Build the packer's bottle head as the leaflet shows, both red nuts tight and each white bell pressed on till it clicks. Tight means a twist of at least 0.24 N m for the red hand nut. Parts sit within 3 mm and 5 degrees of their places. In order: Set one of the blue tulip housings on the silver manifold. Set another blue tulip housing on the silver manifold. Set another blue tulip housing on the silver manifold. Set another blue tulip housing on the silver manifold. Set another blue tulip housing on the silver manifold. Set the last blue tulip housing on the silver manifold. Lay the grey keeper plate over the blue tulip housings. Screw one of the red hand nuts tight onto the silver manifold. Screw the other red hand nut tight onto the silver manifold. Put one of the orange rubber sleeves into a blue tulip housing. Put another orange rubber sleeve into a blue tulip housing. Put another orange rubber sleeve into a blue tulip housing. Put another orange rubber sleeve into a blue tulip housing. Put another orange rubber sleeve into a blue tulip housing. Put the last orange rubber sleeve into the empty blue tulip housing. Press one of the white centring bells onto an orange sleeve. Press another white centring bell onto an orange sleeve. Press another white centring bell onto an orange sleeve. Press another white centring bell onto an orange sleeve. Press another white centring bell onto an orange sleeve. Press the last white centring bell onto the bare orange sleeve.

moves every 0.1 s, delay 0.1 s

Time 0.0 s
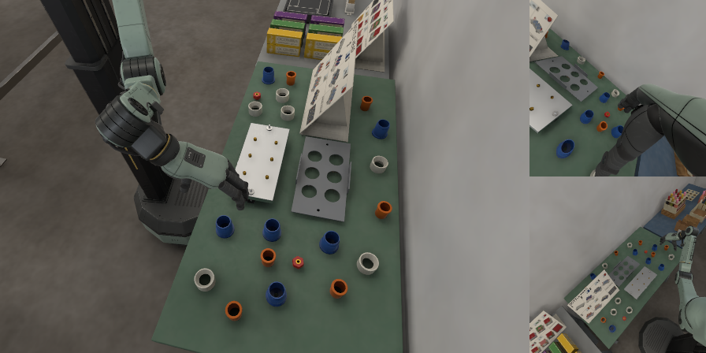C556 R472659348500600500599500490115t519487648i527625649m505626650r484626645e421637421

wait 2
Ri501500500m501500500r500488501
Ri502500500m502500500r500451492
Ri503500500m502500500r502430465
Rm502500500r503439437
Rr504471444
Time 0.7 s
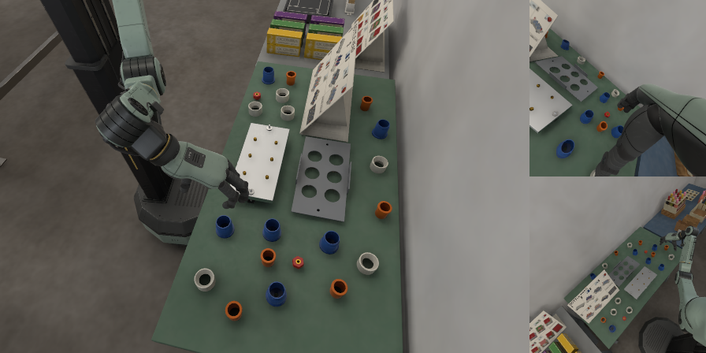C556 R472659348500600500599500490115t519487648i529625649m507626650r483578637e421637421

hold
Rr500500491
Ri500499500
R500503501t500504501i500494501m500496500
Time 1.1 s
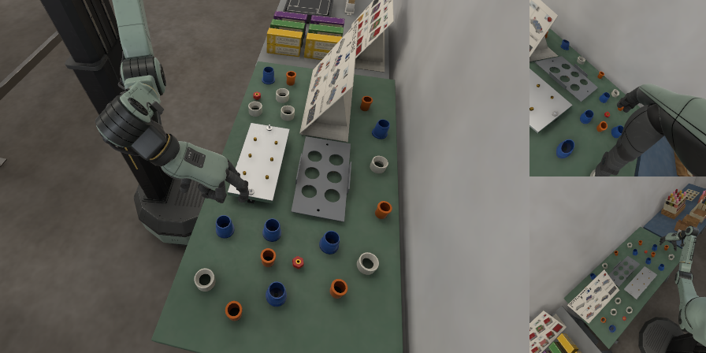C556 R472659348500600500599500490115t519487647i530625649m508626650r487549581e421637421

R500508503500501500500t500507501i500491501m500493500
R500515506t500510501i500489500m500490500
R500521509500502500500t500510500i500489500m500489500
R499527511500502500500t500510500i500489500m500489500
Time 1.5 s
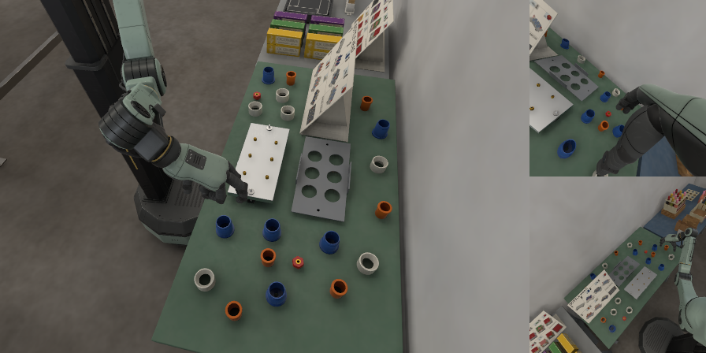C556 R472663349500600500599500489104t520494649i530615650m508619650r487549580e421639423

R498534513500503500500t500511500i501495500m500489500
R497539513500503500500t500506500i500496500m500490500
R497541514500503500500t500505500i500496500m500495500
R498540514500503500500t500504500i500496500m500497500
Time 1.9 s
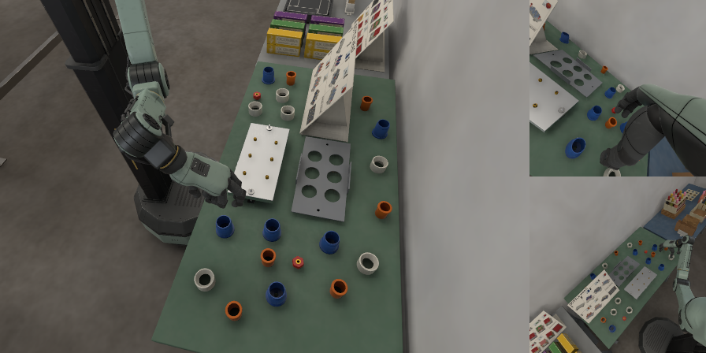C556 R471677354500600500599500485080t520506649i531606650m508605650r487549580e419648432

R498541514500503500500t500508500i500497500m500497500r500500498
R498541511500503500500t500501500i500499500m500499500r500500499
R499542508t500502500i500499500m500498500
R500538505499501500500t500499500m500501500r500500501
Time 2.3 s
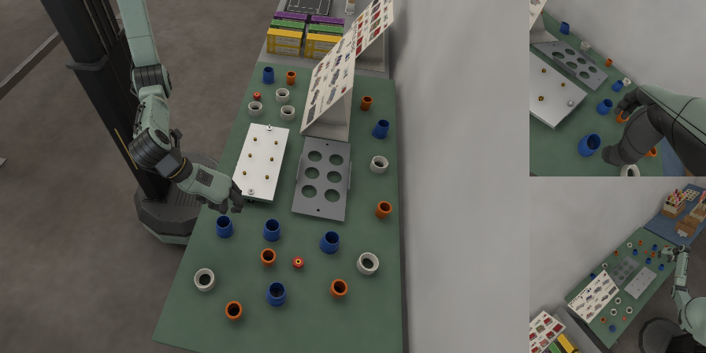C556 R470693359500600500598500481071t520511649i531602650m508602650r487549579e417657441

R500533503
R500524501
R500516501
R500508501
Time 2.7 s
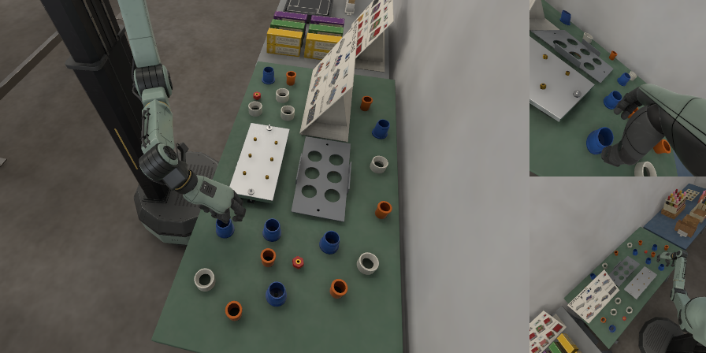C556 R470710361500600500598500479071t520511649i531601650m508602650r487549580e416659445

R500503500
hold
hold
R500500500
R500504501
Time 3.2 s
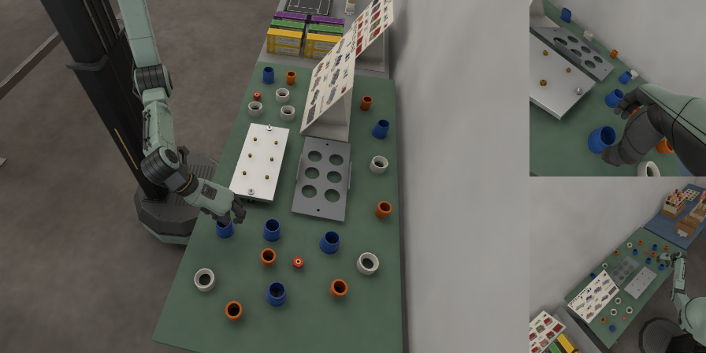C556 R470712361500600499598500479071t520511649i531601650m508602650r487549580e416659445

R500509501
R500515500
R500519500
R499521499
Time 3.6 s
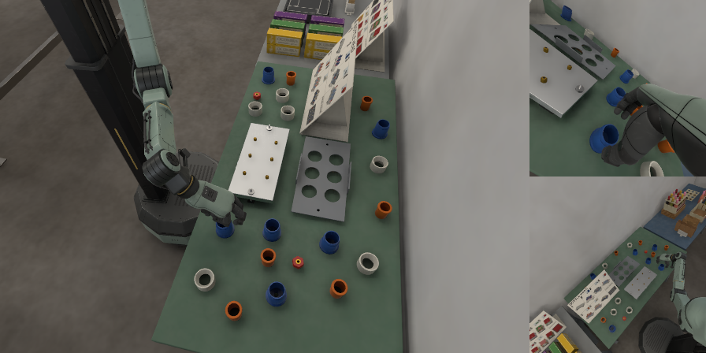C556 R470716361500600500598500479071t520511649i531601650m508602650r487549580e416660445

R499520499
R500516499500500500500
R500512500
hold
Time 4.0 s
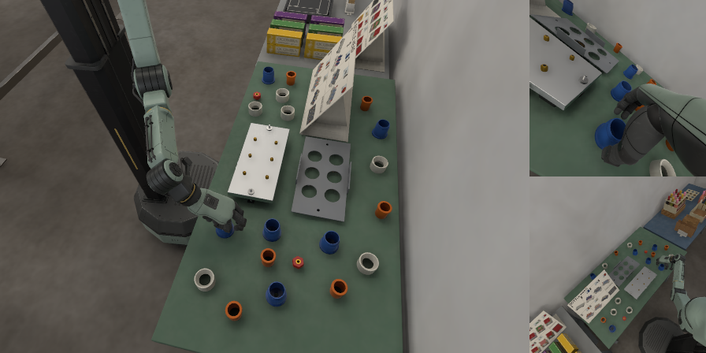C556 R470724361500600500598500479071t520511649i531601650m508602650r487549580e416659444

R500501500
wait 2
Rt500501500i500499500m500498500
Rt500505500i500495500m500495500
hold
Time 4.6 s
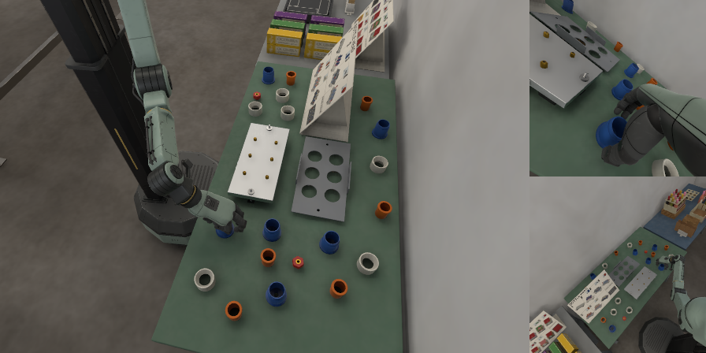C556 R470726361500600500598500479070t520511649i531601650m508601650r487549580e416659444

Rt500505500i500495500m500495500
Rt500504500i500495500m500495500
Rt500504500i500495500m500495500
Rt500504500i500495500m500495500
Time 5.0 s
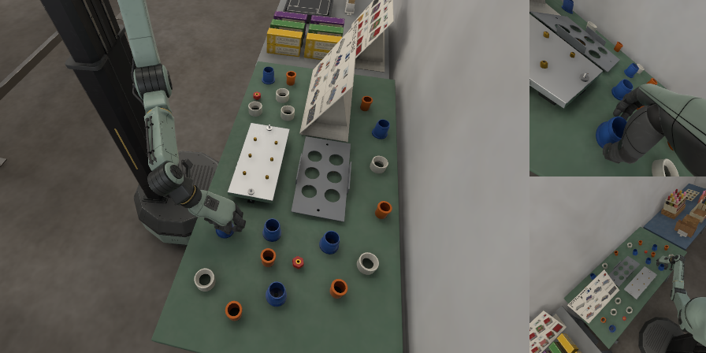C556 R470726361500600500598500479058t520517649i531594650m508595650r487549580e416659444

Rt499504500i500495500m500495500
Rt499504500i500495500m500495500
Rt500504500i500495500m500495500
Rt500504500i500495500m500495500
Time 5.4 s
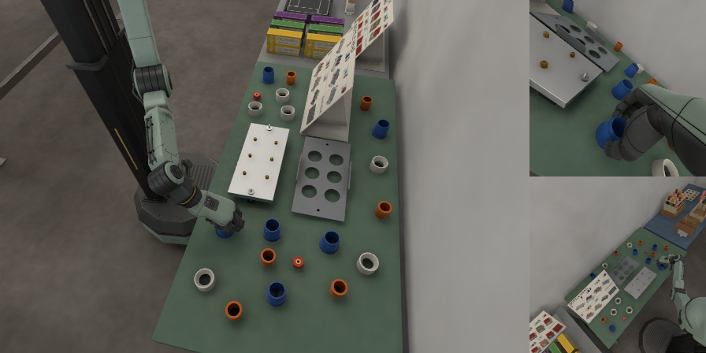C556 R470726361500600500598500479047t519522649i530588650m508589650r487549580e416659444

Rt500499500i500495500m501500500
Rt500503499i500499499m500499499
Rt501508499i500498499m500497499r500500498
Rt501514498i499496499m500494498r500500496
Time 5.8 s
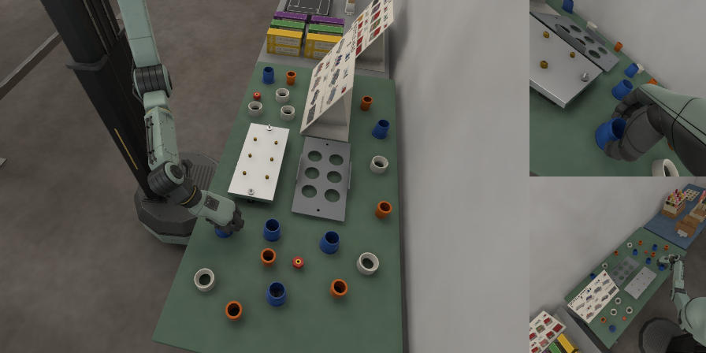C556 R470726361500600500598500479045t519521649i531585650m508587650r487549580e416659444

Rt501514498i499494499
Ri499493499m500493498r500500496
Rr500500497
Rr500500497
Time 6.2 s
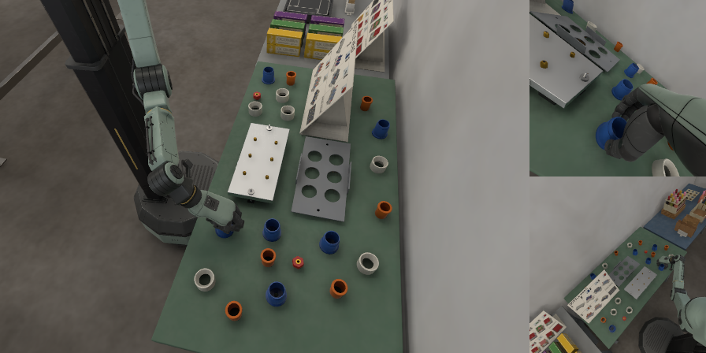C556 R470727361500600500598500479043t519524649i530585650m508587650r487549575e416659444

Rr500500497
hold
R500499500r500501497
R500494500
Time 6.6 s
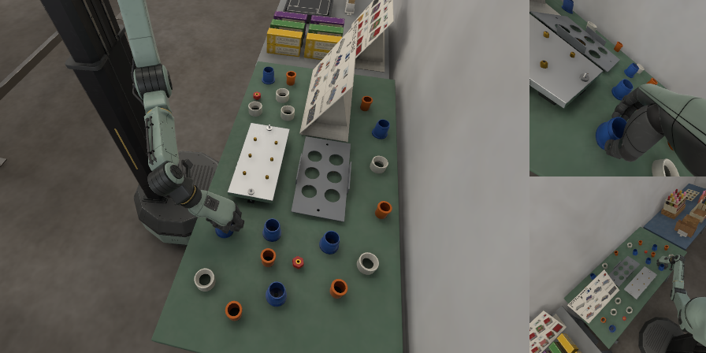C556 R470726361500600500598500479043t519524649i531585650m508587650r487549572e416659444

R500487500r500501497
R499477501
R499468501r499501498
R501460502
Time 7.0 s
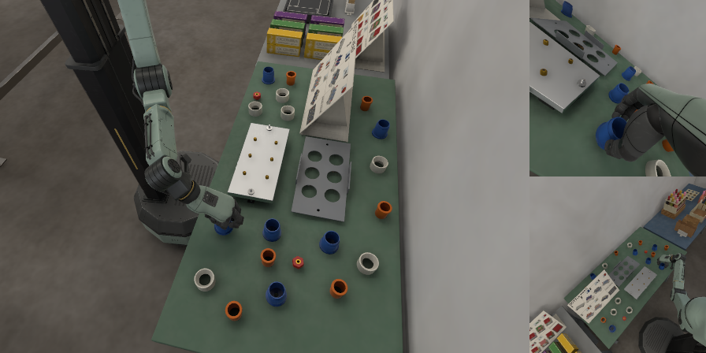C556 R470721361500600500598500479043t519524649i531585650m508587650r487550569e416659445

R503458506
R508469520
R512483535501499500500
R514493544
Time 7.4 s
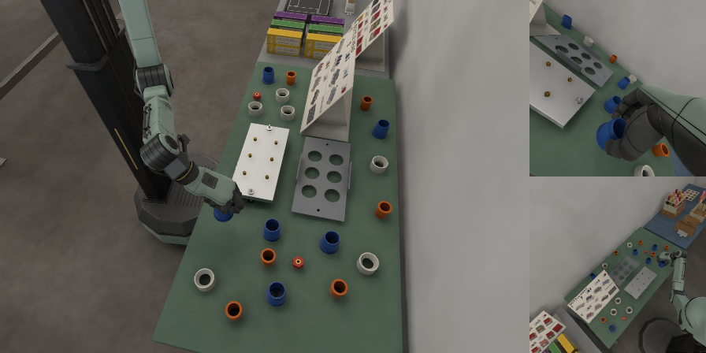C556 R471705365500600499598500479042t520524649i530584650m508587650r486551568e416661448

R515498547
R515501548
R514501547
R513500546
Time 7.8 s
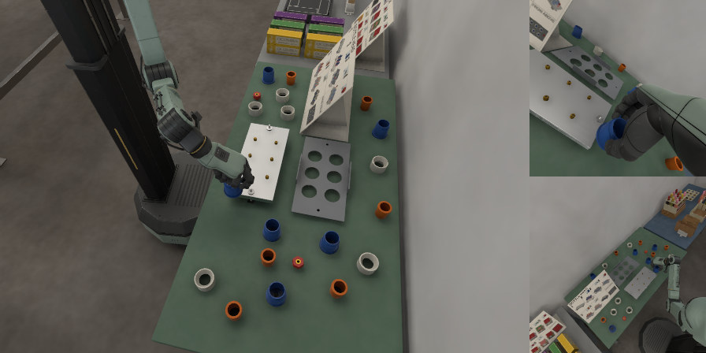C556 R479703387500600499598500480042t520524649i530584650m508587650r486551568e416669463

R512500544
R510505537
R507511528
R504514515
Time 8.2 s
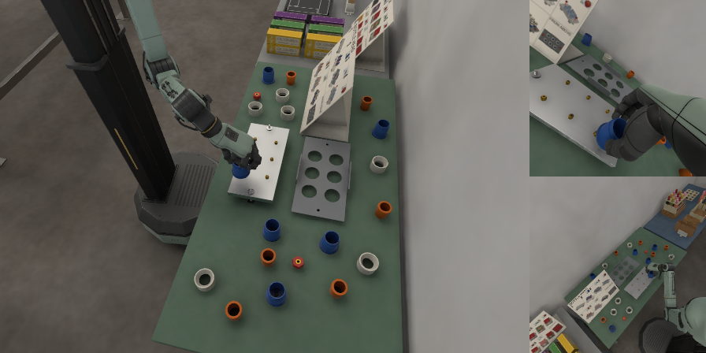C556 R483704405500600499598500480042t520524649i530584650m508587650r486551568e414673477

R502513505
R501508500
R500503500
hold
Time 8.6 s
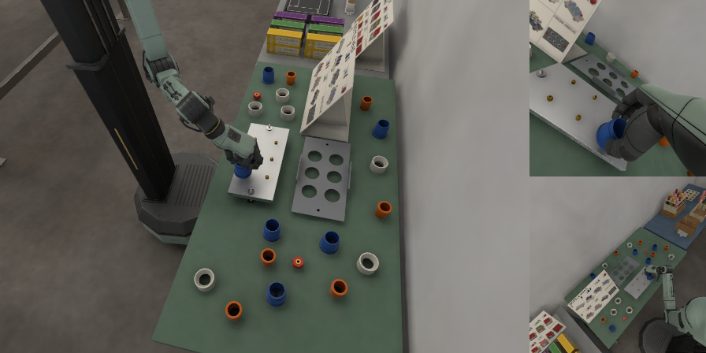C556 R484709407500600500598500480042t520524649i530584650m508587650r486551568e412674480

hold
R501501502499500500500
R503502503498500501500
R503504503498500501500
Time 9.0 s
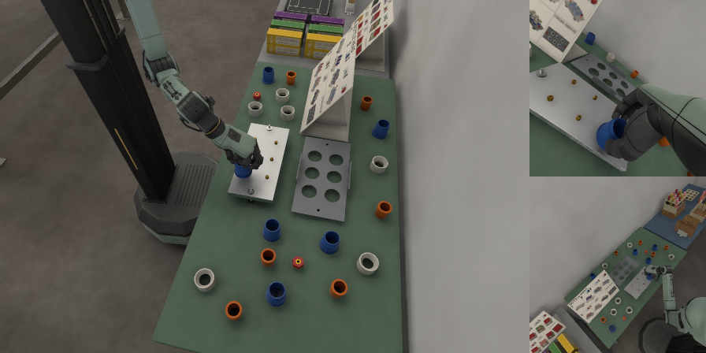C556 R484710408500600499598500480042t520524649i530584650m508587650r486551568e412674481

R501505502
R500505501
R500505500
R500506500
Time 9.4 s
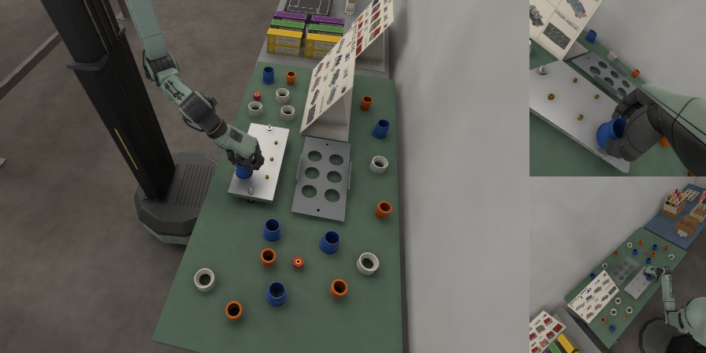C556 R485711409499600498598501480042t520524649i530584650m508587650r486551568e412675482

R499506500
R499504500
hold
hold
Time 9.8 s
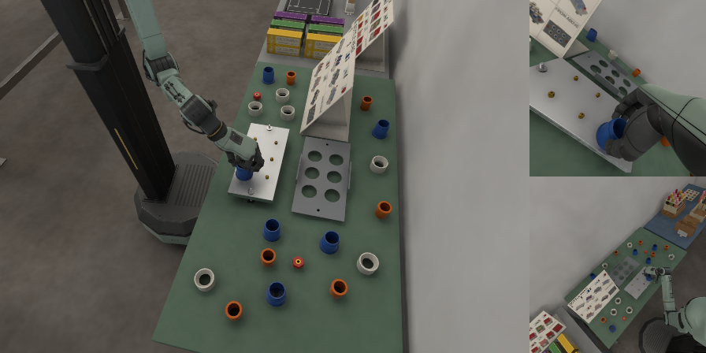C556 R485714409499600498598500480042t520524649i530584650m508587650r486551568e412675483

hold
Rt500506499i500498499m500496499
Rt500499500i500499500m500499500
Ri500501500m500501500
hold
Rt500499500i500501500m500501500
Ri500501500m500501500
Rt500495500i500506500m500505500r500500501
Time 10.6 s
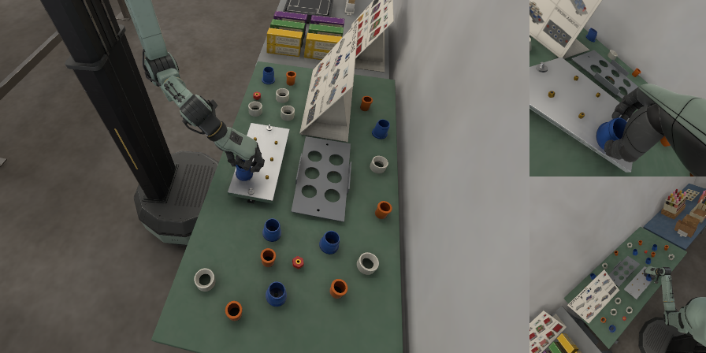C556 R485714409499600498598500480045t520522649i531586650m508589650r486551568e411675483

Rt500492500i500512500m500509500r500498506
Rt500490500i500513500m500512500r500499506
Rt500493500m500507500r501499507
Rr501499506
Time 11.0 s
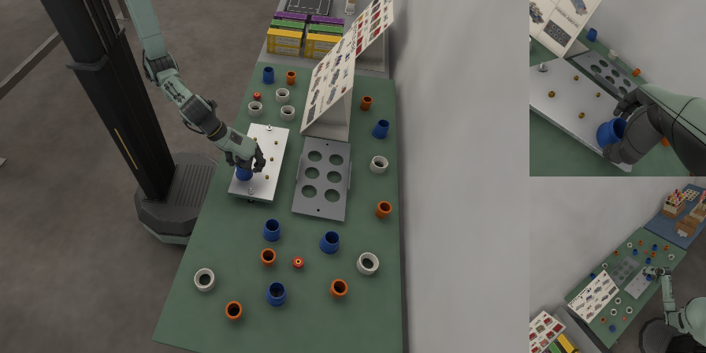C556 R485714409499600498598501480066t519514649i531598650m508600650r486549573e411675483

Rt500499500r500499505
hold
Rr500500502
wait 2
R500494500
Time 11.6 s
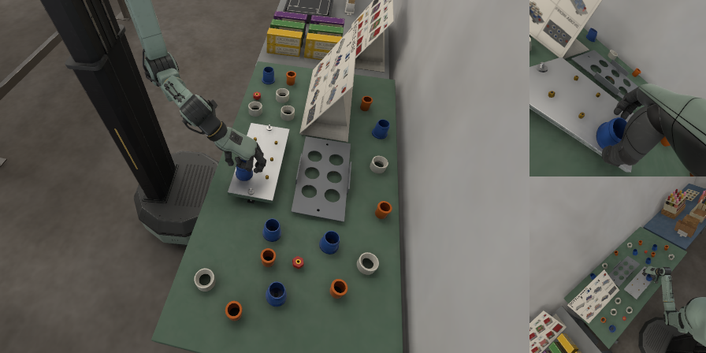C556 R485714409499600498598501480069t519511649i531600650m508601650r486548579e412675483

R500487500
R500479499
R502474496
R508479484
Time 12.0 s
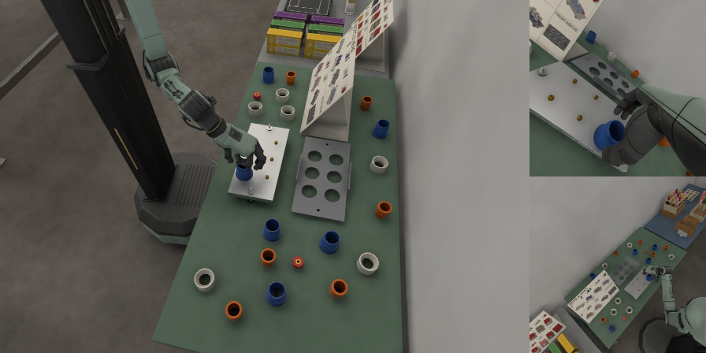C556 R485708408499600498598500480069t519511649i531600650m508601650r487548580e412674482

R514488471
R518498461
R519505457
R519508457
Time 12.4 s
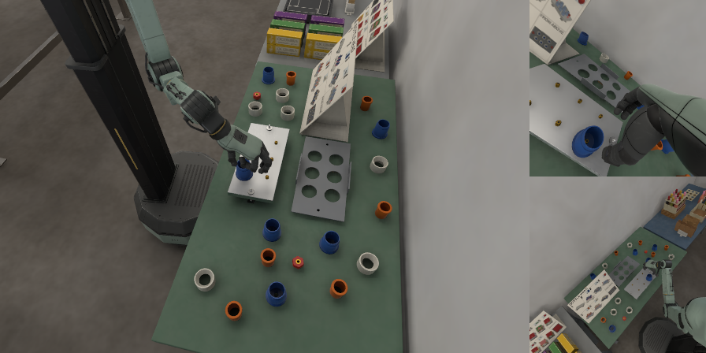C556 R489702400499600498598501480069t519511649i531600650m508601650r487548580e419671470

R519507458500501499500
R519507459
R519508460
R518508462
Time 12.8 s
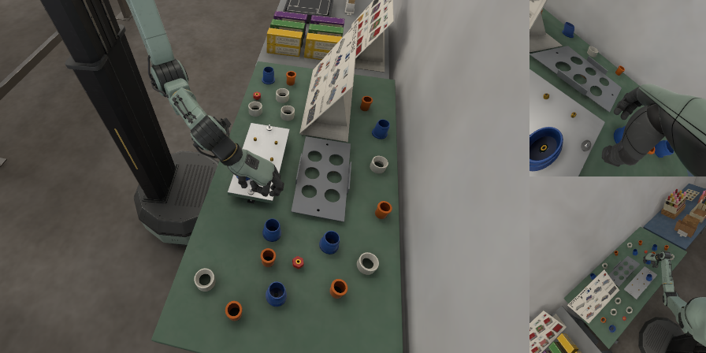C556 R499706378499600500598501480069t519511649i531600650m508601650r487548580e427662454

R516507465
R513510471499500499500
R509517478
R507523483
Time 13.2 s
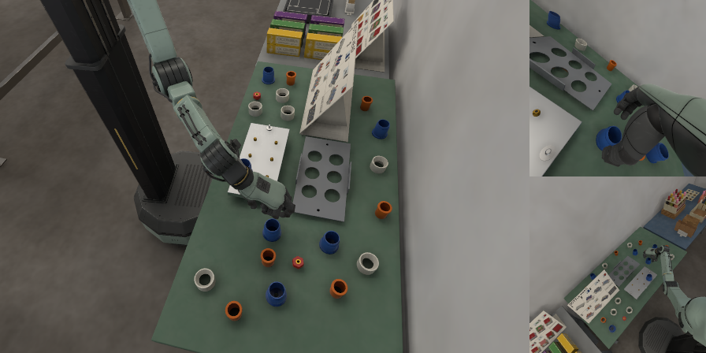C556 R505709364499600500598501480069t519511649i531600650m508601650r487548580e434650439

R505526489
R502528496
R500525500
R500519501
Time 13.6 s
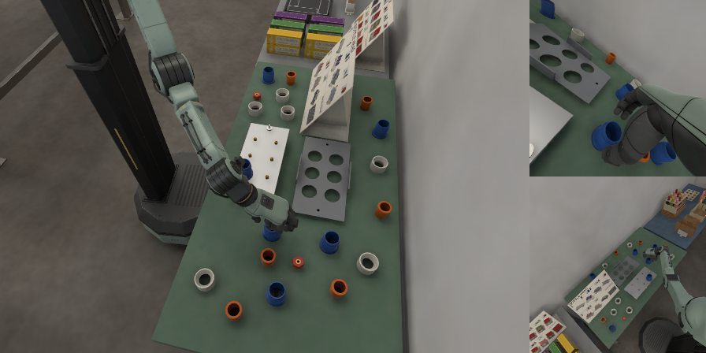C556 R508721358499600500598501480069t519511649i531600650m508601650r487548580e438642432

R500511500
hold
R500501500
hold
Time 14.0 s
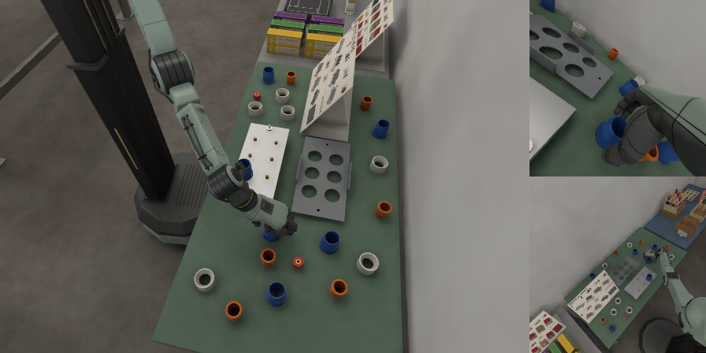C556 R508726358500600499598500480069t519511649i531600650m508601650r487548580e439639430

hold
hold
Rt500503500i500497500m500498500
Rt500505500i500495500m500495500
Rt500505500i500495500m500495500
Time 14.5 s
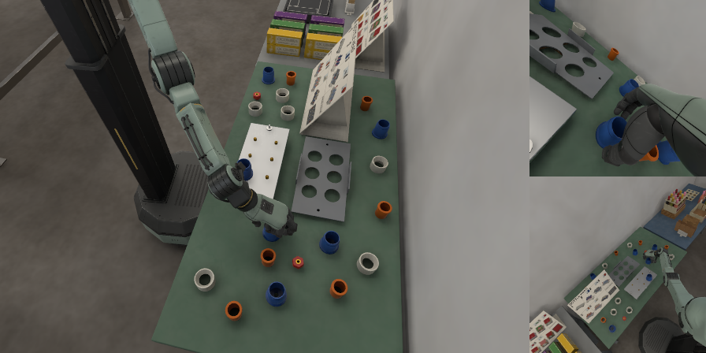C556 R508726358500600499598500479067t519513649i531599650m508600650r487548580e439640431

Rt500505500i500495500m500495500
Rt500504500i500495500m500495500
Rt500504500i500495500m500495500
Rt500504500i500495500m500495500
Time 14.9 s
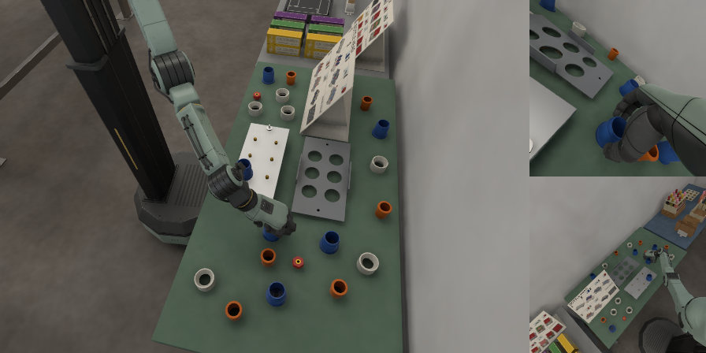C556 R508726358500600499598500479055t520518649i531592650m508593650r487548580e439640431

Rt500504500i500495500m500495500
Rt500504500i500495500m500495500
Rt500504500i500495500m500495500
Rt500499500i500495500m500500499
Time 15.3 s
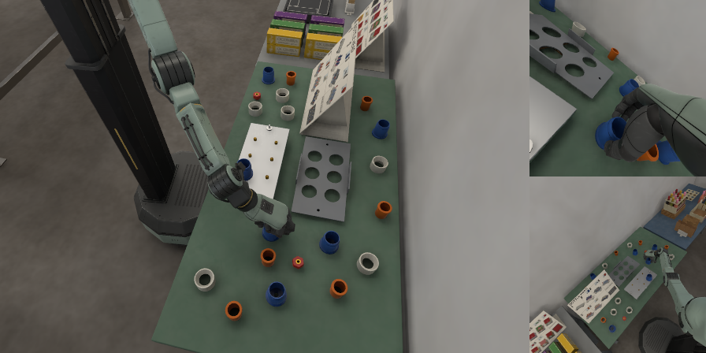C556 R508726358500600499598500479046t520522649i531587650m508588650r487548580e439640431

Rt500502500i500499500m500499500
Rt500507499i500499499m500497499r500500498
Rt501513498i499497499m500494499r500500496
Rt501514498i499495499m500494498
Rt501513498i499493499m500493498r500500496
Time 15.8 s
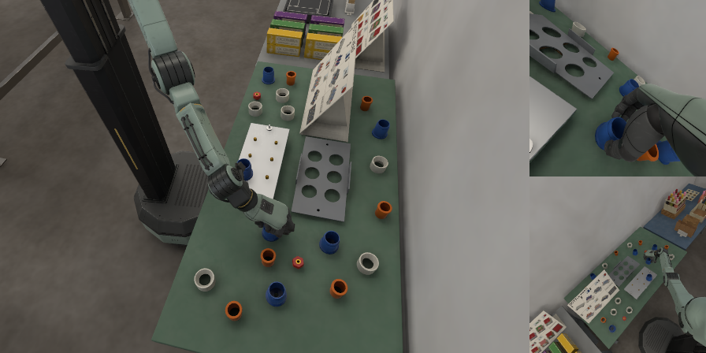C556 R508726358500600499598500479044t520522649i531585650m508587650r487548579e439640431

Rm500492498r500500497
Rr500500497
Rr500501497
R500498500
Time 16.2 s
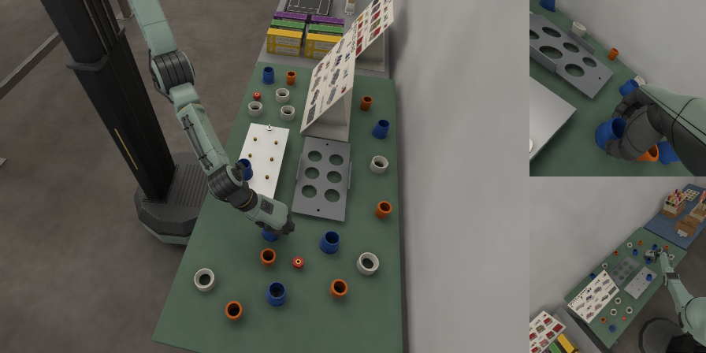C556 R508726358500600499598500479043t520523649i531585650m508587650r487548574e439640431

R500493501t500513498r500501497
R500486501
R500477501r500501497
R500469500
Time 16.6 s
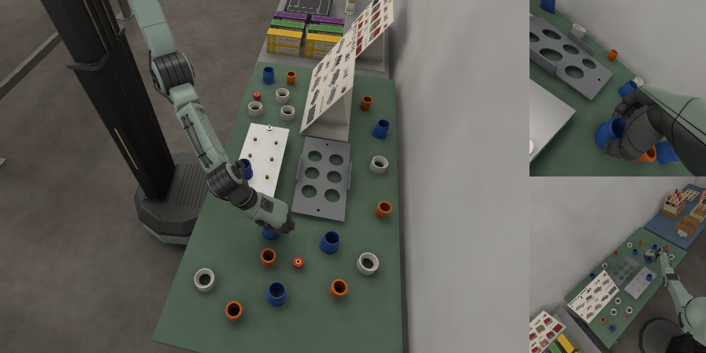C556 R508723358500600499598500479043t520523649i531585650m508586650r487550570e438642432

R500462499
R500457500r500502499
R499456505
R497461513
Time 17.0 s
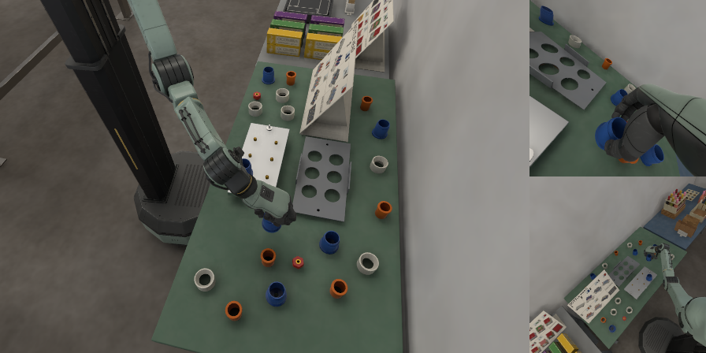C556 R508707358500600498598500479043t520523649i531585650m508586650r487551568e436646435

R494475525
R491488535
R489496541
R488499543
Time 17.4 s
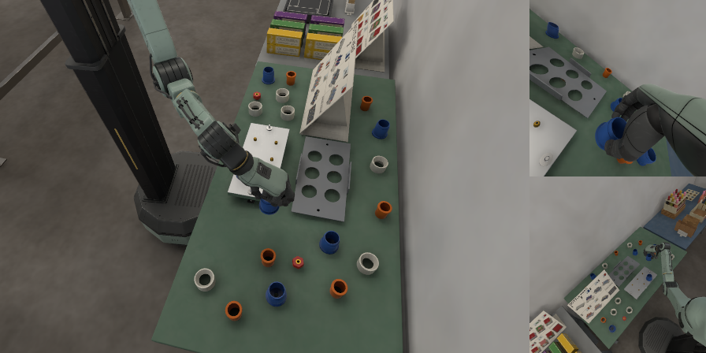C556 R506696366500600498598500479043t519523649i531585650m508586650r487552568e433654444

R487501544
R487501545
R487501545
R487501544
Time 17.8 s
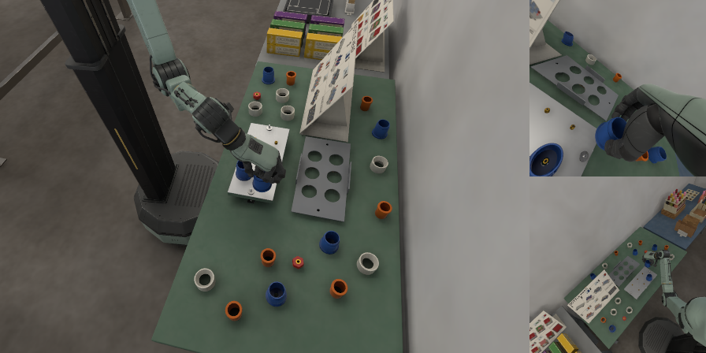C556 R501695385500600498598499479043t519523649i531584650m508586650r487552568e426665459

R488501545
R489501546
R489500546
R489500546
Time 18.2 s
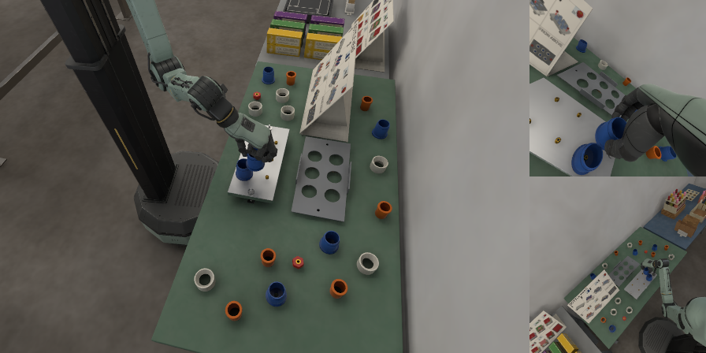C556 R494695407500600498598499479042t519523649i531584650m508586650r487552568e419672474

R489507542
R490515535
R493523521
R497528508
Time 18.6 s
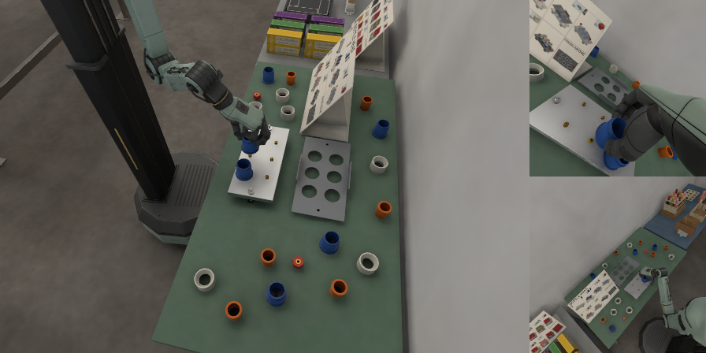C556 R490698425500600498598500479042t519523649i531584650m508586650r487552568e410676489

R499524501
R500516499501500500500
R500508500
hold
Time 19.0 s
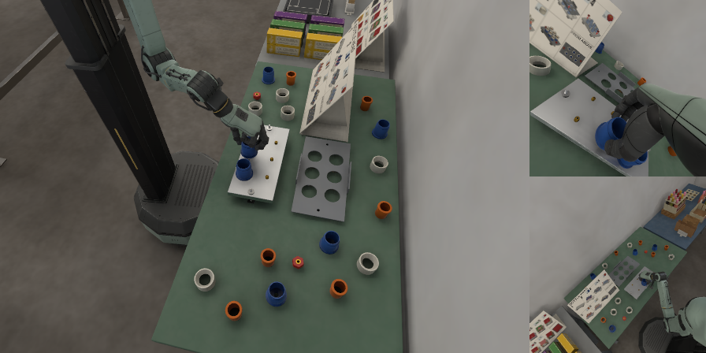C556 R489708427500600499598500479042t519523649i531584650m508586650r487552568e407676493

hold
hold
R501502500499500500500
R501505500
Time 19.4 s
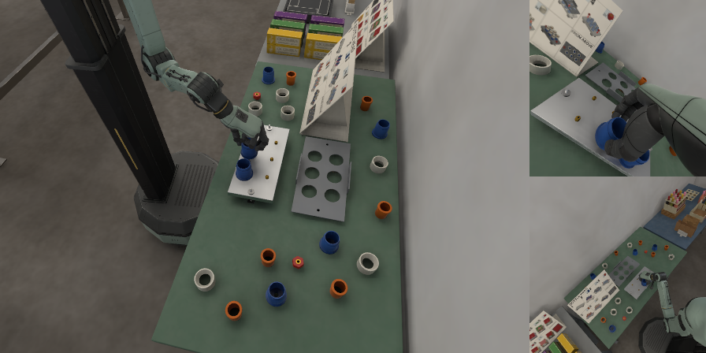C556 R489709427500600500598500479042t519523649i531584650m508586650r487552568e407676493

R500506501
R500505501
R500506500
R500506500
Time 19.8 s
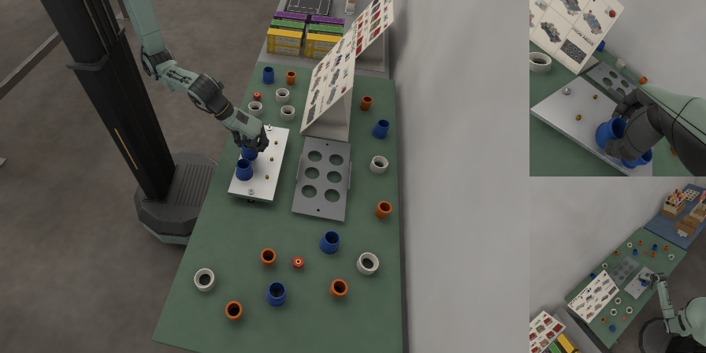C556 R489711427500600499598500479042t519523649i531584650m508586650r487552568e406676494

R500506500
R500506500
Rt502513498i500495499m499493498
hold
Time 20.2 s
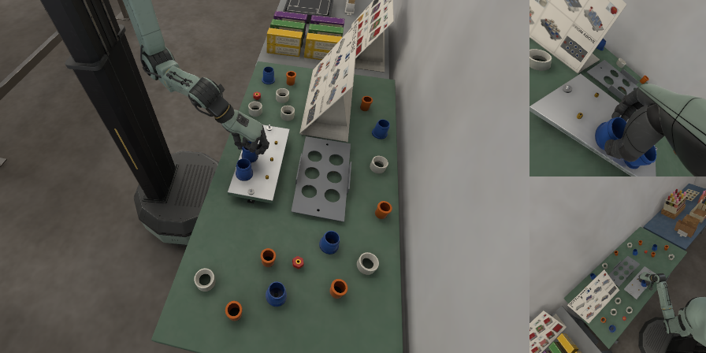C556 R489714427500600499598500479042t519523649i531584650m508586650r487552568e406676494

hold
R499501500t501510498i499496499m500495498
Rt500503500i500499500m500498500
Rt500499500i500501500m500501500
hold
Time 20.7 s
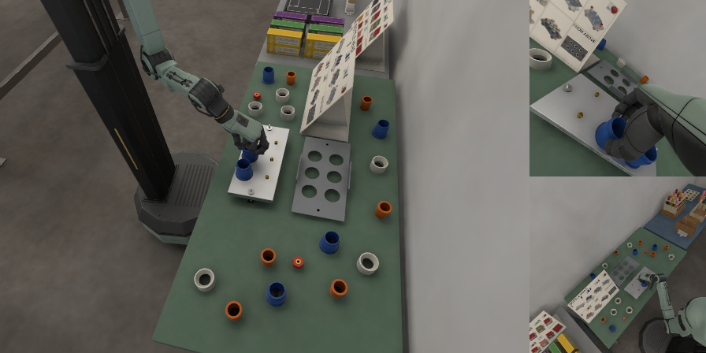C556 R489714427500600499598500479045t520522649i531586650m508588650r487552568e406676494

Rt500499500m500501500
Rt500499500i500501500
R500500500t500497500i500503500m500503500
Rt500494500i500509500m500507500r500498503
Rt499491500i500511500m500511500r500497507
Rt499491500i500511500m500510500r500497508
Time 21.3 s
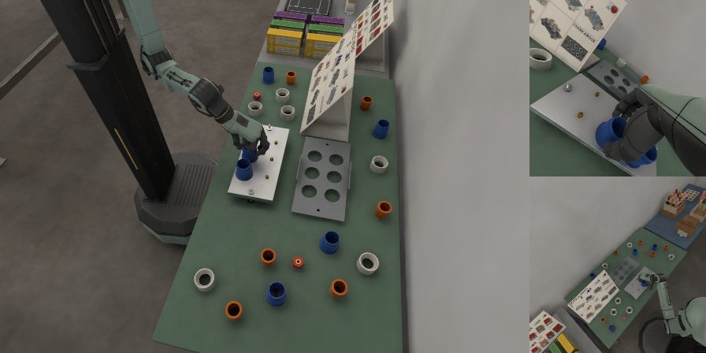C556 R489714427500600499598500479055t520518649i531592650m508593650r487551569e406676494

Rt500495500m500506500r500498508
Rt500498500m500502500
Rr500500503
Rr500500502
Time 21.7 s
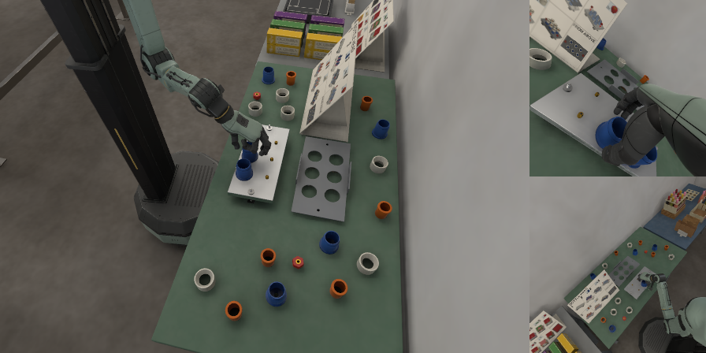C556 R489714427500600499598500479070t519511649i531601650m508601650r487548579e406676494

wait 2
R500494500
R500487500
R500478501
R501473505
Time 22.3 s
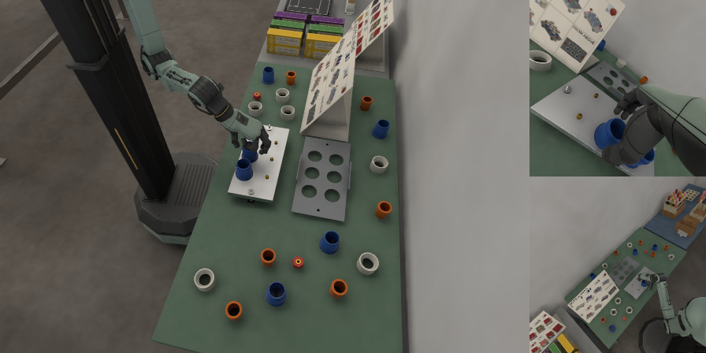C556 R489712427500600499598500479070t519511649i531601650m508601650r487548580e406676494

R506477520500499500500
R510485535500497500500
R512493545500496500500
R513499548501497500500
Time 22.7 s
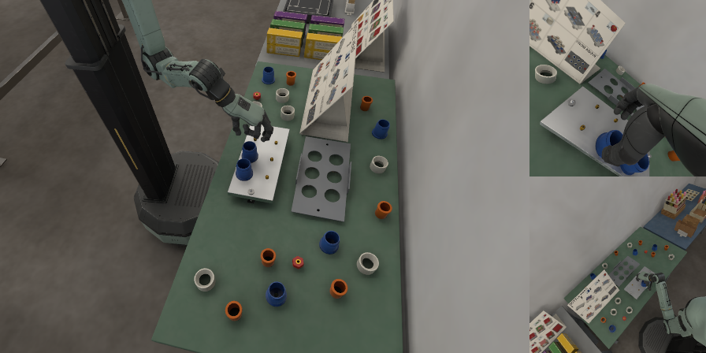C556 R491702435500600498598500481070t519511649i531601650m508601650r487548580e406677495

R514501548501497500500
R514501548501496500500
R514501547501496500500
R513501546501496500500
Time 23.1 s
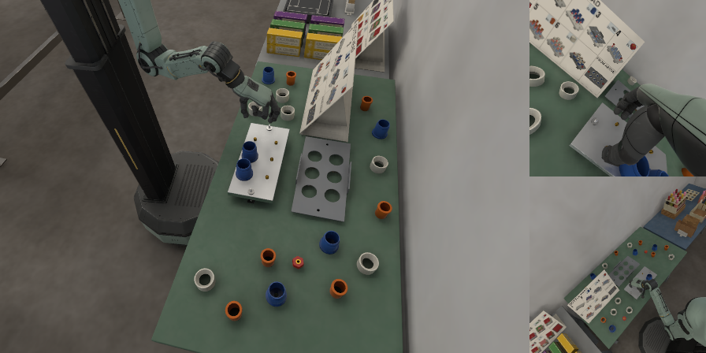C556 R497701454499600498599500485070t519511649i531601650m508601650r487548580e400677501

R512502547501496499500
R510503547501497499500
R509503548501497500500
R508503548501496500500
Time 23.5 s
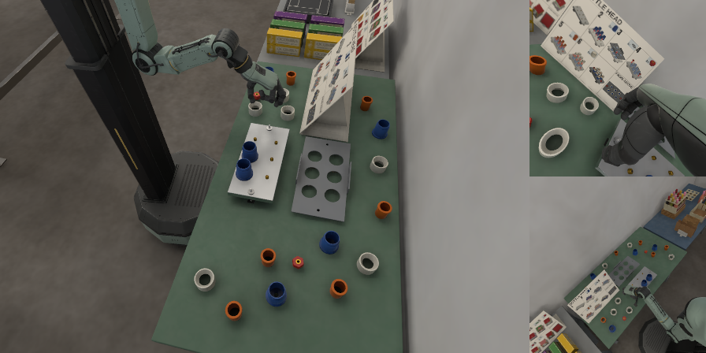C556 R503702478499600498600500491070t519511649i531601650m508601650r487548580e396677502

R506504548501496499500
R504505549501496499500
R503505548501496500500
R502505547501497500500
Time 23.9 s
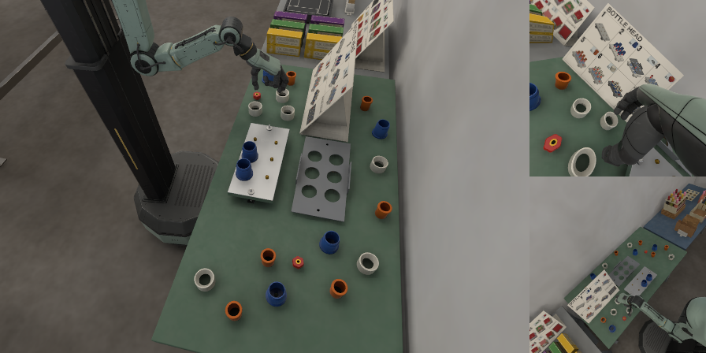C556 R506704499500600498600500497070t519511649i531601650m508601650r487548580e394676500

R501505548501497500500
R500507548502496500500
R500507548502496500500
R500507548501496500500
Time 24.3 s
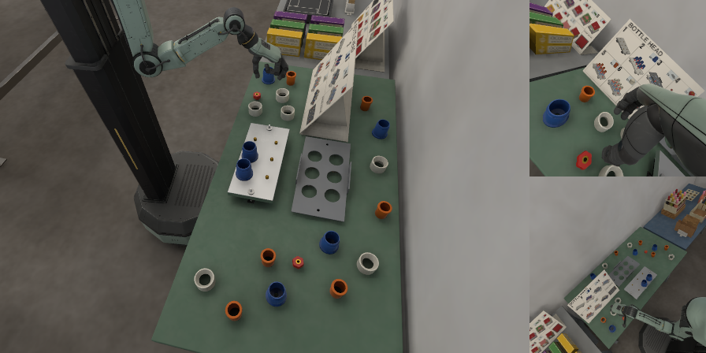C556 R506707520499600499600501502070t519511649i531601650m508601650r487548580e396677499

R500507548501496500500
R501508546501496500500
R501517540501497500500
R501527531501498500500
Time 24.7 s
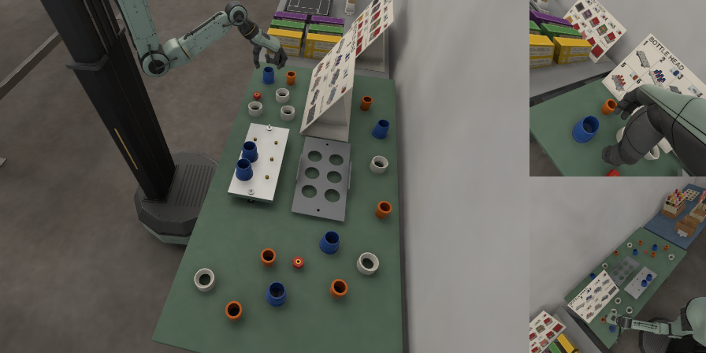C556 R506710542500600499600501508070t519511649i531601650m508601650r487548580e401677500

R500531517
R499530505
R499524498
R500516497
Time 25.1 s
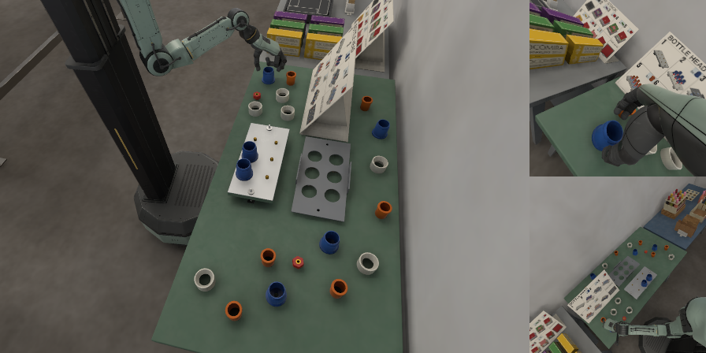C556 R506721551499600499600501509070t519511649i531601650m508601650r487548580e402677500

R500508498
R500503499
hold
hold
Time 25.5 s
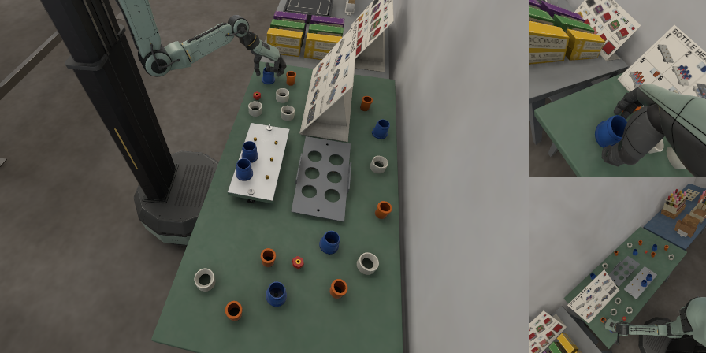C556 R506727550500600500600501509070t519511649i531601650m508601650r487548580e401677500

R500500500t500503500i500496500m500496500
Rt500505500i500495500m500495500
Ri500495500m500495500
Rt500504500i500495500m500495500
Rt500504500i500495500m500495500
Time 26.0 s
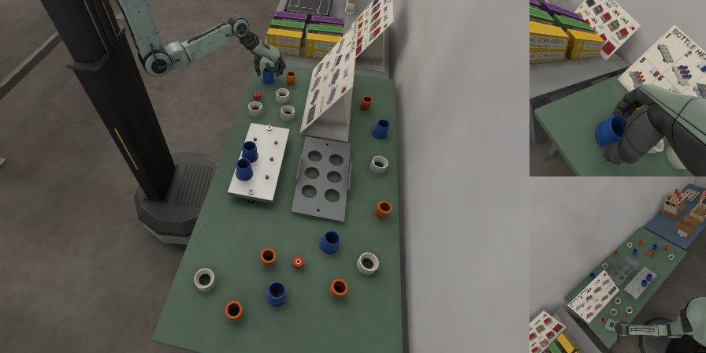C556 R506727550500600500600500509061t520515649i531596650m508596650r487548580e401677500

Rt500504500i500495500m500495500
Rt500504500i500495500m500495500
Rt500504500i500495500m500495500
Rt500504500i500495500m500495500
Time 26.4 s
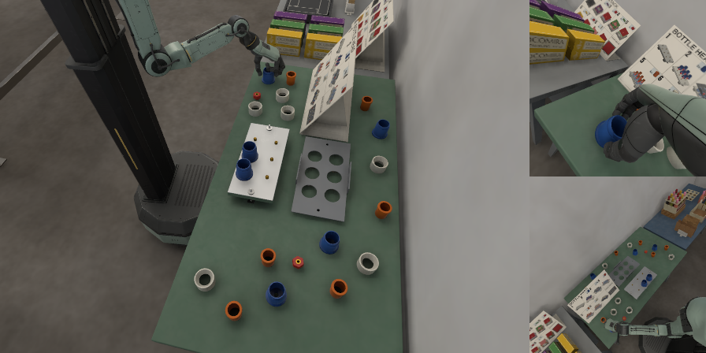C556 R506727550500600500600500509052t520519649i531591650m508591650r487548580e401677500

Rt500504500i500495500m500495500
Rt500499500i500495500m501500500
Rt500505499i499498499m500498499r500500499
Rt500510498i499497499m500496498r500500497
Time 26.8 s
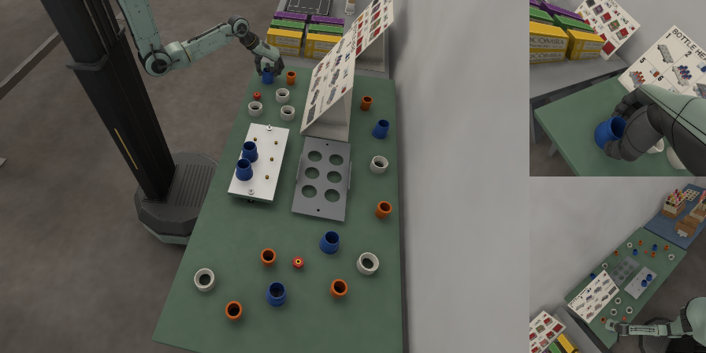C556 R506727550500600500600500509046t520521649i531586650m508586650r487548580e401677500

Rt501515498i499496499m500494498r500500496
Ri499495499
Ri499493499m500493498r500500496
hold
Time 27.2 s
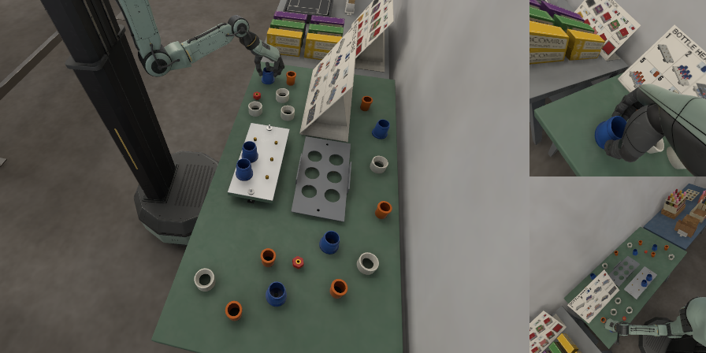C556 R506727550500600500600500509044t520523649i531586650m508586650r487548576e401677500

Rr500500497
Rt501513498r500501497
R500496500
R500490499r500501497
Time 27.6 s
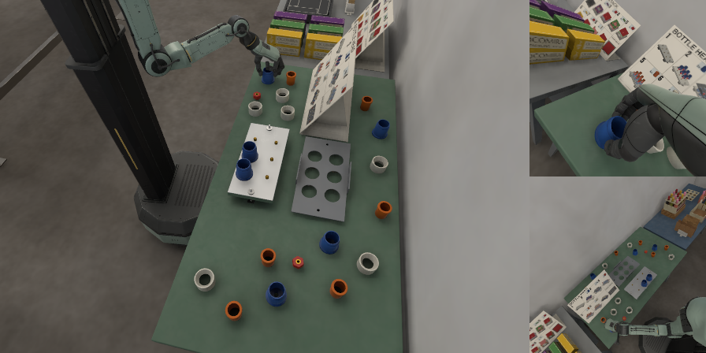C556 R506727550500600500600500509043t520523649i531586650m508586650r487548573e401677500

R500482499
R501473500r500501497
R501465498
R500459494
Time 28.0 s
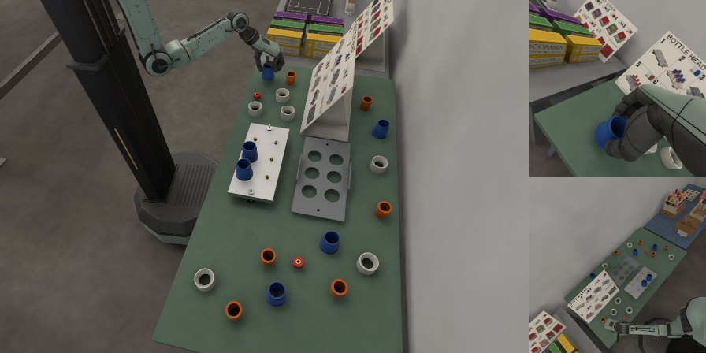C556 R506719550500600500600500509043t520523649i531586650m508586650r487550569e402677500

R499463482500501500500r499502499
R500477467500502500500
R500489455500503501500
R499495451499504501500
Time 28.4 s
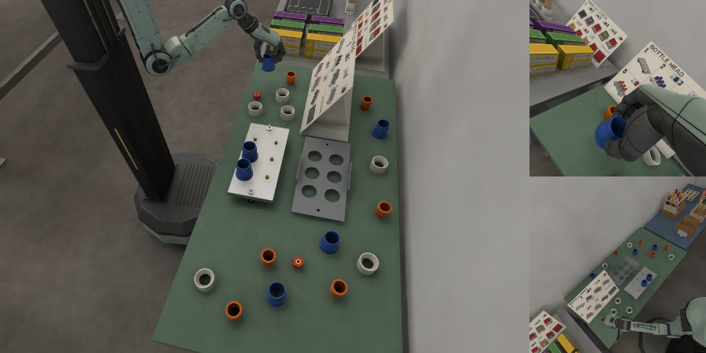C556 R506705542500600500600500508043t520523649i531586650m508586650r486552567e402677500

R498498451499504500500
R500499452499504500500
R501499452499504500500
R501499453499503500500
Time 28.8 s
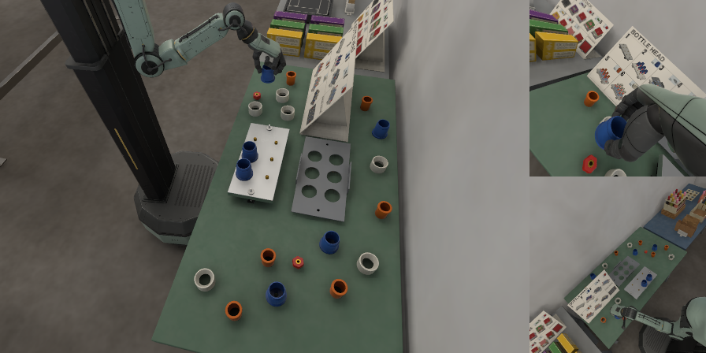C556 R506704523500600500600500503043t520523649i531586650m508586650r486552567e396677499

R500499453499503500500
R498499452499504500500
R495499451499505500500
R493499451499505500500
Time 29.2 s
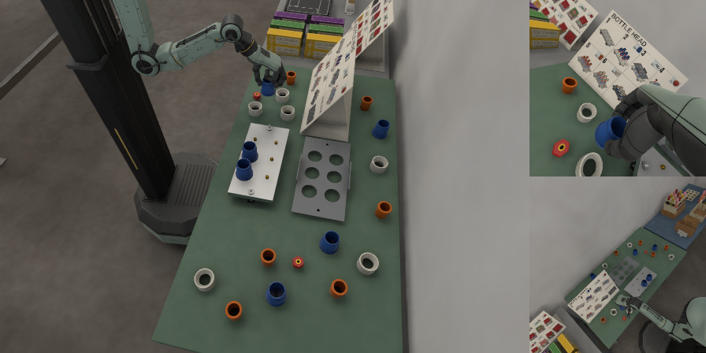C556 R506703499500600500600500497043t520523649i531586650m508586650r486552567e395676500

R491499452499505500500
R490499452499505500500
R489500452499505500500
R488500452499505501500
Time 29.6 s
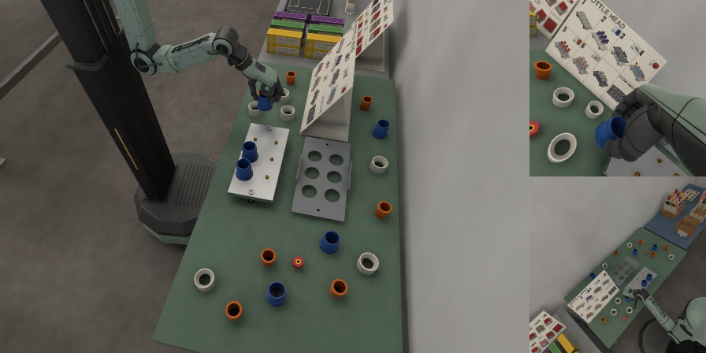C556 R502702477500600500599500490043t520523649i531586650m508586650r486552567e395677502

R487499453499505501500
R487499454499505500500
R488503459499505500500
R491510468499504501500
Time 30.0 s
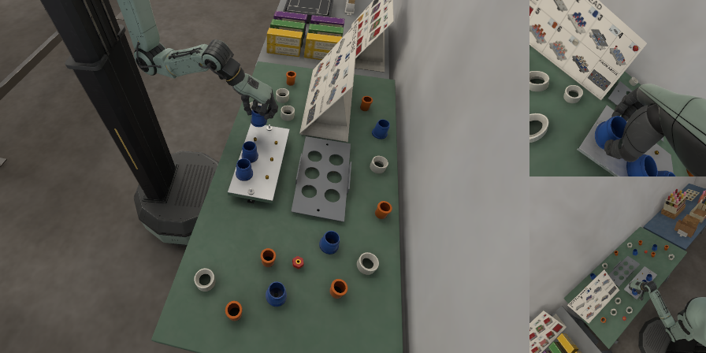C556 R497702459500600500599500484043t520523649i531586650m508586650r486552567e399677502

R495514479
R498514491
R499511499
hold
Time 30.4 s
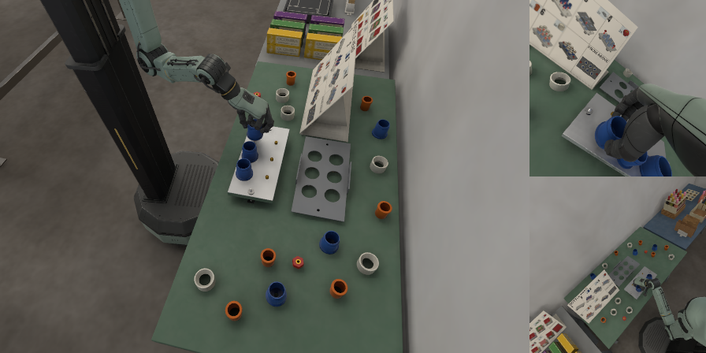C556 R493708446500600500598500479043t520523649i531586650m508586650r486552567e401677501

hold
hold
hold
R501502499
R501505499501500499500
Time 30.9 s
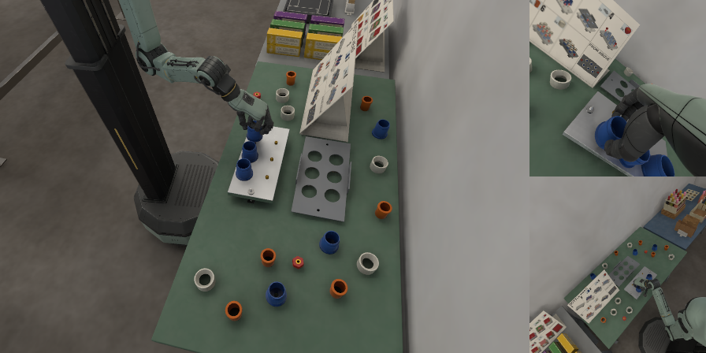C556 R493709446499600499598500479043t520523649i531586650m508586650r486552567e400677501

R501506499
R500506500501501500500
R500506500
R500506500
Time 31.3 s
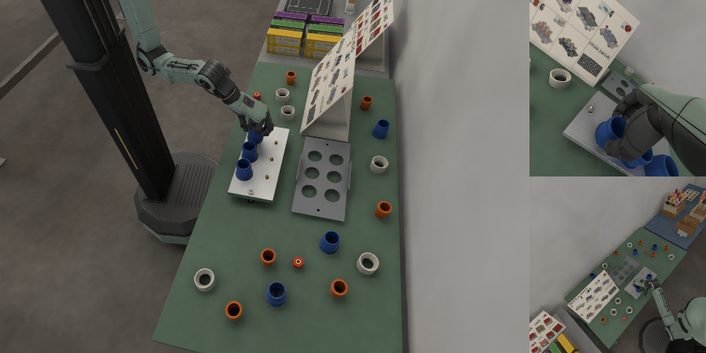C556 R494711446500600500598500479043t520523649i531586650m508586650r486552567e400677501

R500506500
R500505500
hold
Rt500513498i500494499m500494499
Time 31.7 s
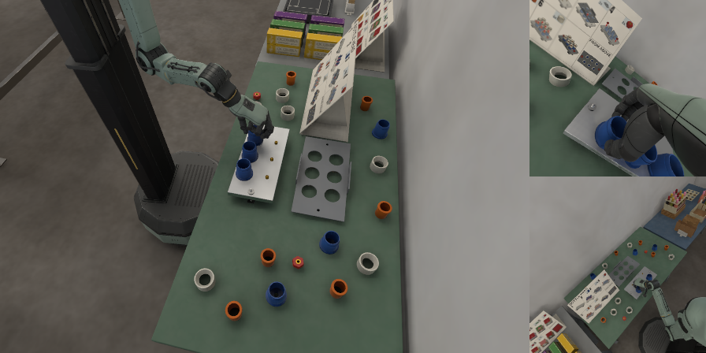C556 R494714446500600501598500478043t520523649i531586650m508586650r486552567e399677502

hold
R500500500
Rt500510499i499496499m500495499
Rt500503500i500499500m500498500
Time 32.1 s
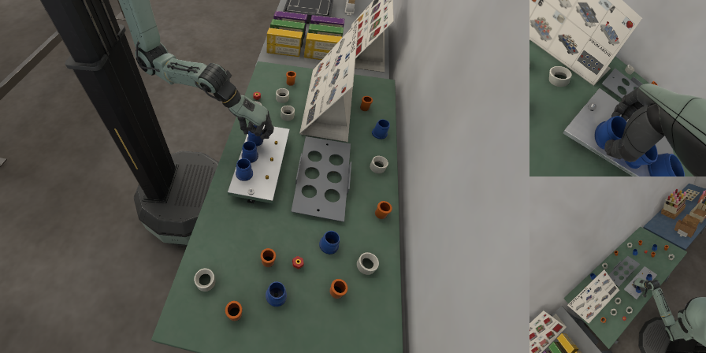C556 R494714446500600501598500478043t519523649i531585650m508586650r486552567e399677502

Rt500499500i500501500m500501500
hold
Rt500499500i500501500
Ri500501500m500501500
Rt500497500i500503500m500503500
Rt500494500i500508500m500508500r500498503
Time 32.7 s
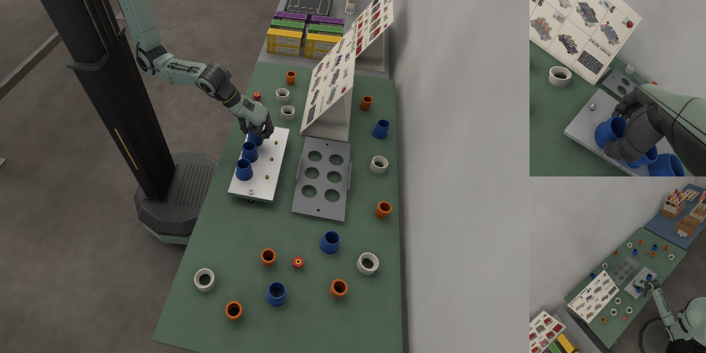C556 R494714446500600501598500478047t519521649i531587650m508588650r486552567e399677502

Rt500492500i499511500m500510500r501497507
Rt501492500i499510500m500510500r501497508
Rt501496500r501498508
Rr500499506
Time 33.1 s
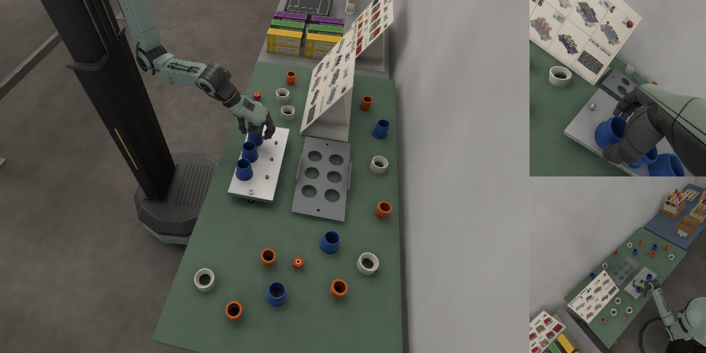C556 R494714446500600501598500478065t519513649i531598650m509598650r487549573e399677502

Rr500500504
hold
hold
hold
R500496500
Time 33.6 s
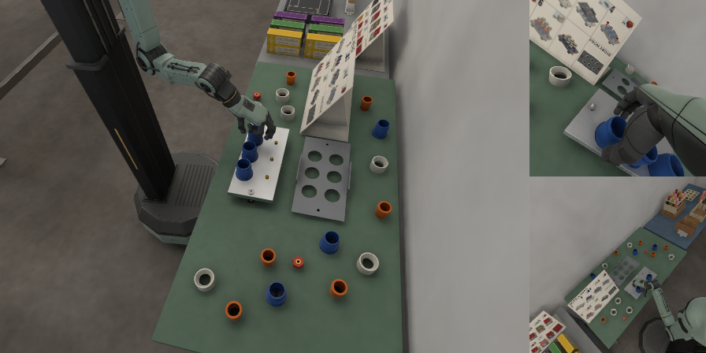C556 R494714446500600501598500478069t520512649i531600650m509601650r487548579e399677502

R500490500
R500484500
R500480500
R500478500
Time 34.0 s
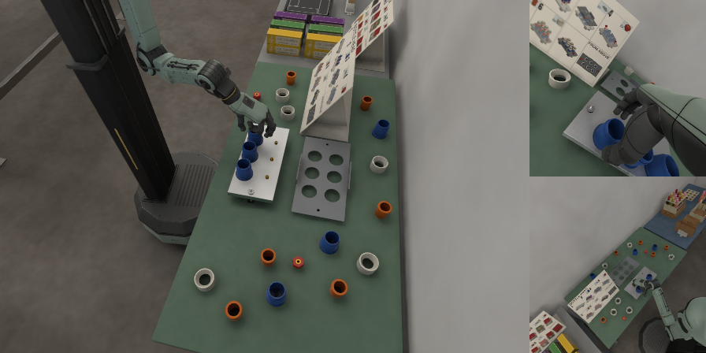C556 R494710446500600501598500478069t520512649i531600650m509601650r487548579e400677501

R500478500
R500482500
R500488500
R500494500
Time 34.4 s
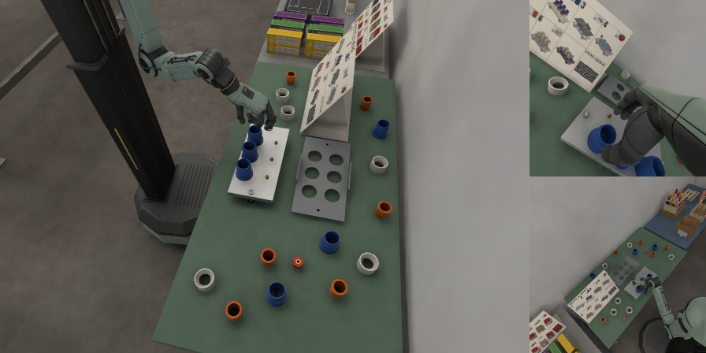C556 R494701446500600501598500478069t520512649i531600650m509601650r487548579e402677499

hold
hold
hold
B501500498
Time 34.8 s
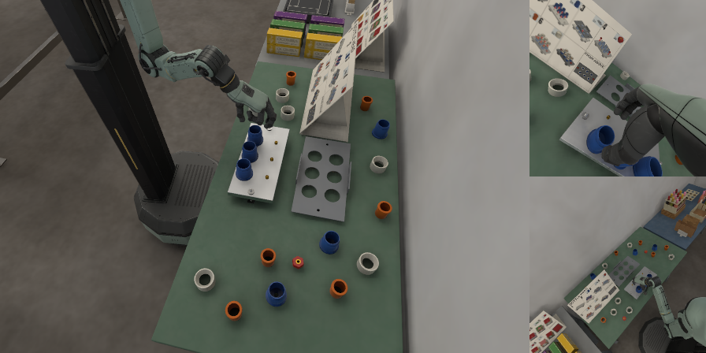C556 R494700446500600501598500478069t520512649i531600650m509601650r487548579e403677499

B504500490
R500500500 B509500479
R500500499 B514500469
B518499460
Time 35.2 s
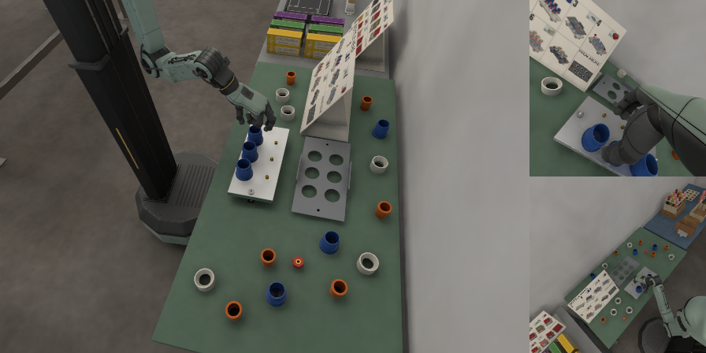C556 R493699443500600501597500475069t520512649i531600650m509601650r487548579e405677498

B522499452
B525499446
B527499441
R500500499 B528498438
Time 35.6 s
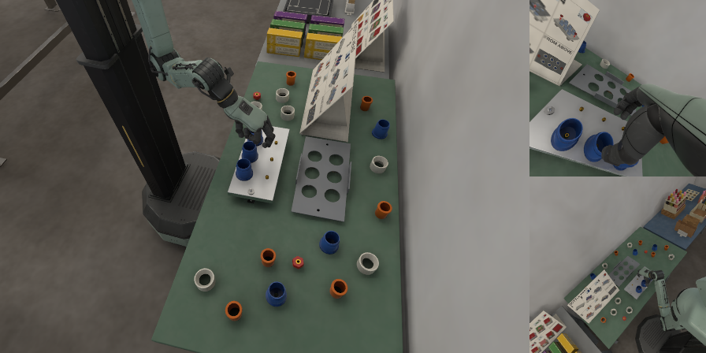C556 R493700426500600501593500462069t520512649i531600650m509601650r487548579e413677493

B528498437
B528498440
B527499443
B524499447
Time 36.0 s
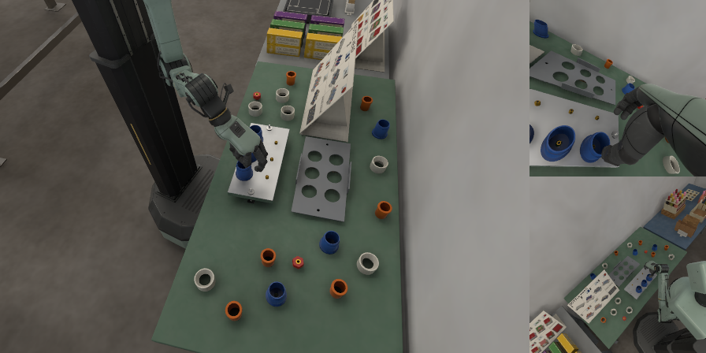C556 R489700403500600501583500445069t520512649i531600650m509601650r487548579e423677485

B521499452
B518499460
R500500501 B514499470
B509499480
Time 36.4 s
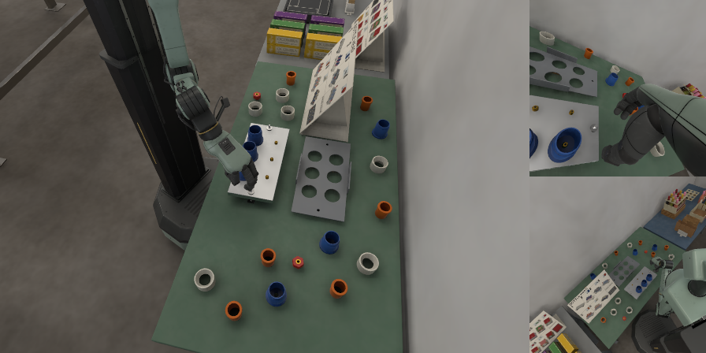C556 R482700385500600501574500432069t520512649i531600650m509601650r487548579e430677477

B505500490
hold
R500499501
hold
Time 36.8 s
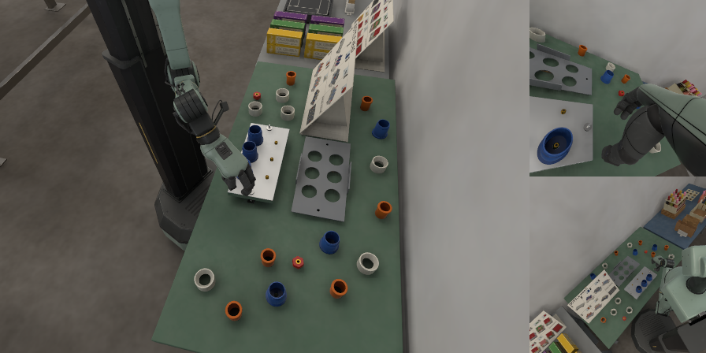C556 R481700383500600501572500431069t520512649i531600650m509601650r487548579e431677475

R500500500
hold
hold
R502500495
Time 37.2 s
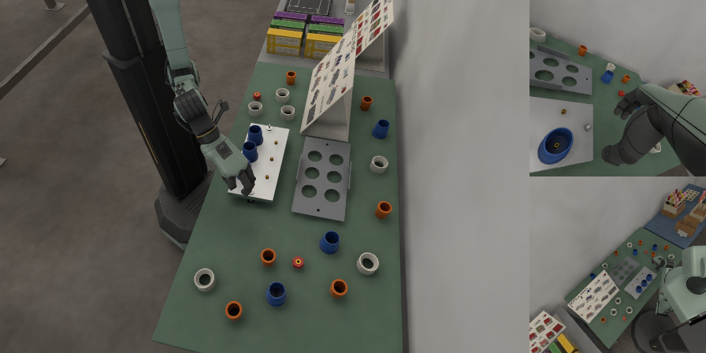C556 R481700383500600501572500431069t520512649i531600650m509601650r487548579e431677475

R505501488500501500500
R509503479500503500500
R513505472500504500500
R516506464500504500500
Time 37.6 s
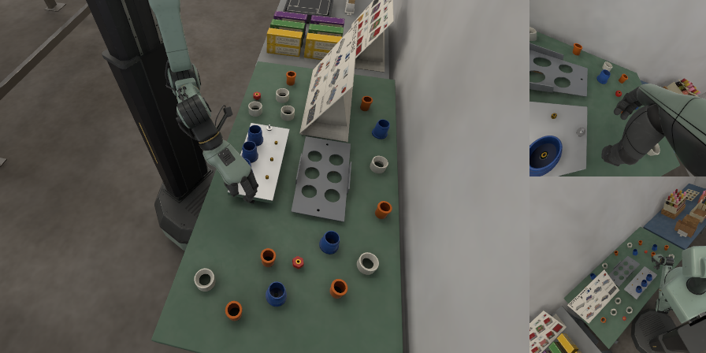C556 R484701376500600501570500428069t520512649i531600650m509601650r487548579e433676470

R518506458499504500500
R518506456499504500500
R518506455499505500500
R519507455499505500500
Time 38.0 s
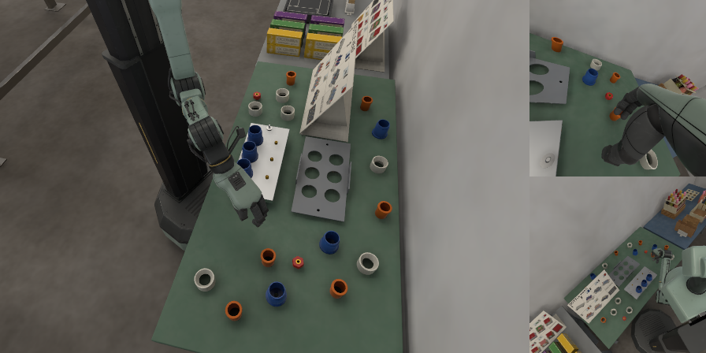C556 R490703360500600501566501425069t520512649i531600650m509601650r487548579e438674455

R519507456499505500500
R519506456498505500500
R519505455498505499500
R518505455499505499500
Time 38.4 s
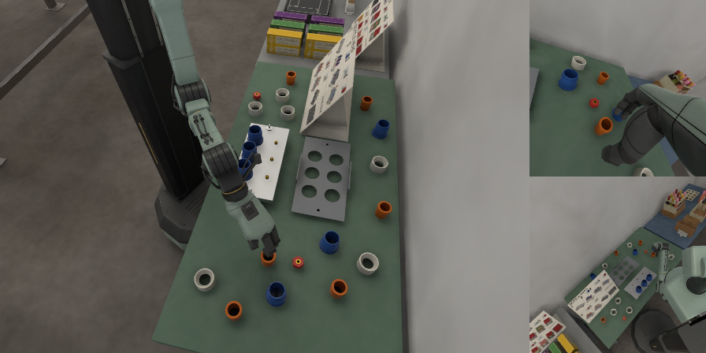C556 R500707338499600501559501420069t520512649i531600650m509601650r487548579e445668439

R517505456499505500500
R517505458498505500500
R517506461498505500500
R513511468498504500500
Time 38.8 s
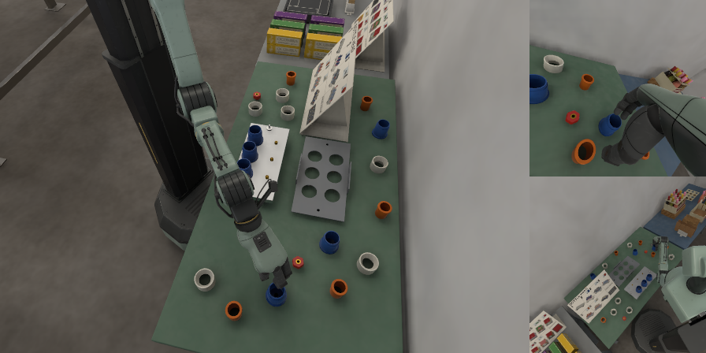C556 R507709319499600501553502415069t520512649i531600650m509601650r487548579e453658422

R509517476
R506521481499502499500
R503524488
R500527496
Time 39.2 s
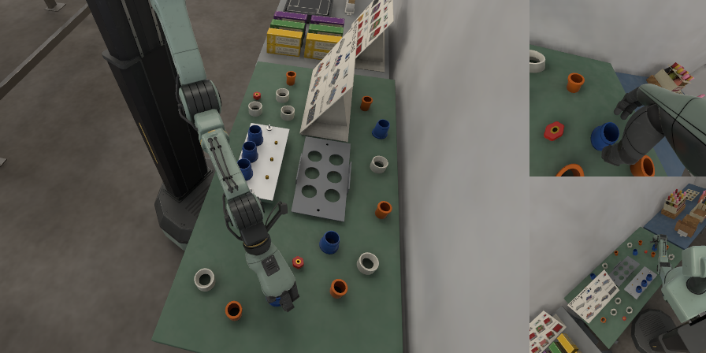C556 R511717308500600501550501414069t520512649i531600650m509601650r487548579e458648411

R499525500
R500518500
R500510501
hold
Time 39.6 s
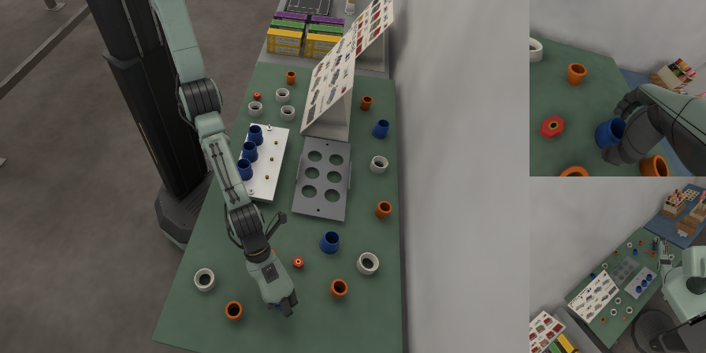C556 R511726308500600501550501413069t520512649i531600650m509601650r487548579e459644407

hold
Rt500501500i500499500m500499500
Rt500504500i500496500m500495500
Rt500505500i500495500
Ri500495500m500494500
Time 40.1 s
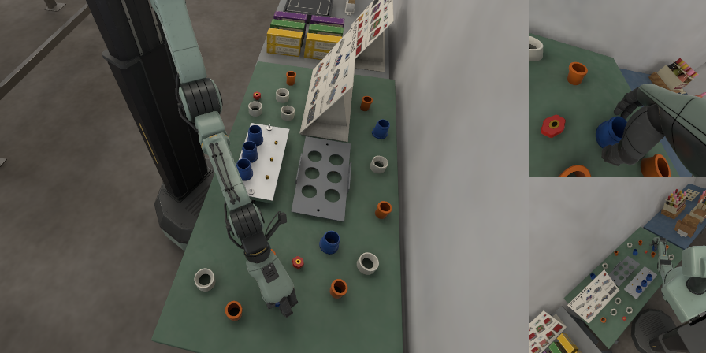C556 R511727308500600500550500413067t520513649i531599650m508599650r487548579e459644408

Rt500504500i500495500m500494500
Rt500504500i500495500m500494500
Ri500495500m500494500
Rt499504500i500495500m500494500
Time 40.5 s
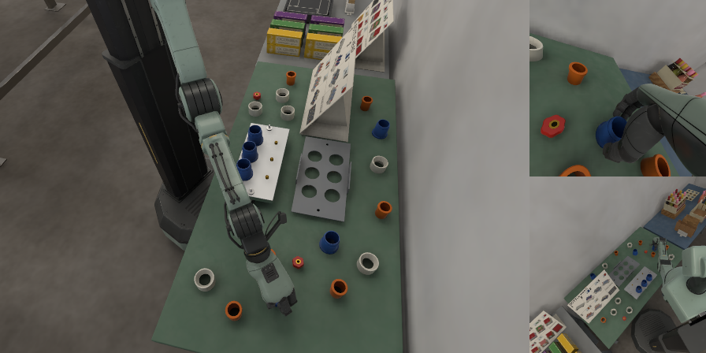C556 R511727308500600500550500413056t520517649i530593650m508593650r487548579e459644408

Rt499504500i500495500m500494500
Rt500504500i500495500m500494500
Rt500500499i500494500m500499500
Ri500494500m500500499
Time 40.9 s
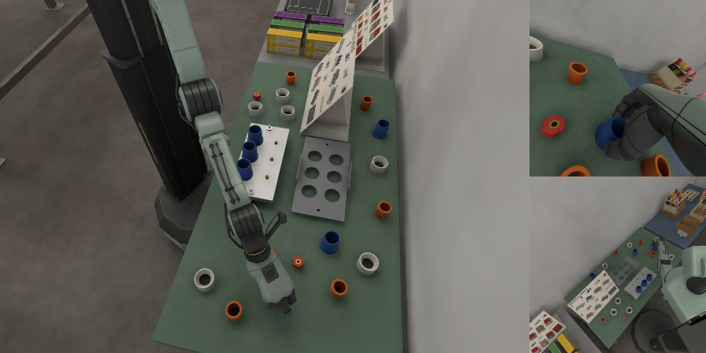C556 R511727308500600500550500413046t519521649i531587650m508586651r487548579e459644408

Rt500506499i500499499m500496498
Rt501512499i500498499m500494498r500500497
Rt501517498i499496498m499493498r500500496
Ri499494499m499493498
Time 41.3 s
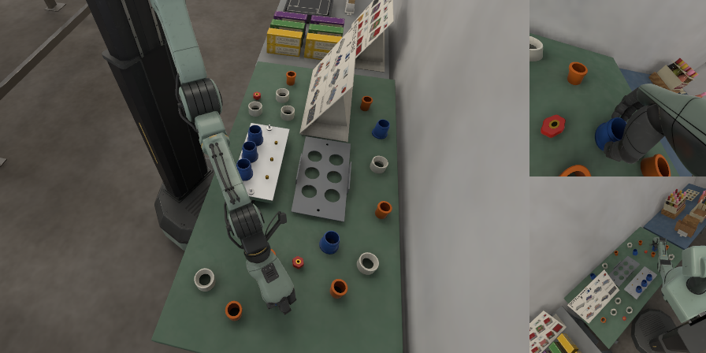C556 R511727308500600500550500413045t519521648i531585650m509585650r487548579e459644408

R500495500t501514498r500500497
R500489499r500500497
R500479499r500500497
R500471501r500501497
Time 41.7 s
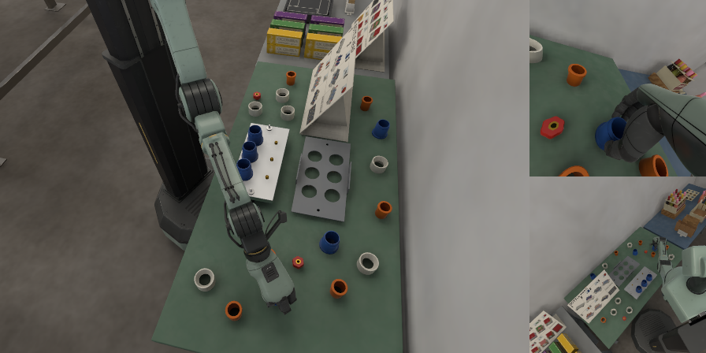C556 R511724308500600500550500413044t520522649i530585650m508585650r487549574e459645408

R500467505500501500500r500501497
R500466511
R500471519500502501500r500501497
R500483531500504501500
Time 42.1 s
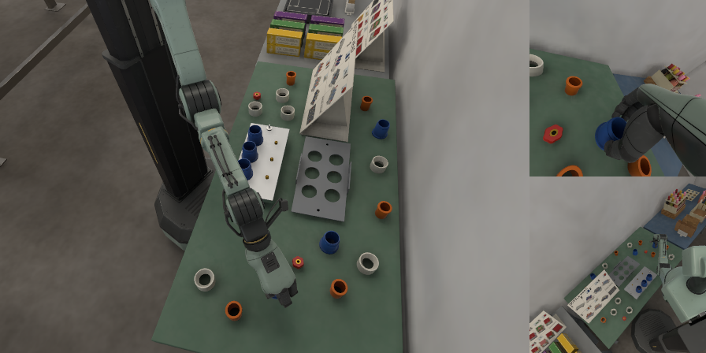C556 R511713309500600500549500413044t520522649i530585650m508585650r487549571e457650414

R501493540501505500500
R500498545501505500500r499502498
R499500548501506500500
R500502548501506501500
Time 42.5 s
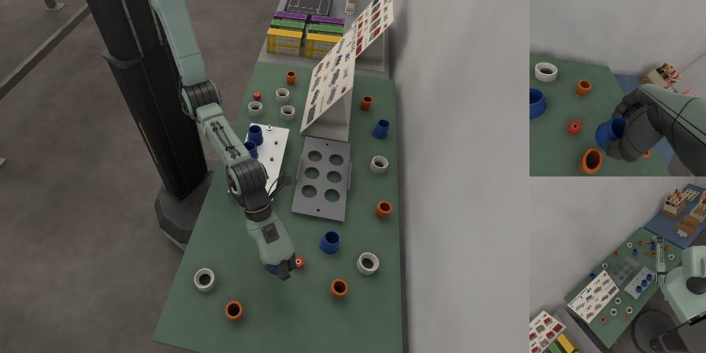C556 R511706326500600499543499410044t520522649i530585650m508585650r487551568e455661428

R501502547501506501500
R501501547501506500500
R500500548501506500500
R500500548501505501500
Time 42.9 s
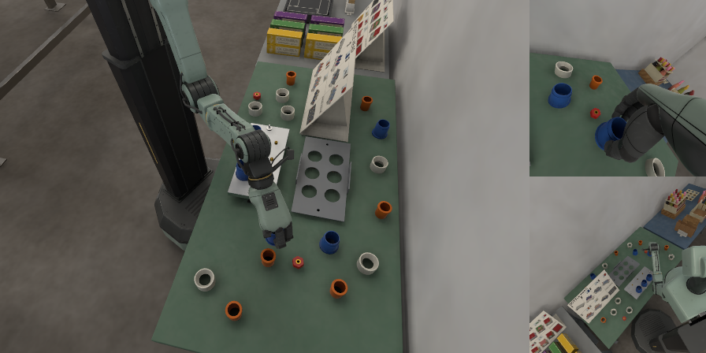C556 R511706347500600499534499406044t520522649i530585650m508585650r486552567e451670445

R500501548501505501500
R500500547501506500500
R500499547501506500500
R500499549501506500500
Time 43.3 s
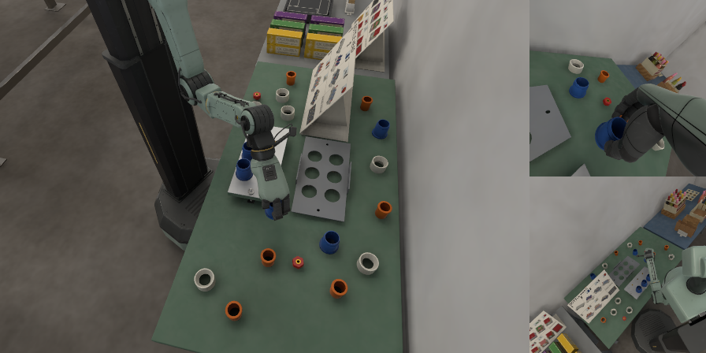C556 R510705367500600499525499403044t520522649i530585650m508585650r486552567e445674460

R499500550502505501500t500513498
R498500549502505501500
R498499548501505500500
R499498548501504500500
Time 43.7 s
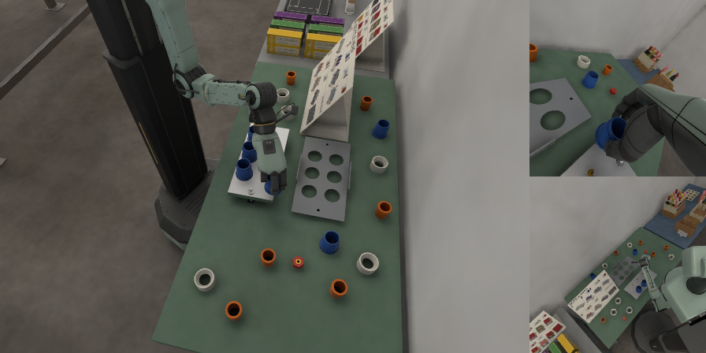C556 R510705389500600500517500401044t519522649i530585650m508585650r486552567e438676471

R499497547501504501500
R499496547501504501500
R499498545501504500500
R499505536
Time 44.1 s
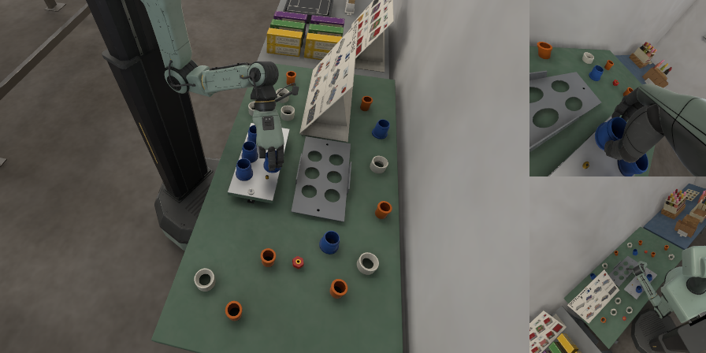C556 R509703410500600499510499401044t519522648i530585650m508585650r486552567e430677477

R499512525502502500500
R499515514
R500513505
R500507501
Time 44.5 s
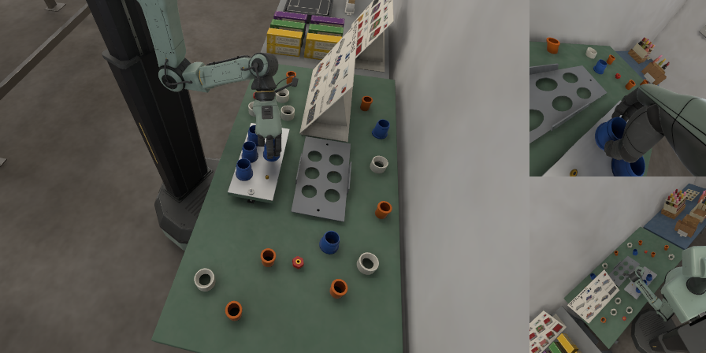C556 R508706421500600500507500400044t519522648i530585650m508585650r486552567e424676479

hold
hold
hold
R501502500
R501504500499500500500
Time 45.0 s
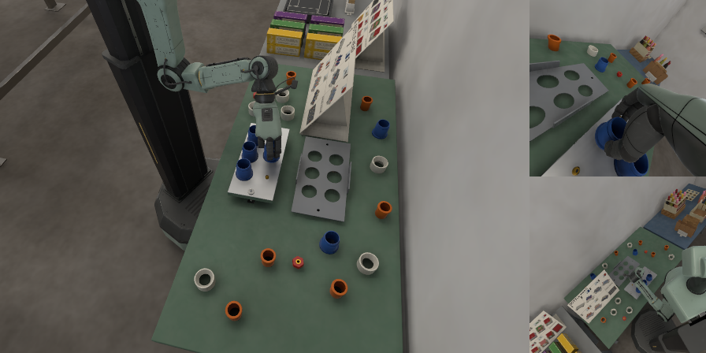C556 R508709422500600501507501400044t519522648i530585650m508585650r486552567e424676479

R500505500
R500506500
R500506500
R499506500
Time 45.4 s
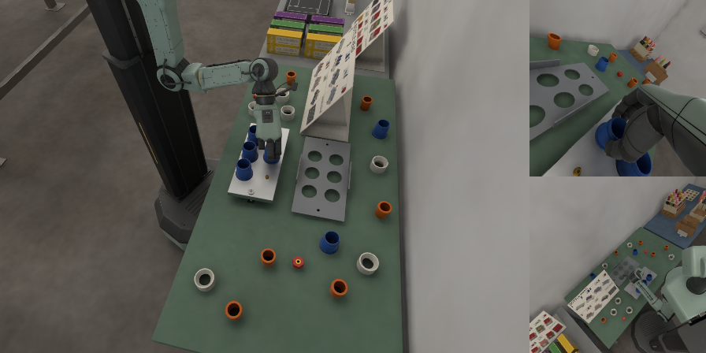C556 R509711422500600500507500400044t519522648i530585650m508585650r486552567e423676479

R499506500
R500505500
R500503500
hold
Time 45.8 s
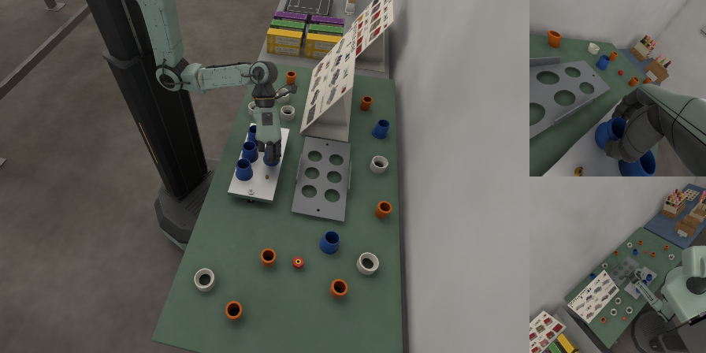C556 R508714421500600500507500400044t519522648i530585650m508585650r486552567e422676480

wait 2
Rt500507499i500497499m500496499
Rt500501500i500499500m500499500
Rt500499500i500501500m500501500
hold
Rt500499500i500501500m500501500
Rt500499500i500501500m500501500
Rt500495500i500506500m500506500r500500501
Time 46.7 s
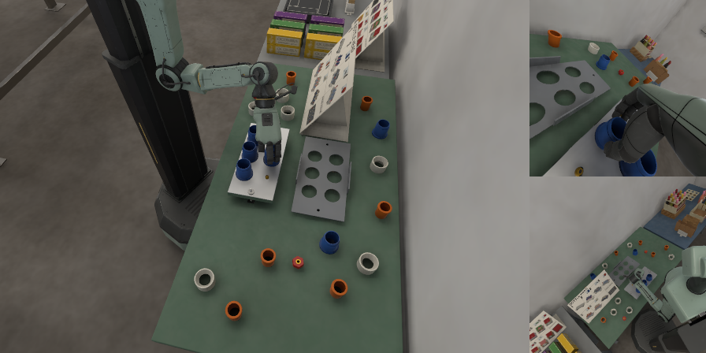C556 R508714421500600500507500400047t519520649i531586650m508587650r486552567e422676480

Rt500493500i500510500m500510500r500498505
Rt500491500i500512500m500512500r501496508
Rt500494500r501497508
Rt500498500r500499507
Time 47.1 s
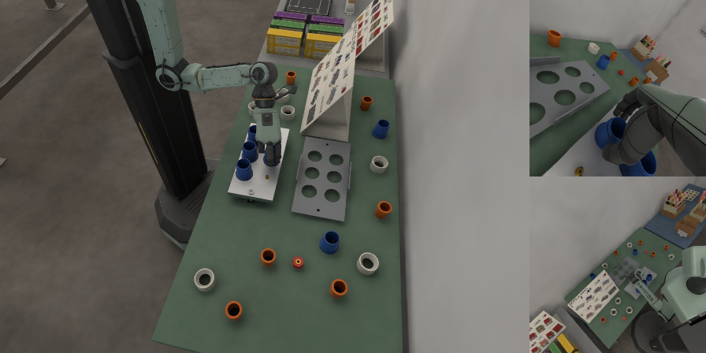C556 R508714421500600500507500400063t519513649i531596650m508596650r486550571e422676480

Rr500500505
Ri500501500
hold
Rr500500501
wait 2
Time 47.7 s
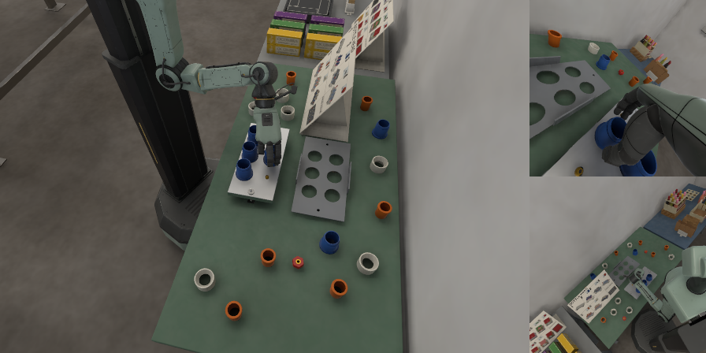C556 R508714421500600500507500400069t519511649i531600650m508600650r487549579e422676480

R499494500
R499488500
R500480499
R503475496500499501500
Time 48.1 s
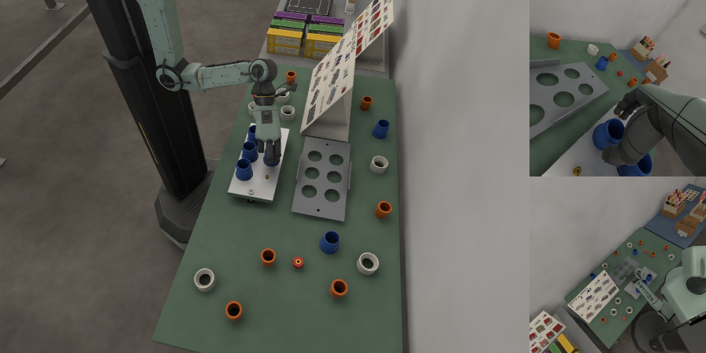C556 R508710421500600500507500400069t519511649i531600650m508600650r486549580e422676480

R510478483500497501500
R518487470500494500500
R523496462500493500500
R524502460500493500500
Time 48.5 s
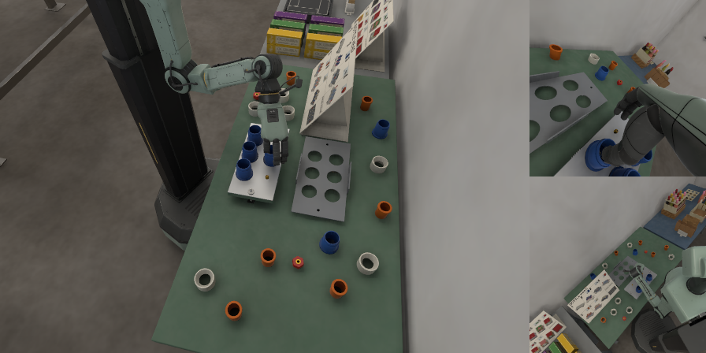C556 R512703414500600500512500401069t519511649i531600650m508600650r486549580e431677477

R524505460500492500500
R524505461499492500500
R524504461499492499500
R524504460499492499500
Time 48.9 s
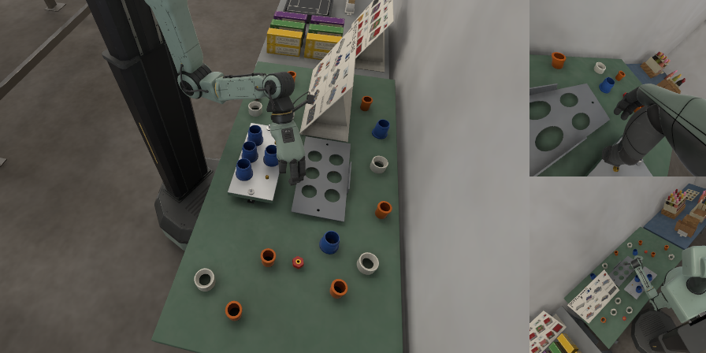C556 R524704395499600500525501403069t519511649i531600650m508600650r486549580e443676469

R524505460499493499500
R524505461499493499500
R523505461499492499500
R524505462499492499500
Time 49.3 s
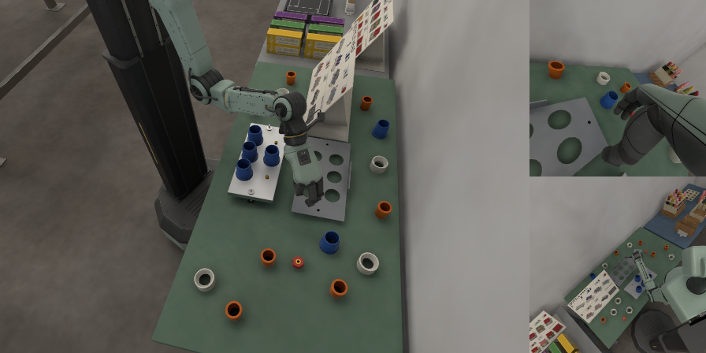C556 R535706377499600500536501407069t519511649i531600650m508600650r486549580e454672458

R525505462499493499500
R526505461499493500500
R526505460500492499500
R525507461500492499500
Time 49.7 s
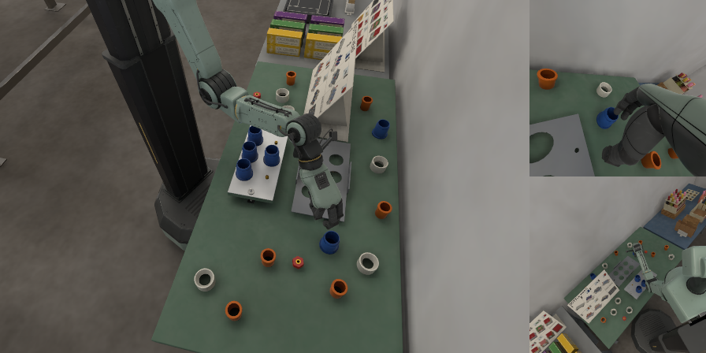C556 R544708362498600500545501411069t519511649i531600650m508600650r486549580e465665445

R519517468499494499500
R513527477499496499500
R506532488499498499500
R502530497
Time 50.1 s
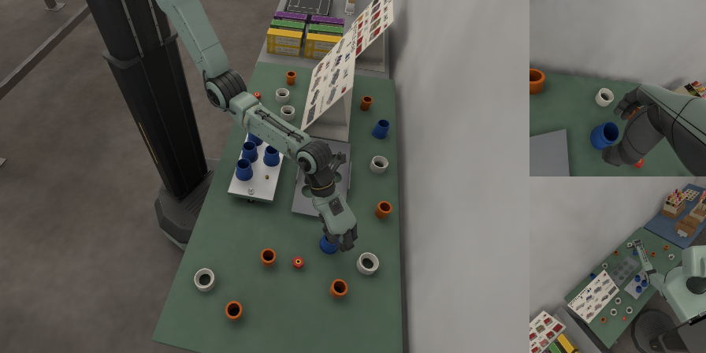C556 R553717347498600501554502416069t519511649i531600650m508600650r486549580e473656433

R500524501
R500516501
R500508501
hold
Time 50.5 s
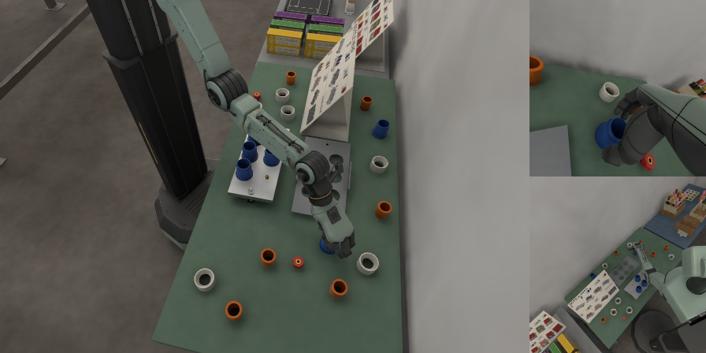C556 R554726347499600500554501416069t519511649i531600650m508600650r486549580e474655431

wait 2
Rt500504500i500497500m500496500
Rt500505500i500495500m500495500
Rt500505500m500495500
Rt500504500i500495500m500495500
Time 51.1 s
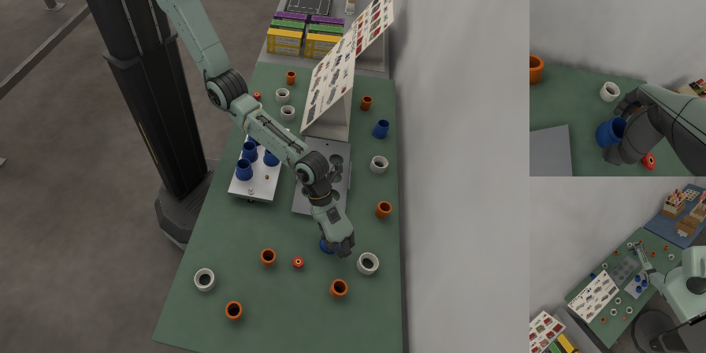C556 R554726347499600500554500416064t519514649i531598650m508597650r486549580e474655431

Rt500504500i500495500m500495500
Rt500504500i500495500m500495500
Rt500504500i500495500m500495500
Rt500504500i500495500m500495500
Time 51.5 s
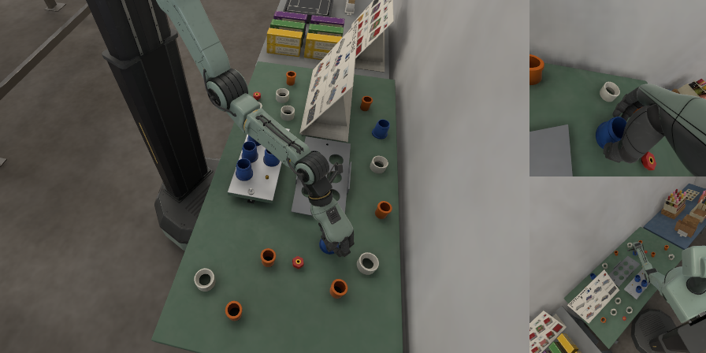C556 R554726347499600500554500416054t519518649i531593650m508592650r486549580e474655431

Rt500504500i500495500m500495500
Rt500504500i500495500m501498500
Rt500499500i500494500m501500500
Rt500502500i500499500m500498500
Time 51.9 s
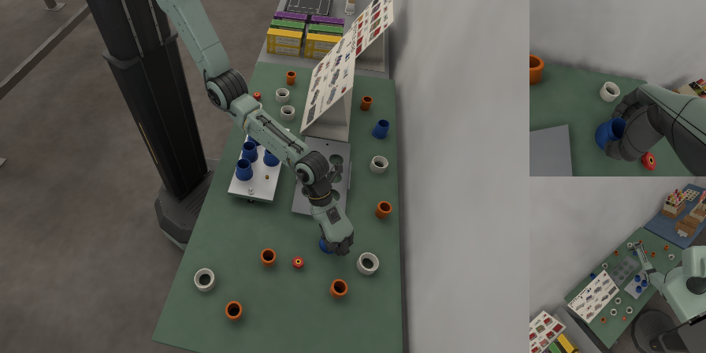C556 R554726347499600500554500416046t519521649i531586650m508587650r486549580e474655431

Rt501508499i499498499m500495499r500500498
Rt501514498i499496499m500494498r500500496
Rt501515498i499494499m500494498
R500497500t501515498i499493499m500493498r500500496
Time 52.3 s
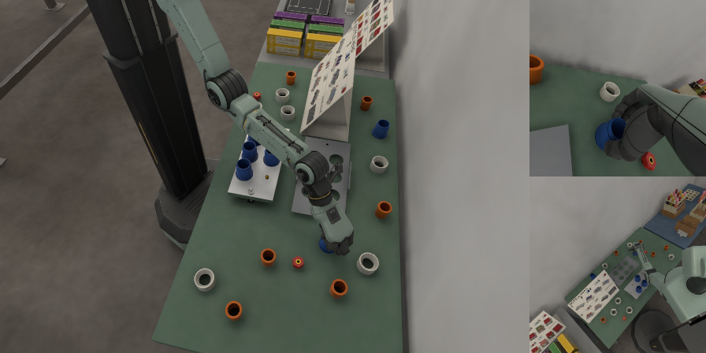C556 R554726347499600500554500416044t520522649i531585650m508586650r486549578e474655431

R500491500m500492498r500500497
R500482499r500500497
R501473499r500501497
R498465502
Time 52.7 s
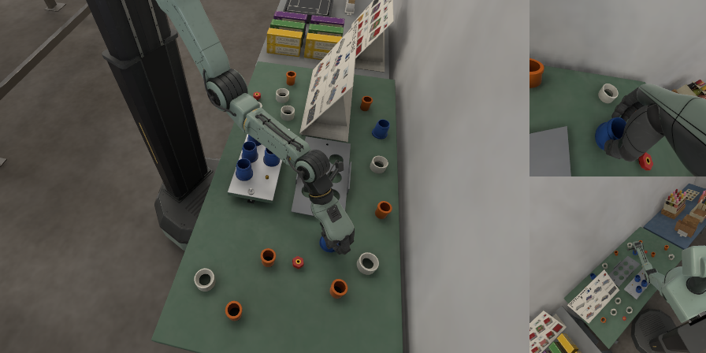C556 R554722347499600500554500416043t520523649i531585650m508586650r487549574e474655432

R493460507t500514498r500501497
R485466516
R476479526r500501497
R470491534
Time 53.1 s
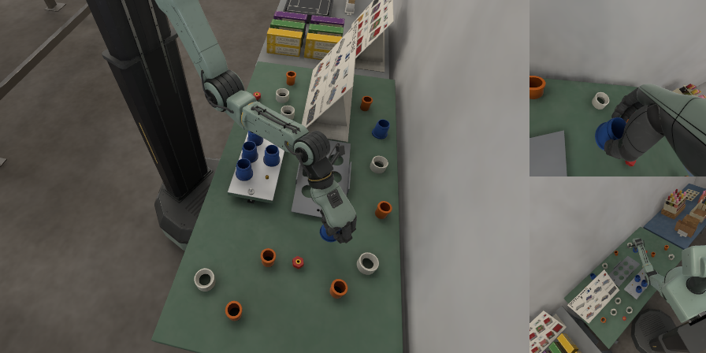C556 R550707350500600499554500416043t520523649i531585650m508586650r486550570e470659435

R469497537
R469499537r500501499
R469499536
R468499536
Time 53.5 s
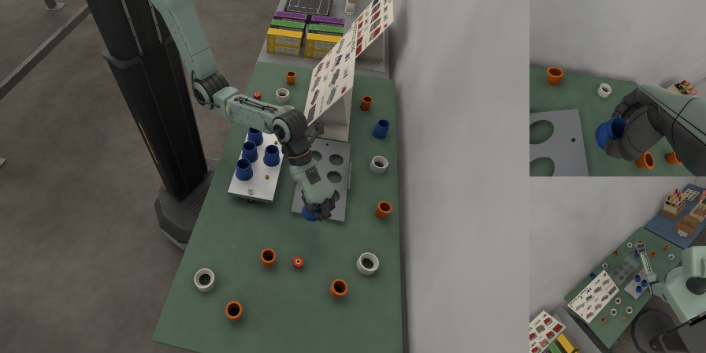C556 R537704366500600499554499416043t520523649i531585650m508586650r486551568e458669449

R467500536
R466500537
R467500537
R468500537
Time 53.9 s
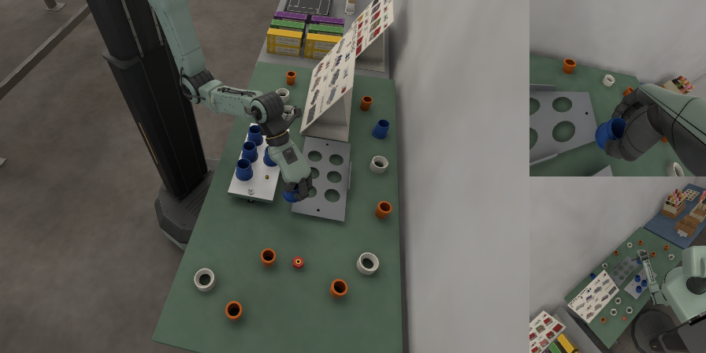C556 R523703382500600499554499416043t520523649i531585650m508586650r486551568e445675463

R469500537
R471503534
R476509527
R484513518
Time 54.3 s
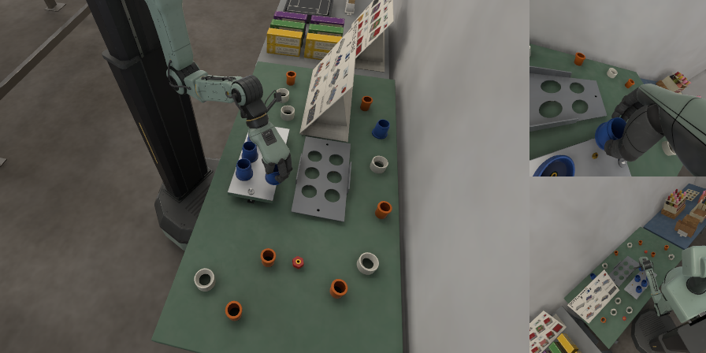C556 R509703397500600499554499416043t520523649i531585650m508586650r486551568e431677477

R492514509
R498511502
hold
hold
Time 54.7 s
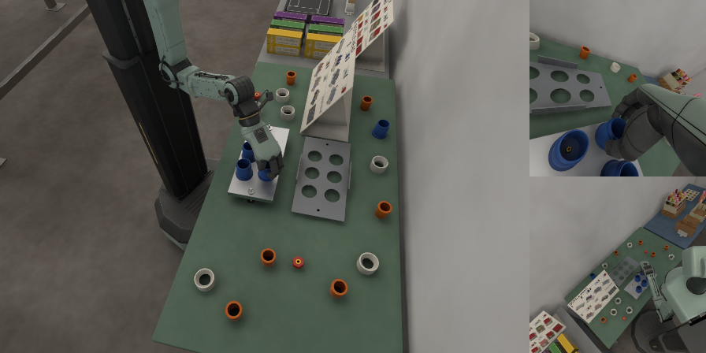C556 R505708402499600500554500416043t520523649i531585650m508586650r486551568e425676483

hold
R500501501
R500503501
R500505501
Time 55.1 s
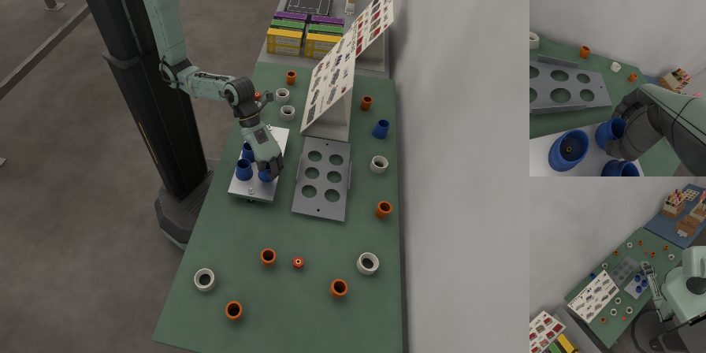C556 R505709402499600500554500416043t520523649i531585650m508586650r486551568e425676483

R500506500500500499500
R500505500
R499505500
R499505500
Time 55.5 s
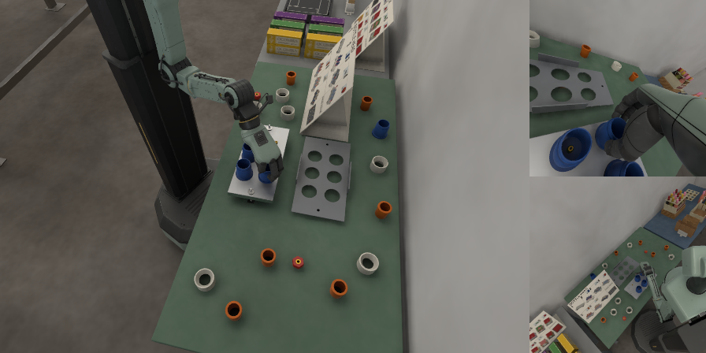C556 R505712403500600500554500416043t520523649i531585650m508586650r486551568e424676483

R500505500
hold
hold
Rt499514497m500493498
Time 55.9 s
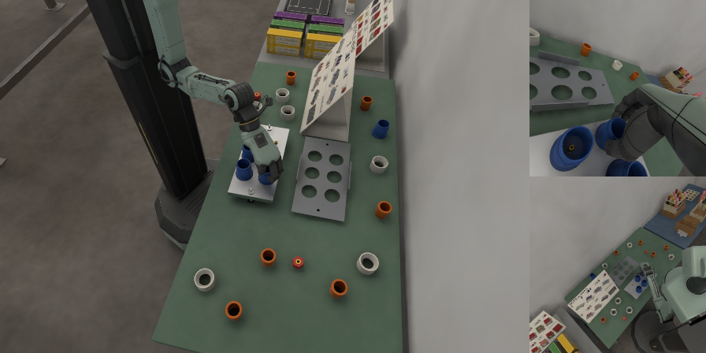C556 R505714403500600500554500416043t520523649i531585650m508586650r486551568e423676484

hold
R500500500t499510498i500495499m500495499
Rt501503500i500498500m500498500
Rt501500500i500501500m500501500
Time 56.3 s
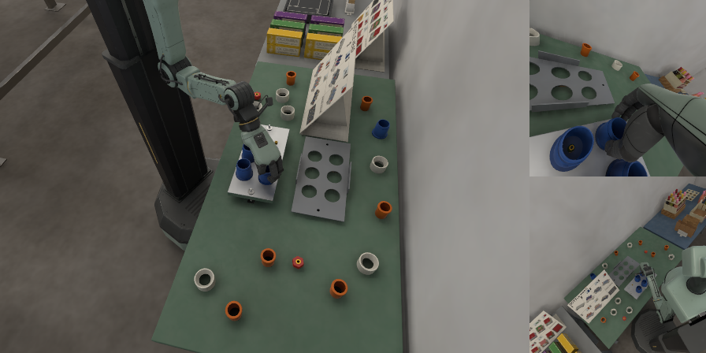C556 R505714403500600500554500416043t518523649i531585650m508586650r486551568e423676484

Rt501499500
Ri499501500
Rt500499500i500501500m500501500
Rt500497500i500503500m500503500
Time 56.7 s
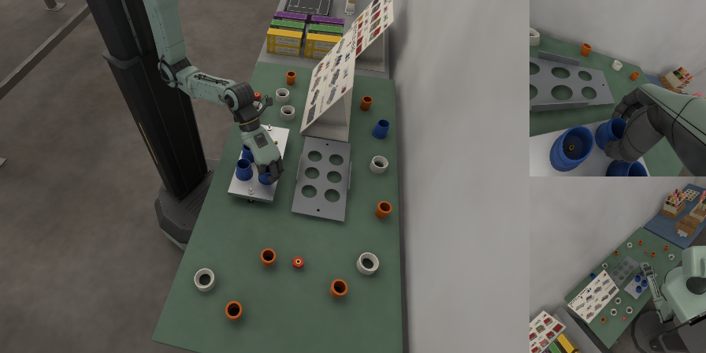C556 R505714403500600500554500416047t519521649i531587650m508588650r486551568e423676484

Rt500494500i500509499m500508499r500499503
Rt500492500i500511500m500510500r500498507
Rt500492500i500511500m500510500r500497508
Rt500496500m500506500r500498508
hold
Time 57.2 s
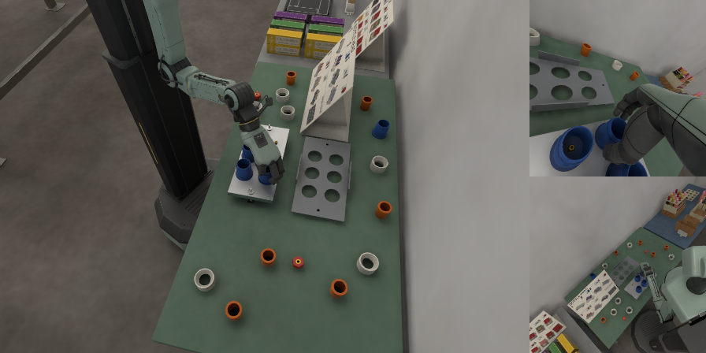C556 R505714403500600500554500416065t519513649i531598650m508598650r486549574e423676484

Rr500500503
hold
Rr500500501
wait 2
R500493500
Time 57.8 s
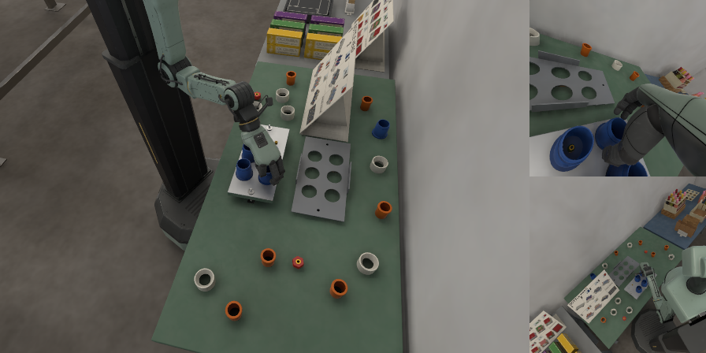C556 R505714403500600500554500416070t519511649i531600650m508601650r486548579e423676484

R500486500
R500480500
R500477500
R500479500
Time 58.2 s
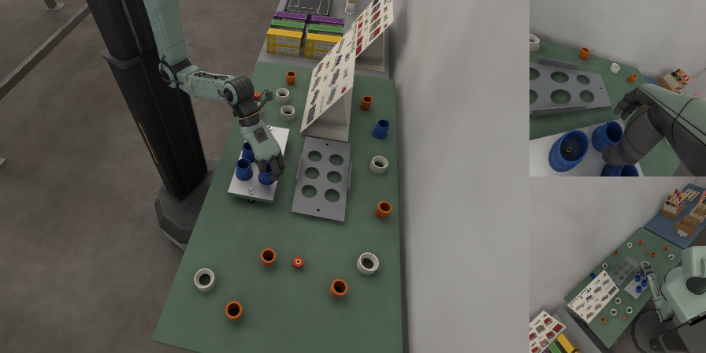C556 R505707403500600500554500416070t519511649i531601650m508601650r486548579e424676483

R500484500
R499492500
hold
R500500500
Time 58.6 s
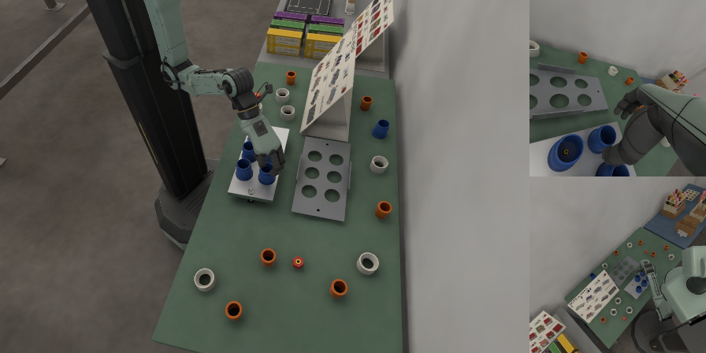C556 R505701403500600500554500416070t519511649i531601650m508601650r486548579e426677481

hold
B501500500
B509500500
B522500500
B535500500
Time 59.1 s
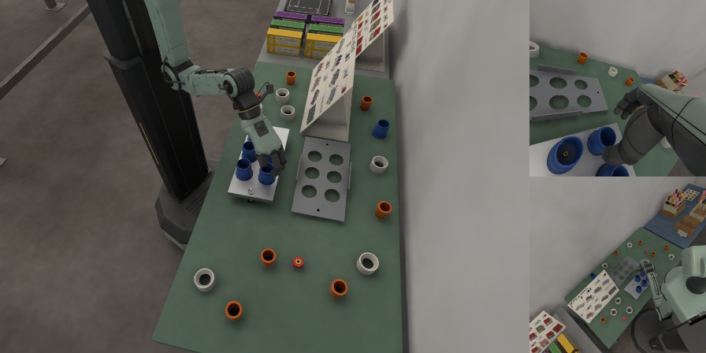C556 R506701402501600500554499416070t519511649i531601650m508601650r486548579e427677480

B542500499
B544500499
B539500499
B527500500
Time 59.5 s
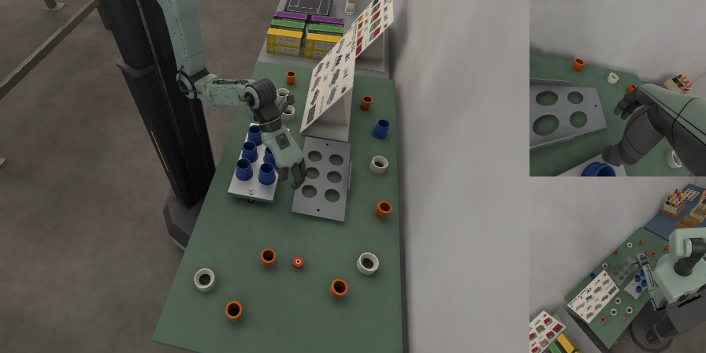C556 R522702390500600500554500416070t519511649i531601650m508601650r486548579e441677470

B512500500
hold
hold
R499499501500500500500
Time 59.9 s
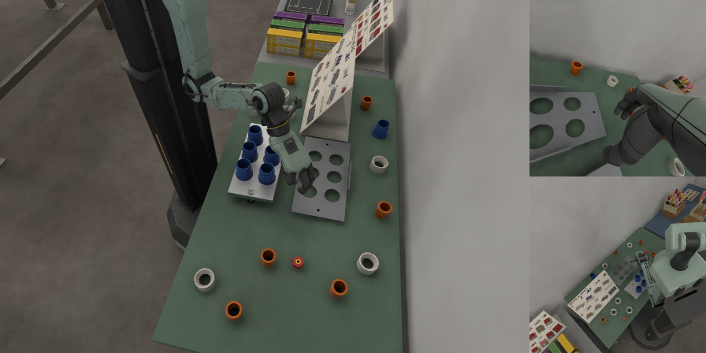C556 R525701387500600500554500416070t519511649i531601650m508601650r486548579e447677465

hold
hold
hold
hold
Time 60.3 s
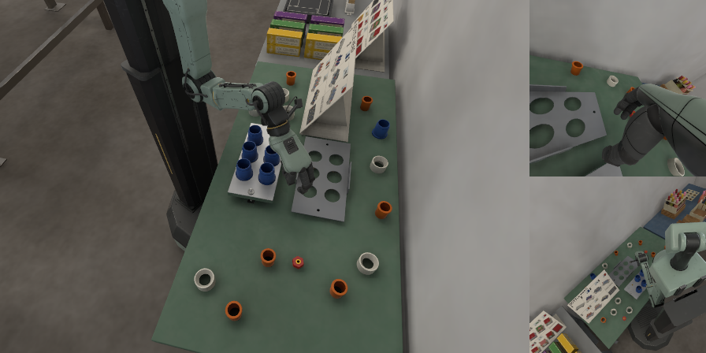C556 R525701387500600500554500416070t519511649i531601650m508601650r486548579e447677465

R502499502500498500500
R507500503500495500500
R512500504500492500500
R515500505500490500500
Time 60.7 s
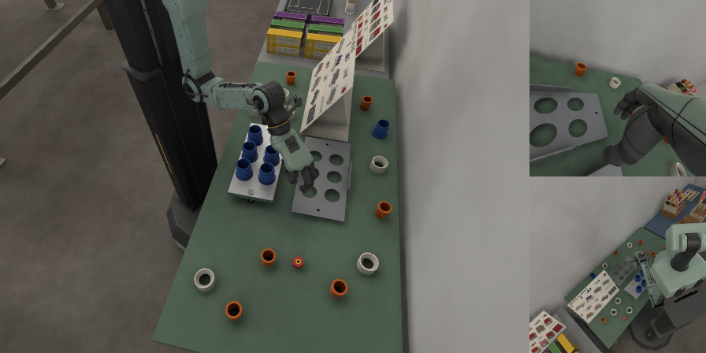C556 R526701388500600500557500418070t519511649i531601650m508601650r486548579e447677465

R518499508500487500500
R521498510500484500500
R523498511500483499500
R523499511500483499500
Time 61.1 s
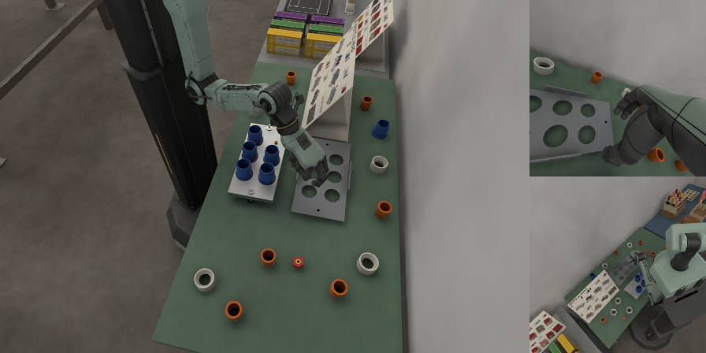C556 R534701391499600500572500431070t519511649i531601650m508601650r486548579e450677462

R522500510501483500500
R523498509501484500500
R523498510500484499500
R524498511500483499500
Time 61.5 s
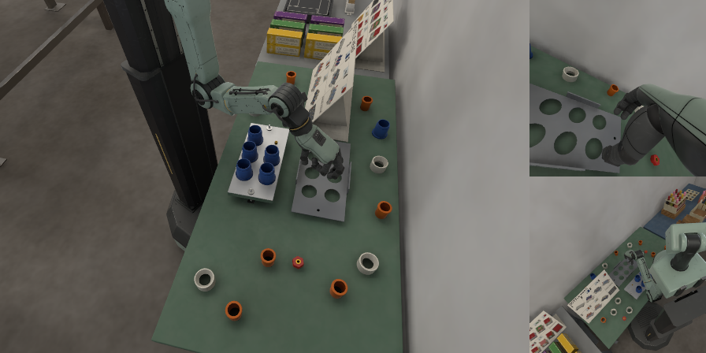C556 R546700397499600500589500454070t519511649i531601650m508601650r486548579e455677458

R523498511500483500500
R523498510501483500500
R524498509501483499500
R524498508500484499500
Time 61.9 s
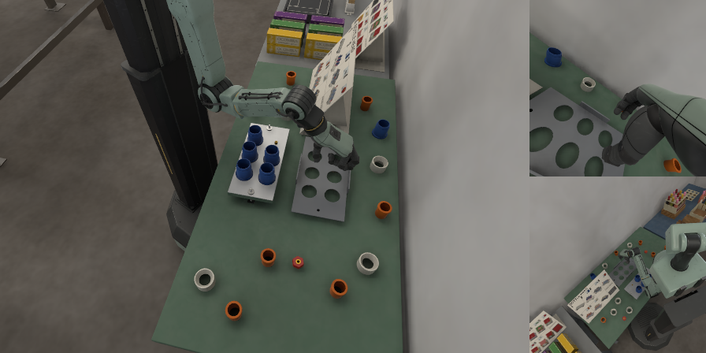C556 R555699401499600500597501476070t519511649i531601650m508601650r486548579e462676452

R522499509500484499500
R521499511501483500500
R522499511501483500500
R523498511500483499500
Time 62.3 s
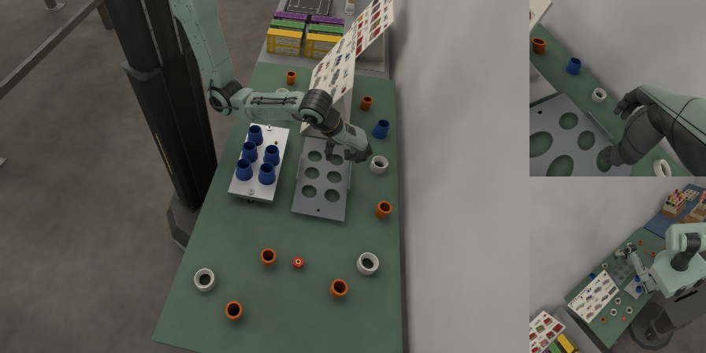C556 R566699406500600500600500505070t519511649i531601650m508601650r486548579e470674447

R523499512500484499500
R524500514500484500500
R525501517500483500500
R526501520501483499500
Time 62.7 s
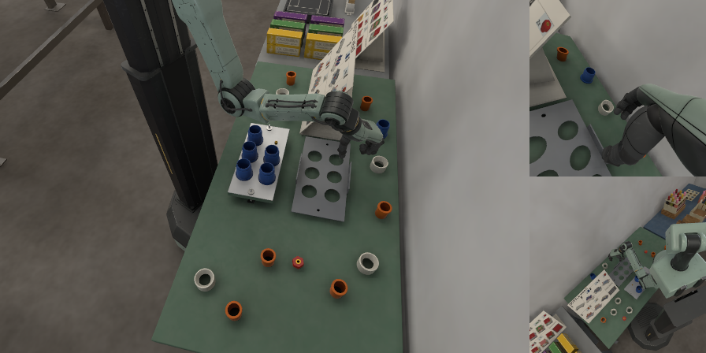C556 R577699412500600499595500530070t519511649i531601650m508601650r486548579e480671442

R525503523501484499500
R525504527500484500500
R526505531500483500500
R527505534500483499500
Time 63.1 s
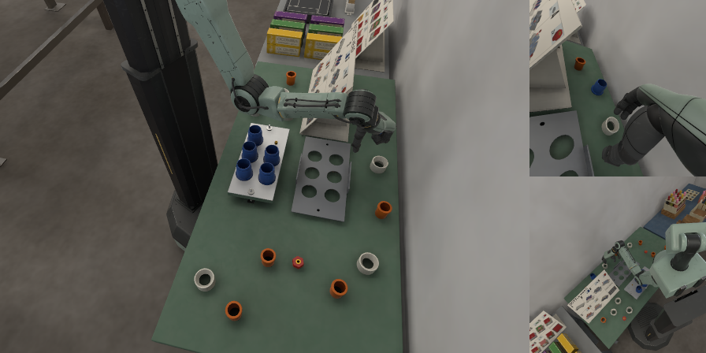C556 R587700421500600500586500551070t519511649i531601650m508601650r486548579e490666440

R527506537500484499500
R526507540501485500500
R524507540501485499500
R523506539500485499500
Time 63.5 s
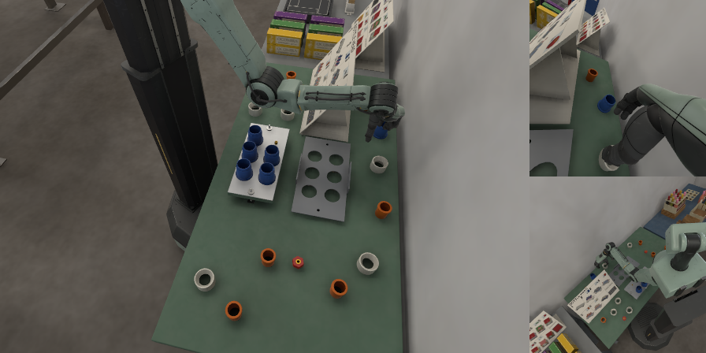C556 R600703440500600500568500573070t519511649i531601650m508601650r486548579e502661442

R523506540500486499500
R523506541500486499500
R524507540501486499500
R523509537501487500500
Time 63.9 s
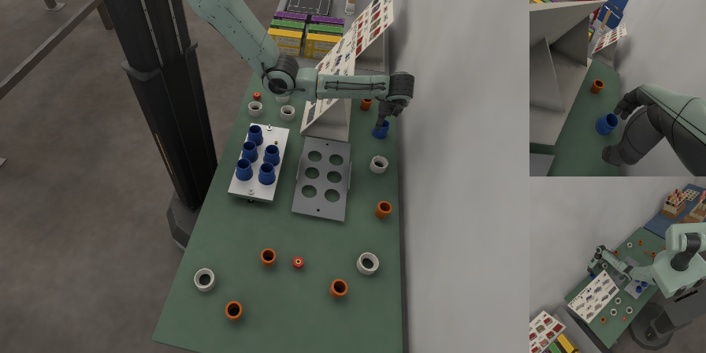C556 R608706456500600499552500585070t519511649i531601650m508601650r486548579e514654446

R518516527500490499500
R511521515500494499500
R504520505
R500514500
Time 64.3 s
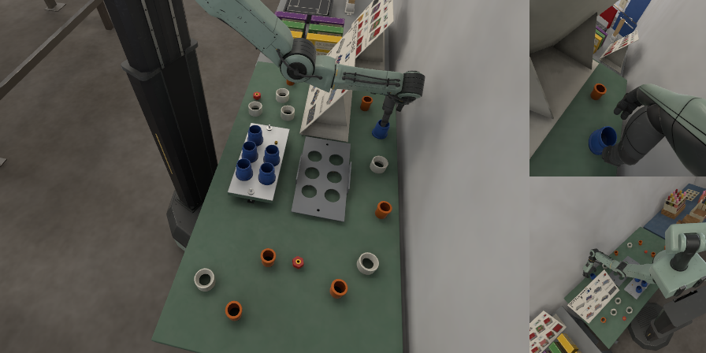C556 R617714468500600500538500593070t519511649i531601650m508601650r486548579e526643450

R499508499
hold
hold
hold
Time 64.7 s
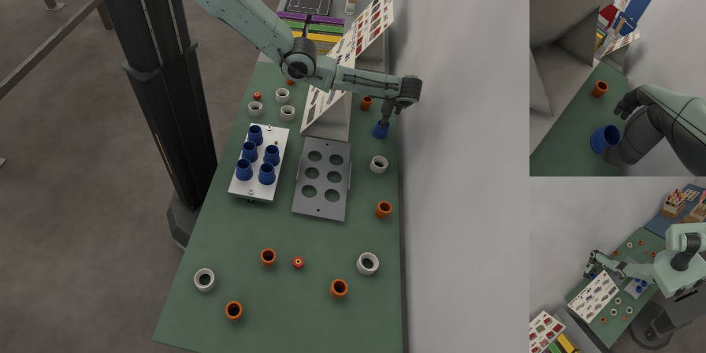C556 R616717468500600500538500592070t519511649i531601650m508601650r486548579e527642450

hold
hold
R500500499
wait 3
R501505500
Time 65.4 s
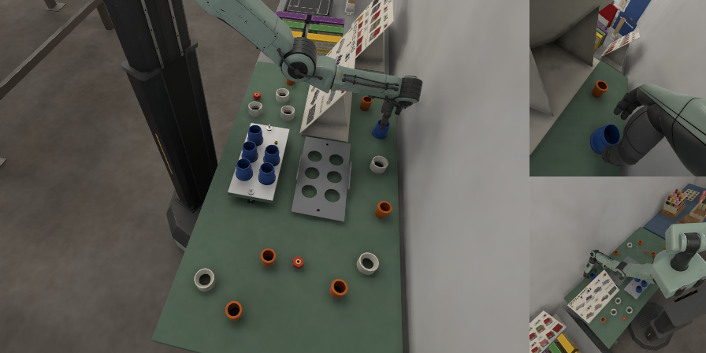C556 R616717468500600500538500592070t519511649i531601650m508601650r486548579e526642450

R502510500
R502515500
R503517500
R502516500
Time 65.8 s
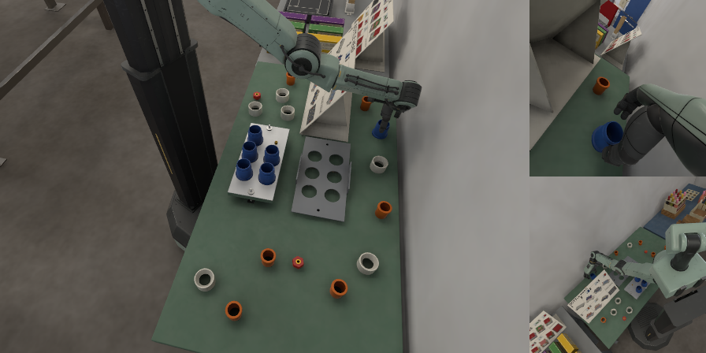C556 R617722468500600500538500592070t519511649i531601650m508601650r486548579e529639449

R501512500500500500500
R499507500
hold
hold
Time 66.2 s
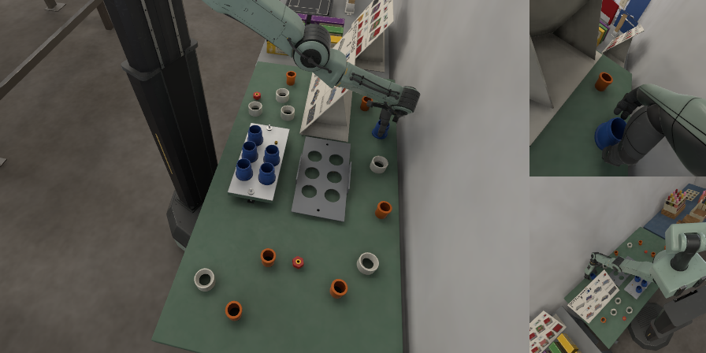C556 R617727468500600500538500592070t519511649i531601650m508601650r486548579e534632449

hold
Rt500504500i500497500m500496500
Rt500505500i500495500m500495500
Rm500495500
Rt500504500i500495500m500495500
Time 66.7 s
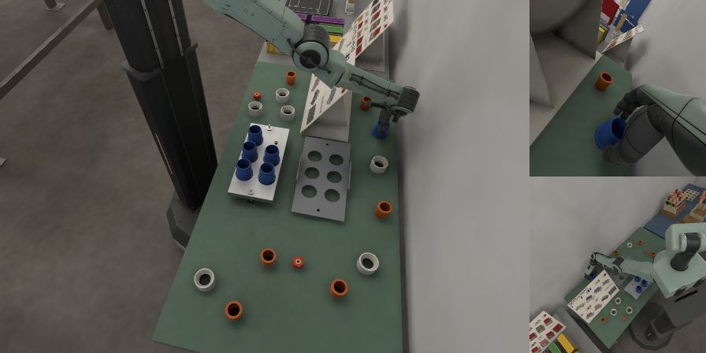C556 R617727468500600500538500592064t519514649i531598650m508598650r486548579e534633449

Rt500504500i500495500m500495500
Rt500504500i500495500m500495500
Rt500504500i500495500m500495500
Rt500504500i500494500m500495500
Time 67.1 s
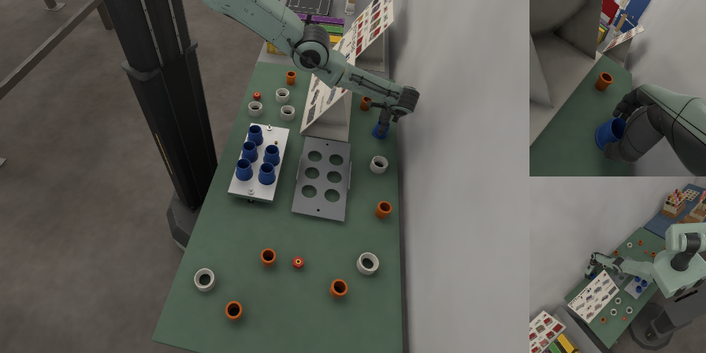C556 R617727468500600500538500592055t519518649i531593650m508592650r486548579e534633449

Rt500504500i500494500m500495500
Rt500504500i500494500m500495500
Rt500499500i500494500m500500499
Rt500505499i500498499m500498499
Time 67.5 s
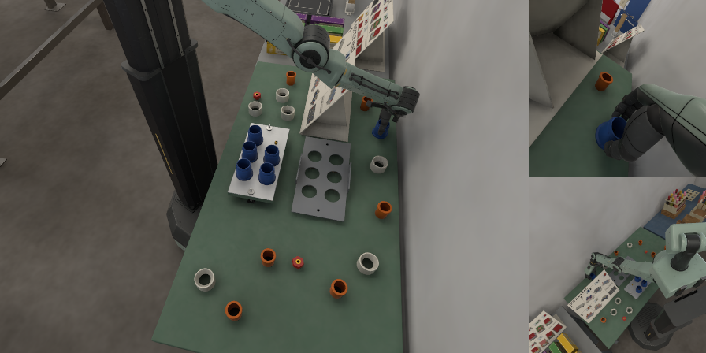C556 R617727468500600500538500592046t519521649i531586650m508587650r486548579e534633449

Rt501510499i499497499m500496499r500500497
Rt501516498i499496499m500494499r500500496
Rt501514498
Rt501514498i499492499m500493498r500500497
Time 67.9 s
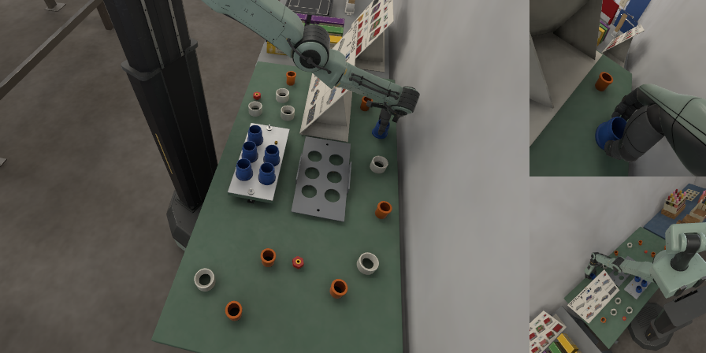C556 R617727468500600500538500592044t519522649i531585650m508586650r486548578e534633449

Rr500500497
Rr500500497
Rr500501497
R500497499r500501497
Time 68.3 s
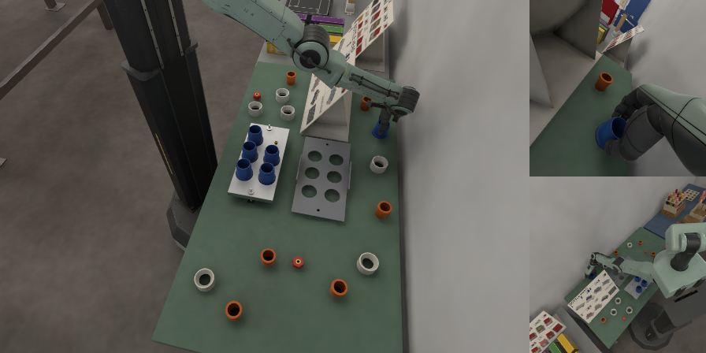C556 R617727468500600500538500592043t519523649i531585650m508586650r487548573e534633449

R500491499
R500483500r500501497
R500475500
R499469499
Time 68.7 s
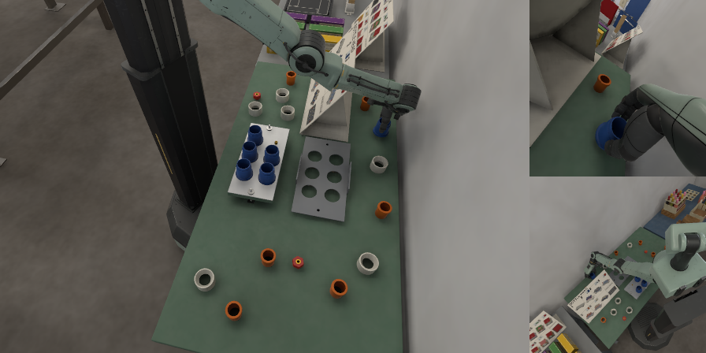C556 R618724468500600500538500592043t519523649i531585650m509586650r486549570e531637449

R498463495m499493498r500502498
R494462487500502501500
R488469474500504501500
R482480462500505501500
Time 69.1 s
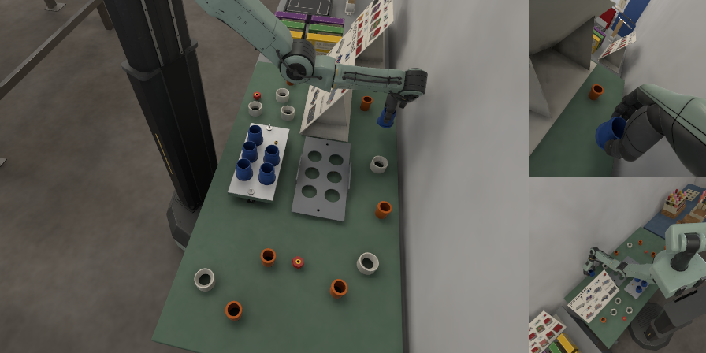C556 R616707465500600500539500592043t519523649i531585650m508586650r486552567e525644449

R479488456500506501500
R478492456500507500500
R475494458500508500500
R471494461500508501500
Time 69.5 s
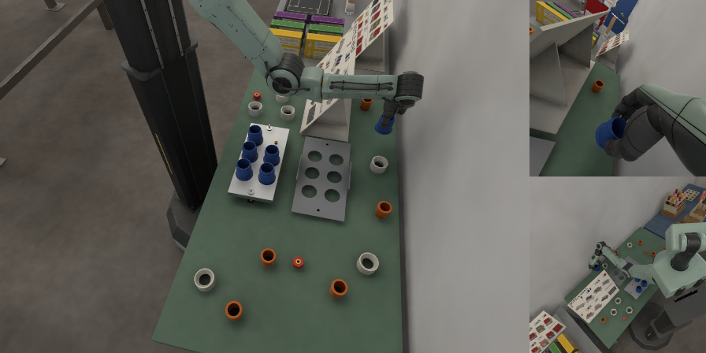C556 R608701448501600500548500588043t519523649i531585650m508586650r486552567e516651442

R465495467500509501500
R460497473500510501500
R457498481500511501500
R457498487500511501500
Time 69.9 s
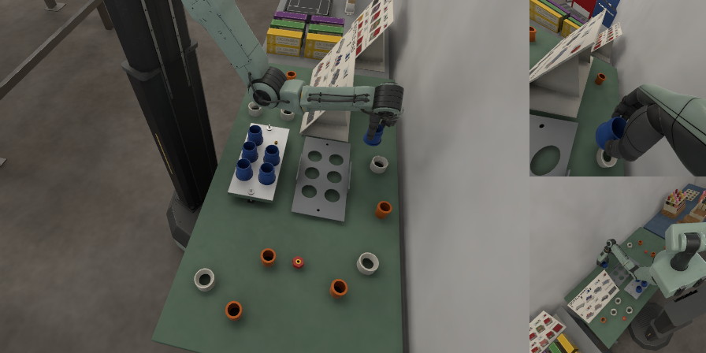C556 R593698433501600500560500580043t519523649i531585650m508586650r486552567e502660439

R461499491500509501500
R467499494500508501500
R476499496500506501500
R485500497500503501500
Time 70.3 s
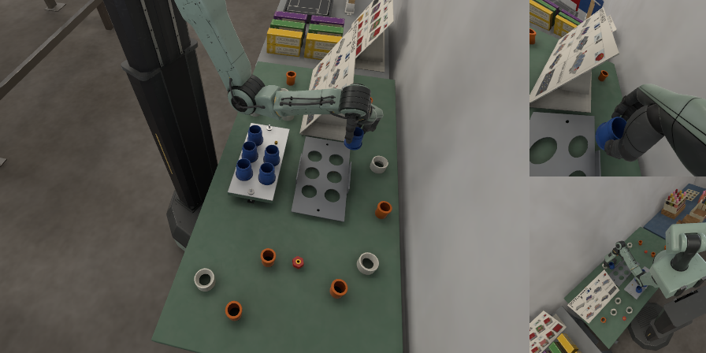C556 R576697429501600500571500571043t519523649i531585650m508586650r486552567e486668442

R493500498
R498500500500501501500
R500500500
hold
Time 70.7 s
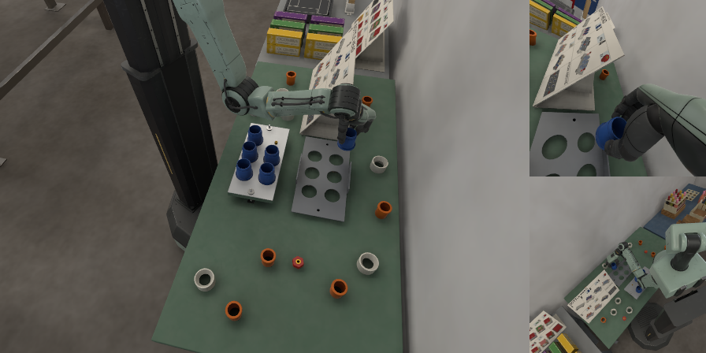C556 R572697428500600500573500568043t519523649i531585650m508586650r486552567e483670443

hold
R500500499 B500500501
R500500498 B500500502
R500499497 B499500504
R500499497 B499500506
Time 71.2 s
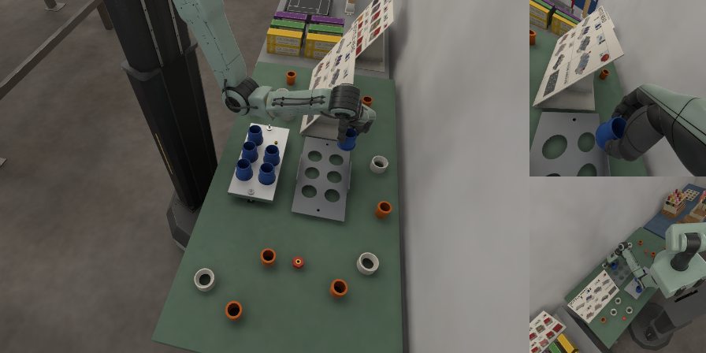C556 R572697428500600500573500568043t519523649i531585650m508586650r486552567e483670443

R500500496500501500500 B499500508
R500500494 B498500510
R499500492500501500500 B498500511
R498499491500502500500 B498500512
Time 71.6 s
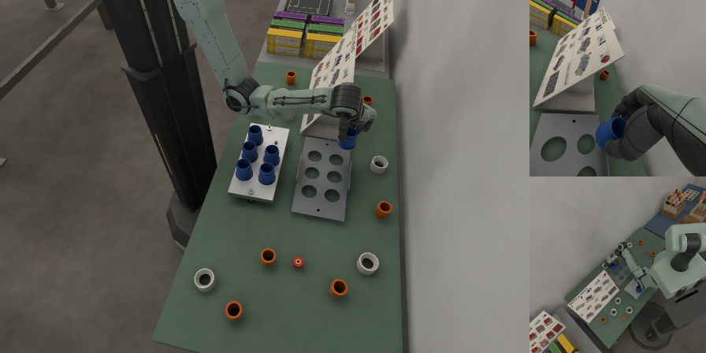C556 R572697429500600500572500569043t519523649i531585650m508586650r486552567e484669443

R499499488500503500500 B497500513
R499500487 B497500515
R498500486500502500500 B497500516
R498499484499503500500 B497500517
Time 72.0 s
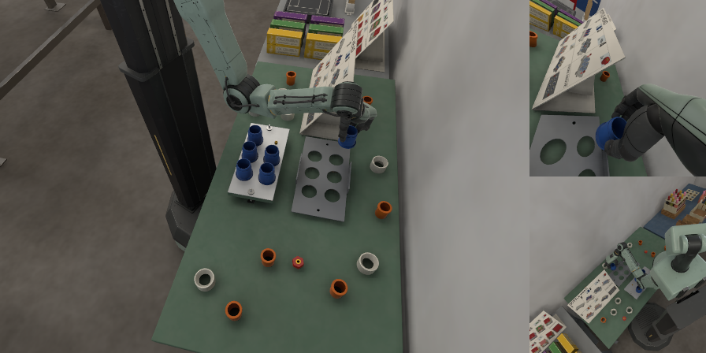C556 R573697431500600500572500570043t519523649i531585650m508586650r486552567e484669444

R498499483499504500500 B496500518
R498500482500504500500 B496500520
R497500481500503500500 B496500520
R497499480500503500500 B496500521
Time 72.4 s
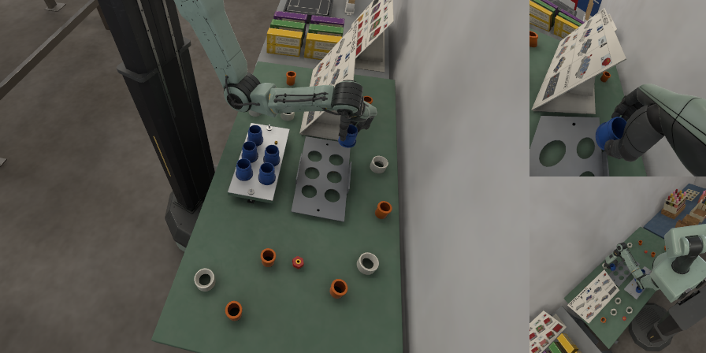C556 R573697432500600500571500570043t519523649i531585650m508586650r486552567e484669446

R497500478500504500500 B496500522
R497500477499505500500 B496500523
R497500477499505500500 B495500523
R497499477500504500500 B495500523
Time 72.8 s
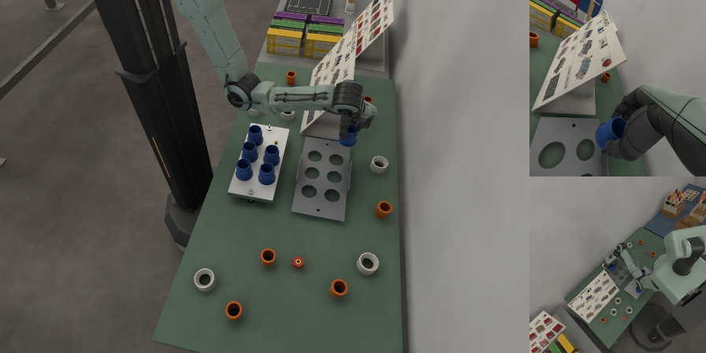C556 R573697432500600500571500571043t519523649i531585650m508586650r486552567e485668447

R496499476500504500500t500514497 B495500524
R496500475499505500500 B496500524
R497500475499505500500 B496500524
R497500475500505500500 B495500524
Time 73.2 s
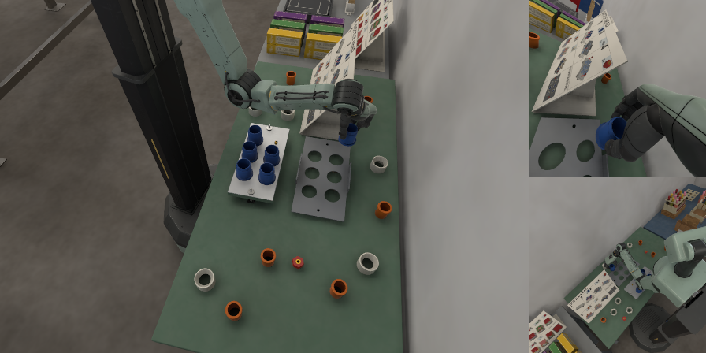C556 R573697433500600500571500571043t519523649i530585650m508586650r486552567e485667448

R496500474500505500500 B495500524
R496499475500504500500 B495500524
R497499475499504500500 B495500524
R497500475499505500500 B496500523
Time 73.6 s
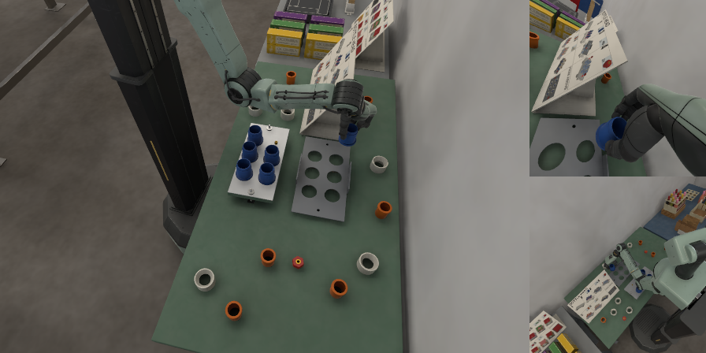C556 R573697433500600500571500571043t518523648i530584650m508586650r486552567e485666449

R496500475500505500500 B496500522
R496499475500505500500 B496500522
R496499476499505500500 B496500521
R496499477499504500500 B496500520
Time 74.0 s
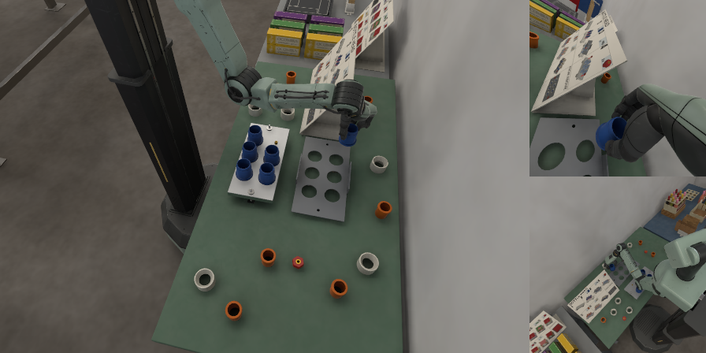C556 R573697433500600500571500571043t518523648i530584650m508586650r486552567e485665449

R496500478500504500500 B496500519
R497500479500504500500 B496500518
R497500480500504500500 B497500517
R496499481500504501500 B497500516
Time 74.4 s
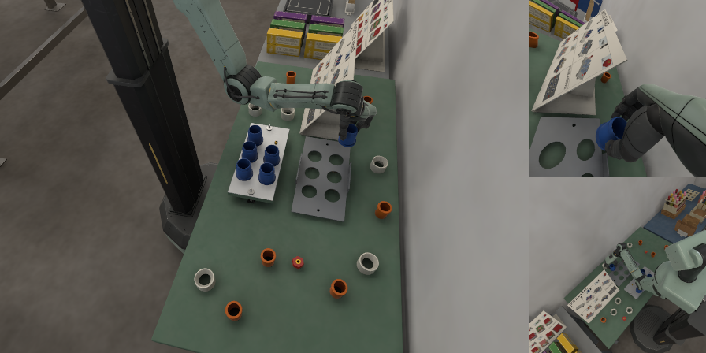C556 R573697432500600500571500570043t518523648i530584650m508586650r486552567e485664449

R497500482499503501500 B497500514
R497500483499503500500 B497500513
R497499485500503500500 B498500512
R497499486500503500500 B498500510
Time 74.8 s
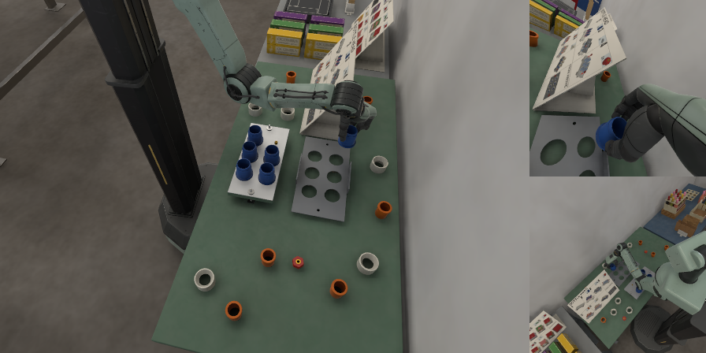C556 R573697431500600499572501570043t518523648i530584650m508586650r486552567e485663449

R498500487 B498500508
R498500489500502500500t502513498m500492498 B499500507
R498499491 B499500506
R498500493500501500500 B499500504
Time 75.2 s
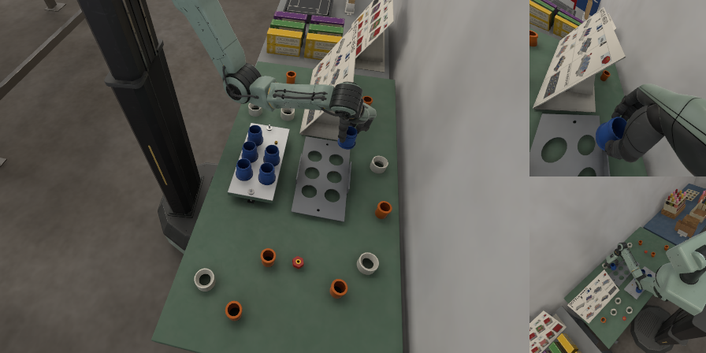C556 R572697430500600500572500569043t519523648i530584650m508586650r486552567e484663449

R498500495500501500500
R499500497
R502500498 B499500500
R503500498 B497500500
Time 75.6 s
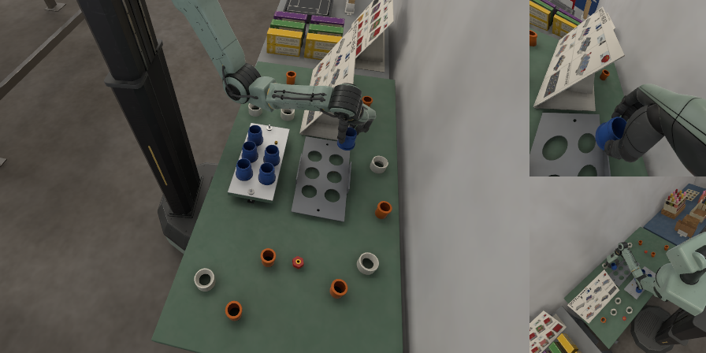C556 R572697428500600500573500569043t519523648i530584650m508586650r486552567e484663448

R504499499 B495500500
R506499500 B494500500
R508499500 B492500500
R510499499 B490500500
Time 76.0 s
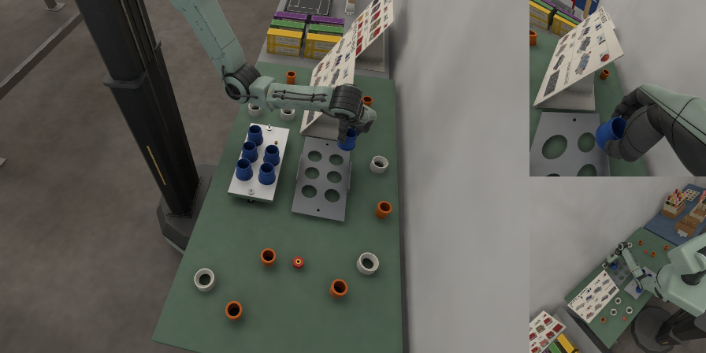C556 R572697428499600500573500569043t519523648i530584650m508586650r486552567e484662448

R511499498 B489500500
R511499499 B488500500
R513499499 B487500500
R514499499 B486500500
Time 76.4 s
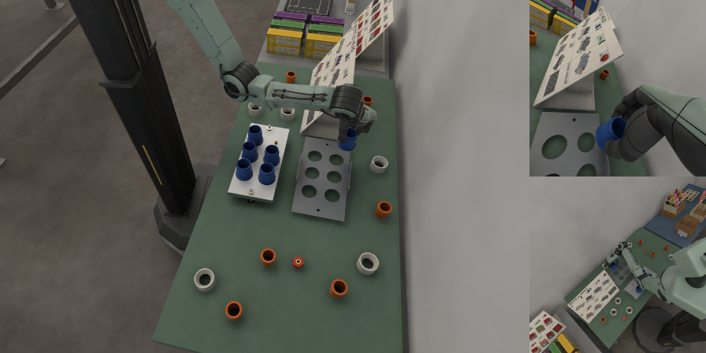C556 R572697428499600500573501569043t519523648i530584650m508586650r486552567e483659447

R515499498 B485500500
R515500498 B484500500
R515500499 B484500500
R515499499 B484500500
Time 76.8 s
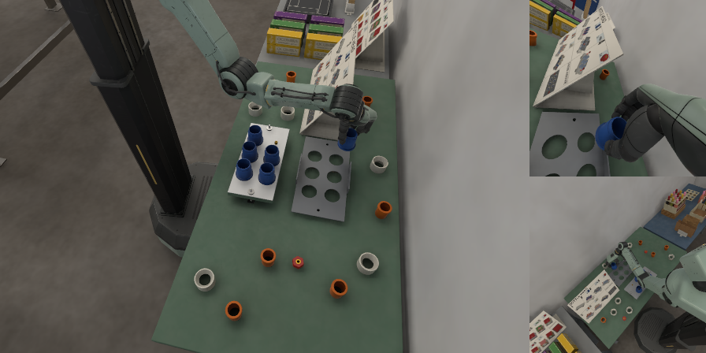C556 R572697428499600500573501569043t519523648i530584650m508586650r486552567e481655446

R516499498t500513498 B484500500
R516499498 B484500500
R515499498 B484500500
R514500499 B485500499
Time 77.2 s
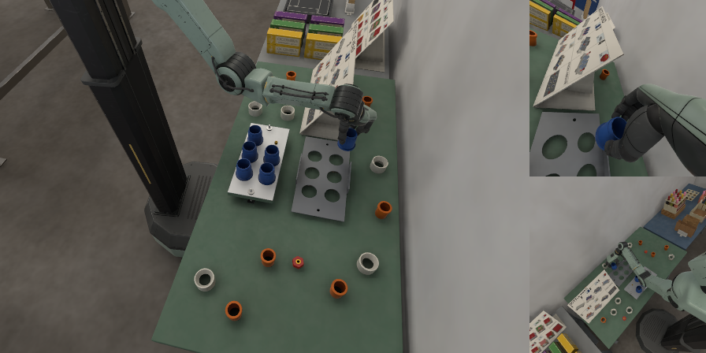C556 R572697428499600500573501569043t519523648i530584650m508586650r486552567e480650445

R514499499 B486500499
R513499499 B487500500
R512500499 B488500500
R511500499 B489500500
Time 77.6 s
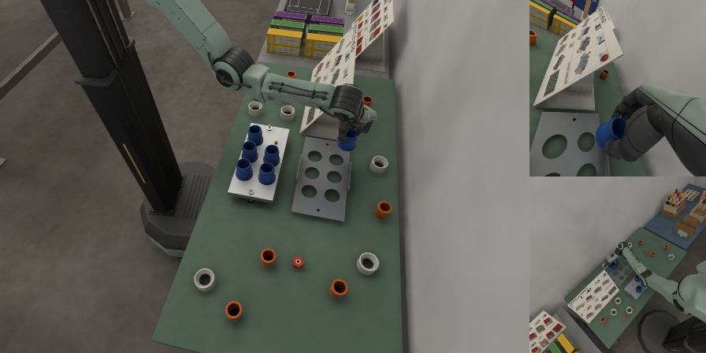C556 R572697428499600500573501569043t519523648i530584650m508586650r486552567e479645444

R509499499 B490500500
R507499499 B492500500
R506499499 B494500500
R505500499 B495500500
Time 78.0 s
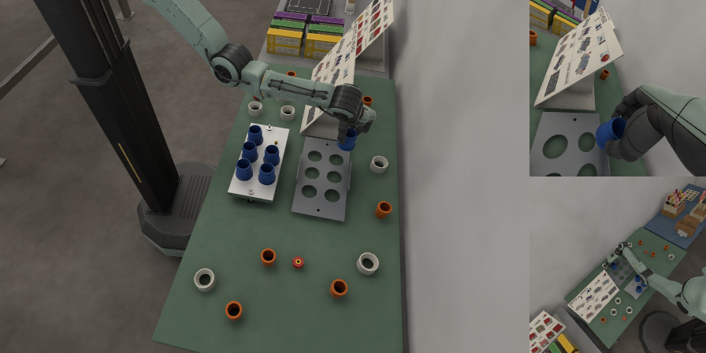C556 R572697428499600500573500569043t519523648i530584650m508586650r486552567e478642443

R504500500
hold
hold
hold
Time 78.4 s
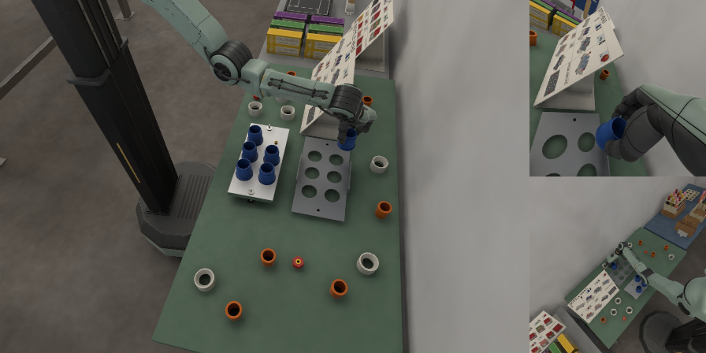C556 R572697428500600500573500569043t519523648i530584650m508586650r486552567e478640443

hold
hold
R495500502
R489501503500501500500
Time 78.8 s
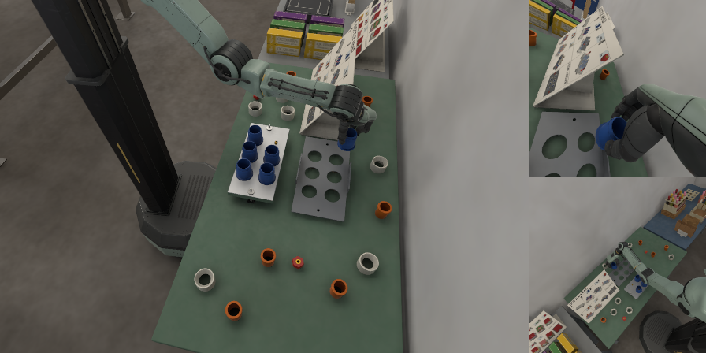C556 R572697428500600500573500568043t519523648i530584650m508586650r486552567e478640443

R482502505500502500500
R475503506500502500500
R467503508500503500500
R461503509500504500500
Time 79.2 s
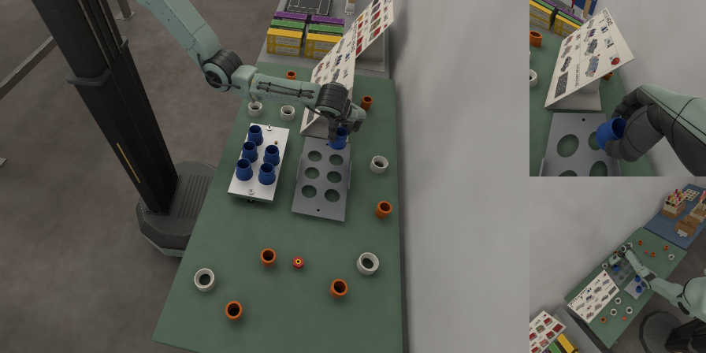C556 R564698430500600500574500567043t519523648i530584650m508586650r486552567e470649446

R458503511500503501500
R457502513501503501500
R457503513501504501500
R457504511500504501500
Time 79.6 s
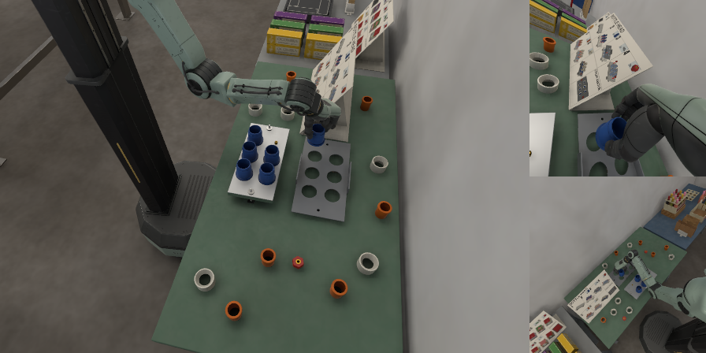C556 R547699434501600499578500562043t519523648i530584650m508586650r486552567e454662453

R457503511500504501500
R457503511501504501500
R457504511501503501500
R459506510501503501500
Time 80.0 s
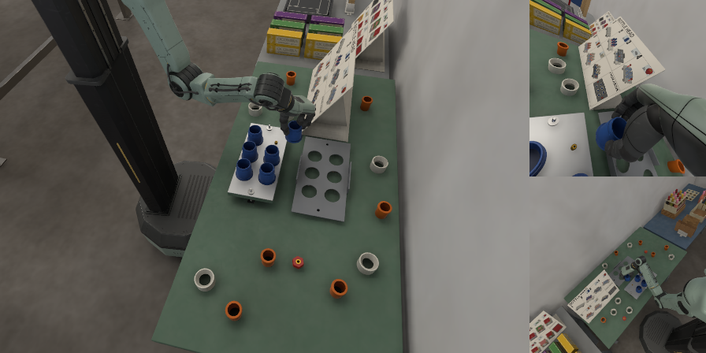C556 R525700440501600499583500556043t519523648i530584650m508586650r486552567e437671462

R469511508500502501500
R480517505500501501500
R490518502500501501500
R497514500
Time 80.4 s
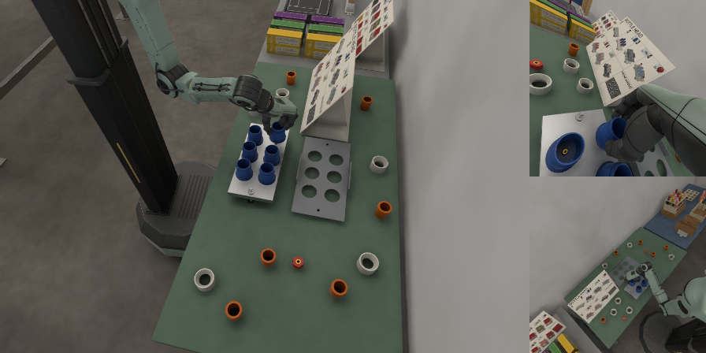C556 R513706443500600500584500554043t519523648i530584650m508586650r486552567e424675469

R500508499
hold
hold
hold
hold
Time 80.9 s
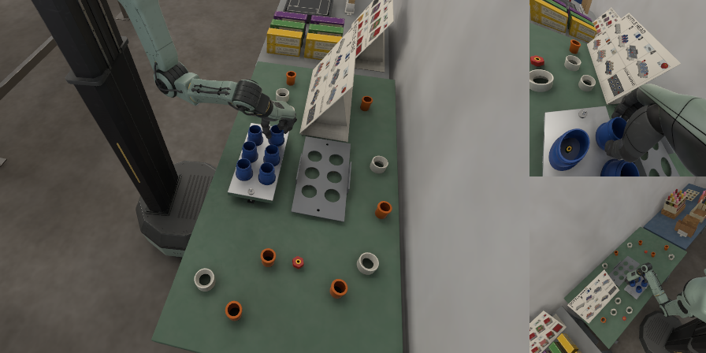C556 R513709443500600499584500554043t519523648i530584650m508586650r486552567e423675470

R500502501501500500500
R500504502501500499500
R500506502501500499500
R500507501
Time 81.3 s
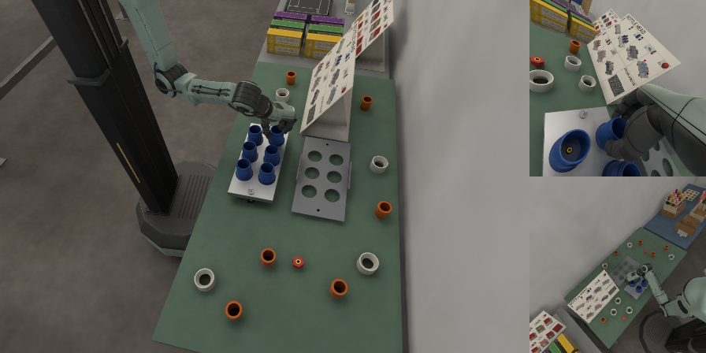C556 R513710443501600500584499554043t519523648i530584650m508586650r486552567e422675470

R500507500
R500506499
R500505500
R500505500
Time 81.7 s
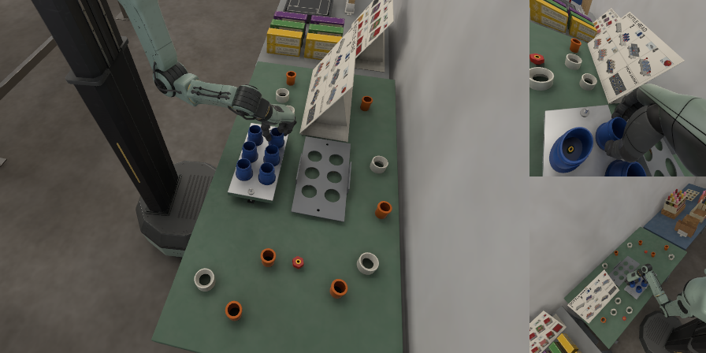C556 R513713443501600501584499554043t519522648i530584650m508586650r486552567e422675471

hold
R500501500
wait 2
Rt500507499i500497499m500496499
Rt500499500i500499500m500499500
Ri500501500m500501500
hold
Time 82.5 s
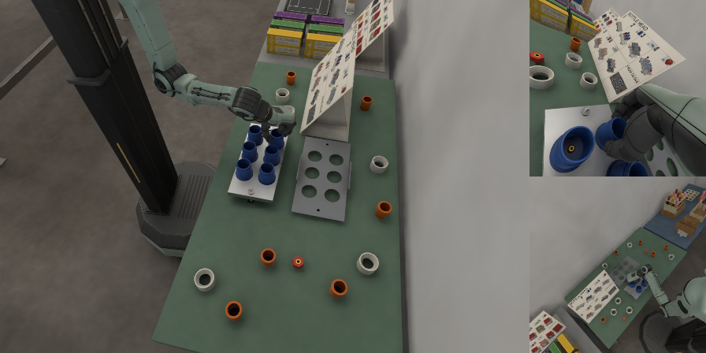C556 R513714443501600501584499554044t519521649i531584650m508586650r486552567e422675471

Rt500500499i500502500m500502500
Rt500499500
Rt500496500i500505500m500505500r500500501
Rt500492501i500511500m500508500r500498505
Rt501491500i500513500m500511500r500498506
Ri500510500m500509500r500499506
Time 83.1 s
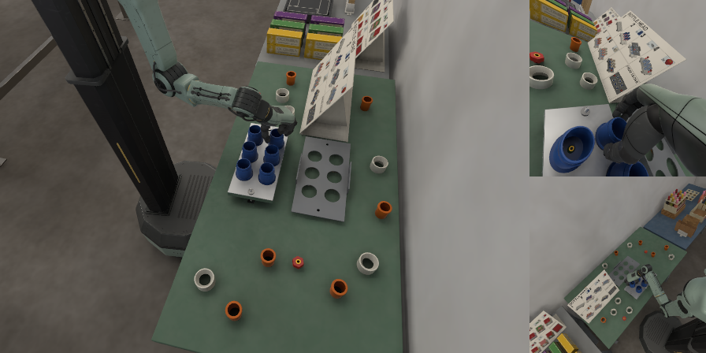C556 R513714443501600501584499554059t519515649i531593650m508593650r487551570e422675471

Rt501498500r500499507
Rr500499506
Rt500501500r500498505
hold
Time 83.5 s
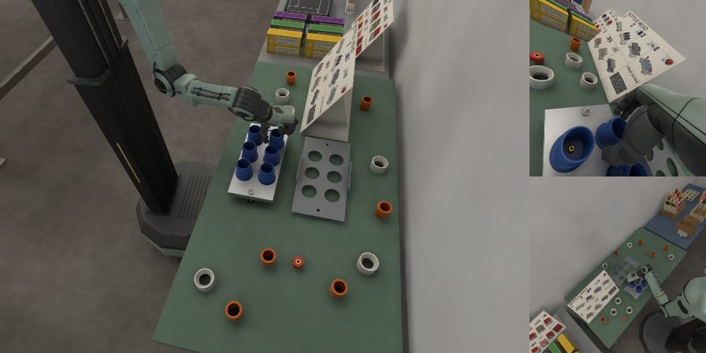C556 R513714443501600501584499554070t520511649i531600650m508600650r487549577e422675471

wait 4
R499500501
hold
hold
hold
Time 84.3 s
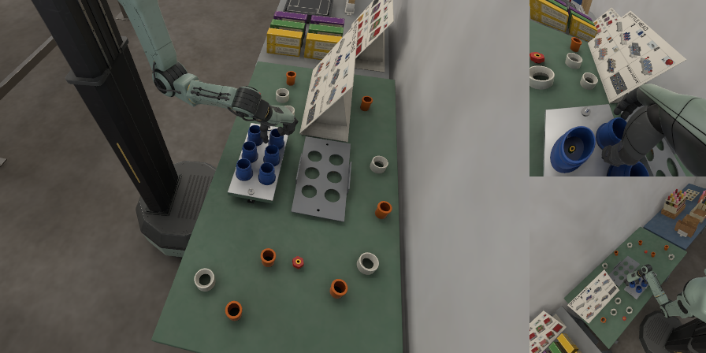C556 R512714443501600501584499554069t520512649i531600650m508600650r487548580e421676471

R500494500
R500487500
R501478499
R503473497500502500500
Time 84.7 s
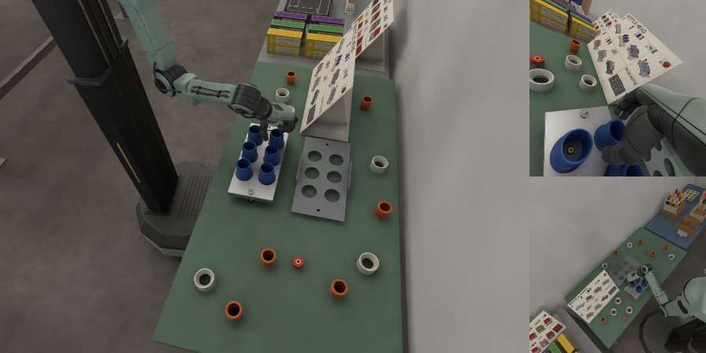C556 R512710443501600501584499554069t520512649i531600650m508600650r487548580e422675471

R513479490500508500500
R522488484500514500500
R527496481500516500500
R528501481500517500500
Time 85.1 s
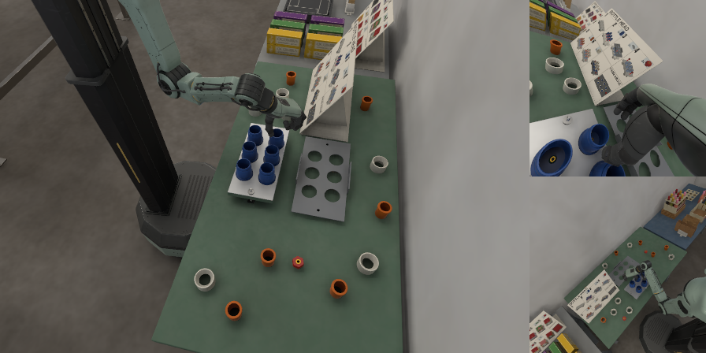C556 R519702438501600501591499541069t520512649i531600650m508600650r487548580e426674468

R527504481500517500500
R526504482499517500500
R526504482499518500500
R527504481499518500500
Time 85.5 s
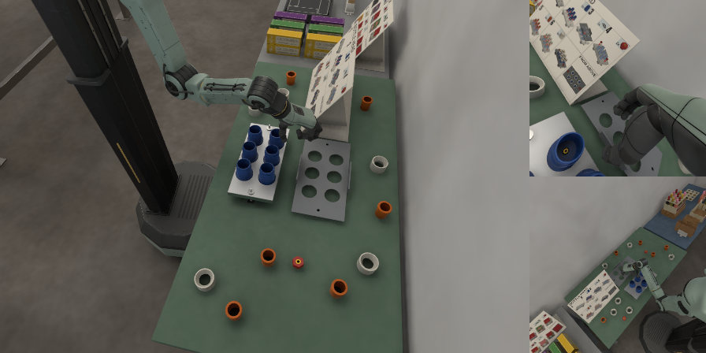C556 R531704430500600501599500516069t520512649i531600650m508600650r487548580e433673464

R529503481499517500500
R529505481499517499500
R530512481499516499500
R530520483499513500500
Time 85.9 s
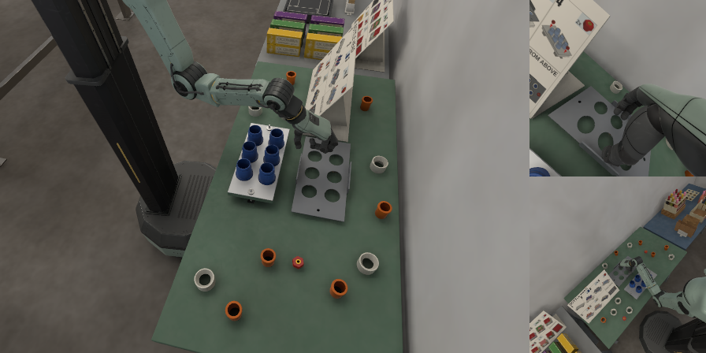C556 R542706422499600501600501492069t520512649i531600650m508600650r487548580e440670461

R525525487499508500500
R519526491499504499500
R512521494
R507514496
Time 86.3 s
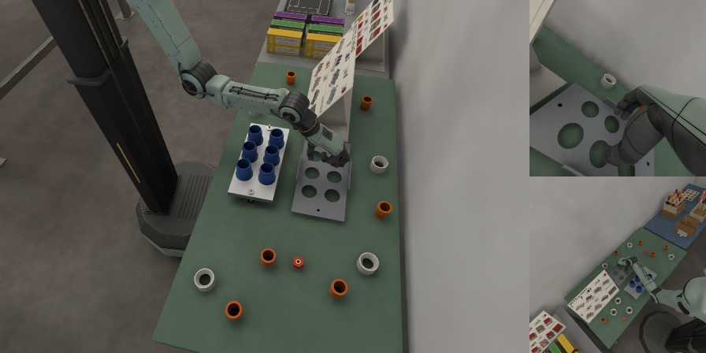C556 R554717416499600501598502479069t520512649i531600650m508600650r487548580e448666458

R503507498
hold
hold
hold
Rt500498500i500503499m500501500
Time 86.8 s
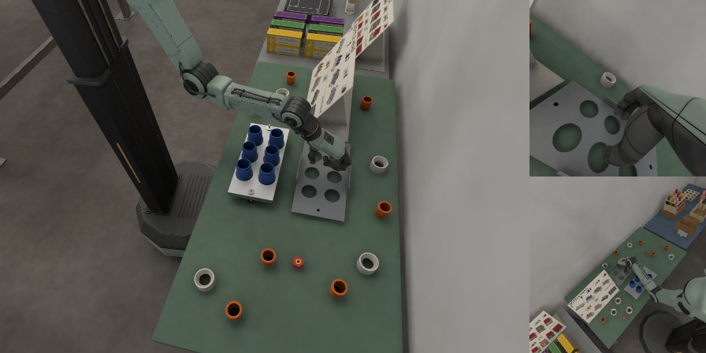C556 R555719415499600500598501479069t520512649i531600650m508600650r487548580e449666458

Rt500485500i500518496m500510499r500501507
Rt498467495i498535489m499523495r498513533
Rt499454484i497544481m498542485r496557554
Rt501461481i497537480m498540482r497597538
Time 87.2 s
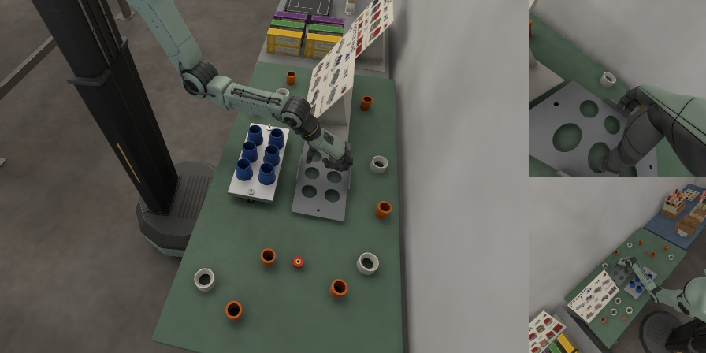C556 R555719415500600500598500479112t519489647i530625644m507616647r485552601e449666458

Rt500476483m498527486r499589512
Rt500490490i499509493m499513492r501552491
Rt500496494m499508494r501517493
Ri500501499r500510494
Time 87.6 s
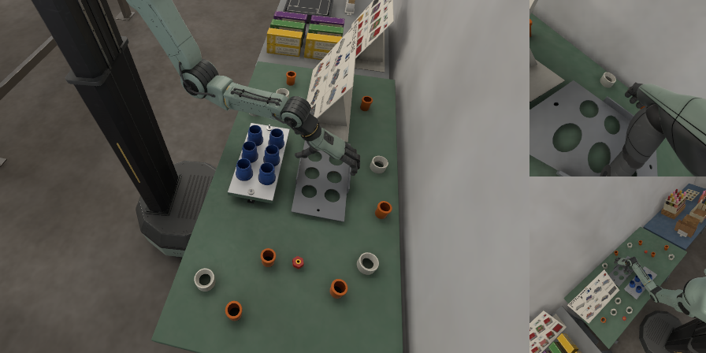C556 R555719415500600500598500479115t519457628i527654627m505651630r484648627e449666458

hold
Rt500502502i500498503m501500500r500504497
Rt501509509i501487512m501494506r500484509
Rt502518516i503483517m502484515r500432509
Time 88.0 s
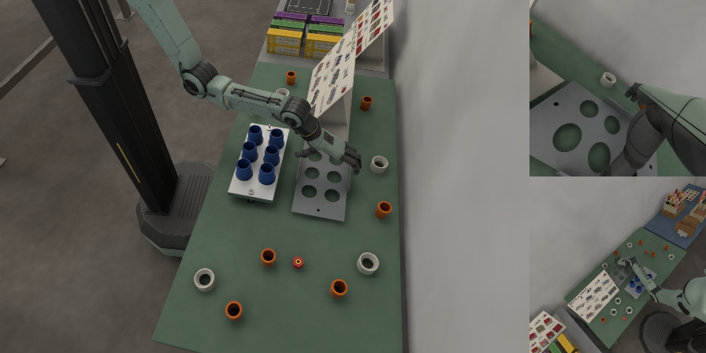C556 R555719415500600500598500479115t519457627i527654628m505655627r483656623e449666458

Rt499525518i503477518m502475520r502400477
Rt501521513i502480513m502481515r502416449
Rt502514507i501486507m501485509r503459451
Rt500507503m501492504r502491475
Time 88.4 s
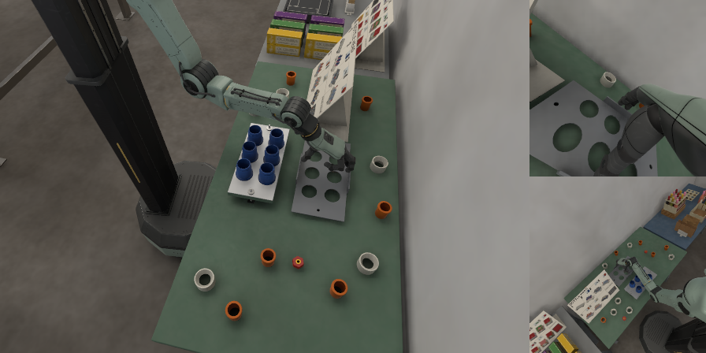C556 R555719415499600500598501479115t520482646i530629648m508632647r485552595e449666458

Rm500495502r501498492
hold
B506500500
B517500500
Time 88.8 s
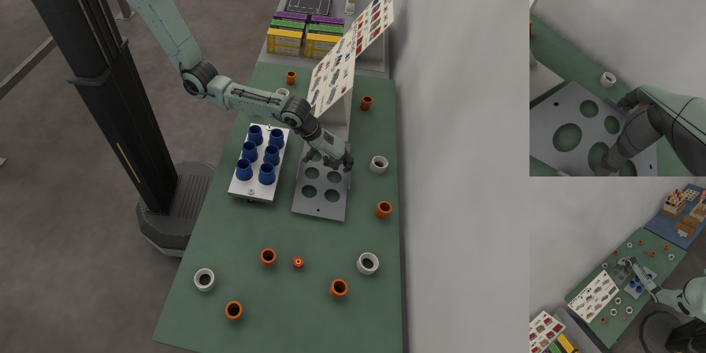C556 R556719415500600500598500479115t520487647i531626649m508626650r487548580e449666458

B531500500
B541500499
B547500499
B549500499
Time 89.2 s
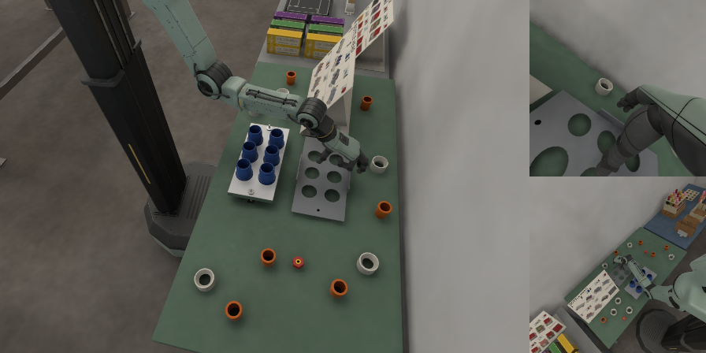C556 R570719413500600500598500479115t520487647i531626649m508626650r487548580e461666456

B545500499
B537500499
B525500500
B511500500
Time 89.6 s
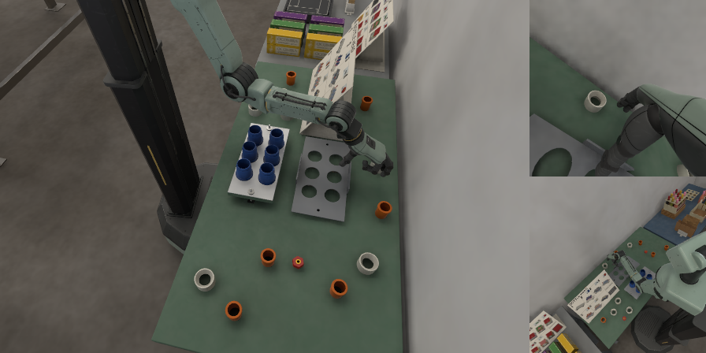C556 R588720411499600500598501478115t520487647i531626649m508626650r487548580e481666454

hold
hold
hold
hold
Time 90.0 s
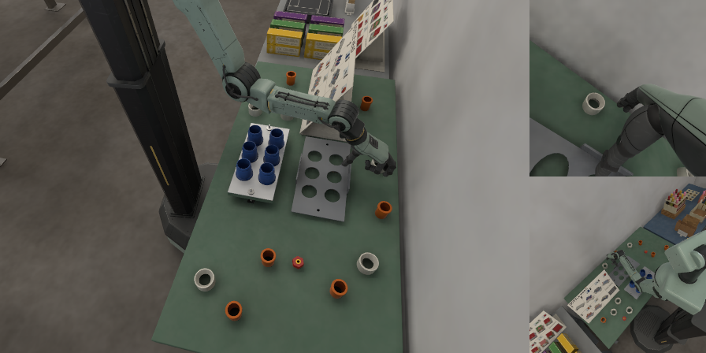C556 R589719411500600500598500478115t520487647i531626649m508626650r487548580e483666454

hold
hold
hold
hold
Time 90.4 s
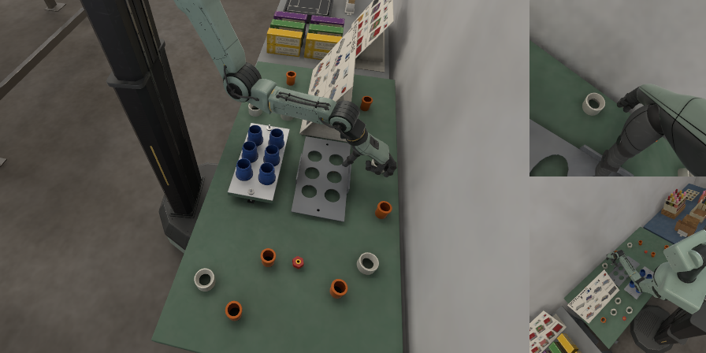C556 R589719410499600500598501478115t520487647i531626649m508626650r487548580e483666454

hold
R500501500500500502500t500503501i500496501m500499500
R499500499501500504500t500506501i500493501m500495500
R497499499502500506500t500509501i500490501m500492500
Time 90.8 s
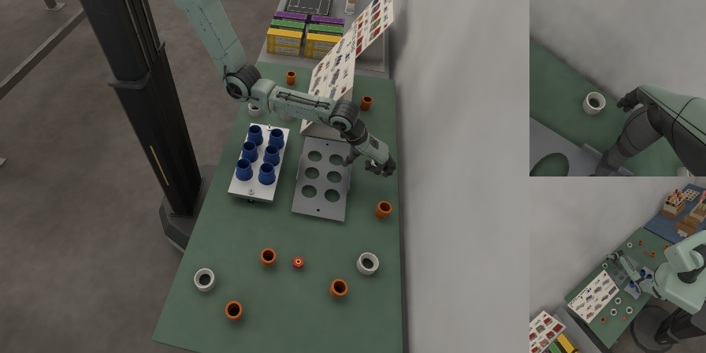C556 R589719410498600500598502478115t520488648i531625649m508626650r487548580e484665454

R496499499502500507500t500511501i500490500m500490500
R496499499501500508500i500490500m500489500
R496499499501500509500t500507501i500490500m500489500
R497499500502500509500t500503499i500489500m500489500
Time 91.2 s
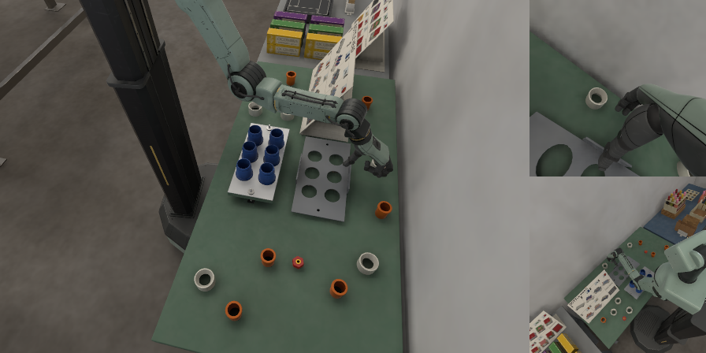C556 R587719410486599503597514479091t520501651i531610650m508613650r487548580e488663452

R496499500502500508500t499502498i500490500m500489500
R496499499502500508500t499505499i500490500m500489500
R495499499502500509500t500508500i500490500m500489500
R496499499501500509500t500510500i500489500m500489500
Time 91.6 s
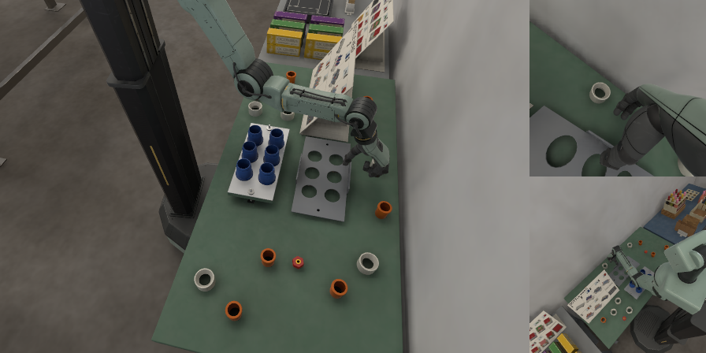C556 R584719410474596506594527479073t519506649i531597650m508599650r487548580e493659449

R496500500501499508500t500510500i500489500m500489500
R496499500502499508500t500509500i500489500m500489500
R496499500502500508500t500509500m500489500
R496499500502500508500t500510500i500494500m500494500
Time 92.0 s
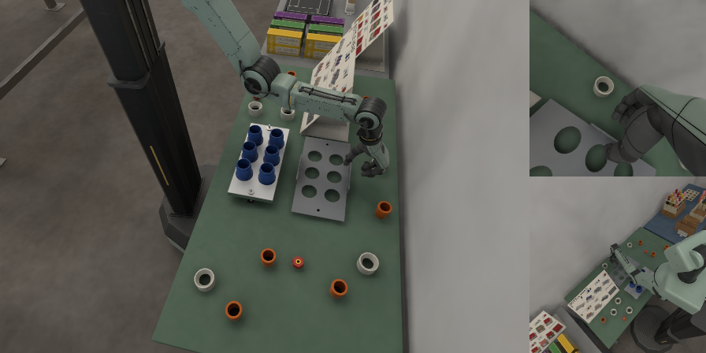C556 R582719410463593508591538481050t519516649i531585650m508587650r487548580e498655447

R496500500502500509500t500511500i500495500m500494500
R496504499501500508500t500512500
R497507499501500507500t500502499m500498499
R498509500501500505500t500505499i500497499m500496499r500500499
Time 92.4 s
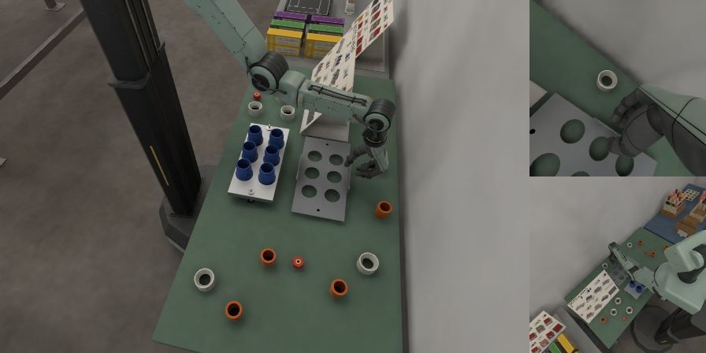C556 R579720410450586510584551482028t519530649i531578650m508578650r487548580e504650444

R499510500i500500499m501499500r500501500
Rt500505500
Rt500501500i500501500
R500500500t500504499i500497500m500498499r500500499
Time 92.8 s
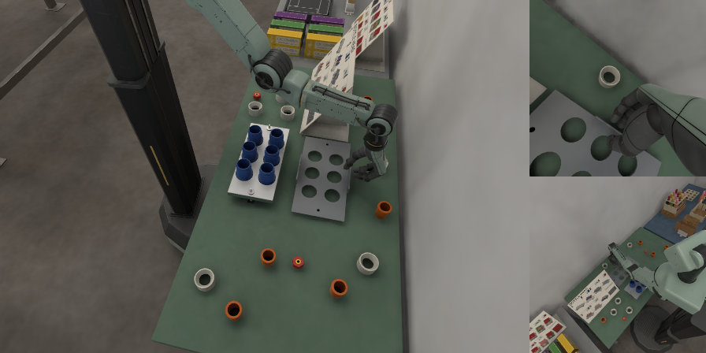C556 R579723410448584511583554482024t520534648i531577649m509576650r487549580e507647443

Rt501508498i499495499m499496498r500500496
R500500501t500500501i500501500m500499500r500499500
R500501503t500498501i500502501m500501501
R501502505t500499500i500500501m500500501r500500502
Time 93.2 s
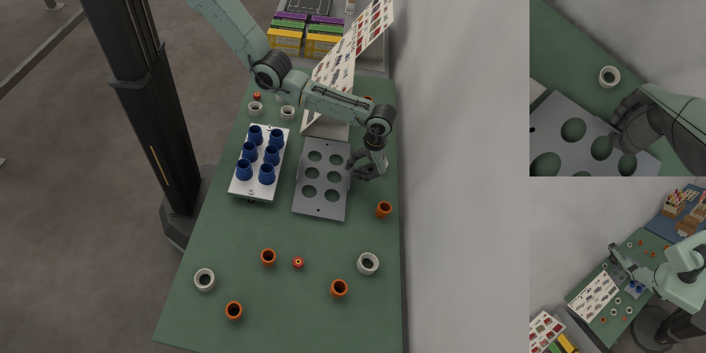C556 R579723410448585511583553482016t520539647i530574649m508574649r487549577e506647443

R501504506t500501500i500500501m500501500
R501506505t500503500i500499500m500499500
R500508503t499500501m500501500
R500509501
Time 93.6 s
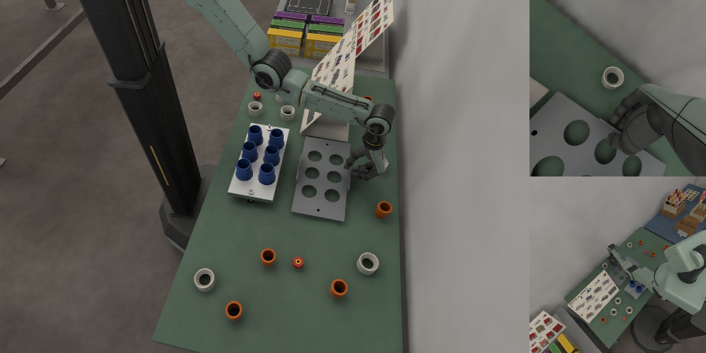C556 R579725412448585511583553482018t520537648i530575650m508575650r487549579e506648444

R499510500
R500509500
R500509500
R500508500
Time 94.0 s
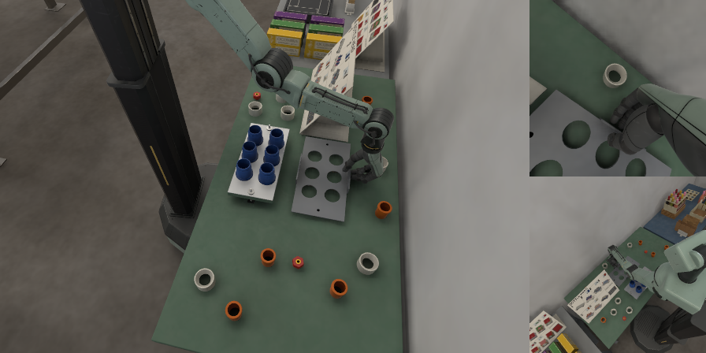C556 R579729412448585511583553482019t519537649i530575650m508576650r487549579e507647444

hold
R500501500
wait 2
Rt500505500i500496500m500497500
Rt500506500i500495500m500495500
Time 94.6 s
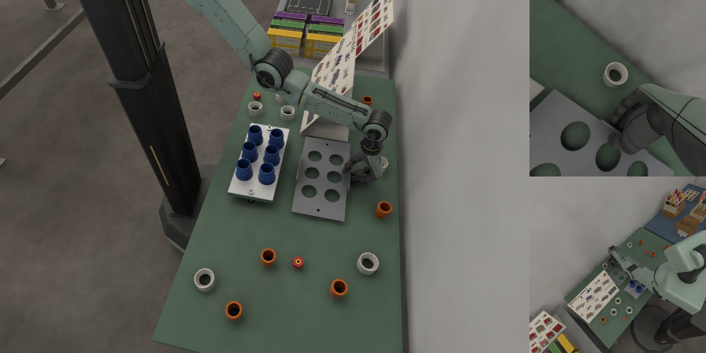C556 R579731412448585511583553482019t519537649i530575650m508576650r487549579e507647444

Rt500506500i500494500
Rt500506500i500494500m500495500
Rt500501500i500494500m500495500
Ri500499499m500495500
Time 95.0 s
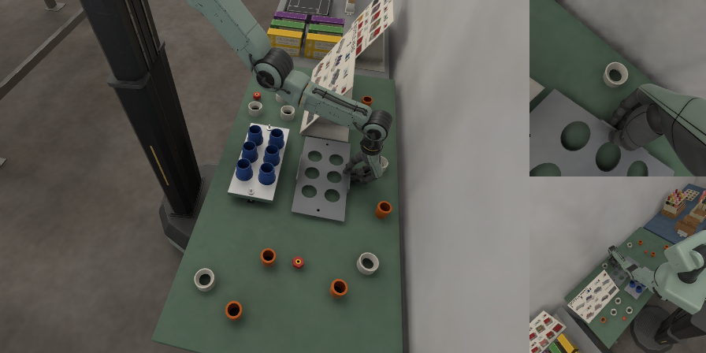C556 R579731412448585511583553482009t519541649i531570650m508571650r487549579e507647444

Rt500504499i500497499m500499500
Rt501516495i499493497m500496497r500500499
Rt503527491i498488496m499491495r500500496
Rt504532487i497485494m499487493
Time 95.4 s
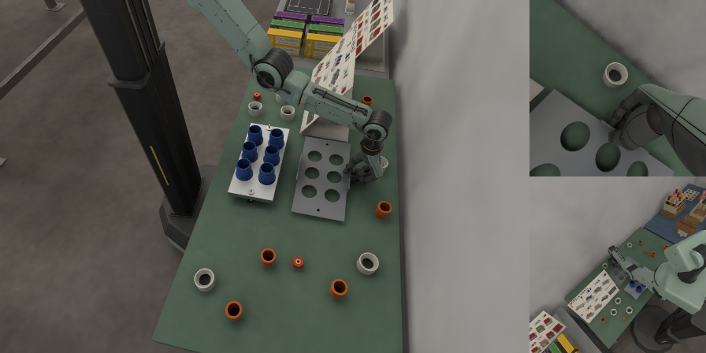C556 R579731412448585511583553482006t519542649i531568650m508568650r487549579e507647444

Rr500500496
R501499500t503529488m499486493r500500497
R500496500t503526489i496484494m498485492r500500497
R500493500r500501497
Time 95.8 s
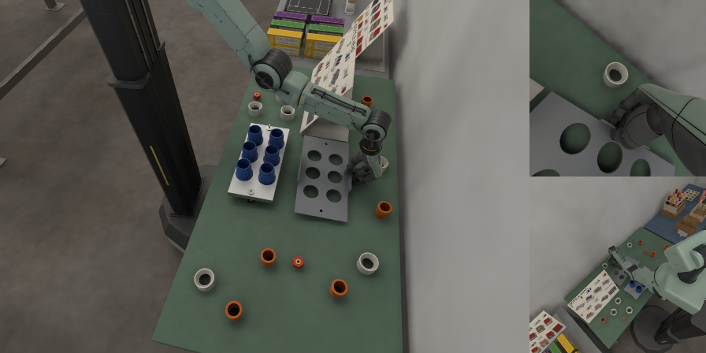C556 R579731412449585511583552482001t520547648i532567650m509569650r487549574e507648444

R500492500
R500491500r500501497
R499491501
R500490501r500501497
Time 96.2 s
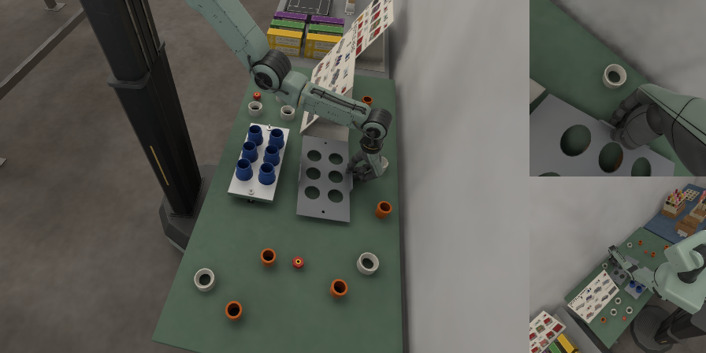C556 R579729412449585511584552482001t518547648i531567650m507569650r487550571e506649445

R500491500
R500493500
Rt505525490r500501499
hold
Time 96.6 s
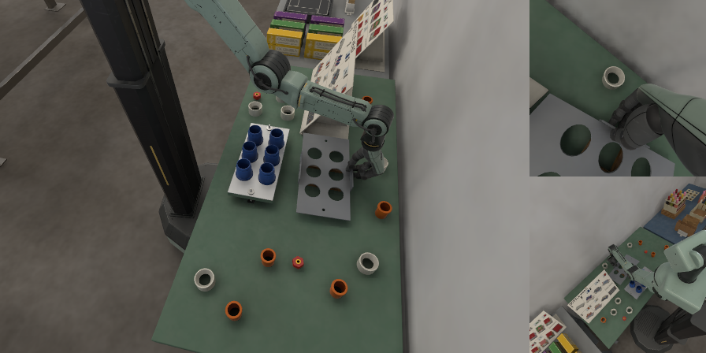C556 R579726413449585511584552482001t518547648i531567650m507569650r487551568e505649445

R500499500500500503500
hold
hold
hold
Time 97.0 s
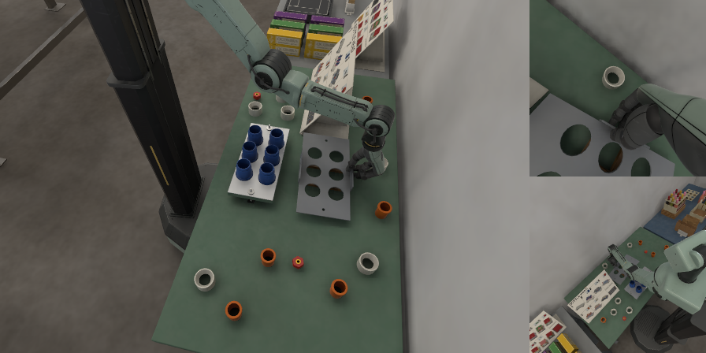C556 R579726412448585511583553482001t518547648i531567650m507569650r486552568e506648445

hold
hold
R499497501
hold
hold
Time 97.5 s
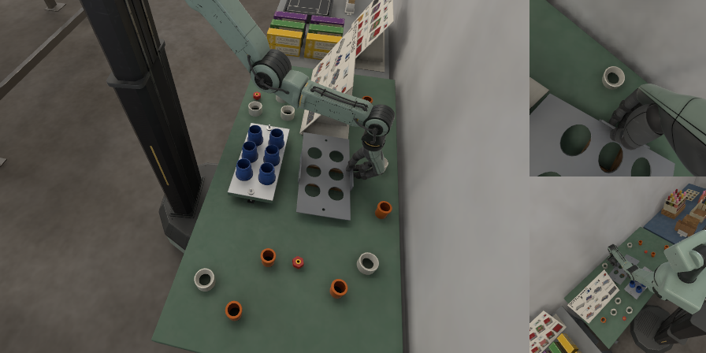C556 R579726413448585511583553482001t518547648i531567650m507569650r486552568e506649445

Rt506525490m500484491
hold
hold
R499495500
R499492499
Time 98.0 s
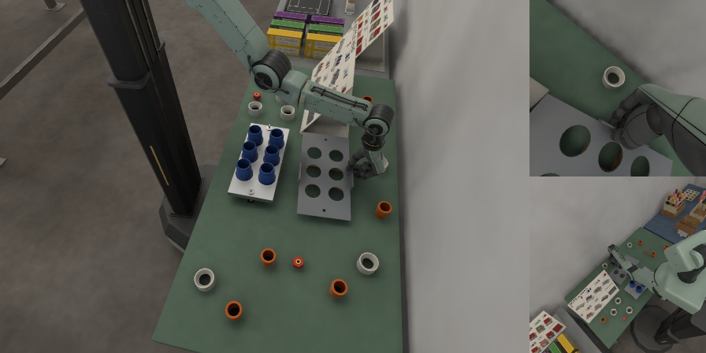C556 R579726413448585511583553482002t519547648i531567650m509570650r486552568e506649445

R499490499499501502500
R500487500499502501500
R500484499
R499482498499501501500
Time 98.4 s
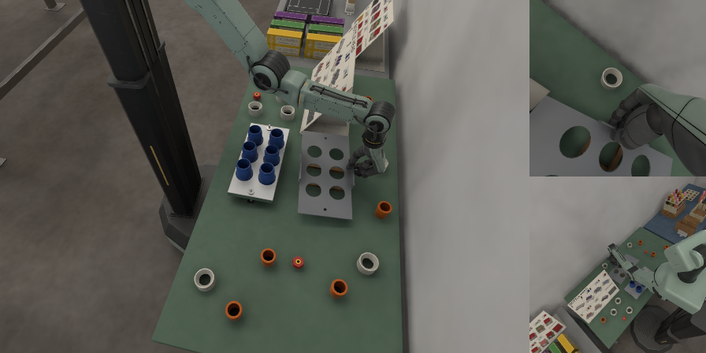C556 R579723412449585511583552481002t519547648i531566650m509570650r486552568e505650445

R499481498499502500500
R498481498m497482490
R498481499499501501500
R499480499499502501500
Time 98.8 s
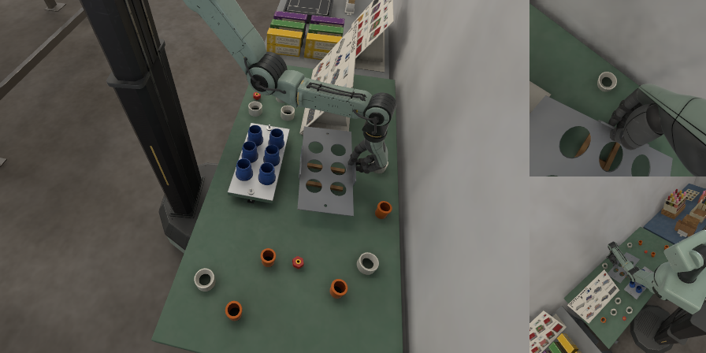C556 R579716411451587511584550478002t519547648i531566650m509570650r486552568e503651446

R499481499499502501500
R498481499499502501500
R498483499
R499486499500501501500
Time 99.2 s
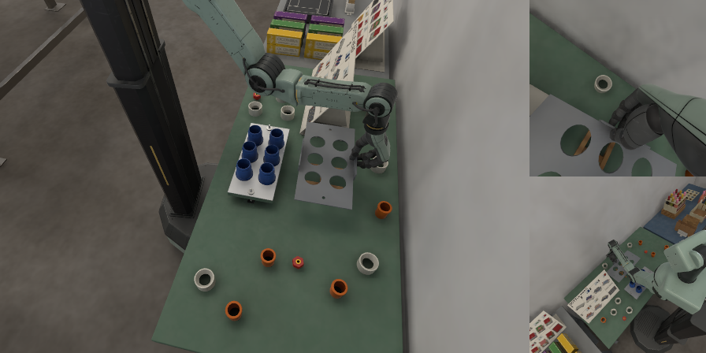C556 R578707411453588511584548475002t519547648i531566650m507569650r486552568e502653446

R499489499
R499492500
R500494500499500502500
hold
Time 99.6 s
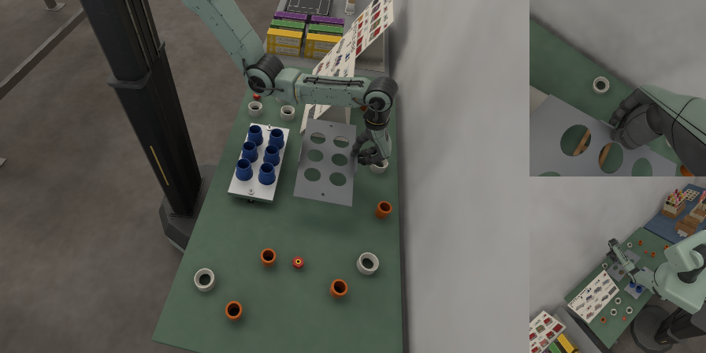C556 R578703410454588512584547474001t519547648i531566650m507569650r486552568e501653446

hold
hold
B497500500
B487500500
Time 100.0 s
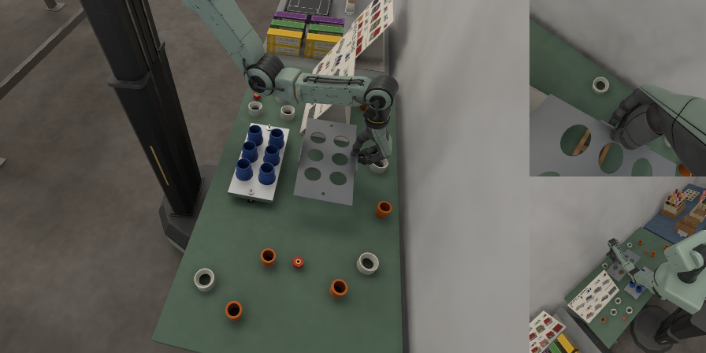C556 R578702410454588511584547474001t519547648i531566650m507569650r486552568e501653446

B473500500
R496496501 B461500499
B453500499
Rt506524490i497484493 B450500499
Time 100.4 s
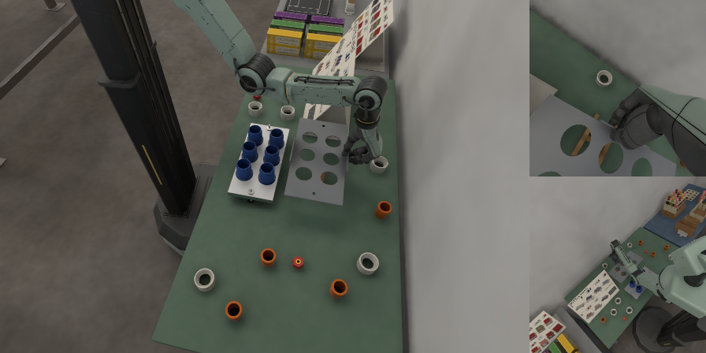C556 R568703411454588511584548474002t519547648i531567650m507569650r486552568e491652447

B453500499
B460500499
B470500500
B483500500
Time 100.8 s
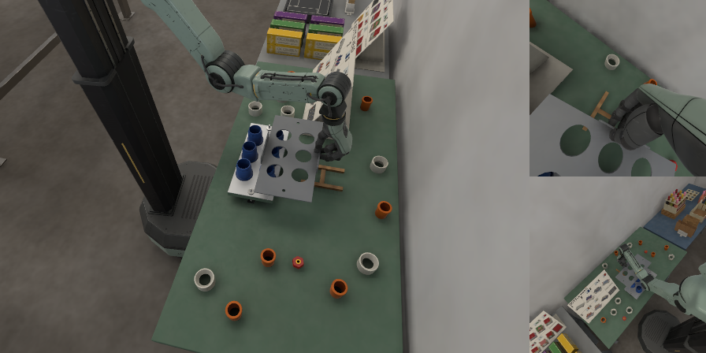C556 R546702413455588511584547473002t519546648i532566650m507568649r486552568e471653449

hold
hold
hold
hold
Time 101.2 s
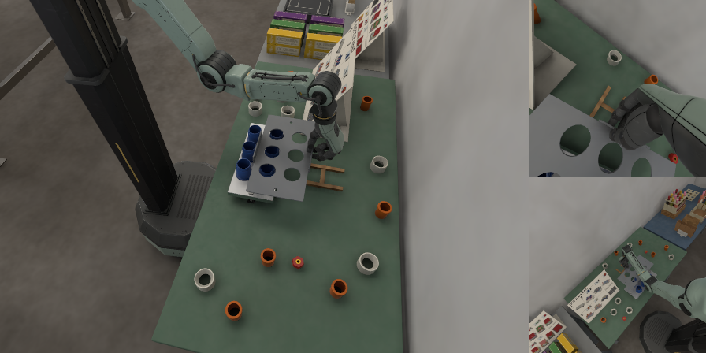C556 R542702414455588511584547473002t519546648i532566650m507568649r486552568e466653450

hold
hold
hold
hold
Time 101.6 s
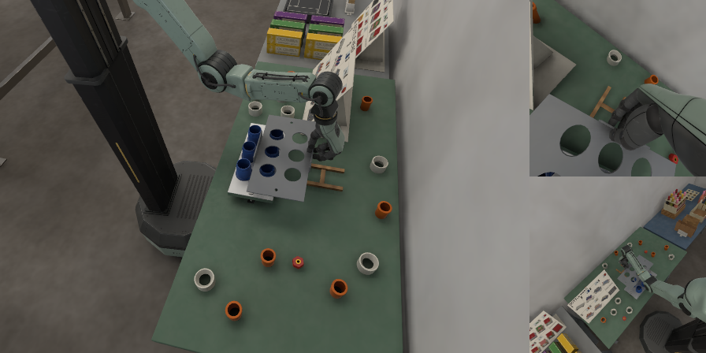C556 R542702414454588511584547474002t519546648i532566650m507568649r486552568e466653450

R499499501
R495498503
R491498505
R489498506
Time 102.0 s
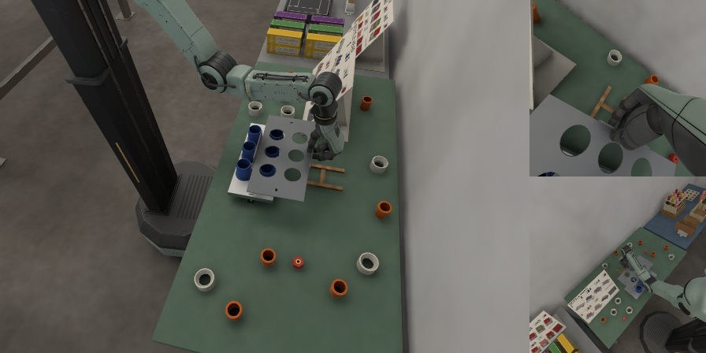C556 R542702414454588511584547473002t519546648i532566650m507568649r486552568e466653450

R487498507
R486499508501500502500
R484499509
R483499509
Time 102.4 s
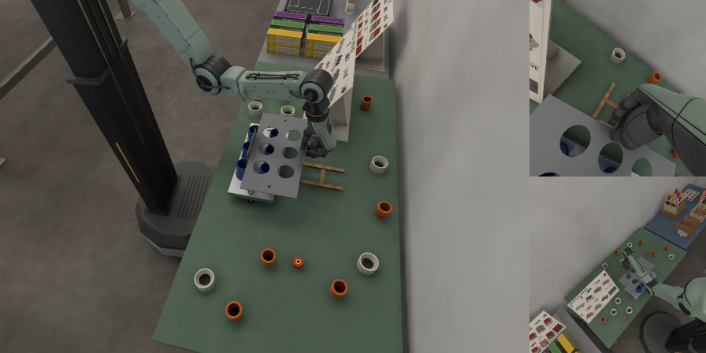C556 R536703417455588512584547474002t519546648i532566650m507568649r486552568e461658453

R483499509
R483499509501500502500
R484499509
R485500508t504525491i495484493m500483490
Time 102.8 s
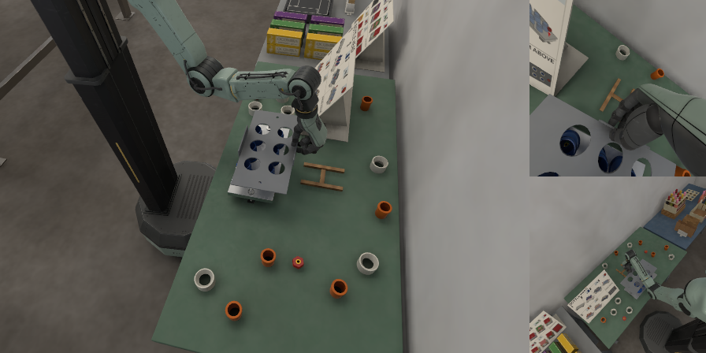C556 R530703421455588512585547474002t519546648i532566650m507568649r486552568e454662456

R488501507
R491503505
R495504503
R498503501
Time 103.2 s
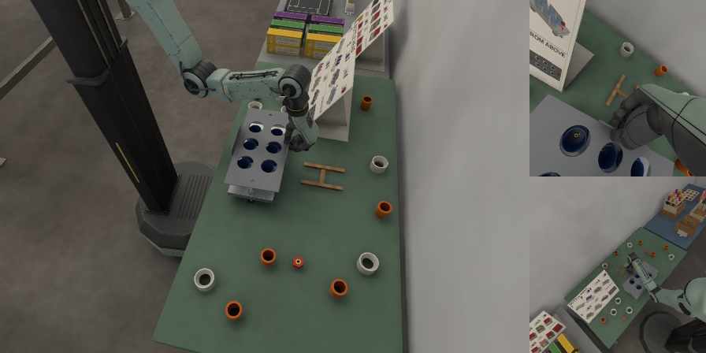C556 R523704424455588512585547474002t519545648i529566650m508569650r486552568e450665458

R499501500i498485494
R500500500501501502500
hold
R500498500500500502500
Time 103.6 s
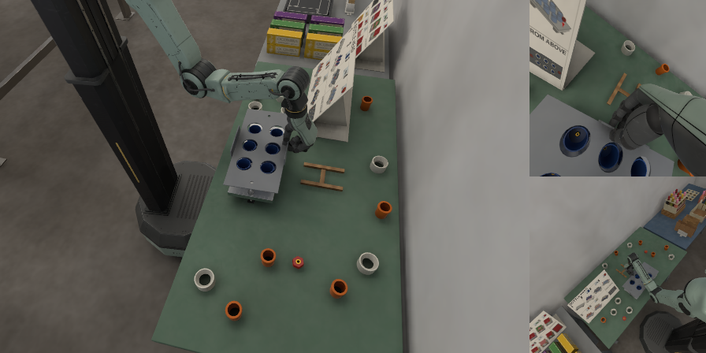C556 R523706425455588513584547474002t519545648i530565650m508569650r486552568e449666458

hold
hold
hold
R500498500499500502500
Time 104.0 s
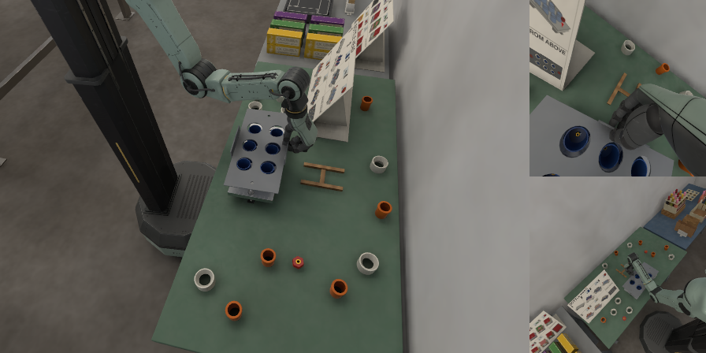C556 R523706424454588513584547474002t519545648i530565650m508569650r486552568e449666458

hold
R500499501499501503500
R500499501499501503500
hold
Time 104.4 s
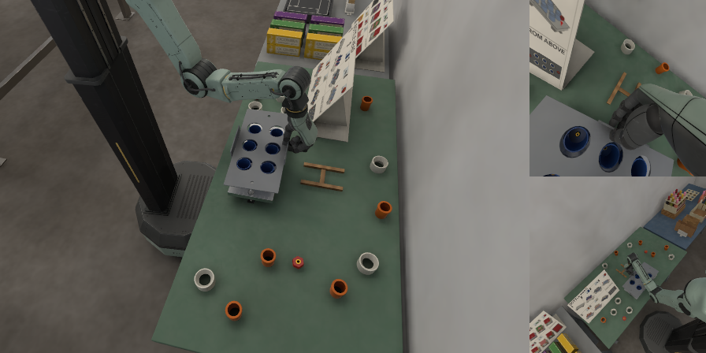C556 R523706425454588513583548473002t519545648i530565650m508569650r486552568e449665459

R499498500499500502500
R499499500498501503500
R499500500
R500501500
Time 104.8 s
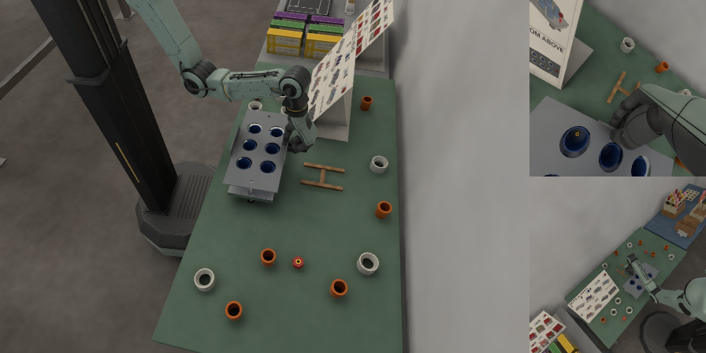C556 R523706425453587511583548471002t519545648i530565650m508569650r486552568e449666459

R500502500
R500502500
R500501500
R500501500
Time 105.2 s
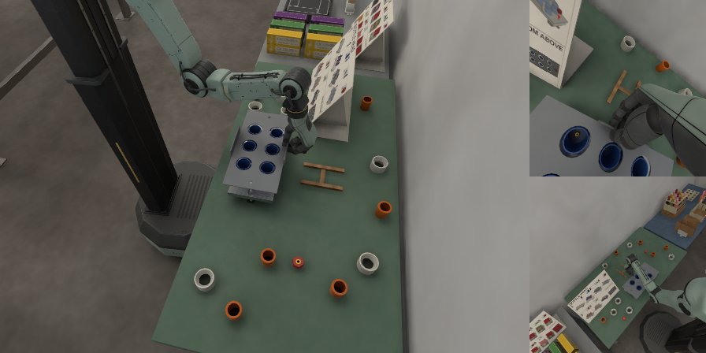C556 R523707425453587511582549471002t519545649i530565650m508569650r486552568e449666459

hold
hold
hold
R500500500
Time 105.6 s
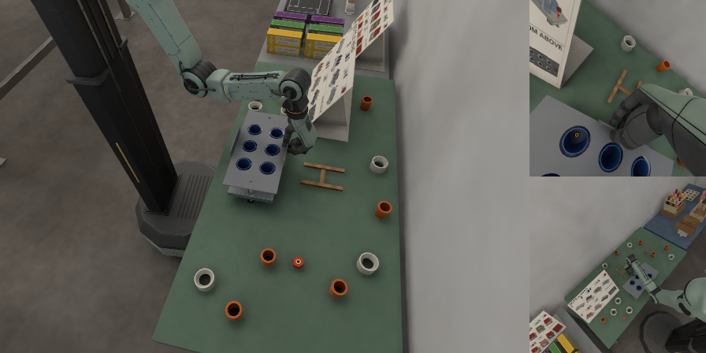C556 R523708424453587511582549471002t519545649i530565650m508569650r486552568e449666459

R500501501500501502500
R500502501
R500502500t506525490m498481489
R500503500
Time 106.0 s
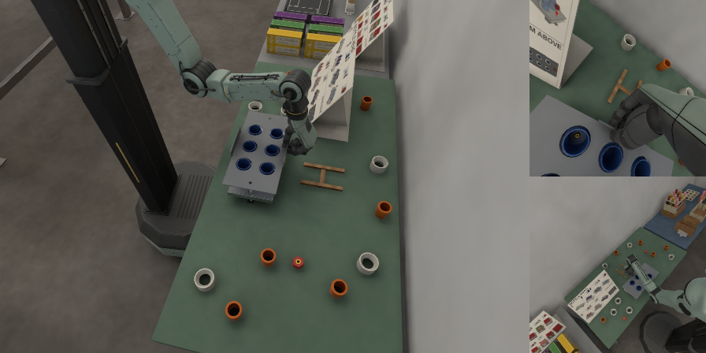C556 R523709425453587512582549470002t519545649i530565650m508569650r486552568e449666460

R500503500
R500502500t504525490m504482489
R501502500
R500503501
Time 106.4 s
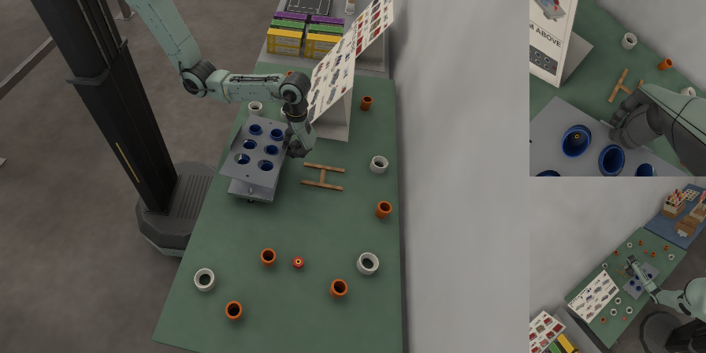C556 R523711425452587512582549470001t521546648i530565650m504566648r486552568e449666460

R500503501
R500503501
R500502500t502525490
R500502500
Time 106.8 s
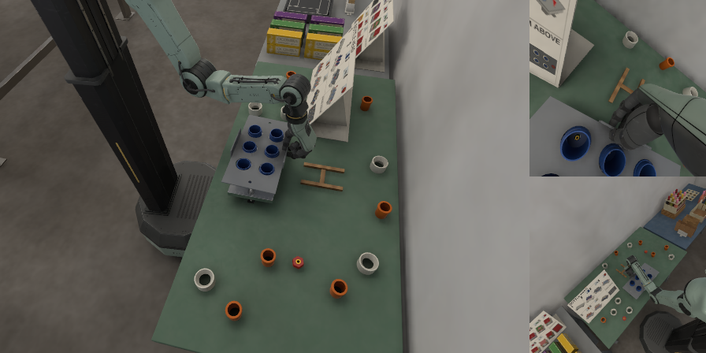C556 R523713425452587512582549470001t520545648i530565649m506567649r486552568e448666460

R500502500
R500503500
R500502500
hold
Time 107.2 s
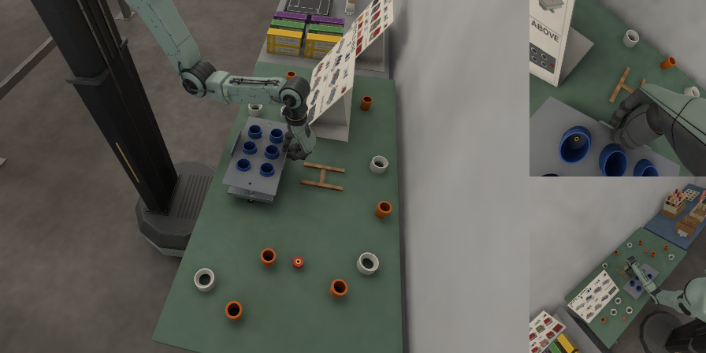C556 R523715425453587512582549470001t519545648i530565649m506567649r486552568e448666460

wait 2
R500498500501500501500
hold
R499498500501500501500t501524490
R499498500501500501500
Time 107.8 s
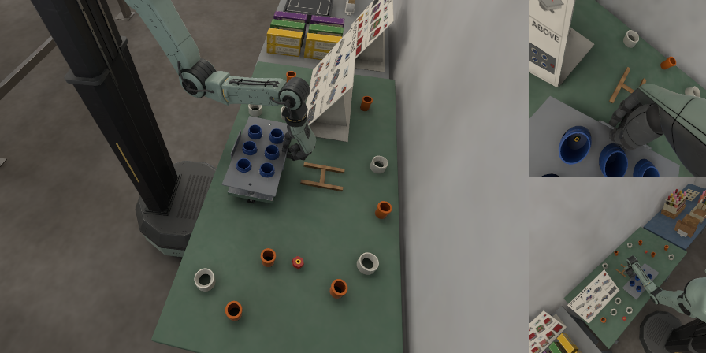C556 R523715425453587513582548471001t519545648i530565649m506567649r486552568e448667460

R500498500501500501500
R500498500501499501500
R500498500502499501500
hold
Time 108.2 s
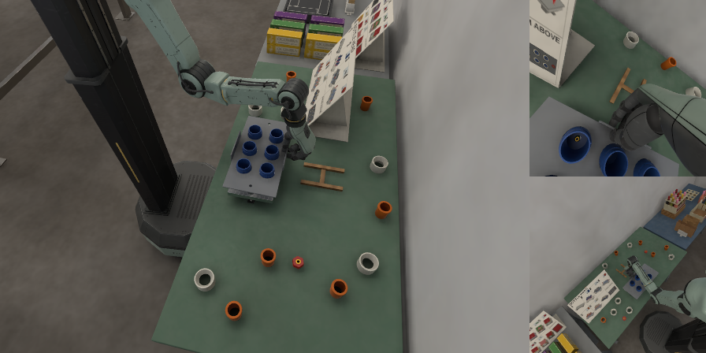C556 R523715425454588514583548472001t518545648i530564649m506567649r486552568e447667460

R499498500501500501500
R499498500501500500500
hold
hold
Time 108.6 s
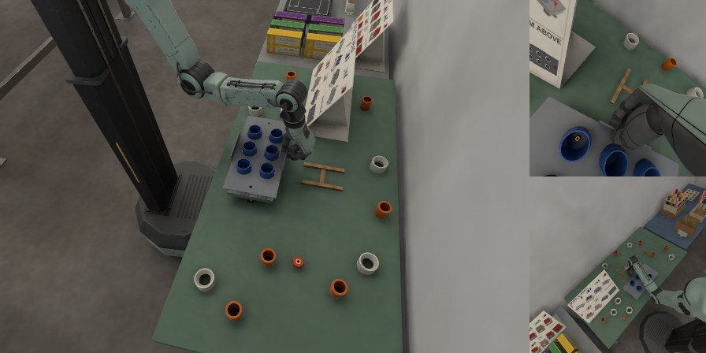C556 R523715425455588515584547473001t518545648i530564649m506567649r486552568e446667459

R500498500t502525491m501483490
hold
R500499500
R501500500501500501500i497488495m498484491
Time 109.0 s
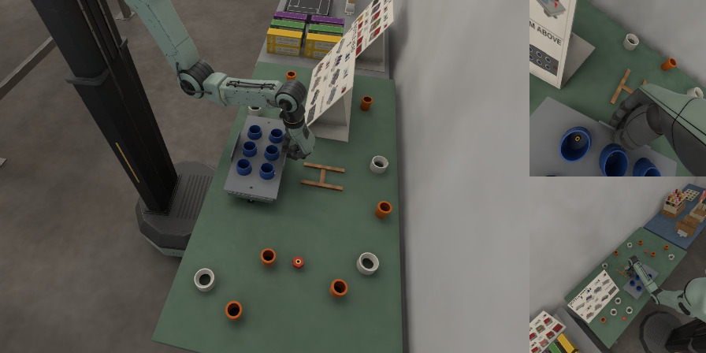C556 R523715425456588516584547473001t518545648i530564649m509568649r486552568e446667459

R501500500
R501500500
R500501500
R500501500
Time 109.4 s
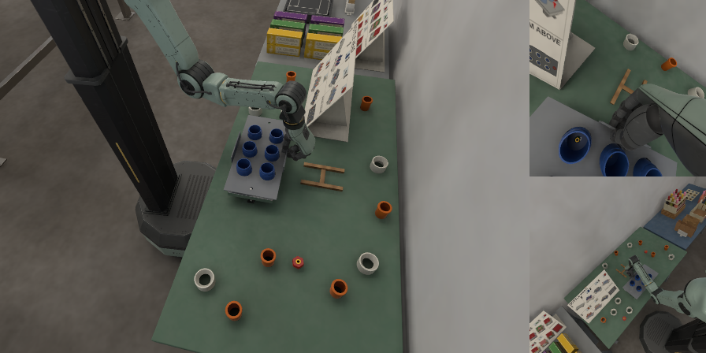C556 R523716425456589517584546473001t518545648i529564649m511568650r486552568e446667459

R500501500
R500501500
R500501500
R500501500
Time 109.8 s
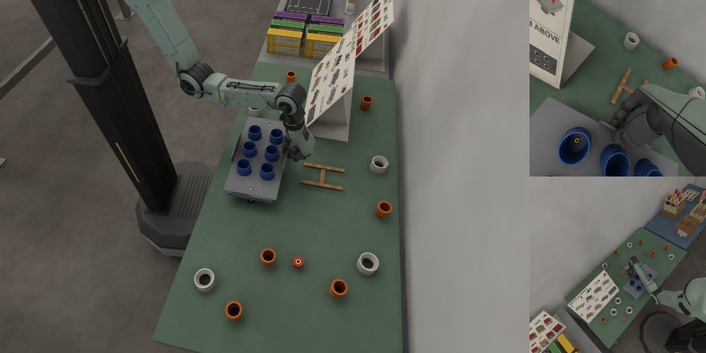C556 R523717425456588516584547473001t518546648i529564649m511568649r486552568e446667459

Rt504524491m496484490
hold
hold
Rt506525490i499488495m498483489
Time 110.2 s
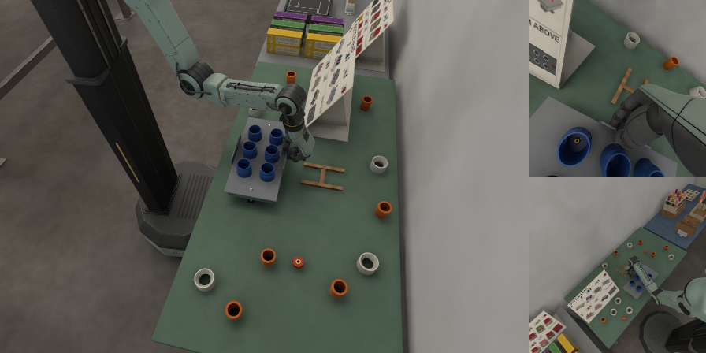C556 R523718425457588517584547473001t517545648i529564649m509568649r486552568e446667459

R499499500498500502500
R499499501
R500500502498500502500
R500500501498500502500
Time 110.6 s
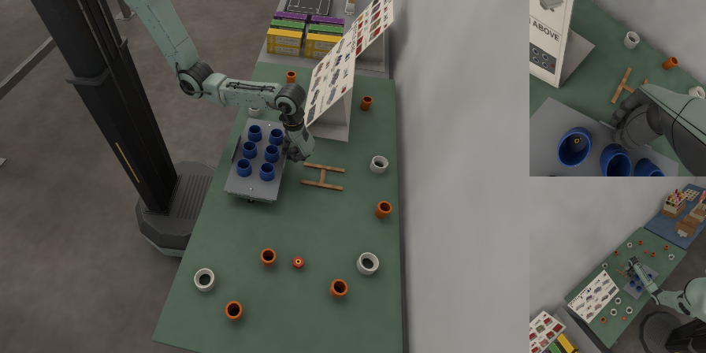C556 R523718425456589515584546473001t518545648i530564649m509568649r486552568e446667460

R500500501498500502500
R500500501
R500501501
R500501500
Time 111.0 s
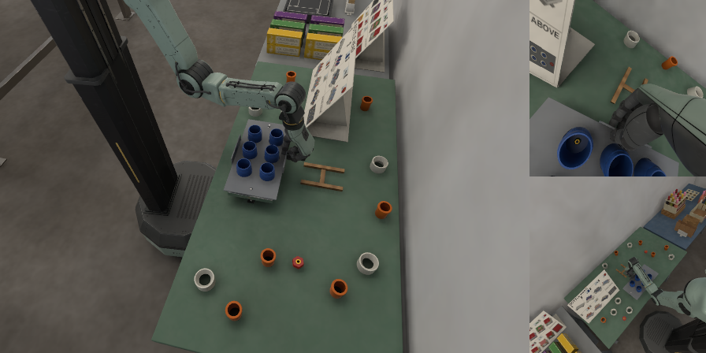C556 R523719425456589513584546471001t518546648i530564649m509568649r486552568e445668461

R500501500
R500501499t506524491m498482489
hold
R500499500
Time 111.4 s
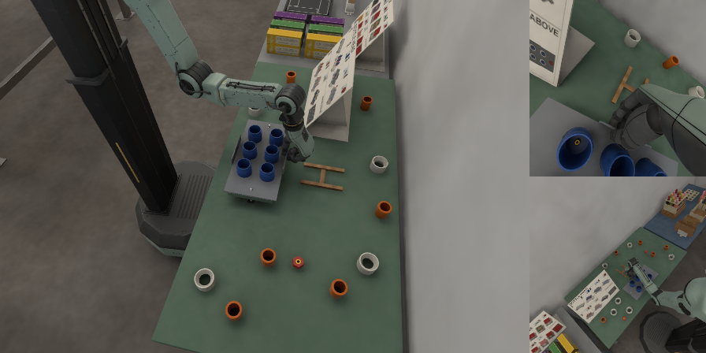C556 R523720425456589514584546471001t518546648i530564649m510568649r486552568e445668461

Rm494483489
hold
R500499500
Rt507524491m499482489
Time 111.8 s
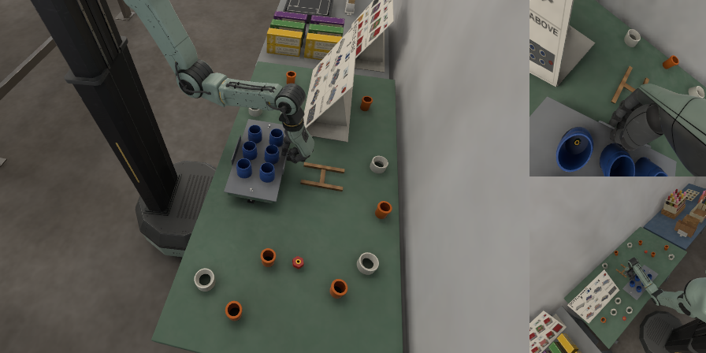C556 R523720425456589513584546471001t518546648i530564649m510568649r486552568e445668461

hold
R500500500500500500500t503513496i499494498m499490495
R502500501t498500500i499500500m495499499
Ri500501500m495501500
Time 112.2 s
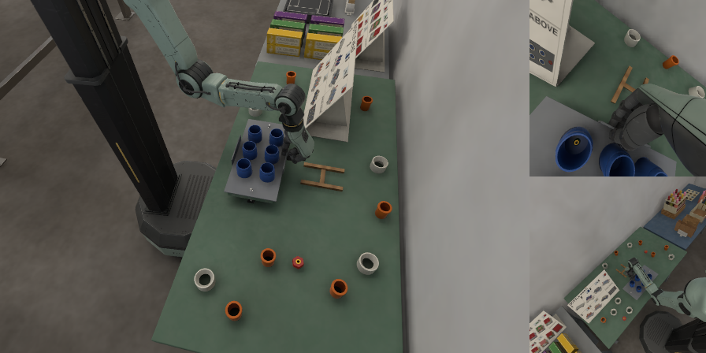C556 R523720425457589514585545471001t520545648i531564649m512567649r486552568e445668461

Rt499499500m498502500
Rt500499499i500503500m499502500
Rm499502500
Rt500497499i500504500m499504500
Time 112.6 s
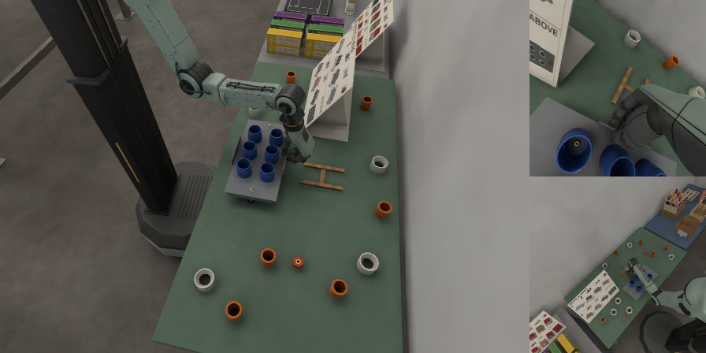C556 R523720425457589514584545471004t518543649i530565649m507569649r486552568e445668461

Rt500497500m500502500
Rt500497500
Ri500503500r500499503
Rt501499501i500504501m501501501r500498507
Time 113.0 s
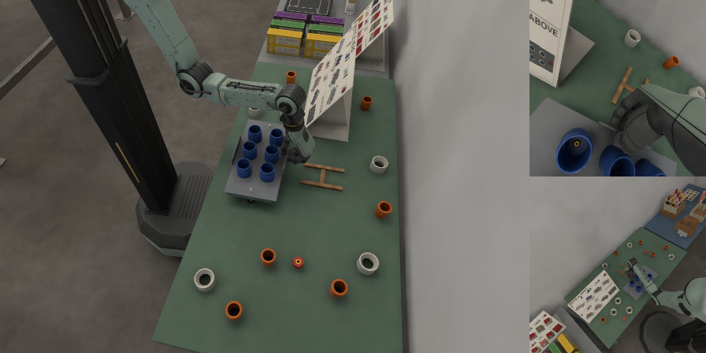C556 R523720425456589514584546471010t518540648i530569649m507572649r486552568e445668461

Rr500497508
Rt502500501m501502501r500498508
Rt501500500i500501500r500499505
Rr500500503
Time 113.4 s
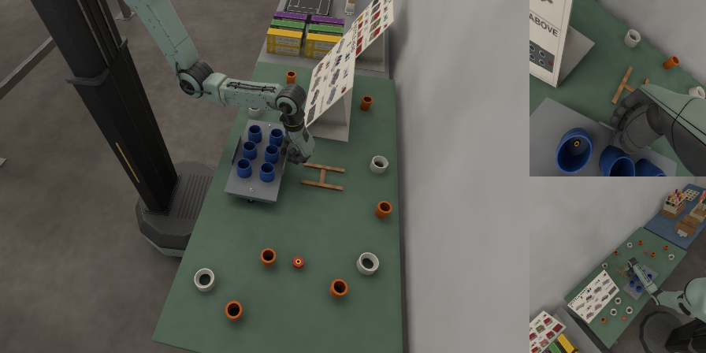C556 R523720425456589514584546471014t518539649i530572650m508573650r487548576e445668461

Rr500500502
hold
R501500500
hold
hold
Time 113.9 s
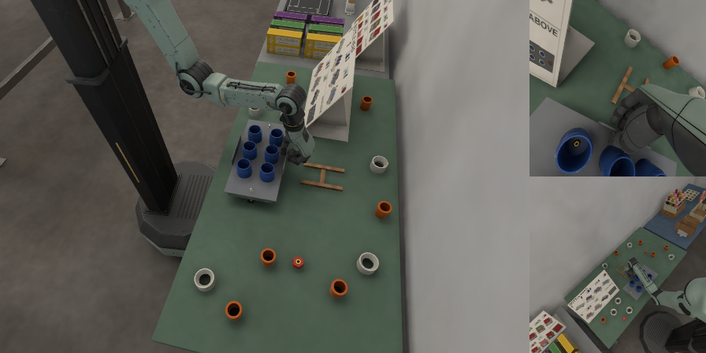C556 R523720425456589514584546471015t519539649i530573650m508573650r487548580e446668461

hold
R500496500
R500491500
R501489499
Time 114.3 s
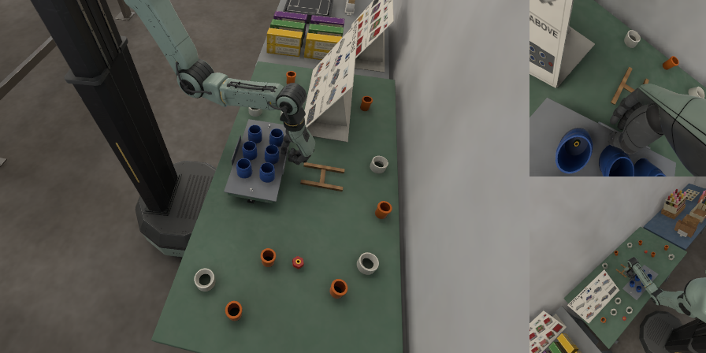C556 R523719425456589514584546471015t519539649i530573650m508574650r487548580e446667461

R501489499
R501487499
R502485499
R502486500
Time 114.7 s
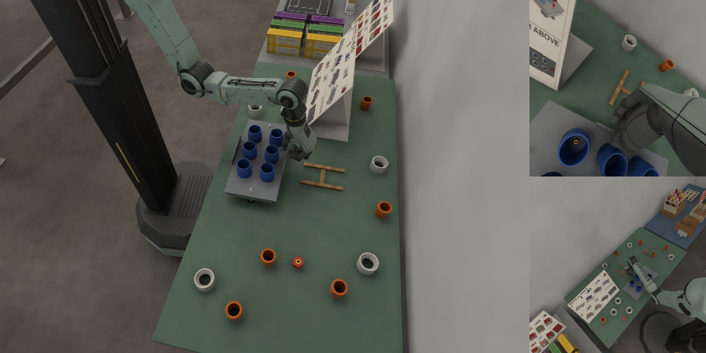C556 R524715425457589513584545471015t519539649i530573650m508574650r487548580e447667460

R501488500
R500493500
hold
hold
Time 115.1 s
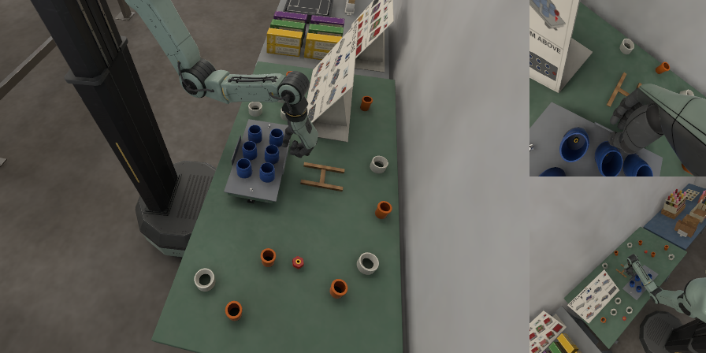C556 R524710425456589513584546471015t519539649i530573650m508574650r487548580e448666459

R502499494499501499500t500498500i500502500m500502500
R503497487499502498500t500495500i500506500m500505500
R505495479498504497500t500491500i500509500m500508500
R507493471497507497500t500489500i500511500m500510500
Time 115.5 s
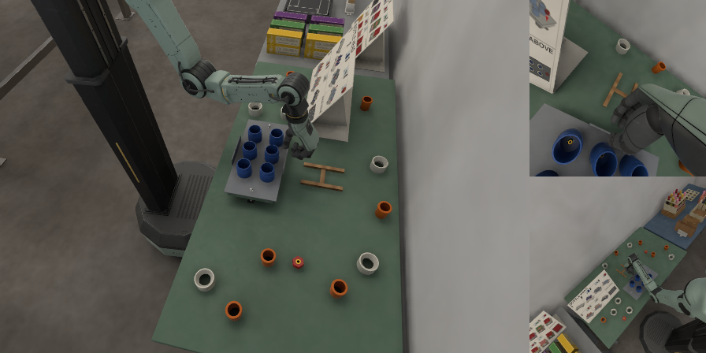C556 R525709422458590513584544470018t519537649i530575650m508575650r487548580e449666458

R507493462496509496500t500489500i500511500m500511500
R507493456496509494500
R504496454496509494500
R503498453495510494500
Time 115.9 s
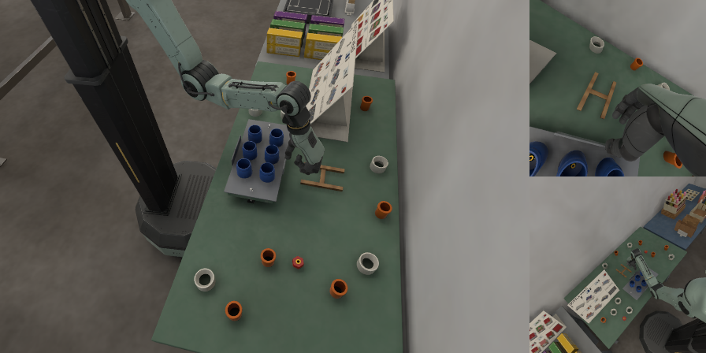C556 R529706406465593514582537457043t519525649i530588650m508588650r487548580e451663452

R500502453495510494500
R499504453495509494500
R498506453495509494500
R499506453495509494500
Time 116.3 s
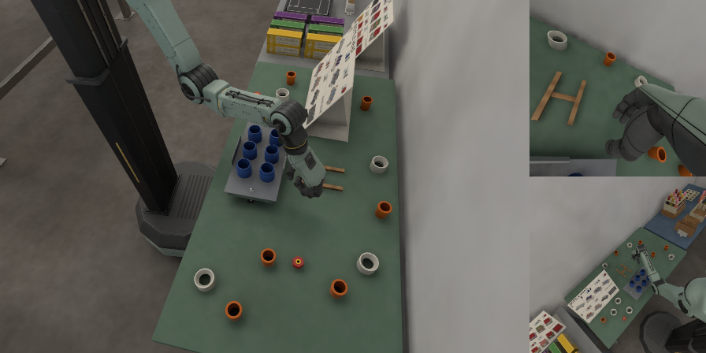C556 R529707385475596512578528444046t519524649i530589650m508589650r487548580e452660444

R499506453495510494500
R499505453494510494500
R498506454494509494500
R498507454495509494500
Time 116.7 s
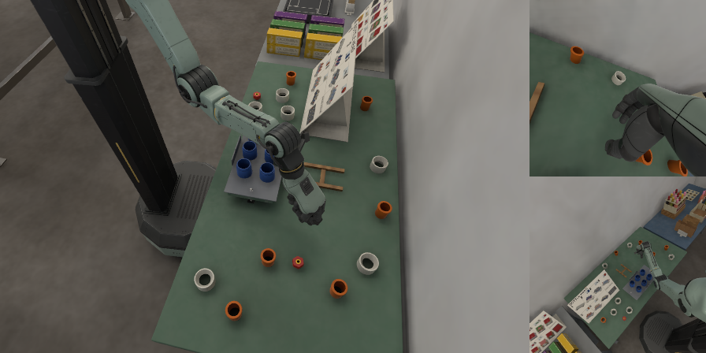C556 R529710361486599508570516430046t519524649i530589650m508589650r487548580e452655436

R498506453495509494500
R498505454495509494500
R499505460495508494500
R499505467496507495500
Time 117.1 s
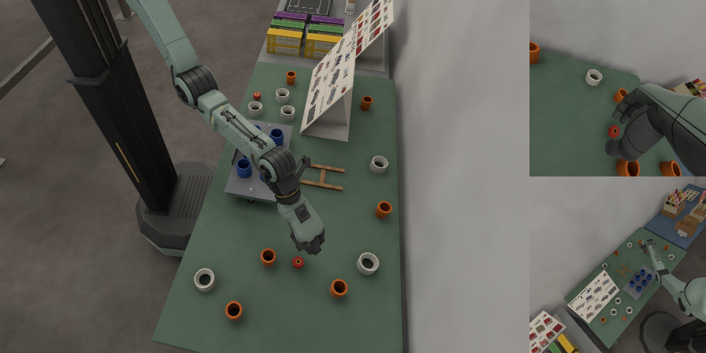C556 R529712340495600504560506420046t519524649i530589650m508589650r487548580e454648426

R500504476497505497500
R500502484497503498500
R500501493
R500501499499501499500
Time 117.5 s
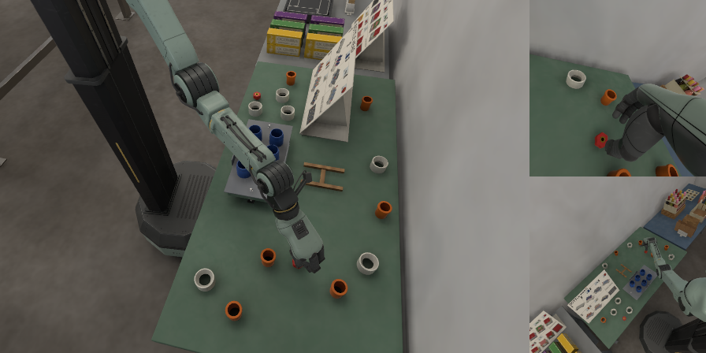C556 R529714331499600501555501417046t519524649i530589650m508589650r487548580e456642420

hold
hold
hold
hold
R500502500
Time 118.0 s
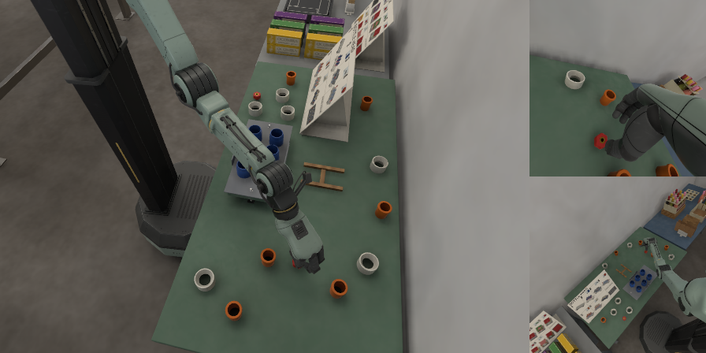C556 R529714330500600500555500416046t519524649i530589650m508589650r487548580e455642420

R500508501e500509500
R500516501e500518500
R500522500e500521500
R500521499e500520499
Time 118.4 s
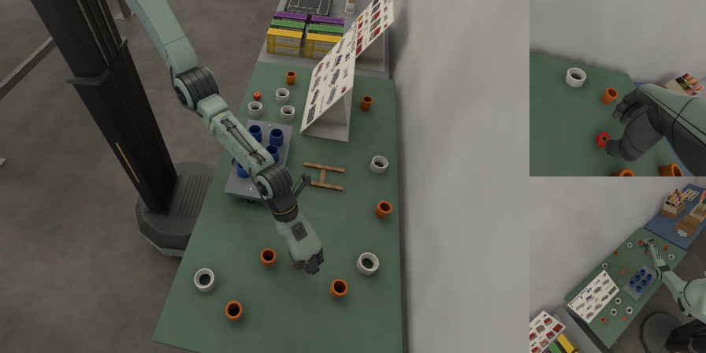C556 R529717331500600500555500416046t519524649i530589650m508589650r487548580e455646420

R500517500e500520500
R500509501e500513501
hold
R500499500
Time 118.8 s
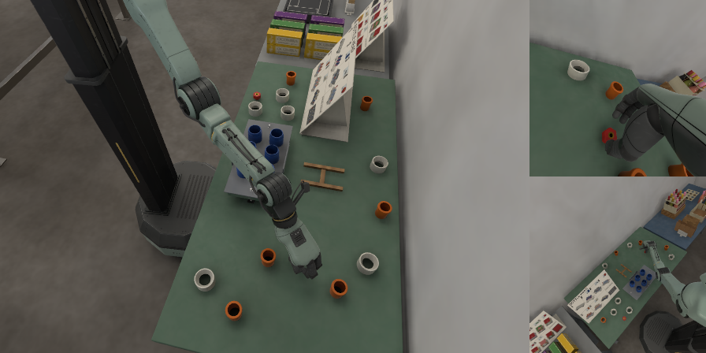C556 R529725331500600500555500416046t519524649i530589650m508589650r487548580e455654420

hold
hold
R498504500
R496508500
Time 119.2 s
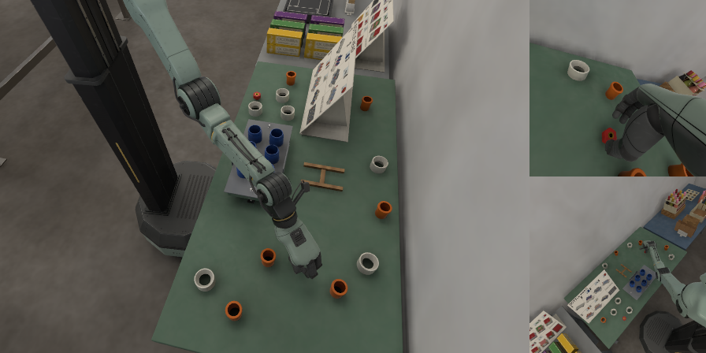C556 R529725331500600500555500416046t519524649i530589650m508589650r487548580e455653420

R496511500
R498512501
R499511501
R500510500
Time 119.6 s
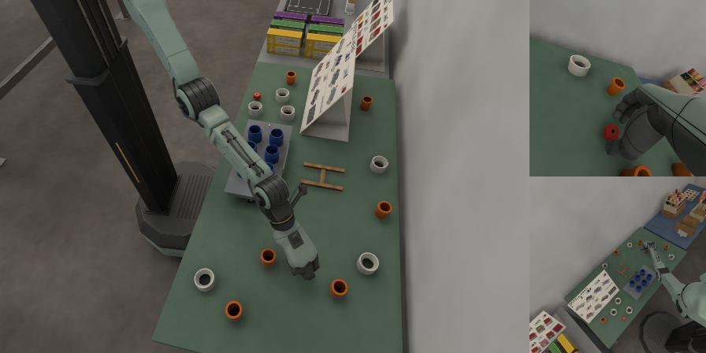C556 R528729331500600500555500416046t519524649i530589650m508589650r487548580e455653420

R500505500
hold
hold
R500500500
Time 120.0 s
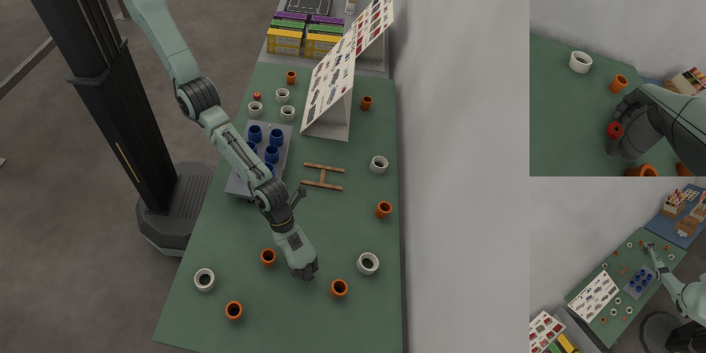C556 R528732331500600500555500416046t519524649i530589650m508589650r487548580e455653419

hold
Rt501503500i500499500m500498500
Rt501506500i500496500m500495500
Rm500495500
Rt500504500i500496500m500495500
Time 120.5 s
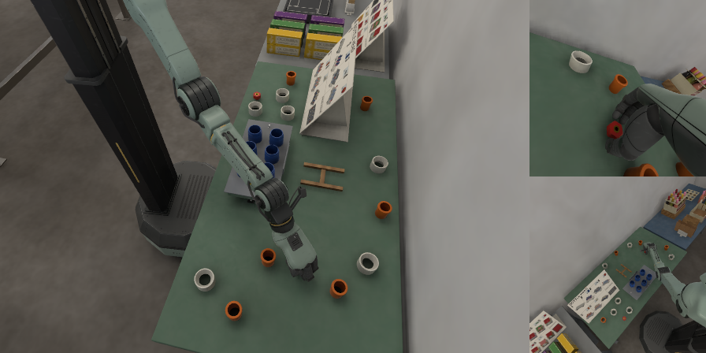C556 R528732331500600500555500416039t520527649i530587650m508586650r487548580e455652419

Rt500504500i500496500m500495500
Ri500496500m500495500
Rt500504500i500496500m500495500
Rt500504500i500496500m500495500
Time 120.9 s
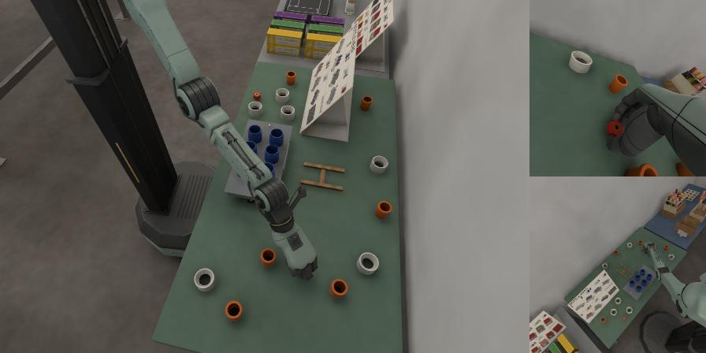C556 R528732331500600500555500416030t520531649i530582650m508580650r487548580e455652419

Rt500499500i500496500m500499500
Ri500496500
Rt500504499i500499500m500497499
Rt501512497i500499499m500495498r500500497
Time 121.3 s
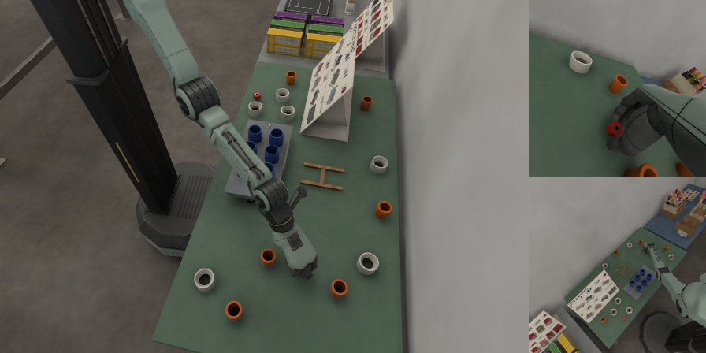C556 R528732331500600500555500416029t520530649i531578650m508579650r487548580e455652419

Rr500500496
Rt501512497i499496499m500494498
R500496500r500500496e500496500
R500489500t500510498e500489500
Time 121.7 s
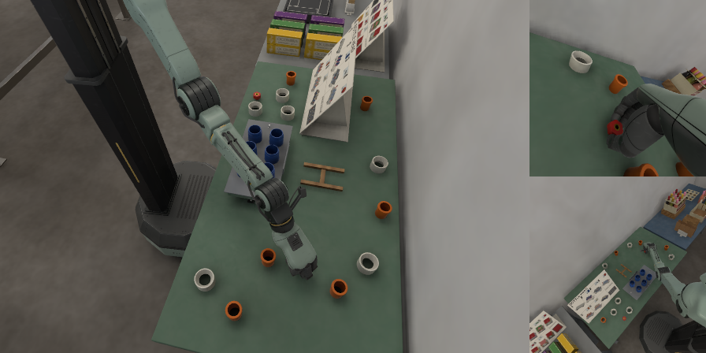C556 R528732331500600500555500416026t520534648i531580650m508578650r487548576e455652419

R500481500m500493498r500500497e500482500
R500476501t500511498i500495499r500501497e499480501
R500472501r500501497e499481502
R500475501t500512497r500501497e499480501
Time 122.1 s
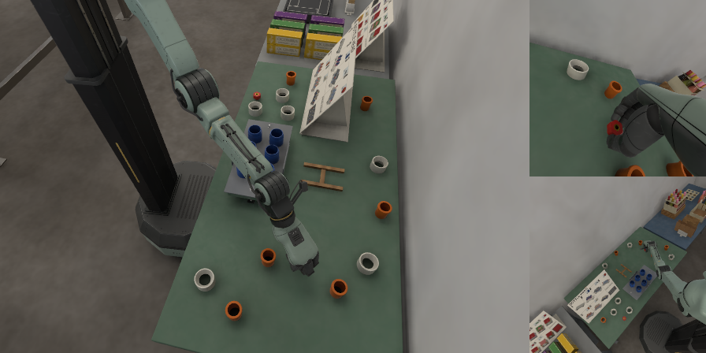C556 R528723331500600500555500416026t520533648i531579650m508578650r487549572e455646419

R500478500r500501497e500478499
R500480500e500478499
R500480500t500512497i499495498m499492497r500501498e500479499
R499480500r500502499e500479500
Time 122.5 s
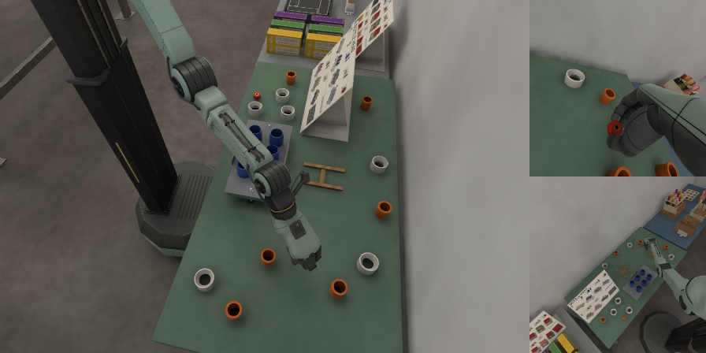C556 R528713331500600500555500416025t520534648i531579650m508578650r487550569e455637420

R499479500t500513497e500479499
R500482500i499494499e501477499
R500490501e502481498
Rt500514497m500492497e501491499
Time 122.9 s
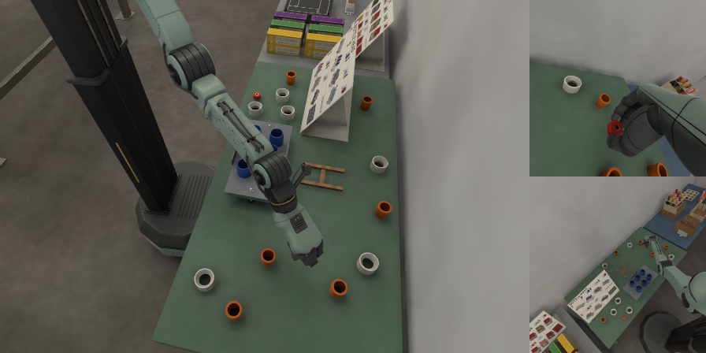C556 R528705331500600500555500416025t520534648i531579649m508578650r487552568e455627419

R500500500
hold
Rt501514496
hold
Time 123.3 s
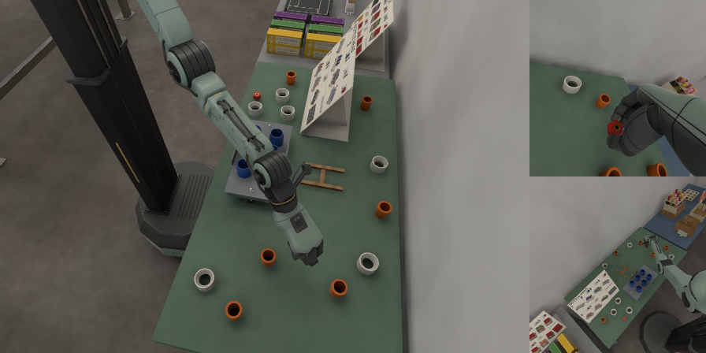C556 R528705331500600500555500416025t520534649i531579650m508578650r487552568e455625419

R499499502500499500500
R497499505500497500500
R494500509500495500500
R491500514500492500500
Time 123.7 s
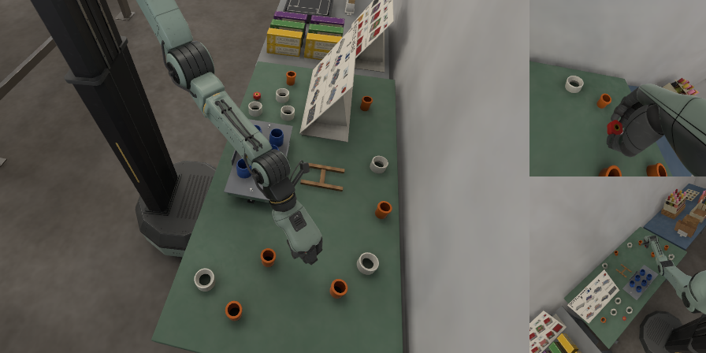C556 R527705332500600500557500418025t520534648i531579650m508578650r487552568e454627420

R488500519500488500500
R484500525500486500500
R481501528501484500500
R481502529501483500500
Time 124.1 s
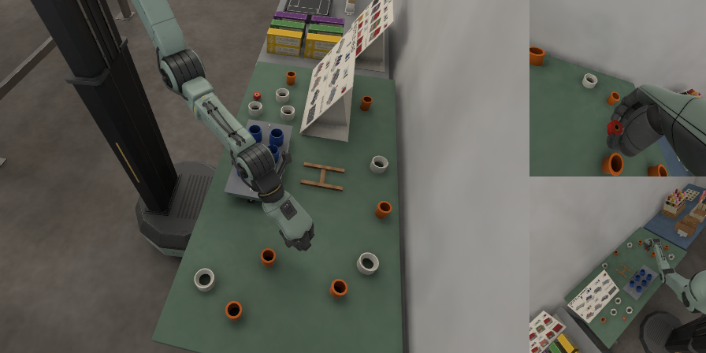C556 R521705342500600499571500430025t520534648i531579650m508578650r487552568e446637428

R481501529501483500500
R481501530501483500500
R481501530501483500500
R481502529501483500500
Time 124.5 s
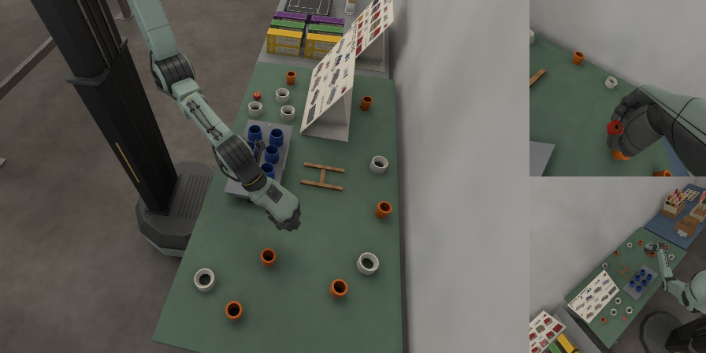C556 R512705355500600499587499451025t520534648i531579650m508578650r487552568e437646437

R481502529501483500500
R480501529501483501500
R481501529501483501500
R482501530502483500500
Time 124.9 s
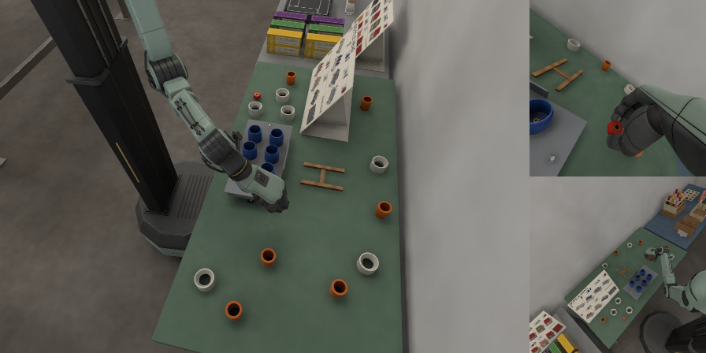C556 R505705366500600499596500471025t520534648i531579650m508578650r487552568e430651444

R481501530502483500500
R481502529501483501500
R483506527501485501500
R485514523501490500500
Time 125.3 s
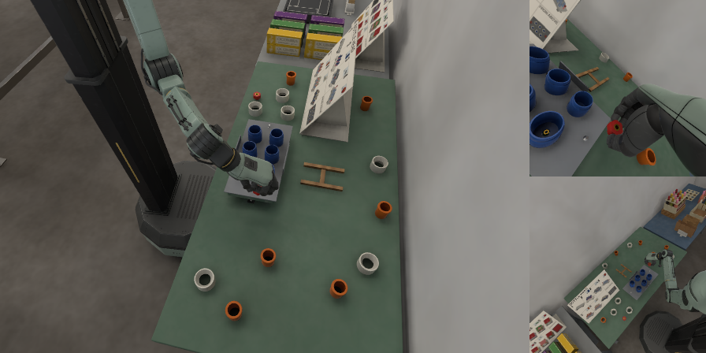C556 R496706381500600499600500500025t520534648i531579650m508578650r487552568e424654451

R488518518501494500500t499514497i499493498
R492516512
R497510506
R499505503
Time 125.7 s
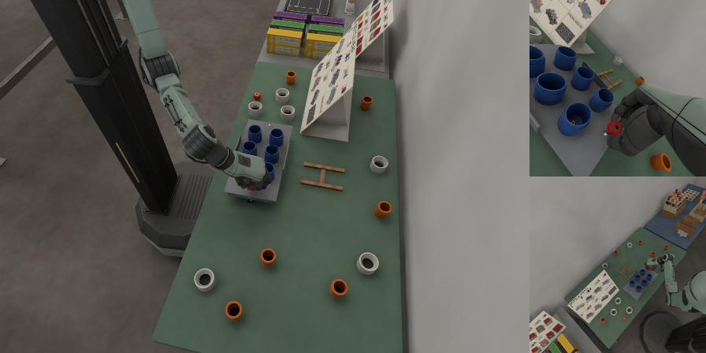C556 R491713388500600499600500508025t519534649i531579650m508578650r487552568e421657456

R500501501
hold
hold
R499500500
R498501500499500500500
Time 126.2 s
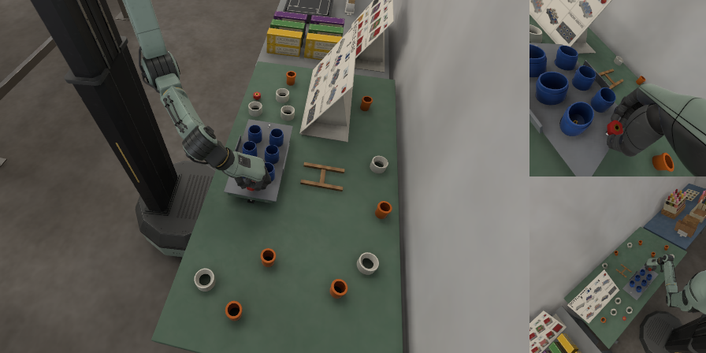C556 R491713388500600500600500507025t519534649i531579650m508578650r487552568e420657457

R498502501
R498503501499500499500
R499503500t501514496
R500503500
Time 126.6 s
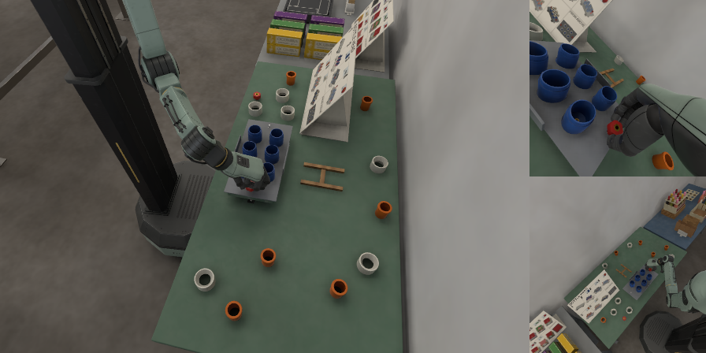C556 R490714389501600498600499507025t519534649i531579650m508578650r487552568e420657458

hold
hold
hold
R500500501500504500500
R500500501500509500500
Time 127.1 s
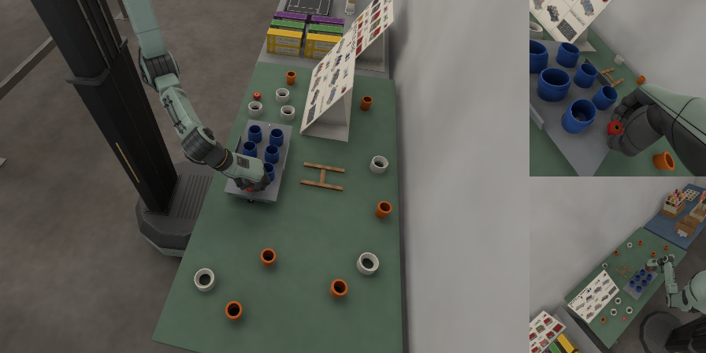C556 R490715388501600498600499507025t519534649i531579650m508578650r487552568e420657458

R500500501500513500500
R500500500500516500500
R500501501500518500500
R500500500499518500500
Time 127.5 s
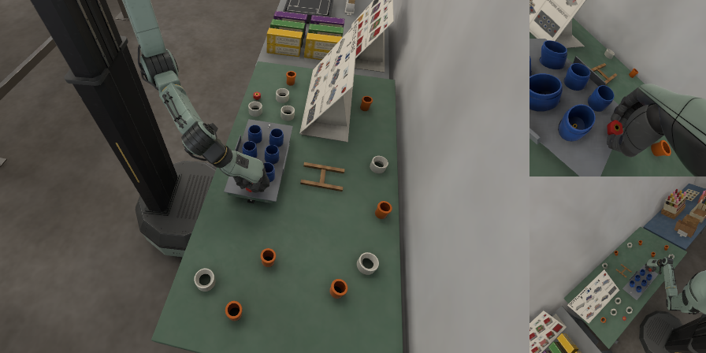C556 R490715389501600499599499489025t519534649i531579650m508578650r487552568e418658463

R499500501499518500500
R500500501500518500500
R500500501500518500500
R500500501499518500500
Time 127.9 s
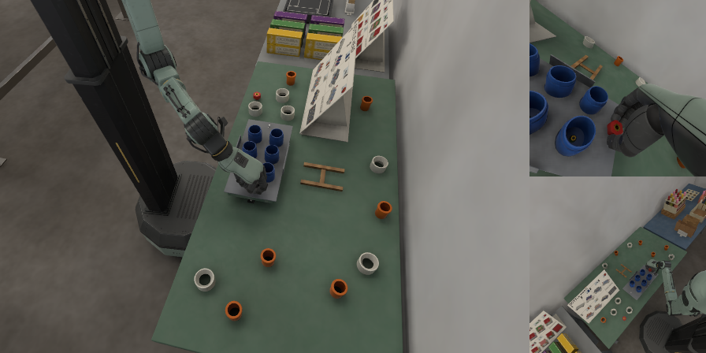C556 R490715389500600499592499462025t519534649i531579650m508578650r487552568e415659469

R500501501499518500500
R500501501500518500500
R500500501500518500500
R500500500499518500500
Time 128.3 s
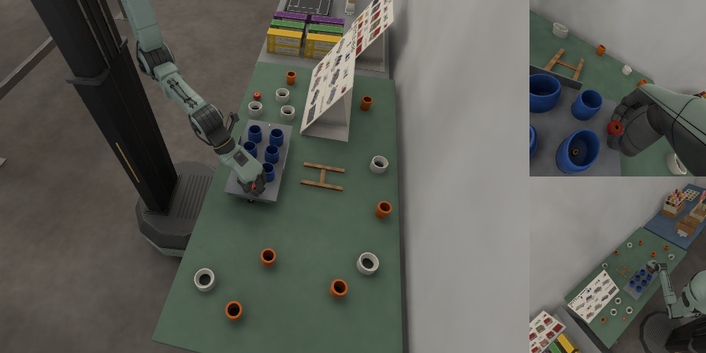C556 R490716389500600498578499437025t519534648i531579650m508578650r487552568e413660474

R499500501499517501500
R499500501500518501500
R500500500500518500500t502514496m500491496
R499500501500518500500
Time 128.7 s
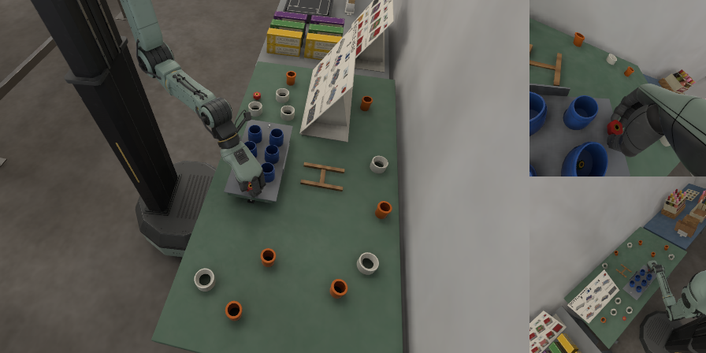C556 R490716389499600498561499421025t519534648i531579650m508578650r487552568e412660476

R499500501500518500500
R500500500500518500500
R500500500500518501500
R500500500500518501500
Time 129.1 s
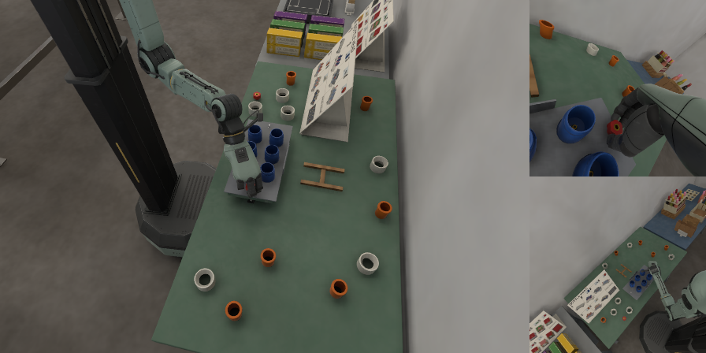C556 R490716388499600498533499406025t520534648i531579650m508578650r487552568e413660476

R500500500500518501500
R500500501500518500500
R500500500500518500500
R500499500500518501500
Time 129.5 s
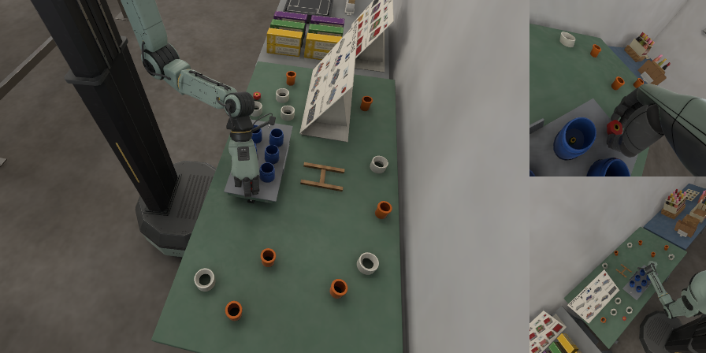C556 R490716388498600499506499400025t520534648i531579650m508578650r487552568e417660473

R500499500500518501500
R500500500500518500500
R500500500500518500500
R500499500501518501500
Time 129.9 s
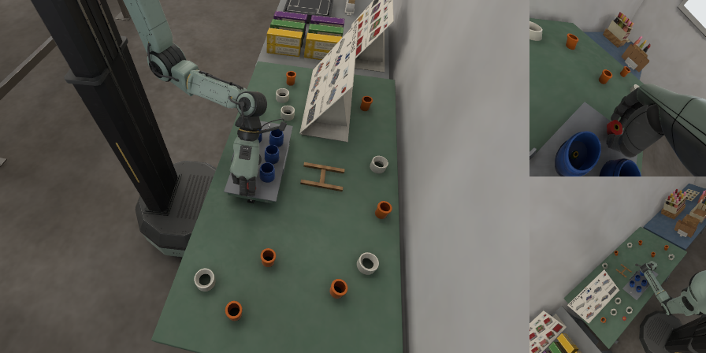C556 R490716388498600499478499402025t520534648i531579650m508577649r487552568e423659470

R500499500501518501500
R500500500500518501500
R500499501500518500500
R500499501500518500500
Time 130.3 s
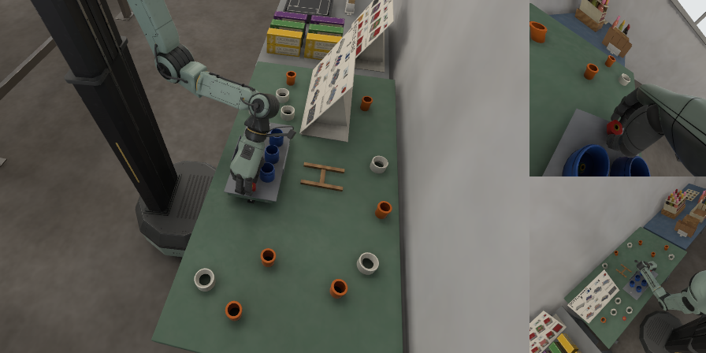C556 R490716388497600500452499412025t521534648i531579650m508577649r487552568e431657465

R500499500500518501500
R500499500500517501500
R500499500500518500500
R499499500500518500500
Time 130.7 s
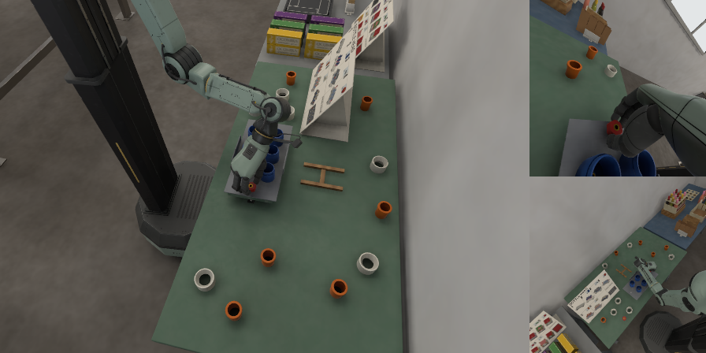C556 R490716388497600500430498429025t521534648i531579650m508577649r487552568e438654461

R499500500501518500500
R500500500501517501500
R500499500500514501500
R499499500500510500500
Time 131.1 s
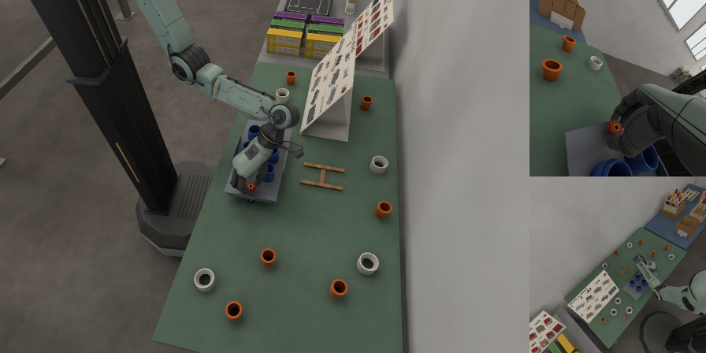C556 R490716388497600501413498450025t521534648i531579650m508577649r487552568e446650455

R499500500500505500500
Rt500514497m500493498
hold
hold
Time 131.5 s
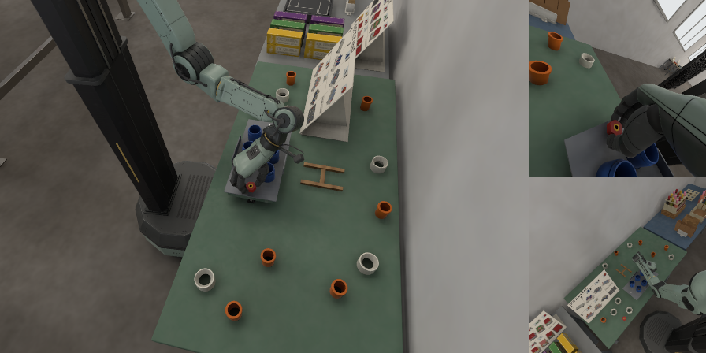C556 R490716388497600501409498459025t521533648i531579650m508577649r487552568e448648453

R499500500500500500500t500507498i499497499m500497498
Rt500500499i500501500m500500499
Rt500499500m500501500
Ri500501500m500501500
Ri500501500m500501500
Rt500500499i500502500m500502500
Rt500496499i500505500m500505500r500500501
Rt500494499i500505500m500507500r500498505
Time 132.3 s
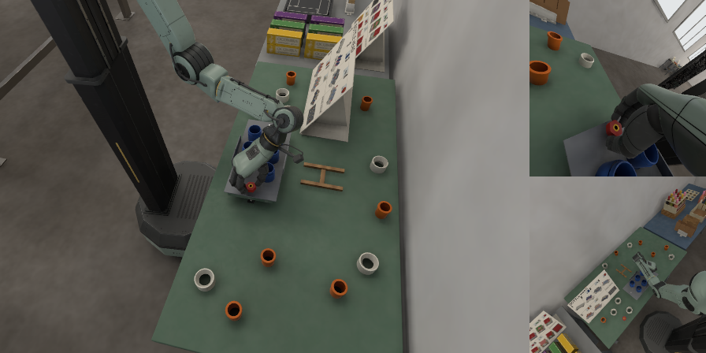C556 R490716388497600501409498459030t520531648i531581650m508579649r487552568e448648453

Rt499495500r500497508
Rt499498501m500504501r500497508
Rr500499506
Rr500499504
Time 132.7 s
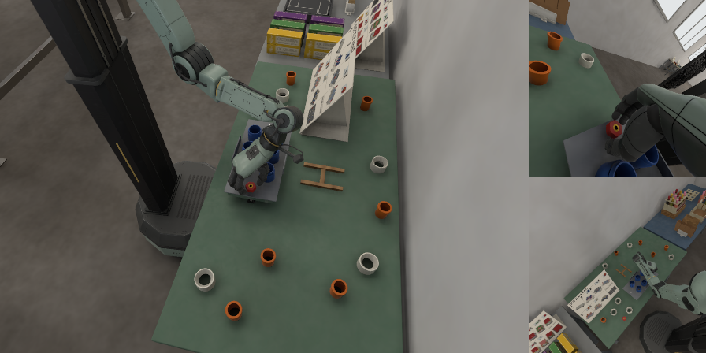C556 R490716388497600501409498459041t520525648i531586650m508586650r487549576e448648453

hold
Rr500500502
hold
R500498500
R500495500500499499500
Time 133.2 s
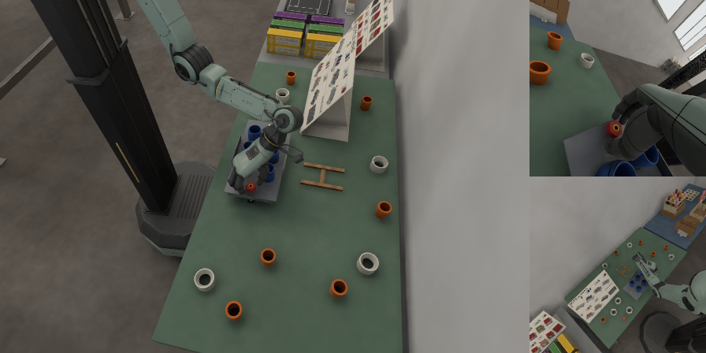C556 R490716388497600501409498459041t519526649i531586650m508586650r487548580e448648453

R500492500500497499500
R499490500500494500500
R500491499500490500500
R500494499500486500500
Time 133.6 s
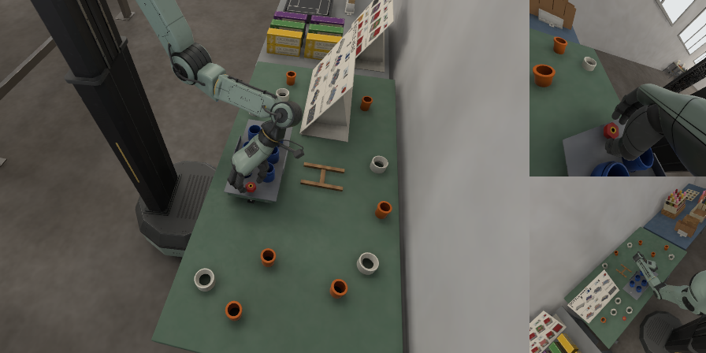C556 R490713388498600501411499454041t519526649i531586650m508586650r487549580e446649455

R501496500500483500500
R501499500500482500500
R500500500499482499500
R500500501499482499500
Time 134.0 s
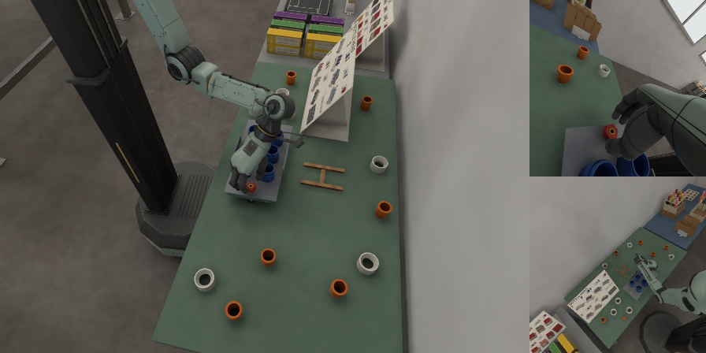C556 R491711388498600501427499431041t519526649i531586650m508586650r487549580e440653459

R500500501500482500500
R500500500500482500500
R499500500500483499500
R499500500500483499500
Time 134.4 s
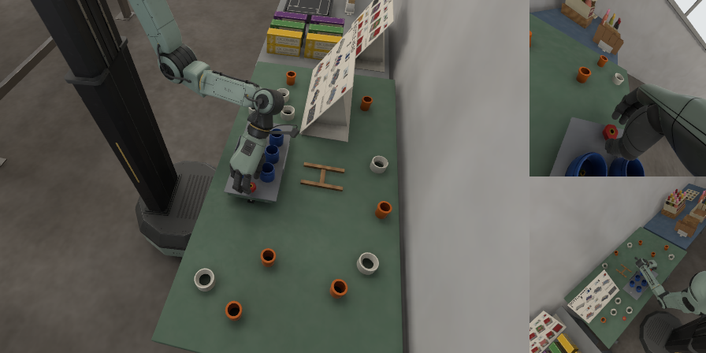C556 R491711388498600500446499416041t519526649i531586650m508586650r487549580e433656464

R499500500499482499500
R499500500499482499500
R500501500500482499500
R500501499500482499500
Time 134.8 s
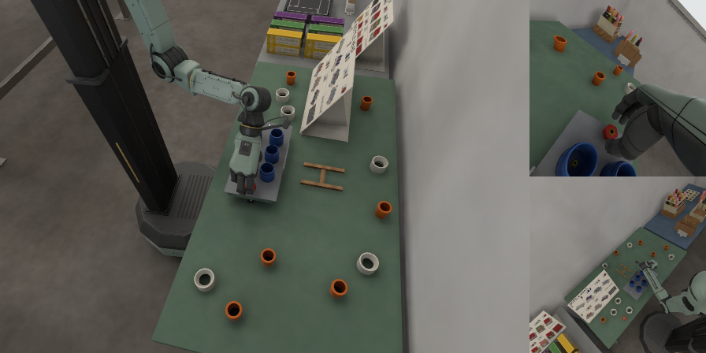C556 R491711388499600500474500403041t519526649i531586650m508586650r487549580e425658468

R500500500500483499500
R499499500500483499500
R499500500500482499500
R499500500500482499500
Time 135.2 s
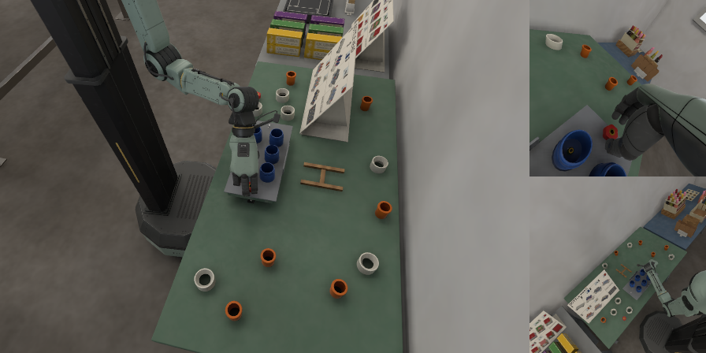C556 R491711388500600500498500400041t519526649i531586650m508586650r487549580e419659472

R499500500500482500500
R500500500500483500500
R500500500500483499500
R500500500500482499500
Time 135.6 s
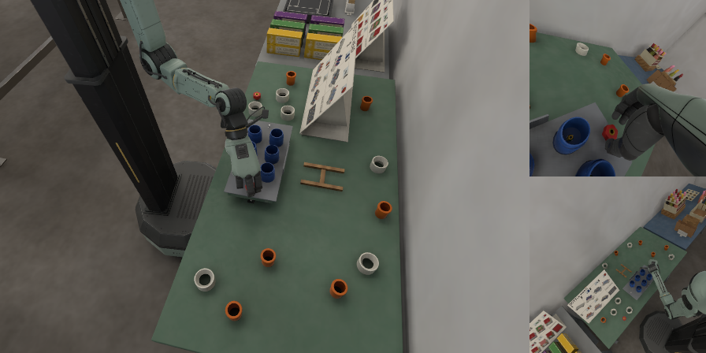C556 R491711388500600500529500404041t519526649i531586650m508586650r487549580e415660474

R500500500500482499500
R500500500499482500500
R500500499499482500500
R500500499500483500500
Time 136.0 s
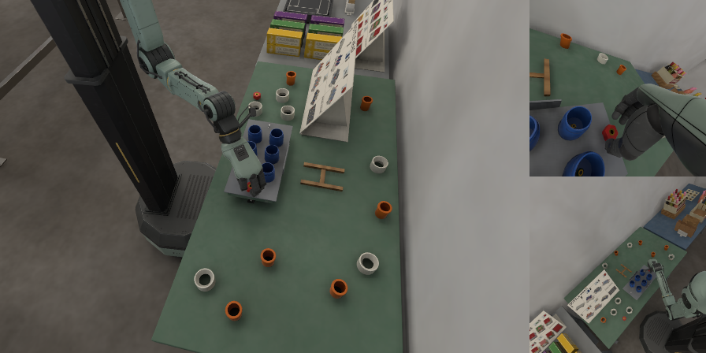C556 R491711388500600499554499416041t519526649i531586650m508586650r487549580e413660475

R500500500501483500500
R500500500500482499500
R499500500500482499500
R499500500500482500500
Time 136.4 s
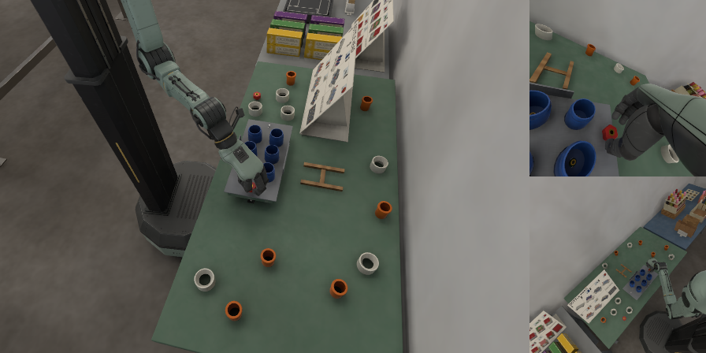C556 R491711388501600500573499431041t519526649i531586650m508586650r487549580e413660474

R500499500500482500500
R500500500500482500500
R500500500500482500500
R501500500500482500500
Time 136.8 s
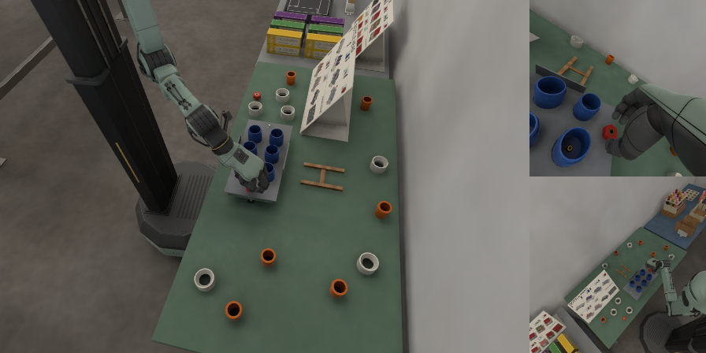C556 R491711388501600499590499457041t519526649i531586650m508586650r487549580e415660470

R500501500501483500500
R500500499501483500500
R500501499500482500500
R500502499500482500500
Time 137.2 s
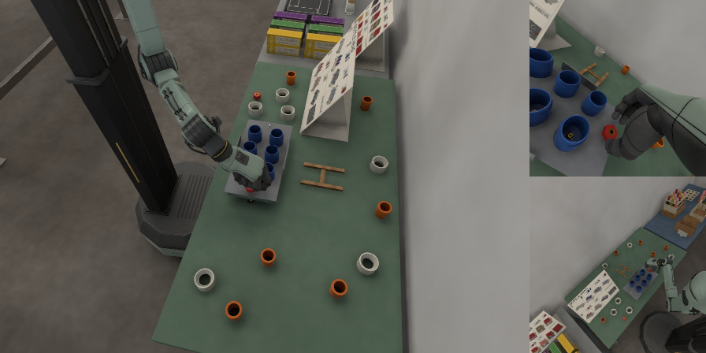C556 R491711388501600500599499483041t519526649i531586650m508586650r487549580e417659464

R500505500500485500500
R500508500500489500500
R500509500501493500500
R500509500501496501500
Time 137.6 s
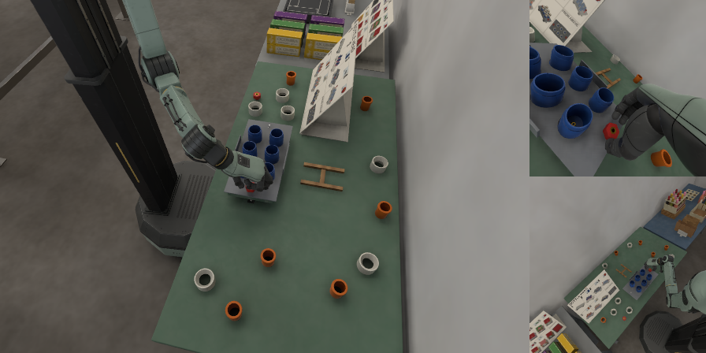C556 R491714388501600499600499504041t519526649i531586650m508586650r487549580e420657458

R500506500500498501500
R500502500
hold
hold
R499500501t500504500i500498501m500496500
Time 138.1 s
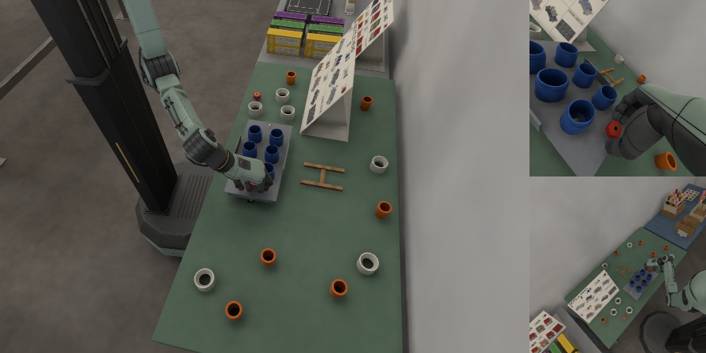C556 R491716388500600500600500507041t519526649i531586650m508586650r487549580e420657456

R498501502t500506500i500496501m500494500
R498501502i500495500
Rt500505500i500493500m500494500
Rt500504500i500493500m500494500
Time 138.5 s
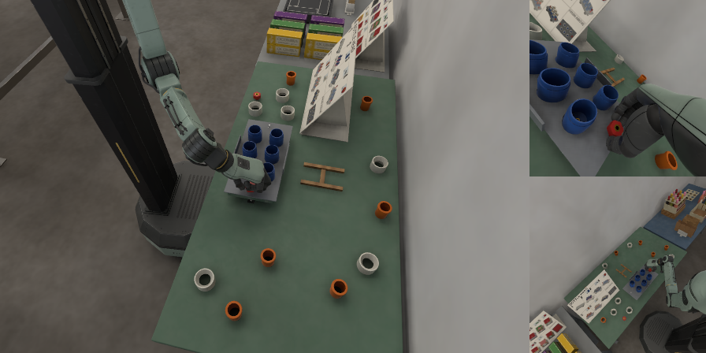C556 R490716389500600500600500507031t520531649i531582650m508581650r487549580e420657457

Rt500504500i500497500m500499500
Rt500501500i500497499m500498499
Rt500506498i499496498m500496498r500500499
Rt501512497i499493498m500492497r500500496
Rt501515496i498491498m500491497
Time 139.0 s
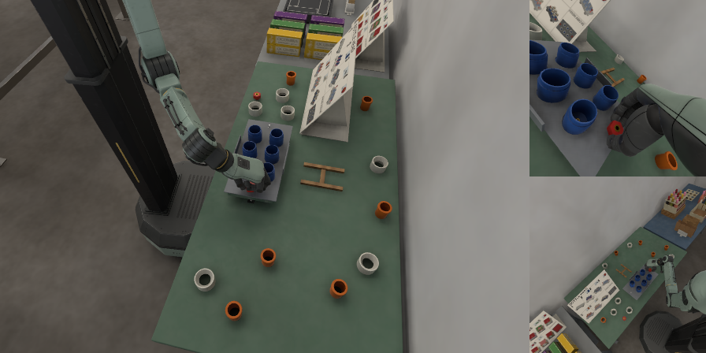C556 R491716389500600500600500507025t520534649i531578650m508579650r487549579e420657457

R500500500500502500500r500500496
R500499500500506500500m499491497r500500497
R499499500500510500500i499492498r500500497
R499500500500515500500r500500497
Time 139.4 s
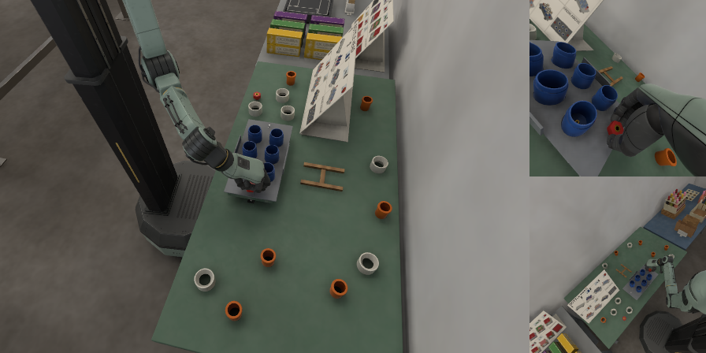C556 R491716389500600500600500501024t519534649i531577650m508578650r487549574e420657458

R499500500499518500500r500501497
R499499500499518500500
R499499499500518500500r500501497
R499500499500518500500
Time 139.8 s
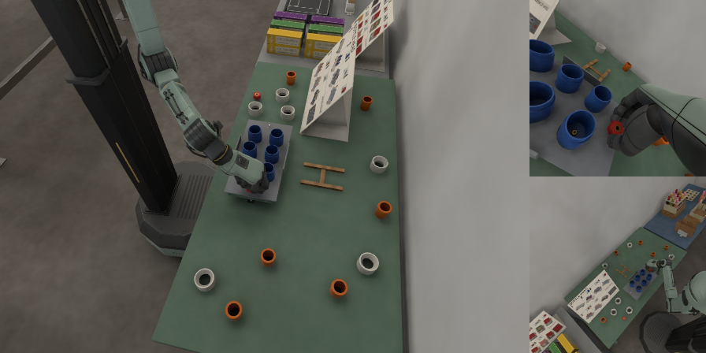C556 R491716389500600500597500475024t520535648i531577650m508578650r487550571e417659465

R499500499499519500500r500501497
R499499500499519500500
R499499500500518500500
R499499500500518500500
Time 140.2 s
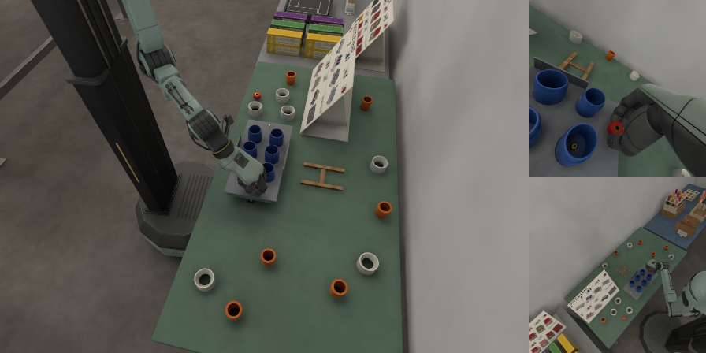C556 R491716389500600500586500449024t520535648i531577650m508578650r487551568e414660471

R499499500500518500500
R499500500499518501500
R499500500499518501500
R499500500500518500500
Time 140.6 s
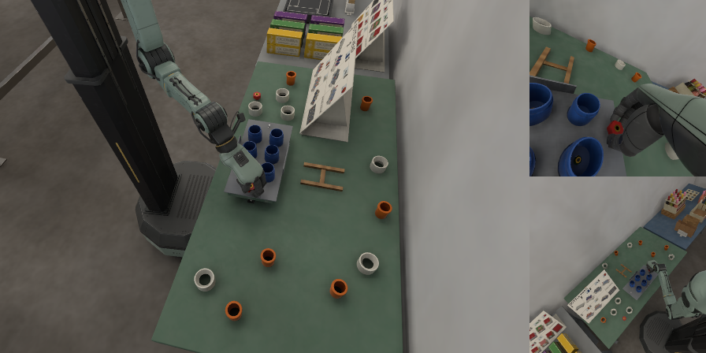C556 R491716388500600500569500427024t520535648i531577650m508578650r487551568e413660474

R499500500500519500500
R499500500500519501500
R499500500500518501500
R499500500500518500500
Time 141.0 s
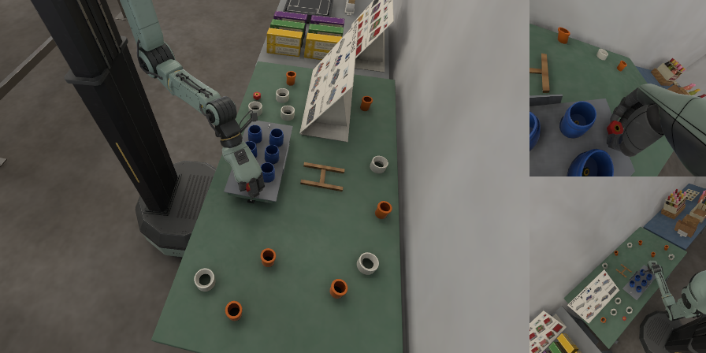C556 R491716388500600500549500413023t520535648i531577650m508578650r487551568e412660476

R499500500500518500500
R499500500500518500500
R499500500500518501500
R499500500500518501500
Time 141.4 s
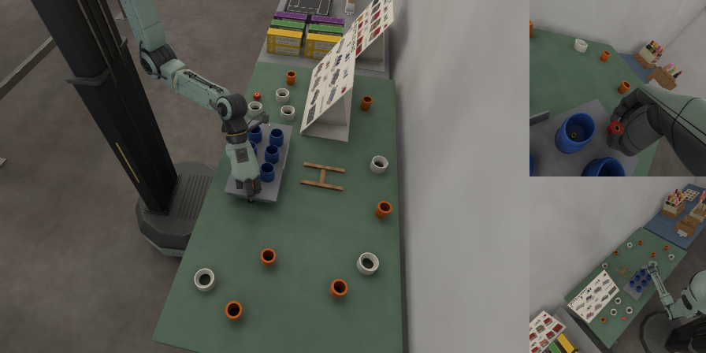C556 R491716388501600500519500402023t520535649i531577650m508578650r487551568e414660475

R500500500500518500500
R500500500501518500500t499514496m500492497r500501500
R500500500501518501500
R500500500500518501500
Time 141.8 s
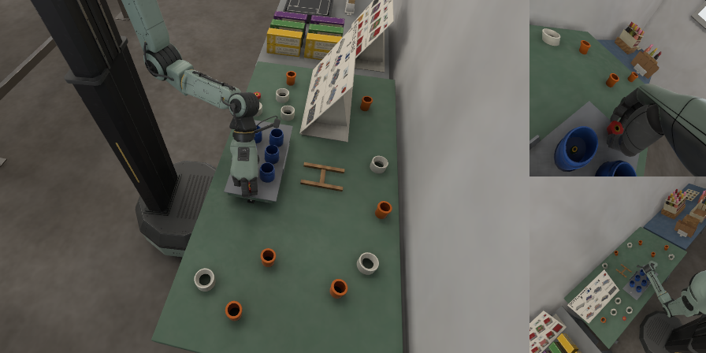C556 R491716388501600500495500400023t520534649i531577650m508578650r487551568e419659472

R500500500500518501500
R499500500501518500500
R499500500501518500500
R500499501500518501500
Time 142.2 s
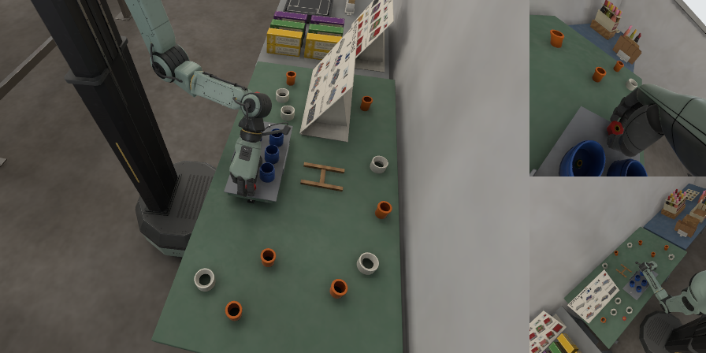C556 R491716388500600500464500407023t519534648i531576650m508578650r487552568e425658468

R500499501500518501500
R500500501501518500500
R500499501501518500500
R500499501500518500500
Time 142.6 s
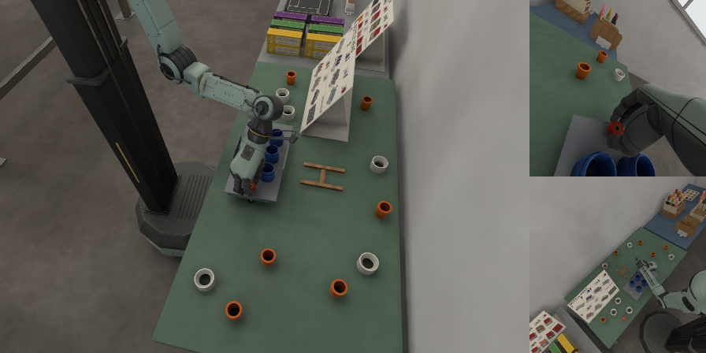C556 R491716388500600500440500420023t519534648i531577650m508578650r487552568e433656464

R500500501500518500500
R500500501501517500500
R500500501501517500500
R500500501501518500500
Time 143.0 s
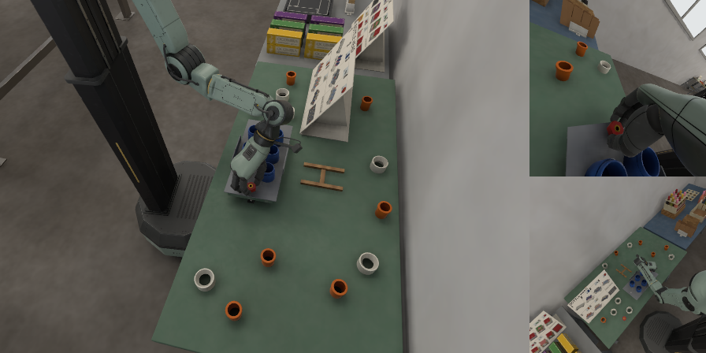C556 R490716388500600500423500437023t519534648i531577650m508578650r487552568e440653459

R501499501501516500500
R501499501500512501500
R501499501500508500500
hold
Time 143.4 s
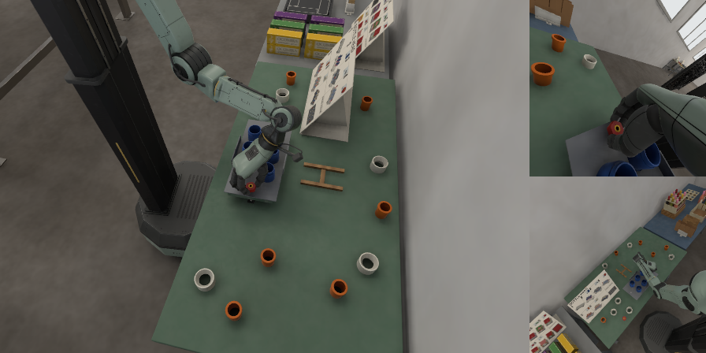C556 R490716388499600500409499458023t519535648i531577650m508578650r487552568e446649454

hold
Rt500511498i499494499m500494498
Rt500504499i500498499m500498499
Rt500499500i500501500m500501500
hold
Rt500499500
Rt500499500i499501500m500501500
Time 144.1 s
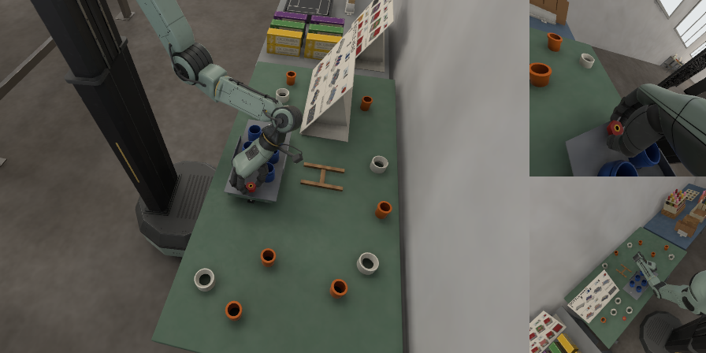C556 R490716388500600500408500460027t520533649i532579650m508581651r487552568e447649454

Rt500497500i499503500m500503500
Rt500493500i499508499m500506499r500499503
Ri499509499m500506499r500497507
Rm500503499r500497508
Ri500501500m500501500r500498508
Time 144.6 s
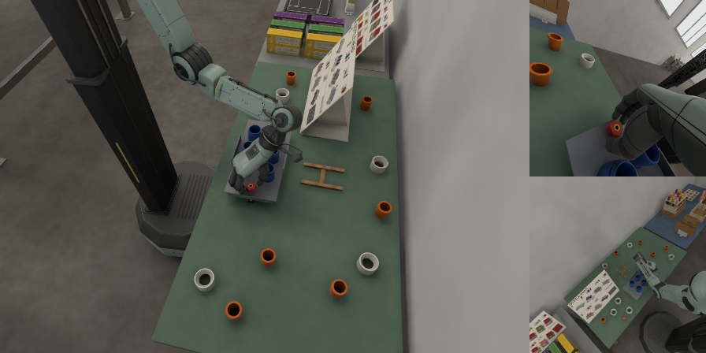C556 R491716388500600500409500459040t520527649i531587650m508587650r487549572e447649454

hold
Rr500500503
hold
Rr500500501
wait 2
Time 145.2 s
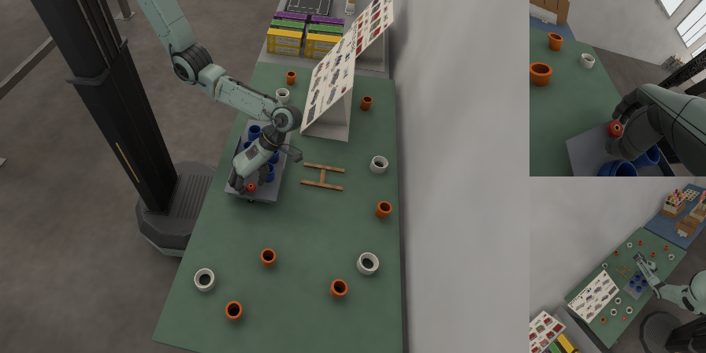C556 R491716388500600500409500459041t520526649i531587650m508587650r487548579e447649454

R500497500500499500500
R500494500500498500500
R500492500500496500500
R500491501500493500500
R499492501500488500500
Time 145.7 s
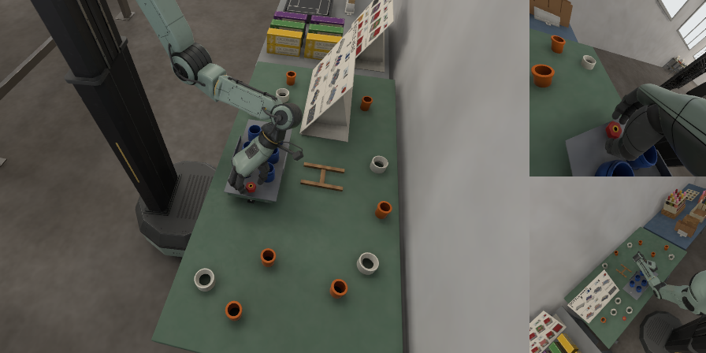C556 R491714388500600500410500456041t520526649i531587650m508587650r487548579e446649454

R499495501500483500500
R499498501500482500500
R500499500500482500500
R500499500500482500500
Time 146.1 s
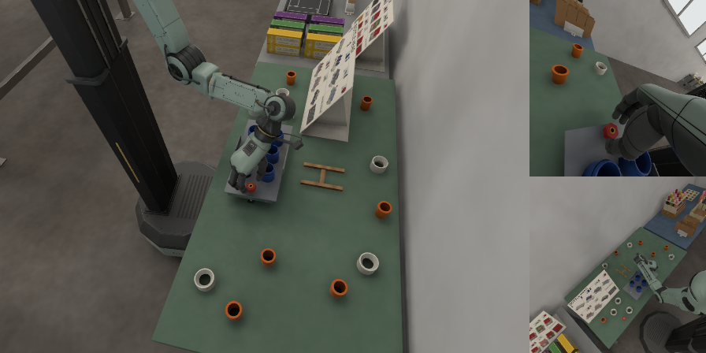C556 R490711388500600501422500437041t520526649i531587650m508587650r487548579e440653459

R500500500499482500500
R500500500499482500500
R499500501500482500500
R499500501500482499500
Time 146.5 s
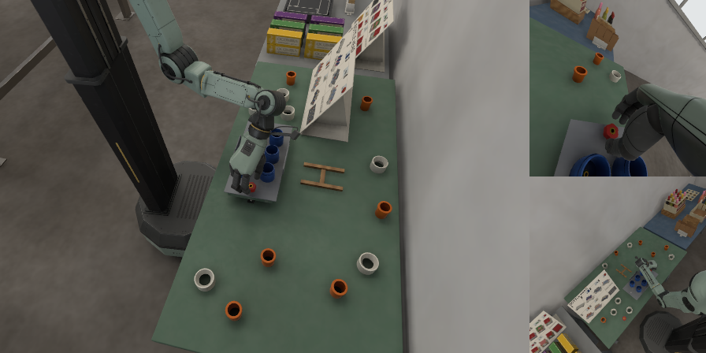C556 R491711388499600500443500418041t520526649i531587650m508587650r487548579e433656464

R499500500500482499500
R499500500500483499500
R500500500500483500500
R499500500499482500500
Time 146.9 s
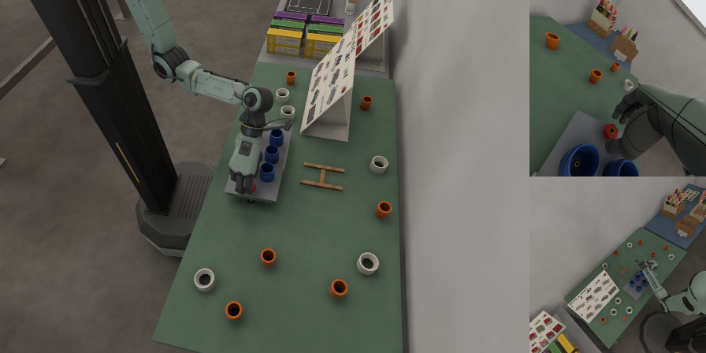C556 R491711388500600501467501405041t520526649i531587650m508587650r487548579e426658468

R500500500499482499500
R499501501500482499500
R499500500500482499500
R500500500500483500500
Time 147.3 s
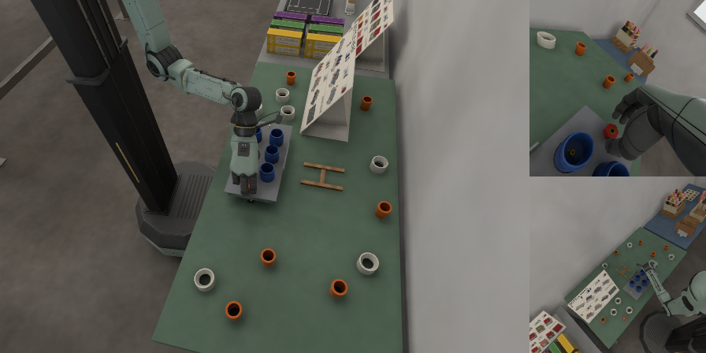C556 R491711388500600500495500400041t520526649i531587650m508587650r487548579e419659472

R499500500500483500500
R500500500500482499500
R499500500500482499500
R499500500500482500500
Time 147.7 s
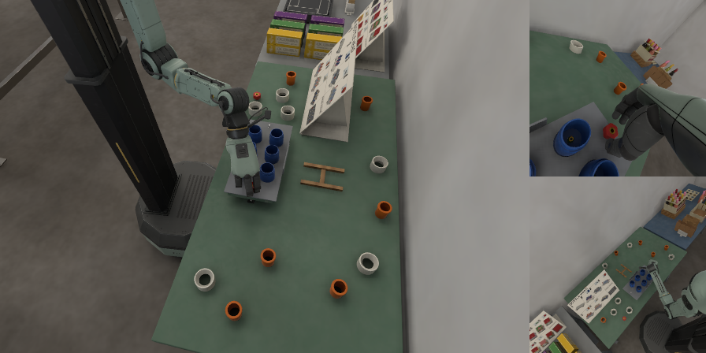C556 R491711388500600501519501402041t520526649i531587650m508587650r487548579e415660474

R500500500499482500500
R500500500500483499500
R500500500500483499500
R500500500500482500500
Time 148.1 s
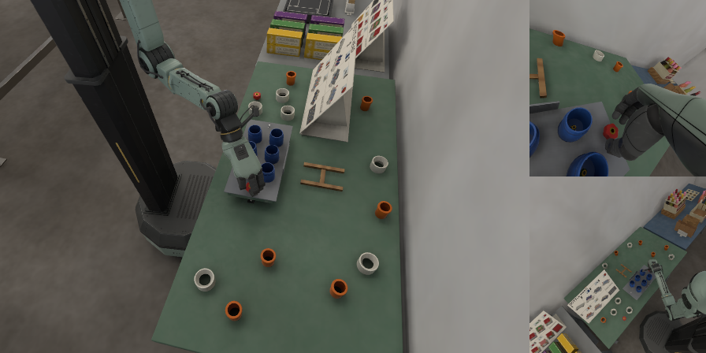C556 R491711388500600500545500411041t520526649i531587650m508587650r487548579e413660475

R499500500500482500500
R499500499500482500500
R499500499500482500500
R500500500500482499500
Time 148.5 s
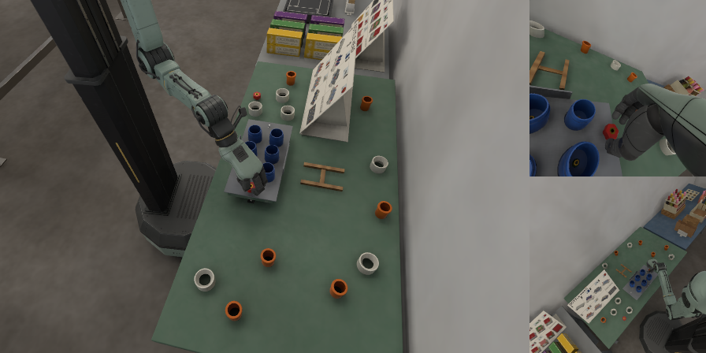C556 R491711388500600500570500429041t520526649i531587650m508587650r487548579e413660474

R500500500500482499500
R500500500500482500500
R500500500501482500500
R500500500501483500500
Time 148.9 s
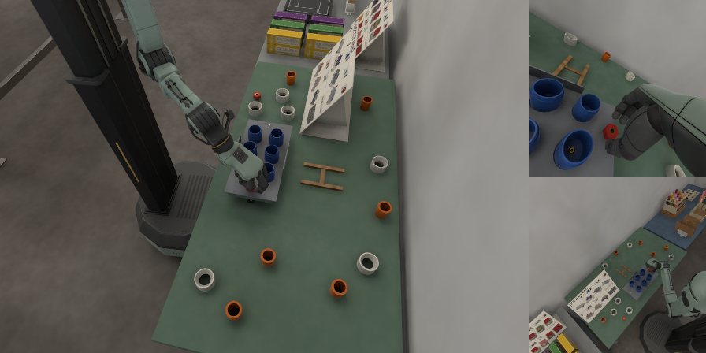C556 R491711389500600500587499451041t520526649i531587650m508587650r487548579e414660471

R500500500500483500500
R500500500500482500500
R500500499500482500500
R500502500500482500500
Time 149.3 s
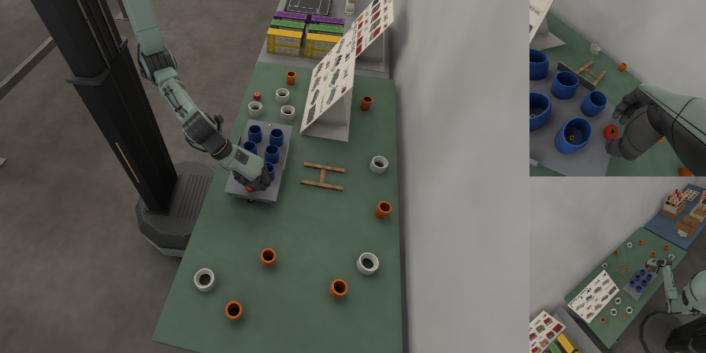C556 R491711389501600500596499473041t520526649i531587650m508587650r487548579e417659465

R500504500501483500500
R500506500501487500500
R500508500500491500500
R500509500500494500500
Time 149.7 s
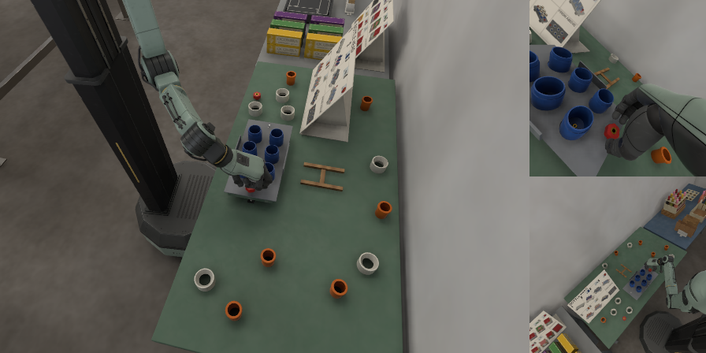C556 R491713389501600500600499502041t520526649i531587650m508587650r487548579e419657459

R500508501
R499505501
hold
hold
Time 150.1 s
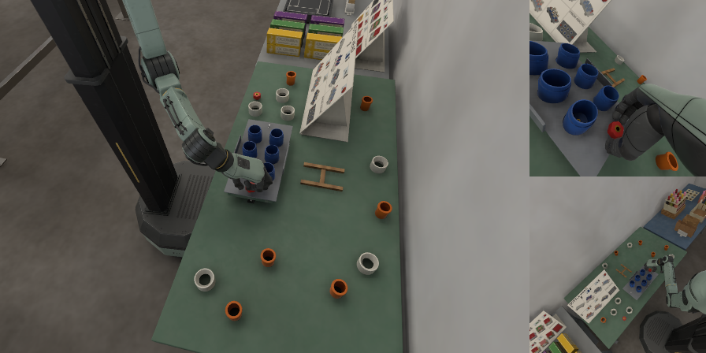C556 R490716389501600500600499507041t520526649i531587650m508587650r487548579e420657457

hold
Rt500503500i500497500m500497500
Rt500505500i500496500m500495500
Ri500496500m500495500
Rt500504500i500496500m500495500
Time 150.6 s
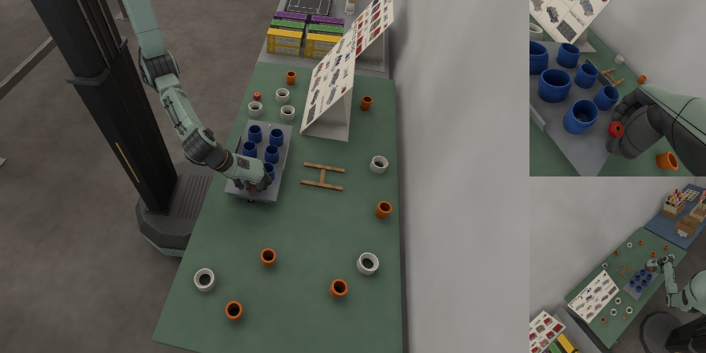C556 R490716389501600500600499507037t520528649i531584650m508584650r487548579e420657457

Rt500504500i500496500m500500499
Ri500496500m500501500
Rt500504500i500496500m500501500
Rt500501500i500499500m500499500
Rt500506498i499497499m500496499r500500498
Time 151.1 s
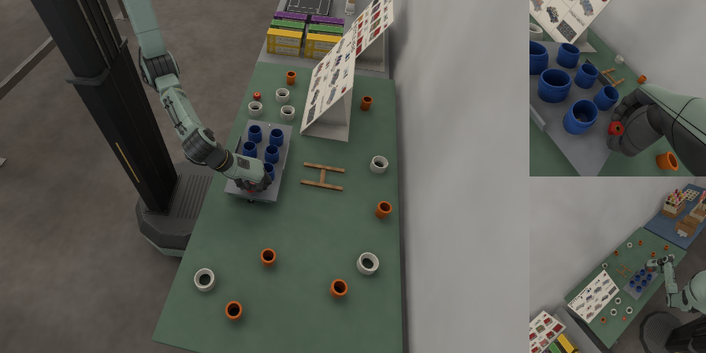C556 R490716389501600500600499507029t520533649i531580650m508584650r487548579e420657457

R500500500t501512497i499494498m500493498r500500496
Rt501514496i499493498m500493498
Rt501511497r500500496
Rt501509498i499495499m500495499r500500497
Rr500500497
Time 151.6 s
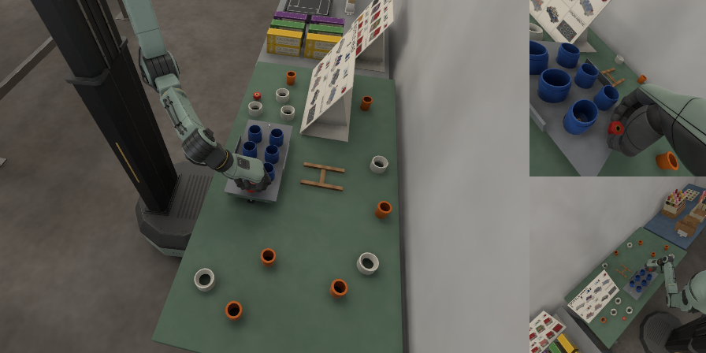C556 R490716389501600500600499507026t520535648i531579650m508582650r487548575e420657457

Rr500501497
Rr500501497
hold
R500499500500502500500i500495499r500501497
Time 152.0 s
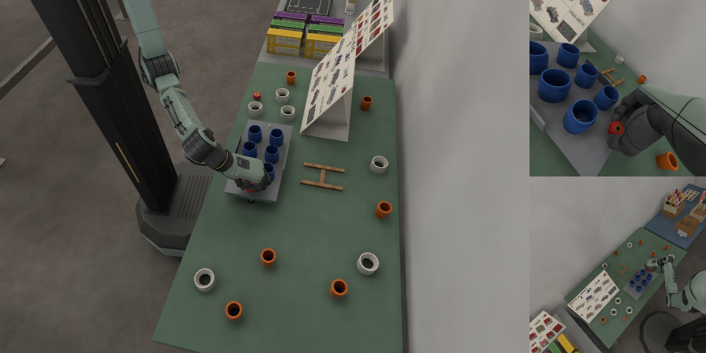C556 R490716389501600500600499507026t520534648i530579650m508582650r487549571e420657457

R500499500500505500500
R500499500500510500500
R500499500500515500500r500502499
R500500500500518500500
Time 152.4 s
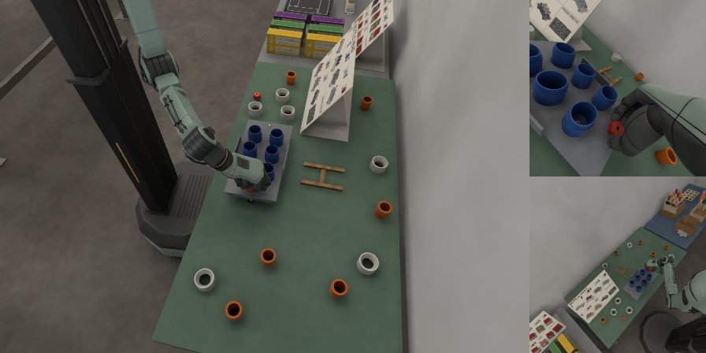C556 R491716389501600500600499499026t520534648i531579650m509582650r487550568e419658460

R500500500500518500500
R500500500500518500500
R500500500499518501500
R500500500499518501500m499495498
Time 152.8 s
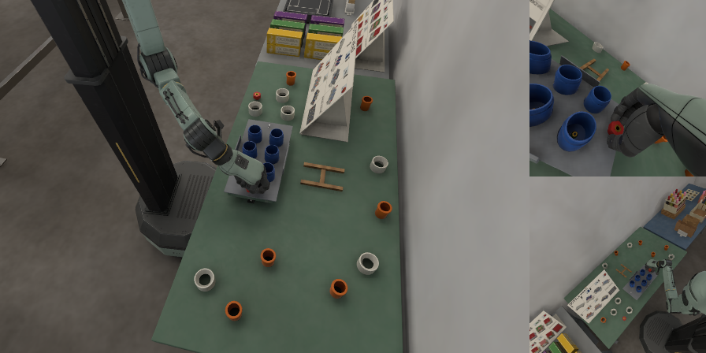C556 R491716389501600501596499472026t520534648i531579650m509582650r487552568e416659466

R500499500500518500500
R499499500500518500500
R499500499500518500500
R500500500500518500500
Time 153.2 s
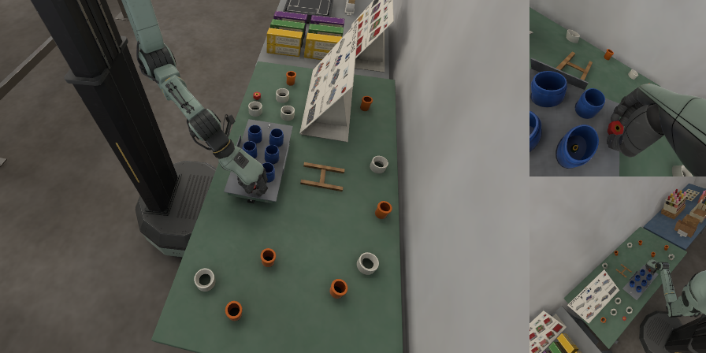C556 R491716389500600501584500446026t520534648i531579650m508582650r487552568e414660472

R500499500499518500500t501511498i499494499
R500499500499518500500t502510497m500497499
R500499500500518500500t502511497i498494498
R500500500500518500500t502513497i498493498m500496499
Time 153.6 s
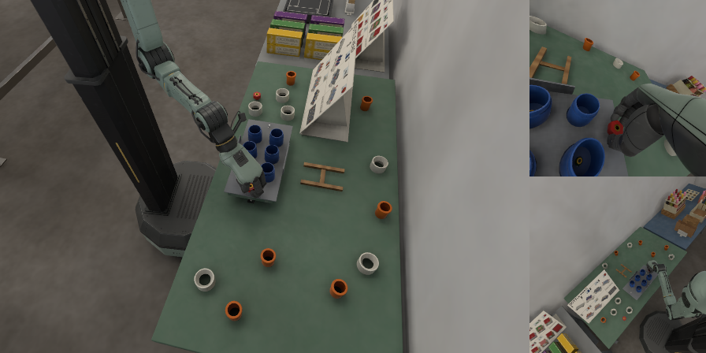C556 R491716389501600500566500425025t519535648i531579650m508580649r487552568e412660475

R500500500500518501500t502513497i498492498
R500499500500518501500t502512497i499493498
R500500499500518500500t502513497i499492498
R500500499500518500500
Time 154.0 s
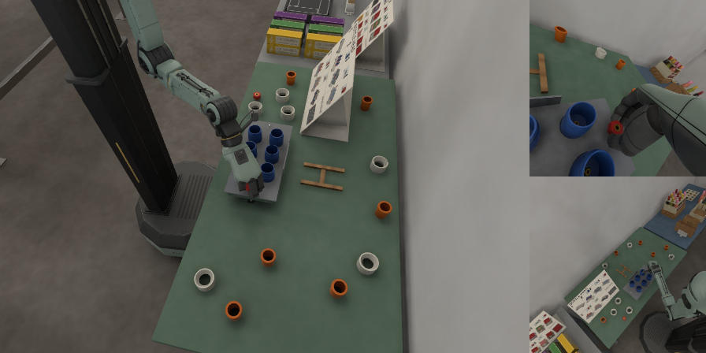C556 R491716388500600500543500410025t520535648i531579650m508580649r487552568e413660476

R500499500500518500500
R500499500500518500500
R500499500500518501500
R500500500500518501500
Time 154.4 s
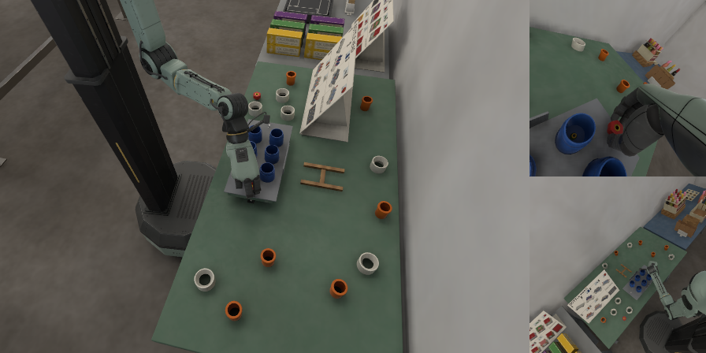C556 R491716388501600500517500401025t520535648i531579650m508580649r487552568e415660474

R500500499501518500500
R500500500501518500500
R500500500500518501500
R500500500500518501500
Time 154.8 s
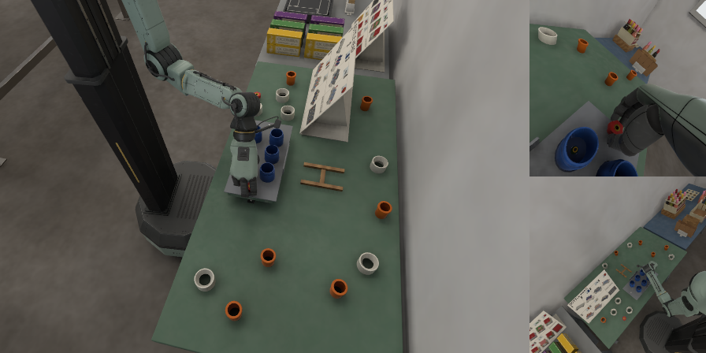C556 R491716388501600500489500401025t520535648i531579650m508580649r487552568e420659471

R500500500501518500500t502511497m500497499
R500500500501518500500t502513496
R500500500500518501500t502511497
R500500500500518501500t501508498i499494498m501499500r500500499
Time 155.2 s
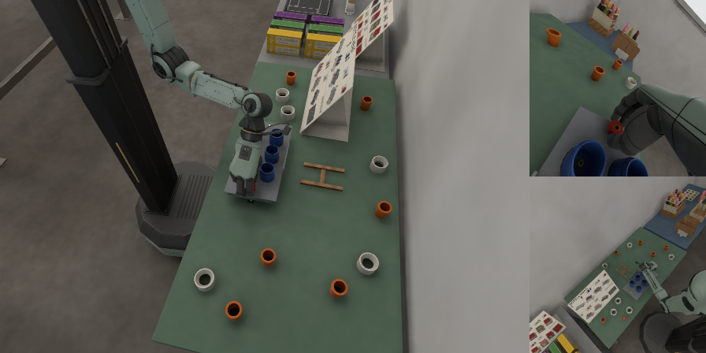C556 R491716388501600500462501408025t520535648i531579650m508580649r487552568e427658467

R500499500501518500500
R500499500501518500500
R500499500501518501500
R500499500500518501500
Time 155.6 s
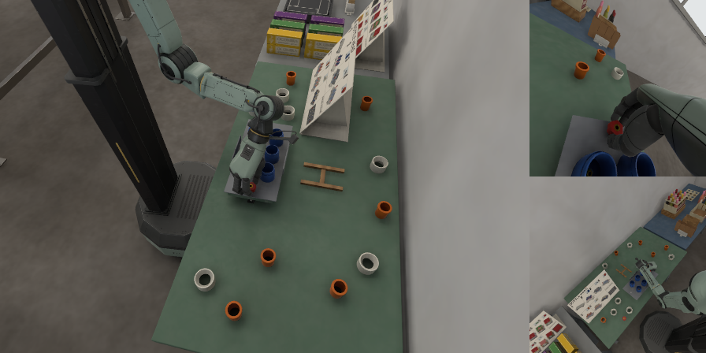C556 R491716388501600500438501422025t519535648i531579650m508580650r487552567e434655463

R501499500500518500500
R500499500501518500500
R500499500501518500500
R500499500500516500500
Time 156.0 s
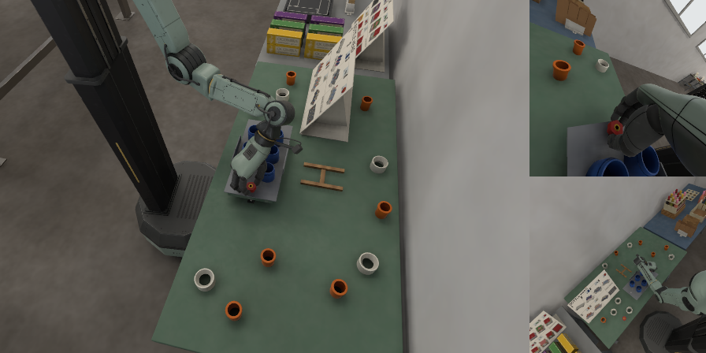C556 R491716388500600501418501442025t519535648i531579650m509581650r487552567e442652458

R500499500500512500500t503509498
R500499500501507500500
hold
R500499500500501500500
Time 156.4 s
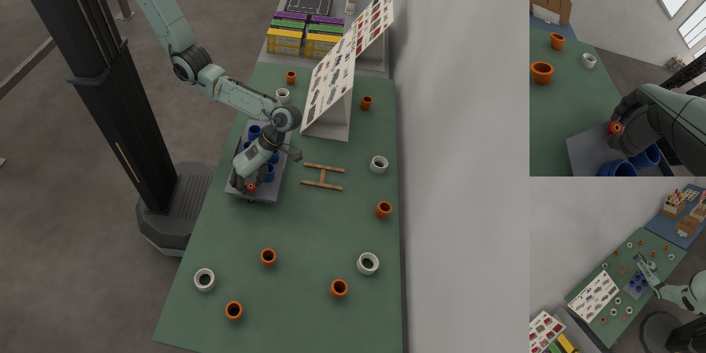C556 R491716388500600500409501458025t519535648i531579650m509581650r487552567e446649454

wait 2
Rt501504499i499497499
Rt500499500i500499500m500499500
Ri500501500m500501500
R500500500t500499500
Ri500501500m500502500
Rt500499500i500501500m500502500
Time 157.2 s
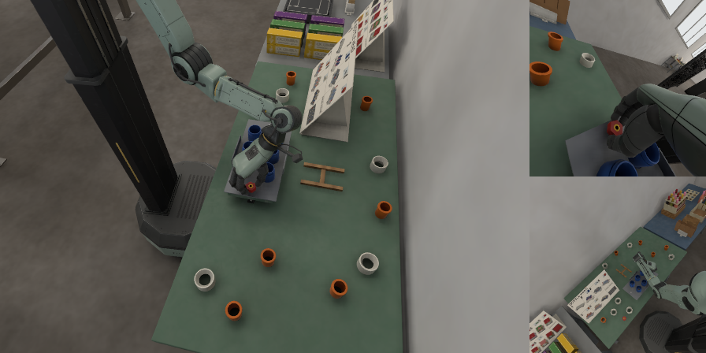C556 R490716388500600501409501459028t519533649i531581650m508581650r487552567e447649454

Rt500494500i500505500m500506500r500500501
Rt500493500i500506500r500498506
Rm500503500
Ri499501500r500499506
Ri499500500r500499506
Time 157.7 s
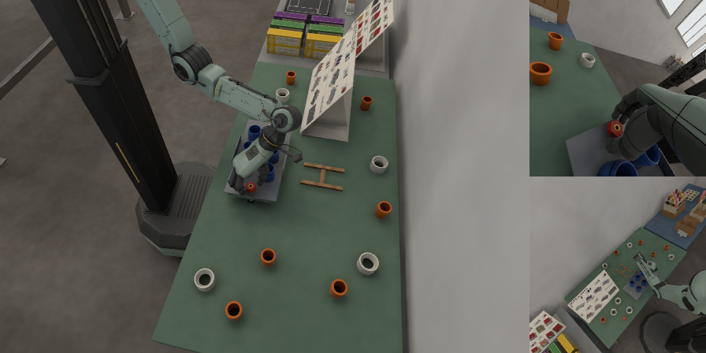C556 R491716388500600501409501459040t519527649i531586650m509587650r487550572e447649454

Rr500499506
Rr500499505
hold
hold
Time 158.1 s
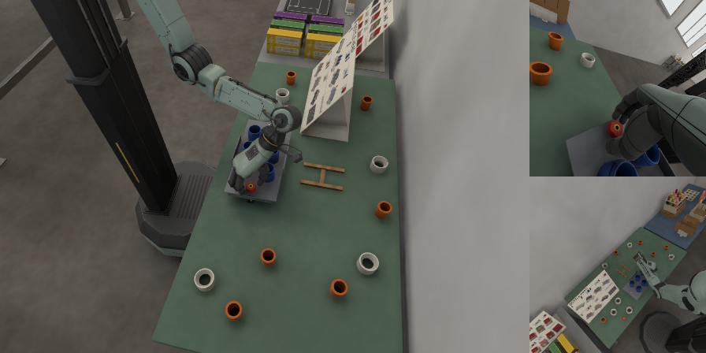C556 R491716388500600501409501459041t519526648i530586650m509587650r487549578e447649454

R500496500500499500500
R500493499500498500500
R500491499500495500500
R499491500500492500500
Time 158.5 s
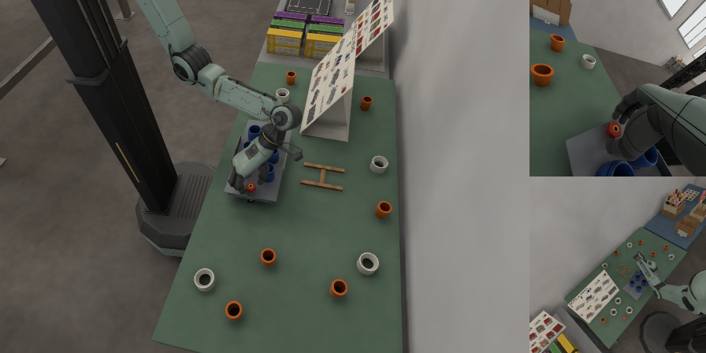C556 R491714388500600501410501457041t519526648i530586650m509587650r487549579e446649454

R499492501500488500500
R499494501500484500500
R499498501500482500500
R500500500499482500500
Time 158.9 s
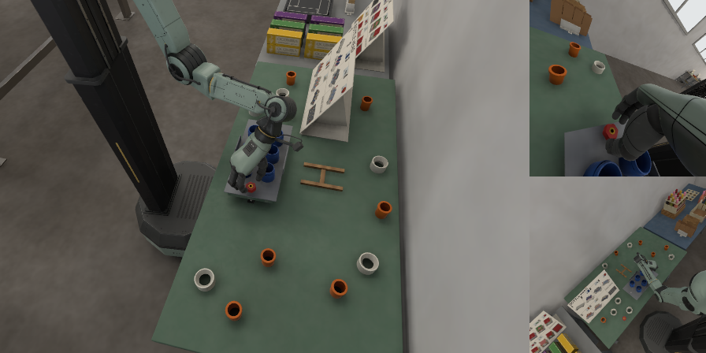C556 R490711388500600501418501442041t519526648i530586650m509587650r487549579e442652458

R500500500499482500500
R500500501499483500500
R500500501500483500500
R500500500500482500500
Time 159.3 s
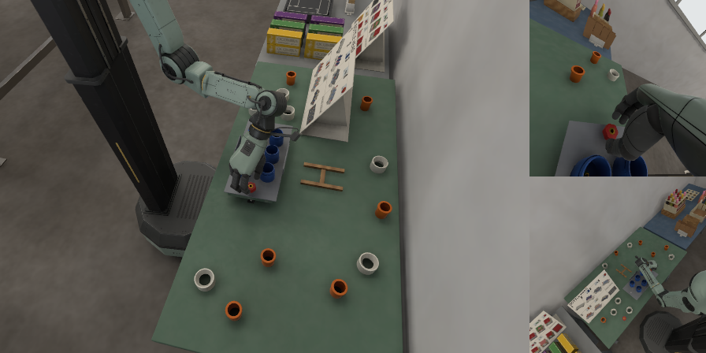C556 R490711388500600501437500422041t519526648i530586650m509587650r487549579e435655463

R499500500499482500500
R499500500499482500500
R499500500500482499500
R499500500500482499500
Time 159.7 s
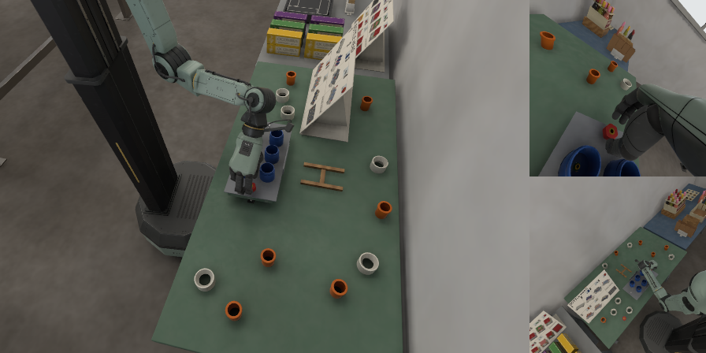C556 R491711388499600500461500408041t519526648i530586650m509587650r487549579e428657467

R499500500500483500500
R500500500500483500500
R499501500499482499500
R499500500499482499500
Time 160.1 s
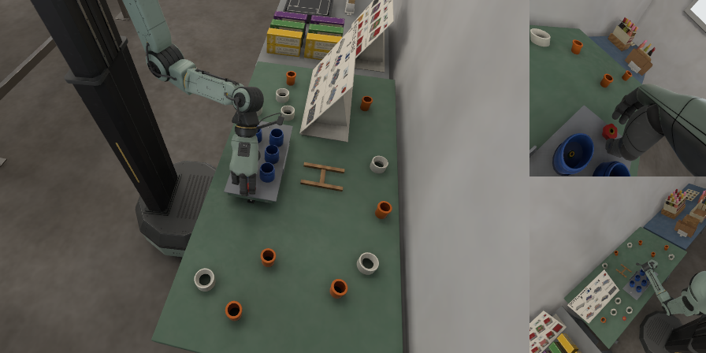C556 R491711388499600500491500400041t519526648i530586650m509587650r487549579e421659470

R499500501500482499500
R500500501500483500500
R500500500500483500500
R500500499500482499500
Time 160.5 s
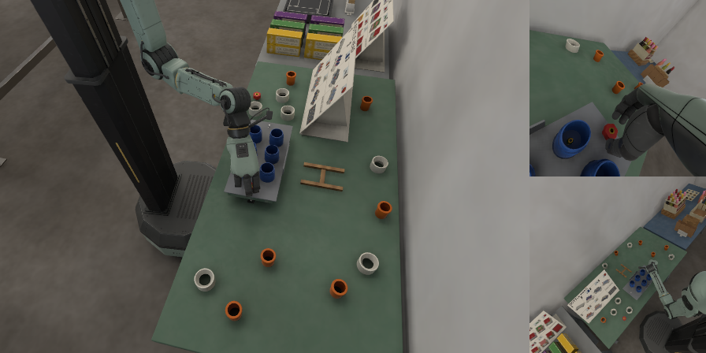C556 R490711388499600500515500401041t519526648i530586650m509587650r487549579e416660474

R499500500500482499500
R499499500500482500500
R500500500500482500500
R500500500500483500500
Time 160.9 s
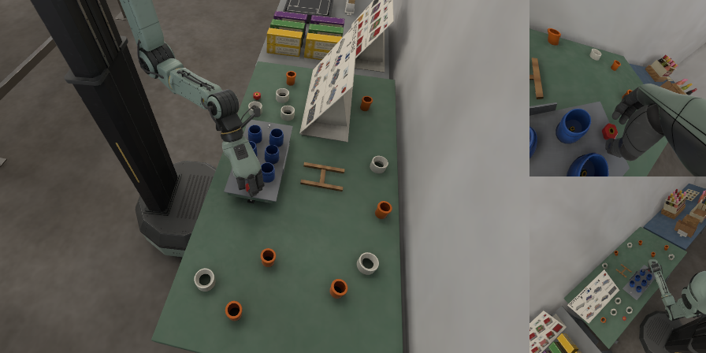C556 R491711388499600500542500409041t519526648i530586650m509587650r487549579e413660475

R500500500500483500500
R500500500500482499500
R499500500500482499500
R499500500500482500500
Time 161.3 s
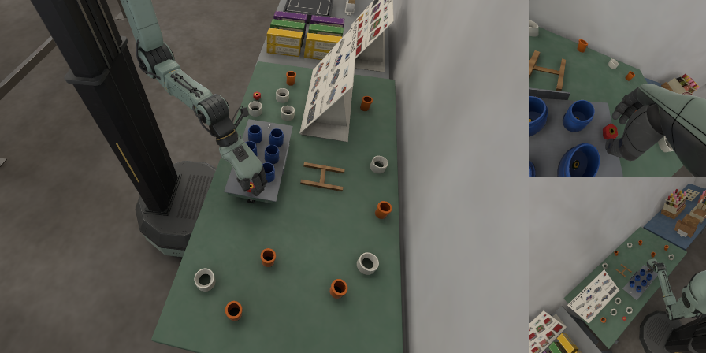C556 R491711388500600499568500427041t519526648i530586650m509587650r487549579e412660475

R500500500500482500500
R500500499500482500500
R500500499500482500500
R500500500501482500500
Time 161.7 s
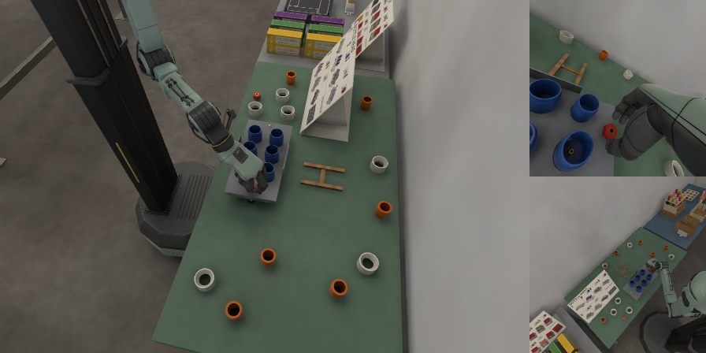C556 R491711388500600499586499448041t519526648i530586650m509587650r487549579e414660472

R500500500501483500500
R500499500500483500500
R499500500500482500500
R500500500500482500500
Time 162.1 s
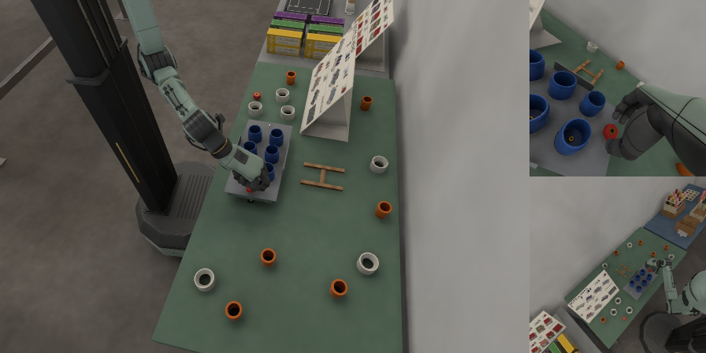C556 R491711389500600499596499473041t519526648i530586650m509587650r487549579e416659467

R500502500501482500500
R500504500501483500500
R500507500500487500500
R500509500500491500500
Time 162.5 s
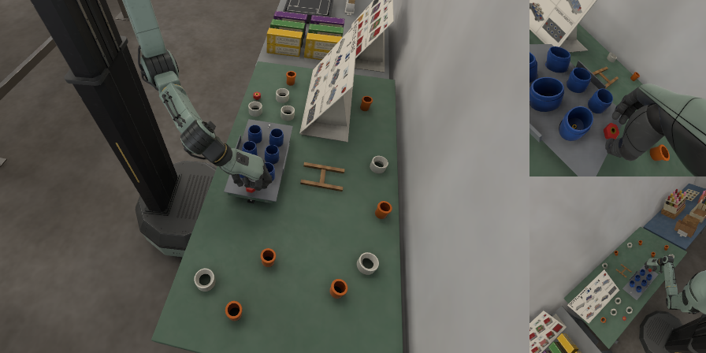C556 R490712389501600499600499500041t519526648i530586650m509587650r487549579e419658460

R500508500500495501500
R500507500500497501500
R500505500
hold
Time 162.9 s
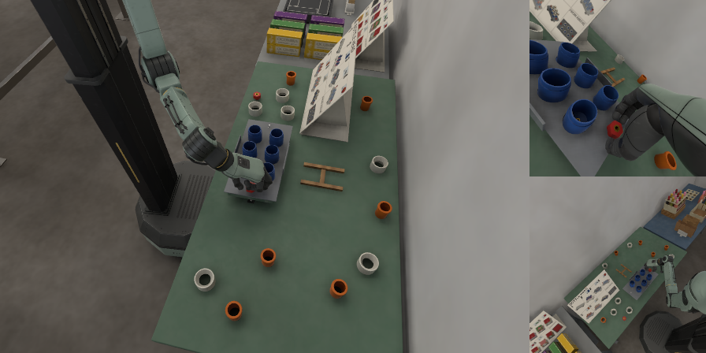C556 R490716389500600499600500507041t519526648i530586650m509587650r487549579e420657457

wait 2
Rt500503500i500497500m500496500
Rt500505500i500496500m500495500
Ri500496500m500495500
Rt500504500i500496500m500495500
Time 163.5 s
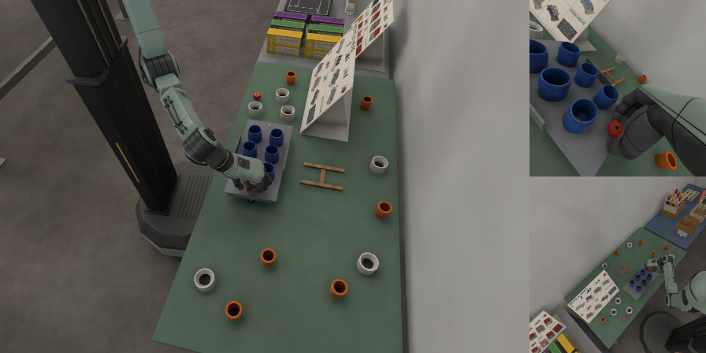C556 R490716389500600499600500507036t519528648i530584650m509584650r487549579e420657457

Rt500503500i500496500m500495500
Rt500503500i500496500m500495500
Rt500504500i500495500m499500500
Rt500502500i500499500m500498499
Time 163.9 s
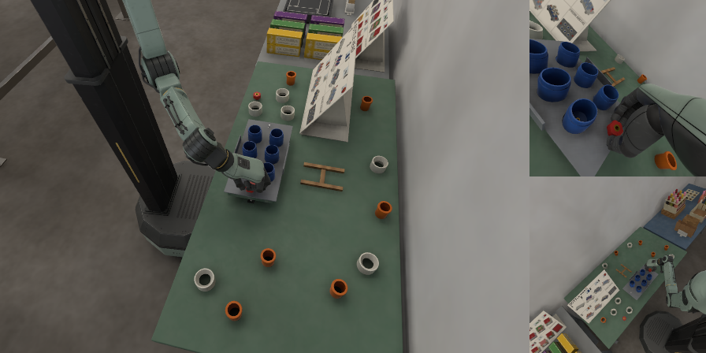C556 R490716389500600499600500507028t519532649i531579650m508579650r487549579e420657457

Rt501508498i500497499m500495498r500500498
Rt501510497i499496498m500494497r500500496
Rm499494498
Rt501510498i499495499m499493498r500500497
Rr500500497
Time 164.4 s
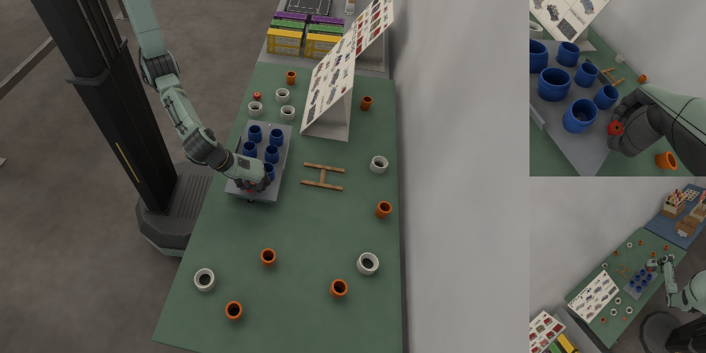C556 R490716389500600499600500507026t519534648i531579650m508579650r487549577e420657457

Rr500500497
R500500500r500500497
Rr500501497
hold
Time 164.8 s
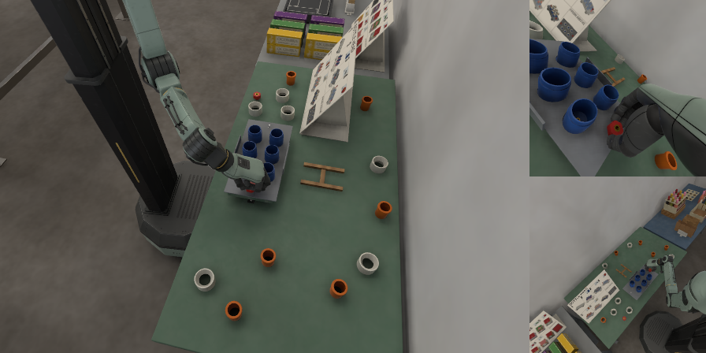C556 R490716389500600499600500507025t519534648i530578650m508578650r487549573e420657457

R500500500500502500500m500494498r500501497
R500500500500506499500
R500500500500511499500t500510498r500501497
R500500500500515500500
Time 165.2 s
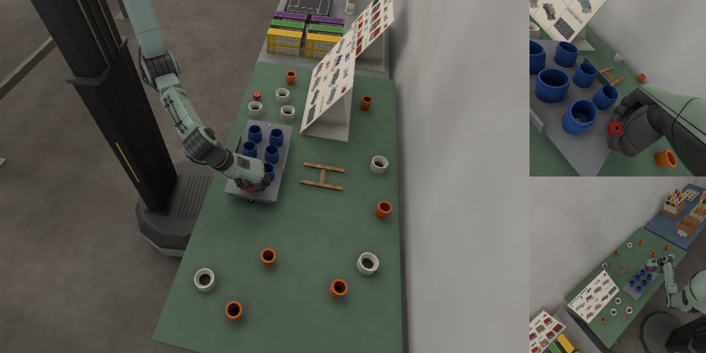C556 R490716389500600499600500505025t519533649i530578650m508578650r487550570e419657458

R500500499500517500500
R500500499500518500500
R500500499500519500500t501511497i499495499m500493498r500501500
R500500500499518500500
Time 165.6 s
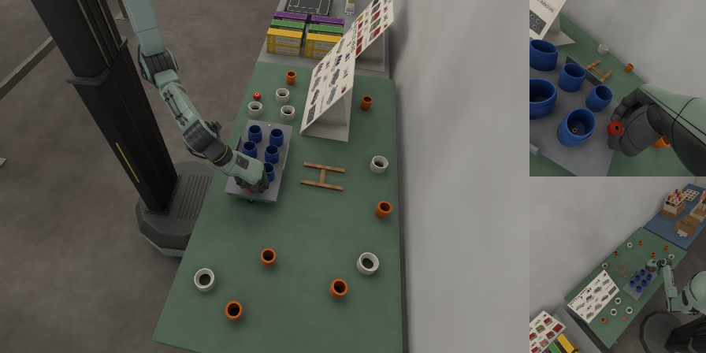C556 R491716389500600500598500482025t519533649i531578650m508578650r487551567e417659465

R500500500499518500500t501510497m500494498
R500500500500518500500
R500500500500518500500t501510498
R500500500499518500500
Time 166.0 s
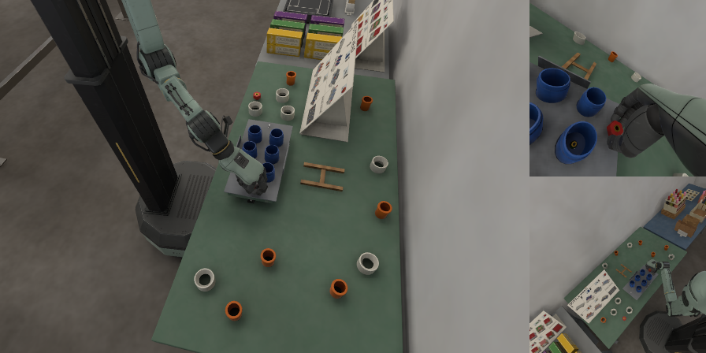C556 R491716389500600500589500455025t519533648i530578650m508578650r487552567e414660471

R499500500499518500500
R499500500500518500500t501512497m500493498
R499500499500518500500t501513496i499494498
R499501500500518500500t501515496i499493498m499492497
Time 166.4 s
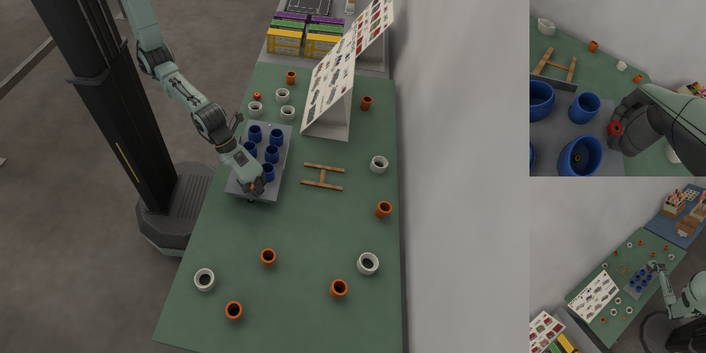C556 R491716388500600500571500430025t519533648i530578650m508578650r487552567e412660475

R499500500500518500500m499492497
R499500500500518500500
R499500500500518501500
R499500500500518501500
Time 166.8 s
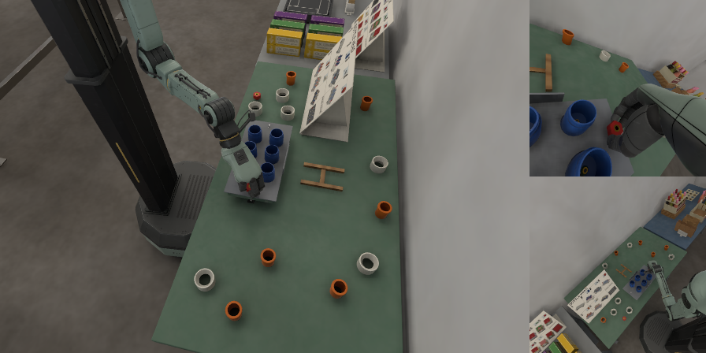C556 R491716388500600500549499413024t519534648i531578650m508578650r487552567e412660476

R499499500500518500500
R499499500500518500500
R500500499500518500500
R500499499500518501500
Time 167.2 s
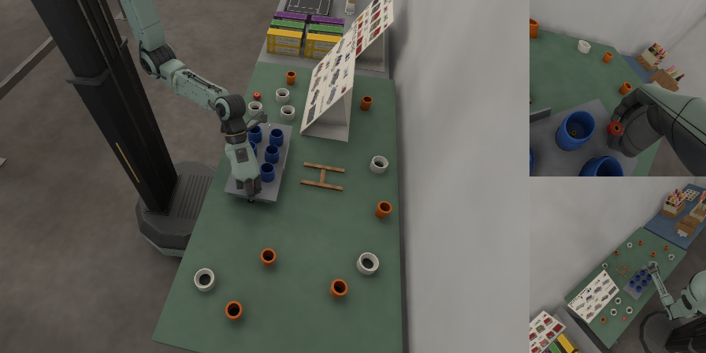C556 R491716388500600499523499403024t519534648i531578650m508578650r487552567e414660475

R500499500500518501500
R500500500500518500500
R499500500501518500500
R499500500501518500500
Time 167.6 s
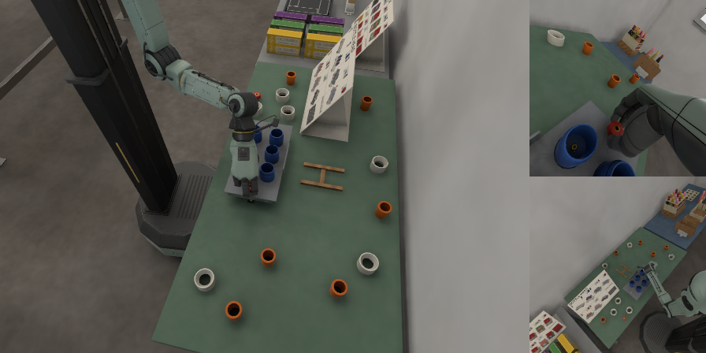C556 R491716388500600499499499400024t519534648i531577650m508578650r487552567e419659472

R499500500500518501500
R499500500500518501500t501513497i499495499m500494498
R499500500501518500500t501514497m500493498
R499500500501518500500t501515496i499494498
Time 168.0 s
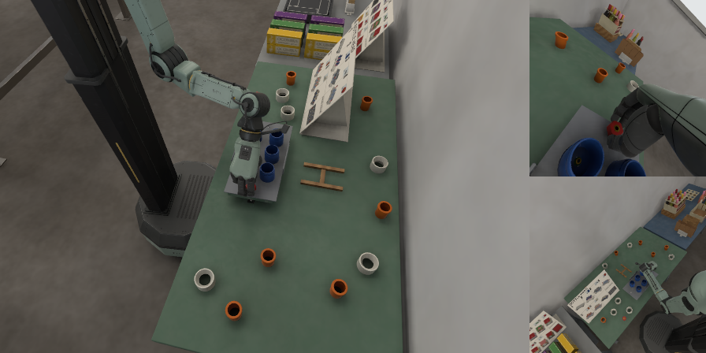C556 R491716388500600499471499404024t519534648i531577650m508578650r487552567e425658469

R500500500501518501500t500513497i499495498m500494498
R500500500500518501500t500514496i499494498m500493497
R500500500500518500500t500513497i499495499m500494498
R500500500501518500500t501510497i499496499m500495498
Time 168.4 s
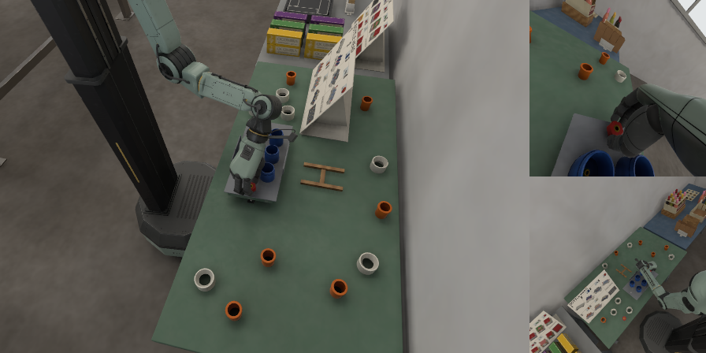C556 R491716388500600499443499418024t519533648i531577649m508578650r487552567e433656464

R500500500501518500500t501510498
R500500500500518500500
R500500500500518500500
R500500500501518500500
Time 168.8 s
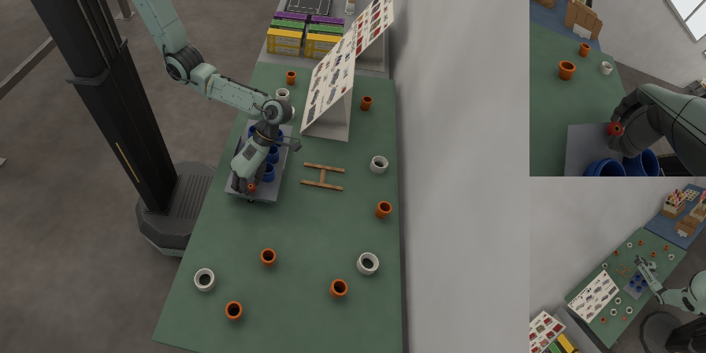C556 R490716388500600500425500434025t518533648i531577650m509578650r487552567e440653459

R500500500501516500500
R500500500500512500500
R501500500500508500500
hold
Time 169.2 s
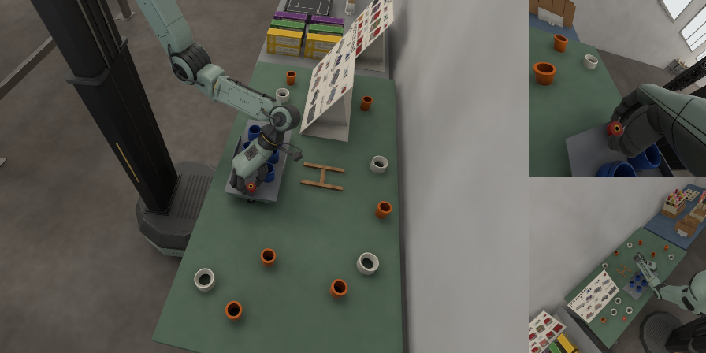C556 R490716388500600500410500457025t518533648i531577650m509578650r487552567e446649454

R500500501
hold
Rt502511497m500493498
Rt501506499i500498499m500497499
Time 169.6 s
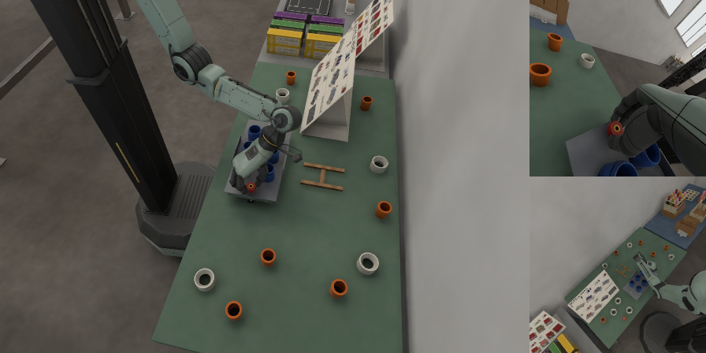C556 R490716388500600500409500459025t519534648i531578650m509578650r487552567e447649454

Rt499500500i500499500m499500500
Rt500499500i500501500m500501500
R500500500
Rt500499500i500501500m500501500
Rt500499500i500501500m500501500
Rt500495500i500505500m500506500r500500501
Rt500493500i499508500m500507500r500498505
Rt501495500m500505500r500497508
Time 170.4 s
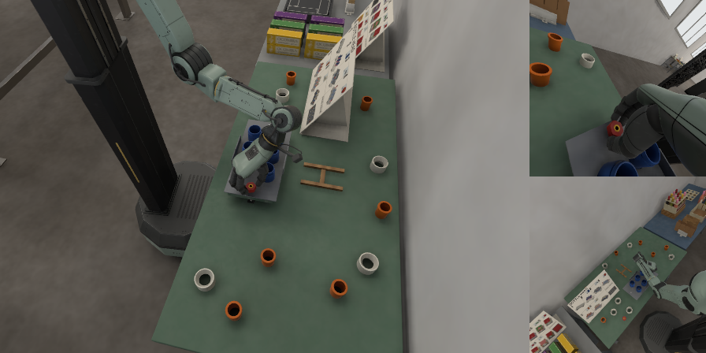C556 R490716388500600500409500459031t519531649i531581650m508582650r487552568e447649454

Ri500503500r500497508
Rr500499506
Rr500500504
Rr500500503
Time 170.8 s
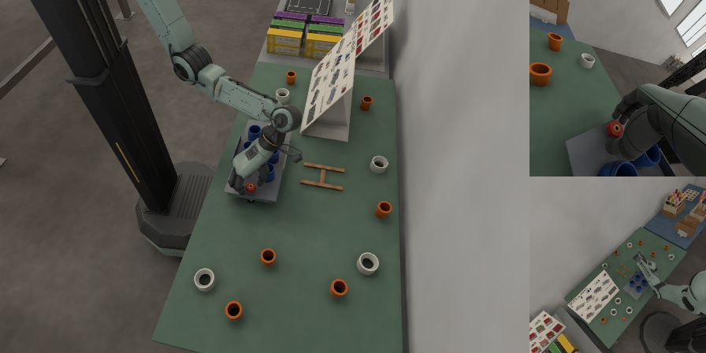C556 R490716388500600500409500459041t519526649i531587650m508587650r487548576e447649454

hold
hold
R500497500500499500500
R500493500500498500500
R500491500500496500500
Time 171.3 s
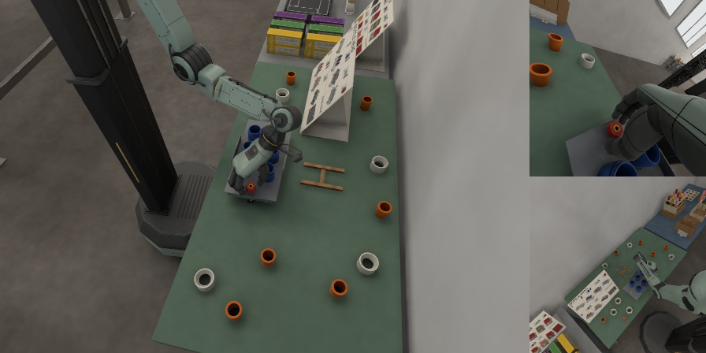C556 R490716388500600500409500459041t519526649i531587650m508587650r487548579e446649454

R500490500500492500500
R499492501500487500500
R499495502500484500500
R499498502500483501500
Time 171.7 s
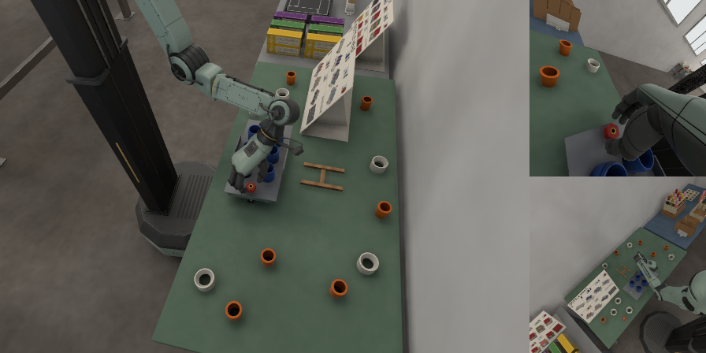C556 R491712388500600500413500451041t519526649i531587650m508587650r487548579e443651457

R500499501500482500500
R500500500500482500500
R500500500500482500500
R500500500500482500500
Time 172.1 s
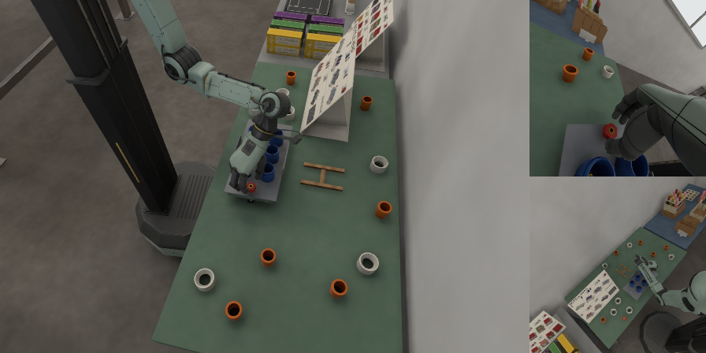C556 R490711388500600501432500427041t519526649i531587650m508587650r487548579e437654462

R499500500499482500500
R499500500499482499500
R499500501500482499500
R499500500500483500500
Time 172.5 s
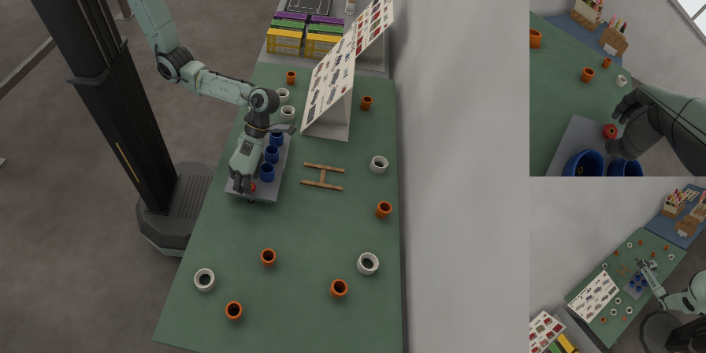C556 R491711388500600500455500411041t519526649i531587650m508587650r487548579e429657466

R499500500500483500500
R499500500500482500500
R500500500500482499500
R500501500500482499500
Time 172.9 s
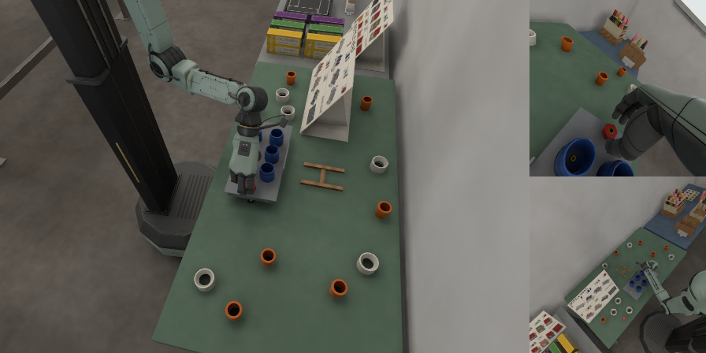C556 R490711388499600501477500403041t519526649i531587650m508587650r487548579e423659470

R500500500499482500500
R500500500499482500500
R499500500500483499500
R499500500500483499500
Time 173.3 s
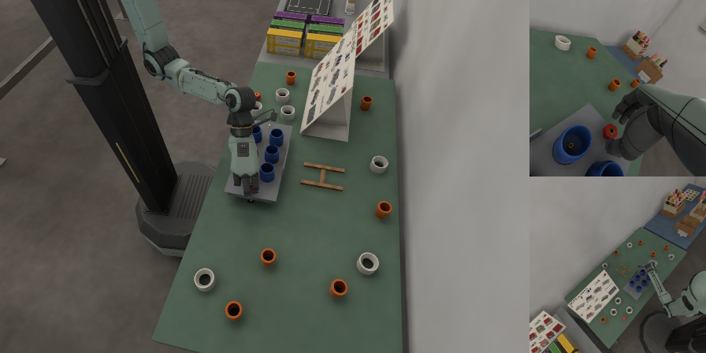C556 R491711388499600500509500400041t519526649i531587650m508587650r487548579e417660473

R500500500500482500500
R500500500500482500500
R500500500500482499500
R499500500500482499500
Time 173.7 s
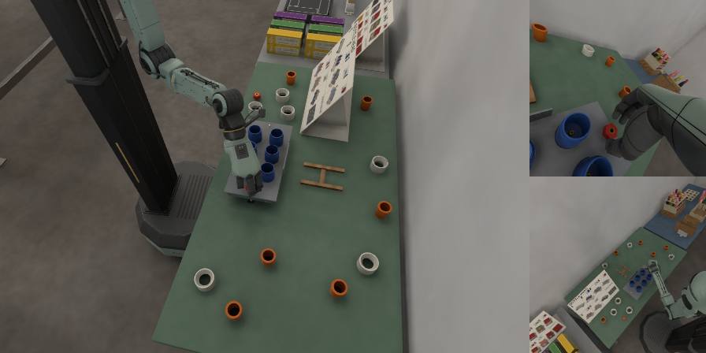C556 R491711388499600500536500407041t519526649i531587650m508587650r487548579e414660475

R499500500500482500500
R500500500500483500500
R500500500500483500500
R500500500500482500500
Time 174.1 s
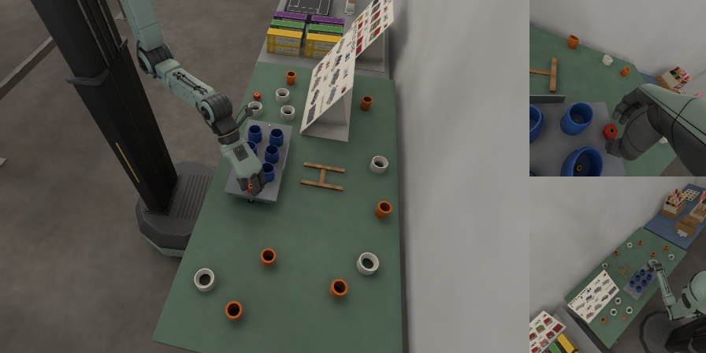C556 R491711388499600500560500420041t519526649i531587650m508587650r487548579e412660475

R500500500501482500500
R500500500501482500500
R500500499500482499500
R499500499500482499500
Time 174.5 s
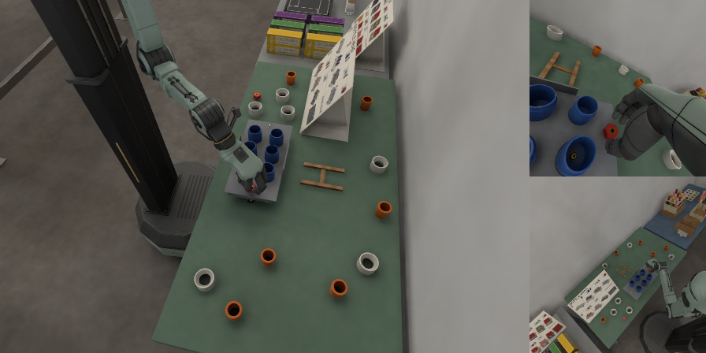C556 R491711389499600500580500439041t519526649i531587650m508587650r487548579e413660473

R499500500500482500500
R500500500500482500500
R500500500501483500500
R500500500501483500500
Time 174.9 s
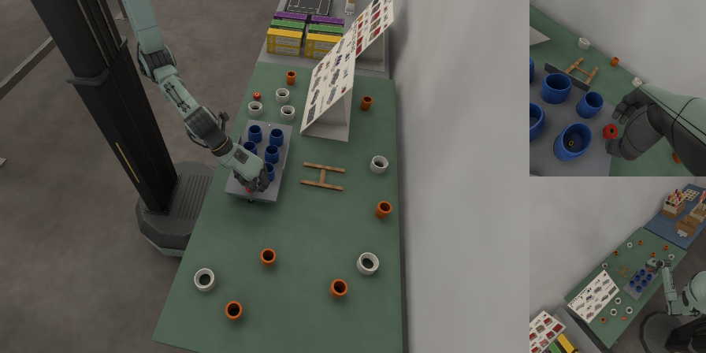C556 R491711389500600499593500464041t519526649i531587650m508587650r487548579e415659468

R500500499500482500500
R499501500500482500500
R500503500501483500500
R500506500501487500500
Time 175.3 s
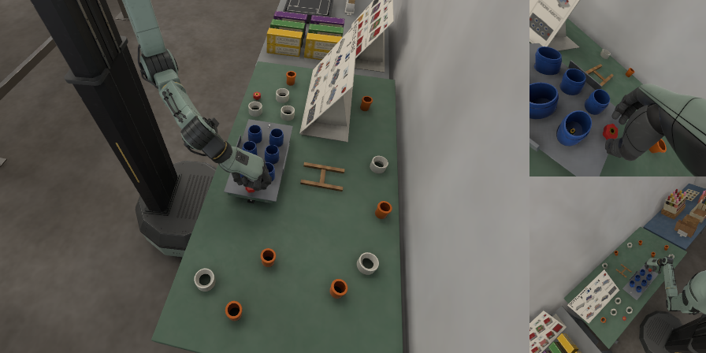C556 R490711389500600499600500491041t519526649i531587650m508587650r487548579e418658462

R500509500500491500500
R500509499500494500500
R500507499
R500504500500499501500
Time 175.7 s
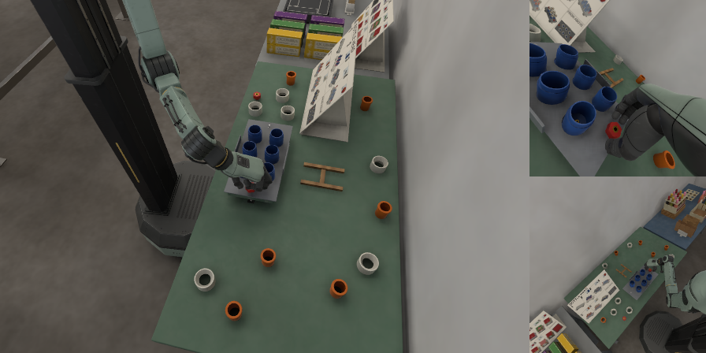C556 R490715389500600500600500507041t519526649i531587650m508587650r487548579e420657457

hold
R500500500500500500500
hold
Rt500502500i500499500m500497500
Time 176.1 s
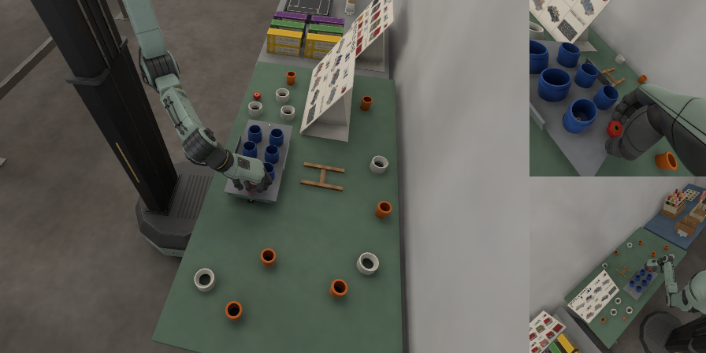C556 R490716389500600500600500508041t519526649i531587650m508587650r487548579e420657457

Rt500505500i500495500m500494500
hold
Rt500504500i500495500m500494499
Rt500504500i500495500m500499499
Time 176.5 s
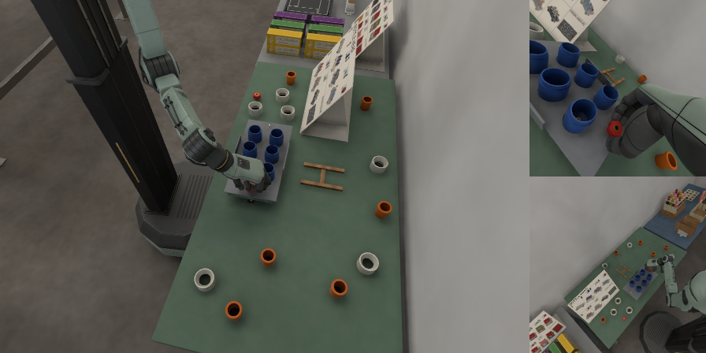C556 R490716389500600500600500507034t520529649i531583650m508583650r487548579e420657457

Ri500498500
Rt500504500i500501500
Rt500504500
Rt500504500
Rt500501500i499497500m500498500
Rt500506498i499494499m499495499r500500498
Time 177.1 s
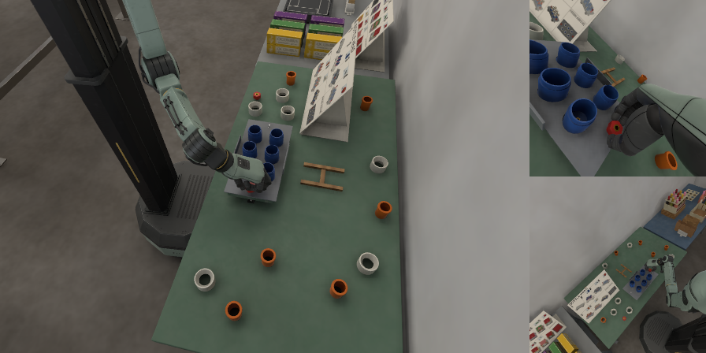C556 R490716389500600500600500507028t520535649i531582650m509583650r487548579e420657457

Rt501512496i499491498m499492497r500500496
Rt501514496
Ri499492498m500493497r500500496
Rm500493498r500500497
R500500500500501500500r500500497
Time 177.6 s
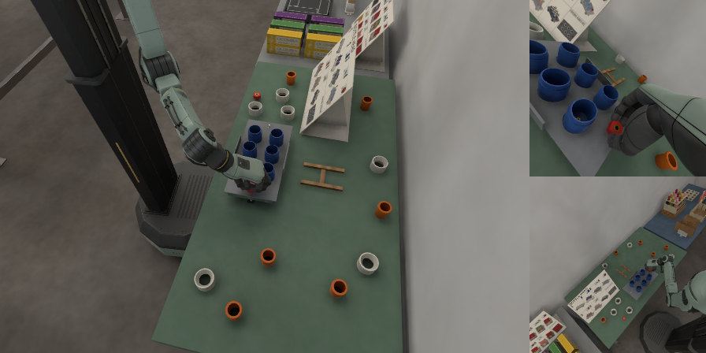C556 R490716389500600500600500507025t520536648i531581650m508581649r487548575e420657457

R500500500500504500500r500501497
R500500501500508500500
R500500501500513500500r500501497
R499500500500516500500
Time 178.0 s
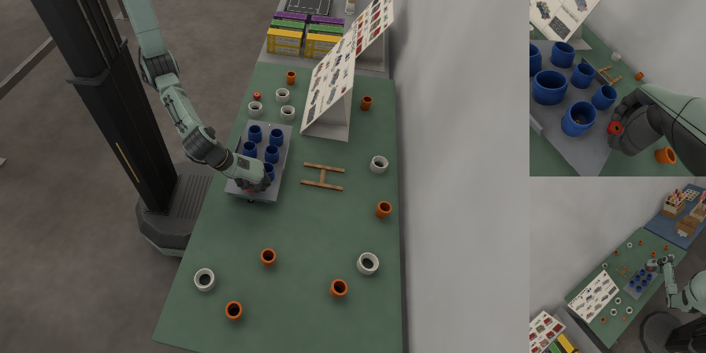C556 R490716389500600500600500498025t519536648i531580650m508581649r487549571e419657459

R499500500500518500500r500501497
R500500500499518500500
R500500500499518500500
R500500500500518500500r500501499
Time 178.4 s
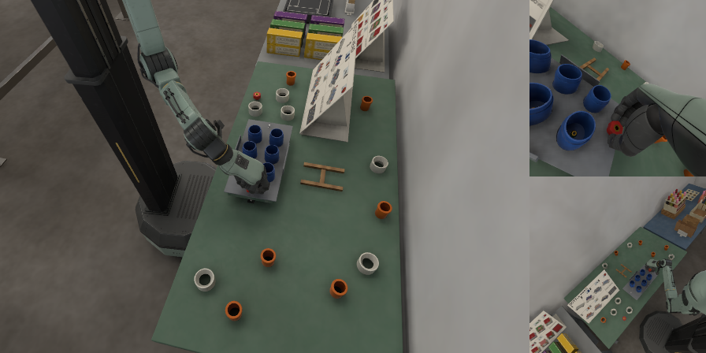C556 R491716389500600500596500472025t519536648i531580650m508581650r487550568e417659465

R499500500500518500500
R500500500499518500500
R500500500499518500500
R500500500500518500500
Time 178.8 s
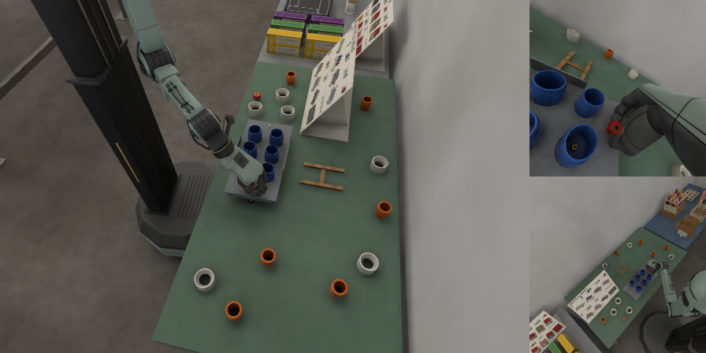C556 R491716389500600500586500449025t519536648i531580650m508581649r487551567e414660471

R500500500500518500500
R500500500499518500500
R500500500499518500500
R500500501500518501500
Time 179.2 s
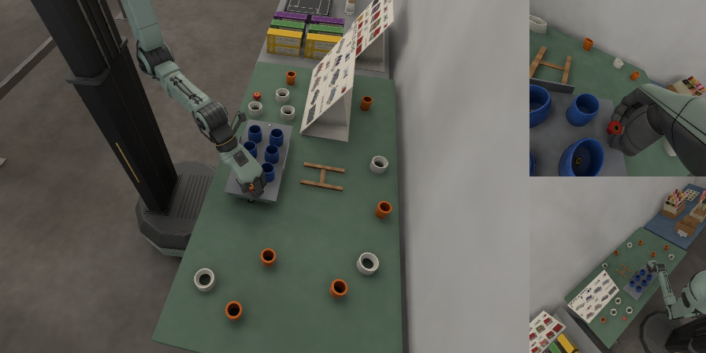C556 R491716388500600500566500425025t519536648i531580650m508581649r487551567e412660475

R500500500500518500500
R500500500500518500500
R500500500500518500500
R500500500500518500500
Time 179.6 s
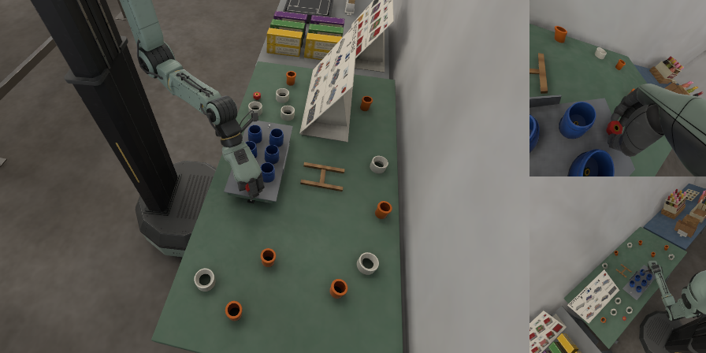C556 R491716388500600500543500410025t519536648i531580650m508580649r487551567e412660476

R500500500500518500500
R500500500500518501500
R501500500500518501500
R501500499500518500500
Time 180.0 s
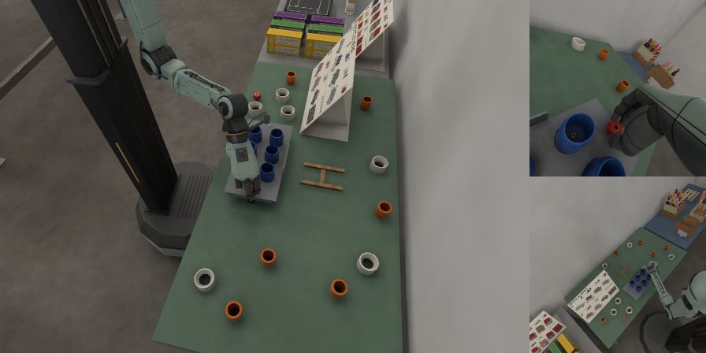C556 R490716388500600500520500402024t518536648i531580650m508579649r487551567e415660474

R501500499500518500500t504514496
R501500499500518500500
R500500499500518500500
R501500499501518501500
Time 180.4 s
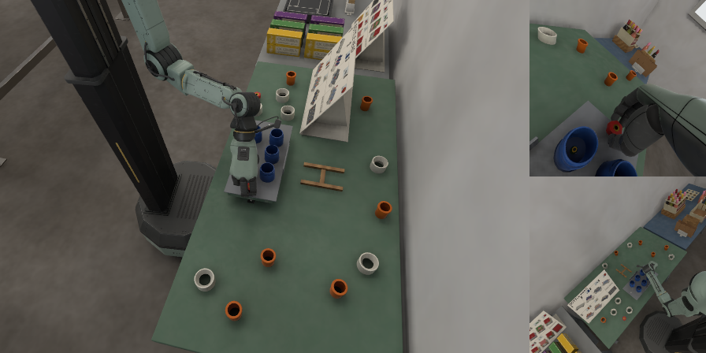C556 R490716388500600500492500400024t518536648i531579650m508579649r487551567e419659472

R501500499501518501500
R501500499500518500500
R501500499500518500500
R501500499501518500500
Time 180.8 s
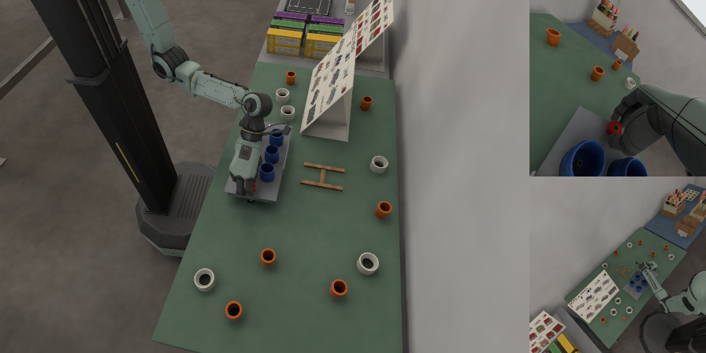C556 R490716388500600500465500406024t519536648i531579650m508579649r487551567e426658468

R501500499501518501500
R501500499500518501500
R501500499500518500500
R501500499501518500500
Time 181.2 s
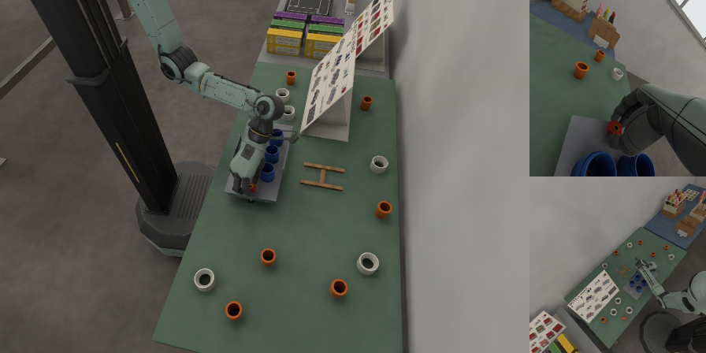C556 R490716388500600499438499422024t518536648i531579650m508579649r487551567e433656464

R501500498501518500500
R501500498501518500500
R501500499501518500500
R501499499501518500500
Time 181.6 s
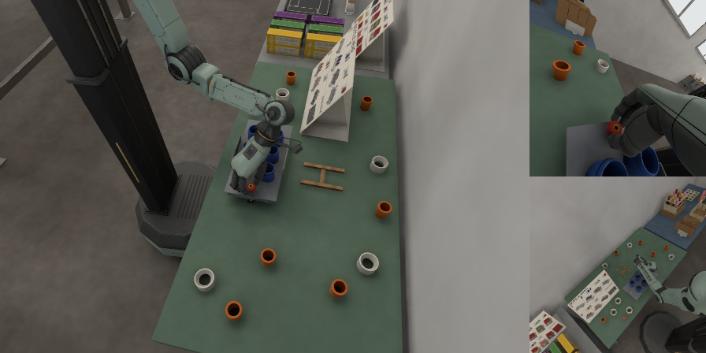C556 R490716388500600500419500442024t518536648i531579650m508579649r487551567e441652459

R500499498501514500500
R500500498501510500500
R500499499500506500500
hold
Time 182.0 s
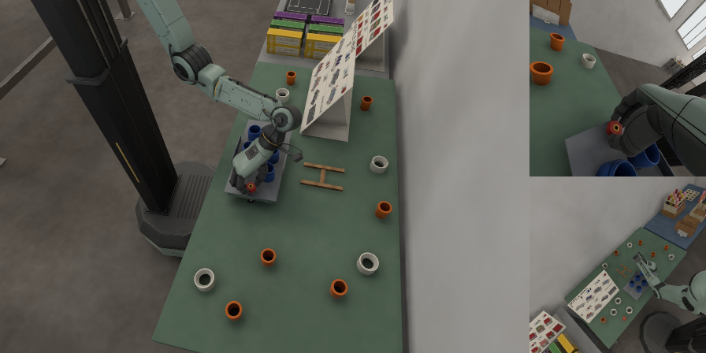C556 R490716388500600500409500458024t518536648i531579650m508579649r487551567e446649454

hold
Rt504511498i499494499m500497500
Rt501504500i500498500m500499500
Rt500499500i500501500m500500499
Rm500501500
Rt500500499
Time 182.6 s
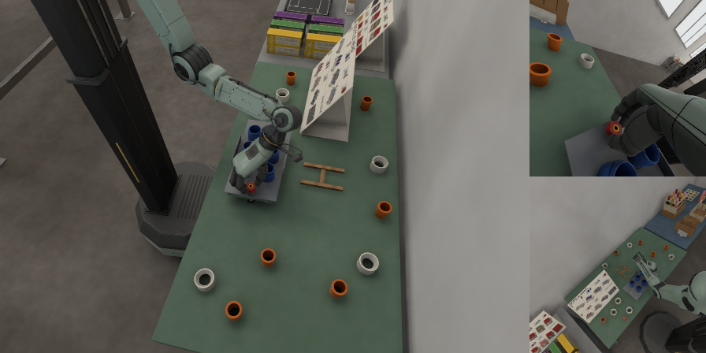C556 R490716388499600500409499459025t518535649i531580650m508579649r487551567e447649454

Rt501500500i500501500m500502500
Rt501498500i500503500m500504500
Rt501493500i500506500m500507500r500499503
Rt501491500i500504500m500507500r500497507
Rt501494500i500503500m500503500r500497508
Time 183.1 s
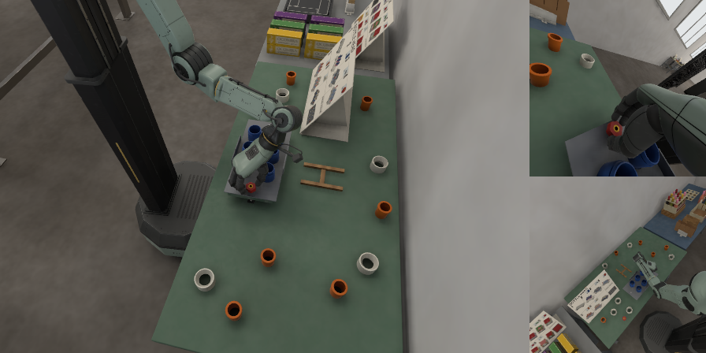C556 R490716388500600500409500459031t518532648i531582650m508582649r487551567e447649454

Rt501498500r500498508
Rr500500506
hold
hold
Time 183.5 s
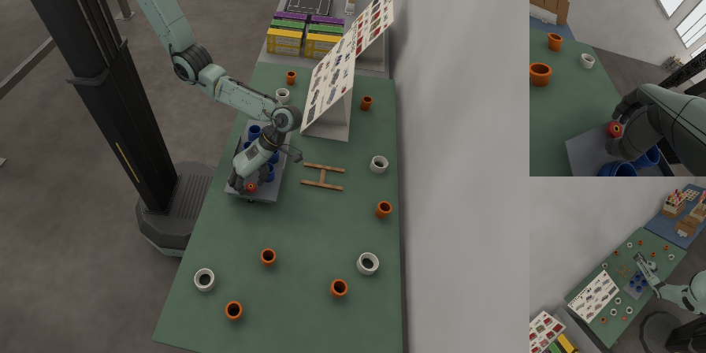C556 R490716388500600500409500459042t519525648i531586650m508587649r487548578e447649454

R500497500500499500500
R500494500500498500500
R500491500500495500500
R500491500500492500500
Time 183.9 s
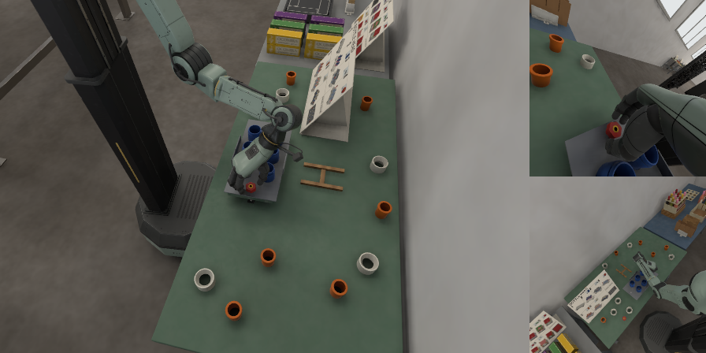C556 R490715388500600500409500458041t519526648i531586650m508587649r487548579e446649454

R500493500500488500500
R500495500500484500500
R499497500500482500500
R500499500500482499500
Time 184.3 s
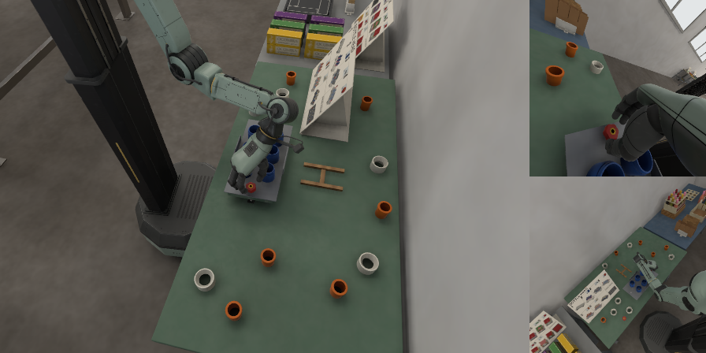C556 R490711388499600500418500442041t519526648i531586650m508587649r487548579e442652458

R500500500500482499500
R499501500500482500500
R499500500499482500500
R500500500499483499500
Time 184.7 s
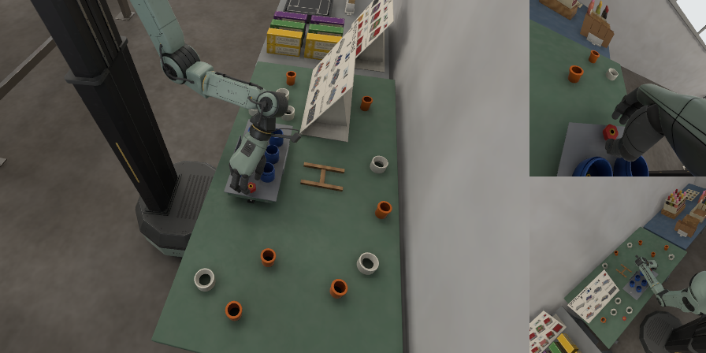C556 R491711387500600501435501424041t519526648i531586650m508587649r487548579e435655462

R500500501500483499500
R499500501500482500500
R499500500500482500500
R499501500500482499500
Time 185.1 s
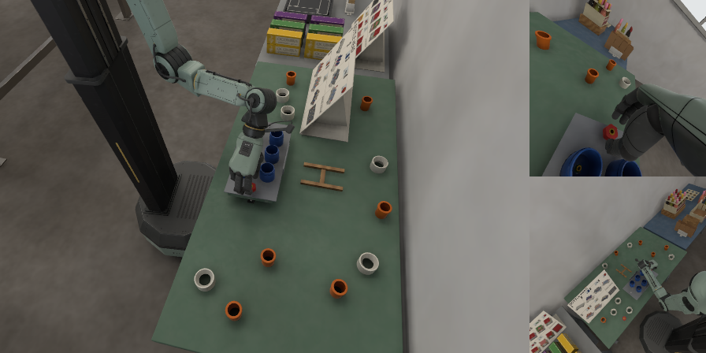C556 R491711388500600501461500408041t519526648i531586650m508587649r487548579e428657467

R499501500499482499500
R500500500499482499500
R499500500500483500500
R499500500500483500500
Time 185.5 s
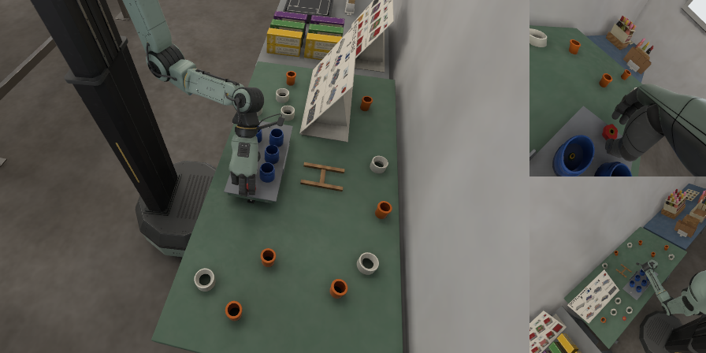C556 R491711388500600500485500401041t519526648i531586650m508587649r487548579e421659471

R499500500500482499500
R499500500500482499500
R499500500500482500500
R500500500500482500500
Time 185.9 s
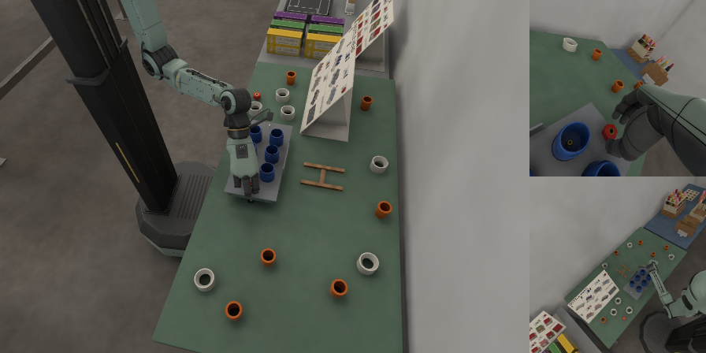C556 R490711388500600501516501401041t519526648i531586650m508587649r487548579e416660474

R500501500500483499500
R500500500500483499500
R500500500500482499500
R500500500500482499500
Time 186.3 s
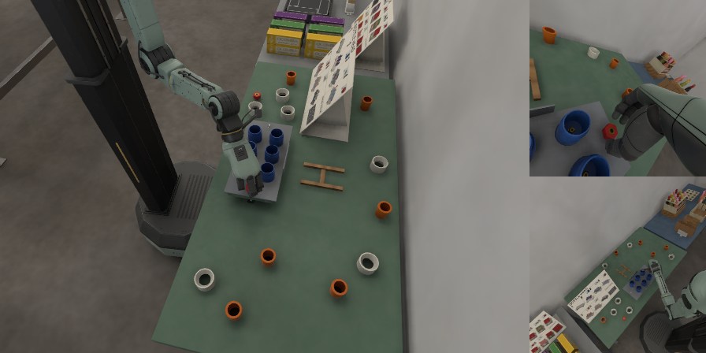C556 R491712388500600501539501408041t519526648i531586650m508587649r487548579e413660475

R499500500500482500500
R499500500500482500500
R500500500500482499500
R500500499500482499500
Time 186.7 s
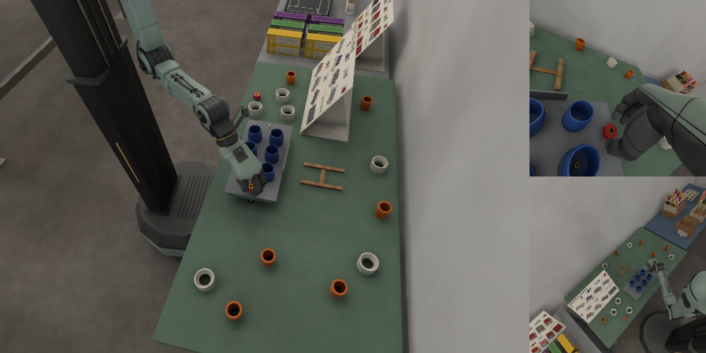C556 R490711388500600501566500425041t519526648i531586650m508587649r487548579e413660474

R499500499500483500500
R500500500500483500500
R500500500500482500500
R500500500500482500500
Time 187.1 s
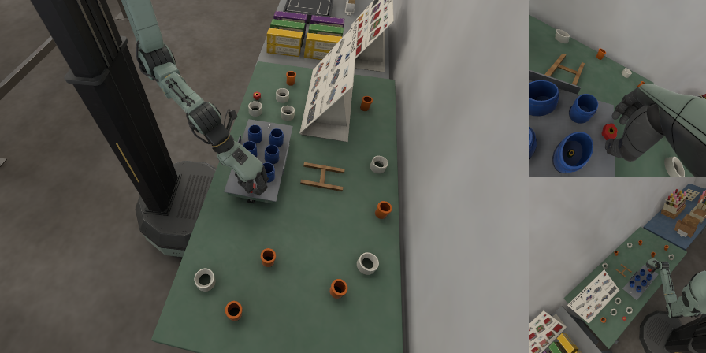C556 R491711388501600500584500445041t519526648i531586650m508587649r487548579e414660472

R500499500500482500500
R499500500500482500500
R500500500500482500500
R500500500501482500500
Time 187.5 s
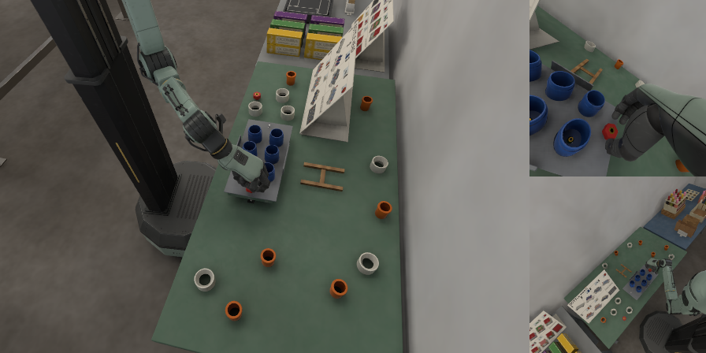C556 R490711388501600500596499471041t519526648i531586650m508587649r487548579e416659466

R500501500501482500500
R500503500500483500500
R500507500500487500500
R500510500501491500500
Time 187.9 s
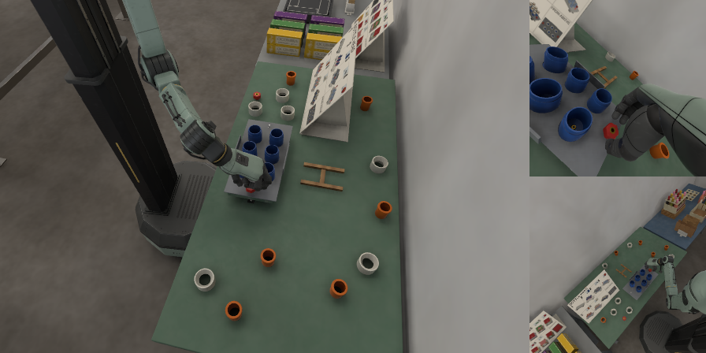C556 R490712389501600500600499498041t519526648i531586650m508587649r487548579e419658460

R500510500500495500500
R500508500500497500500
R500504500
hold
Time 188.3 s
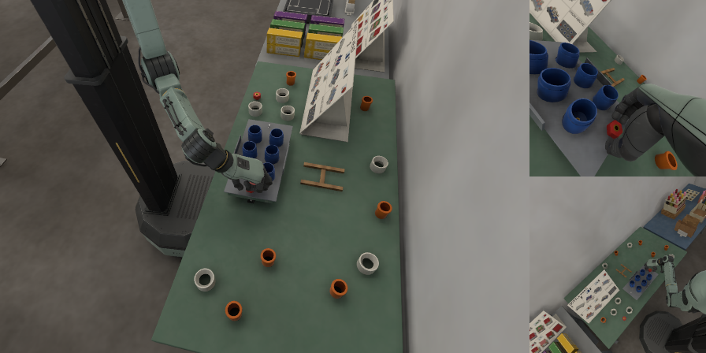C556 R490716389501600500600499508041t519526648i531586650m508587649r487548579e420657457

R500500500
hold
Rt500501500i500498500
Rt500504500i500495500m501496500
hold
Rt500504500i500495500m500496500
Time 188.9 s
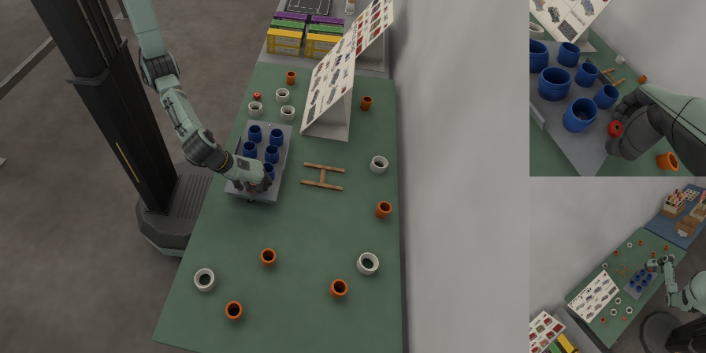C556 R490717389501600500600499508039t520527648i531585650m508586649r487548579e420657456

Rt500503500i500495500m500496500
Rt500503500i500495500m500496500
Rt500503500i500498500m500496500
Rt500503501i500501500m500496501
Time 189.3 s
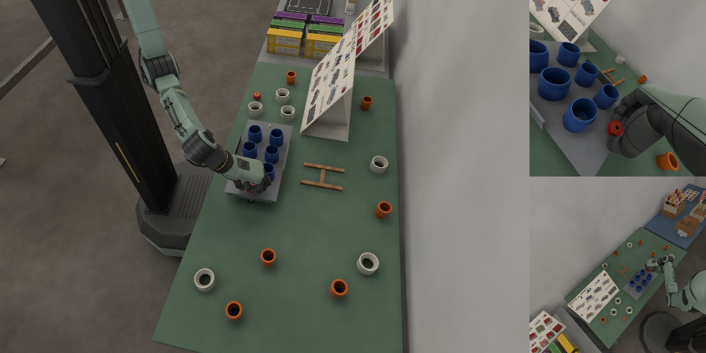C556 R490717389501600500600499508030t520531648i531580650m508581649r487548579e420657456

Rt500499500i500498499m500501500
Rt500505499i499495499m500498499r500500499
Rt501510497i499492498m500496498r500500496
Rt500507498i499495499m500497499
Rt500508498i499494499m500497499r500500496
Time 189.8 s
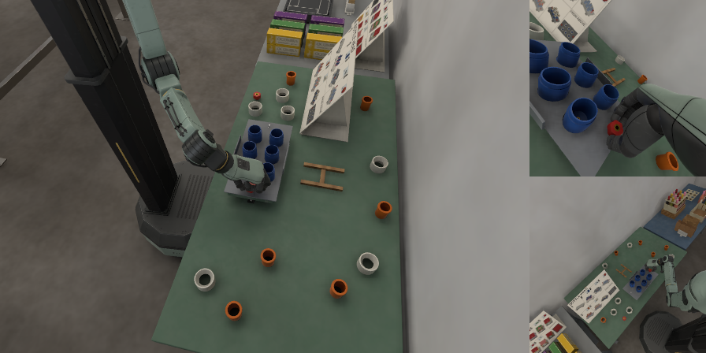C556 R490717389501600500600499508027t520533648i531578650m508579649r487549578e420657456

Rt500508498m500496499r500500497
Rt501510498i499493499r500500497
R499500500500501500500i499493498m499495498r500501497
R500500500500504500500r500501497
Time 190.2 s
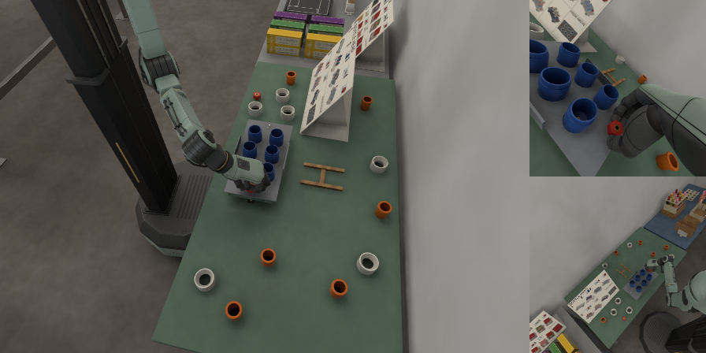C556 R490717389501600500600499508026t520533648i531578650m508579650r487549573e420657456

R500500500500508500500t501511498i499492498r500501497
R500500500500513500500t501512497r500501497
R500500500500516500500
R500500500500518500500m500495499r500501498
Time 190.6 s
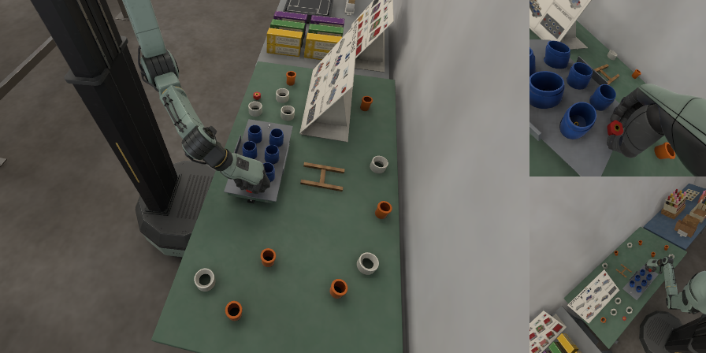C556 R490717389501600501600499492025t519533648i531577650m508578649r487550569e419658460

R499500500499518500500r500502499
R499500499499518500500t502513497i498492498
R500500499500518500500i498491497m500494498
R500500499500518501500
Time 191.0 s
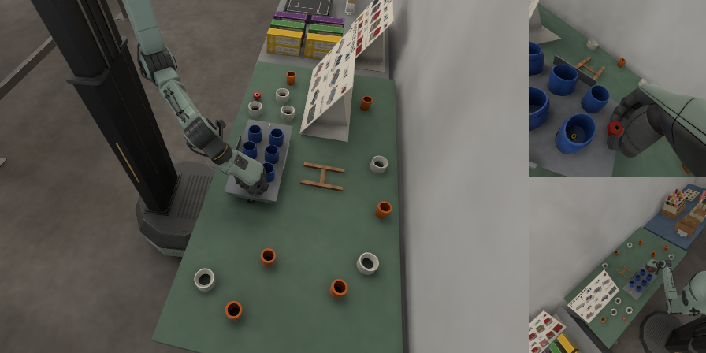C556 R491717389501600501594499466025t519533648i531577650m508578650r487552568e416659467

R499500499500518501500t502514497
R500500500500518500500
R500500500499518500500
R500500499499518500500
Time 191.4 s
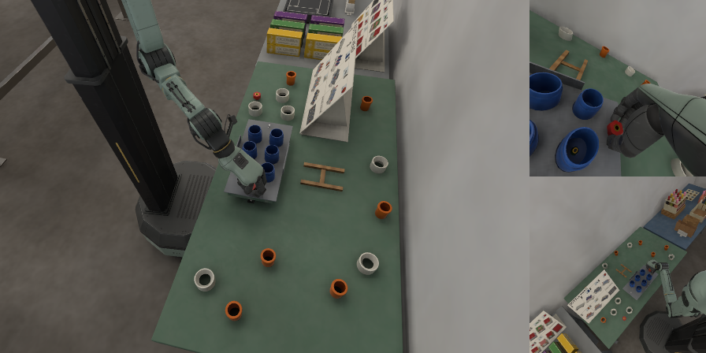C556 R491717388501600501583500444025t520533648i531577650m508578649r487552568e414660472

R500500499500518500500
R500500499500518500500
R500500499500518501500
R500500500500518501500
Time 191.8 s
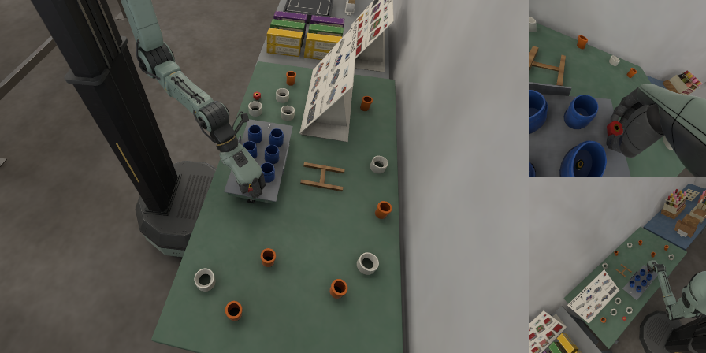C556 R491717388501600501564500423025t520533649i531577650m508577649r487552568e412660475

R500500500500518500500
R500500499500518500500
R500500499500518500500
R500499499500518501500
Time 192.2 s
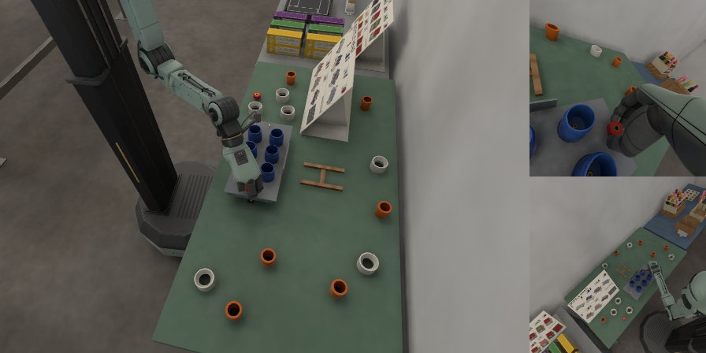C556 R491717388501600501540500409025t520532649i531577650m508577649r487552568e413660475

R500499499500518501500
R500499499500519500500
R500500499500518500500t501515496m500497499
R500500499500518501500
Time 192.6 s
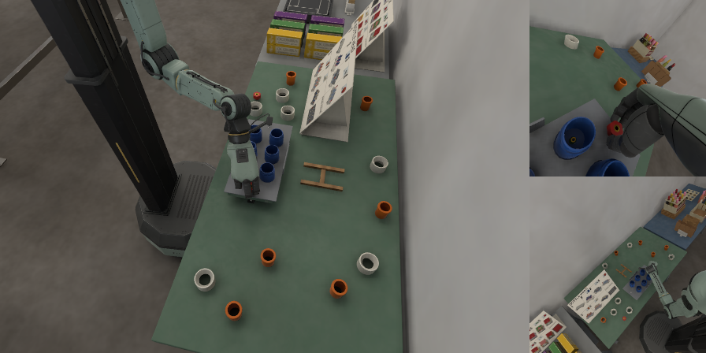C556 R491717388501600500510500400025t520532649i531577650m508577649r487552568e416660474

R500499499500518501500
R500500499501518500500
R500500499501518500500
R500500499500518501500
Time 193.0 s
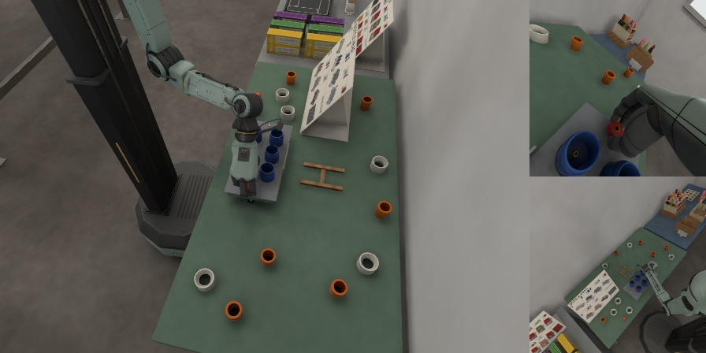C556 R491717388501600500482501402025t518532649i531576650m508577649r487552568e421659471

R500500500501518501500
R500500500501518501500
R500500499501518501500
R500500500501518500500
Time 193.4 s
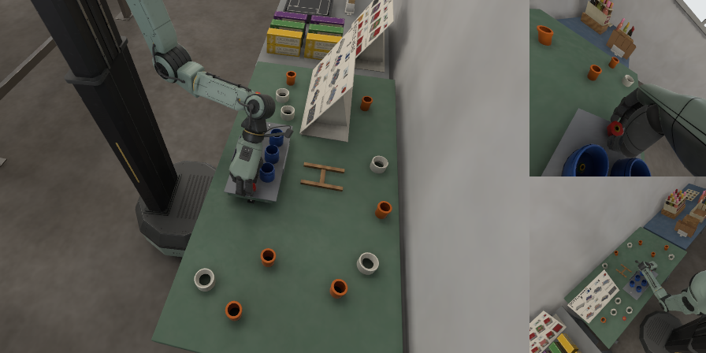C556 R491717388500600500459500409025t518532648i531576650m508577649r487552568e428657467

R500500500501518500500
R500500499501518501500
R500499499501518501500
R500499500500518500500
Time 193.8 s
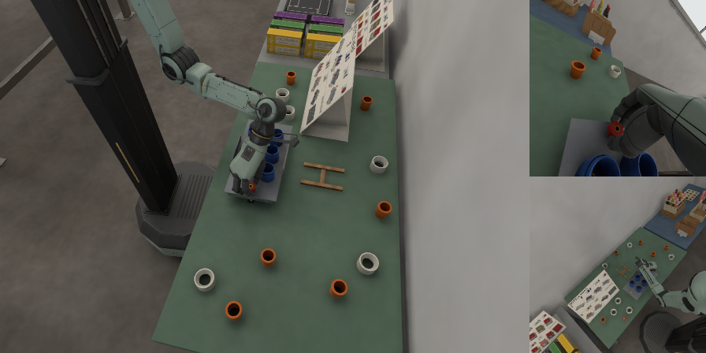C556 R490717388500600501433501426025t518532648i531576649m508577649r487552568e435655462

R500500500500518500500t504515496i499493498
R500499500501518500500
R500499499501518500500
R501499499501515501500
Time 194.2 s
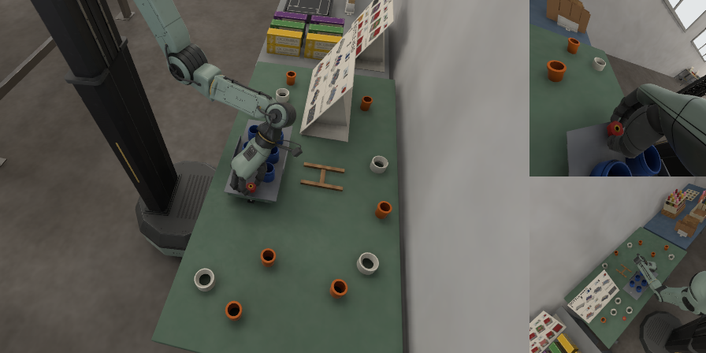C556 R490717388501600500415501447025t518532648i531576650m508578649r487552568e442652457

R501499499501510501500
R500499500501505500500t503511498
Rt503508499i499495499
hold
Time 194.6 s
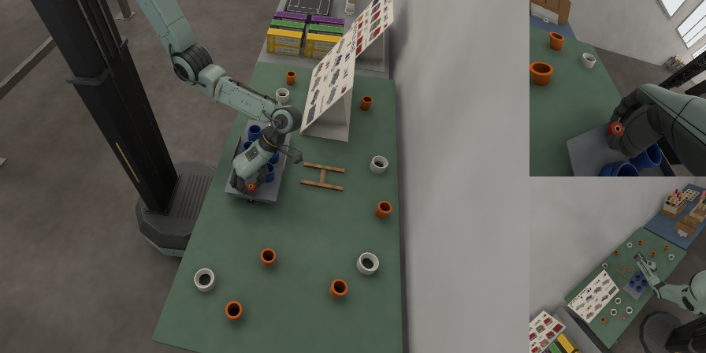C556 R490717387500600501409500459023t519534648i531576649m508579650r487552568e447649453

Rt502508498m500496499
Rt501506499i499496499m500497499
Rt500502500i500499500m500499500
Rt500499500i500501500m500500499
Rm500501500
Rt500499500i500501500
Rt500499500i500501500m500501500
Rt500497500i500503500m500503500
Rt500493500i500509500m500507500r500498503
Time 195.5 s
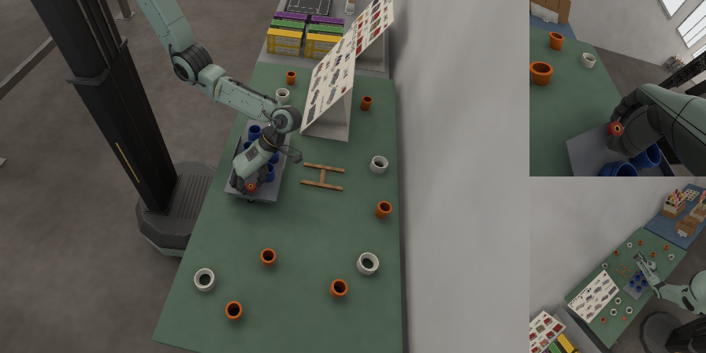C556 R490716387500600501409501459028t520532649i531578650m508580650r487552568e447649453

Rt500494500m500506500r500497507
Rr500497508
Ri499501500r500498507
Rr500499505
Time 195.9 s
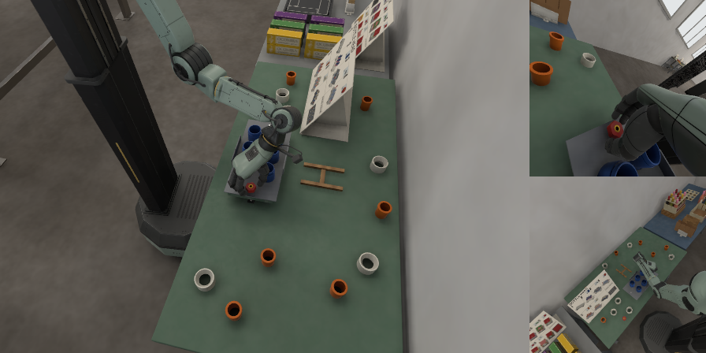C556 R490716388500600501409501459041t520526649i531587650m508587650r487549575e447649453

hold
Rr500500502
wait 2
R500497500500499500500
R500493500500498500500
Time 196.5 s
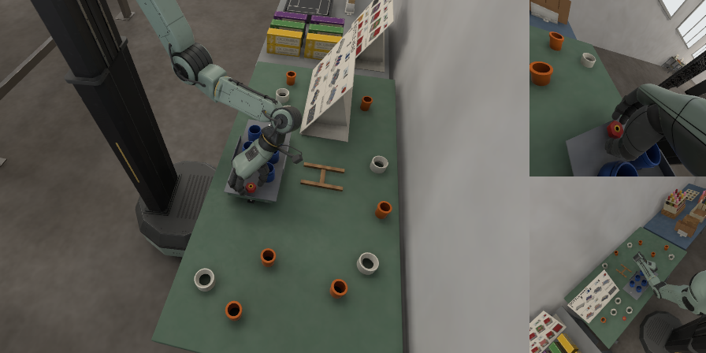C556 R490716388500600501409501459041t520525649i530586650m508587650r487548579e447649453

R500491500500496500500
R500490500500493500500
R500492501500488500500
R500495501500484500500
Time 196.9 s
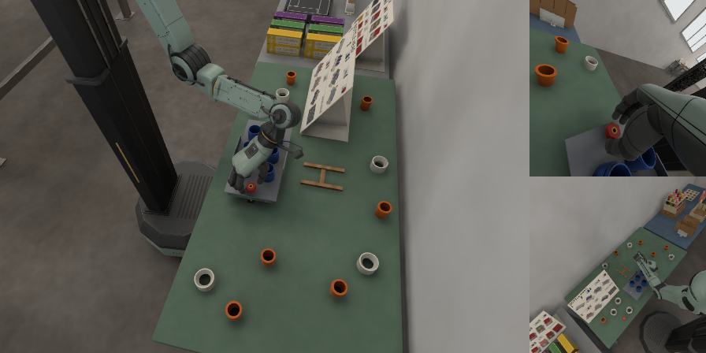C556 R490713387500600501412501453041t520525649i530586650m508587650r487548579e445650455

R499498501499482500500
R499499501499482500500
R499501501500482500500
R500501501500482500500
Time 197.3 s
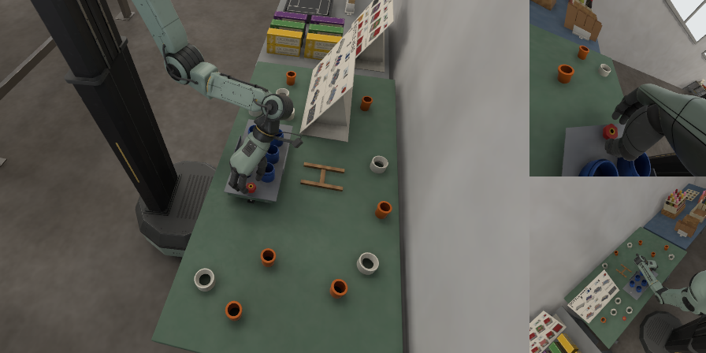C556 R490711388500600501427500431041t520525649i530586650m508587650r487548579e438653460

R500500500499482499500
R500500500499482499500
R499501500500482500500
R499500500500482500500
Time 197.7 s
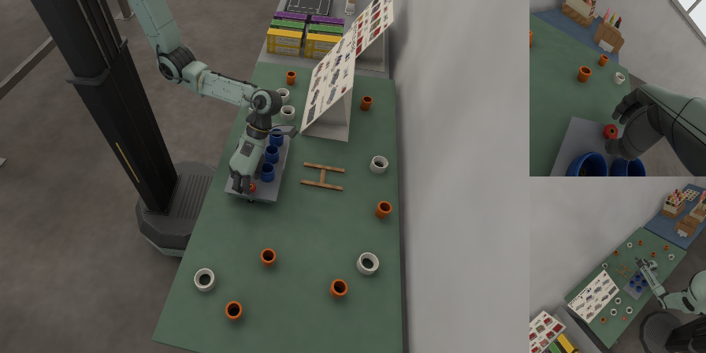C556 R491712388500600501449500414041t520525649i530586650m508587650r487548579e431656465

R499500500500483499500
R499501500499483499500
R499500500499482499500
R500500501500482500500
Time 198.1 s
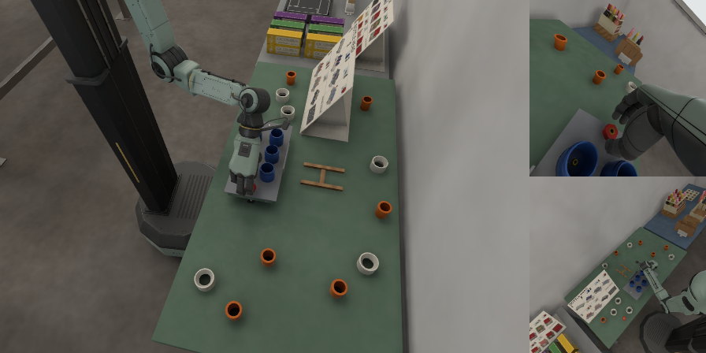C556 R491712388500600501471501404041t520525649i530586650m508587650r487548579e424658469

R499500501500483500500
R499500500500483499500
R500500500500482499500
R500500500499482499500
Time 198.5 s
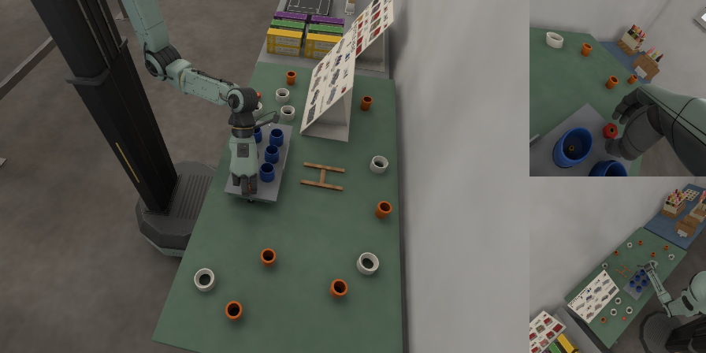C556 R490712388499600501498501400041t520525649i530586650m508587650r487548579e418659472

R499500500499482500500
R499500500500482500500
R500500500500483499500
R500499500500483499500
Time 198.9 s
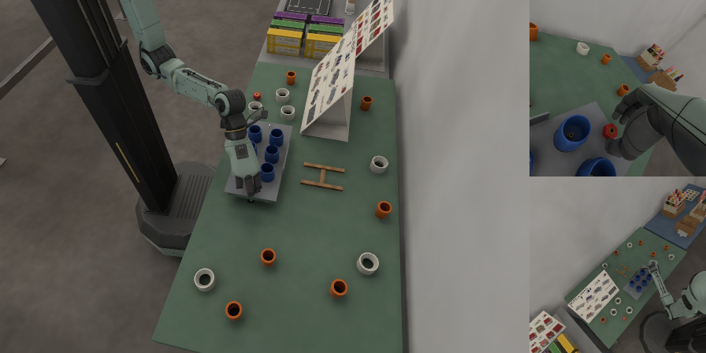C556 R490712388499600500530500404041t520525649i530586650m508587650r487548579e414660475

R500500500500482500500
R499501500500482500500
R499500500500482499500
R499500500500482499500
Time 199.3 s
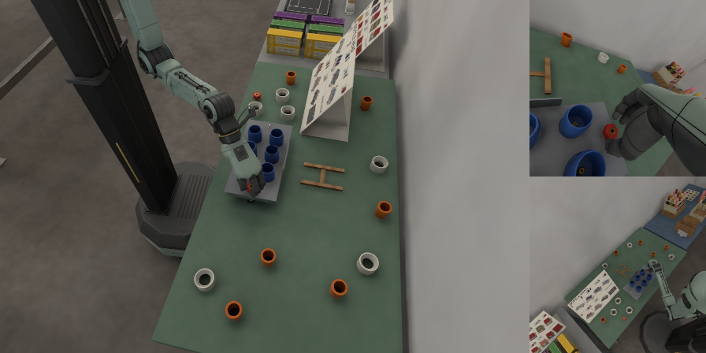C556 R491712388500600500554500416041t520525649i530586650m508587650r487548579e412660475

R500500500500482500500
R500500499500482500500
R500500499500483500500
R500500500500483500500
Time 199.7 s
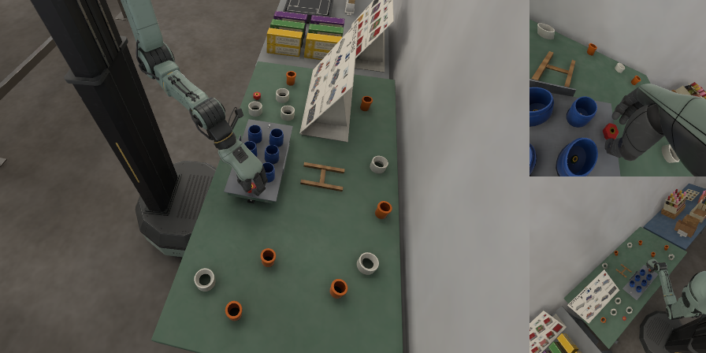C556 R491712389500600500573500432041t520525649i530586650m508587650r487548579e413660474

R500500500500482500500
R499500500500482500500
R500499499500482500500
R500500500501482500500
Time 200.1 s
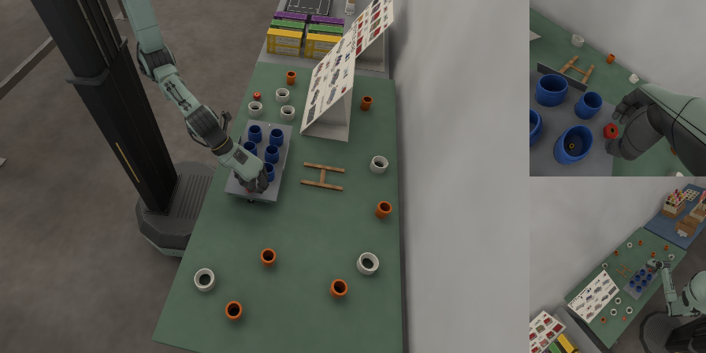C556 R490712389500600499590499457041t520525649i530586650m508587650r487548579e415660470

R500500500501482500500
R500500500500483500500
R500501500500483500500
R500504500501483500500
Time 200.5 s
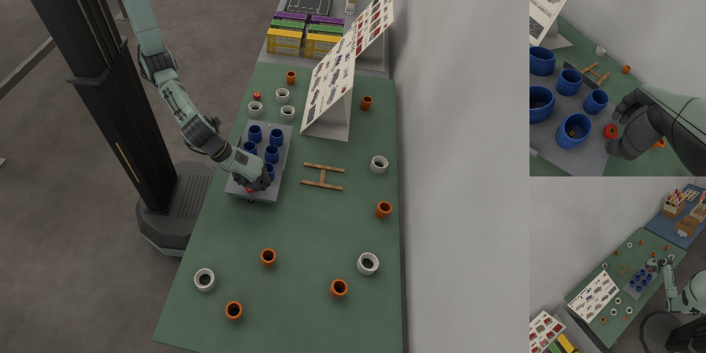C556 R490712389501600499599499484041t520525649i530586650m508587650r487548579e417658464

R500507500501486500500
R500509500500491500500
R500509500500495500500
R500508501500497500500
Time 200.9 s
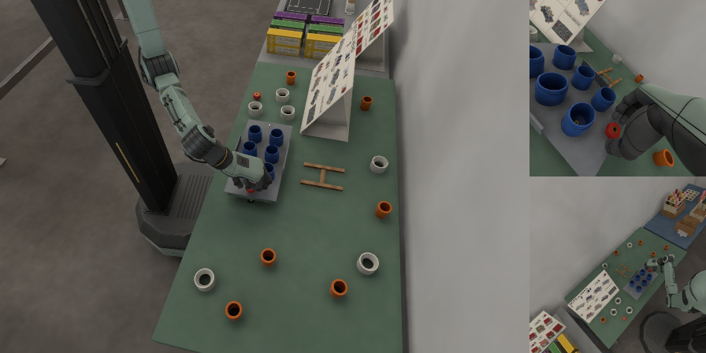C556 R490715389501600500600499505041t520525649i530586650m508587650r487548579e420657458

hold
R500501500
hold
hold
Rt500502500i500498500m500498500
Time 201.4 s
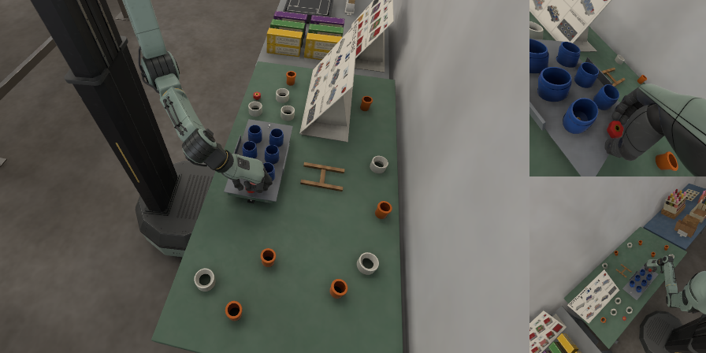C556 R490717389501600500600499507041t520525649i530586650m508587650r487548579e420657457

Rt500505500i500495500m500495500
Ri500495500
Rt499504500i500494500m500495500
Rt499504500i500494500m500495500
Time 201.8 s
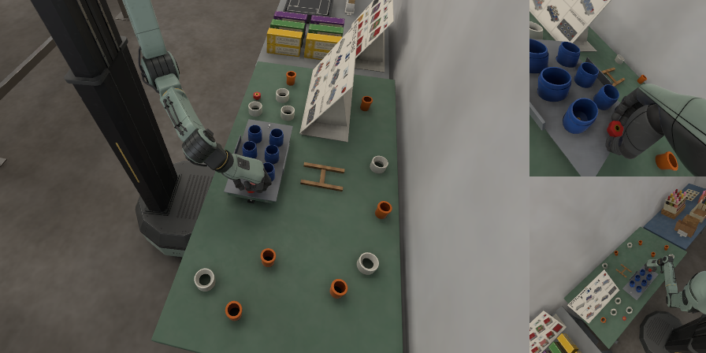C556 R490717389501600500600499507033t520530649i530582650m508583650r487548579e420657457

Rt500504500i500499500m500499500
Rt500504500m500501500
Rt500499500i500498499m500499499
Rt500504499i500493499m500495499r500500499
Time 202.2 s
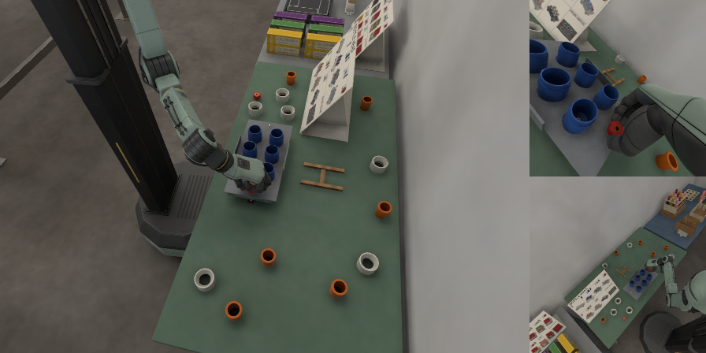C556 R491717389501600500600499507029t519533649i531581650m508582650r487548579e420657457

Rt501510498i499490498m500492498r500500497
Rt501515496i499489497m500491497r500500496
hold
Rt501515496m500492497r500500497
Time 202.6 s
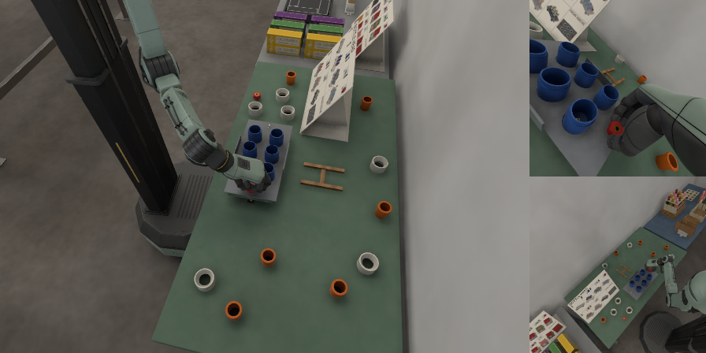C556 R491717389501600500600499507026t519534649i531578650m508580650r487548577e420657457

Rr500500497
Rr500500497
Rr500501497
Rr500501497
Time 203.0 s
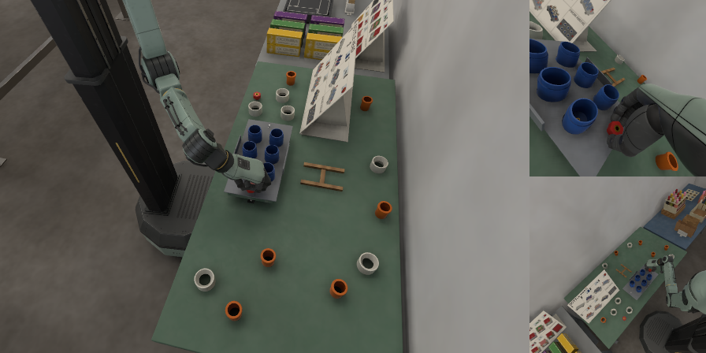C556 R491717389501600500600499507025t519534648i531578650m508580650r487548573e420657457

hold
R499500500500504500500r500501497
R499499500500508500500
R499499500500513500500
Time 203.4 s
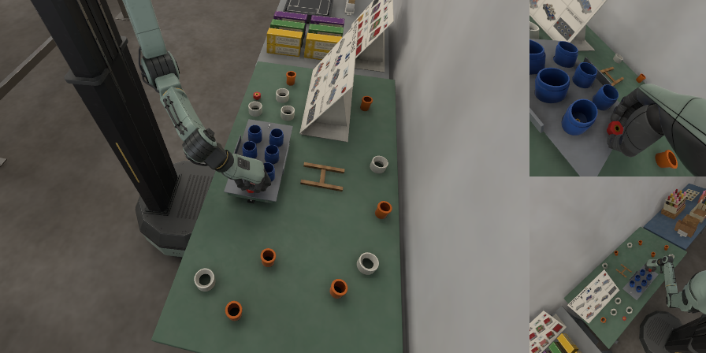C556 R491717389501600500600499503025t519535648i532578650m508580650r487550569e420657458

R499500500500517500500t502514496r500502499
R499500500500518500500
R499500500500518500500
R499500500500519500500
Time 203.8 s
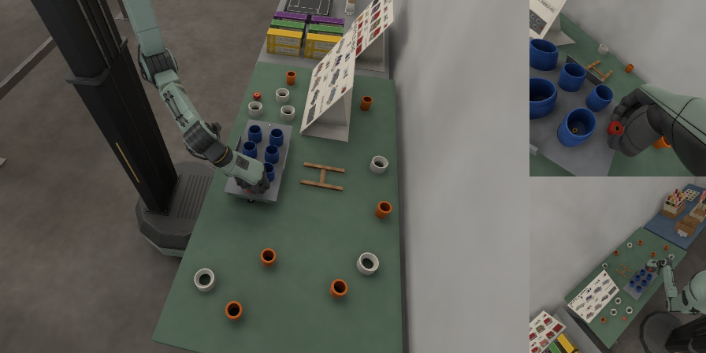C556 R491717389501600500598499479025t519535648i532578650m508580650r487552568e417658464

R499500500500519500500
R498500500499518500500
R498499500499518500500
R499499500500519500500
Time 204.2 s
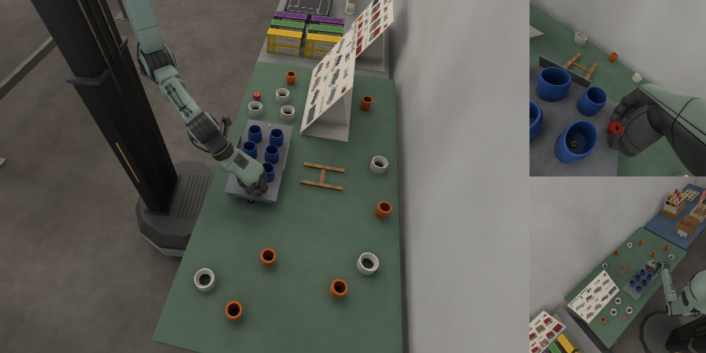C556 R491717389501600500588499453025t519535648i532579650m508580650r487552568e415660470

R499499500500519501500
R498499500500519500500
R499499500500518500500
R499499500500518501500
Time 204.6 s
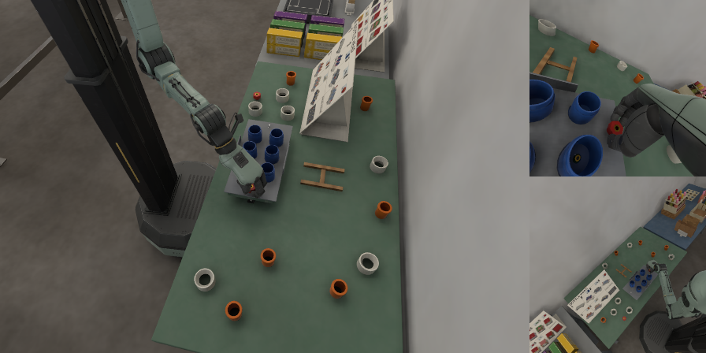C556 R491717388501600500574500432025t520535648i532579650m508580650r487552568e413660474

R499499500500519500500
R499499500500519500500t502514497i498490498
R499499501500518501500
R499499500499518501500
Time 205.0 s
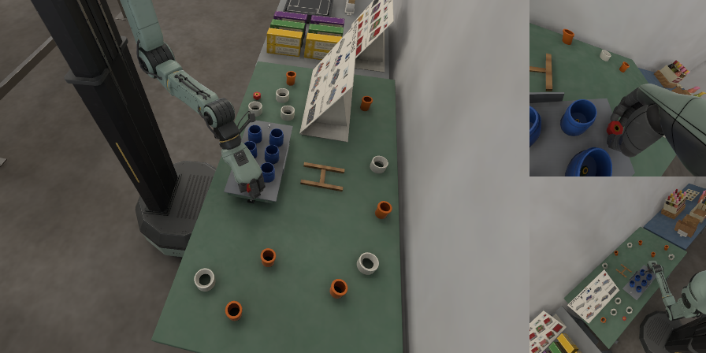C556 R491717388500600500549500413025t520535648i532579650m508580650r487552568e412660476

R499499500499518500500
R499499501500518500500
R500500501500519500500
R500500501500519500500
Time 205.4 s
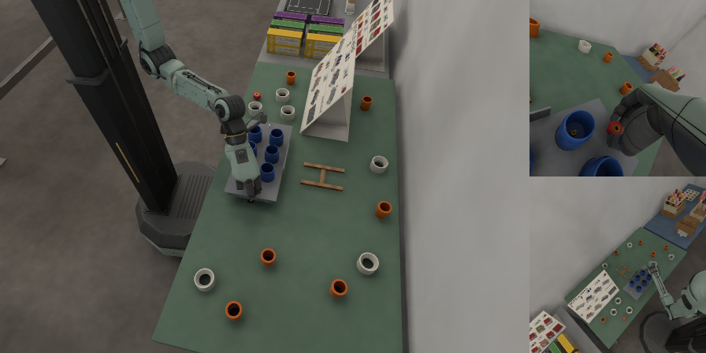C556 R491717388501600500524500403025t520535649i532579651m508580650r487552568e414660475

R500500501500518501500
R500500501501518501500
R500499501501518500500
R500500500500518500500
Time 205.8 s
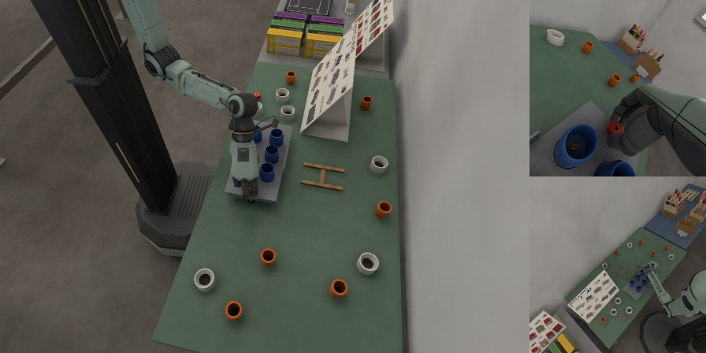C556 R491717388500600500495500400025t520534649i532579650m508580650r487552568e418659472

R500500500500518501500
R500500501501518501500
R501500501501518500500
R501500501500518500500
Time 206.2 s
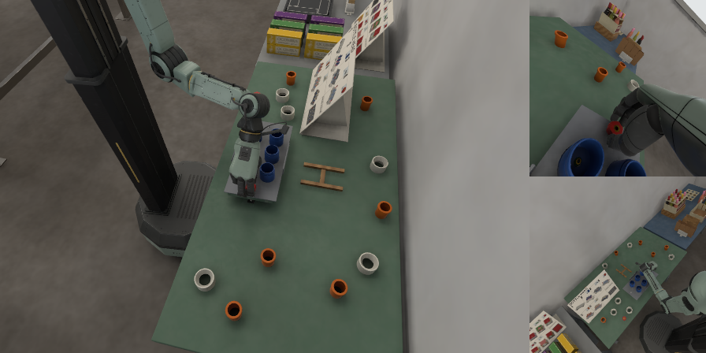C556 R491717388500600500468500405025t520534649i532578650m508579650r487552568e424658469

R500499501500518501500
R500500501501517501500
R501500501501517500500
R501500501501518500500
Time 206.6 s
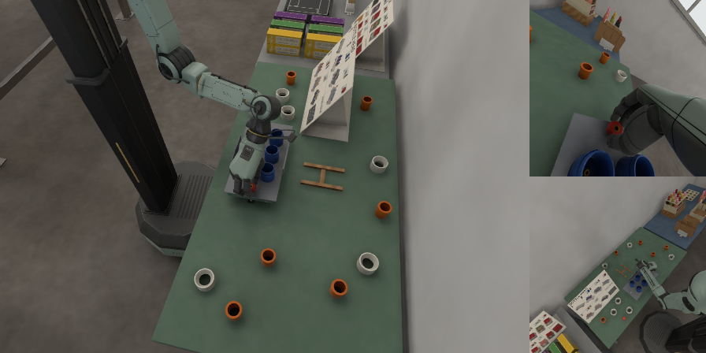C556 R490717388500600500443500417025t520534649i532578650m508579650r487552568e431656465

R501500501501518500500
R501500501500518500500
R501500501500518500500
R501500500501518500500
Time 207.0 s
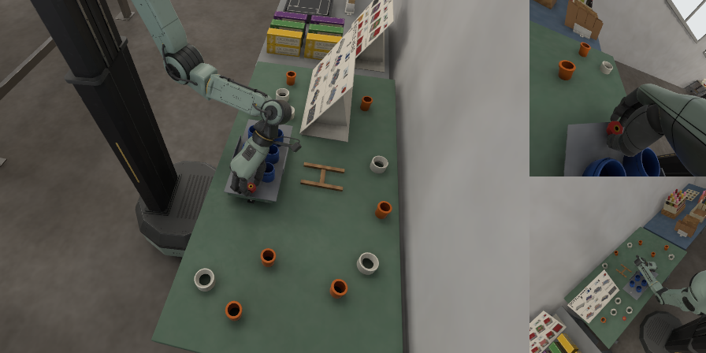C556 R490717388500600500425500434025t520534649i532578650m508579650r487552568e439653460

R501500500501517500500
R501500500501514500500
R501500500501510500500
R501500500500505500500
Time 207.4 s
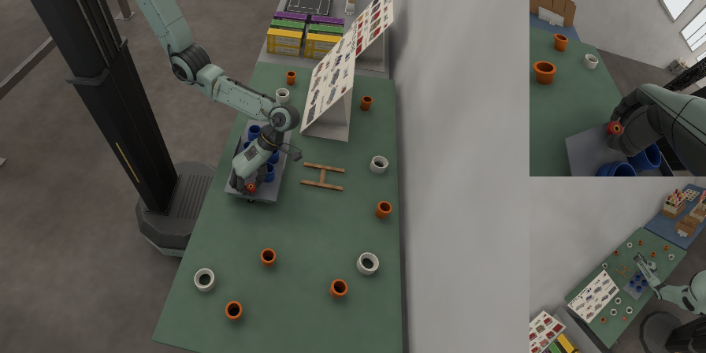C556 R490717388500600500410500456025t520534649i532578650m508579650r487552568e445650455

hold
R501500500501500500500
hold
hold
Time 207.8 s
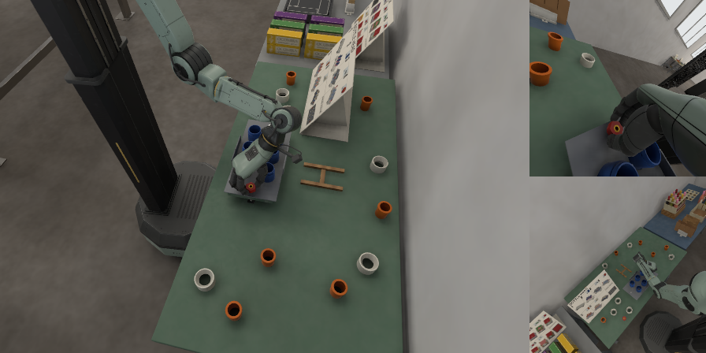C556 R490717388500600500409500459025t519534649i532578650m508579650r487552568e447649454

Rt502511497i498492498m500494498
Rt501504499i499497499m500498499
Rt500499500i500501500m500501500
hold
Rt500499500i500501500m500501500
Rt500499500
R500500500t500497500i500503500m500503500
Rt500494500i500507500m500507500r500499503
Rt500494500i499507499m500507499r500499506
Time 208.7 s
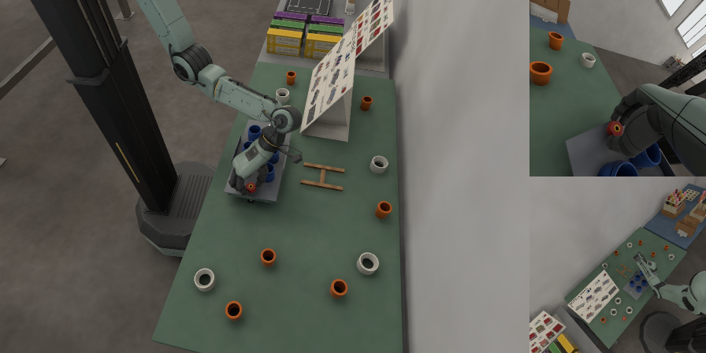C556 R490717388500600501409500459032t519531649i532582651m508583650r487552568e447649454

Ri499504499m500503500r500499506
Ri499500500m500499500r500499507
Ri500499500r500498505
Rr500498505
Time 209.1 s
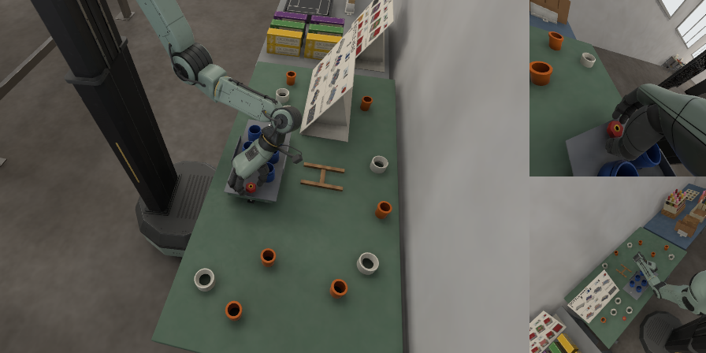C556 R490717388500600501409500459041t519526649i531587650m508587650r487550576e447649454

hold
hold
R500497500
R500493500500498500500
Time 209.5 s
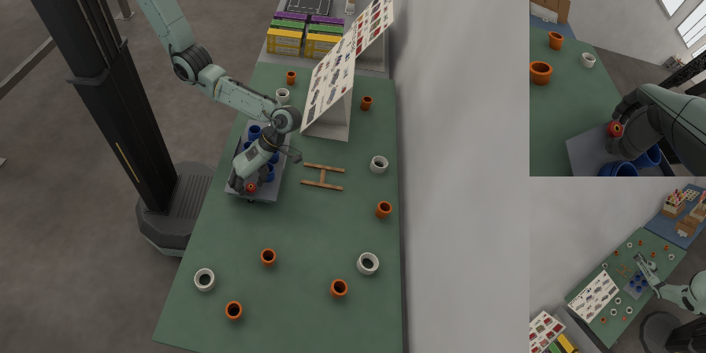C556 R490717388500600501409500459041t519526649i531586650m508587650r487548579e447649454

R500491500500495500500
R500490501499492500500
R500492501499488500500
R500494501500484500500
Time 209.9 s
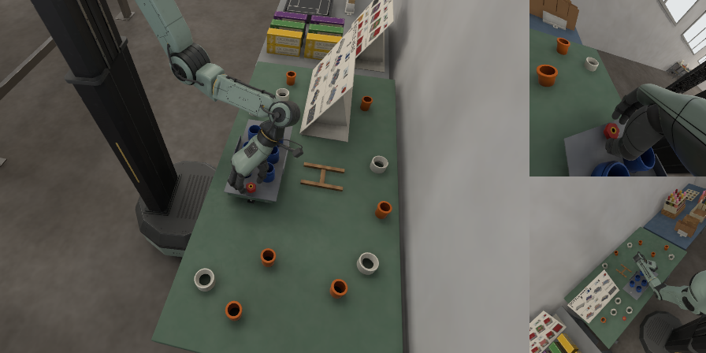C556 R490713388500600500412500452041t519526649i531586650m508587650r487548579e445650455

R499497501500482500500
R500499501500482500500
R500500501500482500500
R500500500499482500500
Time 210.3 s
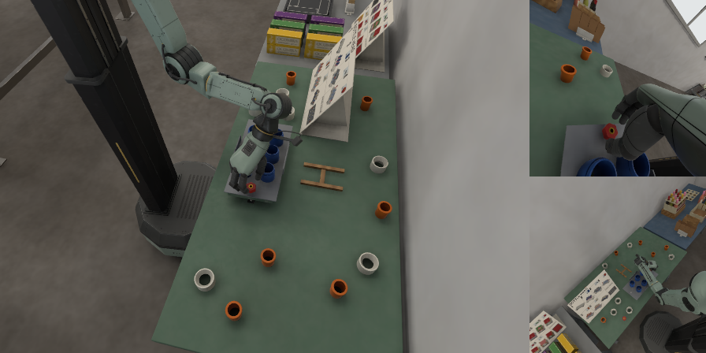C556 R490711388500600501430500429041t519526649i531586650m508587650r487548579e438654460

R500501500499482499500
R500501500500483499500
R499500500500483500500
R499500500499482500500
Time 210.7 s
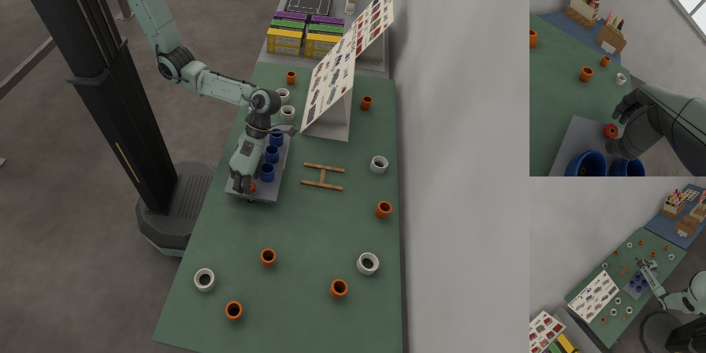C556 R491712388500600501452500413041t519526649i531586650m508587650r487548579e431656465

R500500500499482499500
R500500501500482499500
R499500501500482500500
R499501500500482500500
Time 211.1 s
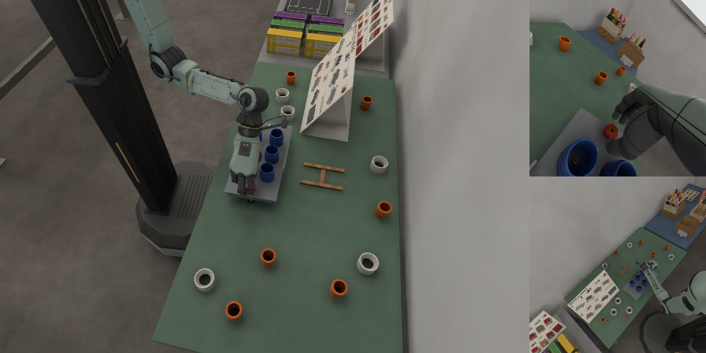C556 R491712388500600500475500403041t519526649i531586650m508587650r487548579e424658469

R499501500500483499500
R499500499499483499500
R500500500499482500500
R499500500500482500500
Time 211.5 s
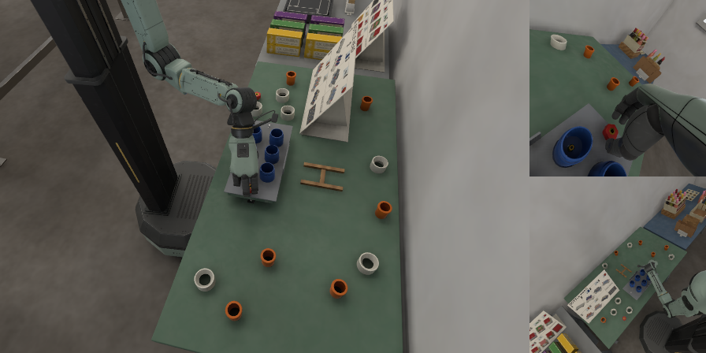C556 R491712388500600500505500400041t519526649i531586650m508587650r487548579e418659473

R499500500500482499500
R499500500500482499500
R500500500500483500500
R500499499500483500500
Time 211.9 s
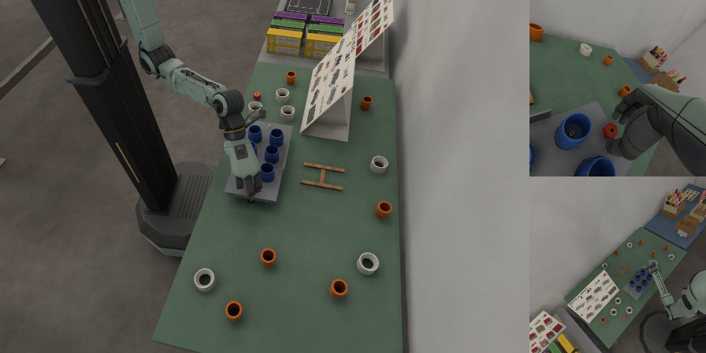C556 R491712388500600500533500406041t519526649i531586650m508587650r487548579e414660475

R500499500500482499500
R500500500500482499500
R499500500500482500500
R499500500500482500500
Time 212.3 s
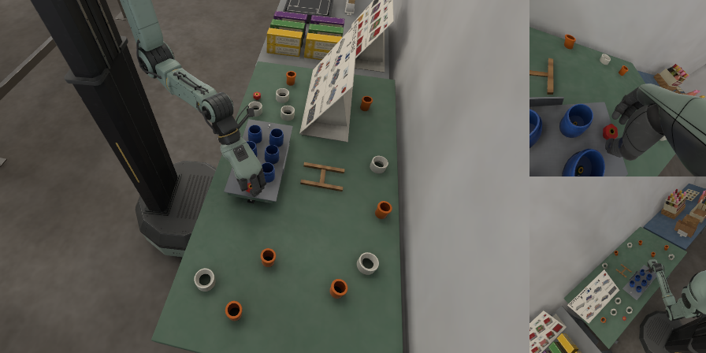C556 R491711388500600500554500416041t519526649i531586650m508587650r487548579e412660475

R500500499500482500500
R500500499500482500500
R500500500500482500500
R500500500500483500500
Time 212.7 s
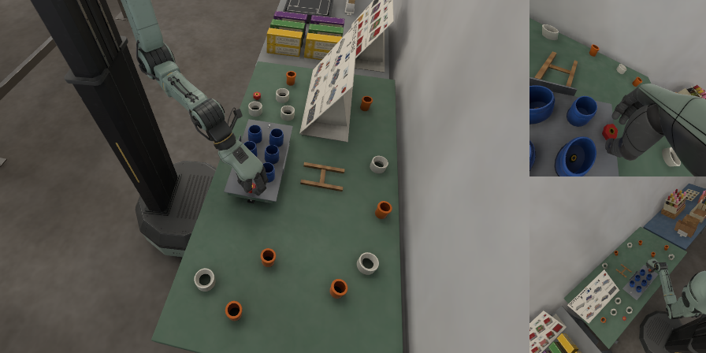C556 R491712388500600500578500437041t519526649i531586650m508587650r487548579e413660474

R500500500500483499500
R500500501500482500500
R500500500500482500500
R500500499501482500500
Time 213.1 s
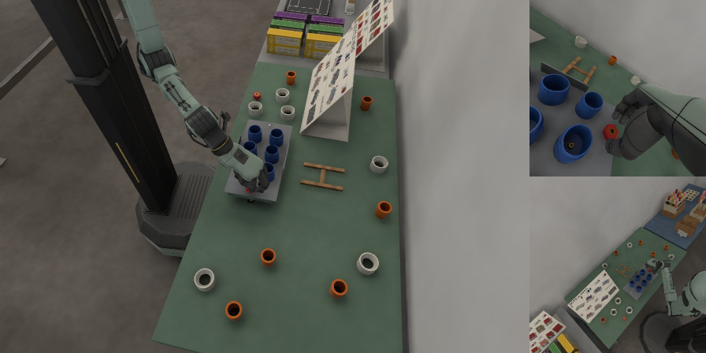C556 R491712389500600499590499457041t519526649i531586650m508587650r487548579e415660470

R499501499501482500500
R500500499500482500500
R500501500500482500500
R501503500500483500500
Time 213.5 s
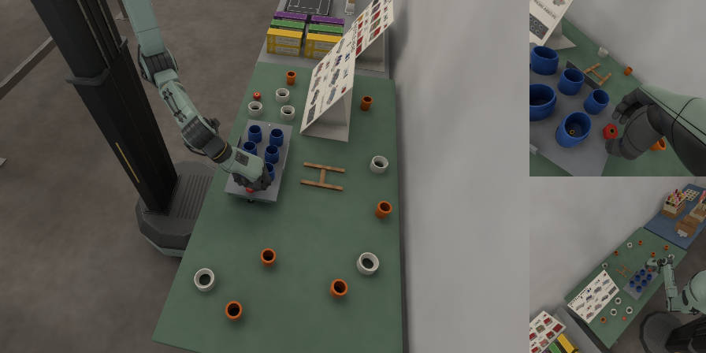C556 R491712389501600499599499488041t519526649i531586650m508587650r487548579e417658463

R501506500500487500500
R500509500501491500500
R500509500501495500500
R500508501500497500500
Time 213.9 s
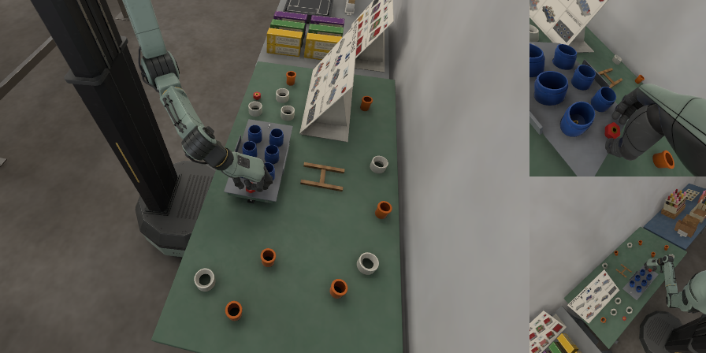C556 R491715389501600500600499506041t519526649i531586650m508587650r487548579e420657458

R500505501
hold
R500500500
hold
Rt500502500i500498500m500498500
Rt500505500i500495500m500495500
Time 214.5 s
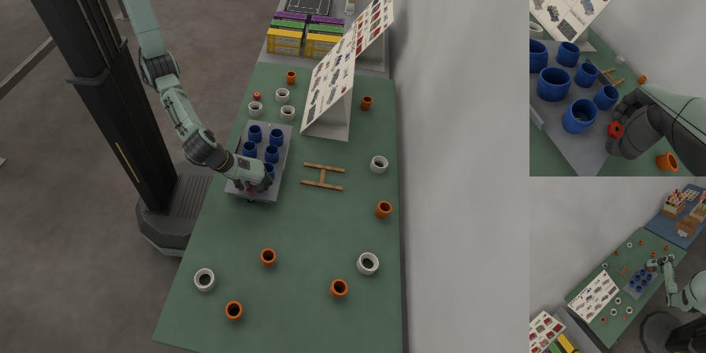C556 R491717389501600500600499508041t519526649i531586650m508587650r487548579e420657457

hold
Rt500504500i500495500m500495500
Rt500501500i500495500m500495500
Rt500499500i500495500m500495500
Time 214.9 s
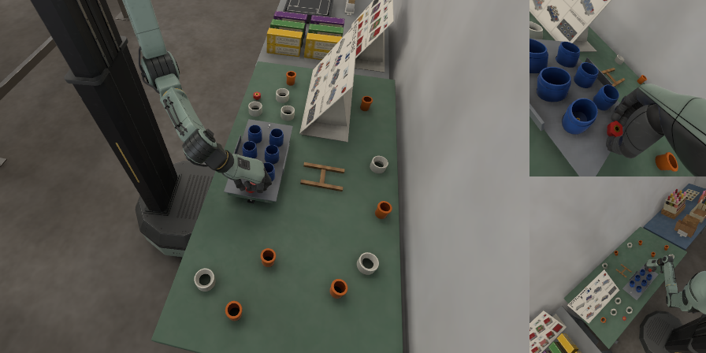C556 R491717389501600500600499507031t519530649i531581650m508581650r487548579e420657457

Ri500495500m500495500
Ri500495500m500500499
Rt501504499i500499499m500499499
Rt501509498i499497498m500497498r500500498
Rt501512497i499496498m500495498r500500496
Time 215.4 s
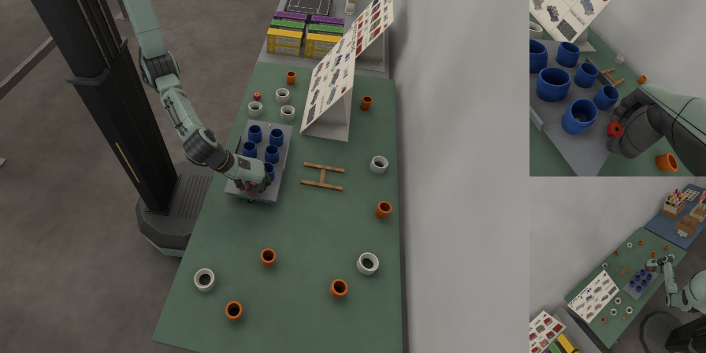C556 R491717389501600500600499507028t519529649i531576650m508578649r487548579e420657457

Rt501511498i499495499
Rm499495499r500500496
Rr500500497
Rr500500497
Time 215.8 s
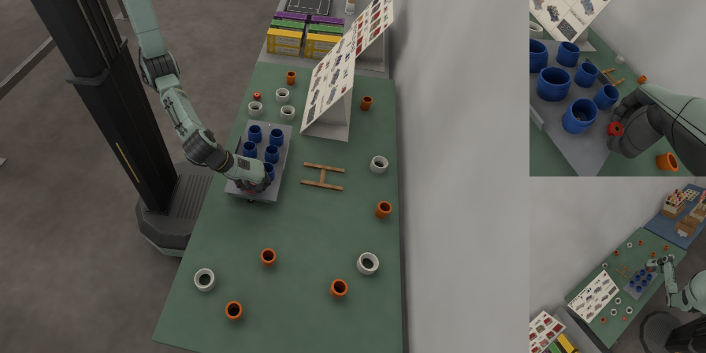C556 R491717389501600500600499508026t519532648i531577650m508578649r487548575e420657457

Rm500495498r500501497
hold
R500500500500501500500t501512497i499493498m500494498r500501497
R500499500500504500500r500501497
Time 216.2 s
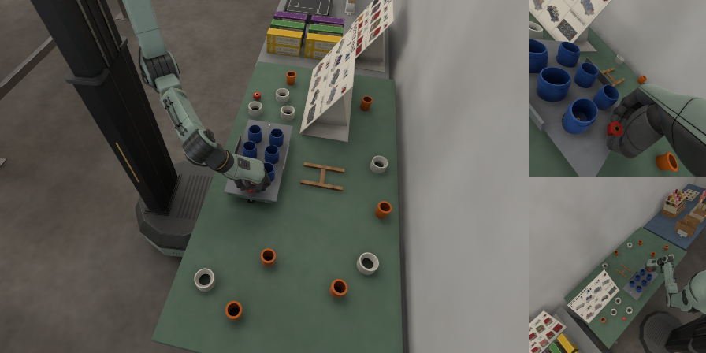C556 R491717389501600500600499508025t519532648i531577650m508577649r487549571e420657457

R500499500500508500500
R500500500500513500500r500501498
R499499501500517500500t501513497m500494498r499502499
R499499501500518500500
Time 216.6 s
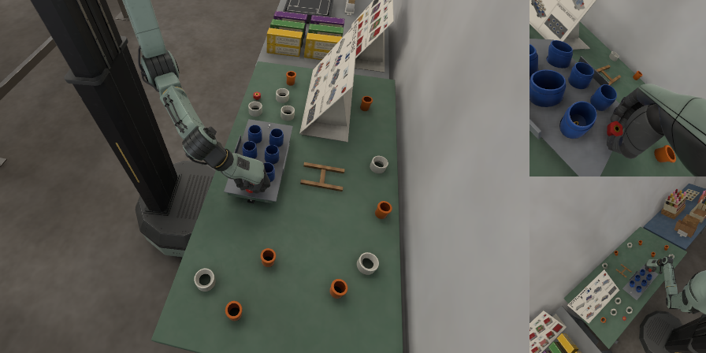C556 R491717389501600500600499496025t519532648i531576650m508577649r487550568e419658460

R499500500500518500500t502514497i499492498m500493497
R499499500500518500500m500492497
R499499501500518500500
R500500500500518500500t502514497
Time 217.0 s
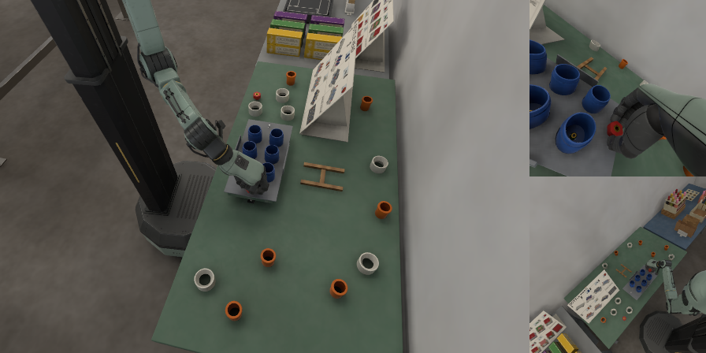C556 R491717389501600500596499472025t518532648i531576650m508577649r486552568e416659467

R500499500499518501500
R500499501499518500500
R500499501500518500500
R500499500500518500500
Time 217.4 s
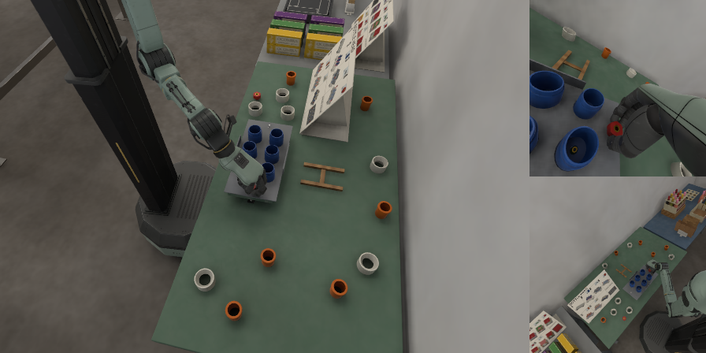C556 R491717388500600500584499446025t519532648i531576650m508577649r486552568e413660472

R500500500500518500500
R500500501500518500500
R500500501500518500500
R499500501500518501500
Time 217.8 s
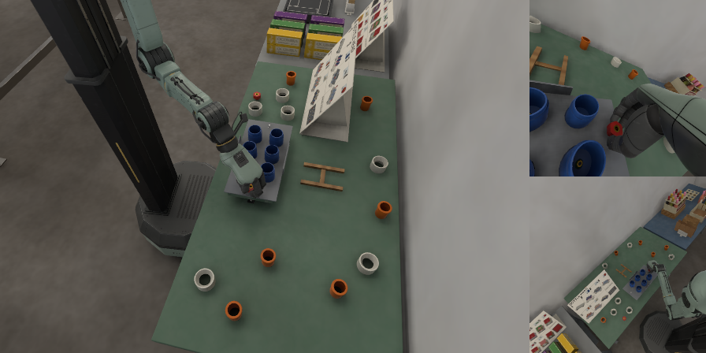C556 R491717388501600500566499425025t519532648i531576650m508576649r486552568e412660475

R499499501500518501500
R500499501500518500500
R500499501500518500500
R499499501500518500500
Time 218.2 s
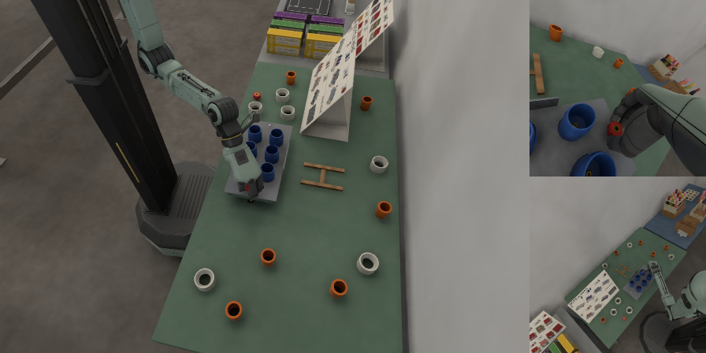C556 R491717388501600500540499408024t518532648i531576650m508577649r486552568e413660476

R500499500500518500500
R500499500500518501500
R500499501501518501500
R500500500501518500500
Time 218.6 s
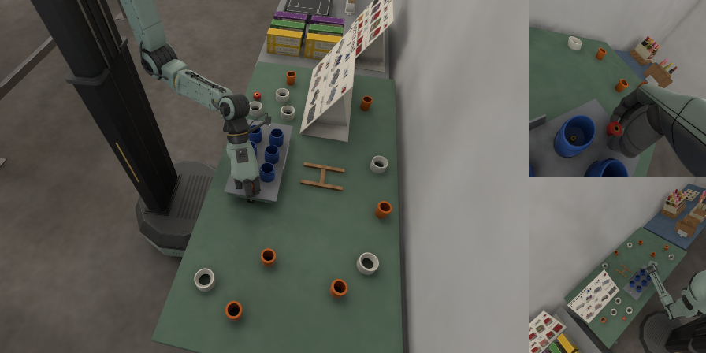C556 R491717388501600499513499401024t519532649i531576650m508576649r486552568e416660474

R501500500500518500500
R501499501500518501500
R501499501501518500500
R501500501501518500500
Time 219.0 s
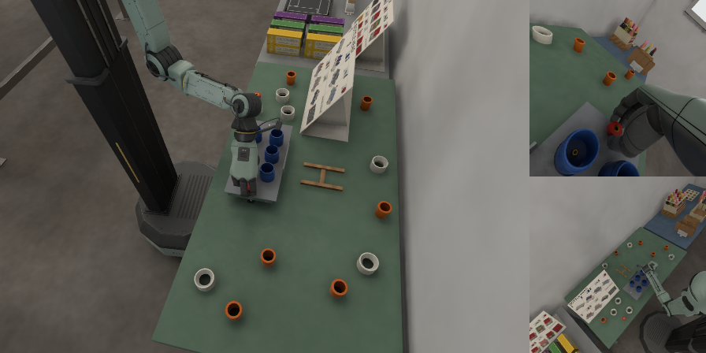C556 R491717388501600499489499401024t519532649i531576650m508576649r486552568e421659471

R501499501501518501500t503514497
R501499501501518501500
R501499500500518500500
R501499500500518500500
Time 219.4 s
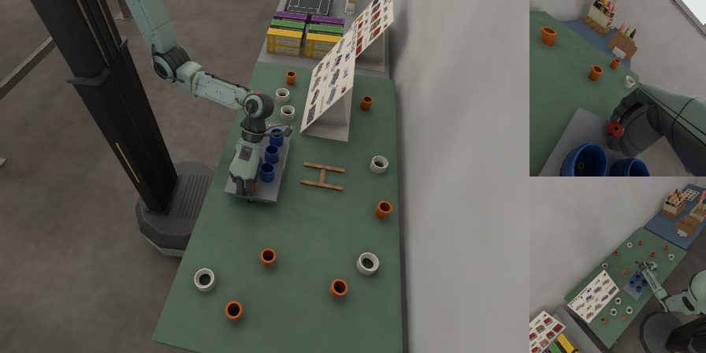C556 R490717388500600500459500409024t519532649i531576650m508576649r486552568e428657467

R502499500501518500500
R502499500501518500500
R502499500501518500500
R502499500501518500500
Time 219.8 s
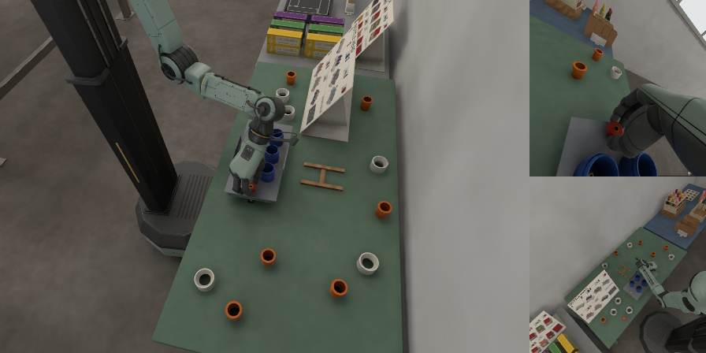C556 R490717388500600500435500424024t519532649i531576650m508576649r486552568e435655462

R502499500501518500500
R502499500501518500500
R503499500501517500500
R503499500501514500500
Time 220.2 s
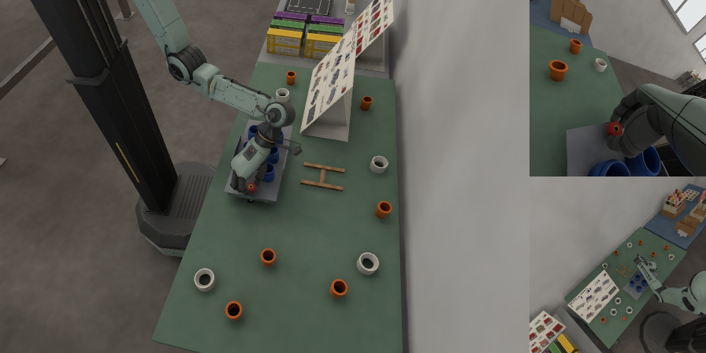C556 R490717388500600500417500445024t519533649i531576650m508576649r486552568e442651457

R502499500501510500500
R502499500500505500500
hold
R502499500501500499500
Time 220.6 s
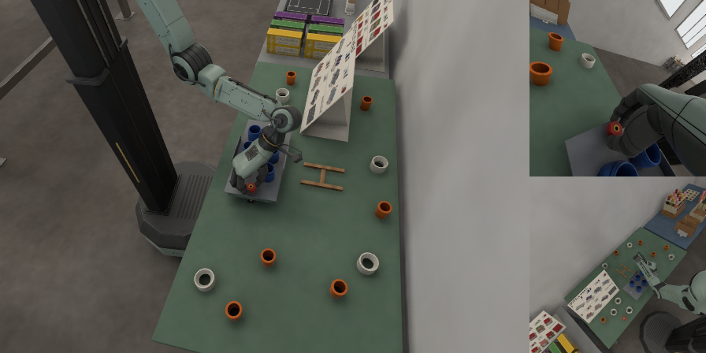C556 R490717388500600500409499459024t518533649i531577650m508577649r486552568e447649454

hold
hold
Rt503510498i498493498m500494498
Rt501504499i499498499m500498499
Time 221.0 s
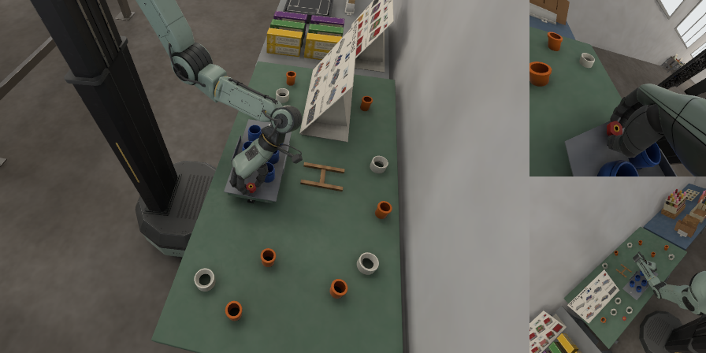C556 R490717388500600500409500459024t519533649i531577650m508577650r486552568e447649454

Rt500499500i500501500m500501500
hold
Rt500499500
Rt500499500i500500499m500500499
Rt500497500i500502500m500502500
Rt500494500i500507500m500507500r500498503
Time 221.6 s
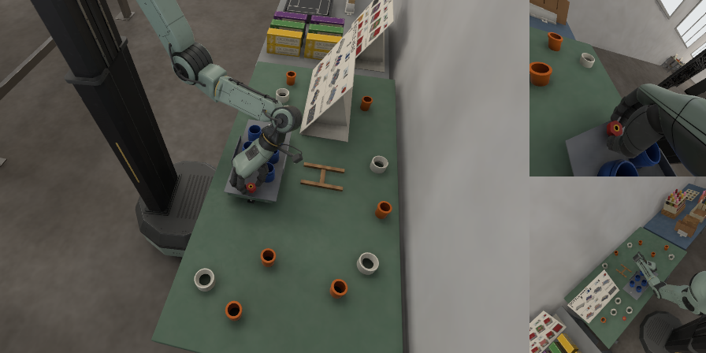C556 R490716388500600500409500459028t519531649i531579650m508579650r486552568e447649454

Ri499509500m500508500r501497507
Rt501497500i499506500m500507500r501497508
Rt501499500i499501500m500502500r501498508
Ri500499500
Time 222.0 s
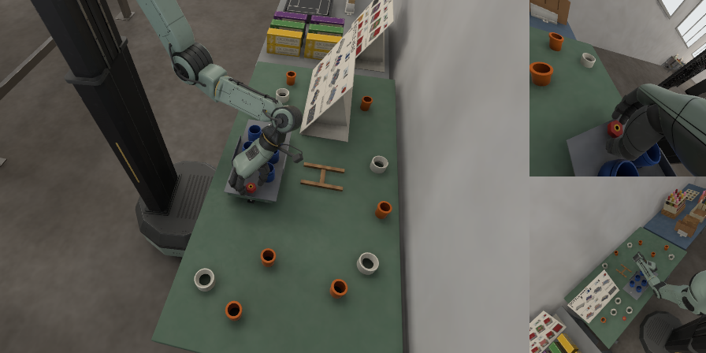C556 R491716388500600500409501459042t519526649i531588650m508587650r487549574e447649454

Rr500500503
Rm500499500
Rr500500501
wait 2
R500497500500499500500
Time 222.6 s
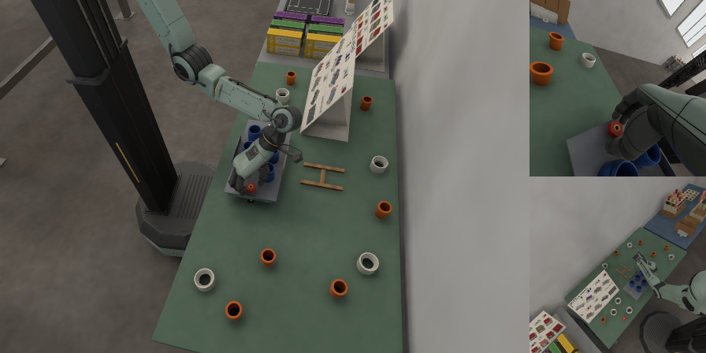C556 R491716388500600500409501459041t519526649i531587650m508587650r487548579e447649454

R500494500500498500500
R500491500500496500500
R500490500500493500500
R500492500500488500500
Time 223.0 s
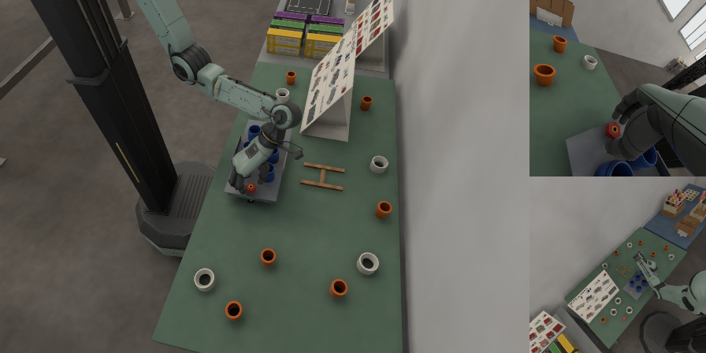C556 R491713388500600501411501455041t519526649i531587650m508587650r487548579e446649454

R500495500499483500500
R500498501499482500500
R500500501500482500500
R500500500500482500500
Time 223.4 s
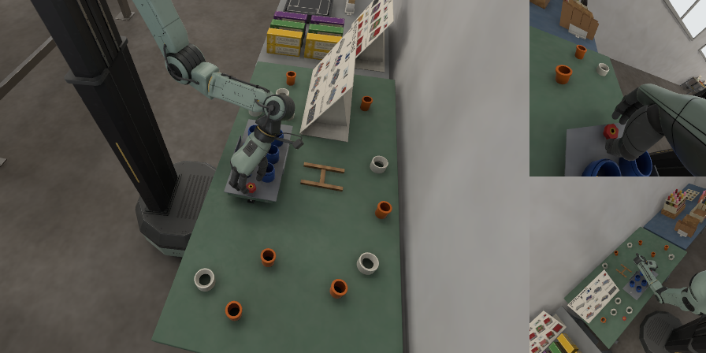C556 R491712388500600500422500437041t519526649i531587650m508587650r487548579e440653459

R499500500499482500500
R499500500499482499500
R500501500500482499500
R500501500500482500500
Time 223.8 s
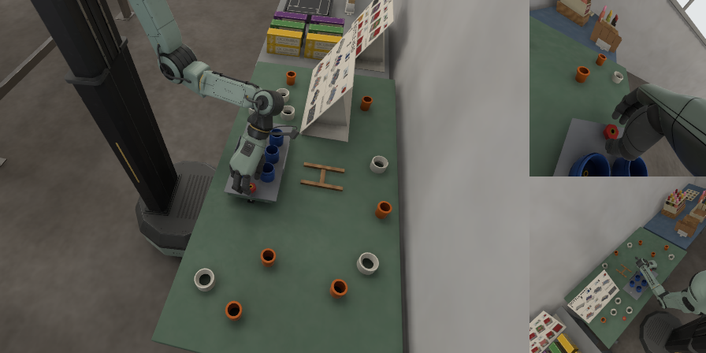C556 R491712388500600500446500416041t519526649i531587650m508587650r487548579e433656464

R499500500500482500500
R499500500499483499500
R499500500499483499500
R499500500500482500500
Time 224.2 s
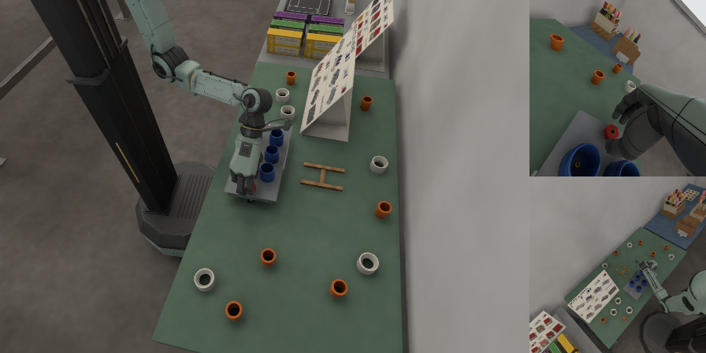C556 R491712388500600500471500404041t519526649i531587650m508587650r487548579e426658468

R499500501500482500500
R499500500500482499500
R500500500500482499500
R499500500499482500500
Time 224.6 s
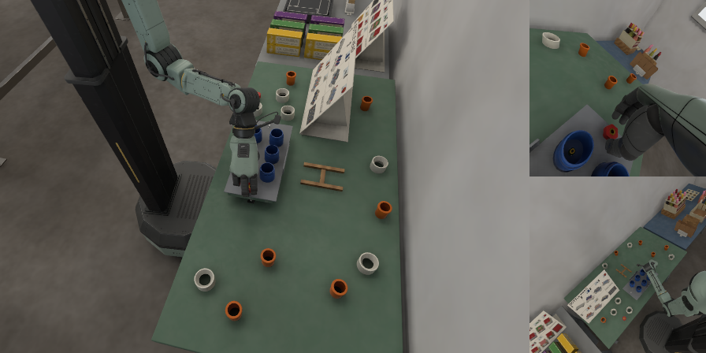C556 R491712388500600501495501400041t519526649i531587650m508587650r487548579e419659471

R499500500499483500500
R500500500500483499500
R500500499500482499500
R499501500500482500500
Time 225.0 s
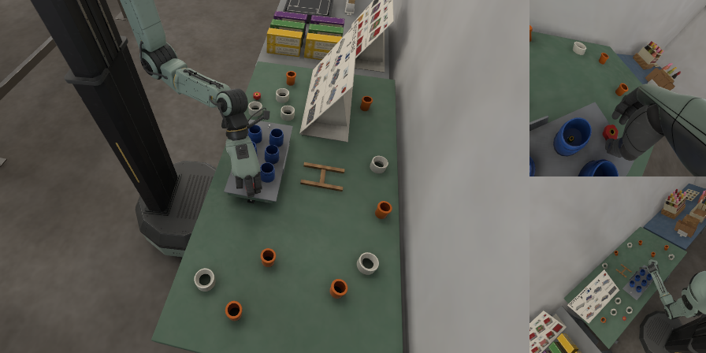C556 R491712388500600500526500403041t519526649i531587650m508587650r487548579e415660474

R500500500500482500500
R500499500500482499500
R499500500500483499500
R499500500500483500500
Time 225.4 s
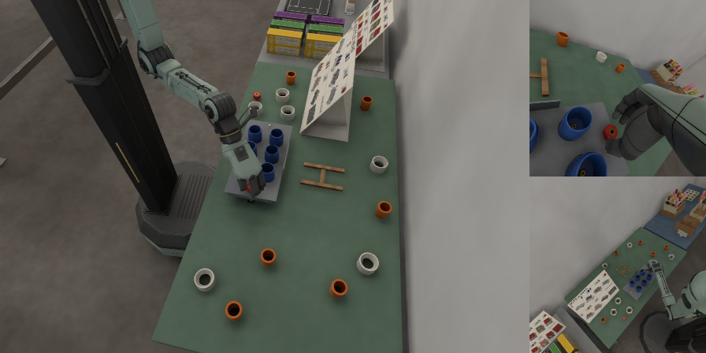C556 R491712388500600500552500414041t519526649i531587650m508587650r487548579e413660475

R500500500500482500500
R500500499500482499500
R500501499500482500500
R500500500500482500500
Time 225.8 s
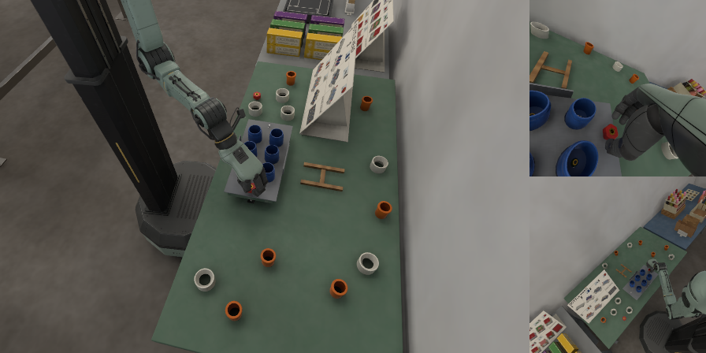C556 R491712388501600500573500432041t519526649i531587650m508587650r487548579e413660474

R500500500500482500500
R499501500500482500500
R499500500500482500500
R500500500500482500500
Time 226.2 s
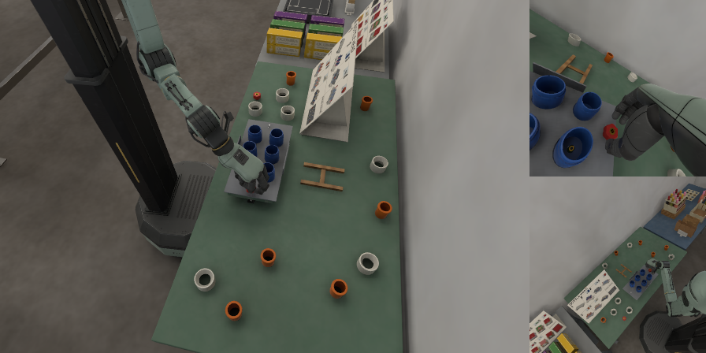C556 R491712388500600500589499455041t519526649i531587650m508587650r487548579e414660471

R500500500500482500500
R500500500500483500500
R500500500501483500500
R500501501501482500500
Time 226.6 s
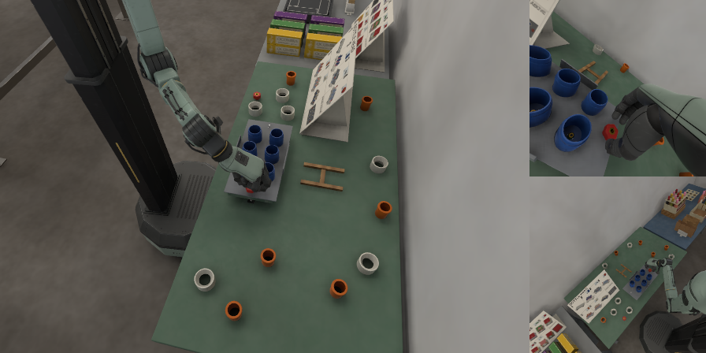C556 R491712388501600499597499477041t519526649i531587650m508587650r487548579e417659465

R500503500500483500500
R500507500500486500500
R500510500501490500500
R500510500500495500500
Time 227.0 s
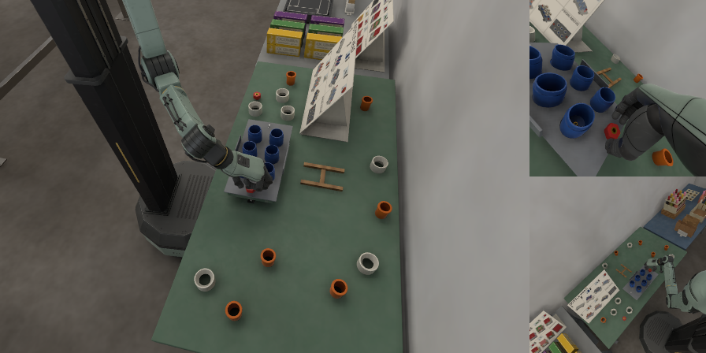C556 R491714389501600500600499504041t519526649i531587650m508587650r487548579e419657459

R500508501500498500500
R500504501
R500501500
R500500500500500500500
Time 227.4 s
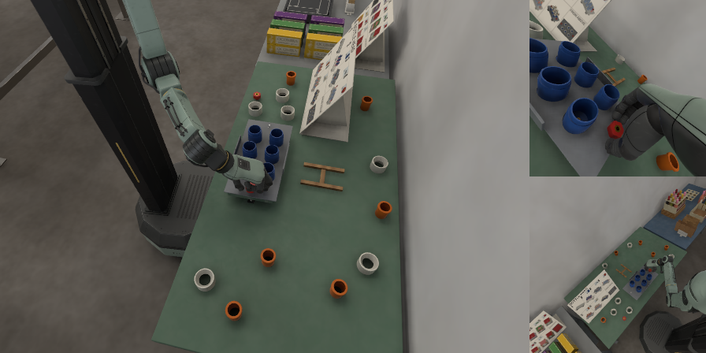C556 R491717389501600500600499508041t519526649i531587650m508587650r487548579e420657457

hold
Rt500502500i500498500m500498500
Rt500505500i500495500m500495500
Ri500495500
Rt500504500i500495500m500495500
Rt500504500i500494500m500495500
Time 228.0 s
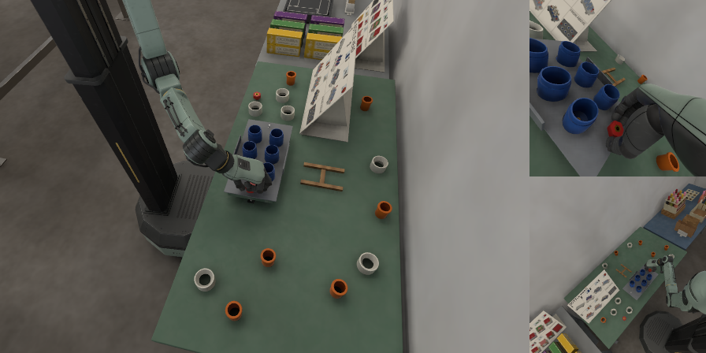C556 R491717389501600500600499508033t519530649i531583650m508583650r487548579e420657457

Rt500504500i500495500m500495500
Rt500501500i500494500m500495500
Ri500499500m500499500
Rt500507499i499497499m500497499r500500499
Rt501513497i499495498m500495498r500500496
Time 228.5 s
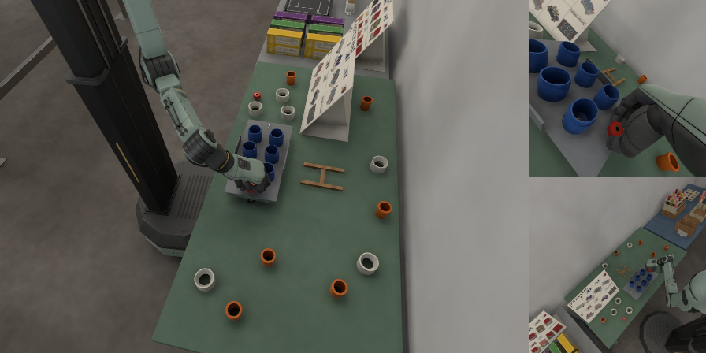C556 R491717389501600500600499508027t519531649i531577651m508578650r487548579e420657457

Rt501516496i499493498m500493497
Ri499493498r500500496
Rt501516496i499492498m500492497r500500497
Rt501515496r500500497
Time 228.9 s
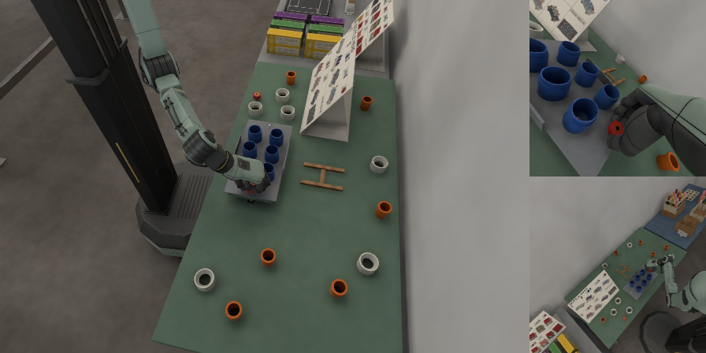C556 R491717389501600500600499508024t520534649i531577650m508578650r487548575e420657457

Rr500500497
Rr500501497
hold
Rr500501497
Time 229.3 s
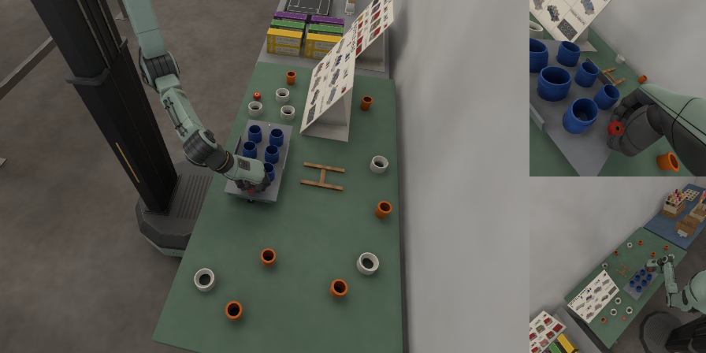C556 R491717389501600500600499508024t520534649i531576650m508577650r487549571e420657457

R500499500500504500500
R500499499500508500500
R500499499500513500500r499502499
R500499499500516500500
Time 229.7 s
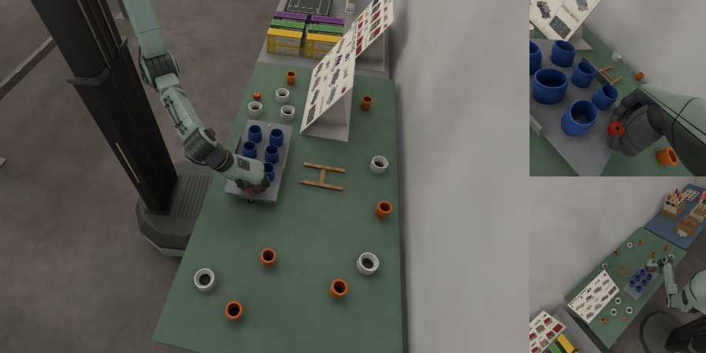C556 R491717389501600500600499499024t520534649i531576650m508577650r487550569e419657459

R500499499500518500500
R500499499500518500500
R500499500499518500500
R500499500499518500500
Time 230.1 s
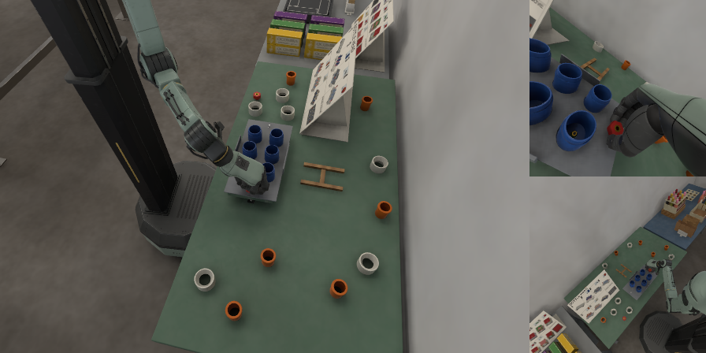C556 R491717389501600501596500472024t520534649i531576650m508577650r486551568e417659465

R500499500500518500500
R500499500500518500500
R500499500500518500500
R500499499499518500500
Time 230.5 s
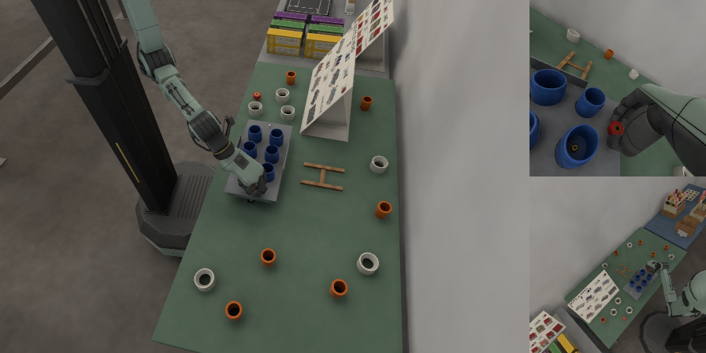C556 R491717389501600500585500447024t520534649i531576650m508577650r486551568e414660471

R500499499499518500500
R500499500500518500500
R500499500500518500500
R500499499500518500500
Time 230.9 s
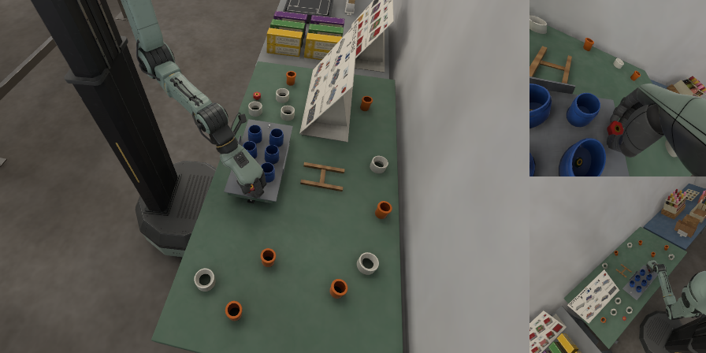C556 R491717388501600500567500425024t520533649i531576650m508577650r486551568e413660475

R500499500500518500500
R500499500500518501500
R500499500500518501500
R500499500500518500500
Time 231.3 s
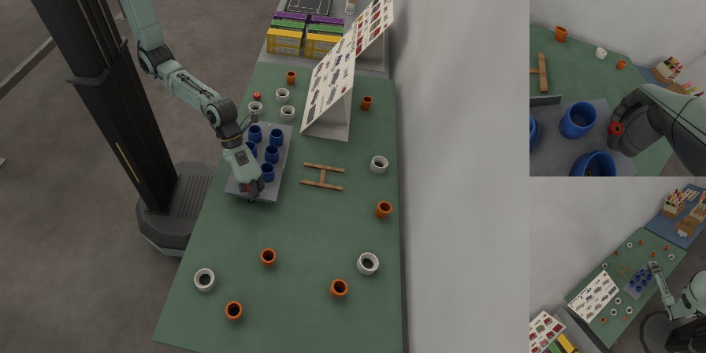C556 R491717388500600500544500410024t520533649i531576650m508577650r486551568e413660475

R500499500500518500500
R500499500500518500500
R500499500500518500500
R500499500501518500500
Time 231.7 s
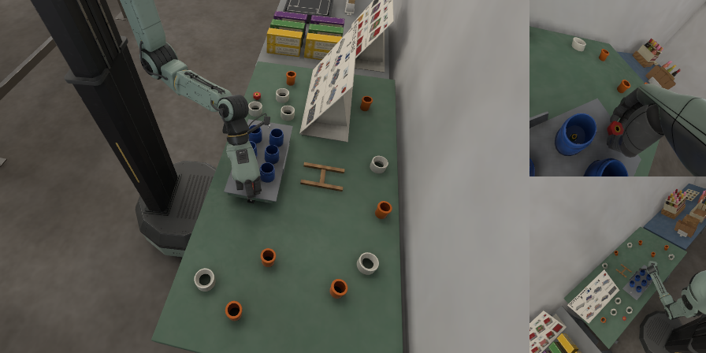C556 R491717388501600500521500402023t519533649i531576650m508577650r486551568e415660474

R500499500501518501500t503516496m499492497r500500499
R501499501500518501500
R501499501500518500500
R501499500501518500500
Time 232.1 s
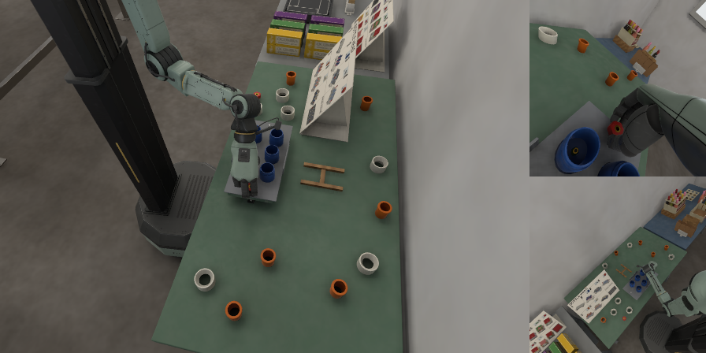C556 R491717388500600500493500400023t520534649i531576650m508577650r486551567e420659472

R501499500501518500500
R501499501500518501500
R501499501501518501500
R501499500501518500500
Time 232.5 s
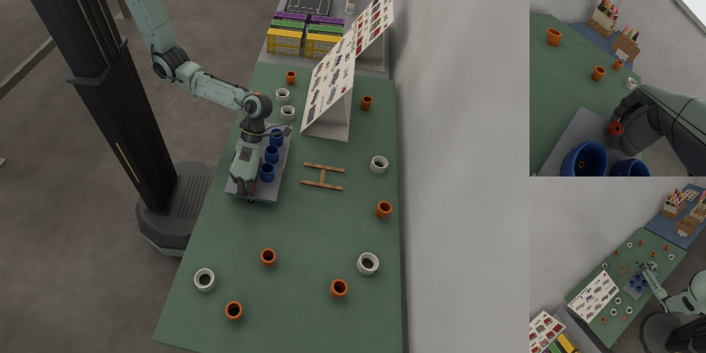C556 R491717388500600500465500406023t520534649i531576650m508577650r486551567e426658468

R501499500501518500500
R501499501501518500500
R501499501501518500500
R501499500501518500500
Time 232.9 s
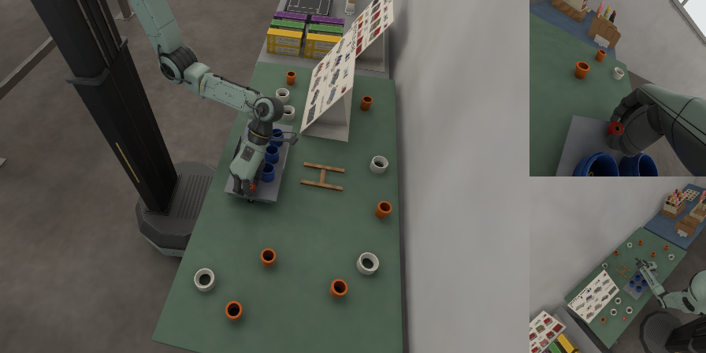C556 R491717387501600500438500422023t520534649i531576650m508577650r486551567e433656463

R502499500501518500500
R502499501501518500500
R502499501501518500500
R502498501501517500500
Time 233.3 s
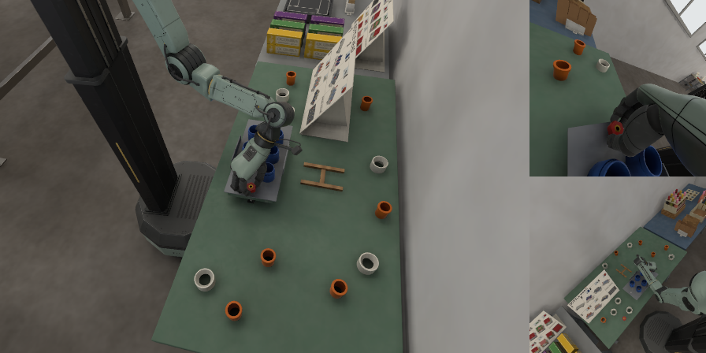C556 R490717388501600500419500442023t520534649i531576650m508578650r486551567e441652458

R502498501501514500500
R502499500501510500500
R502499500501505500500t501514496m500490496
hold
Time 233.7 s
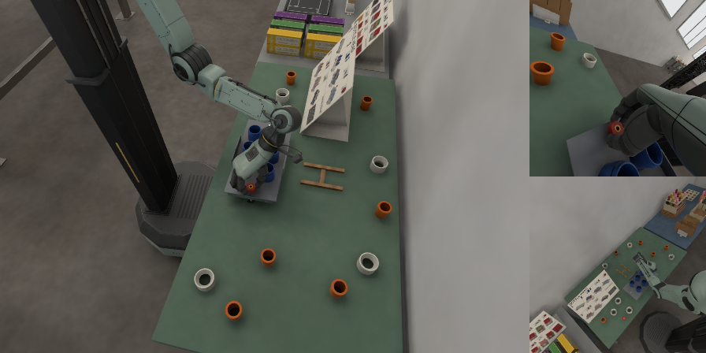C556 R490717387500600500409500459023t520535648i531576650m508578650r486551567e446649454

hold
Rt500507498i499496499m500495498
Rt501500500i500500501m499500500
Rt500499500i500501500m500501500
R501499501
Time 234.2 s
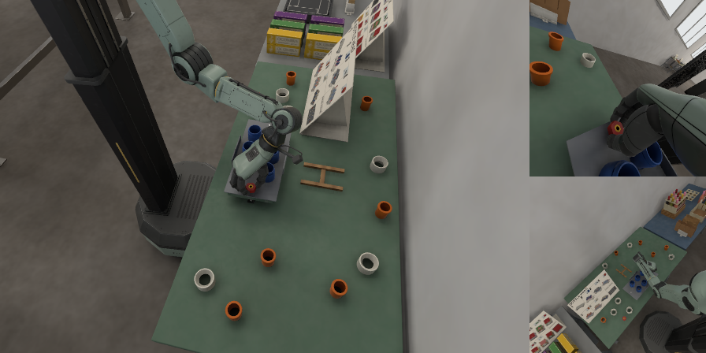C556 R491717387500600500409500459025t520534649i531578651m507580651r486551567e447649453

Rt500499500i500500499m500500499
Rt500498500i500500499m500500499
Rt500495500i500504499m500504499r500500501
Rt500492500i499509499m500507499r500498506
Rt499494500i499510500m501507500r501497508
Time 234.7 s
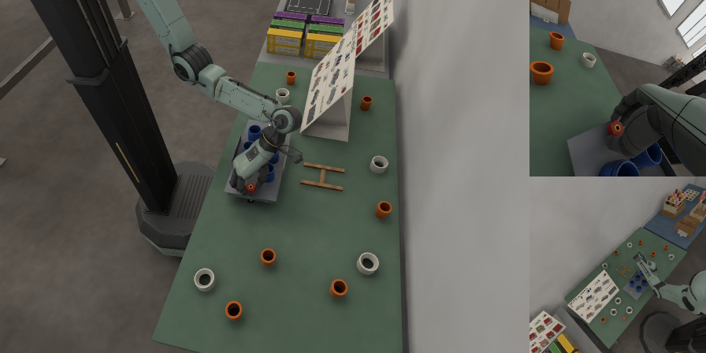C556 R491717388500600501409501459029t520532649i532580650m507582650r486551567e447649454

Ri499505500m501503500r501497508
Ri500500501m500499500r500499506
Ri500498500r500500504
Rm500499500r500500503
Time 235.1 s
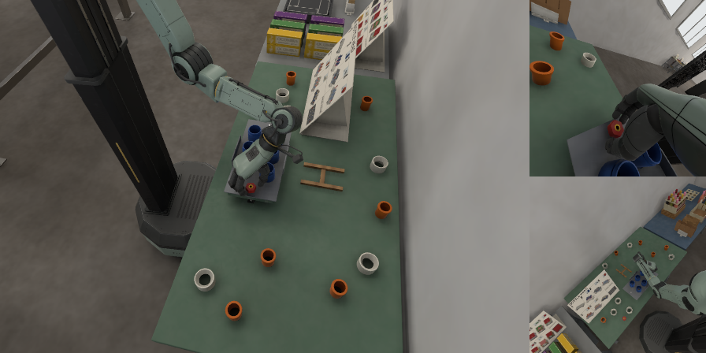C556 R491717388500600501409501459042t519526649i531588650m508587650r487548577e447649454

Rr500500502
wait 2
R500496500500499500500
R500493500500498500500
R500491500500496500500
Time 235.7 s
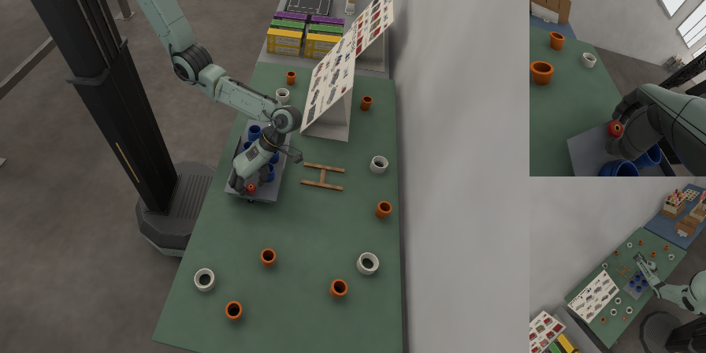C556 R491716388500600501409501458041t519526649i531586650m508587650r487548580e447649454

R499491500500493500500
R499493500500488500500
R500495501500484500500
R500498501499482500500
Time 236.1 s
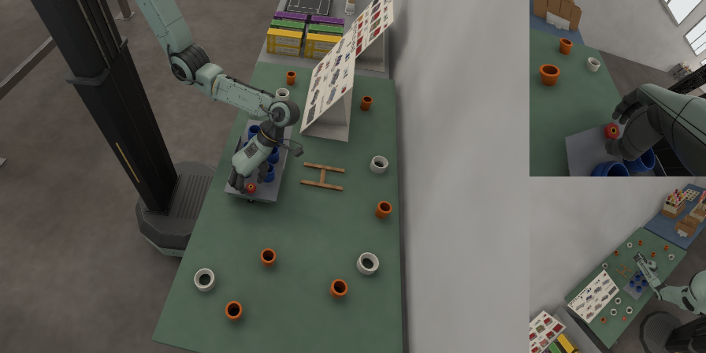C556 R491713388500600501413501451041t519526649i531586650m508587650r487548580e444651456

R500499500499482499500
R499500501500482499500
R499500501500482500500
R500500500499482500500
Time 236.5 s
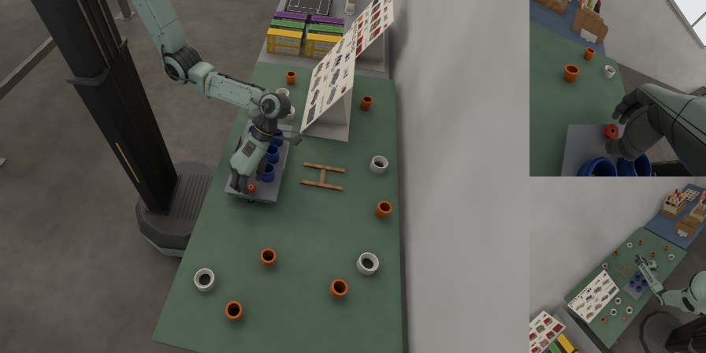C556 R491712388501600501432501427041t519526649i531586650m508587650r487548580e436654461

R500500500499483500500
R499500500500483500500
R500500500500482499500
R500500500500482499500
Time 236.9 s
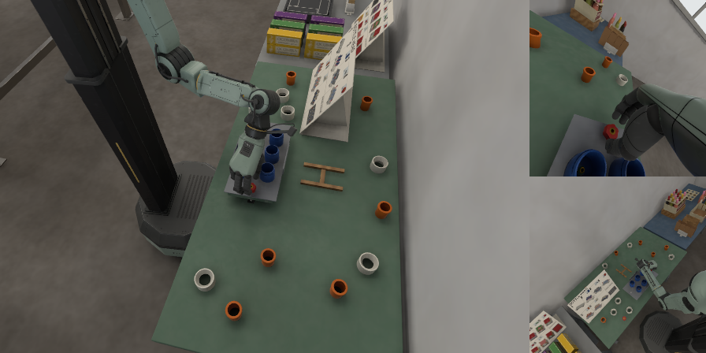C556 R491712388500600501451500413041t519526649i531586650m508587650r487548580e430657466

R499501501499483500500
R499500501499483500500
R500500500500482499500
R499500500500482499500
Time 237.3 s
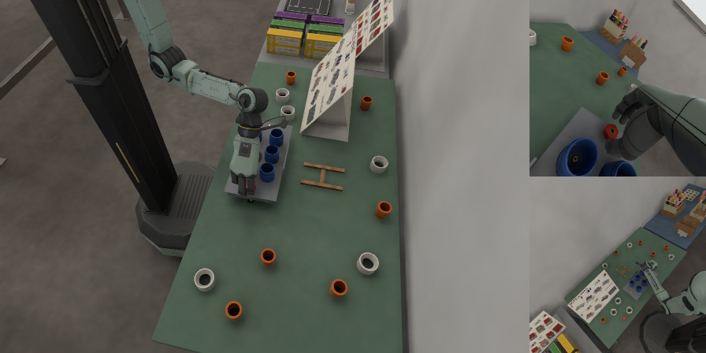C556 R491712388500600500477500403041t519526649i531586650m508587650r487548580e423659470

R499500500500483499500
R499500500500483500500
R499500500499482500500
R499501501499482499500
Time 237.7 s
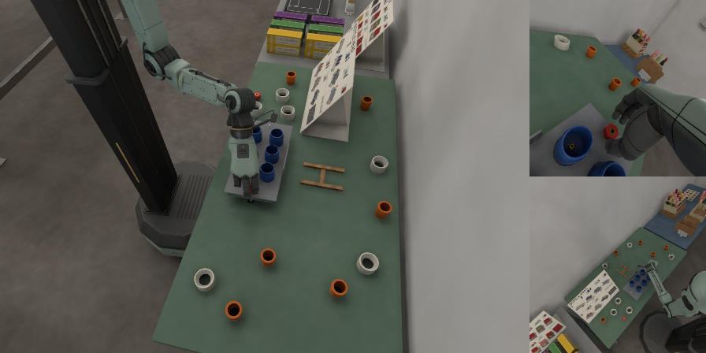C556 R491712388500600501504501400041t519526649i531586650m508587650r487548580e417660473

R499500500500483499500
R499500500500483500500
R500500499500482499500
R500500499500482499500
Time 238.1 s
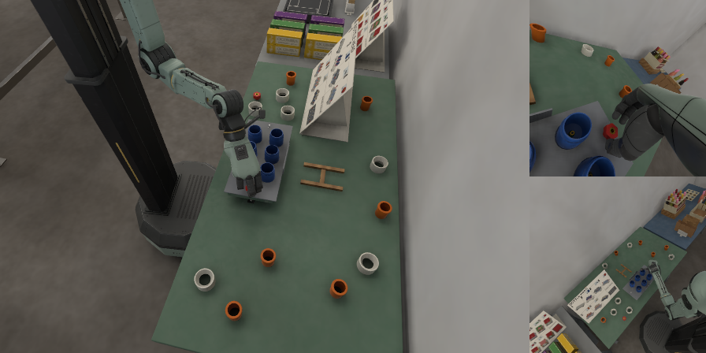C556 R491712388500600500535500406041t519526649i531586650m508587650r487548580e414660475

R500500500500483500500
R500500500500483500500
R500500500500482499500
R499500500500482499500
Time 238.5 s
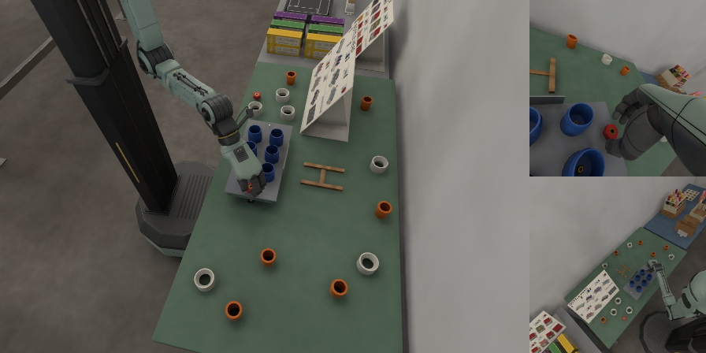C556 R491712388500600500559500419041t519526649i531586650m508587650r487548580e413660475

R499500499500482500500
R500500499500483500500
R500500500500483500500
R500502501500482500500
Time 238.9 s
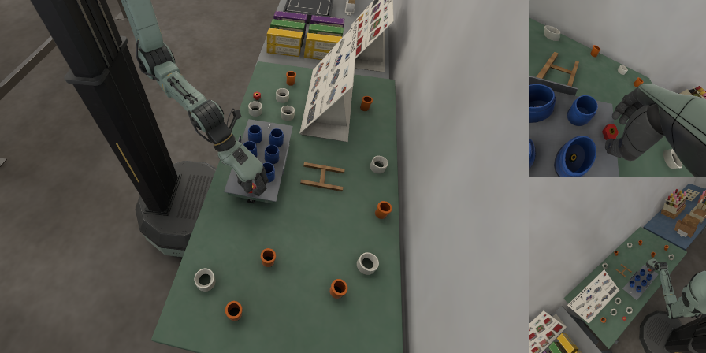C556 R491712388501600500579499438041t519526649i531586650m508587650r487548580e413660473

R500504500500483500500
R500506500500487500500
R500509500500491500500
R500510500501494500500
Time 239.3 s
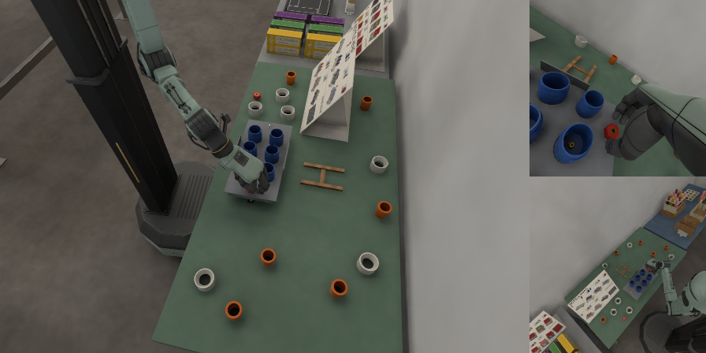C556 R491714388501600500591499459041t519526649i531586650m508587650r487548580e415659469

R500508500
R500505500500499500500
hold
hold
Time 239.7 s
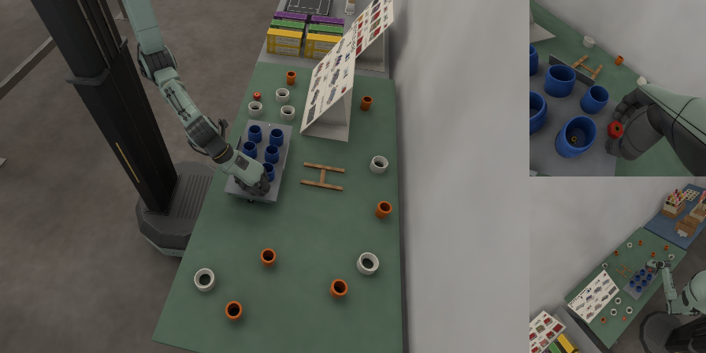C556 R491717389501600500593500464041t519526649i531586650m508587650r487548580e416659468

hold
Rt500503500i500497500m500497500
Rt500505500i500496500m500495500
Ri500496500
Rt500504500i500496500m500495500
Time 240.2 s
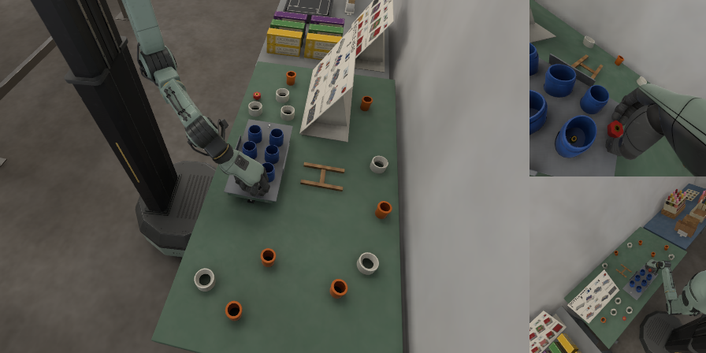C556 R491717389501600500594500465035t519529649i531583650m508583650r487548580e416659468

Rt500504500i500496500m500495500
Rt500499500i500496500m500495500
Ri500496500m500495500
Ri500496500m500501500
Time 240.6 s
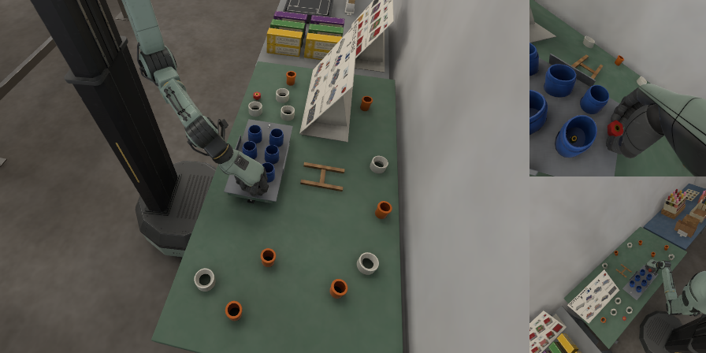C556 R491717389501600500594499465029t519530649i531579650m508578650r487548580e415659468

Ri500496500m500501500
Rt500506499i500498500m500497499
Rt501516496i499494498m499491497r500501497
Rt501517496i499493498m499490497r500500496
Rt502518495i499491497m499490496
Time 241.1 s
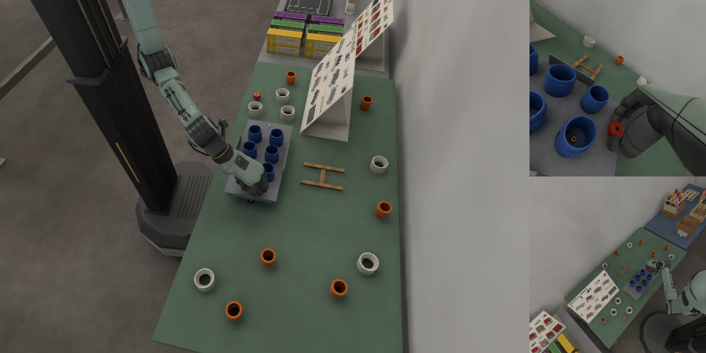C556 R491717389501600500594499465026t519531648i531577650m508577650r487548579e416659468

Rt502519495r500500497
Ri498490497m500490496r500500497
R500499500500502500500t502519495r500500497
R500499500500505500500r500501497
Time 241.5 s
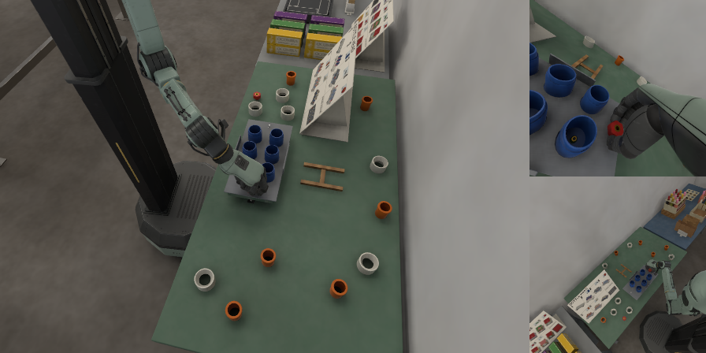C556 R491717389501600500594499465025t519532648i531576650m508576650r487549574e415659468

R500499500500508500500r500501497
R500499500500511500500
R500499500499514500500i499491497r500501497
R500499500499515500500
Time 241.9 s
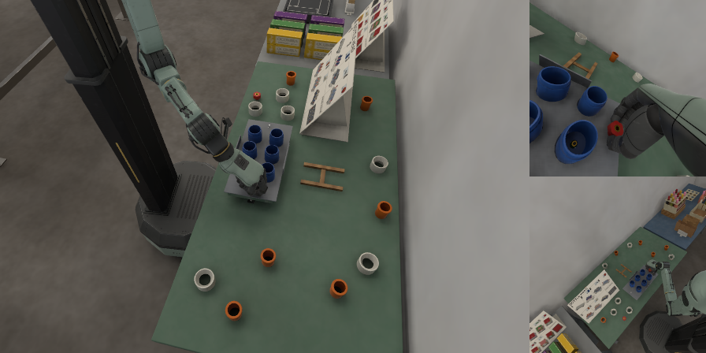C556 R491717388501600501589500454025t519532648i530576650m508576650r487549571e415660470

R500499500500514500500
R500498500500514500500r500501498
R500498500500514500500
R500498500500514500500
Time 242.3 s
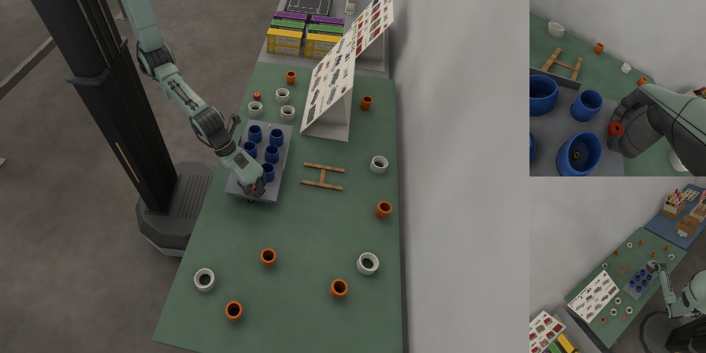C556 R491717388500600500576500435025t519532648i531576650m508576650r486551568e413660474

R500498500499514500500
R500498501499514500500
R500498501500514500500
R500499500500514500500t502521494i498490497m500489496r500501500
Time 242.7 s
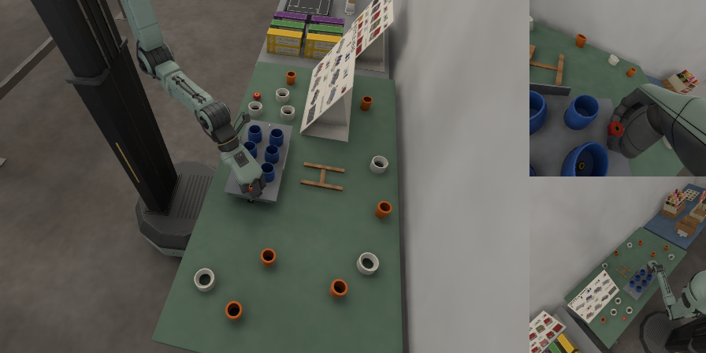C556 R491717388501600500561499420025t519532648i531576650m508576650r486551567e412660475

R500499500500514500500t502522494m500488496
R500499501500514500500
R499499501500512500500t502520495i499491497m499490496
R499499500500509500500t503521494m499489495
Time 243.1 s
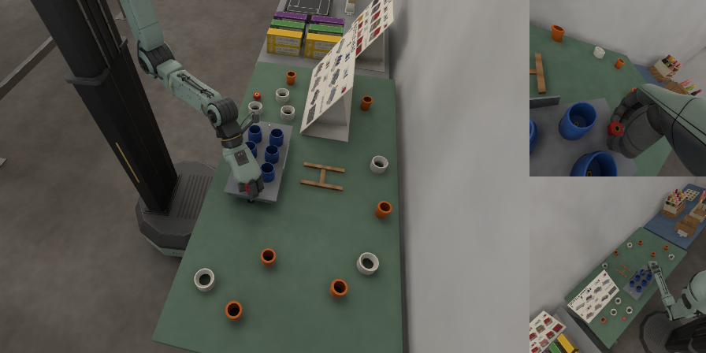C556 R491717388501600500542499409024t519532648i531576650m509577650r486552567e413660476

R499499500500506500500t503519495m499489496
hold
R500499500500501501500
hold
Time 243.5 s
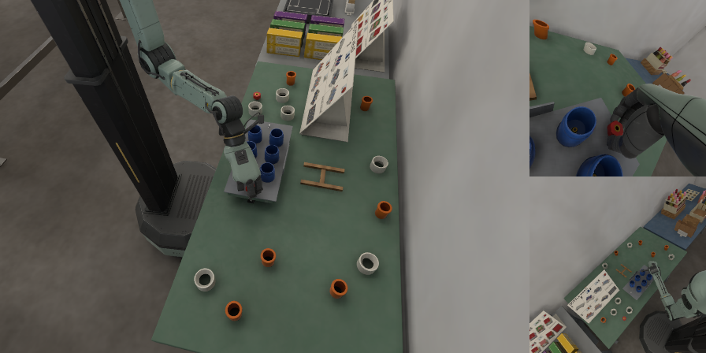C556 R491717388501600499533499406024t519532648i531576650m508576650r486552567e413660475

R499499501500500500500t502521494i498490497
R499499501500501500500t502520495i498491498
R500499500500505500500t502521494i498490497
R500499500500509500500t502523493i498488496m500487495
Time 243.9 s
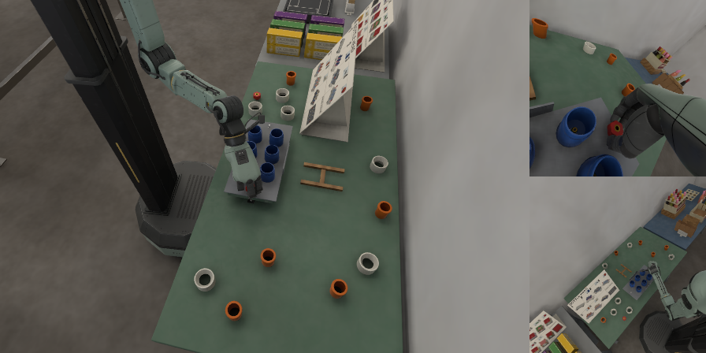C556 R491717388500600499533499405024t519532648i531576650m508576650r486552567e413660475

R500499500500512500500t502519495i498491497m500490496
R500499500500514500500
R500499500500515500500
R500499501500516500500
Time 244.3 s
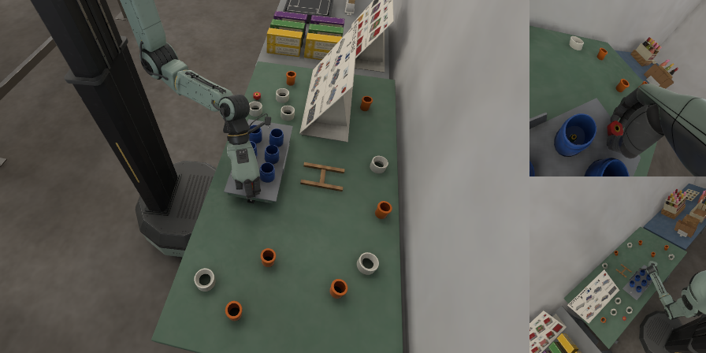C556 R491717388500600499518499402024t519532648i531576650m508576650r486552567e415660474

R500499501500516500500
R500499500500515501500
R500499500500514501500t503522494i499489497m499488495
R500499500500515500500t502519495i499491497m499489496
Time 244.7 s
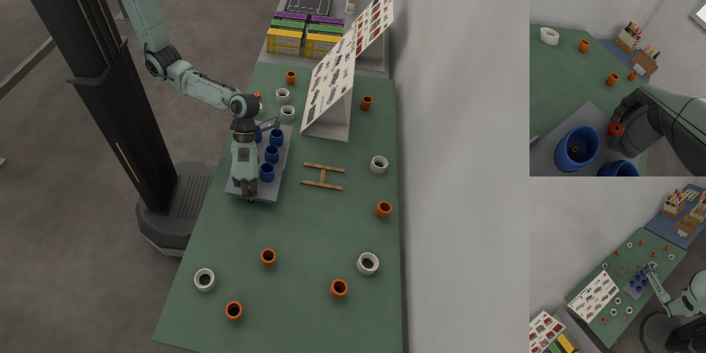C556 R491717388500600499491499400025t519532648i530576650m508576650r486552567e420659472

R499499500500515500500
R500499500501513500500
R500499500501510500500
R500499500500506500500
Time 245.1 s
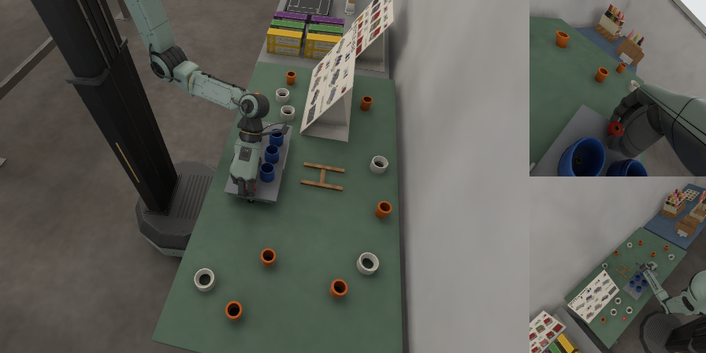C556 R491717388500600499470499405024t519532648i531576650m507576650r486552567e425658469

R500499500500503501500
hold
R499499500500500500500
Rt502521494i498490497m500489495
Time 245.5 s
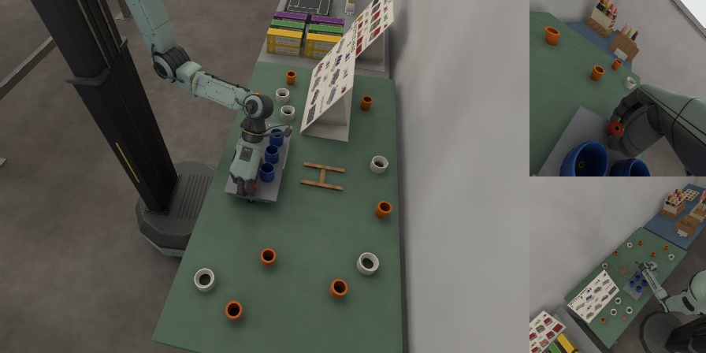C556 R491717388499600499464499407024t519532648i531576649m507576650r486552567e427658468

Rt503522494m500488495
R500499500500502500500t503525492i498488496m500487494
R500499500500505500500
R500499501500509500500t502524493i498489497m500488495
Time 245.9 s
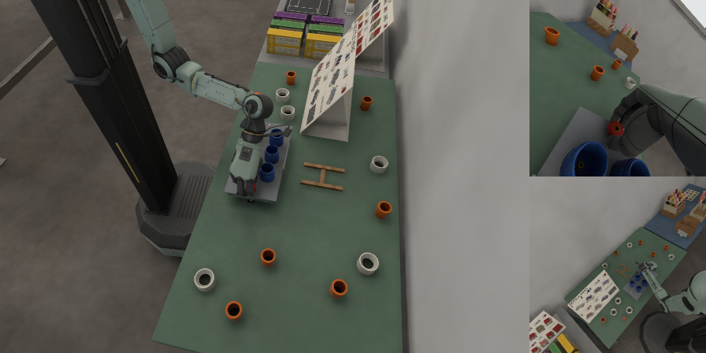C556 R491717388500600499463499407024t519532648i531576649m508576650r486552567e427658468

R500499501500512500500t502519495i498491498m500490496
R500499500500514500500
R500499500500515500500i498491497
R500499501501515500500
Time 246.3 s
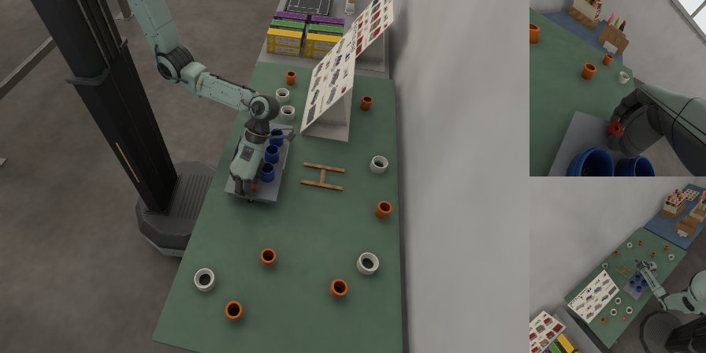C556 R490717388500600499448499415024t519532648i531576650m508576650r486552567e431656465

R500499501501515500500
R500498501500515500500t502521494i498490497m499488495
R500498501500515501500t502522494
R500499500501516501500t503524493i498489497m499487495
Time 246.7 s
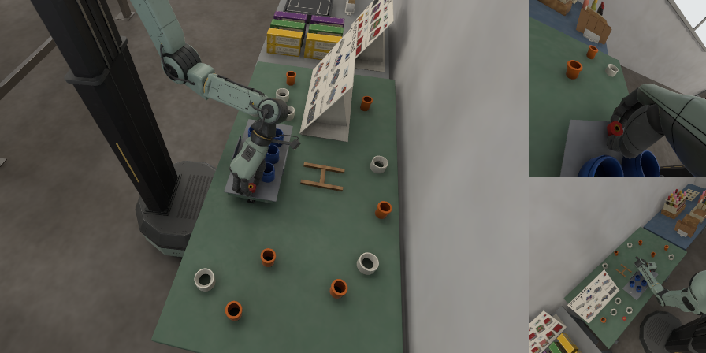C556 R490717388500600499430500429024t519532648i531576650m508576650r486552567e437654461

R500499500501516500500t503526492i498487496m500486494
R500498501500513500500t503528491m500485493
R500498501500510500500
R501498500500506500500
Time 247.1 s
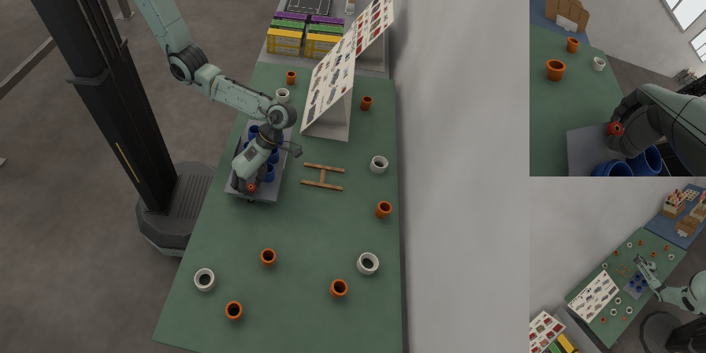C556 R490717388499600500416499446024t519533648i531576650m509576650r486552567e443651457

hold
hold
Rt503521494i498490497m499488495
Rt501507499i499497499m500496499
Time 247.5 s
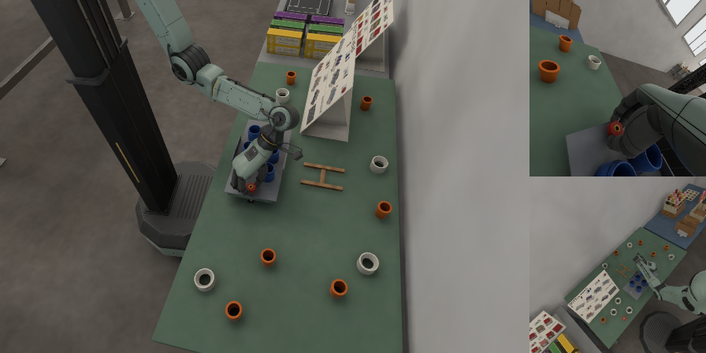C556 R490717388499600500413499451024t519533648i531576650m509577650r486552567e445650456

Rt500499500i500501500m500501500
hold
R500499501500501500500t500499500i500501500
Rm500500499
Rt500497500i500502500m500502500
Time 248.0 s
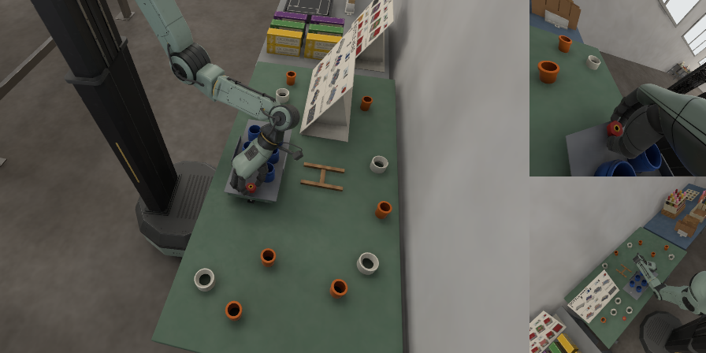C556 R490717388499600500413499452029t519531649i531579650m509579651r486552567e445650456

Rt500494499i500508499m500508499r500498503
Rt501494500i499510499m500509499r500497507
Rt501497500i500506500m500506499r500497508
Rm500501500r500498508
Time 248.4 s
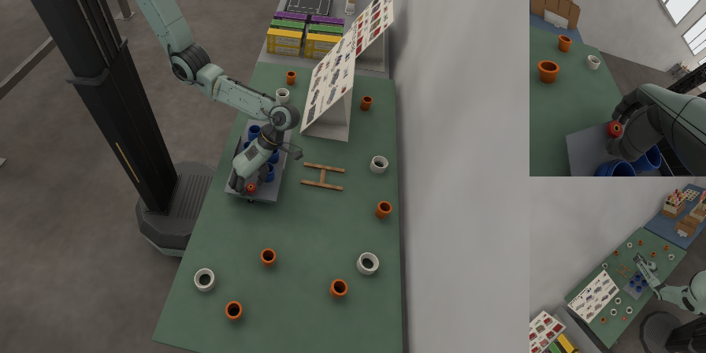C556 R490717388499600500413499452042t519525648i531587649m509587649r487549572e445650456

Rt500501500r500499506
Ri500499500r500500504
hold
hold
R500497500500499500500
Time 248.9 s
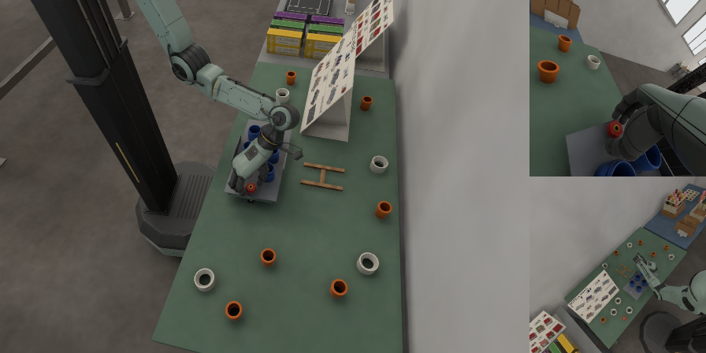C556 R490717388499600500413499452041t519526648i531587650m509587650r487548579e445650456

R500493500500498500500
R500491500500495500500
R500491500500492500500
R500493500500487500500
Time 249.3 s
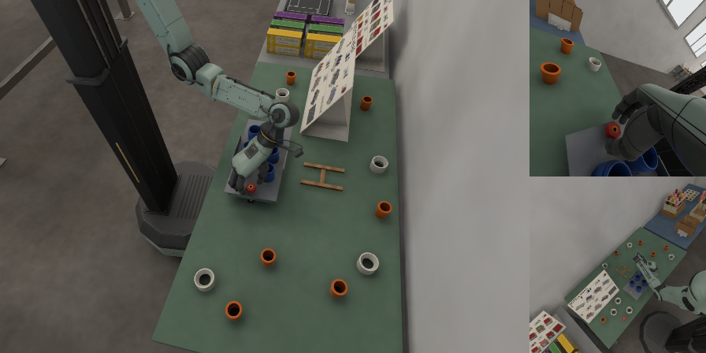C556 R490715388499600500414499449041t519526648i531587650m509587650r487548579e444651456

R500495500500483500500
R499498501500482500500
R500499500500482499500
R500499500500482499500
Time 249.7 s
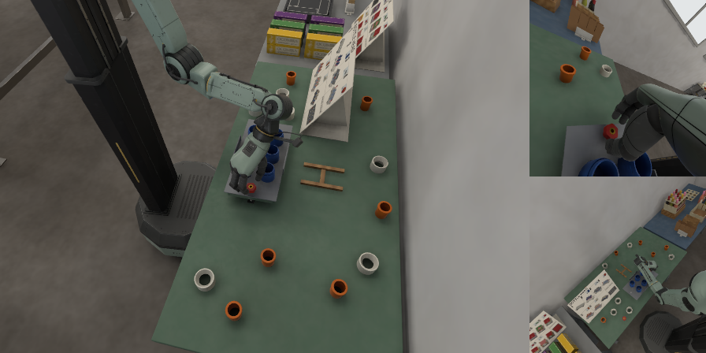C556 R491712388499600500429499430041t519526648i531586650m509587650r487548579e438654461

R499500500500482500500
R499500500500481500500
R500500500500481499500
R499501501500482499500
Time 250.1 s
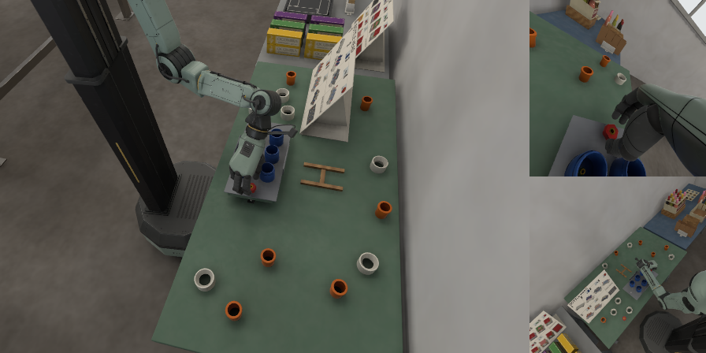C556 R491712388499600501452500412041t519526648i531586650m509587650r487548579e430657465

R499501501500482500500
R499500500499482500500
R500500500499482499500
R500500500500481499500
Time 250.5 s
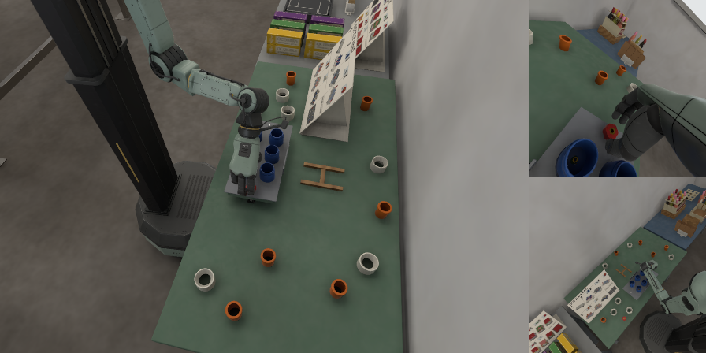C556 R491712388499600500479500402041t519526648i531586650m509587650r487548579e423659469

R499500500500481499500
R499500500500482500500
R500500500500482500500
R500500500500482499500
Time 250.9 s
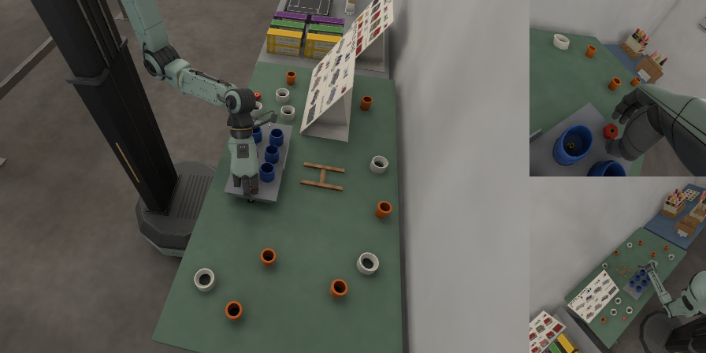C556 R491712388500600500507500400041t519526648i531586650m509587650r487548579e417660473

R499500500500482499500
R499500500500482500500
R500500500500482499500
R500500500500481499500
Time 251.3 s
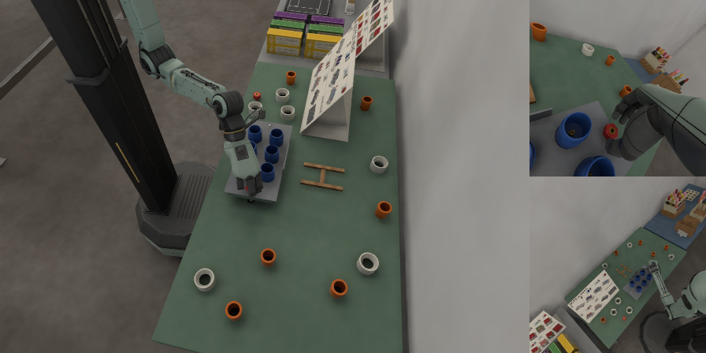C556 R491712388499600501535501406041t519526648i531586650m509587650r487548579e414660475

R500500500500481500500
R500500500500482500500
R499500500500482499500
R499500500500482499500
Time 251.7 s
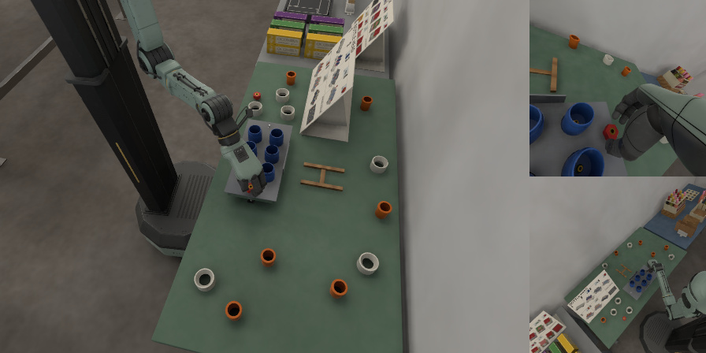C556 R491712388500600500560501420041t519526648i531586650m509587650r487548579e413660475

R499500499500482500500
R499501499500481500500
R500503500500482500500
R500507500500486500500
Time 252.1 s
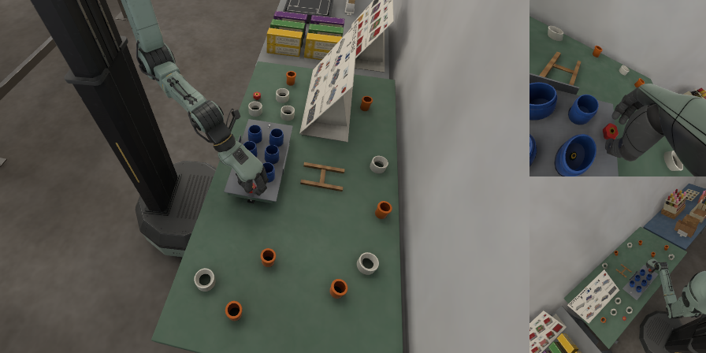C556 R491712388500600500580500441041t519526648i531586650m509587650r487548579e413660473

R500508500500490500500
R499509500500494500500
R500508500
R500505501
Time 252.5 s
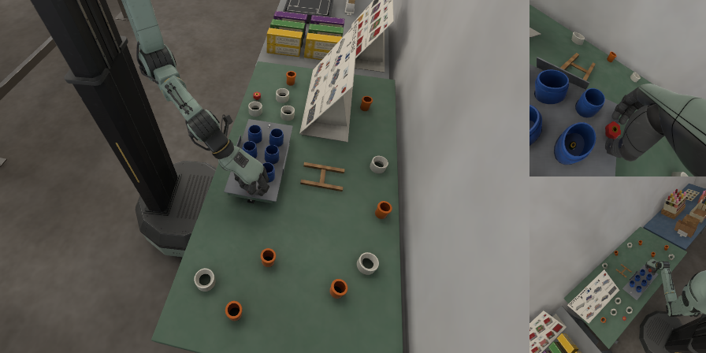C556 R491716388500600500589500455041t519526648i531586650m509587650r487548579e414660470

R500501500500500500500
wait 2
Rt500501500i500499500m500499500
Rt500504500i500495500m500496500
Rm500496500
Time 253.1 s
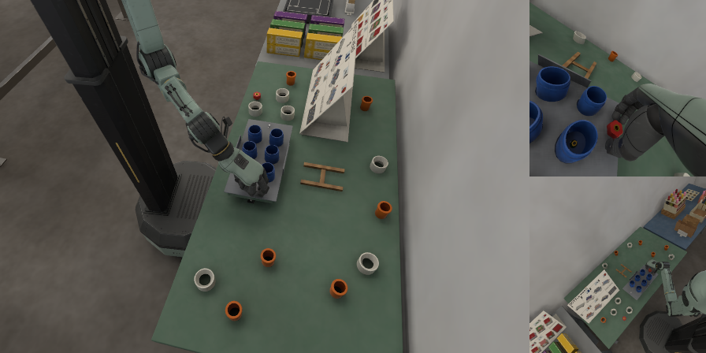C556 R491717388500600500589500455041t519526648i531586650m509586650r487548579e414660470

Rt500504500i500495500m500495500
Rt500503500i500495500m500495500
Rt500503500i500495500
Rt500503500i500495500m500495500
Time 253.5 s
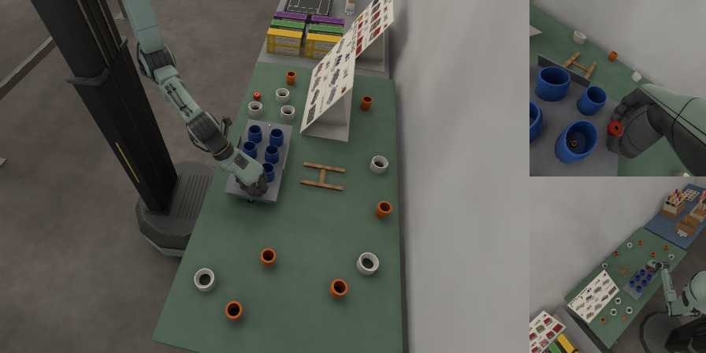C556 R491717388500600500589500455030t520531648i531580650m509580650r487548579e415660470

Rt500504500i499500500m499500500
Rt500505499i499497499m499498499
Rt501516496i499492497m499493497r500500497
Rt502525492i498486496m500488495r500500496
Rt503527491i498485495m500487495
Rt503527491i498484495m500487495r500500497
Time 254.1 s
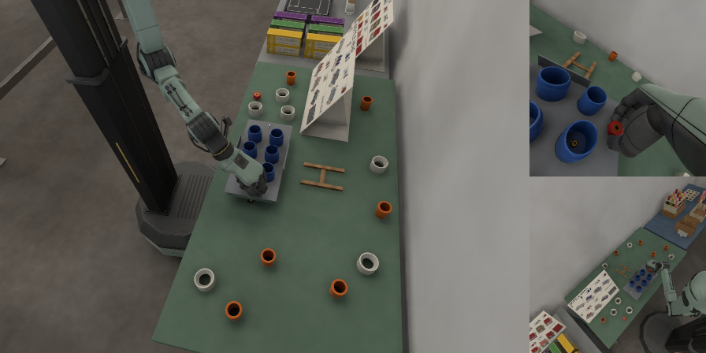C556 R491717389500600500589500455025t519534648i531578650m508578649r487549577e414660470

Rr500500497
Rt502520494i498488497m499490497r500500497
Rt502518495i498489497m499491497r500501497
Rr500501497
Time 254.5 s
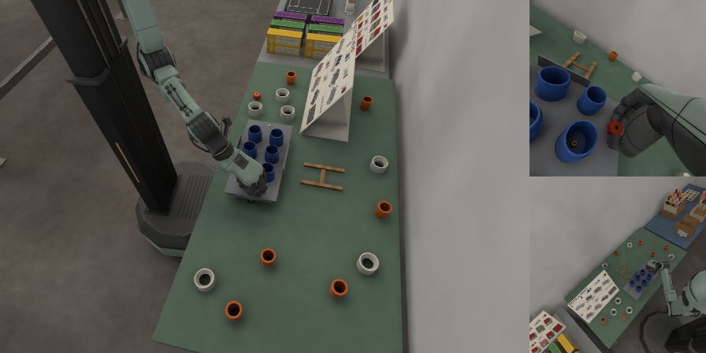C556 R491717388500600500589500455024t519534648i531577650m508577649r487549573e414660470

Rr500501497
hold
Rr500501497
R500500500500503500500
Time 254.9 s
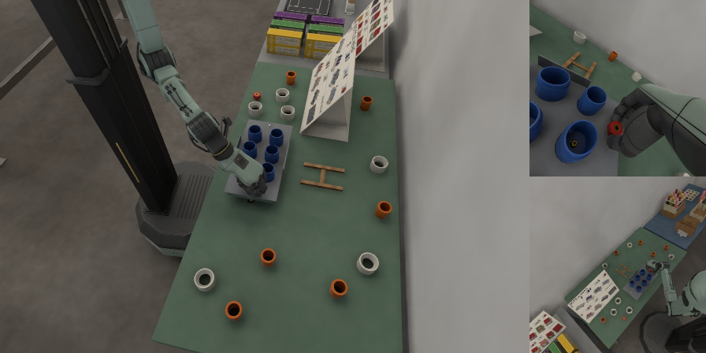C556 R491717389500600500589500455024t519534648i531577650m508577649r487550570e414660470

R500500500500506500500
R500500500500510500500r500501499
R500500500500513500500
R500500500500514500500t502520495i498488497
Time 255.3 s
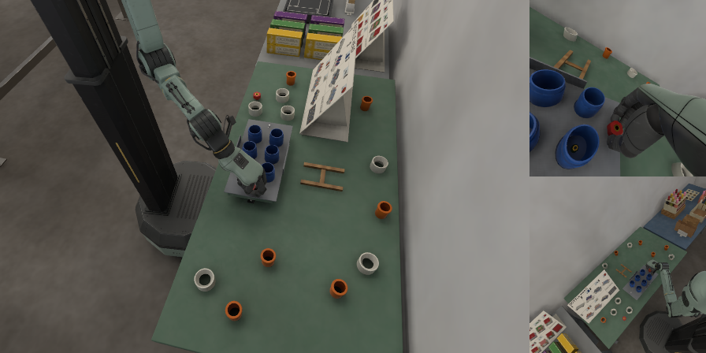C556 R491717388500600500584500445024t519533648i531577650m508577649r486551567e414660472

R500500500500514500500t502520494
R500500500500514500500
R500500500500514500500
R500500500500511500500
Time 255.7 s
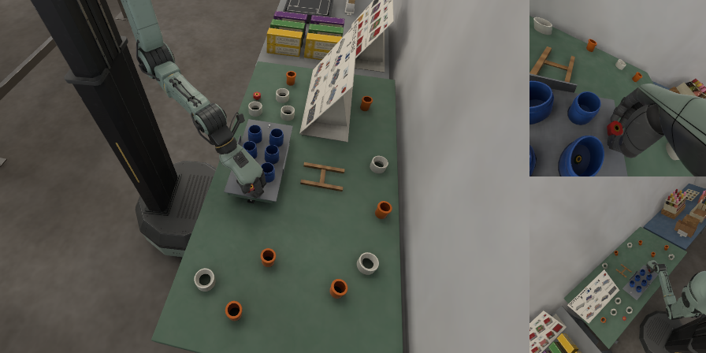C556 R491717388500600500572500430024t518533648i531577650m508577649r486551567e413660474

R500500500499508500500t504522493m500490496
hold
R500500500500502501500t505524493i498488496m500489496
Rt505525492i498486496m500488496
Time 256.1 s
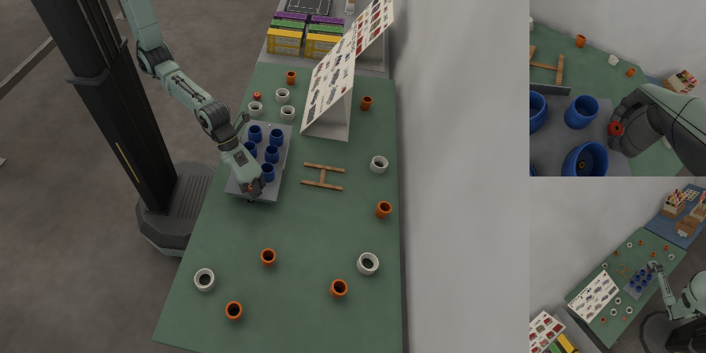C556 R491717388501600500563499422024t518533648i531577650m508577649r486551567e412660476

R500500500500500500500t505527491i498485495m500487495
hold
Ri497486495
R500500500500503500500
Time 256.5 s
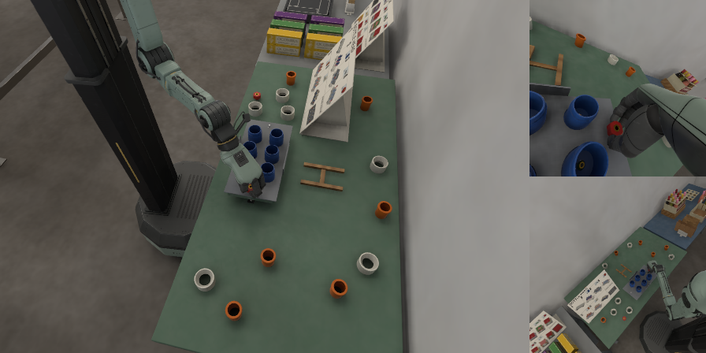C556 R491717388500600500562500422024t519533648i532576650m508577649r486551567e412660475

R500500500500506500500
R500500501500509500500
R500500501500512500500
R500500500501514500500
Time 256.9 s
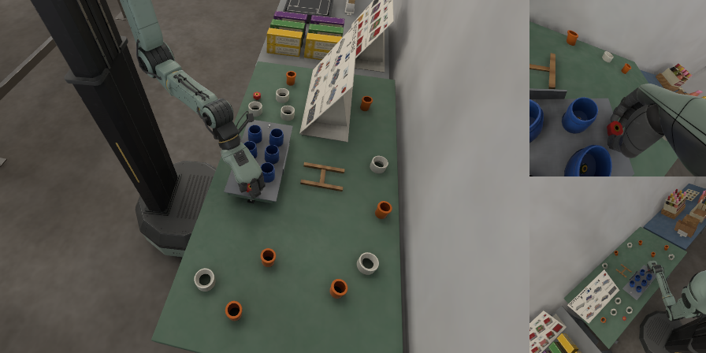C556 R491717388500600500553499415024t518534648i531577650m508577649r486551567e412660476

R500500501501514501500
R500500501500513501500
R501500501500513500500
R500500501500513500500
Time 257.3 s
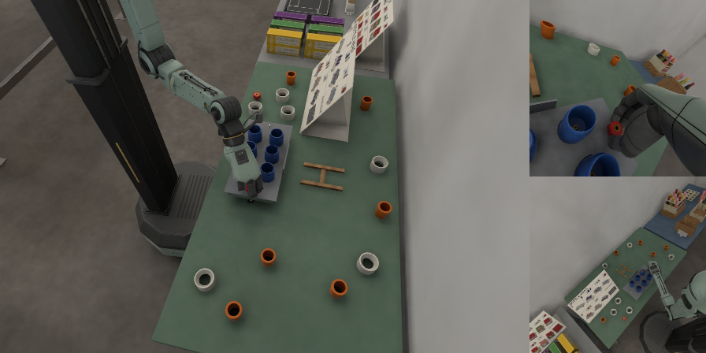C556 R491717388500600500535500406024t518534648i531577650m509577650r486551567e413660475

R500500500500513500500t507527491
R500500500500514501500
R500500501500513501500
R500500501500510500500
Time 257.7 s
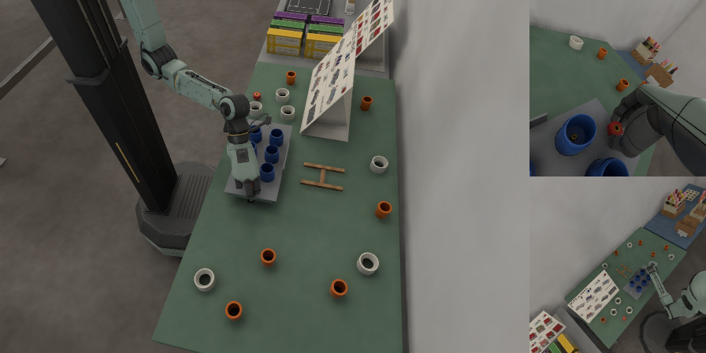C556 R491717388500600500515500401024t518534648i531577650m509578650r486551567e415660474

R499500500501508500500
hold
hold
R500500500500503500500
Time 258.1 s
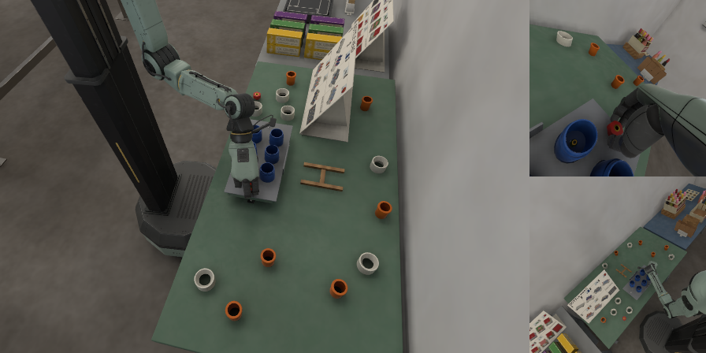C556 R491717388500600500506500400024t518534648i531577650m509578650r486551567e417660473

R500500500500507500500
R500500501500510500500
R501500501500512500500
R501499501500513501500t507527491i497485495
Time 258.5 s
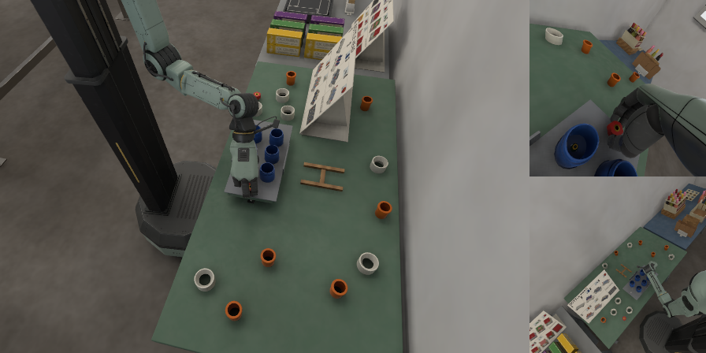C556 R491717388500600500495500400024t518534648i531577650m509578650r486551567e418659472

R500499501500513500500
R500500500501514500500
R500500500501514500500
R500500501500514500500
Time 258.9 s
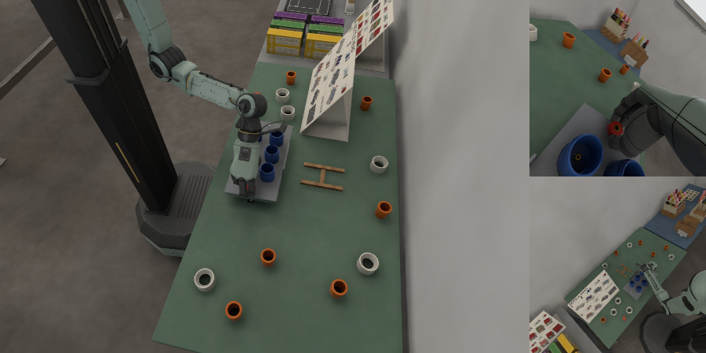C556 R491717388500600500475500403024t518534648i531576650m509578650r486551567e423659470

R500500501500514501500t509527491
R500500500501514501500
R500500501501513500500
R499500502500511500500m499485494
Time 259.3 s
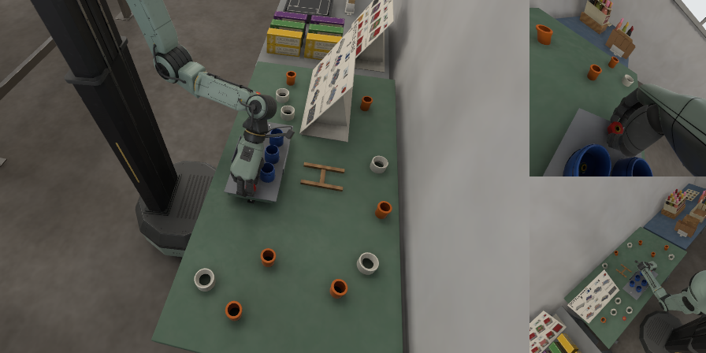C556 R491717388500600500456500410021t521536648i531575649m509578650r486551567e428657467

R498499502500508500500
hold
R498500502501502501500
hold
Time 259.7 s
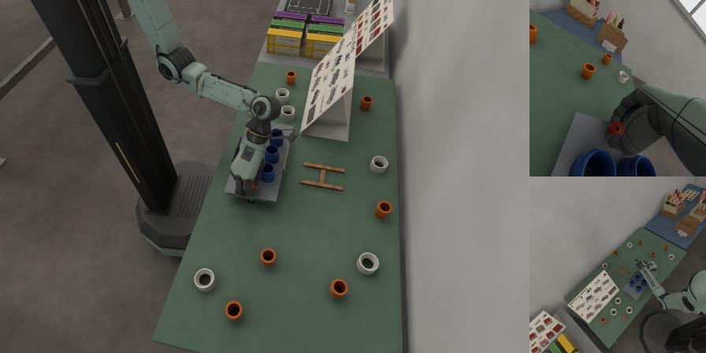C556 R491717388500600500448500414021t520536648i531575649m509579650r486551567e431656465

hold
R498499502500503500500
R498499502500507500500
R498499502500510500500t505524492i498488496
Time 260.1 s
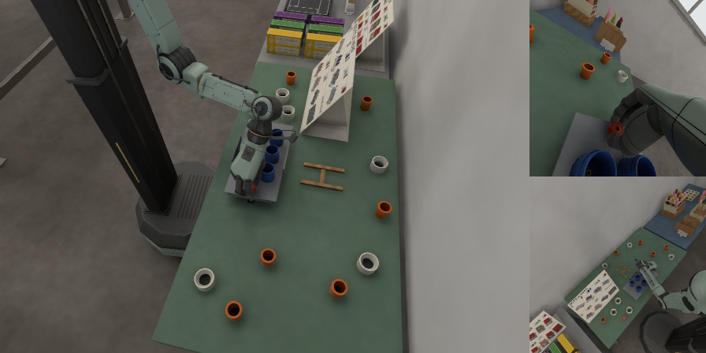C556 R491717387499600500447500415021t520536648i531575649m509579650r486551567e432656464

R498499502501512500500
R499500502501514500500
R498500502500514500500
R498500502500514500500
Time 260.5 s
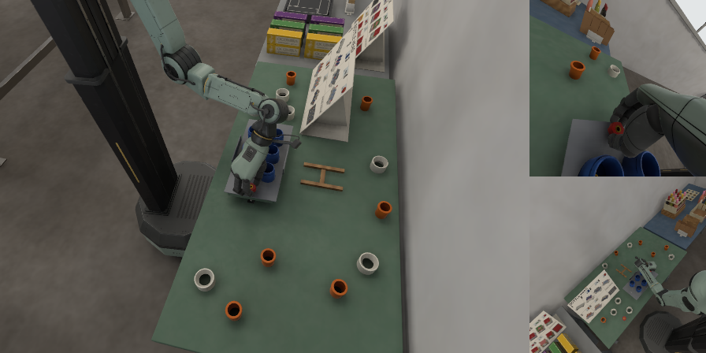C556 R491717387500600500434500425021t518536648i531574649m509579650r486551567e436654462

R498500502501514500500m498483493
R498500502501514500500
R498500503501513501500t509525492
R498500503501511501500
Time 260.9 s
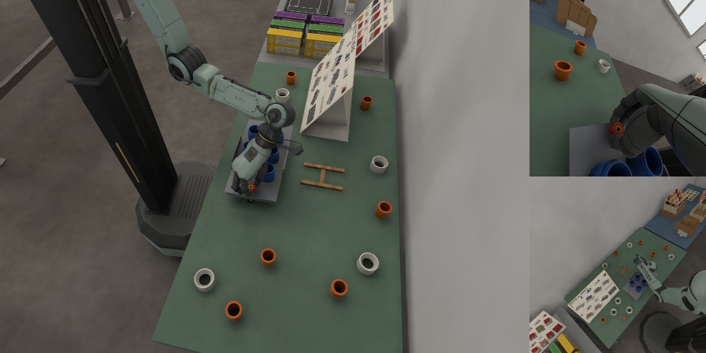C556 R491717387500600500421500439021t517536647i531573649m509580650r486551567e441652458

R498500504501509500500
R498500504t511525492i498491497m498482493
hold
hold
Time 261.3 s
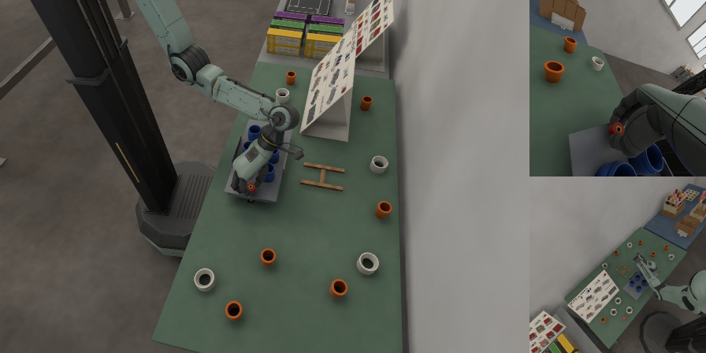C556 R491717387500600500415500448021t517536648i531573649m508580650r486551567e444650456

Rt506513497i498495499m499490497
Rt499500500i499500500m501500500
Rt500499500i500501500
Rm500501500
Rt500499500i500501500
Rm500500499
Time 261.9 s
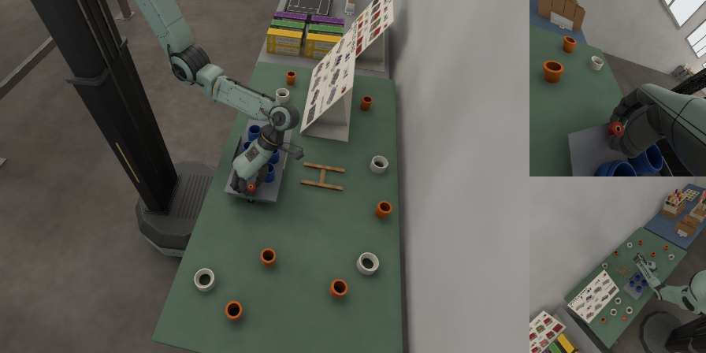C556 R491717387500600500414500449025t517534648i532575650m509582650r486551567e445650456

Rt500495499i499505499m500504499r500500501
Rt501492500i500511499m500507499r500498506
Rt502493501i499512500r500497508
Ri498510500m499502500r500497508
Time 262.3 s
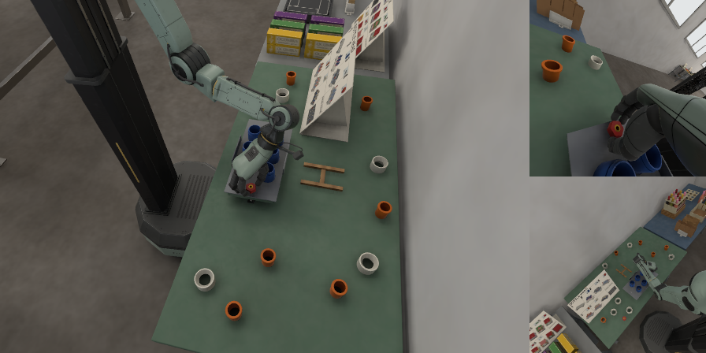C556 R491717388499600501414500449037t517529648i532583649m509588650r487550570e445650456

Ri499502501m499498501r500499506
Rt501500500m500497500r500500504
Ri500497500m500498500r500500503
Ri500498500r500500502
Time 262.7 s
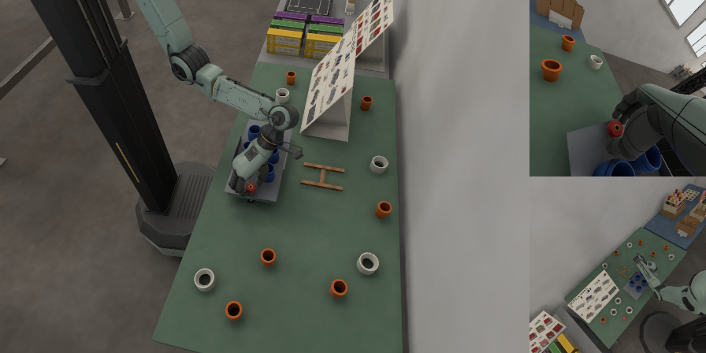C556 R491717388500600501414500449042t519526649i531588650m508587650r487548578e444650456

hold
R500498500
R500495500500499500500
R499492500500497500500
R499490500500494500500
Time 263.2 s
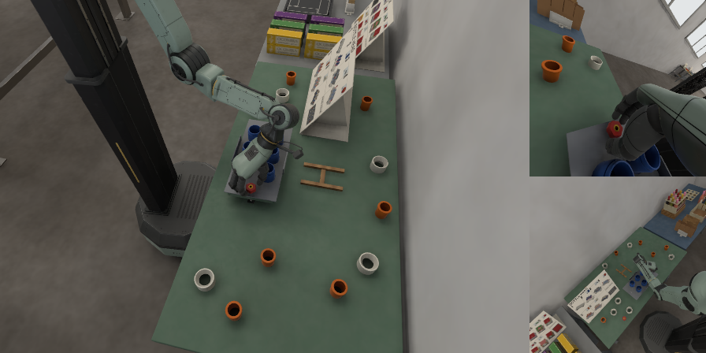C556 R491716388500600501414500449041t519526648i531586650m508587650r487548580e444650456

R499491500500490500500
R499493500500486500500
R499496501499484500500
R500499500499483500500
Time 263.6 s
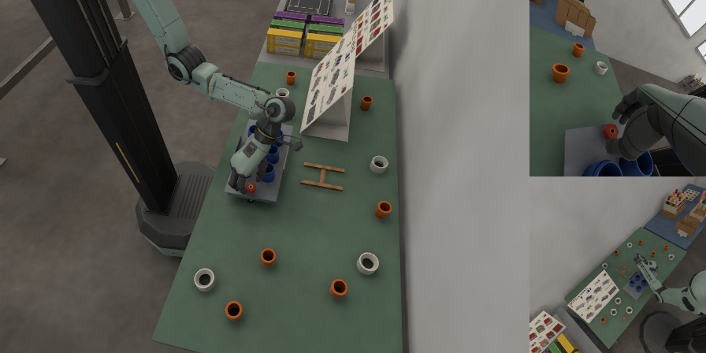C556 R490712388499600501423500437041t519526648i531586650m508587650r487548580e440653459

R500500500500482500500
R500500500500482499500
R499500501499483499500
R499500501499483500500
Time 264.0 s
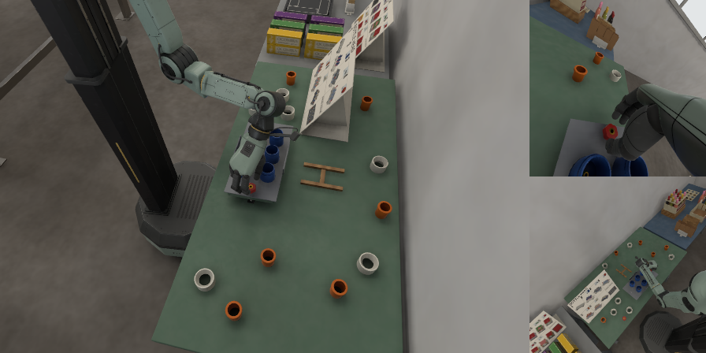C556 R491712388500600501443500418041t519526648i531586650m508587650r487548580e433656464

R500500500500482500500
R500500500500482499500
R499501500500483499500
R499503500500483500500
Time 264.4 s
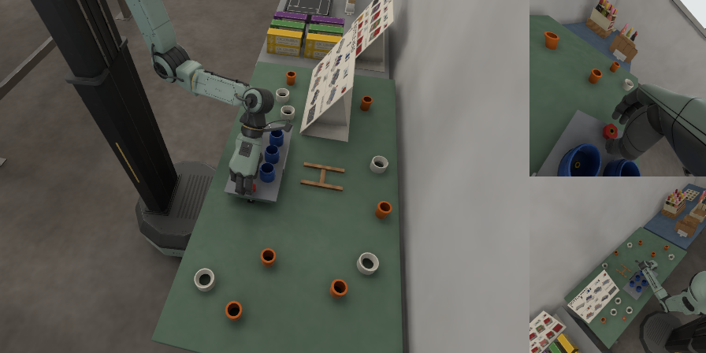C556 R491712388500600500467500406041t519526648i531586650m508587650r487548580e426658468

R499506500499485500500
R500509501499489499500
R501510501500493499500
R500509500500496500500
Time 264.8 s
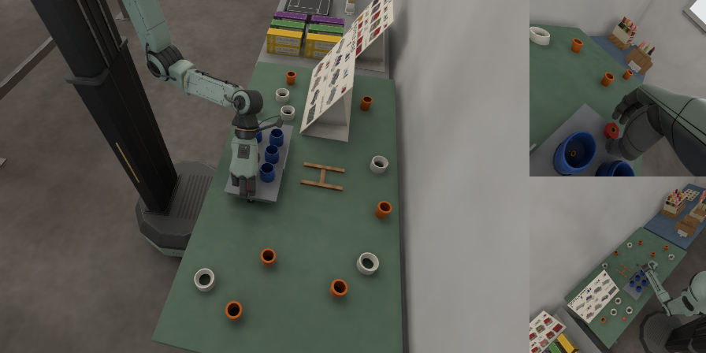C556 R490714388500600500487500401041t519526648i531586650m508587650r487548580e420659471

R500506499500498500500
hold
hold
hold
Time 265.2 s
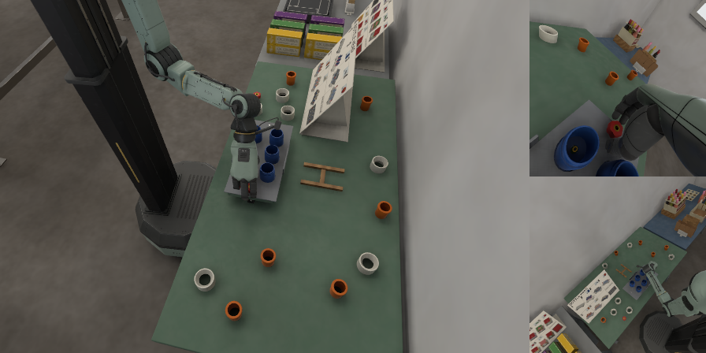C556 R491717388500600500493500400041t519526648i531586650m508587650r487548580e420659472

Rt500503500i500497500m500497500
Rt500504500i500495500m500495500
Rm500495500
Rt500504500i500495500m500495500
Rt500503500i500495500m500495500
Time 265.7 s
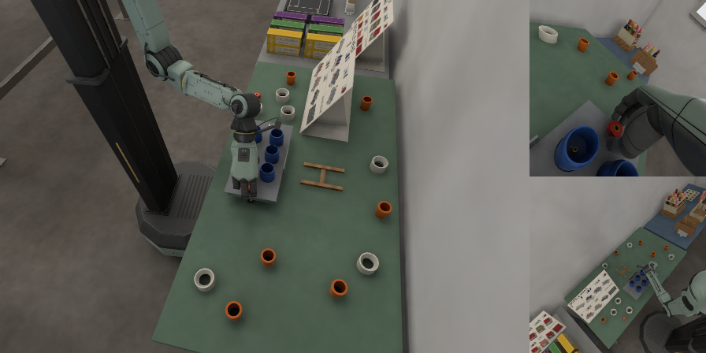C556 R491717388500600500493500400032t519530648i531582650m508582650r487548580e420659472

Rt500503500i500495500m501500500
Rt500504500i500501500m500501500
Rt500504500
Rt500504499i499496499m499495499
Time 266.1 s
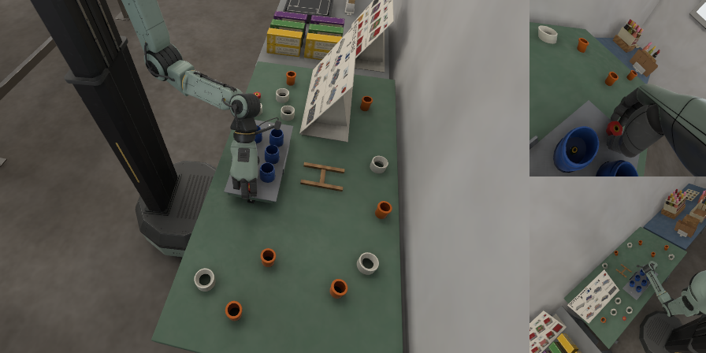C556 R491717388500600500493500400028t519533649i531580650m508581650r487548580e420659472

Rt501514496i499488497m500490497r500501497
Rt502518495i498486497m500488496r500500496
Rt502519494i498487496m500489496
Rt502522493i498486496m499489496r500500497
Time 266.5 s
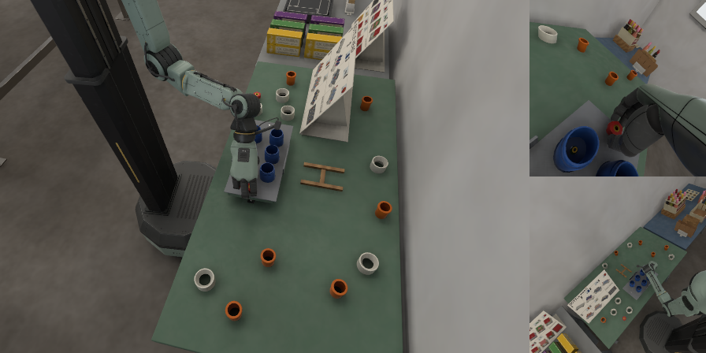C556 R491717388500600500493500400025t519534648i531578650m508579650r487549577e420659472

Rt503525492i498485496m499488495r500500497
Rt502522493i499487496m499489496r500500497
R501500500500501500500t503526491i498484495m500487495r500501497
R501500500500504500500m500488495r500501497
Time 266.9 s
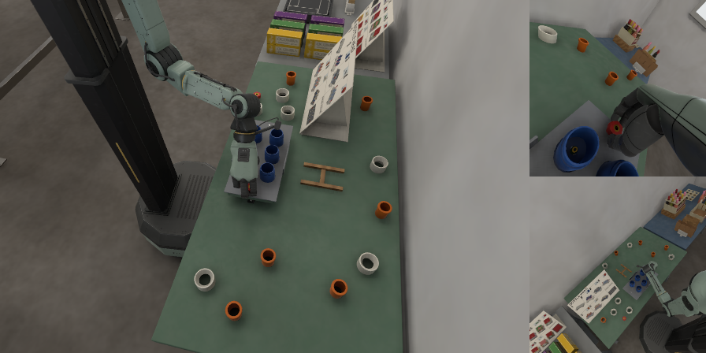C556 R490717388500600500492500400024t519535648i531578650m507578649r487548573e420659472

R501499500500507500500r500501497
R501499500500510500500r500501497
R500500500500512500500
R500499500500513500500
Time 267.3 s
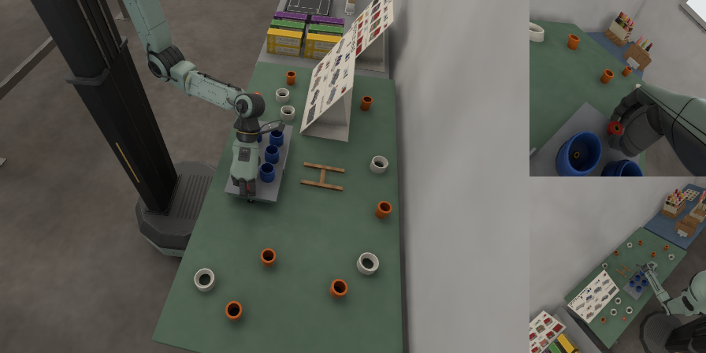C556 R491717388500600500480500402023t517535648i531578650m508578649r486550569e422659470

R500499500500513500500t507525491r500502498
R500499500500513500500
R499499499501513501500
R500499499501513501500t510525492
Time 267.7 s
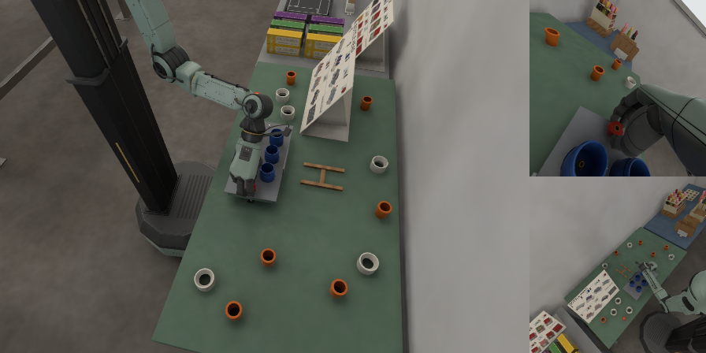C556 R491717388500600500462500408021t514536647i532576650m508577649r486552567e426658468

R500499500500512500500
R499499500500509500500t513525492
R499499500500506500500
Rt515526492
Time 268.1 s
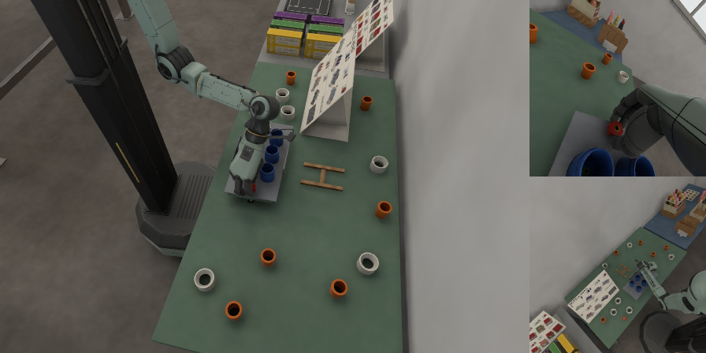C556 R490717388500600500449500414021t512536647i532576649m508577649r486552567e430657465

hold
Rt516526491
hold
R500499499501503500500t517526491
R500499499501506500500
R500499500500509500500t518526491i496486495
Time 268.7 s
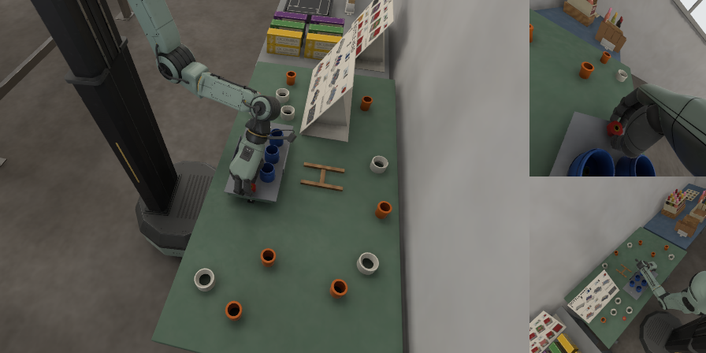C556 R490717388500600500446500416020t512536647i532576649m508577649r486552567e431656465

R500499500500512501500
R500499499500515501500t520526491
R500499500500515500500
R501499500500515500500t521527490
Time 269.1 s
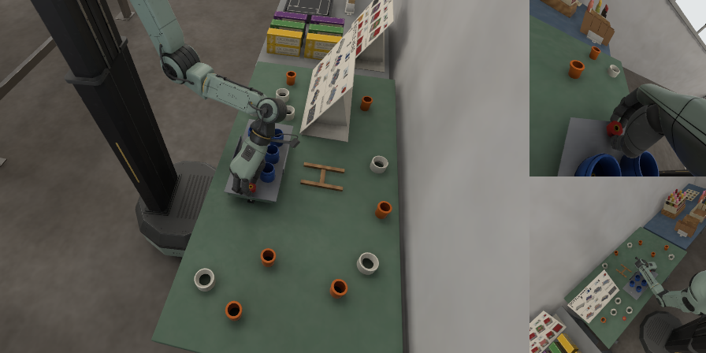C556 R490717388500600500433500426020t512536647i531576649m508576649r486552567e435655462

R501499499501516500500
R501499499501516500500
R501499499500516500500
R501499499500514500500
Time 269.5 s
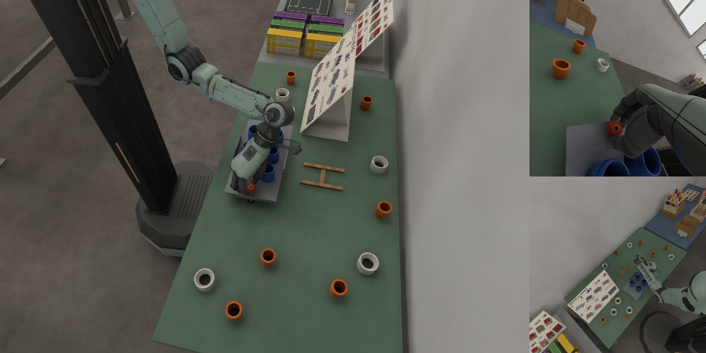C556 R490717388500600500421500439020t512536647i532576649m508577649r486552567e441652459

R501499499500511500500
R501499500501509500500i496484495
hold
hold
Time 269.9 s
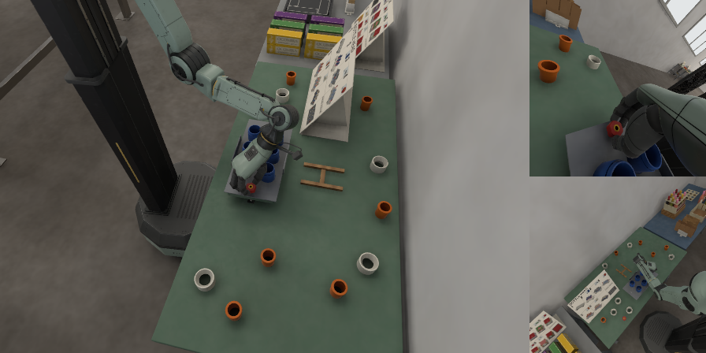C556 R490717388500600500413500451020t510537647i531576650m508577649r486552567e444650456

Rt517520495i497488496m499491497
Rt507507499i499496499m500497499
Rt500499500i500501500m500501500
R501500500
Rt502499500i500501500m500501500
R500500500500501500500t502499500i500501500
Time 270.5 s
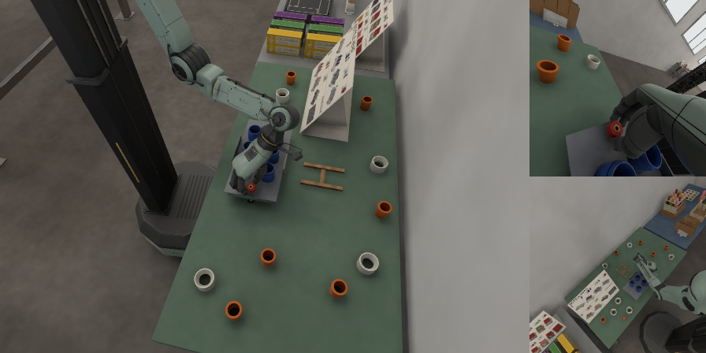C556 R490717388500600500412500452023t508535647i532577650m508579649r486552567e445650455

R500500500t502497500i500503500m500502500
Rt505492501i499507500m500507500r500498504
Rt509490502i499509500m500510500r500497507
Rt509493501i499506500m500507500r500497509
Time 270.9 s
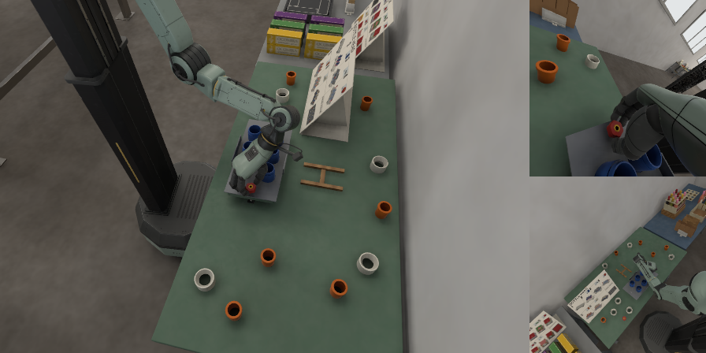C556 R490717388500600500412500453030t510531647i532581650m508582649r486552568e445650455

Rt506498501m500501500r500498508
hold
Ri500499500r500500503
hold
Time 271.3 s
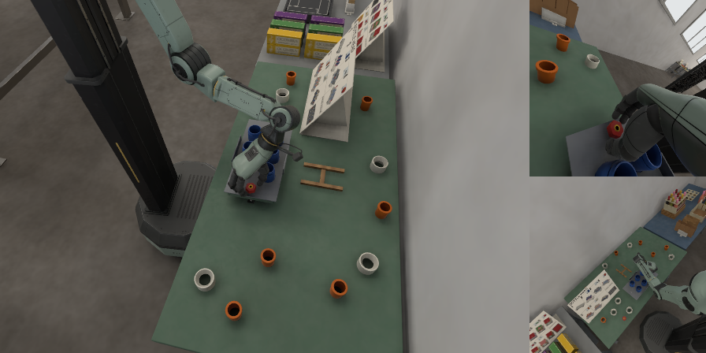C556 R490717388500600500412500453042t519525648i531587650m508587649r487548578e445650455

Rr500500501
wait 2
R500494500500498500500t500498500i500503500m500502501
R500487500500496500500
R498478500500493500500
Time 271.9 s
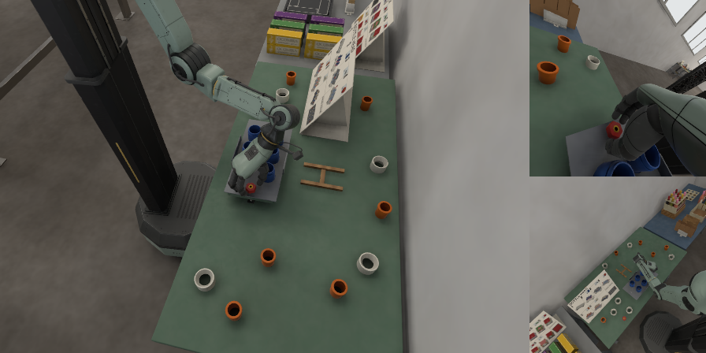C556 R490716388500600500412500452042t519525649i531586650m508587649r487548579e445650455

R497472500500490500500m500501500
R499474505500486500500
R502481511500483500500
R503489516500483501500
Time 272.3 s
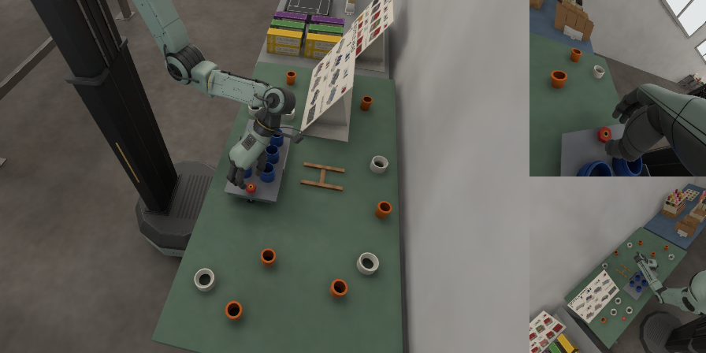C556 R490704389500600500423500437045t519524649i531589650m508589650r487548579e440653459

R505495519500483500500
R506497520500482500500
R506496520500482500500
R506496519500483500500
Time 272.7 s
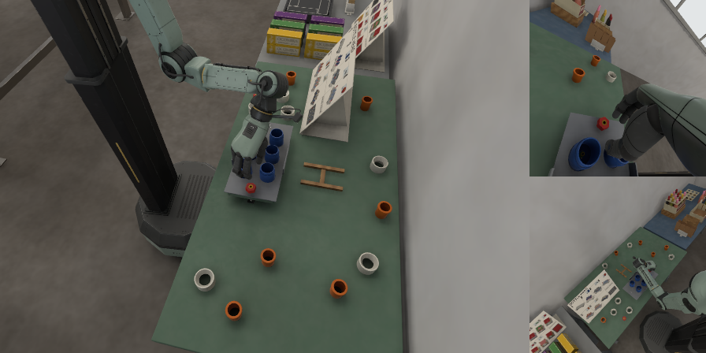C556 R492702396500600500440500420046t519524649i531589650m508589650r487548579e433656466

R506497519500483500500
R506498519500483500500
R506497520500482500500
R506496520501483500500
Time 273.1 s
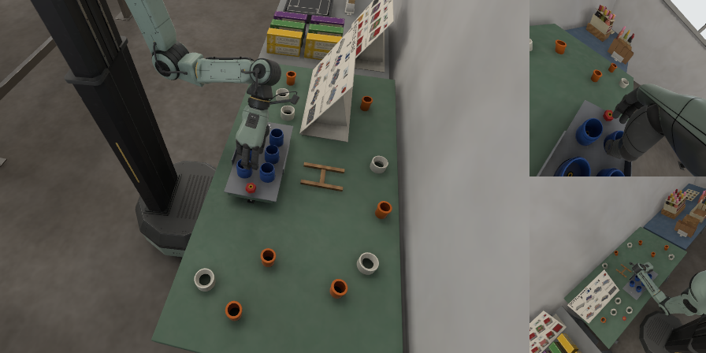C556 R495700405499600500463499407046t519524649i531589650m508589650r487548579e426658472

R506497519501483499500
R506497519500482499500
R505496519500483500500
R505497519501483500500
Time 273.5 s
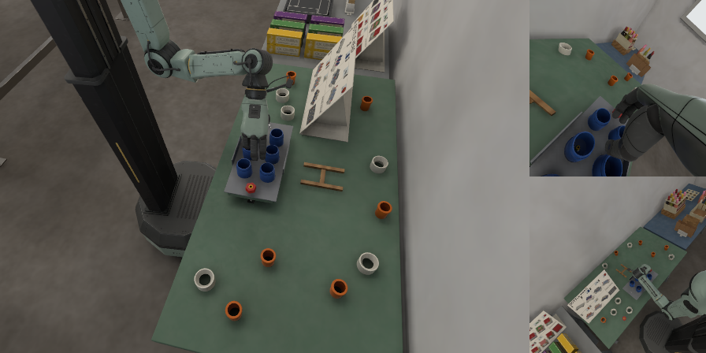C556 R498698414499600499493499400046t519524649i531589650m508589650r487548579e419660476

R506498519501483500500
R505498519500483499500
R504499520500482499500
R504500521500482500500
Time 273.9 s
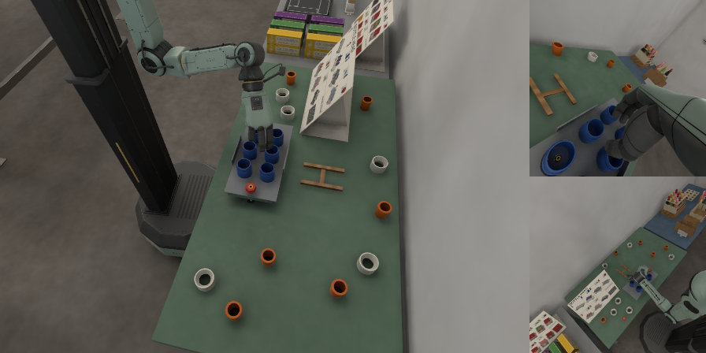C556 R501697423499600499519500402046t519524649i531589650m508589650r487548579e412660479

R503500520500483500500
R503500520501483500500
R503500519501483499500
R504500519501483499500
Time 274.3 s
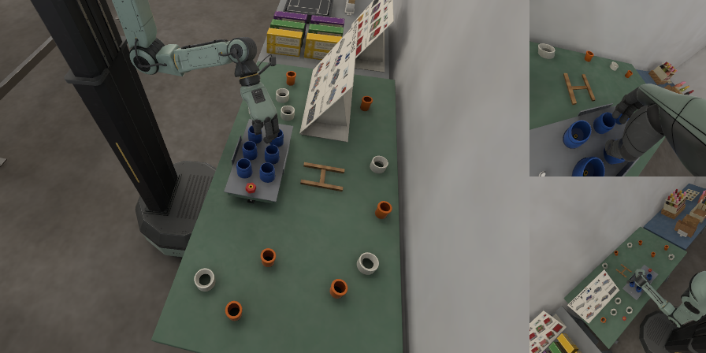C556 R503697432499600499545500411046t519524649i531589650m508589650r487548579e405660481

R503501520500483500500
R503500520500482500500
R504499520501482500500
R505499519501483500500
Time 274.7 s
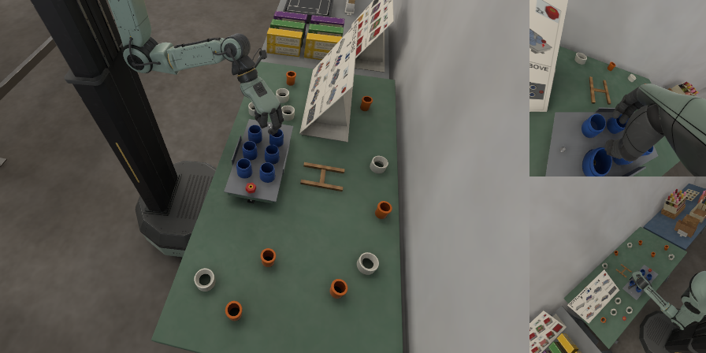C556 R504697441499600499567500426046t519524649i531589650m508589650r487548579e400660483

R504500519501483499500
R504501520501483499500
R504501520500483500500
R503500519500483500500
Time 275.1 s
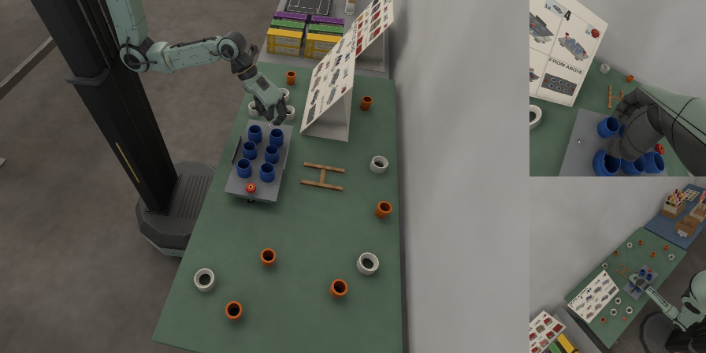C556 R506697450500600499584500446046t519524649i531589650m508589650r487548579e396660483

R503499520501482500500
R503500521501482500500
R503500521501483500500
R504500520501483500500
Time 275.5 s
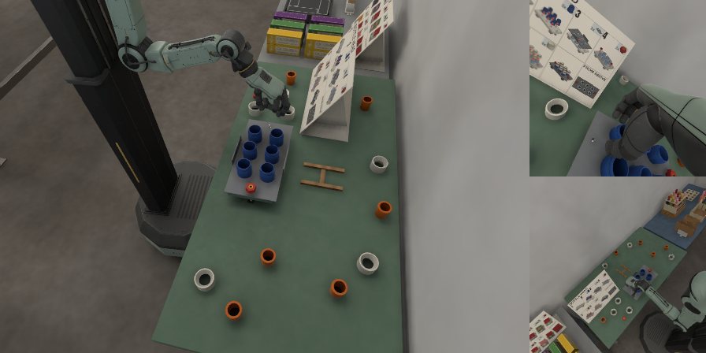C556 R507697458500600499595500468046t519524649i531589650m508589650r487548579e395659483

R504500519501482500500
R504501520501483500500
R503501520501483500500
R502502521500483500500
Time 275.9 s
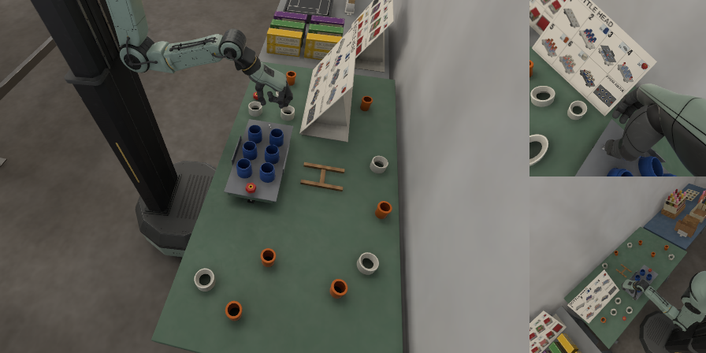C556 R509698469500600499600500497046t519524649i531589650m508589650r487548579e397660483

R500502522500483500500
R497504524501482500500
R495507525501482500500
R492509526501483500500
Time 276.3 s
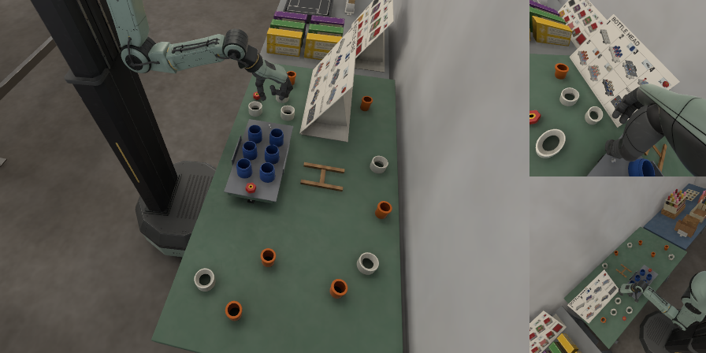C556 R509699479500600499597500525046t519524649i531589650m508589650r487548579e398660482

R490510527501483500500
R489512529501483500500
R488514530501483500500
R487514531501482500500
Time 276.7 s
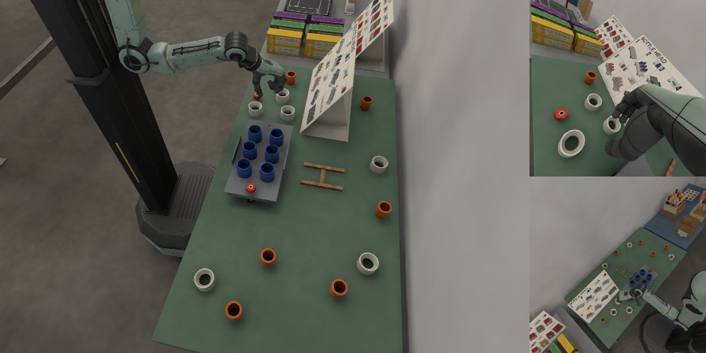C556 R504704492500600499587500549046t519524649i531589650m508589650r487548579e396659482

R487513531501482500500
R487513530500483500500
R487513529500483501500
R488513529501483501500
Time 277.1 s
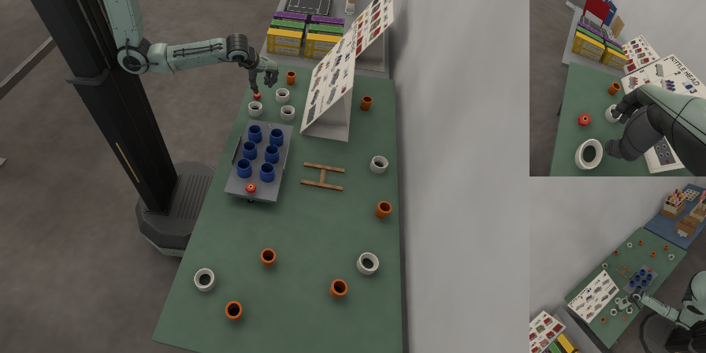C556 R499709504501600499573500568046t519524649i531589650m508589650r487548579e394659481

R489515528501483500500
R491525523501486500500
R494534516501491500500
R498534508501495500500
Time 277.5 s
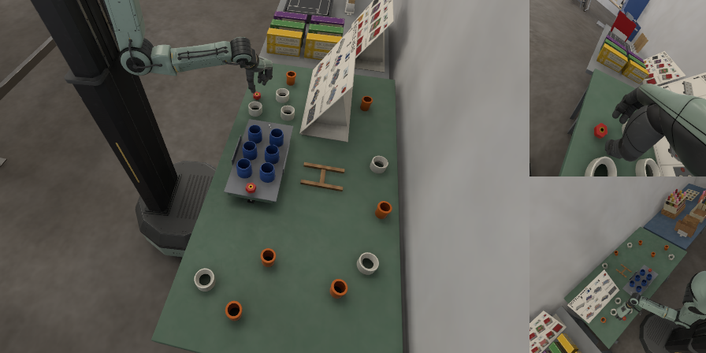C556 R494717515501600499554501584046t519524649i531589650m508589650r487548579e396660479

R501529502
R501522500
R499515500
R499507500
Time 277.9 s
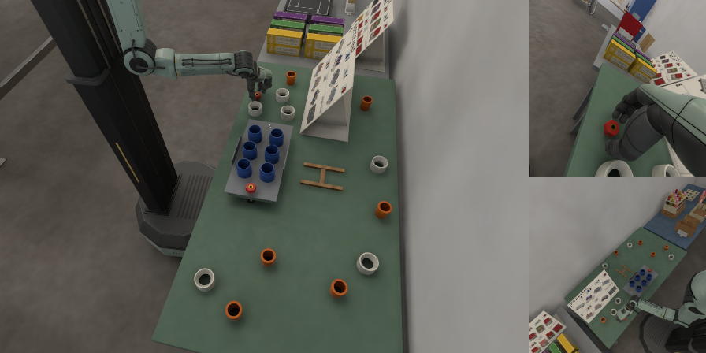C556 R494731518500600500550500587046t519524649i531589650m508589650r487548579e398660479

hold
R500500500
hold
Rt501502500i500498500m500498500
R499500502500500501500t501505500i500495500m500495500
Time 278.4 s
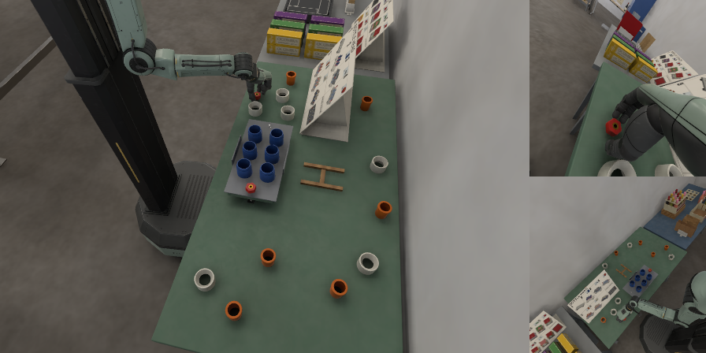C556 R494732518501600500550500586046t519524649i531589650m508589650r487548579e398660479

R498501504m500495500
R498501504t500504500i500495500m500495500
Rt500504500i500495500m500495500
Ri500495500m500495500
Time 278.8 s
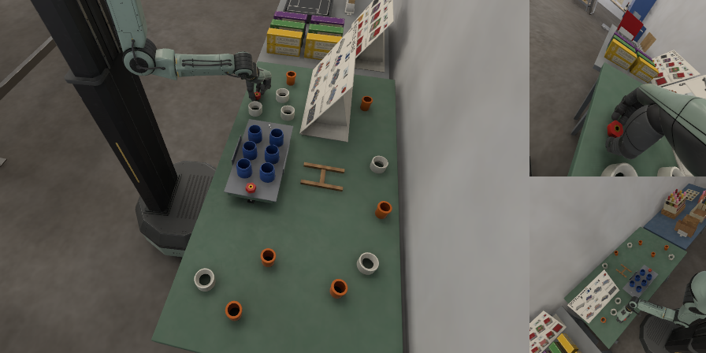C556 R493732519500600500550500586035t520529649i531583650m508583650r487548579e398660479

Rt500504500i500495500m500494500
Rt500504500i500495500m500494500
Rt500499500i500495500m500499500
R500499500t500501500i500499500m500498499
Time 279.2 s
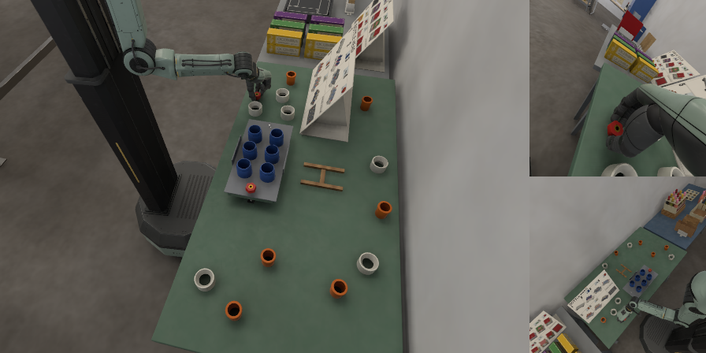C556 R493732519500600500550500586028t520531649i531578650m508578651r487548579e398660479

R500494499t500508498i499498499m500496498r500500499
R500488499t501515497i499496499m500494498r500500496
R500480500t501513497
R500472499i499495499m500494498r500500496
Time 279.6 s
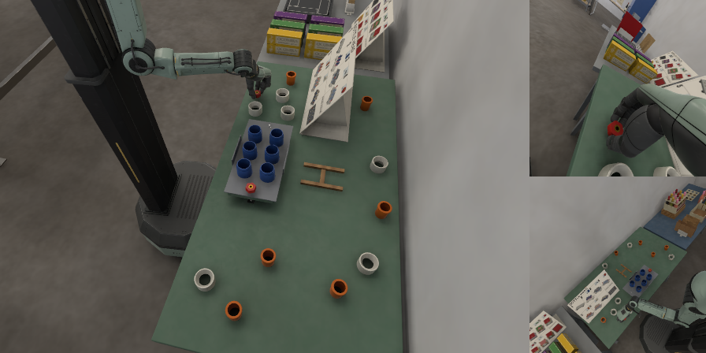C556 R493728519500600500550500586026t520532649i531577650m508578650r487548577e398660479

R502465493500498500500t501512497i499494498m500493497r500500497
R506464485500496500500t501513497i499493498m499492497r500500497
R510473473500493501500t501515497m499491497r500501497
R514484462500490501500t501516496i499493498r500501497
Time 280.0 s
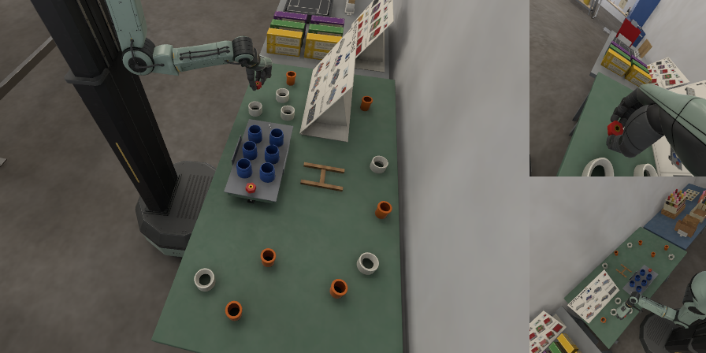C556 R494715516501600500548500588025t520532649i531577650m508578650r487548573e398660480

R516492456500488501500r500501497
R516495454499487501500r500501497
R516496454499488501500
R515497455499488501500
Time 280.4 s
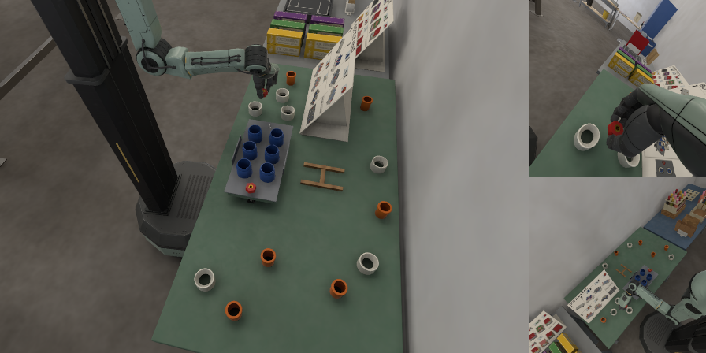C556 R501710495500600500530500595025t520533649i531577650m508578650r487550569e410660480

R514498455499488500500r500502499
R513498456499489500500
R509501459499492501500
R504506463499495501500
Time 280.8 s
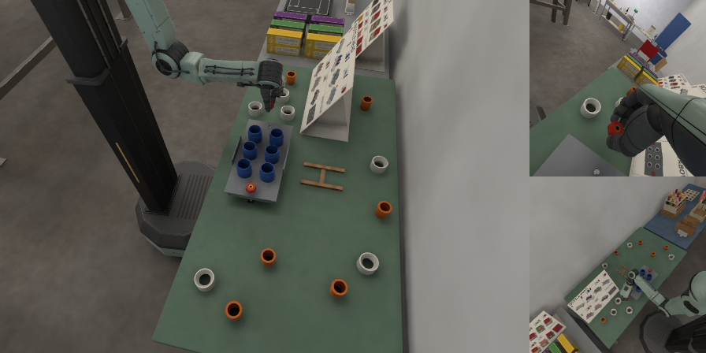C556 R506709476501600500514500599025t520533649i531577650m508578650r486552568e425659474

R500508470
R497507477499499500500
R497506483t501513497i499494498m500493497r500500499
R498505489t500511497i499495498
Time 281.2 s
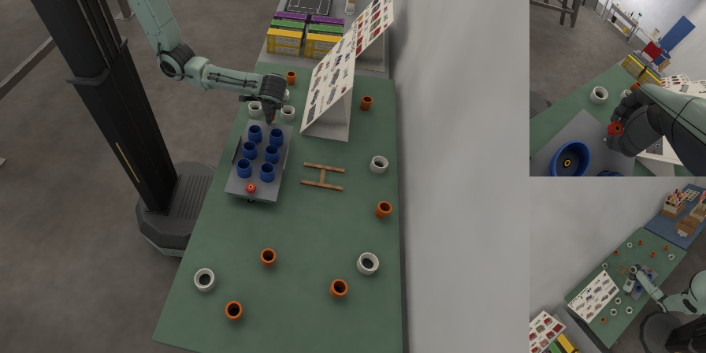C556 R506712463500600500511500599025t520533649i531577650m508578650r486552568e431657469

R499502495m500494498
Ri499495499
R500500500
hold
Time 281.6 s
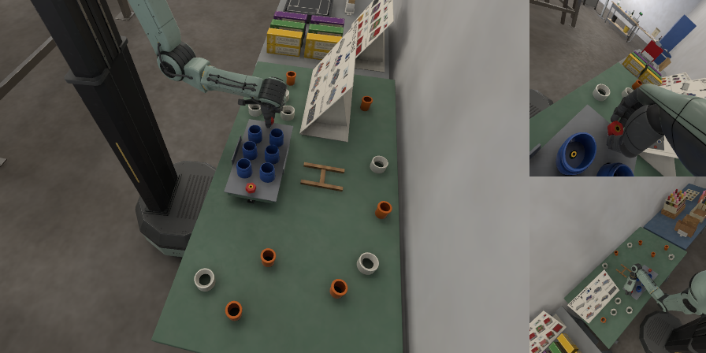C556 R505713461500600500511500599025t519533648i531577650m508578650r487552567e431657469

hold
R501501499
R501503499
R500505499501500500500
R500505500
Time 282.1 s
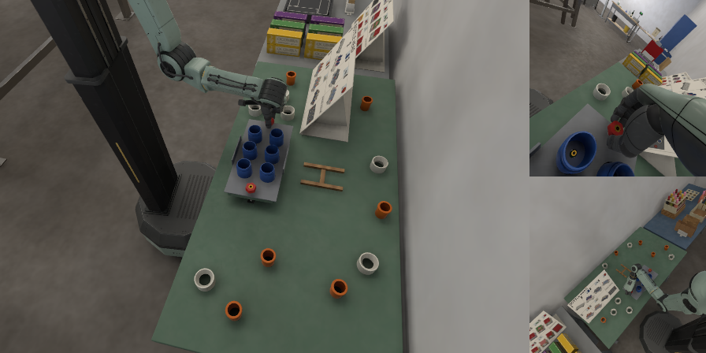C556 R505714461500600500511500599025t519533648i531577650m508578650r487552567e431657468

R500504500
R500503500
R500502500
Rt501512498
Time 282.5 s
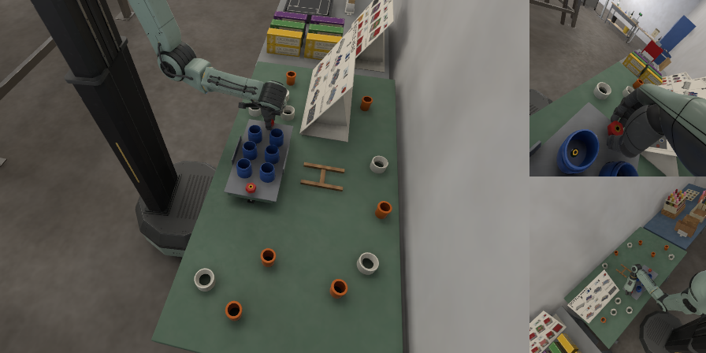C556 R505716461500600500511500599025t519533648i531577650m508578650r487552567e432657468

Rt501511498
hold
Rt501513497m500493498
R500501500500504499500t501511498m500494498
R500501500500508499500
R501501500500513500500t501513497m500493497
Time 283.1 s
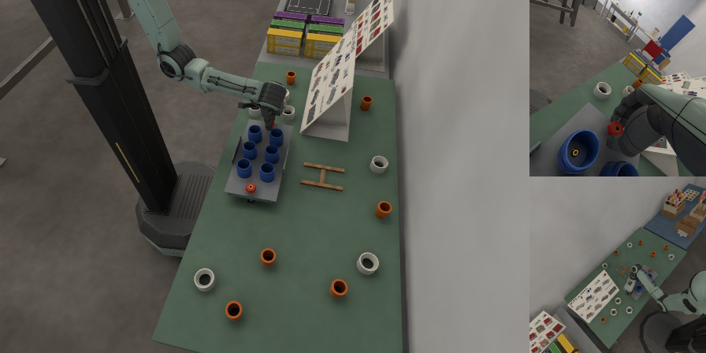C556 R505716461501600500513499599025t519532649i531576650m508578650r487552567e431657469

R501502500500517500500t501514496i499494498m500492497
R500502500500519500500t502516496i499493498
R500502500500520500500
R501502500500519500500
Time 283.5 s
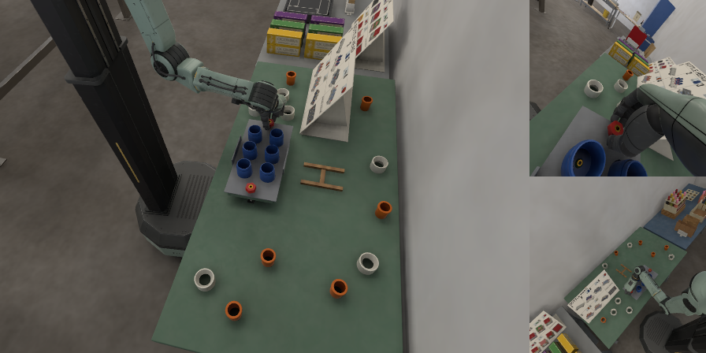C556 R506716461501600500535499594025t519533649i531576650m508578650r487552567e425658471

R500502500500519500500
R500502500500519499500
R500502500499519499500
R500502500499519500500
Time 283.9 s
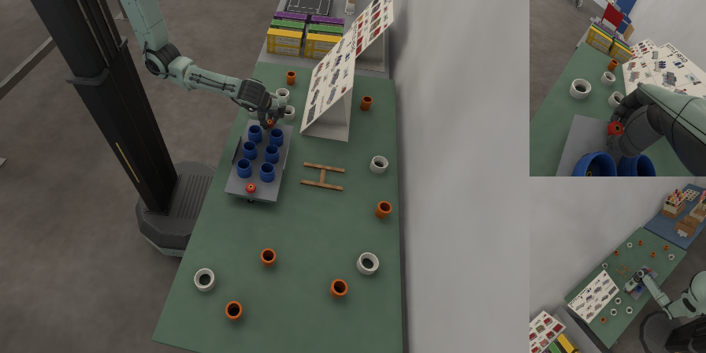C556 R506716461501600501561499580024t520533649i531576650m508578650r487552567e417660475

R500502500500520500500
R500502499500520500500
R500503499500519500500
R500503500500519499500
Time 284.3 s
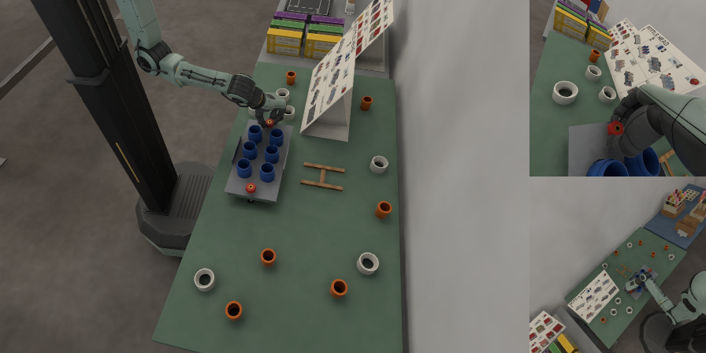C556 R506716461501600500581500559024t520533649i531576650m508578650r487552567e409660480

R500502499499519499500
R500502499499519500500
R501502499500519500500
R500502500500519500500
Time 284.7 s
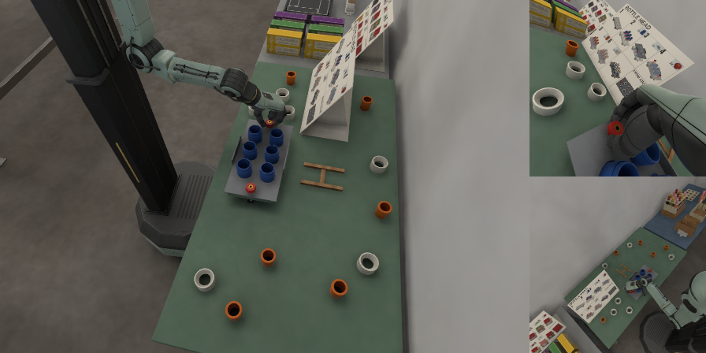C556 R506716461501600499593499537024t520533649i531576650m508578650r487552567e401660484

R500502500500519500500
R500502499500519500500
R500502499499519500500
R500502499499519499500
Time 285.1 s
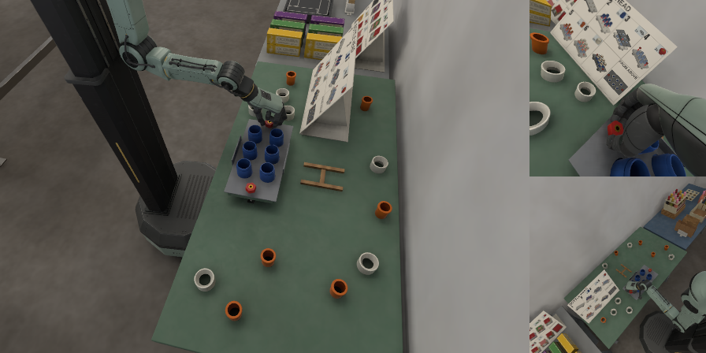C556 R506716461501600500600499509024t520533649i531576650m508578650r487552567e396659485

R500502499500520499500
R500502499500520500500
R500502500500519500500
R500502499499519500500
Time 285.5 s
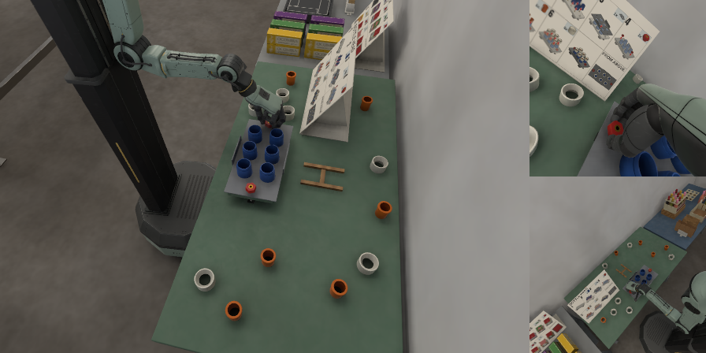C556 R506716461501600500598499480024t520533649i531576650m508578650r487552567e392659485

R499502499499518500500
R500502499500515500500
R500502499500511500500
R499502499500506500500
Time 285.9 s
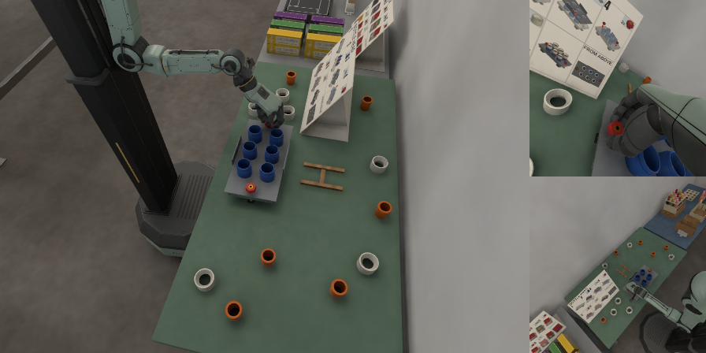C556 R507716461501600499589498454024t520533649i531576650m508578650r487552567e391659483

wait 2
Rt501512497i499495499m499494498
Rt500504499i500498499m500498499
Rt500499500i500501500m500501500
hold
Rt500499500i500501500m500501500
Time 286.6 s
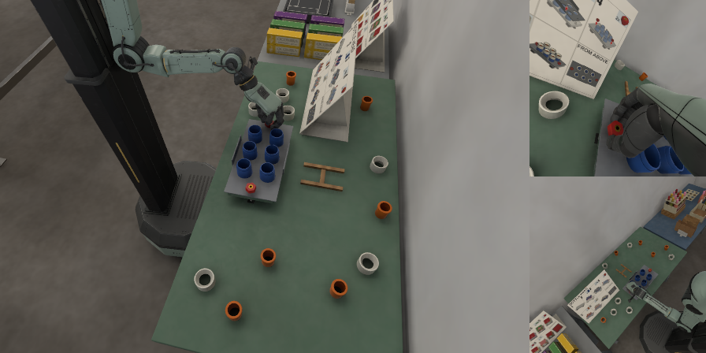C556 R507716461501600499585498448026t520532649i531577650m508578650r487552567e391659482

Ri500501500m500501500
R500501500t500497500i500503500m500503500
Rt500493500i499508500m500507500r500498504
Ri499509500r500497507
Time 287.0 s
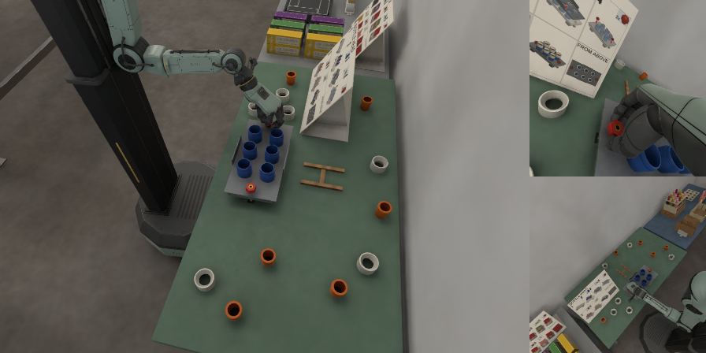C556 R506717461501600499585499448030t520530649i531579650m508580650r487552567e391659482

Rt500497500i500506500r500497509
Ri500502500r500498507
Rr500500506
Ri500499500
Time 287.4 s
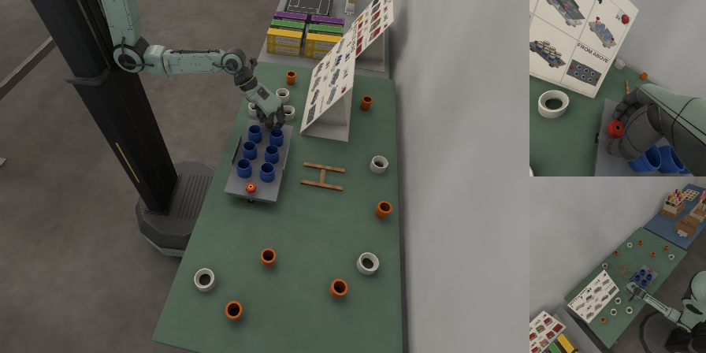C556 R507717461501600499585499448042t520525649i531587650m508586650r487549575e391659482

hold
Rr500500501
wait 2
R500497500
R500493500500498501500
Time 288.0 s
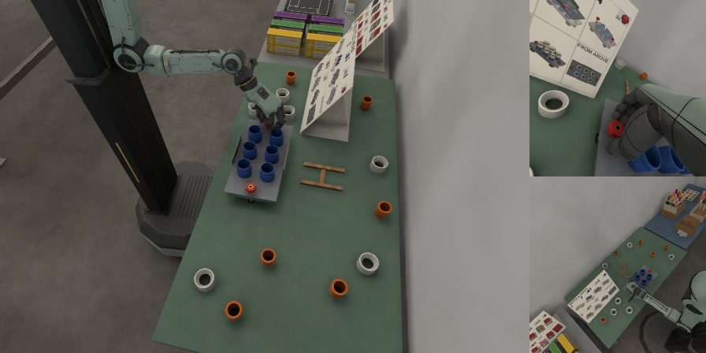C556 R507717461501600499585499448041t520525649i531586650m508586650r487549580e391659482

R500490499500495501500
R500489499500492500500
R500492500500488500500
R500496500500484500500
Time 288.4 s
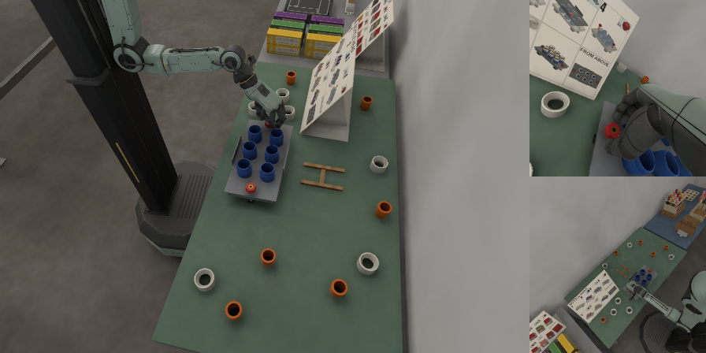C556 R507713461500600499589499454041t520525649i531586650m508586650r487549580e391659483

R500498500501482500500
R500499500501482501500
R500500499500482501500
R500500499500482500500
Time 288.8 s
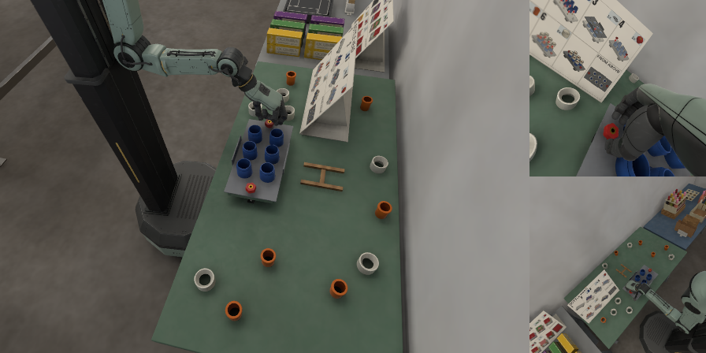C556 R506712461500600500598500478041t520525649i531586650m508586650r487549580e392659485

R500500499501482500500
R500500499501482500500
R501499499500482500500
R501500500500482501500
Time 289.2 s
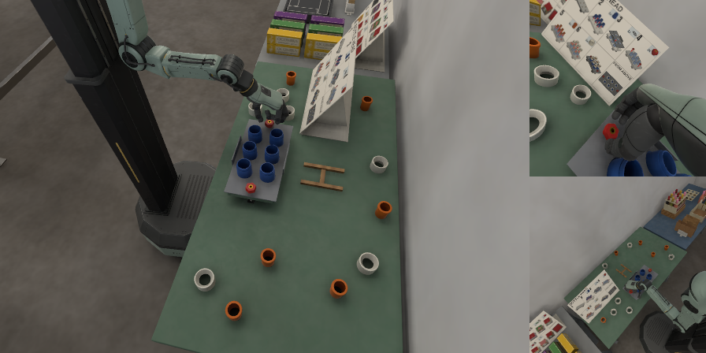C556 R506712461500600500600500506041t520525649i531586650m508586650r487549580e396659485

R501500500500482501500
R500500500500483500500
R500500500500483500500
R500500500500482501500
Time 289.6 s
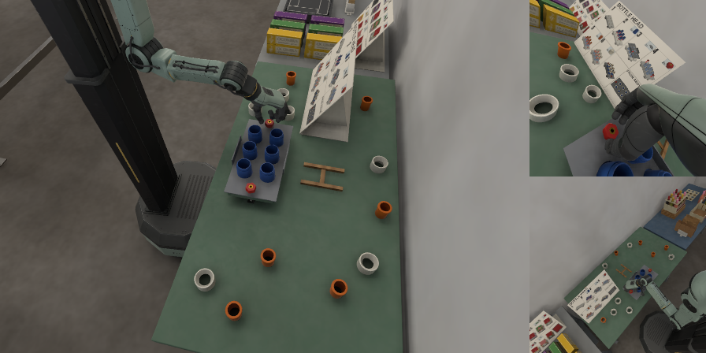C556 R506712461500600499595500530041t520525649i531586650m508586650r487549580e402660483

R501500500501482501500
R501500499501482501500
R501500499500482500500
R500500500500482500500
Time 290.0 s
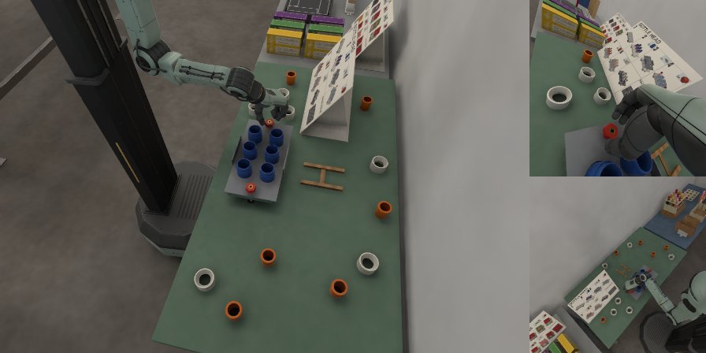C556 R506712461499600500581501558041t520525649i531586650m508586650r487549580e410660479

R499500500501482501500
R500499500501483501500
R501500500500483500500
R501500500500482500500
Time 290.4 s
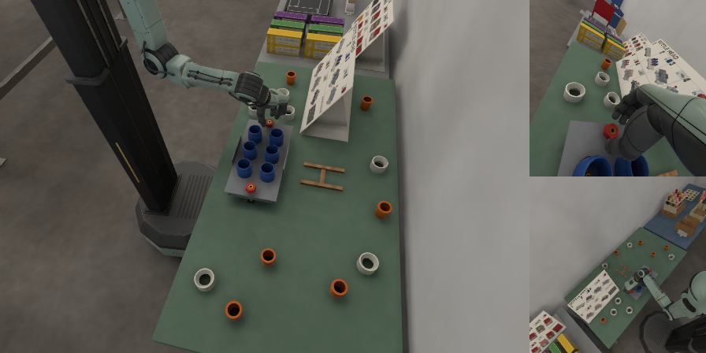C556 R506712461500600500563500578041t520525649i531586650m508586650r487549580e417660475

R501499500500482501500
R500499500500482501500
R500500500501482501500
R501500500501482500500
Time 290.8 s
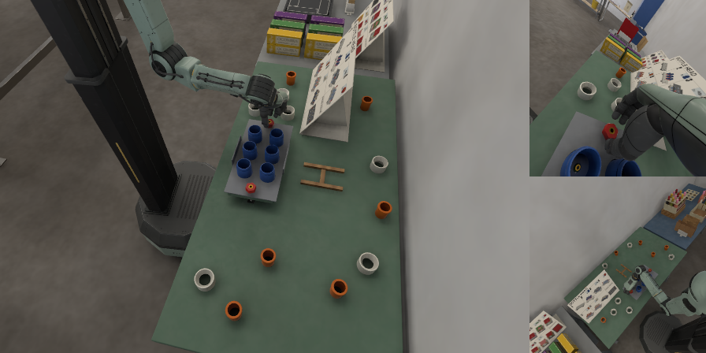C556 R506711461500600499538501592041t520525649i531586650m508586650r487549580e425658471

R501501500500482500500
R500503500500483501500
R500507500500487501500
R500509501500491500500
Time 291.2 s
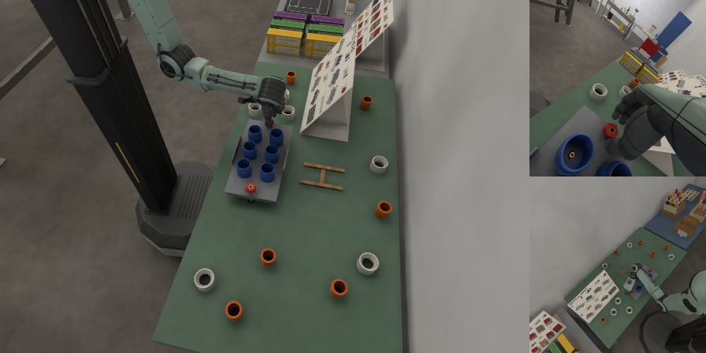C556 R506712461499600500512500599041t520525649i531586650m508586650r487549580e432657468

R500509501500494500500
R500508500
hold
hold
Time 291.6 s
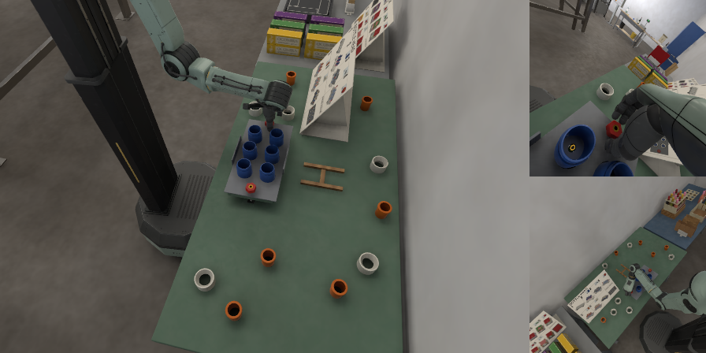C556 R506716461499600500502500600041t520525649i531586650m508586650r487549580e435656467

R500500500
hold
Rt500502500i500498500m500497500
Rt500505500i500495500m500494500
hold
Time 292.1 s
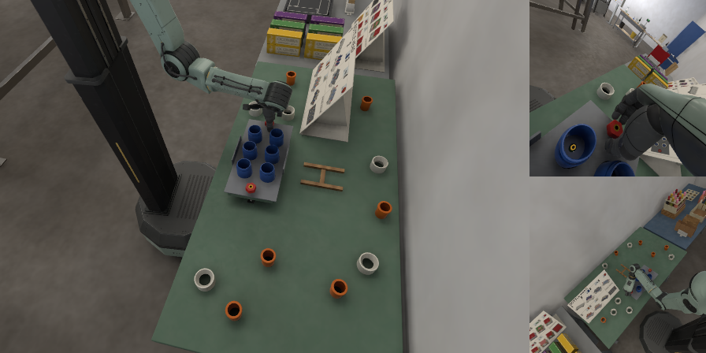C556 R506716461499600500502500600039t520526649i531585650m508585650r487549580e435656467

Rt499505500i500495500m500494500
Rt499504500i500495500m500494500
Rt500499500i500495500m500494500
Rt500499500i500498500m500494500
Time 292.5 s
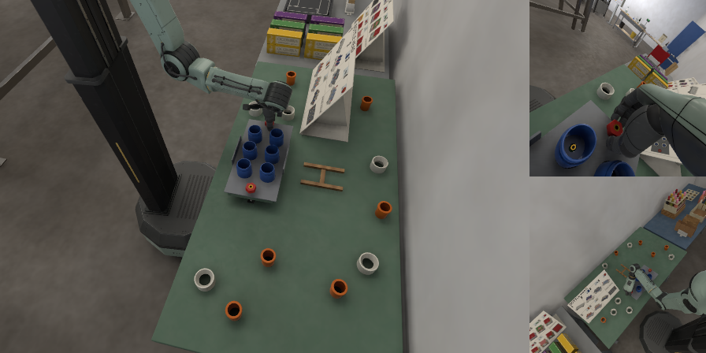C556 R506716461499600500502500600029t520530649i531580650m508578650r487549580e435656467

Rt500505499m500498499
Rt501512498i499497499m500497498r500500497
Rt501518496i499494498m499494497r500500496
Rt501514496m499494497
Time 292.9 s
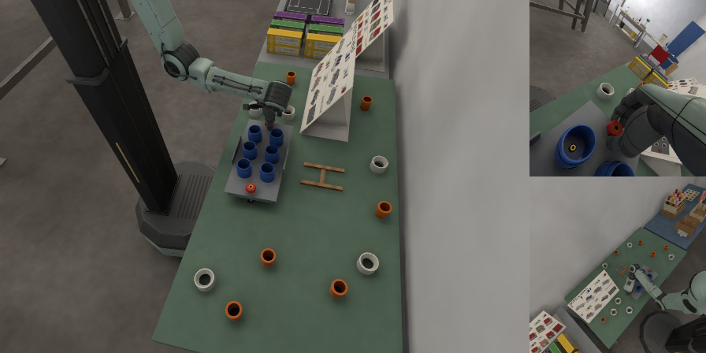C556 R506716461499600500502500600026t520531649i531578650m508576650r487549578e435656467

Rt501514497i499493498m500492497r500500497
Rm500492497r500500497
Rt501514497i499493498r500500497
Rt501515496r500501497
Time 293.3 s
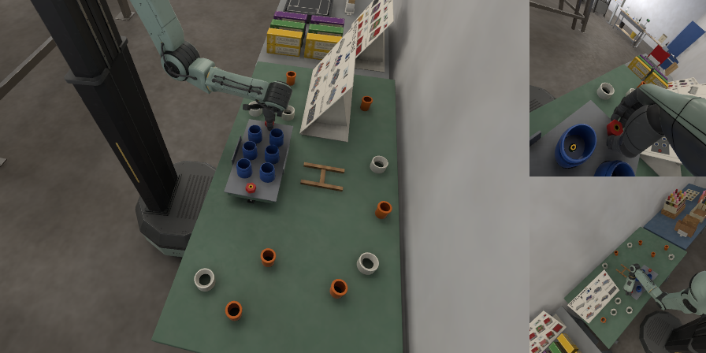C556 R506717461499600500502500600025t520532649i531578650m508576650r487549574e435656467

Rr500501497
Rt501516496i499493498r500501497
Ri499492498r500501497
R500499500500503500500r500501497
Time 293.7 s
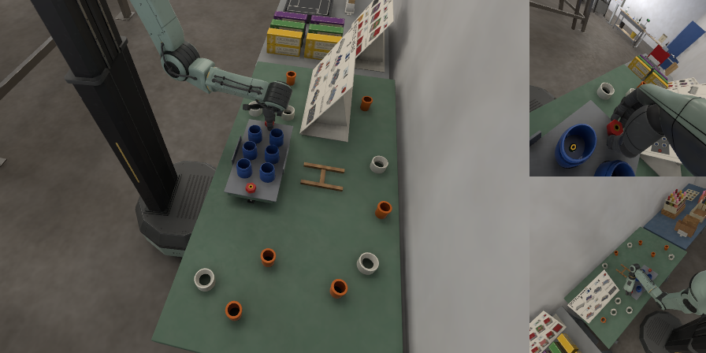C556 R506717461499600500502500600025t519532648i531578650m508576650r487550570e435656467

R500499500500508500500
R500499500500513500500
R500499500500517500500
R500499500500519499500
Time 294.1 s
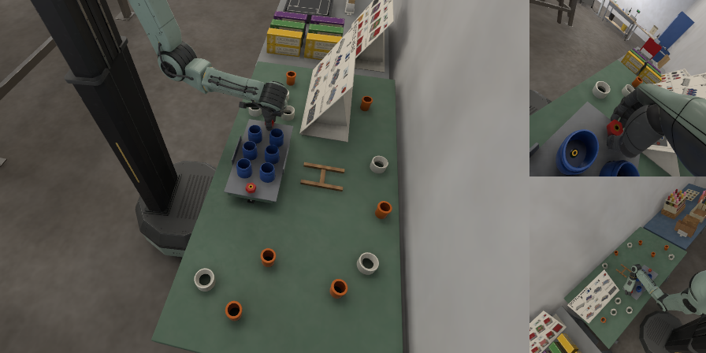C556 R506716461499600500517500599025t519532648i531578650m508576650r487551568e432657468

R500500500500518499500
R500500501499518500500
R500499501499518500500
R500500500500518500500
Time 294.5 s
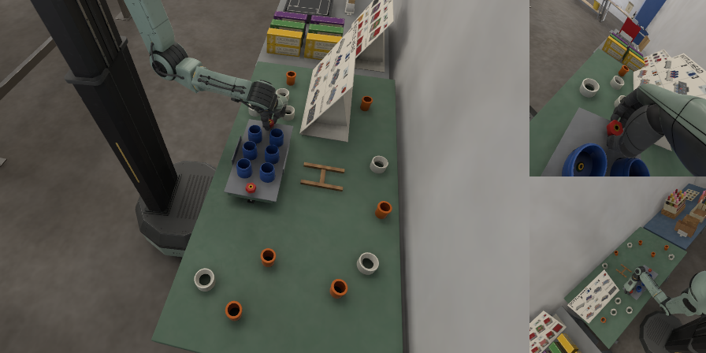C556 R506716461499600500541501591025t519532649i531577650m508576650r487551568e424659471

R500500500500518500500
R500499500500518499500
R499499501500519499500
R500499501499519500500
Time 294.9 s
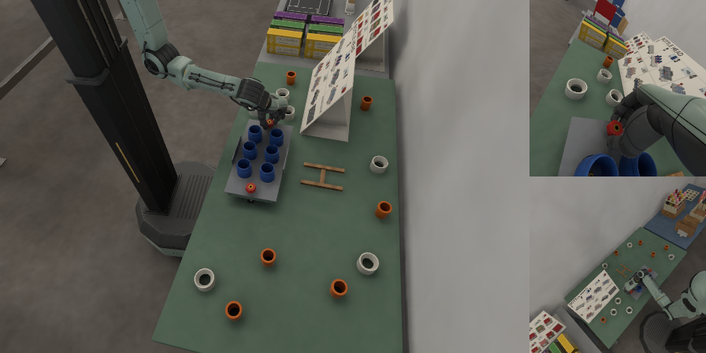C556 R506716461499600500567500574025t519532649i531577650m508576650r487551568e417660475

R500500501499518500500
R499499501500518499500
R500499501500518499500t503516496r500501500
R500499501499518500500
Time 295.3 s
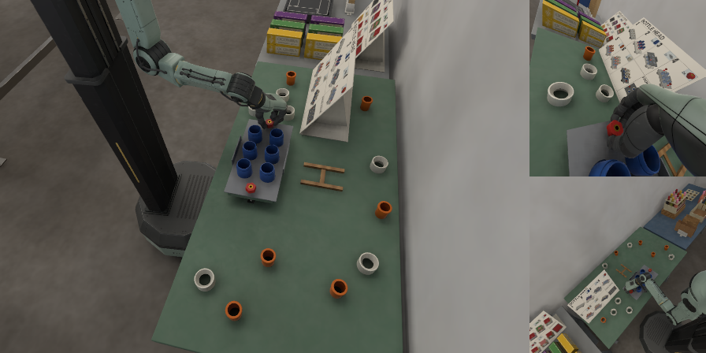C556 R506716461499600500583501555025t518532649i531577650m508576650r487551568e409660480

R500499501499518500500
R500499501500518500500
R500499501500518500500
R500500501499518500500
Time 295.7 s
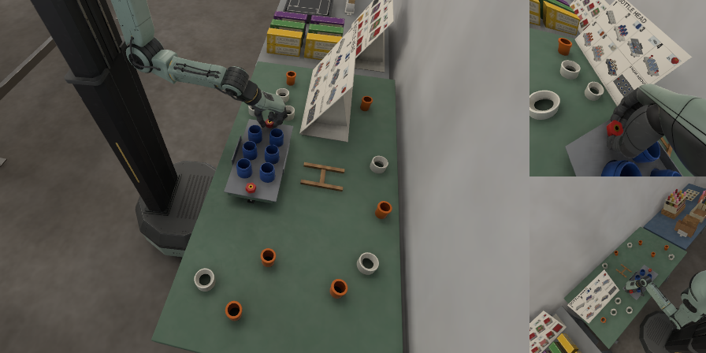C556 R507716461499600500596501527025t519532649i531577650m508576650r487552568e402660483

R500500501499518500500
R500499501499518500500
R500500501499518500500
R500500501500518500500
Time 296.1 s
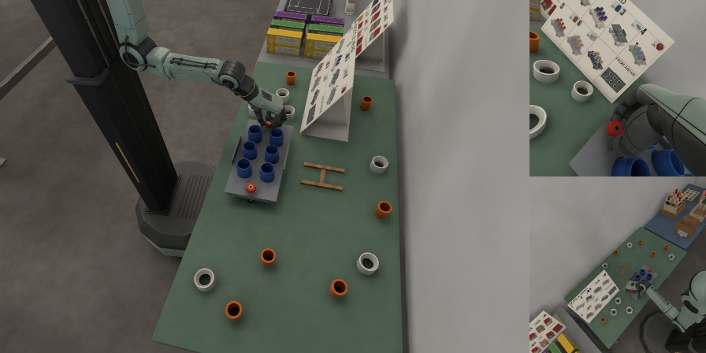C556 R507717461499600500600501499025t519532649i531577650m508576650r487552568e396659485

R500500501500518500500
R500500501499518500500t504517496
R500500501499518500500
R500500501499518500500
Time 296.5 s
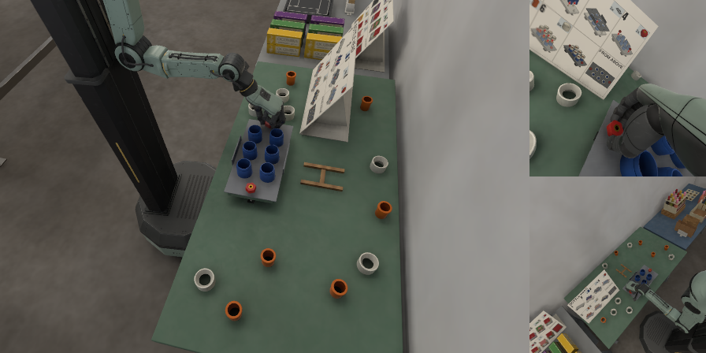C556 R507716461499600500597501475025t519532649i531577650m508576650r487552568e393659484

R500500501500518500500
R500500501500515500500
R501500501499510501500
R501500501499505501500
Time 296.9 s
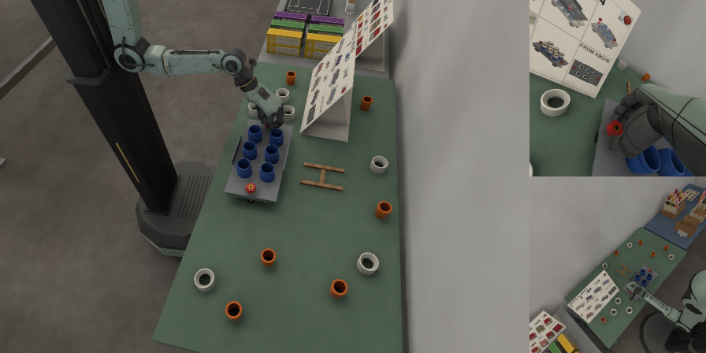C556 R507716460500600500586500449025t519532649i531577650m508576650r487552568e392659483

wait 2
Rt503513497i499495499m500494498
Rt501504499i500498499m500498499
Rt500499500i500501500m500501500
hold
Ri500501500m500501500
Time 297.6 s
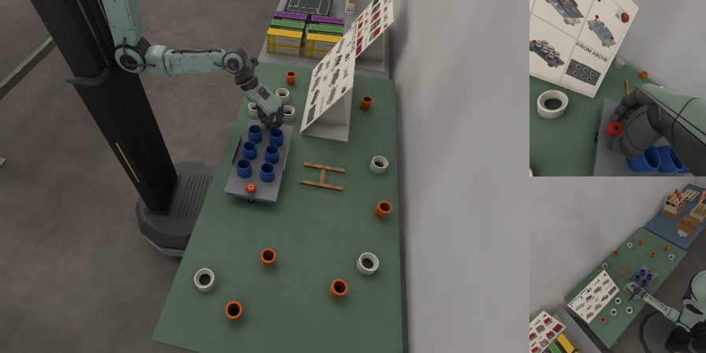C556 R507716460499600500585500447026t519531649i531577650m508576650r487552568e393659482

Rt501500500i500501500m500501500
Rt500498500i500503500m500503500
Rt501494499i500507500m500509499r500499503
Rt500494499i500507500r500497507
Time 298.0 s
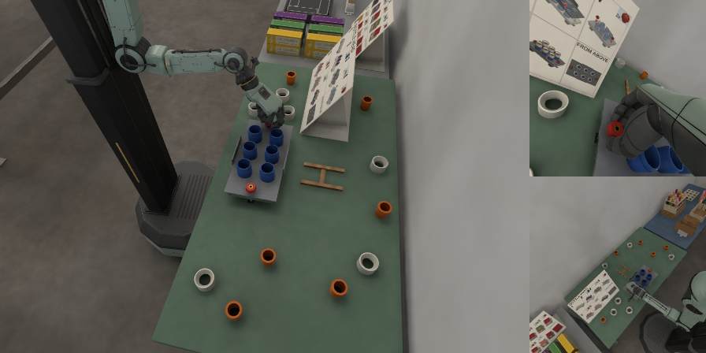C556 R507716461499600499585500447031t519529649i531580650m508579650r487552568e393659482

Rt500497500m500506500r500497508
Rt500500501r500498508
hold
Rr500500503
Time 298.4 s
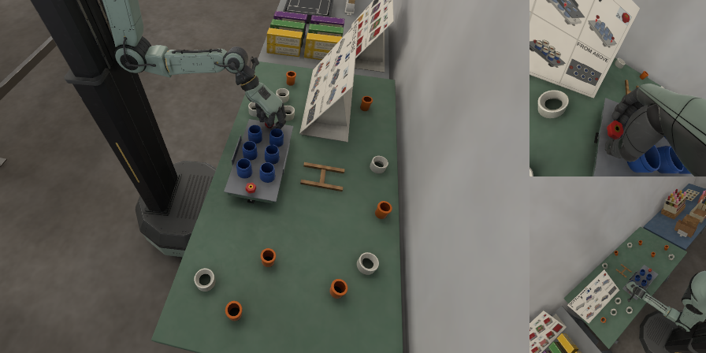C556 R507717461499600499585501447042t519525649i531586650m508587650r487548577e393659482

Rt500501500
Rr500500501
R500499500
R499496501
R499493501500498500500
R500491500500495500500
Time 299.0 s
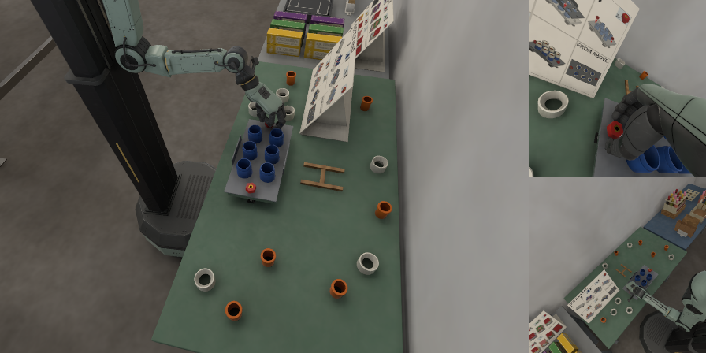C556 R507716461499600499585501447041t519525649i531586650m508587650r487548579e393659482

R500491500500492500500
R500493501501488500500
R500495501501484500500
R500497500500482500500
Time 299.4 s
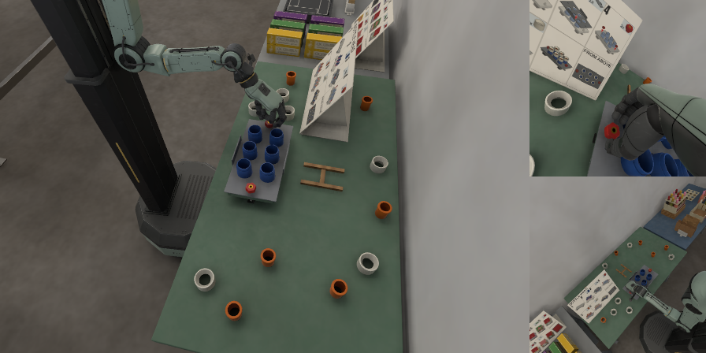C556 R507712461499600500591501458041t519525649i531586650m508587650r487548579e392659483

R500499500500482500500
R501500500501482500500
R501500500501482500500
R500500499500482500500
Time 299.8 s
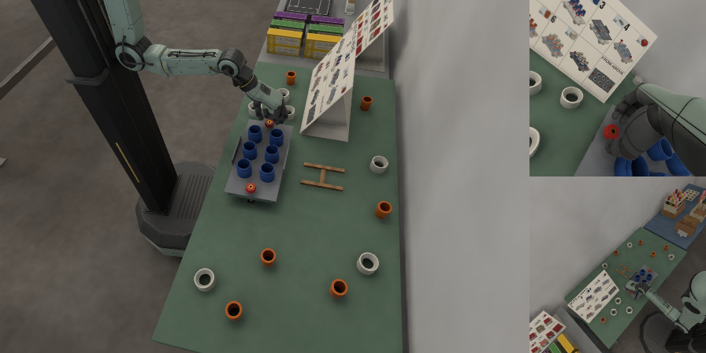C556 R507711461499600499598501481041t519525649i531586650m508587650r487548579e393659485

R500499499500481499500
R500499500501481500500
R500500500501482500500
R501500499500482500500
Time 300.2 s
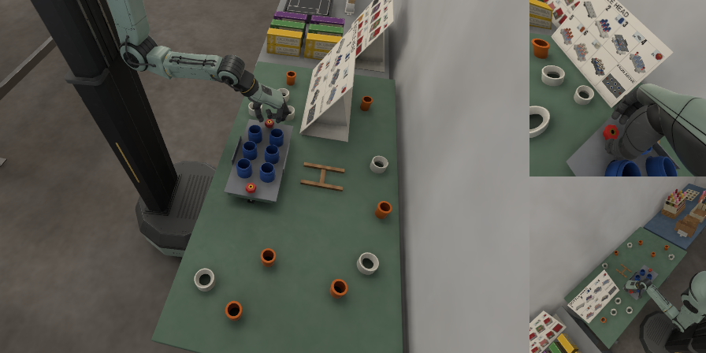C556 R506711462500600500599500513041t519525649i531586650m508587650r487548579e398660485

R500500499500482500500
R500500499500482500500
R501500499500482500500
R501500500501482501500
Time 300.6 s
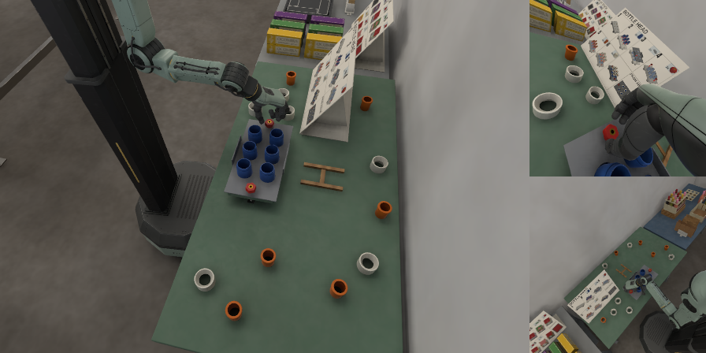C556 R506711461500600500591500540041t519525649i531586650m508587650r487548579e404660483

R500500500501482501500
R501500500500482500500
R501500500500482500500
R500499500500482501500
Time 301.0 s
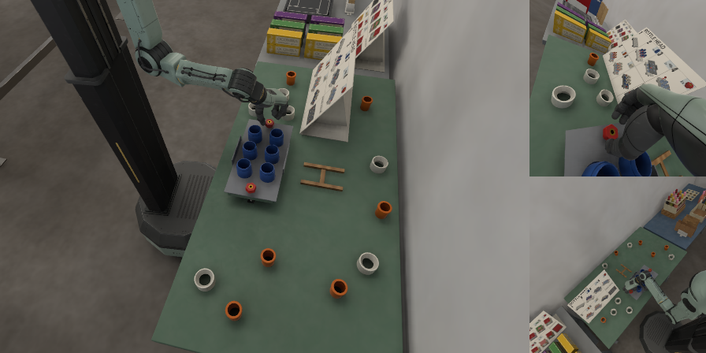C556 R507711461500600500577500564041t519525649i531586650m508587650r487548579e411660479

R500499499500482501500
R501500500501482500500
R501500500501482500500
R500500500500482501500
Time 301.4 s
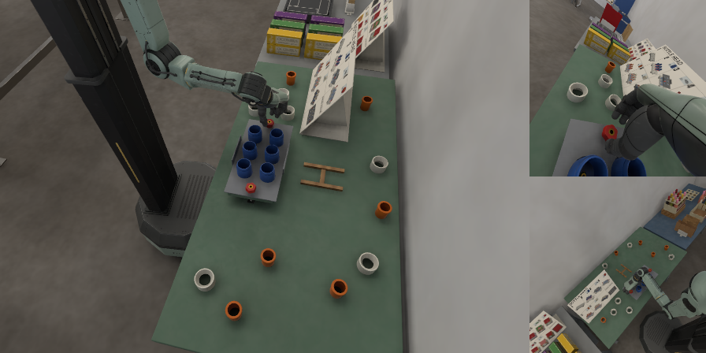C556 R507711462500600500556500583041t519525649i531586650m508587650r487548579e419659474

R500500500500482501500
R500500500500482500500
R501499500500482500500
R500501500500482500500
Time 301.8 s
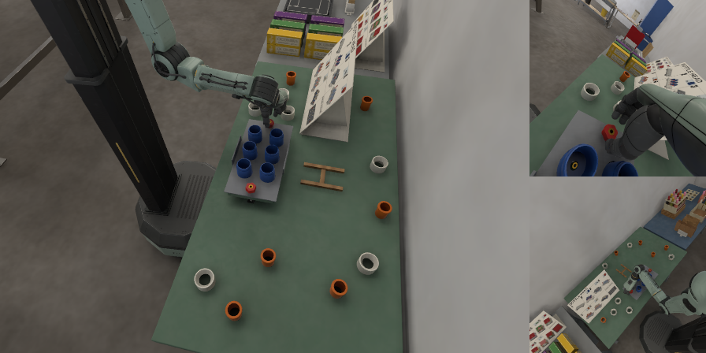C556 R506711461500600500530500595041t519525649i531586650m508587650r487548579e427658470

R500504500500483501500
R500507501500486501500
R500509501500490500500
R500508501500494500500
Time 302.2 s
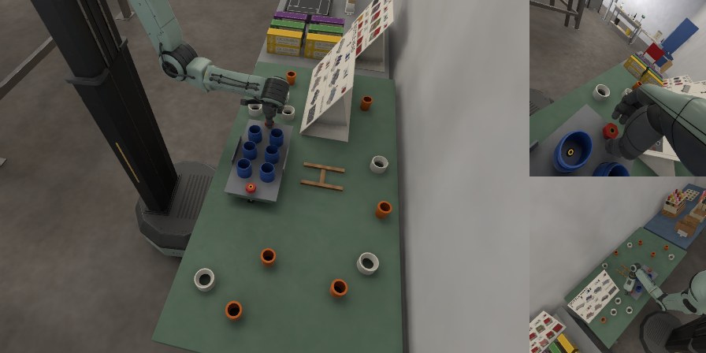C556 R506713461500600500505500600041t519525649i531586650m508587650r487548579e434656468

R500507500
hold
R500501500500500500500
hold
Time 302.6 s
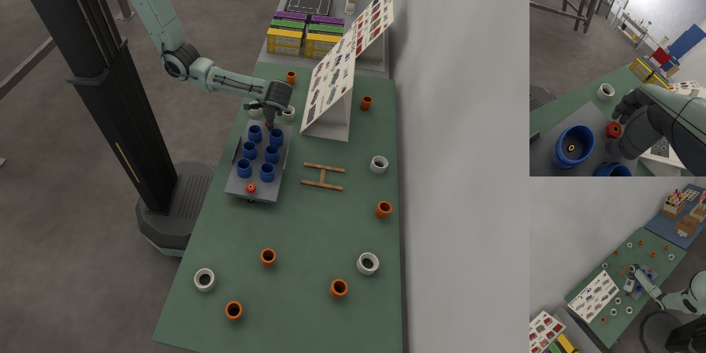C556 R506716462500600500500500600041t519525649i531586650m508587650r487548579e435656467

hold
Rt500503500i499499500m500498500
Rt500506500i499496500m500495500
Rm500495500
Rt500501500i500496500m500495500
Ri500496500m500495499
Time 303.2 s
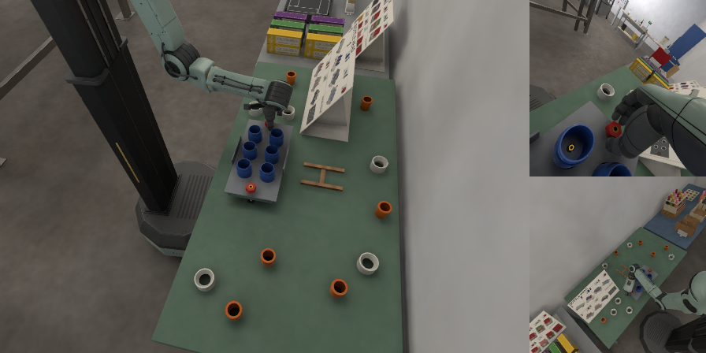C556 R506716462500600500500500600035t519528649i530583650m508583650r487548579e435656467

Ri500496500m500495499
Ri500496500m500495500
Ri500496500m500496500
Ri500496500m500496500
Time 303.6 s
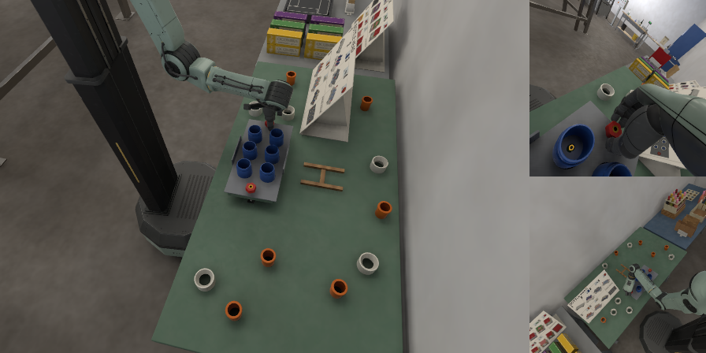C556 R506716462500600500500500600031t519527649i530578650m508577649r487548579e435656467

Ri500496500m500495500
Ri500501500
Rt501506499i500499500m500500499
Rt501513498i500496499m500498499r500501498
Rt501515497i499494498m500497498r500500496
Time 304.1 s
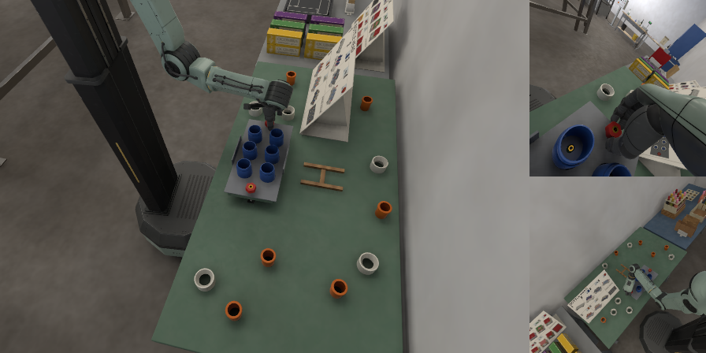C556 R506716462500600500500500600028t519528649i531577650m508574650r487548579e435656467

Rt501513497m500496498
Rt501513497i499493498m500494498r500500497
Rr500500497
Rr500500497
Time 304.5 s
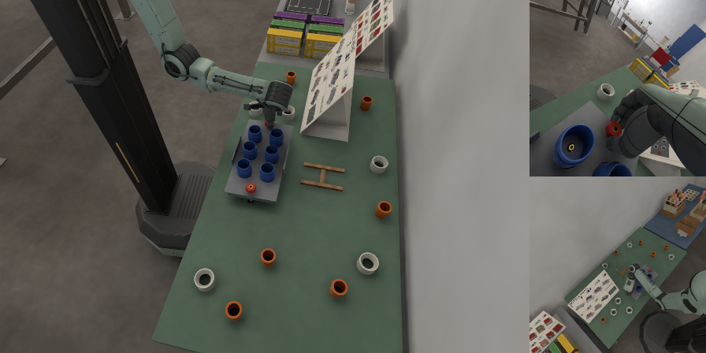C556 R506716462500600500500500600025t519530649i531576650m508574649r487549575e435656467

R499500500500504500500r500501497
R499500500500509500500i499494499r500501497
R499500500500513500500
R499500500500517500500t502514497i499493498r500501497
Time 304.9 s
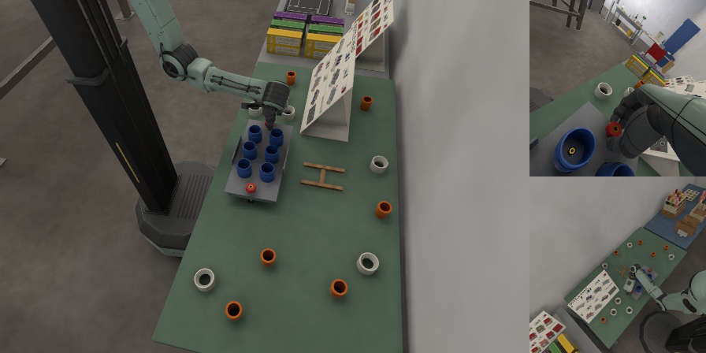C556 R506716462500600500509500600025t519530649i531576650m508574650r487549571e433656468

R499500500500518500500t503516497m499493497r500501497
R499500500500519500500t503518496i499492498m499492497
R499500500500519500500r500501498
R499500501500519500500
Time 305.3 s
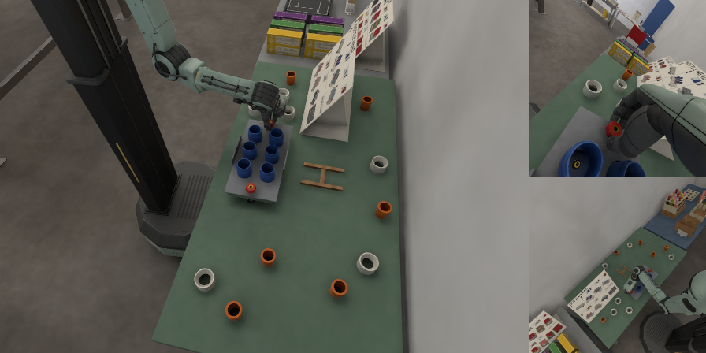C556 R506716461499600501532500595025t519530649i531575650m508573650r487550568e426658470

R499500501499519500500i498492497
R499500501499518500500
R499500501500518499500
R499500501500519499500
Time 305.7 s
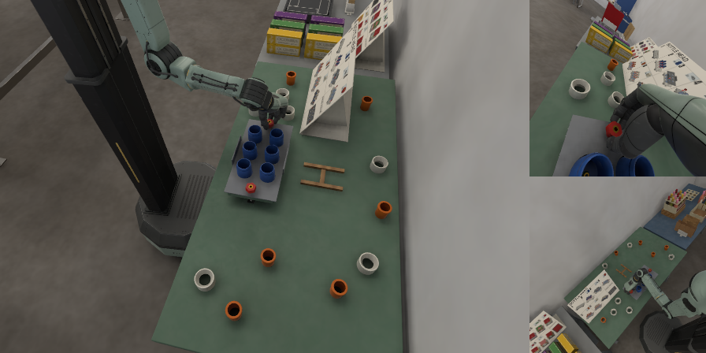C556 R507716461499600500558500582025t518530649i531575650m508573650r487551567e419659474

R499500501500519500500
R499500501500519500500
R499500501500519500500
R498500502499519500500
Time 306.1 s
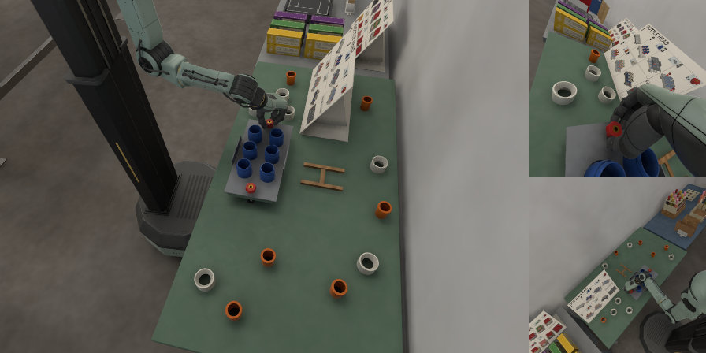C556 R507716461500600501581500559025t518530649i531575650m508573650r487551567e411660479

R498500502499519500500
R498500502500518500500
R498500502500518500500t505517496r500501500
R499500502500519500500
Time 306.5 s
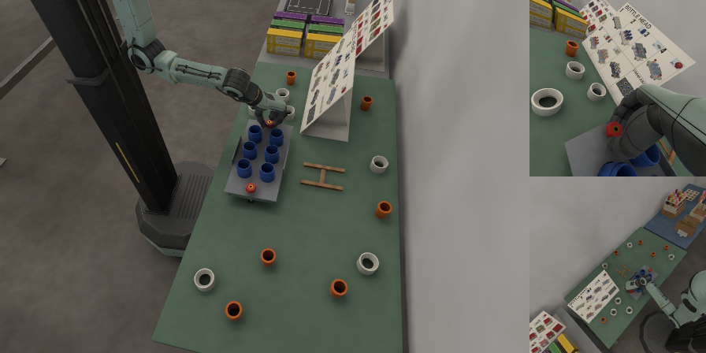C556 R507716461499600500593500537025t518530649i531575650m508573650r487551567e404660483

R498500502500519500500
R498500503500519500500
R499500503500519500500
R499500503500518500500
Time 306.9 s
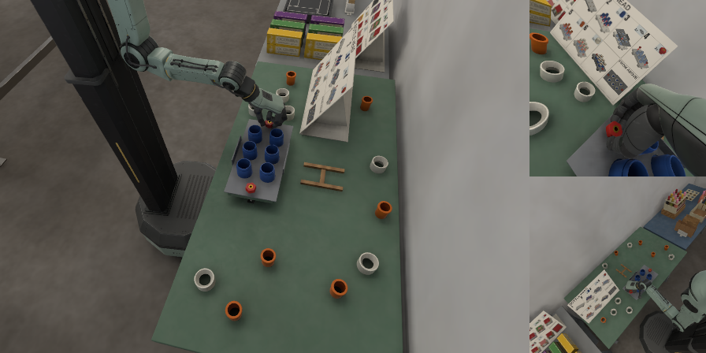C556 R507716461500600500600500506025t519530649i531575650m508573650r487552567e397660485

R499500503499518500500
R499500503499519500500
R499500504500519500500
R499499504500519500500
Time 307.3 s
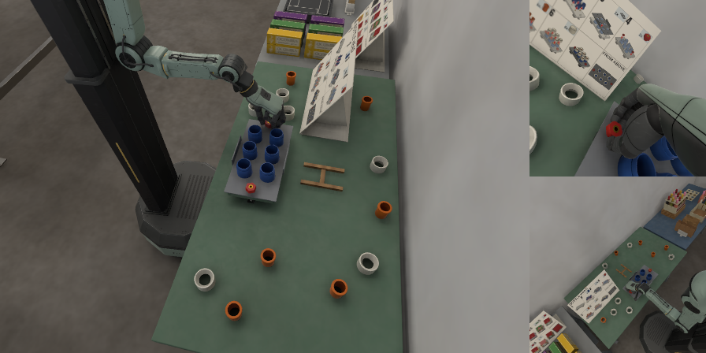C556 R507716460500600500598500481025t519530649i531575650m508573650r487552567e393659485

R499500504500518500500
R499500504500518500500
R500500504500515501500
R500500504500510501500m500491496
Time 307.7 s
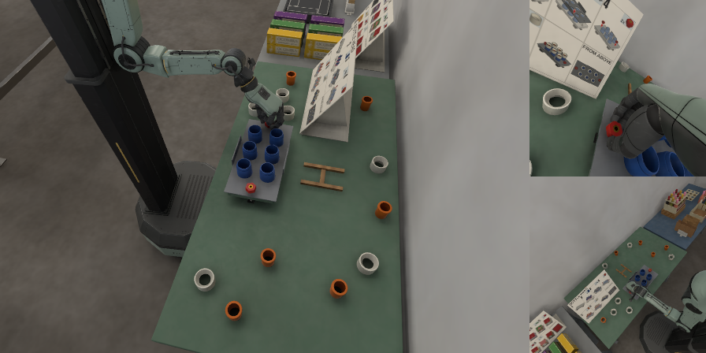C556 R507716460500600500588500452025t518531649i531576650m508574650r487552567e392659483

R500500504500505500500
hold
hold
Rt504512498i499493499m500493497
Rt501504499i500498499m500497499
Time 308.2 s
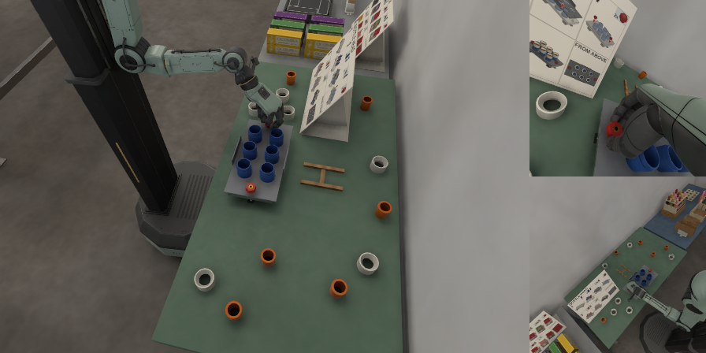C556 R507716460500600499584500446025t518531649i531576650m508574650r487552567e392659482

Rt500499500i500500499m500501500
Ri500501500
Rt501499500
R500500502t500499500i500501500m500500499
Rt500497500i500503500m500501499
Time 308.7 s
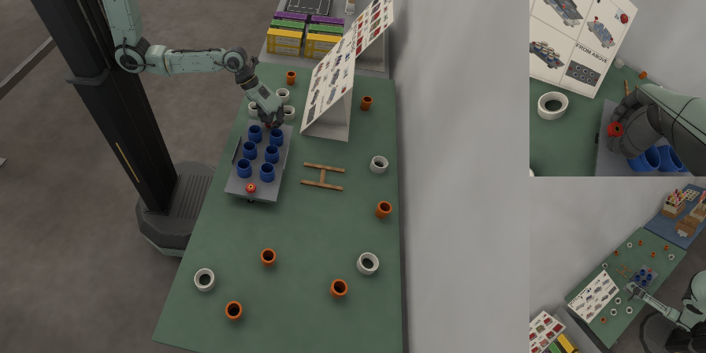C556 R507716461500600499584500446029t518530649i531578650m507578651r487552567e392659482

Rt500494500i500507500m500507499r500498504
Rt501495500i500508500m501510499r500497507
Rt501498500m501510500r500497508
Rt501501500m501504500r500498507
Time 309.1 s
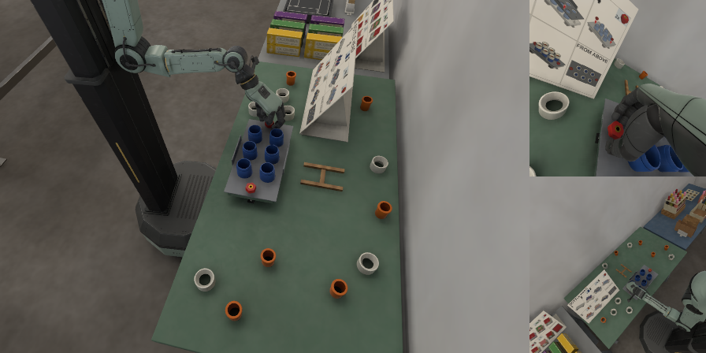C556 R507716461500600500584500446041t519524649i531585650m508586649r487549572e393659482

Rm500499500r500499506
Rm500498500r500500504
hold
hold
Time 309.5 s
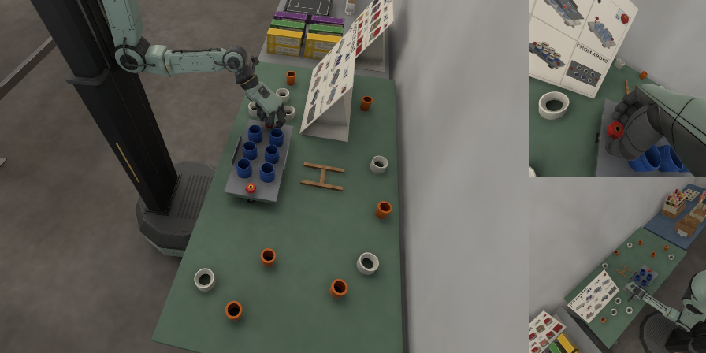C556 R507716461500600500584500446041t519526649i531586650m508587649r487548579e393659482

R500496500
R500493500500498500500
R500491500500495500500
R500490500500492500500
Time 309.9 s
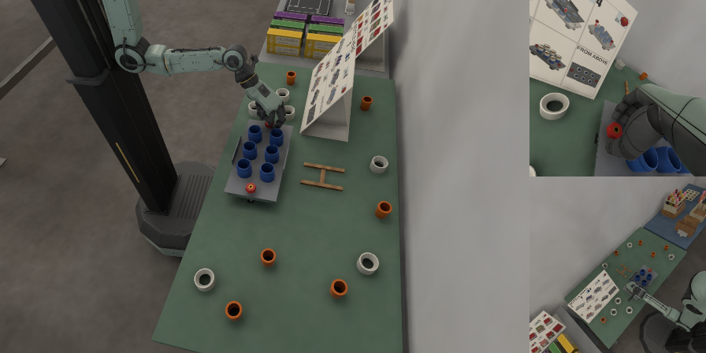C556 R507714461500600500585500448041t519526649i531586650m508587650r487548579e392659482

R500492501501488500500
R500495501501484500500
R500498500500482500500
R499499500500481500500
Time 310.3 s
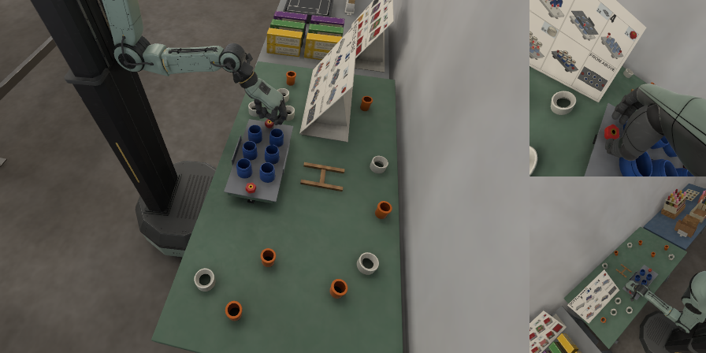C556 R507711462499600500594501466041t519526649i531586650m508587650r487548579e392659483

R500500500500482500500
R500500500501482500500
R500500500501482500500
R500500499500482500500
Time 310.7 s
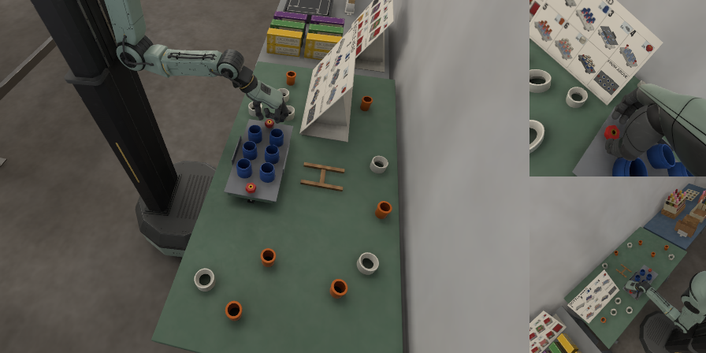C556 R506711462499600500600501494041t519526649i531586650m508587650r487548579e394659485

R500500499500481500500
R500500499501481500500
R501500500501482500500
R502500500500482500500
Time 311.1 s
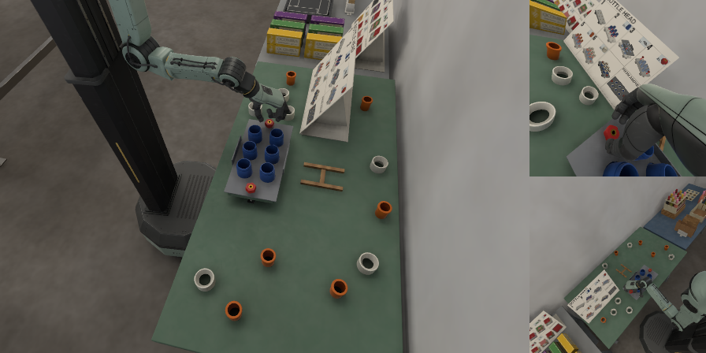C556 R506711462500600501597500523041t519526649i531586650m508587650r487548579e399660484

R501500500500482500500
R500500499500482500500
R500500499501482500500
R501500500501482500500
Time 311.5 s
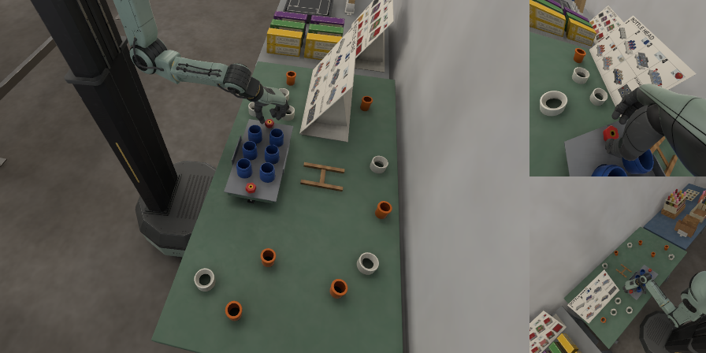C556 R507711462500600500589500546041t519526649i531586650m508587650r487548579e405660482

R501500499500482501500
R500500499500482501500
R501500500500482500500
R501500500500482500500
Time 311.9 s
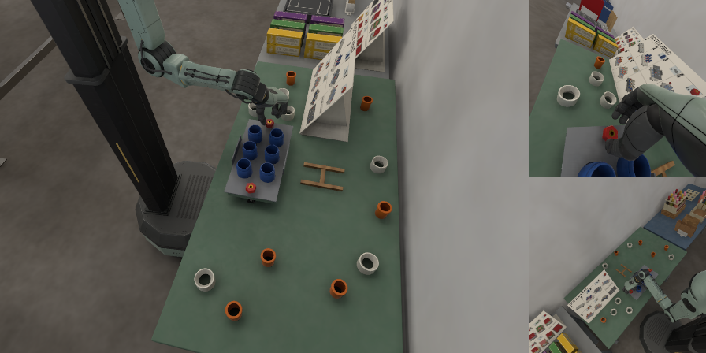C556 R507711462500600501572500569041t519526649i531586650m508587650r487548579e413660478

R500500500501482500500
R500500500501482500500
R501500500500482501500
R501500500500482501500
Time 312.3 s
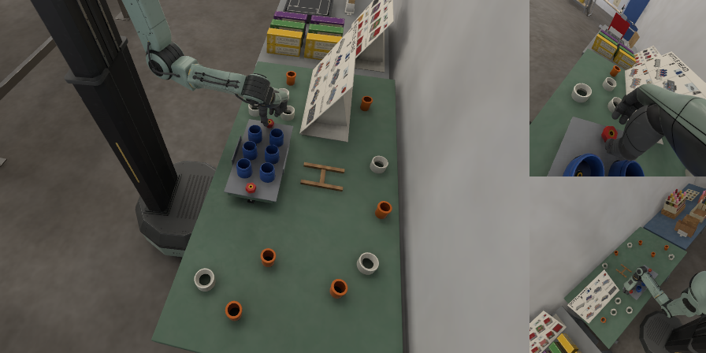C556 R506711462501600501550499586041t519526649i531586650m508587650r487548579e421659473

R500500500500482500500
R500500501500481500500
R500501501500481500500
R500503500500483500500
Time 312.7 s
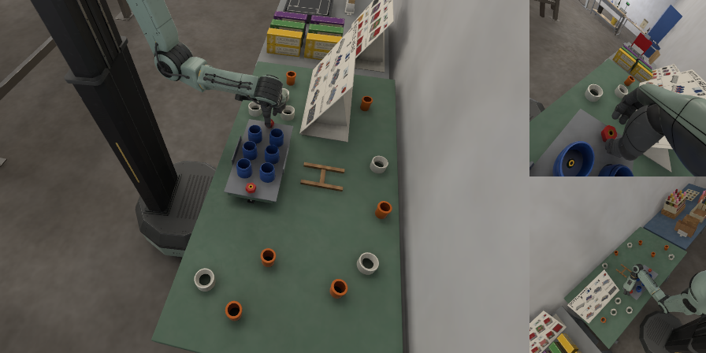C556 R506711462500600501524499597041t519526649i531586650m508587650r487548579e429658470

R501506499500487500500
R501509500500490501500
R500509501500494501500
R500507500500498500500
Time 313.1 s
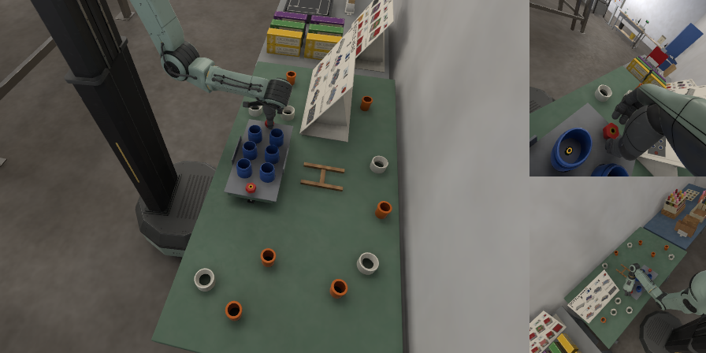C556 R506715462500600501501499600041t519526649i531586650m508587650r487548579e434656468

R500504500
hold
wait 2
Ri500497500m500497500
R500500500500499500500i500495500m500496500
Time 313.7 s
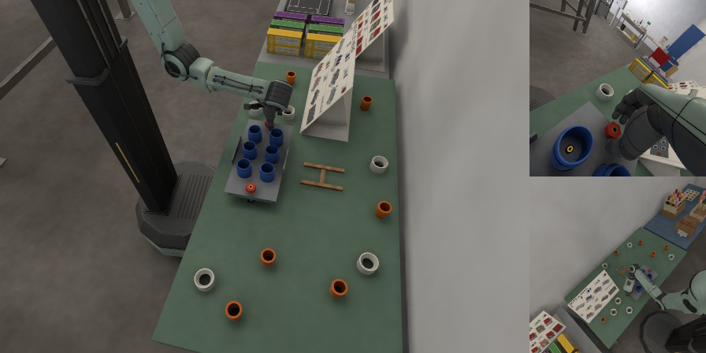C556 R507716462500600501500499600041t519526649i531586650m508587650r487548579e435656467

Rm500496500
Ri500495500m500496500
Ri500495500m500496500
Ri500495500m500496500
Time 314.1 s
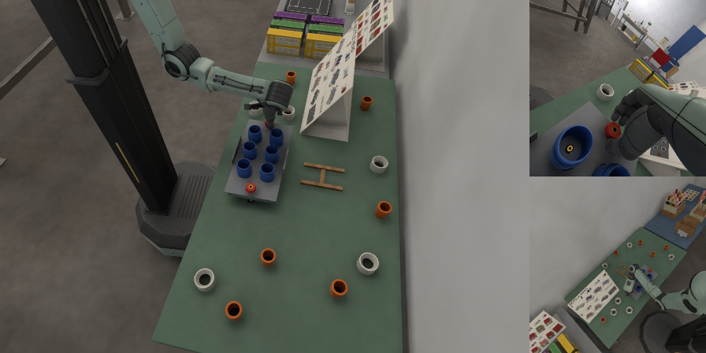C556 R507716462500600501499499600036t519526649i531580650m508582650r487548579e435656467

Ri500495500m500496500
Ri500495500m500496500
Ri500495500m500496500
Ri500499500m500496500
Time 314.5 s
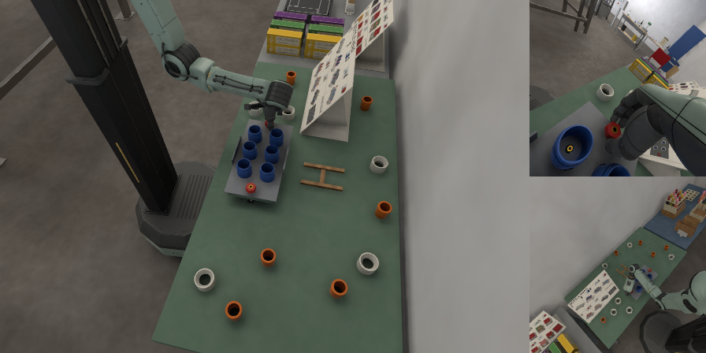C556 R507716462500600501499499600031t519526649i531575650m508577650r487548579e435656467

Rm500496500
Rm500495500
Rm500495500
Rm500495500
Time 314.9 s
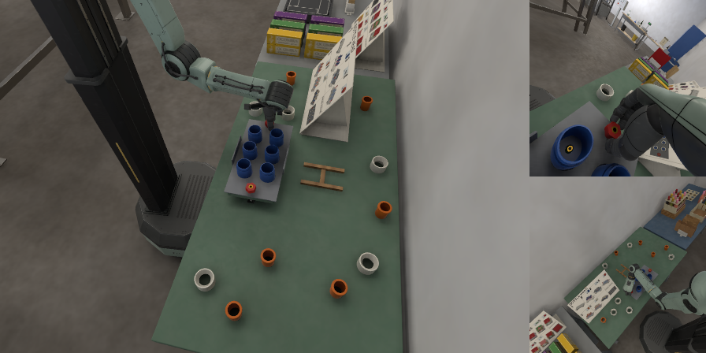C556 R506716462500600501499499600028t519525649i531575650m508572650r487548579e435656467

Rt500506499i499497499m500499499
Rt501512498i499494498m500497498r500500498
Rt501517497i499492498m499495497r500500496
R500500500500503500500t502517497i499492498m499494497
R499500500500506500500i499491498m499493497r500500496
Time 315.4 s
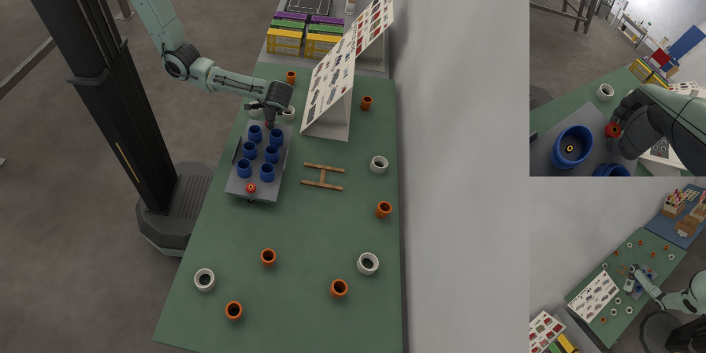C556 R507716462500600501500499600025t519528648i531574650m508571650r487549577e435656467

R499500500500510500500t502516497r500500497
R499500501500515500500r500500497
R499500501500518500500i498491497m500493497r500501497
R499500500500519500500
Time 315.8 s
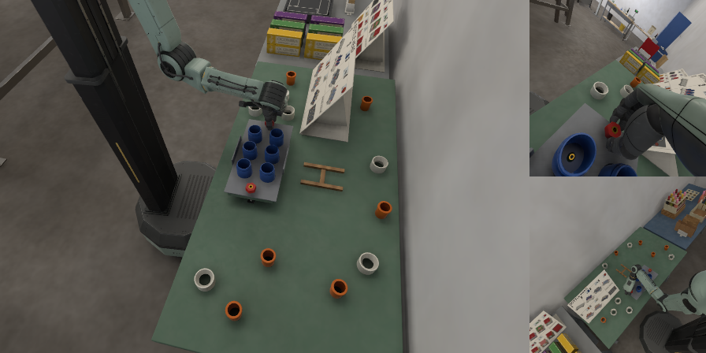C556 R507716462500600501515499599024t518528649i531573650m508570649r487549573e431657469

R498500500500519500500r500501497
R498500501500519500500
R498500501500519500500r500501497
R498500501500519500500
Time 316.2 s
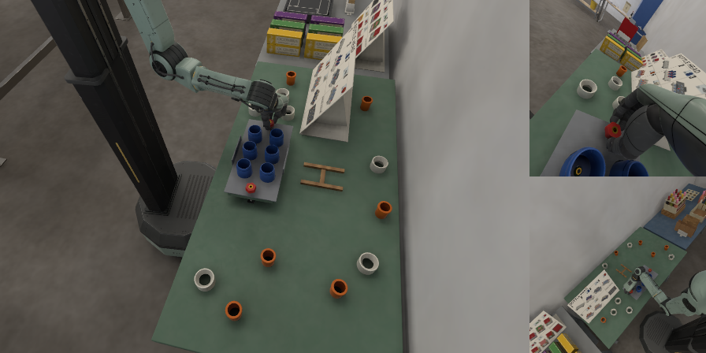C556 R507716462500600501542499591024t518528649i531573650m508570649r487550570e424659472

R497500501500519500500
R497500501500519500500t505517496r500501499
R497500502500519500500
R497500502500519500500
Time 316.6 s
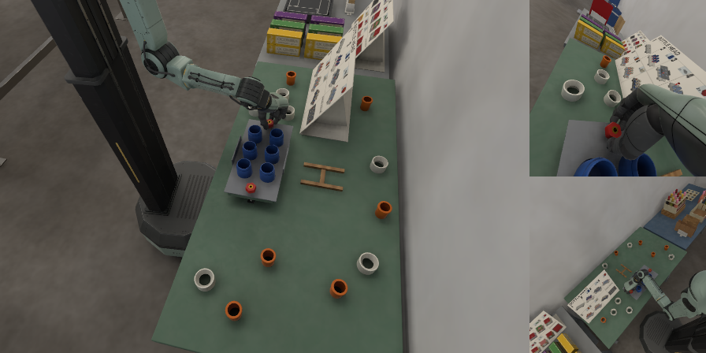C556 R507716462500600501569500572024t517528649i531573650m508570649r487551568e416660476

R497500503500518500500
R497500503500518500500
R497500503500519500500
R497500504500519501500
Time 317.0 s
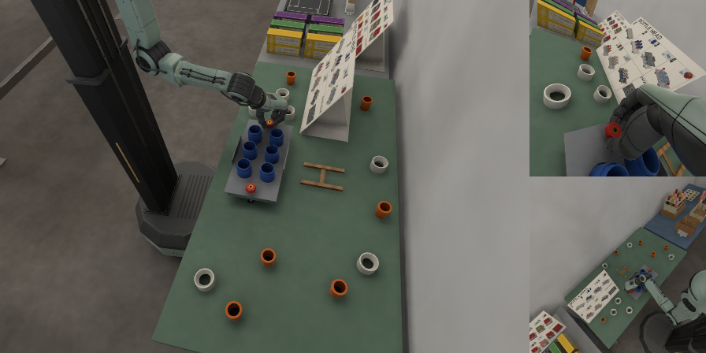C556 R507716461500600501587500550024t518529648i531573650m508570649r487551567e408660480

R497500504500519501500
R497500504500519500500
R497500505500518500500
R497500506500518500500
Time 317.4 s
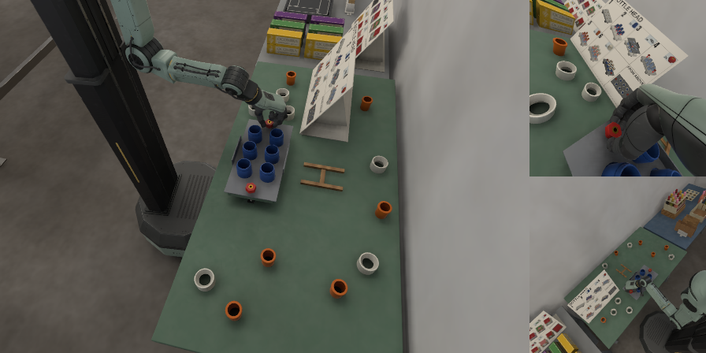C556 R508716461500600501597500523024t517529648i531573650m508571649r487551567e401660483

R497500506500519500500t507516497
R497500506500519501500
R497500506500519501500
R497500506500519500500
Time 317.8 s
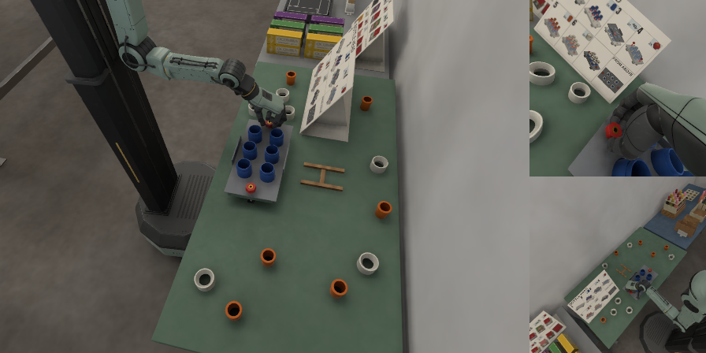C556 R507716461499600500600501495024t517529648i531573650m508571650r487551567e396659485

R497500506500518500500t504516497
R498500506501518501500
R498500507501519501500
R499500507500519500500
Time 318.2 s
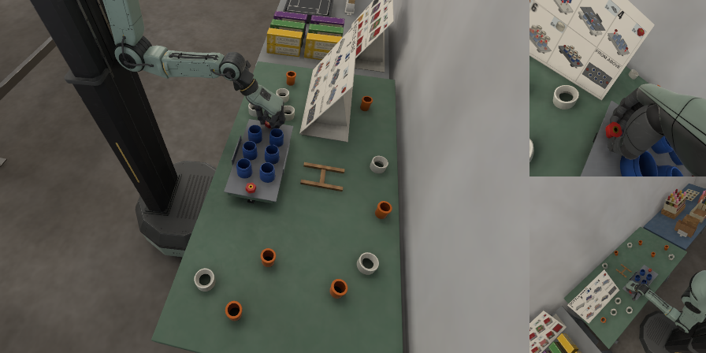C556 R507716460500600501594501467024t516530648i531574650m508572650r487551567e393659484

R499500506500517500500
R499500506501513501500
R500500506501508501500
hold
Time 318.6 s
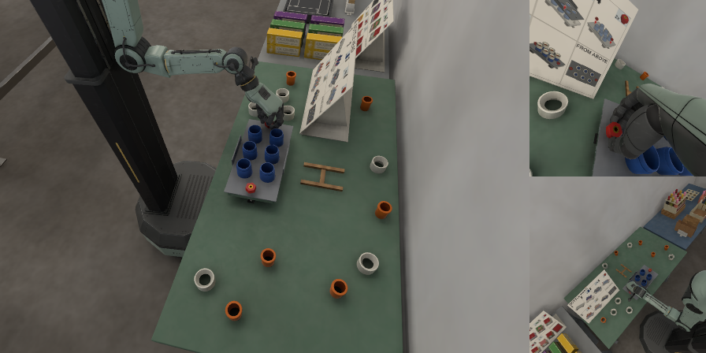C556 R507716460500600500585501447024t515531648i531574650m508573650r487551567e393659482

hold
Rt504511498i499493498m500492498
Rt501504499i500498499m500497499
Rt500499500i500501500m500501500
R500500506
Rt501499500i500501500m500500499
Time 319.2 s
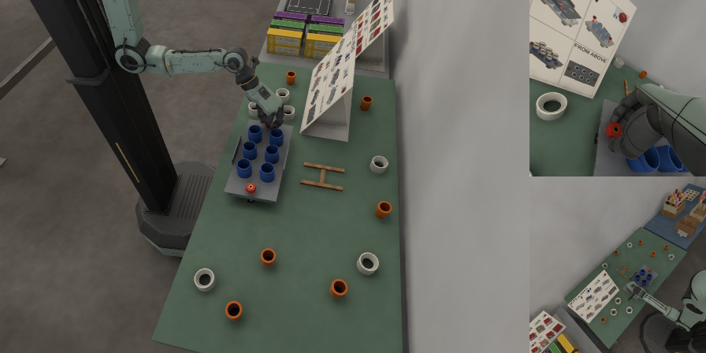C556 R507716461500600500584501446025t514530648i531575650m508575651r487551567e393659482

Rt501499500
Rt500496500i500503500m500499499
R499501502500500500500t501494500i500508500m500505499r500499503
Rt503494500i499510500m500510498r500497507
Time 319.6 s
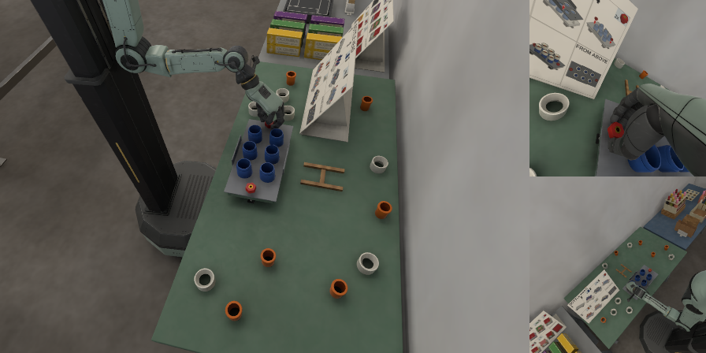C556 R507716461499600501584501446029t515529648i531576650m508579651r487551567e393659482

Rt504497500m501510498r500497509
Rt503500500m501505499r500498508
Rt502502501m500500501r500500505
Rm500498501r500500503
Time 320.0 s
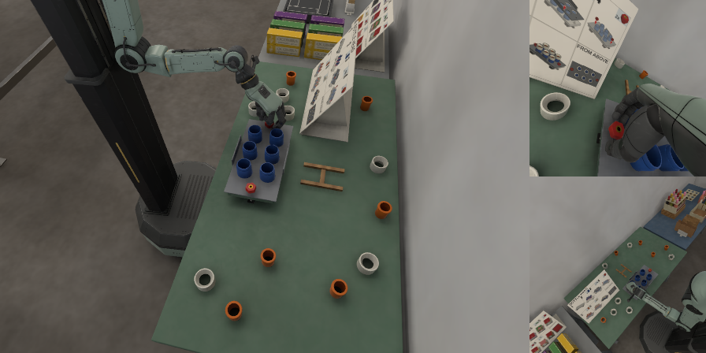C556 R507716462500600501584501446045t518523648i530586650m508589649r487548576e393659482

Rt501502500
Rm500499500r500500501
hold
hold
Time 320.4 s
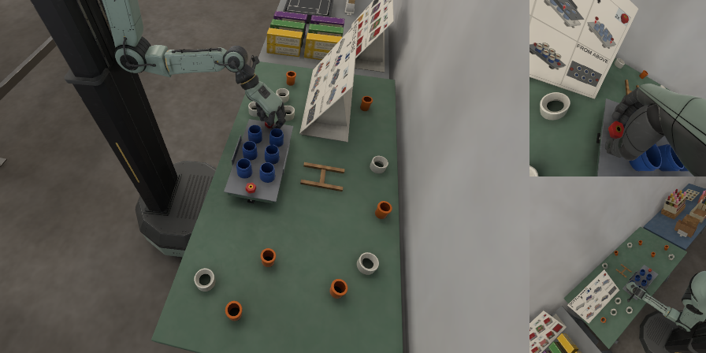C556 R507716462499600501584501446041t520526649i530587650m508587650r487548579e393659482

R500496500500499500500
R500493500500498500500
R500491501500495500500
R499490501500492500500
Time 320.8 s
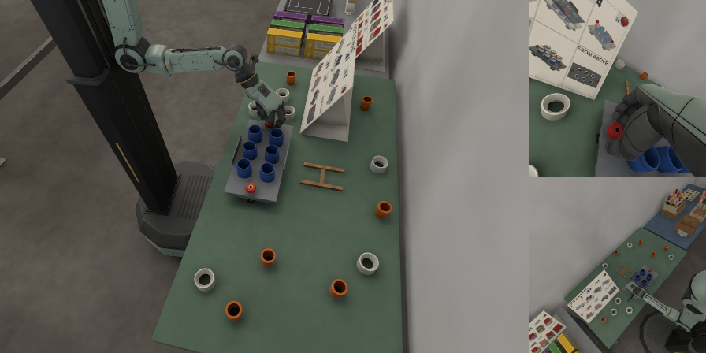C556 R507714462499600501585501448041t520526648i530587650m508587650r487548579e393659482

R498492501500488500500
R499495501500484500500
R499497500500482500500
R500499500500481500500
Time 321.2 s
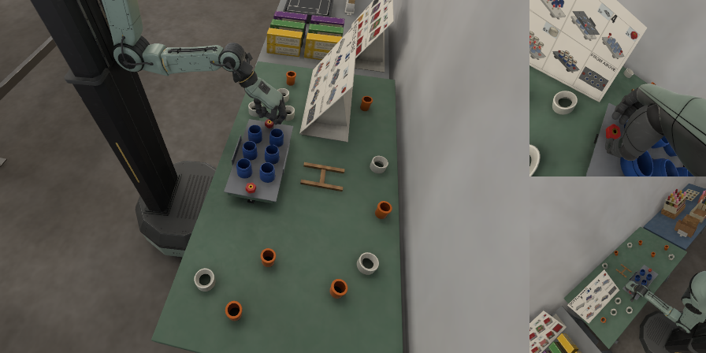C556 R506711463499600500594501466041t520526648i530587650m508587650r487548579e392659483

R500500500500481500500
R500500500501482500500
R500501500501482500500
R501501499500482500500
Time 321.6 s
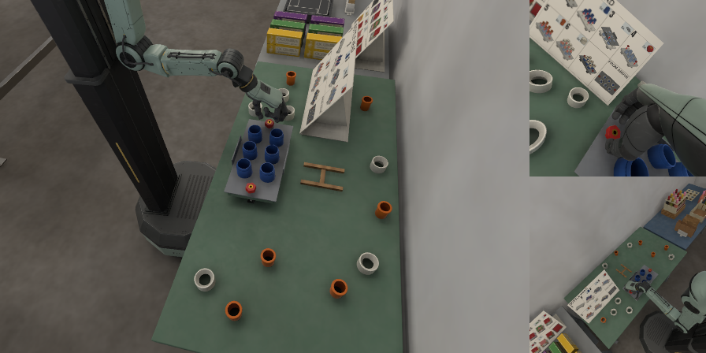C556 R506711463499600501600501494041t520526648i530587650m508587650r487548579e393659485

R501500499500482500500
R501500500500482500500
R500500500500482500500
R500500500501482500500
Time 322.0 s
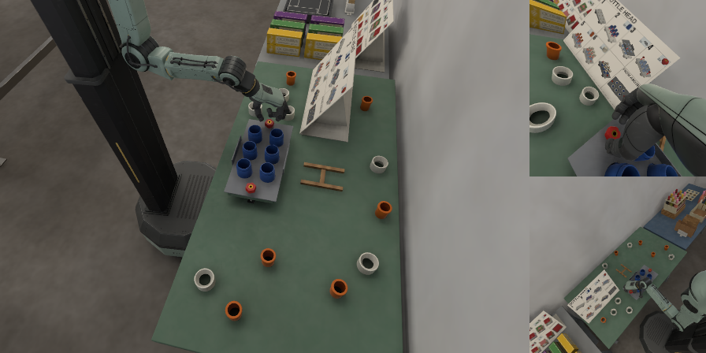C556 R506711463499600500598501519041t520526648i530587650m508587650r487548579e398660484

R500500499501481500500
R501499499500481500500
R501500499500482500500
R501500500500482500500
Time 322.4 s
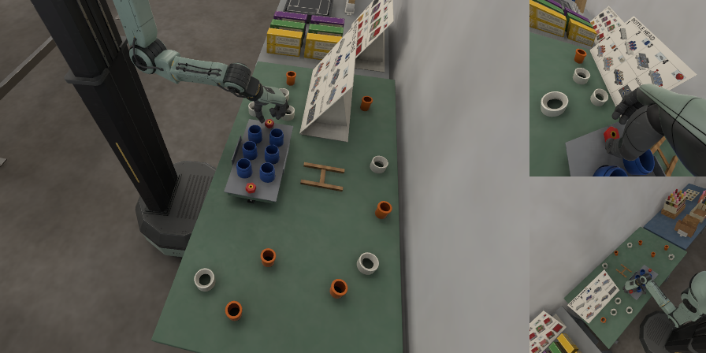C556 R506711463500600500587500549041t520526648i530587650m508587650r487548579e405660482

R500500499500482501500
R500500499500482501500
R501501500501482500500
R501501501501482500500
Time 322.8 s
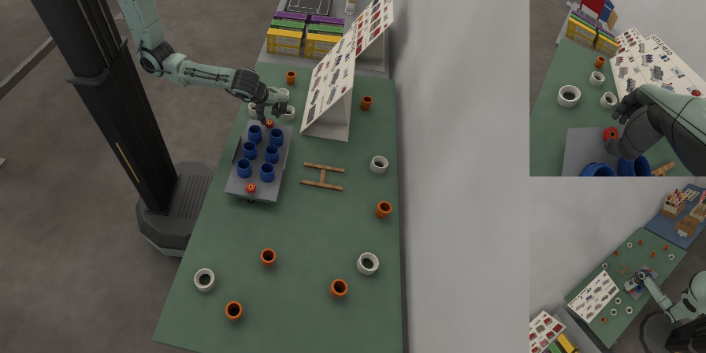C556 R506711463500600500572500569041t520526648i530587650m508587650r487548579e413660478

R500500500500482501500
R500500500500482501500
R500500500500482500500
R500500500500482500500
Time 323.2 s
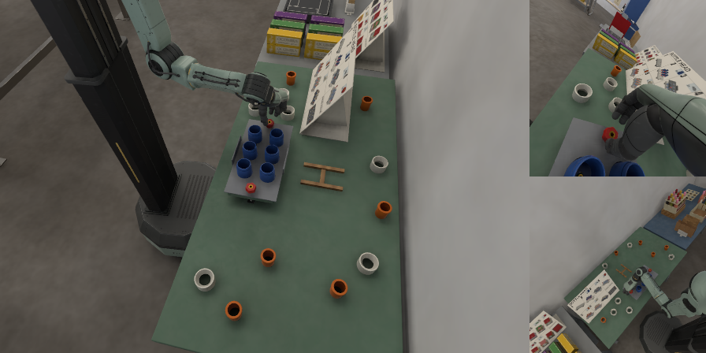C556 R506711463500600500550500587041t520526648i530587650m508587650r487548579e420659474

R500500500500482500500
R501500501501482500500
R501502501501482501500
R501503500500482501500
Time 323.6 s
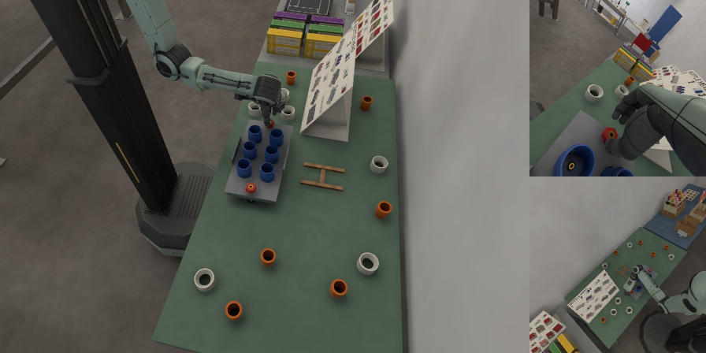C556 R506712463501600501521499598041t520526648i530587650m508587650r487548579e428658470

R500506500500486500500
R500509500500491500500
R500509500500494500500
R500508501500497500500t499501500
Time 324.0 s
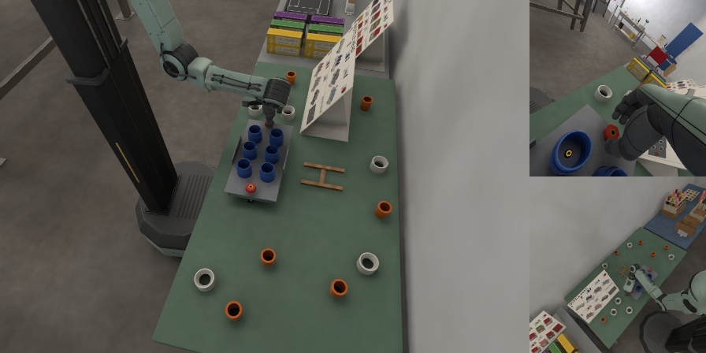C556 R506714463500600501501499600043t520525649i530587650m508587650r487548579e434656468

R500505501
R500502501
Rt499503500
Rt499504500
Rt499502500i500497500m500498500
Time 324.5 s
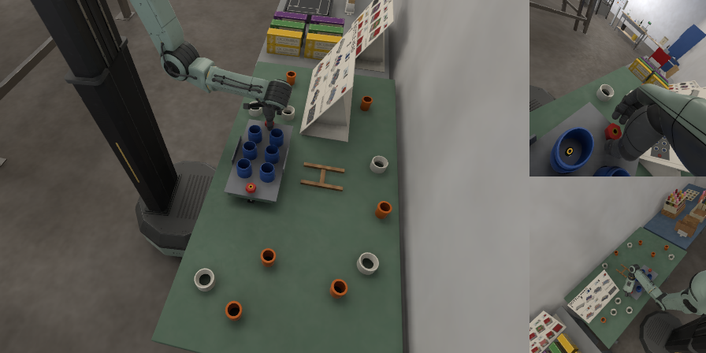C556 R506716463500600501500499600044t520523649i530587650m508587650r487548579e434656468

Rt500501500i500494500m500495500
Ri500494500m500495500
Ri500494500m500495500
Ri500494500m500495500
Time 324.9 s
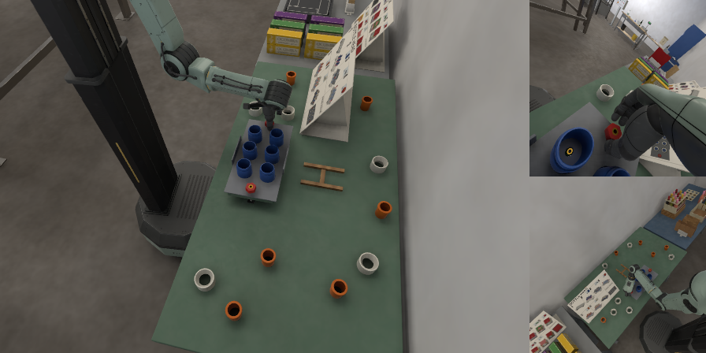C556 R506716463500600501500499600039t520523649i530582650m508583650r487548579e434656468

Ri500494500m500495500
Ri500494500m500495500
Ri500494500m500495500
Ri500494500m500495500
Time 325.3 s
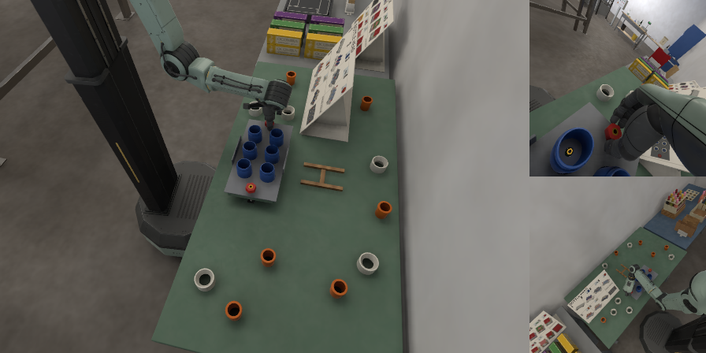C556 R506716463500600501500499600032t520523649i530574650m508576650r487548579e434656468

Ri500493500m500495500
Ri500498500m500495500
Ri500499499m500495500
Rm500495500
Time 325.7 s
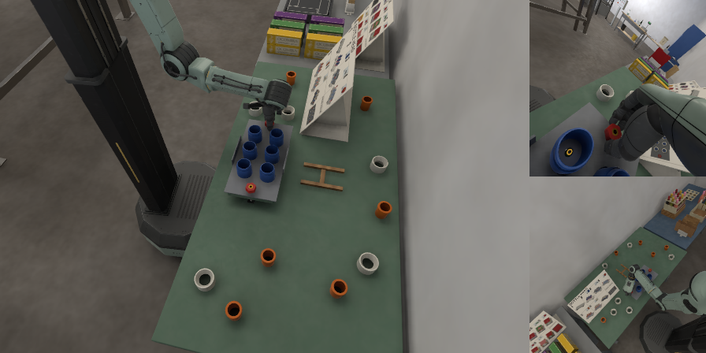C556 R506716463500600501500499600028t520522649i531570651m508570650r487548579e434656468

Rt500506500i500496499m500499500
Rt500511498i499493498m500497498r500500499
Rt501517497i498491498m500495497r500500496
Rt501518496i498491497m499493496
Rt501518497i498491497r500500496
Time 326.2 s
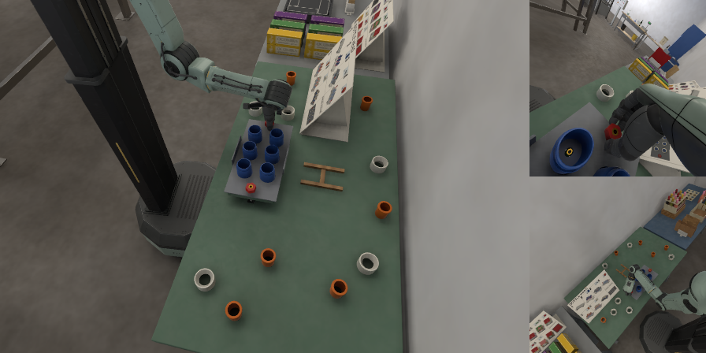C556 R506716463500600501500499600025t520524649i531569651m508569650r487548578e434656468

R501500500500504500500r500500497
R501500500500508500500i498491497r500500497
R501500500500513500500t501519497i498490497r500501497
R500500499500517500500m500493497r500501497
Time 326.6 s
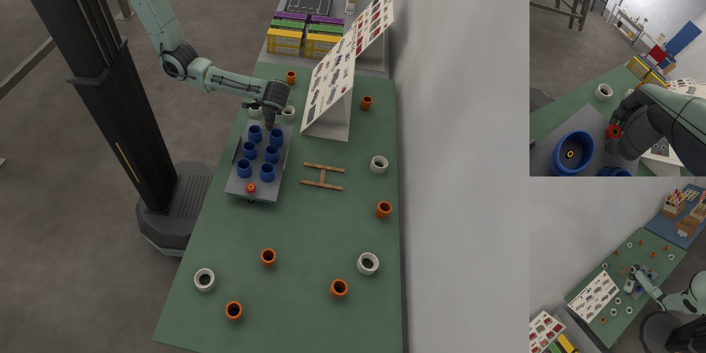C556 R506716463500600501506499600025t519525649i531569651m508569650r487548573e433656468

R500500499500518500500t502519496r500501497
R500500500500519500500m500492496r500501497
R500500500500519500500
R499500500499518500500
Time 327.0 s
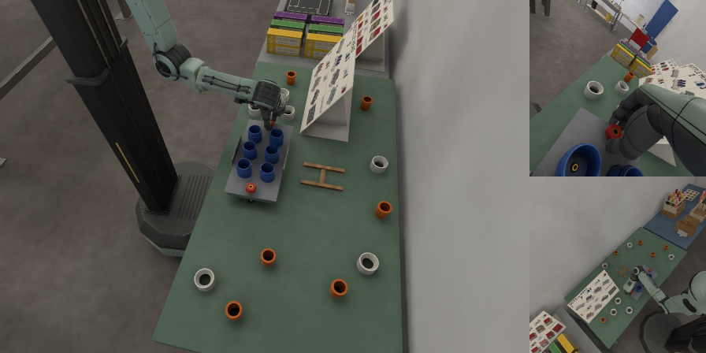C556 R506716463499600501533499595024t518525649i531569651m508569650r487550570e426658471

R498500500499518500500t504518496m499491496r500502499
R498500500500519500500
R498500501500519500500
R497501501499518500500
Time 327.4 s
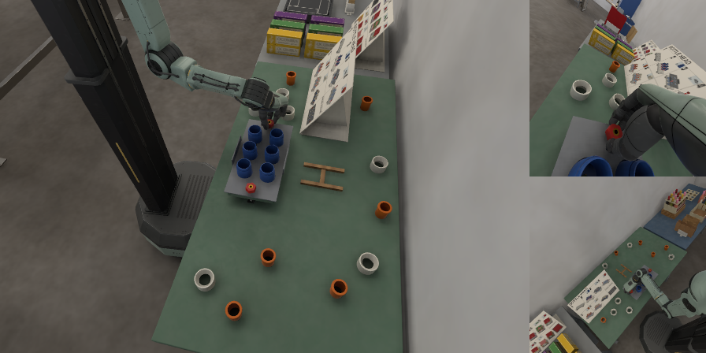C556 R507716463499600501558500581024t518526649i531569651m508570650r487552568e418660475

R497501501499518500500
R497500501500519500500
R497500501500519500500t505517497
R497500502500518500500
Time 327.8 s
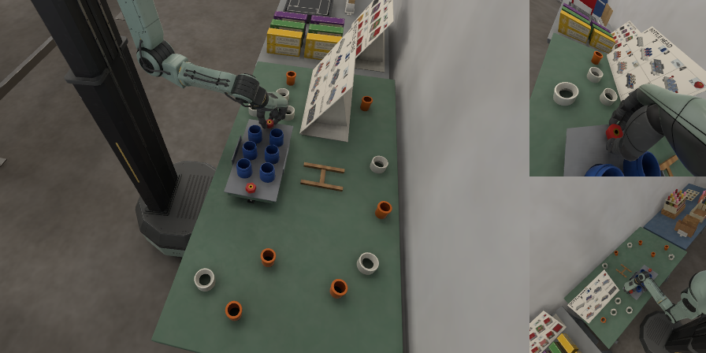C556 R507716463500600501579500562023t518527649i531568651m508570650r487552568e411660479

R496500502499518500500
R496501502499519501500
R496501502500519501500
R495501503500518500500
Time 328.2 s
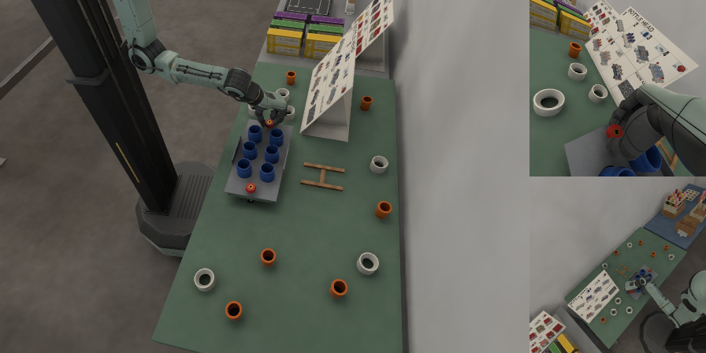C556 R508716462500600500593500537022t519528649i531568651m508571651r487552568e403660483

R495501503500518500500
R495501503500519501500t505514497i498490496
R495501504500519501500
R495501503500519501500
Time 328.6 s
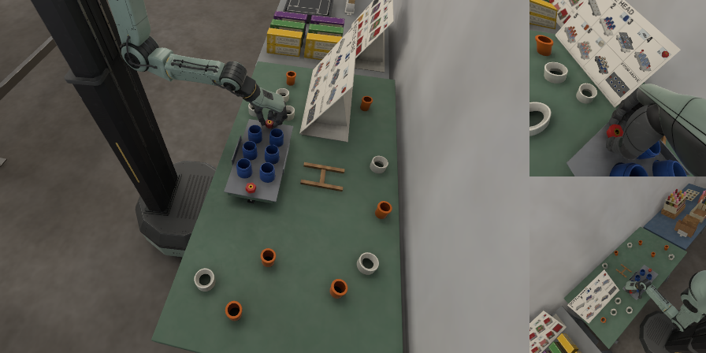C556 R508716462500600500600500509022t519529649i531568651m508573651r487552568e397660485

R495501503500518501500
R495501504500518501500
R495501504500519501500
R495501504500519501500
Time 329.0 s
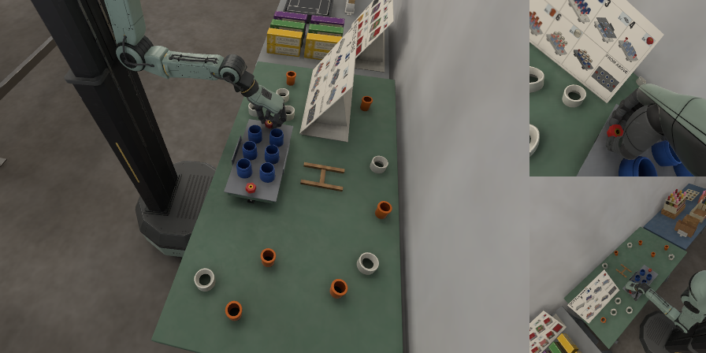C556 R508716462500600500598500481021t520530648i531568650m508574651r487552568e393659484

R495501504500519501500
R495501505500518501500
R495501505500515501500
R495501505500511501500
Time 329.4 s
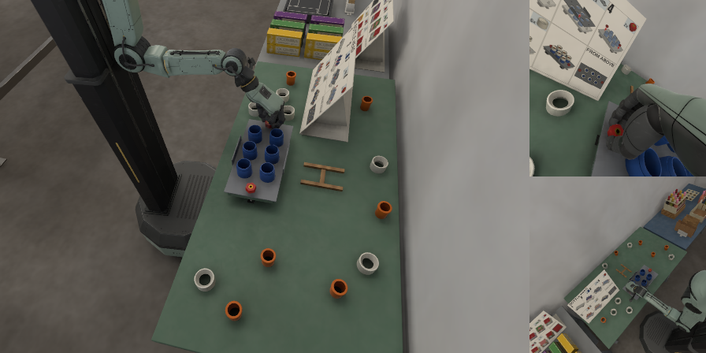C556 R508716462501600500589499455021t520531648i531568650m508576652r487552568e392659482

hold
R495502505501502502500t503509498i498491497m500483493
hold
hold
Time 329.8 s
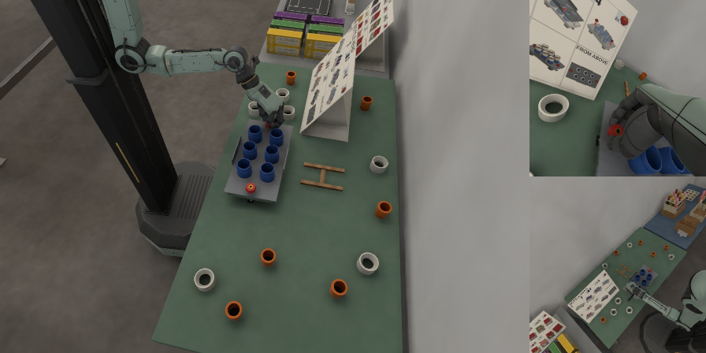C556 R508716462501600499584499446021t520532648i531568650m508576652r487552568e393659482

Rt502507499i498493498m499487495
Rt501502499i499498499m499495498
Rt500499500i499500500m499500500
Ri500500499
Rt500498500i500500499m501499499
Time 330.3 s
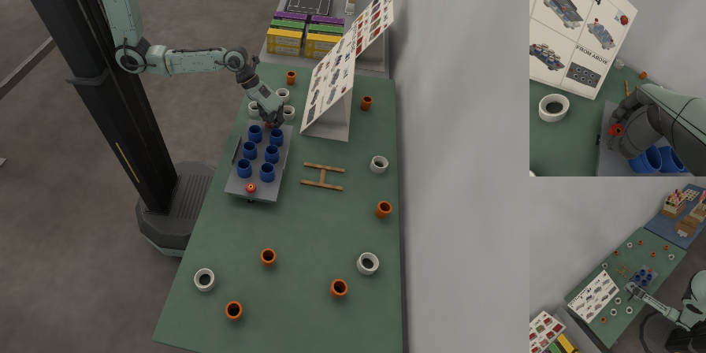C556 R508716462500600500584500445022t521532648i532570651m508578653r487552568e393659482

R497502502t500498500
Rt500496500i500502500m501499499
Rt500493501i500507500m500502498r500499503
Rt499490501i501516500m499507497r500499506
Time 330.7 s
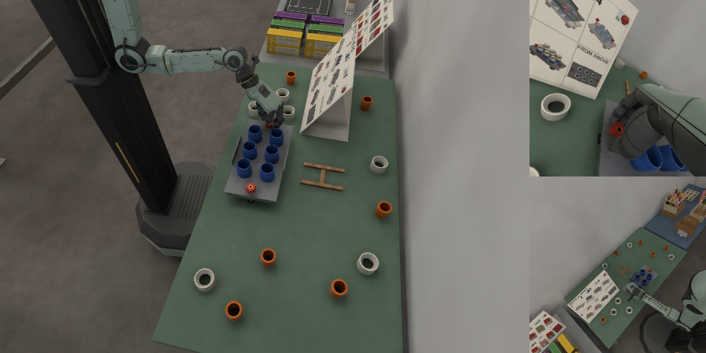C556 R507716463500600500584500445027t520530648i532572651m509582653r487552568e392659482

Rt499493501i500515499m499506496r500499506
Rt499497500i498510499m500504497r500499506
Rt500501500i498502500m500500499r500498505
Rt500502500i499499500m500498501r500498505
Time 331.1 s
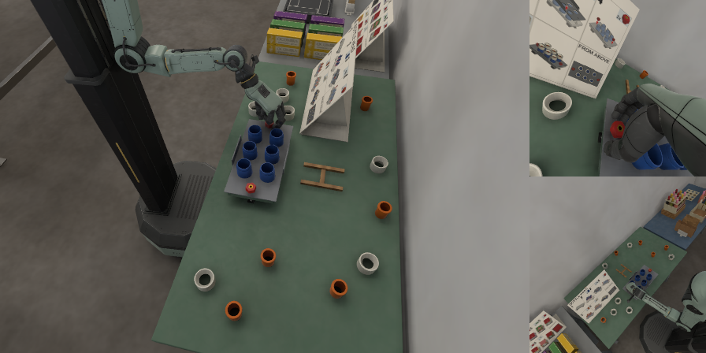C556 R506716463499600500584501446048t519521649i532587650m508589649r487551574e392659482

Rt500503500
Rt500503500m500498501
Rt500503500
hold
hold
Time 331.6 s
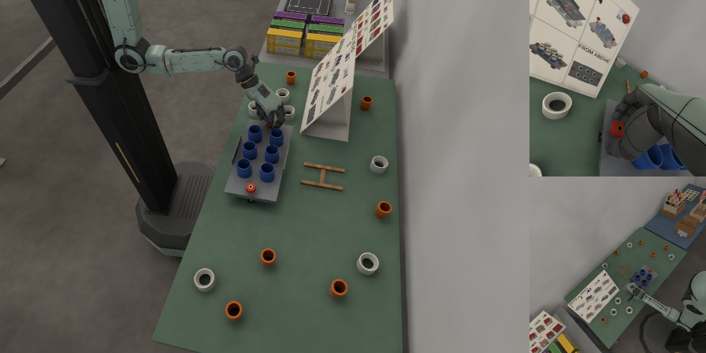C556 R507716463499600500584501446042t520525649i531587650m508587650r487549579e392659482

R500497499500499500500
R500493499500498500500
R500491499500495500500
R500490497500492500500
R500492496500487500500
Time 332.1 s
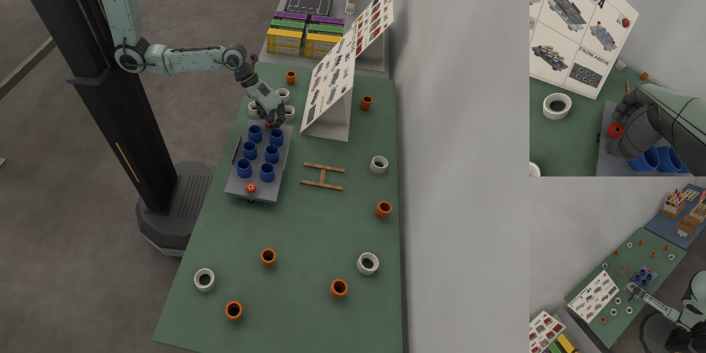C556 R507714462499600500586501449041t520526649i531587650m508586650r487549579e392659482

R500494495500483500500
R500498496500482500500
R500500499500482499500
R500500500500482499500
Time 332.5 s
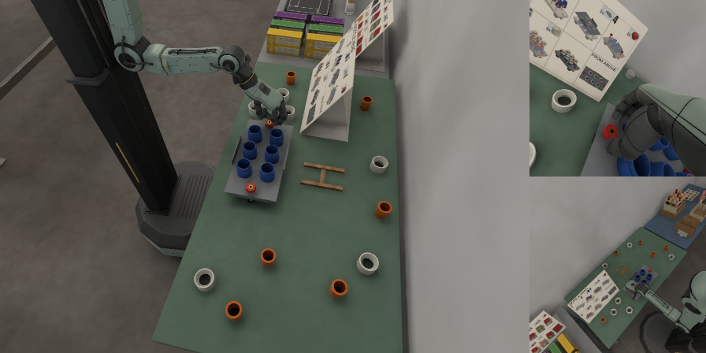C556 R507711461499600500596501470041t520526649i531587650m508586650r487549579e392659484

R500500499500482500500
R500500499500482500500
R501500499500482500500
R501500499500481500500
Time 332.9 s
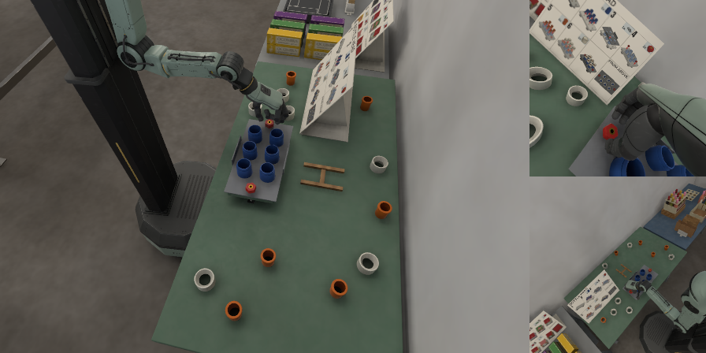C556 R506711461500600500600500498041t520526649i531587650m508586650r487549579e395659485

R500500500500481500500
R500500500500482500500
R501500500501482500500
R500501500501482501500
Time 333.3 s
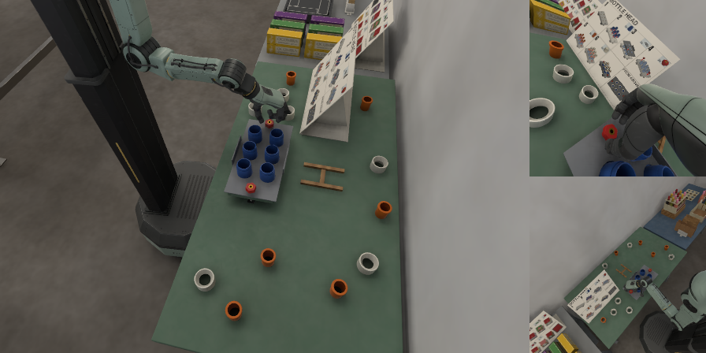C556 R507711461501600499597500523041t520526649i531587650m508586650r487549579e400660484

R501500499500482501500
R501500499500482500500
R500500500500482500500
R500500500500482500500
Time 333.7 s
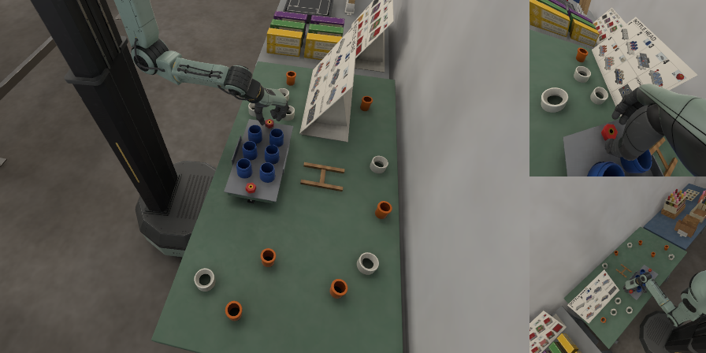C556 R507711461501600500585500552041t520526649i531587650m508586650r487549579e407660481

R500501500500482501500
R500501500500481501500
R501500500501481500500
R501500500501482500500
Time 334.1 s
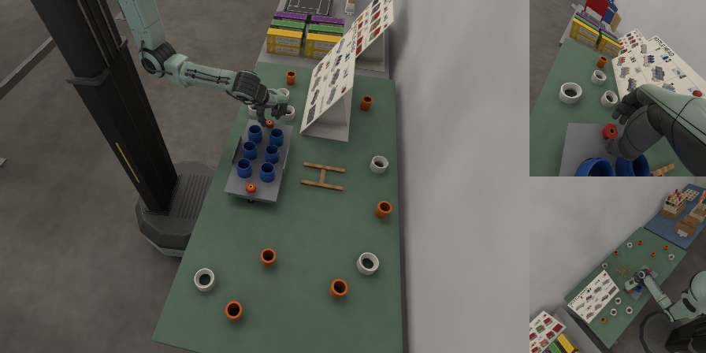C556 R506712461501600499567500574041t520526649i531587650m508586650r487549579e415660476

R500500500500482501500
R500499500500482501500
R501499500500482500500
R501500500500482500500
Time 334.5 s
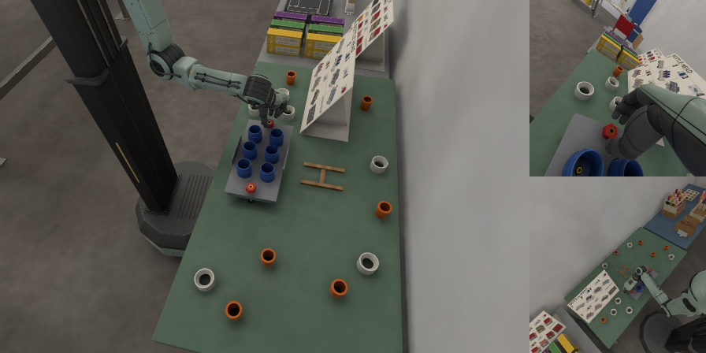C556 R506712461501600500543500590041t520526649i531587650m508586650r487549579e423659472

R500501500500482501500
R500502500500482501500
R501504500500482500500
R501506500500486500500
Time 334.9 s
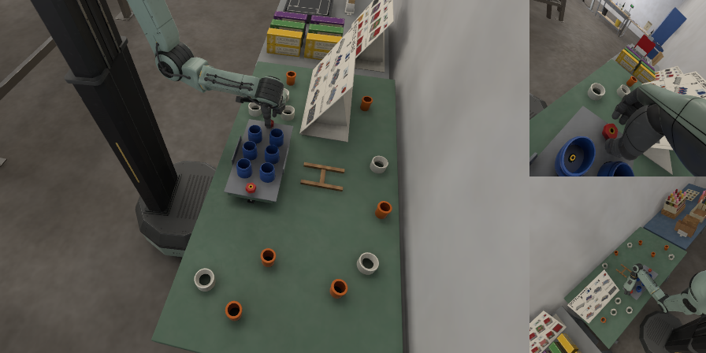C556 R506712461500600500516500599041t520526649i531587650m508586650r487549579e430657469

R500508500500491500500
R499508500500495500500
R500507500500497500500
R500504500
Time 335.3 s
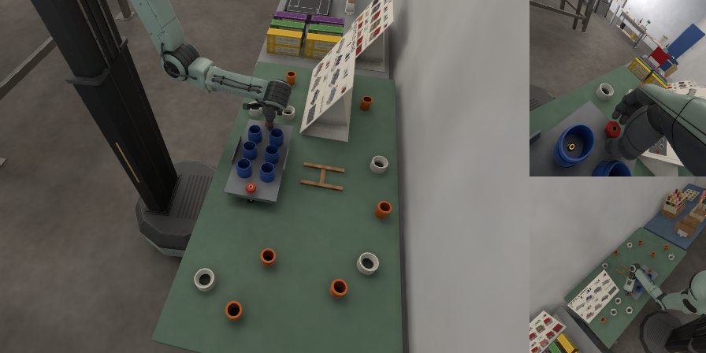C556 R506715461501600500501500600041t520526649i531587650m508586650r487549579e434656467

hold
R500500500
hold
Rt500502500i500499500m500498500
R499500500500500501500t500505500i500495500m500495500
R497500500m500495500
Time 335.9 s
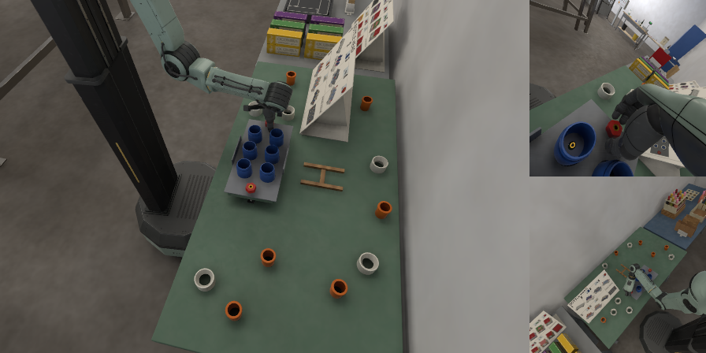C556 R506716461501600500499500600041t520526649i531586650m508586650r487549579e435656467

Rt500505500i500495500m500495500
R499500500499500500500t500504500i500495500m500495500
Rt500504500i500495500m500495500
Rt500504500i499500500m500499500
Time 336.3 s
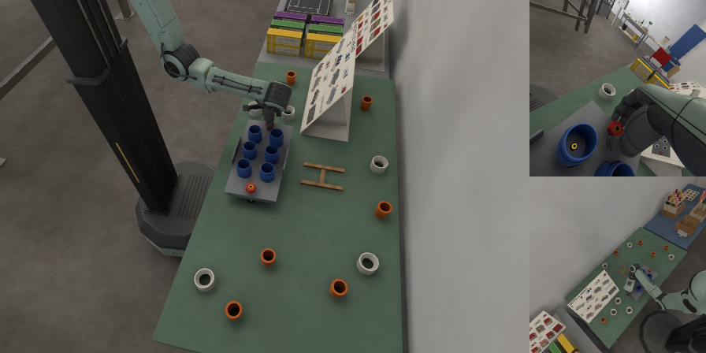C556 R505717461500600500499500600029t520532649i531581650m508580650r487549579e435656467

Rt500502499i500499499m500498499
Rt500508498i499496499m500495498r500500498
R500500499500501500500t501513496i499492498m500492497r500500496
R500500499500504500500t501514496i499492498m500491497
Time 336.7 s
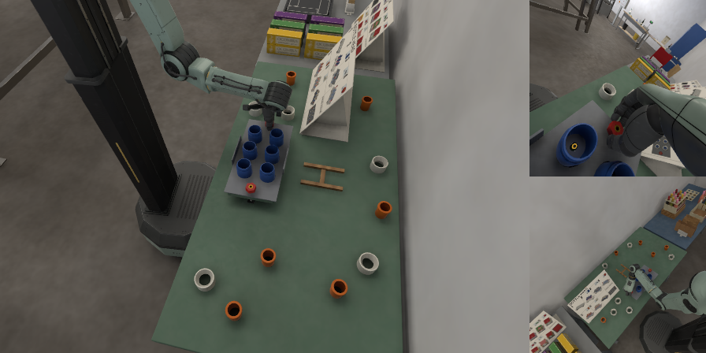C556 R505717461500600499499501600026t520534648i531579650m508579650r487549578e434656467

R500500500500508500500i499492498r500500496
R500500500500513500500r500500497
R500500499500517500500r500500497
R500500499500518500500t501514497r500501497
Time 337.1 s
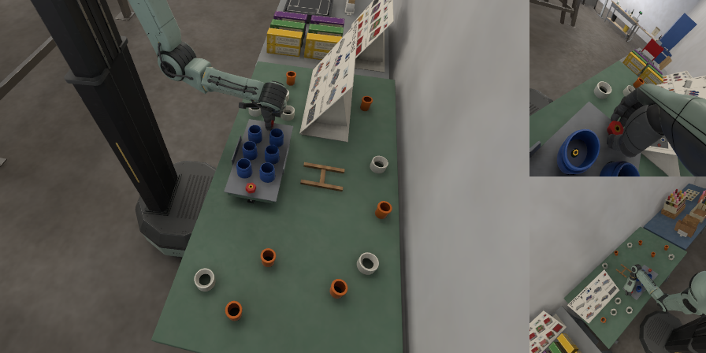C556 R506717461499600500514500599025t520534648i531579650m508579650r487549573e432657468

R500500500500519500500
R500500500500519500500r500501497
R499500499499518499500
R499500499499518499500r500501497
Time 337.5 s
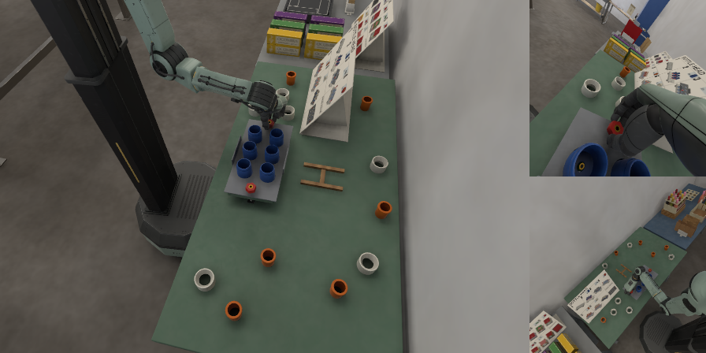C556 R506717461499600500542500591025t520535648i531579650m508579650r487550570e424659471

R500500500500519500500
R500500499500519500500
R499500499499518500500r500501499
R499500499499518499500
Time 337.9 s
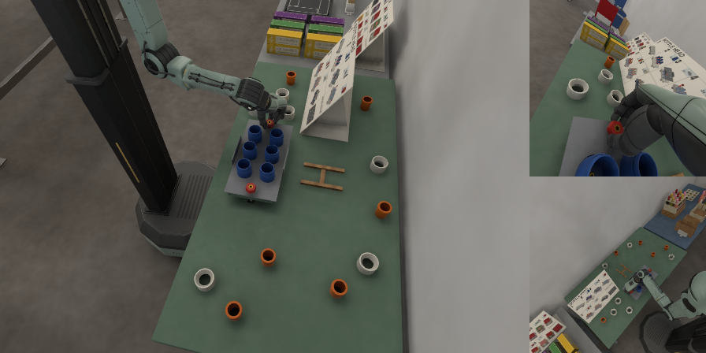C556 R506717461499600500563501578025t520535649i531579650m508579650r487551568e416660476

R500500499500519499500
R499500499500519500500
R499501499499518500500
R499501499499518500500
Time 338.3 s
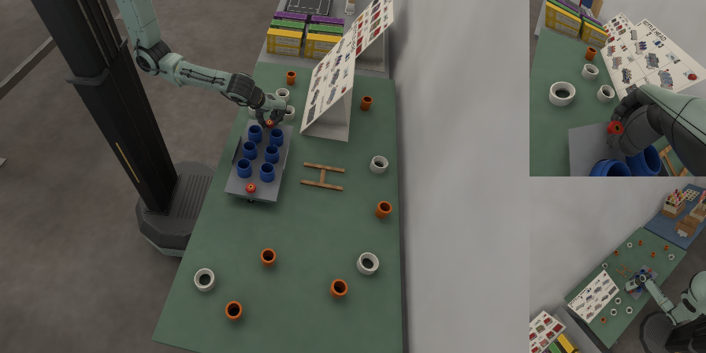C556 R506717461499600500582501557024t520535648i531579650m508579650r487551567e409660480

R499500500499518500500
R499500500500518500500
R499501499500519499500
R499500500499519499500
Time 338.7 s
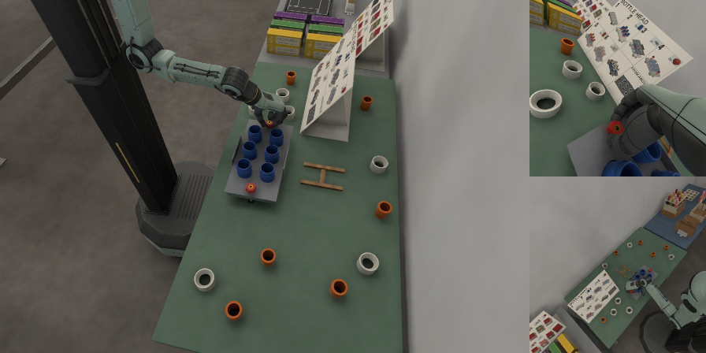C556 R506717461499600500596501528024t521535649i531579650m508579650r487551567e402660483

R499500500499518500500
R499500500499518500500
R499500500499518500500
R499500500500518500500
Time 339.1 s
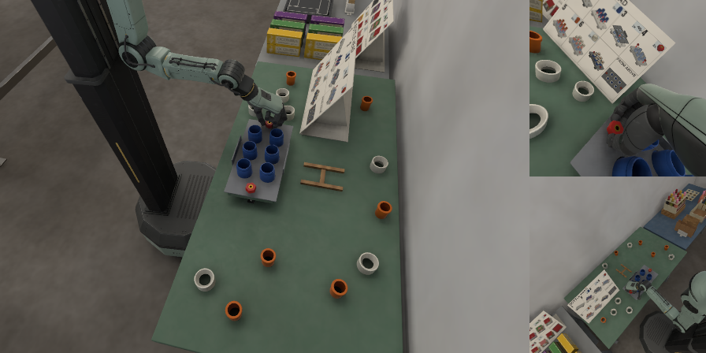C556 R506717461499600499600501500024t521535649i531579650m508579650r487551567e396659485

R499500500500519500500
R498500500499519500500
R498500500499518500500
R499500500500518500500t499512496m499491496
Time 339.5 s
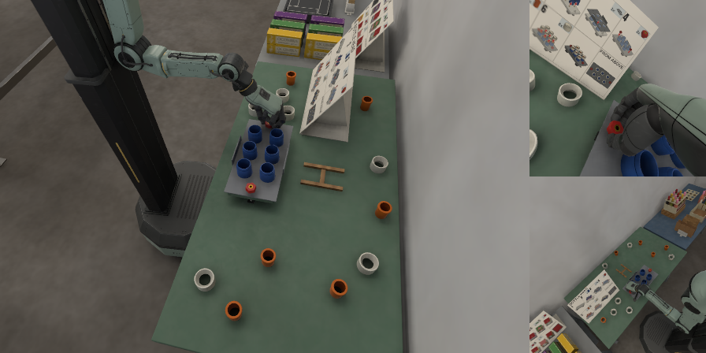C556 R506717461500600499597500475024t521535649i531579650m508579650r487551567e392659484

R498500500500518501500
R498500500500515501500
R498500500499510500500
R498500500499505500500
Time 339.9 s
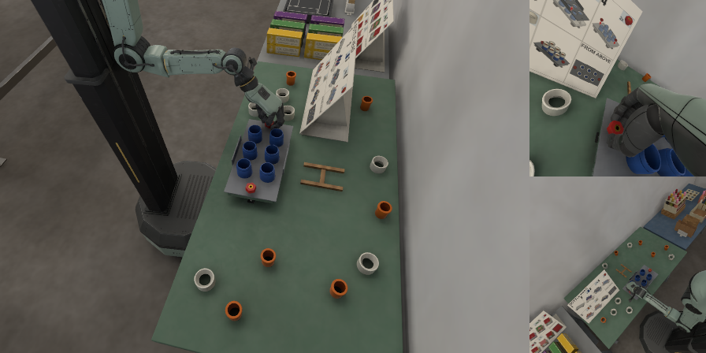C556 R507717461500600500586500450024t521535648i531579650m508579650r487551567e392659482

hold
R498500499500500501500
hold
Rt499509498i499494499m500493498
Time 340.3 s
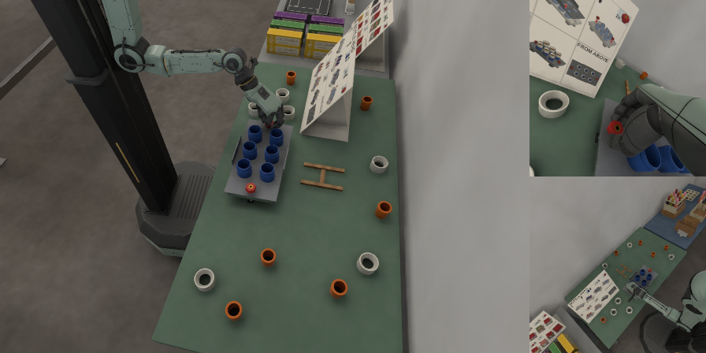C556 R507717461500600499585500447024t520535648i531579650m508579650r487551567e392659482

Rt500503499i500498499m500498499
Rt500499500i500501500m500501500
hold
Rt500499500i500501500m500501500
hold
Rt500497500i499503500m500503500
Rt499494500i499506500m500506499r500499503
Ri499506500r500499506
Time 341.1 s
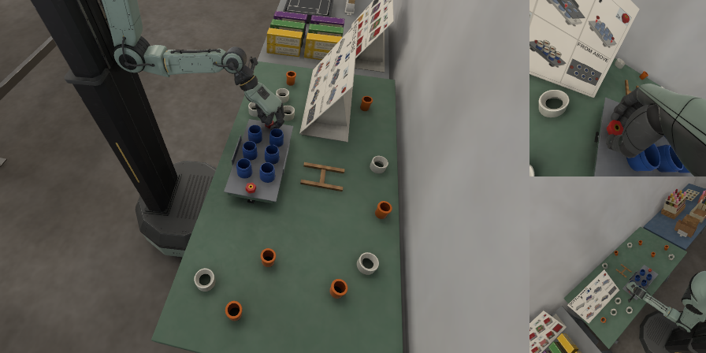C556 R506717461500600499585500447029t521533648i532582650m508582650r487551567e392659482

Rt499495501m500503500r500499506
Ri500501500r500499507
Ri500499500r500499506
Rr500498505
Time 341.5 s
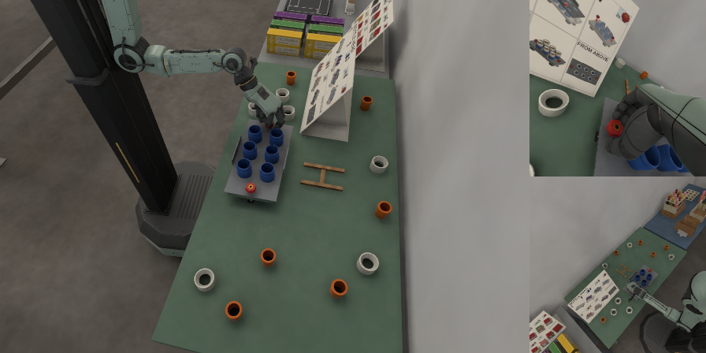C556 R506717461499600499585500447041t520526649i531588650m508587650r487550574e392659482

Rr500499503
hold
Rr500500501
R500496501
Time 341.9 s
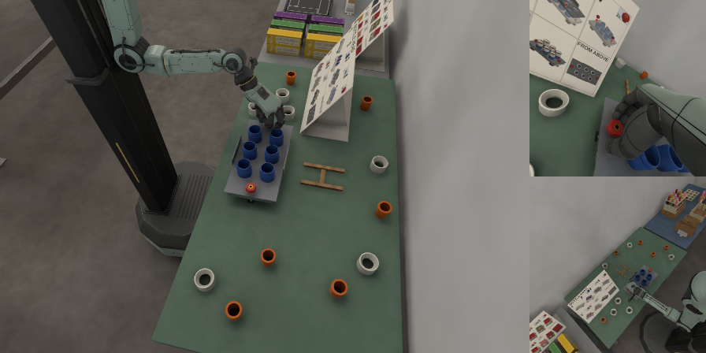C556 R506717461499600499585500447041t520526649i531586650m508587650r487548579e392659482

R500493501500498500500
R500491500500495500500
R501490500500492500500
R501492500500488500500
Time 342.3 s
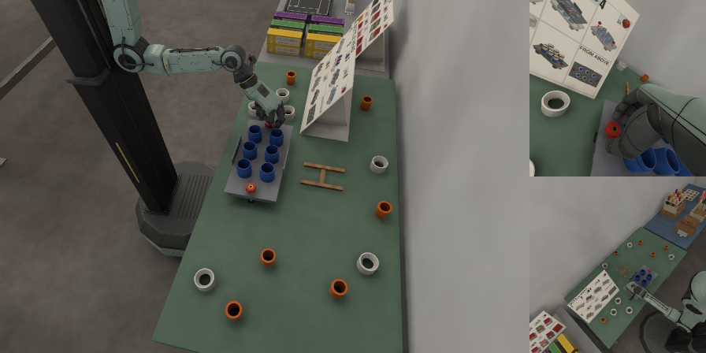C556 R506714461500600499587500450041t520526649i531586650m508587650r487548580e392659482

R501495499500484500500
R501498500501482500500
R501499500501482500500
R500500499500482500500
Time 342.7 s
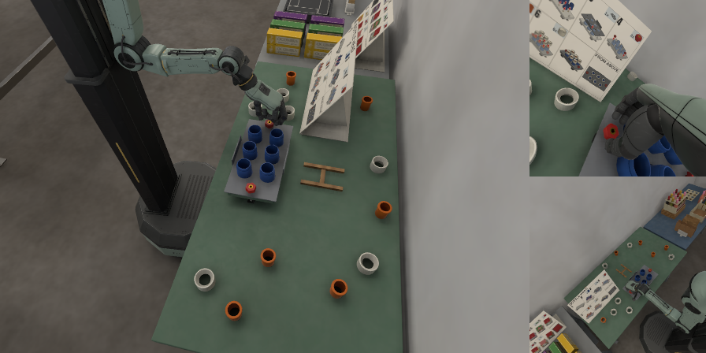C556 R506712461499600499596500471041t520526649i531586650m508587650r487548580e392659484

R499500499500482500500
R500500500501482500500
R500500500501481500500
R501500499500481500500
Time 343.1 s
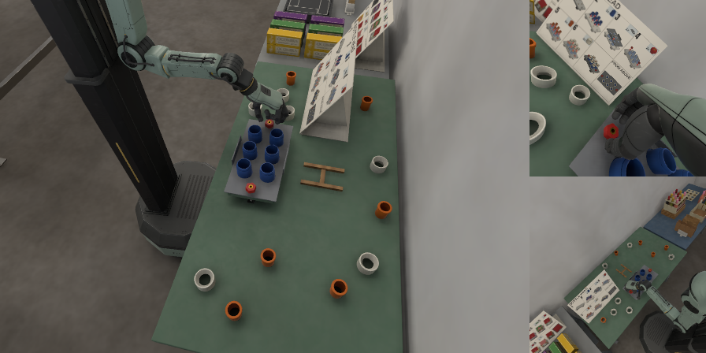C556 R506712461500600500600500503041t520526649i531586650m508587650r487548580e395659485

R500500499500482500500
R500500499500482500500
R500500500501482500500
R500500500501482501500
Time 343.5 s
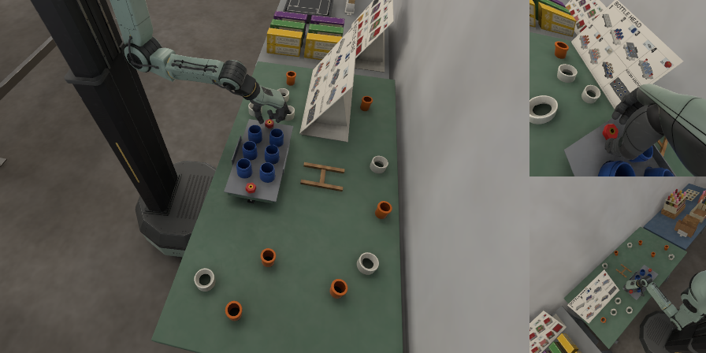C556 R506712461500600500595500531041t520526649i531586650m508587650r487548580e400660484

R500499500500482501500
R500500500500482500500
R500500500500482500500
R500500500500482500500
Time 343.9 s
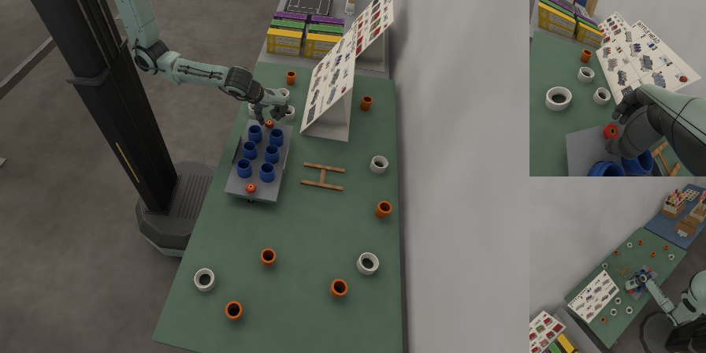C556 R506712461500600500585500553041t520526649i531586650m508587650r487548580e407660481

R500500500501482501500
R501500499501482501500
R501500499500482500500
R500500500500482500500
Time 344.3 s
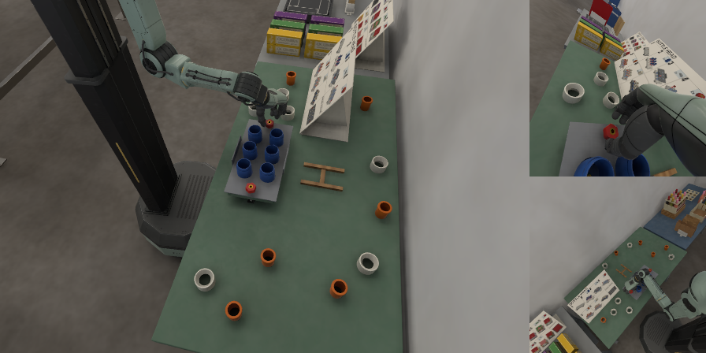C556 R506712461500600500564500577041t520526649i531586650m508587650r487548580e415660476

R500500500500482501500
R501499499500482501500
R500499499500482500500
R500500500500482500500
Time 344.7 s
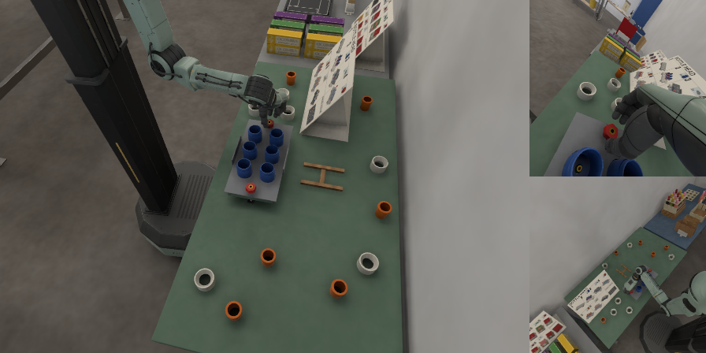C556 R506712461500600500540500592041t520526649i531586650m508587650r487548580e423659472

R500500501500482501500
R500501501501482501500
R500504500501483500500
R500507499500487500500
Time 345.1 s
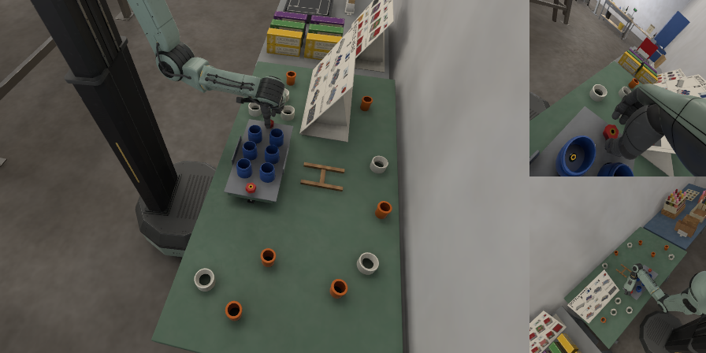C556 R505712461500600500516500599041t520526649i531586650m508587650r487548580e430657469

R500509500500491500500
R500509500500494500500
R499508500
hold
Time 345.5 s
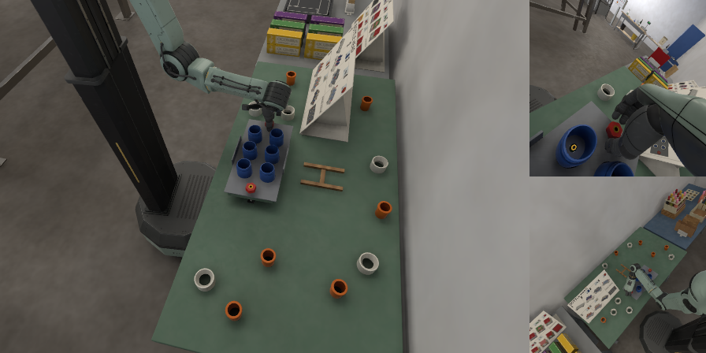C556 R505716461500600501500499600041t520526649i531586650m508587650r487548580e434656467

R500501500
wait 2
Rt500503500i500498500m500498500
R500500501500499500500t500507500i500495500m500495500
Ri500495500m500495500
R500500500t500506500i500495500m500495500
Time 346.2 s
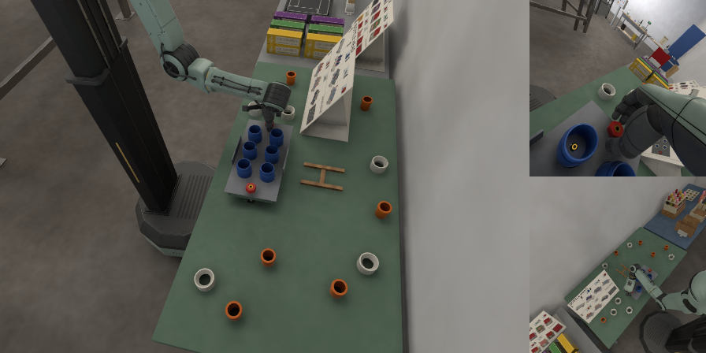C556 R505717461500600501500499600037t520528649i531585650m508585650r487548580e434656467

Rt500506500i500495500m500495500
Rt500500499i500495500m500495500
Ri500495500m500495500
Rt500506498i500498499m500498499
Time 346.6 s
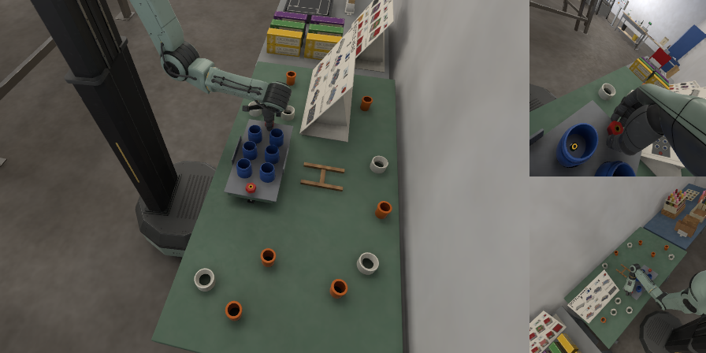C556 R505717461500600501499499600027t520533649i531579650m508579650r487548580e434656467

Rt501513498i499497499m500497498r500500497
Rt501519496i499495498m500495497r500500496
Rt501518495i499494498m500494497
Rm500493497r500500496
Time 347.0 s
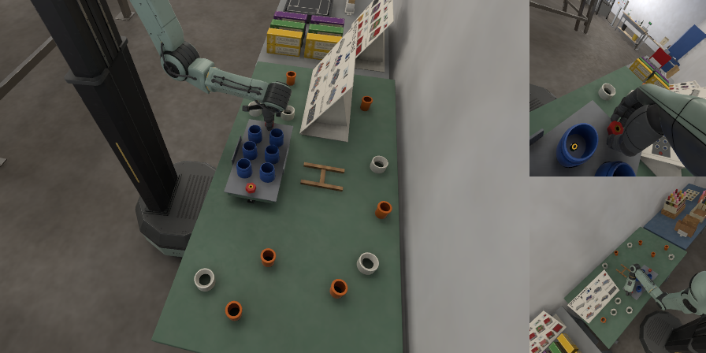C556 R505717461500600501499499600024t520534649i531578650m508579650r487548577e434656467

Rt501516496i499493498
Rr500500497
Rr500501497
hold
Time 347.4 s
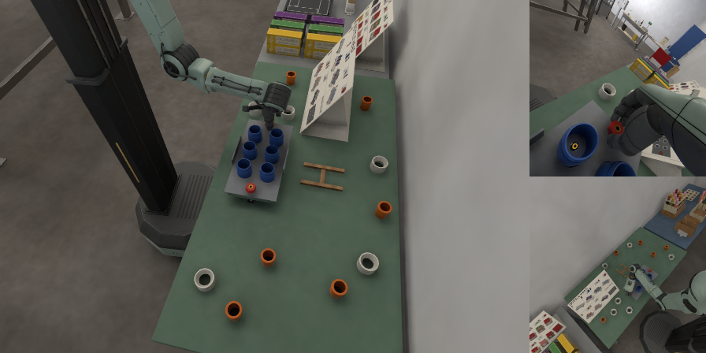C556 R505717461500600501499499600024t520535649i531578650m508579649r487548573e434656467

Rr500501497
R500499501500501500500
R500499501500504500500r500501497
R500500501500508500500
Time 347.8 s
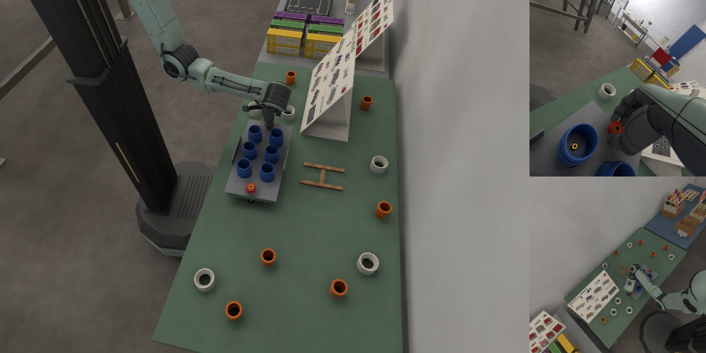C556 R505717461500600500500500600024t520535649i531578650m508579649r487550570e434656467

R500500501500513500500
R500499501500517500500r500501499
R500499500500519500500
R500500500500519500500
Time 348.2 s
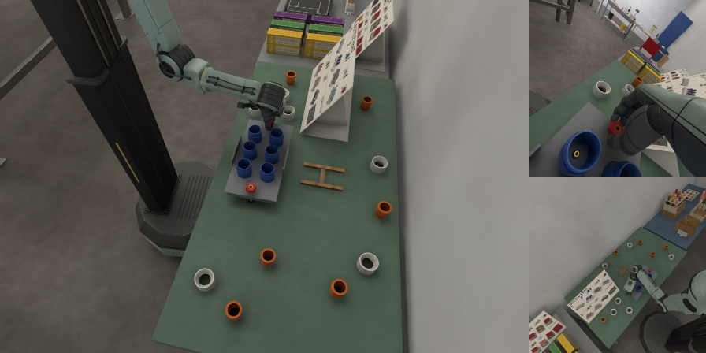C556 R505717461500600500514500599024t519535649i531577650m508579649r487550568e430657469

R500500500500519500500
R500499500500519499500
R500499500500519499500
R500500500500518500500
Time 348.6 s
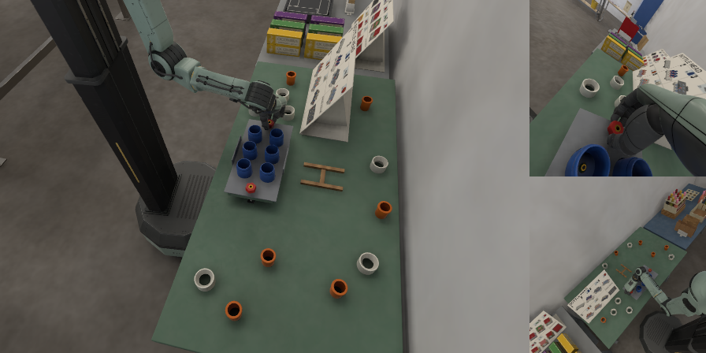C556 R505717461500600500545500589024t519535649i531578650m508579650r487551567e422659473

R500499500500518500500
R500499500500518500500
R500500500500518499500
R501500500499519499500
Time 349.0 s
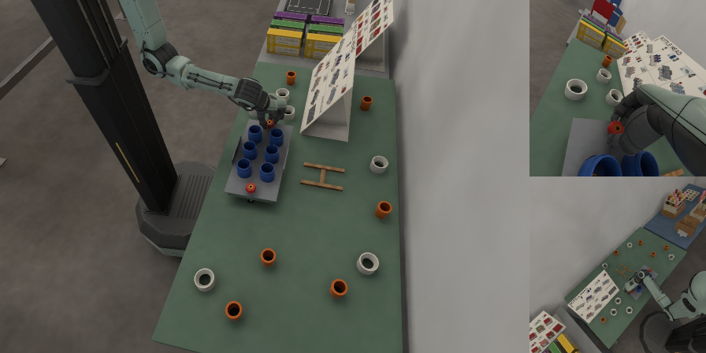C556 R506717461499600501568500573024t519535649i531578650m508579650r487551567e414660477

R500500500499519500500
R500500500500518500500
R501500499500518500500
R501500500499518500500
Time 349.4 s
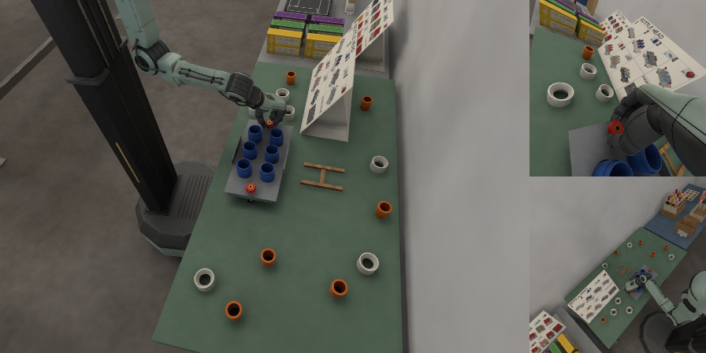C556 R506717461499600500584500554023t520535649i531578650m508579650r487551567e407660481

R501499500499518499500
R501500500500518499500
R501500500500519500500
R501500500500519500500
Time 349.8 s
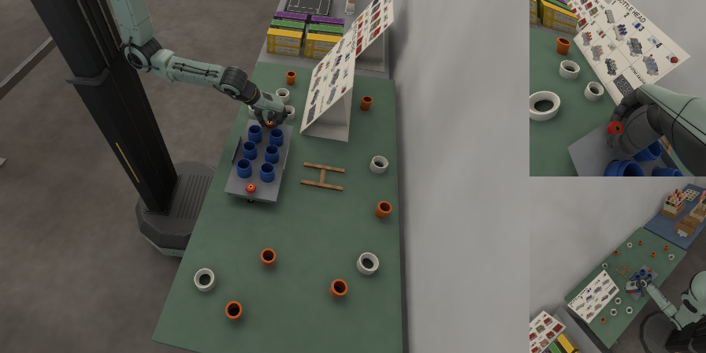C556 R506717461500600500596500528024t520535649i531578650m508579649r487551567e400660484

R500500500499518499500
R500500500499518500500
R500500500500518500500
R500500500500518500500
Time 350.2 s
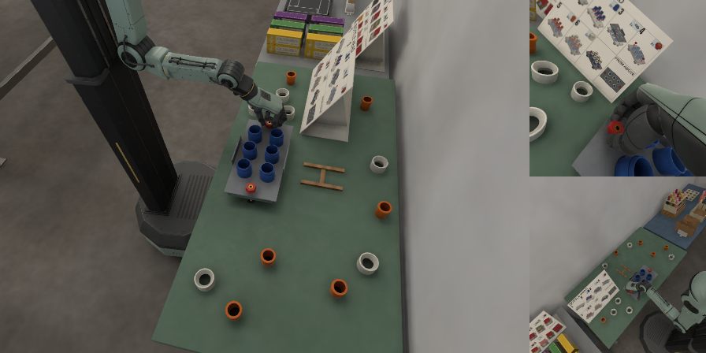C556 R506717461499600500600501496023t520535649i531578650m508579649r487551567e394659485

R500500500500518500500
R500500500500518500500
R500500500499519500500
R500500500499518500500
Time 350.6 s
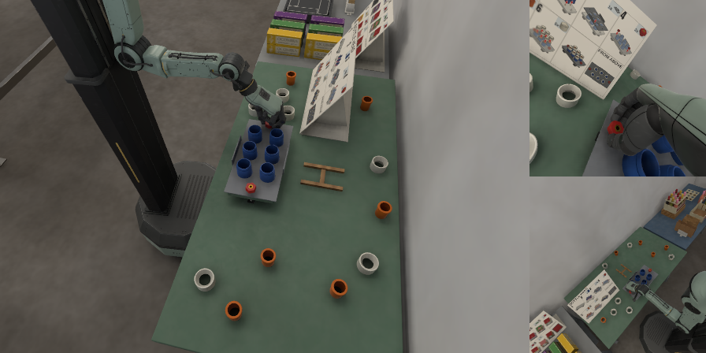C556 R506717461500600501595501469023t520535649i531578650m508579649r487551567e392659484

R500500500500514500500
R500500499500510500500t502515496m499492498
R500500499500506500500
hold
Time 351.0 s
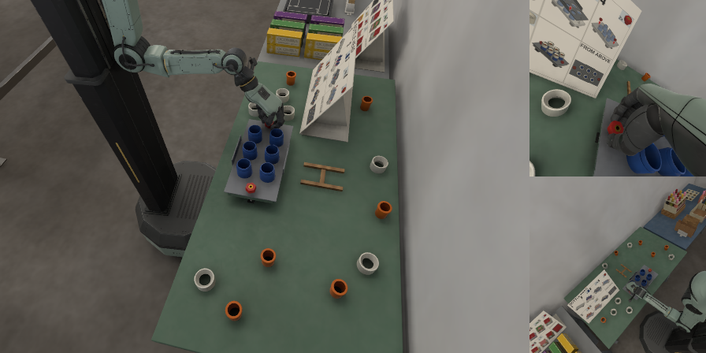C556 R507717461500600500586500449023t520535649i531577650m508579649r487551567e392659482

hold
Rt501512497i499495499m500494498
Rt500504499i500498499m500498499
Rt500499500i500501500m500501500
hold
Rt500499500i500501500m500501500
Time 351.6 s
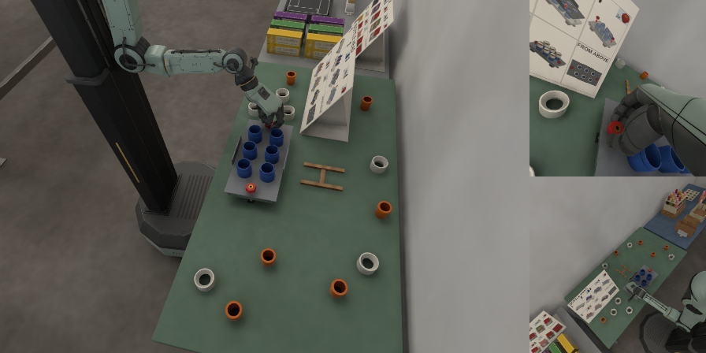C556 R507717461500600500585500447026t521533649i531578650m507580650r487551567e392659482

R499500500i500501500m500501500
Rt500497500i500503500m500503500
Rt499492500i500508500m500506500r500499503
R500500500i499510500m500506500r500497507
Rt499495500i499506500r500497508
Rt499499500i499500500m501501500r500498507
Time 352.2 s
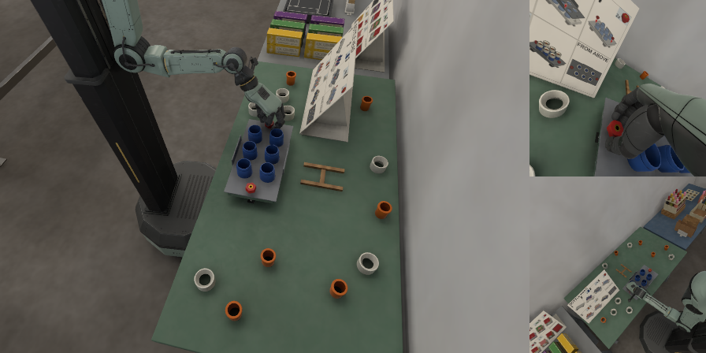C556 R506717461500600500585500447036t520528649i531584650m507584650r487551569e392659482

Ri500498500r500500506
hold
hold
R500497500500499500500
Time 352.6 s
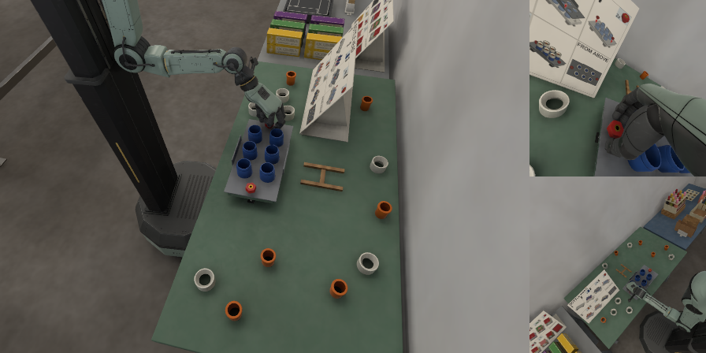C556 R506717461500600500585500447041t519526649i530587650m508587650r487548579e392659482

R500493500500498500500
R500490500500495500500
R500490500500492500500
R500492500500488500500
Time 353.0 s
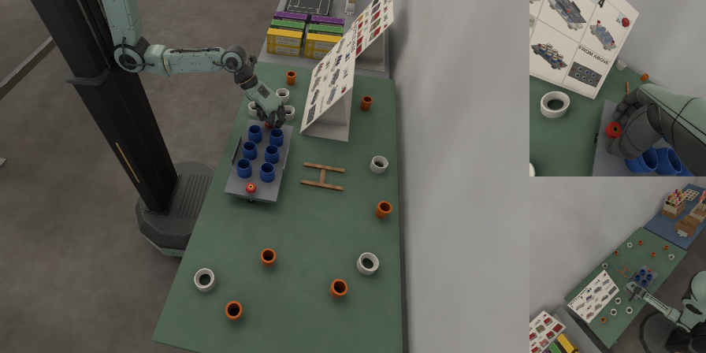C556 R507714461500600500587500451041t519526649i531587650m508587650r487548579e392659482

R500495499500484500500
R501497499500482500500
R501499499500482500500
R500500500501482500500
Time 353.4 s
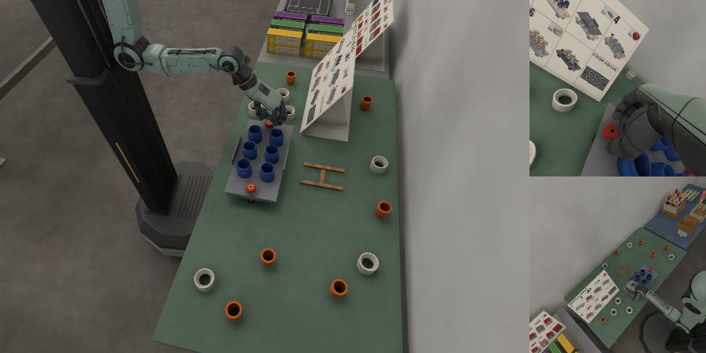C556 R507712461500600500596500472041t519526649i531587650m508587650r487548579e392659484

R499501500501482500500
R500500500500482500500
R500500500500482500500
R501500499500482500500
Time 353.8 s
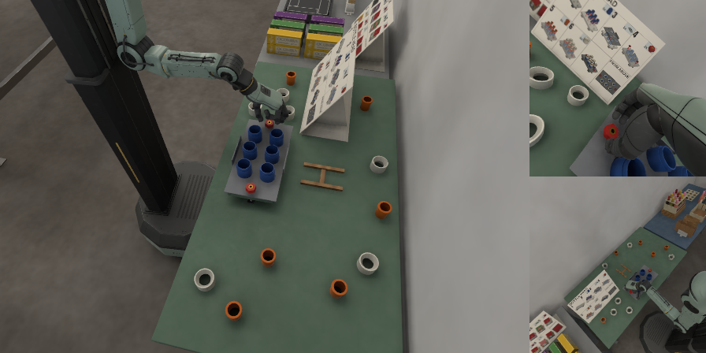C556 R506712461500600500600500499041t519526649i531587650m508587650r487548579e395659485

R500500499500482500500
R500500500500482500500
R500500500500482501500
R500500500501481501500
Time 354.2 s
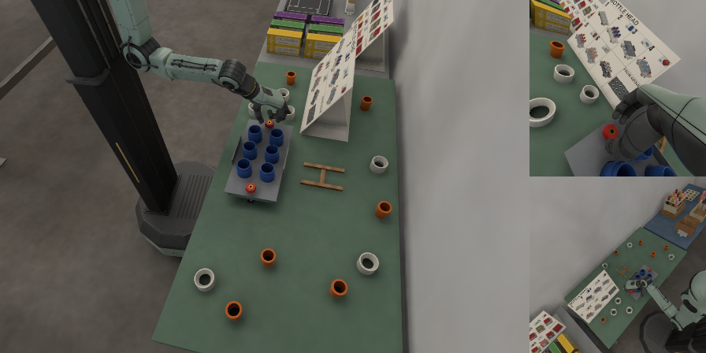C556 R506712461500600500597500524041t519526649i531587650m508587650r487548579e400660484

R500499500501482500500
R500500500500482500500
R500500500500482501500
R500500499500482501500
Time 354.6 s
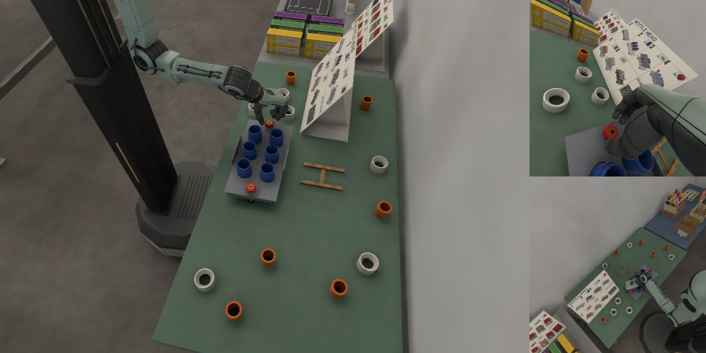C556 R506712461500600500587500550041t519526649i531587650m508587650r487548579e407660481

R500500499500482500500
R501500500501482500500
R501500500501482501500
R500500500500482501500
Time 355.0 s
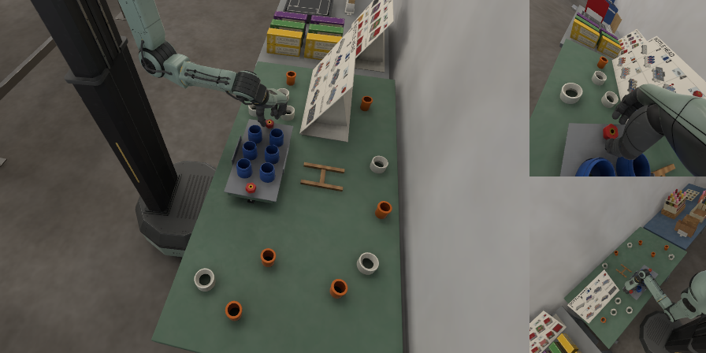C556 R506712461500600500567500575041t519526649i531587650m508587650r487548579e415660476

R500500500500482500500
R500500500500482500500
R500500500500482500500
R500500500500482501500
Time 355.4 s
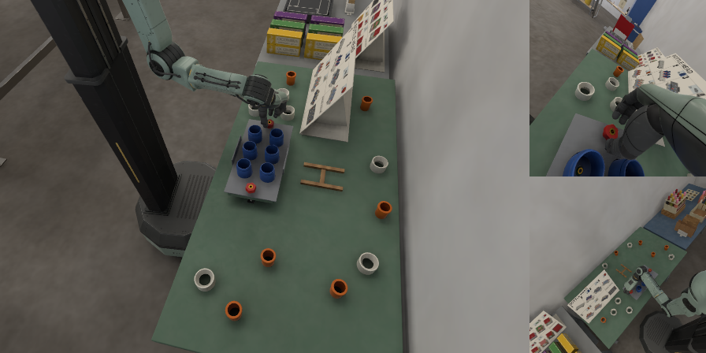C556 R506712461500600500543500590041t519526649i531587650m508587650r487548579e422659472

R500500500500482501500
R501501500501482500500
R501503500501483500500
R500506500500486500500
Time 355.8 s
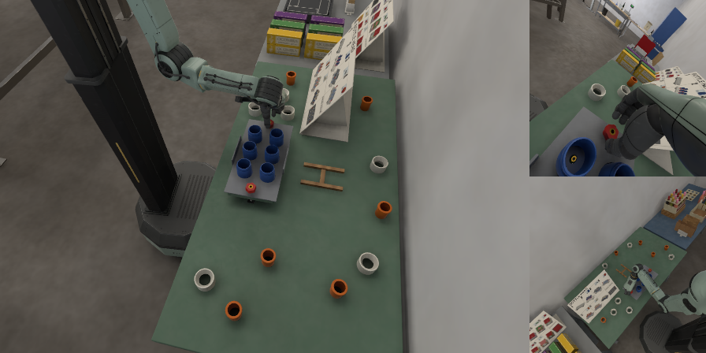C556 R506712461500600500516499599041t519526649i531587650m508587650r487548579e430657469

R499509500500490501500
R500509500500495501500
R500508500500498500500
R500505500
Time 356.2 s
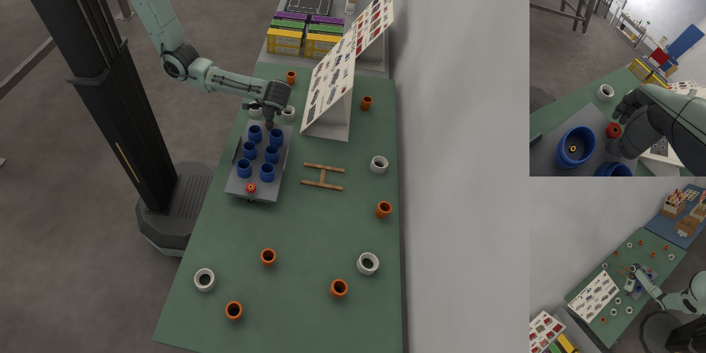C556 R506715461500600501501499600041t519526649i531587650m508587650r487548579e434656467

hold
hold
Rt500503499i500499500m500498500
Rt500506499i500496500m500495500
Rt500506500m500495500
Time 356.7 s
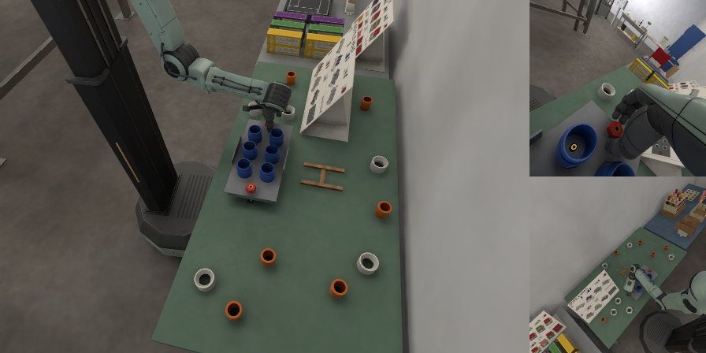C556 R506717461500600501500499600041t519526649i531587650m508586650r487548579e435656467

Ri500496500m500495500
Rt500503500i500496500m500495500
Rt500498500i500496500m500495500
Rt500498500i500496500m500495500
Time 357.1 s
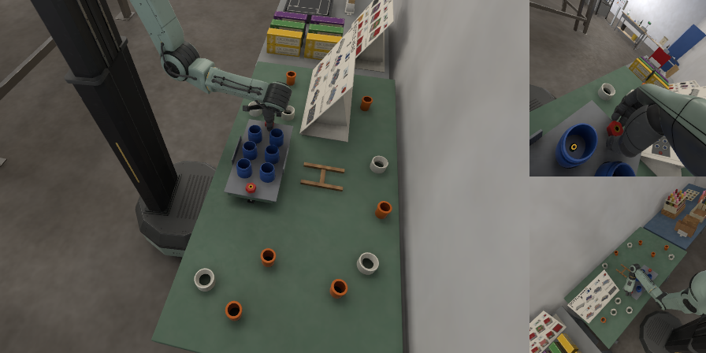C556 R506717461500600501500499600030t519531649i531582650m508580650r487548579e434656467

Ri500496500m500499500
Ri500496500
Ri500499500
Rt501507499i500499500m500496499
Rt501510498i499497499m499494498r500500496
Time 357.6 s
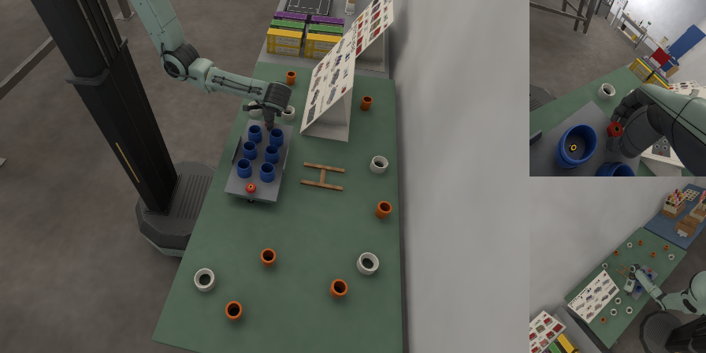C556 R506717461500600501500499600029t519529649i531578650m508578650r487548579e434656467

Rt501508498i500498499m499495498
Rt500508498i499497499m500495498
Rt500509498i500496499m500494498r500500497
Rt500510498r500500497
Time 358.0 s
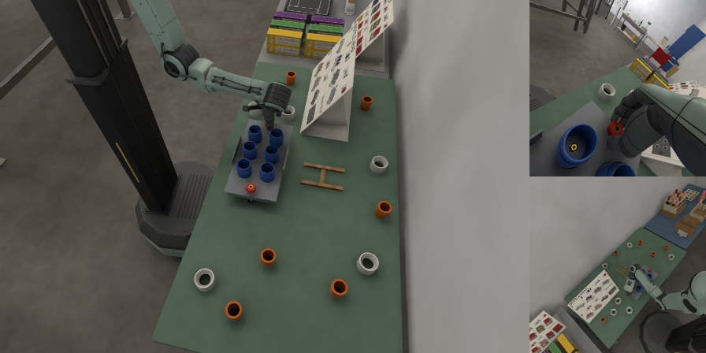C556 R506717461500600501500499600025t520532648i531577650m508577650r487548575e434656467

R500499500499504500500r500500497
R500499500499508500500t501511498i499495499m500493498r500501497
R500499499500513500500r500501497
R500499499500517500500t501511497m499492497r500501497
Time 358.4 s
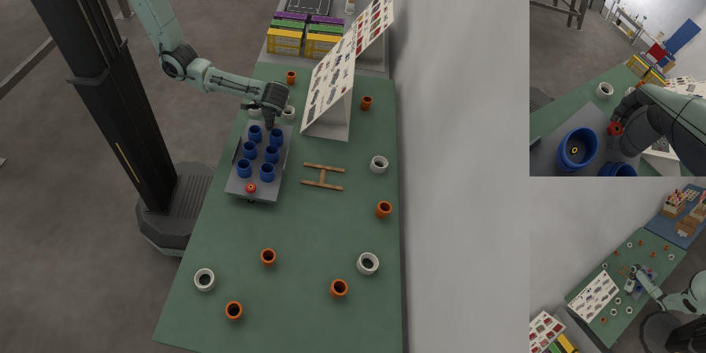C556 R506717461500600500508500600025t519533649i531577650m508577650r487549572e433656468

R500500499500518500500t501512497i499494498m499491497r500501497
R500500500500518499500t501513497
R500500500500519499500t501514497i499493498m500490497r500501498
R501500500500519500500r500502499
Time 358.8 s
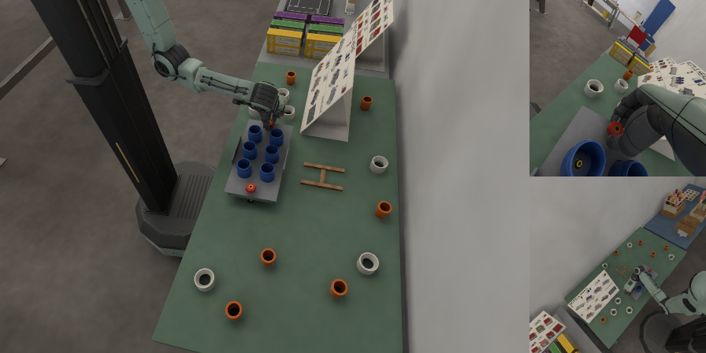C556 R506717461500600500535500594024t520533648i531576649m508577650r487550568e426658471

R500500500500518500500
R500500499499518500500
R500500499499518500500
R500500500500518500500
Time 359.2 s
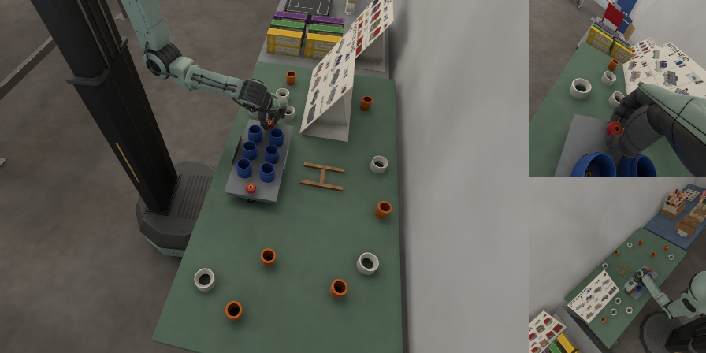C556 R506717461499600500560500580024t520533649i531576650m508576650r487552567e418660474

R500500499500519500500
R500500499499519500500
R499500500499518499500
R499500500500518499500
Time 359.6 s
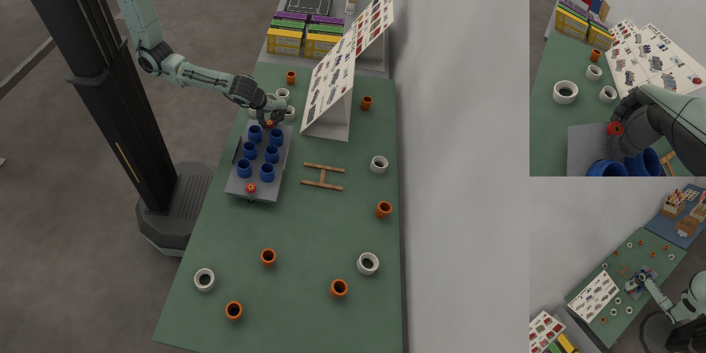C556 R506717461499600500580500559024t520533649i531576650m508576650r487552567e411660479

R500500499500518500500
R500500500500518500500
R499500500499518500500
R499500500499518500500
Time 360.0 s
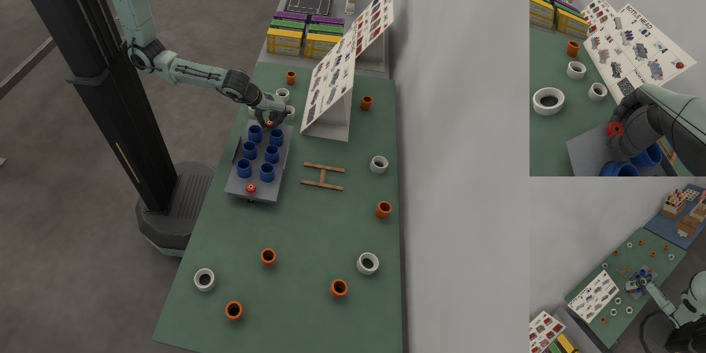C556 R507717461500600500594500535024t520533649i531576650m508576650r487552567e404660483

R499500500500518500500t499514496i499494498m499491496
R499500500500519500500
R499500500500519500500
R500500500499518500500
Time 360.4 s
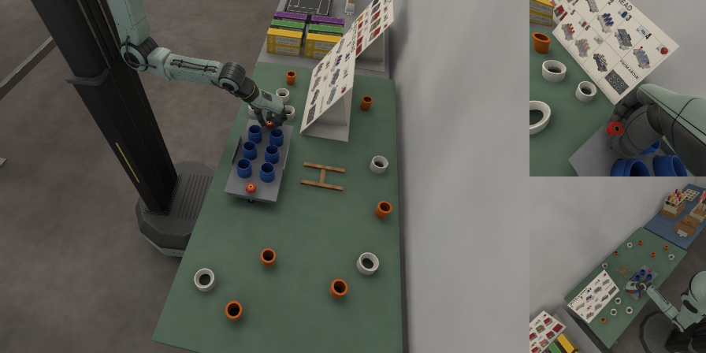C556 R507717461500600500600500507024t519533649i531576649m508577650r487552567e397660485

R500500500499518500500
R499500500500518500500
R499500500500518500500
R499500501500518500500
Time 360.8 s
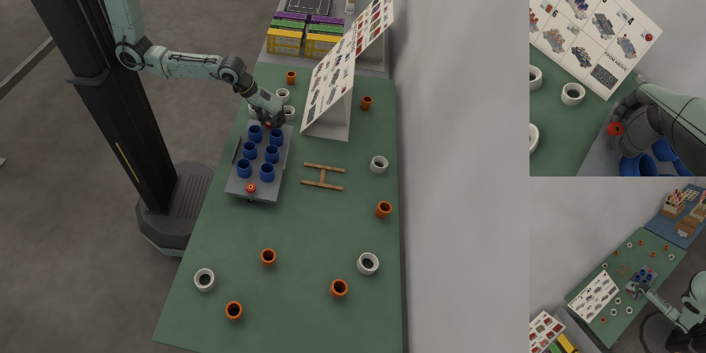C556 R507717461500600500598500482024t519533648i531576649m508576650r487552567e393659485

R499499501500518500500
R499499501500518500500
R499499501500515501500
R499499501500510501500
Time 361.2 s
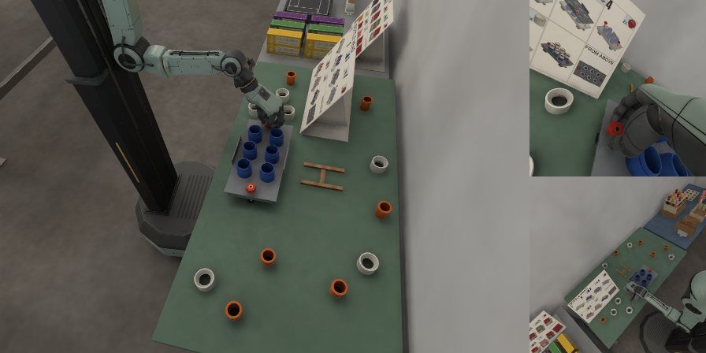C556 R507717461500600500589500453024t519533648i531576649m508577650r487552567e392659483

R499499501500505500500
R499499501500502500500
hold
hold
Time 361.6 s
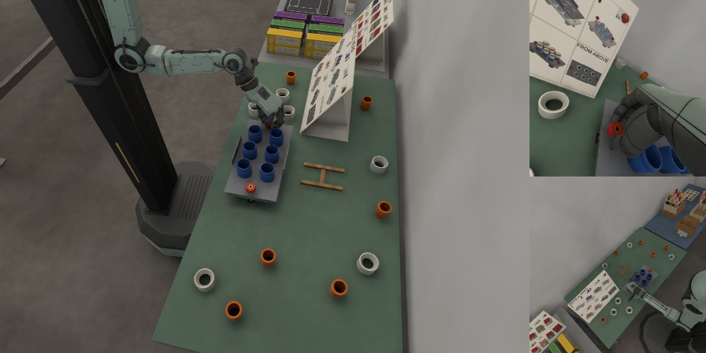C556 R507717461500600500585500447024t518533648i531576649m508577650r487552567e392659482

Rt501510498i499496499m500492497
Rt500504499i500499500m500497499
Rt500499500i500501500m500501500
hold
Rt500499500i500501500
Rt500499500m500500499
Rt500497500i500503500m500502500
Rt500494500i500507500m500508499r500498503
Rt501495500i499508500m500509499r500497507
Rm500505499r500497508
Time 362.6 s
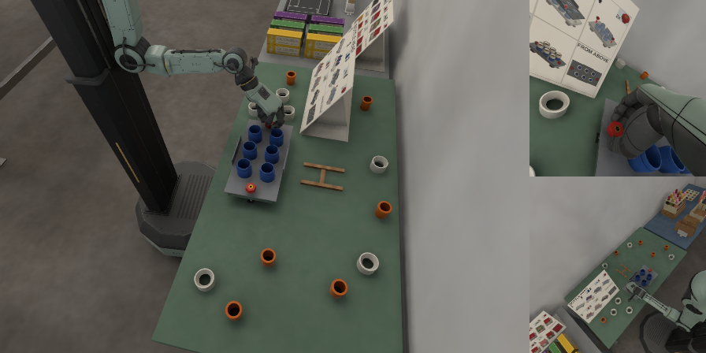C556 R507717461500600500585500447033t518529648i531581650m508582650r487552568e392659482

Rm500501500r500498508
Rr500499505
Rr500500504
hold
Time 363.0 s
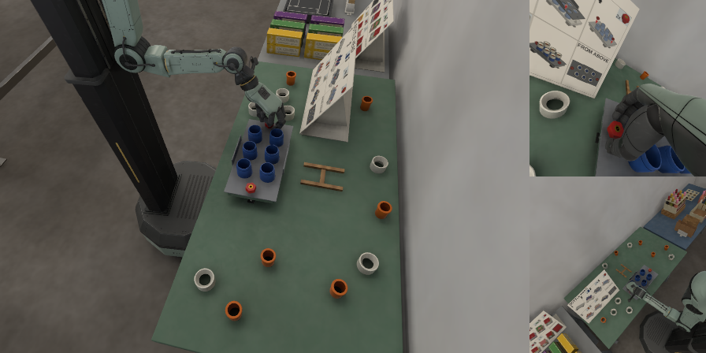C556 R507717461500600500585500447041t519526648i530586650m508587650r487548578e392659482

hold
R500497500500499500500
R500493500500498500500
R500491500500495500500
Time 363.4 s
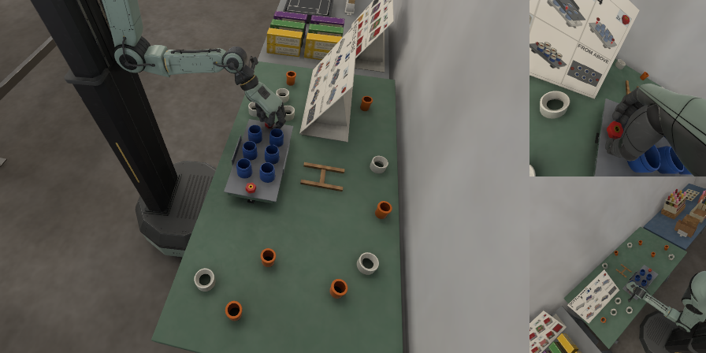C556 R507716461500600500586500448041t519526648i530587650m508587650r487549580e392659482

R500490499500492500500
R499492499500488500500
R499495499500484500500
R500498499500482500500
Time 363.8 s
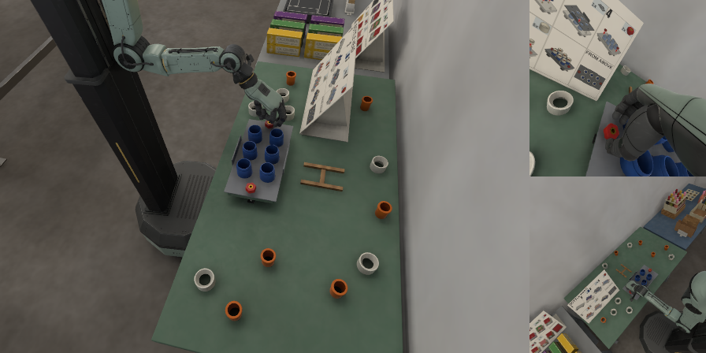C556 R506712461500600500592500462041t519526648i530587650m508587650r487549580e392659483

R500500499500482500500
R500500500500482500500
R500500500500482500500
R500500499500482500500
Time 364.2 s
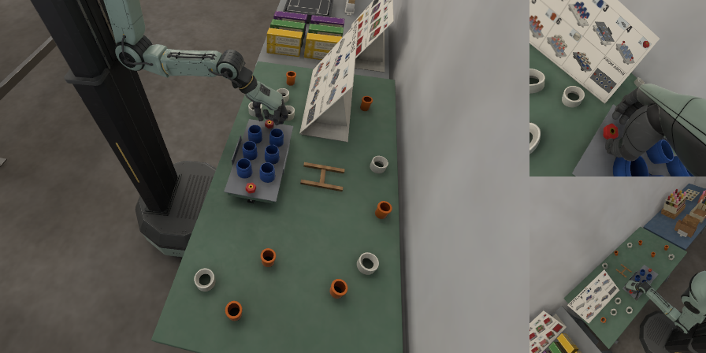C556 R506712461500600500599500485041t519526648i530587650m508587650r487549580e393659485

R500500499500482500500
R500500500500482500500
R500500500501482501500
R500500499501482501500
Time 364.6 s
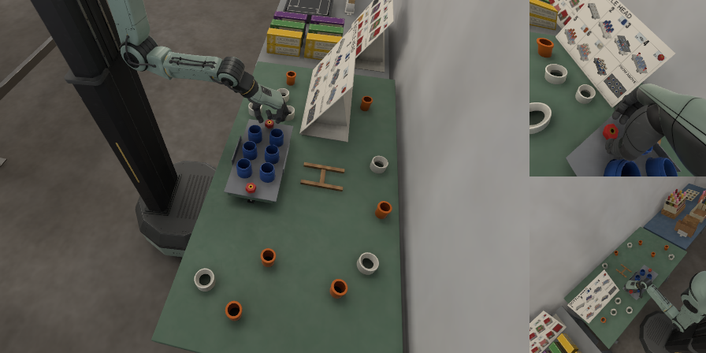C556 R506712461500600499599500513041t519526648i530587650m508587650r487549580e397660485

R500500499500482500500
R500500500500482500500
R501500500500482500500
R500500500500482501500
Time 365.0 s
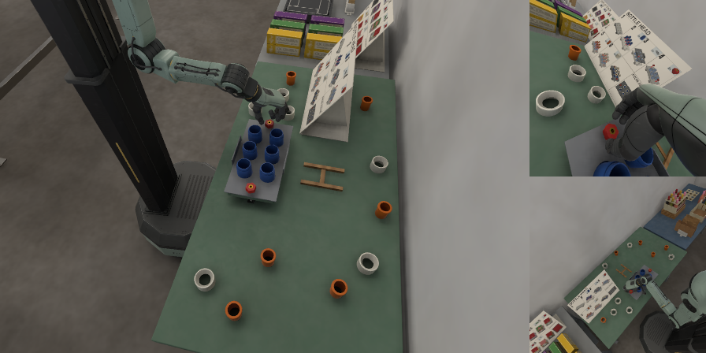C556 R506712461500600499590500544041t519526648i530587650m508587650r487549580e404660483

R500500499500482501500
R501500499501482500500
R500500500501482500500
R500500500500482501500
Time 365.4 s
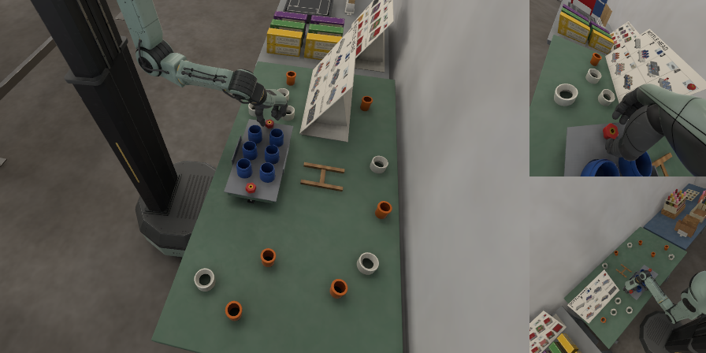C556 R506712461500600500577500564041t519526648i530587650m508587650r487549580e411660479

R501500499500482501500
R501500500500482500500
R500500500500482500500
R500500500500482501500
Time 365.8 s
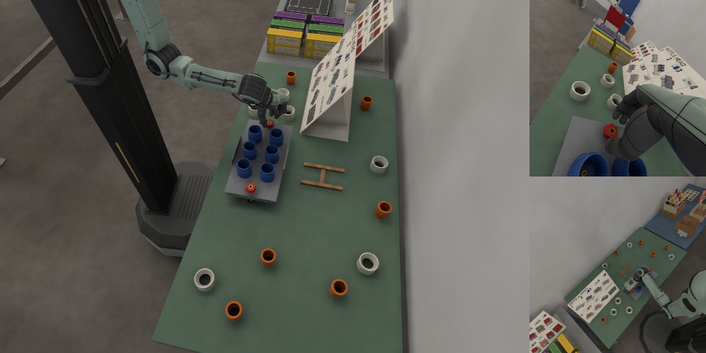C556 R506712461501600499553500585041t519526648i530587650m508587650r487549580e419660474

R500500500501482501500
R500500500501482500500
R500500500500482500500
R500502500500482501500
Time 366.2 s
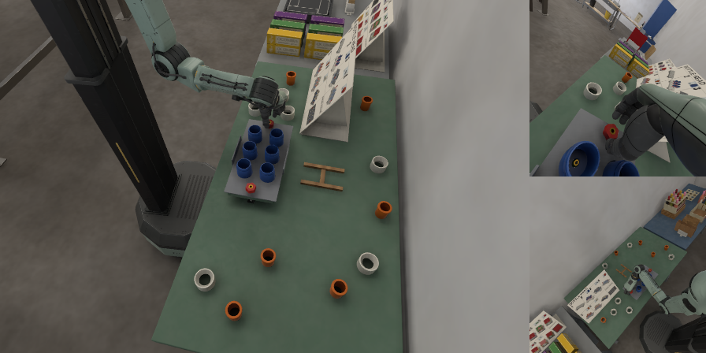C556 R506712461501600500527500596041t519526648i530587650m508587650r487549580e426658470

R500504500500482501500
R500506500500486500500
R500508500500491500500
R500509500500495500500
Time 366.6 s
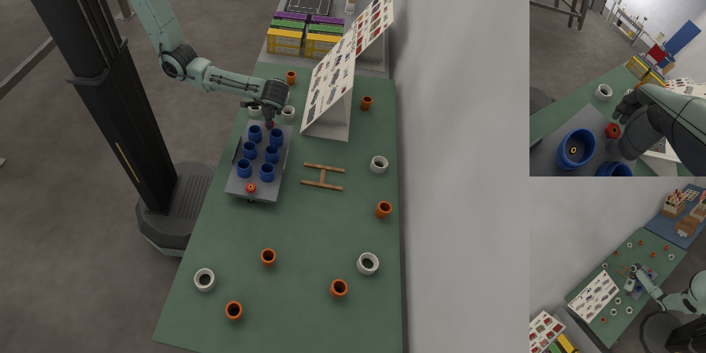C556 R505714461500600500504500600041t519526648i530587650m508587650r487549580e433656468

R500509500500497500500
hold
hold
R500500500
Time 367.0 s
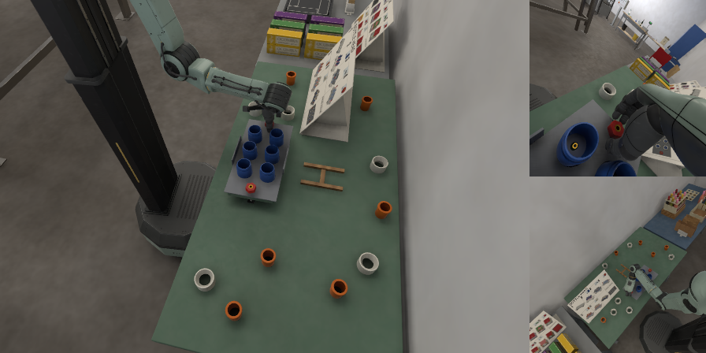C556 R505717461500600500499500600041t519526648i530587650m508587650r487549580e434656467

hold
Rt500501500i500499500m500498500
Rt500504500i500496500m500495500
hold
Rt500504500i500496500m500495500
Rt500503500i500496500m500495500
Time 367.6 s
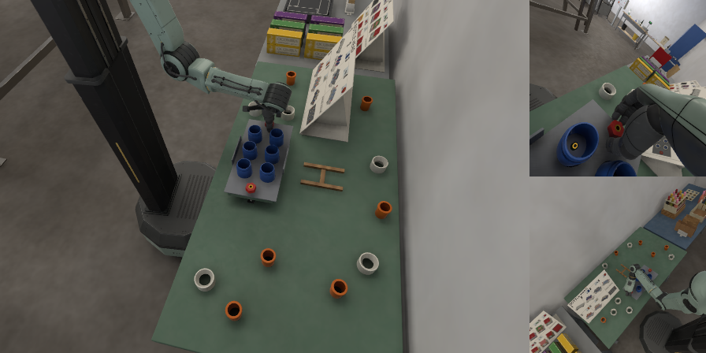C556 R505717461500600500500500600035t519529648i530583650m508583650r487549580e434656467

Rt500503500i500496500m500495500
Rt500503500i500496500m500495500
Rt500504500i500496500m501500500
Rt500499500i501500500m500499499
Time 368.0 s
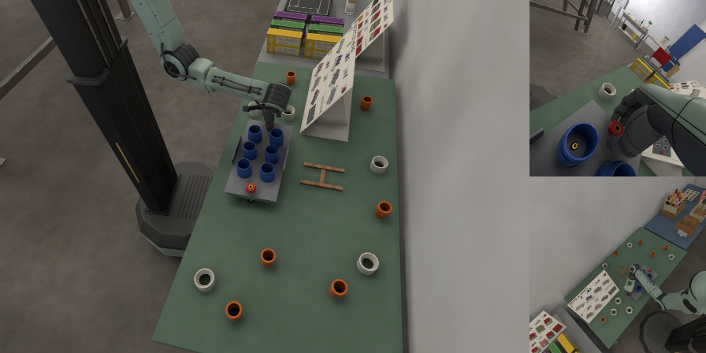C556 R505717461500600500500500600027t520532649i530579650m508578650r487549580e434656467

Rt500505499i500498499m500496498r500500499
Rt501509498i499496499m500493498r500500496
Rt501510498
Ri499495499r500500496
Rt501509498r500500497
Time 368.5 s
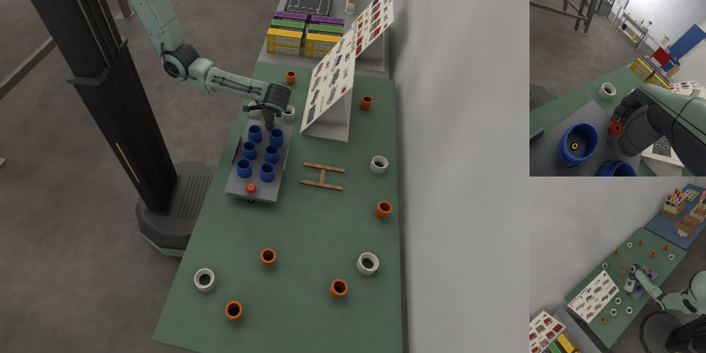C556 R505717461500600500500500600025t520533648i530578650m509578650r487549576e434656467

Rr500500497
Rr500500497
R500500500500504500500r500501497
R500500500500509500500
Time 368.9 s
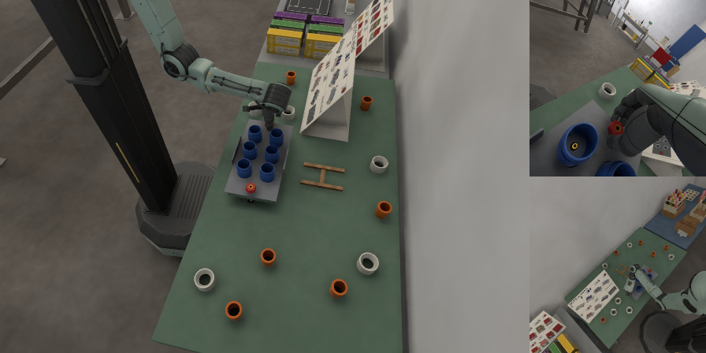C556 R505717461500600500499500600025t520534648i530578650m509578650r487549573e434656467

R500500500500513500500r500501497
R500500500500517500500
R500499500500518500500
R500499500500518500500r500501498
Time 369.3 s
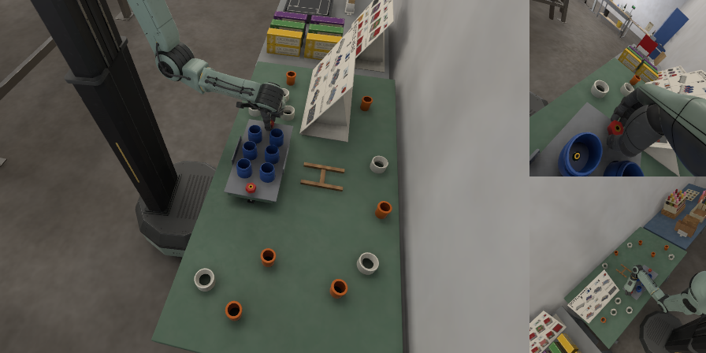C556 R506717461500600500522500598025t520534648i531578650m509578650r487550569e430657469

R501500500500519500500
R500499500499519500500
R500499500499518499500
R500500500500518499500
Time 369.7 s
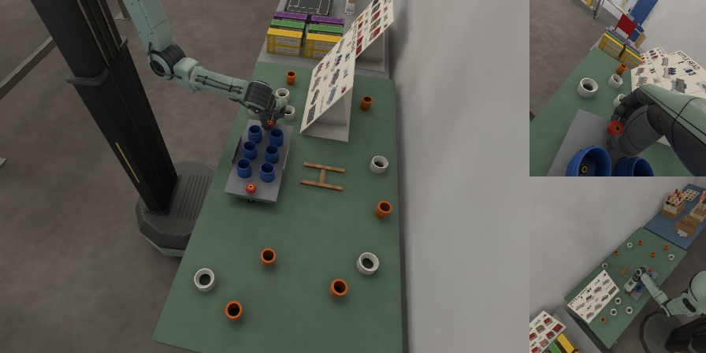C556 R506717461499600500548500587025t520533648i531578650m509578650r487551567e422659472

R500499500500518500500
R500499500500518500500
R500499500500518500500
R500499499499519499500
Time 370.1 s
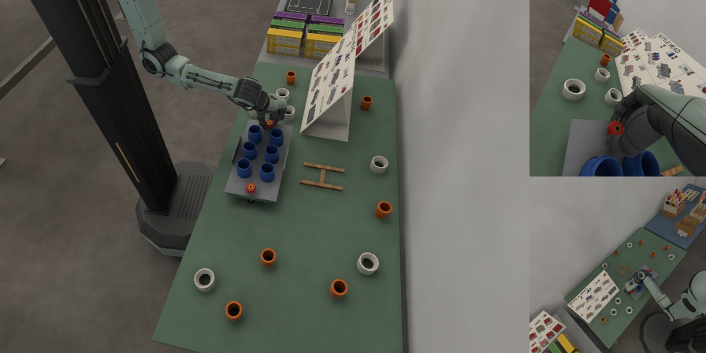C556 R506717461499600500571500571025t520533649i531577650m509578650r487551567e415660477

R500499499499519499500
R500499500500518500500
R500500500500518500500t500511497m499493497r500501500
R500499499499518500500t500510498i500497499m499494498
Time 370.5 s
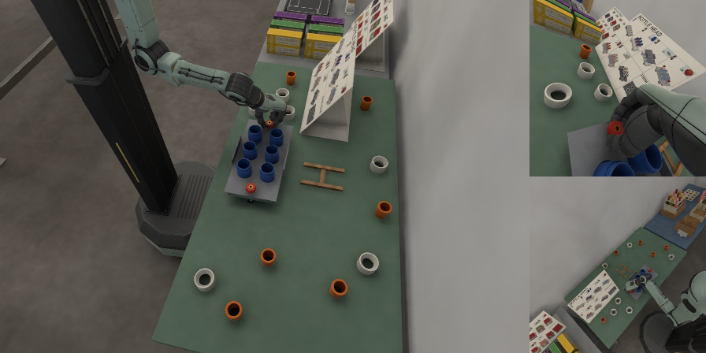C556 R506717461499600500586500551025t520533649i531577650m509578650r487551567e407660481

R500499499499518500500
R500499500500518499500i499496499
R500499500500518499500t499512497i499495499m500493498
R500500500499518500500t499509497i499496499m500494498
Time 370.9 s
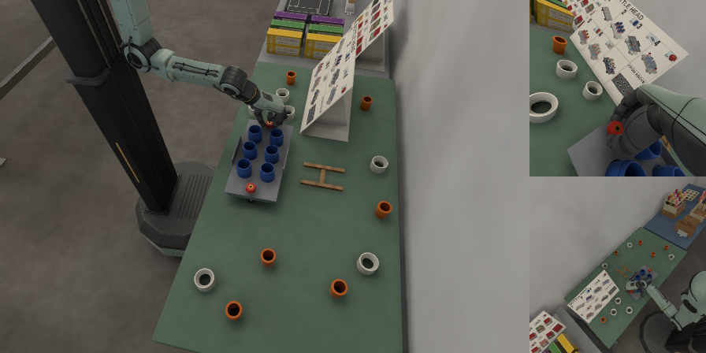C556 R506717461500600500598500521025t520534649i531578650m508578650r487552567e400660484

R500499500499519500500
R500499500500519500500
R500499500500518500500t500511497m500493497
R499499500499518500500t501513497i499496499
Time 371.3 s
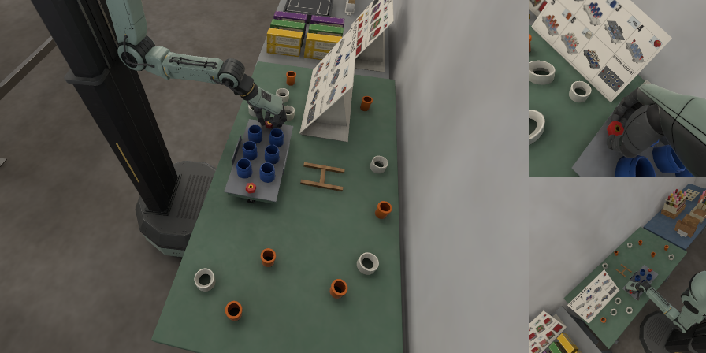C556 R507717461499600500600501493025t520533648i531577650m508578650r487552567e395659485

R499499500499518500500t501515497i499495499m499492497
R500499500500518500500
R500499500500519500500
R500500500500518500500
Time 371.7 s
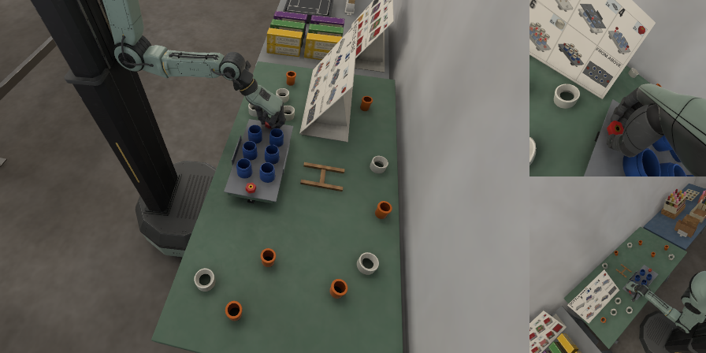C556 R507717461499600500594501466024t520534649i531577650m508578650r487552567e392659484

R500500500500514500500
R500499500500510500500
R500499500500506500500t500511497i499496499m500493498
Rt500509498i500497499m500494498
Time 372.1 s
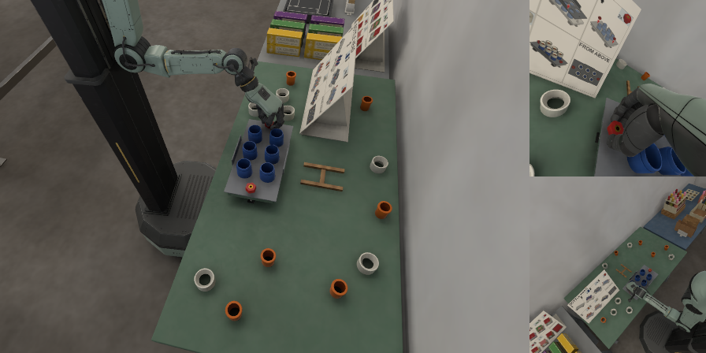C556 R507717461500600500585500448024t520534649i531577650m508578650r487552567e392659482

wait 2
Rt500505499i499498500m500497499
Rt500501500i499500500m500499500
Rt500499500i500501500m500501500
Ri500501500
Rt500499500i500501500m500501500
Ri500502500m500501500
Rt500495500i500506500m500506500r500500501
Rt500493500i500508500m500507500r500498505
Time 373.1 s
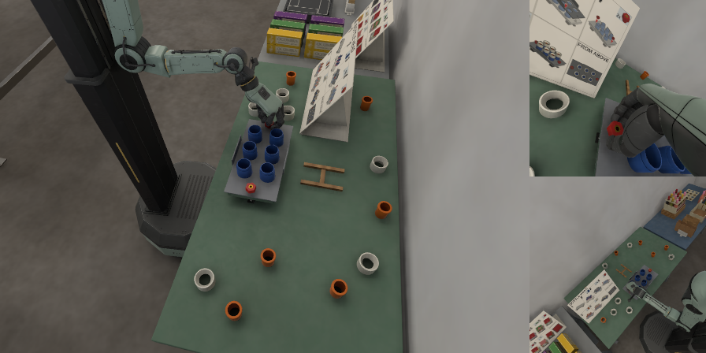C556 R507717461500600500585500447028t520532649i531579650m508580651r487552567e392659482

Rt500495500i500506500m500506499r500497508
Rr500497508
Rr500499506
Rr500500504
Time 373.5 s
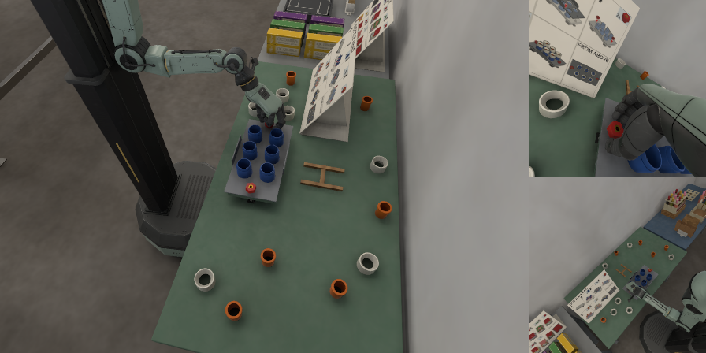C556 R507717461500600500585500447041t519526649i531587650m508587650r487549575e392659482

Rr500500503
hold
hold
R500497500500499500500
R500494500500498500500
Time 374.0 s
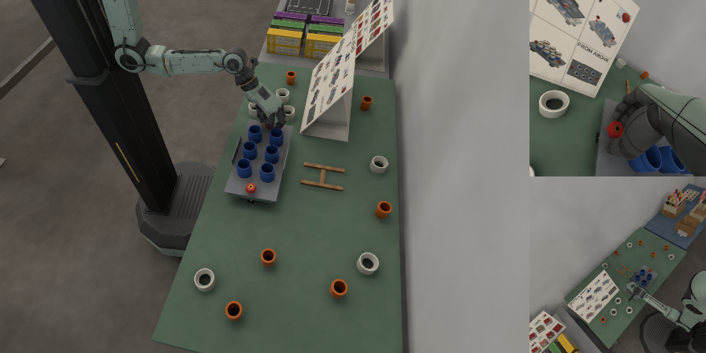C556 R507717461500600500585500447042t519526649i531587650m508587650r487548579e392659482

R500491499500495500500
R500490499500492500500
R499492500500488500500
R499495500500484500500
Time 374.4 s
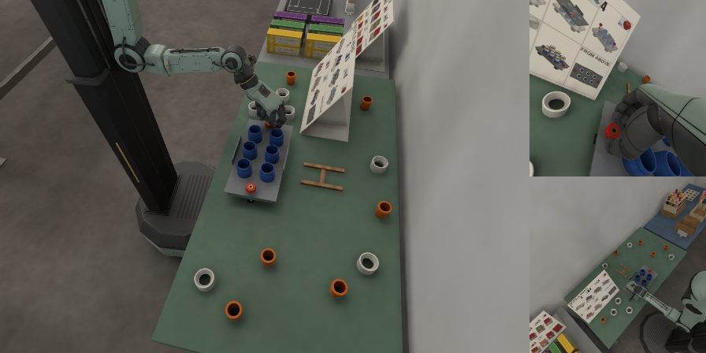C556 R507714461500600500588500452042t519526649i531587650m508587650r487548579e392659483

R500497499500482500500
R500499499500482500500
R499500500500482500500
R499500500500482500500
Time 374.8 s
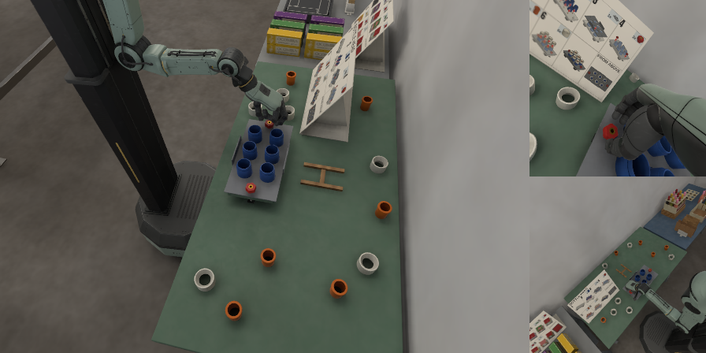C556 R506712461500600500598500479042t519526649i531587650m508587650r487548579e392659485

R500500499500482500500
R500500499500482500500
R500500500501482500500
R500500500501482500500
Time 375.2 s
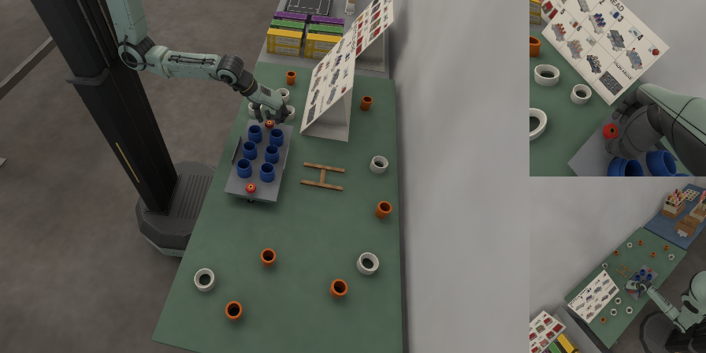C556 R506712461500600499600500506042t519526649i531587650m508587650r487548579e396659485

R500500499500482500500
R500500499500481501500
R500500500500481501500
R501500500500482500500
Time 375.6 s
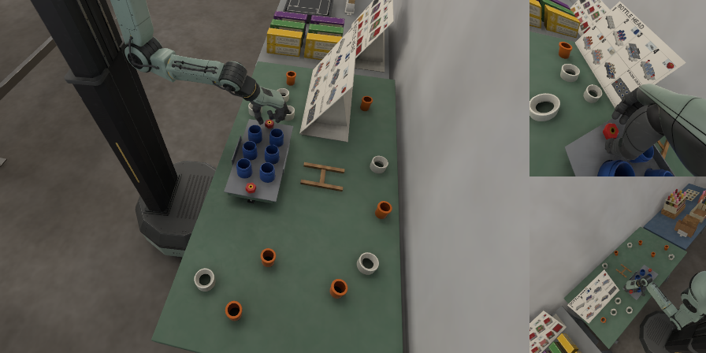C556 R506712461500600499595500531042t519526649i531587650m508587650r487548579e402660483

R500500500500482500500
R500499500501482501500
R500499500501482501500
R500500500500482501500
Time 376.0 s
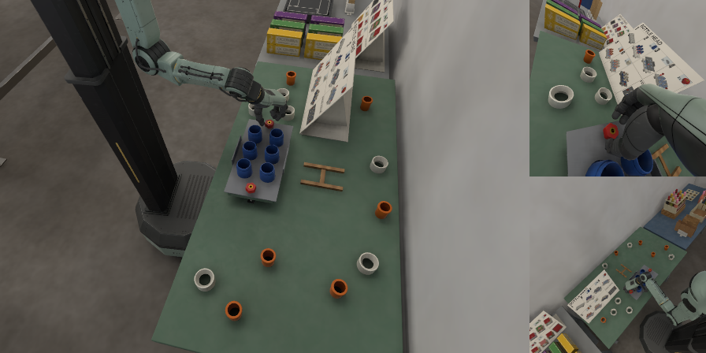C556 R506712461500600499583500556042t519526649i531587650m508587650r487548579e409660480

R501500500500482500500
R501500499500482500500
R500500500500482501500
R500500500500482501500
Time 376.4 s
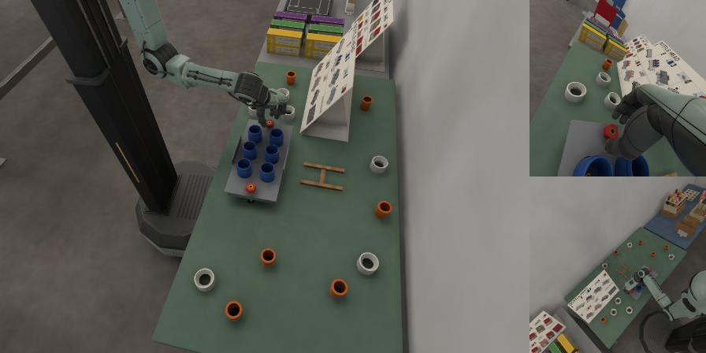C556 R506712461501600499561500579042t519526649i531587650m508587650r487548579e417660475

R501500500501482500500
R501501500501483500500
R500500500500483501500
R500500499500482501500
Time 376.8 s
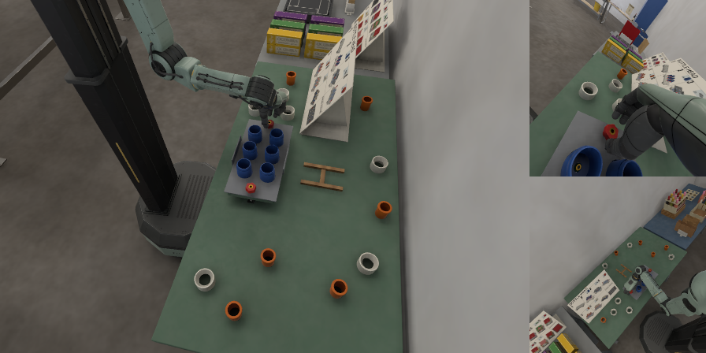C556 R506712461501600500537500593042t519526649i531587650m508587650r487548579e424659471

R500501500500482500500
R500503500500482500500
R500506500500486500500
R500509500500491501500
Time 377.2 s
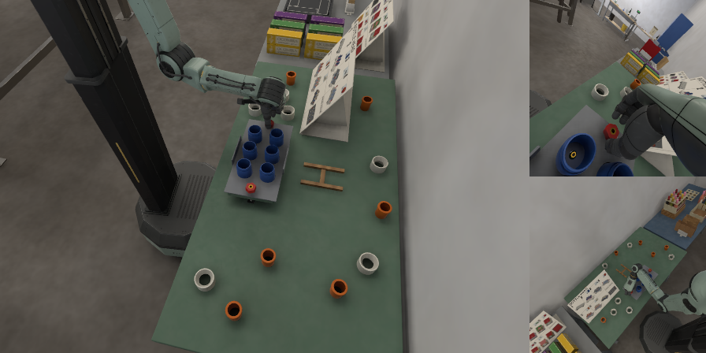C556 R505713461501600500510500600042t519526649i531587650m508587650r487548579e432657468

R499509500500495501500
R499507500500497500500
R500504500
hold
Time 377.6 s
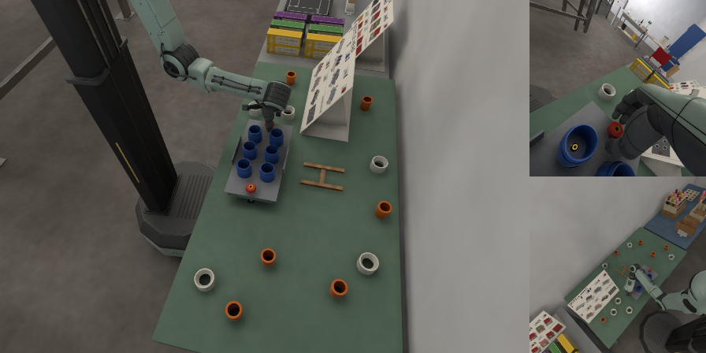C556 R505716461500600500500500600042t519526649i531587650m508587650r487548579e434656467

R500500500
hold
Rt500503500i500498500m500499500
Rt500506500i500495500m500495500
hold
Rt500505500i500495500m500495500
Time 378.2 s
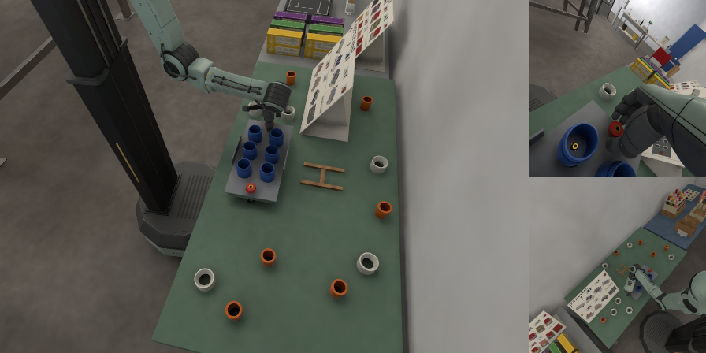C556 R505717461500600500499500600037t519528649i531585650m508586650r487548579e434656467

Rt500505500i500495500m501495500
Rt500505500i500495500m501495500
Rt500500499i500495500m500495500
Ri500495500m499500500
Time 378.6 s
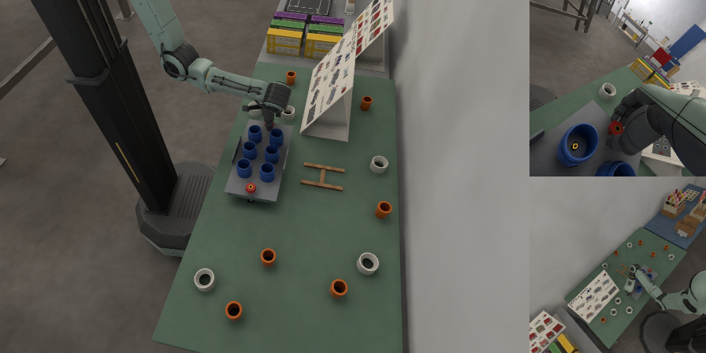C556 R505717461500600500499500600026t520533649i531578650m509579650r487548579e434656467

Rt500507498i499498499m500497499
Rt501514497i499497498m500495498r500500497
Rt501516497i499496498m500494498r500500496
Rt501512498m500495498
Rr500500497
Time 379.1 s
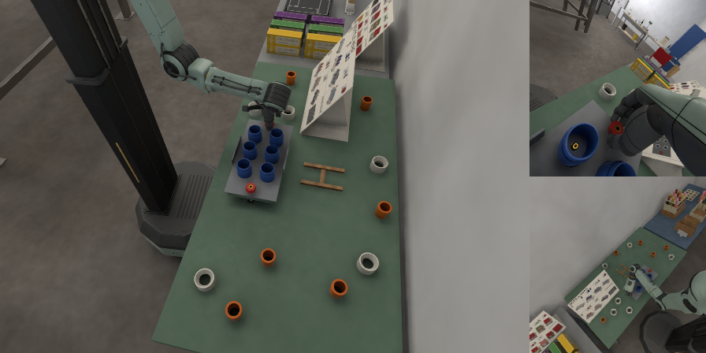C556 R505717461500600500499500600023t520535648i531577650m508579650r487548576e434656467

Rm500494498r500500497
Rr500500497
Rr500501497
Rr500501497
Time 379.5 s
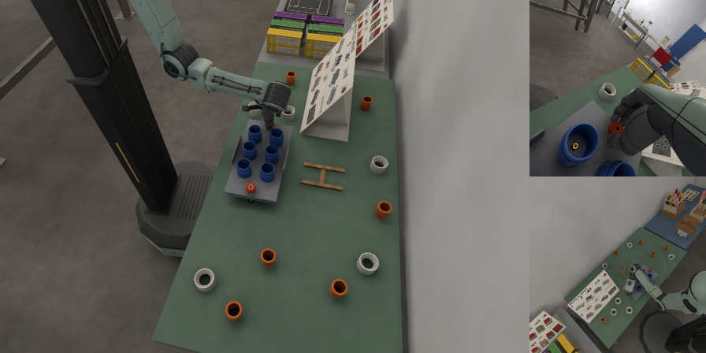C556 R505717461500600500499500600024t520535649i531577650m508579650r487548573e434656467

R500500500500501500500
R500500500500504500500r500501497
R500500501500508500500
R500500501500513500500
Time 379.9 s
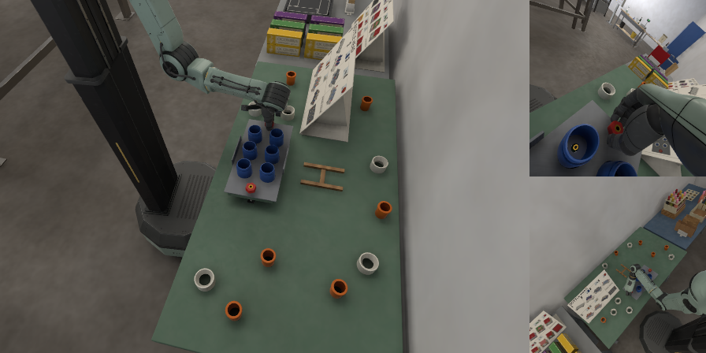C556 R505717461500600500502500600024t520535649i531577650m508579650r487550570e434656468

R500500500500517500500r500502499
R500500500500518500500t501513497i499495499m499493498
R500500500500518500500
R501501500500519500500m499493497
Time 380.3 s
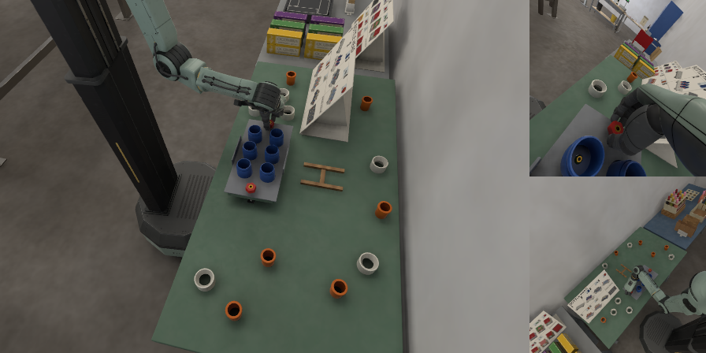C556 R505717461500600500528500596023t520535649i531577650m508579650r487552568e428658470

R501501500500519499500m500493497
R501500500500518499500
R501500500500518500500t500515496i499494498m500492497
R501500500500519500500
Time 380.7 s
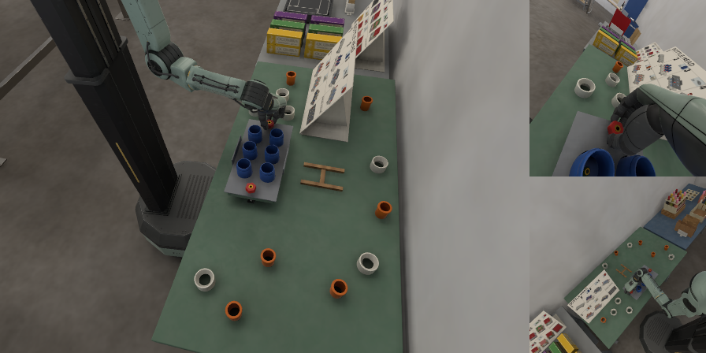C556 R505717461499600500554500584023t520535649i531577650m508579650r487552568e420659474

R501500500500519499500
R501500500499518499500
R501500500499518499500
R501500500500518500500t500513497i499495499m500493498
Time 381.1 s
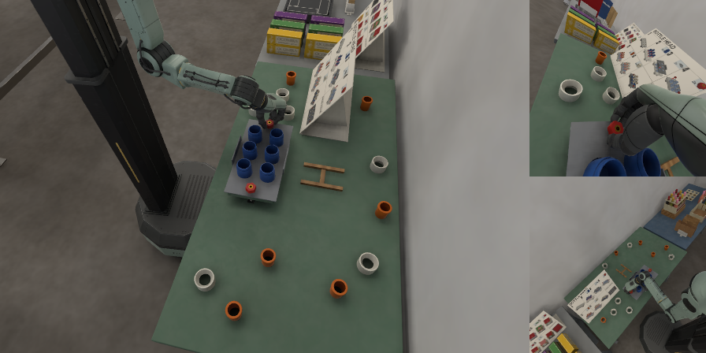C556 R506717461500600500573500568023t520535649i531577649m508579650r487552568e412660478

R501500499500518500500t500511497i499496499m500494498
R501501499500518499500t500510497
R501501500499518499500t500512497i499495499
R500500499499518500500t500514496m499493497
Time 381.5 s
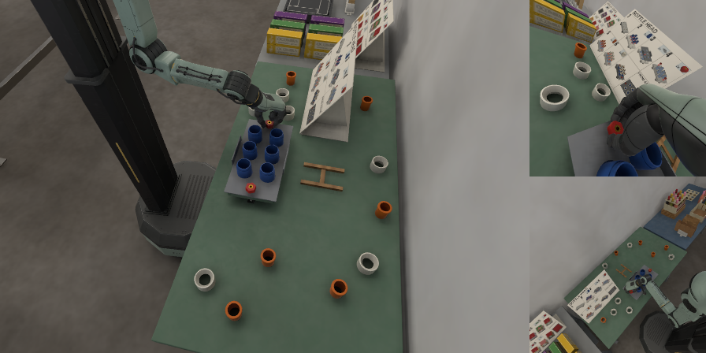C556 R506717461500600500589500545024t520535649i531577650m508579650r487552568e405660482

R500500499500519500500t500512497
R500500499500519500500t500513496i499494498
R500500499499518500500t500515496m500492497
R500500499499518499500
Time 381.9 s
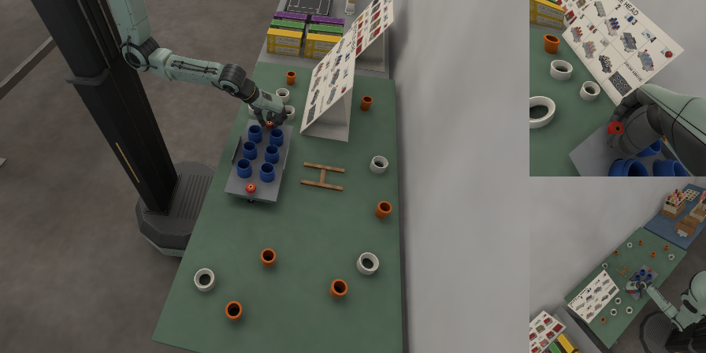C556 R506717461499600500598501518023t520535649i531577650m508579650r487552568e398660485

R501500499499518499500
R501500499500518500500
R500500499500519500500
R500501499499519500500
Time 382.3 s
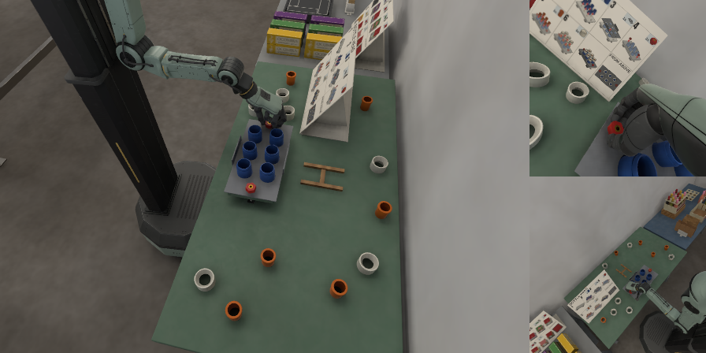C556 R506717461500600500599500486023t520535649i531577649m508579650r487552568e394659485

R500501499499518500500
R499500499500518500500
R500500499500518500500
R500501499499515501500
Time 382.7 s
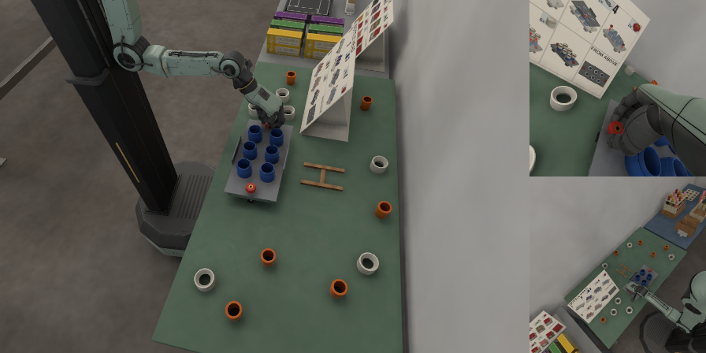C556 R507717461500600500591500459023t520535649i531577649m508579650r487552568e391659483

R500500499499510501500
R499500499500505500500
hold
hold
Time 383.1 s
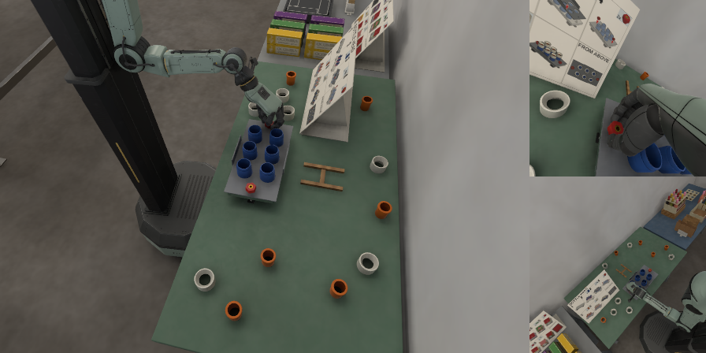C556 R507717461500600500585500448023t520535649i531576649m508579650r487552568e392659482

Rt500511497i499496499m500494498
Rt500504499i500499499m500498499
Rt500499500i500501500m500501500
hold
R499501499500500501500t500499500i500501500m500501500
Ri500501500m500501500
Rt499497500i500503500m500503500
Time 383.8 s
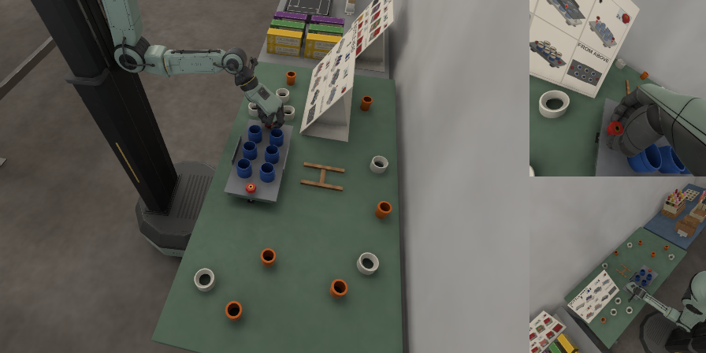C556 R507717461500600500585500448027t520533649i531578649m508580650r487552568e392659482

Rt499493500i500508500m500506500r500498503
R500500500t499492500i499509500r500499506
Rt500495500i499506500r500499506
Rt500499500i500501500r500499507
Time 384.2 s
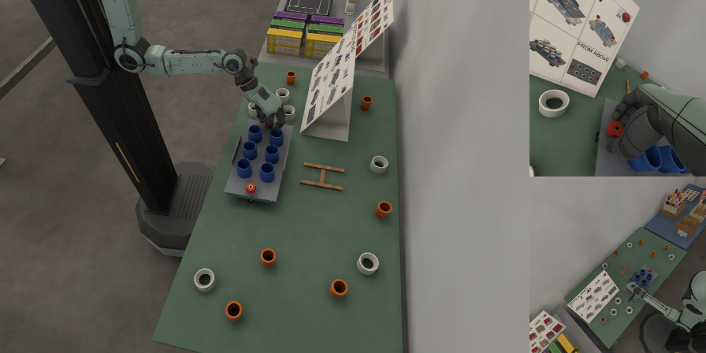C556 R506717461500600500585500448039t519527649i531585649m508585650r487550571e392659482

R500500500r500498505
Rr500498505
hold
hold
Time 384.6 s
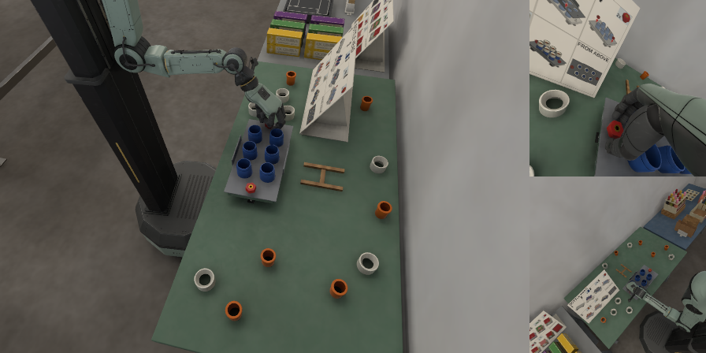C556 R507717461500600500585500448041t519526649i531586649m508586650r487548579e392659482

R500497500
R500493500500498500500
R500491500500495500500
R500491500500492500500
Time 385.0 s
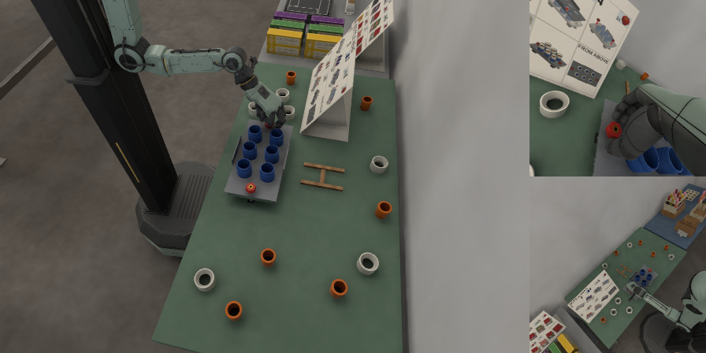C556 R507715461500600500586500450041t519526649i531586649m508586650r487548579e392659482

R500492500500488500500
R499495500500484500500
R500497500500482500500
R500499500500482500500
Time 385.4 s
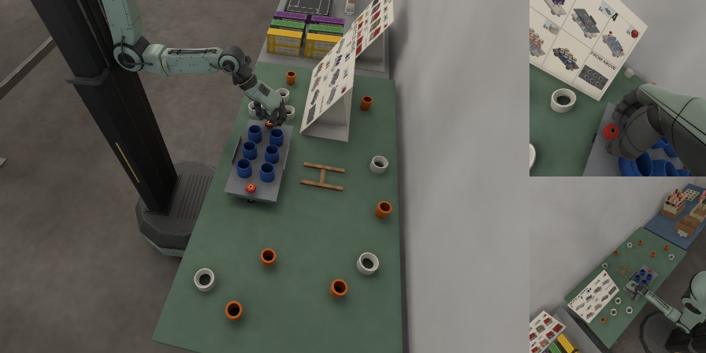C556 R506712461500600500595500468041t519526649i531586649m508586650r487548579e392659484

R500500500500482500500
R500500500500482500500
R500500499501482500500
R500500499501481500500
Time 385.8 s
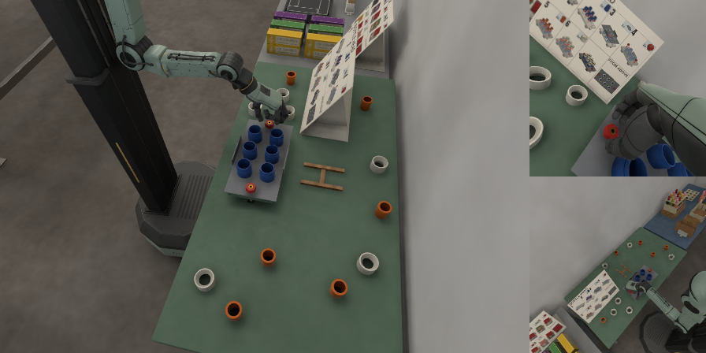C556 R506712461500600499600500496041t519526649i531586649m508586650r487548579e394659485

R501500499500482500500
R500500500500482500500
R500500500500482500500
R500500500500482500500
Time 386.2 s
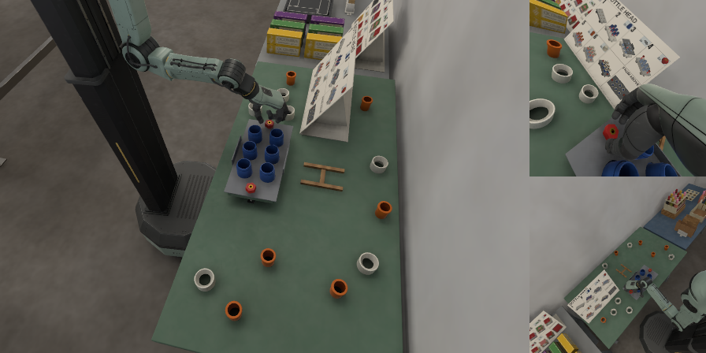C556 R506712461500600499598500521041t519526649i531586649m508586650r487548579e399660485

R500500500500482501500
R500499499501482501500
R500499499501482501500
R500500499500482500500
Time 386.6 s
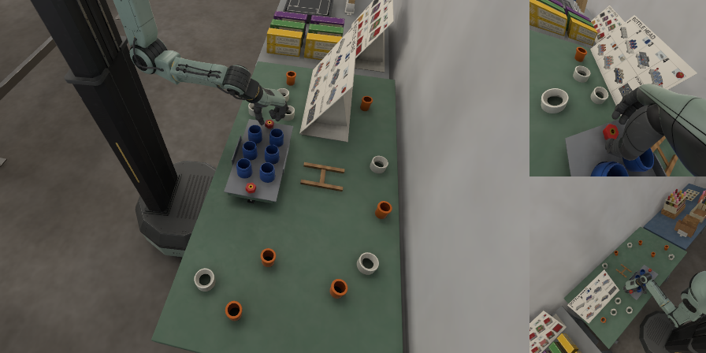C556 R506712461500600500587500550041t519526649i531586649m508586650r487548579e405660482

R500500500500482500500
R500500501500482501500
R501500500500482501500
R501500499500482500500
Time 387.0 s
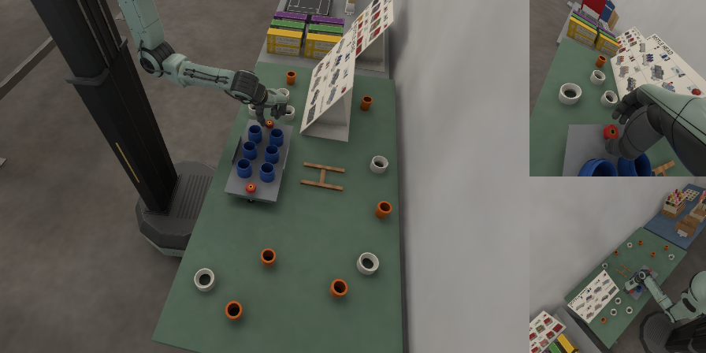C556 R506712461500600499569500572041t519526649i531586649m508586650r487548579e413660478

R500500499501482500500
R500500500501482501500
R500500500500482501500
R500500500500482500500
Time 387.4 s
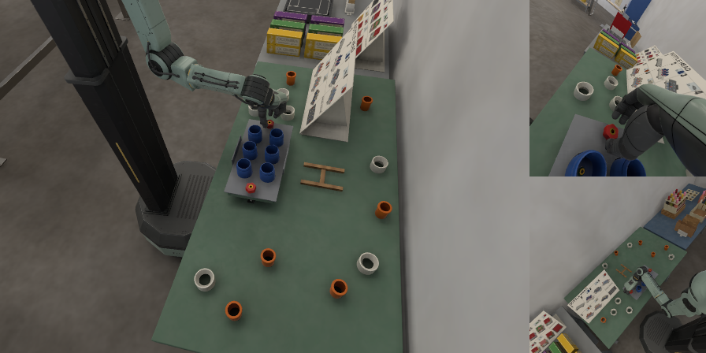C556 R506712461500600500546500589041t519526649i531586649m508586650r487548579e420659473

R500500500500482500500
R500500500500482500500
R500502500500482501500
R500503500500483501500
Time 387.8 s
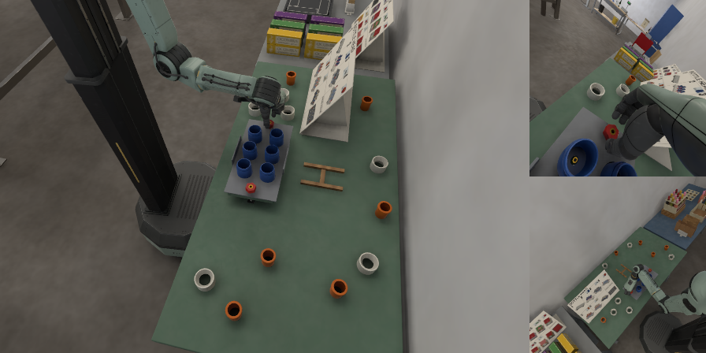C556 R505712461501600500523500597041t519526649i531586649m508586650r487548579e428658470

R500506500500486500500
R500509500500491500500
R500509501500495500500
R500508501500497500500
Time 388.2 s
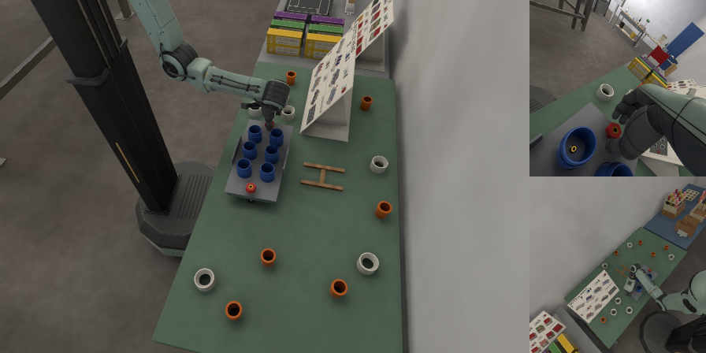C556 R505715461500600500501500600041t519526649i531586649m508586650r487548579e433656468

R500505500
hold
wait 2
Rt500502500m500498500
Rt500505500i500496501m500495500
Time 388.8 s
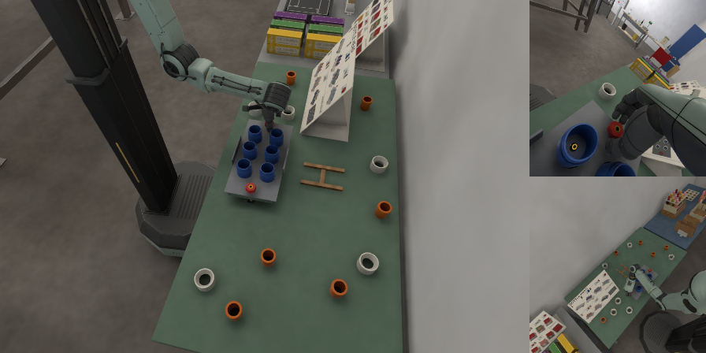C556 R505717461500600500500500600041t519526649i531586649m508586650r487548579e434656468

Rt500505500
Rt500505500i500496500m500495500
Rt500505500i500494500m500495500
Rt500499500i500494500m500495500
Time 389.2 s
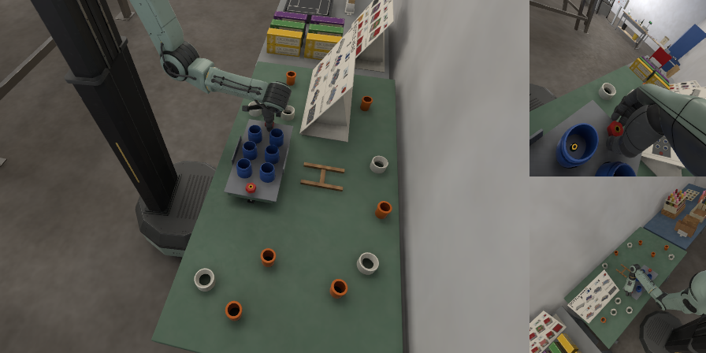C556 R505717461500600500500500600031t519531649i531582650m508581650r487548579e434656468

Rt500499500i500495500m500495500
Ri500494500m499500500
Ri500494500
Ri500496500m500501500
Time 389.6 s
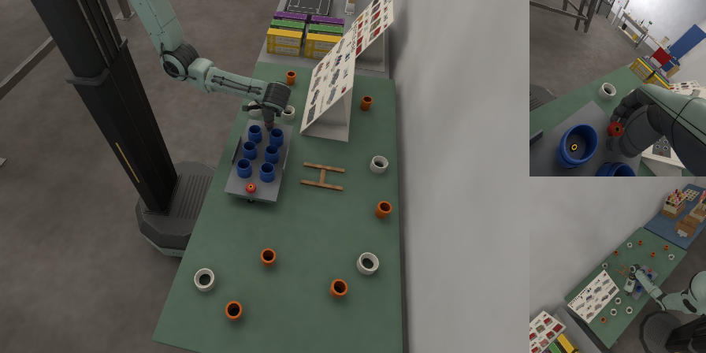C556 R505717461500600500500500600027t519530649i531576650m508578650r487548579e434656468

Rt501507499i499498499m500496499
Rt501509498i499497498m500495498r500500497
Rr500500496
Rt500509498i499495498m500495498
Rt500510498r500500496
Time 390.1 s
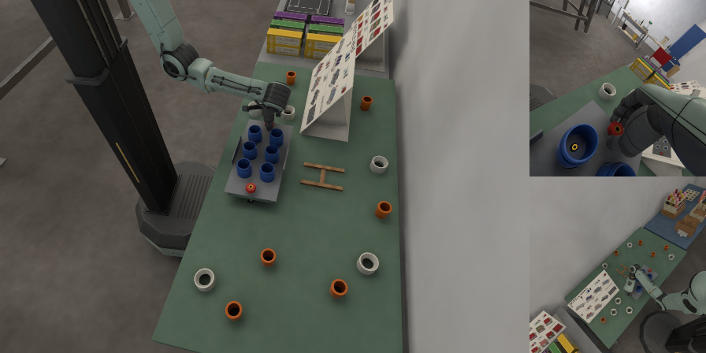C556 R505717461500600500500500600024t520532649i531575650m508577650r487548577e434656468

R501499500500501500500i499494499m500494499
R501499500500504500500r500500497
R500499500500508500500i499494498m500494498r500501497
R500500500500513500500t501512497r500501497
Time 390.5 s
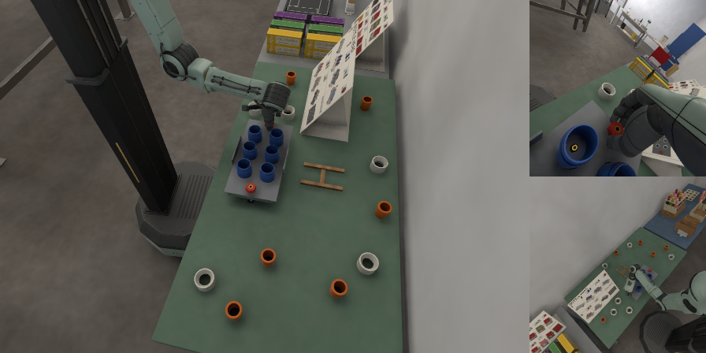C556 R505717461500600500501500600024t519532649i531575650m508577650r487548573e433656468

R501500500500517500500t501510498r500501497
R500499500500518500500r500501497
R500499500500519500500
R500499500500519500500
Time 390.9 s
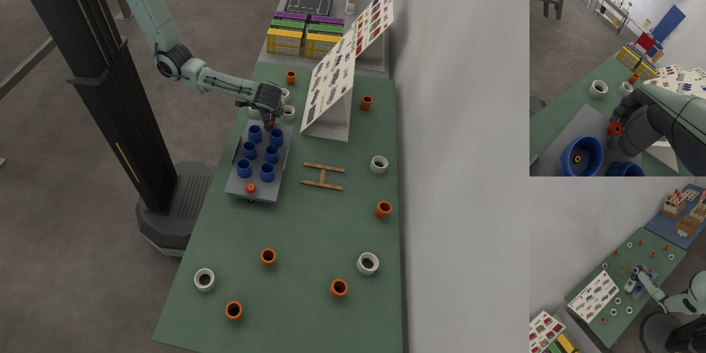C556 R505717461500600500525500597024t519532649i531574650m508577650r487550569e428658470

R500499499500518500500i499495499r499502499
R500499499500518499500
R500499499499518499500t501511498
R500499499499518500500t501510498
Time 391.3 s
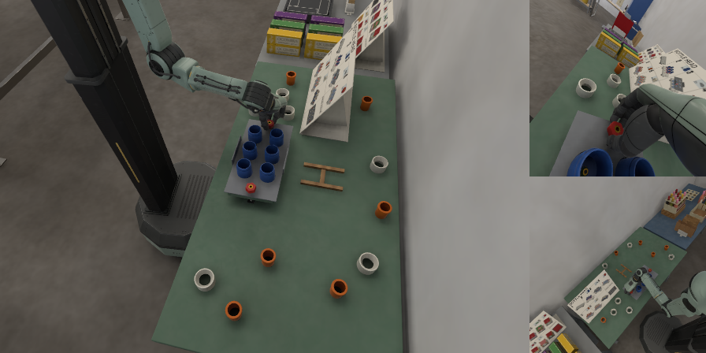C556 R506717462500600500548500588024t519532649i531575650m508577650r486551568e420659474

R500499499500519500500t501511497
R500500499500519499500t501512497i498493498m499492497
R500499499500518499500t501513497
R500499499499518500500t501514496i498492497
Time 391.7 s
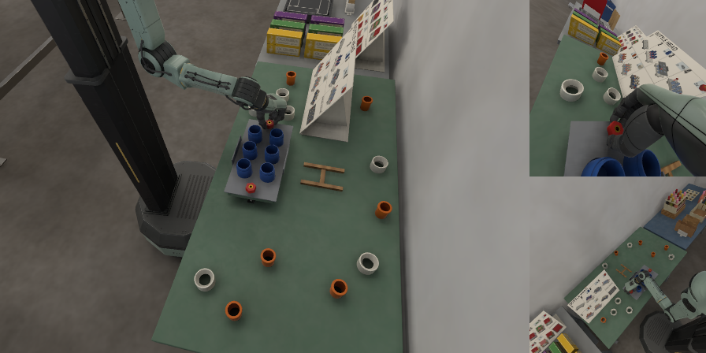C556 R506717461500600500574500568023t520533649i531575650m508577650r486552567e412660478

R500499499499518500500m500491496
R500499499500518500500
R500499499500519500500
R500499499499519500500
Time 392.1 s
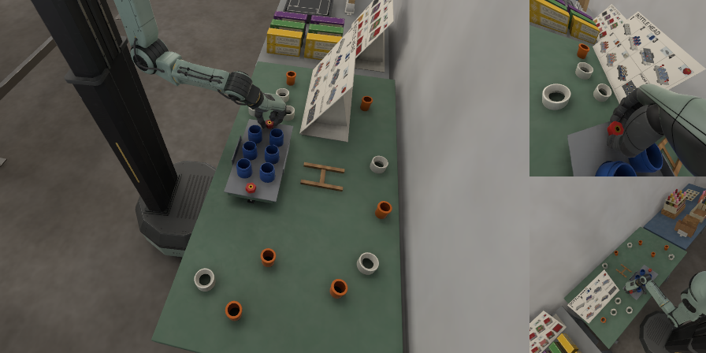C556 R506717462500600500589500545023t519533648i531575650m508577650r486552567e405660482

R499499499499518499500
R499499499499518499500
R500499499499519500500
R500499499500519500500
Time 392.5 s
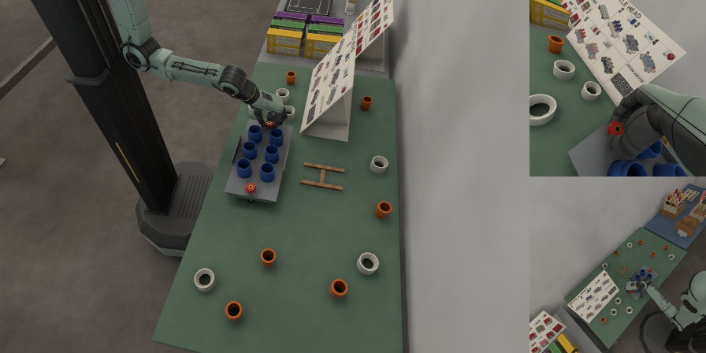C556 R506717461500600500598500522023t519533648i531575650m508577650r486552567e398660485

R499499499500518500500
R499499500499518500500
R499499500499519500500
R499498499500519500500
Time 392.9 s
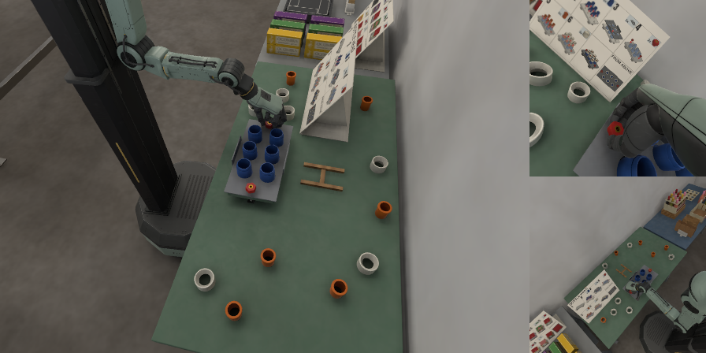C556 R507717461500600500599500490023t519533648i531574650m508577650r486552567e394659485

R499499499500519500500
R499499500499519500500
R498499500499518501500i499494499
R498499499500514501500
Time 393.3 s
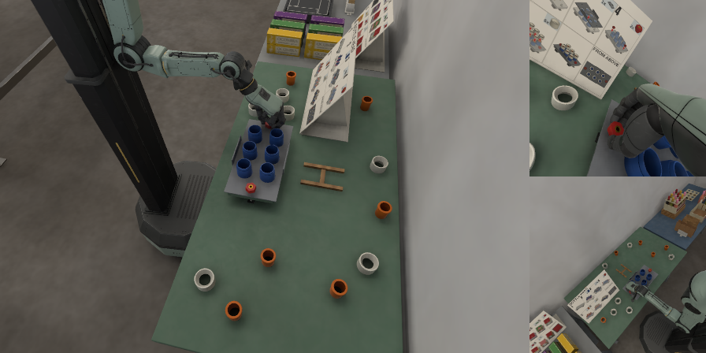C556 R507717461500600500594500465023t518533648i531574650m508577650r486552567e391659483

R498499499500510500500
R498499499499506500500
hold
hold
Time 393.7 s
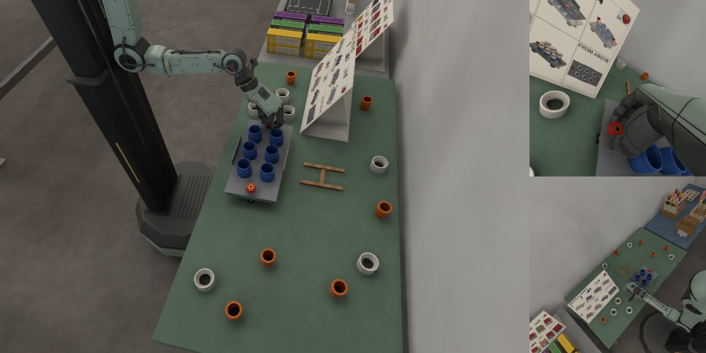C556 R507717461501600500585499448023t518533648i531574650m508578650r486552567e392659482

R498499499500500501500t503510498i499495499m499492498
Rt501504499i500498499m500497499
Rt500499500i500501500m500501500
hold
Rt500499500i499501500
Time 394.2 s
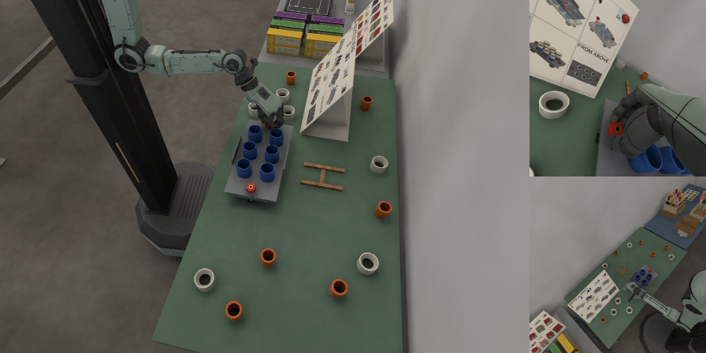C556 R507717461501600500585499447026t518532648i532576650m508579650r486552567e392659482

Rt500499500i500501500m500501500
R499501500t500497500i500503500m500503500
Rt500494500i499508499m500507499r500498503
Rt501493500i499512499r501497507
Rt501496500i499509499m500504500r501497508
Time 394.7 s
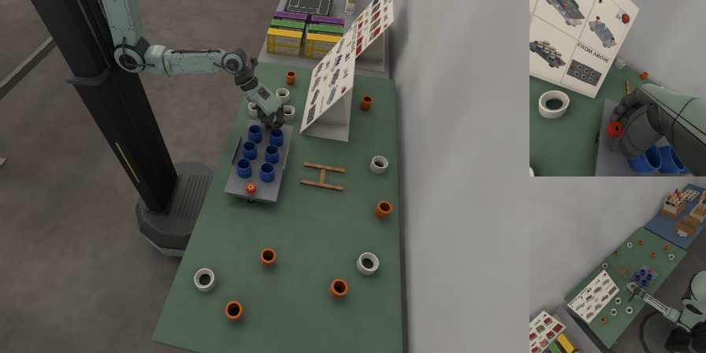C556 R507717461500600500585500447032t518529648i532580650m508583650r486552568e392659482

Rt501499500i500503500r501498508
hold
Rr500500504
Ri500499500
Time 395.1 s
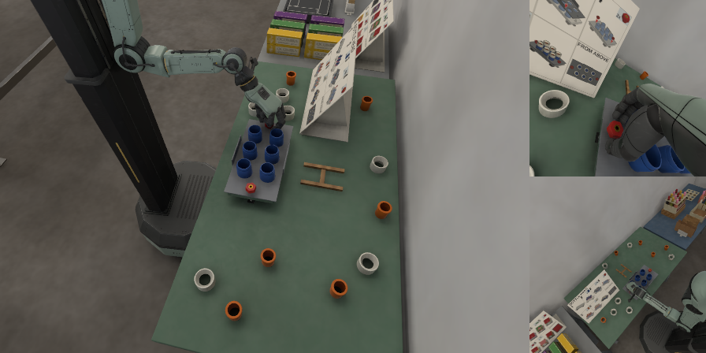C556 R507717461500600500585500447042t519525648i531587650m508587650r487548578e392659482

hold
hold
R500496500500499500500
R500493500500498500500
R500491500500496500500
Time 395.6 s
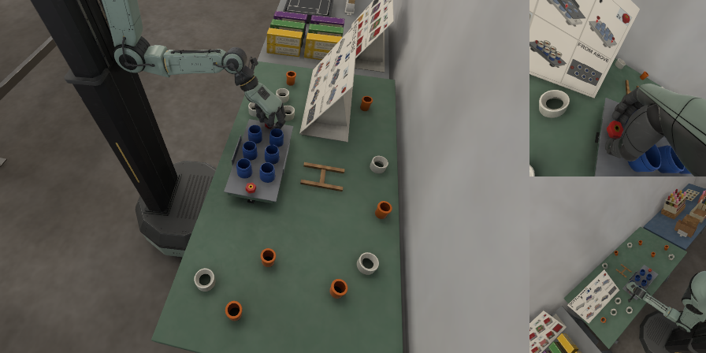C556 R506717461500600500585500448042t519525648i531587650m508587650r487548580e392659482

R500490500500492500500
R500492500500487500500
R500495500500484500500
R500498500501482500500
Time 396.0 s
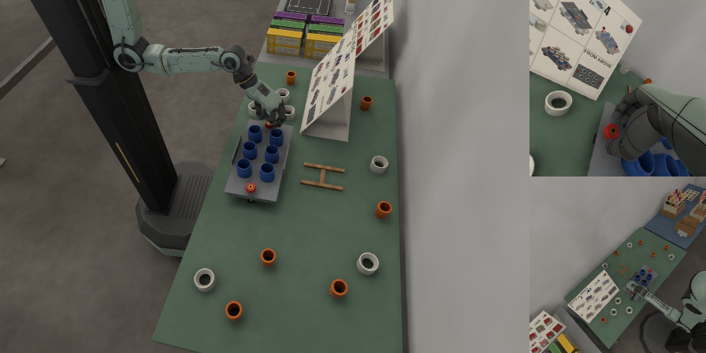C556 R506713461500600499591500459042t519525648i531587650m508587650r487548580e391659483

R500500500501482500500
R500500499500482500500
R500500499500482500500
R500500500500482500500
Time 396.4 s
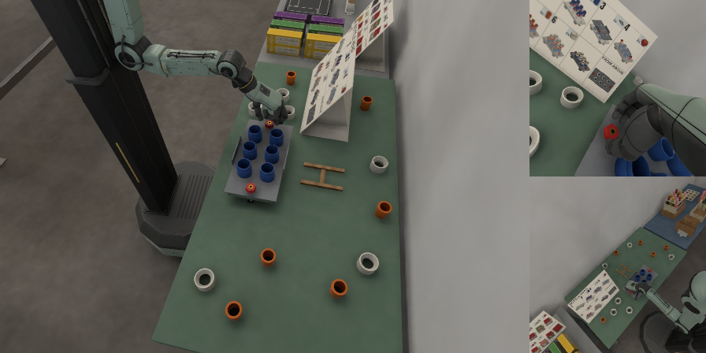C556 R506712461500600500599500485042t519525648i531587650m508587650r487548580e393659485

R500500500500482500500
R500500500501482500500
R500500499501482501500
R500500499500482501500
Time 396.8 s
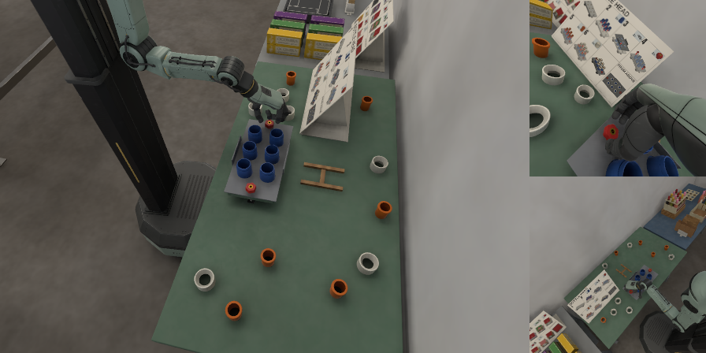C556 R506712461500600500599500513042t519525648i531587650m508587650r487548580e397660485

R501500500500482500500
R500500500500482500500
R500500499500482500500
R500500500501482500500
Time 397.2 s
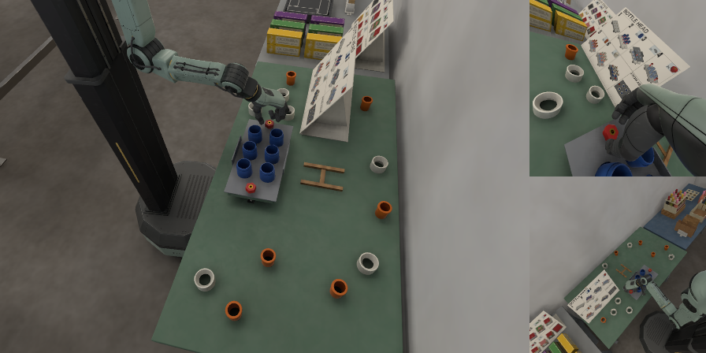C556 R506712461500600500591500540042t519525648i531587650m508587650r487548580e404660483

R500500500501482501500
R500500499500482501500
R500500499500482500500
R500499500500482500500
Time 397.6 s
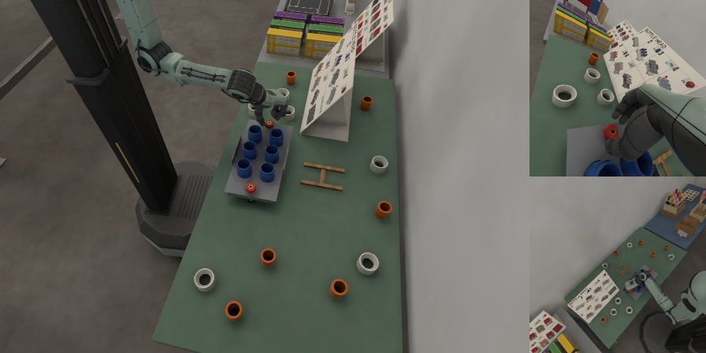C556 R506712461500600500577500564042t519525648i531587650m508587650r487548580e411660479

R500499500500482501500
R500500501501482501500
R501500500501482500500
R501500499500482500500
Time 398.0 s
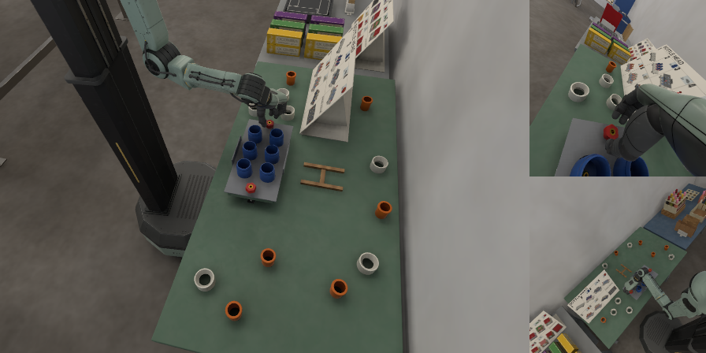C556 R506712462500600500556500583042t519525648i531587650m508587650r487548580e419660474

R500500500500482501500
R500500500500482501500
R501500500500482500500
R500501500500482500500
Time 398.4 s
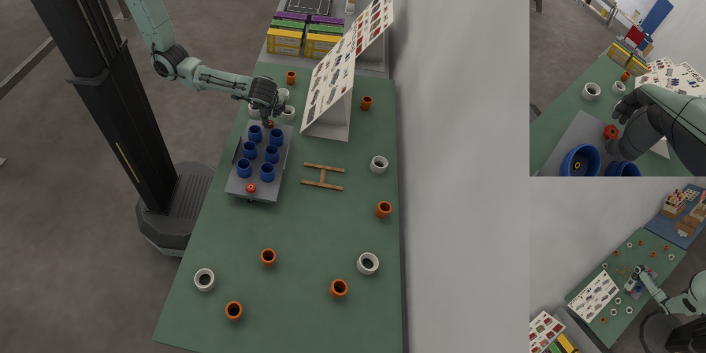C556 R506712461500600500530500595042t519525648i531587650m508587650r487548580e426658470

R500503500500483500500
R501507500500486500500
R500510501500490501500
R500509501500494501500
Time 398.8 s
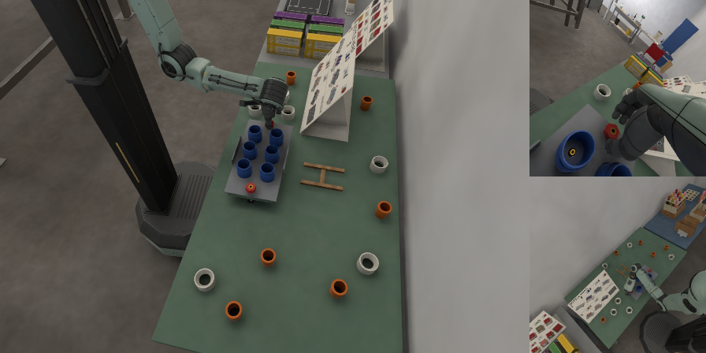C556 R506714461500600500505500600042t519525648i531587650m508587650r487548580e433656468

R500507500
R500504499
hold
hold
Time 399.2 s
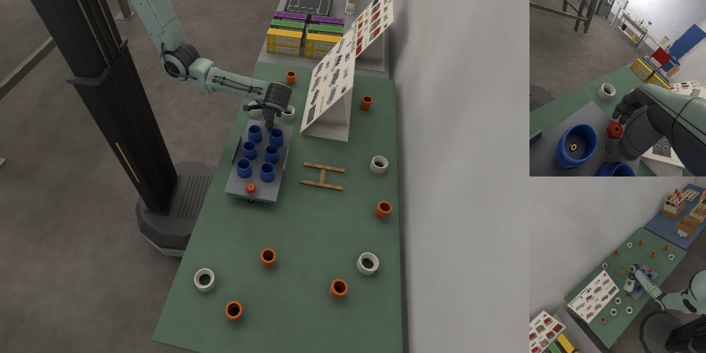C556 R506717461500600500500500600042t519525648i531587650m508587650r487548580e435656467

hold
Rt500503500i500497500m500496500
Rt500504500i500496500m500495500
Rt500504500i500496500m500494500
Rt500504500i500496500m500494500
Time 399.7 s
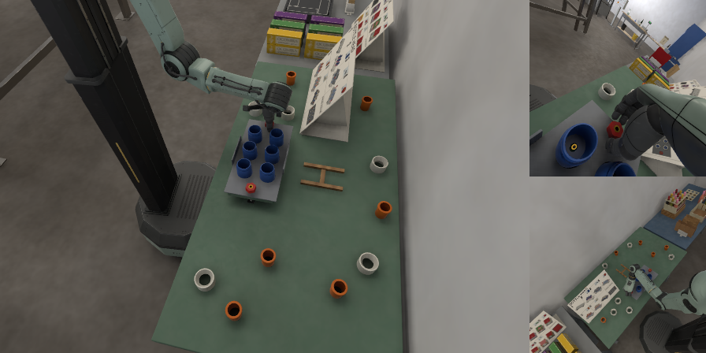C556 R506717461500600500500500600039t519527648i531585650m508585650r487548580e435656467

Ri500496500m500494500
Rt500503500i500496500m500494499
Rt500503500i500496500m500499499
Rt500499500i500496500
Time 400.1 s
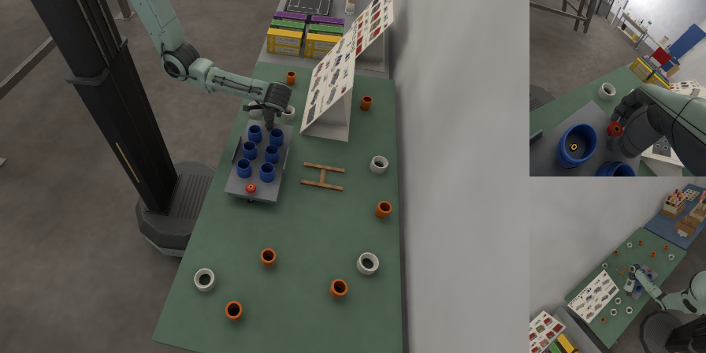C556 R506717461500600500500500600028t520531649i531579650m508578650r487548580e435656467

Ri500495500
Rt500506499i499498499m500496499
R500500500t501517496i498494498m499491497r500500497
Rt502522494i498492497m499489496r500500496
R500500500t502520495
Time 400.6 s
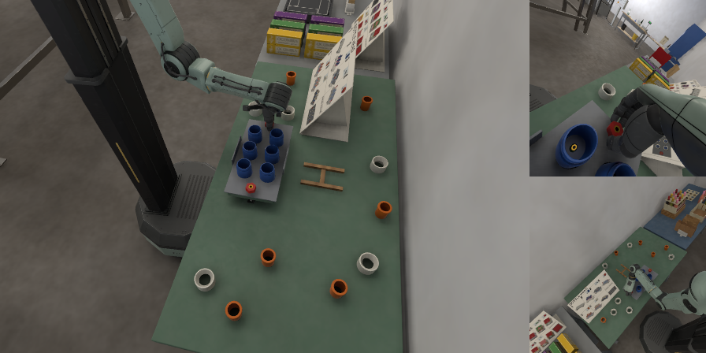C556 R505717461500600500500500600025t519532648i531577650m508577649r487548579e435656467

Rt502521494i499490497m500489496r500500496
Rt502523493i499489497m500488496
R500500500500502500500t503527491i498487496m499486494r500500497
R500500500500506500500r500501497
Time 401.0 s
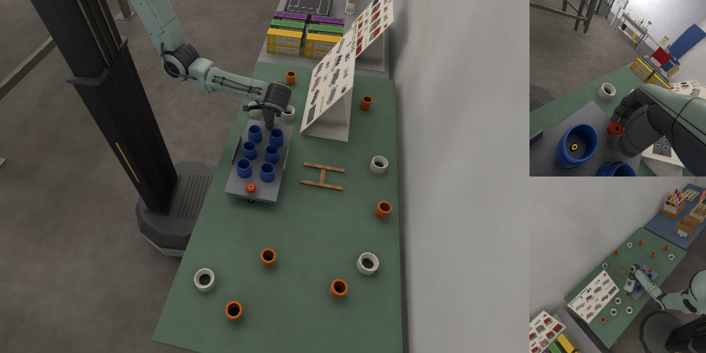C556 R505717461500600500500500600023t519533648i531576649m508577649r487548575e434656467

R500500500500510500500r500501497
R500500500500515499500r500501497
R500500500500518500500
R500500500500519500500r500501498
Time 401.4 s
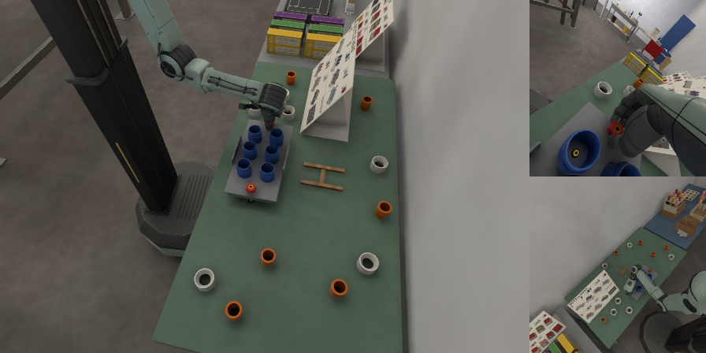C556 R505717461500600500511500599023t519534648i531575649m508577649r487549571e431657469

R501500500500519500500
R501499500500519500500
R501499500500519500500i498489496m500485494r499501499
R501499500499518499500
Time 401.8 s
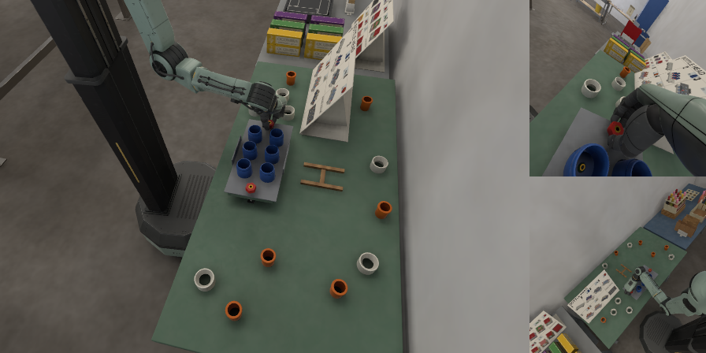C556 R506717461499600501542500591023t518534648i531575649m508577649r487550569e423659472

R500499500499518499500
R500499500500519500500
R501499500500519500500
R500499499500519500500
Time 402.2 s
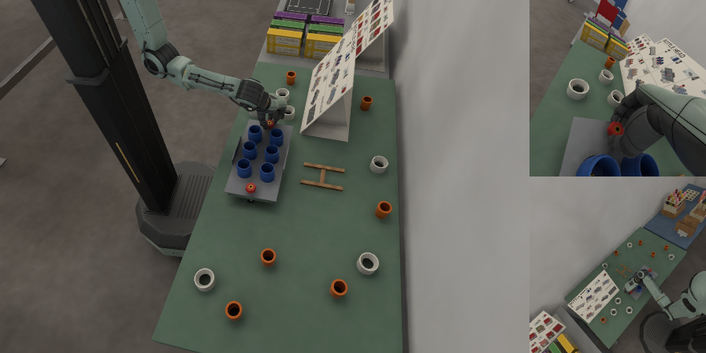C556 R506717462500600500563500578023t518534648i531575649m509577650r486551568e415660476

R500499499499519500500
R500499499499519500500
R500499500500519499500
R499499500500518499500
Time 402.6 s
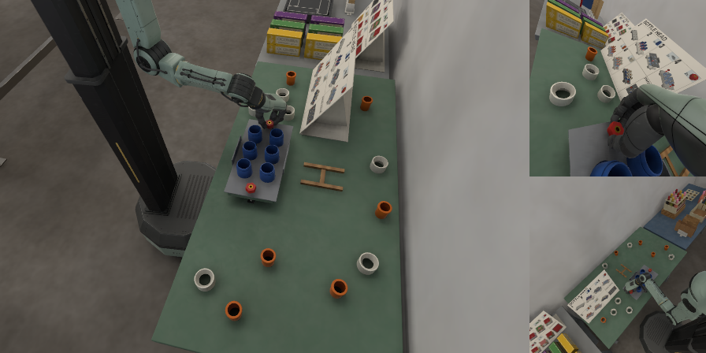C556 R506717462499600500584500554023t518534648i531575649m509577650r486551568e408660480

R500499499499518500500t506527491
R500499499499519500500
R500499500500519500500
R499499499500519500500
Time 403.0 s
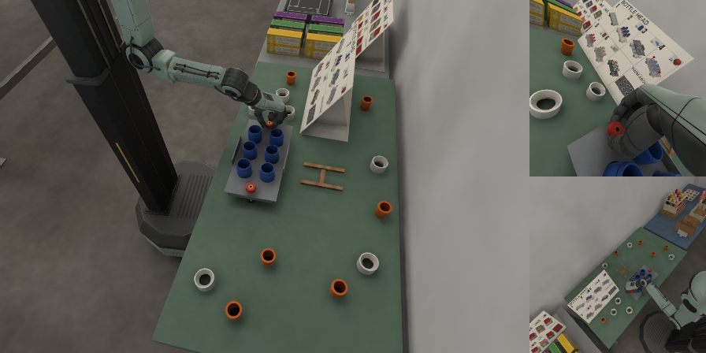C556 R506717462500600500596500529023t517534648i531575649m509577650r486551568e401660484

R499499499499519500500
R499499500499519500500t507527491i498489497m498484493
R499499500500519500500
R499500499500519500500
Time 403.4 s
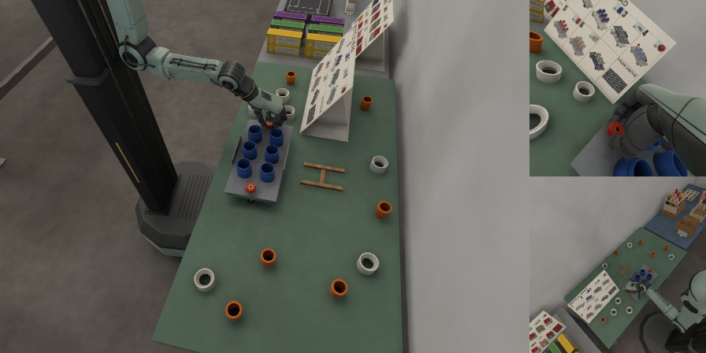C556 R507717461500600500600500504023t517534648i531575649m509578650r486551568e395659485

R499500499500519501500
R499500499499519501500
R499500500499519500500
R498500500500519500500
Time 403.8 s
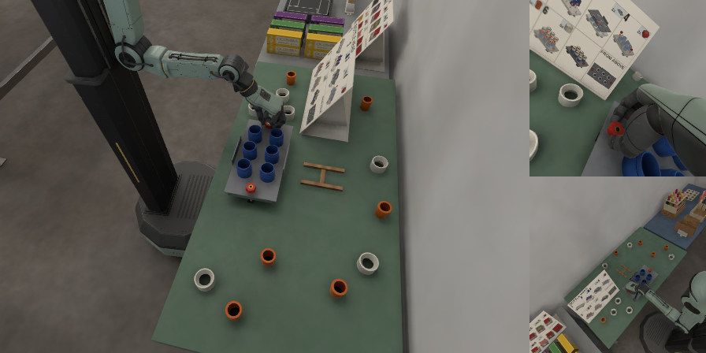C556 R507717461500600500596500473023t517534648i531575649m507577650r486551568e392659484

R498500499500517501500
R499500500500513501500t509527491m500483493
R498500500500509501500
hold
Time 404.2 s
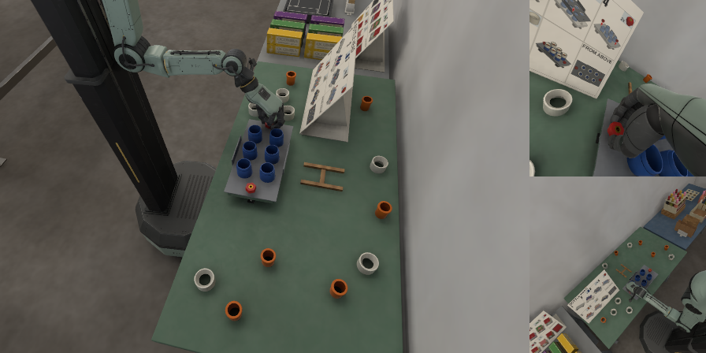C556 R507717461500600500588500452023t517534648i531575649m507578650r486551568e392659482

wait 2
Rt504514497i499495499m499491497
Rt500499500i500499500m500499500
Ri500501500m500501500
hold
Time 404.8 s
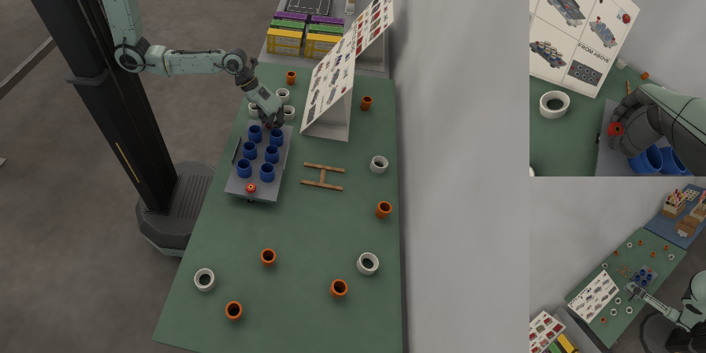C556 R507717461500600500585500448025t517533648i531576650m508579650r486551568e392659482

Rt500499500i500501500m500500499
R499500500i499501500m500500499
Rt500495500i499505500m500504500r500500501
Rt501494500i499510500m500507500r500498505
Ri499511500m500507500r500499506
Rt502497501i500506500m500503500r501499506
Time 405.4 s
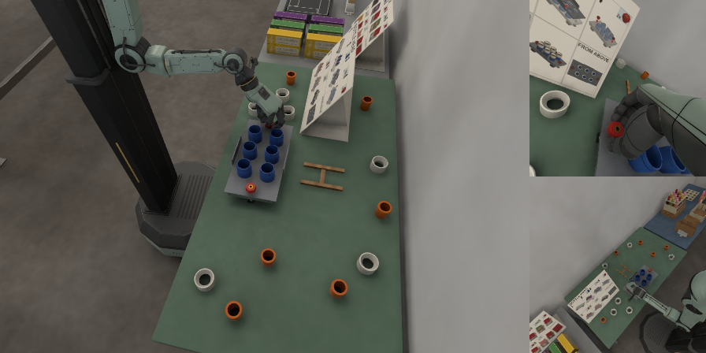C556 R507717461500600500585501448035t517528648i531582650m508584650r486551569e392659482

Rt501499500i500501500r501499506
Rt501500500i500498500m500499500r501499505
Ri500498500r500499504
hold
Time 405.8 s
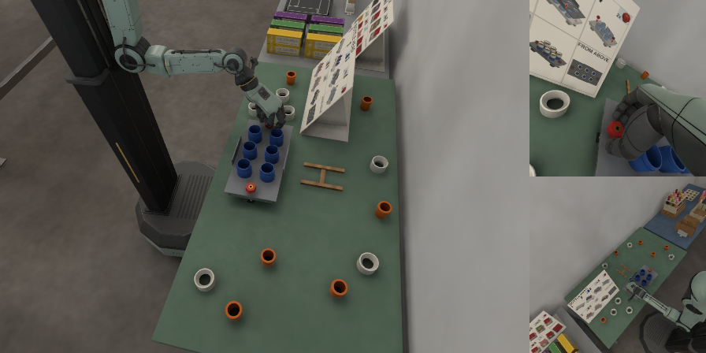C556 R507717461499600500585501447042t519526648i530587650m508587650r487549577e392659482

hold
R500497500500499500500r500500501
R500493500500498500500
R499491500500496500500
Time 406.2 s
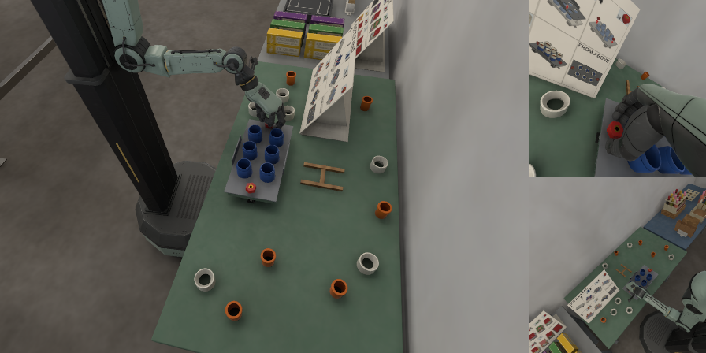C556 R507716461500600500586501448041t519526648i530586650m508587650r487549580e392659482

R499490499500492500500
R500492499500487500500
R500495499500484500500
R500498499500482500500
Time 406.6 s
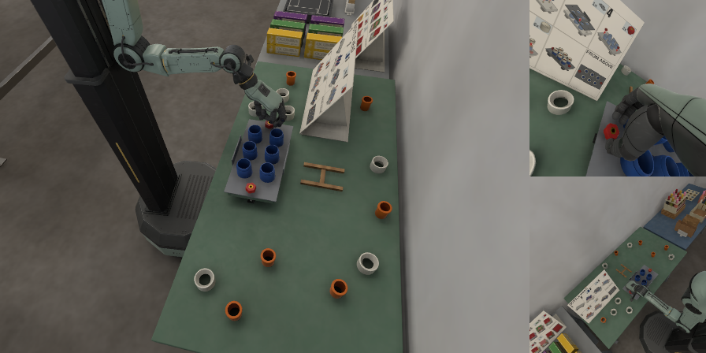C556 R506712461499600500592501462041t519526648i530586650m508587650r487549580e392659483

R500500500500482500500
R501500500500482500500
R500500500500482500500
R500500499500482500500
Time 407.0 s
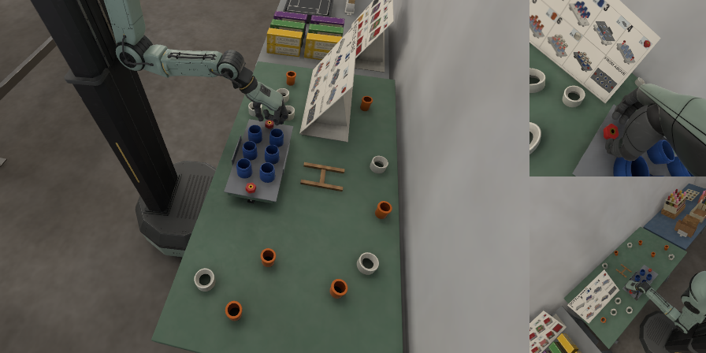C556 R506712461499600500599501489041t519526648i530586650m508587650r487549580e393659485

R500500499500482500500
R500500499500482500500
R500500500500482500500
R500500500501482500500
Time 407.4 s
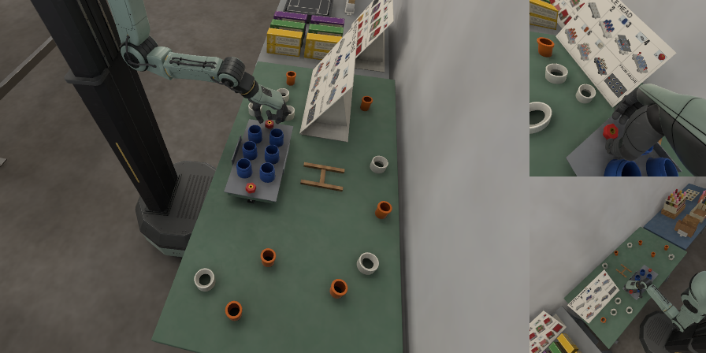C556 R506712461500600499599500514041t519526648i530586650m508587650r487549580e397660485

R500500499501482500500
R500500499500482500500
R500500500500482500500
R500500500500482501500
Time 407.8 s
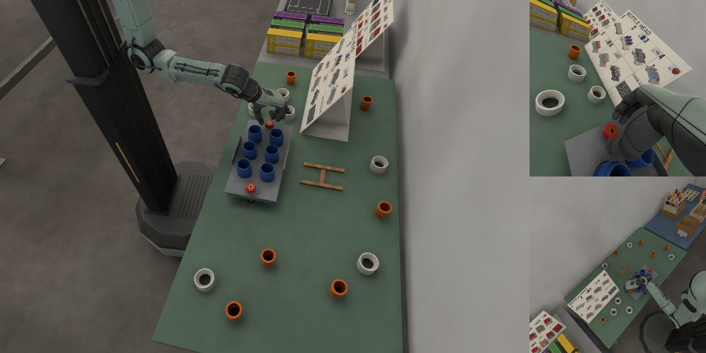C556 R506712461501600499590500544041t519526648i530586650m508587650r487549580e404660483

R500500499500482501500
R500500500500482500500
R500500500501482500500
R501500500501482501500
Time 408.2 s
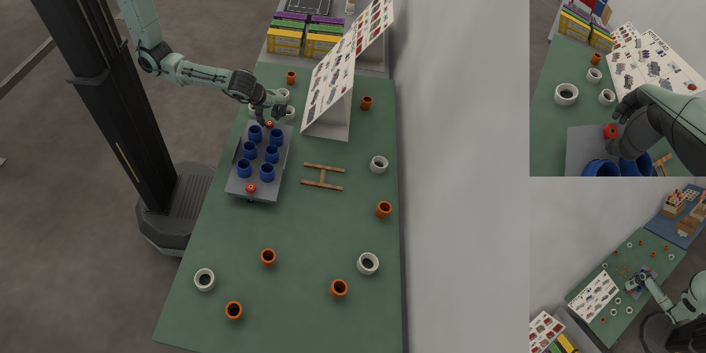C556 R506712461501600499574500567041t519526648i530586650m508587650r487549580e411660479

R500500500500482501500
R500500500500482500500
R500500499500482500500
R501500500500482501500
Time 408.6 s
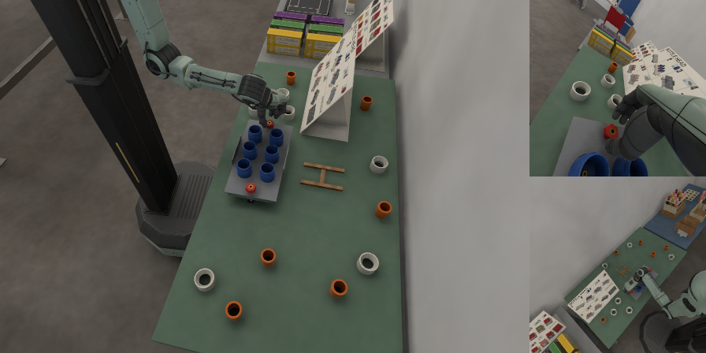C556 R506712461501600500553500585041t519526648i530586650m508587650r487549580e418660475

R500500501500482501500
R500500500500482501500
R500500500500482500500
R500501500500482500500
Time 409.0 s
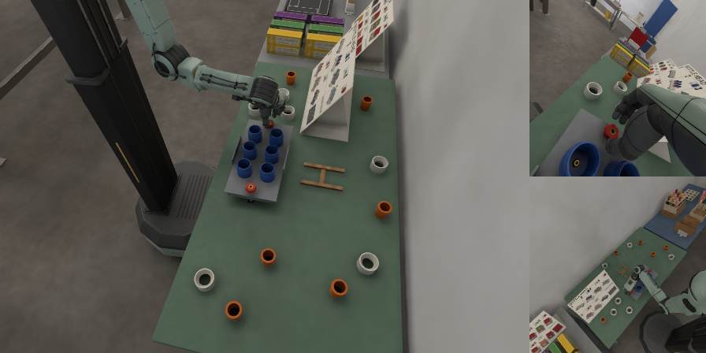C556 R506712461500600500530500595041t519526648i530586650m508587650r487549580e426658471

R500503500500483501500
R500506500500486501500
R500509500501490500500
R500509500500495500500
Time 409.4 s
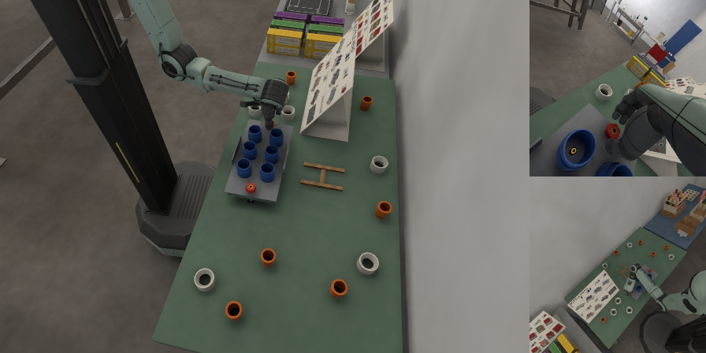C556 R505715461500600500503500600041t519526648i530586650m508587650r487549580e433656468

R500508500500498500500
R500504500500499500500
R500501500
hold
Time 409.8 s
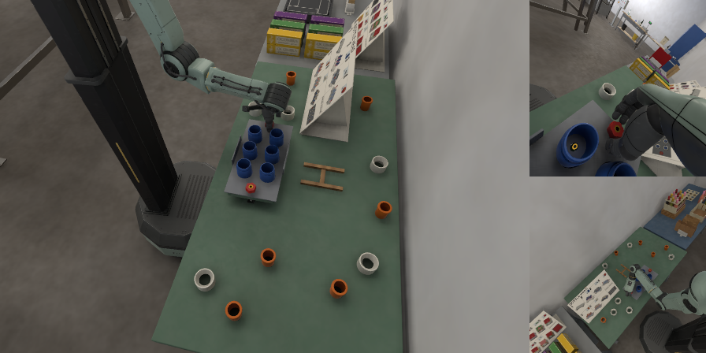C556 R505717461500600500500500600041t519526648i530586650m508587650r487549580e434656467

hold
Rt500501500i500498500m500498500
Rt500504500i500495500m500495500
Rm500495500
Rt500504500i500495500m500495500
Rt500503500i500495500m500495500
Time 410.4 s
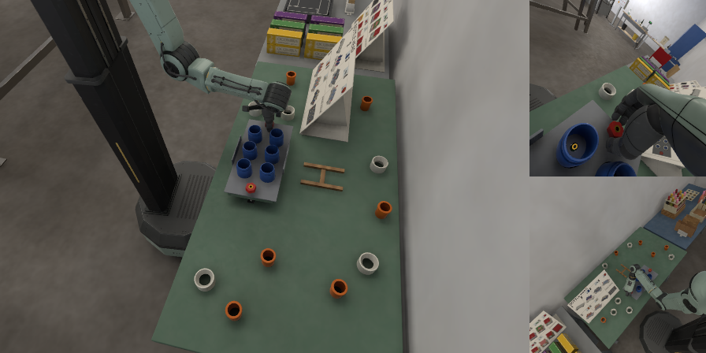C556 R505717461500600500500500600034t519529648i530582650m508583650r487549580e434656467

Rt500503500i500495500m500495500
Rt500503500i500499500m500495500
Rt500504500i500501500m500500499
Rt501509498i499494499m500495498r500500499
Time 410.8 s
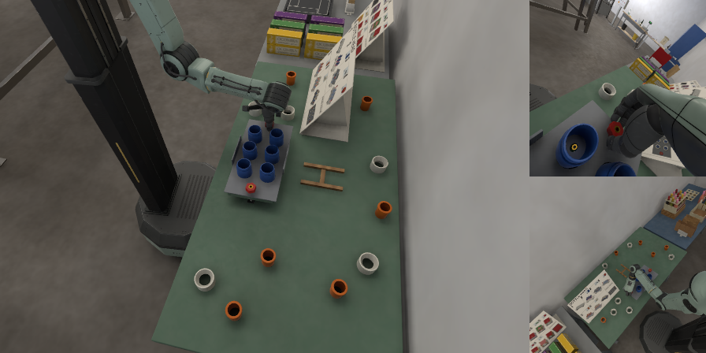C556 R505717461500600500500500600027t519531649i531579650m508578650r487549580e434656468

Rt502519495i499489497m499490496r500500496
Rt501516495i499490497
Rt501516495i499490497r500500496
Rt502519494m500489496r500500497
Rt503522493i498490497m500488495r500500497
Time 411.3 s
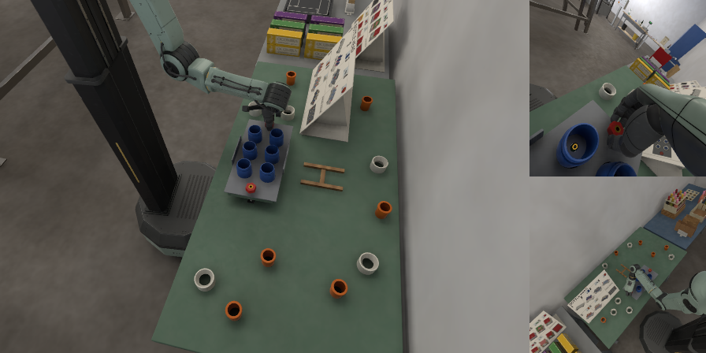C556 R505717461500600500499500600024t519534648i531576650m508578650r487549576e434656468

Rt503525492i498489496m500487494r500500497
Rt503526491i498488496m499486494r500501497
Rr500501497
R500499500500501500500r500501497
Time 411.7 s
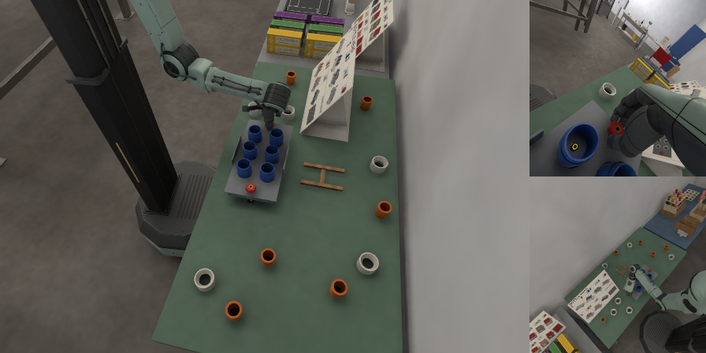C556 R505717461500600500499500600023t519534648i531576649m508578649r487549573e434656467

R500499500500504500500
R501500500500508500500r500501498
R501500500500514500500
R500500500500518500500
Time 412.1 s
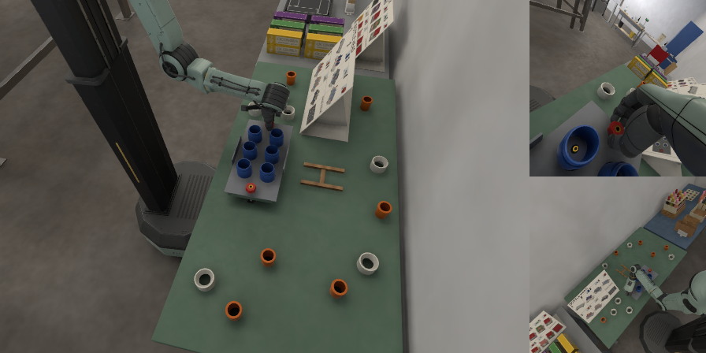C556 R505717461500600500505500600023t519534648i531576649m508578649r487550569e433656468

R501500500500519500500r500501499
R501500500499519500500
R501500499499519499500
R502500499500520499500
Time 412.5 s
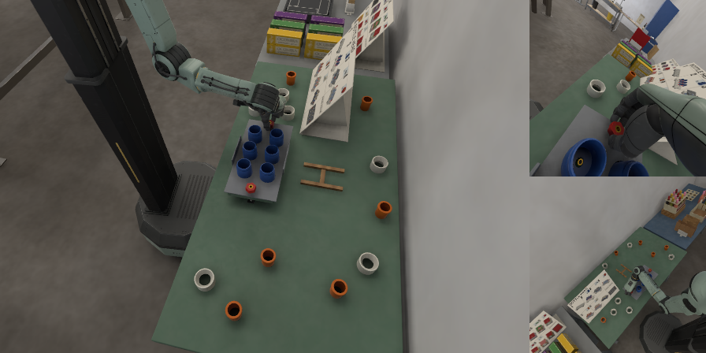C556 R505717461500600500532500595023t517534648i531575649m508579650r487551568e426658471

R502500499500520500500t507526492m499484494
R501500499499519500500
R501500499499515500500
R501500498500511500500
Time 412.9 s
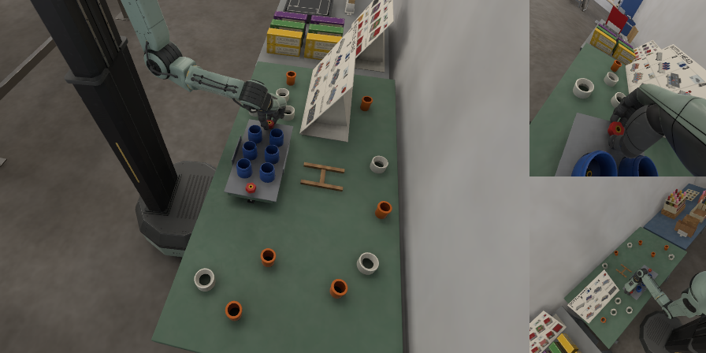C556 R505717462500600500557500582023t516534648i531575649m508579650r487552568e418660475

R501500498500507499500t509526492
hold
Rt511526492
hold
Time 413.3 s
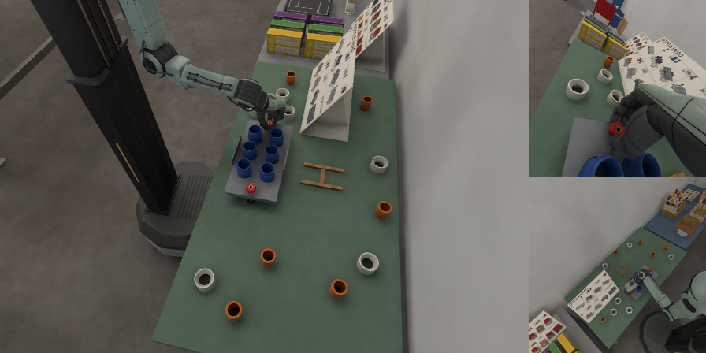C556 R505717462500600501565499576023t515534648i531574649m508579650r487552568e415660476

R502500498499502500500t512527491
R502500498499505500500
R502500497500510500500
R502500497500515500500t514527491m499483493
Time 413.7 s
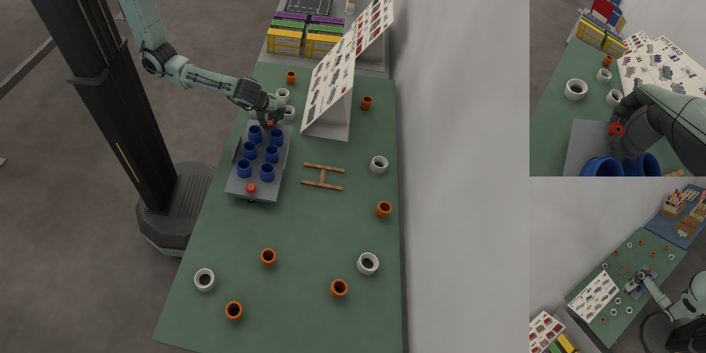C556 R505717462500600500567500574023t515534648i532574649m508579650r487552568e414660477

R501500498499518500500
R501500498499520500500
R498500500500520500500t513527491i497487496m500489495
R497500502500520500500
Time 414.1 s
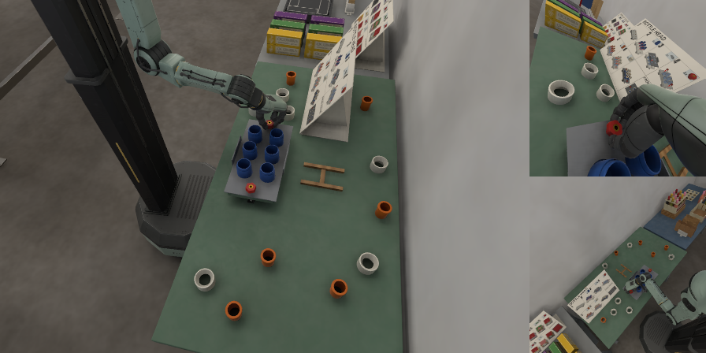C556 R507717461500600500584500554020t517535648i532576649m508574648r487552568e409660480

R498500503500520500500i496485495m499491496
R498500503500520500500
R498500502499519500500t518526491
R498500502499516501500
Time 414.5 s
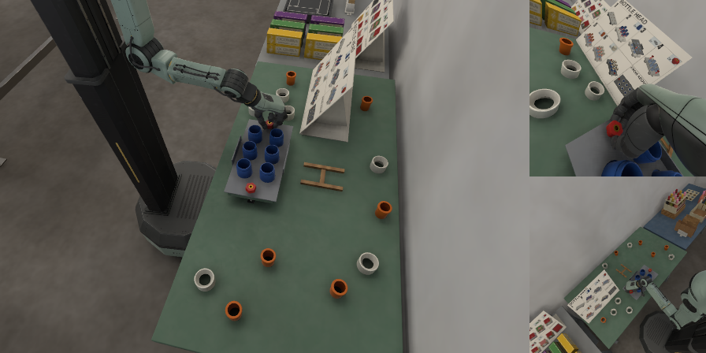C556 R507717461500600500596500528020t511536647i531576649m507575648r487552568e402660483

R498500501500512500500t523526491m500489496
R498500501500507500500
hold
hold
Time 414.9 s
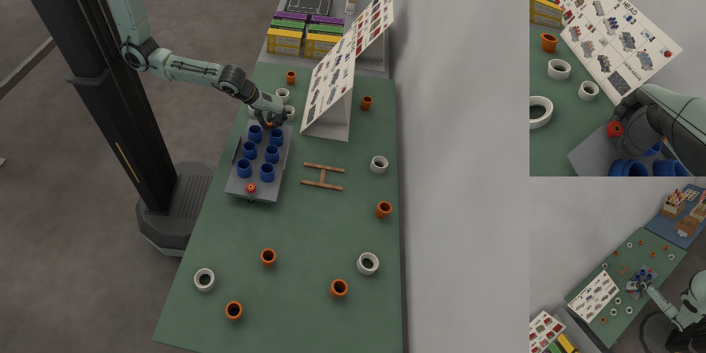C556 R507717461501600500599499517020t509536647i531575649m508576649r487552568e398660485

R498500501500507501500
R498500501500512501500
R498500501499516501500
R498500501499519501500
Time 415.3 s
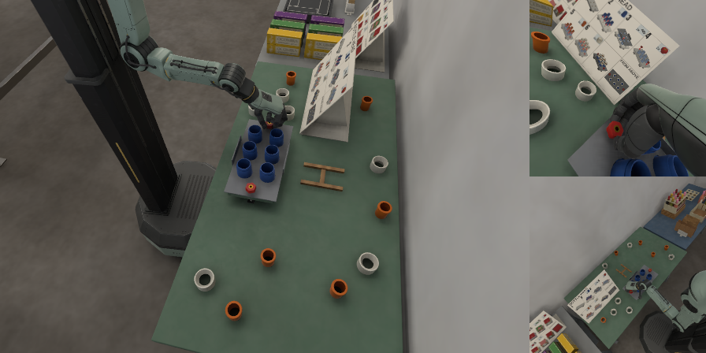C556 R507717461500600500599500510020t507536646i531575649m508576649r487552568e397660485

R497500501500521500500m499487495
R497500500500522500500
R497500500499522501500
R497500502500522501500t518525493i497485496m500485495
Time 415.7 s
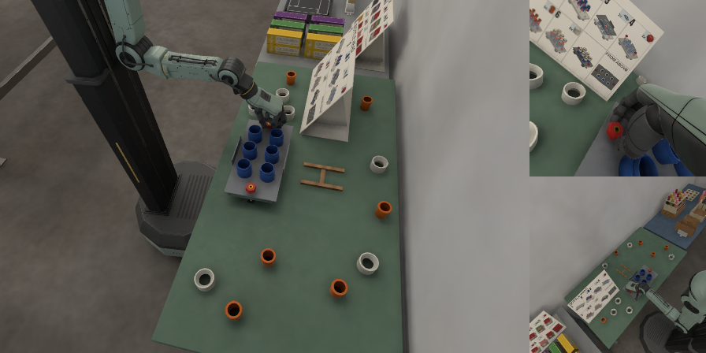C556 R507718460500600500598499481015t506538646i530576649m507571647r487552568e393659485

R498499507500521501500
R499499509500519501500
R500499509500515501500
R499499508500511501500
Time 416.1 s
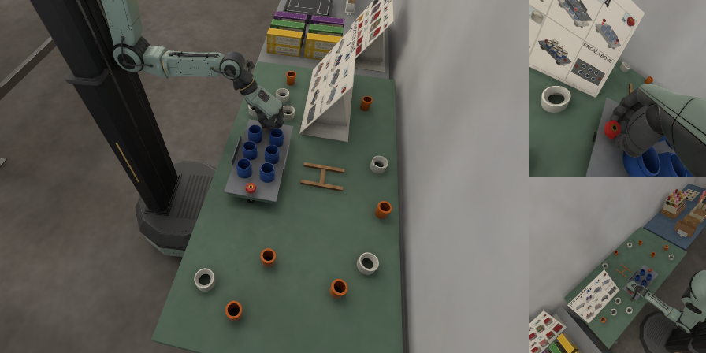C556 R507718459501600500589499454010t504543644i532575650m508569647r487552568e391659483

R499499508500507501500
hold
hold
R500499507t515519496
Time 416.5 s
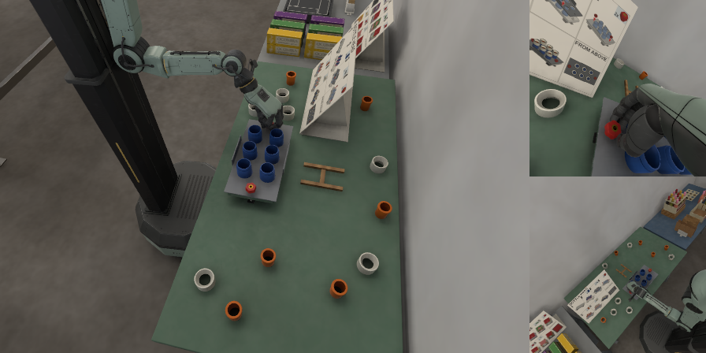C556 R507717459501600499585499447009t503544644i532575650m508570647r487552568e392659482

Rt513511499i498491497m500497499r500499502
Rt509495502i499503499m500508501r500499506
Rt514483504i499510500m500514502r500496509
Rt515481504i499511500m500515502r500497509
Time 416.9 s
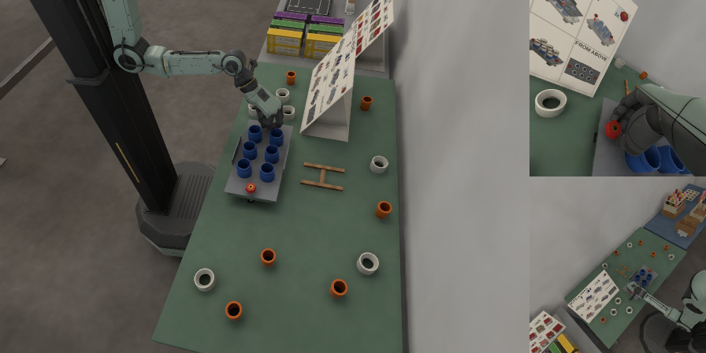C556 R506717459501600499585499447011t502543645i532576650m508572648r487551570e392659482

R500500504t515485502i499510500m500513501r500499506
Rt507494501i500504500m500505501r500501504
R499501498t502499500m500501500
Rt499502500i500499500r500500501
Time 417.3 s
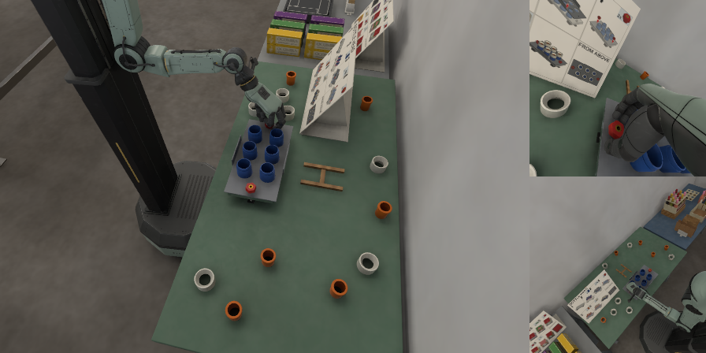C556 R507717462500600500585500447045t520524649i531588650m508588650r487548579e392659482

Ri500499500
Rm500499500
R500500501
hold
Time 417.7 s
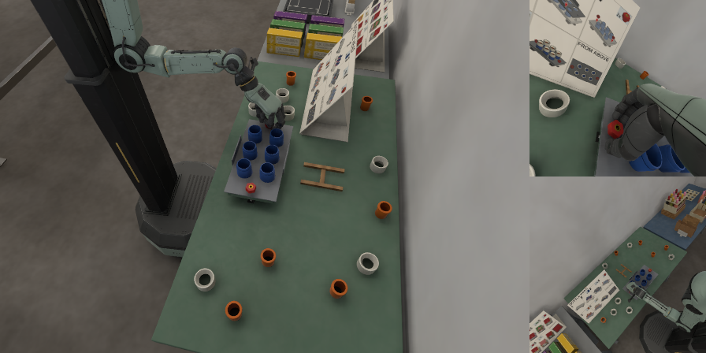C556 R506717461500600500585500447042t520526649i531587650m508587650r487548580e392659482

hold
R500497500500499500500
R500495500500498500500
R501493500500496500500
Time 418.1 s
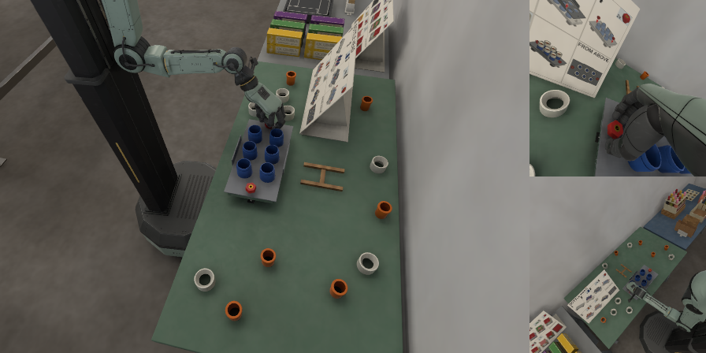C556 R506716461500600500585500448041t520526649i531587650m508586650r487548580e392659482

R501492500500492500500
R500494499500487500500
R500497499500484500500
R500499500501483500500
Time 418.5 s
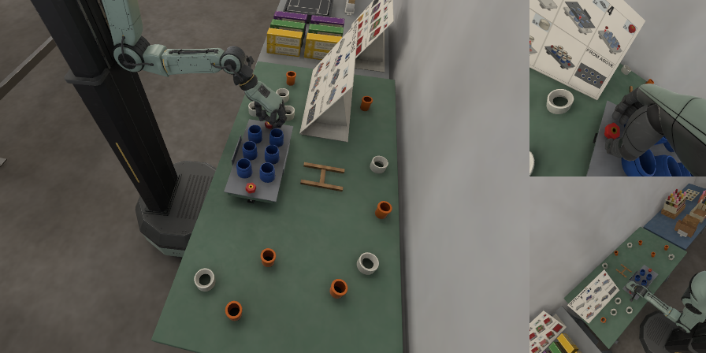C556 R507714461500600499591500459041t520526649i531587650m508586650r487548580e392659483

R500499500501482500500
R500499499500482500500
R500500499500482500500
R500500500500482500500
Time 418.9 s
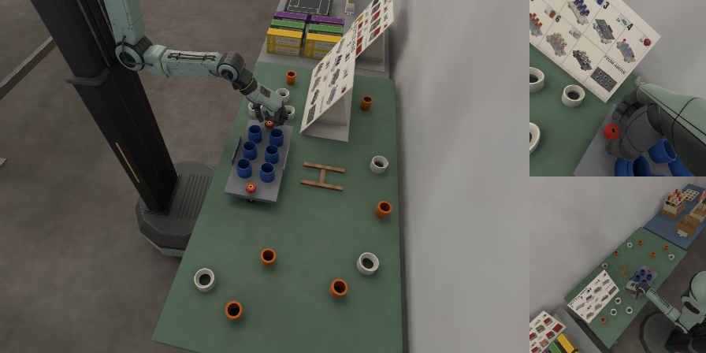C556 R507713461500600500599500488041t520526649i531587650m508586650r487548580e393659485

R500500500500482500500
R501500500500482500500
R501500499501482500500
R500501499501482500500
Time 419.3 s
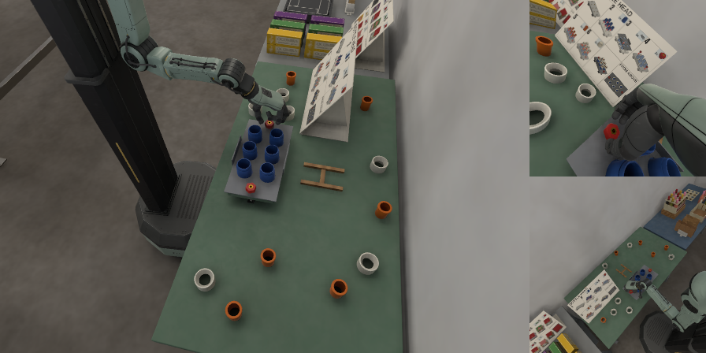C556 R507714461500600499599500516041t520526649i531587650m508586650r487548580e397660485

R500503499500482500500
R500505499500486500500
R500506499500491500500
R499507500500495501500
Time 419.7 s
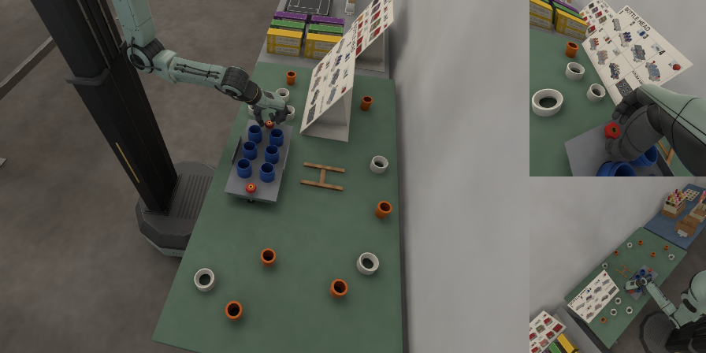C556 R507715461501600500593500538041t520526649i531587650m508586650r487548580e403660483

R500505500500498500500
R500503500500499500500
hold
hold
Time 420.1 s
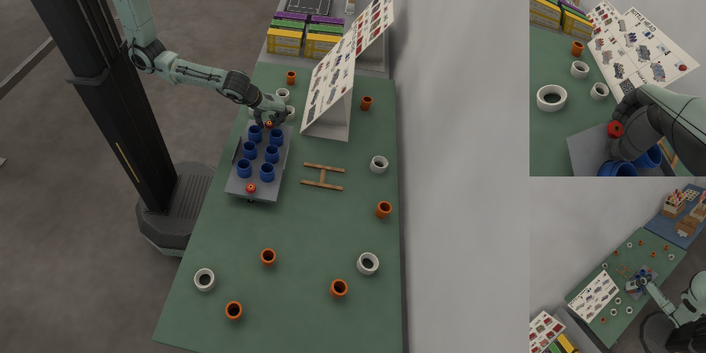C556 R506717461500600500590500543041t520526649i531587650m508586650r487548580e404660482

hold
Rt500503500i500497500m500497500
Rt500504500i500495500m500495500
Rt500504500
Rt500504500i500495500m500495500
Rt500504500i500495500m500495500
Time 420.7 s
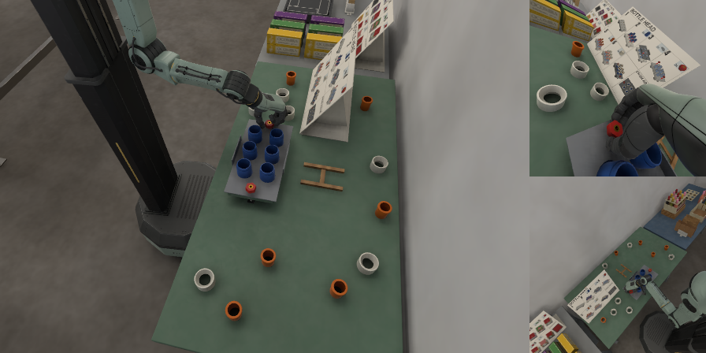C556 R506717461500600500591500542033t520529649i531582650m508582650r487548580e404660482

Ri500495500m500495500
Rt500499500i500495500m500495500
Rt500504499i500498499m500498499
Rt501516496i499494498m500494497r500500497
Rt502527492i498489496m500490495r500500496
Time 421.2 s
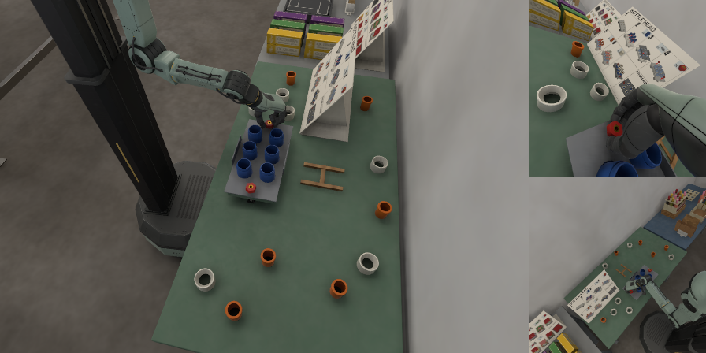C556 R506717461500600500591500542027t520530649i531577650m508577650r487548580e404660482

Rt503529491i498487496m499488495
Rt503528491m499487495r500500496
Ri498487496
Rr500500497
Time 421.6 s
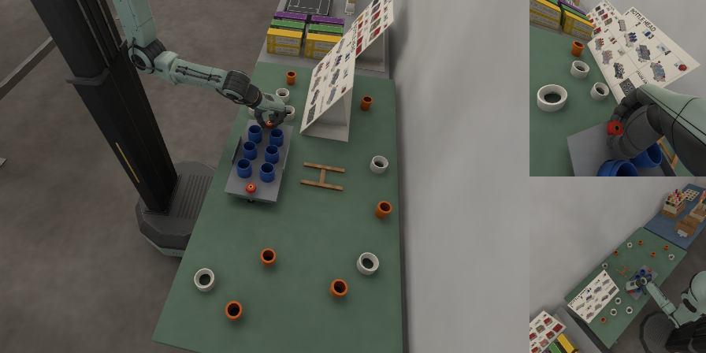C556 R506717461500600500591500542024t520533648i531577649m507576649r487549575e404660482

Rt503528491i498487496r500501497
hold
Rr500501497
hold
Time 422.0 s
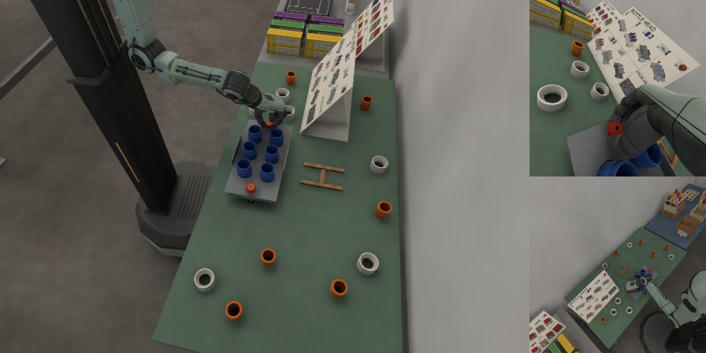C556 R506717461500600500591500543024t520533648i531577649m507576649r487550571e404660482

R501500500500501500500r500501497
R500500500500504500500
R500500500500507500500
R501500500500511500500r499501499
R501500500500515500500
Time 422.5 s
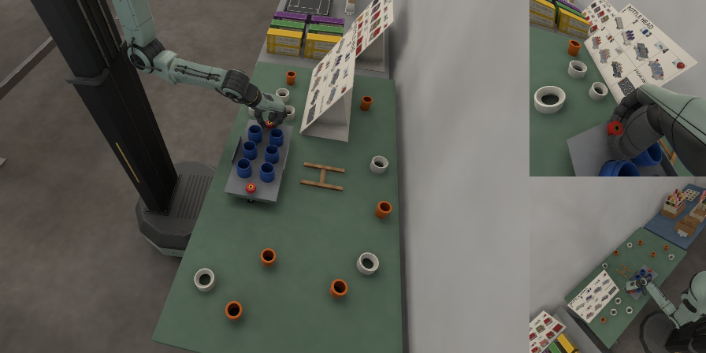C556 R506717461500600500593500537024t519533648i531576649m508577649r487550568e403660483

R501500499500517500500
R501500499500517500500
R501500499500514499500t509528491m500486494
R501500498499510499500
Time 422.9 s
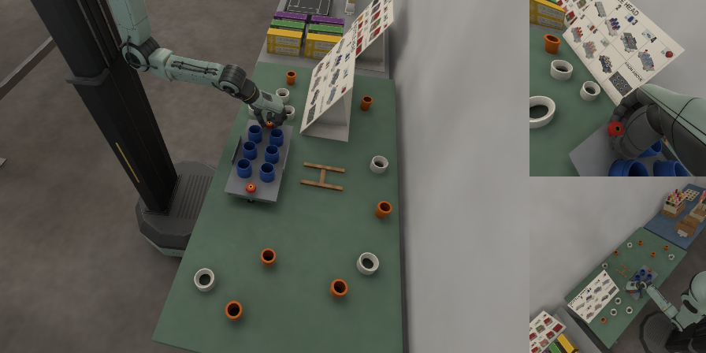C556 R506717462499600500599500515023t516534648i531574649m508577650r486551568e398660485

R500500498499506500500
hold
hold
R500500497500505500500t511527491m498484494
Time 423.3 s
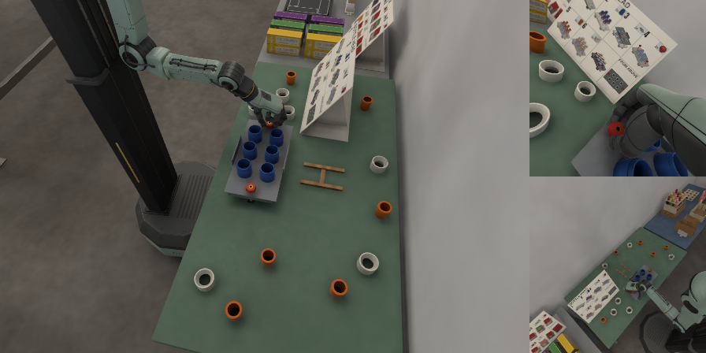C556 R506717462500600500600500506022t515534648i531574649m509578650r486551568e396659485

R500499497500509500500
R500499497500513500500
R500500497500516500500
R500500497499518500500
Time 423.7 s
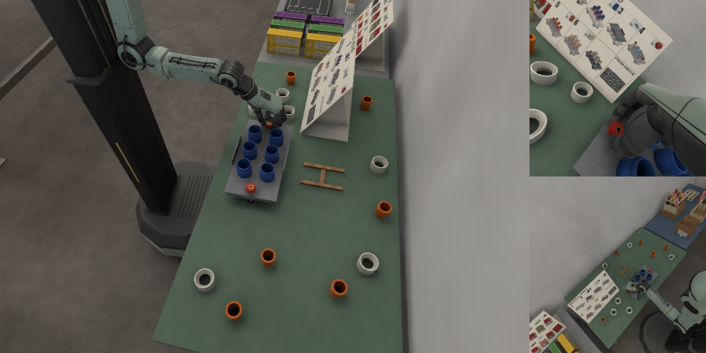C556 R506717462500600500600500499021t517535648i531573649m508579650r486551568e394659485

R500500496499518500500t512527492i498493498m499482493
R499500496500515501500
R499500495500512501500t516527491m498481492
hold
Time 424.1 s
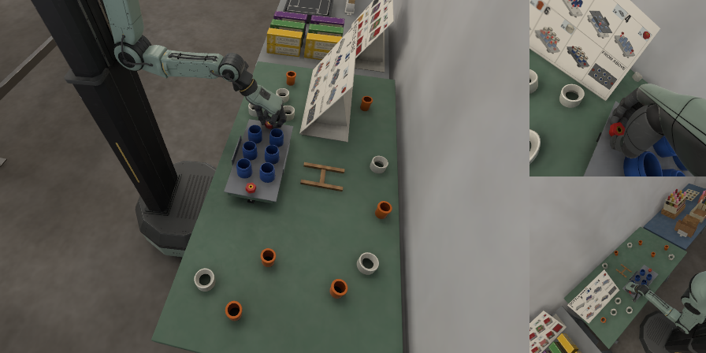C556 R507717462500600500597500474021t513535648i531571649m509580650r486551568e392659484

R499500495500504500500
Rt518528491m498479492
hold
Rt513521494i498496498m499484494
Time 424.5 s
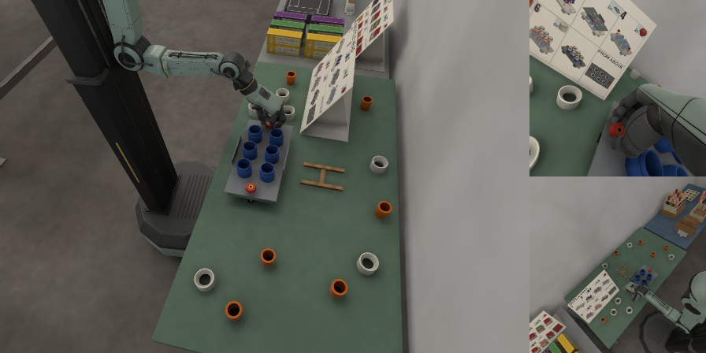C556 R507717462500600501596500470021t513535648i531570648m509581650r486551568e392659484

Rt505507499i499499500m499494499
Rt500499500i500501500m499500500
Rm499501500
Ri500501500
Rt501500500i499502500m500500499
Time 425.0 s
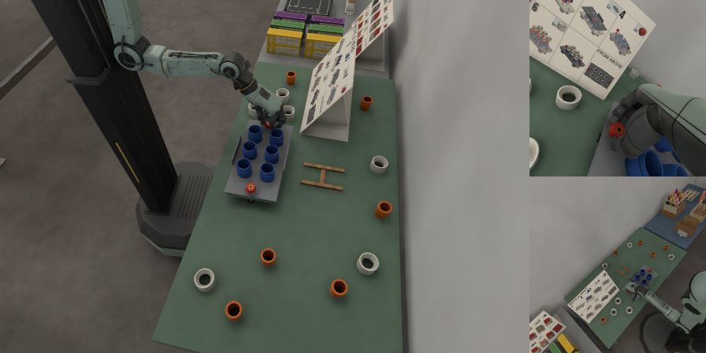C556 R507717462500600501595500469025t513533648i532571649m508583651r486551568e392659484

Rt501497500i499504500m500502500
R499500495t503493500i499512500m500506499r500499503
Rt505492500i499516501m500508499r501498507
Rt504495500i499515500m500504499r501497508
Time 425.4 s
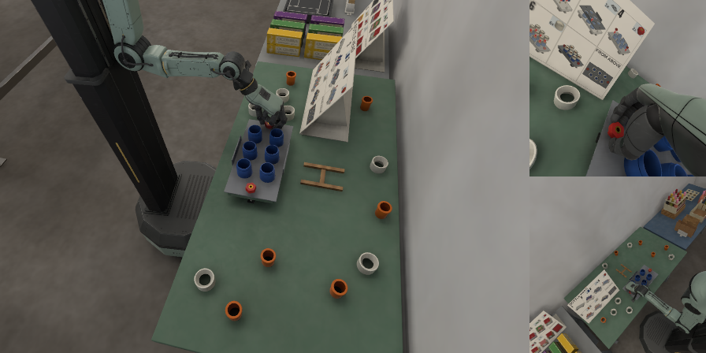C556 R507717461500600500595500468035t515528648i531579649m508587650r486551569e392659484

Rt503499501i499506501m500499500r501498508
Ri500499500m500496500
Rt502501500r500500503
Ri500498500r500500502
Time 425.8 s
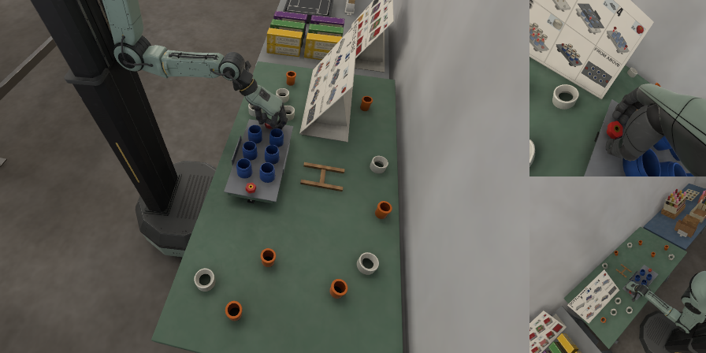C556 R507717461500600500595500468042t518526649i531588650m508587650r487548578e392659484

Rt501500500
hold
hold
hold
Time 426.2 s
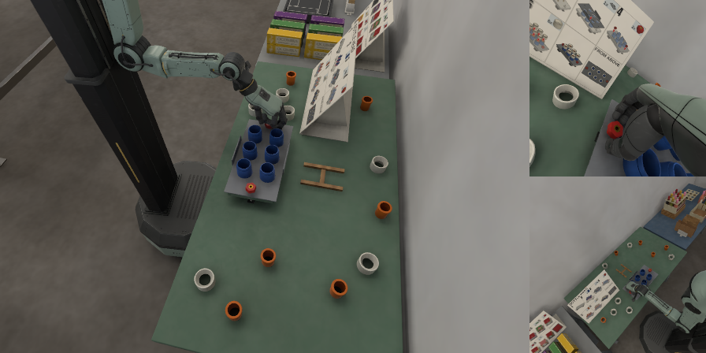C556 R507717461500600500595500468041t519526649i531587650m508586650r487548580e392659484

R500494500
R500488500
R499480501
R499473500
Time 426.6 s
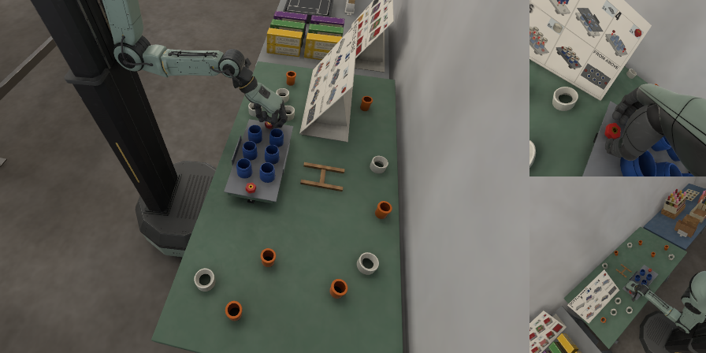C556 R507714461500600500595500468041t519526649i531587650m508586650r487548580e392659484

R500468493
R500469484
R500480470500499501500
R500492458
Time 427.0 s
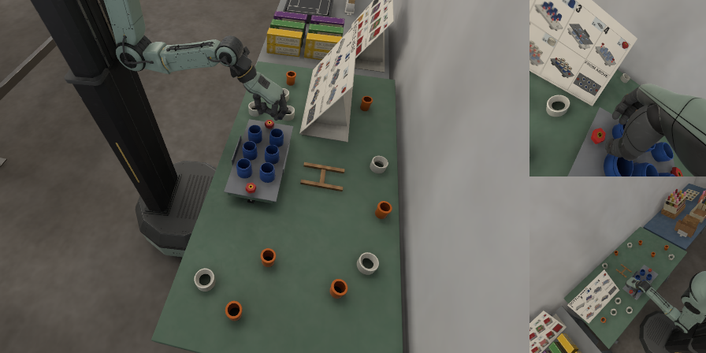C556 R506701456500600500595500468041t519526649i531587650m508586650r487548580e393659484

R500497453500499500500
R498499453499499500500
R496499454499499500500
R495499455
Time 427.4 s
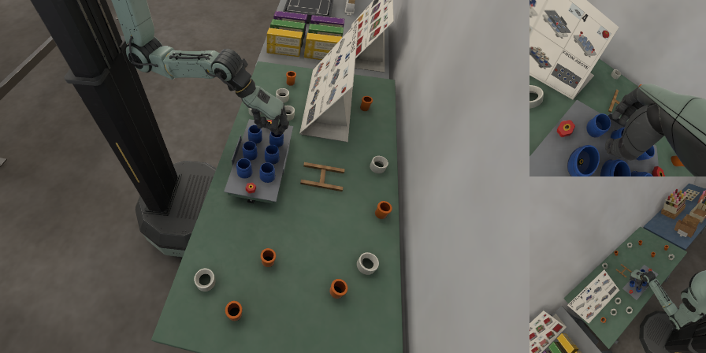C556 R506699436500600500595500470041t519526649i531587650m508586650r487548580e402660484

R492500456
R490500457499499501500
R488500458
R486500458
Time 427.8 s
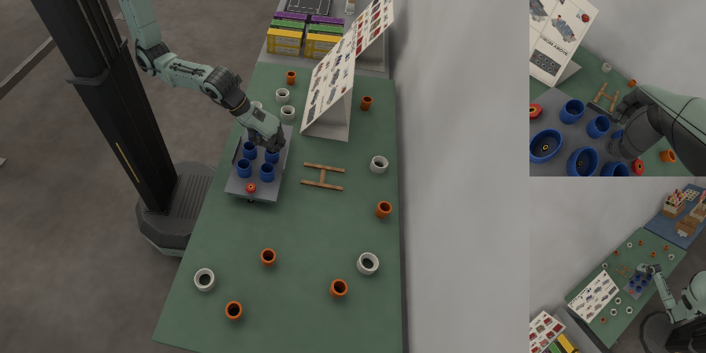C556 R502699419500600500596500471041t519526649i531587650m508586650r487548580e410660479

R484501458
R483502457
R482504458
R483508462
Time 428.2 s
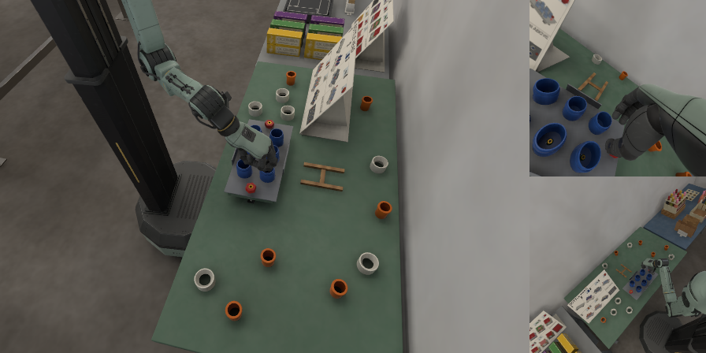C556 R496700400500600500596500472041t519526649i531587650m508586650r487548580e415660471

R489521476
R495532491
R498531500
R500523502
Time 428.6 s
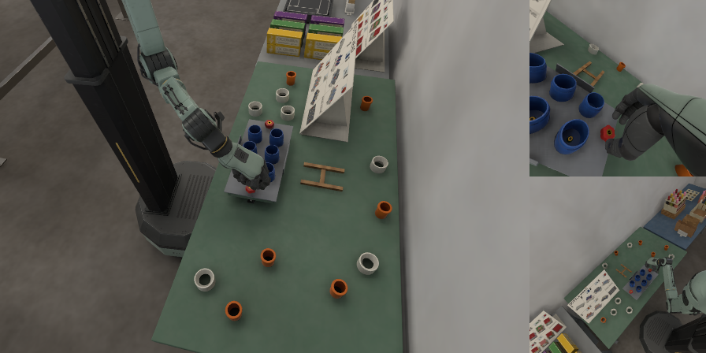C556 R490710389499600500596501472041t519526649i531587650m508586650r487548580e417659466

R500517502
R500513501
R500507501
hold
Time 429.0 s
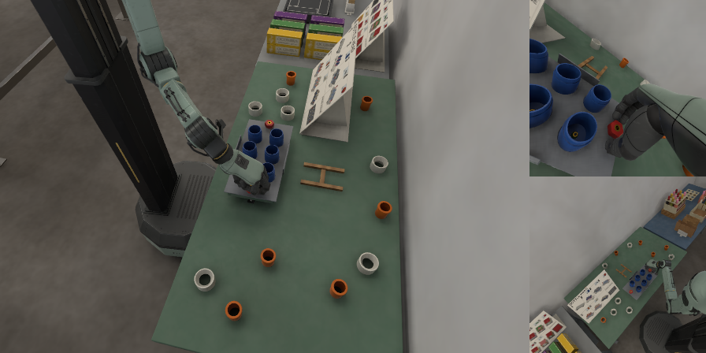C556 R490717389499600500596501471041t519526649i531587650m508586650r487548580e416659467

hold
hold
R501500499500500499500t500503500i500498500m500497500
R502500498t500505500i500496500m500495500
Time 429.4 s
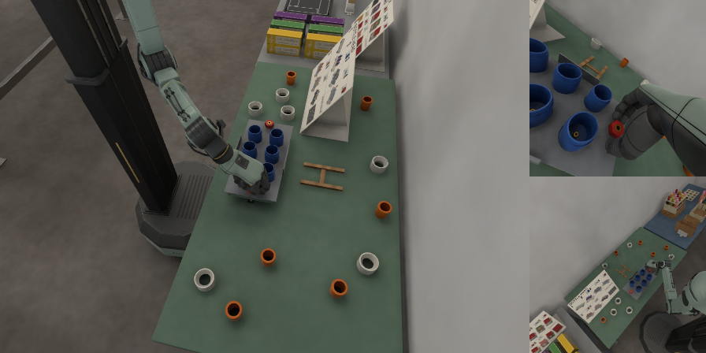C556 R490717389499600500596500471041t519526649i531587650m508586650r487548580e416659467

hold
Rt500504500i500496500m500495500
Rt500504500i500496500m500495500
Rt500499500i500496500m500495500
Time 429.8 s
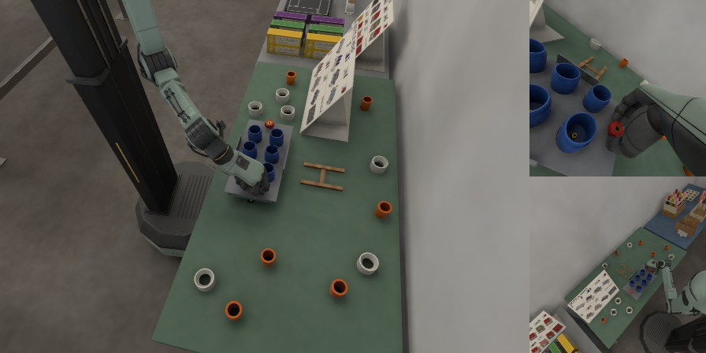C556 R491717389500600500596500471031t520530649i531582650m508580650r487548580e416659467

Ri500496500m500499500
Ri500496501
R500500500500501500500i500496501m500501500
R500500500500504500500i500495500
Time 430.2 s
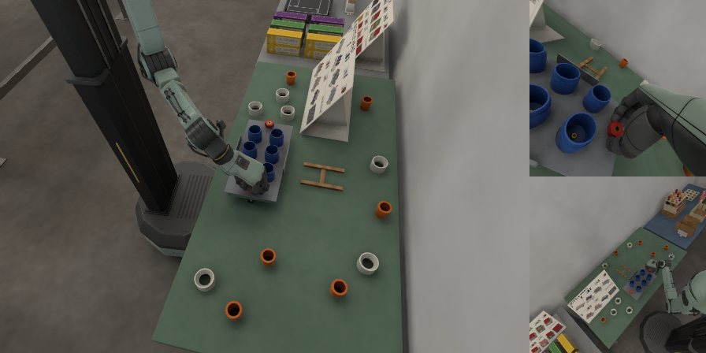C556 R491717389500600500596500471029t519529649i531577650m508579650r487548580e416659467

R500500501500507500500t500506499i500497499m500497499
R500500501500511500500t501515496i499493497m500493497r500500497
R500500500500515500500t501515497r500500496
R500500500500517500500t502515496i499492497m499492497
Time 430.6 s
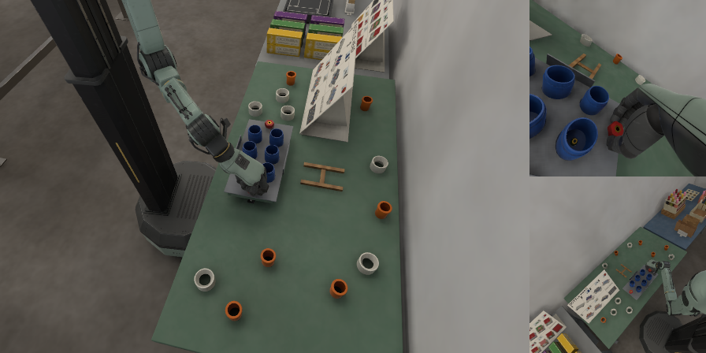C556 R491717389500600500591500459024t519532648i531575650m509578649r487548578e415659469

R499499499500516500500t502517496i499492497m499491497r500500496
R499499499500513500500t503519495i498491497m499489496
R499499499499510500500t504521494i498490497m499487495r500500497
Rt505524493i498489497m499486495r500501497
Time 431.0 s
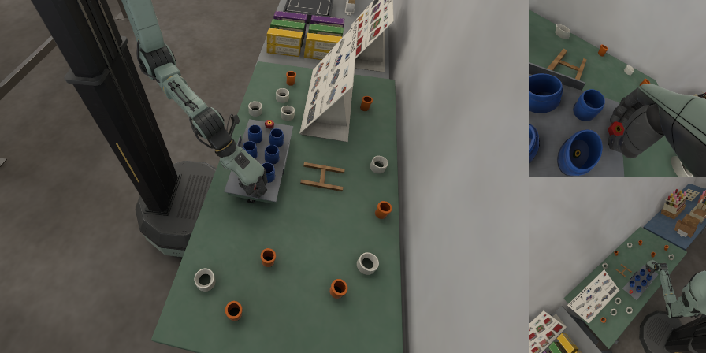C556 R491717389500600501581500441022t517534648i531573649m508578649r487548574e414660473

R499499498500502500500t507525492m499485494r500501497
Rr500501497
Ri497490496r500501497
hold
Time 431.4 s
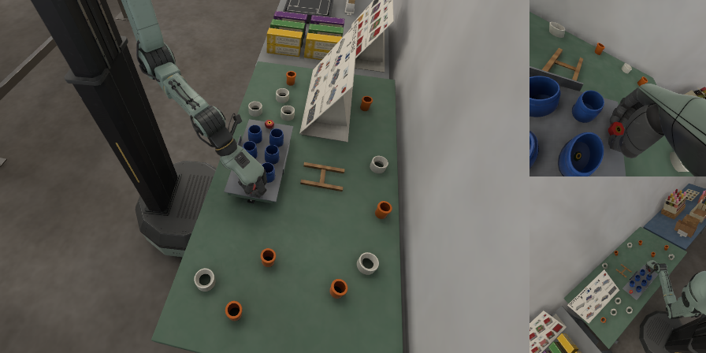C556 R491717389500600500578500438021t517535648i531572649m508578649r487549570e413660473

R498499498500504500500
R498499498500508500500t508525492r499502499
R499499498499512500500
R499499498499516500500
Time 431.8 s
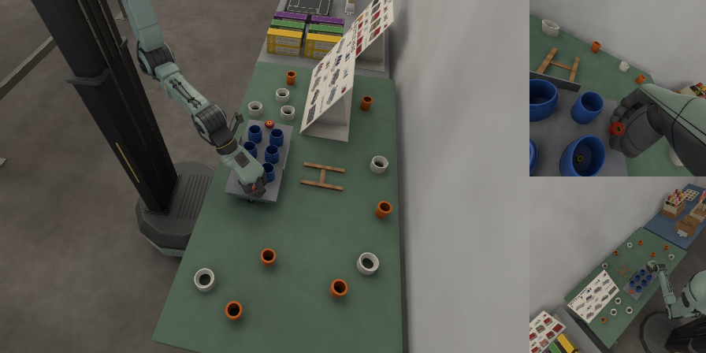C556 R492718389500600500573500432021t515535648i531572649m508579650r486551568e413660474

R498499498500518500500
R497499497500518501500t512525492m499483493
R497499497500515501500
R496499497500511500500
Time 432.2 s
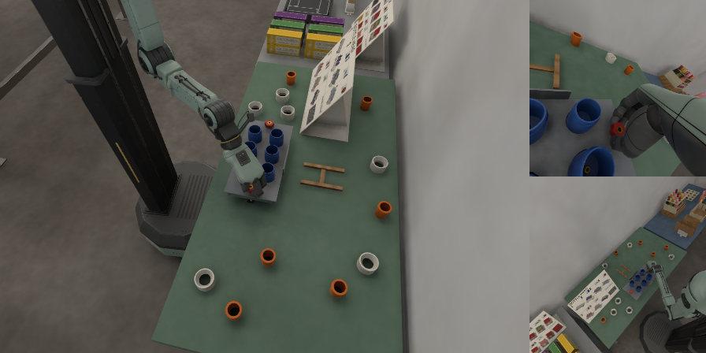C556 R492718389500600500556500417021t513535647i531570648m509580650r486552568e412660475

R496499497500507500500t515525492i498493498m497481493
hold
Rt517525492
hold
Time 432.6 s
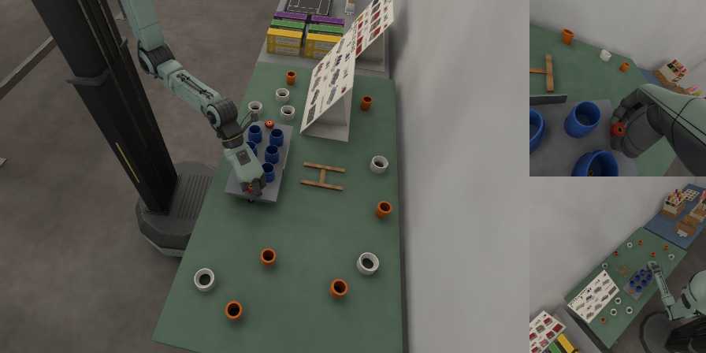C556 R492717389501600500551500414021t513535647i530570649m508581650r486552568e413660476

R495499497t513520495i499495498m499485495
Rt504507499i499498500m500495499
Rt499500500i500501500m501500500
Rt499499500m500501500
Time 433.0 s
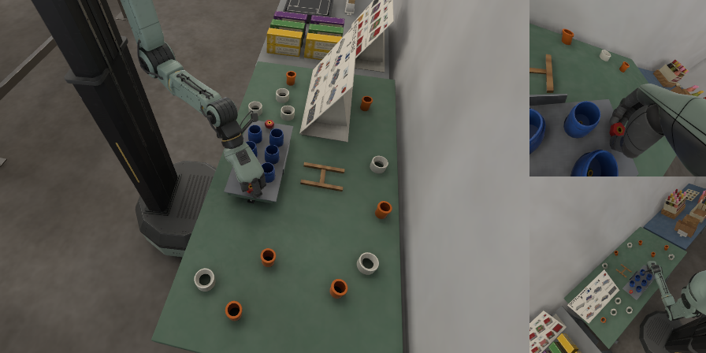C556 R492717389501600500551500414022t513534648i531570649m509581650r486552568e413660476

hold
Rt500499500i499501500m499500500
Rt500497499i499503499m499502499
Rt502493500i500511500m499506499r500499503
Rt504493501i499516501m499508499r500499506
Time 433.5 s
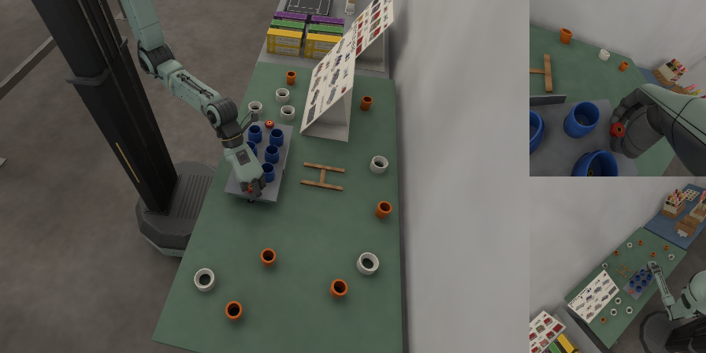C556 R492717389501600500549500413025t513532648i531572649m509583651r486552568e413660476

Rt505496501i499515501m500504500r500499506
Rt504499501i499507501m501500500r500499507
Rt503500500i499500500m500497500r501499505
R501500501i500497500m500497500r501498505
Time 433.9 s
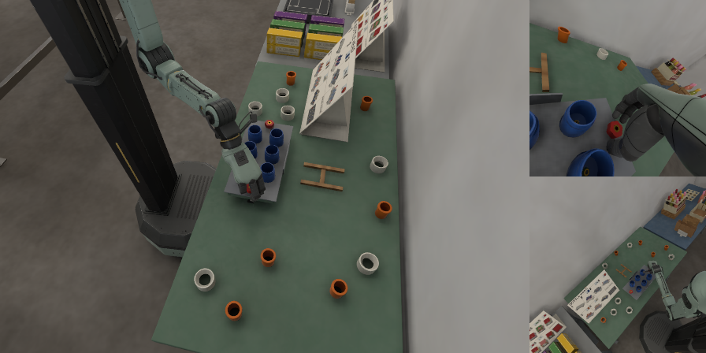C556 R491717388500600500549500413044t517526648i531589650m508589650r486550574e412660475

Rt501500500
Rr500499502
hold
hold
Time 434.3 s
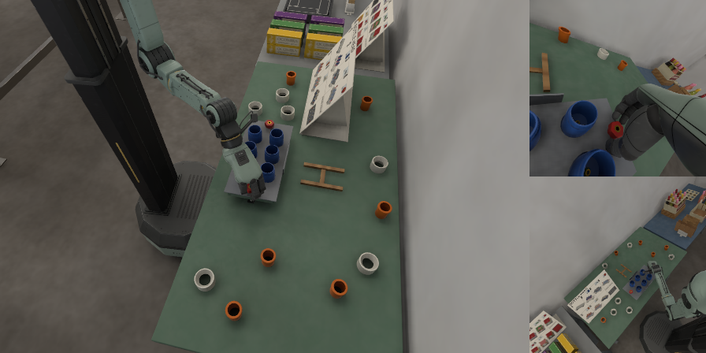C556 R491717388500600500549500413041t519526648i531586650m508587650r487548579e413660475

R500494500
R500488499
R501480497
R503475493
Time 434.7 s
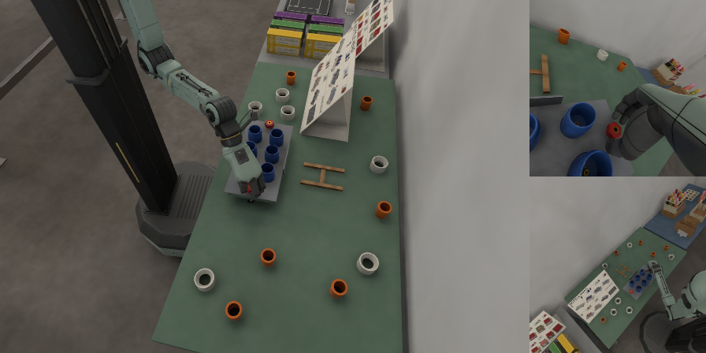C556 R491715388500600500549500413041t519526648i531586650m508587650r487548580e413660475

R507480479
R510490464
R512497456
R513499454500499500500
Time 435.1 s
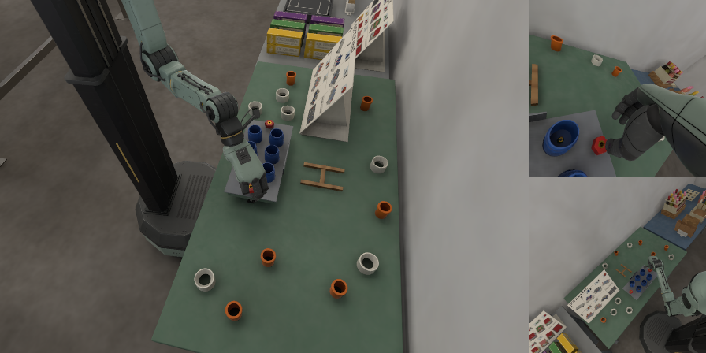C556 R494707380500600500549500413041t519526648i531586650m508586650r487548580e418659468

R513501456
R512501457
R511501457499500500500
R511502456
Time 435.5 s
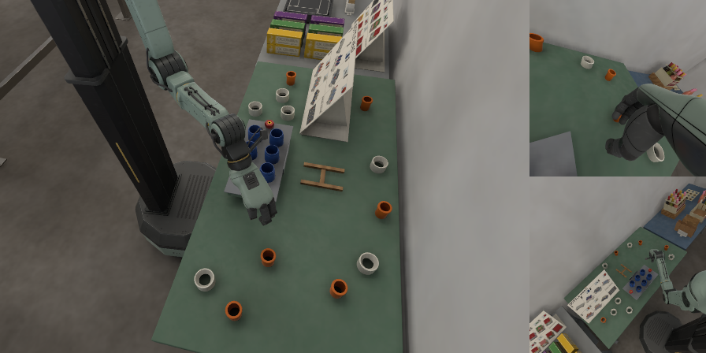C556 R499707362500600501550501413041t519526648i531586650m508587650r487548580e429654452

R511502454
R511502455499499500500
R508508464
R505515476
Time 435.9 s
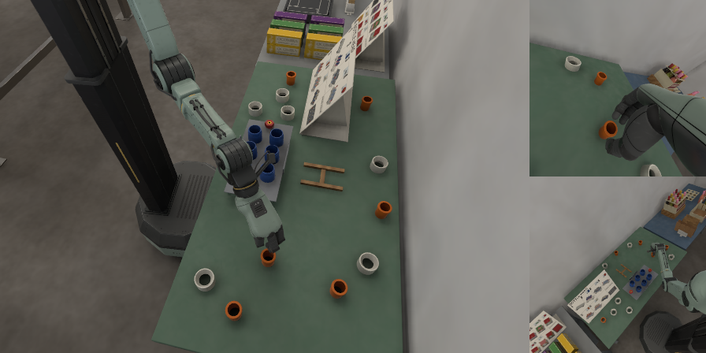C556 R504708340499600501551501414041t519526648i531586650m508587650r487548580e437645435

R502517489
R501513497
R500508501
hold
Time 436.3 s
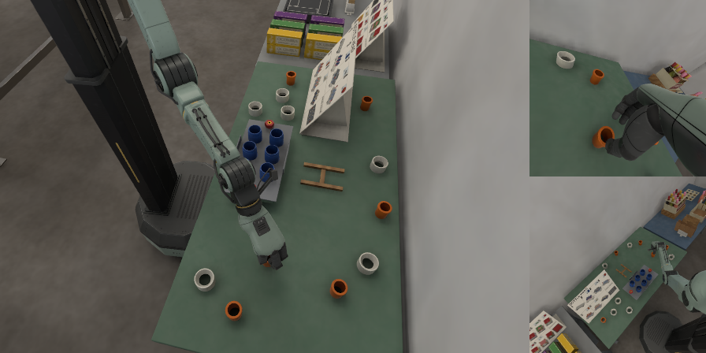C556 R506714333499600501551501414041t519526648i531586650m508587650r487548580e441639428

hold
hold
R501503500t500496500i500504500m500504500
R501506500t500492500i500507500m500507500
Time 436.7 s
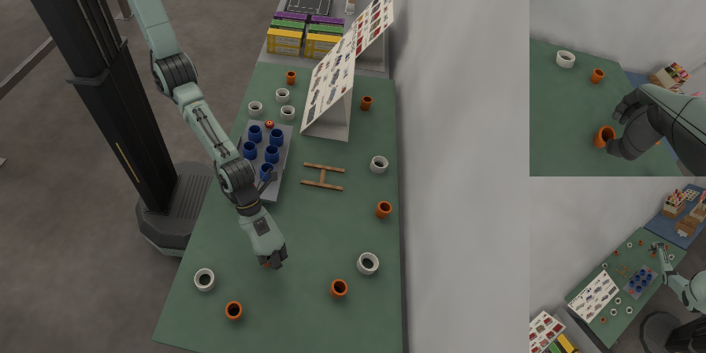C556 R505715333500600500551500414041t519526648i531586650m508587650r487548580e441640428

R501508501t500490500i500510500m500510500
R500510502
R500510501
R500511501
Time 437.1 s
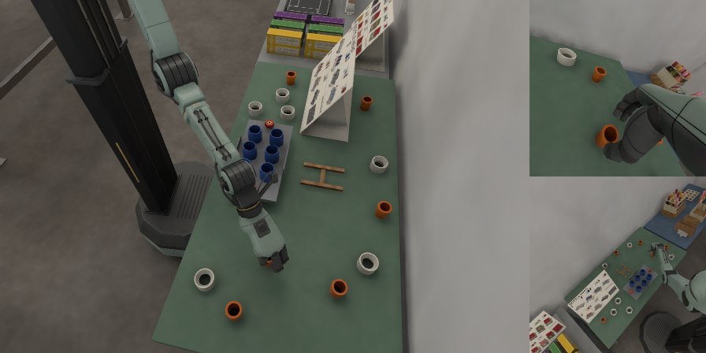C556 R506719333499600500551500414059t519517649i531596650m508596650r487548580e441639427

R500511500
R500510500
R500508500
R500507500
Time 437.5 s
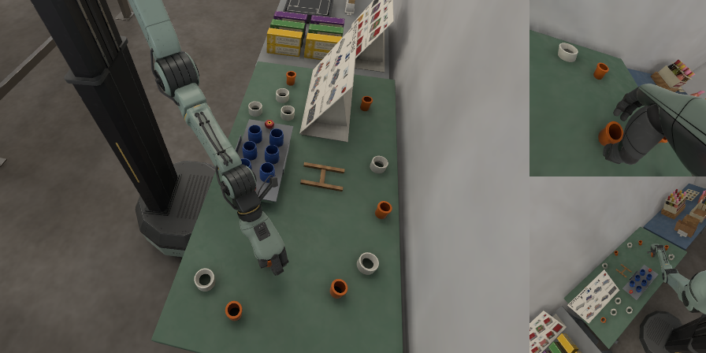C556 R506723333500600500551500414061t519516648i531597650m508597650r487548580e443637426

R500504500
hold
hold
hold
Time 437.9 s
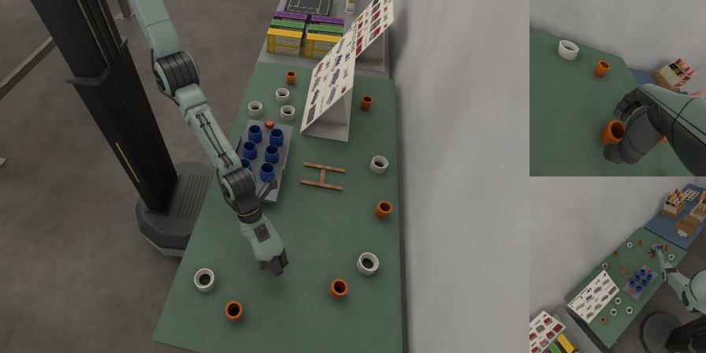C556 R506725333500600500551500414062t519516648i531597650m508597650r487548580e443636425

R499500500500501499500t501505500i500497500m500496500
R498499499t501506500i500495500m500495500
Ri500495500m500495500
Rt500504500i500495500m500495500
Rt500503500i500495500m500495500
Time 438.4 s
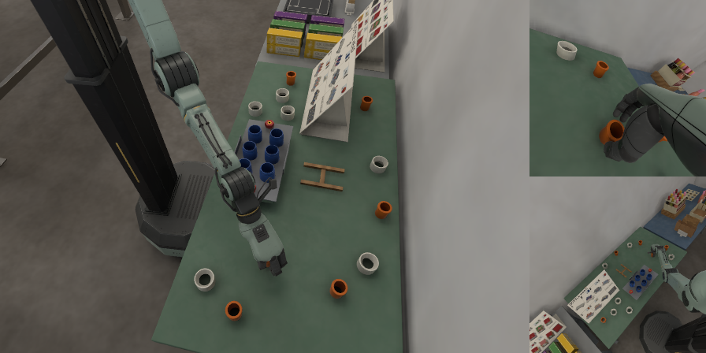C556 R505725333501600500550500413052t520521649i531593650m508593650r487548580e443637425

Rt500503500i500495500m500495500
Rt500503500i500495500m500495500
Rt500504500i500495500m500495500
Ri500495500m500495500
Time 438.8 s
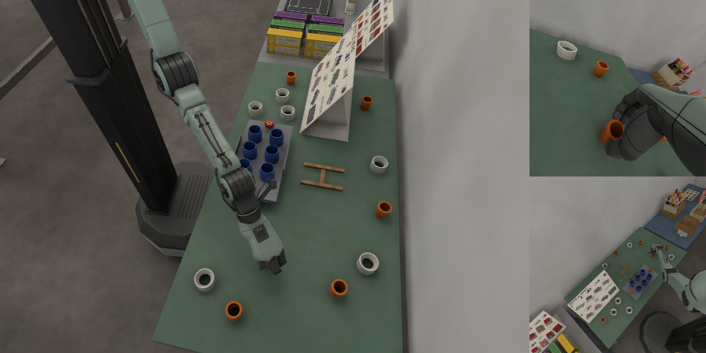C556 R505725333500600500550500413043t520524649i531587650m508587650r487548580e443637425

Rt500499500i500495500m500498500
Ri500495500m500500499
Rt500503500i500499500m500498500
R500498500t500509499i500499499m500496499r500500498
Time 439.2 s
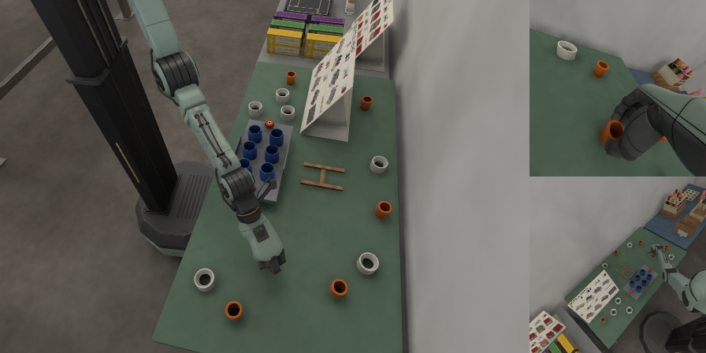C556 R505725333500600500550500413039t520524649i531582650m508584650r487548580e443637425

R500492500i500500499m500497499r500500496
R500484501i500498499m500497499
R501475501m500496499r500500496
R501467501t501508499i499496500m500495499r500500497
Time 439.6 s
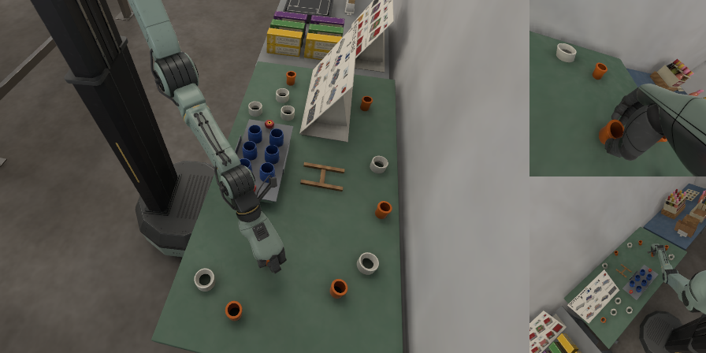C556 R505722333500600500550500413038t520526649i531582650m508584650r487548576e441638427

R500460502t501509498i499496499m500494498r500500497
R499455503t501511498i499495499r500501497
R499453506r500501497
R498458513r500501497
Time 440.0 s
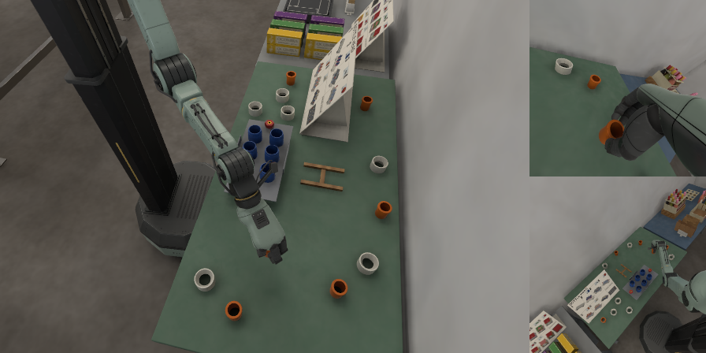C556 R505705334501600500550499413037t520526649i531582650m508583650r487549573e439642431

R496474529501501501500r500501497
R494488542501502501500
R492495547501502500500
R491497547501502500500t500511498r500501498
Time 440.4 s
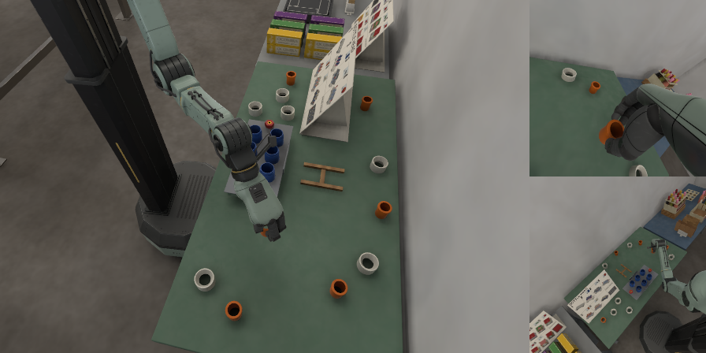C556 R504692345500600500548499412037t520526649i531582650m508583650r487550569e436648440

R490499547501502501500
R490500548501502501500
R490501549501502501500
R491501549501502501500
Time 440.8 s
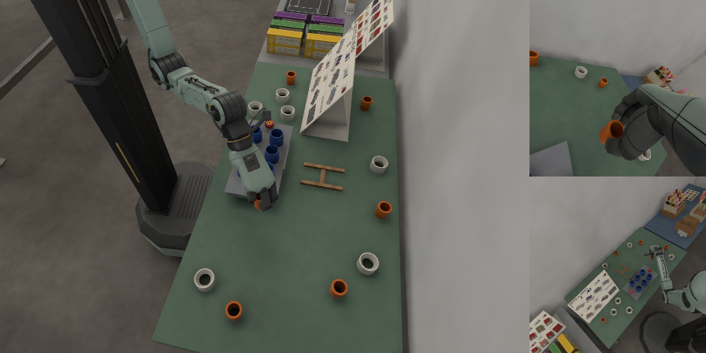C556 R500691363501600499546499411037t520526649i531582650m508583650r487551567e428655456

R492500548501502501500
R493500548501502500500
R493500548501502500500
R493499548501502501500
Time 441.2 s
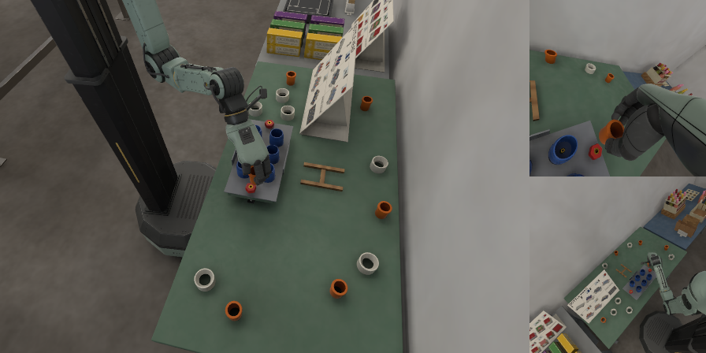C556 R496690385500600499543499410037t520526649i531582650m508583650r487551567e418659470

R493499548501502501500
R493499548501502501500
R492499548501502500500
R493502545501502500500
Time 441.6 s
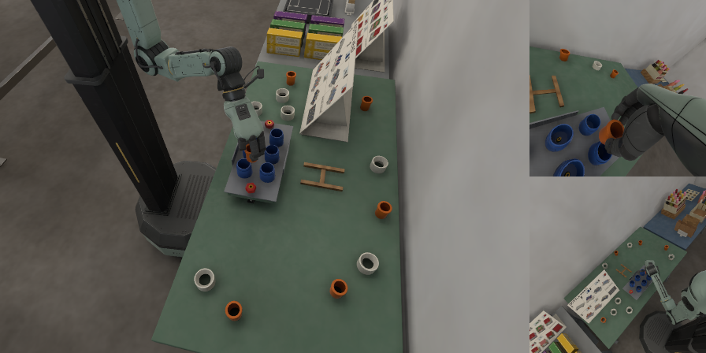C556 R492690408500600499539499408037t520526649i531582650m508583650r487551567e408660481

R494508537
R496513526501501501500
R498515513
R500513505
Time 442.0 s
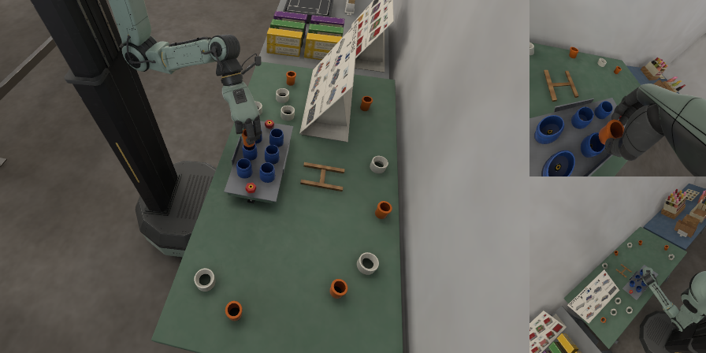C556 R489692424500600499536499407037t520526649i531582650m508583650r487551567e398660485

R500506501t501509499i500497500r500501500
Rt500507499i500498500m500495499
hold
hold
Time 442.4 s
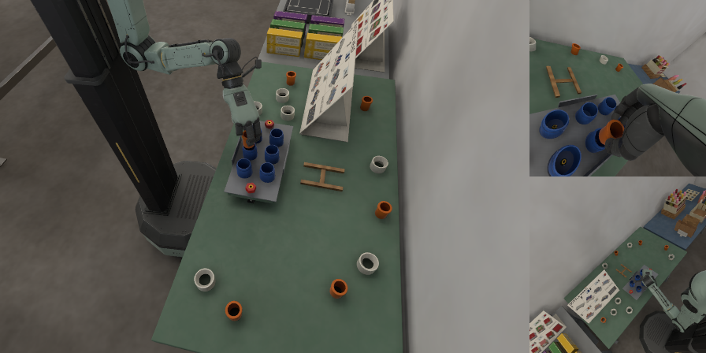C556 R489695426499600500536500407037t520526649i531582650m508583650r487552567e397659485

R501503501500500499500
R501506501
R501508501
R501508501
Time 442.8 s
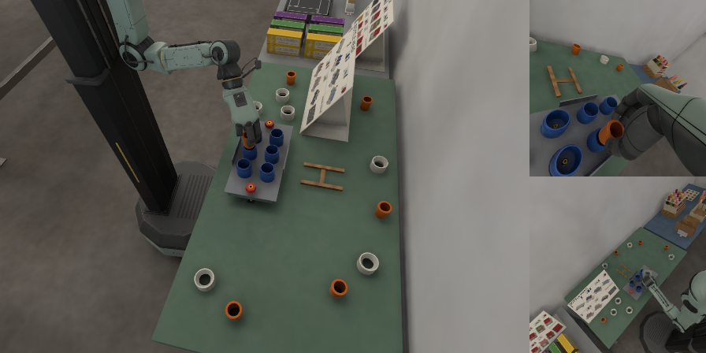C556 R489697426500600500536500407037t520526649i531582650m508583650r487552567e396659485

R500509501
R500509500
R500509500
R500508500
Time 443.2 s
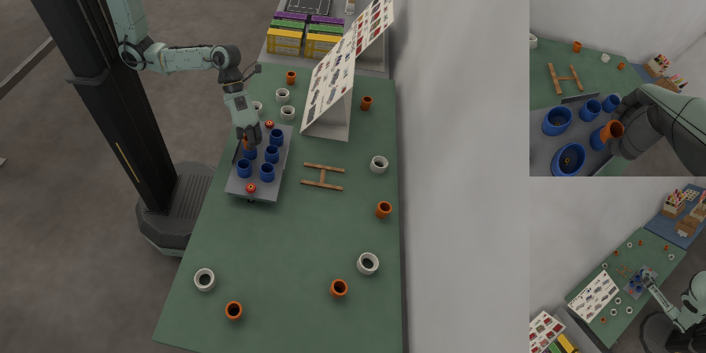C556 R489701426500600500537500407037t520526649i531582650m508583650r487552567e395659486

R500509500
R500509500
R500509500
R500509501
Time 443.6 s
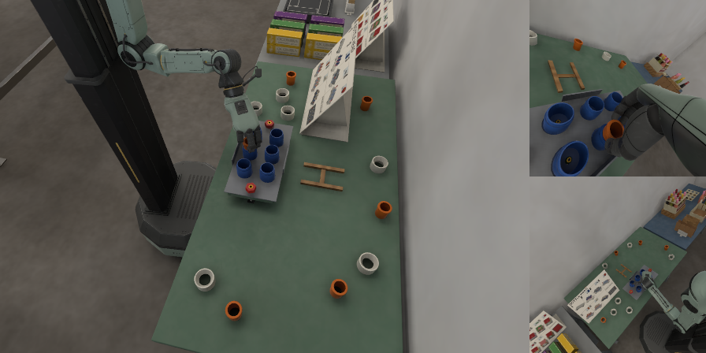C556 R489704426500600500536500407037t520526649i531582650m508583650r487552567e395659486

R500507501
R500506500
hold
R500501500
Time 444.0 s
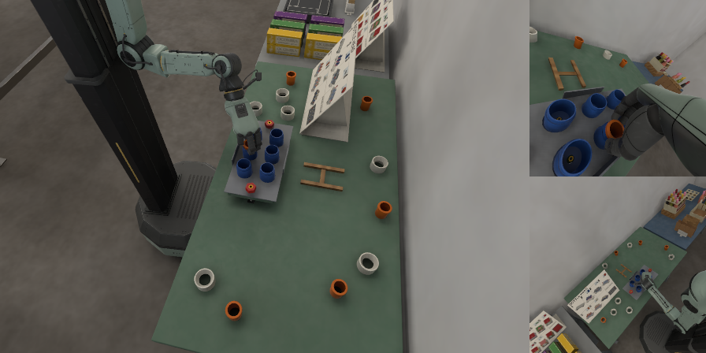C556 R489708426500600500536500407037t520526649i531582650m508583650r487552567e394659486

hold
hold
Rt500504499i500499499m500497499
Rt499500500i500499500m500499500
Rt500499500i500501500m500501500
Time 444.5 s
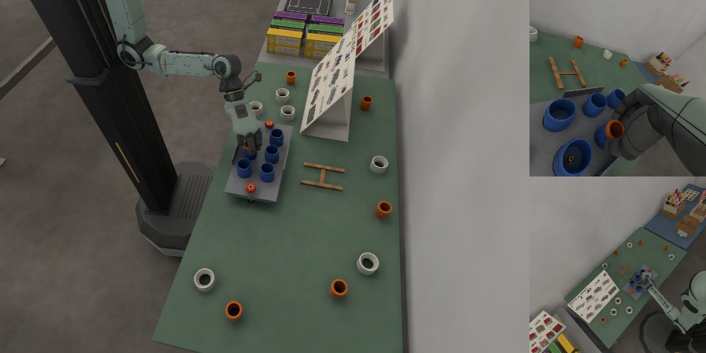C556 R489708426500600500536500407038t520525649i531582650m509583650r487552567e394659486

hold
Rt500499500i500502500m500502500
Ri500502500
Rt500495500i500505500m500505500r500500501
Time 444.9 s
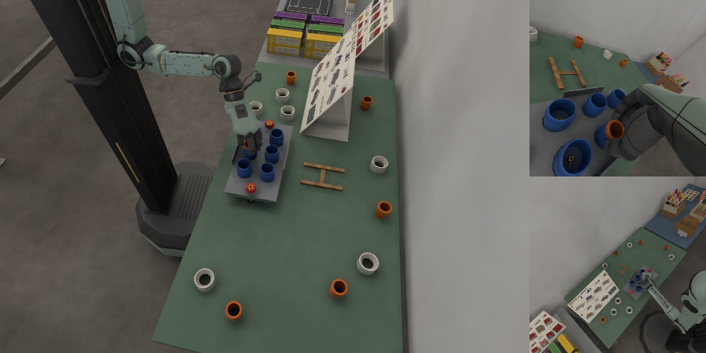C556 R489708426500600500536500407040t520524649i531583650m509585650r487552567e394659486

Rt500493500i500510500m500508500r500498505
Rt500492500i500511500m500509500r500498506
Rt500496500i500507500r500499506
Rr500499507
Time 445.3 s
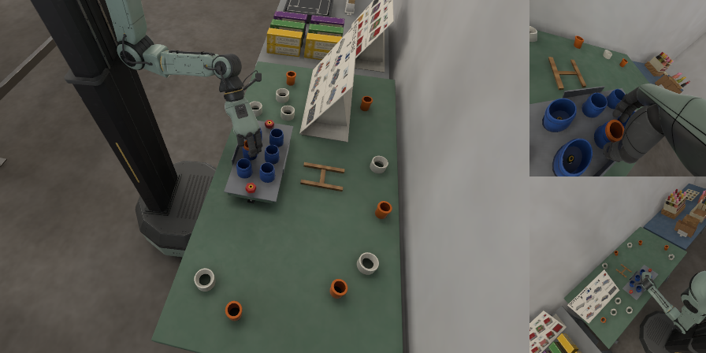C556 R489708426500600500536500407058t520517649i531594650m509594650r487550572e394659486

Rr500499506
Rr500498505
hold
hold
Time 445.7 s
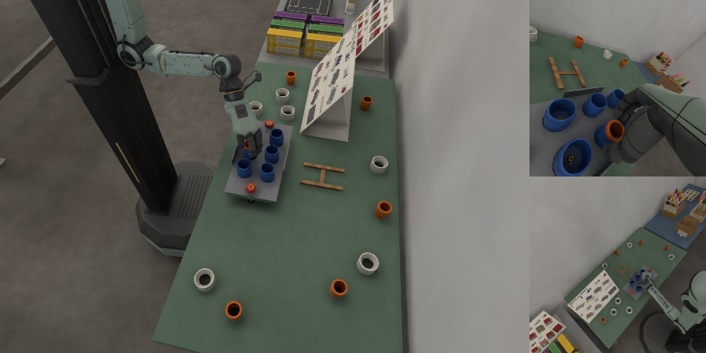C556 R489708426500600500536500407059t520516649i531595650m509595650r487548579e394659486

hold
R500494500t500499500i500502500m500502500
R501487500
R501477499
R500471495t500499500
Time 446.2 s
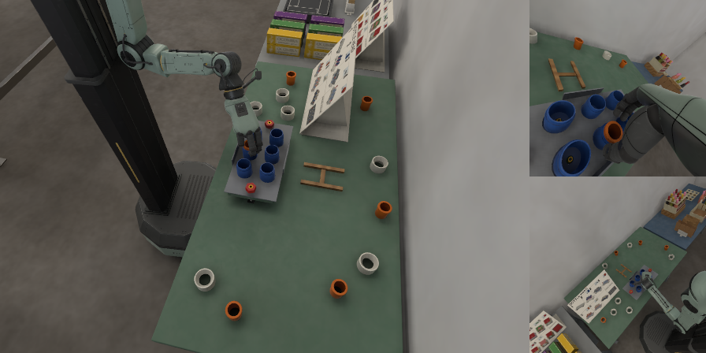C556 R490706426500600500536500407061t520516649i531596650m509597650r487548580e394659486

R498475479
R497483463
R496492454
R496498451
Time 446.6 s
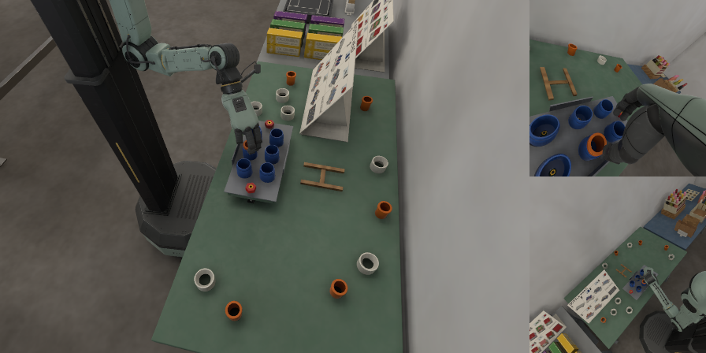C556 R489696420500600500537500407062t520515649i531597650m509597650r487548580e400660485

R497501451
R497501452
R497501451
R497500449
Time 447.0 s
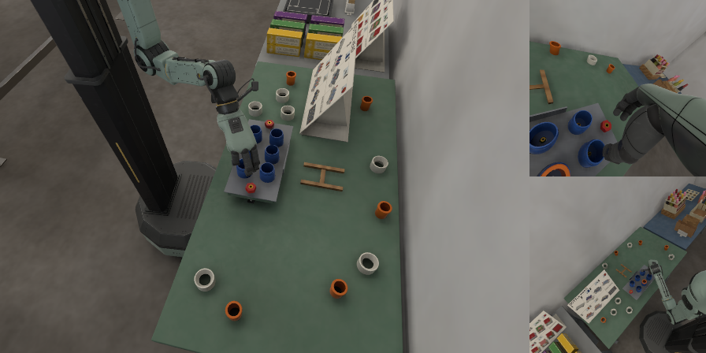C556 R487695396500600501537501407063t520515649i531597650m509597650r487548580e410660479

R498500450
R498500451
R498499452
R499499452
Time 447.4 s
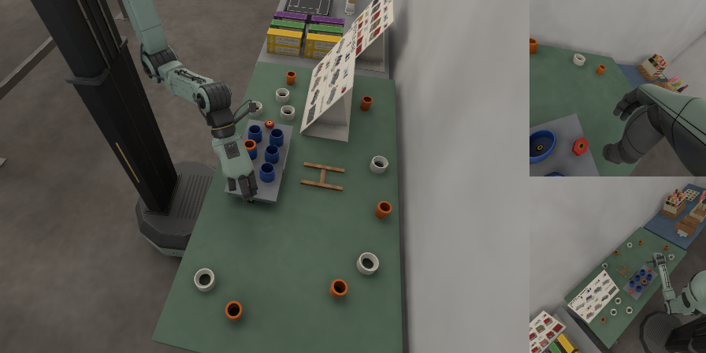C556 R486695374500600501537501407063t520515649i531597650m509597650r487548580e419659466

R499500451
R499500450
R499500450
R498500450
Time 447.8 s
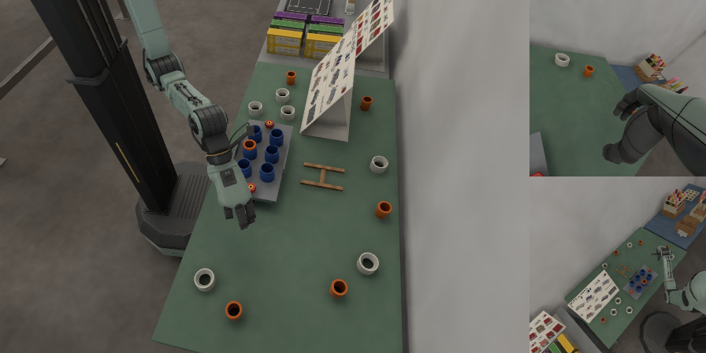C556 R485695352500600501537501407063t520515649i531597650m509597650r487548580e426654451

R497500451
R498499452
R498499452
R498499451
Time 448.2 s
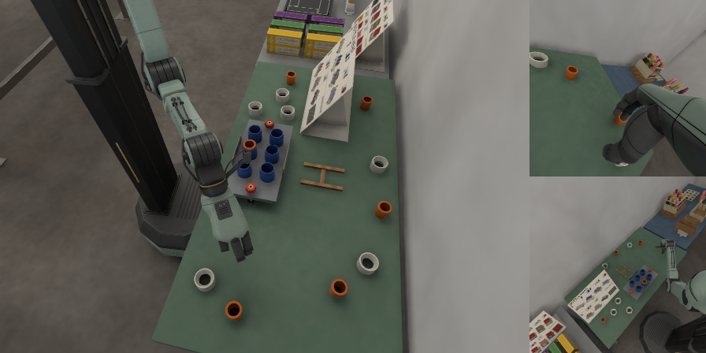C556 R484695330500600501537501407063t520515649i531597650m509597650r487548580e431646433

R499500456
R500500461
R500501466
R500500470
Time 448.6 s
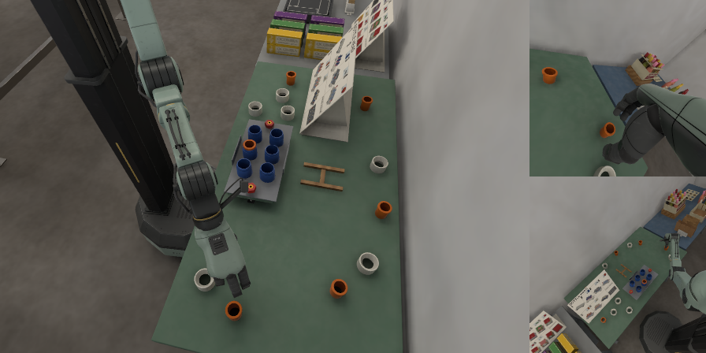C556 R483695310500600501537501407063t520515649i531597650m509597650r487548580e434633416

R500500474
R500500479
R500500484
R501501492
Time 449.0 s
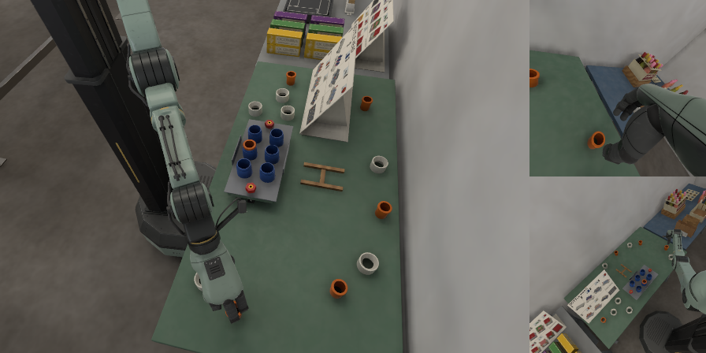C556 R482695298500600500536500407063t520515649i531597650m509597650r487548580e437619403

hold
hold
R501499501500500500500
hold
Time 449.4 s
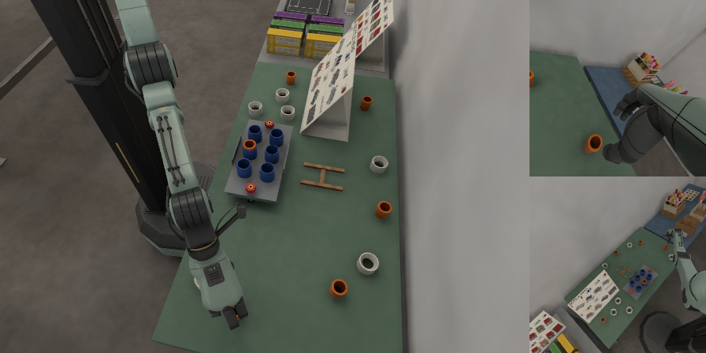C556 R482695296500600500536500407063t520515649i531597650m509597650r487548580e437615400

hold
R500503500e500503500
R500509500e500509500
R500516500e500516500
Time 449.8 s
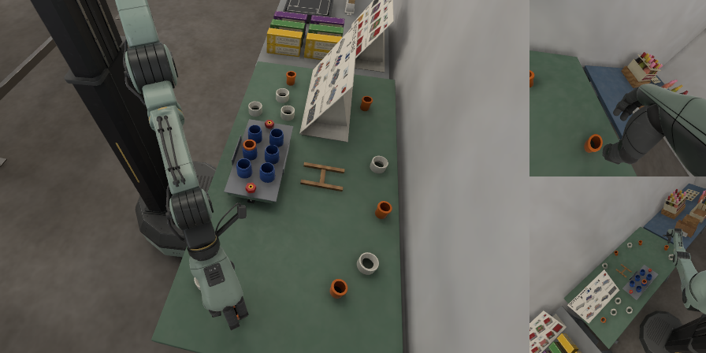C556 R482695296500600500536500407063t520515649i531597650m509597650r487548580e437615400

R500522500e501518499
R501525499e501515497
R501524499e501517498
R500522500e500521500
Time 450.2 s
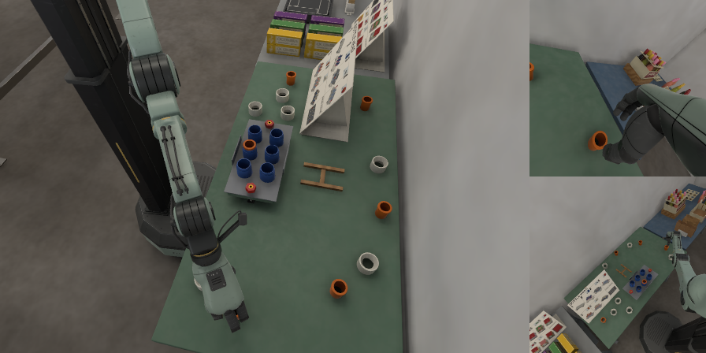C556 R482703296500600500536500407063t520515649i531597650m509597650r487548580e438621399

R500521501e500523501
R500520501e500522501
R500521501e500520500
R500520500e500519500
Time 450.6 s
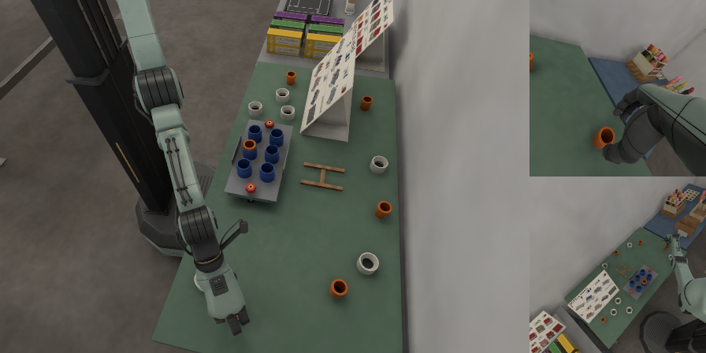C556 R482714296500600500536500407063t520515649i531597650m509597650r487548580e438631399

R500519500e500521500
R500518500e500522501
R500514500e499525503
R500507500e499519503
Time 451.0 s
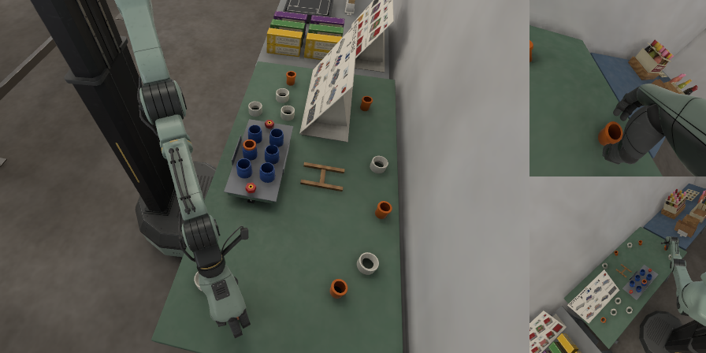C556 R482723296500600500536500407063t520515649i531597650m509597650r487548580e438640399

hold
hold
hold
hold
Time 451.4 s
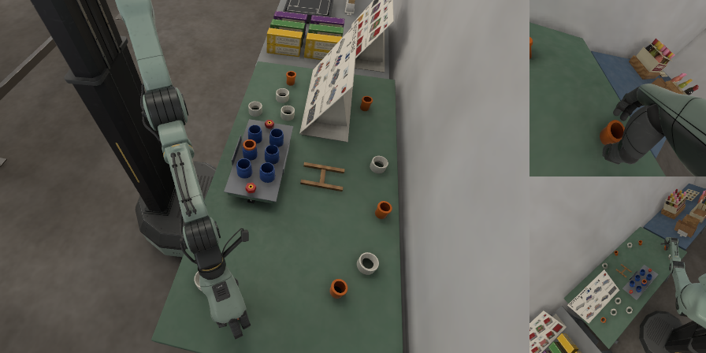C556 R483725296500600500536500407063t520515649i531597650m509597650r487548580e437645400

Rt500501500m500499500
R500501499500501500500t500504500i500496500m500496500
R499501499t500505500i500495500m500494500
Rt500505500i500495500m500494500
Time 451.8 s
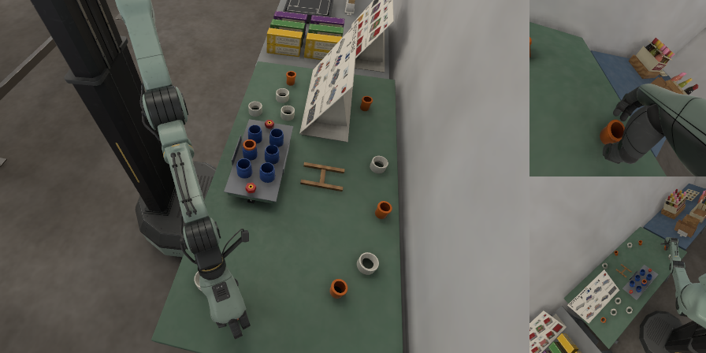C556 R482725296500600500536500407061t520516649i531596650m509596650r487548580e438644400

R500501500t500504500i500495500m500494500
Rt500504500i500495500m500494500
R500500500t500504500i500494500m500494500
Rt500504500i500494500m500494500
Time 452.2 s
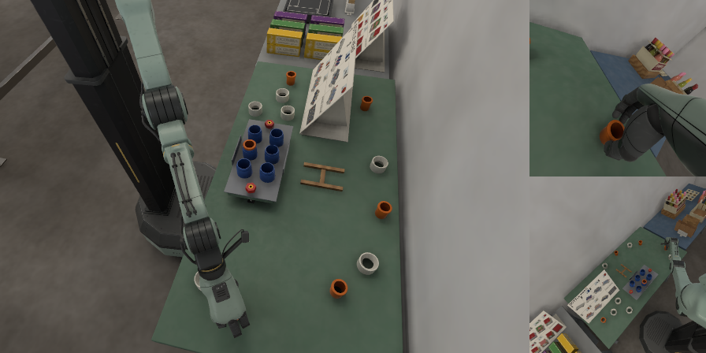C556 R482725295500600500536500407048t520521649i531590650m509588650r487548580e438643399

Rt500504500i500494500m500494500
Rt500505500i500494500m500494500
Rt499500500i500494500m500499500
Ri500494500
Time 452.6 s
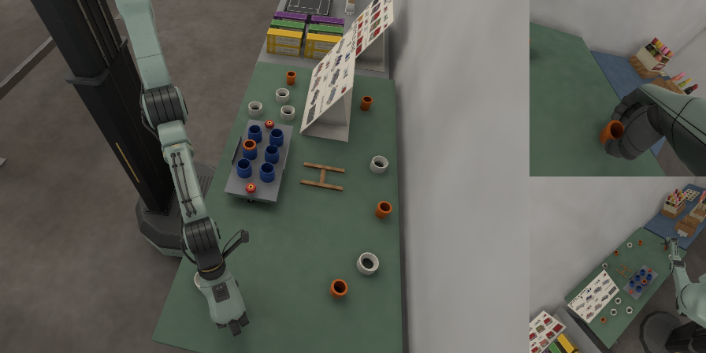C556 R482725295500600500536500407039t520524649i531582650m509583651r487548580e438643399

Rt500505499i499498499m499496498
Rt501511498i499498499m499494498r500501498
R500496500t501513498r500500496e501494499
R500489500t501511498i500497499e501487499
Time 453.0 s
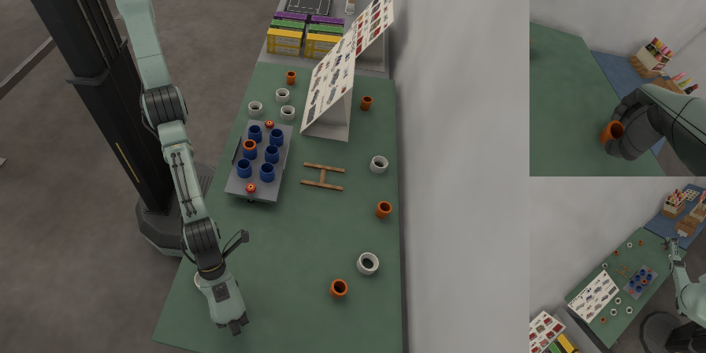C556 R482725295500600500536500407037t519525649i531580650m508582650r487549579e438643399

R500482500r500500496e500481499
R500477501m500494498r500500497e500481501
R500472501i499496499r500500497e499483503
R500473501r500501497e499481502
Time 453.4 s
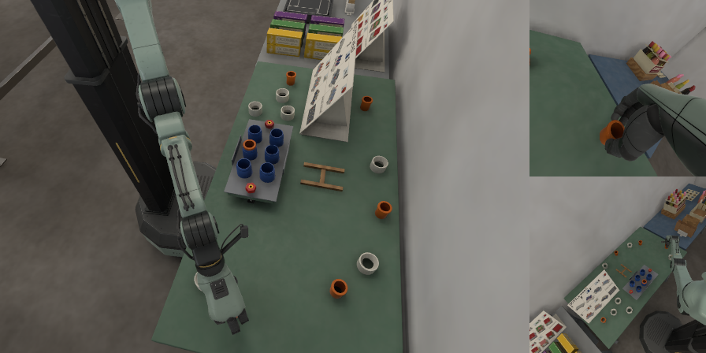C556 R482716295500600500536500407037t520525649i531581650m508582650r487548574e438636399

R500476500e500478500
R500478500r500501497e500477499
R500478500e500477499
R500478500r500501497e500477499
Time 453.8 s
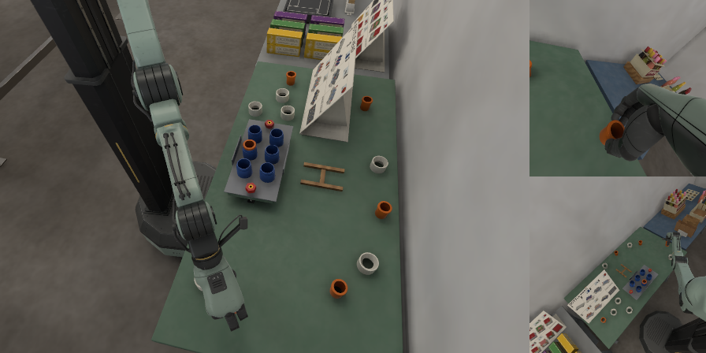C556 R482706295500600500536500407037t520525649i531581650m508582650r487549570e437628400

R500478500e500478499
R500480501e500478499
R500484501r500502499e501474497
R500491500e501480496
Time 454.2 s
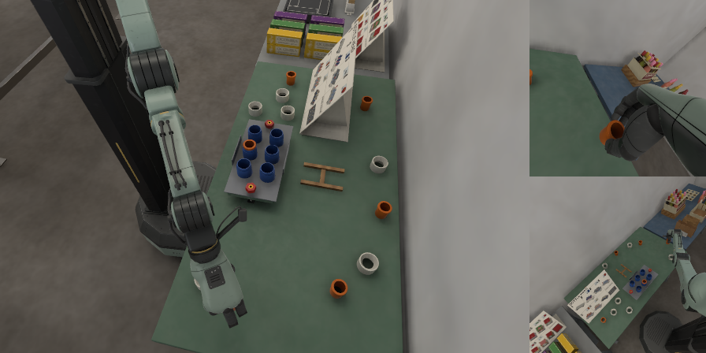C556 R482697295500600500536500407037t520525649i531581650m508582650r487550568e438618400

Re501493498
hold
hold
hold
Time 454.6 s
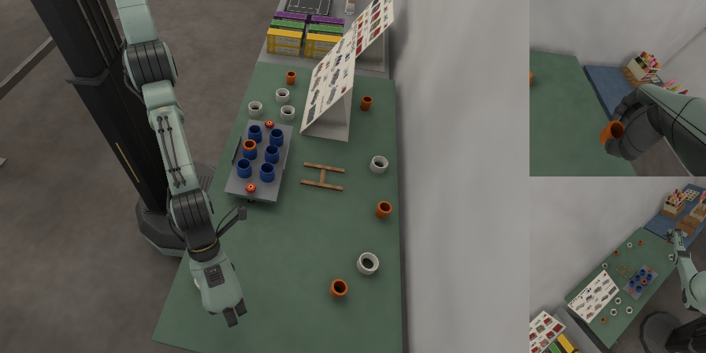C556 R482696295500600500536500407037t520525649i531581650m508582650r487552567e438613399

hold
R500499506
R500499513
R500500519500499500500
R500499523t500511498i500495499m500493498
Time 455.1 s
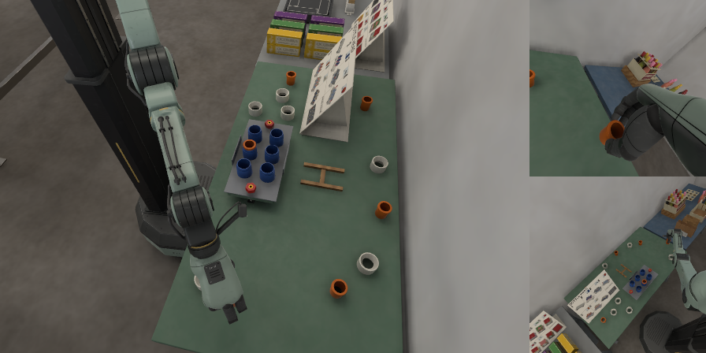C556 R482695297500600500536500407037t520525649i531581650m508582650r487552567e437619403

R500499527t500513498m500492498
R500499530501499500500
R500500533i499495499
R501500537500499500500
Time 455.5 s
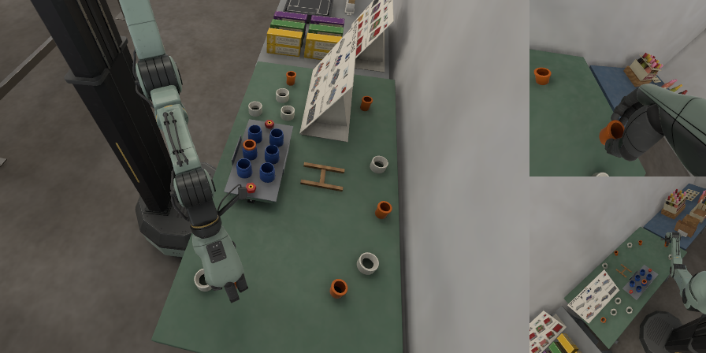C556 R482695309500600500537500407036t519525649i531580650m508582650r487552567e434633416

R501501542500498501500
R500501545
R501500546501499500500
R501500547
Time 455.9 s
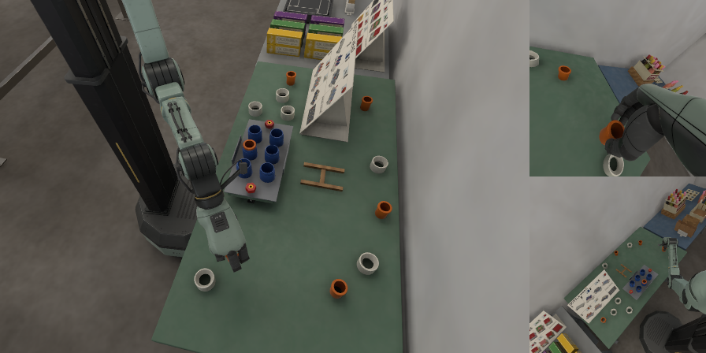C556 R482695327500600499539499408036t519525649i531580650m508582651r487552567e430645432

R501500548502498500500
R502500548
R502501547501498500500
R501501547
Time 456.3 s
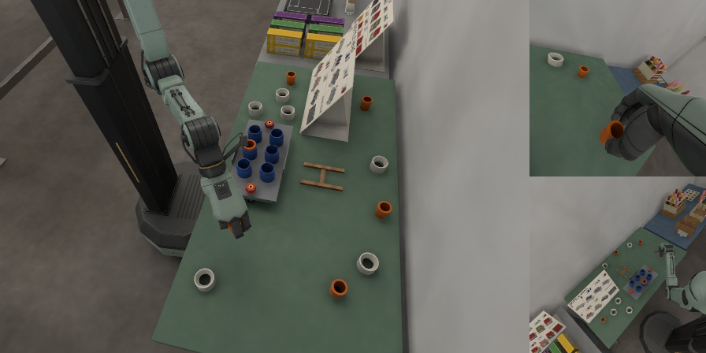C556 R483694348500600500540500409036t519525649i531580650m508582651r487552567e425654448

R502499547501499501500
R502498546501498501500
R502500546
R502500546501499500500
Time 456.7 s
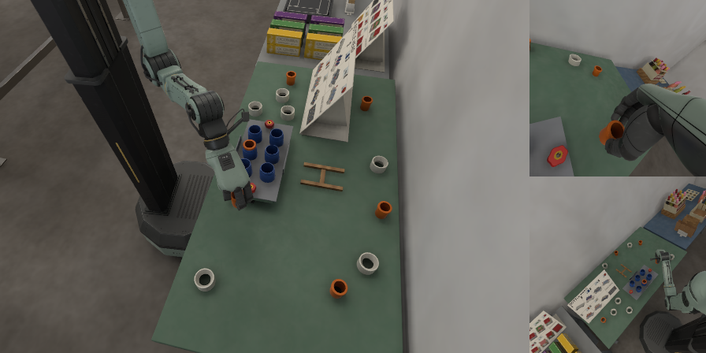C556 R483694369499600499542500409036t519525649i531580650m508582651r487552567e419658464

R502499546501498500500
R502498546
R501500545501499500500
R501503540501499500500
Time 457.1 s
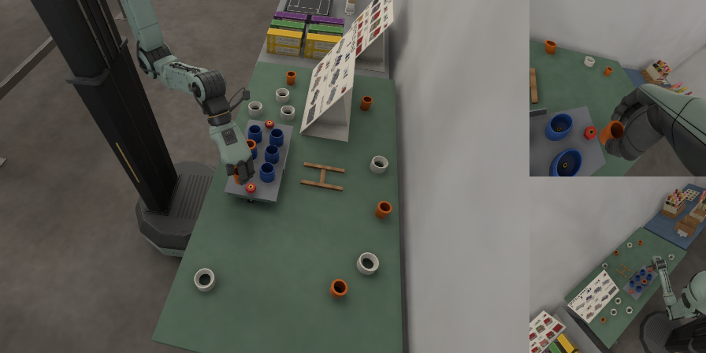C556 R484693389500600499544500410036t519525649i531580650m508582651r487552567e411660477

R502506533
R503507524501499500500
R502508516
R501505508
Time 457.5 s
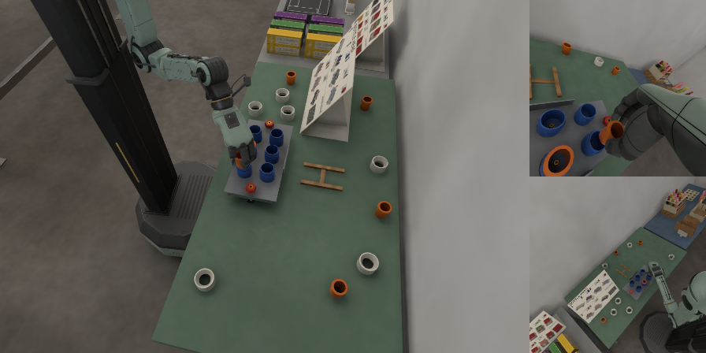C556 R485695404500600499545500411036t519525649i531580650m508582651r487552567e404660484

hold
hold
R500500500
hold
R501502501
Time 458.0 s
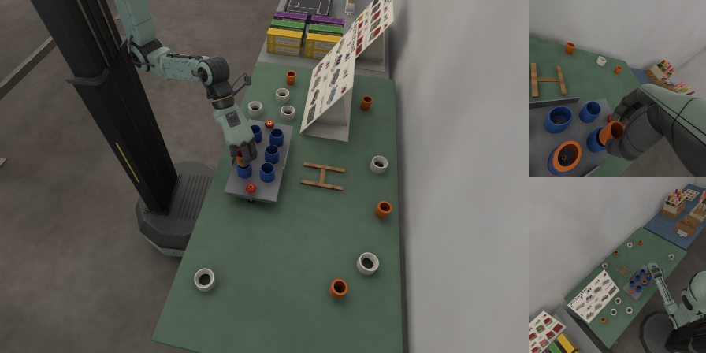C556 R485696406500600500545500411036t519525649i531580650m508582651r487552567e403660485

R502503502498500501500
R501505502498500502500
R501507501499500501500
R501508500
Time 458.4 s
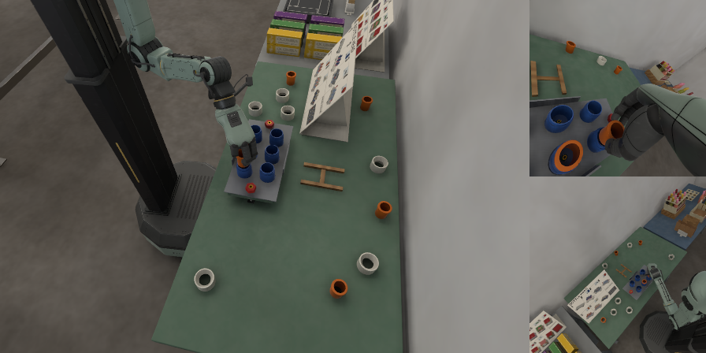C556 R485698407498600498545500411036t519525649i531580650m508582651r487552567e402660485

R500508500
R500508500
R500508500
R500508500
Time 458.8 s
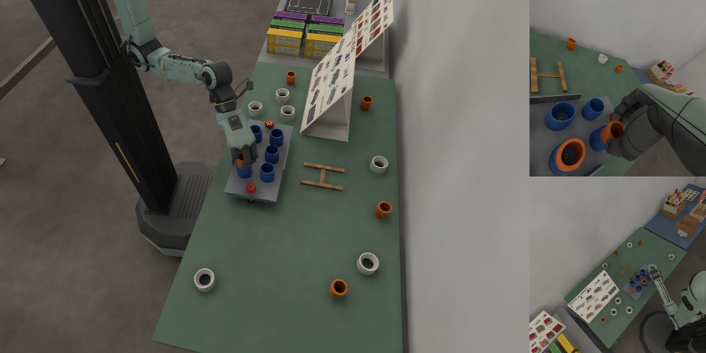C556 R486702407498600498545499411036t519525649i531580650m508582651r487552567e402660485

R500508500
R500508500
R500509500
R500508500
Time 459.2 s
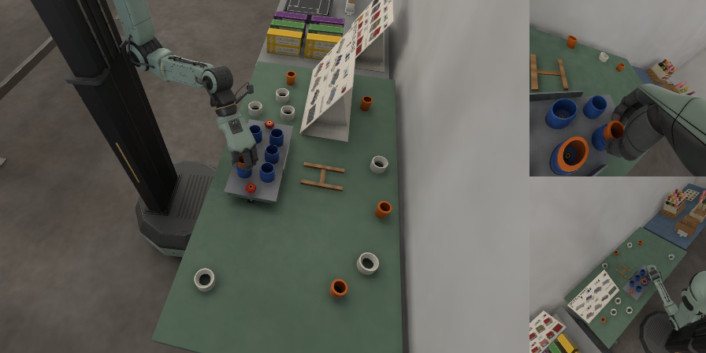C556 R486705407498600498545499411036t519525649i531580650m508582651r487552567e401660486

R499506500
R499504500t502513498m500492497
hold
hold
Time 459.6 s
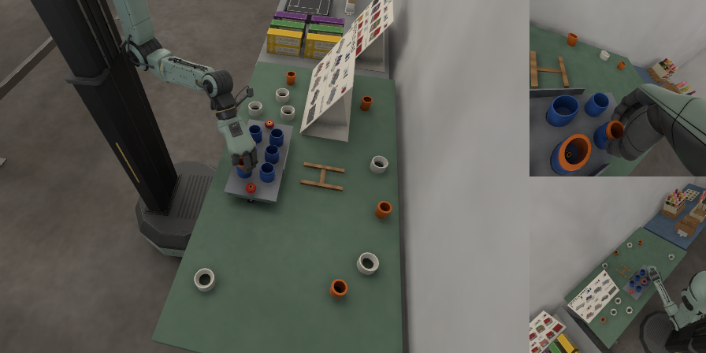C556 R485708407498600498545499411036t519525649i531580650m508582650r487552567e401660486

Rt500512498m500493498
Rt500505499i500498499m500497499
Rt499500500i500501500m500501500
Rt500499500
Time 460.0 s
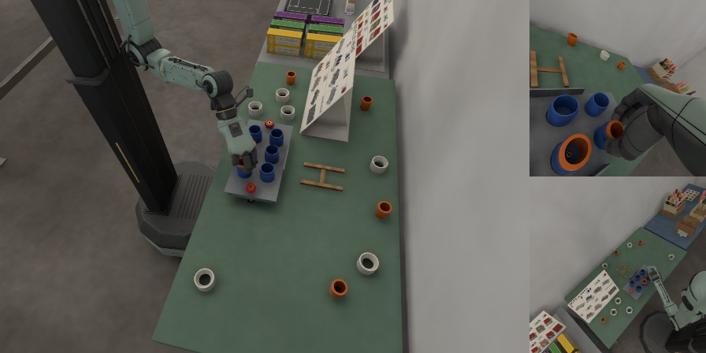C556 R485708407498600498545499411036t520525649i531580650m509582650r487552567e401660486

Ri500501500m500501500
Rt500499500i500501500m500501500
Rt500498500i500502500m500502500
Rt500495500i500506500m500506500r500499502
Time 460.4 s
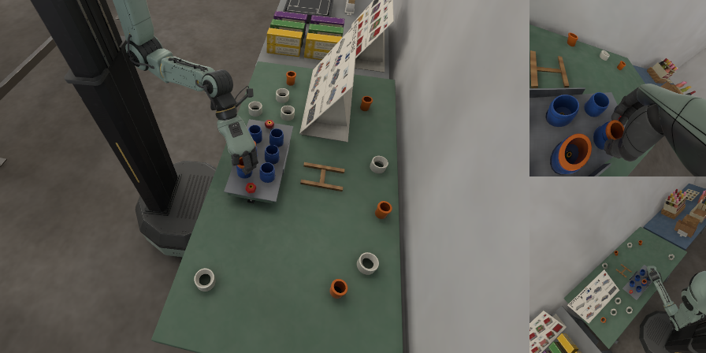C556 R485708407498600498545499411040t520523649i531582650m509584650r487552567e401660486

Rt500493499i500511500m500510499r500498506
Rt500493500i500512500m500510499
Rt500496500r500499506
Rt500499500r500499506
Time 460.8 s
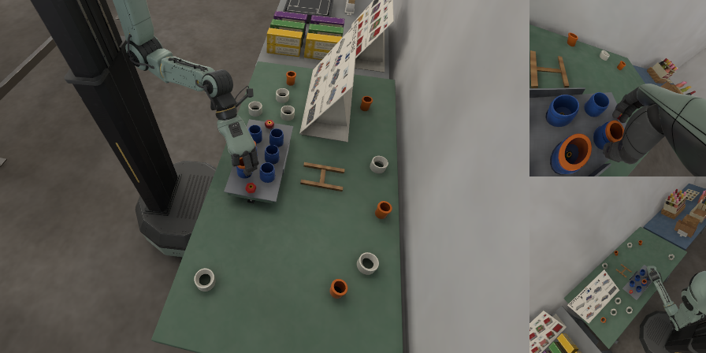C556 R485708407498600498545499411056t520517648i531592650m509593650r487550572e401660486

Rt500501500r500499506
Rr500499504
Rr500499502
hold
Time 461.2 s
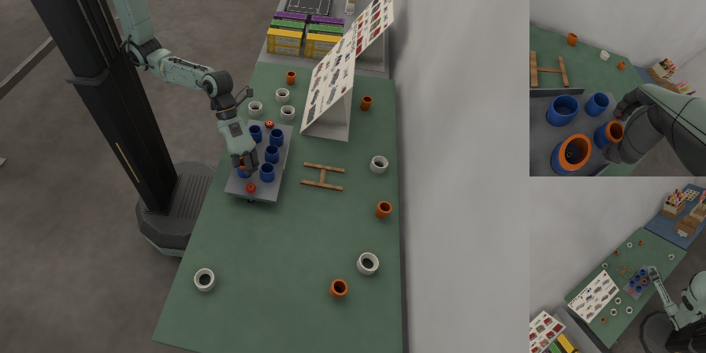C556 R485708407498600498545499411060t520516649i531596650m509596650r487549579e401660486

hold
R500494500t500499500i500502500m500502500
R500486500
R501478501500499500500
R504473505500498500500
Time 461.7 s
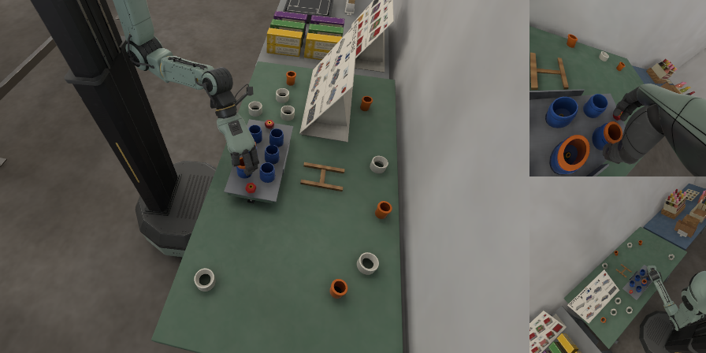C556 R485705407498600498545499411062t520516649i531597650m509597650r487548580e401660486

R510478519500492500500
R515487534500486500500
R516495541501483501500
R517499542501483500500
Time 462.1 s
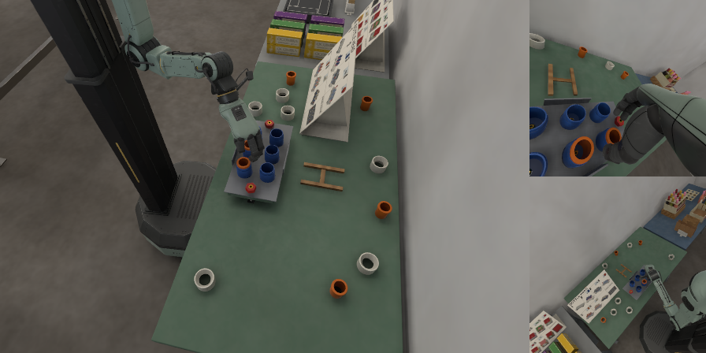C556 R489696415498600497556498417062t520516649i531597650m509598650r487548580e400660486

R518501542501483499500
R519502542502482500500
R519503542502482500500
R518503541502482500500
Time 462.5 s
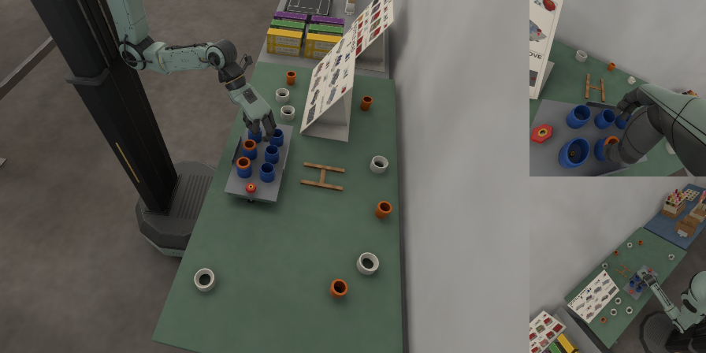C556 R496696431499600497573499431062t520515649i531597650m509598650r487548580e396660486

R518503541502482500500
R519503541502483499500
R519504542501483499500
R518505545501482499500
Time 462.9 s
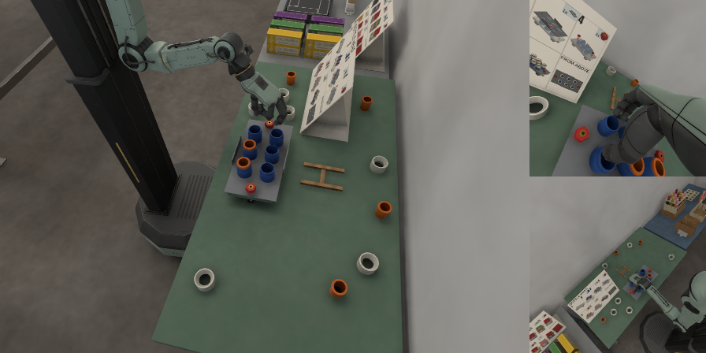C556 R505697451499600498590500456062t520515649i531597650m509598650r487548580e396660484

R517506547502483500500
R517507547502484500500
R516507547501485499500
R514508547501485500500
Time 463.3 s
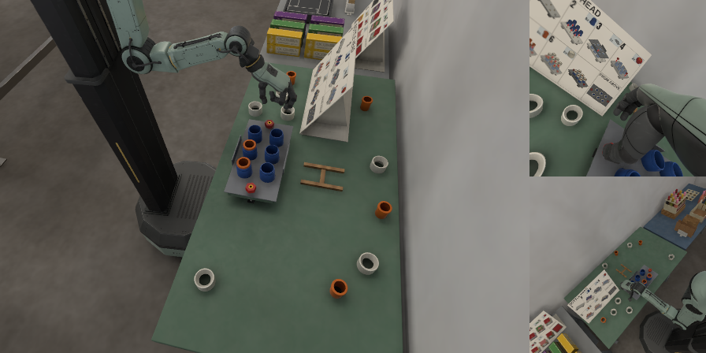C556 R513699472499600499598500480062t520515649i531597650m509598650r487548580e399660481

R513508547502486500500
R512508546502487500500
R511509547501487500500
R512509548501487499500
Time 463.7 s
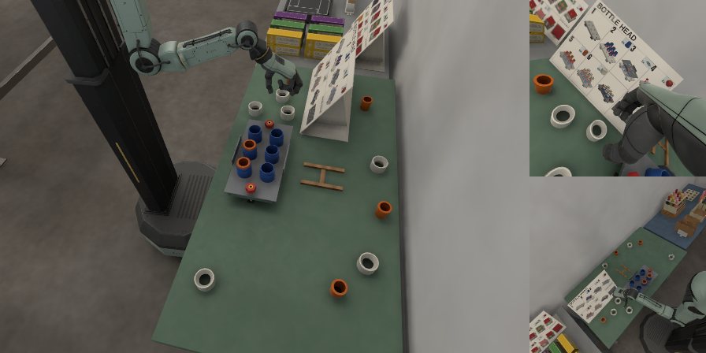C556 R519703492499600499600501501062t520515649i531597650m509598650r487548580e404660480

R513509548501488499500
R513509547501488500500
R512509548501488500500
R510510548501488500500
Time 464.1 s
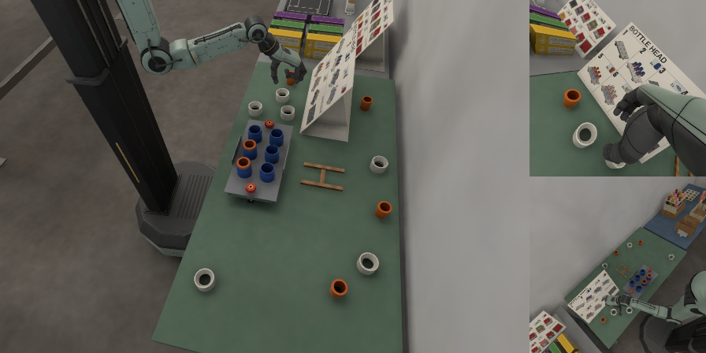C556 R524706513500600498598501520062t520515649i531597650m509598650r487548580e413660482

R510511548501487500500
R512511548501487500500
R512514546501488499500
R510518541502490499500
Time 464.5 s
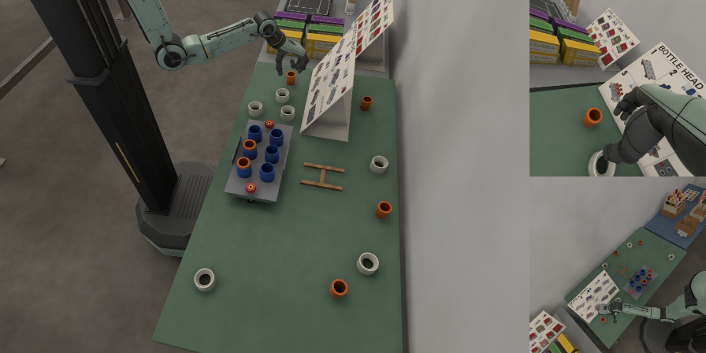C556 R529711534499600498592501538062t520515649i531597650m509598650r487548580e423659486

R506524525502493500500
R503527510501497500500
R501524502
R500517499
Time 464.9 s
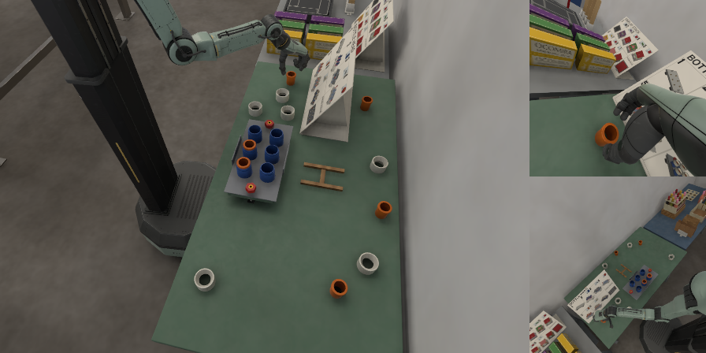C556 R532719546499600499588501548063t520515649i531598650m509598650r487548580e430658491

R499509499
hold
hold
hold
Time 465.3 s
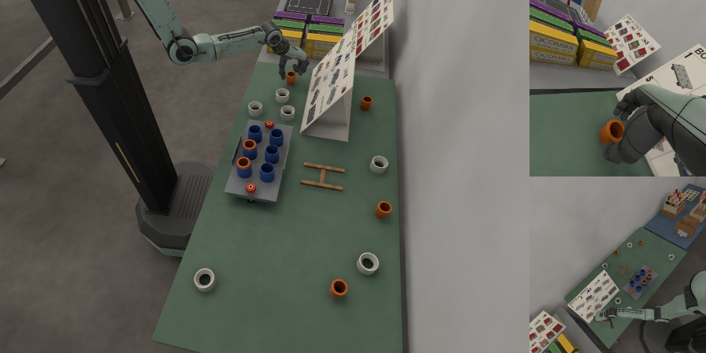C556 R532725546500600500588500548063t520515649i531598650m509598650r487548580e430658491

Rt500504500i500496500m500497500
Rt500505500i500495500m500495500
Rt500505500i500495500
Rt500504500i500495500m500495500
Rt499504500i500495500m500495500
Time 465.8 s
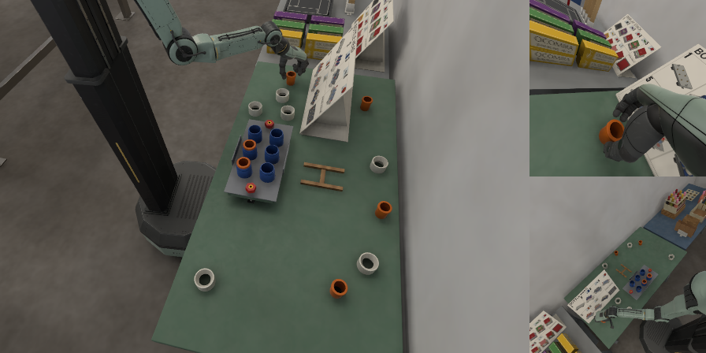C556 R532725546500600500588500548053t520520649i531593650m509593650r487548580e430658491

Ri500495500
Rt500504500i500495500m500495500
Rt500504500i500495500m500496500
Rt500504500i500495500m500496500
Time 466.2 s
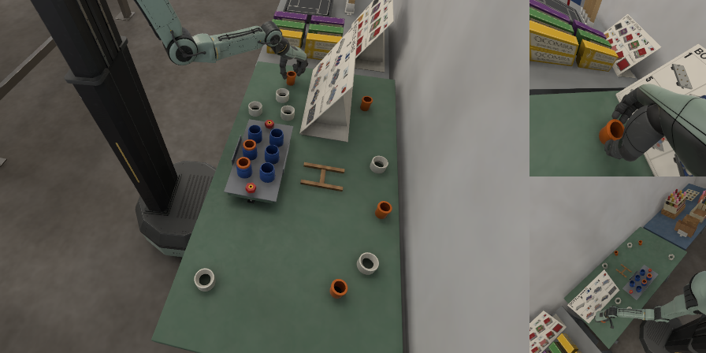C556 R532725546500600500588500548043t519524649i531586650m509587650r487548580e430658491

Rt500504500i500495500m500496500
Rt500499500i499500500m500495500
Rt500503500i499499500m499500500
R500499500t501508498i499497499m499499499r500500498
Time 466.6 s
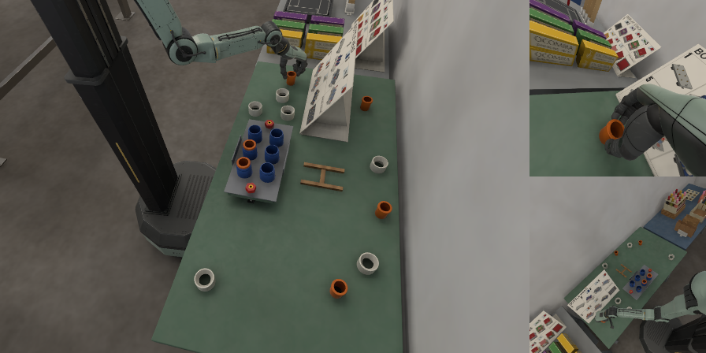C556 R532725546500600500588500548039t519525649i531583650m509584650r487548580e430658490

R500494499t501513498i500495499m500498499r500500496
R500487499t501509498i500496499
R500478499t500508499i500495499m500496499r500500496
R500470500r500500497
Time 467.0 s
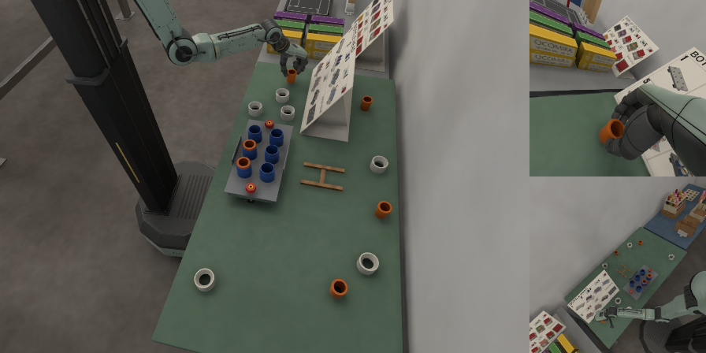C556 R532723546500600500588500548038t520527649i531584650m508585650r487548576e430658490

R501462500t500509499i499494499m500495499r500500497
R501456499t501510498r500500497
R499454495t501512498i499494499m500495499r500501497
R496457488500499501500r500501497
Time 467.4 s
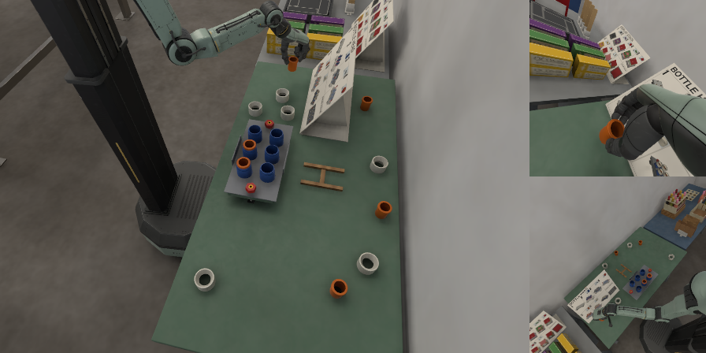C556 R532704545501600500588500547037t519527649i531583650m508584650r487548572e430658490

R490471475r500501497
R485486463
R482495456m500494498r500501498
R482499455
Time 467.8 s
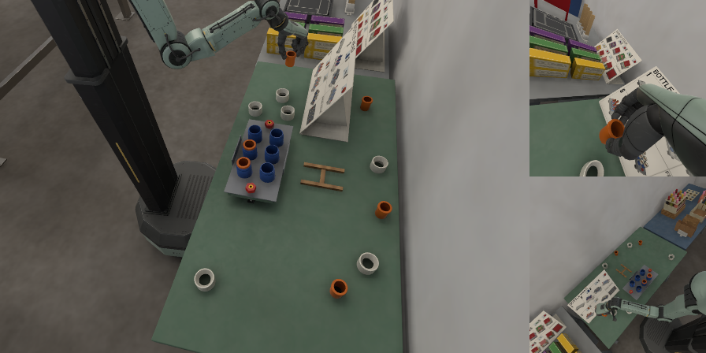C556 R528693535500600500588500548037t519527649i531583650m508584650r487550569e426659487

R483502455
R483502455t502511498r499502499
R484501455
R484501454
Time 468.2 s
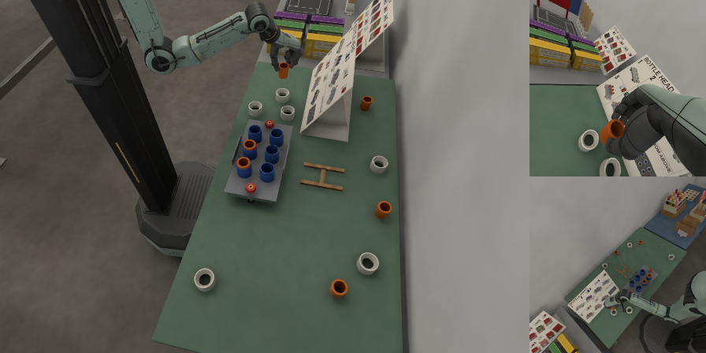C556 R520693513500600500588500548037t519527649i531583650m509584650r486551567e415660481

R482500454500499501500
R481499454
R482500454
R483501454
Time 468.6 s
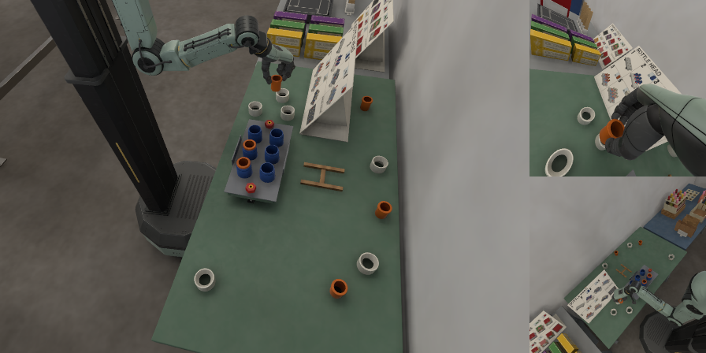C556 R512692493500600501587499549037t520527649i531583650m509584650r486552567e407660480

R484502455
R484503455
R483503455
R483502456
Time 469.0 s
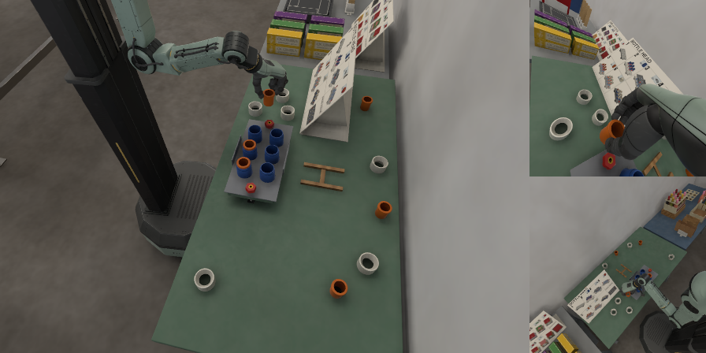C556 R505693476500600501587499549036t520527649i531582650m509584650r486552567e403660482

R483501456499499501500
R484501456
R486502461
R488504468
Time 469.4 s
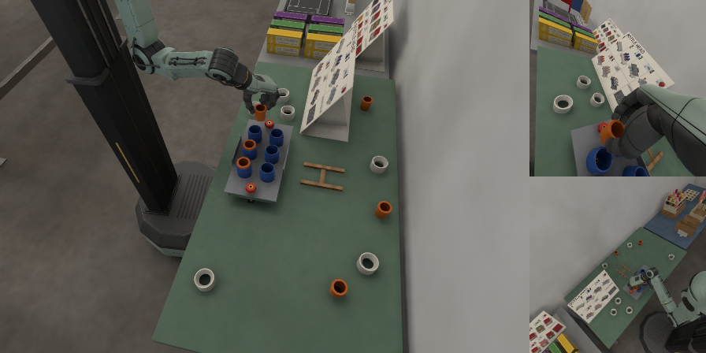C556 R497693454500600501587499550036t520527649i531582650m509584650r486552567e406660482

R493508480t499511498
R496511492
hold
R500502500
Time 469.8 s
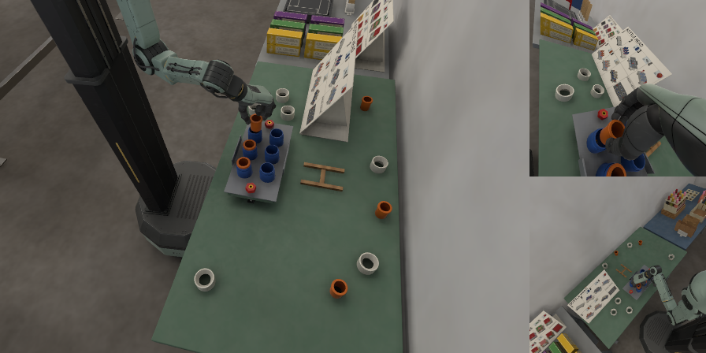C556 R494697447500600501587500550036t519527649i530582650m509584650r486552567e408660481

R500501500
hold
hold
R497500501500500498500
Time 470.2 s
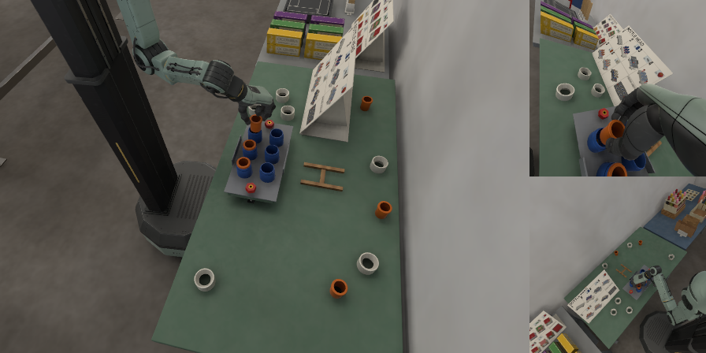C556 R494697447499600501587500550036t519527649i530582650m509584650r486552567e407660481

R495501502500500497500
R496504502
R498507501500500499500
R499509500
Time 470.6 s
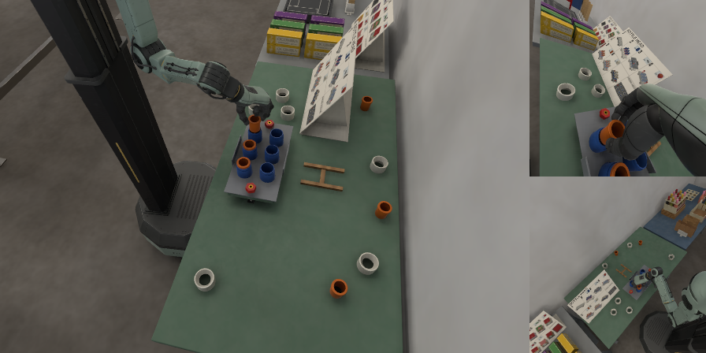C556 R493698448502600501587498550036t519527649i530582650m509584650r486552567e405660483

R500509500
R500509500
R500508500
R500508500
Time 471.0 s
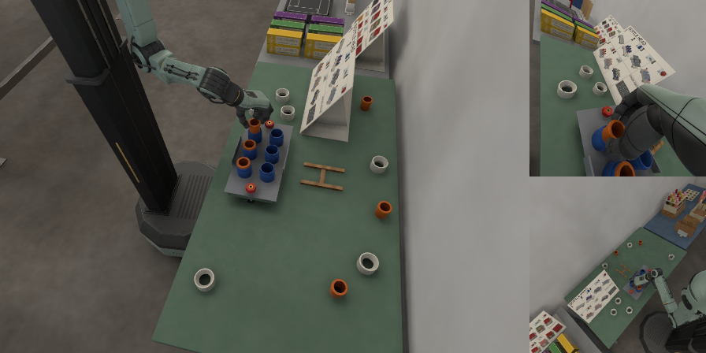C556 R492702448502600501587498550036t519527649i530582650m509584650r486552567e404660484

R500509500
R500510500
R500509500
R501507500499500499500
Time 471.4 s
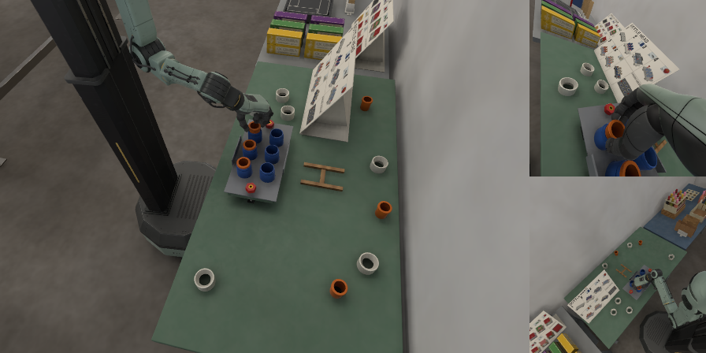C556 R492706448502600501587498550036t519527649i530582650m509584650r486552567e404660484

R501506500
R500504501500500500500
hold
R500500500t502511498
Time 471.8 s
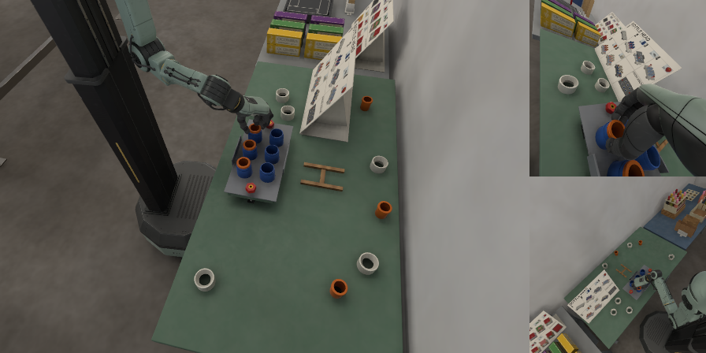C556 R493709448503600500587497550036t519527649i530581650m509584650r486552567e404660484

hold
Rt501508499i500497500m500496499
Rt500503500i500499500m500499500
Rt499500500i500501500m500501500
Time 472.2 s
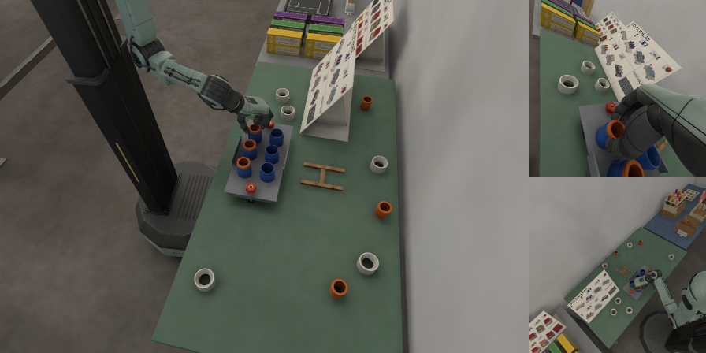C556 R493709448503600500587497550036t520527649i531582650m509584650r486552567e404660484

Rt499499500
Ri500501500m500501500
Rt500499500i500501500m500501500
Rt500497500i500503500m500503500
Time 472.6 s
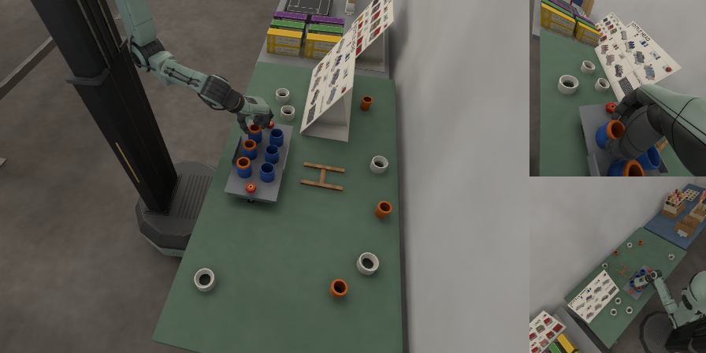C556 R493709448503600500587497550039t519525649i531583650m509586650r486552567e404660484

Rt500493500i500508500m500506500r500498504
Rt500491500i500511500m500509500r500499506
Ri500509500r500499506
Rt501497500r501499507
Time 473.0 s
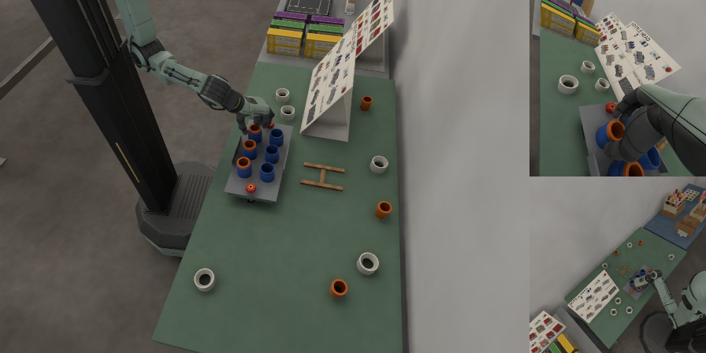C556 R493709448503600500587497550055t519518649i531592650m509593650r486551571e404660484

Ri500502500
Rr501498505
Rr500499503
hold
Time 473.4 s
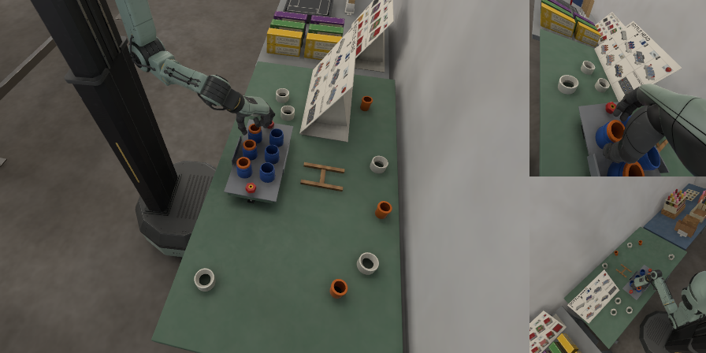C556 R493709448503600500587497550059t520517649i531595650m509596650r487549578e404660484

hold
R500495500t500498500i500502500m499502500
R500490499
R500483499
R500478498500499500500
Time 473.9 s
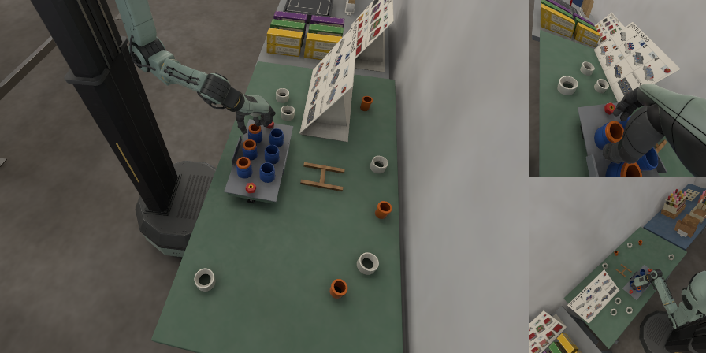C556 R493707447503600500587497550062t520515649i531597650m508597650r487549579e404660484

R500476492500495501500
R500478485500492502500
R500484482500491502500
R501491483500491502500
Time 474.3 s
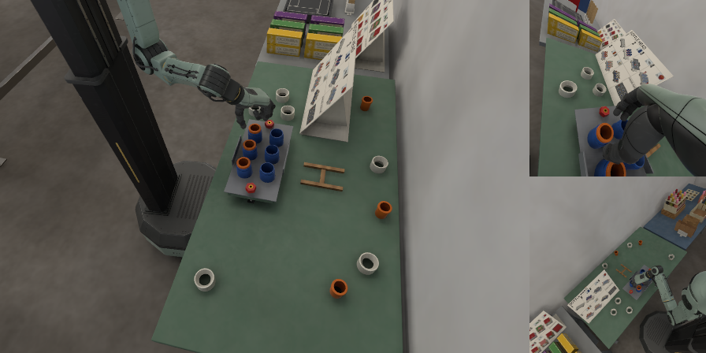C556 R492697444502600500583498556063t520515649i531597650m508597650r487549579e409660480

R501495488500493502500
R500497492500496501500
R500498496
hold
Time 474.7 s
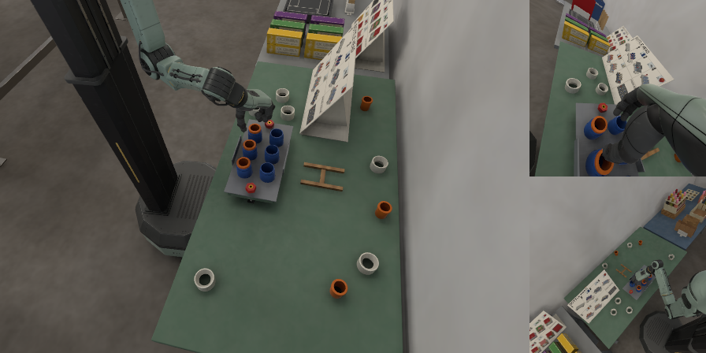C556 R492694438500600500577500564063t520515649i531597650m508597650r487549579e415660474

hold
hold
B506500500
B518500500
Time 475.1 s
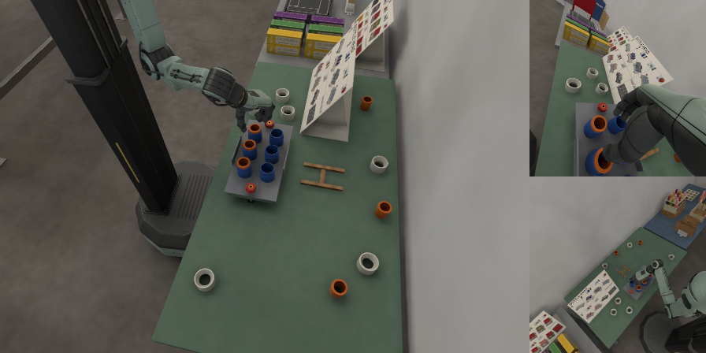C556 R493694438500600500577500564063t520515649i531597650m508597650r487549579e415660473

B530500500
B540500500
B548500500
B553500500
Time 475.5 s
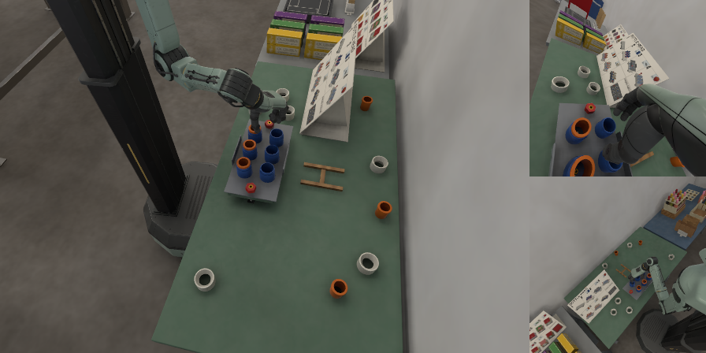C556 R507694437501600500577500564063t520515649i531597650m508597650r487549579e427660472

B554500500
B552500500
B547500500
B540500500
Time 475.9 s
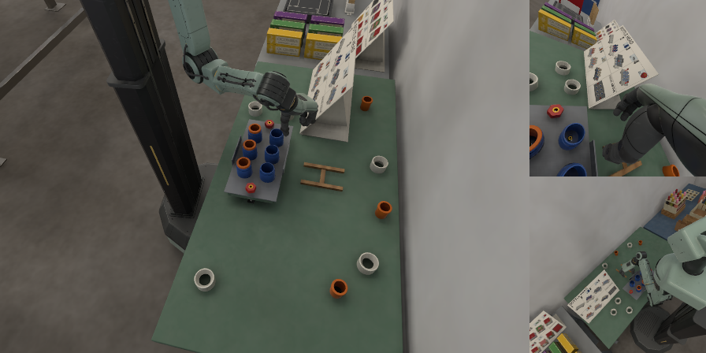C556 R530694434500600500577500564063t520515649i531597650m508597650r487549579e450660469

B530500500
B518500500
hold
hold
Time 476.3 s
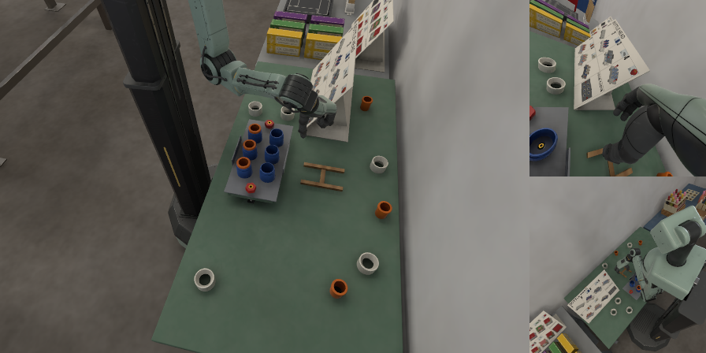C556 R542694432500600500577500564063t520515649i531597650m508597650r487549579e463660468

hold
hold
hold
hold
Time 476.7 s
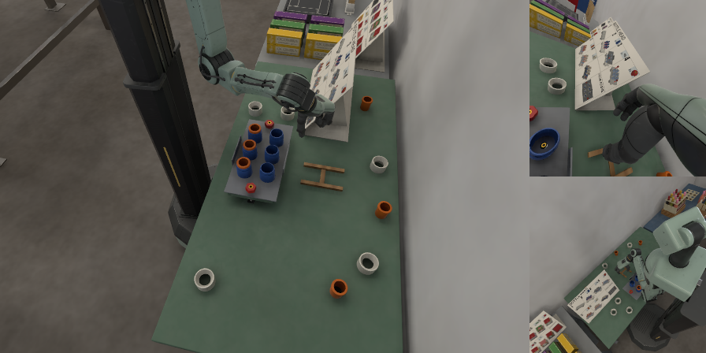C556 R541693433500600500577500564063t520515649i531597650m508597650r487549579e463660468

hold
hold
R505498500500499500500
R514498501500498500500
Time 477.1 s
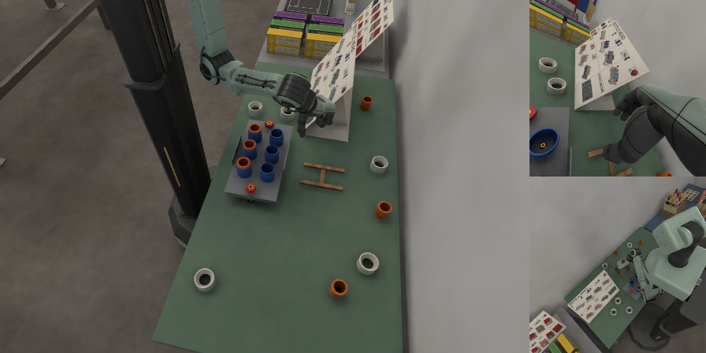C556 R541694433500600500577500564063t520515649i531597650m508597650r487549579e463660468

R524497501500496500500
R531496501500495500500
R538494501500493500500
R543493501500492500500
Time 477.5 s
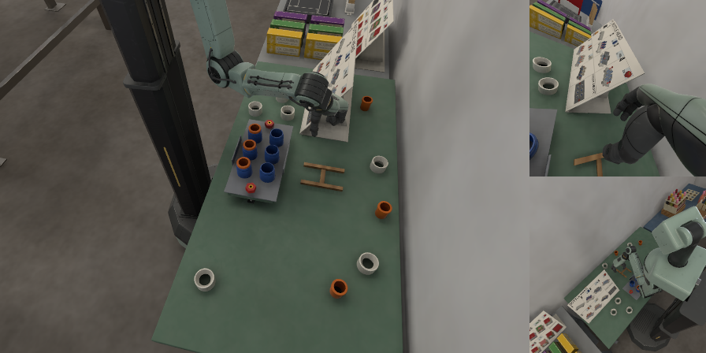C556 R552692433500600500572500569063t520515649i531597650m508597650r487549579e470659463

R547493501500492499500
R549493502500492499500
R549493504500491499500
R546493508500489499500
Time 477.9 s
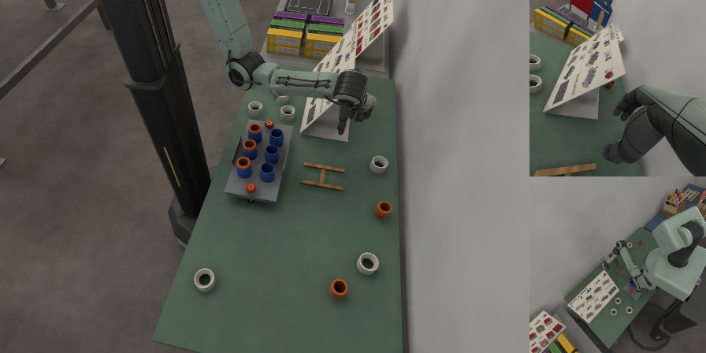C556 R573689434499600500563501578063t520515649i531597650m508597650r487549579e487653454

R542495515500487498500
R539498522500486498500
R535501530500484498500
R530502535500483497500
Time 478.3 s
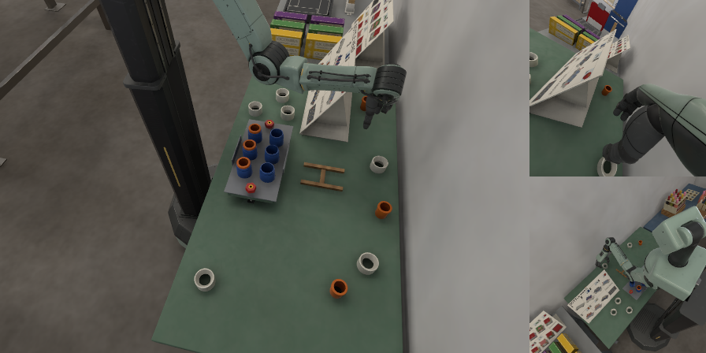C556 R589688440500600500548500588063t520515649i531597650m508597650r487549579e505645449

R524504538500483497500
R519506540499484498500
R517508541499484498500
R517509542500484498500
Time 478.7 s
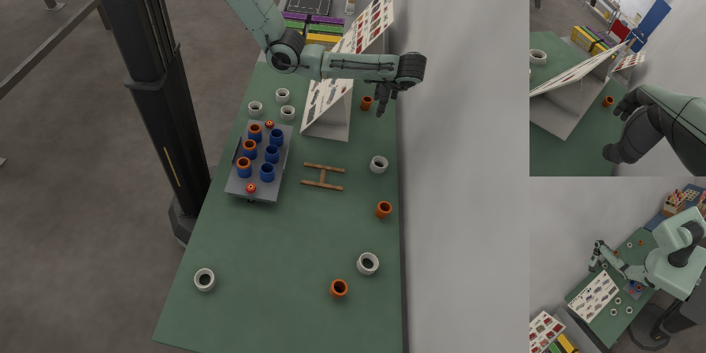C556 R602690459503600499521500598063t520515649i531597650m508597650r487549579e517638453

R516509543501486498500
R513510545500488498500
R508513546500490499500
R505515546500492499500
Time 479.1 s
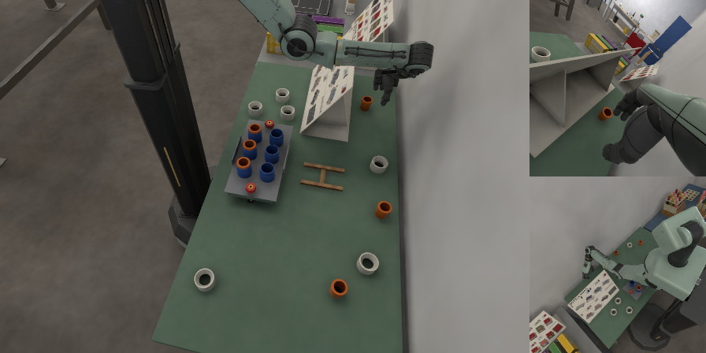C556 R608695478505600500500500600063t520515649i531597650m508597650r487549579e526632461

R503516545501494499500
R502517544501495500500
R503517537500496500500
R502518528500497499500
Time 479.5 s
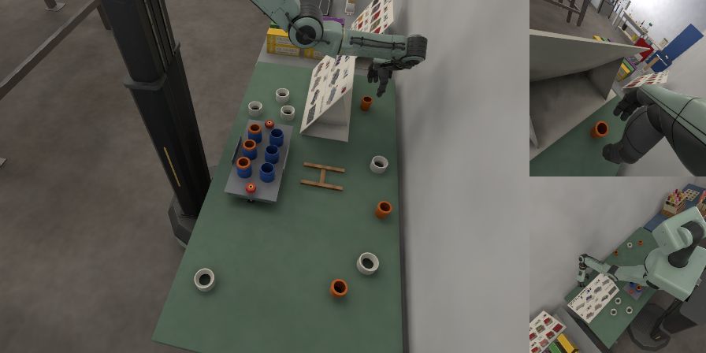C556 R609703498504600500490500600063t520515649i531597650m508597650r487549579e531628470

R500520516501500499500
R498522508
R498519502500502499500
R498514500500502499500
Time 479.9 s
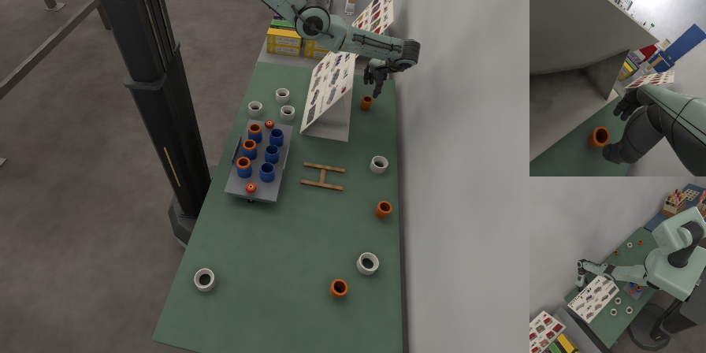C556 R609712505505600500490500599063t520515649i531597650m508597650r487549579e535624474

R498509499
hold
hold
hold
R500503500500501500500
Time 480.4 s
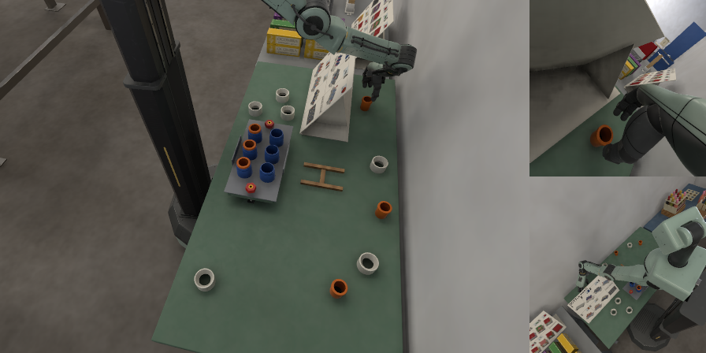C556 R609715504505600500491500600063t520515649i531597650m508597650r487549579e535623474

R500506500500502500500
R500509500500503499500
R500511500500503499500
R499512500500503499500
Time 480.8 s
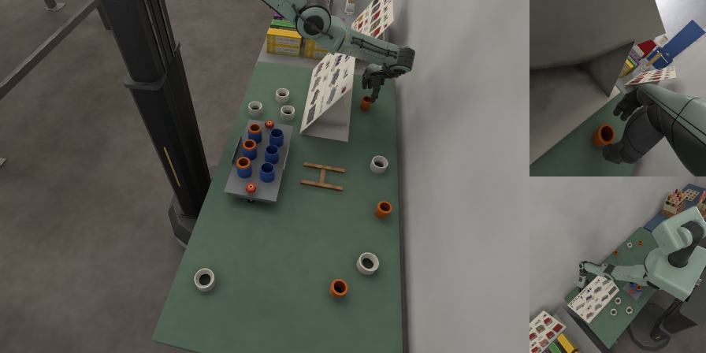C556 R609717504506600500493500600063t520515649i531597650m508597650r487549579e535623474

R500511500500503499500
R499512500499503499500
R500511500499503499500
R499509500500503499500
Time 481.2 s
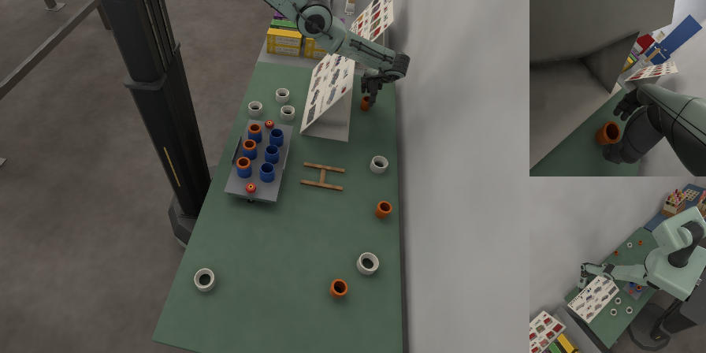C556 R609722504507600500498500600063t520515649i531597650m508597650r487549579e536622474

R500506500
R499504500500501499500
hold
hold
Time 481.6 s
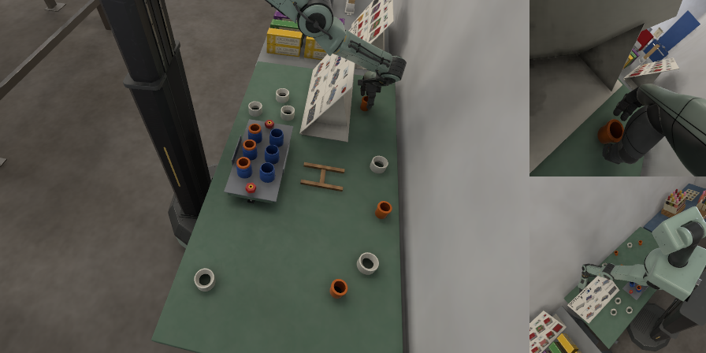C556 R609725504508600499502501600063t520515649i531597650m508597650r487549579e536623474

hold
R499501500t500502500i500498500m500498500
Rt500505500i500495500m500495500
R499500500t500505500
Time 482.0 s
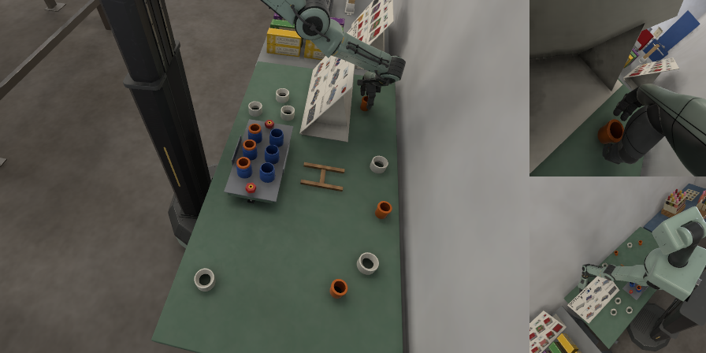C556 R608726504508600499502501600062t520515649i531597650m508597650r487549579e535624474

Rt500505500i500495500m500495500
Rt500504500i500495500m501495500
Rt500504500i500495500m501495500
Rt500504500i500494500m500495500
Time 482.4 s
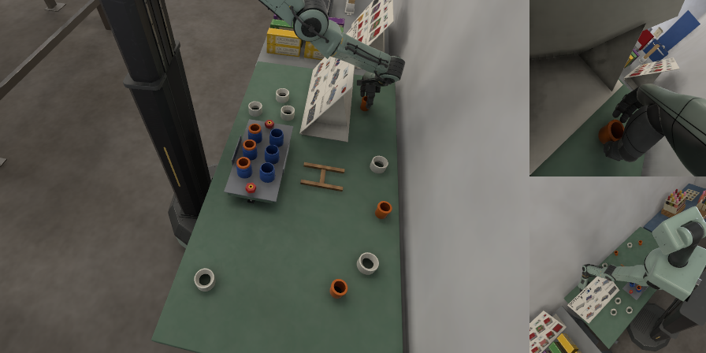C556 R608726504508600499502501600052t520520649i531591650m508592650r487549579e534625474

Rt500504500i500494500m500495500
Rt500504500i500494500m500495500
Rt500505500i500494500m500495500
Rt499500500i500494500m500499500
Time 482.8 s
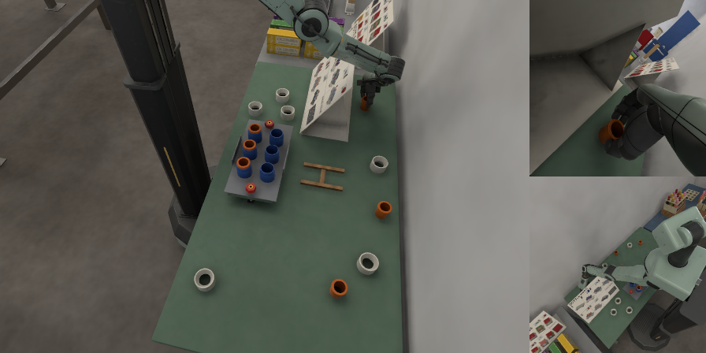C556 R608726504508600499502501600040t520525649i531583650m508585650r487549579e534625474

Rt500504499i500498499m500499499
Rt500509498i499498499m500497499r500500498
R501495500500498500500t501513498i499497499m500496499r500500496
R501488500500496500500t501509498i499497499
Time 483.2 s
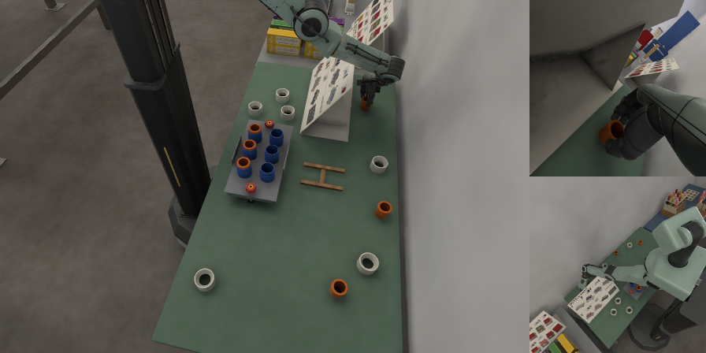C556 R608726504508600499502501600038t519525649i531582650m508584650r487549579e534625474

R502482500500495500500t501509499i499495499m500495499r500500497
R501480500500495500500m500494498r500500497
R502476500500495500500t501510498i499494499r500500497
R502472498500495501500t501512498r500500497
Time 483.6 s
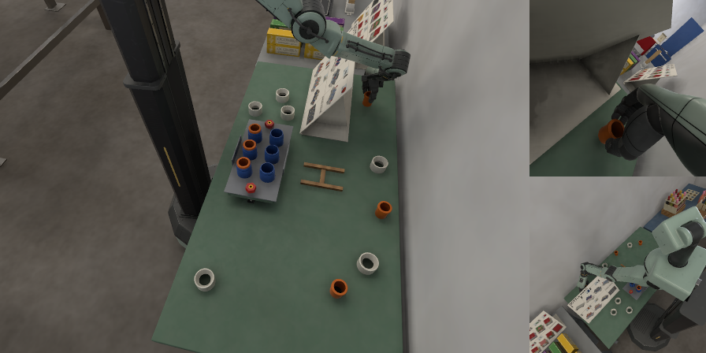C556 R609720504509600500496501600037t520526649i531582650m508584650r487549575e532627474

R503467492500496501500i500494499r500501497
R503467483r500501497
R501474472500501500500r500501497
R499481463500504500500r500501497
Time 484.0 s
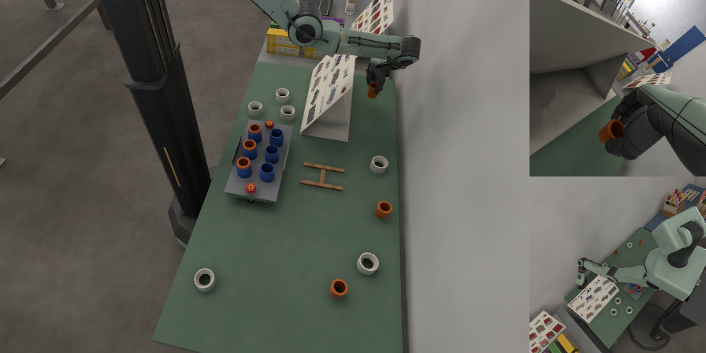C556 R610705501509600500489501599036t520526649i531581650m508583650r487550571e530629473

R498485458500506501500
R497485457500506501500
R496487458500507500500
R493489459499509500500
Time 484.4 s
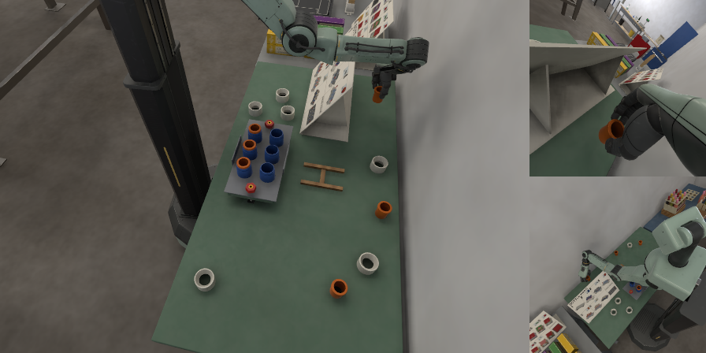C556 R609697483509600500497501600036t520526649i531581650m508583650r487551568e527632465

R490490459499510501500
R488490458500512501500
R485493458500514501500
R483494459499515500500
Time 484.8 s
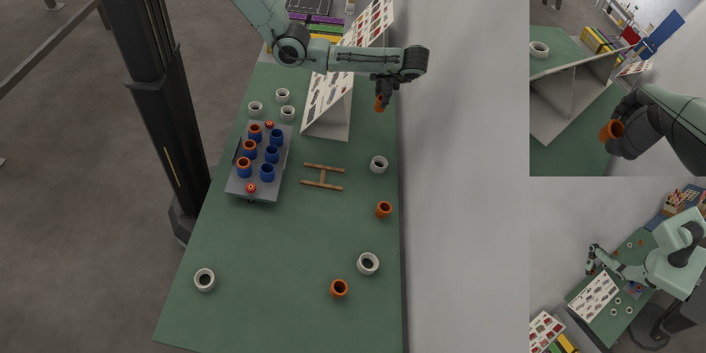C556 R606693467509600498510501600036t520526649i531581650m508583650r487551568e520637457

R482494460499515500500
R481494461500515500500
R477495463500516501500
R473496466499517501500
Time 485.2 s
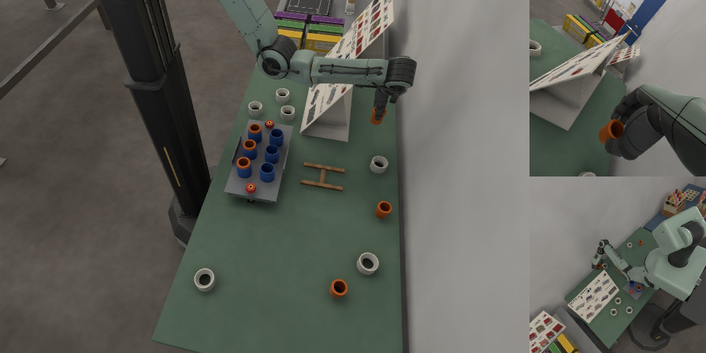C556 R598689447508600496535501594036t520526649i531581650m508583650r487551568e509643452

R468498472499516500500
R464499480500516500500
R461500489500515501500
R458501495499513501500
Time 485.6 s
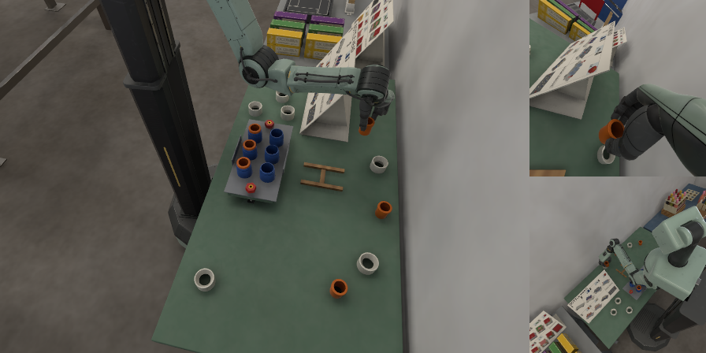C556 R584688434507600495558500582036t520526649i531581650m508583650r487551568e495650452

R456503500499512501500
R455505504500512501500
R455506505500511500500
R456506505500510500500
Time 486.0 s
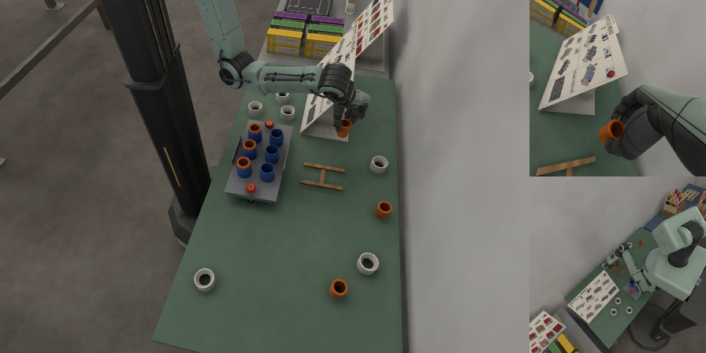C556 R567689433505600493571501570036t520526649i531581650m508583650r487551568e477657460

R457507507500510501500
R458507509500509501500
R463508511500506501500
R470509512t502512498r500501500
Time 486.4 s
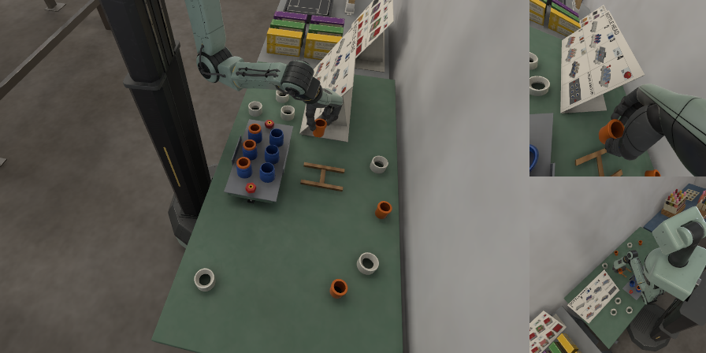C556 R546692436505600492583500556036t520526649i531581650m508583650r487551568e459660472

R478508509500501501500
R486506506
R493503503
hold
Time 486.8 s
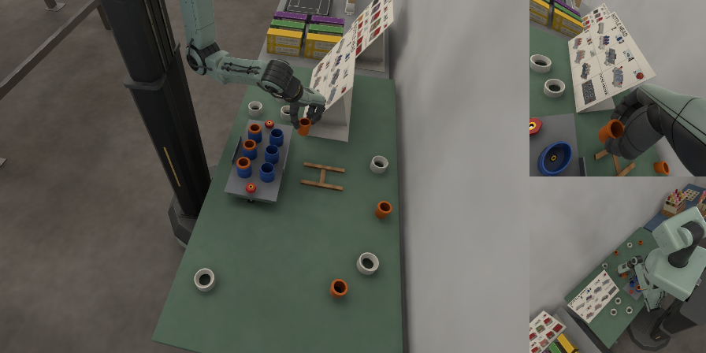C556 R536694440504600492584501554036t520526649i531581650m508583650r487551568e451660481

hold
hold
B496500500
B485500500
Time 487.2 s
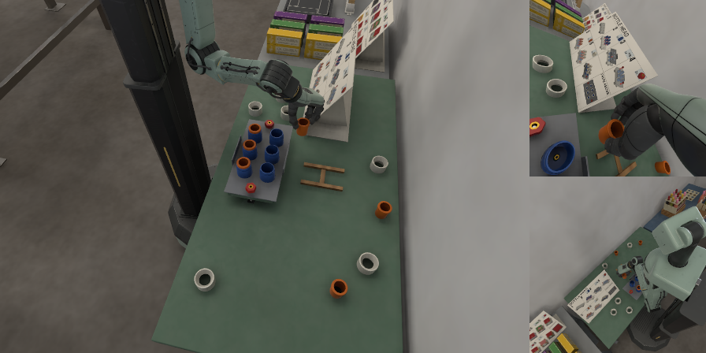C556 R535695440504600492584501554036t521526649i531581650m508583650r487552568e450660481

B471500500
B461500500
R495498501 B459500500
B465500499
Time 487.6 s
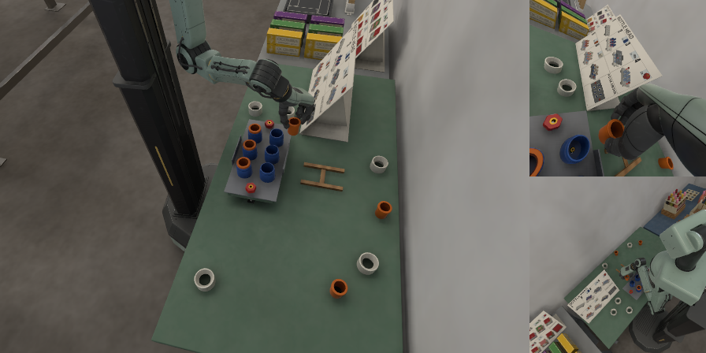C556 R524695442503600492584502554036t521526649i531581650m508583650r487552568e439660482

B478500499
hold
hold
hold
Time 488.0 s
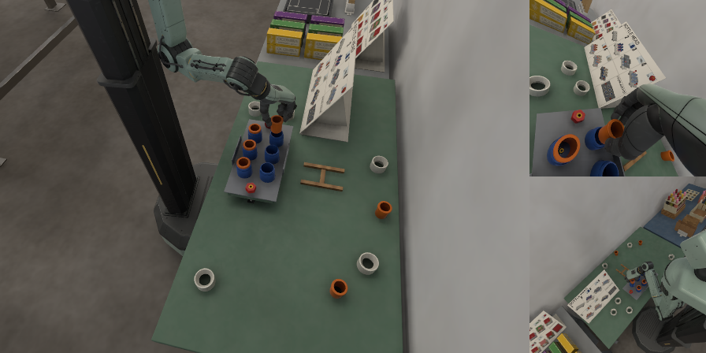C556 R512695443504600492584501554036t521526649i531581650m508583650r487552568e429660483

hold
hold
hold
hold
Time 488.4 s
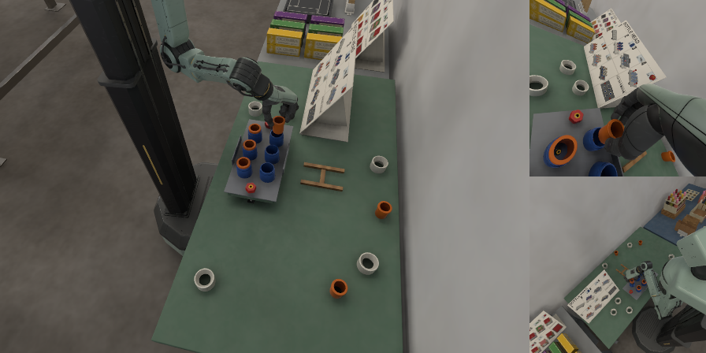C556 R513695443504600492584501554036t521526649i531581650m508583650r487552568e429660483

hold
R500504500501500500500
R498506500502500499500
R497508500502500499500
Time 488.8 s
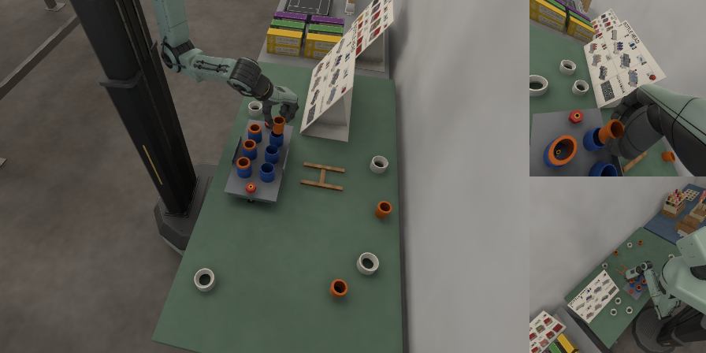C556 R514696443504600493584501554036t521526649i531581650m508583650r487552568e429660483

R498509500502500500500
R500509500
R502510499
R501510499
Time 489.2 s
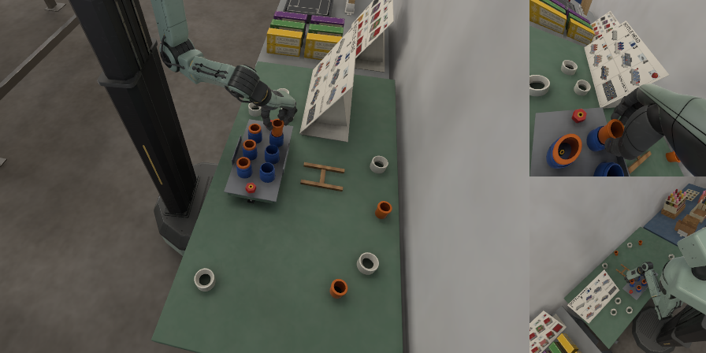C556 R513699443504600496584499554036t521526649i531581650m508583650r487552568e429660484

R500509500
R499510501t499512498i498494498
R500510501
R500509500
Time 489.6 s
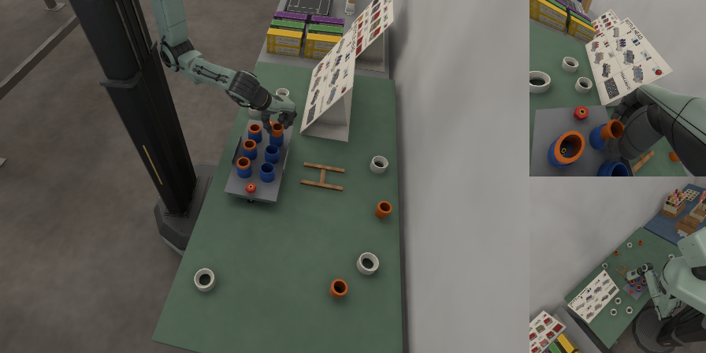C556 R513704443504600496584499554036t521526649i531581650m508583650r487552568e429660484

R501508500
R501508500
R501507499
hold
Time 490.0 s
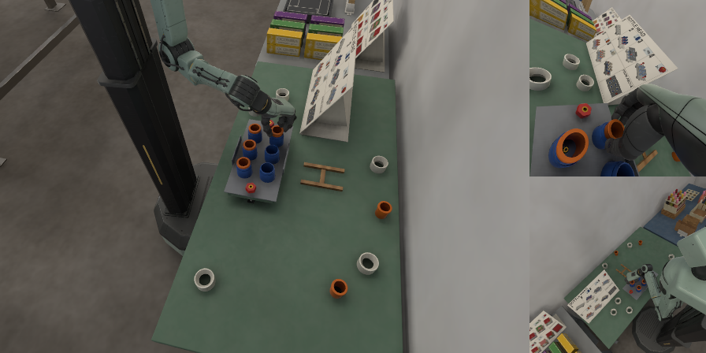C556 R513708443504600496584499554036t520526649i530581650m508583649r487552568e428660485

R501501500
hold
hold
Rt500510498i500496499m500497499
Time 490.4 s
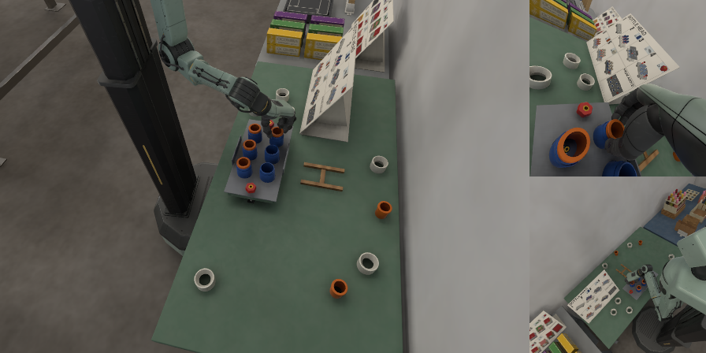C556 R513709443504600496584499554036t520526649i530581650m508583649r487552568e428660485

Rt500503500i500499500m500499500
Rt500499500i500501500m500501500
hold
Ri500501500m500501500
Rt500499500i500501500m500501500
Rt500497500i500503500m500503500
Rt500494500i500509500m500507500r500499503
Rt500492499i500511500m500510500r500497507
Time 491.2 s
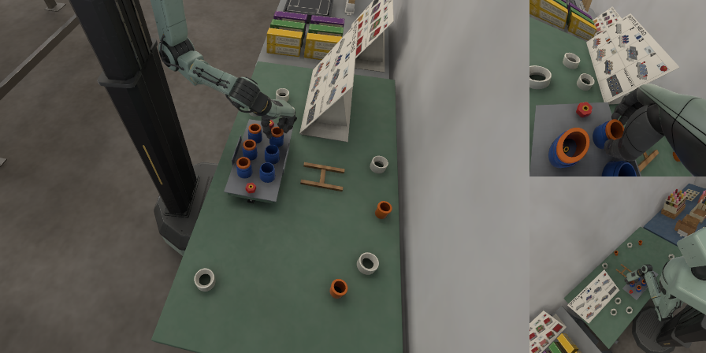C556 R513709443504600495584499554042t520523649i531583650m508585650r487552568e428660485

Rt500495499i500510500m500509500r500497508
Rr500498508
Rr500500505
Rr500500503
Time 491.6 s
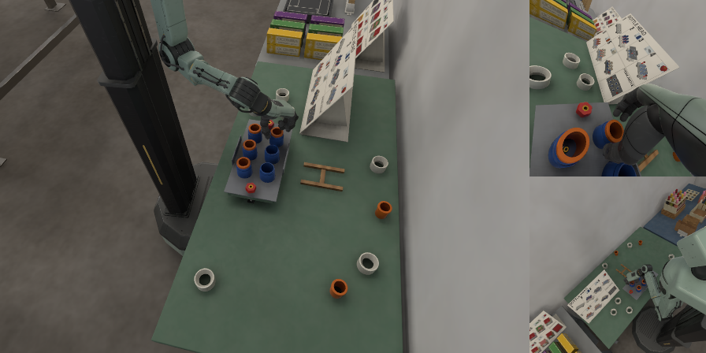C556 R513709443504600495584499554059t520516648i531594650m508595650r487548575e428660485

Rr500500502
hold
hold
R500495500t500499500i500502500m500502500
R500488500
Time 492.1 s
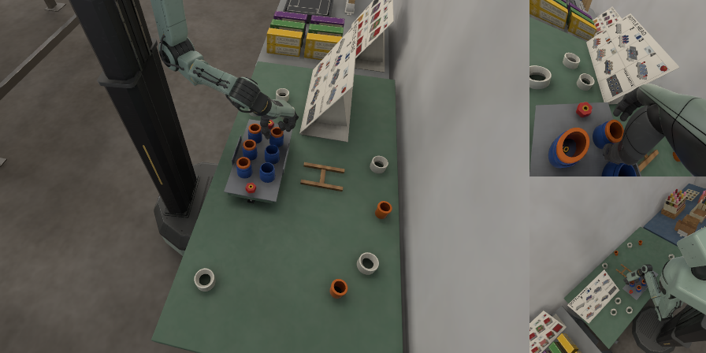C556 R513708443504600496584499554060t520516648i531596650m508596650r487548580e428660485

R501479499
R502473497501502500500
R510475492501507500500
R517482486501512501500
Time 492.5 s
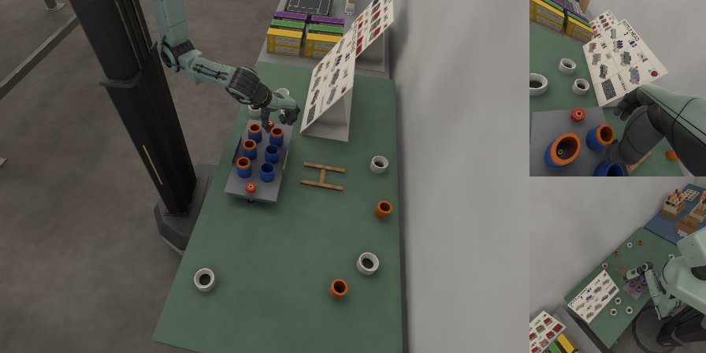C556 R514700442505600496585498553063t520515648i531597650m509598650r487548580e429660484

R521490482501515501500
R523497481501517500500
R523499481501517500500
R523499481501517500500
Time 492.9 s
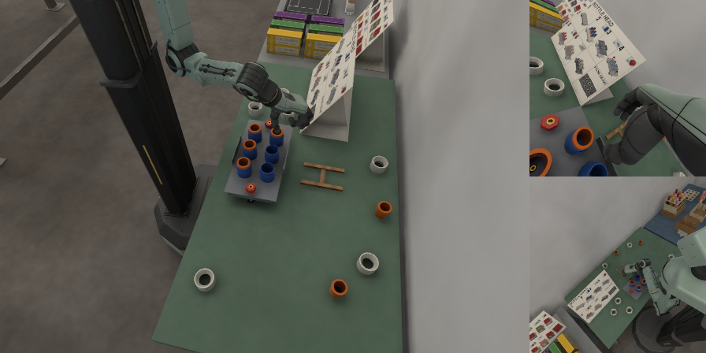C556 R524695434502600497595499530063t520515648i531597650m509598650r487548580e434660479

R523499481500517500500
R523499481500517500500
R523499481500517499500
R524499481500517499500
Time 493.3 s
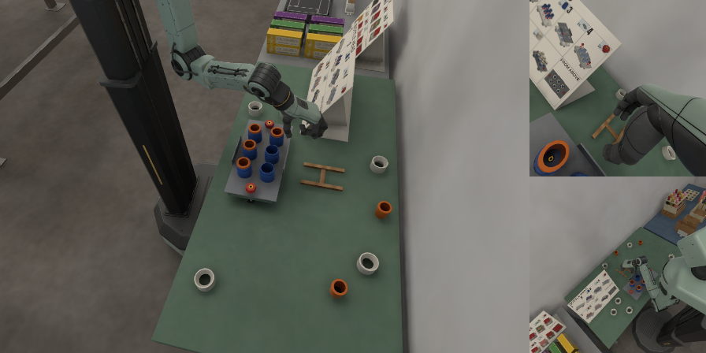C556 R534694425501600498600499504063t520515648i531597650m509598650r487548580e439660474

R523499481501517500500
R524499481500517500500
R525500480500517500500
R525500479500517500500
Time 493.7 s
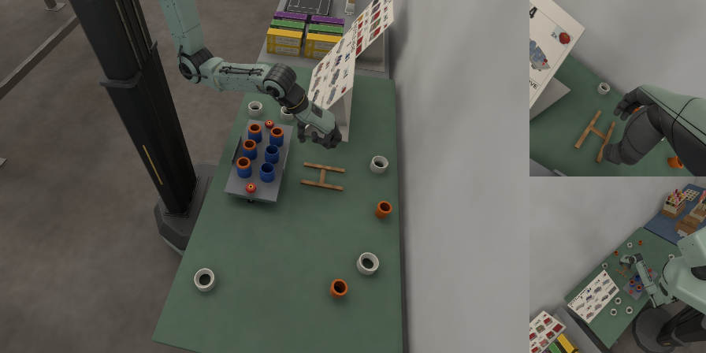C556 R545694417500600499598500478063t520515648i531597650m509598650r487548580e446660469

R527500478500517500500
R529500478500517500500
R530499477499517499500
R530499477499517499500
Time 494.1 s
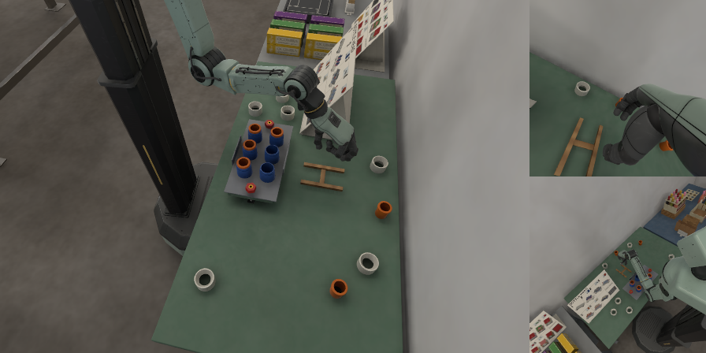C556 R555694408499600501590501457063t520515648i531597650m509598650r487548580e457657463

R532498477499517500500
R533498475499517500500
R534498474499517500500
R534498474499517500500
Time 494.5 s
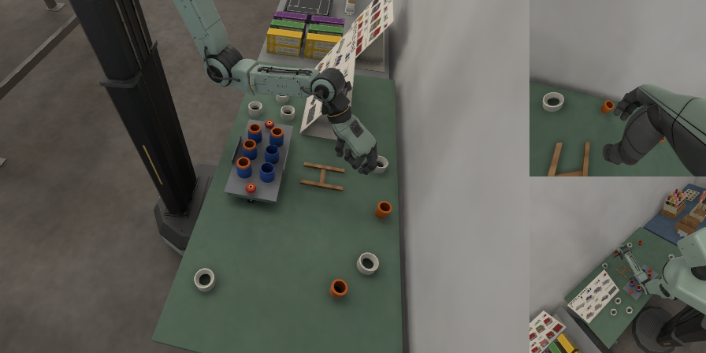C556 R569693397499600501576501435063t520515648i531597650m509598650r487548580e470652456

R535498475499517499500
R534499476499517499500
R531499477499516500500
R529498480499514500500
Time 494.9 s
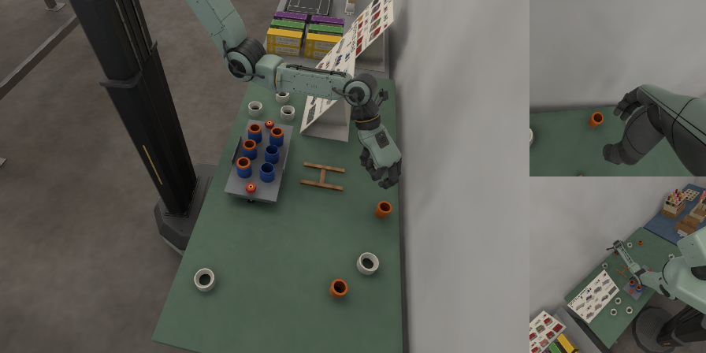C556 R586693384499600501554501416063t520515648i531597650m509598650r487548580e488642449

R525498483499512500500
R521498485499511500500
R517498487499510500500
R514499489499507499500
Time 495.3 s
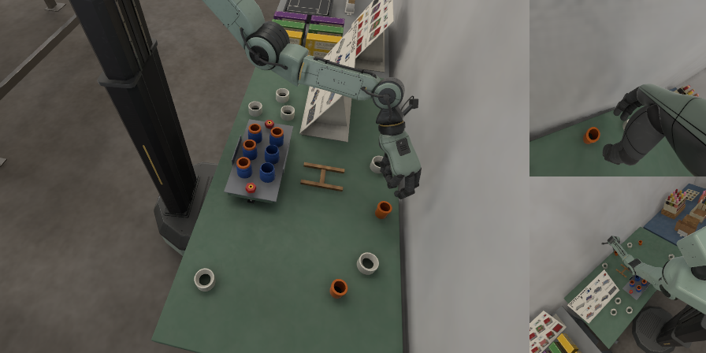C556 R597692377499600501537501407063t520515648i531597650m509598650r487548580e503627443

R509500493499505499500
R504500497
hold
hold
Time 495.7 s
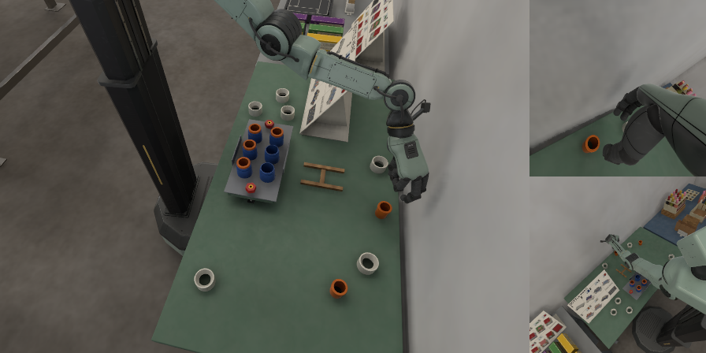C556 R600692374500600500531500405063t520515648i531597650m509598650r487548580e510617440

hold
R500501500
R500505500e501504500
R500511500e500511500
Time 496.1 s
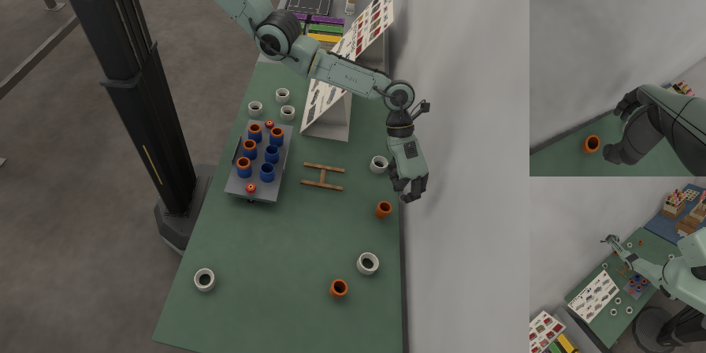C556 R600692374500600500531500405063t520515648i531597650m509598650r487548580e510617440

R500518500e501517500
R500523500e501518499
R500524500e502517499
R500520500500500500500e501517499
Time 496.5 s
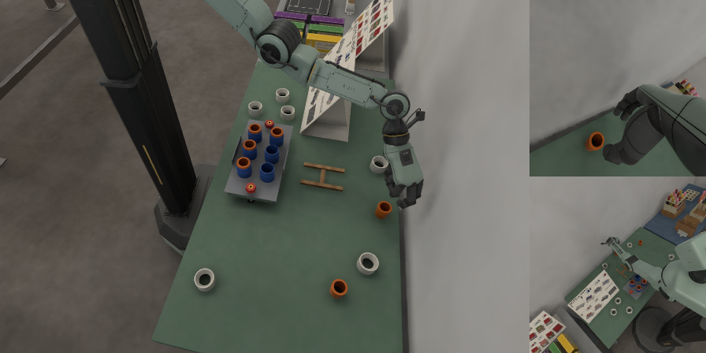C556 R600700374500600500531500405063t520515648i531597650m509598650r487548580e510623440

R500518500e500518500
R500519500e500519500
R500520500e500520500
R500519500e500521500
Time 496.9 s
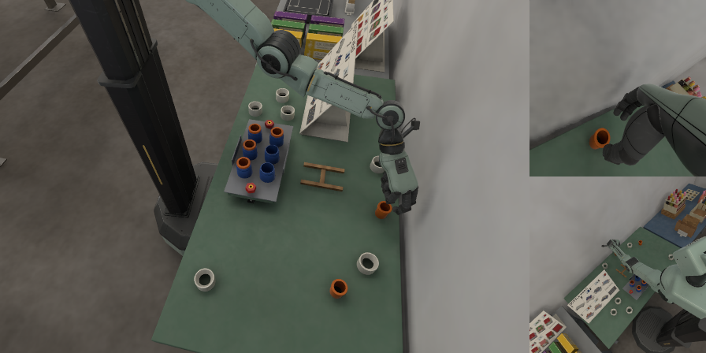C556 R600710374500600500531500405063t520515648i531597650m509598650r487548580e511631439

R500518500e499521500
R500519500e500520500
R500520500e500520500
R500520500e500521500
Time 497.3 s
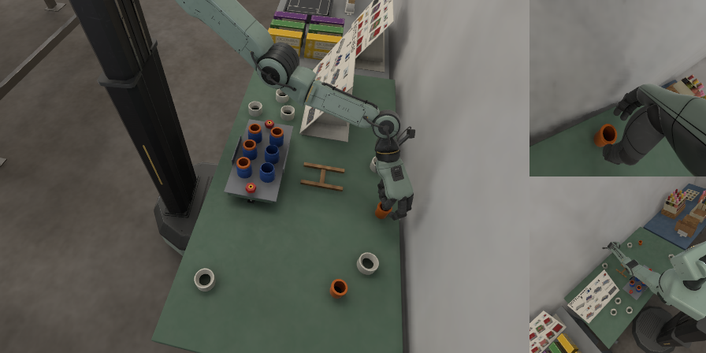C556 R600718374500600500531500405063t520515648i531597650m509598650r487548580e511640439

R500518500e499523501
R500512501e498522501
hold
R500500500
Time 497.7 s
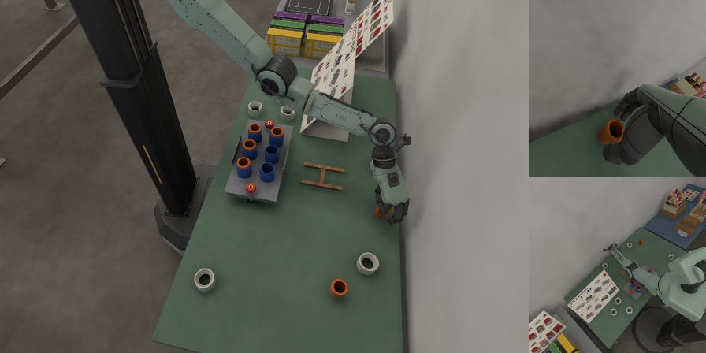C556 R600725374500600500531500405063t520515648i531597650m509598650r487548580e510650440

hold
hold
hold
R501501500501498500500t500503500i500498500m500498500
R502501500502497499500t500506500i500495500m500495500
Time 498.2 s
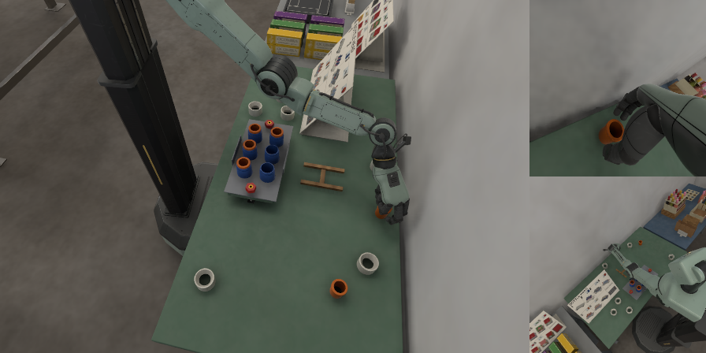C556 R600725374500600500531500405063t520515648i531597650m509598650r487548580e510650440

hold
Ri500495500m500495500
Rt500503500i500495500m500495500
R500500500t499503500i500495500m500495500
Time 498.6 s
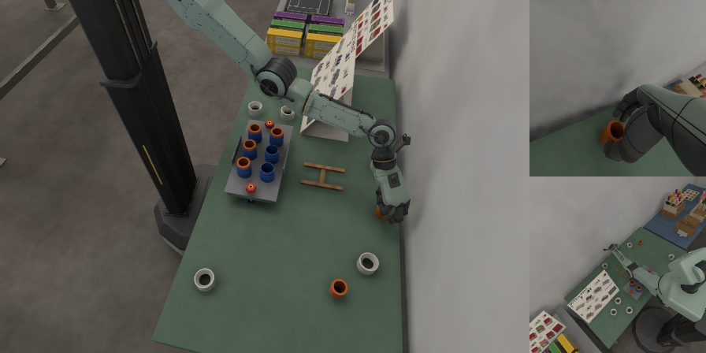C556 R600725374501600502534502406052t520521648i531592650m508593650r487548580e510650439

Ri500495500m500495500
Rt500503500i500496500m500495500
Rt500503500i500496500m500495500
Rt500503500i500496500m500495500
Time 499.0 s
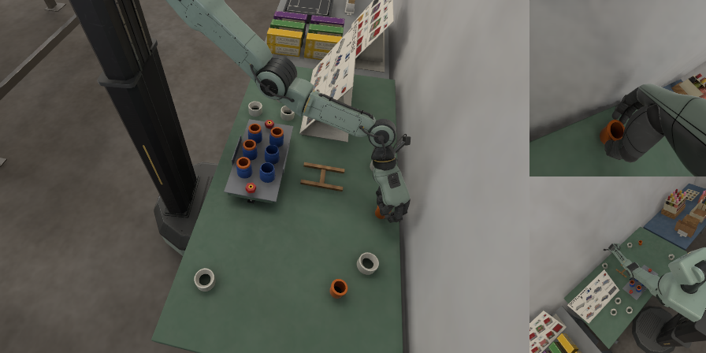C556 R601725374501600502534502406043t519523648i531586650m508586650r487548580e510650439

Rt500503500i500496500m500499500
Rt500498500i500496500m500501500
Ri500496500
R500496500t500502500i500500499m500498500e500496500
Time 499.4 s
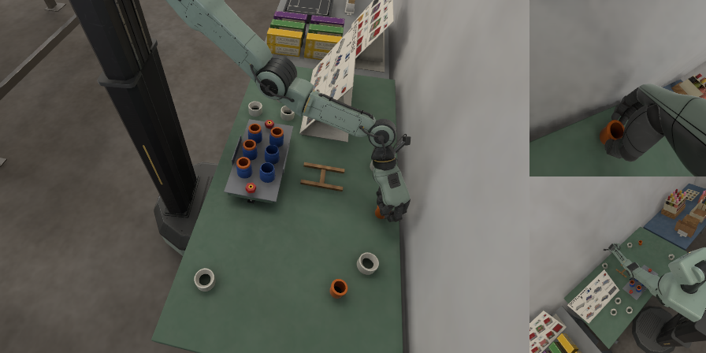C556 R601725374501600502534502406039t519525648i531582650m508584650r487548580e510650439

R500490500t501507499i500499499m500496499r500500498e500490500
R500483500t501512498i499497499m499494498r500500496e500483500
R499477500t501512498i499495499e500480500
R500473500m500495498r500500496e499479500
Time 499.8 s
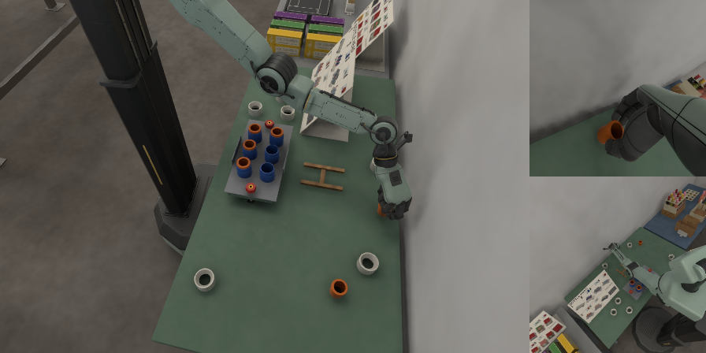C556 R601721374501600502534502406037t520525648i531581649m508583650r487548578e510646439

R500474500t500510499i500495499m500495499r500500497e499480500
R500478501r500500497e500480500
R499480501r500501497e500479500
R500480500e500478500
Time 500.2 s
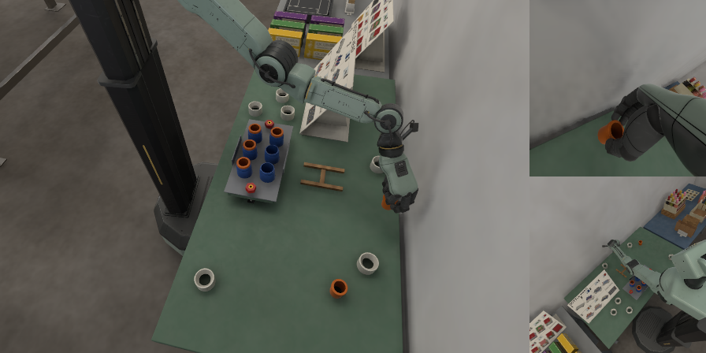C556 R601710374501600502534502406037t520526648i531581649m508583650r487548573e510637439

R500479500r500501497e501478499
R499479500e500479500
R500479500r500501497e500478500
R500479500e501478499
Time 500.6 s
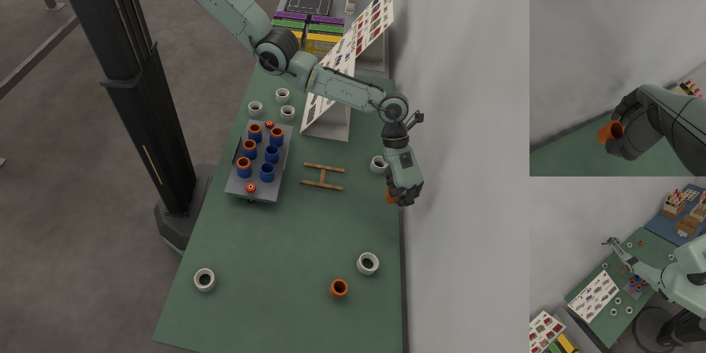C556 R601700374501600502534502406037t519526649i531581649m508583650r487549570e510628439

R500481500e501478499
R500486500r500502499e502478499
Re501487499
R500498500
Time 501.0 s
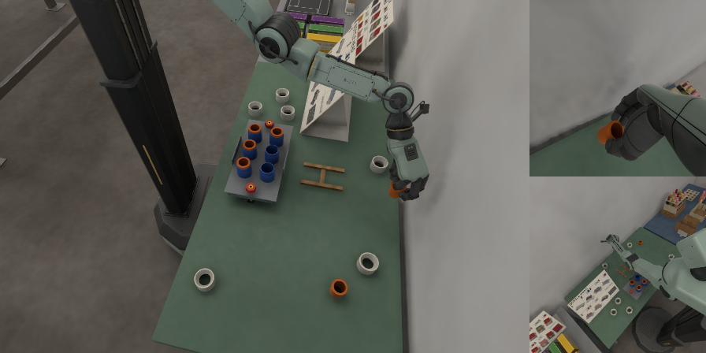C556 R600692374500600502534502406037t519526649i531581649m508583650r487551568e510618439

hold
hold
hold
R496499503500497500500
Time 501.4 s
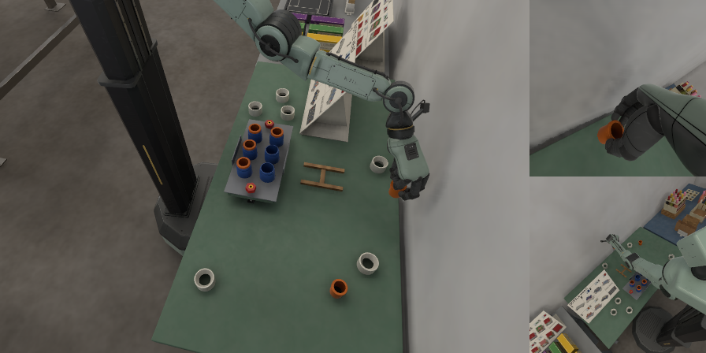C556 R600692374501600502534502406037t519526649i531581649m508583650r487552568e510617439

R491499506500495500500
R485501508500493500500
R482500510500491500500
R477500513500489501500
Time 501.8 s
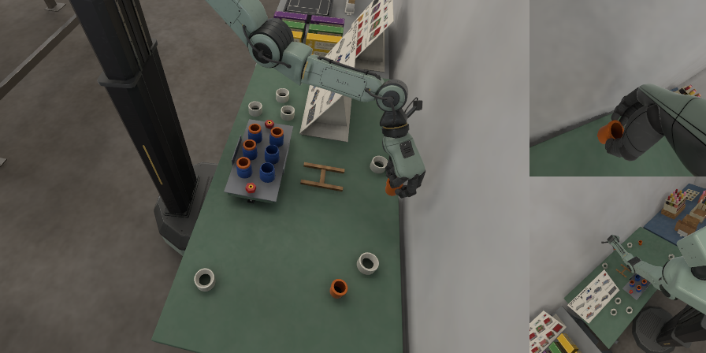C556 R597692376501600502540501408037t519526649i531581649m508583650r487552568e504626441

R474500516500487500500
R470501518500485500500
R466501520500484500500
R465499520500483500500
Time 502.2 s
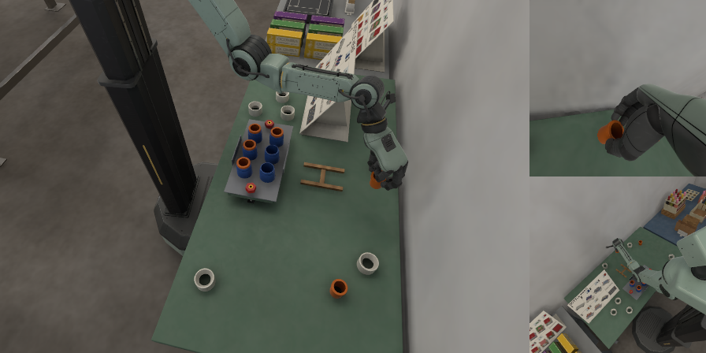C556 R586692383500600501557501418036t519526649i531581649m508583650r487552568e489640447

R465498520500482501500
R465498520500482501500
R465500519501482501500
R465501518501482500500
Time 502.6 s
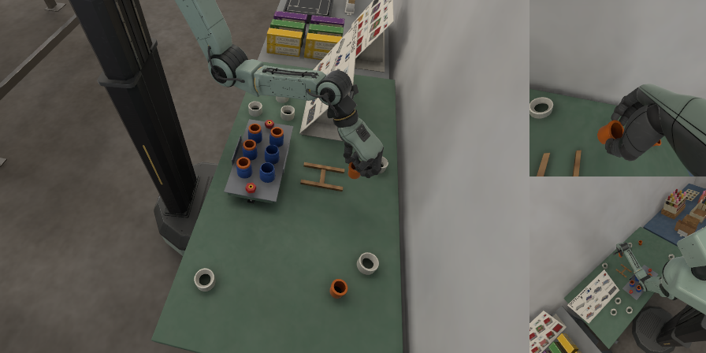C556 R570691392500600500577500436036t519526649i531581649m508583650r487552568e472651454

R466502517501482500500
R466502517501482501500
R466502517501483501500
R466502517501483501500
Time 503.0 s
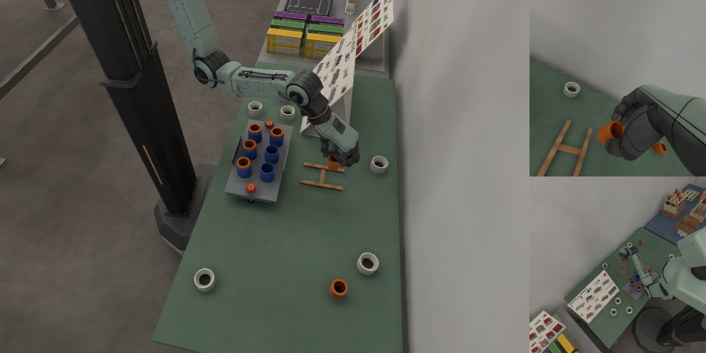C556 R555691400500600500591499459036t519526649i531581649m508583650r487552568e459656459

R467502516501482501500
R467502516501482500500t499510498m500494498
R467502516501482500500
R467502515501482501500
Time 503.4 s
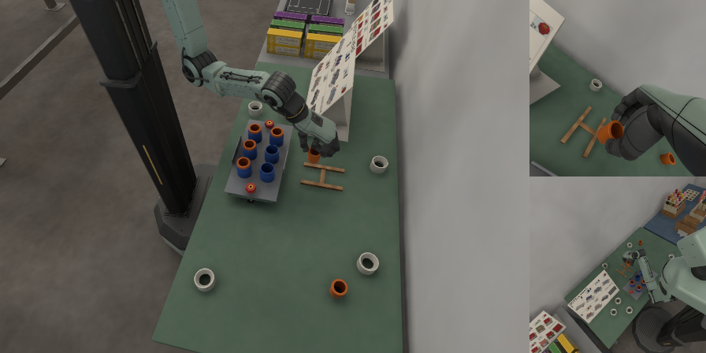C556 R540692408501600499599499485036t519526649i531581649m508583650r487552568e449659464

R468501515501482501500
R468501515501483501500
R467501515501483501500
R467502515500484501500
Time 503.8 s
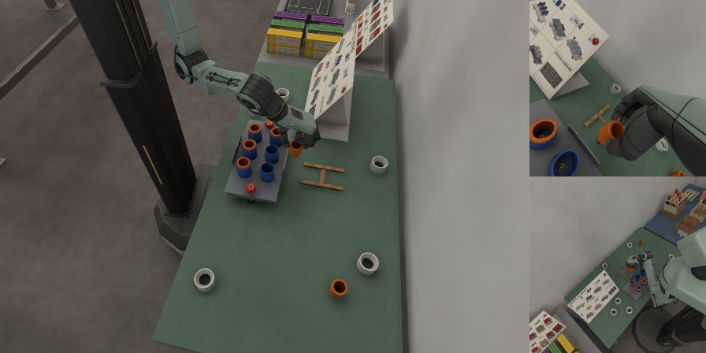C556 R526692415501600500599499511036t518526648i531580649m508583650r487552568e442660469

R469505514500487501500
R474508511501491501500
R481508509
R489506506
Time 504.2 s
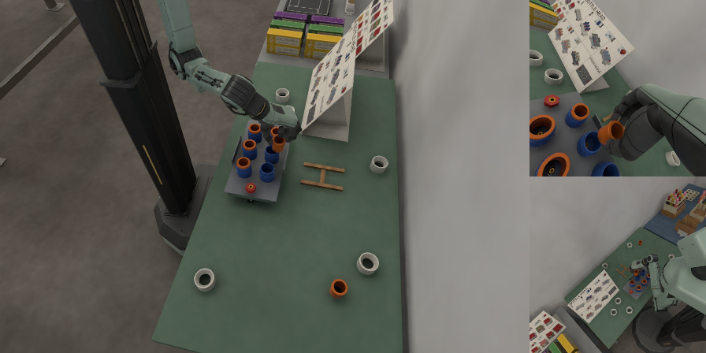C556 R512694421501600499595499531036t518526648i531580649m508583650r487552568e437660474

R495503503t501511498
hold
hold
R499501501498500500500
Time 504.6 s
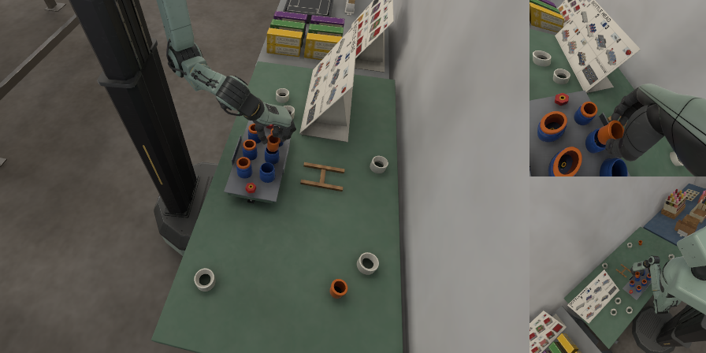C556 R509695423501600500595499531036t518526648i531580649m508583650r487552568e436661477

R498501502496500499500
R498501504494500498500
R498501504494500498500
R498501503494500498500
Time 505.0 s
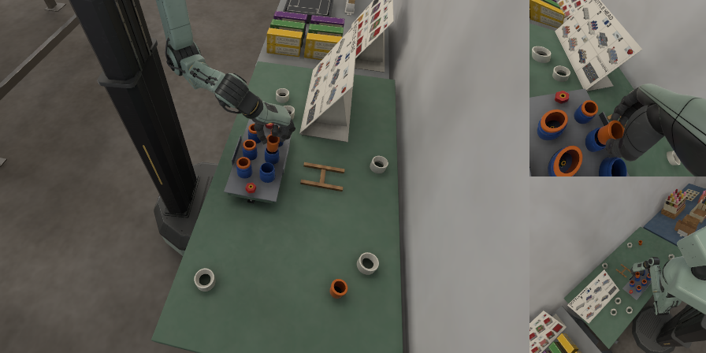C556 R509696423502600494595500531036t518526648i531580649m508583650r487552568e434660480

R498501502495500498500
R499501501497500499500
Rt502511498
R500499500
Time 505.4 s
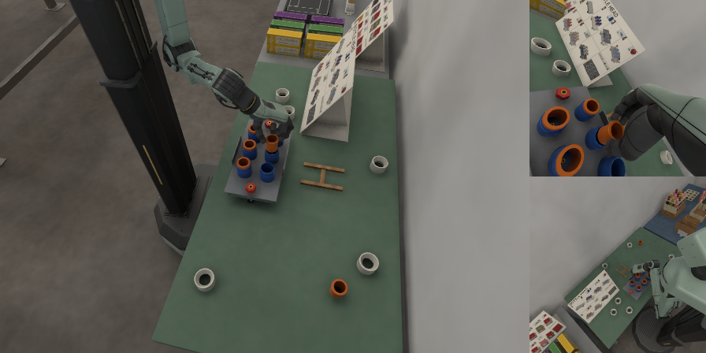C556 R508696424504599488595500531036t518526648i531580649m508583650r487552568e431660484

hold
R500501500
R499503501
R499506501
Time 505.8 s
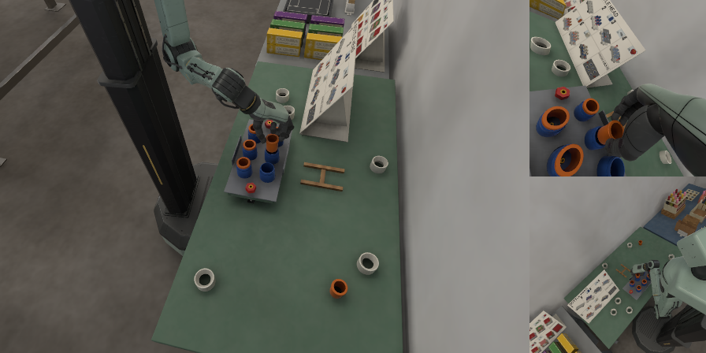C556 R508696424504599487595500531036t519526648i531580649m508583650r487552568e431660484

R500508501
R500509500499499500500
R500509500
R499510500
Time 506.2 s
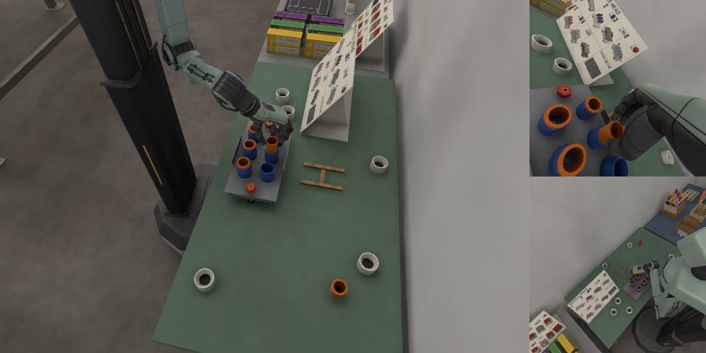C556 R508700424504599487595500532036t519526648i531580649m508583650r487552568e430660485

R499510500
R500509500
R500510500
R499510500
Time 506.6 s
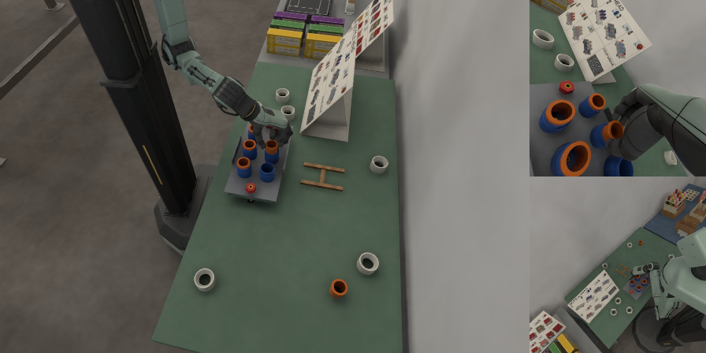C556 R508704424504599487595500532036t519526648i531580649m508583650r487552568e429660486

R500508500
R500507500
R500504500
hold
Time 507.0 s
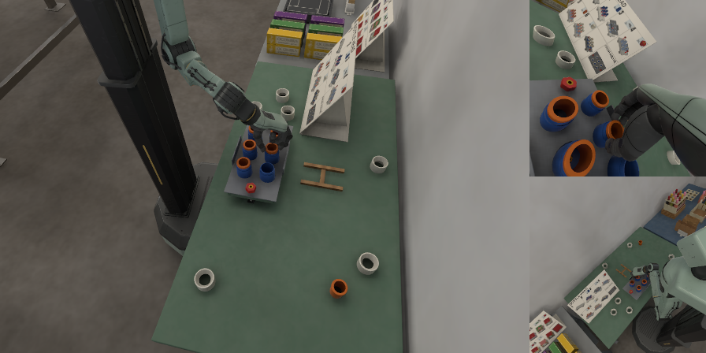C556 R508708424504599487595500532036t519526648i531581649m508583650r487552568e429660486

hold
Rt500505499i499498500m500497499
Rt499500500i500499500m500499500
Rt500499500i500501500m500501500
hold
Rt500499500i500501500m500501500
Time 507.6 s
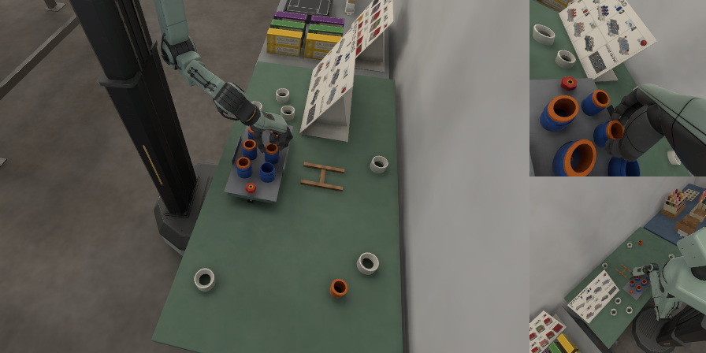C556 R508708424504599487595500532038t519525649i531581650m508584650r487552568e429660486

Ri500502500m500501500
Rt500495500i500505500m500506500r500500501
Rt500493500i500511500m500509500r500498505
Rt500492500i500511500m500509500r500499506
Rt500496500i500508500r500499506
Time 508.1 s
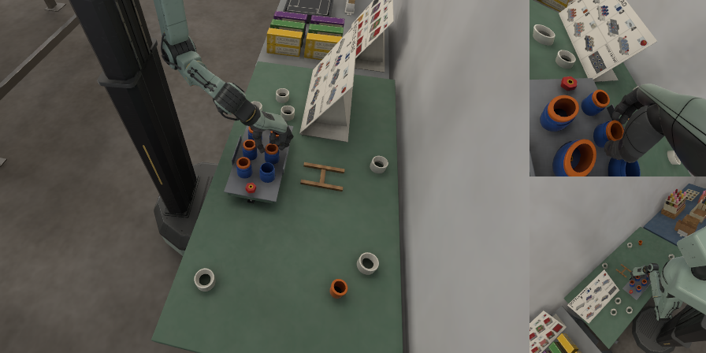C556 R508708424504599487595500532049t519520649i531587650m508590650r487552569e429660486

Rr500499506
Rm500501500r500498505
Rr500498504
Rr500499503
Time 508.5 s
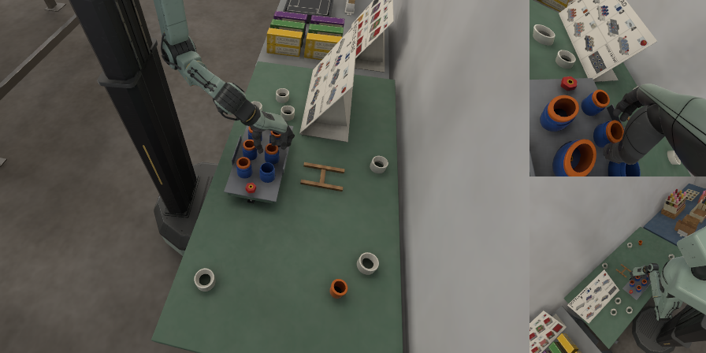C556 R508708424504599487595500532059t519516649i531595650m508595650r487549577e429660486

hold
hold
R500495500t501498500i500502500m500502500
R500488500
R500479500t500499500i500502500
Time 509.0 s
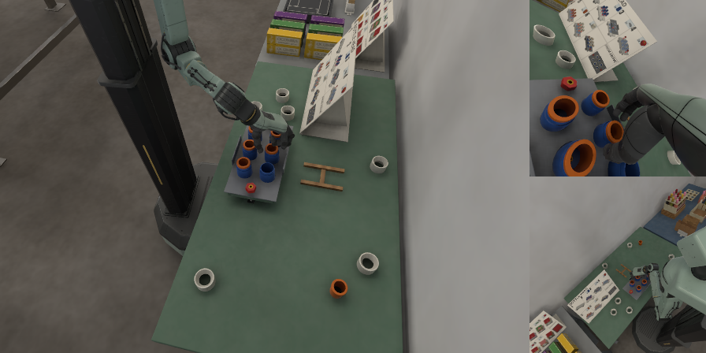C556 R508707424504599487595500532060t519516649i531595650m508596650r487548580e429660486

R501473497500502500500
R506473485501506499500
R512477471502510499500
R517485461502513500500
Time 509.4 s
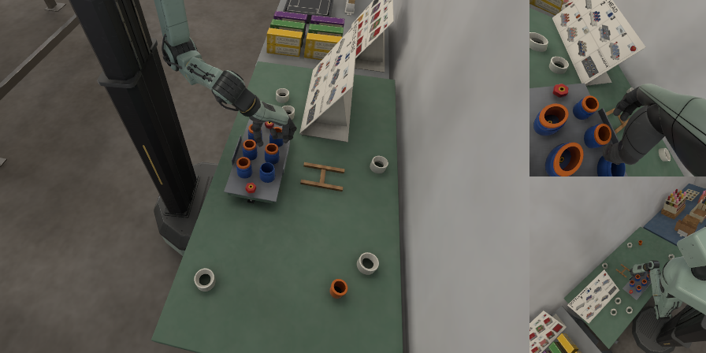C556 R509697421505599486596499528063t519515649i531597650m508597650r487548580e431660484

R519492456502514500500
R519494455501515500500
R518495457501515499500
R517495458501515499500
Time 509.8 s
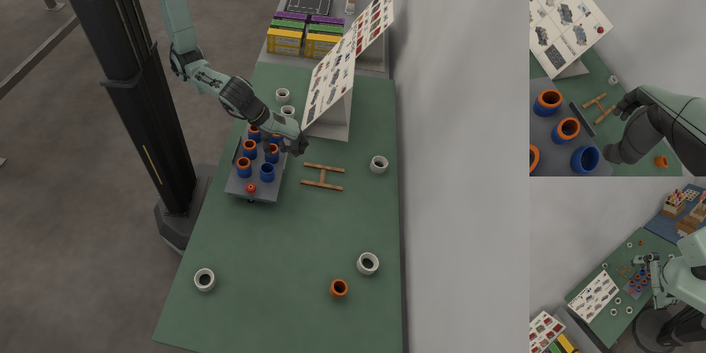C556 R517692403502599489600499507063t519515649i531597650m508597650r487548580e440660470

R518495458501516499500
R518496457500516499500
R518497457500515499500
R518495457501515499500
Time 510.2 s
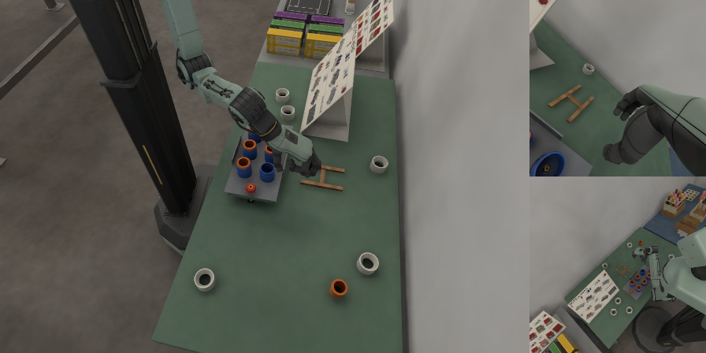C556 R524690386501600491599498486063t519515649i531597650m508597650r487548580e448658457

R518494457501515499500
R518494456500515500500
R518495457500515500500
R518495457500516499500
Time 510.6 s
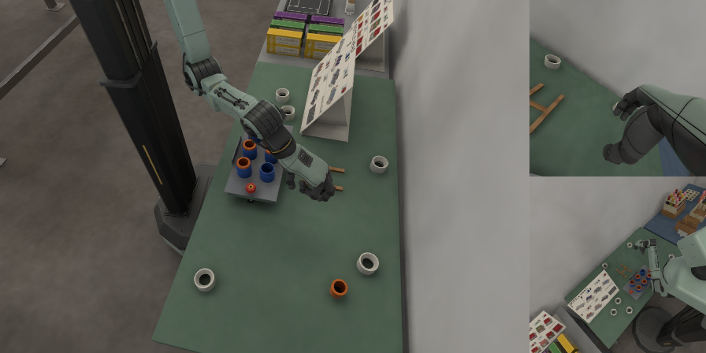C556 R532688364499600494592498461063t519515649i531597650m508597650r487548580e457653444

R518495456500516499500
R518494456500515499500
R518494457500515499500
R518495458500515499500
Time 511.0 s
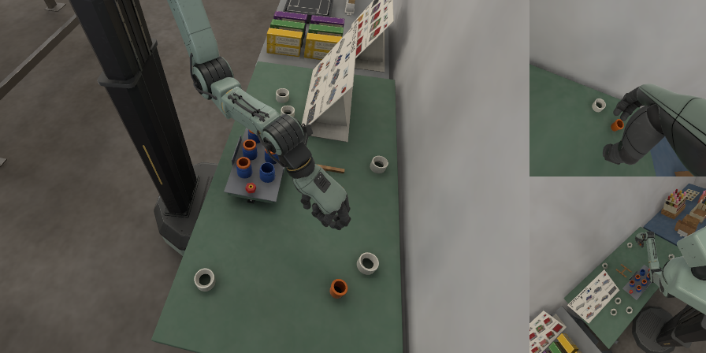C556 R539686347499600496582499443063t519515649i531597650m508597650r487548580e466644431

R517496459500515499500
R516497462500514500500
R514497466500512500500
R513497469500511499500
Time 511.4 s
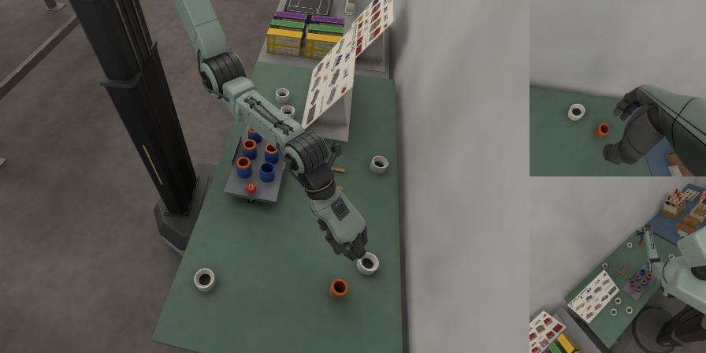C556 R548683327499600499565500424063t519515649i531597650m508597650r487548580e476631418

R511498473499510499500
R510498476499509500500
R508499482499507500500
R507499487499504499500
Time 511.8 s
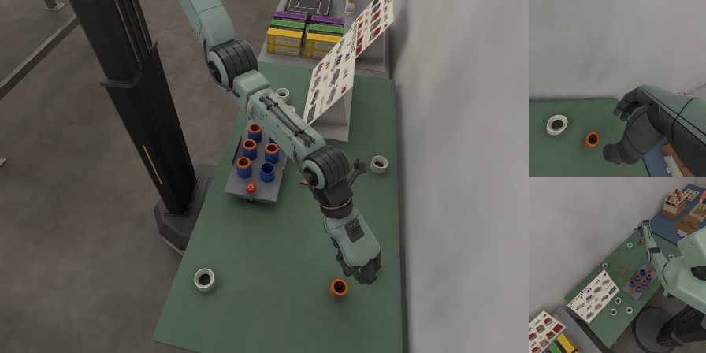C556 R552682315499600501554501416063t519515649i531597650m508597650r487548580e484616408

R504500494500502500500
hold
R500500501499500500500
hold
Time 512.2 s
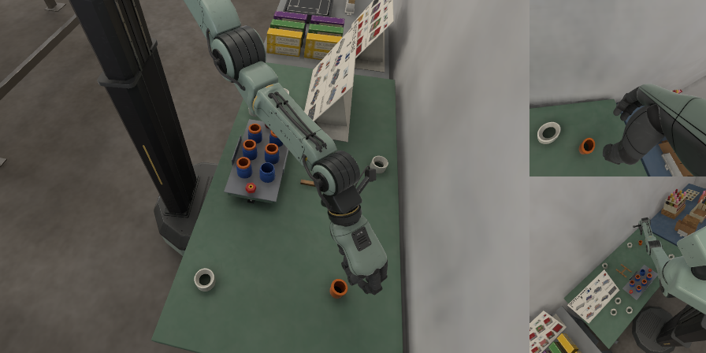C556 R555682310499600501549501413063t519515649i531597650m508597650r487548580e487607403

hold
R500501500
R500504500e500503500
R500508500e500509500
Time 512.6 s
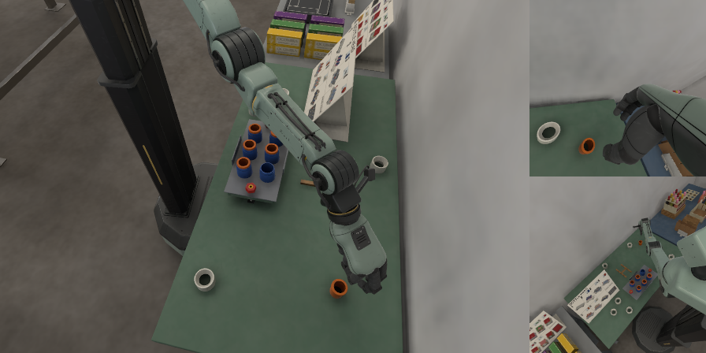C556 R555682311499600500549500413063t519515649i531597650m508597650r487548580e487608404

R500514500e500515500
R500519500e500519500
R500524500e500519499
R500526500e501517498
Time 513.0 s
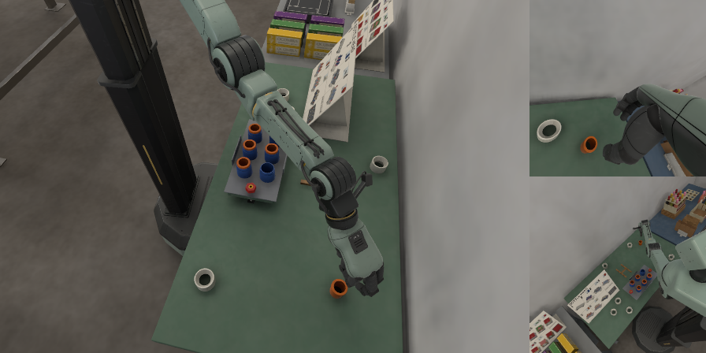C556 R554688311499600500549500413063t519515649i531597650m508597650r487548580e487614404

R500523500e500518499
R500520500e500520500
R500520500e500521500
R500520500e500522500
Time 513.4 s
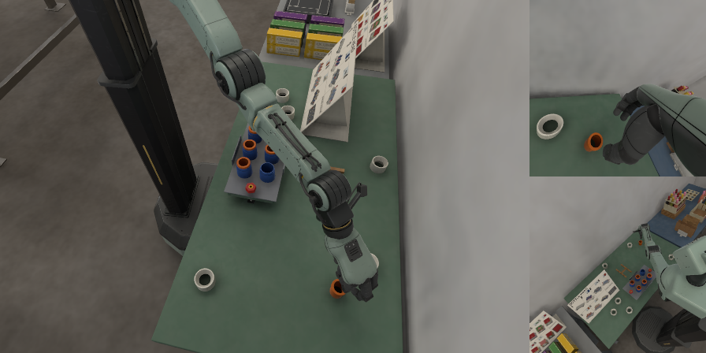C556 R555699310500600500549500413063t519515649i531597650m508597650r487548580e487622404

R500520500e499523501
R500521501e499522501
R500521501e500520500
R500519500e500520500
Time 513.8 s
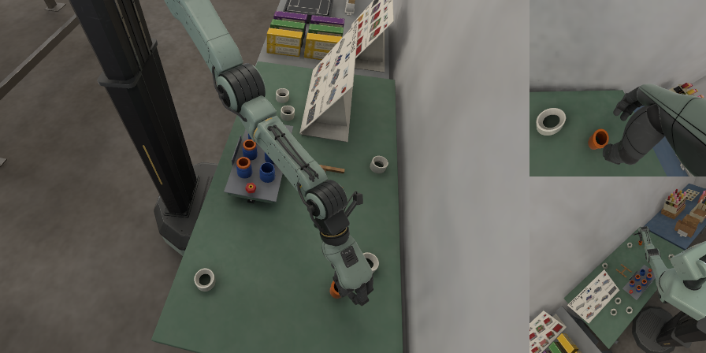C556 R554708311500600500549500413063t519515649i531597650m508597650r487548580e487632404

R500520500e500521500
R500521500e500521500
R500521500e500521500
R500520500e500521500
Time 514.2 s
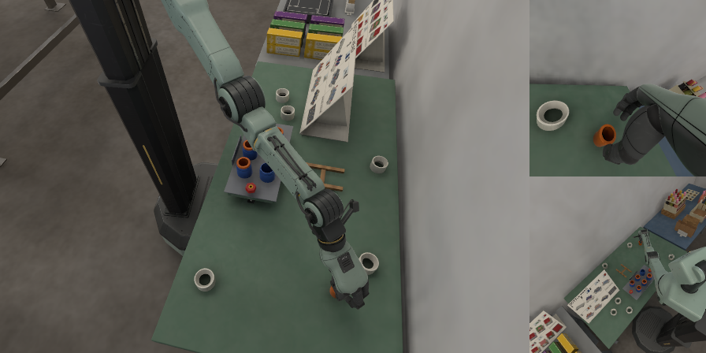C556 R554717311499600500549500413063t519515649i531597650m508597650r487548580e487641404

R500518500e499522501
R500514500e498525502
R500508501e499517501
hold
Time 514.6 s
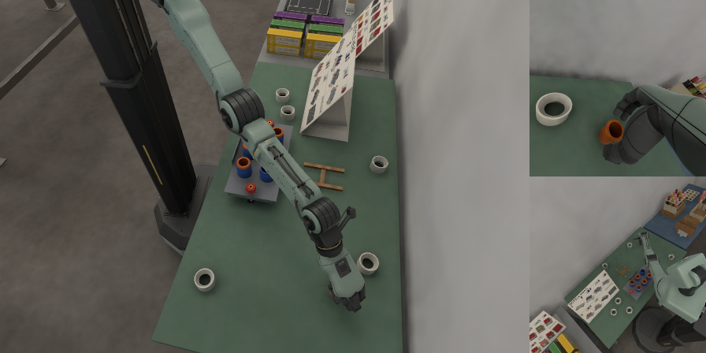C556 R555724310500600500549500413063t519515649i531597650m508597650r487548580e487651404

hold
hold
hold
R501500498t500502500i500499500m500499500
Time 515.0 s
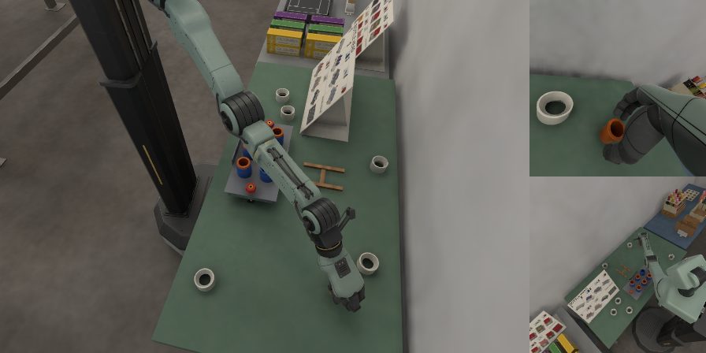C556 R555726311499600500549500413063t519515649i531597650m508597650r487548580e487652404

Rt500505500i500495500m500495500
R500500499t500506500
R500501500i500495500m500495500
Rt500504500i500495500m500495500
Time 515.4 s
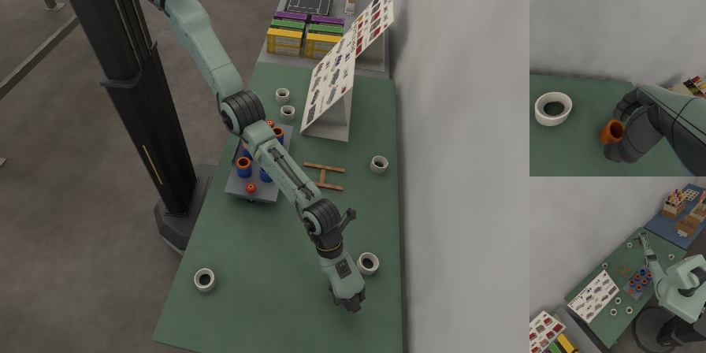C556 R555726310499600500549500413055t519519649i531593650m508594650r487548580e487651403

Rt500503500m500495500
Rt500503500i500496500m500495500
Rt500504500i500496500m500495500
Rt500504500i500496500m500495500
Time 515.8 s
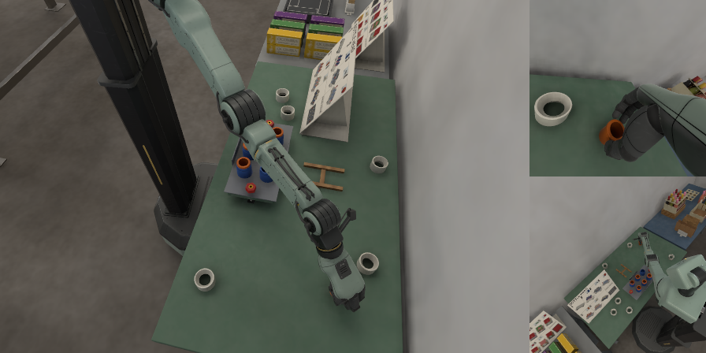C556 R555726310500600500549500413046t519523649i531588650m508588650r487548580e487650403

Rt500504500i500496500m500495500
Rt500499500i500496500m500499500
Ri500496501
Ri500496501
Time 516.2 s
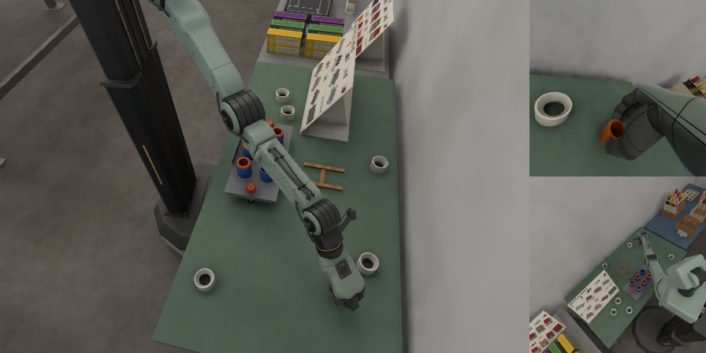C556 R555726310500600500549500413040t520525649i531584650m508584650r487548580e487650403

R500497500t500502500i499500500m500499500e500497500
R500491500t500507499i499499499m500497499r500500499e500492500
R500485500t501509499m500496499r500500496e500485500
R499480501t500507499i500498499e499482500
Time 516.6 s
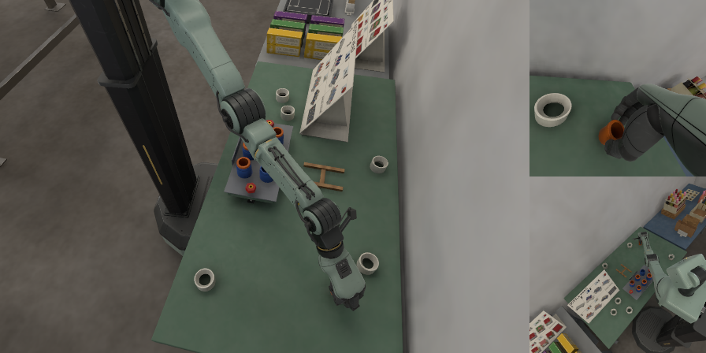C556 R555724310500600500549500413039t519524649i530582650m508584650r487548580e487649403

R500475501t500507499i500497499r500500496e499481501
R500473500t500507499i500496499m500495499r500500497e499482501
R500478500r500500497e500481500
R499482501t500509499r500500497e500480500
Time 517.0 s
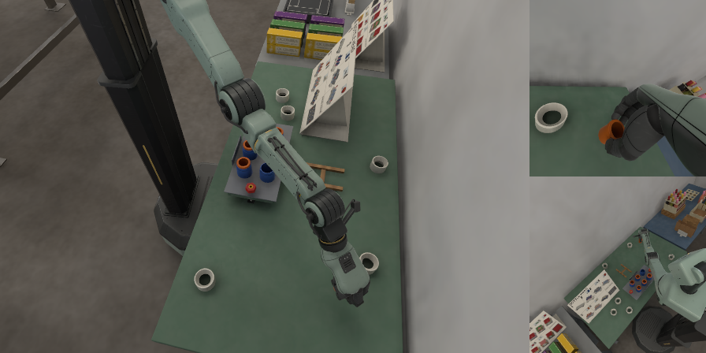C556 R555713310500600500549500413037t519526649i531582650m508583650r487549575e487641404

R500479500r500501497e500479500
R500479500e500479500
R500480500m499495498r500501497e500479500
R500480501e500480500
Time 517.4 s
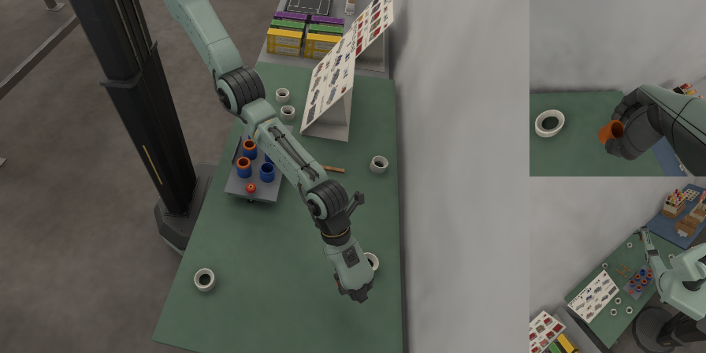C556 R555704310500600500549500413037t519526649i531582650m508583650r487549571e487632404

R500479500t501509498i499496499r500501497e500480500
R500480500e500480500
R500481500r500502498e500480500
R500482501e500480500
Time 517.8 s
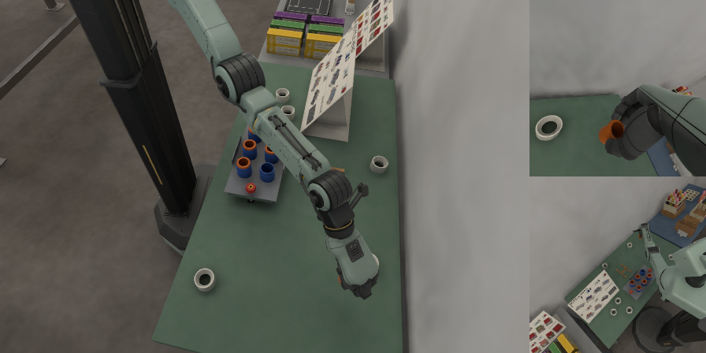C556 R555695310500600500549500413037t520526649i530581650m508583650r487550568e487623404

R500480501e500480500
R500479500e500479500
R500480500t500510498m500495498e500479499
R500484500e500478499
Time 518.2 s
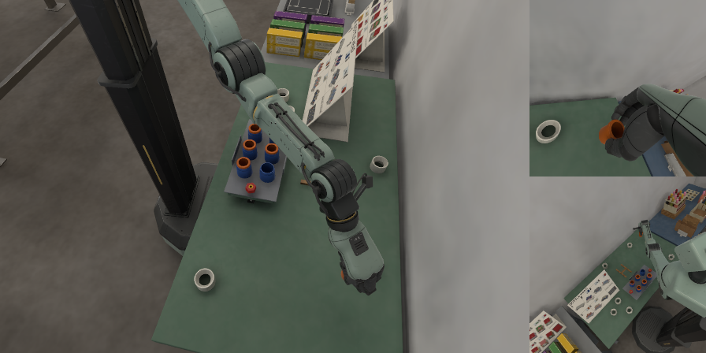C556 R555687310500600500549500413037t520526648i530581649m508583650r487552567e487614404

R500489500t500511498e501480498
Ri500495499e500489499
Rm500494498
hold
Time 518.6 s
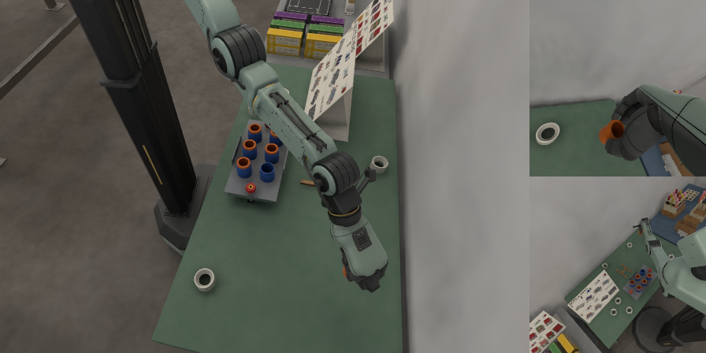C556 R555682310500600500549500413037t519526648i530581650m508583649r487552567e487606403

hold
Rt500512498m500494499
R499499501
R497500505
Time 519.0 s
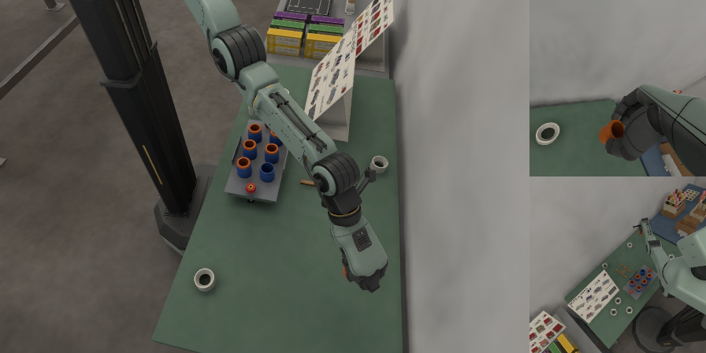C556 R555682310500600500549500413037t519526648i531581649m508583649r487552567e487606403

R495501511
R492502517
R489501520
R487502523
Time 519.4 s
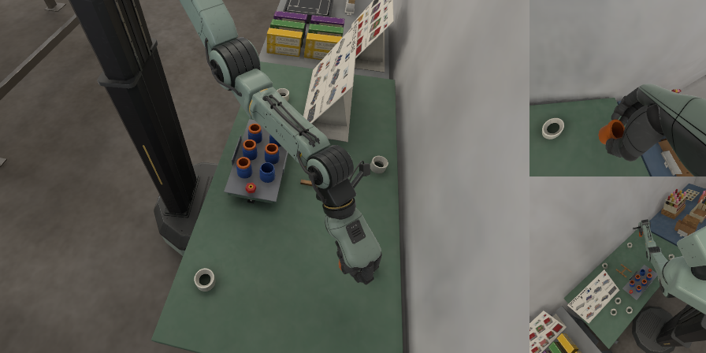C556 R552682315500600500549500413036t519526648i531581650m508583650r487552567e484617409

R485503526501501500500
R483505529
R481505532
R478505537
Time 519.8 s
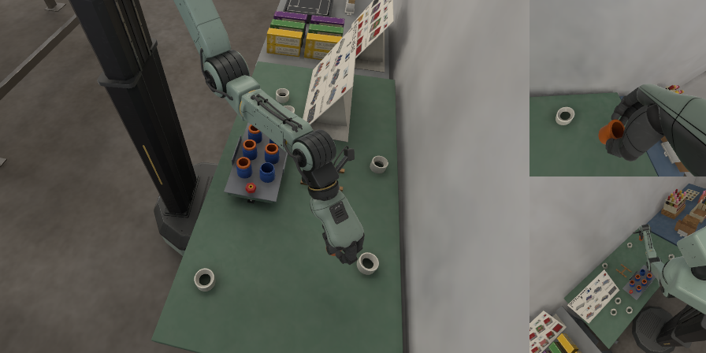C556 R545684327500600500548500412036t519526648i531581650m508583650r487552567e477632420

R477505542500501500500
R476506545
R476507545
R477507543
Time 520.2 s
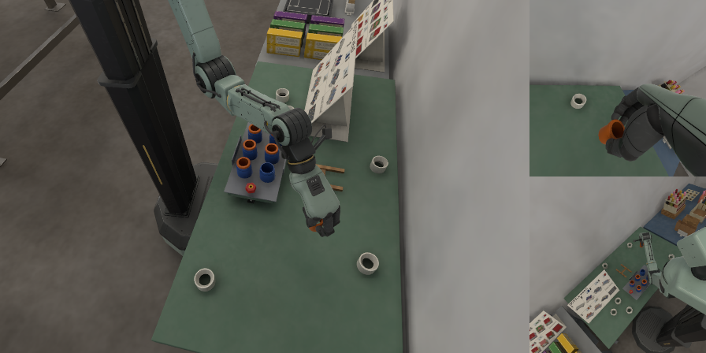C556 R535686346501600499548499412036t519526648i531581650m508583650r487552567e466647436

R477508541502501501500
R477508541t502511498m500493498
R477507541
R477506541
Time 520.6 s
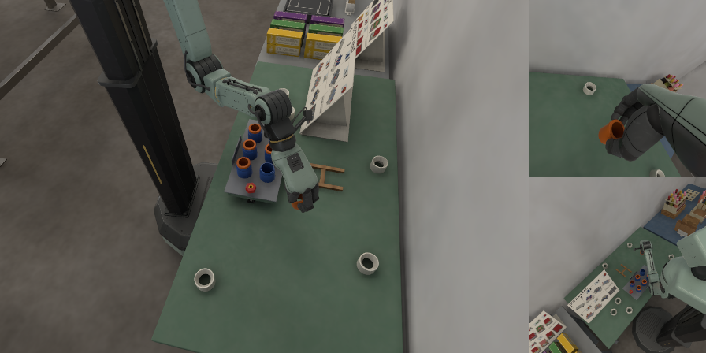C556 R525689364500600500547499412036t519526648i531581650m508583650r487552567e456655452

R477506542501501501500
R478506542
R479506541
R479507541
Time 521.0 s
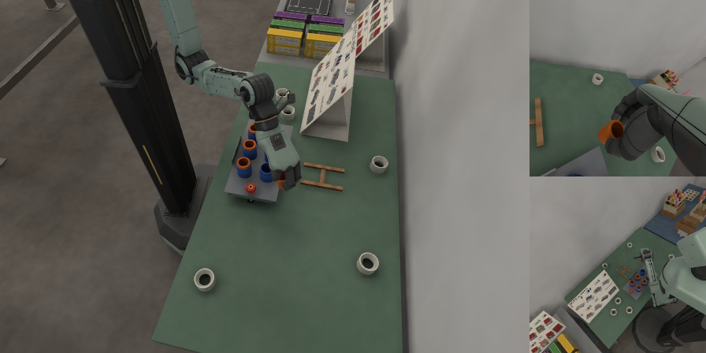C556 R515691383500600500546500411036t520526648i531581650m508583650r487552567e444660468

R480508538
R482508532501501500500
R487508524
R492507516
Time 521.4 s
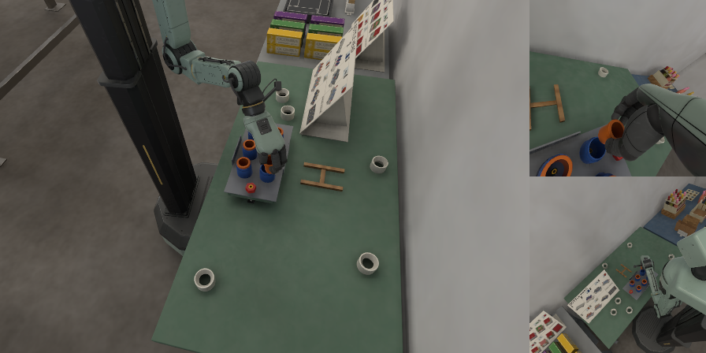C556 R506694398500600500545500411036t520526648i531581650m508583650r487552567e431660482

R496505508
hold
hold
R500500500
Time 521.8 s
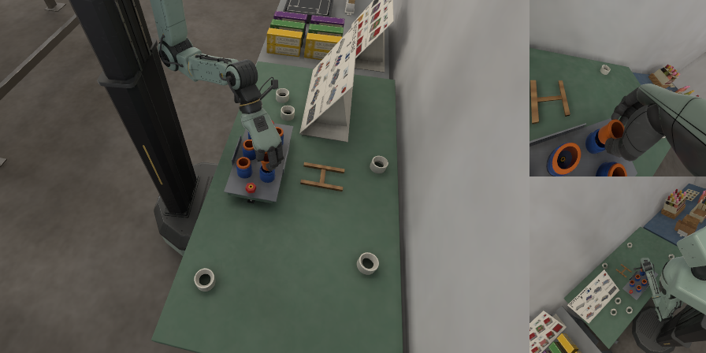C556 R505696401500600500545500411036t520526648i531581650m508583650r487552567e428660485

hold
R500500501499500501500
R501501502498500503500t500511498
R501502502497500504500
R501502502496500504500
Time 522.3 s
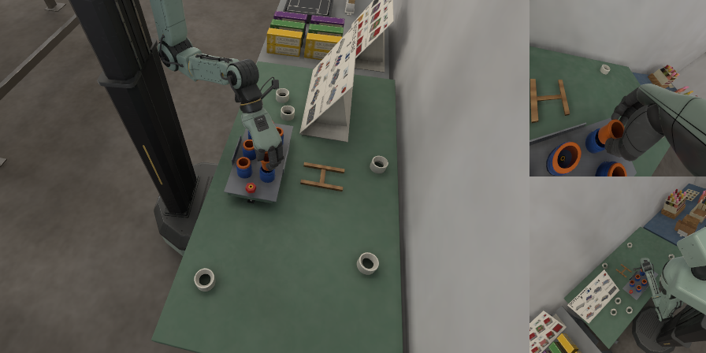C556 R505696402498600499545500411036t520526648i531581650m508583650r487552567e427660485

R501501503496499504500
R501501503497500503500
R500501502498500502500
hold
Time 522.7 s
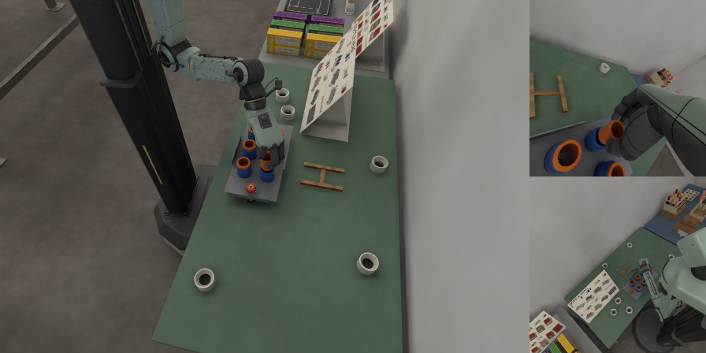C556 R505697402492599494545498411036t520526648i531581650m508583650r487552567e426660485

hold
R500501500
R501503500
R501506500
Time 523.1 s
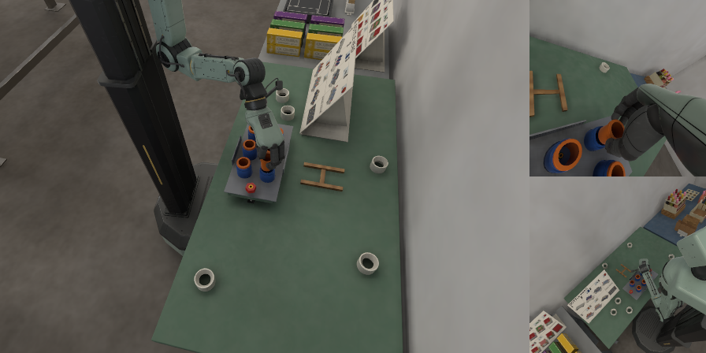C556 R505697403491599493545497411036t520526648i531581650m508583650r487552567e426660485

R501508500
R500509500
R500509500
R500510500
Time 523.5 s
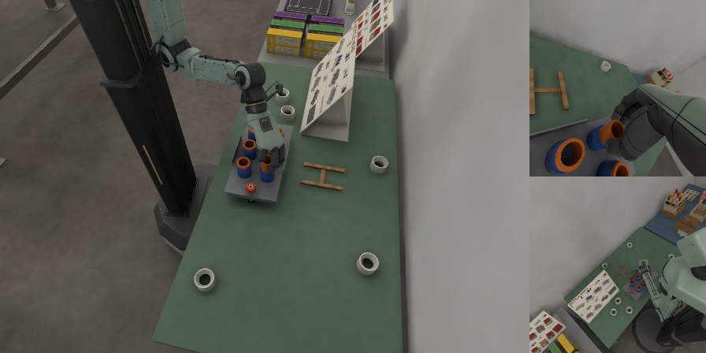C556 R505701402491599493545498411036t520526648i531581650m508583650r487552567e426660485

R500510500
R500509500
R500509500
R500510501
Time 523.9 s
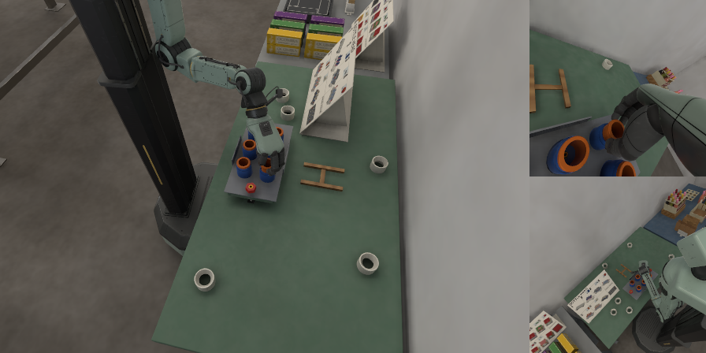C556 R505705402491599493546498411036t520526648i531581650m508583650r487552567e425660485

R500509501
R500507500
R500504500
hold
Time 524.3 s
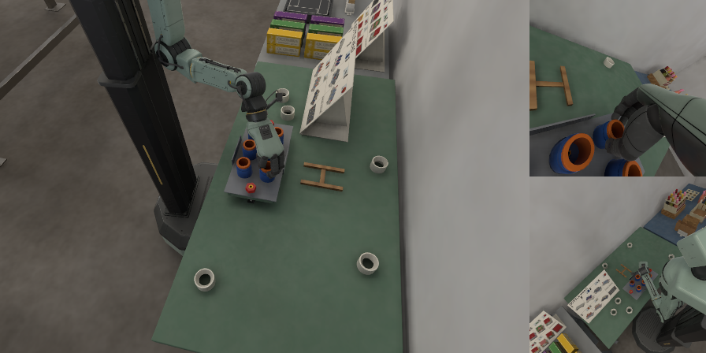C556 R505709403491599493545498411036t520526648i531581649m508583650r487552567e425660486

hold
hold
R500500500500500501500t500506499i500498500m500496499
Rt499500500i500499500m500499500
Rt500499500i500501500m500501500
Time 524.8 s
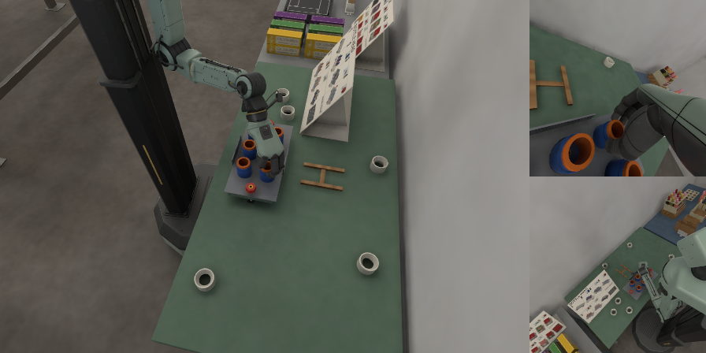C556 R505709403491599493545498411036t520526648i531581650m508583650r487552567e425660486

hold
Rt500499500i500502500m500501500
Ri500502500m500501500
Rt500495500i500506500m500506500r500500501
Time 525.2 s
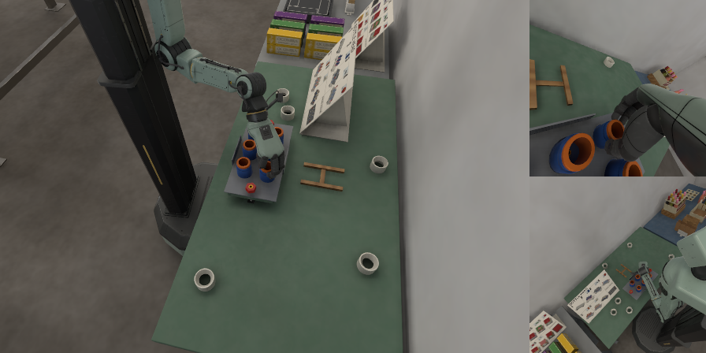C556 R505709403491599493545498411040t519524649i531583650m508585650r487552567e425660486

Rt500492500i500510500m500510499r500498505
Rt500492500i500511500m500510499r500498506
Rt500496500m500506500r500499506
Rr500499507
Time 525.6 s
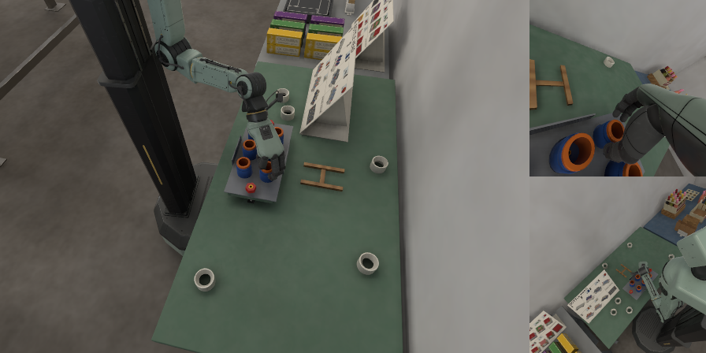C556 R505709403491599493545498411056t519517649i531592650m508593650r487550571e425660486

Rr500499506
hold
Rr500499502
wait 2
R500494500t500497500i500504500m500503500
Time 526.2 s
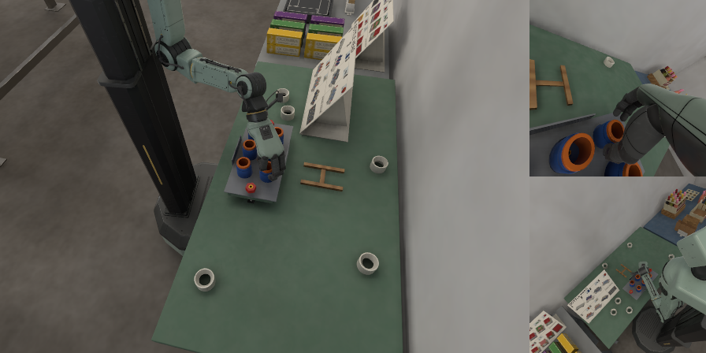C556 R505709403491599493545498411060t519516649i531595650m508596650r487548579e425660486

R500487499t500494500i500507500m500507500
R500477498t500494500
R503470496
R513471487501499499500
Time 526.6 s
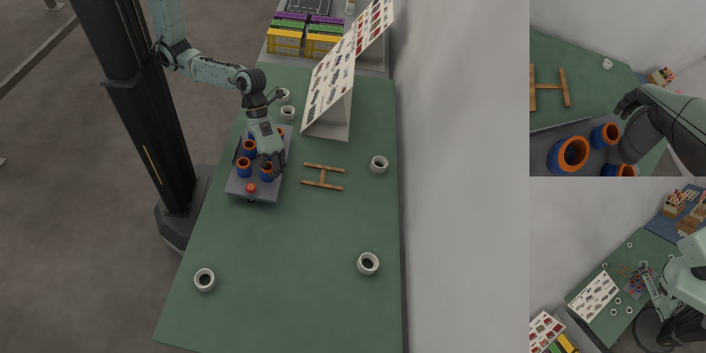C556 R505705402491599493546498411068t519513649i531600650m508600650r487548579e426660485

R524477477
R530484470501499500500
R533489467501498499500
R534491466501498499500
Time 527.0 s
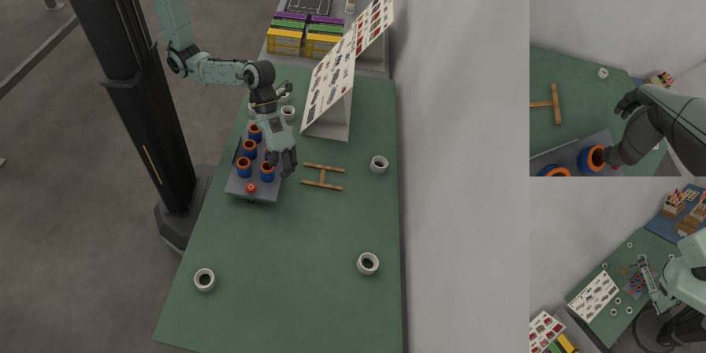C556 R512693395492599493546498411072t519510649i531602650m508603650r487548579e437661476

R534491467501499499500
R535491468501499498500
R536491467501498498500
R535491467500498498500
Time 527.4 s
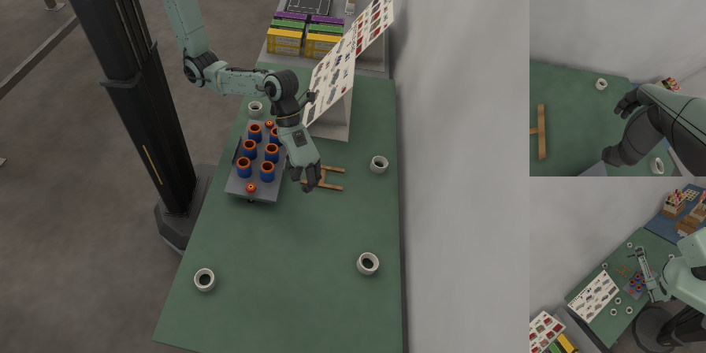C556 R529689379493600496549500413073t519510649i531602650m508603650r487548579e453658461

R533491467500498498500
R533492468
R534492467500499498500
R534493467500498498500
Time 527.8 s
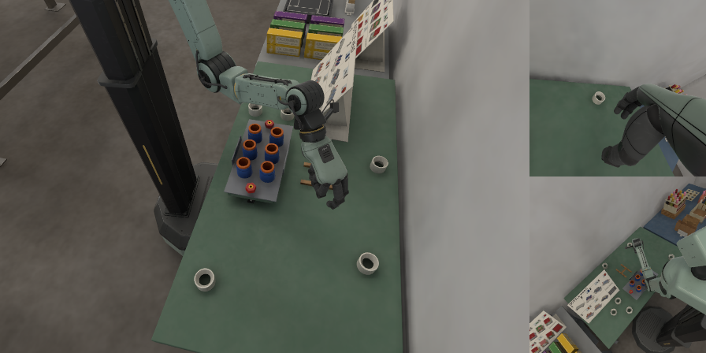C556 R545685364495600497551500414073t519510649i531602650m508603650r487548579e467651447

R533493467500498498500
R533493468501498498500
R533492468
R531492470500499498500
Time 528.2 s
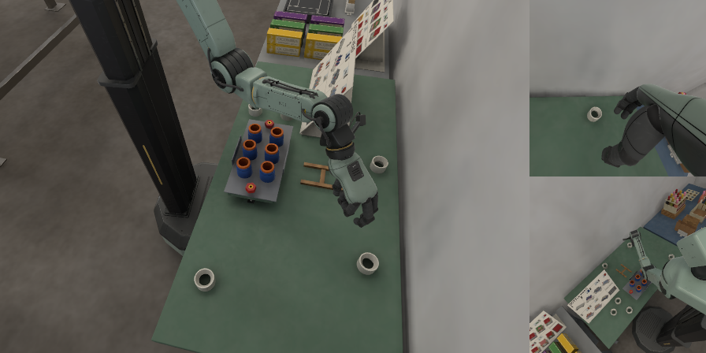C556 R560682350496600499554501416073t519510649i531602650m508603650r487548579e480639433

R528493472500499497500
R524495475
R520496479499499498500
R518497482
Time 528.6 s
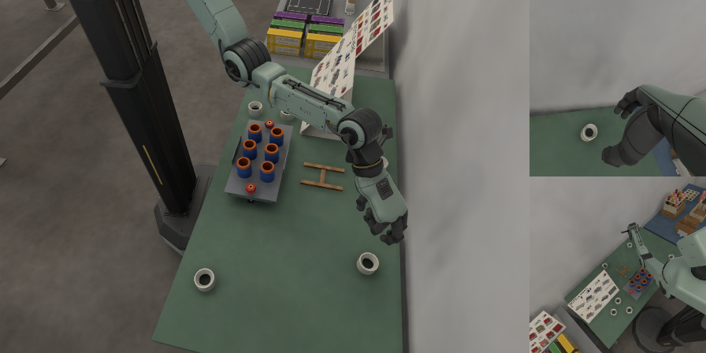C556 R572679337498600501555502416073t519510649i531602650m508603650r487548579e491623421

R515497485500499499500
R512498488
R508499492
R503500497499500499500
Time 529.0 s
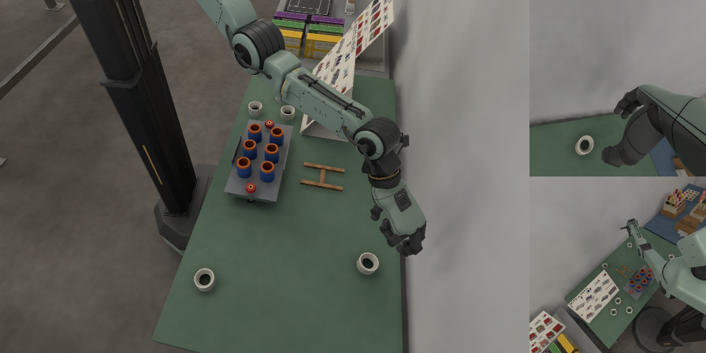C556 R579678330499600501556502417073t519510649i531602650m508603650r487548579e498607413

hold
hold
hold
R500502500
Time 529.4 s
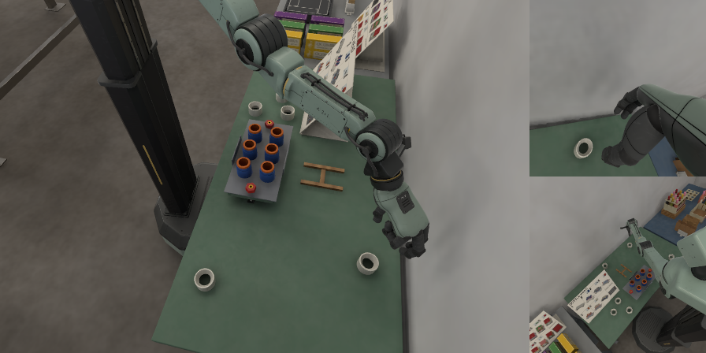C556 R580678329500600501556501417073t519510649i531602650m508603650r487548579e499606412

R500505500e500506500
R500510500e500512500
R500516501e500517500
R501520500e500518500
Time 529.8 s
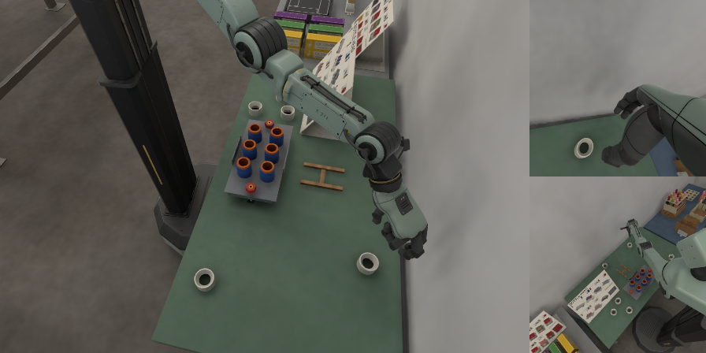C556 R580681329500600501556501417073t519510649i531602650m508603650r487548579e499608412

R501525500e501519499
R500526500e501520499
R500525500e500520499
R500522500e500522500
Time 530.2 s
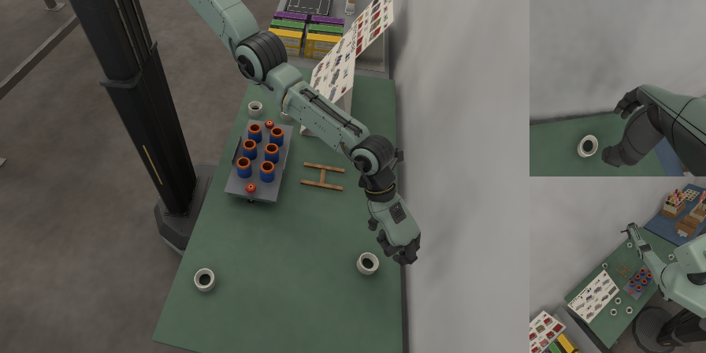C556 R580691330500600501556501417073t519510649i531602650m508603650r487548579e499616412

R500521500e499523500
R500522500e499523500
R500522500e499523500
R500521500e499523500
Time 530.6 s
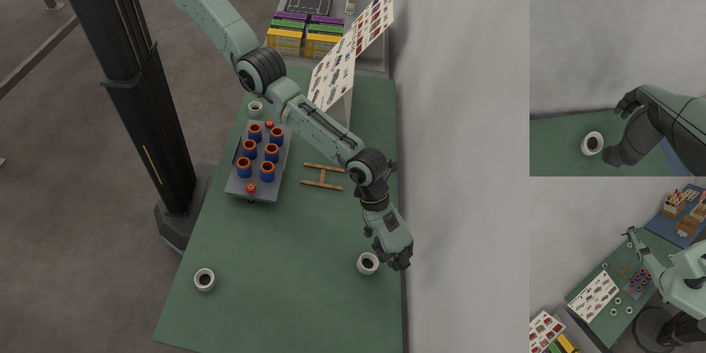C556 R580701329500600500556501417073t519510649i531602650m508603650r487548579e499626412

R500521500e499523500
R500522500e500522500
R500522501e499523500
R500522500e500522500
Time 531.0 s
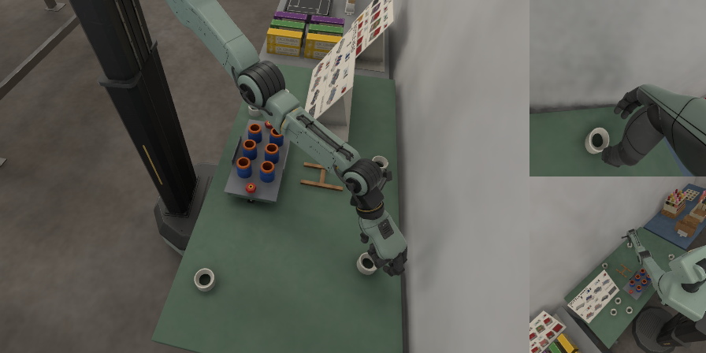C556 R580710329500600500556501417073t519510649i531602650m508603650r487548579e499636412

R500522500e500522500
R500522500e500522500
R500521500e499523500
R500521500e499523500
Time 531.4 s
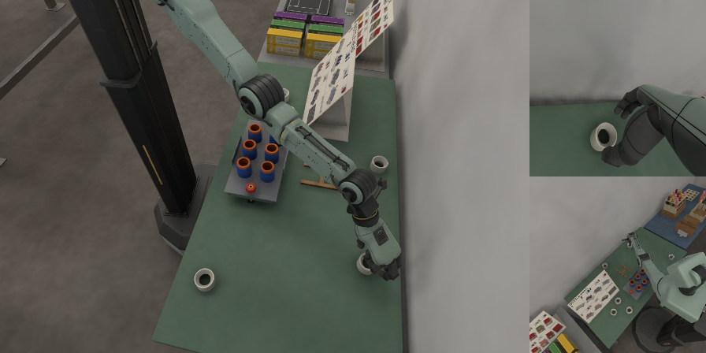C556 R580721329500600501556501417073t519510649i531602650m508603650r487548579e499646412

R500519500e499524501
R500515500e498525501
R500510501e499517501
hold
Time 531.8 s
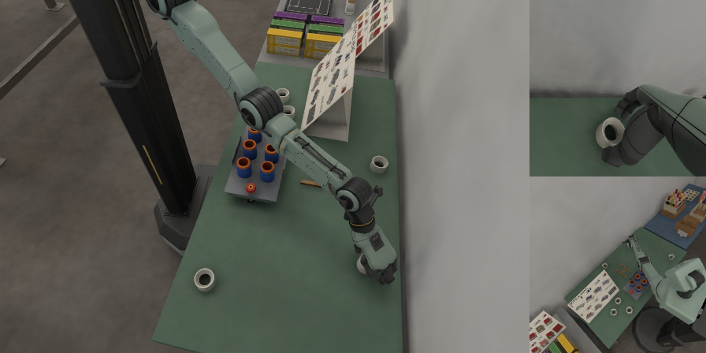C556 R580728329500600500556500417073t519510649i531602650m508603650r487548579e499657412

R500500500
hold
hold
hold
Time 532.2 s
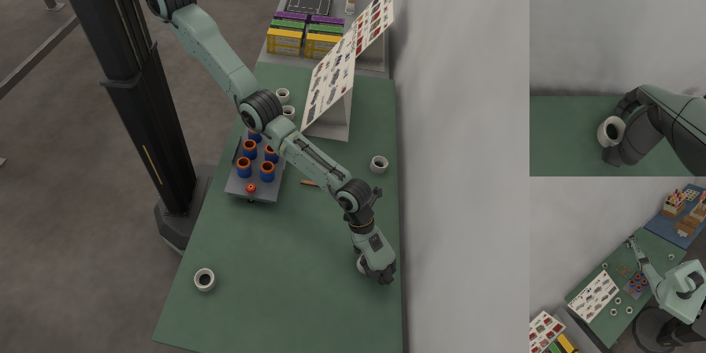C556 R580730329500600500556501417073t519510649i531602650m508603650r487548579e499658412

R501502501t500504500i500496500m500497500
R502503502t500506500i500494500m500495500
Rt500506500m500495500
Rt500505500i500495500m500495500
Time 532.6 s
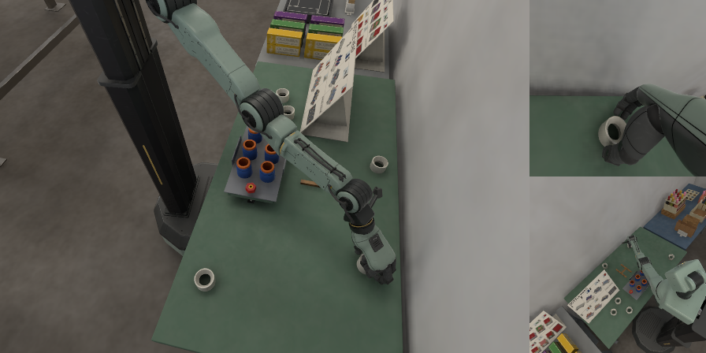C556 R580731330500600500556500417065t519514649i531598650m508599650r487548579e499657412

Rt500504500i500495500m500495500
Rt500504500i500495500m500495500
Rt500504500i500495500m500494500
Rt500504500i500495500m500494500
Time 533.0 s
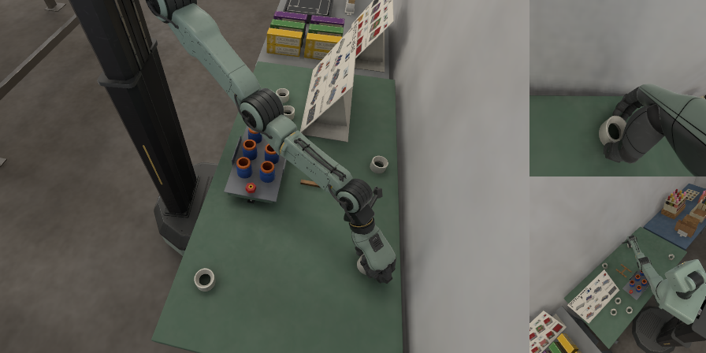C556 R580731330500600500556500417055t519518649i531593650m508594650r487548579e499657412

Rt500504500i500495500m500494500
Rt500499500i500499500m500500499
Rt500506499i499499500m500497499
Rt501512498i499497499m500495498r500500497
Rt501517498i499494499m500492498r500500496
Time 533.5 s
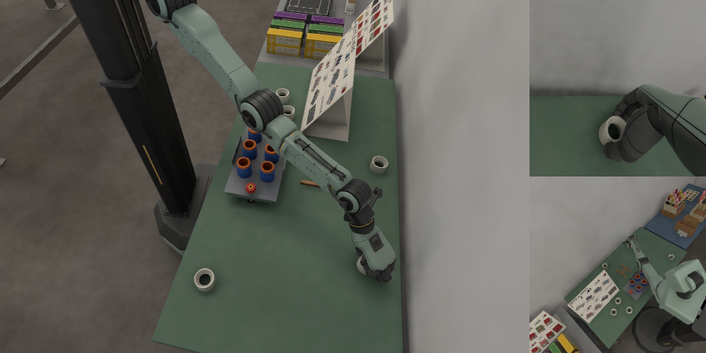C556 R580731330500600500556501417050t519520649i531589650m508590650r487548579e499657412

R500497500t501515498e500498500
R500492500t501515498i499492499m500491498r500500497e500493500
R500487500r500500497e500487500
R500482501r500500497e500483500
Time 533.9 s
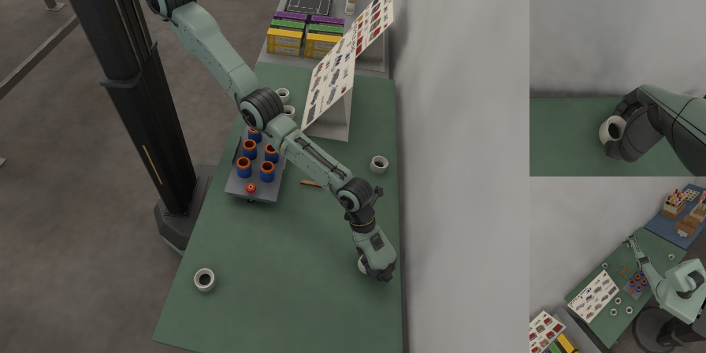C556 R580729330500600500556501417048t520521648i531589650m508590650r487548575e499656412

R500477501r500501497e499482501
R500474500r500501497e499483501
R500478500e499483500
R500481500t500515498r500501497e500482500
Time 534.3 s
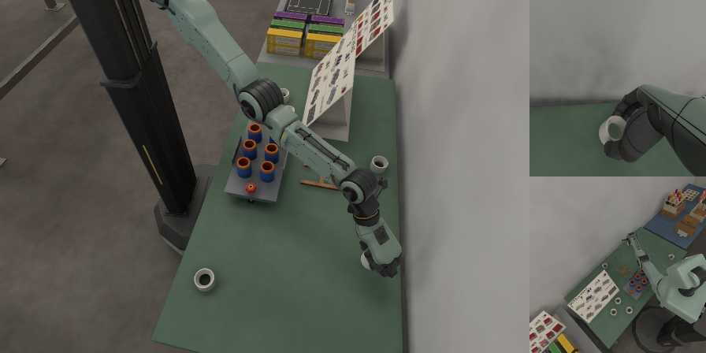C556 R580718330500600500556500417048t520521649i531588650m508590650r487549571e499649413

R500482500e500481500
R500480500e500481500
R500481500r499502499e500480500
R500482500e500481500
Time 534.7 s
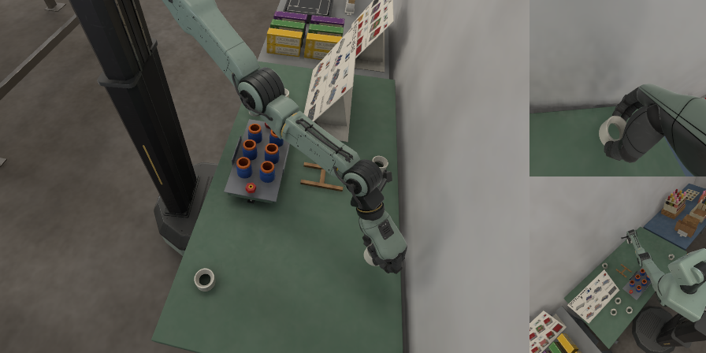C556 R580710330500600500556500417048t519521649i531588650m508590650r487550568e499641413

R500482500e500482500
R500482500e499482500
R500482501e499482500
R500482501e500481500
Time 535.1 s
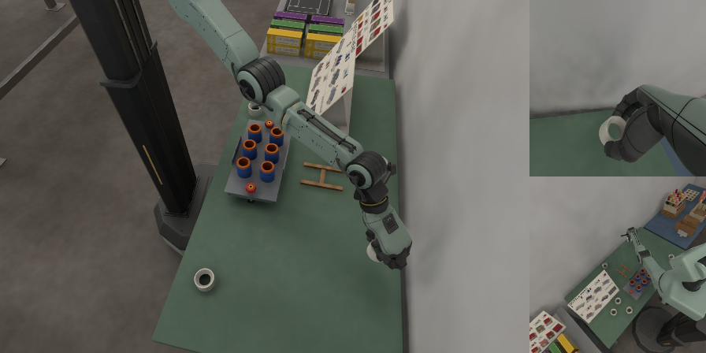C556 R580702330500600500556500417048t519521649i531588650m508590650r486552568e499632413

R500481500e500481500
R500481500e499482500
R500481500e499482500
R500483500e500481500
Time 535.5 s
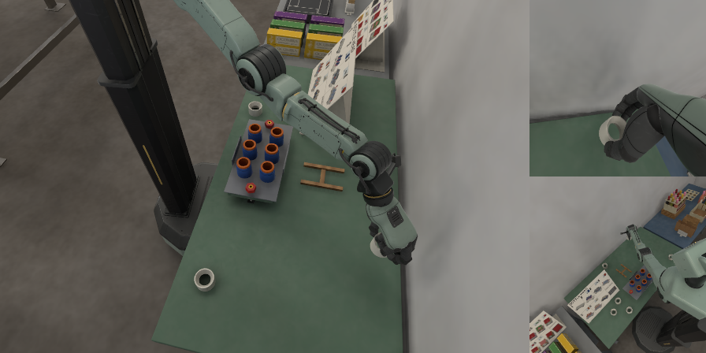C556 R580694330500600500556500417048t519521649i531588650m508590650r486552568e499624413

R500483500e500481500
R500481500e499482500
R500481500e499483500
R499484501e499483500
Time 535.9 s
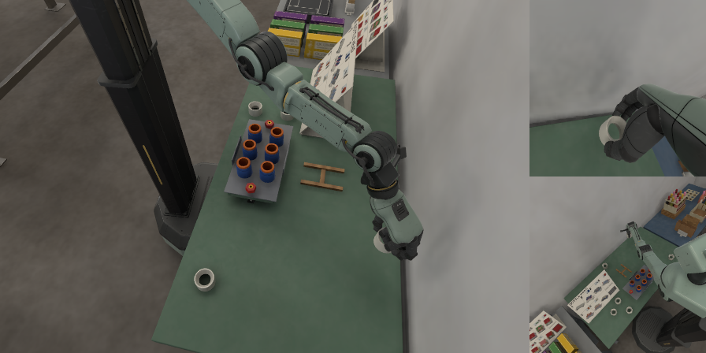C556 R581686330500600500556500417048t519521649i531588650m508590650r486552568e499616413

R499484501e500480500
R500485500e501476499
R500489500e501481499
R500495500e500492500
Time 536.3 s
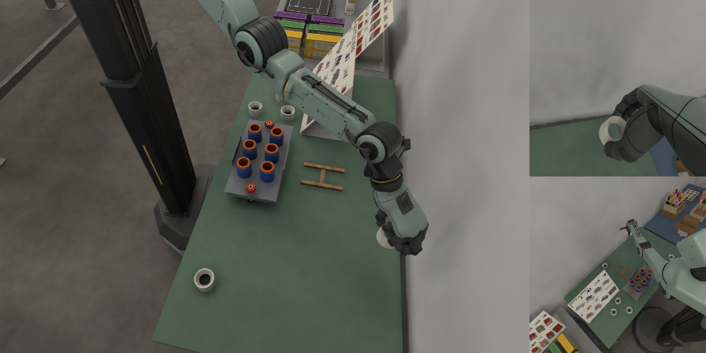C556 R580680330500600500556501417048t519521649i531588650m508590650r486552568e499607412

Re500499500
hold
hold
hold
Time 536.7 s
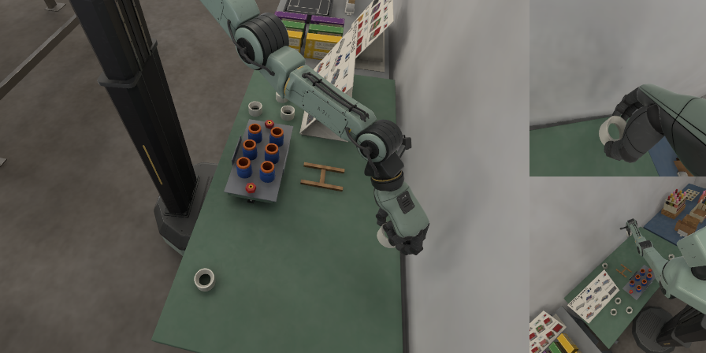C556 R580679330500600500556501417048t519521649i531588650m508590650r486552568e499605412

R495499504
R491501508t501524495i499489498m499488497
R486503513t502529493i499487497m499486496
R484503516t502531493i499486497m499485496
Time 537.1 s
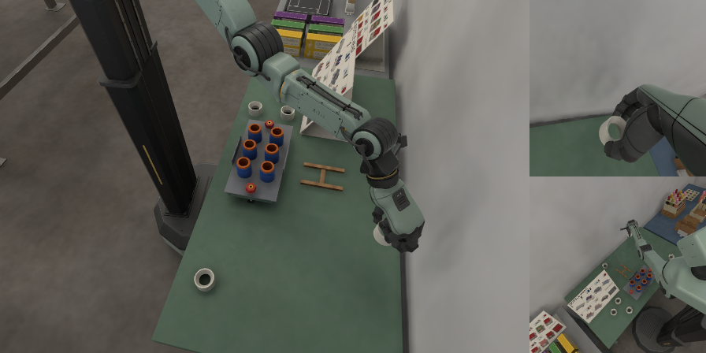C556 R578679332500600500556500417048t519521649i531588650m508589650r486552568e497611415

R481505518500501500500i499485497m500484496
R478505520
R475506523
R472507526501501500500
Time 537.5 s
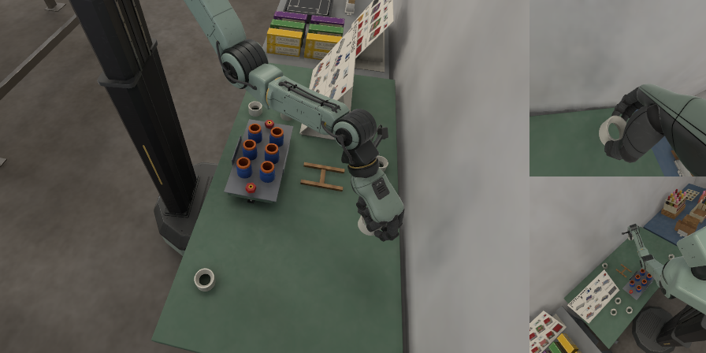C556 R569681340500600500555499417047t519522649i532587650m508589650r486552568e488628423

R469508530
R466509532501501501500
R465509533501501501500
R465509534501501501500
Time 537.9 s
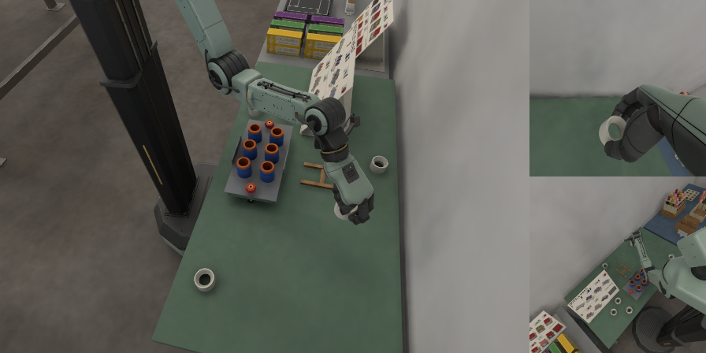C556 R555685354501600500554499416047t519522649i532587650m508589650r486552568e476642435

R465510534501501501500
R464510533501501501500
R464510533
R465509533501501501500
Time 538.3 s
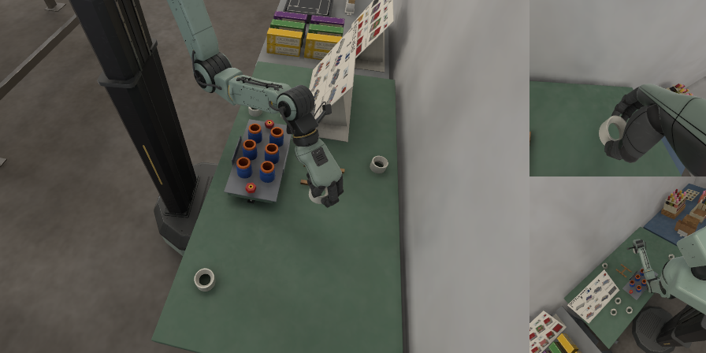C556 R539688368500600500553500415047t519522649i532587650m508589650r486552568e462653450

R465508534
R466508534500501500500
R466509534500502500500
R465509534
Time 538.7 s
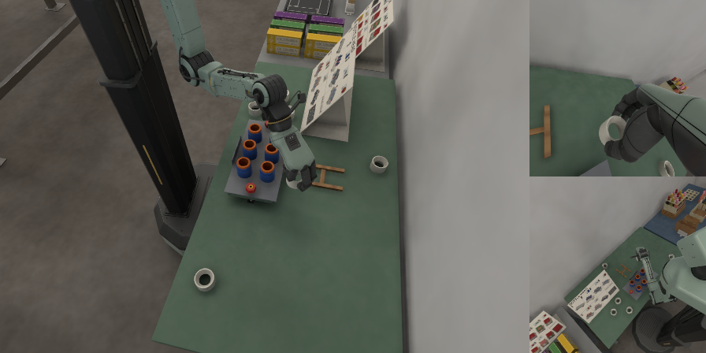C556 R526691381501600499552499414047t519522649i532587650m508589650r486552568e448659465

R465509533501501501500
R468510530t504531493i497486497
R473511525
R480511519
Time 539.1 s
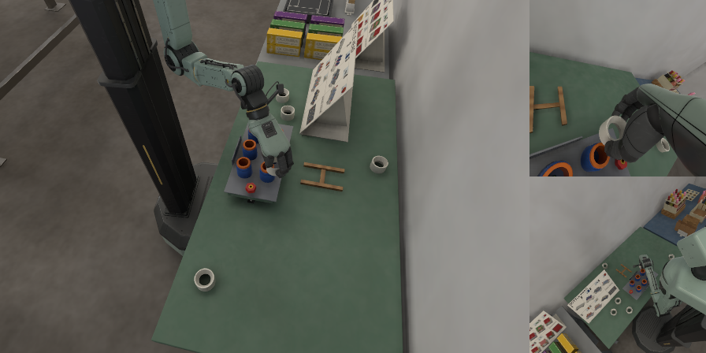C556 R509696397501600500550499413047t519522649i531587650m508589650r486552568e433661480

R487510513
R494507507
R498503502
hold
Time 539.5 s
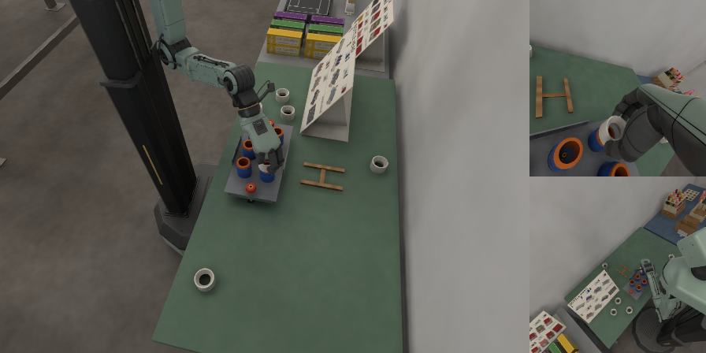C556 R504699402500600500550500413047t520522649i531587650m508589650r486552568e426660487

R500500500
hold
R500501501
R501502501500500501500
R502504502t502530493m500485496
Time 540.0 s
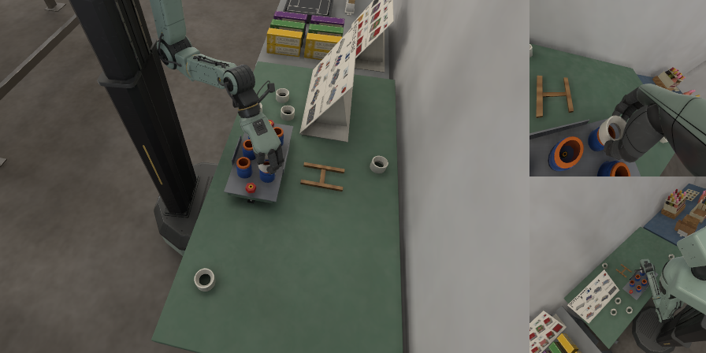C556 R504700402500600500550500413047t520522649i531587650m508589650r486552568e426660487

R502504502
R501505501
R500505500
R500505500
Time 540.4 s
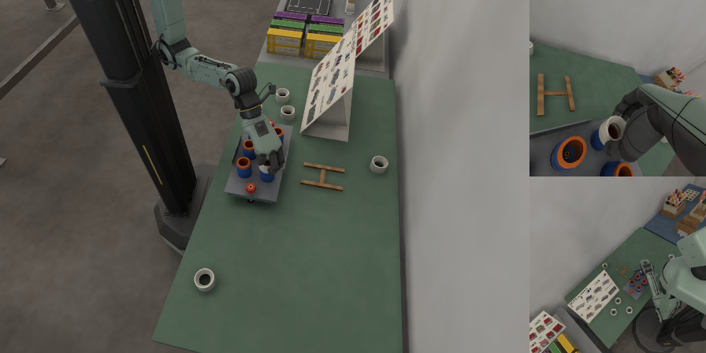C556 R505702403499600500550500413047t520522649i531587650m508589650r486552568e426660487

R500505500
R500505500
R500505500
R500504500
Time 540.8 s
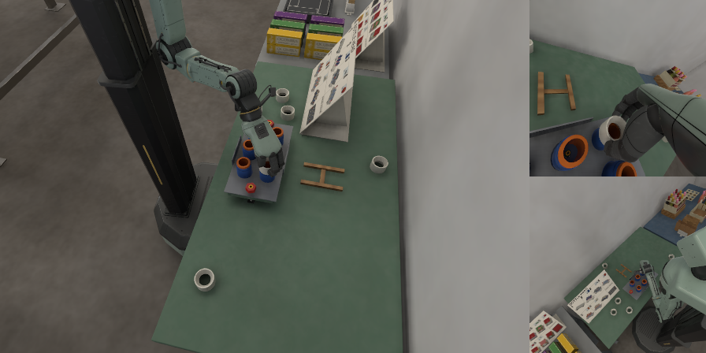C556 R505704403499600500550500413047t520522649i531587650m508589650r486552568e426660487

hold
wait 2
R500501500
R500502500
R500503500
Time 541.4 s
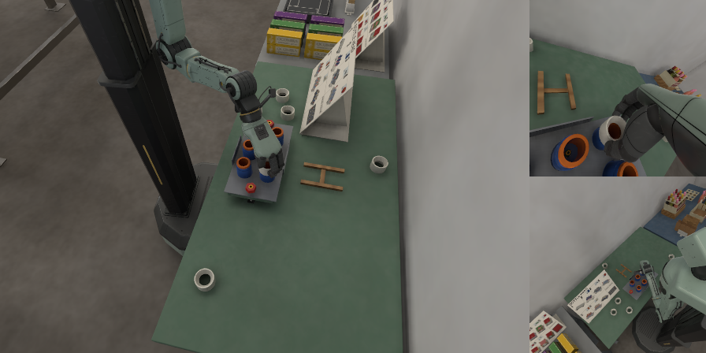C556 R505705403499600500550500413047t520522649i531587650m508589650r486552568e426660487

R500503500t501530493
hold
hold
R500503500
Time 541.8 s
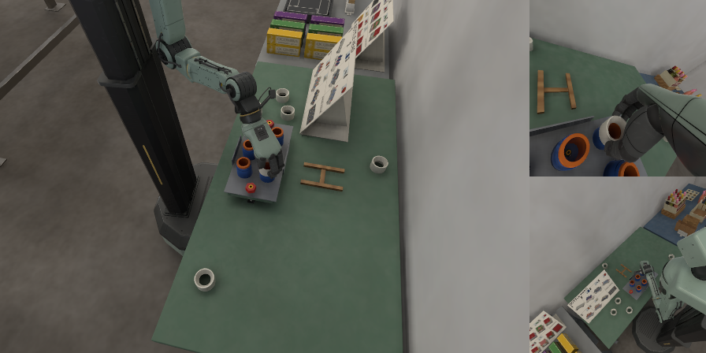C556 R505706403499600500550500413047t519522649i531587650m508589650r486552568e426660487

hold
R500504500
R501505500
hold
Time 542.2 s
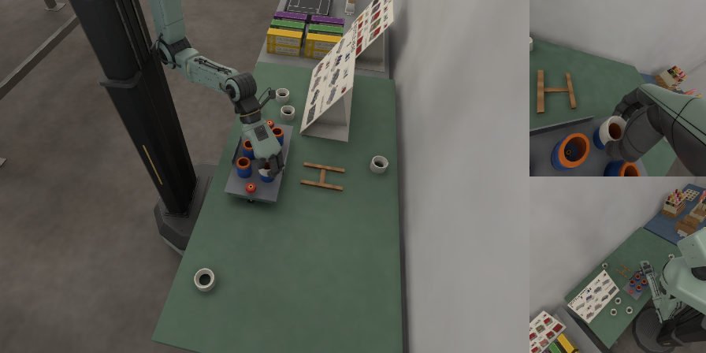C556 R505706403499600500550500413047t518522649i531587650m508589650r486552568e426660487

hold
R501505500
R501506501
R500507501
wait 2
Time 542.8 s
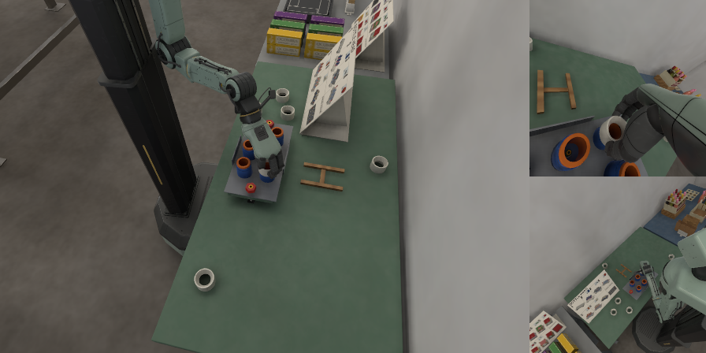C556 R505706403500600500550500413047t518522648i531587650m508589650r486552568e425660487

R500504501
R500501501
R501498500
R501496501t504530493
R500496501500500500500
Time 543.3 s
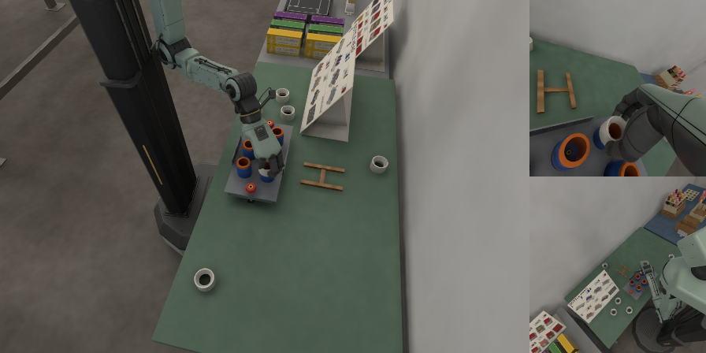C556 R505706403499600500550501413047t518522649i531587650m508589650r486552568e426660487

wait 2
Rt502516498i499492499m500492498
Rt500499500i500499500m500499500
Ri500501500m500501500
hold
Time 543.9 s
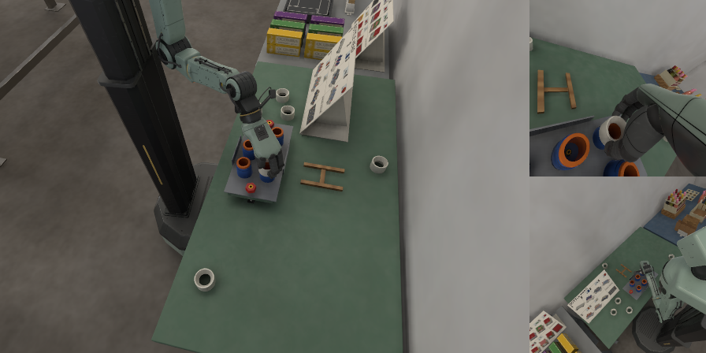C556 R505706403499600500550501413049t518521649i531589650m508591651r486552568e425660487

Rt500500499i500501500m500500499
Rt500499500m500500499
Rt500495500i500505500m500504500r500500501
Rt501493500i499508499m500508499r500498505
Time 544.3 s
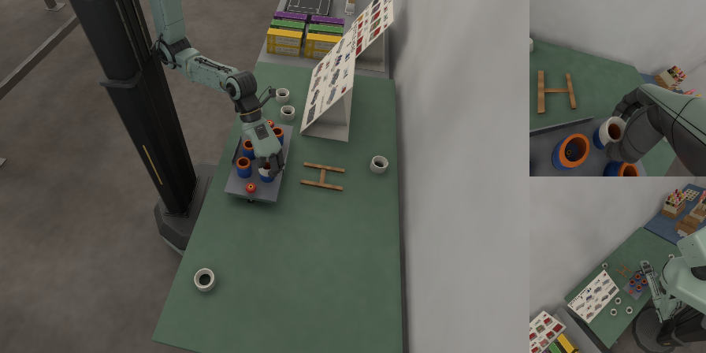C556 R505705403499600500550501413052t518519648i531590650m508592650r486552568e426660487

Rt501493500i499509500m501509499r501497508
R500500500t501496500m501505499r501497508
Rm500501500r500499506
Rr500500504
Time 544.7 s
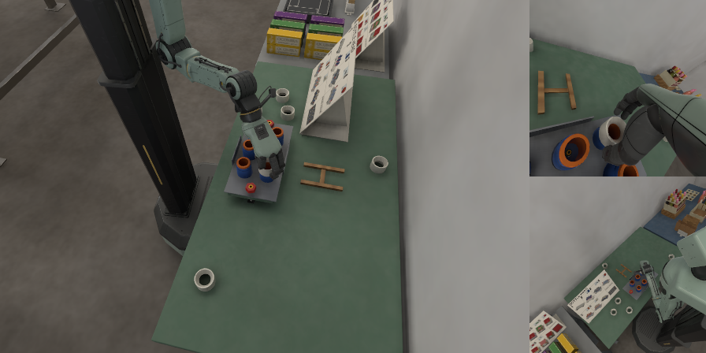C556 R505705403499600500550501413068t519512649i530599650m508601649r487549576e426660487

hold
Rt500501500
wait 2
R500494500t500497500i500503500m500503500
R501487500
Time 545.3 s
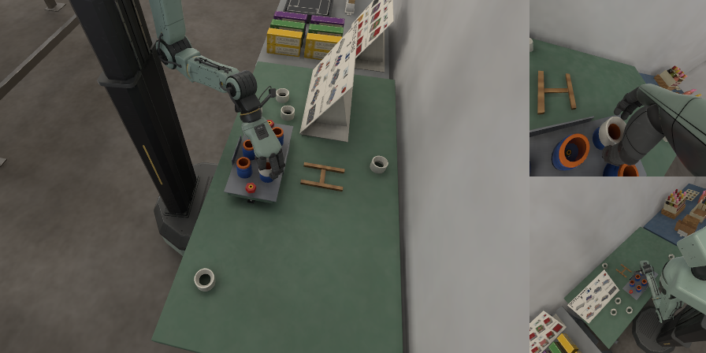C556 R505705403499600500550501413068t519513649i530600650m508600650r487549579e426660487

R503478501
R507474501500499500500
R522480503500497500500
R538490505501494499500
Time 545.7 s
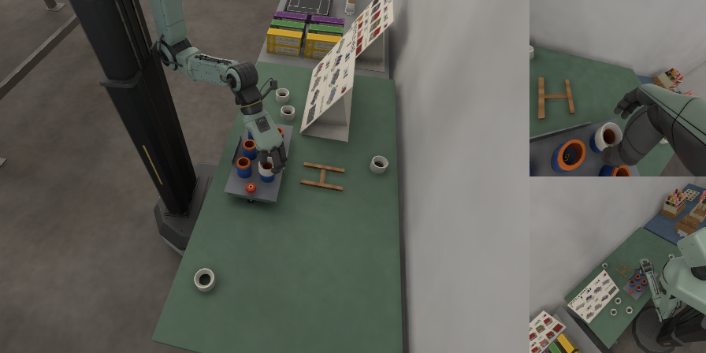C556 R506698403499600500550500413073t519510649i530602650m508603650r487549579e427660485

R546498505501493499500
R548503506501493498500
R548504507501493498500
R546503507501493498500
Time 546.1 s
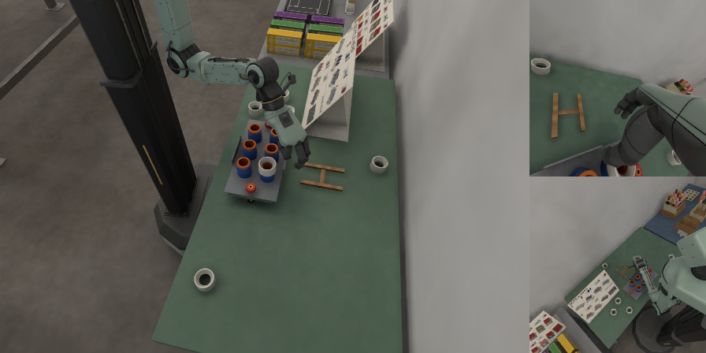C556 R525695405501600501558500419073t519510649i530602650m508603650r487549579e436661477

R546502506501492497500
R546502505500492497500
R546502506500493497500
R547503507501493497500
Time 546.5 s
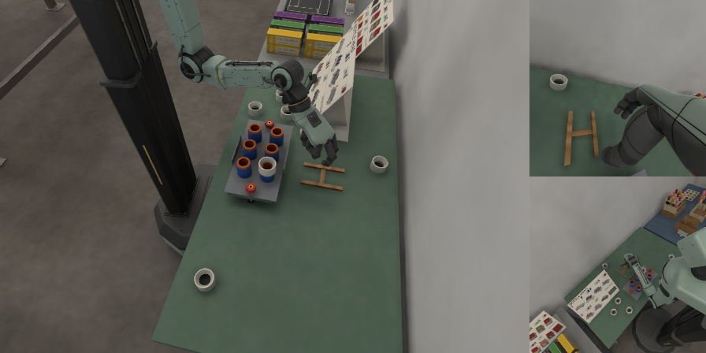C556 R546696408503600502567499426073t519510649i530602650m508603650r487549579e448660470

R547505507501493498500
R548505505500493498500
R548505505500493497500
R547506507501493497500
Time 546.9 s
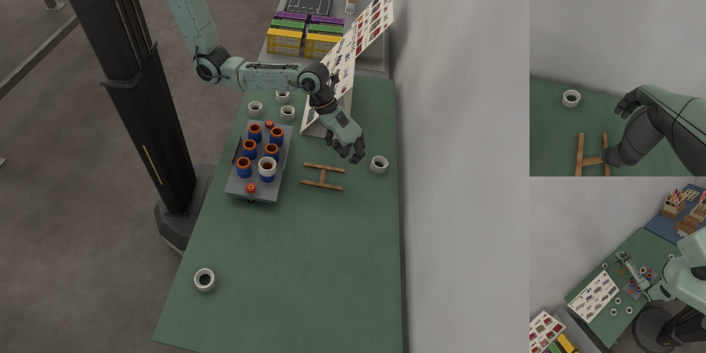C556 R567698411504600503575499433073t519510649i530602650m508603650r487549579e462656464

R545510509501495498500
R544513511500496498500
R543518513
R541521514500499498500
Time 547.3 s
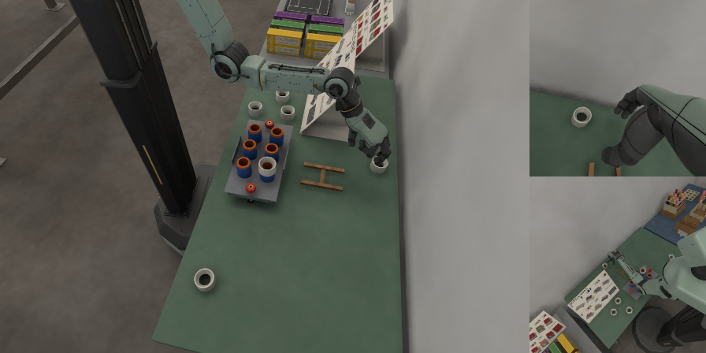C556 R585701415506600504579498439073t519510649i530602650m508603650r487549579e477650460

R536522514
R531522513
R523524510
R514526507
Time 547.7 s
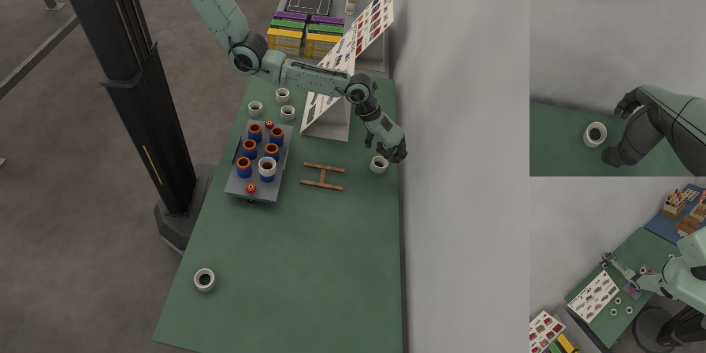C556 R602710421507600505581497441073t519510649i530602650m508603650r487549579e491642459

R507523505
R502517502
R500509500
R499504499
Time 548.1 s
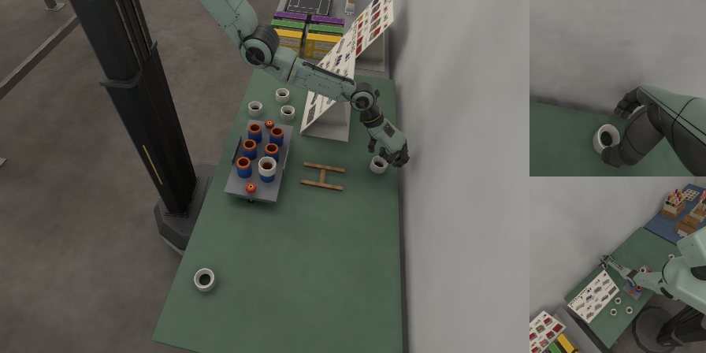C556 R608721424507600505581497441073t519510649i530602650m508603650r487549579e498637458

hold
hold
R500503500
R499506500
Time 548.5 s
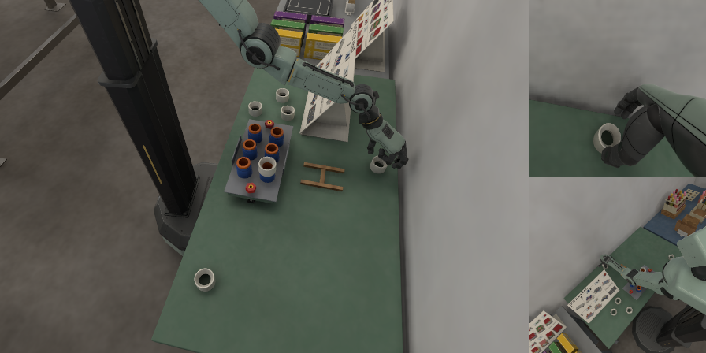C556 R608722424508600504580496441073t519510649i530602650m508603650r487549579e498637458

R499509500
R499511500
R500513500
R500513500
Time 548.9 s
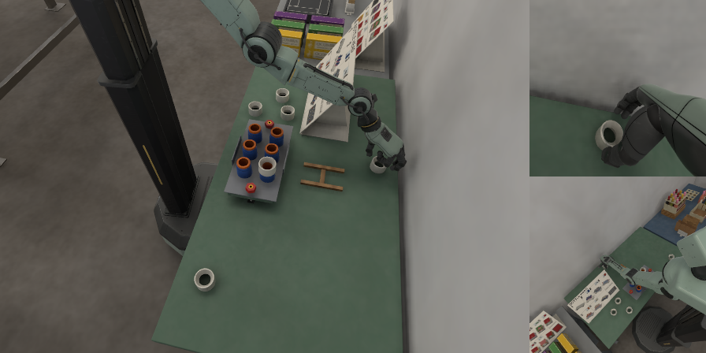C556 R608726424508600504581496441073t519510649i530602650m508603650r487549579e500635458

R499510500
R499507501
hold
R500500500
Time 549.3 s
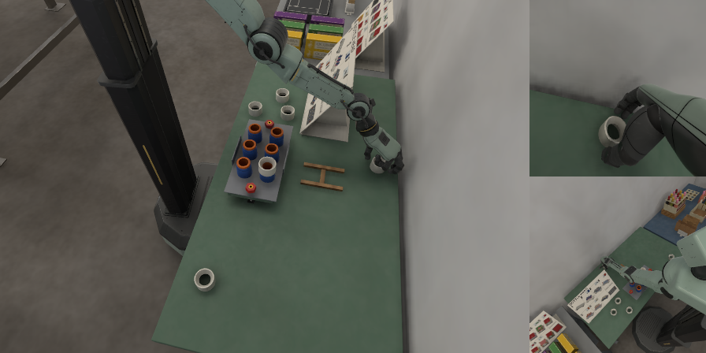C556 R608730424508600505580497441073t519510649i530602650m508603650r487549579e504632457

hold
hold
R502500500t500503500i500499500m500498500
Rt500506500i500496500m500495500
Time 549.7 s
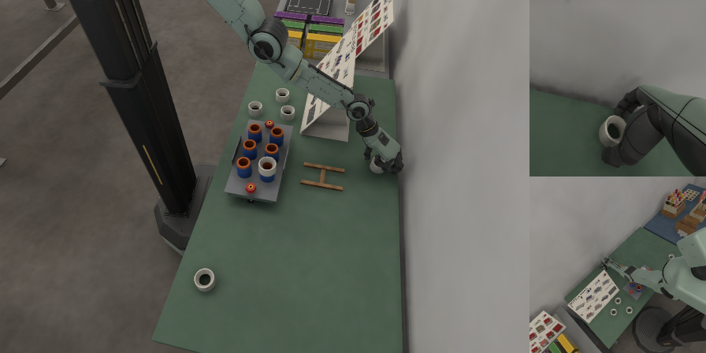C556 R608731424508600504580496441073t519510649i530602650m508603650r487549579e504632457

R501500501
R500501501t500505500i500496500m500495500
Rt500504500i500496500m500495500
Rt500504500i500495500m500495500
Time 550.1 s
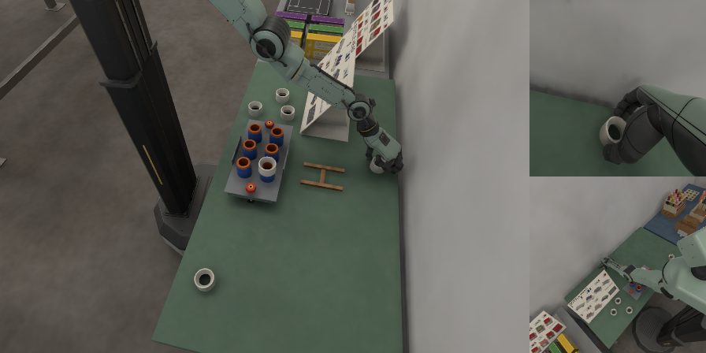C556 R608731424508600504580496441062t519516649i530598650m508597650r487549579e506630456

Rt500504500i500495500m500495500
Rt500504500i500495500m500495500
Ri500495500m500495500
Rt500499500i500495500m501500500
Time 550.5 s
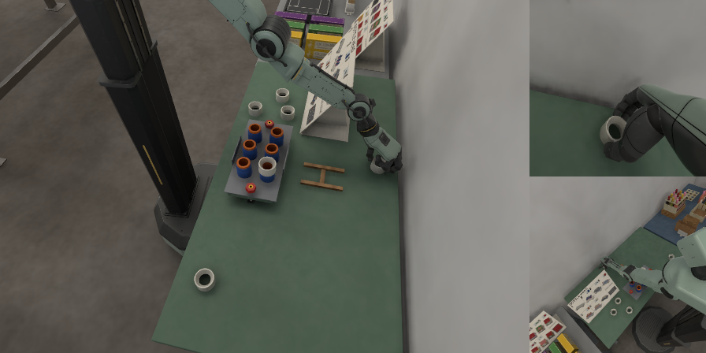C556 R608731424508600504580496441053t519520649i530592650m508592650r487549579e506630456

Ri500494500
Rt500501500i500499500m500499500
R500499500t501510499i500497499m500495499r500500499
R500494499t501520497i499494498m499490498r500500497
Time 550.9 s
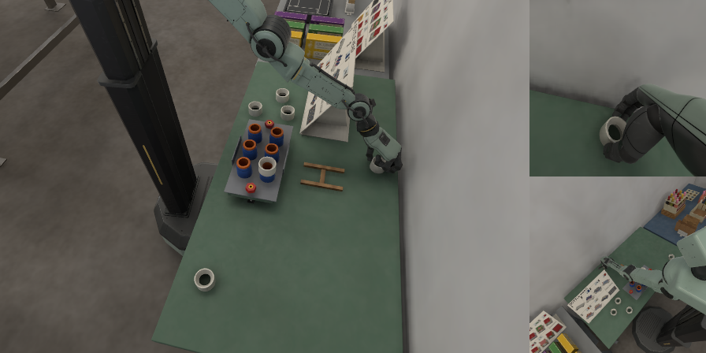C556 R608731424508600504580496441052t519518649i531589650m508591650r487549579e506630456

R500488499t502529494i499487497m500487496r500500496
R499481499t502529493i499486497m499486496
R499475499499499500500t502530493i499485497m500485495r500500497
R494472497r500500497
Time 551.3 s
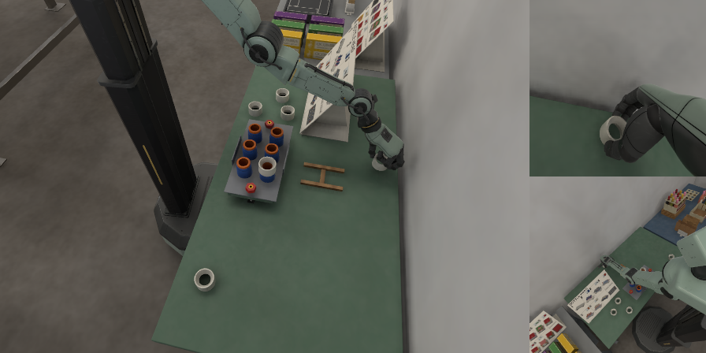C556 R608724423508600504581496441048t520522648i531588650m508590650r487549575e500635458

R489472494500498500500r500500497
R483473491501496500500m500485496r500501497
R476474488500495501500
R469476485500494501500r500501497
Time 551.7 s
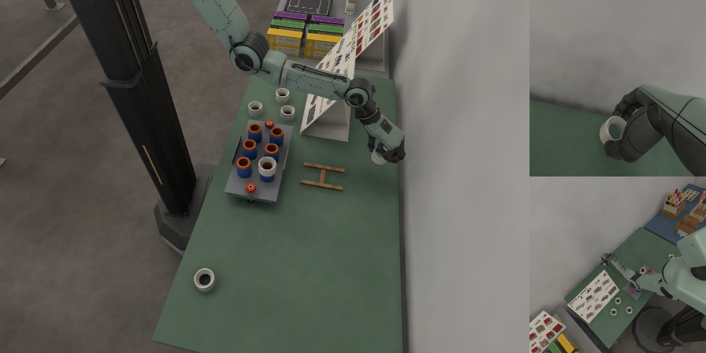C556 R602712421508600504583496444047t520522648i531588650m508589649r487550571e490643459

R464478485500492500500
R460480487500490500500r500501497
R458485492501488501500
R457490496501486501500
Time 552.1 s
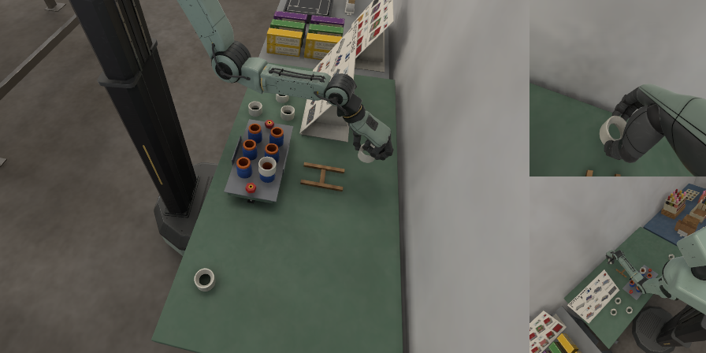C556 R586702415508600504590495456047t520522648i531588650m508589649r487551568e476650459

R456494501500485501500
R455496504500484501500
R454496505501484501500
R454496505501484501500
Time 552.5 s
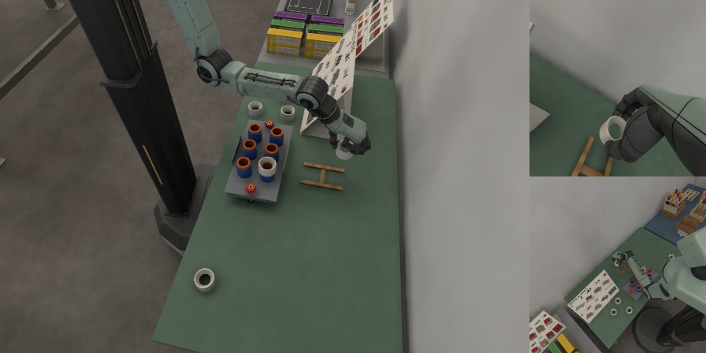C556 R566699416506600505597495478047t520522648i531588650m508589649r487551568e462656461

R454496504501483501500
R454495503501483501500
R455495504501483501500
R455496504501483502500
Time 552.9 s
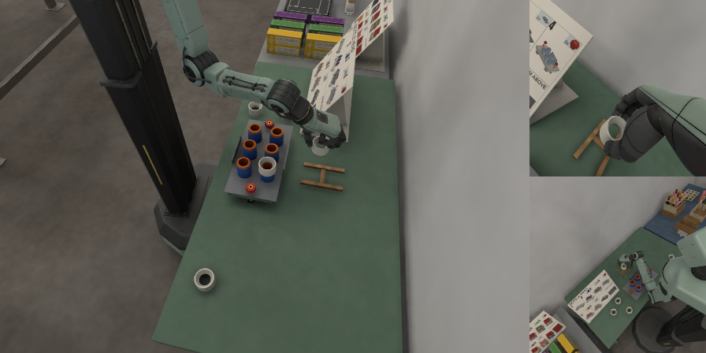C556 R546696418505600507600495503047t520522648i531588650m508589649r487551568e451659464

R454497504501484502500
R454497505501484501500
R455498506501484501500
R458501505501486502500
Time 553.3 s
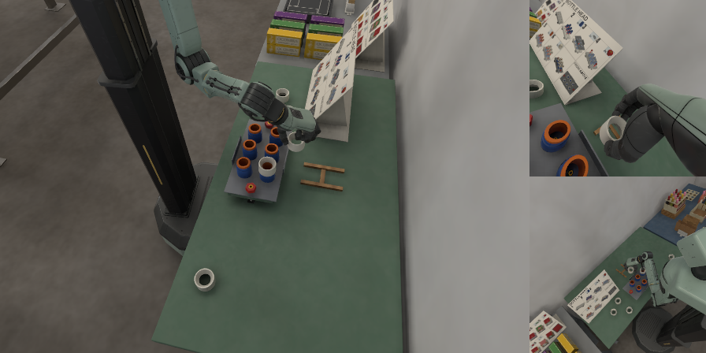C556 R528694420503600508597495524047t520522648i531588650m508589649r487551568e444660467

R465508504501490502500
R474513502501495501500
R482514501
R489510501500499502500
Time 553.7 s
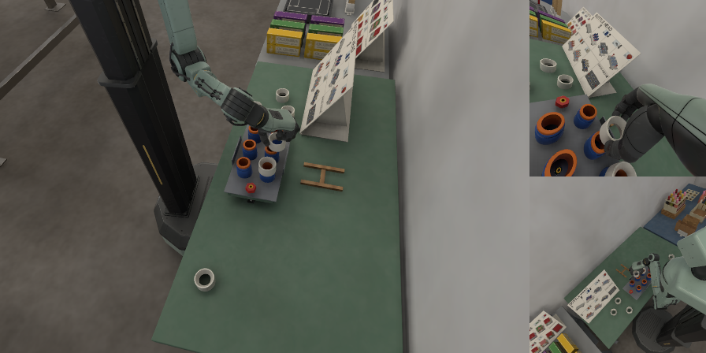C556 R512697422502600508592495539047t520522648i531588650m508589649r487551568e439660471

R495505501
hold
hold
R500500500
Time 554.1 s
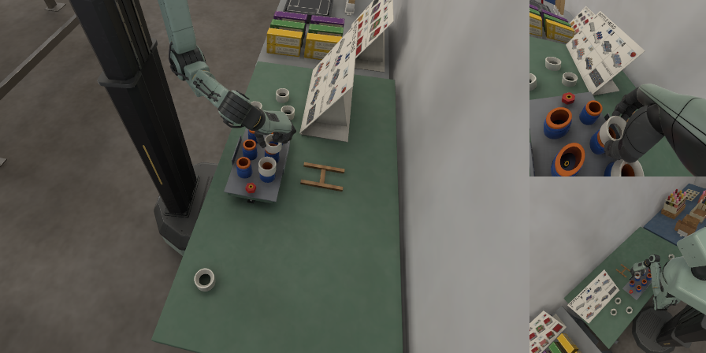C556 R509700423500600508592496539047t520522648i531588650m508589649r487551568e439660472

R498501501499500500500
R497502502497500499500
R498503501
R499505500
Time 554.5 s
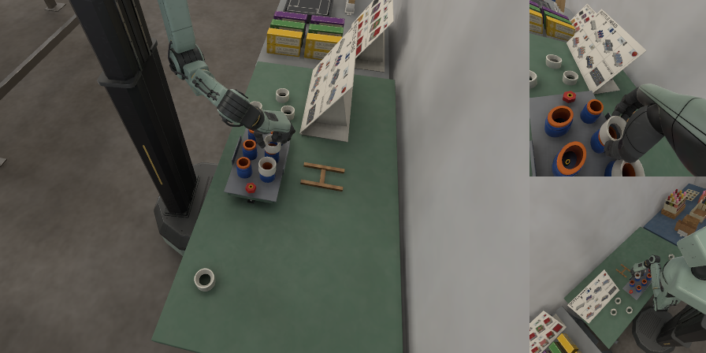C556 R508700423501600506592497540047t520522648i531588650m508589649r487551568e438661474

R500506500
R500506500
R500505500
R500506501
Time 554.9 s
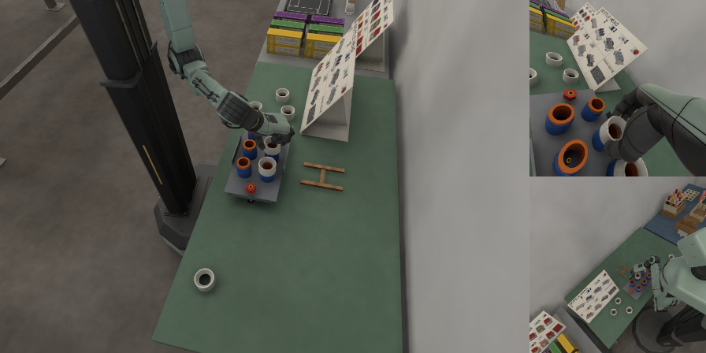C556 R508703423501600506592497540047t520522648i531588650m508589650r487551568e437661474

R500505501
R500505500
hold
hold
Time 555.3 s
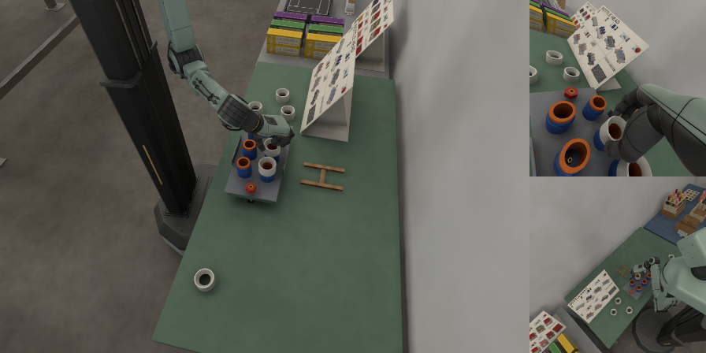C556 R508705423501600506592497540047t520522648i531588650m508589650r487551568e437661475

hold
R500501500
R500503500
R500504499
R500504499
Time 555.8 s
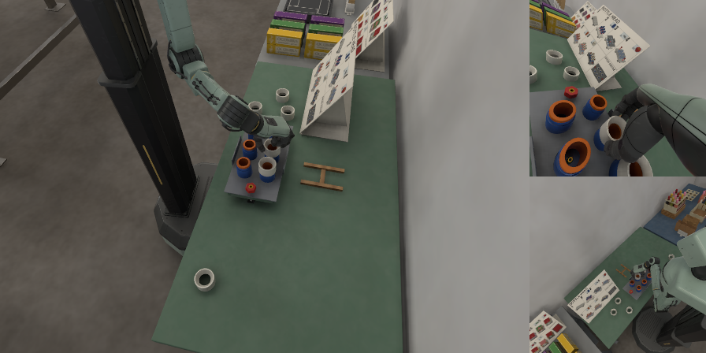C556 R508705423501600506592497539047t520522648i531588650m508589650r487551568e437661475

R500505499
R501506499
R501506499
hold
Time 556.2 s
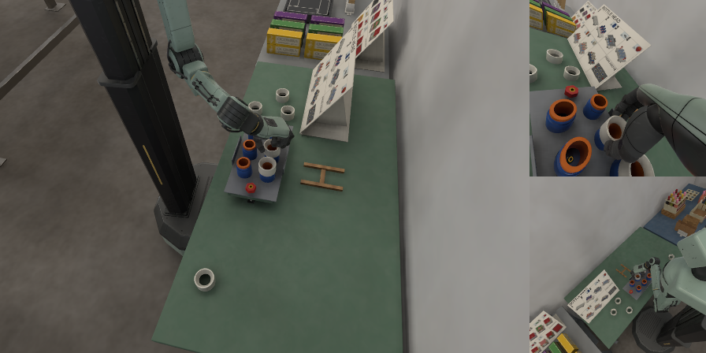C556 R508706423501600506592497540047t520522648i532588650m508589649r487551568e437660475

hold
R500503499
R500501498
R500499498
R500497498
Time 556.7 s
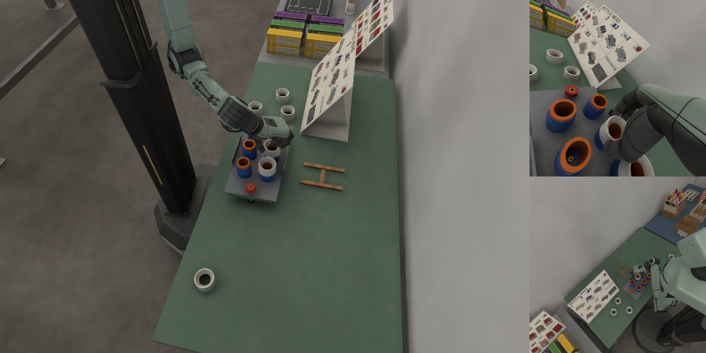C556 R508706423501600506592497540047t520522648i532588650m508589649r487551568e437661475

R500497498
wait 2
Rt501515498i498492499m500492498
Rt501500500i500499500m500499500
Rt500499500i500501500m500501500
hold
R500498499t499500500i500501500m500501500
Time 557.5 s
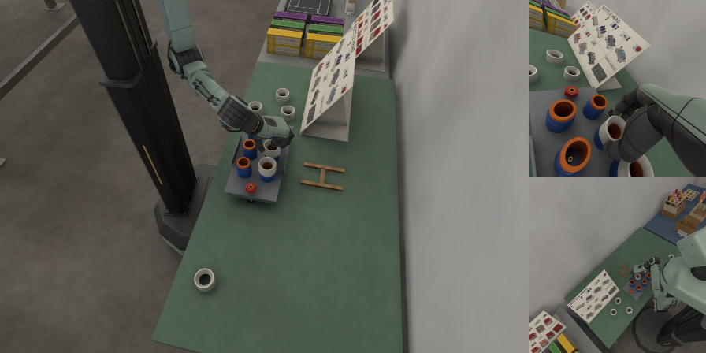C556 R508706423501600506592497540050t521520649i532589650m508591650r487551568e437661475

Rt500499500
Rt500495500i499504500m500504500r500500501
Rt499493500i499509500m500508500r500498506
Ri498510500r500497508
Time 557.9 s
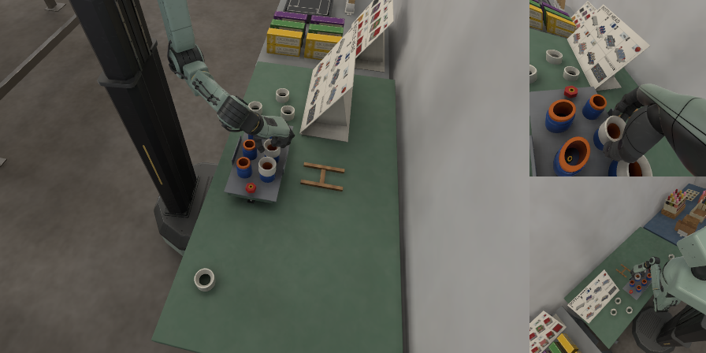C556 R508705423501600506592497540054t521519649i532592650m508593650r487551568e437661475

Ri499506500r500498508
Ri500501500r500500506
Ri500499500r500500504
hold
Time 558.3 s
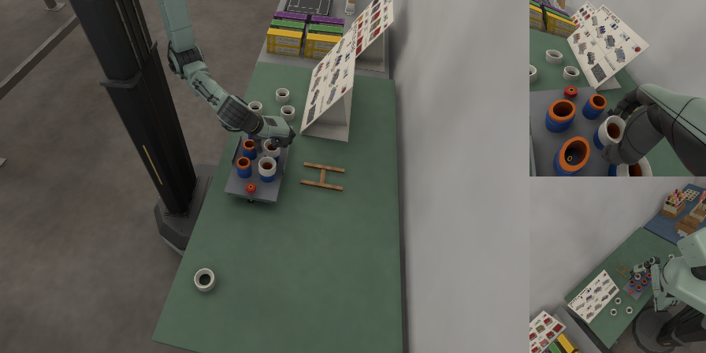C556 R508705423501600506592497539068t520513649i531601650m509600650r487548577e437661475

hold
R500494500t500497500i500503500m500503500r500500501
R500486500
R501476501
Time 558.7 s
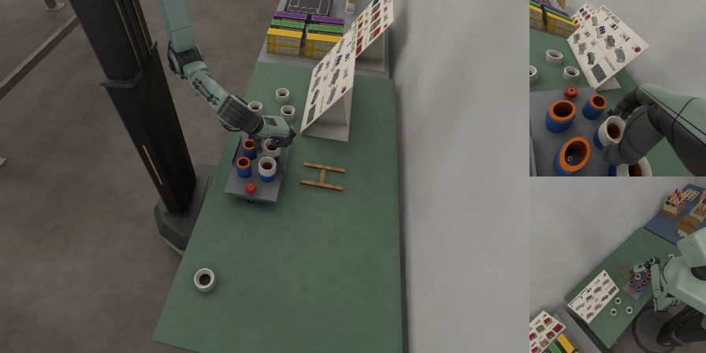C556 R508705423501600506592497539068t520512649i531600650m509600650r487548579e437661475

R502470505500499500500
R505475521499495500500
R508486538499491500500
R509495548499489500500
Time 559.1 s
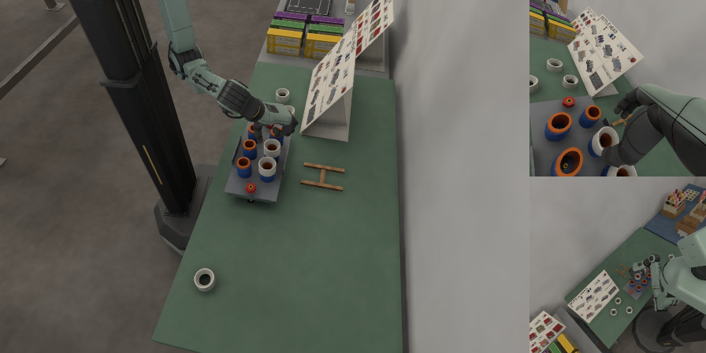C556 R509693427501600505591497542073t519510649i531603650m509603650r487548580e437661475

R510499550499488500500
R510502550499488500500
R510503549499488499500
R511503548500487499500
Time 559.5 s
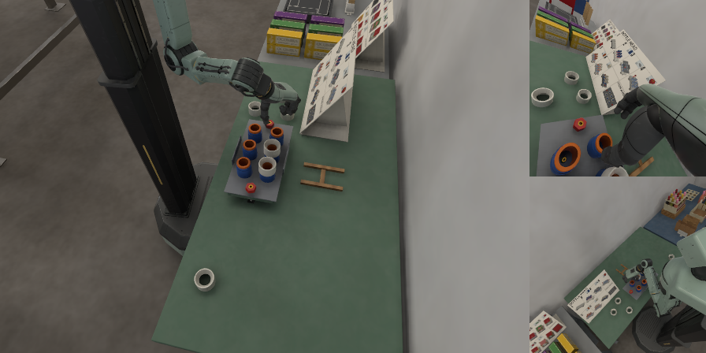C556 R513692448500600502582499558073t519510649i531603650m509603650r487548580e432660481

R511505548500487500500
R512509547500488499500
R512514545500489499500
R513520543500490499500
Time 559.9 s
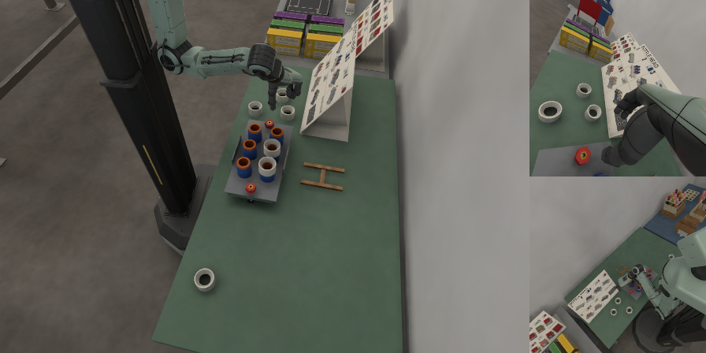C556 R517694466499600499571501571073t519510649i531603650m509603650r487548580e428660481

R513526541501491499500
R512532537501492499500
R510536531501493499500
R507541520501495499500
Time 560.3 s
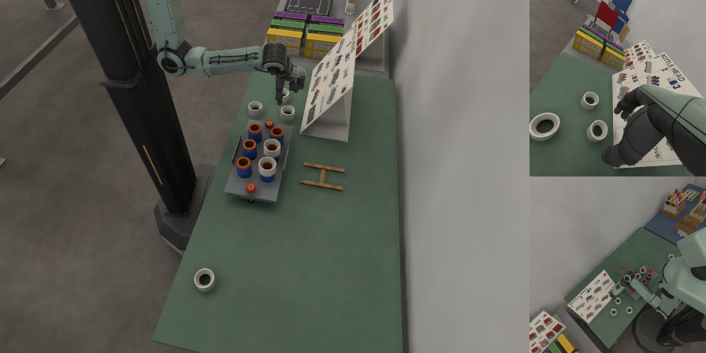C556 R523705487499600498558502581073t519510649i531603650m509603650r487548580e428660479

R503544509
R501540502
R500532500501500499500
R500523499
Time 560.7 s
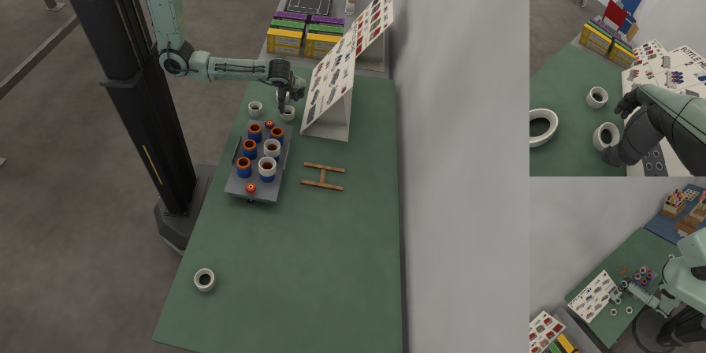C556 R525723493500600499554501584073t519510649i531603650m509603650r487548580e429660478

R500516499
R500508500
R500502500
hold
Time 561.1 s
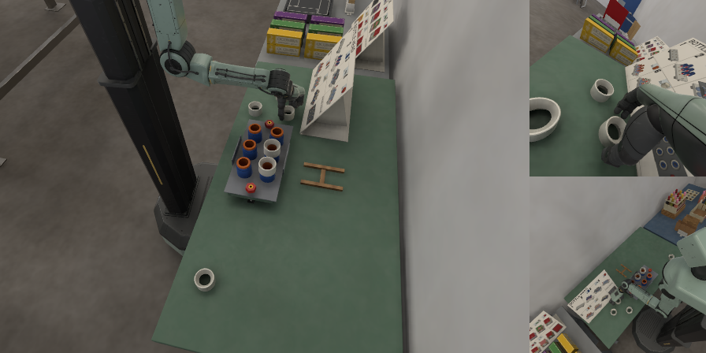C556 R525730492500600500554500584073t519510649i531603650m509603650r487548580e430660478

hold
Rt500504500i500497500m500496500
R500501500t500506500i500496500m500495500
Ri500496500m500495500
Rt500505500i500495500m500495500
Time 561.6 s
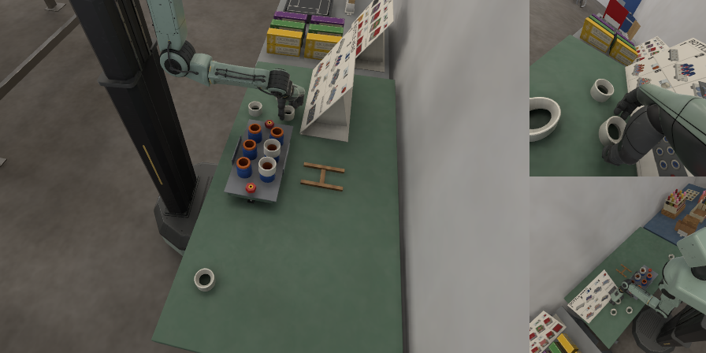C556 R525731492500600499554500584066t520514649i531600650m509599650r487548580e429660478

Rt500504500i500495500m500495500
Ri500495500m500494500
Rt500503500i500495500m500494500
Rt500504500i500495500m500494500
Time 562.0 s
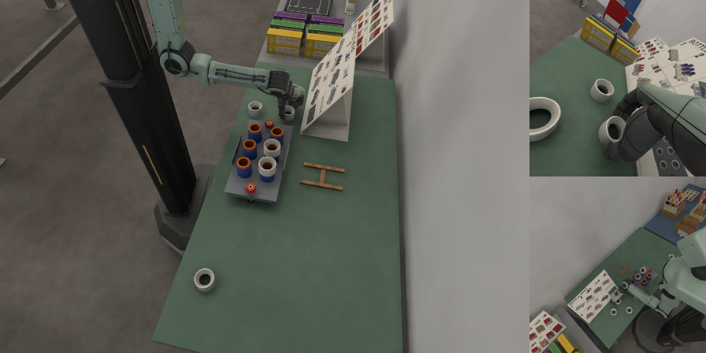C556 R525731492500600499554500584056t520518649i531594650m508593650r487548580e429660478

Ri500494500m500494500
Rt500499500i500494500m500500499
Ri500494500
Rt500502500i500499500m500498500
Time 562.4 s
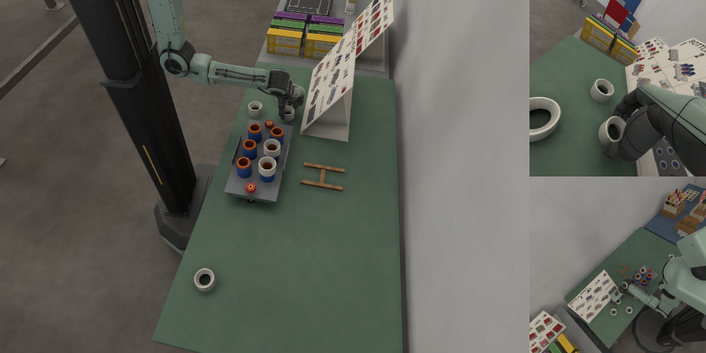C556 R525731492500600499554500584052t520518649i531588650m508590650r487548580e430660478

R500499500t500511499i500497499m500494499r500500499
R500494500t501521497i499493498m499490498r500500496
R499488500t502530494i498487497m499486496
R500479501t502531493i498486497m499485495r500500496
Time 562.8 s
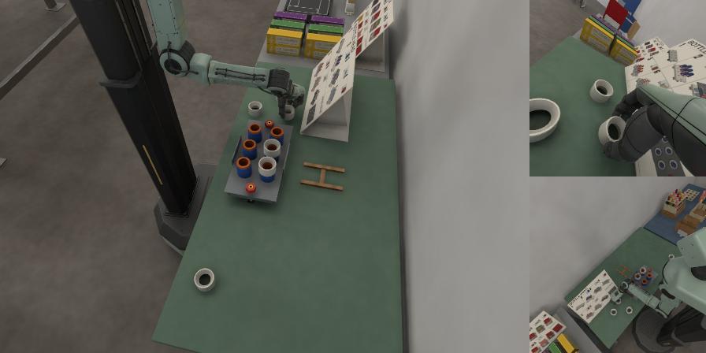C556 R525729492500600499554500584048t520520649i531587650m508589650r487548577e429660478

R500472501t502531493i498485497m500483495r500500497
R501464500r500500497
R501458498r500500497
R500458491500502500500r500501497
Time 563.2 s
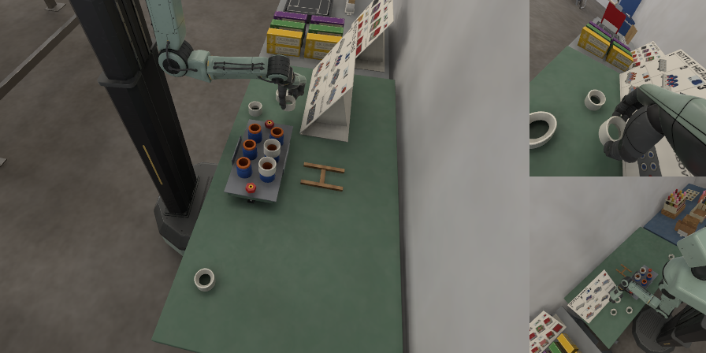C556 R525715492501600499554500584047t520520649i530586650m508588650r487548573e428660478

R497462482500505501500
R492473471500508501500r500501497
R490483462500510501500
R489490457500511501500
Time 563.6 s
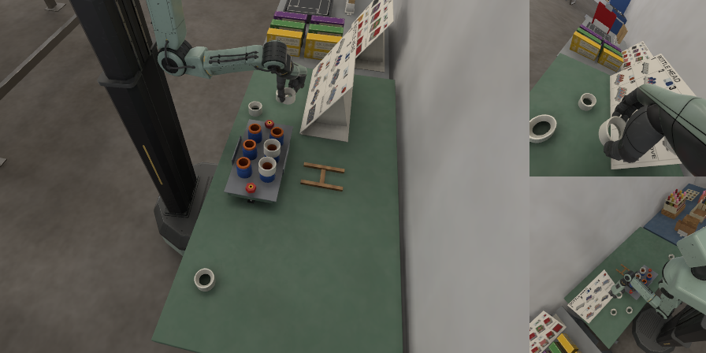C556 R524701485501600499560500580047t520520649i530586650m508588650r487549571e428660479

R489493455500512501500r500501498
R489493456500513501500
R488492458499512501500
R489492458499512501500i499486497r500501499
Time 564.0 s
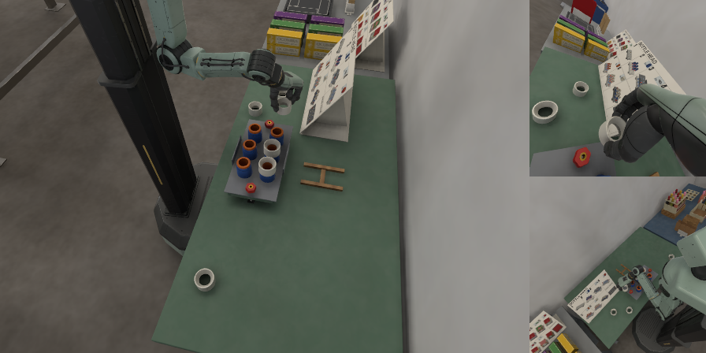C556 R518697464500600501575499566047t520520649i530586650m508588650r487550568e427660482

R490495459499511501500
R491502465499507501500
R493510472499504501500
R495512480
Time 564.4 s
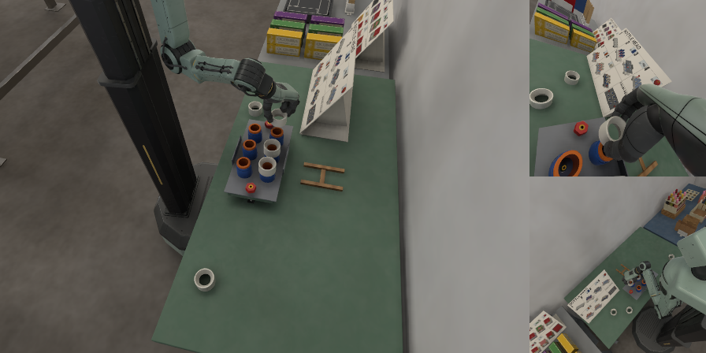C556 R514696448500600501583499555047t520520649i531586650m508588650r487551567e430660482

R497510488
R498505495
R499501499499500500500
R500500500
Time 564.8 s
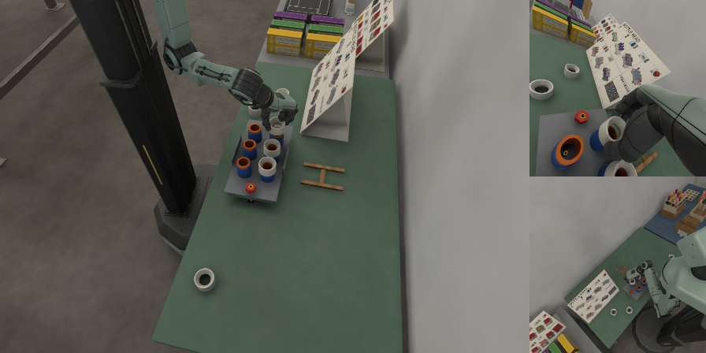C556 R513699443500600500584500555047t520520649i531586650m508588650r487551567e432660481

hold
R500500500499500500500
R500502499498500499500
R501504499498500499500
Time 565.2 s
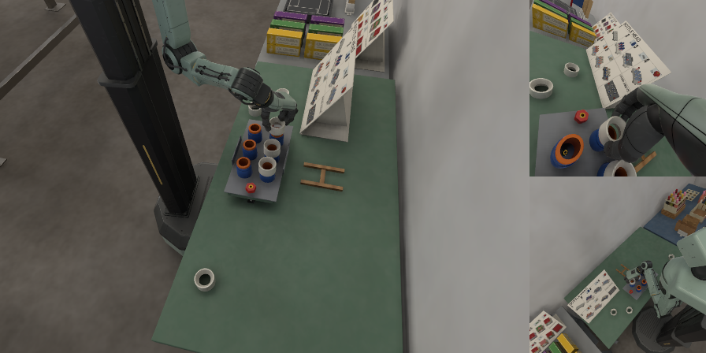C556 R513700443500600499584500555047t520520649i531586650m508588650r487551567e431660482

R501505500499500499500
R500505500
R500505499
R500505499
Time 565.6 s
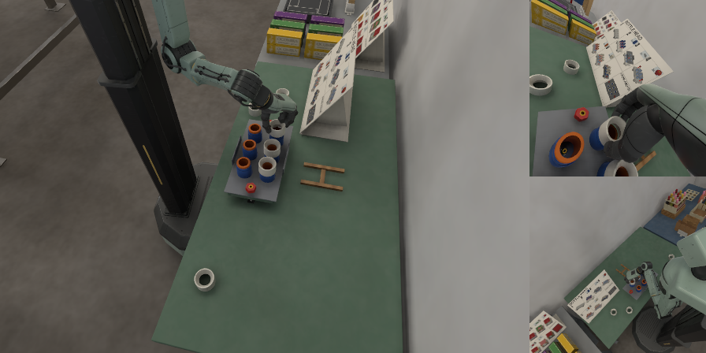C556 R513702443501600498584500555047t520520649i531586650m508588650r487551567e430660482

R501505500
R501506501
R500505501
R500504501
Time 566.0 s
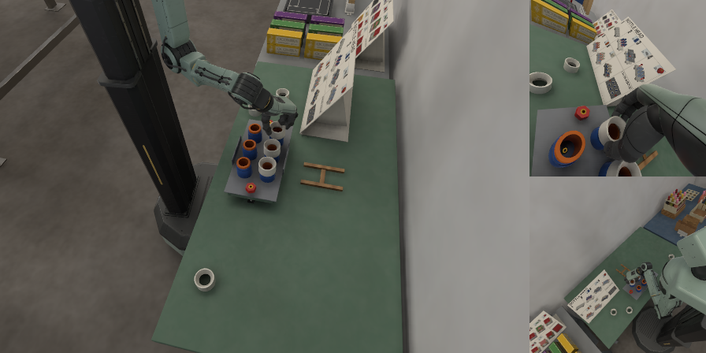C556 R513704443501600498584500555047t520520649i531586650m508588650r487551567e430660483

R500503500
hold
hold
hold
R500501500
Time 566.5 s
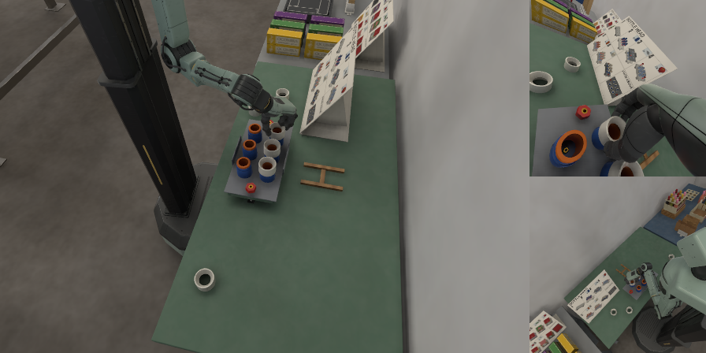C556 R513705443501600498584500555047t520520649i531586650m508588650r487551567e430660483

R500503500
R500504500
R500504500
R500506500
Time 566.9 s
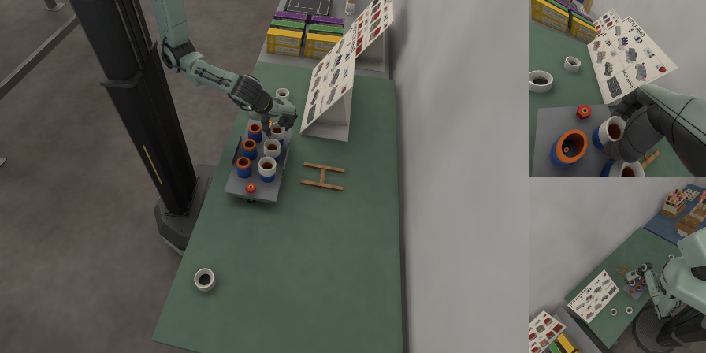C556 R513706443501600498584500555047t520520649i531586650m508588650r487551567e430660483

R501507500
hold
R501507500500500500500
hold
hold
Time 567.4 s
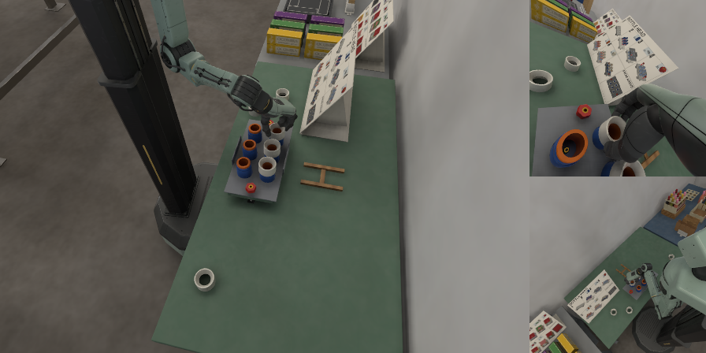C556 R513706443502600497584500555047t520520649i531586650m508587650r487551567e430660483

R501504500
R501502499
R501500499
R501497499
hold
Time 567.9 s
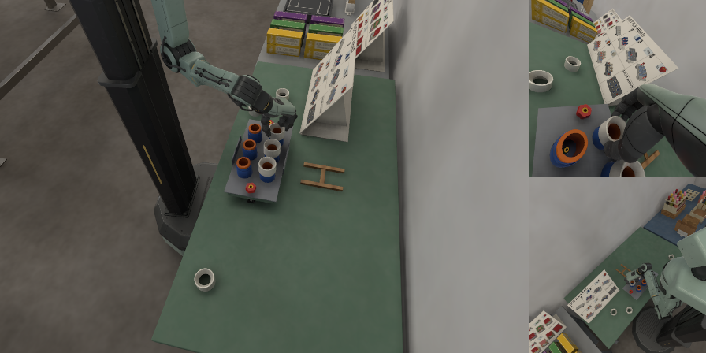C556 R513706443501600497584500555047t520520649i531586650m508588650r487551567e430660483

hold
Rt501524496i498489498m499488497
Rt500508499i499496499m500496499
Rt500499500i500501500m500501500
hold
Ri500501500m500501500
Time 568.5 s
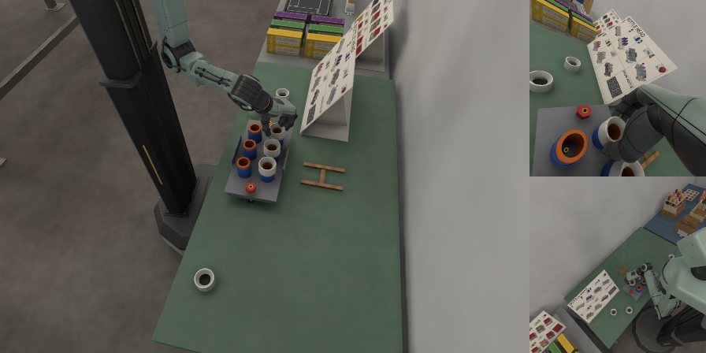C556 R513706443502600497584500555050t520518649i532587650m508589650r487551567e430660483

Rt499500500i500501500
Rt500498500i500503500m500503500
Rt499495500i500509500m500507500r500499504
Rt499492500i499512500m500509500r500498506
Rt499495500i499509500m500507500r500499506
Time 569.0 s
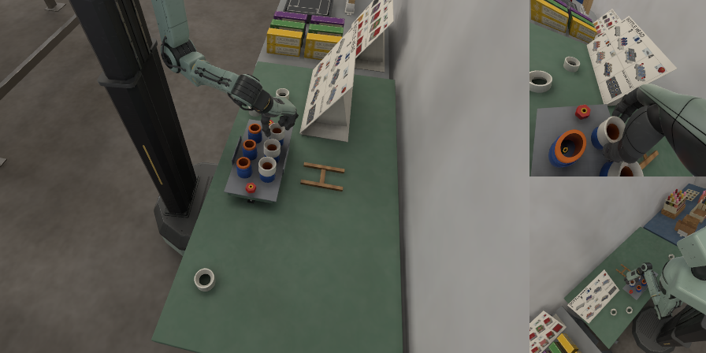C556 R513705443502600497584500555056t520516649i532591650m508592650r487551568e430660483

Rt500499500i499504500r500499507
Rr500499506
Rr500499505
Rr500499503
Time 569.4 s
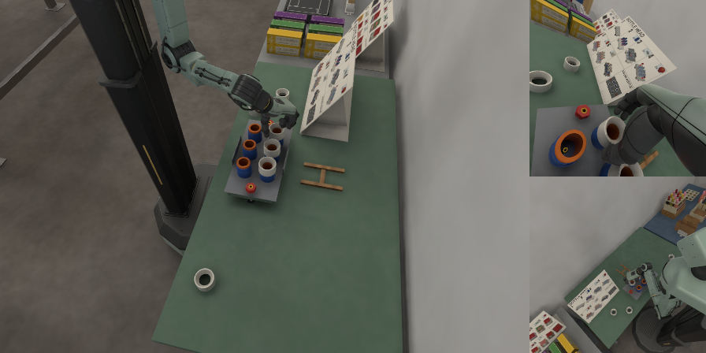C556 R513706443502600497584500555068t519512649i531600650m508599650r487549577e430660483

hold
Rr500500501
hold
R500499500t500498500i500502500m500503500
R500495500
R500489500t500498500i500502500
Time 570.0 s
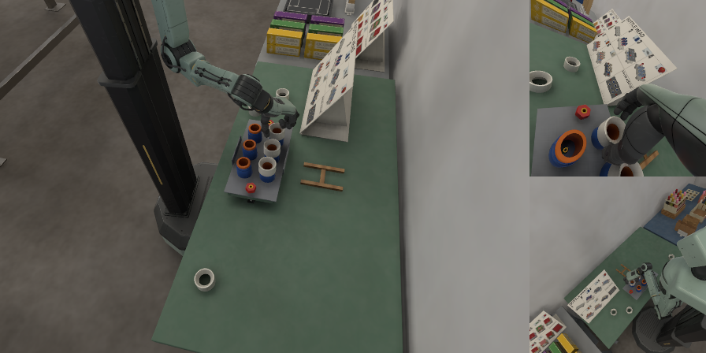C556 R513705443502600497584500555068t520512649i531600650m508600650r487548580e430660483

R500481501
R501476504500499500500
R504481517500494501500
R507490532501490501500
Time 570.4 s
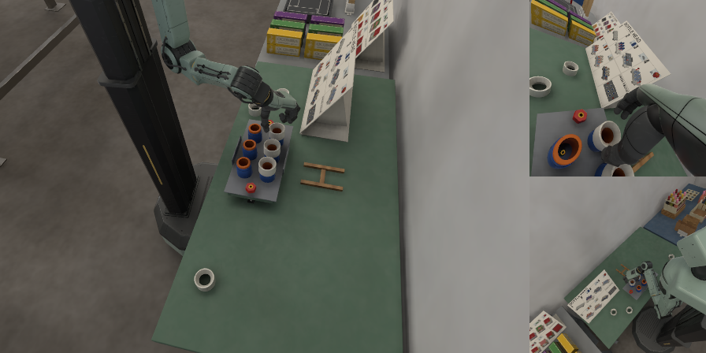C556 R513698443502600497583500555072t520510649i531602650m508602650r487548580e431660482

R509498540501488501500
R509504543501487501500
R509508544502487500500
R509511543502487500500
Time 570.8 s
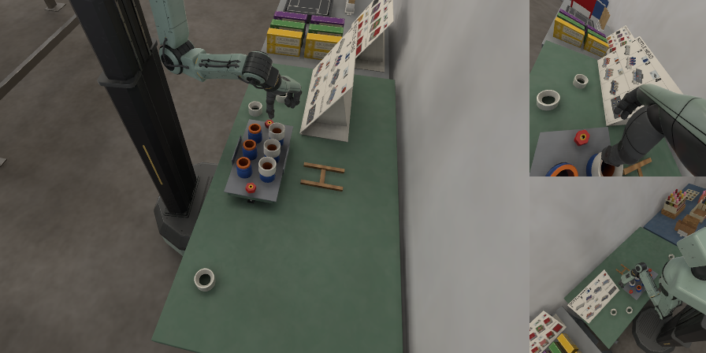C556 R517696460500600497573502569072t520510649i531602650m508602650r487548580e429660482

R509513543502487500500
R509515542502488500500
R507519540501491500500
R505522537501493500500
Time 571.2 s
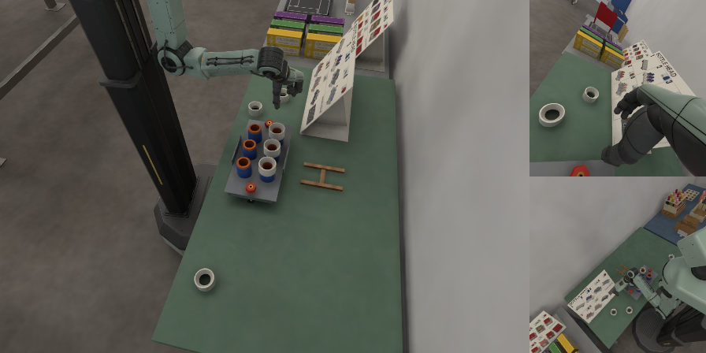C556 R521701478500600499558501581072t520510649i531602650m508602650r487548580e428660480

R502522530501495499500
R502520523501496499500
R502515516
R502510510501499499500
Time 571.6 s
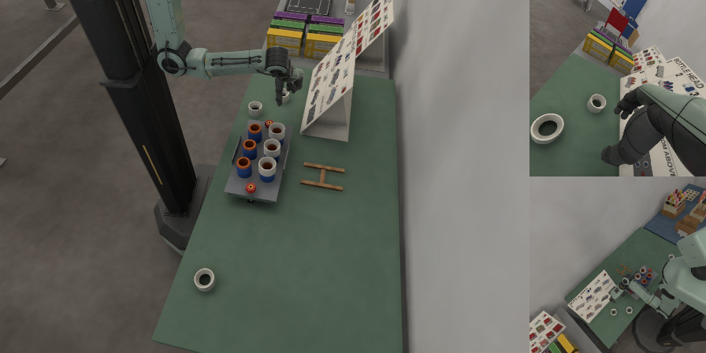C556 R522711492499600499551502586072t520510649i531602650m508602650r487548580e428660479

R500506505
hold
hold
hold
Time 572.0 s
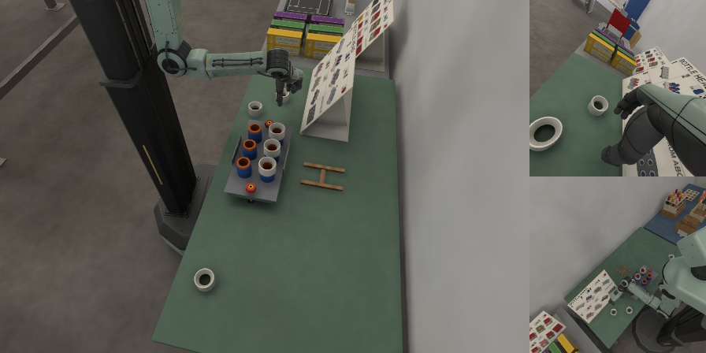C556 R522713495500600499550501587072t520510649i531602650m508602650r487548580e427660478

B496500500
B486500500
B472500500
B460500500
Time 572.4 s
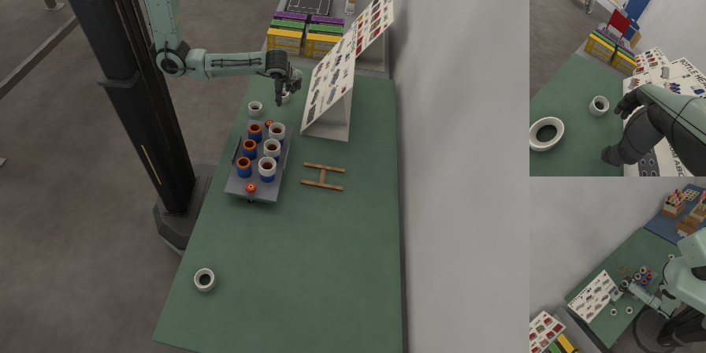C556 R521714495500600499550501587072t520510649i531602650m508602650r487548580e424660479

B454500500
B453500500
R501500500 B457500500
B466500500
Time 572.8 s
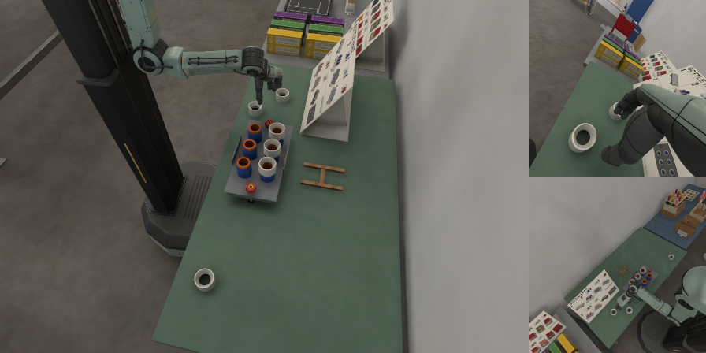C556 R500713498500600499550500587072t520510649i531602650m508602650r487548580e406660481

B479500500
hold
hold
hold
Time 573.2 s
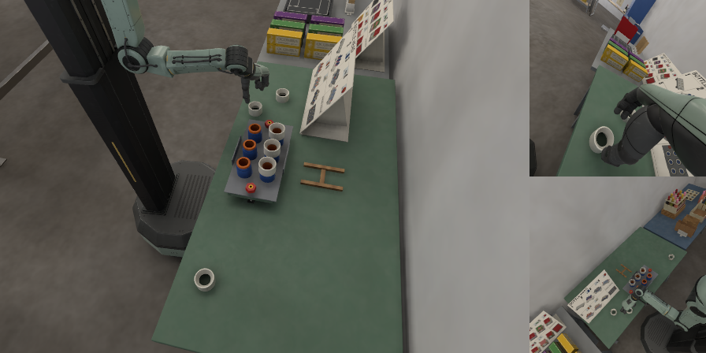C556 R490713499501600499550500587072t520510649i531602650m508602650r487548580e396660482

hold
hold
hold
hold
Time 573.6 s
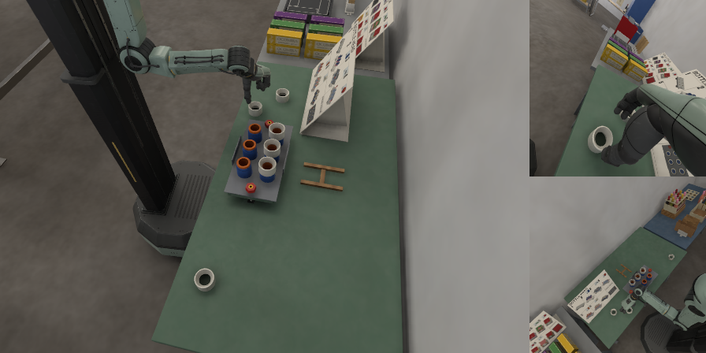C556 R491713499500600499550500587072t520510649i531602650m508602650r487548580e396660482

hold
R501505500
R500509500
R500514500
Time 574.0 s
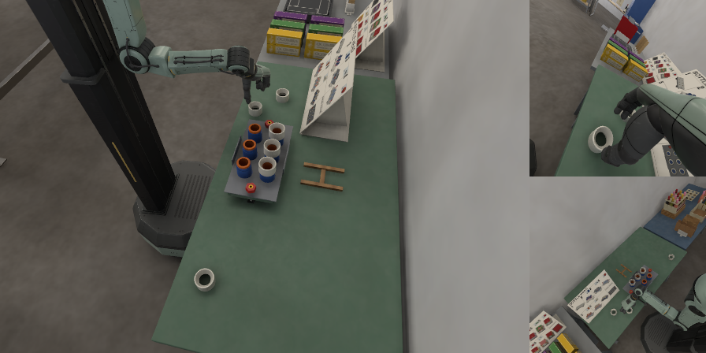C556 R491714499500600499550501587072t520510649i531602650m508602650r487548580e396660482

R500518500
R501520499
R501520499
R501519500
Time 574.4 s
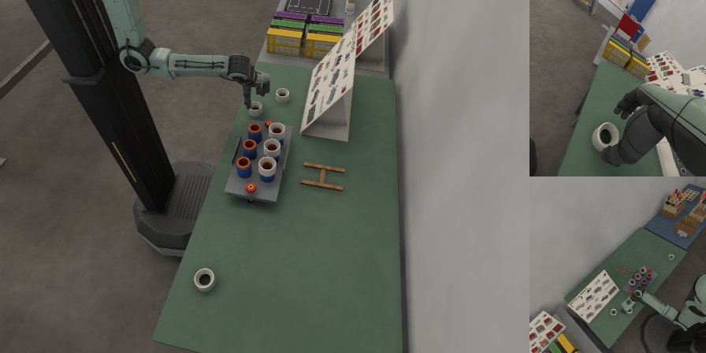C556 R491722498500600499550501587072t520510649i531602650m508602650r487548580e396660482

R500517501501500500500
R500513500
R501510499
R501506500
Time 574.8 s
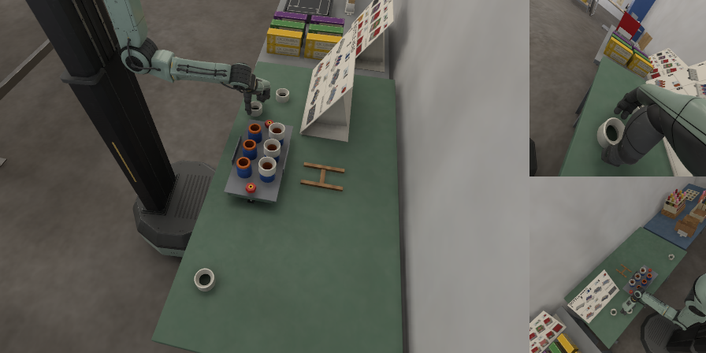C556 R492729499500600500550500587072t520510649i531602650m508602650r487548580e397660482

hold
hold
hold
R499500500t500503500i500497500m500496500
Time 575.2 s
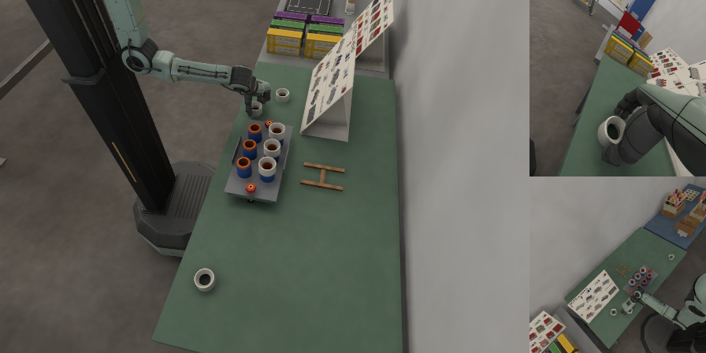C556 R492731499500600500550500587072t520510649i531602650m508602650r487548580e398660482

R498500501t500504500i500496500m500495500
Ri500496500m500495500
Rt500504500i500496500m500494500
Rt500504500i500495500m500494500
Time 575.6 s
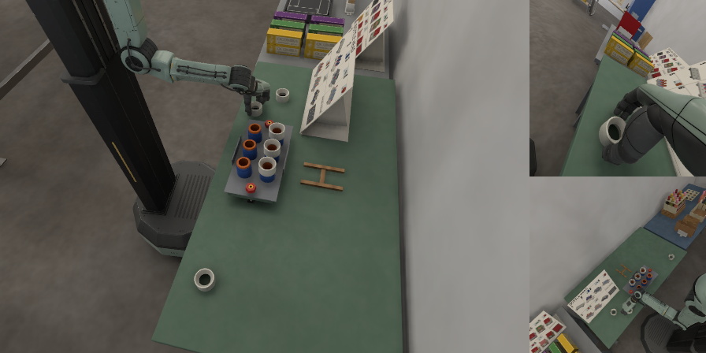C556 R491731499500600500550500587066t520513649i531599650m508598650r487548580e397660482

Ri500495500m500494500
Rt500504500i500495500m500494500
Rt500504500i500495500m500494500
Rt500504500i500494500m500494500
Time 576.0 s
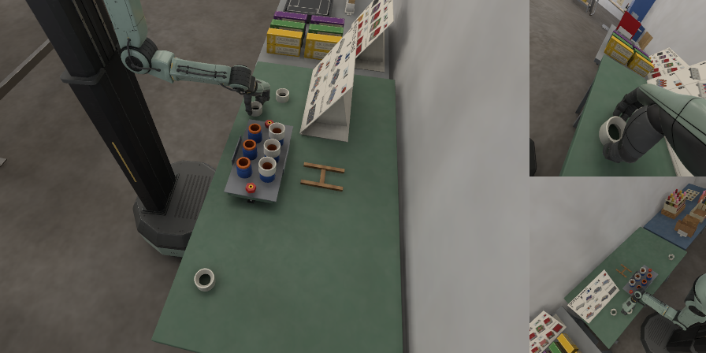C556 R491731499500600500550500587055t520517649i531593650m508590650r487548580e397660482

Rt500499500i500494500m500499500
Ri500494500m500500499
Rt500502500i500499500m500497499
R500499500t500511499i500497499m500494498r500500499
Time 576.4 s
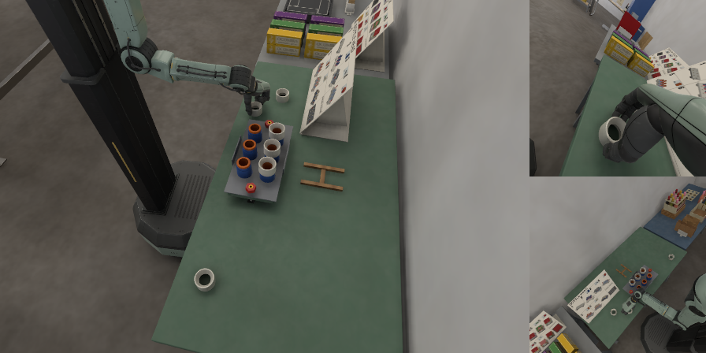C556 R491731499500600500550500587052t520517649i531588650m508588651r487548580e397660482

R500495499t501522497i499493498m500490497r500500496
R500488499t502531494i499487497m499486496
R500479500t502532493i498486497m499485495r500500496
R501471500t502532493i498485497m499483495r500500497
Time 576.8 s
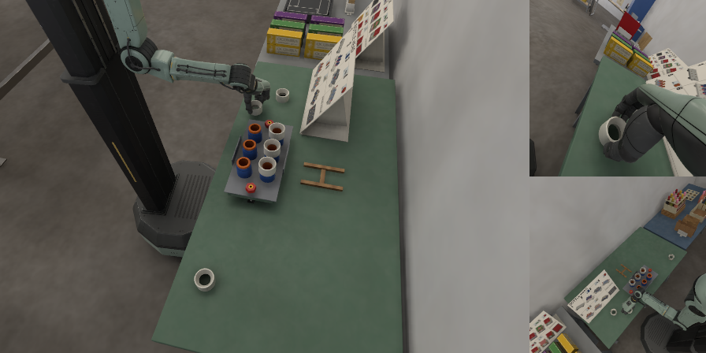C556 R491728499500600500550500587048t520519649i531587650m508587650r487548577e397660482

R501463500r500500497
R500458500r500500497
R499456497r500501497
R499457490500501501500
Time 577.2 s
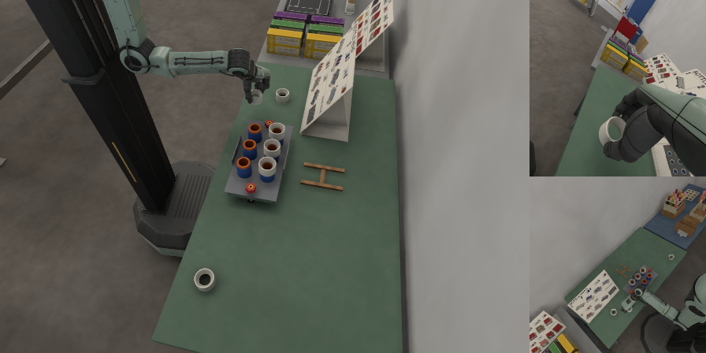C556 R492712499500600500550500587048t520519649i530586650m507587650r487548573e396660482

R499468476500503501500r500501497
R498481464500505501500
R497491457500506500500
R498495455499506500500r500501498
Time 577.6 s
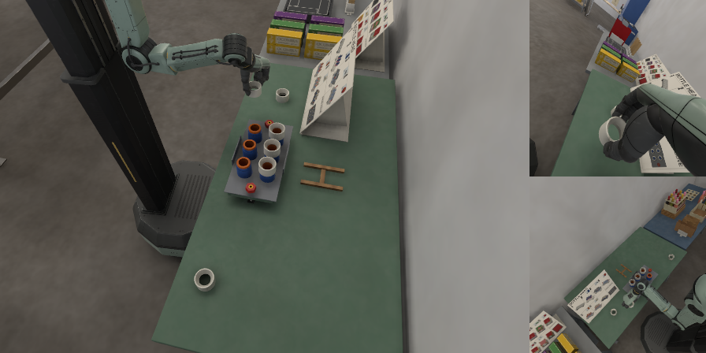C556 R491698489500600500554500584048t520519649i530586650m507586650r487550569e399660482

R498495454499506501500
R497495454499506501500
R498496453499506501500
R499497452499507501500
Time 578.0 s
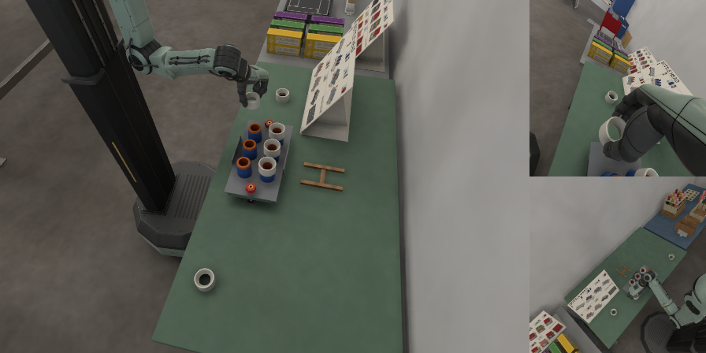C556 R490695469501600501561499579048t520519649i530586650m507586650r487551568e403661482

R499497452499507501500
R500498453499507501500
R499500454499507501500
R499502455499507500500
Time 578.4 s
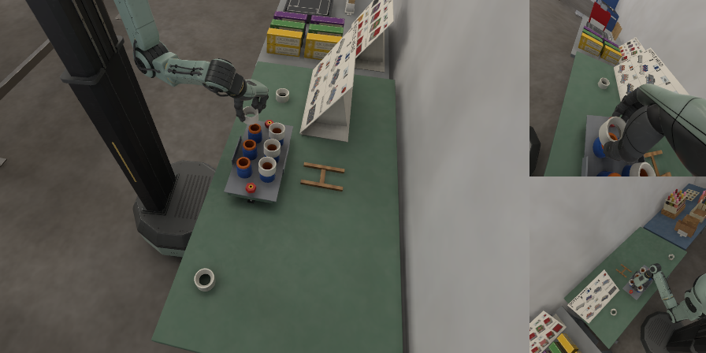C556 R489694451500600501568499573048t520519649i530586650m507586650r487551568e410660476

R499507462499505500500
R499512470
R499512480
R500509488
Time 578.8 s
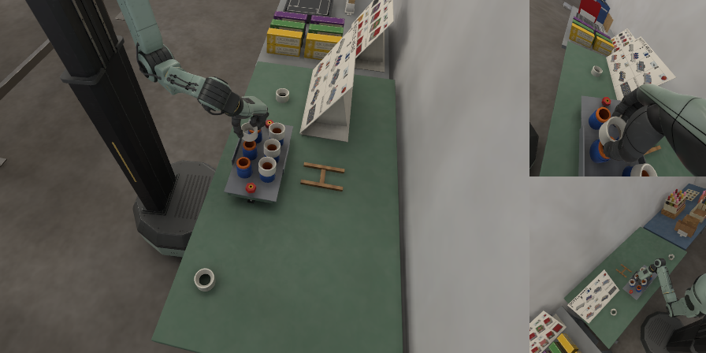C556 R489697432500600501574499567047t520519649i530586650m507586650r487551568e414659469

R500506495
R500502499499501500500
hold
R500500500499500500500
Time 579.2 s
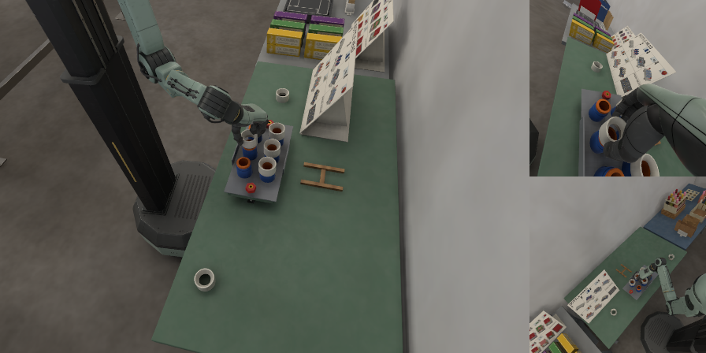C556 R489700429500600500575500567047t520519649i530586650m507586650r487551568e415659468

hold
R500502499t500531493r500501500
R500504498501500499500
R500505499
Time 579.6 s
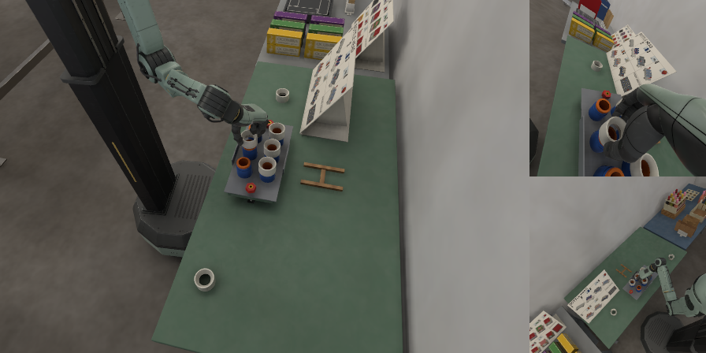C556 R489700428500600499575501567047t520519649i530586650m507586650r487551568e415659468

R500506499
R500507500
R500507500
R499506500
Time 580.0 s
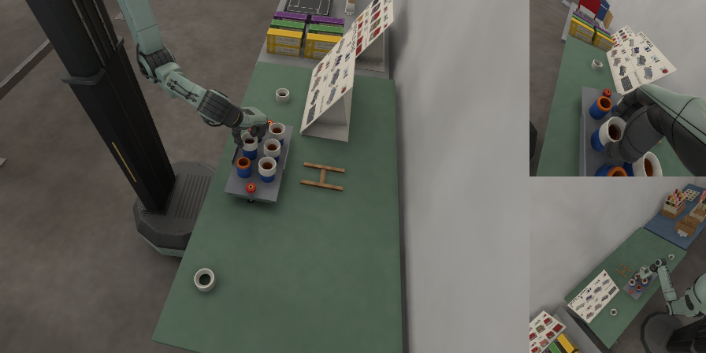C556 R489702428501600500575499567047t519519649i530586650m507587650r487552568e415659468

R499505500
R500503500
hold
hold
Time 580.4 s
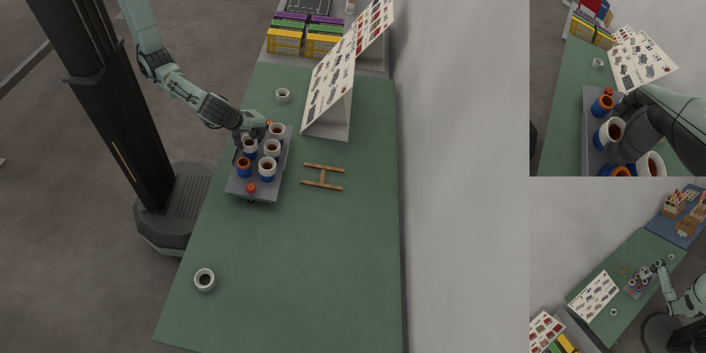C556 R489705428501600500575499567047t519519649i530586650m507587650r487552568e415659468

R500502500
R500504500
R500504500
R500504500
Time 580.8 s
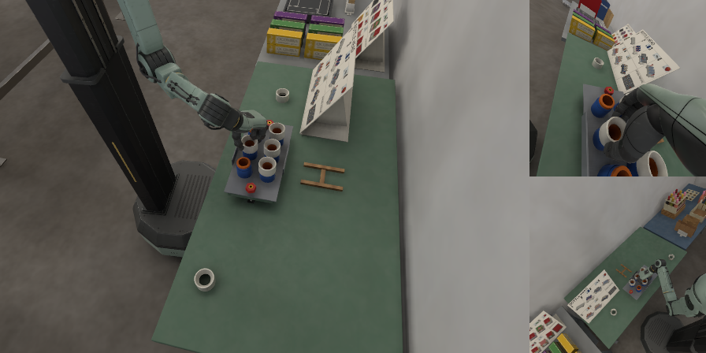C556 R489706428501600500575499567047t519519649i530586650m507587650r487552568e415659469

R500505500
R500506499
R500506499
Rt502531493i498485496
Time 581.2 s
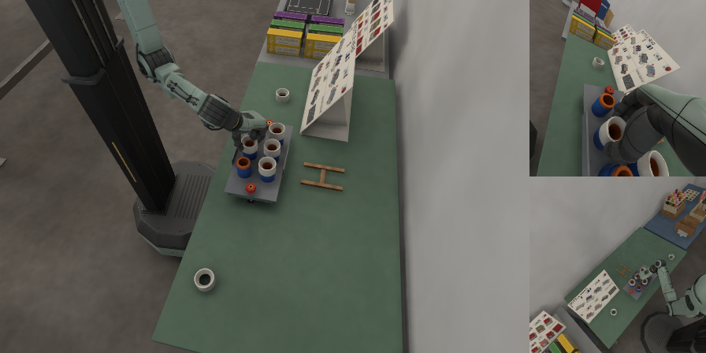C556 R489706428501600500575499567047t519519649i531586650m507587650r487552568e415659468

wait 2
R500504499
R500501499
R500499499
R500497499
R500496499
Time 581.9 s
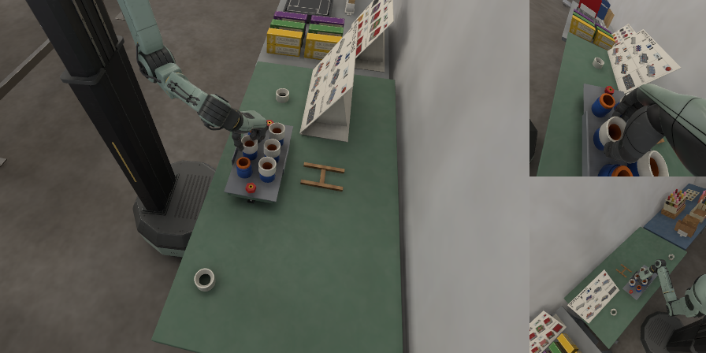C556 R489706428501600500574499567047t519519649i530586650m507587650r487552568e414659469

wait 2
Rt501516498i499492499m500491498
Rt500499500i500499500m500499500
Ri500501500m500501500
hold
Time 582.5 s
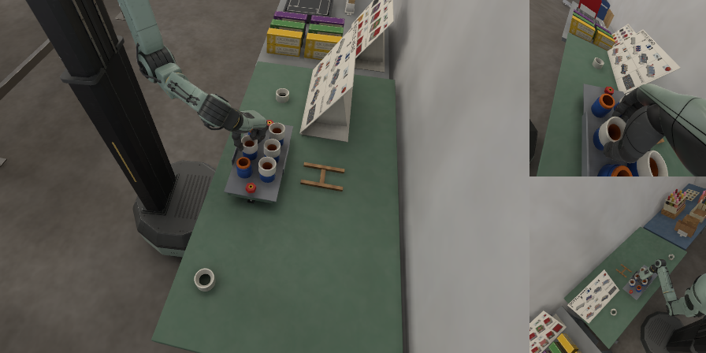C556 R489706428501600500574499567050t519518649i531587650m507588651r487552568e415659468

Rt500500499i500500499
Rt500499500i500501500m500501500
Rt500495500i500505500m500505500r500500501
Rt500494500i500510500m500511499r500498505
Rr500497508
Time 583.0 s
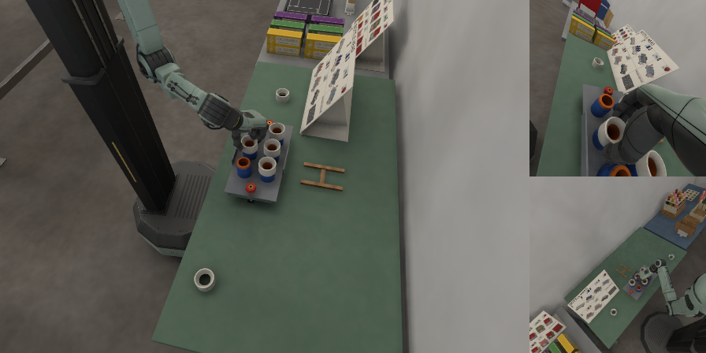C556 R489705428501600500575499567057t519515649i531592650m507592651r487552568e415659468

Rt500499500m501506499r500497508
Rm501501500r500499506
Rr500500504
Rt500501500r500500503
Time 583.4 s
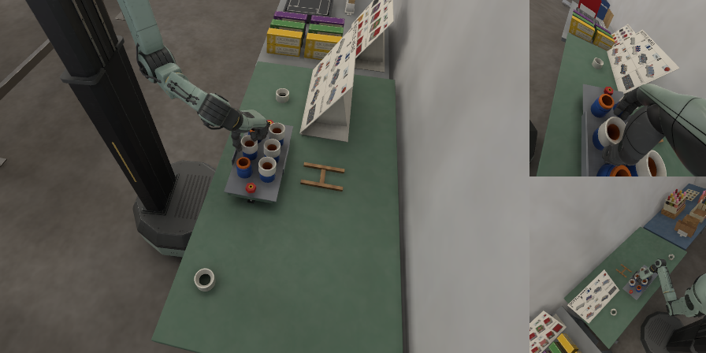C556 R489705428501600500575499567067t519512649i531599650m508600650r487548577e415659468

hold
hold
R500494500t500497500i500504500m500503500
R500487500
R501477500i500503500m500503500
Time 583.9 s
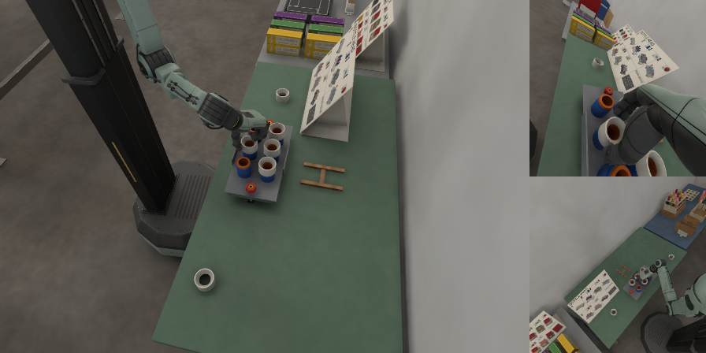C556 R489704428501600500575499567067t519513649i531600650m508600650r487548580e415659468

R501471504
R507476520
R513486537
R515495546500499501500
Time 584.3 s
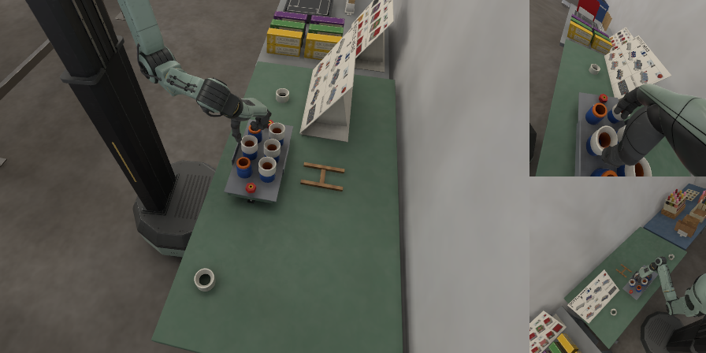C556 R490694431501600500575499567073t519510649i531602650m508602650r487548580e415659469

R516500548
R516504548
R515505547
R515505546
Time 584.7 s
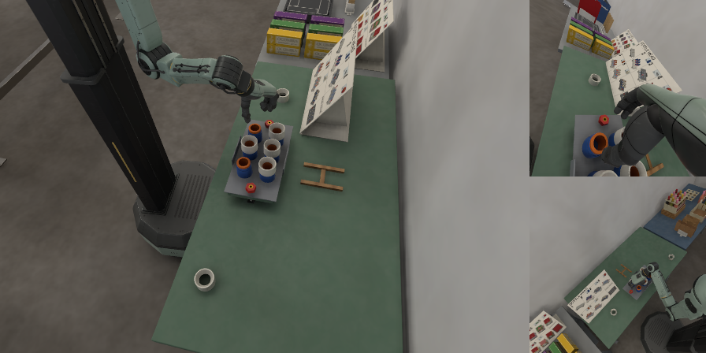C556 R497693452500600499574501567073t519510649i531602650m508602650r487548580e412660476

R516505547
R516507547
R516508546
R516510545501499499500
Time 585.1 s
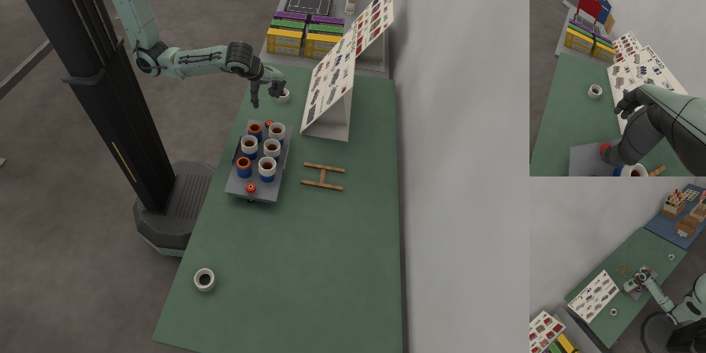C556 R504695472499600499574501567073t519510649i531602650m508602650r487548580e408660479

R516513545
R516515545
R515516544
R516516544
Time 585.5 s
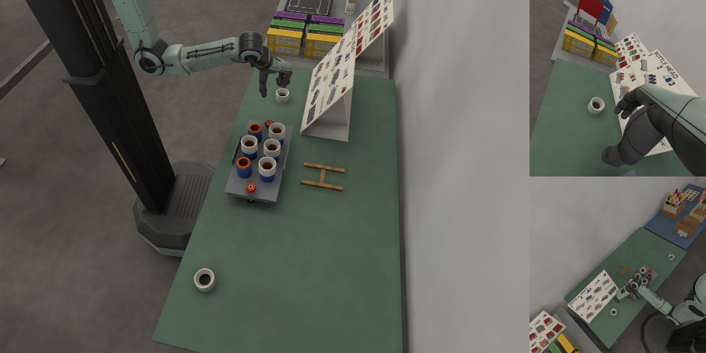C556 R511701492499600499574501568073t519510649i531602650m508602650r487548580e409660480

R516517544
R515519543
R514523539
R510532527
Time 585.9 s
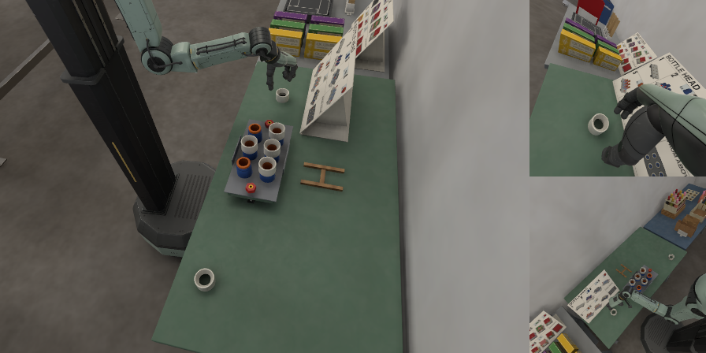C556 R517708511499600499574501568073t519510649i531602650m508602650r487548580e414660481

R505539514
R501536505
R500530501
R500523500
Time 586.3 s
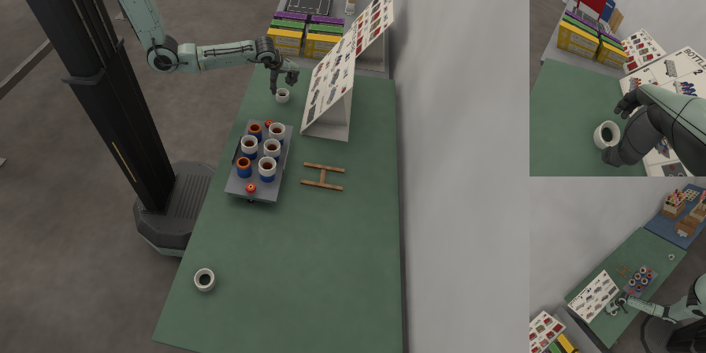C556 R520723519499600499574501568073t519510649i531602650m508602650r487548580e417660482

R500517500
R500509500500499500500
hold
R500500500
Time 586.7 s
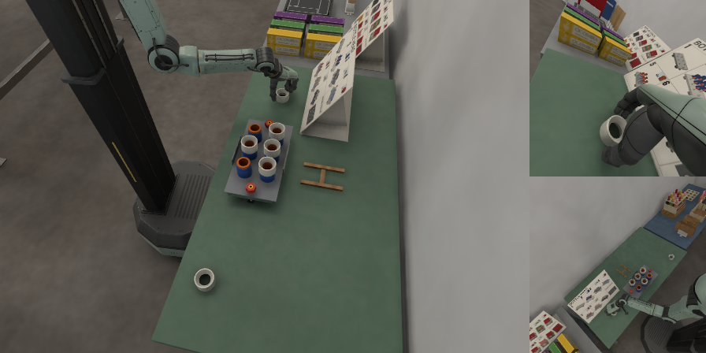C556 R520731519500600500573500568073t519510649i531602650m508602650r487548580e418660483

hold
Rt500502500i500498500m500498500
R501500501t500506500i500494500m500495500
R503500502
Rt500505500i500495500m500495500
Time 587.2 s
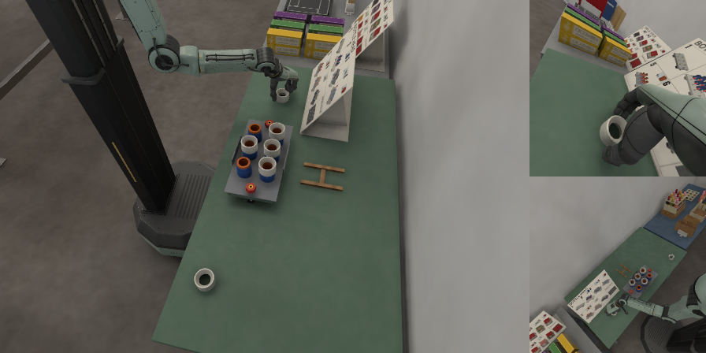C556 R520731519500600500573501568069t519512649i531600650m508601650r487548580e418660483

Rt500504500i500495500m500495500
Rt500504500i500495500m500495500
Ri500495500m500495500
Rt500504500i500495500m500495500
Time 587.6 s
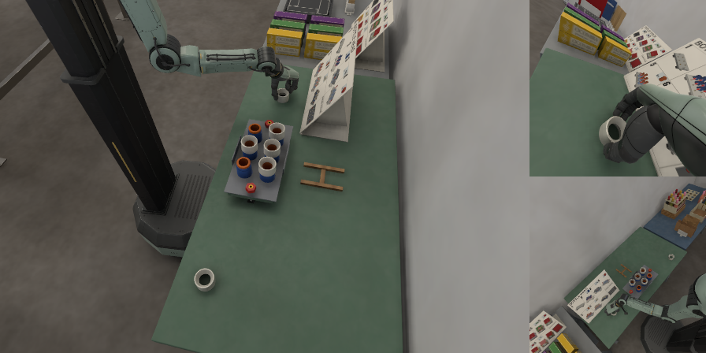C556 R521731520500600500573501568057t519518649i531594650m508594650r487548580e419660483

Rt500504500i500495500m500495500
Rt500499500i500495500m500499500
Ri500495500
Rt500506499i500499500m500497499
Rt501514498i499498499m500494498r500500497
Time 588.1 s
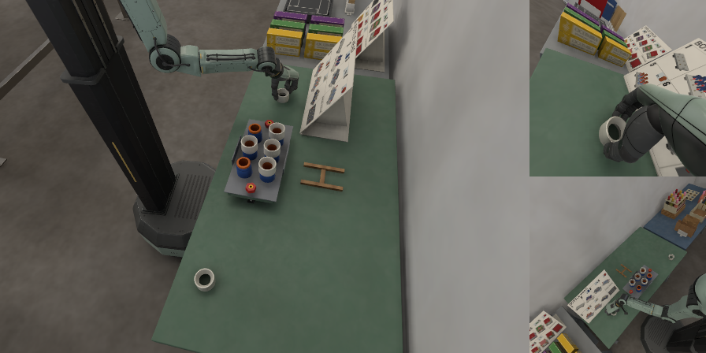C556 R521731520500600500573501568052t519518649i531587650m508591650r487548580e419660483

R500499500t502521497i499495499m500491498r500500496
R500494500t502527495i499488498m499487497
R500488500t502529494i499486497m499486496r500500496
R500479500t502529493i498484496m499483495
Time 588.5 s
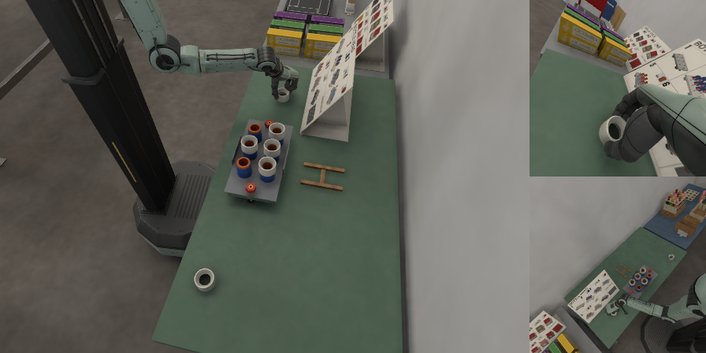C556 R521730520500600500573500568048t520522648i531588650m508590650r487548576e418660483

R501470501t502530493i498485497r500500497
R500462501r500501497
R499457499r500501497
R495458489
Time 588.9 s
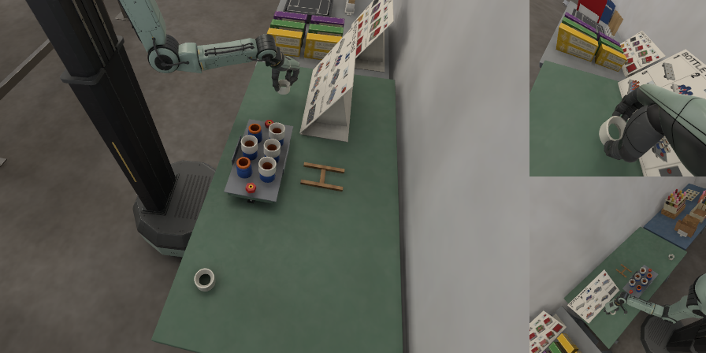C556 R521719520500600500573500568047t520522649i531587650m508589650r487548573e417660483

R491464477r500501497
R487477467
R485489459
R484494455t501530493r500502499
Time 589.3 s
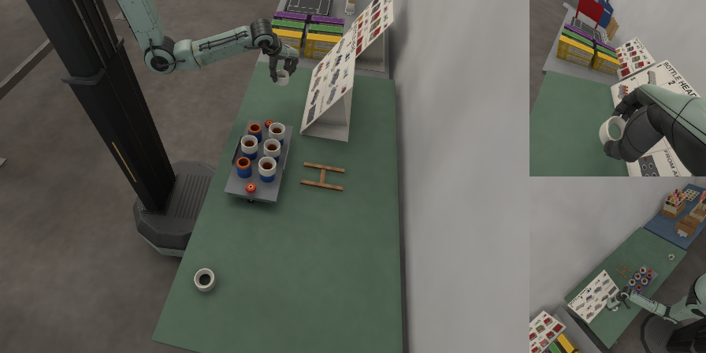C556 R518702511500600500573500568047t520522649i531587650m508589650r487550569e414660481

R483494454
R482494454
R482495454
R484495455
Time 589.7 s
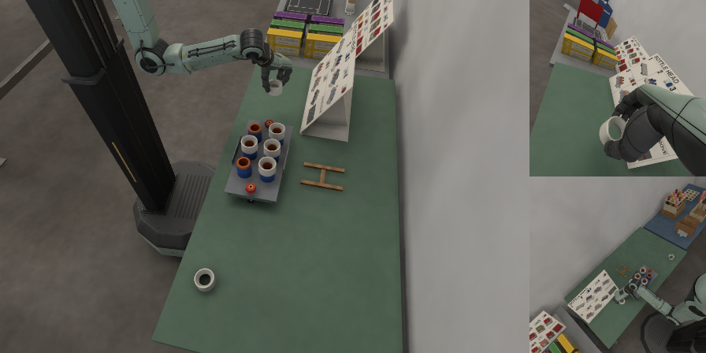C556 R510699491500600500573499568047t519521649i531587650m508589650r487552568e409660480

R484495457499499501500
R484495456
R484495455
R484496455
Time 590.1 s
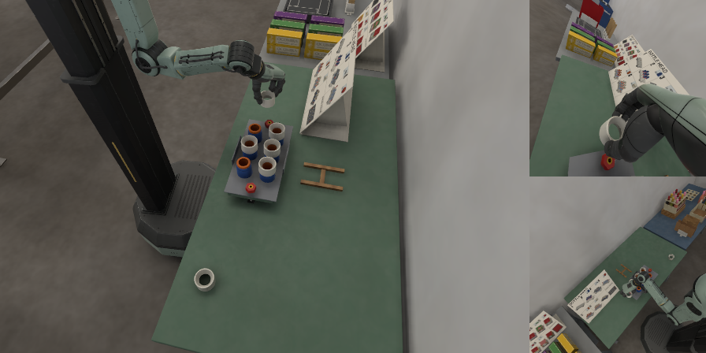C556 R503696472501600500572499569047t519522649i531587650m508589650r487552568e408661479

R484498456
R487504463
R490511470
R493513480
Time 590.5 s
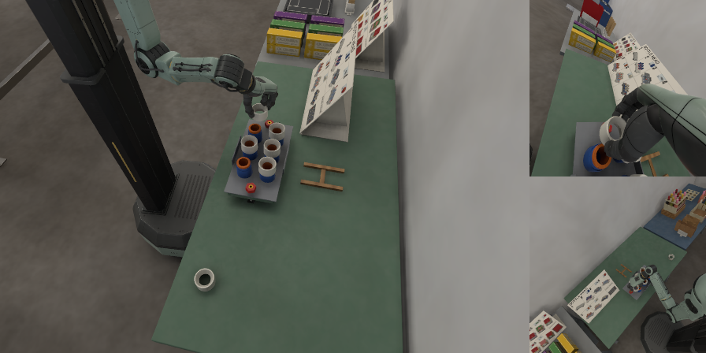C556 R496695454501600500572499569047t519522649i531587650m508589650r487552568e410660477

R495510488
R498506495
R500502499500500500500
R500500500
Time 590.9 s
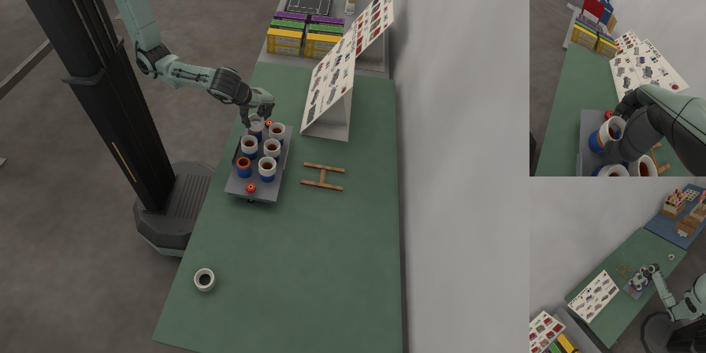C556 R494700448500600500572500569047t519522649i531587650m508589650r487552568e411660476

hold
hold
R497500499
R495501499
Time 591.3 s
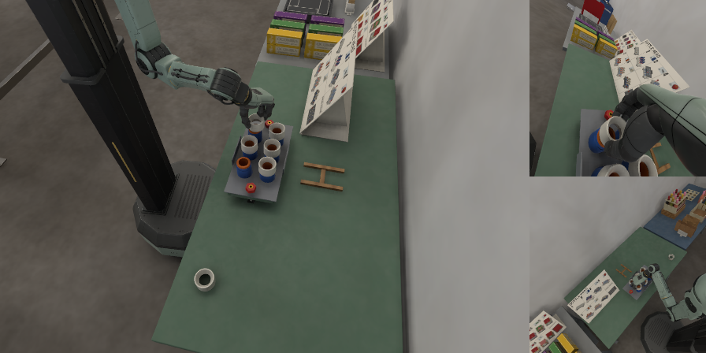C556 R494700448500600500572500569047t519522649i531587650m508589650r487552568e411660476

R496503499
R498504499
R499505500499500500500
R500506501
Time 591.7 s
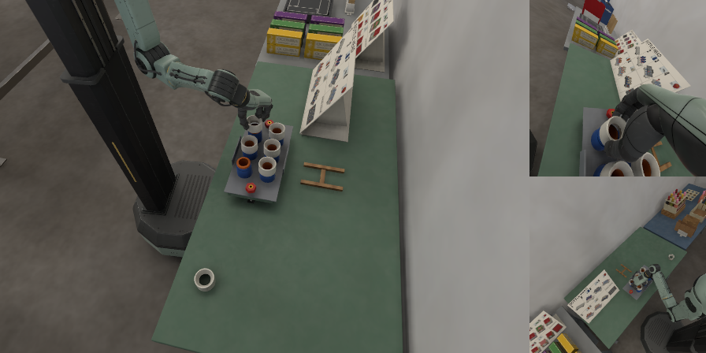C556 R492701447500600500572500569047t519522649i531587650m508589650r487552568e410660476

R499506501
R499506500
R499506500
R500505500
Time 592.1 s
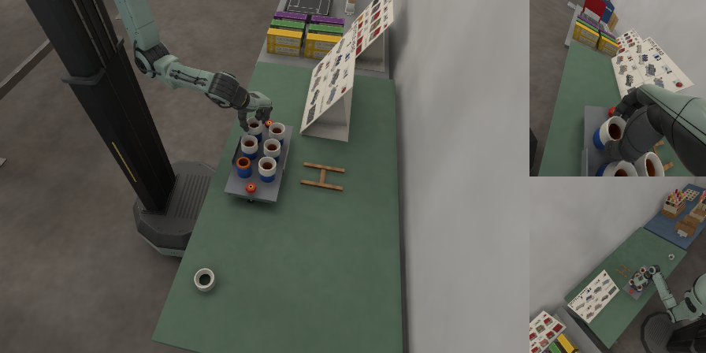C556 R492704447500600499572500569047t519522649i531587650m508589650r487552568e409660477

R500503500
hold
hold
Rt500530493
hold
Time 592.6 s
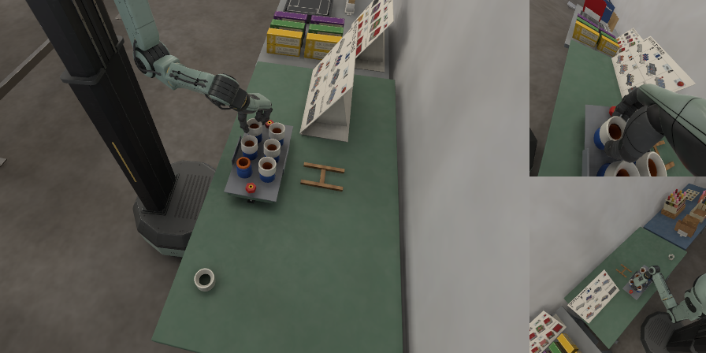C556 R492705447500600499572500569047t519522649i531587650m507589650r487552568e409660477

R500502500
R500504500
R499505500
R499505500
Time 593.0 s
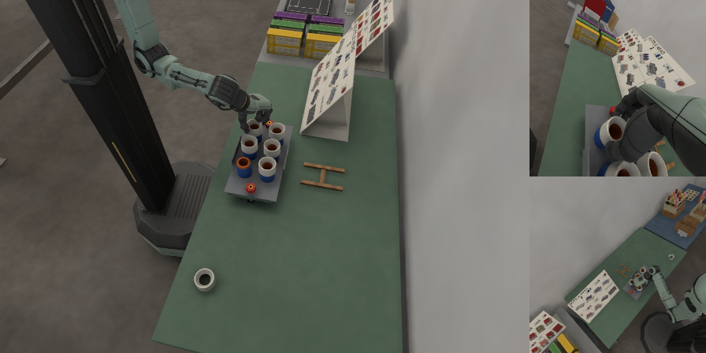C556 R492706447500600499572500569047t518522649i531586650m507589650r487552568e409660477

R499506500
R499507500
hold
hold
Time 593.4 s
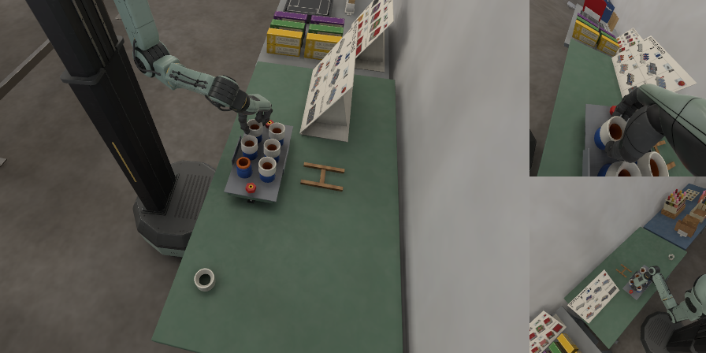C556 R492706448501600499572500569047t518522648i531586650m507589650r487552568e409660477

R499504500t503530493
R499502500
R499499500
R499498500
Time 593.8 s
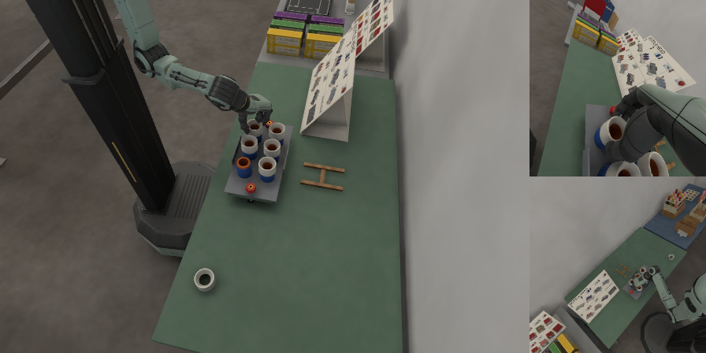C556 R492706448500600499572500569047t518522649i531586650m507589650r487552568e409660477

R499498500
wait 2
Rt502515498i499493499m500492498
Rt501500500i500499500m500499500
Rt500499500i500501500m500501500
hold
Rt500499500i500501500m500501500
hold
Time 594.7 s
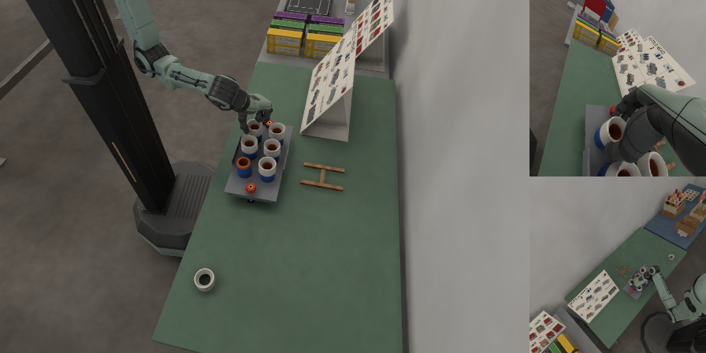C556 R492706448500600499572500569051t518520649i531588650m507592650r487552568e409660477

Rt500495500i500505500m500504500r500500501
Rt501494500i500511500m500508500r500498505
Rt501494500m501508499r500497508
Ri500506500m501504500r500497508
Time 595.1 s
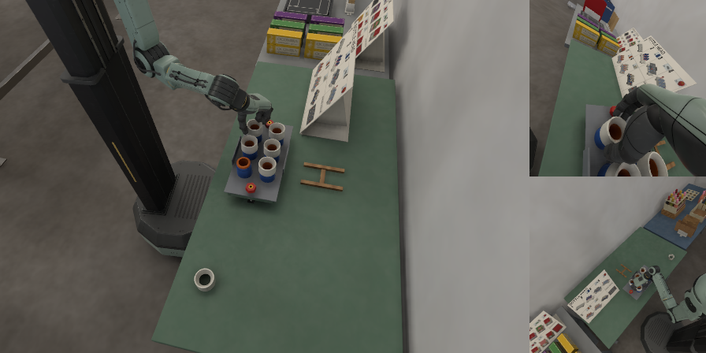C556 R492706448500600499572500569062t518515649i531596650m507597650r487551571e409660477

Rt501499500i500501500r500499506
Rm500499500r500500504
Rr500500503
hold
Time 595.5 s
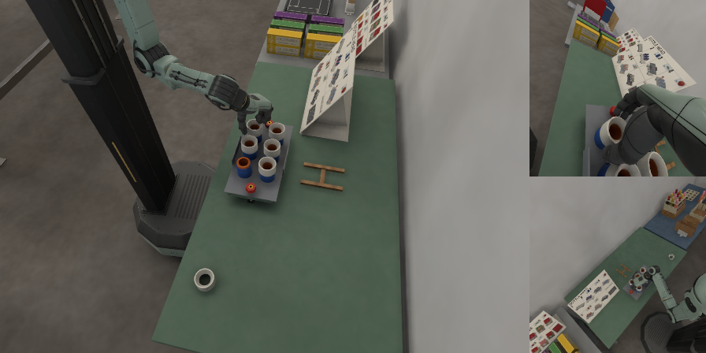C556 R492706448500600499572500569067t519513649i531599650m508599650r487549579e409660477

hold
R500494500t500497500i500503500m500503500
R499486500
R500477500m500503500
R500472498501501500500
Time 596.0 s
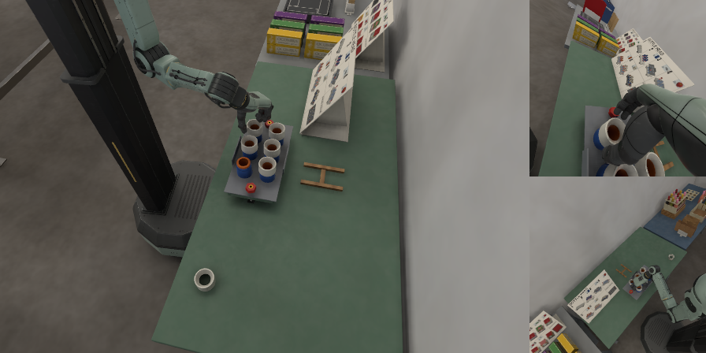C556 R492703448500600499572500569070t519511649i531601650m508601650r487549580e409660477

R500475489501507500500
R500482479500513500500
R500491475500516500500
R500498474500516500500
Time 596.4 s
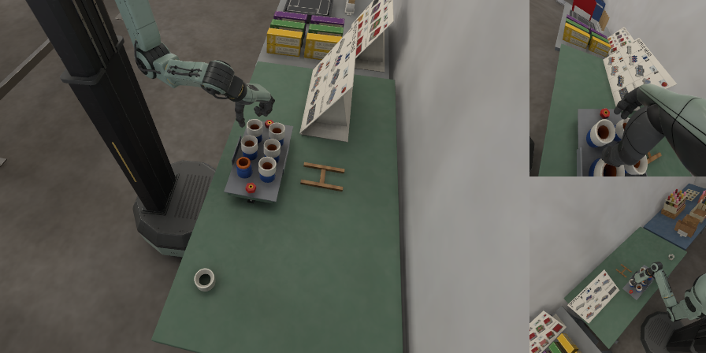C556 R492692443500600500579500561072t519510649i531602650m508602650r487549580e410660475

R499500474500517500500
R499500474500517500500
R500500474500517500500
R500500473499517500500
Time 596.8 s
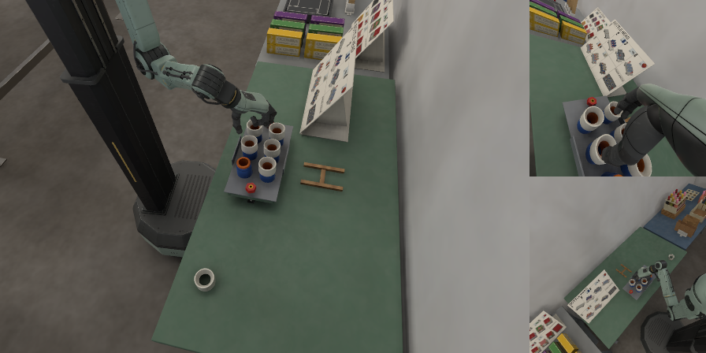C556 R492692431501600501592499539072t519510649i531602650m508602650r487549580e410660474

R500500473499517501500
R500500473500517500500
R499500472499517500500
R497500471499517500500
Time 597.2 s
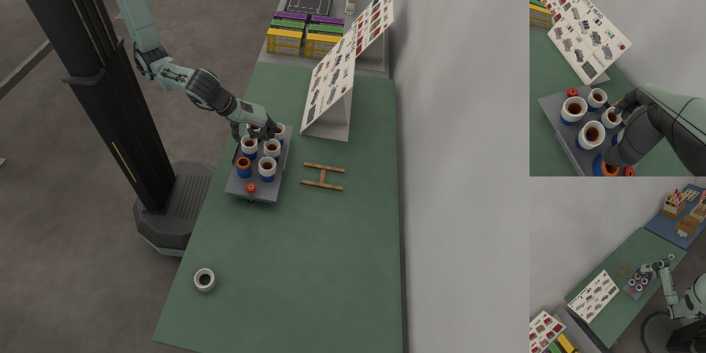C556 R492692419500600501599500513072t519510649i531602650m508602650r487549580e411660473

R495501469499517500500
R494502467499517500500
R491502465499517500500
R488503463499517500500
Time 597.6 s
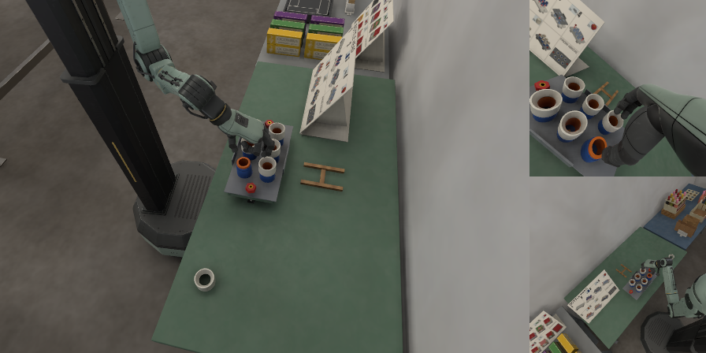C556 R490692405500600501599500487072t519510649i531602650m508602650r487549580e412660470

R487504460499517501500
R487505459499517501500
R487504458499517500500
R486503457499517500500
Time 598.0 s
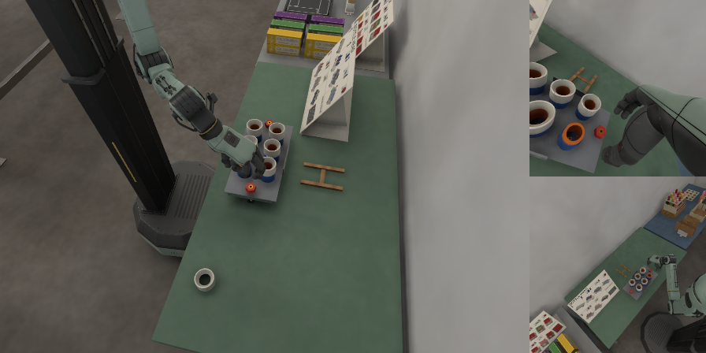C556 R485694387500600501592500462072t519510649i531602650m508602650r487549580e413659466

R486504456499517500500
R486506456499517500500
R485507457499517501500
R485508457499517501500
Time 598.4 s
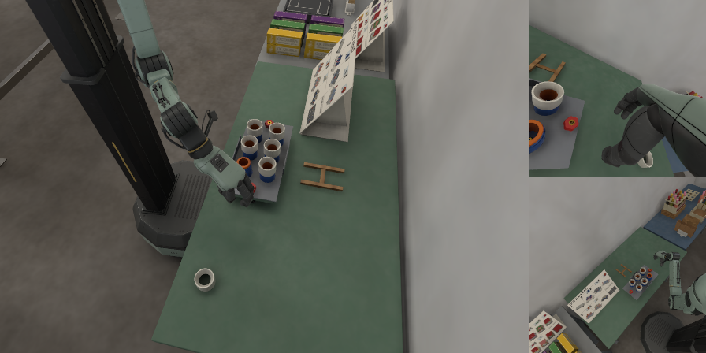C556 R478696368500600501579500439072t519510649i531602650m508602650r487549580e415657458

R484509457499517500500
R484511458499517500500
R484513458499516501500
R484514457499516501500
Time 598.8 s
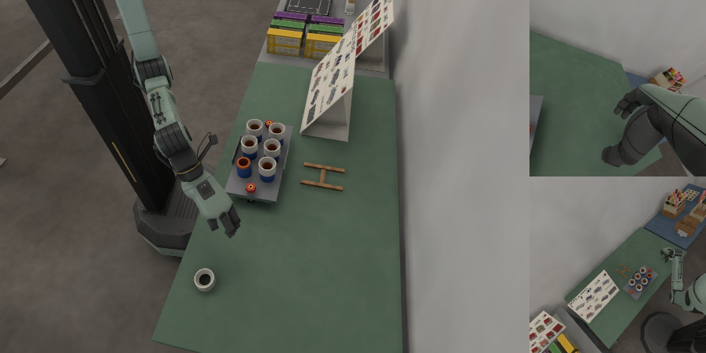C556 R471700349500600501561501421072t519510649i531602650m508602650r487549580e417654448

R484515457499516500500
R484517457499515500500
R484520459498514501500
R486524464498513501500
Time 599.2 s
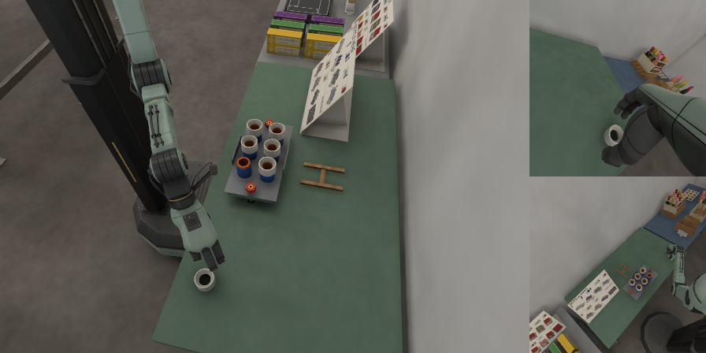C556 R465706332500600502543501410072t519510649i531602650m508602650r487549580e419649436

R491532477499509500500
R496537489499504500500
R500535498
R502529502
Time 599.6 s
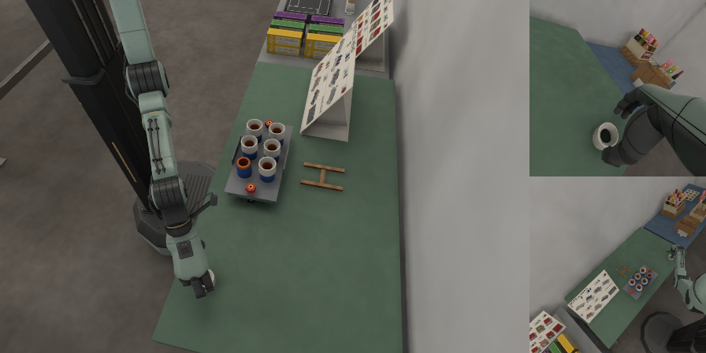C556 R459719318500600502528502404072t519510649i531602650m508602650r487549580e421643425

R502522502
R501516501
R500508501
R500502501
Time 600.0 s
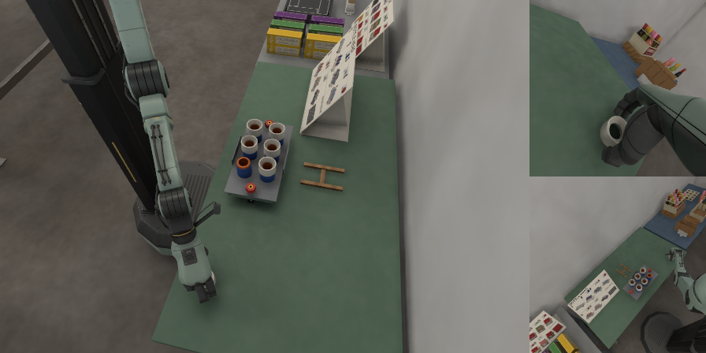C556 R460730318500600501527501404072t519510649i531602650m508602650r487549580e423640421

hold
hold
R499498498t500504500i500497500m500497500
R498497496t500505500i500496500m500495500
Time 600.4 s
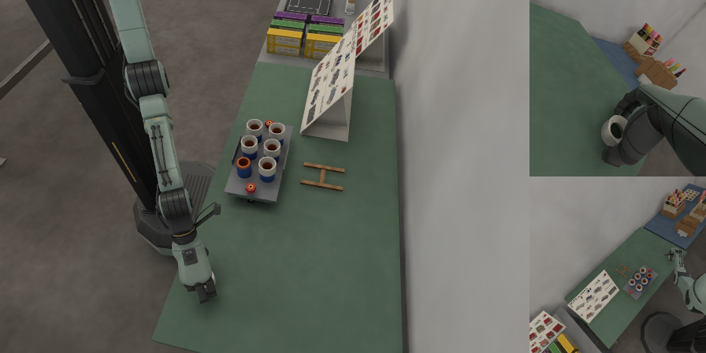C556 R460731318500600501527500404072t519510649i531602650m508602650r487549580e423640422

Ri500496500m500495500
Rt500504500i500496500m500495500
Rt500504500i500495500m500495500
Rt500504500i500495500m500495500
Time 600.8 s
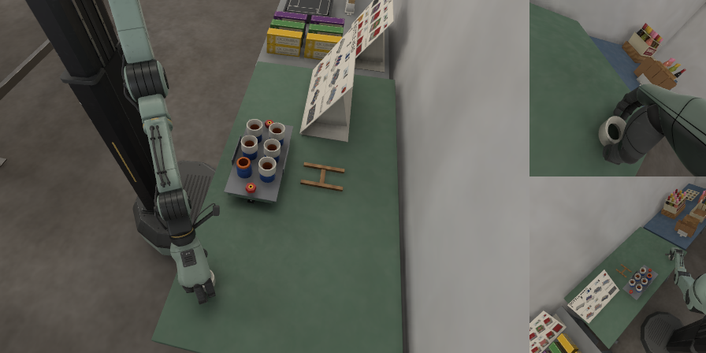C556 R459731317500600501527500404063t519515649i531598650m508597650r487549580e423639421

Rt500504500i500495500m500495500
Rt500504500i500495500m500495500
Rt500504500i500494500m500495500
Rt500499500i500494500m500499500
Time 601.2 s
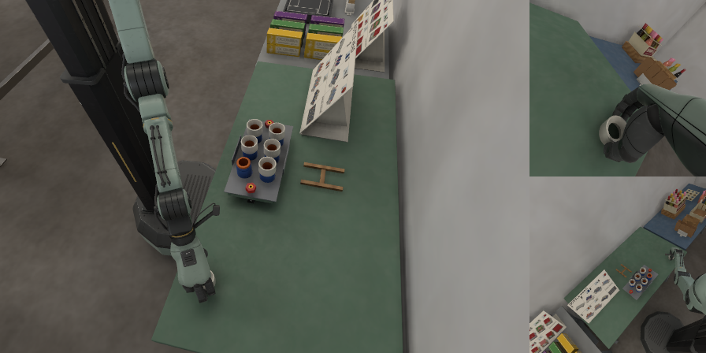C556 R459731317500600500527500404054t519519649i531592650m508592650r487549580e423639421

Rt500503500i500498500m500499500
Rt501509499i500497499m500497499r500500498
R500499500t501518497i499495498m500493498r500500496
R499493500t502526495i499489498m500488497
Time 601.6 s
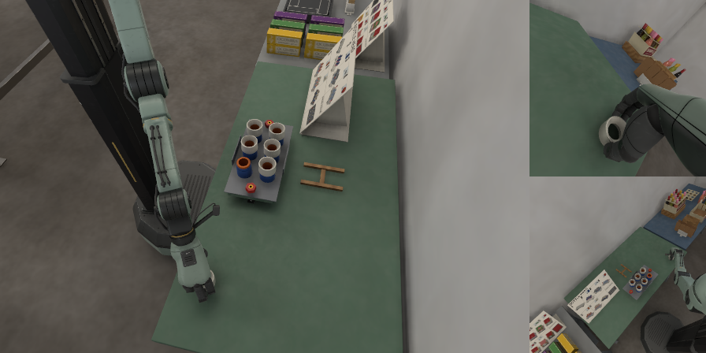C556 R459731317500600500527500404051t519519649i531589650m508590650r487549579e423639421

R499486501t502529493i498486497m499486496r500500496
R500476501t502530493i498484497m499484495r500500497
R501467501r500500497
R501459500i499483496r500501497
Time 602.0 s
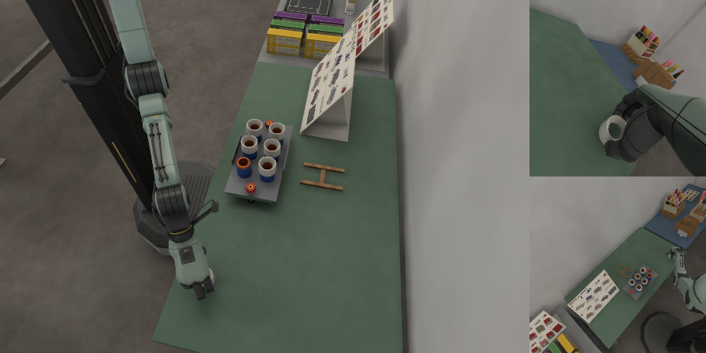C556 R459725317500600500527500404048t519522648i531589650m508589650r487549574e422642424

R501455501i499484497r500501497
R504459512
R509467526500499501500m500485496r500501497
R512480539501497501500
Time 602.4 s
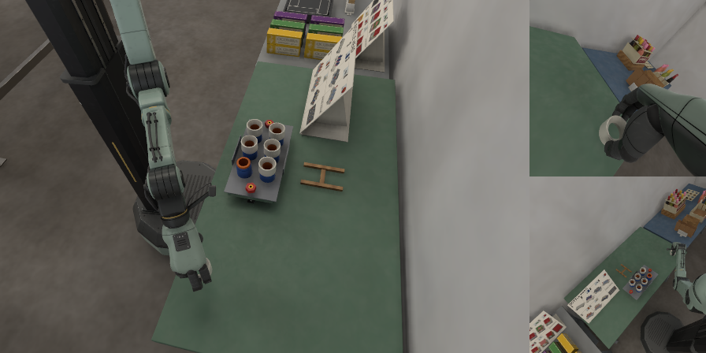C556 R460706320500600500527500404047t519522649i531589650m507589650r487550571e420646430

R514490546501496500500
R514494548501497500500r500501498
R513495549501497500500
R513496548501496500500
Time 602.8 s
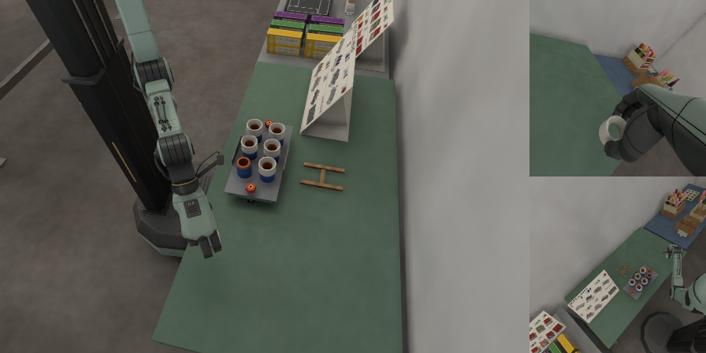C556 R466700338500600499531499405047t519522649i531588650m508589650r487551568e419653445

R514496547501496500500
R515495548501497500500
R514495549501497500500
R514495548501497500500
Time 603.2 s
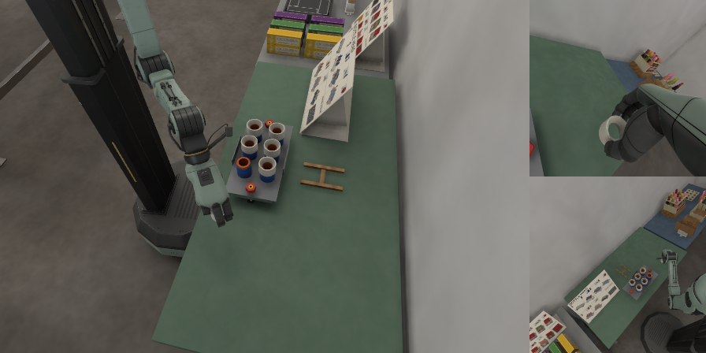C556 R472697359500600499536499407047t519522649i531588650m508589650r487551567e415658461

R514495546501496500500
R513496546501496500500
R514496547501497500500
R514496548501497500500
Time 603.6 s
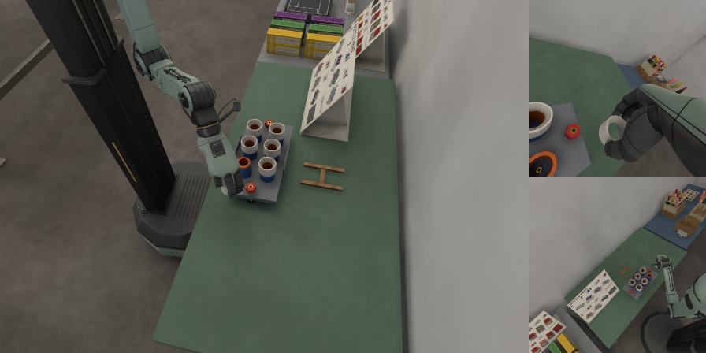C556 R477695380500600499541499409047t519522649i531588650m508589650r487551567e410660473

R514497546501497500500
R512504540501497500500
R509511531
R506514521
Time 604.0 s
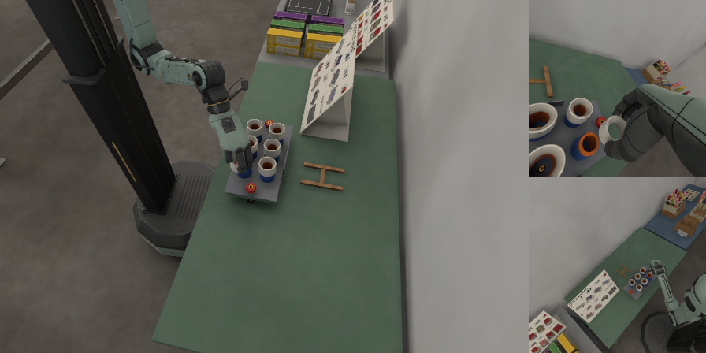C556 R483694400499600499544499410047t519522649i531588650m508589650r487551567e404661481

R504512513
R502507506
hold
hold
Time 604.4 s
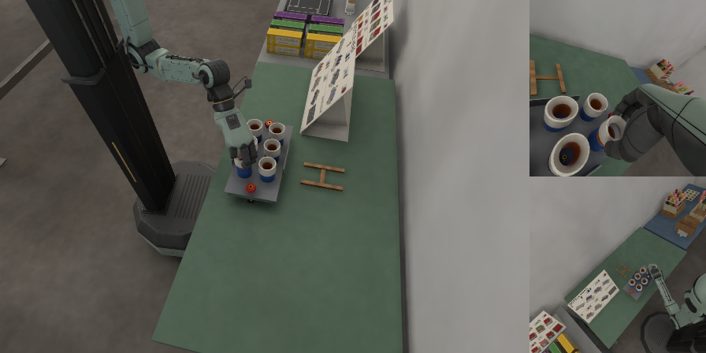C556 R485699406499600499545500411047t519522649i531588650m508589650r487551567e401660484

R500499500
hold
R500502501
R500504502
R500505502
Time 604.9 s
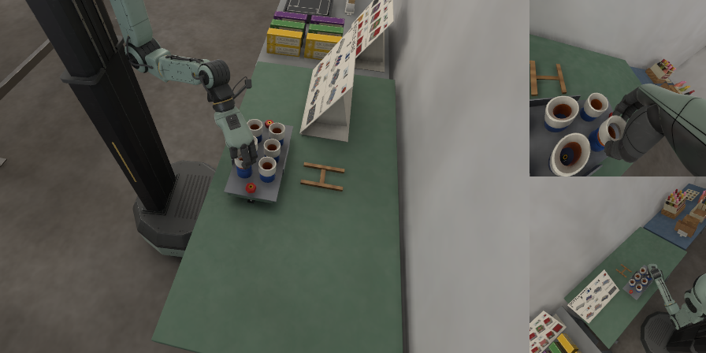C556 R485699406500600500545500411047t519522649i531588650m508589650r487551567e401660484

R500506501
R500506500
R500506500
R500506500
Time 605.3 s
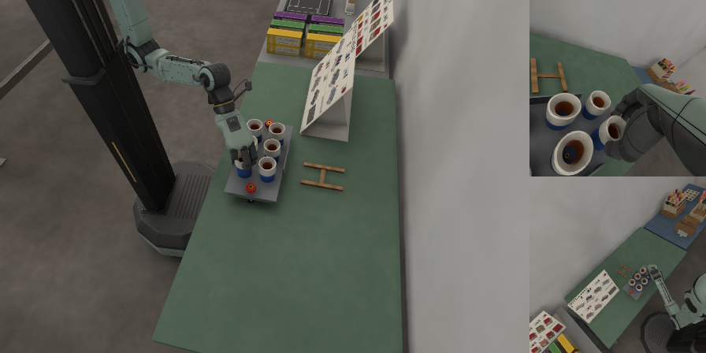C556 R485702407500600500545500411047t519522649i531588650m508589650r487551567e400660484

R500506500
R500505500
R500505500
hold
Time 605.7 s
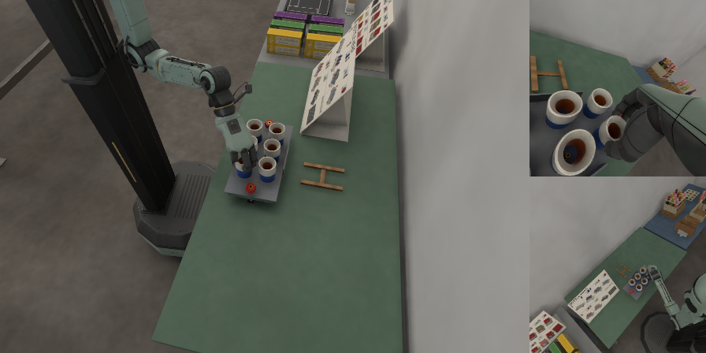C556 R485705407500600500545500411047t519522649i531588650m508589650r487551567e400660484

hold
hold
R499502501
R499503501
R500504500
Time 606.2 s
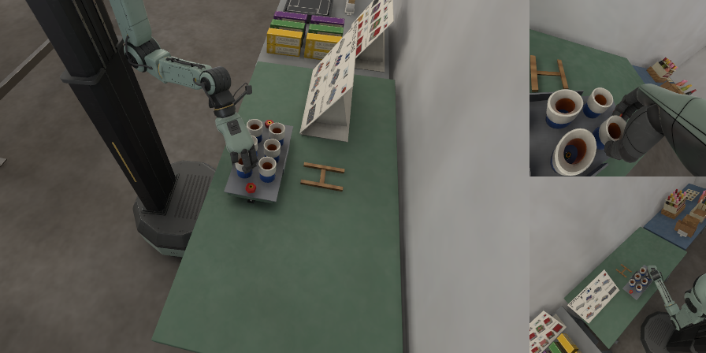C556 R485705407500600500545500411047t519522649i531588650m508589650r487551567e400660485

R500504500
R500505500
R500506501
R500506501
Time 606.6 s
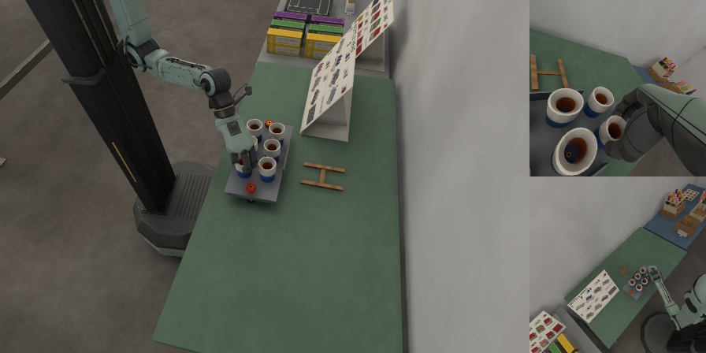C556 R485706407500600500545500411047t519522648i531588650m508588650r487551567e400660485

hold
hold
R500504501
R500501501
R500499500
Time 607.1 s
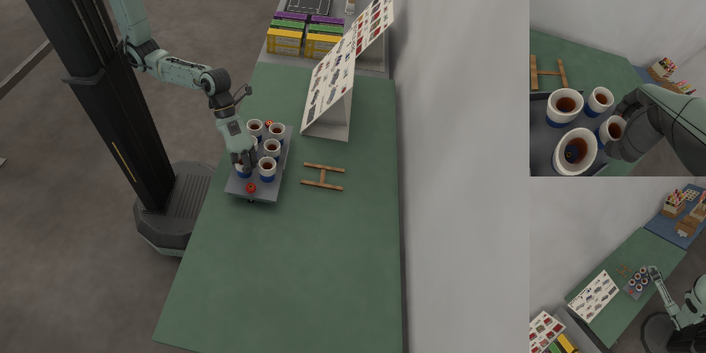C556 R485706407500600499545500410047t519522648i531588650m508589650r487551567e400660485

R500497500
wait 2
R500497501500500500500t503523496i498488498m500489497
Rt501508499i499496499m500496499
Rt500499500i500500499m500500499
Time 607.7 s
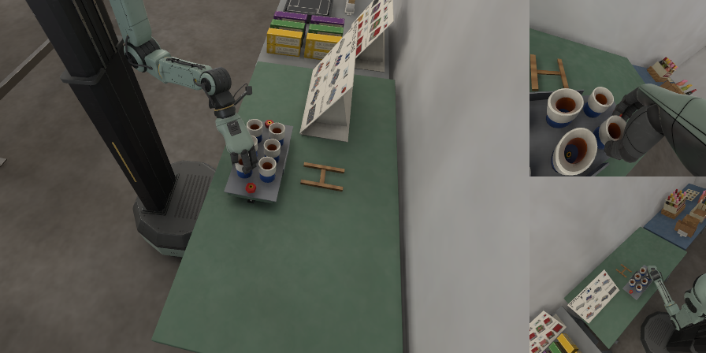C556 R485706407499600500545500411047t519522649i531589650m508589650r487551567e400660485

Ri500501500m500501500
Rt500499500
Ri500501500m500501500
R500500500t500497500i500502500m500502500
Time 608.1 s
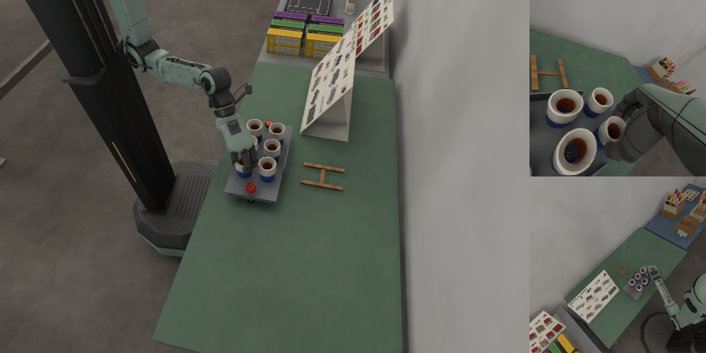C556 R485705407499600500545500411052t519519649i531591650m508591650r487551567e400660484

Rt500494500i500506500m500506500r500499504
Rt500493500i500508500m500508500r500497507
Rt501496500i500506500r500498509
Rm500503500r500499507
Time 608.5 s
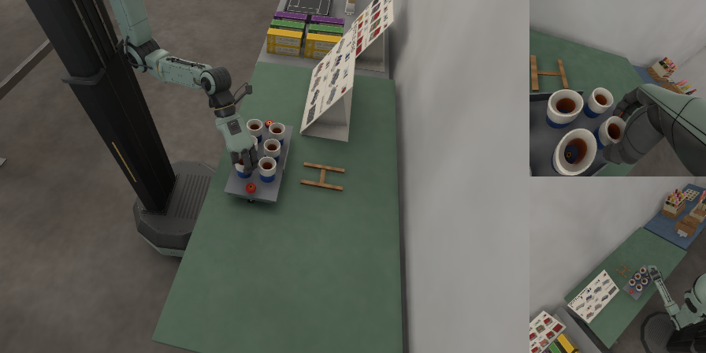C556 R485705407499600500545500411062t519515649i531596650m508596650r487550571e400660484

Rr500500505
Rr500500503
Rr500500502
hold
hold
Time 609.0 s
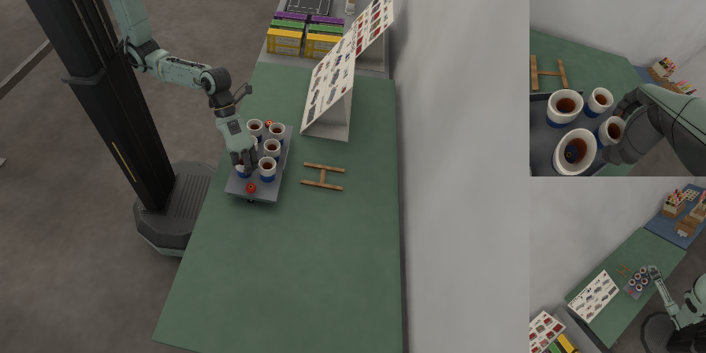C556 R485705407499600500545500411067t520513649i531599650m508599650r487549579e400660484

R499495500t500497500i500504500m500503500
R499488500t500495500i500506500m500505500
R500480500t500495500
R499473499
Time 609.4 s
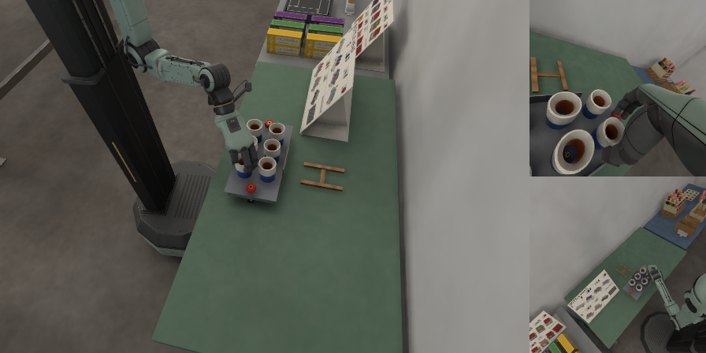C556 R485702407500600500545500411074t520510649i531603650m508603650r487549579e400660484

R498466495
R495462490
R489466480500502501500
R485474470501503501500
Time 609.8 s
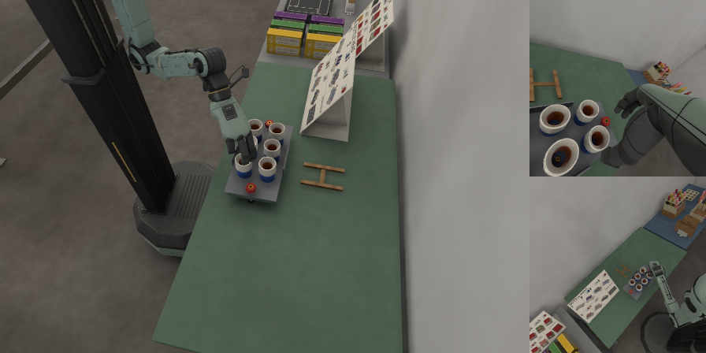C556 R484689405500600500545500410077t520508649i531605650m508604650r487549579e403661482

R482482464501503500500
R481486462500503500500
R480487462
R479487463500503501500
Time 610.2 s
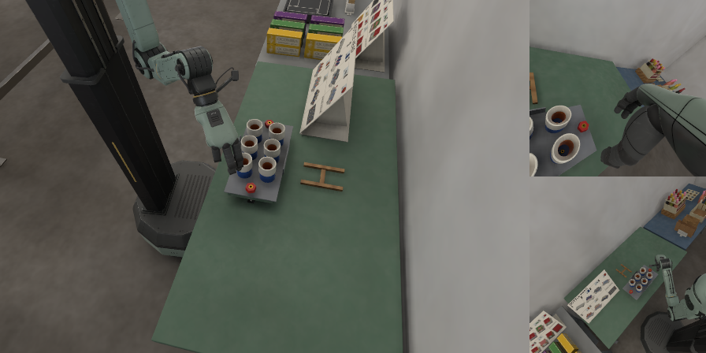C556 R476680390500600501541501409077t520508649i531605650m508604650r487549579e409660475

R479487464499504501500
R480488465499503500500
R483490469500502500500
R487492474500502500500
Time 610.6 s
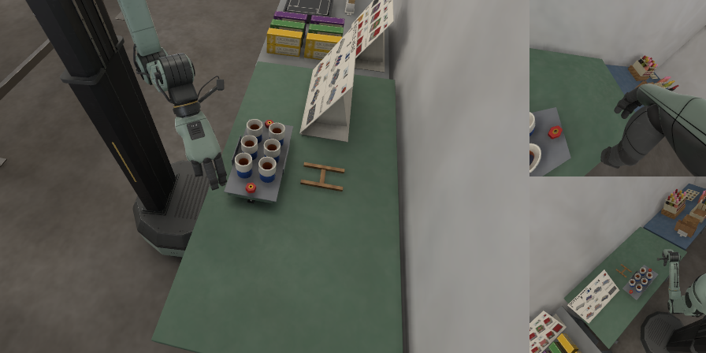C556 R466674372500600501537501407077t520508649i531605650m508604650r487549579e413659465

R491493481499502500500
R493495488
R496497495
R499499499
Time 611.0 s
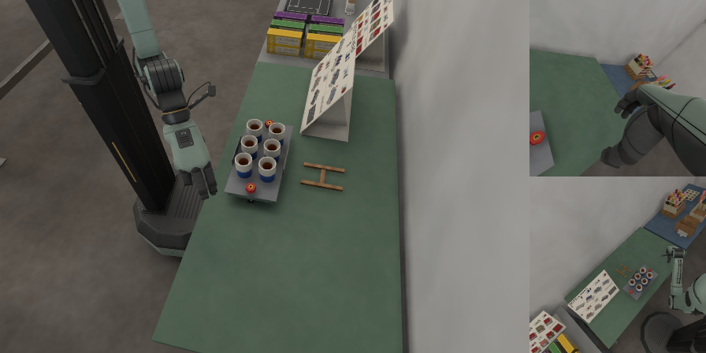C556 R462671365500600501535501406077t520508649i531605650m508604650r487549579e415658458

hold
hold
hold
hold
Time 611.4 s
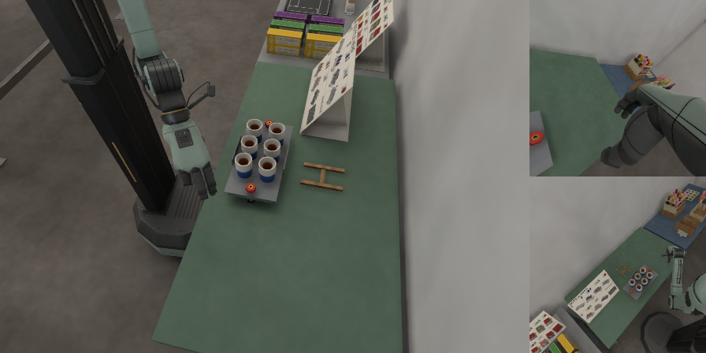C556 R462671365500600500535500406077t520508649i531605650m508604650r487549579e415657458

hold
hold
hold
hold
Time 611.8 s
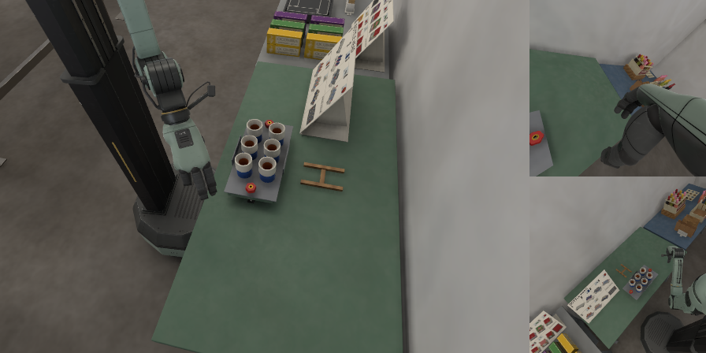C556 R462671365500600500535500406077t520508649i531605650m508604650r487549579e415657458

done
